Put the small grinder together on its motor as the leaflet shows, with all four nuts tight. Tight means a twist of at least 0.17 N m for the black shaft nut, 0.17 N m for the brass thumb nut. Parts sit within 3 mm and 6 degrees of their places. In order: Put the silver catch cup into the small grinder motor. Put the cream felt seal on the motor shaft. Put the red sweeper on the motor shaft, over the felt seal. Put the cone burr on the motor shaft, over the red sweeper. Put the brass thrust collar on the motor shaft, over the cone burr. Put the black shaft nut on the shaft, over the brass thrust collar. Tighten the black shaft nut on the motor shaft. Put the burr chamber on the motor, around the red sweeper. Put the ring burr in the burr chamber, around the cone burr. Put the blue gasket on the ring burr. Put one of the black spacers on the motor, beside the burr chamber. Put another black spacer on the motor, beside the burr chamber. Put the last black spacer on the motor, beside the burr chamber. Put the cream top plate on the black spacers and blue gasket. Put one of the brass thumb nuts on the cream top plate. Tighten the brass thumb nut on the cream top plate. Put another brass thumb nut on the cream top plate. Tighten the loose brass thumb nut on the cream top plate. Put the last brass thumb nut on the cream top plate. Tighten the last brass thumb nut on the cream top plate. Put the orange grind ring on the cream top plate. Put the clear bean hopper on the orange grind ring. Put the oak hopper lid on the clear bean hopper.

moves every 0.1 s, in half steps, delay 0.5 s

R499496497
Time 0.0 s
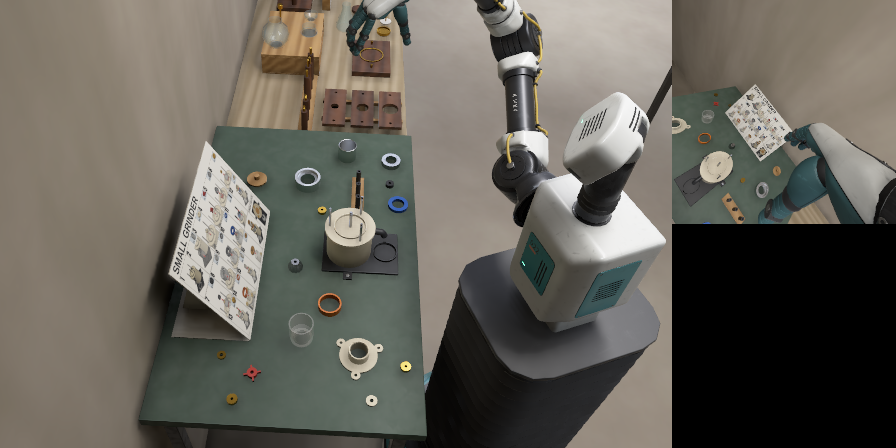C550 R529680531500600499405500469096t515488623i521606624m504606625r487607622l472604602e607688549

hold
Ri501500500r500489501l500498501
R498498495i502500500m501500500r500458494l502476507
Ri502500500m502500500r502437467l506446496
Rm502500500r503450448l507439468
Rl505462455
Rl501489465
Rl500500486
Rr500500495l501500495
Rl501501497
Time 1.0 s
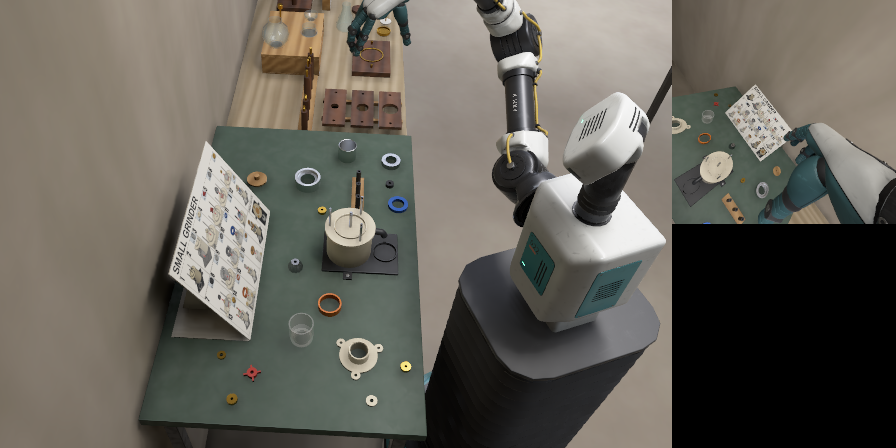C550 R529681530500600499405500469096t515488623i523605624m505606625r488562613l474576609e607688549

R493500497r500501497l500501497
R485506500501502498500l500501499
R473516502503504497500
R462524502503506497500
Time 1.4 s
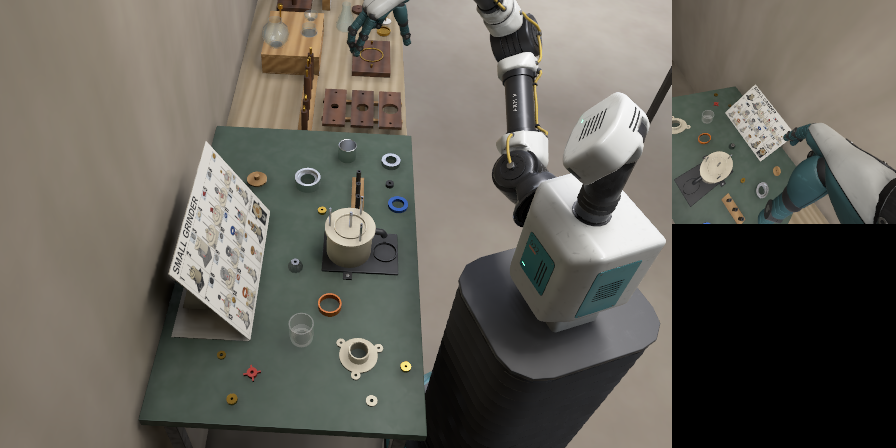C550 R529681530500600499405500469096t515488623i523606624m506606625r490540571l478538563e607688549

R452532501504506495500
R443540502504508495500
R436548502506508496500
R432556497506510496500
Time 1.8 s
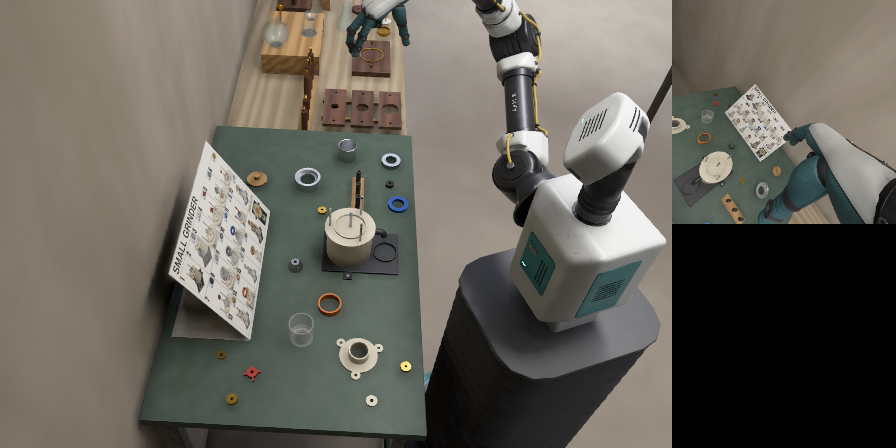C550 R528681531500600499405500469096t515488623i523606624m506606625r490540566l479539560e606688549

R426564495506512496500
R423570492506512496500
R420578488505512498500
R422584485507514499500
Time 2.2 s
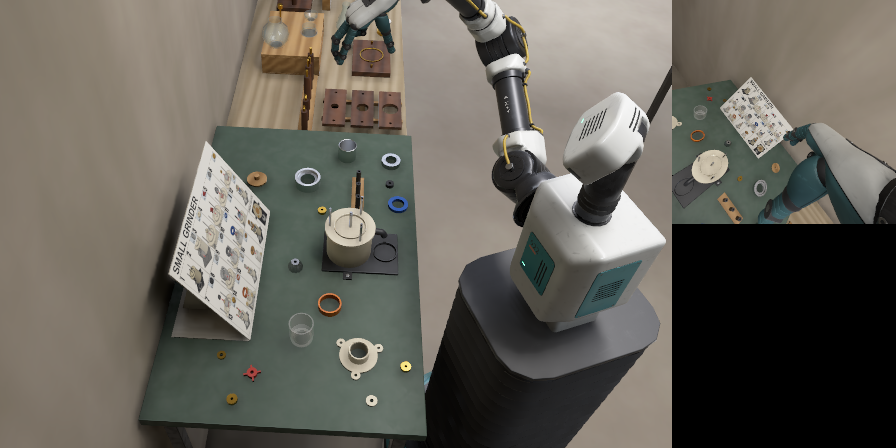C550 R519688532503600502404504473096t515488623i523606624m506606625r490541566l479539560e598692551

R424592479506516500500
R427596473506516500500
R431600469504516502500e437592476
R439600466504516502500
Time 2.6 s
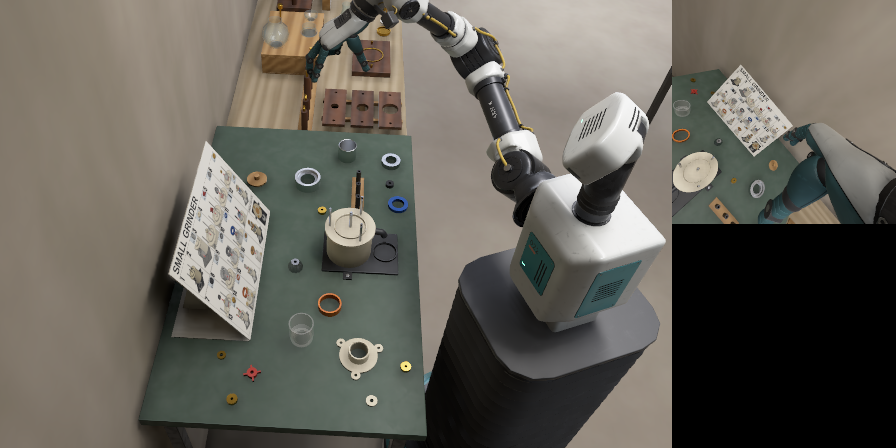C550 R505701532507600505402508481096t515488623i523606624m506606625r490541566l479539560e585701552

R445602460501518503500
R454600455500518504500
R463598454500518504500
R472596453500518506500
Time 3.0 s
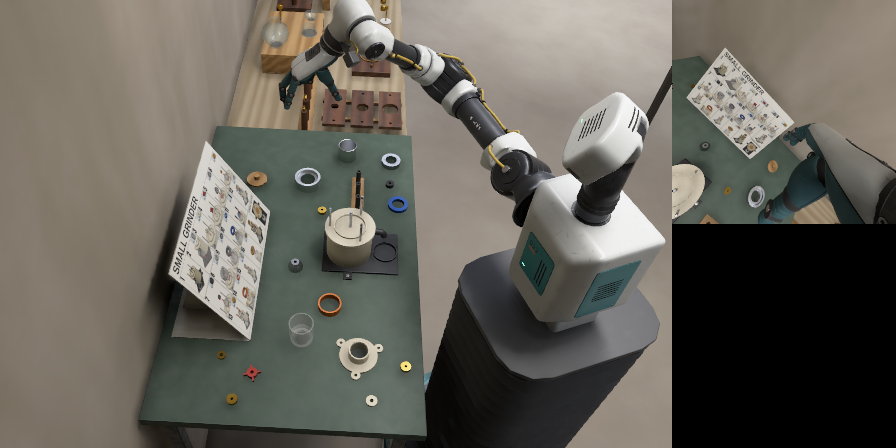C550 R490720529508599507401509491096t515488623i523606624m506606625r490541567l479539560e570718549

R481590453500520506500
R489584454500520506500
R495578455498518506500
R501572457496518505500
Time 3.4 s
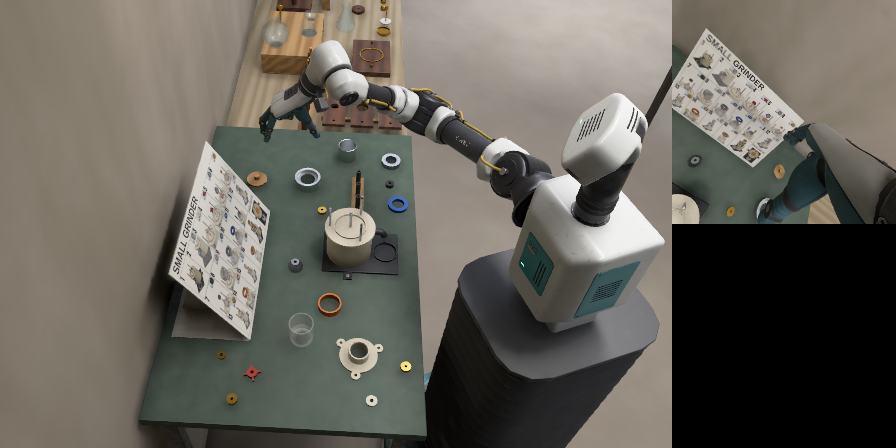C550 R479741522508599507400508503096t515488623i523606624m506606625r490541567l479539560e560738542

R505564461496518505500
R508556464496516505500
R511548468496514505500
R512540472498514504500
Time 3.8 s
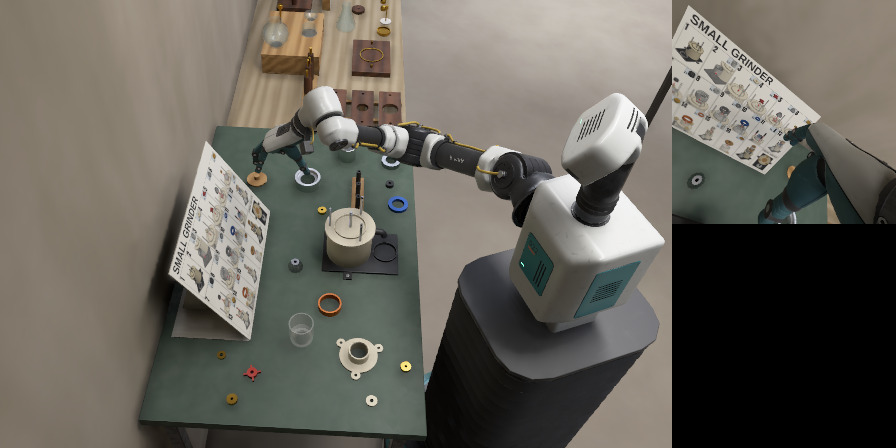C550 R474760513505600506401504517096t515488623i523606624m506606625r490541567l479539560e556757532

R512530477499512502500
R510524480497510501500
R508516486497506501500
R506508492499504502500
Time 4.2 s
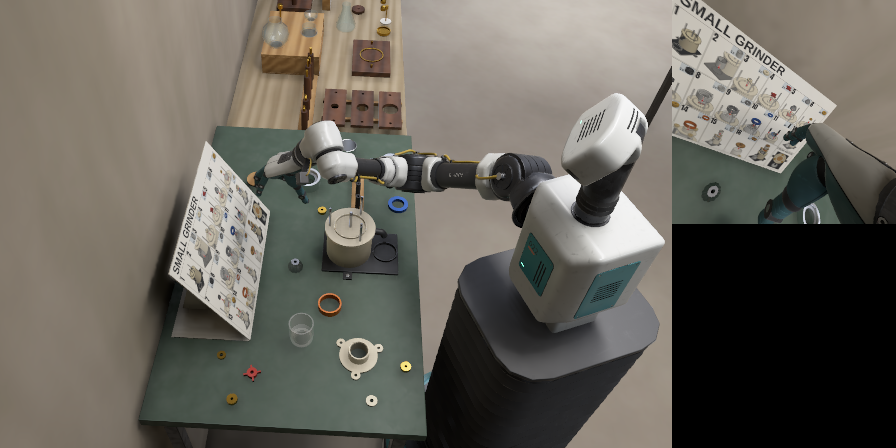C550 R474773506502600502404502528096t515488623i523606624m506606625r490541567l479539560e558770523

hold
R503498497
hold
hold
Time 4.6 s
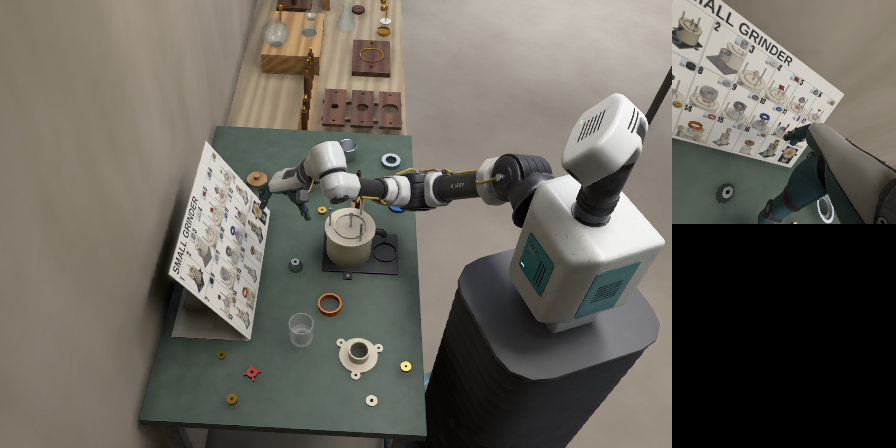C550 R476781501501600500407500536096t515488623i523606624m506606625r490541567l479539560e560778516

hold
hold
hold
R502494496
R503492497
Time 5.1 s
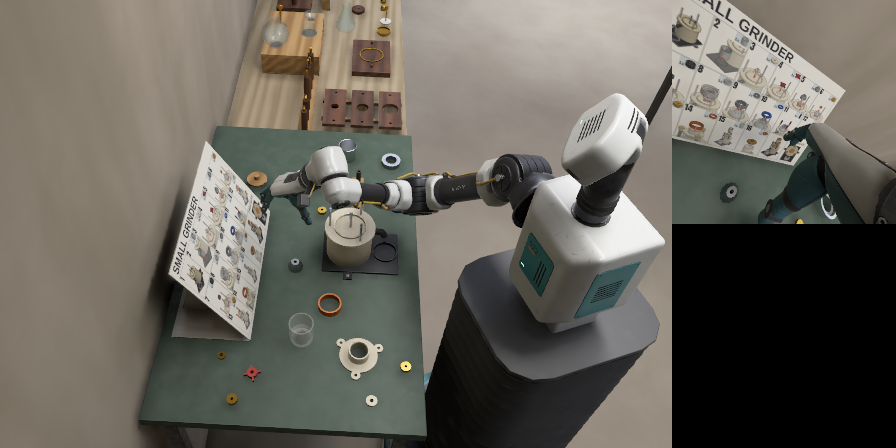C550 R477782500500600500407500538096t515488623i523606624m506606625r490541567l479539560e561780515

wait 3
R500504530500514500500t500506501i500491501m500493500
R498512566500530500500t500512501i500485501m500488500
R499514591500540500500t500512501i500486500m500488500
R499510591500542500500t500511500i501496500m500489500
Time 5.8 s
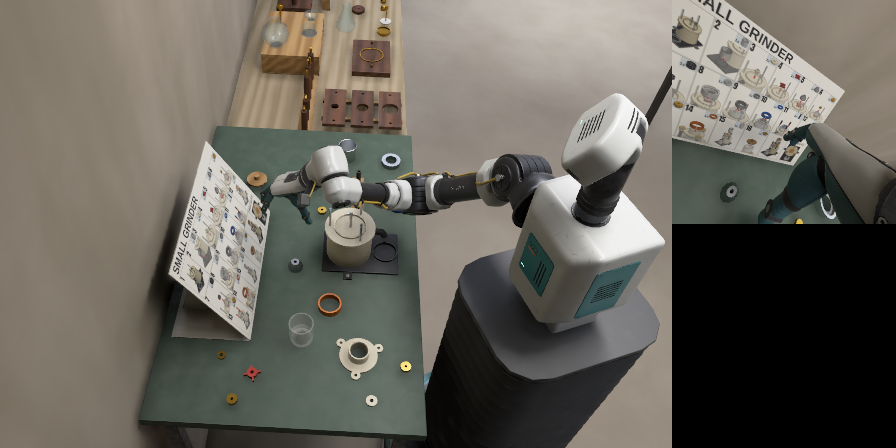C550 R477782500500600500407500538096t515488623i523606624m506606625r490541567l479539560e561780515

R500504587500544500500t500505500i501497500m500495500
R499502584500544500500t500502500i500498500m501500500
R503498581502542501500t500506500i500495500m500498500r500500499l500500499
R503498580502542501500t500501500i500499500m500499500
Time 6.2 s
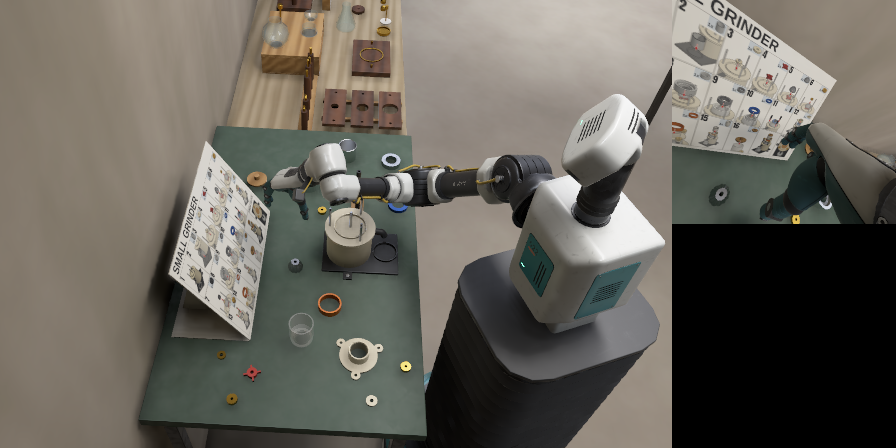C550 R477784509500600500413500549084t515497624i523593626m506597625r490541567l479539560e563777520

R508496579502542501500t500505500i500498500m500497500
R509496577500542500500t500499500i500501500
R513496577500544500500m500499500
R514496575500544500500
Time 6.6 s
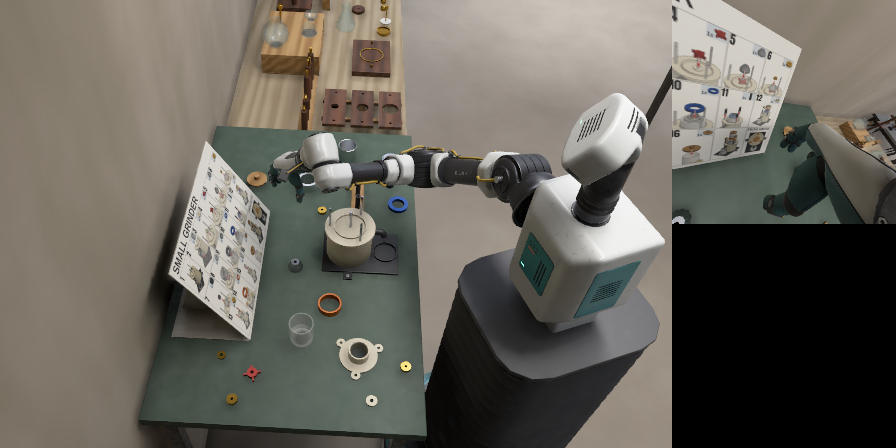C550 R476786526500600499431501572071t515503624i524589625m507591625r490541566l479539560e565769529

R517496572502542501500
R522496572502542501500
R527498570500542500500
R529500571500542500500
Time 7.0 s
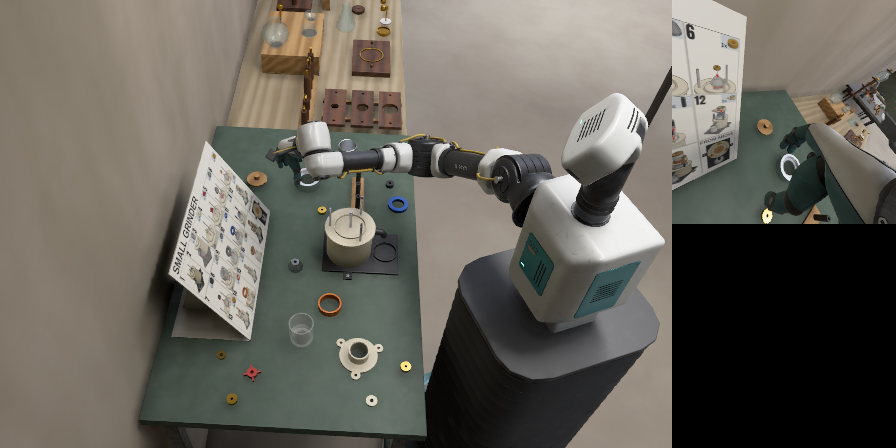C550 R478786542500600499455501589066t515507624i524587625m506588625r490540566l479539559e565764534

R534502569501544498500
R538504566503542499500
R541506563502542501500
R545508564502542501500
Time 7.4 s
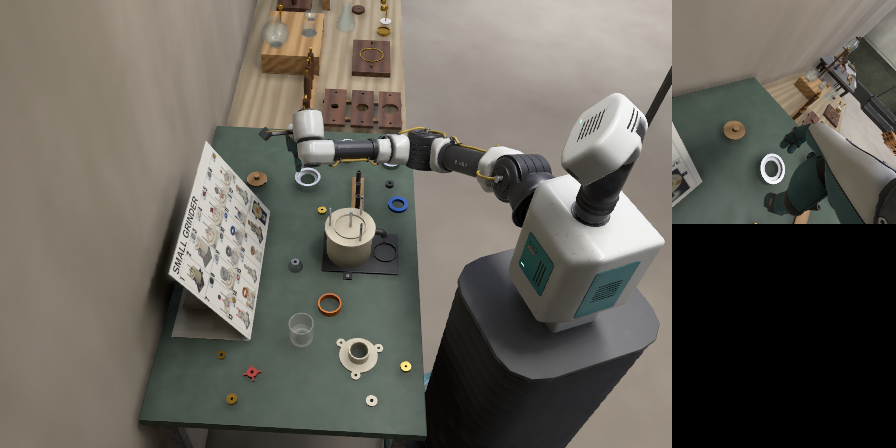C550 R481786557500600500483500598067t515506624i524588625m506588625r490540566l479539559e564760536

R548512561500542500500
R551514560500544500500
R555518556500544500500
R560520553500542500500
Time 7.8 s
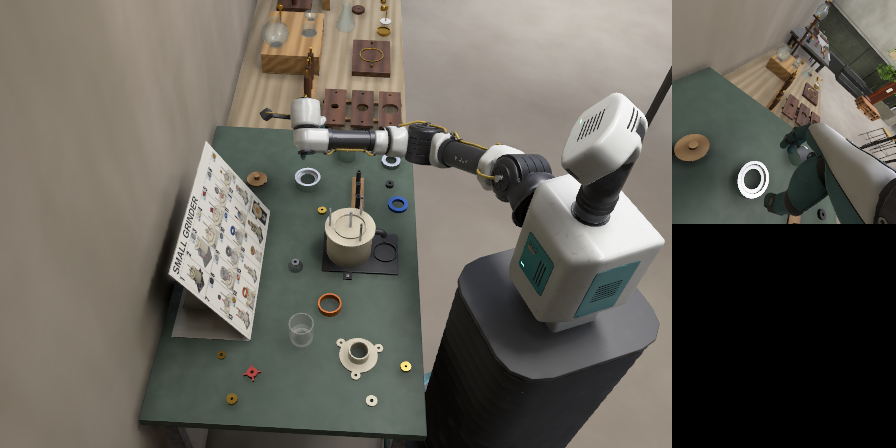C550 R487787571500600500512500599067t515506624i524588625m506588625r490540566l479539559e564756538

R563524550501542498500
R566526549501542498500
R567534543500540500500
R562534539502536501500
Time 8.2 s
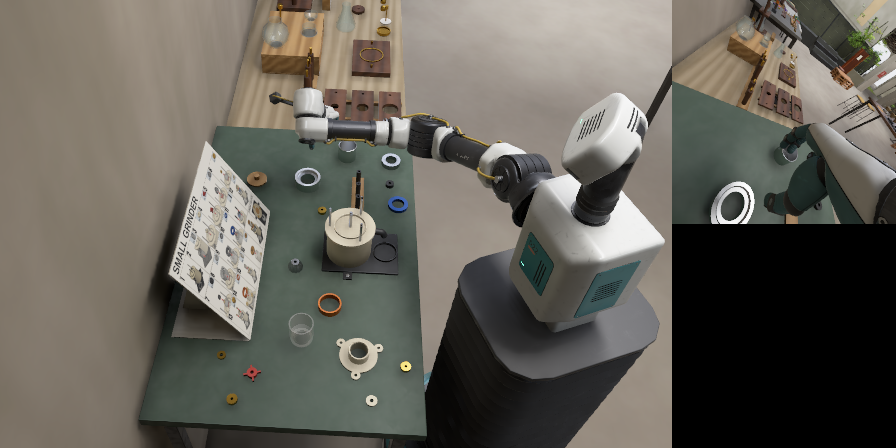C550 R496790583500600500541500591067t515506624i524588625m506588625r490540566l479539559e565753540

R553534529502530501500
R541532517500524500500
R526520506500514500500
R514508497
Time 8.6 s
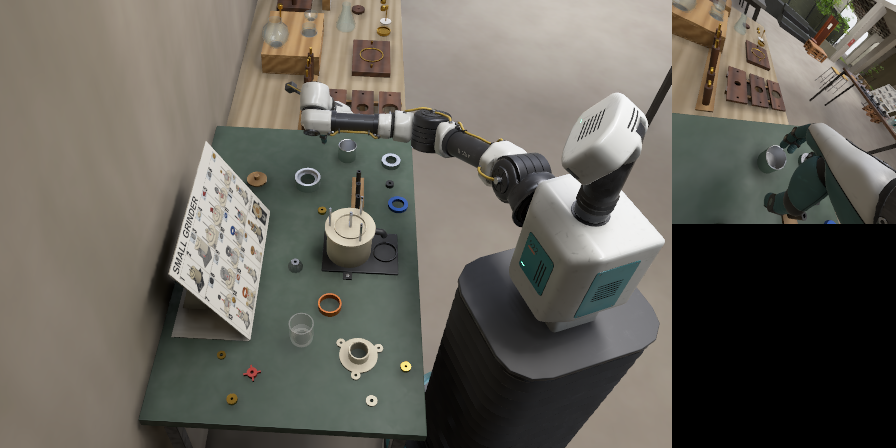C550 R508796594500600499565500576067t515506624i524588625m506588625r490540566l479539559e567750542

R507500494
hold
R504496495
hold
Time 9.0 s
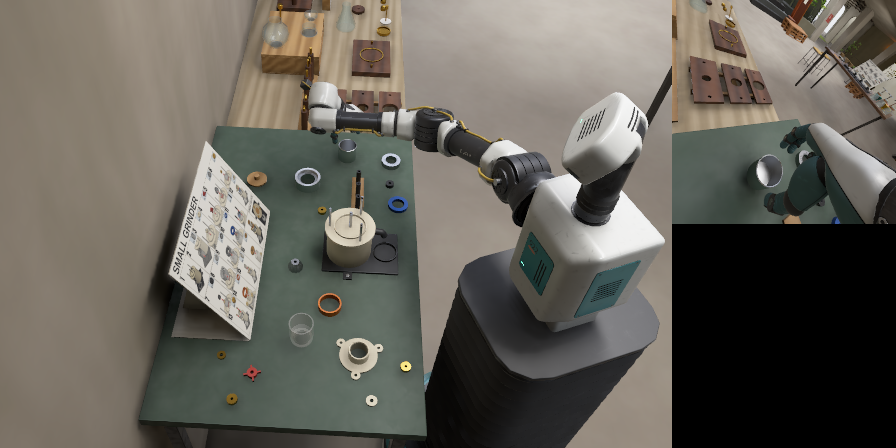C550 R517804600500600500579500562067t515506624i524588625m506588625r490540566l479539559e569750543

hold
hold
hold
R507494494
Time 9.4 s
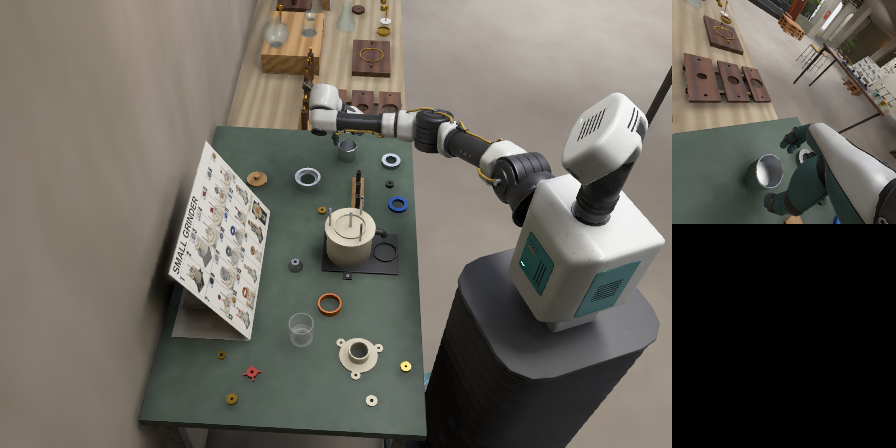C550 R517805600500600500579500561067t515506624i524588625m506588625r490540566l479539559e569750543

hold
R507494494
hold
R506496496
hold
R507504499
R507522503
R507538503
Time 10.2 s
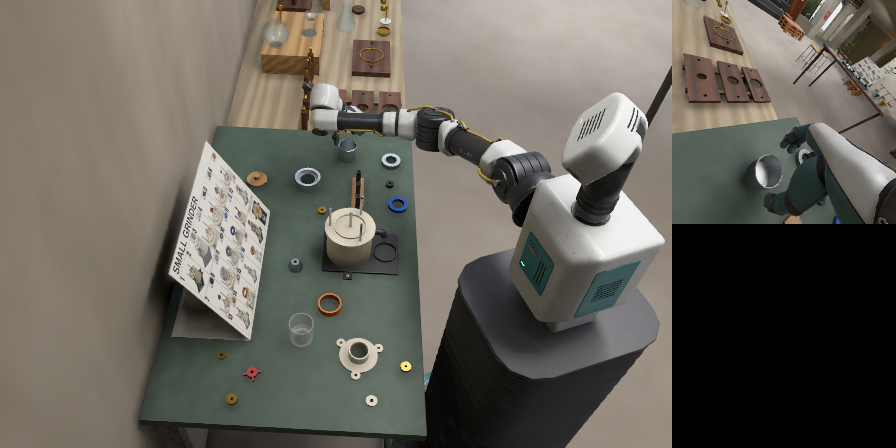C550 R518805599500600500579500561067t515506624i524588625m506588625r490540566l479539559e570749544

R505544498
R504538495501500498500
R504524495
R504510495
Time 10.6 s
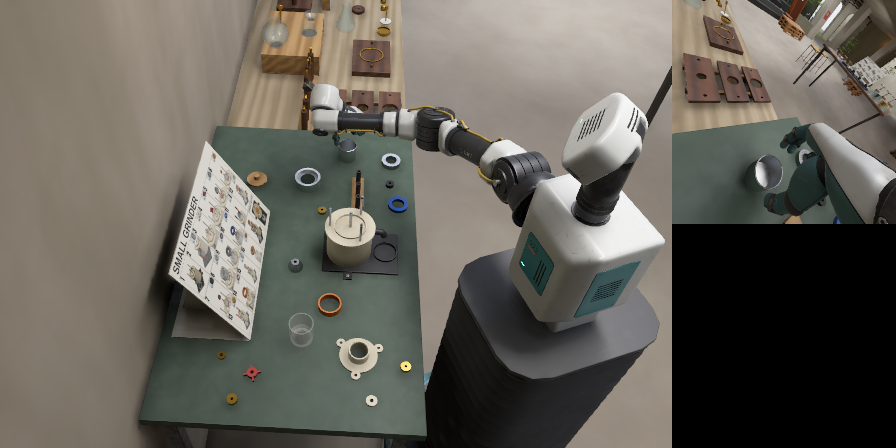C550 R518806600500600500579500561067t515506624i524588625m506588625r490540566l479539559e570749544

hold
hold
hold
Rt500512500i500488500m500488500
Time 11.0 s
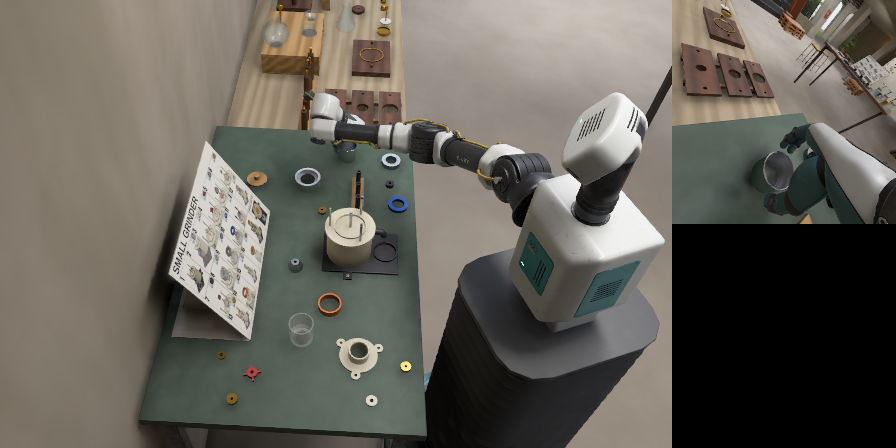C550 R518814600501600499579500561067t515506624i524588625m506588625r490540566l479539559e566756539

hold
Rt500511500i500488500m500488500
Rt500499500i500499500m500499500
Rt500506499i499498499m500498499
Rt501514498i499495499m500496498r500500497l500500498
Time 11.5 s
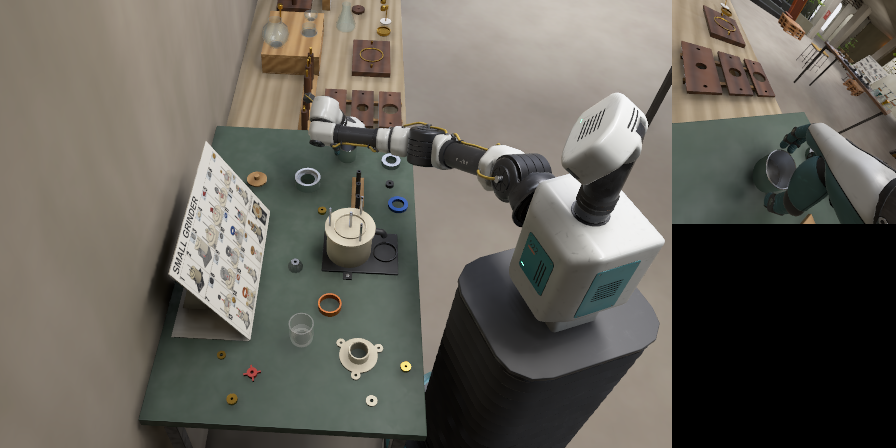C550 R518815600501600500579500561067t515506624i524588625m506588625r490540566l479539559e565758537

Rt501519497i499492499m500493498
Rt501516498m500492498r500500497l501500497
Rt501517498i499489499m500490498r500500497
Rl501501498
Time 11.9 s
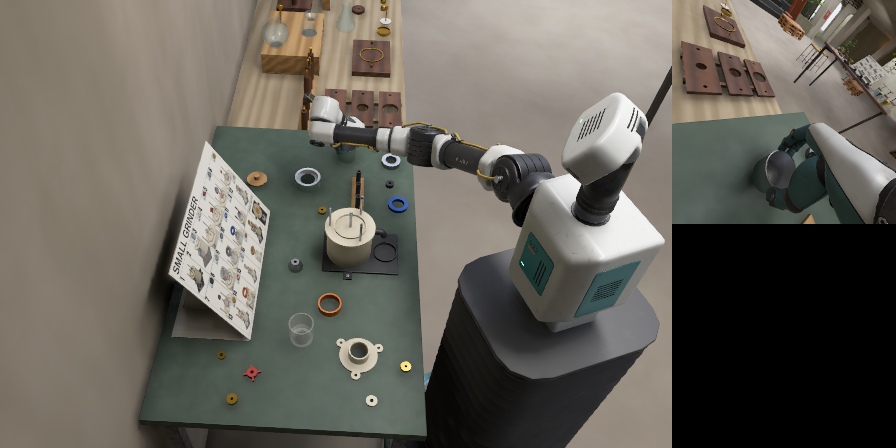C550 R518815600501600500579500561052t515512625i524578626m506578626r490540566l479539559e565758537

Rt502518497r500500497l500500498
hold
Ri499491499m500492498r500500497l500500498
R504492495
R504482495
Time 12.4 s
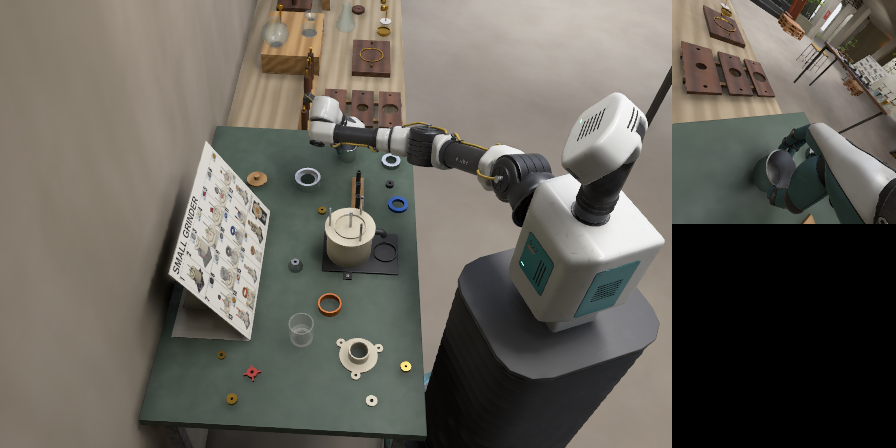C550 R518815600501600500579500561049t515514624i524578625m506578625r490540561l479539556e565758537

R502466496500498500500r499501499l500501498
R488446488501484503500
R473434478499468502500
R458430465500460500500r500501499l500501499
R447432456500458500500
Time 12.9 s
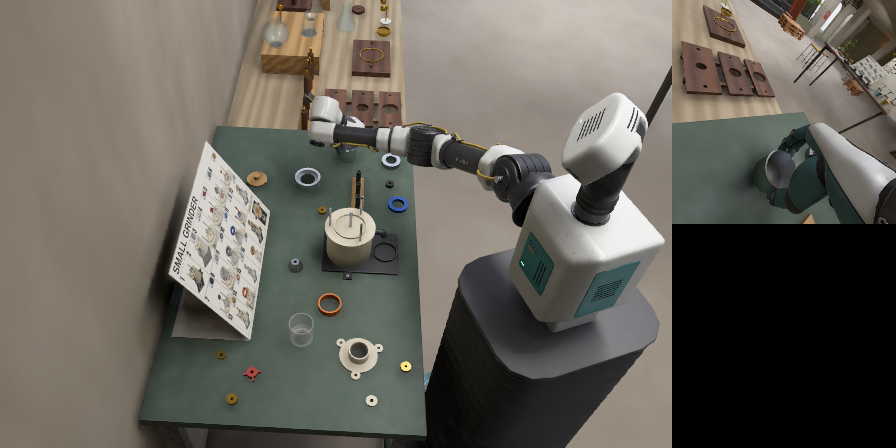C550 R518815600501600500579500561048t515514624i524578626m506577625r491540558l479540553e565758537

R442438447500458500500
R441442445498458499500r500502499
R442448441498456499500
R446452438500458500500
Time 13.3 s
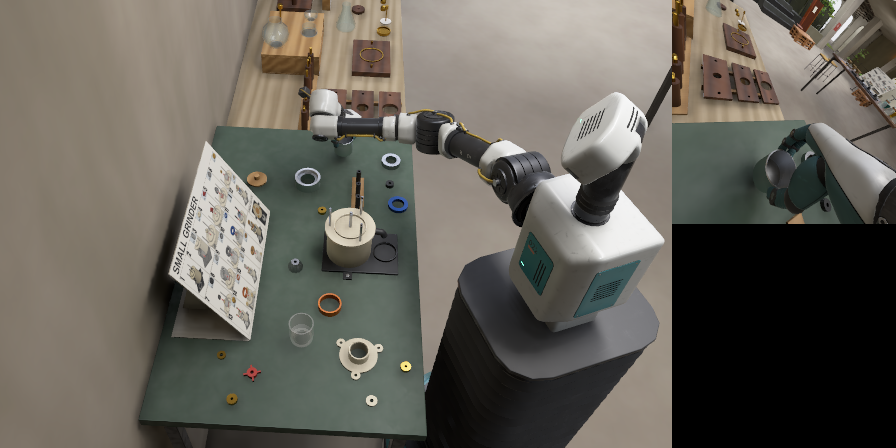C550 R514805598500600500570500571048t515514624i524578626m506577625r490541557l478541551e570751543

R453454437500458500500
R459458442499460502500
R477472462499474502500
R494486484
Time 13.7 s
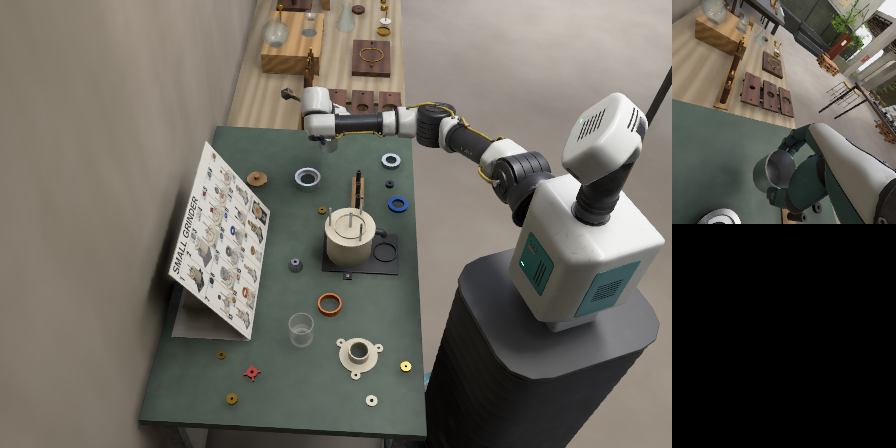C550 R502794589501600500547500588048t515514624i524578626m506577625r490543556l478542551e570747545

hold
R503496499500500500500
hold
hold
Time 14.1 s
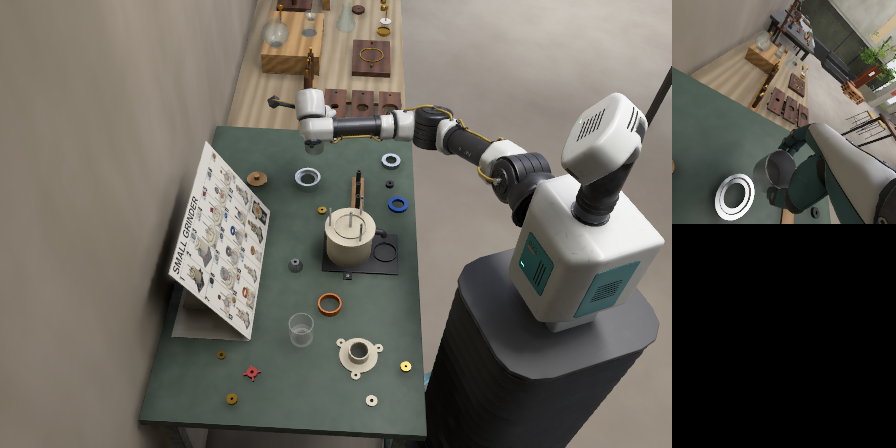C550 R492786577500600500521500598048t515514624i524578626m506577625r490543556l478542551e568748544

hold
hold
hold
R502498501
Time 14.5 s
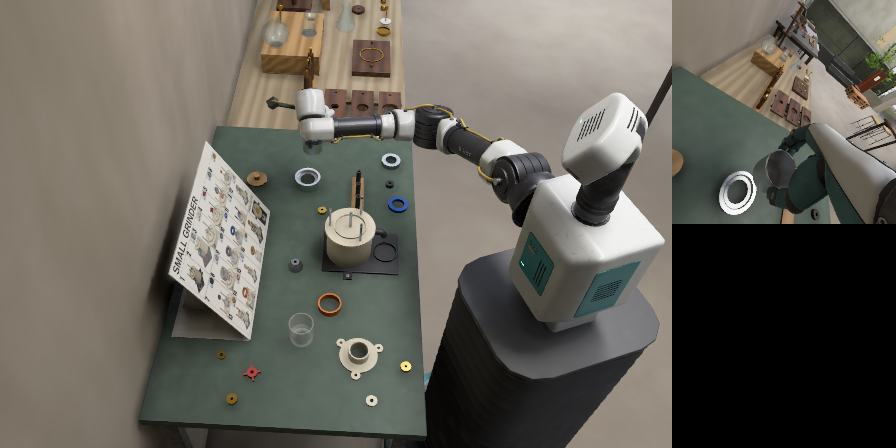C550 R492786577500600500519500598048t515514624i524578626m506577625r490543556l478542551e568747544

hold
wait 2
B500501499
B500508493
B501521482
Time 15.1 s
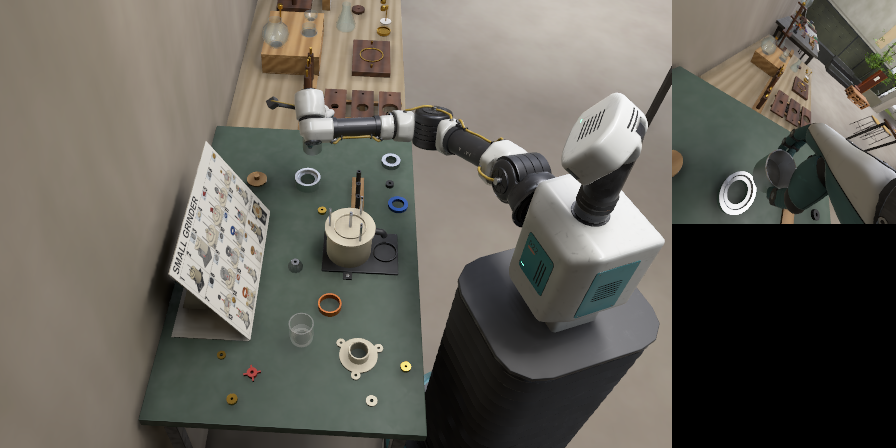C550 R492786577500600500519500598048t515514624i524578626m506577625r490543556l478542551e568748544

B502535470
B502547460
B503556453
R508494497 B504560449
B504560449
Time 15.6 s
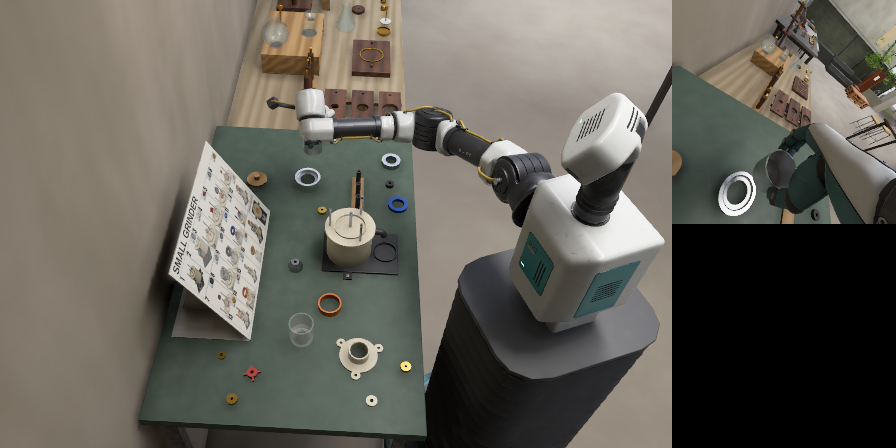C550 R493786577501600500520500598048t515514624i524578626m506577625r490543556l478542551e569749543

B504555453
B503546460
B502535470
B500520483
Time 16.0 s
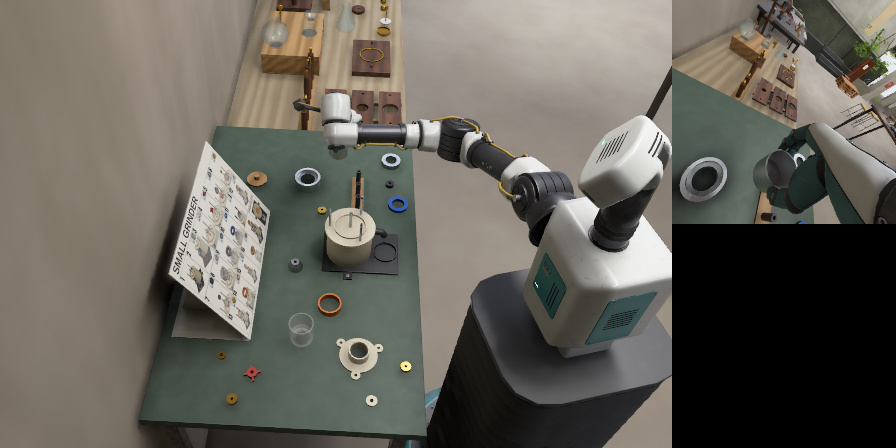C550 R514785572500600500530500595048t515514624i524578626m506577625r490543556l478542551e586748530

B500509493
B501511493
B502522486
B504535477
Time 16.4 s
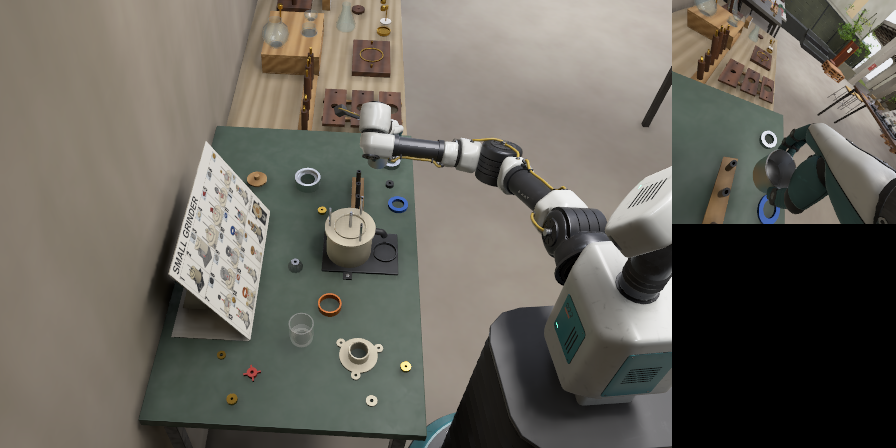C550 R540785562500600500543500590048t515514624i524578626m506577625r490543556l478542551e605748511

B505547471
B507557465
B508562461
B508564459
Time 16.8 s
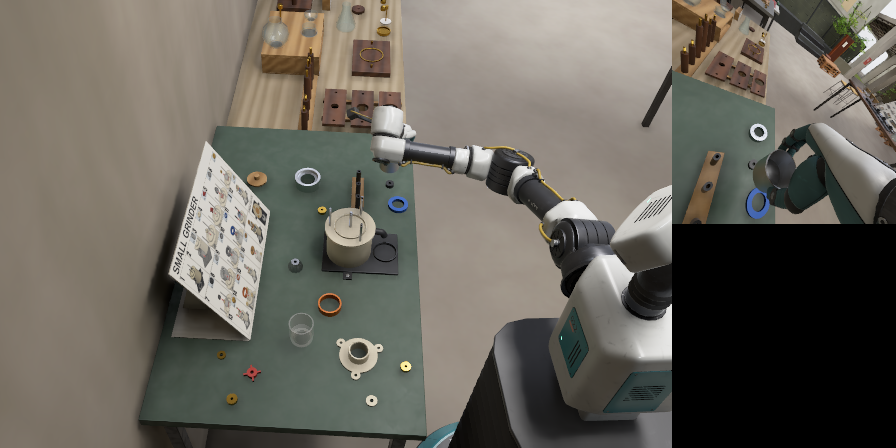C550 R547787561500600499547501588048t515514624i524578626m506577625r490543556l478542551e610749505

B508563459
B508561460
B507556463
B505548469
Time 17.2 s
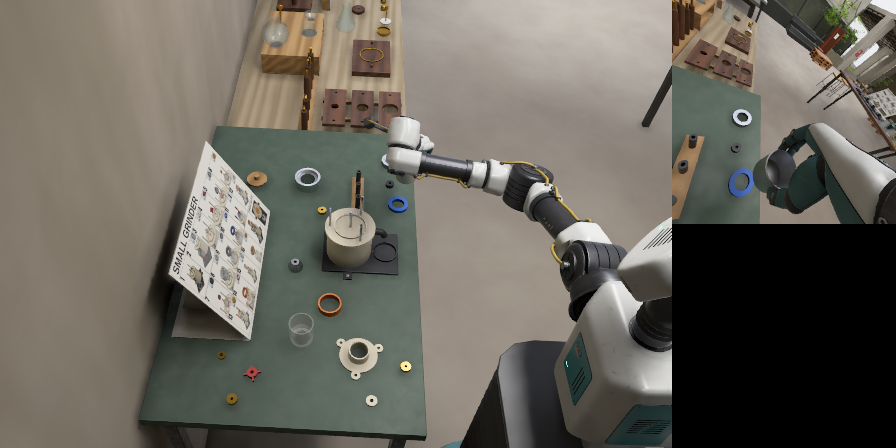C550 R559785547500600500554500584048t515514624i524578626m506577625r490543556l478542551e618748488

B504537476
B503525485
B501512493
hold
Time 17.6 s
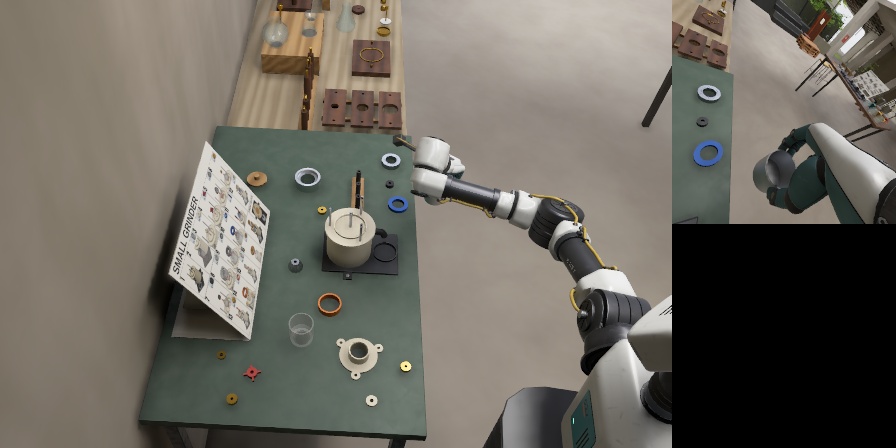C550 R577786527500600500564500577048t515514624i524578626m506577625r490543556l478542551e628748462

hold
hold
hold
hold
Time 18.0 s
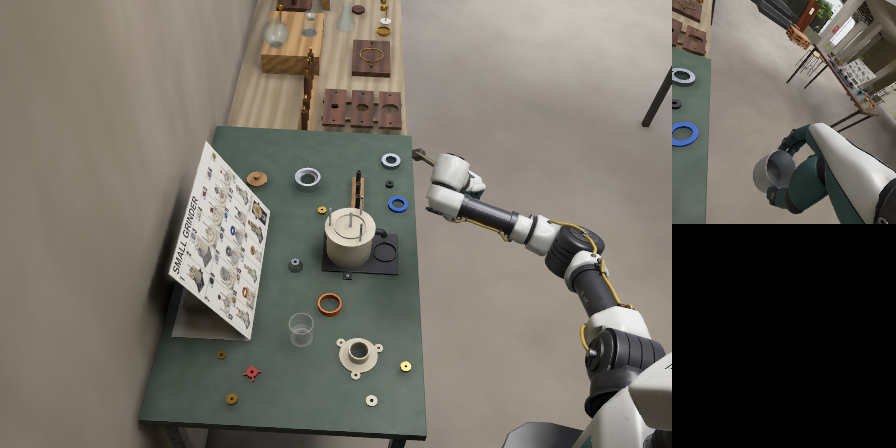C550 R586785514500600500569500572048t515514624i524578626m506577625r490543556l478542551e632749445

hold
hold
hold
R482512490500486500500
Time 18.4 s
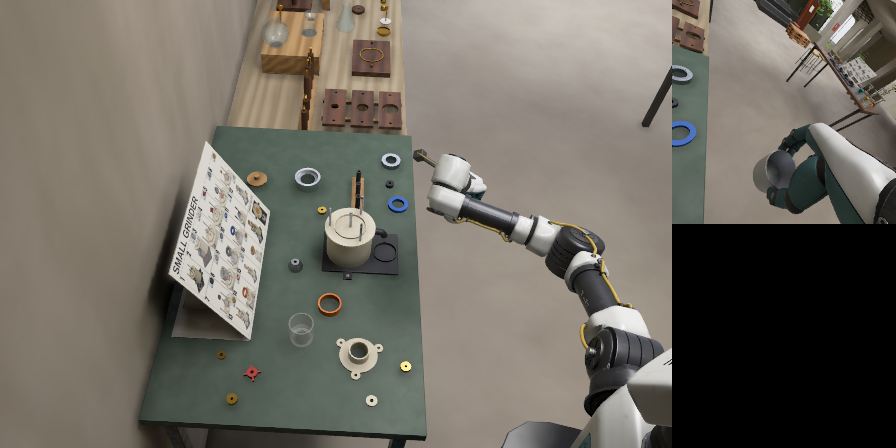C550 R586787515500600499569500572048t515514624i524578626m506577625r490543556l478542551e632748444

R462526482500472500500
R451536477500462500500
R448536478502462501500
R449538481502462501500
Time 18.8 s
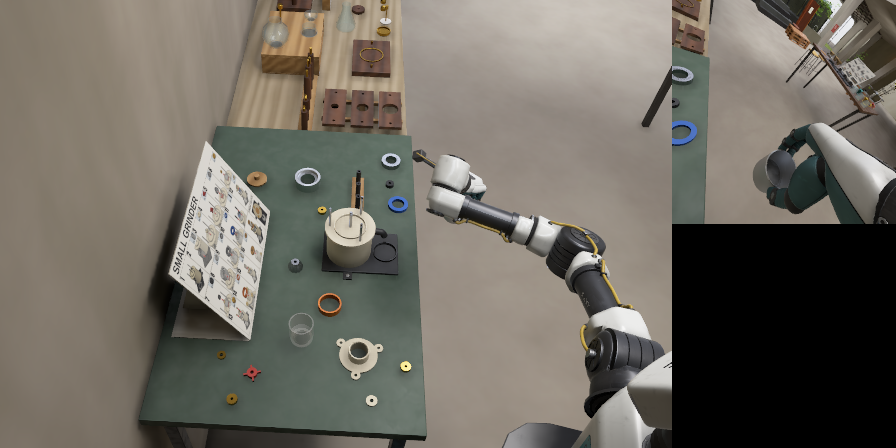C550 R586786514500600500569500572048t515514624i524578626m506577625r490543556l478542551e632748444

R449538481500462500500
R449538481500462500500
R449538481501462503500
R449538481501464503500
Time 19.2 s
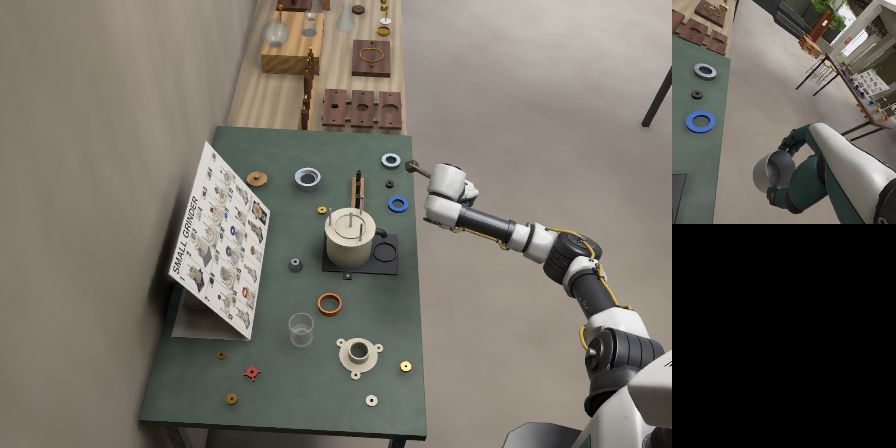C550 R580791512500600499557500582048t515514624i524578626m506577625r490543556l478542551e631753443

R454534481500466500500
R459528483500470500500
R467524486502476501500
R482514492501486503500
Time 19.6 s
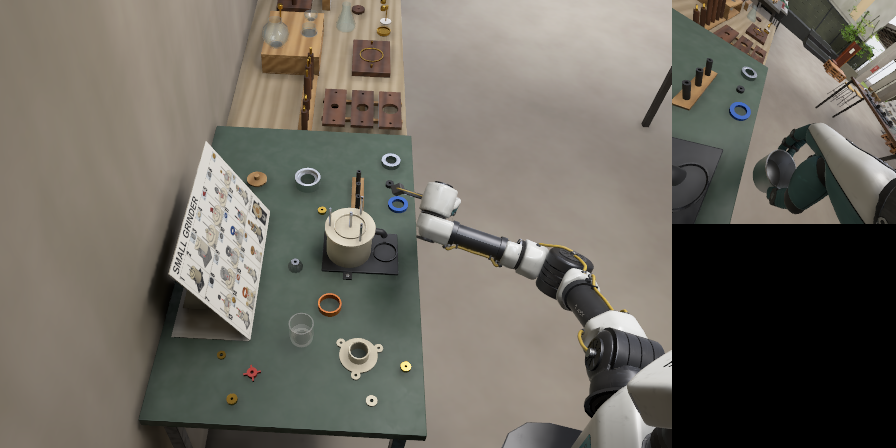C550 R570799508501600500534500594048t515514624i524578626m506577625r490543556l478542551e628761439

R494506498499494502500
R504500500
hold
hold
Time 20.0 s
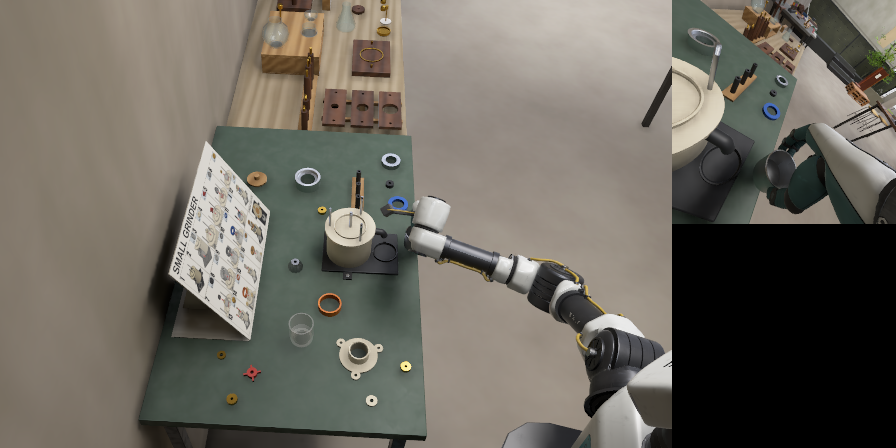C550 R560806505501600500511500599048t515514624i524578626m506577625r490543556l478542551e625768435

hold
hold
R501496498
R496498498
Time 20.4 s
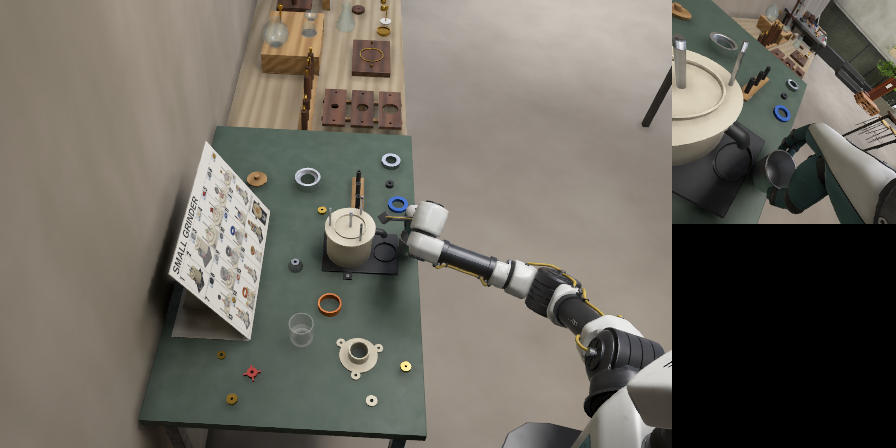C550 R558809505500600500505500600048t515514624i524578626m506577625r490543556l478542551e624770434

R479502498t501518497m499492499
R461508495
R453506493
R454502496
R460498498
R463496500
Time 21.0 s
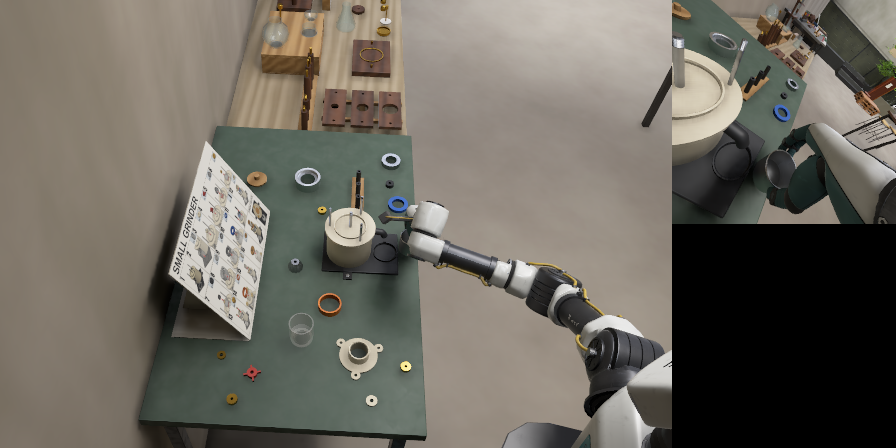C550 R558809505500600500505500600048t515514624i524578626m506577625r490543556l478542551e624770434

R470496500
R477496499
R486502496
R494506498
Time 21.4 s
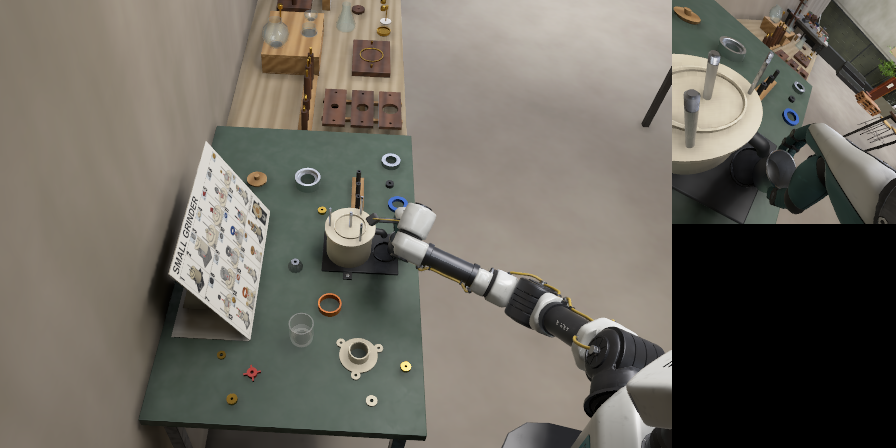C550 R550811504500600499505501600048t515514624i524578626m506577626r490543556l478542551e612775429

R501508498502500501500
R503504497
R503500497
hold
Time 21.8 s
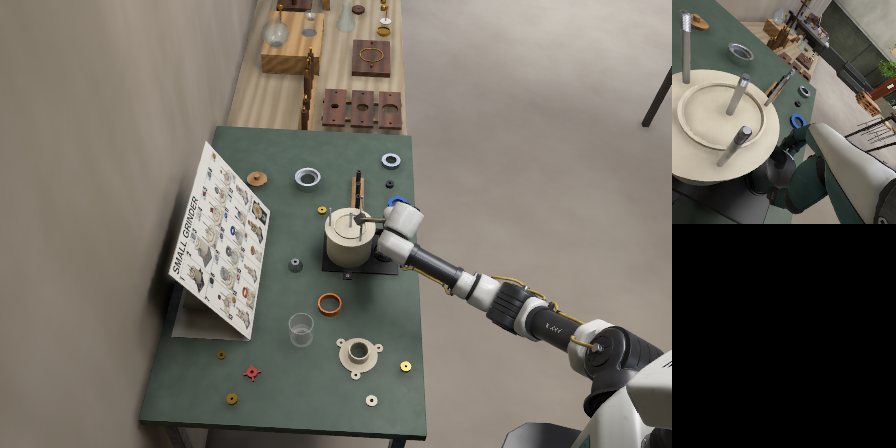C550 R543811505500600499505501600048t515514624i524578626m506577626r490543556l478542551e602775426

hold
hold
Rt500509499i500495499m500496499
Rt500499500i500499500m500499500
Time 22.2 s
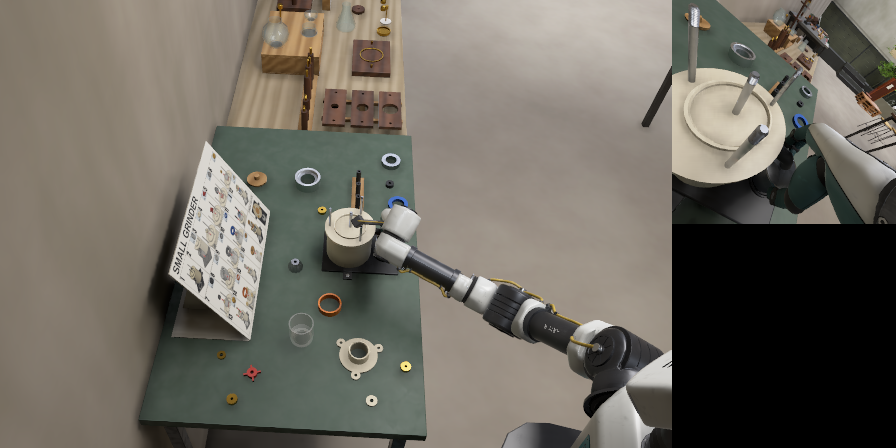C550 R542813505500600500505500600048t515514624i524578626m506577626r490543556l478542551e602775426

Rt500498500i500502500m500502500
Rt500496500i500505500m500505500
Rt500491500i500511500m500512500r500499502l500499501
Rt500490500i500511500m500512500r500496504l501498505
Rt500494500i500507500m501508500r500499505l500499504
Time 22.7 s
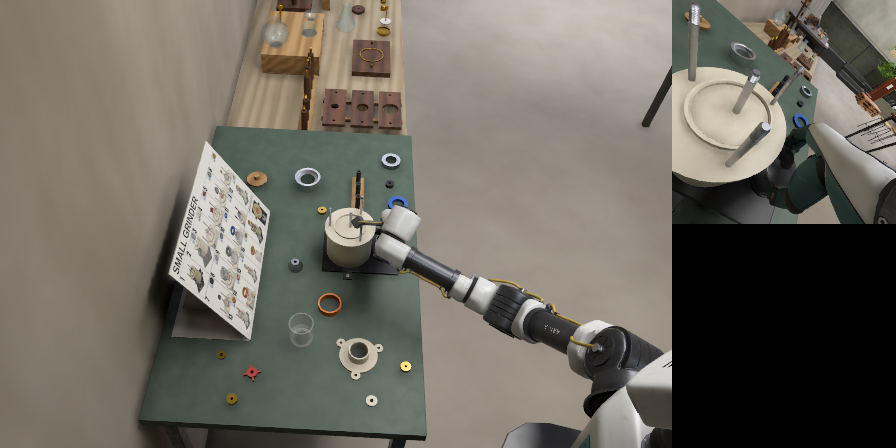C550 R542813505500600500505500600049t515514624i524578625m506577626r490543556l478542551e601776426

Rr500499503l501498504
Rm500500499r500501504l500499504
Rl501499504
Rr500501503l500501503
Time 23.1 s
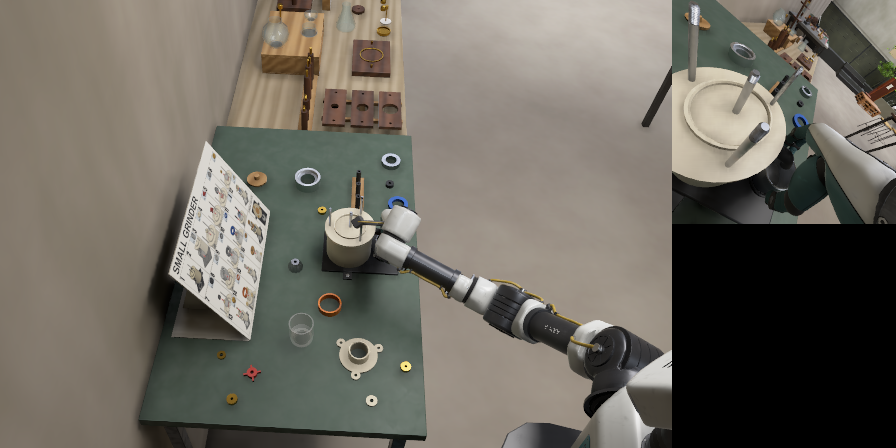C550 R542813505500600500505500600065t515507624i524586626m506586626r490543557l478541551e602775426

Rr500500502l500500502
Rl500500501
R502494496
R502484496r500499501
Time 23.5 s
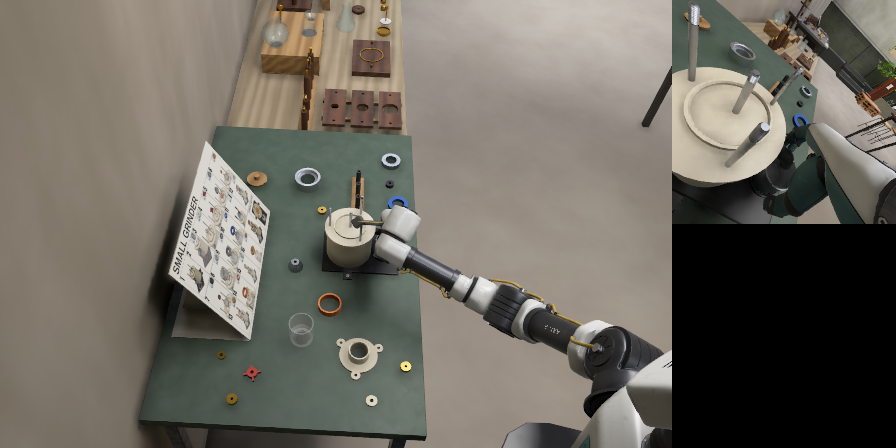C550 R542813505500600500505500600073t515503624i524591626m506591625r490541562l478539557e602775426

R503470497
R510452498
R514444497
R512458496
R506480496
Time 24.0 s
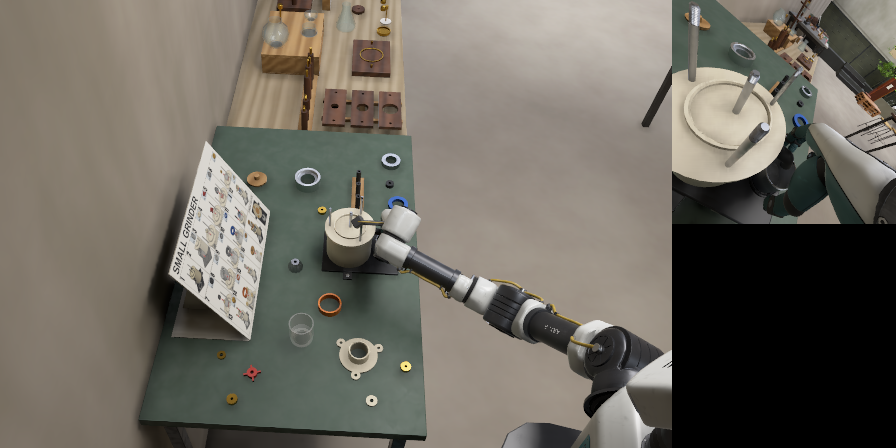C550 R542813505500600500505500600073t515503624i524591626m506590625r490541565l478539560e602775426

hold
hold
hold
hold
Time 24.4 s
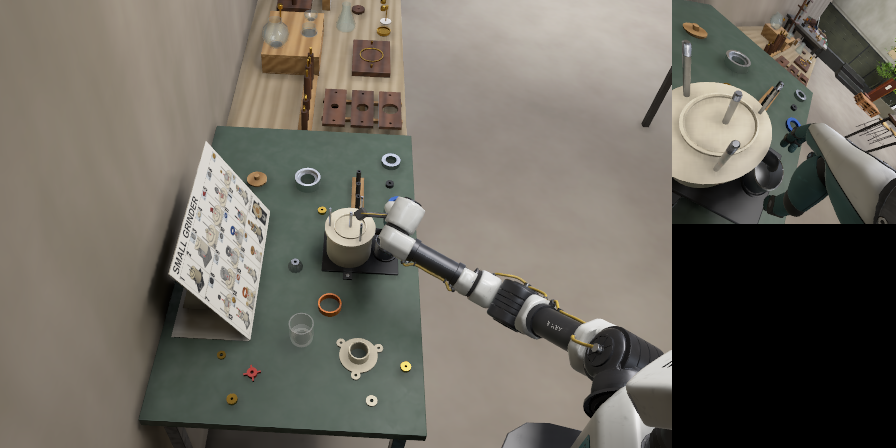C550 R544805505500600500505500600073t515503624i524591626m506590625r490540566l478539560e604774428

Rt500499500i498502500m500494499
Rt500494500i496507500m499475491
Rt501489499i494511499m499460473
Rt501487499i494510499m500463457
Ri498508499m499479462
Ri498504499m501493479
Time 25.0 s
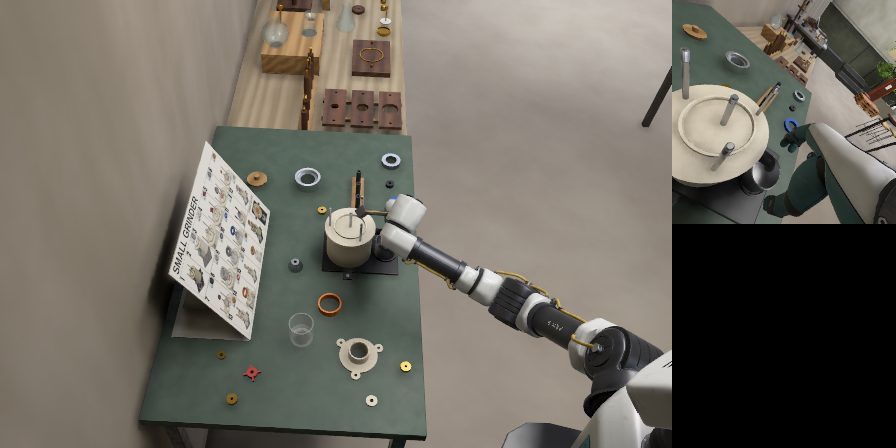C550 R544804505500600500505500600073t515503624i524591626m506590625r490540566l478539560e604773429

Ri498501499m501499492
Rm501500497
R503490497500498500500t499510501i498495501
R502460494500484500500t500516500i499484500
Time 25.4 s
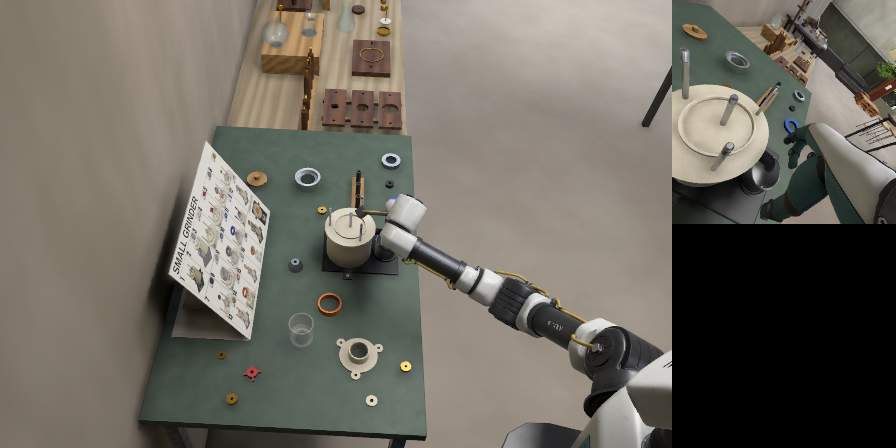C550 R544804505500600500505500600069t515492624i519602625m505550597r490540566l478539560e604773429

R501428492500470500500i500483496
R501406483500462500500t500510494i500487492
R501404472500460500500t500511487i501488484
R495406459500458500500t500511484i501489487
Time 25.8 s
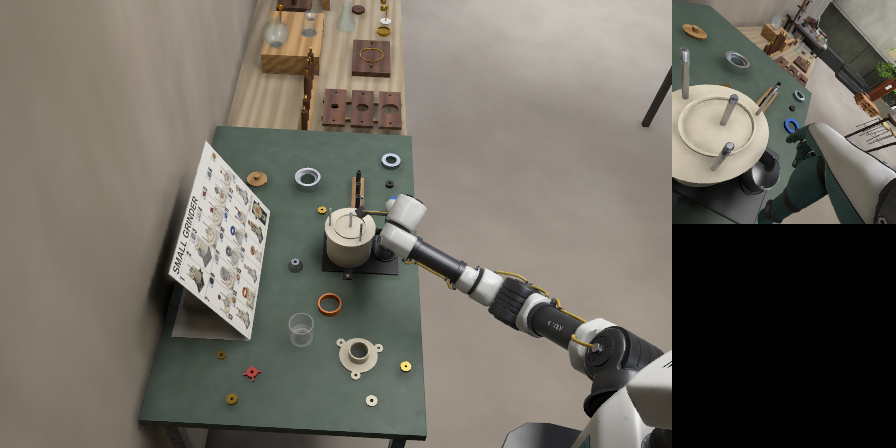C550 R544804505500600500505500600071t516488623i516605624m506544575r490540566l478539560e604773429

R486414446498458499500t501511488i501490492
R473426430498460499500t499501498i499500499m500500499
R463442417498460499500t500505498i500497498m500500498r500500499l501501498
R454460409500460500500t500501498i500498499m500500499r500500501l501500500
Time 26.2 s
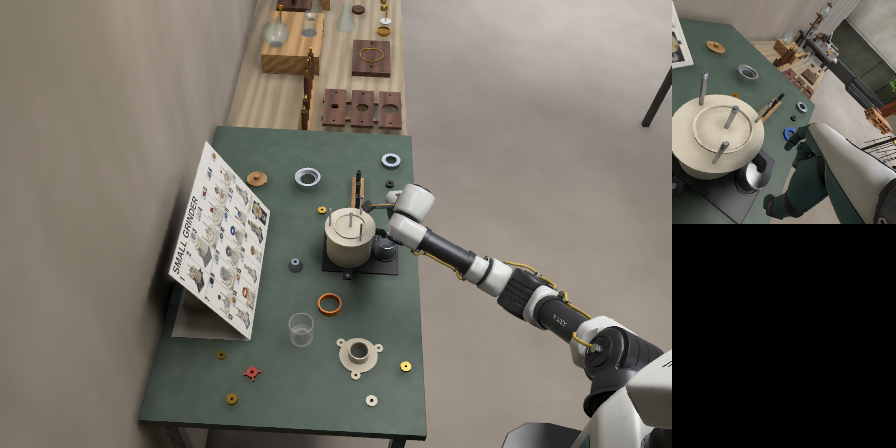C550 R544793503500600500489500599045t516505623i515586620m506544575r490540566l478539560e611769433

R449478405500460500500t501506497i501494498m500500499r500500499l500500499
R449494400499460502500t501507498i501493498m500500497r500500497l500500498
R453506400498460499500t501509498i501492498
R461516401498458499500t500498500i500502501m500500502r500500501l500500501
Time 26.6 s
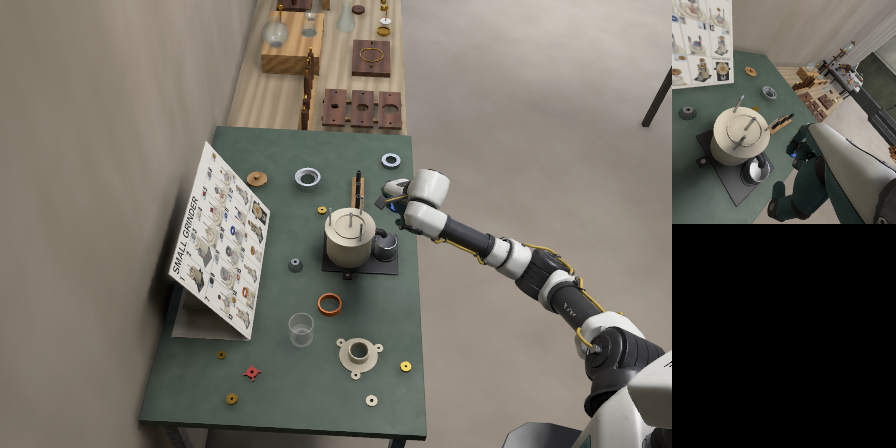C550 R542777494500600500461500592026t516518608i516574608m506544574r490540566l478539560e618761439

R466524401500458500500t500496501i499506502
R474530402499460502500i499506502
R481534405500460500500r500500501
R489538408498460499500
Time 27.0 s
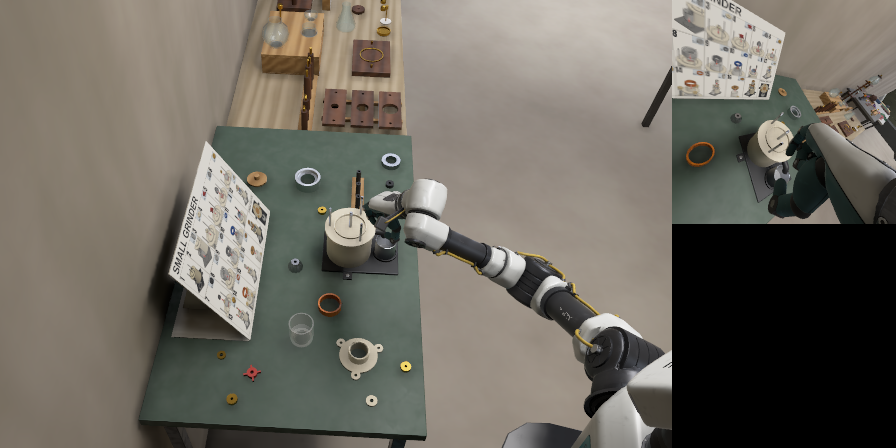C550 R532772476500600501438500578019t516522606i517569606m506544572r490540564l479539558e613766436

R491540412498460499500
R496540416498460499500
R499540419500460500500
R501538425499460502500
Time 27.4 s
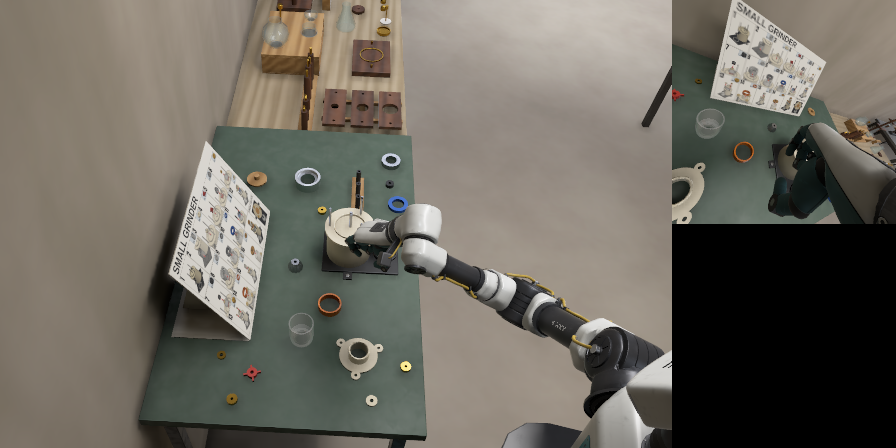C550 R525777457500600500418500558021t517522606i517572607m506544574r490540565l479539559e609775428

R504538428499460502500
R505538431500460500500
R508538434500460500500
R507538436498460499500
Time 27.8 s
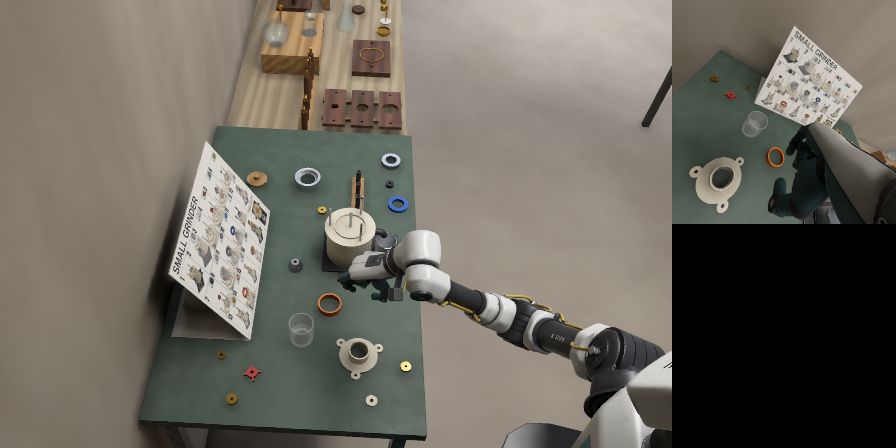C550 R523785439501600500406501533021t517521606i517572607m506544574r490540566l479539559e609783421

R510536441498460499500
R511536444500460500500
R512534446500460500500
R511534448500460500500
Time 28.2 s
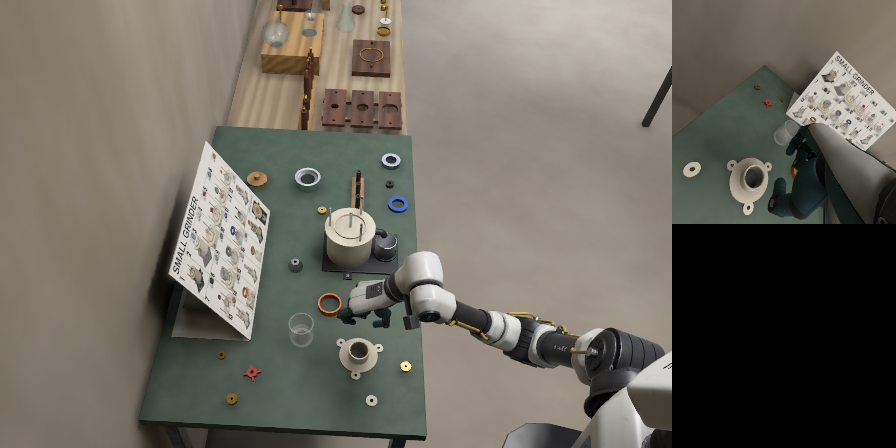C550 R523794425500600500400500506021t517521606i517572607m506544574r490540566l479539559e612789414

R512534451500460500500
R511534453500460500500
R511536457498460499500
R511534463498462499500
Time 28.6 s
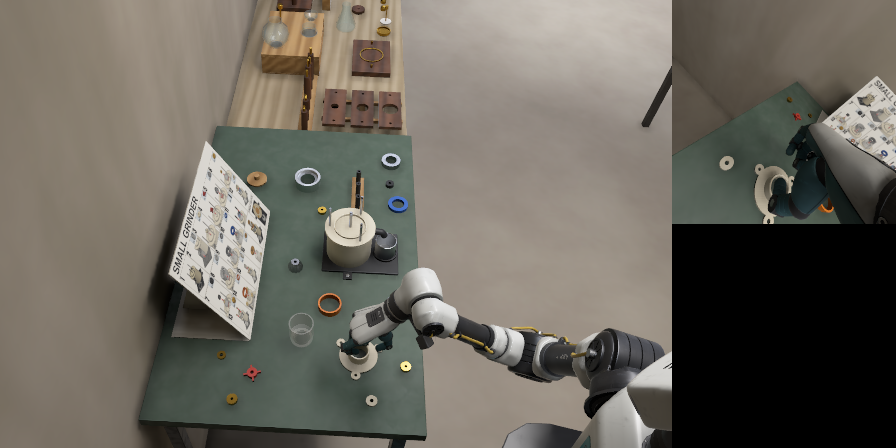C550 R525801414500600500402500479021t517521606i517572607m506544574r490540566l479539559e615793407

R509532469500466500500
R504522480500478500500
R499512491
hold
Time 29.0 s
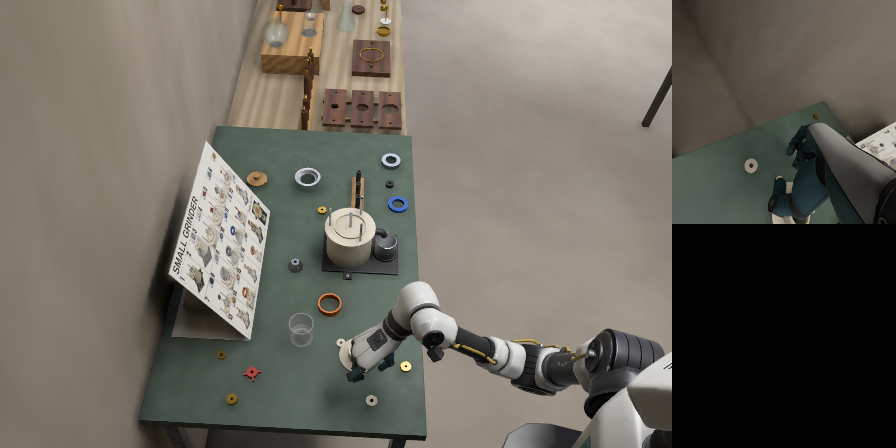C550 R527809404500600500412500452021t517521606i517572607m506544574r490540566l479539559e615796401

hold
hold
hold
hold
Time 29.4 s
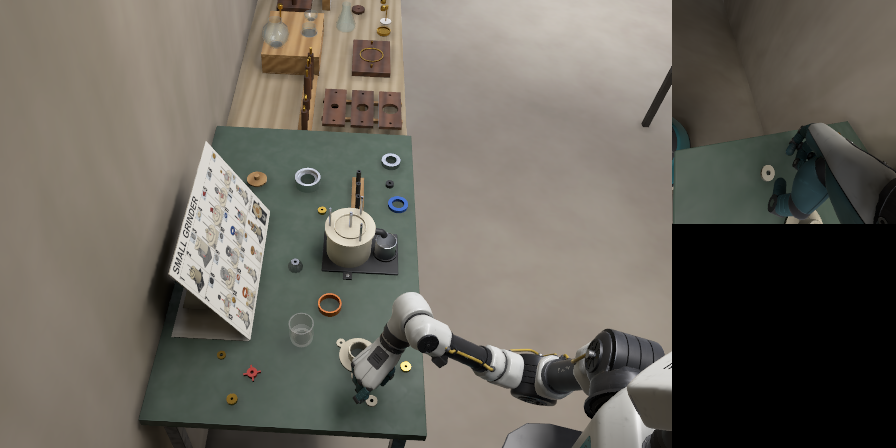C550 R529816398500600500425500434021t517521606i517572607m506544574r490540566l479539559e615798397

R501498498
hold
R500498500
hold
hold
R499498497
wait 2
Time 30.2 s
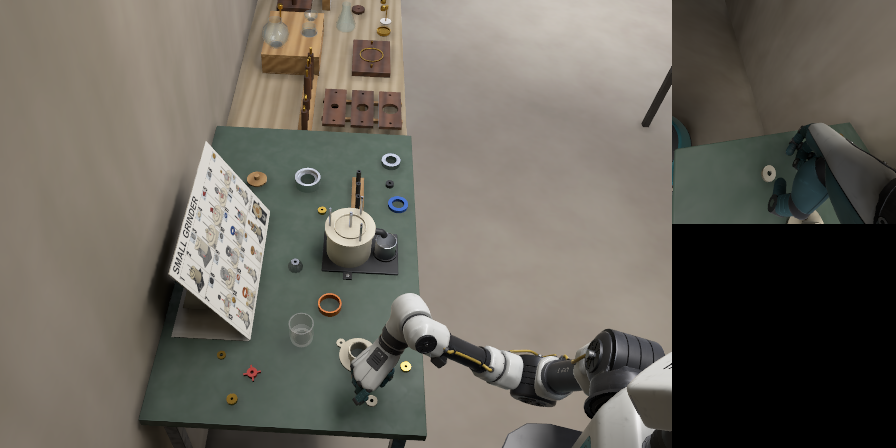C550 R528816398500600500425500434021t517521606i517572607m506544574r490540566l479539559e614798397

R501522498
R501546498502502501500
R501558498
R501550498
R501534498
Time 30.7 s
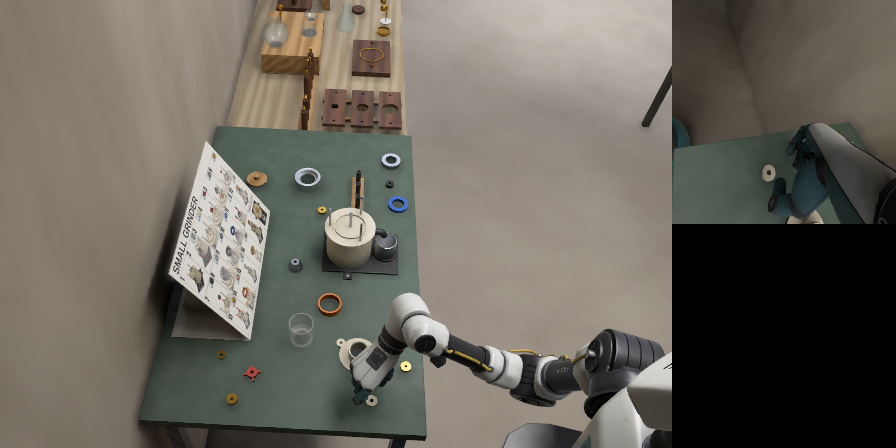C550 R528816398500600500425500434021t517521606i517572607m506544574r490540566l479539559e614798397

R501518498
hold
R501500498
hold
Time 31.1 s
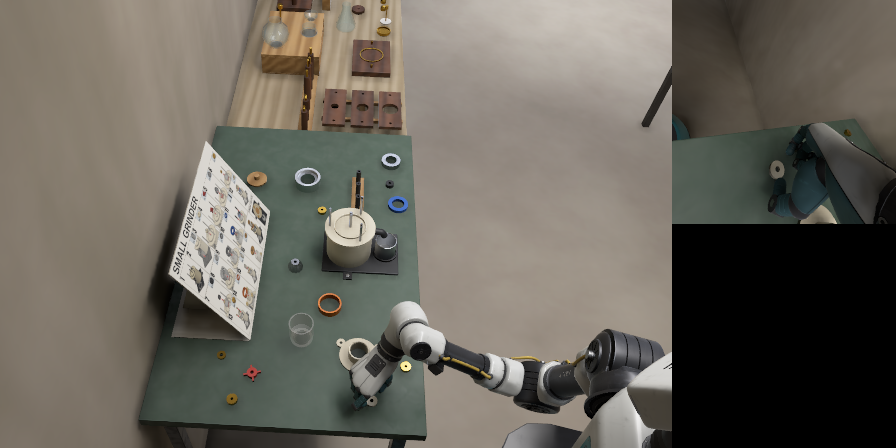C550 R528825398500600500425500434021t517521606i517572607m506544574r490540566l479539559e616799394

hold
R501500498
R501502498
Ri500501501
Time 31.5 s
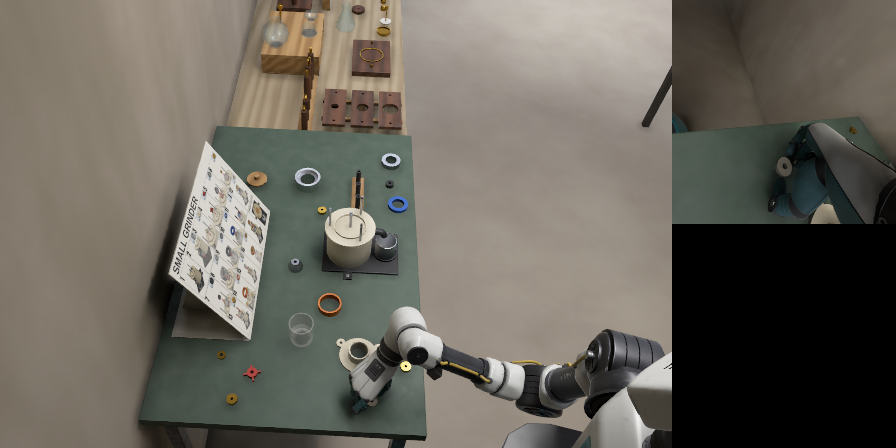C550 R528829398500600500424500434021t517521606i517572607m506544574r490540566l479539559e617800392

R501502498
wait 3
Rt500505501i500496502
Ri500496501
R500502500i500496501
Ri501495501
hold
Rt500502500i500495501
Rt500503499i500495500
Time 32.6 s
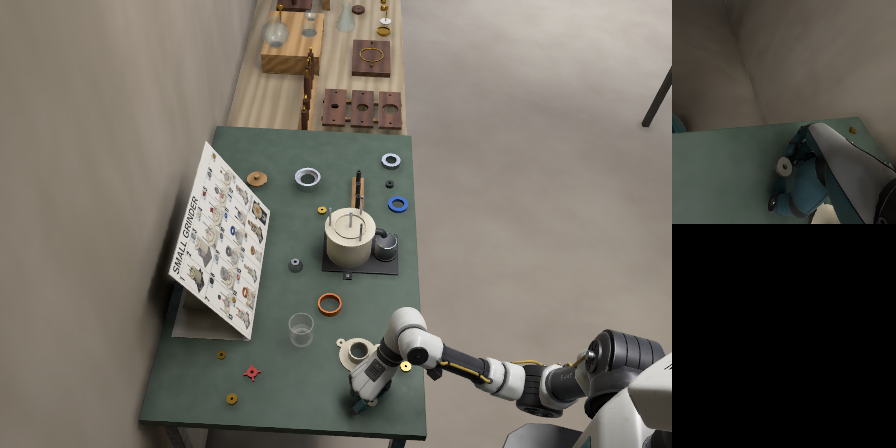C550 R528829398500600500424500434019t517524607i517571607m506544574r490540566l479539559e617800392

Rt500499499i500499500
Rt500501499i500498499m500500499r500500499l500500499
Rt501503499i501497499m500500497r500500497l501500497
hold
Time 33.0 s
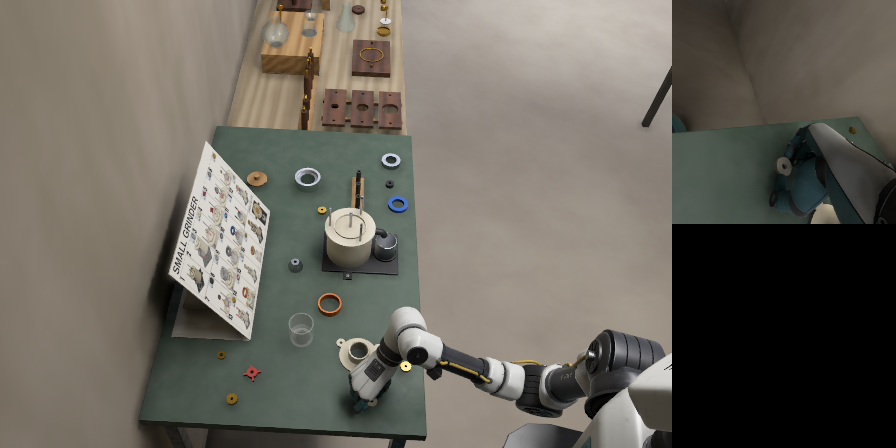C550 R528829399500600500424500434013t517526607i518566608m506544574r490540566l479539559e617800392

Rt501504499i501496499m500500497r500500497l501501497
Ri500495499m500500497r500500497l501501498
Rm500500497l500500498
Rt500503499m500500497r500500497l500500498
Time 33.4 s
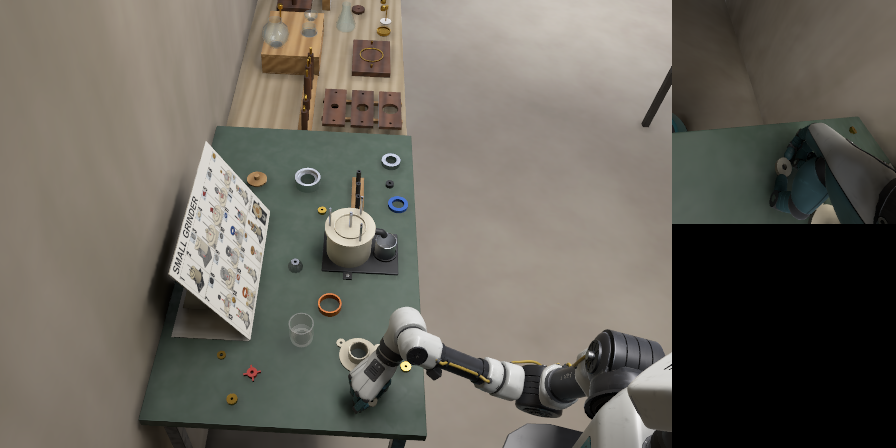C550 R528829399500600500424500434012t517527606i518564607m506544574r490540565l478539559e617800392

hold
R501498498m500500497r499501497l500501498
R501490498
R501480498m500500497l500501498
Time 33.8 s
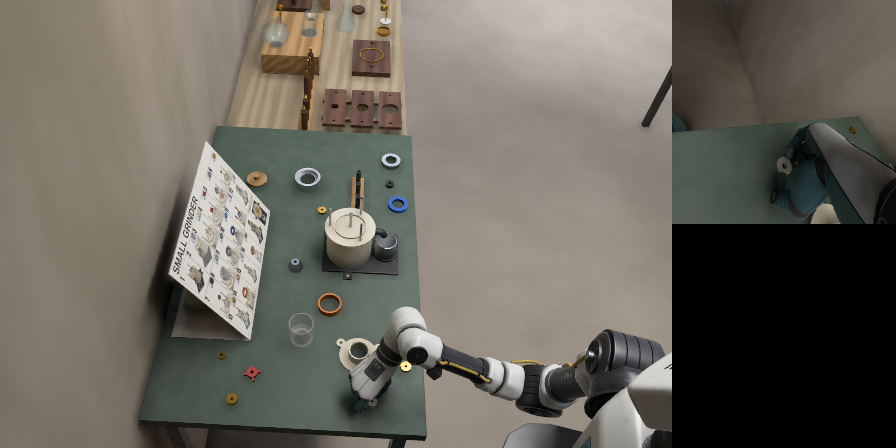C550 R528829399500600500424500434010t517529606i518564607m506544569r491540561l479540555e617800392

R499466497i501495498r500501499
R499458502499508502500
R500456511499522502500m500501499r500501499l500501499
R500456522500534500500
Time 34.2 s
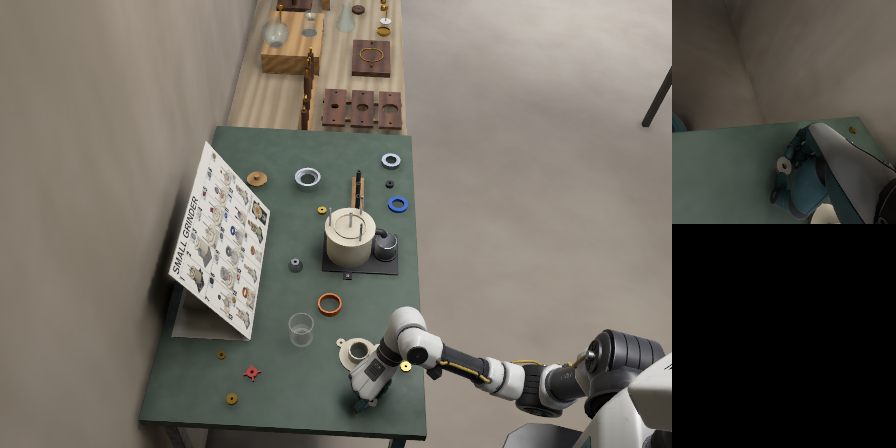C550 R528829399500600500424500434010t517529607i518564607m506544566r490541558l479540553e617800392

R497458529500540500500
R496460535500540500500
R497462538500540500500
R496460540500540500500
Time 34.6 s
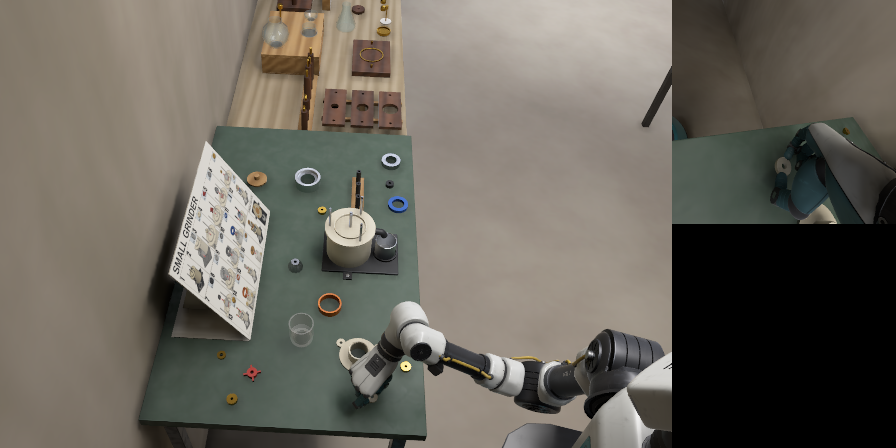C550 R528823399500600500422500437010t517529607i518564608m506544564r490542557l478541551e616800394

R496460542500542500500
R495460543500540500500
R495458548502540501500
R494458550502540501500
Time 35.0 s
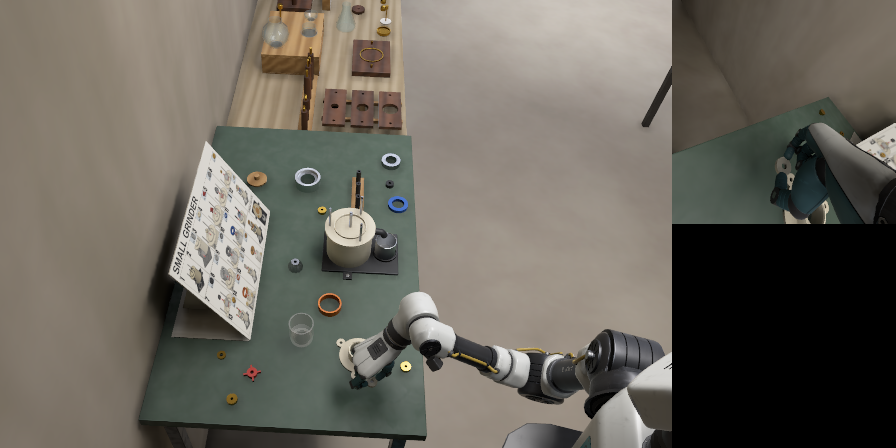C550 R527815406500600500409500460010t517529607i518564608m506545563r490542556l478542551e619798398

R495458554500540500500
R494458556500540500500
R494454560500540500500
R493454562500540500500
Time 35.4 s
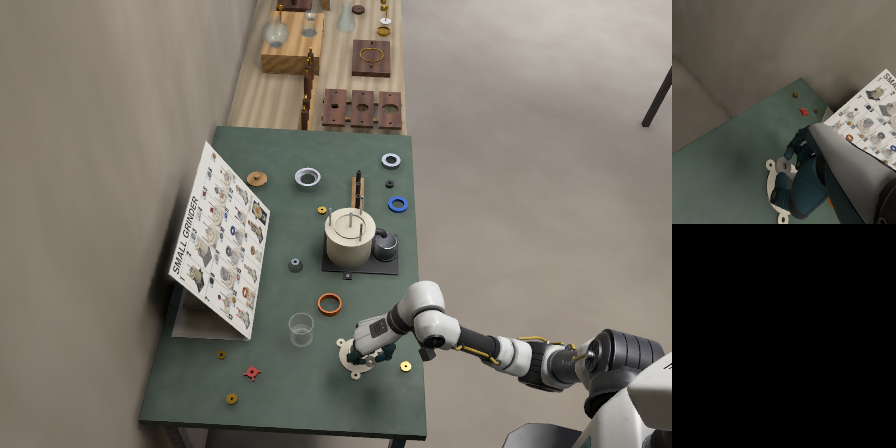C550 R526808414500600500401500486010t517529607i518564608m506545563r490542556l478542551e619795404

R493452564502540501500
R493452569503540499500
R492452570501540498500
R492452575500540500500
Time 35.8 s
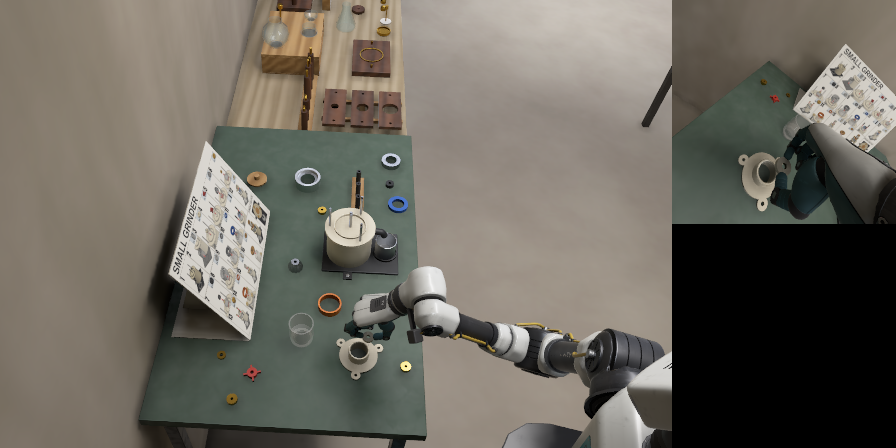C550 R525800426500600500401500514010t517529607i518564608m506545563r490542556l478542551e618792410

R492454577500540500500
R493454579502542501500
R492458581502540501500
R491462583502540501500
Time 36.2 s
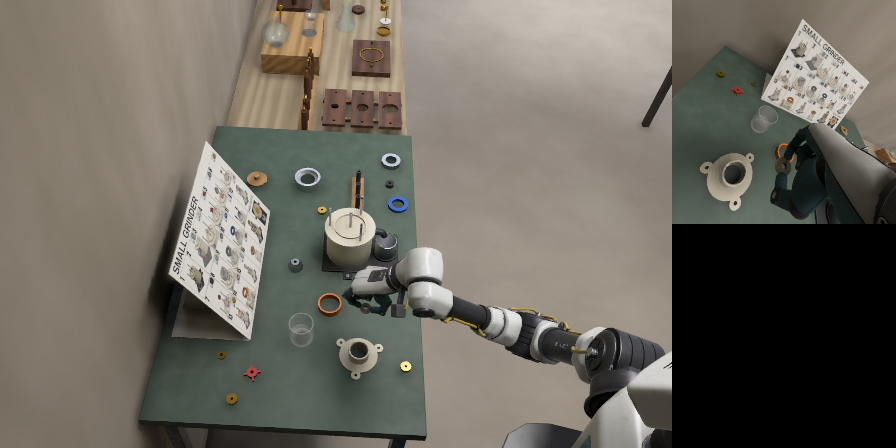C550 R524791439500600500409500540010t517529607i518564608m506545563r490542556l478542551e613787417

R490468585503540499500
R491474583503540499500
R492482581500540500500
R494490582502540501500
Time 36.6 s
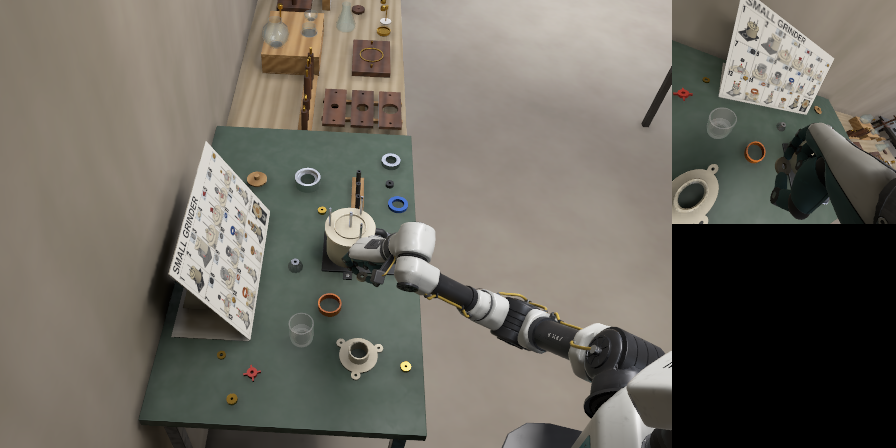C550 R522783455500600499424500564010t517529607i518564608m506545563r490542556l478542551e606781422

R495496578502540501500
R496500576503540499500
R495502574503542499500
R495506569502540501500
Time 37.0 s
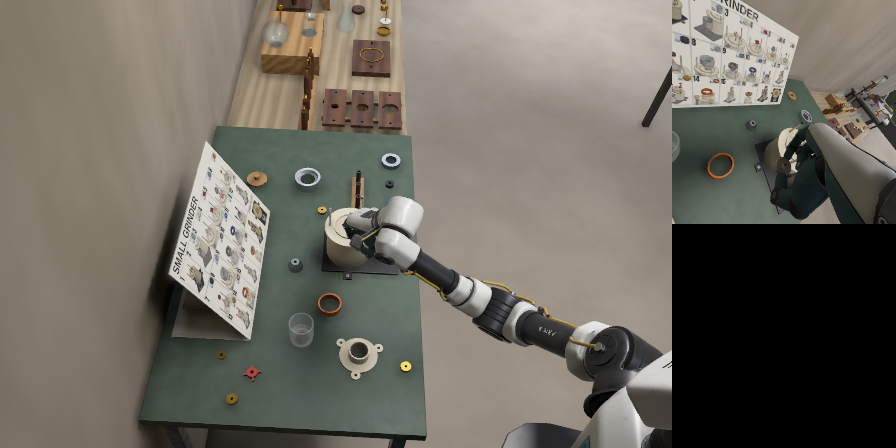C550 R520777473500600500444500583010t517529607i518564608m506545563r490542556l478542551e595775423

R496506566502540501500
R497506559502538501500
R498504551502534501500
R499502534503524499500
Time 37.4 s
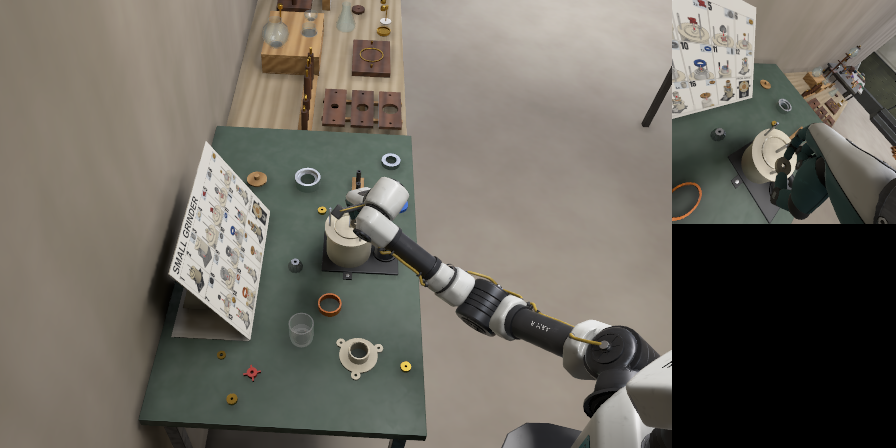C550 R519777489500600499468501595010t517529607i518564608m506545563r490542556l478542551e585768424

R502502516
R502502501
R503500497502500501500
hold
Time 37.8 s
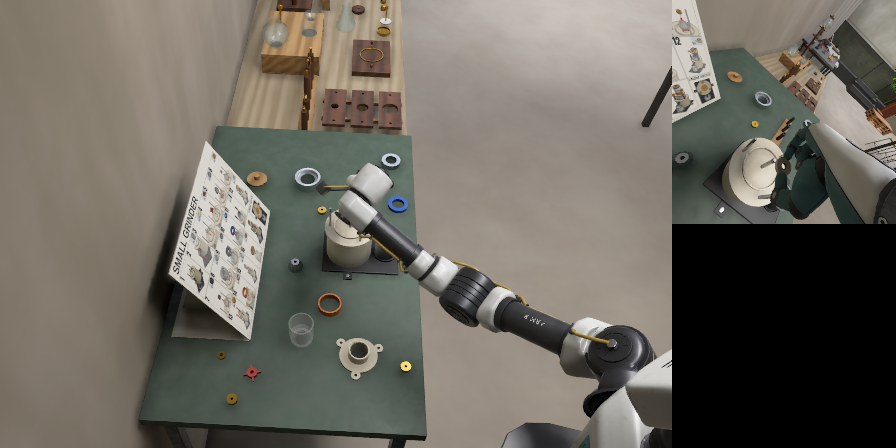C550 R518779502500600499495501600010t517529607i518564608m506545563r490542556l478542551e575758423

hold
hold
hold
hold
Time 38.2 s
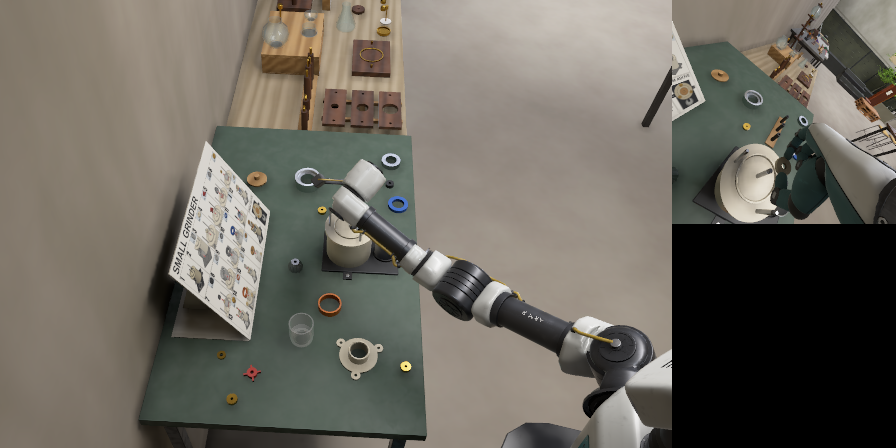C550 R519780506500600500503500600010t517529607i518564608m506545563r490542556l478542551e571752423

hold
R504494495
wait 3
R502508496
R502520496
R500530496
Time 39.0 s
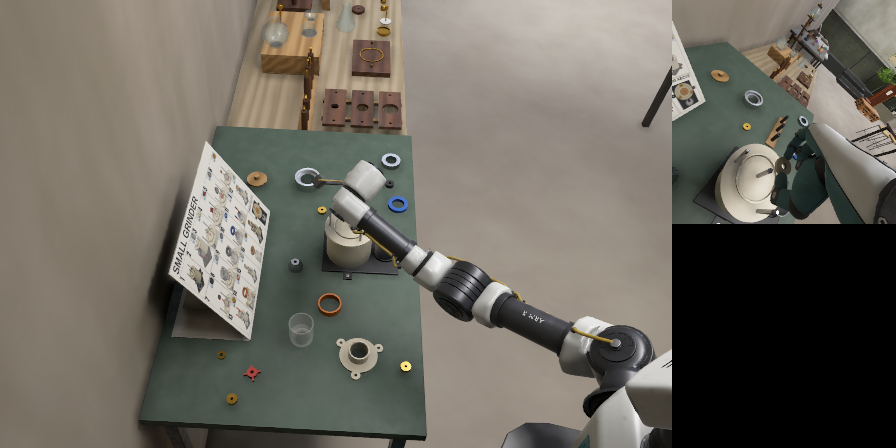C550 R519780506500600500503500600010t517529607i518564608m506545563r490542556l478542551e571753423

R501526498
R502520496
R503512497
R502508496
R502506496
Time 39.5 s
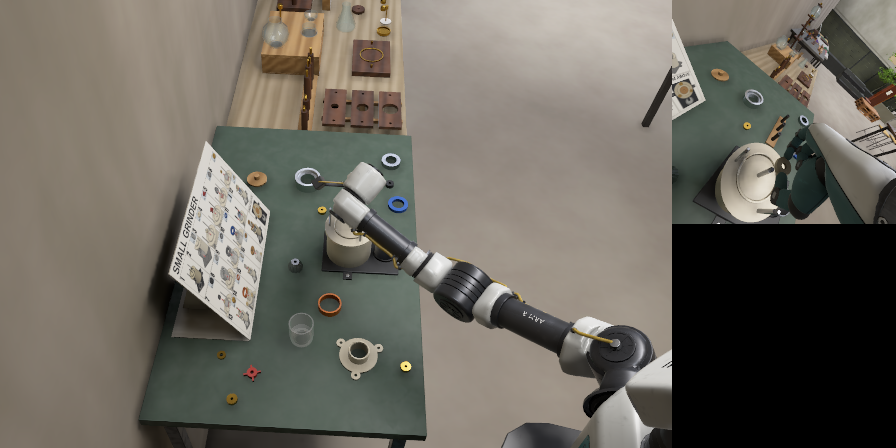C550 R519782506500600500503500600010t517529607i518564608m506545563r490542556l478542551e571754423

hold
R503500497
hold
R503496497
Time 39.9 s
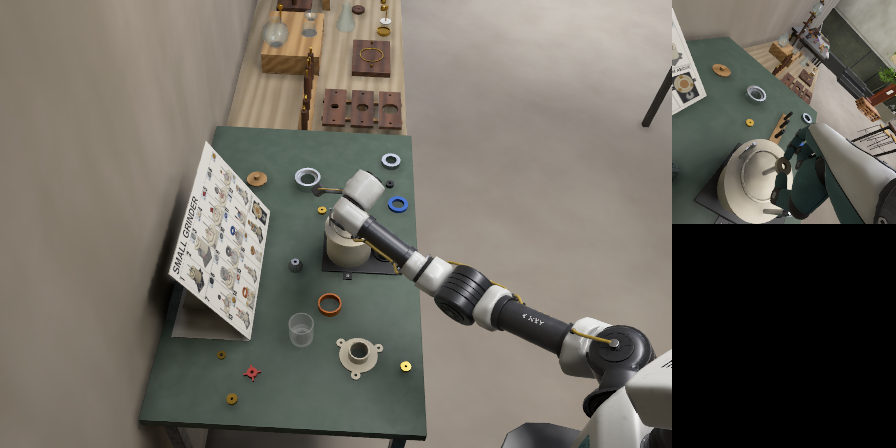C550 R518787506500600500503500600010t517529607i518564608m506545563r490542556l478542551e572755422

hold
hold
R503512497500500506500
R503528497501500513500
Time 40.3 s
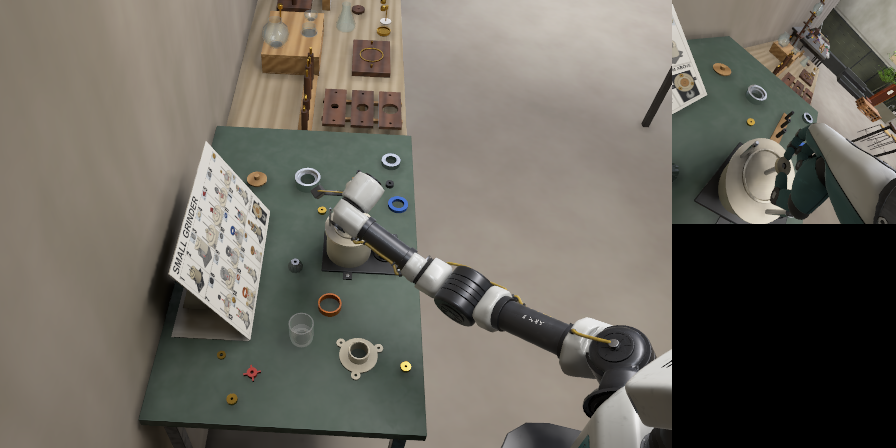C550 R518789506500600500503500600010t517529607i518564607m506545563r490542556l478542551e572756422

R503538497
R503534497
R502532496
R502532496
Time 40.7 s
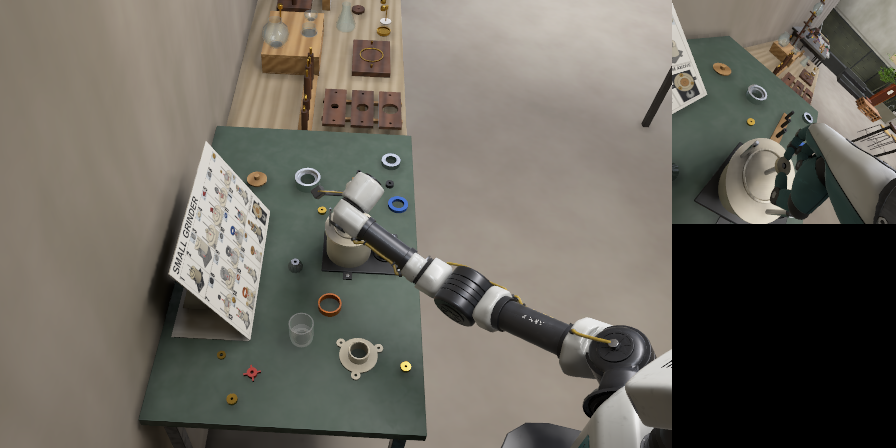C550 R518789506500600500503500600010t517529607i518564607m506545563r490542556l478542551e572756422

R502524496
R503514497
R503504497
hold
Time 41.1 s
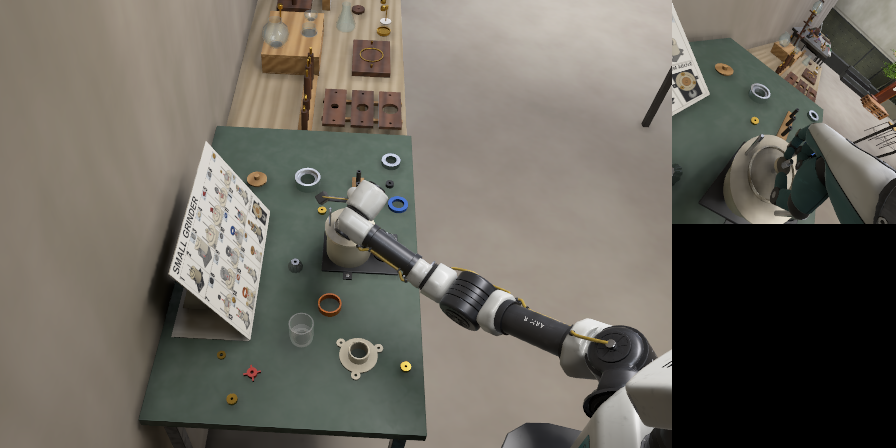C550 R518795506494600500503500600010t518529607i518563607m506545563r490542556l478542551e575760422

hold
Rt499502499i500496499r500501500
Rt500501500i500499500
Rt500499500i500501500r500499500
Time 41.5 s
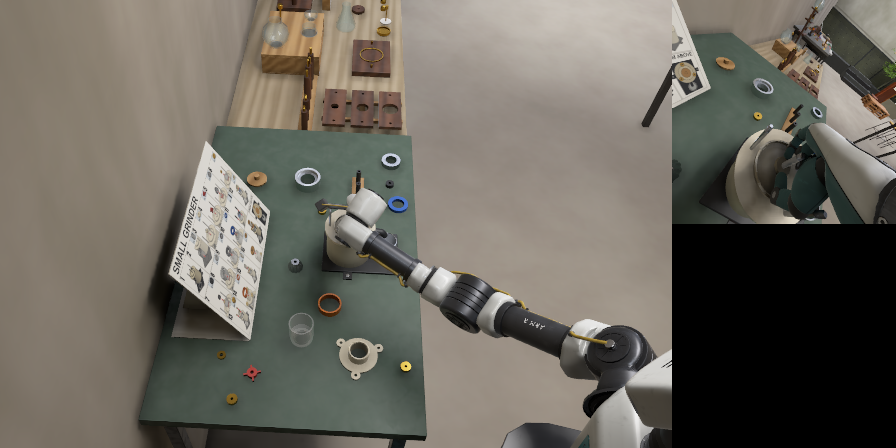C550 R518801506494600500503500600010t518529607i518563607m506545563r490542556l478542551e576762421

Rt500496500i500503500r500499500
Rt499494500i499505500
Rt499494500i499506500m500499505r500500503l500498504
Rt499495500m500498507r500499503l500499503
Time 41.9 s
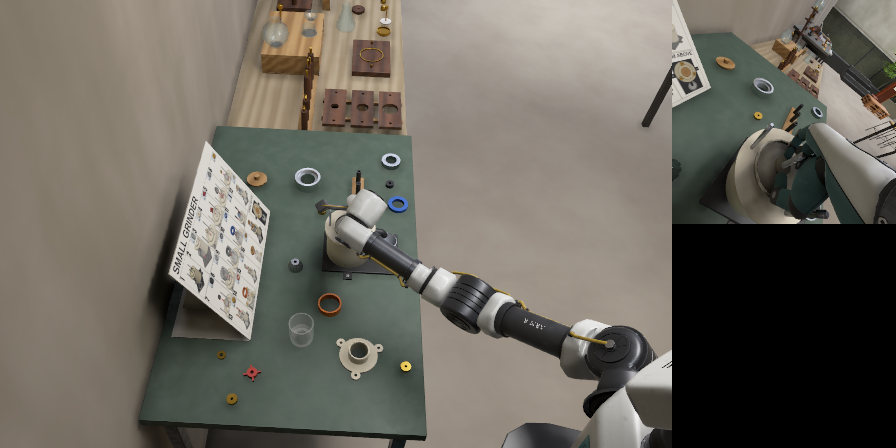C550 R518801506494600500503500600010t518529607i518564607m506545563r490542556l478542551e576762421

Ri500502500m500499507r500499507l501498505
Rm500500506l500499502
Rl500500502
Rm500500503r500500502l500500502
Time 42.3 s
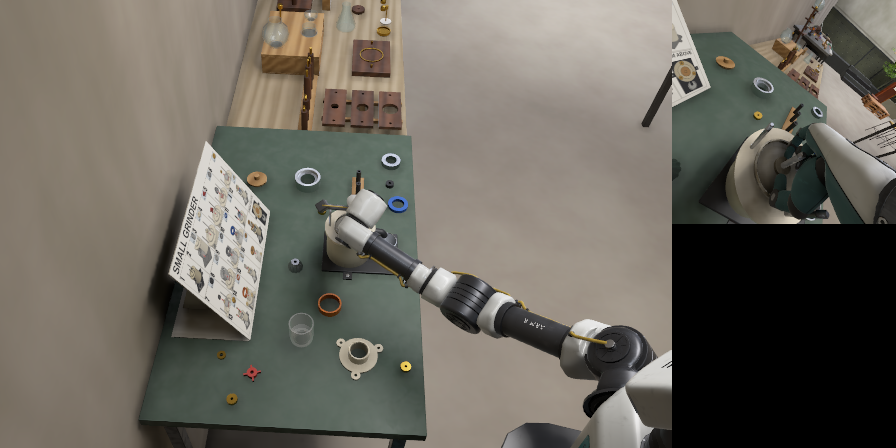C550 R518801506494600500503500600015t518526607i517567608m506545563r490542556l478542551e576762421

Rr500500502
Rt500500501r500500502
Rl500500502
R502490496
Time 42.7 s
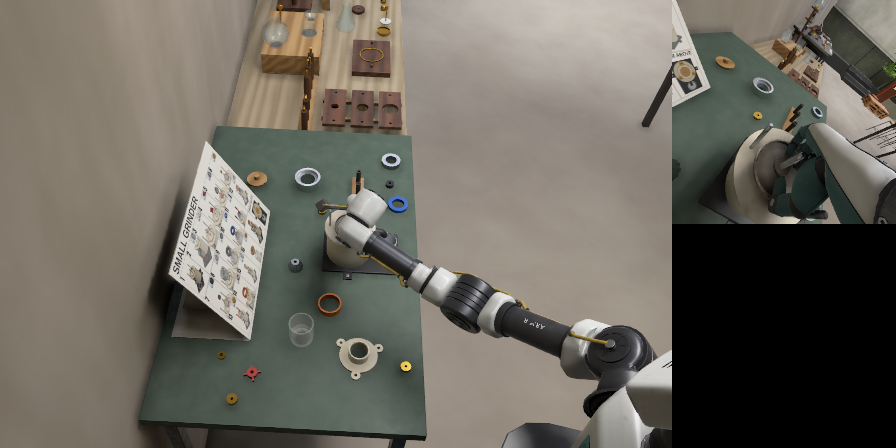C550 R518801506494600500503500600020t517522606i517571608m506543571r490540563l478540555e576762421

R502480496
R502462496t500501500l501500501
R503444497
R503434497
R503430497
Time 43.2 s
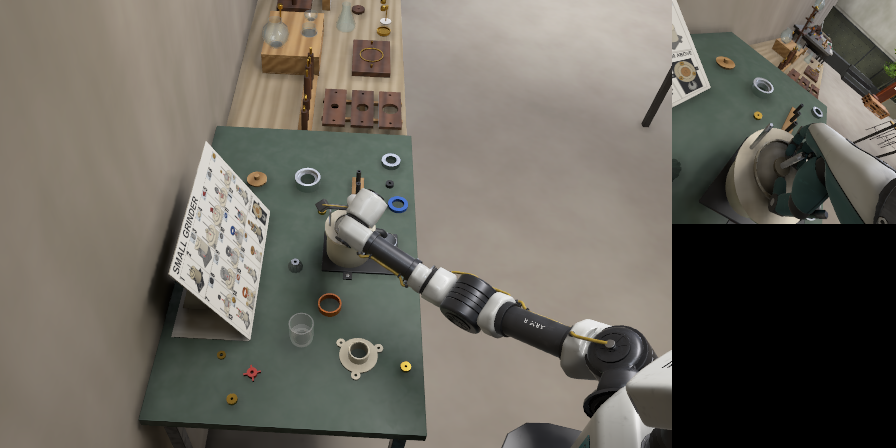C550 R518801506494600500503500600020t517522607i517571608m506543574r490540566l478540558e576762421

R502430496
R502430496
R490438483500496500500t500497500i500503500
R471454455500490500500
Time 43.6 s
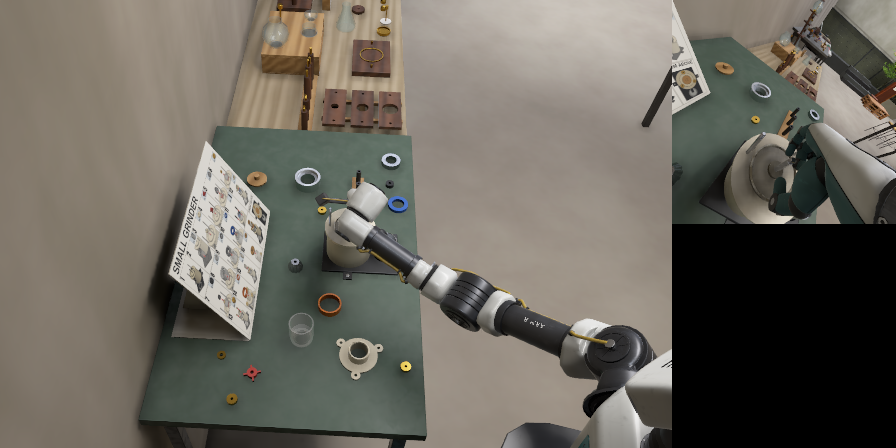C550 R518794506494600500503500600019t517523607i517571608m506543574r490540566l479540559e576761422

R449472426499482497500
R437486408499478497500
R431496402501474498500
R433504400501474498500
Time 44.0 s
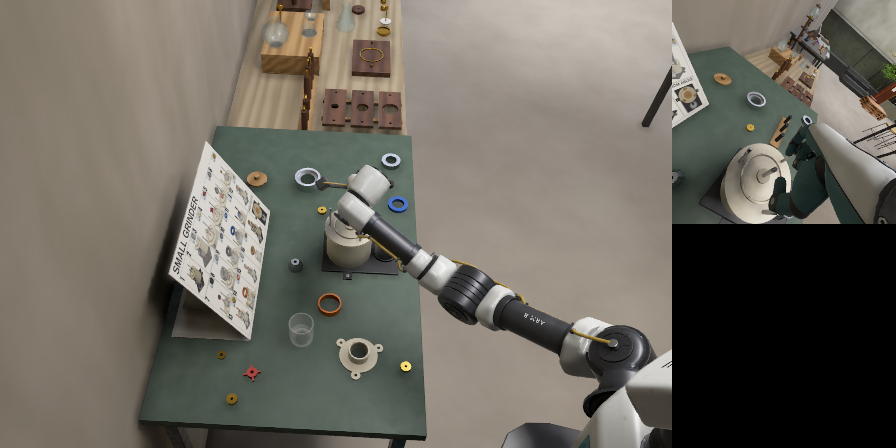C550 R518781505494600500503500600019t517523607i517571608m506543574r490540566l479540559e574757423

R436510399500474500500
R438516400500472500500
R439524398501472498500
R441528397501472498500
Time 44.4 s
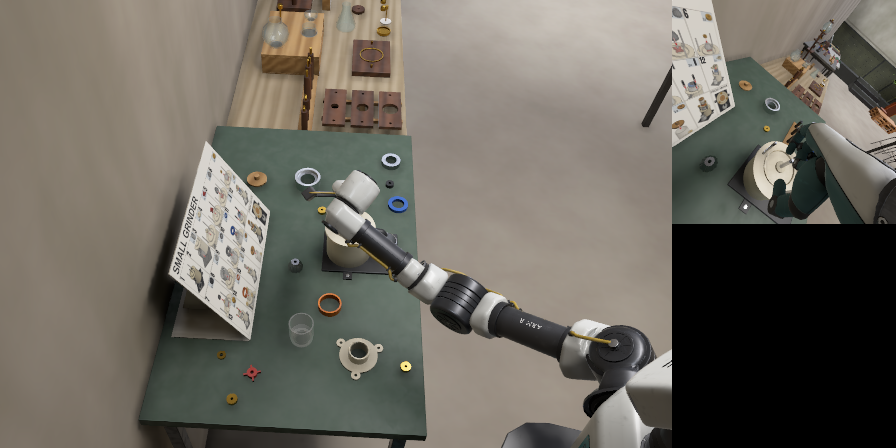C550 R507777491495600500490500600023t517520607i517574608m506543574r490540566l479540559e570758419

R443532398500472500500
R447540400500470500500
R448546402501472498500
R451550406501472498500
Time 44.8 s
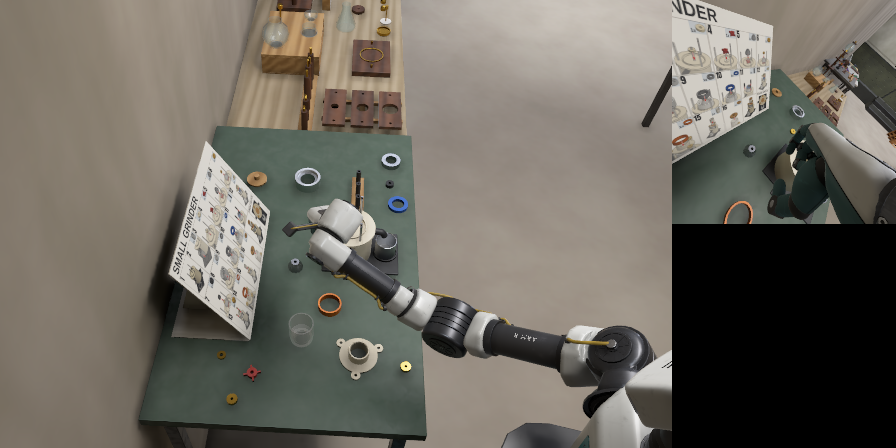C550 R494780472496600499472500596023t517520607i517574608m506543574r490540566l479540559e565763408

R451554406501472498500
R451556406500474500500
R450558407500476500500
R449560409500476500500
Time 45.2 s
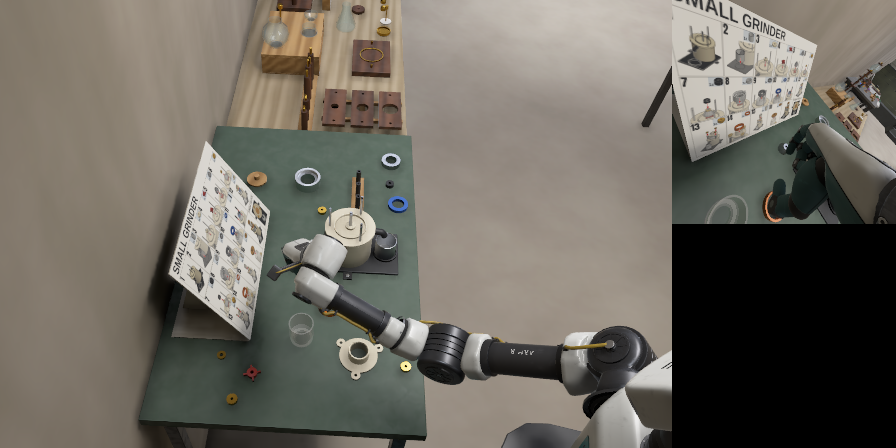C550 R483787452497600499454499589023t517520607i517574608m506543574r490540566l479540559e561768396

R451554416501478498500
R454546429502482501500
R463540443502486501500
R473536461502490501500
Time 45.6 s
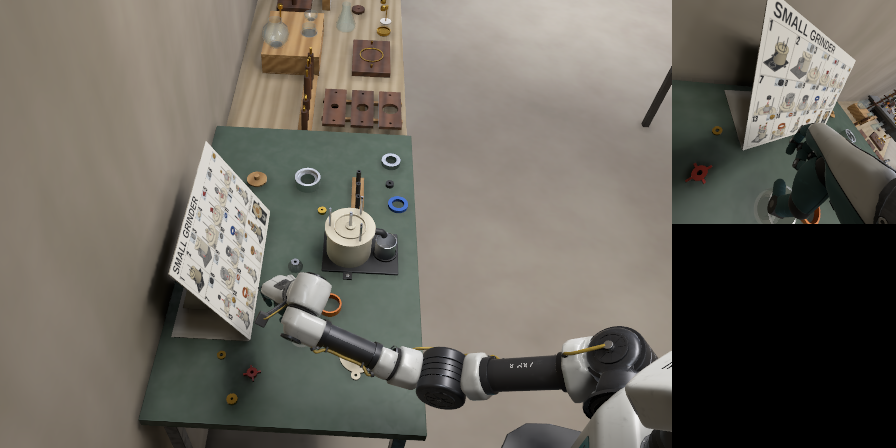C550 R472799434499600499438500579023t517520607i517574608m506543574r490540566l479540559e559771385

R482526475500492500500
R493514491500496500500
R501504498
hold
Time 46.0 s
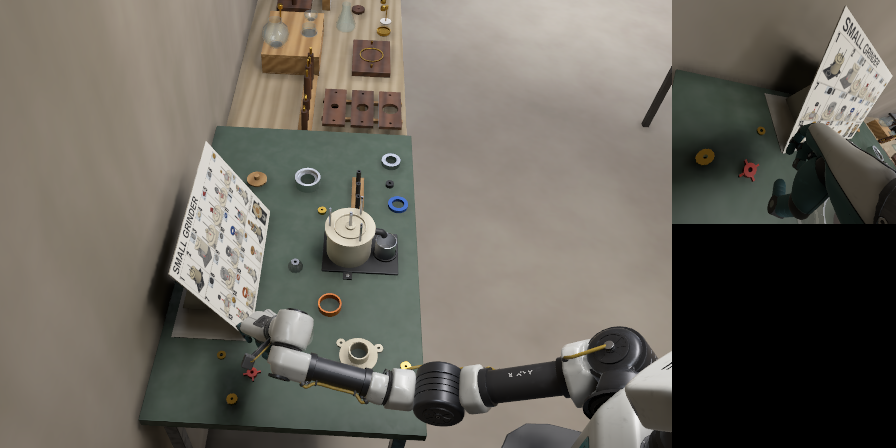C550 R463810419500600500428500569023t517520607i517574608m506543574r490540566l479540559e556770376

hold
hold
R501496498
hold
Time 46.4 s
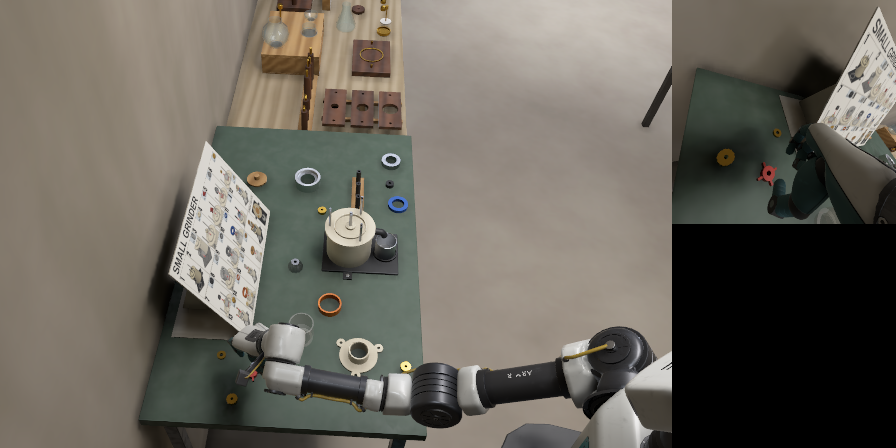C550 R459815415500600500425500566023t517520607i517574608m506543574r490540566l479540559e554767374

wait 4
R503496499
hold
hold
R501496498
hold
hold
R503520497
R504542495
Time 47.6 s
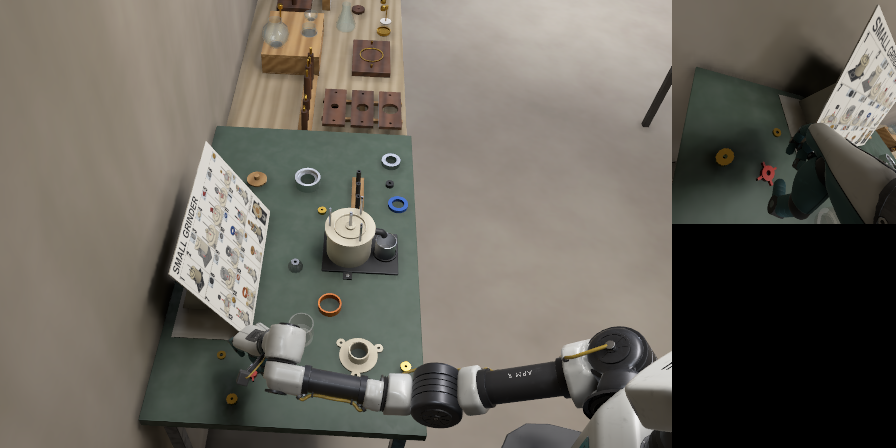C550 R460816415500600500425500566023t517520607i517574608m506543574r490540566l479540559e554768374

R504548495
R502534496
R501526498
R503524499
R503518499
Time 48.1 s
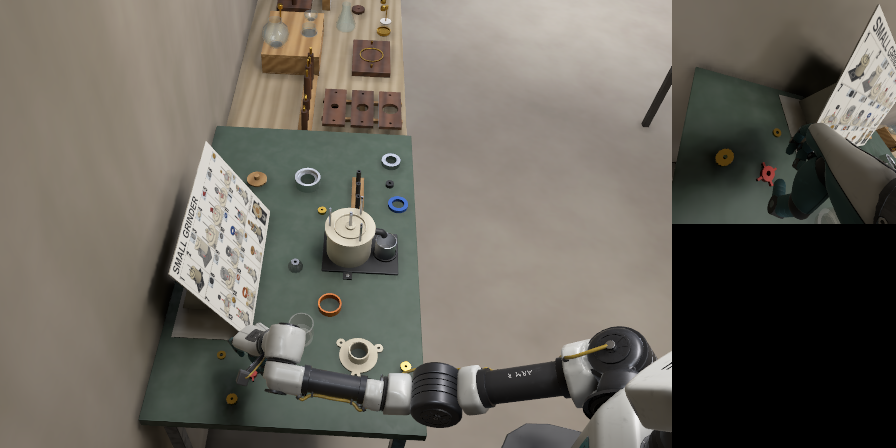C550 R459817415500600500425500566023t517520607i517574608m506543574r490540566l479540559e554767374

R503512497
hold
hold
R501496498
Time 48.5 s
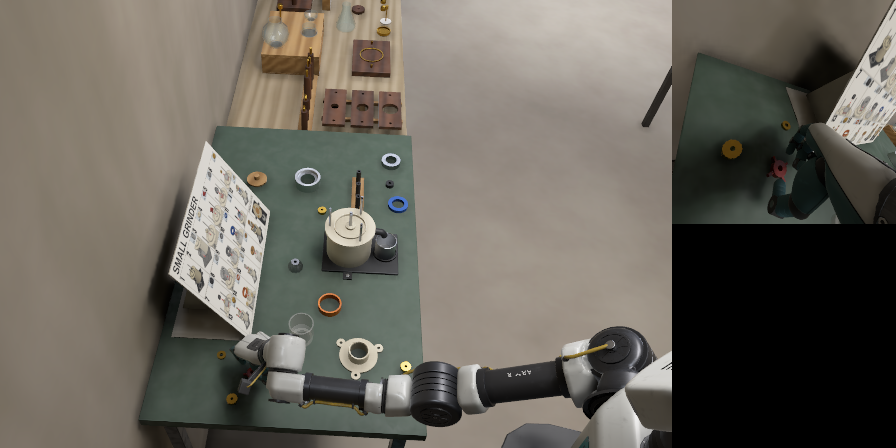C550 R460825415500600500425500566023t517520607i517574608m506543574r490540566l479540559e554767375

Rt500506500i500495500
hold
Ri500495500
Ri501495500
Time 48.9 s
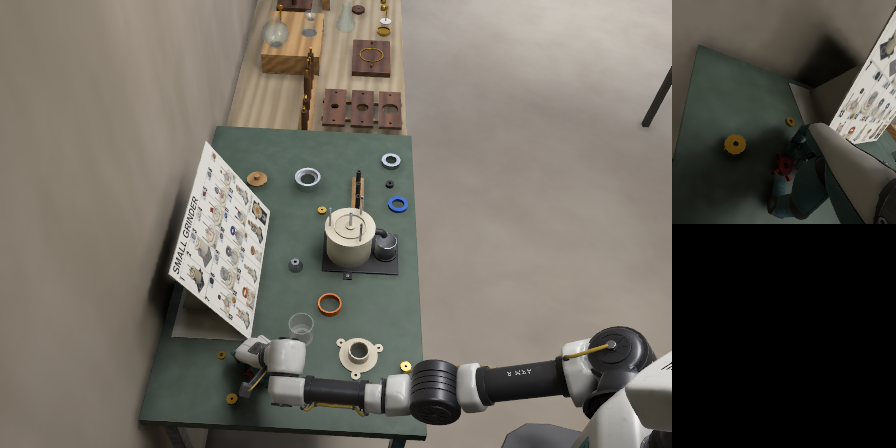C550 R460829415500600500425500566023t517520607i517574608m506543574r490540566l479540559e554766375

R503496497i501495500
Rt501501500i501495500
Rt500502500i500495500
Rt500504499i500495500
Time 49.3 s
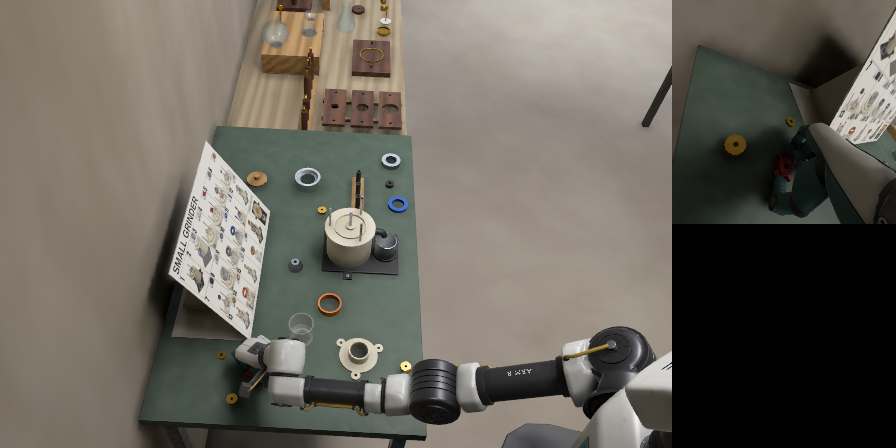C550 R459829415500600500425500566017t517524607i517570608m506543574r490540566l479540559e553766375

Rt500500499i500499499
Rt501502498i501498498m500500499r500500499l500500499
Rt501505498i501495497m500500497r500500497l500500497
hold
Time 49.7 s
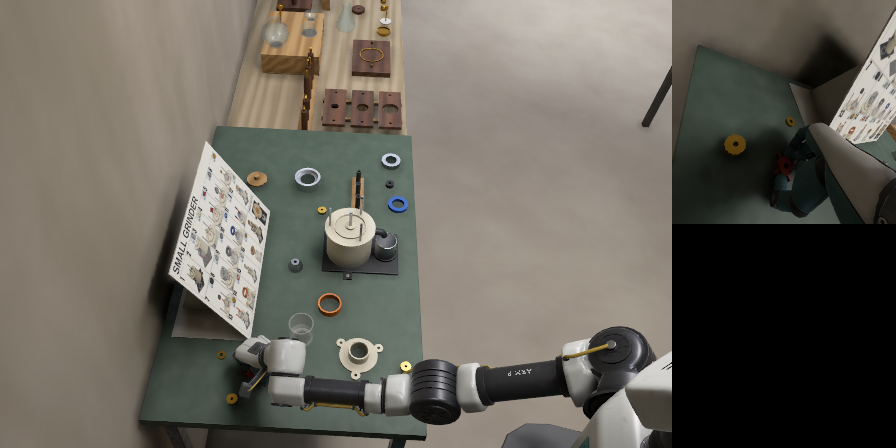C550 R460829415500600500425500566012t517527607i518564608m506543574r490540566l479540559e554766375

Rt500506498i501493498m500500497r500500497l501500497
Rm500500497r500500497l501501498
Rm500500497l501501498
Ri501493497m500500497r500500497l500500498
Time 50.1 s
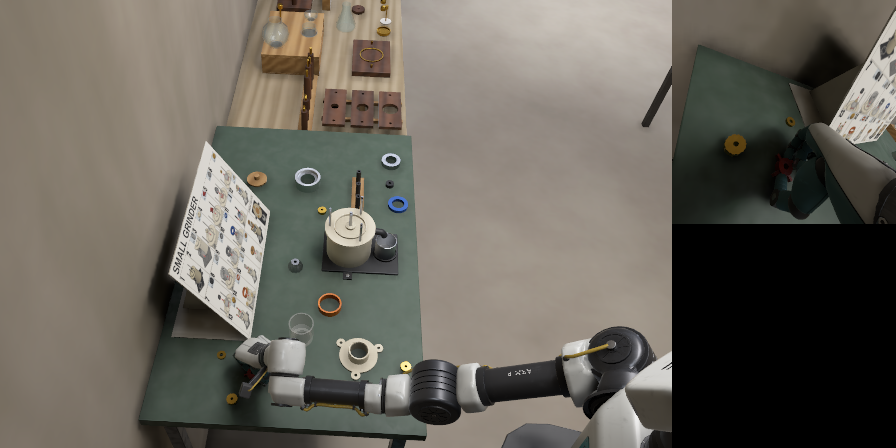C550 R460829415500600500425500566011t517527606i518563608m506543574r490540566l479540559e554766375

hold
Rm500500497r500501497l500500498
R503488499
R503480499m500500497r499501498l500501498
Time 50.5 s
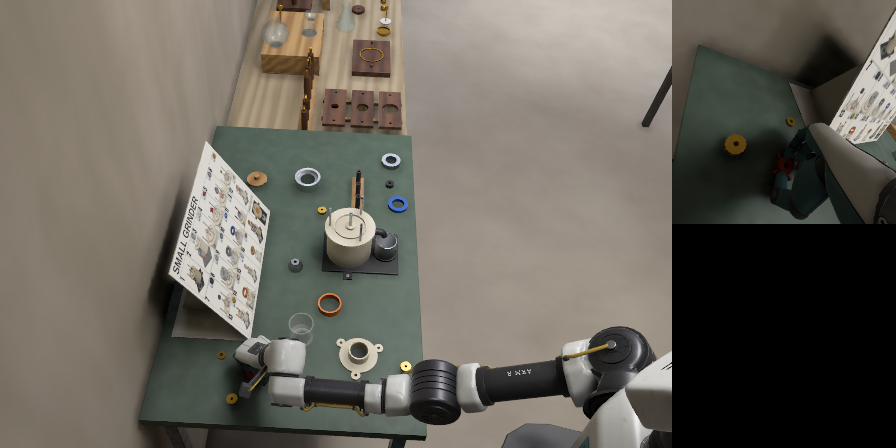C550 R460829415500600500425500566009t517529607i518562608m506543570r490540562l479540556e554766375

R503468499
R504458500
R514444514500506500500m500501499r500501499l500501499
R527432533500512500500
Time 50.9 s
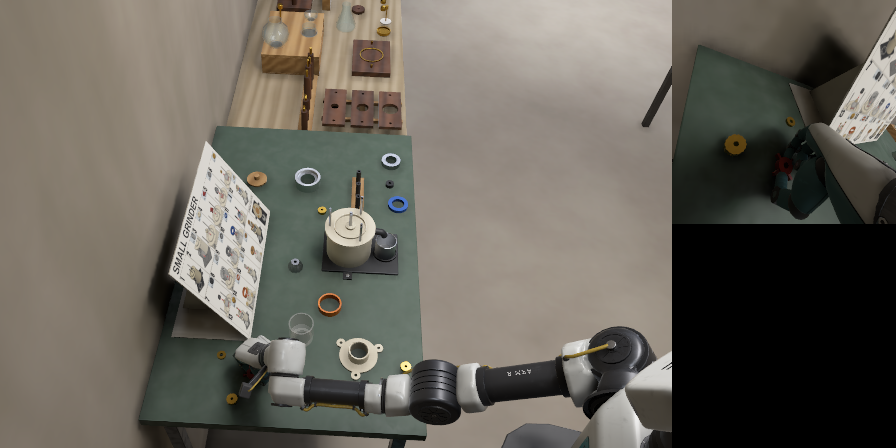C550 R460829415500600500425500566009t517529607i518563608m506543566r491541558l479540553e554766375

R540426556500518500500
R548426568500520500500
R550428573500522500500
R550430577501524498500
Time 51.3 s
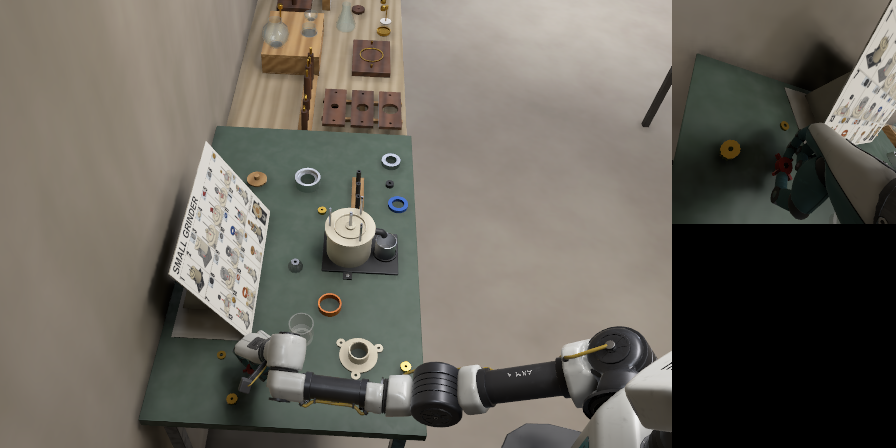C550 R460823415500600500425500566009t517529607i518563608m506543564r490541557l478541552e555768375

R550432577501526498500
R549434579501526498500
R548438581500526500500
R548440583500526500500
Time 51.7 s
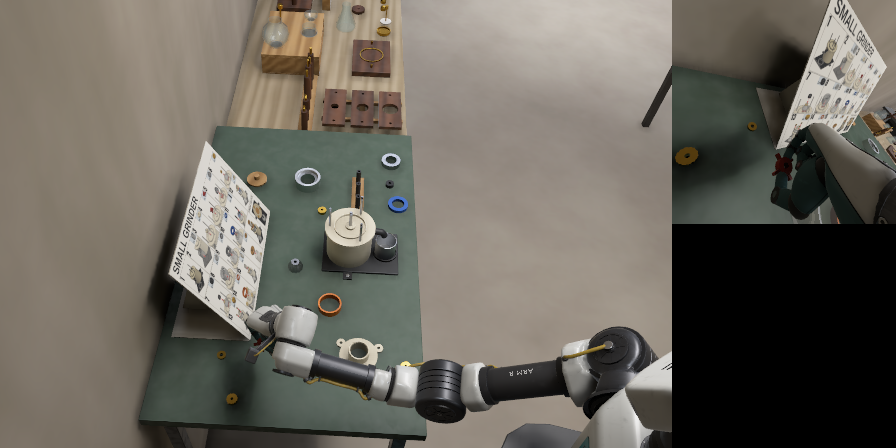C550 R467809427499600500434500575009t517529607i518563608m506544563r490542556l478542551e558771378

R549440584500526500500
R549442586500526500500
R551446586500528500500
R550452588501528498500
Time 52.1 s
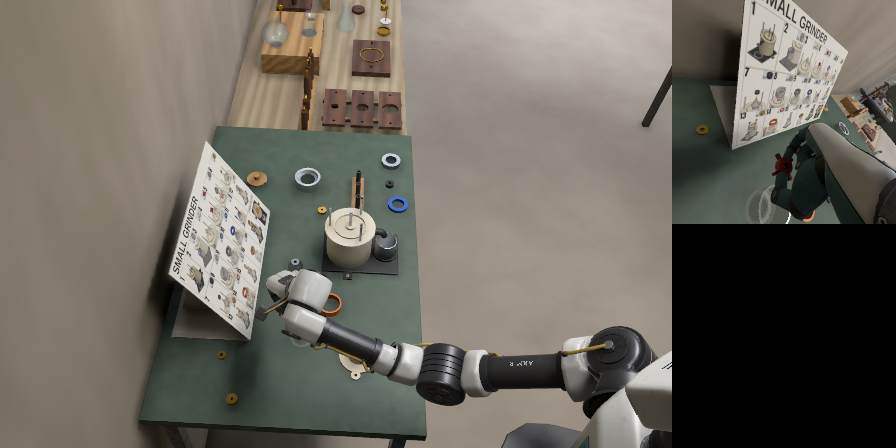C550 R477797443500600500448500585009t517529607i518563608m506544563r490542556l478542551e560771387

R552458589501526498500
R553464590500524500500
R559470592502524501500
R563480592502524501500
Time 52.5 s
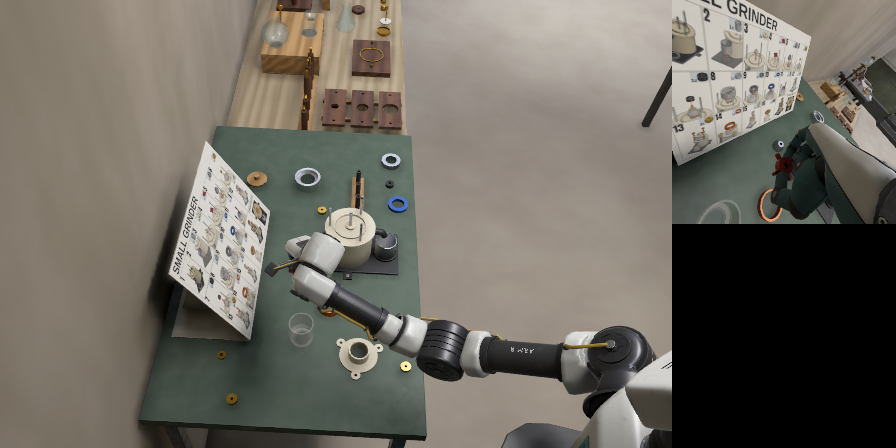C550 R487786460499600500464500593009t517529607i518563608m506544563r490542556l478542551e561767397

R566488591502524501500
R567496584500522500500
R563500572500518500500
R554504557500514500500
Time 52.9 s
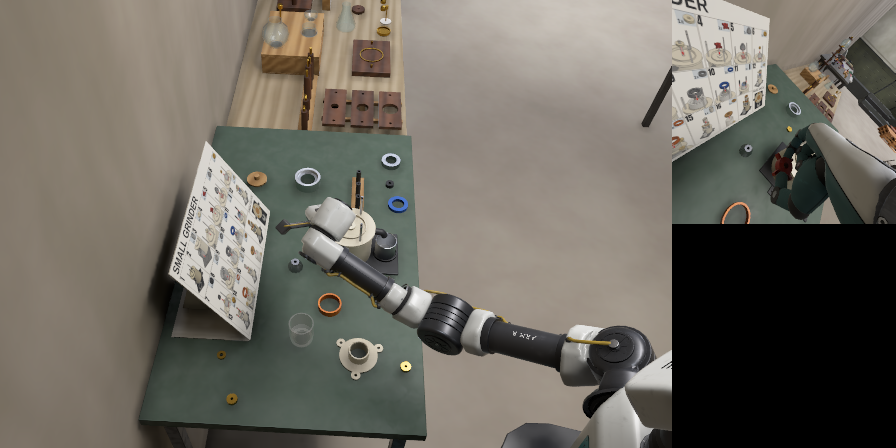C550 R497779478500600499481501598009t517529607i518563608m506544563r490542556l478542551e562759408

R544504545503510499500
R534502532503508499500
R521502517
R513502505
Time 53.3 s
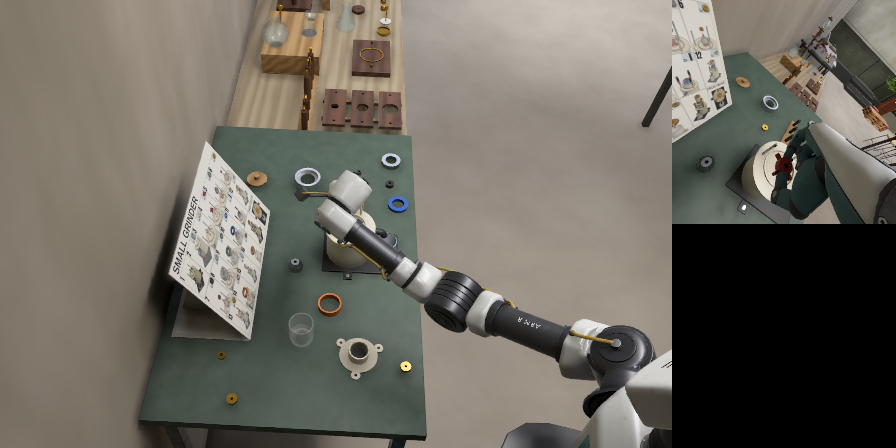C550 R510778496500600500497500600009t517529607i518563608m506544563r490542556l478542551e566754417

hold
hold
R502496496
hold
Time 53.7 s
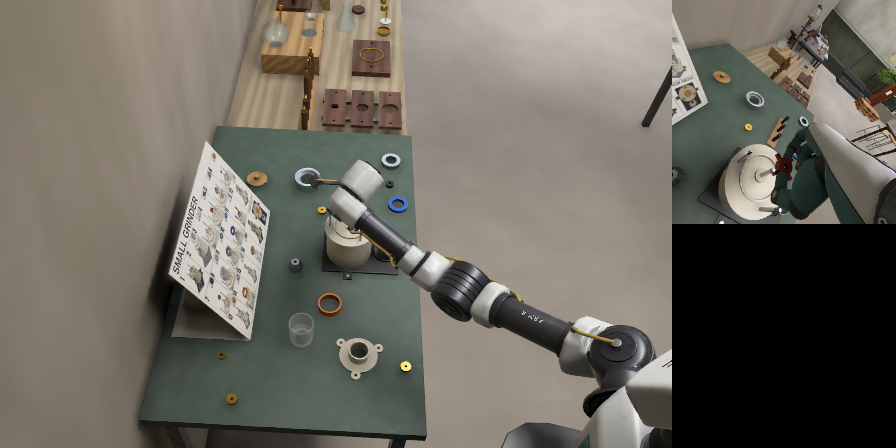C550 R517779505500600500503500600009t517529607i518563608m506544563r490542556l478542551e570752422

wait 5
R502496494
hold
hold
hold
R502506496
R502518496
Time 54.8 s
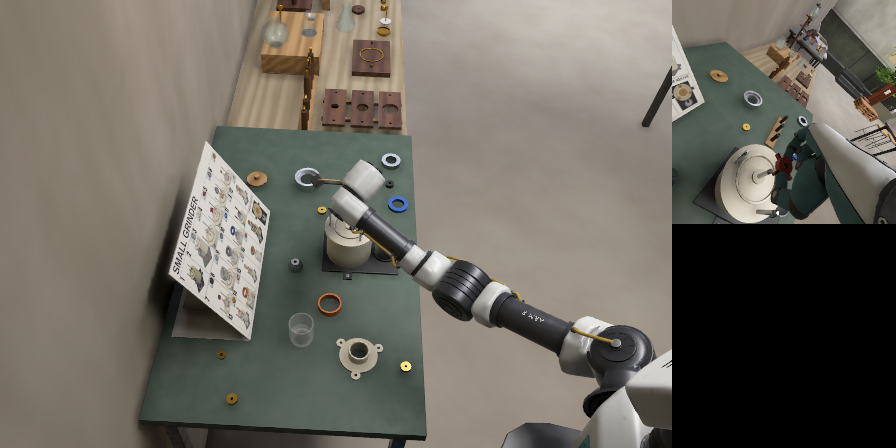C550 R518780506500600500504500600009t517529607i518563608m506544563r490542556l478542551e570752423

R502528496
R501526498499500502500
R501518498
R503512497
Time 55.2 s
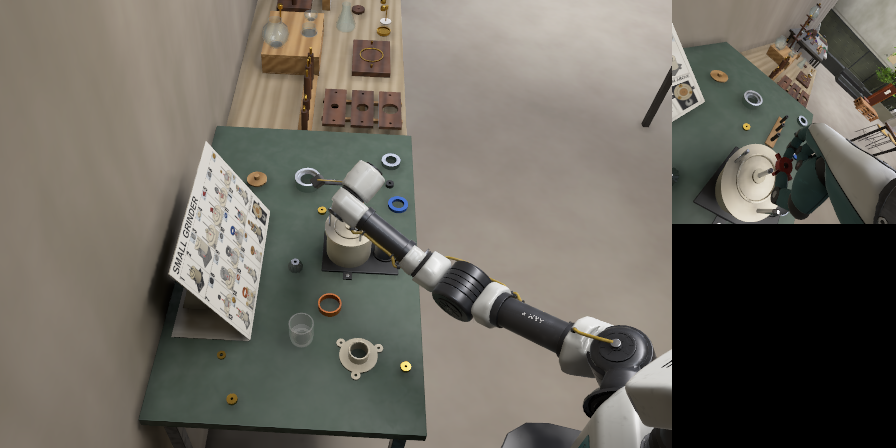C550 R518780506500600500504500600009t517529607i518563608m506544563r490542556l478542551e571752423

R503508497
R503506497
R502502496
hold
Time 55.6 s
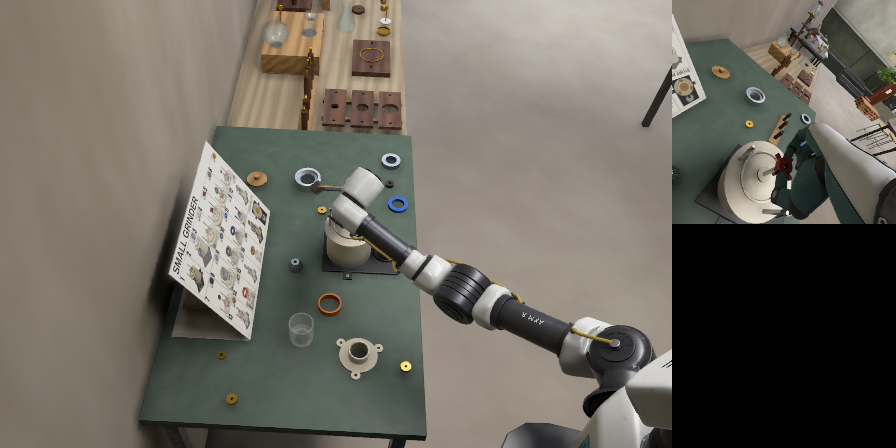C550 R518786506500600500504500600009t517529607i518563608m506544563r490542556l478542551e571754422

hold
hold
R503512497500500506500
R503530497501498513500
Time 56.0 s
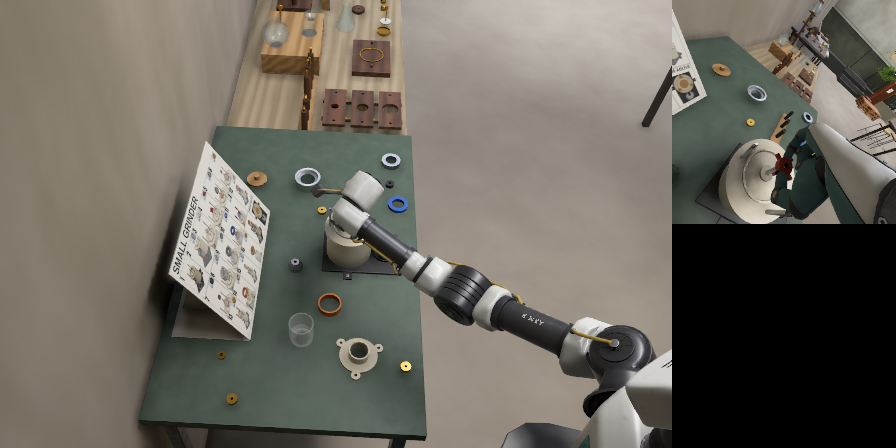C550 R518788506500600500504500600009t517529607i518563608m506544563r490542556l478542551e572755422

R503544497
R503546497500500504500
R502534496
R502520494
hold
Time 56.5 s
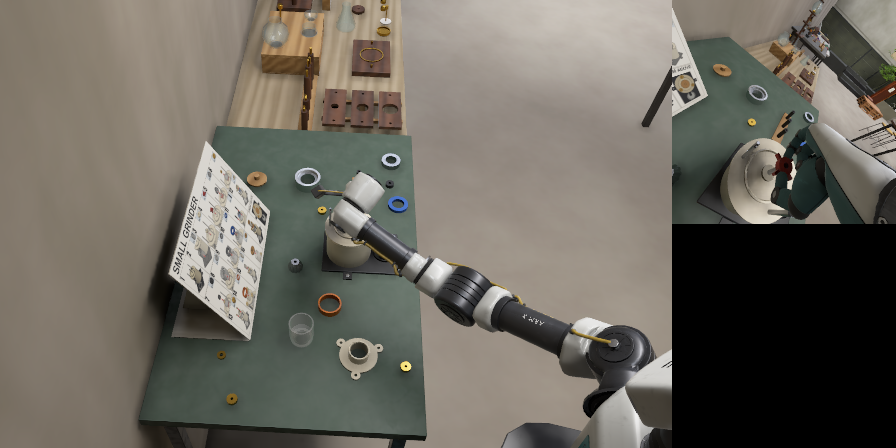C550 R518790506497600500504500600009t517529607i518563608m506544563r490542556l478542551e572756422

hold
hold
Rt500502499i501496498
Rt499500500i500499500
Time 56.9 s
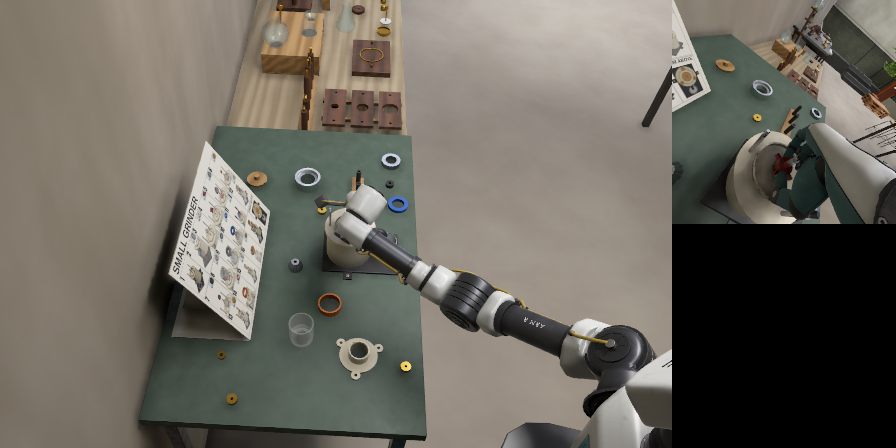C550 R518799506494600500503500600009t517529607i518563608m506544563r490542556l478542551e575761422

Rt500498500i500502500
Rt500495501i500504500
Rt500493500i499507499m500499503r500499502l500499501
Ri499507499m500500506r500497503l500500503
Rt500498499i499503499m500500506r500499506l500499503
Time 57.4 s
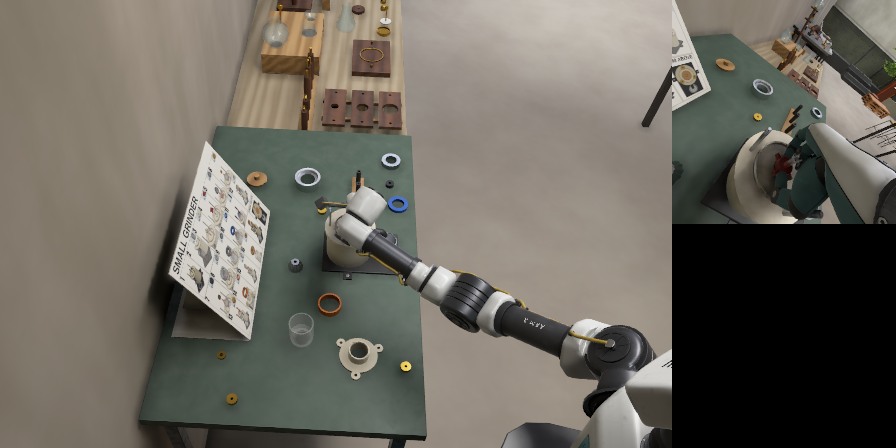C550 R518799506494600500503500600009t517530607i518563608m506544563r490542556l478542551e575761422

Rm500500506l501498506
Ri500499500m500500505r500499503
Rm500500504r500500502l500500503
Rr500500502l500500502
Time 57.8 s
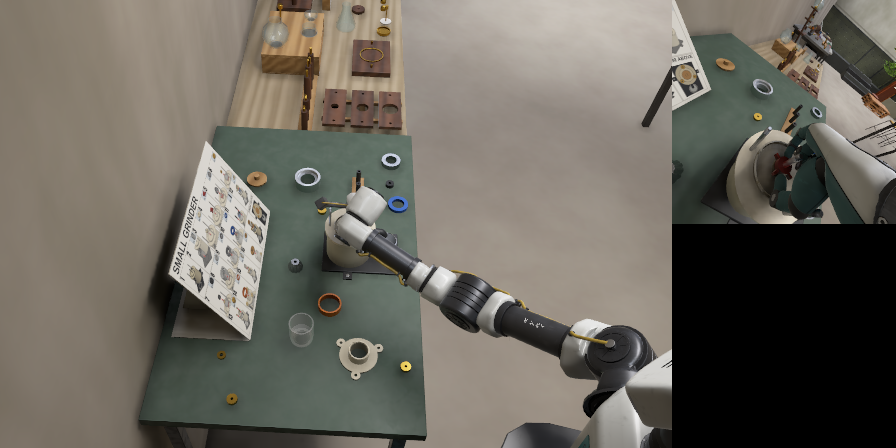C550 R518799505494600500503500600016t517525607i518567608m506544564r490542557l478542551e575761422

Rr500500502
Rr500500502
Rr500500502
R503484497
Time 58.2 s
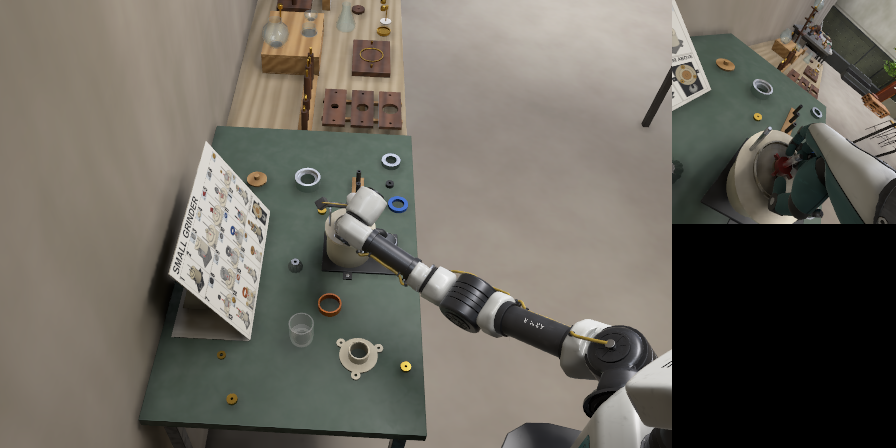C550 R518799505494600500503500600019t517523606i517571607m506543572r490540562l479540557e575761422

R503470497
R501442498
R502422496
R503410497
R503410497t499496500i499506500
R503418499t498493501i499508500
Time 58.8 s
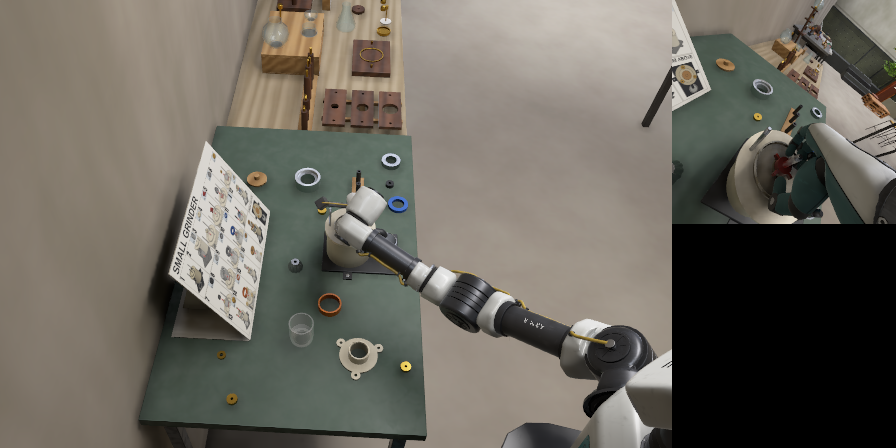C550 R518799505494600500503500600019t517523606i517570607m506544574r490540566l478540559e575761422

R502430496t499494501i499506500
R502436496
R503440497t500499500
R503458497
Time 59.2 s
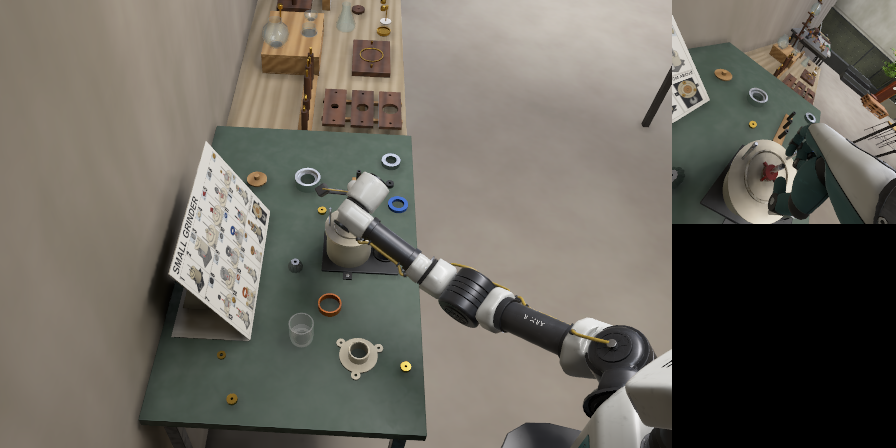C550 R518786505494600500503500600019t517523606i517570607m506544574r490540566l478540559e574758423

hold
hold
hold
hold
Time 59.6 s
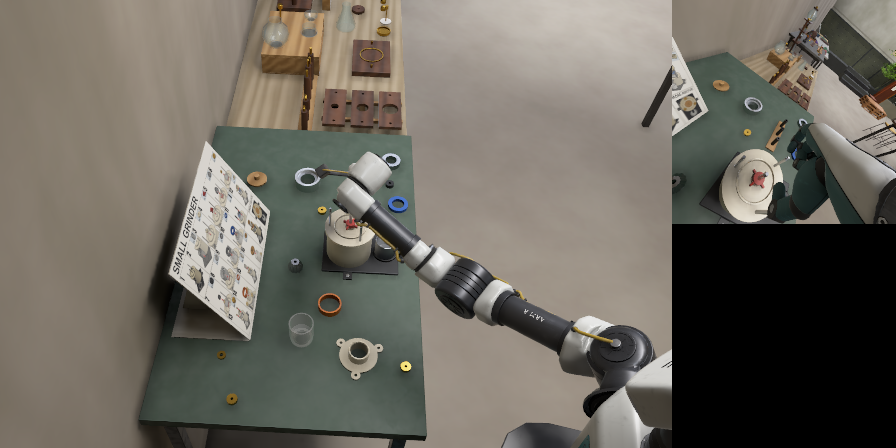C550 R518772506494600500503500600029t516516607i516578607m506544574r490540566l478540559e572751424

hold
B503502498
B508506495
B515511491
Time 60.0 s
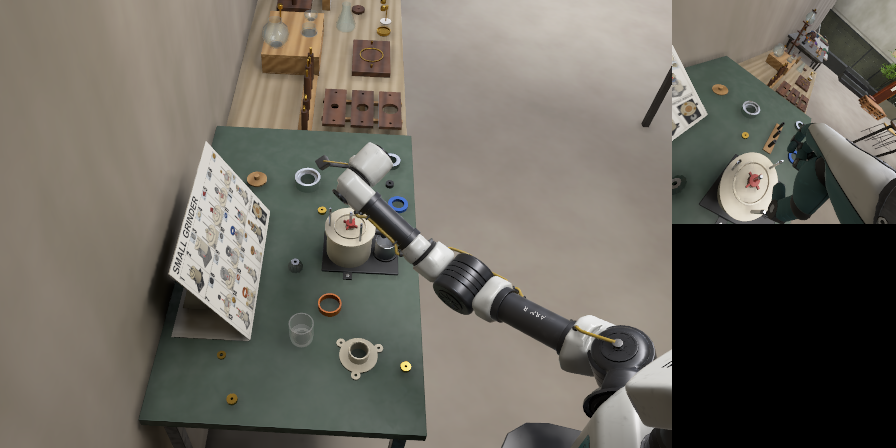C550 R518768506494600500503500600030t516516607i516578607m506544574r490540566l478540559e571749425

B521515488
B526519485
B531523482
B536526478
B540528476
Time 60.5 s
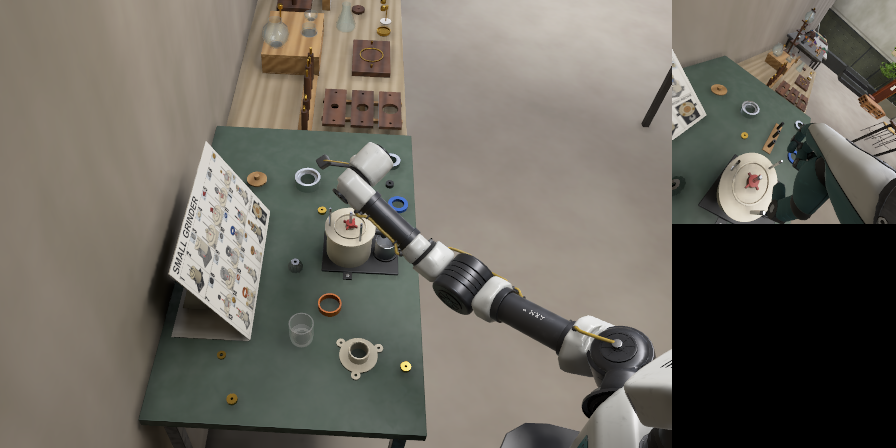C550 R518768506494600500504500600030t516516607i516578607m506544574r490540566l478540559e570749424

B544531474
B546533473
B548534472
B549534472
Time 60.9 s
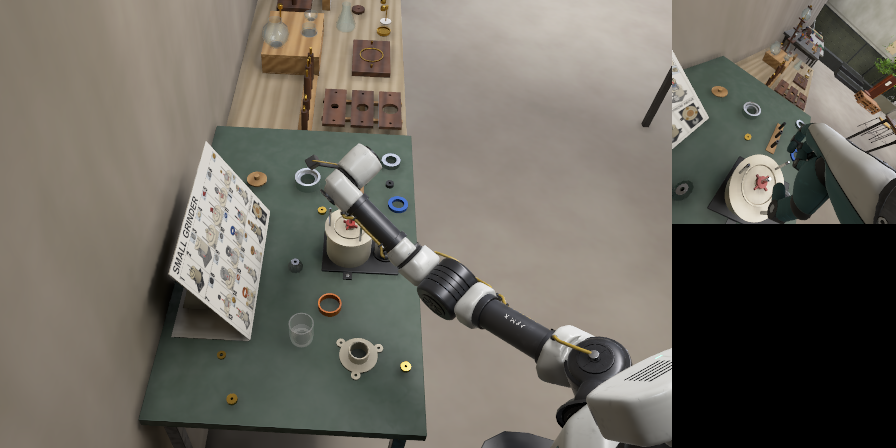C550 R513767505494600500509500600030t516516607i516578607m506544574r490540566l478540559e562749421

B549534471
B548534471
B547533472
B545532474
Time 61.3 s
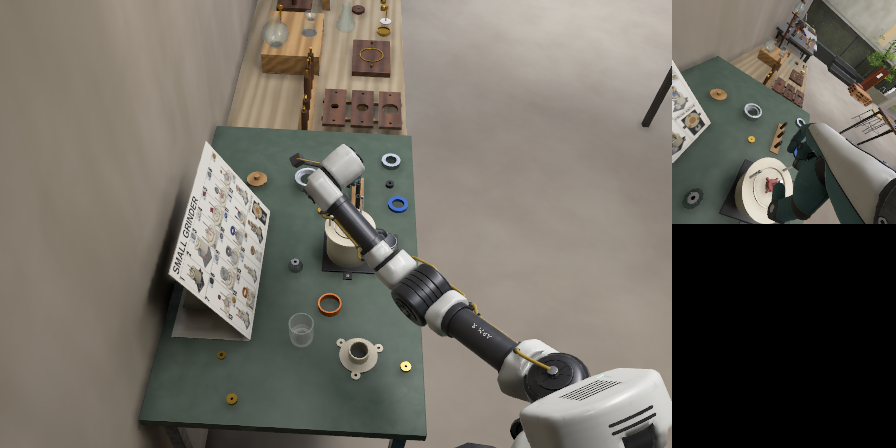C550 R506768505494600501517500599030t516516607i516578607m506544574r490540566l478540559e549749418

B541529476
B538527478
B534524480
B529521482
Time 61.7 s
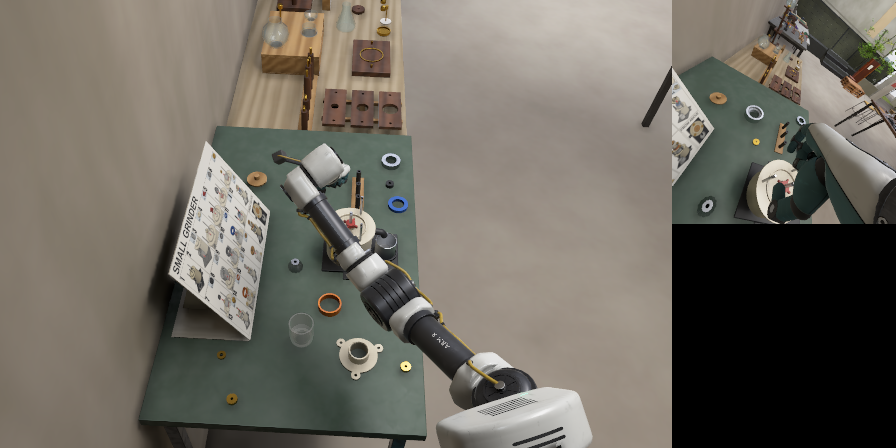C550 R498768505494600501525500597030t516516607i516578607m506544574r490540566l478540559e533749415

B523517486
B517513490
B512508493
B505504497
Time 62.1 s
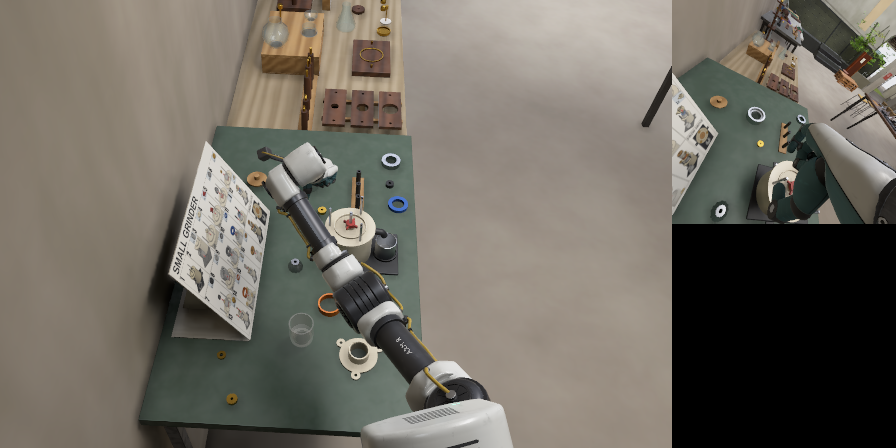C550 R491768506494600502532500595030t516516607i516578607m506544574r490540566l478540559e520749413

hold
hold
hold
hold
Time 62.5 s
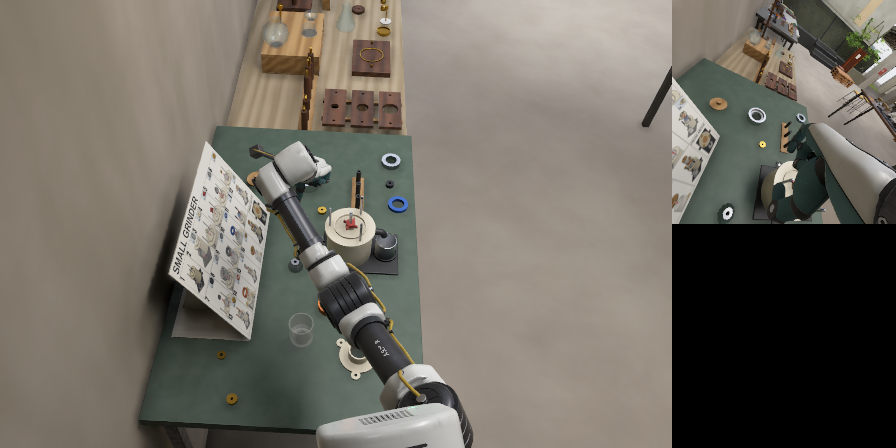C550 R488768506494600502536500593030t516516607i516578607m506544574r490540566l478540559e512749413

hold
hold
hold
hold
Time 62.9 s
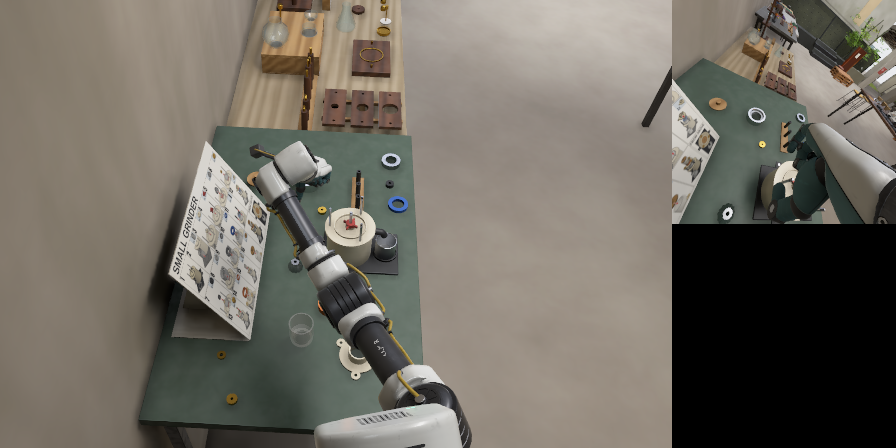C550 R488767506494600502536500593030t516516607i516578607m506544574r490540566l478540559e511749413

hold
hold
R492532484501494498500
R484568471500488496500
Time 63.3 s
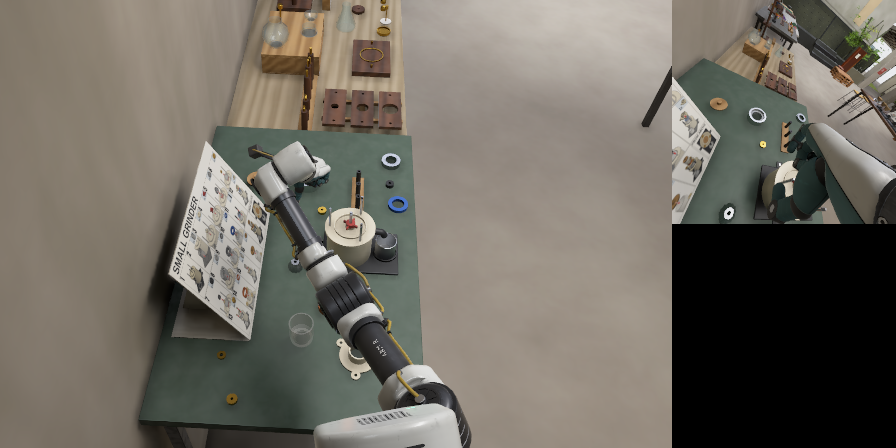C550 R487768506494600502536500593030t516516607i516578607m506544574r490540566l478540559e511749413

R473596461498480495500
R470598457499476497500
R474606454499474497500
R481606457500474496500
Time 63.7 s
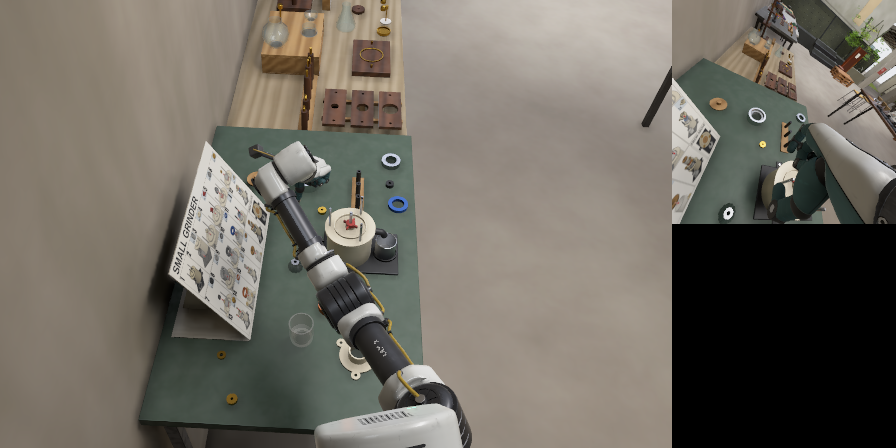C550 R487768506494600502536500593030t516516607i516578607m506544574r490540566l478540559e511749413

R494596467500476496500
R502582475501478498500
R507566483500482500500
R507550488501486498500
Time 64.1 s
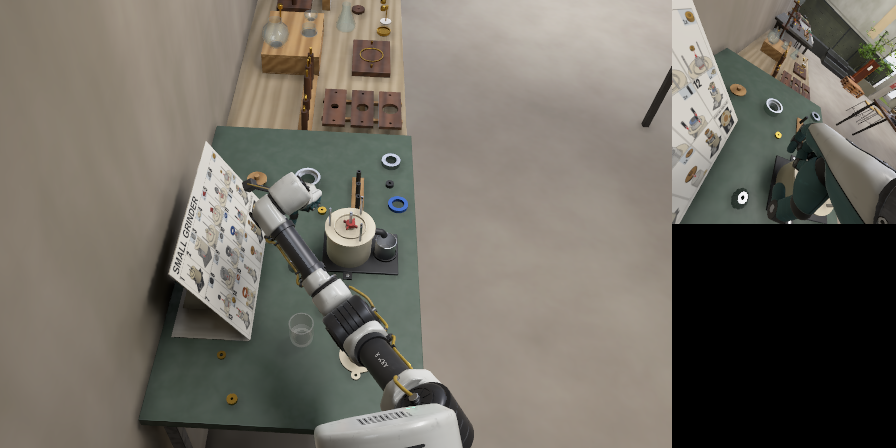C550 R482787499497600501522500597030t516516607i516578607m506544574r490540566l478540559e515762408

R507528494
R505512498
R503500499
hold
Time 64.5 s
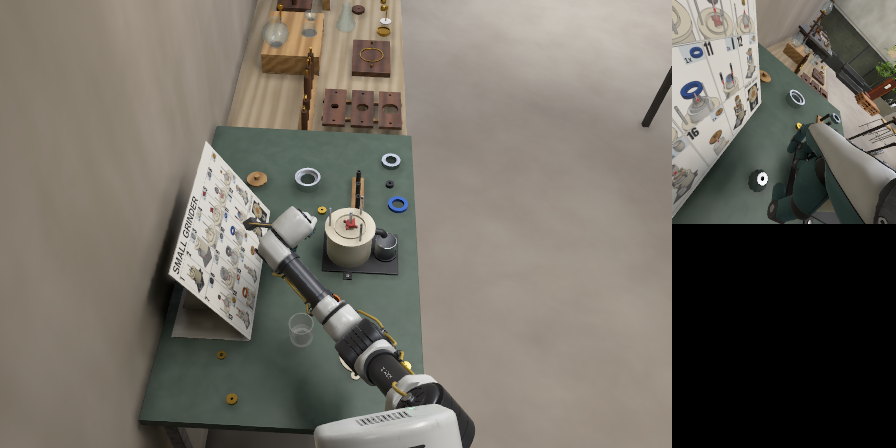C550 R481806493499600500507500600030t516516607i516578607m506544574r490540566l478540559e521774402

hold
R501496498
hold
hold
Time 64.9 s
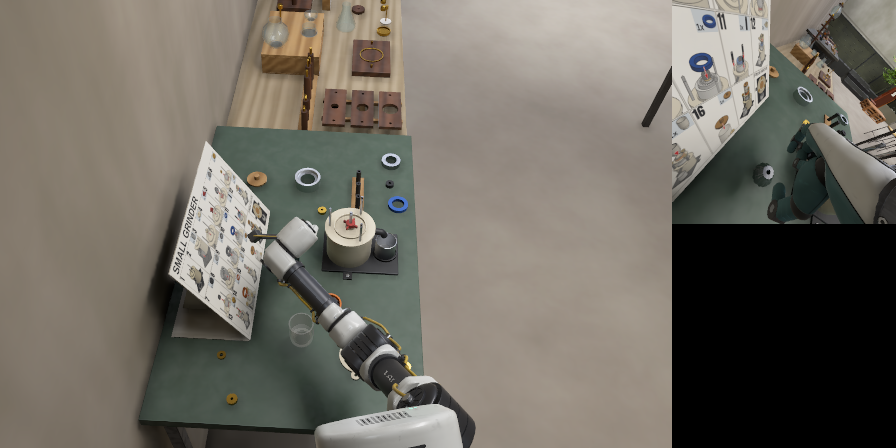C550 R482812493500600500502500600030t516516607i516578607m506544574r490540566l478540559e524777400

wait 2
R497520497
R497542497499500502500
R498552495
R499544497
R499540497
R502536496
R502526496
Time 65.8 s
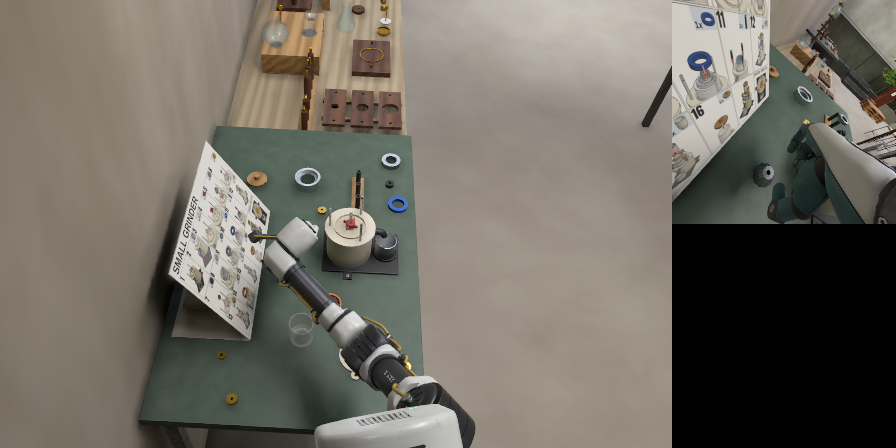C550 R482813493500600501502499600030t516516607i516578607m506544574r490540566l478540559e524777400

R502514496
R501504498
hold
R500500496m500500502
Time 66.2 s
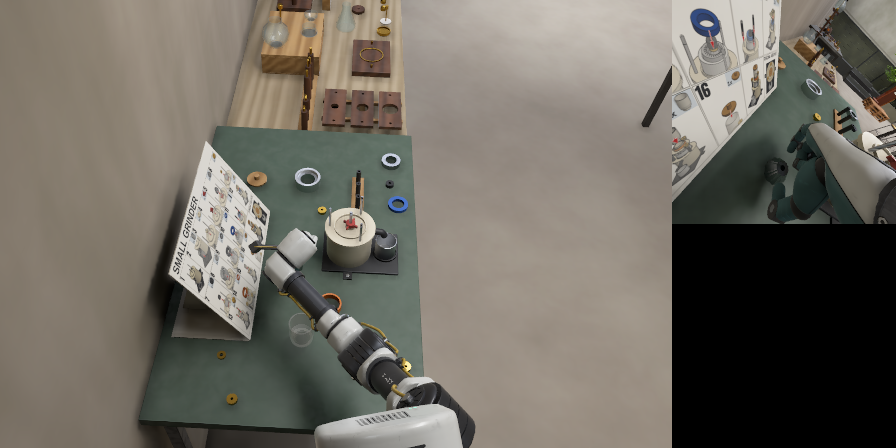C550 R482824493500600500502500600030t516516607i516578607m506544574r490540566l478540559e523778398

Rt501503499i501495500
Rt501504499
Rt501506499i501495500m500500501
Ri500495500
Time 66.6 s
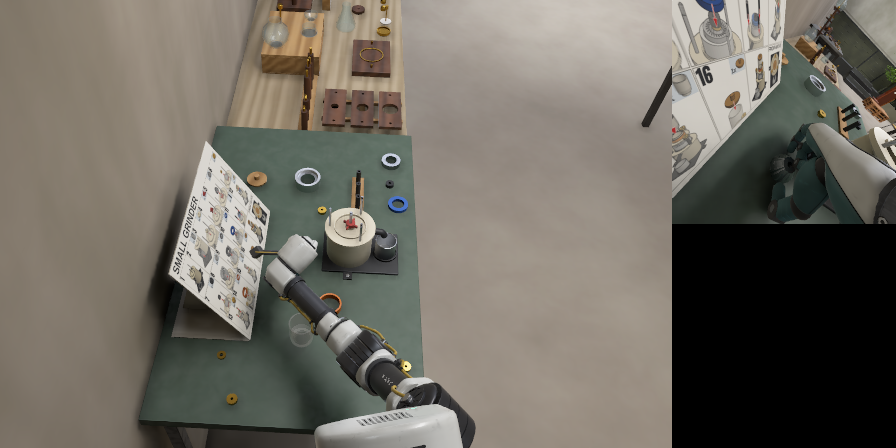C550 R482828493499600500502500600030t516516607i516578607m506544573r490540566l478540559e522778398

Rt500503500i500495500
Rt500499500i501495500
Ri500499499
Rt500501500i501498499m500500499r500501498l501500498
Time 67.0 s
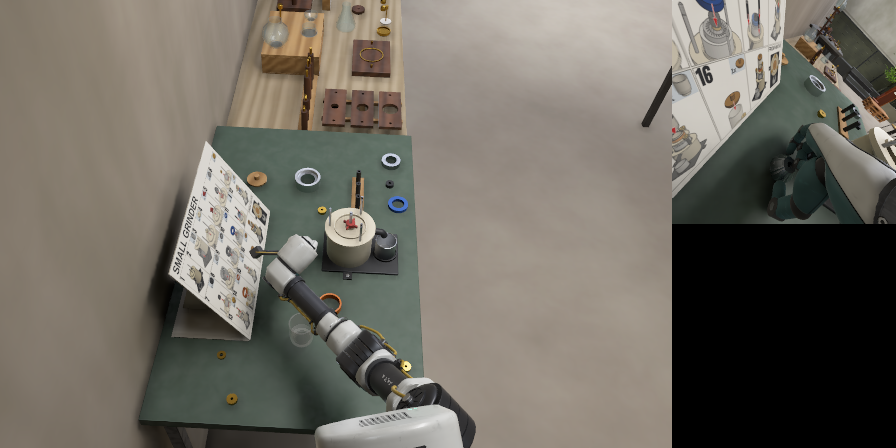C550 R482827493500600500502500600024t516519606i517573607m507543573r490540566l478540559e522778398

Rt500501500i500498499m500500497r500500497
Rt500502499i500496499r500500497l500500497
Rt500502499m500500497r500500497
Rm500500497r500500497l500500498
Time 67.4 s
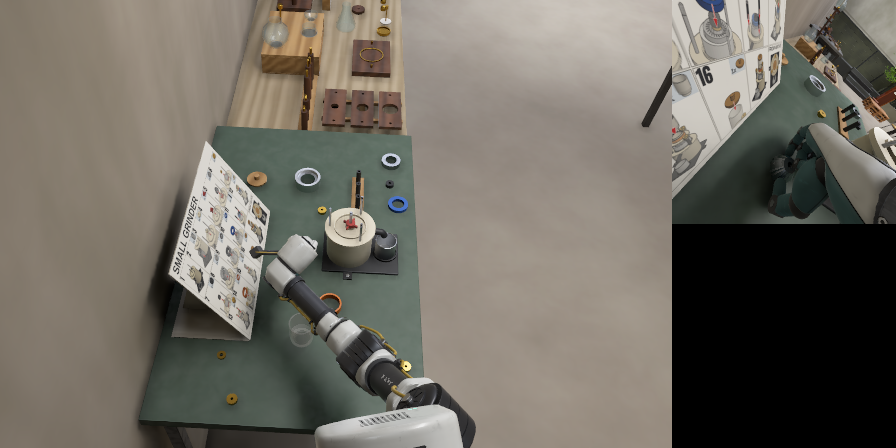C550 R482828493500600500502500600021t517521606i517570608m507543573r490540566l478540559e522778398

Rr500501498l500501498
R502502496r500501498
R501506498
R502508496
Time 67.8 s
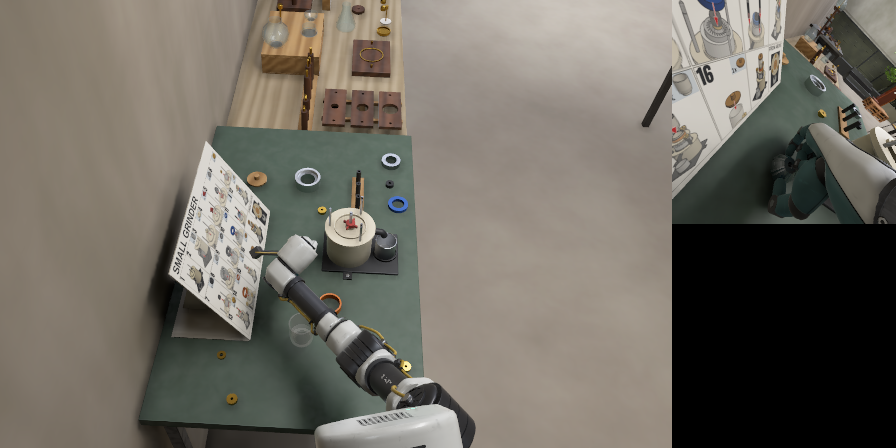C550 R482828493499600500502500600021t517521606i517570607m507543570r490540563l479540556e522778398

R502510496
R502512496
R502516496
hold
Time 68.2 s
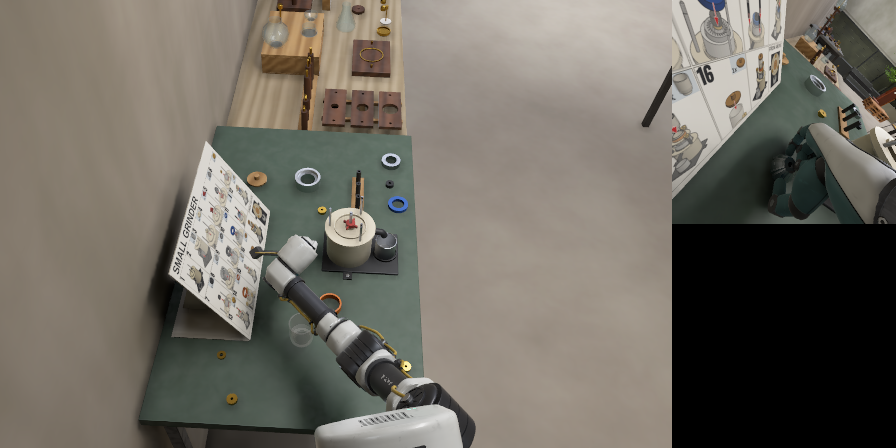C550 R482828493499600500502500600021t517521606i517570608m507543568r490541560l478541554e522778398

hold
Rt499504499i501495499m500500501
R502514496t500508498i502491498
R502510496t500513496i502486495m500500499r500501499l500500499
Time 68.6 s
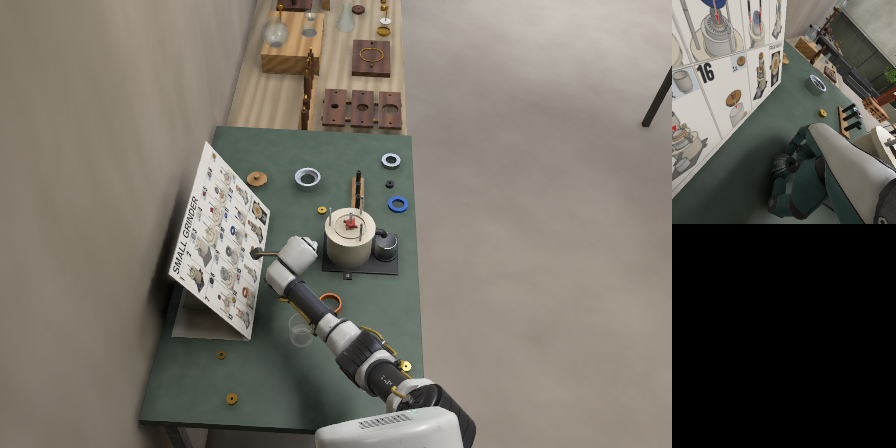C550 R482828493499600501502499600021t517521606i517570607m507544567r490541560l478541554e522778398

R502506496t500514496i502485495m500501498r500501498l500501498
R502500496r500501497
R502496496m500501498l500501498
R502492496m500500498r499501498
R502486496
R502476496
R500464496
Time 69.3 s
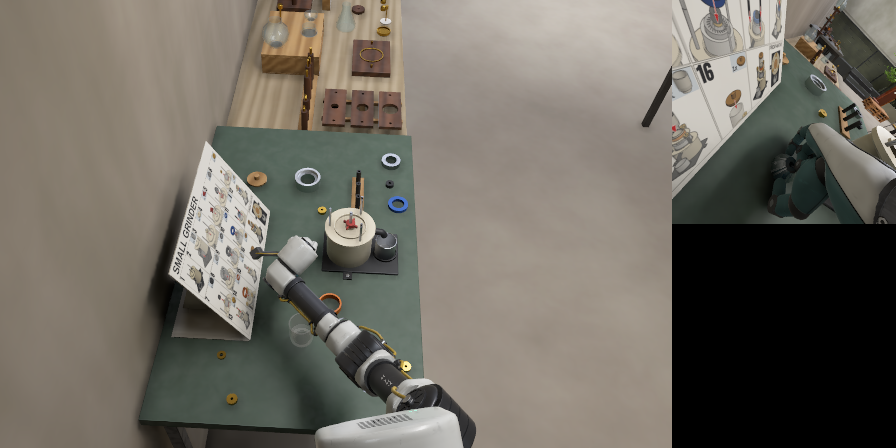C550 R482828493499600500502500600021t517521607i517570607m507544565r490542558l478541553e521778398

R499440497t500515494
R496414500
R492392503
R491386505
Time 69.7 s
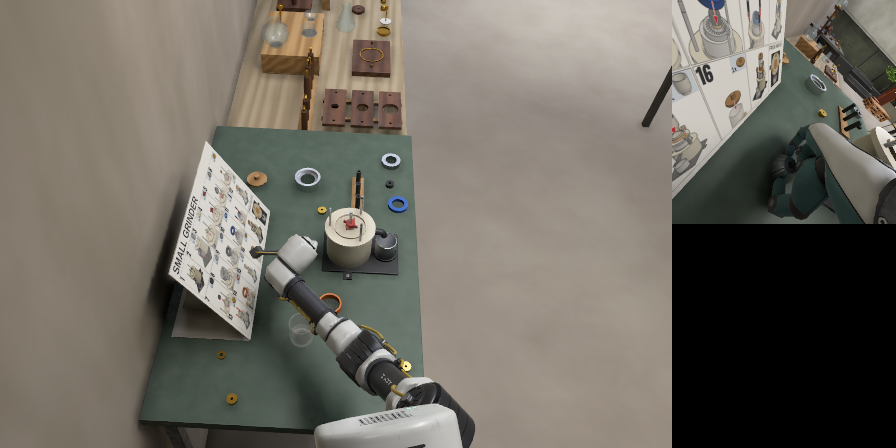C550 R482828493499600500502500600021t517521608i517569608m507545563r490543556l478542551e522778398

R497384507
R506384511
R525386519
R543398522498502499500
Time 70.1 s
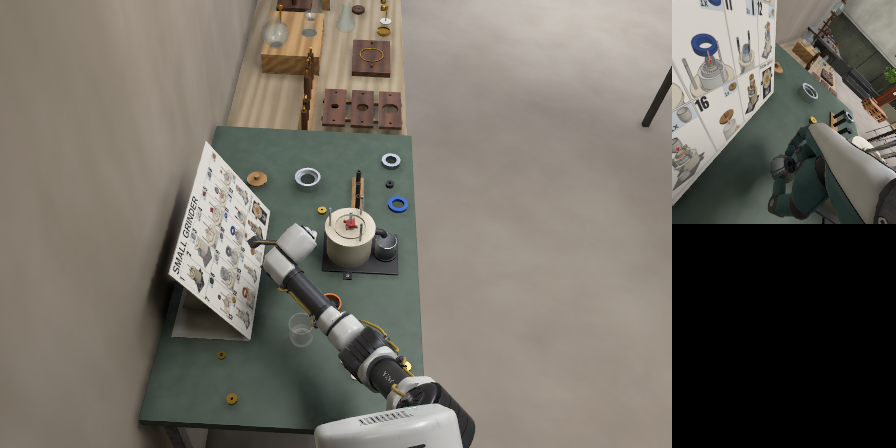C550 R481815493499600500502500600021t517521607i517570609m507545563r490543556l478542551e523777399

R567414526
R585434525
R600458525
R605474523
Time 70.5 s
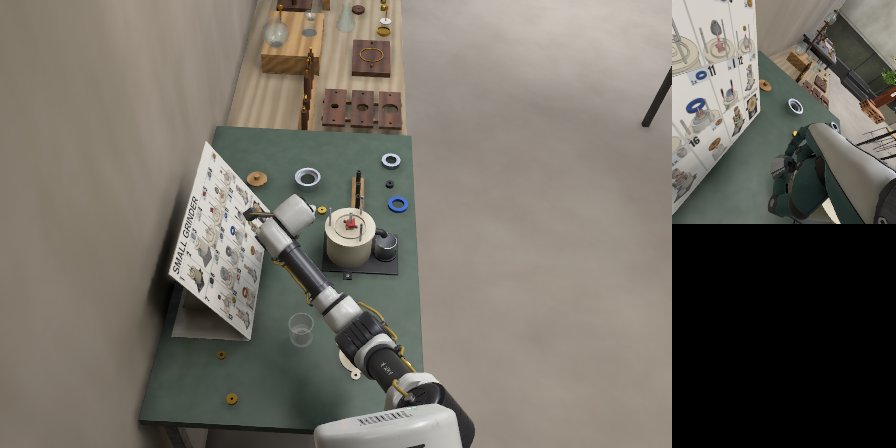C550 R481793495499600500502500600021t517521607i517570609m507545563r490543556l478542551e521771404

R596490519
R582498513
R562504507
R548504505
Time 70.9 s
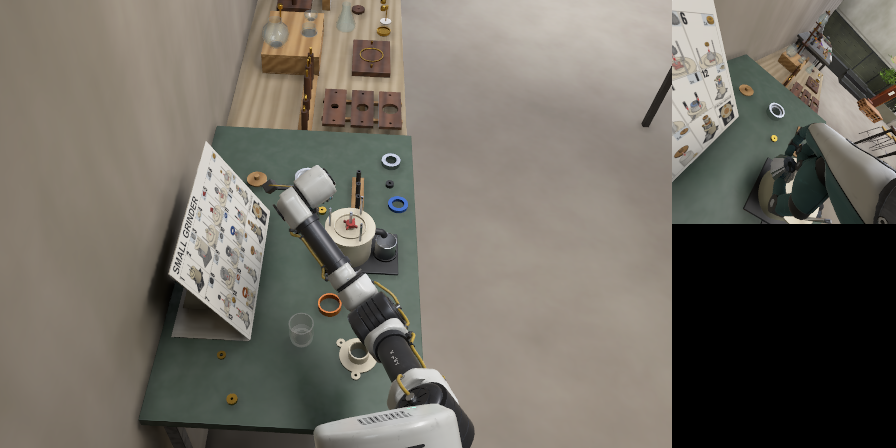C550 R495779501500600499503501600021t517521607i517570609m507545563r490543556l478542551e527763411

R528504501
R513502501
hold
R501498498
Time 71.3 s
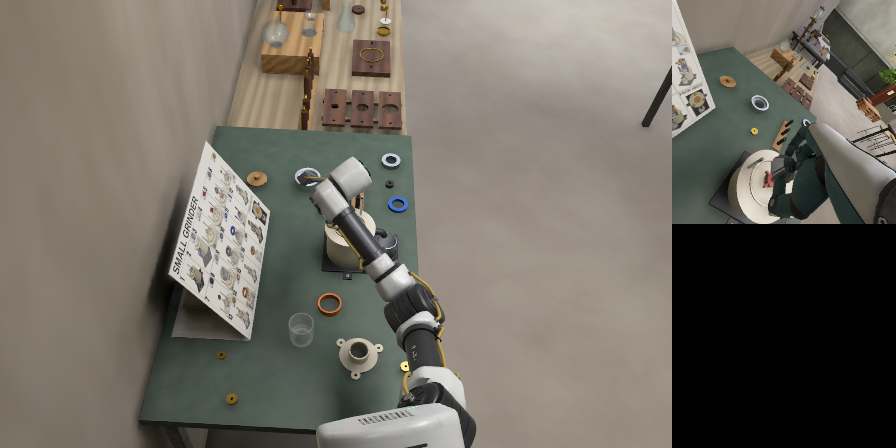C550 R513778505500600499503501600021t517521607i517570609m507545563r490543556l478542551e545760414

hold
hold
hold
R502506496
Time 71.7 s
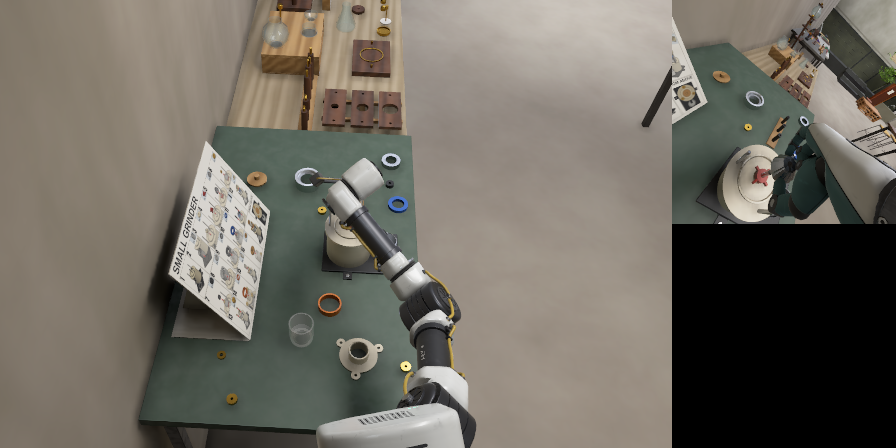C550 R518779506500600499503501600021t517521607i517570609m507545563r490543556l478542551e553758414

R502518496503500499500
R501526498
R501524498
R499518497
R500512496
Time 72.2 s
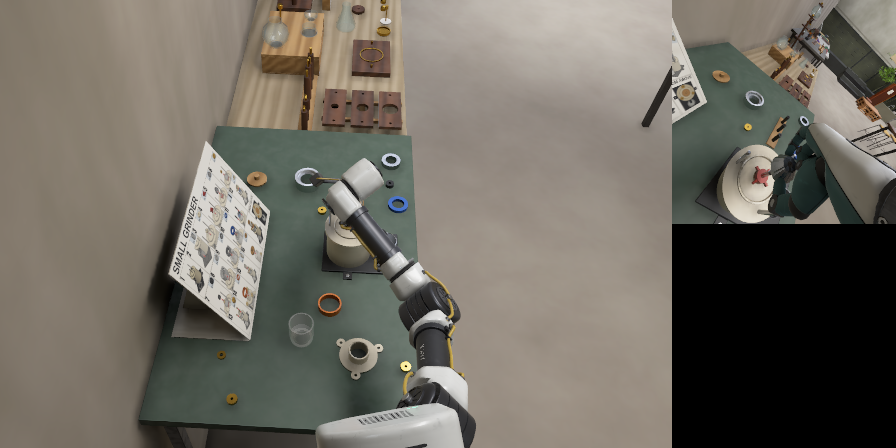C550 R518780506500600499503501600021t517521607i517570609m507545563r490543556l478542551e553758414

R500508496
R502506496
hold
hold
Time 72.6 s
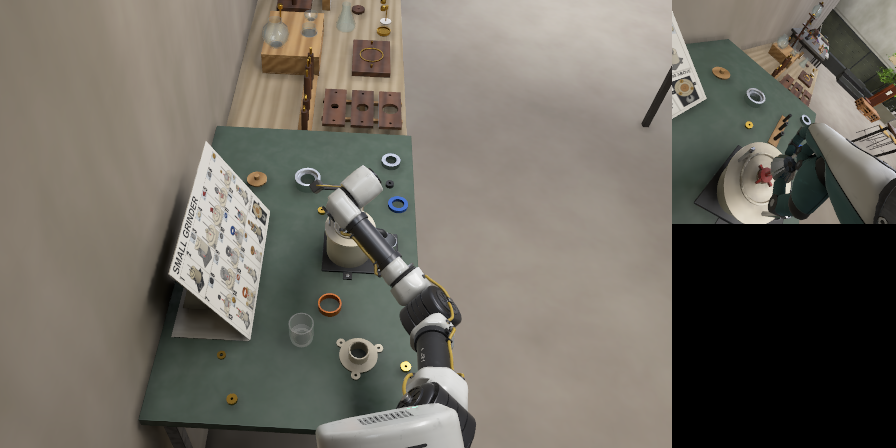C550 R518785506500600500503500600021t517521607i517570609m507545563r490543556l478542551e554760413

hold
hold
hold
hold
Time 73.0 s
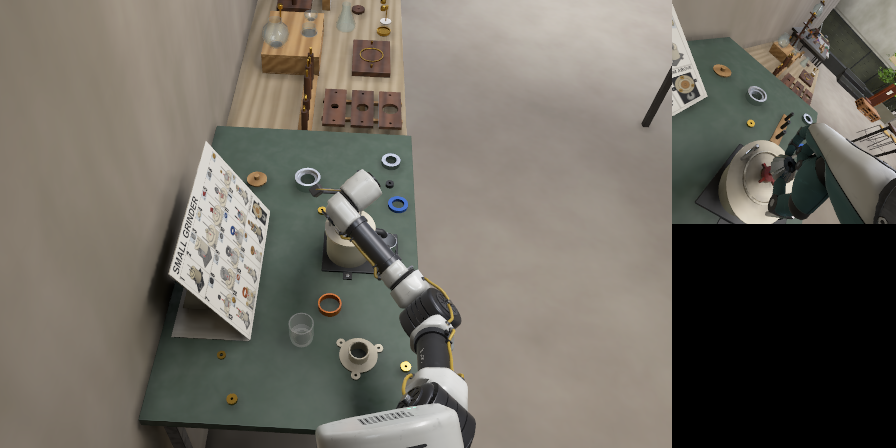C550 R517788506500600500503500600021t517521607i517570609m507545563r490543556l478542551e554761412

R503494499
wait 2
R503512497501502507500
R503526497502502512500
R503530497500500511500
R503520499
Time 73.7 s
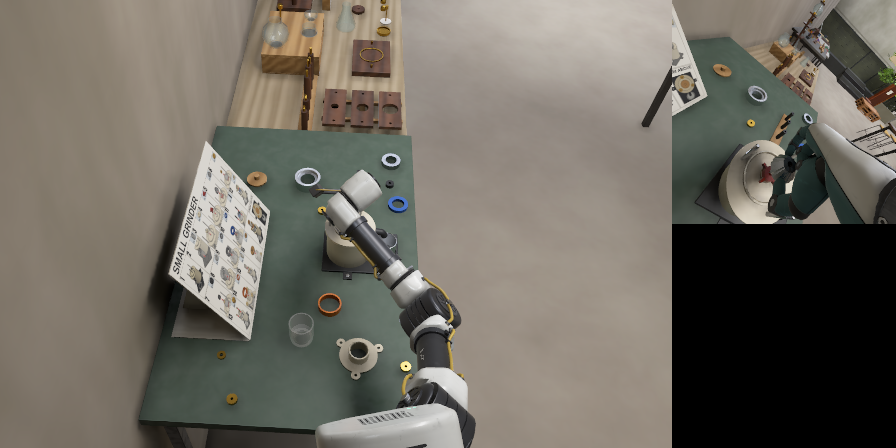C550 R517788506500600500503500600021t517521607i517569609m507545563r490543556l478542551e554761412

R501512498
R501510498
hold
hold
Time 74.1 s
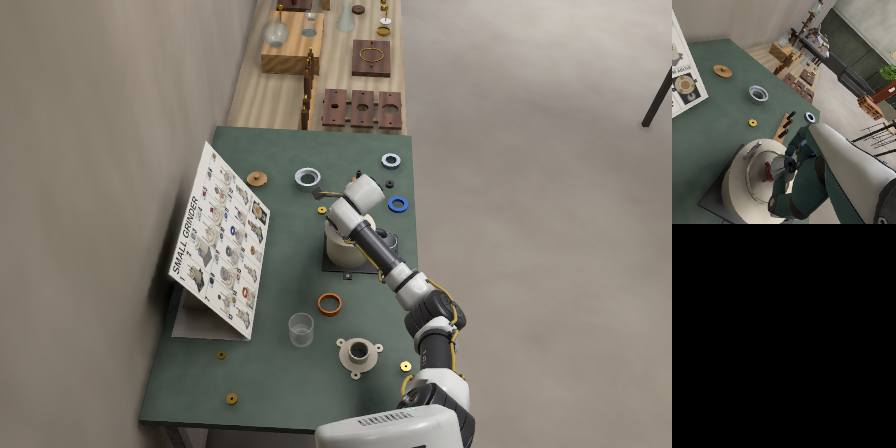C550 R518791506496600501504499600021t517521607i517570609m507545563r490543556l478542551e556762411

hold
Rt499511496i502489495
Rt500504499i501496499
Rt500499500i500501500
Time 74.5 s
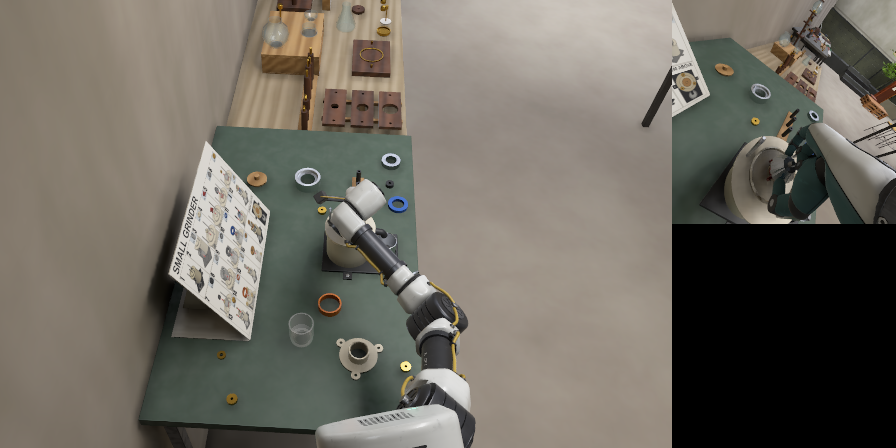C550 R517795506494600500503500600021t517521608i517569609m507545563r490543556l478542551e557763411

Rt500496500i500503500
Rt498495500i499506500
R502496496t499495500i499508499m500499505r500499502l501498503
Rt499498499m500498507r500498506l500499503
Rm500499508r500499504l501498505
Rm500500506l500499503
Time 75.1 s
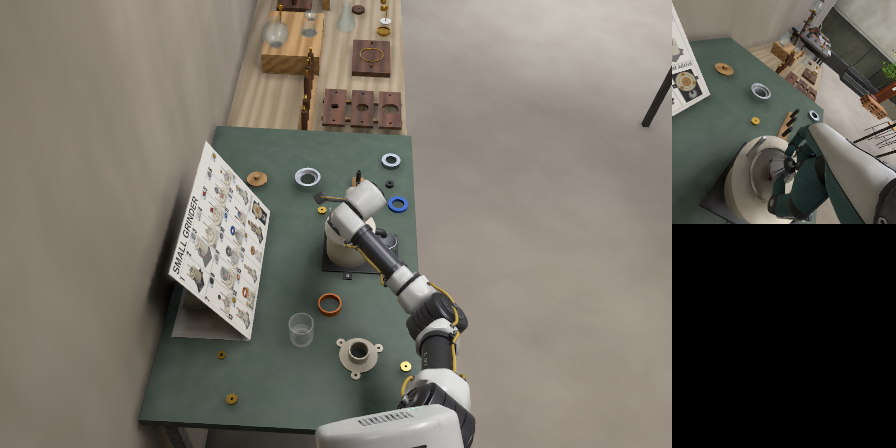C550 R518795506494600500503500600021t517521608i517569609m507545563r490543556l478542551e557763410

Rr500500502
Rm500501502l500500502
Rr500500502
Rr500500502l501500502
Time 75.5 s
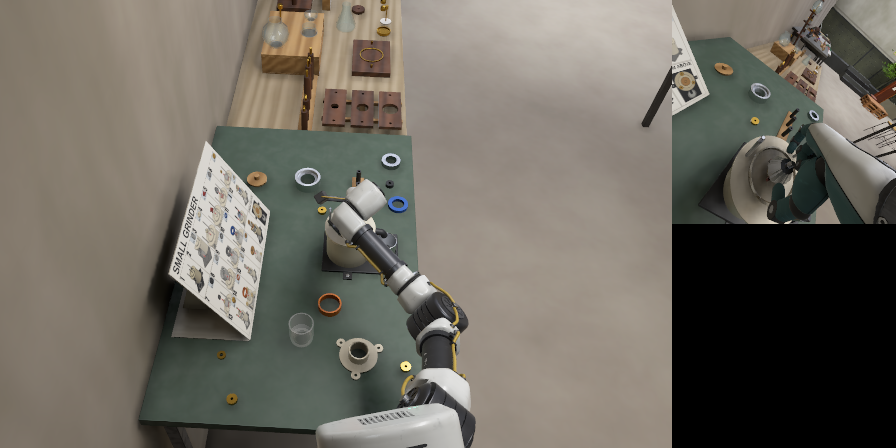C550 R518795506494600500503500600030t516515608i516577608m507543567r490541559l478540553e557763411

Rm500500501r500500502
R500490496r500500502l501500501
R500480496
R500462496r500499501l500500501
R501444498
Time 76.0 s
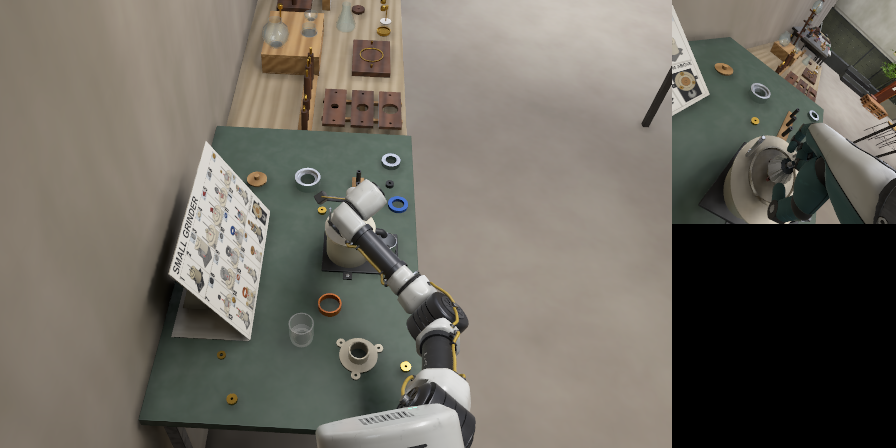C550 R518795506494600500503500600030t516516607i516578608m507544574r490541563l478539558e557763411

R501434498
R500430496
R483440489500504500500t501505499i501495500
R453454478501510498500
R420474464501512498500t501505500i501495500
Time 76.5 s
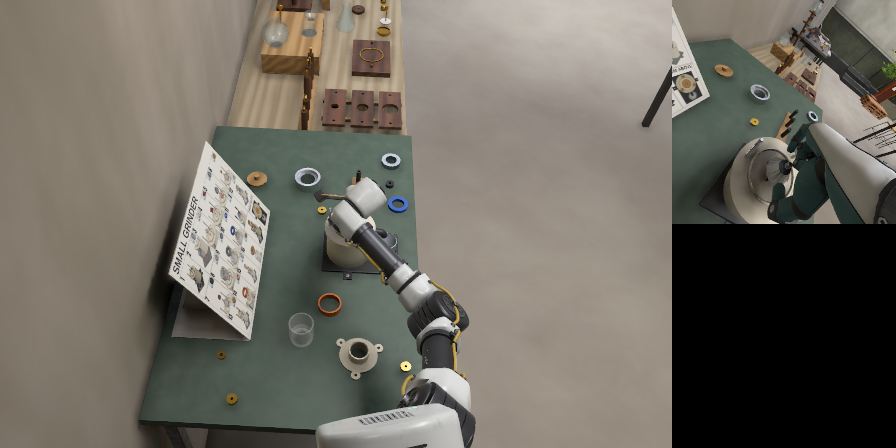C550 R518792506494600500503500600030t516516607i516578608m507544574r490541565l479539559e558762411

R402486450501514498500t500503500i500496500
R398498438501514498500t500502500
R404504429499514497500t500502500
R410508419498514499500t500499500i500498500
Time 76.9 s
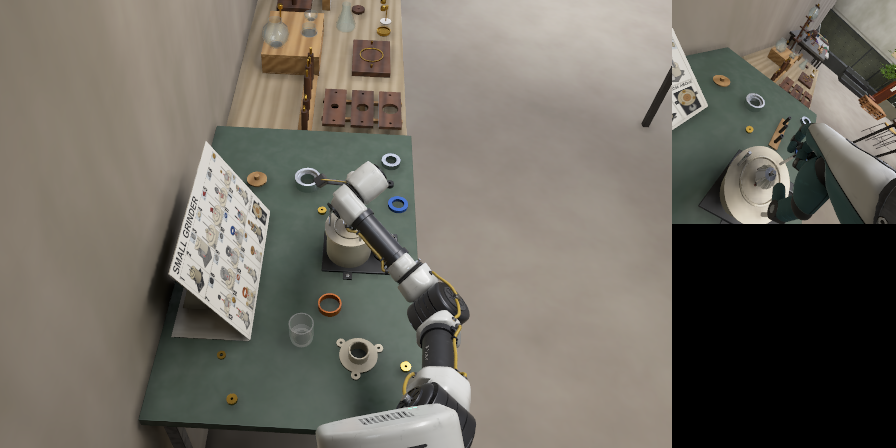C550 R517780506494600501504500600029t516517607i516577608m507544574r490540566l478539560e556758413

R417510413500514500500t500503499i501495498m500500498r500500498l501500498
R424516407500514500500t500500499i500499500m499500500r501500500l501500500
R430520403499514497500t501501500i500502500r500500501
R437524402499514497500t500499501m500500501
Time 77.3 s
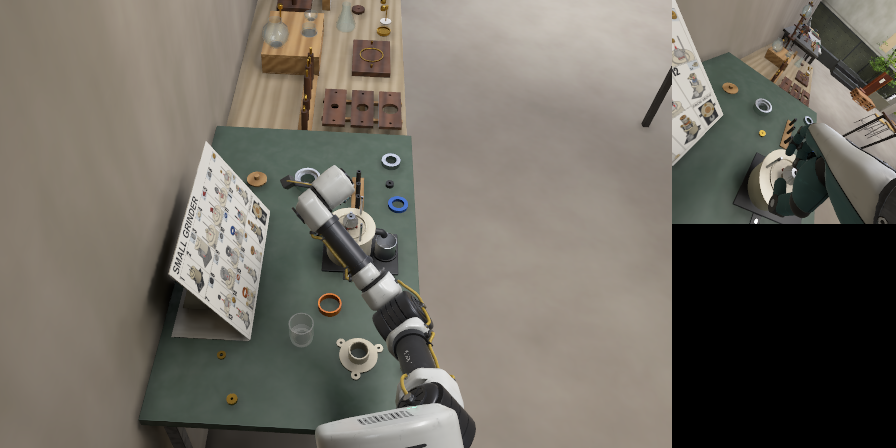C550 R499777498495600502513499599020t516522606i517571608m507544574r490540566l478539560e538765411

R440526399498514499500t500500501
R448530398498518499500
R450534397498520499500
R450538397499522497500
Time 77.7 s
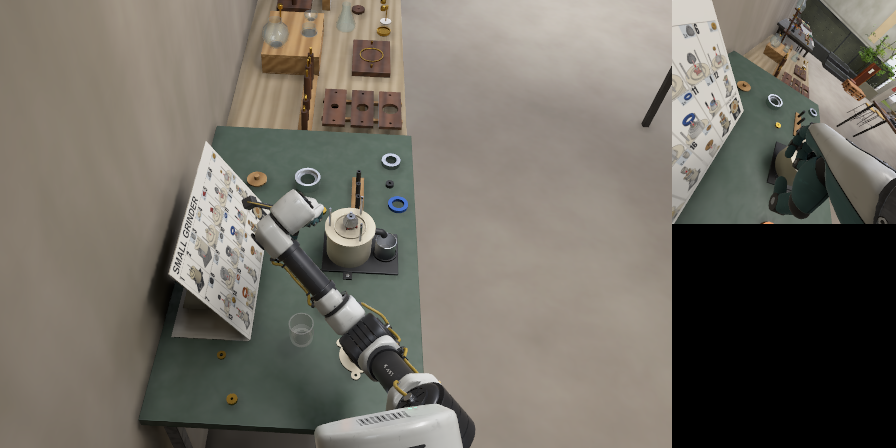C550 R482780481496600502523499597017t516524606i517567607m506544573r490540565l479539559e522773402

R449540400498526499500
R449548405498530499500
R447554410498534499500
R443558420499536497500
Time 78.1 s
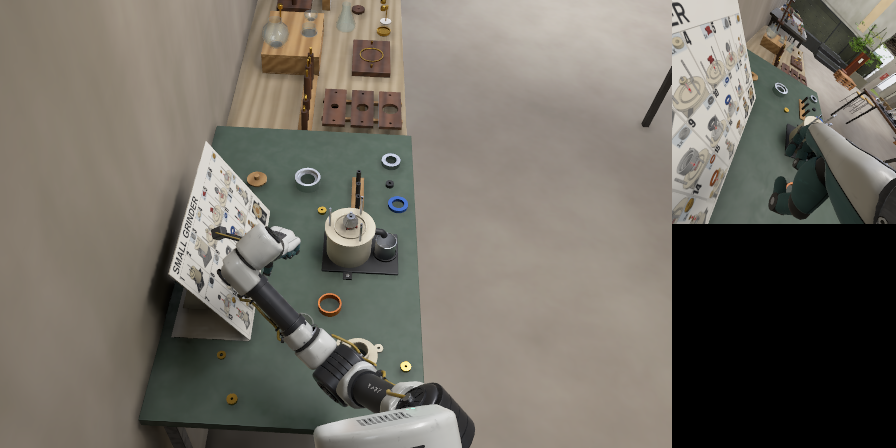C550 R470785462497600502533499594019t517523607i517571607m506544574r490540566l479539560e509781388

R438558431498538499500
R437560448498540499500
R441558464498540499500
R452552480500536500500
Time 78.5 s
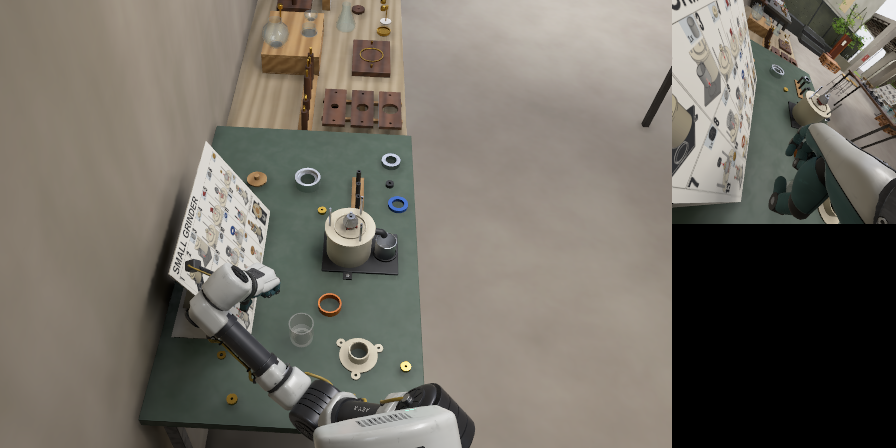C550 R460794443498600502549499587019t517524607i517571607m506544574r490540566l479539560e498785371

R465544490499530502500
R481532494499520502500
R495516496499510502500
hold
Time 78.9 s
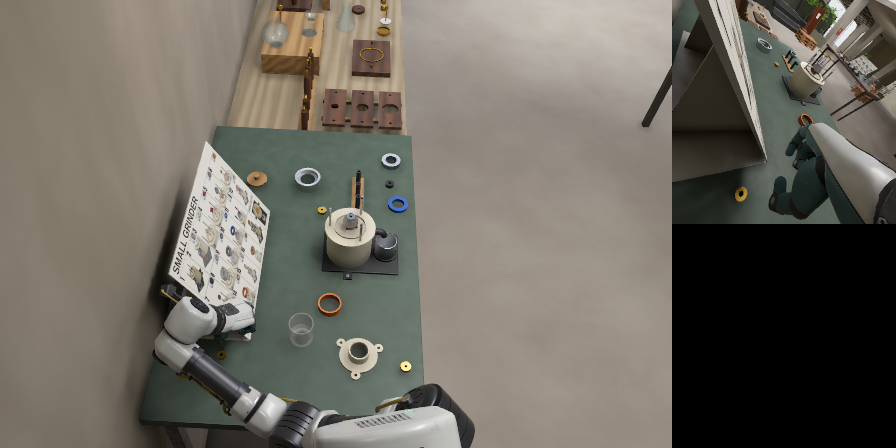C550 R448806429500600501570499571019t517524607i517571607m506544574r490540566l479539560e488782361

R503498497500500500500
hold
R501498498
hold
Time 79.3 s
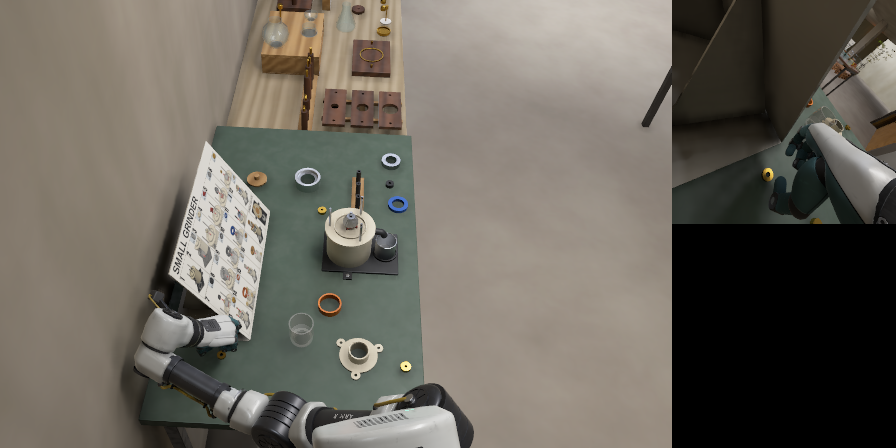C550 R440816426500600501583499555019t517524607i517571607m506544574r490540566l479539560e482775363

hold
hold
R502518496
R500542496
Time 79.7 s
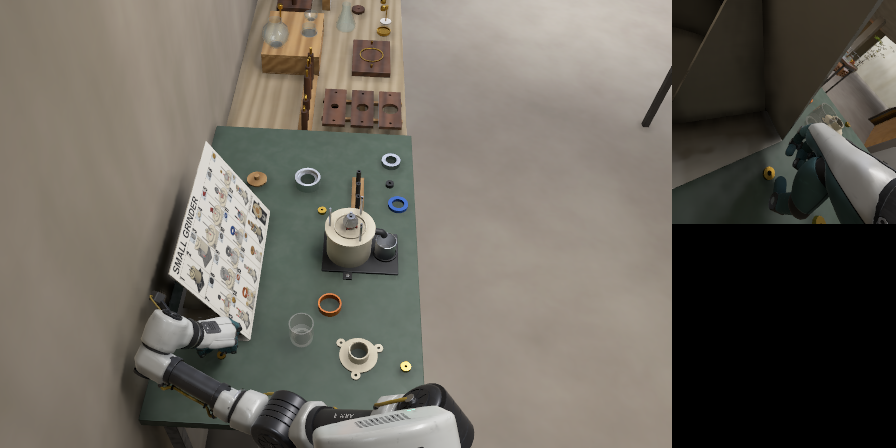C550 R440817426500600501584499554019t517524607i517571607m506544574r490540566l479539560e482775363

R500554496497500501500
R501548498
R501532498500500500500
R502518496
R499504497
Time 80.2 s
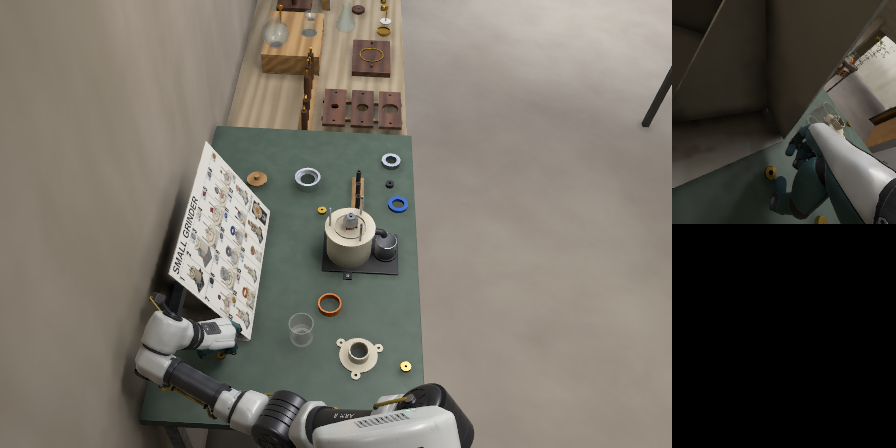C550 R440820426500600501584499554019t517524607i517571607m506544574r490540566l479539560e482775363

hold
Ri500500501
Rt501505500i500496501
hold
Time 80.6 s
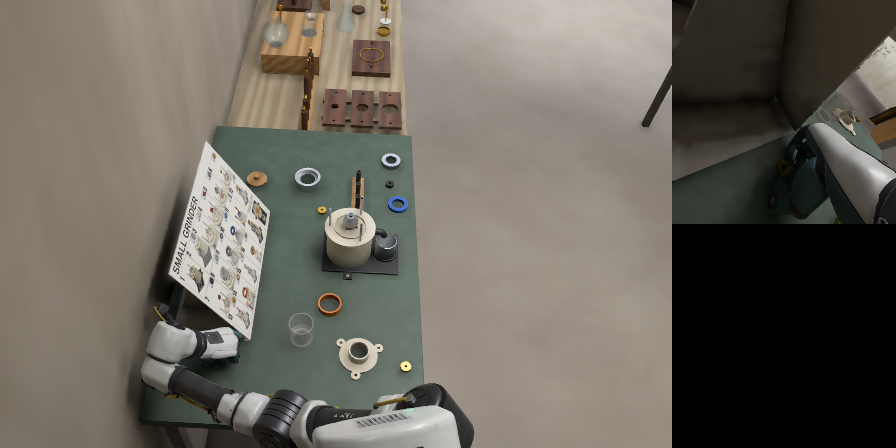C550 R440829426500600500584500554019t517524607i517571607m506544574r490540566l479539560e483776363

Ri500496501
Ri500495501
hold
Rt500501500i501495500
Rt500502500i501495500
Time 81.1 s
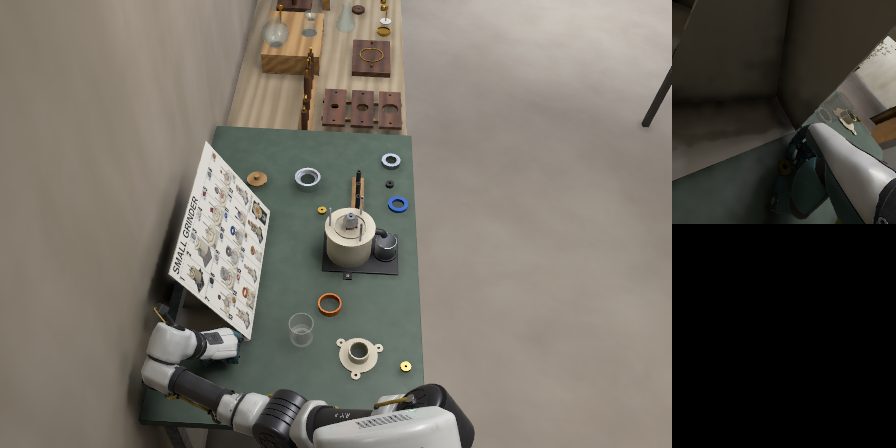C550 R440829426500600500584500554017t517524606i517570607m506544574r490540566l479539560e482775364

Rt500503500
Rt500499500i499500500
Rt500501499i500498499m500500499r500500499l500500499
Rt500503498i500496498m500500497r500500497l500500497
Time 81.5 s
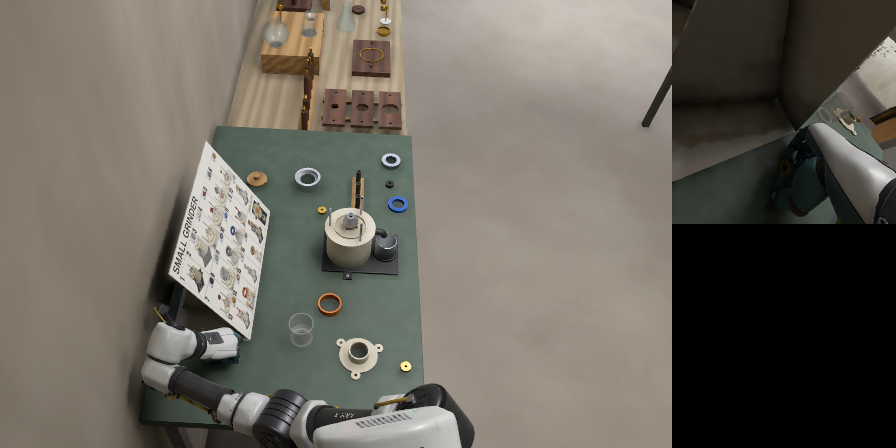C550 R440829426500600500584500554010t518529606i518564608m506544574r490540566l479539560e482775364

hold
Rt501504499i501495499m500500497r500500497l501500497
Rt500503499m500500497r500500497l501501498
Rm500500497l501501498
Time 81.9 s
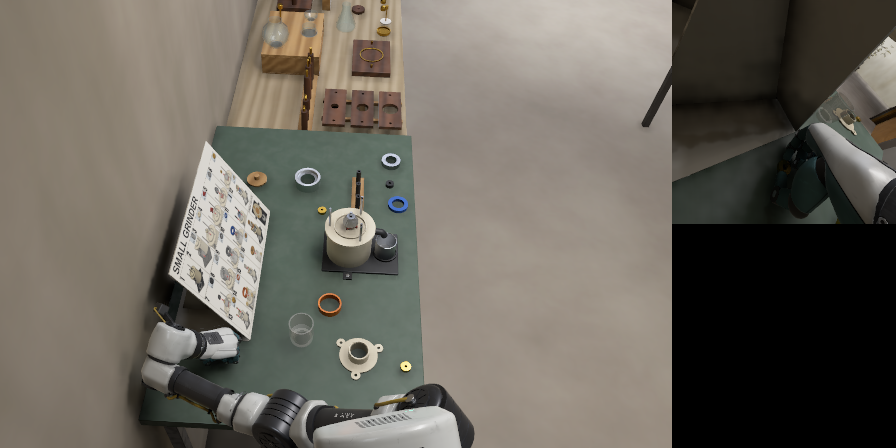C550 R440829426500600500584500554008t518530607i518561608m506544574r490540566l479539560e482775364

Rm500500497r500500497l500500498
R502496496
R502488496m500500497r500501497l500500498
R502478496
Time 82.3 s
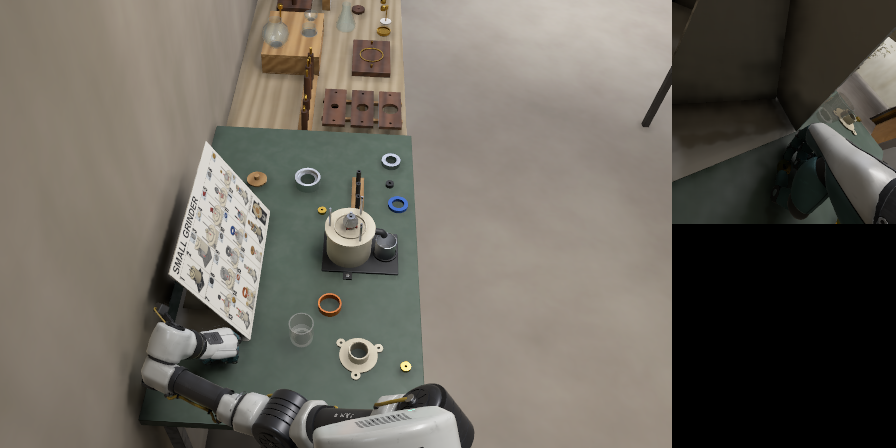C550 R440829426500600500584500554007t518531606i518562607m506544571r490540563l479539557e482775364

R500464496i501495497m500500497r500501498l500501498
R512452498500492500500
R532438502500478500500
R551430508500466500500m500501498r500501499l500501499
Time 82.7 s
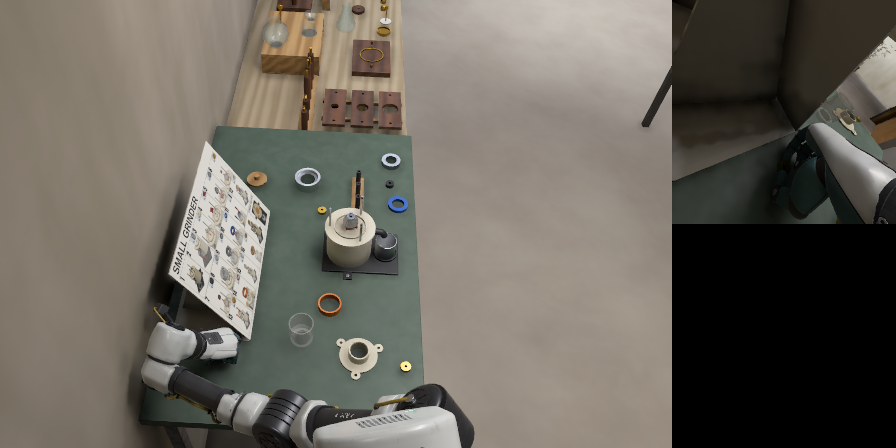C550 R440829426500600500584500554007t518531606i518561608m507544567r490540560l479540554e482775363

R560426512500460500500
R554428516501458498500
R543430522503458499500r499501499
R524432525503460499500
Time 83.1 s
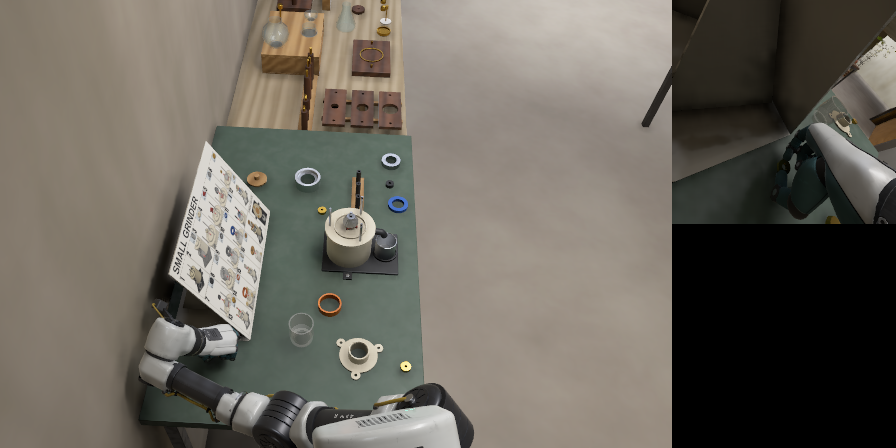C550 R441823426500600500583500556007t518531607i518561608m507544564r490541557l478541552e483776363

R507436525500460500500
R491440520500460500500
R482444516500458500500
R481448509501458498500
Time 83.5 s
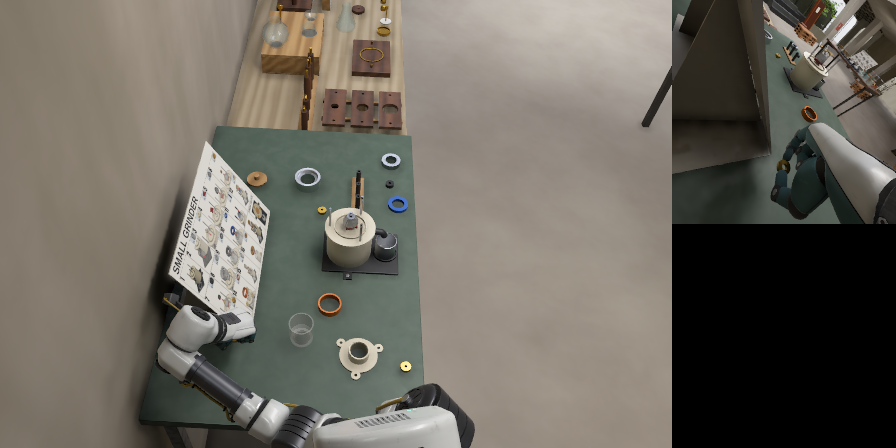C550 R451810429500600499566501575007t518531607i518561608m507545562r490542556l478542551e492786360

R482452506501460498500
R487462501502468501500
R492478499
hold
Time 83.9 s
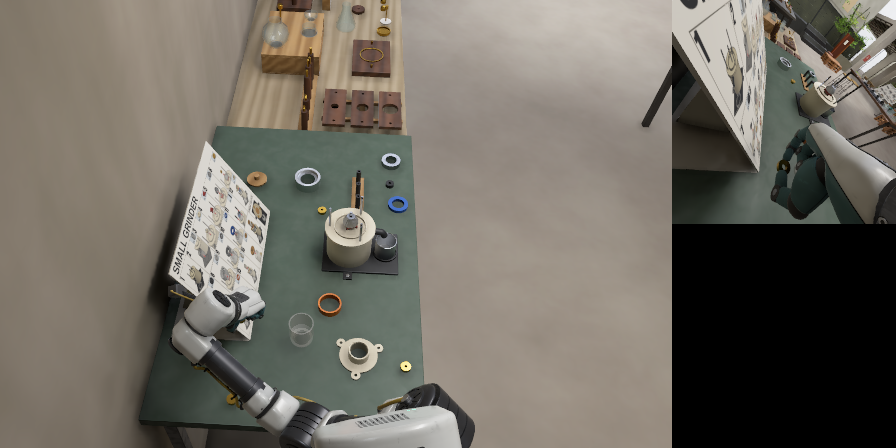C550 R453798434500600500543500590007t518531607i518561608m507545562r489542556l478542551e494786363

hold
R502498496500500500500
hold
R502496496
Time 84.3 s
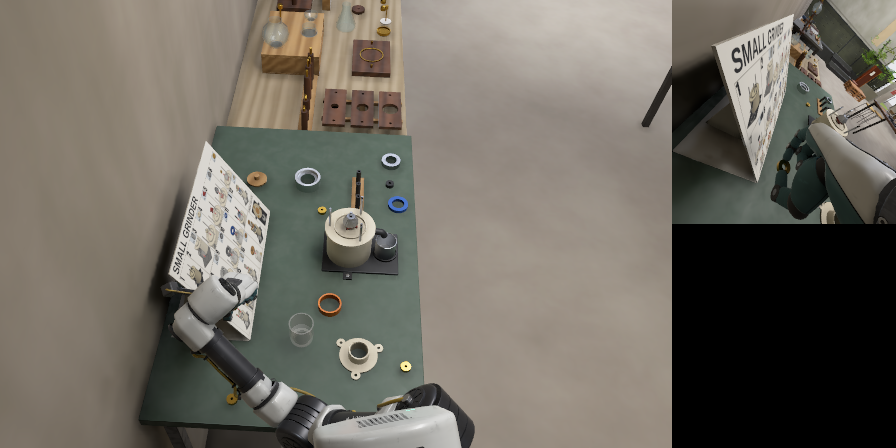C550 R450789436500600500518500598007t518531607i518561608m507545562r489542556l478542551e493784365

R501486498e501490503
R501470498e501474503
R501454498e504456502
R502444496e504446502
R502440496e501444503
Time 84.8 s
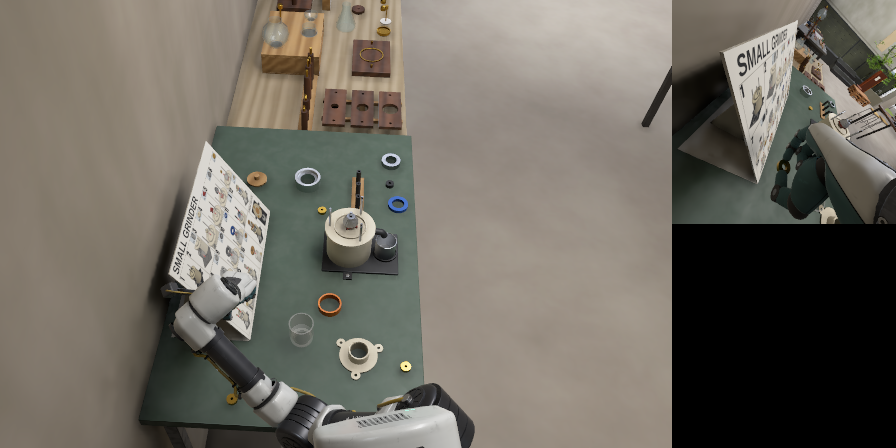C550 R450789436500600500515500599007t518531607i518561608m507545562r489542556l478542551e493785365

R501444498e501448503
R499452497e504452502
R499458497e504454500
R500456496e504454500
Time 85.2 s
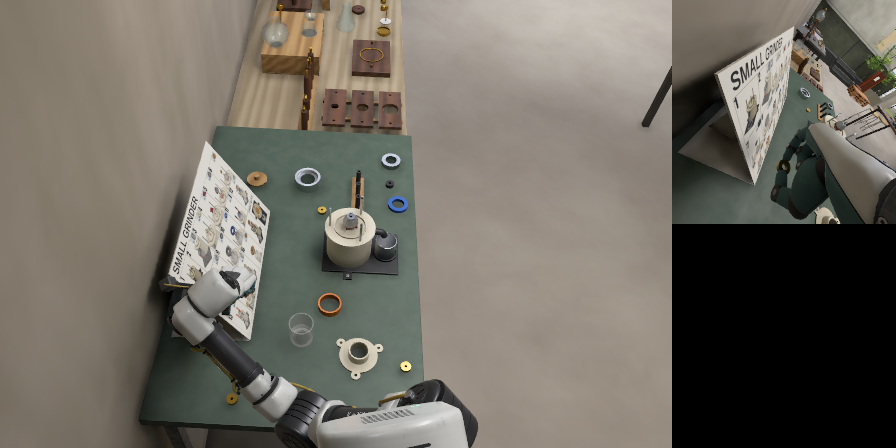C550 R449782436500600500515500599007t518531607i518561608m507545562r489542556l478542551e493780365

R502456496e504456500
R502458496e504456500
R501458498e506456500
R501464498e507458499
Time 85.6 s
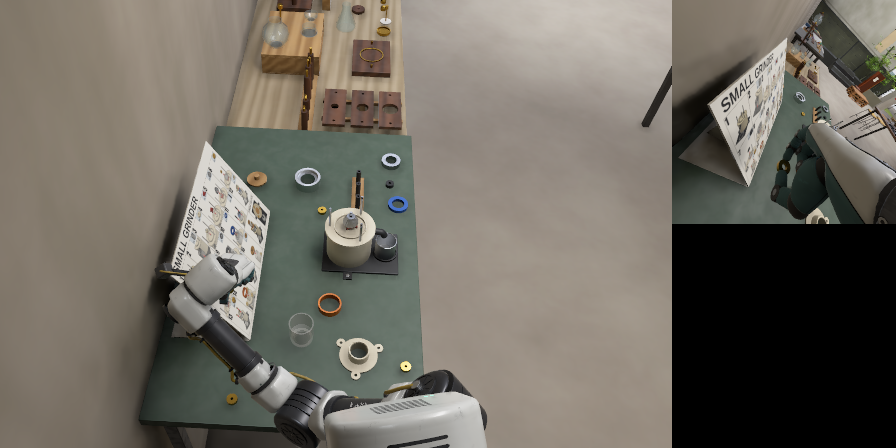C550 R450772436500600500515500599007t518531607i518561608m507545562r489542556l478542551e493769365

R499476497e507470499
hold
hold
R502498496
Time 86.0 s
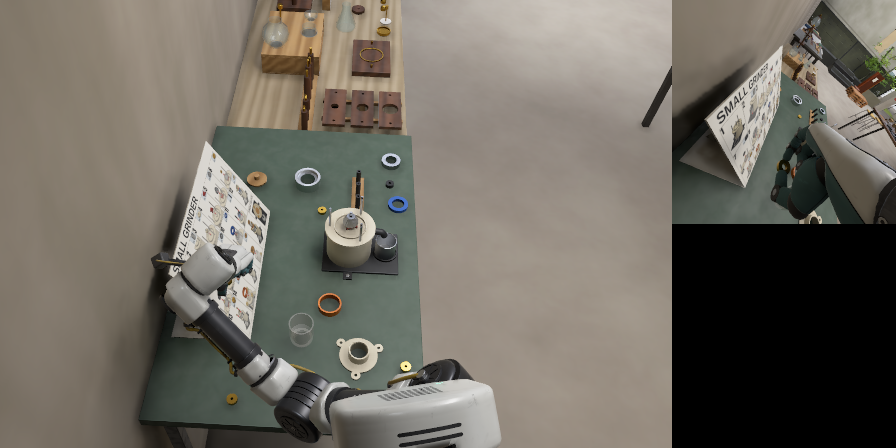C550 R450764436500600500515500599007t518531607i518561608m507545562r489542556l478542551e493761365

hold
hold
hold
B496497500
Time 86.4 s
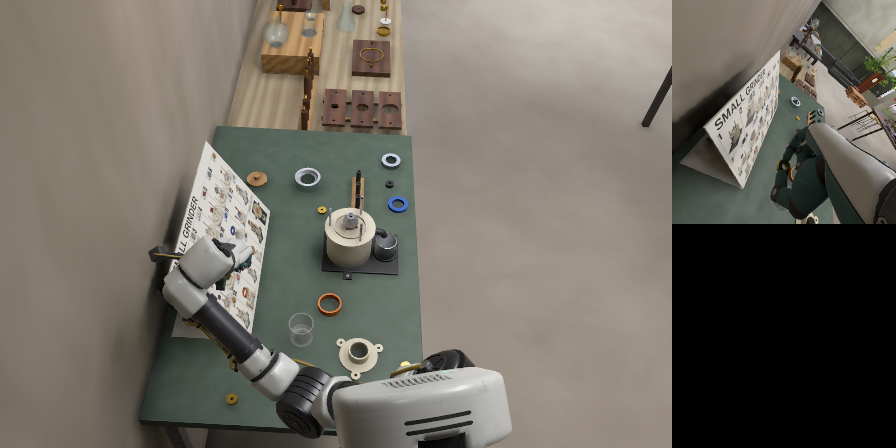C550 R449760436500600500515500599007t518531607i518561608m507545562r489542556l478542551e494754364

B489491500
B481485500
B475480500
B470476500
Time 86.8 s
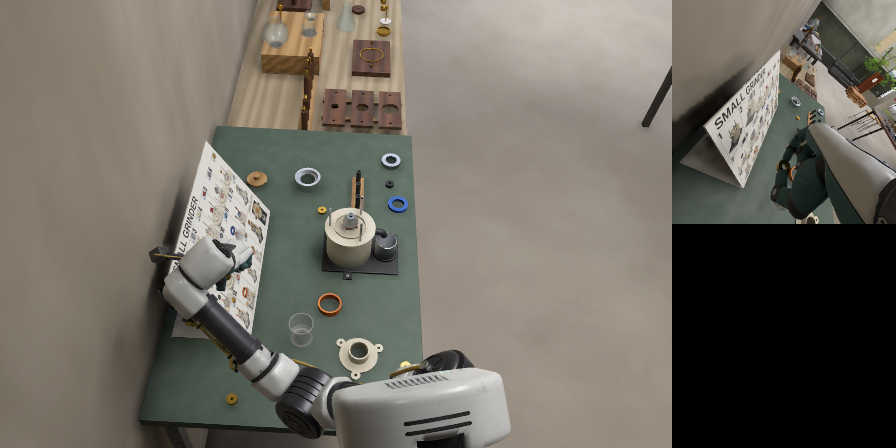C550 R450761436500600500515500599007t518531607i518561608m507545562r489542556l478542551e494755364

B466472500
B463471500
B463471500
B466473500
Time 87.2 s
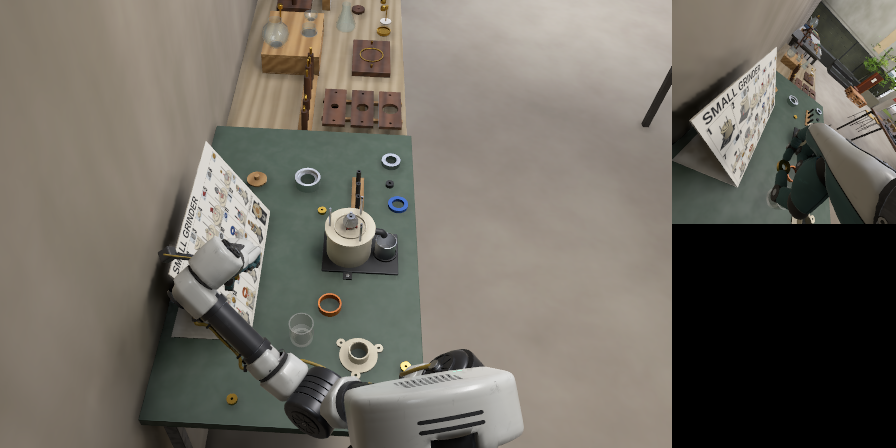C550 R456761436500600500515500599007t518531607i518561608m507545562r489542556l478542551e500755365

B469475500
B474479500
B481484500
B489490500
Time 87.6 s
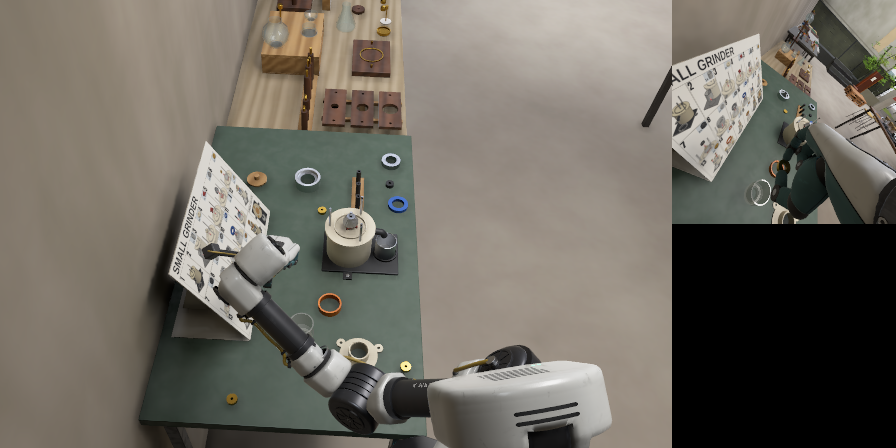C550 R476761438500600500515500599007t518531607i518561608m507545562r489542556l478542551e518755366

hold
B499499501
B499498503
B497496504
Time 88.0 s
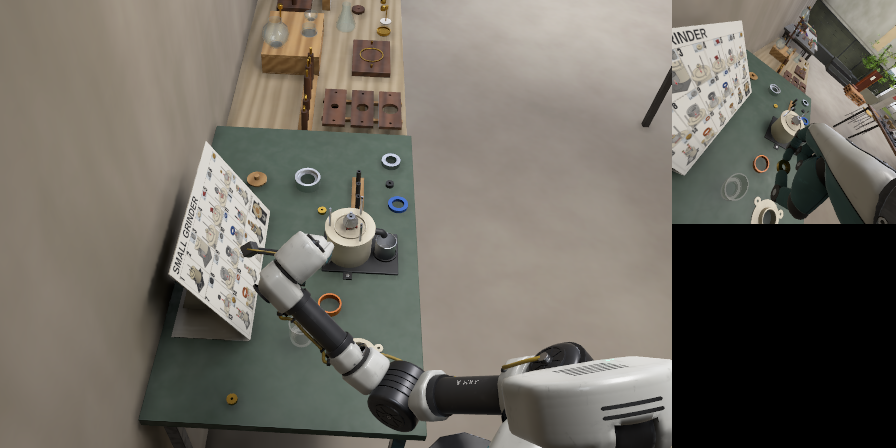C550 R491760439500600500515500599007t518531607i518561608m507545562r489542556l478542551e534754368

B496494505
B495492506
B494490508
B493488509
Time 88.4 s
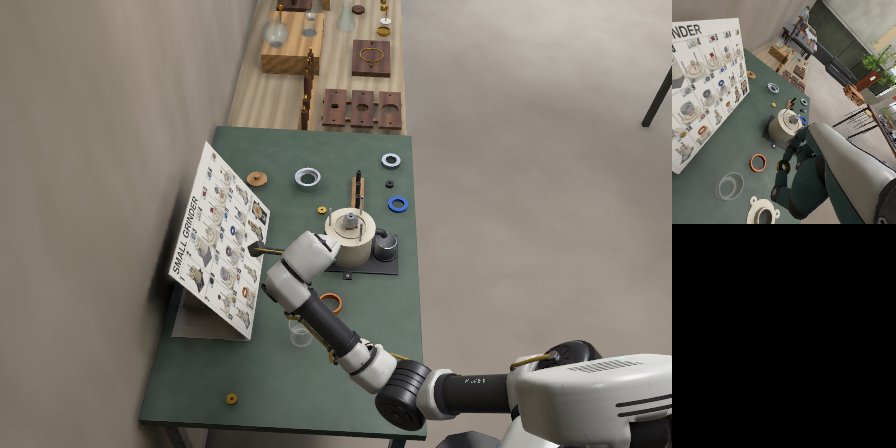C550 R493760439500600500515500599007t518531607i518561608m507545562r489542556l478542551e538754368

B492486511
B491485512
B491484513
B490482514
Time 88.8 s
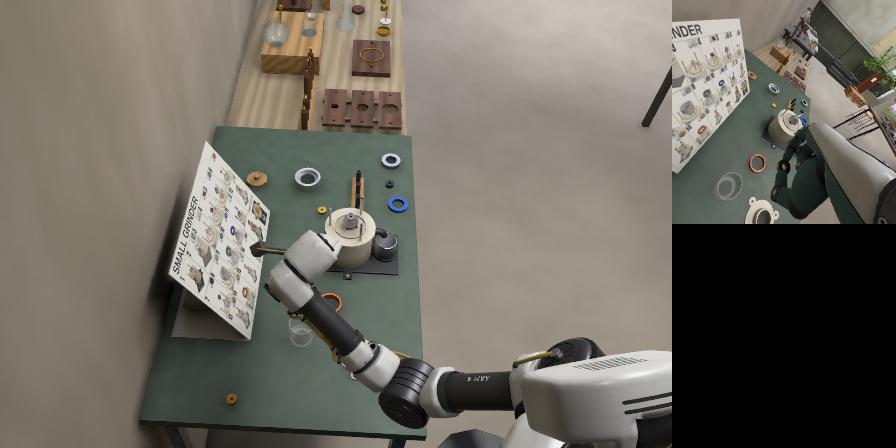C550 R494760440500600500514500599007t518531607i518561608m507545562r489542556l478542551e540755369

B488480516
B487478517
B486476518
B486475519
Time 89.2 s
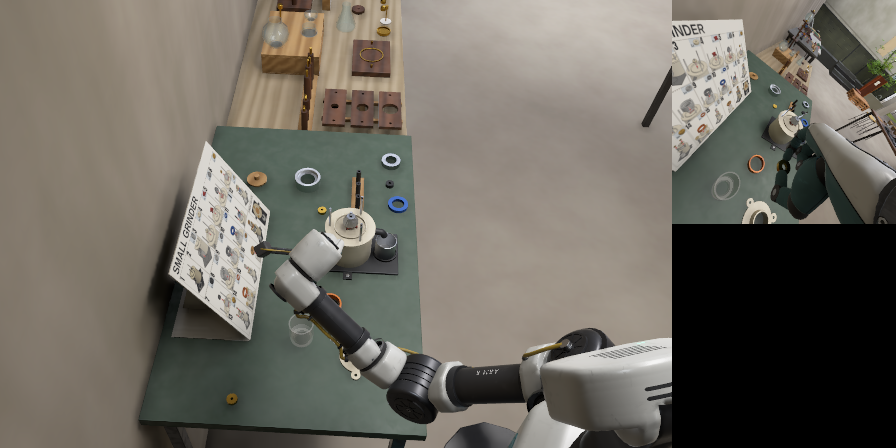C550 R496761441500600500510500599007t518531607i518561608m507545562r489542556l478542551e544755371

B485474521
B484472522
B483470523
B482469524
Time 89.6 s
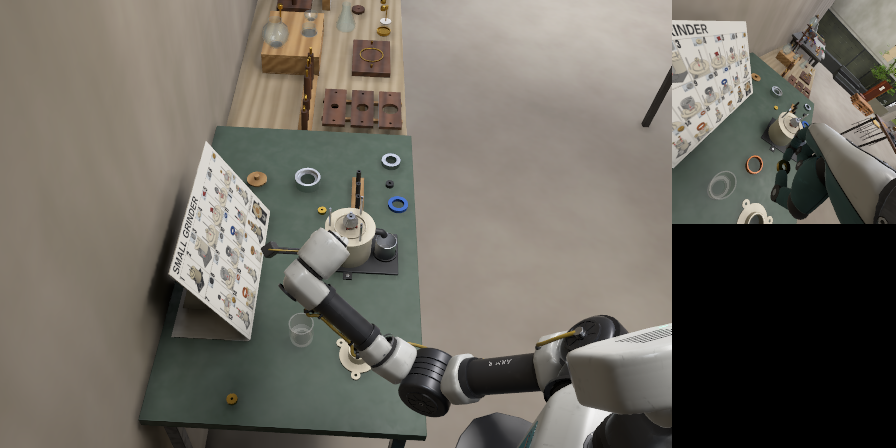C550 R498760442500600500506500600007t518531607i518561608m507545562r489542556l478542551e549755375

B482469525
B481467526
B480465527
B480464528
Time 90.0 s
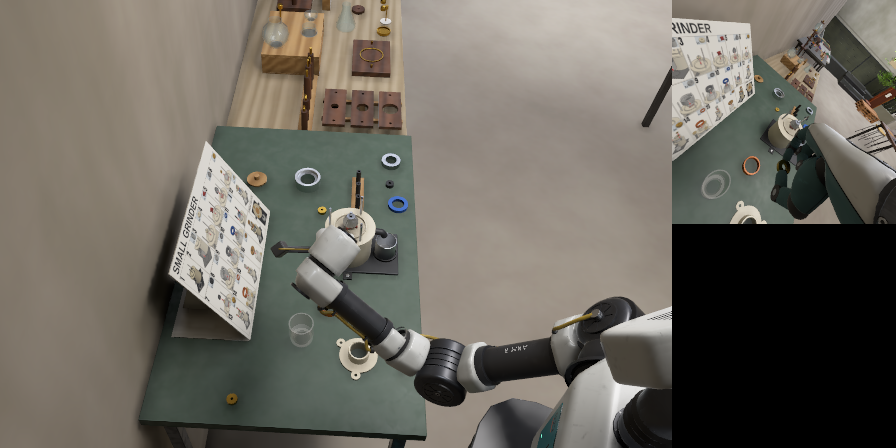C550 R501761443500600500499500600007t518531607i518561608m507545562r489542556l478542551e556755379

B479463529
B479462530
B478461531
B477460531
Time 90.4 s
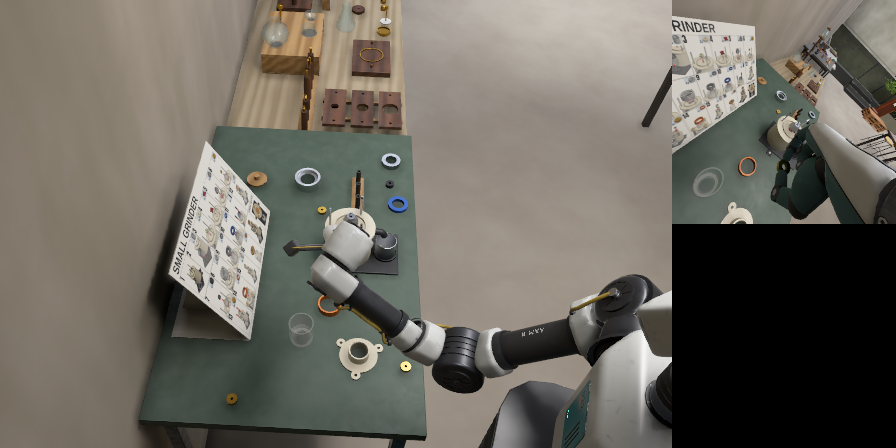C550 R505760445500600500492500600007t518531607i518561608m507545562r489542556l478542551e565755386

B477460531
B477458532
B476457533
B476456534
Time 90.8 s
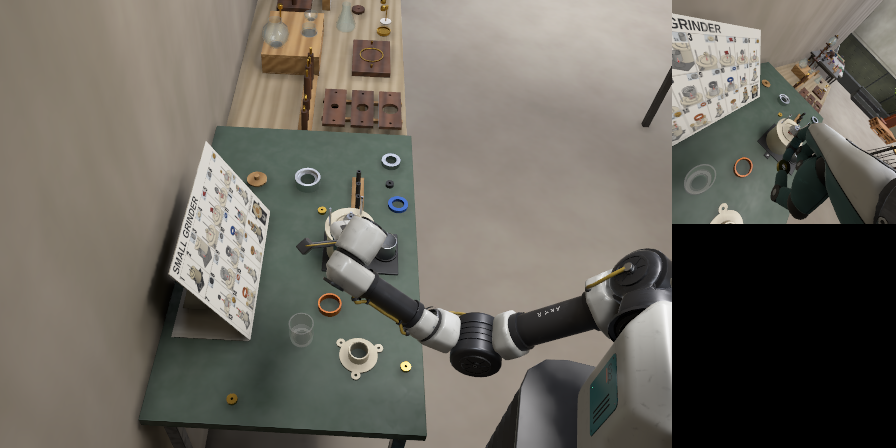C550 R509760448500600500483500599007t518531607i518561608m507545562r489542556l478542551e573755394

B476457534
B475456534
B474455535
B475455536
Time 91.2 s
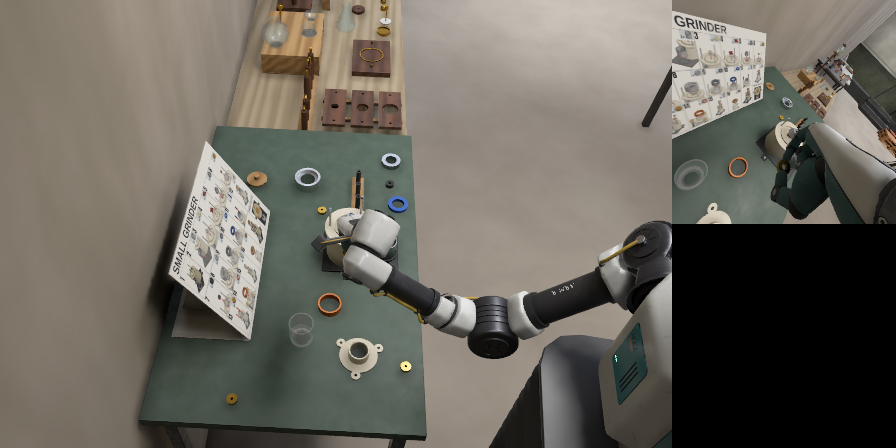C550 R513760452500600500474500597007t518531607i518561608m507545562r489542556l478542551e582754404

B475455536
B474454536
B474454535
B475453536
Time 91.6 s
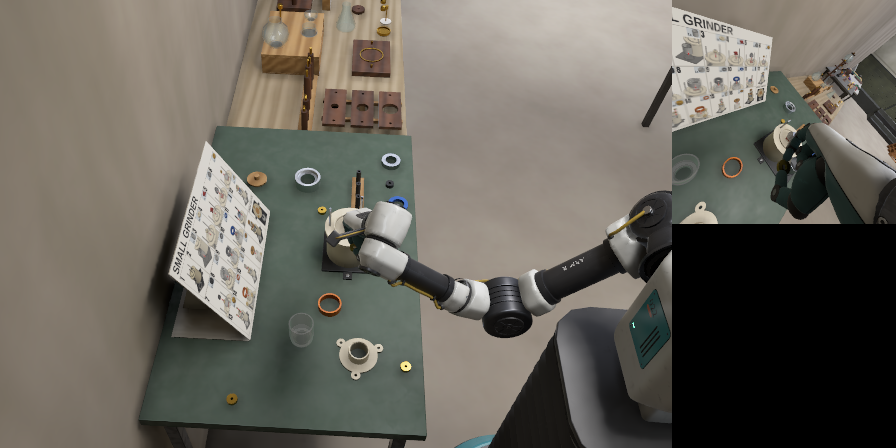C550 R517761456500600500464500593007t518531607i518561608m507545562r489542556l478542551e591754415

B475454536
B474454536
B474454536
B474454536
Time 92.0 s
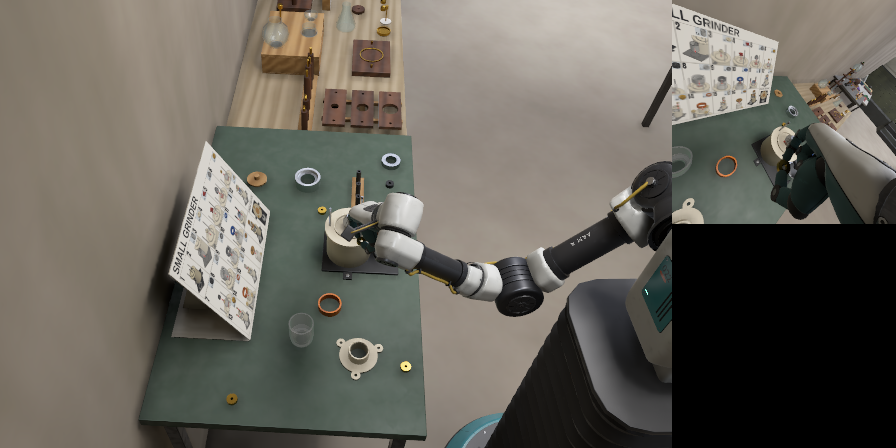C550 R521761461500600500455500589007t518531607i518561608m507545562r489542556l478542551e599754428

B474454536
B475455535
B475455535
B475455535
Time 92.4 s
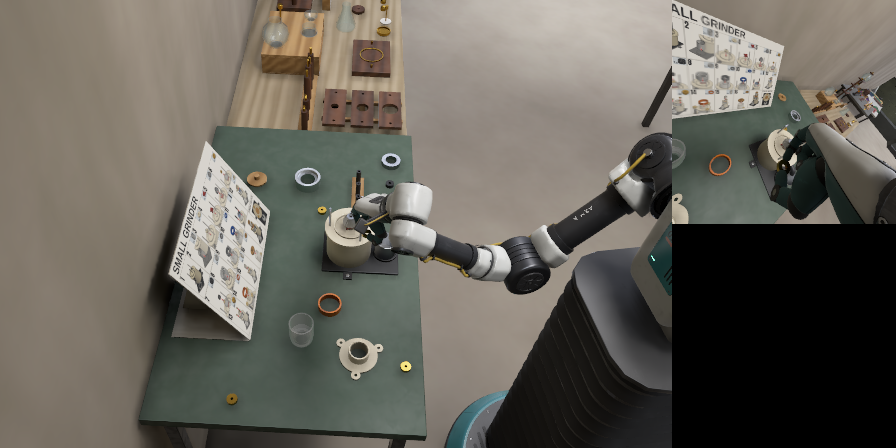C550 R524761466500600500445500584007t518531607i518561608m507545562r489542556l478542551e605754441

B475455534
B476456534
B476457534
Rt499502499i501494497r500501500 B476458533
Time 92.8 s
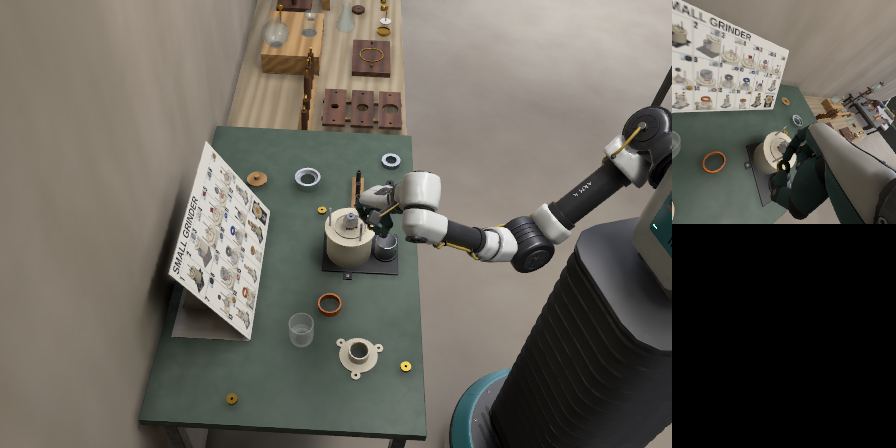C550 R527760472500600500437500577007t518531607i518561608m507545562r489542556l478542551e610754455

B477459532
B477459531
B478461531
B478462530
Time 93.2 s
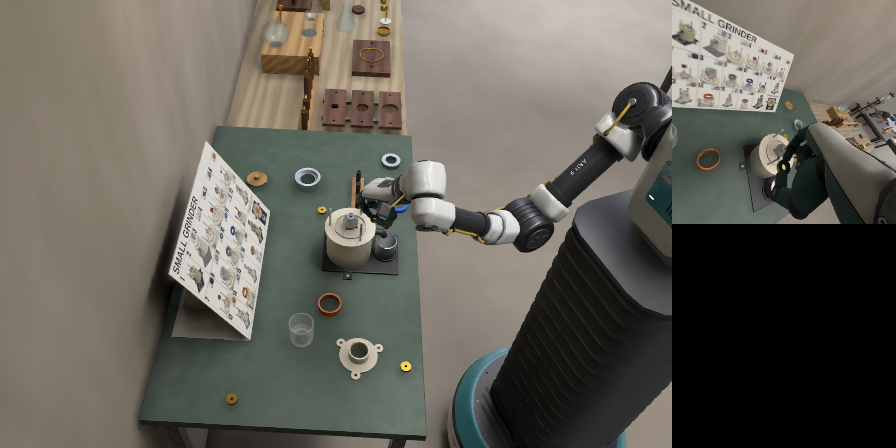C550 R529760477500600500429500571007t518531607i518561608m507545562r489542556l478542551e613754470

B478462530
B479463528
B480464528
B481466527
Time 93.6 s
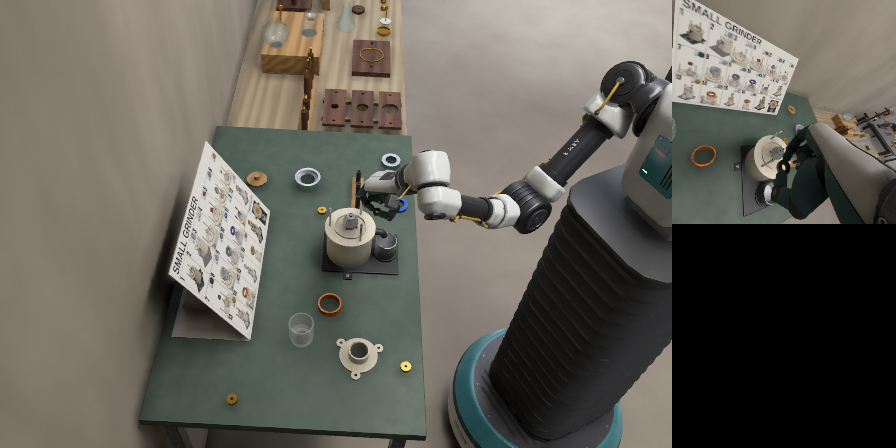C550 R530760483500600500423500564007t518531607i518561608m507545562r490543556l478542551e615754483

B482467526
B482468525
B482470524
B483471523
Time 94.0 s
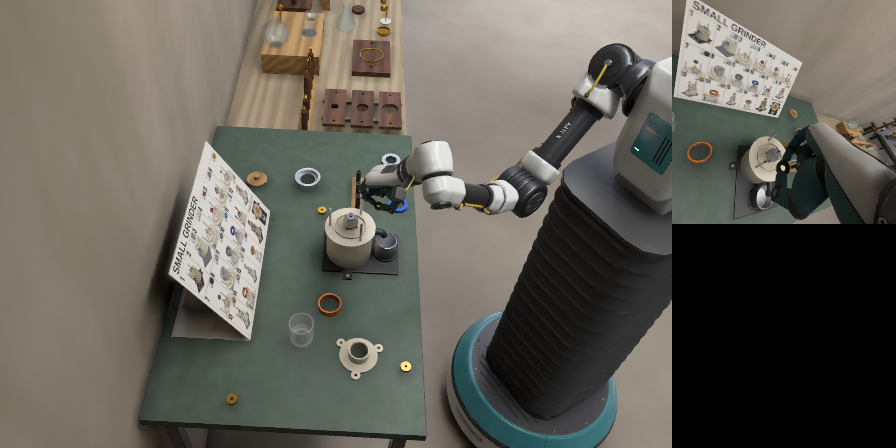C550 R531760488500600500418500557007t518531607i519561608m507545562r490543556l478542551e615754496

B485473521
B485474520
B486475519
B486476518
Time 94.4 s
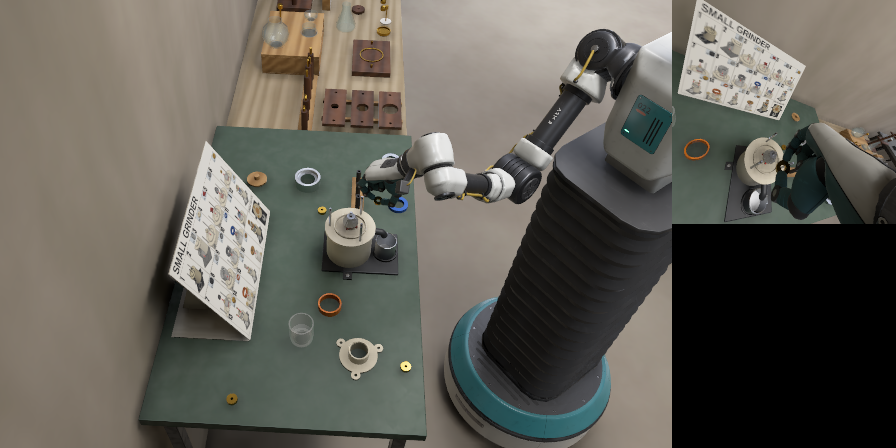C550 R531761492500600500413500550007t518531607i519561608m507545562r490543556l478542551e614754506

B487478517
B489481516
B490482515
B490484513
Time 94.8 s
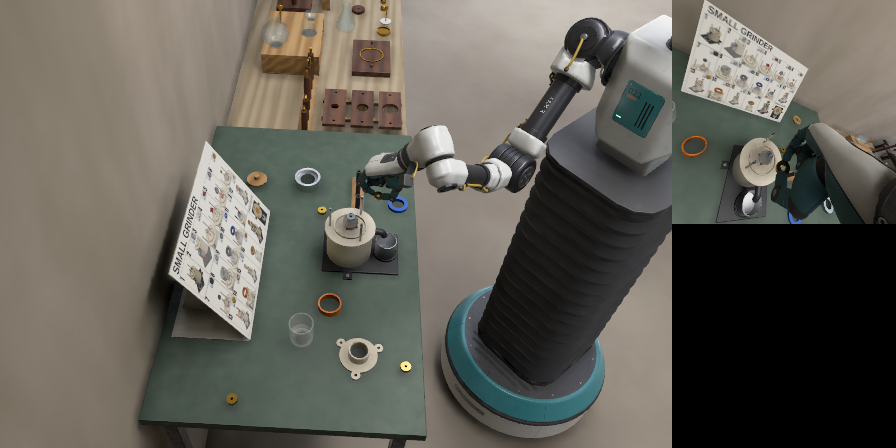C550 R531760495500600500410500545007t518531607i519561608m507545562r490543556l478542551e613754515

B491485512
B492487510
B493488509
B494490507
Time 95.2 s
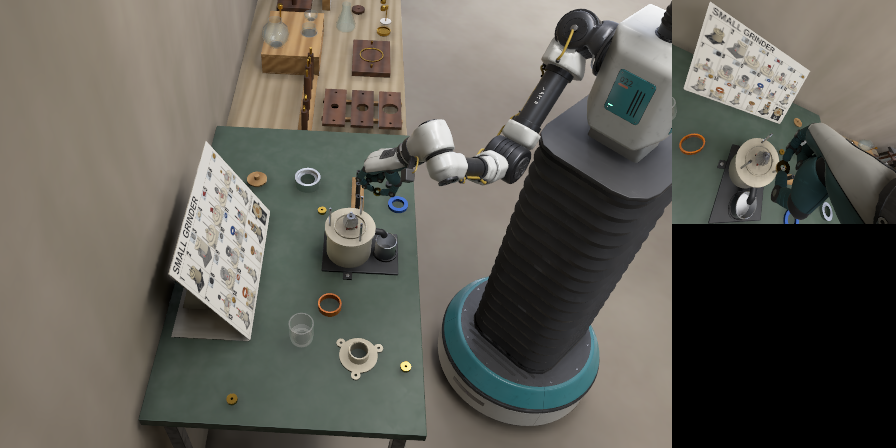C550 R531760499500600500408500540007t518531607i519561608m507545562r490543556l478542551e612754523

B496492506
B497494505
B498496504
B498498502
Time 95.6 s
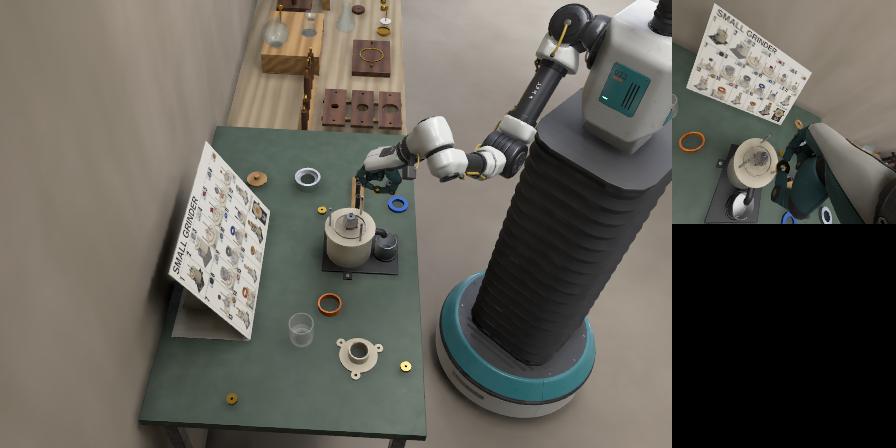C550 R531760500500600500407500537007t518531607i519561608m507545562r490543556l478542551e611754527

hold
Rt500504498
hold
hold
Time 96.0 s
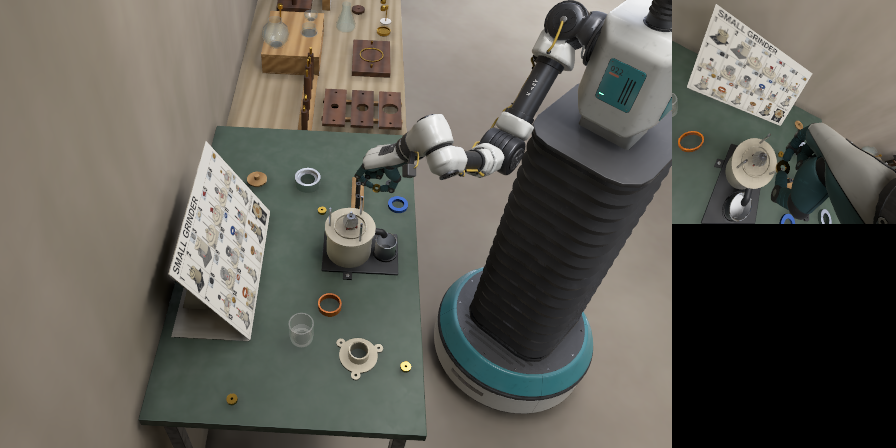C550 R531760501500600500406500535007t518531607i519561608m507545562r490543556l478542551e610754530

R496508500500484500500
R487520501500468500500
R481528503500458500500
R481528503499458502500
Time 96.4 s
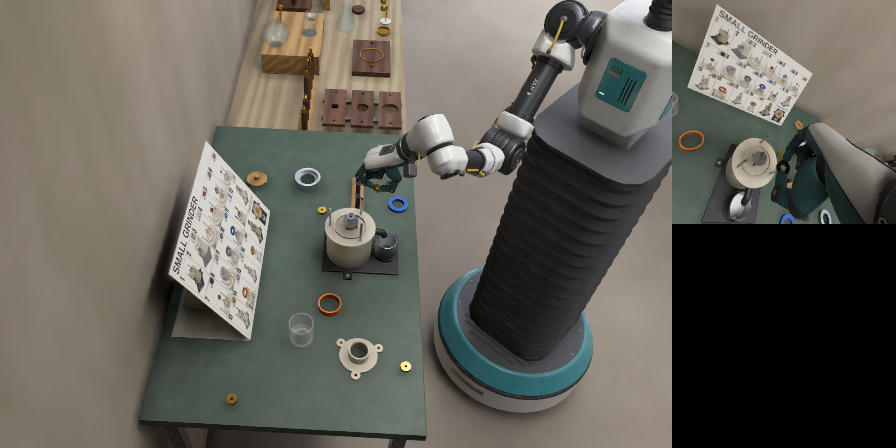C550 R531760501500600500406500535007t518531607i519561608m507545562r490543556l478542551e610754531

R482528501499458502500
R483528499499458502500
R483528499500458500500
R484528502500460500500
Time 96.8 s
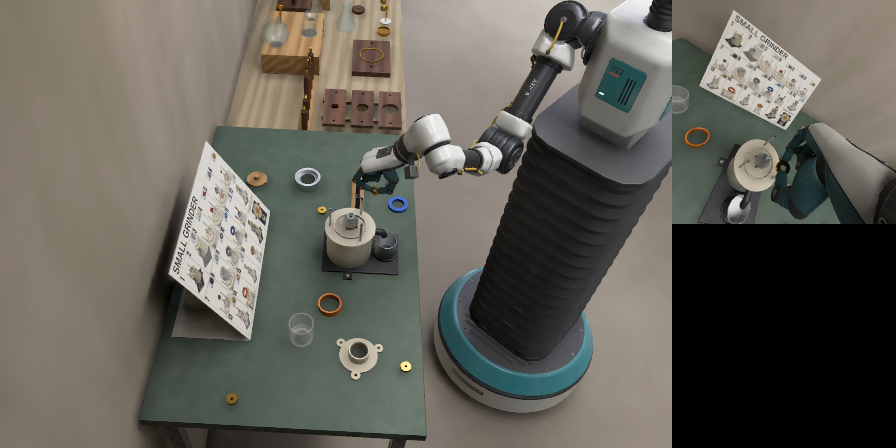C550 R529763501500600500403500522007t518531607i519561608m507545562r490543556l478542551e610756533

R483528504500460500500
R481528503499458502500
R482526501497458501500
R484526502498462499500t500504497i500496498
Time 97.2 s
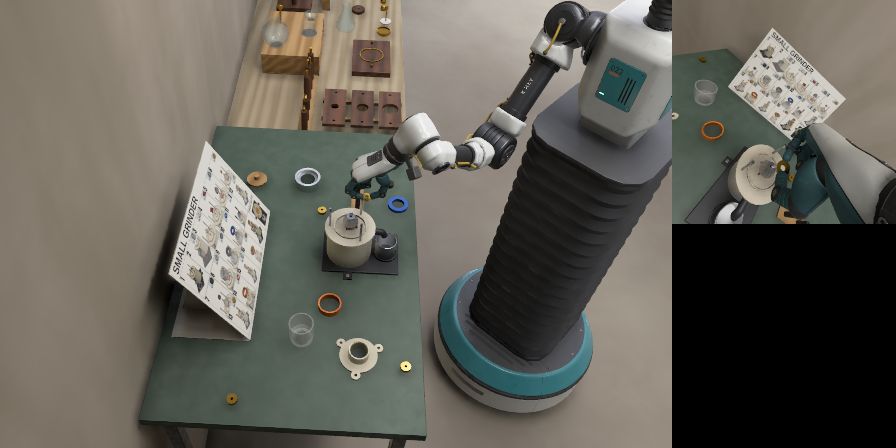C550 R525770502500600500400500493007t518531607i519561608m507545562r490543556l478542551e608759541

R488518502500474500500
R496508500
hold
hold
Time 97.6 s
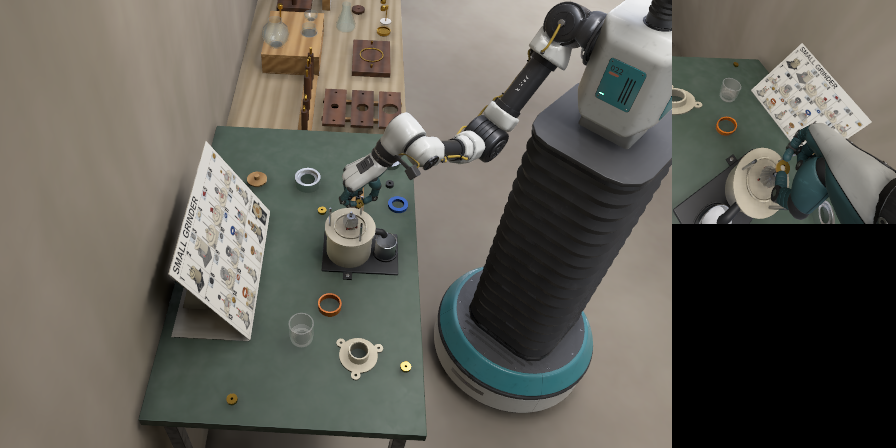C550 R521776502500600500406500465007t518531607i519561608m507545562r490543556l478542551e605761549

R503496499
hold
hold
hold
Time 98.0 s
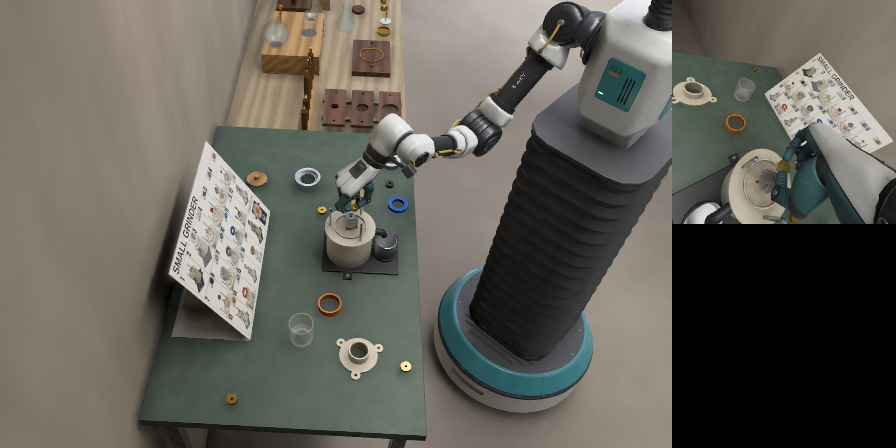C550 R518780502500600500412500452007t518531607i518561608m507545562r490543556l478542551e602761555

hold
R501506507
R498516514
R496522520
R494520519
R497516512
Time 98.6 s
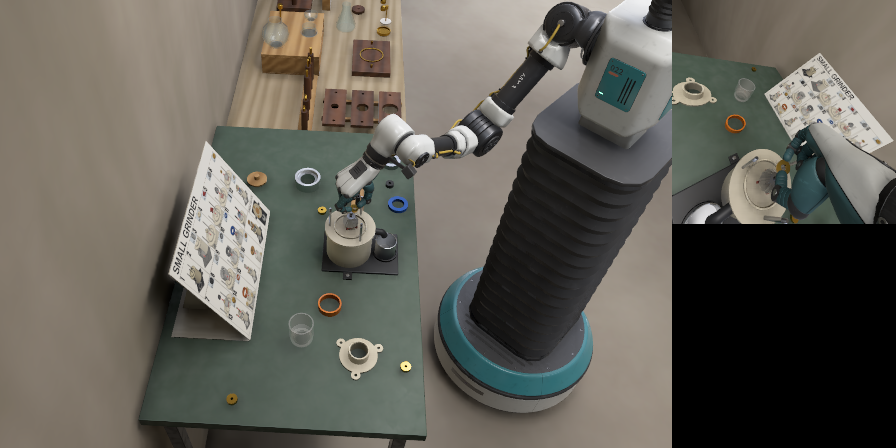C550 R518780502500600500412500452007t518531607i518561608m507545562r490543556l478542551e602761555

R500510504
R504508500
R504508500
R504508500
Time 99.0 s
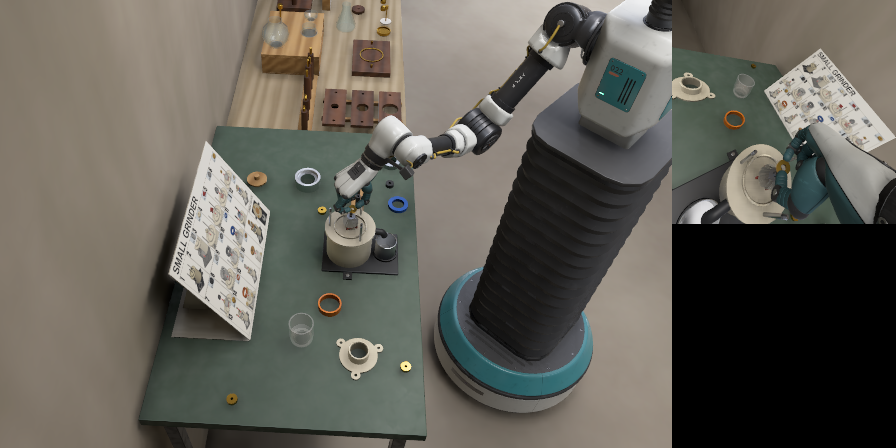C550 R517784505500600500412500452007t518531607i518561608m507545562r490543556l478542551e602762557

R503506499
hold
hold
R502496501
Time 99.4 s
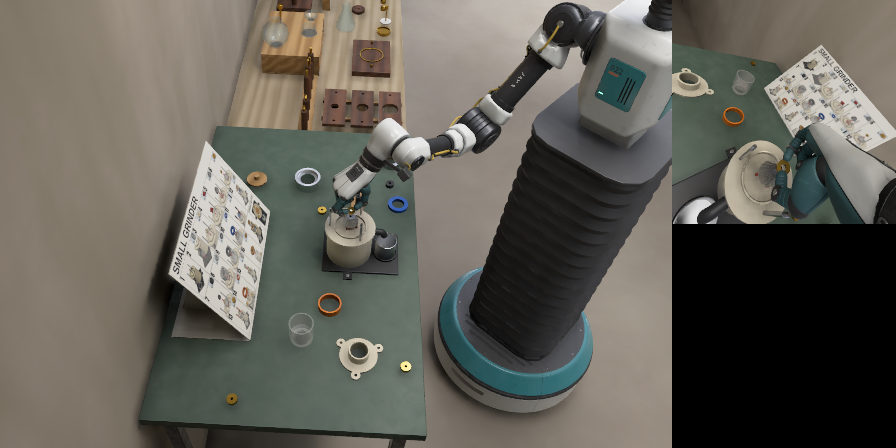C550 R517787506500600500412500452007t518531607i518561608m507545562r490543556l478542551e602762559

hold
hold
hold
hold
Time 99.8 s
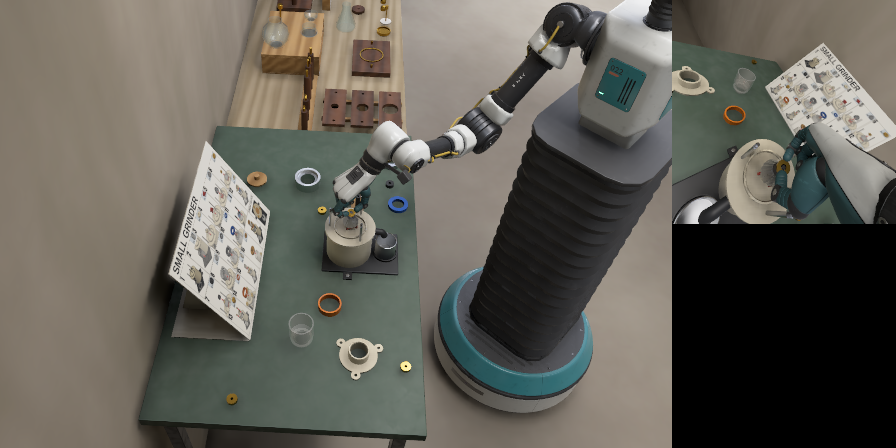C550 R517788506500600500412500452007t518531607i518561608m507545562r490543556l478542551e602762559

hold
hold
R502502501
R502506501
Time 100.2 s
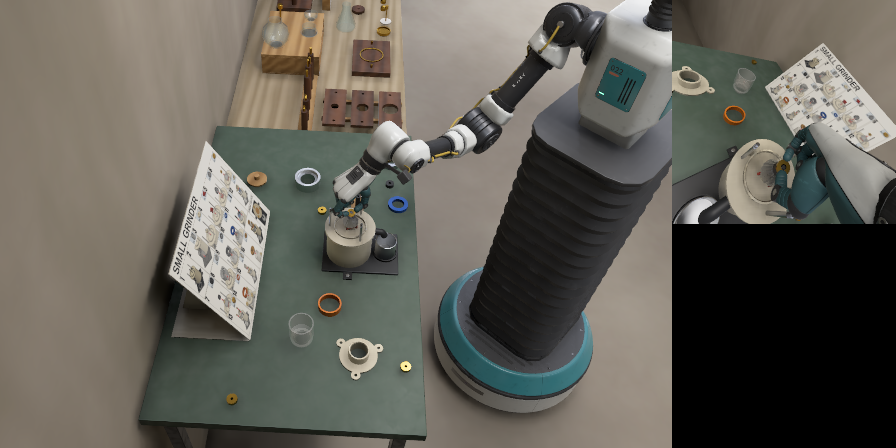C550 R517788506500600500412500452007t518531607i518561608m507545562r490543556l478542551e602762559

R502508501
R501508498
R503506499
hold
hold
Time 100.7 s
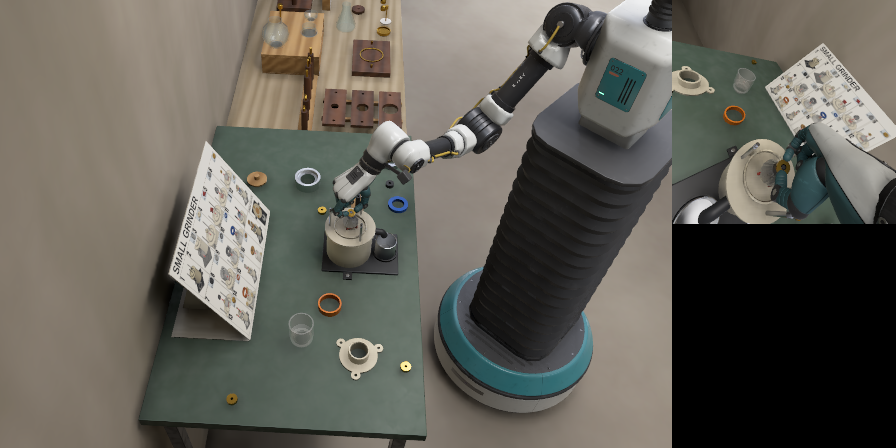C550 R517789506500600500412500452007t518531607i518561608m507545562r490543556l478542551e603762559

Rt499502499i500497499
Rt500499500i500499500
Rt500497501i500502500
Rt500495501i499505500
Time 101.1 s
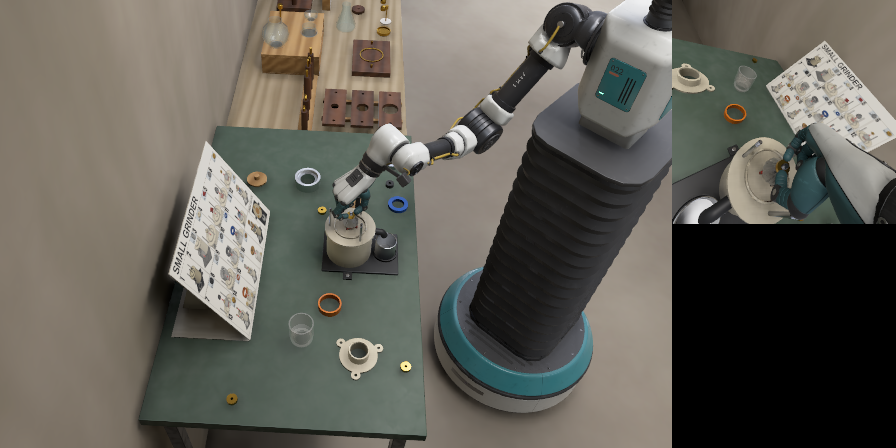C550 R517791506500600500412500452007t518531607i518561608m507545562r490543556l478542551e603763559

Rt500493501i499509500m500499503r500499502l500499501
Rt499495500i499506500m500498507r500500504l500500503
Rt499498499m500498507r500499504l500499504
Rm500500506r501497504l501497504
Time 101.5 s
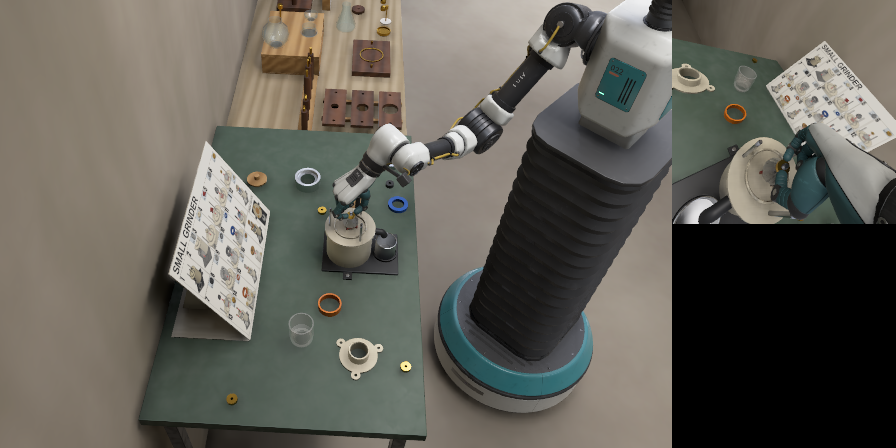C550 R517791506500600500412500452007t518531607i518561608m507545562r490543556l478542551e603763559

Rm500501505r500498504l501498505
Rm500501504r500499505
hold
Rl500500502
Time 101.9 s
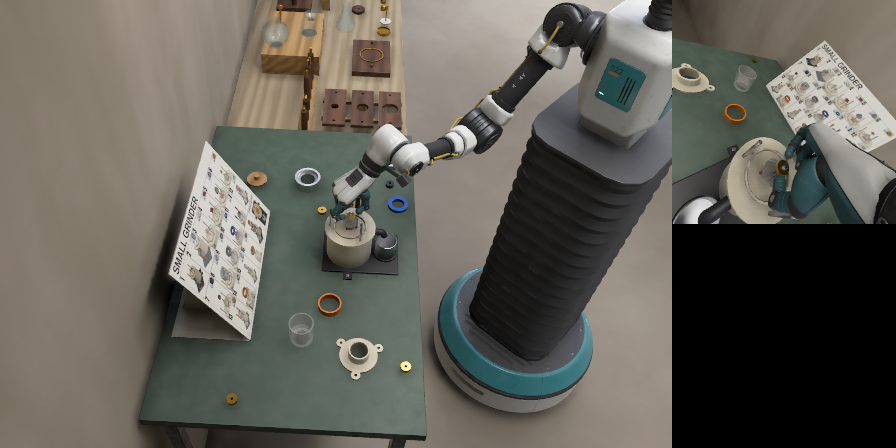C550 R517791506500600500412500452017t518524608i517569608m507544565r490542558l478541552e603763559

Rr500500501
R502494501
R502486501
R502472501l501500500
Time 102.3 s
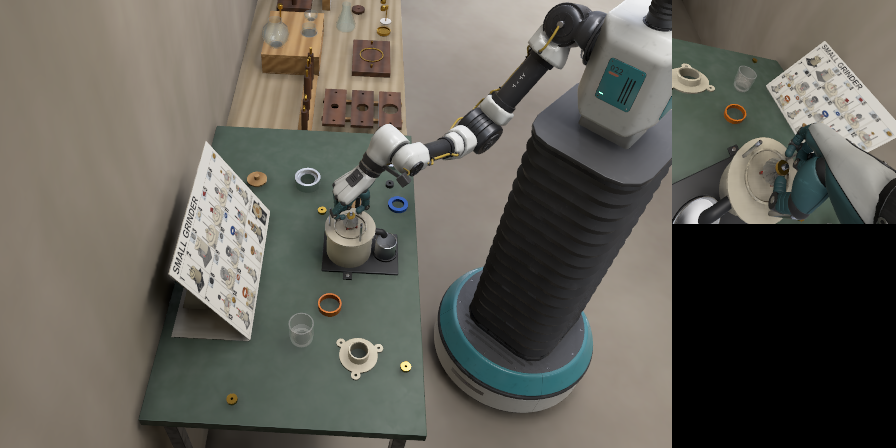C550 R517791506500600500412500452018t517524607i517569608m507544573r490540564l478539558e603763559

R503454499
R503442499
R504436500
R504438500
R504458502
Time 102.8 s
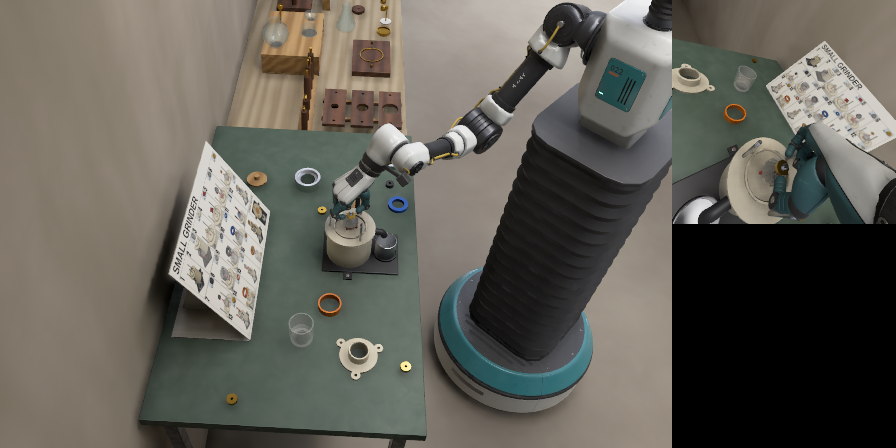C550 R517790506500600500412500452018t517524607i517569608m507544574r490540566l478539560e603763559

hold
hold
R503496499
hold
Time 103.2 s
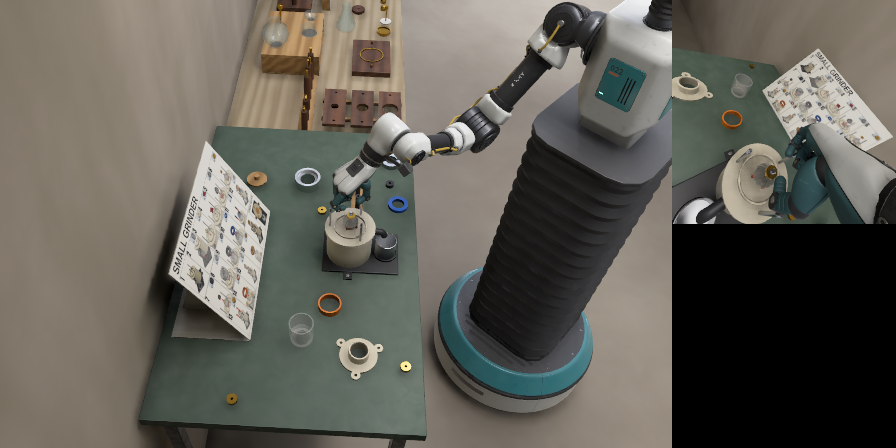C550 R517780506500600500412500452018t517524607i517569608m507544574r490540566l479539560e600761558

hold
hold
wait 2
Rt500500501i500501502m500500501
Rt501495508i500509510m499501512
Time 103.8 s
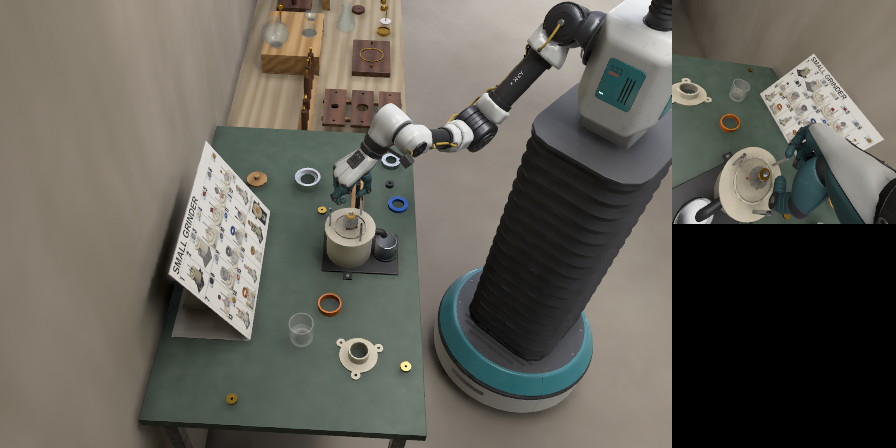C550 R517776506500600500412500452018t517524607i517569608m507544574r490540566l479539560e599760558

Rt502482516i502522516m498509532
R503496497t499471515i502531513m499538546
Rt498471508i505525505m501559537
R503496499i506512500m502544518
Rt498493499i505503499m501525501
Rt499497499m500511499
hold
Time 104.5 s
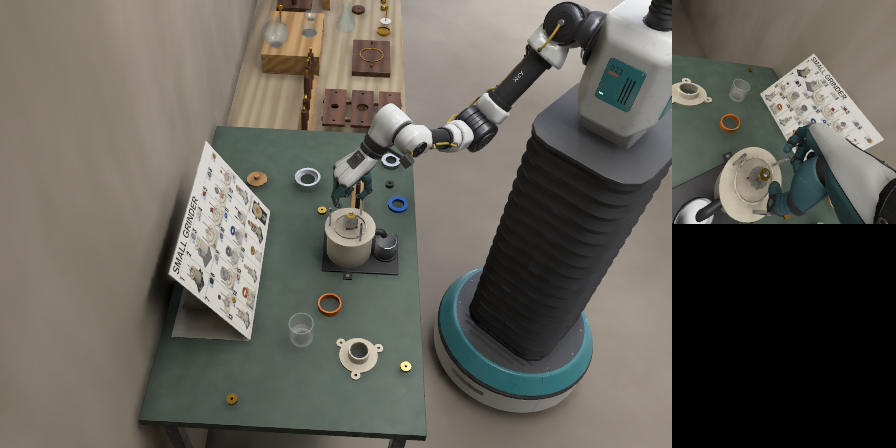C550 R517776506500600500412500452039t519513620i517586623m505547598r490540566l479539560e599760558

Ri500501500
R506496502t499508501i500494501m500494500
R520488526t500517501i500484501m500488500
R538478553500498500500t500516501m500488500
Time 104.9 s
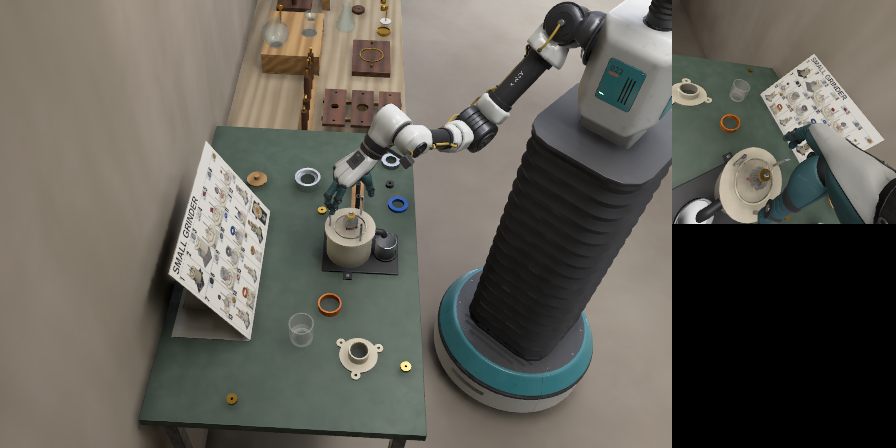C550 R517776506500600500412500452096t516489623i524605625m506601625r490540566l479539560e599760557

R552482578499500502500t500513500i500489500m500488500
R559494592498502499500t500514500i500488500m500488500
R561510597498506499500t500514500i500487500m500488500
R558522594501508498500t500507500i500488500m500488500
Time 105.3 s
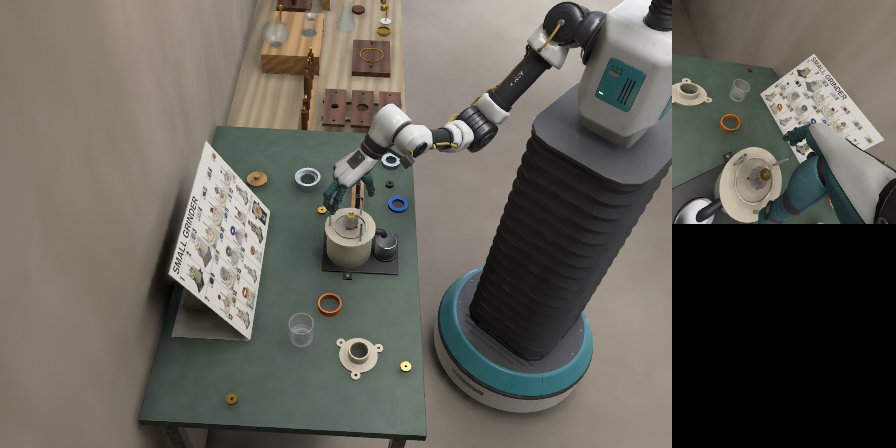C550 R517776506500600500412500452094t515493624i524601625m506602625r490540566l479539560e599760557

R554540588501510498500t500503500i500495500m500489500
R547554580501510498500t500502500i500496500m500495500
R540570575501510498500m500497500
R532578570500508500500t500499500i500499500
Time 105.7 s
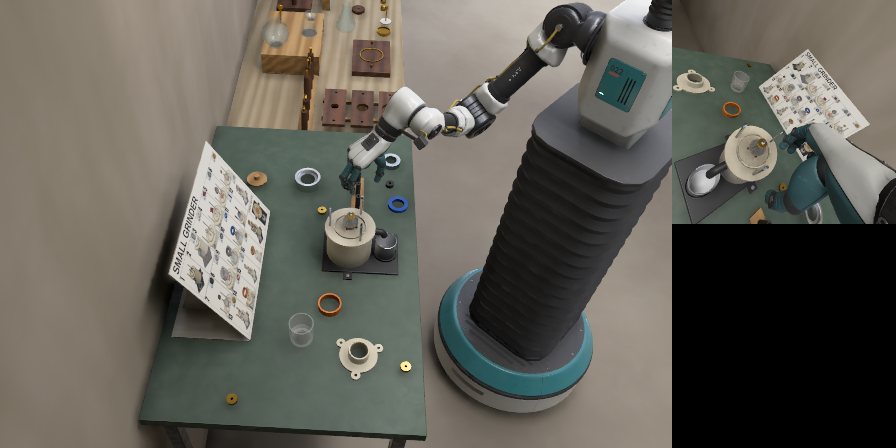C550 R527774522499600500412499453058t515512624i524583625m506586625r490540566l479539560e602763576

R528584568500506500500t500504500i499497500m500496500r500500499l500500499
R528584568t500501500i500499500m500499500r500500501
R531578571500498500500t500506499i500497499m500498499r500500499
R536570574500494500500t499500500i500501500m500501500r500500501l500500501
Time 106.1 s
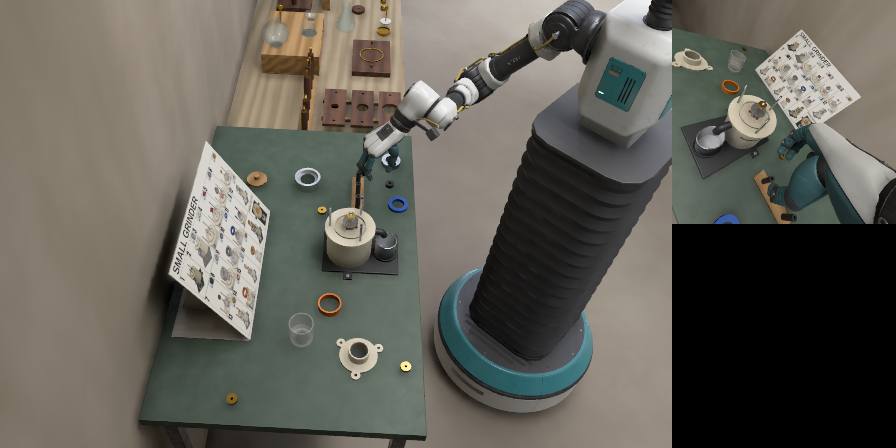C550 R537783539500600500409500459042t515518624i524574625m506575625r490540566l479539560e607759606

R536558569500490500500
R532548559500488500500
R524540545500488500500t500499500
R518532529500488500500
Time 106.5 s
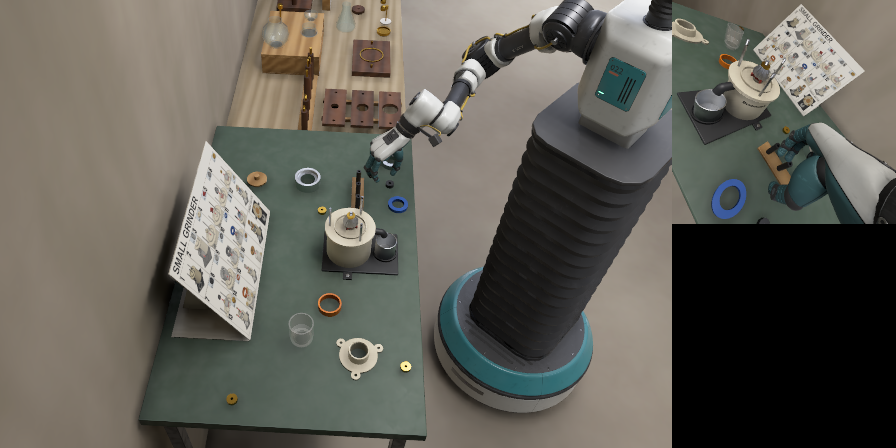C550 R542799554500600500407500462037t515520624i524572625m506572625r490540566l479539559e614751625

R509522515500492500500
R500512504
hold
R497500497
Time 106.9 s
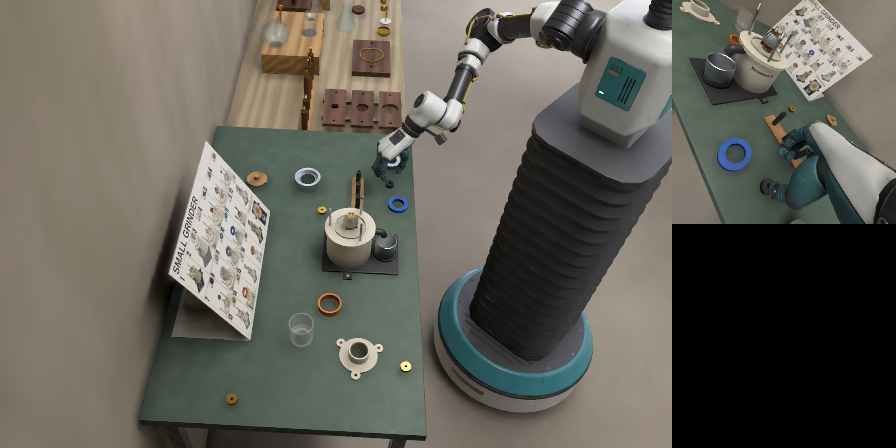C550 R549811567499600500410499456038t515520624i523573625m506573625r490540567l479539560e617737638

hold
hold
hold
hold
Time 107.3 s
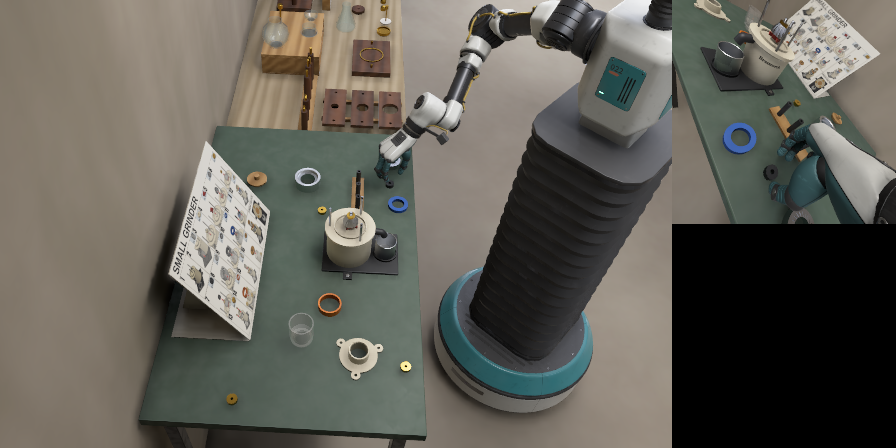C550 R551815570499600499412499452038t515520624i523573625m506573625r490540567l479539560e618735640

hold
R500498496
hold
R499498497
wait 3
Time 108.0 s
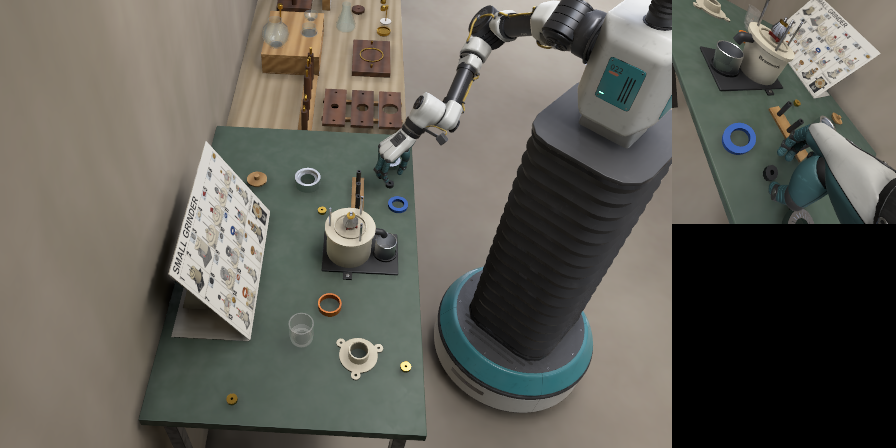C550 R550815570499600499412499452038t515520624i523573625m506573625r490540567l479539560e619736640

R496514498501500498500
R496530500
R496536498501500498500
R499530497
R499522497
R501516498
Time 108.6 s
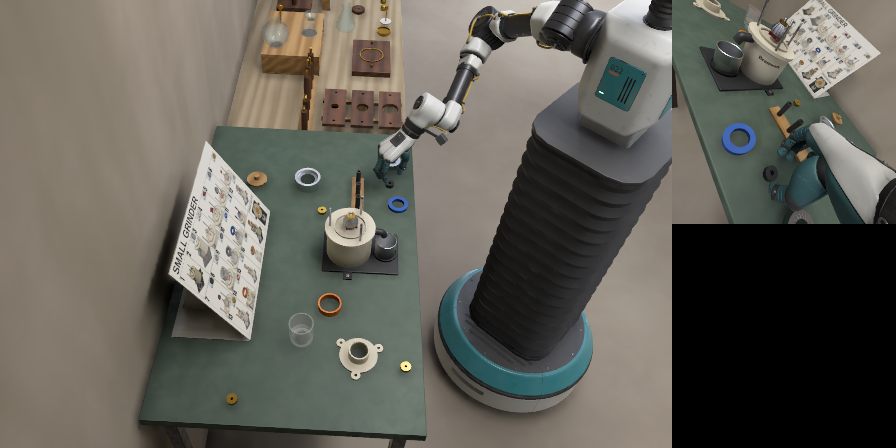C550 R550815570499600499412499452038t515520624i523573625m506573625r490540567l479539560e619736640

hold
hold
hold
Rt500512500i500488500m500489500
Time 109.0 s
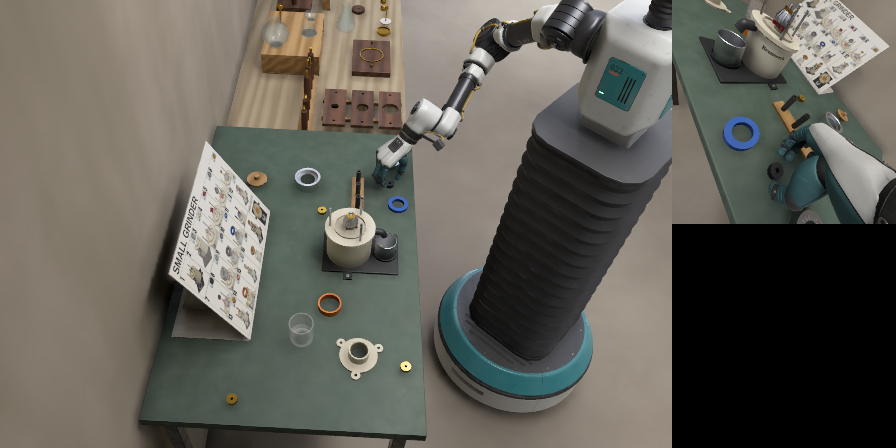C550 R550822570501600500412500452038t515520624i523573625m506573625r490540567l479539560e624744635

hold
Rt500508500i500495500m500492500
Rt501506499i500497499m500497499r500500499l500500499
Rt501513496i499494498m500495498r500500497l501500497
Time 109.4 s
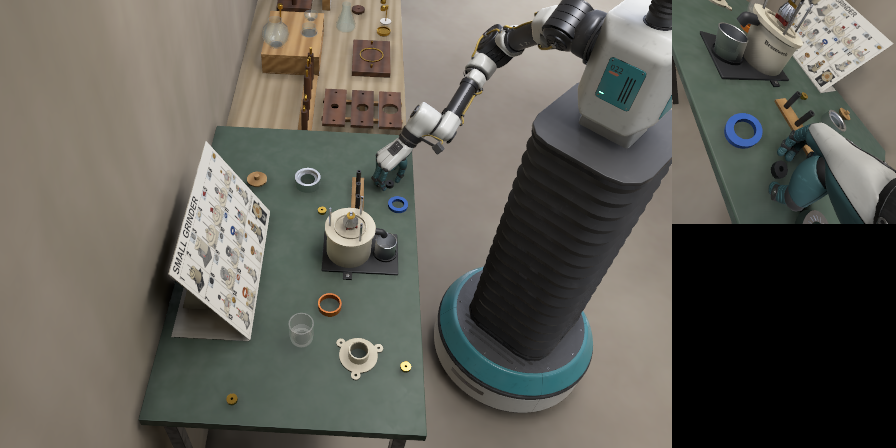C550 R550824570501600500412500452038t515520624i523573625m506573625r490540567l479539560e625747634

Rt502517494i499491497m500492496
Rr500500497l501501497
Rt501516495i499490497m500490496r500500497l501500497
Rm500491497r500500497l501500498
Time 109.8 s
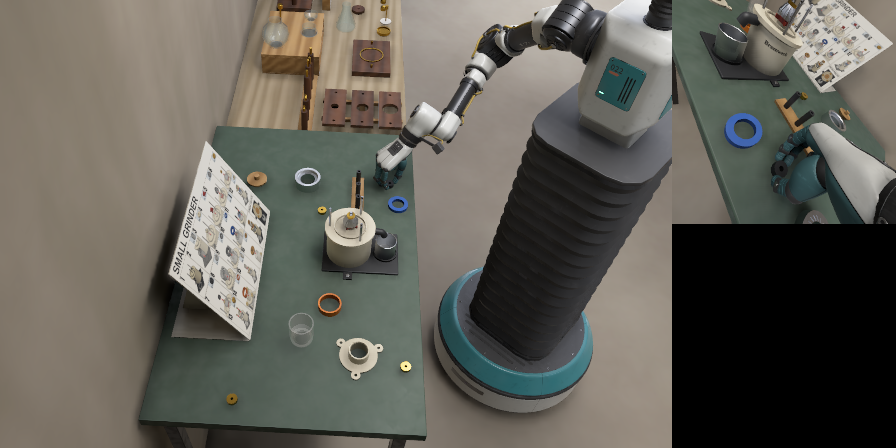C550 R550824570501600500412500452020t515529625i524564626m506564626r490540567l479539560e625746634

Rt501517495r500500497l500500498
Rt502518494r500500497l500500498
R499496497t502519494l500500498
R501484498m499491496r500501497l500501498
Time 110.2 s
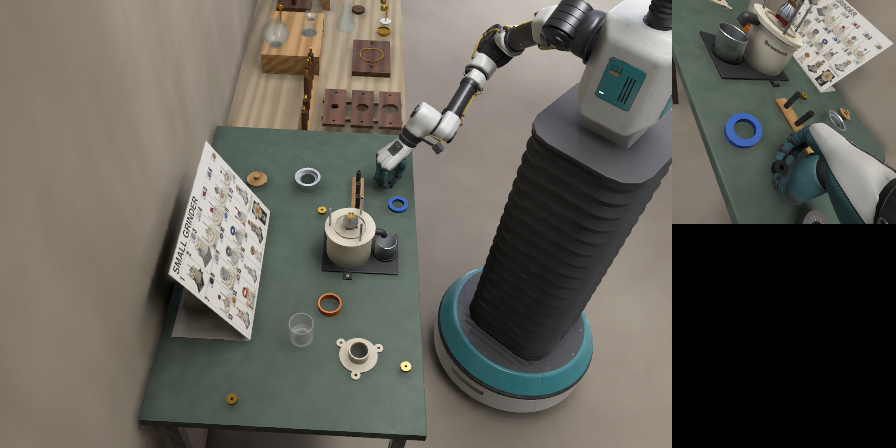C550 R550824571501600500412500452016t515532623i524562625m506563625r490540563l479540556e625746634

R500468494502498501500
R496448474502486501500
R491436449500474500500t502517494r500501499l500501499
R488434421500464500500
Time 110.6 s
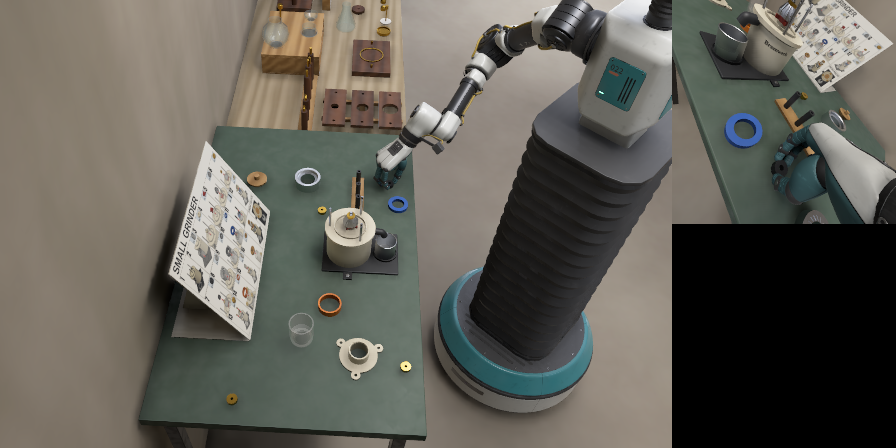C550 R550824571501600500412500452016t515532624i525562625m506563625r490540559l479539554e625747634

R486440405500460500500
R490442400500458500500t502516495r499501499
R495438404500458500500
R496432412500456500500
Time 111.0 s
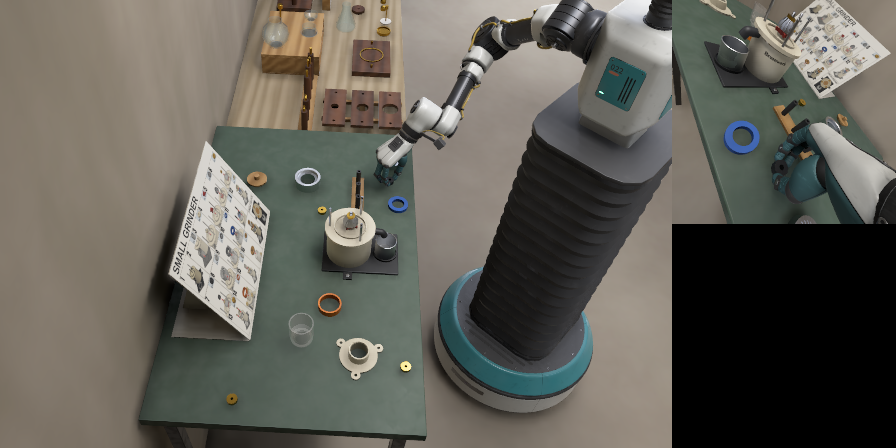C550 R549817568500600500415500447015t515532624i525562625m505562625r490541557l479540552e622742636

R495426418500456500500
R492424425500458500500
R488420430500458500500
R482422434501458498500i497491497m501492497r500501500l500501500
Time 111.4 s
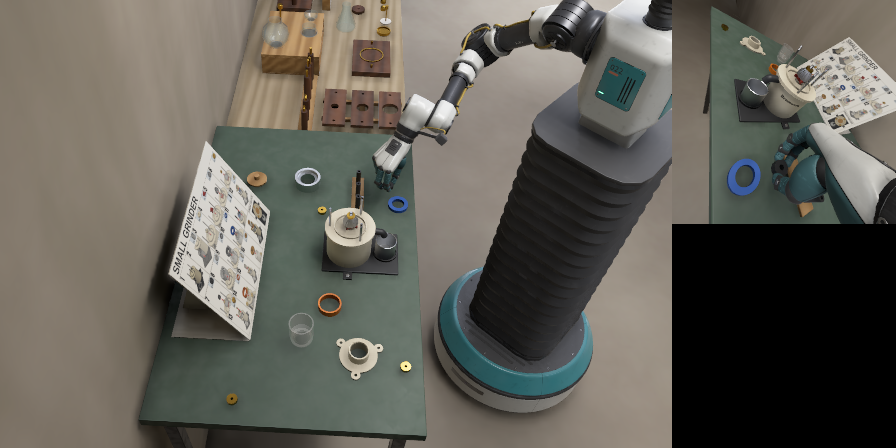C550 R547806550500600500433500426015t515532624i525562625m505562625r490542556l478541551e614744631

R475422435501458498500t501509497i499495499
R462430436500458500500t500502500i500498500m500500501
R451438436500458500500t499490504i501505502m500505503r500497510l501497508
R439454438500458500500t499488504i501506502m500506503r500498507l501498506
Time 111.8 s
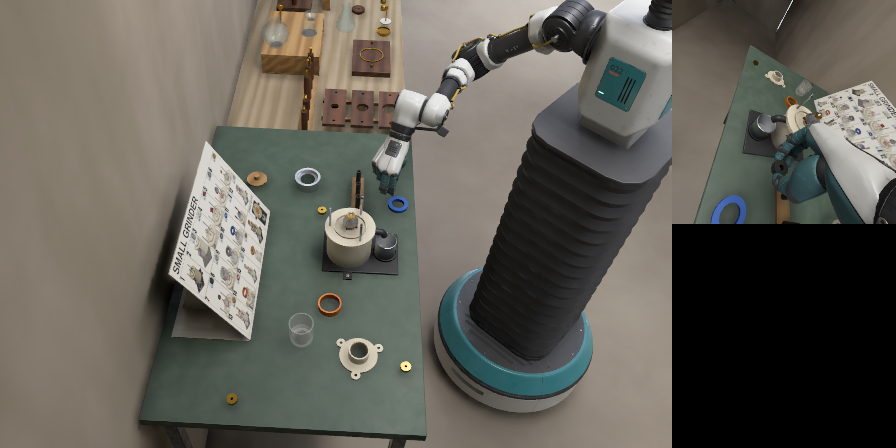C550 R545792535500600500457500410014t515533624i525561625m505562624r490542556l478541551e606749620

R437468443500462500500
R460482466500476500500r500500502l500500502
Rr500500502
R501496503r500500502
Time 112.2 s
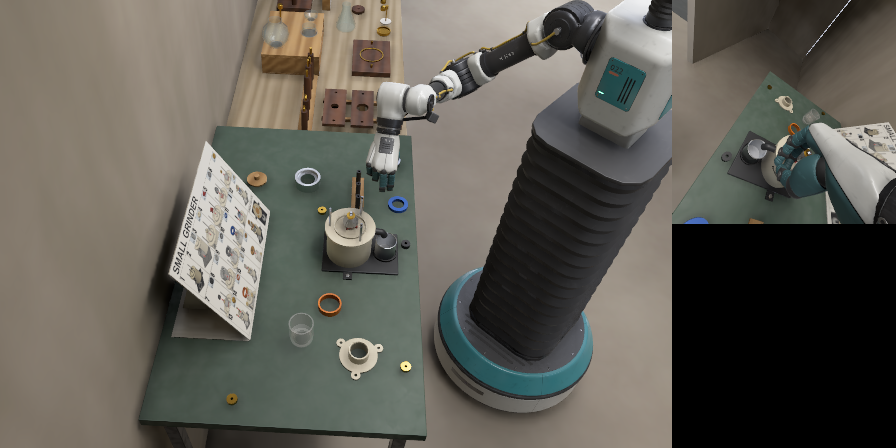C550 R539778522500600501485501401000t516545621i523555624m506555622r490543557l478542551e595753602

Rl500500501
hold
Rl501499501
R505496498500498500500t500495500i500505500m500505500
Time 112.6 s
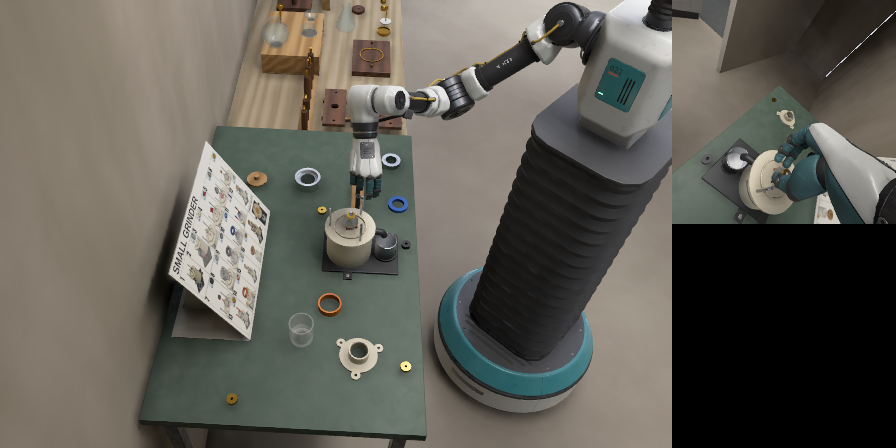C550 R529773513501600501507501400012t515533624i524561625m506561625r490540564l478540558e586751579

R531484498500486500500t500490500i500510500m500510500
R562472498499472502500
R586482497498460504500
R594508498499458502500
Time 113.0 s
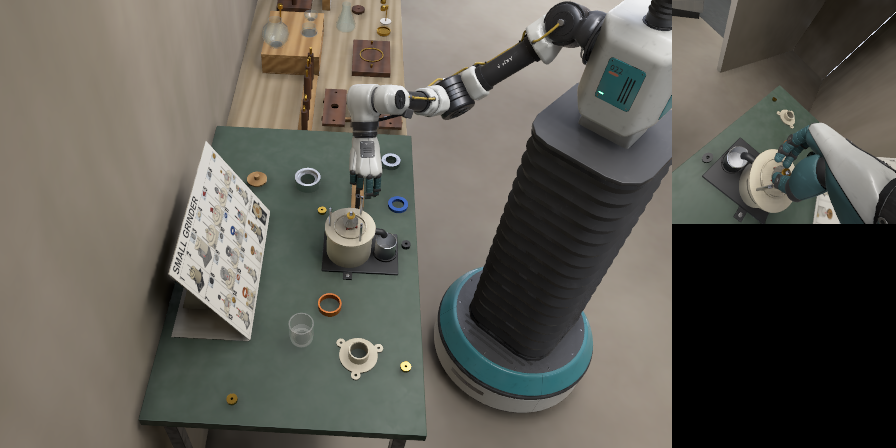C550 R529773514501600501506501400013t515533624i524561625m506561625r490541566l478540559e586751578

R587542495500456500500
R571566495500456500500
R554584496499456502500
R539594499499458502500
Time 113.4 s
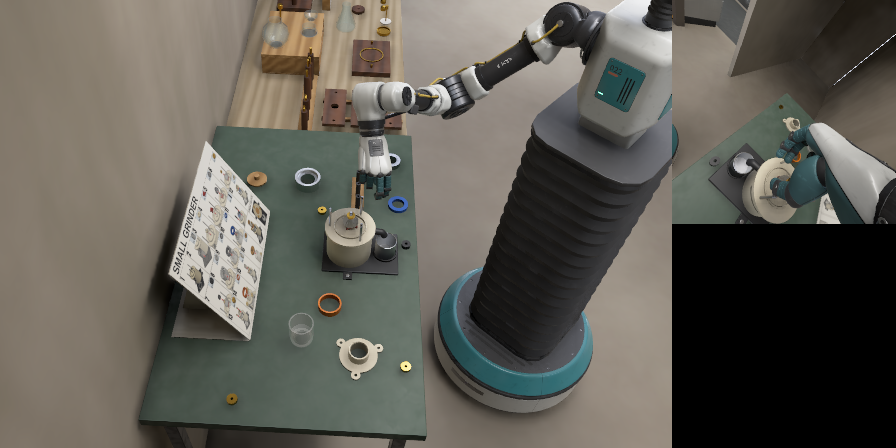C550 R536770513500600500519500402031t515524624i524570625m506570625r490541566l479539560e586751580

R528602501499458502500
R520602500499458502500
R514598502499460502500
R510588502499464502500
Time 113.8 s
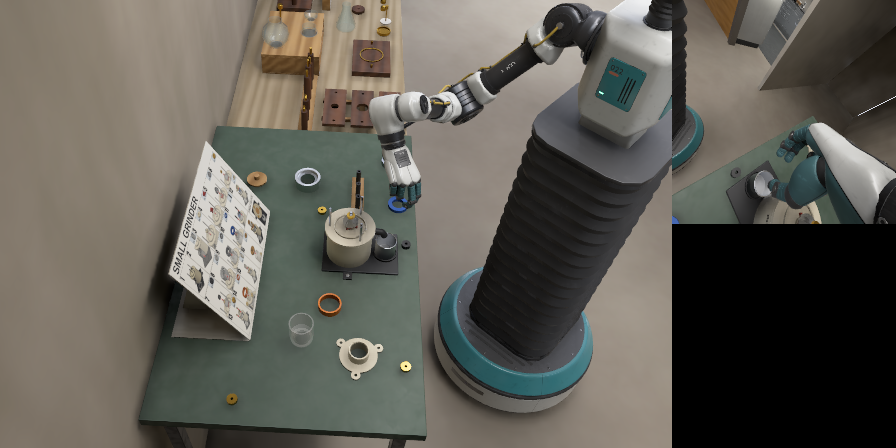C550 R551779512498600499547500412032t515523624i524571625m506571625r490541566l479539560e593757581

R507572503499472502500
R507554503499478502500
R504530500499488502500
R503514497
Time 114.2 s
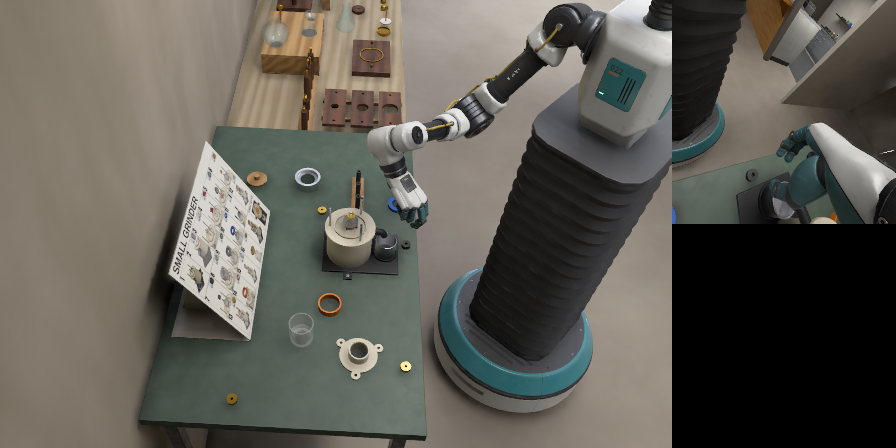C550 R556800512498600498570500429032t515523624i524571625m506571625r490541566l479539560e600763574

hold
R503498499
hold
hold
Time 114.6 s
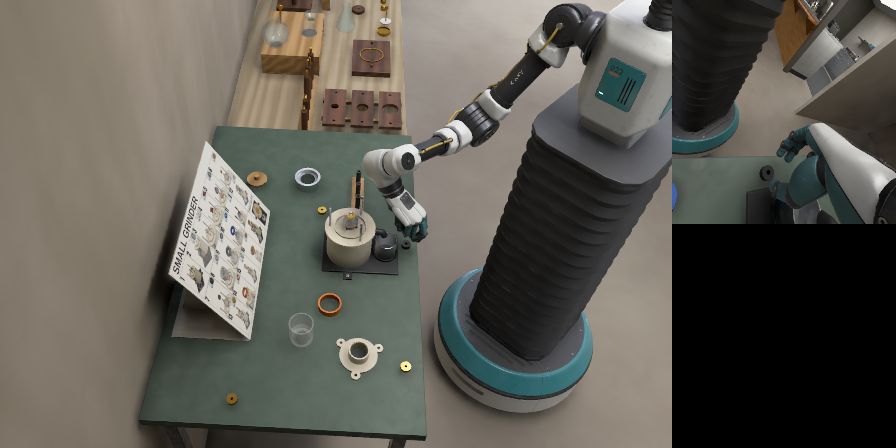C550 R557814513498600497582500443032t515523624i524571625m506571625r490541566l479539560e603764567

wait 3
R504496502
hold
R504496502
hold
hold
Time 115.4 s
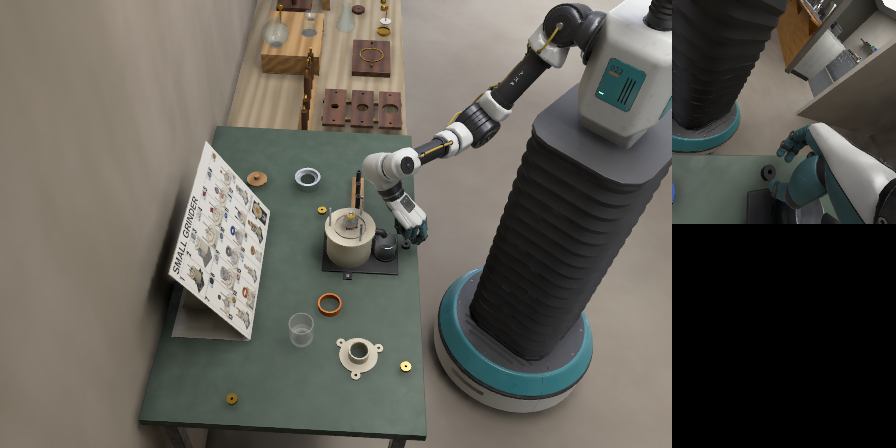C550 R557815512497600497582500443032t515523624i524571625m506571625r490541566l479539560e603764566

R503514499
R503530497
R503538497498500499500
R503530499
R503522499
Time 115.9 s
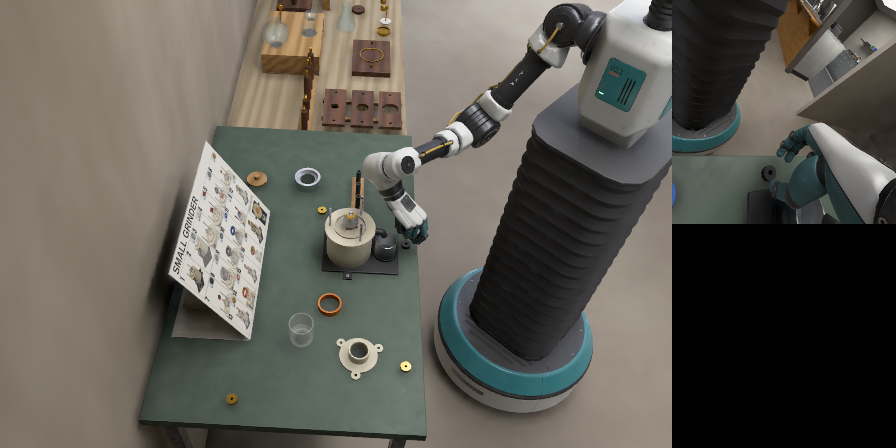C550 R558815513497600497582500443032t515523624i524571625m506571625r490541566l479539560e603764566

R503512499
R503508499t500504500i500495500m500495500
Rt499509500m500490500
Ri500495500m500496500
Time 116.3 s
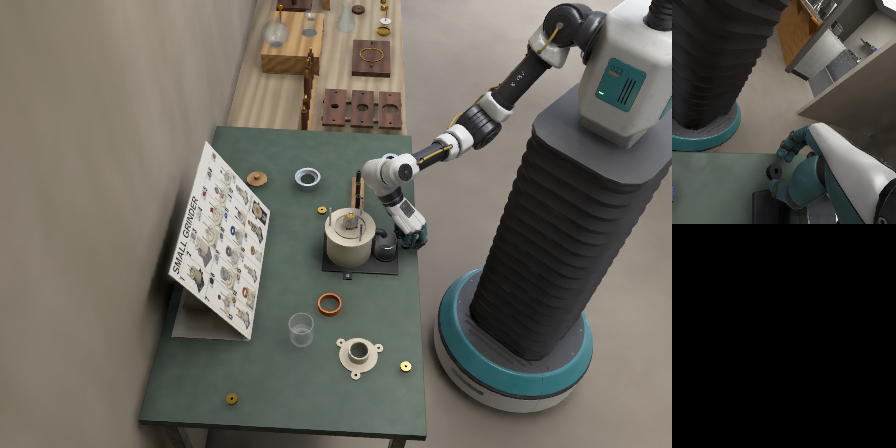C550 R558821512498600496582500443032t515523624i524571625m506571625r490541566l479539560e604764565

Rt500503500i500495500m500495500
Rt500497500i500495500m500501500
Rt501506498i499497499m500495498l500501499
Rt501515496i499495498m500493497r500500497l500500497
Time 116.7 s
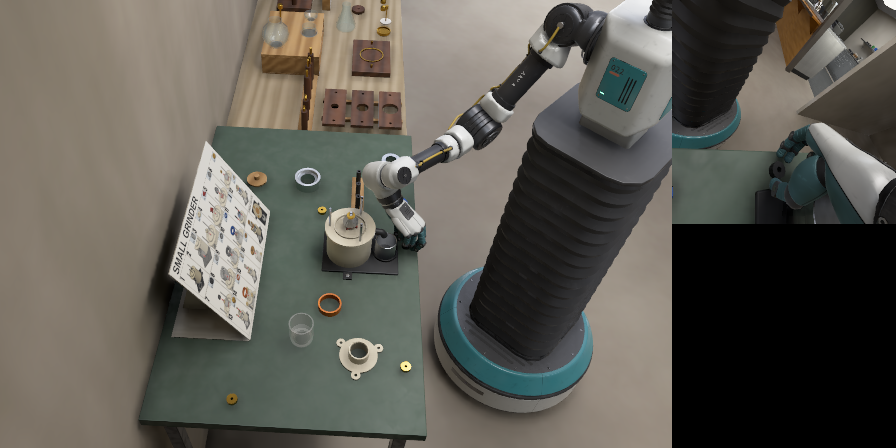C550 R558823512497600496582500443027t515526624i524568625m506568625r490541566l479539560e604764564

Rt501513496i499497498m500495498l501500497
Rt501513496i499495498m500495498r500500497l501500497
Ri499494498m500494498r500500497l501501497
hold
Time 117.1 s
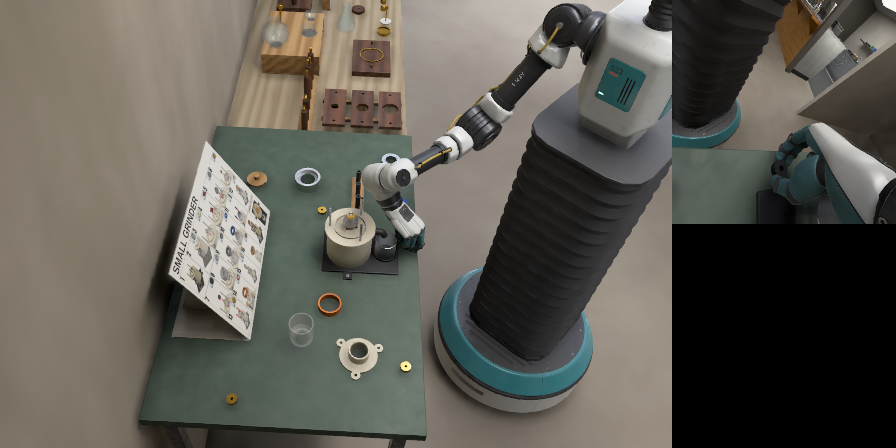C550 R558824512498600496582499443020t515529624i524563626m506564625r490541566l479539560e604764564

Rt500512497r500500497l500500498
Rr500501497l500500498
hold
R502490501
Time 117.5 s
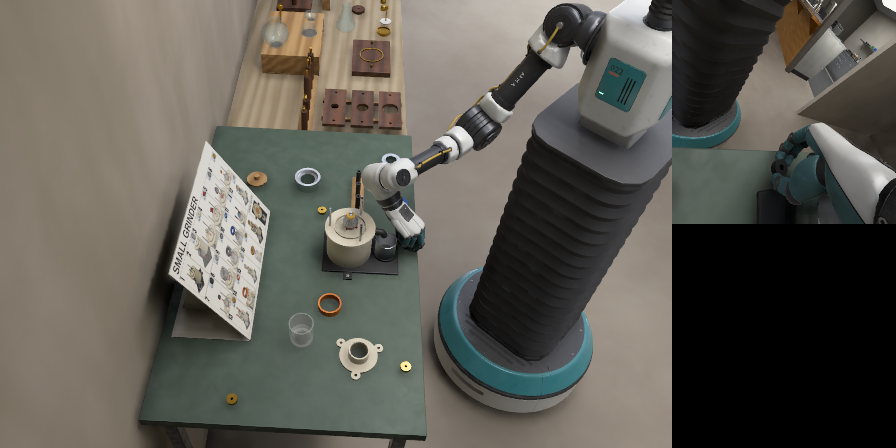C550 R558824512498600496582499443017t516532624i524564625m506563625r490540562l479539556e604764564

R502476501r500501498l500501498
R504460502
R504444500
R503428499500506500500r499501499l500501499
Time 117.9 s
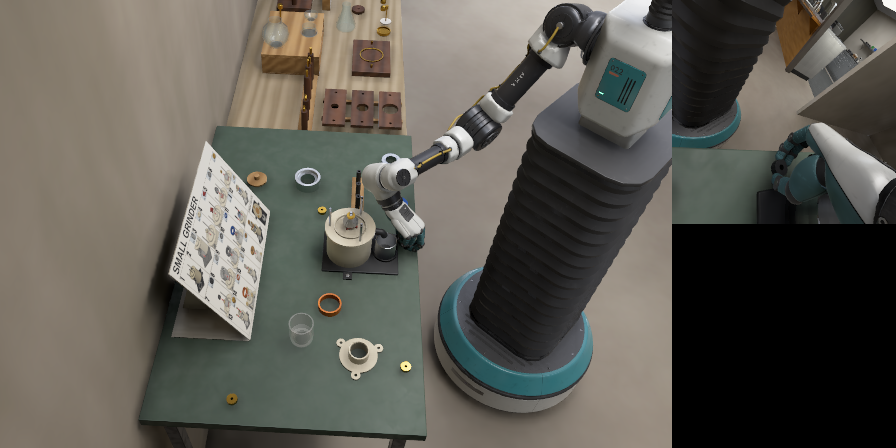C550 R558824512498600496582499443017t515532624i524564625m507563625r490541559l479540553e604764564

R497412497500516500500
R491402496501526498500t500513496i499493498m499492497
R482392492501530498500t500512496i499494498m499493497
R470390489501530498500t501514495i499493498m499492497
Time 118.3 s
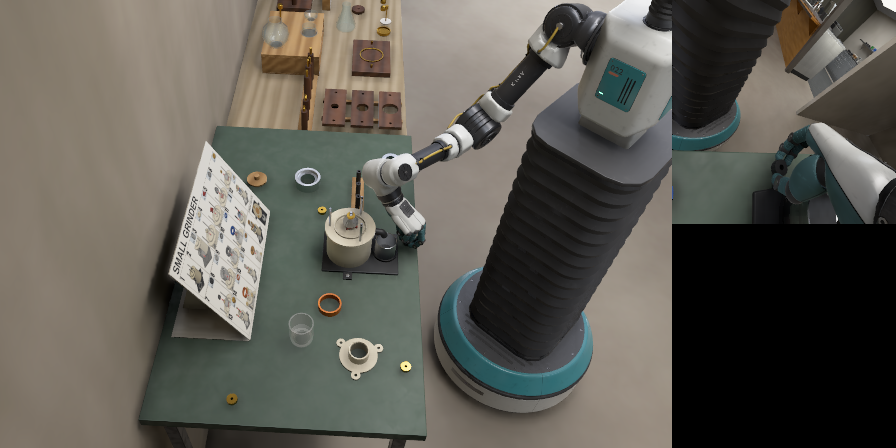C550 R558819512498600496582500443017t515532624i524564625m507564625r490542557l478541551e604764565

R457390489501530498500t501512496i499494498m500493497
R444396489501528498500m500494498
R432408491501522498500
R417424491501516498500i499494499
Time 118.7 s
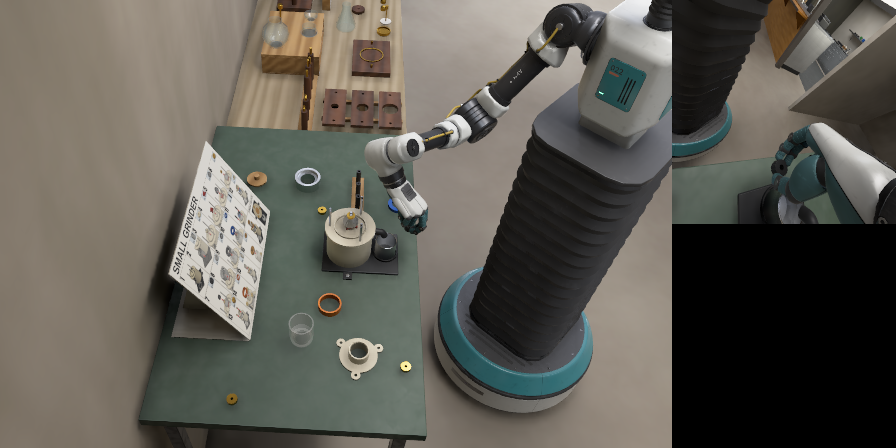C550 R556802512497600497575500434017t515532624i524564625m506563625r489543556l478542551e602763570

R404446492502512501500
R400468491
R411488491500502500500t500514496i499493498m500492497
R428502491500496500500t501516495i498492497m500491496
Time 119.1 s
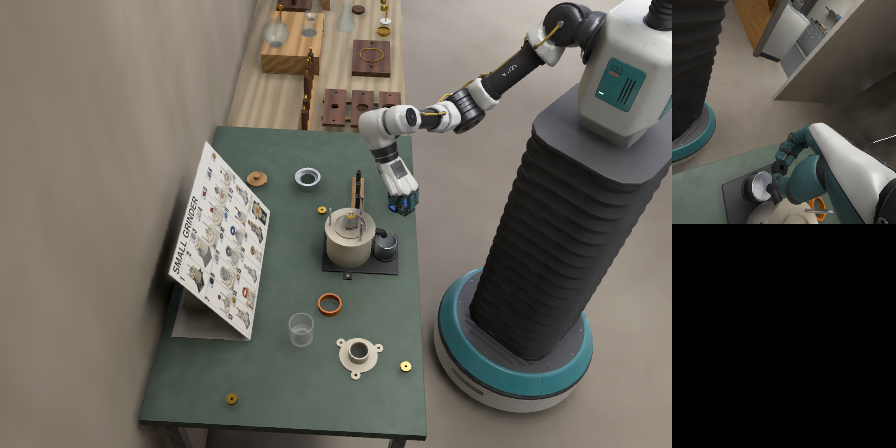C550 R547781510498600498561499420017t515532624i524564625m506563625r489543556l478542551e593757572

R445510492t501518494i498491497m500490496
R466510494501494503500
R487508495
R499504497
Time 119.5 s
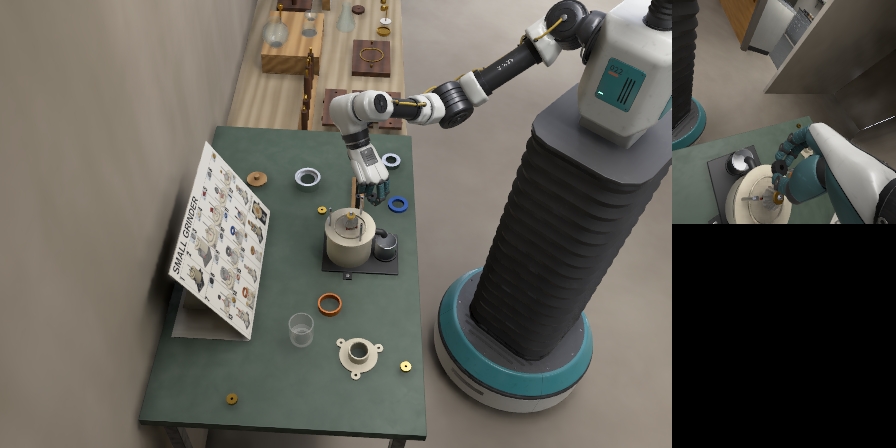C550 R528772508499600499555500416017t515532624i524564625m506563625r489543556l478542551e581745563

Rt500515495i499493498m500493497
Rt500512497i499494499m500494498
hold
Ri499494498
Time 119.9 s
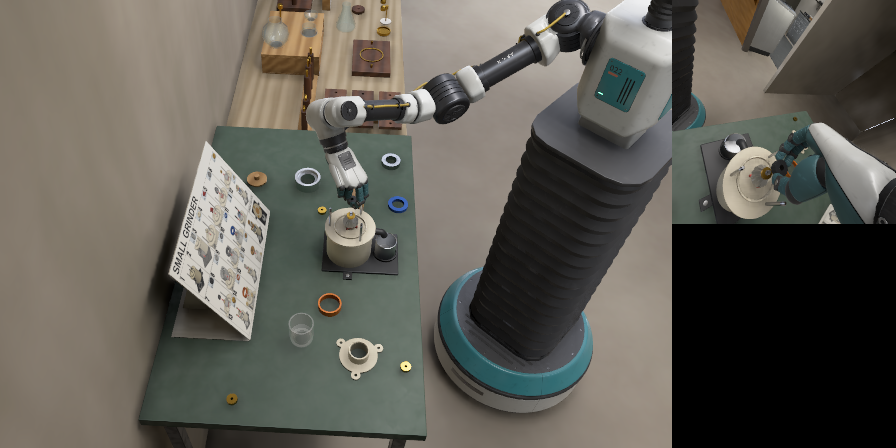C550 R517775507500600499557499418016t515532624i523564625m506563625r489543556l478542551e575732553

Rt500512496
hold
hold
hold
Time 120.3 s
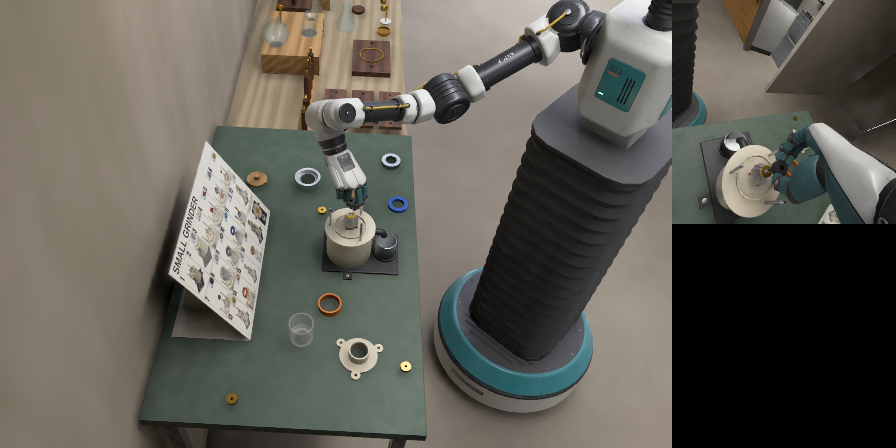C550 R517775507499600499557500418017t515531624i523564625m506563625r489543556l478542551e575731551

hold
hold
hold
R506496500
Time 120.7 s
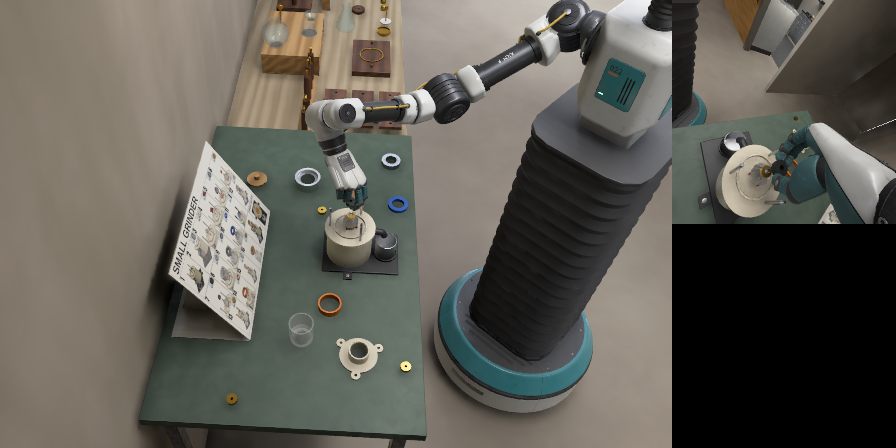C550 R517775507499600499557500418017t515531624i523564625m506563625r489543556l478542551e575731551

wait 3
R504506500
R504516500
R507524499
R506524500
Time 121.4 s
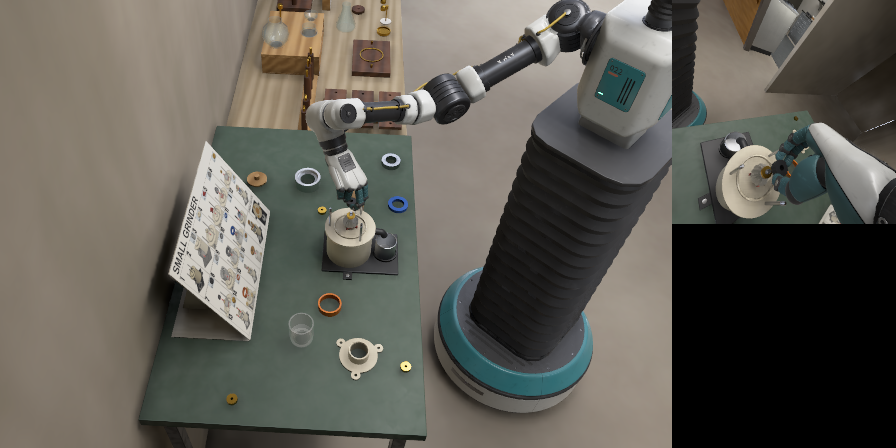C550 R517775507499600499557500418017t514531624i523564625m506563625r489543556l478542551e575731552

R506518500
R504512500
R503508499
R503506499
R504502500
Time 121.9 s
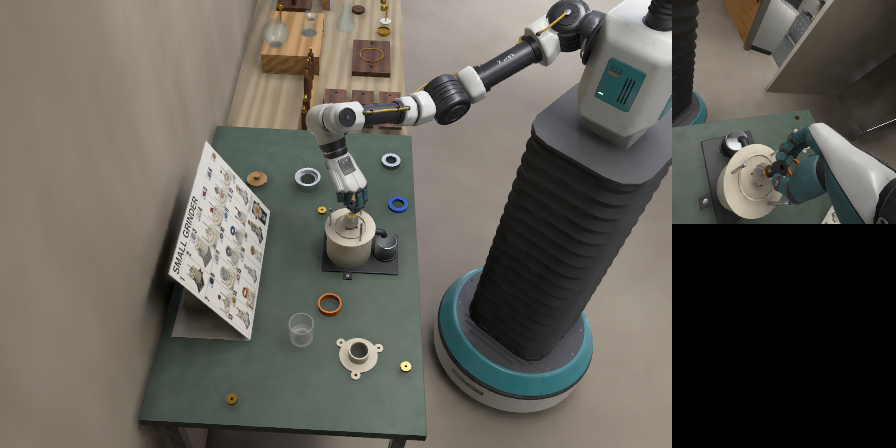C550 R517779507499600499557500418017t514531624i523564625m506563625r489543556l478542551e575732551

hold
hold
hold
hold
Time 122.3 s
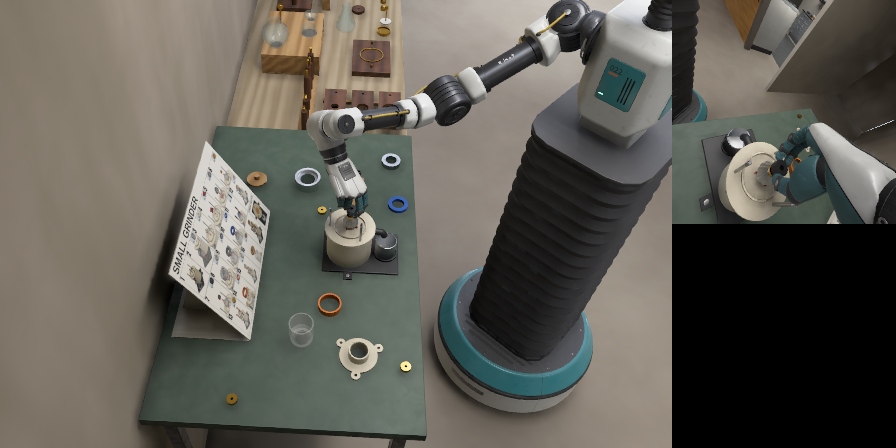C550 R517783507499600499557500418017t514531624i523564625m506563625r489543556l478542551e576732551

Rt501513496m500492497
Rt501512497m500493497
R507494499t502514496i499493498m500492497
R510494498t502516495i499492498m500491496
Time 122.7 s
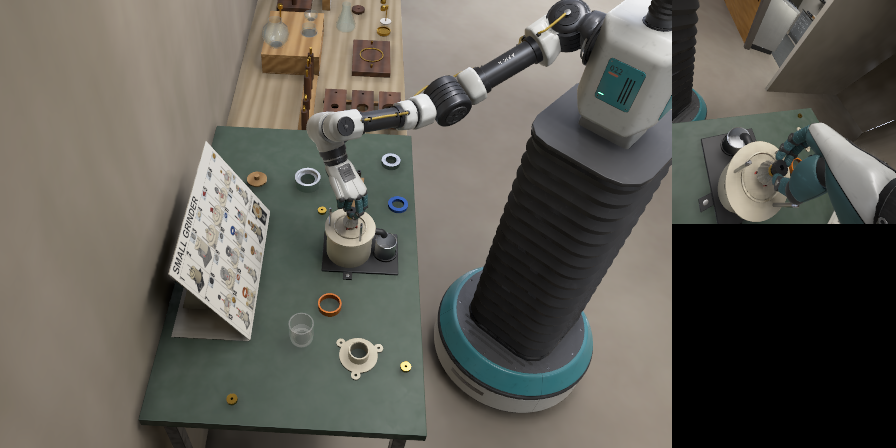C550 R517783506499600499557500418017t514532624i523564625m506563625r489543556l478542551e576732551

Rt502518494i499491498m499490496
Ri499492498
hold
Rm500491496
R507494499500504500500
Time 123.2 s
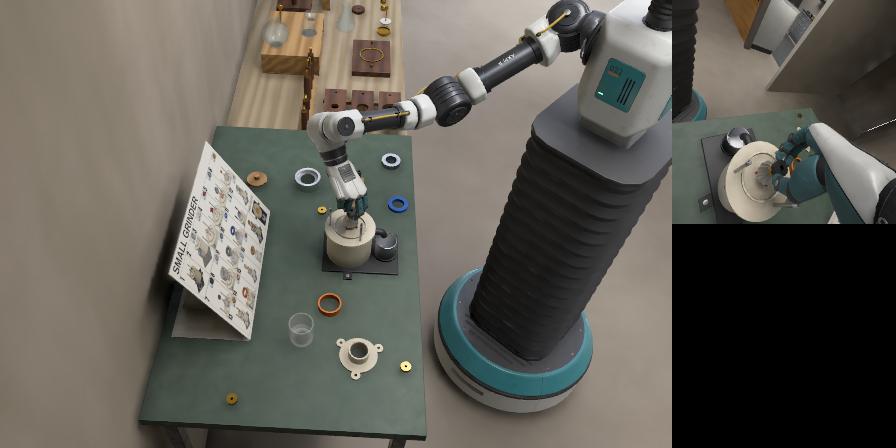C550 R517784506499600499557500418017t514531624i523563625m506563625r489543556l478542551e576732551

R505496498500526500500
R505496498498552499500
R507494499498568499500t502515495i499495498m500493497r500501499
R507494499498584499500m500494497
R505496498498598499500t503517495i499494498m500492497
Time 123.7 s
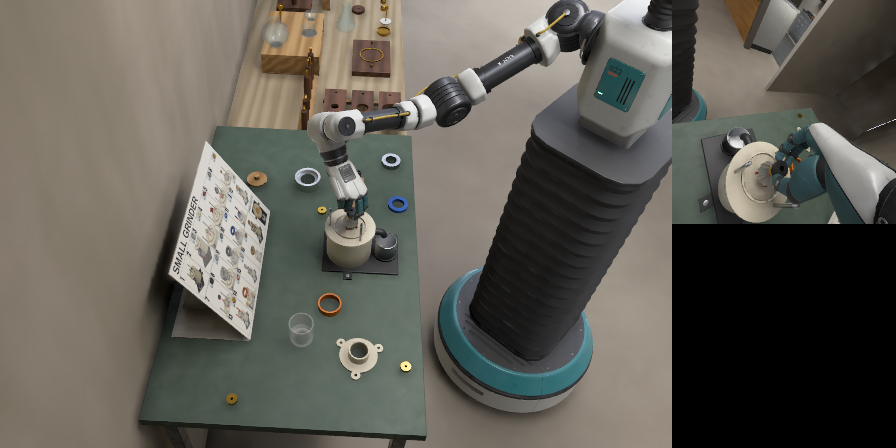C550 R518784506499600499557500418016t514531624i524563625m505562625r489543556l478542551e576733551

R505494498496610498500t504520493i499492497m500491496
R503494497496612500500t504521492i499491497m500490496
R503494497497614501500
R502494496498612499500
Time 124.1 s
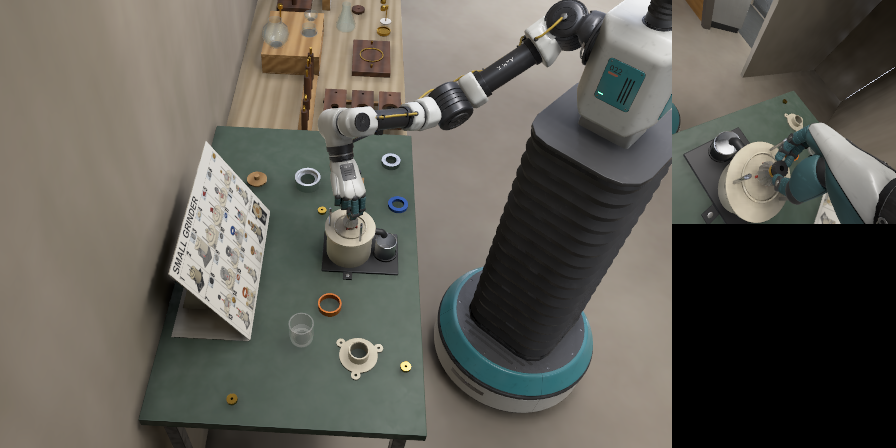C550 R518784506499600500525500403017t514531624i524563625m505563625r490543556l478542551e580742559

R502494496498612499500
R501494498498614499500
R501494498500614500500
R500494500500614500500
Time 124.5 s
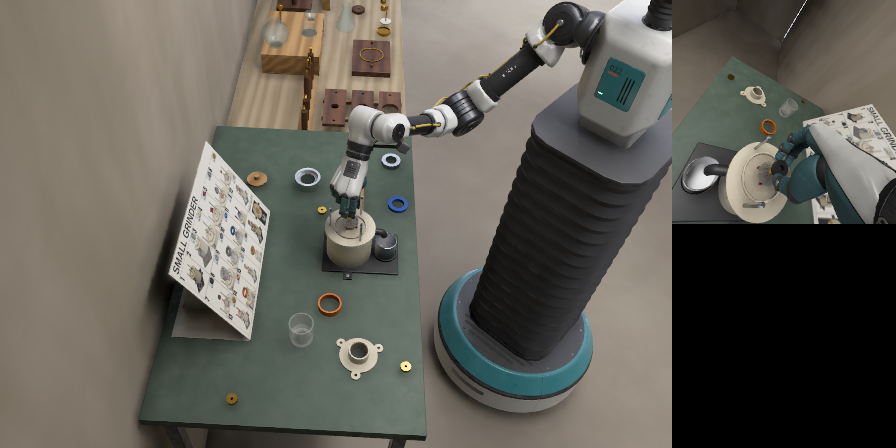C550 R518784506499600499454499411016t514532624i524563625m506563625r490543555l478542550e592756569

R500494500502614501500
R499494502502612501500
R499494502501614498500
R499494502500610500500
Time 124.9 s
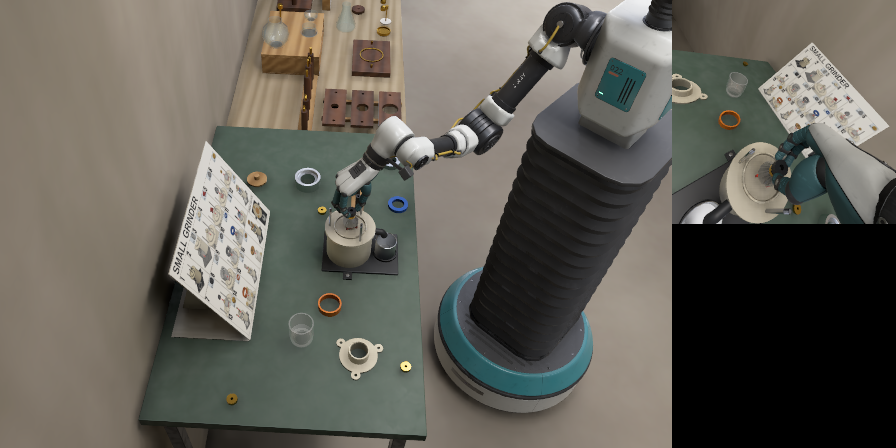C550 R518784506500600498405499468016t515532623i524563625m506563625r490543555l478542550e603763558

R501494503500580500500
R501494503502538501500
hold
hold
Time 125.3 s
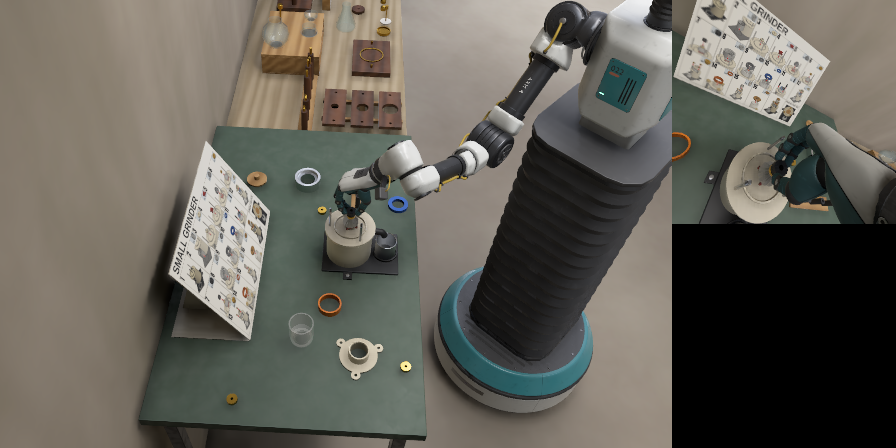C550 R518784506499600498410500543016t516532624i524563625m506562624r490543555l478542550e606758541

Rt501519494i498493498m500493497
Rt500508498i499497499m500497499
Rt500499500i500501500m500501500
R501494503500492500500t500497500i501503500m500503500
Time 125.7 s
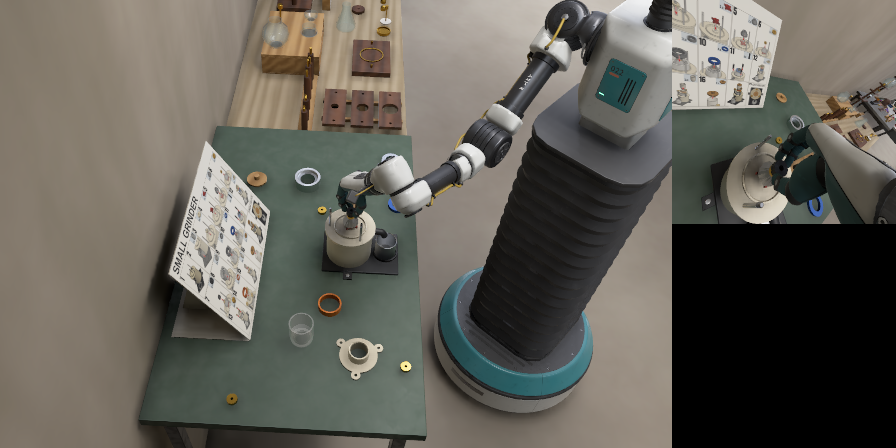C550 R518784506498600499437500578016t515531624i524563625m506562624r490543555l478542550e600749532

R502494501500456500500m500504500
R504496502502418501500i500502500
R506498500504394502500m500501500
R504496500504388502500
R503496499502386501500
R503496499501386503500
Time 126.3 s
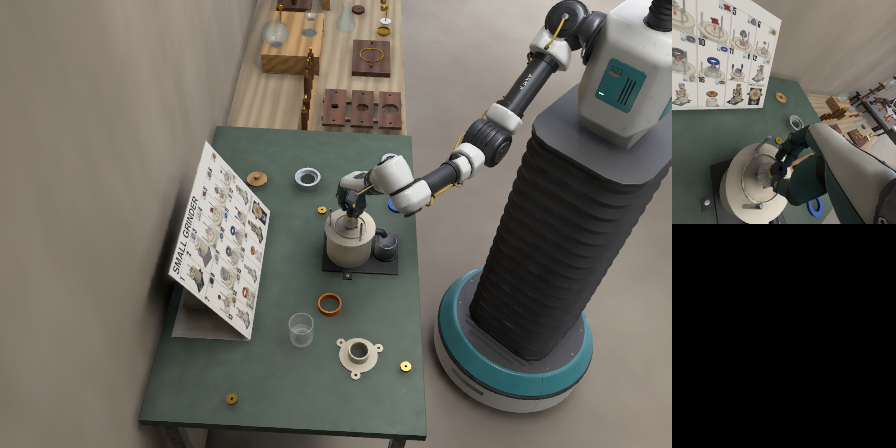C550 R517784506498600499436500577021t515528624i524564625m506563624r490543555l478542550e600749532

R503498497501386503500t500499500i500501500m500501500r500499502l500499501
R505496498500388500500m500502500r500498506l501498505
R505496498500386500500i500501501m501502501r500498504l500499504
R504496500500386500500i500501501r500497504l500500504
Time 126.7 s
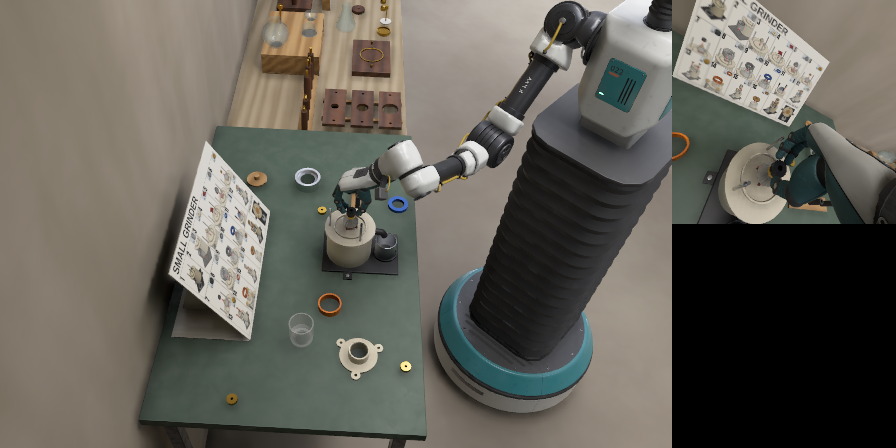C550 R518784506499600499403499524023t515527624i524566625m506565624r490543555l478542550e606759543

R504496500500386500500r500498504l501499504
R504496500500388500500l501499504
R503496499500388500500l501499503
R503496499500392500500r500500502
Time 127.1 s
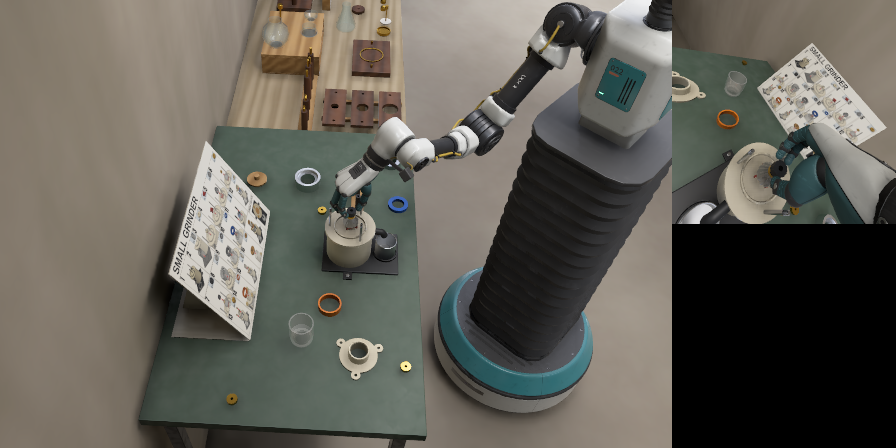C550 R518784506499600500413499450025t515527624i524566625m506566624r490542558l478540552e602762559

R503494499500404500500r500501501
R504494500501420498500r500501501
R504494502500430500500t500501501i500496500m500498500r500501501
R506494502500450500500t500504501i500494500m500495500
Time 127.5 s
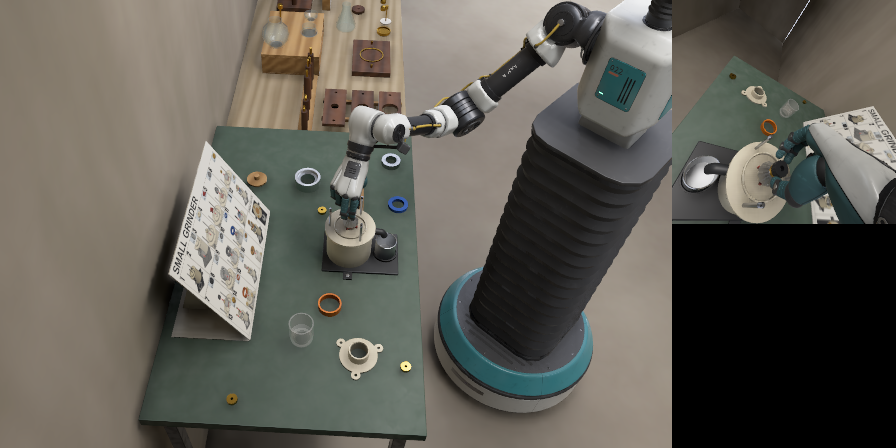C550 R518784506498600500473500404026t515527624i524568626m507568625r490539564l479539558e590755568

R506494502500474500500t500504500i499494500m500495500
Rt500506500m500495500
R504496500502502501500t500507498i499497499m500498499
R504496500502520501500t501515495i499493497m499495497r500500497l500501498
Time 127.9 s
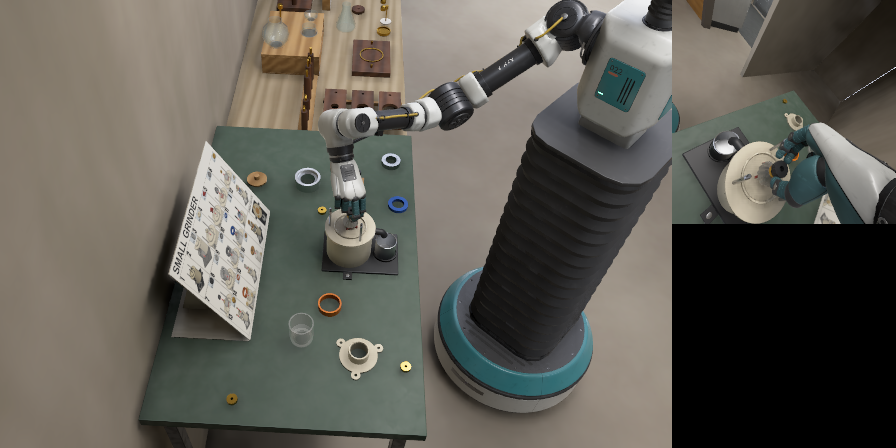C550 R518784506498600499538500407026t515527624i524568626m507568625r490540565l479539559e579741557

R504496500500546500500t501517494i499492497m499494496l501500497
R504496500498562499500r500500497l501500497
R504494500498576499500t503519494i499491497m500493497r500500497l501501498
R503494497498590499500t503517494i499492497r500500497l501500498
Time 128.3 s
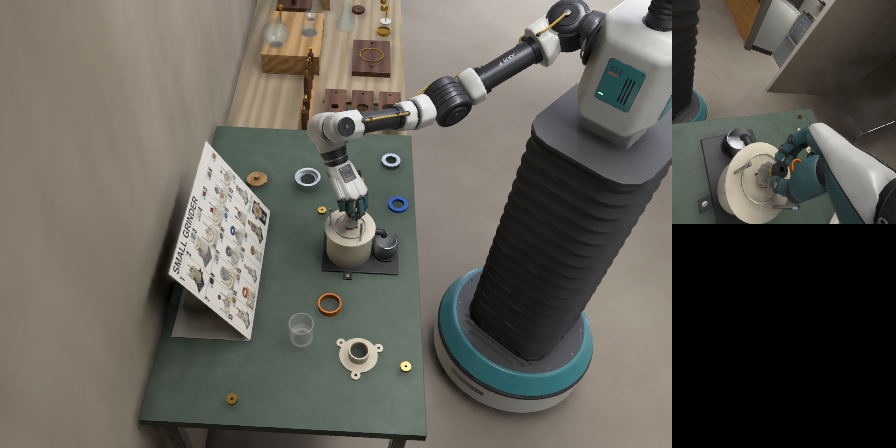C550 R518784506499600498558499419020t515528625i524562626m507563626r490540566l479539559e576732551

R503494497497604501500t503514496i499493498m500494498r500500497l500500498
R503494497497612501500t503515496i498493498m500493498r500500497l500500498
R501494498496612500500t503517495i498492498m500492497l500500498
R501494498496612498500t502518494i498491497m499490496r500501498l500501498
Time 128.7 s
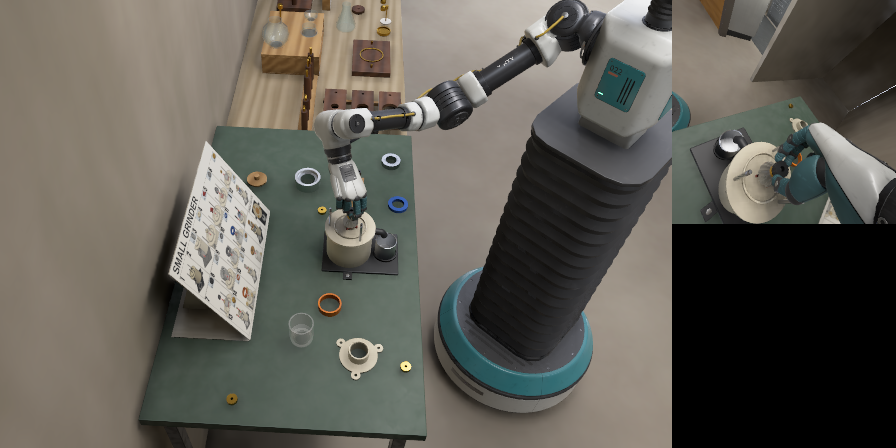C550 R518784506499600500536500407017t514530624i524561625m506563624r490540563l479539557e580741558

R500494500498612499500r500501498l500501498
R500494500500612500500t502517494m499491496
R499494502500614500500t502516495i498492497r500501499l500501499
R499494502500612500500t501510497i499495498m500494498
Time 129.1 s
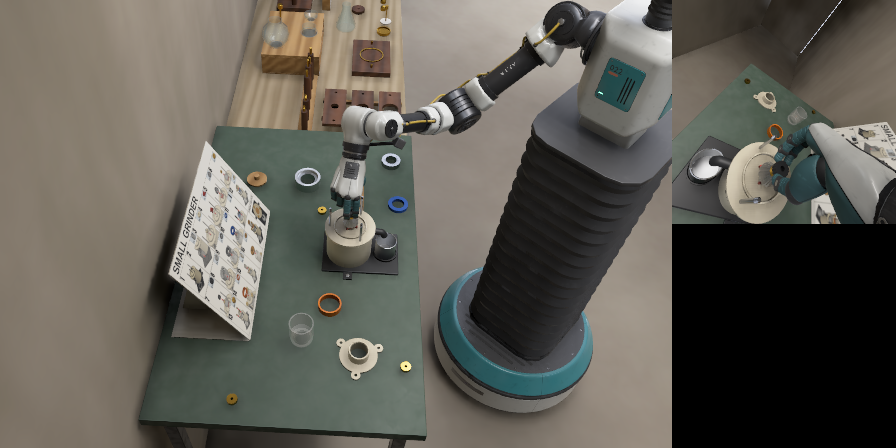C550 R518784506499600500470499405016t515531624i524561625m506564625r490540560l479540554e591755568

R500494504500612500500t501511497i499494498r499501499
R500494504500612500500t500510497i499495498m500495498r499501499
R500494504500614500500r500501499
R502496505501614498500r500501499
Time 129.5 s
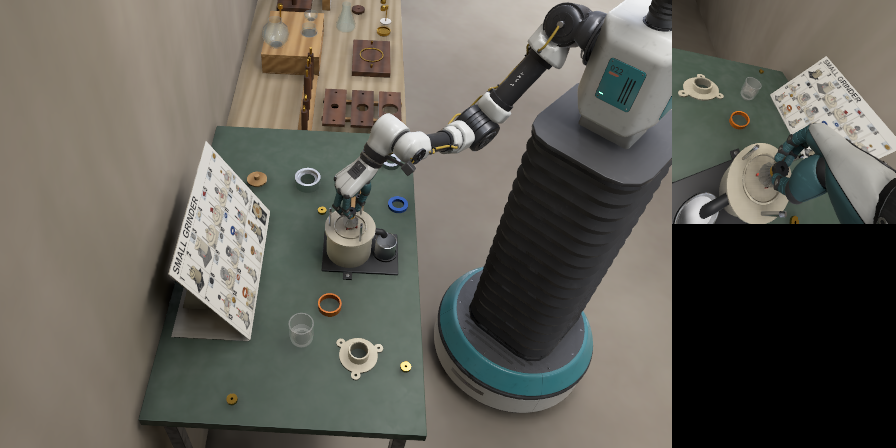C550 R518784505499600498412499452015t515532624i524561625m506563625r490541557l478541552e602762559

R502494505500594500500t500513496i499494498m500494498
R505494504500552500500t500516495i498493498m500493497
Rt501519494i498492498m500492497
R505494504500502500500i498492497
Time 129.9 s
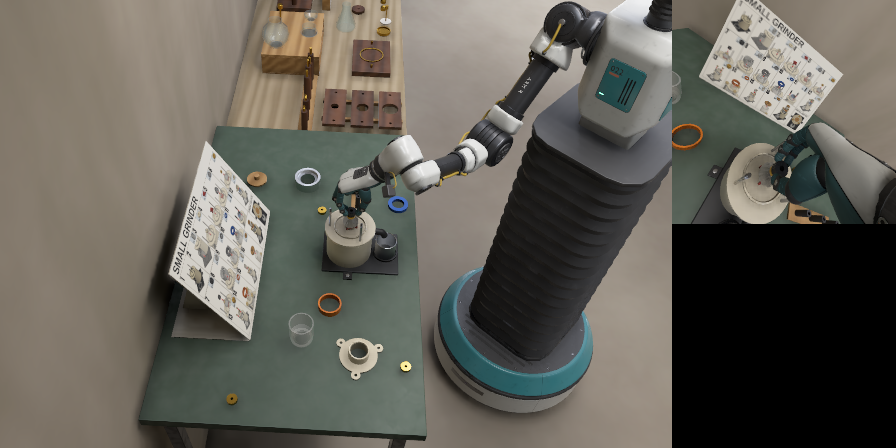C550 R518784505499600498404500527016t516531624i524561625m506563625r490542556l478541551e606759543

hold
Rt500515496i499493498m499494498
Rt500506498i500498499m500498499
R503496503500500500500t500499500i500501500m500501500
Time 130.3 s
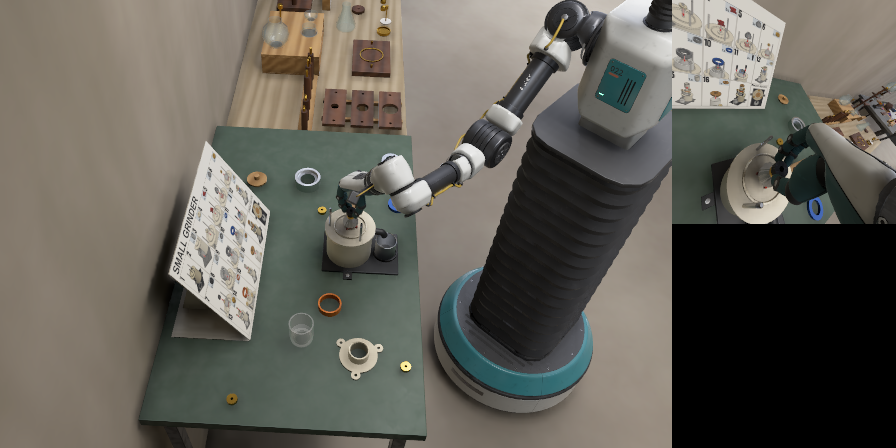C550 R517784506498600499436500577016t515530624i524560625m506563625r490543556l478541551e600749532

Rt500497500i500503500m500503500
R504496502500494500500t499497500i499504500m500504500
R502498501500460500500m500503500
R503498499500420500500i500502500
R504498500502394501500
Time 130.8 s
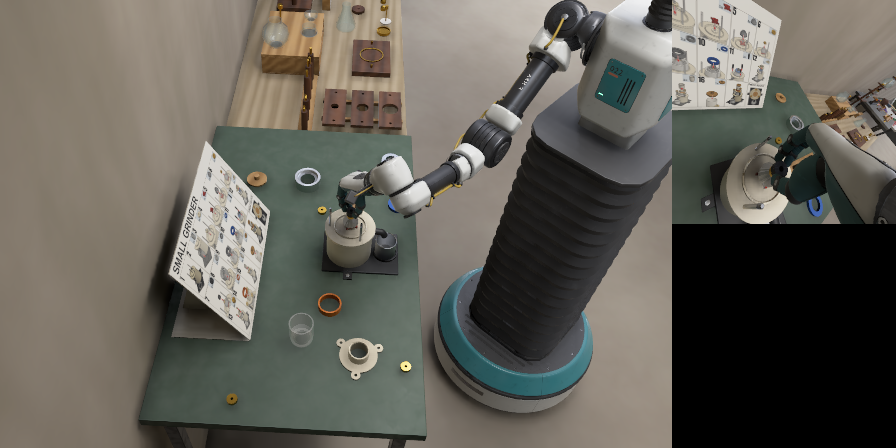C550 R517784506498600499437500578017t516530624i524561625m506563625r490543556l478541551e600748531

R504496500501386503500
R504496500501386503500i500502500r500498503l501498502
R503496497501388503500m500501500r500498506l501498506
R503496497501388503500r500499504l500500504
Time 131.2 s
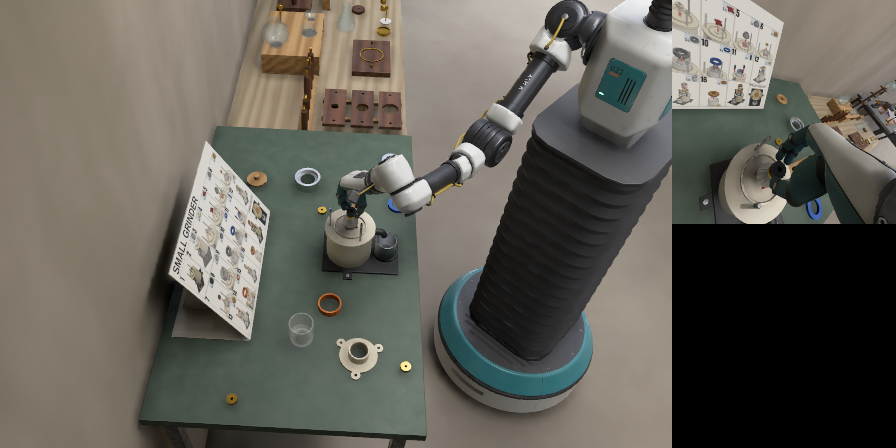C550 R517784506499600499431500572024t516526624i523565625m506566625r490543556l478541551e601750533

R503496497502386501500r500501505l500499503
R504496500500388500500r500500504l500500502
R504496500500386500500r500499505
R504496500500388500500r500499503l500500502
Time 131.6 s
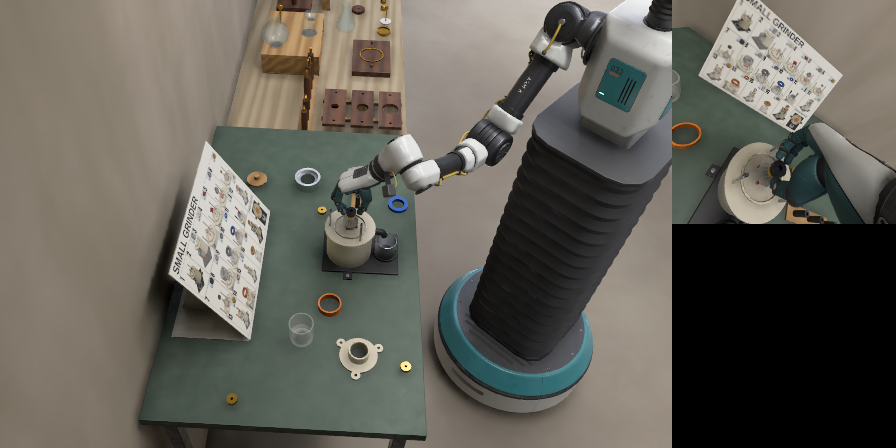C550 R518784506499600499400499507025t515526624i524566625m506567625r490542556l478541551e606761547

R504494500500386500500
R504494500500388500500l500500502
R504494500501388498500l501500501
R503496499501404498500
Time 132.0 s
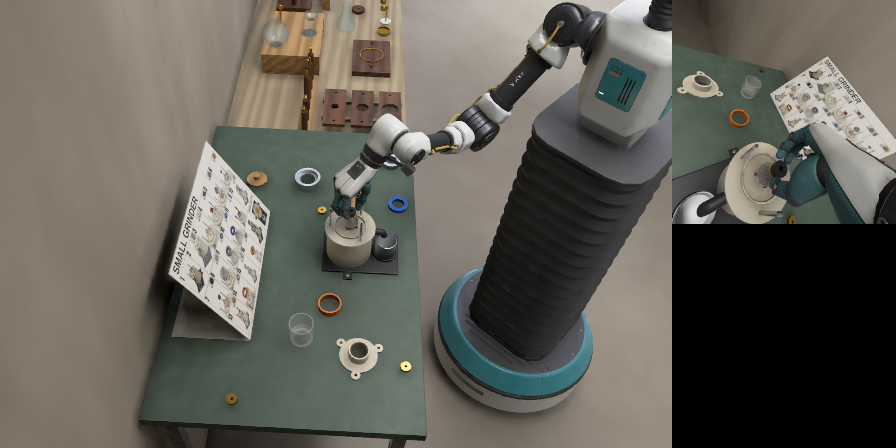C550 R518784506498600500423499436027t515526624i524567625m506567625r490541563l478539557e600761562

R503494499500420500500
R504496500500430500500t500501500
R506494500500448500500t500505500i500496500m500496500
R506492502500472500500
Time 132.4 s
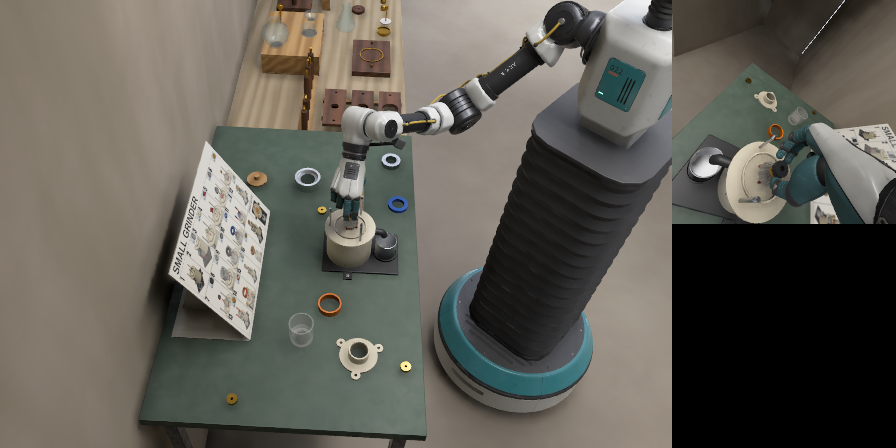C550 R518784506498600500490500401027t515526624i524567625m506567625r490540566l478539559e587752567

R506494502t499505500i500496500m500496500
Rt500499500i500496501m500496501
R504496500500516500500t500507498i500499499m500498499r500500499
R503496499500542500500t501514496i499496498m500495497r500500497l500500497
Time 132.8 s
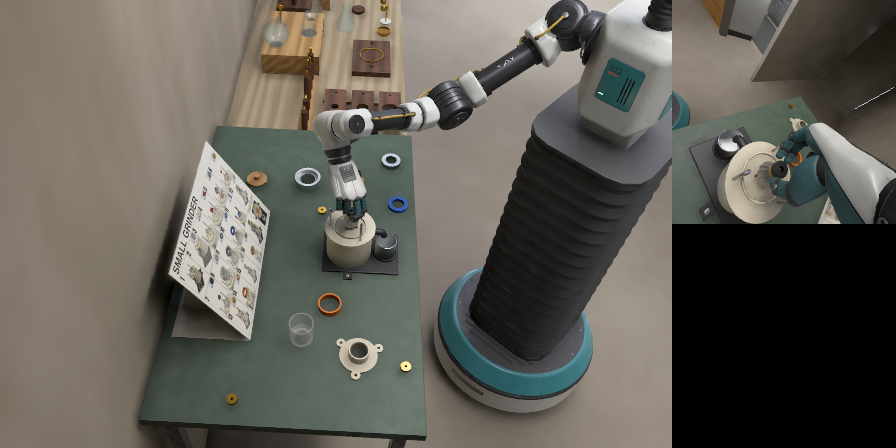C550 R518784506498600499547500412026t515526624i524567625m506567625r490540566l479539559e578738554

R504498502500562500500t501518495i499495498m500495497
R504496500498574499500m499493497r500500497
R505496498498590499500t502515495r500500497l501501498
R503496497498602499500i499495498l501501498
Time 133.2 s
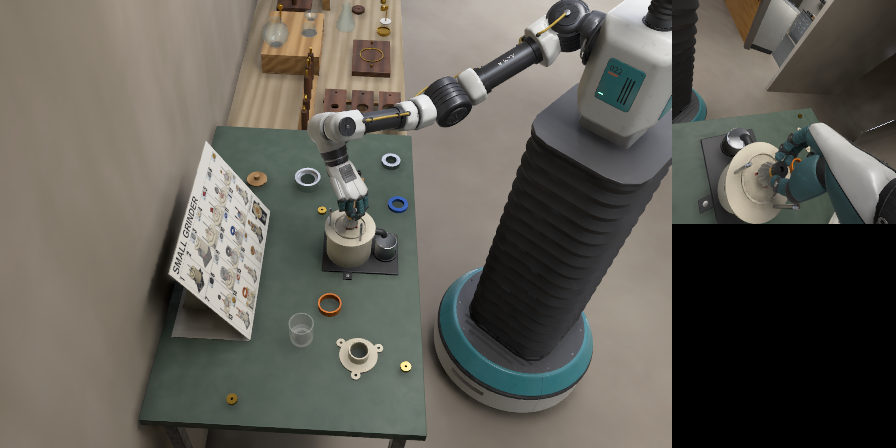C550 R518784506499600499557500418020t515529625i524563625m506564625r490540566l479539559e576733551

R503496497496610498500i499494498m500492497r500500497l501501498
R502496496496612498500t502516494i499493497m500491496r500500497l500500498
R502494496497614501500t502519493i499492497m500489496l500500498
R501494498498612499500t502521492i498491497m500489495r500501497l500500498
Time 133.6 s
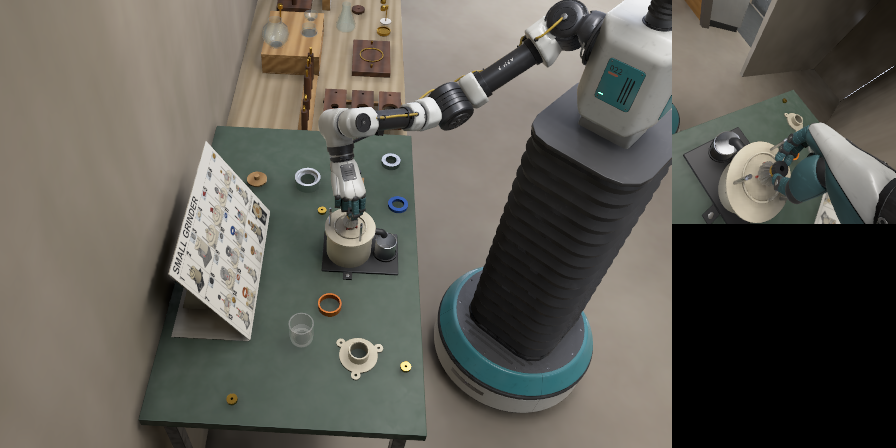C550 R518784506499600500524500403016t515531624i523562625m506564625r490540563l479539556e582745561

R500494500498612499500t502523492i498490497m499488495l500501498
R500494500500612500500
R500494500500614500500r499501499
R501494503500614500500t502522492
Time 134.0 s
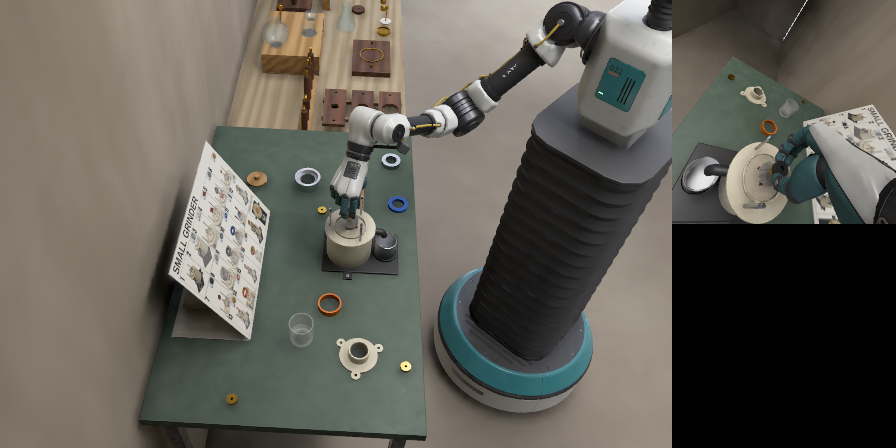C550 R518784506499600499454499411016t515532624i523561625m506564625r490540560l479541554e593757568

R501494503501612498500t502520493i499491497m500489496r500502499
R500494504501614498500t501515495i499494498m500492497
R500496504501614498500t500513496
R502496505500598500500t499515495m500492497
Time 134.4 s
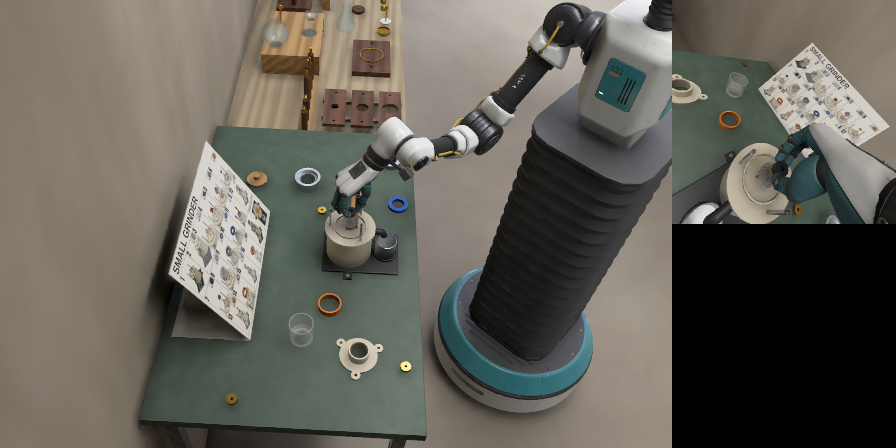C550 R518784505499600498405499468015t516532624i523561625m506563625r490541557l479541551e604763556

R503496503500556500500t500518494i499493498
R505496504500520500500t500519494m500492497
hold
hold
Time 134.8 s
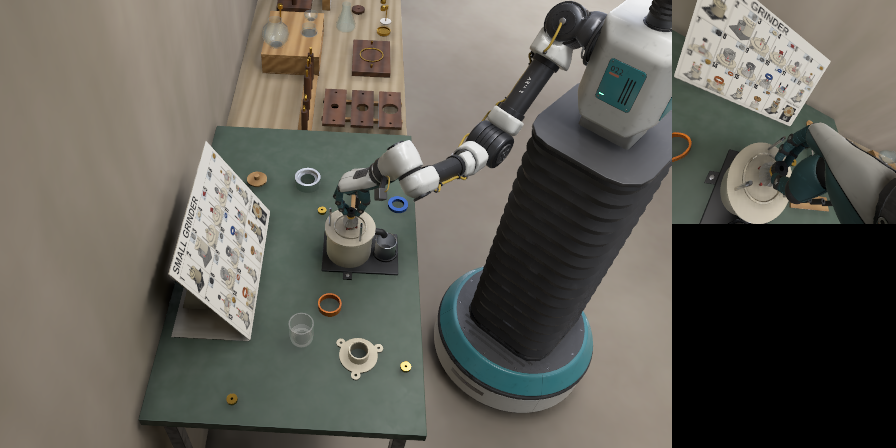C550 R517784505499600498410500543016t516531624i524561625m506563625r490543556l478541551e605757539

R503496503500500500500t500516495i499494498m500493497
Rt500507498i500498499m500497499
Rt500499500i500501500m500501500
R503496503500492500500t500497500i500503500m500503500
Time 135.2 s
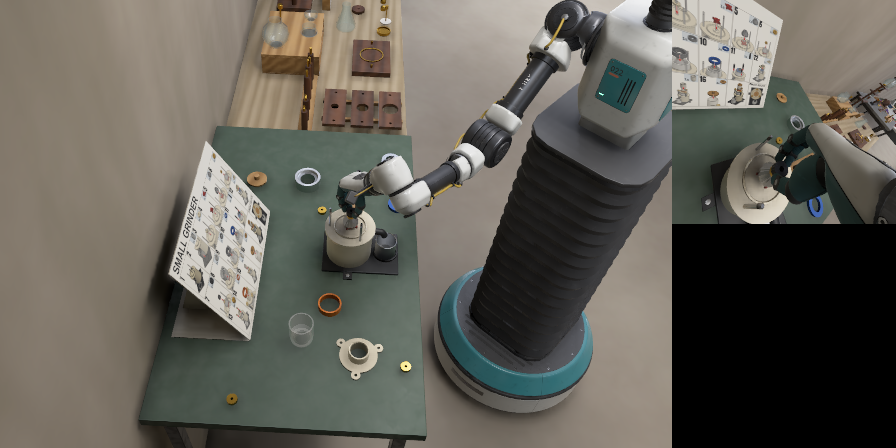C550 R517784506499600499437500578016t516531624i523561625m506563625r490543556l478541551e600748532

R504496502500456500500t500497500i500504500m500504500
R504498500502416501500m500503500
R504498500502392501500i500502500
R504496500501388503500
R503496499501386503500t499499500i500501500r500498502l500499502
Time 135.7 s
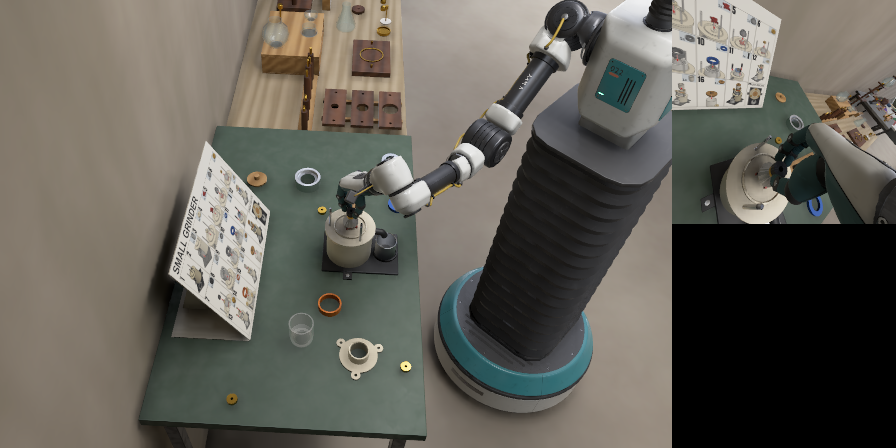C550 R517784506499600499438500578019t517529625i524562625m506563625r490543556l478541551e600748531

R503498497501386503500i500502501r500498506l500498505
R503496497501386503500m500501501r500500505l500499504
R505496498499386502500r500499503
R505496498500386500500r500500502l500500502
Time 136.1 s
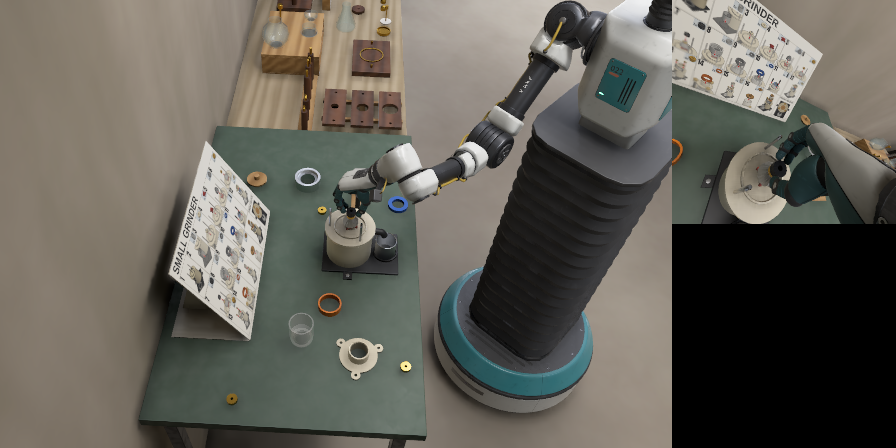C550 R518784506499600499406500534025t516526624i524565625m506567625r490543556l478541551e605757539

R505496498500388500500
R505494498500388500500r500500502
R504496500500386500500r500500502l500500502
R503494499500388500500
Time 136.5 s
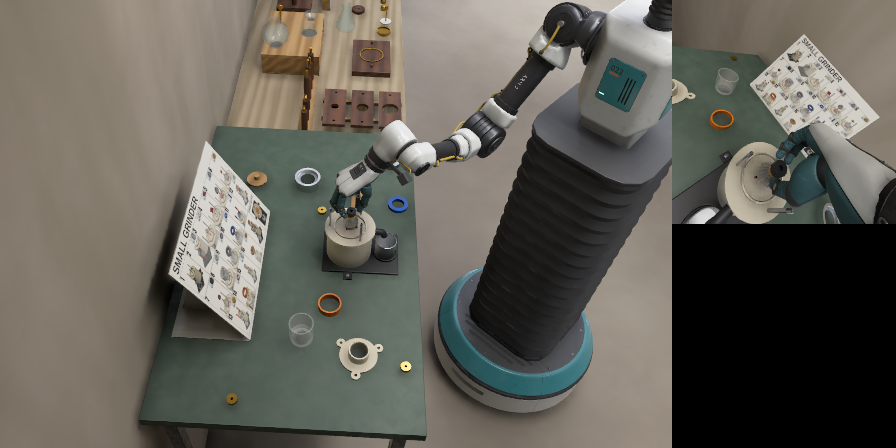C550 R518784506498600500409499458027t516526624i524567626m506567625r490541561l478540555e604763555

R502494501500390500500r500500502
R504494500501404498500l501500501
R504494500501420498500l501499501
R504494500500430500500t499502500i500497500m500497500
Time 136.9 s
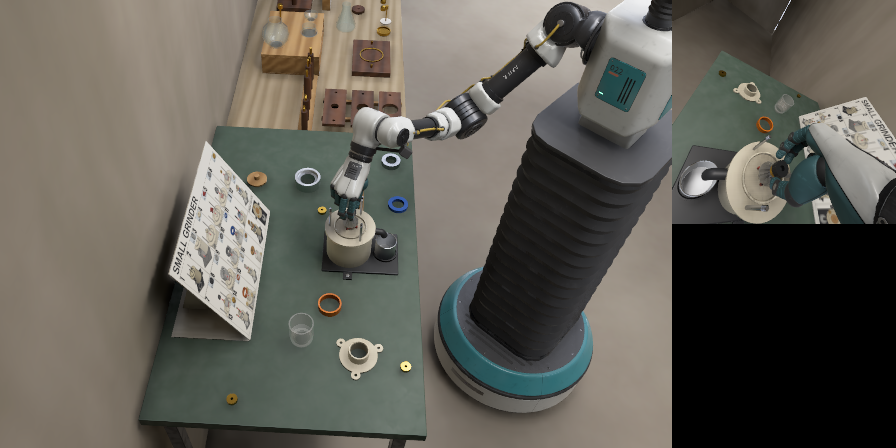C550 R518784506498600500463500407027t516526624i524567626m506568626r490541563l478540557e593757567

R504494500500450500500t499505500i500494500m500494500
R506494500500474500500i500494500
Rt500505500m500496500
Rt501507498i499497499m500497498
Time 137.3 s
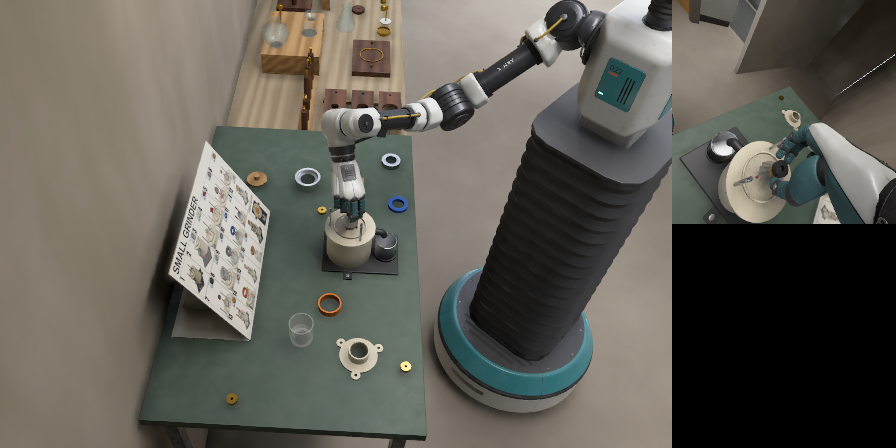C550 R518784506498600500532500405027t516526624i524567626m506568626r490541565l478540559e581744560

R504496502500520500500t502515495i499494497m500493496r500500498l500500498
R502496501500546500500t502519494i499492497m500491496r500500497l501500497
R504496500499564502500t502516495i499494498
R504494500497576501500t501512496i499495498m499493497r499500497l501501497
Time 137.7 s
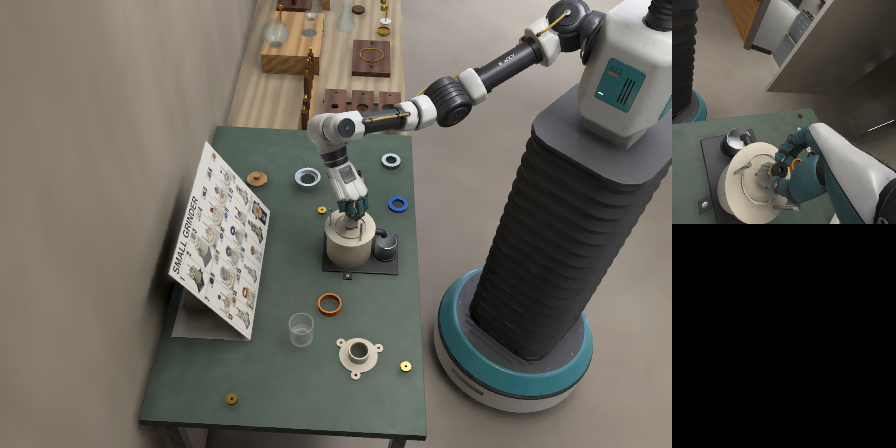C550 R518784506499600499558500418019t515528625i524562626m506563626r490541566l479539560e576732550

R504494500498592499500r499500497
R503494499496604498500t501513496m499492496l500500498
R503494499498612499500t502516495i499493498m500490496r500501497l500500498
R503494499498614499500t502520493i498491497m500488495l500500498
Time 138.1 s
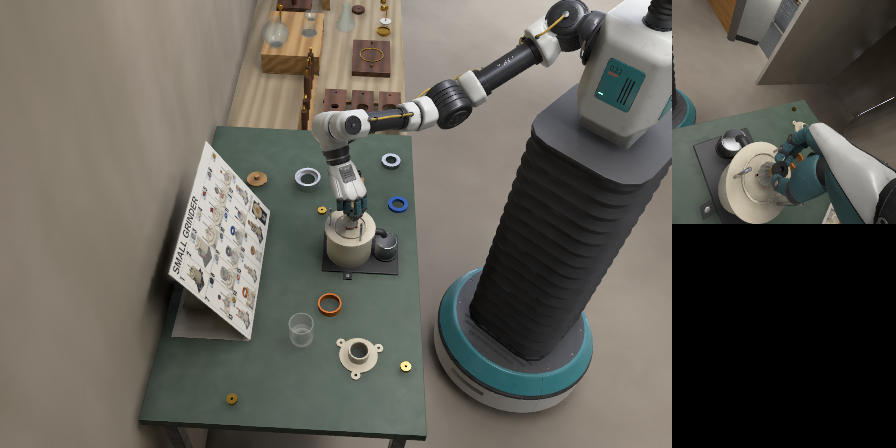C550 R518784506499600500541500409016t515530624i524560625m507563625r491541563l479539557e578737554

R503494499498614499500r500501497l500501498
R503494499497614501500l500501498
R500494500499612502500r500501498
R499494502500614500500
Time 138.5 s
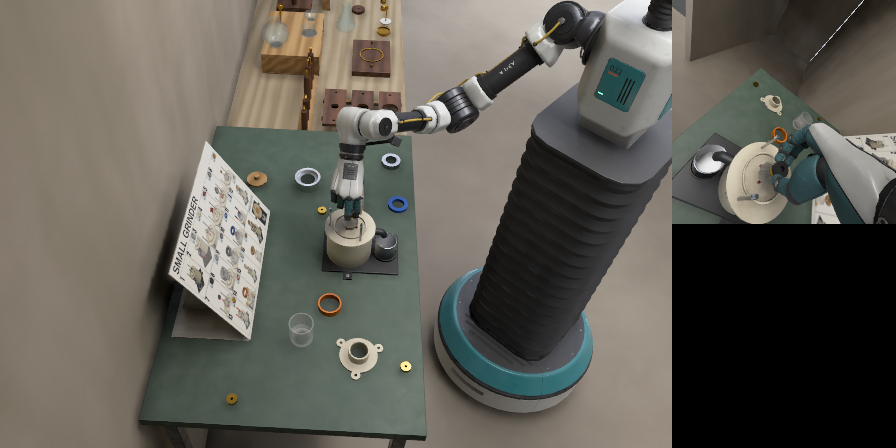C550 R518784506499600499480499402016t515531624i524560625m506563625r490541560l479539555e587752567

R501494503501614498500t502518494r500501499l500501499
R501494503501614498500t501516495i499492498m500490496
R501494503500612500500t500511497i499494499m500492497
R503494503500612500500i499495498
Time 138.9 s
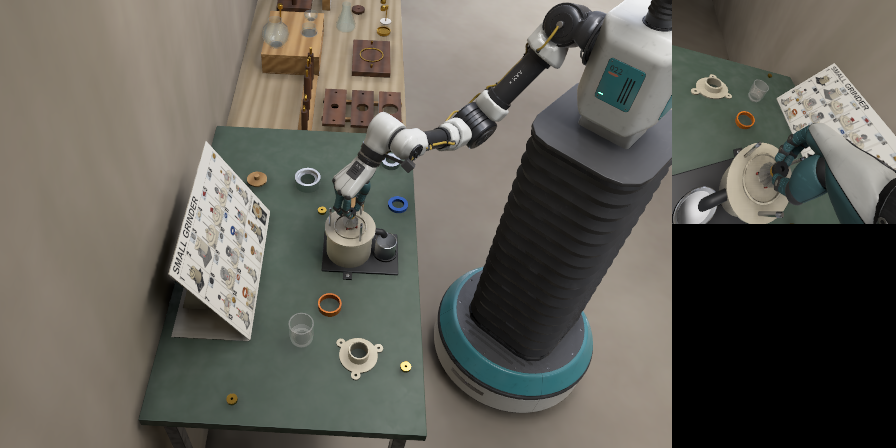C550 R518784506499600498417498444016t515531624i523560625m506563625r490542557l478541552e600762563

R503494503500614500500m499493497
R503494503500594500500
R505494504500552500500t500514496m499492497
R505494504500518500500t500517494i499493498m500491496
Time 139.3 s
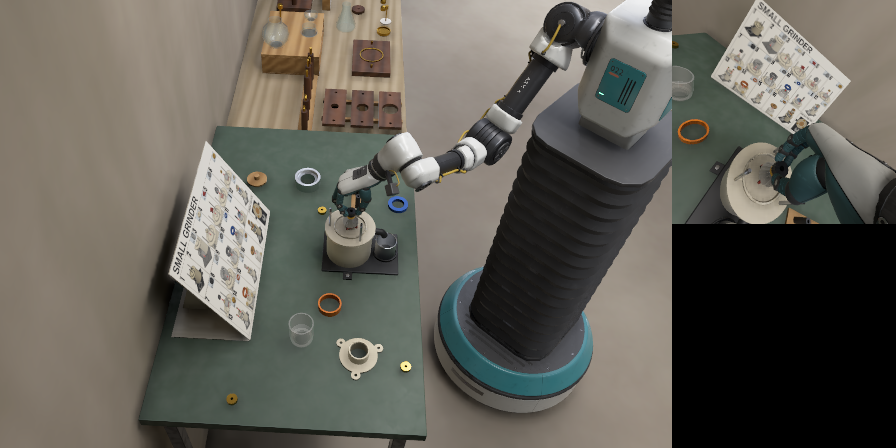C550 R517784506499600498402500517016t516531624i524560625m506563625r490543556l478542551e606761547

Rt500519494
Rm500491496
Rt500515495i499494498m500493497
Rt500506498i499498499m500497499
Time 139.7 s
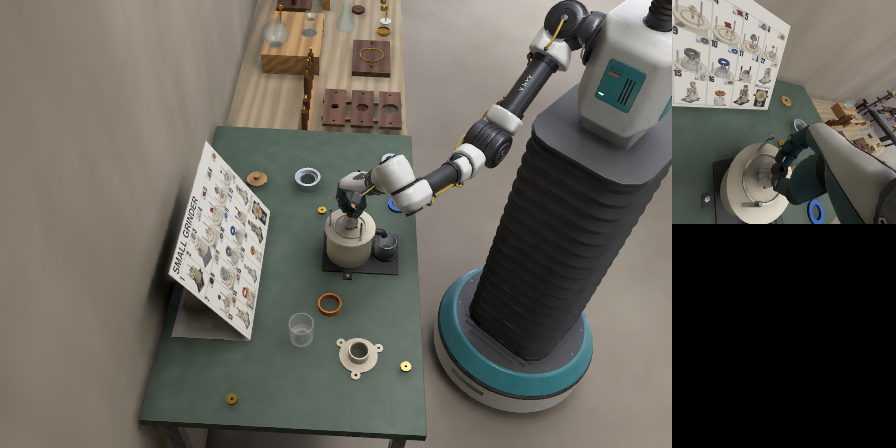C550 R517784506498600499435500576016t516530624i523560625m506562625r490543556l478542551e601750533

Rt500499500i500501500m500501500
Rt500497500i500503500m500503500
R504496502500494500500t499497500i500504500m500504500
R503498499500460500500
R502498496500420500500
R503498499502394501500i500502500m500501500r500499502l500499501
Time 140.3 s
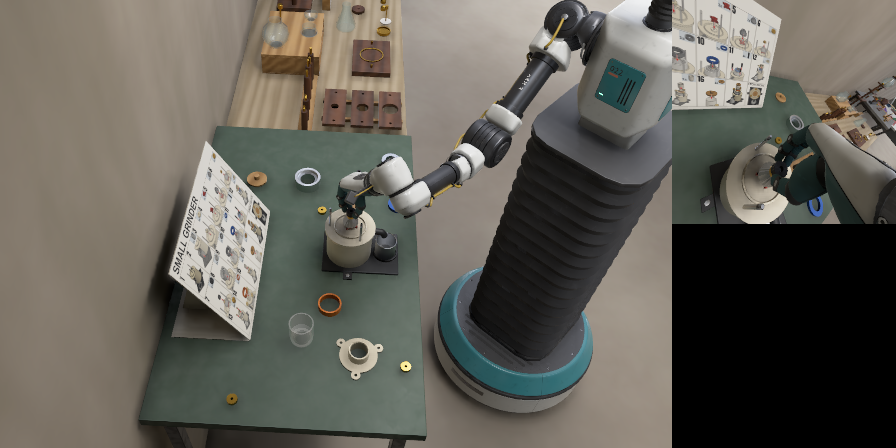C550 R517784506498600499438500578017t516529624i524561625m507562625r490543556l478542551e600748531

R504496500501388503500m500501500r500497503l501497503
R504496500501388503500i500502500r500498506l501498505
R505496498501386503500r500499504
R503494497501386503500r500500503l500500502
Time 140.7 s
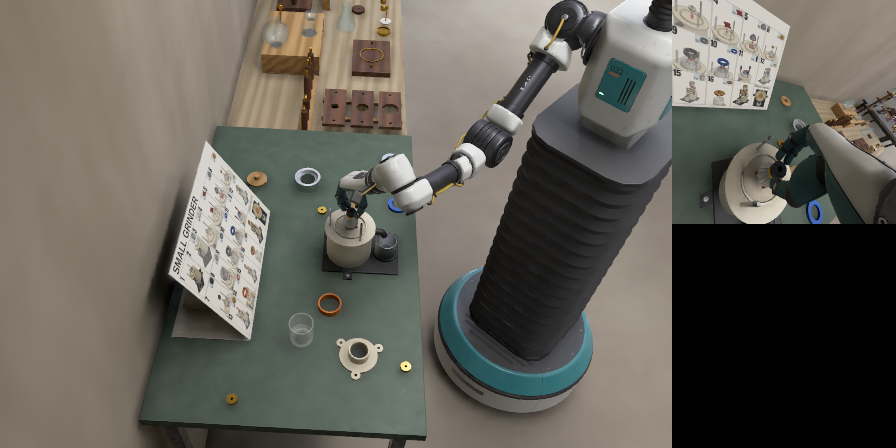C550 R517784506499600499426500567025t516526624i524565625m507566625r490543556l478542551e601750533

R503496497499388502500r500500502l500500502
R503496499500388500500r500500502
R504496500500388500500r500500502
R504494500500388500500r500500502l500500502
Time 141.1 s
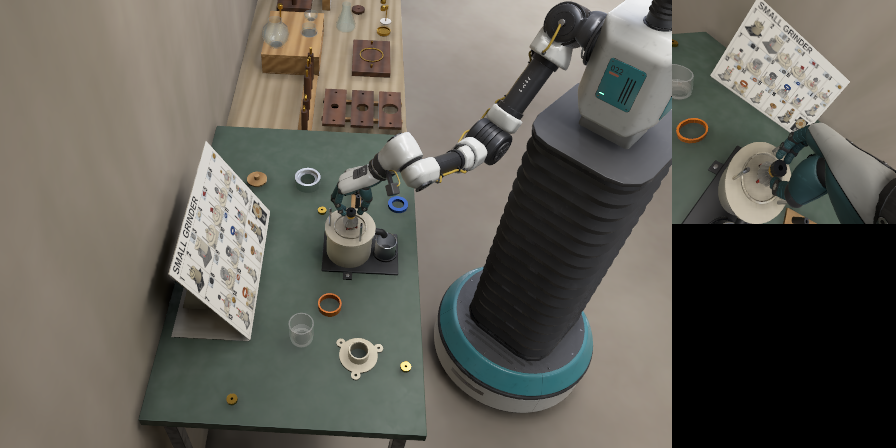C550 R518784506499600499400499498026t516526624i524567625m507567625r490540561l479539555e606761547

R504496500500386500500r500500502
R504494500500388500500
R504494500500390500500l501500501
R503494499500402500500
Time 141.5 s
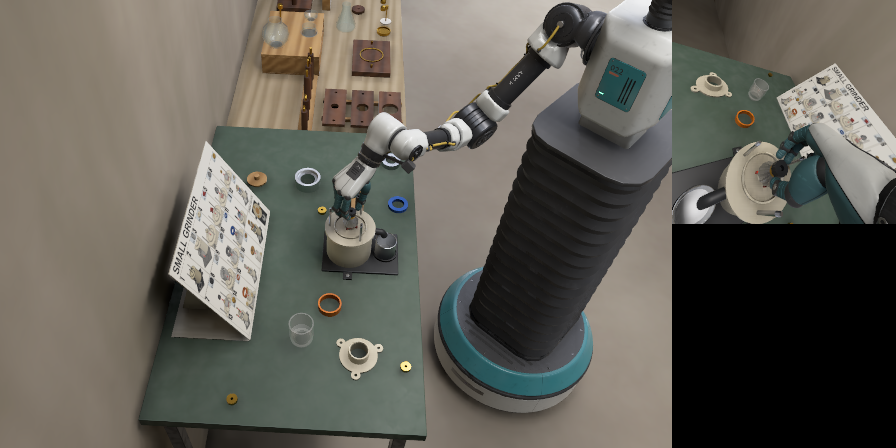C550 R518785506499600500430499429027t516526624i524567625m507567625r490540563l478539557e600761563

R503494499501418498500
R504494500500430500500m500499500
R506494500500448500500t499504500i500497500m500495500
R506494502500472500500
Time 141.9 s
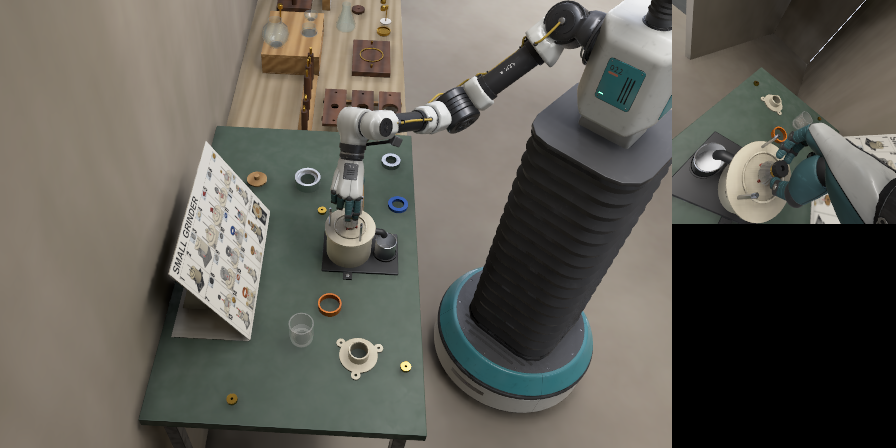C550 R518785506498600500499500400027t516526624i524567625m507567625r490540566l478539559e587752567

Rt500504500i500497500m500495500
Rt500499500i500497501
R504496502502516501500i500497501m500500499
R503496499500542500500t500501500i500501500m500498499
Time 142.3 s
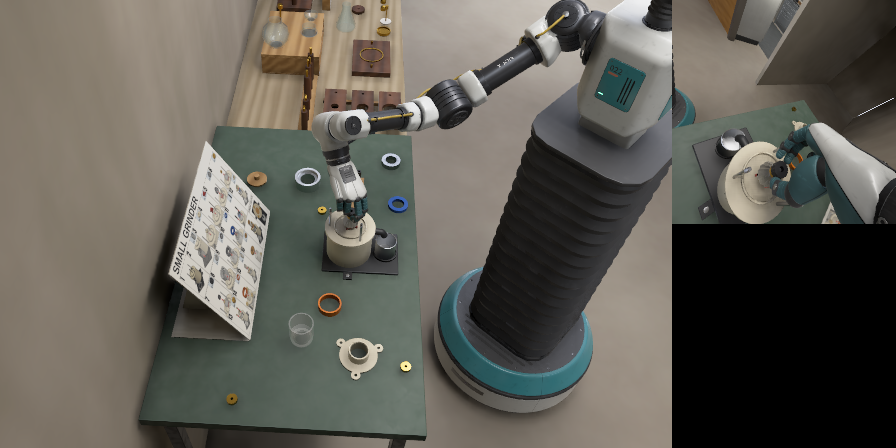C550 R518784506499600499551500414026t516526624i524567625m507567625r490540566l479539559e578737554

R504496502500562500500t501512497i499497498m499494497r500500499l500500499
R504496502498574499500t502521494i498493497m499489496r500500497l500500497
R504496500498590499500t503525491i498489496m499487495
R505496498498604499500r500500497l501500497
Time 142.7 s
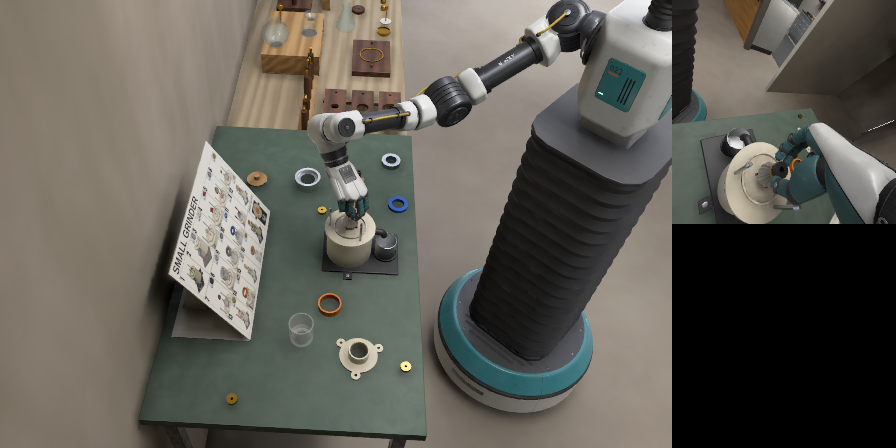C550 R518784506499600499557499418021t515527624i524563626m507563626r490540566l479539559e576733551

R505496498497610501500m500487495r500500497l501501498
R503496497497612501500t503522492l501501498
R503494497497614501500r500500497l500500498
R503494499498614499500t503520493l500500498
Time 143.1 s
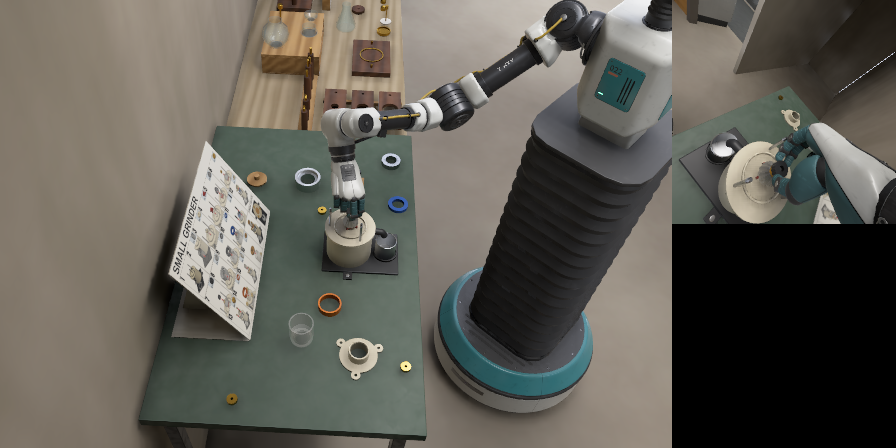C550 R518784506499600500517500402017t514531624i523563625m506562625r490540564l479539557e581744561

R503496499498614499500t503519493i499491497m499488494r500501497l500500498
R502496501498614499500t503518494m499488495l500501498
R502494501500614500500t502518494
R502494501500612500500r499501499l500501499
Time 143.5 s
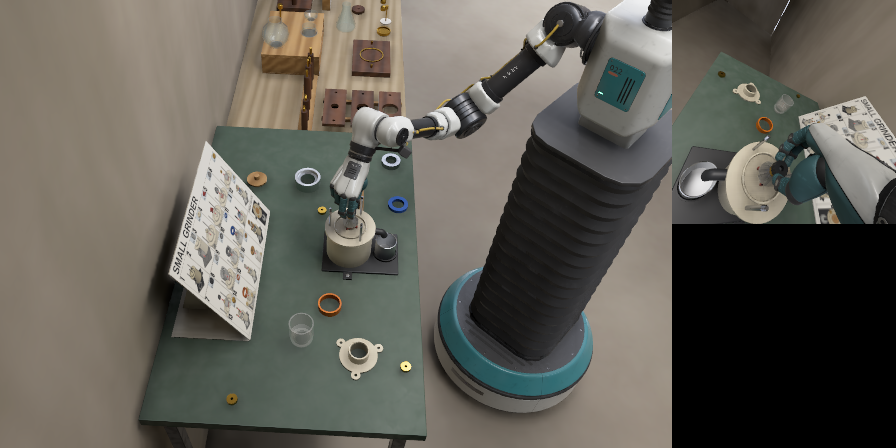C550 R518784506499600499446499416016t514531624i524562625m506562625r490540561l479540555e593757568

R500494500501612498500
R502496501501612498500t501517495i498492498m500490496r499501499l500501499
R502496501501612498500r500501499
R501496503500598500500i498493498m500491496
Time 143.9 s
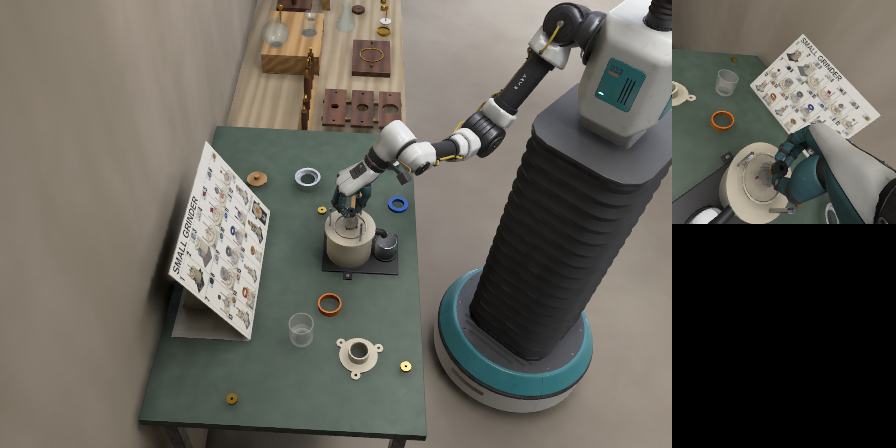C550 R518784506499600498402499478016t516531624i524562625m505562625r491541558l479540552e604763556

R503496503500558500500t500517495r500501499
Rt500516495i499494498m501492497
R504496502m501493497
Rt500516495i499495498
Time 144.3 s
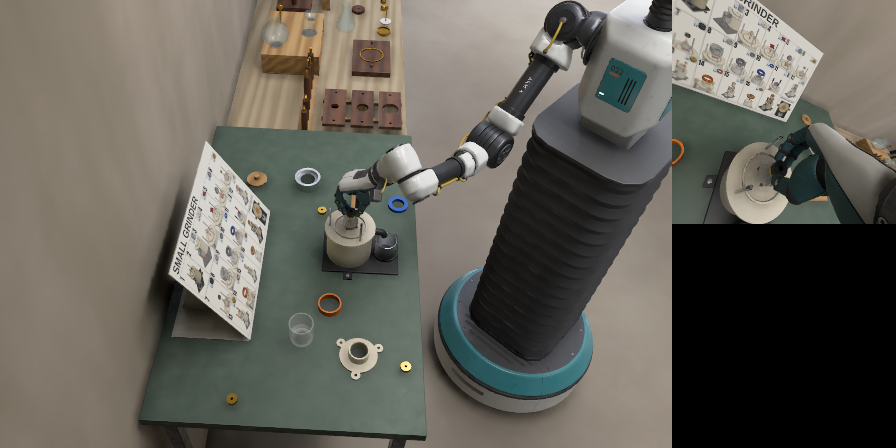C550 R518784506499600498414500551016t516531624i524562625m505561625r490542557l478541551e605757540

Rt500513496m500494497
Rt500505499i499498500m500497499
R502496501500500500500t500499500i500501500m500501500
Rt500497500i500502500m500503500
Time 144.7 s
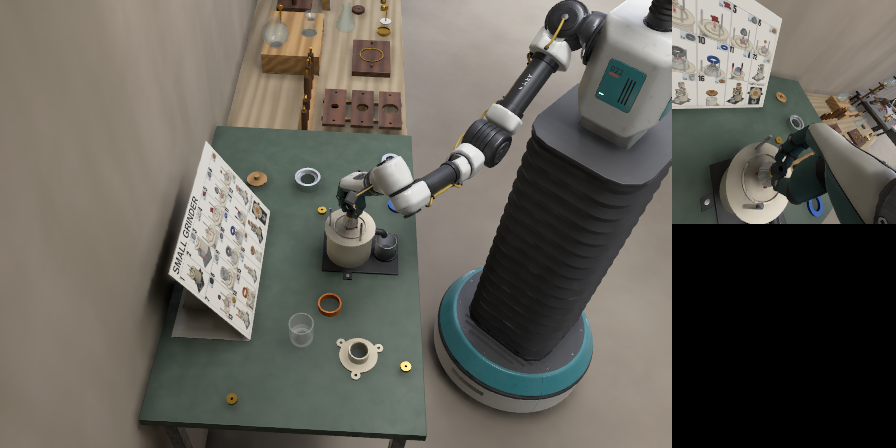C550 R517784506499600499437500578016t515530624i524561625m506561625r490543556l478542551e600748532

R502496501500496500500t500496500i500504500m500504500
R503496499499464502500
R503498499501424503500i500502500m500502500
R504498500502398501500t499500500i500501500m500503500r500498503l500499501
R504496500502388501500i500501500r500498506l501498506
R504494500501388503500r500499505l500499504
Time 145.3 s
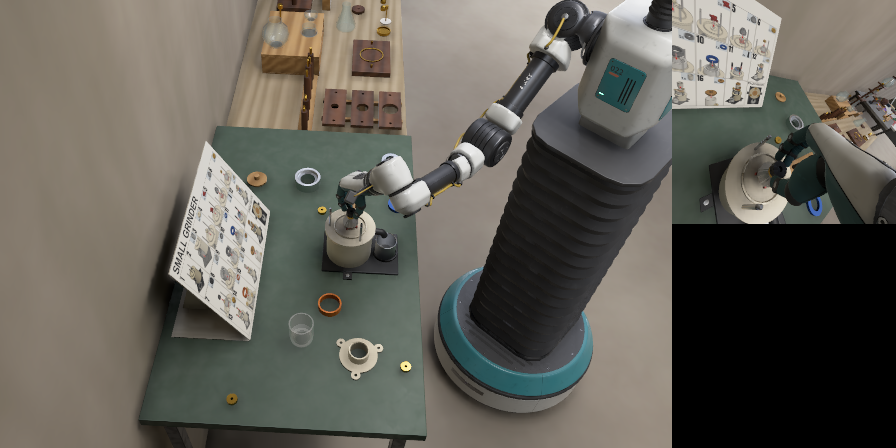C550 R517784506499600499438500578021t516527624i524564625m507563625r490543556l478542551e600748531

R504496500501388503500r500500503l500499503
R503496497501386503500r500500502l500500502
R503496497499386502500r500500502
R505496498500388500500r500500502
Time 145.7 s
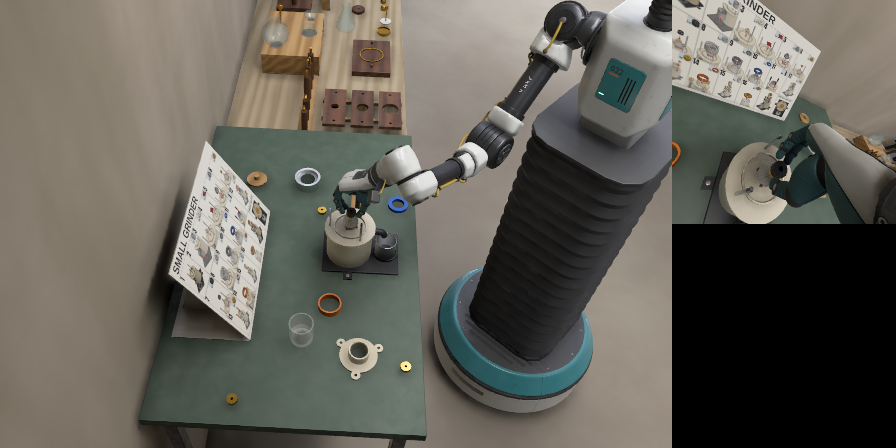C550 R517785506500600499407500537027t515525624i524567625m507567625r490541557l478541551e605756539

R504496500500388500500r500500502l500500502
R504494500500388500500r500500502
R504496500500386500500r500500502
R503496499500388500500l501500501
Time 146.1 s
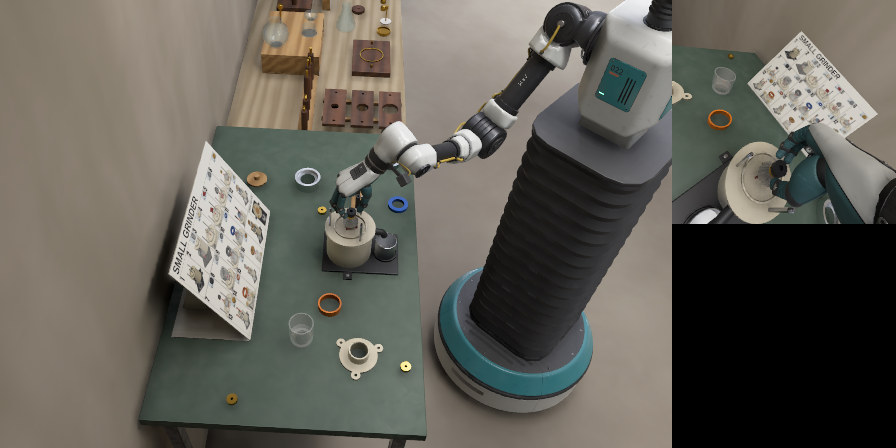C550 R518784506499600500408499462027t515525624i524567625m507568625r490541562l478540556e605763555

R502494501500390500500
R502494501500400500500
R504494500500416500500l500499501
R504496500501430498500
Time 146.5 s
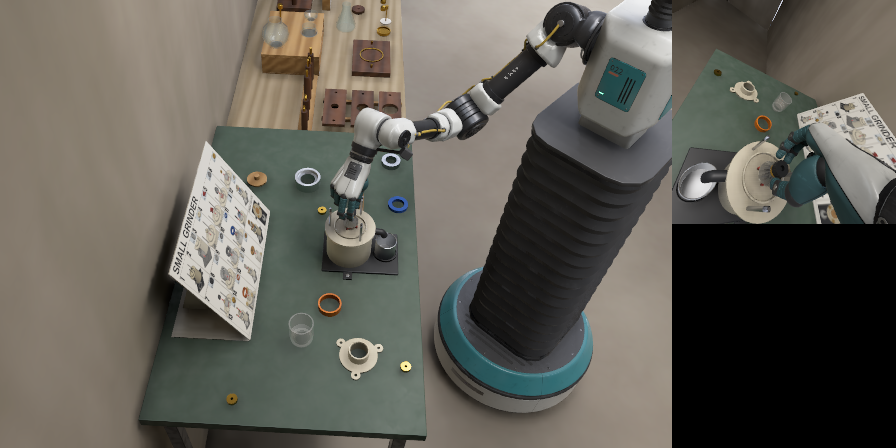C550 R518785506498600500460499408027t515525624i524567625m507568625r490541565l478540558e594758567

R506494500500444500500t500506500i500496500m500495500
R506492500500468500500
Rt500505500i500496500m500495500
Rt500503499i499500500m500499500
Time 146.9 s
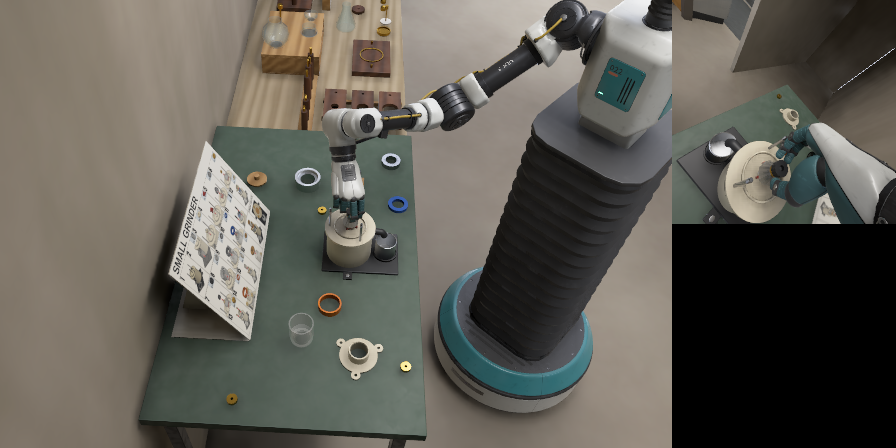C550 R518785506498600499529500404027t515525624i524567625m507568625r490541566l479540559e582745561

R504496502502512501500t501511497i499497499m500496498r500500499l500501498
R503496499500536500500t502520493i499493497m499492496r500500497l501500497
R504496500500556500500t503525491i499490497m499489495l501501497
R506494500498568499500r500500497l501501497
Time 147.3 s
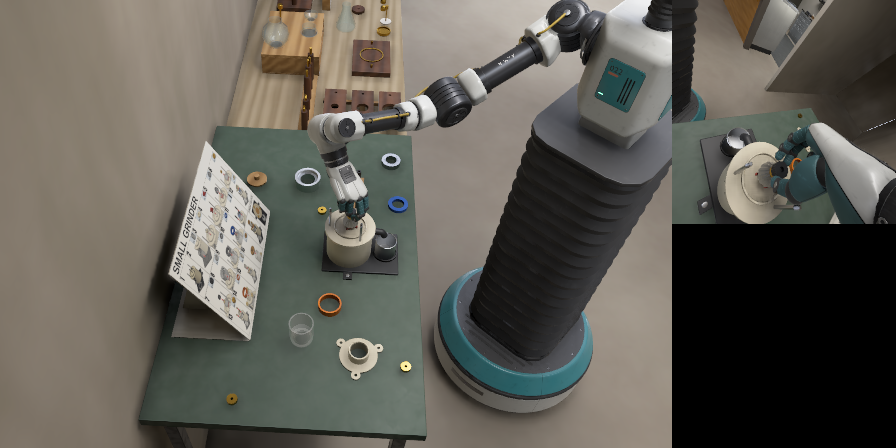C550 R518784506499600498558499418021t515528625i524564625m507564625r490541566l479539560e576733551

R505494498498584499500t503524492i498490497m500489496r500500497
R505494498498600499500l500500498
R503494497497608501500t504523492r500500497l500500498
R503494497497612501500t504521492l500500498
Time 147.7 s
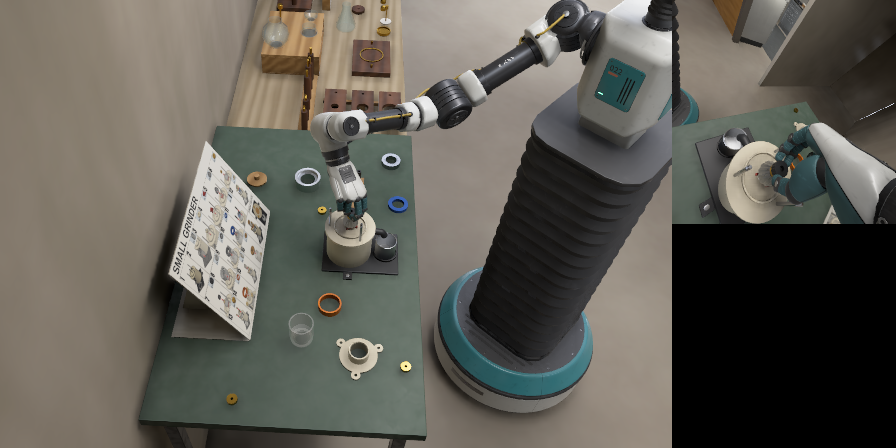C550 R518785506499600499545500411017t515531624i524562624m506562624r490541564l479539558e577736553

R503494497497614501500t503519493i498491497m499490495r500501497l500501498
R501494498498614499500t503518494i499492497m499491496l500501498
R501494498498614499500t503517494m500491496r500501498l500501498
R500494500498614499500t503517495
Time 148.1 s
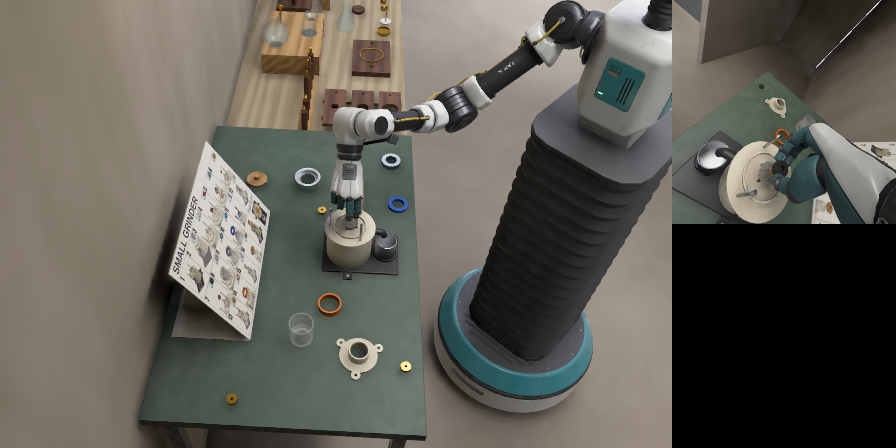C550 R518785506499600500487500401016t514532624i524562625m506563625r490541561l479540555e586750566

R500494500499614502500i498492498r499501499l500501499
R500494500500614500500t502517494
R500494500500614500500
R501494503501612498500
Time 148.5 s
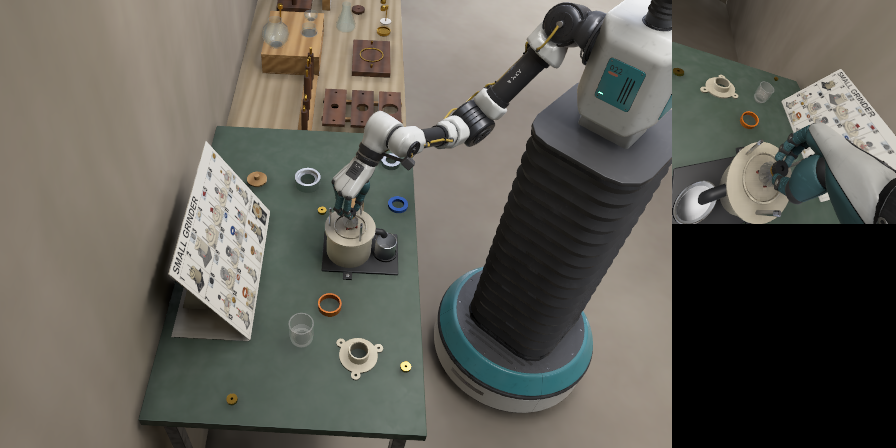C550 R518785506500600499422499438016t515531624i524562625m505563625r490541558l478541552e599761564

R501494503503612499500
R501496503503606499500
R503494503502572501500
hold
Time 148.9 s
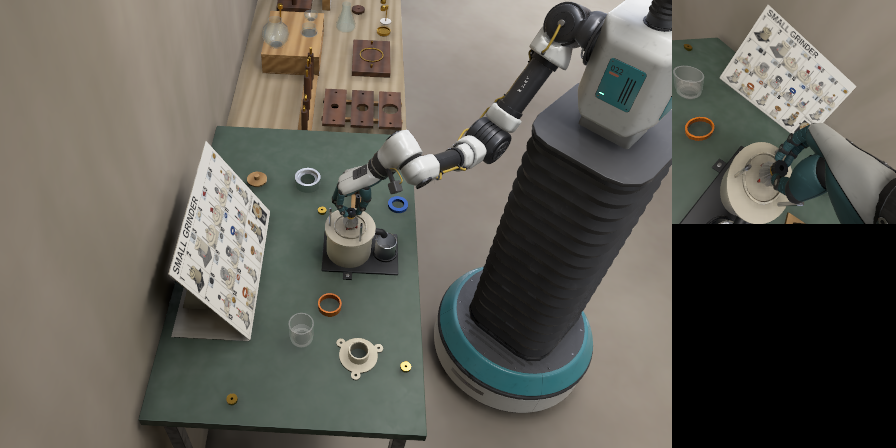C550 R518785506499600498400500510016t516531624i524562625m506563625r490542556l478542551e606762549

R503494503t500515495i499494498m500494498r500501499
R503494503500500500500t500517494i498493497
Rt500519494i498492497m500493497
Rt500510498i499496499m500497499
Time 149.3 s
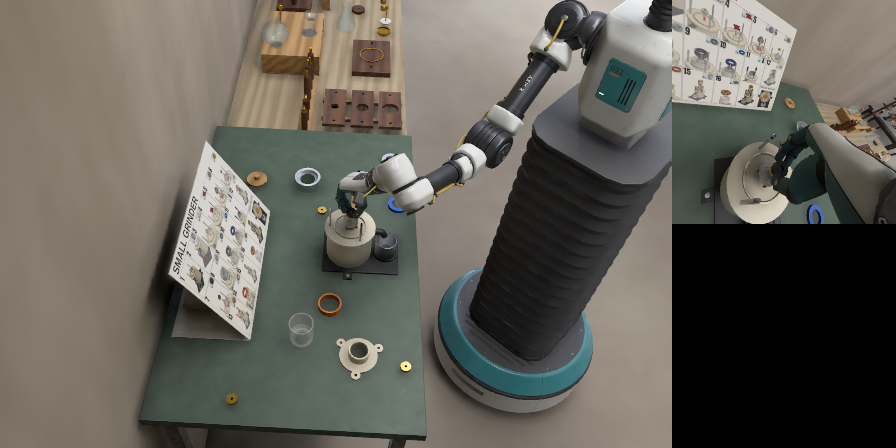C550 R517785506499600499432500574016t516531624i524562625m506562624r490542556l478542551e602751534

R504494502500500500500t501500500i501500500m500500499r500499500
Rt500498500i500502500m500502500
Rt500496500i500504500m500504500
R502496501500476500500
R501498498500434500500
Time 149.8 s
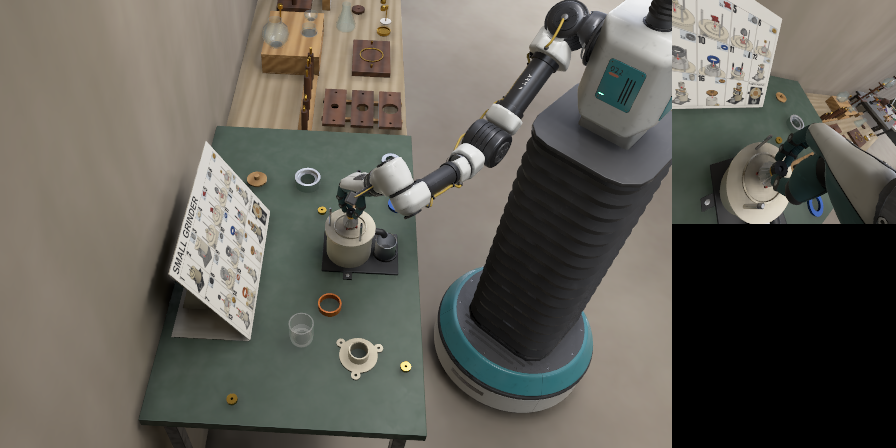C550 R517785506499600499437500578017t516530624i523562625m506562625r490543556l478542551e600748531

R503498499502402501500i500501500m500502500r500499502l500498503
R504496500501388503500t499500499i500501500r500499506l500499503
R504496500501386503500t499500500r500499505l501498506
R504496500501388503500m500501501l501499503
R503496497501388503500i500501500r500500502l500500503
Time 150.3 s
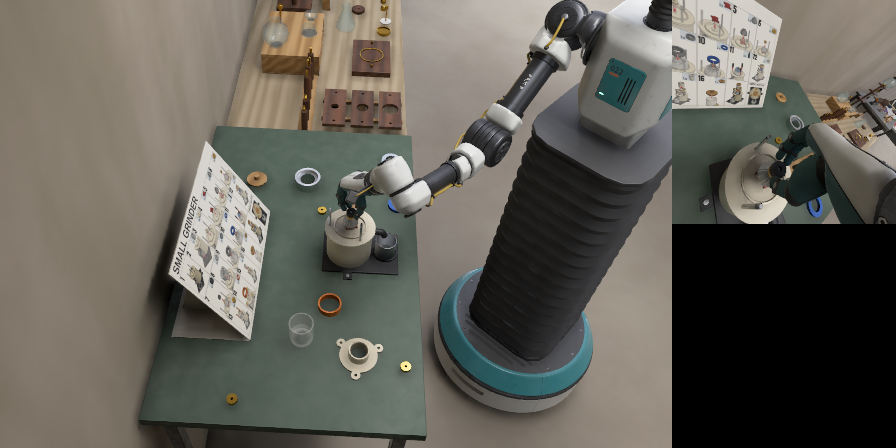C550 R517784506499600499434500575025t516526625i524566625m506565625r490542556l478542551e601749532

R503496497501388503500r500500502l500500502
R505496498502386501500r500500502
R504496500500386500500r500500502
R504496500500388500500r500500502l501500501
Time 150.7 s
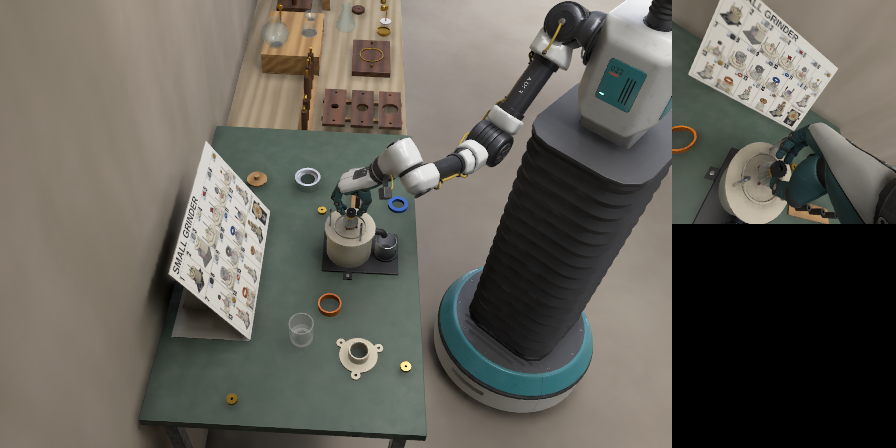C550 R518785506499600499401499515026t515526624i524567625m506567625r490541561l478540554e606760545

R504496502500388500500r500500502
R504496500500386500500
R502494501501388498500l500499501
R503494499501398498500
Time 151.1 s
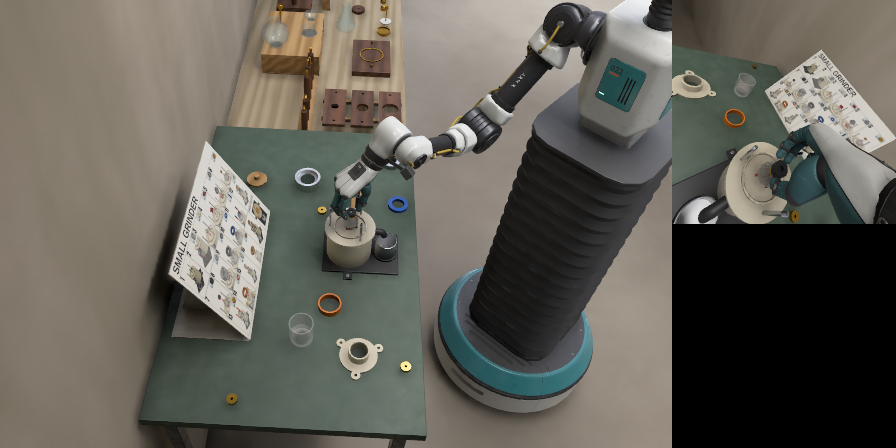C550 R518785506498600500419499442028t515525625i524568625m506568626r490541563l478540558e601762561

R504494500500414500500
R504494500500426500500
R504494502500440500500t500506500i500496501m500494500
R504492502500460500500
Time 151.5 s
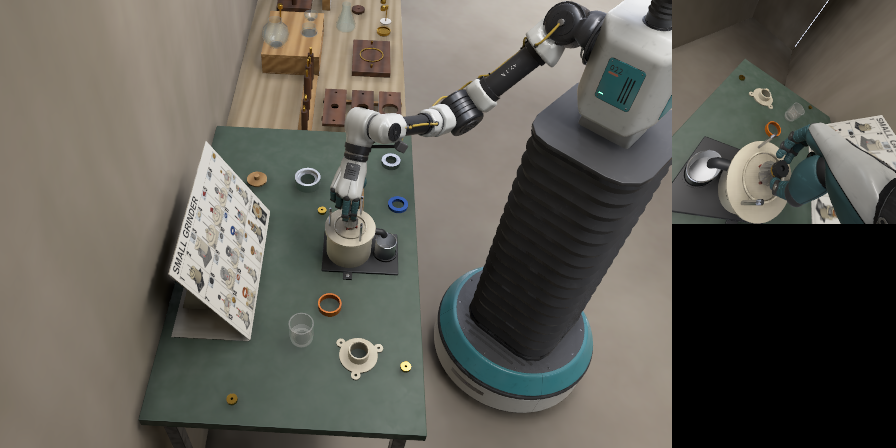C550 R518785506498600500482500402028t515525625i524568625m506568626r490541565l479540559e589753567

Rt500505500i500495500m500494500
R506496500t500503499i500498499m500498499
R506496500500508500500t501510497i499496499m500496498r500500498l500501498
R504496500500530500500t501516495i499494498m499493497r500500497l501500497
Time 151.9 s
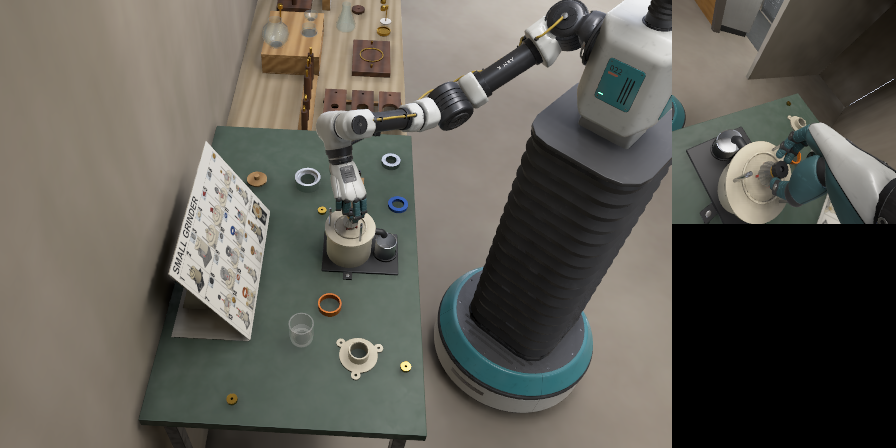C550 R518785506498600499542500409028t515525625i524568625m506568626r490541566l479539560e579739556

R504496500500552500500t502518495i499493498m499493497l501501497
R504494500498562499500t502515496i499495498r500500497l501501497
R504494500498578499500t502513496m500494497r500500497
R503496497498596499500t502514495i499495498l500500498
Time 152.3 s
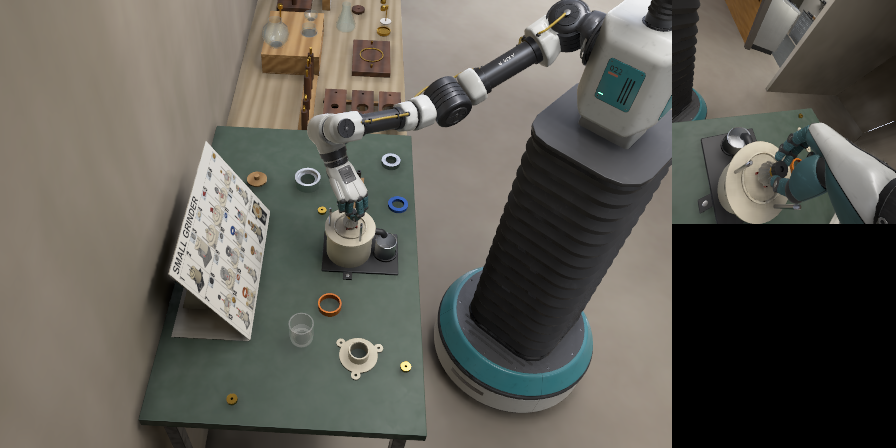C550 R518785506499600499558500418020t515529625i524563625m506563626r490541566l479539560e576732550

R505494498498608499500t501512496r500500497l500500498
R503494497496610498500t501515495i499494498m500493497l500500498
R503494497496612500500t502519494i498491497m500490496r500501497l500501498
R501494498497612501500t503522492i498490497m500489495l500501498
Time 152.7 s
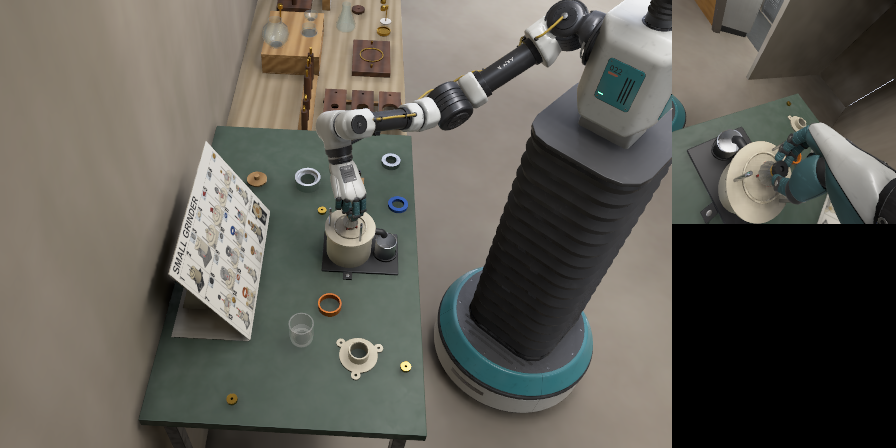C550 R518785506499600499532500405017t515531624i524562625m505562625r490541562l479540556e580743559

R501494498500614500500
R500494500500614500500i498489496m500488495r500501499l500501499
R500494500500614500500
R500494500500614500500
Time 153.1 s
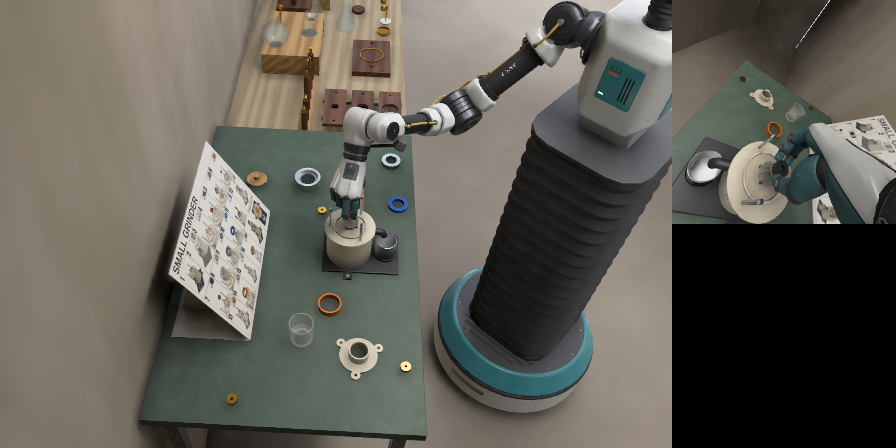C550 R518785506499600499465499407017t514531624i524562625m506563625r490540559l479540553e591756568

R499494502501614498500t503521493i499489497m499489496r499501499
R501494503501612498500
R501494503501614498500t502520493i498490497m500490496
R501494503500612500500t501518494i498492497m500492496
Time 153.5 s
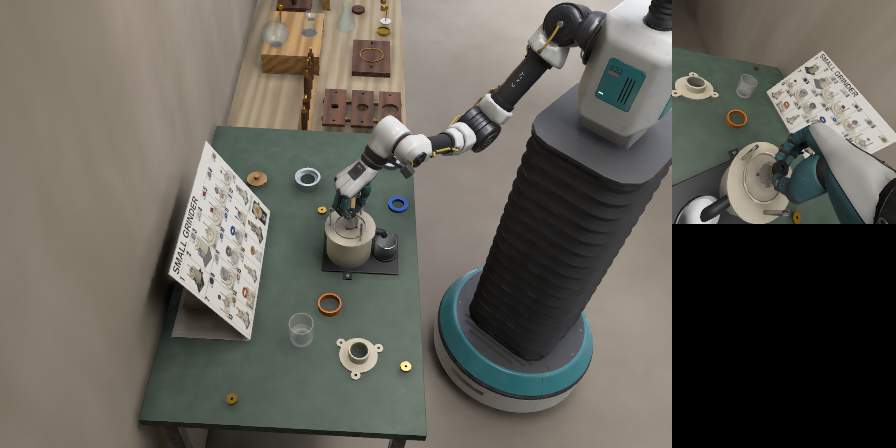C550 R518785506499600498410499457016t515532624i523563625m506563625r490541557l478541551e603763558

R501494503500582500500m500493497
R503494503502542501500t500517494i499493497
Rt500517495i499493498
hold
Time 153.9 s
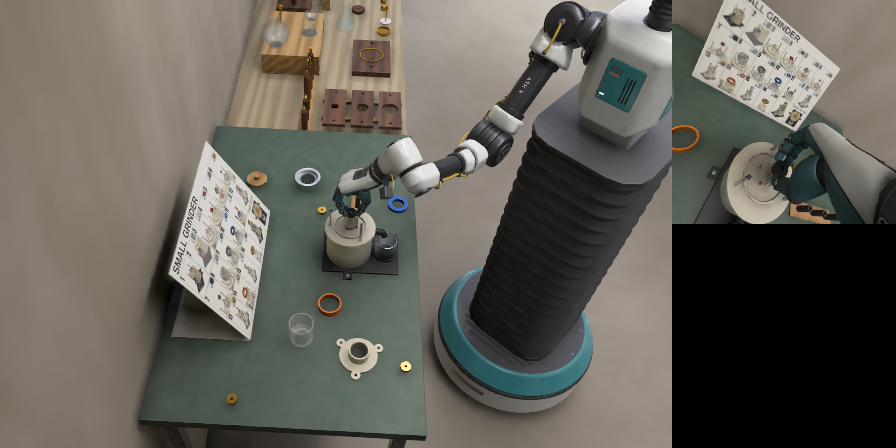C550 R518785506499600498405500532016t516531624i524562625m506562625r490543556l478542551e606759542

Rt501519494
Rt500513496i499495498m500495498
R504494502500500500500t500503499i500499499m500499499
Rt500498500i500502500m500502500
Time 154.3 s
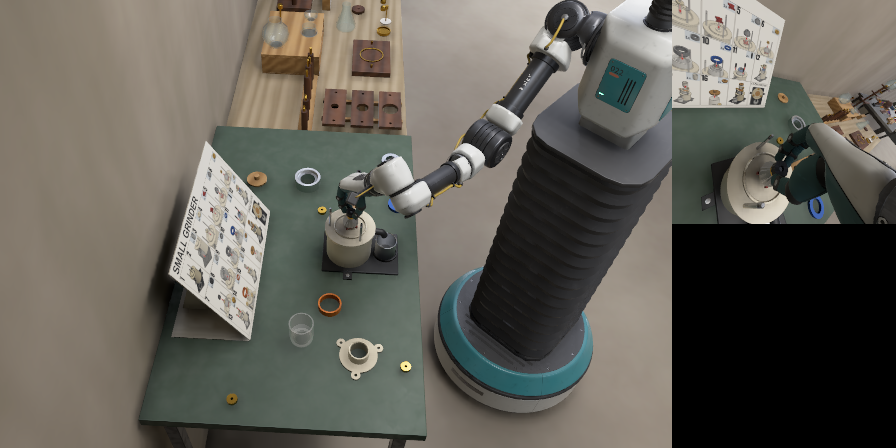C550 R517785506499600499437500577016t516530624i524561625m506561625r490543556l478542551e600749532

Rt500497500i500504500m500504500
R502496501500486500500t500497500m500504500
R503498499500448500500
R503498499500410500500
R504498500502390501500i500501500m500502500r500500503l501498502
R504496500501388503500t499500500r500499504l500499503
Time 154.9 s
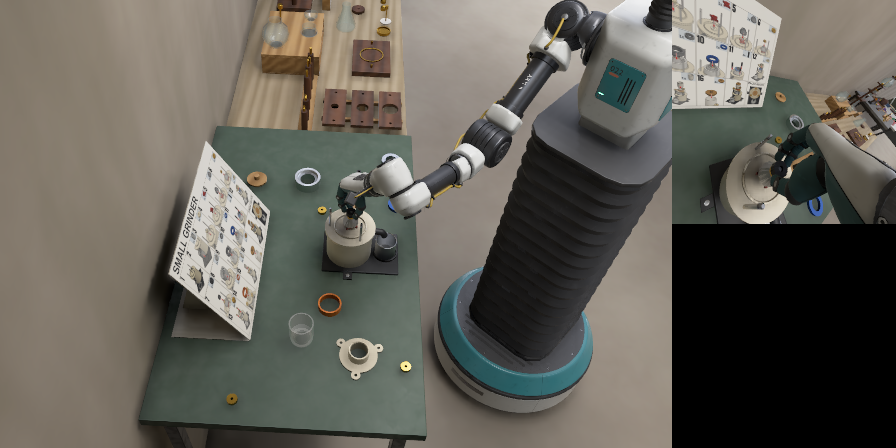C550 R517785506498600499438499578019t516528624i525563625m506562625r490543556l478542551e600748531

R504496500501388503500i499501501r500498507l501498505
R503496499501388503500i499501501l500499504
R503496497501388503500r500501503
R505496498500386500500r500500502l500500502
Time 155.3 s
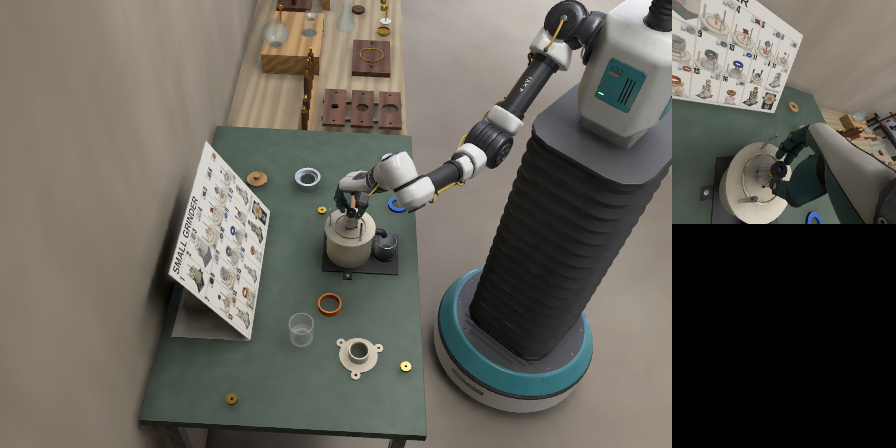C550 R517785506499600499417500556025t516526624i525566625m506566625r489543556l478542551e604755537

R505496498500388500500r500500502
R504496500500388500500l501500502
R504496500500388500500
R504496502500388500500r500499501
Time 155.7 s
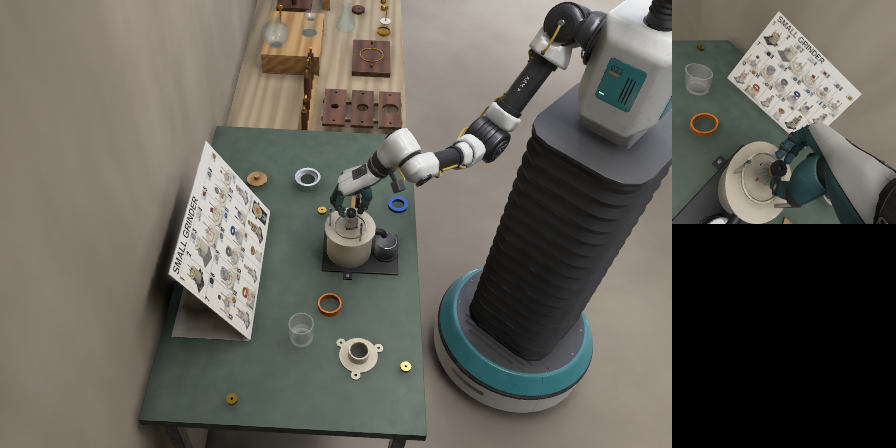C550 R518785506499600500401499483027t515526624i524567625m506568625r490541563l478540556e606762552

R502494501500386500500
R503494499500392500500
R504494500501408498500
R504494500501424498500
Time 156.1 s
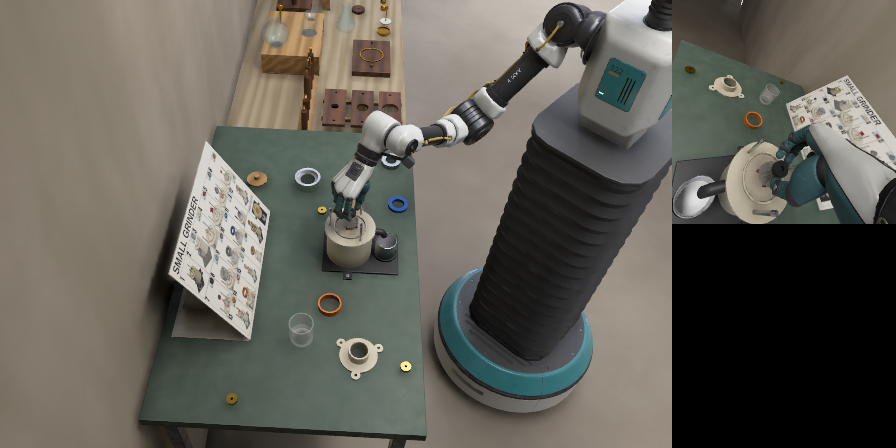C550 R518785506498600500442499419027t515526624i524567626m506568625r490541565l478539558e596759566

R504494500500434500500t500504500i500496500m500498501
R504494500500454500500t500505500i500494500m500496501
R506494502500478500500t500505500i500494500m500496500
Rt500501500i500498500
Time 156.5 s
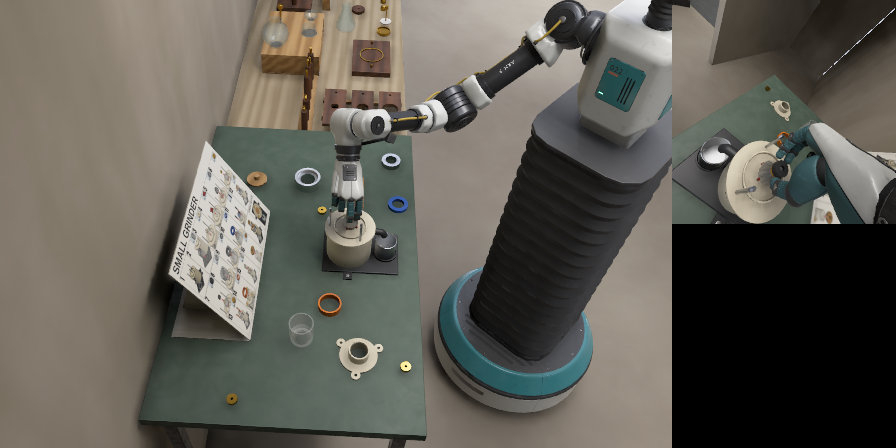C550 R518785506498600500513500401027t515526624i524567626m506568625r490540566l479539559e584747563

Rt501509497i499496498m500497498r500500499
R504496500502522501500t502518494i499492497m500493497r500500497l500500498
R503496499500546500500t503523492i498489496m500490496
R504496500498562499500t503524492i498489496r500500497l501500497
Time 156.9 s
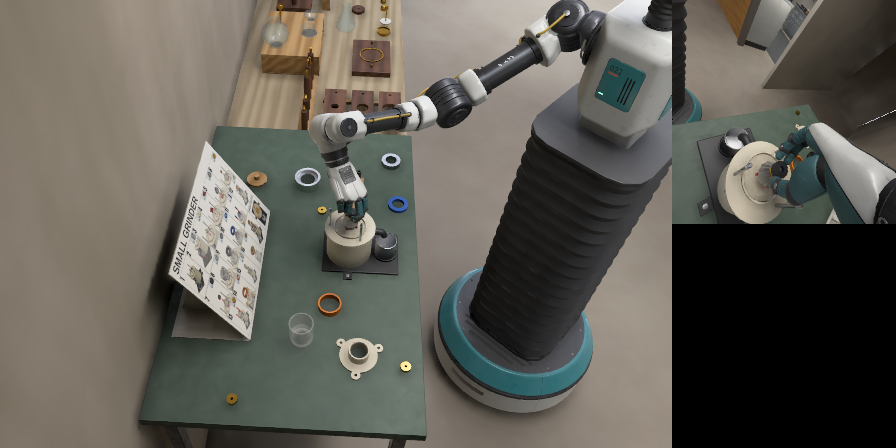C550 R518785506499600499555500417023t515528625i524564626m506566626r490540566l479539559e576733551

R504494500498574499500t503524492i498488496m500490496r500500497
R505494498498590499500l501501498
R505496498498604499500t502522492r500500497l500500498
R503496497498612499500t502520493i498489496m499491496l500500498
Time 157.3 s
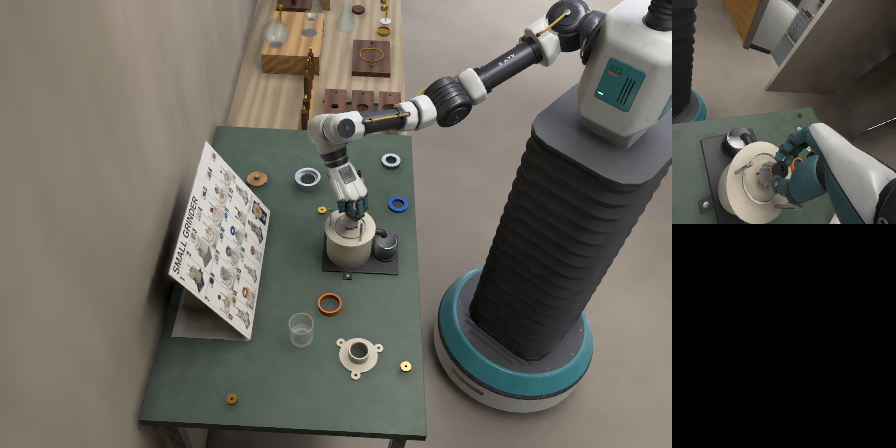C550 R518785506499600499554500416018t515530624i524562625m506563624r490540565l479540559e577734552

R503494497498612499500t503519494i498490497r500501497l500500498
R503494499497612501500t503518494i498491497m500492497l500501498
R501494498497614501500t503517495r500501498l500501498
R500494500500614500500t502516495i498492497r500501498
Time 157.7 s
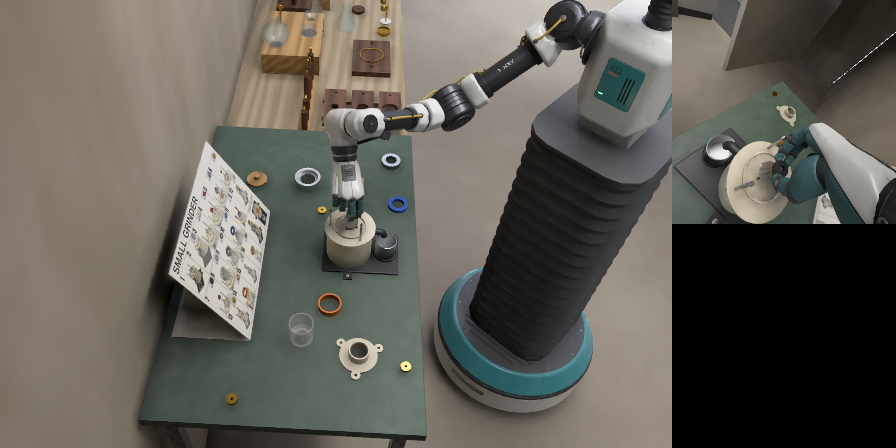C550 R518785506499600500507500400016t515531624i524561625m506563625r490540561l479540555e584748564

R500494500500614500500t502515495m500492497l500501499
R500494500500612500500m500493497r500501499l500501499
R501494503501612498500r500502499
R501494503501614498500
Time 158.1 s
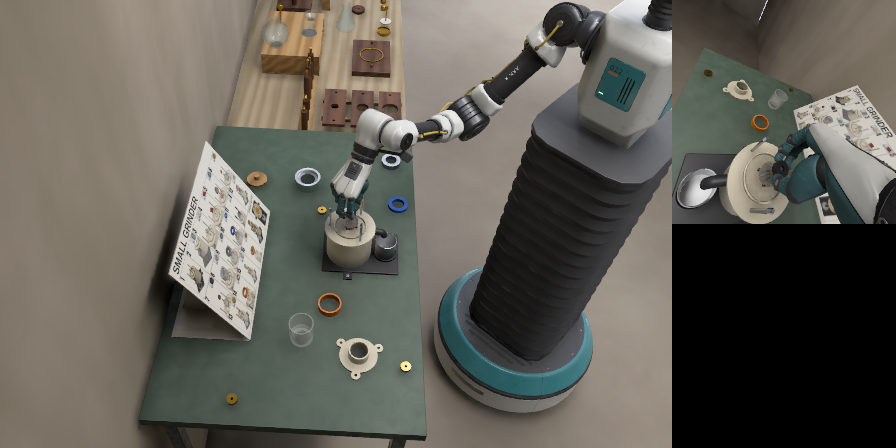C550 R518785506499600499437499423016t515531624i524561625m506563625r490541558l478540553e597760566

R501496503501614498500
R501496503500612500500t501517494i498491497m499492497
R503496503500592500500
R503494503502552501500t501519494
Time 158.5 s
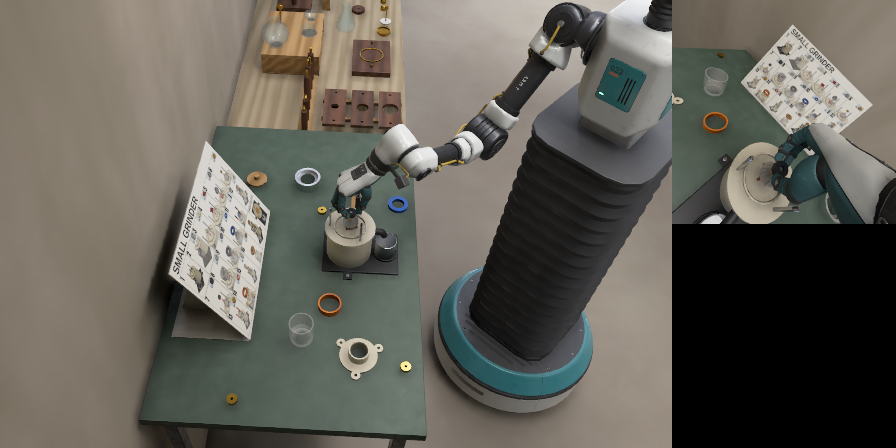C550 R518785506499600498401499488016t515531624i524561625m506563625r490541556l478542551e606763551

hold
Ri498491497
hold
Rt500516495i499493498m500495498
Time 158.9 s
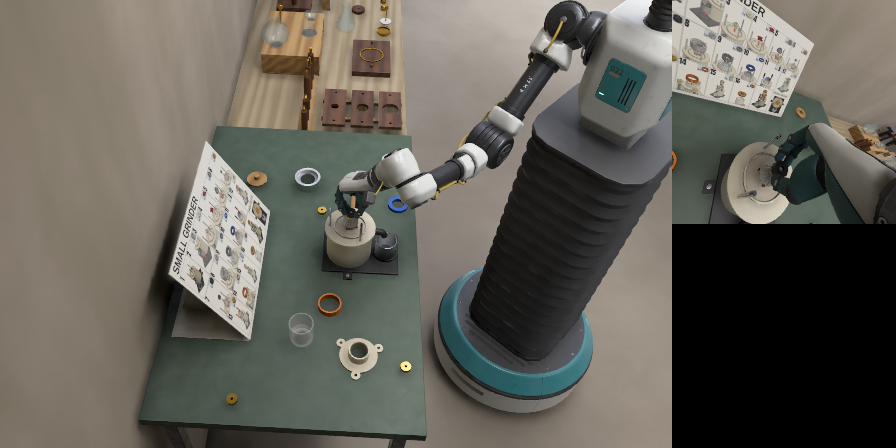C550 R517785506499600498421500561016t516530624i524561625m506562624r490543556l478542551e603753536

R503494503498500499500t500506498i500497499m500498499
Rt500499500i500501500m500501500
R503496503t500497500i500503500m500503500
R504496502500494500500t499497500i499504500m500504500
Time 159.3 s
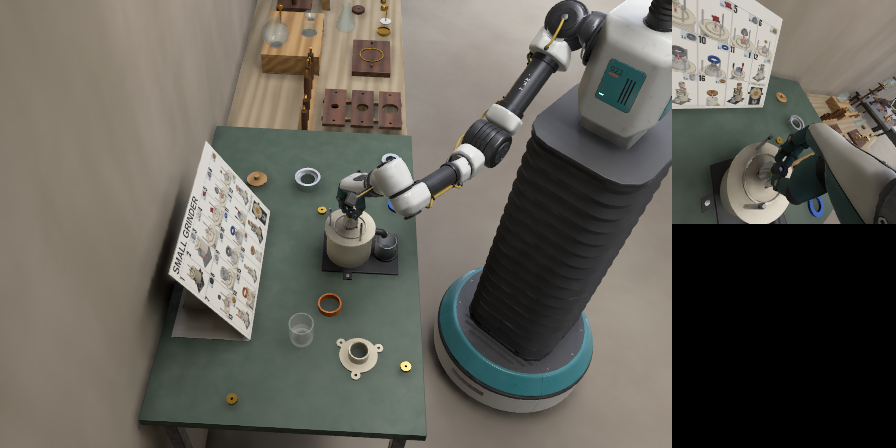C550 R517785506498600499437499578016t516530624i524561625m505561624r490543556l478542551e600749531

R503498499502460501500i500503500
R503496497502420501500
R504498500502394501500i500502500m500501500r500498502l500499502
R504496500501388503500i500502500m501502500r500499504l500499503
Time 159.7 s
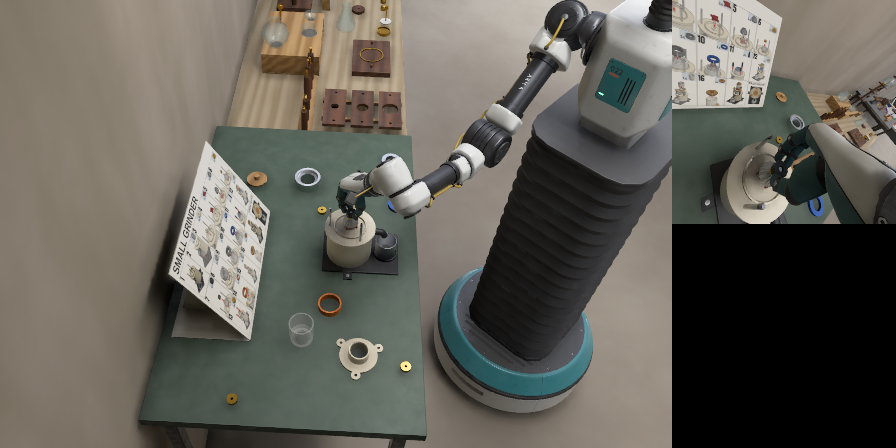C550 R517785506499600499438500578018t517529624i524561625m505562624r490543556l478542551e600748532

R504496500501386503500t499500500m501502501r500497505l501498506
R503496497501386503500i500501500r500499506l501499504
R503496497501386503500l500500503
R503496497500392500500t500505500i500496500m500495500r500500505l500499503
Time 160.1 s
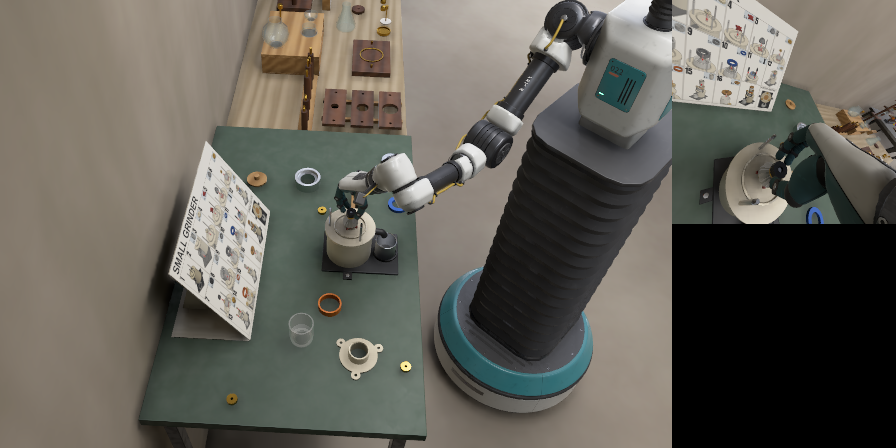C550 R517785506499600499420500560025t516526624i524565625m505566624r490543556l478542551e603753536

R504494500500426500500
R504494500498466499500i500496500m500495500l501499502
Rt499500500i499500500m500499500
R503496497498504499500t500508498i499496499m500496498r500500499l500500499
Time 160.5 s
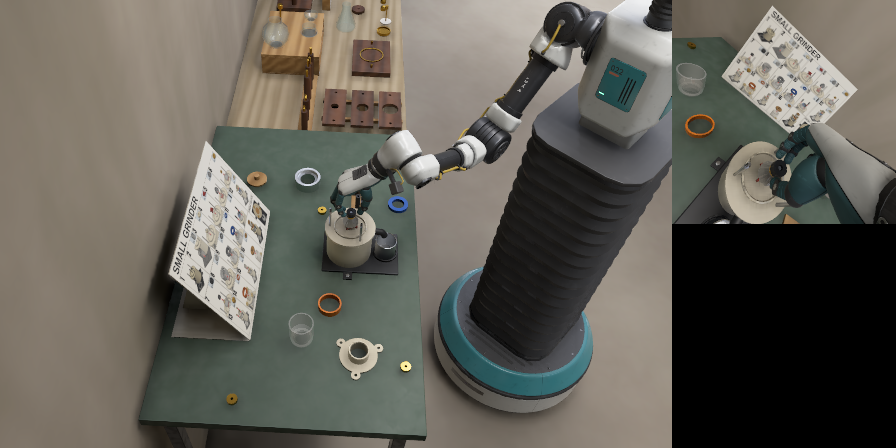C550 R518785506499600500401499488027t515526624i524567625m506568625r490540561l478540556e606762551

R503498499498540499500t501517494i499492497m500492496r500500497l500500498
R503498499498580499500t502517495l501500497
R503496499498606499500t503517495i499492498r500500497l501501497
R501496498498612499500t503519494i498491498m499491497r500500497
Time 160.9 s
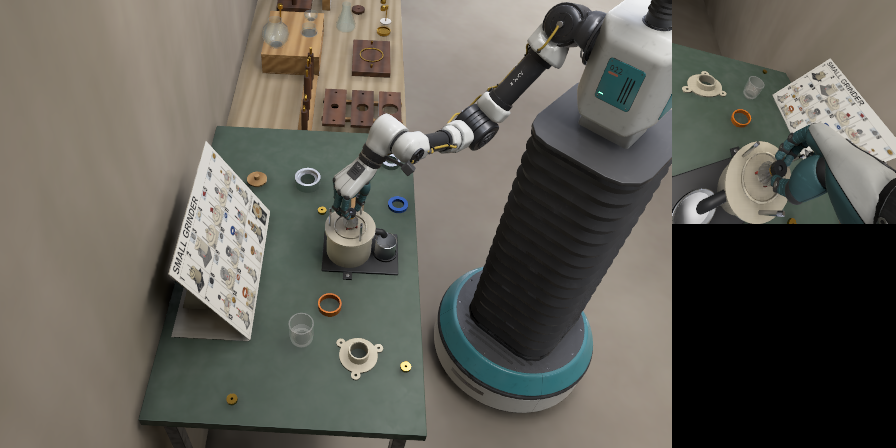C550 R518785506498600500420499440020t515529624i524564625m506564626r490540566l478539559e601762562

R500496500498614499500t504521493i498490497m499490496r500500497l500500498
R500496500500614500500t504522492i498489496r500500497l500500498
R502496501500614500500t504521492i498490496r500500497l500500498
R502496501500610500500i498491497m500492497l500501498
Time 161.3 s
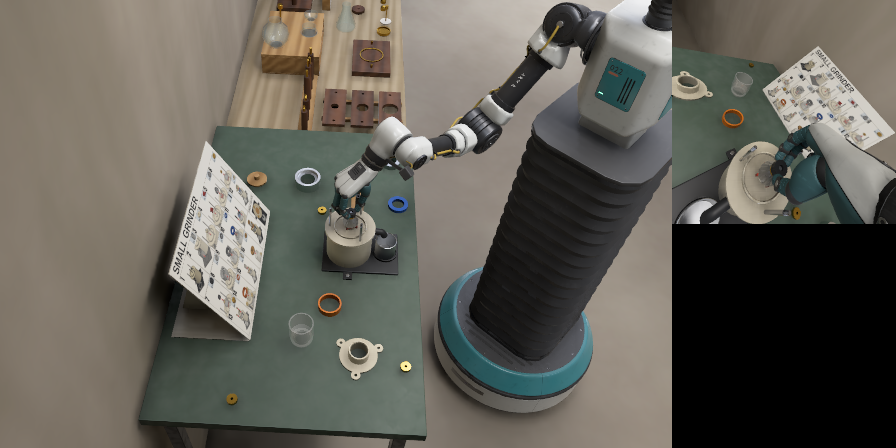C550 R518785506499600499408499461017t514531624i524563625m507562625r490540564l479539557e604763557

R501496503500576500500t505520493r500501498l500501498
R501496503502534501500
hold
Rt507520493r499501499l500501499
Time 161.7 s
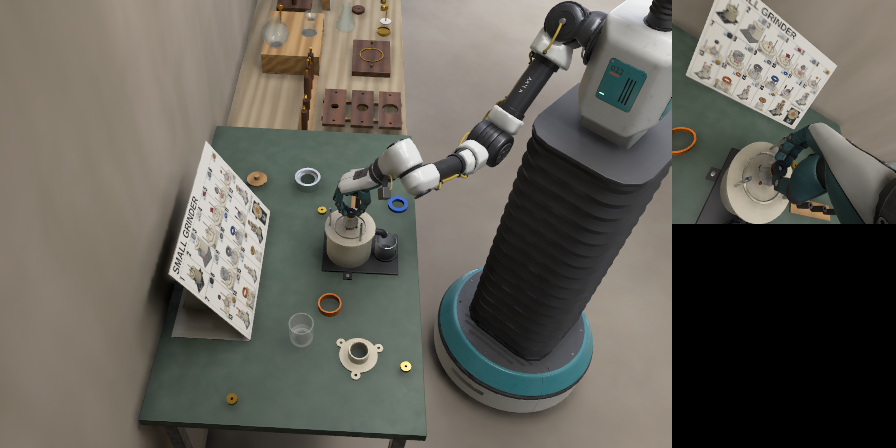C550 R518785506499600498406500535016t514531624i524562625m506561624r491540560l479539554e606758541

R501496503500502500500t508519494i499493498
Rr499501499
Rt504511497i499496499m499495498
R501496503500502500500t500501500i500499500m500499500r501500500
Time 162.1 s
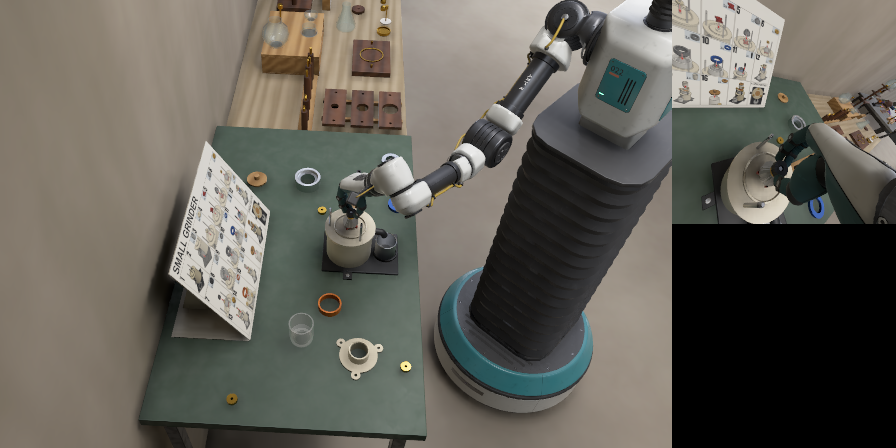C550 R518785506498600499436500577016t512531624i523562625m507562625r491541558l479541552e601749532

Rt499498500i500502500m500502500
Rt500497500i500504500m501504500
R502496501500480500500m500504500
R503496499502440501500i500501500
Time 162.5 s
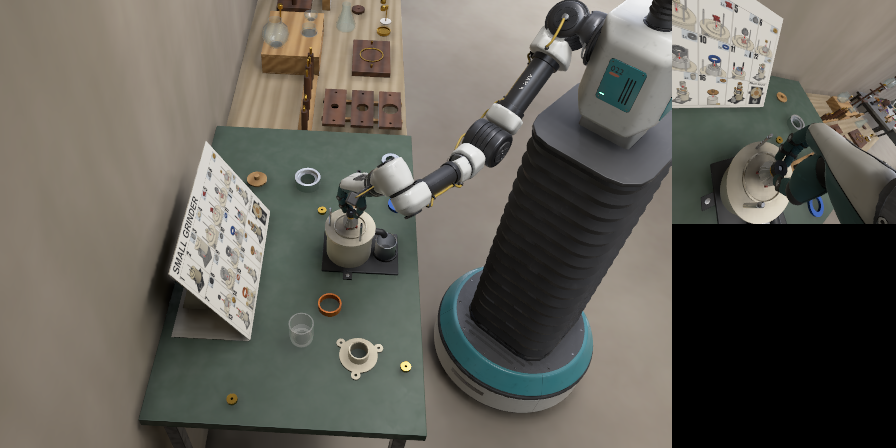C550 R518785506499600499437500577016t513531624i524562625m507562625r490542557l478542551e600749532

R504496500502406501500
R506496500501390503500
R504496500501386503500t501499500i500501500m500501500r499499502l500499501
R503496499501386503500t502499500r499499504l500499503
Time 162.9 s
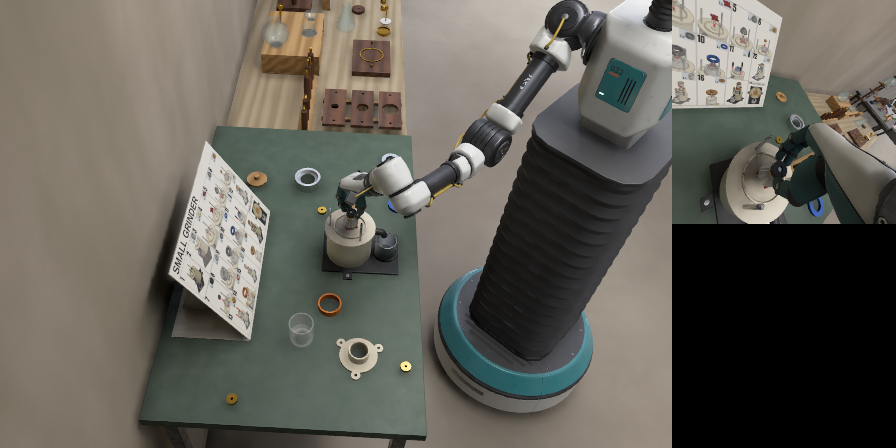C550 R517785506499600499437500577023t512527624i524565625m507565625r491542557l478542551e600748532

R503496497501388503500i500502500m500501500l500499503
R503496497501388503500r500500506l501498506
R505496498499406502500t501504500i500497500m500496500r500500506l501499506
R504496500500446500500
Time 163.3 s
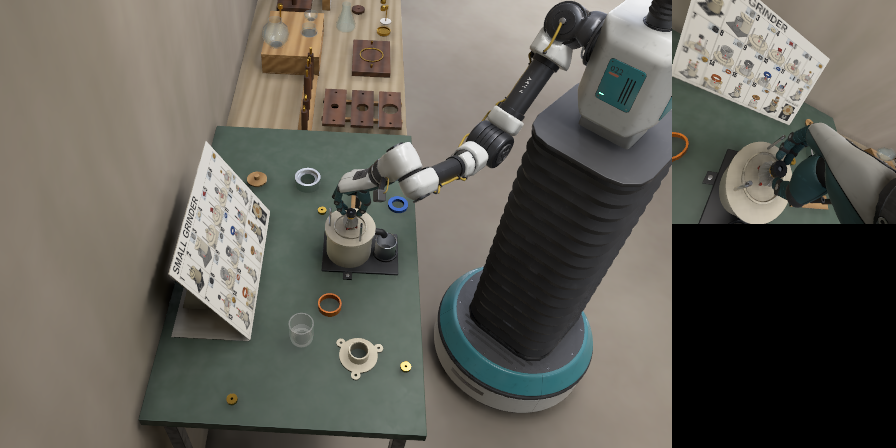C550 R518785506499600499403499526024t512527624i524565625m506566625r491541557l478542551e606758541

R504496500m500496500l500500502
R503496499498500499500t500499500i500497500m500495500
Ri500497500m500501500
Ri500496500m500501500
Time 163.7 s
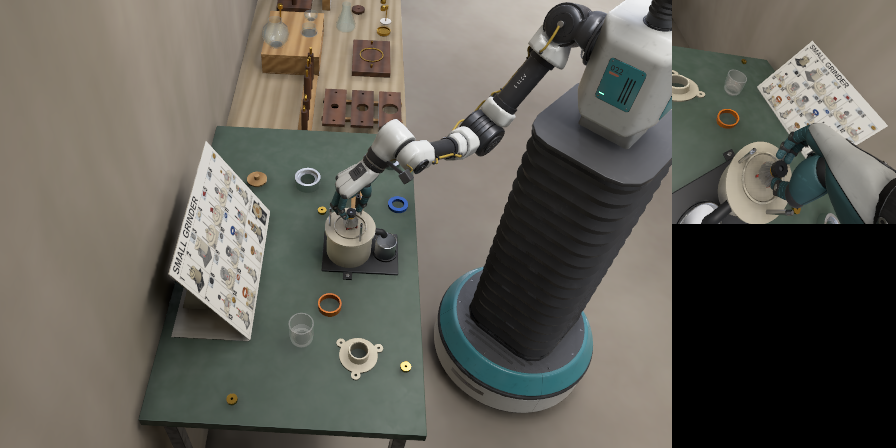C550 R517785506498600500412498452026t514526624i524567625m507567625r490540563l479539556e604763557

R504496500500518500500t501505499i500499500m500497499
R503496499501558498500t502516496i499494498m499490497r500500498l500500498
R503498499499594497500t502519494i498492497m499489496r500500497l501500497
R503496497498612499500t502519494i498491497m499488495
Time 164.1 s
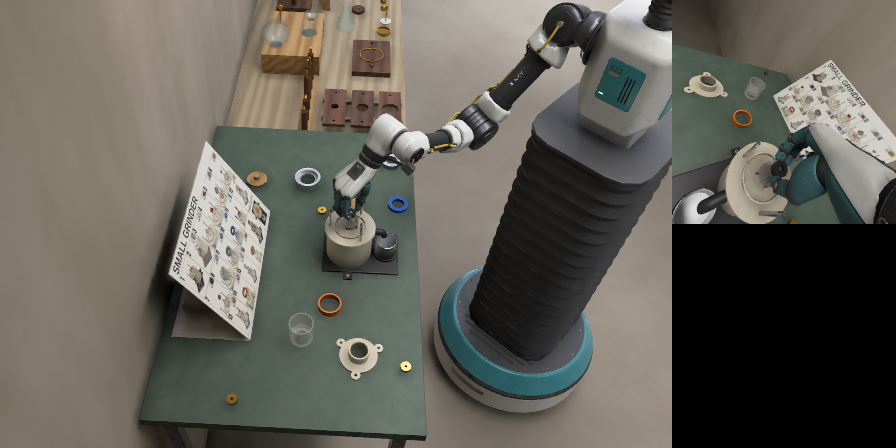C550 R518785506498600499420498440020t515528624i524563625m507563626r490540566l479539560e601762562

R503496499500612500500t504521493i498492497m499486494r500500497l501501497
R502496501500612500500t507523491i498490496m500485493r500500497
R502496501500614500500t509526490i498489496m500483492l500500498
R502496501500614500500t510526490r500500497l500500498
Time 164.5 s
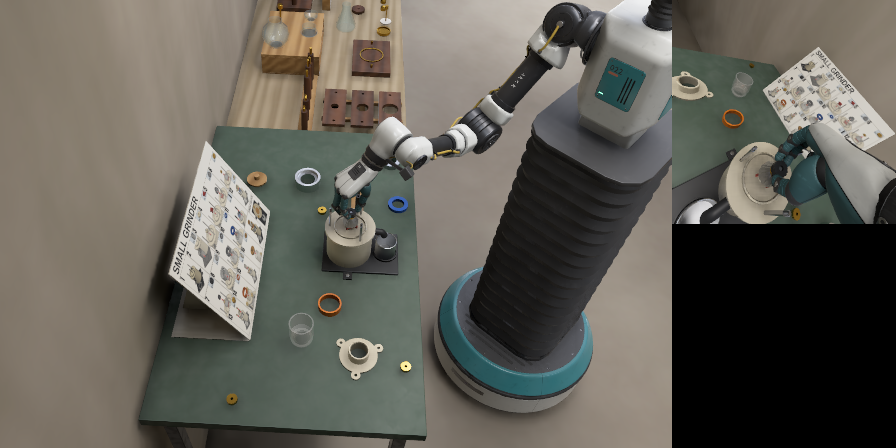C550 R518785506499600499408499461017t514530624i524561625m506563626r490540565l479539559e603763559

R504496502500596500500t512525490l500500498
R506494502500556500500t514524491i497492497r500501497l500501498
Rt516522492i497494497l500501498
Rt517521493i497495498m498483493r500501498
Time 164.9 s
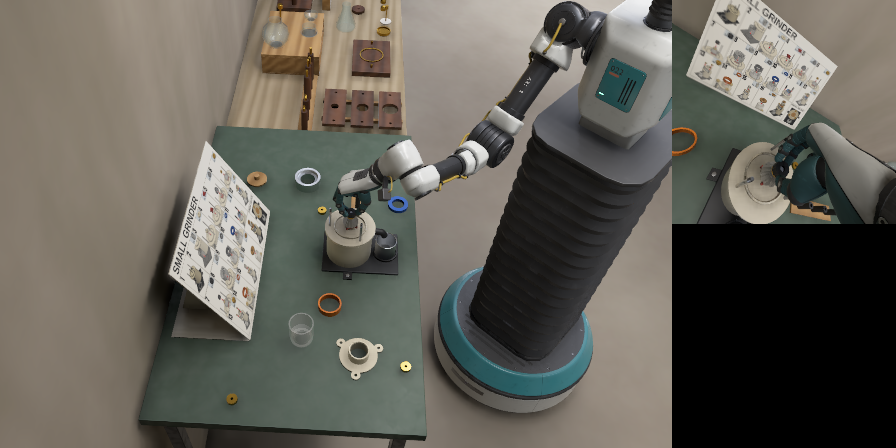C550 R518785505499600498406500535014t509532623i524559624m506563626r490540561l479540555e606759543

Rt518520493m498485493r500501498l500501499
Rt512516495i498495498m499487494r500501499
R501496498t502507499i500495499m500497499
Rt495500499i501497499m501504501r500499501l500499501
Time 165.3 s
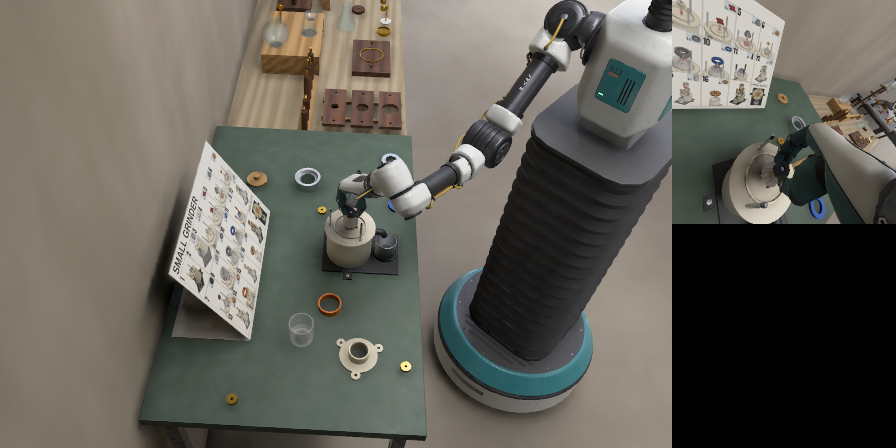C550 R517785505498600499437499577013t506533622i524558624m507564626r490541558l479540553e601749531

R498496495498500499500t495498499i500499499m501506501
R500498496498494499500t497496499i500502499m501507501
R503496499500460500500
R506496502502420501500
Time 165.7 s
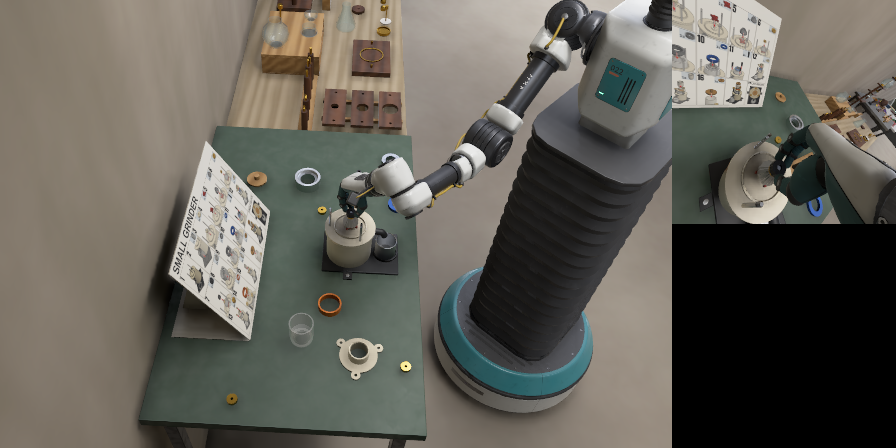C550 R518785506498600500437499578015t511532623i524562625m506561624r490542556l478541551e601749531

R505496504501396503500t501499500r500500501
R506496502501388503500t504499501i499502500m500500499r500500503l500500502
R504496502501388503500t506499502i499503501r500499504
R503496499502388501500t506499501m499499499r500498503l501499505
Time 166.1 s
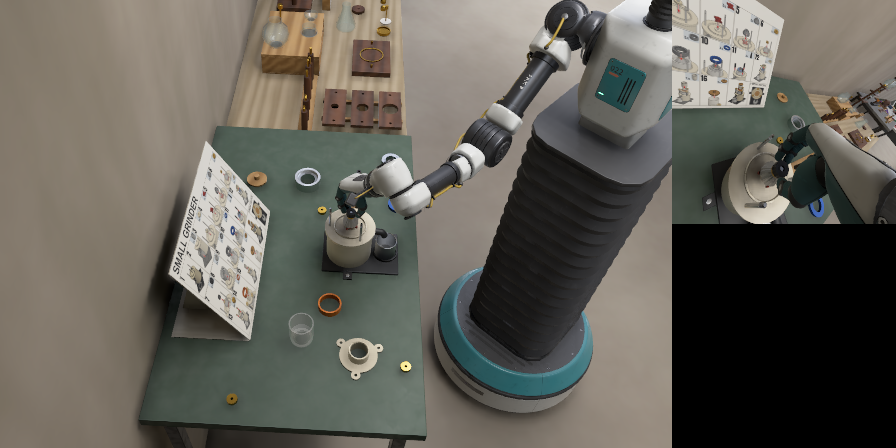C550 R517785505499600499435500576022t506529622i525563624m507568626r490541557l478540552e600748531

R503496499502388501500t504499501i500502501m499499500r500499503l500500503
R503496499499392502500t503504500i500497500m499496500r500501505l501499505
R503496499499424502500i500496500m500496500
Rt501504500i500496500m500495500
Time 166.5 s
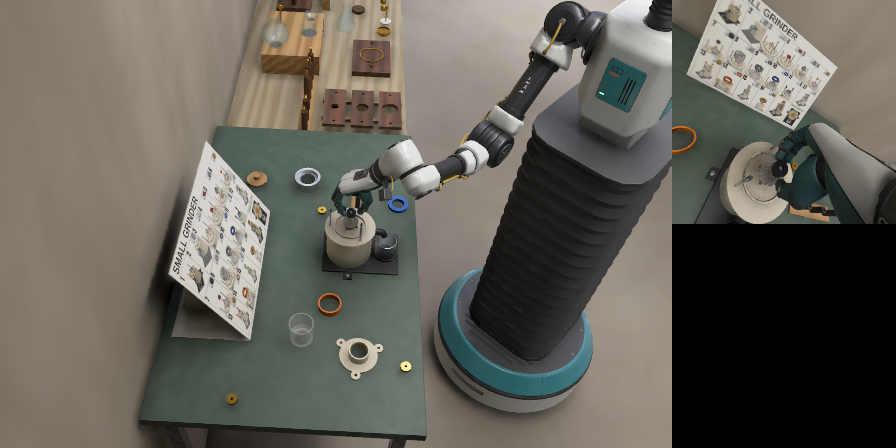C550 R518785506499600499401499516025t508527623i524565624m507569625r490541559l478540553e606759543

Rt501499500i500496500m500496500
R503494499i500496500m500498500
Rt501510498i499496499m500496498r499500499l500500499
R504496502498504499500t502523493i498491497m499490496r499500497l500500497
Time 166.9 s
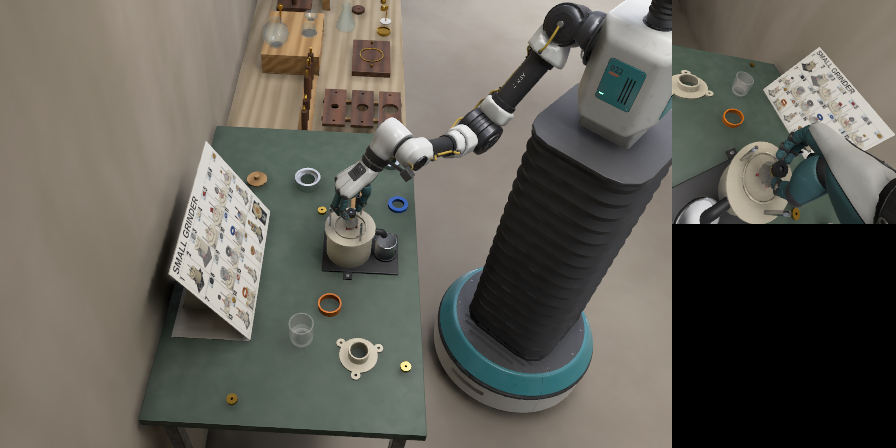C550 R518785506498600500416498446023t514528624i524565625m506566625r491540565l479539559e603763559

R504496502498538499500t503527490i498489495m499488494
R503496499498578499500t502520493i498491497m499490496r500500497l501500497
R501496498498606499500t503521493i498489497m500487495r500500497l501501497
R501496498500612500500t506524491i498489496m500485494
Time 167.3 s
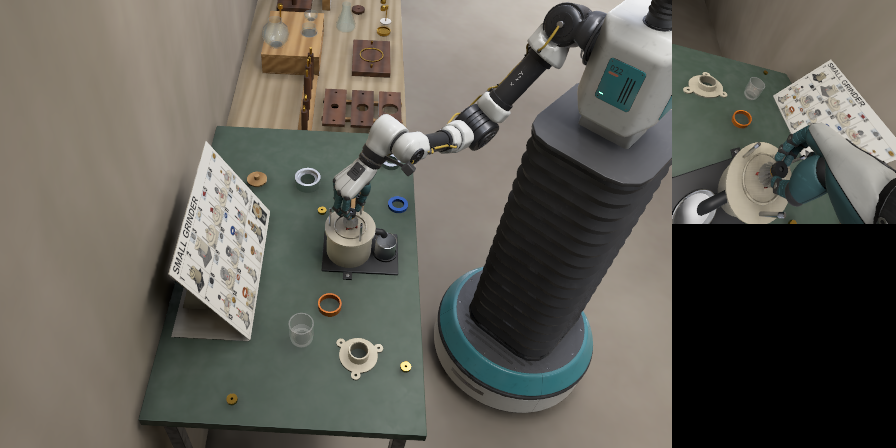C550 R518785506498600499420498440020t515528624i524561625m506564626r491540566l479539560e601762562

R500496500501614498500t509526490i498489495m500484493r500500497l500500498
R501496503501614498500t513525491i497491496r500501497l500500498
R502496505500614500500t517522492i497494498m498484493l500500498
R504494506500610500500t521521493i498497499m498486494r500501497l500501498
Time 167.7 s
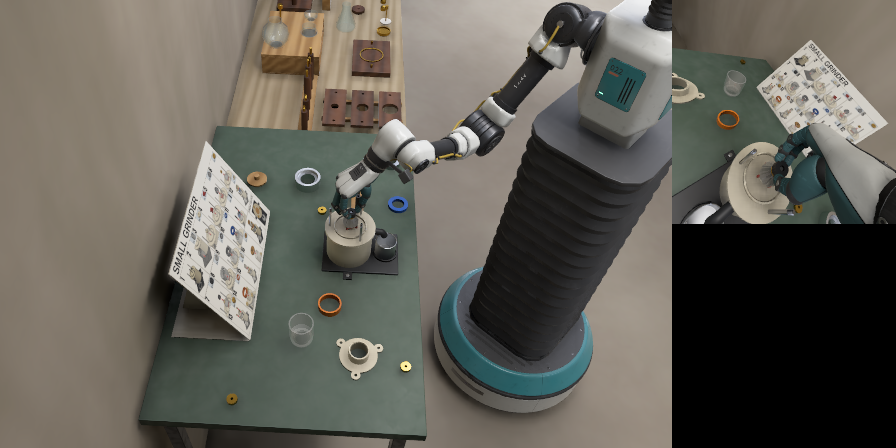C550 R518785505499600498405499470015t511532623i524560625m506564625r490540563l479539556e604763557

R504494510500576500500t518519494i499499500l500501498
R510496513501538498500t503511496i500501500r500501498
R514498508t494506498i499497499m499487495l500501499
Rt491503500m499490497r500502499
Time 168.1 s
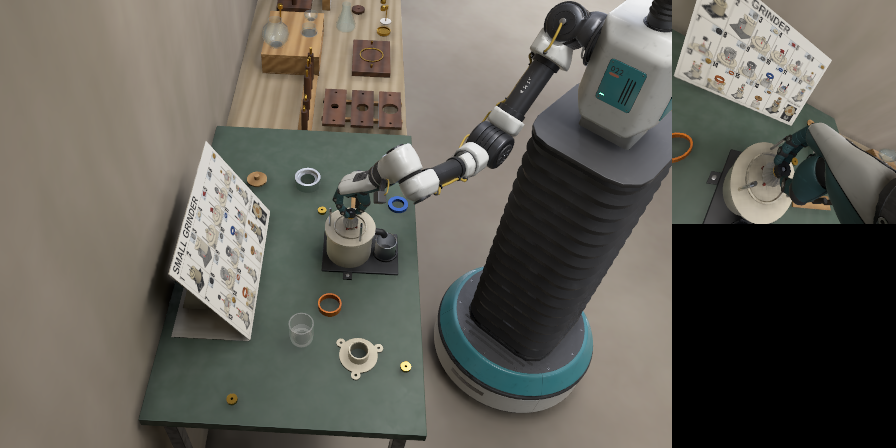C550 R517785504499600498410500544011t502534622i524555623m508565626r490541559l479540553e606758540

Rt491502500
Rt494500500i500496499m499492497r500501500
Rt493492502i500501500m500497498r500500503l500500502
Rt491483505i501508501m501504500r500496505l501497505
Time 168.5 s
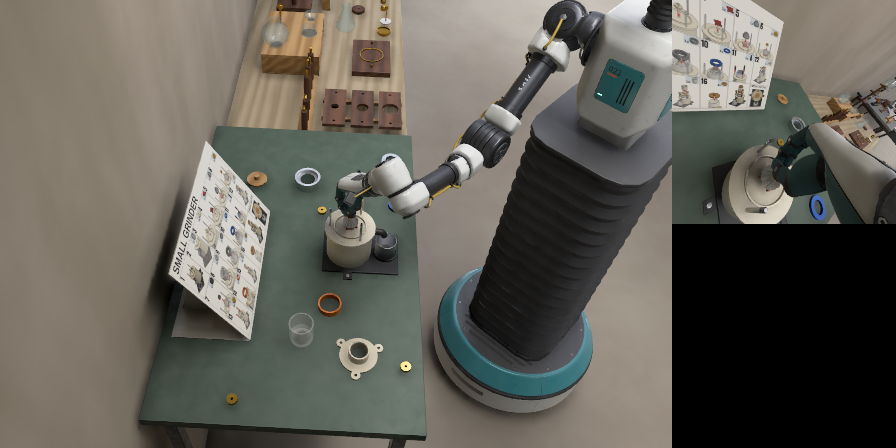C550 R516785505497600499437499578000t527547619i523556624m506561624r490542556l478541551e600749532

Rt491479505i501511501m501507500r500497508l501498507
R511504500501480498500t489478505i500510501m500506500
R506506500501440498500t488483502i500505500r500500504l500500504
R502500501502404501500t495495500i500501500m500501500r500500502
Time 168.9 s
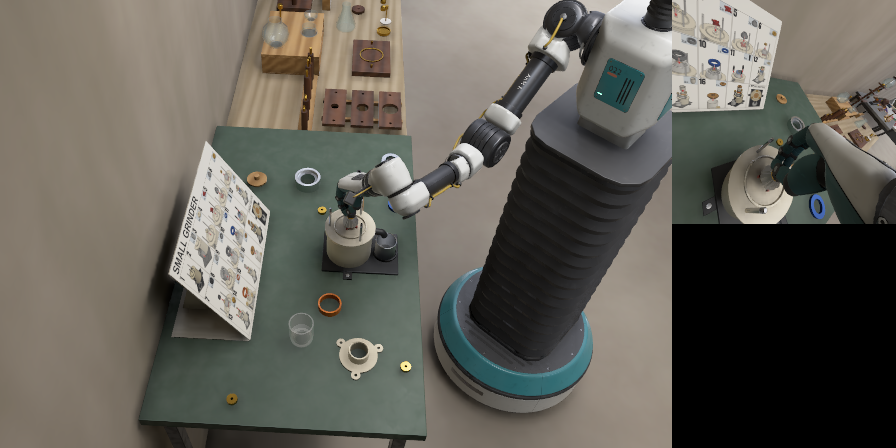C550 R516784505497600499437499578000t527547619i523557624m506561625r490543556l478542551e600748531

R501498503502390501500t499502500r500500502
R503496503502386501500
R504494502501388503500
R504494500501386503500t501501500
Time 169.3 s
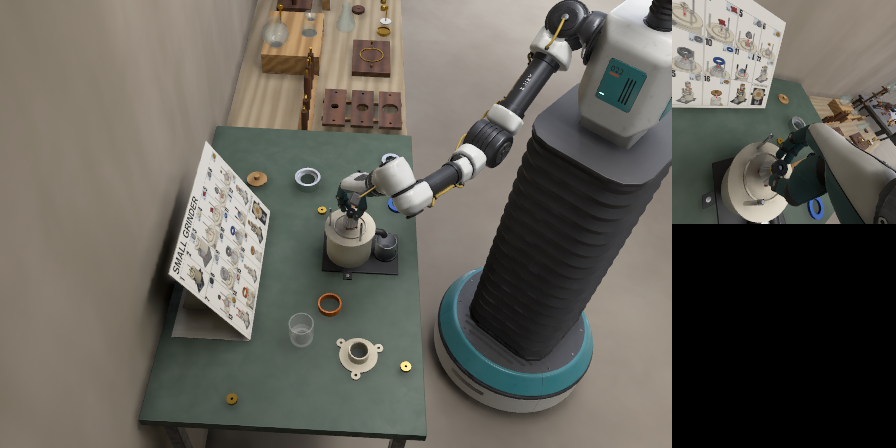C550 R518785505498600499431499572028t517526624i524568625m506568625r490540564l479539558e601749532

R504496500501386503500
R503496499499406502500t501506500i500495500m500495500
R503496499498446499500t500506500
Ri500495500m500495500
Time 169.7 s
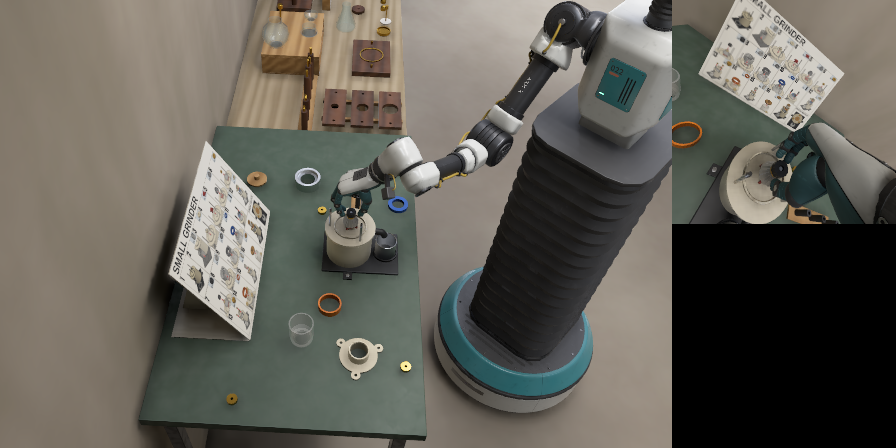C550 R518785506499600500400499507029t514525625i524568625m507568625r490540566l478539560e606760544

Rt500500499i500495500m500495500
Rt501511497i499495499m500496498r500500499l501500499
Rt502523492i498491497m499491496r500500497l501500497
R504496500500520500500t503531488i498488495m499488494
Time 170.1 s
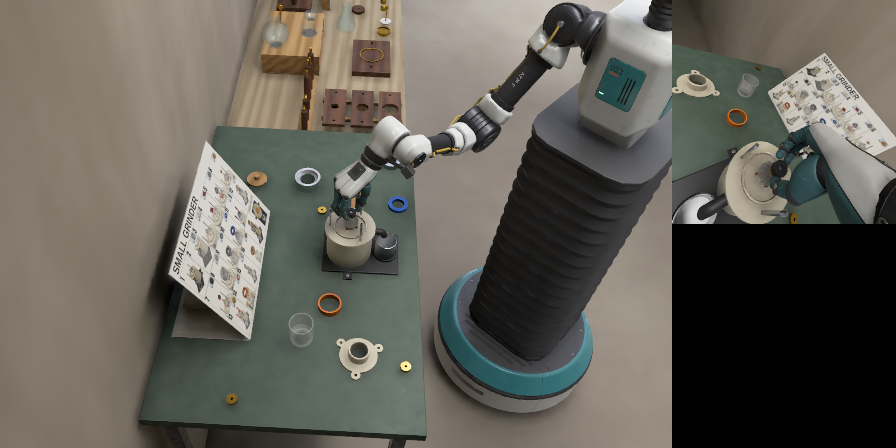C550 R518785506498600500418498443023t515528625i524566625m507566625r490540566l478539560e602762560

R503496499500558500500t503527490i498490496m499489495r500500497l501500497
R501496498498594499500t502522492i498491496m500490495r500500497l500500498
R501494498498610499500t503520494i498493498m500490496r500500497l500500498
R500496500500614500500t506522493i499494498m499487495r500500497l500500498
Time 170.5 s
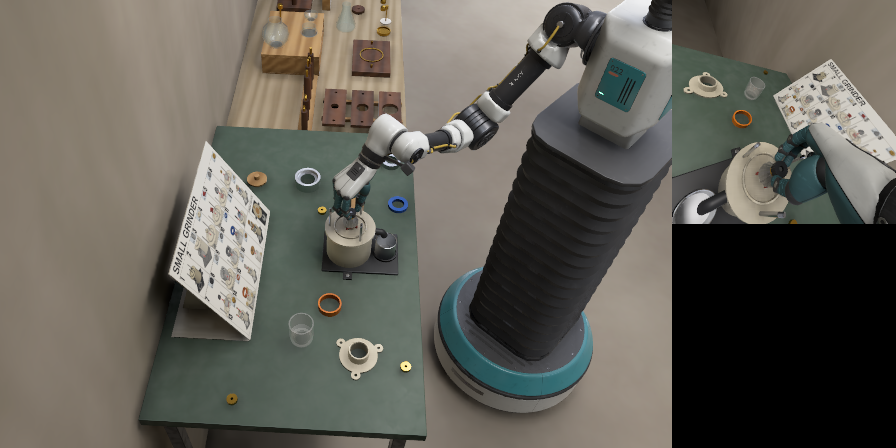C550 R518785506499600499420499440018t515529624i524561625m507563625r490540566l479539559e601762562

R501496503500614500500t510524492i499493498m499485494r500500497l500501498
R501496503500612500500t513523491l500501498
R500496504500614500500t516521493i498495498r500501498l500501498
R502494501500594500500t519519494m499486494l500501498
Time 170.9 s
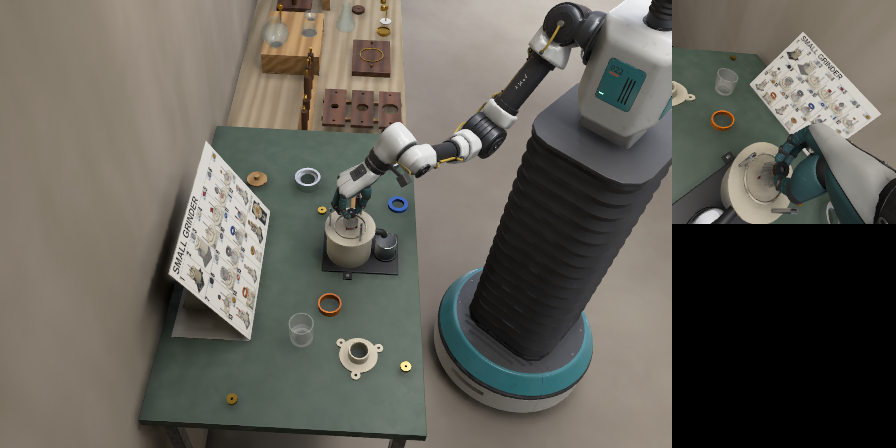C550 R518785505500600498402499479015t511532624i523560624m507565625r490540562l479539556e605763555

R502492496500554500500t520517495m499491496r499501499
Rt519516495i497491497m499495498r499501499l500501499
Rt517515495m499497498
Rr500501499
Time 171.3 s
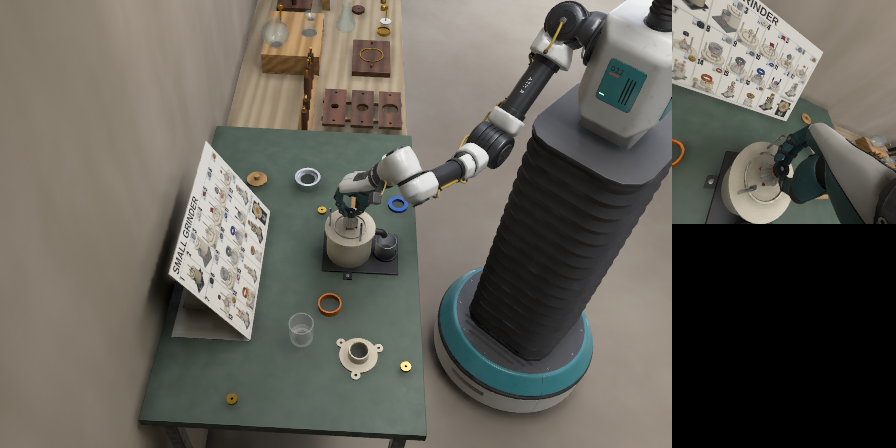C550 R518785505499600499415500553013t505534623i525560625m507564625r491540559l479540553e605757539

Rt510513496i498491497m500497498
Rt504505499i500496499m500498500
Rt500499500i500501500m500500501r500499500
Rt500497500i500503500m500502500
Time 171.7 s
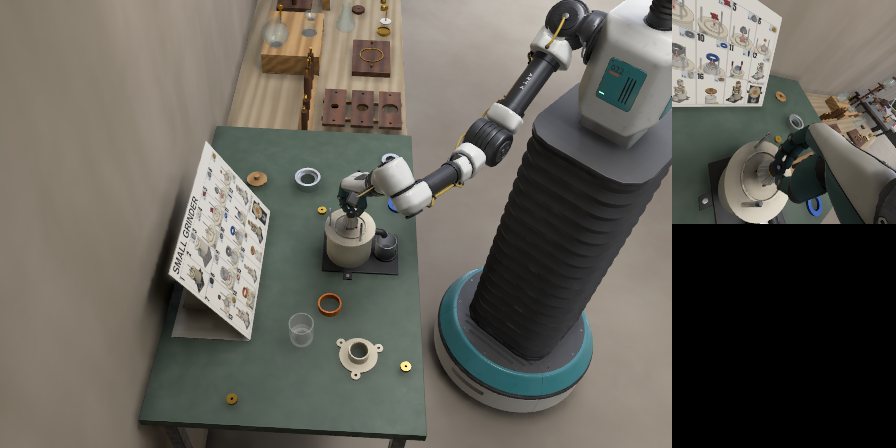C550 R518785506499600500437500578014t512533624i524563625m506560624r490541557l478542551e601748531

Rt500496500i500505500m500504500
R501498498t502493500i500506500m501506499r500500503l500499501
Rt503494500i500503500m501507500r500499503l501498505
Rt503497500r500500507l500499504
Rm501501501l501498504
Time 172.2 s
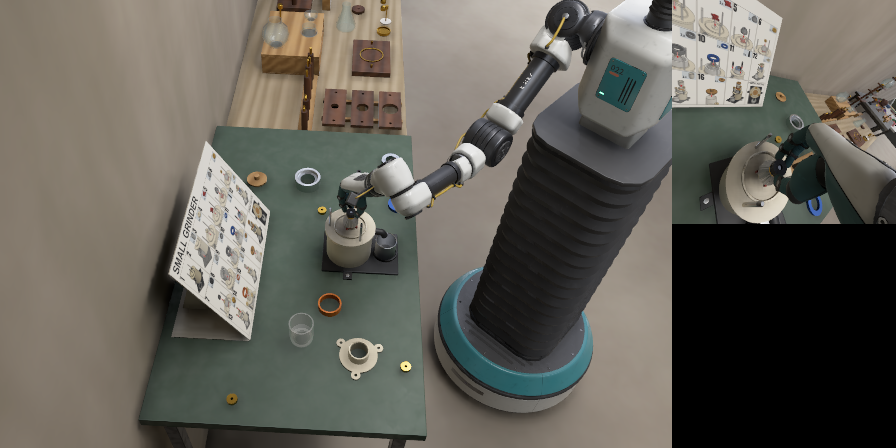C550 R518785506499600500437500578018t512531624i524564626m505562625r490541557l478542551e600748531

Rr500500504l501498503
Rr500500502l501499503
Rm500499500r500500502
hold
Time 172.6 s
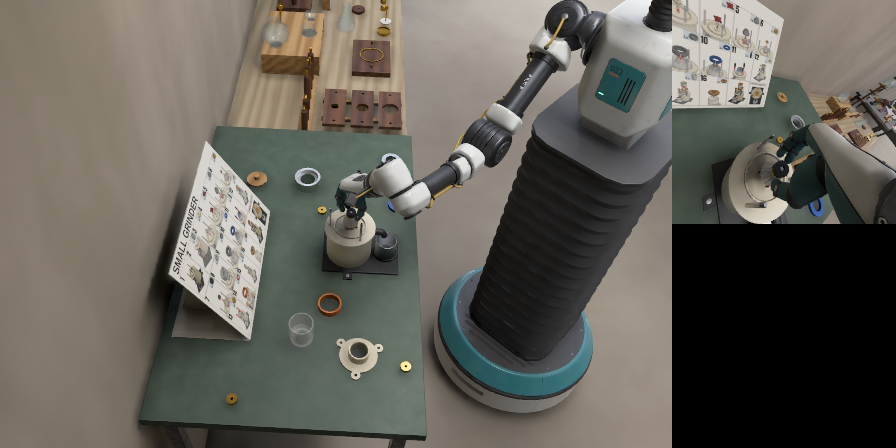C550 R517785505499600499437500578031t514524624i524570626m506570625r490540559l479540554e600748531

Rl500500501
hold
hold
R504486500
R504474500
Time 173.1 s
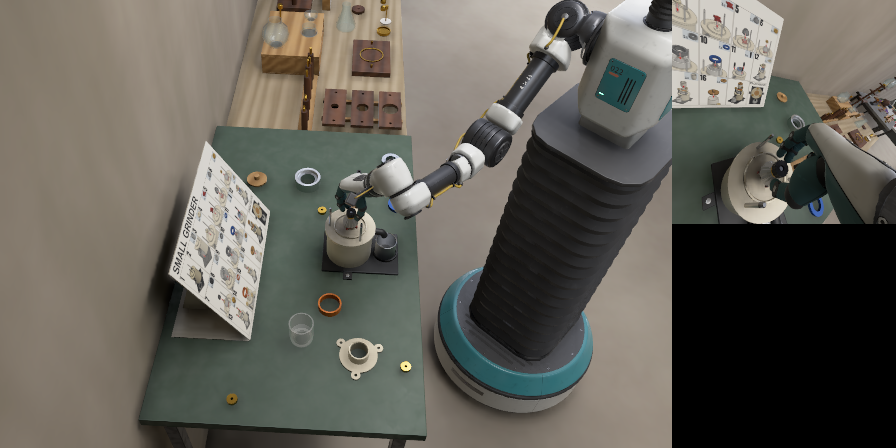C550 R517785505499600499437500578031t515524624i524570626m507569625r490540565l479539558e600748531

R503458499
R501448503t500495500i500505500m500505500
R490448528500488500500t500483500i500517500m500517500
R476456557500474500500t500473501i500528500m500528500
R464470585500462500500i500521500m500525500
R460482596500458500500t500485499i500513499
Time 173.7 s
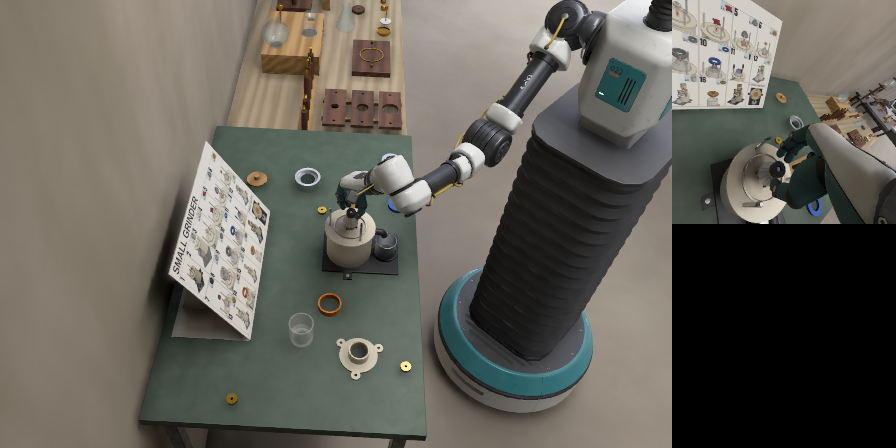C550 R518782505499600499437500578030t515524624i524570626m507569625r490540566l479539559e600748531

R458492604502458501500t500494499i500505499
R457498603502458501500
R458506600500458500500
R458516600500458500500
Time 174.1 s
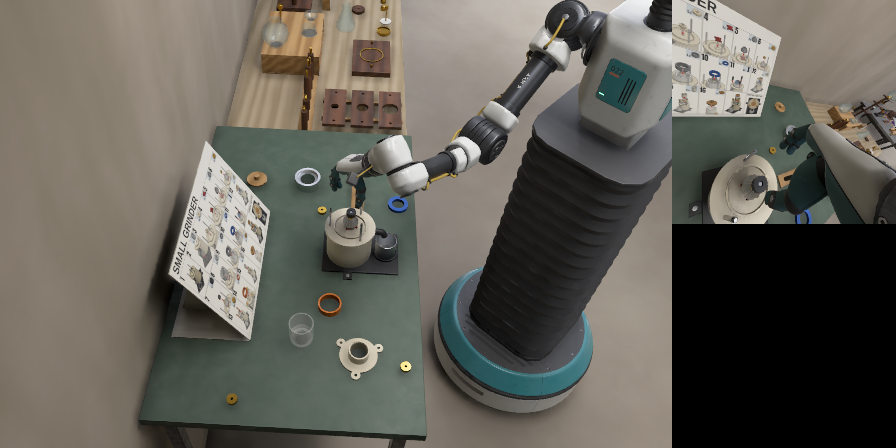C550 R514774512499600499429500570074t515503625i524592626m507591626r490540566l479539559e598749535

R460532596500458500500
R461546592500458500500
R468562582500460500500
R472572573499460502500
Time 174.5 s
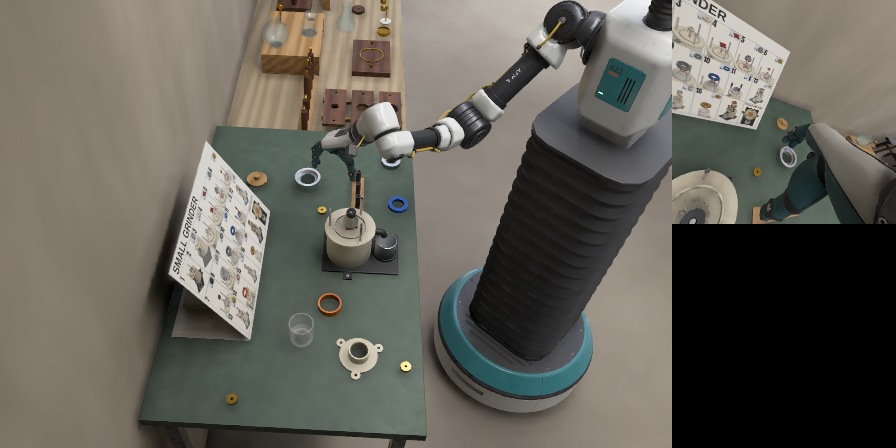C550 R505773533500600499411500546092t515494624i524600625m507600626r490540566l479539559e593755555

R476582563499458502500
R476582557499458502500
R480580552501462503500
R482570547501466503500
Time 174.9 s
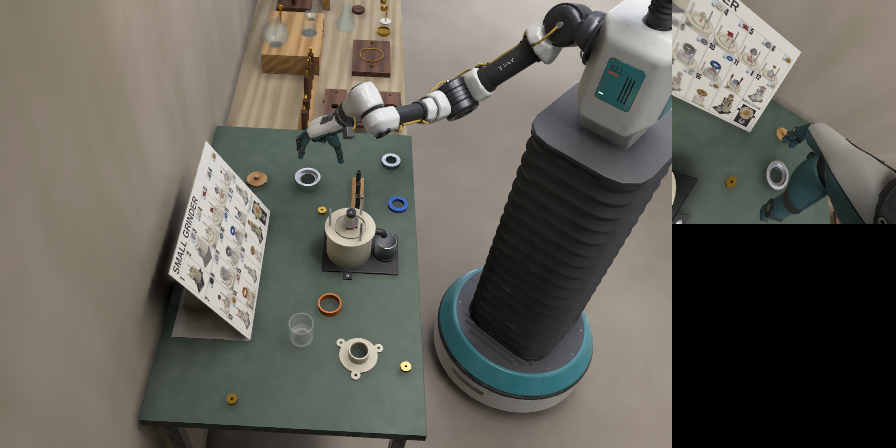C550 R497781552501600499402501519092t515494624i524600625m507600626r490540566l479539559e590754582

R487560536500472500500
R491546522500476500500
R496530509499486502500
R498516504
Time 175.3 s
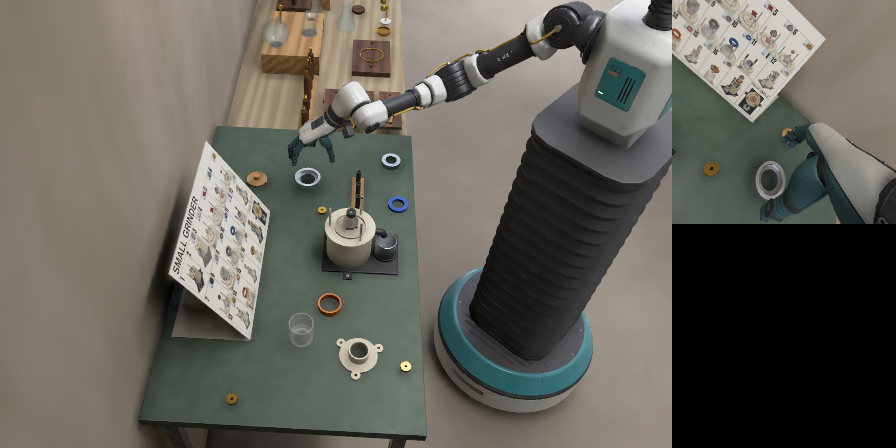C550 R492797564501600500400501490092t515494624i524600625m507600626r490540566l479539559e591751597

hold
hold
hold
R503516499
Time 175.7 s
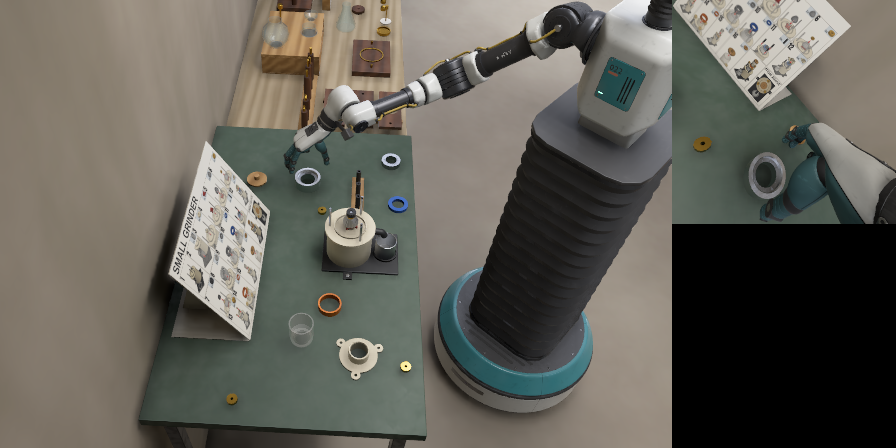C550 R489809571501600500404501472092t515494624i524600625m507600626r490540566l479539559e590749598

R503532497503500499500
R503538497
R503530497
R503526499
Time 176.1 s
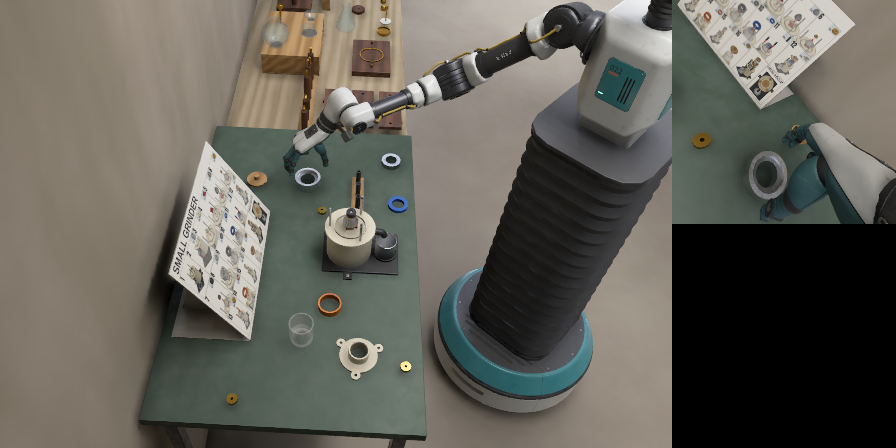C550 R488810571500600500404500471092t515494624i524600625m507600626r490540566l479539559e589750597

R503526499
R503518499499500502500
R504512500
hold
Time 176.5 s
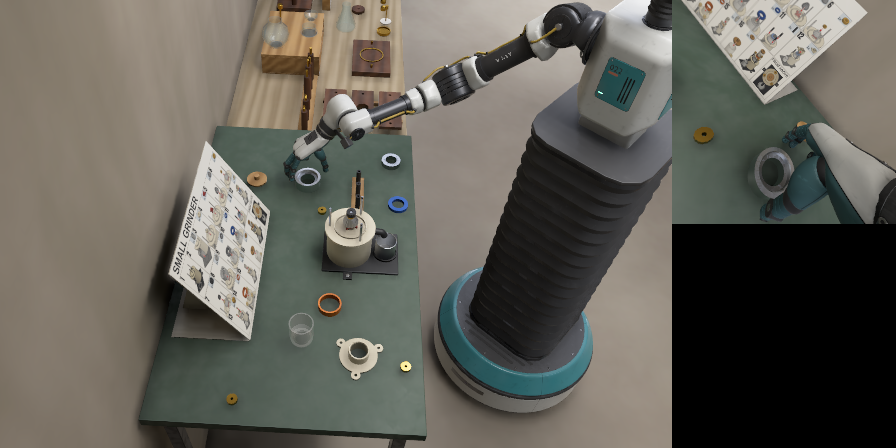C550 R488816571501600501404501471092t515494624i524600625m507600626r490540566l479539559e589751593

hold
R503496499
Rt500513500i500487500m500489499
hold
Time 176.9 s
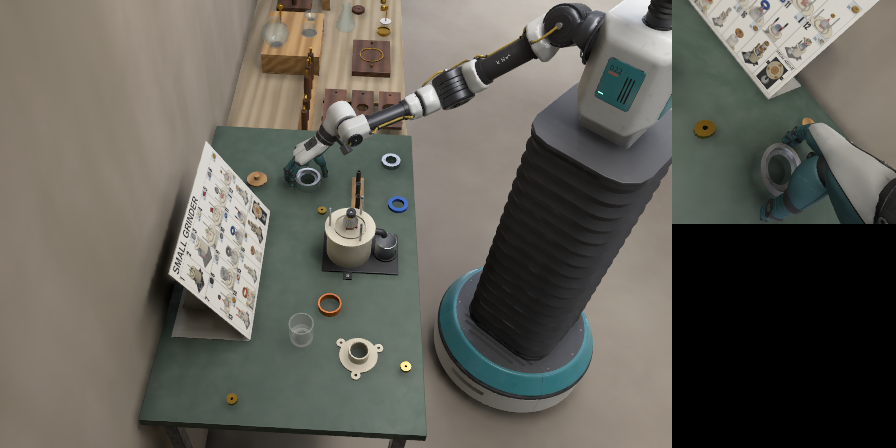C550 R488821571500600500404500471092t515494624i524600625m507600626r490540566l479539559e588751589

Rt500511500i500488500m500488500
Rt500499500i500499500m500500501
Rt501508501i499496501m500498501r500500499l500501499
Rt501517500i499493500m500494499r500500497l500501498
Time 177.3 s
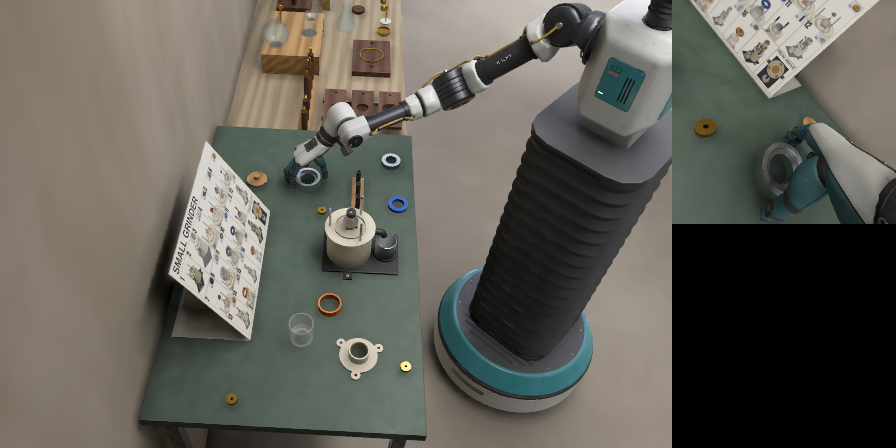C550 R488822571500600500404500471091t515494624i524600625m507600626r490540566l479539559e588751588

Rt501523499i499490500m499490498l501500497
Rt501521499i499489500r500500497l501501497
Rt501522498i499487500m500489499r500500497
Rr500500497l500500498
Rr500500497l500500498
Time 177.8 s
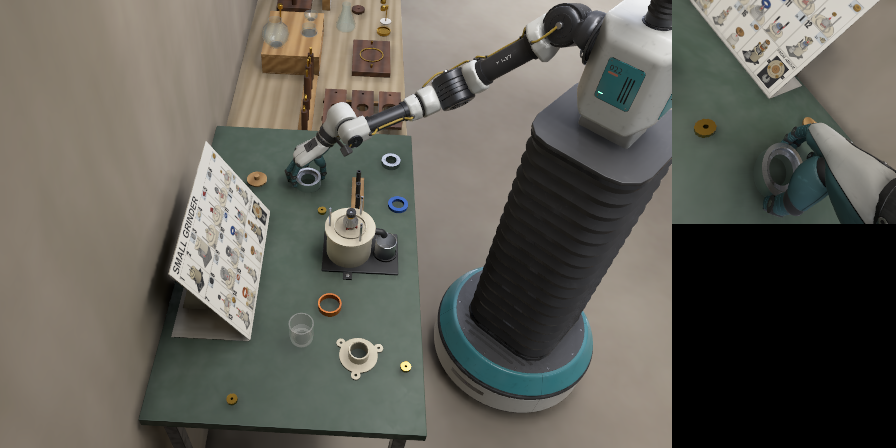C550 R488822571500600500404500471071t515504625i524589626m507590626r490540565l479539559e588751588

Rr500500497l500500498
hold
Rr500501498l500501498
hold
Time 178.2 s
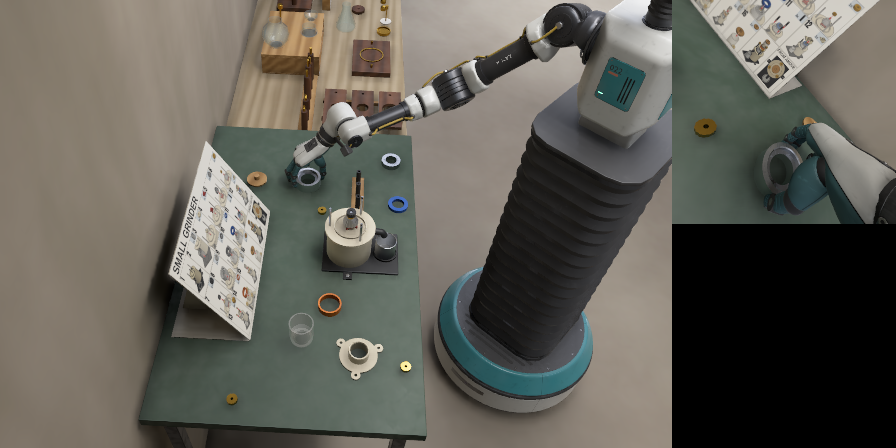C550 R488822571500600500404500471069t515505625i523589625m506589625r490540561l479540555e588751588

R503494499
Rr499501499l500501499
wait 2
R503480499r500501499
R506464496500498500500
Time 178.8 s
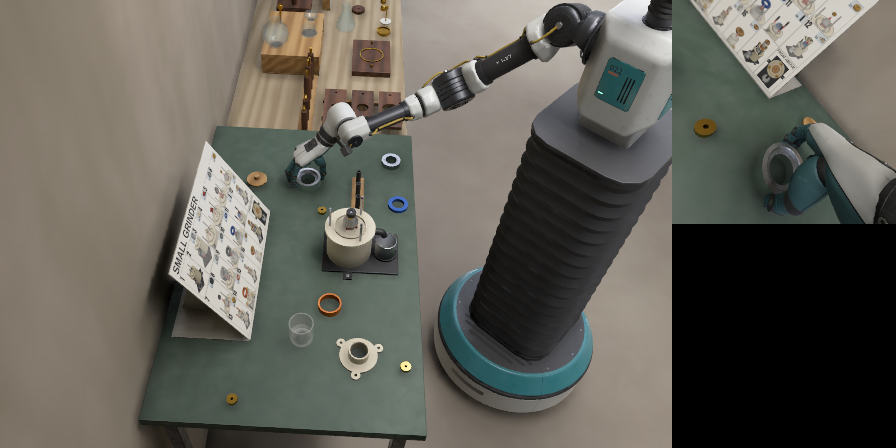C550 R488822571500600500404500471069t515505624i524589625m506589625r490541557l478541552e588751588

R514440482500492500500
R526426463500486500500
R536414446500482500500
R544408436500482500500
R544406432500488500500
R544406432501492498500
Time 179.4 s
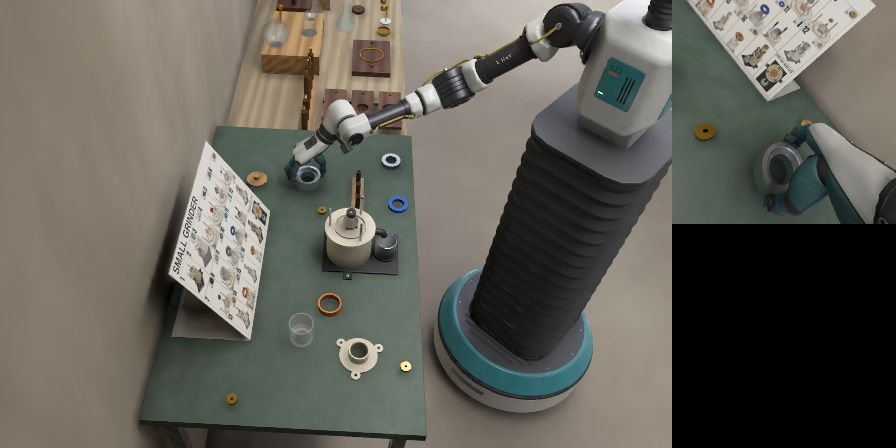C550 R488819570500600500405500470069t515505624i524589625m506589625r490542556l478542551e588751590

R541404433
R539404434
R538408429498500499500
R540412421
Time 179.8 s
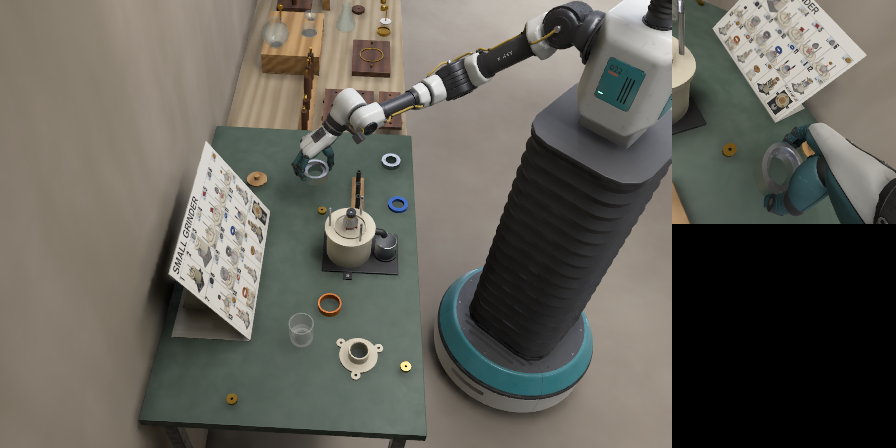C550 R495802560499600501409500459069t515505624i524589625m506589625r490542556l478542551e592751599

R540426410
R541442402
R542466396
R540482393500498500500
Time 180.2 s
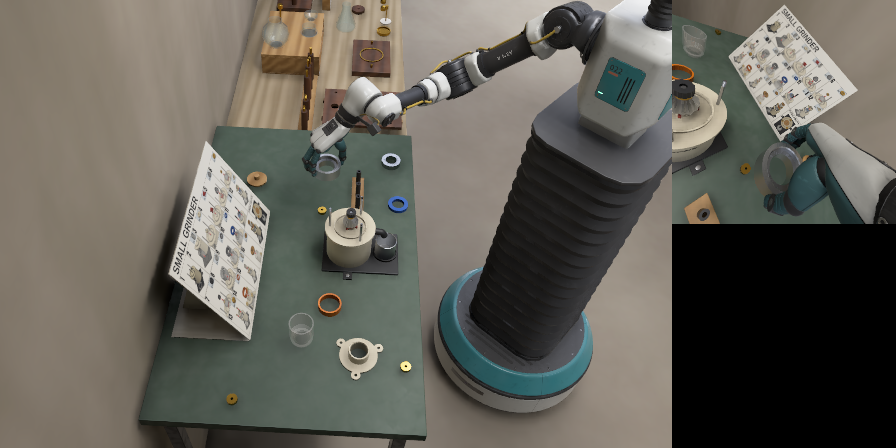C550 R502785547500600501410500457069t515505624i524589625m506589625r490542556l478542551e592751600

R537496403500496500500
R533502416500494500500
R526506437500492500500
R519504454
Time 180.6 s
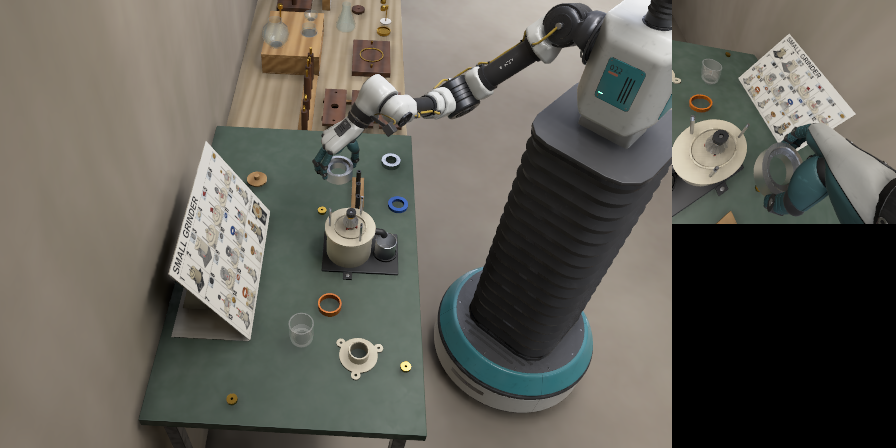C550 R510772529500600500409500458069t515505624i524589625m506589625r490542556l478542551e591755585

R511504474
R504502491500498500500
hold
hold
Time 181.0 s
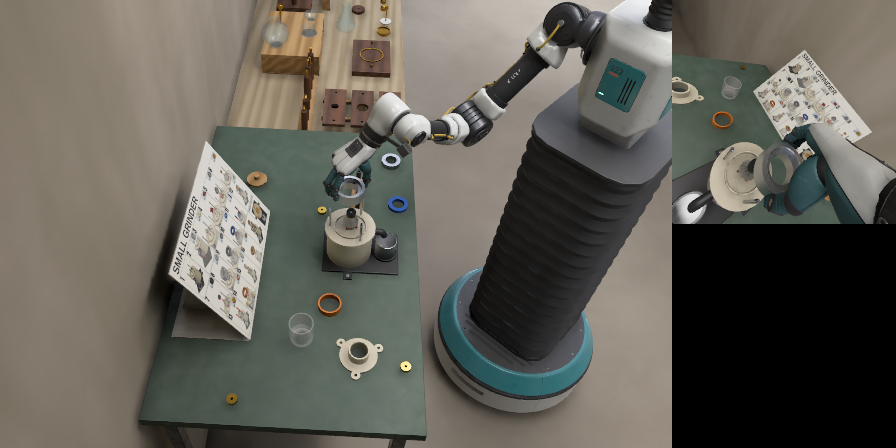C550 R516772510500600500411500455069t515505624i524589625m506589625r490542556l478542551e596759562

hold
R504496500
Rt500522499r500501500
hold
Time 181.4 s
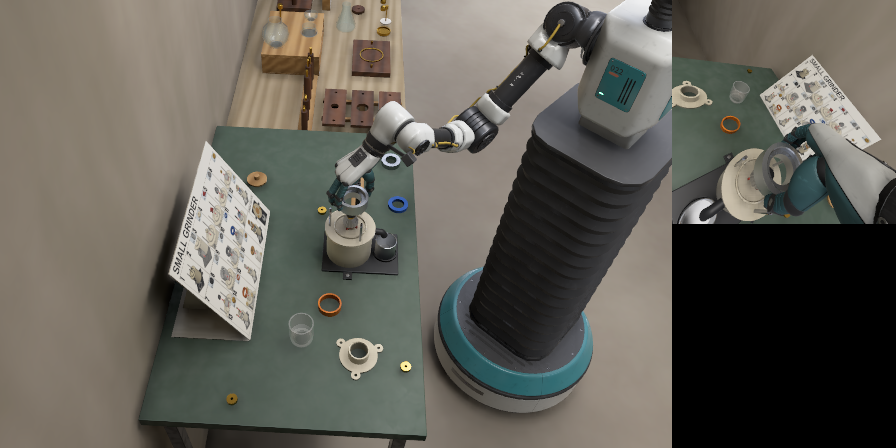C550 R518773505501600500412501453069t515505624i524589625m506589625r490542556l478542551e599759556

hold
R502496501
hold
R502498501
R502498501
hold
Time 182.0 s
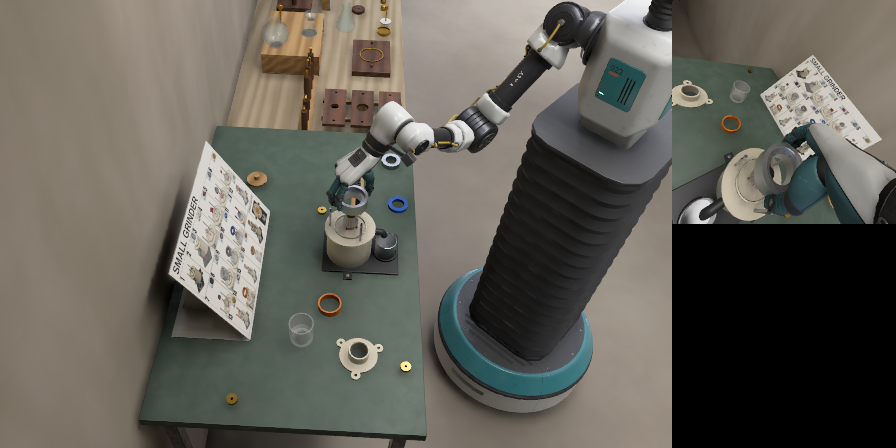C550 R518774506501600500412501453069t514505624i524588625m506589625r490543556l478542551e599759557

hold
hold
R503504499t502523498
R504514500499500502500
R504520500
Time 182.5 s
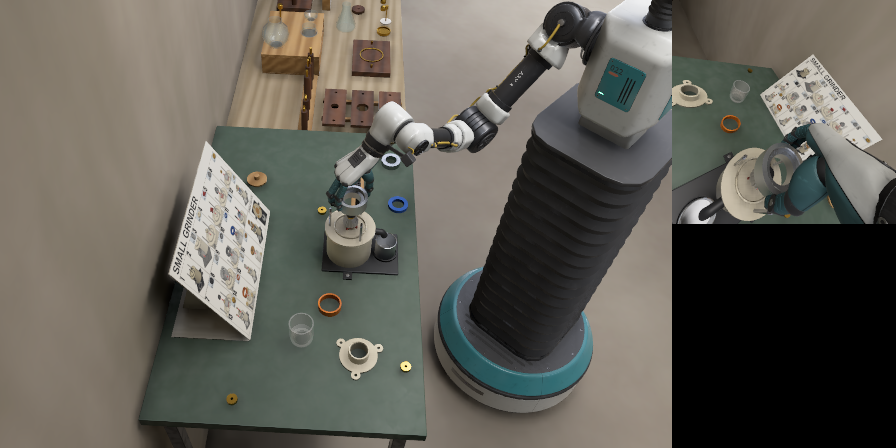C550 R518774506501600500412501453069t514505624i524588625m506589625r490543556l478542551e599759557

R504520500499502502500
R503524499
R504528500
R503526499
R502524501
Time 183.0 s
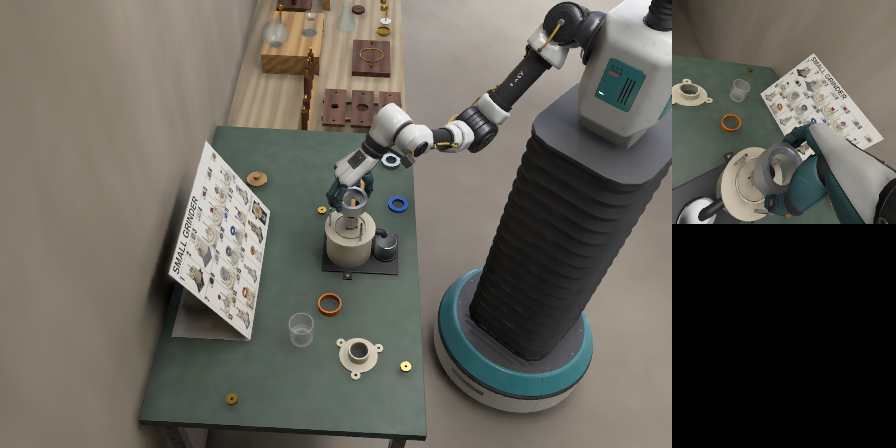C550 R518776506500600500412500453069t514505624i524588625m506589625r490543556l478542551e599760557

R502524501
R504524502
R503522499
R503524499t503523499
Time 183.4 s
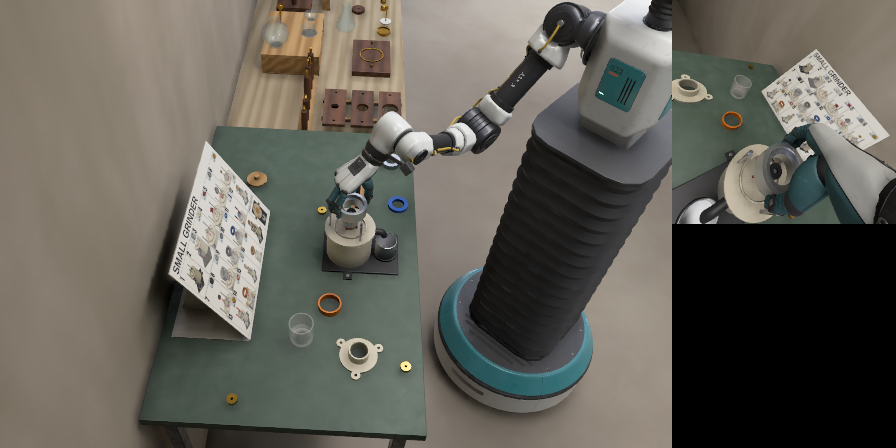C550 R518781506500600500412500453069t514505624i524588625m506589625r490543556l478542551e601762558

R503524499
R504522502
R504516502
R504510500
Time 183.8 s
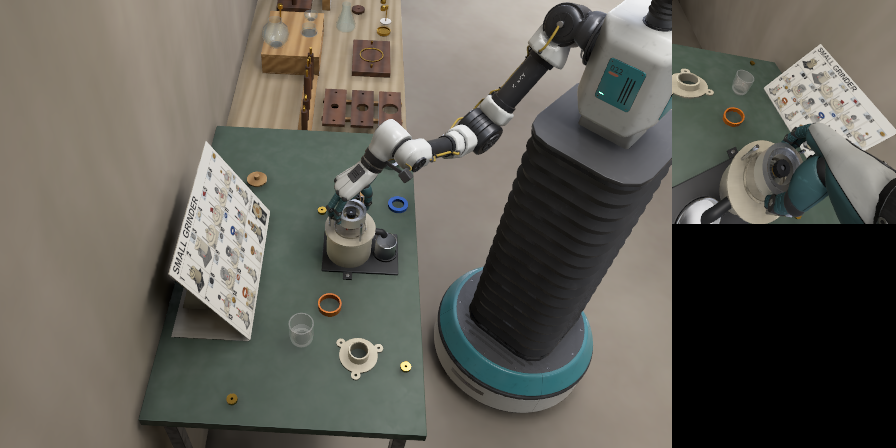C550 R518787506500600500412500453069t514505624i524588625m506589625r490543556l478542551e603763559

R503502499
hold
hold
hold
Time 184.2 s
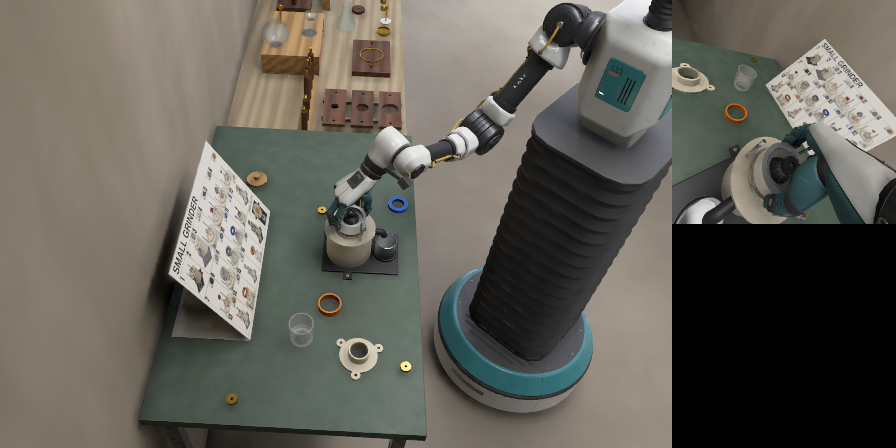C550 R518793506500600500412500453069t515505625i524588625m506589625r490543556l478542551e604764559

Rt500511500i499494500m500495500
Rt500499500i500499500m500499500
Rt500498500i500502500m500502500
Rt500496500i500504500m500504500
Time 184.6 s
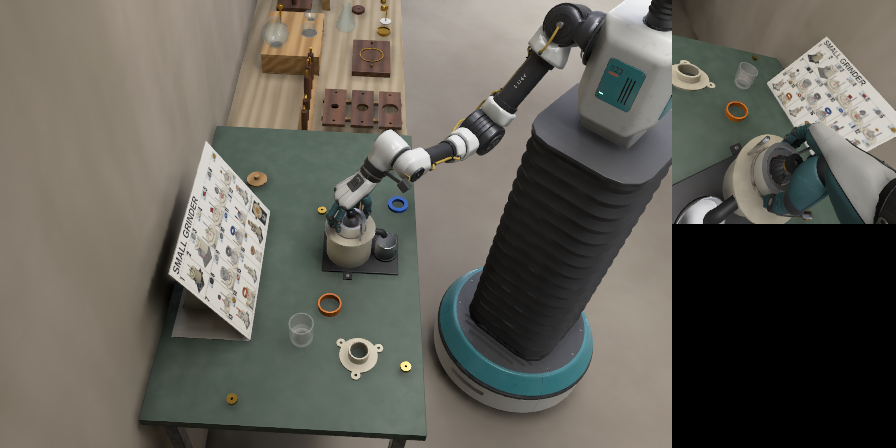C550 R518795506500600500412500453069t515505625i524588625m506589625r490543556l478542551e605764559

R503496499t500492500i500508500m500509500r500499502l500499501
Ri500508500r500500504l501497503
Rt500496500r500499504l500499504
Rr500497504l500499503
Rr500498504l500501504
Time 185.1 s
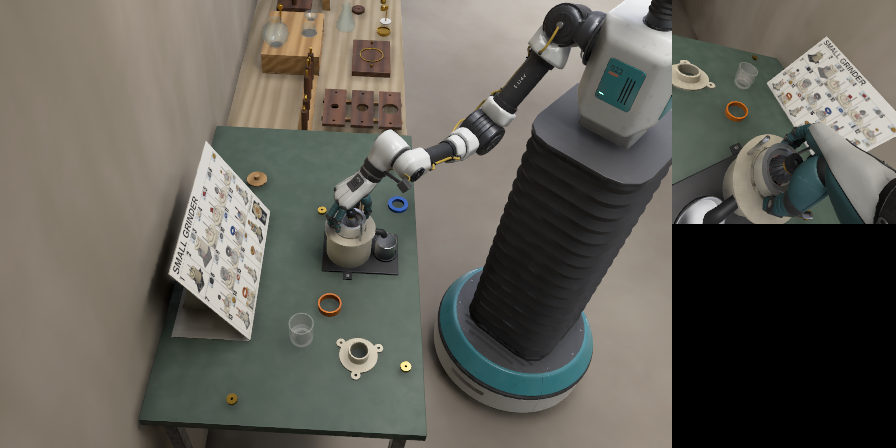C550 R518795506500600500412500453073t515502624i524590625m506590625r490543556l478542551e605764559

Rr500499505l501499504
Rl501499504
hold
hold
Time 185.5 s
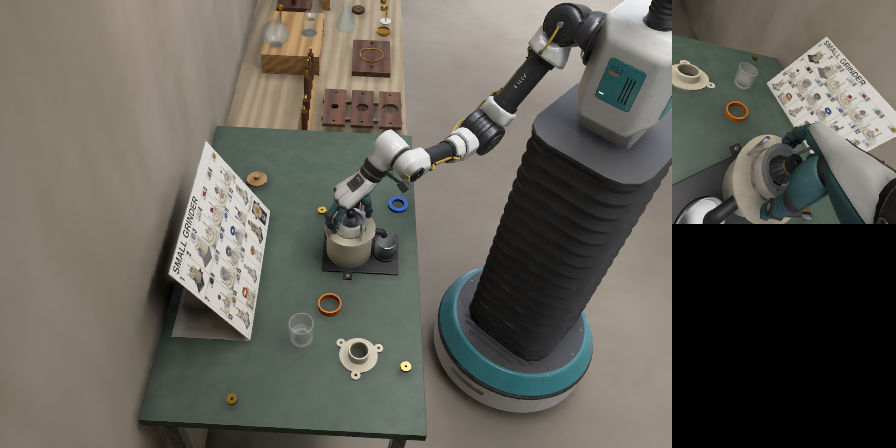C550 R518795506500600500412500453089t515495624i524599625m506598625r490542560l478540554e605764559

hold
R504484502
R504470502
R502448501
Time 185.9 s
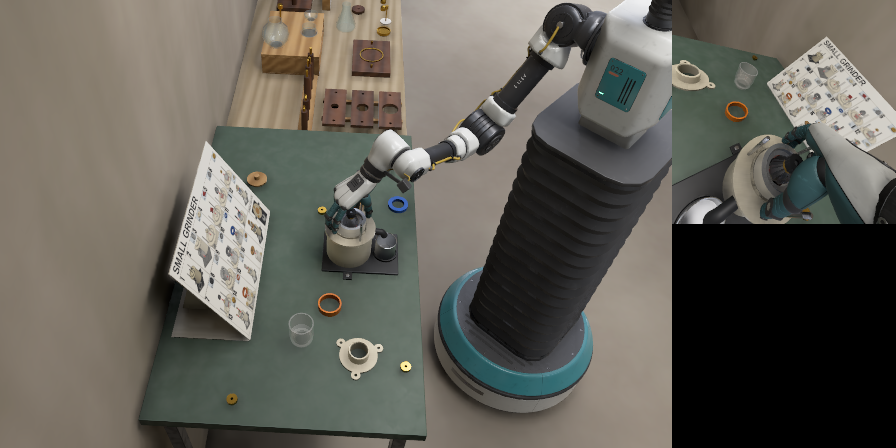C550 R518795506500600500412500453089t515495624i524599625m506598625r490540566l479539559e605764559

R503432499
R503422499
R504424506t500505500i500495500m500495500
R514440534500510500500
R524458567500520500500i500495500m500495500
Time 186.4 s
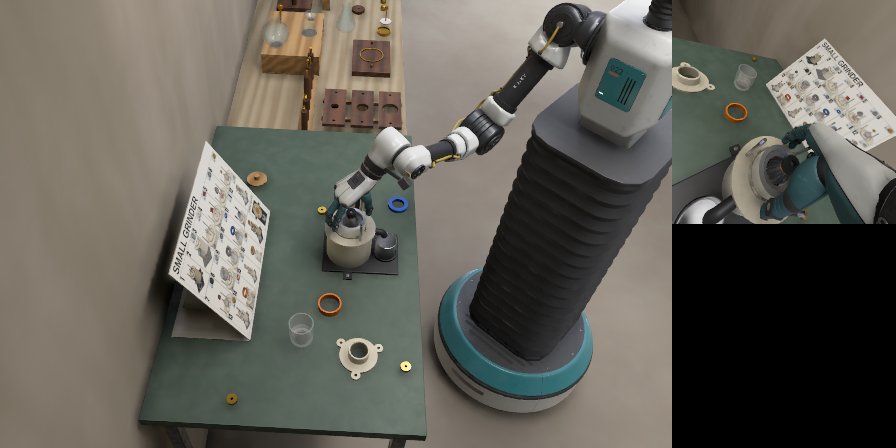C550 R518791506500600500412500453089t515495624i524599625m506598625r490540566l479539559e604764559

R533480596500528500500i500499500m500499500
R536492611500534500500t500508501i500496501m500496500r500500499l500500499
R537508613501536498500t500503500i500498500m500498500r499500500l500501500
R537520609501538498500t500508500i500496500m500496499r500500498l500501498
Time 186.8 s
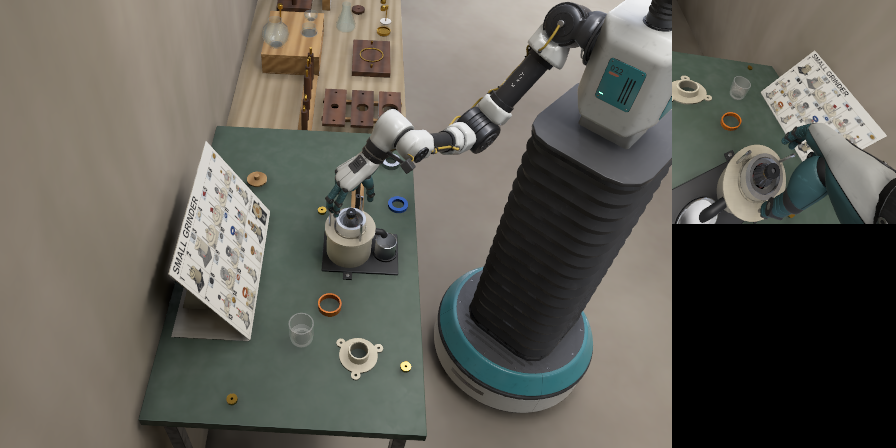C550 R518777507499600500411499454083t515498625i524596626m506596625r490540566l479539559e601761558

R535538603501540498500t500497499i500501499m500501500r500500501l500500501
R535552597500540500500m500502500
R536562589500540500500
R537568587500540500500i500501500
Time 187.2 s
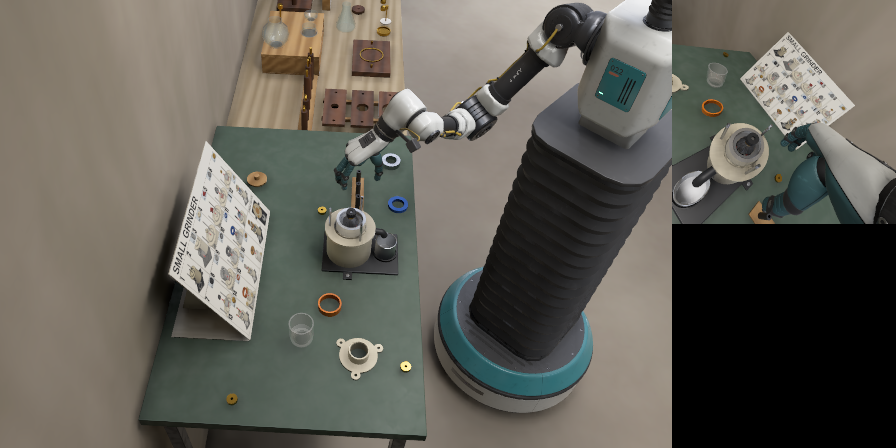C550 R524774525499600499404499473073t515503625i524591626m506592625r490540565l479539559e602764574

R540568586500540500500
R542566587501540498500
R545560590501538498500
R544554592500536500500
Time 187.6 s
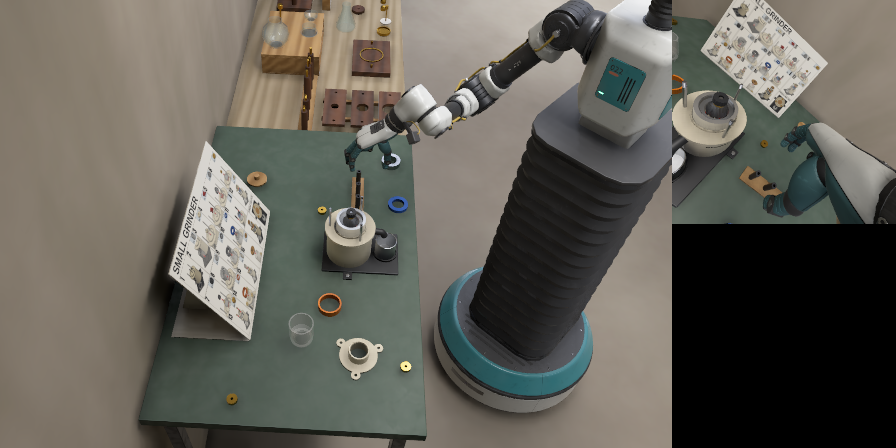C550 R531783546499600500400499499074t515502624i524591625m506592625r490540566l478539560e608763598

R545550595500534500500
R545546595500532500500
R541538584501528498500
R536532574501524498500
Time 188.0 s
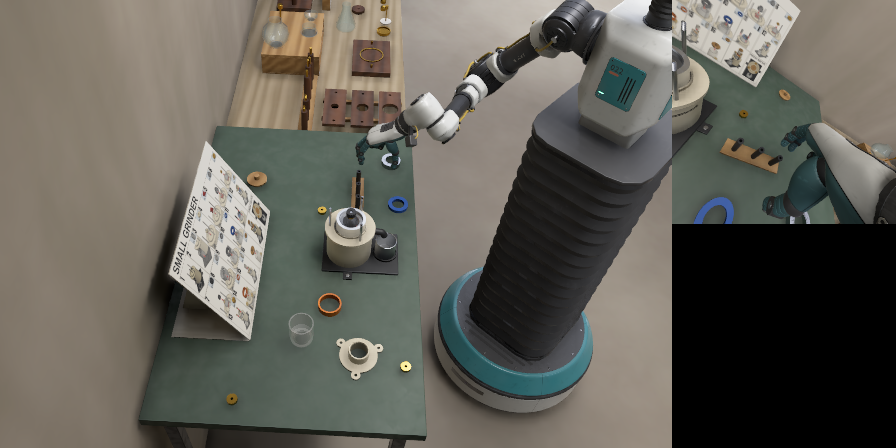C550 R539797564500600499404500527076t515501624i524592625m506592625r490540566l478539560e617759615

R526528557500518500500
R518526540502512501500
R509518519
R503510508
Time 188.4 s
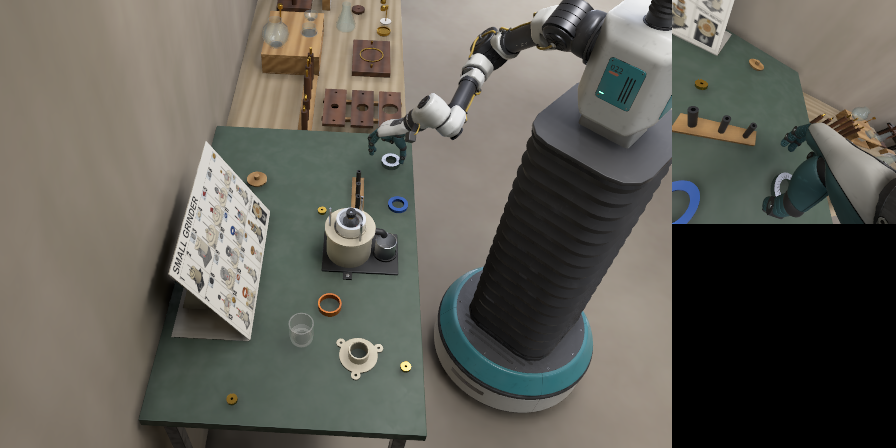C550 R547807583499600499412500548076t515501624i524592625m506592625r490540566l478539560e621747631

hold
hold
hold
hold
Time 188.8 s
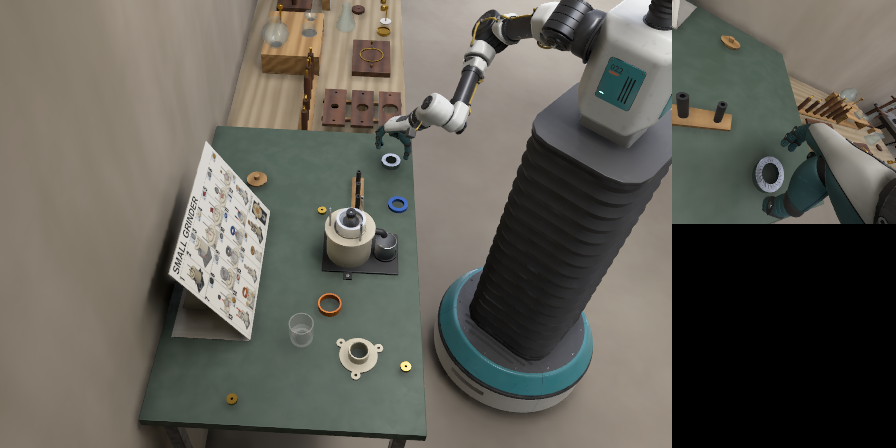C550 R552813594499600500418499557076t515501624i524592625m506592625r490540566l478539560e621738639

hold
R500498496
R499498493
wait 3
R499516497501500498500
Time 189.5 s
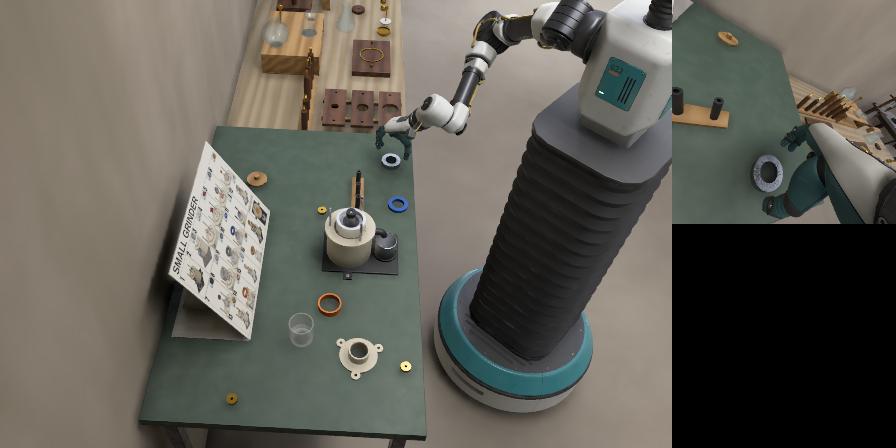C550 R553814595499600500418499557076t515501624i524592625m506592625r490540566l478539560e623739639

R497532497
R497538497
R499532497500500500500
R501524498
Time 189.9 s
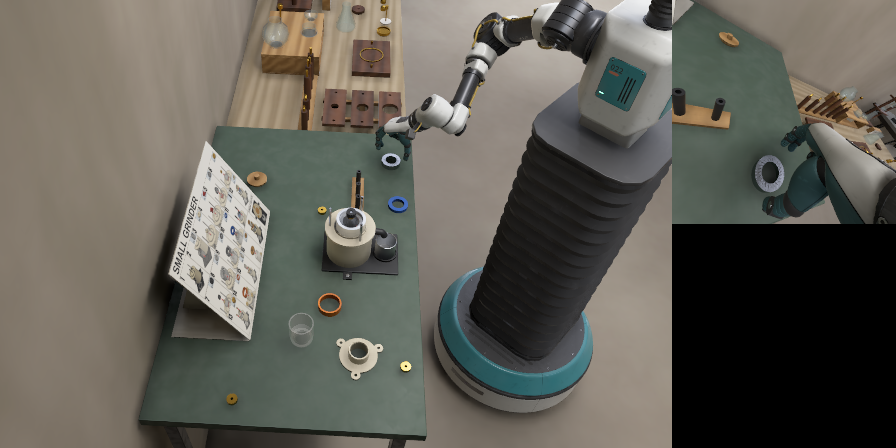C550 R552814594499600500418499557076t515501624i524592625m506592625r490540566l478539560e623740638

R502514496
R499504497
R501500498
hold
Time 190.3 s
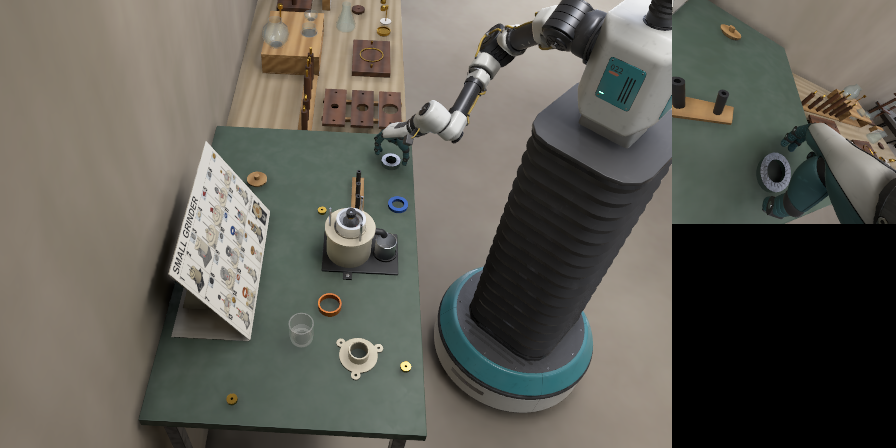C550 R552820594500600500418500557076t515501624i524592625m506592625r490540566l478539560e627746635

Rt500507500i500493500m500494500
Rt500513500i500487500m500488500
Rt500513500i500487500m500488500
Rt500512500i500488500m500488500
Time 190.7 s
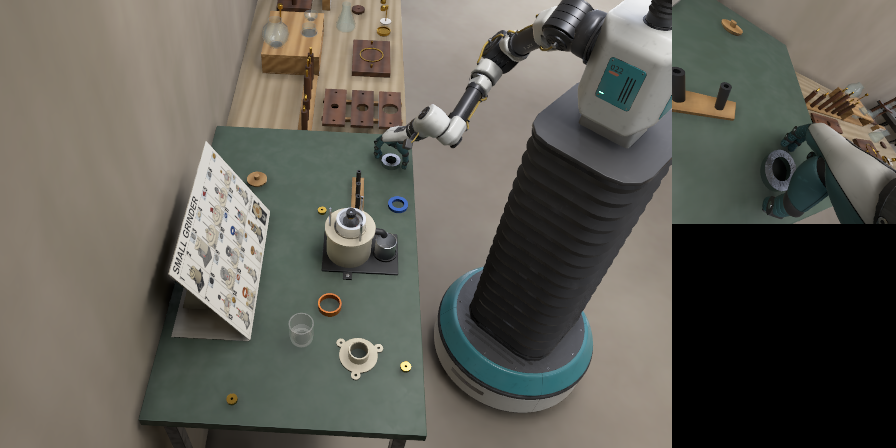C550 R552823594500600500418500557076t515501624i524592625m506592625r490540566l478539560e630750632

Rt500499500i500499500m500501500
Rt500508499i499497499m500498499r500500498l501500498
Rt501517498i499494499m500495498r500500497l501500497
Rt501522497i499491499m500491498
R499498497t502520497i499490499r500500497l501500497
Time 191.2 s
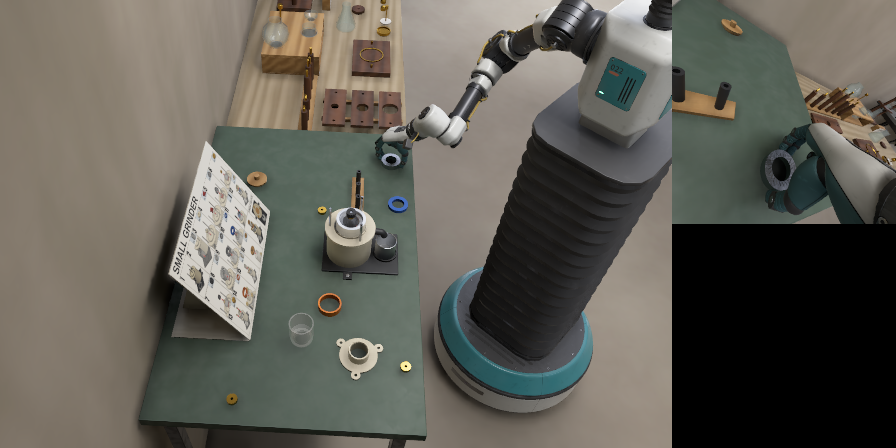C550 R552823594500600500418500557055t515512624i524581625m506582625r490540566l478539560e630750632

Rt502522497i499487499m500488498r500500497
Rl501500498
Rr500500497l500500498
Rt502522496l500500498
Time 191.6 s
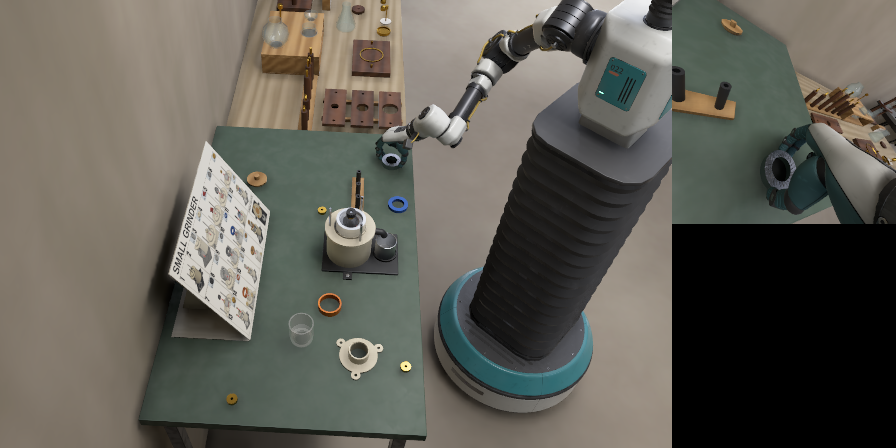C550 R552823594500600500418500557052t515514624i524580625m506581625r490540564l479539558e630750632

hold
R502492496r500501498l500501498
R502478496
R495460485500494500500
R485442463500486500500r500501498l500501499
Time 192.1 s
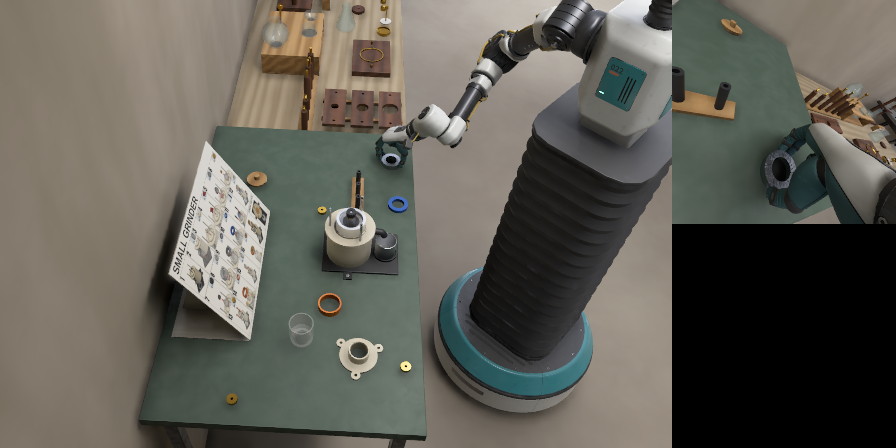C550 R552823594500600500418500557051t515514624i524579625m506580625r490540561l479539555e630750632

R478432439500476500500
R472430423500472500500
R468428415500470500500m500490498r499502499l500501499
R467428413500470500500
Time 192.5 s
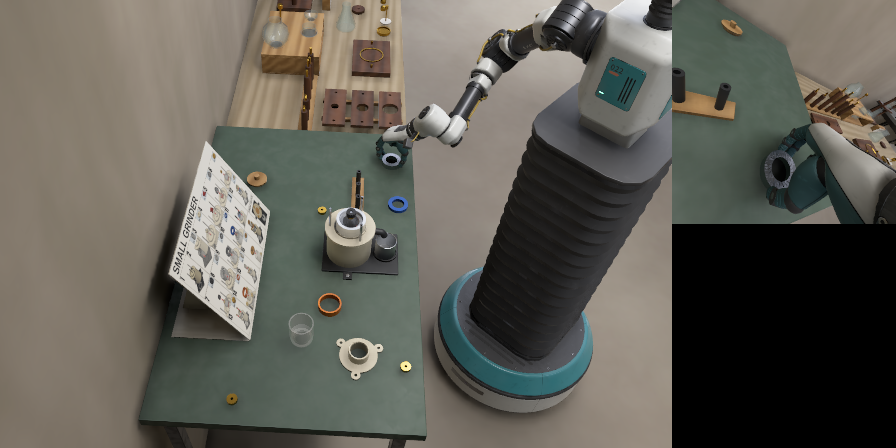C550 R552821594500600500418500557051t515514624i524579625m506580625r490540558l479540552e629749633

R469426413500468500500
R468426415500468500500
R468426415500468500500
R467428414500470500500
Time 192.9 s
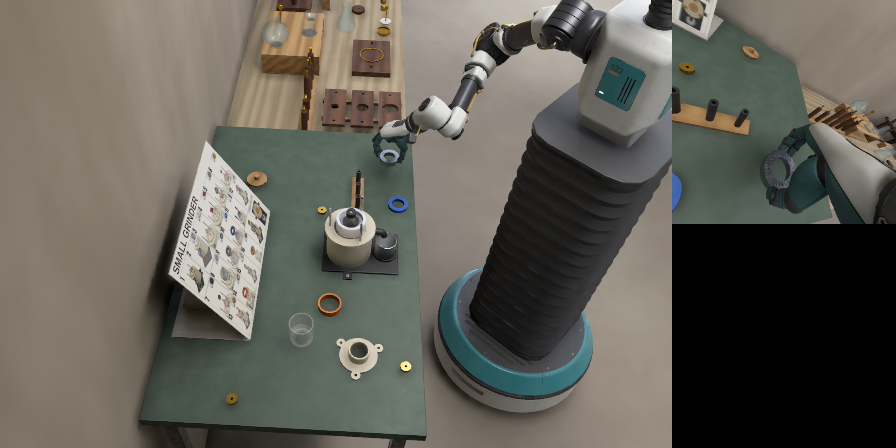C550 R548810584500600500411500546051t515514624i524579625m506580625r490541556l478541551e622746633

R467430413500470500500
R466432410499468502500
R467436408499468502500
R466442405500468500500
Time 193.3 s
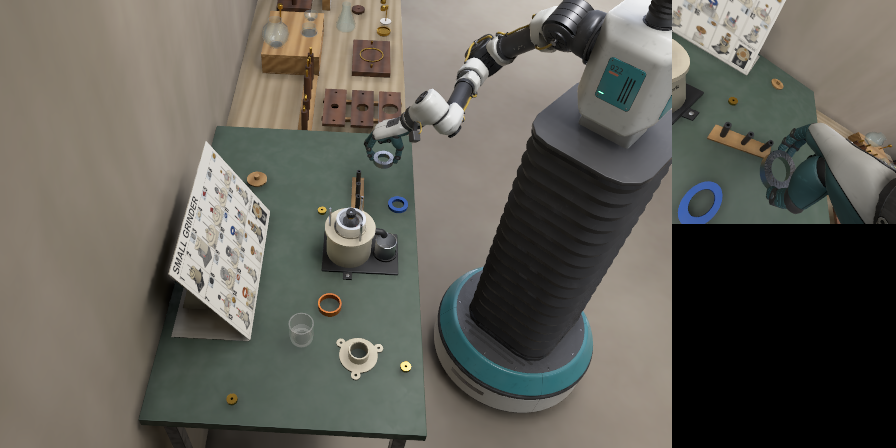C550 R542796568500600500403501526051t515514624i524579625m506580625r490543556l478542550e616751625

R465450403500468500500
R465460398499466502500
R466472399499466502500
R465480397499466502500
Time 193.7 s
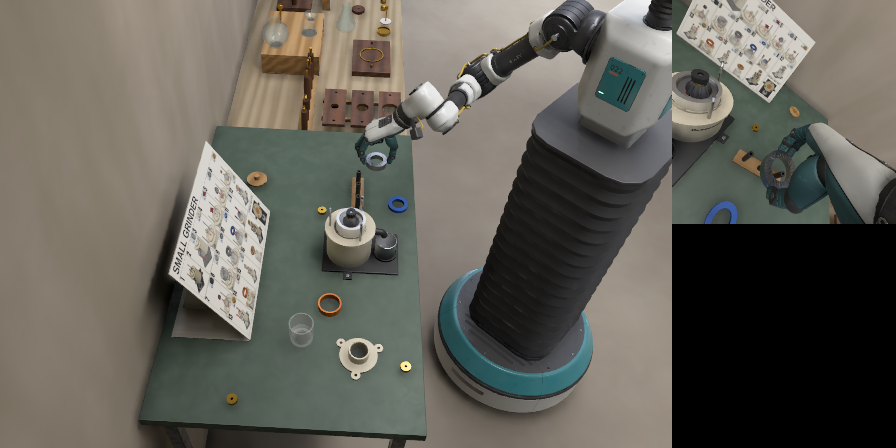C550 R535783551501600500400501505051t515514624i524579625m506580625r490543556l478542550e610759608

R469490404501470503500
R474498417499474502500
R480504433499478502500
R485504448499482502500
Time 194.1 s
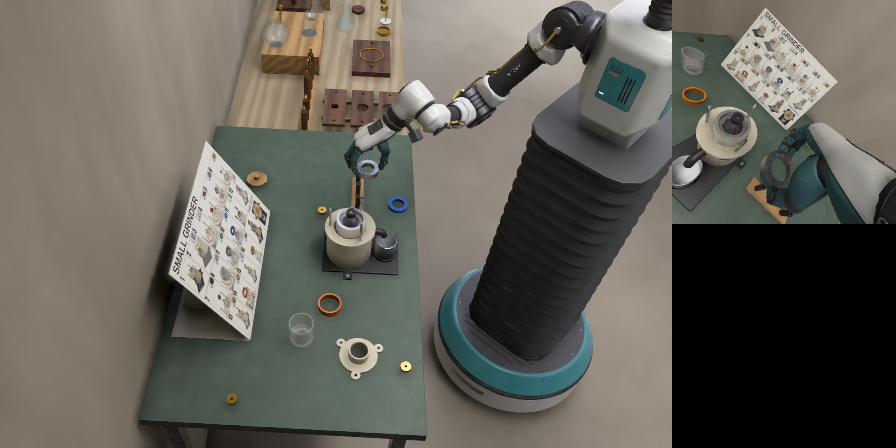C550 R527773532501600500402501482051t515514624i524579625m506580625r490543556l478542550e603764583

R491504466499488502500
R495504485
R499502497500498500500
hold
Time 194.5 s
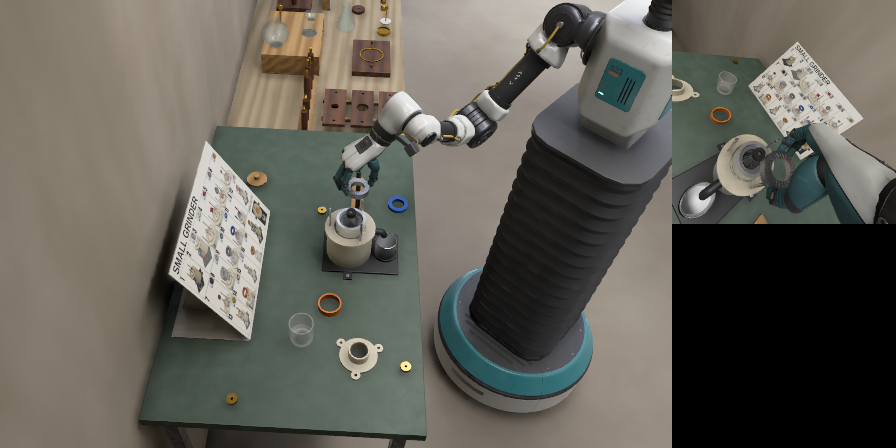C550 R521772513501600500408501462051t515514624i524579625m506580625r490543556l478542550e600762562

hold
hold
hold
hold
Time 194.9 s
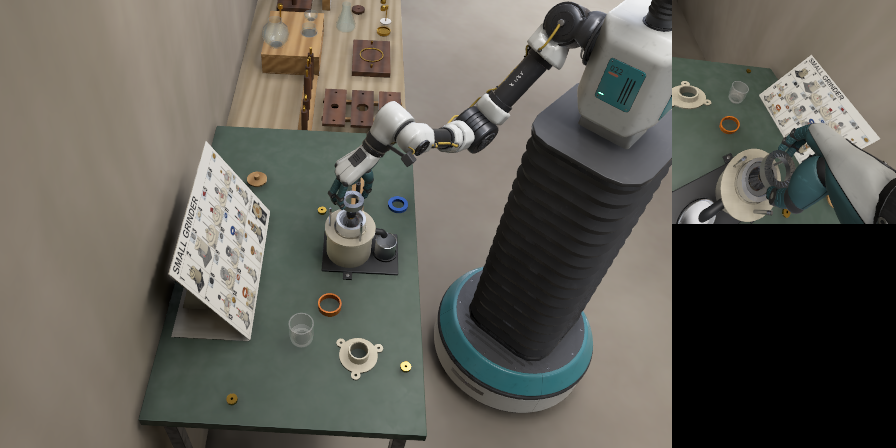C550 R517773505500600500411500453051t515514624i524579625m506580625r490543556l478542550e599759556

hold
hold
R506494502
hold
R506494502
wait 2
R503506499
R504514500
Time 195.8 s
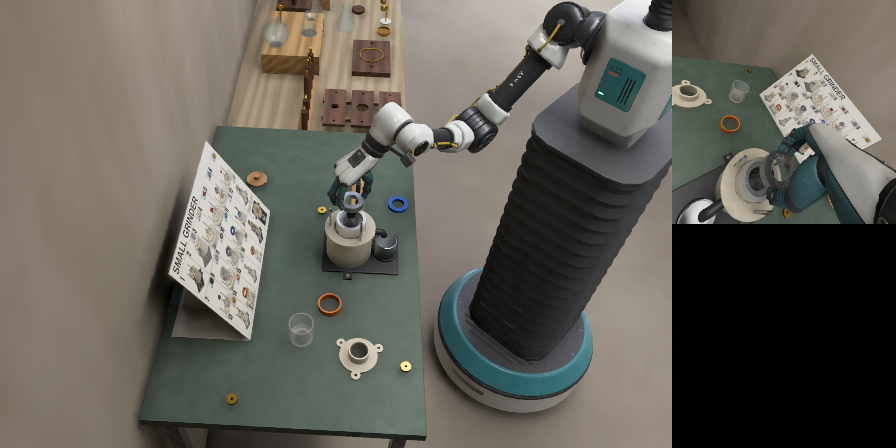C550 R517774506500600500412500453051t515514624i524579625m506580625r490543556l478542550e599760557

R504522500
R504520500
R504532500
R504542500
R503542499
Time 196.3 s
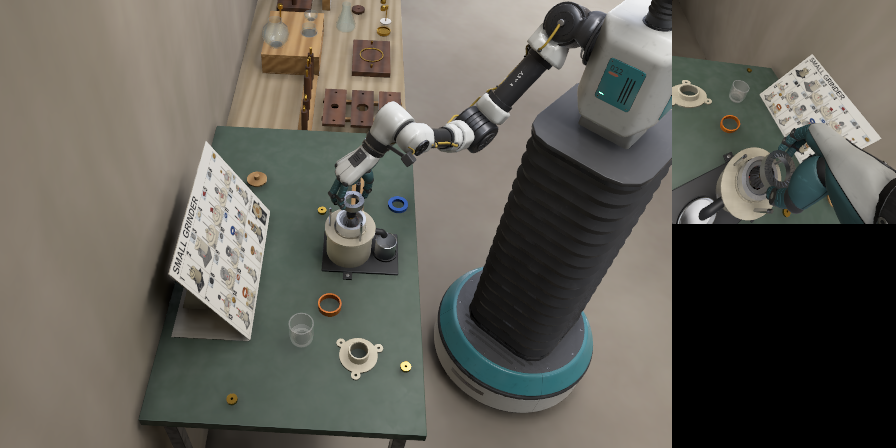C550 R518774506500600500412500453051t515514624i524579625m506580625r490543556l478542550e599760557

R503532499
R502520501499500502500
R504512502
hold
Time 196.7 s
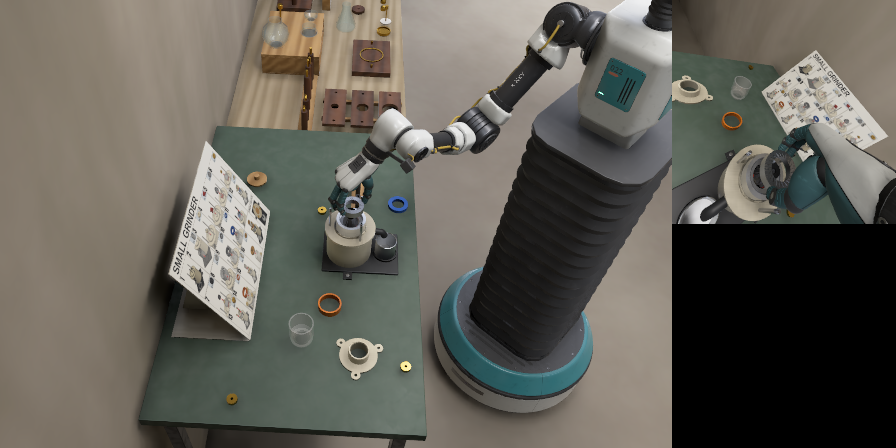C550 R518780506500600500412500453051t515514624i524579625m506580625r490543556l478542550e601761558

hold
hold
R503496499t500511499i499494499m500495499
Rt500501500i500499500m500499500
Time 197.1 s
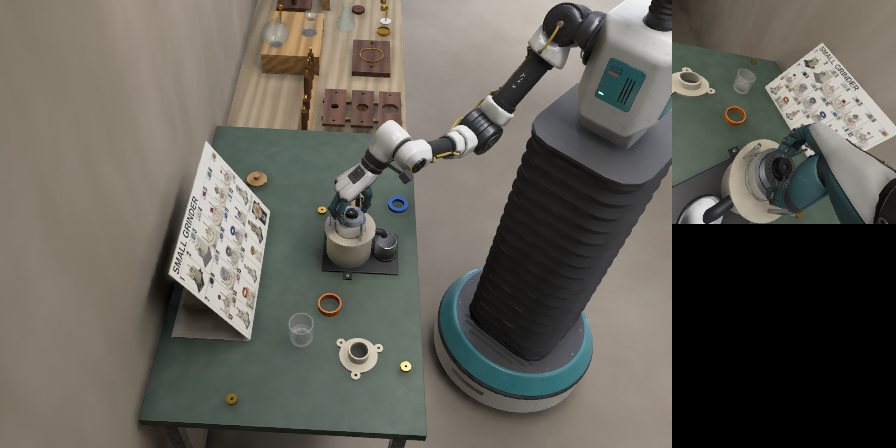C550 R518788506500600500412500453051t515514624i524579625m506580625r490543556l478542550e603763559

Rt500498500i500502500m500502500
Rt500496500i500504500m500504500
Rt500492500i500509500m500509500r500499502l500499501
Rm500508500r501497503l501498505
Rt500496500i500504500m500504500r500498506l500499504
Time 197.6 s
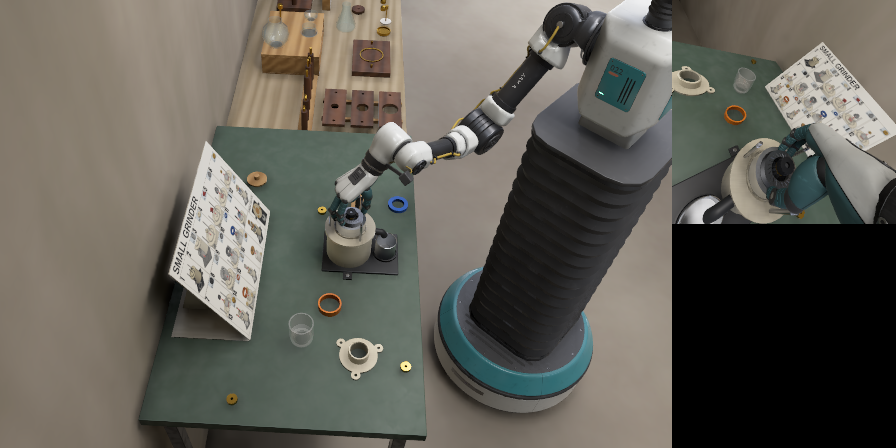C550 R518789506500600500412500453051t515514624i524580625m506580625r490543556l478542550e604763559

Rr500499504l501498504
Rm500499500l500499504
Rr500500502l501499504
Rr500500502
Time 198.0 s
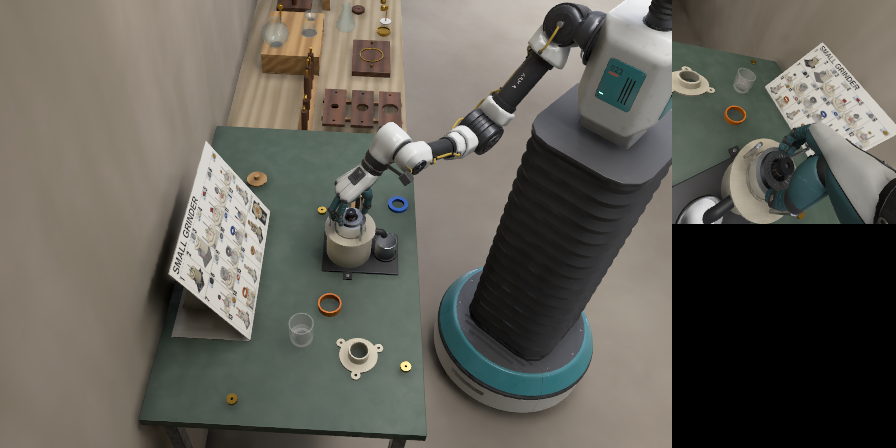C550 R518789506500600500412500453061t515509625i524585626m506585625r490543556l478542551e604763559

Rr500500502
Rr500500502l500500501
R502494501r500500502
R502484501r500500502
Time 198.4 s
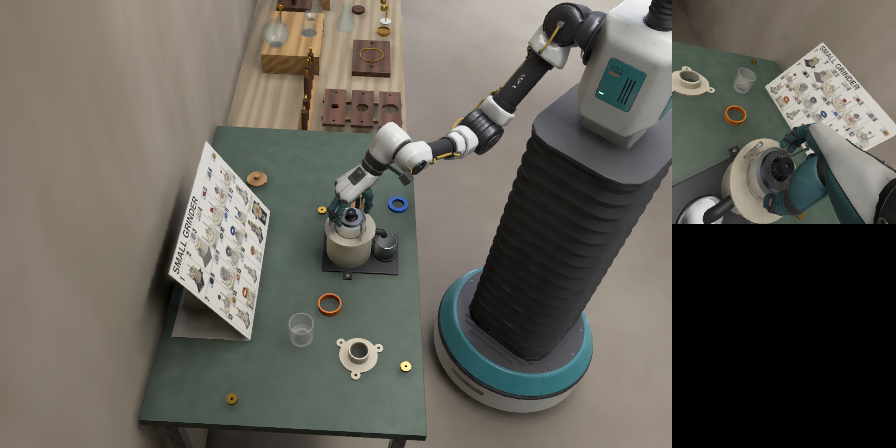C550 R518789506500600500412500453069t515505625i524589626m506589625r490540561l478539556e604763559

R503470499
R503444499
R507424503t500496500i499504500m500504500
R526428526
R550448551t500497500
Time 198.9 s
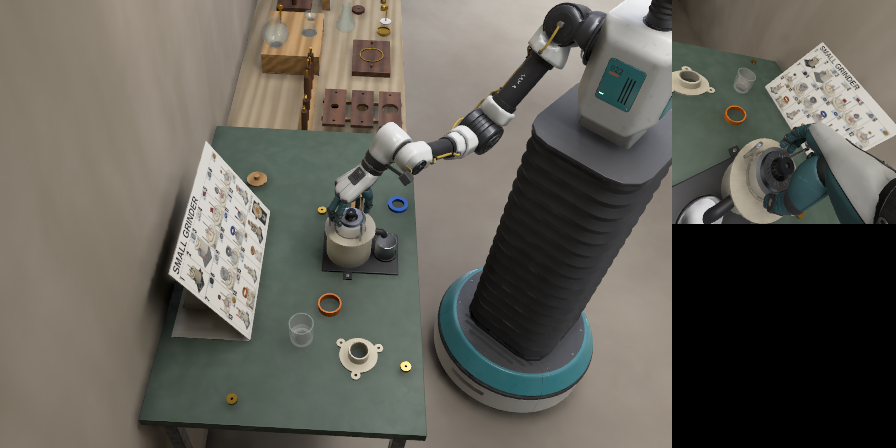C550 R518789506500600500412500453069t515505625i524589626m506589625r490540565l478539559e604763559

R569472574
R577488586
R577504595
R573516596
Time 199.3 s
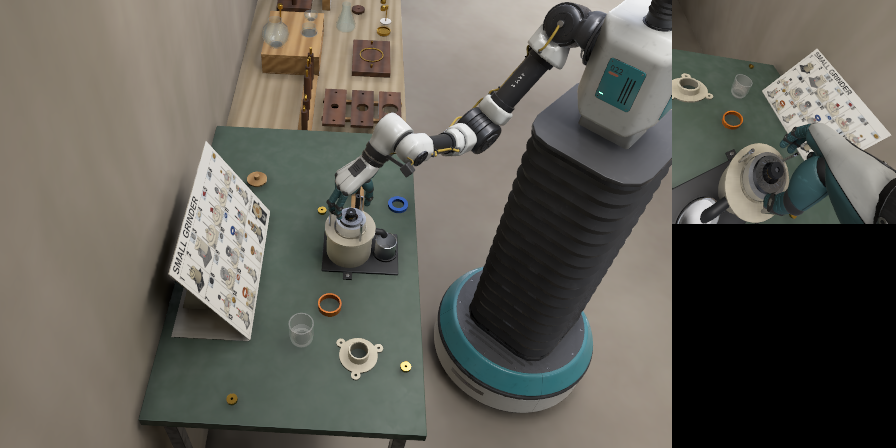C550 R518780506500600500412500453070t515504625i524590626m506589625r490540566l478539559e601761558

R566536591
R560556584
R551576569
R544592555499498497500
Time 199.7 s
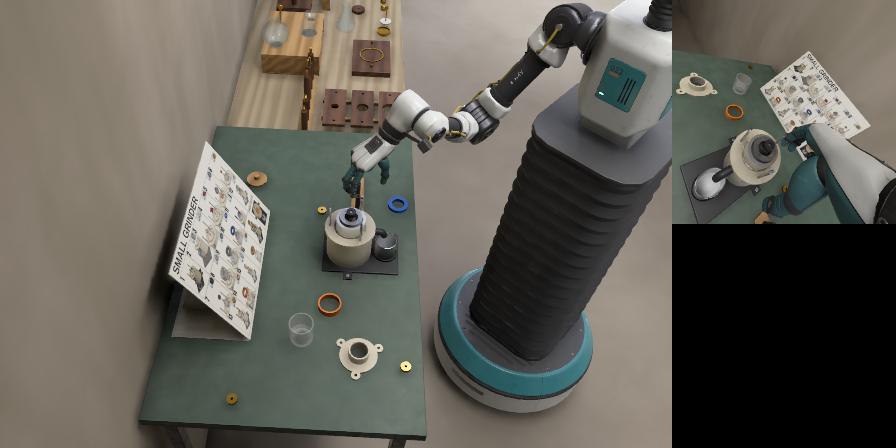C550 R529773519499600500412499453076t515501625i523593626m506592625r490540566l478539559e604765574

R541602541
R538602533
R535596525500498500500
R531584519
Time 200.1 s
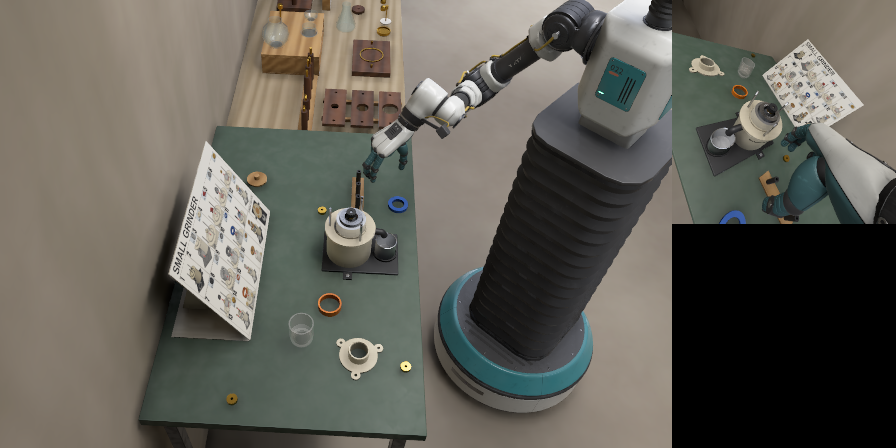C550 R542780537499600500412499453076t515501625i523593626m506592625r490540566l478539559e610760608

R521566511502498501500
R513550505
R504530500
R499514497
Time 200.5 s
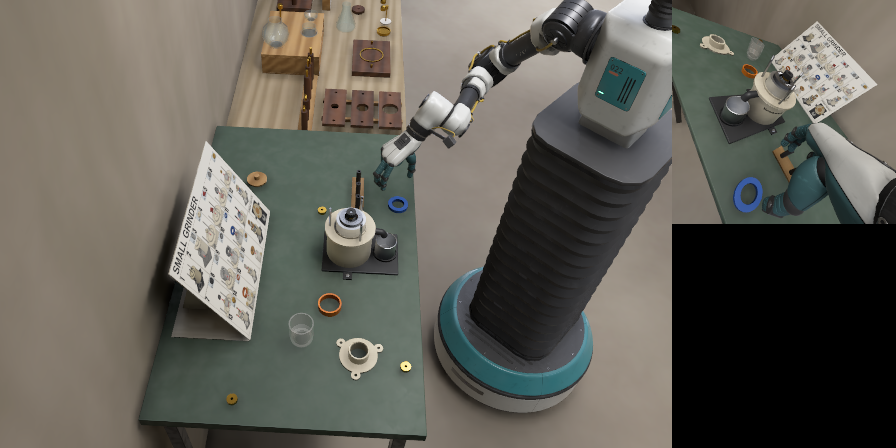C550 R550799547500600499412500453076t515501625i523593626m506592625r490540566l478539559e622756622

R496502498
hold
R501498498
hold
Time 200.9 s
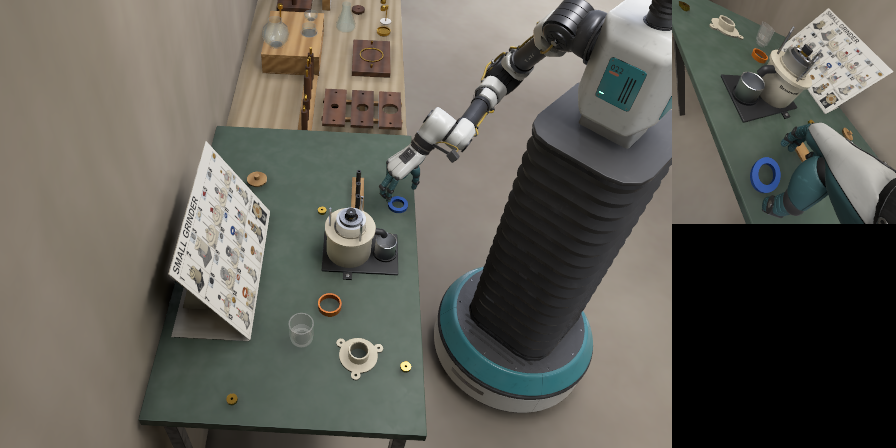C550 R555813550500600500413500451076t515501625i523593626m506592625r490540566l478539559e632761619

hold
hold
hold
hold
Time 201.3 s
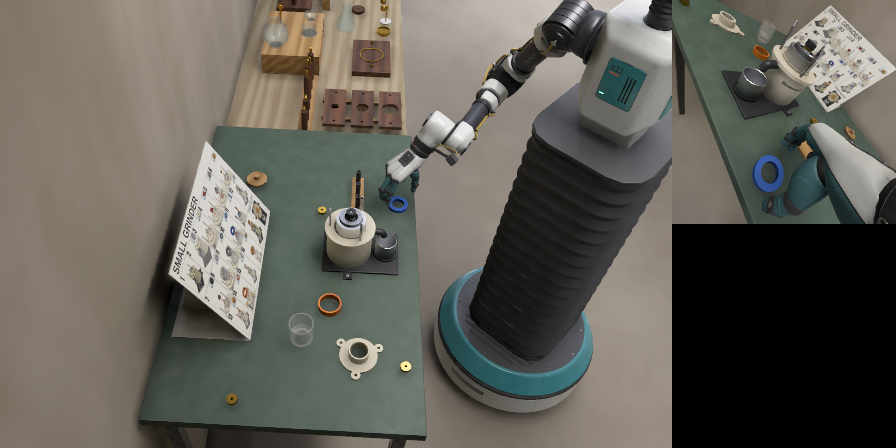C550 R555815550500600500413500451076t515501625i523593626m506592625r490540566l478539559e633762619

R497500497
R498500495
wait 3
R501514498
R499530497
R499536497
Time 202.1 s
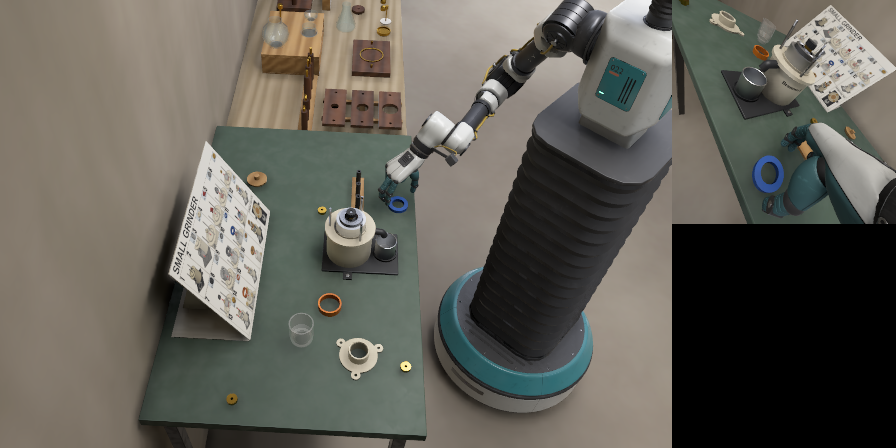C550 R554816550500600500413500451076t515501625i523593626m506592625r490540566l478539559e633762618

R499528497
R501520498
R501512498
R501506498
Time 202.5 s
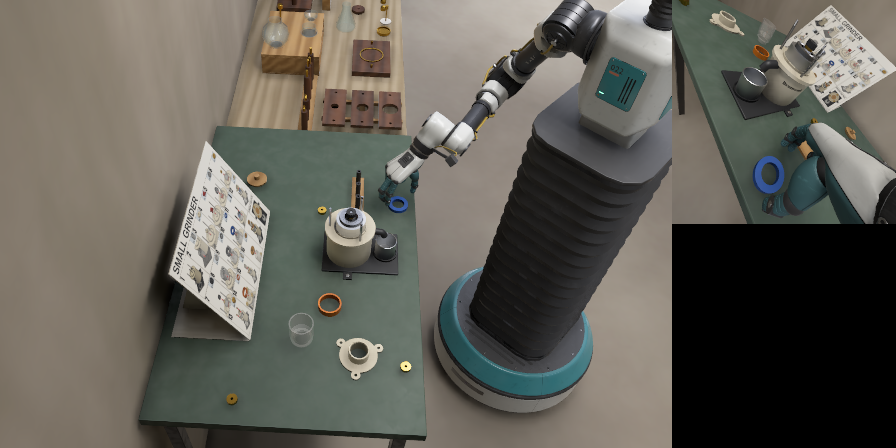C550 R555816550500600500413500451076t515501625i523593626m506592625r490540566l478539559e633763617

hold
hold
Rt500505500i500495500m500494500
Rt500511500i500489500m500488500
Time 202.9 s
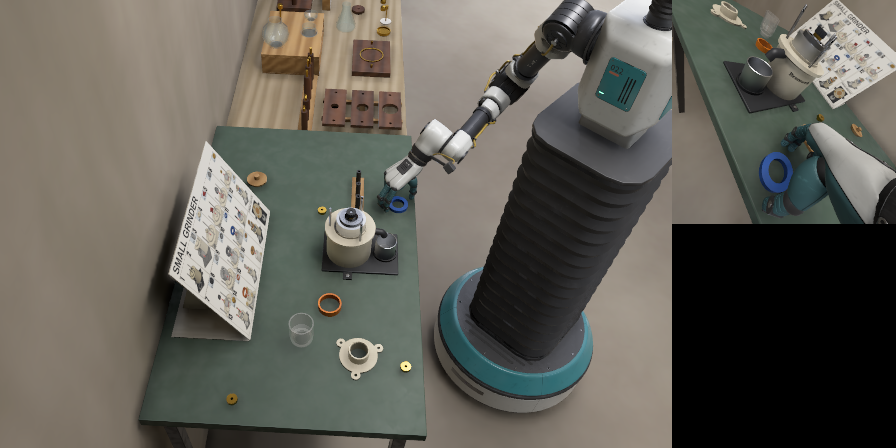C550 R554823550500600500413500451076t515501625i523593626m506592625r490540566l478539559e635765614

Rt500511500i500489500m500488500
Rt500510500i500489500m500488500
Rt500510500i500489500m500495500
Rt500501500i500500499m500499500
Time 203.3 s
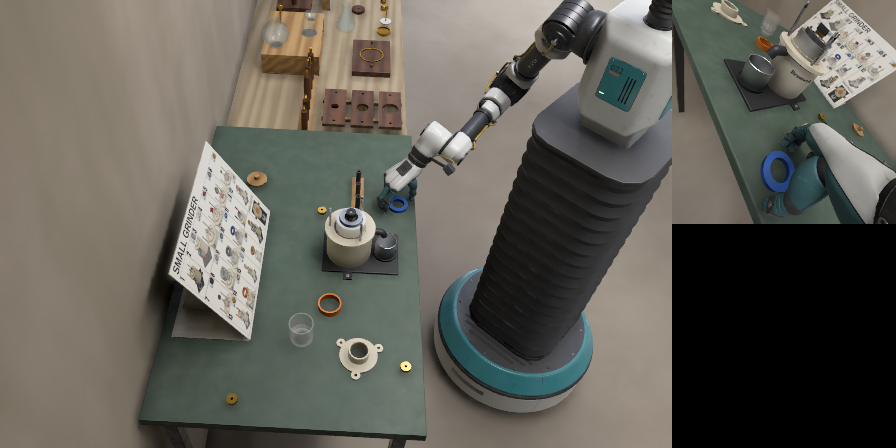C550 R554824550500600500413500451076t515501625i523592626m506592625r490540566l478539559e636765613

Rt500507499i500500499m500497498r500500498l501500499
Rt501513498i500498499m500494498r500500497l501500497
Ri500495500
Rt500514498i499492499m500490498r500500497l501500497
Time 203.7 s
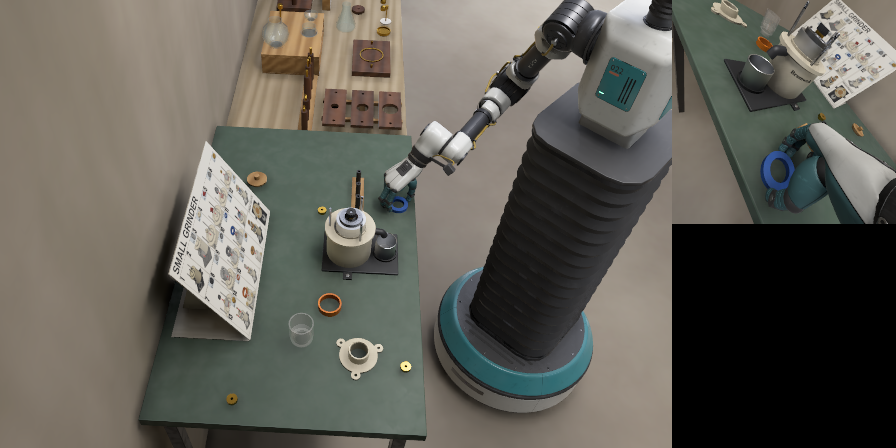C550 R554824550500600500413500451053t515511625i523579626m506579626r490540566l478539559e636765613

Ri499491499r500500497l501501497
Rt500514498m500490498
Ri500493500r500500497l500500498
Ri500494500l500500498
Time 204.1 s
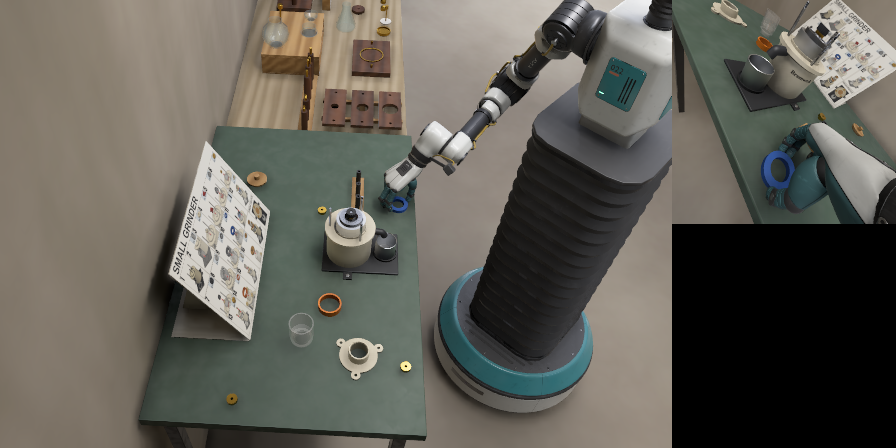C550 R554824550500600500413500452051t516514624i524579625m506580625r490540564l479539558e636765613

R501490498r500501497l500500498
R501478498
R498456495
R494434493r499501499l500501499
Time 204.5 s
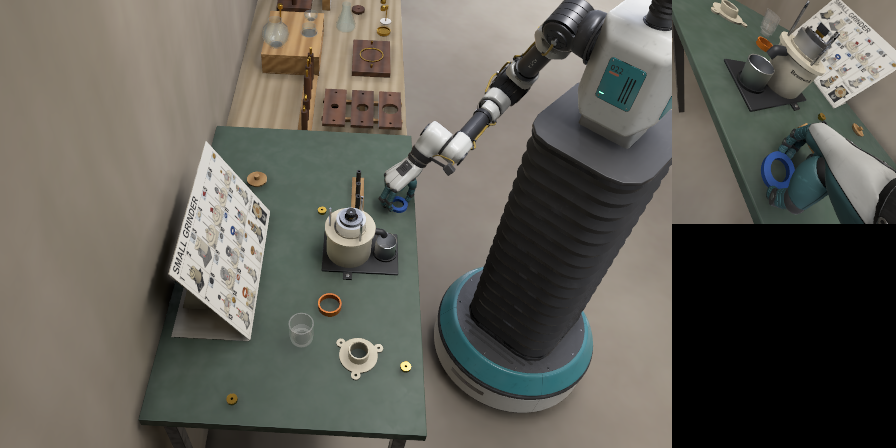C550 R554824550500600500413500451048t515514624i523577625m507577625r490540560l479540554e636765613

R486412488
R478402480
R472396469r500501499l500501499
R470398463
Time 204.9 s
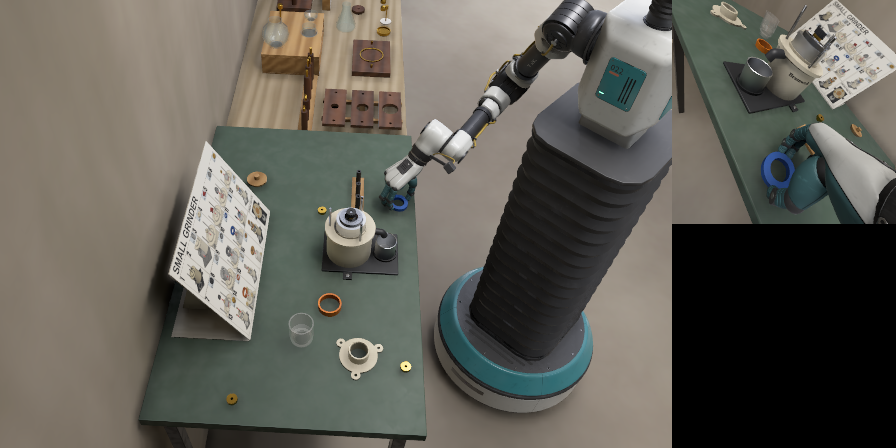C550 R554821550500600500412500452047t515515624i524577625m507577625r490541557l479540552e635765614

R467400456
R464406450500502500500
R459414444
R455422438
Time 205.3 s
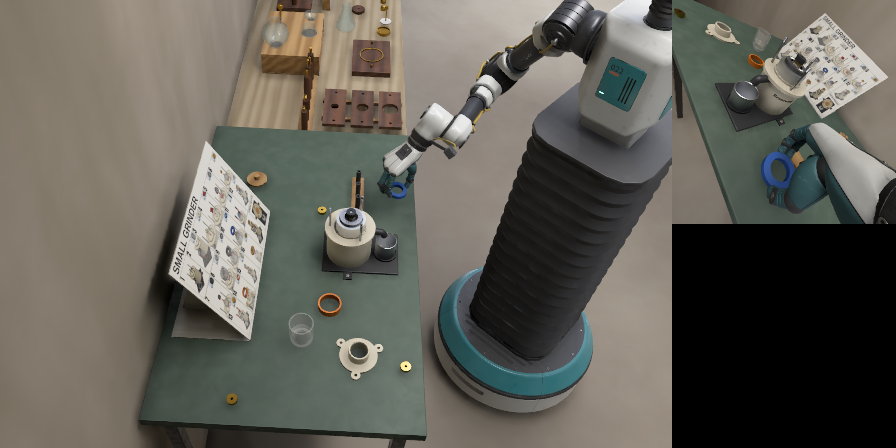C550 R551805547500600500413500452047t515515624i524577625m507577625r490542557l478541551e627760619

R447434430
R442444421500502500500
R441460419
R440474416
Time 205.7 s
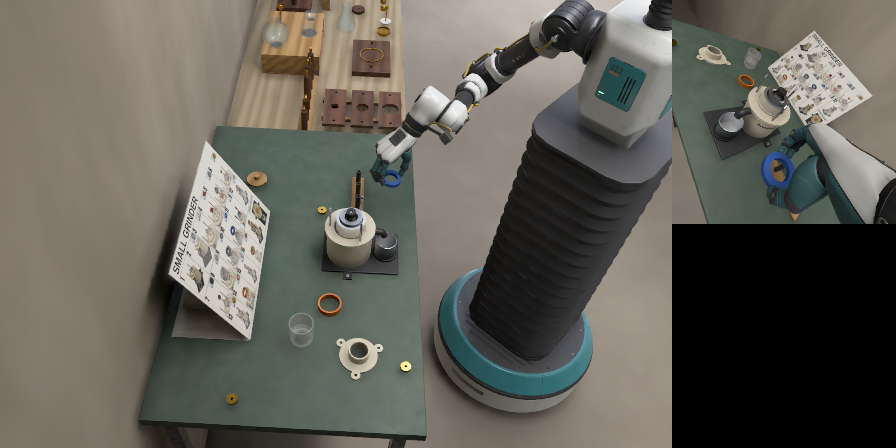C550 R544786539500600500412500452047t515515624i524577625m507577625r490542556l478541551e614759613

R444490422
R449502431
R460510446
R469512459
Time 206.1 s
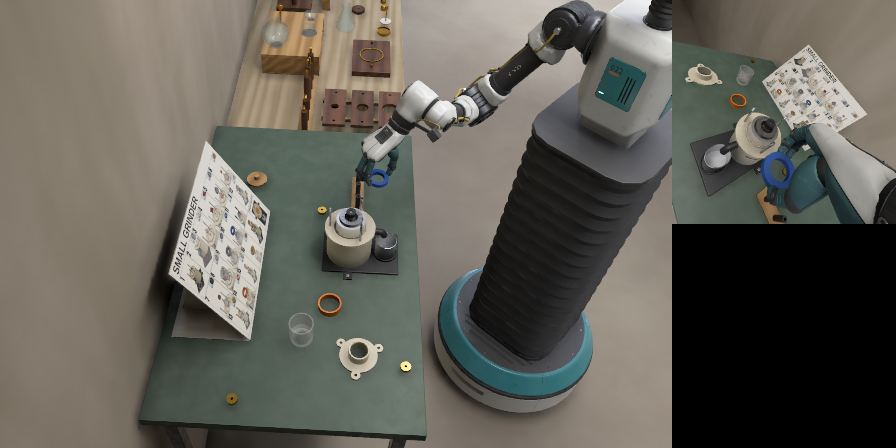C550 R533774525500600499412500453047t515515624i524577625m507577625r490542556l478541551e606764588

R480510474
R491508490
R498504499
R502500501
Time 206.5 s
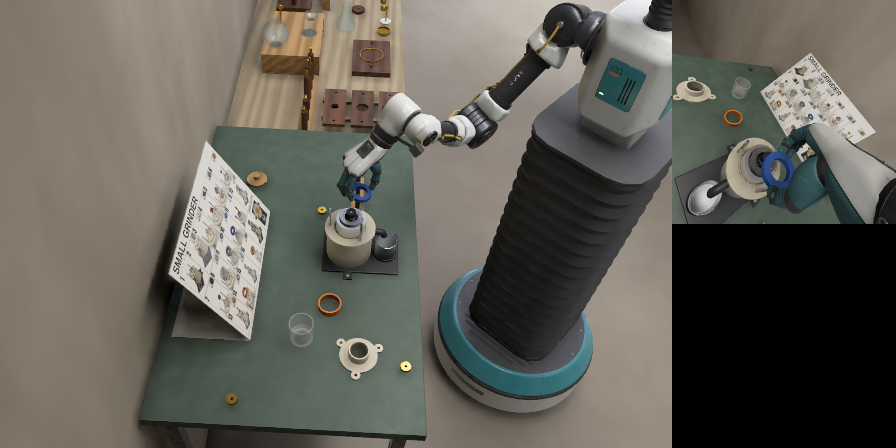C550 R522773510501600500412501453047t515515624i524577625m507577625r490542556l478541551e600762564

hold
hold
hold
hold
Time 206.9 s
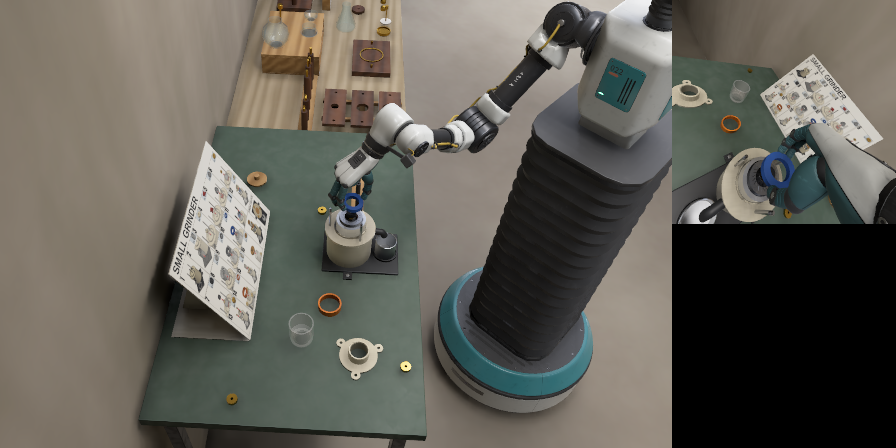C550 R518775505500600500412500453047t515515624i524577625m507577625r490542556l478541551e599760557

Rt502513499i499494499m499493499r500501500
hold
R506496502
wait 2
R504496502t500514498
hold
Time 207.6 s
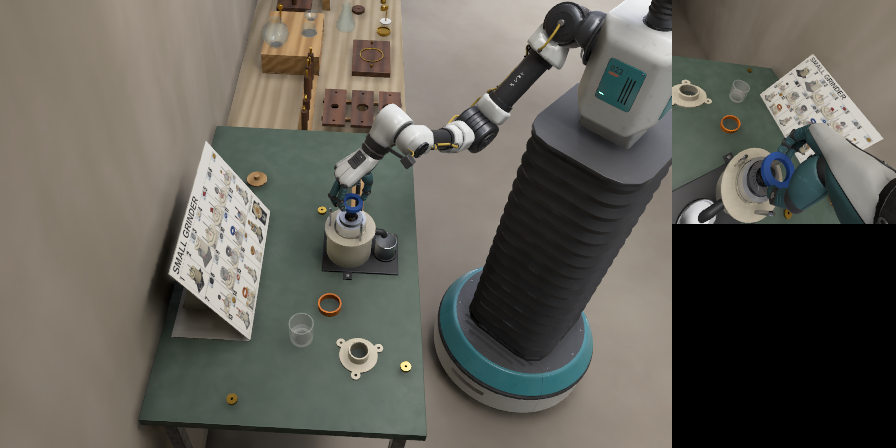C550 R517775506500600500412500453047t516515624i524576625m507577625r490543556l478541551e599760557

hold
R503506499
R501514498
R501522498
R501522498t499514498
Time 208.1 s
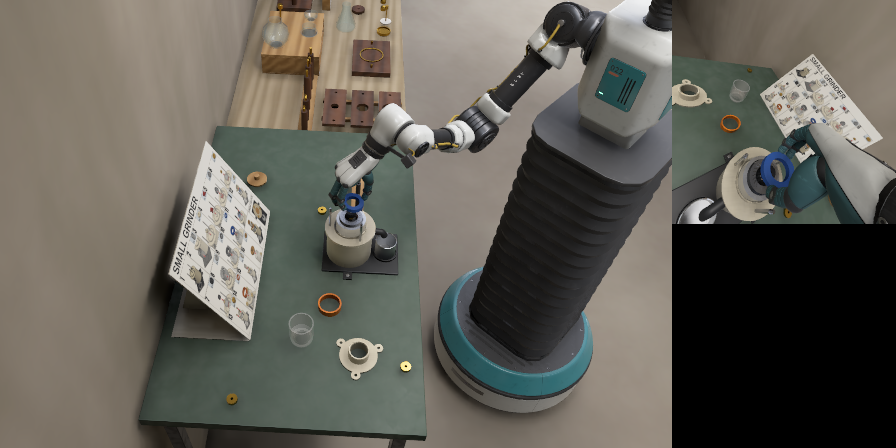C550 R518775506500600500412500453047t517515624i523576625m506577625r490543556l478541551e600760557

R501524498
R503526499
R502524501
R504520502
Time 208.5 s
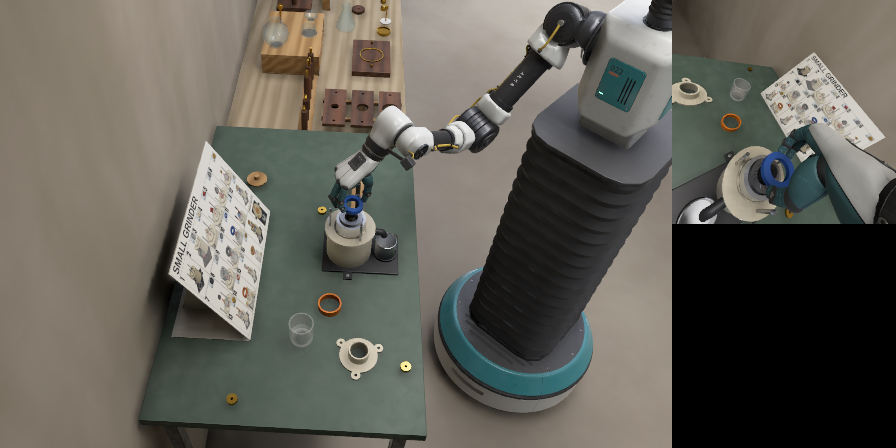C550 R518777506500600500412500453047t516515624i523576625m506577625r490543556l478541551e600761558

R502512501
R503508499
hold
hold
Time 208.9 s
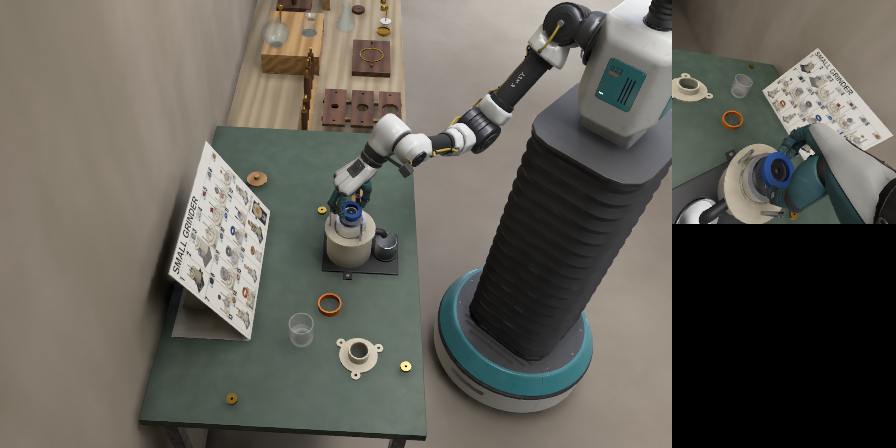C550 R517783506500600500412500453047t515515624i523576625m506577625r490543556l478541551e601761558

hold
R504496500
hold
R504496500
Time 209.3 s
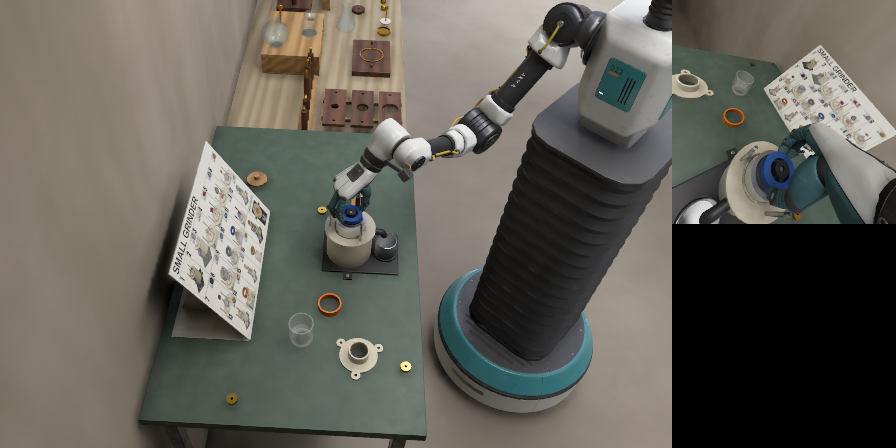C550 R517786506500600500412500453049t515514624i523577625m506578626r490543556l478541551e602762559

R504496500t501512499i499495500m501493499
Rt500504500i500498500m500498500
Rt500499500i500501500m500501500
Rt500497500i500503500m500503500
Rt500496500i500505500m500505500
Rt500491500i500511500m500511499r500498503l500499503
Rt500494500i500508500m500508499r500497504
Rt500497500r500498506l501498506
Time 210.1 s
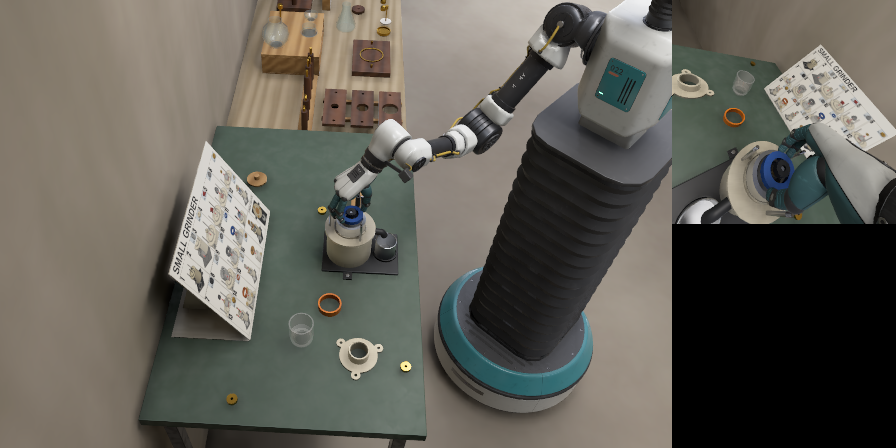C550 R518786505500600500412500453052t515512625i524578626m506579626r490543556l478541551e603762559

Rl501499503
Rt500501500
Rr500500502l500500502
Rr500500502
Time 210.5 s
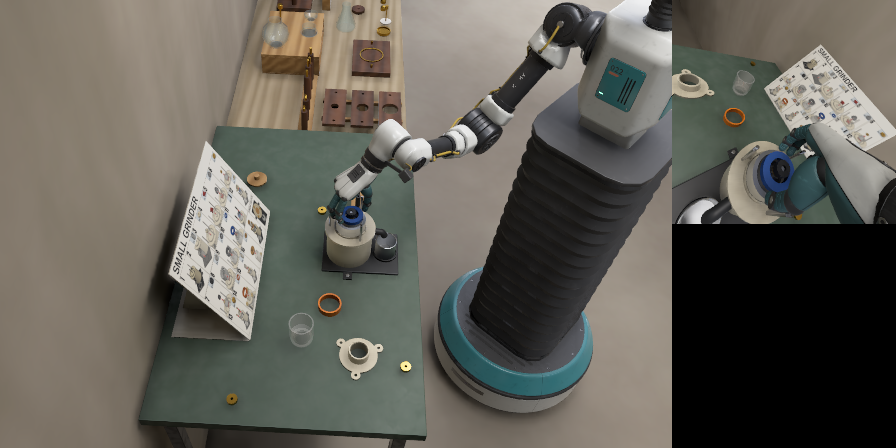C550 R518786505500600500412500453063t515507625i524585626m506585626r490543557l478541551e603762559

Rr500500502
Rr500500502l500500502
R502490501
R502480501
R503462499
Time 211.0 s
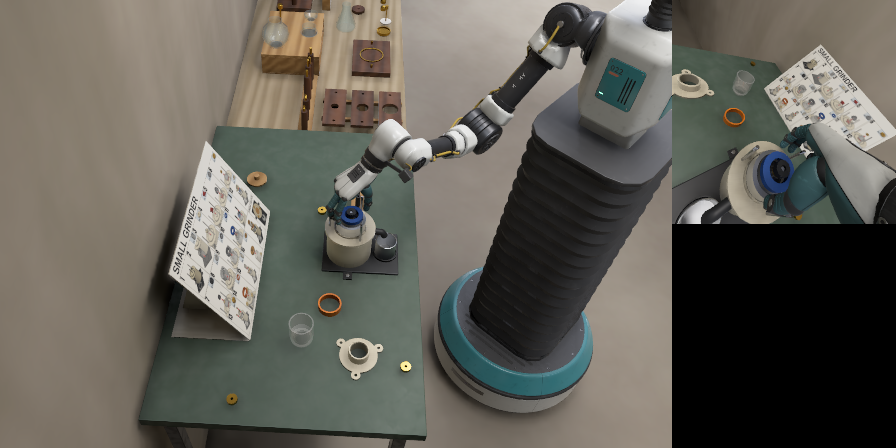C550 R518786505500600500412500453071t515504625i524589626m506590625r490540563l479539557e603762559

R504444500
R507440518502498501500t500511500i500489500m501488500
R511448552502496501500
R513468588501496498500t500510500i500489500m500488500
R510482610t500510500i500489500m500488500
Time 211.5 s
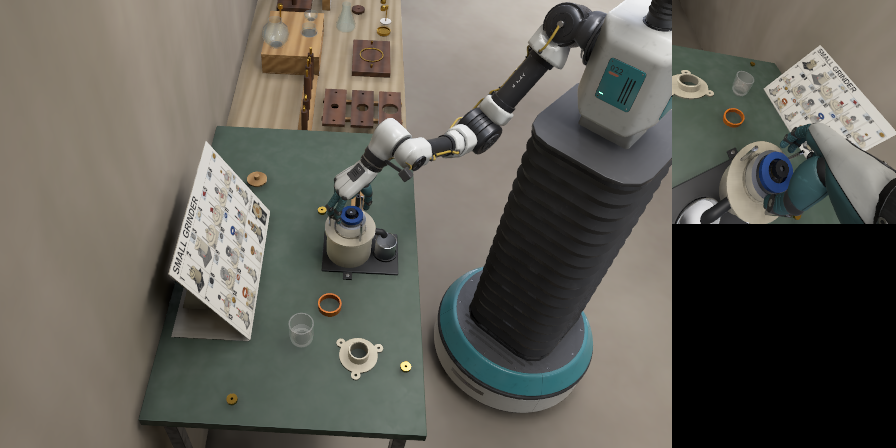C550 R517785506500600500412500453071t515504625i524589626m506590625r490540566l478539559e602762559

R508506614500498500500t500509500i500494500m500495500
R508534605500498500500t500508500i500494500m500495500
R511562587t500504500
R515584567501496498500t500502499i500496499
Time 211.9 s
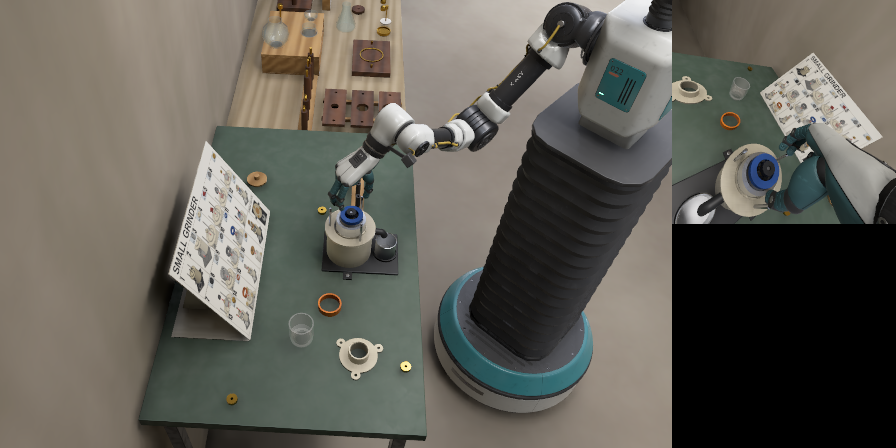C550 R518775510499600500412500452054t515512625i524581626m507581625r490540566l478539559e599761562

R520592550500496500500t500501500i500499500m500499500
R521588537500494500500
R519572527500494500500i500501500
R516558520500492500500
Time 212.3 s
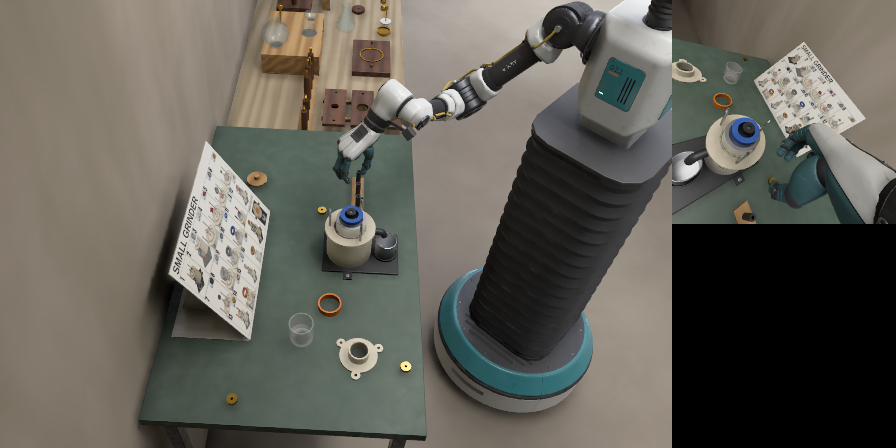C550 R520777532499600500413500451034t515522625i524571626m507572625r490540566l478539559e597758592

R511538511
R503520503
R500508500
hold
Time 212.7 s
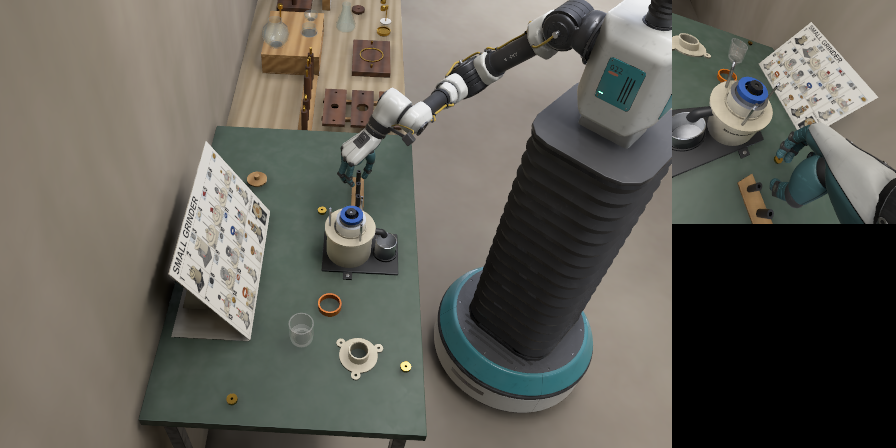C550 R523794543500600500414500448030t515524625i524569626m506570625r490540566l478539559e603756608

hold
hold
hold
R501498498
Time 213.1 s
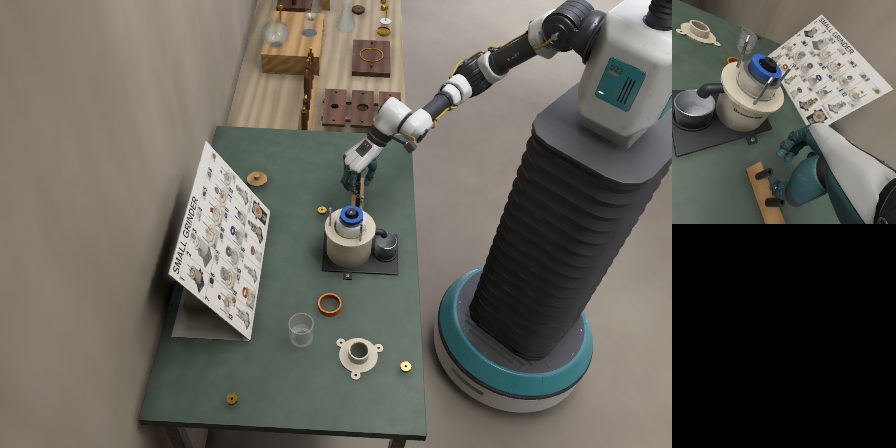C550 R525803546500600500416500445030t515524625i524569625m506570625r490540566l478539559e607757611

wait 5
R501498498
hold
hold
hold
R502514496
R502532496
R502544496
R499542497
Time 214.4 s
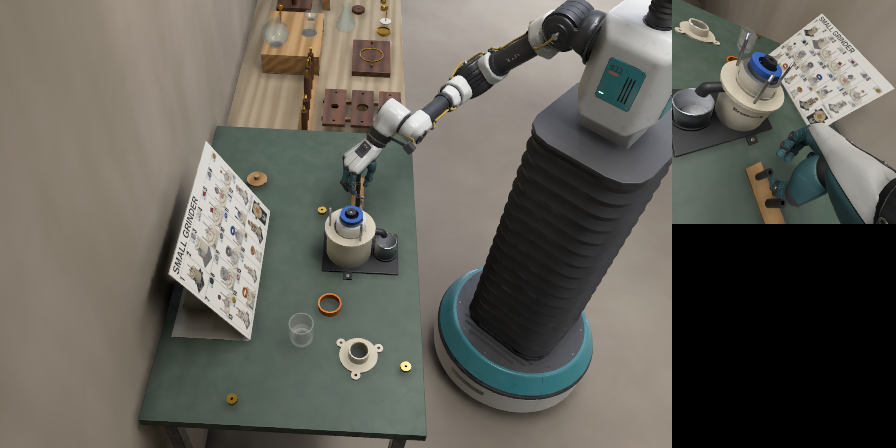C550 R525804546500600500416500445030t515524625i524569625m506570625r490540566l478539559e607757610

R501530498
R501518498
hold
hold
hold
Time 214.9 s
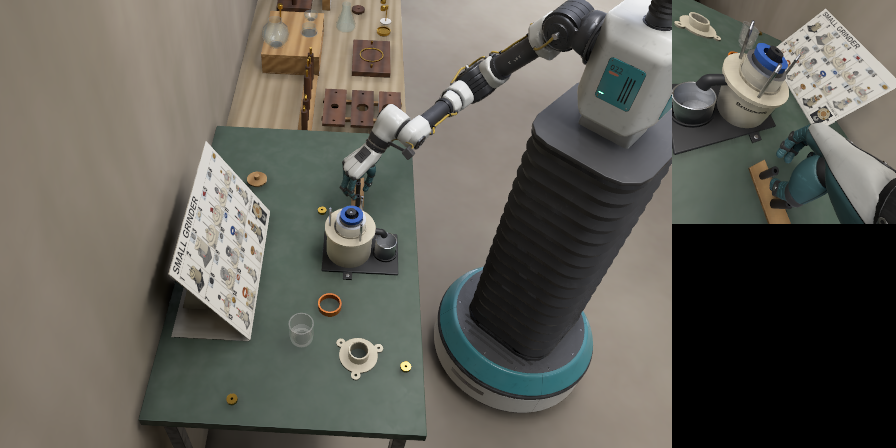C550 R525809546500600500416500445030t515524625i524569625m506570625r490540566l478539559e609760607

Rt500506500i500495500m500495500
hold
Rt500506500i500495500m500495500
Rt500505500i500495500m500495500
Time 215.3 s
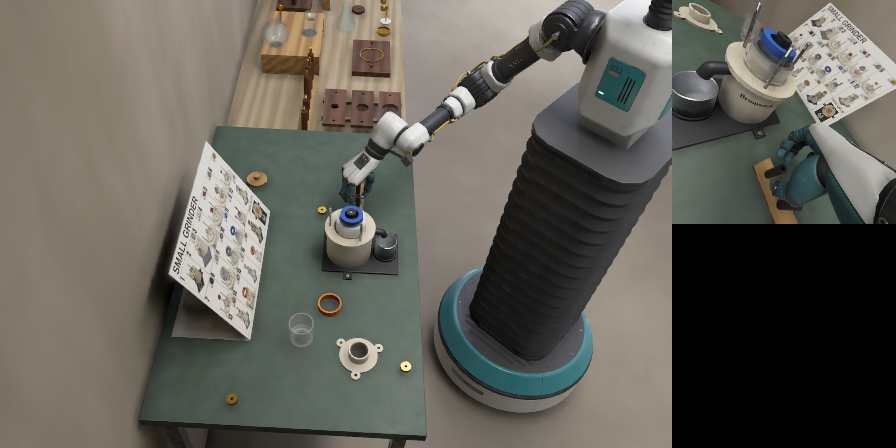C550 R524814545500600500416500445030t515524625i524569625m506570625r490540566l478539559e610762605

Rt500505500i500495500m500495500
Rt500505500i500495500m500495500
Rt500506500i500495500m500495500
Rt500506500i500495500m500495500
Rt500501499i500495500m500500499
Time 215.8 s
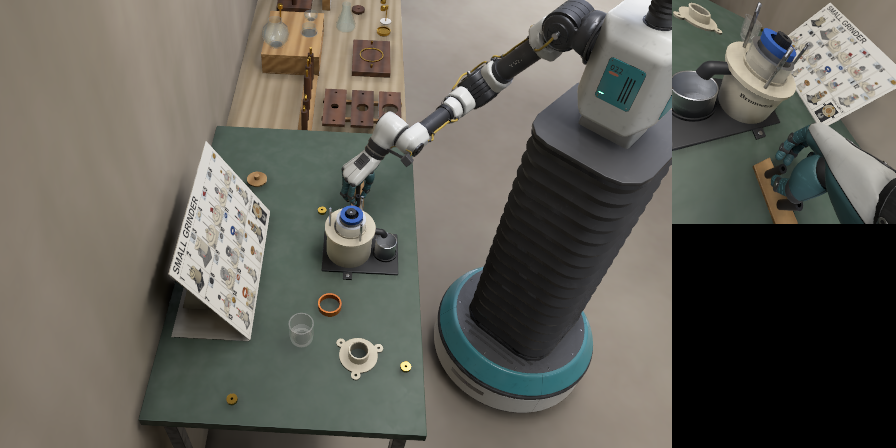C550 R524814545500600500416500445020t515530625i524564625m506565625r490540566l478539559e610762605

Rt500503499i500497500m500497499
Rt500510497i499497499m500495498
Rt501515496i499496498m499493498r500500497l501500497
Rt501514496
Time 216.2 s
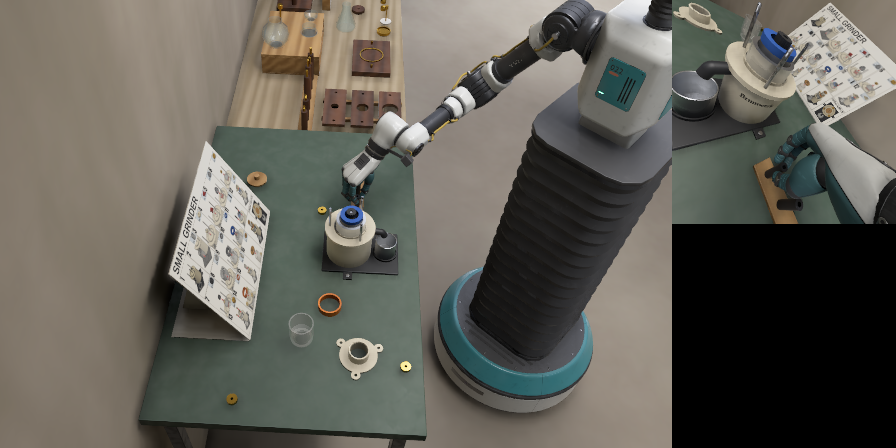C550 R524814545500600500416500445009t515535625i524558625m506559626r490540566l478539559e610762605

Rt501512496i499496498r500500497
Ri498495498m500493497r500500497l501501498
Rl501501498
hold
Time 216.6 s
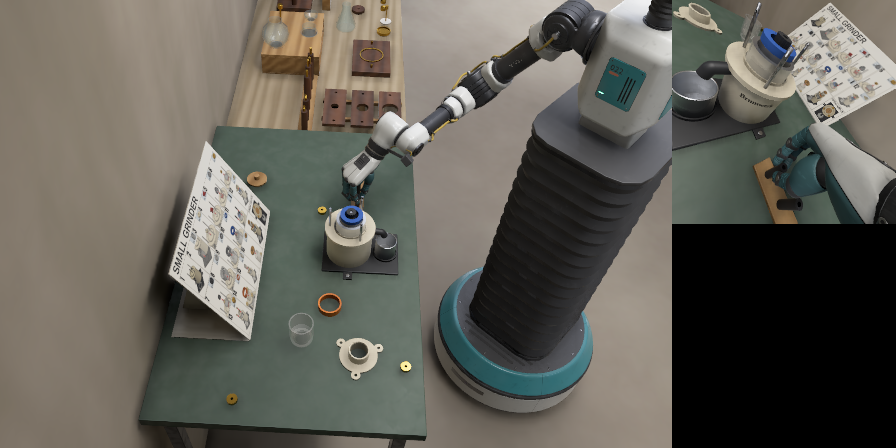C550 R524814545500600500416500445006t515536625i524555626m507558626r490540566l478539559e610762605

R503496499t501512496i499494498r500500497l500500498
R503486499m500492497l500500498
R503472499r500501497l500500498
R501454498l500501498
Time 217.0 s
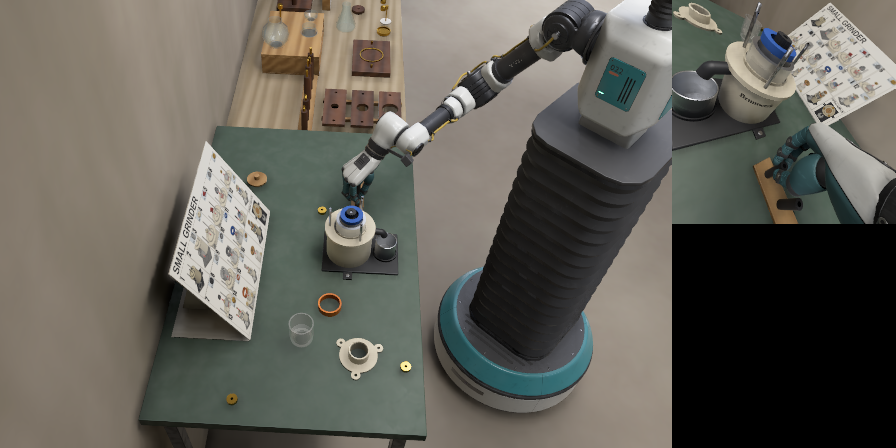C550 R524814545500600500416500445004t515538625i524556625m506558626r490540562l479540556e610762605

R499438497500498500500t501513496m500492496
R494422489500490500500i498494498r499501499
R486412481500482500500l500501499
R476402470500478500500
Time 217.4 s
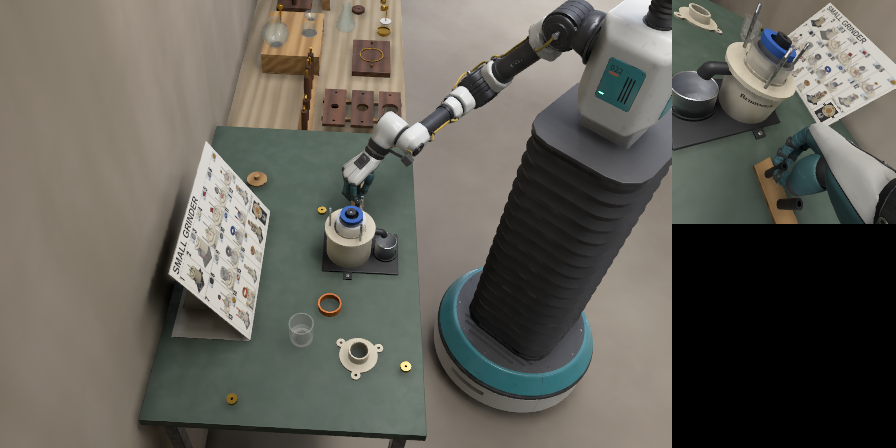C550 R525813545500600500416500445004t515538625i524556625m506558626r490540559l479540553e610761605

R468398463500476500500t501515495r500501499
R463396459500476500500
R460398455500476500500t502515495r500501499
R460406446500478500500
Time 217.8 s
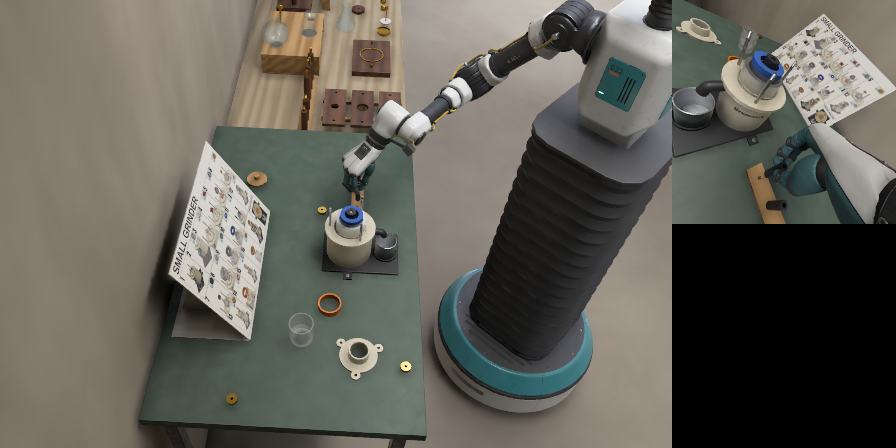C550 R524803545500600500417500444004t515537625i524556625m507558626r490541557l479541552e606757609

R460414431500478500500
R464436415500480500500
R468456406500482500500
R476480407500484500500
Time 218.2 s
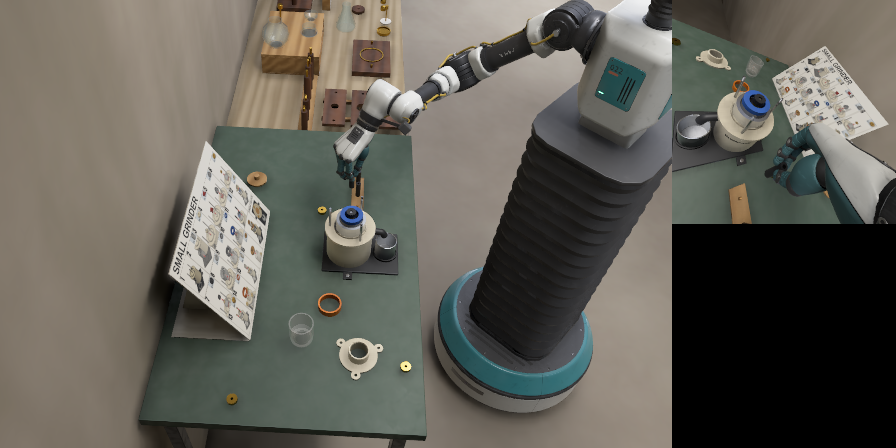C550 R518783538500600500428500431004t515537625i524556625m507558626r490542556l478542551e595750607

R483494417500484500500
R490504435499488502500
R496504453499492502500
R497504475
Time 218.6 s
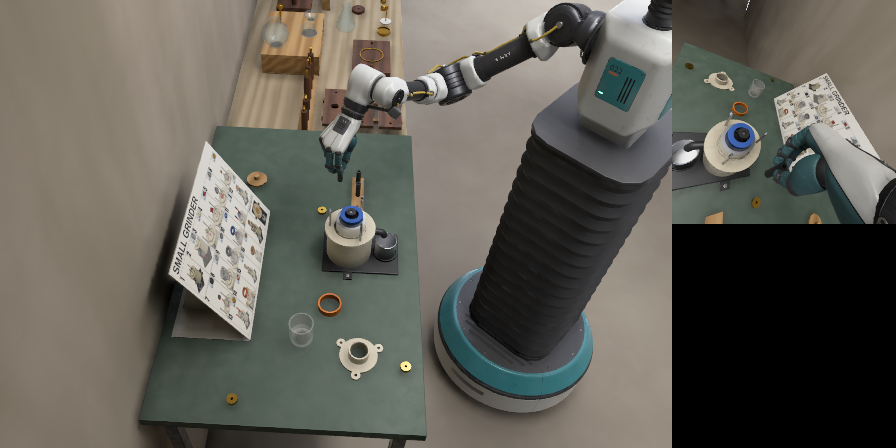C550 R509767526500600500439500421004t515537625i524556625m507558626r490543556l478542551e585749586

R499502491
R501502498
hold
hold
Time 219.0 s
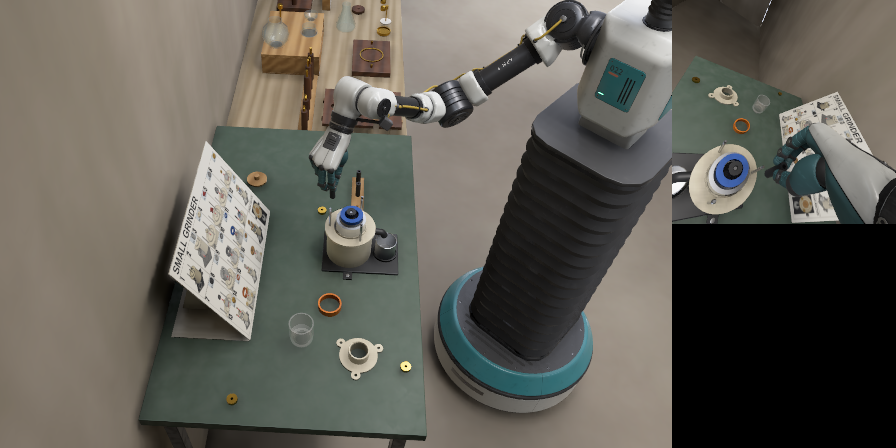C550 R505766509501600500448500415004t515537625i524556625m507558626r490543556l478542551e582746564

hold
hold
hold
R504496502
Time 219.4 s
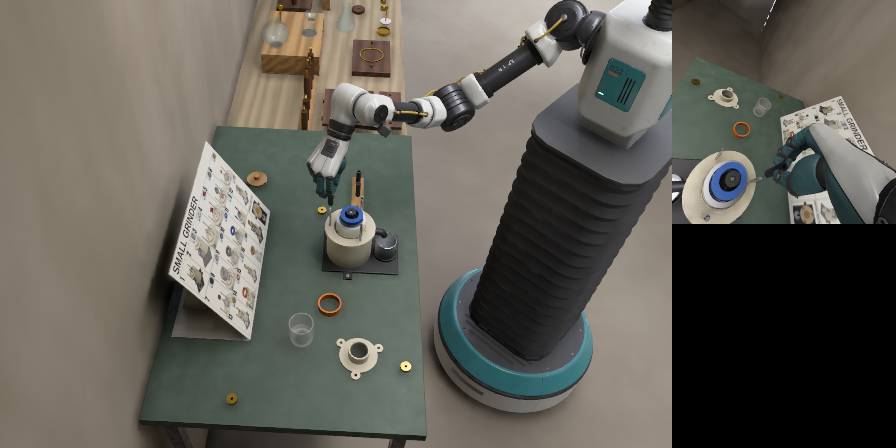C550 R504767506500600500449500414004t515537625i524556625m507558626r490543556l478542551e582745561

hold
hold
R504496502
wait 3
R504506502502500501500
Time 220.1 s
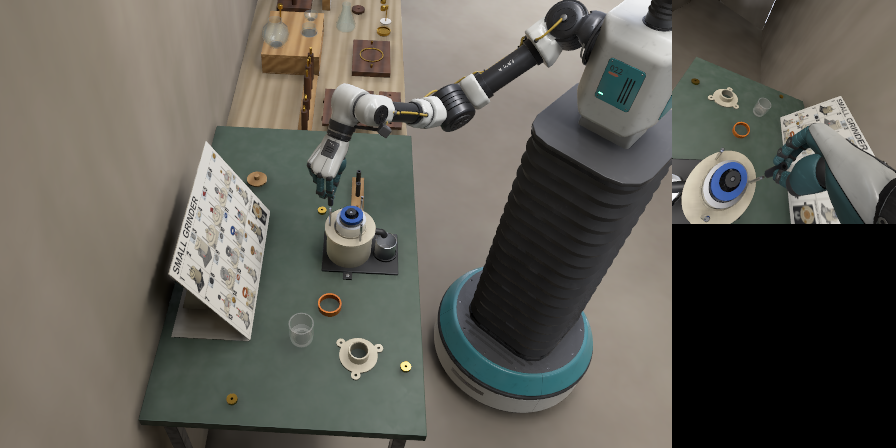C550 R504767506500600500449500414004t515537625i524556625m507558626r490543556l478542551e582745561

R505518504
R505520504
R504514502
R502508501
R503506499
R504506500
R504506500
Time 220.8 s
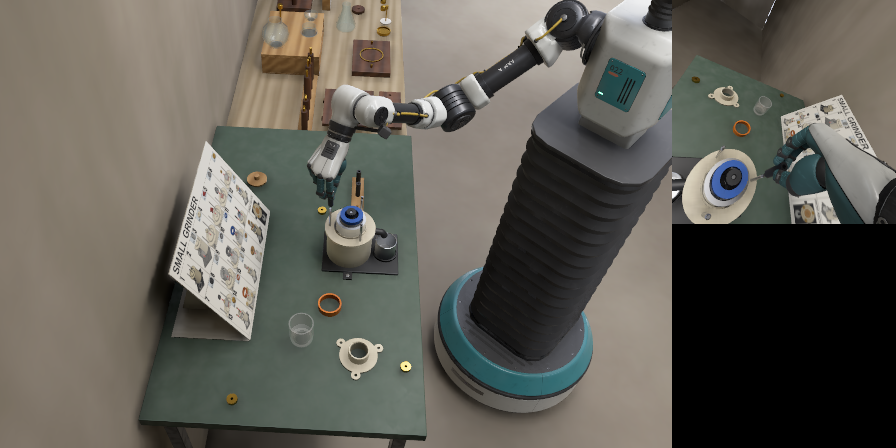C550 R504769506500600500449500414004t515537625i524556625m507558626r490543556l478542551e583746561

hold
hold
hold
R502514501
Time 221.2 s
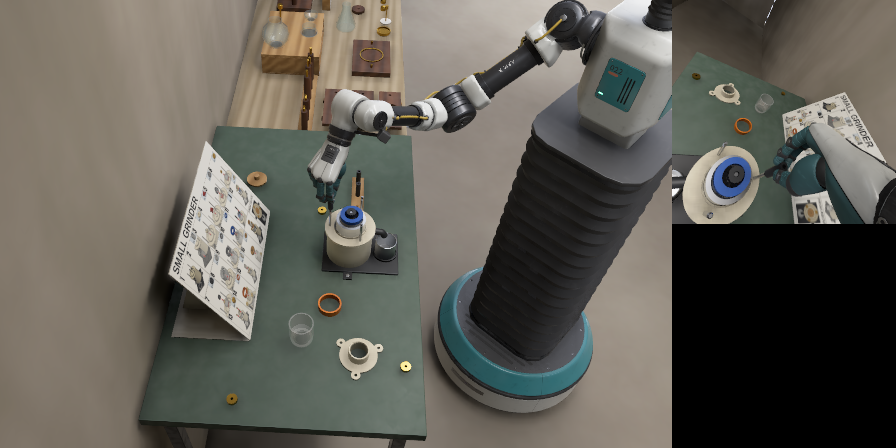C550 R504772507500600500449501414004t515537625i524556625m507558626r490543556l478542551e583747561

R502530501
R504542502
R504540502
R503540499
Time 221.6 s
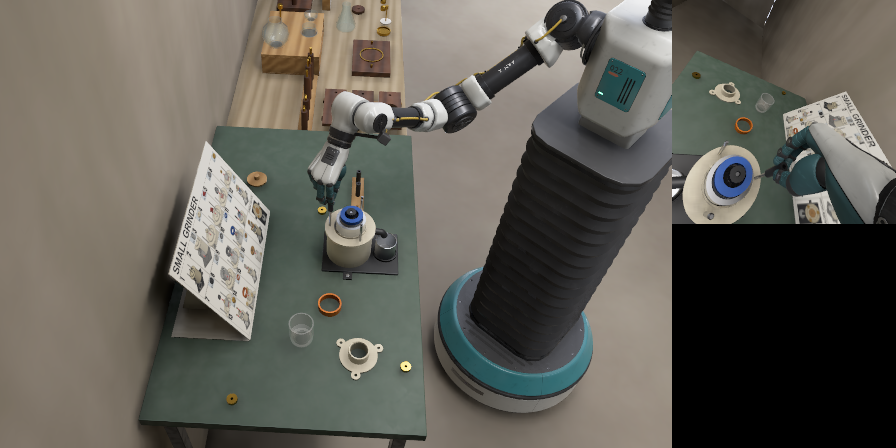C550 R504774507500600500449500414004t515537625i524556625m507558626r490543556l478542551e584747562

R503538499
R502528501
R502516501
R502506501
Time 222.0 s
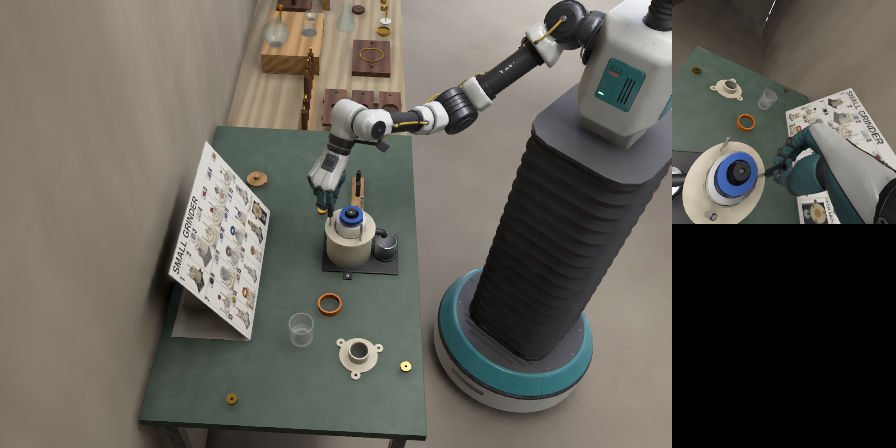C550 R504780507500600500449501414004t515537625i524556625m507558626r490543556l478542551e585748562

hold
hold
hold
Rt502511496i499495498m499494497
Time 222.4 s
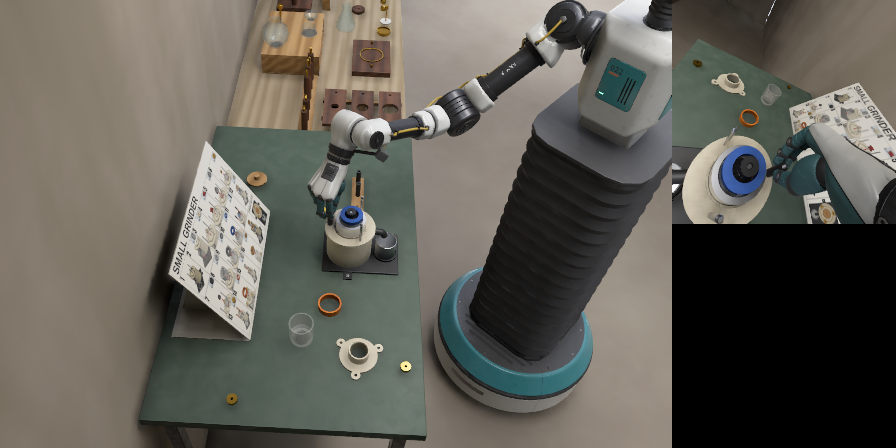C550 R504787507500600500449500414005t516537625i524556625m507558626r490543556l478542551e586750561

Rt500504499i500498499m500498499
Rt500499500i500501500m500501500
Rt500497500i500503500m500504500
Rt500495500i500505500m500505500
Rt500490499i500511500m500510500r500498504l500498504
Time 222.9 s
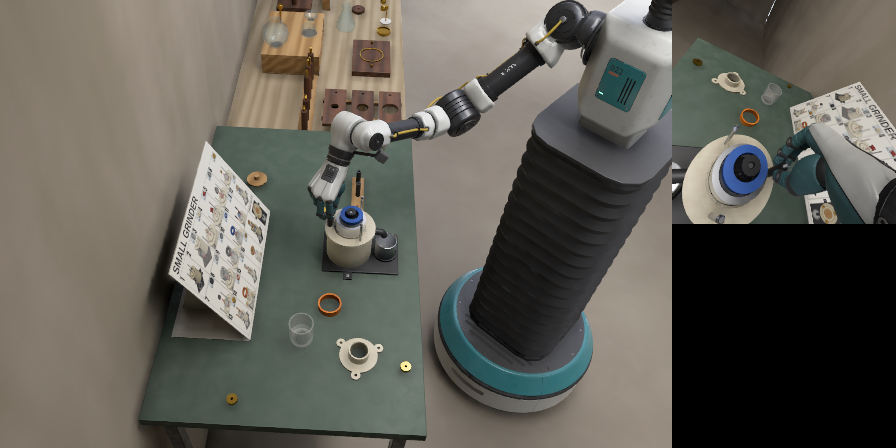C550 R504788507500600500449500414005t516537625i524556625m507558626r490543556l478542551e586750562

Rt499492499i499509500m500506500r500499504l500499503
Rt499496500i499505500m500503500r500498507l501498506
Rl500500503
Rt500501500i500499500r500500504l500500503
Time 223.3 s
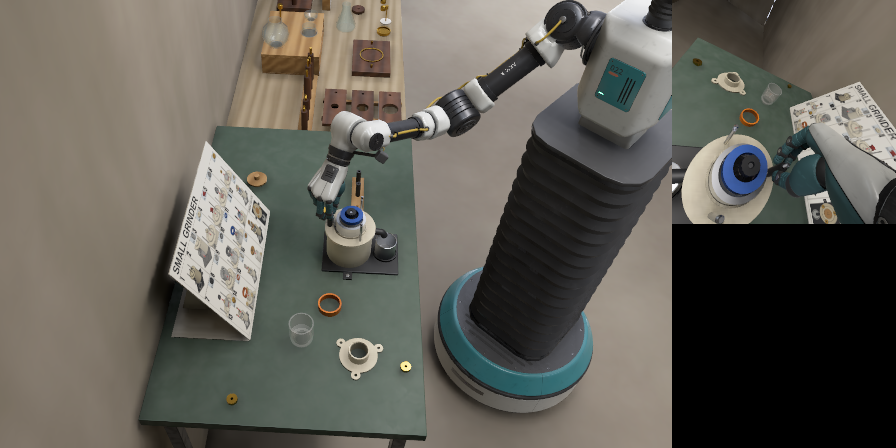C550 R504788507500600500449500414008t516535625i524557626m507559626r490543556l478542551e586750562

Rr500500502l500500502
Rr500500502
hold
Rr500500501l500500501
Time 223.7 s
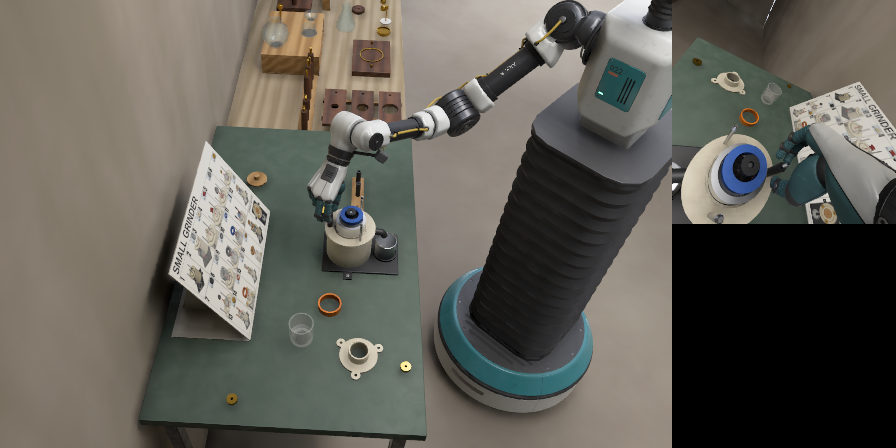C550 R504788507500600500449500414026t515526624i524567625m507567626r490541560l478540555e586750562

Rr500500501
Rl501499501
R503490499
R503478499
R503456499
R504434500
R509430519499502502500t500497500i500503500m500502500
R518448551500504500500
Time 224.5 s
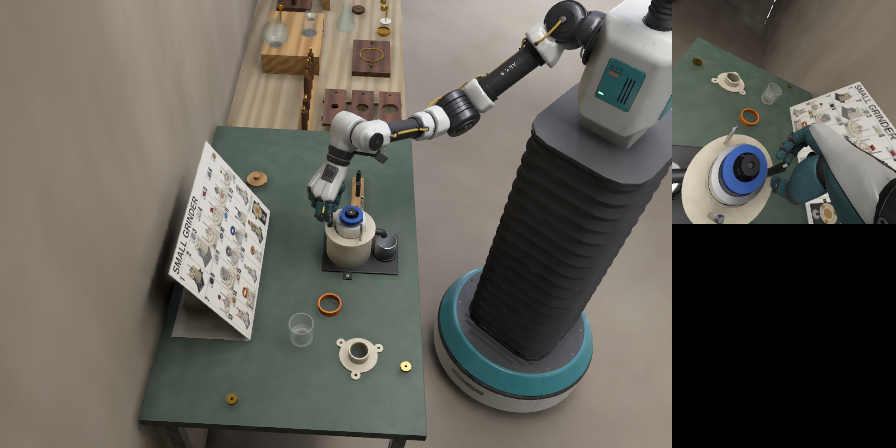C550 R504788507500600500449500414024t515528624i524566625m507567626r490540566l478540559e586750562

R526474583500506500500
R531488602500508500500
R534502610500510500500
R532516609500512500500
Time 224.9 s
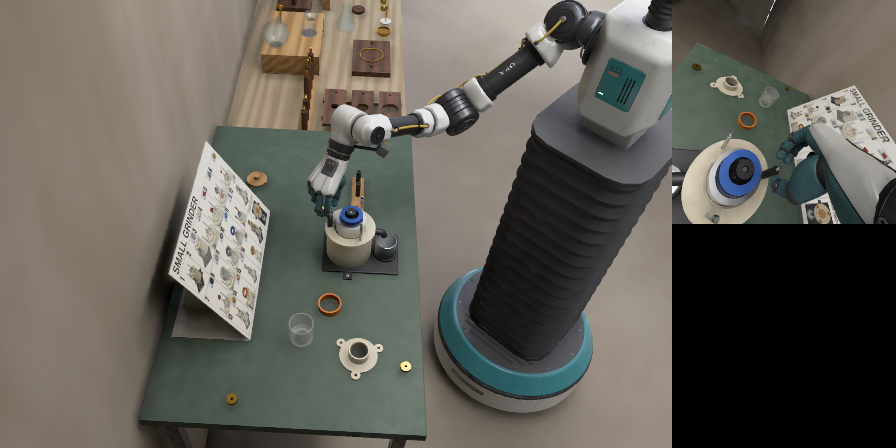C550 R504781507500600500449500414024t515528624i524566625m507567626r490540566l479539560e585749562

R533538596501512498500
R537558583501512498500
R543572572499510497500
R544576571498508499500
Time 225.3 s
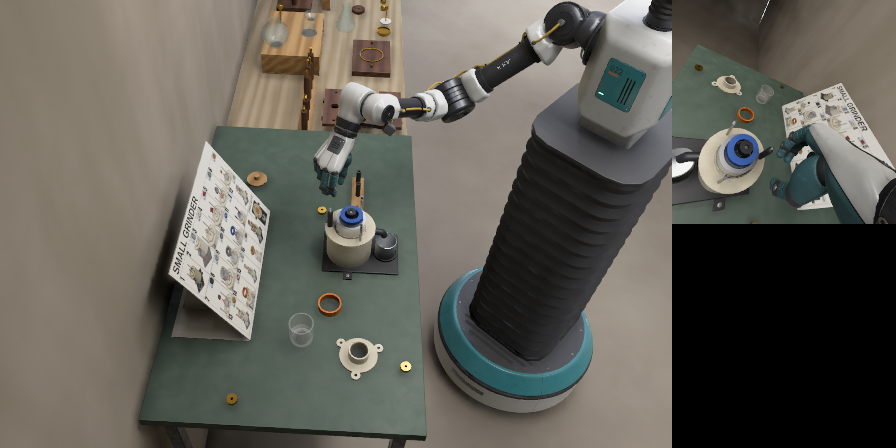C550 R508775520499600500445500416029t515525624i524569625m507569626r490540566l479539560e586751579

R541570567500506500500
R538560559500504500500
R531550545
R521542533
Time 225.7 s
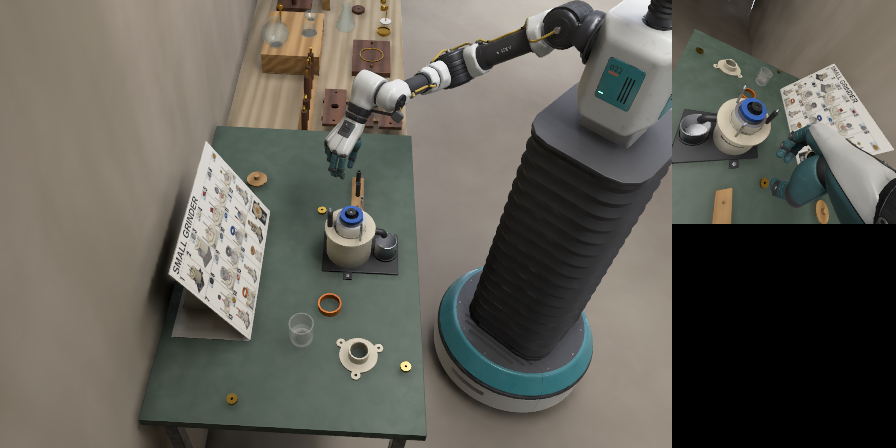C550 R515782540499600501439500421030t515525624i524569625m507569626r490540566l479539560e591746608

R511530520
R505518509
R500506500
hold
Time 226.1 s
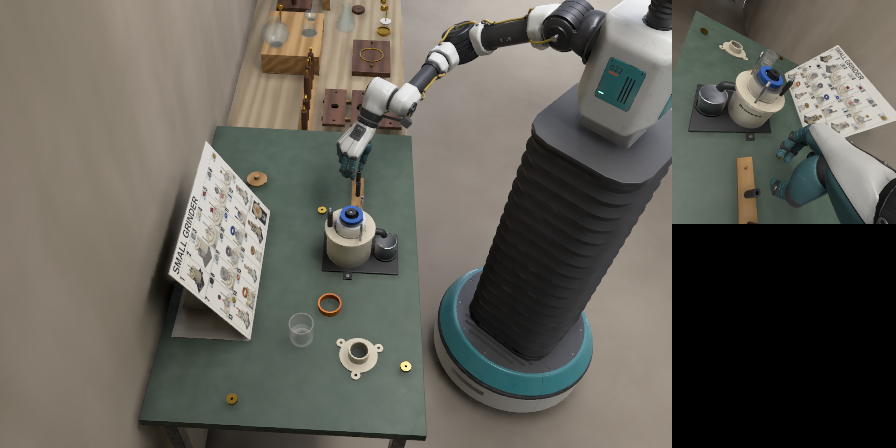C550 R523796554499600500435500424030t515525624i524569625m507569626r490540566l479539560e597737625

hold
hold
hold
hold
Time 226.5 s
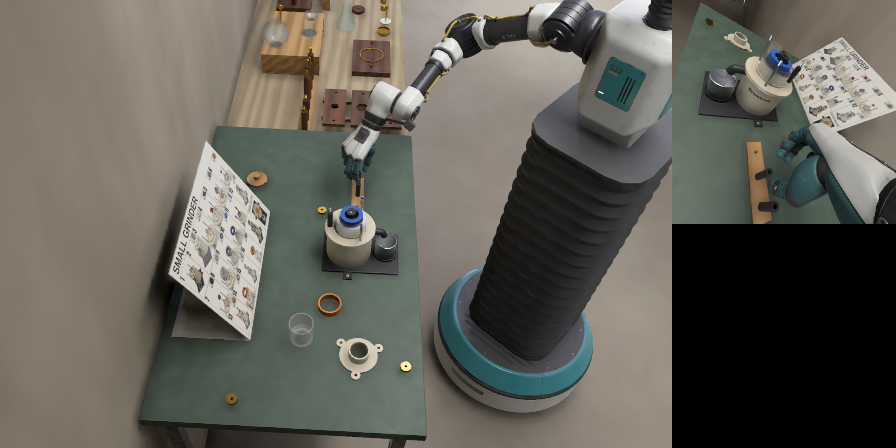C550 R526803559500600500435500424030t515525624i524569625m507569626r490540566l479539560e600736629

hold
R501498498
R502498496
R502498496
R502498496
hold
R501498498
hold
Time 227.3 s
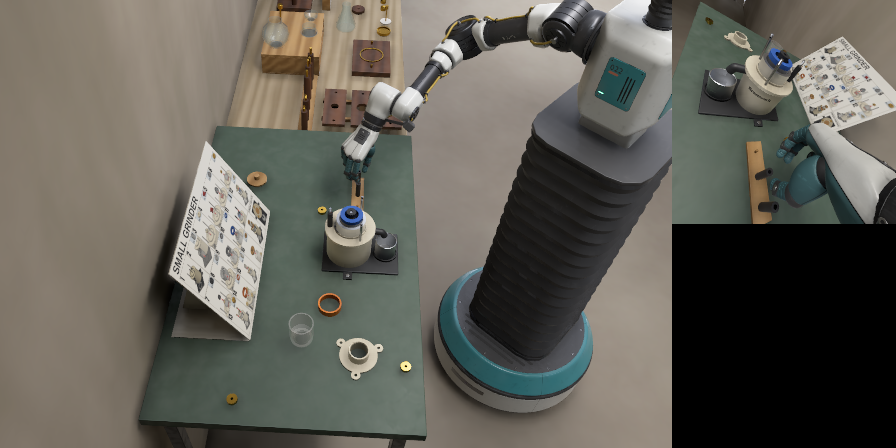C550 R525803559500600500435500424030t515525624i524569625m507569626r490540566l479539560e600736628

R501506498
R501524498500502500500
R501540498
R502544496
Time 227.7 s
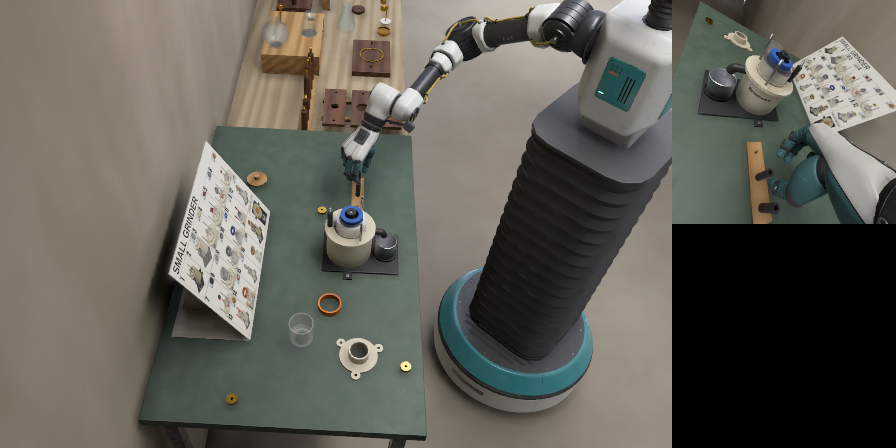C550 R525803558500600500435500424030t515525624i524569625m507569626r490540566l479539560e600737628

R502538496
R501526498
R501510498
hold
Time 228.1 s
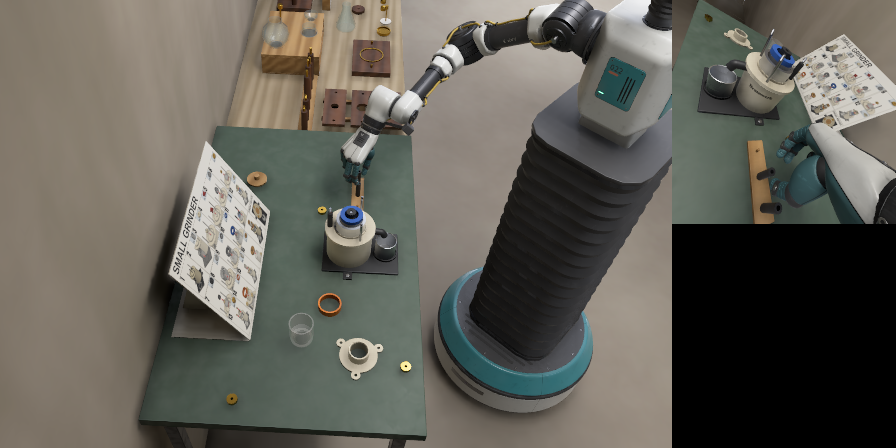C550 R525807558500600500434500425030t515525624i524569625m507569626r490540566l479539560e601740626

R503498499
hold
Rt500506500i500495500m500494500
hold
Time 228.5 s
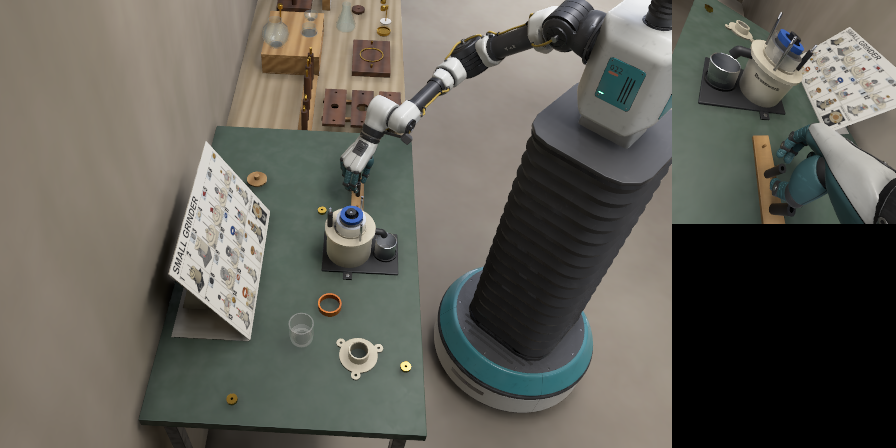C550 R525814558500600500434500425030t515525624i524569625m507569626r490540566l479539560e605747621

Ri500495500m500494500
Rt500504500i500495500m500494500
Rt500504500i500495500m500494500
Rt500504500i500495500m500494500
Rt500505500i500495500m500494500
Rt500505500i500495500m500494500
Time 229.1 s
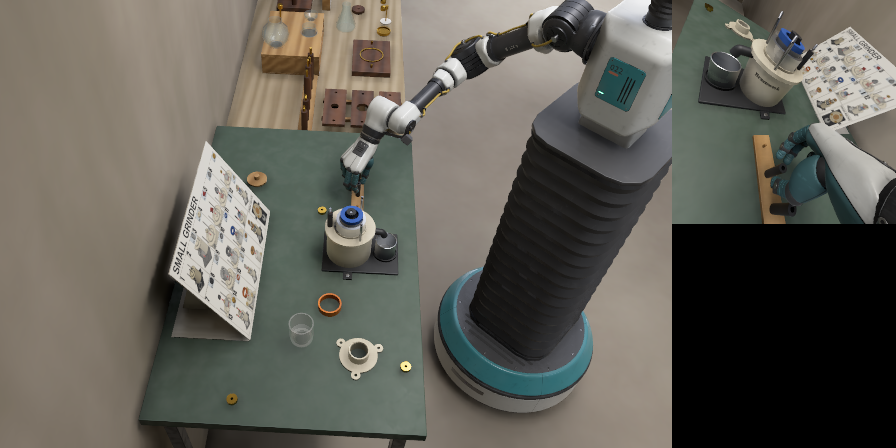C550 R525814558500600500434500425021t515529624i524566625m507565626r490540566l479539560e605748621

Rt500500499i500494500m499499499
Rt500503499i500498499m499497498
Rt500509497i499498498m499495497r500500499l500500499
Rt501514496i499497498m500493497r500500497l500500497
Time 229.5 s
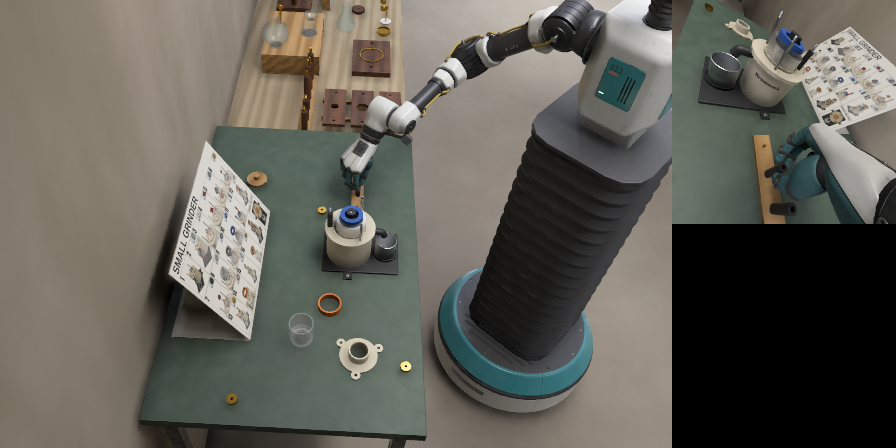C550 R525814558500600500434500425011t515533625i524560626m507558626r490540566l479539560e605748621

Rt501512497m500495498l501500497
Rt500510497r500500497
Ri499495498r500500497l501501497
hold
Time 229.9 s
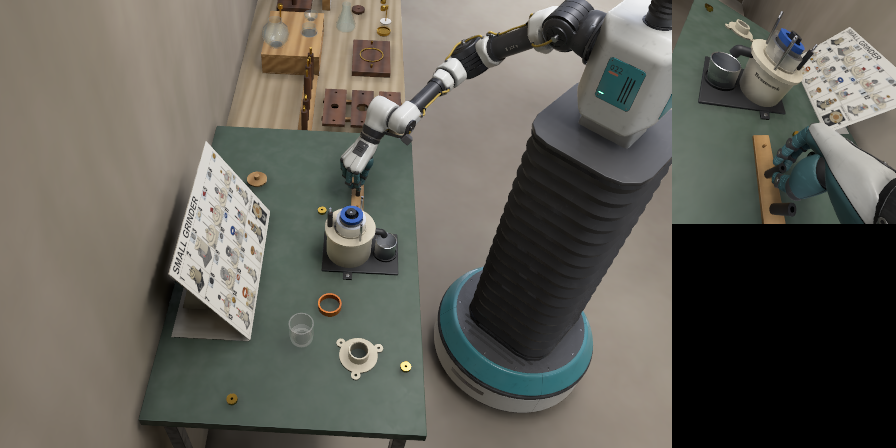C550 R525814558500600500434500425007t515533625i524555626m506555626r490540566l479539560e605748621

Rr500500497l500500498
R501496498r500500497l500500498
R501486498
R501472498
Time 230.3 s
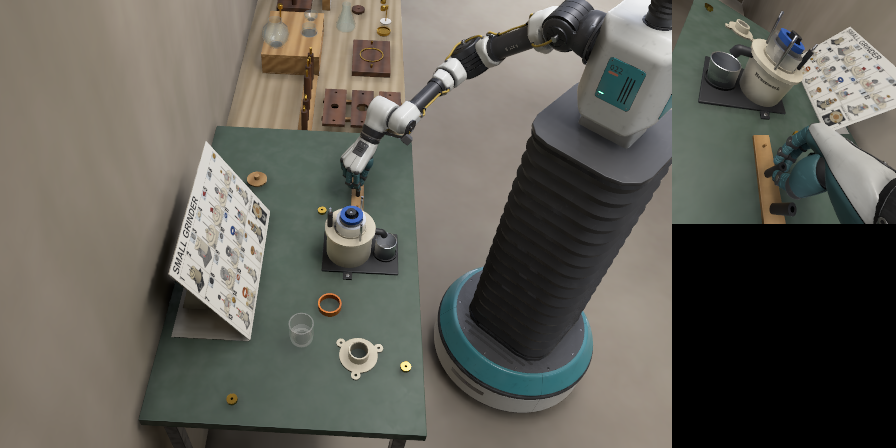C550 R525814558500600500434500425005t516536624i524557625m506555626r490540563l479539557e605748621

R503454499r500501498l500501499
R502440494
R497426475
R493420454r499501499l500501499
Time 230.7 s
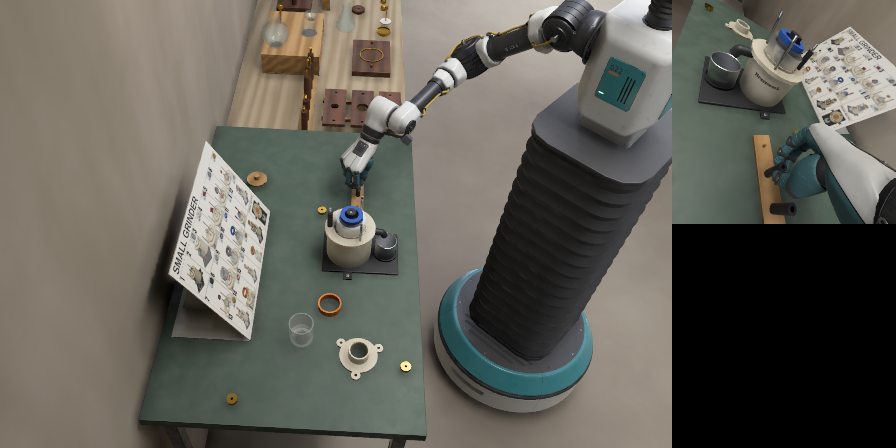C550 R525814558500600500434500425005t516536624i524556625m506555626r490540560l479540554e605748621

R491412433
R492408425
R497404420t499509497r500502499
R502404423
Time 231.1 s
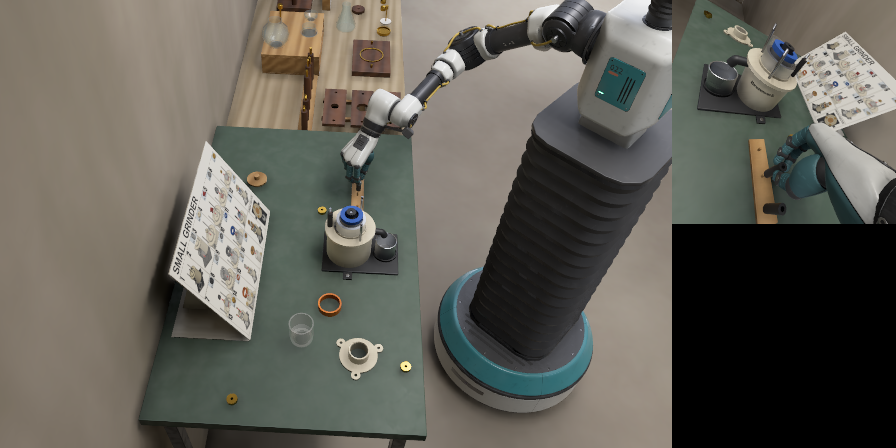C550 R525807558500600500434500425004t516536624i524556625m506555626r490541557l479541552e602741625

R509404421500502500500
R512410420
R512424410500502500500
R509440400
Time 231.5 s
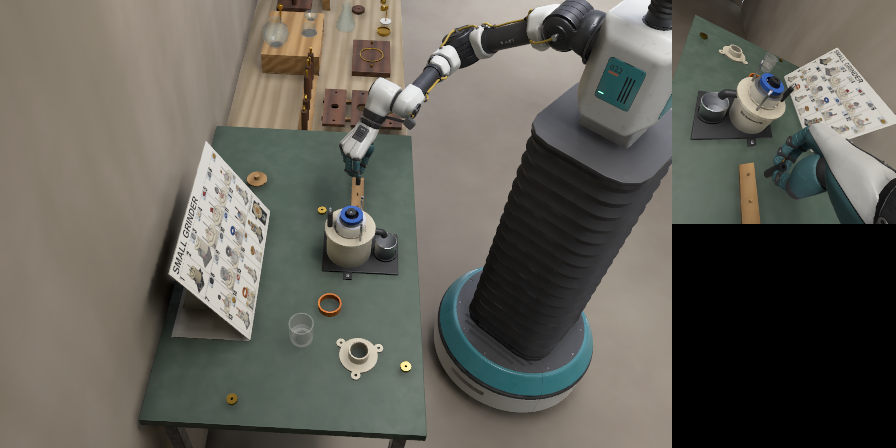C550 R523790547500600500434500425004t516536624i524556625m506555626r490542557l478542551e597741621

R506462388500502500500
R503482384
R500500392502502501500t500510497m500494498
R497508410502502501500t501511496i498495498m500494497
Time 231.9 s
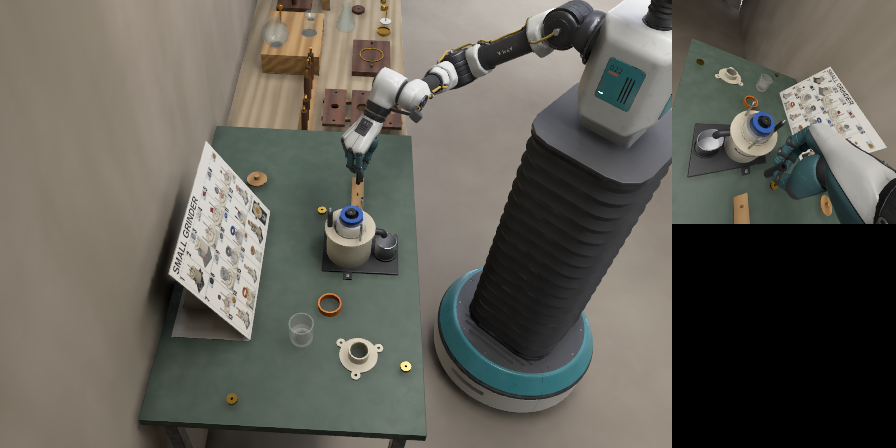C550 R524772532500600500434500425004t515536624i524556625m506555626r490543556l478542551e593749604

R496512433t501513496i498494498m499493497
R495510450t500511497
R496508472t500510497i499495498m499494497
R498504488t500509498i499495499m500495498
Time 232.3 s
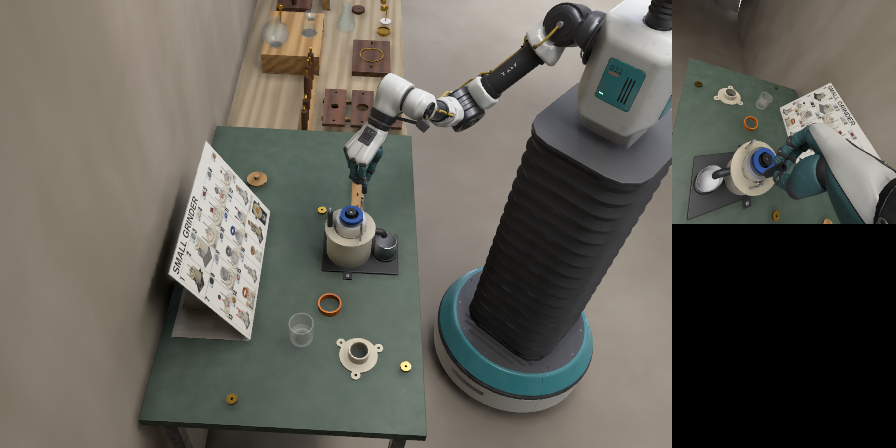C550 R525764511500600499433500426004t515536624i524556625m506555626r490543556l478542551e594758570

R501502498500502500500t500509497
hold
hold
R504496502499500502500
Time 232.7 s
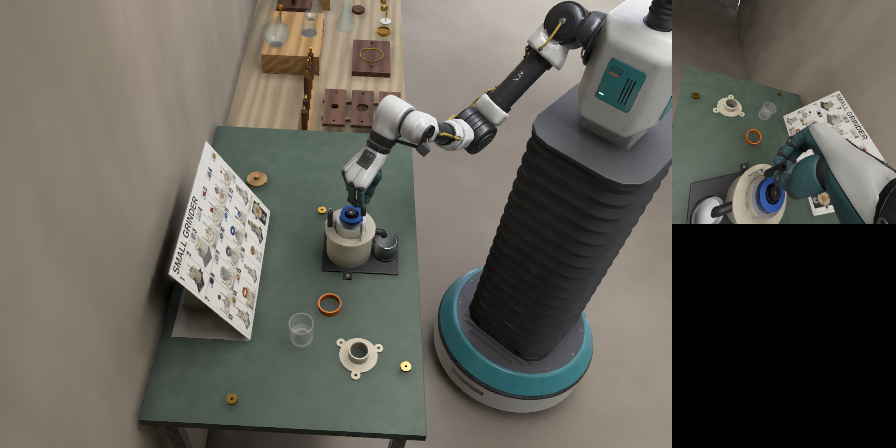C550 R523767495500600500432501426004t515536624i524556625m506554626r490543556l478542551e597756551

hold
hold
R503496499
hold
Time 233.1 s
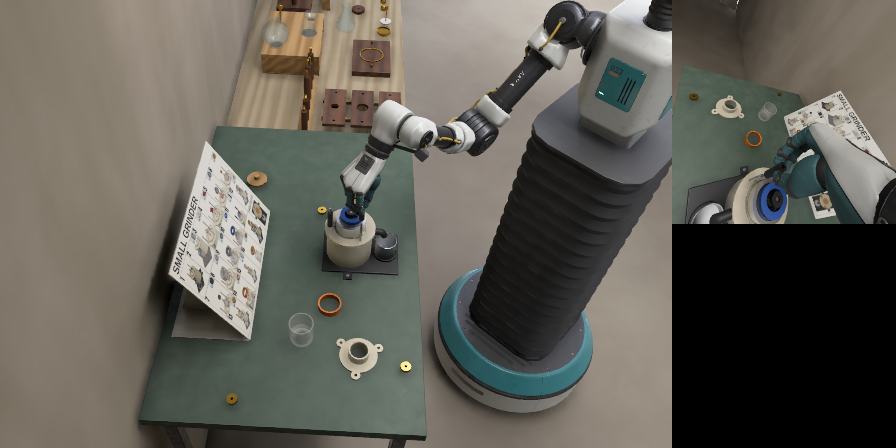C550 R523768494500600500432501427004t515536624i524556626m506554626r490543556l478542551e597756550

hold
hold
hold
R504494502
hold
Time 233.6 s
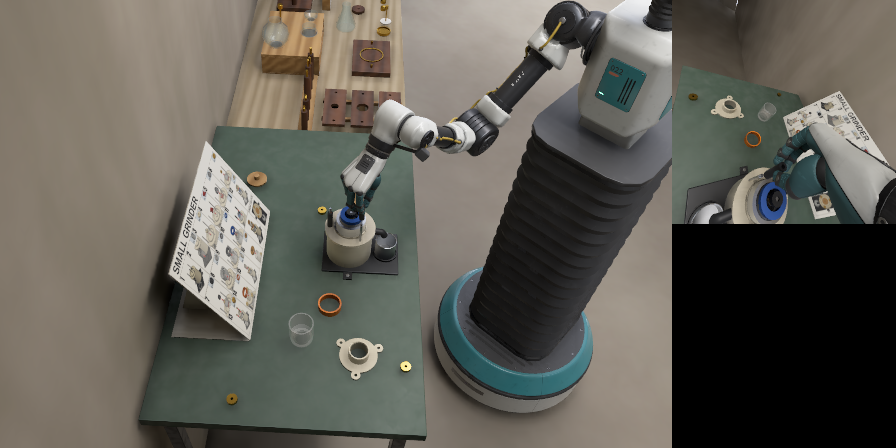C550 R523768494500600500432500427004t515536624i524556626m506554626r490543556l478542551e597756550

R504496502
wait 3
R505508498
R505518498
R503520497500498500500
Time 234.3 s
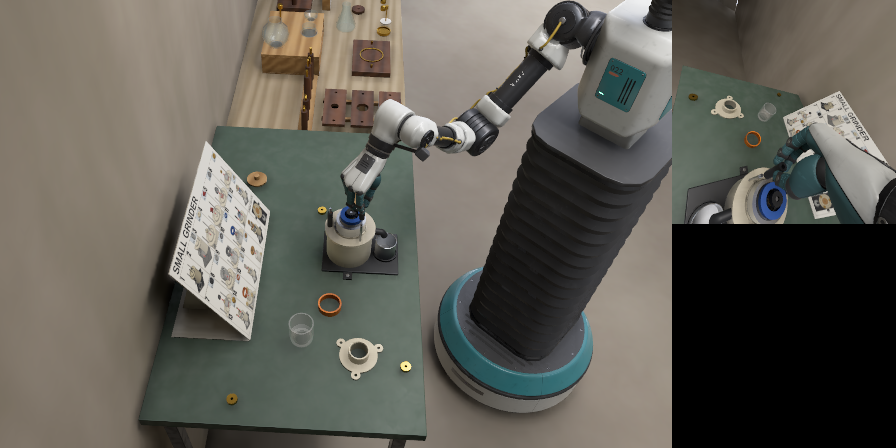C550 R523768494500600500432500427004t515536624i524556626m506554626r490543556l478542551e597756550

R503512499
R503508499
R504508500
R504508500
R503506499
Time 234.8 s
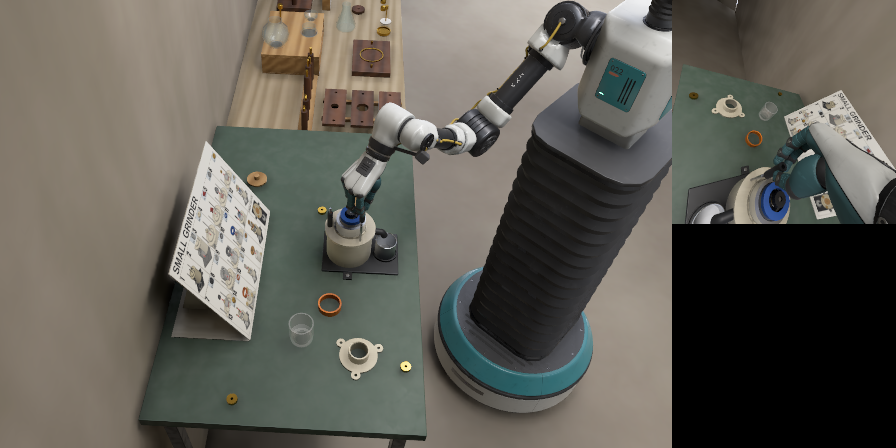C550 R523770494500600500432500427004t515536624i524556626m506554626r490543556l478542551e598757550

R503502499
hold
hold
R502514501
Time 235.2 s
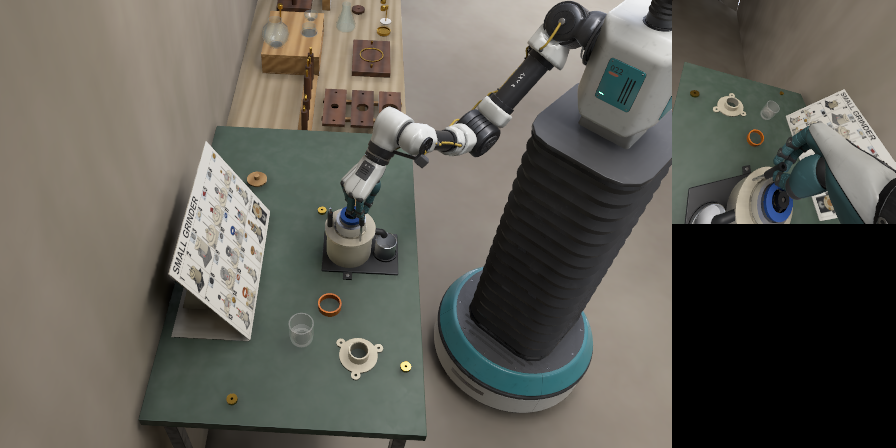C550 R523773494500600500432500426004t515536624i524556626m506554626r490543556l478542551e599758551

R502530501
R504542502
R504540500
R503542499
R503540499
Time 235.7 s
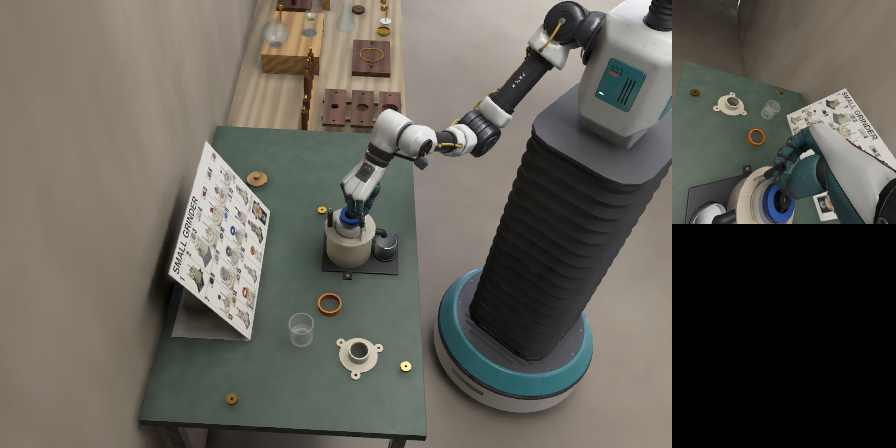C550 R523774494500600500432500426004t515536624i524556626m506554626r490543556l478542551e599758551

R503530499
R503518499
hold
Rt499511497i499495498m500496498
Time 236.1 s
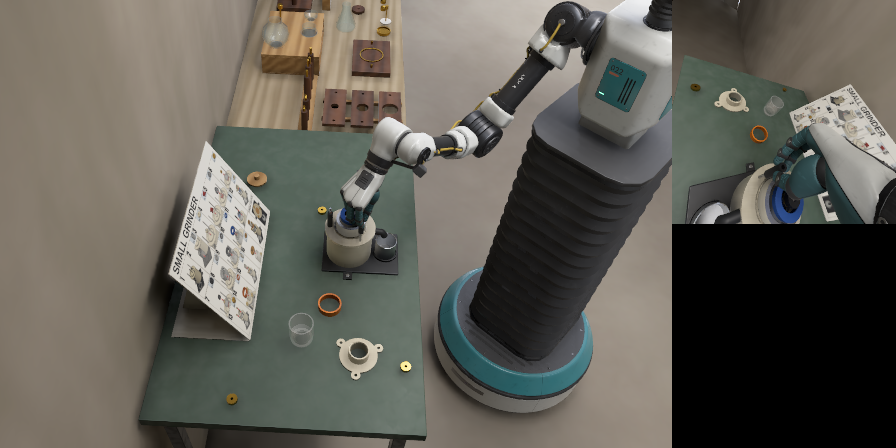C550 R523781494500600500432500426005t515535624i524555626m506554626r490543556l478542551e601760553

hold
hold
Rt500505498i499498499m500498499
Rt501500500i500501500m500499500
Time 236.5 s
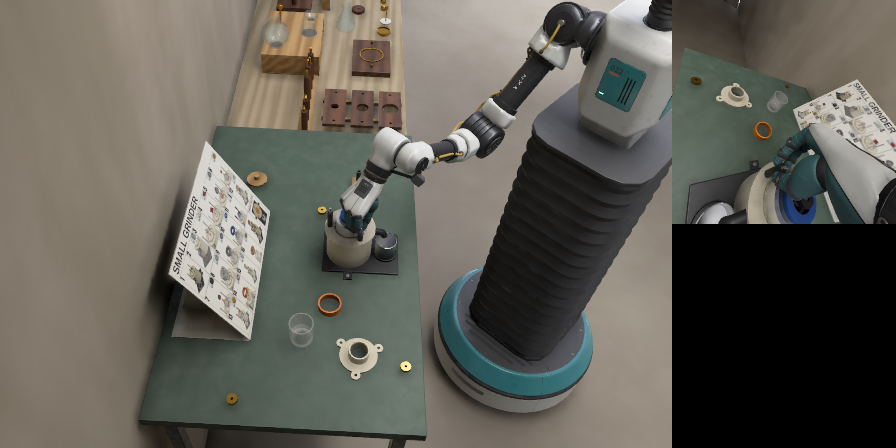C550 R523788494500600500432500426005t515535624i523555625m506553626r490543556l478542551e603761553

Rt501498500i500503500m500502500
Rt500496500i500504500m500504500
Rt500491499i501511500m500513499r500499502l500499501
Ri500510500m500512499r500500504l500499504
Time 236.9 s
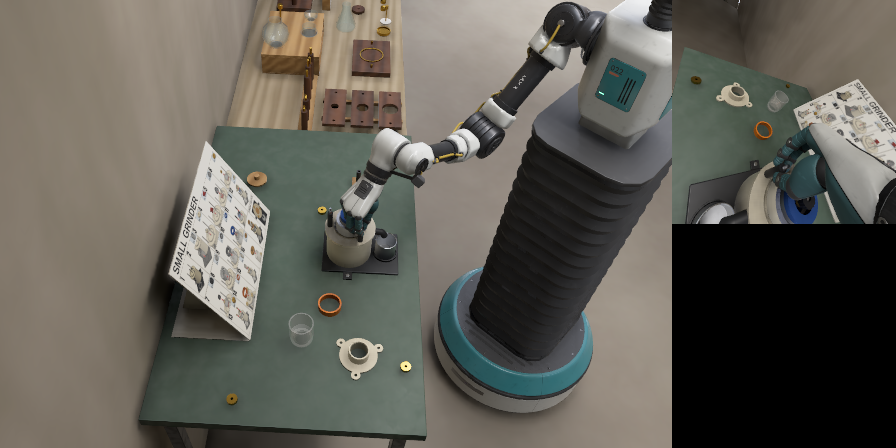C550 R523788494500600500432500426005t514535625i523554625m506554626r490543556l478542551e603761553

Rt501497500i500506500m500508500r500499504l500499503
Rm500502500r500497504l501499505
Rt500502500r500498504l500500503
Rr500499505l500500503
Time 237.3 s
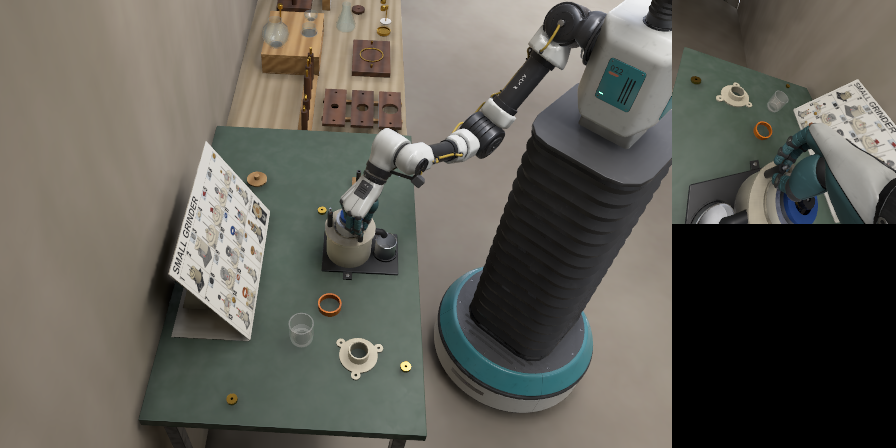C550 R523788494500600500432500426010t515532625i523557625m506556626r490543556l478542551e603761553

Rt500501500
hold
Rr500500501l501500501
R503494499
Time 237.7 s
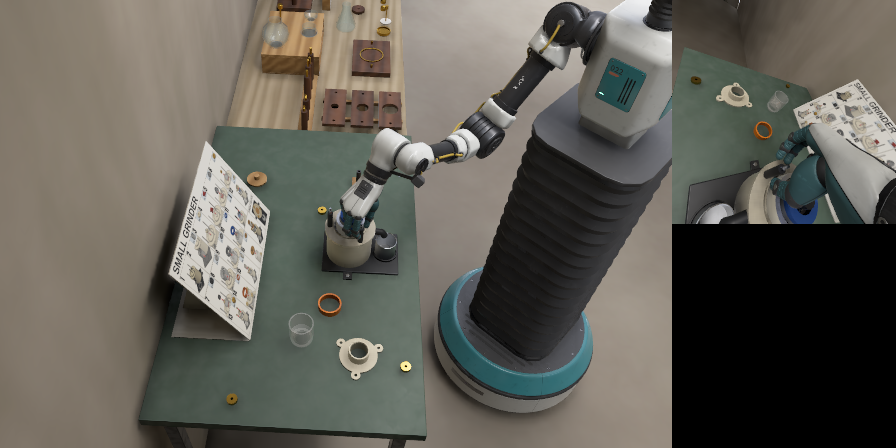C550 R523788494500600500432500426026t515526624i524566625m506567625r490541561l478540555e603761553

R503484499
R503470499l500499501
R502446501
R504428506500502500500t500497500i500503500m500503500
R506434533500510500500
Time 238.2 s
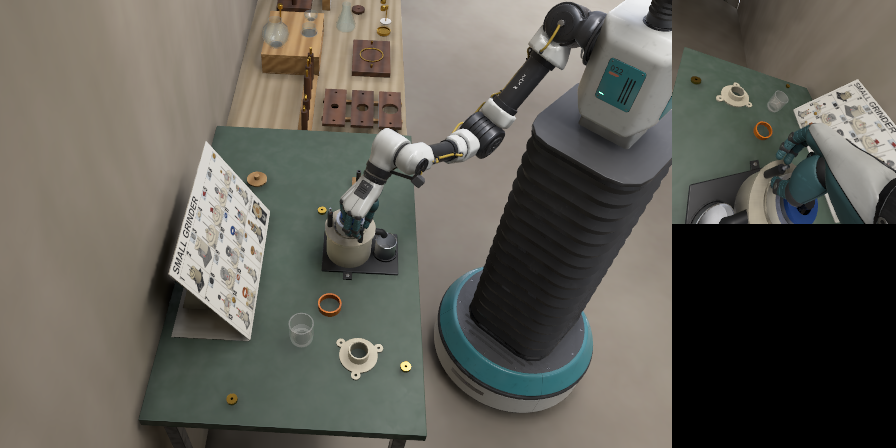C550 R523788494500600500432500426024t515527624i524566625m506567625r490540565l478540558e603761553

R510456565500520500500m500502500
R511478593500528500500
R510488606500530500500
R508496610501532498500
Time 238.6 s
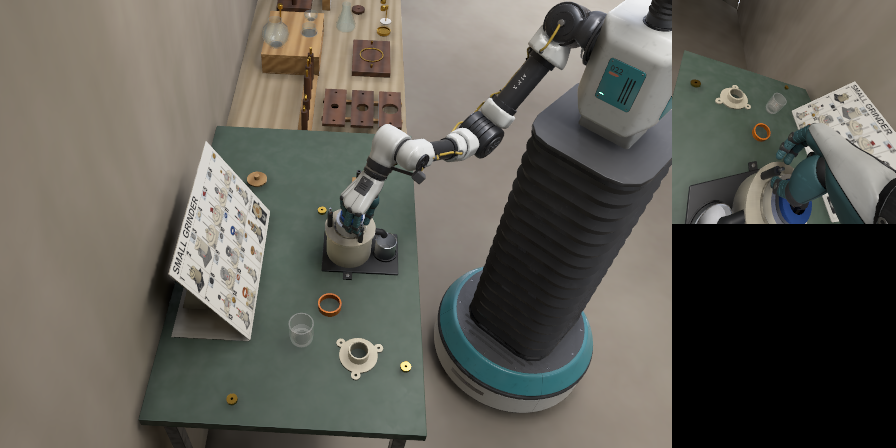C550 R523784494500600500432500426024t515527624i524566625m506567625r490540566l479539559e602760553

R506500609501534498500
R504508608501534498500
R503516607500532500500
R498532603500530500500
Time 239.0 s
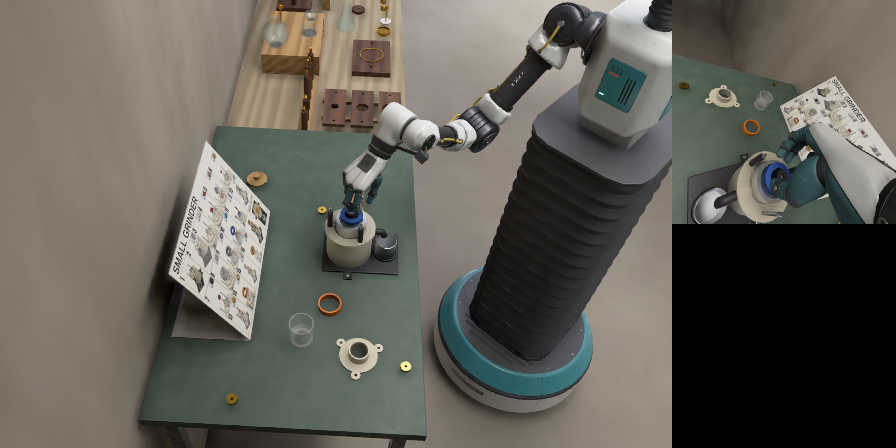C550 R524774504499600500424499435030t515524624i524569625m506569625r490540566l478539559e600762561

R497546596500530500500
R498560588500528500500
R499566584500526500500
R504566584500524500500
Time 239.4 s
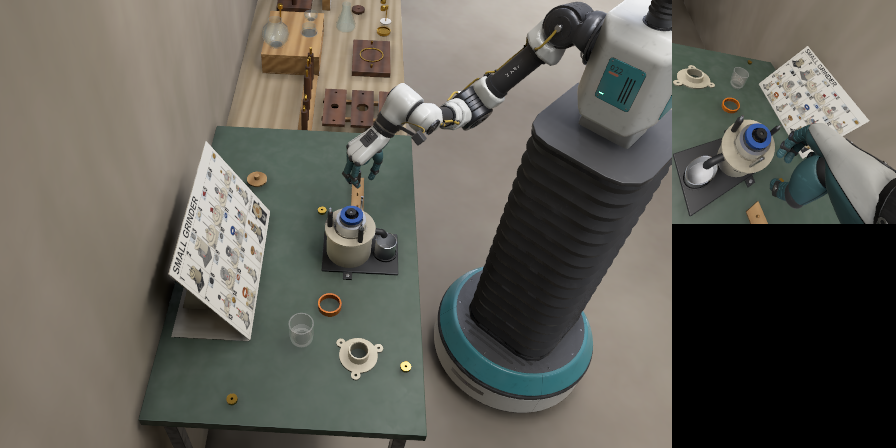C550 R525775526500600500411500454030t515524624i524569625m506569625r490540566l478539559e600762585

R506560583500520500500
R508552575502516501500
R508544564502512501500
R507536546
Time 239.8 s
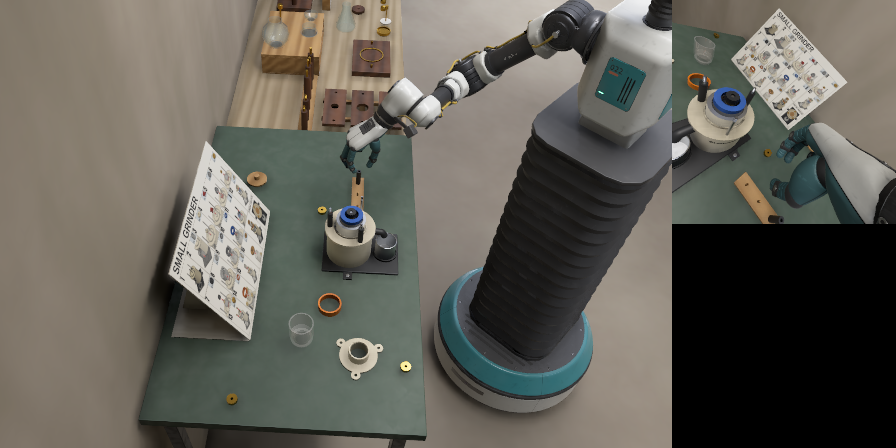C550 R525784546500600500404500473030t515524624i524569625m506569625r490540566l478539559e602754610

R506530533501504498500
R501520518
R500510506
hold
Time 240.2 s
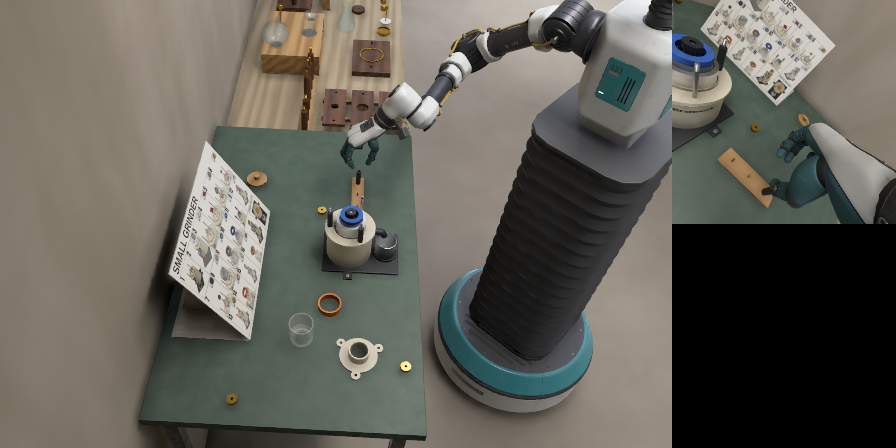C550 R525796563500600500401500487030t515524624i524569625m506569625r490540566l478539559e606744626

hold
hold
hold
R501498498
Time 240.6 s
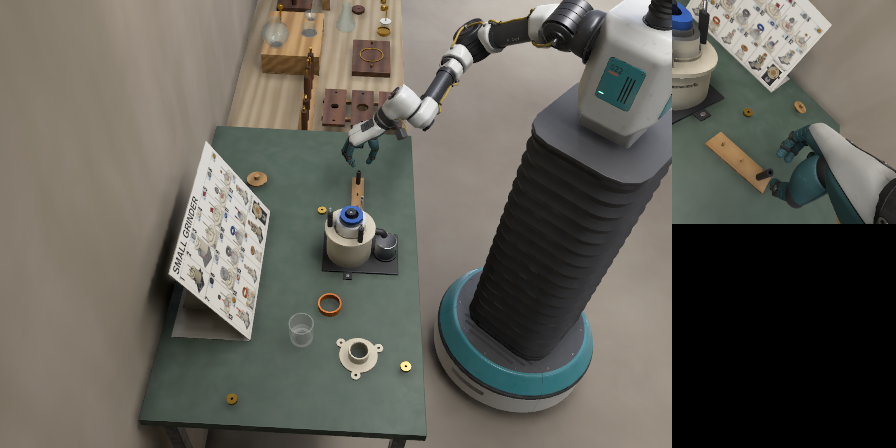C550 R526803571500600500400500491030t515524624i524569625m506569625r490540566l478539559e607740630

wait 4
R500498496
hold
hold
hold
R499514497499500502500
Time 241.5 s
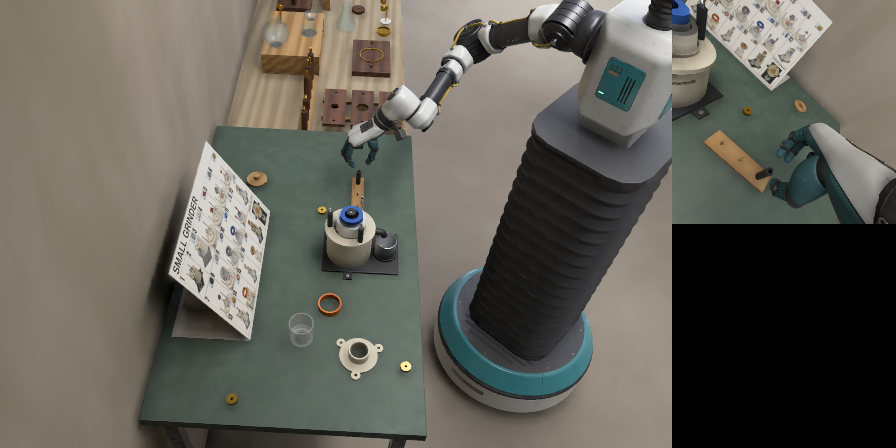C550 R526804571500600500400500491030t515524624i524569625m506569625r490540566l478539559e607741630

R497532497
R500544496
R500542496
R502532496
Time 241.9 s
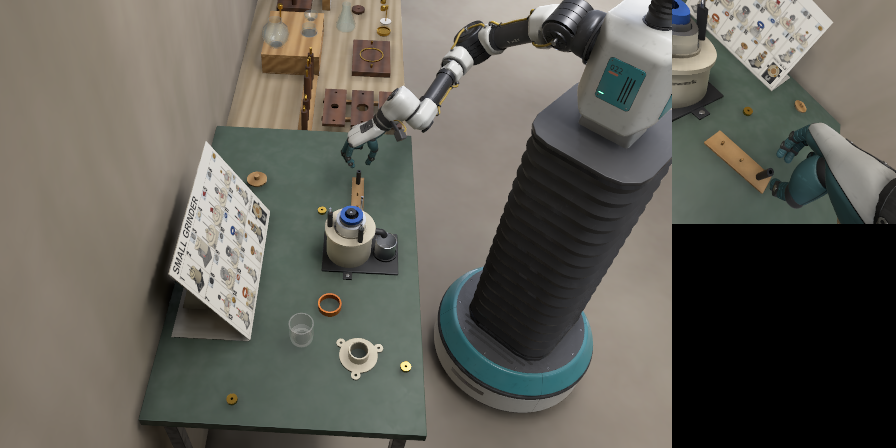C550 R526804571500600500400500491030t515524624i524569625m506569625r490540566l478539559e607741629

R501518498
hold
hold
R501498498
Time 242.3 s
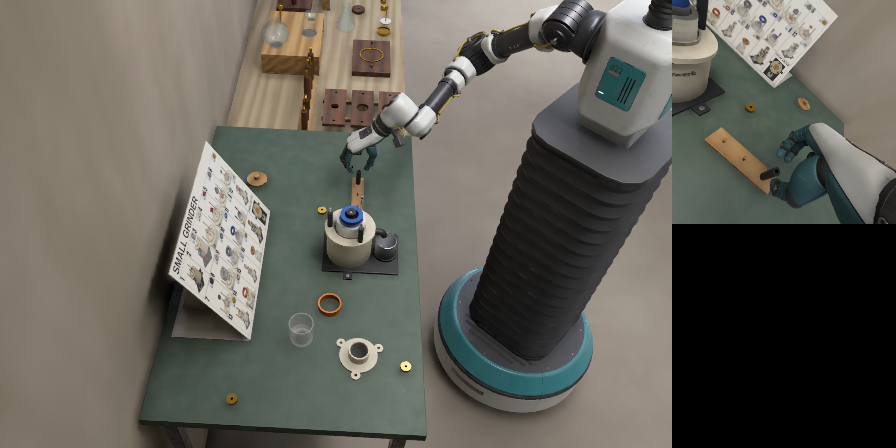C550 R526810570500600500400500491030t515524624i524569625m506569625r490540566l478539559e611748626

Rt500505500i500496500m500495500
hold
Rt500505500i500496500m500495500
Rt500504500i500496500m500495500
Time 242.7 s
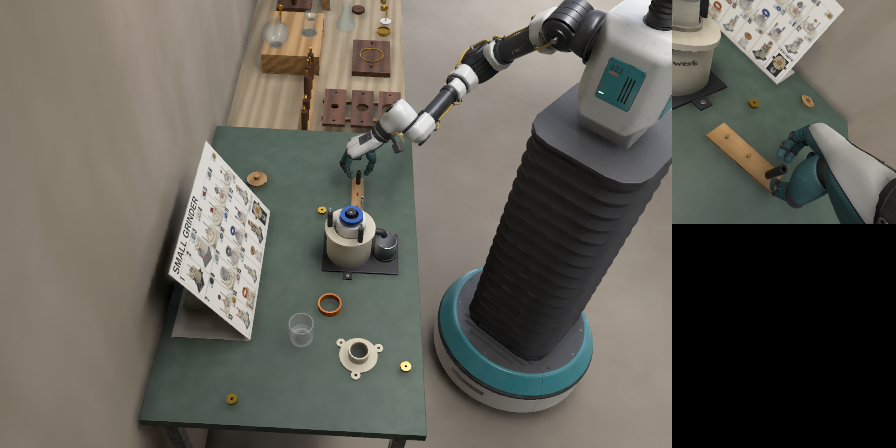C550 R525814570500600500400500491030t515524624i524569625m506569625r490540566l478539559e613752622

Rt500504500i500496500m500495500
Rt500504500i500496500m500495500
Rt500504500i500496500m500495500
Rt500504500i500496500m500495500
Rt500504500i500496500m500495500
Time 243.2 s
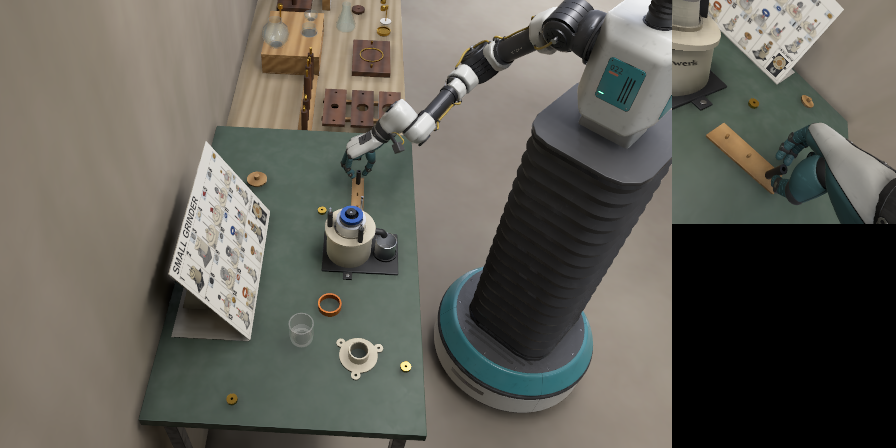C550 R525814570500600500400500491020t515529624i524565625m506564625r490540566l478539559e613752622

Rt500499500i500496500m500500499
Ri500495500m500501499
Ri500495500
Ri500495500
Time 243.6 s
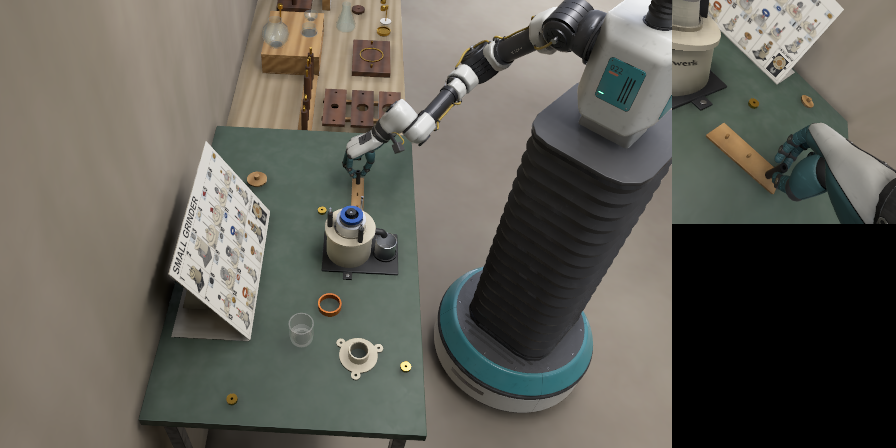C550 R525814570500600500400500491010t515534624i524560625m506558626r490540566l478539559e613752622

Rt500507498i499499499m500498499
Rt501511497i499499499m500496499r500500497l501500498
Rt501509498i499501499m500497499
Ri499498499m500496499r500500497l501500497
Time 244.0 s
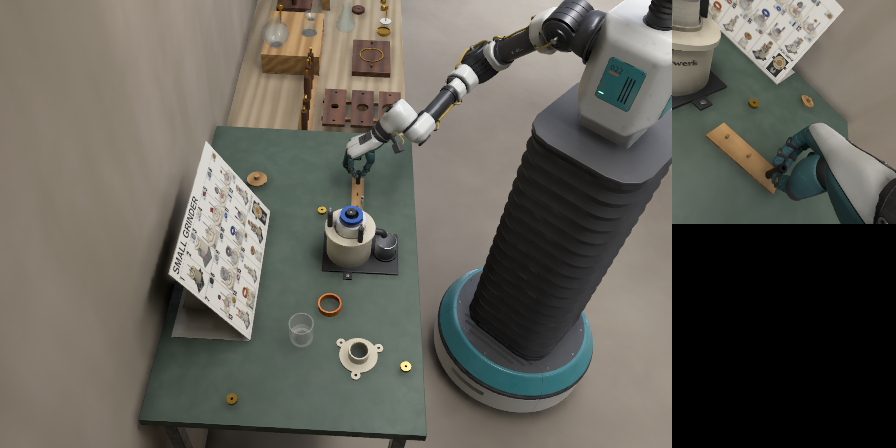C550 R525814570500600500400500491009t515533625i524555626m506558625r490540566l478539559e613752622

Rt501507498i499496498m499495498r500500497
Rt500508498i499495498l501500498
Rr500500497l500500498
Rr500500497l500500498
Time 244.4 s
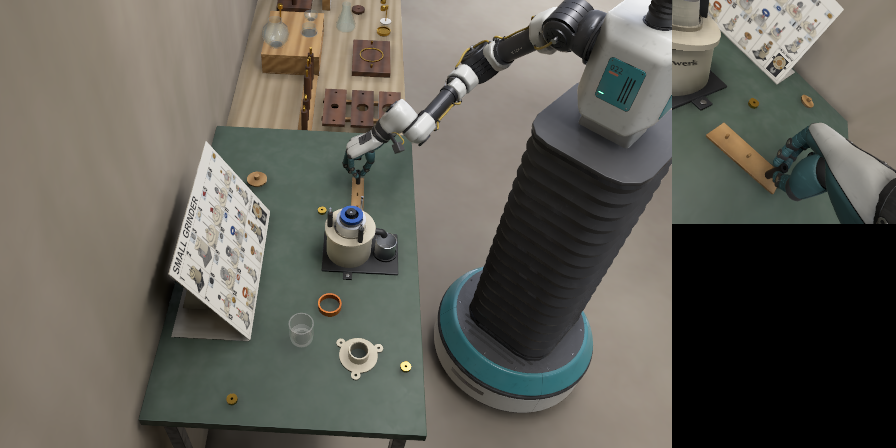C550 R525814570500600500400500491006t515535624i524554625m507558625r490540564l479539558e613752622

R501496498l500500498
R501486498r500501497l500501498
R501472498
R501454498
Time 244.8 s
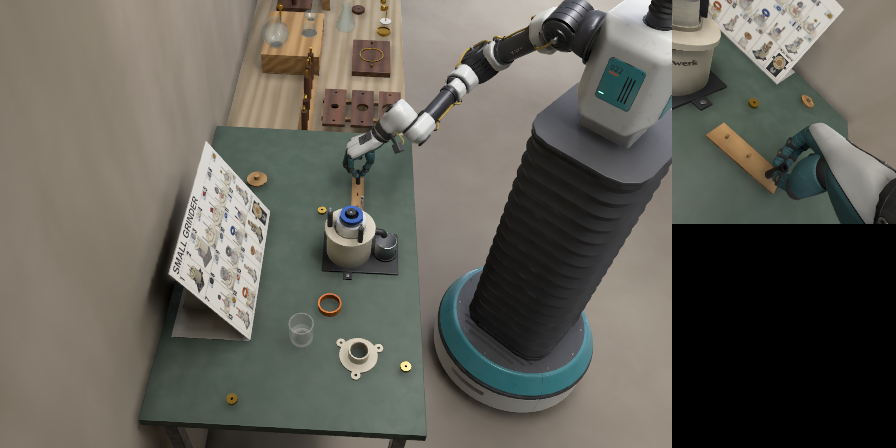C550 R525814570500600500400500491005t515536624i523554625m506557625r490540561l479539556e613752622

R502440494500502500500r500501499l500501499
R502428475500506500500
R502422453500512500500
R501418431500518500500m500495497r499501499l500501499
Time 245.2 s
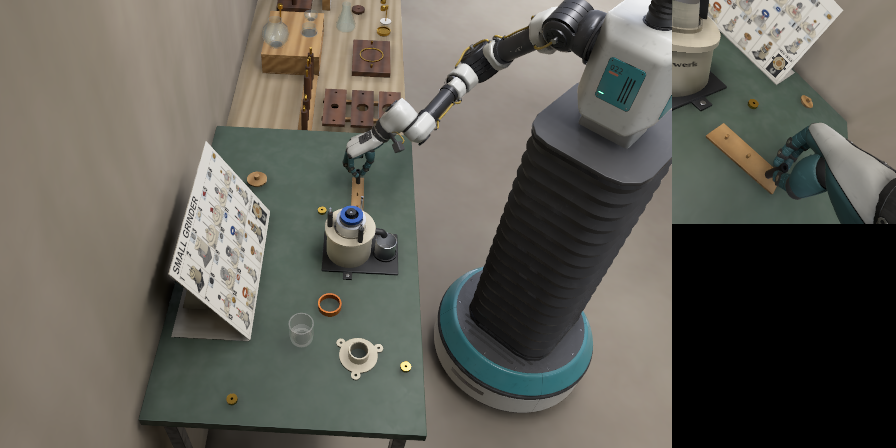C550 R525813570500600500400500491005t515536624i523554625m506558625r490540558l479540553e613752623

R501418420502522501500
R500418413500524500500t500509497r499502499
R500418411501524498500t500511497m500494498
R499418409501524498500t500512496i499495498r500501500
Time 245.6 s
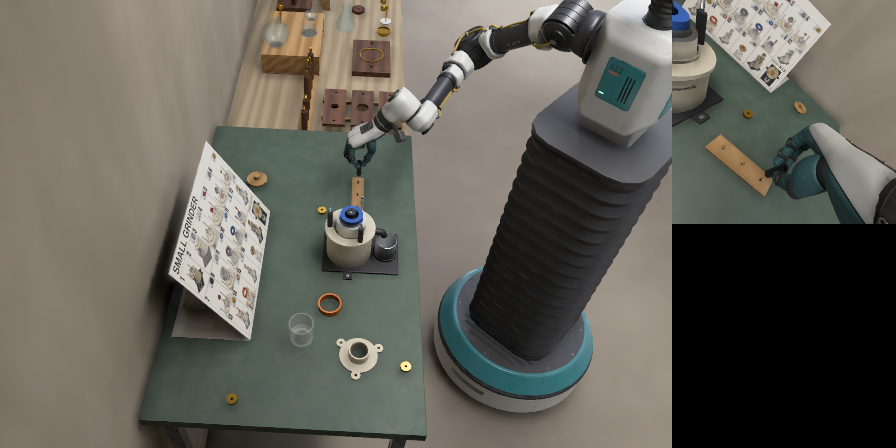C550 R526801568499600500400499494005t515536624i523554625m506558625r490541557l478541552e608744627

R498424406502524501500
R497432403502522501500m500493497
R498442402500518500500
R500456407500512500500t500509497i499496499m500494497
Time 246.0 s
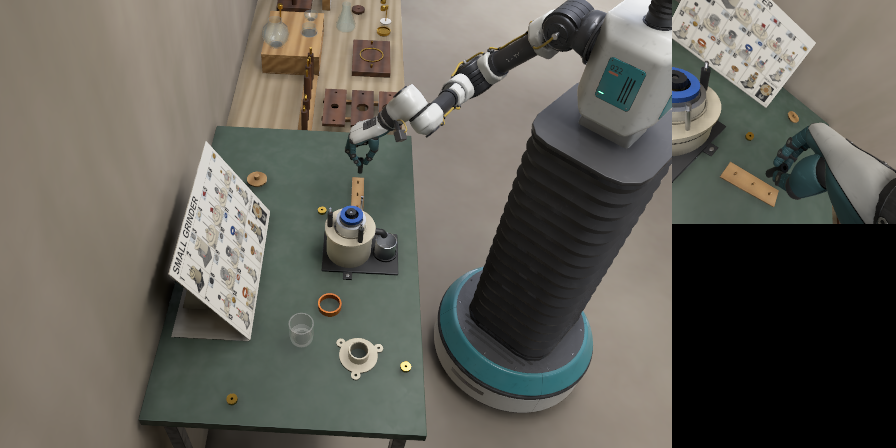C550 R525785553499600499400499509005t515536624i523554625m506557625r490543556l478542551e606757610

R502472418500508500500t500507498i499497499
R502486434
R501494451500502500500m500495498
R502500475i500497499
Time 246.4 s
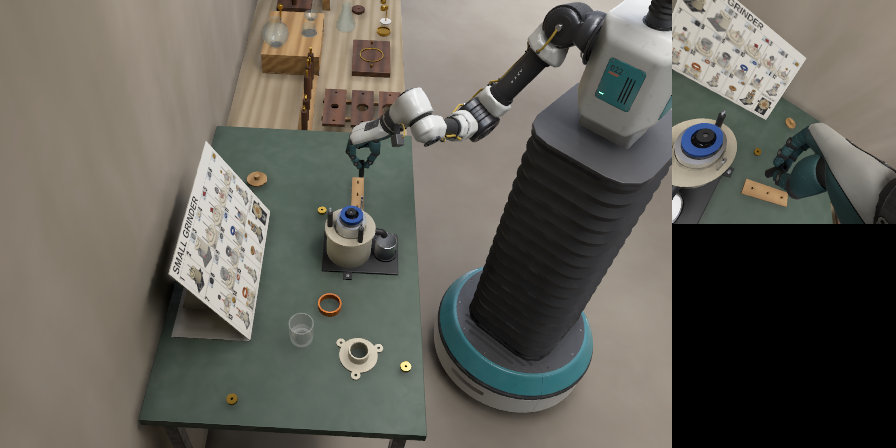C550 R525771534499600500403499524004t515536624i523554625m506558625r490543556l478542551e604765573

R501502492
hold
hold
hold
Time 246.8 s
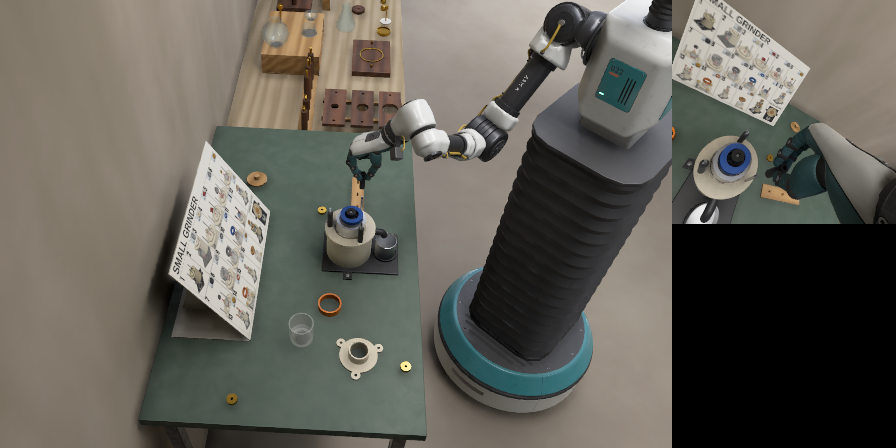C550 R524767518500600500404500529005t515535624i523554625m506557625r490543556l478542551e604761550

hold
hold
hold
R504498502
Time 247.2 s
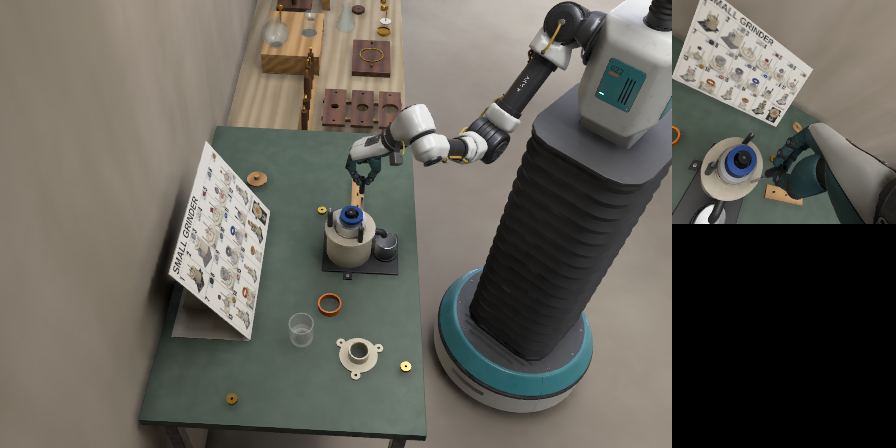C550 R524768516500600500404500529005t515535624i524554625m506557625r490543556l478542551e605760547

R506496502
hold
R504496502
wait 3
R504508500
R506518500
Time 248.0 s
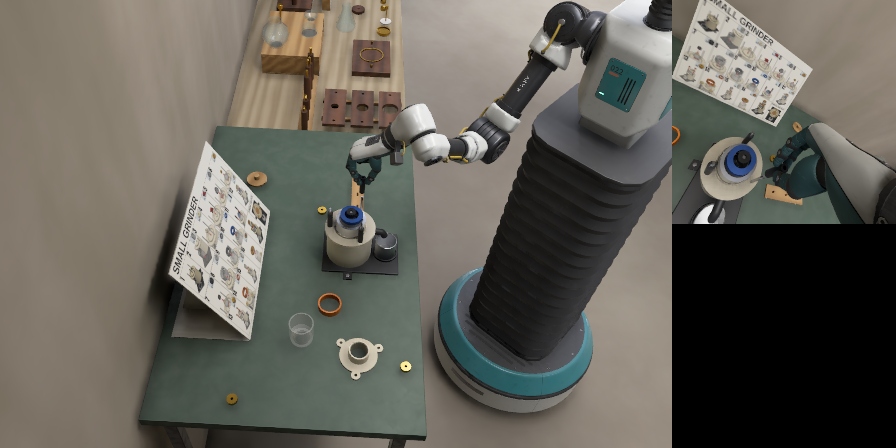C550 R524768517500600500404500529005t515535624i524554625m506557625r490543556l478542551e605761547

R506520500
R506512500502502501500
R504508500
R503508499500500500500
R502508501
R502506501
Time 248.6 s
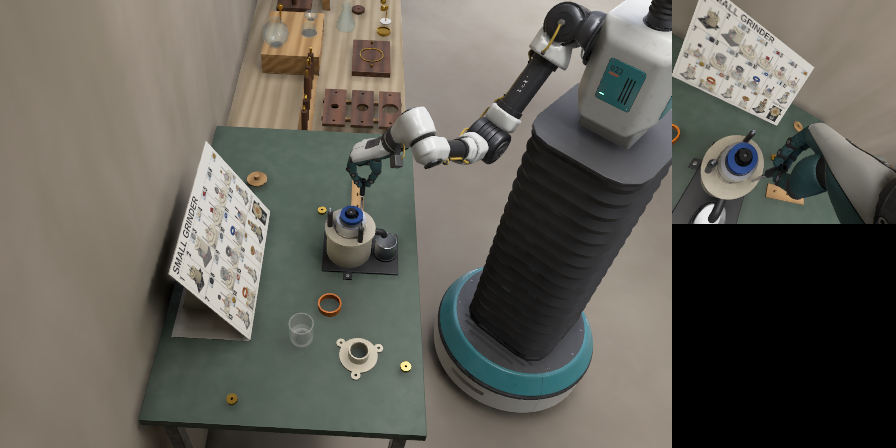C550 R525770517500600500404500529005t515535624i524554625m506557625r490543556l478542551e606761548

hold
Ri499498499m499494497
hold
hold
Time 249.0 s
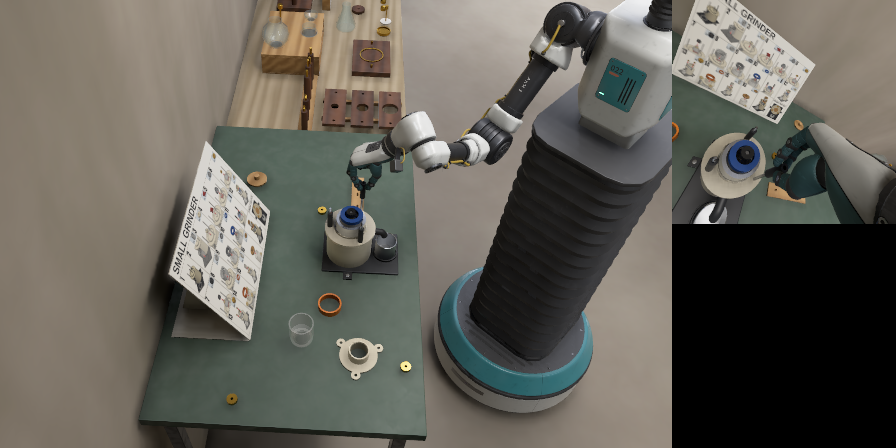C550 R525773517500600500404500529005t515535624i524554625m506557625r490543556l478542551e607762548

R504514500
R504530502
R504542502
R502540501
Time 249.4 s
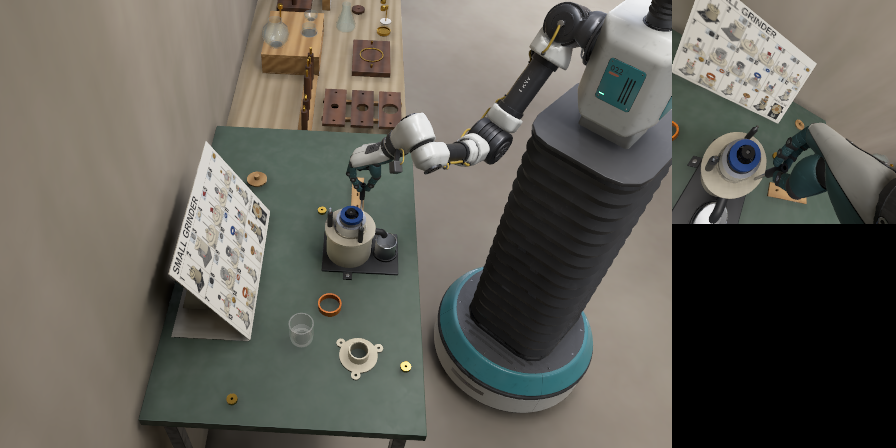C550 R525774517500600500404500529005t515535624i524554625m506557625r490543556l478542551e608763549

R503542499
R502540501t500509497i499496499
R504528502t500511496
R504516502t500512496i499495498m500494497
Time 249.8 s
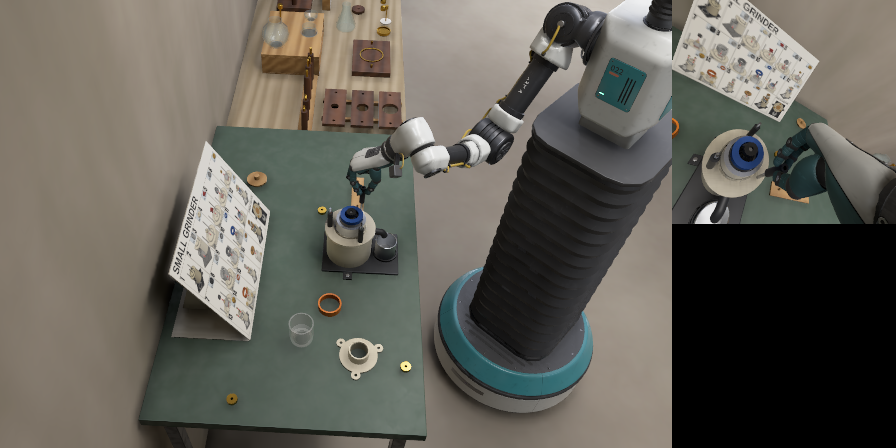C550 R525778517500600500404500529005t515536624i523554625m506557625r490543556l478542551e609763550

hold
hold
R502498501
hold
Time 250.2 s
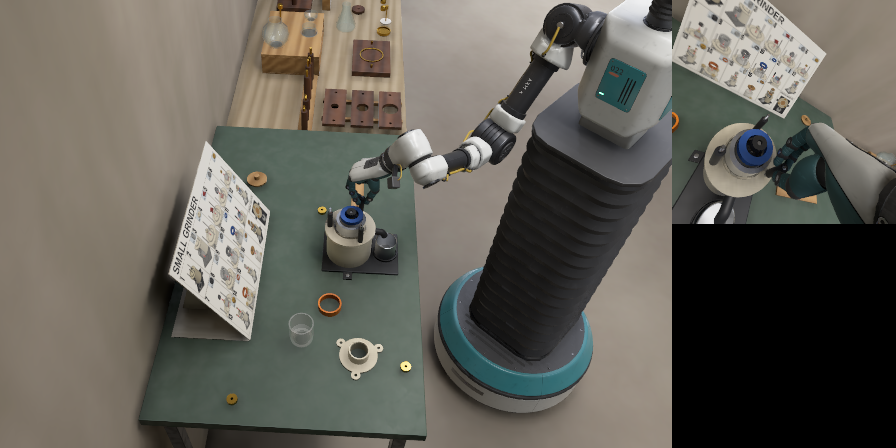C550 R525786517500600500404500529005t516535624i523554625m505556624r490543556l478542551e611765552

hold
Rt499506498i499497499m500497499
Rt500501500i500500501m500499500
Rt500498500i500502500m500502500
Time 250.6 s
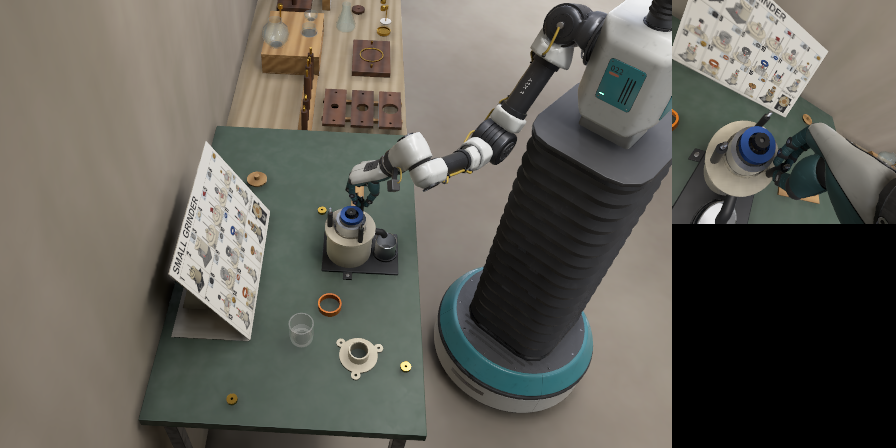C550 R525788517500600500404500529004t516536624i524554625m506556624r490543556l478542551e612766552

Rt500496500i500504500m500504500
R504496502t500492499i501511500m500509500r500499502l500499501
Rt499493500i500511500r500500504l501498505
Rt499496500i500507500r500499504l500499503
Rr500497504l501499505
Rm501501501r500497504l501499504
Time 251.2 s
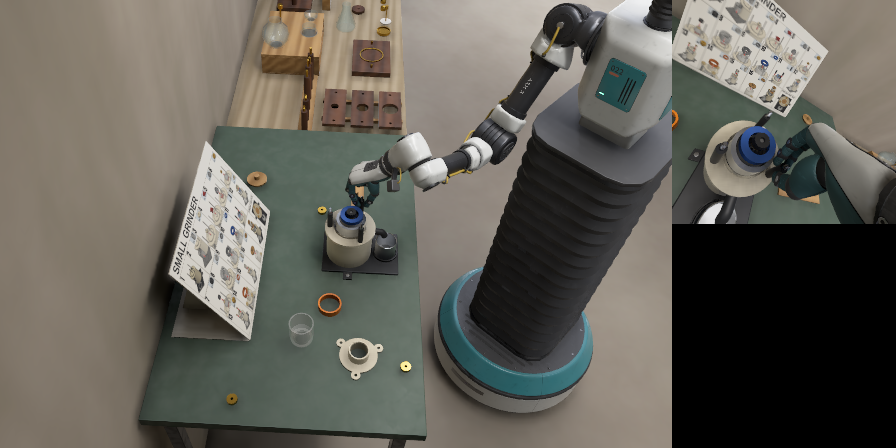C550 R525788517500600500404500529007t516534625i524555626m506557625r490543556l478542551e612766552

Rr500499505
Rl500499502
Rr500500502l500500502
Rr500500501
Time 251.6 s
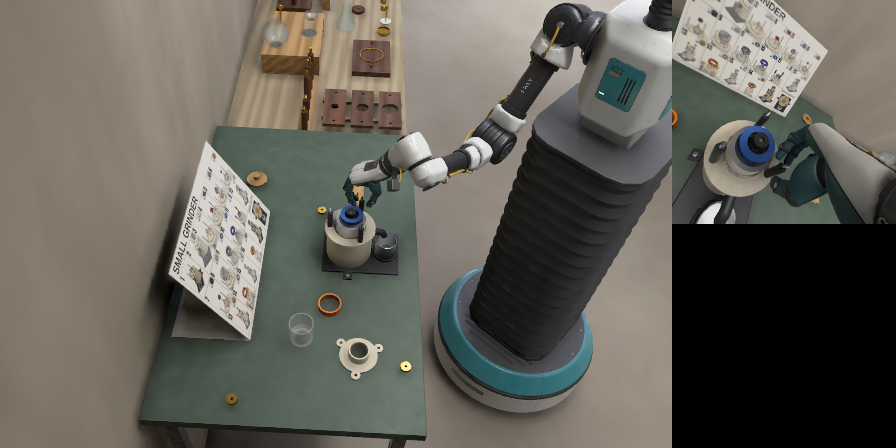C550 R525788517500600500404500529024t515527624i524566625m506565625r490543559l478540554e612766552

R503494499
R503484499
R503470499
R502446501
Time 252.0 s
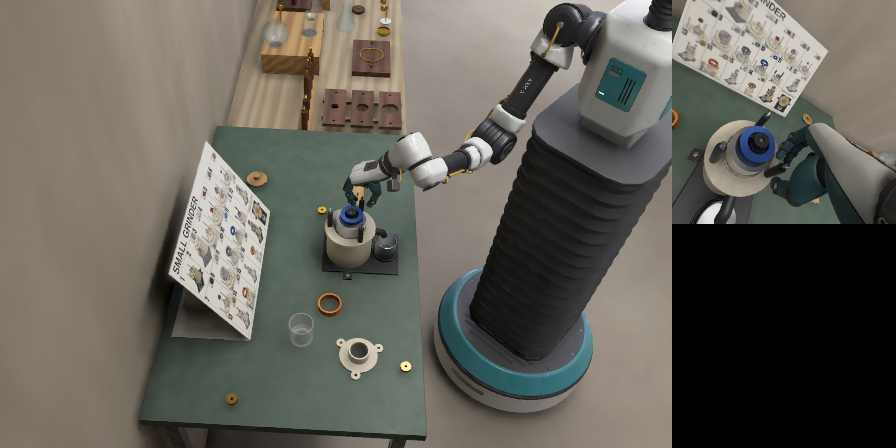C550 R525788517500600500404500529025t515527624i524566625m507566626r490540565l478539559e612766552

R503428499500498500500t500494500i500506500m500506500
R504430484500484500500t500482500i500518500m500518500
R508446466502470501500t500480500i500520500m500520500
R510462450502460501500t500486500
R510470441500458500500
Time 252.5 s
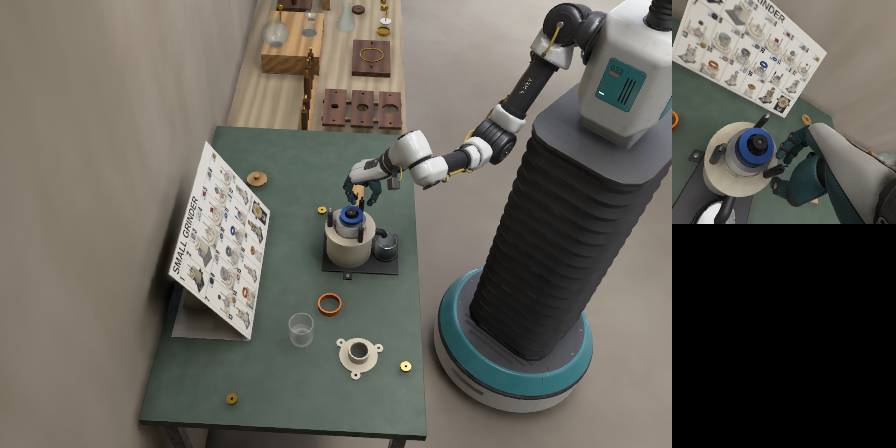C550 R525786517500600500404500529025t515527624i524566625m507566626r490540566l478539560e611765552

R510480435500458500500
R511486433500458500500
R512498429500458500500
R513508427500458500500
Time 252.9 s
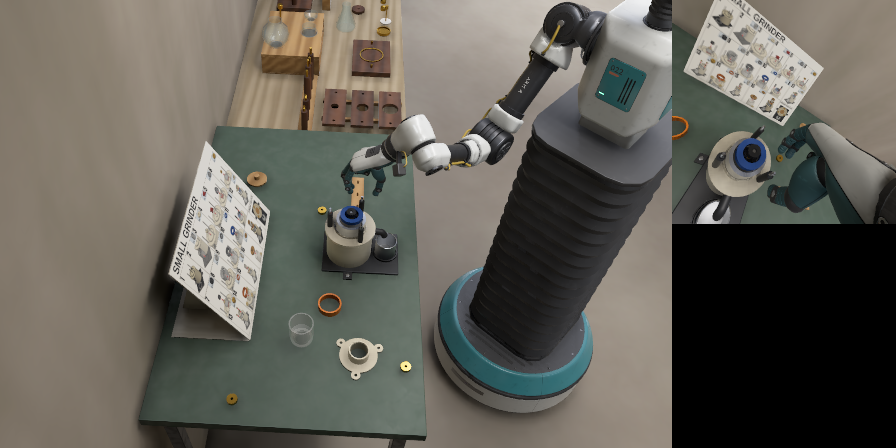C550 R525774514500600500402500520054t515512625i524582626m507582626r490540566l478539560e608763548

R515522428500458500500
R514532430498460499500
R514544436498460499500
R514554441499458502500
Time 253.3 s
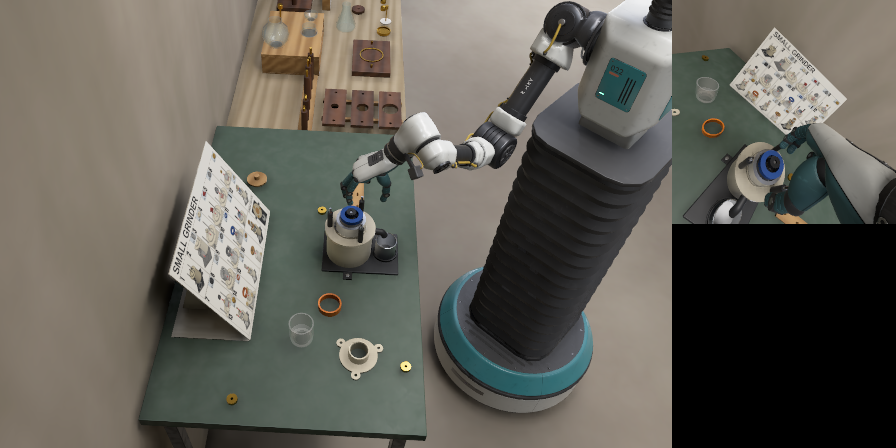C550 R526770502500600501400500491066t515506624i524587625m507587626r490540566l478539560e609760542

R516562446499458502500
R517568449500460500500
R518570453498460499500
R516570457498460499500
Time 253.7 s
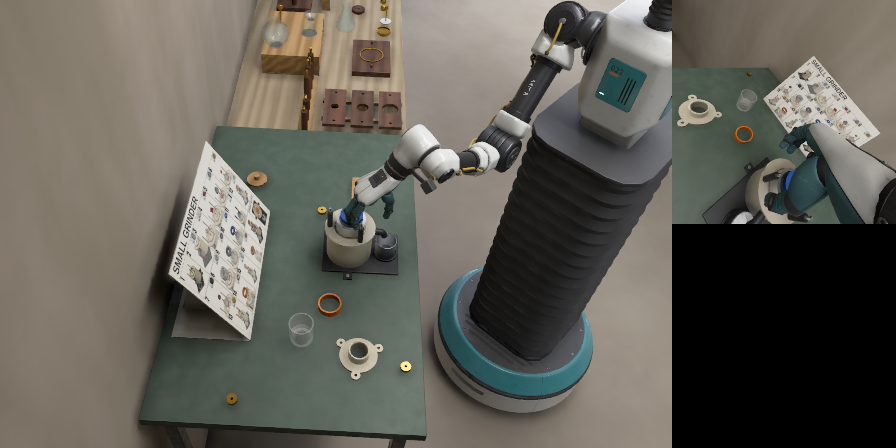C550 R528774487500600501407500463066t515506624i524587625m507587626r490540566l478539560e610759537

R517572459499458502500
R517570459499458502500
R518568458499458502500
R516562461500462500500
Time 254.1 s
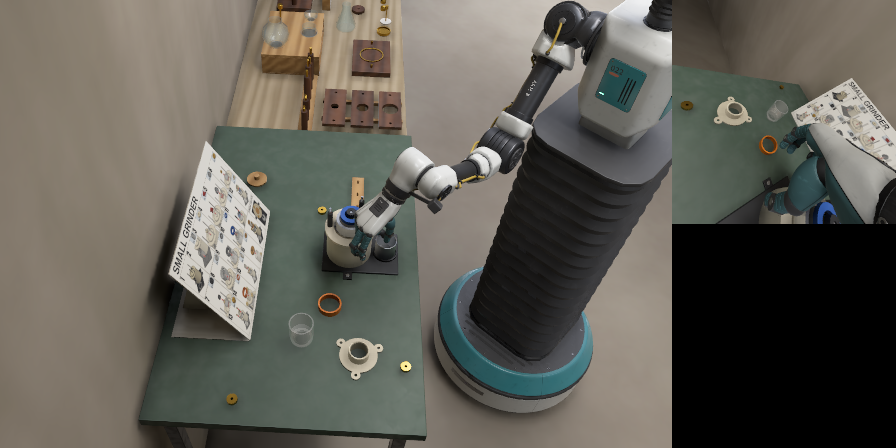C550 R531787476500600501421501438066t515506624i524587625m507587626r490540566l478539560e612758535

R513538475498476499500
R508514492498490499500
R504498502
hold
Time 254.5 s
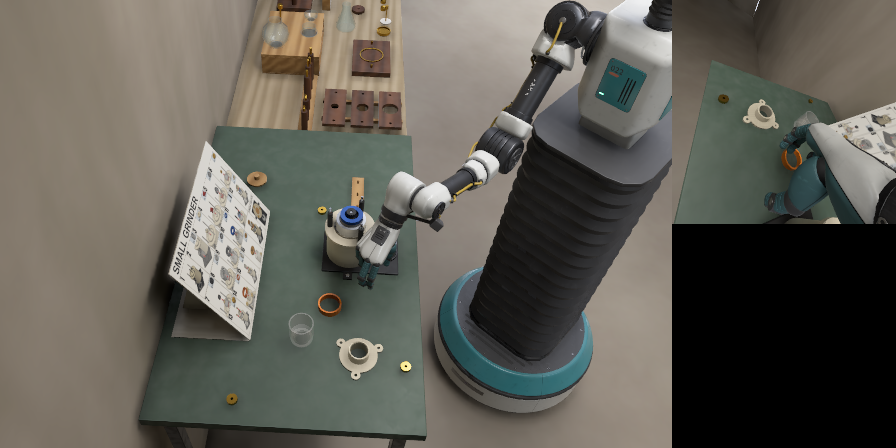C550 R534801467500600501442501419066t515506624i524587625m507587626r490540566l478539560e610757534

hold
B502501500
B509504500
B519508500
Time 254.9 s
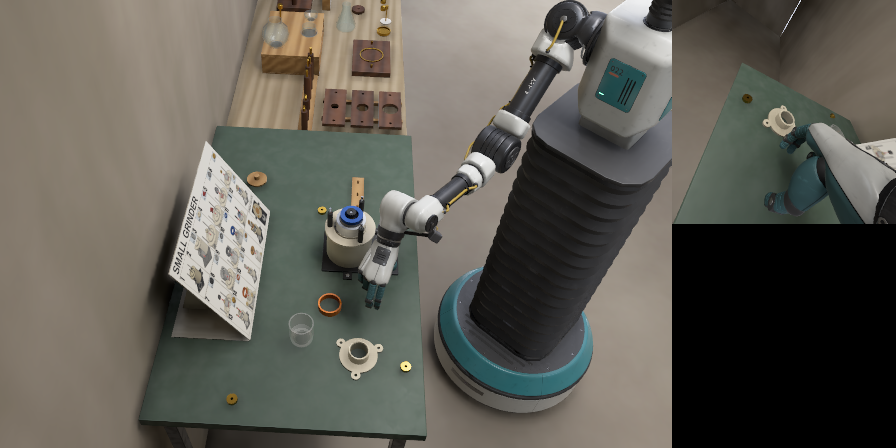C550 R536810462500600500458500409066t515506624i524587625m507587626r490540566l478539560e607753531

B528513500
B534516500
B539518500
B541518500
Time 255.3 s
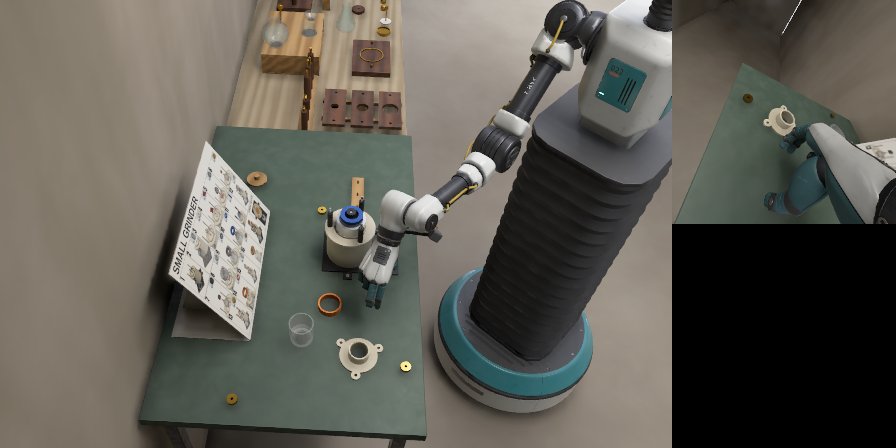C550 R536810462500600500458500409066t515506624i524587625m507587626r490540566l478539560e607754531

B540518500
B536516499
B529514499
B521510500
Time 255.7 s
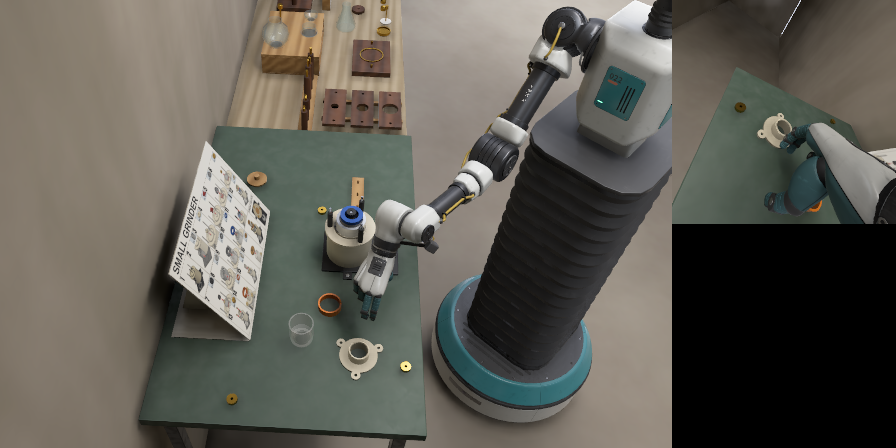C550 R532810451500600500457500410066t515506624i524587625m507587626r490540566l478539560e603753520

B512505500
hold
hold
hold
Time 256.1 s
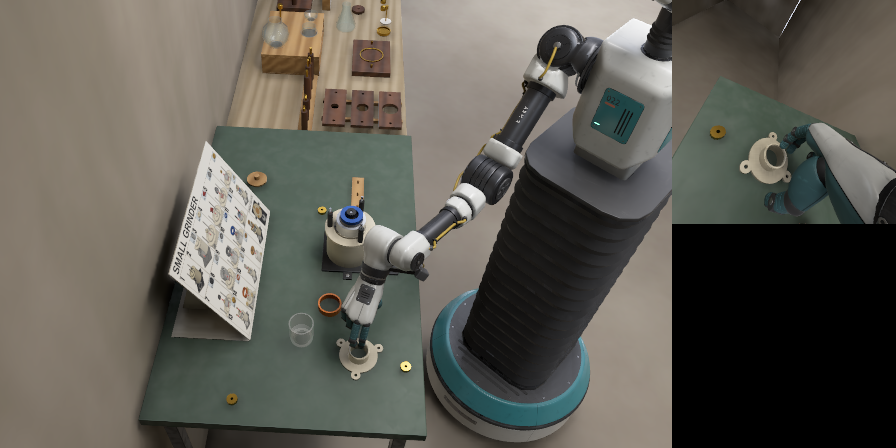C550 R525810433500600500457501410066t515506624i524587625m507587626r490540566l478539560e597754504

hold
hold
hold
hold
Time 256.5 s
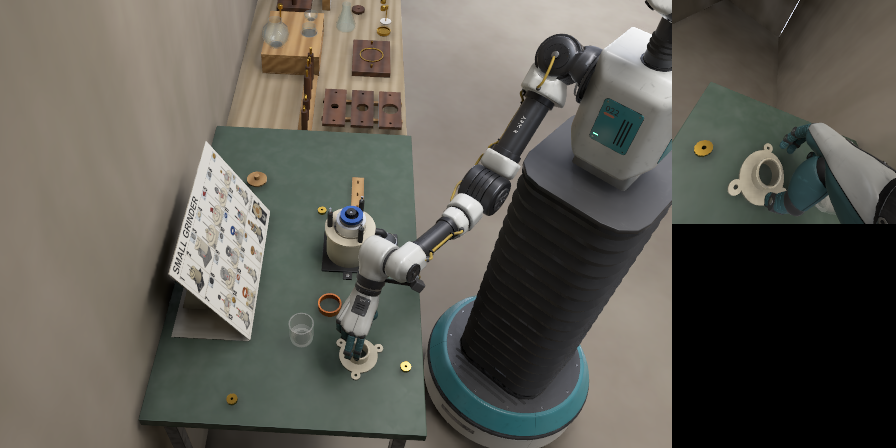C550 R522810428500600500457500410066t515506624i524587625m507587626r490540566l478539560e595754498

hold
hold
R502516496
R500536489499498502500
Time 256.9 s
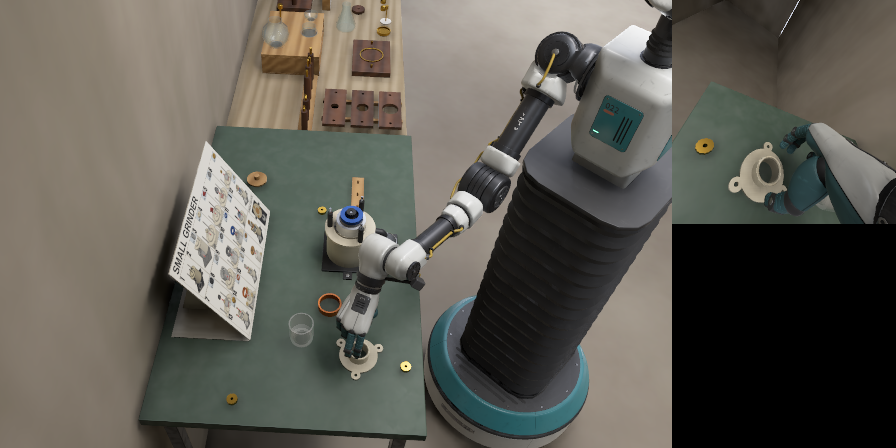C550 R522810428500600500457500410066t515506624i524587625m507587626r490540566l478539560e594753498

R502548490
R502544496
R502532501
R502518501
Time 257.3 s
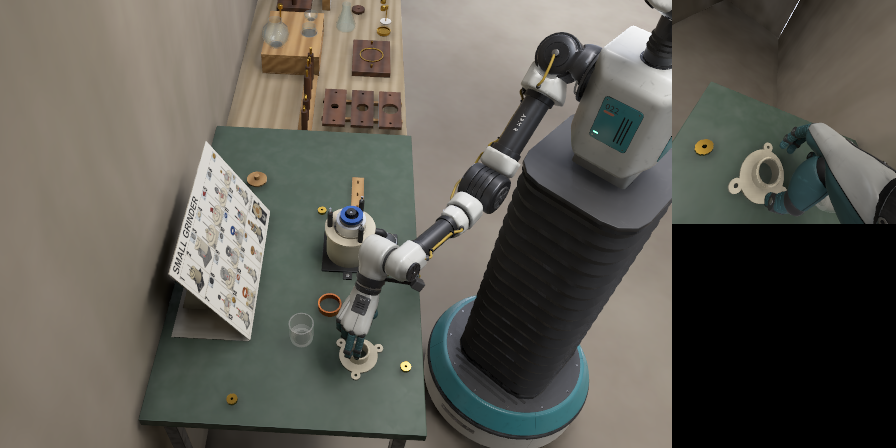C550 R522810428500600500457500410066t515506624i524587625m507587626r490540566l478539560e594754498

hold
hold
R504496500500500500500
Rt500513500i500488500m500488500
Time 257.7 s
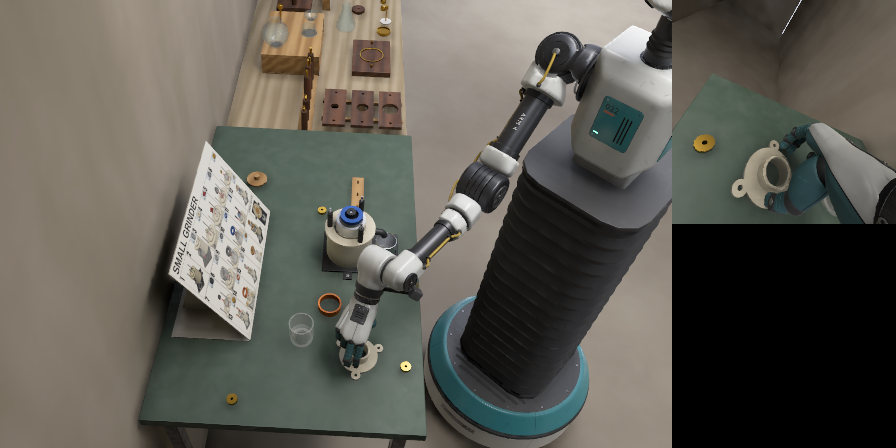C550 R522819427500600500458500409066t515506624i524587625m507587626r490540566l478539560e592751495

hold
Rt500512500i500488500m500488500
R502496501t500499500i500499500m500499500
Rt501509498i499497499m499496498r500500499l501500499
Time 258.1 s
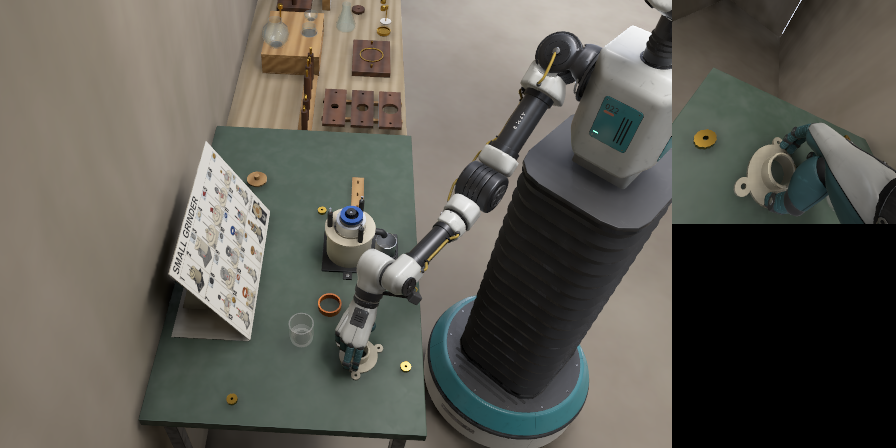C550 R522821427500600500458500409066t515506624i524587625m507587626r490540566l478539560e591750495

Rt502521496i499492499m499491497r500500497l501500497
Rt502528493i498488498m499487496
Rt502526494r500500497l501500497
Rt502528493i498484497m500484496r500500497l501500497
Rt501527493i499484497
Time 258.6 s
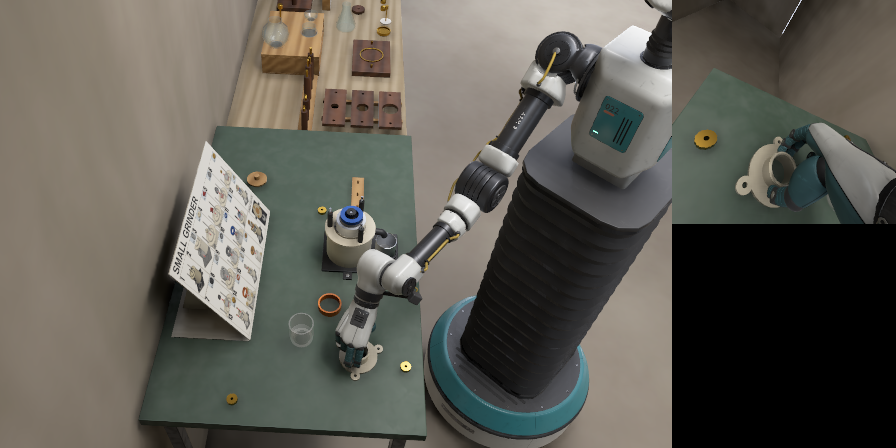C550 R522821427500600500458500409047t515515625i524576626m507577626r490540566l478539560e592750495

Rr500500497l500500498
Rt501528493r500501497l500500498
hold
R503494499r500501498l500501498
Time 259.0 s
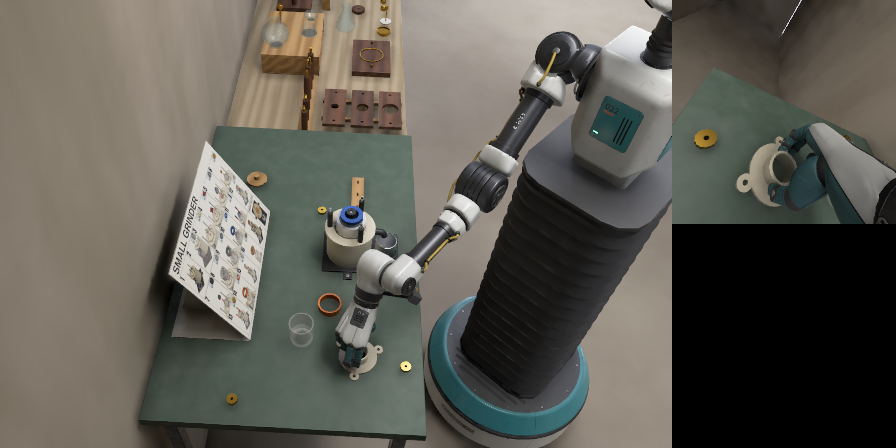C550 R522822427500600500458500409043t515518624i523576625m505577625r490540563l479539557e591750495

R503482499
R503466503
R500446520500492500500r499501499l500501499
R498428540500484500500
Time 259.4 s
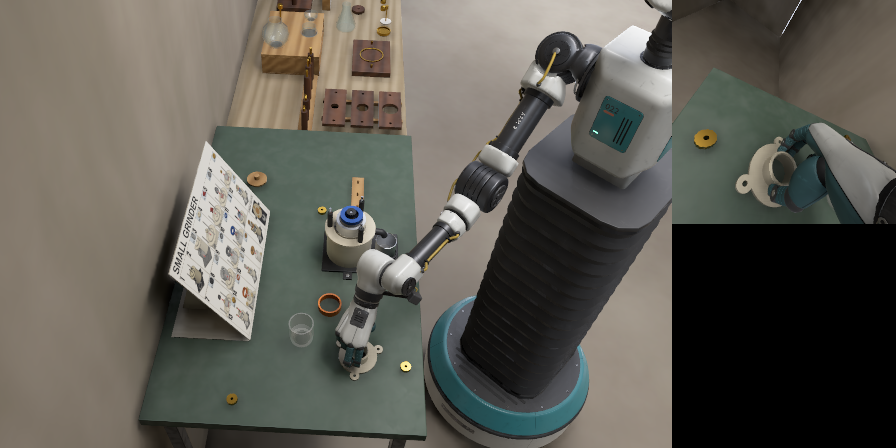C550 R522822427500600500458500409043t515518624i524575625m506576625r490540559l479539554e591750495

R496418561500478500500
R495414574500474500500r500502499l500501499
R495412580500472500500
R495410578501472498500
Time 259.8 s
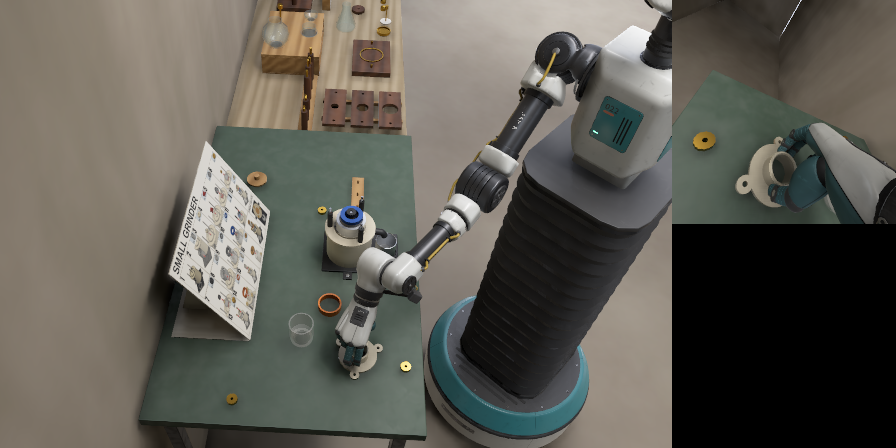C550 R522819427500600500458500409043t515518624i524575625m506576625r490541557l479540552e592751496

R497410575501474498500
R497410575501474498500
R498412577501474498500
R499414580501474498500
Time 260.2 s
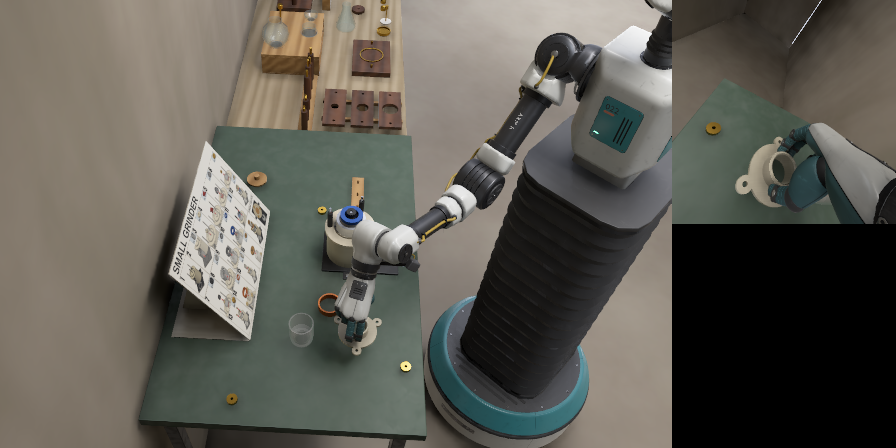C550 R521805437499600500470499405043t515518624i524575625m506576625r490542556l478541551e592757505

R500422589501476498500
R501436596500476500500
R501452607500478500500
R499468610501478498500
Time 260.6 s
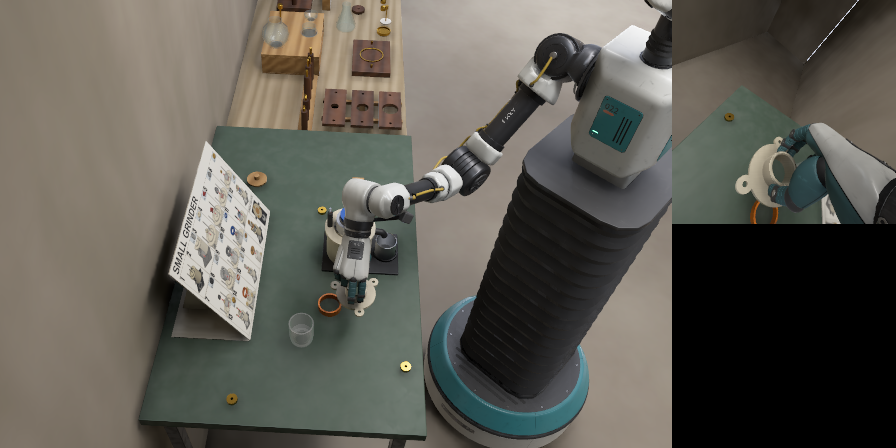C550 R520788452499600499488499401043t515518624i524575625m506576625r490543556l478542551e585758518

R498484612501482498500
R497494610501484498500
R499502601501486498500
R499504584501490498500
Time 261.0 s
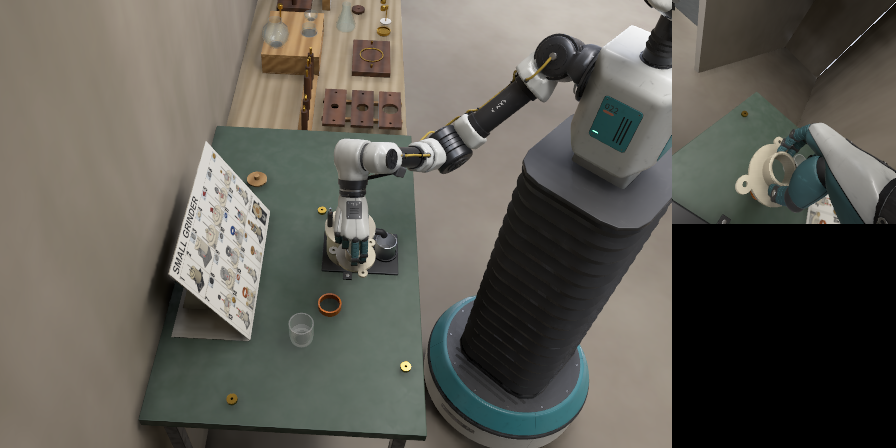C550 R519773469499600500504500400043t515518624i524575625m506576625r490543556l478542551e577754535

R499504565500494500500
R498504547500496500500
R498504525
R499504508
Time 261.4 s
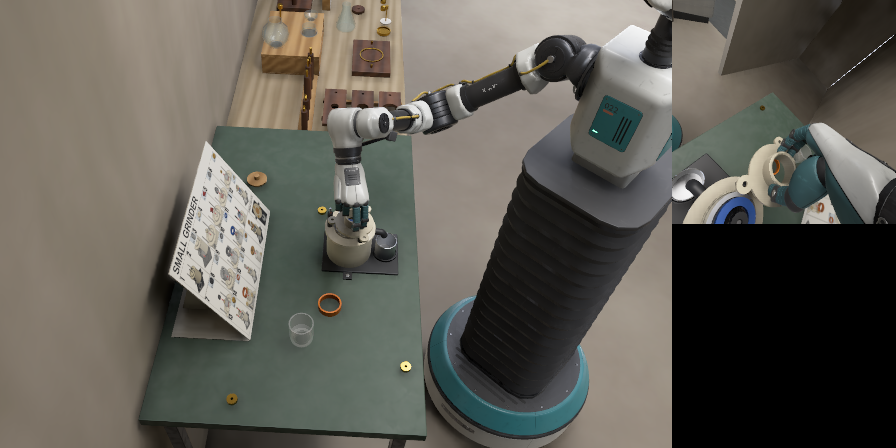C550 R519770491499600500517500401043t515518624i524575625m506576625r490543556l478542551e572745561

R501502498
hold
hold
hold
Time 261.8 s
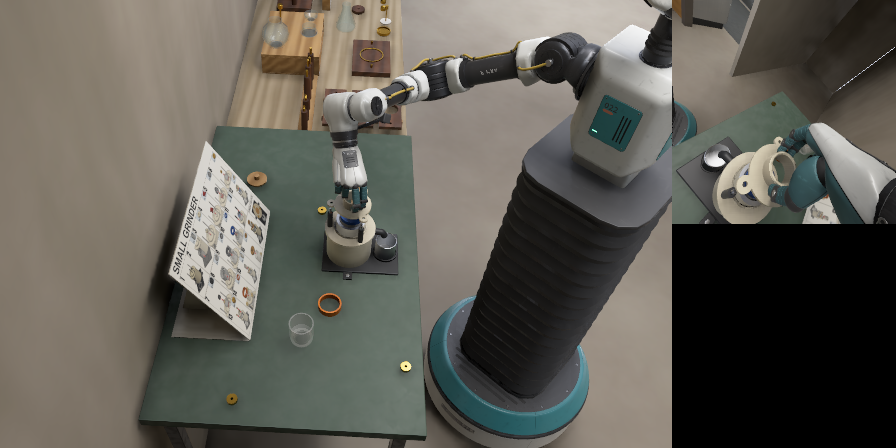C550 R518772505499600500522500403043t515518624i524575625m506576625r490543556l478542551e571735577

hold
R503508497500502500500
R503520497500504500500
R503522497
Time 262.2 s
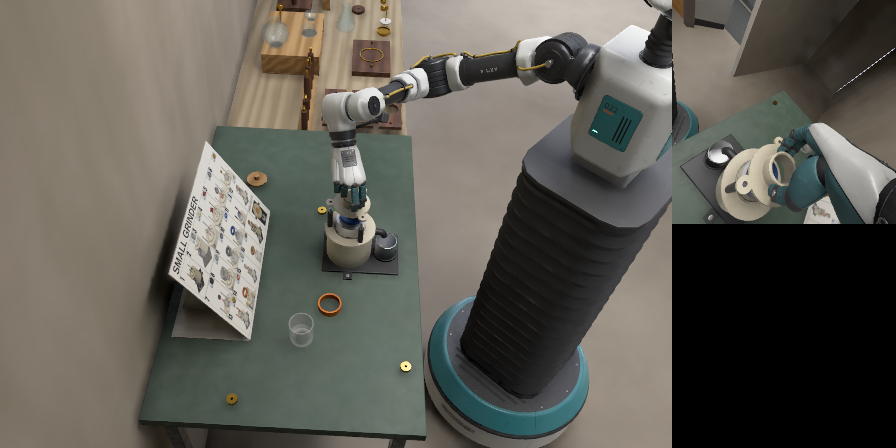C550 R518773506500600500523500403043t515518624i524575625m506576625r490543556l478542551e571734578

R503514499
R503510499
R503508499
R503504499
hold
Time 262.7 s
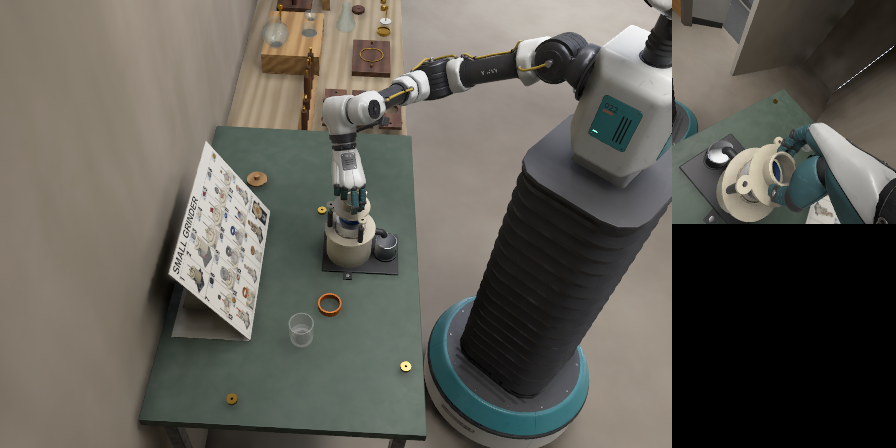C550 R518776506500600500521500402043t515518624i524575625m506576625r490543556l478542551e572736578

hold
hold
R503502499
R503508499
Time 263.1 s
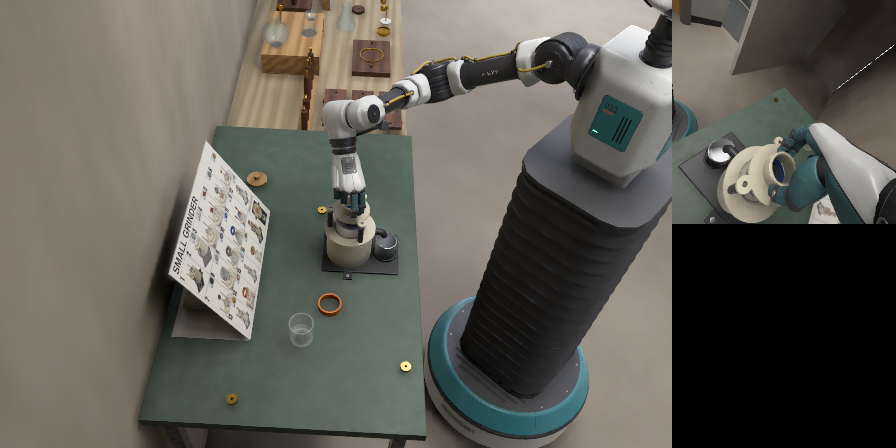C550 R518778506500600500521500402043t515518624i524575625m506576625r490543556l478542551e573737577

R503512499
R503508499
R503504499
hold
hold
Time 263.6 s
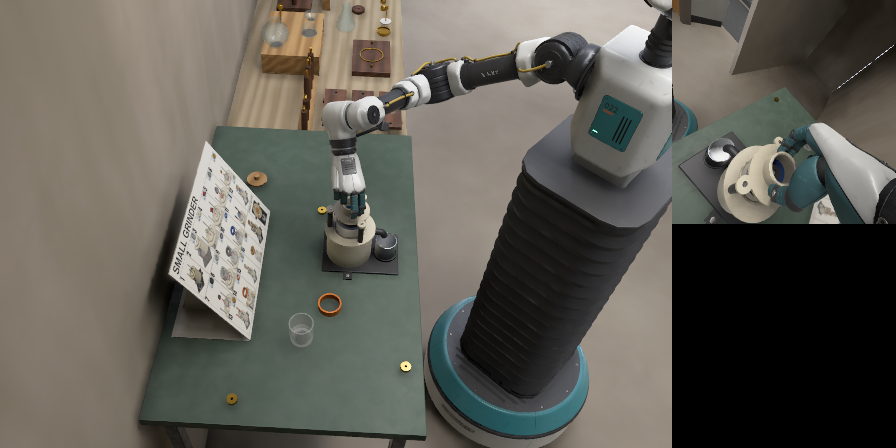C550 R518779506500600500521500402043t515518624i524575625m506576625r490543556l478542551e573738577

hold
hold
hold
R501496498
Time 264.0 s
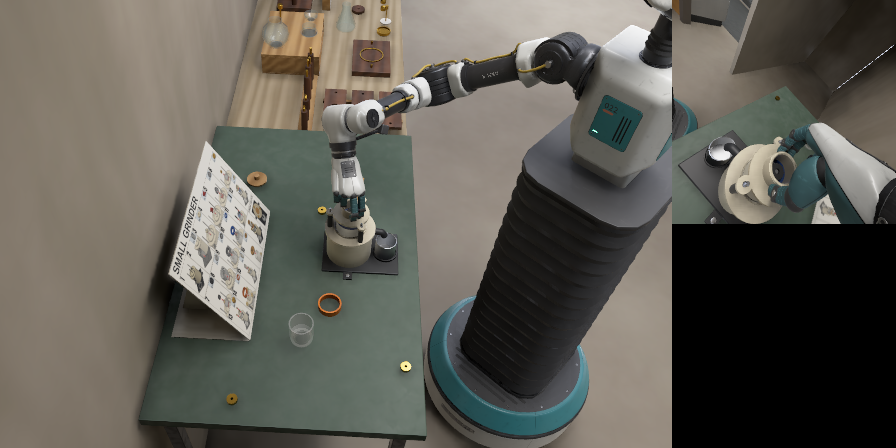C550 R518781506500600500521500402043t515518624i524575625m506576625r490543556l478542551e574739576

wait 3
R503498499t500515497i499492498m501492498
Rt501500500i500499500m500499500
Rt500498500i500502500m500502500
Rt500497500i500505500m499504500
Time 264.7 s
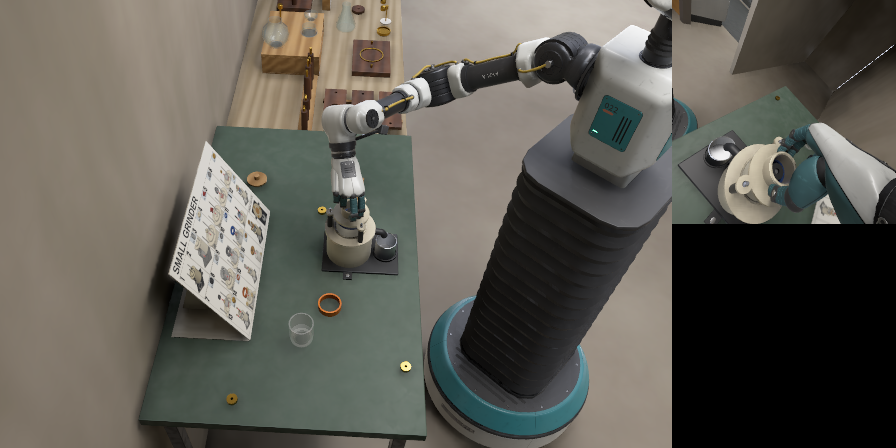C550 R518781506500600500521500402043t515518624i524575625m506576625r490543556l478542551e574739576

Rt500492500i500510500m500510500r500499502l500499501
Ri500508500m500508500r500500504l501497503
Rt500496500i499504500m501504500r500499504l500499504
Rr500498507l501499503
Rt500501500m500499500l501499506
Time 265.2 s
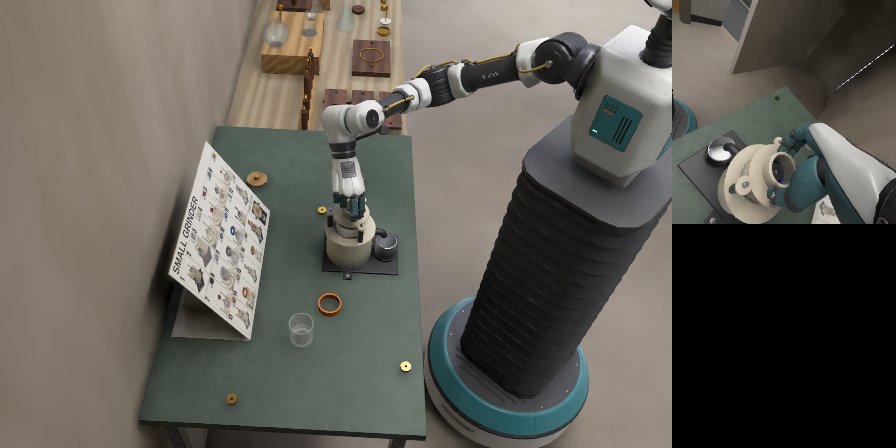C550 R518781506500600500521500402047t515515624i524576625m506578626r490543556l478542551e574740576

hold
Rr500500502
hold
hold
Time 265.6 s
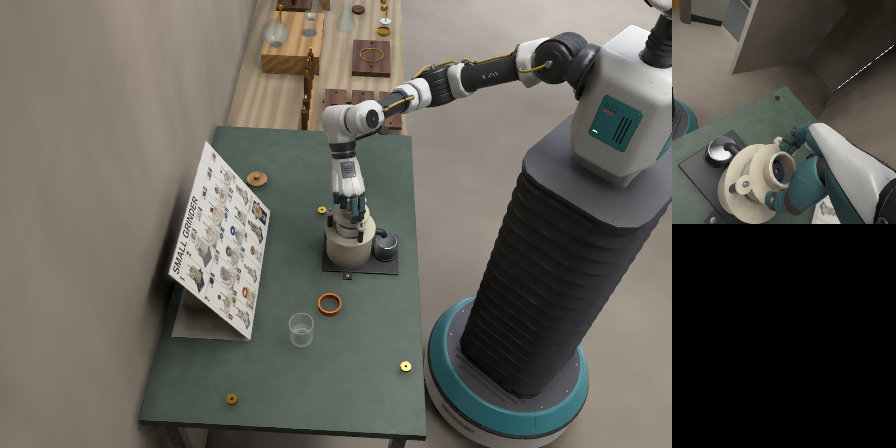C550 R518782506500600500521500402062t515508624i524585625m506585626r490542560l478540554e574740576

R503484499
R503472499
R503462499
R505462493t500506500i500494500m500494500
R515466465t500512500i500488500m500488500
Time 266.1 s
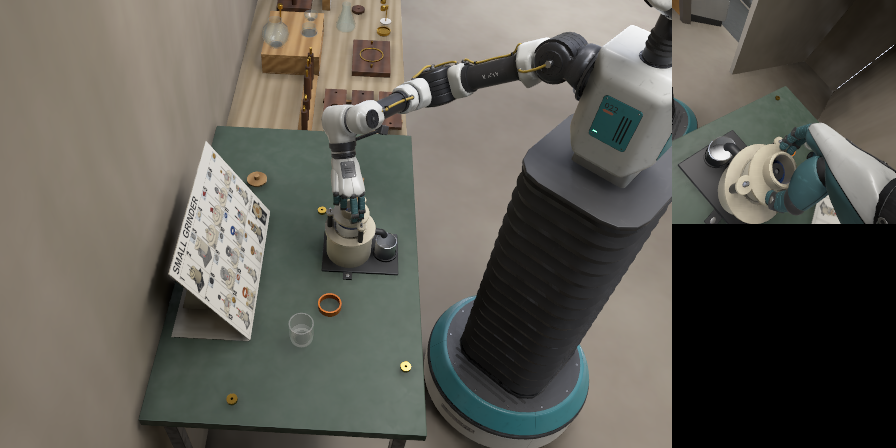C550 R518782506500600500521500402061t515509624i523585625m506585626r490541565l479539559e574740576

R529472432
R541484402t501507499i500497500m500497499
R543496392t500502500i500498500m500498500
R545506387t501505499i500496499m500495499
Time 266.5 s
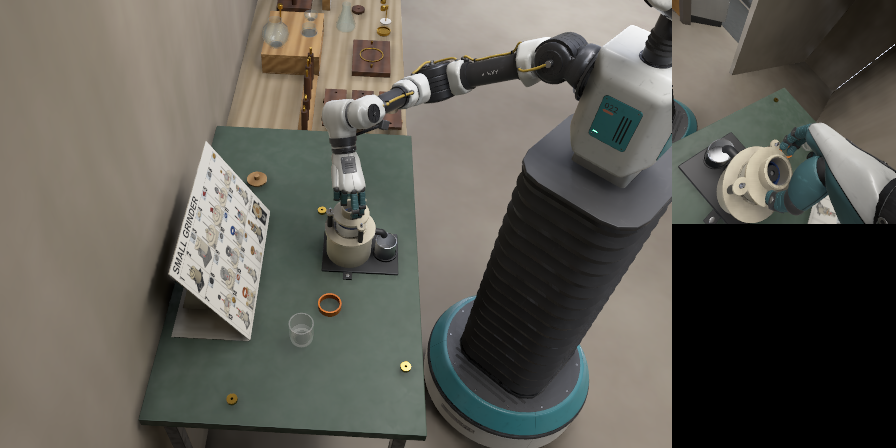C550 R518777506500600500521500402061t515509624i523584625m506585626r490541565l479539559e573737577

R545512389t501514497i499491498m500490498r500500497l500501498
R545524393t500503500i500498500m500499500r500499500l500501500
R543534397t499496501i501503501m500503501r500499501l500500501
R541550402t499492502r500500502
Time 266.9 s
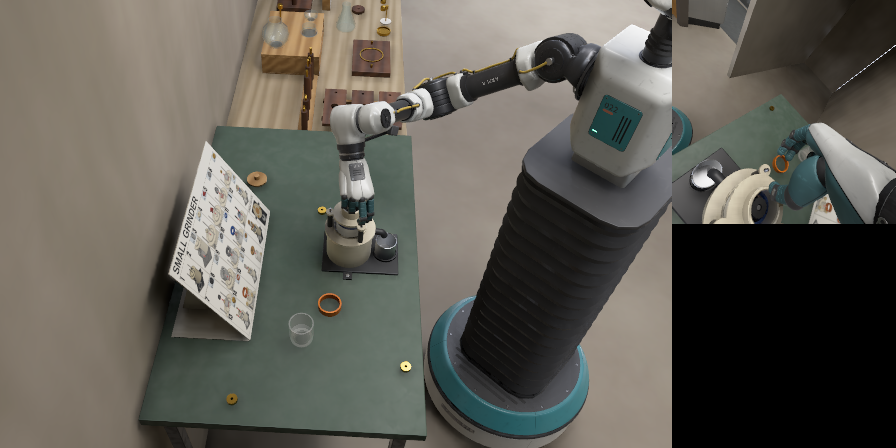C550 R523773492500600500521500402039t515521624i523574625m506574625r490541565l479539559e573744568

R539560408
R537568411
R535568413
R535568411499502502500
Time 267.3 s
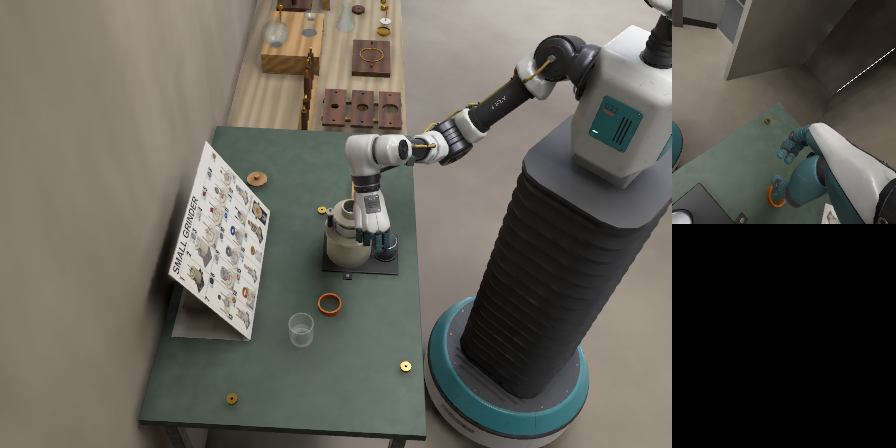C550 R531777470500600500521500402026t515528623i523569625m506569624r490540565l479540558e580757541

R536566409
R537562407
R534556408
R531552415
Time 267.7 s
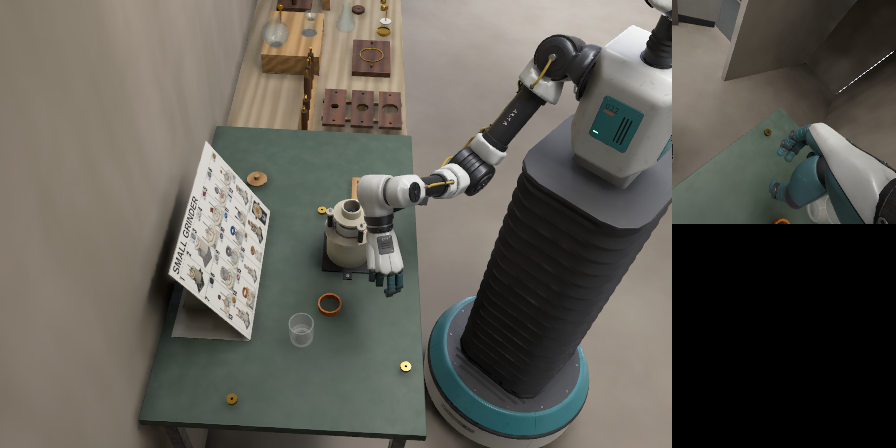C550 R539789452501600500521500402035t515522625i524572625m506572625r490540566l479539560e591762520

R526544428499502502500
R520536448
R515530463
R509520480
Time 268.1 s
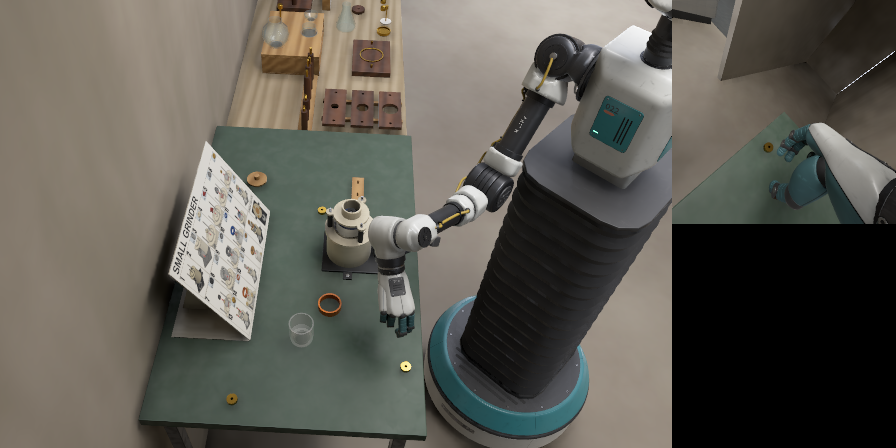C550 R545803434501600500520500402036t515522625i524572625m506572625r490540566l479539560e599761505

R502510490
hold
hold
hold
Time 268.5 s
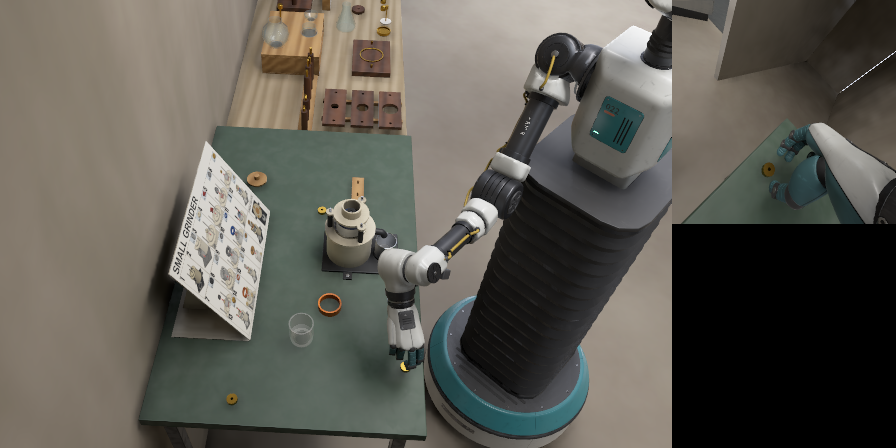C550 R550812420500600501520501402036t515522625i524572625m506572625r490540566l479539560e602756495

hold
hold
R502514501
R499532502
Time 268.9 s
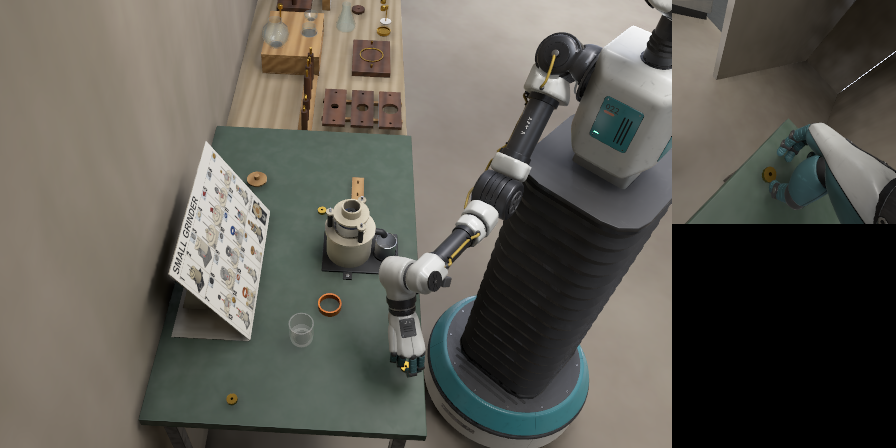C550 R550814418500600500520500402036t515522625i524572625m506572625r490540566l479539560e601754493

R499540502500502500500
R500534500
R504524500
R504514500
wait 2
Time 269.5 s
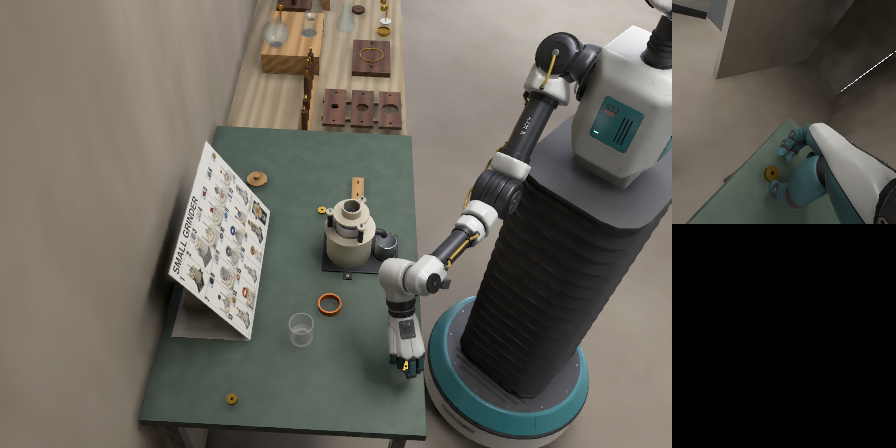C550 R550818419500600500520500402036t515522625i524572625m506572625r490540566l479539560e600753493

hold
Rt500511500i500488500m500489500
Rt501507499i499497500m500498500
Rt500505500i499496500m500496500
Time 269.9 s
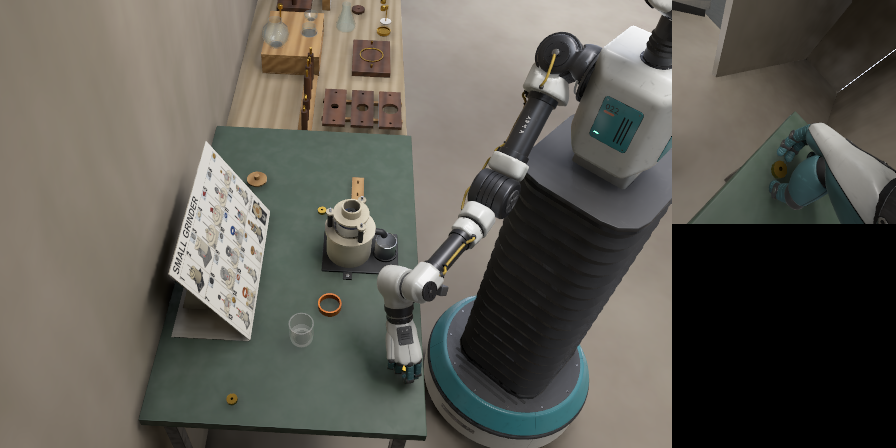C550 R550824419500600500519500402036t515522625i524572625m506572625r490540566l479539560e599752492

Rt500504500i500495500m500495500
Rt500503500i500495500m500495500
Rt500502500m500498500
Rt501508497i499497498m500498498r500500499l500500499
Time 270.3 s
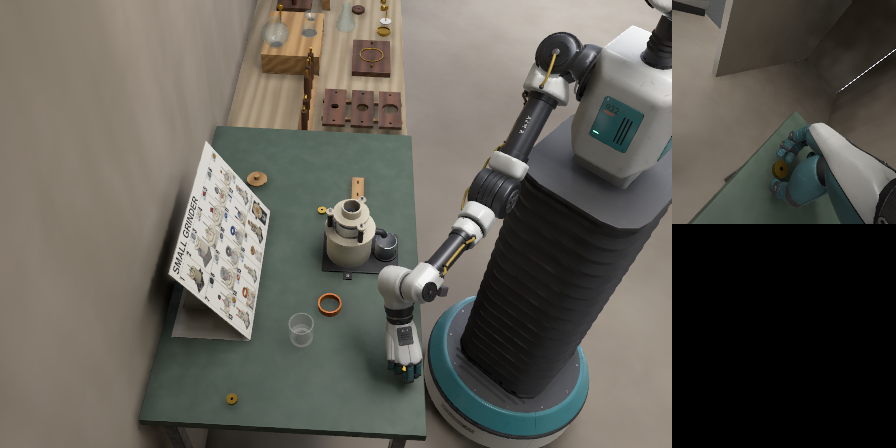C550 R550824419500600500519500402025t515526625i524567626m506567626r490540566l479539560e599752492

Rt502516495i499493497m500494497r500500497l501500497
Rt502518494i499492497m500493496
Rt502518494i498490497m500492497r500500497l501501497
Ri498489497m500492497r500500497l501500497
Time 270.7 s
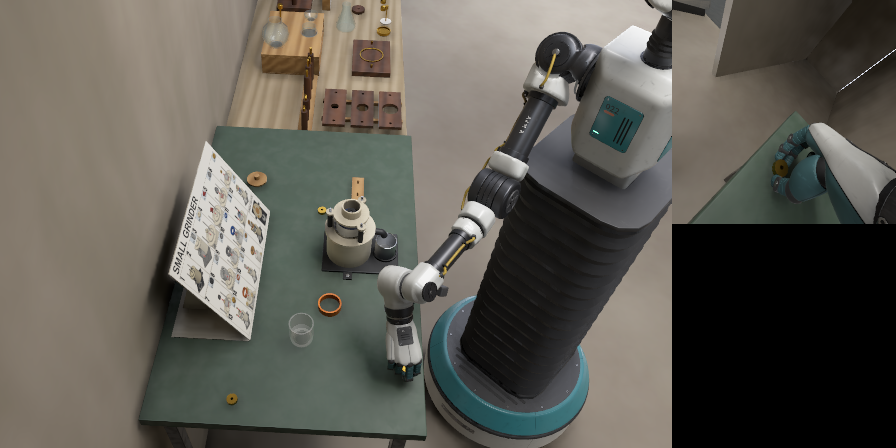C550 R550824419500600500519500402019t515529625i524564626m506563626r490540566l479539560e599752492

Rt501519494m500492497l500500498
Rr500500497l500500498
R502494501
R502484501r500501497l500501498
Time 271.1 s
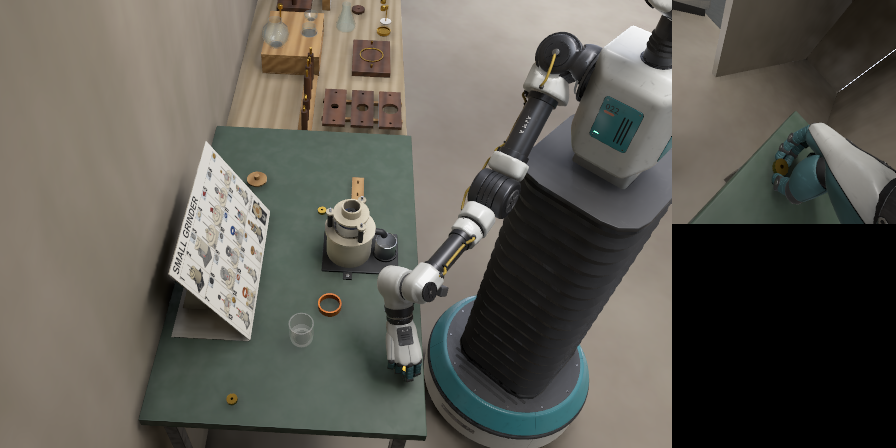C550 R550824419500600500519500402016t515532624i524564625m506563624r490540563l479539557e599752492

R500470504499498502500
R492454525499490502500t502518494m499492497r500501498l500501498
R481442551500480500500
R466436575500476500500
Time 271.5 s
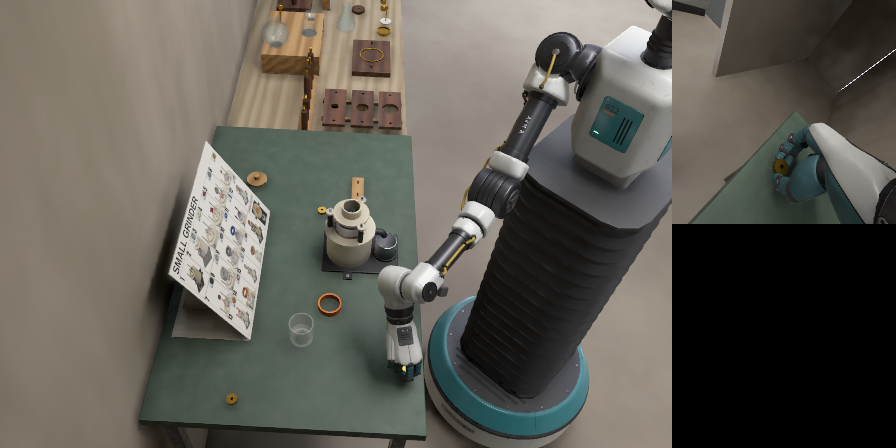C550 R550824419500600500519500402016t515532624i524564625m507562625r490540560l479540554e599752492

R458436584501476498500t502517494i499490497m500493497r499501499l500501499
R455436587501482498500
R451434586501486498500
R452434584500490500500
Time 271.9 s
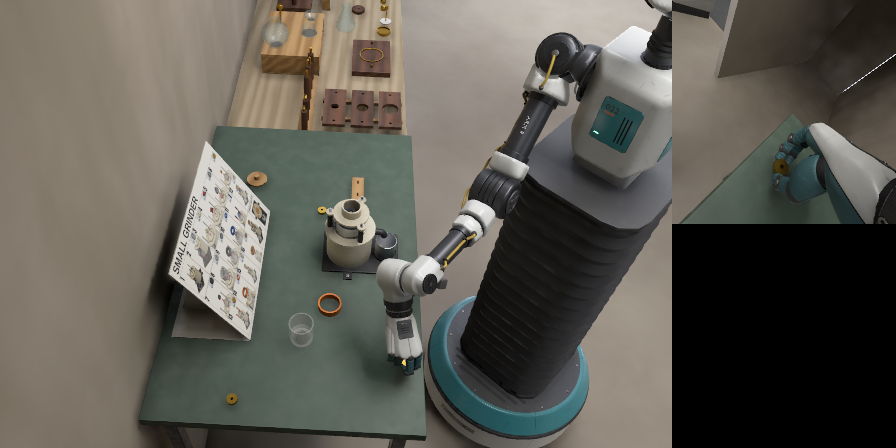C550 R548818421499600500523500403016t515532624i524564625m506562625r490541557l479541552e600754494

R450430583502492501500
R451430579
R450430579501498498500
R447430580
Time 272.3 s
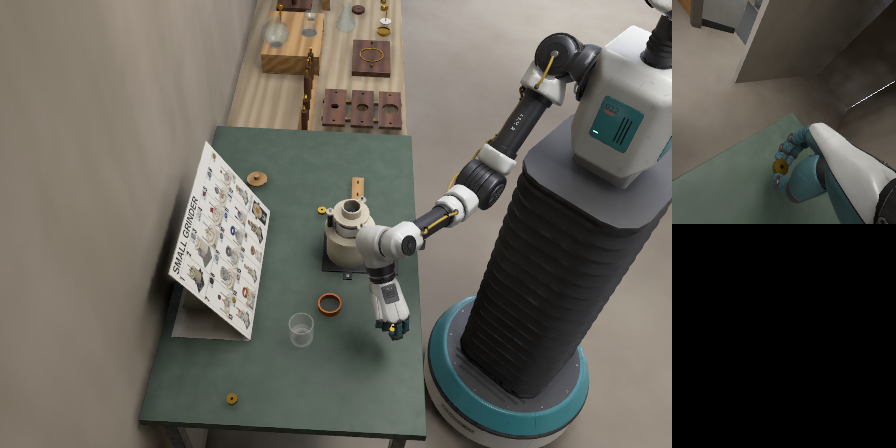C550 R540806438500600499536499407016t515532624i524564625m506562625r490542556l478542551e594757504

R448432582
R449438585500498500500
R450444588
R452450593500496500500
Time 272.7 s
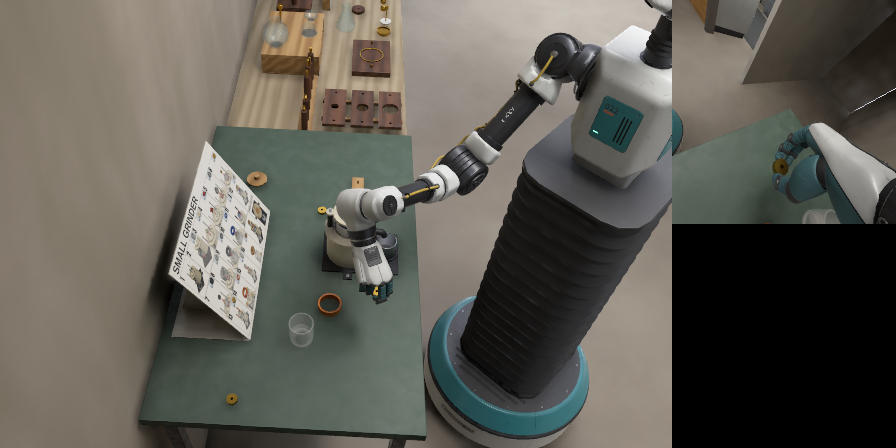C550 R530793454499600500540500409016t515532624i524564625m506562625r490542556l478542551e585756515

R455456598500494500500
R457468601500492500500
R460478600502490501500
R468488593503488499500
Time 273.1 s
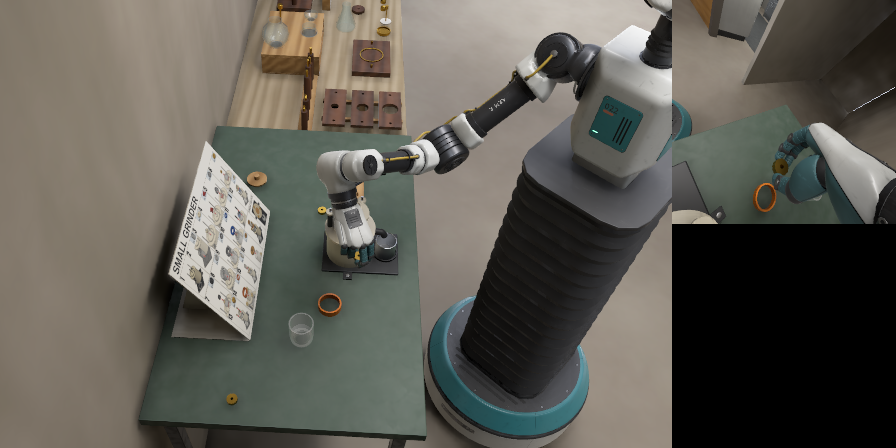C550 R519781470500600499541500409016t515532624i524564625m506562625r490542556l478542551e574751528

R475496581500486500500
R484500565500486500500
R490502550500488500500
R495502526
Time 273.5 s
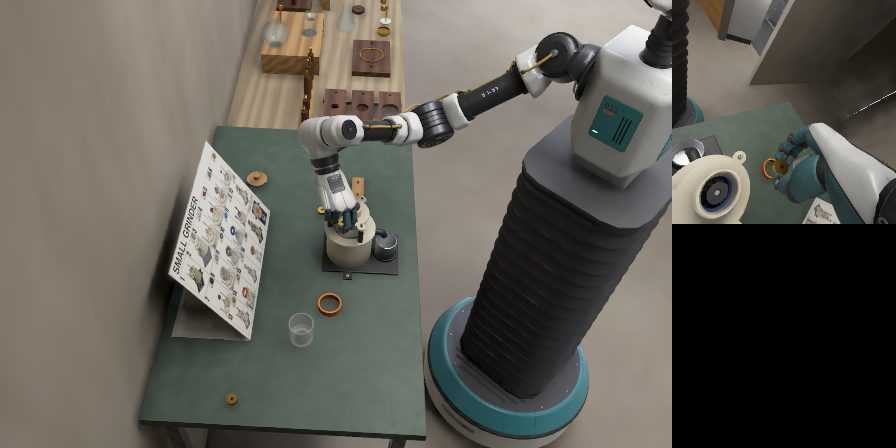C550 R510773490500600499545499411016t515532624i524564625m506562625r490542556l478542551e566743542

R501502509
R503500497502500501500
hold
hold
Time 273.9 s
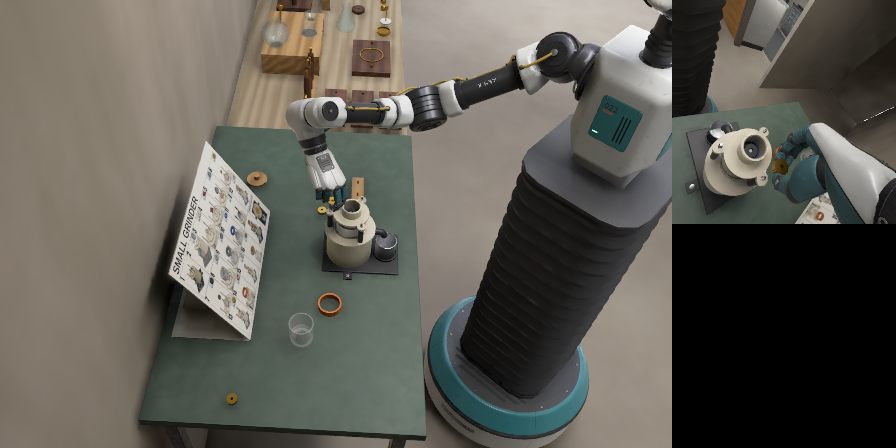C550 R504773505500600499553499415016t515532624i524564625m506562625r490542556l478542551e563737549

Rt503516495i498489497r500501499
hold
hold
hold
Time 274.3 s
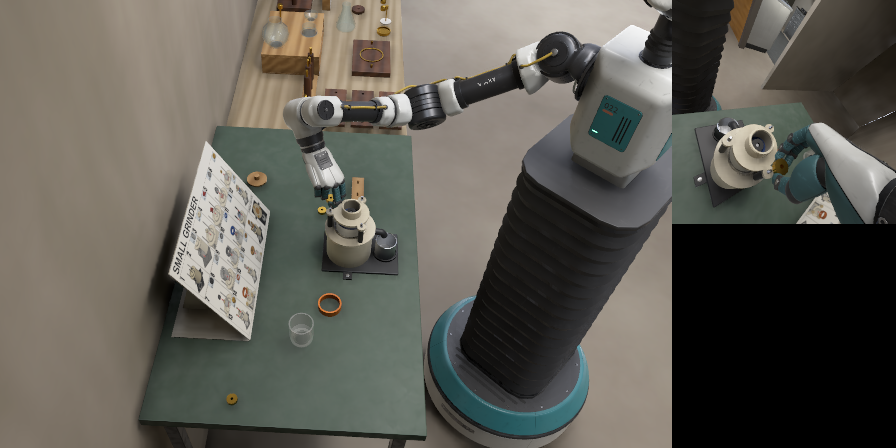C550 R504774507500600500555500416016t515532624i524564625m506562625r490542556l478542551e562736550

hold
R504496502t502516495i498490496m500494498
hold
hold
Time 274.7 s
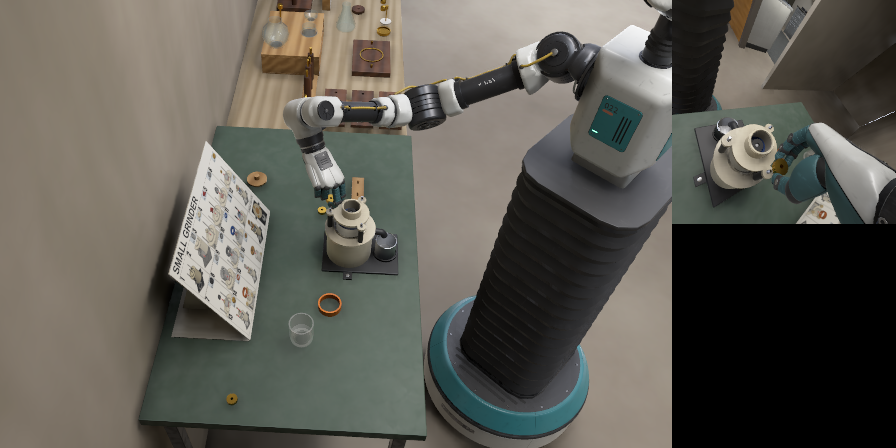C550 R504774507500600500554500416016t516532624i524564626m506562625r490543556l478542551e562736549

R504496500
Rt502517494i498489497
hold
R504500500
R504508500
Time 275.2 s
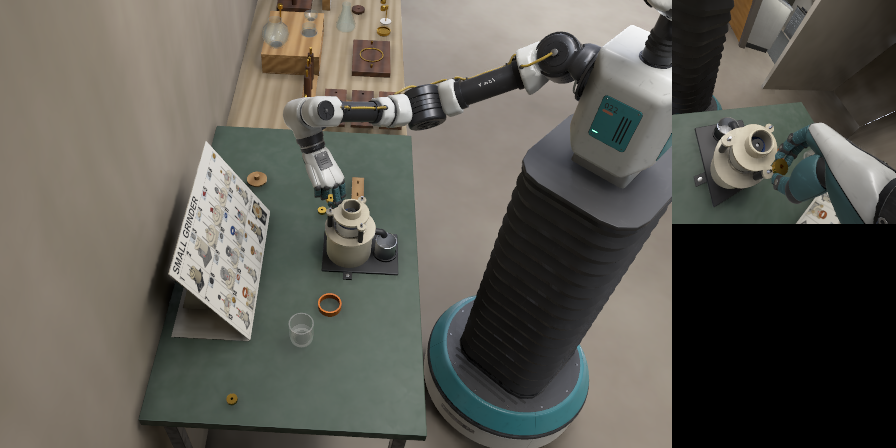C550 R504774507500600500554500416016t516532624i524564625m506562625r490543556l478542551e562736549

R505514498
R503516497
R503514499
R503512499
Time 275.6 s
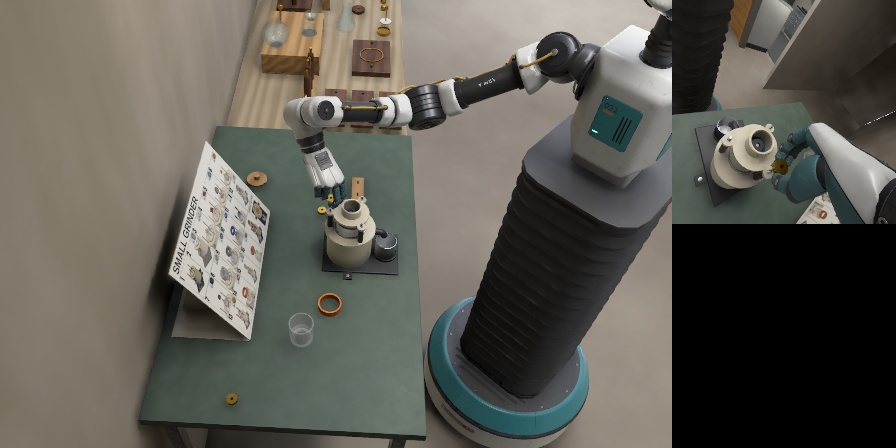C550 R504774507500600500554500416016t516532624i524564625m506563625r490543556l478542551e562737549

R504508500
R504508500
R504506502
hold
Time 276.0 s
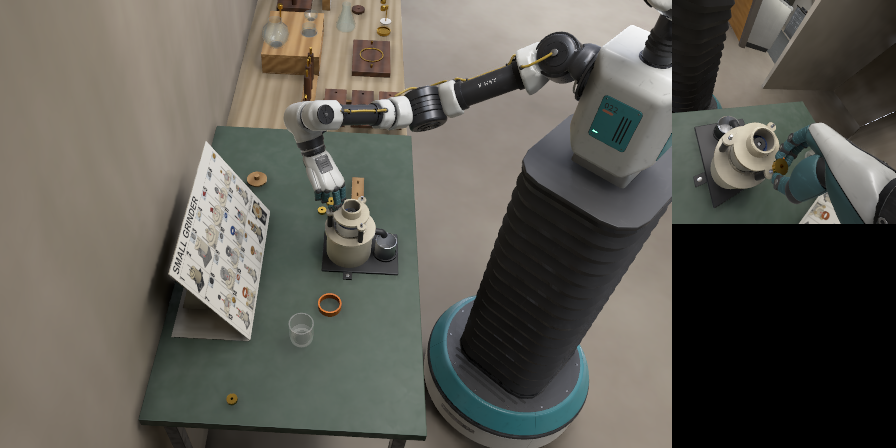C550 R504777507500600500555500416016t516532624i524564625m506563625r490543556l478542551e563737549

hold
hold
R508498497
R510498496t501516494
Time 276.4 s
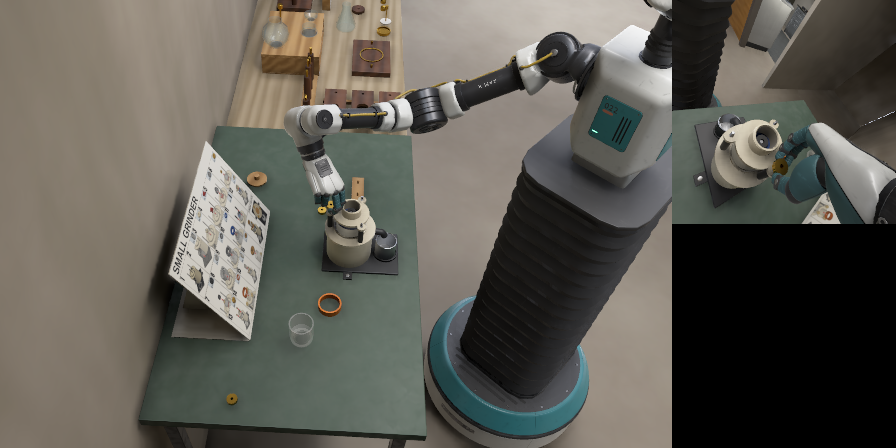C550 R504780507500600500555500416016t516532624i524564625m506563625r490543556l478542551e563738548

R510498496
hold
Rt503520494i499491497
hold
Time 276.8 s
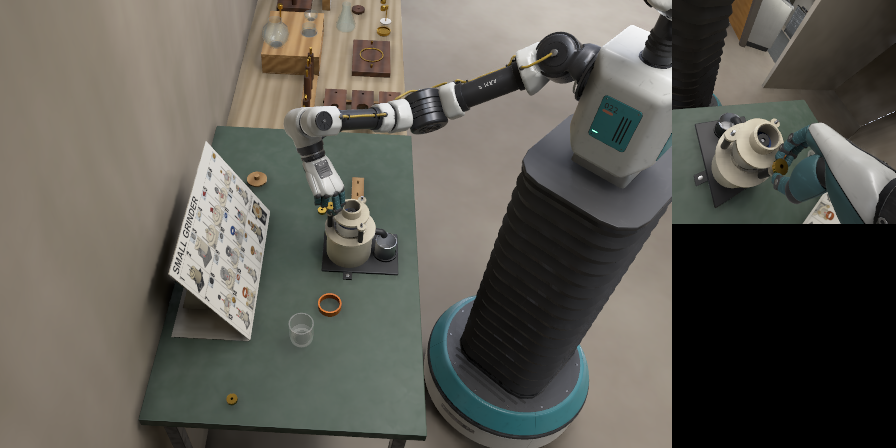C550 R504781507500600500554500416016t516532624i524564625m506563625r490543556l478542551e563738548

hold
R505498498500542500500
R505498498500584500500t504519494i498492497
R507496499498604499500
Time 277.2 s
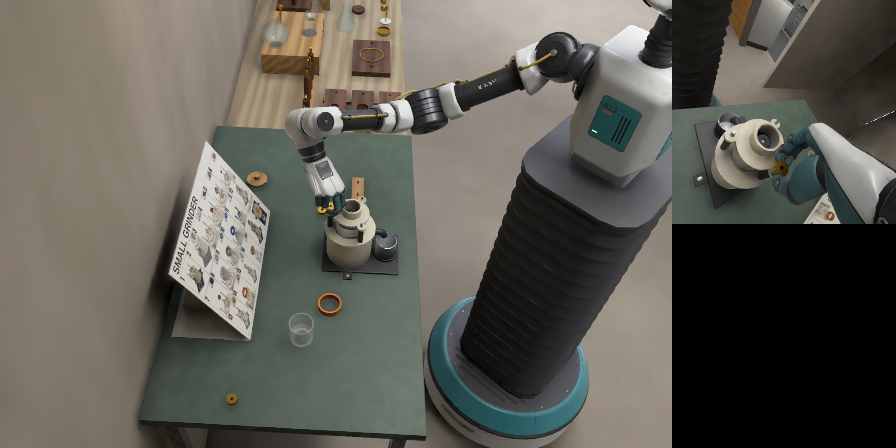C550 R504781506500600500554500416016t514530624i523562625m506562625r490543556l478542551e564739549

R508494497496600500500t504517495i499493498m499496499
R506494496497598501500t505518494m499495498
R507494494497596501500
R505496493497596501500
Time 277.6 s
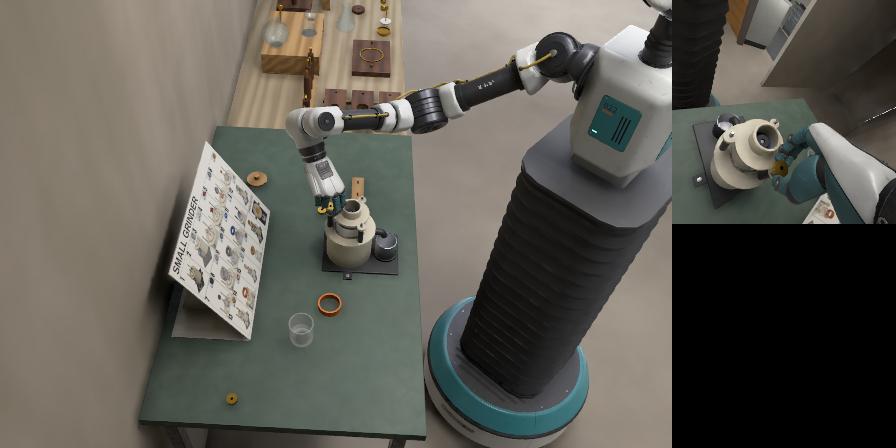C550 R504781506500600501547501412016t514530624i524562625m506561625r490543556l478542551e565740552

R505496493497596501500
R505494493497592501500t504513496i499494498m500496498
R505494493497562501500t501504499i500498499m500499499
R503494493500528500500t500499500i500501500m500501500
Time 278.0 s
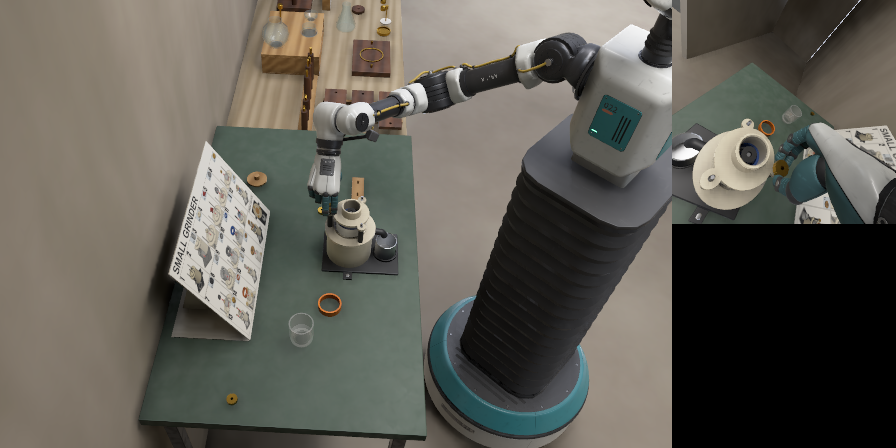C550 R504782507500600501481501402016t513531624i524562625m506562625r490543556l478542551e573741573

Rt501497500i500503500m500502500
R502496496500494500500t501497500i500504500m500503500
R503498499500462500500t501498500
R502498501500428500500i500502500
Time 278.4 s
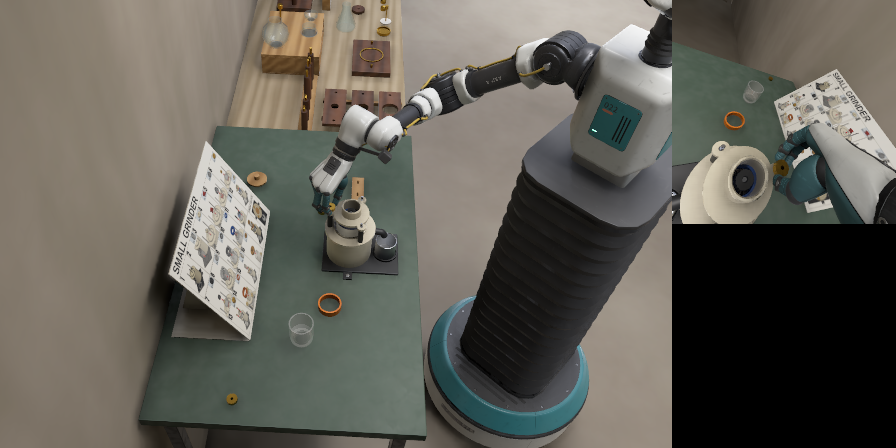C550 R504782507500600500426500433017t513531624i524562625m505563625r490543556l478542551e581748576

R501496503502408501500t501499500m500501500r500499502l500499502
R500496500499406502500i500501500r500499503l500499503
R503496499500406500500t502499500m501501500r500498507l501498506
R503496499500404500500r500500505l500499504
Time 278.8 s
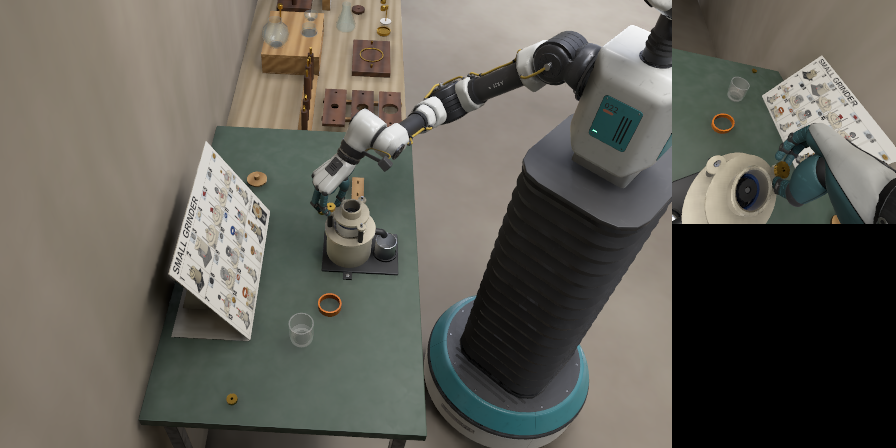C550 R505781506500600500419500442023t513527624i524565625m505565625r490543556l478542551e582750573

R503494499500400500500r500500503l500500503
R500496500500396500500r500500502l500500502
R503496499500398500500t500504500i499496500m500495500r500499504l501499503
R505496498500430500500
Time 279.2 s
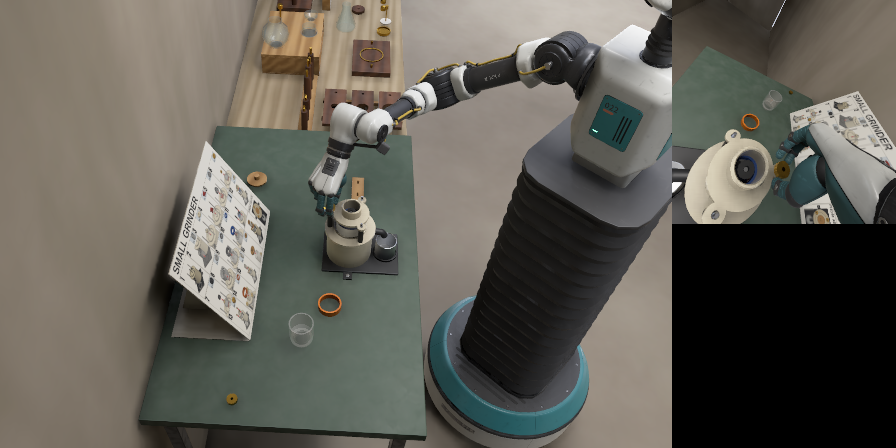C550 R505782506500600501460501408026t513526624i524567625m505567625r490542557l478541552e576742576

R505494498501468498500t500504500i500496500m500495500
Rt500499500i500496500m500496500
R504496502502508501500t500506499i500499500m500498499r500500499
R504498502502544501500t500515496i499496498m500495497r500500497l500501498
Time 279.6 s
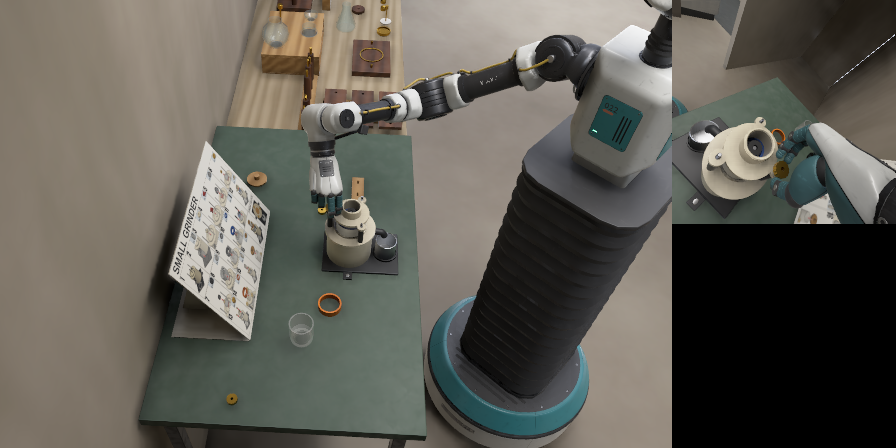C550 R504782507499600500526500404027t515526624i524568625m506568625r490541563l478540557e568741560

R502498501502582501500t501519495i499495498m500494497l501500497
R504496500500602500500t501514496i499496499r500500497l501500497
R505494498497602501500t502516495i499495499m499492497r500500497l501501498
R506496496497598501500t502518494i499494498m499490496r500500497l501500498
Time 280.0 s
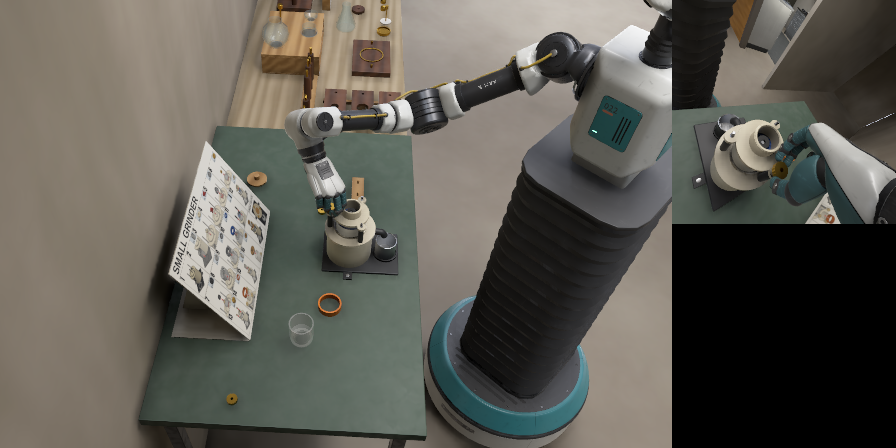C550 R505781506500600499555499417021t516526625i524563625m506562625r490540566l479539560e563739548

R504496495497594501500t503520493i499492497m499489495r500500497l500500498
R504496495498594499500t503521493m499488495r500500497l500500498
R503496497500596500500t504523492i499491497m499486494l500500498
R502494496500592500500r500501498l500501498
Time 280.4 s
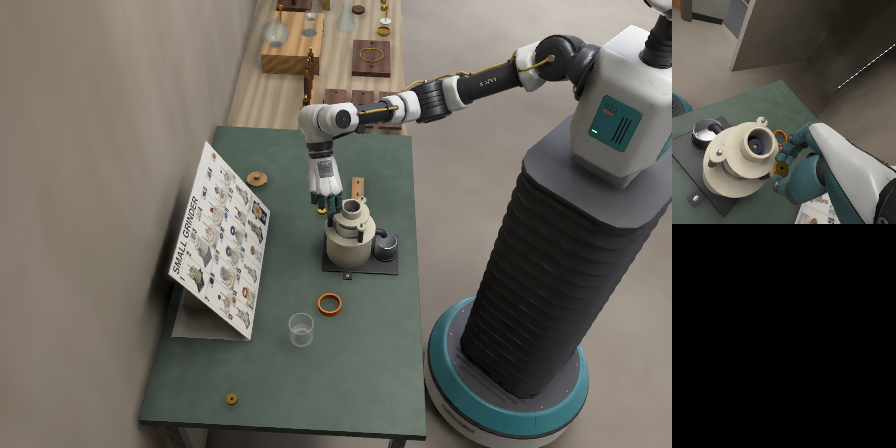C550 R504782506500600501513501401017t515530624i523561624m507562625r490540563l479539557e569741564

R503494497499564502500t504522492r500501498l500501498
hold
Rt504520493i499493498m500487495r500501499l500501499
hold
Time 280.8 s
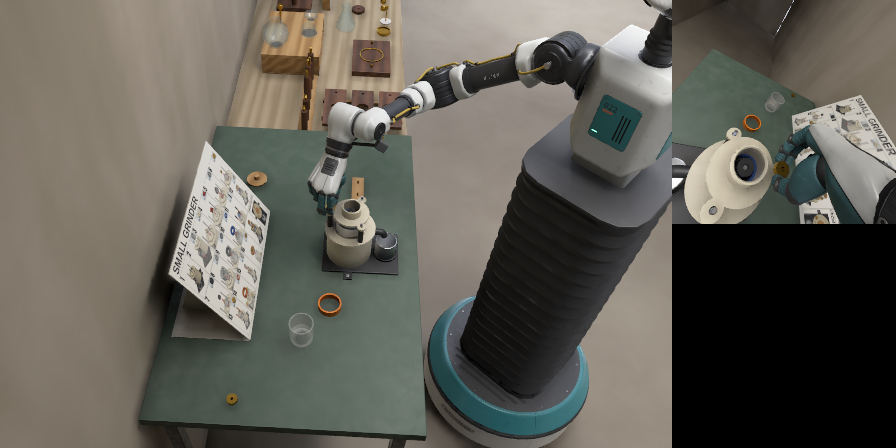C550 R505782506500600500450500413016t514530624i523560624m506562625r490540559l479540554e577742577

Rt503518494m500488495r499501499l500501499
Rt501509498i499496499m500494498
Rt499500500i500500499m500500499r500499500l500499500
Rt500498500i500502500m500502500l500499501
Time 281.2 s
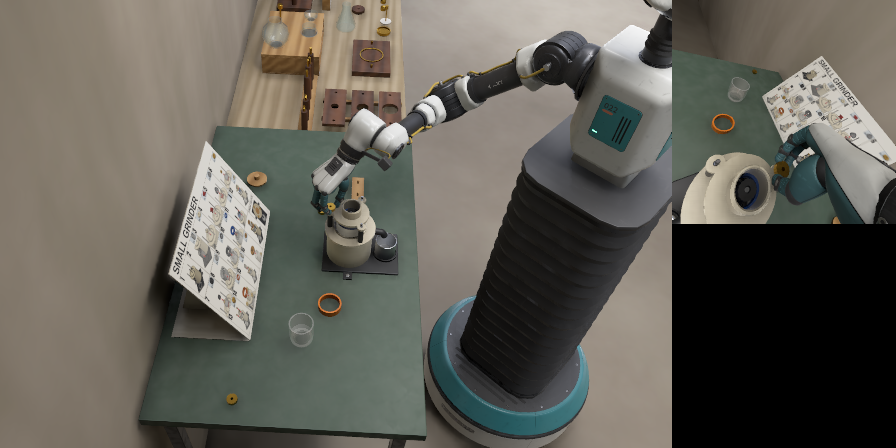C550 R504782506500600499418499443015t515531624i523560624m505562625r490541557l478541552e583750574

R503496499t500497500i500504500m500504500
R502498501502480501500
R502498501502444501500
R499498502502416501500t501499500i500502500m500501500r500500502l501500502
R499496502500408500500t501499500i500503501m501501500r500501505l500500503
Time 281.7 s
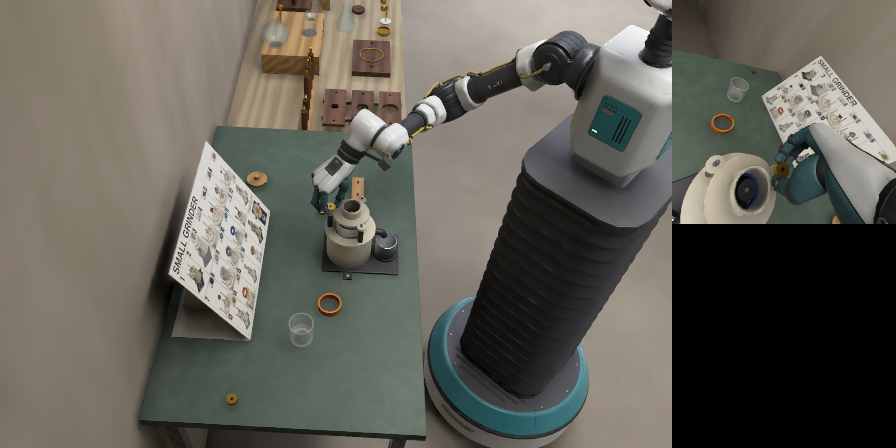C550 R505781506500600499418499443017t514530624i523560625m505563625r490542556l478542551e583750574

R500496500500406500500r500499505l501499503
R503496499500404500500r500500503l501497504
R503496499500402500500i500501500r500500502l501498503
R503496499500400500500r500500502l501499503
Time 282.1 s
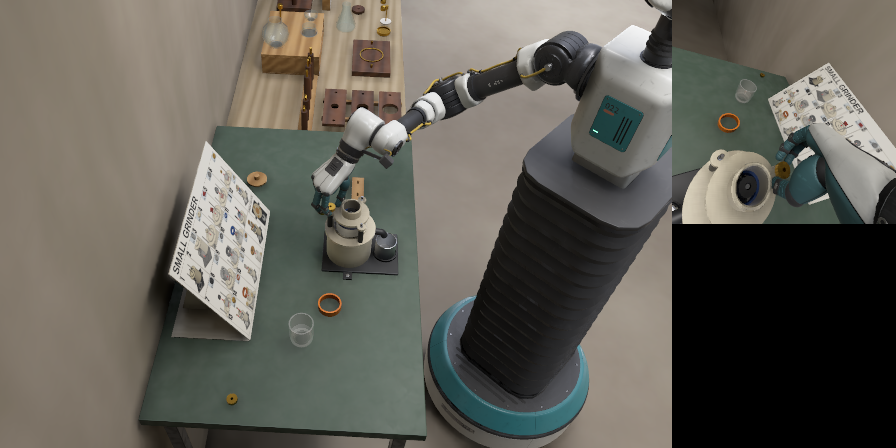C550 R505782506500600500428500430023t514527624i523564625m505567626r490541557l478541552e581747576

R501496498502394501500r500500502
R503496497500412500500t500504500i500495500m500495500r500500503l500501502
R505494498501448498500
Rt500499500i500495500m500494500
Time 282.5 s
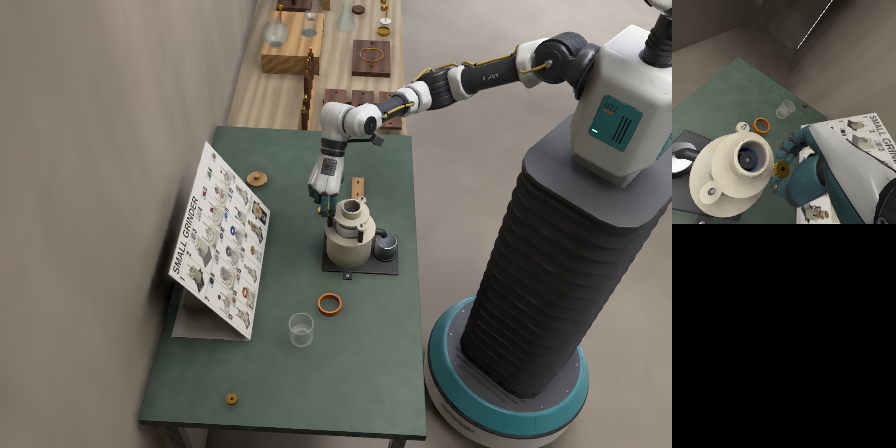C550 R505782507500600500484500401026t515526624i524567626m506567626r490540562l479539556e573741573

Rt500503499i500499499m500499499
R504498502502524501500t500511498i499497499m500497498r500500498l500500499
R503498499502566501500t501519494i499493497m500493496r500500497l500500497
R503496499500596500500t502522493i499492497m500492496l501500497
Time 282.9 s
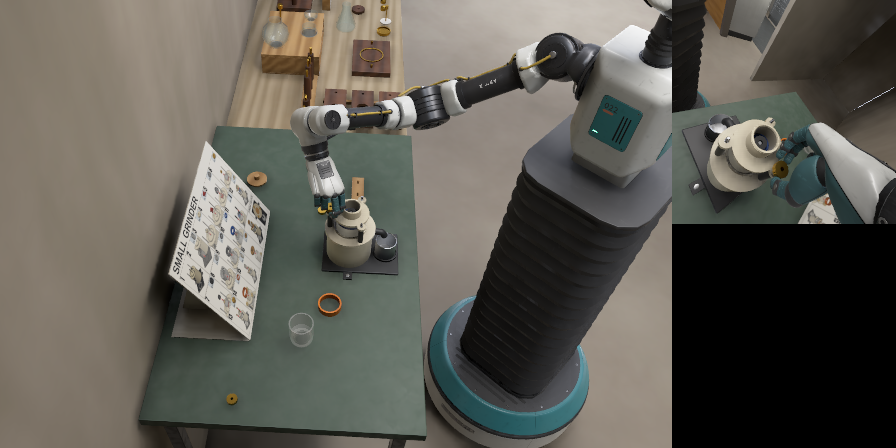C550 R504782506499600499548499412025t515526624i524567625m506567626r490540564l479539559e565740552

R505496498497602501500t502522492i499491497m499490496r500500497
R505496498497600501500t503522492m499489495r500500497l501501498
R504494495497596501500t503523492i498490497m499487495l500500498
R504494495498594499500r500500497l500500498
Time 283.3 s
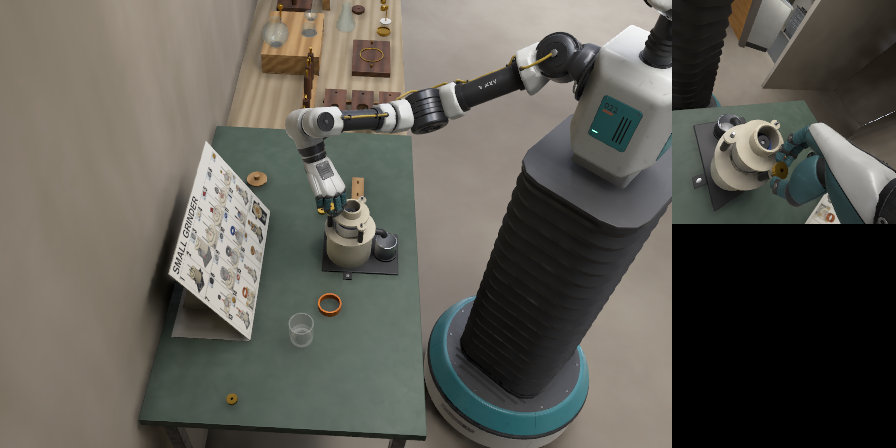C550 R505781506500600500551500414019t515528624i523562625m506562625r490541565l479539559e564739550

R504496495498596499500l500500498
R503496497499596502500t504522493i499491497m500488495r500501497l500501498
R503494497499578502500t502511497i500495499m500494498r500500499l500500499
R503496497499544502500t501500500i500500499m500499500r500500501l500500501
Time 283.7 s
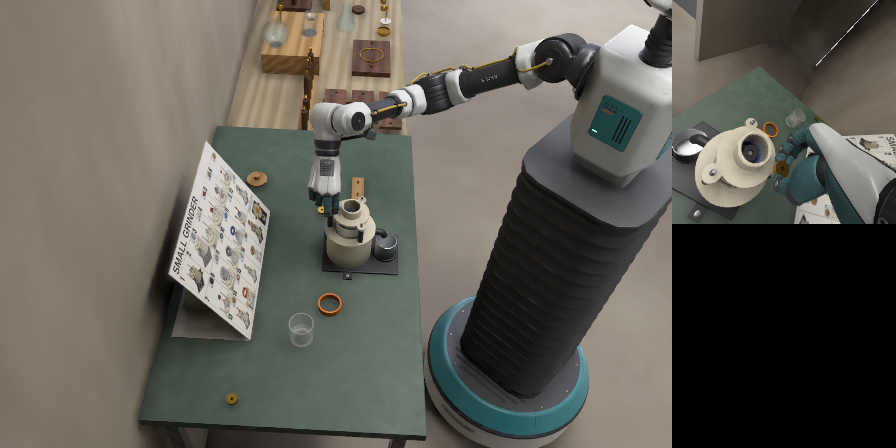C550 R504782507500600501488500401016t514531623i523561624m506562625r490540562l479540556e573741572

R503496497500516500500t500498500i500502500m500502500
R503496499t501496500i499504500m500503500
R503496499502480501500m500502499r500500501
R502498501502444501500
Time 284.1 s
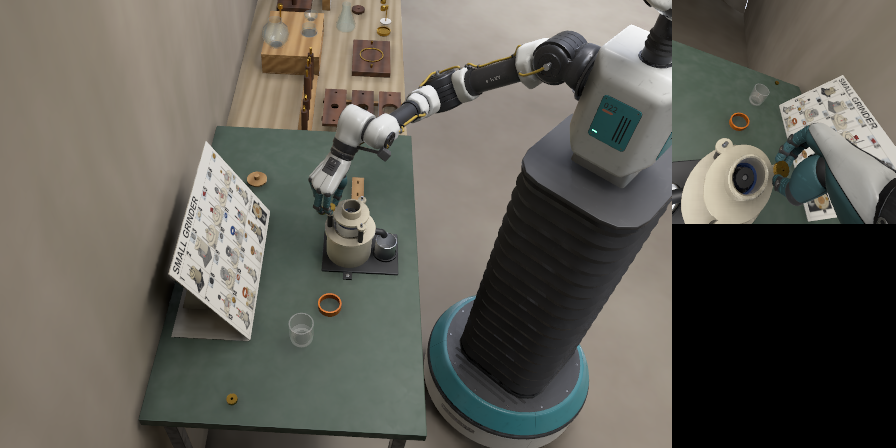C550 R504782506500600500431500428016t514531624i523560625m505562625r491541559l479540553e580746576

R501498503502416501500i500502500m500501500r500500502l500500501
R499498502500406500500i501503500r500500503l501499503
R500496500500404500500m501501500r500500504l501498503
R501494498500406500500i501502501m501501500r499500503l500499503
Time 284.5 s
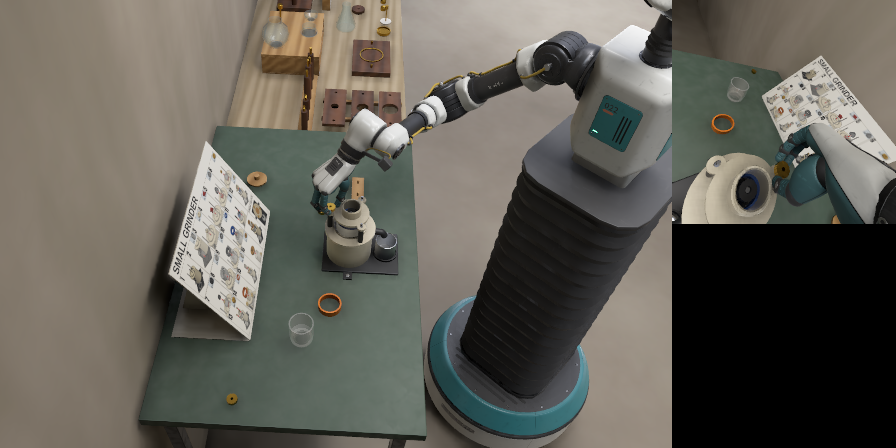C550 R505781506500600499418499443021t514528624i523562625m505566626r491541559l479540554e583750573

R503494499500404500500t501500501
R503496499500400500500r500500502
R503498499500394500500l500500501
R503496497500412500500t500506500i500494500m500495500
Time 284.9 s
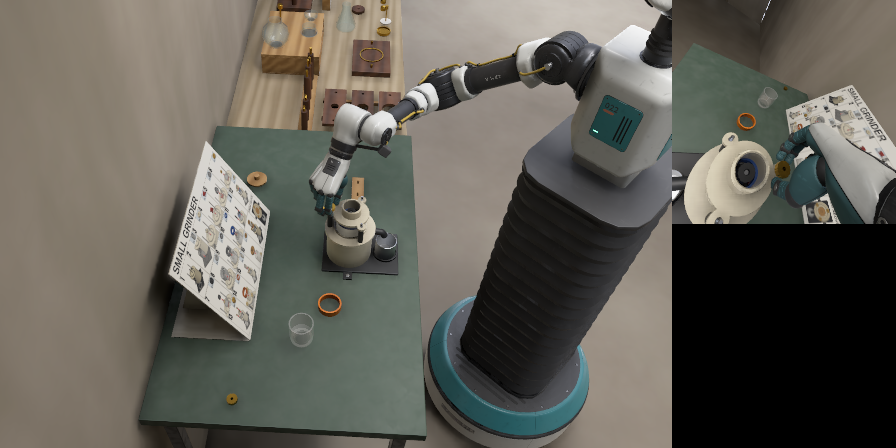C550 R505782506500600500453500412025t514526624i523565625m505567625r491540562l479540555e577742577

R505494498500450500500
Rt500502500i500494500m500495500
Rt500505499i500499500m500500499
R504496500502524501500t500511497i499497499m500498499r500500499l501501499
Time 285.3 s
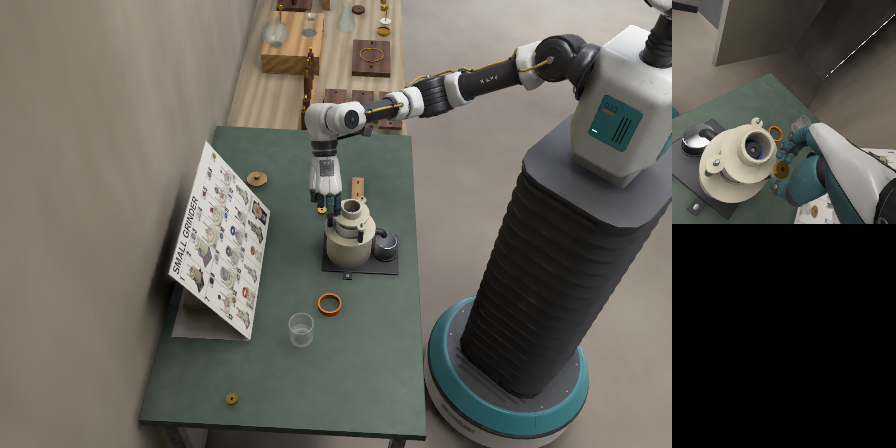C550 R505782507500600500517500402027t515526625i524568626m506568625r490540565l478539558e569741563

R503498499502566501500t501516495i499495498m500496498r500500497l501501497
R503496499500594500500t501518495i499494498m500494498
R505496498498602499500t502517495i499493498r500500497l500500497
R504496495498600499500t503519494i499492497m499492497r500500497l500500498
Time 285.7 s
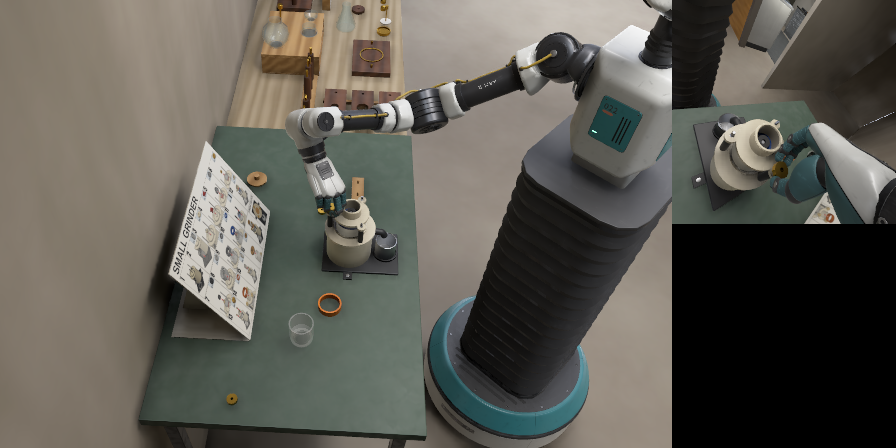C550 R505782506500600499555499416020t515527625i524562626m506563625r490540566l478539559e564739549

R504494495498596499500t503518494l500500498
R504494495497594501500t504517495r500500497l500501498
R502496494499596502500
R502496496499598502500i498494498m500493497r499501497l500501498
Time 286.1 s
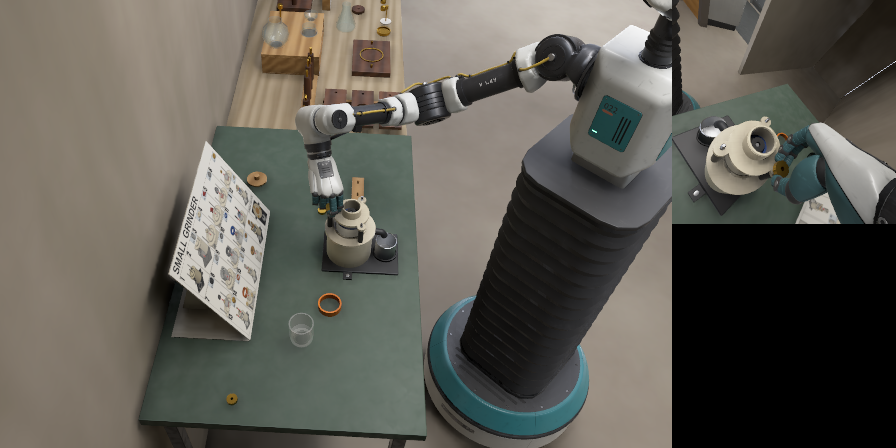C550 R504782507499600501522501402017t514530624i524561625m506563624r491540563l479540557e568741562

R502494496499578502500
R502494496499544502500
Rt505516495i499494498r500501498l500501499
hold
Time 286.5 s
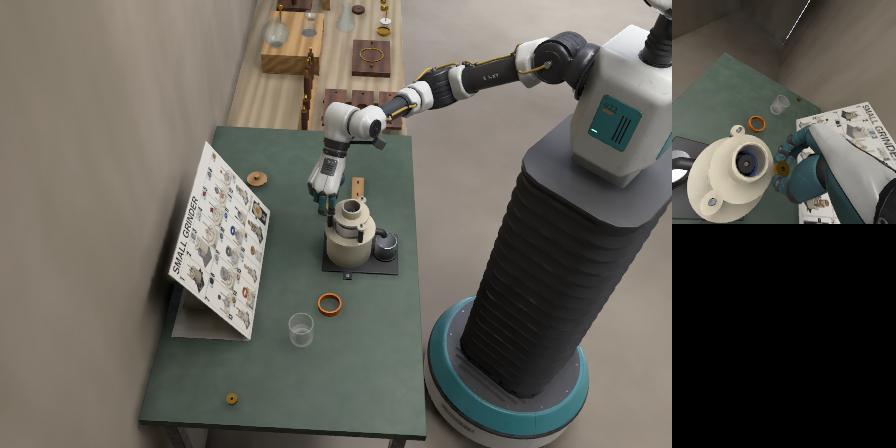C550 R505782506501600500458500409016t513531624i524560625m506563625r491540560l479540554e576742577

hold
Rt502508498i499497499m500496499
Rt499500500i499500500m500499500r500500501l500499501
Rt499498500i500502500m500502500
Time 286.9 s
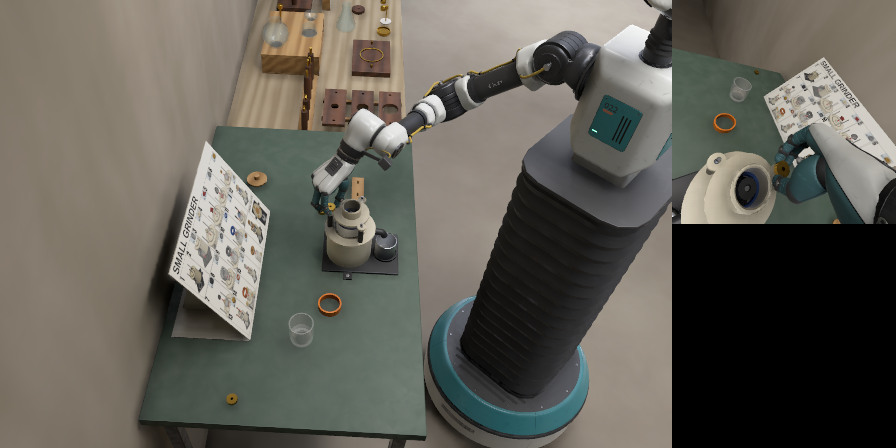C550 R505782506500600499419499442016t513531624i523560625m505563625r490541557l478541552e583750574

R503496499502494501500t500496500i500504500m500504500
R503496499502462501500i500504500m500504500
R502498501503428499500
R498498504502408501500t501499500i500503500m501500500r500499502l501499502
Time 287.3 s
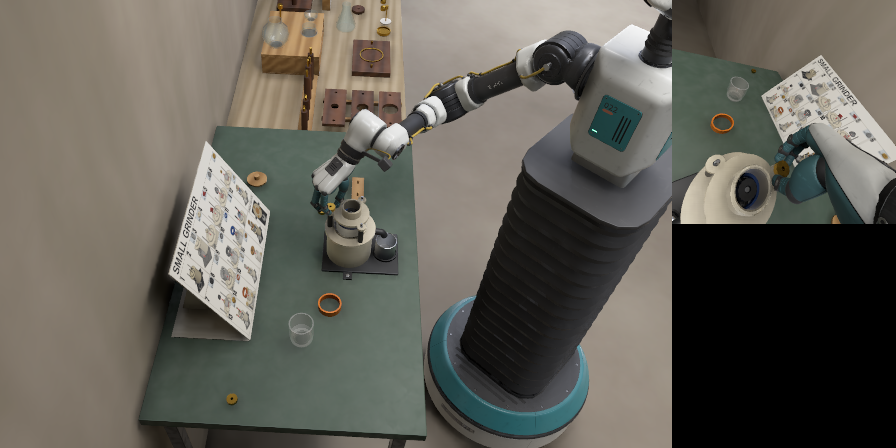C550 R505782506500600499418499443016t514531624i524560625m505563625r490542556l478542551e583751573

R499496502500406500500r500497503l501499504
R500496500500406500500t501500500i500502500m501500500r500499506l500499503
R503496499500404500500t501500500l500500502
R503496499500402500500r500500503l500500502
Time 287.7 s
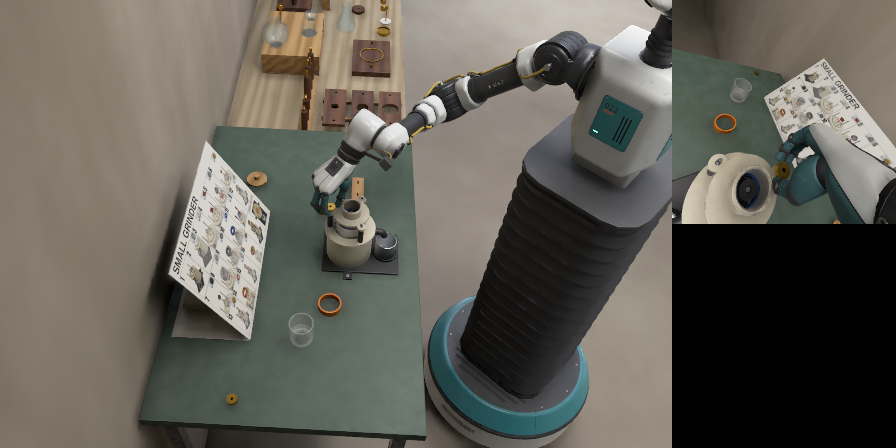C550 R505782505500600500423499436024t513527625i523564625m505567625r490542557l478541552e582749575

R502496501500396500500r500500502
R502496501500398500500t501506500i500496500m500495500r500500503l501499503
R505496498500430500500
R505494498501468498500t500503500m500495500
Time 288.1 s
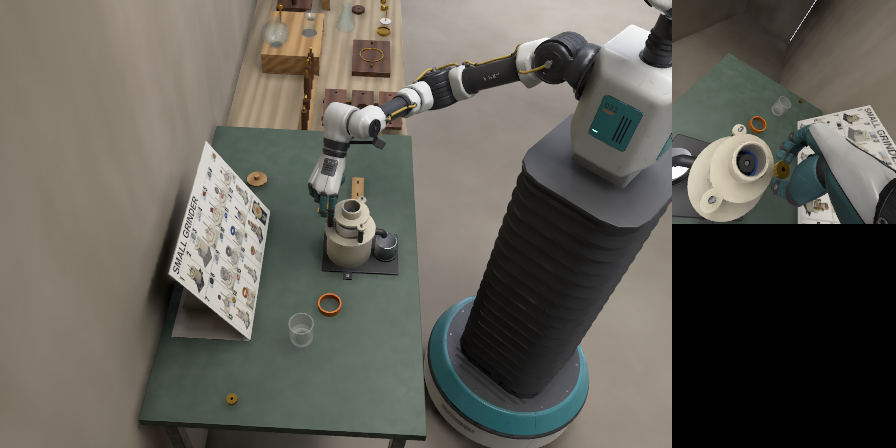C550 R505782506500600501476501403026t514526624i523567625m506567625r490539561l478540555e574741574

Rt500500499i500496500m500496500
R504496500502508501500t500509498i500499500m500498499r500500499
R502498501502546501500t501518495i499496498m499495497r500500497l500501498
R502498501502584501500t502527492i499492497m499492496l501500497
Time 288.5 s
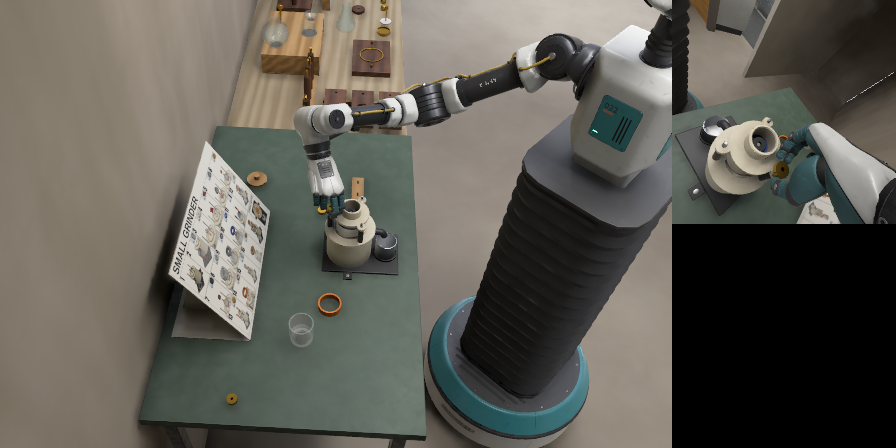C550 R505782506499600499543500410025t515527625i523567625m507567625r490540565l478539558e565740554

R504496500500602500500t503526491m499491496r500500497l501500497
R508494497498600499500i499490497m500490496r500500497l501500498
R506496496497598501500t503523492r500500497l500500498
R505496493497596501500t504521493m500490496r500500497l500500498
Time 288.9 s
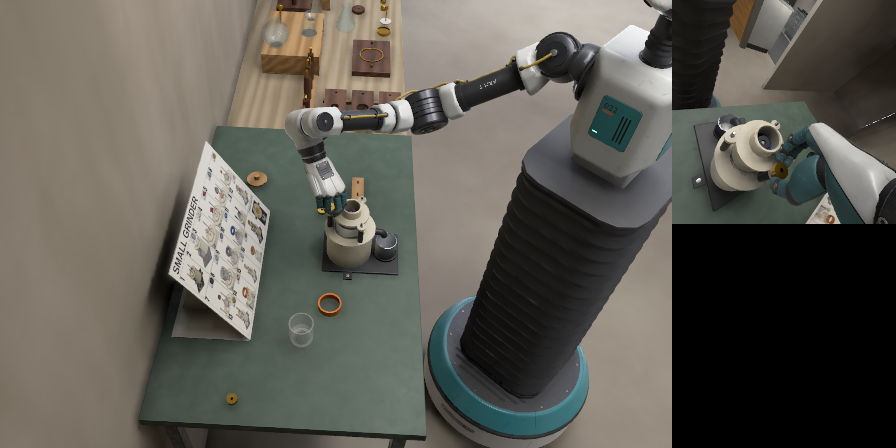C550 R505782506500600499554499416020t515526625i523562625m507562625r490540566l479539559e564739549

R505494493497596501500t504520493i498491497m500491496r500500497l500500498
R504496495498598499500t504519494i498492498m499492497l500501498
R504496495497594501500t503514496i499495499m500494498
R504494495499562502500t501505499i500498499m500498499r500500501l500500501
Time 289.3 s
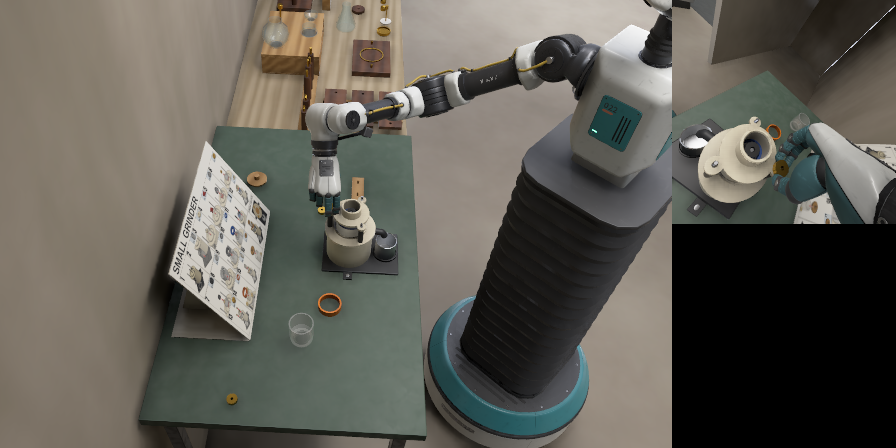C550 R504782507500600501497501400016t514531624i524562625m506561624r490540562l479539556e571741569

R504496495499528502500t500499500i501501500m500501500
Rt501497500i500503500m500502500
R503496497500494500500t502496500i500504500m500503500
R503496499502462501500i500502500
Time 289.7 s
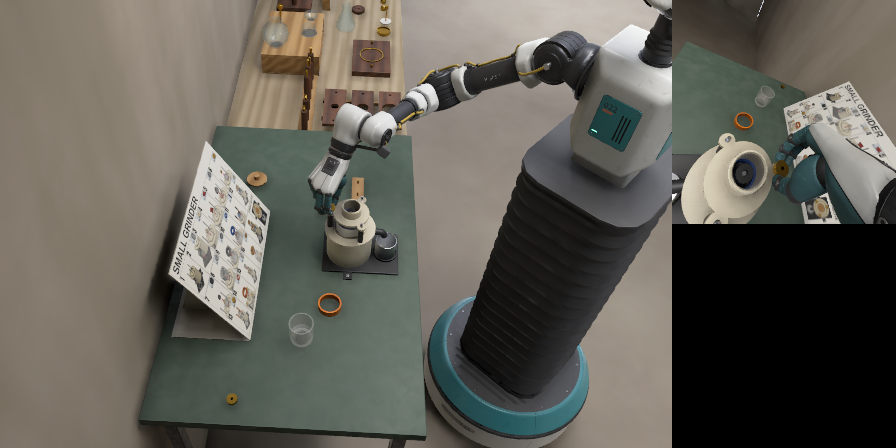C550 R504782507500600500437500423016t513531624i523562625m506562625r490540559l479539553e579745577

R502498501502428501500m500501499
R499498502502410501500
R500496500500406500500t500499500r500500501l500500501
R500494500500406500500i500501500m500501501r500500502l500500502
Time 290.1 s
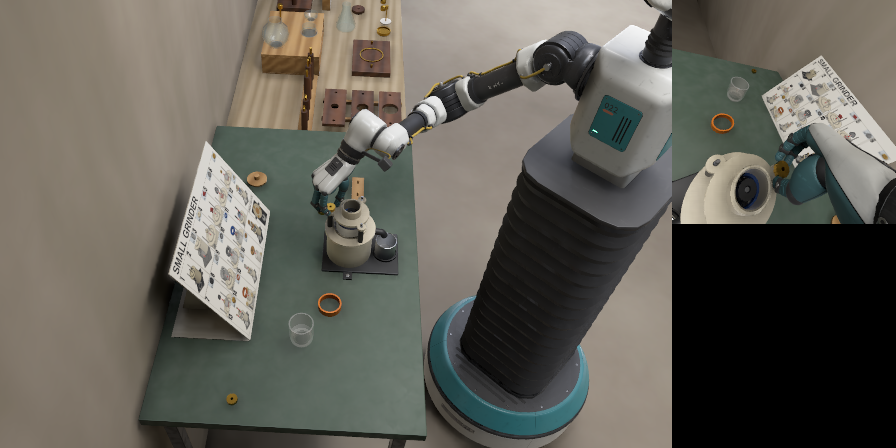C550 R505782506500600499418499443021t512528625i524563625m506564625r490540560l479539554e583750573

R502494501500404500500t501500500i500502500l501499503
R503496499500402500500r500500502
R503496499500396500500m500501500r500500502l500500502
R503496499500398500500t501506500i500497501m500495500r500501504l500500503
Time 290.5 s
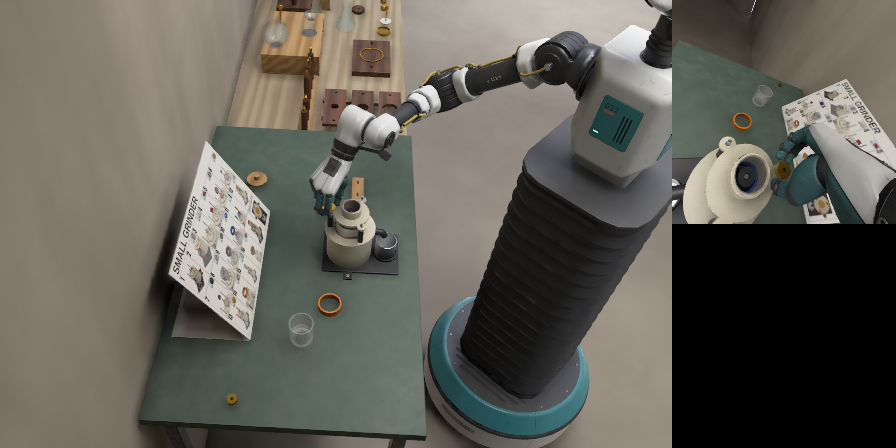C550 R505782506500600500447500415025t514525624i524565625m506566624r490540560l479539554e578744577

R503496497500430500500
Rt500505500i500495500m500495500
Rt499504499i500498499m500499499
R506496502502508501500t500512496i499496498m500497498r499500498l500501498
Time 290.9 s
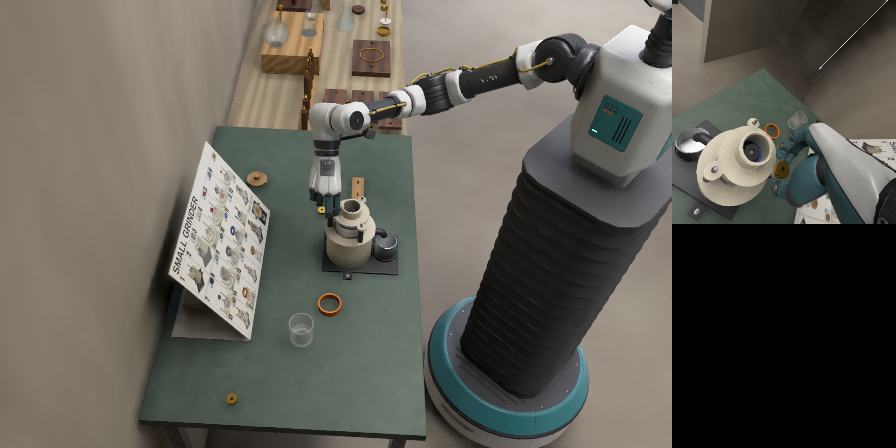C550 R505782507500600500508500400027t514525624i524567625m506567625r491539562l479539557e570741566

R503498499502544501500t501519494i499494498m500494497r499500497l501500497
R503498499502582501500t502524492i498491497m500491496l501500497
R505496498500602500500t502524492m499490496r500500497l501500497
R505494498498602499500t501524491i498491497m499489495r500500497
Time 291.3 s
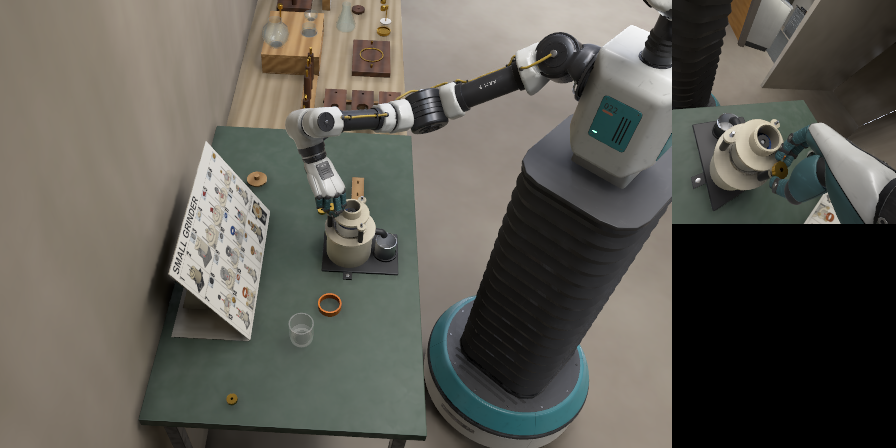C550 R505782506500600499555499416021t516527625i524564626m506563625r491540566l479539560e564739549

R504496495498598499500t502524491l500500498
R502496494497594501500i499491497r500500497l500500498
R502494494497596501500t503522492l500500498
R502496496499598502500
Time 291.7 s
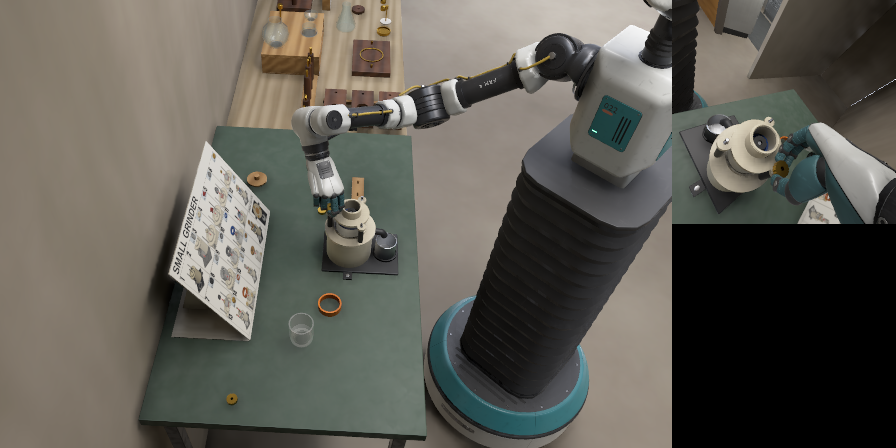C550 R504782507499600501531501405016t516530624i523561624m506562624r490540564l479539557e567741558

R502496496499592502500t503520493i499493498m500490496r500501498l500501498
R502494496499562502500r500501498
Rt504519494
R501494498502506501500t504518494r500501499l500501499
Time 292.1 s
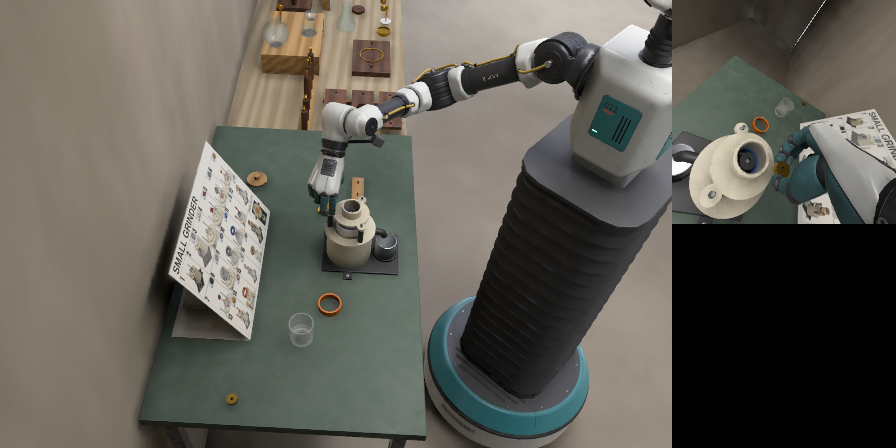C550 R505782506500600500465501406015t515531624i523560624m506562624r490540560l479539555e575742576

Ri499494498m500490496
Rt504517495r500501499l500501499
Rr500501499
Rt502508498i500497499m500495498
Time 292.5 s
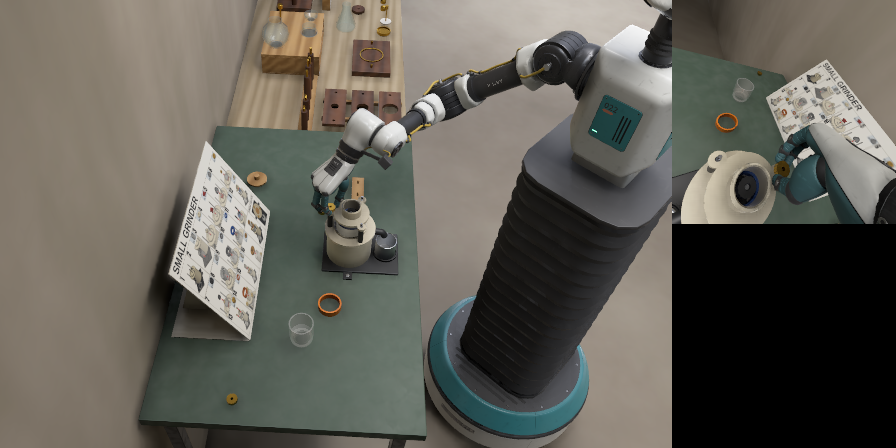C550 R505782506500600499420500440015t514531624i523560624m506563625r490541558l478540552e582750574

R503496499t500501500i501500500m499500500r500500501
Rt500498500i500502500m500502500r500499501l500500501
Rt500496500i499504500m500504500
R503496499500480500500i499504500
R503498499500444500500
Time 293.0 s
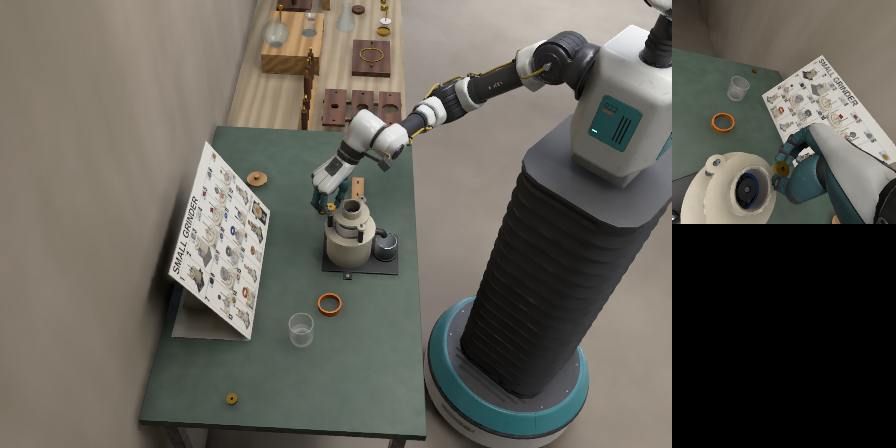C550 R504782506500600500418500442017t515530624i523560625m506563625r490542556l478541551e583751573

R501498503502416501500i500502500r500500502l501498502
R499498502502408501500i501502500r500498503l500499503
R500496500500406500500i501502501m500501500r500499506l501498504
R503496499500404500500r500499504l501499505
R503494499500402500500
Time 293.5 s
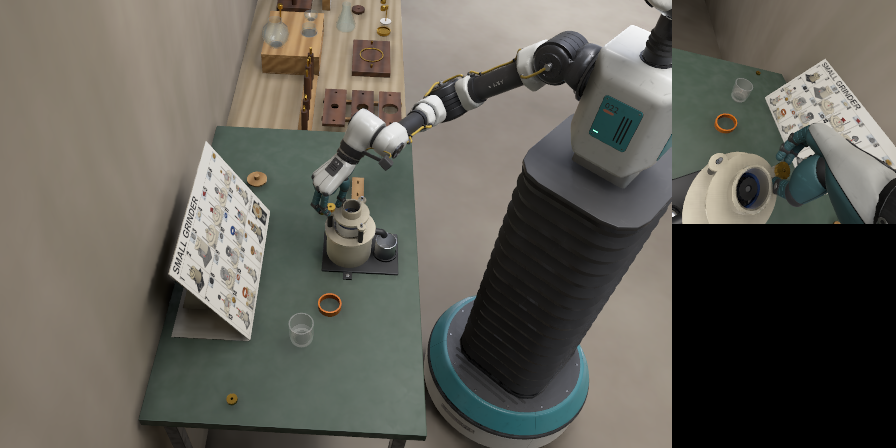C550 R505782506500600500424500435024t514526624i523565625m506567625r490541557l478541552e582750574

R502496501500400500500r500500502l500500503
R500496500500394500500r500500502
R503496499500412500500t501505500i500494500m500496500r500501503
R506494496501448498500
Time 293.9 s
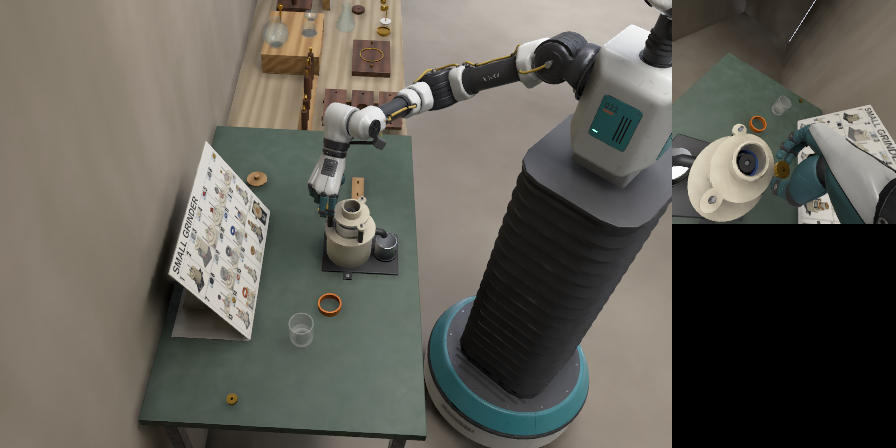C550 R505782506500600501476501403026t514526624i524567625m506568625r490540562l478539555e575742575

R506496500t501500500i500494500m500496500
Rm500496500
R504498502502526501500t500508498i499497499m500499499r500500499
R502498501502566501500t501517496i499494498m500496498r500500497l501501498
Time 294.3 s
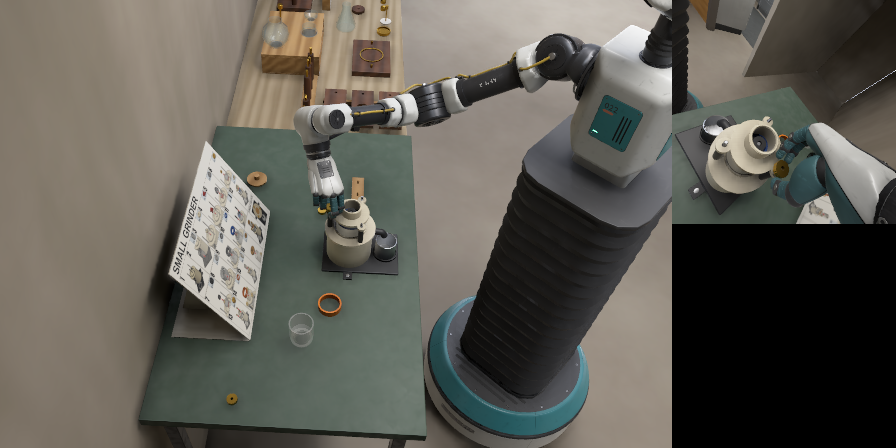C550 R504782506499600499543500410027t514526624i524567626m506568625r490540565l478539559e567741557

R502496501500596500500t502522494i498492497m500494497
R504496500497602501500t503521493i498490496m500492497r500500497l501500497
R505496498497598501500t503521493i498489496r500500497l500500498
R504496495497596501500t504519493l500500498
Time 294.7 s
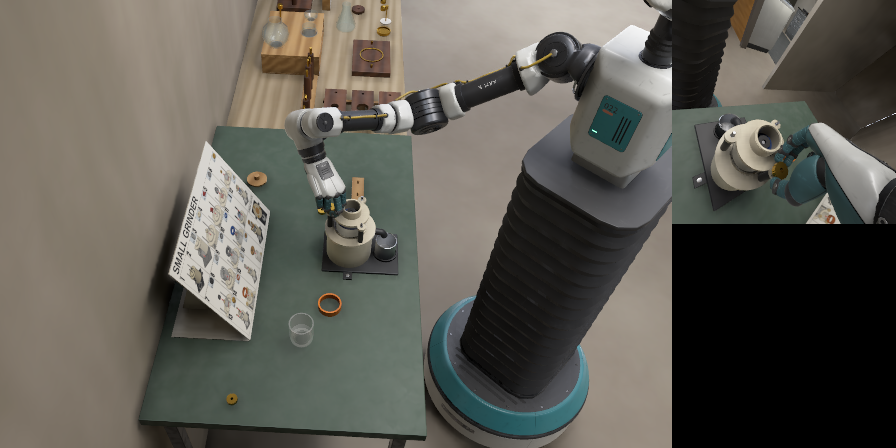C550 R505782506500600499555499416020t515526625i524560626m506562625r490541566l478539559e564739548

R504494495500596500500t504518494i499490496r499500497l500500498
R504494495500594500500t505517495i498491497l500501498
R502496494499596502500t505516495r500500497l500501498
R503494497499578502500t503509498i499496499m500496499r500500499l500500499
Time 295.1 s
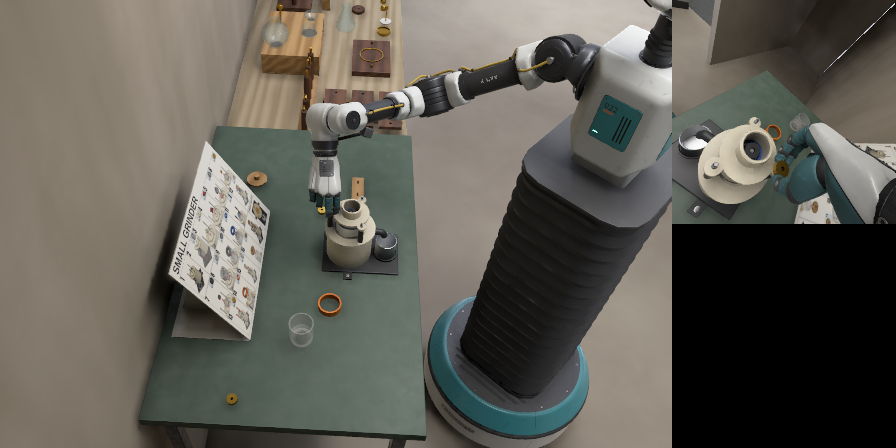C550 R505782507500600500497500400016t514531624i523560625m506563624r491541563l479540557e571741567

R503494497499544502500t500501500i501500500m500500501r500500501l500499501
Rt500498500i501502500m500502500
Rt501496500i500504500m500503499
R502498501502480501500m500503499r500500501
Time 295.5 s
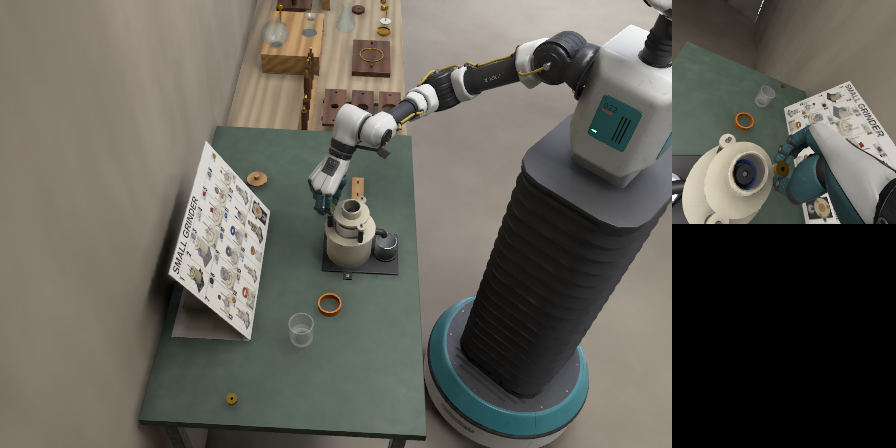C550 R504782506501600500437501423016t513531624i524559625m506563625r490540560l479540554e578744577

R502498501502444501500
R501498503502416501500i500504500m500500501r500500502l501500502
R499498502500406500500t501500500r500500503l501500503
R500496500500406500500i500503500r500501503l501500504
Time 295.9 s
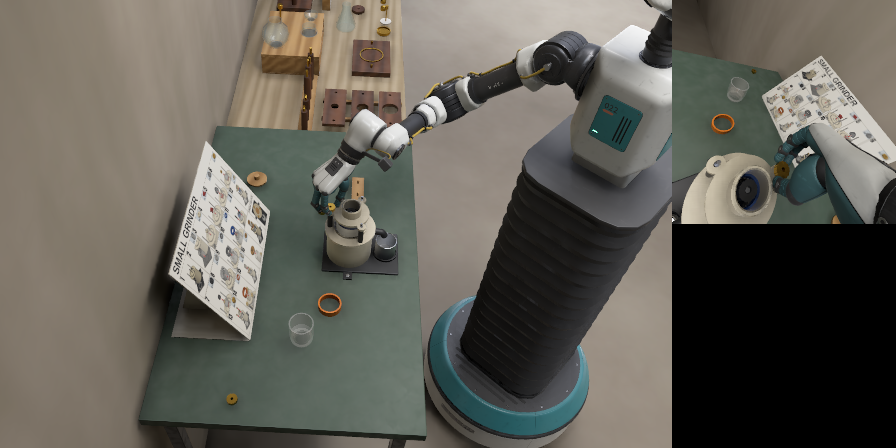C550 R505782506500600499418499443020t512529624i524561625m506566626r490540560l478540554e583750573

R501494498500406500500m500500499r500500502l500500502
R503496499500404500500r500500502l500500502
R503496499500398500500t501500500m500501500
R503496499500394500500r500500502
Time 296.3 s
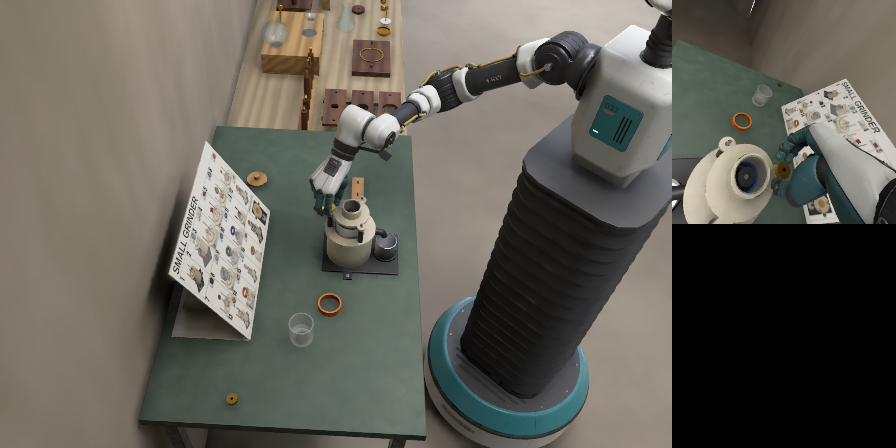C550 R505782506500600500446500416025t513526624i524566625m506568625r490540562l479539556e579745577

R503494497500412500500t501504500i500495500m500496500r500500501
R505496498501450498500m500495500
Rt500499500i500495500m500495500
R504496502502498501500t500502500i500499500m500501500
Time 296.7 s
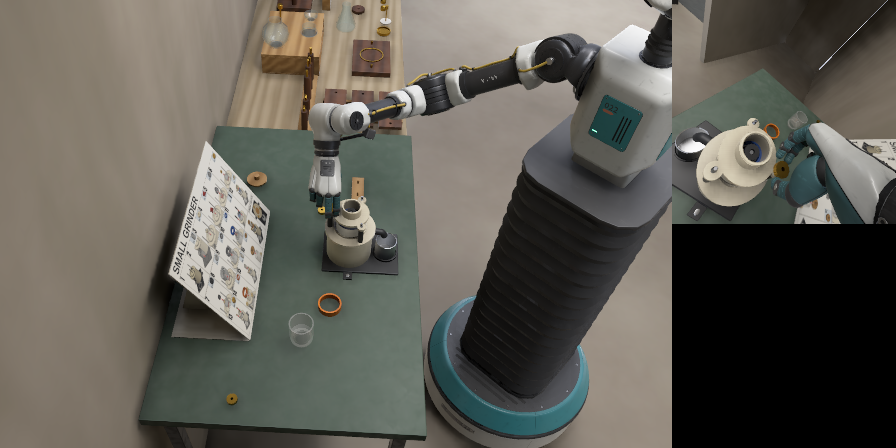C550 R505782507500600500509500400026t514526624i524568625m506567625r490540565l479539559e571741569

R504496502502524501500t500508498i499498499m500499499r500500499l500500499
R502498501502566501500t501518495i499494497m500495497r500500497l500500497
R504498502502596501500t502525491i498490496m500490495
R505496498500602500500t503524491i498489496m500491496r500500497
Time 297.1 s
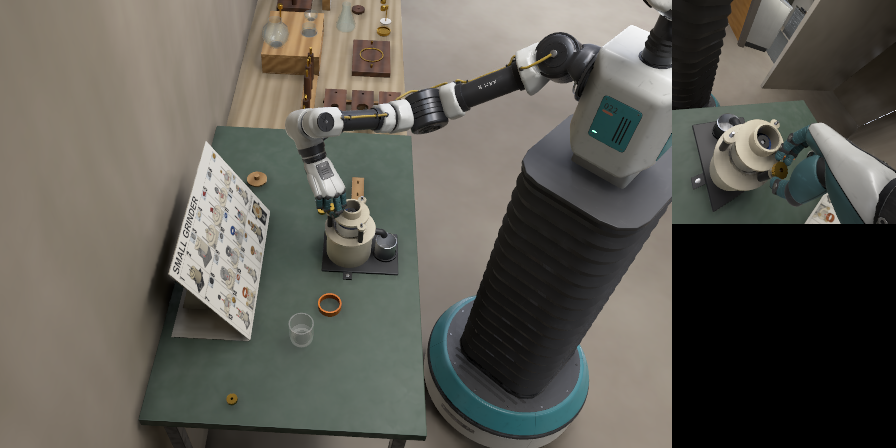C550 R505782506500600499555499416022t516527625i524563625m506564625r490540566l479539559e564739549

R506494496497600501500t504523492r500500497l501501498
R504494495497598501500t505522493m499490497l501501498
R504494495497596501500t506522492r500500497l501501498
R504494495497596501500m499490496l500500498
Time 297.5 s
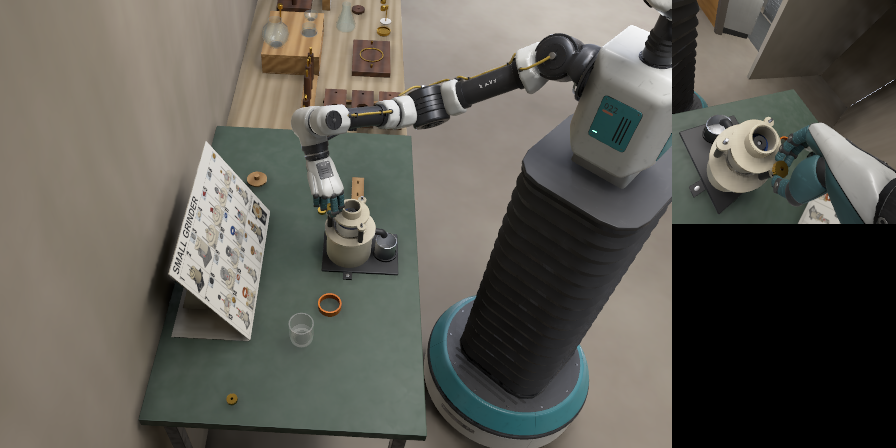C550 R504782507500600501531501405017t514530624i524562624m506562624r490540564l479539558e566740555

R504496495497598501500r500501497l500500498
R504494495499578502500
R504494495499544502500t506521493m500491496r500501498l500501498
hold
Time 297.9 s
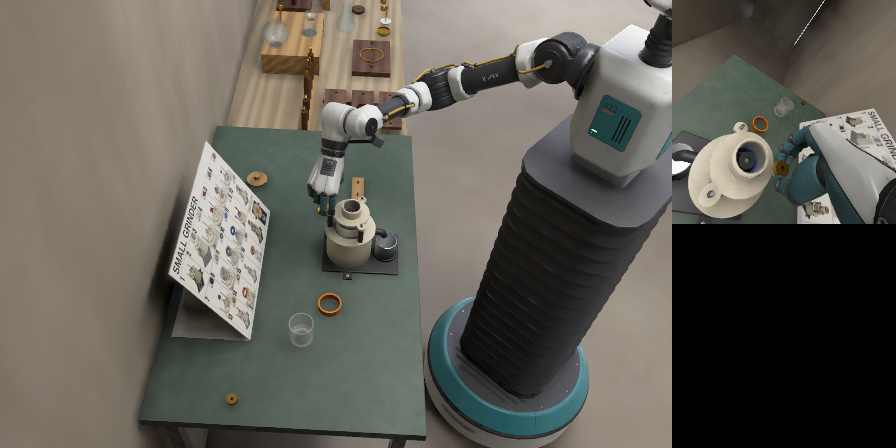C550 R504782507500600501465501406016t513531623i523561624m506562624r490540561l479540555e575741575

Rr499501498
hold
Rt504515495i499491497m500493497
Rt501505499i500497499m500498499r500500501
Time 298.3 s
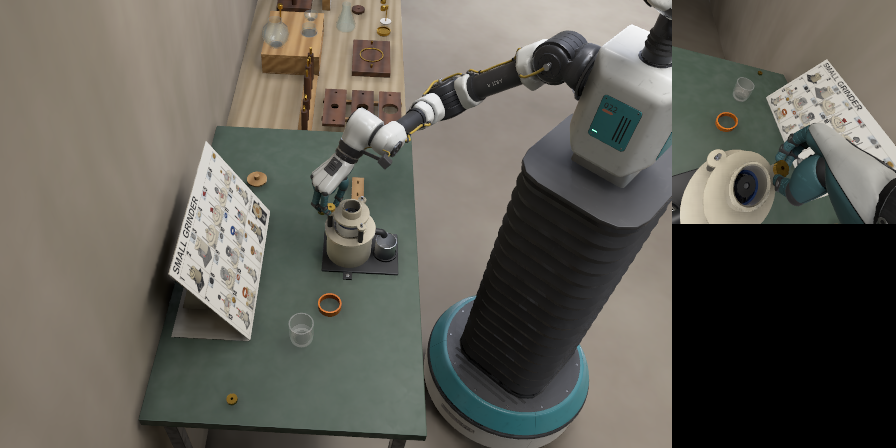C550 R504782506500600500420500440016t513531623i523562625m505562624r490541558l479540553e582749575

R503494497500502500500t500499500i500501500m500501500r501499501
Rt500497500i500503500m500503500
R503496497500494500500i500503500m500503500
R503496497500462500500
R503498499502428501500
R499498502502408501500t500499500
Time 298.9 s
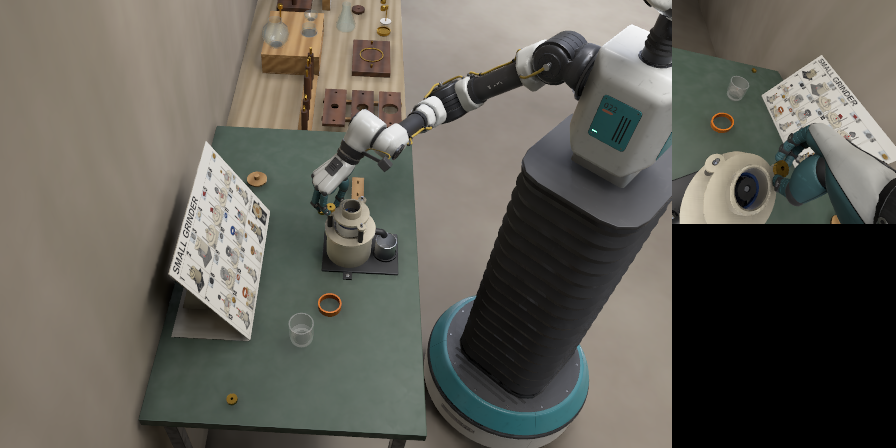C550 R504782506500600500418500443018t513530624i524562625m506563625r490542557l478541551e583751573

R499496502500404500500
R500494500500404500500t501499500i500501500m500501500r499500503l500499501
R501494498500406500500r499499504l500498505
R503496499500402500500t501499501i500502501r499501505l500499504
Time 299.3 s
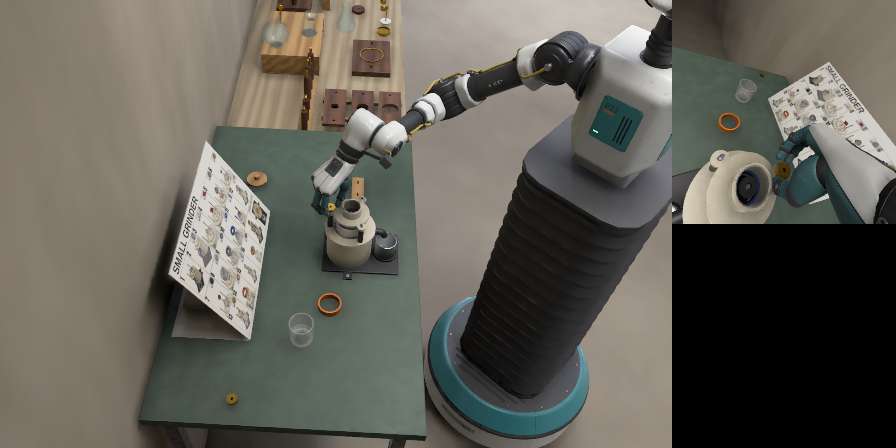C550 R505782506500600500428500431023t513527624i524566625m505566625r491541557l478541551e582749575

R502496501500398500500m501501501r500500505
R503496499500398500500t501504500i500496500m501496500r500500505l501499504
R503496497500430500500t501505500i500494500l501499504
R505496498501468498500t501505500i500494500m500495500
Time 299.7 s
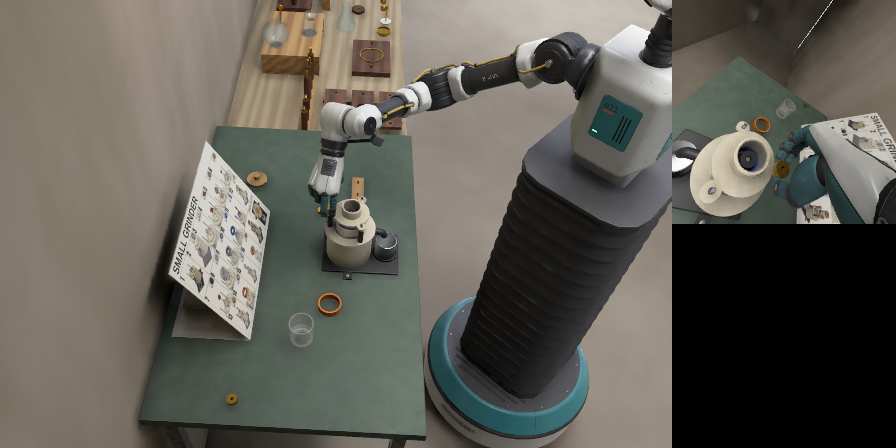C550 R505782506500600501484501401025t514527624i524566625m505567625r490541559l478541552e574741574

Rt500503499i500500499m499500500
R506496500502508501500t500511497i499498499m500497499r500500498l500500499
R504498500502546501500t501519494i499494498m500494497r500500497l501500497
R503496499502584501500t502526491i499490497m500491496r500500497
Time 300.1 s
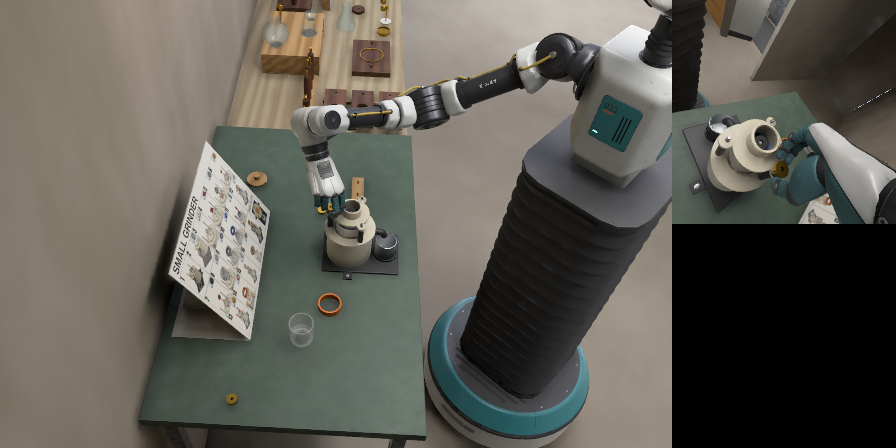C550 R505782506499600499549500413024t515527624i524565625m506565625r490541565l479539558e566740554

R505496498500602500500r500500497l501501497
R505494498497600501500i498490497m499490496r500500497
R504494495497596501500t503517495i498494498m499492497l500500498
R502496494497596501500t504519494i498493498m499490496r500500497l500500498
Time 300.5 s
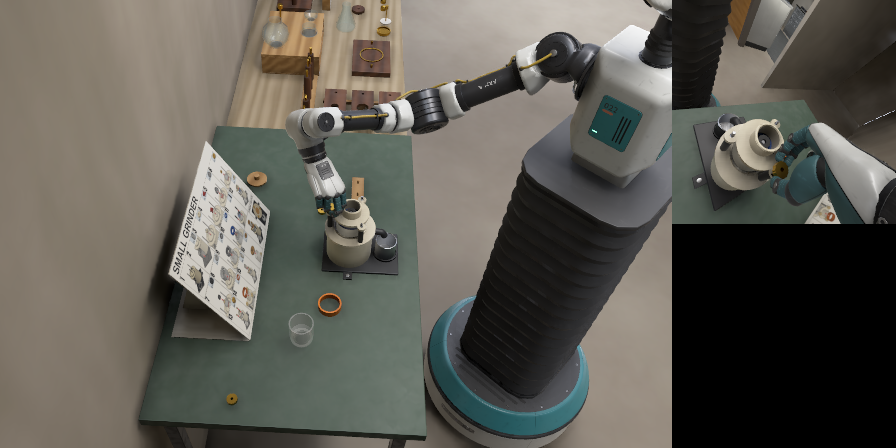C550 R505782506500600500552500414019t515528624i523562625m506562625r490541565l479539559e564739549

R502496496497596501500t504521493i499492497m500489495l500500498
R502496496499596502500t504522493i499491497r500501497l500501498
R502494496500590500500t503516495i499493498m500491497
R502494496500564500500t501505499i499498499m499497499r500500501l500500501
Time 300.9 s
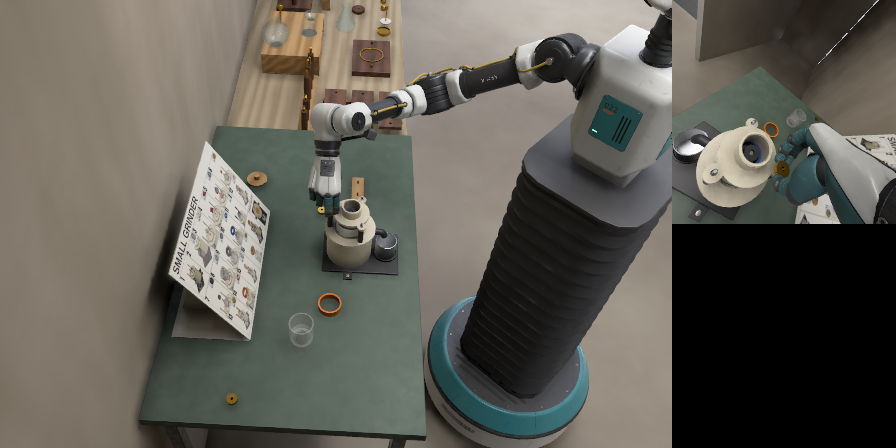C550 R505782507500600501488501401016t514531624i523560625m506563625r490541561l479540555e572741569

Rt500498500i500501500m499501500
Rt501496500i500504500m500503500
R502496501502494501500i500504500
R502498501502462501500
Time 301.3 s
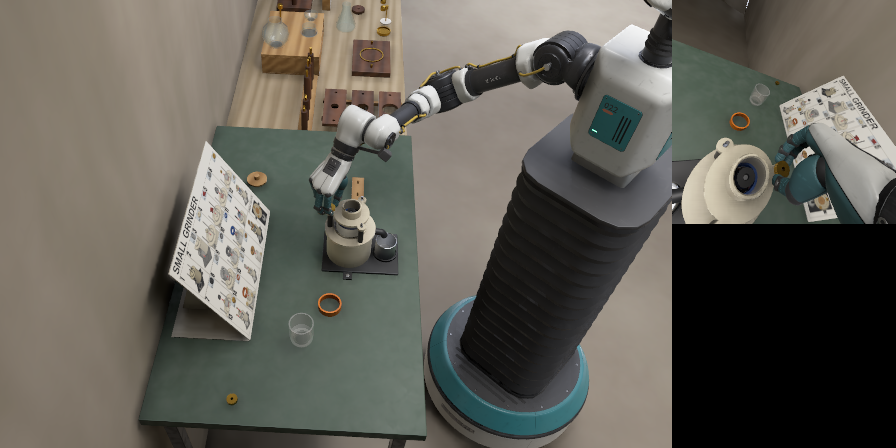C550 R505782506500600500431500428015t514531624i523560625m506563625r490541558l479540553e579745577

R502498501502428501500t500499500i500503500r500500501l500500501
R499498502502410501500m500501500r500500502l501499502
R499496502500406500500i500503501r500501503l501499503
R502496501500404500500m500501500r500501503l501499503
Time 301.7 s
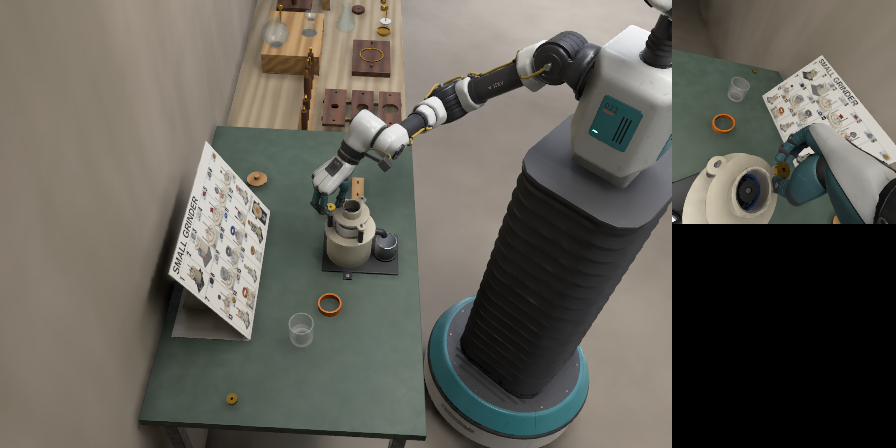C550 R505782506500600499418500443021t514528624i523562625m506565625r490541560l478540554e583751573

R503494499500404500500r500500502l500500502
R503496499500402500500i501500500r500500502l500500502
R500496500500396500500m500501500
R503496499500398500500t501504501i500495500m500495500r500499502l500500502
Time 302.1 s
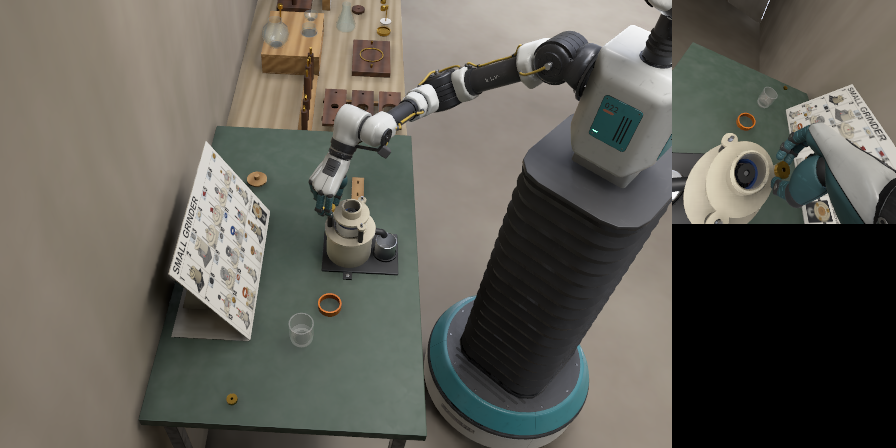C550 R505782506500600501453501412025t515527624i523566625m506567625r490541561l479539555e578744577

R505496498500430500500i500495500
R505496498501468498500t500504500i500494500
Rt500504499i500499500m500500499
R504496502502508501500t500511497i499497499m500498499r500500498l500501498
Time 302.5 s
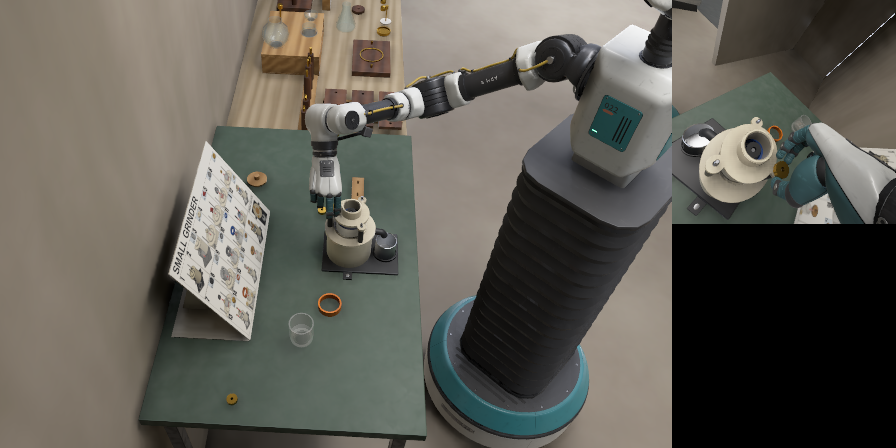C550 R505782507499600500517501401026t514526624i524567625m506567625r490541564l479539558e570742566

R504498502502544501500t501517495i499495498m500495498r500500497l501500497
R504498500500582500500t501521493i499493497m500492497l501500497
R505496498500602500500t502521493i499492497m500492496r500500497l501501497
R505496498498602499500t502522493i498491497m500490496r500500497l501500497
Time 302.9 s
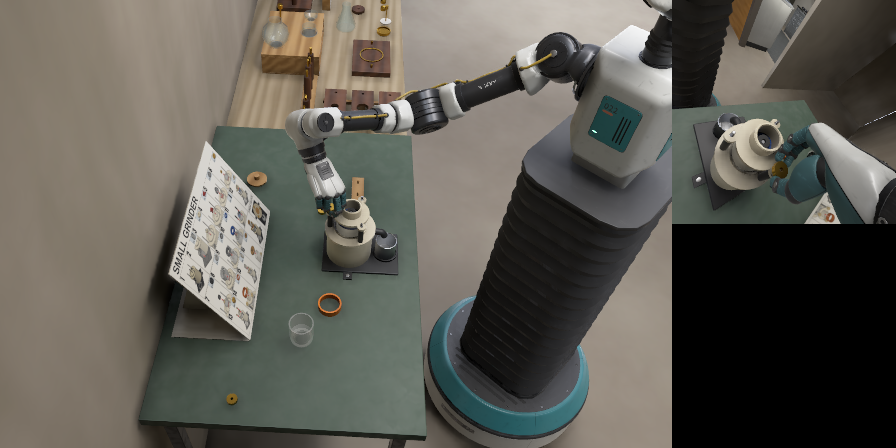C550 R505782506500600499555499416020t516527625i524562626m506563625r490540566l479539560e564739549

R504494495497596501500t504522493m500489496r500500497l500500498
R504494495497594501500r500500497l500500498
R504496495497594501500t504521493i499492497l500500498
R502496494500596500500t504519494m499490496r500501498l500501498
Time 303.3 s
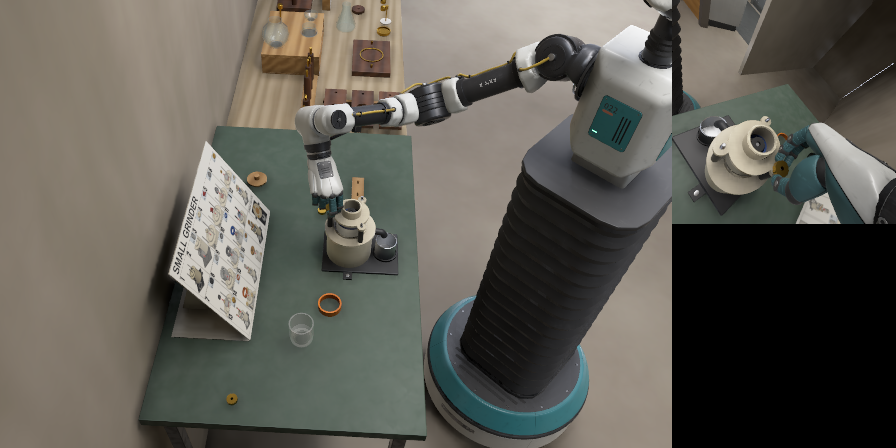C550 R504782507500600501522501402016t515530624i524561625m506562625r490540563l479539557e567741558

R502496496500592500500t504518494i499493498r499501498l500501498
R503494497499562502500t505517495i499494498
Rm500491496r499501499l500501499
Rt505516495
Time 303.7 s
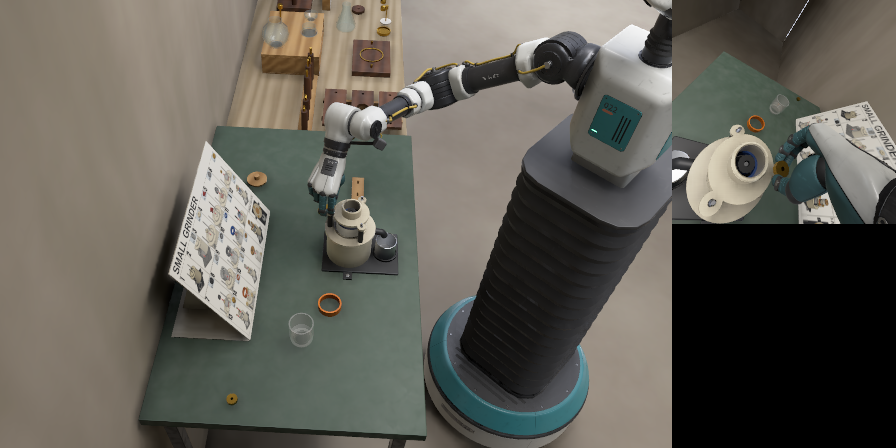C550 R505782506500600500457500410016t514531624i523560625m507563625r491540559l479540554e576742576

Rt505515495i499494498r500502499l500501499
hold
Rt502508498i500497499m500495498r500501500
R503496497500502500500t499500500i500499500m500499500r500499501l500499501
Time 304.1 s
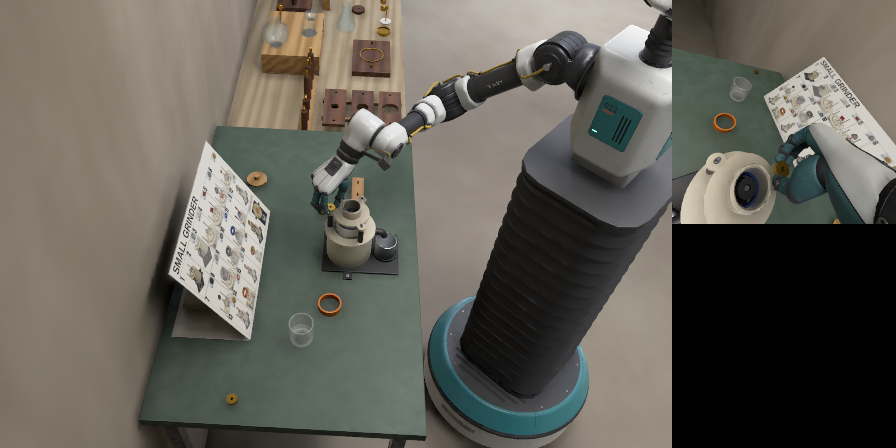C550 R505782506500600499419499442016t514531624i523560625m506563625r490541557l479541552e582750574

Rt500498500i500502500m500502500
Rt500496500i500504500m500504500r500499500
R503496499502480501500i500505500
R500498500502444501500i500503500
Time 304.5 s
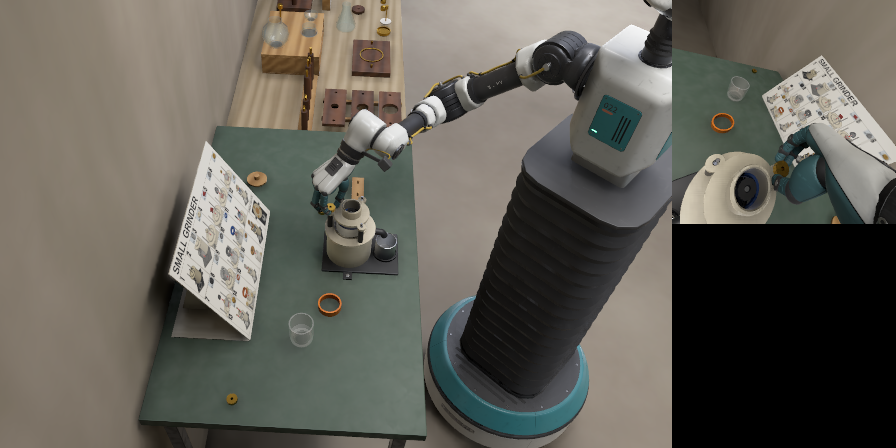C550 R504782506500600499418499442016t515531624i523561625m506563625r490542556l478542551e583750574

R499498502502416501500i500502500r500499504l501500502
R499498502502406501500t501499500i500502500l501498503
R502496501500406500500l501499505
R502496501500404500500r500500505
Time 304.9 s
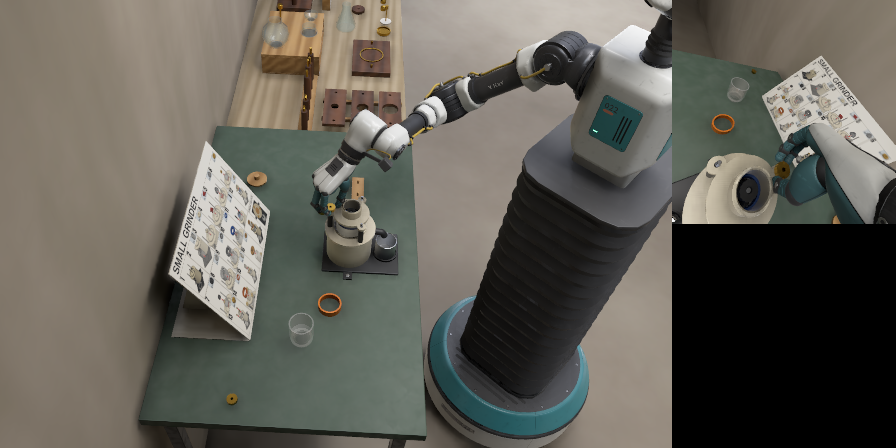C550 R505782506500600499418499442022t514528624i524563625m506566625r490541557l478541552e583751573

R503494499500402500500l500500503
R501496498500400500500r500501503
R501496498500394500500r500500502l500500502
R503496499500412500500t500505500i500497500m500495500
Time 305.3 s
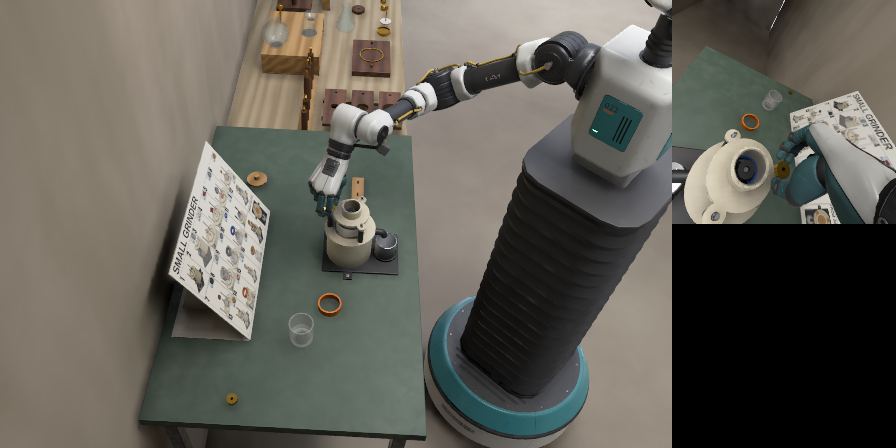C550 R505782506500600500460500408026t514526624i524567625m506568625r490540560l479540554e577743577

R505494498501450498500
R506496500503482499500t500502500i500497500m500495500
Rt500499500i500497501m500497500
R504498502502524501500i500497501
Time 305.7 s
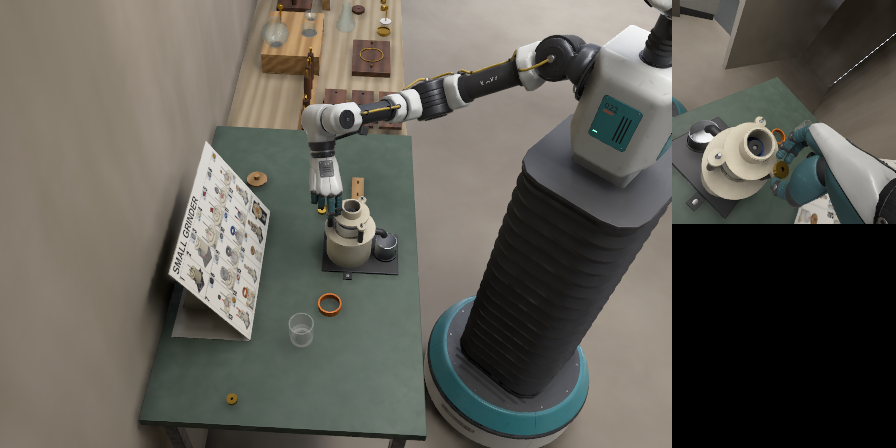C550 R505782507499600500526500403027t515526624i524567625m506568625r490541565l478539558e569741563

R502498501502566501500t500505499i500500499m500499499
R504496502502596501500t501513497i499498498m500496498r500500498l501500499
R506494500500604500500t502519495i499494498m500493497r500500497l501500497
R505494498497600501500t504525492i499490497m500488495
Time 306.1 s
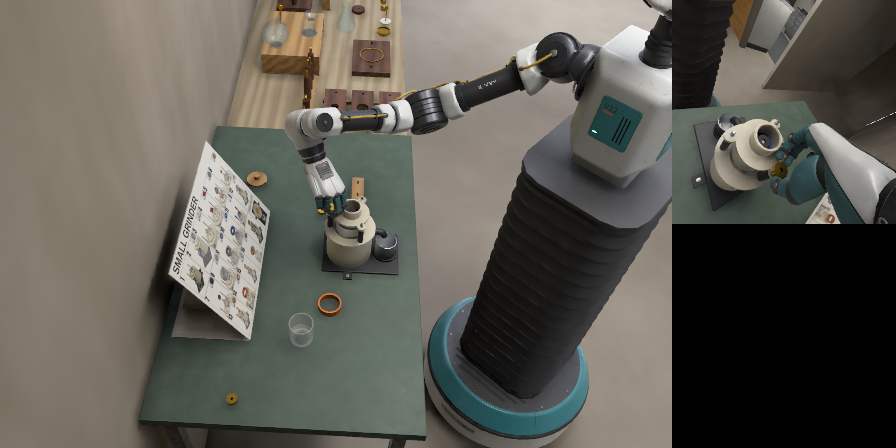C550 R505782506500600499555499417022t515527625i524564625m506562625r490540566l478539559e564739548

R506494496496596500500r500500497l500500498
R507494494497596501500i498489496m499486494r500500497l500500498
R505494493497596501500t505521493i498490497m499487495l500500498
R505494493497596501500t506519493i498491497m499488495r500500497l501501498
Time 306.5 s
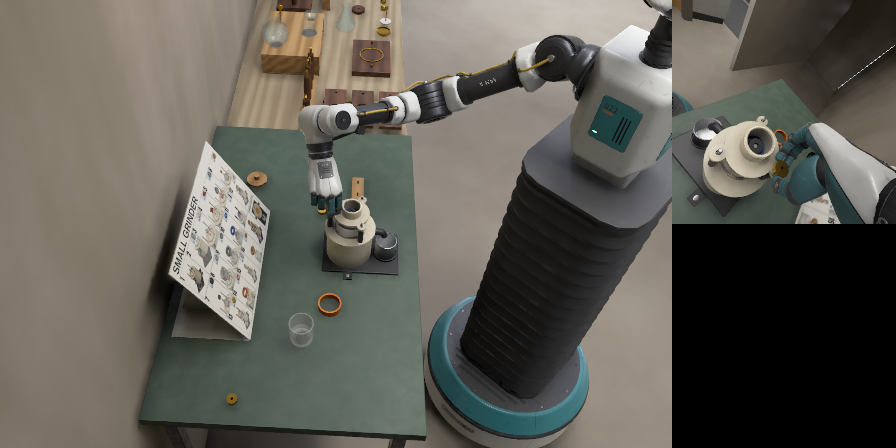C550 R504782506500600501514501401018t513529624i523563624m506562625r490540565l479539559e568741561

R504494495497578501500t503510497i499496499m500494498r500500499l500500499
R504494495500546500500t500501500i501500500m501500500r500500501l500500501
Rt500498500i501502500m501503500
Rt500497500i500504500m500504500
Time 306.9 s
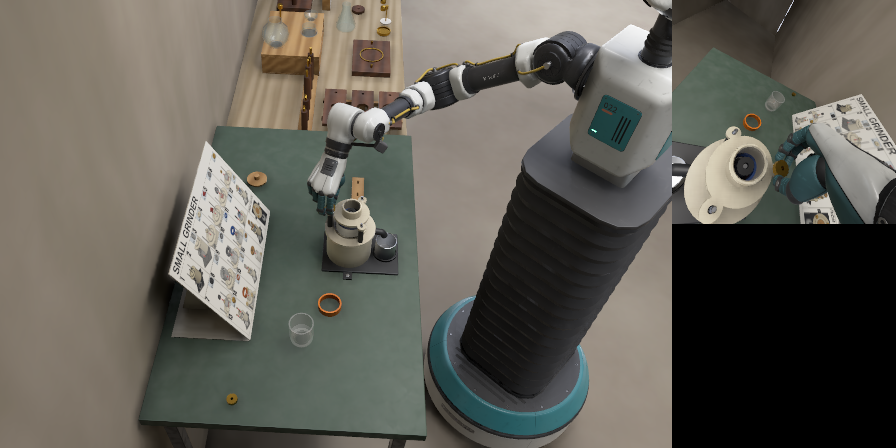C550 R504782507500600501450501413016t513531624i524562625m506561625r490540561l479540555e576742577

R503496497499480502500t501497500i500504500m500503499
R503496499499444502500i500502500
R501498503502416501500
R501498503500406500500m500501500r500500501l500500501
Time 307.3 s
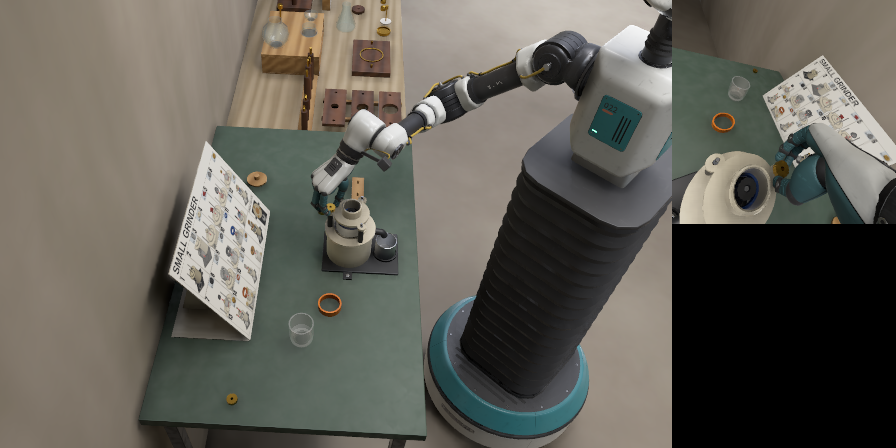C550 R504782506500600500418500442019t512529624i524562625m506563626r490540560l479540555e583750573

R500496500500404500500t501500500i500501500r500500502l500500502
R501494498500406500500t502500500m500501500r500501503
R503494497500404500500m500501500r500500503l500500502
R503496499500398500500i500501500l500500502
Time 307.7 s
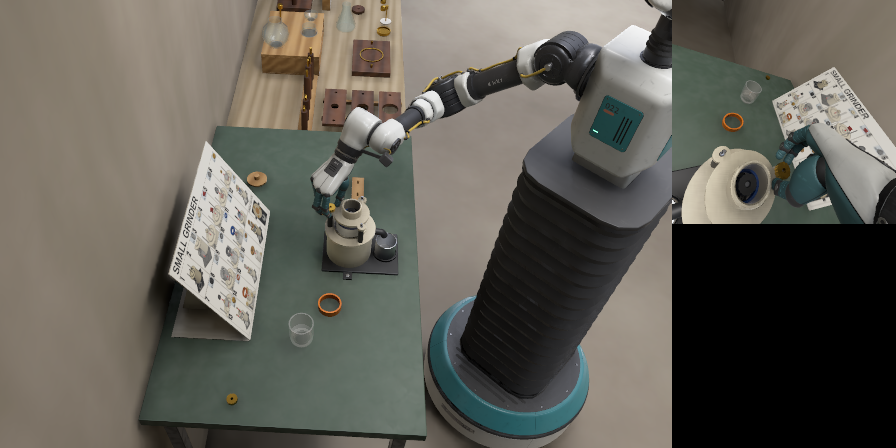C550 R505782506500600500433500425025t513526624i524566625m506566625r490540561l479540555e581748575

R502498501500392500500r500500502
R503496499500412500500t500505500i500497500m500496500l501499502
R505494498500450500500
Rt500501500i500496500m500495500
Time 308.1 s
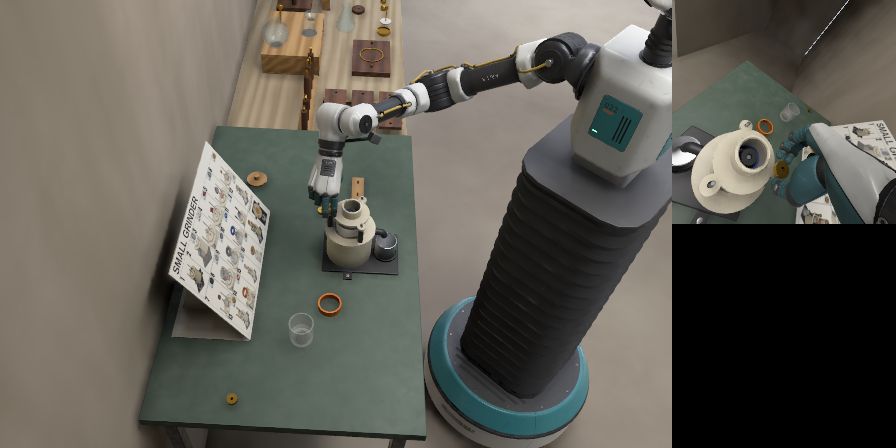C550 R505782506500600500491500400026t514526624i524567625m506567625r490540564l478540557e573741572

R506496500502498501500t500500499i500496500m500496500
R504498502502524501500
R502498501503564499500t500509498i499500500m500499499r500500499l500500499
R502498501500596500500t501519496i499497499m500496498r500500497l500500498
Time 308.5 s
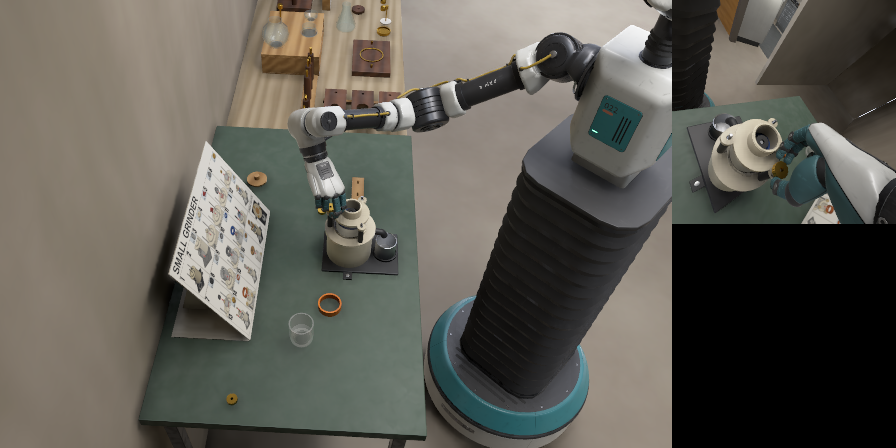C550 R505782506500600499552499415024t515526625i524566625m506566625r490540566l479539560e565740551

R504496500500602500500t502526492i498492497m499491495l500500497
R505494498497600501500t503525492i499490497m499488495r500500497l501500497
R504494495497598501500t504523492i499490496m499486494r500500497
R505494493497596501500l501501497
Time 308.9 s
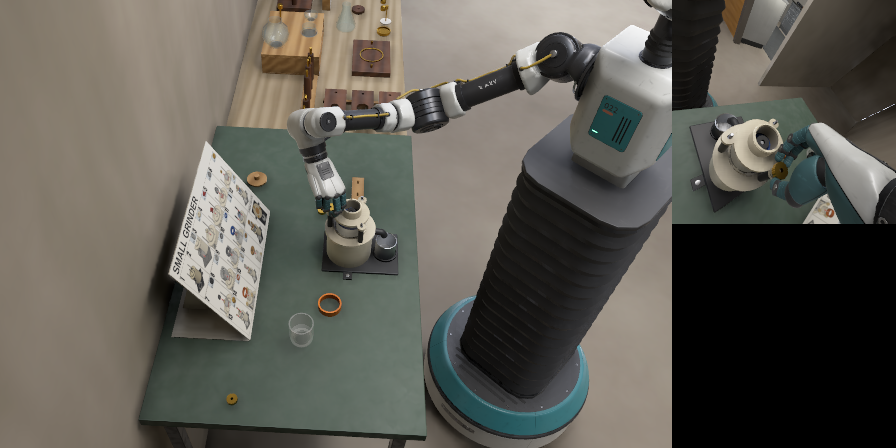C550 R505782506500600500546500411021t515525624i524561625m506561625r490540566l479539560e564740550

R505494493497596501500t505521493i498491497r499500497
R504494495497596501500t505520493i498493498m500488495l500500498
R504494495497578501500r500501497l500500498
R503494497499544502500t506518494m500489495l500500498
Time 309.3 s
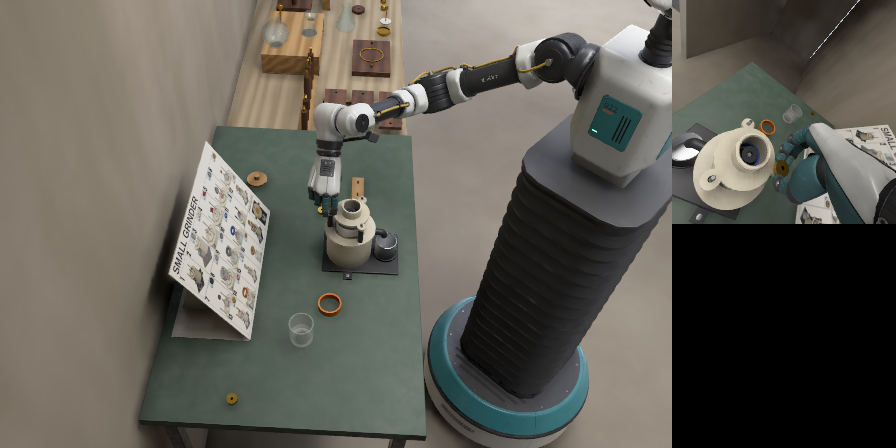C550 R504782507500600501480501402016t513531624i524561625m506563625r491540563l479539557e573741571

Ri499493498r500501498l500501498
Rt505516495r499501498
Rl500501499
Rt503512497i499495498m500492497
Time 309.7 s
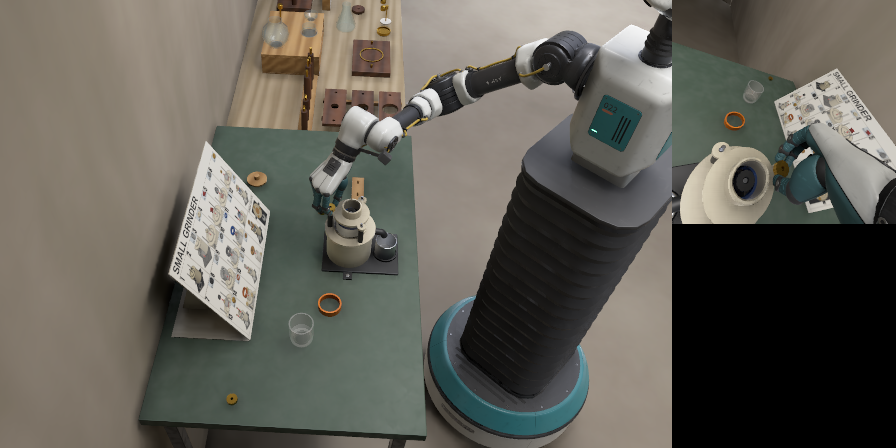C550 R504782506500600500425500433016t513531624i523561625m505563625r490540559l479540554e580747576

Rt501504499i500498499m500497499r500500501
Rt500499500i500501500m500501500l500499501
Rt500497500i500503500m500503500
R503496497500494500500t501496500i500505501m500504500
R503498499500462500500i500504500
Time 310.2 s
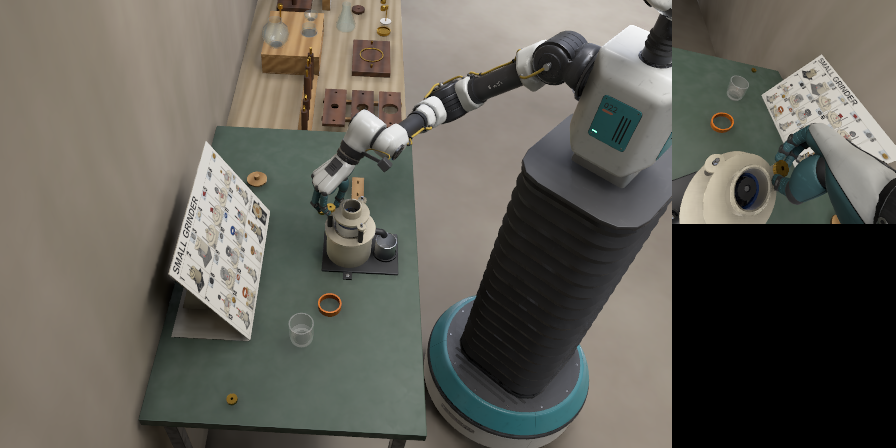C550 R504782506500600500418500443016t514531624i524561625m505563625r490542556l478541551e583751573

R500498500502428501500r500499501
R499496502502408501500i500501500r500500502l501499504
R500496500500406500500i500501500m501500500r500498503l501499503
R503496499500406500500r500499505
R503496499500404500500i500501500l500500502
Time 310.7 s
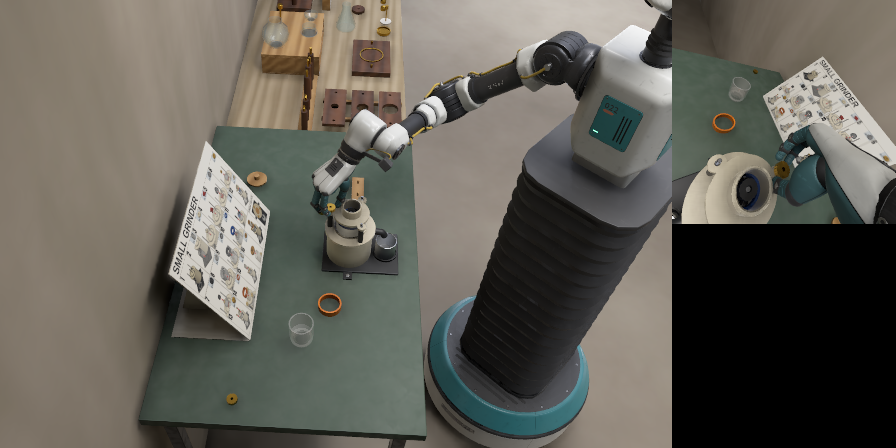C550 R505782506500600499420499440024t514527624i524565625m505567625r490541558l478540552e583750573

R503494499500402500500r500501503
R500496500500398500500r500501503
R503496499500398500500t501505500i500496500m500494499l501500503
R505496498501430498500r500500502
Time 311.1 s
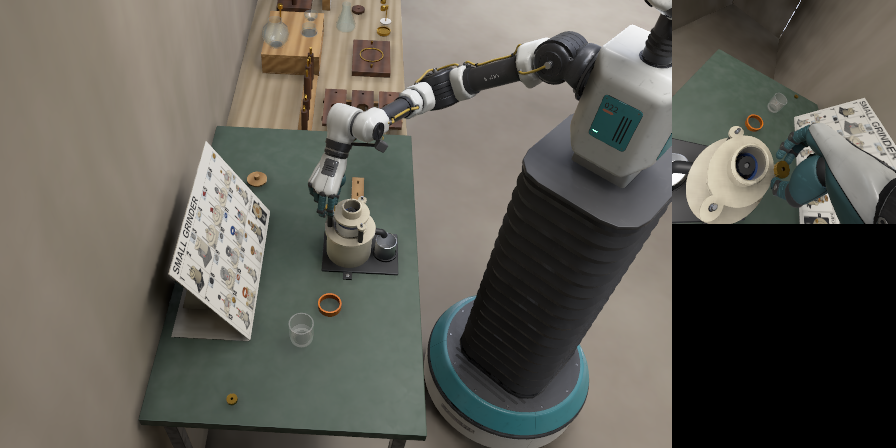C550 R505782506500600501468500405026t514526624i524567625m506568626r490540560l479539555e576742576

R505494498501468498500i500496500m500495500
Rt499500500i500496501m500497501l500500501
R504496502502508501500t500510497i499498499m500498499r500500499l500500499
R504498502502546501500t501519494i499494497m500494496r500500497l500500498
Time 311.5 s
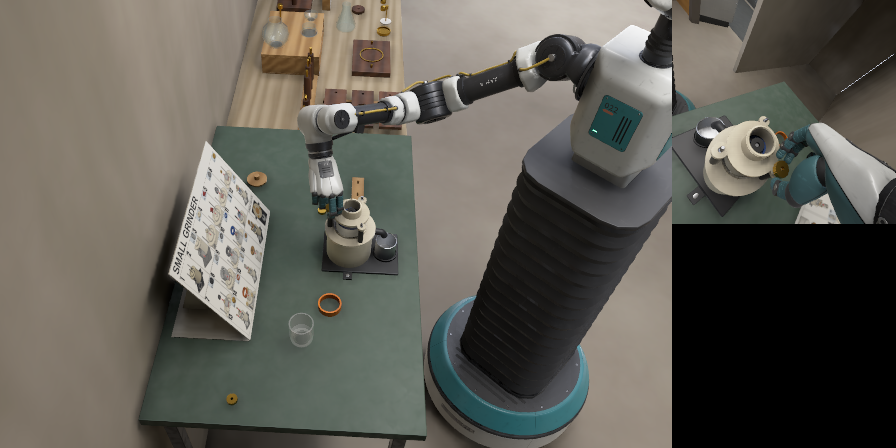C550 R504782507499600500535500406027t514526624i524567625m506567626r490540565l478539557e568741560

R502498501502584501500t502525491i499492496m500491495l501500497
R504496500500602500500i499492497r500500497
R505494498497600501500t503523492i498491497m499489495r500500497l501501497
R506494496497598501500r500500497
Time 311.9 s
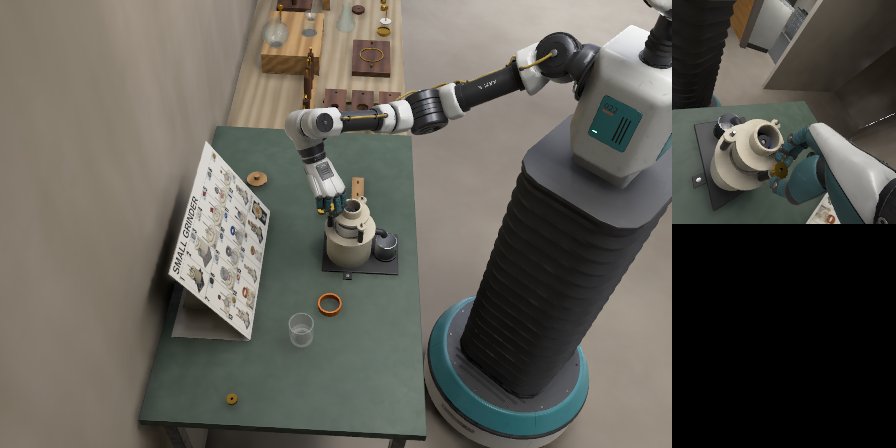C550 R505782506500600499555499417020t516527625i524562626m506562626r490540566l479539560e564739548

R504494495497596501500r500500497l500500498
R504494495498594499500r500500497l500500498
R504494495497594501500
R502494494499592502500t503516495i499493498m500491497
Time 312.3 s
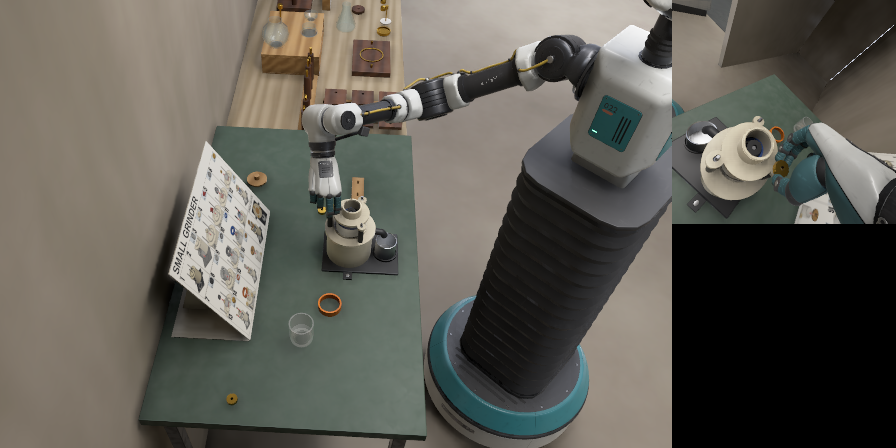C550 R504782507500600501505501400016t515531623i524561624m506562625r490540563l479539557e569742564

R504494495499564502500t501506499i500498500m500497499r500500501
Rt500499500i500501500m500501500l500500501
Rt501497500i500503500m500503500
R501496498502494501500i500503500
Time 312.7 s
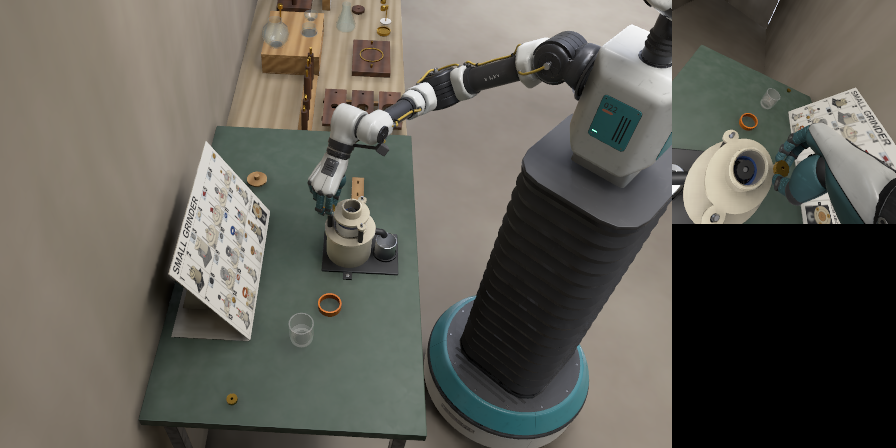C550 R504782507501600500444500417016t514531624i523561624m505562624r490540559l479539553e577743577

R501496498502462501500m500501499
R502498501502428501500i500500499
R501496503500410500500i500499500
R499496502500406500500t500499500i500501500m500501500r500500502l500500502
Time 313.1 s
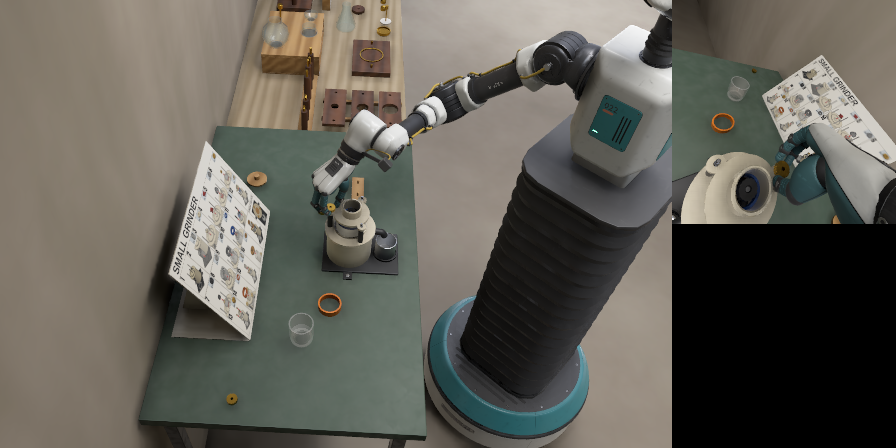C550 R505782506500600499418500443019t513529624i523562624m505564625r490540560l479540553e583751573

R500494500500404500500i500502501m501501501r500500503l500500503
R501496498500404500500i500502501m501501501r500500503
R503496499500402500500i500502501
R502496501500396500500t501499500m500501500r500500502l500500502
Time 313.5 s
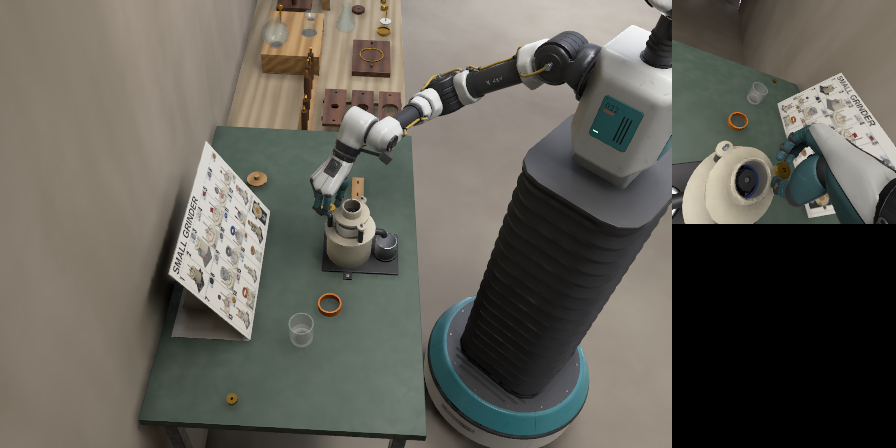C550 R505782506500600500440500420022t514528624i523564624m505566624r490540560l479540554e580746576

R503496499500398500500t501504501i500496500m500495500r500500503l501499503
R505494498500428500500
Rt500501500i500495500m500495500
Rt500504499i500499500m500500499
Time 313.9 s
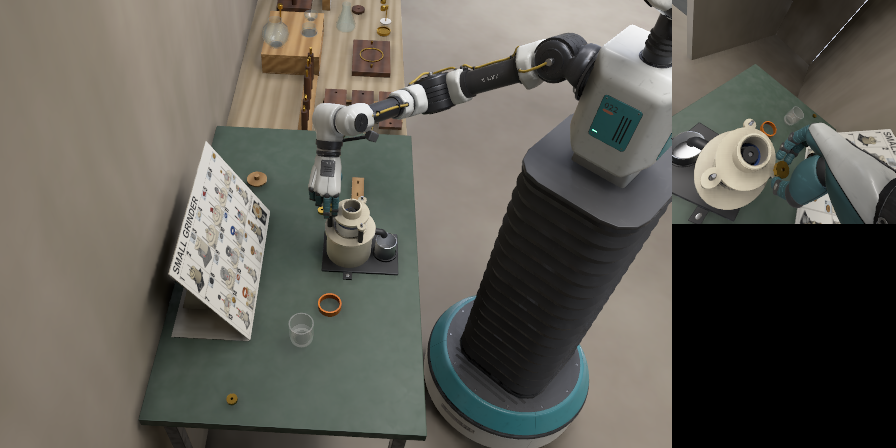C550 R505782506500600500500500400025t514527624i523566625m506567625r490540563l478540557e572742570

R504496502502508501500t500512497i500497499m500498499r500501498l500501498
R502498501502544501500t501518495i499495498m500495497r500500497l500500497
R503498499500582500500t501516495m500495498
R505496498498600499500t502516495i499494498m500495498r500500497l501500497
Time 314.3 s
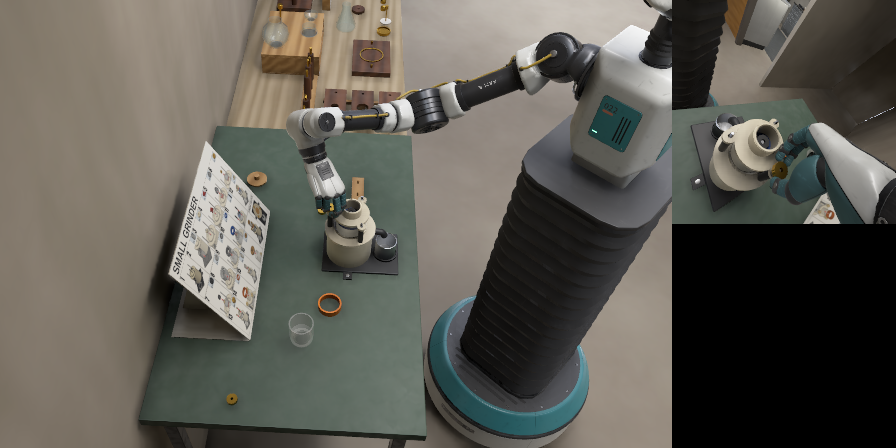C550 R505782506500600499554499416021t515527625i523563625m506563625r490540566l479539560e564739550

R505494498498600499500t502518494i499492497m500493497r500500497
R504496495498598499500t504521493i499491497m500491497l501501498
R504496495497594501500t504523492i498490496m500490496r499500497l500500498
R504494495499594502500l500500498
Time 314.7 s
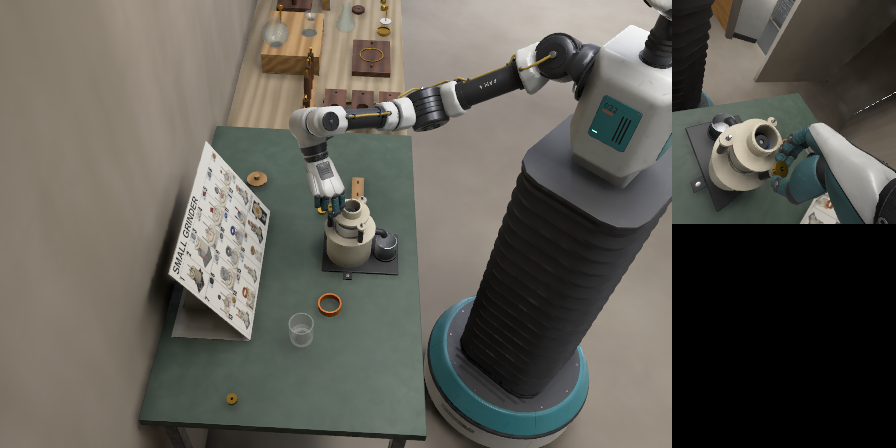C550 R504782506500600501538501408017t515529624i523562625m506562624r491540564l479539557e565740552

R504494495499596502500t505522492i498491497r500501497l500500498
R502494496499592502500l500501498
R503494497499562502500
Rt505520493m499491496r499501499l500501499
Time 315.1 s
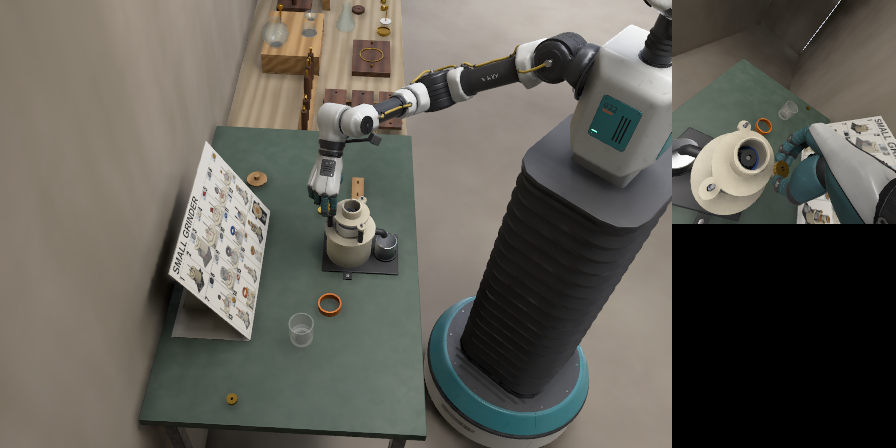C550 R504782506501600500472500404016t514530624i524561625m506562624r491540561l480539555e574742573

hold
Rt505519494i499491497r499501499l500501499
Rr500501499
Rt502510497i499495498m500495498
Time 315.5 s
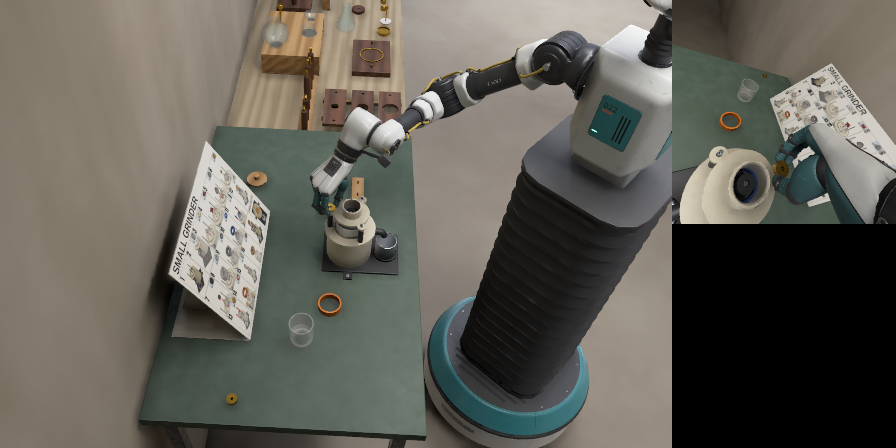C550 R504782506500600499422500438016t514531624i523561625m506562625r491541558l479540552e581748575

Rt499500500i499500500m501500500r500500501l500499501
Rt500498500i499502500m500502500r500499501
Rt500497500i500504500m500504500
R503496499500480500500
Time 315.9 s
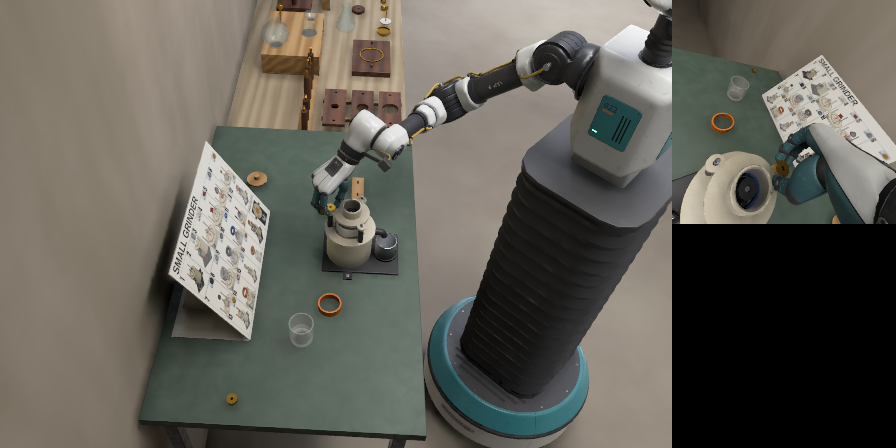C550 R504782506500600499418499443016t514531624i524561625m505562625r490542557l478541551e583751573

R503498499502444501500m500501500
R499500502502416501500t500499500
R499498502500408500500t501499500i500501500r500500503l500500502
R499496502500406500500m501501500r500499503l501499503
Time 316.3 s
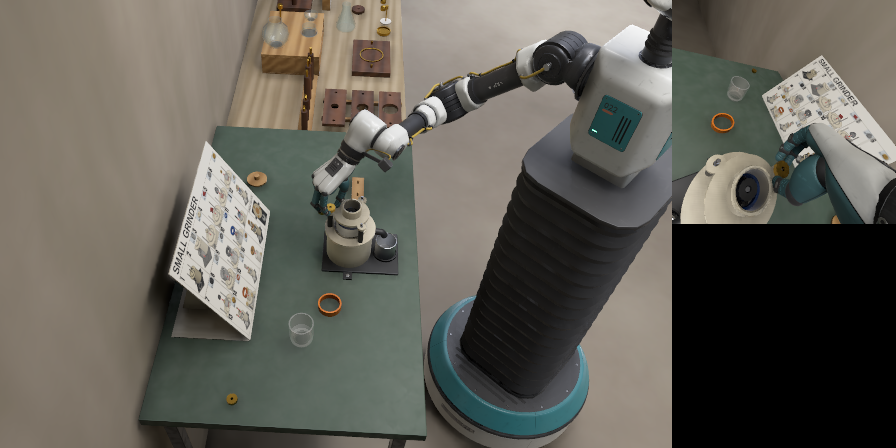C550 R505782506500600499418499442021t513528624i523563625m506565625r490541557l478540552e583751573

R500494500500404500500
R501496498500404500500i500501500r500499505l501499505
R503496499500398500500r500500505
R503496499502394501500
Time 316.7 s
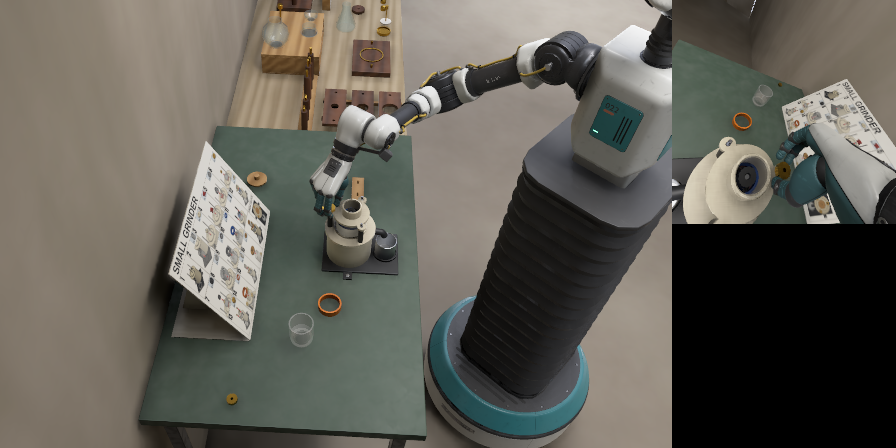C550 R505782506500600500447500415024t514527624i523566625m505567625r490541557l478540552e579745577

R504494500500412500500t500504500i500497500m500496500r500500502l500500502
R505494498501450498500
Rt500499500m500496500r500500501
Ri500497500m500496500
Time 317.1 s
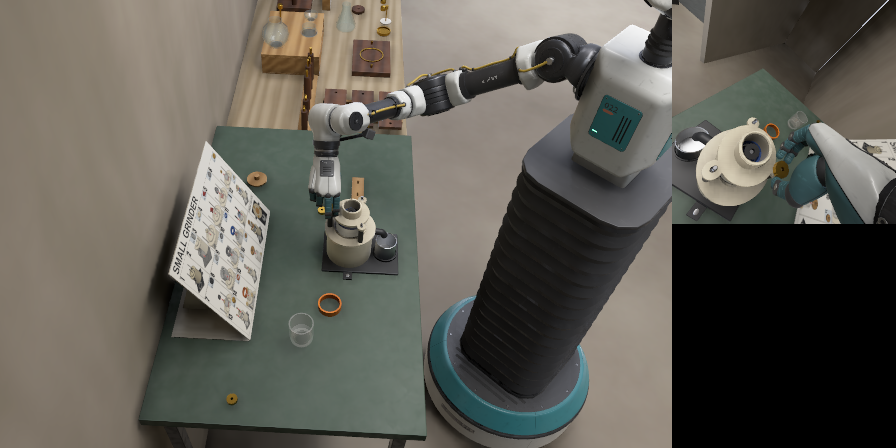C550 R505782506500600500509500400026t515526624i523567625m506567625r490540563l479539557e571741568

R504498502502526501500i500497501
R502498501502566501500
R504498502502596501500t501505499i500500499
R504496500500602500500t502516497i499495498m499494498r500500498l500501498
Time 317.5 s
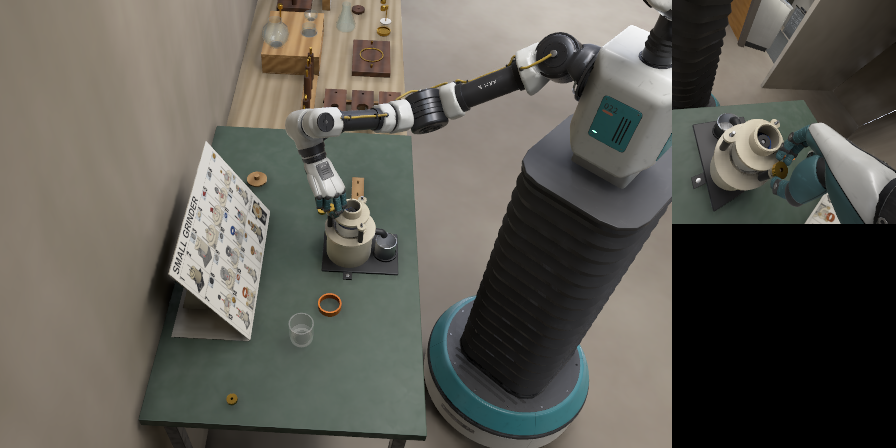C550 R505782506500600499555499417023t515527624i523565625m506564625r490540566l479539560e564739549

R504496500497600501500t502524493i499491497m499489495r500500497l501500497
R503496497497598501500t502523492i499491497m499486494r500500497l501501497
R502496496497596501500t502522492i499490497m500484493r500500497l501501497
R502496496497596501500t502521493r500500497
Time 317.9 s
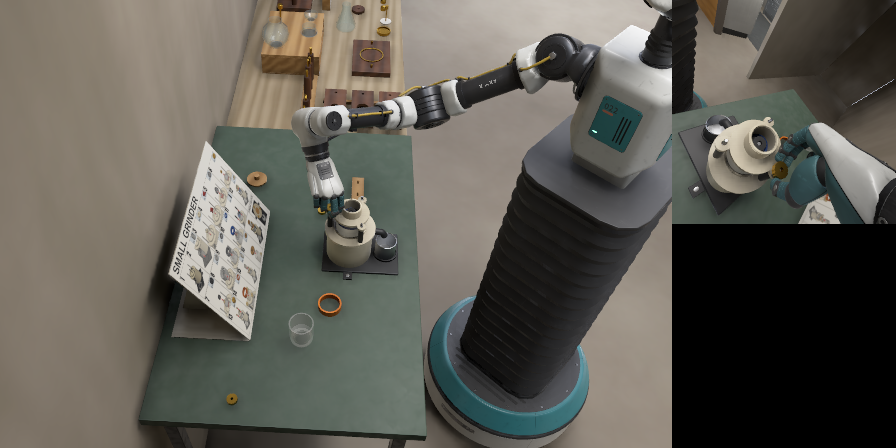C550 R504782506500600501531501405022t515525624i523562626m506561625r490540566l479539560e566741555

R502496496499596502500t501520493i498492497m499485493r500500497l500500498
R503494497499578502500t501511497i499496499m499492497r500500499
R503494499499544502500t501500500i500501500m499500500r500500502l500500501
R503496499500516500500t501498500i500503500m500502500r500500502
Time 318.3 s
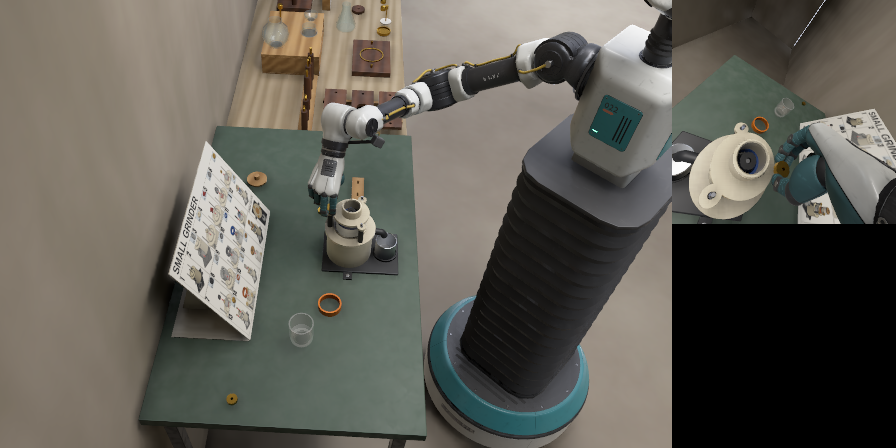C550 R505782506500600501465501407015t515531623i523559624m506562626r490540563l479540557e575742574

Rt501497500i500504500m500504500
R503496499502480501500
R503496499502444501500
R502498501502416501500i500503500m500502499r500500502l500500501
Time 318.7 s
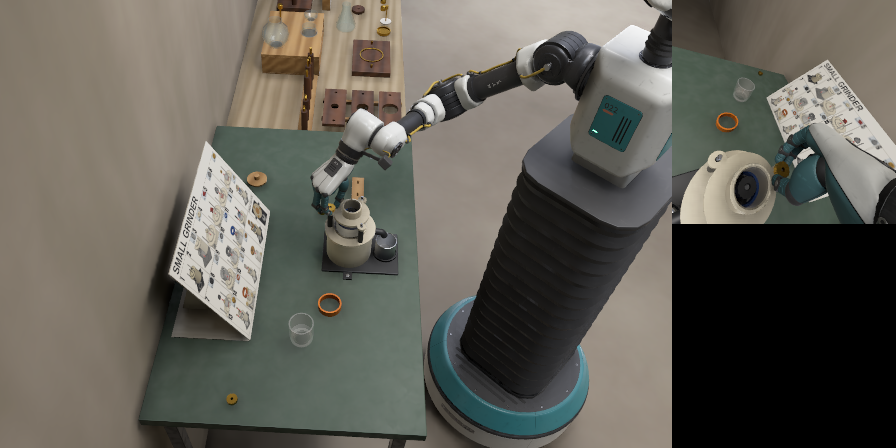C550 R505782506500600500420500440016t515530624i523559625m506563626r490540560l479540554e582749574

R502496501500406500500i500503500l500500502
R500496500498404499500t500499500i500503500r500500502
R501494498498406499500i500502501r500500502l500500502
R501496498500404500500
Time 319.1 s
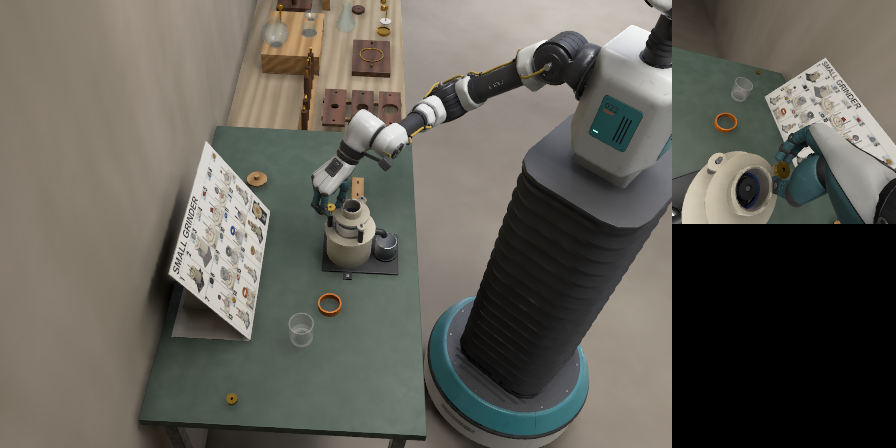C550 R505782506500600500424500435023t515527624i523563625m506567626r490540562l479540556e582750573

R503496499499400502500l500499501
R503496499500392500500r500500501
R504494500500410500500t500503501i500494500m500495500l500499501
R505494498501448498500
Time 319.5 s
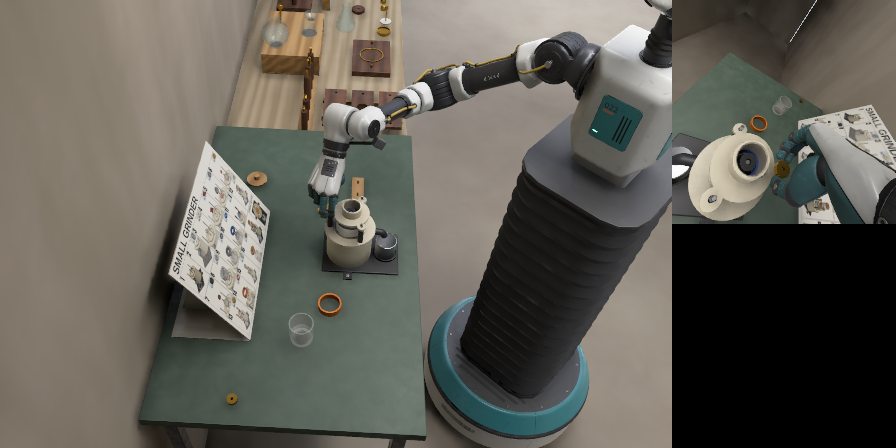C550 R505782506500600501476501403026t515527624i523566625m506568625r490540564l479540558e575742575

Rt500499500i500494500m500495500
Rt500502499i500499499m500500499
R504498502502524501500t500509498i500497499m500498499r500500499l501500499
R502498501502566501500t501518495i499493497m500494497r500500497l501500497
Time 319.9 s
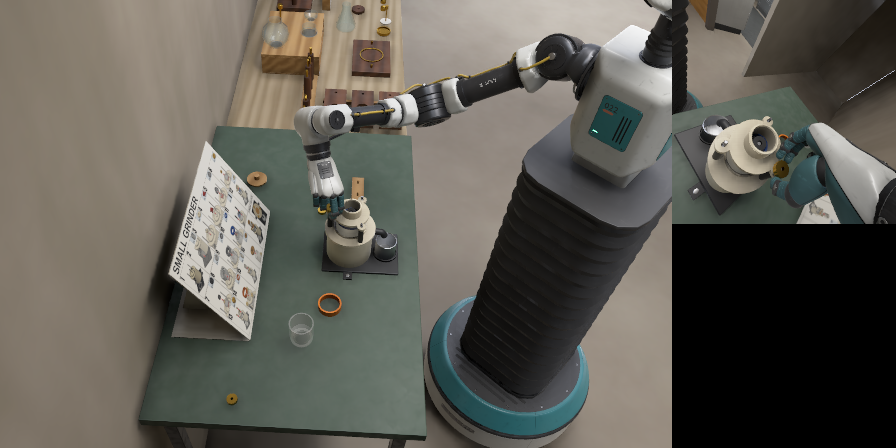C550 R504782506500600499543500410027t515526624i523567626m506568625r490540566l478539559e567741557

R503496499500596500500t502526491i498489496m499490496
R505496498497602501500i498488496r500500497l501500497
R506494496497600501500m499490496r500500497l501501497
R504494495497596501500t504523492i498488496m500490496r500500497
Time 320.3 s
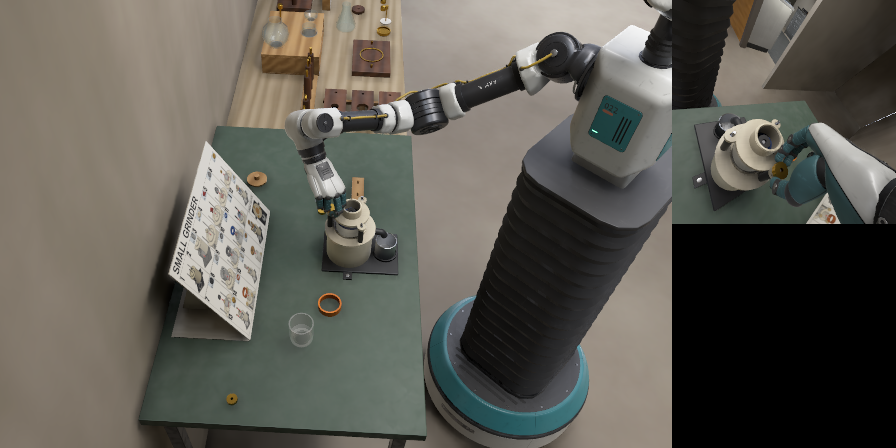C550 R505782506500600500554499416021t515527624i524561625m506564625r490540566l478539560e564739548

R502494494497594501500t505522493r500500497l500500498
R502494494499594502500t506521493i498490496r500500497l500500498
R502496494499596502500t506520494m500491497l500500498
R502494496499580502500t505518494i498491497m500492497r500501498l500501498
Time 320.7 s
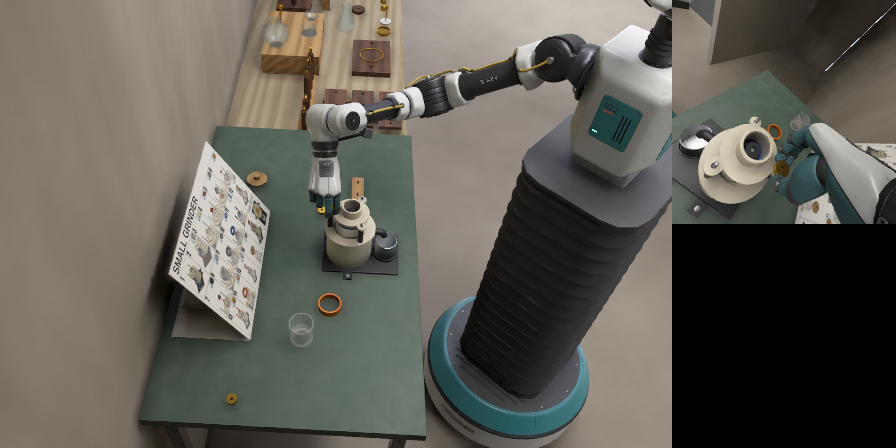C550 R505782507500600501496501400015t514531623i524560625m505562624r490540563l479539556e571742567

R503494497499544502500i498492497
R503494497500514500500t505516495m500492497r499501499l500501499
Ri498492497r499501499l500501499
Rt506515496
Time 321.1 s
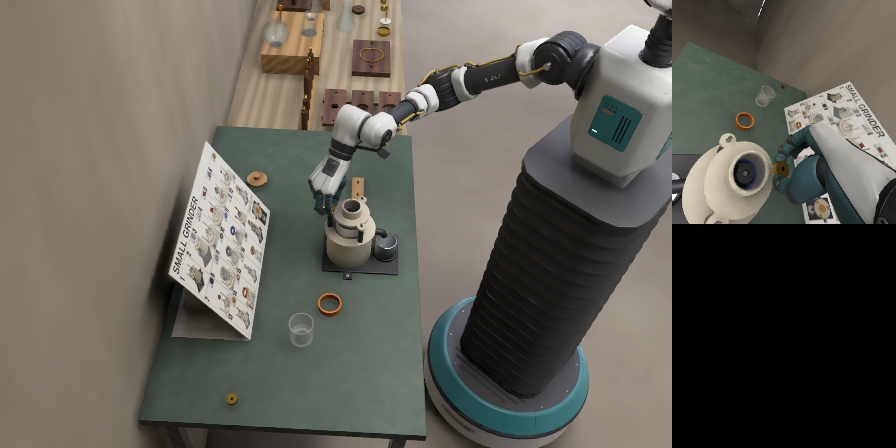C550 R505782506500600500437500422015t513531624i524559625m506562624r491540559l479540553e578744577

Rt504512497i499494498m500494498
Rt501504499i500498499m500498499
R503496497t499499500i500501500m500501500r500500501l500499500
Rt500497500i500503500m500503500
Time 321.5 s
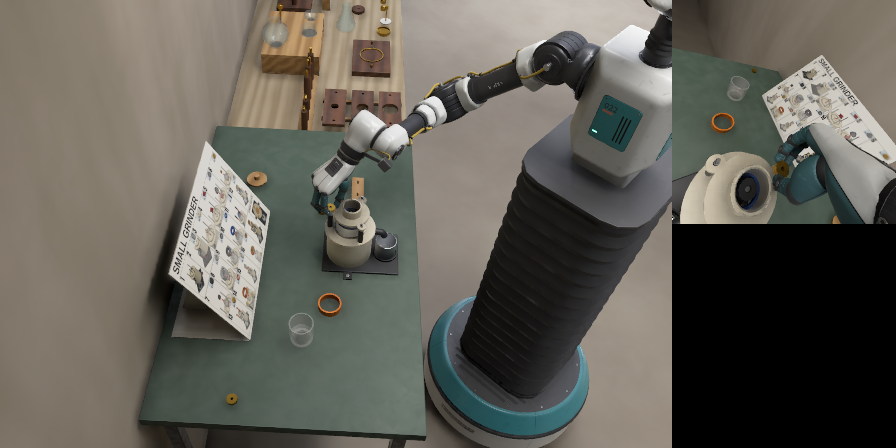C550 R504782506500600499418500443016t513531624i524560625m506563625r490541557l479541552e583751573

R503496497502494501500t500496500i500504500m500504500
R503496499502462501500
R500498500502428501500
R498498504500410500500t501500500i500502500r500499503l500500503
R499496502500406500500t501500500i500502500r500499504l501499503
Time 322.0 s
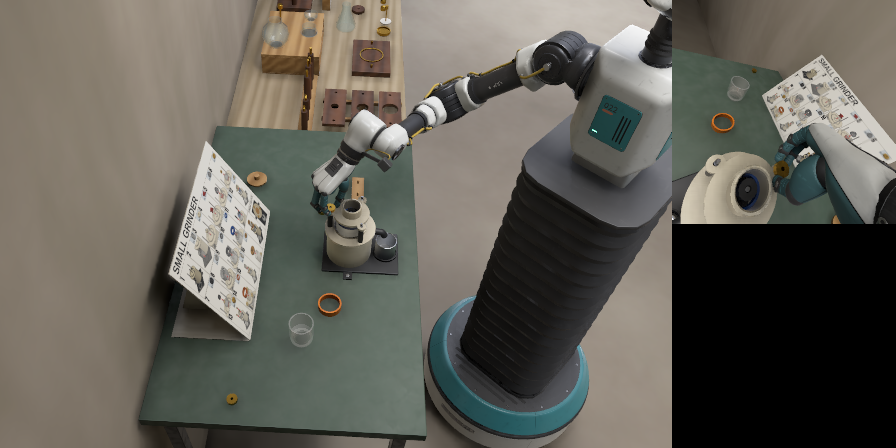C550 R505782506500600499418500443019t513529624i524562625m506564625r490541557l478541551e583751573

R500496500500406500500t501500500i500502500l501499506
R503496499500404500500m501500500r500500502
R503496499500402500500t501500500r500500502
R503494499500396500500r500500502l500500502
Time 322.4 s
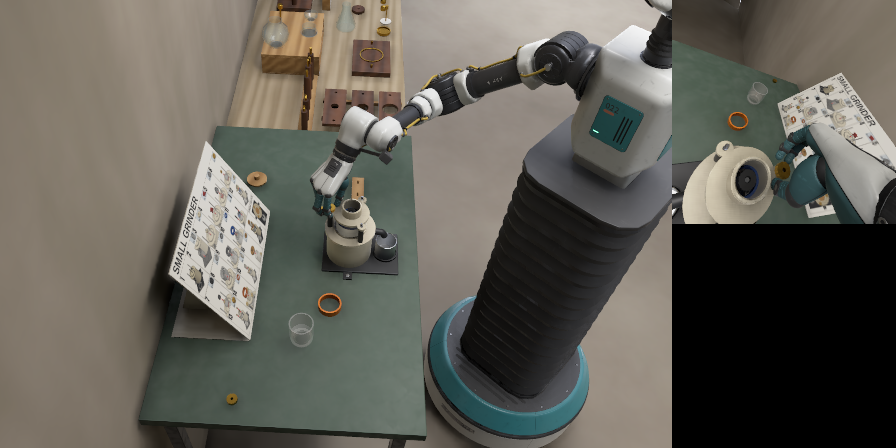C550 R505782506500600500440500420026t513526624i524565625m506568625r490541558l478540551e580746576

R503496499500398500500t501504500i500496500m500495500r500500504l500500502
R503496497500430500500
R505494498501468498500t500501500m500495500
Rt500499500i500496500m500496500
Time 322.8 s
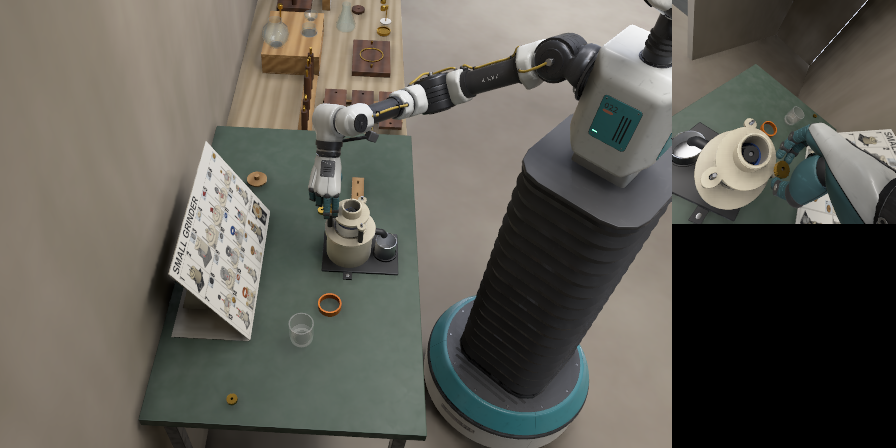C550 R505782507500600500500500400027t514526624i524567625m506568625r490540562l479539557e572742570

R506496502502508501500t500507499i499499500m500498499r500500499
R504498502502544501500t501516496i499495499m499495498r500500497l500500498
R502498501502582501500t501520495i499495498m499494497l501500497
R504496500500602500500t502515496i499496498m500495498r500500497
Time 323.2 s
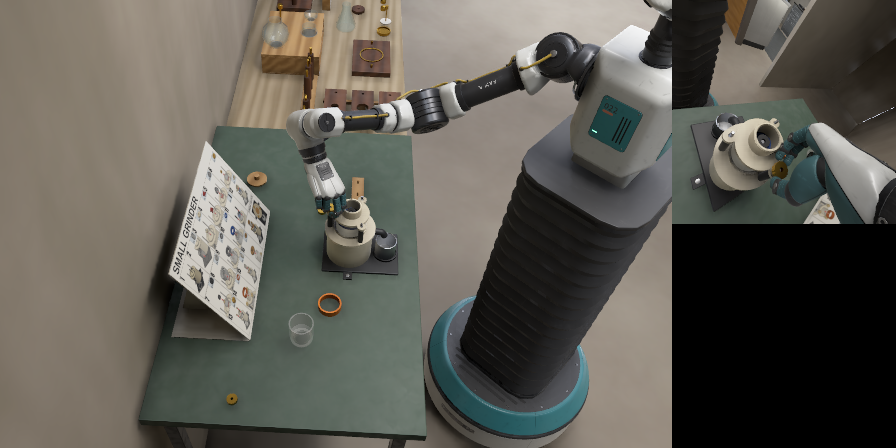C550 R505782506500600499554499416022t516527624i524564625m506563625r490540566l479539559e564739550

R505496498497602501500t502516495i499494498m500494497r500500497l501501497
R506496496497598501500t503518494i499492497m500492496r500500497
R504496495497596501500t504520493i499491497m500490495r500500497l500500498
R504494495497596501500t505521492i498490496m500489495r500500497l500500498
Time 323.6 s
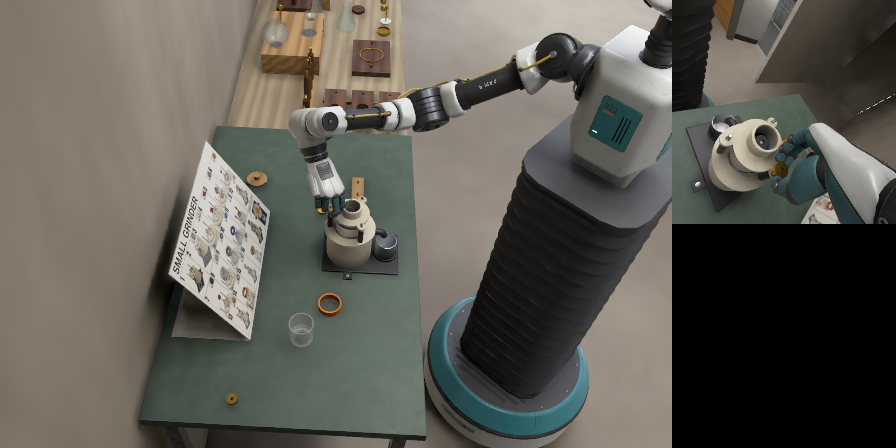C550 R504782506500600500539500408018t515529624i523561625m506561625r490540564l478539558e565740552

R504494495497596501500l500500498
R504494495497592501500t503516495i499492498m499492497
R504494495497564501500t501506499i500497499m500497499r500500501l500500501
R504494495500530500500t500499500i500501500m500501500
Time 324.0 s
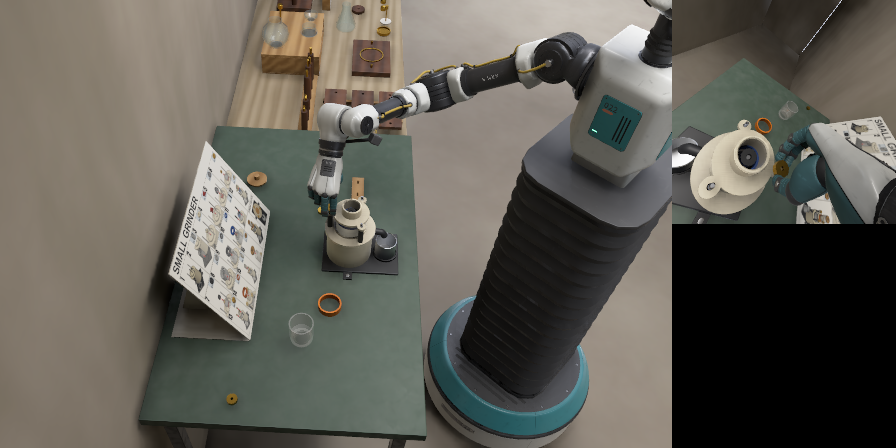C550 R504782507500600501473501404016t513530624i524562624m506562624r490540561l479540555e574742573

Rt501497500i500503500m500503500
R503496497500494500500i500503500
R503496497499462502500
R503498499502428501500
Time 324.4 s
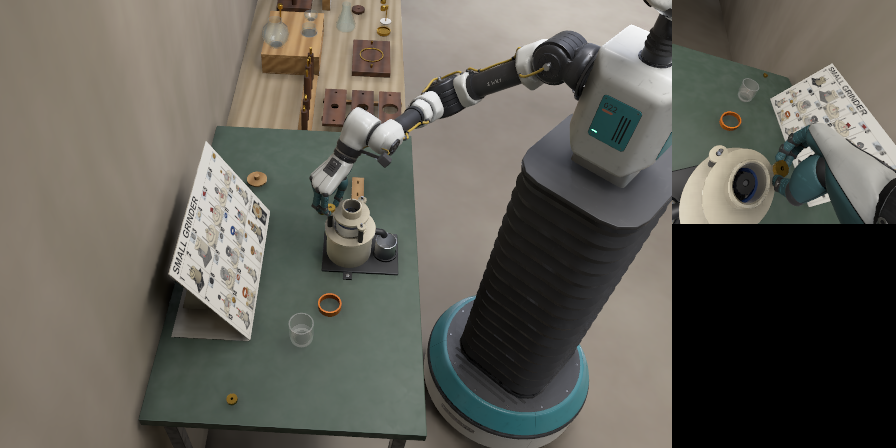C550 R504782506500600500422500437017t514530624i524562625m506562624r490540558l479540553e581748575

R501498503502410501500
R499496502500404500500
R500494500500406500500m500501500r500500501l500500501
R501494498500404500500t501499500i500501500r500500503l501499502
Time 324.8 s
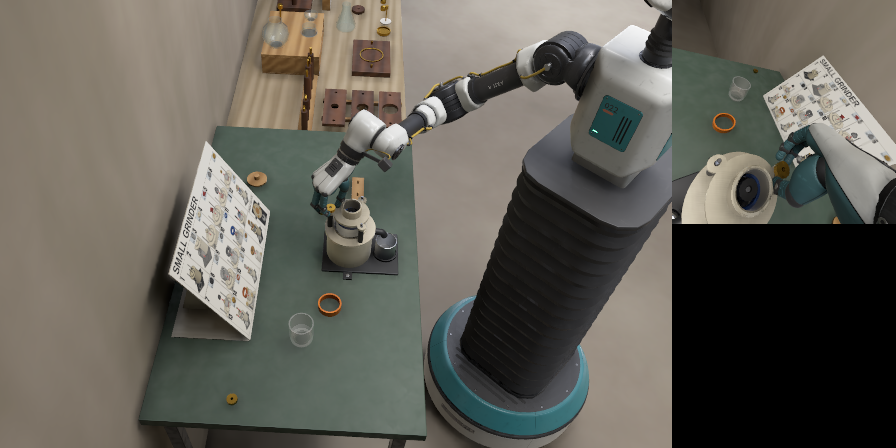C550 R505782506500600499420500440023t514527624i524565625m506565625r490540560l478540554e583751573

R503496499500402500500m500502500r500501503l501499503
R503496499500398500500r500500503
R503496499500398500500t500503501i500498501m500496501r500500504l500500503
R505494498500428500500l500500503
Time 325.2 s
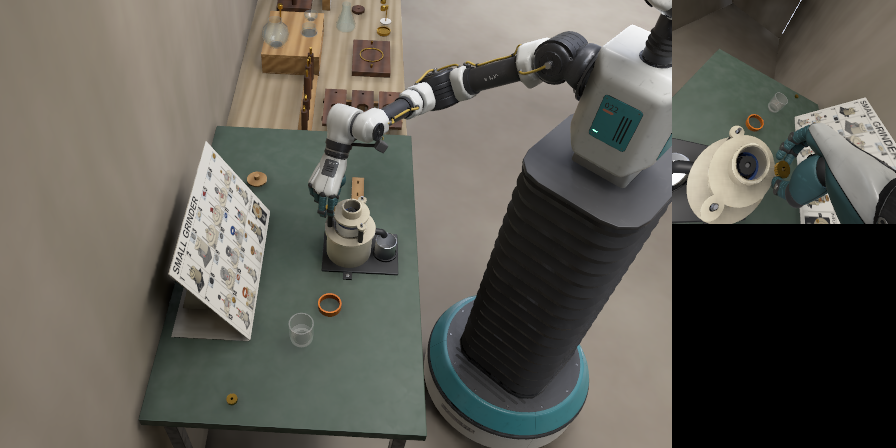C550 R505782506500600501468501405023t514527624i524565625m506565625r490540560l478540554e576742576

R505494498501468498500t500501500i500497500m500495500l500500502
Rt500503499i500499500m500499499
R504498502502508501500t500510498i500497499m500497498r500500499l500500499
R504498502502544501500t501518495i499494498m500494497r500500497l500500497
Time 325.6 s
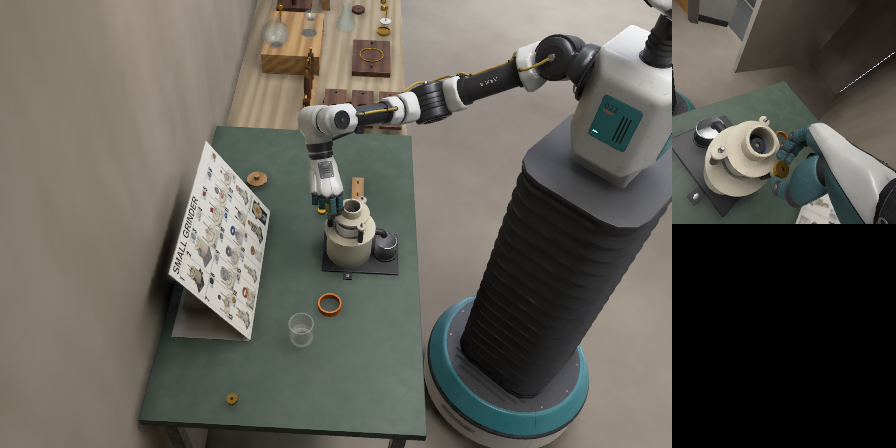C550 R505782506499600500535500406025t515526624i524566625m506567625r490540563l479539557e568741560

R503498499500582500500t502526491i498490496m500490495l501500497
R505496498500602500500t502525491i498491497m499490496r500500497
R505494498497602501500i499491497m499489495r500500497l501501498
R504494495497598501500l500500498
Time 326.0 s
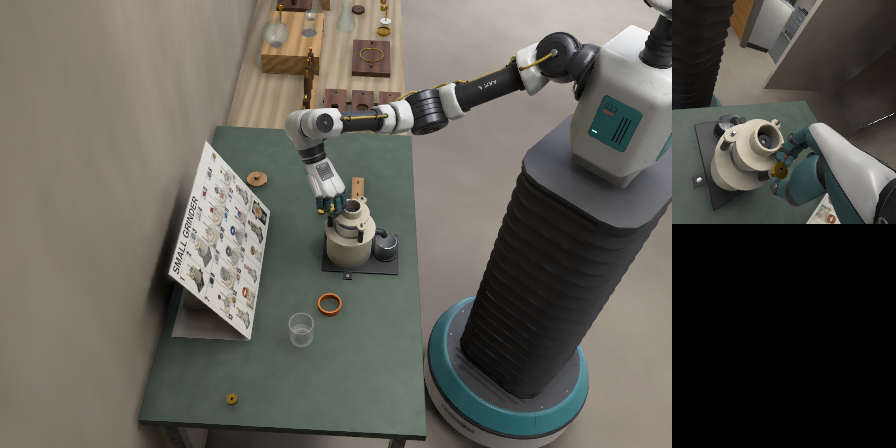C550 R505782506500600499555499416022t516526625i524564625m506562625r490540566l479539560e564739548

R504494495497594501500m500488495r500500497l500500498
R502494494497594501500t504523492r500500497l500500498
R502496496500596500500
R502494496500592500500t505522493i499494498r499501498l500501498
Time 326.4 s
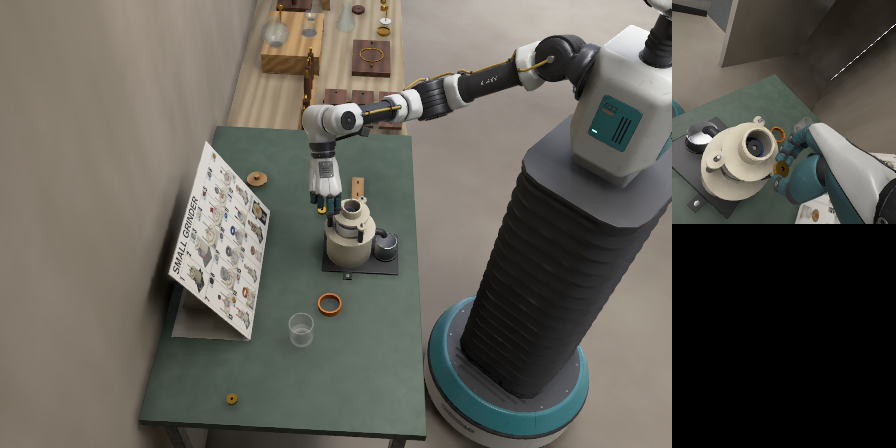C550 R505782507500600501505501400016t515530624i523561624m506562624r491540563l479539557e570742564

R502494496499562502500
R503494497499528502500t505520493m499488495r500501498l500501498
Rt504519493i499495498m499489495r500501499
Rt504518494l500501499
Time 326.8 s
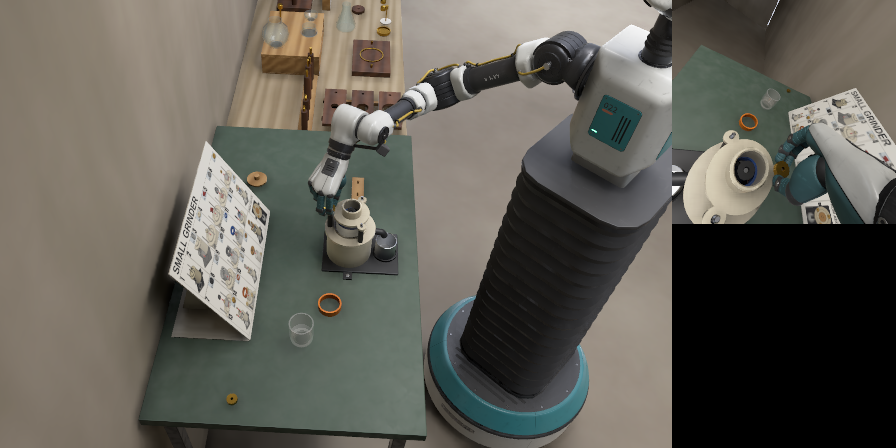C550 R505782506500600500443500418016t514530624i524560624m506562625r491540559l479540554e578743577

Rr500502499
R503496499502500501500t502509498i499497499m500494498r500501500
Rt499500500i500499500m501500500r500499500l500499500
Rt500498500i500502500m500502500
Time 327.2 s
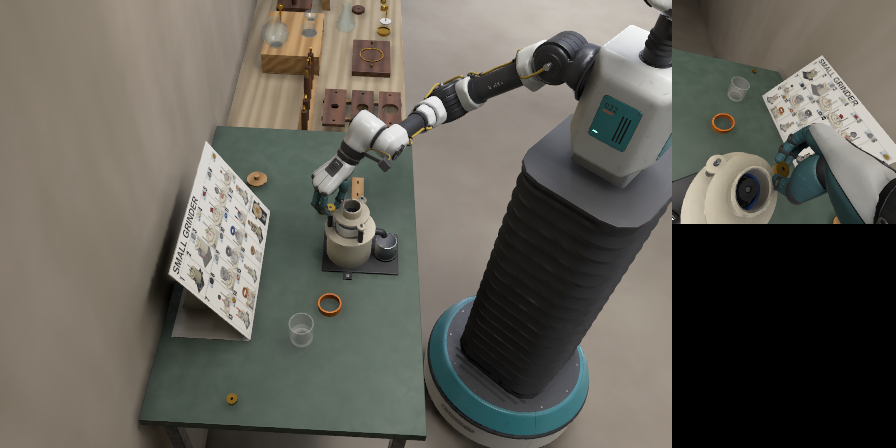C550 R505782506500600499418499443015t514531624i524560624m506563625r490541557l479541552e583751574

Rt500497500i500504500m500504500
R500496500503480499500
R500498500503444499500i500501500
R499498502502416501500t500498500i500501501r500500502l501500502
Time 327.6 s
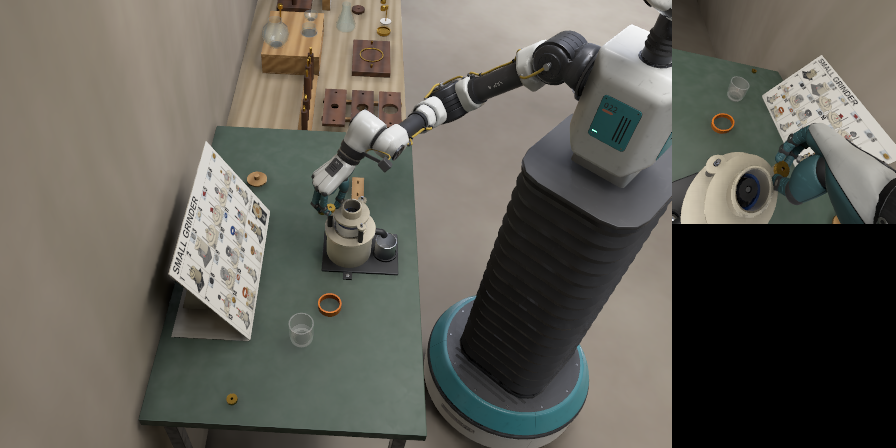C550 R505782506500600499418499443016t515530624i523561624m506563625r490542556l478542551e583751573

R501498503500406500500i500502501r500501505l501499505
R502496501500404500500i500503501m500501500r500500505
R503494499500406500500l500499502
R501494498500404500500r500500502l500500502
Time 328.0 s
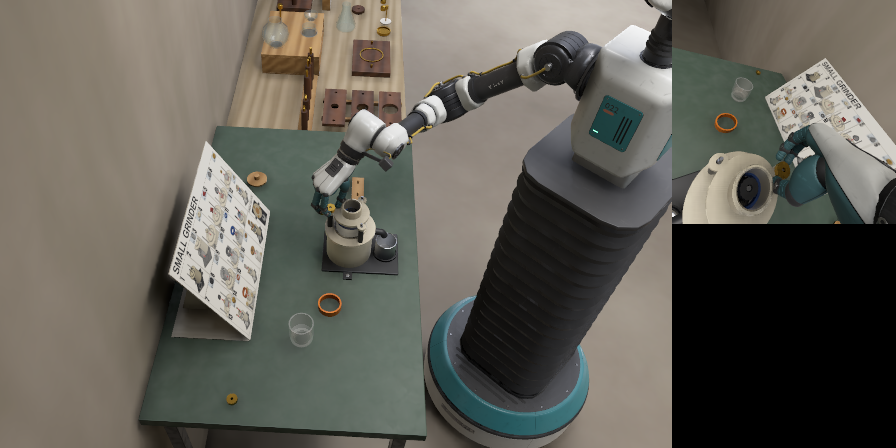C550 R505782506500600500424500436023t514527624i523564624m506567625r490541557l478540551e583750574

R500496500500400500500t501500500r500500502
R503498499500394500500i500501500
R505496498500410500500t500504500i500495500m501495500r500499503l500500503
R505494498500448500500t500504500
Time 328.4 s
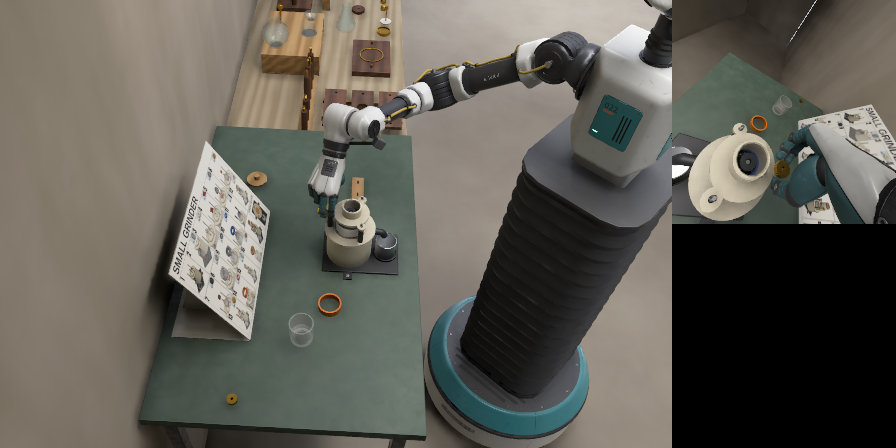C550 R505782506500600501476501403026t514526624i523566625m506567625r490541561l479539556e575742575

Rt500499500i500495500m500495500
R504496502502500501500t500501500
Rt500509498i500497499m500497499r500501500l501500499
Rt501521494i499492497m500492496r500500498l501500497
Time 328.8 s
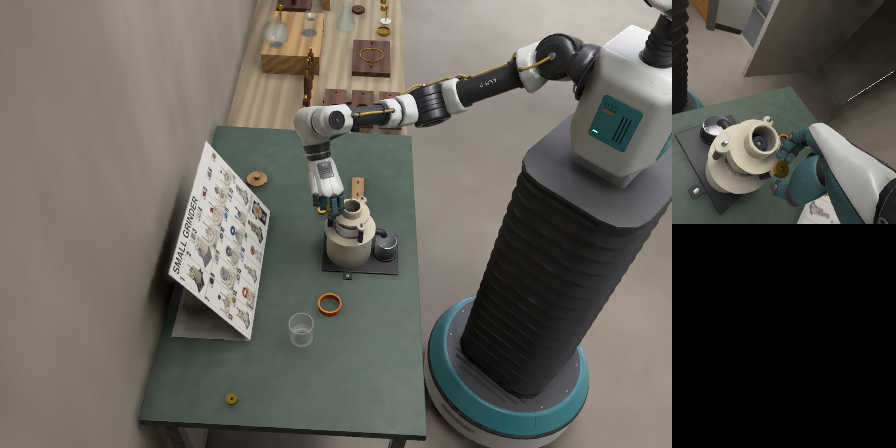C550 R505782506500600500543500410027t515526624i523567625m506568625r490541564l479539557e567741557

R503498499500524500500t502529489i498488495m499488494r500500497
R504498500500564500500t502528489i498488495m499487494
R504496500500594500500t503530488i498487495m499487494r500500497l500500498
R507496499500602500500r500500497l500500498
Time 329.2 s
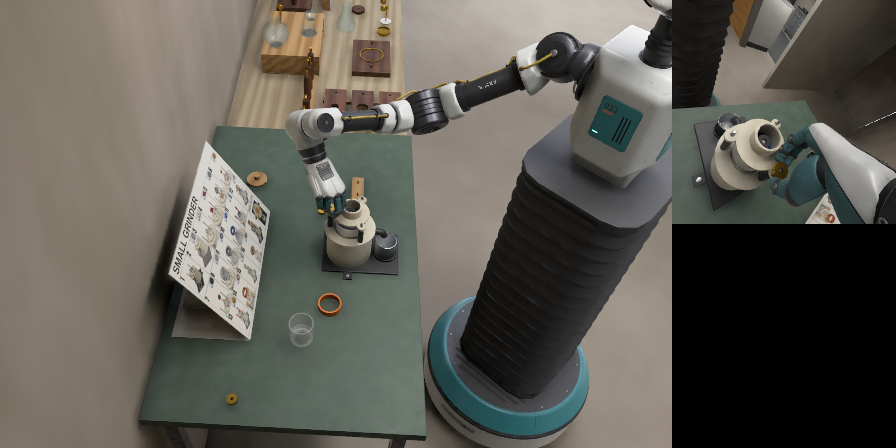C550 R505782506500600499555500416021t516526624i523562625m506562625r490540566l478539560e564739549

R505496498498600499500l501501498
R506496496497594501500t503527489i498489496r500500497l501501498
R506496496497592501500t503526490m500487494l500501498
R508496497497592501500t503524491i498490497r499501497l500500498
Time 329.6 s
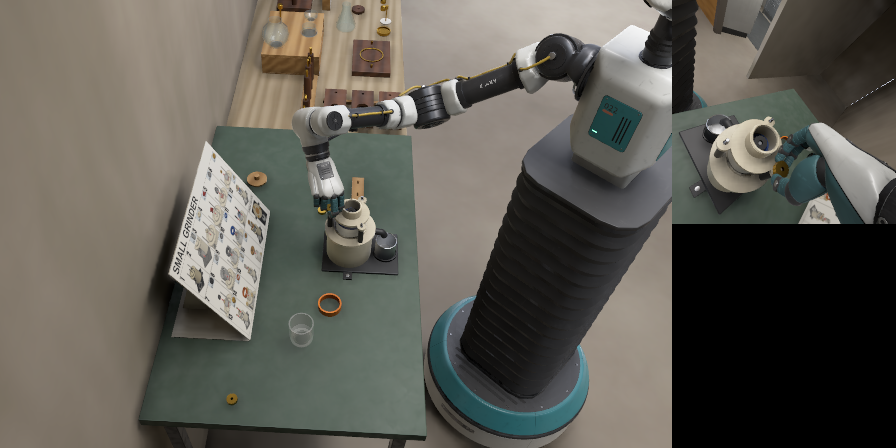C550 R505782507500600501531501405015t516530624i523559624m506561624r491540563l479539557e566741555

R506496496498594499500l500500498
R505494498500582500500t505522492m499487494l500501498
R505494498499550502500i498491496r500501499
Rt507520493l500501499
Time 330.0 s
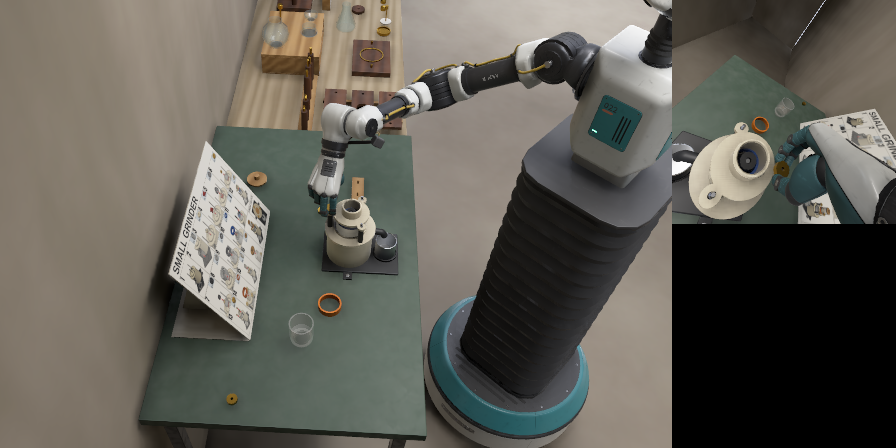C550 R505782506500600501465501406015t514531624i523559624m506562625r491540559l479540554e575742575

Rr500502499
hold
Rt505517494i499492497m500489495
Rt501507498i500497499m500496498r500499500
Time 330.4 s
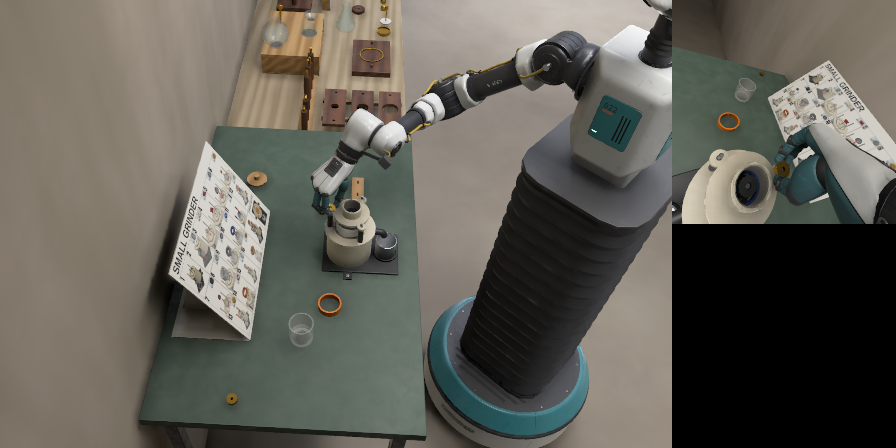C550 R505782506500600499420500440015t512531623i523559625m506564625r490541557l479541551e582749575

Rt499499500i500501500m500501500
Rt499497500i500503500m500503500
R504496500503496499500t500496500i500503500m500503500
R504498500503466499500
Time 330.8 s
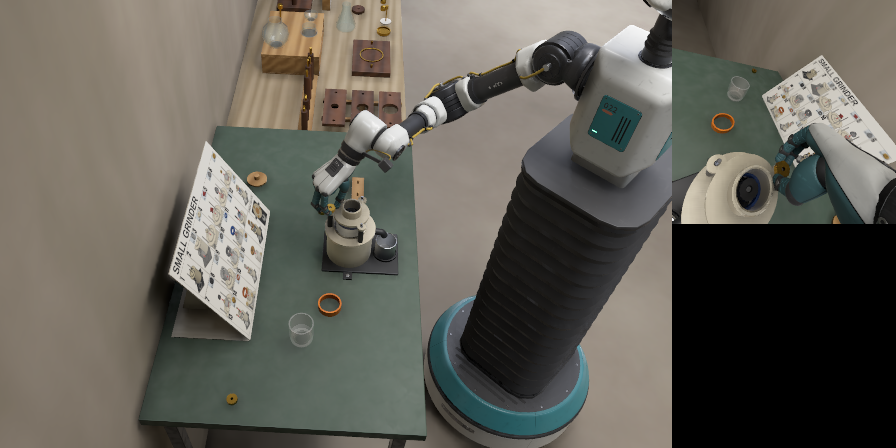C550 R505782506500600499418499443015t514532623i523560625m505563625r490542556l478542551e583751574

R502498501502432501500
R499498502500412500500
R499496502500408500500
R500496500500408500500
R500496500500406500500t501499500i500502500r500498502l500499503
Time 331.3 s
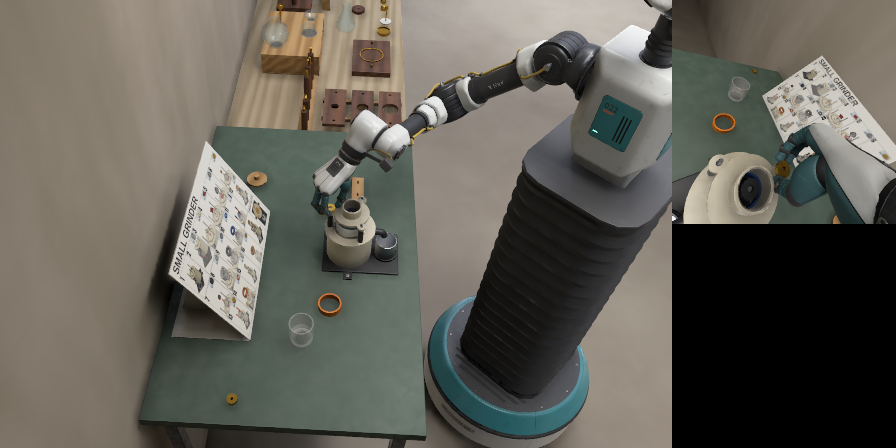C550 R505782506500600500419500442021t513529623i523563625m505567625r490541556l478542551e583751574

R499496497498402499500t501499501i500503500r500499506
R499496497500398500500t501499501m501500500r500499505l501498506
R501496498500394500500t501502501i501498501m501497500r500500507l501498507
R503494497500420500500t501505500m501495500
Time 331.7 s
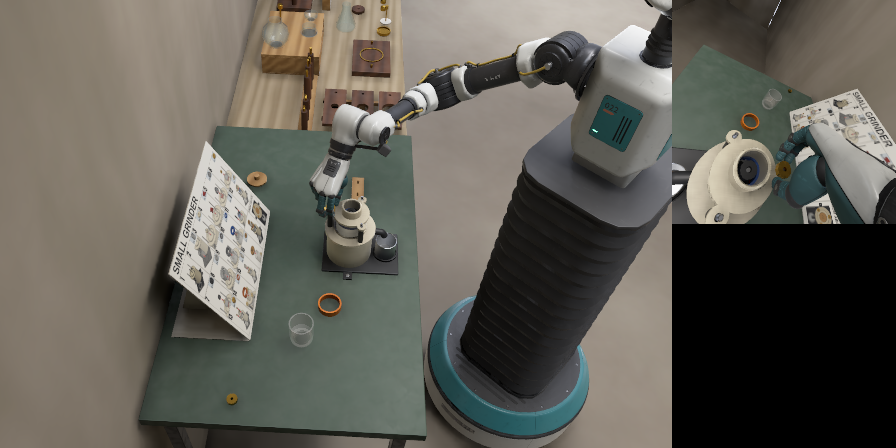C550 R505782506500600501458501409024t513527623i523564625m505568625r490541556l478542551e577742577

R505494498500462500500t501505500i500496500
Rt500501500i500495500m500495500
Rt499504499i500498500m500499500
Rt500513496i499495498m499496498r500501499l500501498
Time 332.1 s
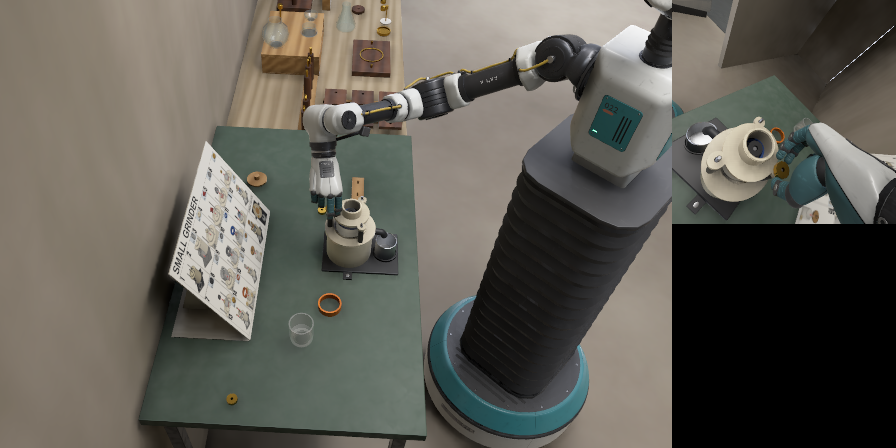C550 R505782507500600500522500402026t514526624i523566625m506568625r490540561l478540554e569741562

R504496500503504499500t502523492i498491496m499492495r500500497l500500497
R503496499502536501500t503529489i498489495m499488494l501500497
R503496499500576500500t503530488i498488496m500487494r500500497l501500497
R506496500499600502500t503530488r500500497
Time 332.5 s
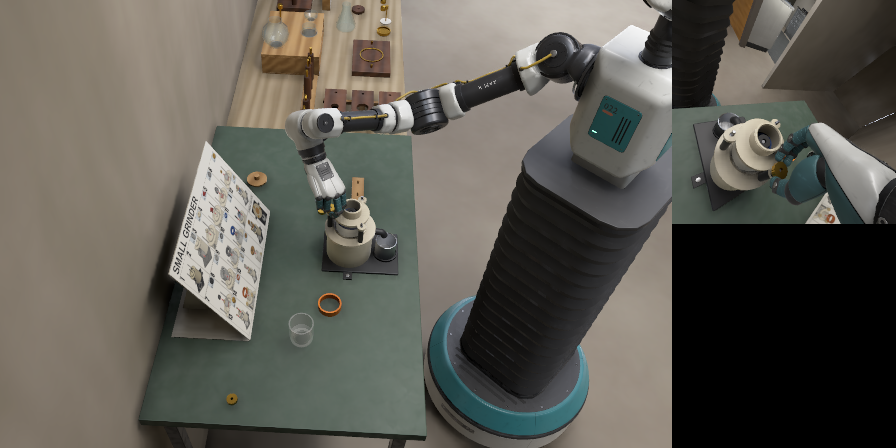C550 R505782506500600499555499417021t516527625i524562625m507563625r490540566l479539560e564739549

R507494499497602501500t503524492i498491497m500490496r500500497l500500498
R505496498498596499500t505523492r500500497l500500498
R506496496498594499500t508524492m499487495l500500498
R506496496499592502500t509524491m499486494r500501497l500501498
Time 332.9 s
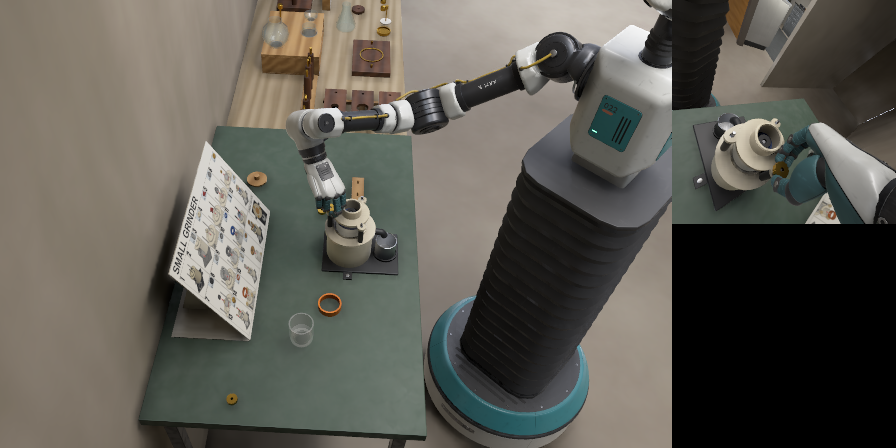C550 R505782506500600500548500412016t515530624i523559624m506561624r490540563l479539557e565740551

R506496496499592502500t509523492i499492497m499487494l500501498
R505494498500594500500t511521493i499493497
R503494497500572500500t513520493r499501499l500501499
R503494499499538502500
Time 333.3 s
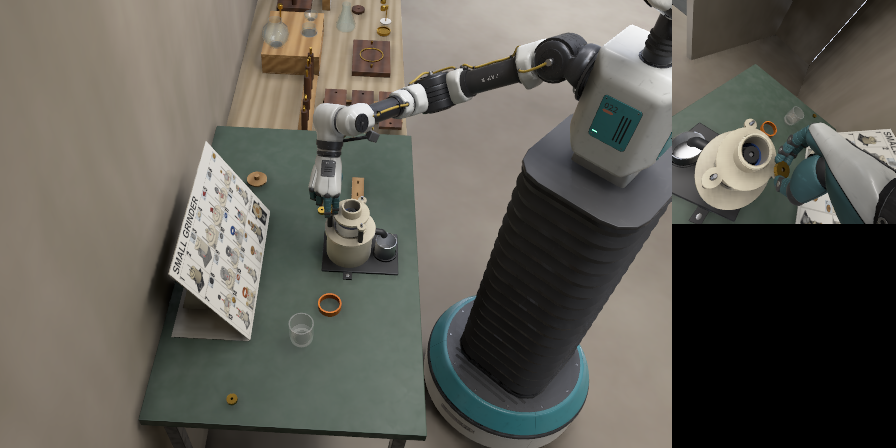C550 R505782506500600500484500401015t511531624i523559624m507563625r491540560l479539554e573741573

Rt508520493i498493498m499483493r499501499l500501499
Rt504521492i499493498m499481492r500502499
R501496503t504522492
Rt502514496i499495499m499487495r500501500
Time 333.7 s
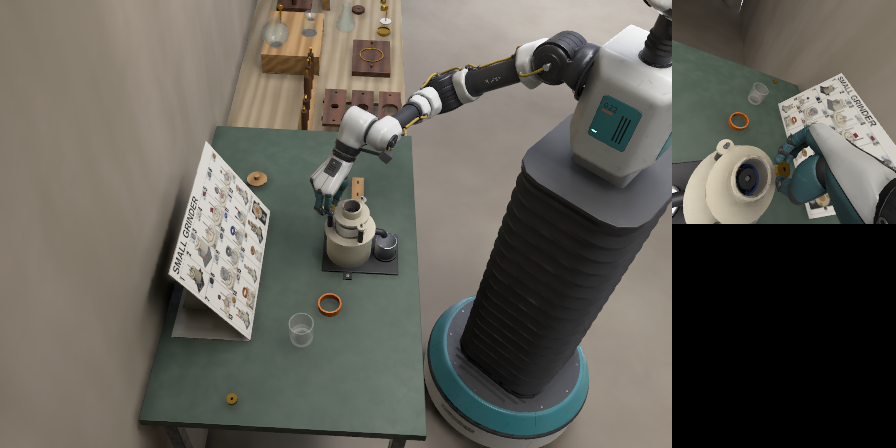C550 R505782506500600500429500430015t509532623i524558624m506564625r491541557l479540552e581747576

R501496503502502501500t500503499i499499500m500497499r500499500
Rt500498500i499502500m500502500
Rt500497500i500504500m500504500
R501498503503490499500t501496500i500504500
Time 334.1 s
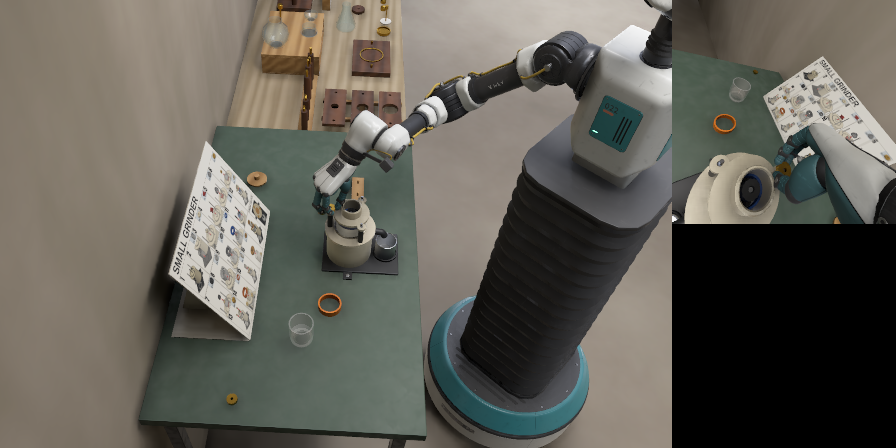C550 R505782506500600499419499442011t517534623i524556624m506565626r490543556l478542551e583751574

R501498503503456499500i500503500m500502500
R501498503502422501500i500502500m500500499
R501498503499408502500
R500496500499408502500i500501499
R500496500500408500500i500500499
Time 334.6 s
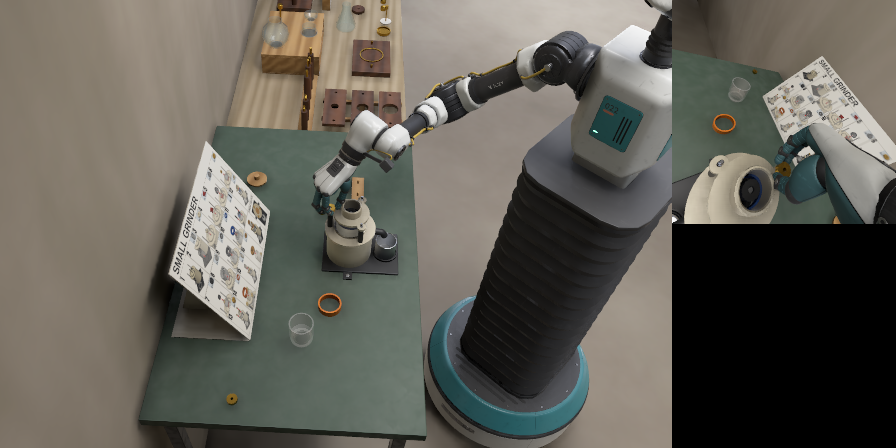C550 R505782506500600499418499443015t516533623i523558624m506567626r490542556l478542551e583751574

R500496500500406500500i500502500r500499502l500499501
R501496498500402500500t499499500i500502501l500499502
R501496498500396500500
R501496498500400500500t498497501i500499501m500496500r500499509l501498508
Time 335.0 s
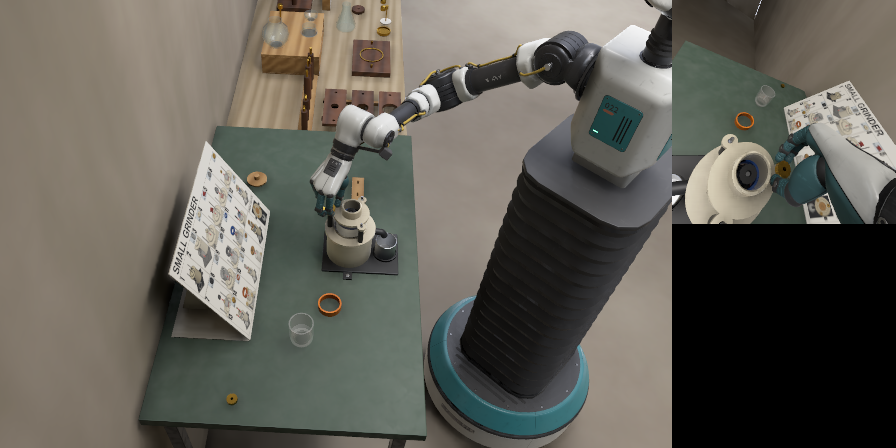C550 R505782506500600500449500414021t517529623i523562624m506568625r490542556l478542551e578743578

R503494497500434500500i500498501
Ri500497501m500496501
Ri500496500m500496500
Rm500495500
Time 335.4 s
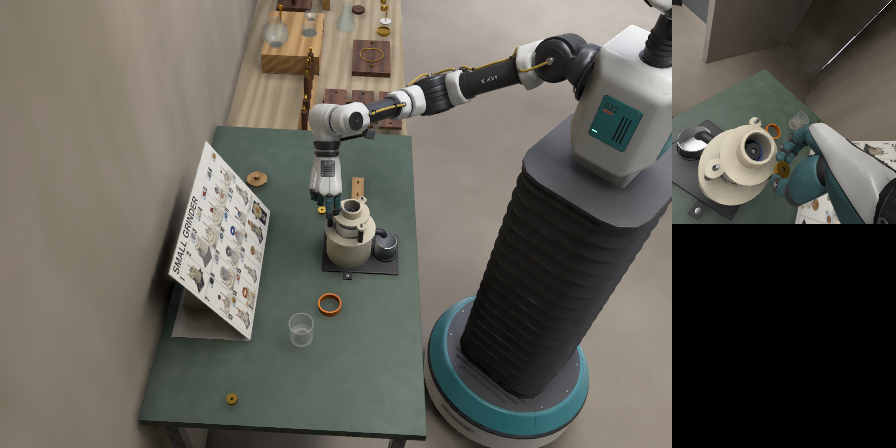C550 R505782507500600500510500401022t517529623i523563624m506568625r490541557l478541552e570741566

Rt500509498i500496498m500497498r500500499l500500499
R503498499503510499500t502521494i499491497m500493496r500500497l500500498
R503498499502546501500t502526492i498489496m499490495l501500497
R504496500500584500500t502522493m499491496r500500497
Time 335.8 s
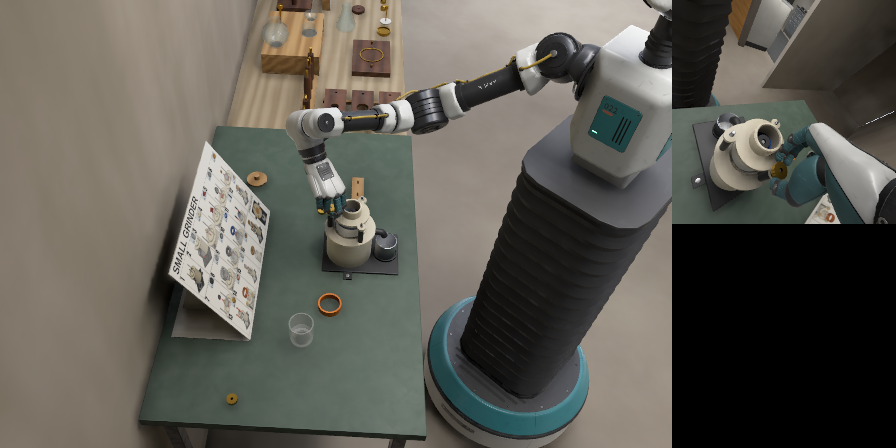C550 R505782506500600499555499416023t515525625i523562626m506565625r490540566l479539559e564739549

R506496500497602501500t502523492m499490496r500500497l501501497
R504496500497602501500t506525491i498489496m500487494r500500497
R503496497497596501500t511526490i498489495m500485493r500500497l500500498
R502494496497594501500i498489496m499483493r500500497l500500498
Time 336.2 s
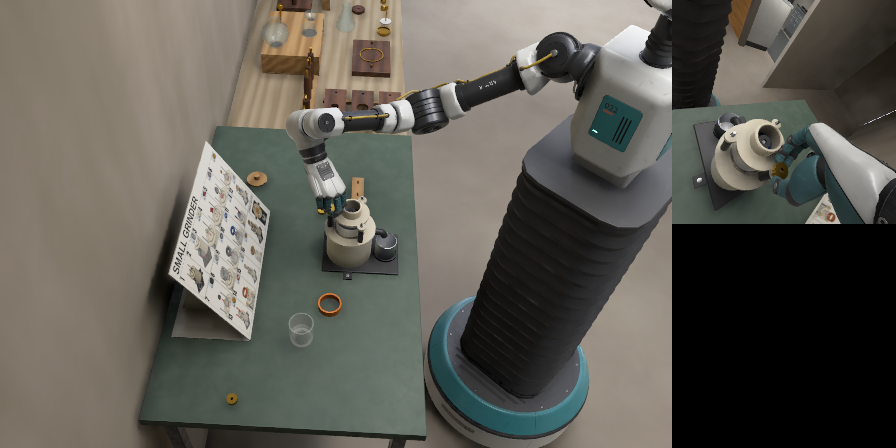C550 R505782506500600500553500415017t515528624i524559625m506561624r490540565l479539559e564739549

R502494496497594501500t516524492i498491497l500500498
R503494497500594500500t517522493i498492497m499484493r500501498l500501498
R503494497500592500500t518520494i497493497m500487495
R503494497500562500500t518518495i497494497m500488495r500501498l500501499
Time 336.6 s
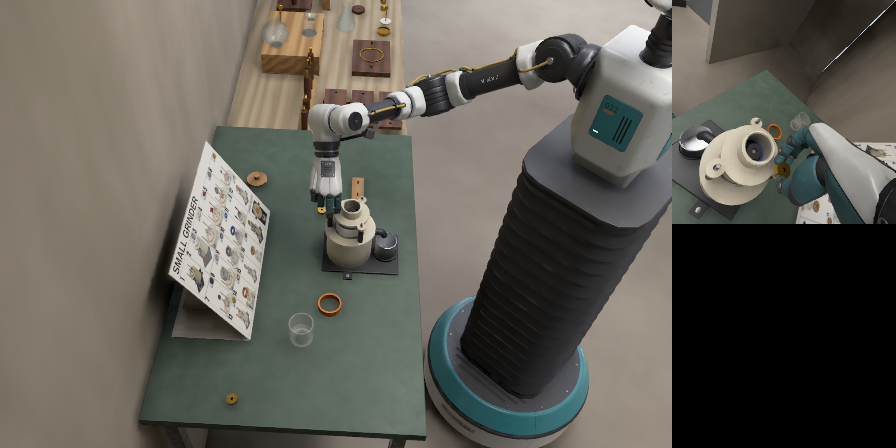C550 R505782507500600501495501400014t507531623i523556624m506563625r490540561l479540555e572742570

R502496501499530502500t509514496i498496499r499501499l500501499
Rt498504499i500499500
Rt494506498i500497499m499488496r499501499l500501499
R501496507t494505498i500497499r500502499
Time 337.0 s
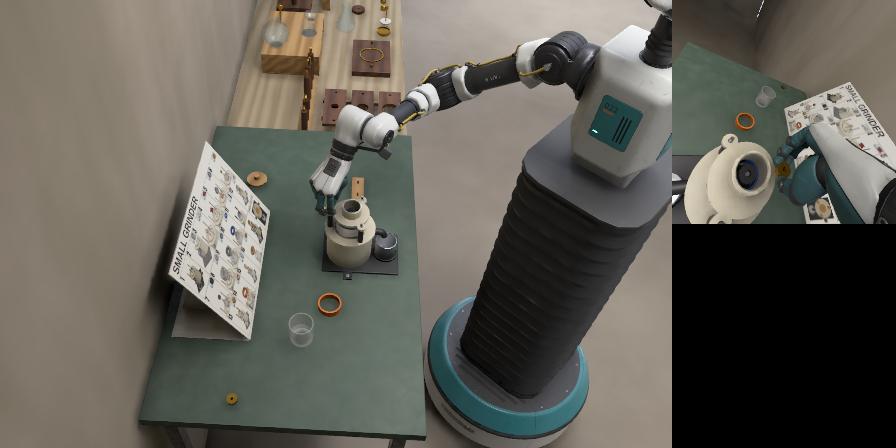C550 R505782506500600500437500422013t506532623i524555624m506564625r491540558l479540553e580745577

Rt494504499i500499500m499490497r500501500
Rt494496501i500506501m499496498r500499504l501498502
Rt493488502i501512501m500502498r500498508l500499504
Rt493486502m500504499l500498505
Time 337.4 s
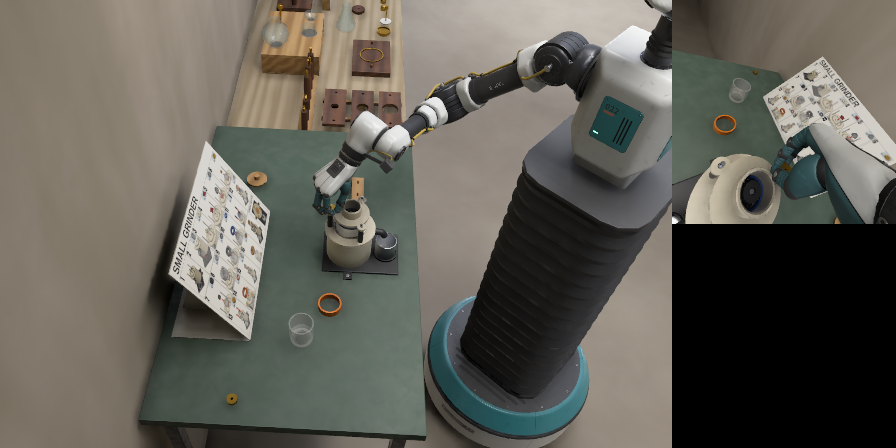C550 R505782505500600499418499443003t523540622i523552624m507564626r490541557l478541552e583751574

Rt493486502i500512501m500504499
Rt494487502i500507501r500500502l500500502
Rt494487502i500504501m500501500r500500502l501500502
Rr500500502
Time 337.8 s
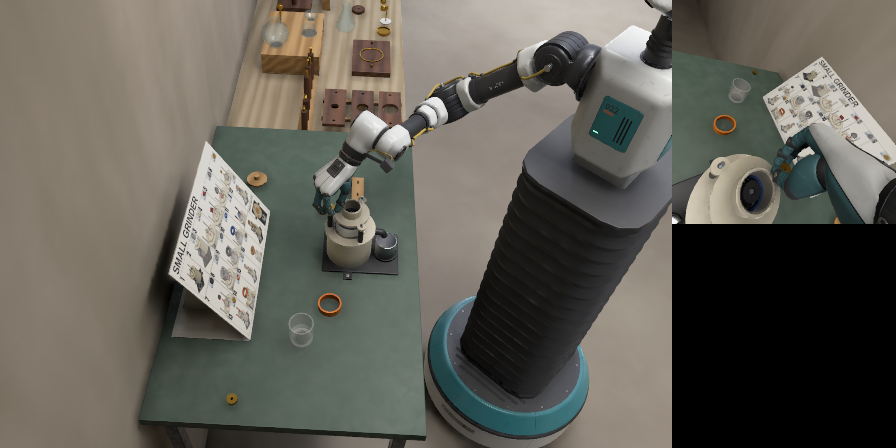C550 R505782505499600498418499443006t522539622i523555624m506565626r490541558l479540552e583751574

Rt499497500m500499500l500500502
Rt501500500l500500502
Rt502502499
hold
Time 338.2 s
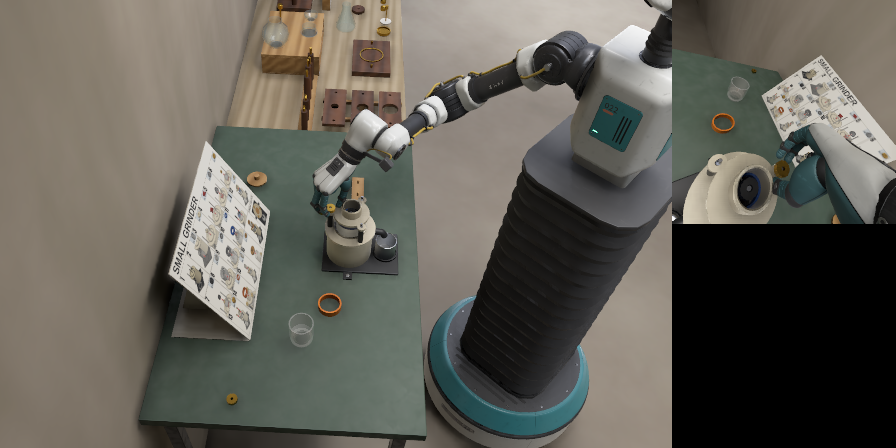C550 R505782506500600499418499443030t514524625i524568625m506569625r490540564l478540557e583751574

Rt503503499
Rt503503500
Rt504503500
R502498496
Rt504502500
Rt503501501
hold
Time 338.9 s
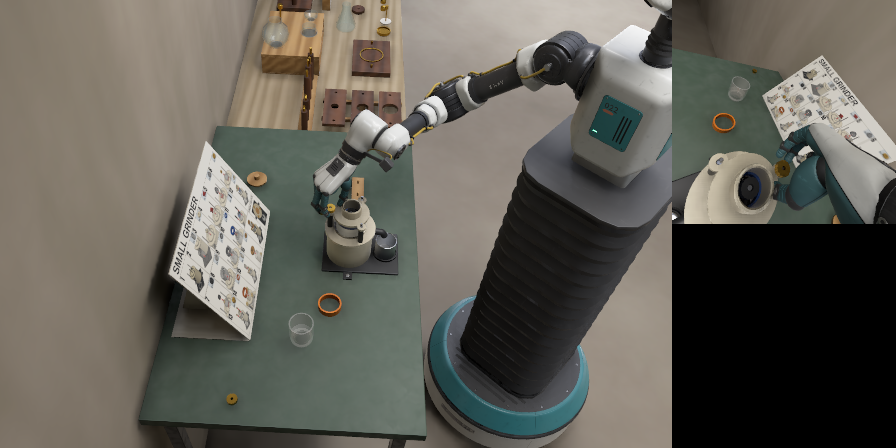C550 R505782506500600499418499443031t513523624i524569626m506569625r490540566l478539560e583751574

Rt503500501
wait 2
R502486496
R502474496
R502460496
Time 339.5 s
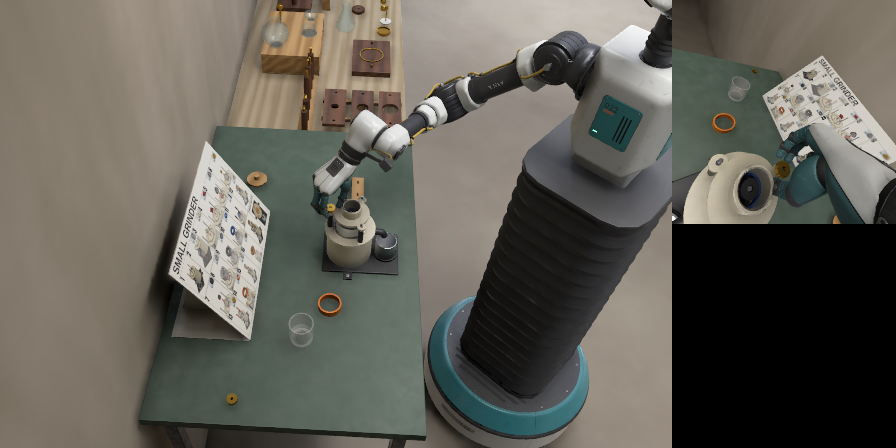C550 R505782506500600499418499442028t515526625i524569626m506568625r490540566l478539560e583751573

R499454502t502495499i500503499m500504500
R482460523t500494499
R464474544t498496500i500503500
R458508565
R464538571
R480564569
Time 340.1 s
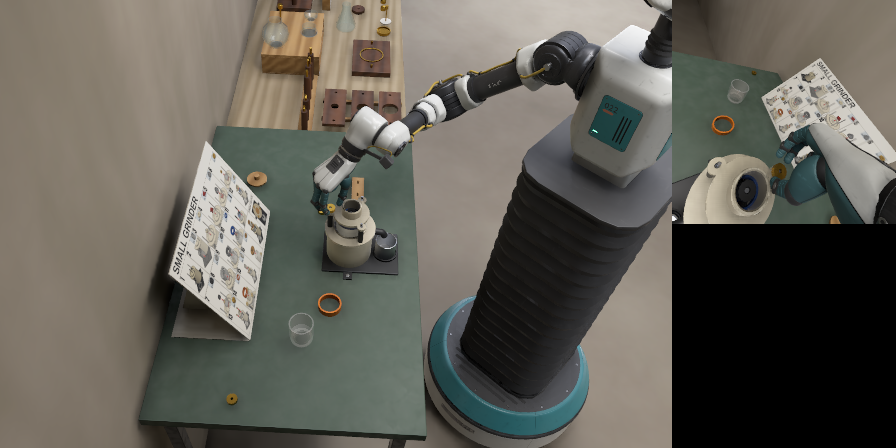C550 R505778506500600499418499442027t517526625i524569626m506568625r490540566l478539560e582749574

R495576563502498501500
R508584558
R514586554500498500500
R516586555500496500500
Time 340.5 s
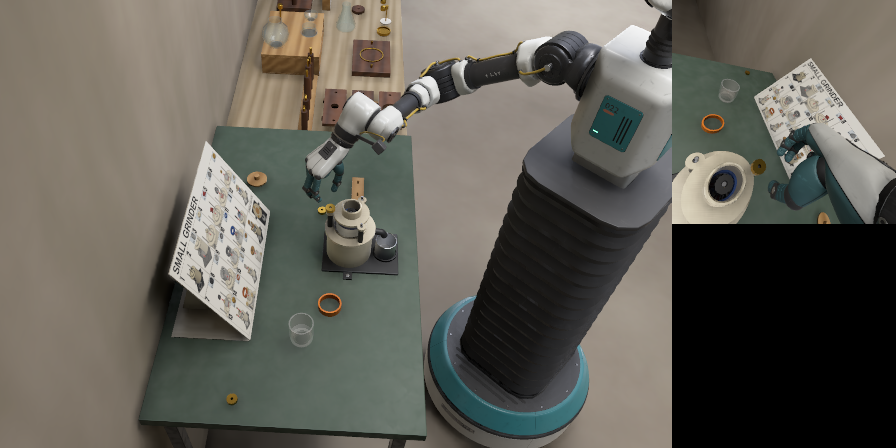C550 R499774513500600499418499443036t516521625i524572625m506572625r490540566l478539560e577738582

R512580553
R508570547
R506558537500498500500
R504548526
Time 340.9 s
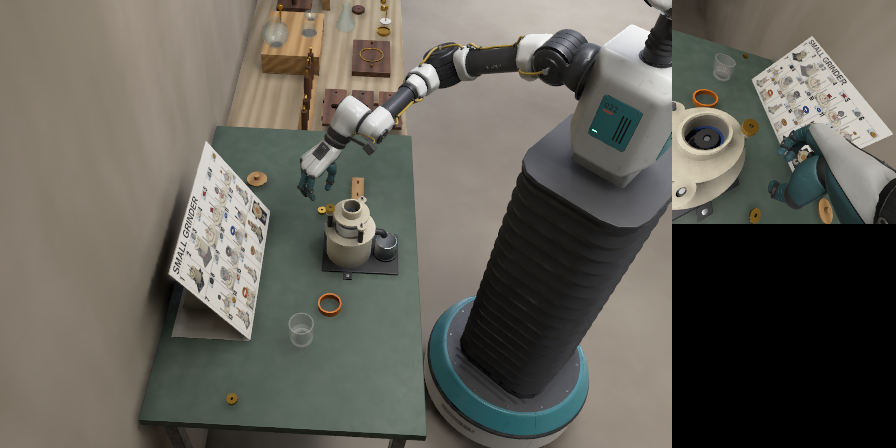C550 R497789526500600500419500442036t516521625i524572626m506572625r490540566l478539560e580733590

R502536516
R500522506
R499510502
R498502499
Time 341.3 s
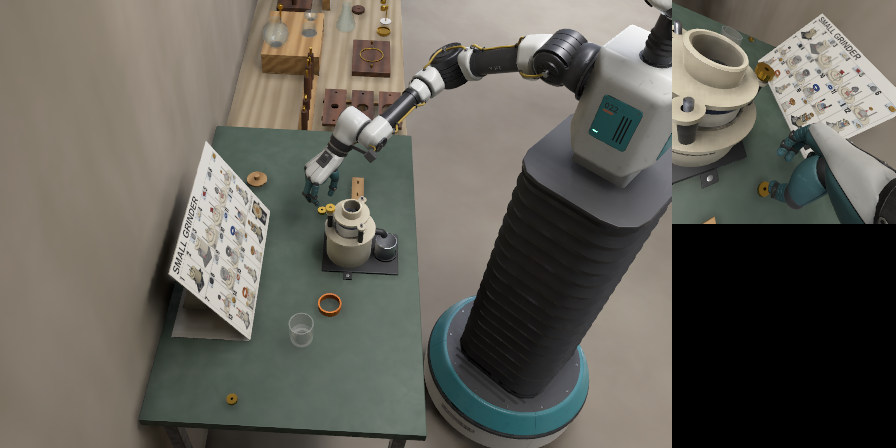C550 R499805537500600500420500440036t516521625i524572626m506572625r490540566l478539560e585736593

hold
hold
hold
R502514501
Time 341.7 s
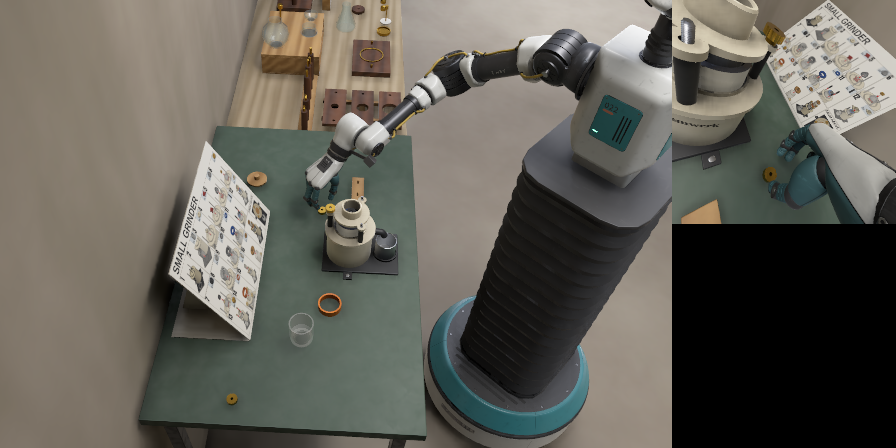C550 R500814541500600500420500440036t516521625i524572626m506572625r490540566l478539560e587741591

R502530501
R502540501
R501534498
R501524498
R501514498
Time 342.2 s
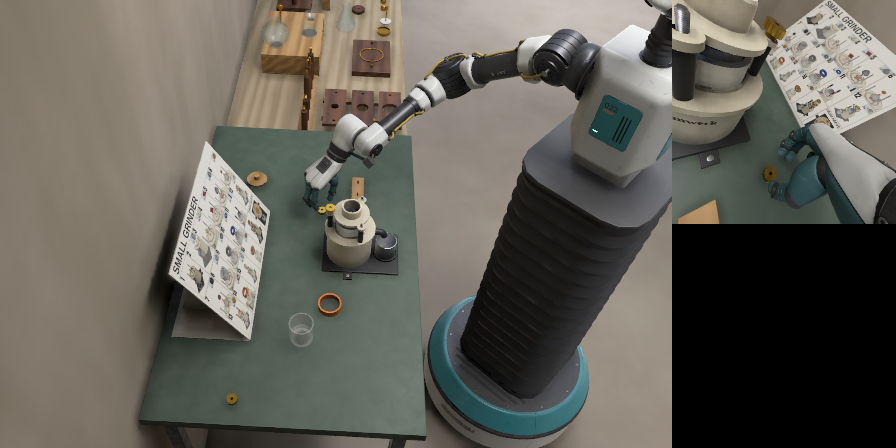C550 R499814542500600500420500440036t516521625i524572626m506572625r490540566l478539560e587742590

hold
R503500499
hold
Rt499512500i500488500m500488500
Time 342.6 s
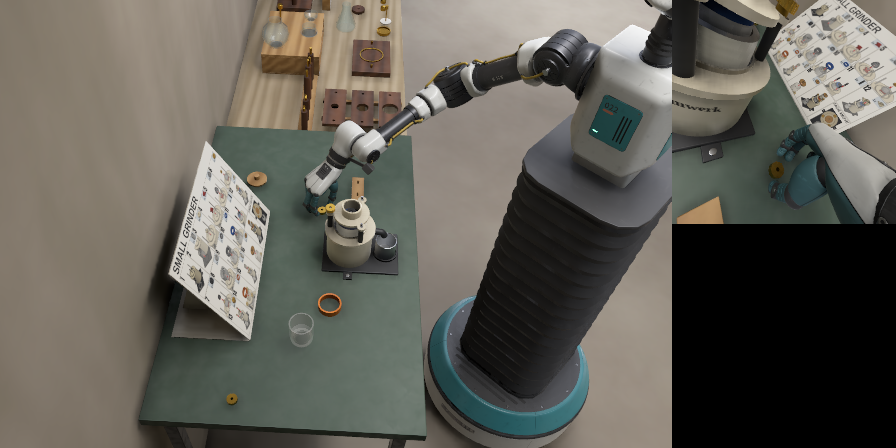C550 R499822542500600500420500440036t516521625i524572626m506572625r490540566l478539560e589747585

Rt500507499i499497500m500498500
Rt500505500i500495500m500497500
Rt500501499i500497499m500499499
Rt501509498i499492499m500493499r500500498l501500499
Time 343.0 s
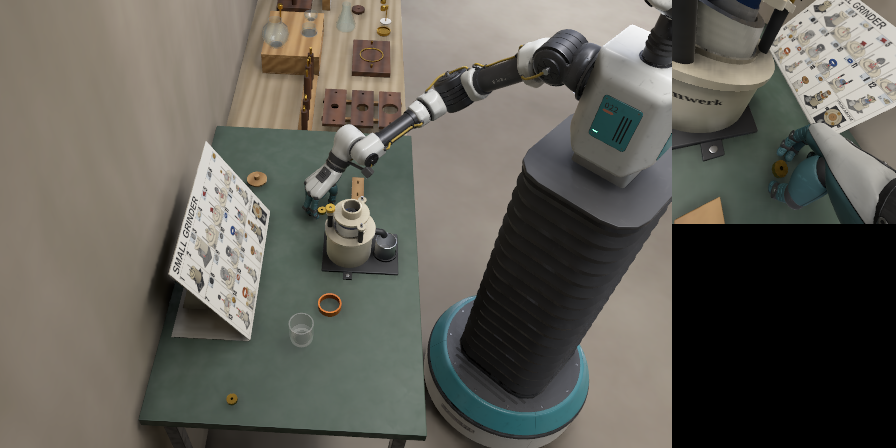C550 R499824542500600500420500440036t516521625i524572626m506572625r490540566l478539560e589748583

Rt500504500i500495500m500496500r500499500l501500500
Rt500498501i499500500m500496501
Rt500505498i499496498m500499499r500501500
Rt501515495i499493497m500496497r500500497l500500498
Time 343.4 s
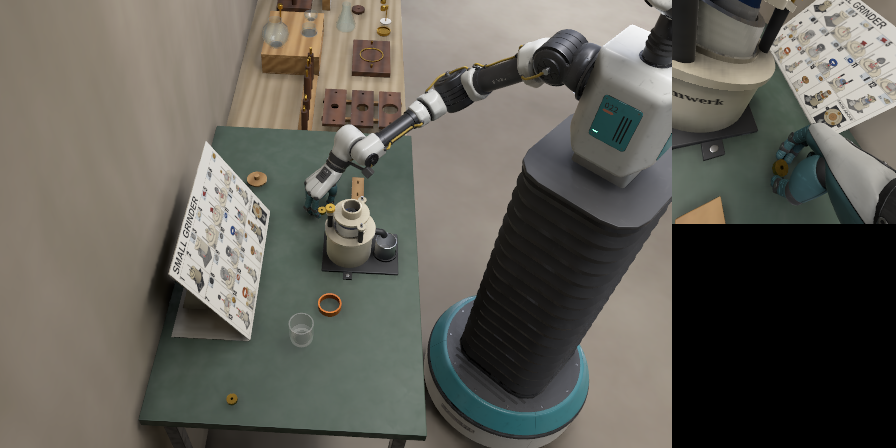C550 R499824542500600500420500440023t515528624i524566626m506567625r490540566l478539560e589749583

Rt502517494i499492497m500496497
Rt502513496i499493498r500500497l501500497
Ri499492498r500500497l501500497
Rt502513497m499495499r500500497
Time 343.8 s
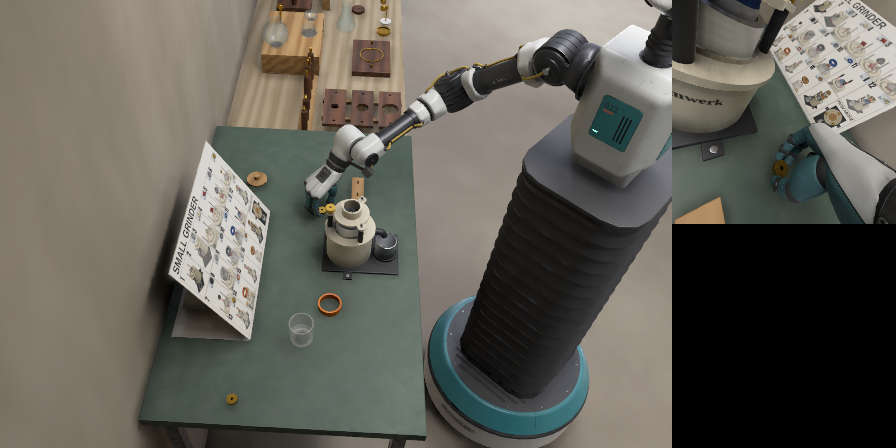C550 R499824542500600500420500440020t515528625i524564626m506563626r490540566l479539559e589748583

Rm499494498r500500497l500500498
Rt502514496i498491497r500500497l500500498
R501494498t502515495i498490497m500493497l500500498
R501482498t502516495r500501498l500501498
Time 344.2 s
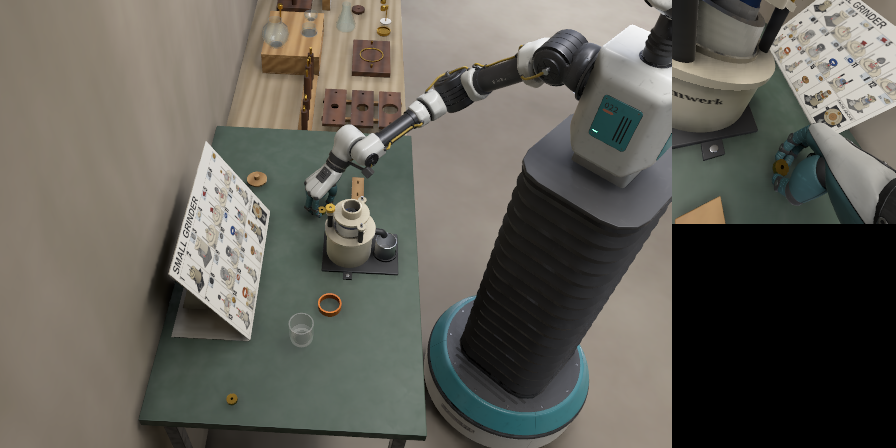C550 R499824542500600500420500440017t515531623i524563625m507563624r490540563l479539557e589749583

R502466496i498489497
R500442489500494500500t502517495l500501499
R496420479500486500500r499501499l500501499
R489402465500478500500t502517494
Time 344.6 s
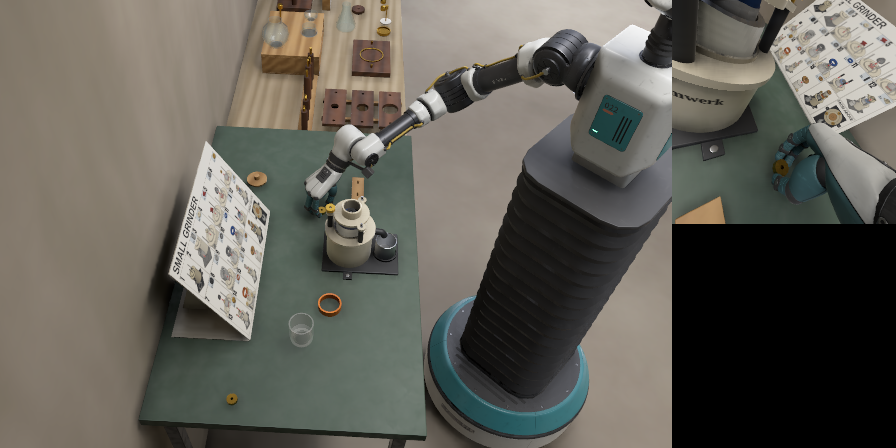C550 R499824542500600500420500440016t515531624i524563625m506562624r490540559l479540554e589749583

R485398457500474500500
R483396447500472500500t502518493i498488496m500492497r500502499l500501499
R486398444500470500500t502518494
R493398439500468500500
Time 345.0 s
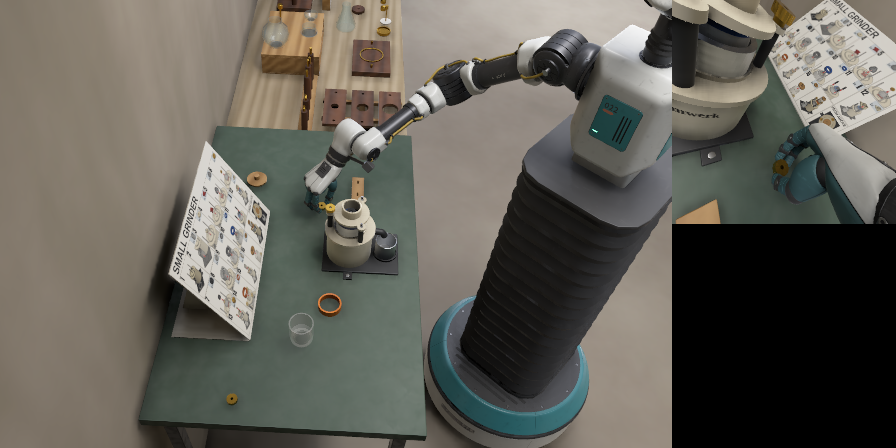C550 R499816541500600500422500438016t515531624i524563626m506562624r490540558l479541552e588745587

R502402434500468500500t502519494
R515410428500468500500
R530420424501468498500
R549436421501468498500
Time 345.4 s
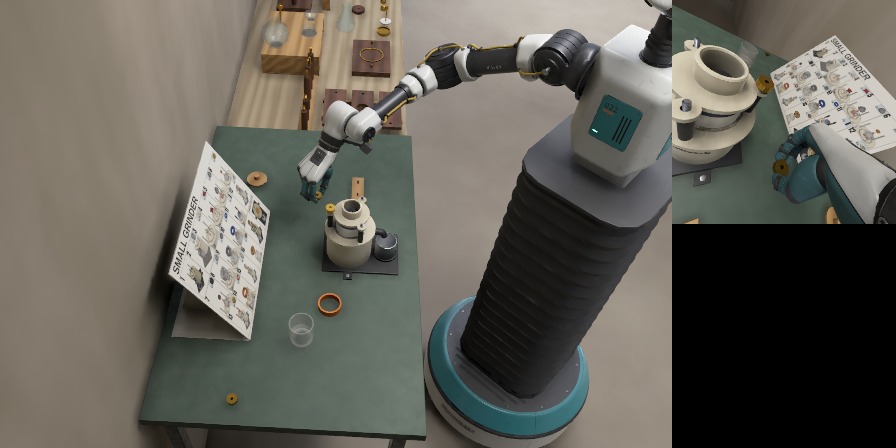C550 R495797532500600500434500425016t515532624i524563626m506562624r490542556l478542551e581734590

R565452419500470500500t502518494m500493497
R579472425500472500500
R587486432500476500500
R584500444500480500500
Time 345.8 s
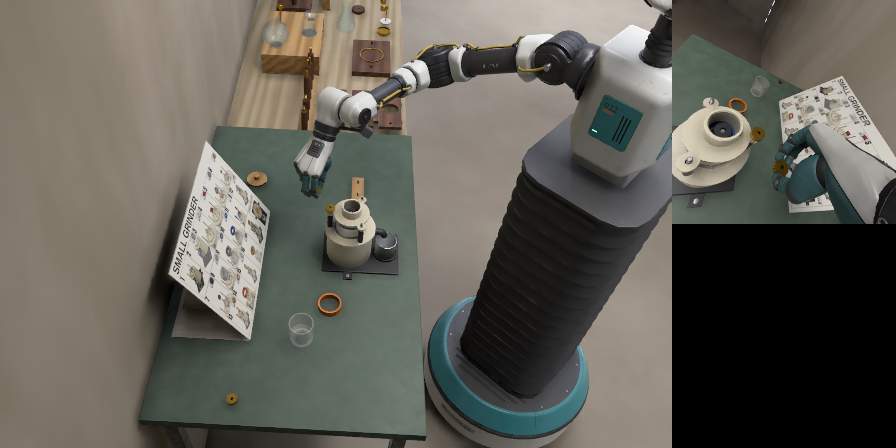C550 R496779519500600500452500412016t515532624i524563626m506562624r490543556l478542551e574731585

R573508455500486500500
R559510468498490499500
R544508477499494497500
R525506487501496498500
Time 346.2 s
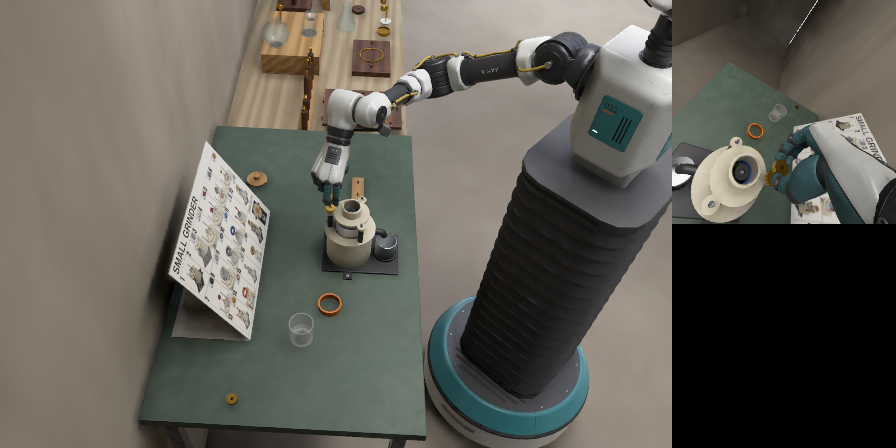C550 R509771504500600500471500404016t515532624i524563626m506562624r490543556l478542551e573735579

R510506491
hold
hold
hold
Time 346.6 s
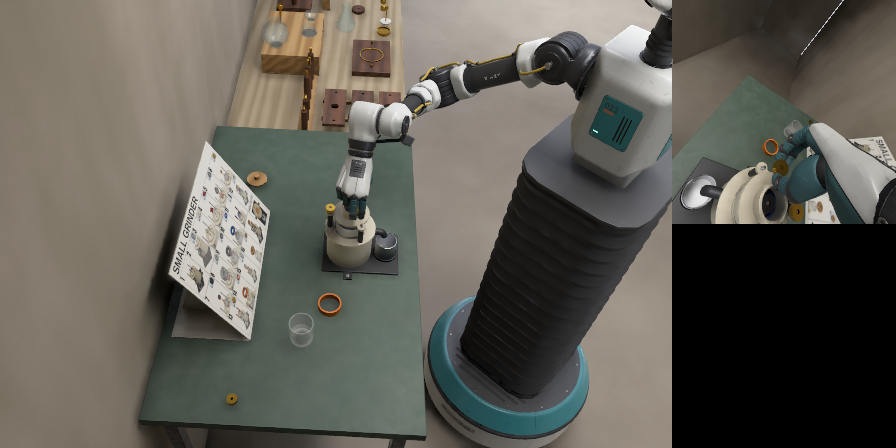C550 R522773496499600500480500402016t515532624i524563626m506562624r490543556l478542551e577742577

Rt501517495i498489497m500493498
hold
R501498498
hold
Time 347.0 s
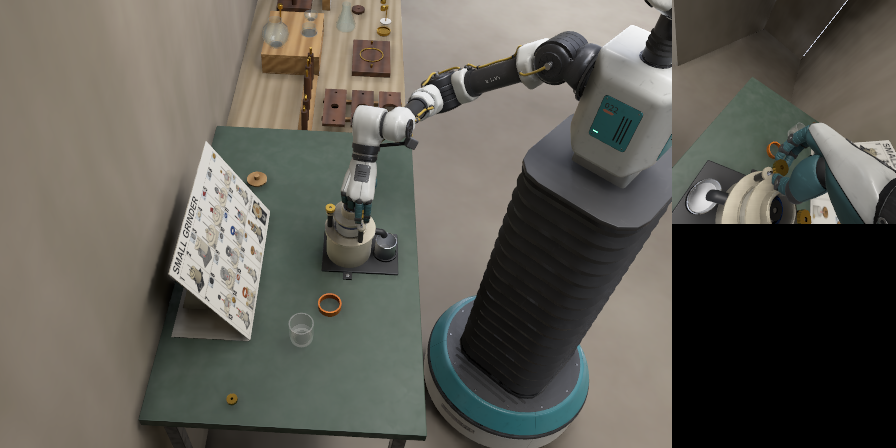C550 R524774494500600500481500402016t515532624i524563626m506562624r490543556l478542551e578745576

Rt502515495i499490497m499494498
Rt502514496i499491497m499495498
R501500498t502513496m500495498
R501508498499500502500i498492497
R501516498t502512496
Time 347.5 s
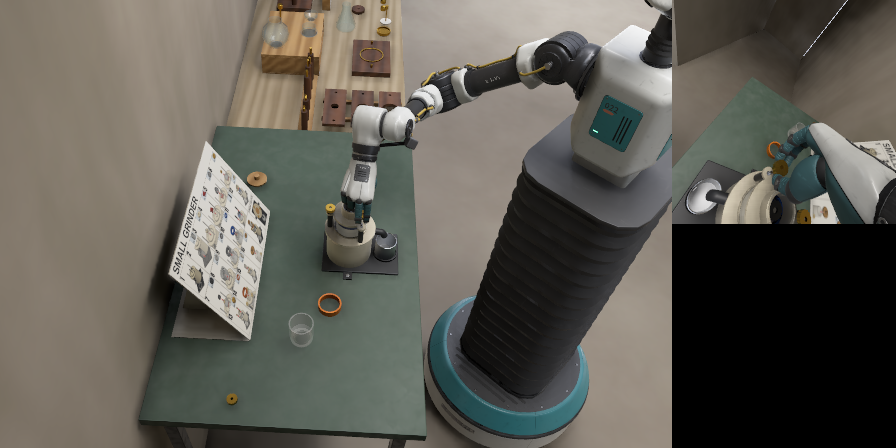C550 R524774494500600500481500402016t514531624i523563626m506562625r490543556l478542551e578745576

R500520500t502513496
R501516498t502514496
R501512498t502516495i499490497m500494497
R501510498t502517495
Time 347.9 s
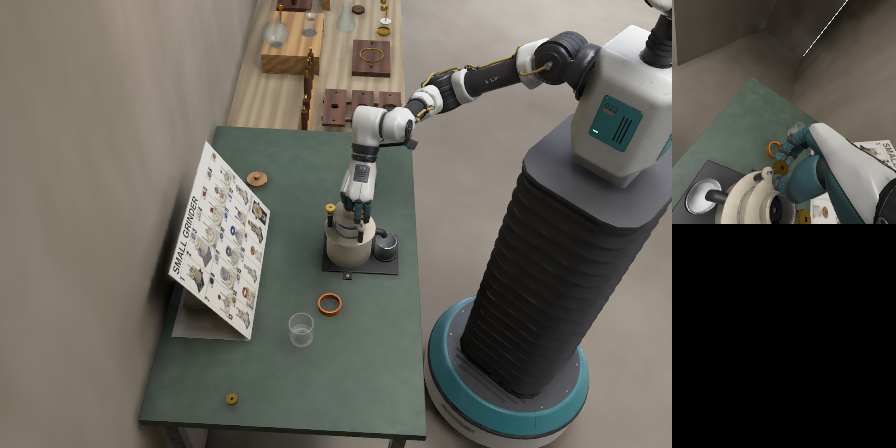C550 R524774494500600500481500402016t515531624i524563626m506562625r490543556l478542551e578745575

R503510499
R503508499
hold
hold
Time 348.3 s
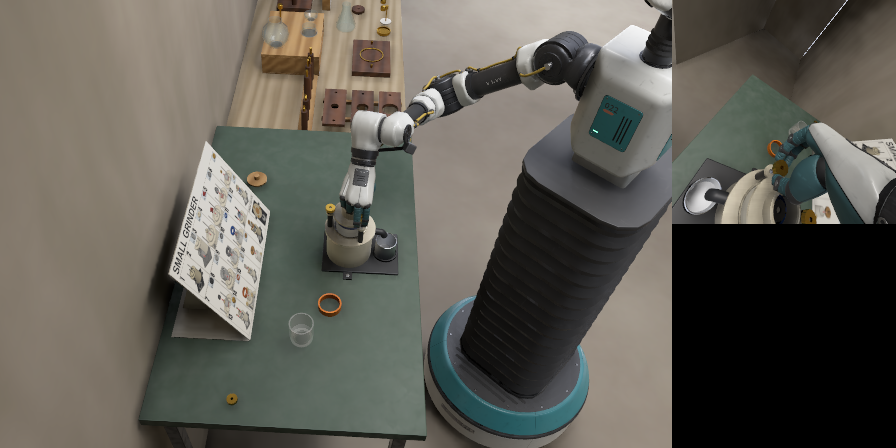C550 R523778494500600500481500402017t515531624i523563625m506562625r490543556l478542551e580747575

hold
R503498497
R504500495
hold
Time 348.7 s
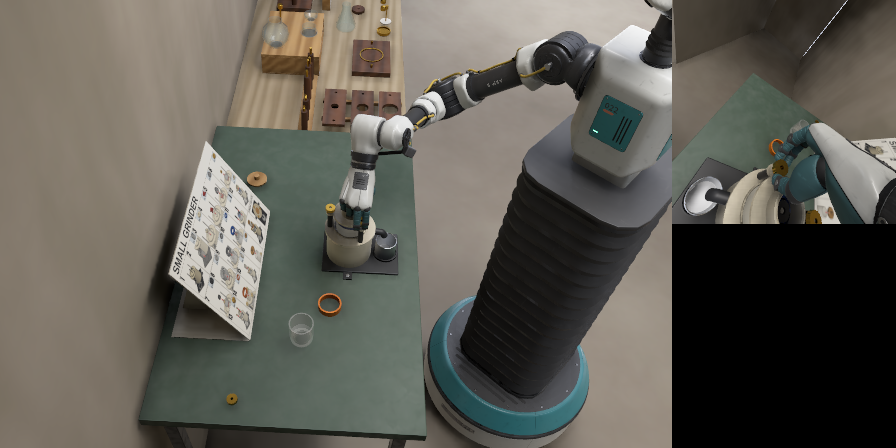C550 R523781494500600500481500402016t515531624i524562625m507562625r490543556l478542551e581748574

R504496495
R504496495
hold
Rt503516495i498492497m499495498
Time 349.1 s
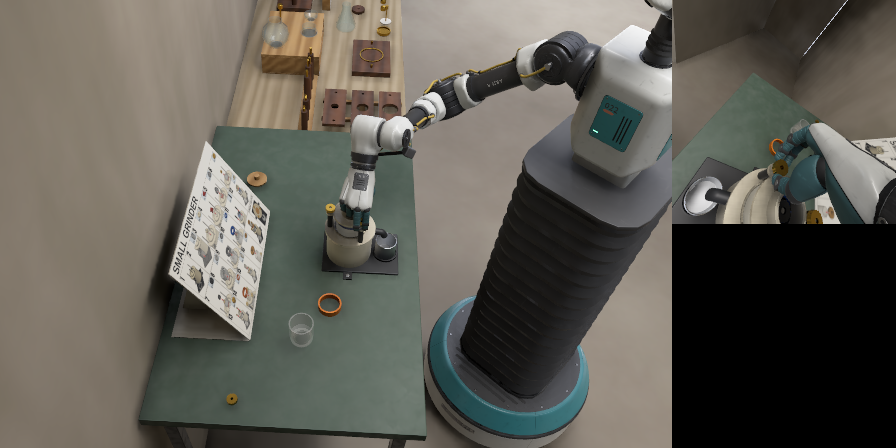C550 R523781494500600500481500402016t515531624i524562625m507562625r490543556l478542551e581748574

R504496495500522500500
R502496494498560499500
R502496496498592499500t504517494
R502496496497604501500t504519494m500495498
R500496496499608502500
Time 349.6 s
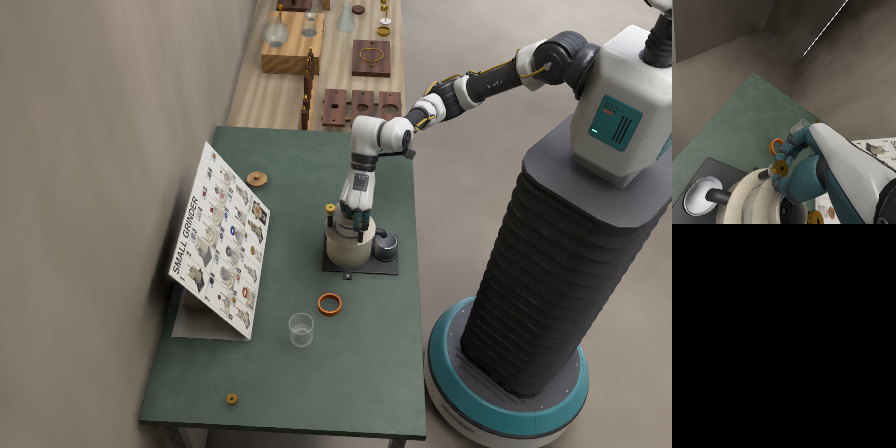C550 R523781494500600500481500402016t514531624i524562625m507562624r490543556l478542551e581749573

R500496496500612500500t504519494i498490497m500493498
R500496496500614500500
R499496497500614500500
R499496497502598501500t502512496i499494498m500496498
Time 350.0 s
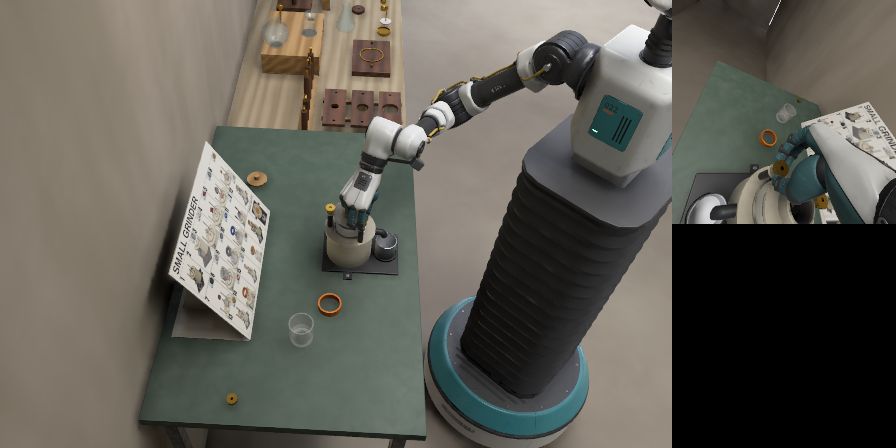C550 R523782494500600500442500419016t514531624i524562625m506562624r490543556l478542551e586754572

R499496497502560501500t500502500i500499500m500500499
Rt500498500i500502500m500502500
Rt501497500i500504500m500504500
R503496499502484501500t501498500i500504500
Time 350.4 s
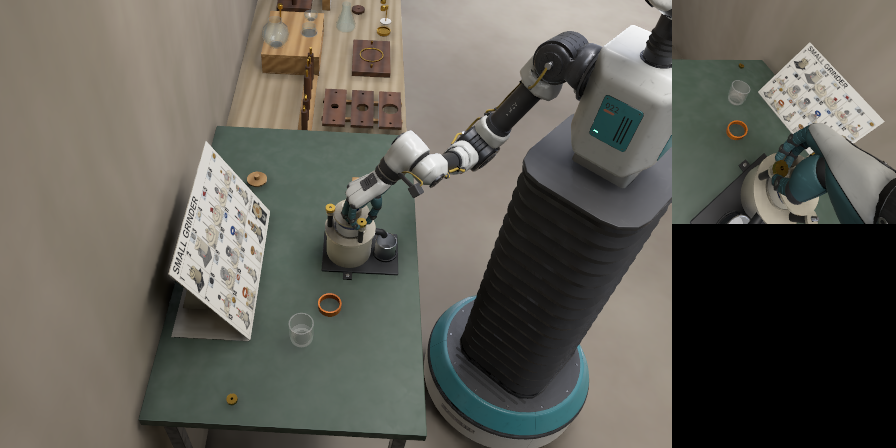C550 R523782494500600499402500481016t515531624i523562625m506561625r490543556l478542551e600769549

R503496499502444501500
R503496499502408501500t501499500m500501500
R503496499500390500500i500501500m500501500r500500503l500498503
R504496500500386500500m500501500r500500504l500499503
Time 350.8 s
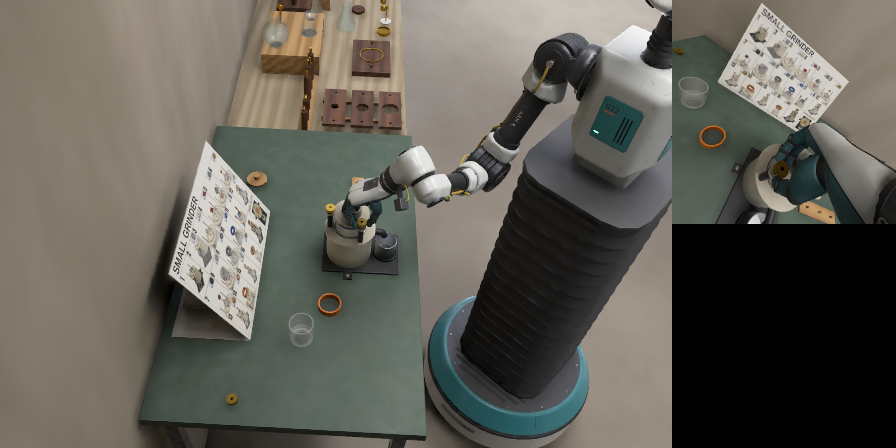C550 R523782494500600499401500516020t513528624i524563625m506563625r490543556l478542551e605771532

R504496500500388500500
R505498498498392499500r500500502l501500502
R506498496498394499500m500501500r500500502l500500502
R503496497498402499500t500505500i500495500m501496501r500498506l501498506
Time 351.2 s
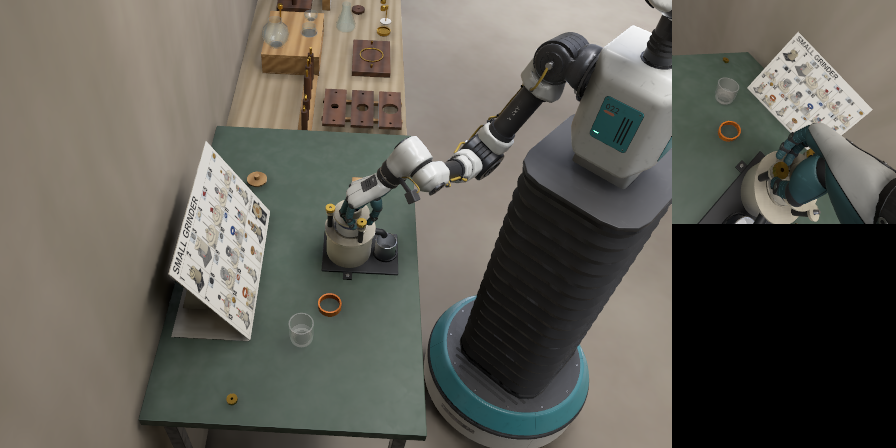C550 R523782494500600501403500475025t515526624i524567625m506566625r490543556l478542551e602770542

R502494496498438499500
R501494498498474499500t500502500i500495500m500496500r500498504
Rt500503499i500499499m500499499
R501496498500510500500t500512497i499496499m500496498r500500499l500500498
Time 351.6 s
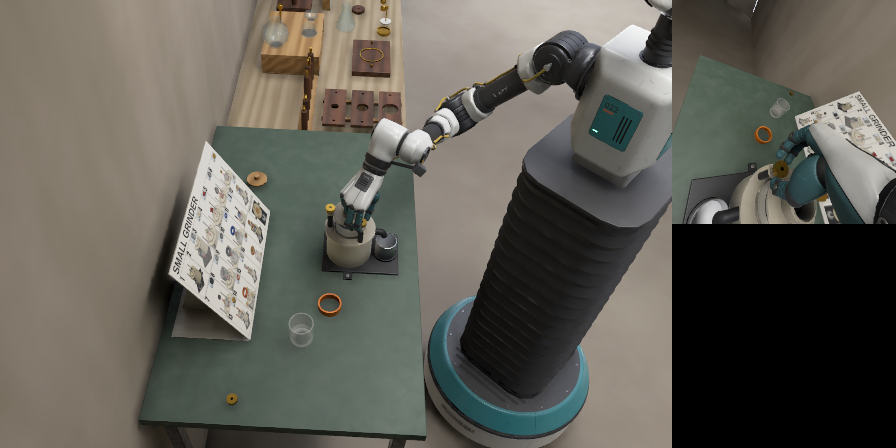C550 R523782494500600501447500415027t515526624i524567625m506567625r490543560l478541554e589758569

R501498498500544500500t501521493i499492497m500492496r500500497
R501498498500582500500t502526491i498490497m499490496l501500497
R501496498498602499500r500500497l501501497
R499496497499608502500i498490497m499489496r500500497
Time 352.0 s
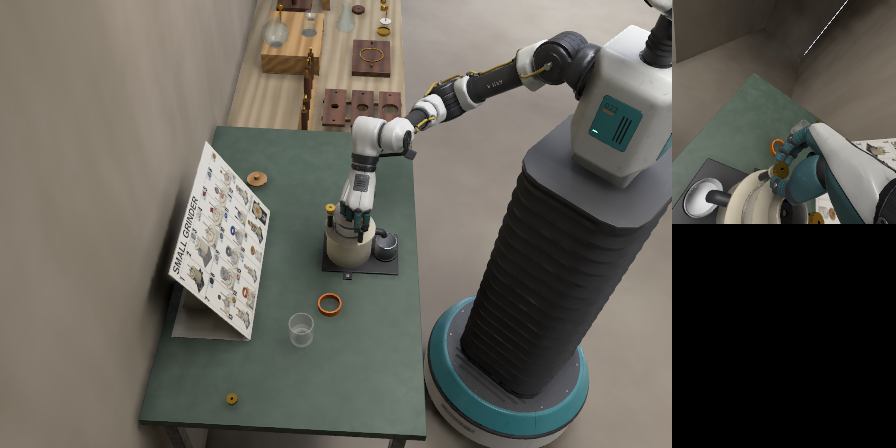C550 R524781494500600500481500402021t516527625i524562625m506563625r490540566l479539560e581749573

R497496497499612502500i499489496r500500497l501500498
R496496498500614500500t502522492r500500497l500500498
R498496499500614500500t502521493i499491497m500490496l500500498
R499496502503610499500t501520493i498493497m500491496r500501497l500500498
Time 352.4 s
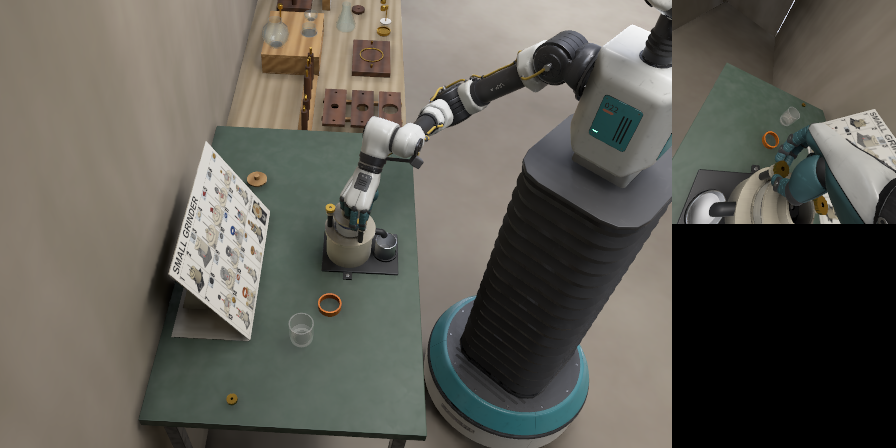C550 R524782494500600500448500415016t515530624i523561625m506562624r490540563l479539557e585753573

R500496500502576501500t501519494i498494498m500492497l500501498
R502496501502536501500t501518495r500501498
Rt502517495i499494498l500501499
Rm499492497r499501499l500501499
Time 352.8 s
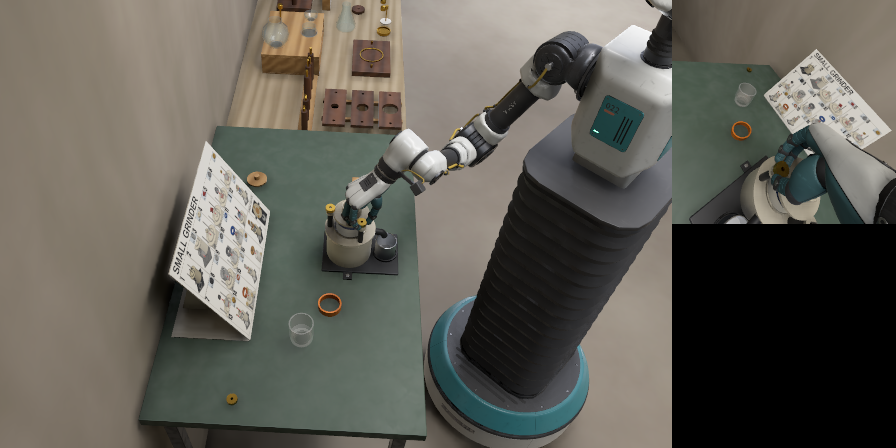C550 R523782494500600498404500473015t516530624i524560624m506562625r490540560l479540554e599768552

R502496501t502516495
Rt500509497i499497499m500496498r500501500
Rt500501500i500499500m501500500r501500500l500499500
Rt500498500i500502500m501502500
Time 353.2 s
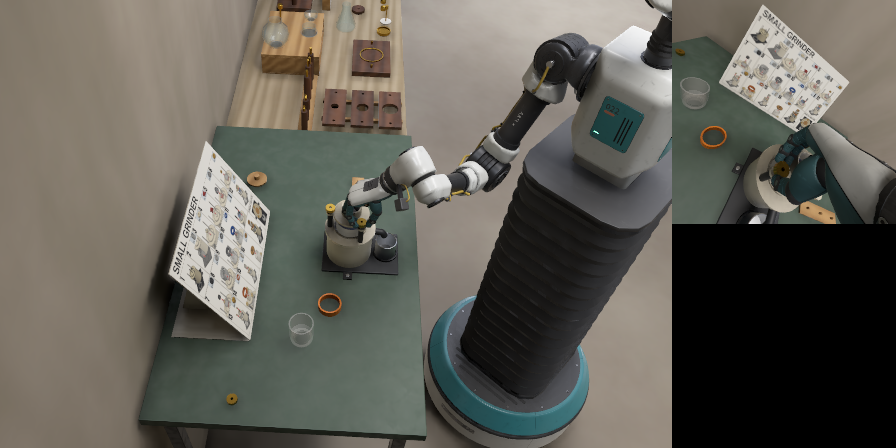C550 R523782493500600499401500516016t515530624i523560625m507562625r490541557l479541552e605771532

Rt500497500i500504500m500504500r500499500
R503498499500480500500t500497500i500504500m500504500
R503498499502440501500
R503496499502406501500r500500502l501500501
R504496500500390500500t499500500i500502500m500501500r500499504l501499503
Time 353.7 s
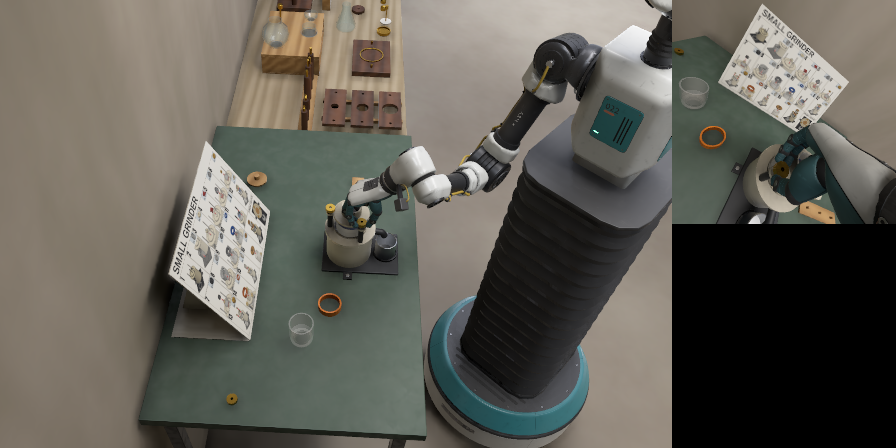C550 R523782494500600499401500516018t516529624i523561625m507562625r490542557l478541551e605771532

R504496500500388500500
R505496498500388500500i500502500r500499506l500499505
R506496496498390499500
R506498496499392497500r500501503l500500503
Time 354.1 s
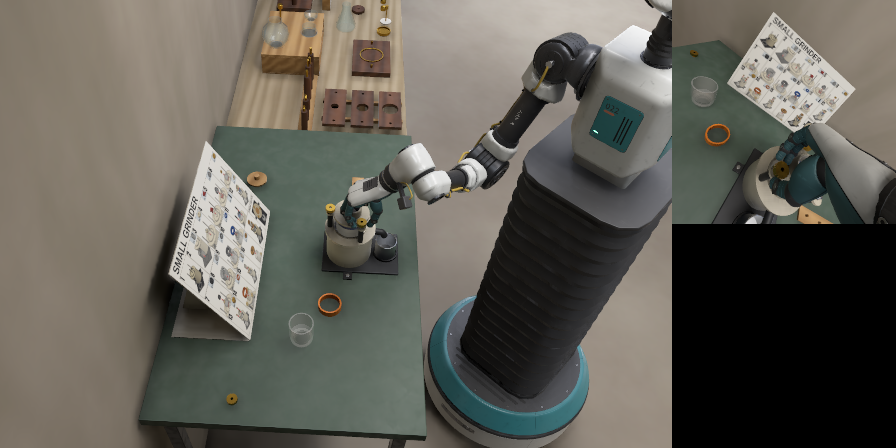C550 R523782494500600500400500500025t516525625i523565625m507567625r490541557l478541551e604771537

R503496497498406499500t500506500i500497501m499495501r500501502l500500503
R502494496498440499500m499495501
R501496498498476499500t500506500i500496500m500495500
Rt500503499i500499499m500499499
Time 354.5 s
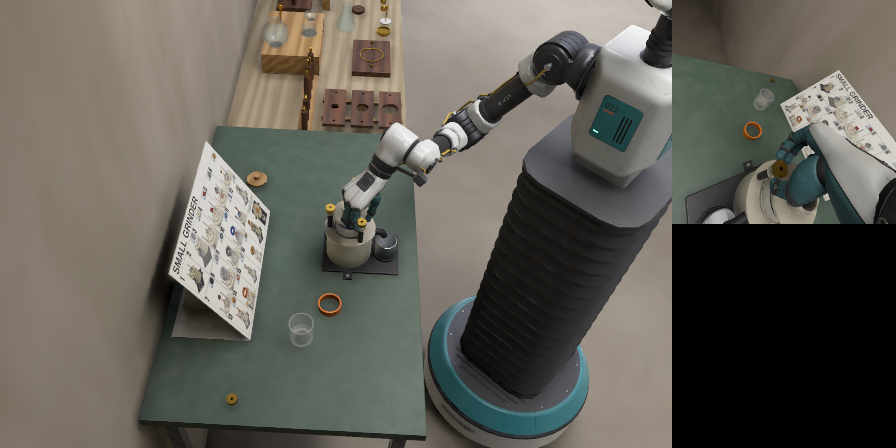C550 R523782494499600501427500432027t515525625i523567625m507567625r490540561l479539555e592761564

R501496498498512499500t500509497i500497499m500497498r500500499l501500499
R501498498500548500500t501515495i499494498m500494497r500500497l501500497
R502498496500584500500t500513497i499496499
R502496496499604502500t501515495i499495498m500493497r499500497l501500497
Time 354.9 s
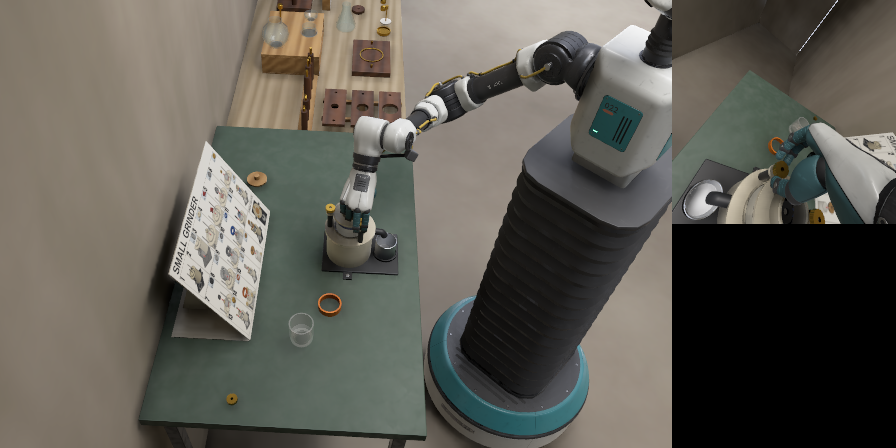C550 R524782494499600501479500402022t515528625i523565626m506564626r491541565l478539559e582750573

R500496496497610501500t501519494i499493498m499491496r499500497l501500498
R499496497500612500500t502521493m499490496l500500498
R499496497500612500500t502523492i499492497m499489495r500500497l500500498
R499496497500614500500t502522492l500500498
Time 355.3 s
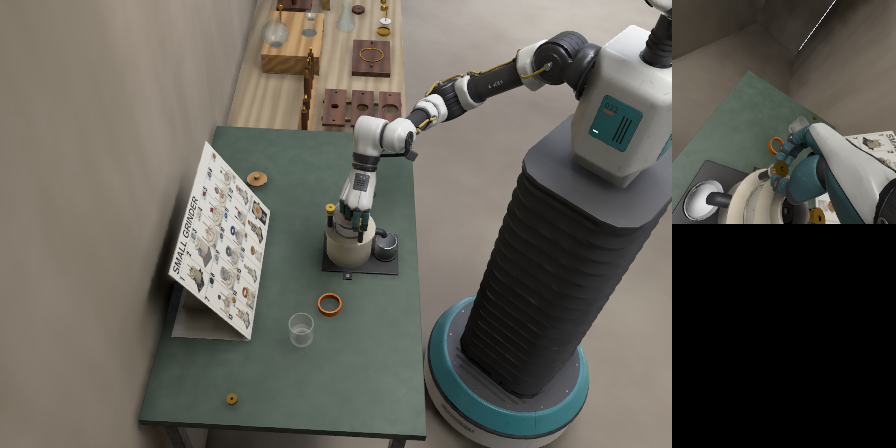C550 R523782494500600500469500405017t516530624i523562625m506563625r491541564l479539558e583750573

R498496499502606501500t501517495i499494498m500492497
R500496500502572501500t500506499i500499500m500497500r500500501l500500501
R500496500502534501500t500499500i500502500m500501500
R500496500t501497500i500504501m500503500
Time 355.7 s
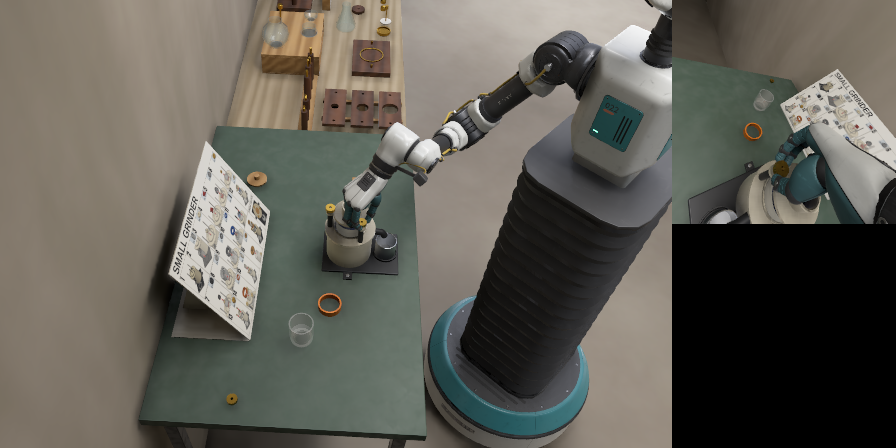C550 R524782494500600499414500448016t515531624i523561624m506562625r490540561l479539555e596765559

R502496501502494501500i500504500m500504499
R503496499502456501500t501499499m500503500
R503498497502416501500
R503496497502392501500
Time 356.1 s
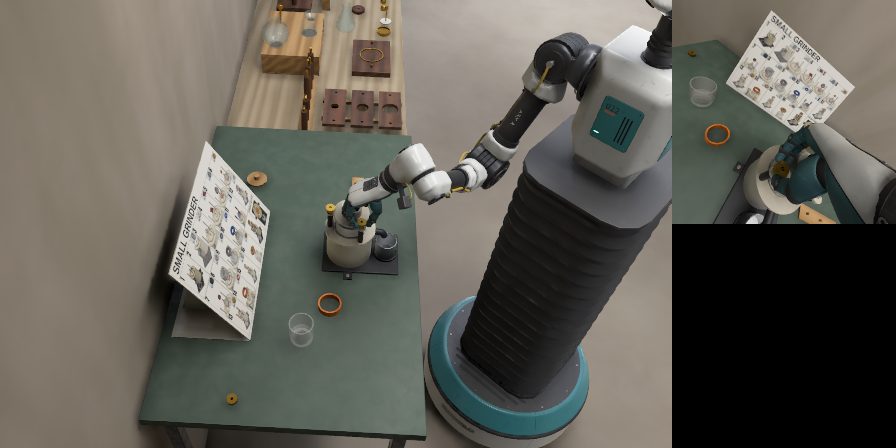C550 R523782494500600499401500512017t515530624i523561624m506563625r490540559l479539554e605771533

R504496500500386500500
R506496500500388500500t499501500
R507496499498392499500
R506496496499392497500m500501500r500500502l500500502
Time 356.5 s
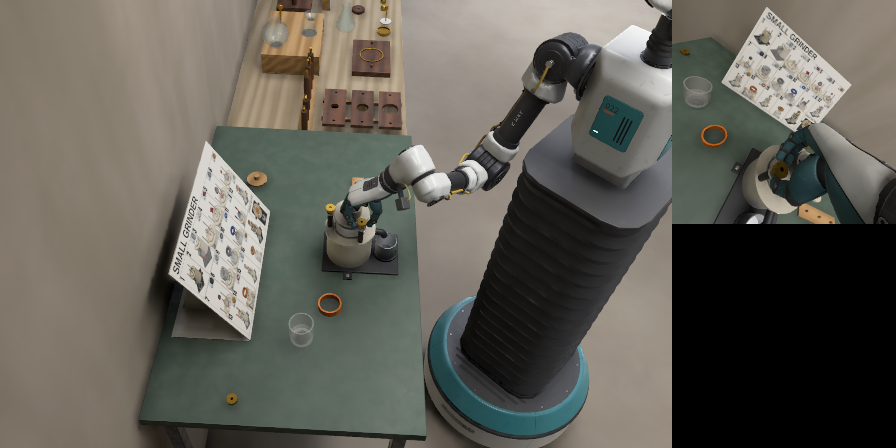C550 R523782494499600500400499506024t516527624i523565624m506566625r490540560l478539555e604771535

R504496495499396497500t500502500i500500501m500497500r500500506l501500505
R503496497498424499500t500504500i500498501m500496500
hold
Rt500498500i500495500m500496500l500500501
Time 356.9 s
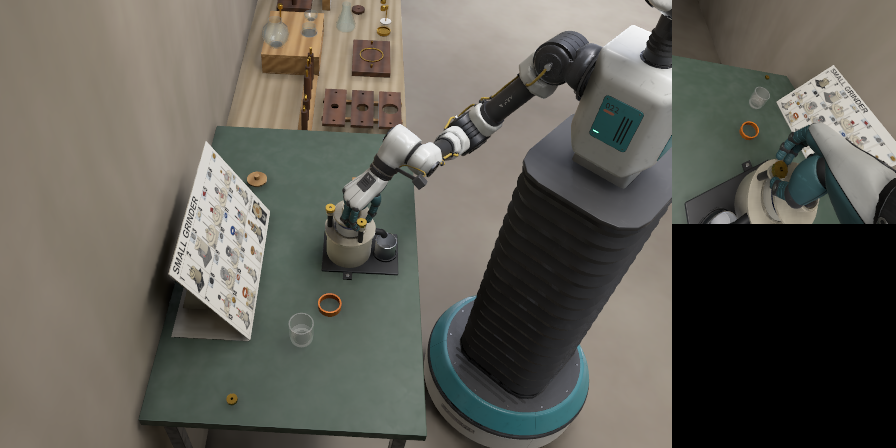C550 R523782494499600501422500437025t516526624i523565624m506567625r490540560l478539555e594763562

R501496498500502500500t500506499i500498499m500498499r500500499l500500499
R501496498500532500500t501516495i499494497m500494497r500500497l500500497
R501498498500572500500t502525492i499491497m499490495
R501496498498598499500i499491497m499489495r500500497l501500497
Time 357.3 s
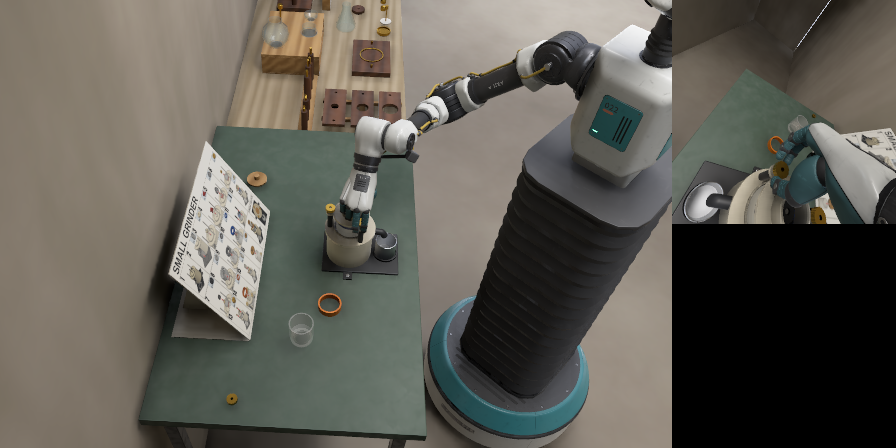C550 R524782494500600500477500403022t515528624i523565625m506564625r490540565l479539559e582750573

R502496496497606501500i499491497m499488495r500500497
R499496497499610502500i498491497l501501498
R499496497500614500500r500500497l500501498
R499496497500616500500l500500498
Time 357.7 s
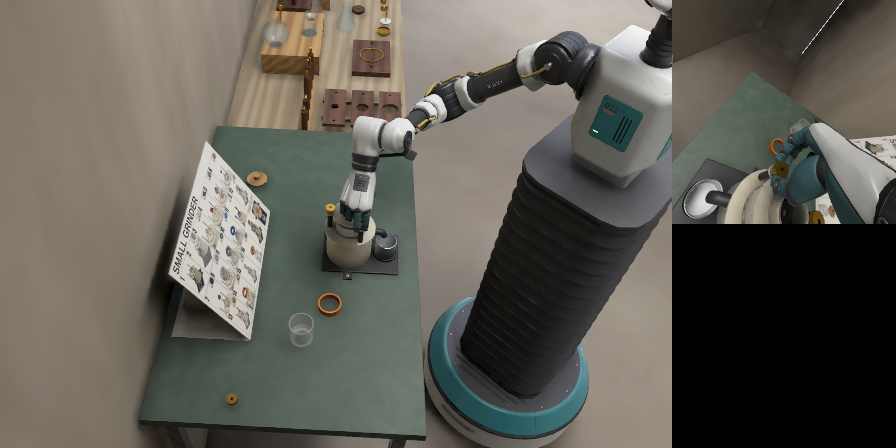C550 R524782494500600500474500403018t516529624i523561624m506563625r490540565l479539558e582750573

R498496499502614501500t501522492m500489496r500501497l500500498
R501496498502586501500
R501496498503546499500t501521493i499492497m500490496r500501498l500501498
Rt501520493
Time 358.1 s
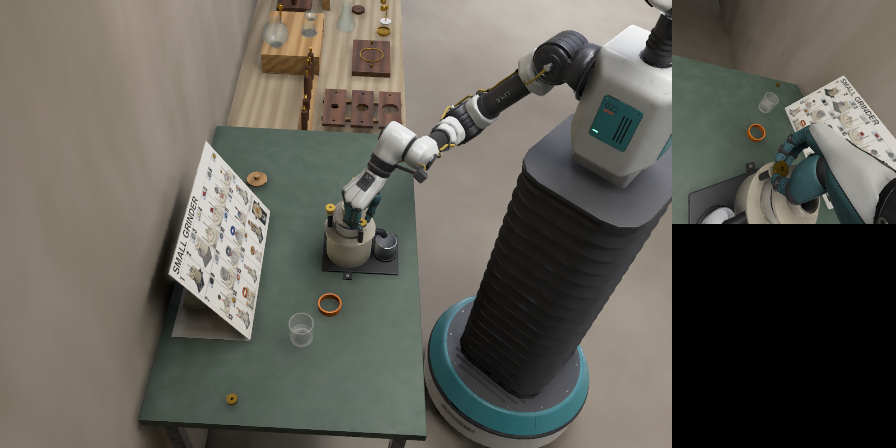C550 R523782494500600499419499441016t516531624i524560624m506562624r490540561l479539555e595764562

R502496501502502501500t502519494i499493498m500490496r499501499
Rt501518494i499494498m500491496r499501499l500501499
hold
Rt500512496i499496498m499494497
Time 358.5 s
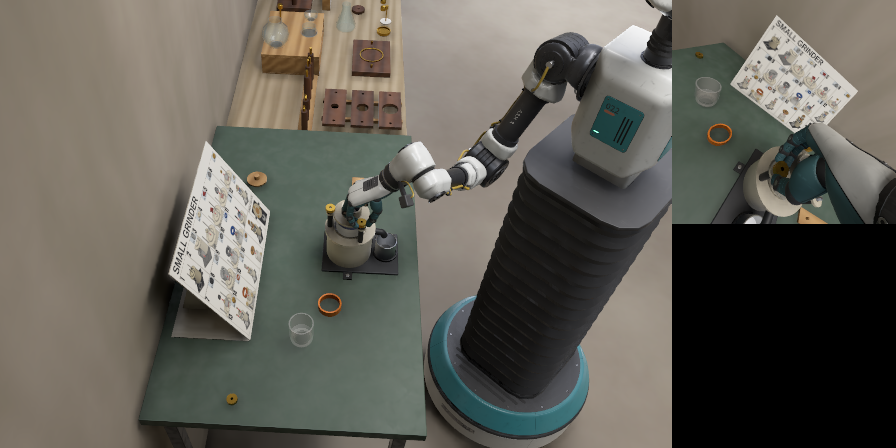C550 R523782494499600499400500509016t515531624i523560624m506562625r490541558l479540553e605771534

Rt500504499i500499499m500498499
Rt500499500i500501500m500501500l500499501
Rt500497500i500503500m500503500
R503496499500490500500t500497500i500504500m500504500
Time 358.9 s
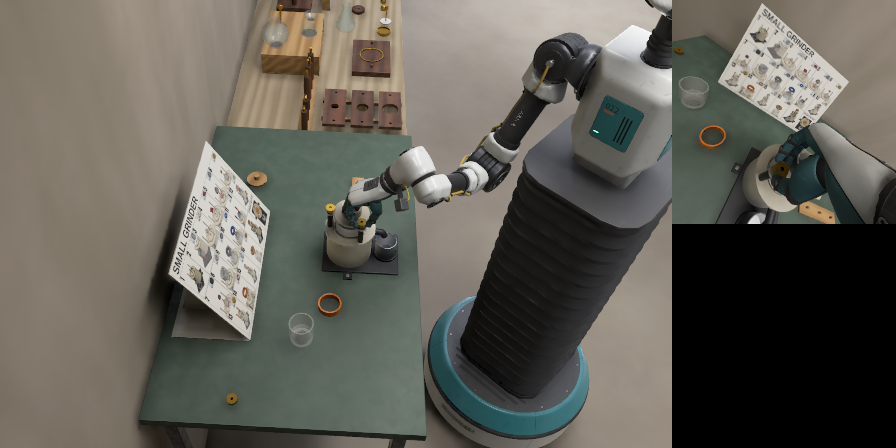C550 R523782494499600500401500516016t515530624i523560625m507562625r490542557l478541551e605771532

R503496499500454500500
R503498499500414500500r500499502l501500501
R502498501500392500500i500502501m500501500l501498503
R504496500500386500500i500502501r500499506
R505496498500388500500l501499502
R506496496500392500500r500500504l501500502
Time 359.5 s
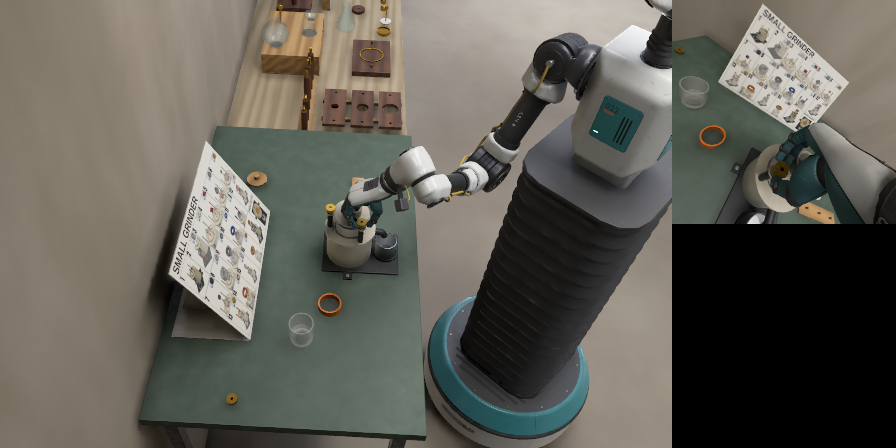C550 R523782494499600500401499514022t515527624i523563624m506565625r490542556l478541552e605771532

R506496496498394499500i500501500
R505496498498398499500t500504500i500496500m500496500r500500504l500500504
R503496499498428499500
R501496498498466499500t500504500i500496500m500495500
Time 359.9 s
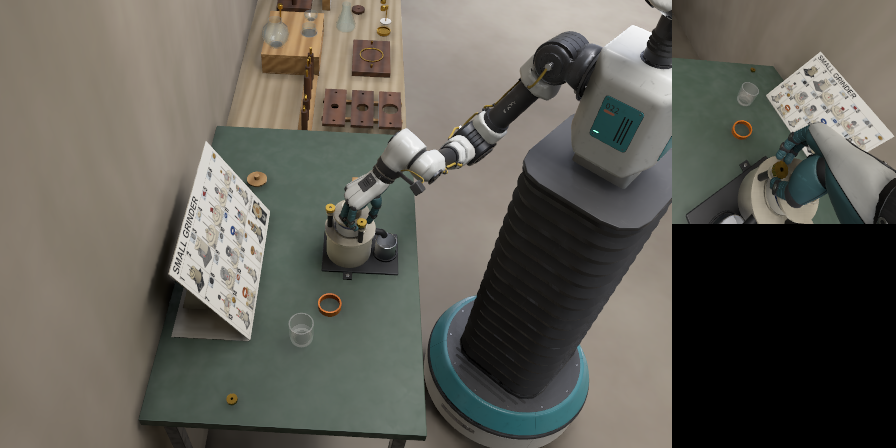C550 R523782494500600500413500451026t515526624i523566625m506567625r490541559l478539554e597766556

Rt499501500i501500500m499500500
R501496498498504499500t500509498i500497499m500497499r500500498l501500499
R501496498500538500500t501519494i499492497m500492496r500500497l501500497
R501498498500576500500t502525491i498489496m500489495
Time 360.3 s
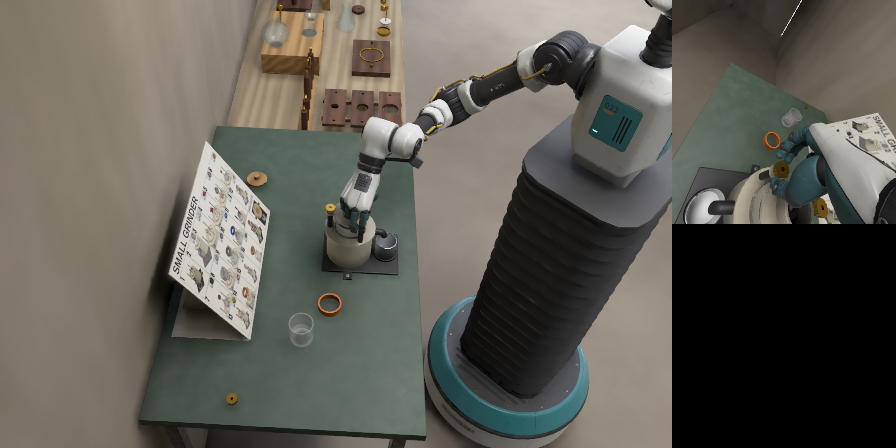C550 R524782494499600501467500406025t515527624i523566625m506567625r490541564l479539557e584751573

R502496496500600500500i498491497r500500497l501500497
R500496496497606501500t502523492i498490497m499489496r500500497
R500496496499610502500l501501498
R499496497500614500500r500500497l500500498
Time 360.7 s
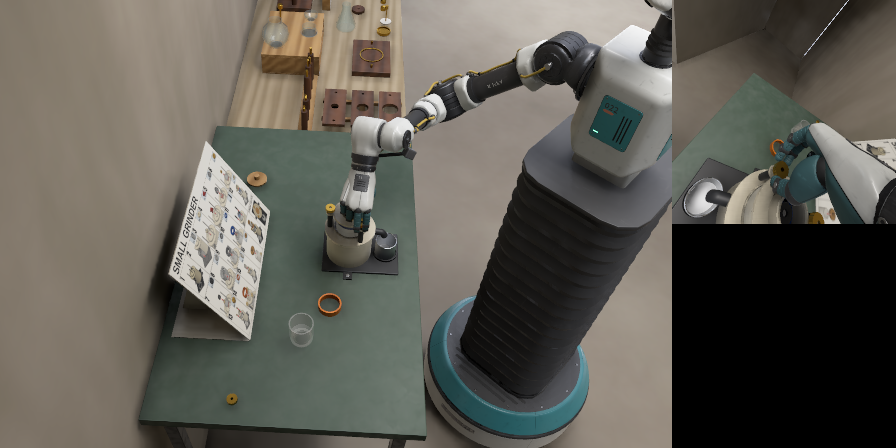C550 R524782494500600500481500402020t516528624i524563625m506564625r490541566l479539559e581749573

R499496497500614500500t502522492i499491497m500490496l500500498
R498496499500614500500t502520493i499492497m500491496l500500498
R500496500502584501500t501509498i499497499m500496499l500501500
R501496498502542501500t500499500i499501500m500501500r500500501l500500501
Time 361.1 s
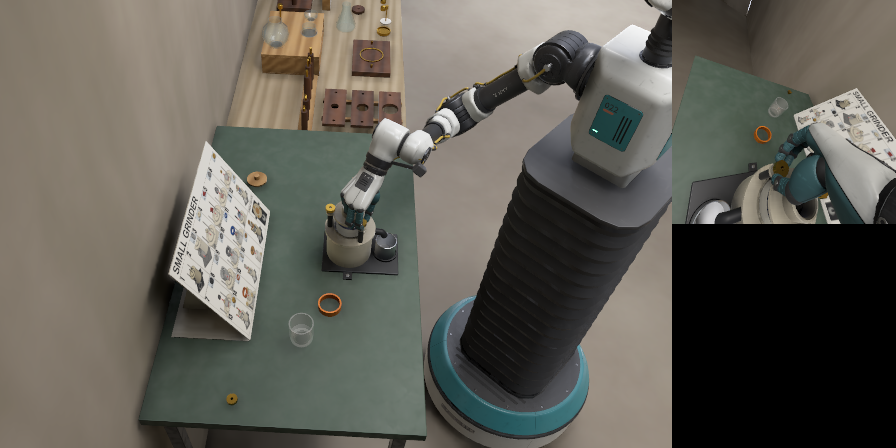C550 R524782494500600500430500429016t516531624i523561624m506563624r490540562l479539555e591760567

Rt500498500i500503500m500503500
Rt500497500i500504500m500504500
R503496499502470501500r500500501
R503496499502428501500m500501500
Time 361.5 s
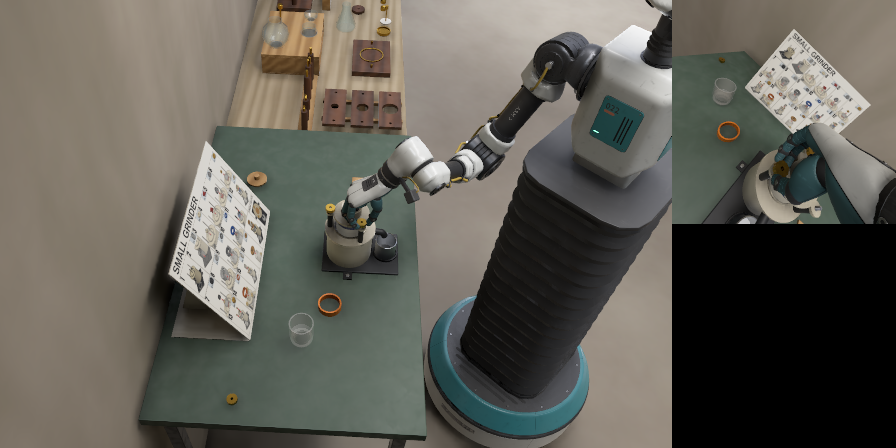C550 R523782494500600498400500497015t516531624i524560624m506562625r490540559l479539553e604771539

R503496499502398501500i500501500r500500501l501500501
R504498500500388500500
R504496500500386500500
R505496498500390500500
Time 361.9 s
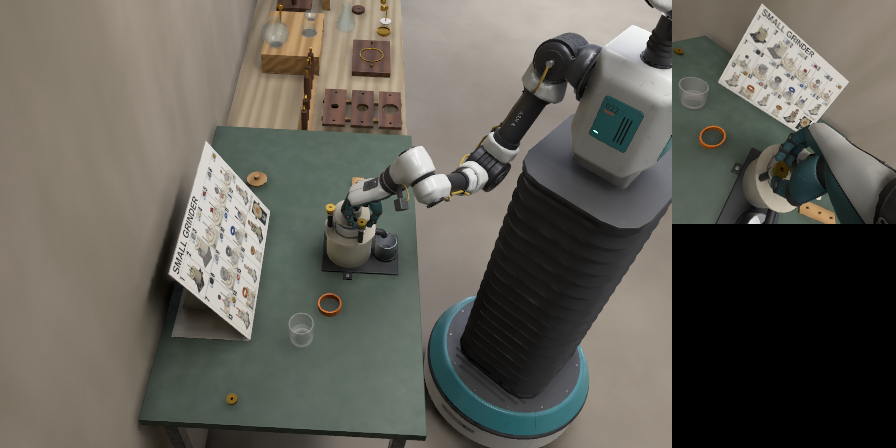C550 R523782494499600499401500516022t515527624i524563624m506565625r490540560l479539554e605771532

R506496496500392500500i500501500m500501500r500500501l500500502
R506498496499392497500i500502501r500500502
R503496497498414499500t500505500i500498501m501496500r500500504l500500504
R501494498496452498500
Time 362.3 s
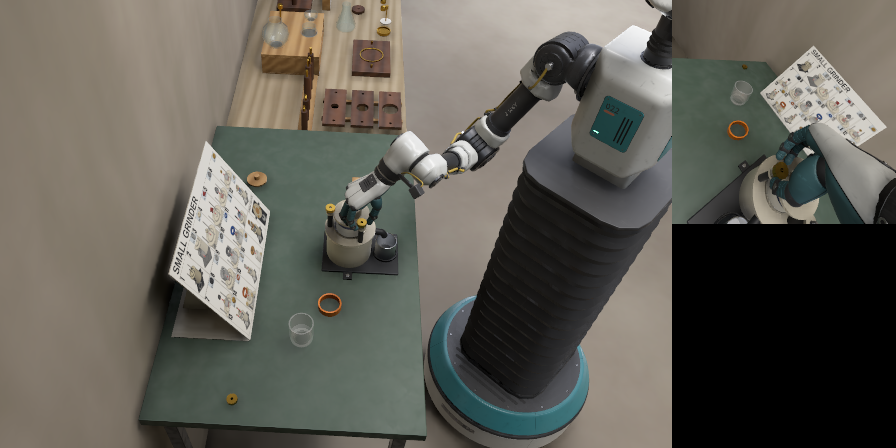C550 R523782494499600500409500458025t516526624i524565625m506566625r490540561l479539555e598768553

Rt499500500i500495500m500496500
R503496499t500503499i500499499m499500500l500500501
R503496499500522500500t501513496i499495498m499496498r500500499l500500499
R501498498500562500500t502522493i499492497m500492496r500500497l500500497
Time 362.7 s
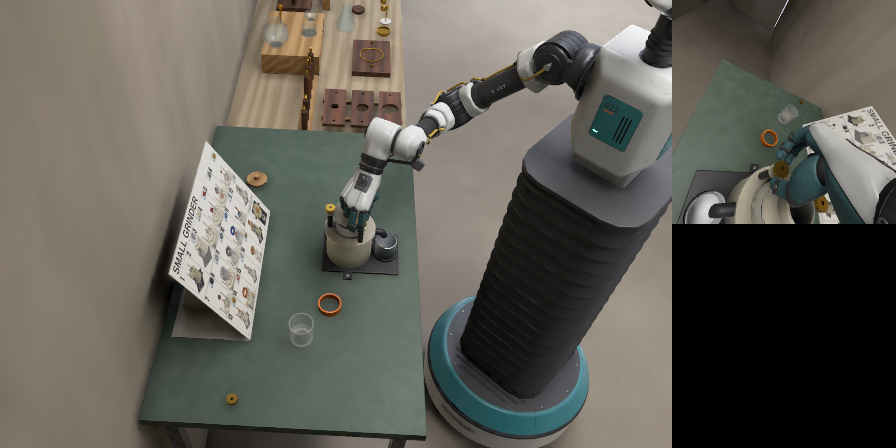C550 R524782494499600501461501408025t515526624i524566625m506567625r490540563l479539556e585753572

R502498496500594500500t502525491i498489496m500490495l501500497
R502496496499606502500m500491496r500500497l501501497
R500496496499608502500r500500497l501501498
R499496497500612500500l500500498
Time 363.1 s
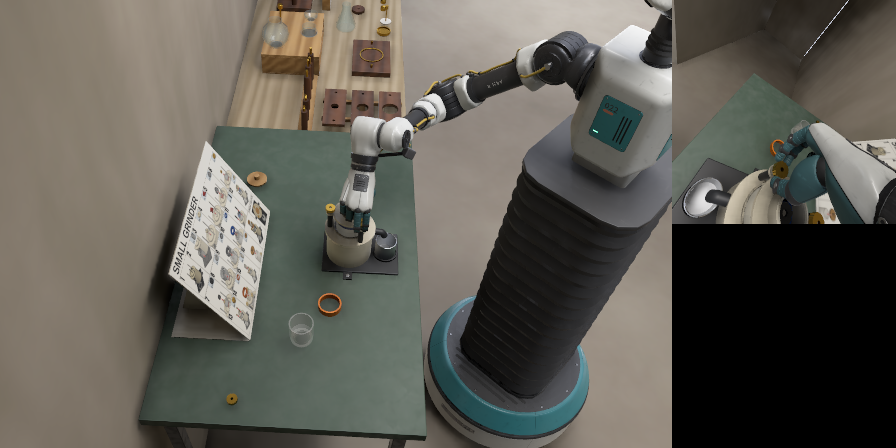C550 R524782494500600500481499402021t515527625i524562625m506563625r490540566l479539559e581749573

R499494497500612500500t503523492r500500497l500500498
R498496499500614500500
R499496497502598501500r500501497l500501498
R501494498502560501500
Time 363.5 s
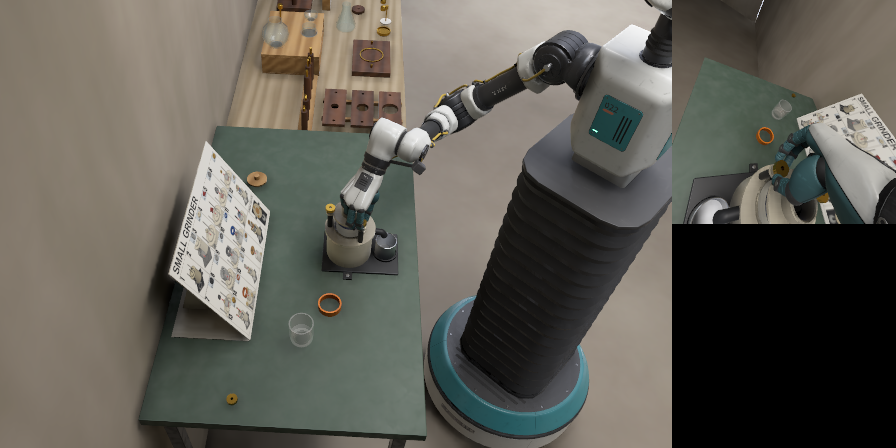C550 R524782494500600500435500424016t515531624i523561624m506562624r490540563l479539556e590758568

hold
Rt503522493i499490497r499501499l500501499
hold
Rt502519494i499492498m500493498r500501499
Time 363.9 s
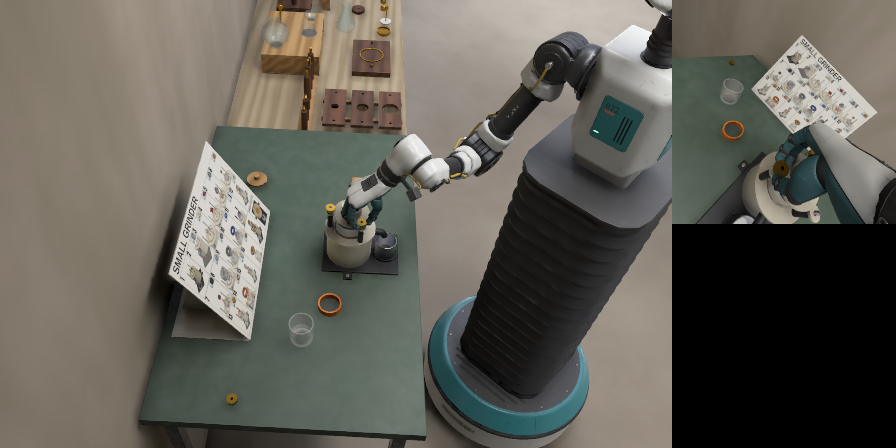C550 R523782494500600499401500489016t515531624i523561624m506562624r490540559l479540553e603771542

R501496498500502500500t501508498i499497499m500497499
Rt500499500i499501500m500501500r501499501l500499501
Rt500497500i499503500m500503500r500499501
R501496498502496501500t500497500i500503500m500503500
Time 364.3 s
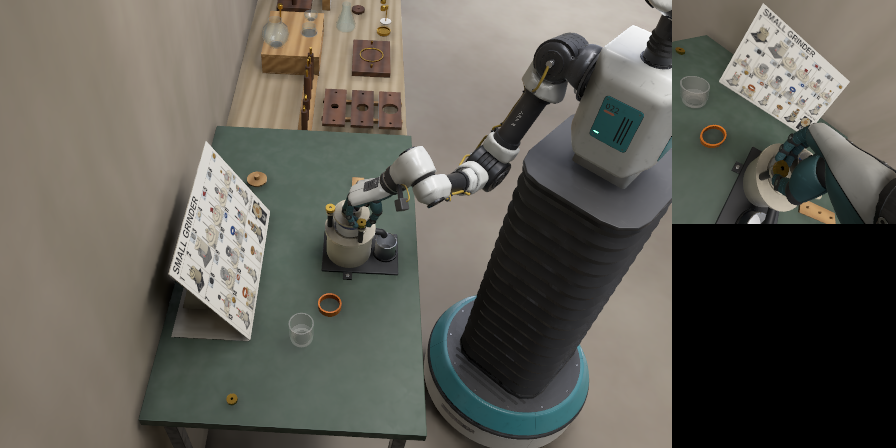C550 R523782494500600499401500515016t515531624i524561624m506562624r490541557l479541552e605771532

R501496498502464501500
R503498499500424500500
R502498501500396500500
R504496502500388500500
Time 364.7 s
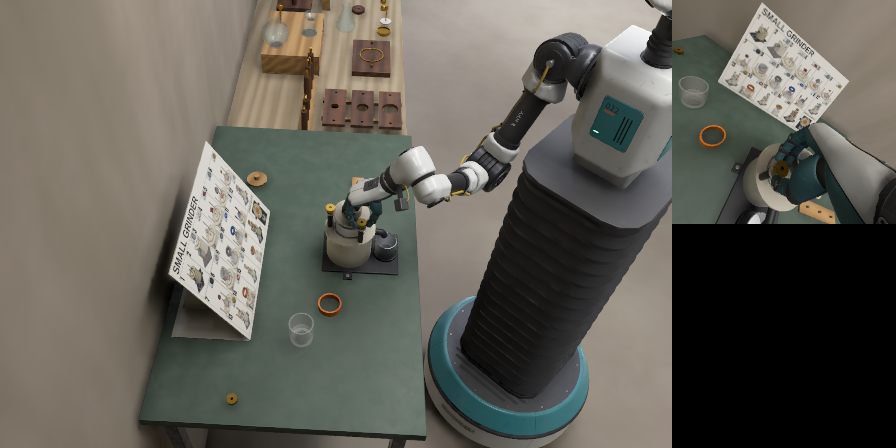C550 R523782494500600499401500516019t515529624i524563625m506563624r491541557l478541552e605771532

R504496500499388502500t500501499
R508496497500390500500t499501499
R506496496500392500500r500500501
R503496497498394499500t500500501m500500501r500499504l501499504
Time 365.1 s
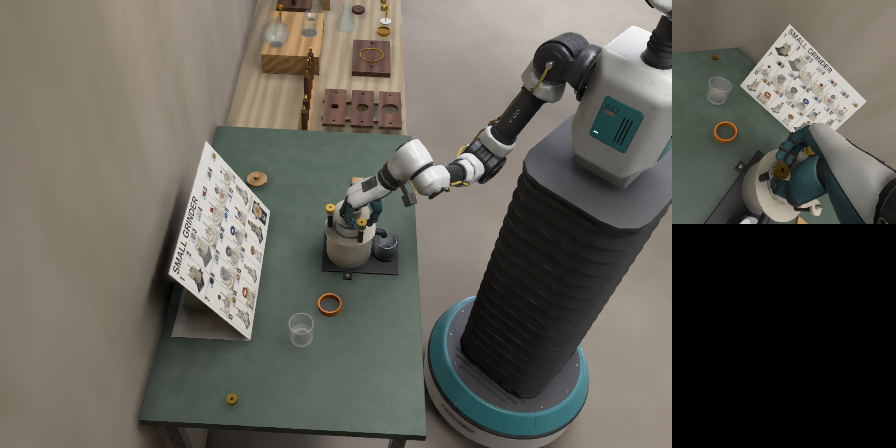C550 R523782493500600500401500484024t515526624i524565625m506566625r490541558l478541552e603771539

R503496497498418499500t500503501i500497501m500496501r500499508l501498507
R501494498498456499500r500500507
Ri500496500m500496500
R503496499t501508498i499499499m500498499r500501501
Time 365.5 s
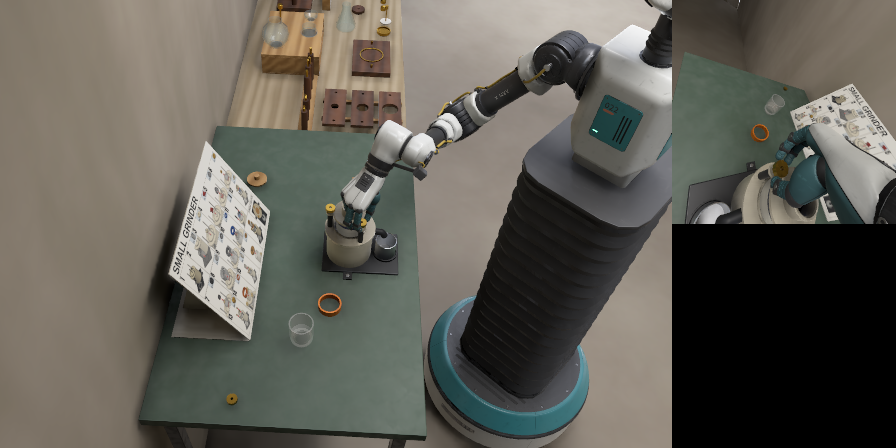C550 R523782494499600501439500420024t515527624i524565625m506566625r490541558l478541552e591760566

R503498499498526499500t501513496i499497498m500496497r500500497l500501498
R501498498498566499500l501500497
R502496496498596499500t501513497i499494499m500494498l501500497
R502496496500606500500t501517495i499491498m500492497r500500497l501501497
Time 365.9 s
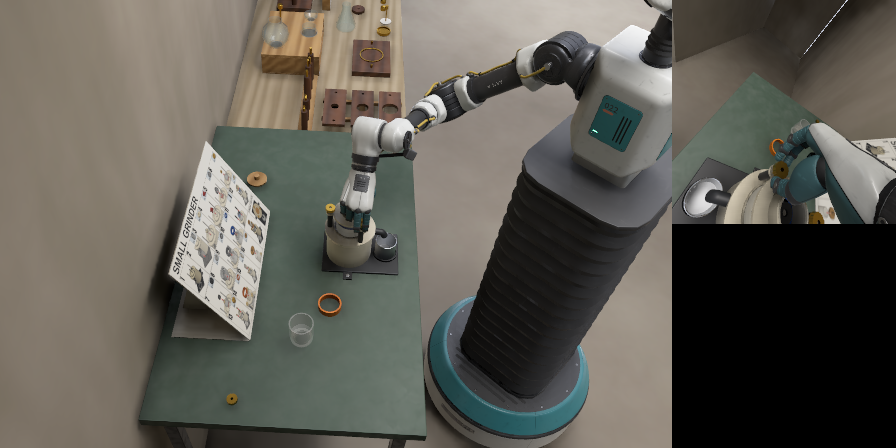C550 R524782494499600500481500402020t515527625i524563626m506563626r490540565l479539559e582750573

R500496496500610500500t502522493i499489497m500489496l500500497
R499496497500612500500t503523492i498489496r500500497l500500498
R499496497500614500500t503522493r500500497l500500498
R499496497502616501500t503520493i498492497m499491496l500501498
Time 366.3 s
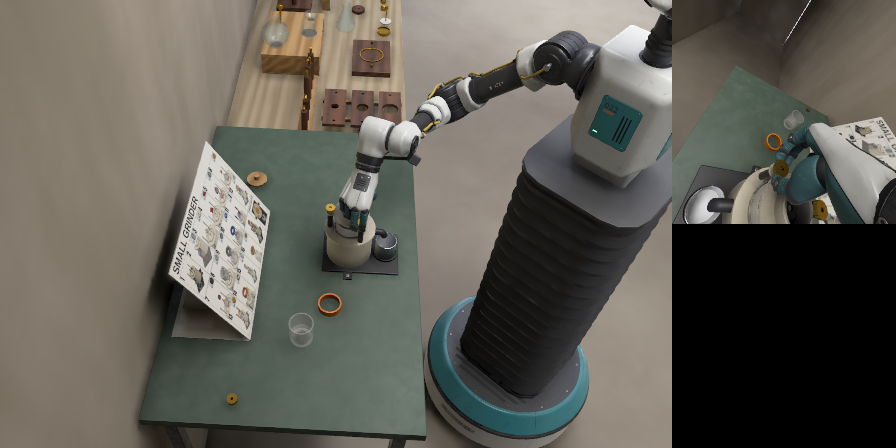C550 R524782494500600500456500410018t515530624i524562625m506562625r490540563l479539557e584751574

R501496498502594501500t501512497i499495499m499495498r500500499l500500499
R501496498502554501500t500501500i501500500m500499500r500500501l500500501
R500496500502520501500t500498500i501502500m501502500r500500502
Rt501496500i500504500m501504500
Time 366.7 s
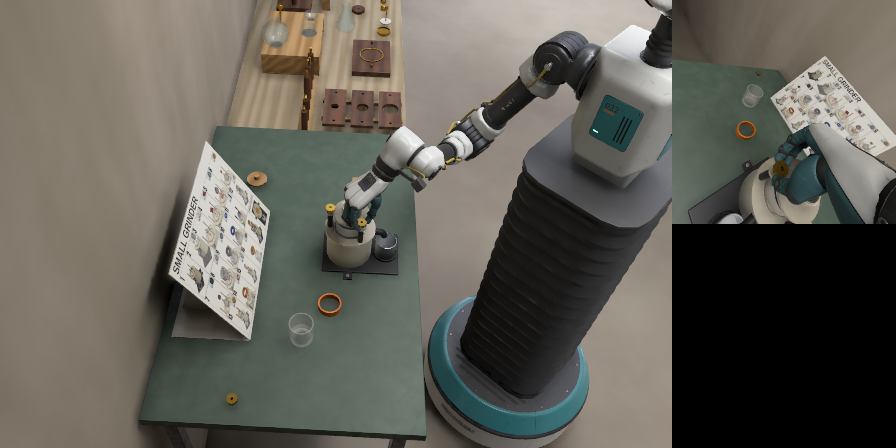C550 R523782494500600499407500464016t514530624i524561625m507562625r491540560l479539554e598767556

R503496499502480501500i500505500m500504500
R503498497502440501500i500503500m500503500
R503496499500406500500i500502500m500502500r500500501l500499501
R504496500500390500500r500500502l500499502
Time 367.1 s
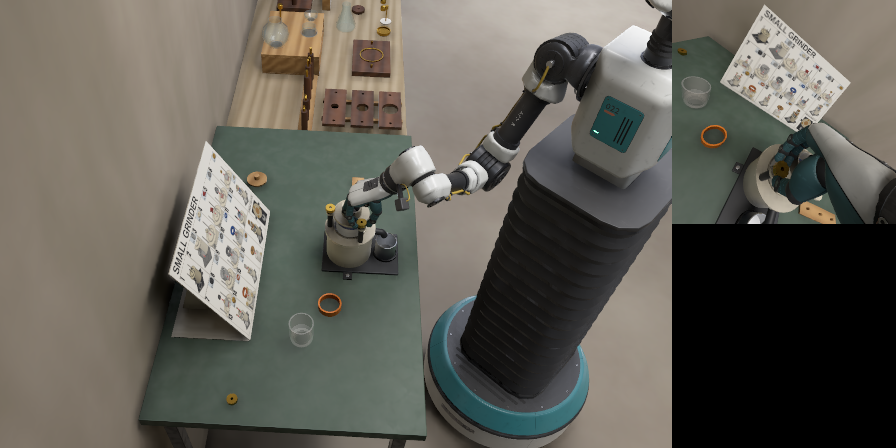C550 R523782494500600499401500515019t513528625i524561625m506562625r491540559l479540553e605771533

R506496500500388500500i500501500l501499502
R507498499500390500500r500500502l500500502
R505496498500390500500r500500502l500500503
R505496498498392499500
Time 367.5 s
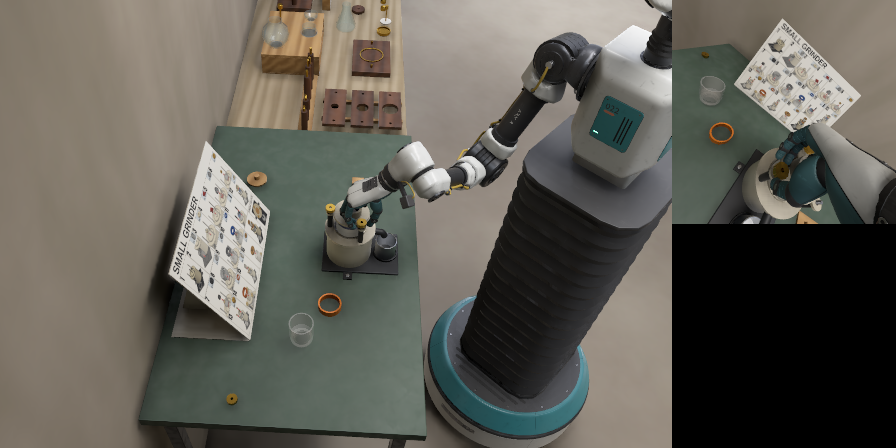C550 R523782493500600500400500491026t514525625i524566625m507566625r491540560l479540554e604771537

R503496497498404499500t500506500i499496500m499495500r499500503l500500503
R502494496498442499500
R501496498498476499500t500506500i500496500m500495500
Rt500503499i500501500m500500499
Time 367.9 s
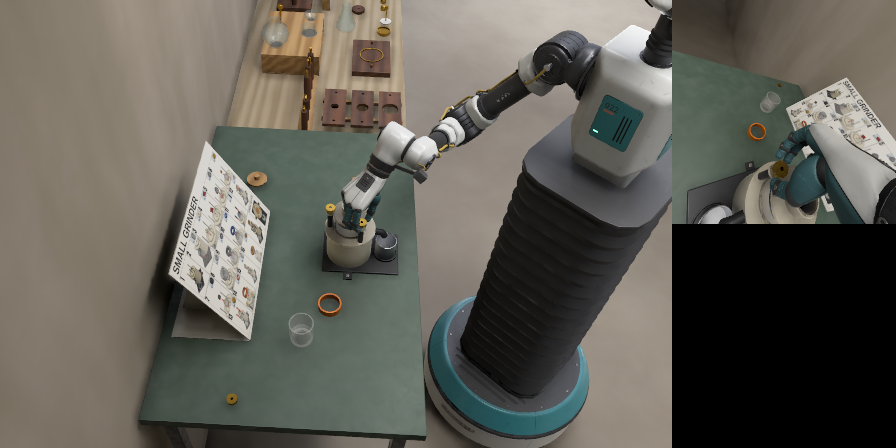C550 R523782494499600501433500425027t515525625i524567625m507567625r491540563l479539556e593762564

R501496498498512499500t501511497i500497499m500497498r500501499l501501499
R502498496500550500500t501517495i499494498m500494497r500500497l501500497
R502498496500586500500t501514496i499495499l501500497
R502496496498604499500t501516495i499495499m500493498r500500497l501500497
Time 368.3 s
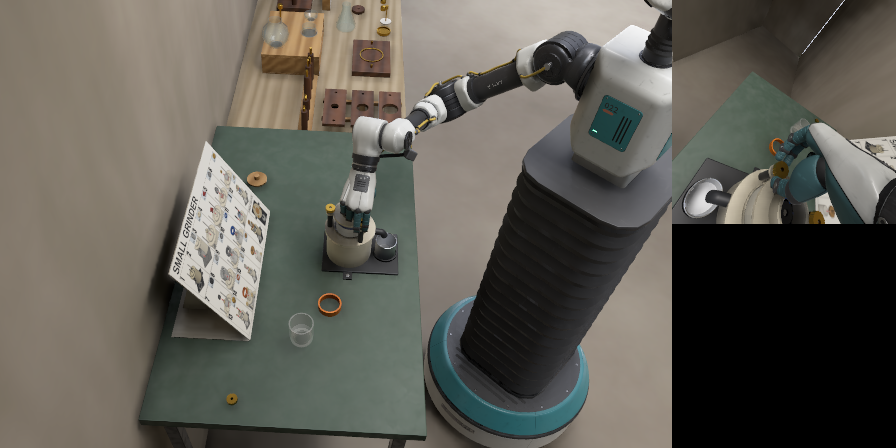C550 R524782494499600500481500402021t515527625i523564625m506563625r490540566l478539560e582750573

R500496496498610499500t502520493i499494498m499492497r500500497l501500497
R499496497500610500500t503522492i499492497m499490496
R497496497502614501500t503523492m499489495r500500497l500500498
R496496498502616501500t503522492l500500498
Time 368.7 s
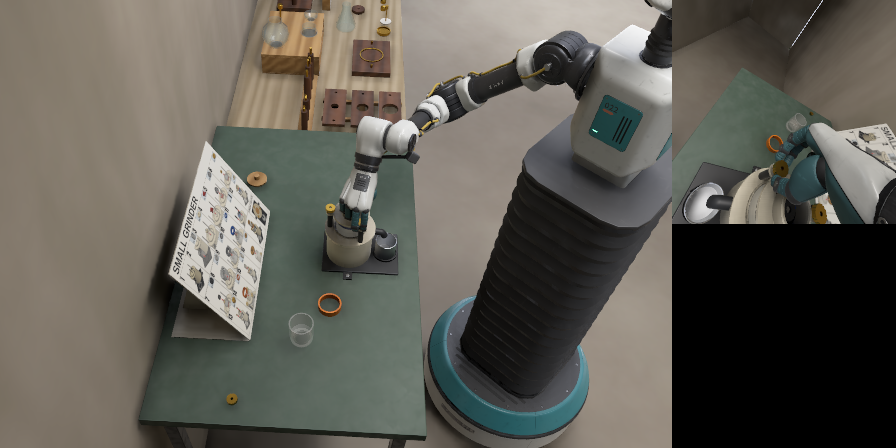C550 R524782494500600500462500407018t515530624i524562625m507562624r490540564l479539558e583751574

R498496499502608501500m499490496r500501497l500501498
R500496500502572501500
Rt502521493m500491497l500501498
hold
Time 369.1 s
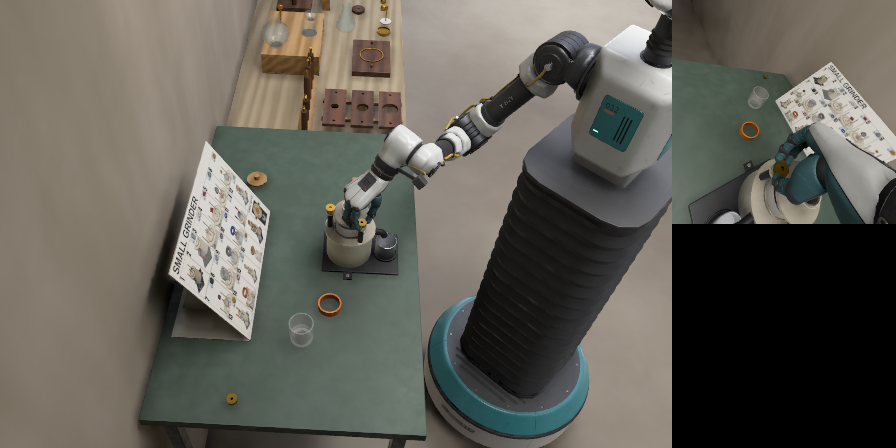C550 R524782494500600499410500456016t515531624i524561624m506563625r490540561l479539555e596765559

Rt502520493i499494498r500501499l500501499
hold
R500496500500502500500t500510497i499497499m500495498
Rt499500500i499500500m499500500r500499501l500499500
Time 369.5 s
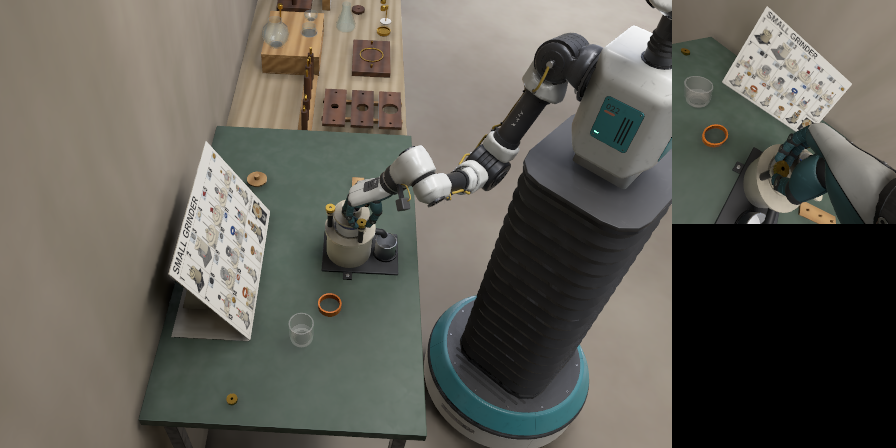C550 R523782493500600499401500514016t515531624i524561624m505562624r490541558l479540553e605771533

Rt500498500i500502500m500502500
Rt500497500i500504500m500504500
R503496499502478501500
R503496499502436501500i500502500
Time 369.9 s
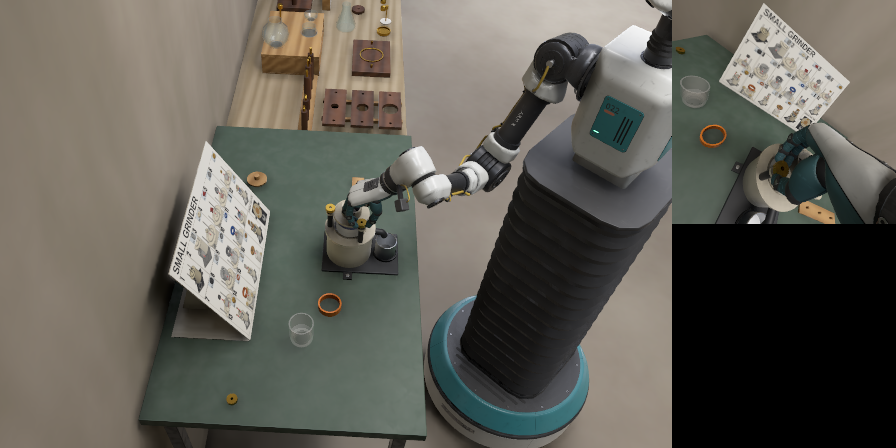C550 R523782494500600500401500515016t516531624i524561624m506562625r490541557l478541551e605771532

R503496499499402502500
R504496500500390500500
R505496498500388500500
R505496498500390500500l500500501
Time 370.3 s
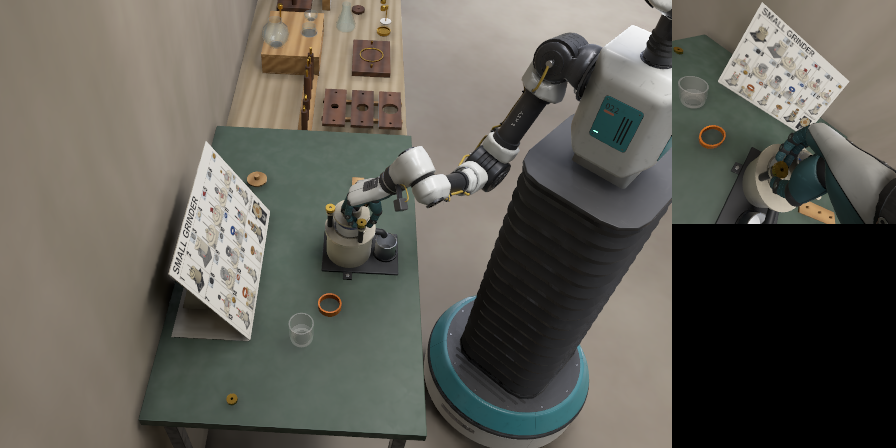C550 R523782494500600500401500515023t515526624i523563624m506565625r490540558l478540551e605771532

R506498496498390499500i500501500m500501500r500500502l500500503
R505498498498390499500
R503496497498408499500t500505500i500498501m500496500r500500508l501499507
R502494496498444499500i500498501
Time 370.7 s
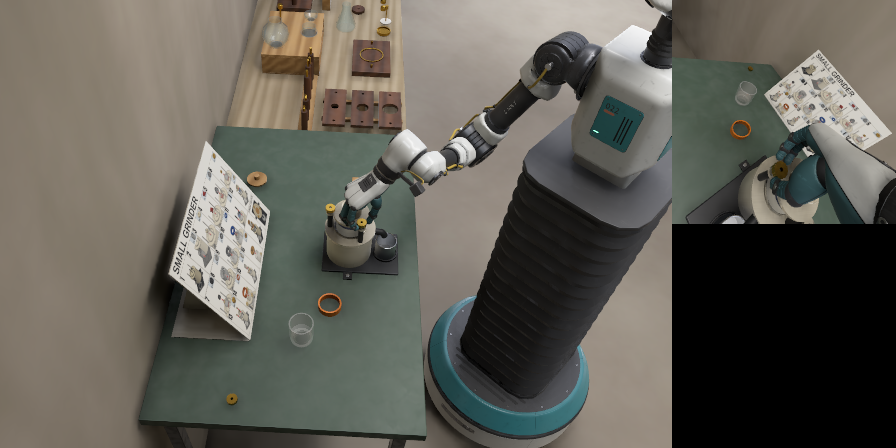C550 R523782494500600501412500453025t515526624i523565624m506566625r490540558l478540551e599768552

Rt500505500i500498501
R503496499t500502499i500501500m500501500
R503496499498516499500t500511497i500497499m500497499r500500499l500501499
R501498498500554500500t501520493i499492497m500493497r500500497l501500497
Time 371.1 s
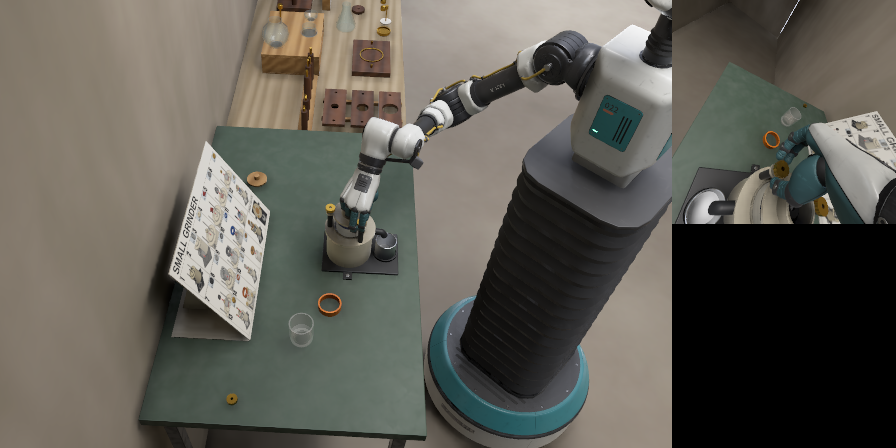C550 R524782494499600501466500406025t515526624i523565624m506567625r490540560l478540554e585753572

R500498496500588500500t502526491i498489497m499489496l501500497
R500496496500604500500m499489495r500500497l501500497
R500496496497608501500i499491497r500500497
R497496497499610502500l500500498
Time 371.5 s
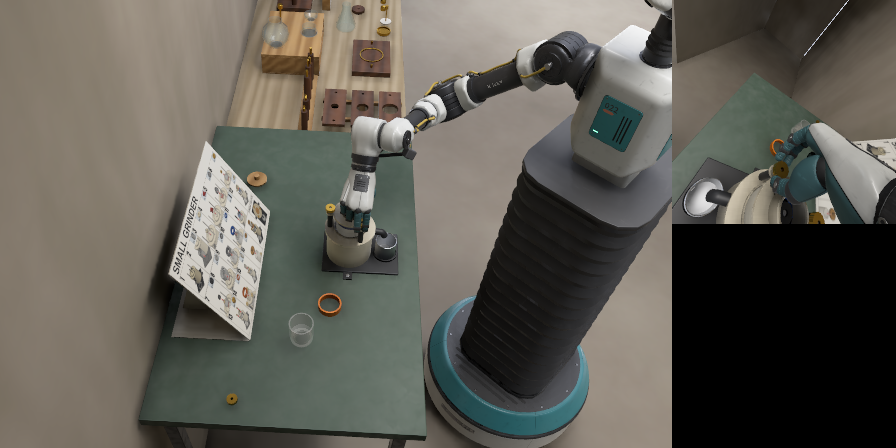C550 R524782494500600500481500402021t516528625i523564625m506564625r490540566l479539559e581749573

R496496498500612500500t502523492r500500497l500500498
R498496499500614500500t502522492i499493497m500490496l500500498
R498496499502606501500t501515495i499495498m500493497
R500496500502568501500t500505499i500499500m500498500r500500501l500500501
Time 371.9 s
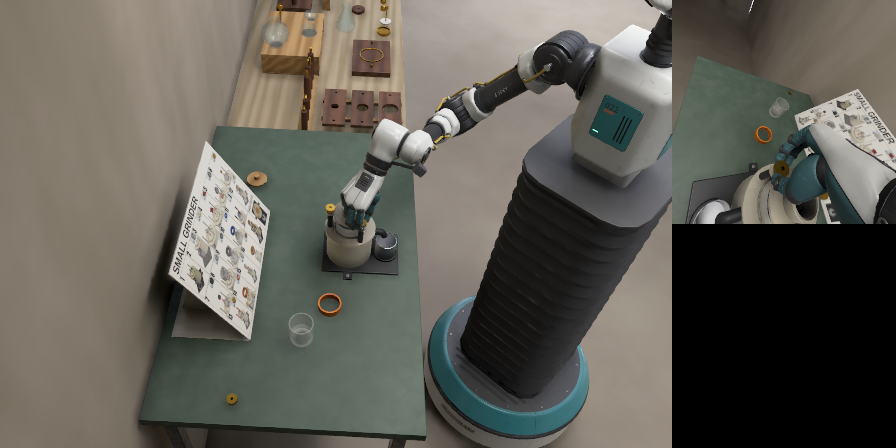C550 R524782494500600500431500428016t515531624i523561625m506563625r491540562l479539556e590758569

R500496500502530501500t500499500i500501500m499501500
Rt501497500i500504500m500503500
R502496501502492501500t501497500i500504500m500504500
R503496499502452501500m500502500
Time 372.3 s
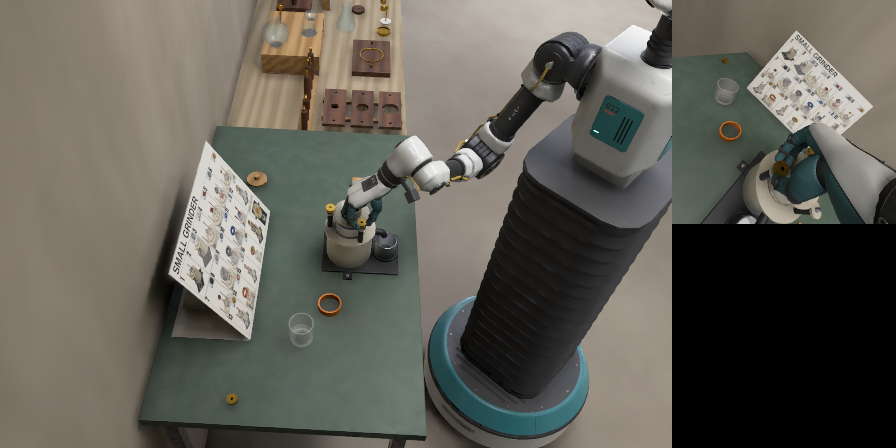C550 R523782494500600498400500495016t515531624i524560624m506563624r491540559l479539553e603770543

R503496497502414501500
R504496500502392501500r500500501
R504496500500386500500
R505498498500386500500t499500499
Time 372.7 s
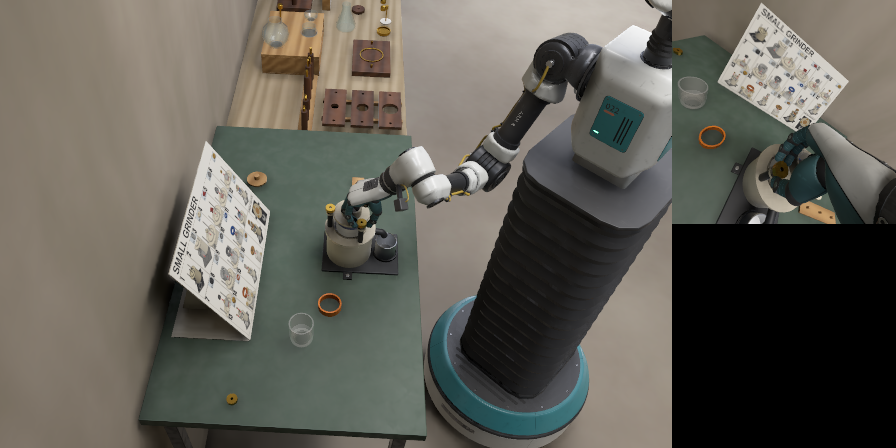C550 R523782494499600499401500516022t515527624i524563624m506565625r491540560l479539555e605771532

R506498496499390497500i500501500m500501500r500500502l500500502
R506496496499392497500t499500500i500502501l500500503
R505494498498398499500t500504501i500498501m500496501r499500504l500500504
R503494497497430501500m500496501l500500503
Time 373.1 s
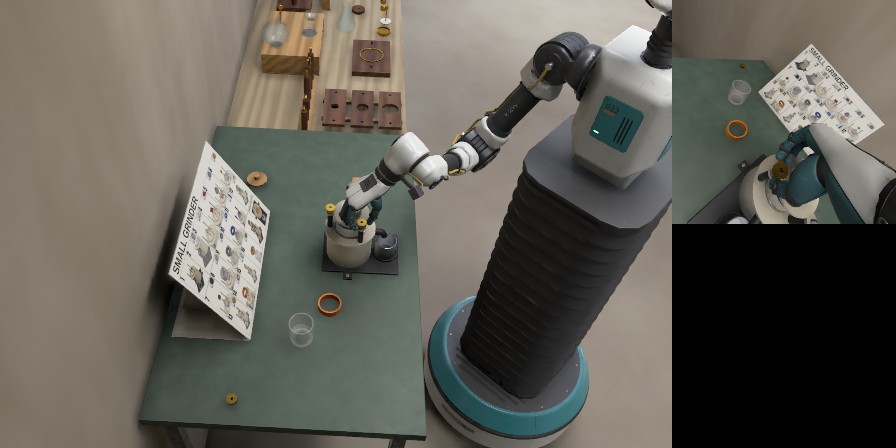C550 R523782494499600501408499460025t516526625i524565624m506566625r491540561l479539555e601769548

R501496498498468499500t500505500i500495500m500496500
Rt500504499i500498499
R503498499500504500500t501514496i499495498m500495497r500501499l501500499
R501498498500536500500t502521493i498492497m500491496r500500497l501500497
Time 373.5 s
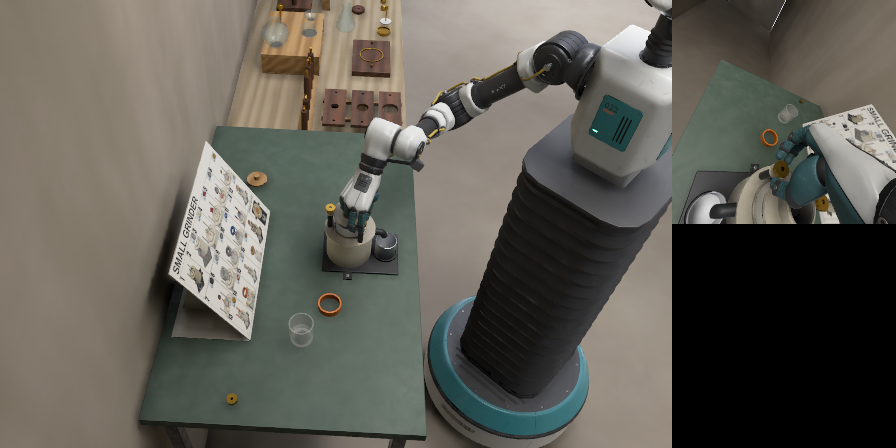C550 R524782494500600501460501408026t515526624i524566625m506567625r491540563l479539557e586755571

R502498496500576500500t502522492i498492497m500490495
R502496496498600499500t501522492i499491497m499489495r500500497l501500497
R500496496497606501500t501522492i499491497r500500497
R499496497499610502500l500500498
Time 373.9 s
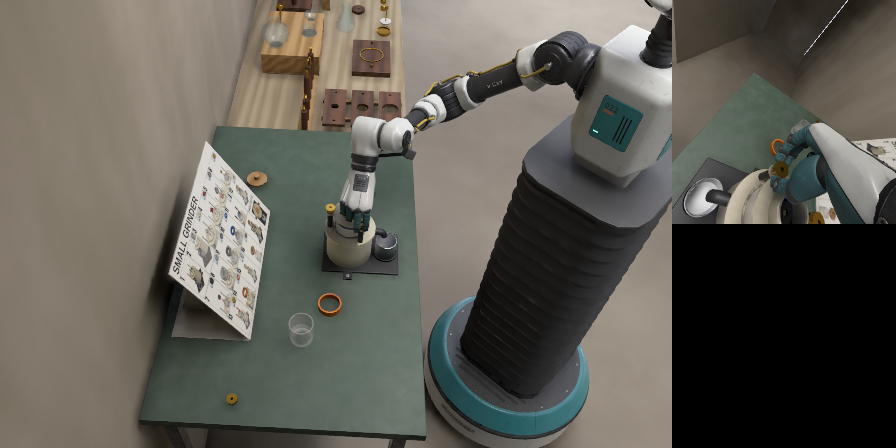C550 R524782494500600500481500402019t515529625i524561625m506563625r490540565l478539559e581749573

R499496497500612500500m500489496r500500497l500500498
R498496499500614500500t501521493l500500498
R498496499502612501500
R501496498502584501500t501519494i498493498m500491496r500501498l500501498
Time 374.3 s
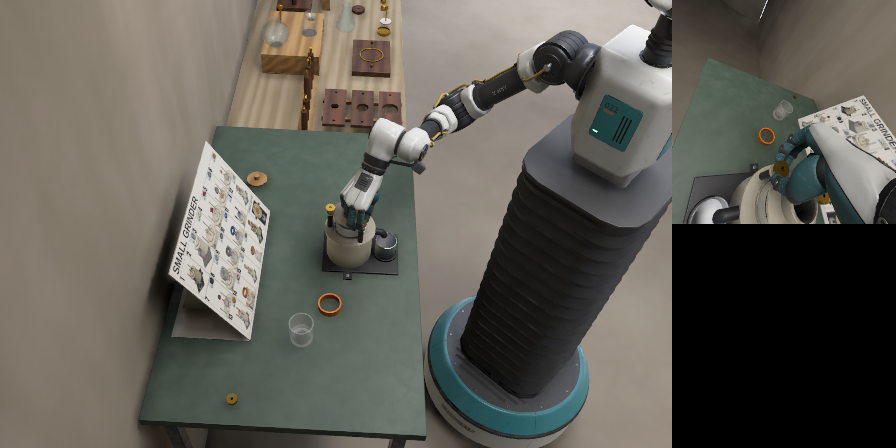C550 R524782494500600500436500423016t516531624i524560624m506563625r490540562l479539556e588756571

R501496498502542501500t501518494i499494498
Rt501517494m500491496
Rt501516495i499495498m500492497r500501499l500501499
hold
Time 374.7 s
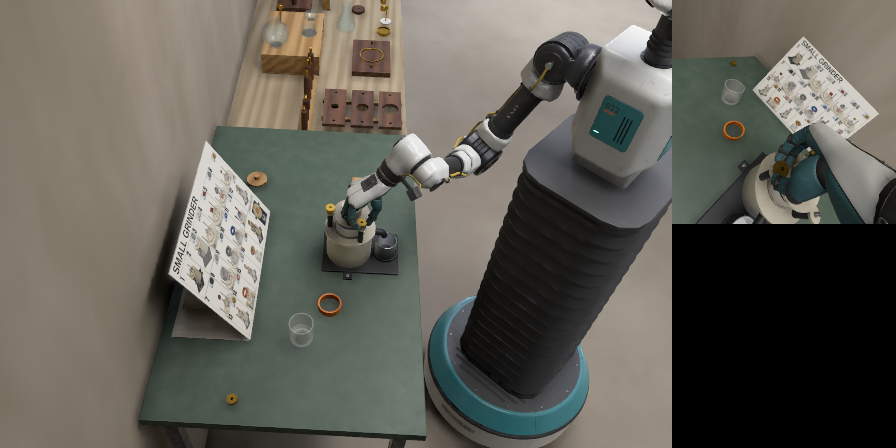C550 R523782494500600498401500488015t516531624i524560624m506562625r490540559l479539553e602770546

Rt501511497i499497499m500495498
Rt500503500i500499500m500499500
Rt500499500i501501500m500501500r500499501l500499501
Rt500497500i500503500m500503500
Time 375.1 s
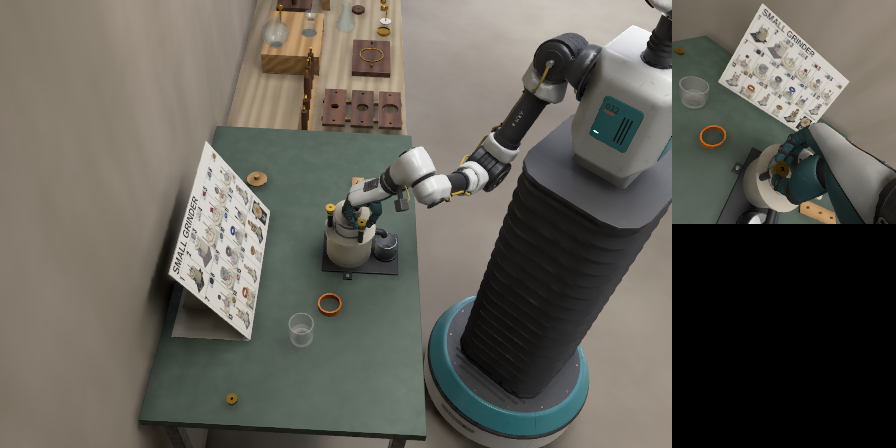C550 R523782494499600499401500516016t515530624i524560624m506562625r490541557l478540552e605771532

R503496499500488500500t500497500i500504500m500504500
R503496499500450500500m500503500
R503498499502412501500t500499500i500502500r500500501l501500501
R504498502502390501500i500502501r500500503l501499502
R504496500500388500500r500500504l501498503
R505496498500390500500
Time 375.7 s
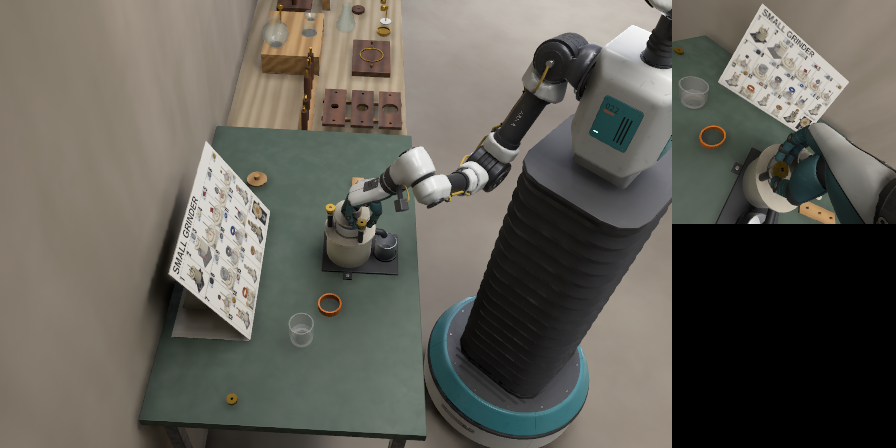C550 R523782494499600499401499515021t515527625i524562624m507565625r490540557l478540552e605771532

R506496496500392500500i500501500r500500503l500500502
R506498496499392497500i500501500r500500503l500500502
R505496498499398497500t500506500i500495500m500495500r500500504l500501504
R503494499498432499500
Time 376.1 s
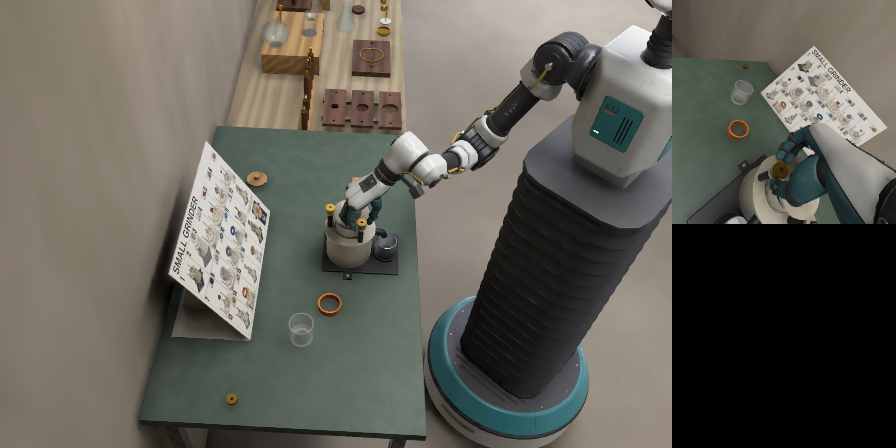C550 R523782494499600501409500458026t515526625i524566625m507567625r490540560l479539554e600769549

R501496498498470499500t500506500i500495500m500495500
R501496498498494499500t500505498i499498499m500499499
R501496498498506499500t501514495i499495498m499495497r500500498l500500498
R501498498500542500500t501521493i499493497m499492496r500500497l501500497
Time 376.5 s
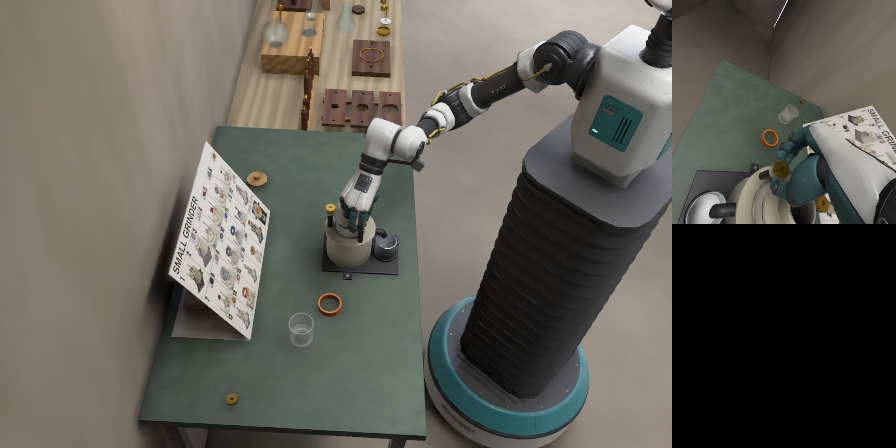C550 R524782494500600501461501408026t515526625i524567625m507567625r490540564l479539557e587755571

R502496496500578500500t501521493i499492497m499491496
R502496496499600502500t501522492i498491497m500490496r500500497l501501498
R500496496499608502500t502523492i498491497m500489496r500500497l500500498
R497496497499610502500t502522492l500500498
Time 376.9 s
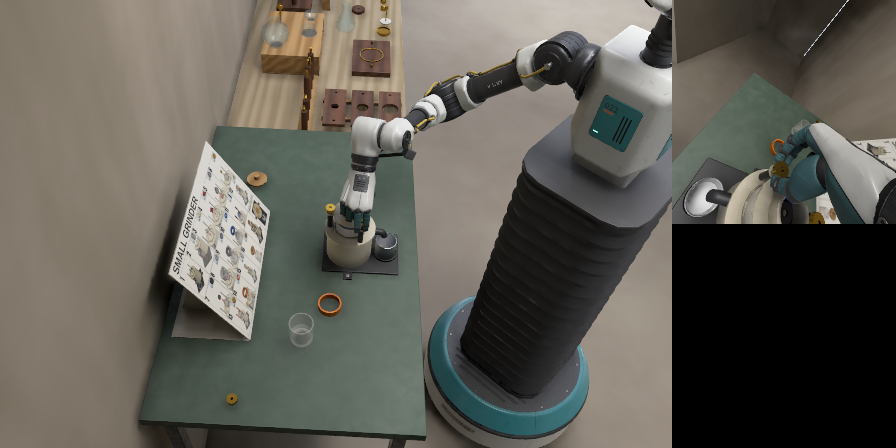C550 R524782494500600500481500402019t516529625i524561625m507564625r490540566l479539559e581750573

R497496497500612500500m500490496r500500497l500500498
R498496499500614500500t502521493l500501498
R498496499500612500500t501518494i499493498m500492497
R500496500502582501500t500508498i500497499m500497499r499500500
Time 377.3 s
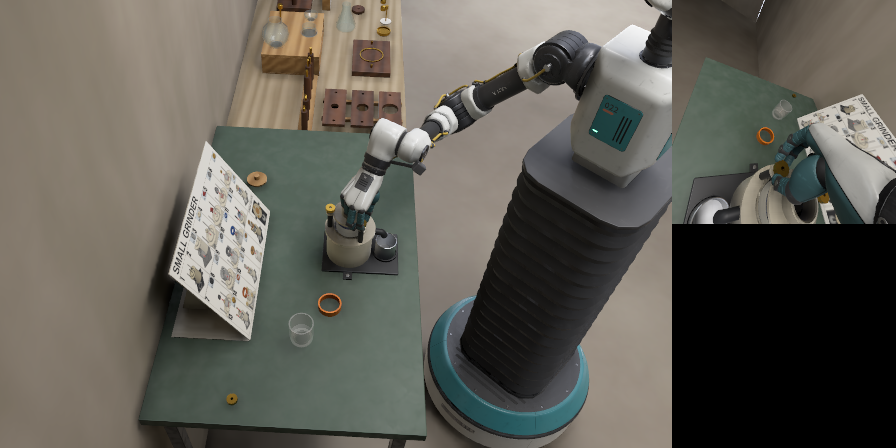C550 R524782494500600500435500424016t515531624i524560625m506563625r491540562l479540556e589757570

R500496500502540501500t500499500i500501500m500501500r500500501l500499501
Rt501497500i500503500m500502500
R502496501502498501500t501497500i500505500m500504500
R503496499502466501500r500500501
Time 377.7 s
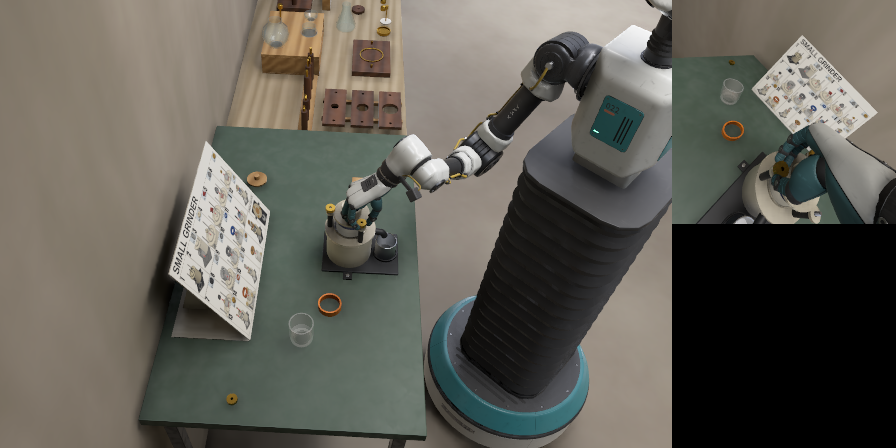C550 R523782494500600499401500489016t515530624i524560625m506563625r491540559l479540553e602770545

R503496497500424500500m500502500
R504496500500396500500r500500501l500500501
R504496500500388500500r500500501
R507496499500388500500
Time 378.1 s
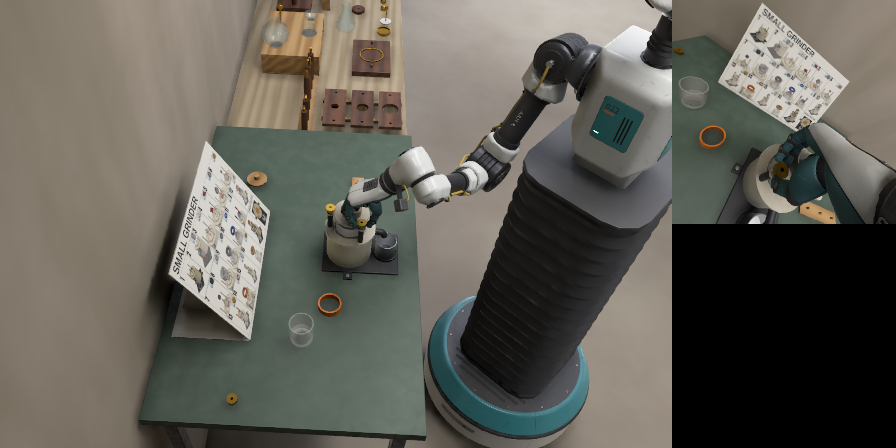C550 R523782494500600499401500516021t515527624i524562625m507564625r491540560l478540554e605771532

R505496498500390500500
R506498496500392500500i500501500r500500501l501500501
R505498498500392500500t500502500i500501501m500499500r499500504l501500504
R503496497498416499500t500505500i500497501m500495500r499500505l500500504
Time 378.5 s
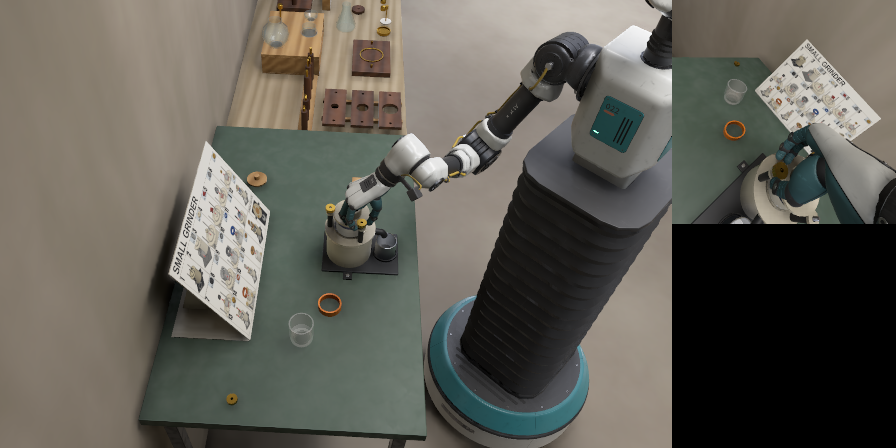C550 R523782494500600500406500466026t516526624i524565625m507567625r491540561l478539555e601770547

R501494498496456498500t500505500
Rt499500500i500495500m500495500
Rt500505498i499498499m500500499
R503496499500526500500t501514496i499495498m499496498r500501498l501500498
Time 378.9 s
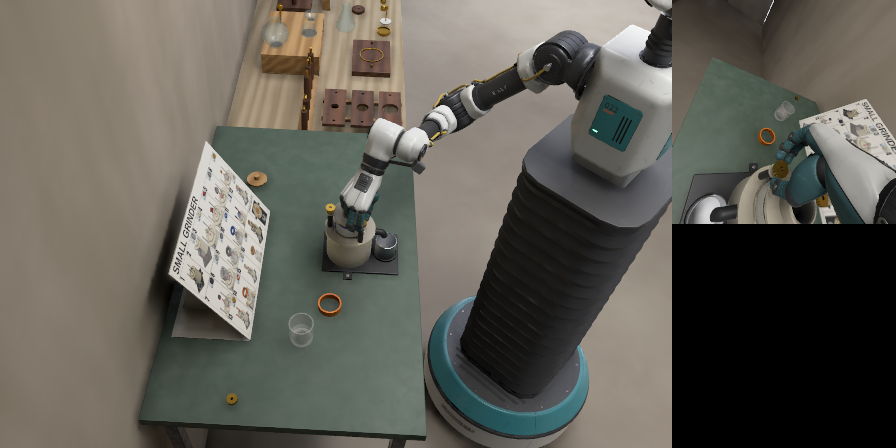C550 R524782494499600501454500411026t515526624i524566625m507567625r491540562l479539556e588756570

R501498498500564500500t502522493i498492497m499493496r500500497
R502496496500594500500t502524492i498490496m499490496l501500497
R502496496500606500500t502524492i498489496r500500497
R500496496500610500500i498488496m500490496r500500497l501500498
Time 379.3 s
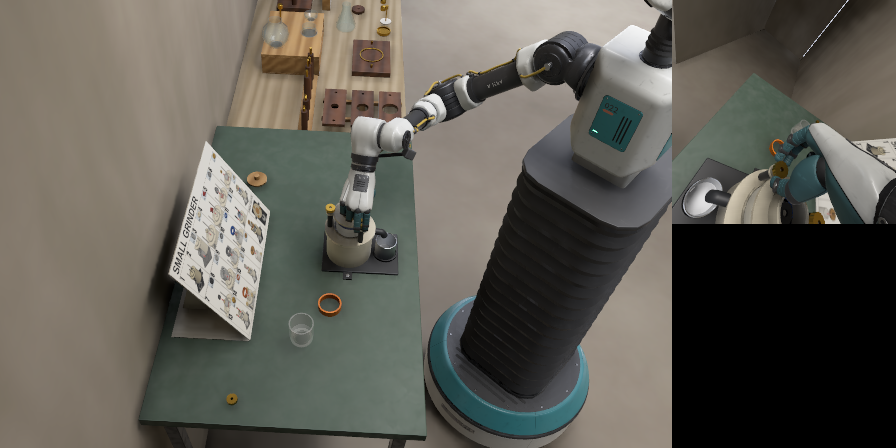C550 R524782494500600499481499402020t515527625i524562626m507563625r490540566l478539559e581749573

R497496497500612500500r500500497l500500498
R499496497500612500500t502522492i498489496m500491496r500500497l500500498
R498496499500616500500
R501496498502594501500t502520493i499491497m500493497r500501497l500501498
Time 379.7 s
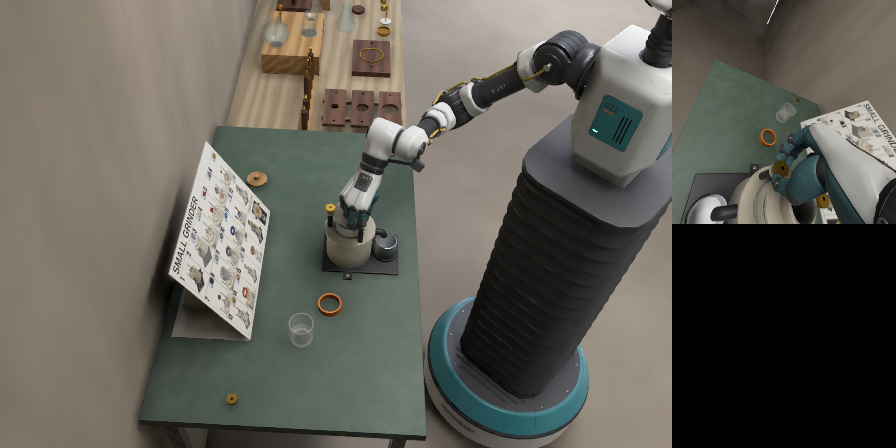C550 R524782494500600500441500420016t515531624i523561625m505562624r490540563l479540557e587755572

R501494498504554502500t502519493l500501498
Rt502518494i499492497
Rr500501499l500501499
Rr500501499l500501499
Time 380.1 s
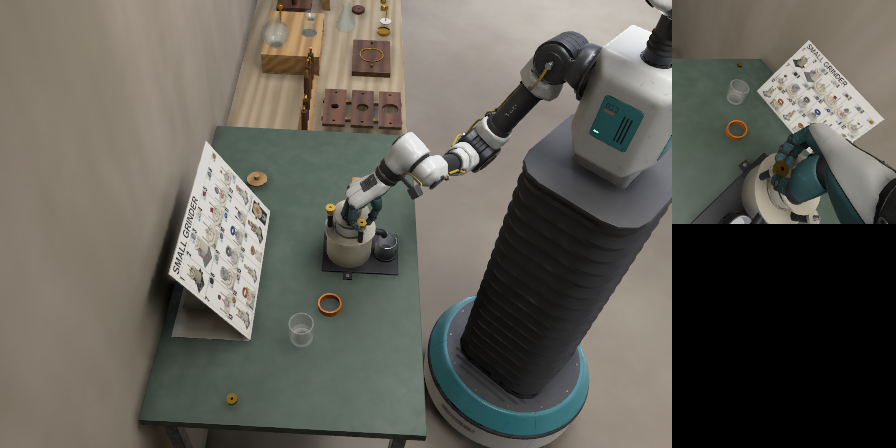C550 R523782494500600499402500482016t515531624i523561625m506561624r490540560l479540554e601769548

Rt502515496i498494498m500494498
Rt501506498i499498499m500498499
R500496500500502500500t500499500i500501500m500501500r500499501l500499501
Rt500497500i501503500m500503500
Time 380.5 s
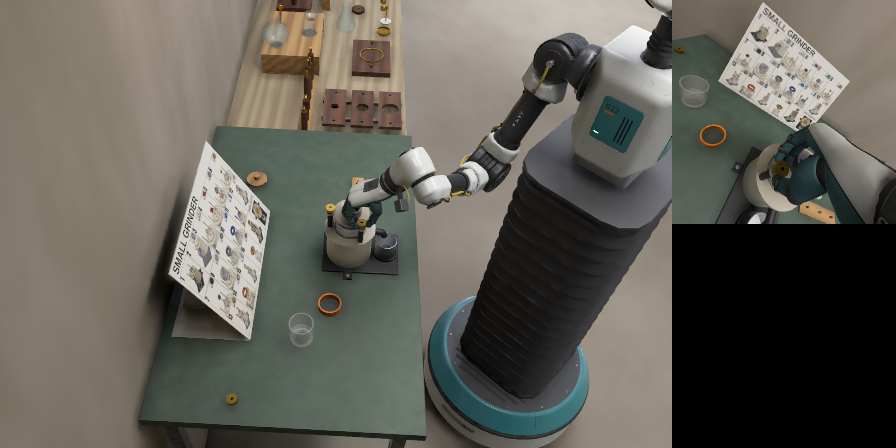C550 R523782494500600500401500516016t514530624i524561625m506562624r490541557l478541552e605771532

R503496499500494500500t500497500i500503500m500504500
R503496499500460500500i500503500
R503498499500420500500m500501500
R502496501499394502500i500502500m500501500r500500502l501499502
R504496500500388500500l501498503
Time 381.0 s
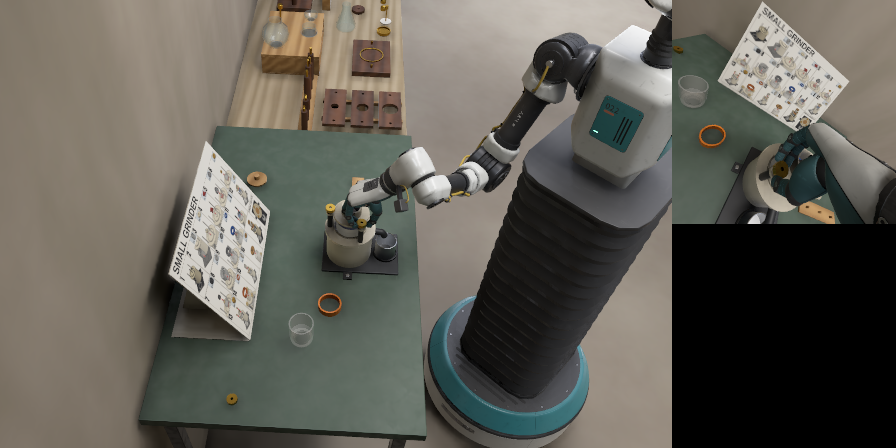C550 R523782494500600500401500516019t515528624i524562625m506563624r490541557l478541552e605771532

R507496499500388500500
R506496496500390500500r500500502l500500502
R506498496500390500500i500501501m500501501l500500502
R503496497498394499500t500502500i500500501m501499501r500500506l500500504
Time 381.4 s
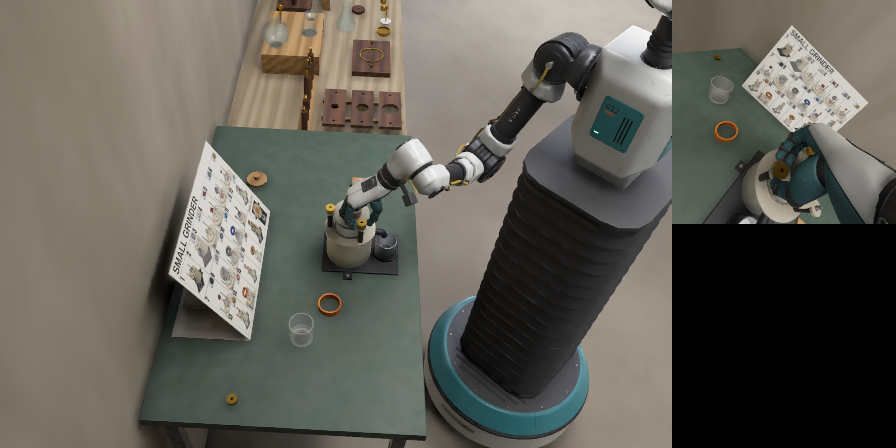C550 R523782494500600500402500482025t515526624i524565625m506566624r490540558l478541552e603771540

R503496497498422499500t500505500i500496500m500496500
R501494498498462499500i499494500m500495500
Rt500499500i499495500m500495500
R503496499498500499500t500504499i499499500m500499500
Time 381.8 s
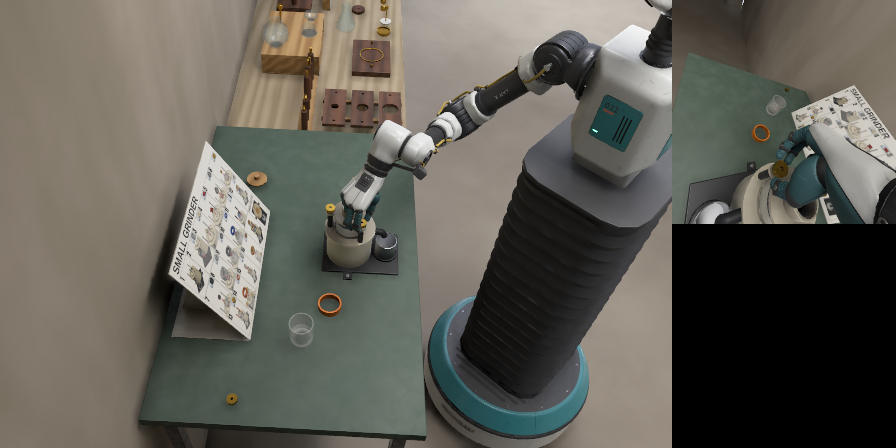C550 R523782494499600501441500419026t515526624i524566625m506567624r490540561l478539555e591759567

R503498499498530499500t501512497i499497498m500497498r500500498l501501498
R501498498500568500500t501515496i499496498m500496498r500500497
R502498496500596500500t502515496i500495498m500495498l501501497
R502496496497606501500t502516495i499493498m500494497r500500497
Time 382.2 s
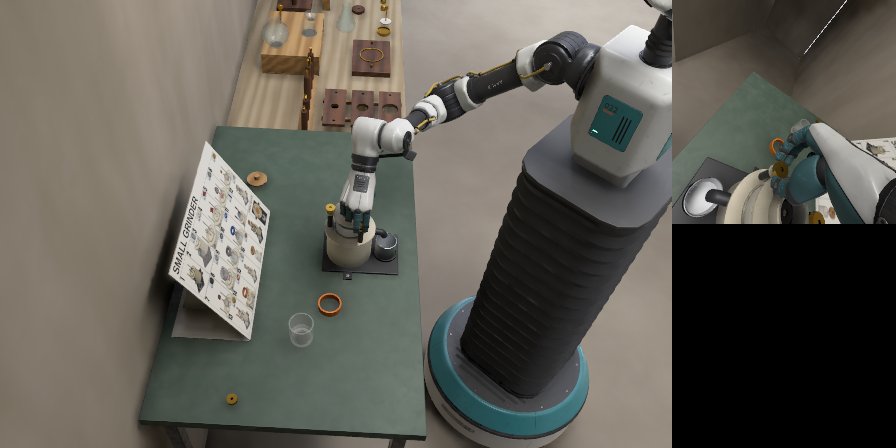C550 R524782494499600500481500402020t515528625i524563626m506563625r490540566l478539559e582750573

R500496496497610501500t503520493i499491497m499492496r500500497l500500498
R499496497500612500500t503522493i498490497m499491496r500500497l500500498
R499496497500616500500t503522492r500500497l500500498
R499496497502614501500i498490496l500501498
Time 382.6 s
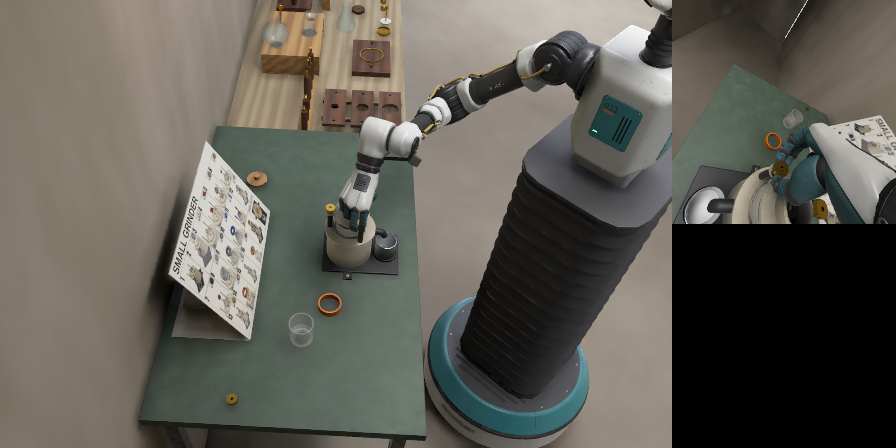C550 R523782494500600500454500411018t514530624i523562625m506562625r490540564l479540557e584752573

R499496497502592501500t502512496i500495498m500496498r500500499l500500499
R499496497502552501500t500499500i501500500m500501500r500500501l500500501
Rt500498500i500502500m500502500r500500502
Rt501498500i500504500m500503500
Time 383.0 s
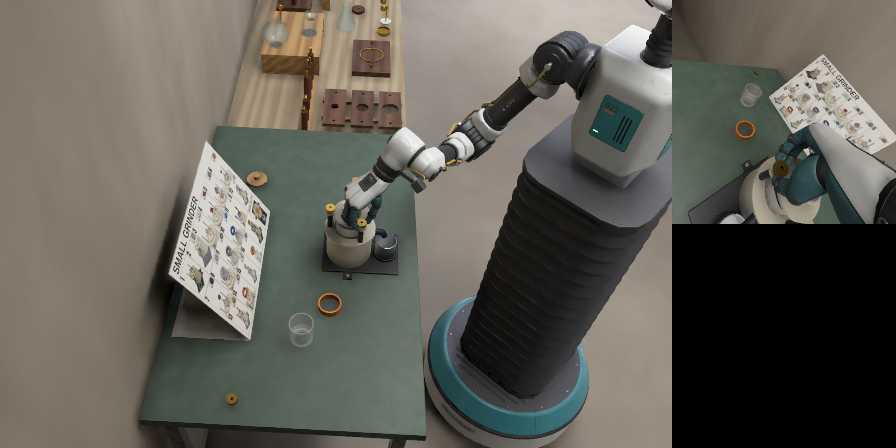C550 R523782494500600499406500465016t514531624i523562625m506562624r490540560l479540555e598767555

R503496499500476500500t501499500
R503496497502436501500
R503496499502404501500
R504496500502390501500
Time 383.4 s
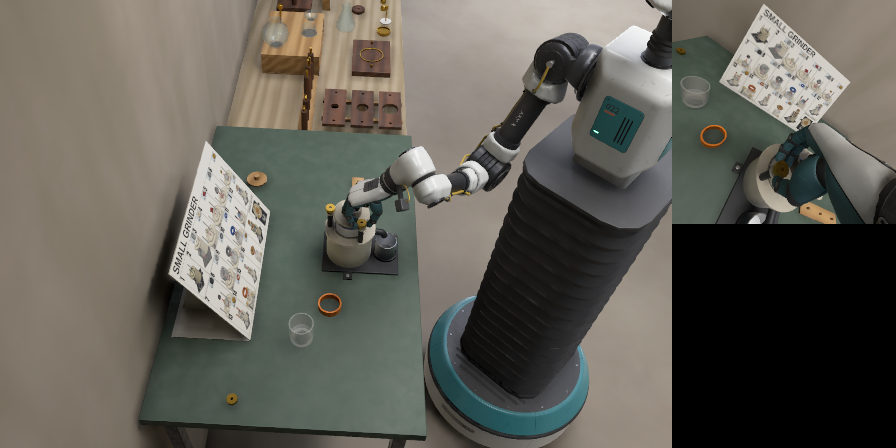C550 R523782494499600499401500516019t513528624i524562625m506562624r490540560l478540554e605771533

R504496500500388500500
R505496498500390500500
R505498498501392498500
R505498498499392497500m500501501r500500501l500500501
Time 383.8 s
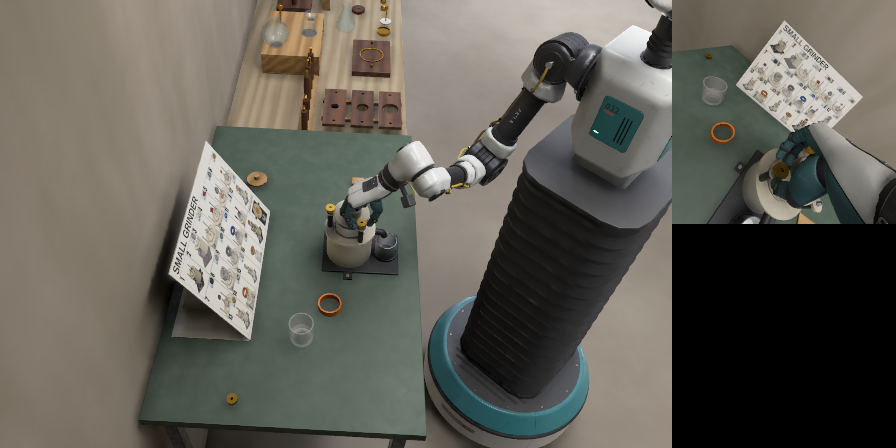C550 R523782493499600500401499489024t514526624i524566625m506565624r490540561l478540554e604771538

R503496497498408499500t501505500i500497501m501497501r500500505l500499505
R502494496497444501500
R503496499498478499500t500499500i500496500m501496500
Rt500504499i500499499m500499499
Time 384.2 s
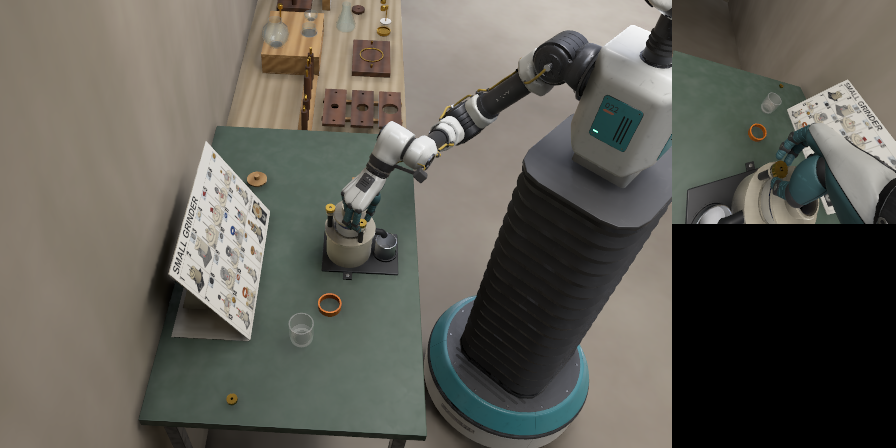C550 R523782494499600501435500424024t514526624i524566625m506565624r490540561l478540554e592761565

R501496498498516499500t501513496i499496498m499496497r500500498l501500498
R501498498500554500500t501517495i499495498m499494497r500500497
R502496496500588500500t501512497i499497499m500496498l501501497
R500496496500606500500t501513497i499496499m500495499r500500497l501500497
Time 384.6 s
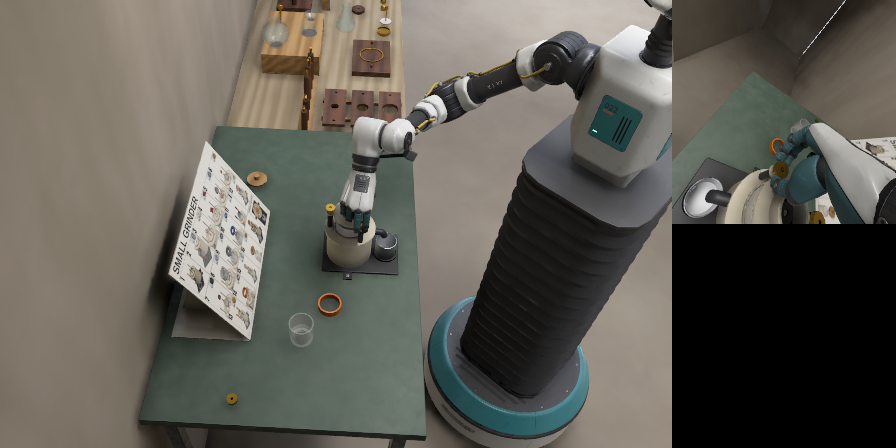C550 R524782494499600500481500402021t515527625i524563626m506563625r490540565l478539559e582750573

R499496497500608500500t501516496i499494499m500493498r500500497l500500498
R499496497500610500500t502518494i499493498m500492497l500500498
R499496497500614500500t502521493i499492497m500490496r500500497l500500498
R498496499500616500500t502522492i499491497m499489495l500501498
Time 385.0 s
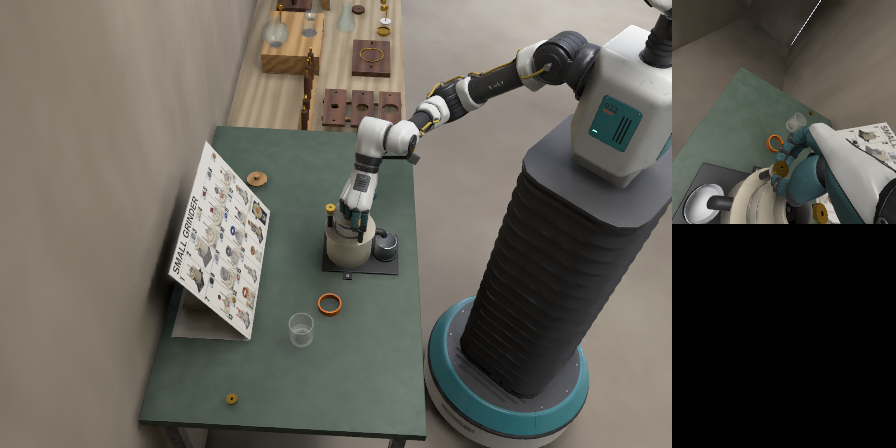C550 R524782494500600500461500408017t516530624i523561624m506562624r491540564l479539557e583751574

R498496499502606501500r499501497l500501498
R500496500502568501500m499490496l500501498
R500496500502528501500i498493497
Rt503521493r500501499l500501499
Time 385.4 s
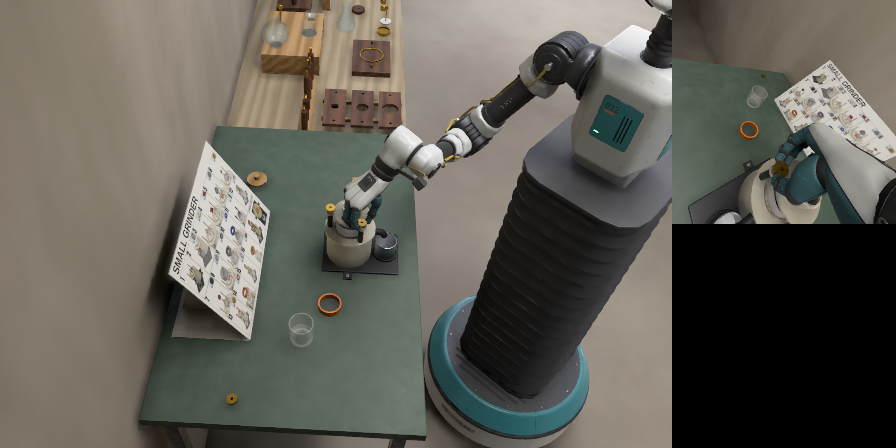C550 R524782494500600499409500458016t515530624i523561625m507562625r491540561l479540555e597766558

R502496501502502501500
hold
Rt502520493i499493498m500492496r500501499
Rt502519494m500492497
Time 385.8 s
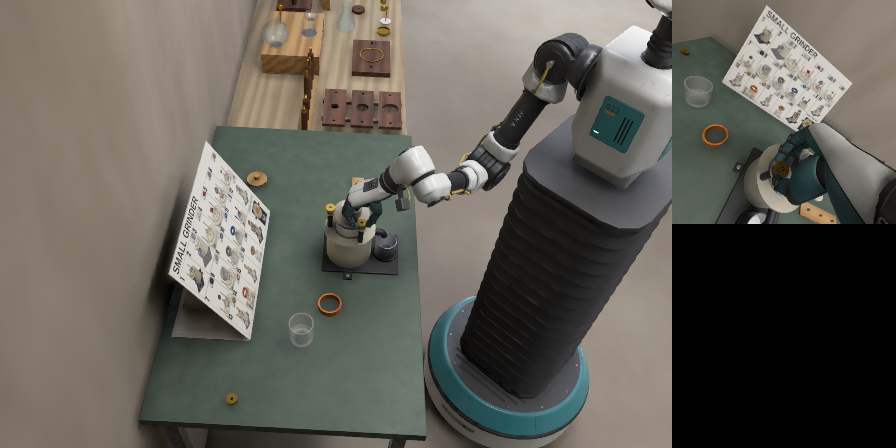C550 R523782493500600499401500514016t515531624i524560624m506562624r490541557l479541552e605771533

Rt501509497i500497499m500496498
Rt500499500i500500499m499500500r500499500
R500496500t500498500i500502500m500502500
Rt500497500i500504500m500503500
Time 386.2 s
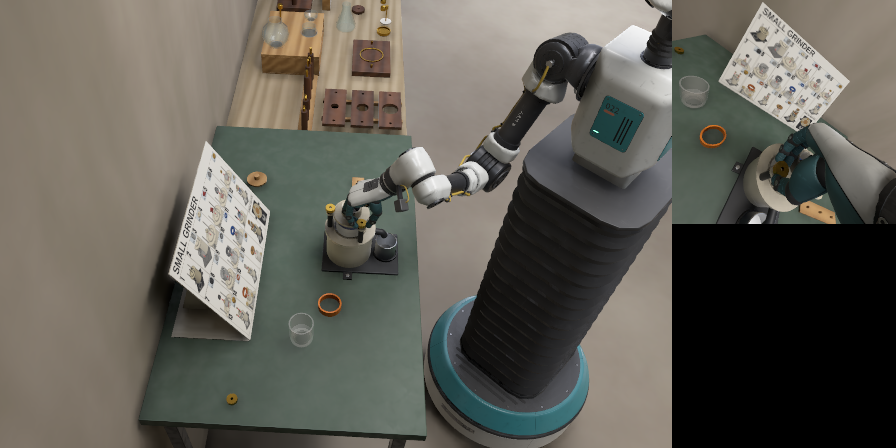C550 R523782494500600500401500516016t515530624i523560624m506562624r490542556l478542551e605771532

R503496499500474500500m500503500
R503498499500432500500i500501500
R503498499501400503500
R504496500501388503500
R505496498500388500500
R507496499501388498500
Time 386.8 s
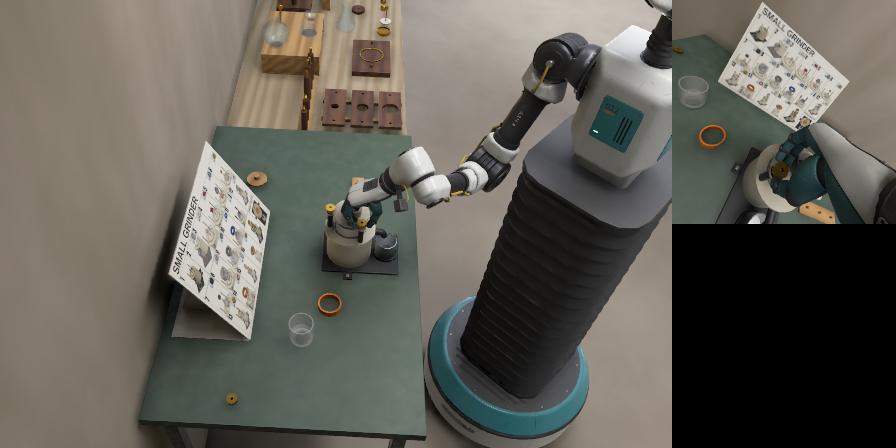C550 R523782494500600500401500516022t515527624i523563624m506564625r490541556l478542551e605771532

R505496498499392497500
R505496498498392499500r500500502l500499501
R503494497498412499500t500504500i500499501m501496500r500499510l501497508
R502494496498448499500
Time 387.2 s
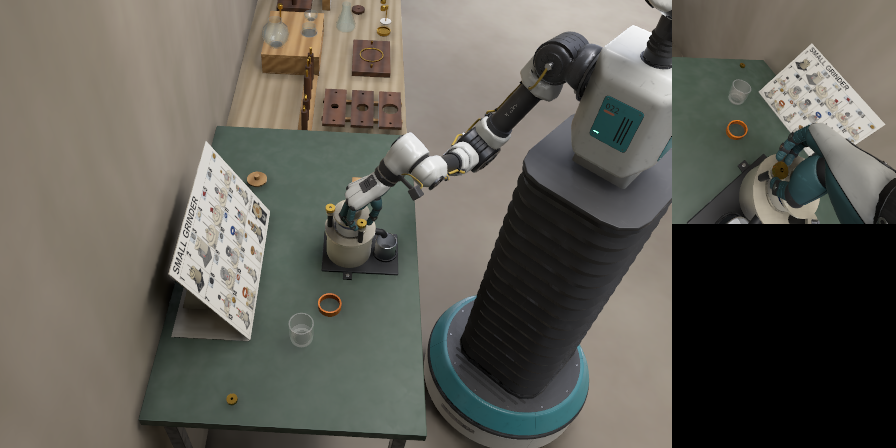C550 R523782494499600501408499461024t515526624i523564624m506566625r490541556l478542551e599768552

Ri500498501m500496501
Ri500501500m499500500
R503498499498518499500t500509498i500497499m500498499r500501498l500501499
R501498498498556499500t501516495i499494498m500494497r500500497l500500497
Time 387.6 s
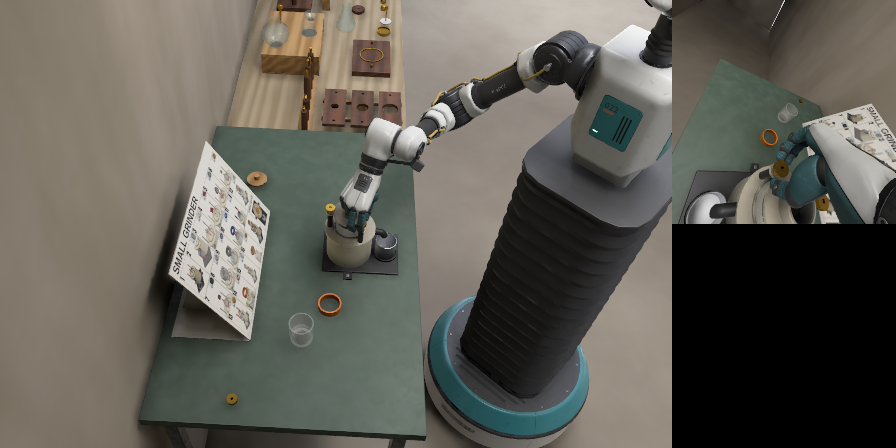C550 R524782494500600501459501409024t515526624i523564624m506566625r490541557l478541551e585753572

R501498498500590500500t501519494i499493498m500493497r500500497
R502496496499608502500t502519494i499493498m499491496r500500497l501500497
R500496496499614502500t502521493i499492497m499490495r500500497
R499496497499616502500t502522492m499489495r500500497l501501498
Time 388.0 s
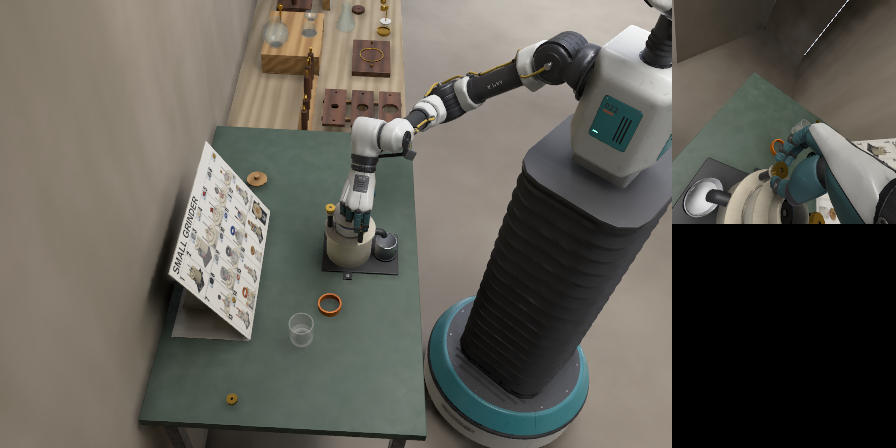C550 R524782494500600500481500402020t516527624i523563625m506562625r490540566l479539559e581750573

R498496499500616500500t502523492i498490497m500488495r500500497l500501498
R498496499500614500500l500500498
R498496499502598501500t501514496i499494499m500493498l500500499
R500496500502560501500t500503499i500499499m499499499r500500501l500500501
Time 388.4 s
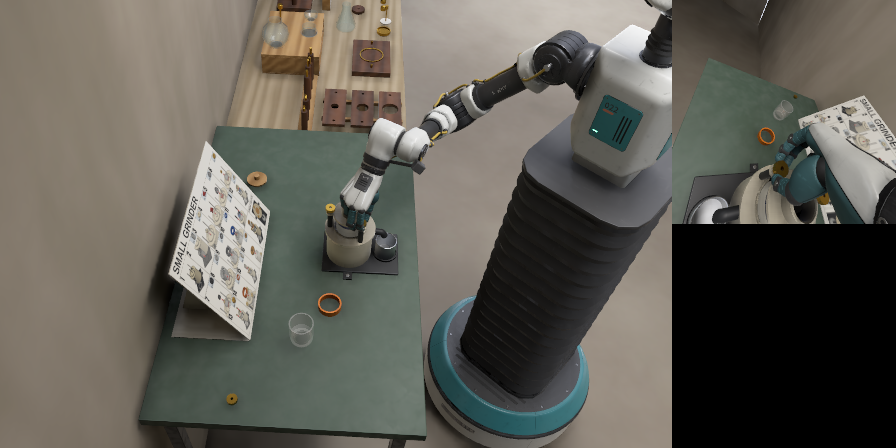C550 R524782494500600500436500423016t515531624i523561625m506563625r490540563l479539556e590758569

Rt500499500i501502500m499502500
Rt501497500i500504500m500503500
R503496499502484501500i500503500m500503500
R503498497502444501500
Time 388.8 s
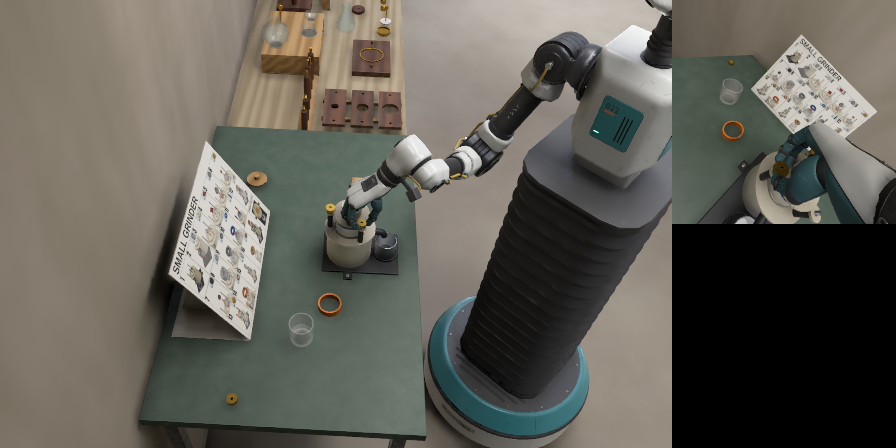C550 R523782494500600498401500490016t516530624i523560625m506562624r490540559l479540553e603771542

R503498499502410501500
R504496500500390500500
R504496500500386500500
R505496498500386500500t499502499
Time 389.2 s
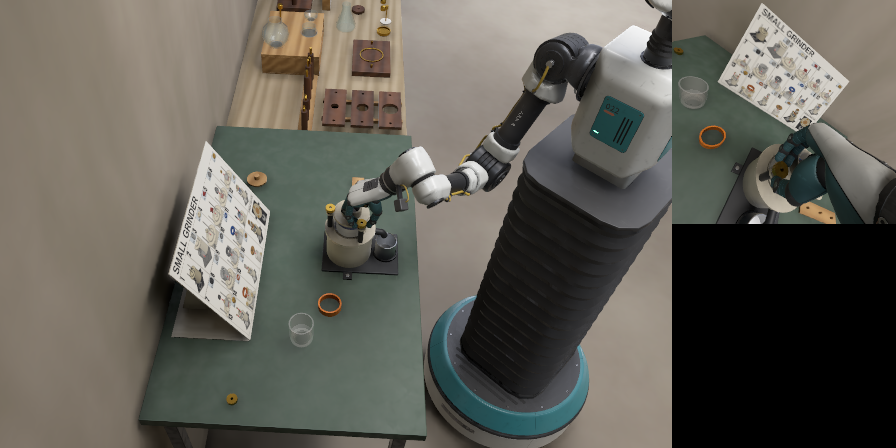C550 R523782494499600499401500516021t515527624i524562625m505564625r491540560l479540554e605771532

R505496498500386500500t499501500
R505496498499390497500
R503496497498406499500t499498501i500498501m501497501r500500506l500499505
R502496496498442499500
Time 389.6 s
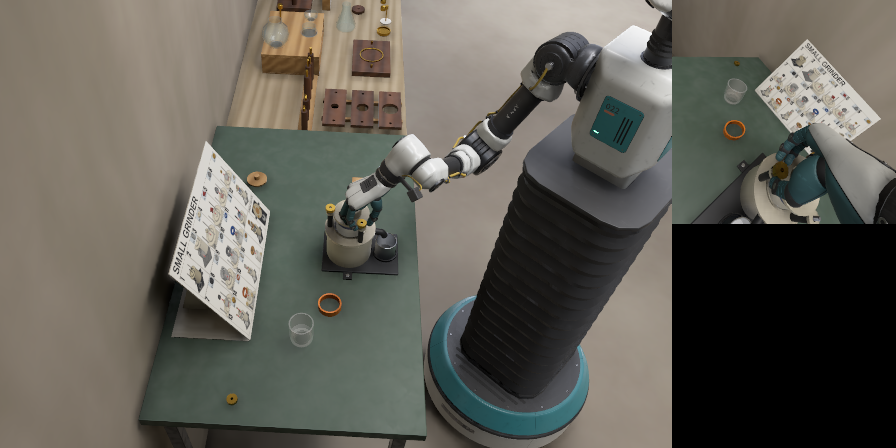C550 R523782494499600500406499465024t516526624i523564624m505566625r491540560l479540554e600769550

R503496497498476499500i500497500m501496500
Rt500506499i500499499m500499499
R503496499500512500500t500503500i500499500m500499500
R502498501500548500500t500506500m500498501
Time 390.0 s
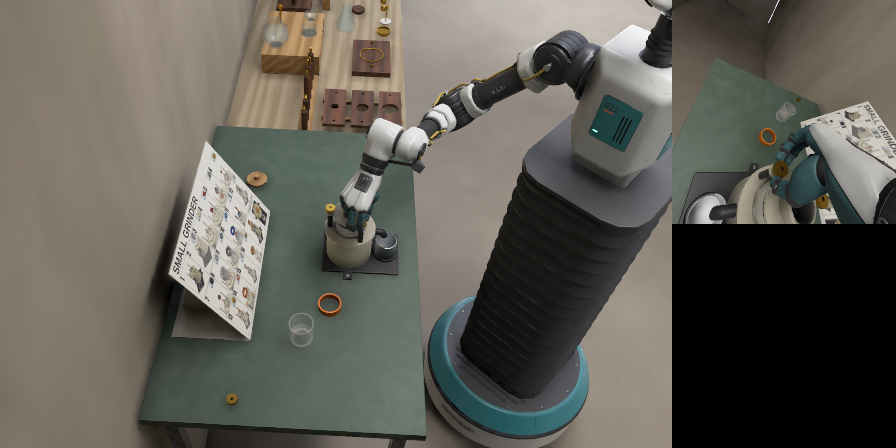C550 R524782494499600501457501410023t516527624i523564625m505566625r491540560l479540554e586754572

R501498498500584500500t501509498i500498500m500496499r500500499
R501498498498606499500t502518495i499493498m499491496r500500497l500501498
R501496498498612499500t503521492i498490496m499489494l501500497
R501496498500614500500t502518494i498492497m499491495r500500497l501501497
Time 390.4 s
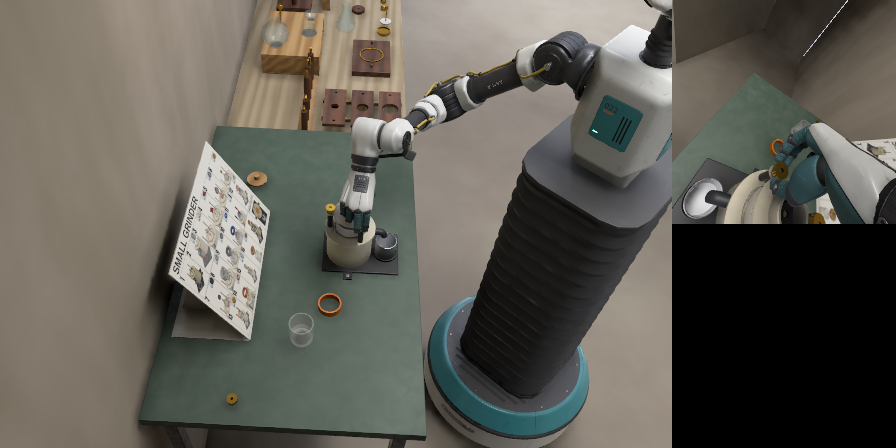C550 R524782493500600500481500402021t515526625i523561625m507562625r491540566l479539559e582750573

R499496497502614501500i498490497m500490496r499500497l501501498
R499496497502614501500l500500498
R501496498502604501500t502518494r500500497l500500498
R503496499502566501500i499491497l500500498
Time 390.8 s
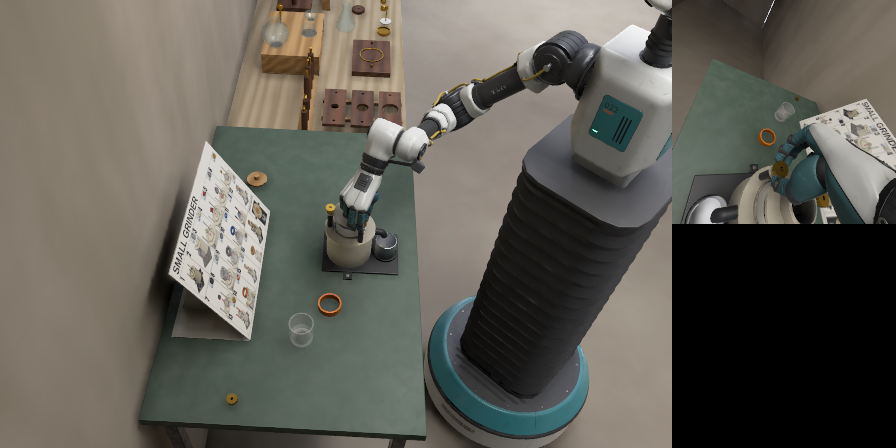C550 R523782494500600500439500421017t515530624i524561625m506562626r491540565l479539559e589757569

R503496499502528501500t503517495i499492497r500501497l500501498
Rt503516495l500501498
Rt503515496i498493498m500491497r500501498l500501498
Rt502514496i498494498m500492497
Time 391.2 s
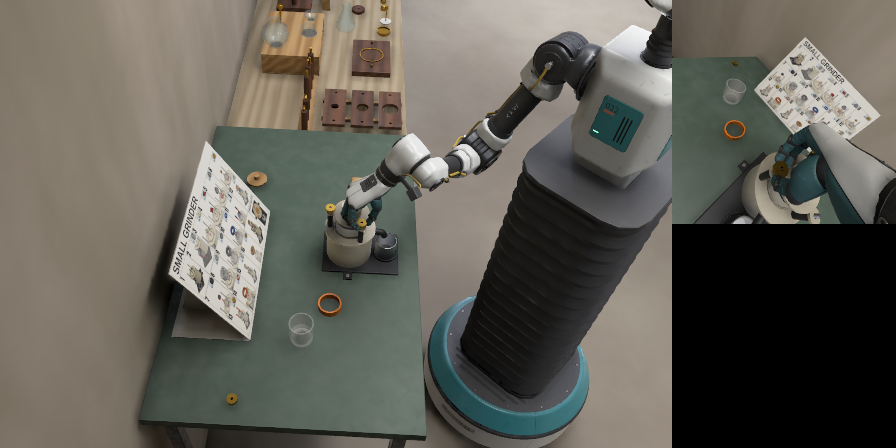C550 R523782494500600499401500486016t515530624i523560625m506561625r490540561l479540555e603770543

Rt501507498i499497499m500496498
R501496498500502500500t499500500i501500500m500500499r500500501l500500501
Rt500498500i501502500m500502500
R503496499500500500500t500496500i500504500m500504500
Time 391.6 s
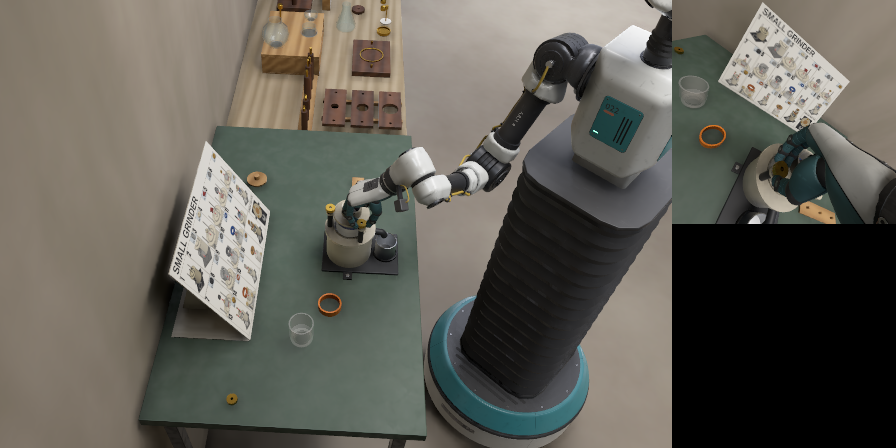C550 R523782494500600499401500516016t514530624i524560625m506561625r490541558l478541553e605771532

R503496499500472500500i500504500m500504500
R503498499500432500500
R502498501502400501500t501500500i500503500m500502500r500500502l501498502
R504496502502388501500r500498503l501498503
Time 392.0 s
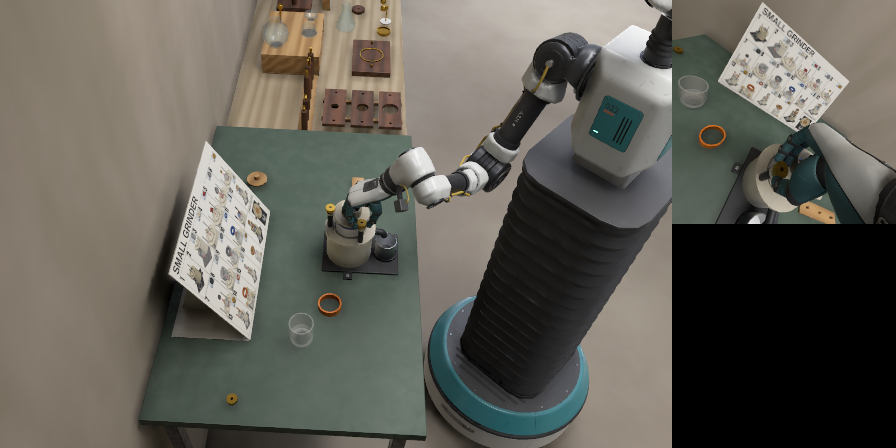C550 R523782494500600500401500516019t514528624i524561625m507563625r490541557l478541552e605771532

R504496500500386500500i499502500r500499506l500499502
R506496496498386499500l500500502
R506496496498388499500i500501500l500500502
R505496498498390499500r500500502
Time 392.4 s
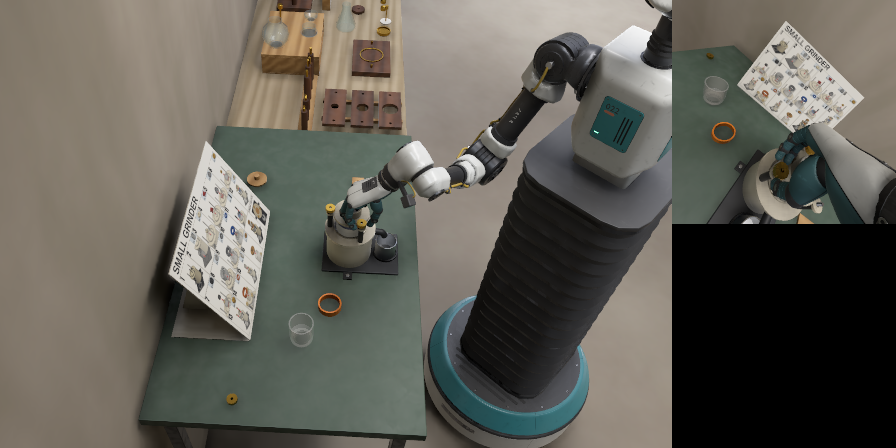C550 R523782493500600500401500488026t514525624i524565625m507567625r490541558l478541553e604771538

R503494499498414499500t500505500i500495500m500495500l500500503
R501494498498452499500i500495500
Rt500505500i500495500m500495500
Rt500503499i500500499m500499499
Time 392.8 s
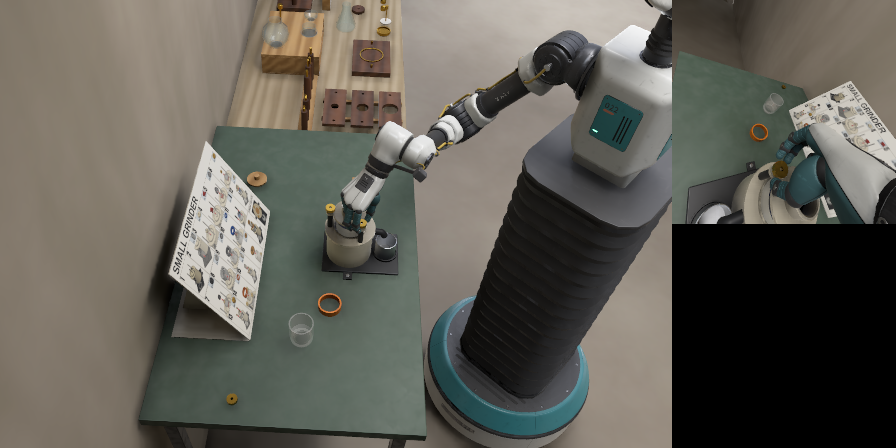C550 R523782494499600501437500422027t515525624i524567625m507568625r490540564l478540556e592761565

R503498499500522500500t501512497i499496499m499496498r500501499l501500499
R501498498500562500500t502521493i498492497m499491496r500500497l501500497
R502498496498594499500t502524491i498490496m499489495
R502496496497608501500r500500497
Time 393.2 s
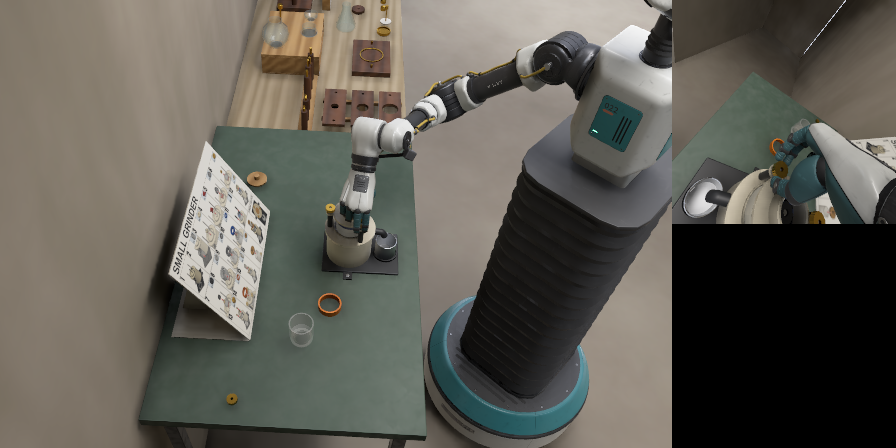C550 R524782494500600500481500402021t515528625i524563625m507563625r491540565l478539559e582750573

R500496496499612502500t502524492i499489497m500490496r500500497l500500498
R500496496500616500500t502523492l500500498
R499496497500616500500r499500497l500501498
R499496497500616500500t502522492r499500497l500501498
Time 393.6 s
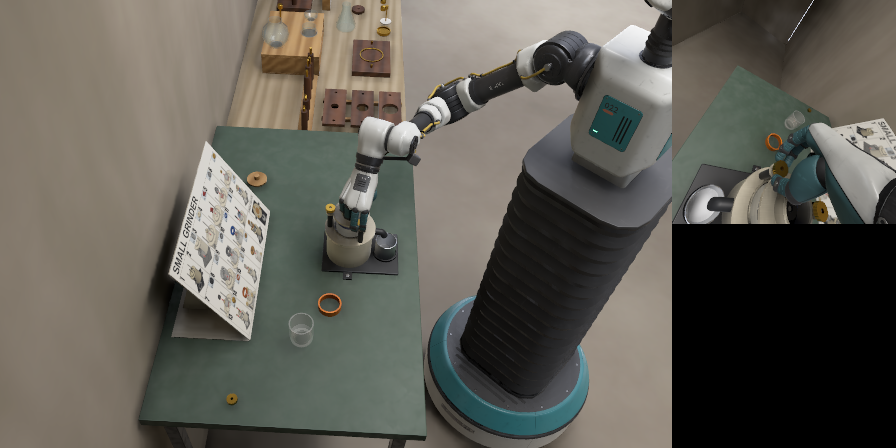C550 R523782494500600500457500410017t515530624i523562625m506562625r491540564l479539557e584752573

R499496497502596501500t501512496i499495498m500495498r500500499l500500499
R499496497502556501500t500501500i499500500m500499500r501500501l500499501
Rt501498500i500502500m500502500
Rt501497500i500505500m500504500
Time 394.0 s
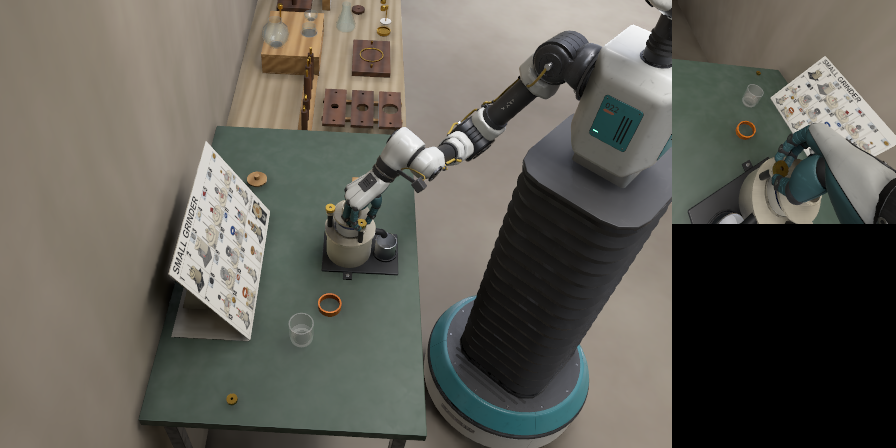C550 R524782494500600499407500463015t515531624i524561625m506562625r491540560l479540555e598767556

R503496499502480501500r500500501
R503498499502440501500t501499500
R503498499502406501500
R504496500500390500500
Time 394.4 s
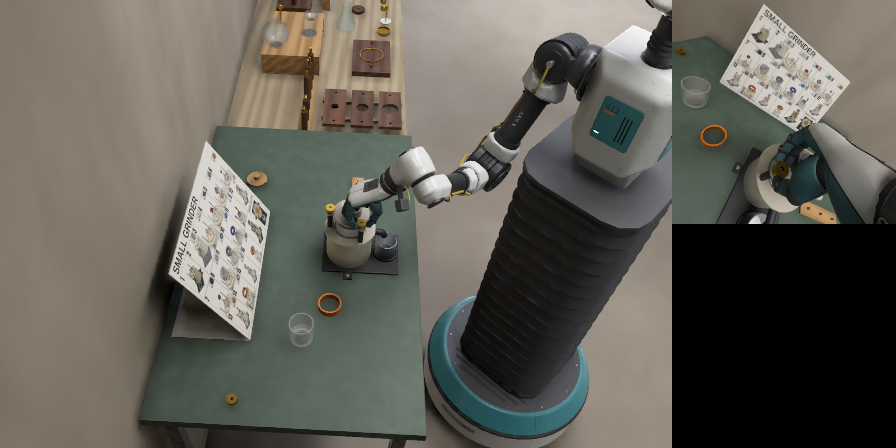C550 R523782494499600499401500516018t513529624i524561625m506562625r491540559l478540554e605771533

R504496500500386500500
R507496499500386500500
R505496498501388498500
R505496498501390498500i500501500m500501500r499500502l500500502
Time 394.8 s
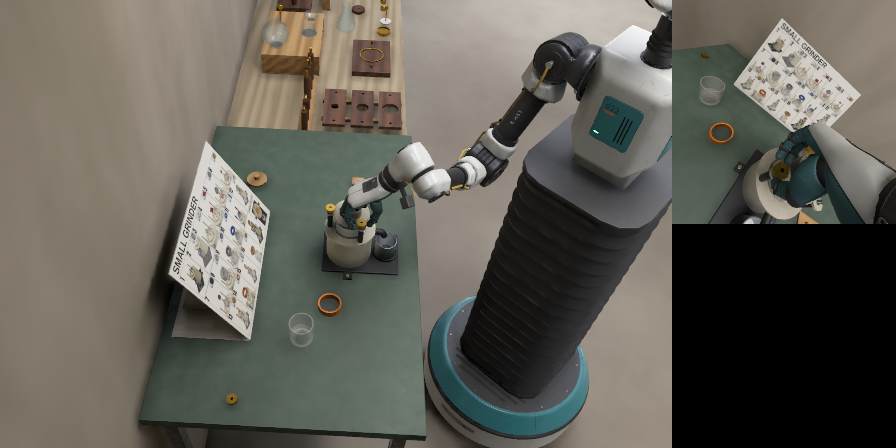C550 R523782493499600500400499491025t515526624i524566625m506566625r491540560l478539555e604771537

R503496497498406499500t500506500i499497500m500496500r499500506l501500505
R502494496496444498500
R501496498t500502500l500500503
Rt500499500i500497501m500497501
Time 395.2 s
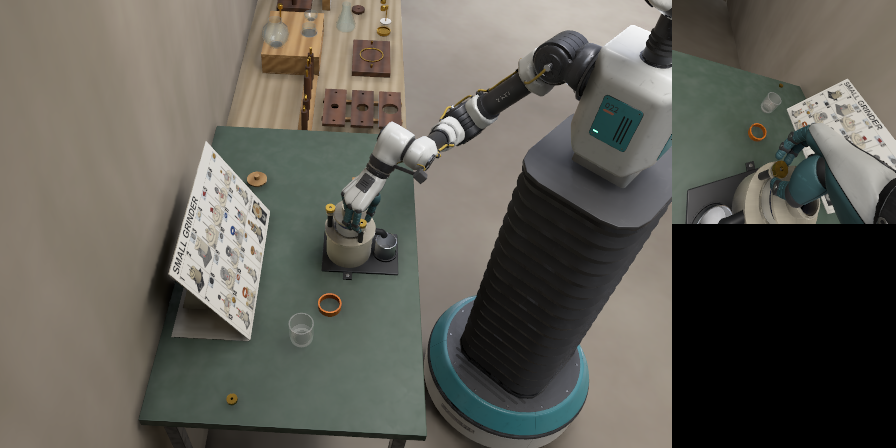C550 R523782494499600501434500425025t515526624i524566625m506566625r491540561l478539555e593761565

R501498498500516500500t500509498i500499500m500498499r500501499
R501498498500554500500t501519495i499495498m500494497r500500497l500500497
R501498498500588500500t501515496i499497498m500496497l501500497
R502496496497606501500r500500497
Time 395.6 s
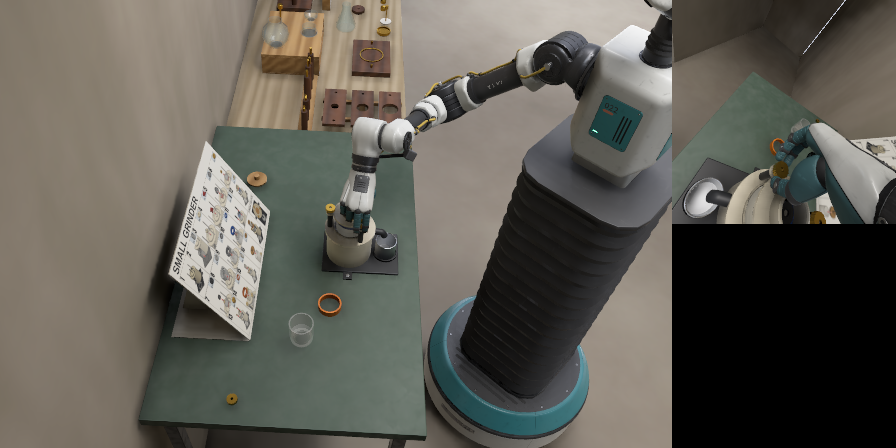C550 R524782494500600500481500402021t515527625i523563625m506563625r490540566l479539559e582750573

R500496496499614502500t502514496i499496499m500494498r500500497l501501497
R500496496500614500500t502517495i499494498m500492497r500500497
R499496497500614500500t502520493i499492497m500491496r500500497
R499496497500616500500t503523492i499491497m499490495r500500497l500500498
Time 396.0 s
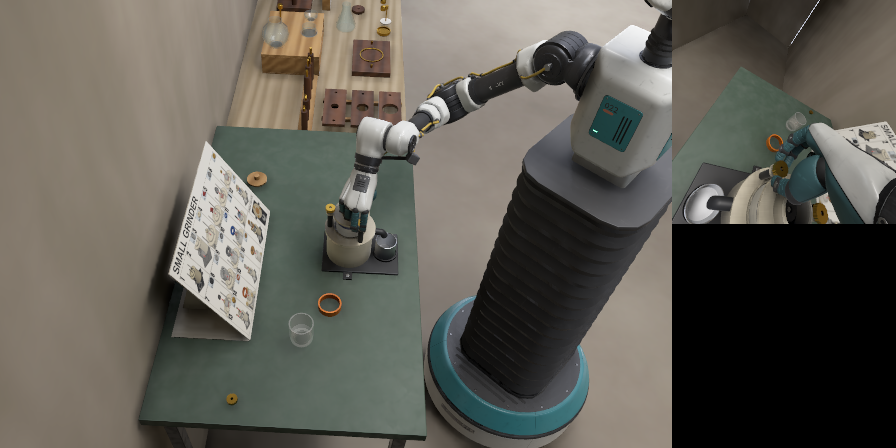C550 R523782494500600500460500408018t515529624i523562625m506562625r490540564l478539558e583751573

R499496497502602501500t503524491m499489495l500500498
R501494498502562501500r500501497l500500498
R500494500502526501500t503523492l500501498
Rt503521493i499493498
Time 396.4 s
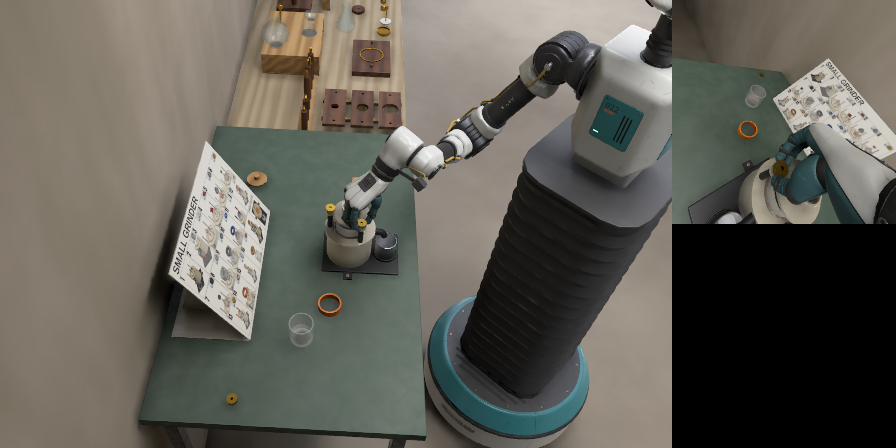C550 R524782494500600499408500460017t515530624i523562624m506562625r490540561l479540555e597766557

hold
Rt503519493i499494498m500490496r500501499l500501499
Rt501509497i499497499m500495498r500501500
Rt500499500i500501500m500501500r500500501l500499500
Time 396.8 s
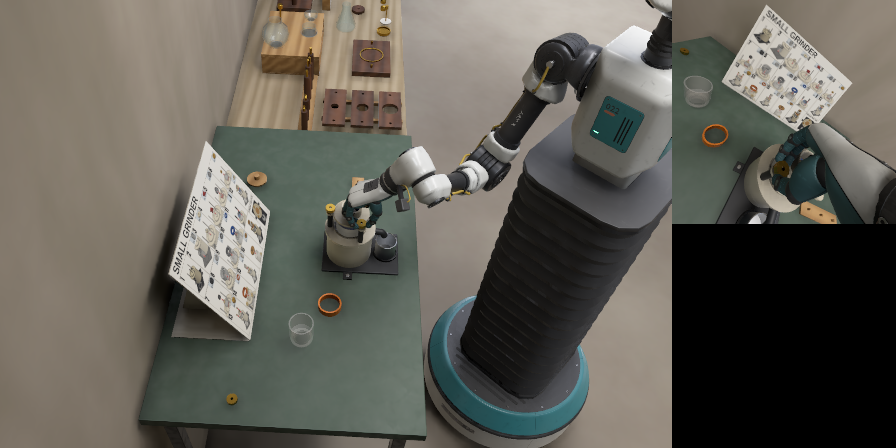C550 R523782493500600499401500514015t515531624i523561624m506563625r490540558l479540552e605771533

Rt500498500i500503500m500503500r500499501l500499501
R502496501t500497500i500504500m500504500
R503496499500470500500
R503498499502428501500i500501500
R503498499502398501500
R504498500500388500500
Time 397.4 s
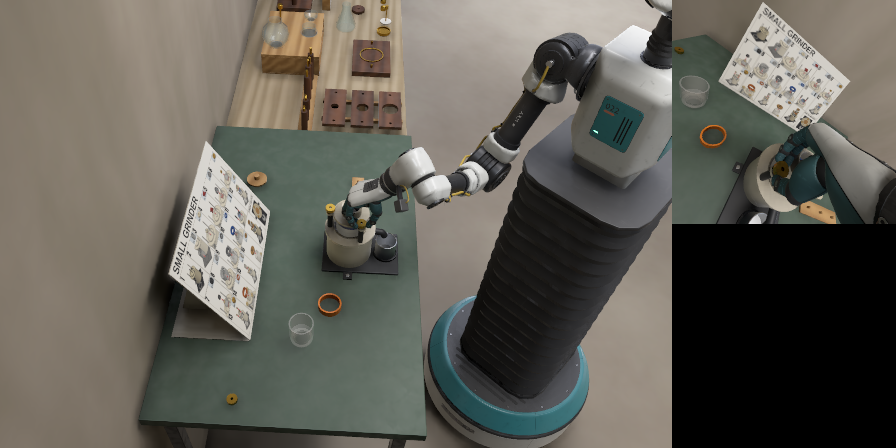C550 R523782494500600499401500516018t515529624i523561624m506563625r490541557l478542551e605771532

R504496500500386500500
R507496499500386500500
R506496496498386499500
R506496496498390499500t500501500i500502501r500500503l501499503
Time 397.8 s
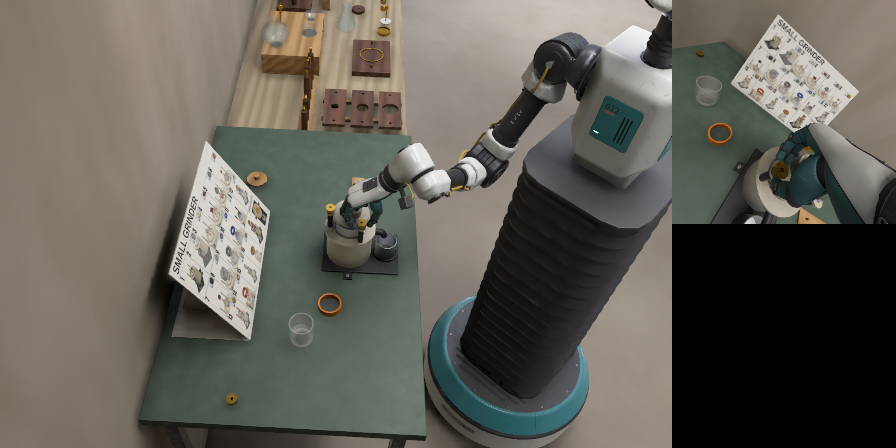C550 R523782493500600500400500495025t515526624i523565624m506567625r490540557l478541552e604771539

R503496497498418499500t500505500i500498501m500496500r500500509l501498508
R503496499498456499500m500496501
R503496499t500499500i500496500
Rt500499500i500496500m500495500
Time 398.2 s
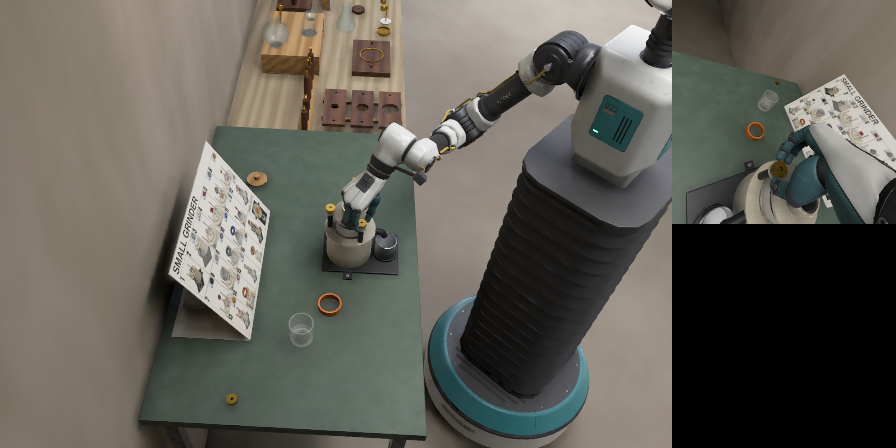C550 R523782494499600501431500427025t515526624i523564624m506567625r490540557l478541552e592760566

Rt501508498i500497499m500497498r500500499
R501498498t502521494i499492497m500492496r500500497l500500498
R501498498500526500500t503531488i498487495m499487493l501500497
R502498496500564500500t502527490i498489496m499488495r500500497
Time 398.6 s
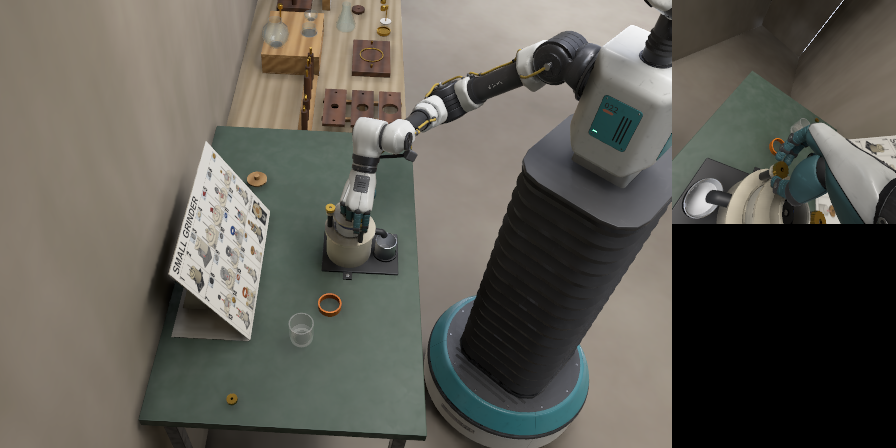C550 R524782494499600500480500402021t515528624i523563625m506564625r491540565l479539558e582750573

R502496496500594500500t503530488i498488495m499486493r499500497l501501497
R502496496498606499500t503529488
R499496497499610502500t504527490i498490496m499486494r500500497l500500498
R499496497499614502500t505525491m499486494r500501497l500500498
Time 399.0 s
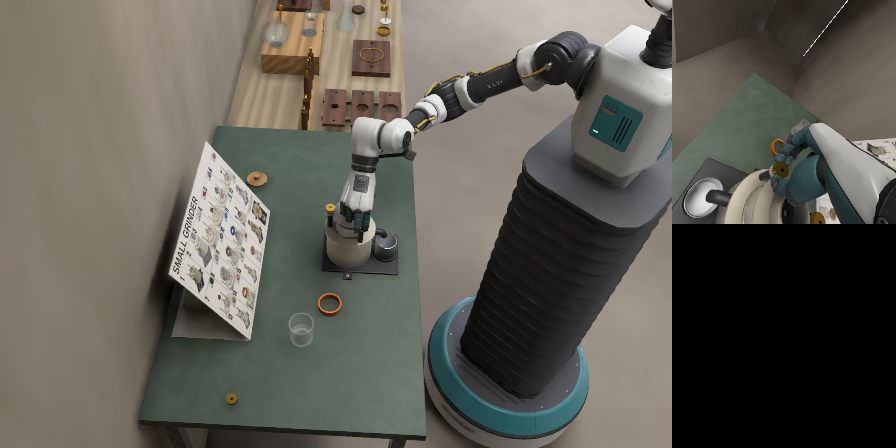C550 R524782494500600500481500402017t515529624i523560625m506562625r491540565l479539559e582750573

R501496498500616500500t507524491i498492497m499487494l500500498
R501496498501614498500t507523492m500487494r500501497l500501498
R501496498502594501500t509522492i499493497l500501498
R503496499504556502500t510521493r500501498
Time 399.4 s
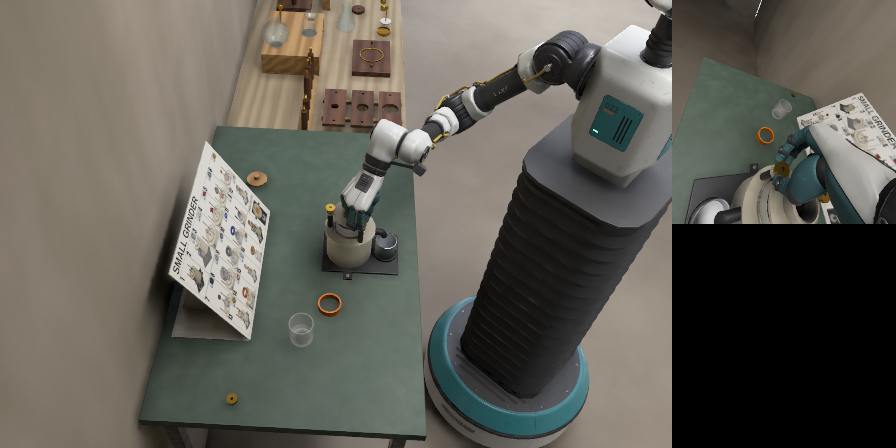C550 R524782494500600500434500425015t513531624i523559624m506563625r490540561l479540555e591759568

Rt512520493l500501499
Rt513520493i498495498r499501499
R504494502500502500500
Rt514521493i498494498r500501499
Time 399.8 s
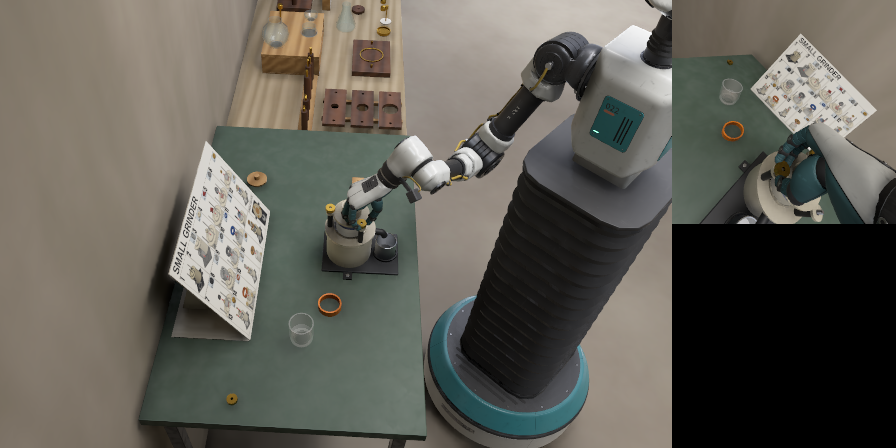C550 R524782493500600498400500491014t510532623i523558624m505563625r490541558l479540553e604771541

Rt512517495i498495498m499489495
Rt504507498i499498499m500495498
R502496501t499499500i500501500m500501500r500499500
Rt499497500i500503500m500502500
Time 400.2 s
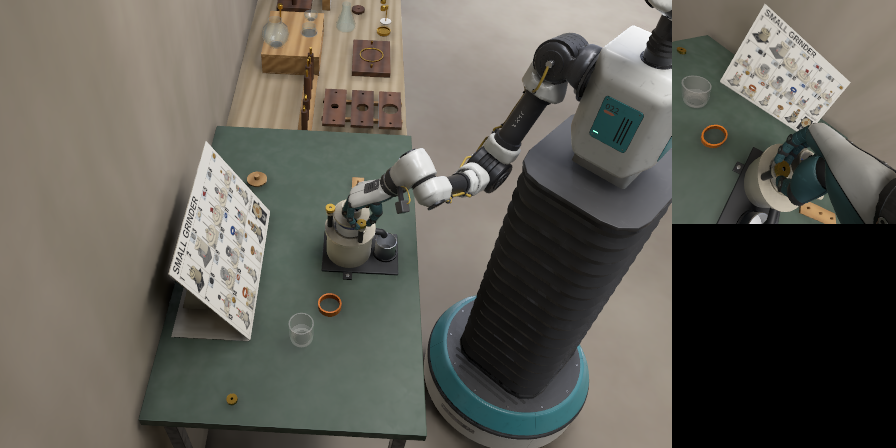C550 R524782493499600500401500515014t509532623i524558624m506564625r490542556l478541551e606771531

R502496501500498500500t500496500i500504500m500503500
R504496502500462500500m500503500
R504498502500422500500m500501500
R503496503500394500500t502499500i500502500r500499502l500499501
R504496502500386500500t504499501i500503501r500500504l501498503
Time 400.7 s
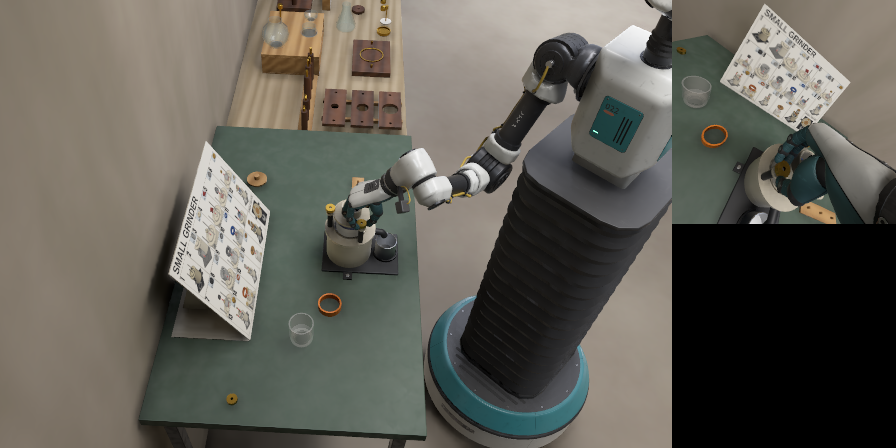C550 R524782493500600500401500515017t508530623i524559624m506566626r490542556l478541551e606771531

R504496500500388500500t504499501i500504501r500499503l501498505
R506496496500390500500t503499501r500499506
R504496495498392499500t502500501l500500503
R503496497498394499500t502502501i500499501m500497500r500500506l500500504
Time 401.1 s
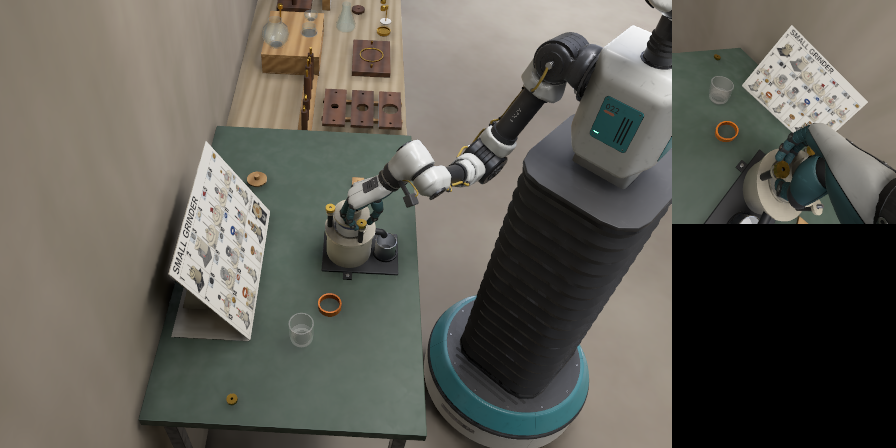C550 R524782493500600500402500482023t509527623i524563624m506568626r490542556l478541551e604771540

R501496498498422499500t502506500i500496501m500495500
R501494498498460499500t501507500i500495500m500495500
Rt501502500i500494500m500494500
R503496497498500499500t500506498i499497499m500498499r500500499
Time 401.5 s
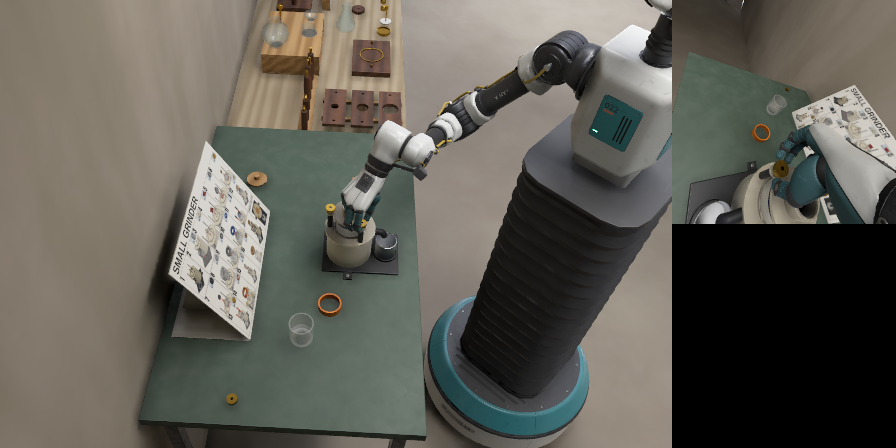C550 R524782494499600501441500419027t513526624i524567625m506568626r490540562l479539556e591760567

Rt501516495i499494498m500495497r500500497l500500498
Rt502522493i498493497m500493496l501500497
R502496496500528500500i499492497m500492496r500500497
R502496496500568500500t502525491i498490497m499490496r500500497l501501497
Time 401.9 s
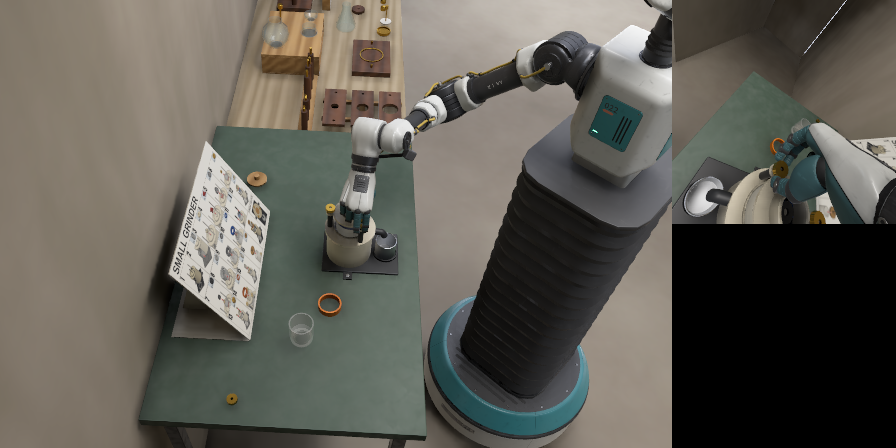C550 R524782494500600500481500402020t515528625i524563626m506563626r490541566l479539560e582750573

R502496494500596500500i498490496m499490495
R502496496499606502500t504526491m499488495r500500497l500500498
R497496497499610502500t507524491i499493497r500500497l500500498
R496496498499614502500
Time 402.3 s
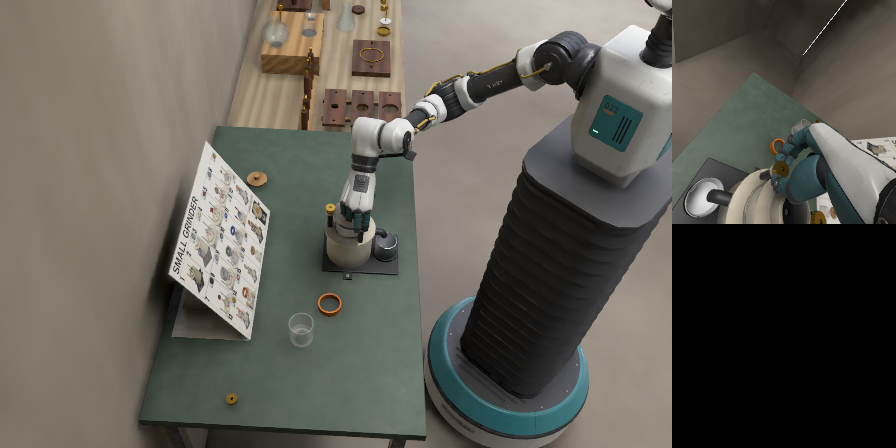C550 R524782494500600500479500402016t516530624i523561625m506562625r490540564l479539557e582750573

R496494498500616500500t513522492i499495498m500486494r500501497l500501498
R498496499502618501500t516521493i498496499l500501498
R498494499502594501500t518520494
R501494503502552501500t519520494i498497499m499487494r499501499l500501499
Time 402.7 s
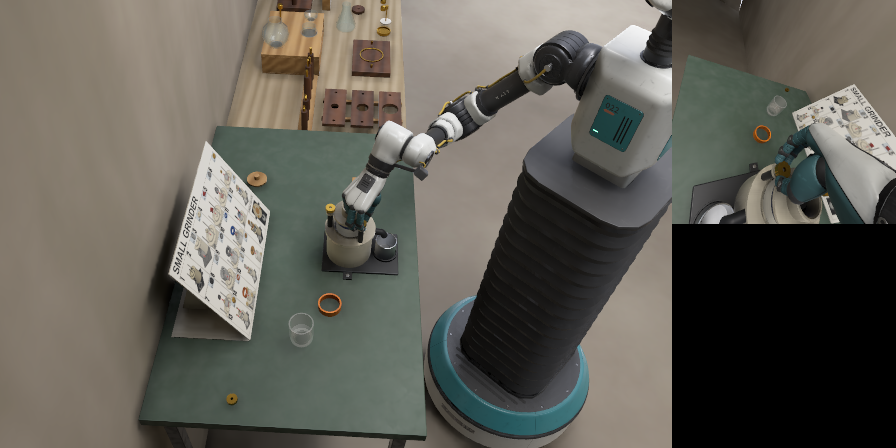C550 R524783493500600499427500432014t508532624i523557624m506565625r490540560l479540555e591760567

Rt509517494i499500500m498487495l500501499
Rt497508497i500499500m498484493r499501499
R508496508503502499500t493506498i500496499m499490497r500501499
R509496504t492503500
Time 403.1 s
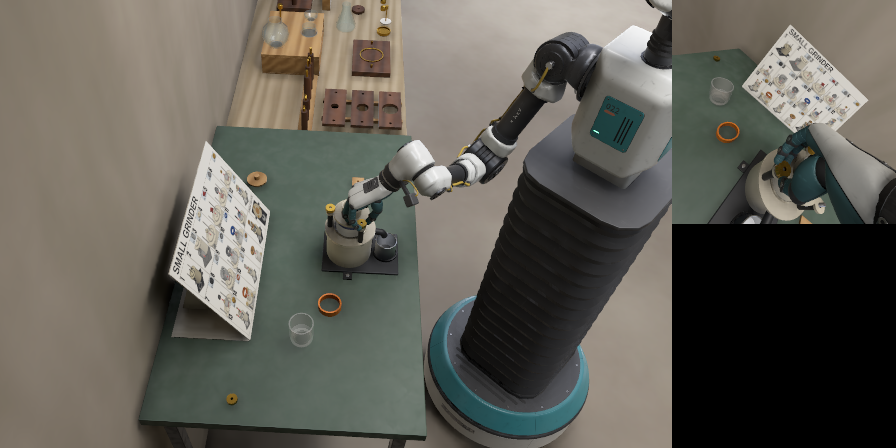C550 R524782492500600498400500501013t508533623i524556624m507565626r491541557l479541552e604771539

Rt492502500
Rt494501500i499498500
Rt493495501i500502500m500495497r500499502l500499501
Rt492486503i501509501m500501499r500498506l501498505
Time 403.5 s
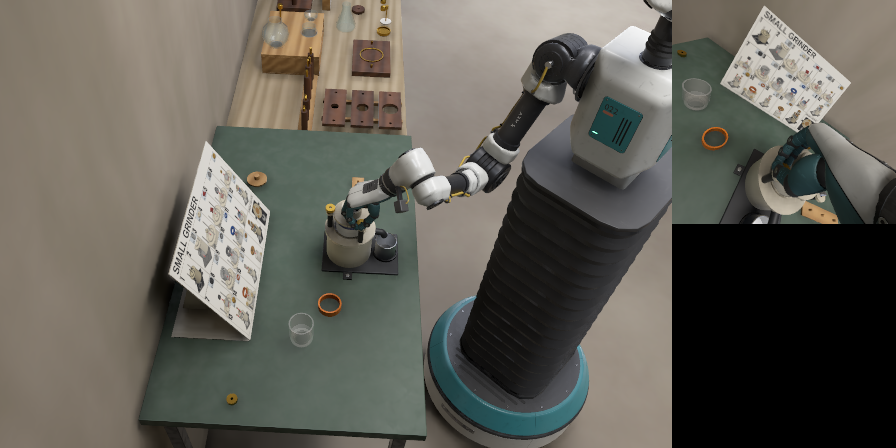C550 R523782492499600498401499515000t525546620i523555624m505562625r490542556l478542551e605771532

Rt491479504i501513501m500505499l500499505
Rt490478505m500505500l501499507
Rt488476504i500506501m500505500r500500502
Rt490483502m500502501r500500502l501499503
Rt498497500r500500502
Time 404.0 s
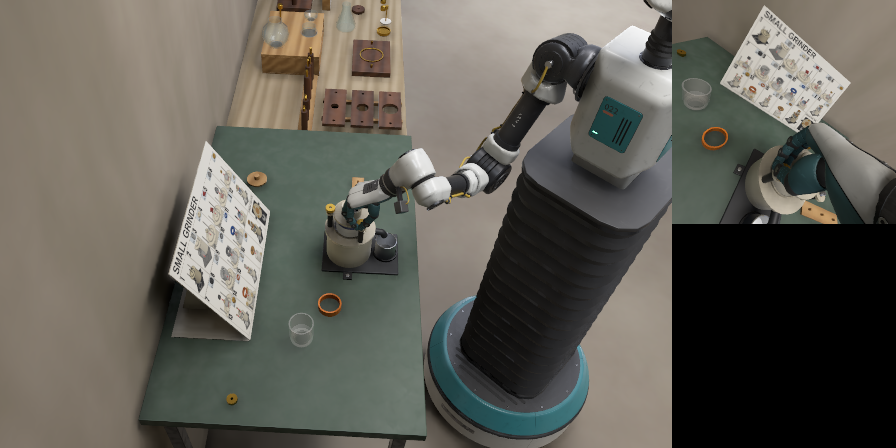C550 R523782492499600499401499515000t524547620i523555624m506563626r490542556l478542551e606771531

Rt502504500m500499500r500500502
Rr500500502
Rr500500502
hold
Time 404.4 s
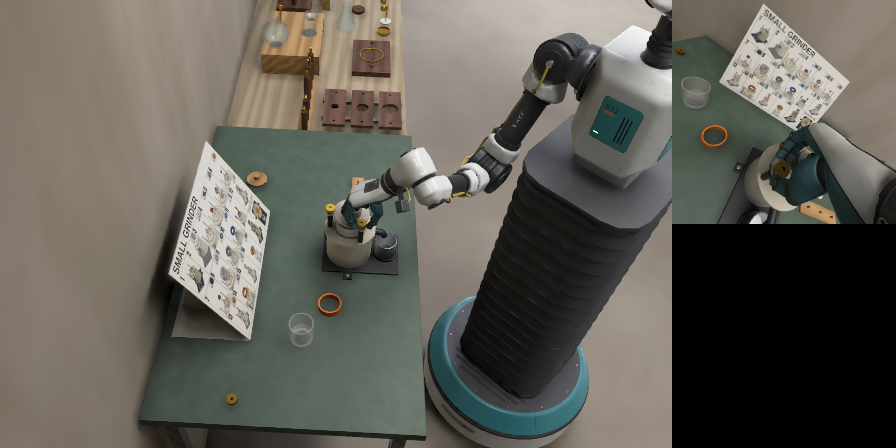C550 R524782493500600500401500516027t515526624i524567625m506568625r490541562l479540558e606771531

hold
hold
hold
R502496501
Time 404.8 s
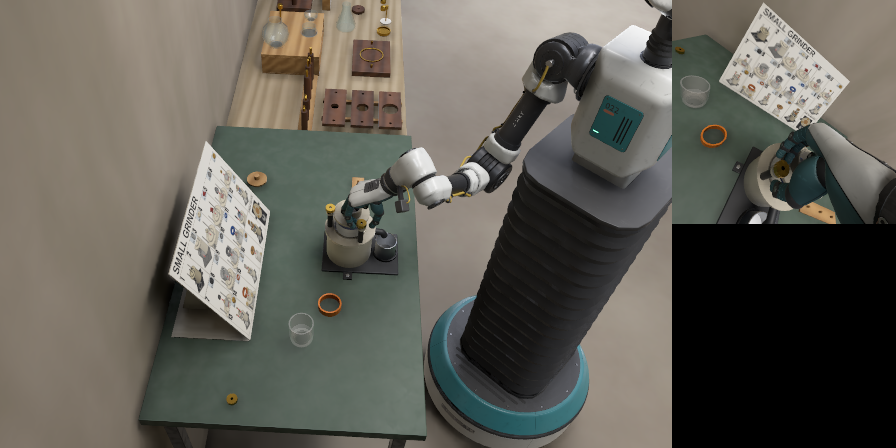C550 R524782493500600500401500516029t514524624i524568626m506568625r490540565l479539559e606771531

hold
R502498501
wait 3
R503484499
R503472499
R503458499
R498454504t500496500i500504500m500504500
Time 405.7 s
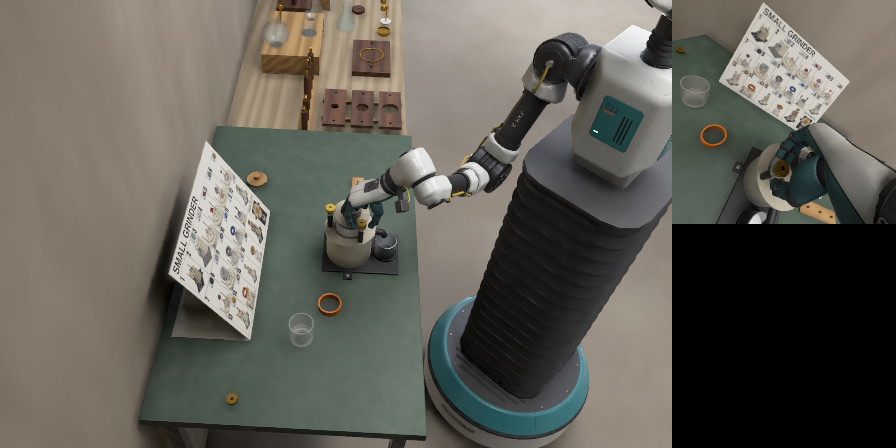C550 R524782493500600500401500516028t515525624i524568626m506568625r490540566l479539560e606771531

R481456529500494500500
R459464557500488500500
R443478580500486500500
R433488591500484500500
R432502595500484500500
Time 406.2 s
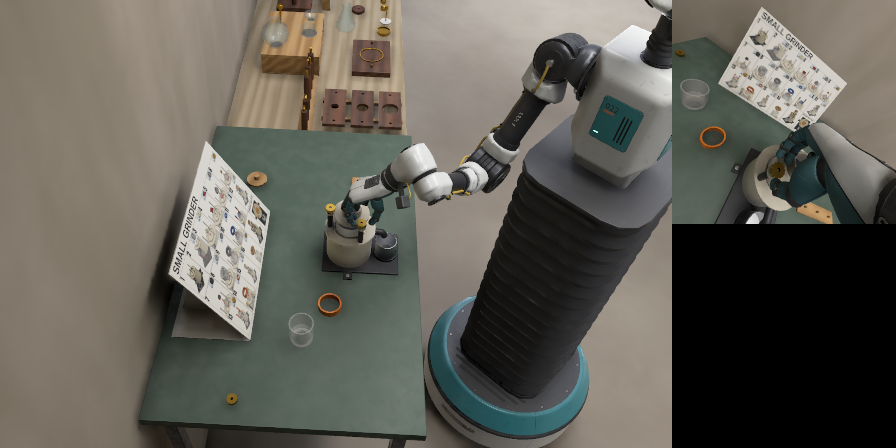C550 R524778493500600500401500516028t515525624i524568626m506568625r490540566l479539560e604770530

R431512592500486500500
R433526587500488500500
R435542581499486502500
R444562576499486502500
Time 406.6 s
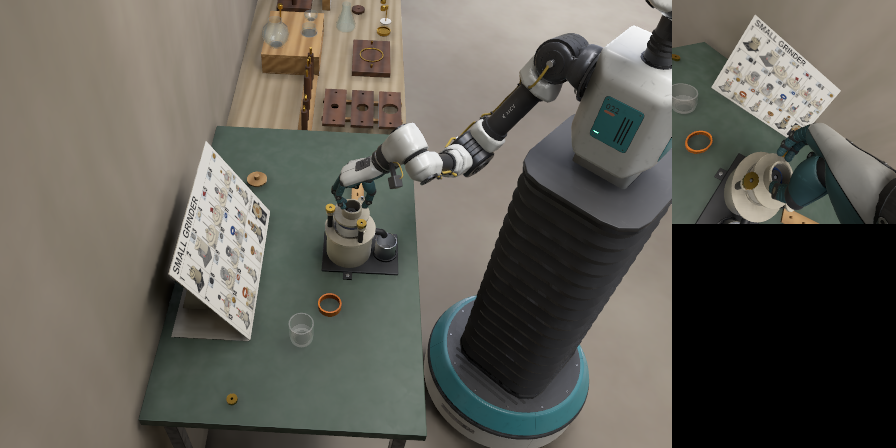C550 R517772503500600500400500510036t515521624i524572626m506572625r490540566l479539560e593766545

R452578573499486502500
R462590569499484502500
R471594568499482502500
R480590568499482502500
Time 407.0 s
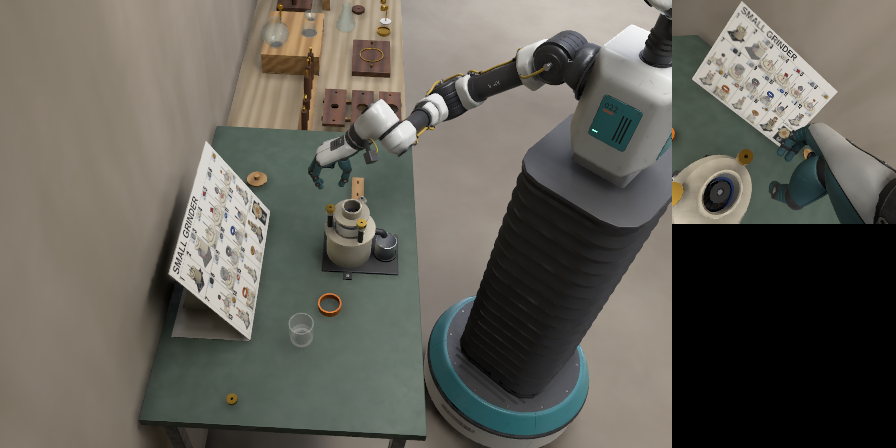C550 R503775522500600500400500500036t515521624i524572626m506572625r490540566l479539560e582747578

R486580566499482502500
R492550544499488502500
R499520519502494501500
hold
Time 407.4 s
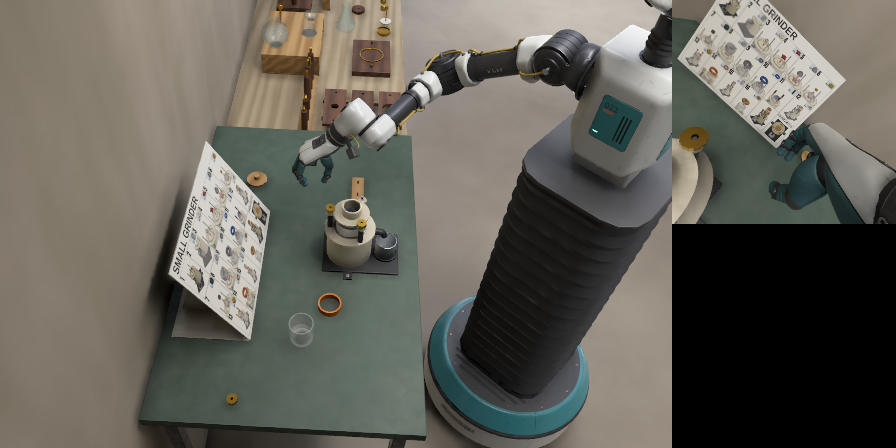C550 R492789537500600500401500489036t515521624i524572626m506572625r490540566l479539560e582738588

hold
hold
hold
hold
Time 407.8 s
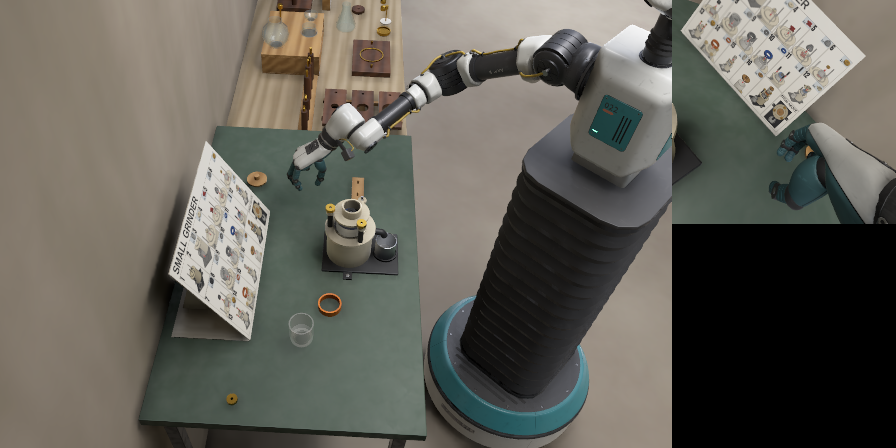C550 R489804549500600499402500478036t515521624i524572626m506572625r490540566l479539560e584739589

B503501502
B509503506
R502498496500500500500 B516505512
B523506517
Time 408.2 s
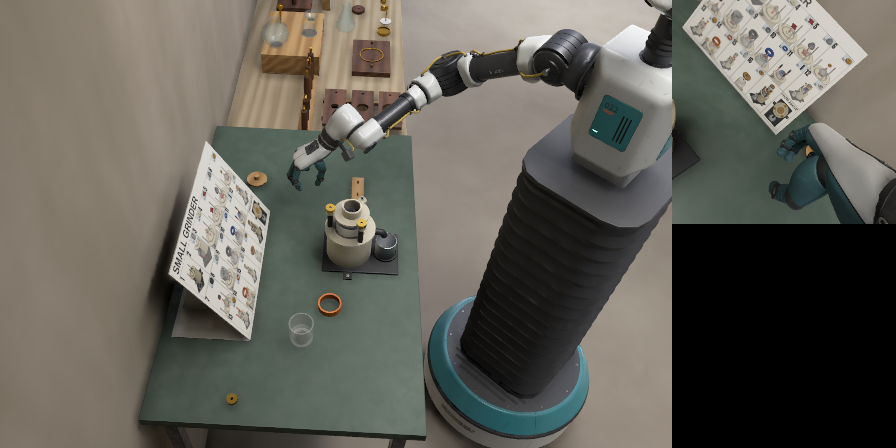C550 R489805549500600500403500477036t515521624i524572626m506572625r490540566l479539560e585739589

B529508521
B535511525
B540513529
B544514532
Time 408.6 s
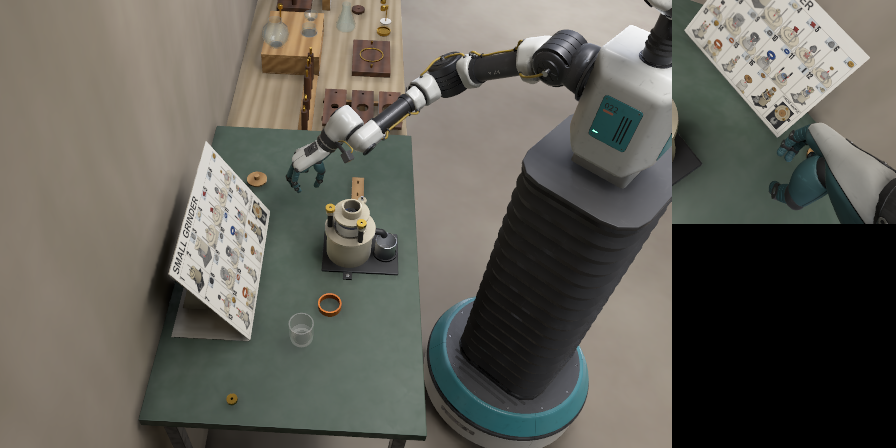C550 R488805546499600500403499476036t515521624i524572626m506572625r490540566l479539560e583739587

R502496496 B546515534
B549515536
B551516537
B552517538
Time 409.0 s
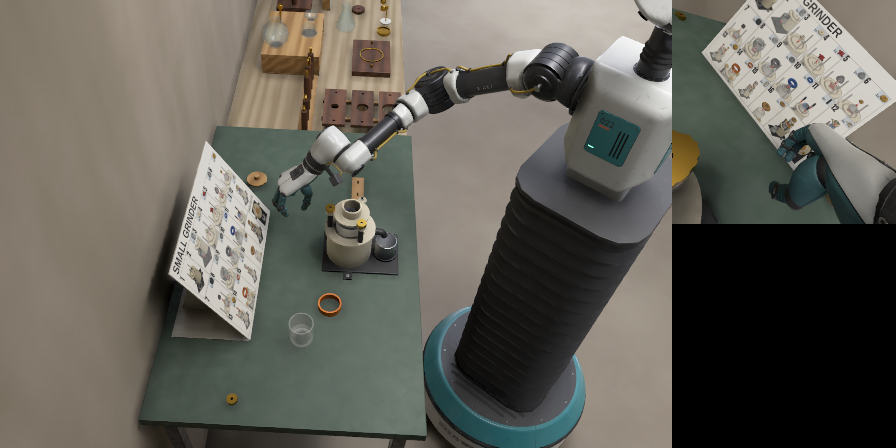C550 R479805521500600500405500470036t515521624i524572626m506572625r490540566l479539560e573740571

B551517538
B551516538
B548515535
B545514533
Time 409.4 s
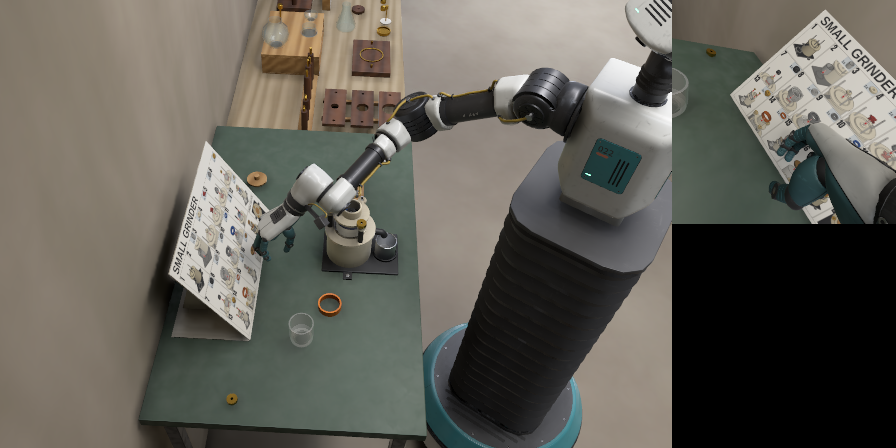C550 R469805483500600500408499460036t515521624i524572626m506572625r490540566l479539560e558739544

B540513529
B535511526
B531509522
B524507518
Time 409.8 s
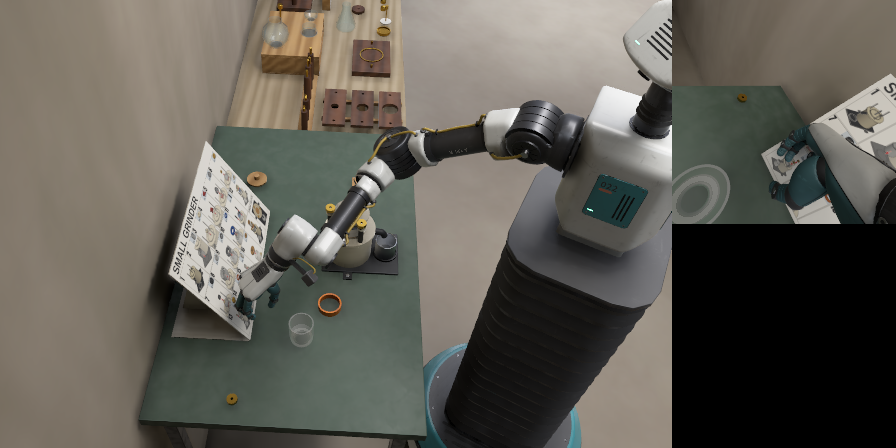C550 R463805441500600500413500450036t515521624i524572626m506572625r490540566l479539560e545739511

B518505513
B511503508
hold
hold
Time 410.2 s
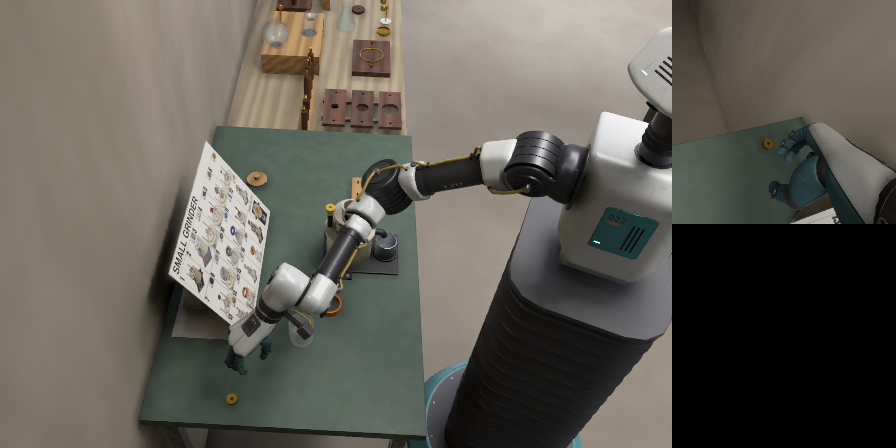C550 R462805408500600500418500443036t515521624i524572626m506572625r490540566l479539560e537739484

R500496504 B500500500
R483508504
R464522502
R457528504500498500500
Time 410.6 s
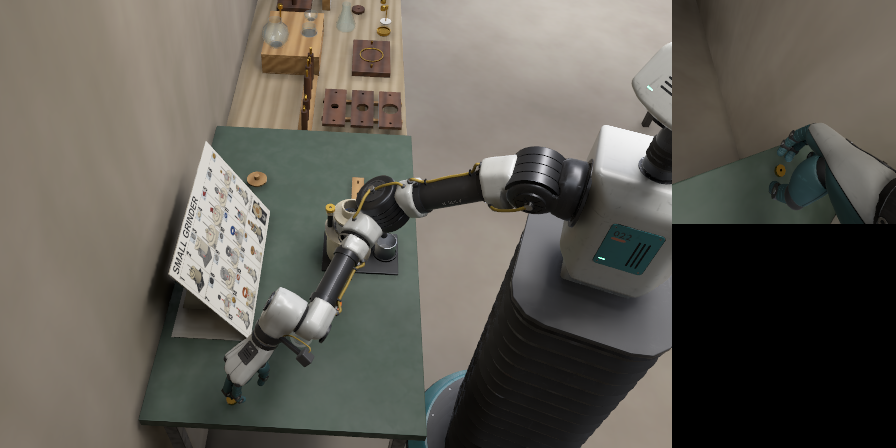C550 R462805395500600500420500440036t515521624i524572626m506572625r490540566l479539560e533739471

R461526505
R471522507
R482520506
R490514502
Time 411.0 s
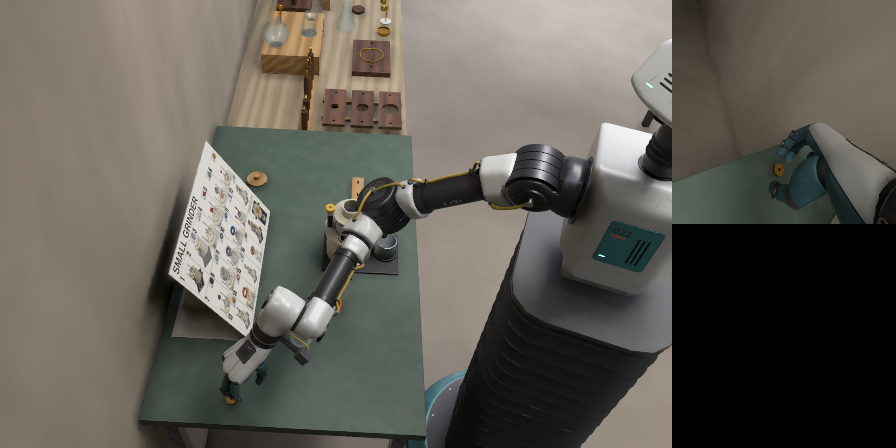C550 R459806397500600500420500440036t515521624i524572626m506572625r490540566l479539560e534740469

R496506500
R500500500
hold
hold
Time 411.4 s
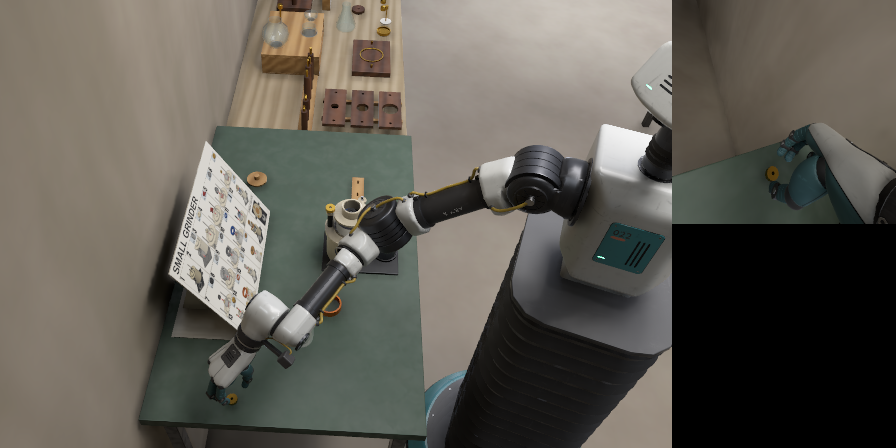C550 R452812398500600500420500440036t515521624i524572626m506572625r490540566l479539560e534745461

hold
hold
hold
R504496500
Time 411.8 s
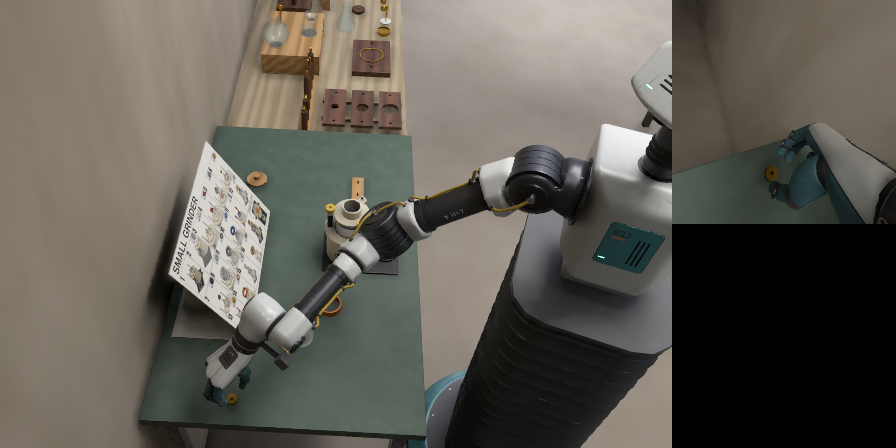C550 R451814398500600500420500440036t515521624i524572626m506572625r490540566l479539560e534746458

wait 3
R499512502
R497530503
R497540501
R500534500
R503524499
R504514500
hold
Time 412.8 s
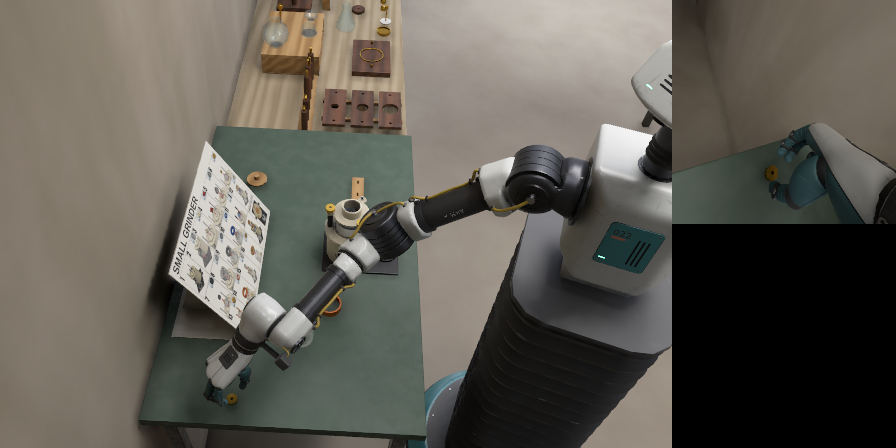C550 R451815398500600500420500440036t515521624i524572626m506572625r490540566l479539560e535746457

R504498502
hold
Rt500512500i500488500m500488500
Rt501507499i500497499m500498499
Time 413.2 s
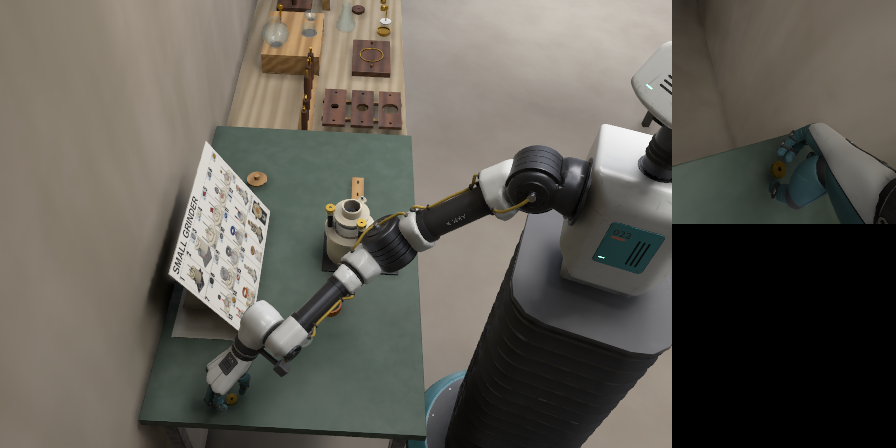C550 R450823398500600500420500440036t515521624i524572626m506572625r490540566l479539560e536749451

Rt500505500i500496500m500497500
Rt500504500i500495500m500495500
Rt500503500i500496500m500496500
Rt500504500i500495500m500495500
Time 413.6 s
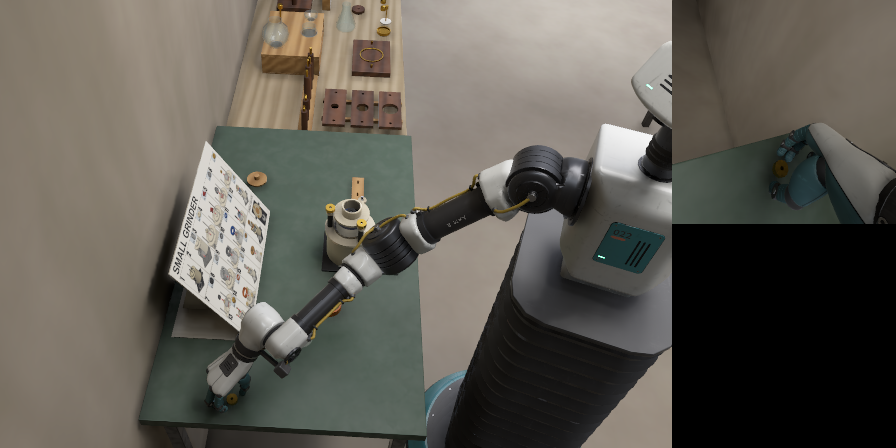C550 R450824398500600500420500440036t515521625i524572626m506572625r490540566l479539560e536749450

Rt501507498i499497499m500497498r500500499
Rt501514495i499494498m500494497r500500497l500500498
Rt502519494i498492497m500492496
Rt501514496i499494498m500493498r500500497l501500497
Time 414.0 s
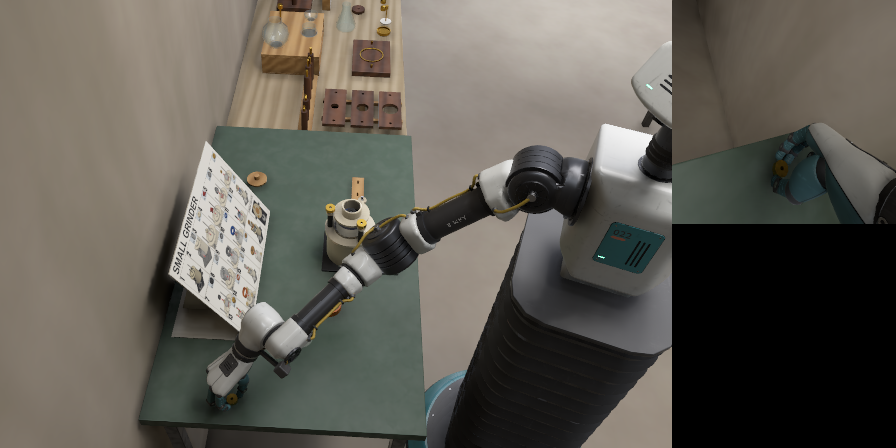C550 R450824398500600500420500440020t515529625i524564626m506564626r490540566l479539560e536749450

Ri499493498r500500497
Rm500492497r500500497l501501497
Rt501513496r500500497
Rt501512496m499493497r500500497l500500498
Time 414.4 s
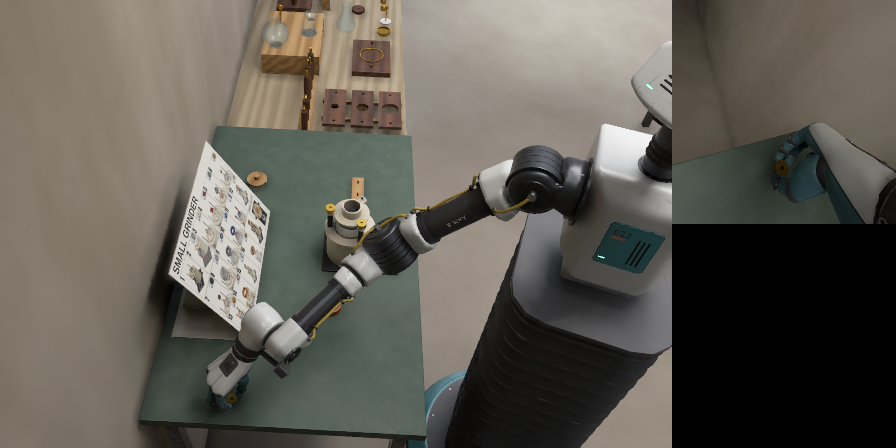C550 R450824398500600500420500440017t515531624i524562625m506564625r490540564l479539558e536749450

Ri498494498l500500498
R504494500t501512497r500501498l500500498
R504482500
R505466498502498501500
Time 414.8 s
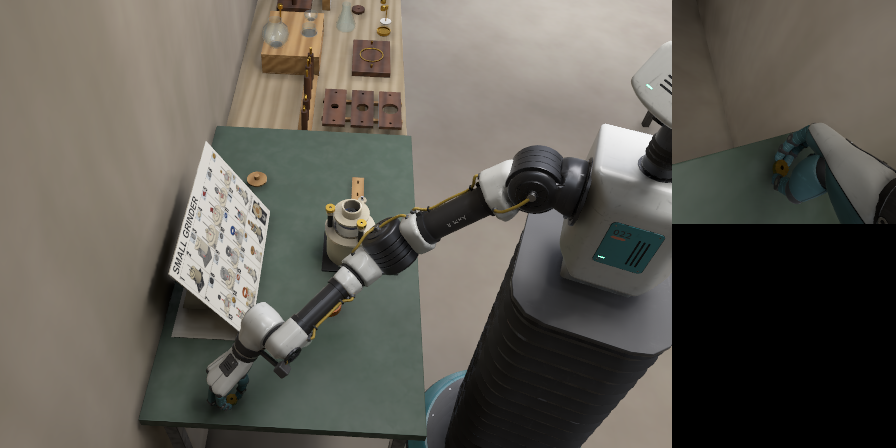C550 R450824398500600500420500440016t515532624i524562625m507564625r490540561l479540555e536749450

R515444489502494501500t501513496r499501499l500501499
R530428476500490500500
R546418463500486500500
R554416455501486498500t500514496i499493498r500501499l500501499
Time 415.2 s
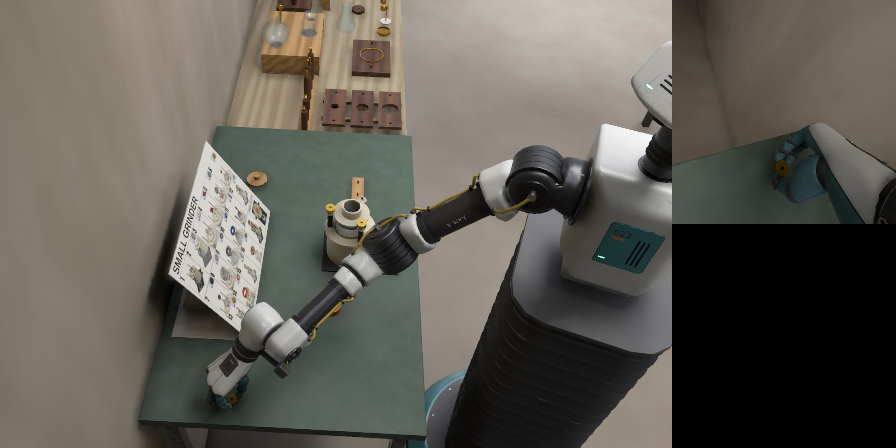C550 R450824398500600500420500440017t515531624i523562625m506563625r491541558l479540553e536749450

R558416450501486498500t500515495i499492498m500492497
R559416447499484497500t501517494i499491497r500501499
R559418447498484499500m500491497
R560418445500484500500t502516495
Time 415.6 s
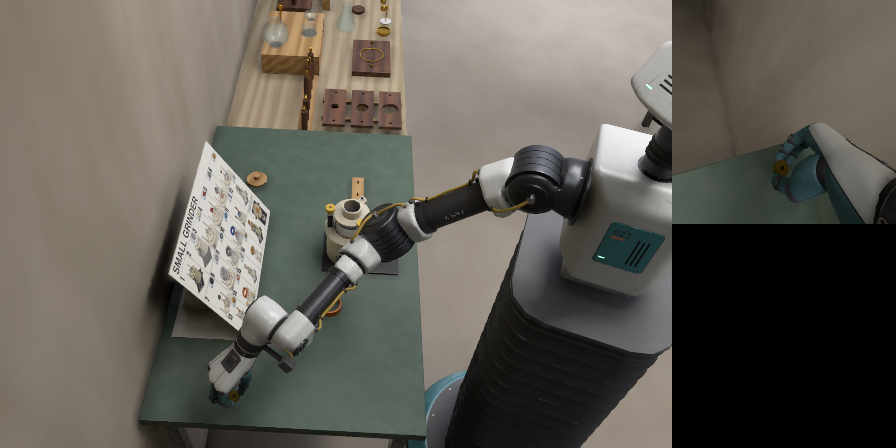C550 R453813395500600500423500436016t515531624i523562625m505563625r490542557l479541552e535747457

R563418444500482500500i498492498
R563418444501480498500
R563420444501478498500
R560422445501476498500t501514495i499492497m500492496
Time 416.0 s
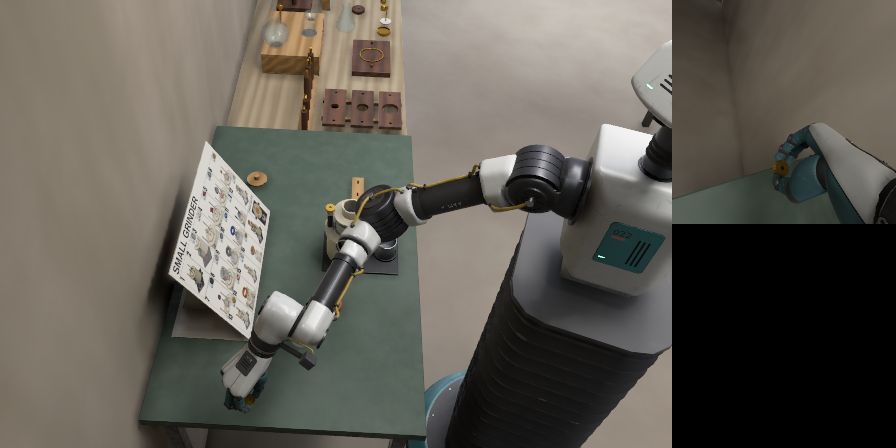C550 R464797385500600500430500428016t514532624i524562625m505563625r490543556l478542551e532741465

R557426448500476500500t501511497i499494498m501493497
R551436456500478500500t500509498i499495498m501495498
R533458473500486500500t501510497
Rt501511497
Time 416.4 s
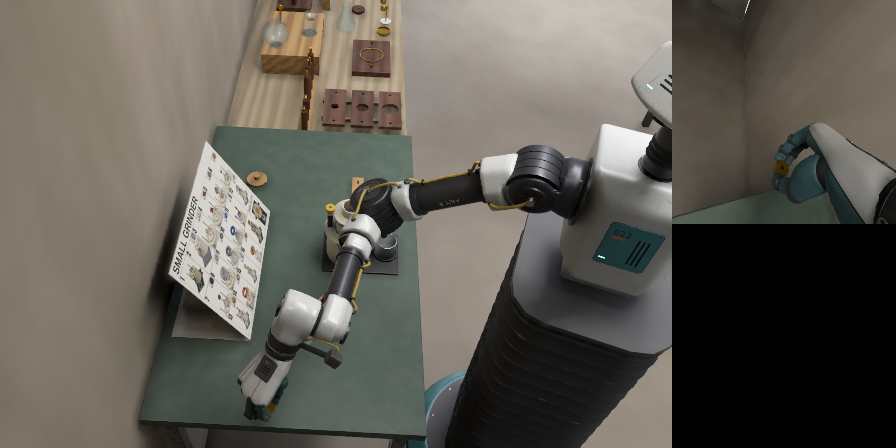C550 R476782374500600500439500420016t515532624i524562626m505563625r490543556l478542551e529736465

Ri499496499
Rt501512497m499494498
hold
hold
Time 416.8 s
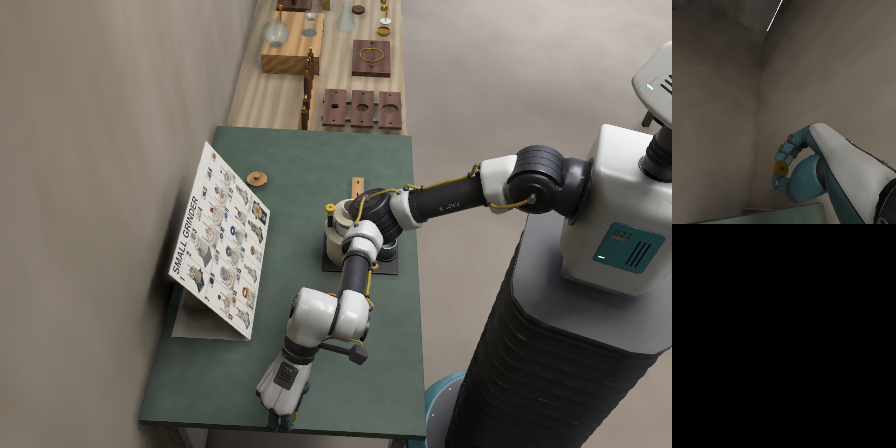C550 R486768365499600500453500412017t514530624i524561625m507563625r490543556l478542551e528737459

Rt501511497
R503498497
hold
hold
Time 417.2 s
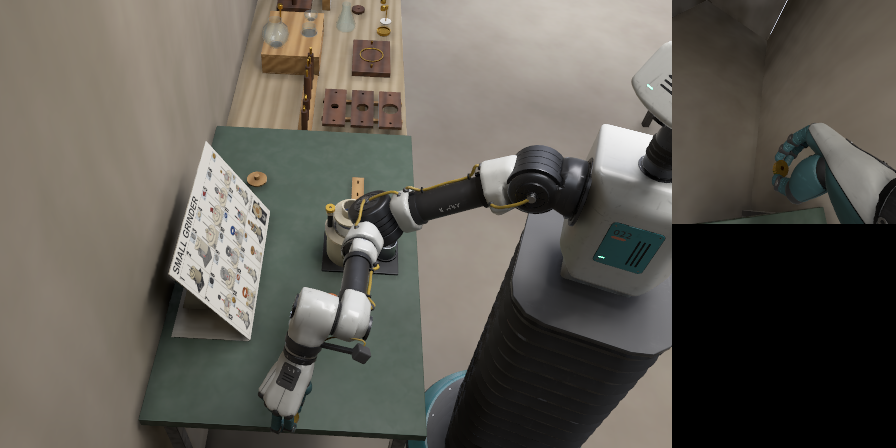C550 R487768364500600500453500411017t514531624i524562625m506564625r490543556l478542551e528738458

hold
hold
Rt501510497 B500501495
B499502487
B498503477
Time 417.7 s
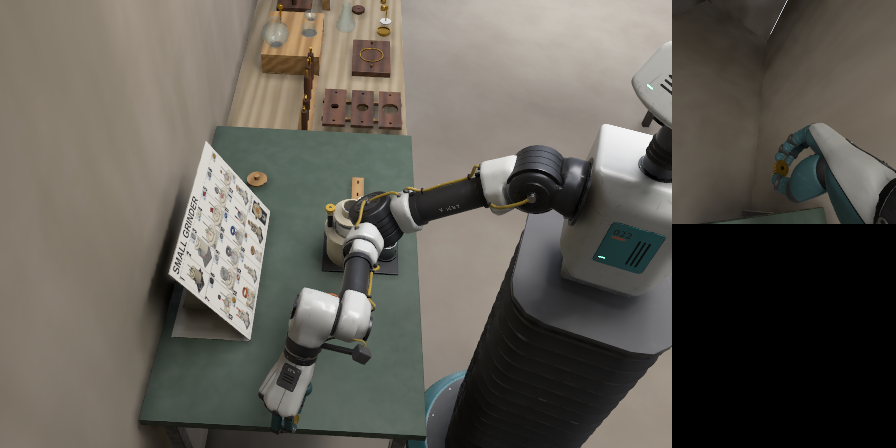C550 R487768364500600500453500411017t514531624i524562625m506564625r490543556l478542551e528738457

B498505468
B498506458
B497508450
B497509442
B496510436
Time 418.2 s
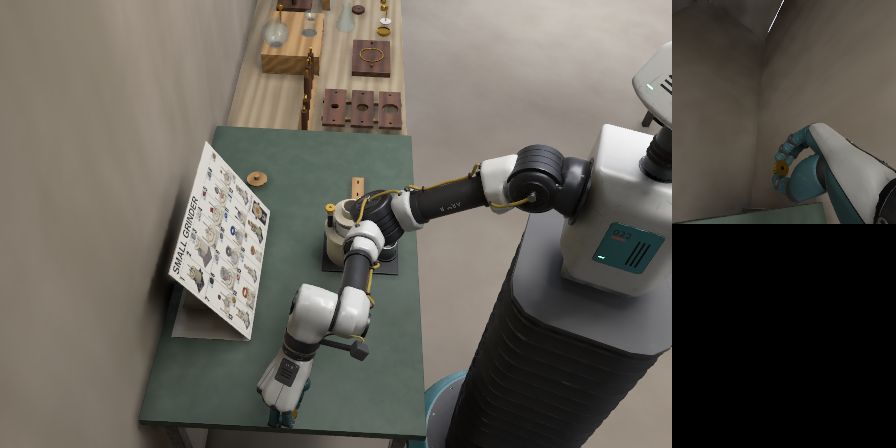C550 R485768367500600501451500413017t514531624i524562625m506564625r490543556l478542551e529738459

B496510430
B496511426
B496512421
B496512419
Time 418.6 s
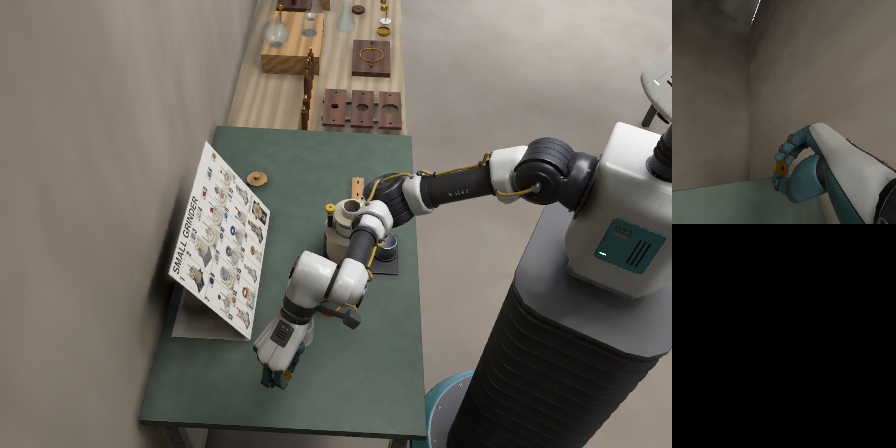C550 R482768388500600500440500420017t514531624i524562625m506564625r490543556l478542551e536738472

B495512417
B495513417
B495513417
B496512419
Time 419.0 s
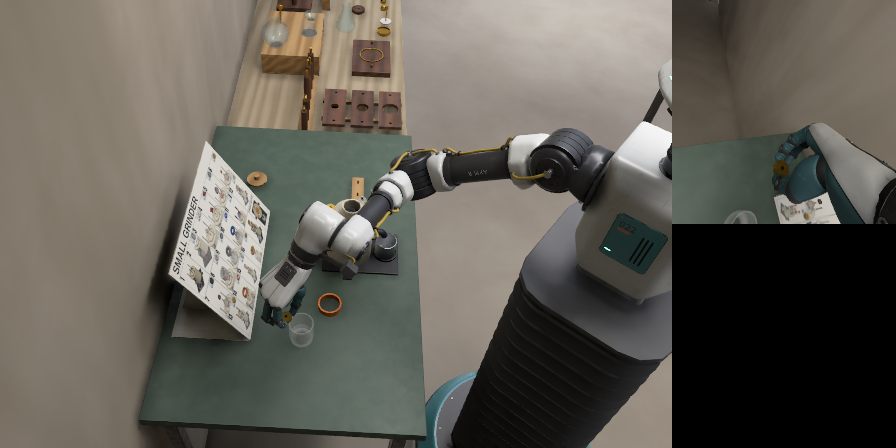C550 R482768422500600500425500434017t514531624i524562625m506564625r490543556l478542551e552738492

B496511422
B496511428
B496510434
B497509439
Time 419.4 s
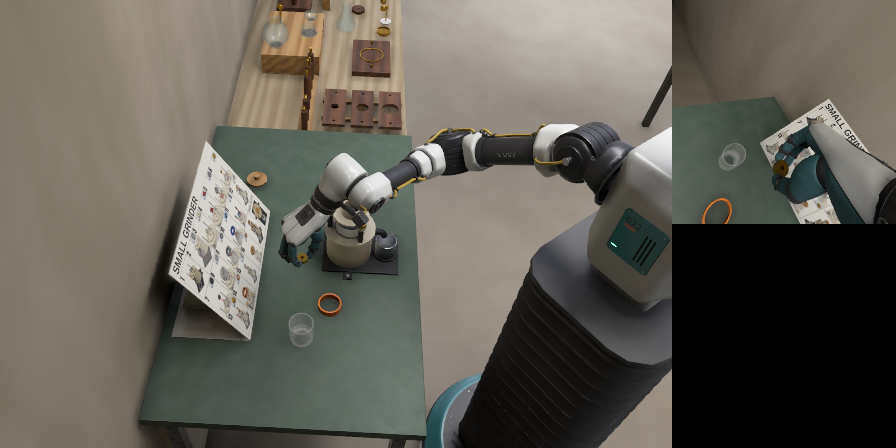C550 R490768460500600500411500454017t514531624i524562625m506564625r490543556l478542551e575738511

B497508447
B497507455
B498506463
B499504472
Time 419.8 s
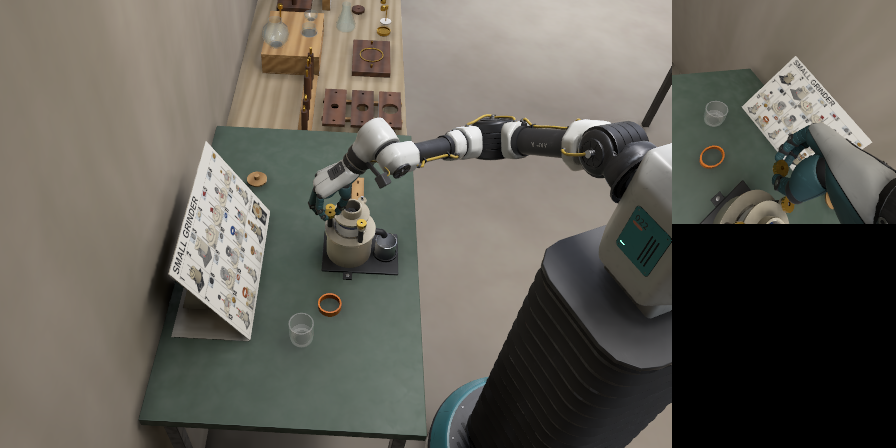C550 R506768492500600500403500475017t514531624i524562625m506564625r490543556l478542551e601738523

B499502482
R498498499 B499501491
hold
hold
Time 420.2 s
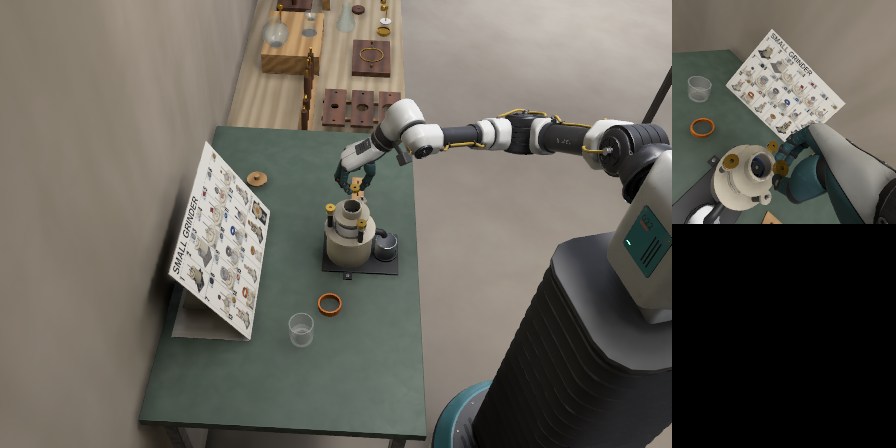C550 R521768512500600500400500490017t514531624i524562625m506564625r490543556l478542551e620738528

hold
R501508498
R504520502
R504526502
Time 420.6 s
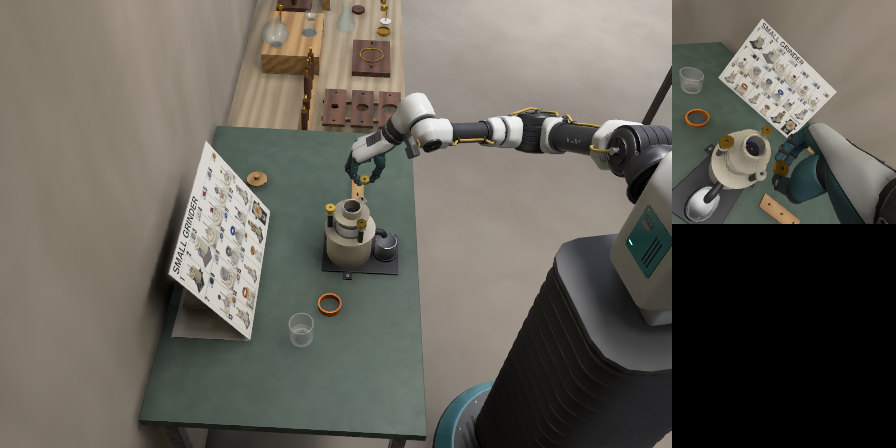C550 R526768518500600500400500495017t514531624i524562625m506564625r490543556l478542551e627738529

R504520502500502500500
R502514501
R499508502
hold
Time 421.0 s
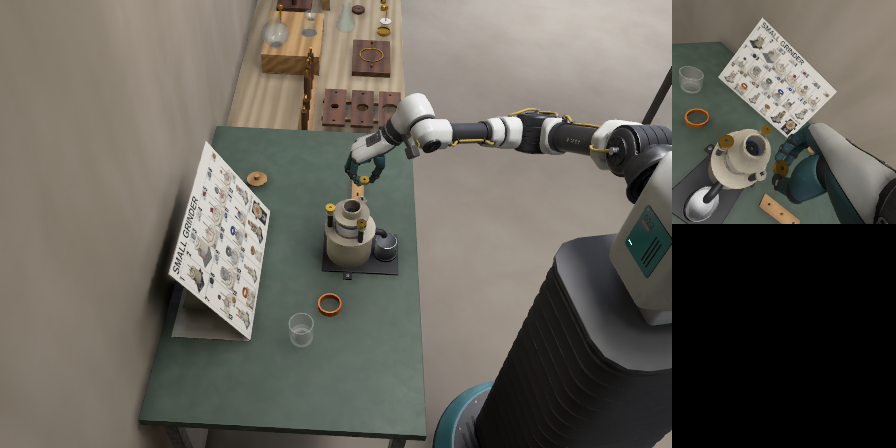C550 R525769518500600500400500495017t514531624i524562625m506564625r490543556l478542551e627738529

hold
hold
hold
hold
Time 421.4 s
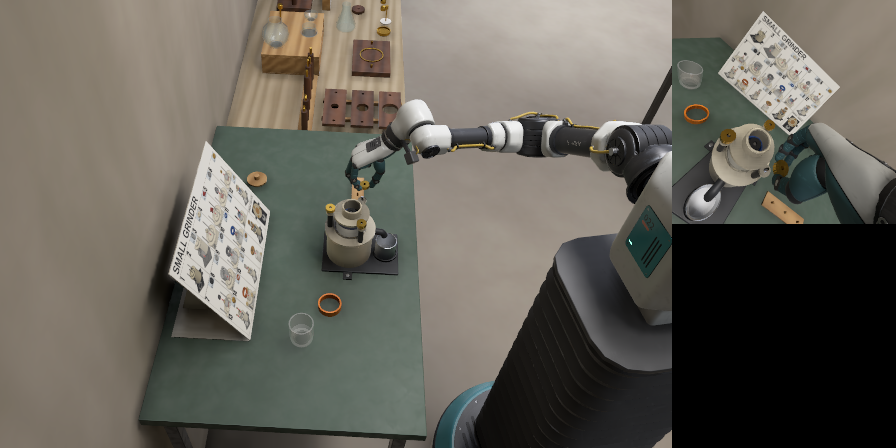C550 R526773518500600500400500496017t514531624i524562625m506564625r490543556l478542551e629740528

hold
hold
R503498499
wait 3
R500502494
R498510490
R498514488
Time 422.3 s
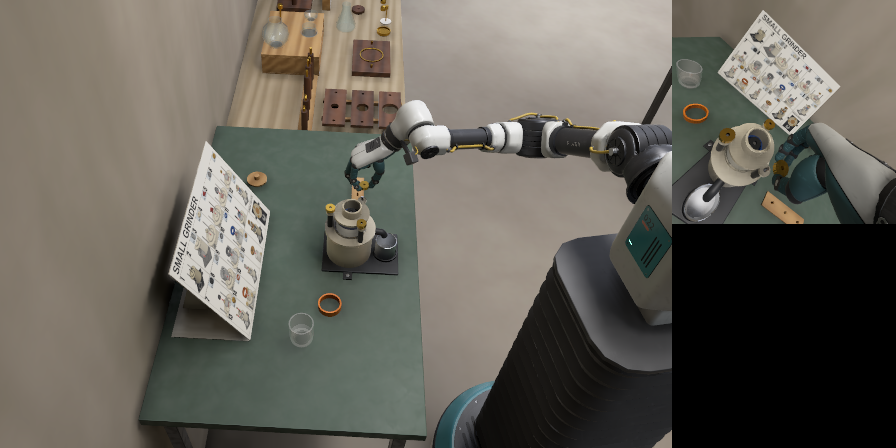C550 R526774519500600500400500496017t514531624i524562625m506564625r490543556l478542551e629741528

R498514488499500502500
R499512491
R500510496
R501508498
R501506498
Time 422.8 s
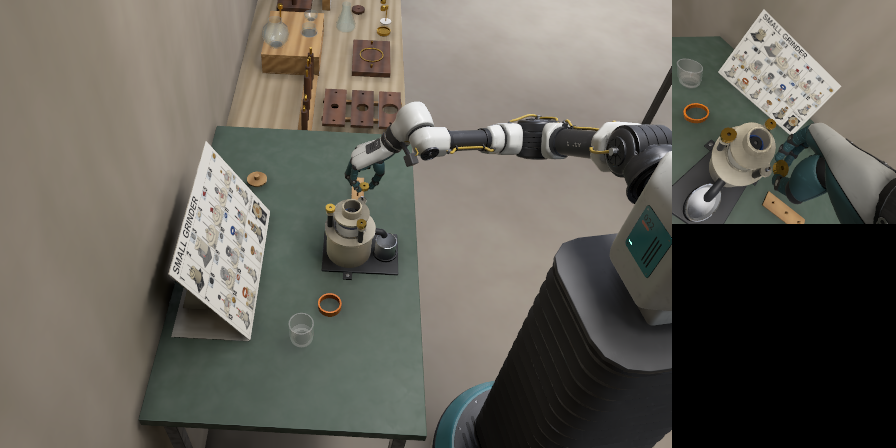C550 R526775518500600500400500496017t514531624i524562625m506564625r490543556l478542551e628742527

R501508498
R501506498
hold
R501500498
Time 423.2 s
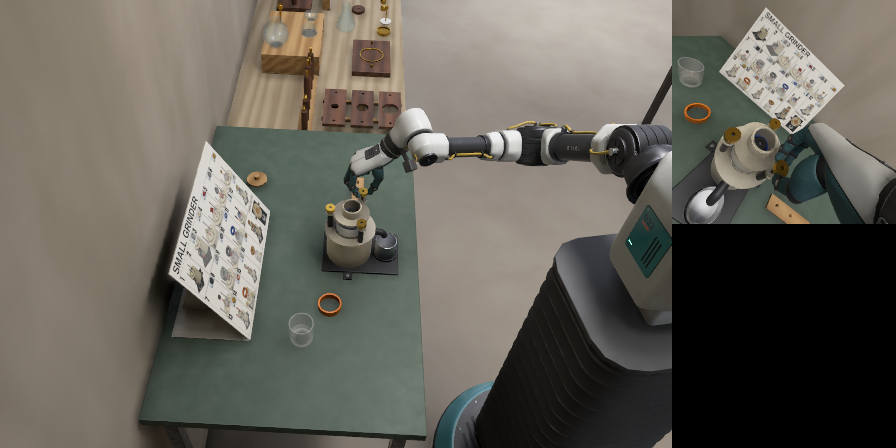C550 R525778517500600500400500496017t514531624i524562625m506564625r490543556l478542551e629745524

hold
hold
hold
R501498498
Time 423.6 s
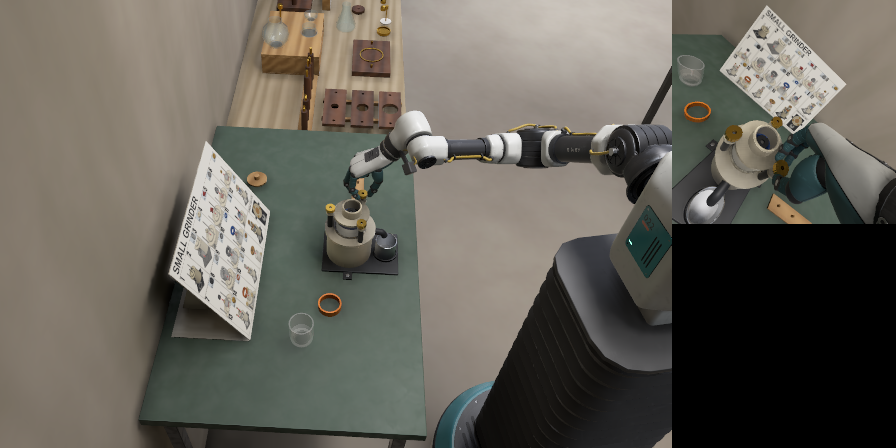C550 R525780517499600500400499496017t514531624i524562625m506564625r490543556l478542551e629746523

R499502497
hold
hold
hold
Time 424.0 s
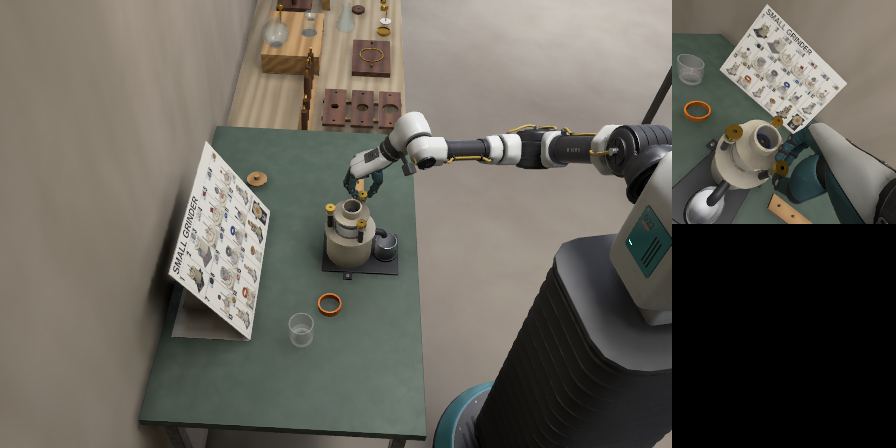C550 R525781517499600500400499496017t514531624i524562625m506564625r490543556l478542551e629746523

R499498497498542499500
R498498499498584499500
R500496500500610500500t500512497i499494498m500494497
R500496500501614498500t500513496m500493497
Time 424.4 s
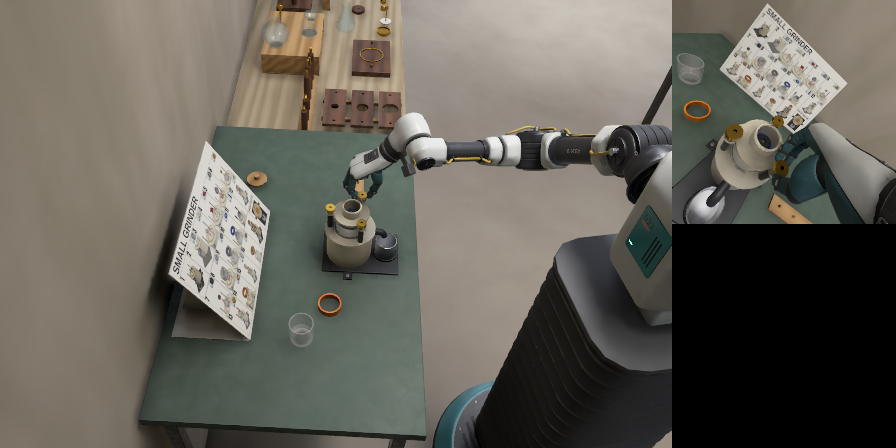C550 R525781517499600500400499496017t515531624i524562625m506563625r490543556l478542551e628747523

R500498500501614498500t500515496i499493498
R499498502501612498500t501516495m500493497
R501496503503614499500
R504496502503606499500t501512497i499495499m500495498
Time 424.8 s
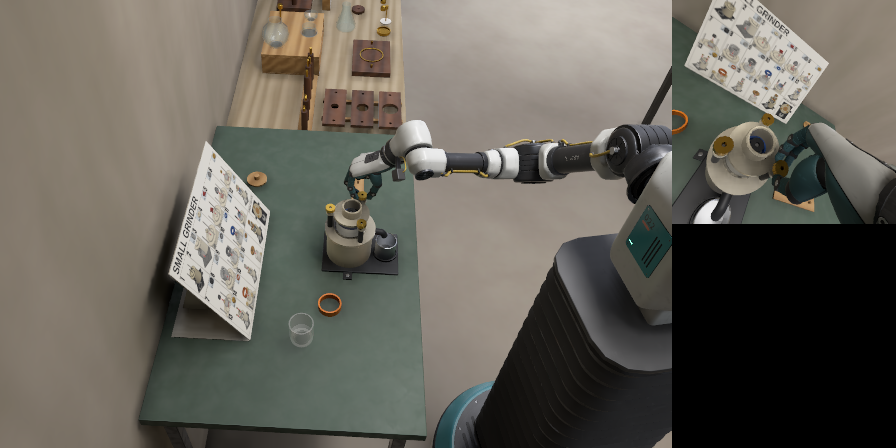C550 R525781517500600499405500531017t515531624i524562625m506563625r490543556l478542551e627752516

R504496502503572499500t500504499i500499500m500498500
R504496502501532498500t500499500i500501500m500501500
Rt500497500i500504500m500503500
R504498500500492500500t501497500i500505500m500505500
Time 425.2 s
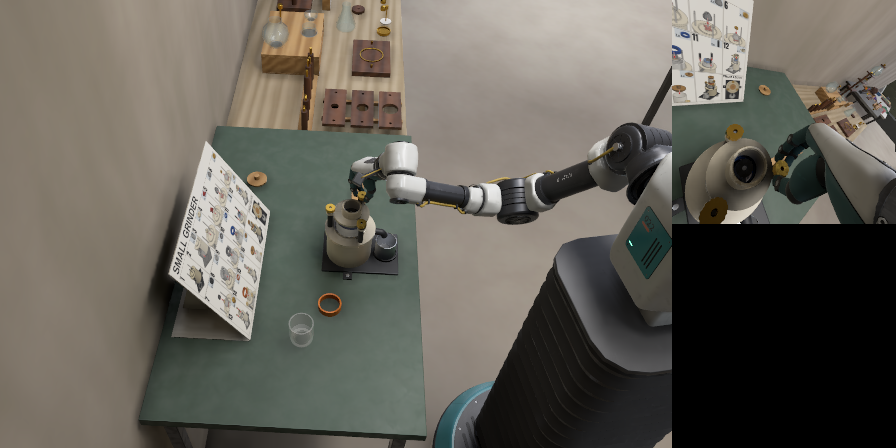C550 R524782517499600498453501588016t513531624i524561625m506562625r490543556l478542551e614761494

R503498499502456501500m500503500
R502496496502416501500
R502496496500394500500
R502494496500386500500
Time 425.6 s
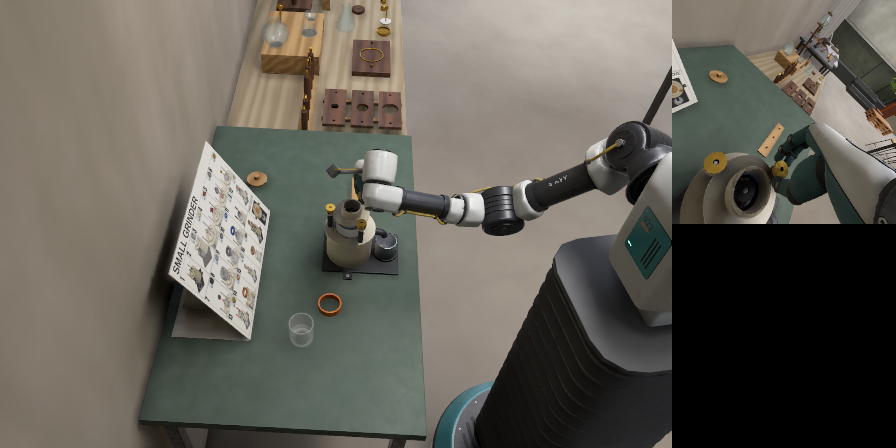C550 R524781517500600499493501600019t513528624i524561625m506563625r490543556l478542551e603758483

R502496496500386500500
R502496494499386502500i500501500m500501500r500498502l500499501
R501496492499386502500t501500500i499502500r500498506l501498505
R501494492499394502500t501506500i499495500m501496500r500498510l501498509
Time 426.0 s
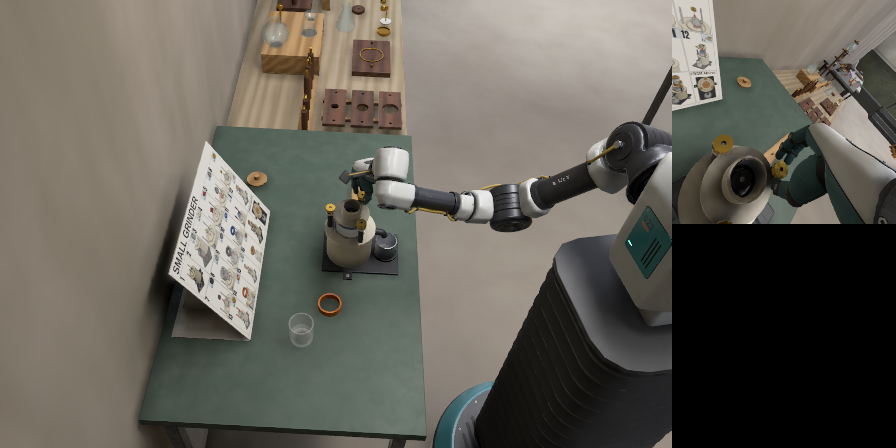C550 R525782517500600500458500591025t514526624i524566625m506566625r490543556l478542551e609760488

R500494494499428502500i500495500m501496500
R502494496497468501500t501506500i500495500m500496500
Rt500504499m500499500
R502496496497506501500t501513496i499493498m500495498r500500498l500500498
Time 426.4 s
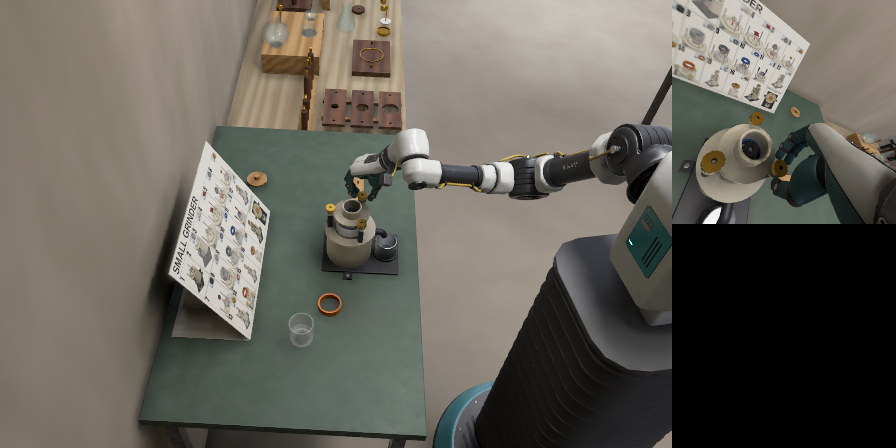C550 R525782517501600500407500536026t514526624i524566625m506567625r490541557l478541552e624757508

R499496497500544500500t502521492i498489496m500491496r500500497
R499496497500584500500t502519493r500500497l501500497
R499496497500608500500t503519494i498489497r500500497l501500497
R498496499500612500500i498489497r500500497
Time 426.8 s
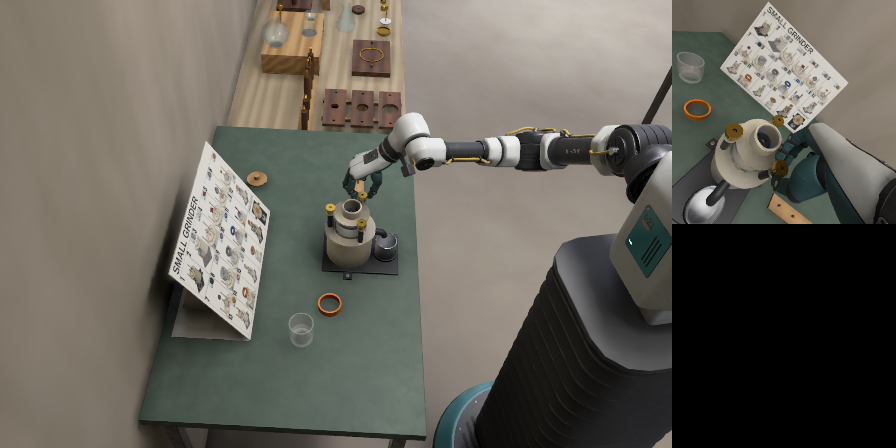C550 R525782517500600500400500495019t515530625i524564626m506564625r490540566l479539560e628747522

R500496500500614500500t503520494r500500497l500500498
R499496502503614499500t503519494r500500497l500500498
R501496503503616499500t503518494i498491497m499494498l500500498
R502496501501608498500t503517495i498492497r500501497l500501498
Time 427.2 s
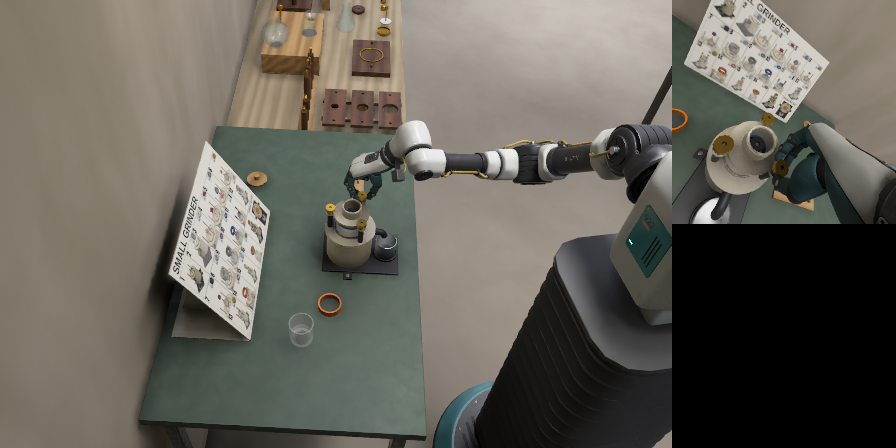C550 R525782517500600499405500531016t514532624i524563625m507563624r490540563l479539557e627752516

R502496501501572498500t503516495i498493497m500495498l500501498
Rt503515496m500496499
R504494502503506499500i499493498r500501499l500501499
Rl500501499
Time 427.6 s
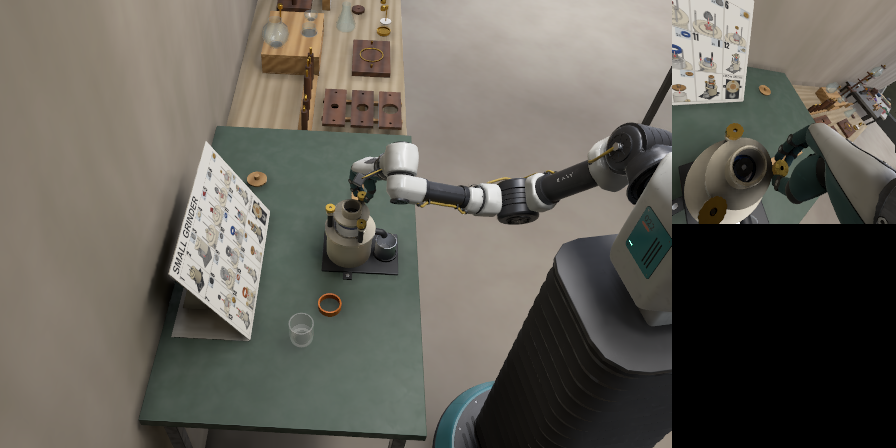C550 R525782517500600499453501588016t514531624i524561626m507562624r490540559l479539554e615761494

hold
Rr499501499
Rt501508498i499497499m500498499r500501500
R502496501t500499500i500501500m500499500r500499500
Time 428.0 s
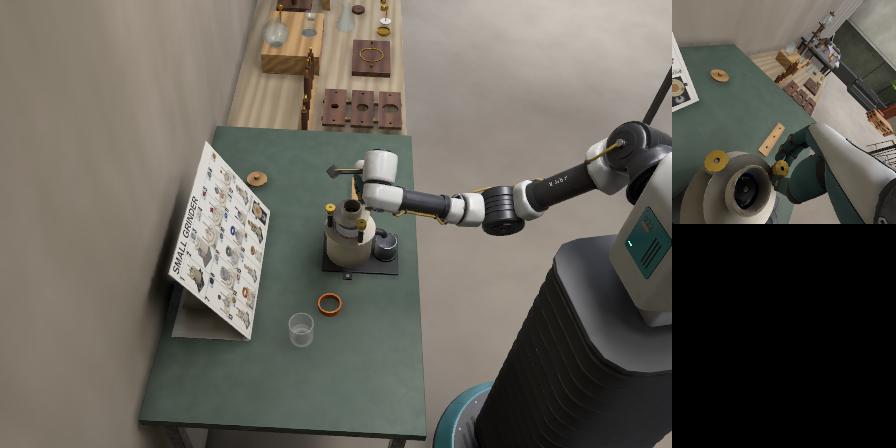C550 R524782517500600499492501600017t514530624i524562625m506562625r490541557l479540552e603758483

Rt500498500i500502500m500502500r500499500
Rt500496500i500504500m500504500
R503496499500478500500t500497500i500505500m500505500
R501496498500436500500
R503496497500402500500r500500502l500499501
R504496495499388502500t501500500m500501500r500499503l501497503
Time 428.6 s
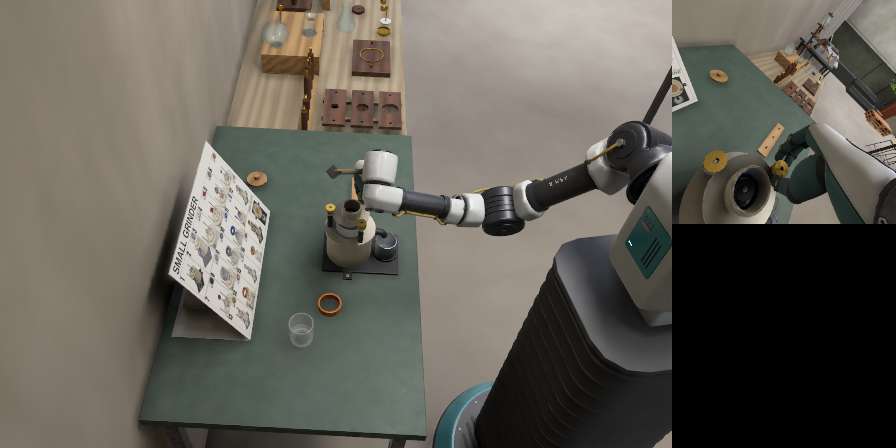C550 R525782517500600500492500600018t514529625i524562625m506562625r490542556l478541551e603758483

R504496495499386502500r500499507l501498505
R502496494499388502500
R500496494500388500500t500501500
R502496494500386500500r500500502l500500502
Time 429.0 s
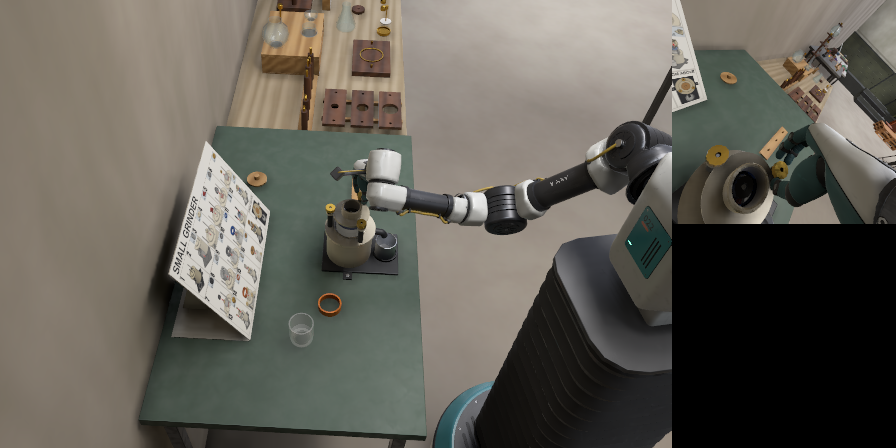C550 R524782517500600500475500597027t514525625i524567625m506566625r490541556l478541551e607760486

R502494496499410502500t500507500i500495500m500496501r500500503l500500503
R502494496497450503500l500500503
Rt500506500i500495500m500495500
Rt500505498i499498499m500498498
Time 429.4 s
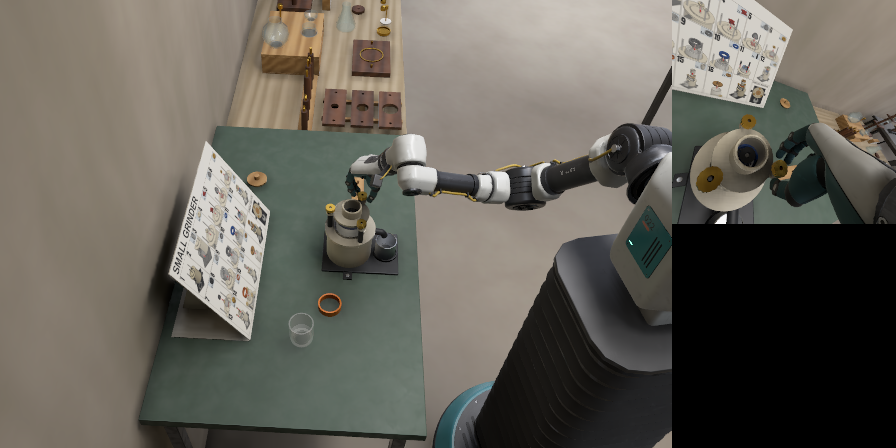C550 R525782517500600500415500553028t515525625i524568625m506567625r490540563l479539556e622758505

R499496497500524500500t501513496i499495498m500495497r500501498l500500498
R499496497500564500500t503519493i498492497m500492496r500500497l501500497
R498496499500598500500t503520493i498491497r500500497
R498496499500612500500t503521492i498490497m500491497r500500497l501501497
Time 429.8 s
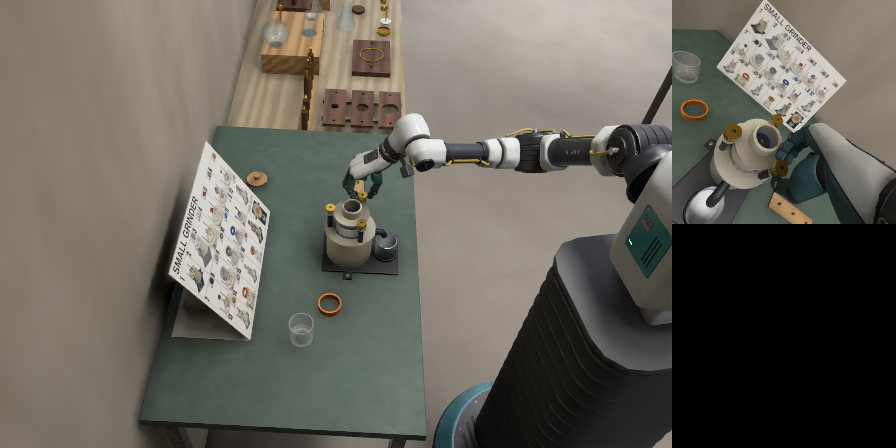C550 R525782517500600500400500496020t515529625i524564626m506565626r490540566l479539559e628747522

R498494499500614500500t503522492r500500497
R499494502503614499500r500500497l500500498
R499496502503616499500r500500497l500500498
R499496502501614498500
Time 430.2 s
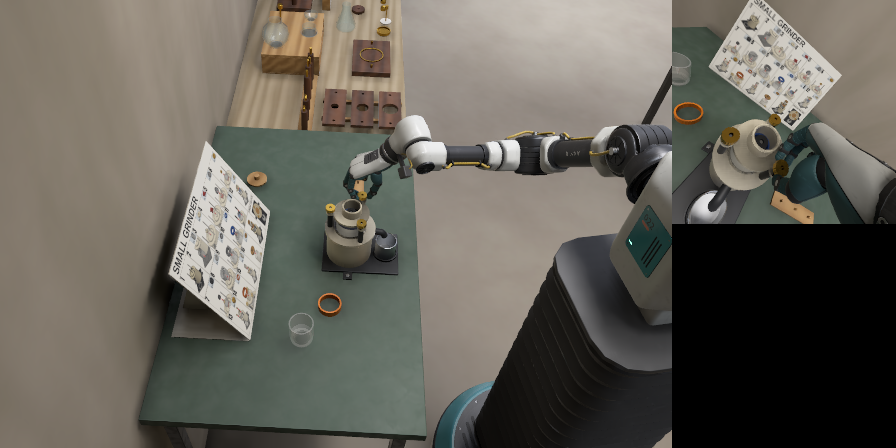C550 R525782517500600499401500512017t514531624i524563625m506563624r490540564l479539558e628750519

R502494501501592498500t501511497i499496499m500497499r500500499
R502494501503552499500t500501500i500501500m500501500r500500502l500500501
Rt500498500i500502500m500502500r500500502
Rt501497500i500505500m500504500
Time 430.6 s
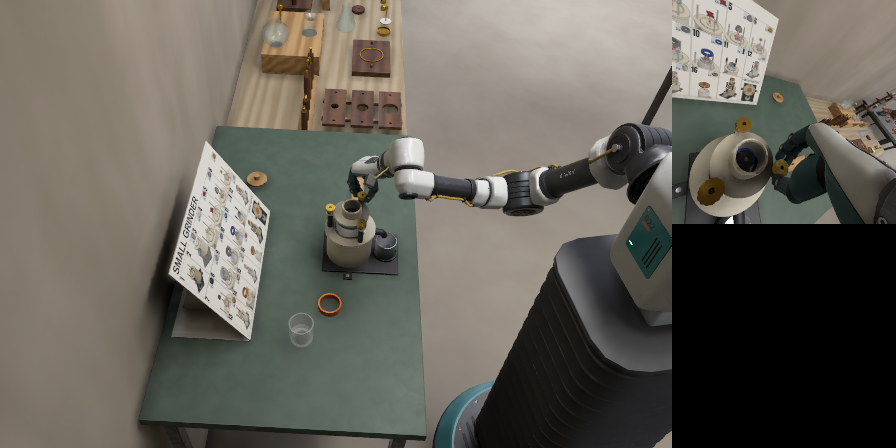C550 R525782517500600499436501577016t515531624i523563625m506562625r490540561l479540555e617761496

R502496501500478500500i500504500
R501496498500436500500i500501500
R503496499500402500500
R503496497502390501500i500499500
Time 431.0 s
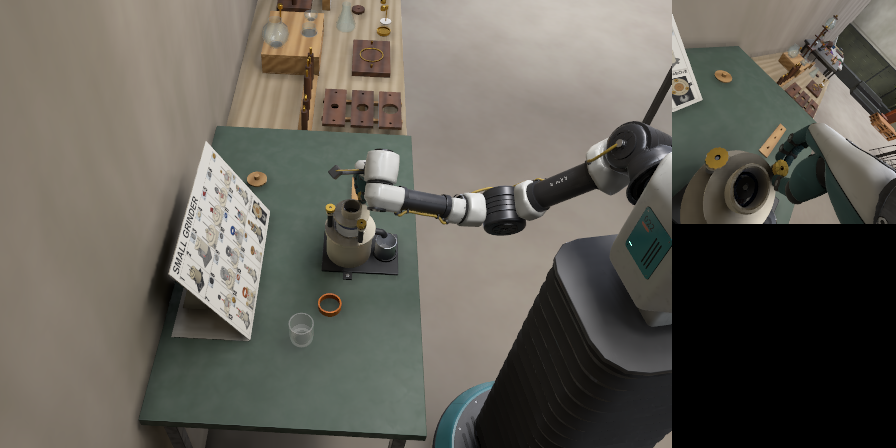C550 R524782517500600499490501600018t514530624i523563625m507563625r490540560l479540553e603758483

R503496497502388501500
R502496494499386502500
R502496494499384502500t499500499
R502496494499386502500i500501500r500500502l500500502
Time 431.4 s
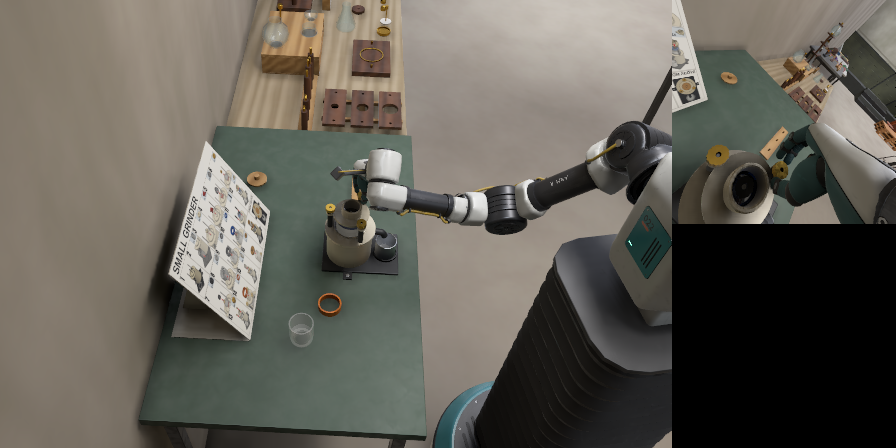C550 R524782517500600499475501597025t515526625i523567625m507566625r491540561l479540554e607760486

R502494494499410502500t500505500i500497500m500496500r500500505l500499505
R502494496497450501500t500504500
Ri500496500m500496500
Rt500499500i500496500m500501500
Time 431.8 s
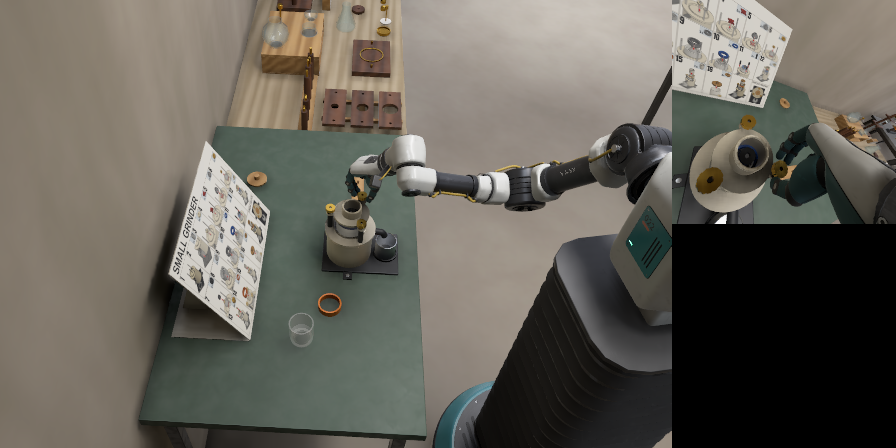C550 R524782517500600500415500553025t515526625i523566625m507567625r491540561l479540554e622759505

R501498498500524500500t501509498i500497499m500496499r500500499l500500499
R501498498500564500500t502519495i499494498m499492497r500500497l501500498
R501496498500598500500t503522493i499492497m499490496l501501497
R498496499500612500500t503523492i498491497m499490496r500500497
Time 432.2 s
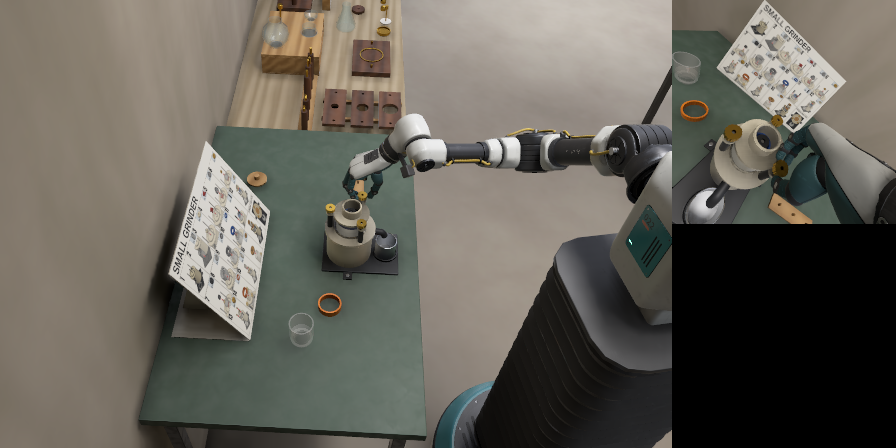C550 R525782517500600500400500496020t515529624i523564625m507564625r491540565l479539559e628747522

R498496499500616500500i498490496m500490495r500500497l501500497
R498496499501614498500m500491496l500500498
R499496502501614498500r500500497l500500498
R499496502501614498500t503521492i499491497r499500497l500500498
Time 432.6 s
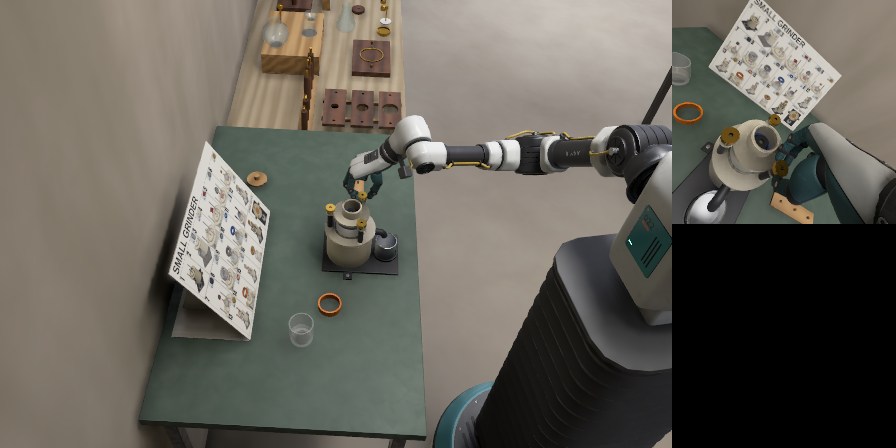C550 R525782517500600500401500512018t514530624i524563625m506563625r491540565l479539558e628750519

R502496501503590499500
R502494501503550499500i499492498m500493497r500501498l500501498
hold
hold
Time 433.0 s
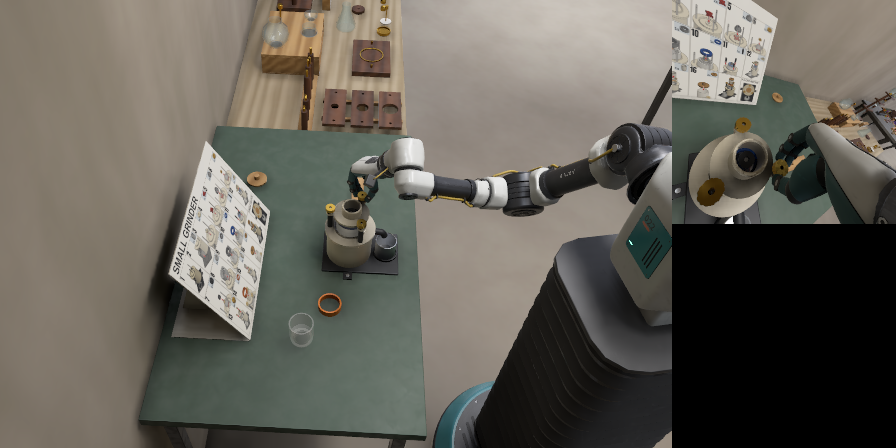C550 R525782517500600499437501577016t515531624i523562624m506562624r491540561l479539555e617761496

Rm499492497r499501499l500501499
Rt502516495i499493498m499494498
Rt501506498i500498499m500498499r500500499
Rt500499500i500501500m501501500r501499501l500499501
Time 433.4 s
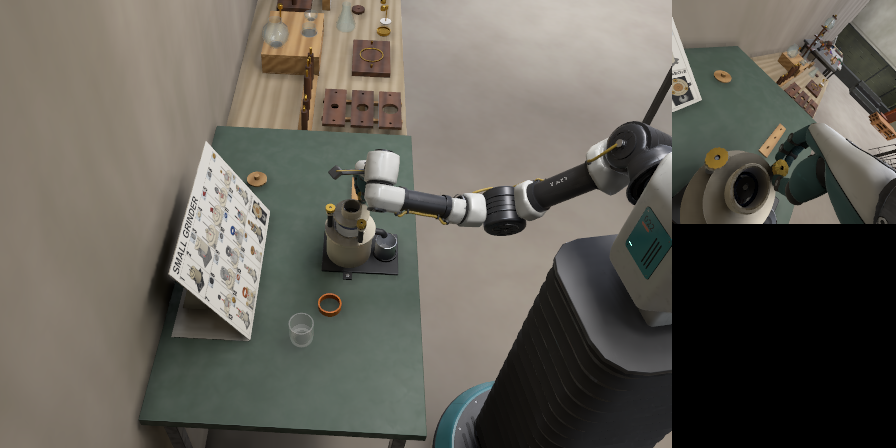C550 R525782517500600499491501600016t514531624i524562624m506562624r490540558l479540553e604758483

R502496501t500497500i500503500m501503500
R502496501500494500500t500498500i500504500m500504500
R501496498500458500500i500502500m500503500
R501496498502418501500
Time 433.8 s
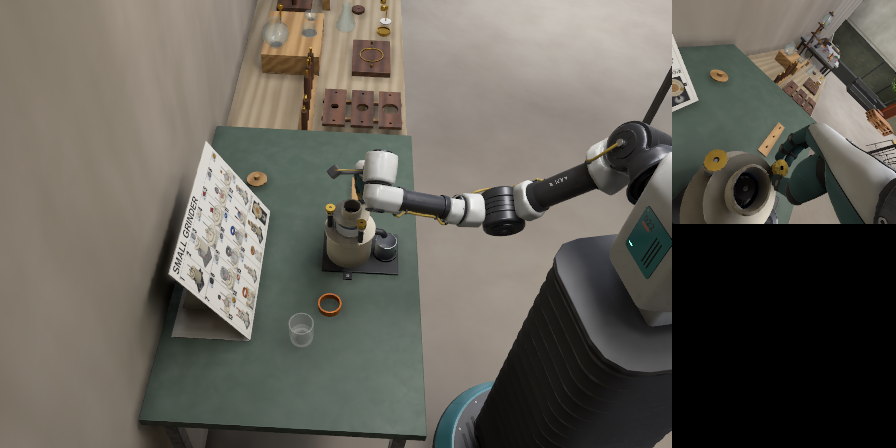C550 R525782517500600499492501600017t514530624i524562625m506562625r490541557l478541551e603758483

R503496497502392501500
R505496498500386500500
R504496495500386500500
R502496494499388502500
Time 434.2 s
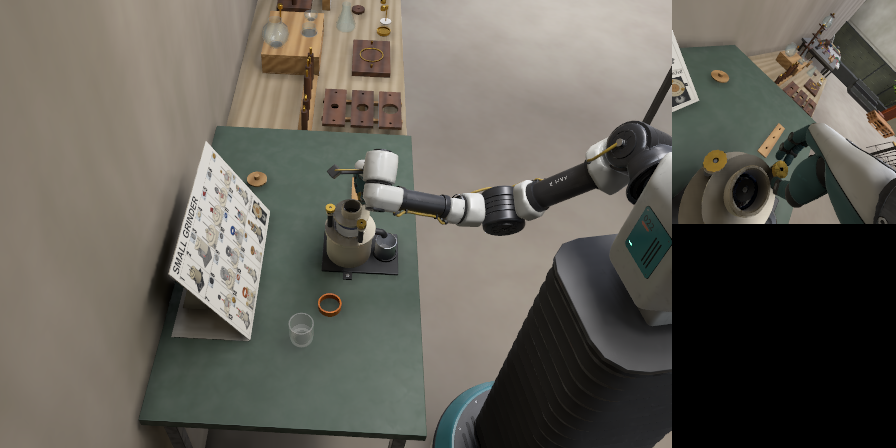C550 R524782517500600499488501599024t514526624i524566625m507565625r491540558l478540552e603758483

R500496494499386502500i500501500m500501500r500500502l501500502
R502496494497392501500t500504501i500497501m500496501r499500508l501499507
R502494494497430501500
R502496496497468501500t500505500i500496500
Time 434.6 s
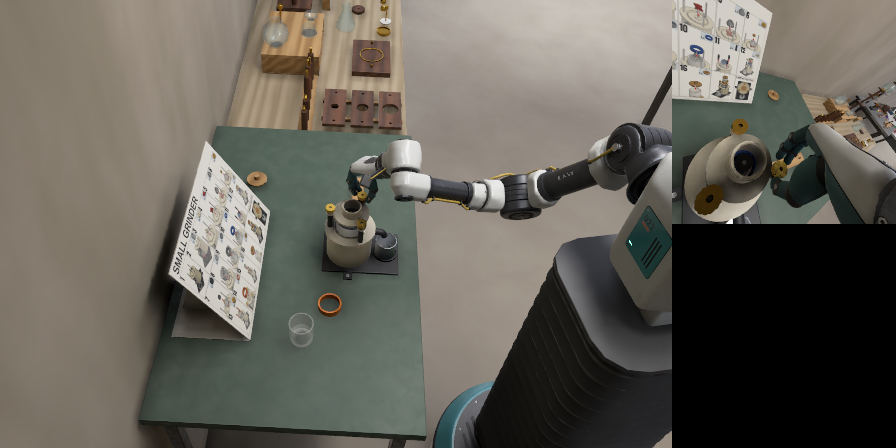C550 R525782517501600500427500568025t515526624i524566625m507566625r491540558l478540552e617761497

Rt501505499i499498499m499498499
R500496496500506500500t502513496i499495498m499495497r500500498l500500499
R501496498500544500500t502520493i499492497m499492496r500500497l500500497
R499496497500584500500t502518494
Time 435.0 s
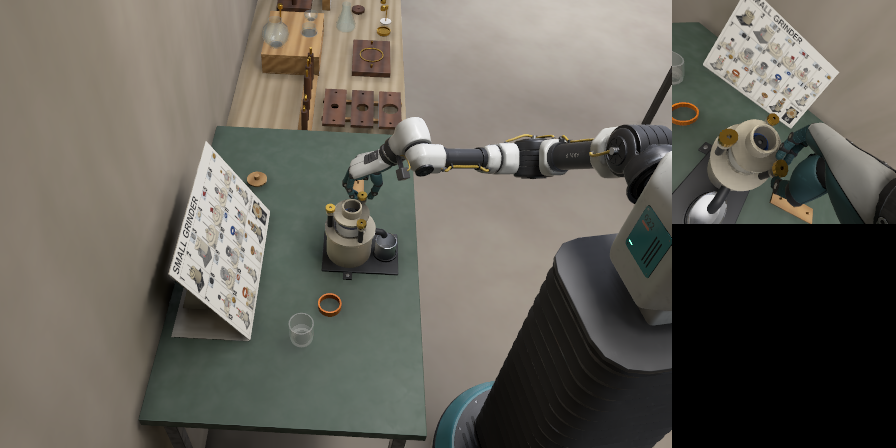C550 R525782517500600500400500502022t515528625i524565625m507564625r490540563l479539557e627750519

R499496497499606502500t502519493i498490497m500491496r500500497l501500497
R498496499500612500500t502520493m500491496r500500497
R498496499500616500500l501501498
R499494502501614498500t503521493i499490497m500491497r500501497l500500498
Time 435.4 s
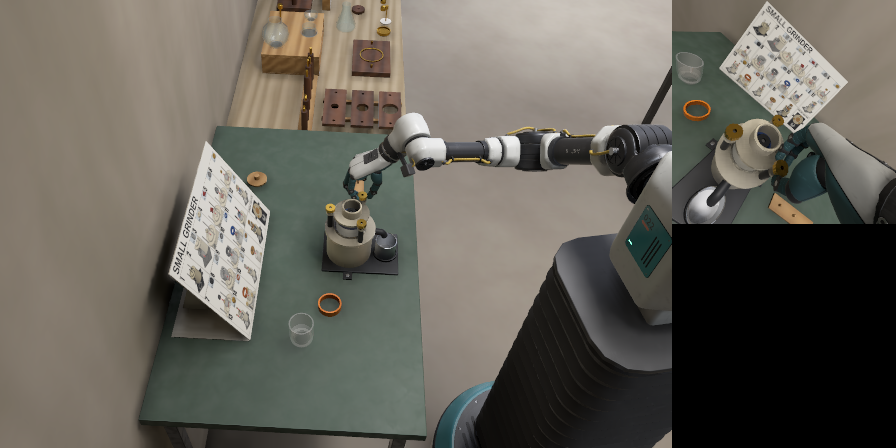C550 R525782517500600500400500499018t515530624i524563625m506563625r490540565l479539559e628747522

R499496502503614499500l500500498
R500496500503606499500t502516495i499493498m500494498r500500498l500500499
R500494500503574499500t501506498i499498499m500498499r500500501
Rt500499500i499502500m500501500l500500501
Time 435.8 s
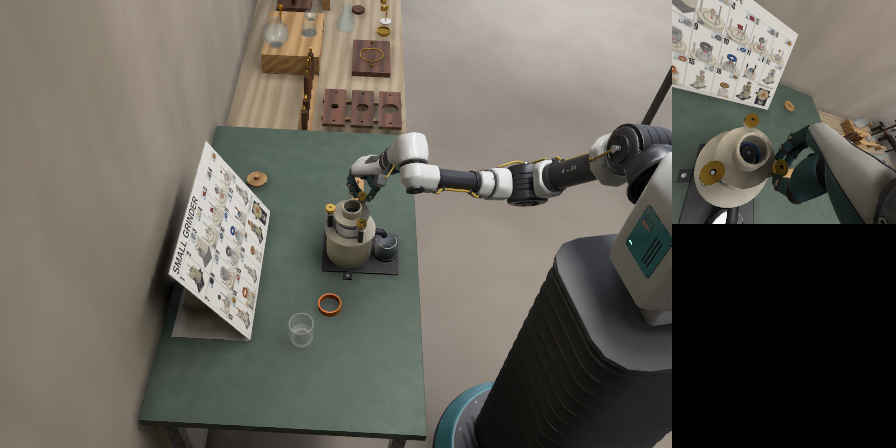C550 R525782517500600499423501564016t514531624i523562625m506562624r490540561l479539555e622759505

Rt501498500i500504500m500503500r500500502
R504494500502494501500t501498500i500505501m500504500
R503496499500458500500i500503500
R501496498500418500500
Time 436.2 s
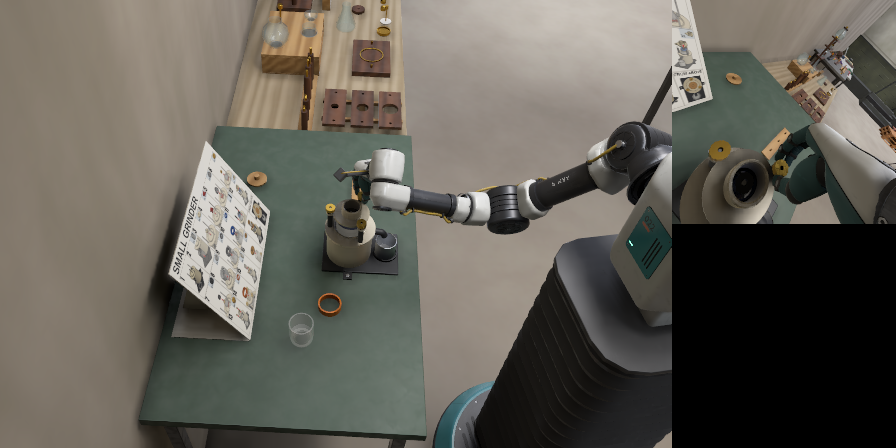C550 R525782517499600499485501599016t513530624i524562625m506562625r490541558l479540553e606760485

R503496497500394500500
R503496497502386501500
R504496495502386501500
R502496494499386502500
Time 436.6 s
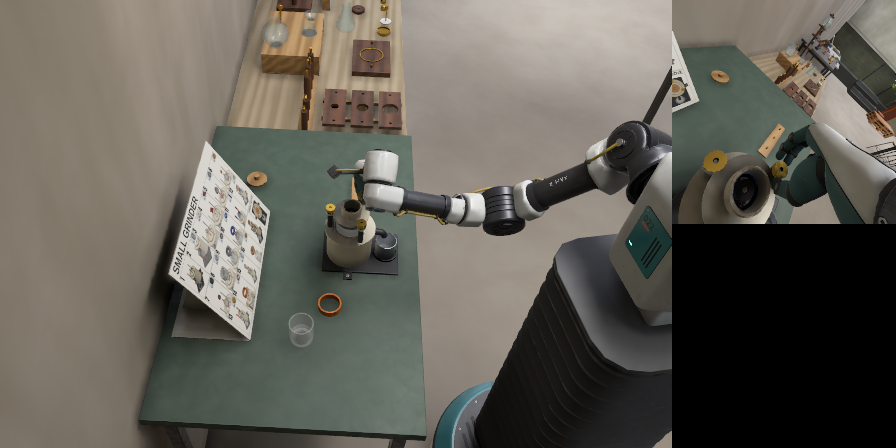C550 R524782517500600500488500599024t513526624i524566625m506565625r490540560l479540554e603758483

R502496494497386501500l501500501
R502496494497394501500t501506500i500497500m500496500r500500506l500499506
R502494496499430502500
R502494496499468502500t501505500m500496500l500500504
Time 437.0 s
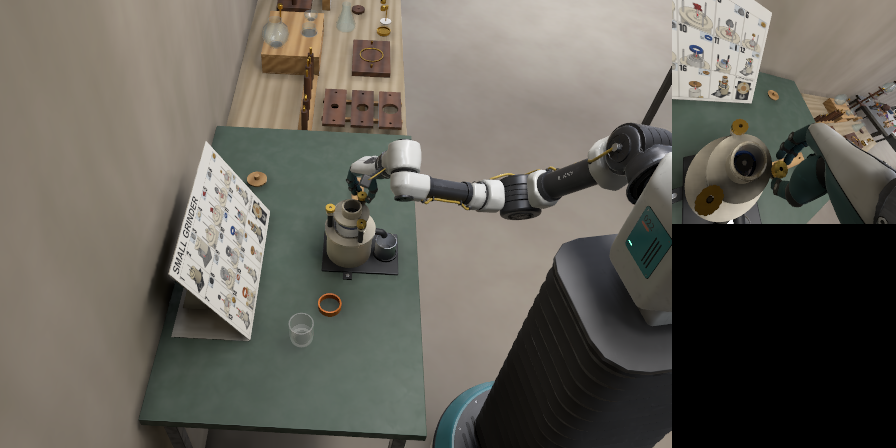C550 R524782517500600500427500568025t514526624i523566625m506566625r490540560l479540554e617761497

R500496496t501500500i500497501m500501500
R500496496498506499500
R499498497498544499500t500507498i500499500m500497499r500500499
R500498500500584500500t501517496i499497498m499492498r500500497l500500498
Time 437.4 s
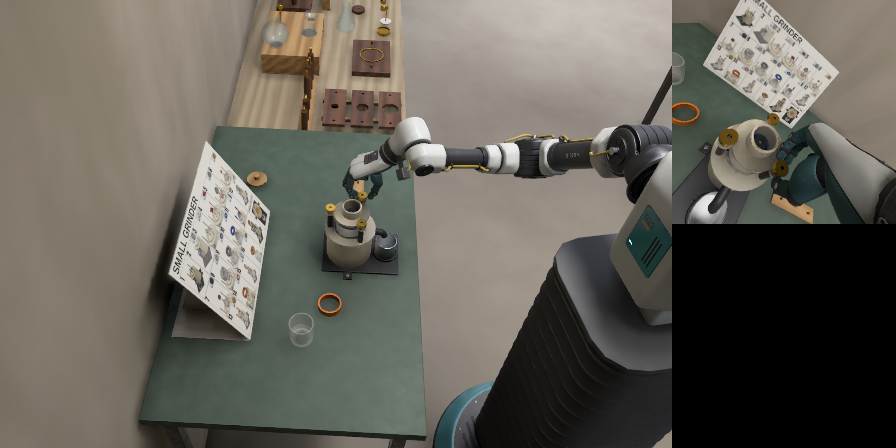C550 R525782517500600500400500502021t514529624i523565625m506564625r490540564l479539558e627750519

R500498500500608500500t501519494i499495497m499491497l501500497
R500496500500614500500t502519494i499494498m499491497r500500497
R499496502500614500500t502519494i499493498m500490496r500500497l501501497
R499496502503614499500r500500497
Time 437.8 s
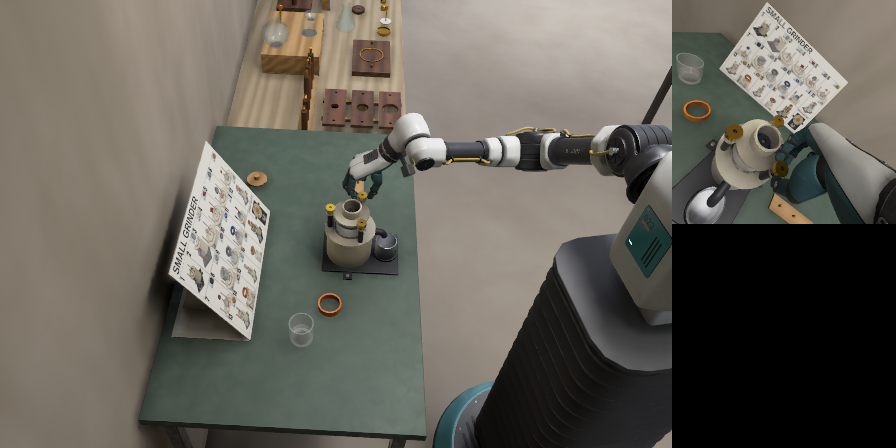C550 R525782517500600500400500499020t515528625i524563626m506565625r490540566l479539560e628747522

R501496503503614499500r500500497l500500498
R502496501503606499500t501518494i499495498m500492497r500500497l500500498
R502496501503570499500t500517494l500500498
R502496501501534498500t500516495i499496499m499493497r500501497l500501498
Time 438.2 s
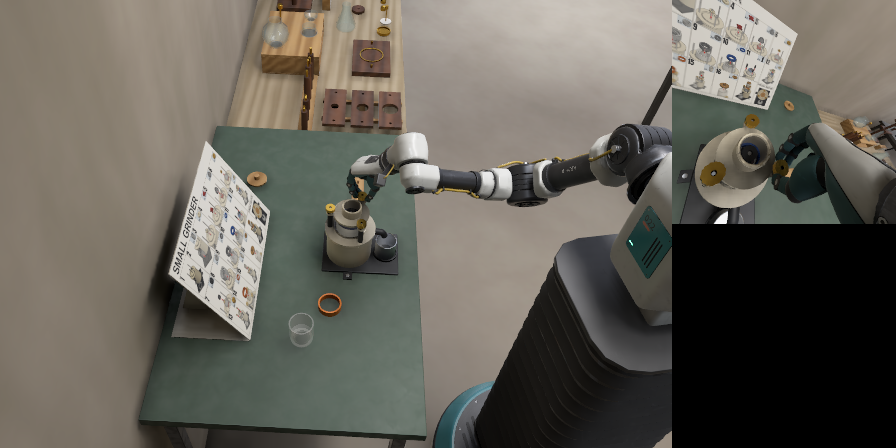C550 R525782517500600498423501564016t515532624i523563625m506563625r490540563l479539557e622759505

R504496502501508498500t501516495l500501498
hold
Rt502517495r499501499l500501499
Rt501509498i500498499m500496499r500501500
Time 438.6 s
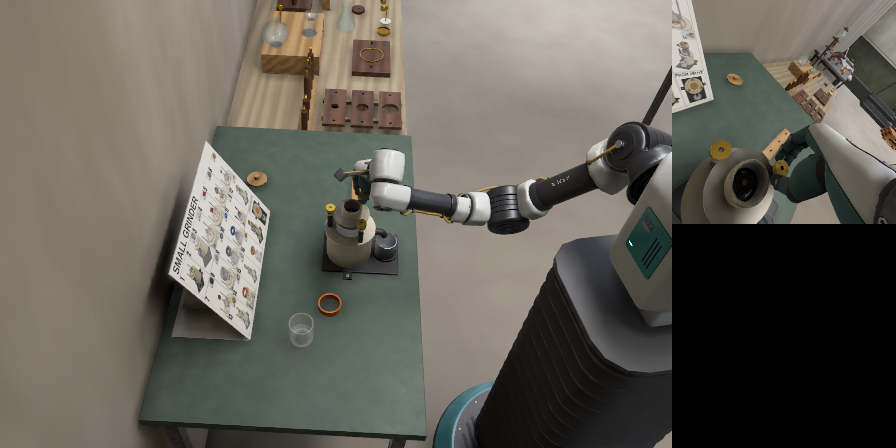C550 R524782517499600499485501599016t515531625i523562625m507563625r490540559l479540554e607760485

Rt499500500i500499500m501500500r500500501l500500501
R504496502t500498500i500502500m500502500
Rt500496500i500504500m500504500r500499500
R503496499500478500500i500504500m499504500
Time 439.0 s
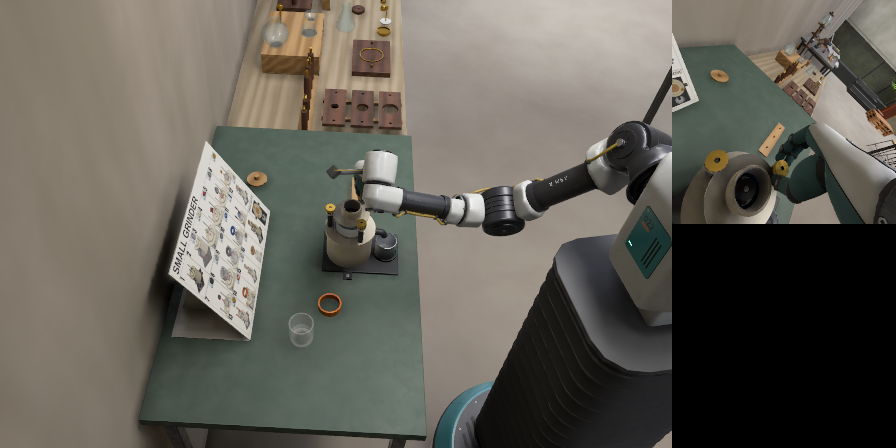C550 R524782517500600499492501600017t515531624i523562625m506563625r491541557l479541552e603758483

R503496499500436500500i500502500m500503500
R503496499502402501500
R503496497502390501500
R502496494499388502500
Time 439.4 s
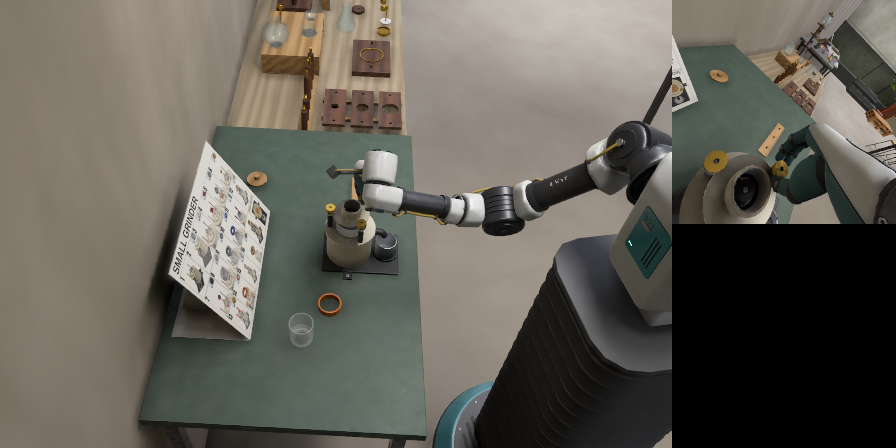C550 R524782517500600500492500600021t515528625i523563625m506564625r490541558l478541553e603758483

R502496494499386502500i500501500r500500502l501499502
R502496494499386502500r500499506l501498503
R502496494500388500500l500499502
R500494494497410501500t500507500i501497501m500495500r499500506l500499505
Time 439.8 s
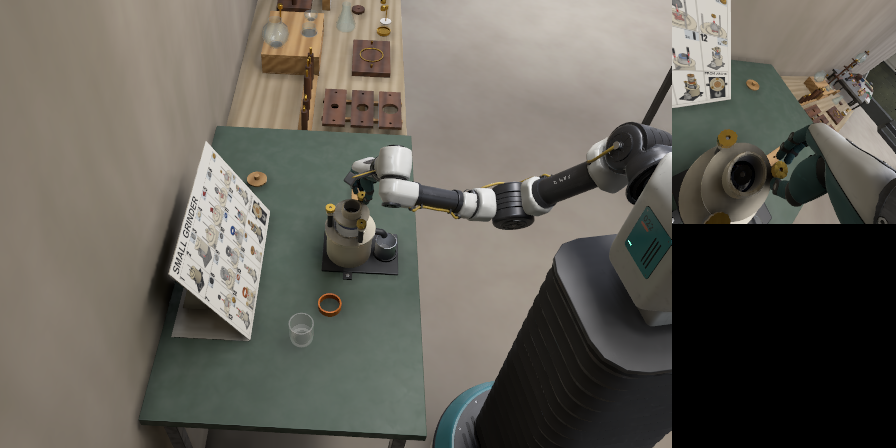C550 R524782517500600500449500586026t515526625i523566625m506568625r491541557l478541553e611761490

R500494496497450501500
Ri500496500m500495500
Rt500505498m500499499r500500501
R501496498500524500500t501513496i499495498m500495498r500500498l500500499
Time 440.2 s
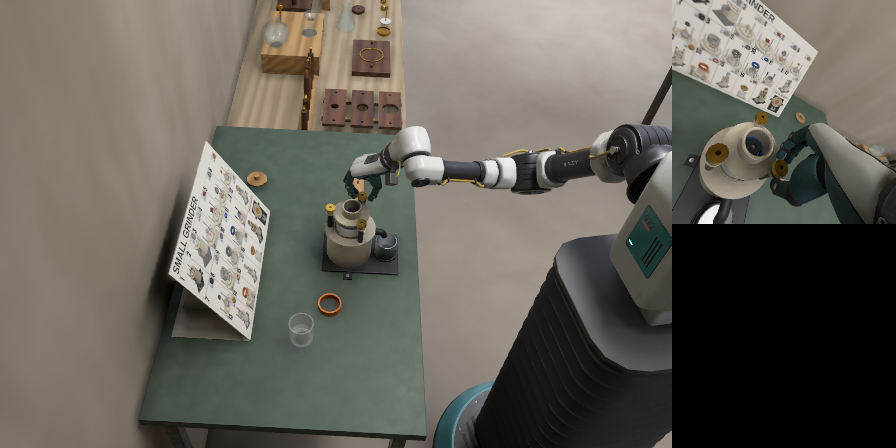C550 R525782517500600501404500526027t515526625i523567625m506568625r491540561l479540555e625756511

R501498498500564500500t502519493i499492497m500492496r500500497l501500497
R498496499499596502500
R498496499499610502500t502519493i499492497m500491496r500500497l501501497
R497496501500614500500t502520493i498492497m500490496r500500497
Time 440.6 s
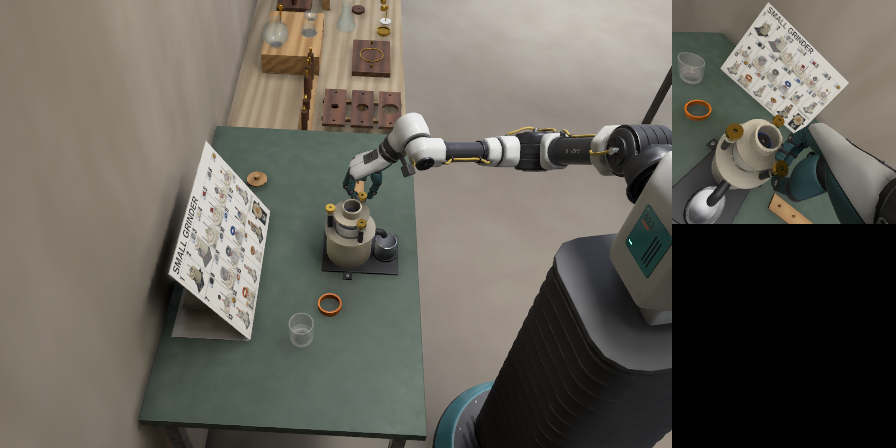C550 R525782517500600500400500495019t515530625i524563626m506564626r490540566l479539559e628747522

R499494502501614498500t503522492i498491497l500500498
R499494502501614498500r500501497l500500498
R501496503501614498500l500501498
R502494501503592499500t501512497i499496499m500495498r500500499l500500499
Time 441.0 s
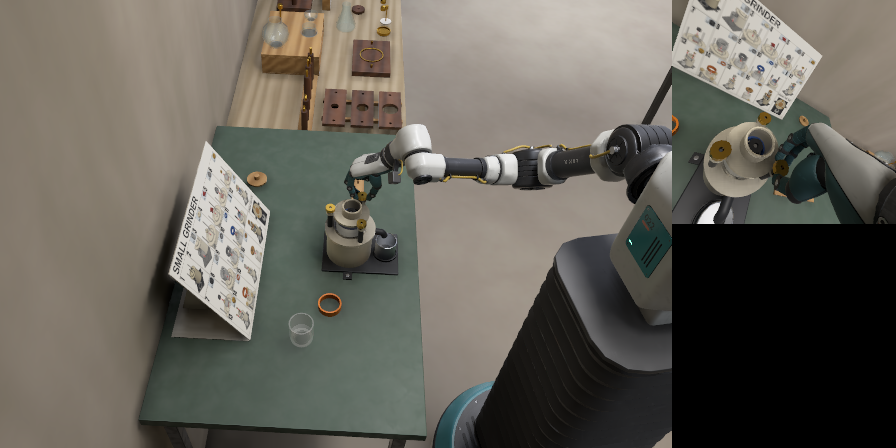C550 R525782517500600499408500539016t515532624i524562625m506564625r490540563l479539556e626754513

R502494501503552499500t500501500i500501500m500501500r500499502l500500501
Rt500498500i500503500m500502500
Rt501497500i500504500m500504500
R503496499501476498500m500503500
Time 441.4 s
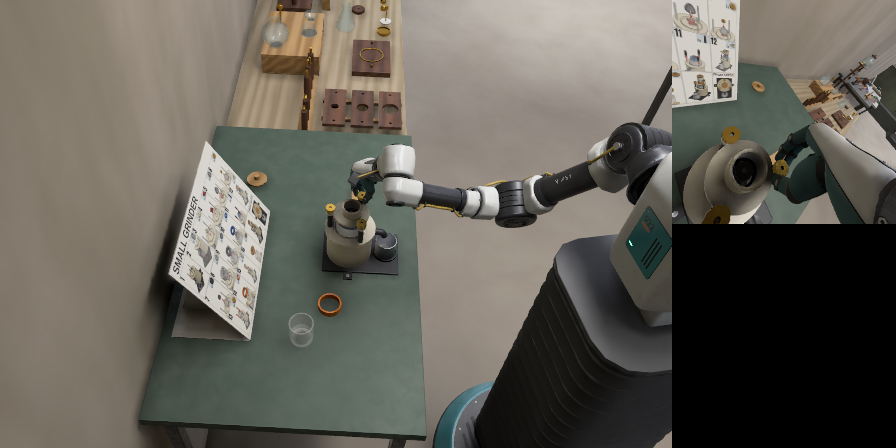C550 R525782517499600498461501592016t515531624i524561624m506563625r490541560l479540554e613761491

R501496498500436500500i500501500m500501500
R503496499502404501500t500500499
R503496497502388501500
R503496497502386501500
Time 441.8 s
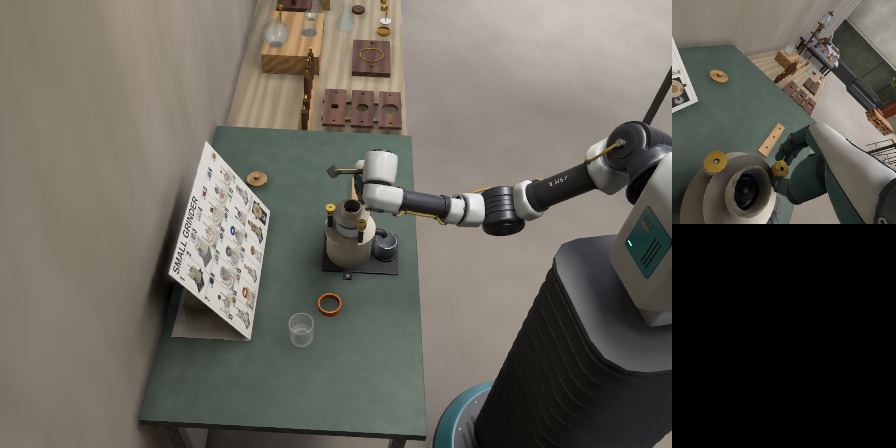C550 R524782517499600499492501600021t514528625i524563624m507565625r490540561l478540554e603758483

R504496495500386500500
R502496494500386500500
R502496494497386501500
R502496494497408501500t500503501i500498501m500496501r500500505l501499505
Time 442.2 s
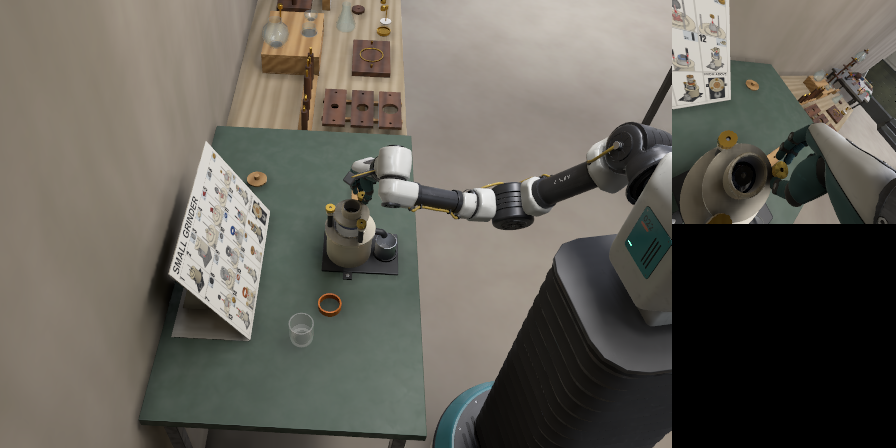C550 R524782517500600500450500586025t515526624i524565625m507567625r490540561l478540554e611761489

R502494496497450501500
Rt500504500i500496500m500496500
Rt500501500i500499500m500499500
R502498496500522500500t501508498i499496499m500496498r500501499
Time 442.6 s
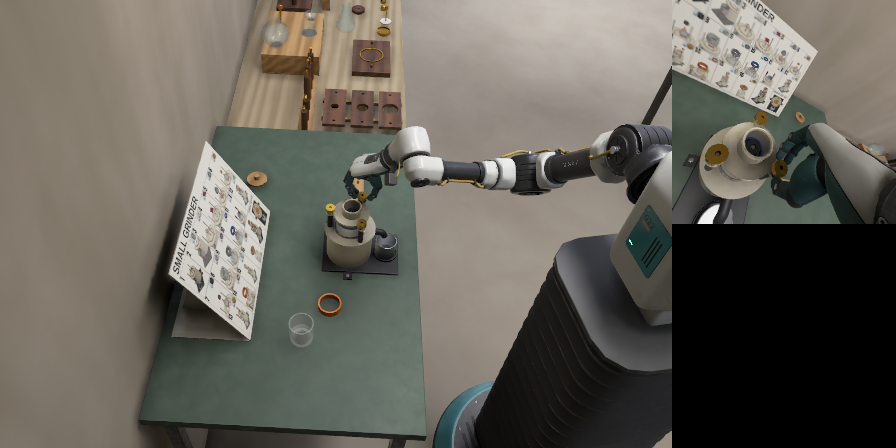C550 R525782517501600501404500527024t515527624i524565625m507566625r490540561l478540554e625756511

R501498498500564500500t502516496i499493498m499492497r500500497l500500498
R501498498500598500500t502521493i498490497m499489495
R500496500499612502500r500500497l501500497
R500496500500614500500i498489497m500490496r500500497
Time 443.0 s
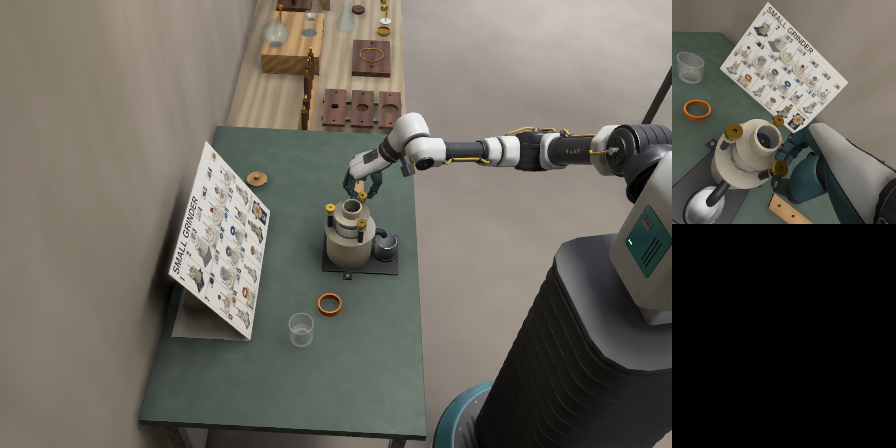C550 R525782517500600500400500496020t515529625i524563625m507564626r490540566l479539559e628747522

R499496502501614498500t502518494i499490497r500500497l501501497
R499496502501614498500m500491497r500500497
R502496501503614499500t502517494i499492497m500492497r500500497l500500498
R502496501503590499500t502516495i498494498m500494498r500501497l500500498
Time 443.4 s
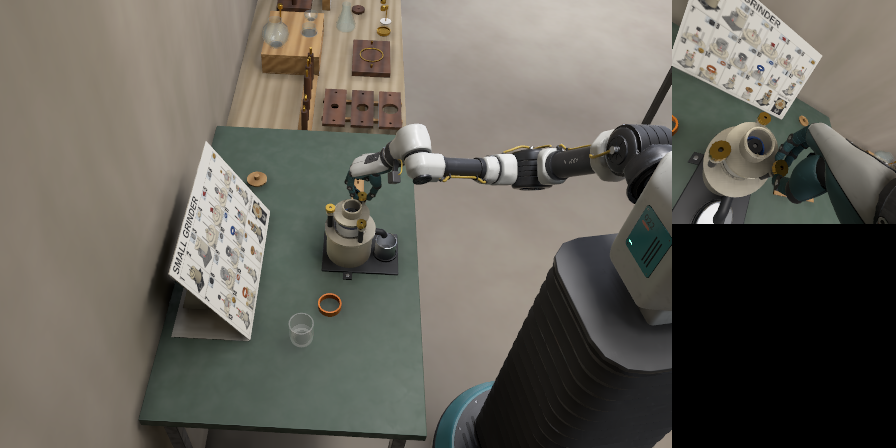C550 R525782517500600499408500539016t515531624i524562625m506562625r490540563l479539557e626754513

R503496499503550499500
Rt503515496i498495499l500501498
Rr499501499
Rt502510498i499496499m500496499l500501499
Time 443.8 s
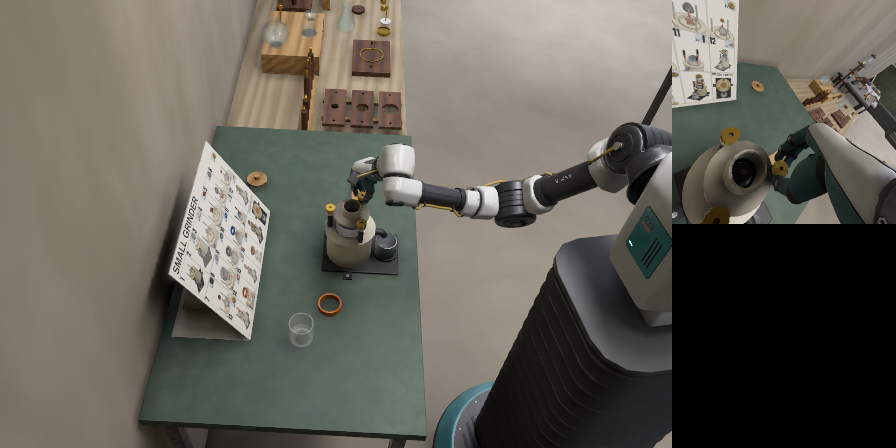C550 R525782517500600498461501592016t514530624i524561625m506561625r490540560l479540554e612761491

Rt501508498i500497499m500497499r500501499
R502496501500502500500t500503499i500499499m500499499r501500500
Rt500499500i500501500m500501500l500499501
Rt500497500i500503500m500503500
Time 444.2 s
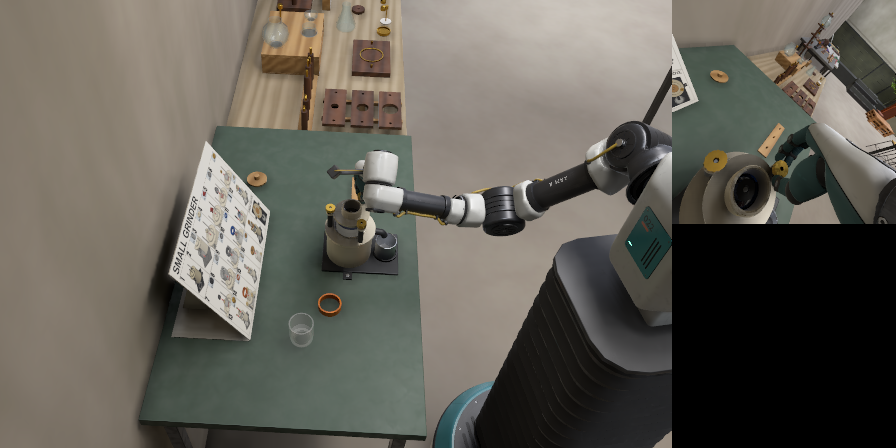C550 R525782517500600500492500600017t515530624i524561625m506561625r490541557l479540552e603758483

R501496498500492500500t500496500i500505500m500505500
R501498498500456500500
R502498496500418500500t500499500i500503500m500504500r500499501
R503496497502394501500t500501500m500502500r499499504l500500503
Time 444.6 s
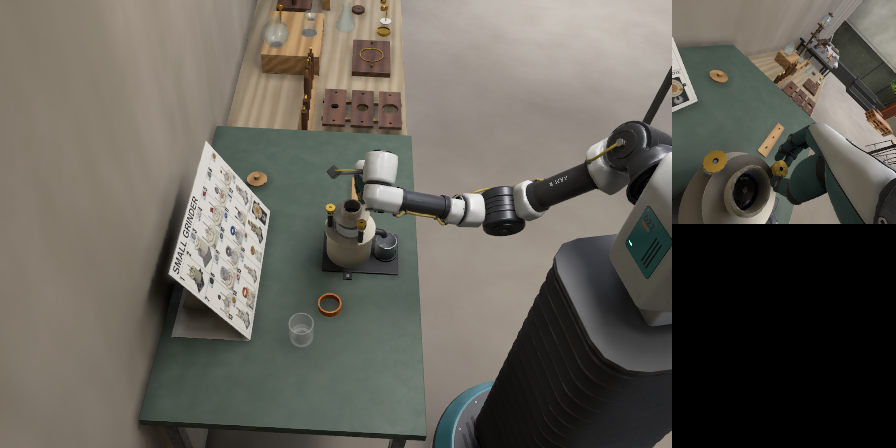C550 R525782517500600500492500600018t515528625i524562625m506562625r491541557l479541551e603758483

R503494497502388501500
R504496495500386500500r499500506
R502496494499386502500l500500503
R502496494497386501500r500500504
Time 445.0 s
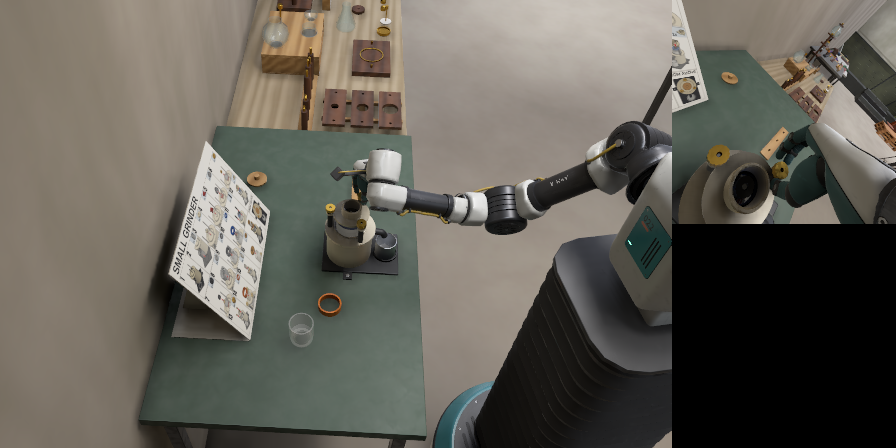C550 R524782517500600500474500597027t515525625i524567625m506566625r491541557l478540552e605759484

R502494494497394501500t500506500i500495500m500495500r500500503l501499504
R502494494499430502500
R500496496499468502500t500506500i500495500m500495500
Rt501504499i499498499m500499499
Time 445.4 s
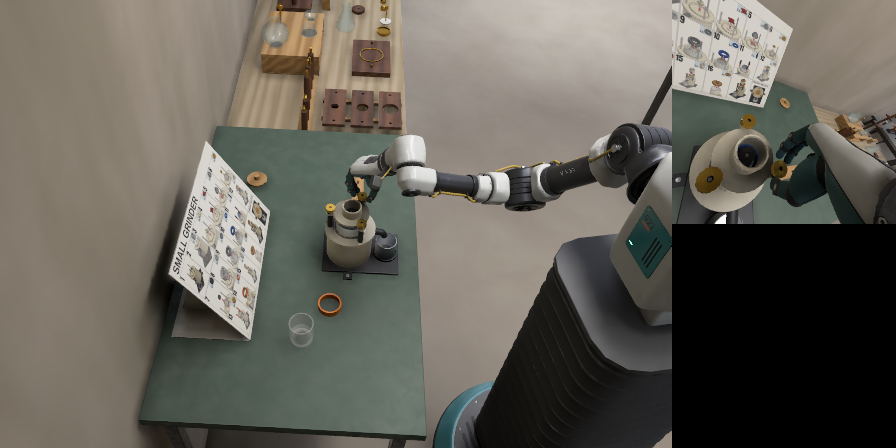C550 R525782517501600501415500553027t515526625i524567625m506568625r490540563l478540555e620760502

R500496496498508499500t502513496i499495498m500495498r500500497l500501498
R501496498498544499500t502516495i499494498m500494497l501500497
R501496498499582502500t502516495i499493498r500500497l501500497
R499496497499608502500t502517494i498491498m499492497r500500497l501501498
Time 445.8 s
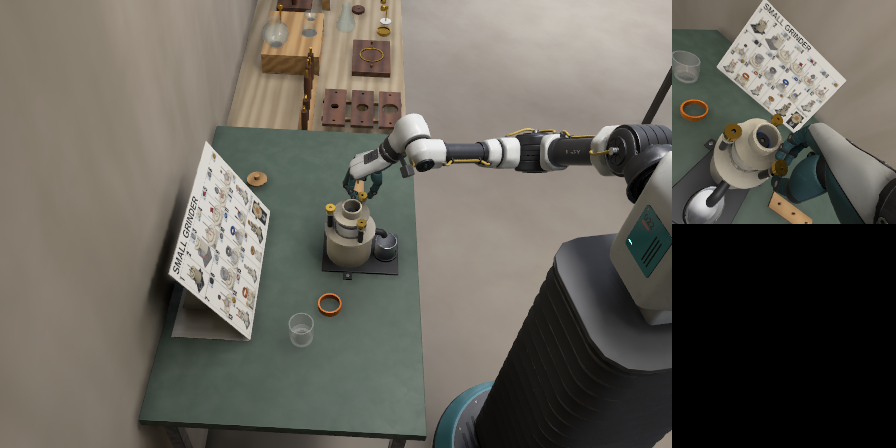C550 R525782517500600501400500496019t515530625i524564626m506564625r490540566l479539559e628748521

R498496499500614500500t502519493i498490497r500500497l501500498
R498496499501614498500r500500497l500500498
R499496502503614499500i499491497r500500497l500500498
R501496503503614499500i499492497l500500498
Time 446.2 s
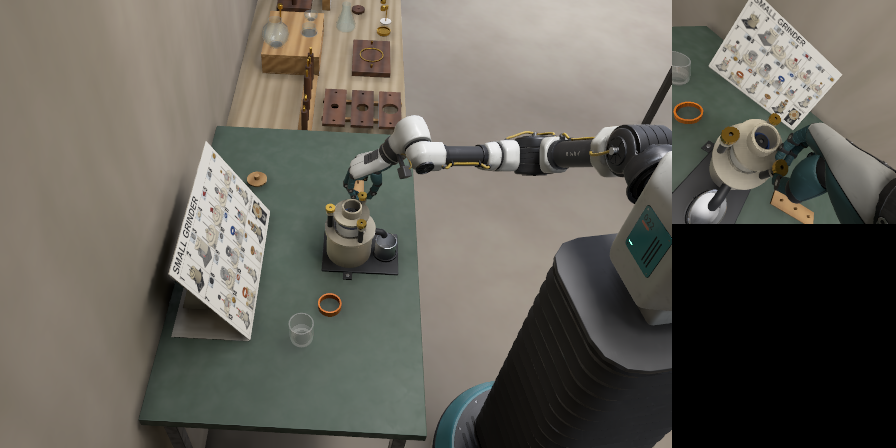C550 R525782517501600499401501513017t515532624i524563625m507563625r490540564l479539557e628749520

R501496503503608499500t502514495i499494498m500495498
R502494501501572498500t501505499i499499500m500499500r500500501l500500501
R502494501503534499500t500499500i500502500m500502500
Rt501498500i500504500m500504500
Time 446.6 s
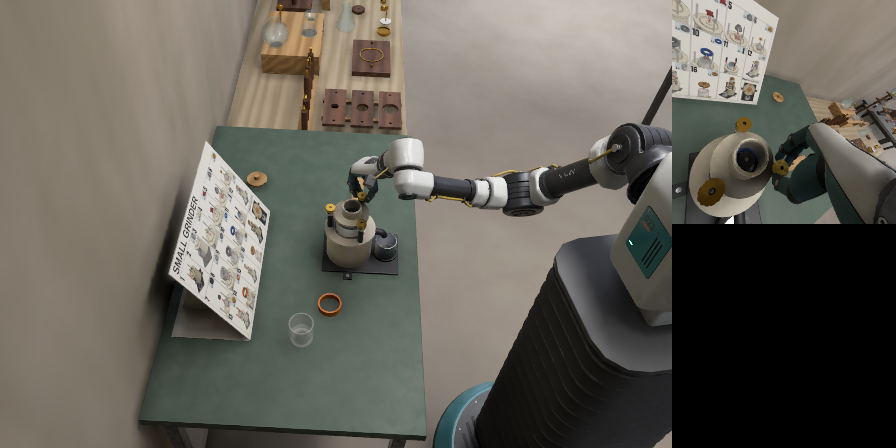C550 R525782517500600499437501577016t514531624i524562625m506562625r490540561l479539554e618761499

R504496500502494501500t501498500i500504500m500504500
R503496499500456500500
R501496498500418500500
R503496497500394500500
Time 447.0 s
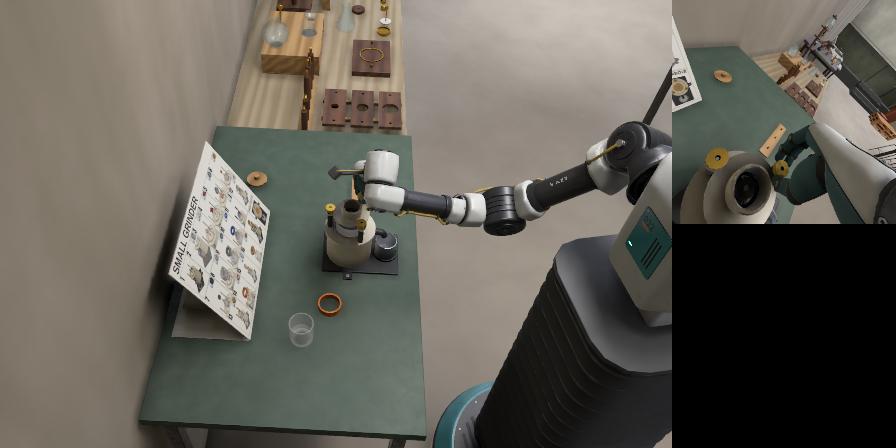C550 R524782517500600499491501600018t514530624i524562625m506562625r490540560l479540554e604758484

R503496497500388500500
R503496497500386500500
R502496494499388502500
R503496493499386502500r500500502l500500501
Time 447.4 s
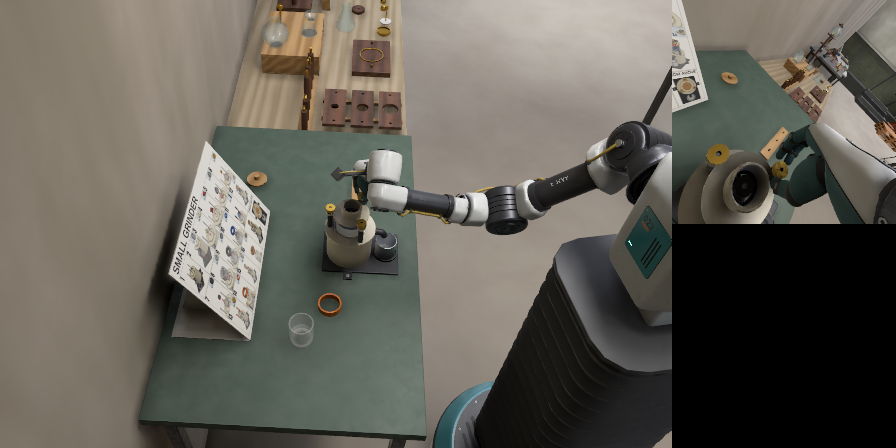C550 R524782517500600500474500597025t515527624i524566625m506566625r490540560l478540554e605759484

R503494493499392502500t500506500i500497500m501496500r500500506l500499505
R502494496499428502500
R499494497497468501500i500496500m501496500
R500496496t501504499i500499500m500499500
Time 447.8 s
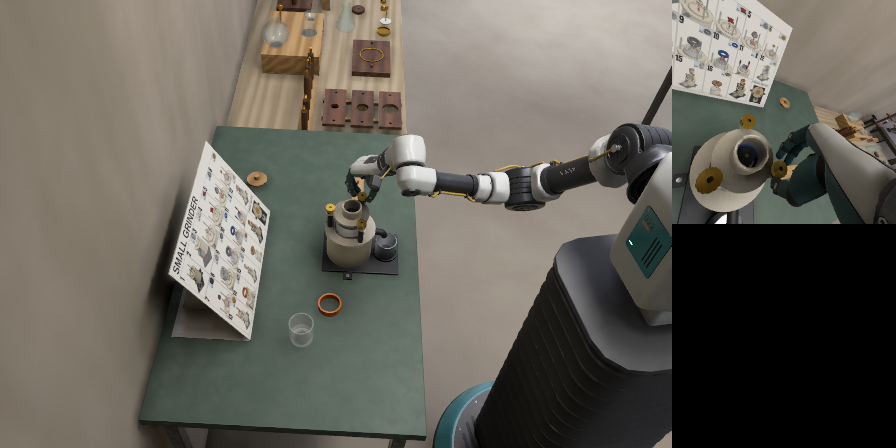C550 R525782517501600500415501553025t515527624i524566625m506566625r490540560l478540554e620760502

R500496496500508500500t501514496i499495499m499495498r500501498l501501499
R501498498500544500500t503522492i498491497m499491496r500500497l501501497
R499498497499582502500t503522492r500500497
R498496499499606502500t503522492i499490497m500490496r500500497l501500497
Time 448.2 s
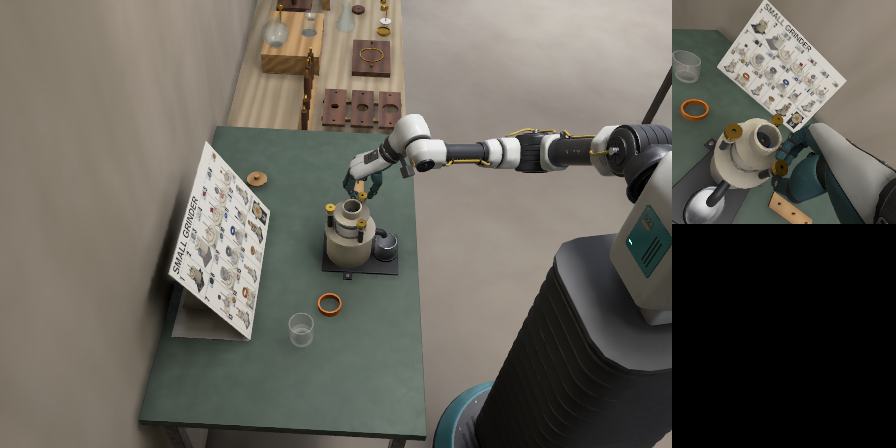C550 R525782517500600500400500496019t515530625i524565625m506564625r490540566l478539559e628748521

R498496499500614500500r500500497
R497496501501616498500r500500497l500500498
R497496501501614498500t502521493m500492497r500500497l500500498
R499496502501614498500t502520493i498492497l500500498
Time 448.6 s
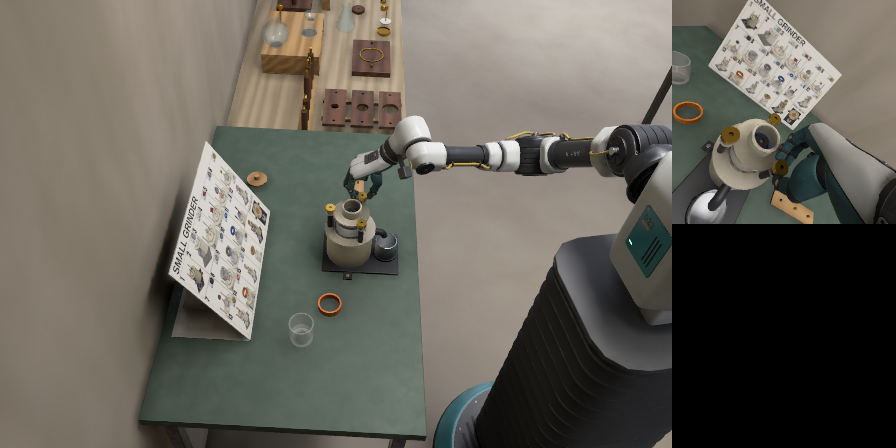C550 R525782517500600500401500513016t515532624i523564625m506563625r490540564l479540557e628749520

R499496502503606499500t503520494i498493498m500493498r500501497l500501498
R502496501503572499500t503519494m499494498l500501498
R502496501503532499500t504518494i499494498
Rr499501499l500501499
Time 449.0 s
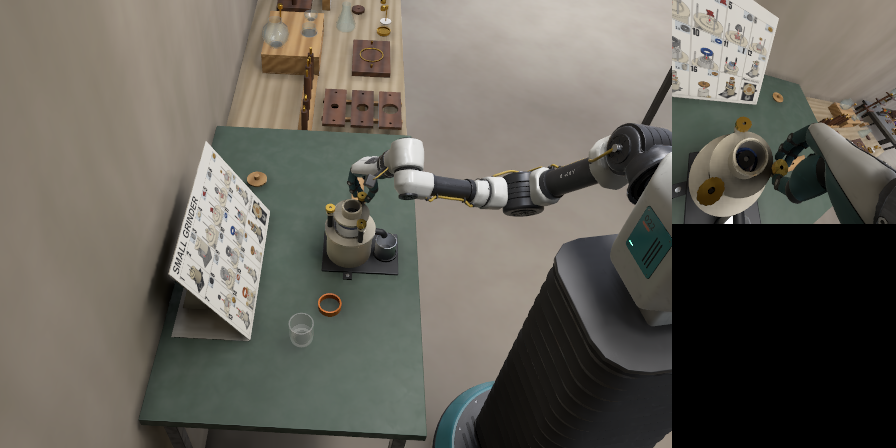C550 R525782517500600499437501577016t515531624i524563625m506562624r490540561l479540555e619761499

Rt504516495i499495499m500495498
R502496501502502501500r500501499l500501499
Rt503517495r500501499
R502496501
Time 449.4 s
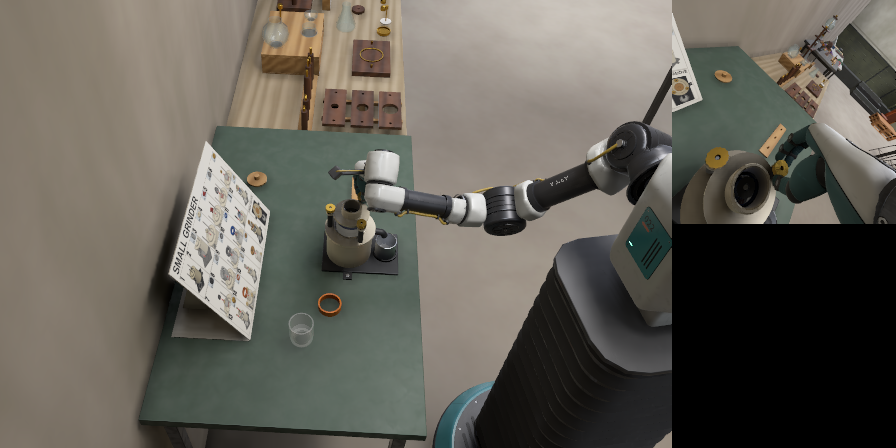C550 R525782517500600499490501600016t513531624i524562625m506562625r490541557l479541552e604758484

Rt501509498i500497499m500498499
Rt500499500i500500499m500499500r500499501
Rt500498500i500502500m500502500
R502496501t500496500i500505500m500504500
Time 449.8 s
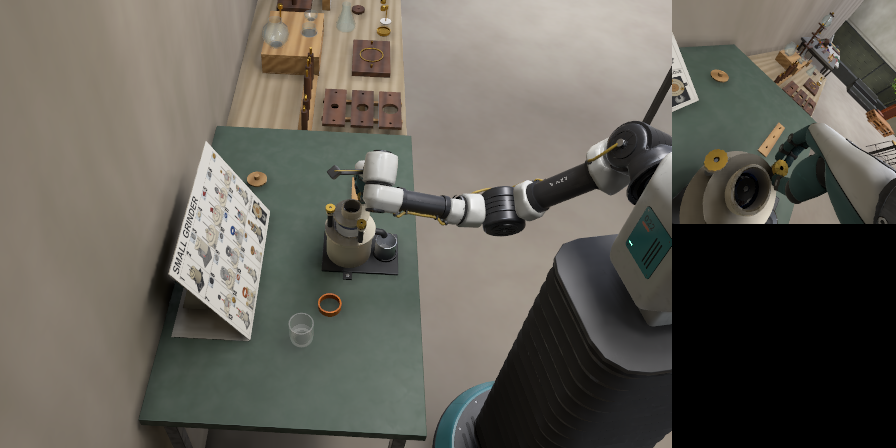C550 R525782517500600500492500600017t515531624i524563625m506561625r490542557l478542551e603758483

R503496499500478500500m500505500
R501496498500436500500i500502500
R503496497500402500500r500500501l500499501
R503496497500388500500r500500502
R503496497502388501500m500501500r500501504l501498505
R502496494499388502500i500501500r500501504
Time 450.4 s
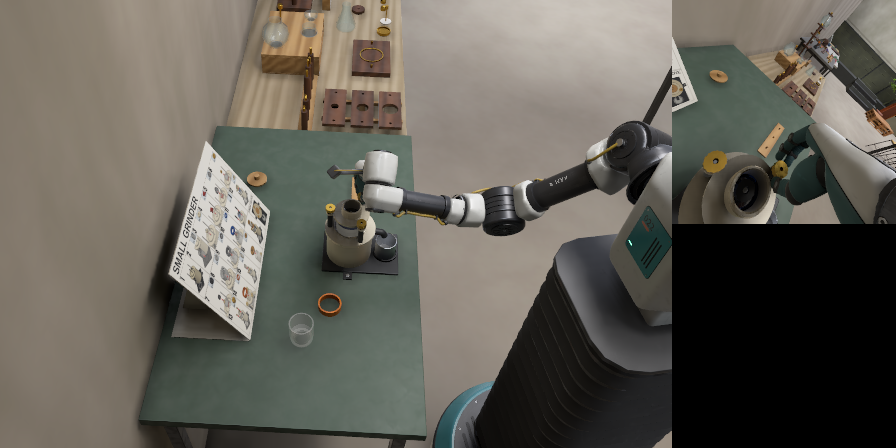C550 R525782517500600500492500600022t514527625i524565625m506563625r490541557l478542551e603758483

R502496494499388502500r500500504
R502496494499386502500l500500502
R502494494499410502500t501507499i500496500m501496500r500498504l500500504
R502494496497450501500
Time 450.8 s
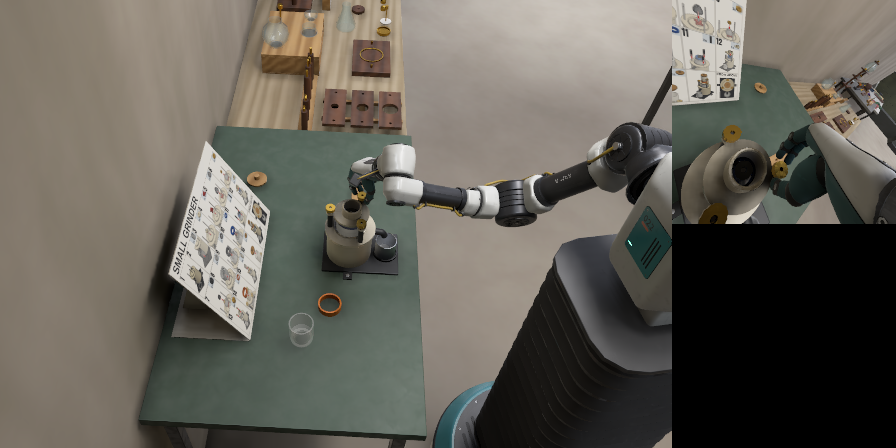C550 R524782517501600500441501581026t514526625i524567625m506567625r490541558l478541551e615761494

Rt500506500i500496500m500496500
Rt500499500i500496500m500496500r500500501
R499496497500524500500t500504499i500498500m500498500
R499498497500564500500t502514495i499495498m500495497r500501498l500500498
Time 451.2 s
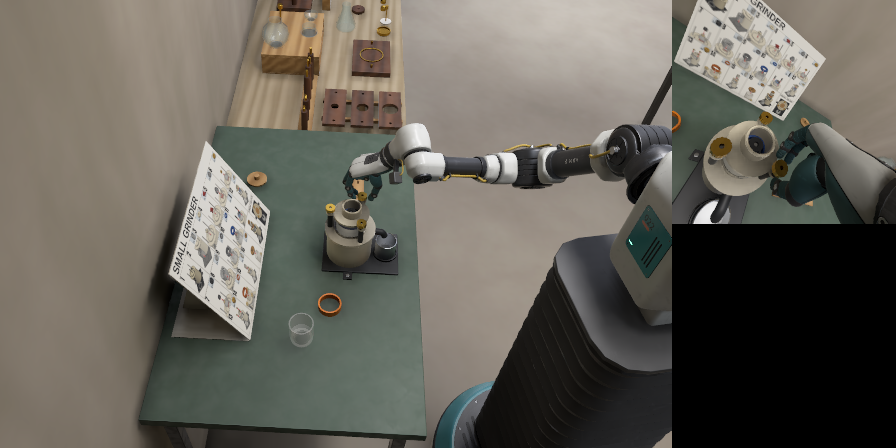C550 R525782517500600501401500517027t514526625i524568625m506568625r490541563l479539556e627752517

R501498498500598500500t503524492i498491497m499491496r500500497
R499496497500612500500t504523492i498491497m499491496l501500497
R498496499500614500500t504523492i498490497m499491496r500500497
R497496501500614500500r500500497l501501498
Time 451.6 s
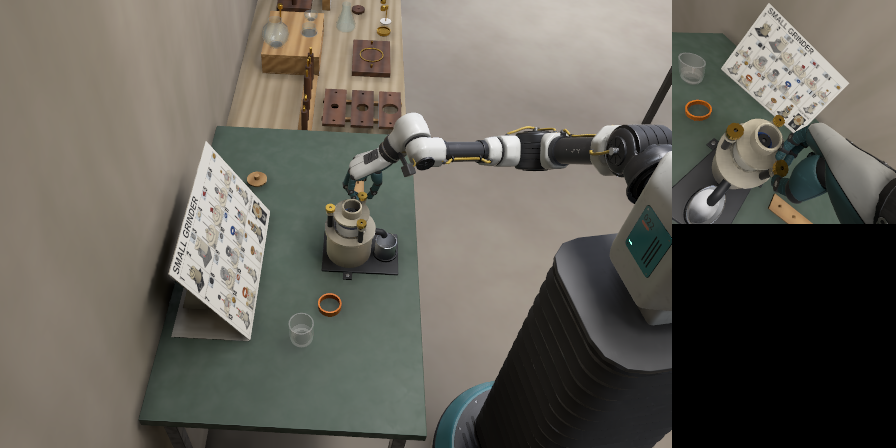C550 R525782517500600500400500495020t515529625i524564625m506564625r490540566l479539559e628747522

R499496502503614499500r500500497l500500498
R499496502503616499500m500493497r500500497l500500498
R500496500503592499500t501512497i500495499m500496499r500500499l500500499
R502494501503552499500t500501500i500501500m500501500r500500502l500500501
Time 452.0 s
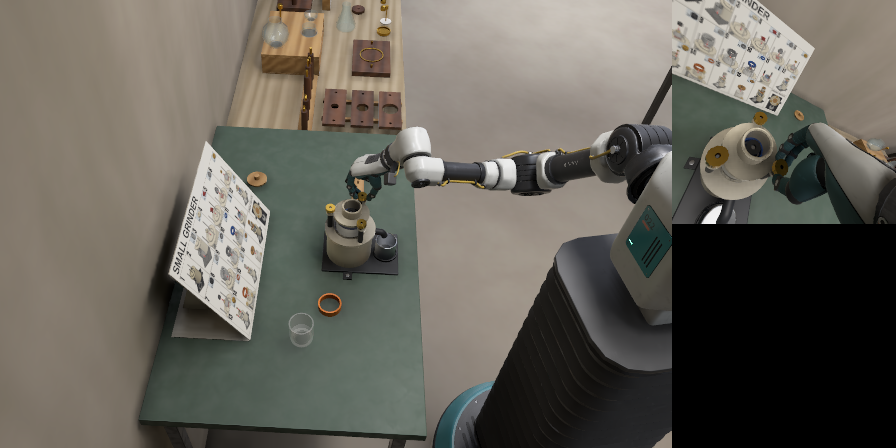C550 R525782517500600499412500548016t515532624i523563625m506562624r490540563l479539557e624758508

R501496503t501498500i500502500m500502500r500500502
Rt501497500i500504500m500503500
R502496501500476500500i500503500m500503500
R501496498500436500500
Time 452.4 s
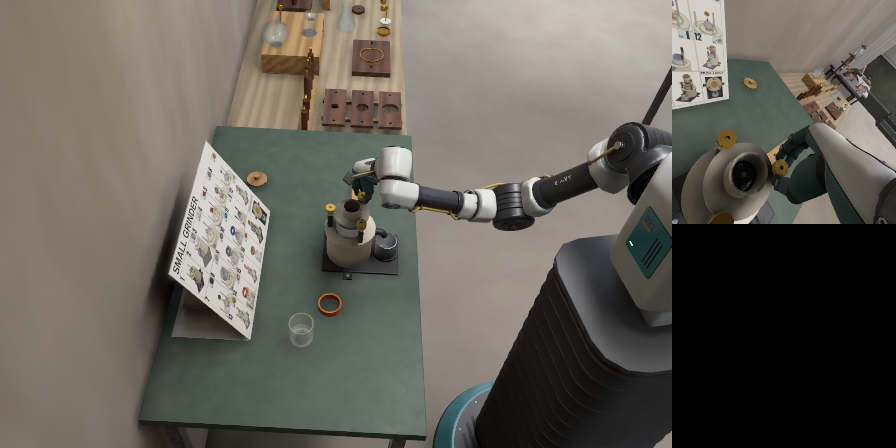C550 R525782517499600499470501595016t515531624i523563625m505561624r491540560l479540555e608760487

R503496497500404500500
R503496497502390501500t501501499
R503494497502386501500
R502494494500386500500
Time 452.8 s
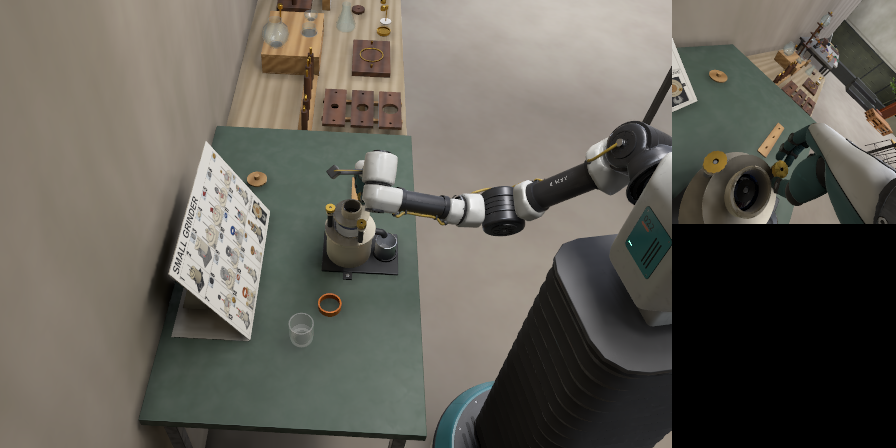C550 R525782517500600500492500600022t514527625i523565625m505564624r491540561l479540556e603758483

R502496494499386502500t499501500
R502496494497386501500t499500500r500500501l501500501
R502496494497410501500t500503501i501496501m501497501r499500505l500499504
R502494496497452501500
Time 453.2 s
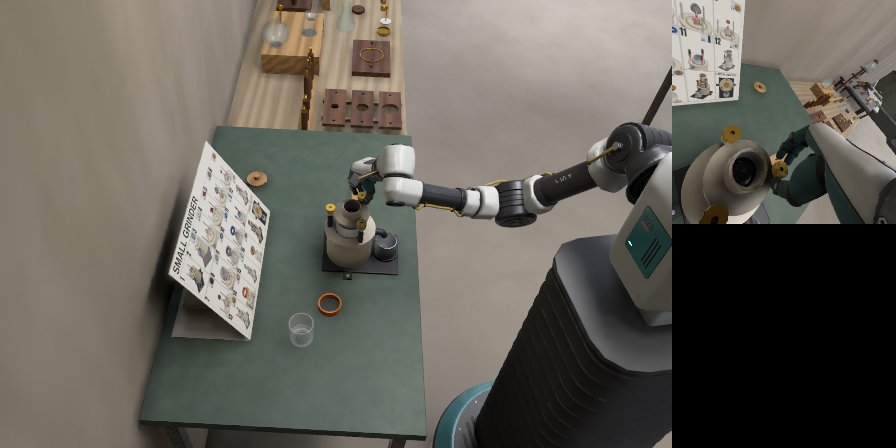C550 R524782517500600500441500581025t515526624i523566625m505566624r491540561l479540556e615761494

R500496496499484502500t500504501i500495500m501496501
Rt500501500i500498500m500499500
R501496498500524500500t501510497i499494498m500496498r500501499l501500499
R501498498498564499500t502519494i499491497m499493496r500500497l501500497
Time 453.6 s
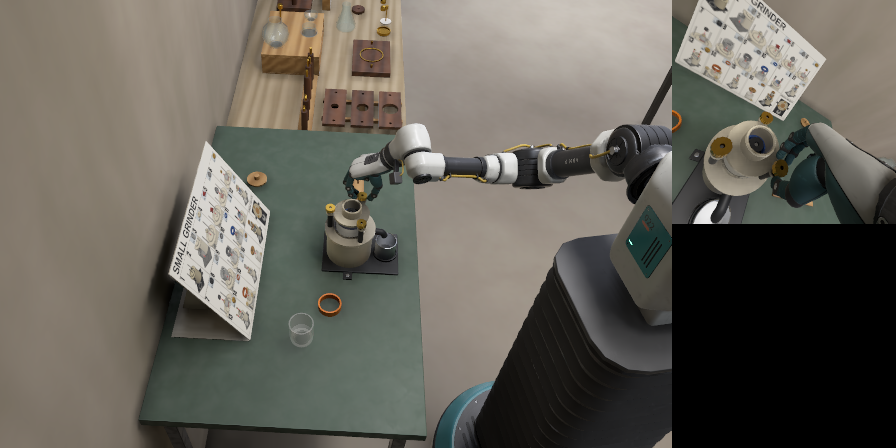C550 R525782517501600501401500516024t515527624i523566625m505566624r491540562l479540556e627752517

R500498500500598500500t502518494m499492496
R500496500500612500500t502514496i498493498m499493497r500500497l501500497
R499496502500614500500t502516495m500492497r500500497l501501497
R499496502501614498500
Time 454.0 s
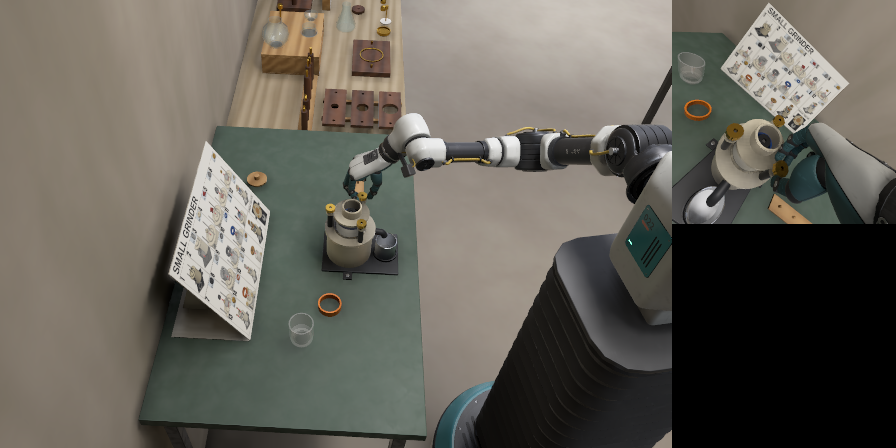C550 R525782517500600500400500495020t515528625i524563626m507563626r490540566l478539560e628747522

R501496503503614499500i499493497m500493497r500500497l500500498
R501496503503614499500r500501497l500500498
R504496502503590499500
R504494502501548498500
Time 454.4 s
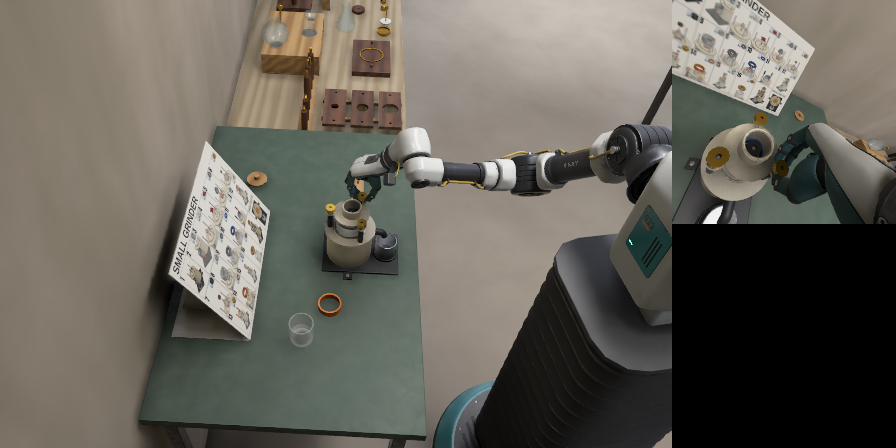C550 R525782517500600499412500548016t515531624i524561625m506563625r490540563l479539557e624758508

R504494502501516498500t502518494r500501498l500501498
Rm500493497
hold
Rt501514496i499495499m500494498r500501499l500501500
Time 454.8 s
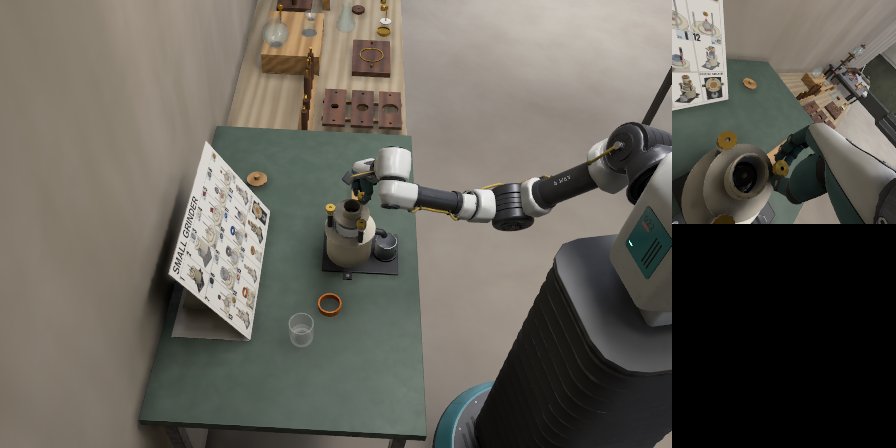C550 R524782517499600499471501596016t515530624i524560625m506562624r490540559l479540554e608760487

Rt500505499i500498500m500498500r500500501l500500501
Rt500499500i500501500m500501500
Rt500497500i500503500m500503500
R503496499500492500500t500497500i500504500m500504500
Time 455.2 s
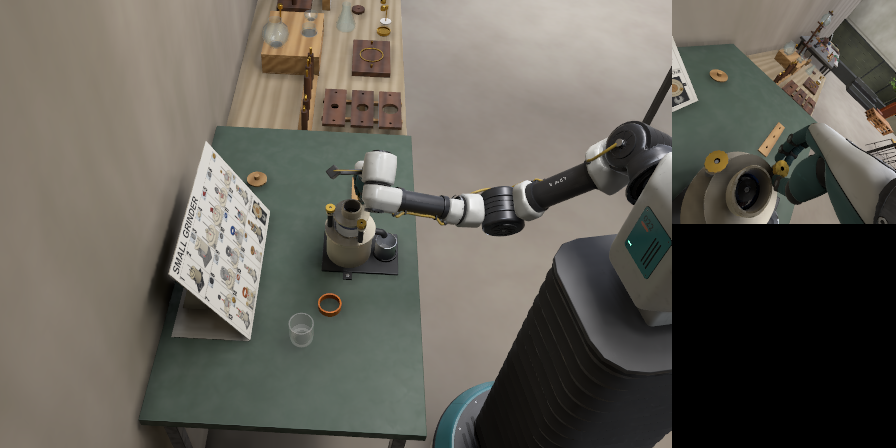C550 R524782517500600499493501600016t515530624i524561625m506562624r490541557l478541551e603758483

R503498499500456500500i500503500
R503498499500416500500
R503496497500394500500i500501500
R502494496501388503500
R502496494499386502500i500501500r500500502l501499502
R502496494500386500500i500502500r500500504l501498503
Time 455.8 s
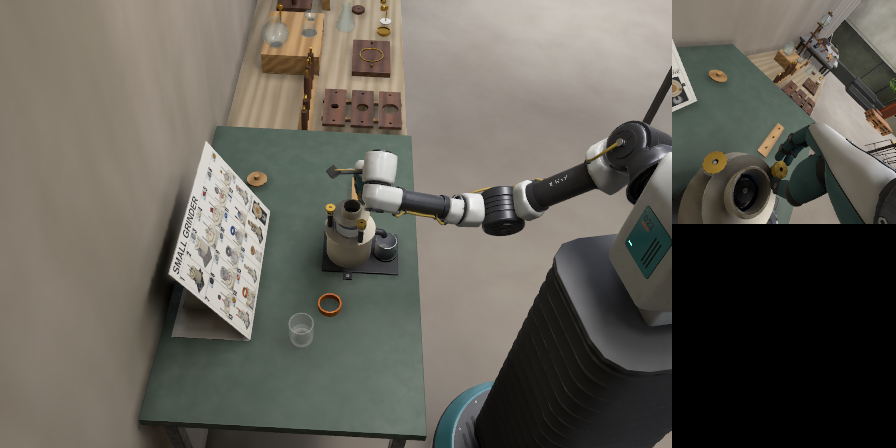C550 R524782517500600500491500600023t515526625i524563625m507565625r490541558l478541552e603758483

R503496493500386500500m500501500l501498503
R500496494499392502500t500506500i500496500m500495500r500499506l500500506
R500494494497428503500i500496500l500500505
R502494496497466501500t500506500i500496500
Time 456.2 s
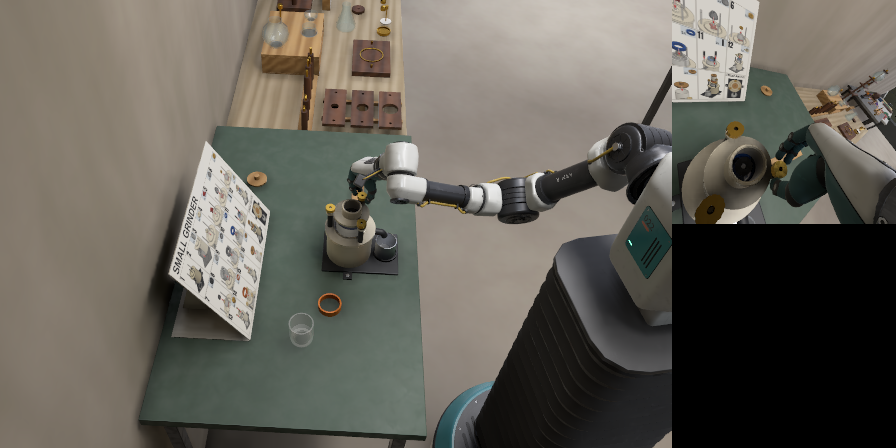C550 R525782517500600500434500575026t515525625i524565625m507567625r490541558l478541552e617761497

Rt500505499i499499500
R500496496500506500500t501514495i499495498m499494497r500501498l500501498
R499496497499544502500t502521492i498491497m499490495r500500497l501500497
R499496497499584502500t502520493l501500497
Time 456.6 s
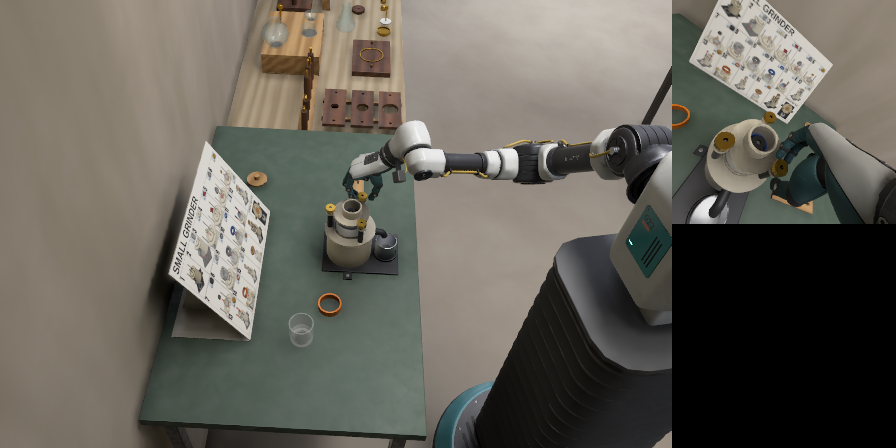C550 R525782517501600501400501510025t515526625i524566625m507566625r490541563l479539556e627751518

R498496499500606500500t502520493r500500497l501501497
R498496499500612500500t502521492i499491497m500490495r500500497l501500497
R500494500500614500500m500490496l500500498
R499494502501616498500i499492497r500500497l500500498
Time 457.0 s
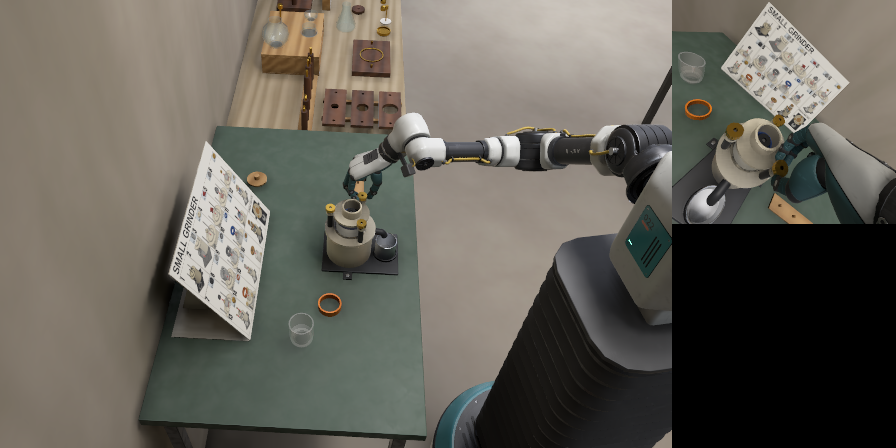C550 R525782517500600500400500496018t515530625i524563625m506564626r490540565l479539559e628747522

R501494503501614498500
R502494501503606499500t501517495i499495498m499493497
R502494501503572499500t501506499i500499500m500498499r500500501
R502494501503534499500t500499500i500502500m500501500l500500501
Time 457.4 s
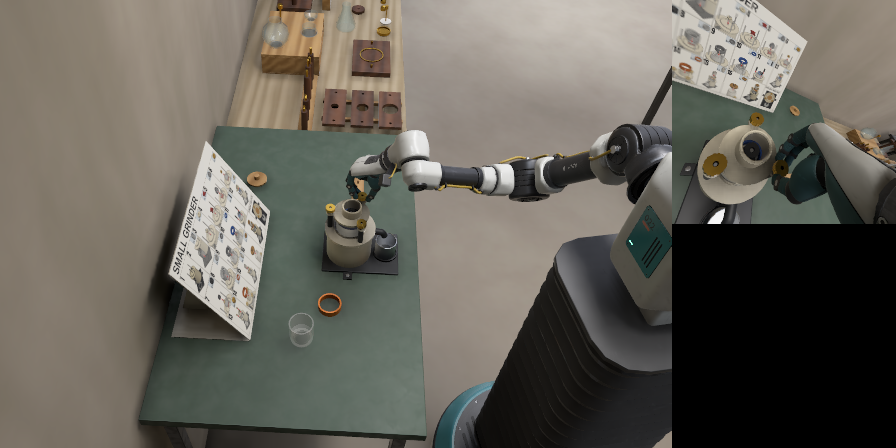C550 R525782517500600499417501556016t515531624i524562625m506563625r491540561l479540555e622759505

Rt501497500i500504500m500503500
R504494500502492501500m500503500
R503496499500456500500
R501496498500418500500
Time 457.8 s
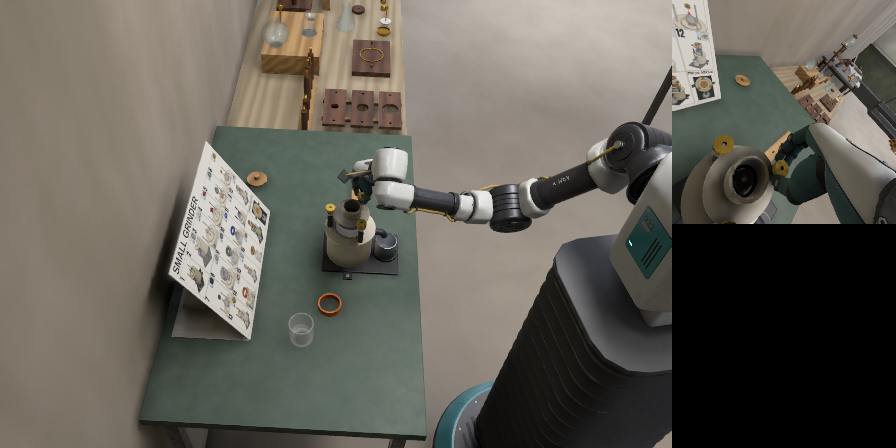C550 R524782517499600499478501598016t515531624i524561624m506562625r491540559l479540553e607760486

R503496497500394500500
R503496497502386501500
R503496497502386501500
R502496494500386500500m500501500r500500502l500500501
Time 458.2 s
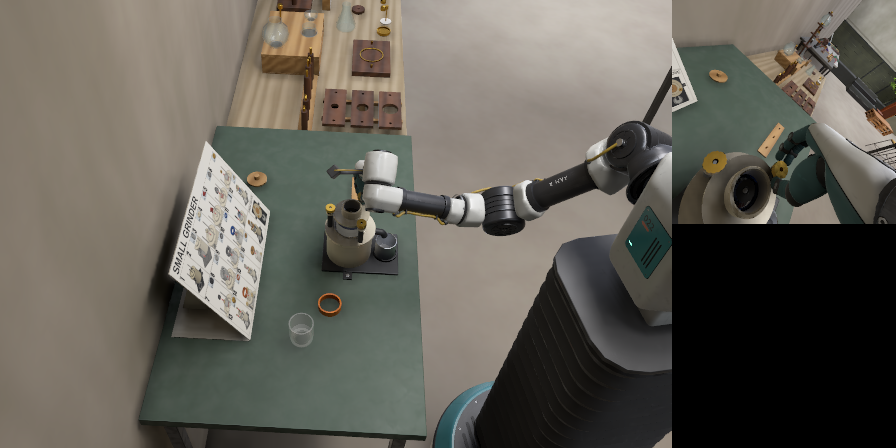C550 R525782517500600500491500600023t515527624i524564624m506565625r491540560l479540554e604758483

R503496493500386500500
R500496494497392501500t500505500i500499501m500496500r499500506l500499505
R502496494497428501500
R502494496497468501500t500504500i500498501
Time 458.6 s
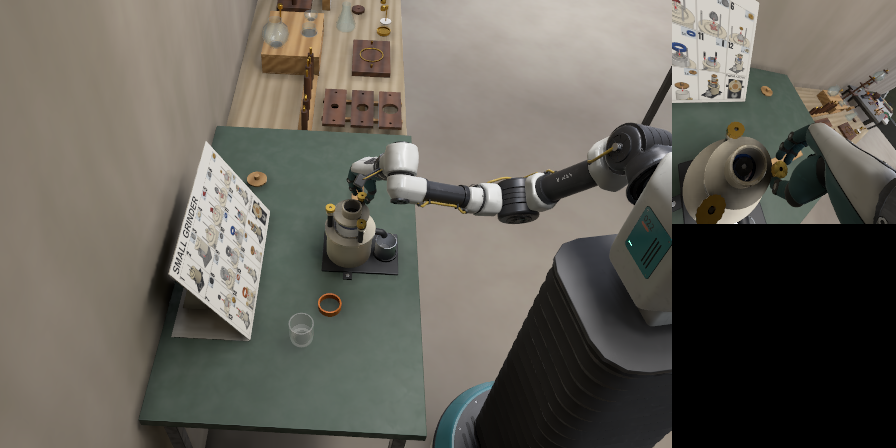C550 R525782517500600500434500575024t515526624i524565624m507566625r491540560l479540554e617761497

Rt500499500i500496500m500501500
R500496496499508502500t500508498i499497499m500496499r500500499l501500499
R501498498499544502500t501518494i498494497m499491496r500500497l501500497
R501498498500582500500t501515495i499497498m499493497
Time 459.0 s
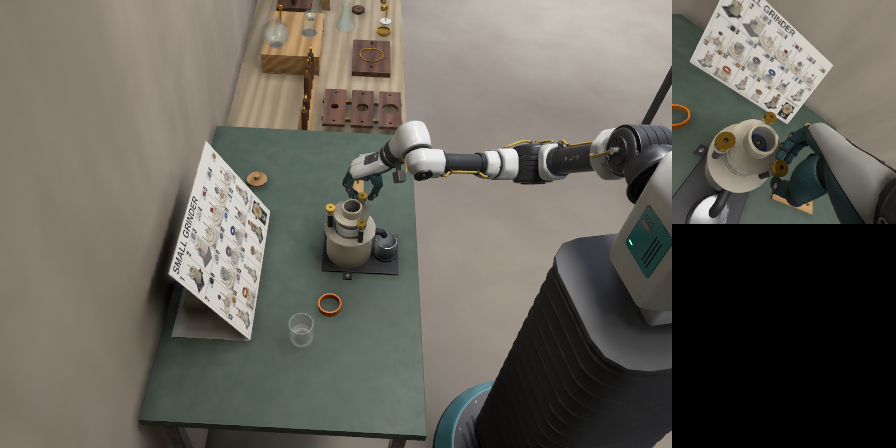C550 R525782517501600501400501509023t515528624i524565624m507566625r490540563l479539556e627750518

R500496500500606500500t502515495i499495498m499492497r500500497l501500497
R497496501500612500500t502517495i499493499m500491497r500500497l501501497
R499496502500616500500t502519494i499492498m500490496
R499496502501614498500t501522492i499491497m500490496r500500497l500500498
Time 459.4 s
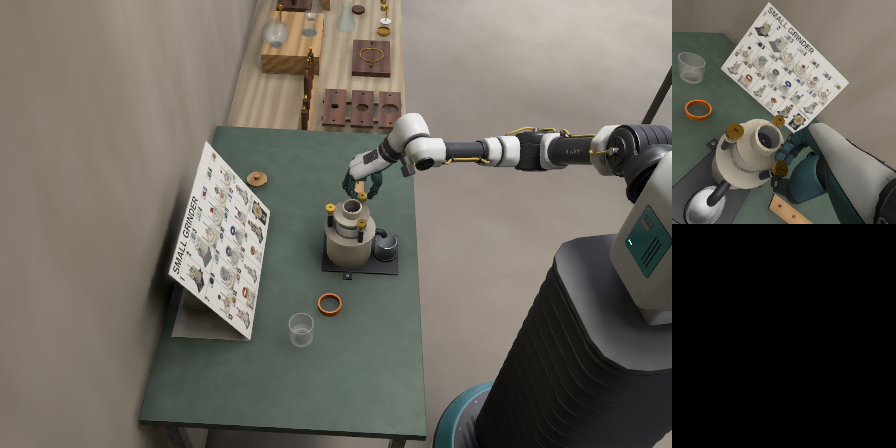C550 R525782517500600500400500497019t515529624i524562625m507565625r490540566l479539559e628747522

R501496503501614498500t501523491m500490496r500501497l500500498
R502496501501606498500t501522492
R502496501503572499500i498494498r500501498l500501498
R502496501503532499500
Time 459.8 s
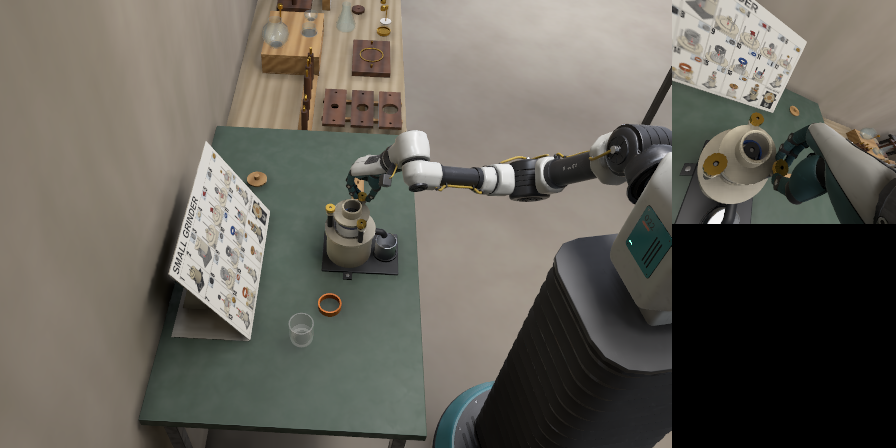C550 R525782517499600499417500556016t516531624i524562624m506563625r490540562l479539555e622759505

R504496502
Rt503520493m500491496r500501499l500501499
Ri499494498
Rt501510497i500497499m500496498
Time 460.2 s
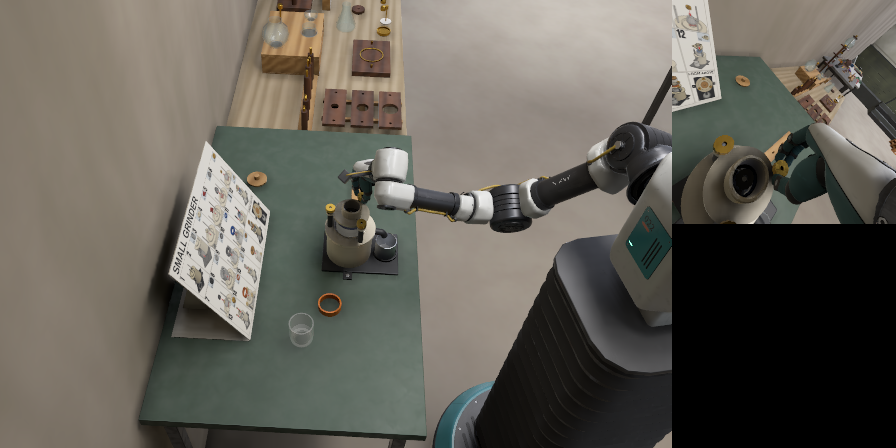C550 R524782517499600499478501597016t515531624i524561624m506563625r490540559l479540553e607760486

R504496502501502498500t499500500i500499500m499500500r500499501l500499501
Rt499498500i500502500m500502500
R502496501500500500500t500497500i500504500m500504500
R503496499500476500500
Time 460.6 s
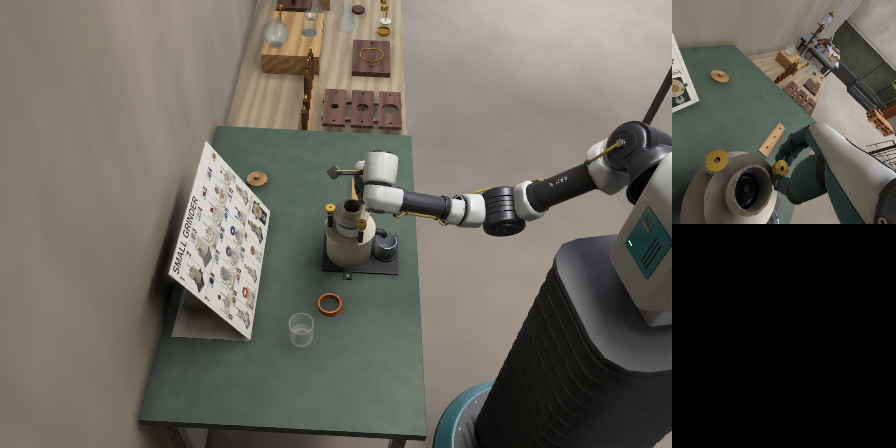C550 R524782517499600500492500600016t515531624i523561624m506563625r490541557l478541551e603758483

R503496499500436500500i500502500m500502500
R503496497500402500500
R503496497502388501500
R503496497502386501500
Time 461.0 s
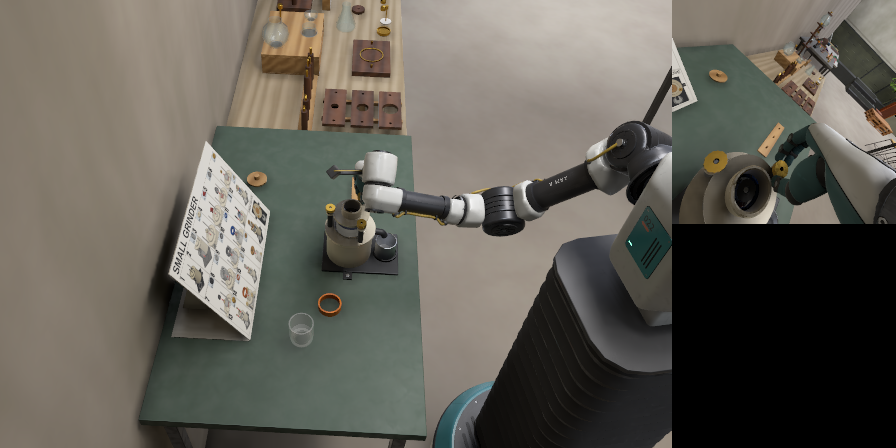C550 R524782517500600500493500600019t514528624i524562625m506564625r490541558l478540552e603758483

R502496496499388502500t499500500r500500501l501500501
R500496494497386501500t500499500i500501501r500500502
R500496494497386501500i500502501m500501501r500501504l501499505
R502494494499410502500t501505500i500497501m500496501r500500507l500499507
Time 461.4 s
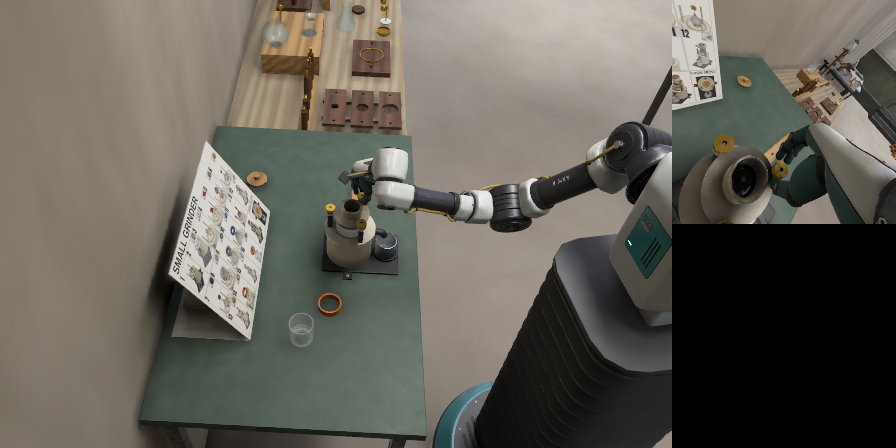C550 R524782517500600500458501591025t515526624i524565624m506567625r490540558l478540552e611761489

R502494496499450502500i500495500
Ri500495500m500494500l500500503
Rt500501500i500498499m500498499
R502496496500524500500t501509497i499495498m500495497r500500499l500500499
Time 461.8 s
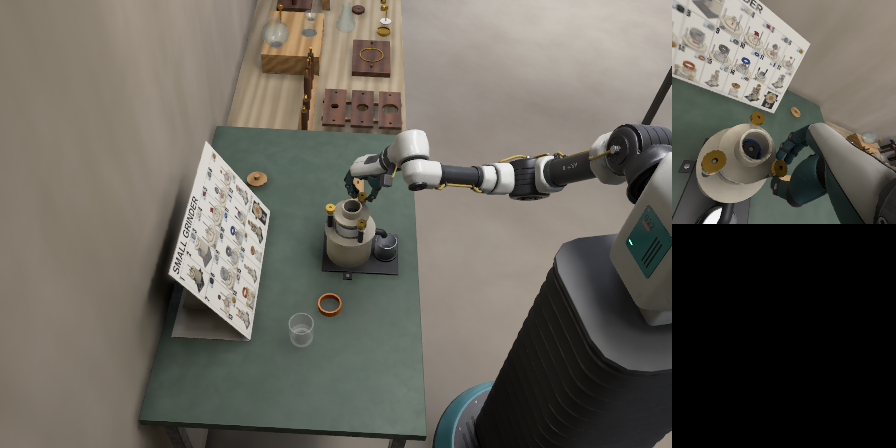C550 R525782517500600500406500535025t514526624i524565625m506567625r490540559l479540553e625756511

R501496498500564500500t502518494i498492497m500492496r500500497l501500497
R501496498500598500500t502515495i499493498m500493497
R498496499499612502500t502517495i499491498m499491497r500500497l501501497
R500496500500614500500t502519493i498490497m499490496r500500497l501500497
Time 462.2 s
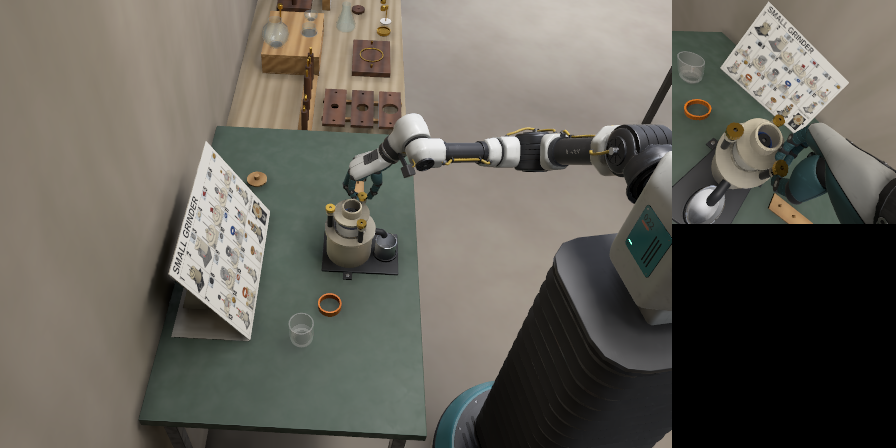C550 R525782517500600500400500495019t515529624i524563626m506564626r490540565l478539559e628747522

R499496502500614500500t502522492i498489496m499489495l500500498
R499496502501614498500t502521492i498490496m500491496r500500497l500500498
R501496503501614498500t502520493i498491497m500492497l500500498
R502494501503590499500t501510497i499496499m500496499r500500499l500500499
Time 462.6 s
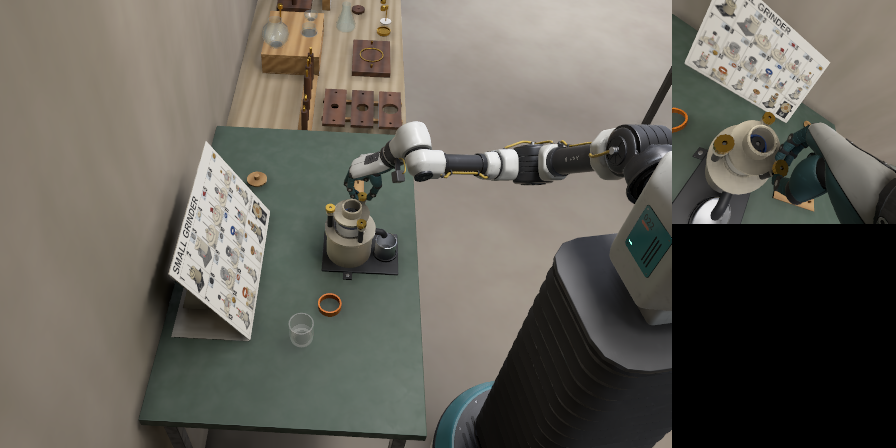C550 R525782517500600500405500530016t515531624i524562625m507563625r490540563l479539557e626754513

R502494501503552499500t501500500i500501500m499500500r500500501l500500501
Rt501498500i500503500m500502500
Rt501497500i500504500m500504500
R503496499500476500500r500500501
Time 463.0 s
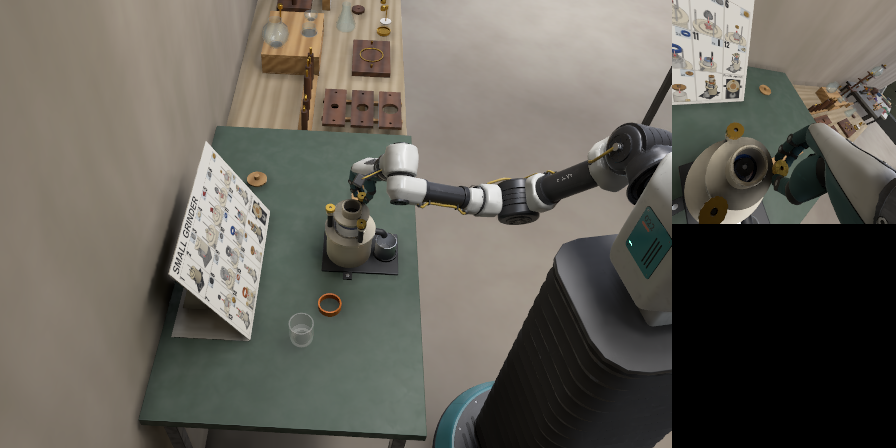C550 R525782517499600498453501588015t515531624i524561625m506561624r491540560l479539554e613761491

R502496496500434500500i500502500
R503496497502402501500
R503496497502390501500
R503496497500386500500
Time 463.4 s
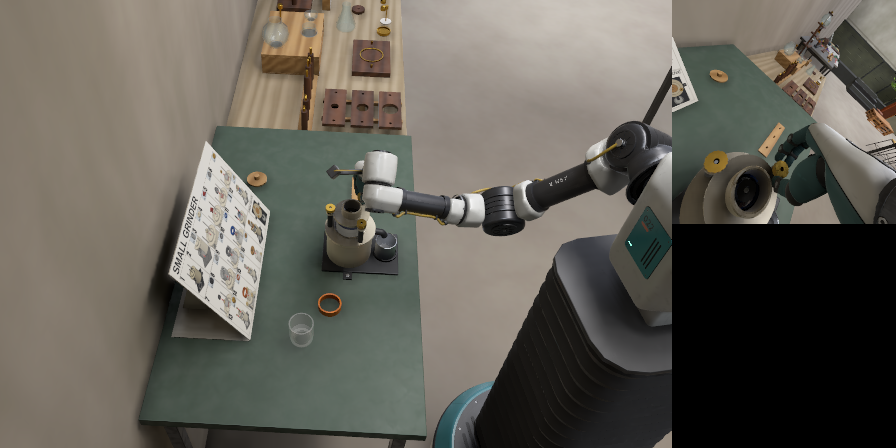C550 R524782517500600499493501600019t514528624i524562625m505562625r491540560l479539554e603758483

R502496496500386500500
R502496494499386502500i500502500m500501500r500500502l500500502
R503496493499386502500m501501500l500499502
R502494494499410502500t500504500i500497500m501496500r499500505l500500505
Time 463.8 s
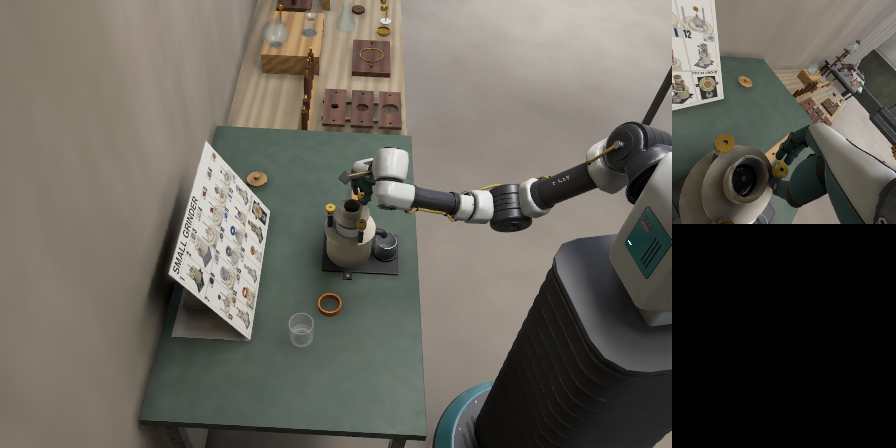C550 R524782517500600500458500591024t515526624i524565625m505566625r491540561l479539555e611761489

R500494496497450501500
R500496496497484501500t500504500m500495500
Rt500501500i500496500m500499500
R502498496500522500500t501508498i499497499m500496498r500500499l500500499
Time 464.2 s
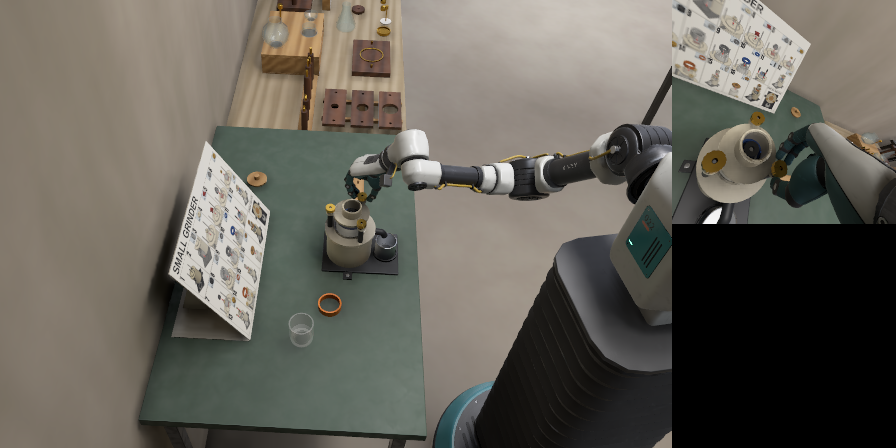C550 R525782517500600501406500535025t515526624i524566625m505566625r491540561l479539555e625756511

R501498498500564500500t502518495i498494498m500492497r500500497l501500497
R501498498500598500500t503525491i498490497m499489495
R500496500500612500500t503523491m499489495r500500497l501501497
R500496500500614500500t503523491i498488496m499488495r500500497
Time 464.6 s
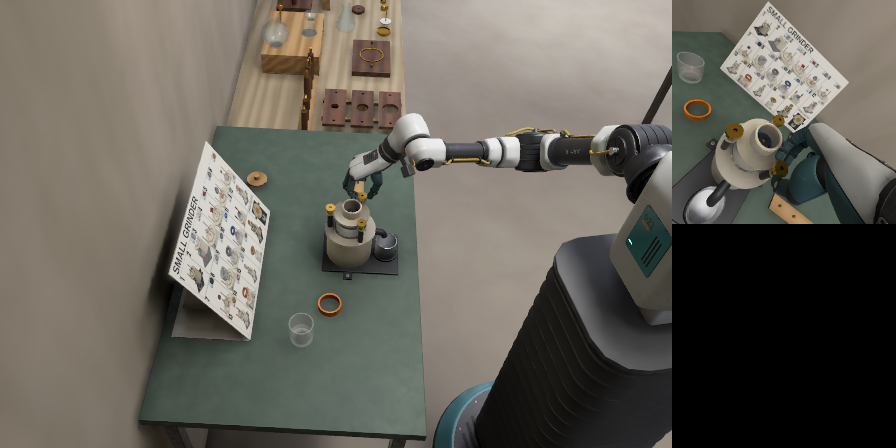C550 R525782517500600500400500495020t515529624i524564625m506563625r490540566l478539560e628747522

R499496502500614500500t502522492l500500498
R499496502501616498500t501521492i498489496r500500497l500500498
R501496503501616498500t501521493i498490497m501491497l500500498
R502496501503592499500t501520493i499492497m501492497r500501497l500501498
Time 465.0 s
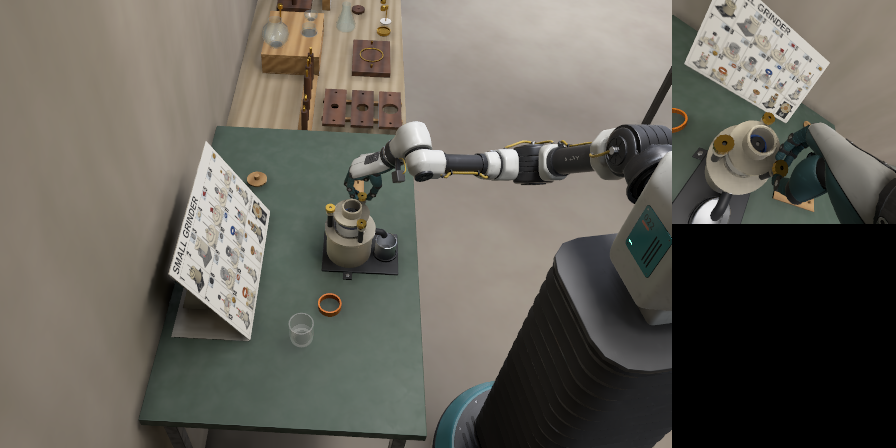C550 R525782517500600500405500530016t515531624i524563625m506562625r490540564l479539557e626754513

R502496501503550499500t501519494i499492498l500501498
Rt501518494i499493498m500493497r500501498l500501498
Ri499494498r500501498l500501498
Rt502517495
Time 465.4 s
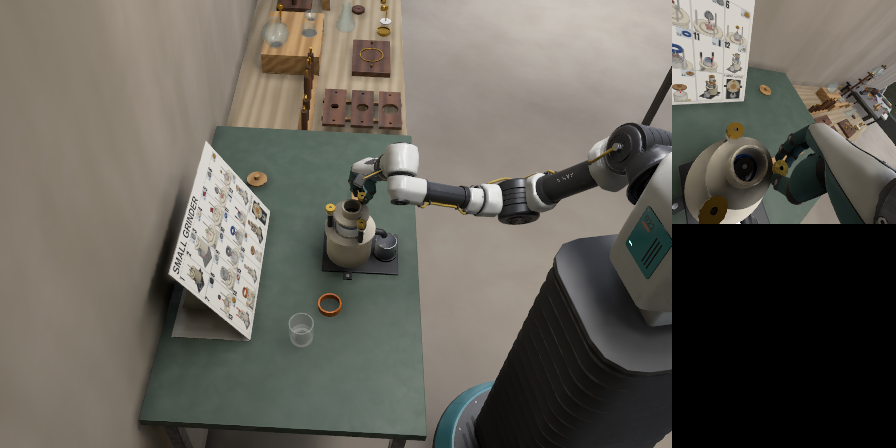C550 R525782517499600498452501588015t516531624i524562625m505561624r490540561l479540555e613761491

Rt501512497i499496499m500495498
Rt500504499i499499500m500498499r500500501l500500501
R502496501500502500500t500499500i500501500m500501500
Rt500497500i500503500m500503500
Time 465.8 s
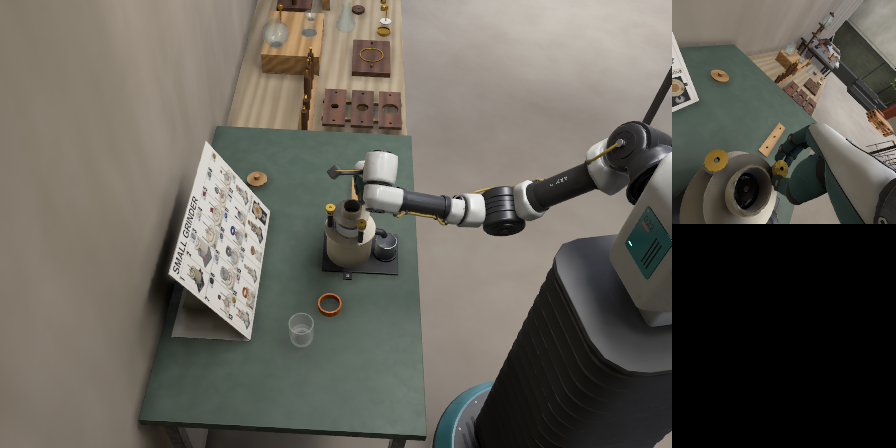C550 R525782517500600499492501600016t514530624i524561625m506561625r490541558l478541552e603758483

R503496499500494500500t500497500i500505500m500505500
R503496497502456501500i500504500m500504500
R503496497502416501500i500502500
R503496497500394500500m500502500r500499502l500500501
R503496497500388500500t501500500i500501500r500499504l501497503
R502496496500386500500r500499504l501497503
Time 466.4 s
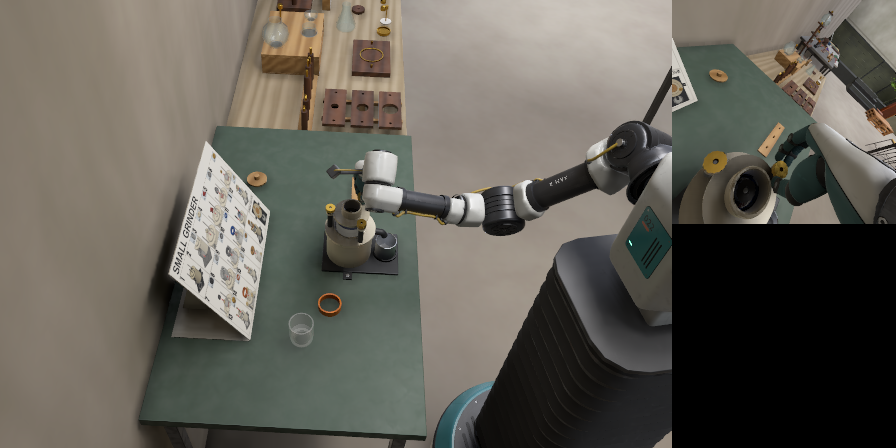C550 R524782517500600499493501600021t514527624i524563625m507563625r490541557l478542552e603758483

R500496494499386502500r500500504l501499502
R500494494499388502500r500500504l500500502
R503496493499394502500t500505500i500496500m500495500r500500504l500500504
R502494494499428502500
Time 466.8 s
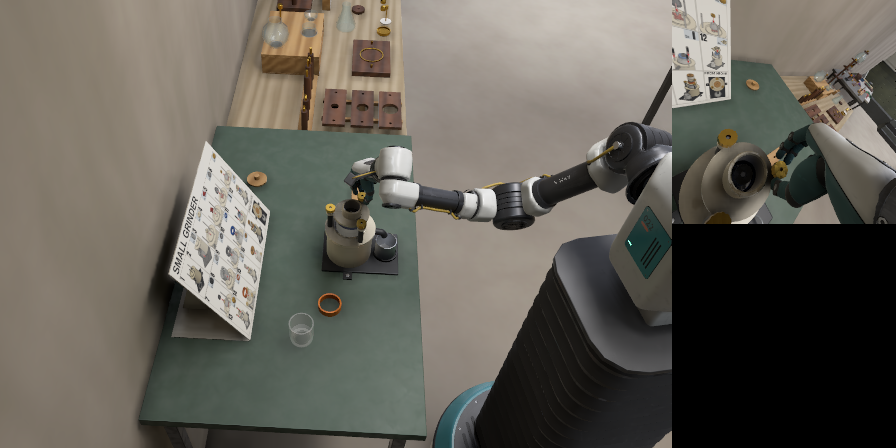C550 R525782517500600500449500586026t514525624i524567625m507567625r490541558l478542552e613761492

Rt500505500m500495500
R500496496497494501500t500504500i500496500m499500500
R499496497497506501500t500505499i499498500m500498499
R501498498498542499500t502515495i499495498m500493497r500500498l501500498
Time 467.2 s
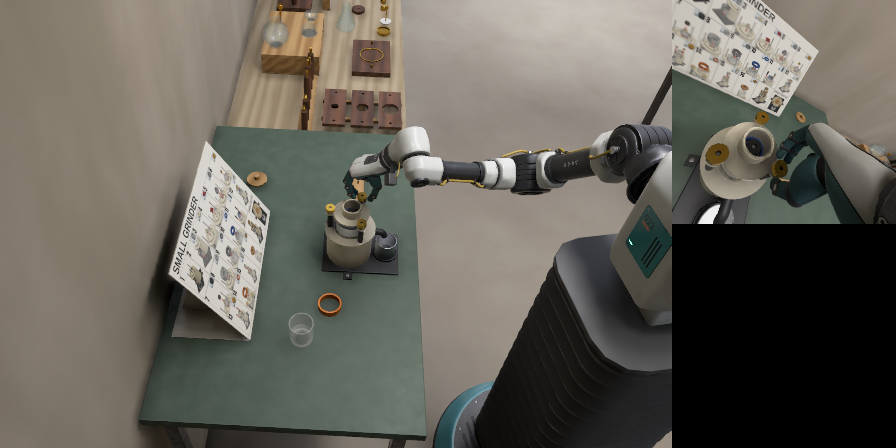C550 R525782517501600501404500527027t515526624i524567625m507568625r490540563l478540556e626754514

R501498498500582500500t502521493i498492497m500490496r500500497
R499496497500608500500t502516495i499494498m499493497l501501497
R498496499500614500500t502517494i499492498m499492497r500500497
R497496501500616500500t503520493i499491497m499491496r500500497l501500498
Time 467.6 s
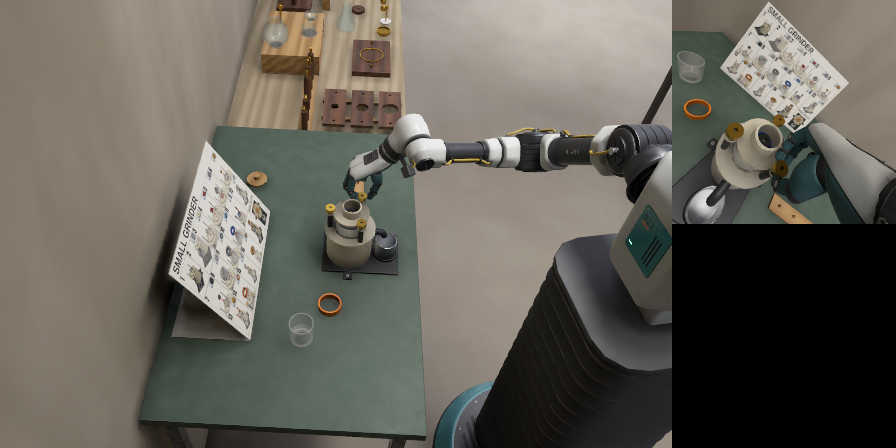C550 R525782517500600500400500495020t515529625i524564625m506564625r490540566l478539559e628747522

R499496502501616498500t503521492i498490497r500500497l500500498
R499496502501616498500i498491497m500492497r500500497l500500498
R502496501503608499500t502516495i499494498m500494498
R502494501503572499500t501506499i500498500m500498500r500500501l501500500
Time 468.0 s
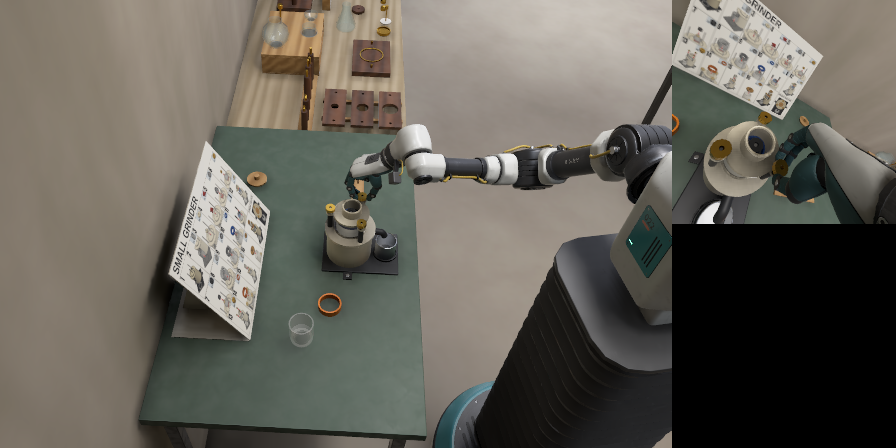C550 R525782517500600499408500539017t515531624i524563625m506563625r490540563l479539557e625756511

R502494501503532499500t500499500i500501500m500501500l500500501
Rt500497500i500503500m500503500
R502496501501494498500i500504500m500504500l500500501
R503496499500456500500i500502500m500503500
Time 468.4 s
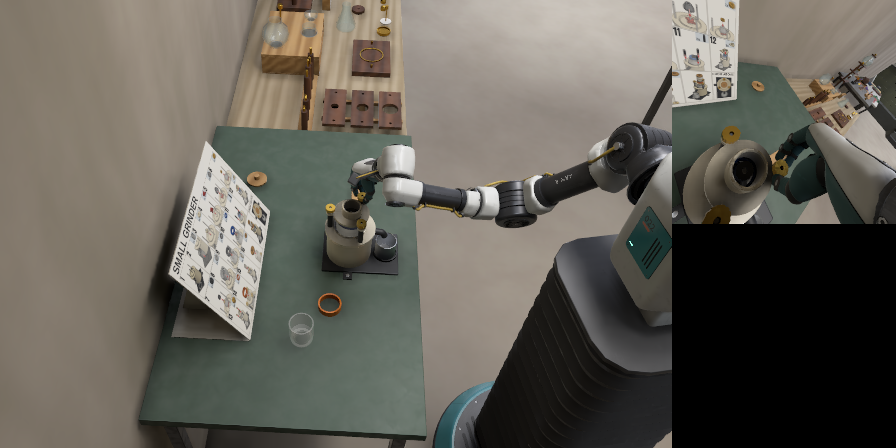C550 R525782517499600498462501592016t515531624i523562625m505561624r490540560l479540554e610761489

R502496496500418500500
R503496497502394501500
R503496497502388501500
R503496497500386500500
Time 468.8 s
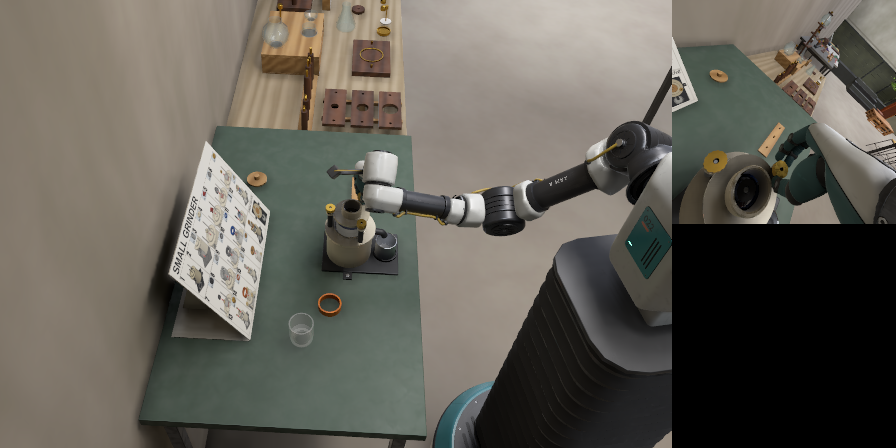C550 R525782517500600500492500600021t514527624i524563625m506563624r491540561l479540554e603758483

R502496494499386502500
R502496494499386502500t500499500i500501500m500501500r500500501l500500501
R502496494499392502500t500506500i500497501m501497501r500500505l500499505
R502494494499428502500t500505500
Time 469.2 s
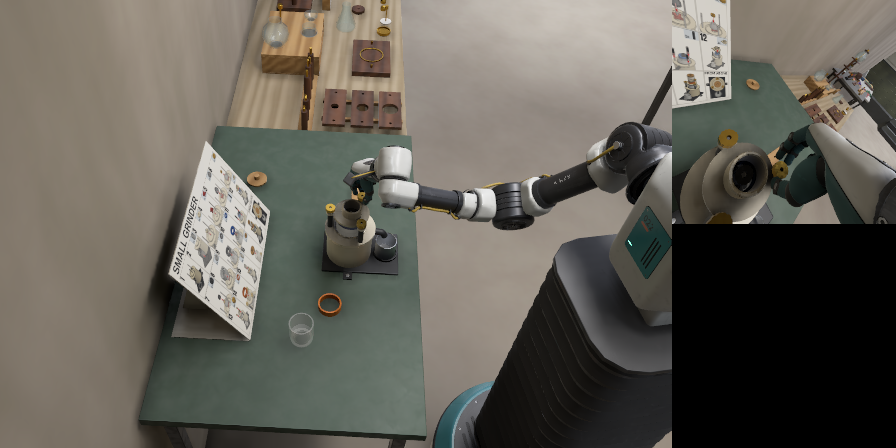C550 R524782517500600500449500586024t515527624i524566625m506565624r491540561l479540555e613761492

R502494496497468501500t500505500i500496500m500496500
R500496496t501504499m500499499
R500496496498506499500t502513496i499494498m500495497r499501498l500501498
R500496496500544500500t503521492i498490496m500491496r500500497l501500497
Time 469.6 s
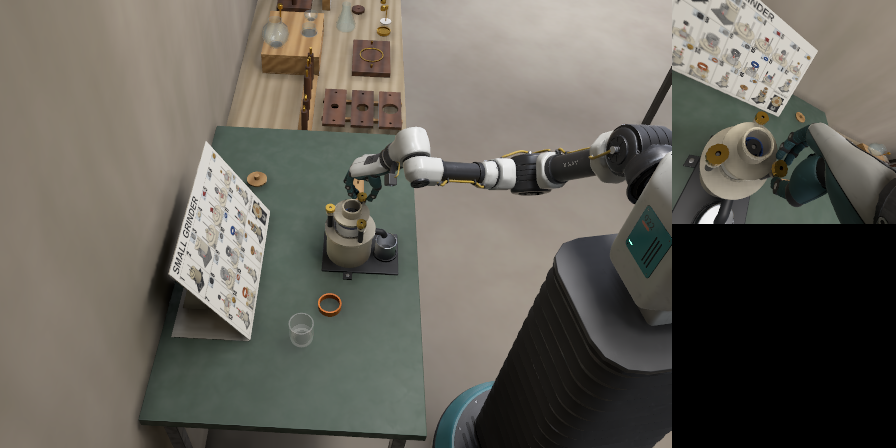C550 R525783517500600501404500527024t515527624i524566625m506566624r491540561l479540555e626754514

R499496497500584500500r500500497l501500497
R499496497499608502500t503521493i498490497m499491497r500500497l501501497
R498494499500614500500t503522492i498489496m499490496r500500497l501500498
R498494499500614500500t503524491i498488496r500500497l500500498
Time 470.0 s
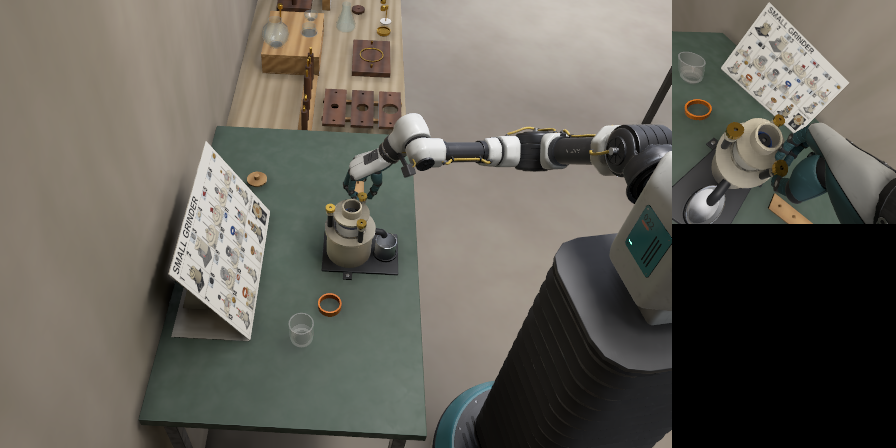C550 R525782517500600500400500495019t515530625i524564626m506563625r491540566l479539560e628747522

R499496502501614498500t503523492r500500497l500500498
R501496503503616499500t504522492i499490497l500500498
R501494503503608499500t505522493m500492497r500501497l500501498
R502494501503572499500t506521493i499492498l500501498
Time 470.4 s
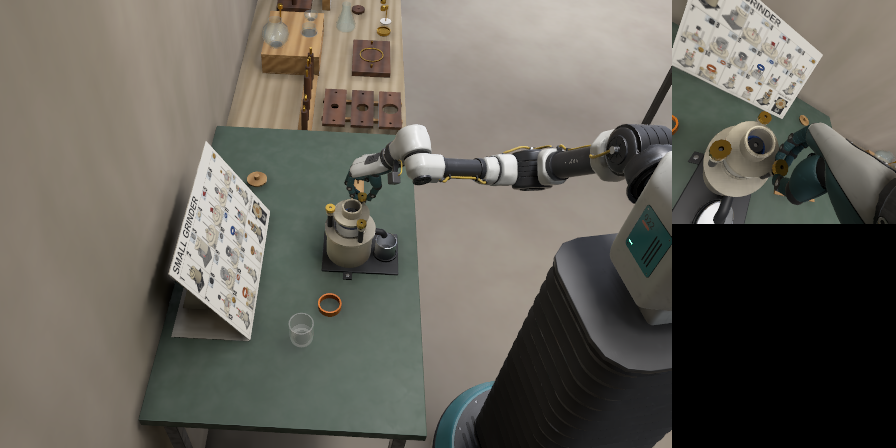C550 R525783517500600499408500540016t514531624i523563625m506562624r490540562l479539556e625756510

R502494501503532499500t507520494m500493497
Rt508519494i499494498r499501499l500501499
Rt508518494i499495498
Rt508517495i499496498m499493497r499502499l500501499
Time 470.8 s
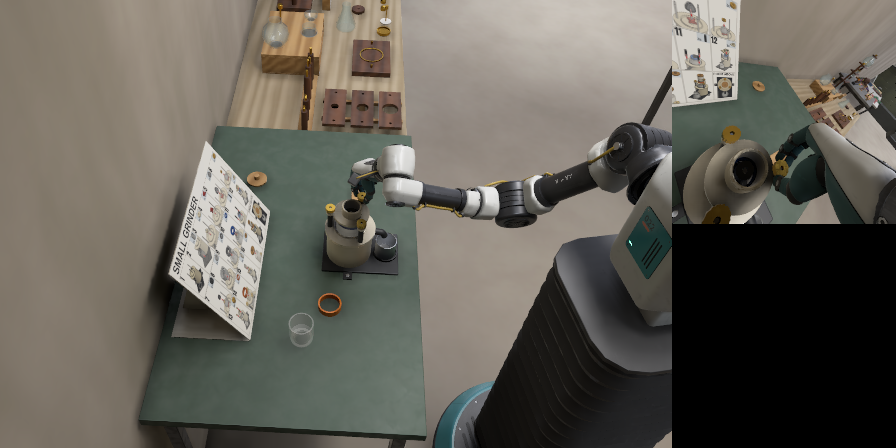C550 R525783517500600498461501592016t512531624i523561625m506562624r490540559l479540554e611761489

Rt503509498i499498499m500497499r500501500
R504494502500504500500t499500500i500499500m501500500r501499500l500499500
Rt499498500i500502500m500502500l500499501
R502496501500502500500t500496500i500504500m500504500
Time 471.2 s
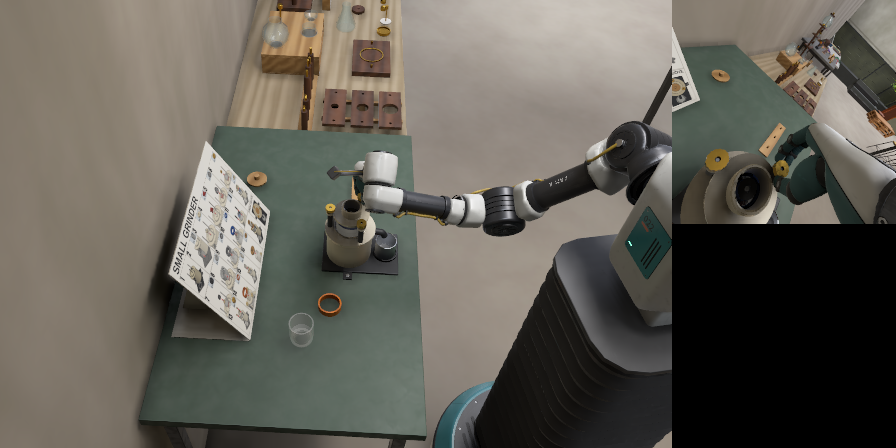C550 R524783517500600499491501600016t512530624i524561625m506562625r490541557l478541552e603758483

R503496499502476501500m500505500
R501496498502436501500i500503500m500502500
R503496497500404500500
R503496497500390500500t502500500i500502500m499500500r499500503l501499502
R504496495500386500500t503500500i500502501m500501500r499499503l501498503
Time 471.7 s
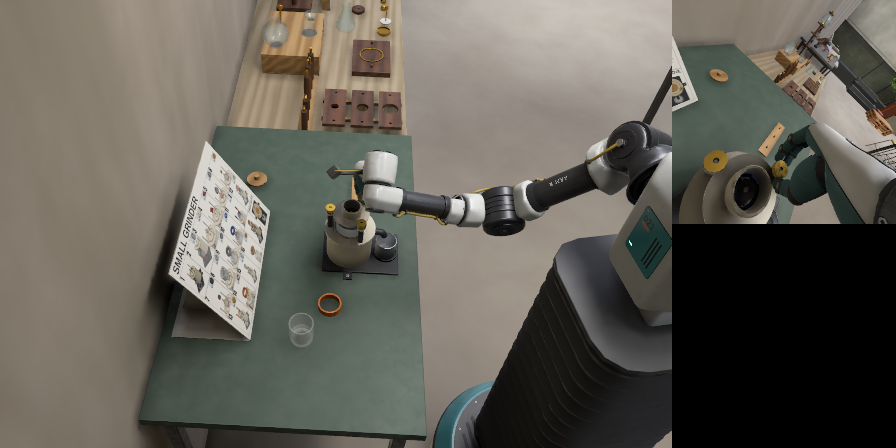C550 R525782517500600499492501600020t511528624i524562625m507563625r491541556l478541551e603758483

R502496494499386502500r500499507l501499505
R500496494499386502500
R502496494499388502500l500499503
R502494494499410502500t501505500i500494500m500496500r500500503l500500503
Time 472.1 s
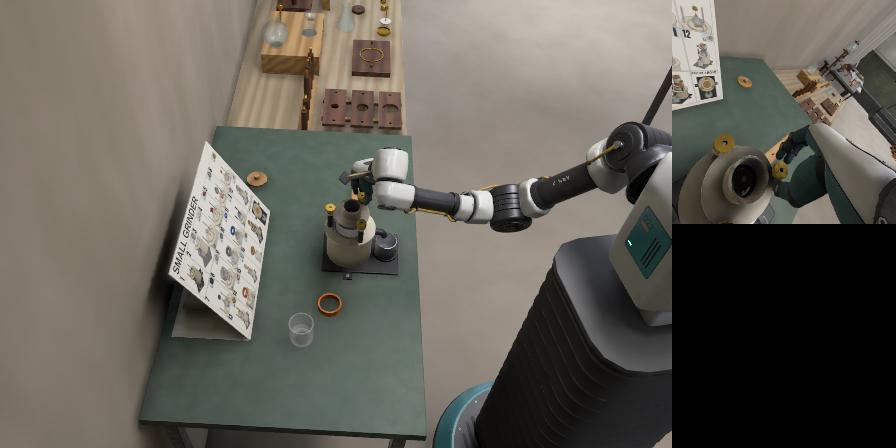C550 R524782517500600500458500591026t511525624i524566625m507567625r491541556l478541552e611761489

R502494496497450501500
Rt501505500i500494499m500496500
Rt500504500i500496499m500496500
R502498496500502500500t501506498i499496499m500498499
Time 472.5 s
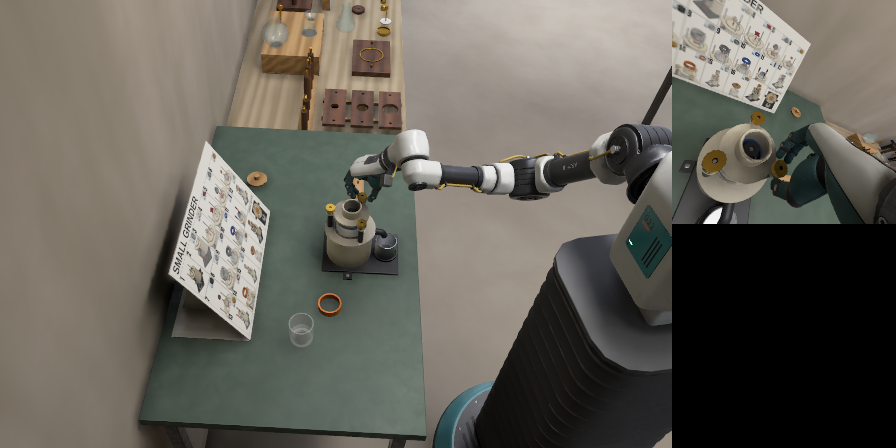C550 R525783517500600500407500536028t514525624i524568626m507568625r490540563l479539557e625756511

R501498498t502518494i498491497m499493497r500501498l500500498
R501498498500524500500t503528488i497486495m499488494r500500497
R501496498500564500500t503525490i498487495l501500497
R499496497500596500500t502521492i498489496m500490496r500500497
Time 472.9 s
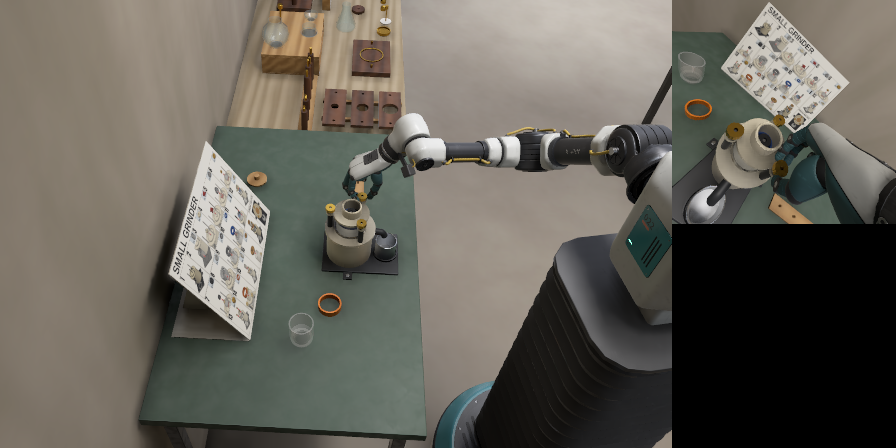C550 R525782517500600500400500495020t515529625i524563626m507564625r491540566l479539559e628747522

R498496499500610500500t504523491i498488496m500488495r500500497l501501498
R498496499500612500500t508525490i497488496m499487494l500500498
R500496500503614499500t510526490m499486494r500500497l500500498
R501496503503614499500t512525490i497490496m499487494l500500498
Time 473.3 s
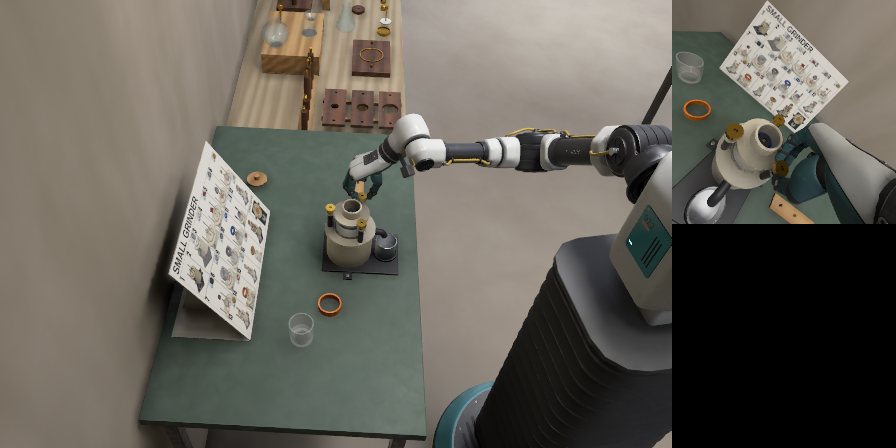C550 R525782517500600500400500500016t515531624i524561625m506563625r491540564l478539558e628748521

R501496503501614498500t513523492i498491497m500488495r499501497l500501498
R504494502501590498500t515522492i498492497l500501498
R506494500503550499500i498494497l500501498
Rt518520493i497495498r500501499
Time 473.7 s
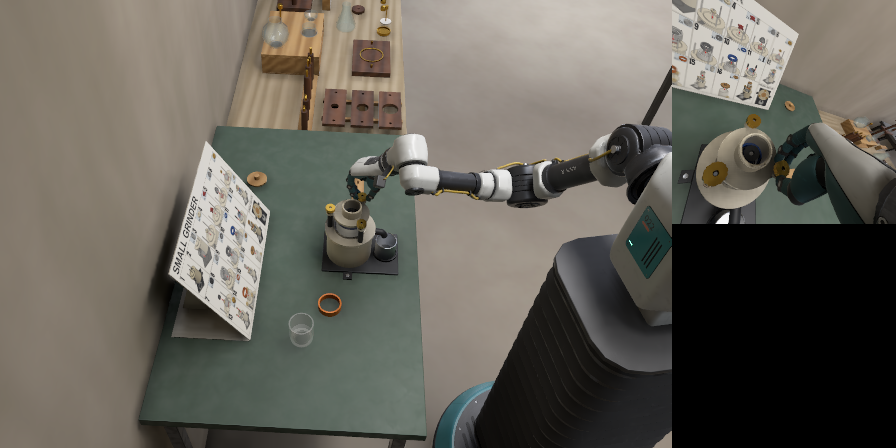C550 R524783516499600498423501564014t509532623i524558625m506564625r491540561l479540555e620760501

R508496501501504498500t510518494i498497499l500501499
Rt506518493i498496499m499486494r500502499
Rt506519493
Rt504516495m499488495
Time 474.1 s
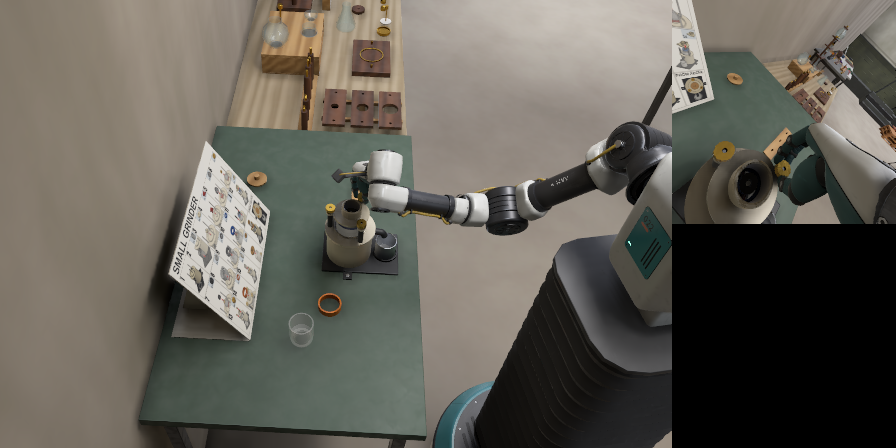C550 R524783516499600499485501599013t506533623i525556624m507565625r490541558l478541553e605759484

Rt502505499i500498500m500496499r500499500
R510496502500502500500t500499500i500501500m500501500
Rt500497500i500504500m500503500
R508496501500492500500t501496500i500505500m500504500
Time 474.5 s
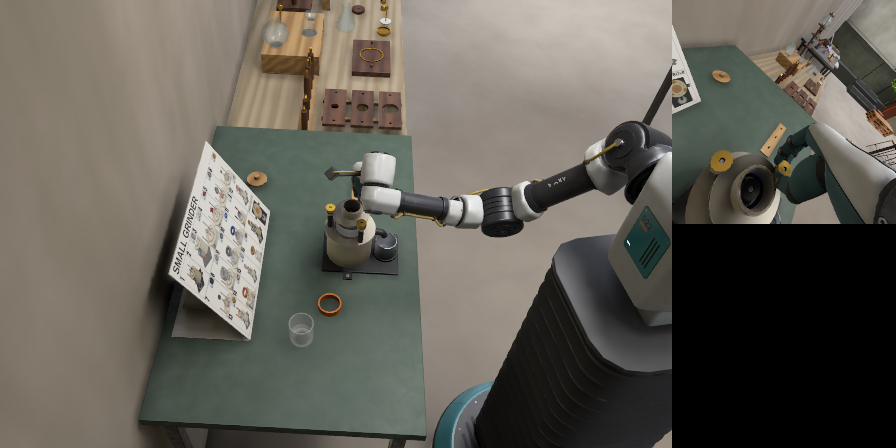C550 R523782516500600500492500600012t516534623i524556624m507565625r490542556l478542551e603758482

R508496501501456498500
R504498500500416500500m500499500
R503498499502392501500i499500499
R503496497502386501500
R502496496500384500500t499501499
R502496496499384502500
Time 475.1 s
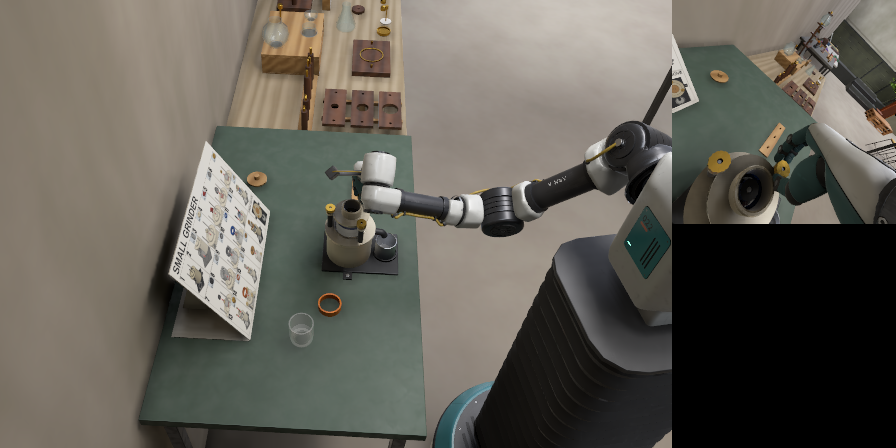C550 R524782516500600500491500600020t516530624i525561625m507568625r490541556l478542551e603758482

R502494494499384502500i500498500
R502494494499392502500t498497501i500503501m500495500r500499510l501497509
R502494494497426501500t499497501
R502494494497466503500m500495500
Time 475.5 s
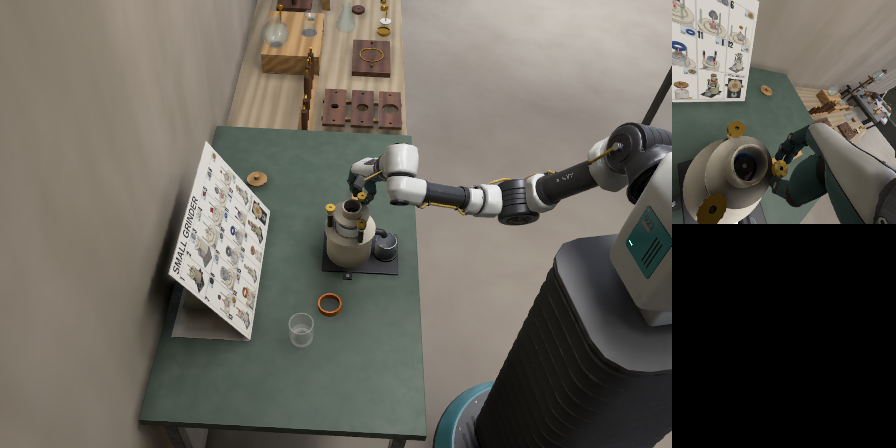C550 R525783517501600500435500576023t516528624i524563624m507568625r490541556l478542551e617761496

Rt500500501m499500500
R500496494499500502500t501512498i499495499m499494498r500500499l500500499
Rt502524493i498489497m499489495r500500497l500500497
R502496496500506500500t503530488i498485495m499485493l501500497
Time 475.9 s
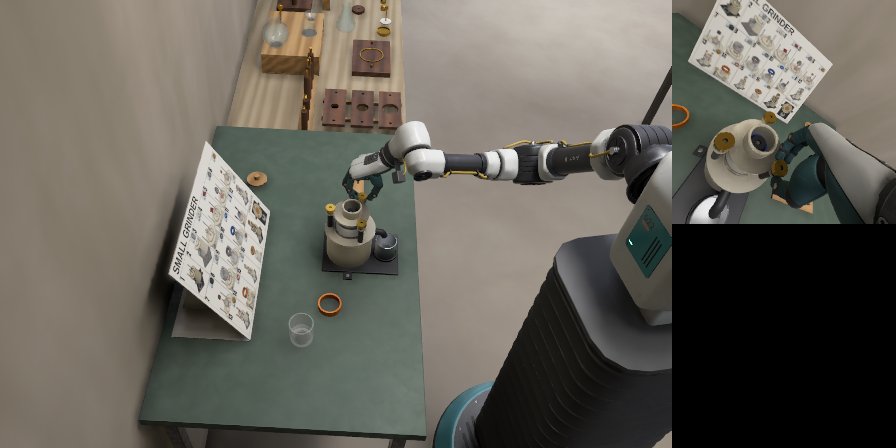C550 R525783517501600501400501510023t516527623i524564625m507567625r490541558l478541553e627751518

R501496498500542500500t503524491i499490497m500487494r500500497l501501497
R499496497500582500500t502519494i499492498m500488495r500500497l501501497
R499494497500606500500t502520493i498491497m500488495
R498496499500614500500t506523491i498490496m499486494r500500497l500500498
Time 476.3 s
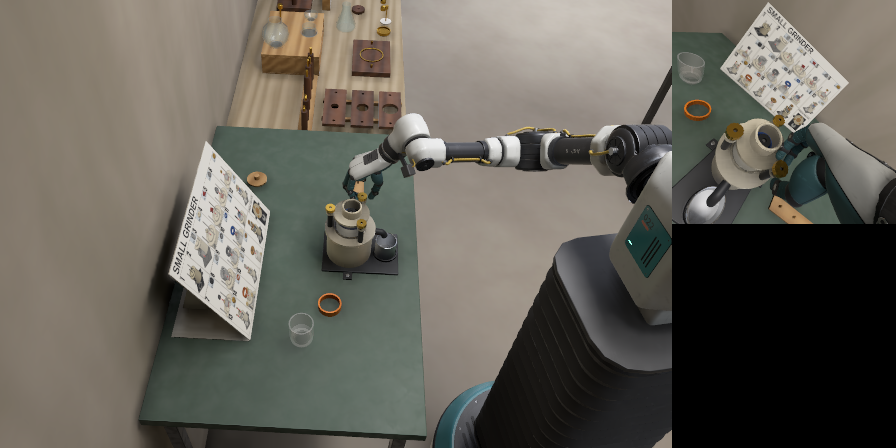C550 R525782517500600500400500496022t515527624i524564625m506564626r490540566l479539560e628747522

R499496502501614498500t510525490i498490496m499484493l500500498
R501496498501614498500t513525490m500485493r500501497l500500498
R500496496501614498500t515524491m500488495l500501498
R498494495501608498500
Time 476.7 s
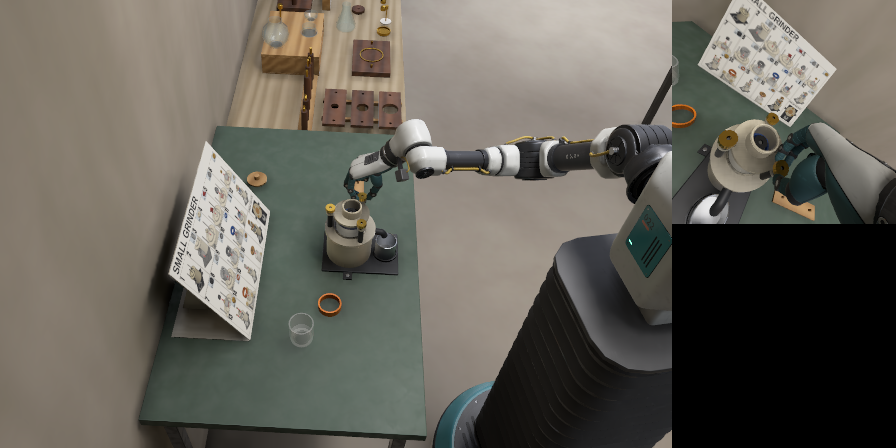C550 R525782517500600499402500521015t513532623i524561624m506563625r490540562l479540556e627753516

R495492491502570501500t518521493i497488496m500492496r499501498l500501499
Rt519520493i496485495m500494498l500501499
Rt519519494i496485495m500493498r500501499
Rt519517495i496487496m500493498r500502499
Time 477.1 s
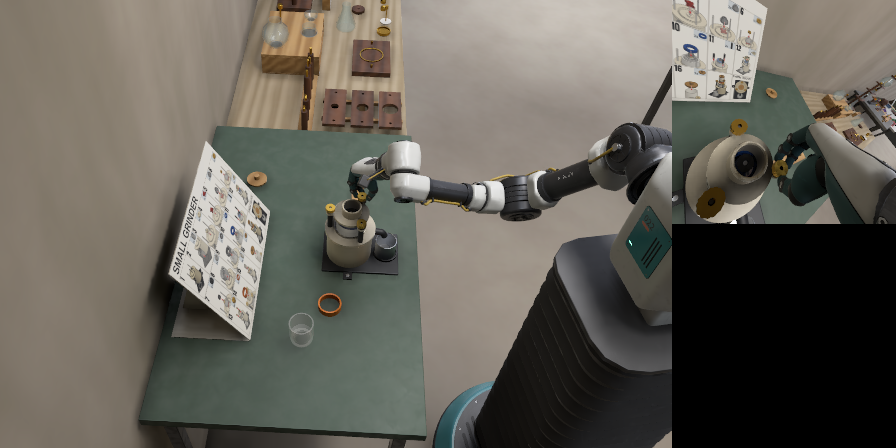C550 R525783517500600499444501583011t506533622i525560624m505559624r490541559l479540553e615761493

Rt517515496i497488496m501494498
Rt508508498i498494498m500497499r499500500
Rt499501500i500499500m499500500r500499500
Rt499499499i500502499m499502499
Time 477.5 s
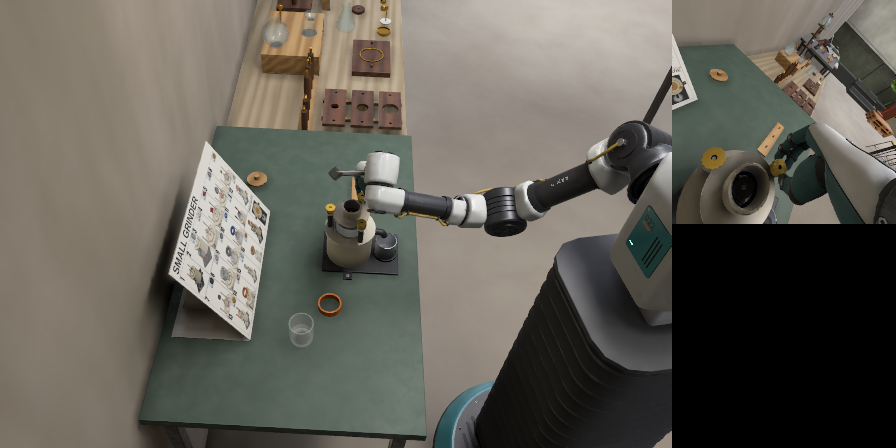C550 R525783517500600500492500600009t507536622i525562625m506557624r490542556l478541551e604759482

Rt500497499i500504499m500504499
Rt503493500i500507500m501508500r500499502l500499501
Rt507492501m501509500r500497503l501497503
Rt507494502i500502501m502508501r500499506l501498505
Rt505498501i499499500m501503500r500499504l500499503
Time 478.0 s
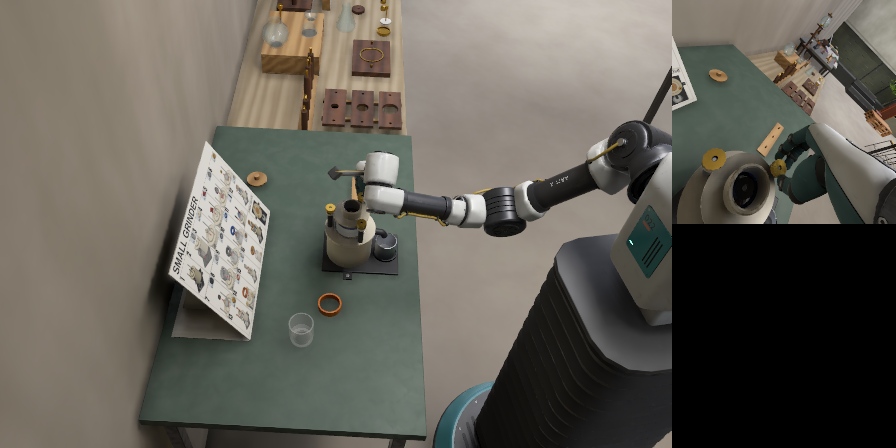C550 R525782517500600500492500600013t506533623i524563626m505559625r490542556l478542551e603758482

R503498499500500500500t502500501m501500501r500500503l500500502
Rt502501501m500498500r500500502l500500502
Rr500500502
Rr500500502
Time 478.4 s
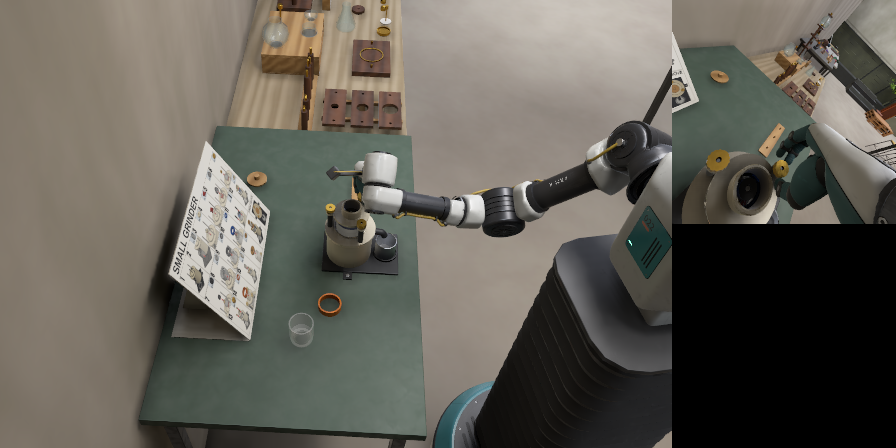C550 R524782516500600500492500600028t511526623i524570625m505568625r490540558l479539553e603758482

Rt502500500r500500502l501500502
R503494499r500500502
R503484499r500500502
R503472499l500500501
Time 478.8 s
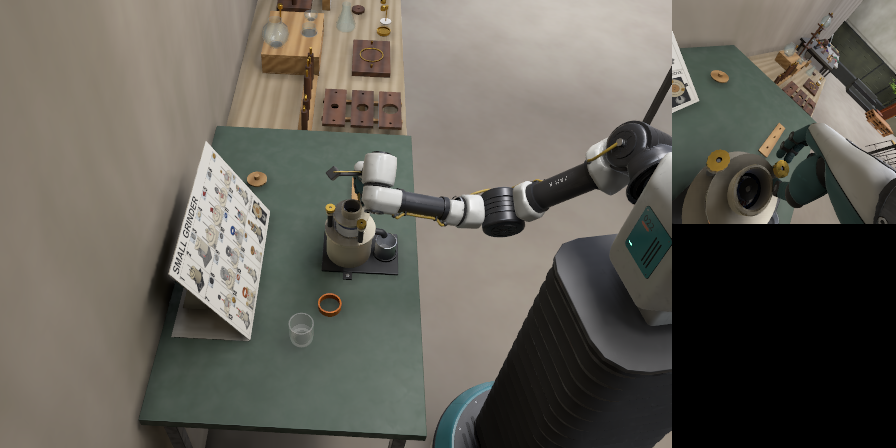C550 R524782516500600500492500600029t514525624i523569625m506569625r490540563l478539557e603758482

R503460499t499500500
R500452494500498500500t499494500i500505500m500506500
R488452467500486500500t499482500i500517500m500517500
R476456433500474500500t500477500i500523500m500522500
R464468405500464500500m500517500
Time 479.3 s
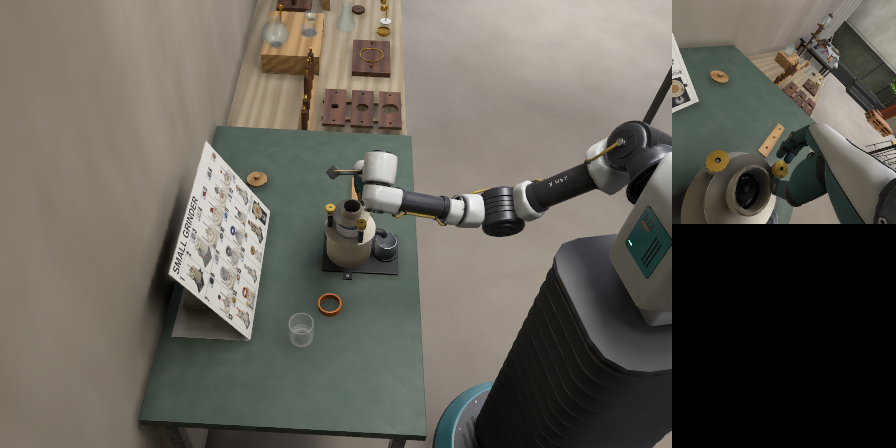C550 R524781517500600500492500600028t516526625i523569625m506569625r490540566l479539559e603758482

R456482393500460500500
R454502387500458500500
R456518388500460500500
R459538396500462500500
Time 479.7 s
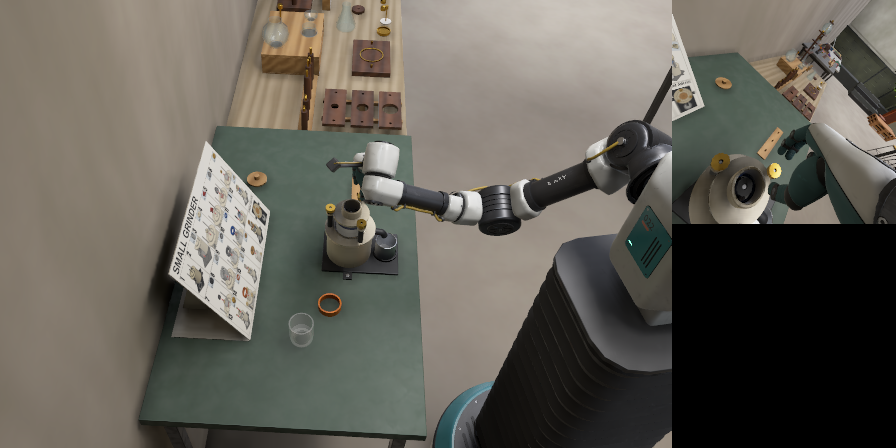C550 R522773513500600500486500599050t515515625i524580626m506580625r490540566l479539559e600756482

R462554404499464502500
R469574413499464502500
R478590423499466502500
R488600436499470502500
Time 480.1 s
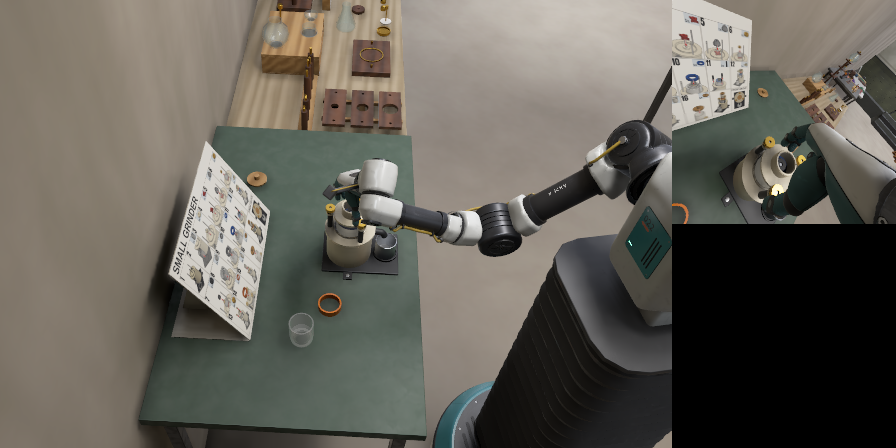C550 R513771492500600500460500592076t515502625i523592625m506592625r490540566l479539559e597756467

R496604446499474502500
R502598455499478502500
R505586463499482502500
R506568476499488502500
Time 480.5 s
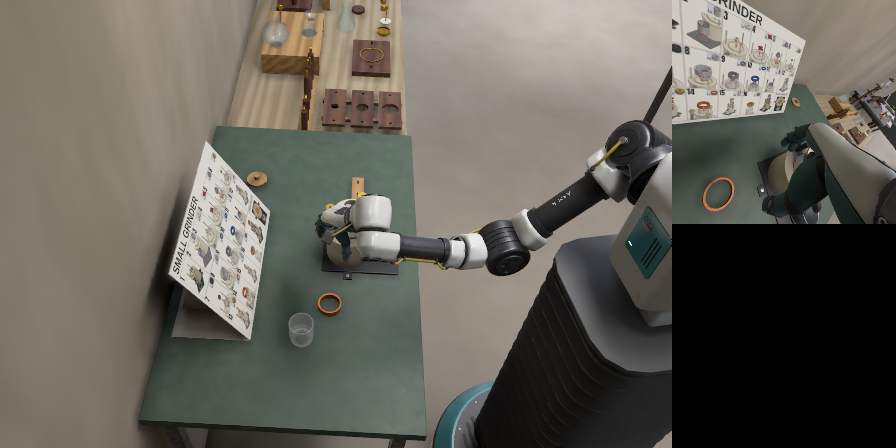C550 R506783474501600500438500579076t515501625i523592625m506592625r490540566l479539559e598756455

R505552489500492500500
R503532497
R502514501499498502500
hold
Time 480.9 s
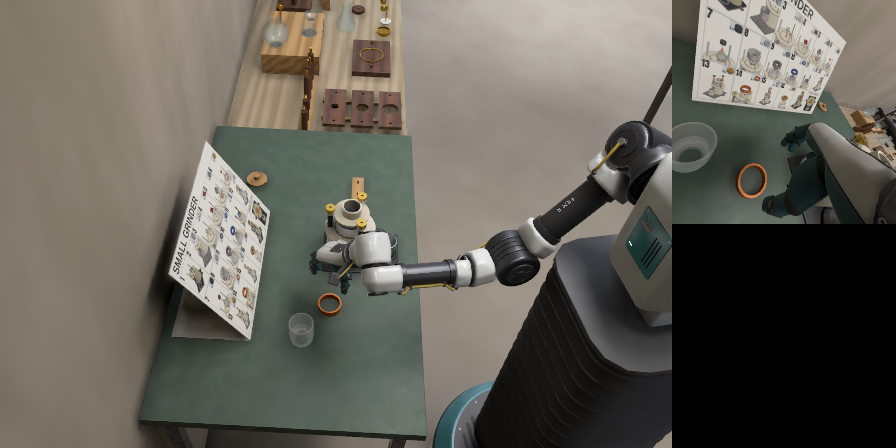C550 R504803463500600500426500567076t515501625i523592625m506592625r490540566l479539559e603759450

R502498501
hold
hold
hold
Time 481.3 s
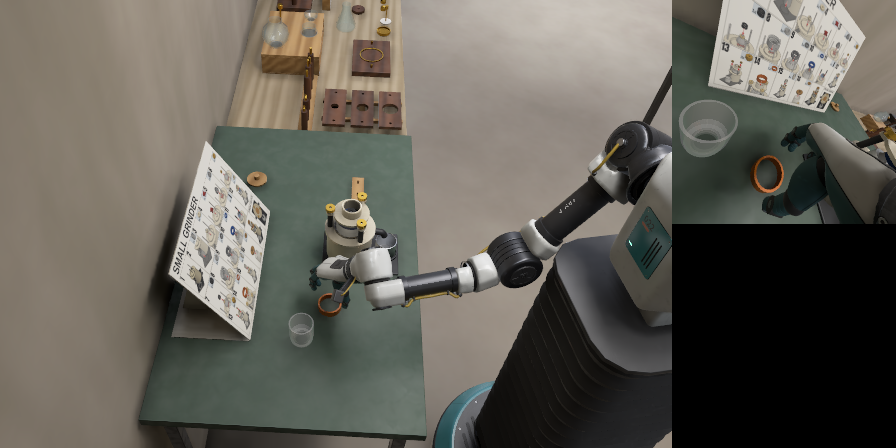C550 R505813461500600500422501563076t515501625i523592625m506592625r490540566l479539559e604760450

R502514501
R500530500503500499500
R502540501
R501532498
R503524499
R501514498
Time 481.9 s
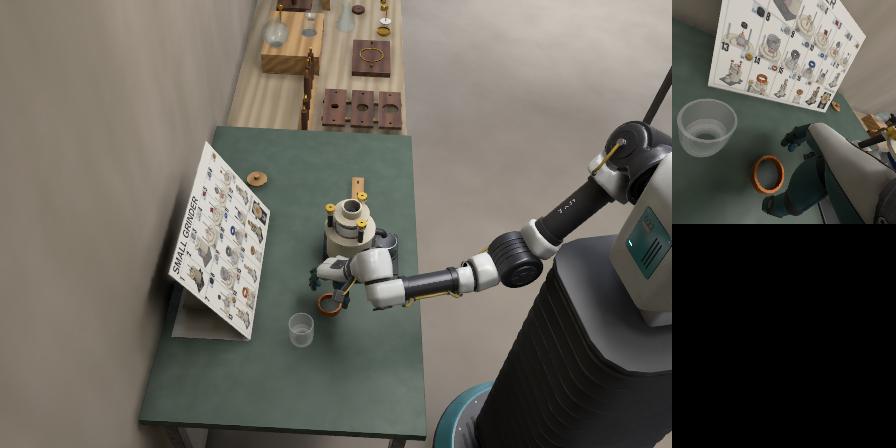C550 R505814461500600499422500563076t515501625i523592625m506592625r490540566l479539559e605761450

R503504499
hold
hold
Rt500505500i500494500m500494500
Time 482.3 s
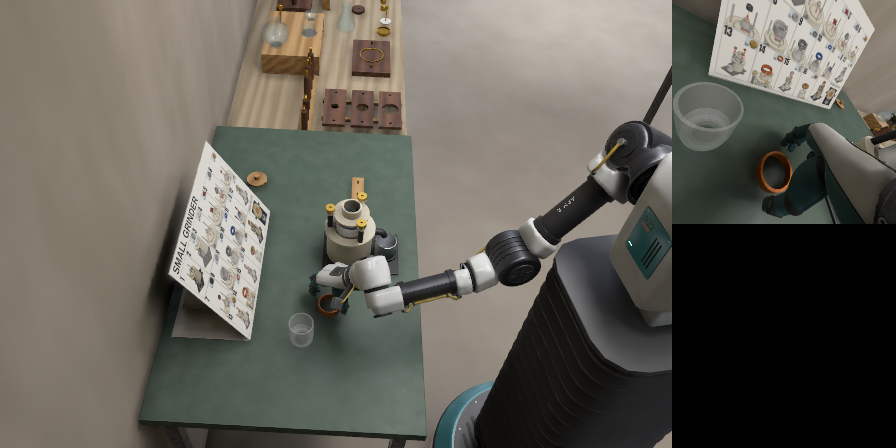C550 R505821462501600500422500563076t515501625i523592625m506592625r490540566l479539559e603760450

Rt500511500i500488500m500488500
Rt500511500i500488500m500488500
Rt500510500i500488500m500488500
Rt499505500i500494500m500495500
Rt500505500i500499500m500499500r500500499
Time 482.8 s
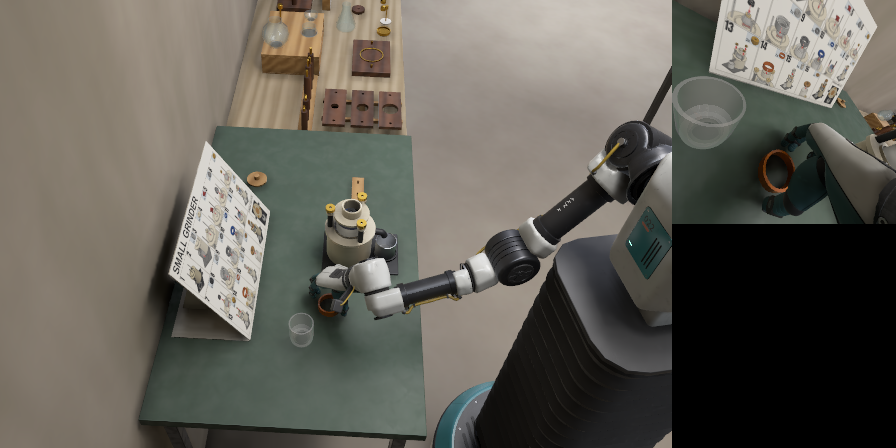C550 R505823462500600500422500563076t515501625i523592625m506592625r490540566l479539559e603760450

Rt501513499i499497500m500497499r500500497l500500498
Rt502519498i499494499m500493498l501500497
Rt501517498r500500497
Rt501518497i499489498m500489497r500500497l501501497
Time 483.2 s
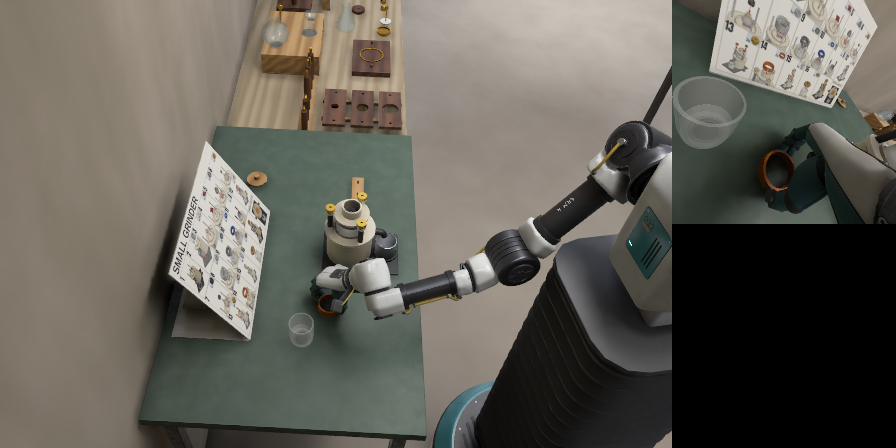C550 R505823462500600500422500563055t515510625i524580626m506580626r490540566l479539559e603760450

Rr500500497
Rm500490498r500500497l500500498
Ri499491499r500500497l500500498
hold
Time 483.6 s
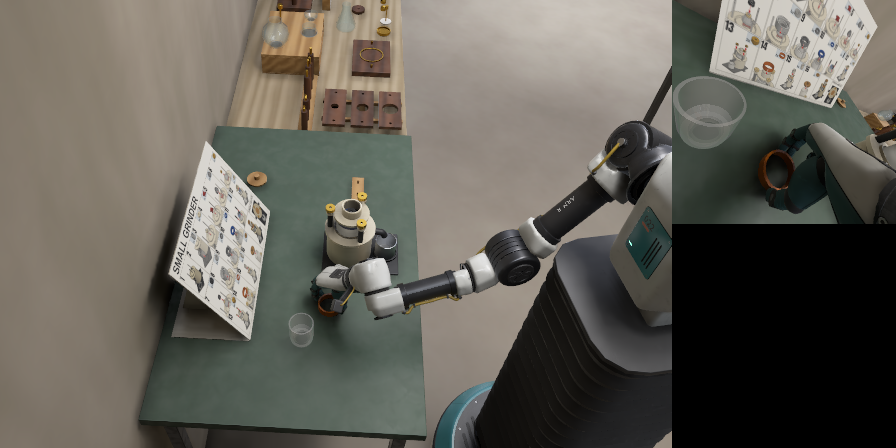C550 R505823462500600500422500563053t516512625i523580626m506580626r490540563l479539557e603760450

R503490499r500501498l500501498
R503476499
R502454501
R503426508500502500500t501519498r499501499l500501499
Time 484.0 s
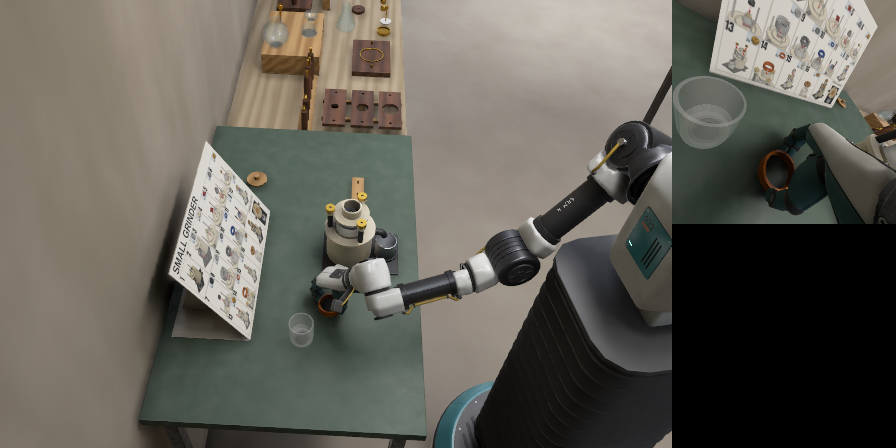C550 R505823462500600500422500563053t515511624i524579625m506579625r490540560l479539554e603760450

R505406515
R505390519
R505386524r500501499l500501499
R506384526
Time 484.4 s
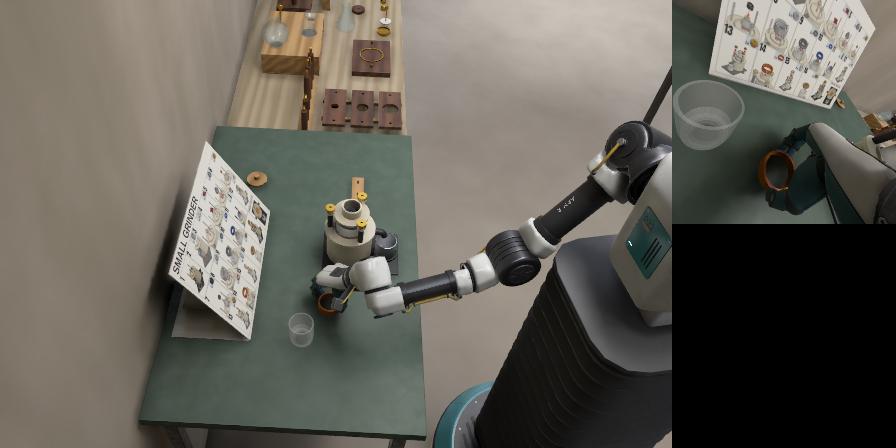C550 R505820462500600500422500563053t515511624i524579625m506579625r490541558l479540552e603760450

R509386534
R512390544
R518402560
R523418575
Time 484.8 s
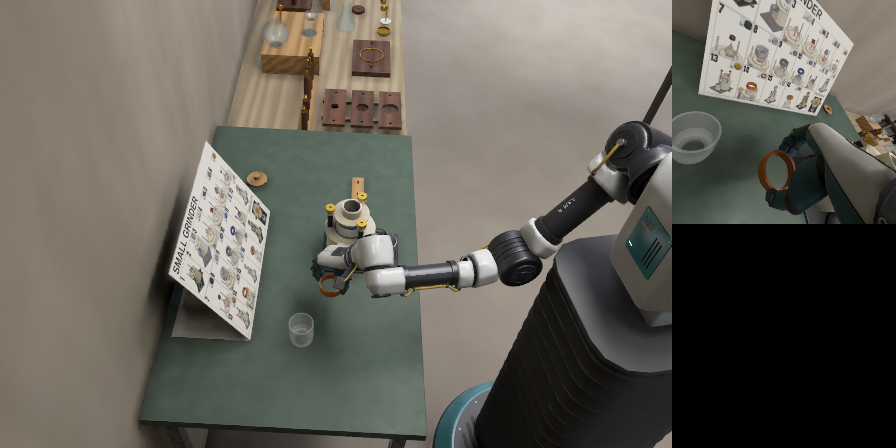C550 R505802465500600500423500563053t515511624i524579625m506579625r490541557l478541551e605761451

R530440589
R535460597
R536478595
R533490586
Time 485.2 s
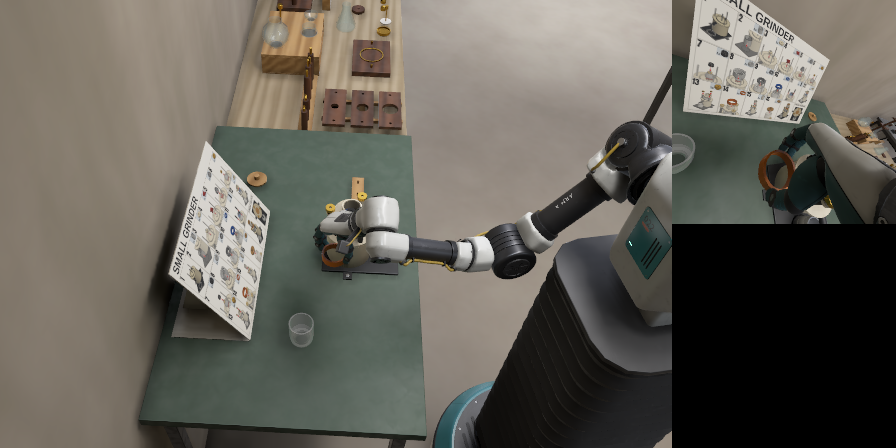C550 R507781473500600500423500563053t515511624i524579625m506579625r490542556l478542551e602760455

R528498568
R521500552
R514502534
R506502516
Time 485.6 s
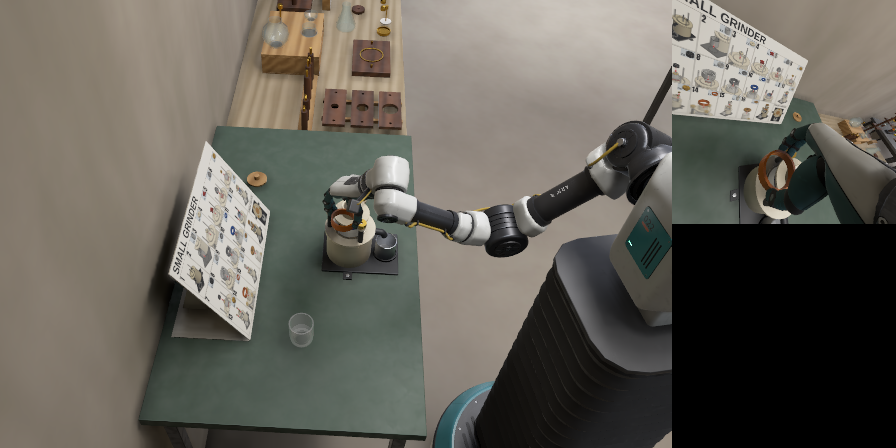C550 R512771491500600500423500563053t515511624i524579625m506579625r490542556l478542551e602760469

R502502505
R502500501
hold
hold
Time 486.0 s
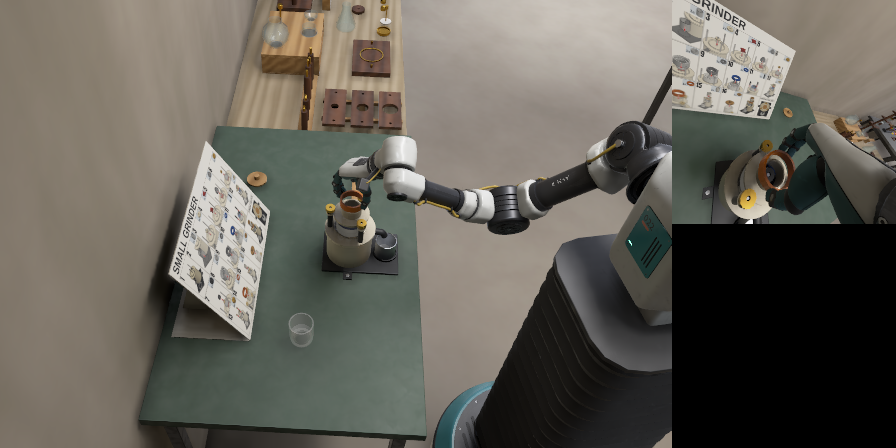C550 R517771504500600500423500563053t515511624i524579625m506579625r490542556l478542551e607760485

hold
hold
R501506498
R501514498499502502500
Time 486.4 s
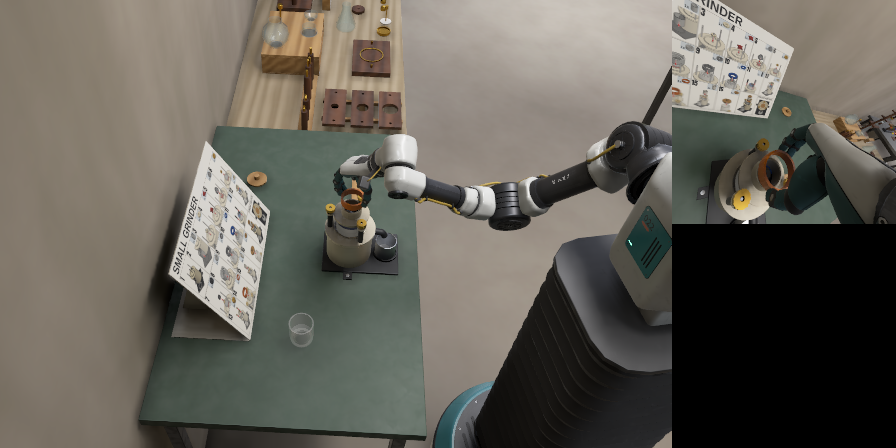C550 R518772506500600500423500563053t515511624i524579625m506579625r490542556l478542551e608760488

R502518496
R502512496
R501510498
R503508499
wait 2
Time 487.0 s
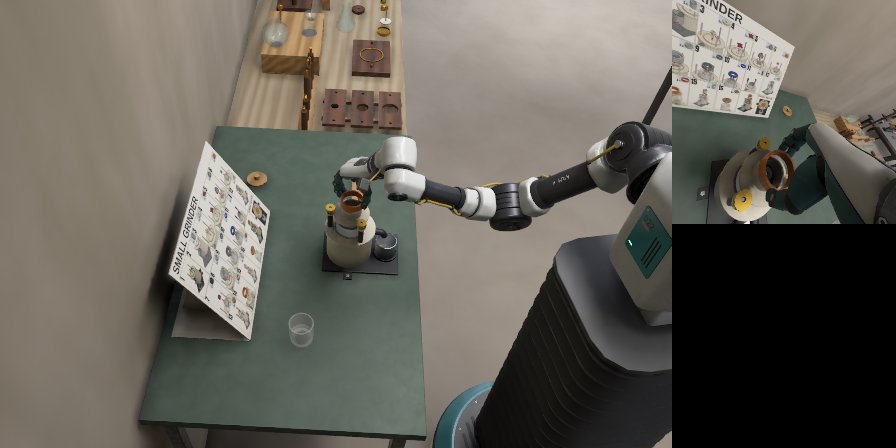C550 R517774506500600500423500564053t515511624i524579625m506579625r490542556l478542551e609760488

R501496498
hold
hold
R501508498
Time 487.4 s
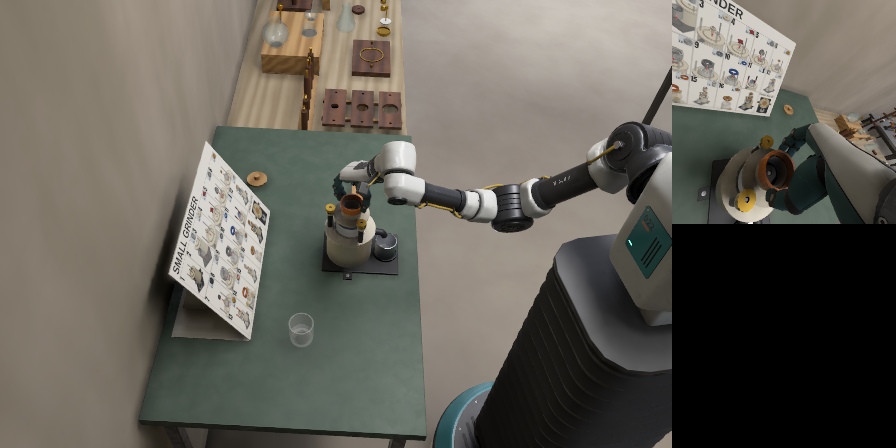C550 R517776506500600500423500564053t515511624i524579625m506579625r490542556l478542551e610761488

R503520499
R503524497
R503516497
hold
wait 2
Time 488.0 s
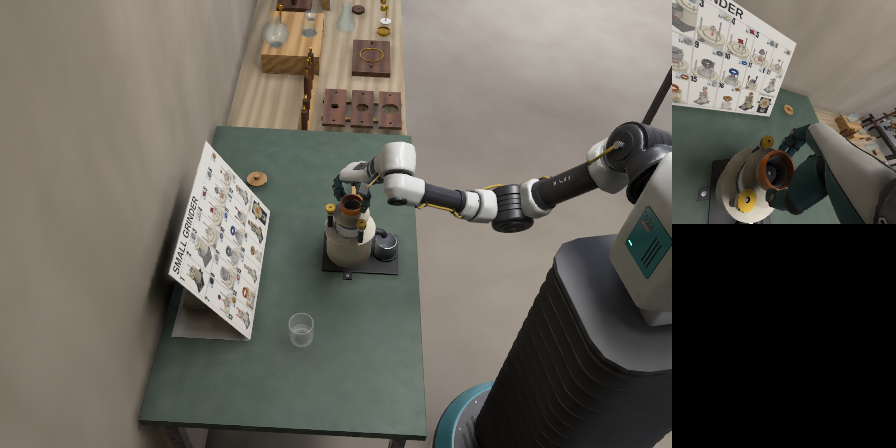C550 R517777506500600500423500564053t515511624i524579625m506579625r490542556l478542551e610761487

Rt501514499i499493500m500493499r500501500
Rt500505500i500498500m500498500
Rt500499500i500501500m500501500r500499500
Rt500497500i500503500m500503500r500499500
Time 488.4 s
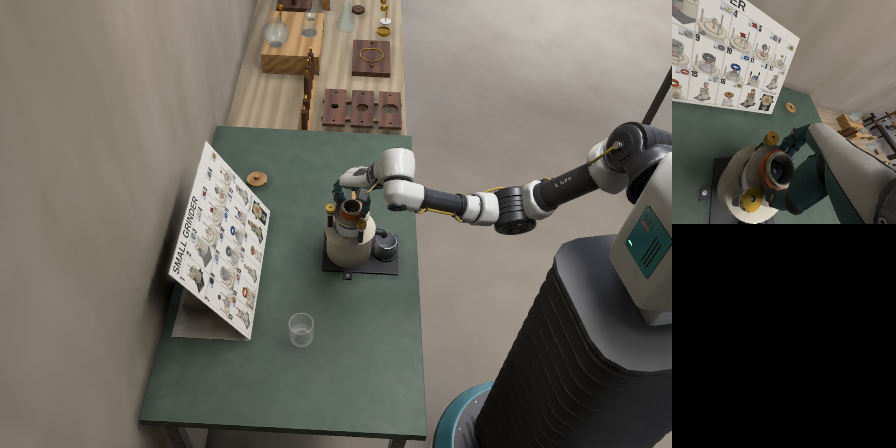C550 R517781506500600500423500564053t515512624i524579625m506579625r490542556l478542551e612762487

Rt500495500i500505500m500505500
Rt500493500i500508500m500509500r500499504l500498504
Rt500496500i500506500m500506500l500499503
Rt500499500r500499507l501498506
Rl500500503
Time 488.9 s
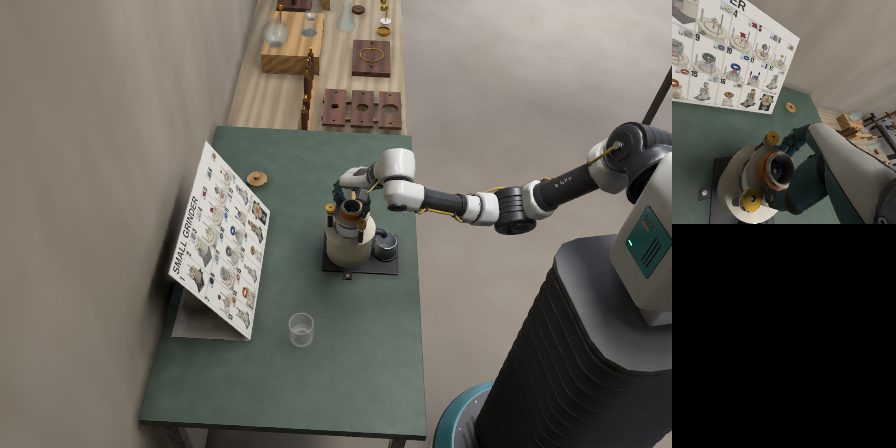C550 R517781506500600500423500564056t515510624i524581625m506581626r490542556l478542551e612762487

Rr500500504l500500503
Rr500500502l500500502
Rr500500502
hold
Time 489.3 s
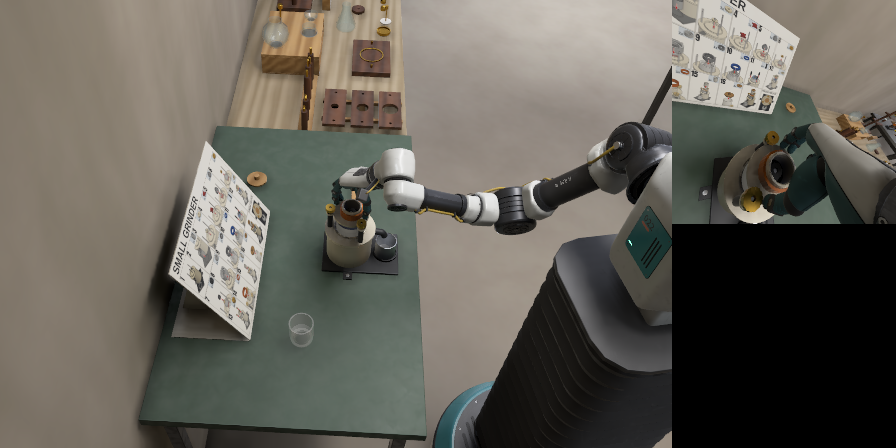C550 R517781506500600500423500564069t515504625i524588626m506589626r490541560l478541554e612762487

Rl501500501
R501490498
R503480499l500499501
R503468499l500499501
R503462499
R495462481500492500500t500496500i500504500m500504500
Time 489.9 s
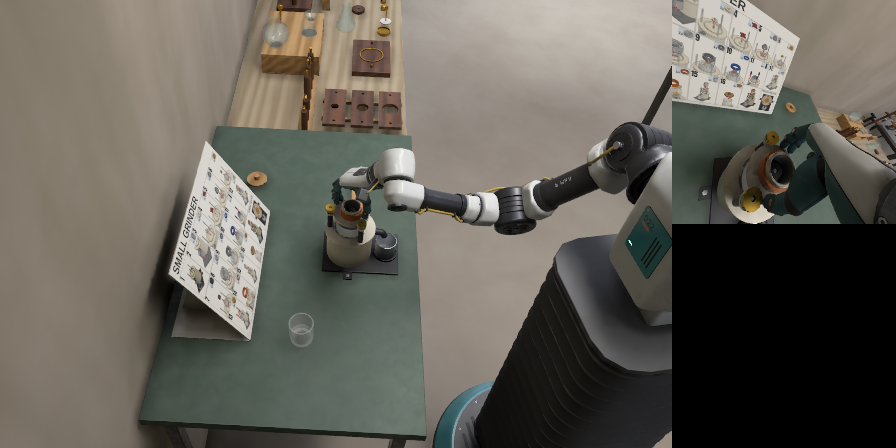C550 R517781506500600500423500564069t515505624i524588626m506589626r490540566l478540558e612762487

R485464448500482500500
R473474415500472500500t500497500
R466484395502466501500
R462498384502464501500
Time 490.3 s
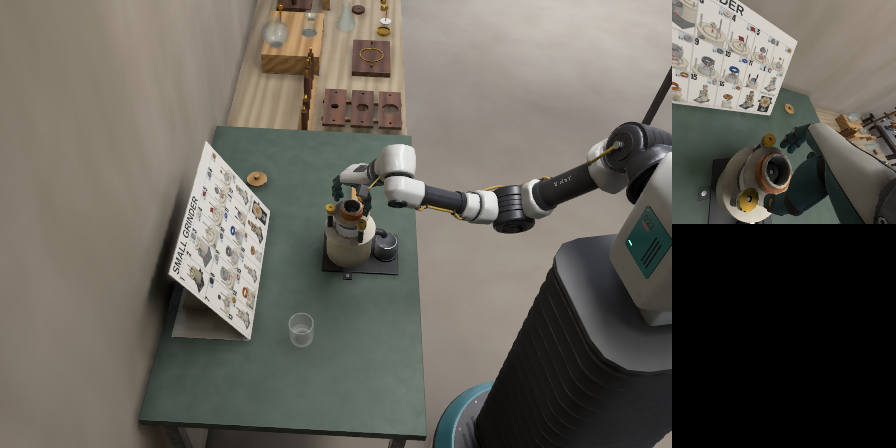C550 R517778506500600500423500564069t515505624i524588626m506589626r490540566l479539560e611762487

R462510384500466500500
R462522389500466500500
R462532393500466500500
R460540399500466500500
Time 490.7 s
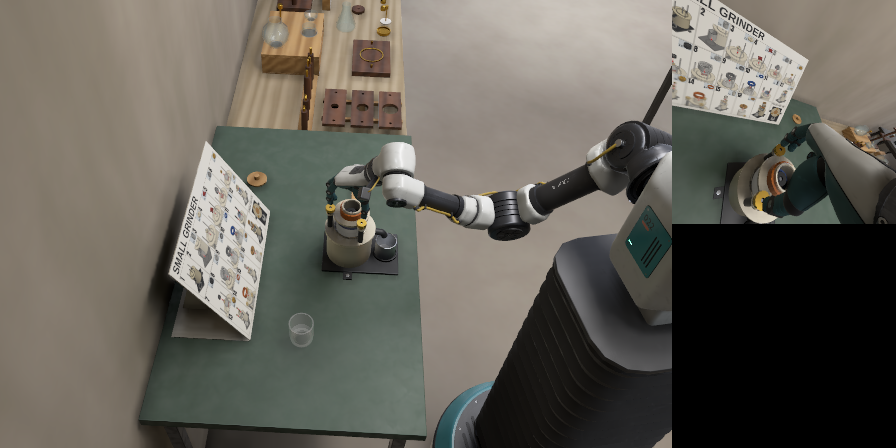C550 R514772495500600500415500553076t515501625i524592626m506592626r490540566l479539560e606761481

R457548400500466500500
R456552403499466502500
R456554403499464502500
R458552413499468502500
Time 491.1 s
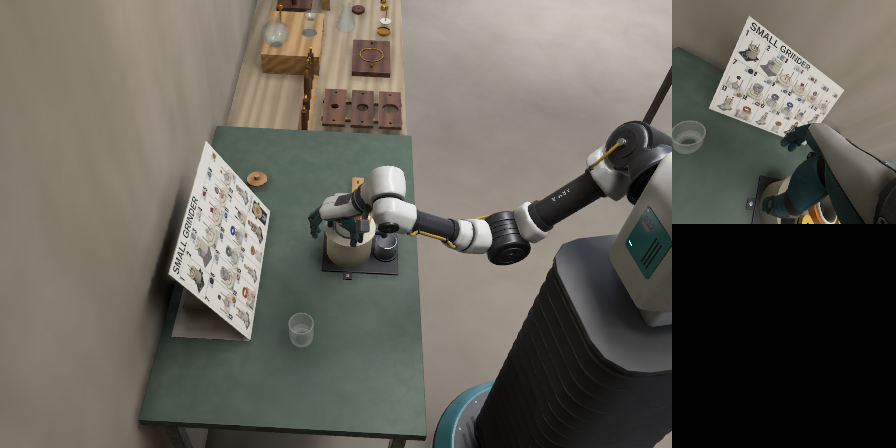C550 R505775473500600500405500532076t515501625i524592626m506592626r490540566l479539560e602760464

R463546424499470502500
R471540440499476502500
R479534457499480502500
R489526474499488502500
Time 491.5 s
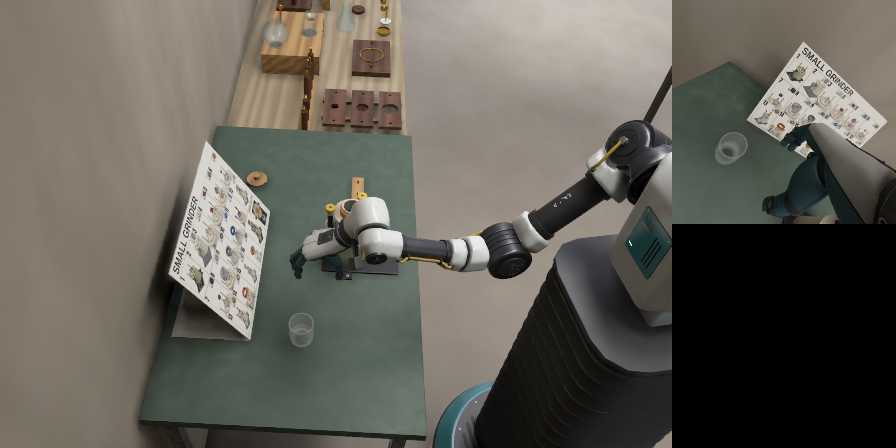C550 R496785453501600500400500508076t515501625i524592626m506592626r490540566l479539560e598756453

R496514490499494502500
R499504497
hold
hold
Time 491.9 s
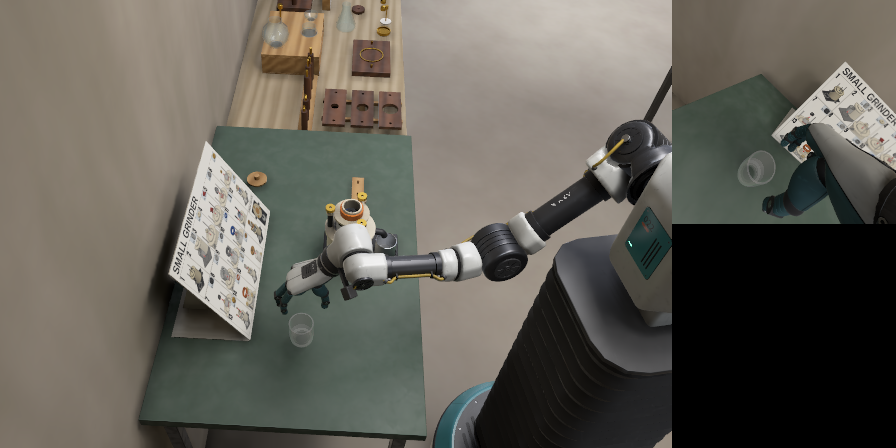C550 R489795439500600501401501489076t515501625i524592626m506592626r490540566l479539560e593750447

hold
hold
hold
R504496502
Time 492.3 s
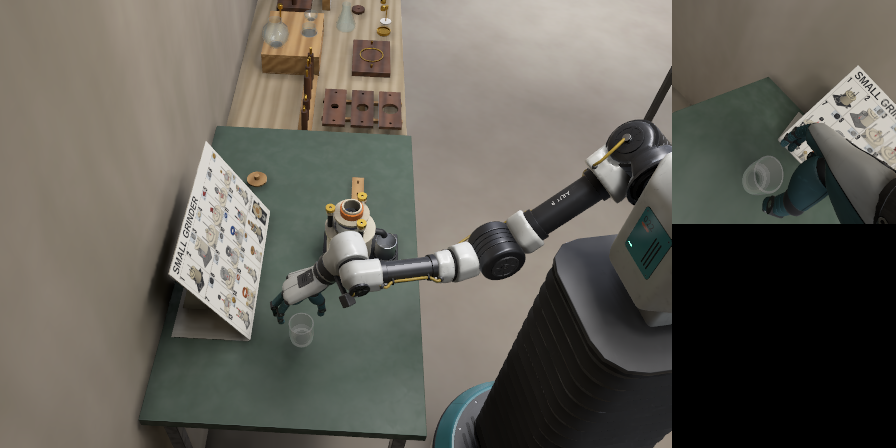C550 R488798437500600500401500484076t515501625i524592626m506592626r490540566l479539560e591748446

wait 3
R503514497
R504530495
R504536495501498498500
R503528497
R503524499
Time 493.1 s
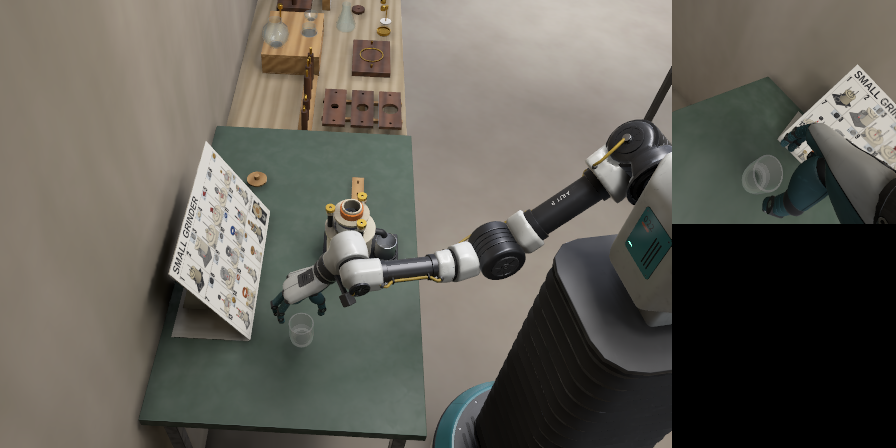C550 R488798438500600500401500485076t515501625i524592626m506592626r490540566l479539560e591748446

R503526499
R503518499
R503512499
hold
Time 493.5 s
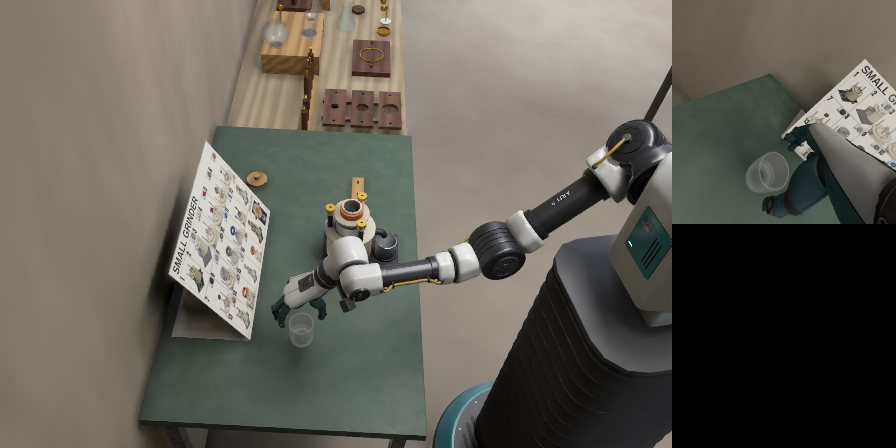C550 R488803437500600500401500484076t515501625i524592626m506592626r490540566l479539560e591748446

hold
hold
Rt500511500i500489500m500488500
hold
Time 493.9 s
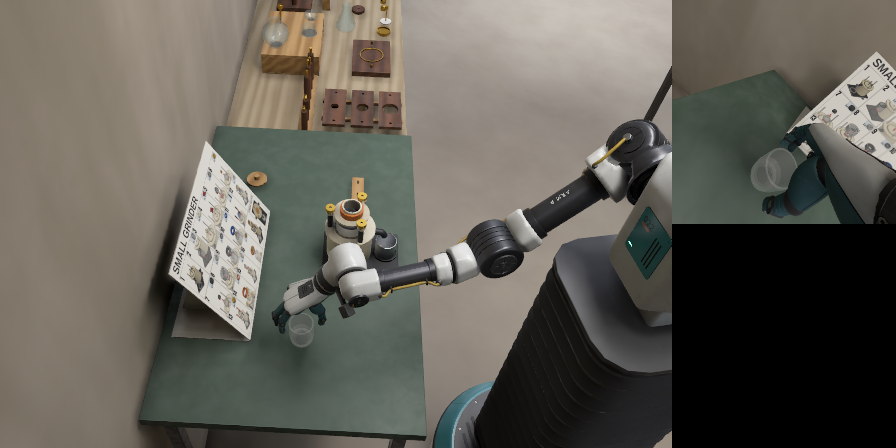C550 R488809437501600500401501484076t515501625i524592626m506592626r490540566l479539560e590747446

Rt500511500i500489500m500488500
Rt500510500i500489500m500489500
Rt500499500i500500499m500499500
Rt500505500i500499500m500499499r500500499l500500499
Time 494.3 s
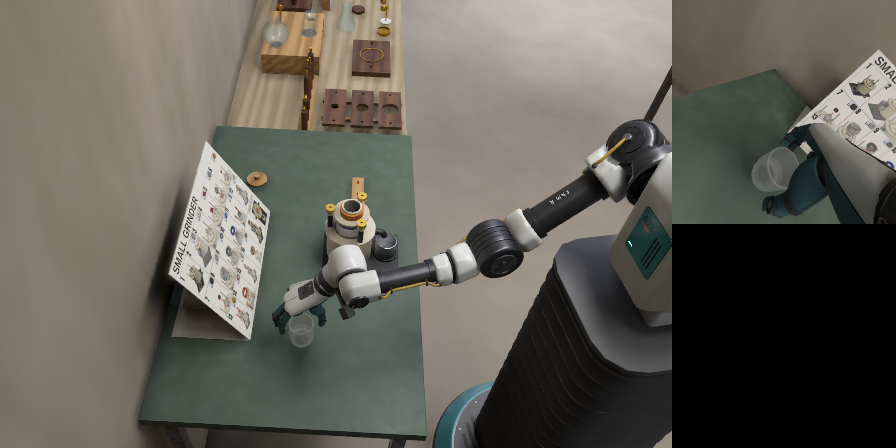C550 R488810437500600500401500484076t515502625i524592626m506592626r490540566l479539560e590747447

Rt501512498i499498499m500497498r500500497l501500497
Rt501515498i499494499m500494498
Rr500500497l501501497
Rt500514498i499491499m500491498r500500497l501500497
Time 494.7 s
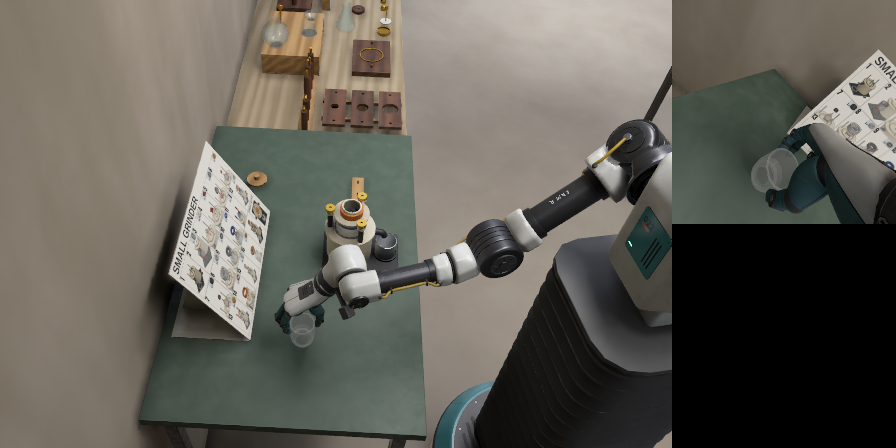C550 R488810437500600500401500484053t515511625i524579626m506579626r490540566l479539560e590747447

Rr500500497l500500498
Rr500500497l500500498
Rt501515499m500492499r500500497l500500498
R503494499
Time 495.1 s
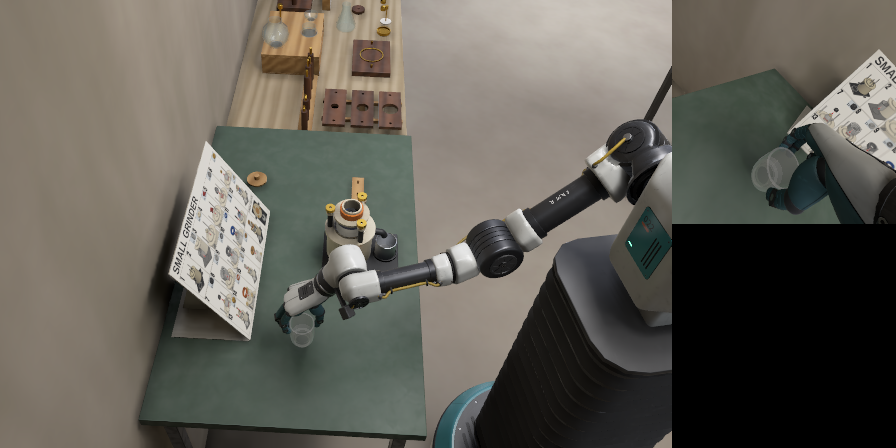C550 R488810437501600500401501484053t515513624i524581625m506580625r490540563l479539557e590747447

R503482499i500492500r500501498l500501498
R504468502
R511442515
R521424533500502500500r499501499l500501499
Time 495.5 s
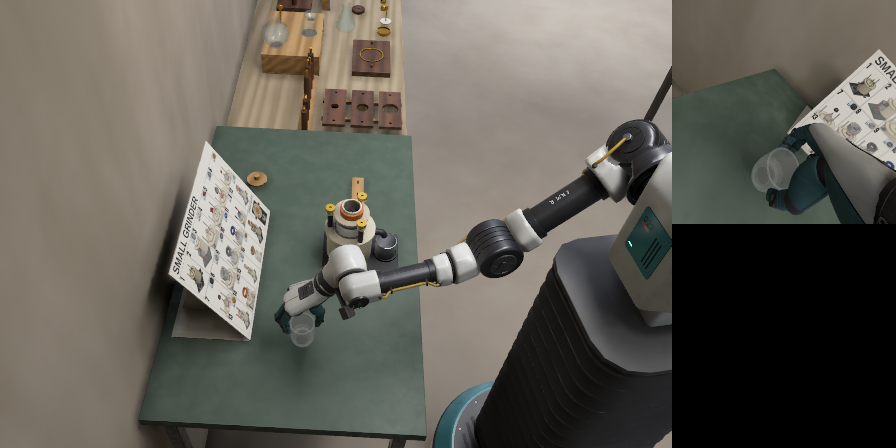C550 R488810437500600500401500484052t515512624i523580625m506579625r490540560l479539554e590747447

R531414554
R540414569500502500500
R544414577500502500500r500501499
R543414579501504498500
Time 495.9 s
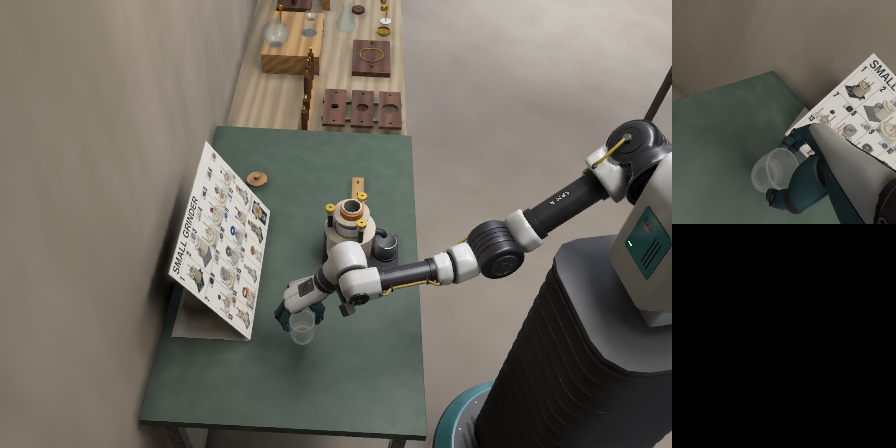C550 R488806438500600500401500484052t515512624i524580626m506579625r491541557l479540552e590748447

R541414578501504498500
R538412579501504498500
R536410580500504500500
R533410581500506500500
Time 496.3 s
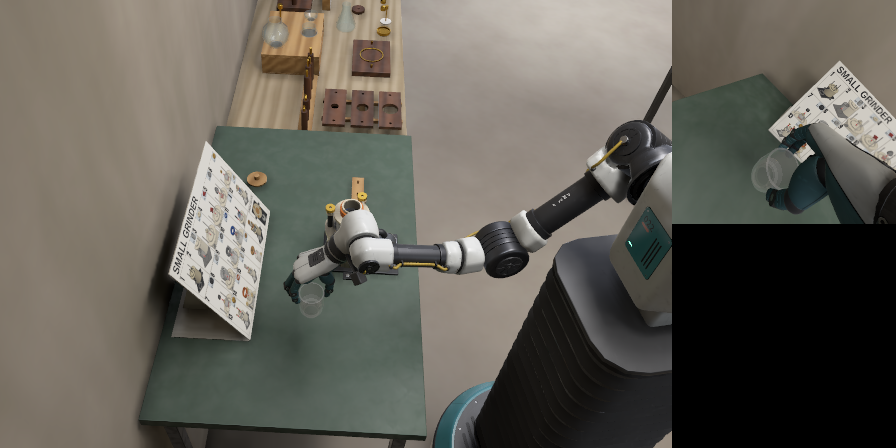C550 R494790449500600500401500485052t515512624i524579626m507579625r490542557l478541551e596754452

R533420586
R535432593501506498500
R539450603501506498500
R543470605498508499500
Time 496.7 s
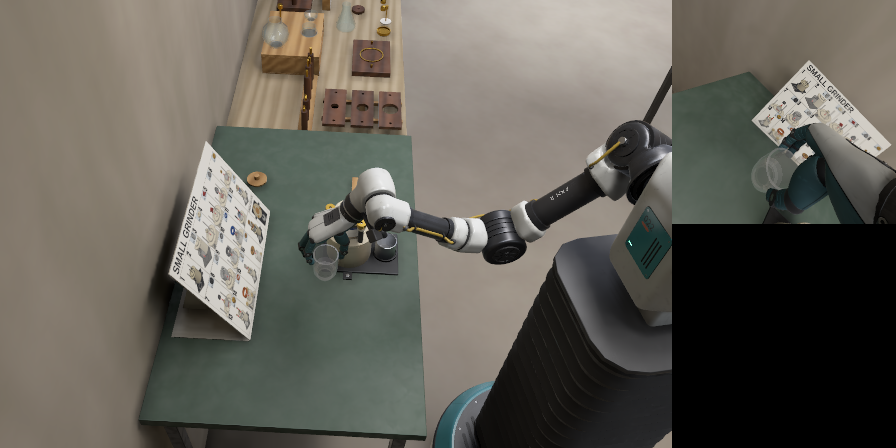C550 R502774464500600500401500488052t515512624i524579626m507579625r490542556l478541551e598757463

R541484598498508499500
R538494581500506500500
R528500562500504500500t502516498r500501500l500501500
R523502544500504500500
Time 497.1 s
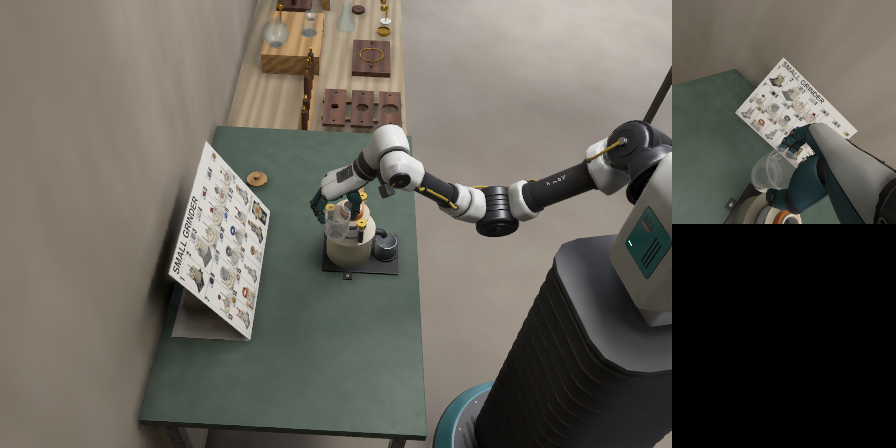C550 R508759482500600501400500492052t515512624i524579626m507579625r490542556l478541551e598755480

R511502524
R504502510
hold
hold
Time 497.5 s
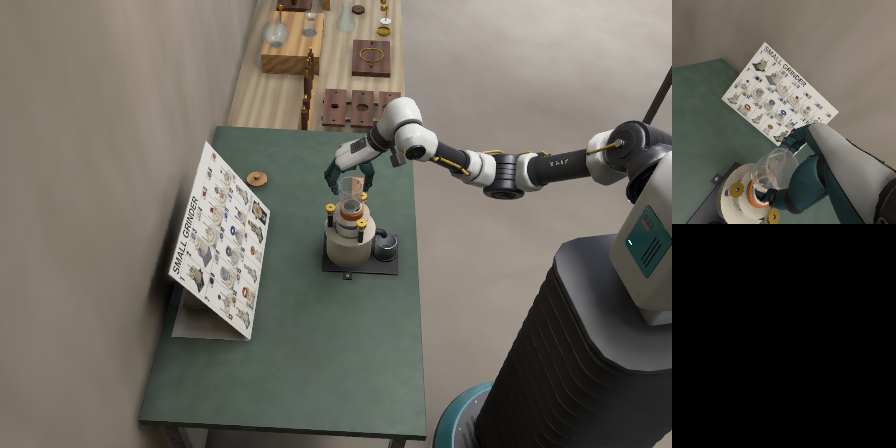C550 R516757501500600500400500497052t515512624i524579626m507579625r490542556l478541551e607751504

R501498498
hold
hold
hold
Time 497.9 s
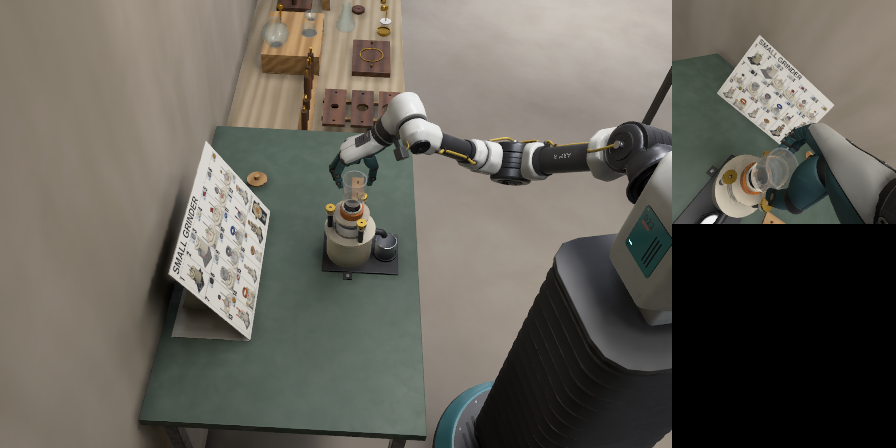C550 R518758506500600500400500498052t516512624i524580626m507579625r490543556l478542551e612748512

hold
hold
R502496496
hold
R502496496
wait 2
R501506498
R499514497
R500516496
R502512496
R503510499
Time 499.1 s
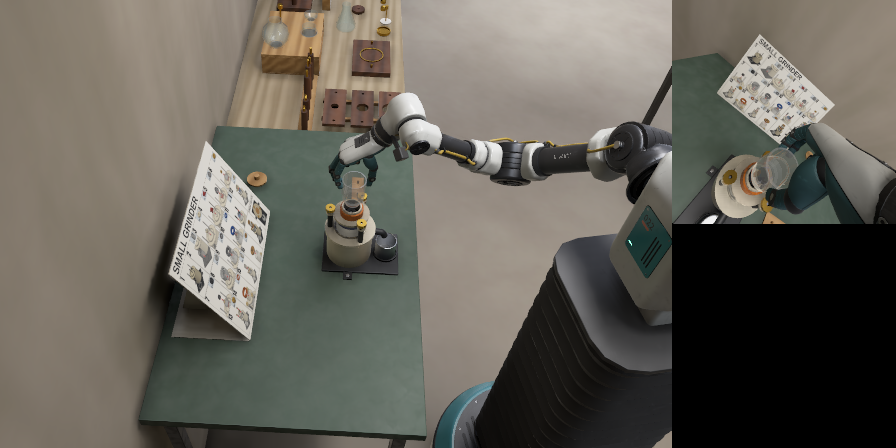C550 R518759506500600500400500498052t516512624i524580626m507579625r490543556l478542551e612748512

R503508499
hold
hold
hold
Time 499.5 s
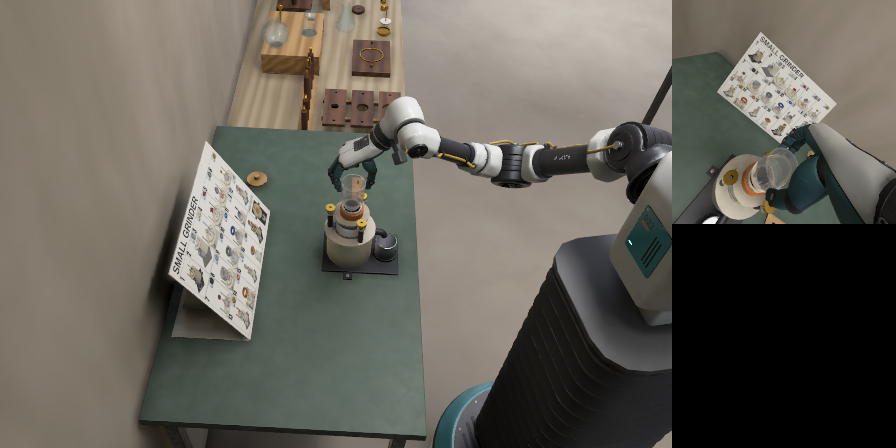C550 R517762506500600500400500498052t516512624i524580626m507579625r490543556l478542551e613749511

R502502496
R501506498
R501510498
R503508499
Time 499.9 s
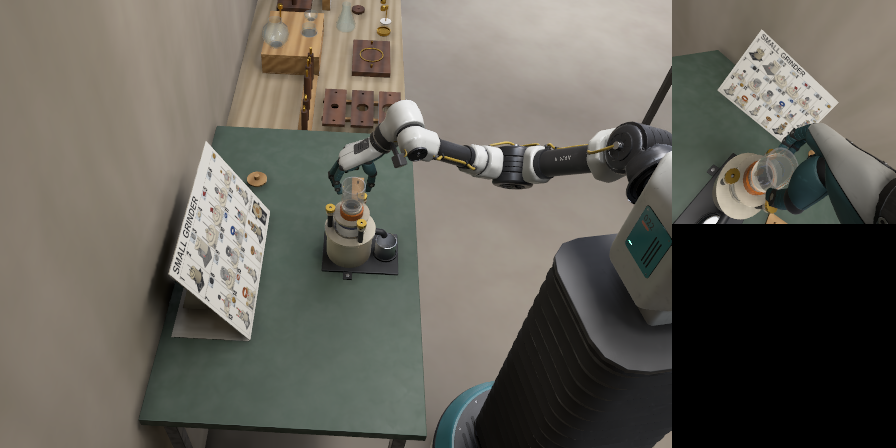C550 R517764506500600500400500498052t516512624i524580626m507579625r490543556l478542551e614750511

hold
hold
R501496498
hold
hold
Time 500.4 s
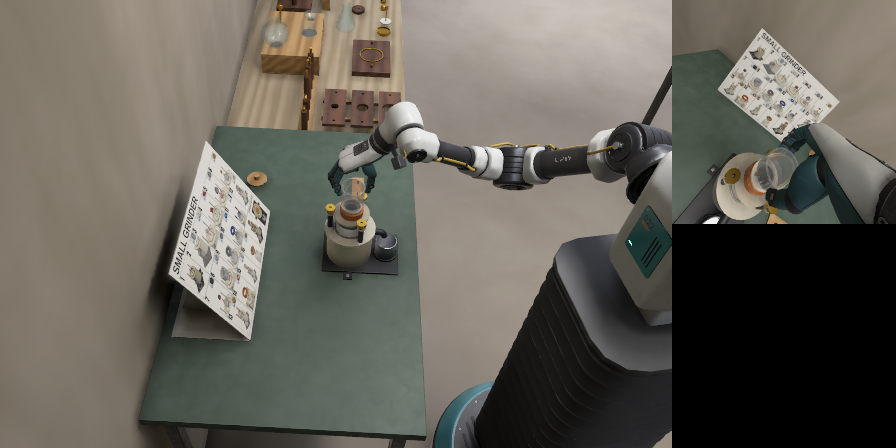C550 R517765506500600500400500498052t516512624i524580626m507579625r490543556l478542551e614751510

R502496496t500508499i499496499m500496499
Rt499500500i500499500m500499500
Rt500498500i500502500m500502500
Rt500496500i500505500m500505500
Rt500491500i500511500m500512500r500499502l500499501
Rt500492500m500510500r500500504l501498505
Rt500496500i500505500m500506500r500499504l500499503
Rr500497504l501498505
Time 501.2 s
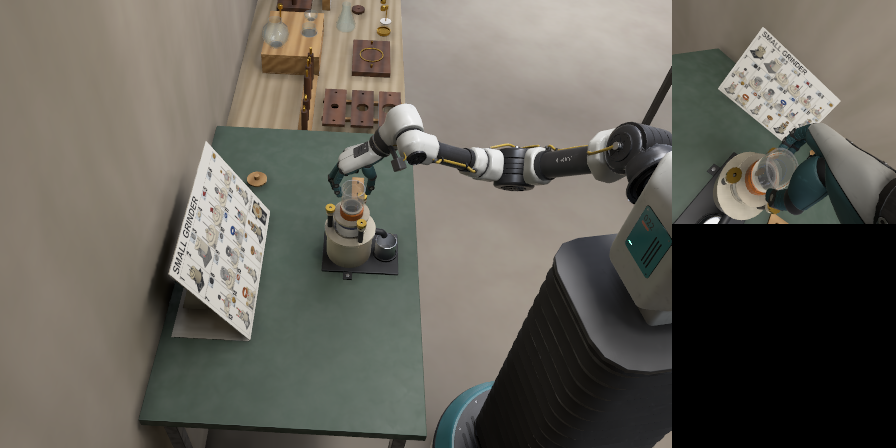C550 R517766506500600500400500498054t515511624i524580625m507579625r490543556l478542551e614751510

Rt500501500r500498504l500499504
Rr500499505
Rl500500502
hold
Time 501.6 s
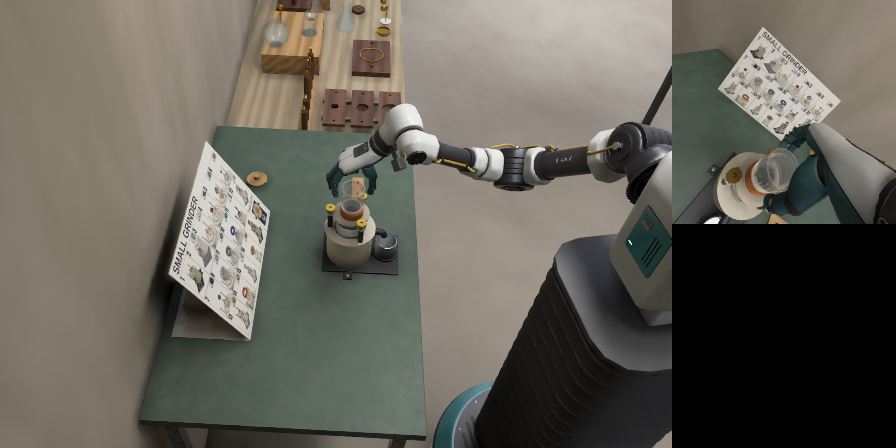C550 R517766506500600500400500498072t515503624i524590626m507590626r490542558l478541553e614751510

Rl501500501
hold
R501486498
R501472498
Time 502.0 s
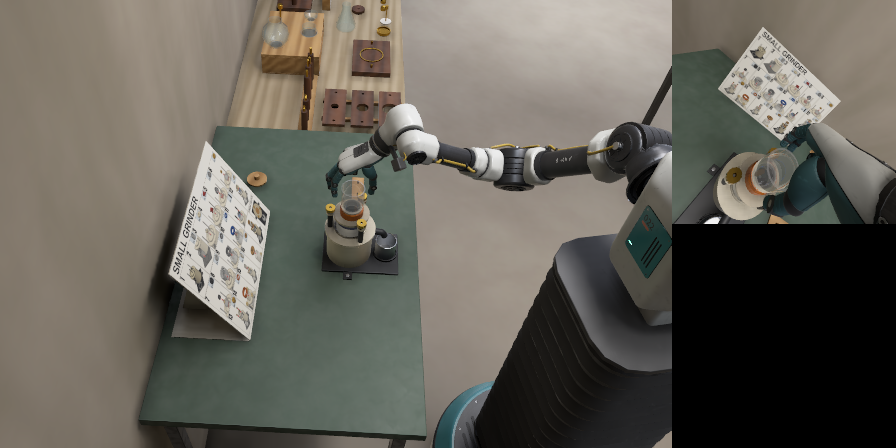C550 R517766506500600500400500498073t515503624i524591626m507591626r490540564l478539558e614751510

R501460498
R505458504500502500500t500506500i500495500m500494500
R512474533500510500500t500512500i500489500m500488500
R520498565500520500500t500512500i500489500m500488500
R525536584500530500500t500511500i500489500m500488500
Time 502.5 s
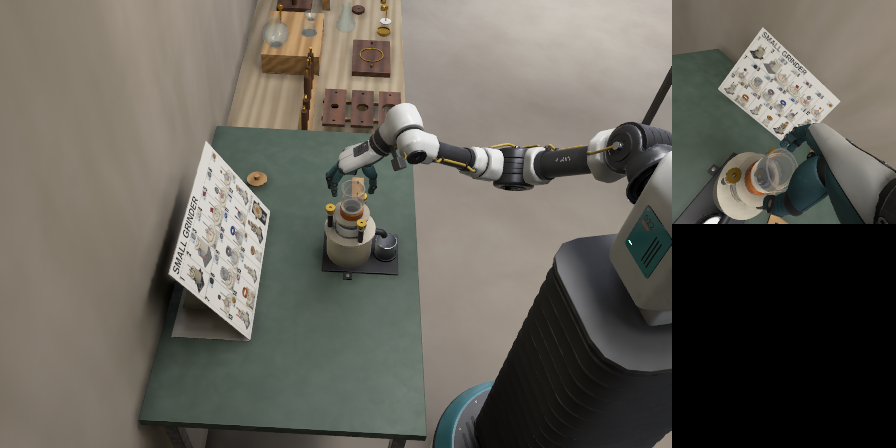C550 R517765506500600500400500498073t515503624i524591626m507591626r490540566l479539559e614751510

R526562583500534500500t500509500i500495500m500494500
R529576571500530500500t500502500i500494500m500494500
R526570557500520500500t500503500i500495500
R518544534500510500500t500501500i499498500
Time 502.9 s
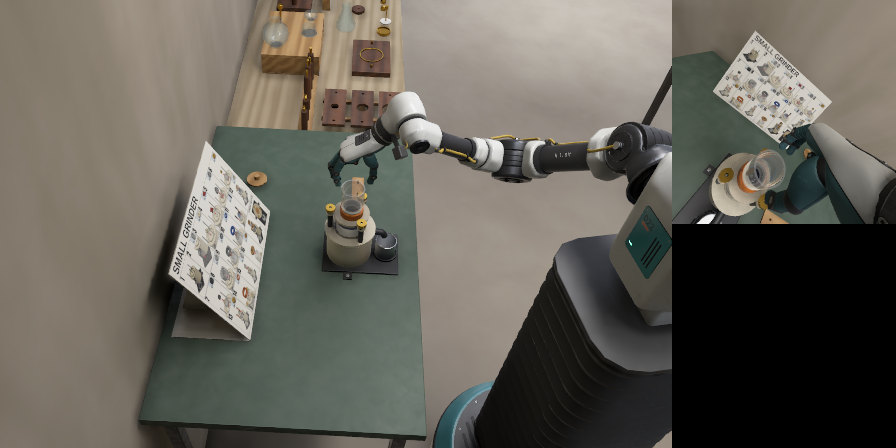C550 R518759510500600500400500502057t515511625i524583626m507582626r490540566l479539559e613747514

R508516512t500507499i499497499m500496499r500500499l500500499
Rt500502499m500499499r499500500l500499500
Rt500501500i500499500m500501500r500500501
Rr500500501l500500501
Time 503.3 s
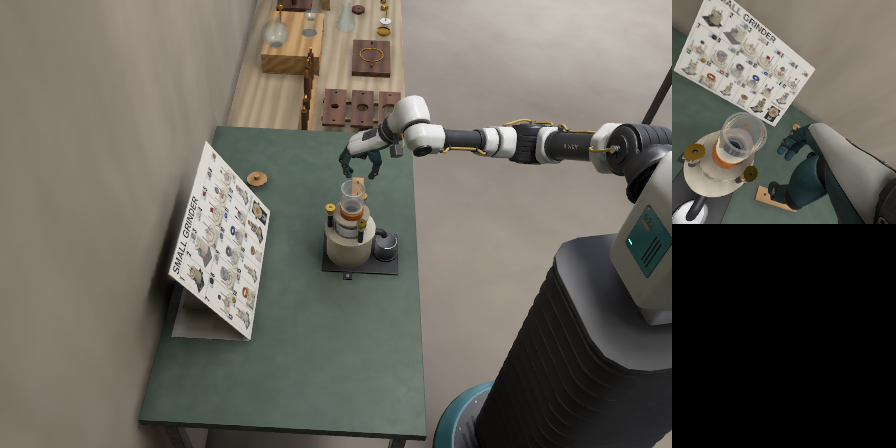C550 R524772526500600500403500523039t515519625i524574626m507573626r490540566l479539559e624743524

hold
B499498502
R501496498 B497495504
B496492507
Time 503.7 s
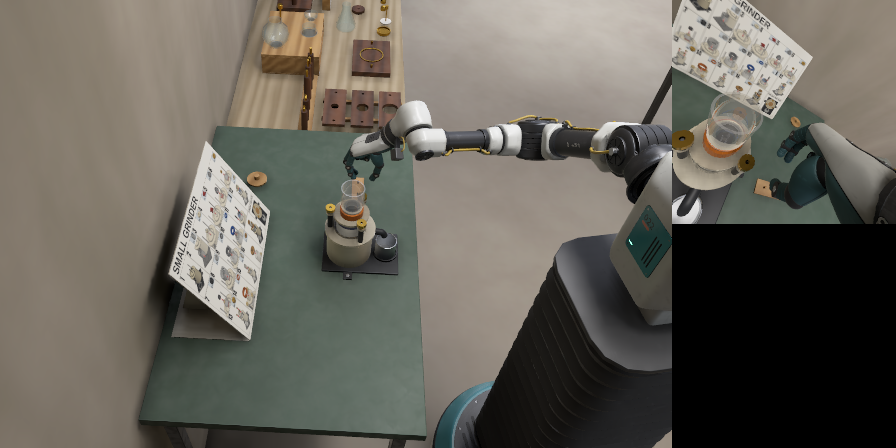C550 R525776529500600500403500525032t515524624i523570625m507570625r490540565l479539559e629742527

B495489510
B493486513
B492484515
B491482517
B490479519
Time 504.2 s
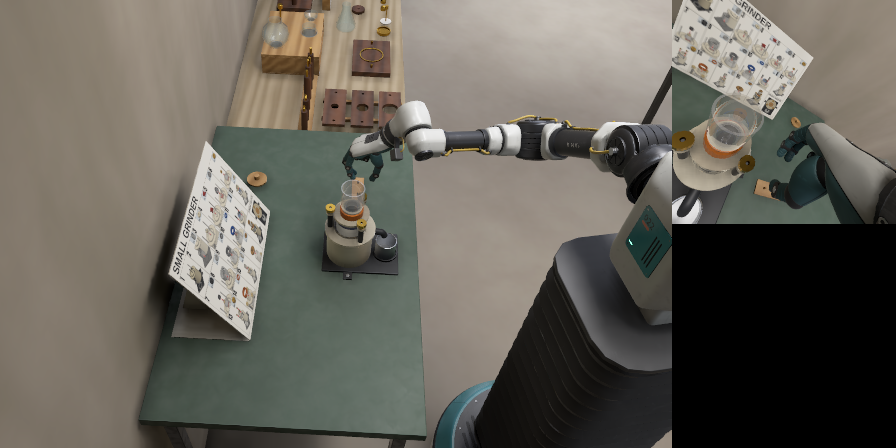C550 R525776529500600500403500525034t515523624i523571625m507572625r490540566l479539560e628742527

B488476522
B487475524
B487472526
B486470527
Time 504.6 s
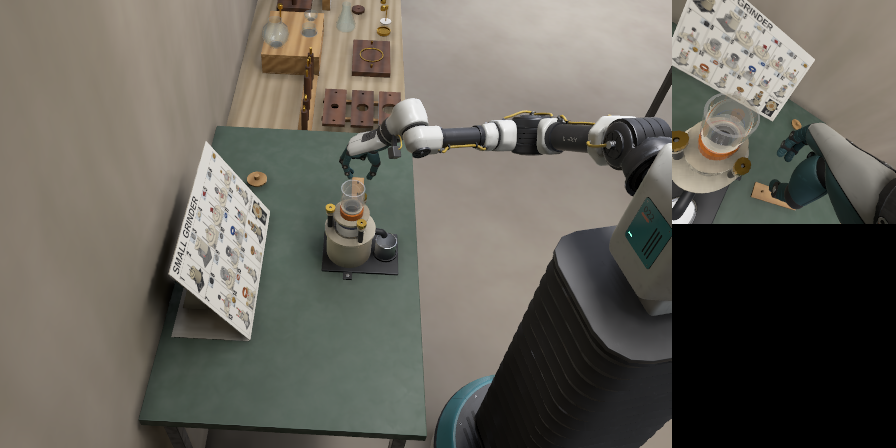C550 R523776530500600500402500521034t515523624i523571625m507572625r490540566l479539560e626742532

B485468529
B484467531
B483465532
B483464533
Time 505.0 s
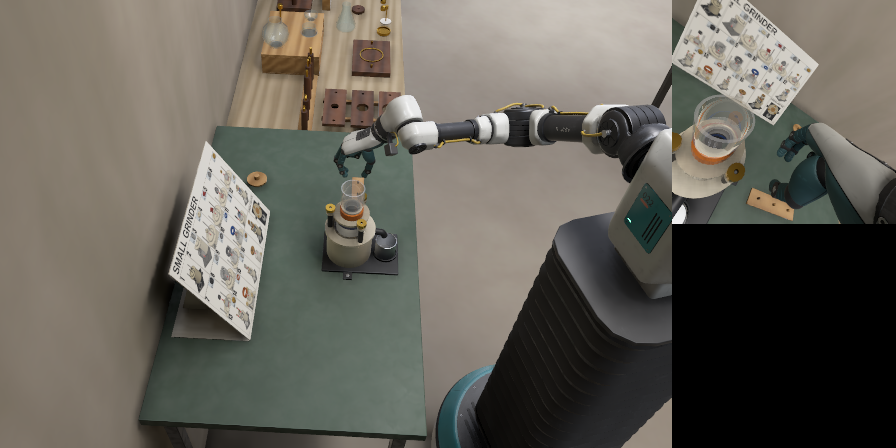C550 R519776532500600500401500515034t515523624i523571625m507572625r490540566l479539560e622742540

B483463534
B482462536
B481461536
B481460537
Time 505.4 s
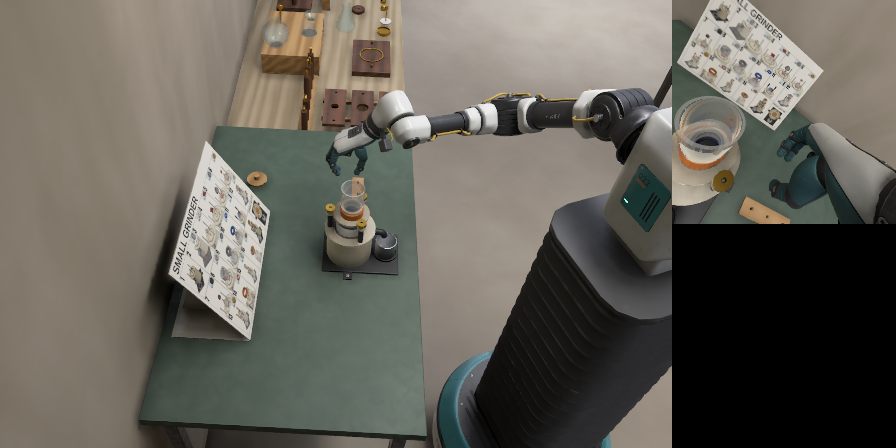C550 R514776533500600500400500507034t515523624i523571625m507572625r490540566l479539560e616742551

B481459538
B481460537
B481459538
B481459538
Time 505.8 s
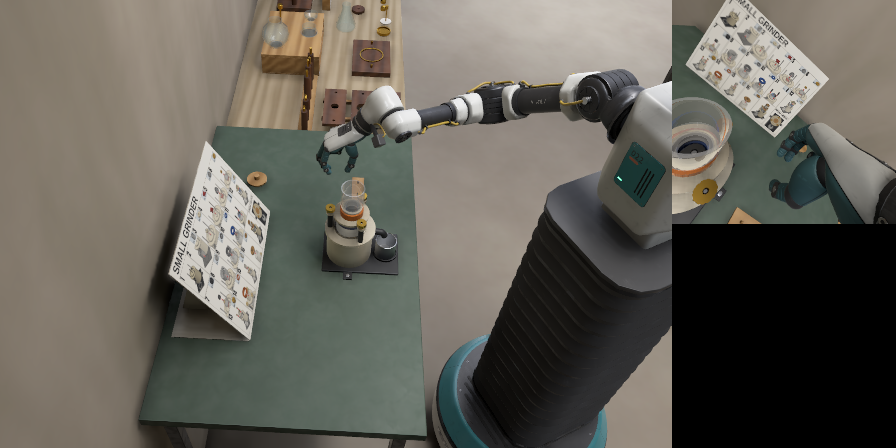C550 R508776535500600500400500496034t515523624i523571625m507572625r490540566l479539560e608742562

B481459538
B481459537
B481460536
B482461536
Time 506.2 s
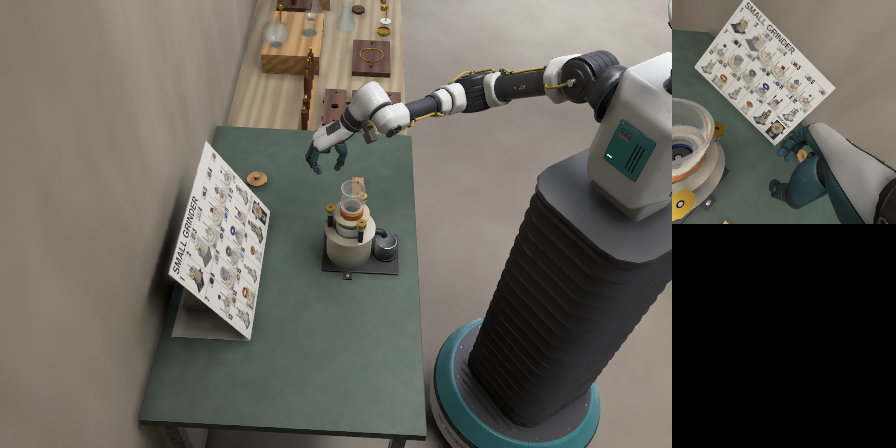C550 R501776536500600500401500485034t515523624i523571625m507572625r490540566l479539560e597742574

B483463535
B483464533
B483466532
B484467531
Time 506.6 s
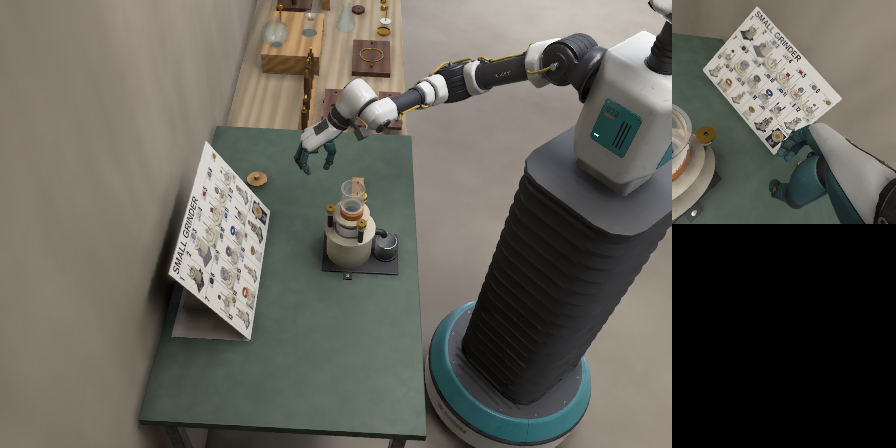C550 R494776536500600500403500475034t515523624i523571625m507572625r490540566l479539560e585742584

B485468530
B486470527
B486472526
B487475524
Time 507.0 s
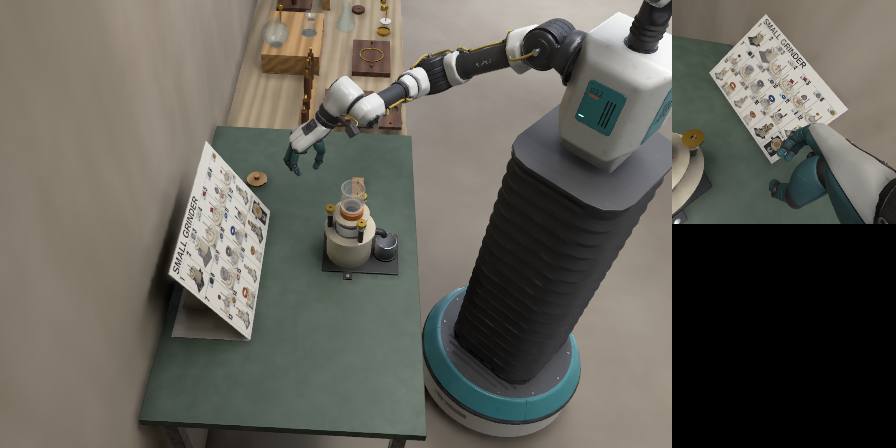C550 R488776535500600500406500465034t515523624i523571625m507572625r490540566l479539560e573742593

B489477522
B490479519
B491481517
B492483515
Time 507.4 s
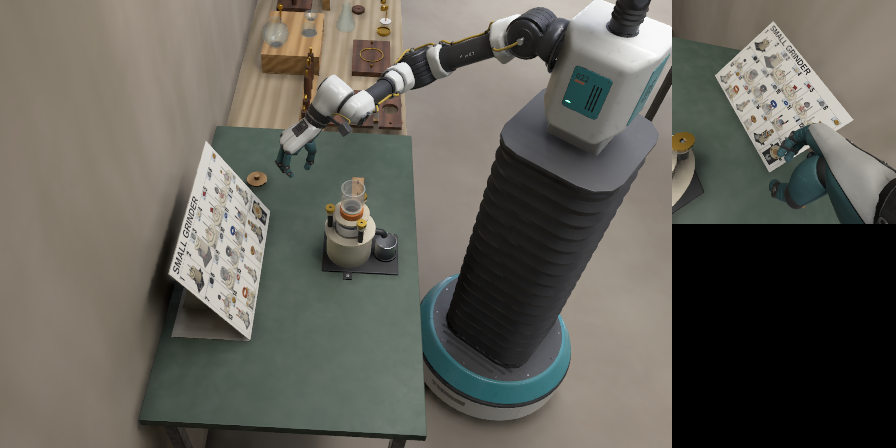C550 R482776534500600500410500457034t515523624i523571625m507572625r490540566l479539560e562742599

B493486513
B495490510
B496492507
B497495505
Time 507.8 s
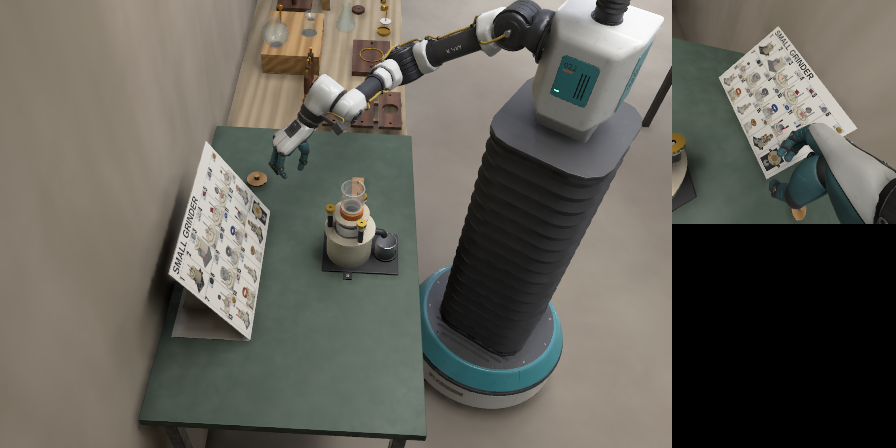C550 R478776533500600500413500451034t515523624i523571625m507572625r490540566l479539560e554742603

hold
hold
hold
hold
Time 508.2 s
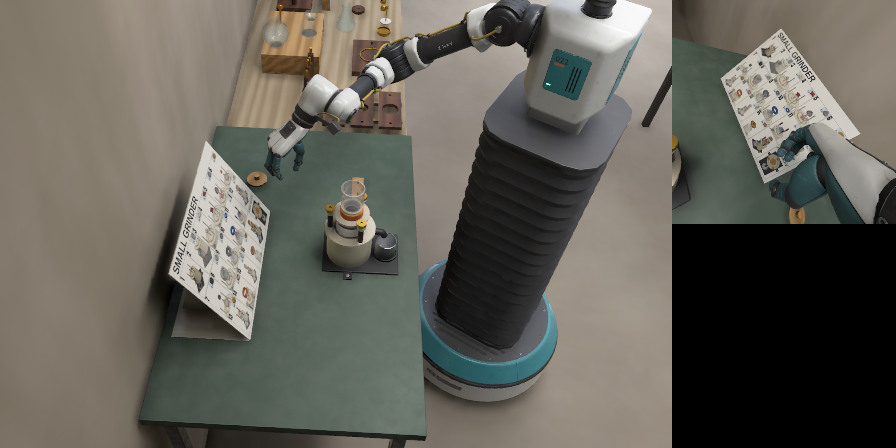C550 R476776532500600500415500447034t515523624i523571625m507572625r490540566l479539560e549742605

hold
R482518527500506500500
R464538554500510500500
R451556575500514500500
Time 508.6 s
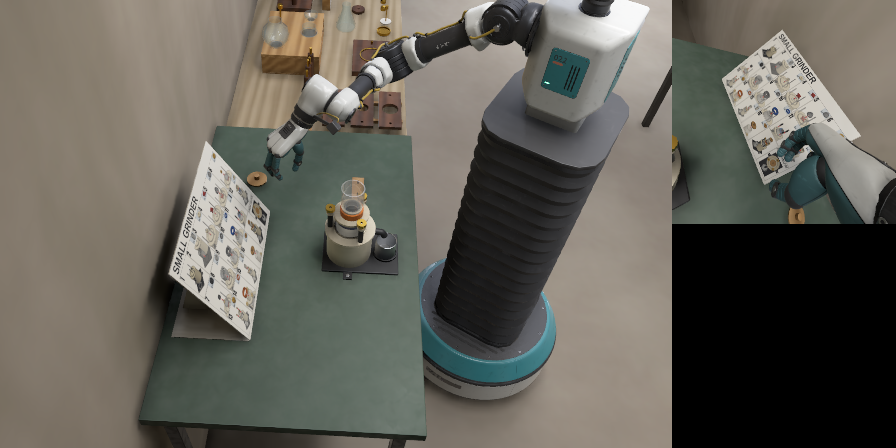C550 R476776532500600500415500447034t515523624i523571625m507572625r490540566l479539560e548742606

R447560580499516502500
R447564580499516502500
R447564580500516500500
R447566580500514500500
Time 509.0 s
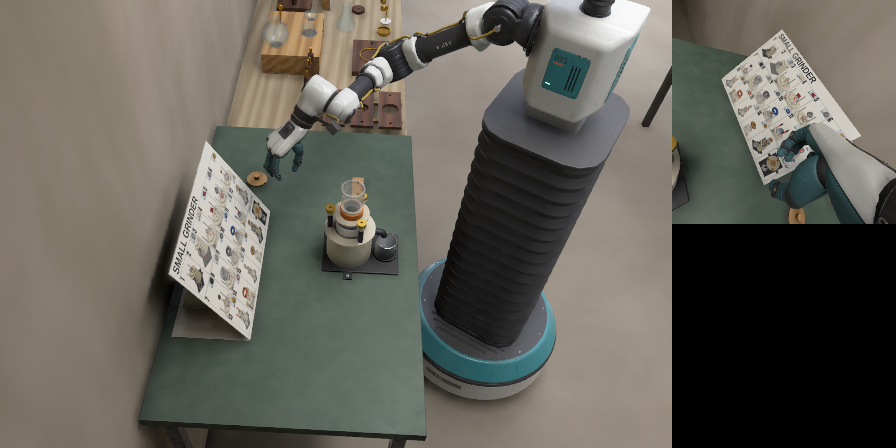C550 R475777533500600500415500448034t515523624i523571625m507572625r490540566l479539560e548741606

R450568579501514503500
R458564569501514503500
R465556557501512503500
R474544541500510500500
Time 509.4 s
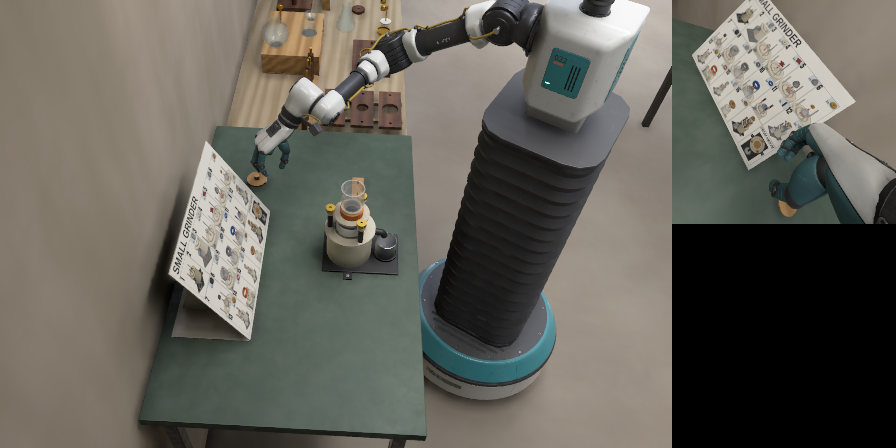C550 R464789549500600500410500456034t515523624i523571625m507572625r490540566l479539560e548738612

R484536528502506501500
R492522514
R498510506501502503500
R500500500
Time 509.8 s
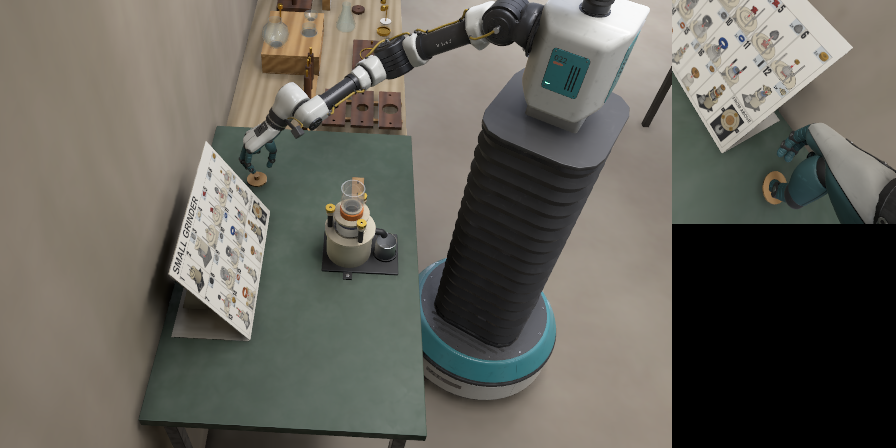C550 R454803564500600500406500465034t515523624i523571625m507572625r490540566l479539560e549741608

hold
hold
hold
hold
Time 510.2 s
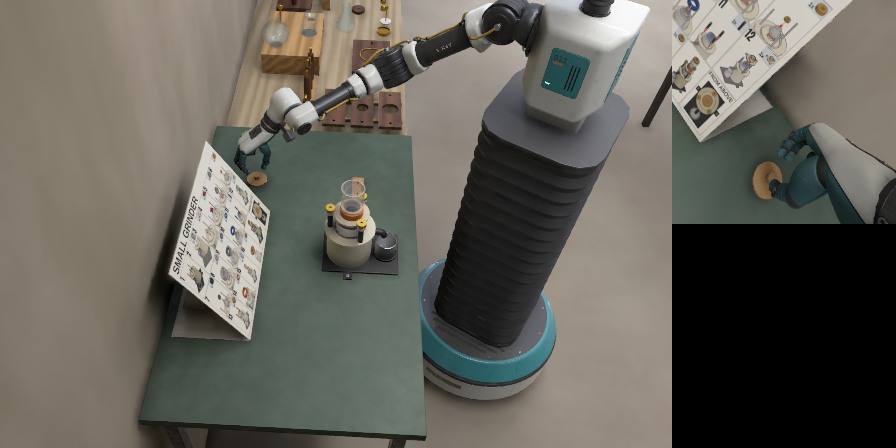C550 R450811571501600500405501470034t515523624i523571625m507572625r490540566l479539560e548744602

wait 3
R506504502
R508512508
R509518510
R507518509
R505524504
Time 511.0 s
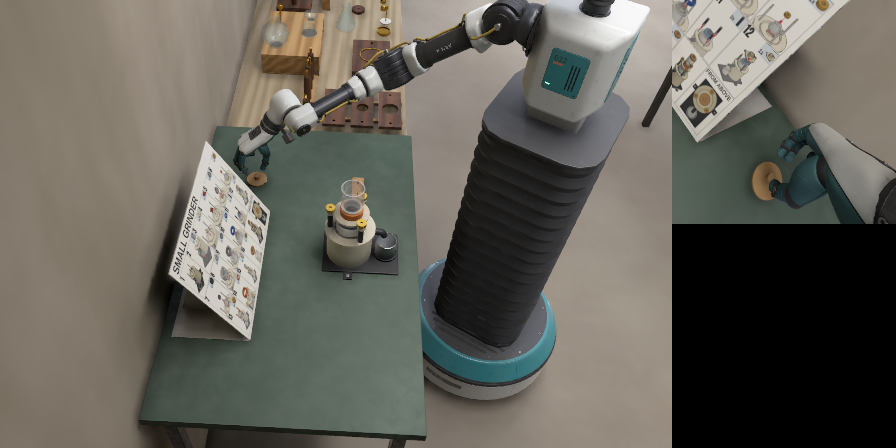C550 R449812571500600500404500470034t515523624i523571625m507572625r490540566l479539560e548744601

R504528502
R505522498
R503512499500500500500
hold
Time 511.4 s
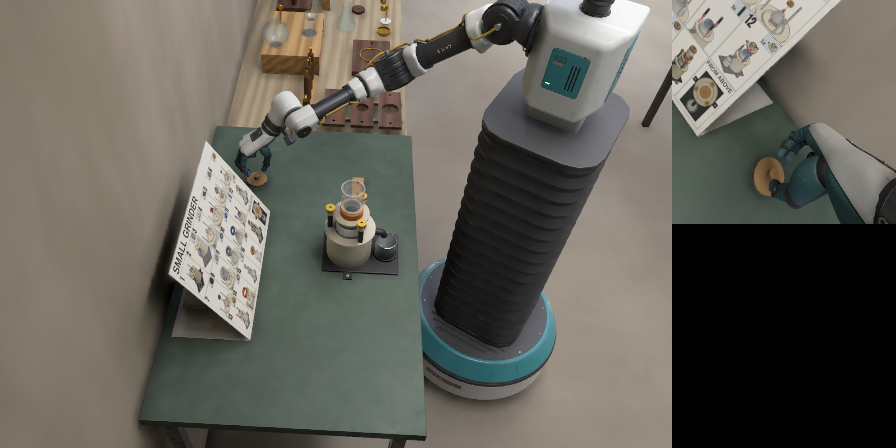C550 R450815572500600500404500470034t515523624i523571625m507572625r490540566l479539560e549745601

R504498500
hold
Rt500505500i500495500m500495500
hold
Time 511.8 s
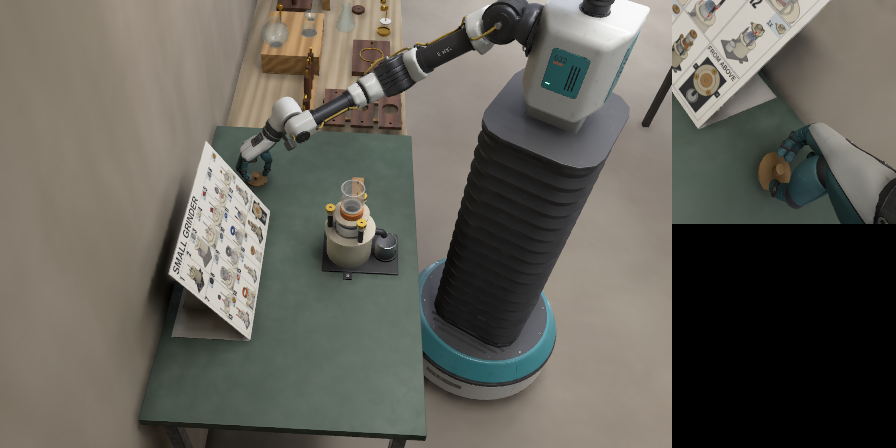C550 R450820573500600500404500470034t515523624i523571625m507572625r490540566l479539560e549747597

Rt500505500i500495500m500494500
Rt500504500i500495500m500495500
Rt500504500i500495500m500495500
Rt500504500i500495500m500494500
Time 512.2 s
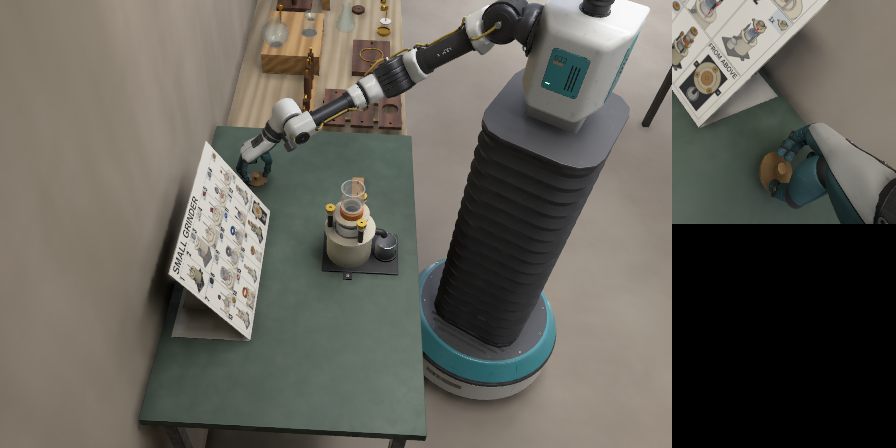C550 R450821573500600500404500470033t515523624i523571625m507572625r490540566l479539560e548747596

Rt499504500i500495500m500494500
Rt499504500i500495500m500494500
Rt500504500i500494500m500494500
Rt500499500i500494500m500500499
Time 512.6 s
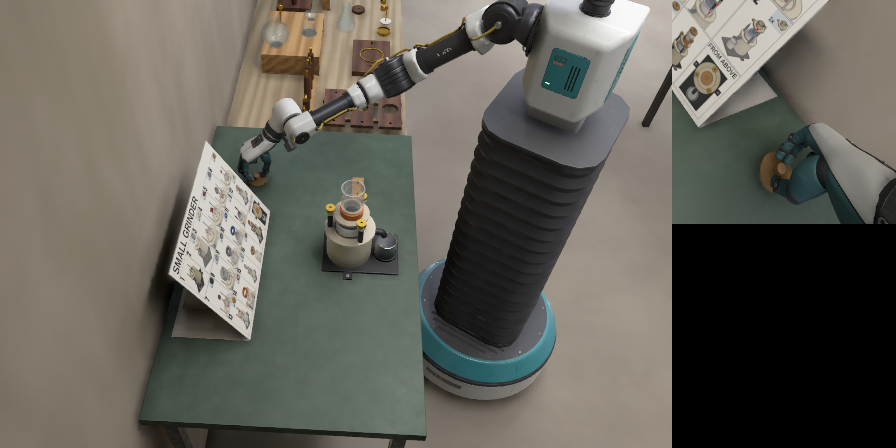C550 R450821573500600500404500470020t515529624i523564626m507564626r490540566l479539560e548747596

Rt500504499i500498499m500497498
Rt501510497i499497498m499495497r500500498l500500498
Rt501514496i499497498m499494498r500500497l501500497
Rr500500497
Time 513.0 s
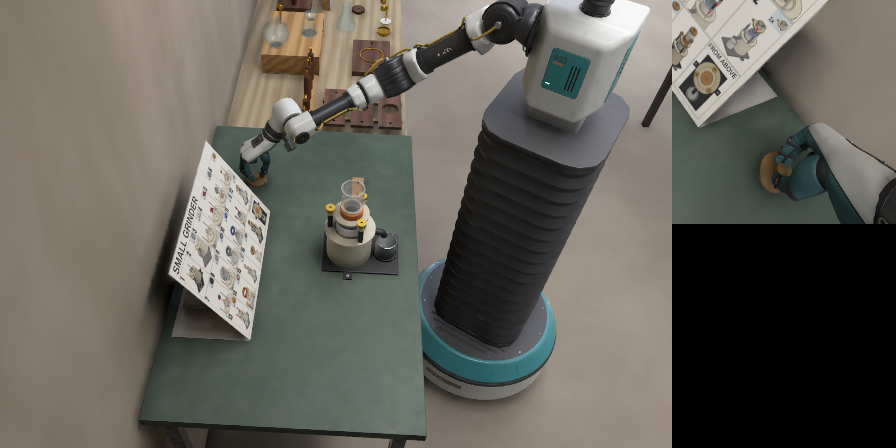C550 R450821573500600500404500470011t515533625i524558626m507558626r490540566l479539560e548747596

Rt501511497r500500497l501501497
Rr500500497
Rr500500497l500500498
Rr500500497l500500498
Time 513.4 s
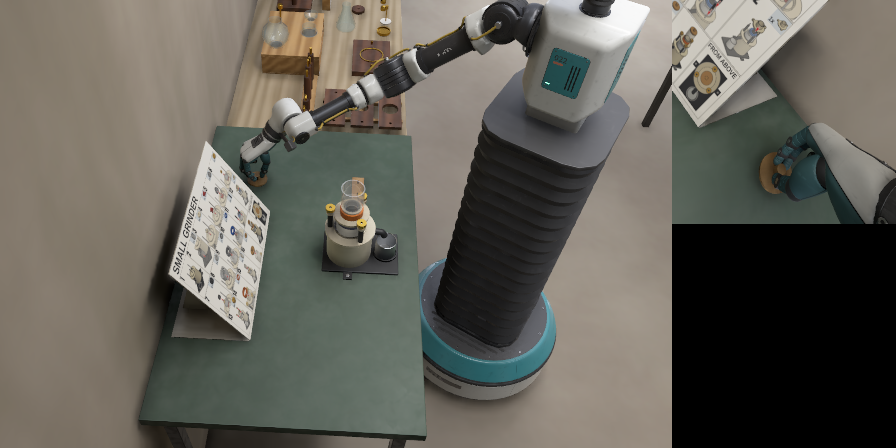C550 R450821573500600500404500470009t515533625i524556625m506557625r490540565l478539559e548747596

hold
Rt500511497r500501497l500501498
R504488500
R504476500
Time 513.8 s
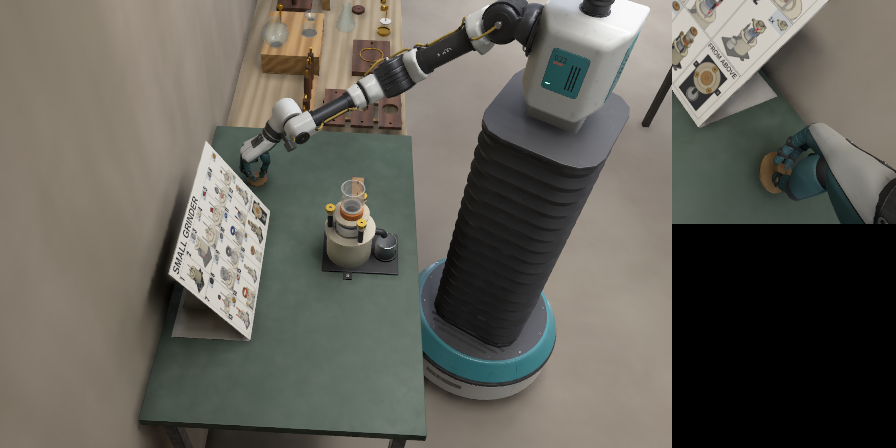C550 R450821573500600500404500470008t515534624i524556625m506557626r490540561l479540555e548747596

R511454489500498500500i499495499r500501498l500501498
R525434471500494500500
R540420452500490500500
R553416436500488500500t501512496i499494497m500493497r499502499
R560416425500490500500t501514496
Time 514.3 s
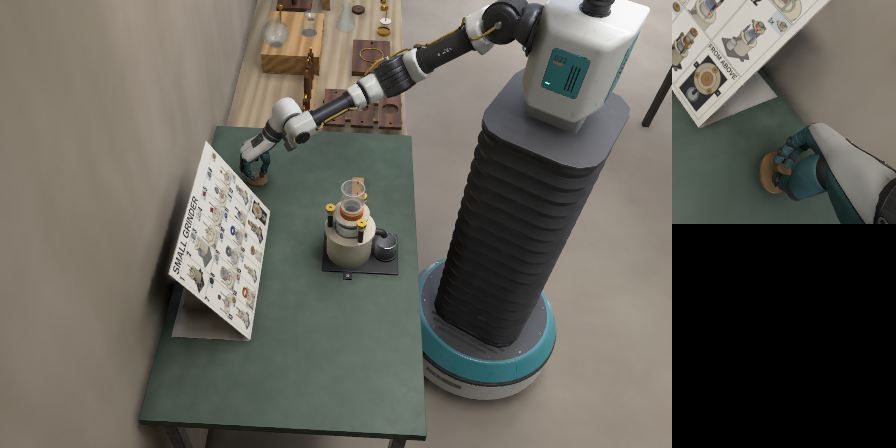C550 R450820573500600500404500470008t515534624i524556625m506557626r490541558l478541553e549747596

R561416422499490497500t501515495i498494497m500492496
R561416422499492497500
R558416424499492497500
R557414426500492500500
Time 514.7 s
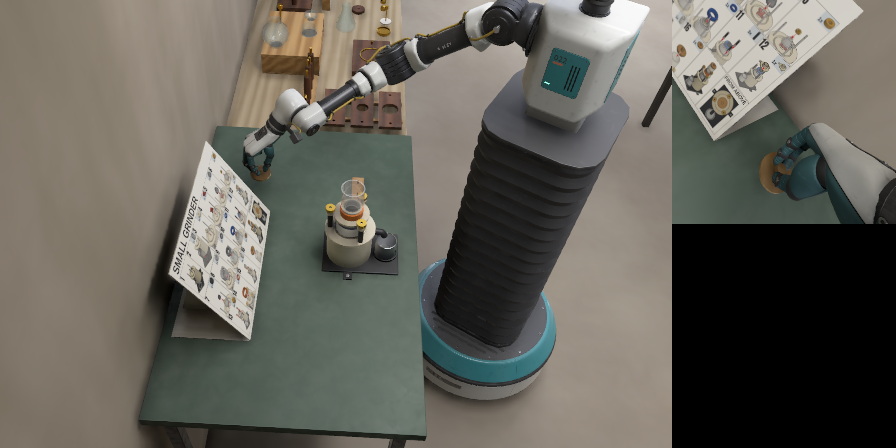C550 R455808567500600500406500466008t515534625i524556626m506557626r490542556l478542551e550744607

R554412427500492500500
R556410428500492500500
R558410429499492497500
R560414430501492498500
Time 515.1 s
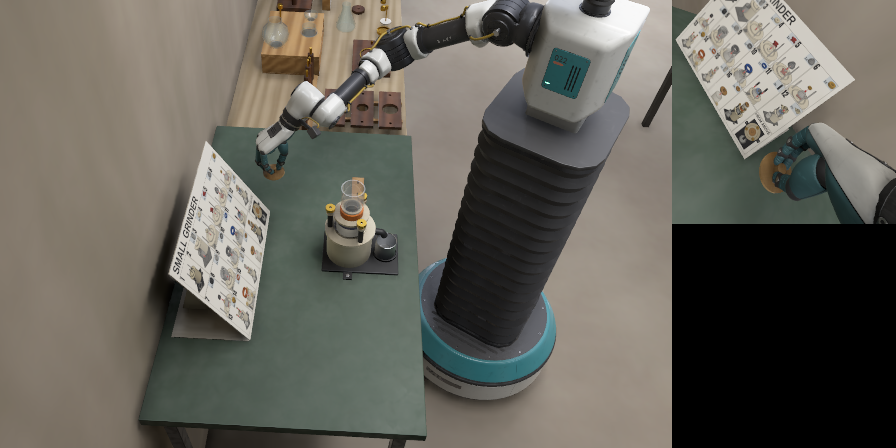C550 R466792551500600500408500460007t515534624i523556625m506557626r490543556l478542551e550738615

R564414431501490498500
R570420432500488500500
R578428433500488500500
R587442432500486500500
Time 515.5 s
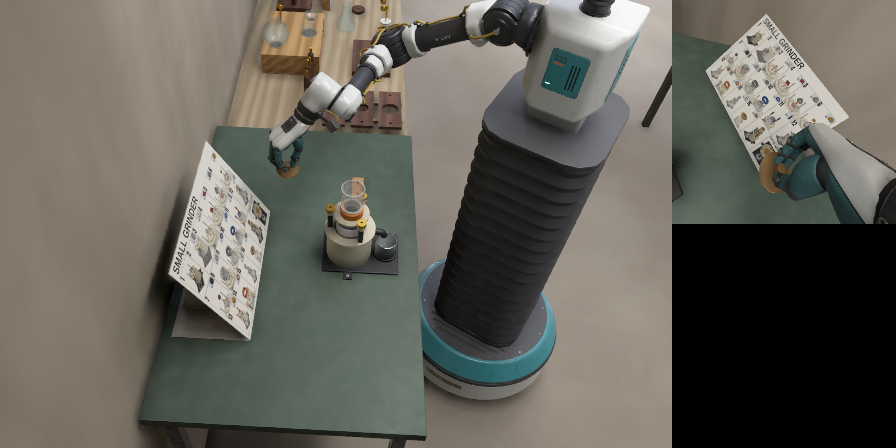C550 R477775537499600500410499456007t515534624i523556625m506557626r490543556l478542551e547735614

R597456434500484500500
R596472441501482498500
R589488448501484498500
R574498457500486500500
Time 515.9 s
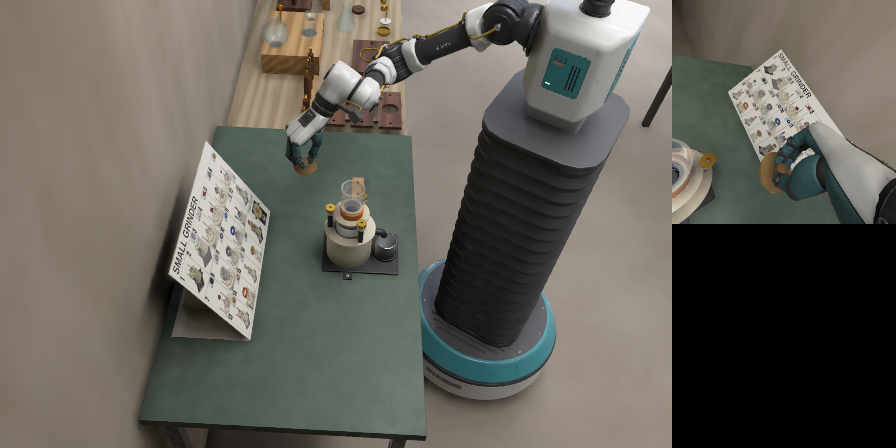C550 R490759524500600500414500450007t515534624i523556625m506557626r490543556l478542551e547742603

R561504469500488500500t500512496i499495498m499493497
R541506480502490501500t500510497i499496499m500494498
R519506491m500494498
R503502497
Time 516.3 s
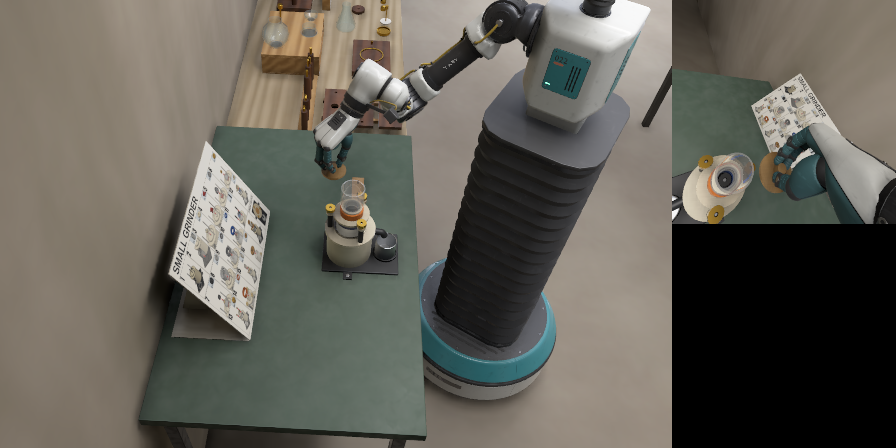C550 R508752512500600500420500440007t515534624i523556625m506557626r490543556l478542551e555756581

R500500500
hold
hold
hold
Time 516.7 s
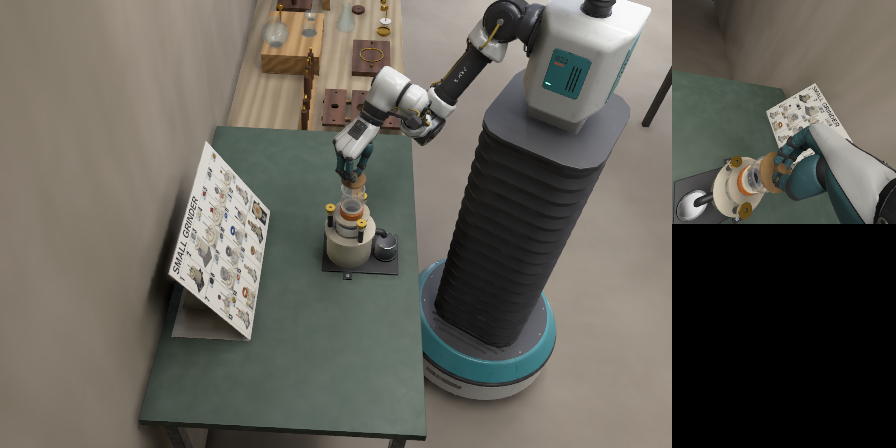C550 R518753506500600500424500435008t515534624i523556625m506558626r490543556l478542551e566763567

hold
hold
R501508498498500499500
R501516498
R502520501
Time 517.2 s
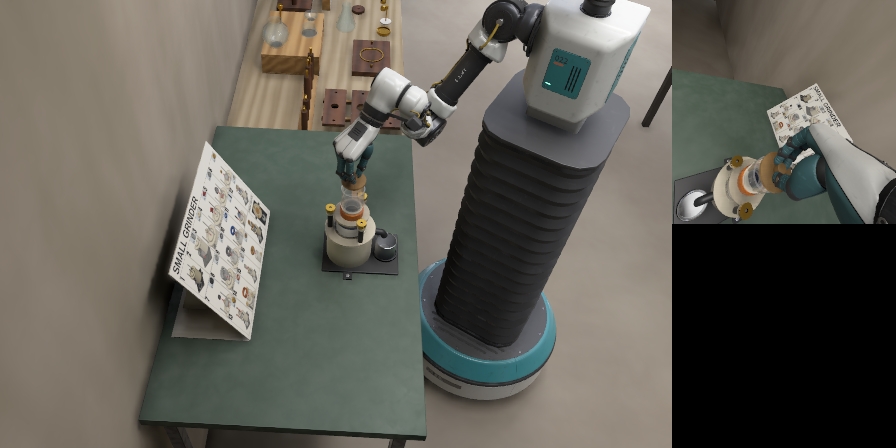C550 R518754506500600500425500434008t515534624i523556626m507558626r490543556l478542551e567763566

R503512499
R503512499
R503510499
R503506499
R503500499
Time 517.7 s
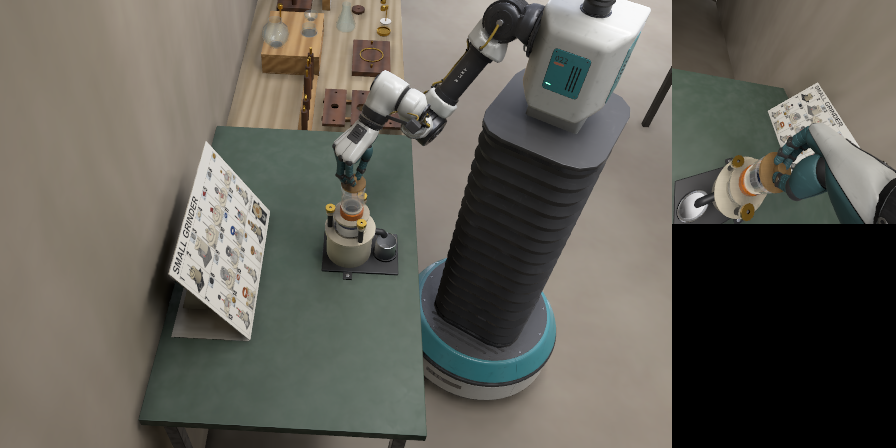C550 R517756506500600500425500434008t515534624i523556626m507558626r490543556l478542551e567764568

hold
hold
hold
hold
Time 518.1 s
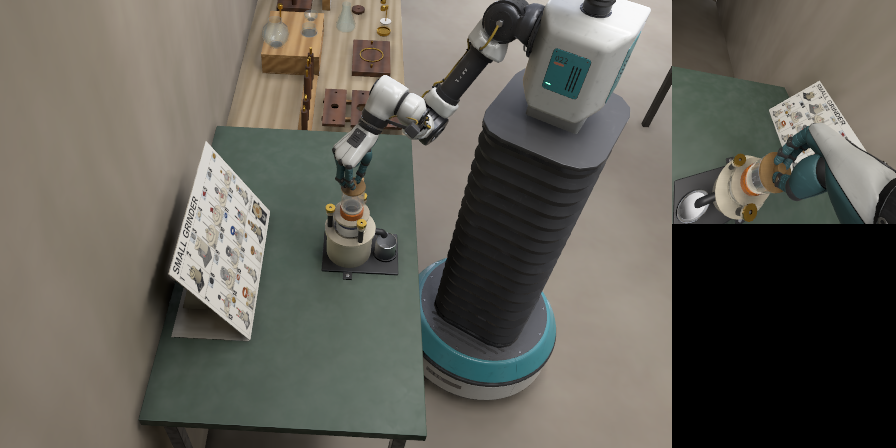C550 R517759506500600499425500434008t515534624i523556626m507558626r490543556l478542551e569765569

R503498499
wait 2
Rt500505498i500498499m500497498
Rt500501500i500501500m500500501
R503498499t500498500i500502500m500502500
Rt500496500i500504500m500504500
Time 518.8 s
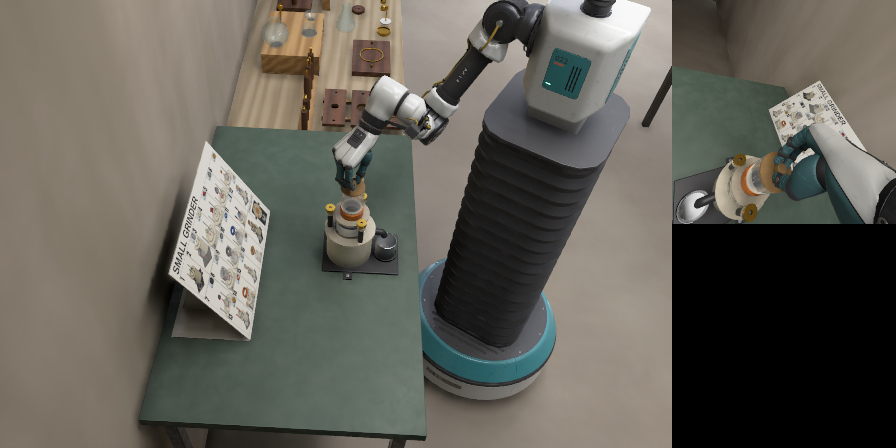C550 R517759506500600499425500434008t515534624i523556625m507558626r490543556l478542551e569765569

Rt500490500i500511500m500512499r500499502l500499501
Rt500490500i500511500m500512499r501496503l501497503
Rt500495500m500507500r500499505l501498505
Rm500501500r500499504
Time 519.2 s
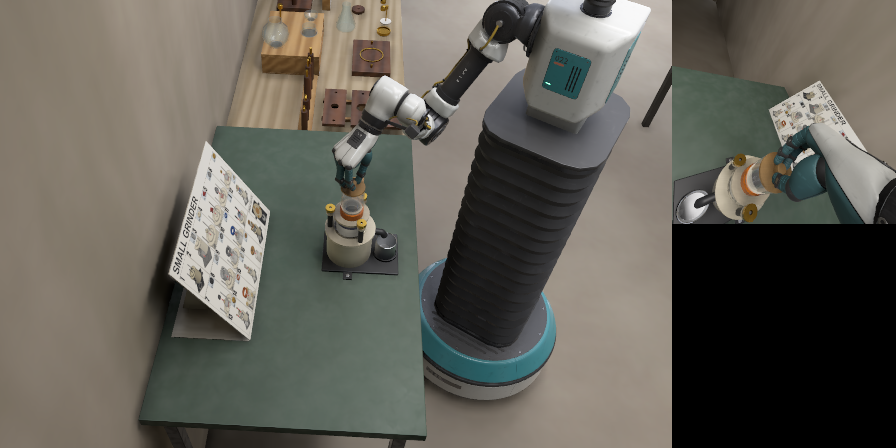C550 R517759506500600499425500434010t515533625i524557625m507558627r490543556l478542551e569765569

Rt500501500r500501505l500500502
Rt500501500r500499505l500500502
hold
Rr500500502
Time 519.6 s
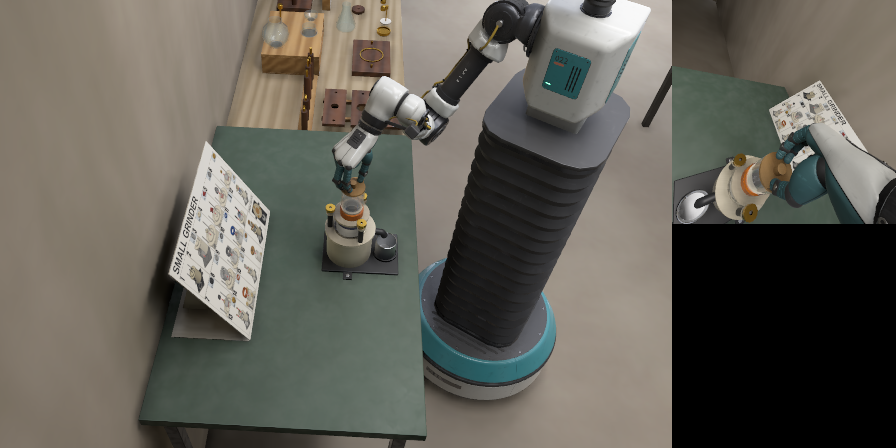C550 R517759506500600499425500434031t515523625i523568625m507570625r490540558l478539553e569765569

Rr500500501l501500502
hold
hold
R502486501l500500501
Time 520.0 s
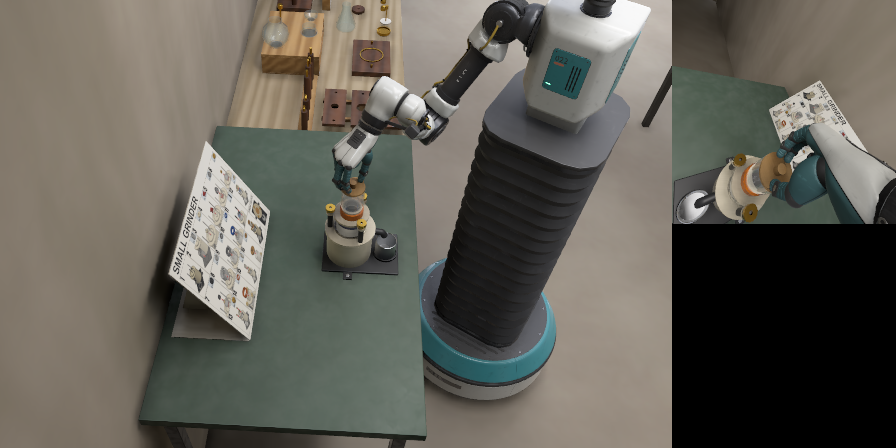C550 R517759506500600499425500434031t515524625i523569625m507570626r490540564l478539557e569765569

R502474501
R503468499
R502470494t500495500i500505500m500505500
R496464468t500485500i500515500m500515500
R488456436
R486458405
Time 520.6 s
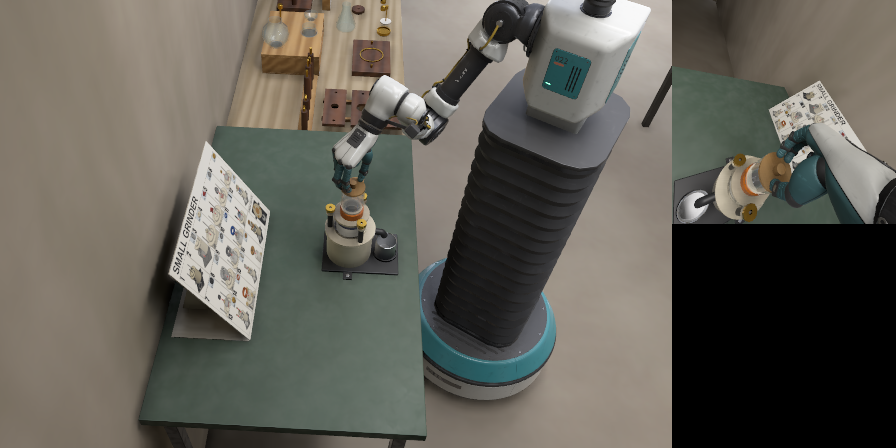C550 R517758506500600499425500434031t515524625i523569625m507569626r490540566l479539559e569765569

R487464392
R493470397
R498474412
R503480432
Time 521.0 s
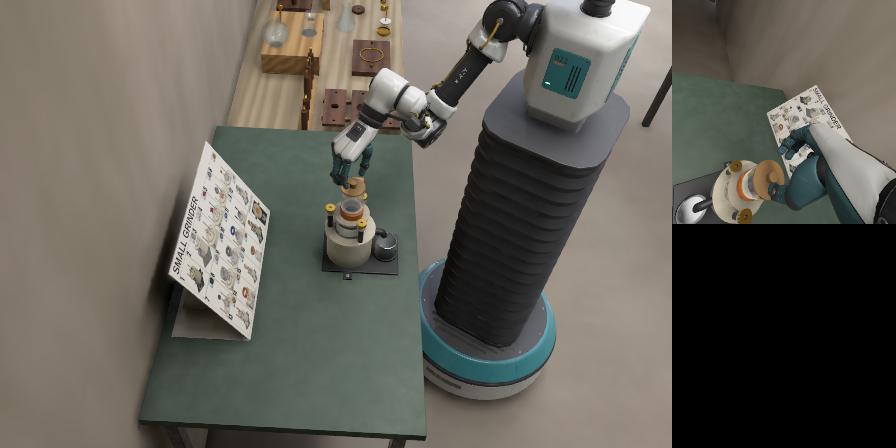C550 R516752502500600499425500434049t515515625i524579626m507579626r490540566l479539559e567763564

R502484449
R501492472
R500500489
hold
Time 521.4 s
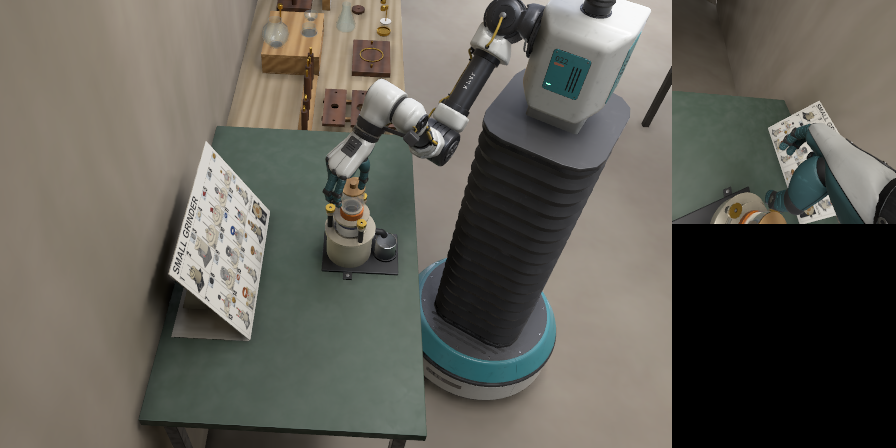C550 R514746482501600500425501434060t515509625i523584625m507584626r490540566l479539559e571754538

hold
hold
hold
hold
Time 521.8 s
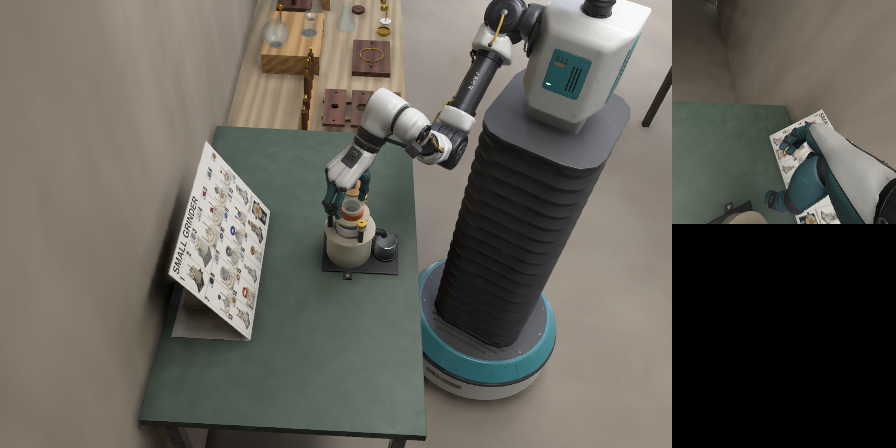C550 R513744473501600500425500434060t515509625i523584625m507584626r490540566l479539559e573749529

R504496502
hold
hold
R504496502
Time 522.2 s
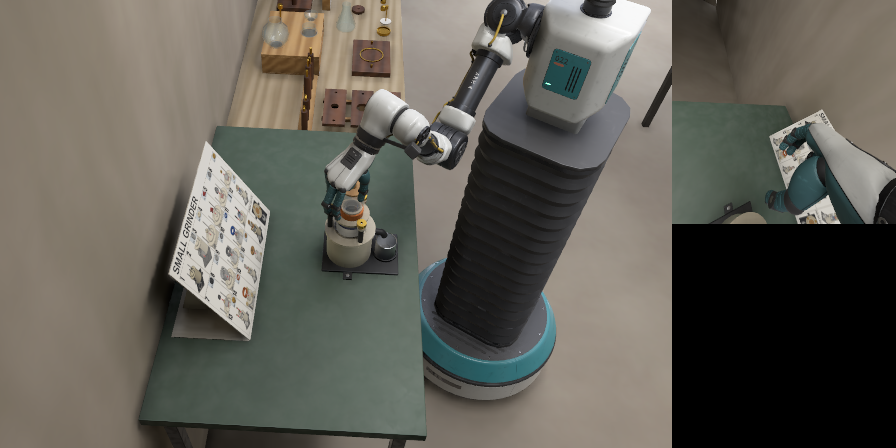C550 R513744473500600500425500434060t515509625i523584625m507584626r490540566l479539559e573749529

hold
hold
hold
hold
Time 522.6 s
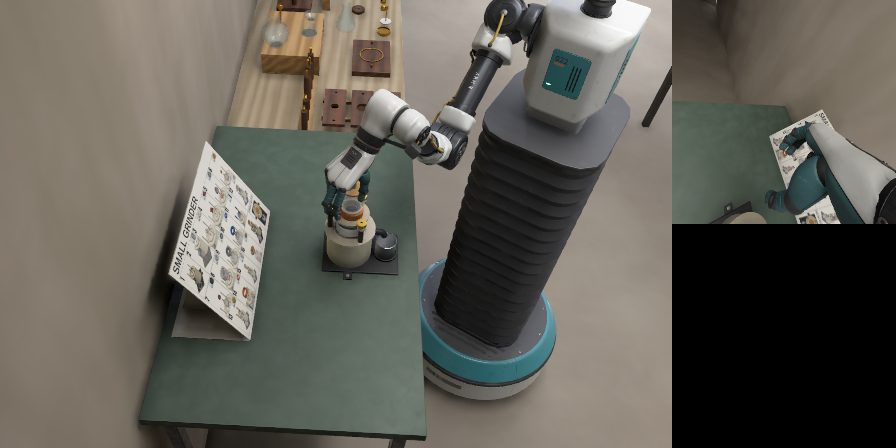C550 R513744473500600499425500434060t515509625i523584625m507584626r490540566l479539559e573749529

done
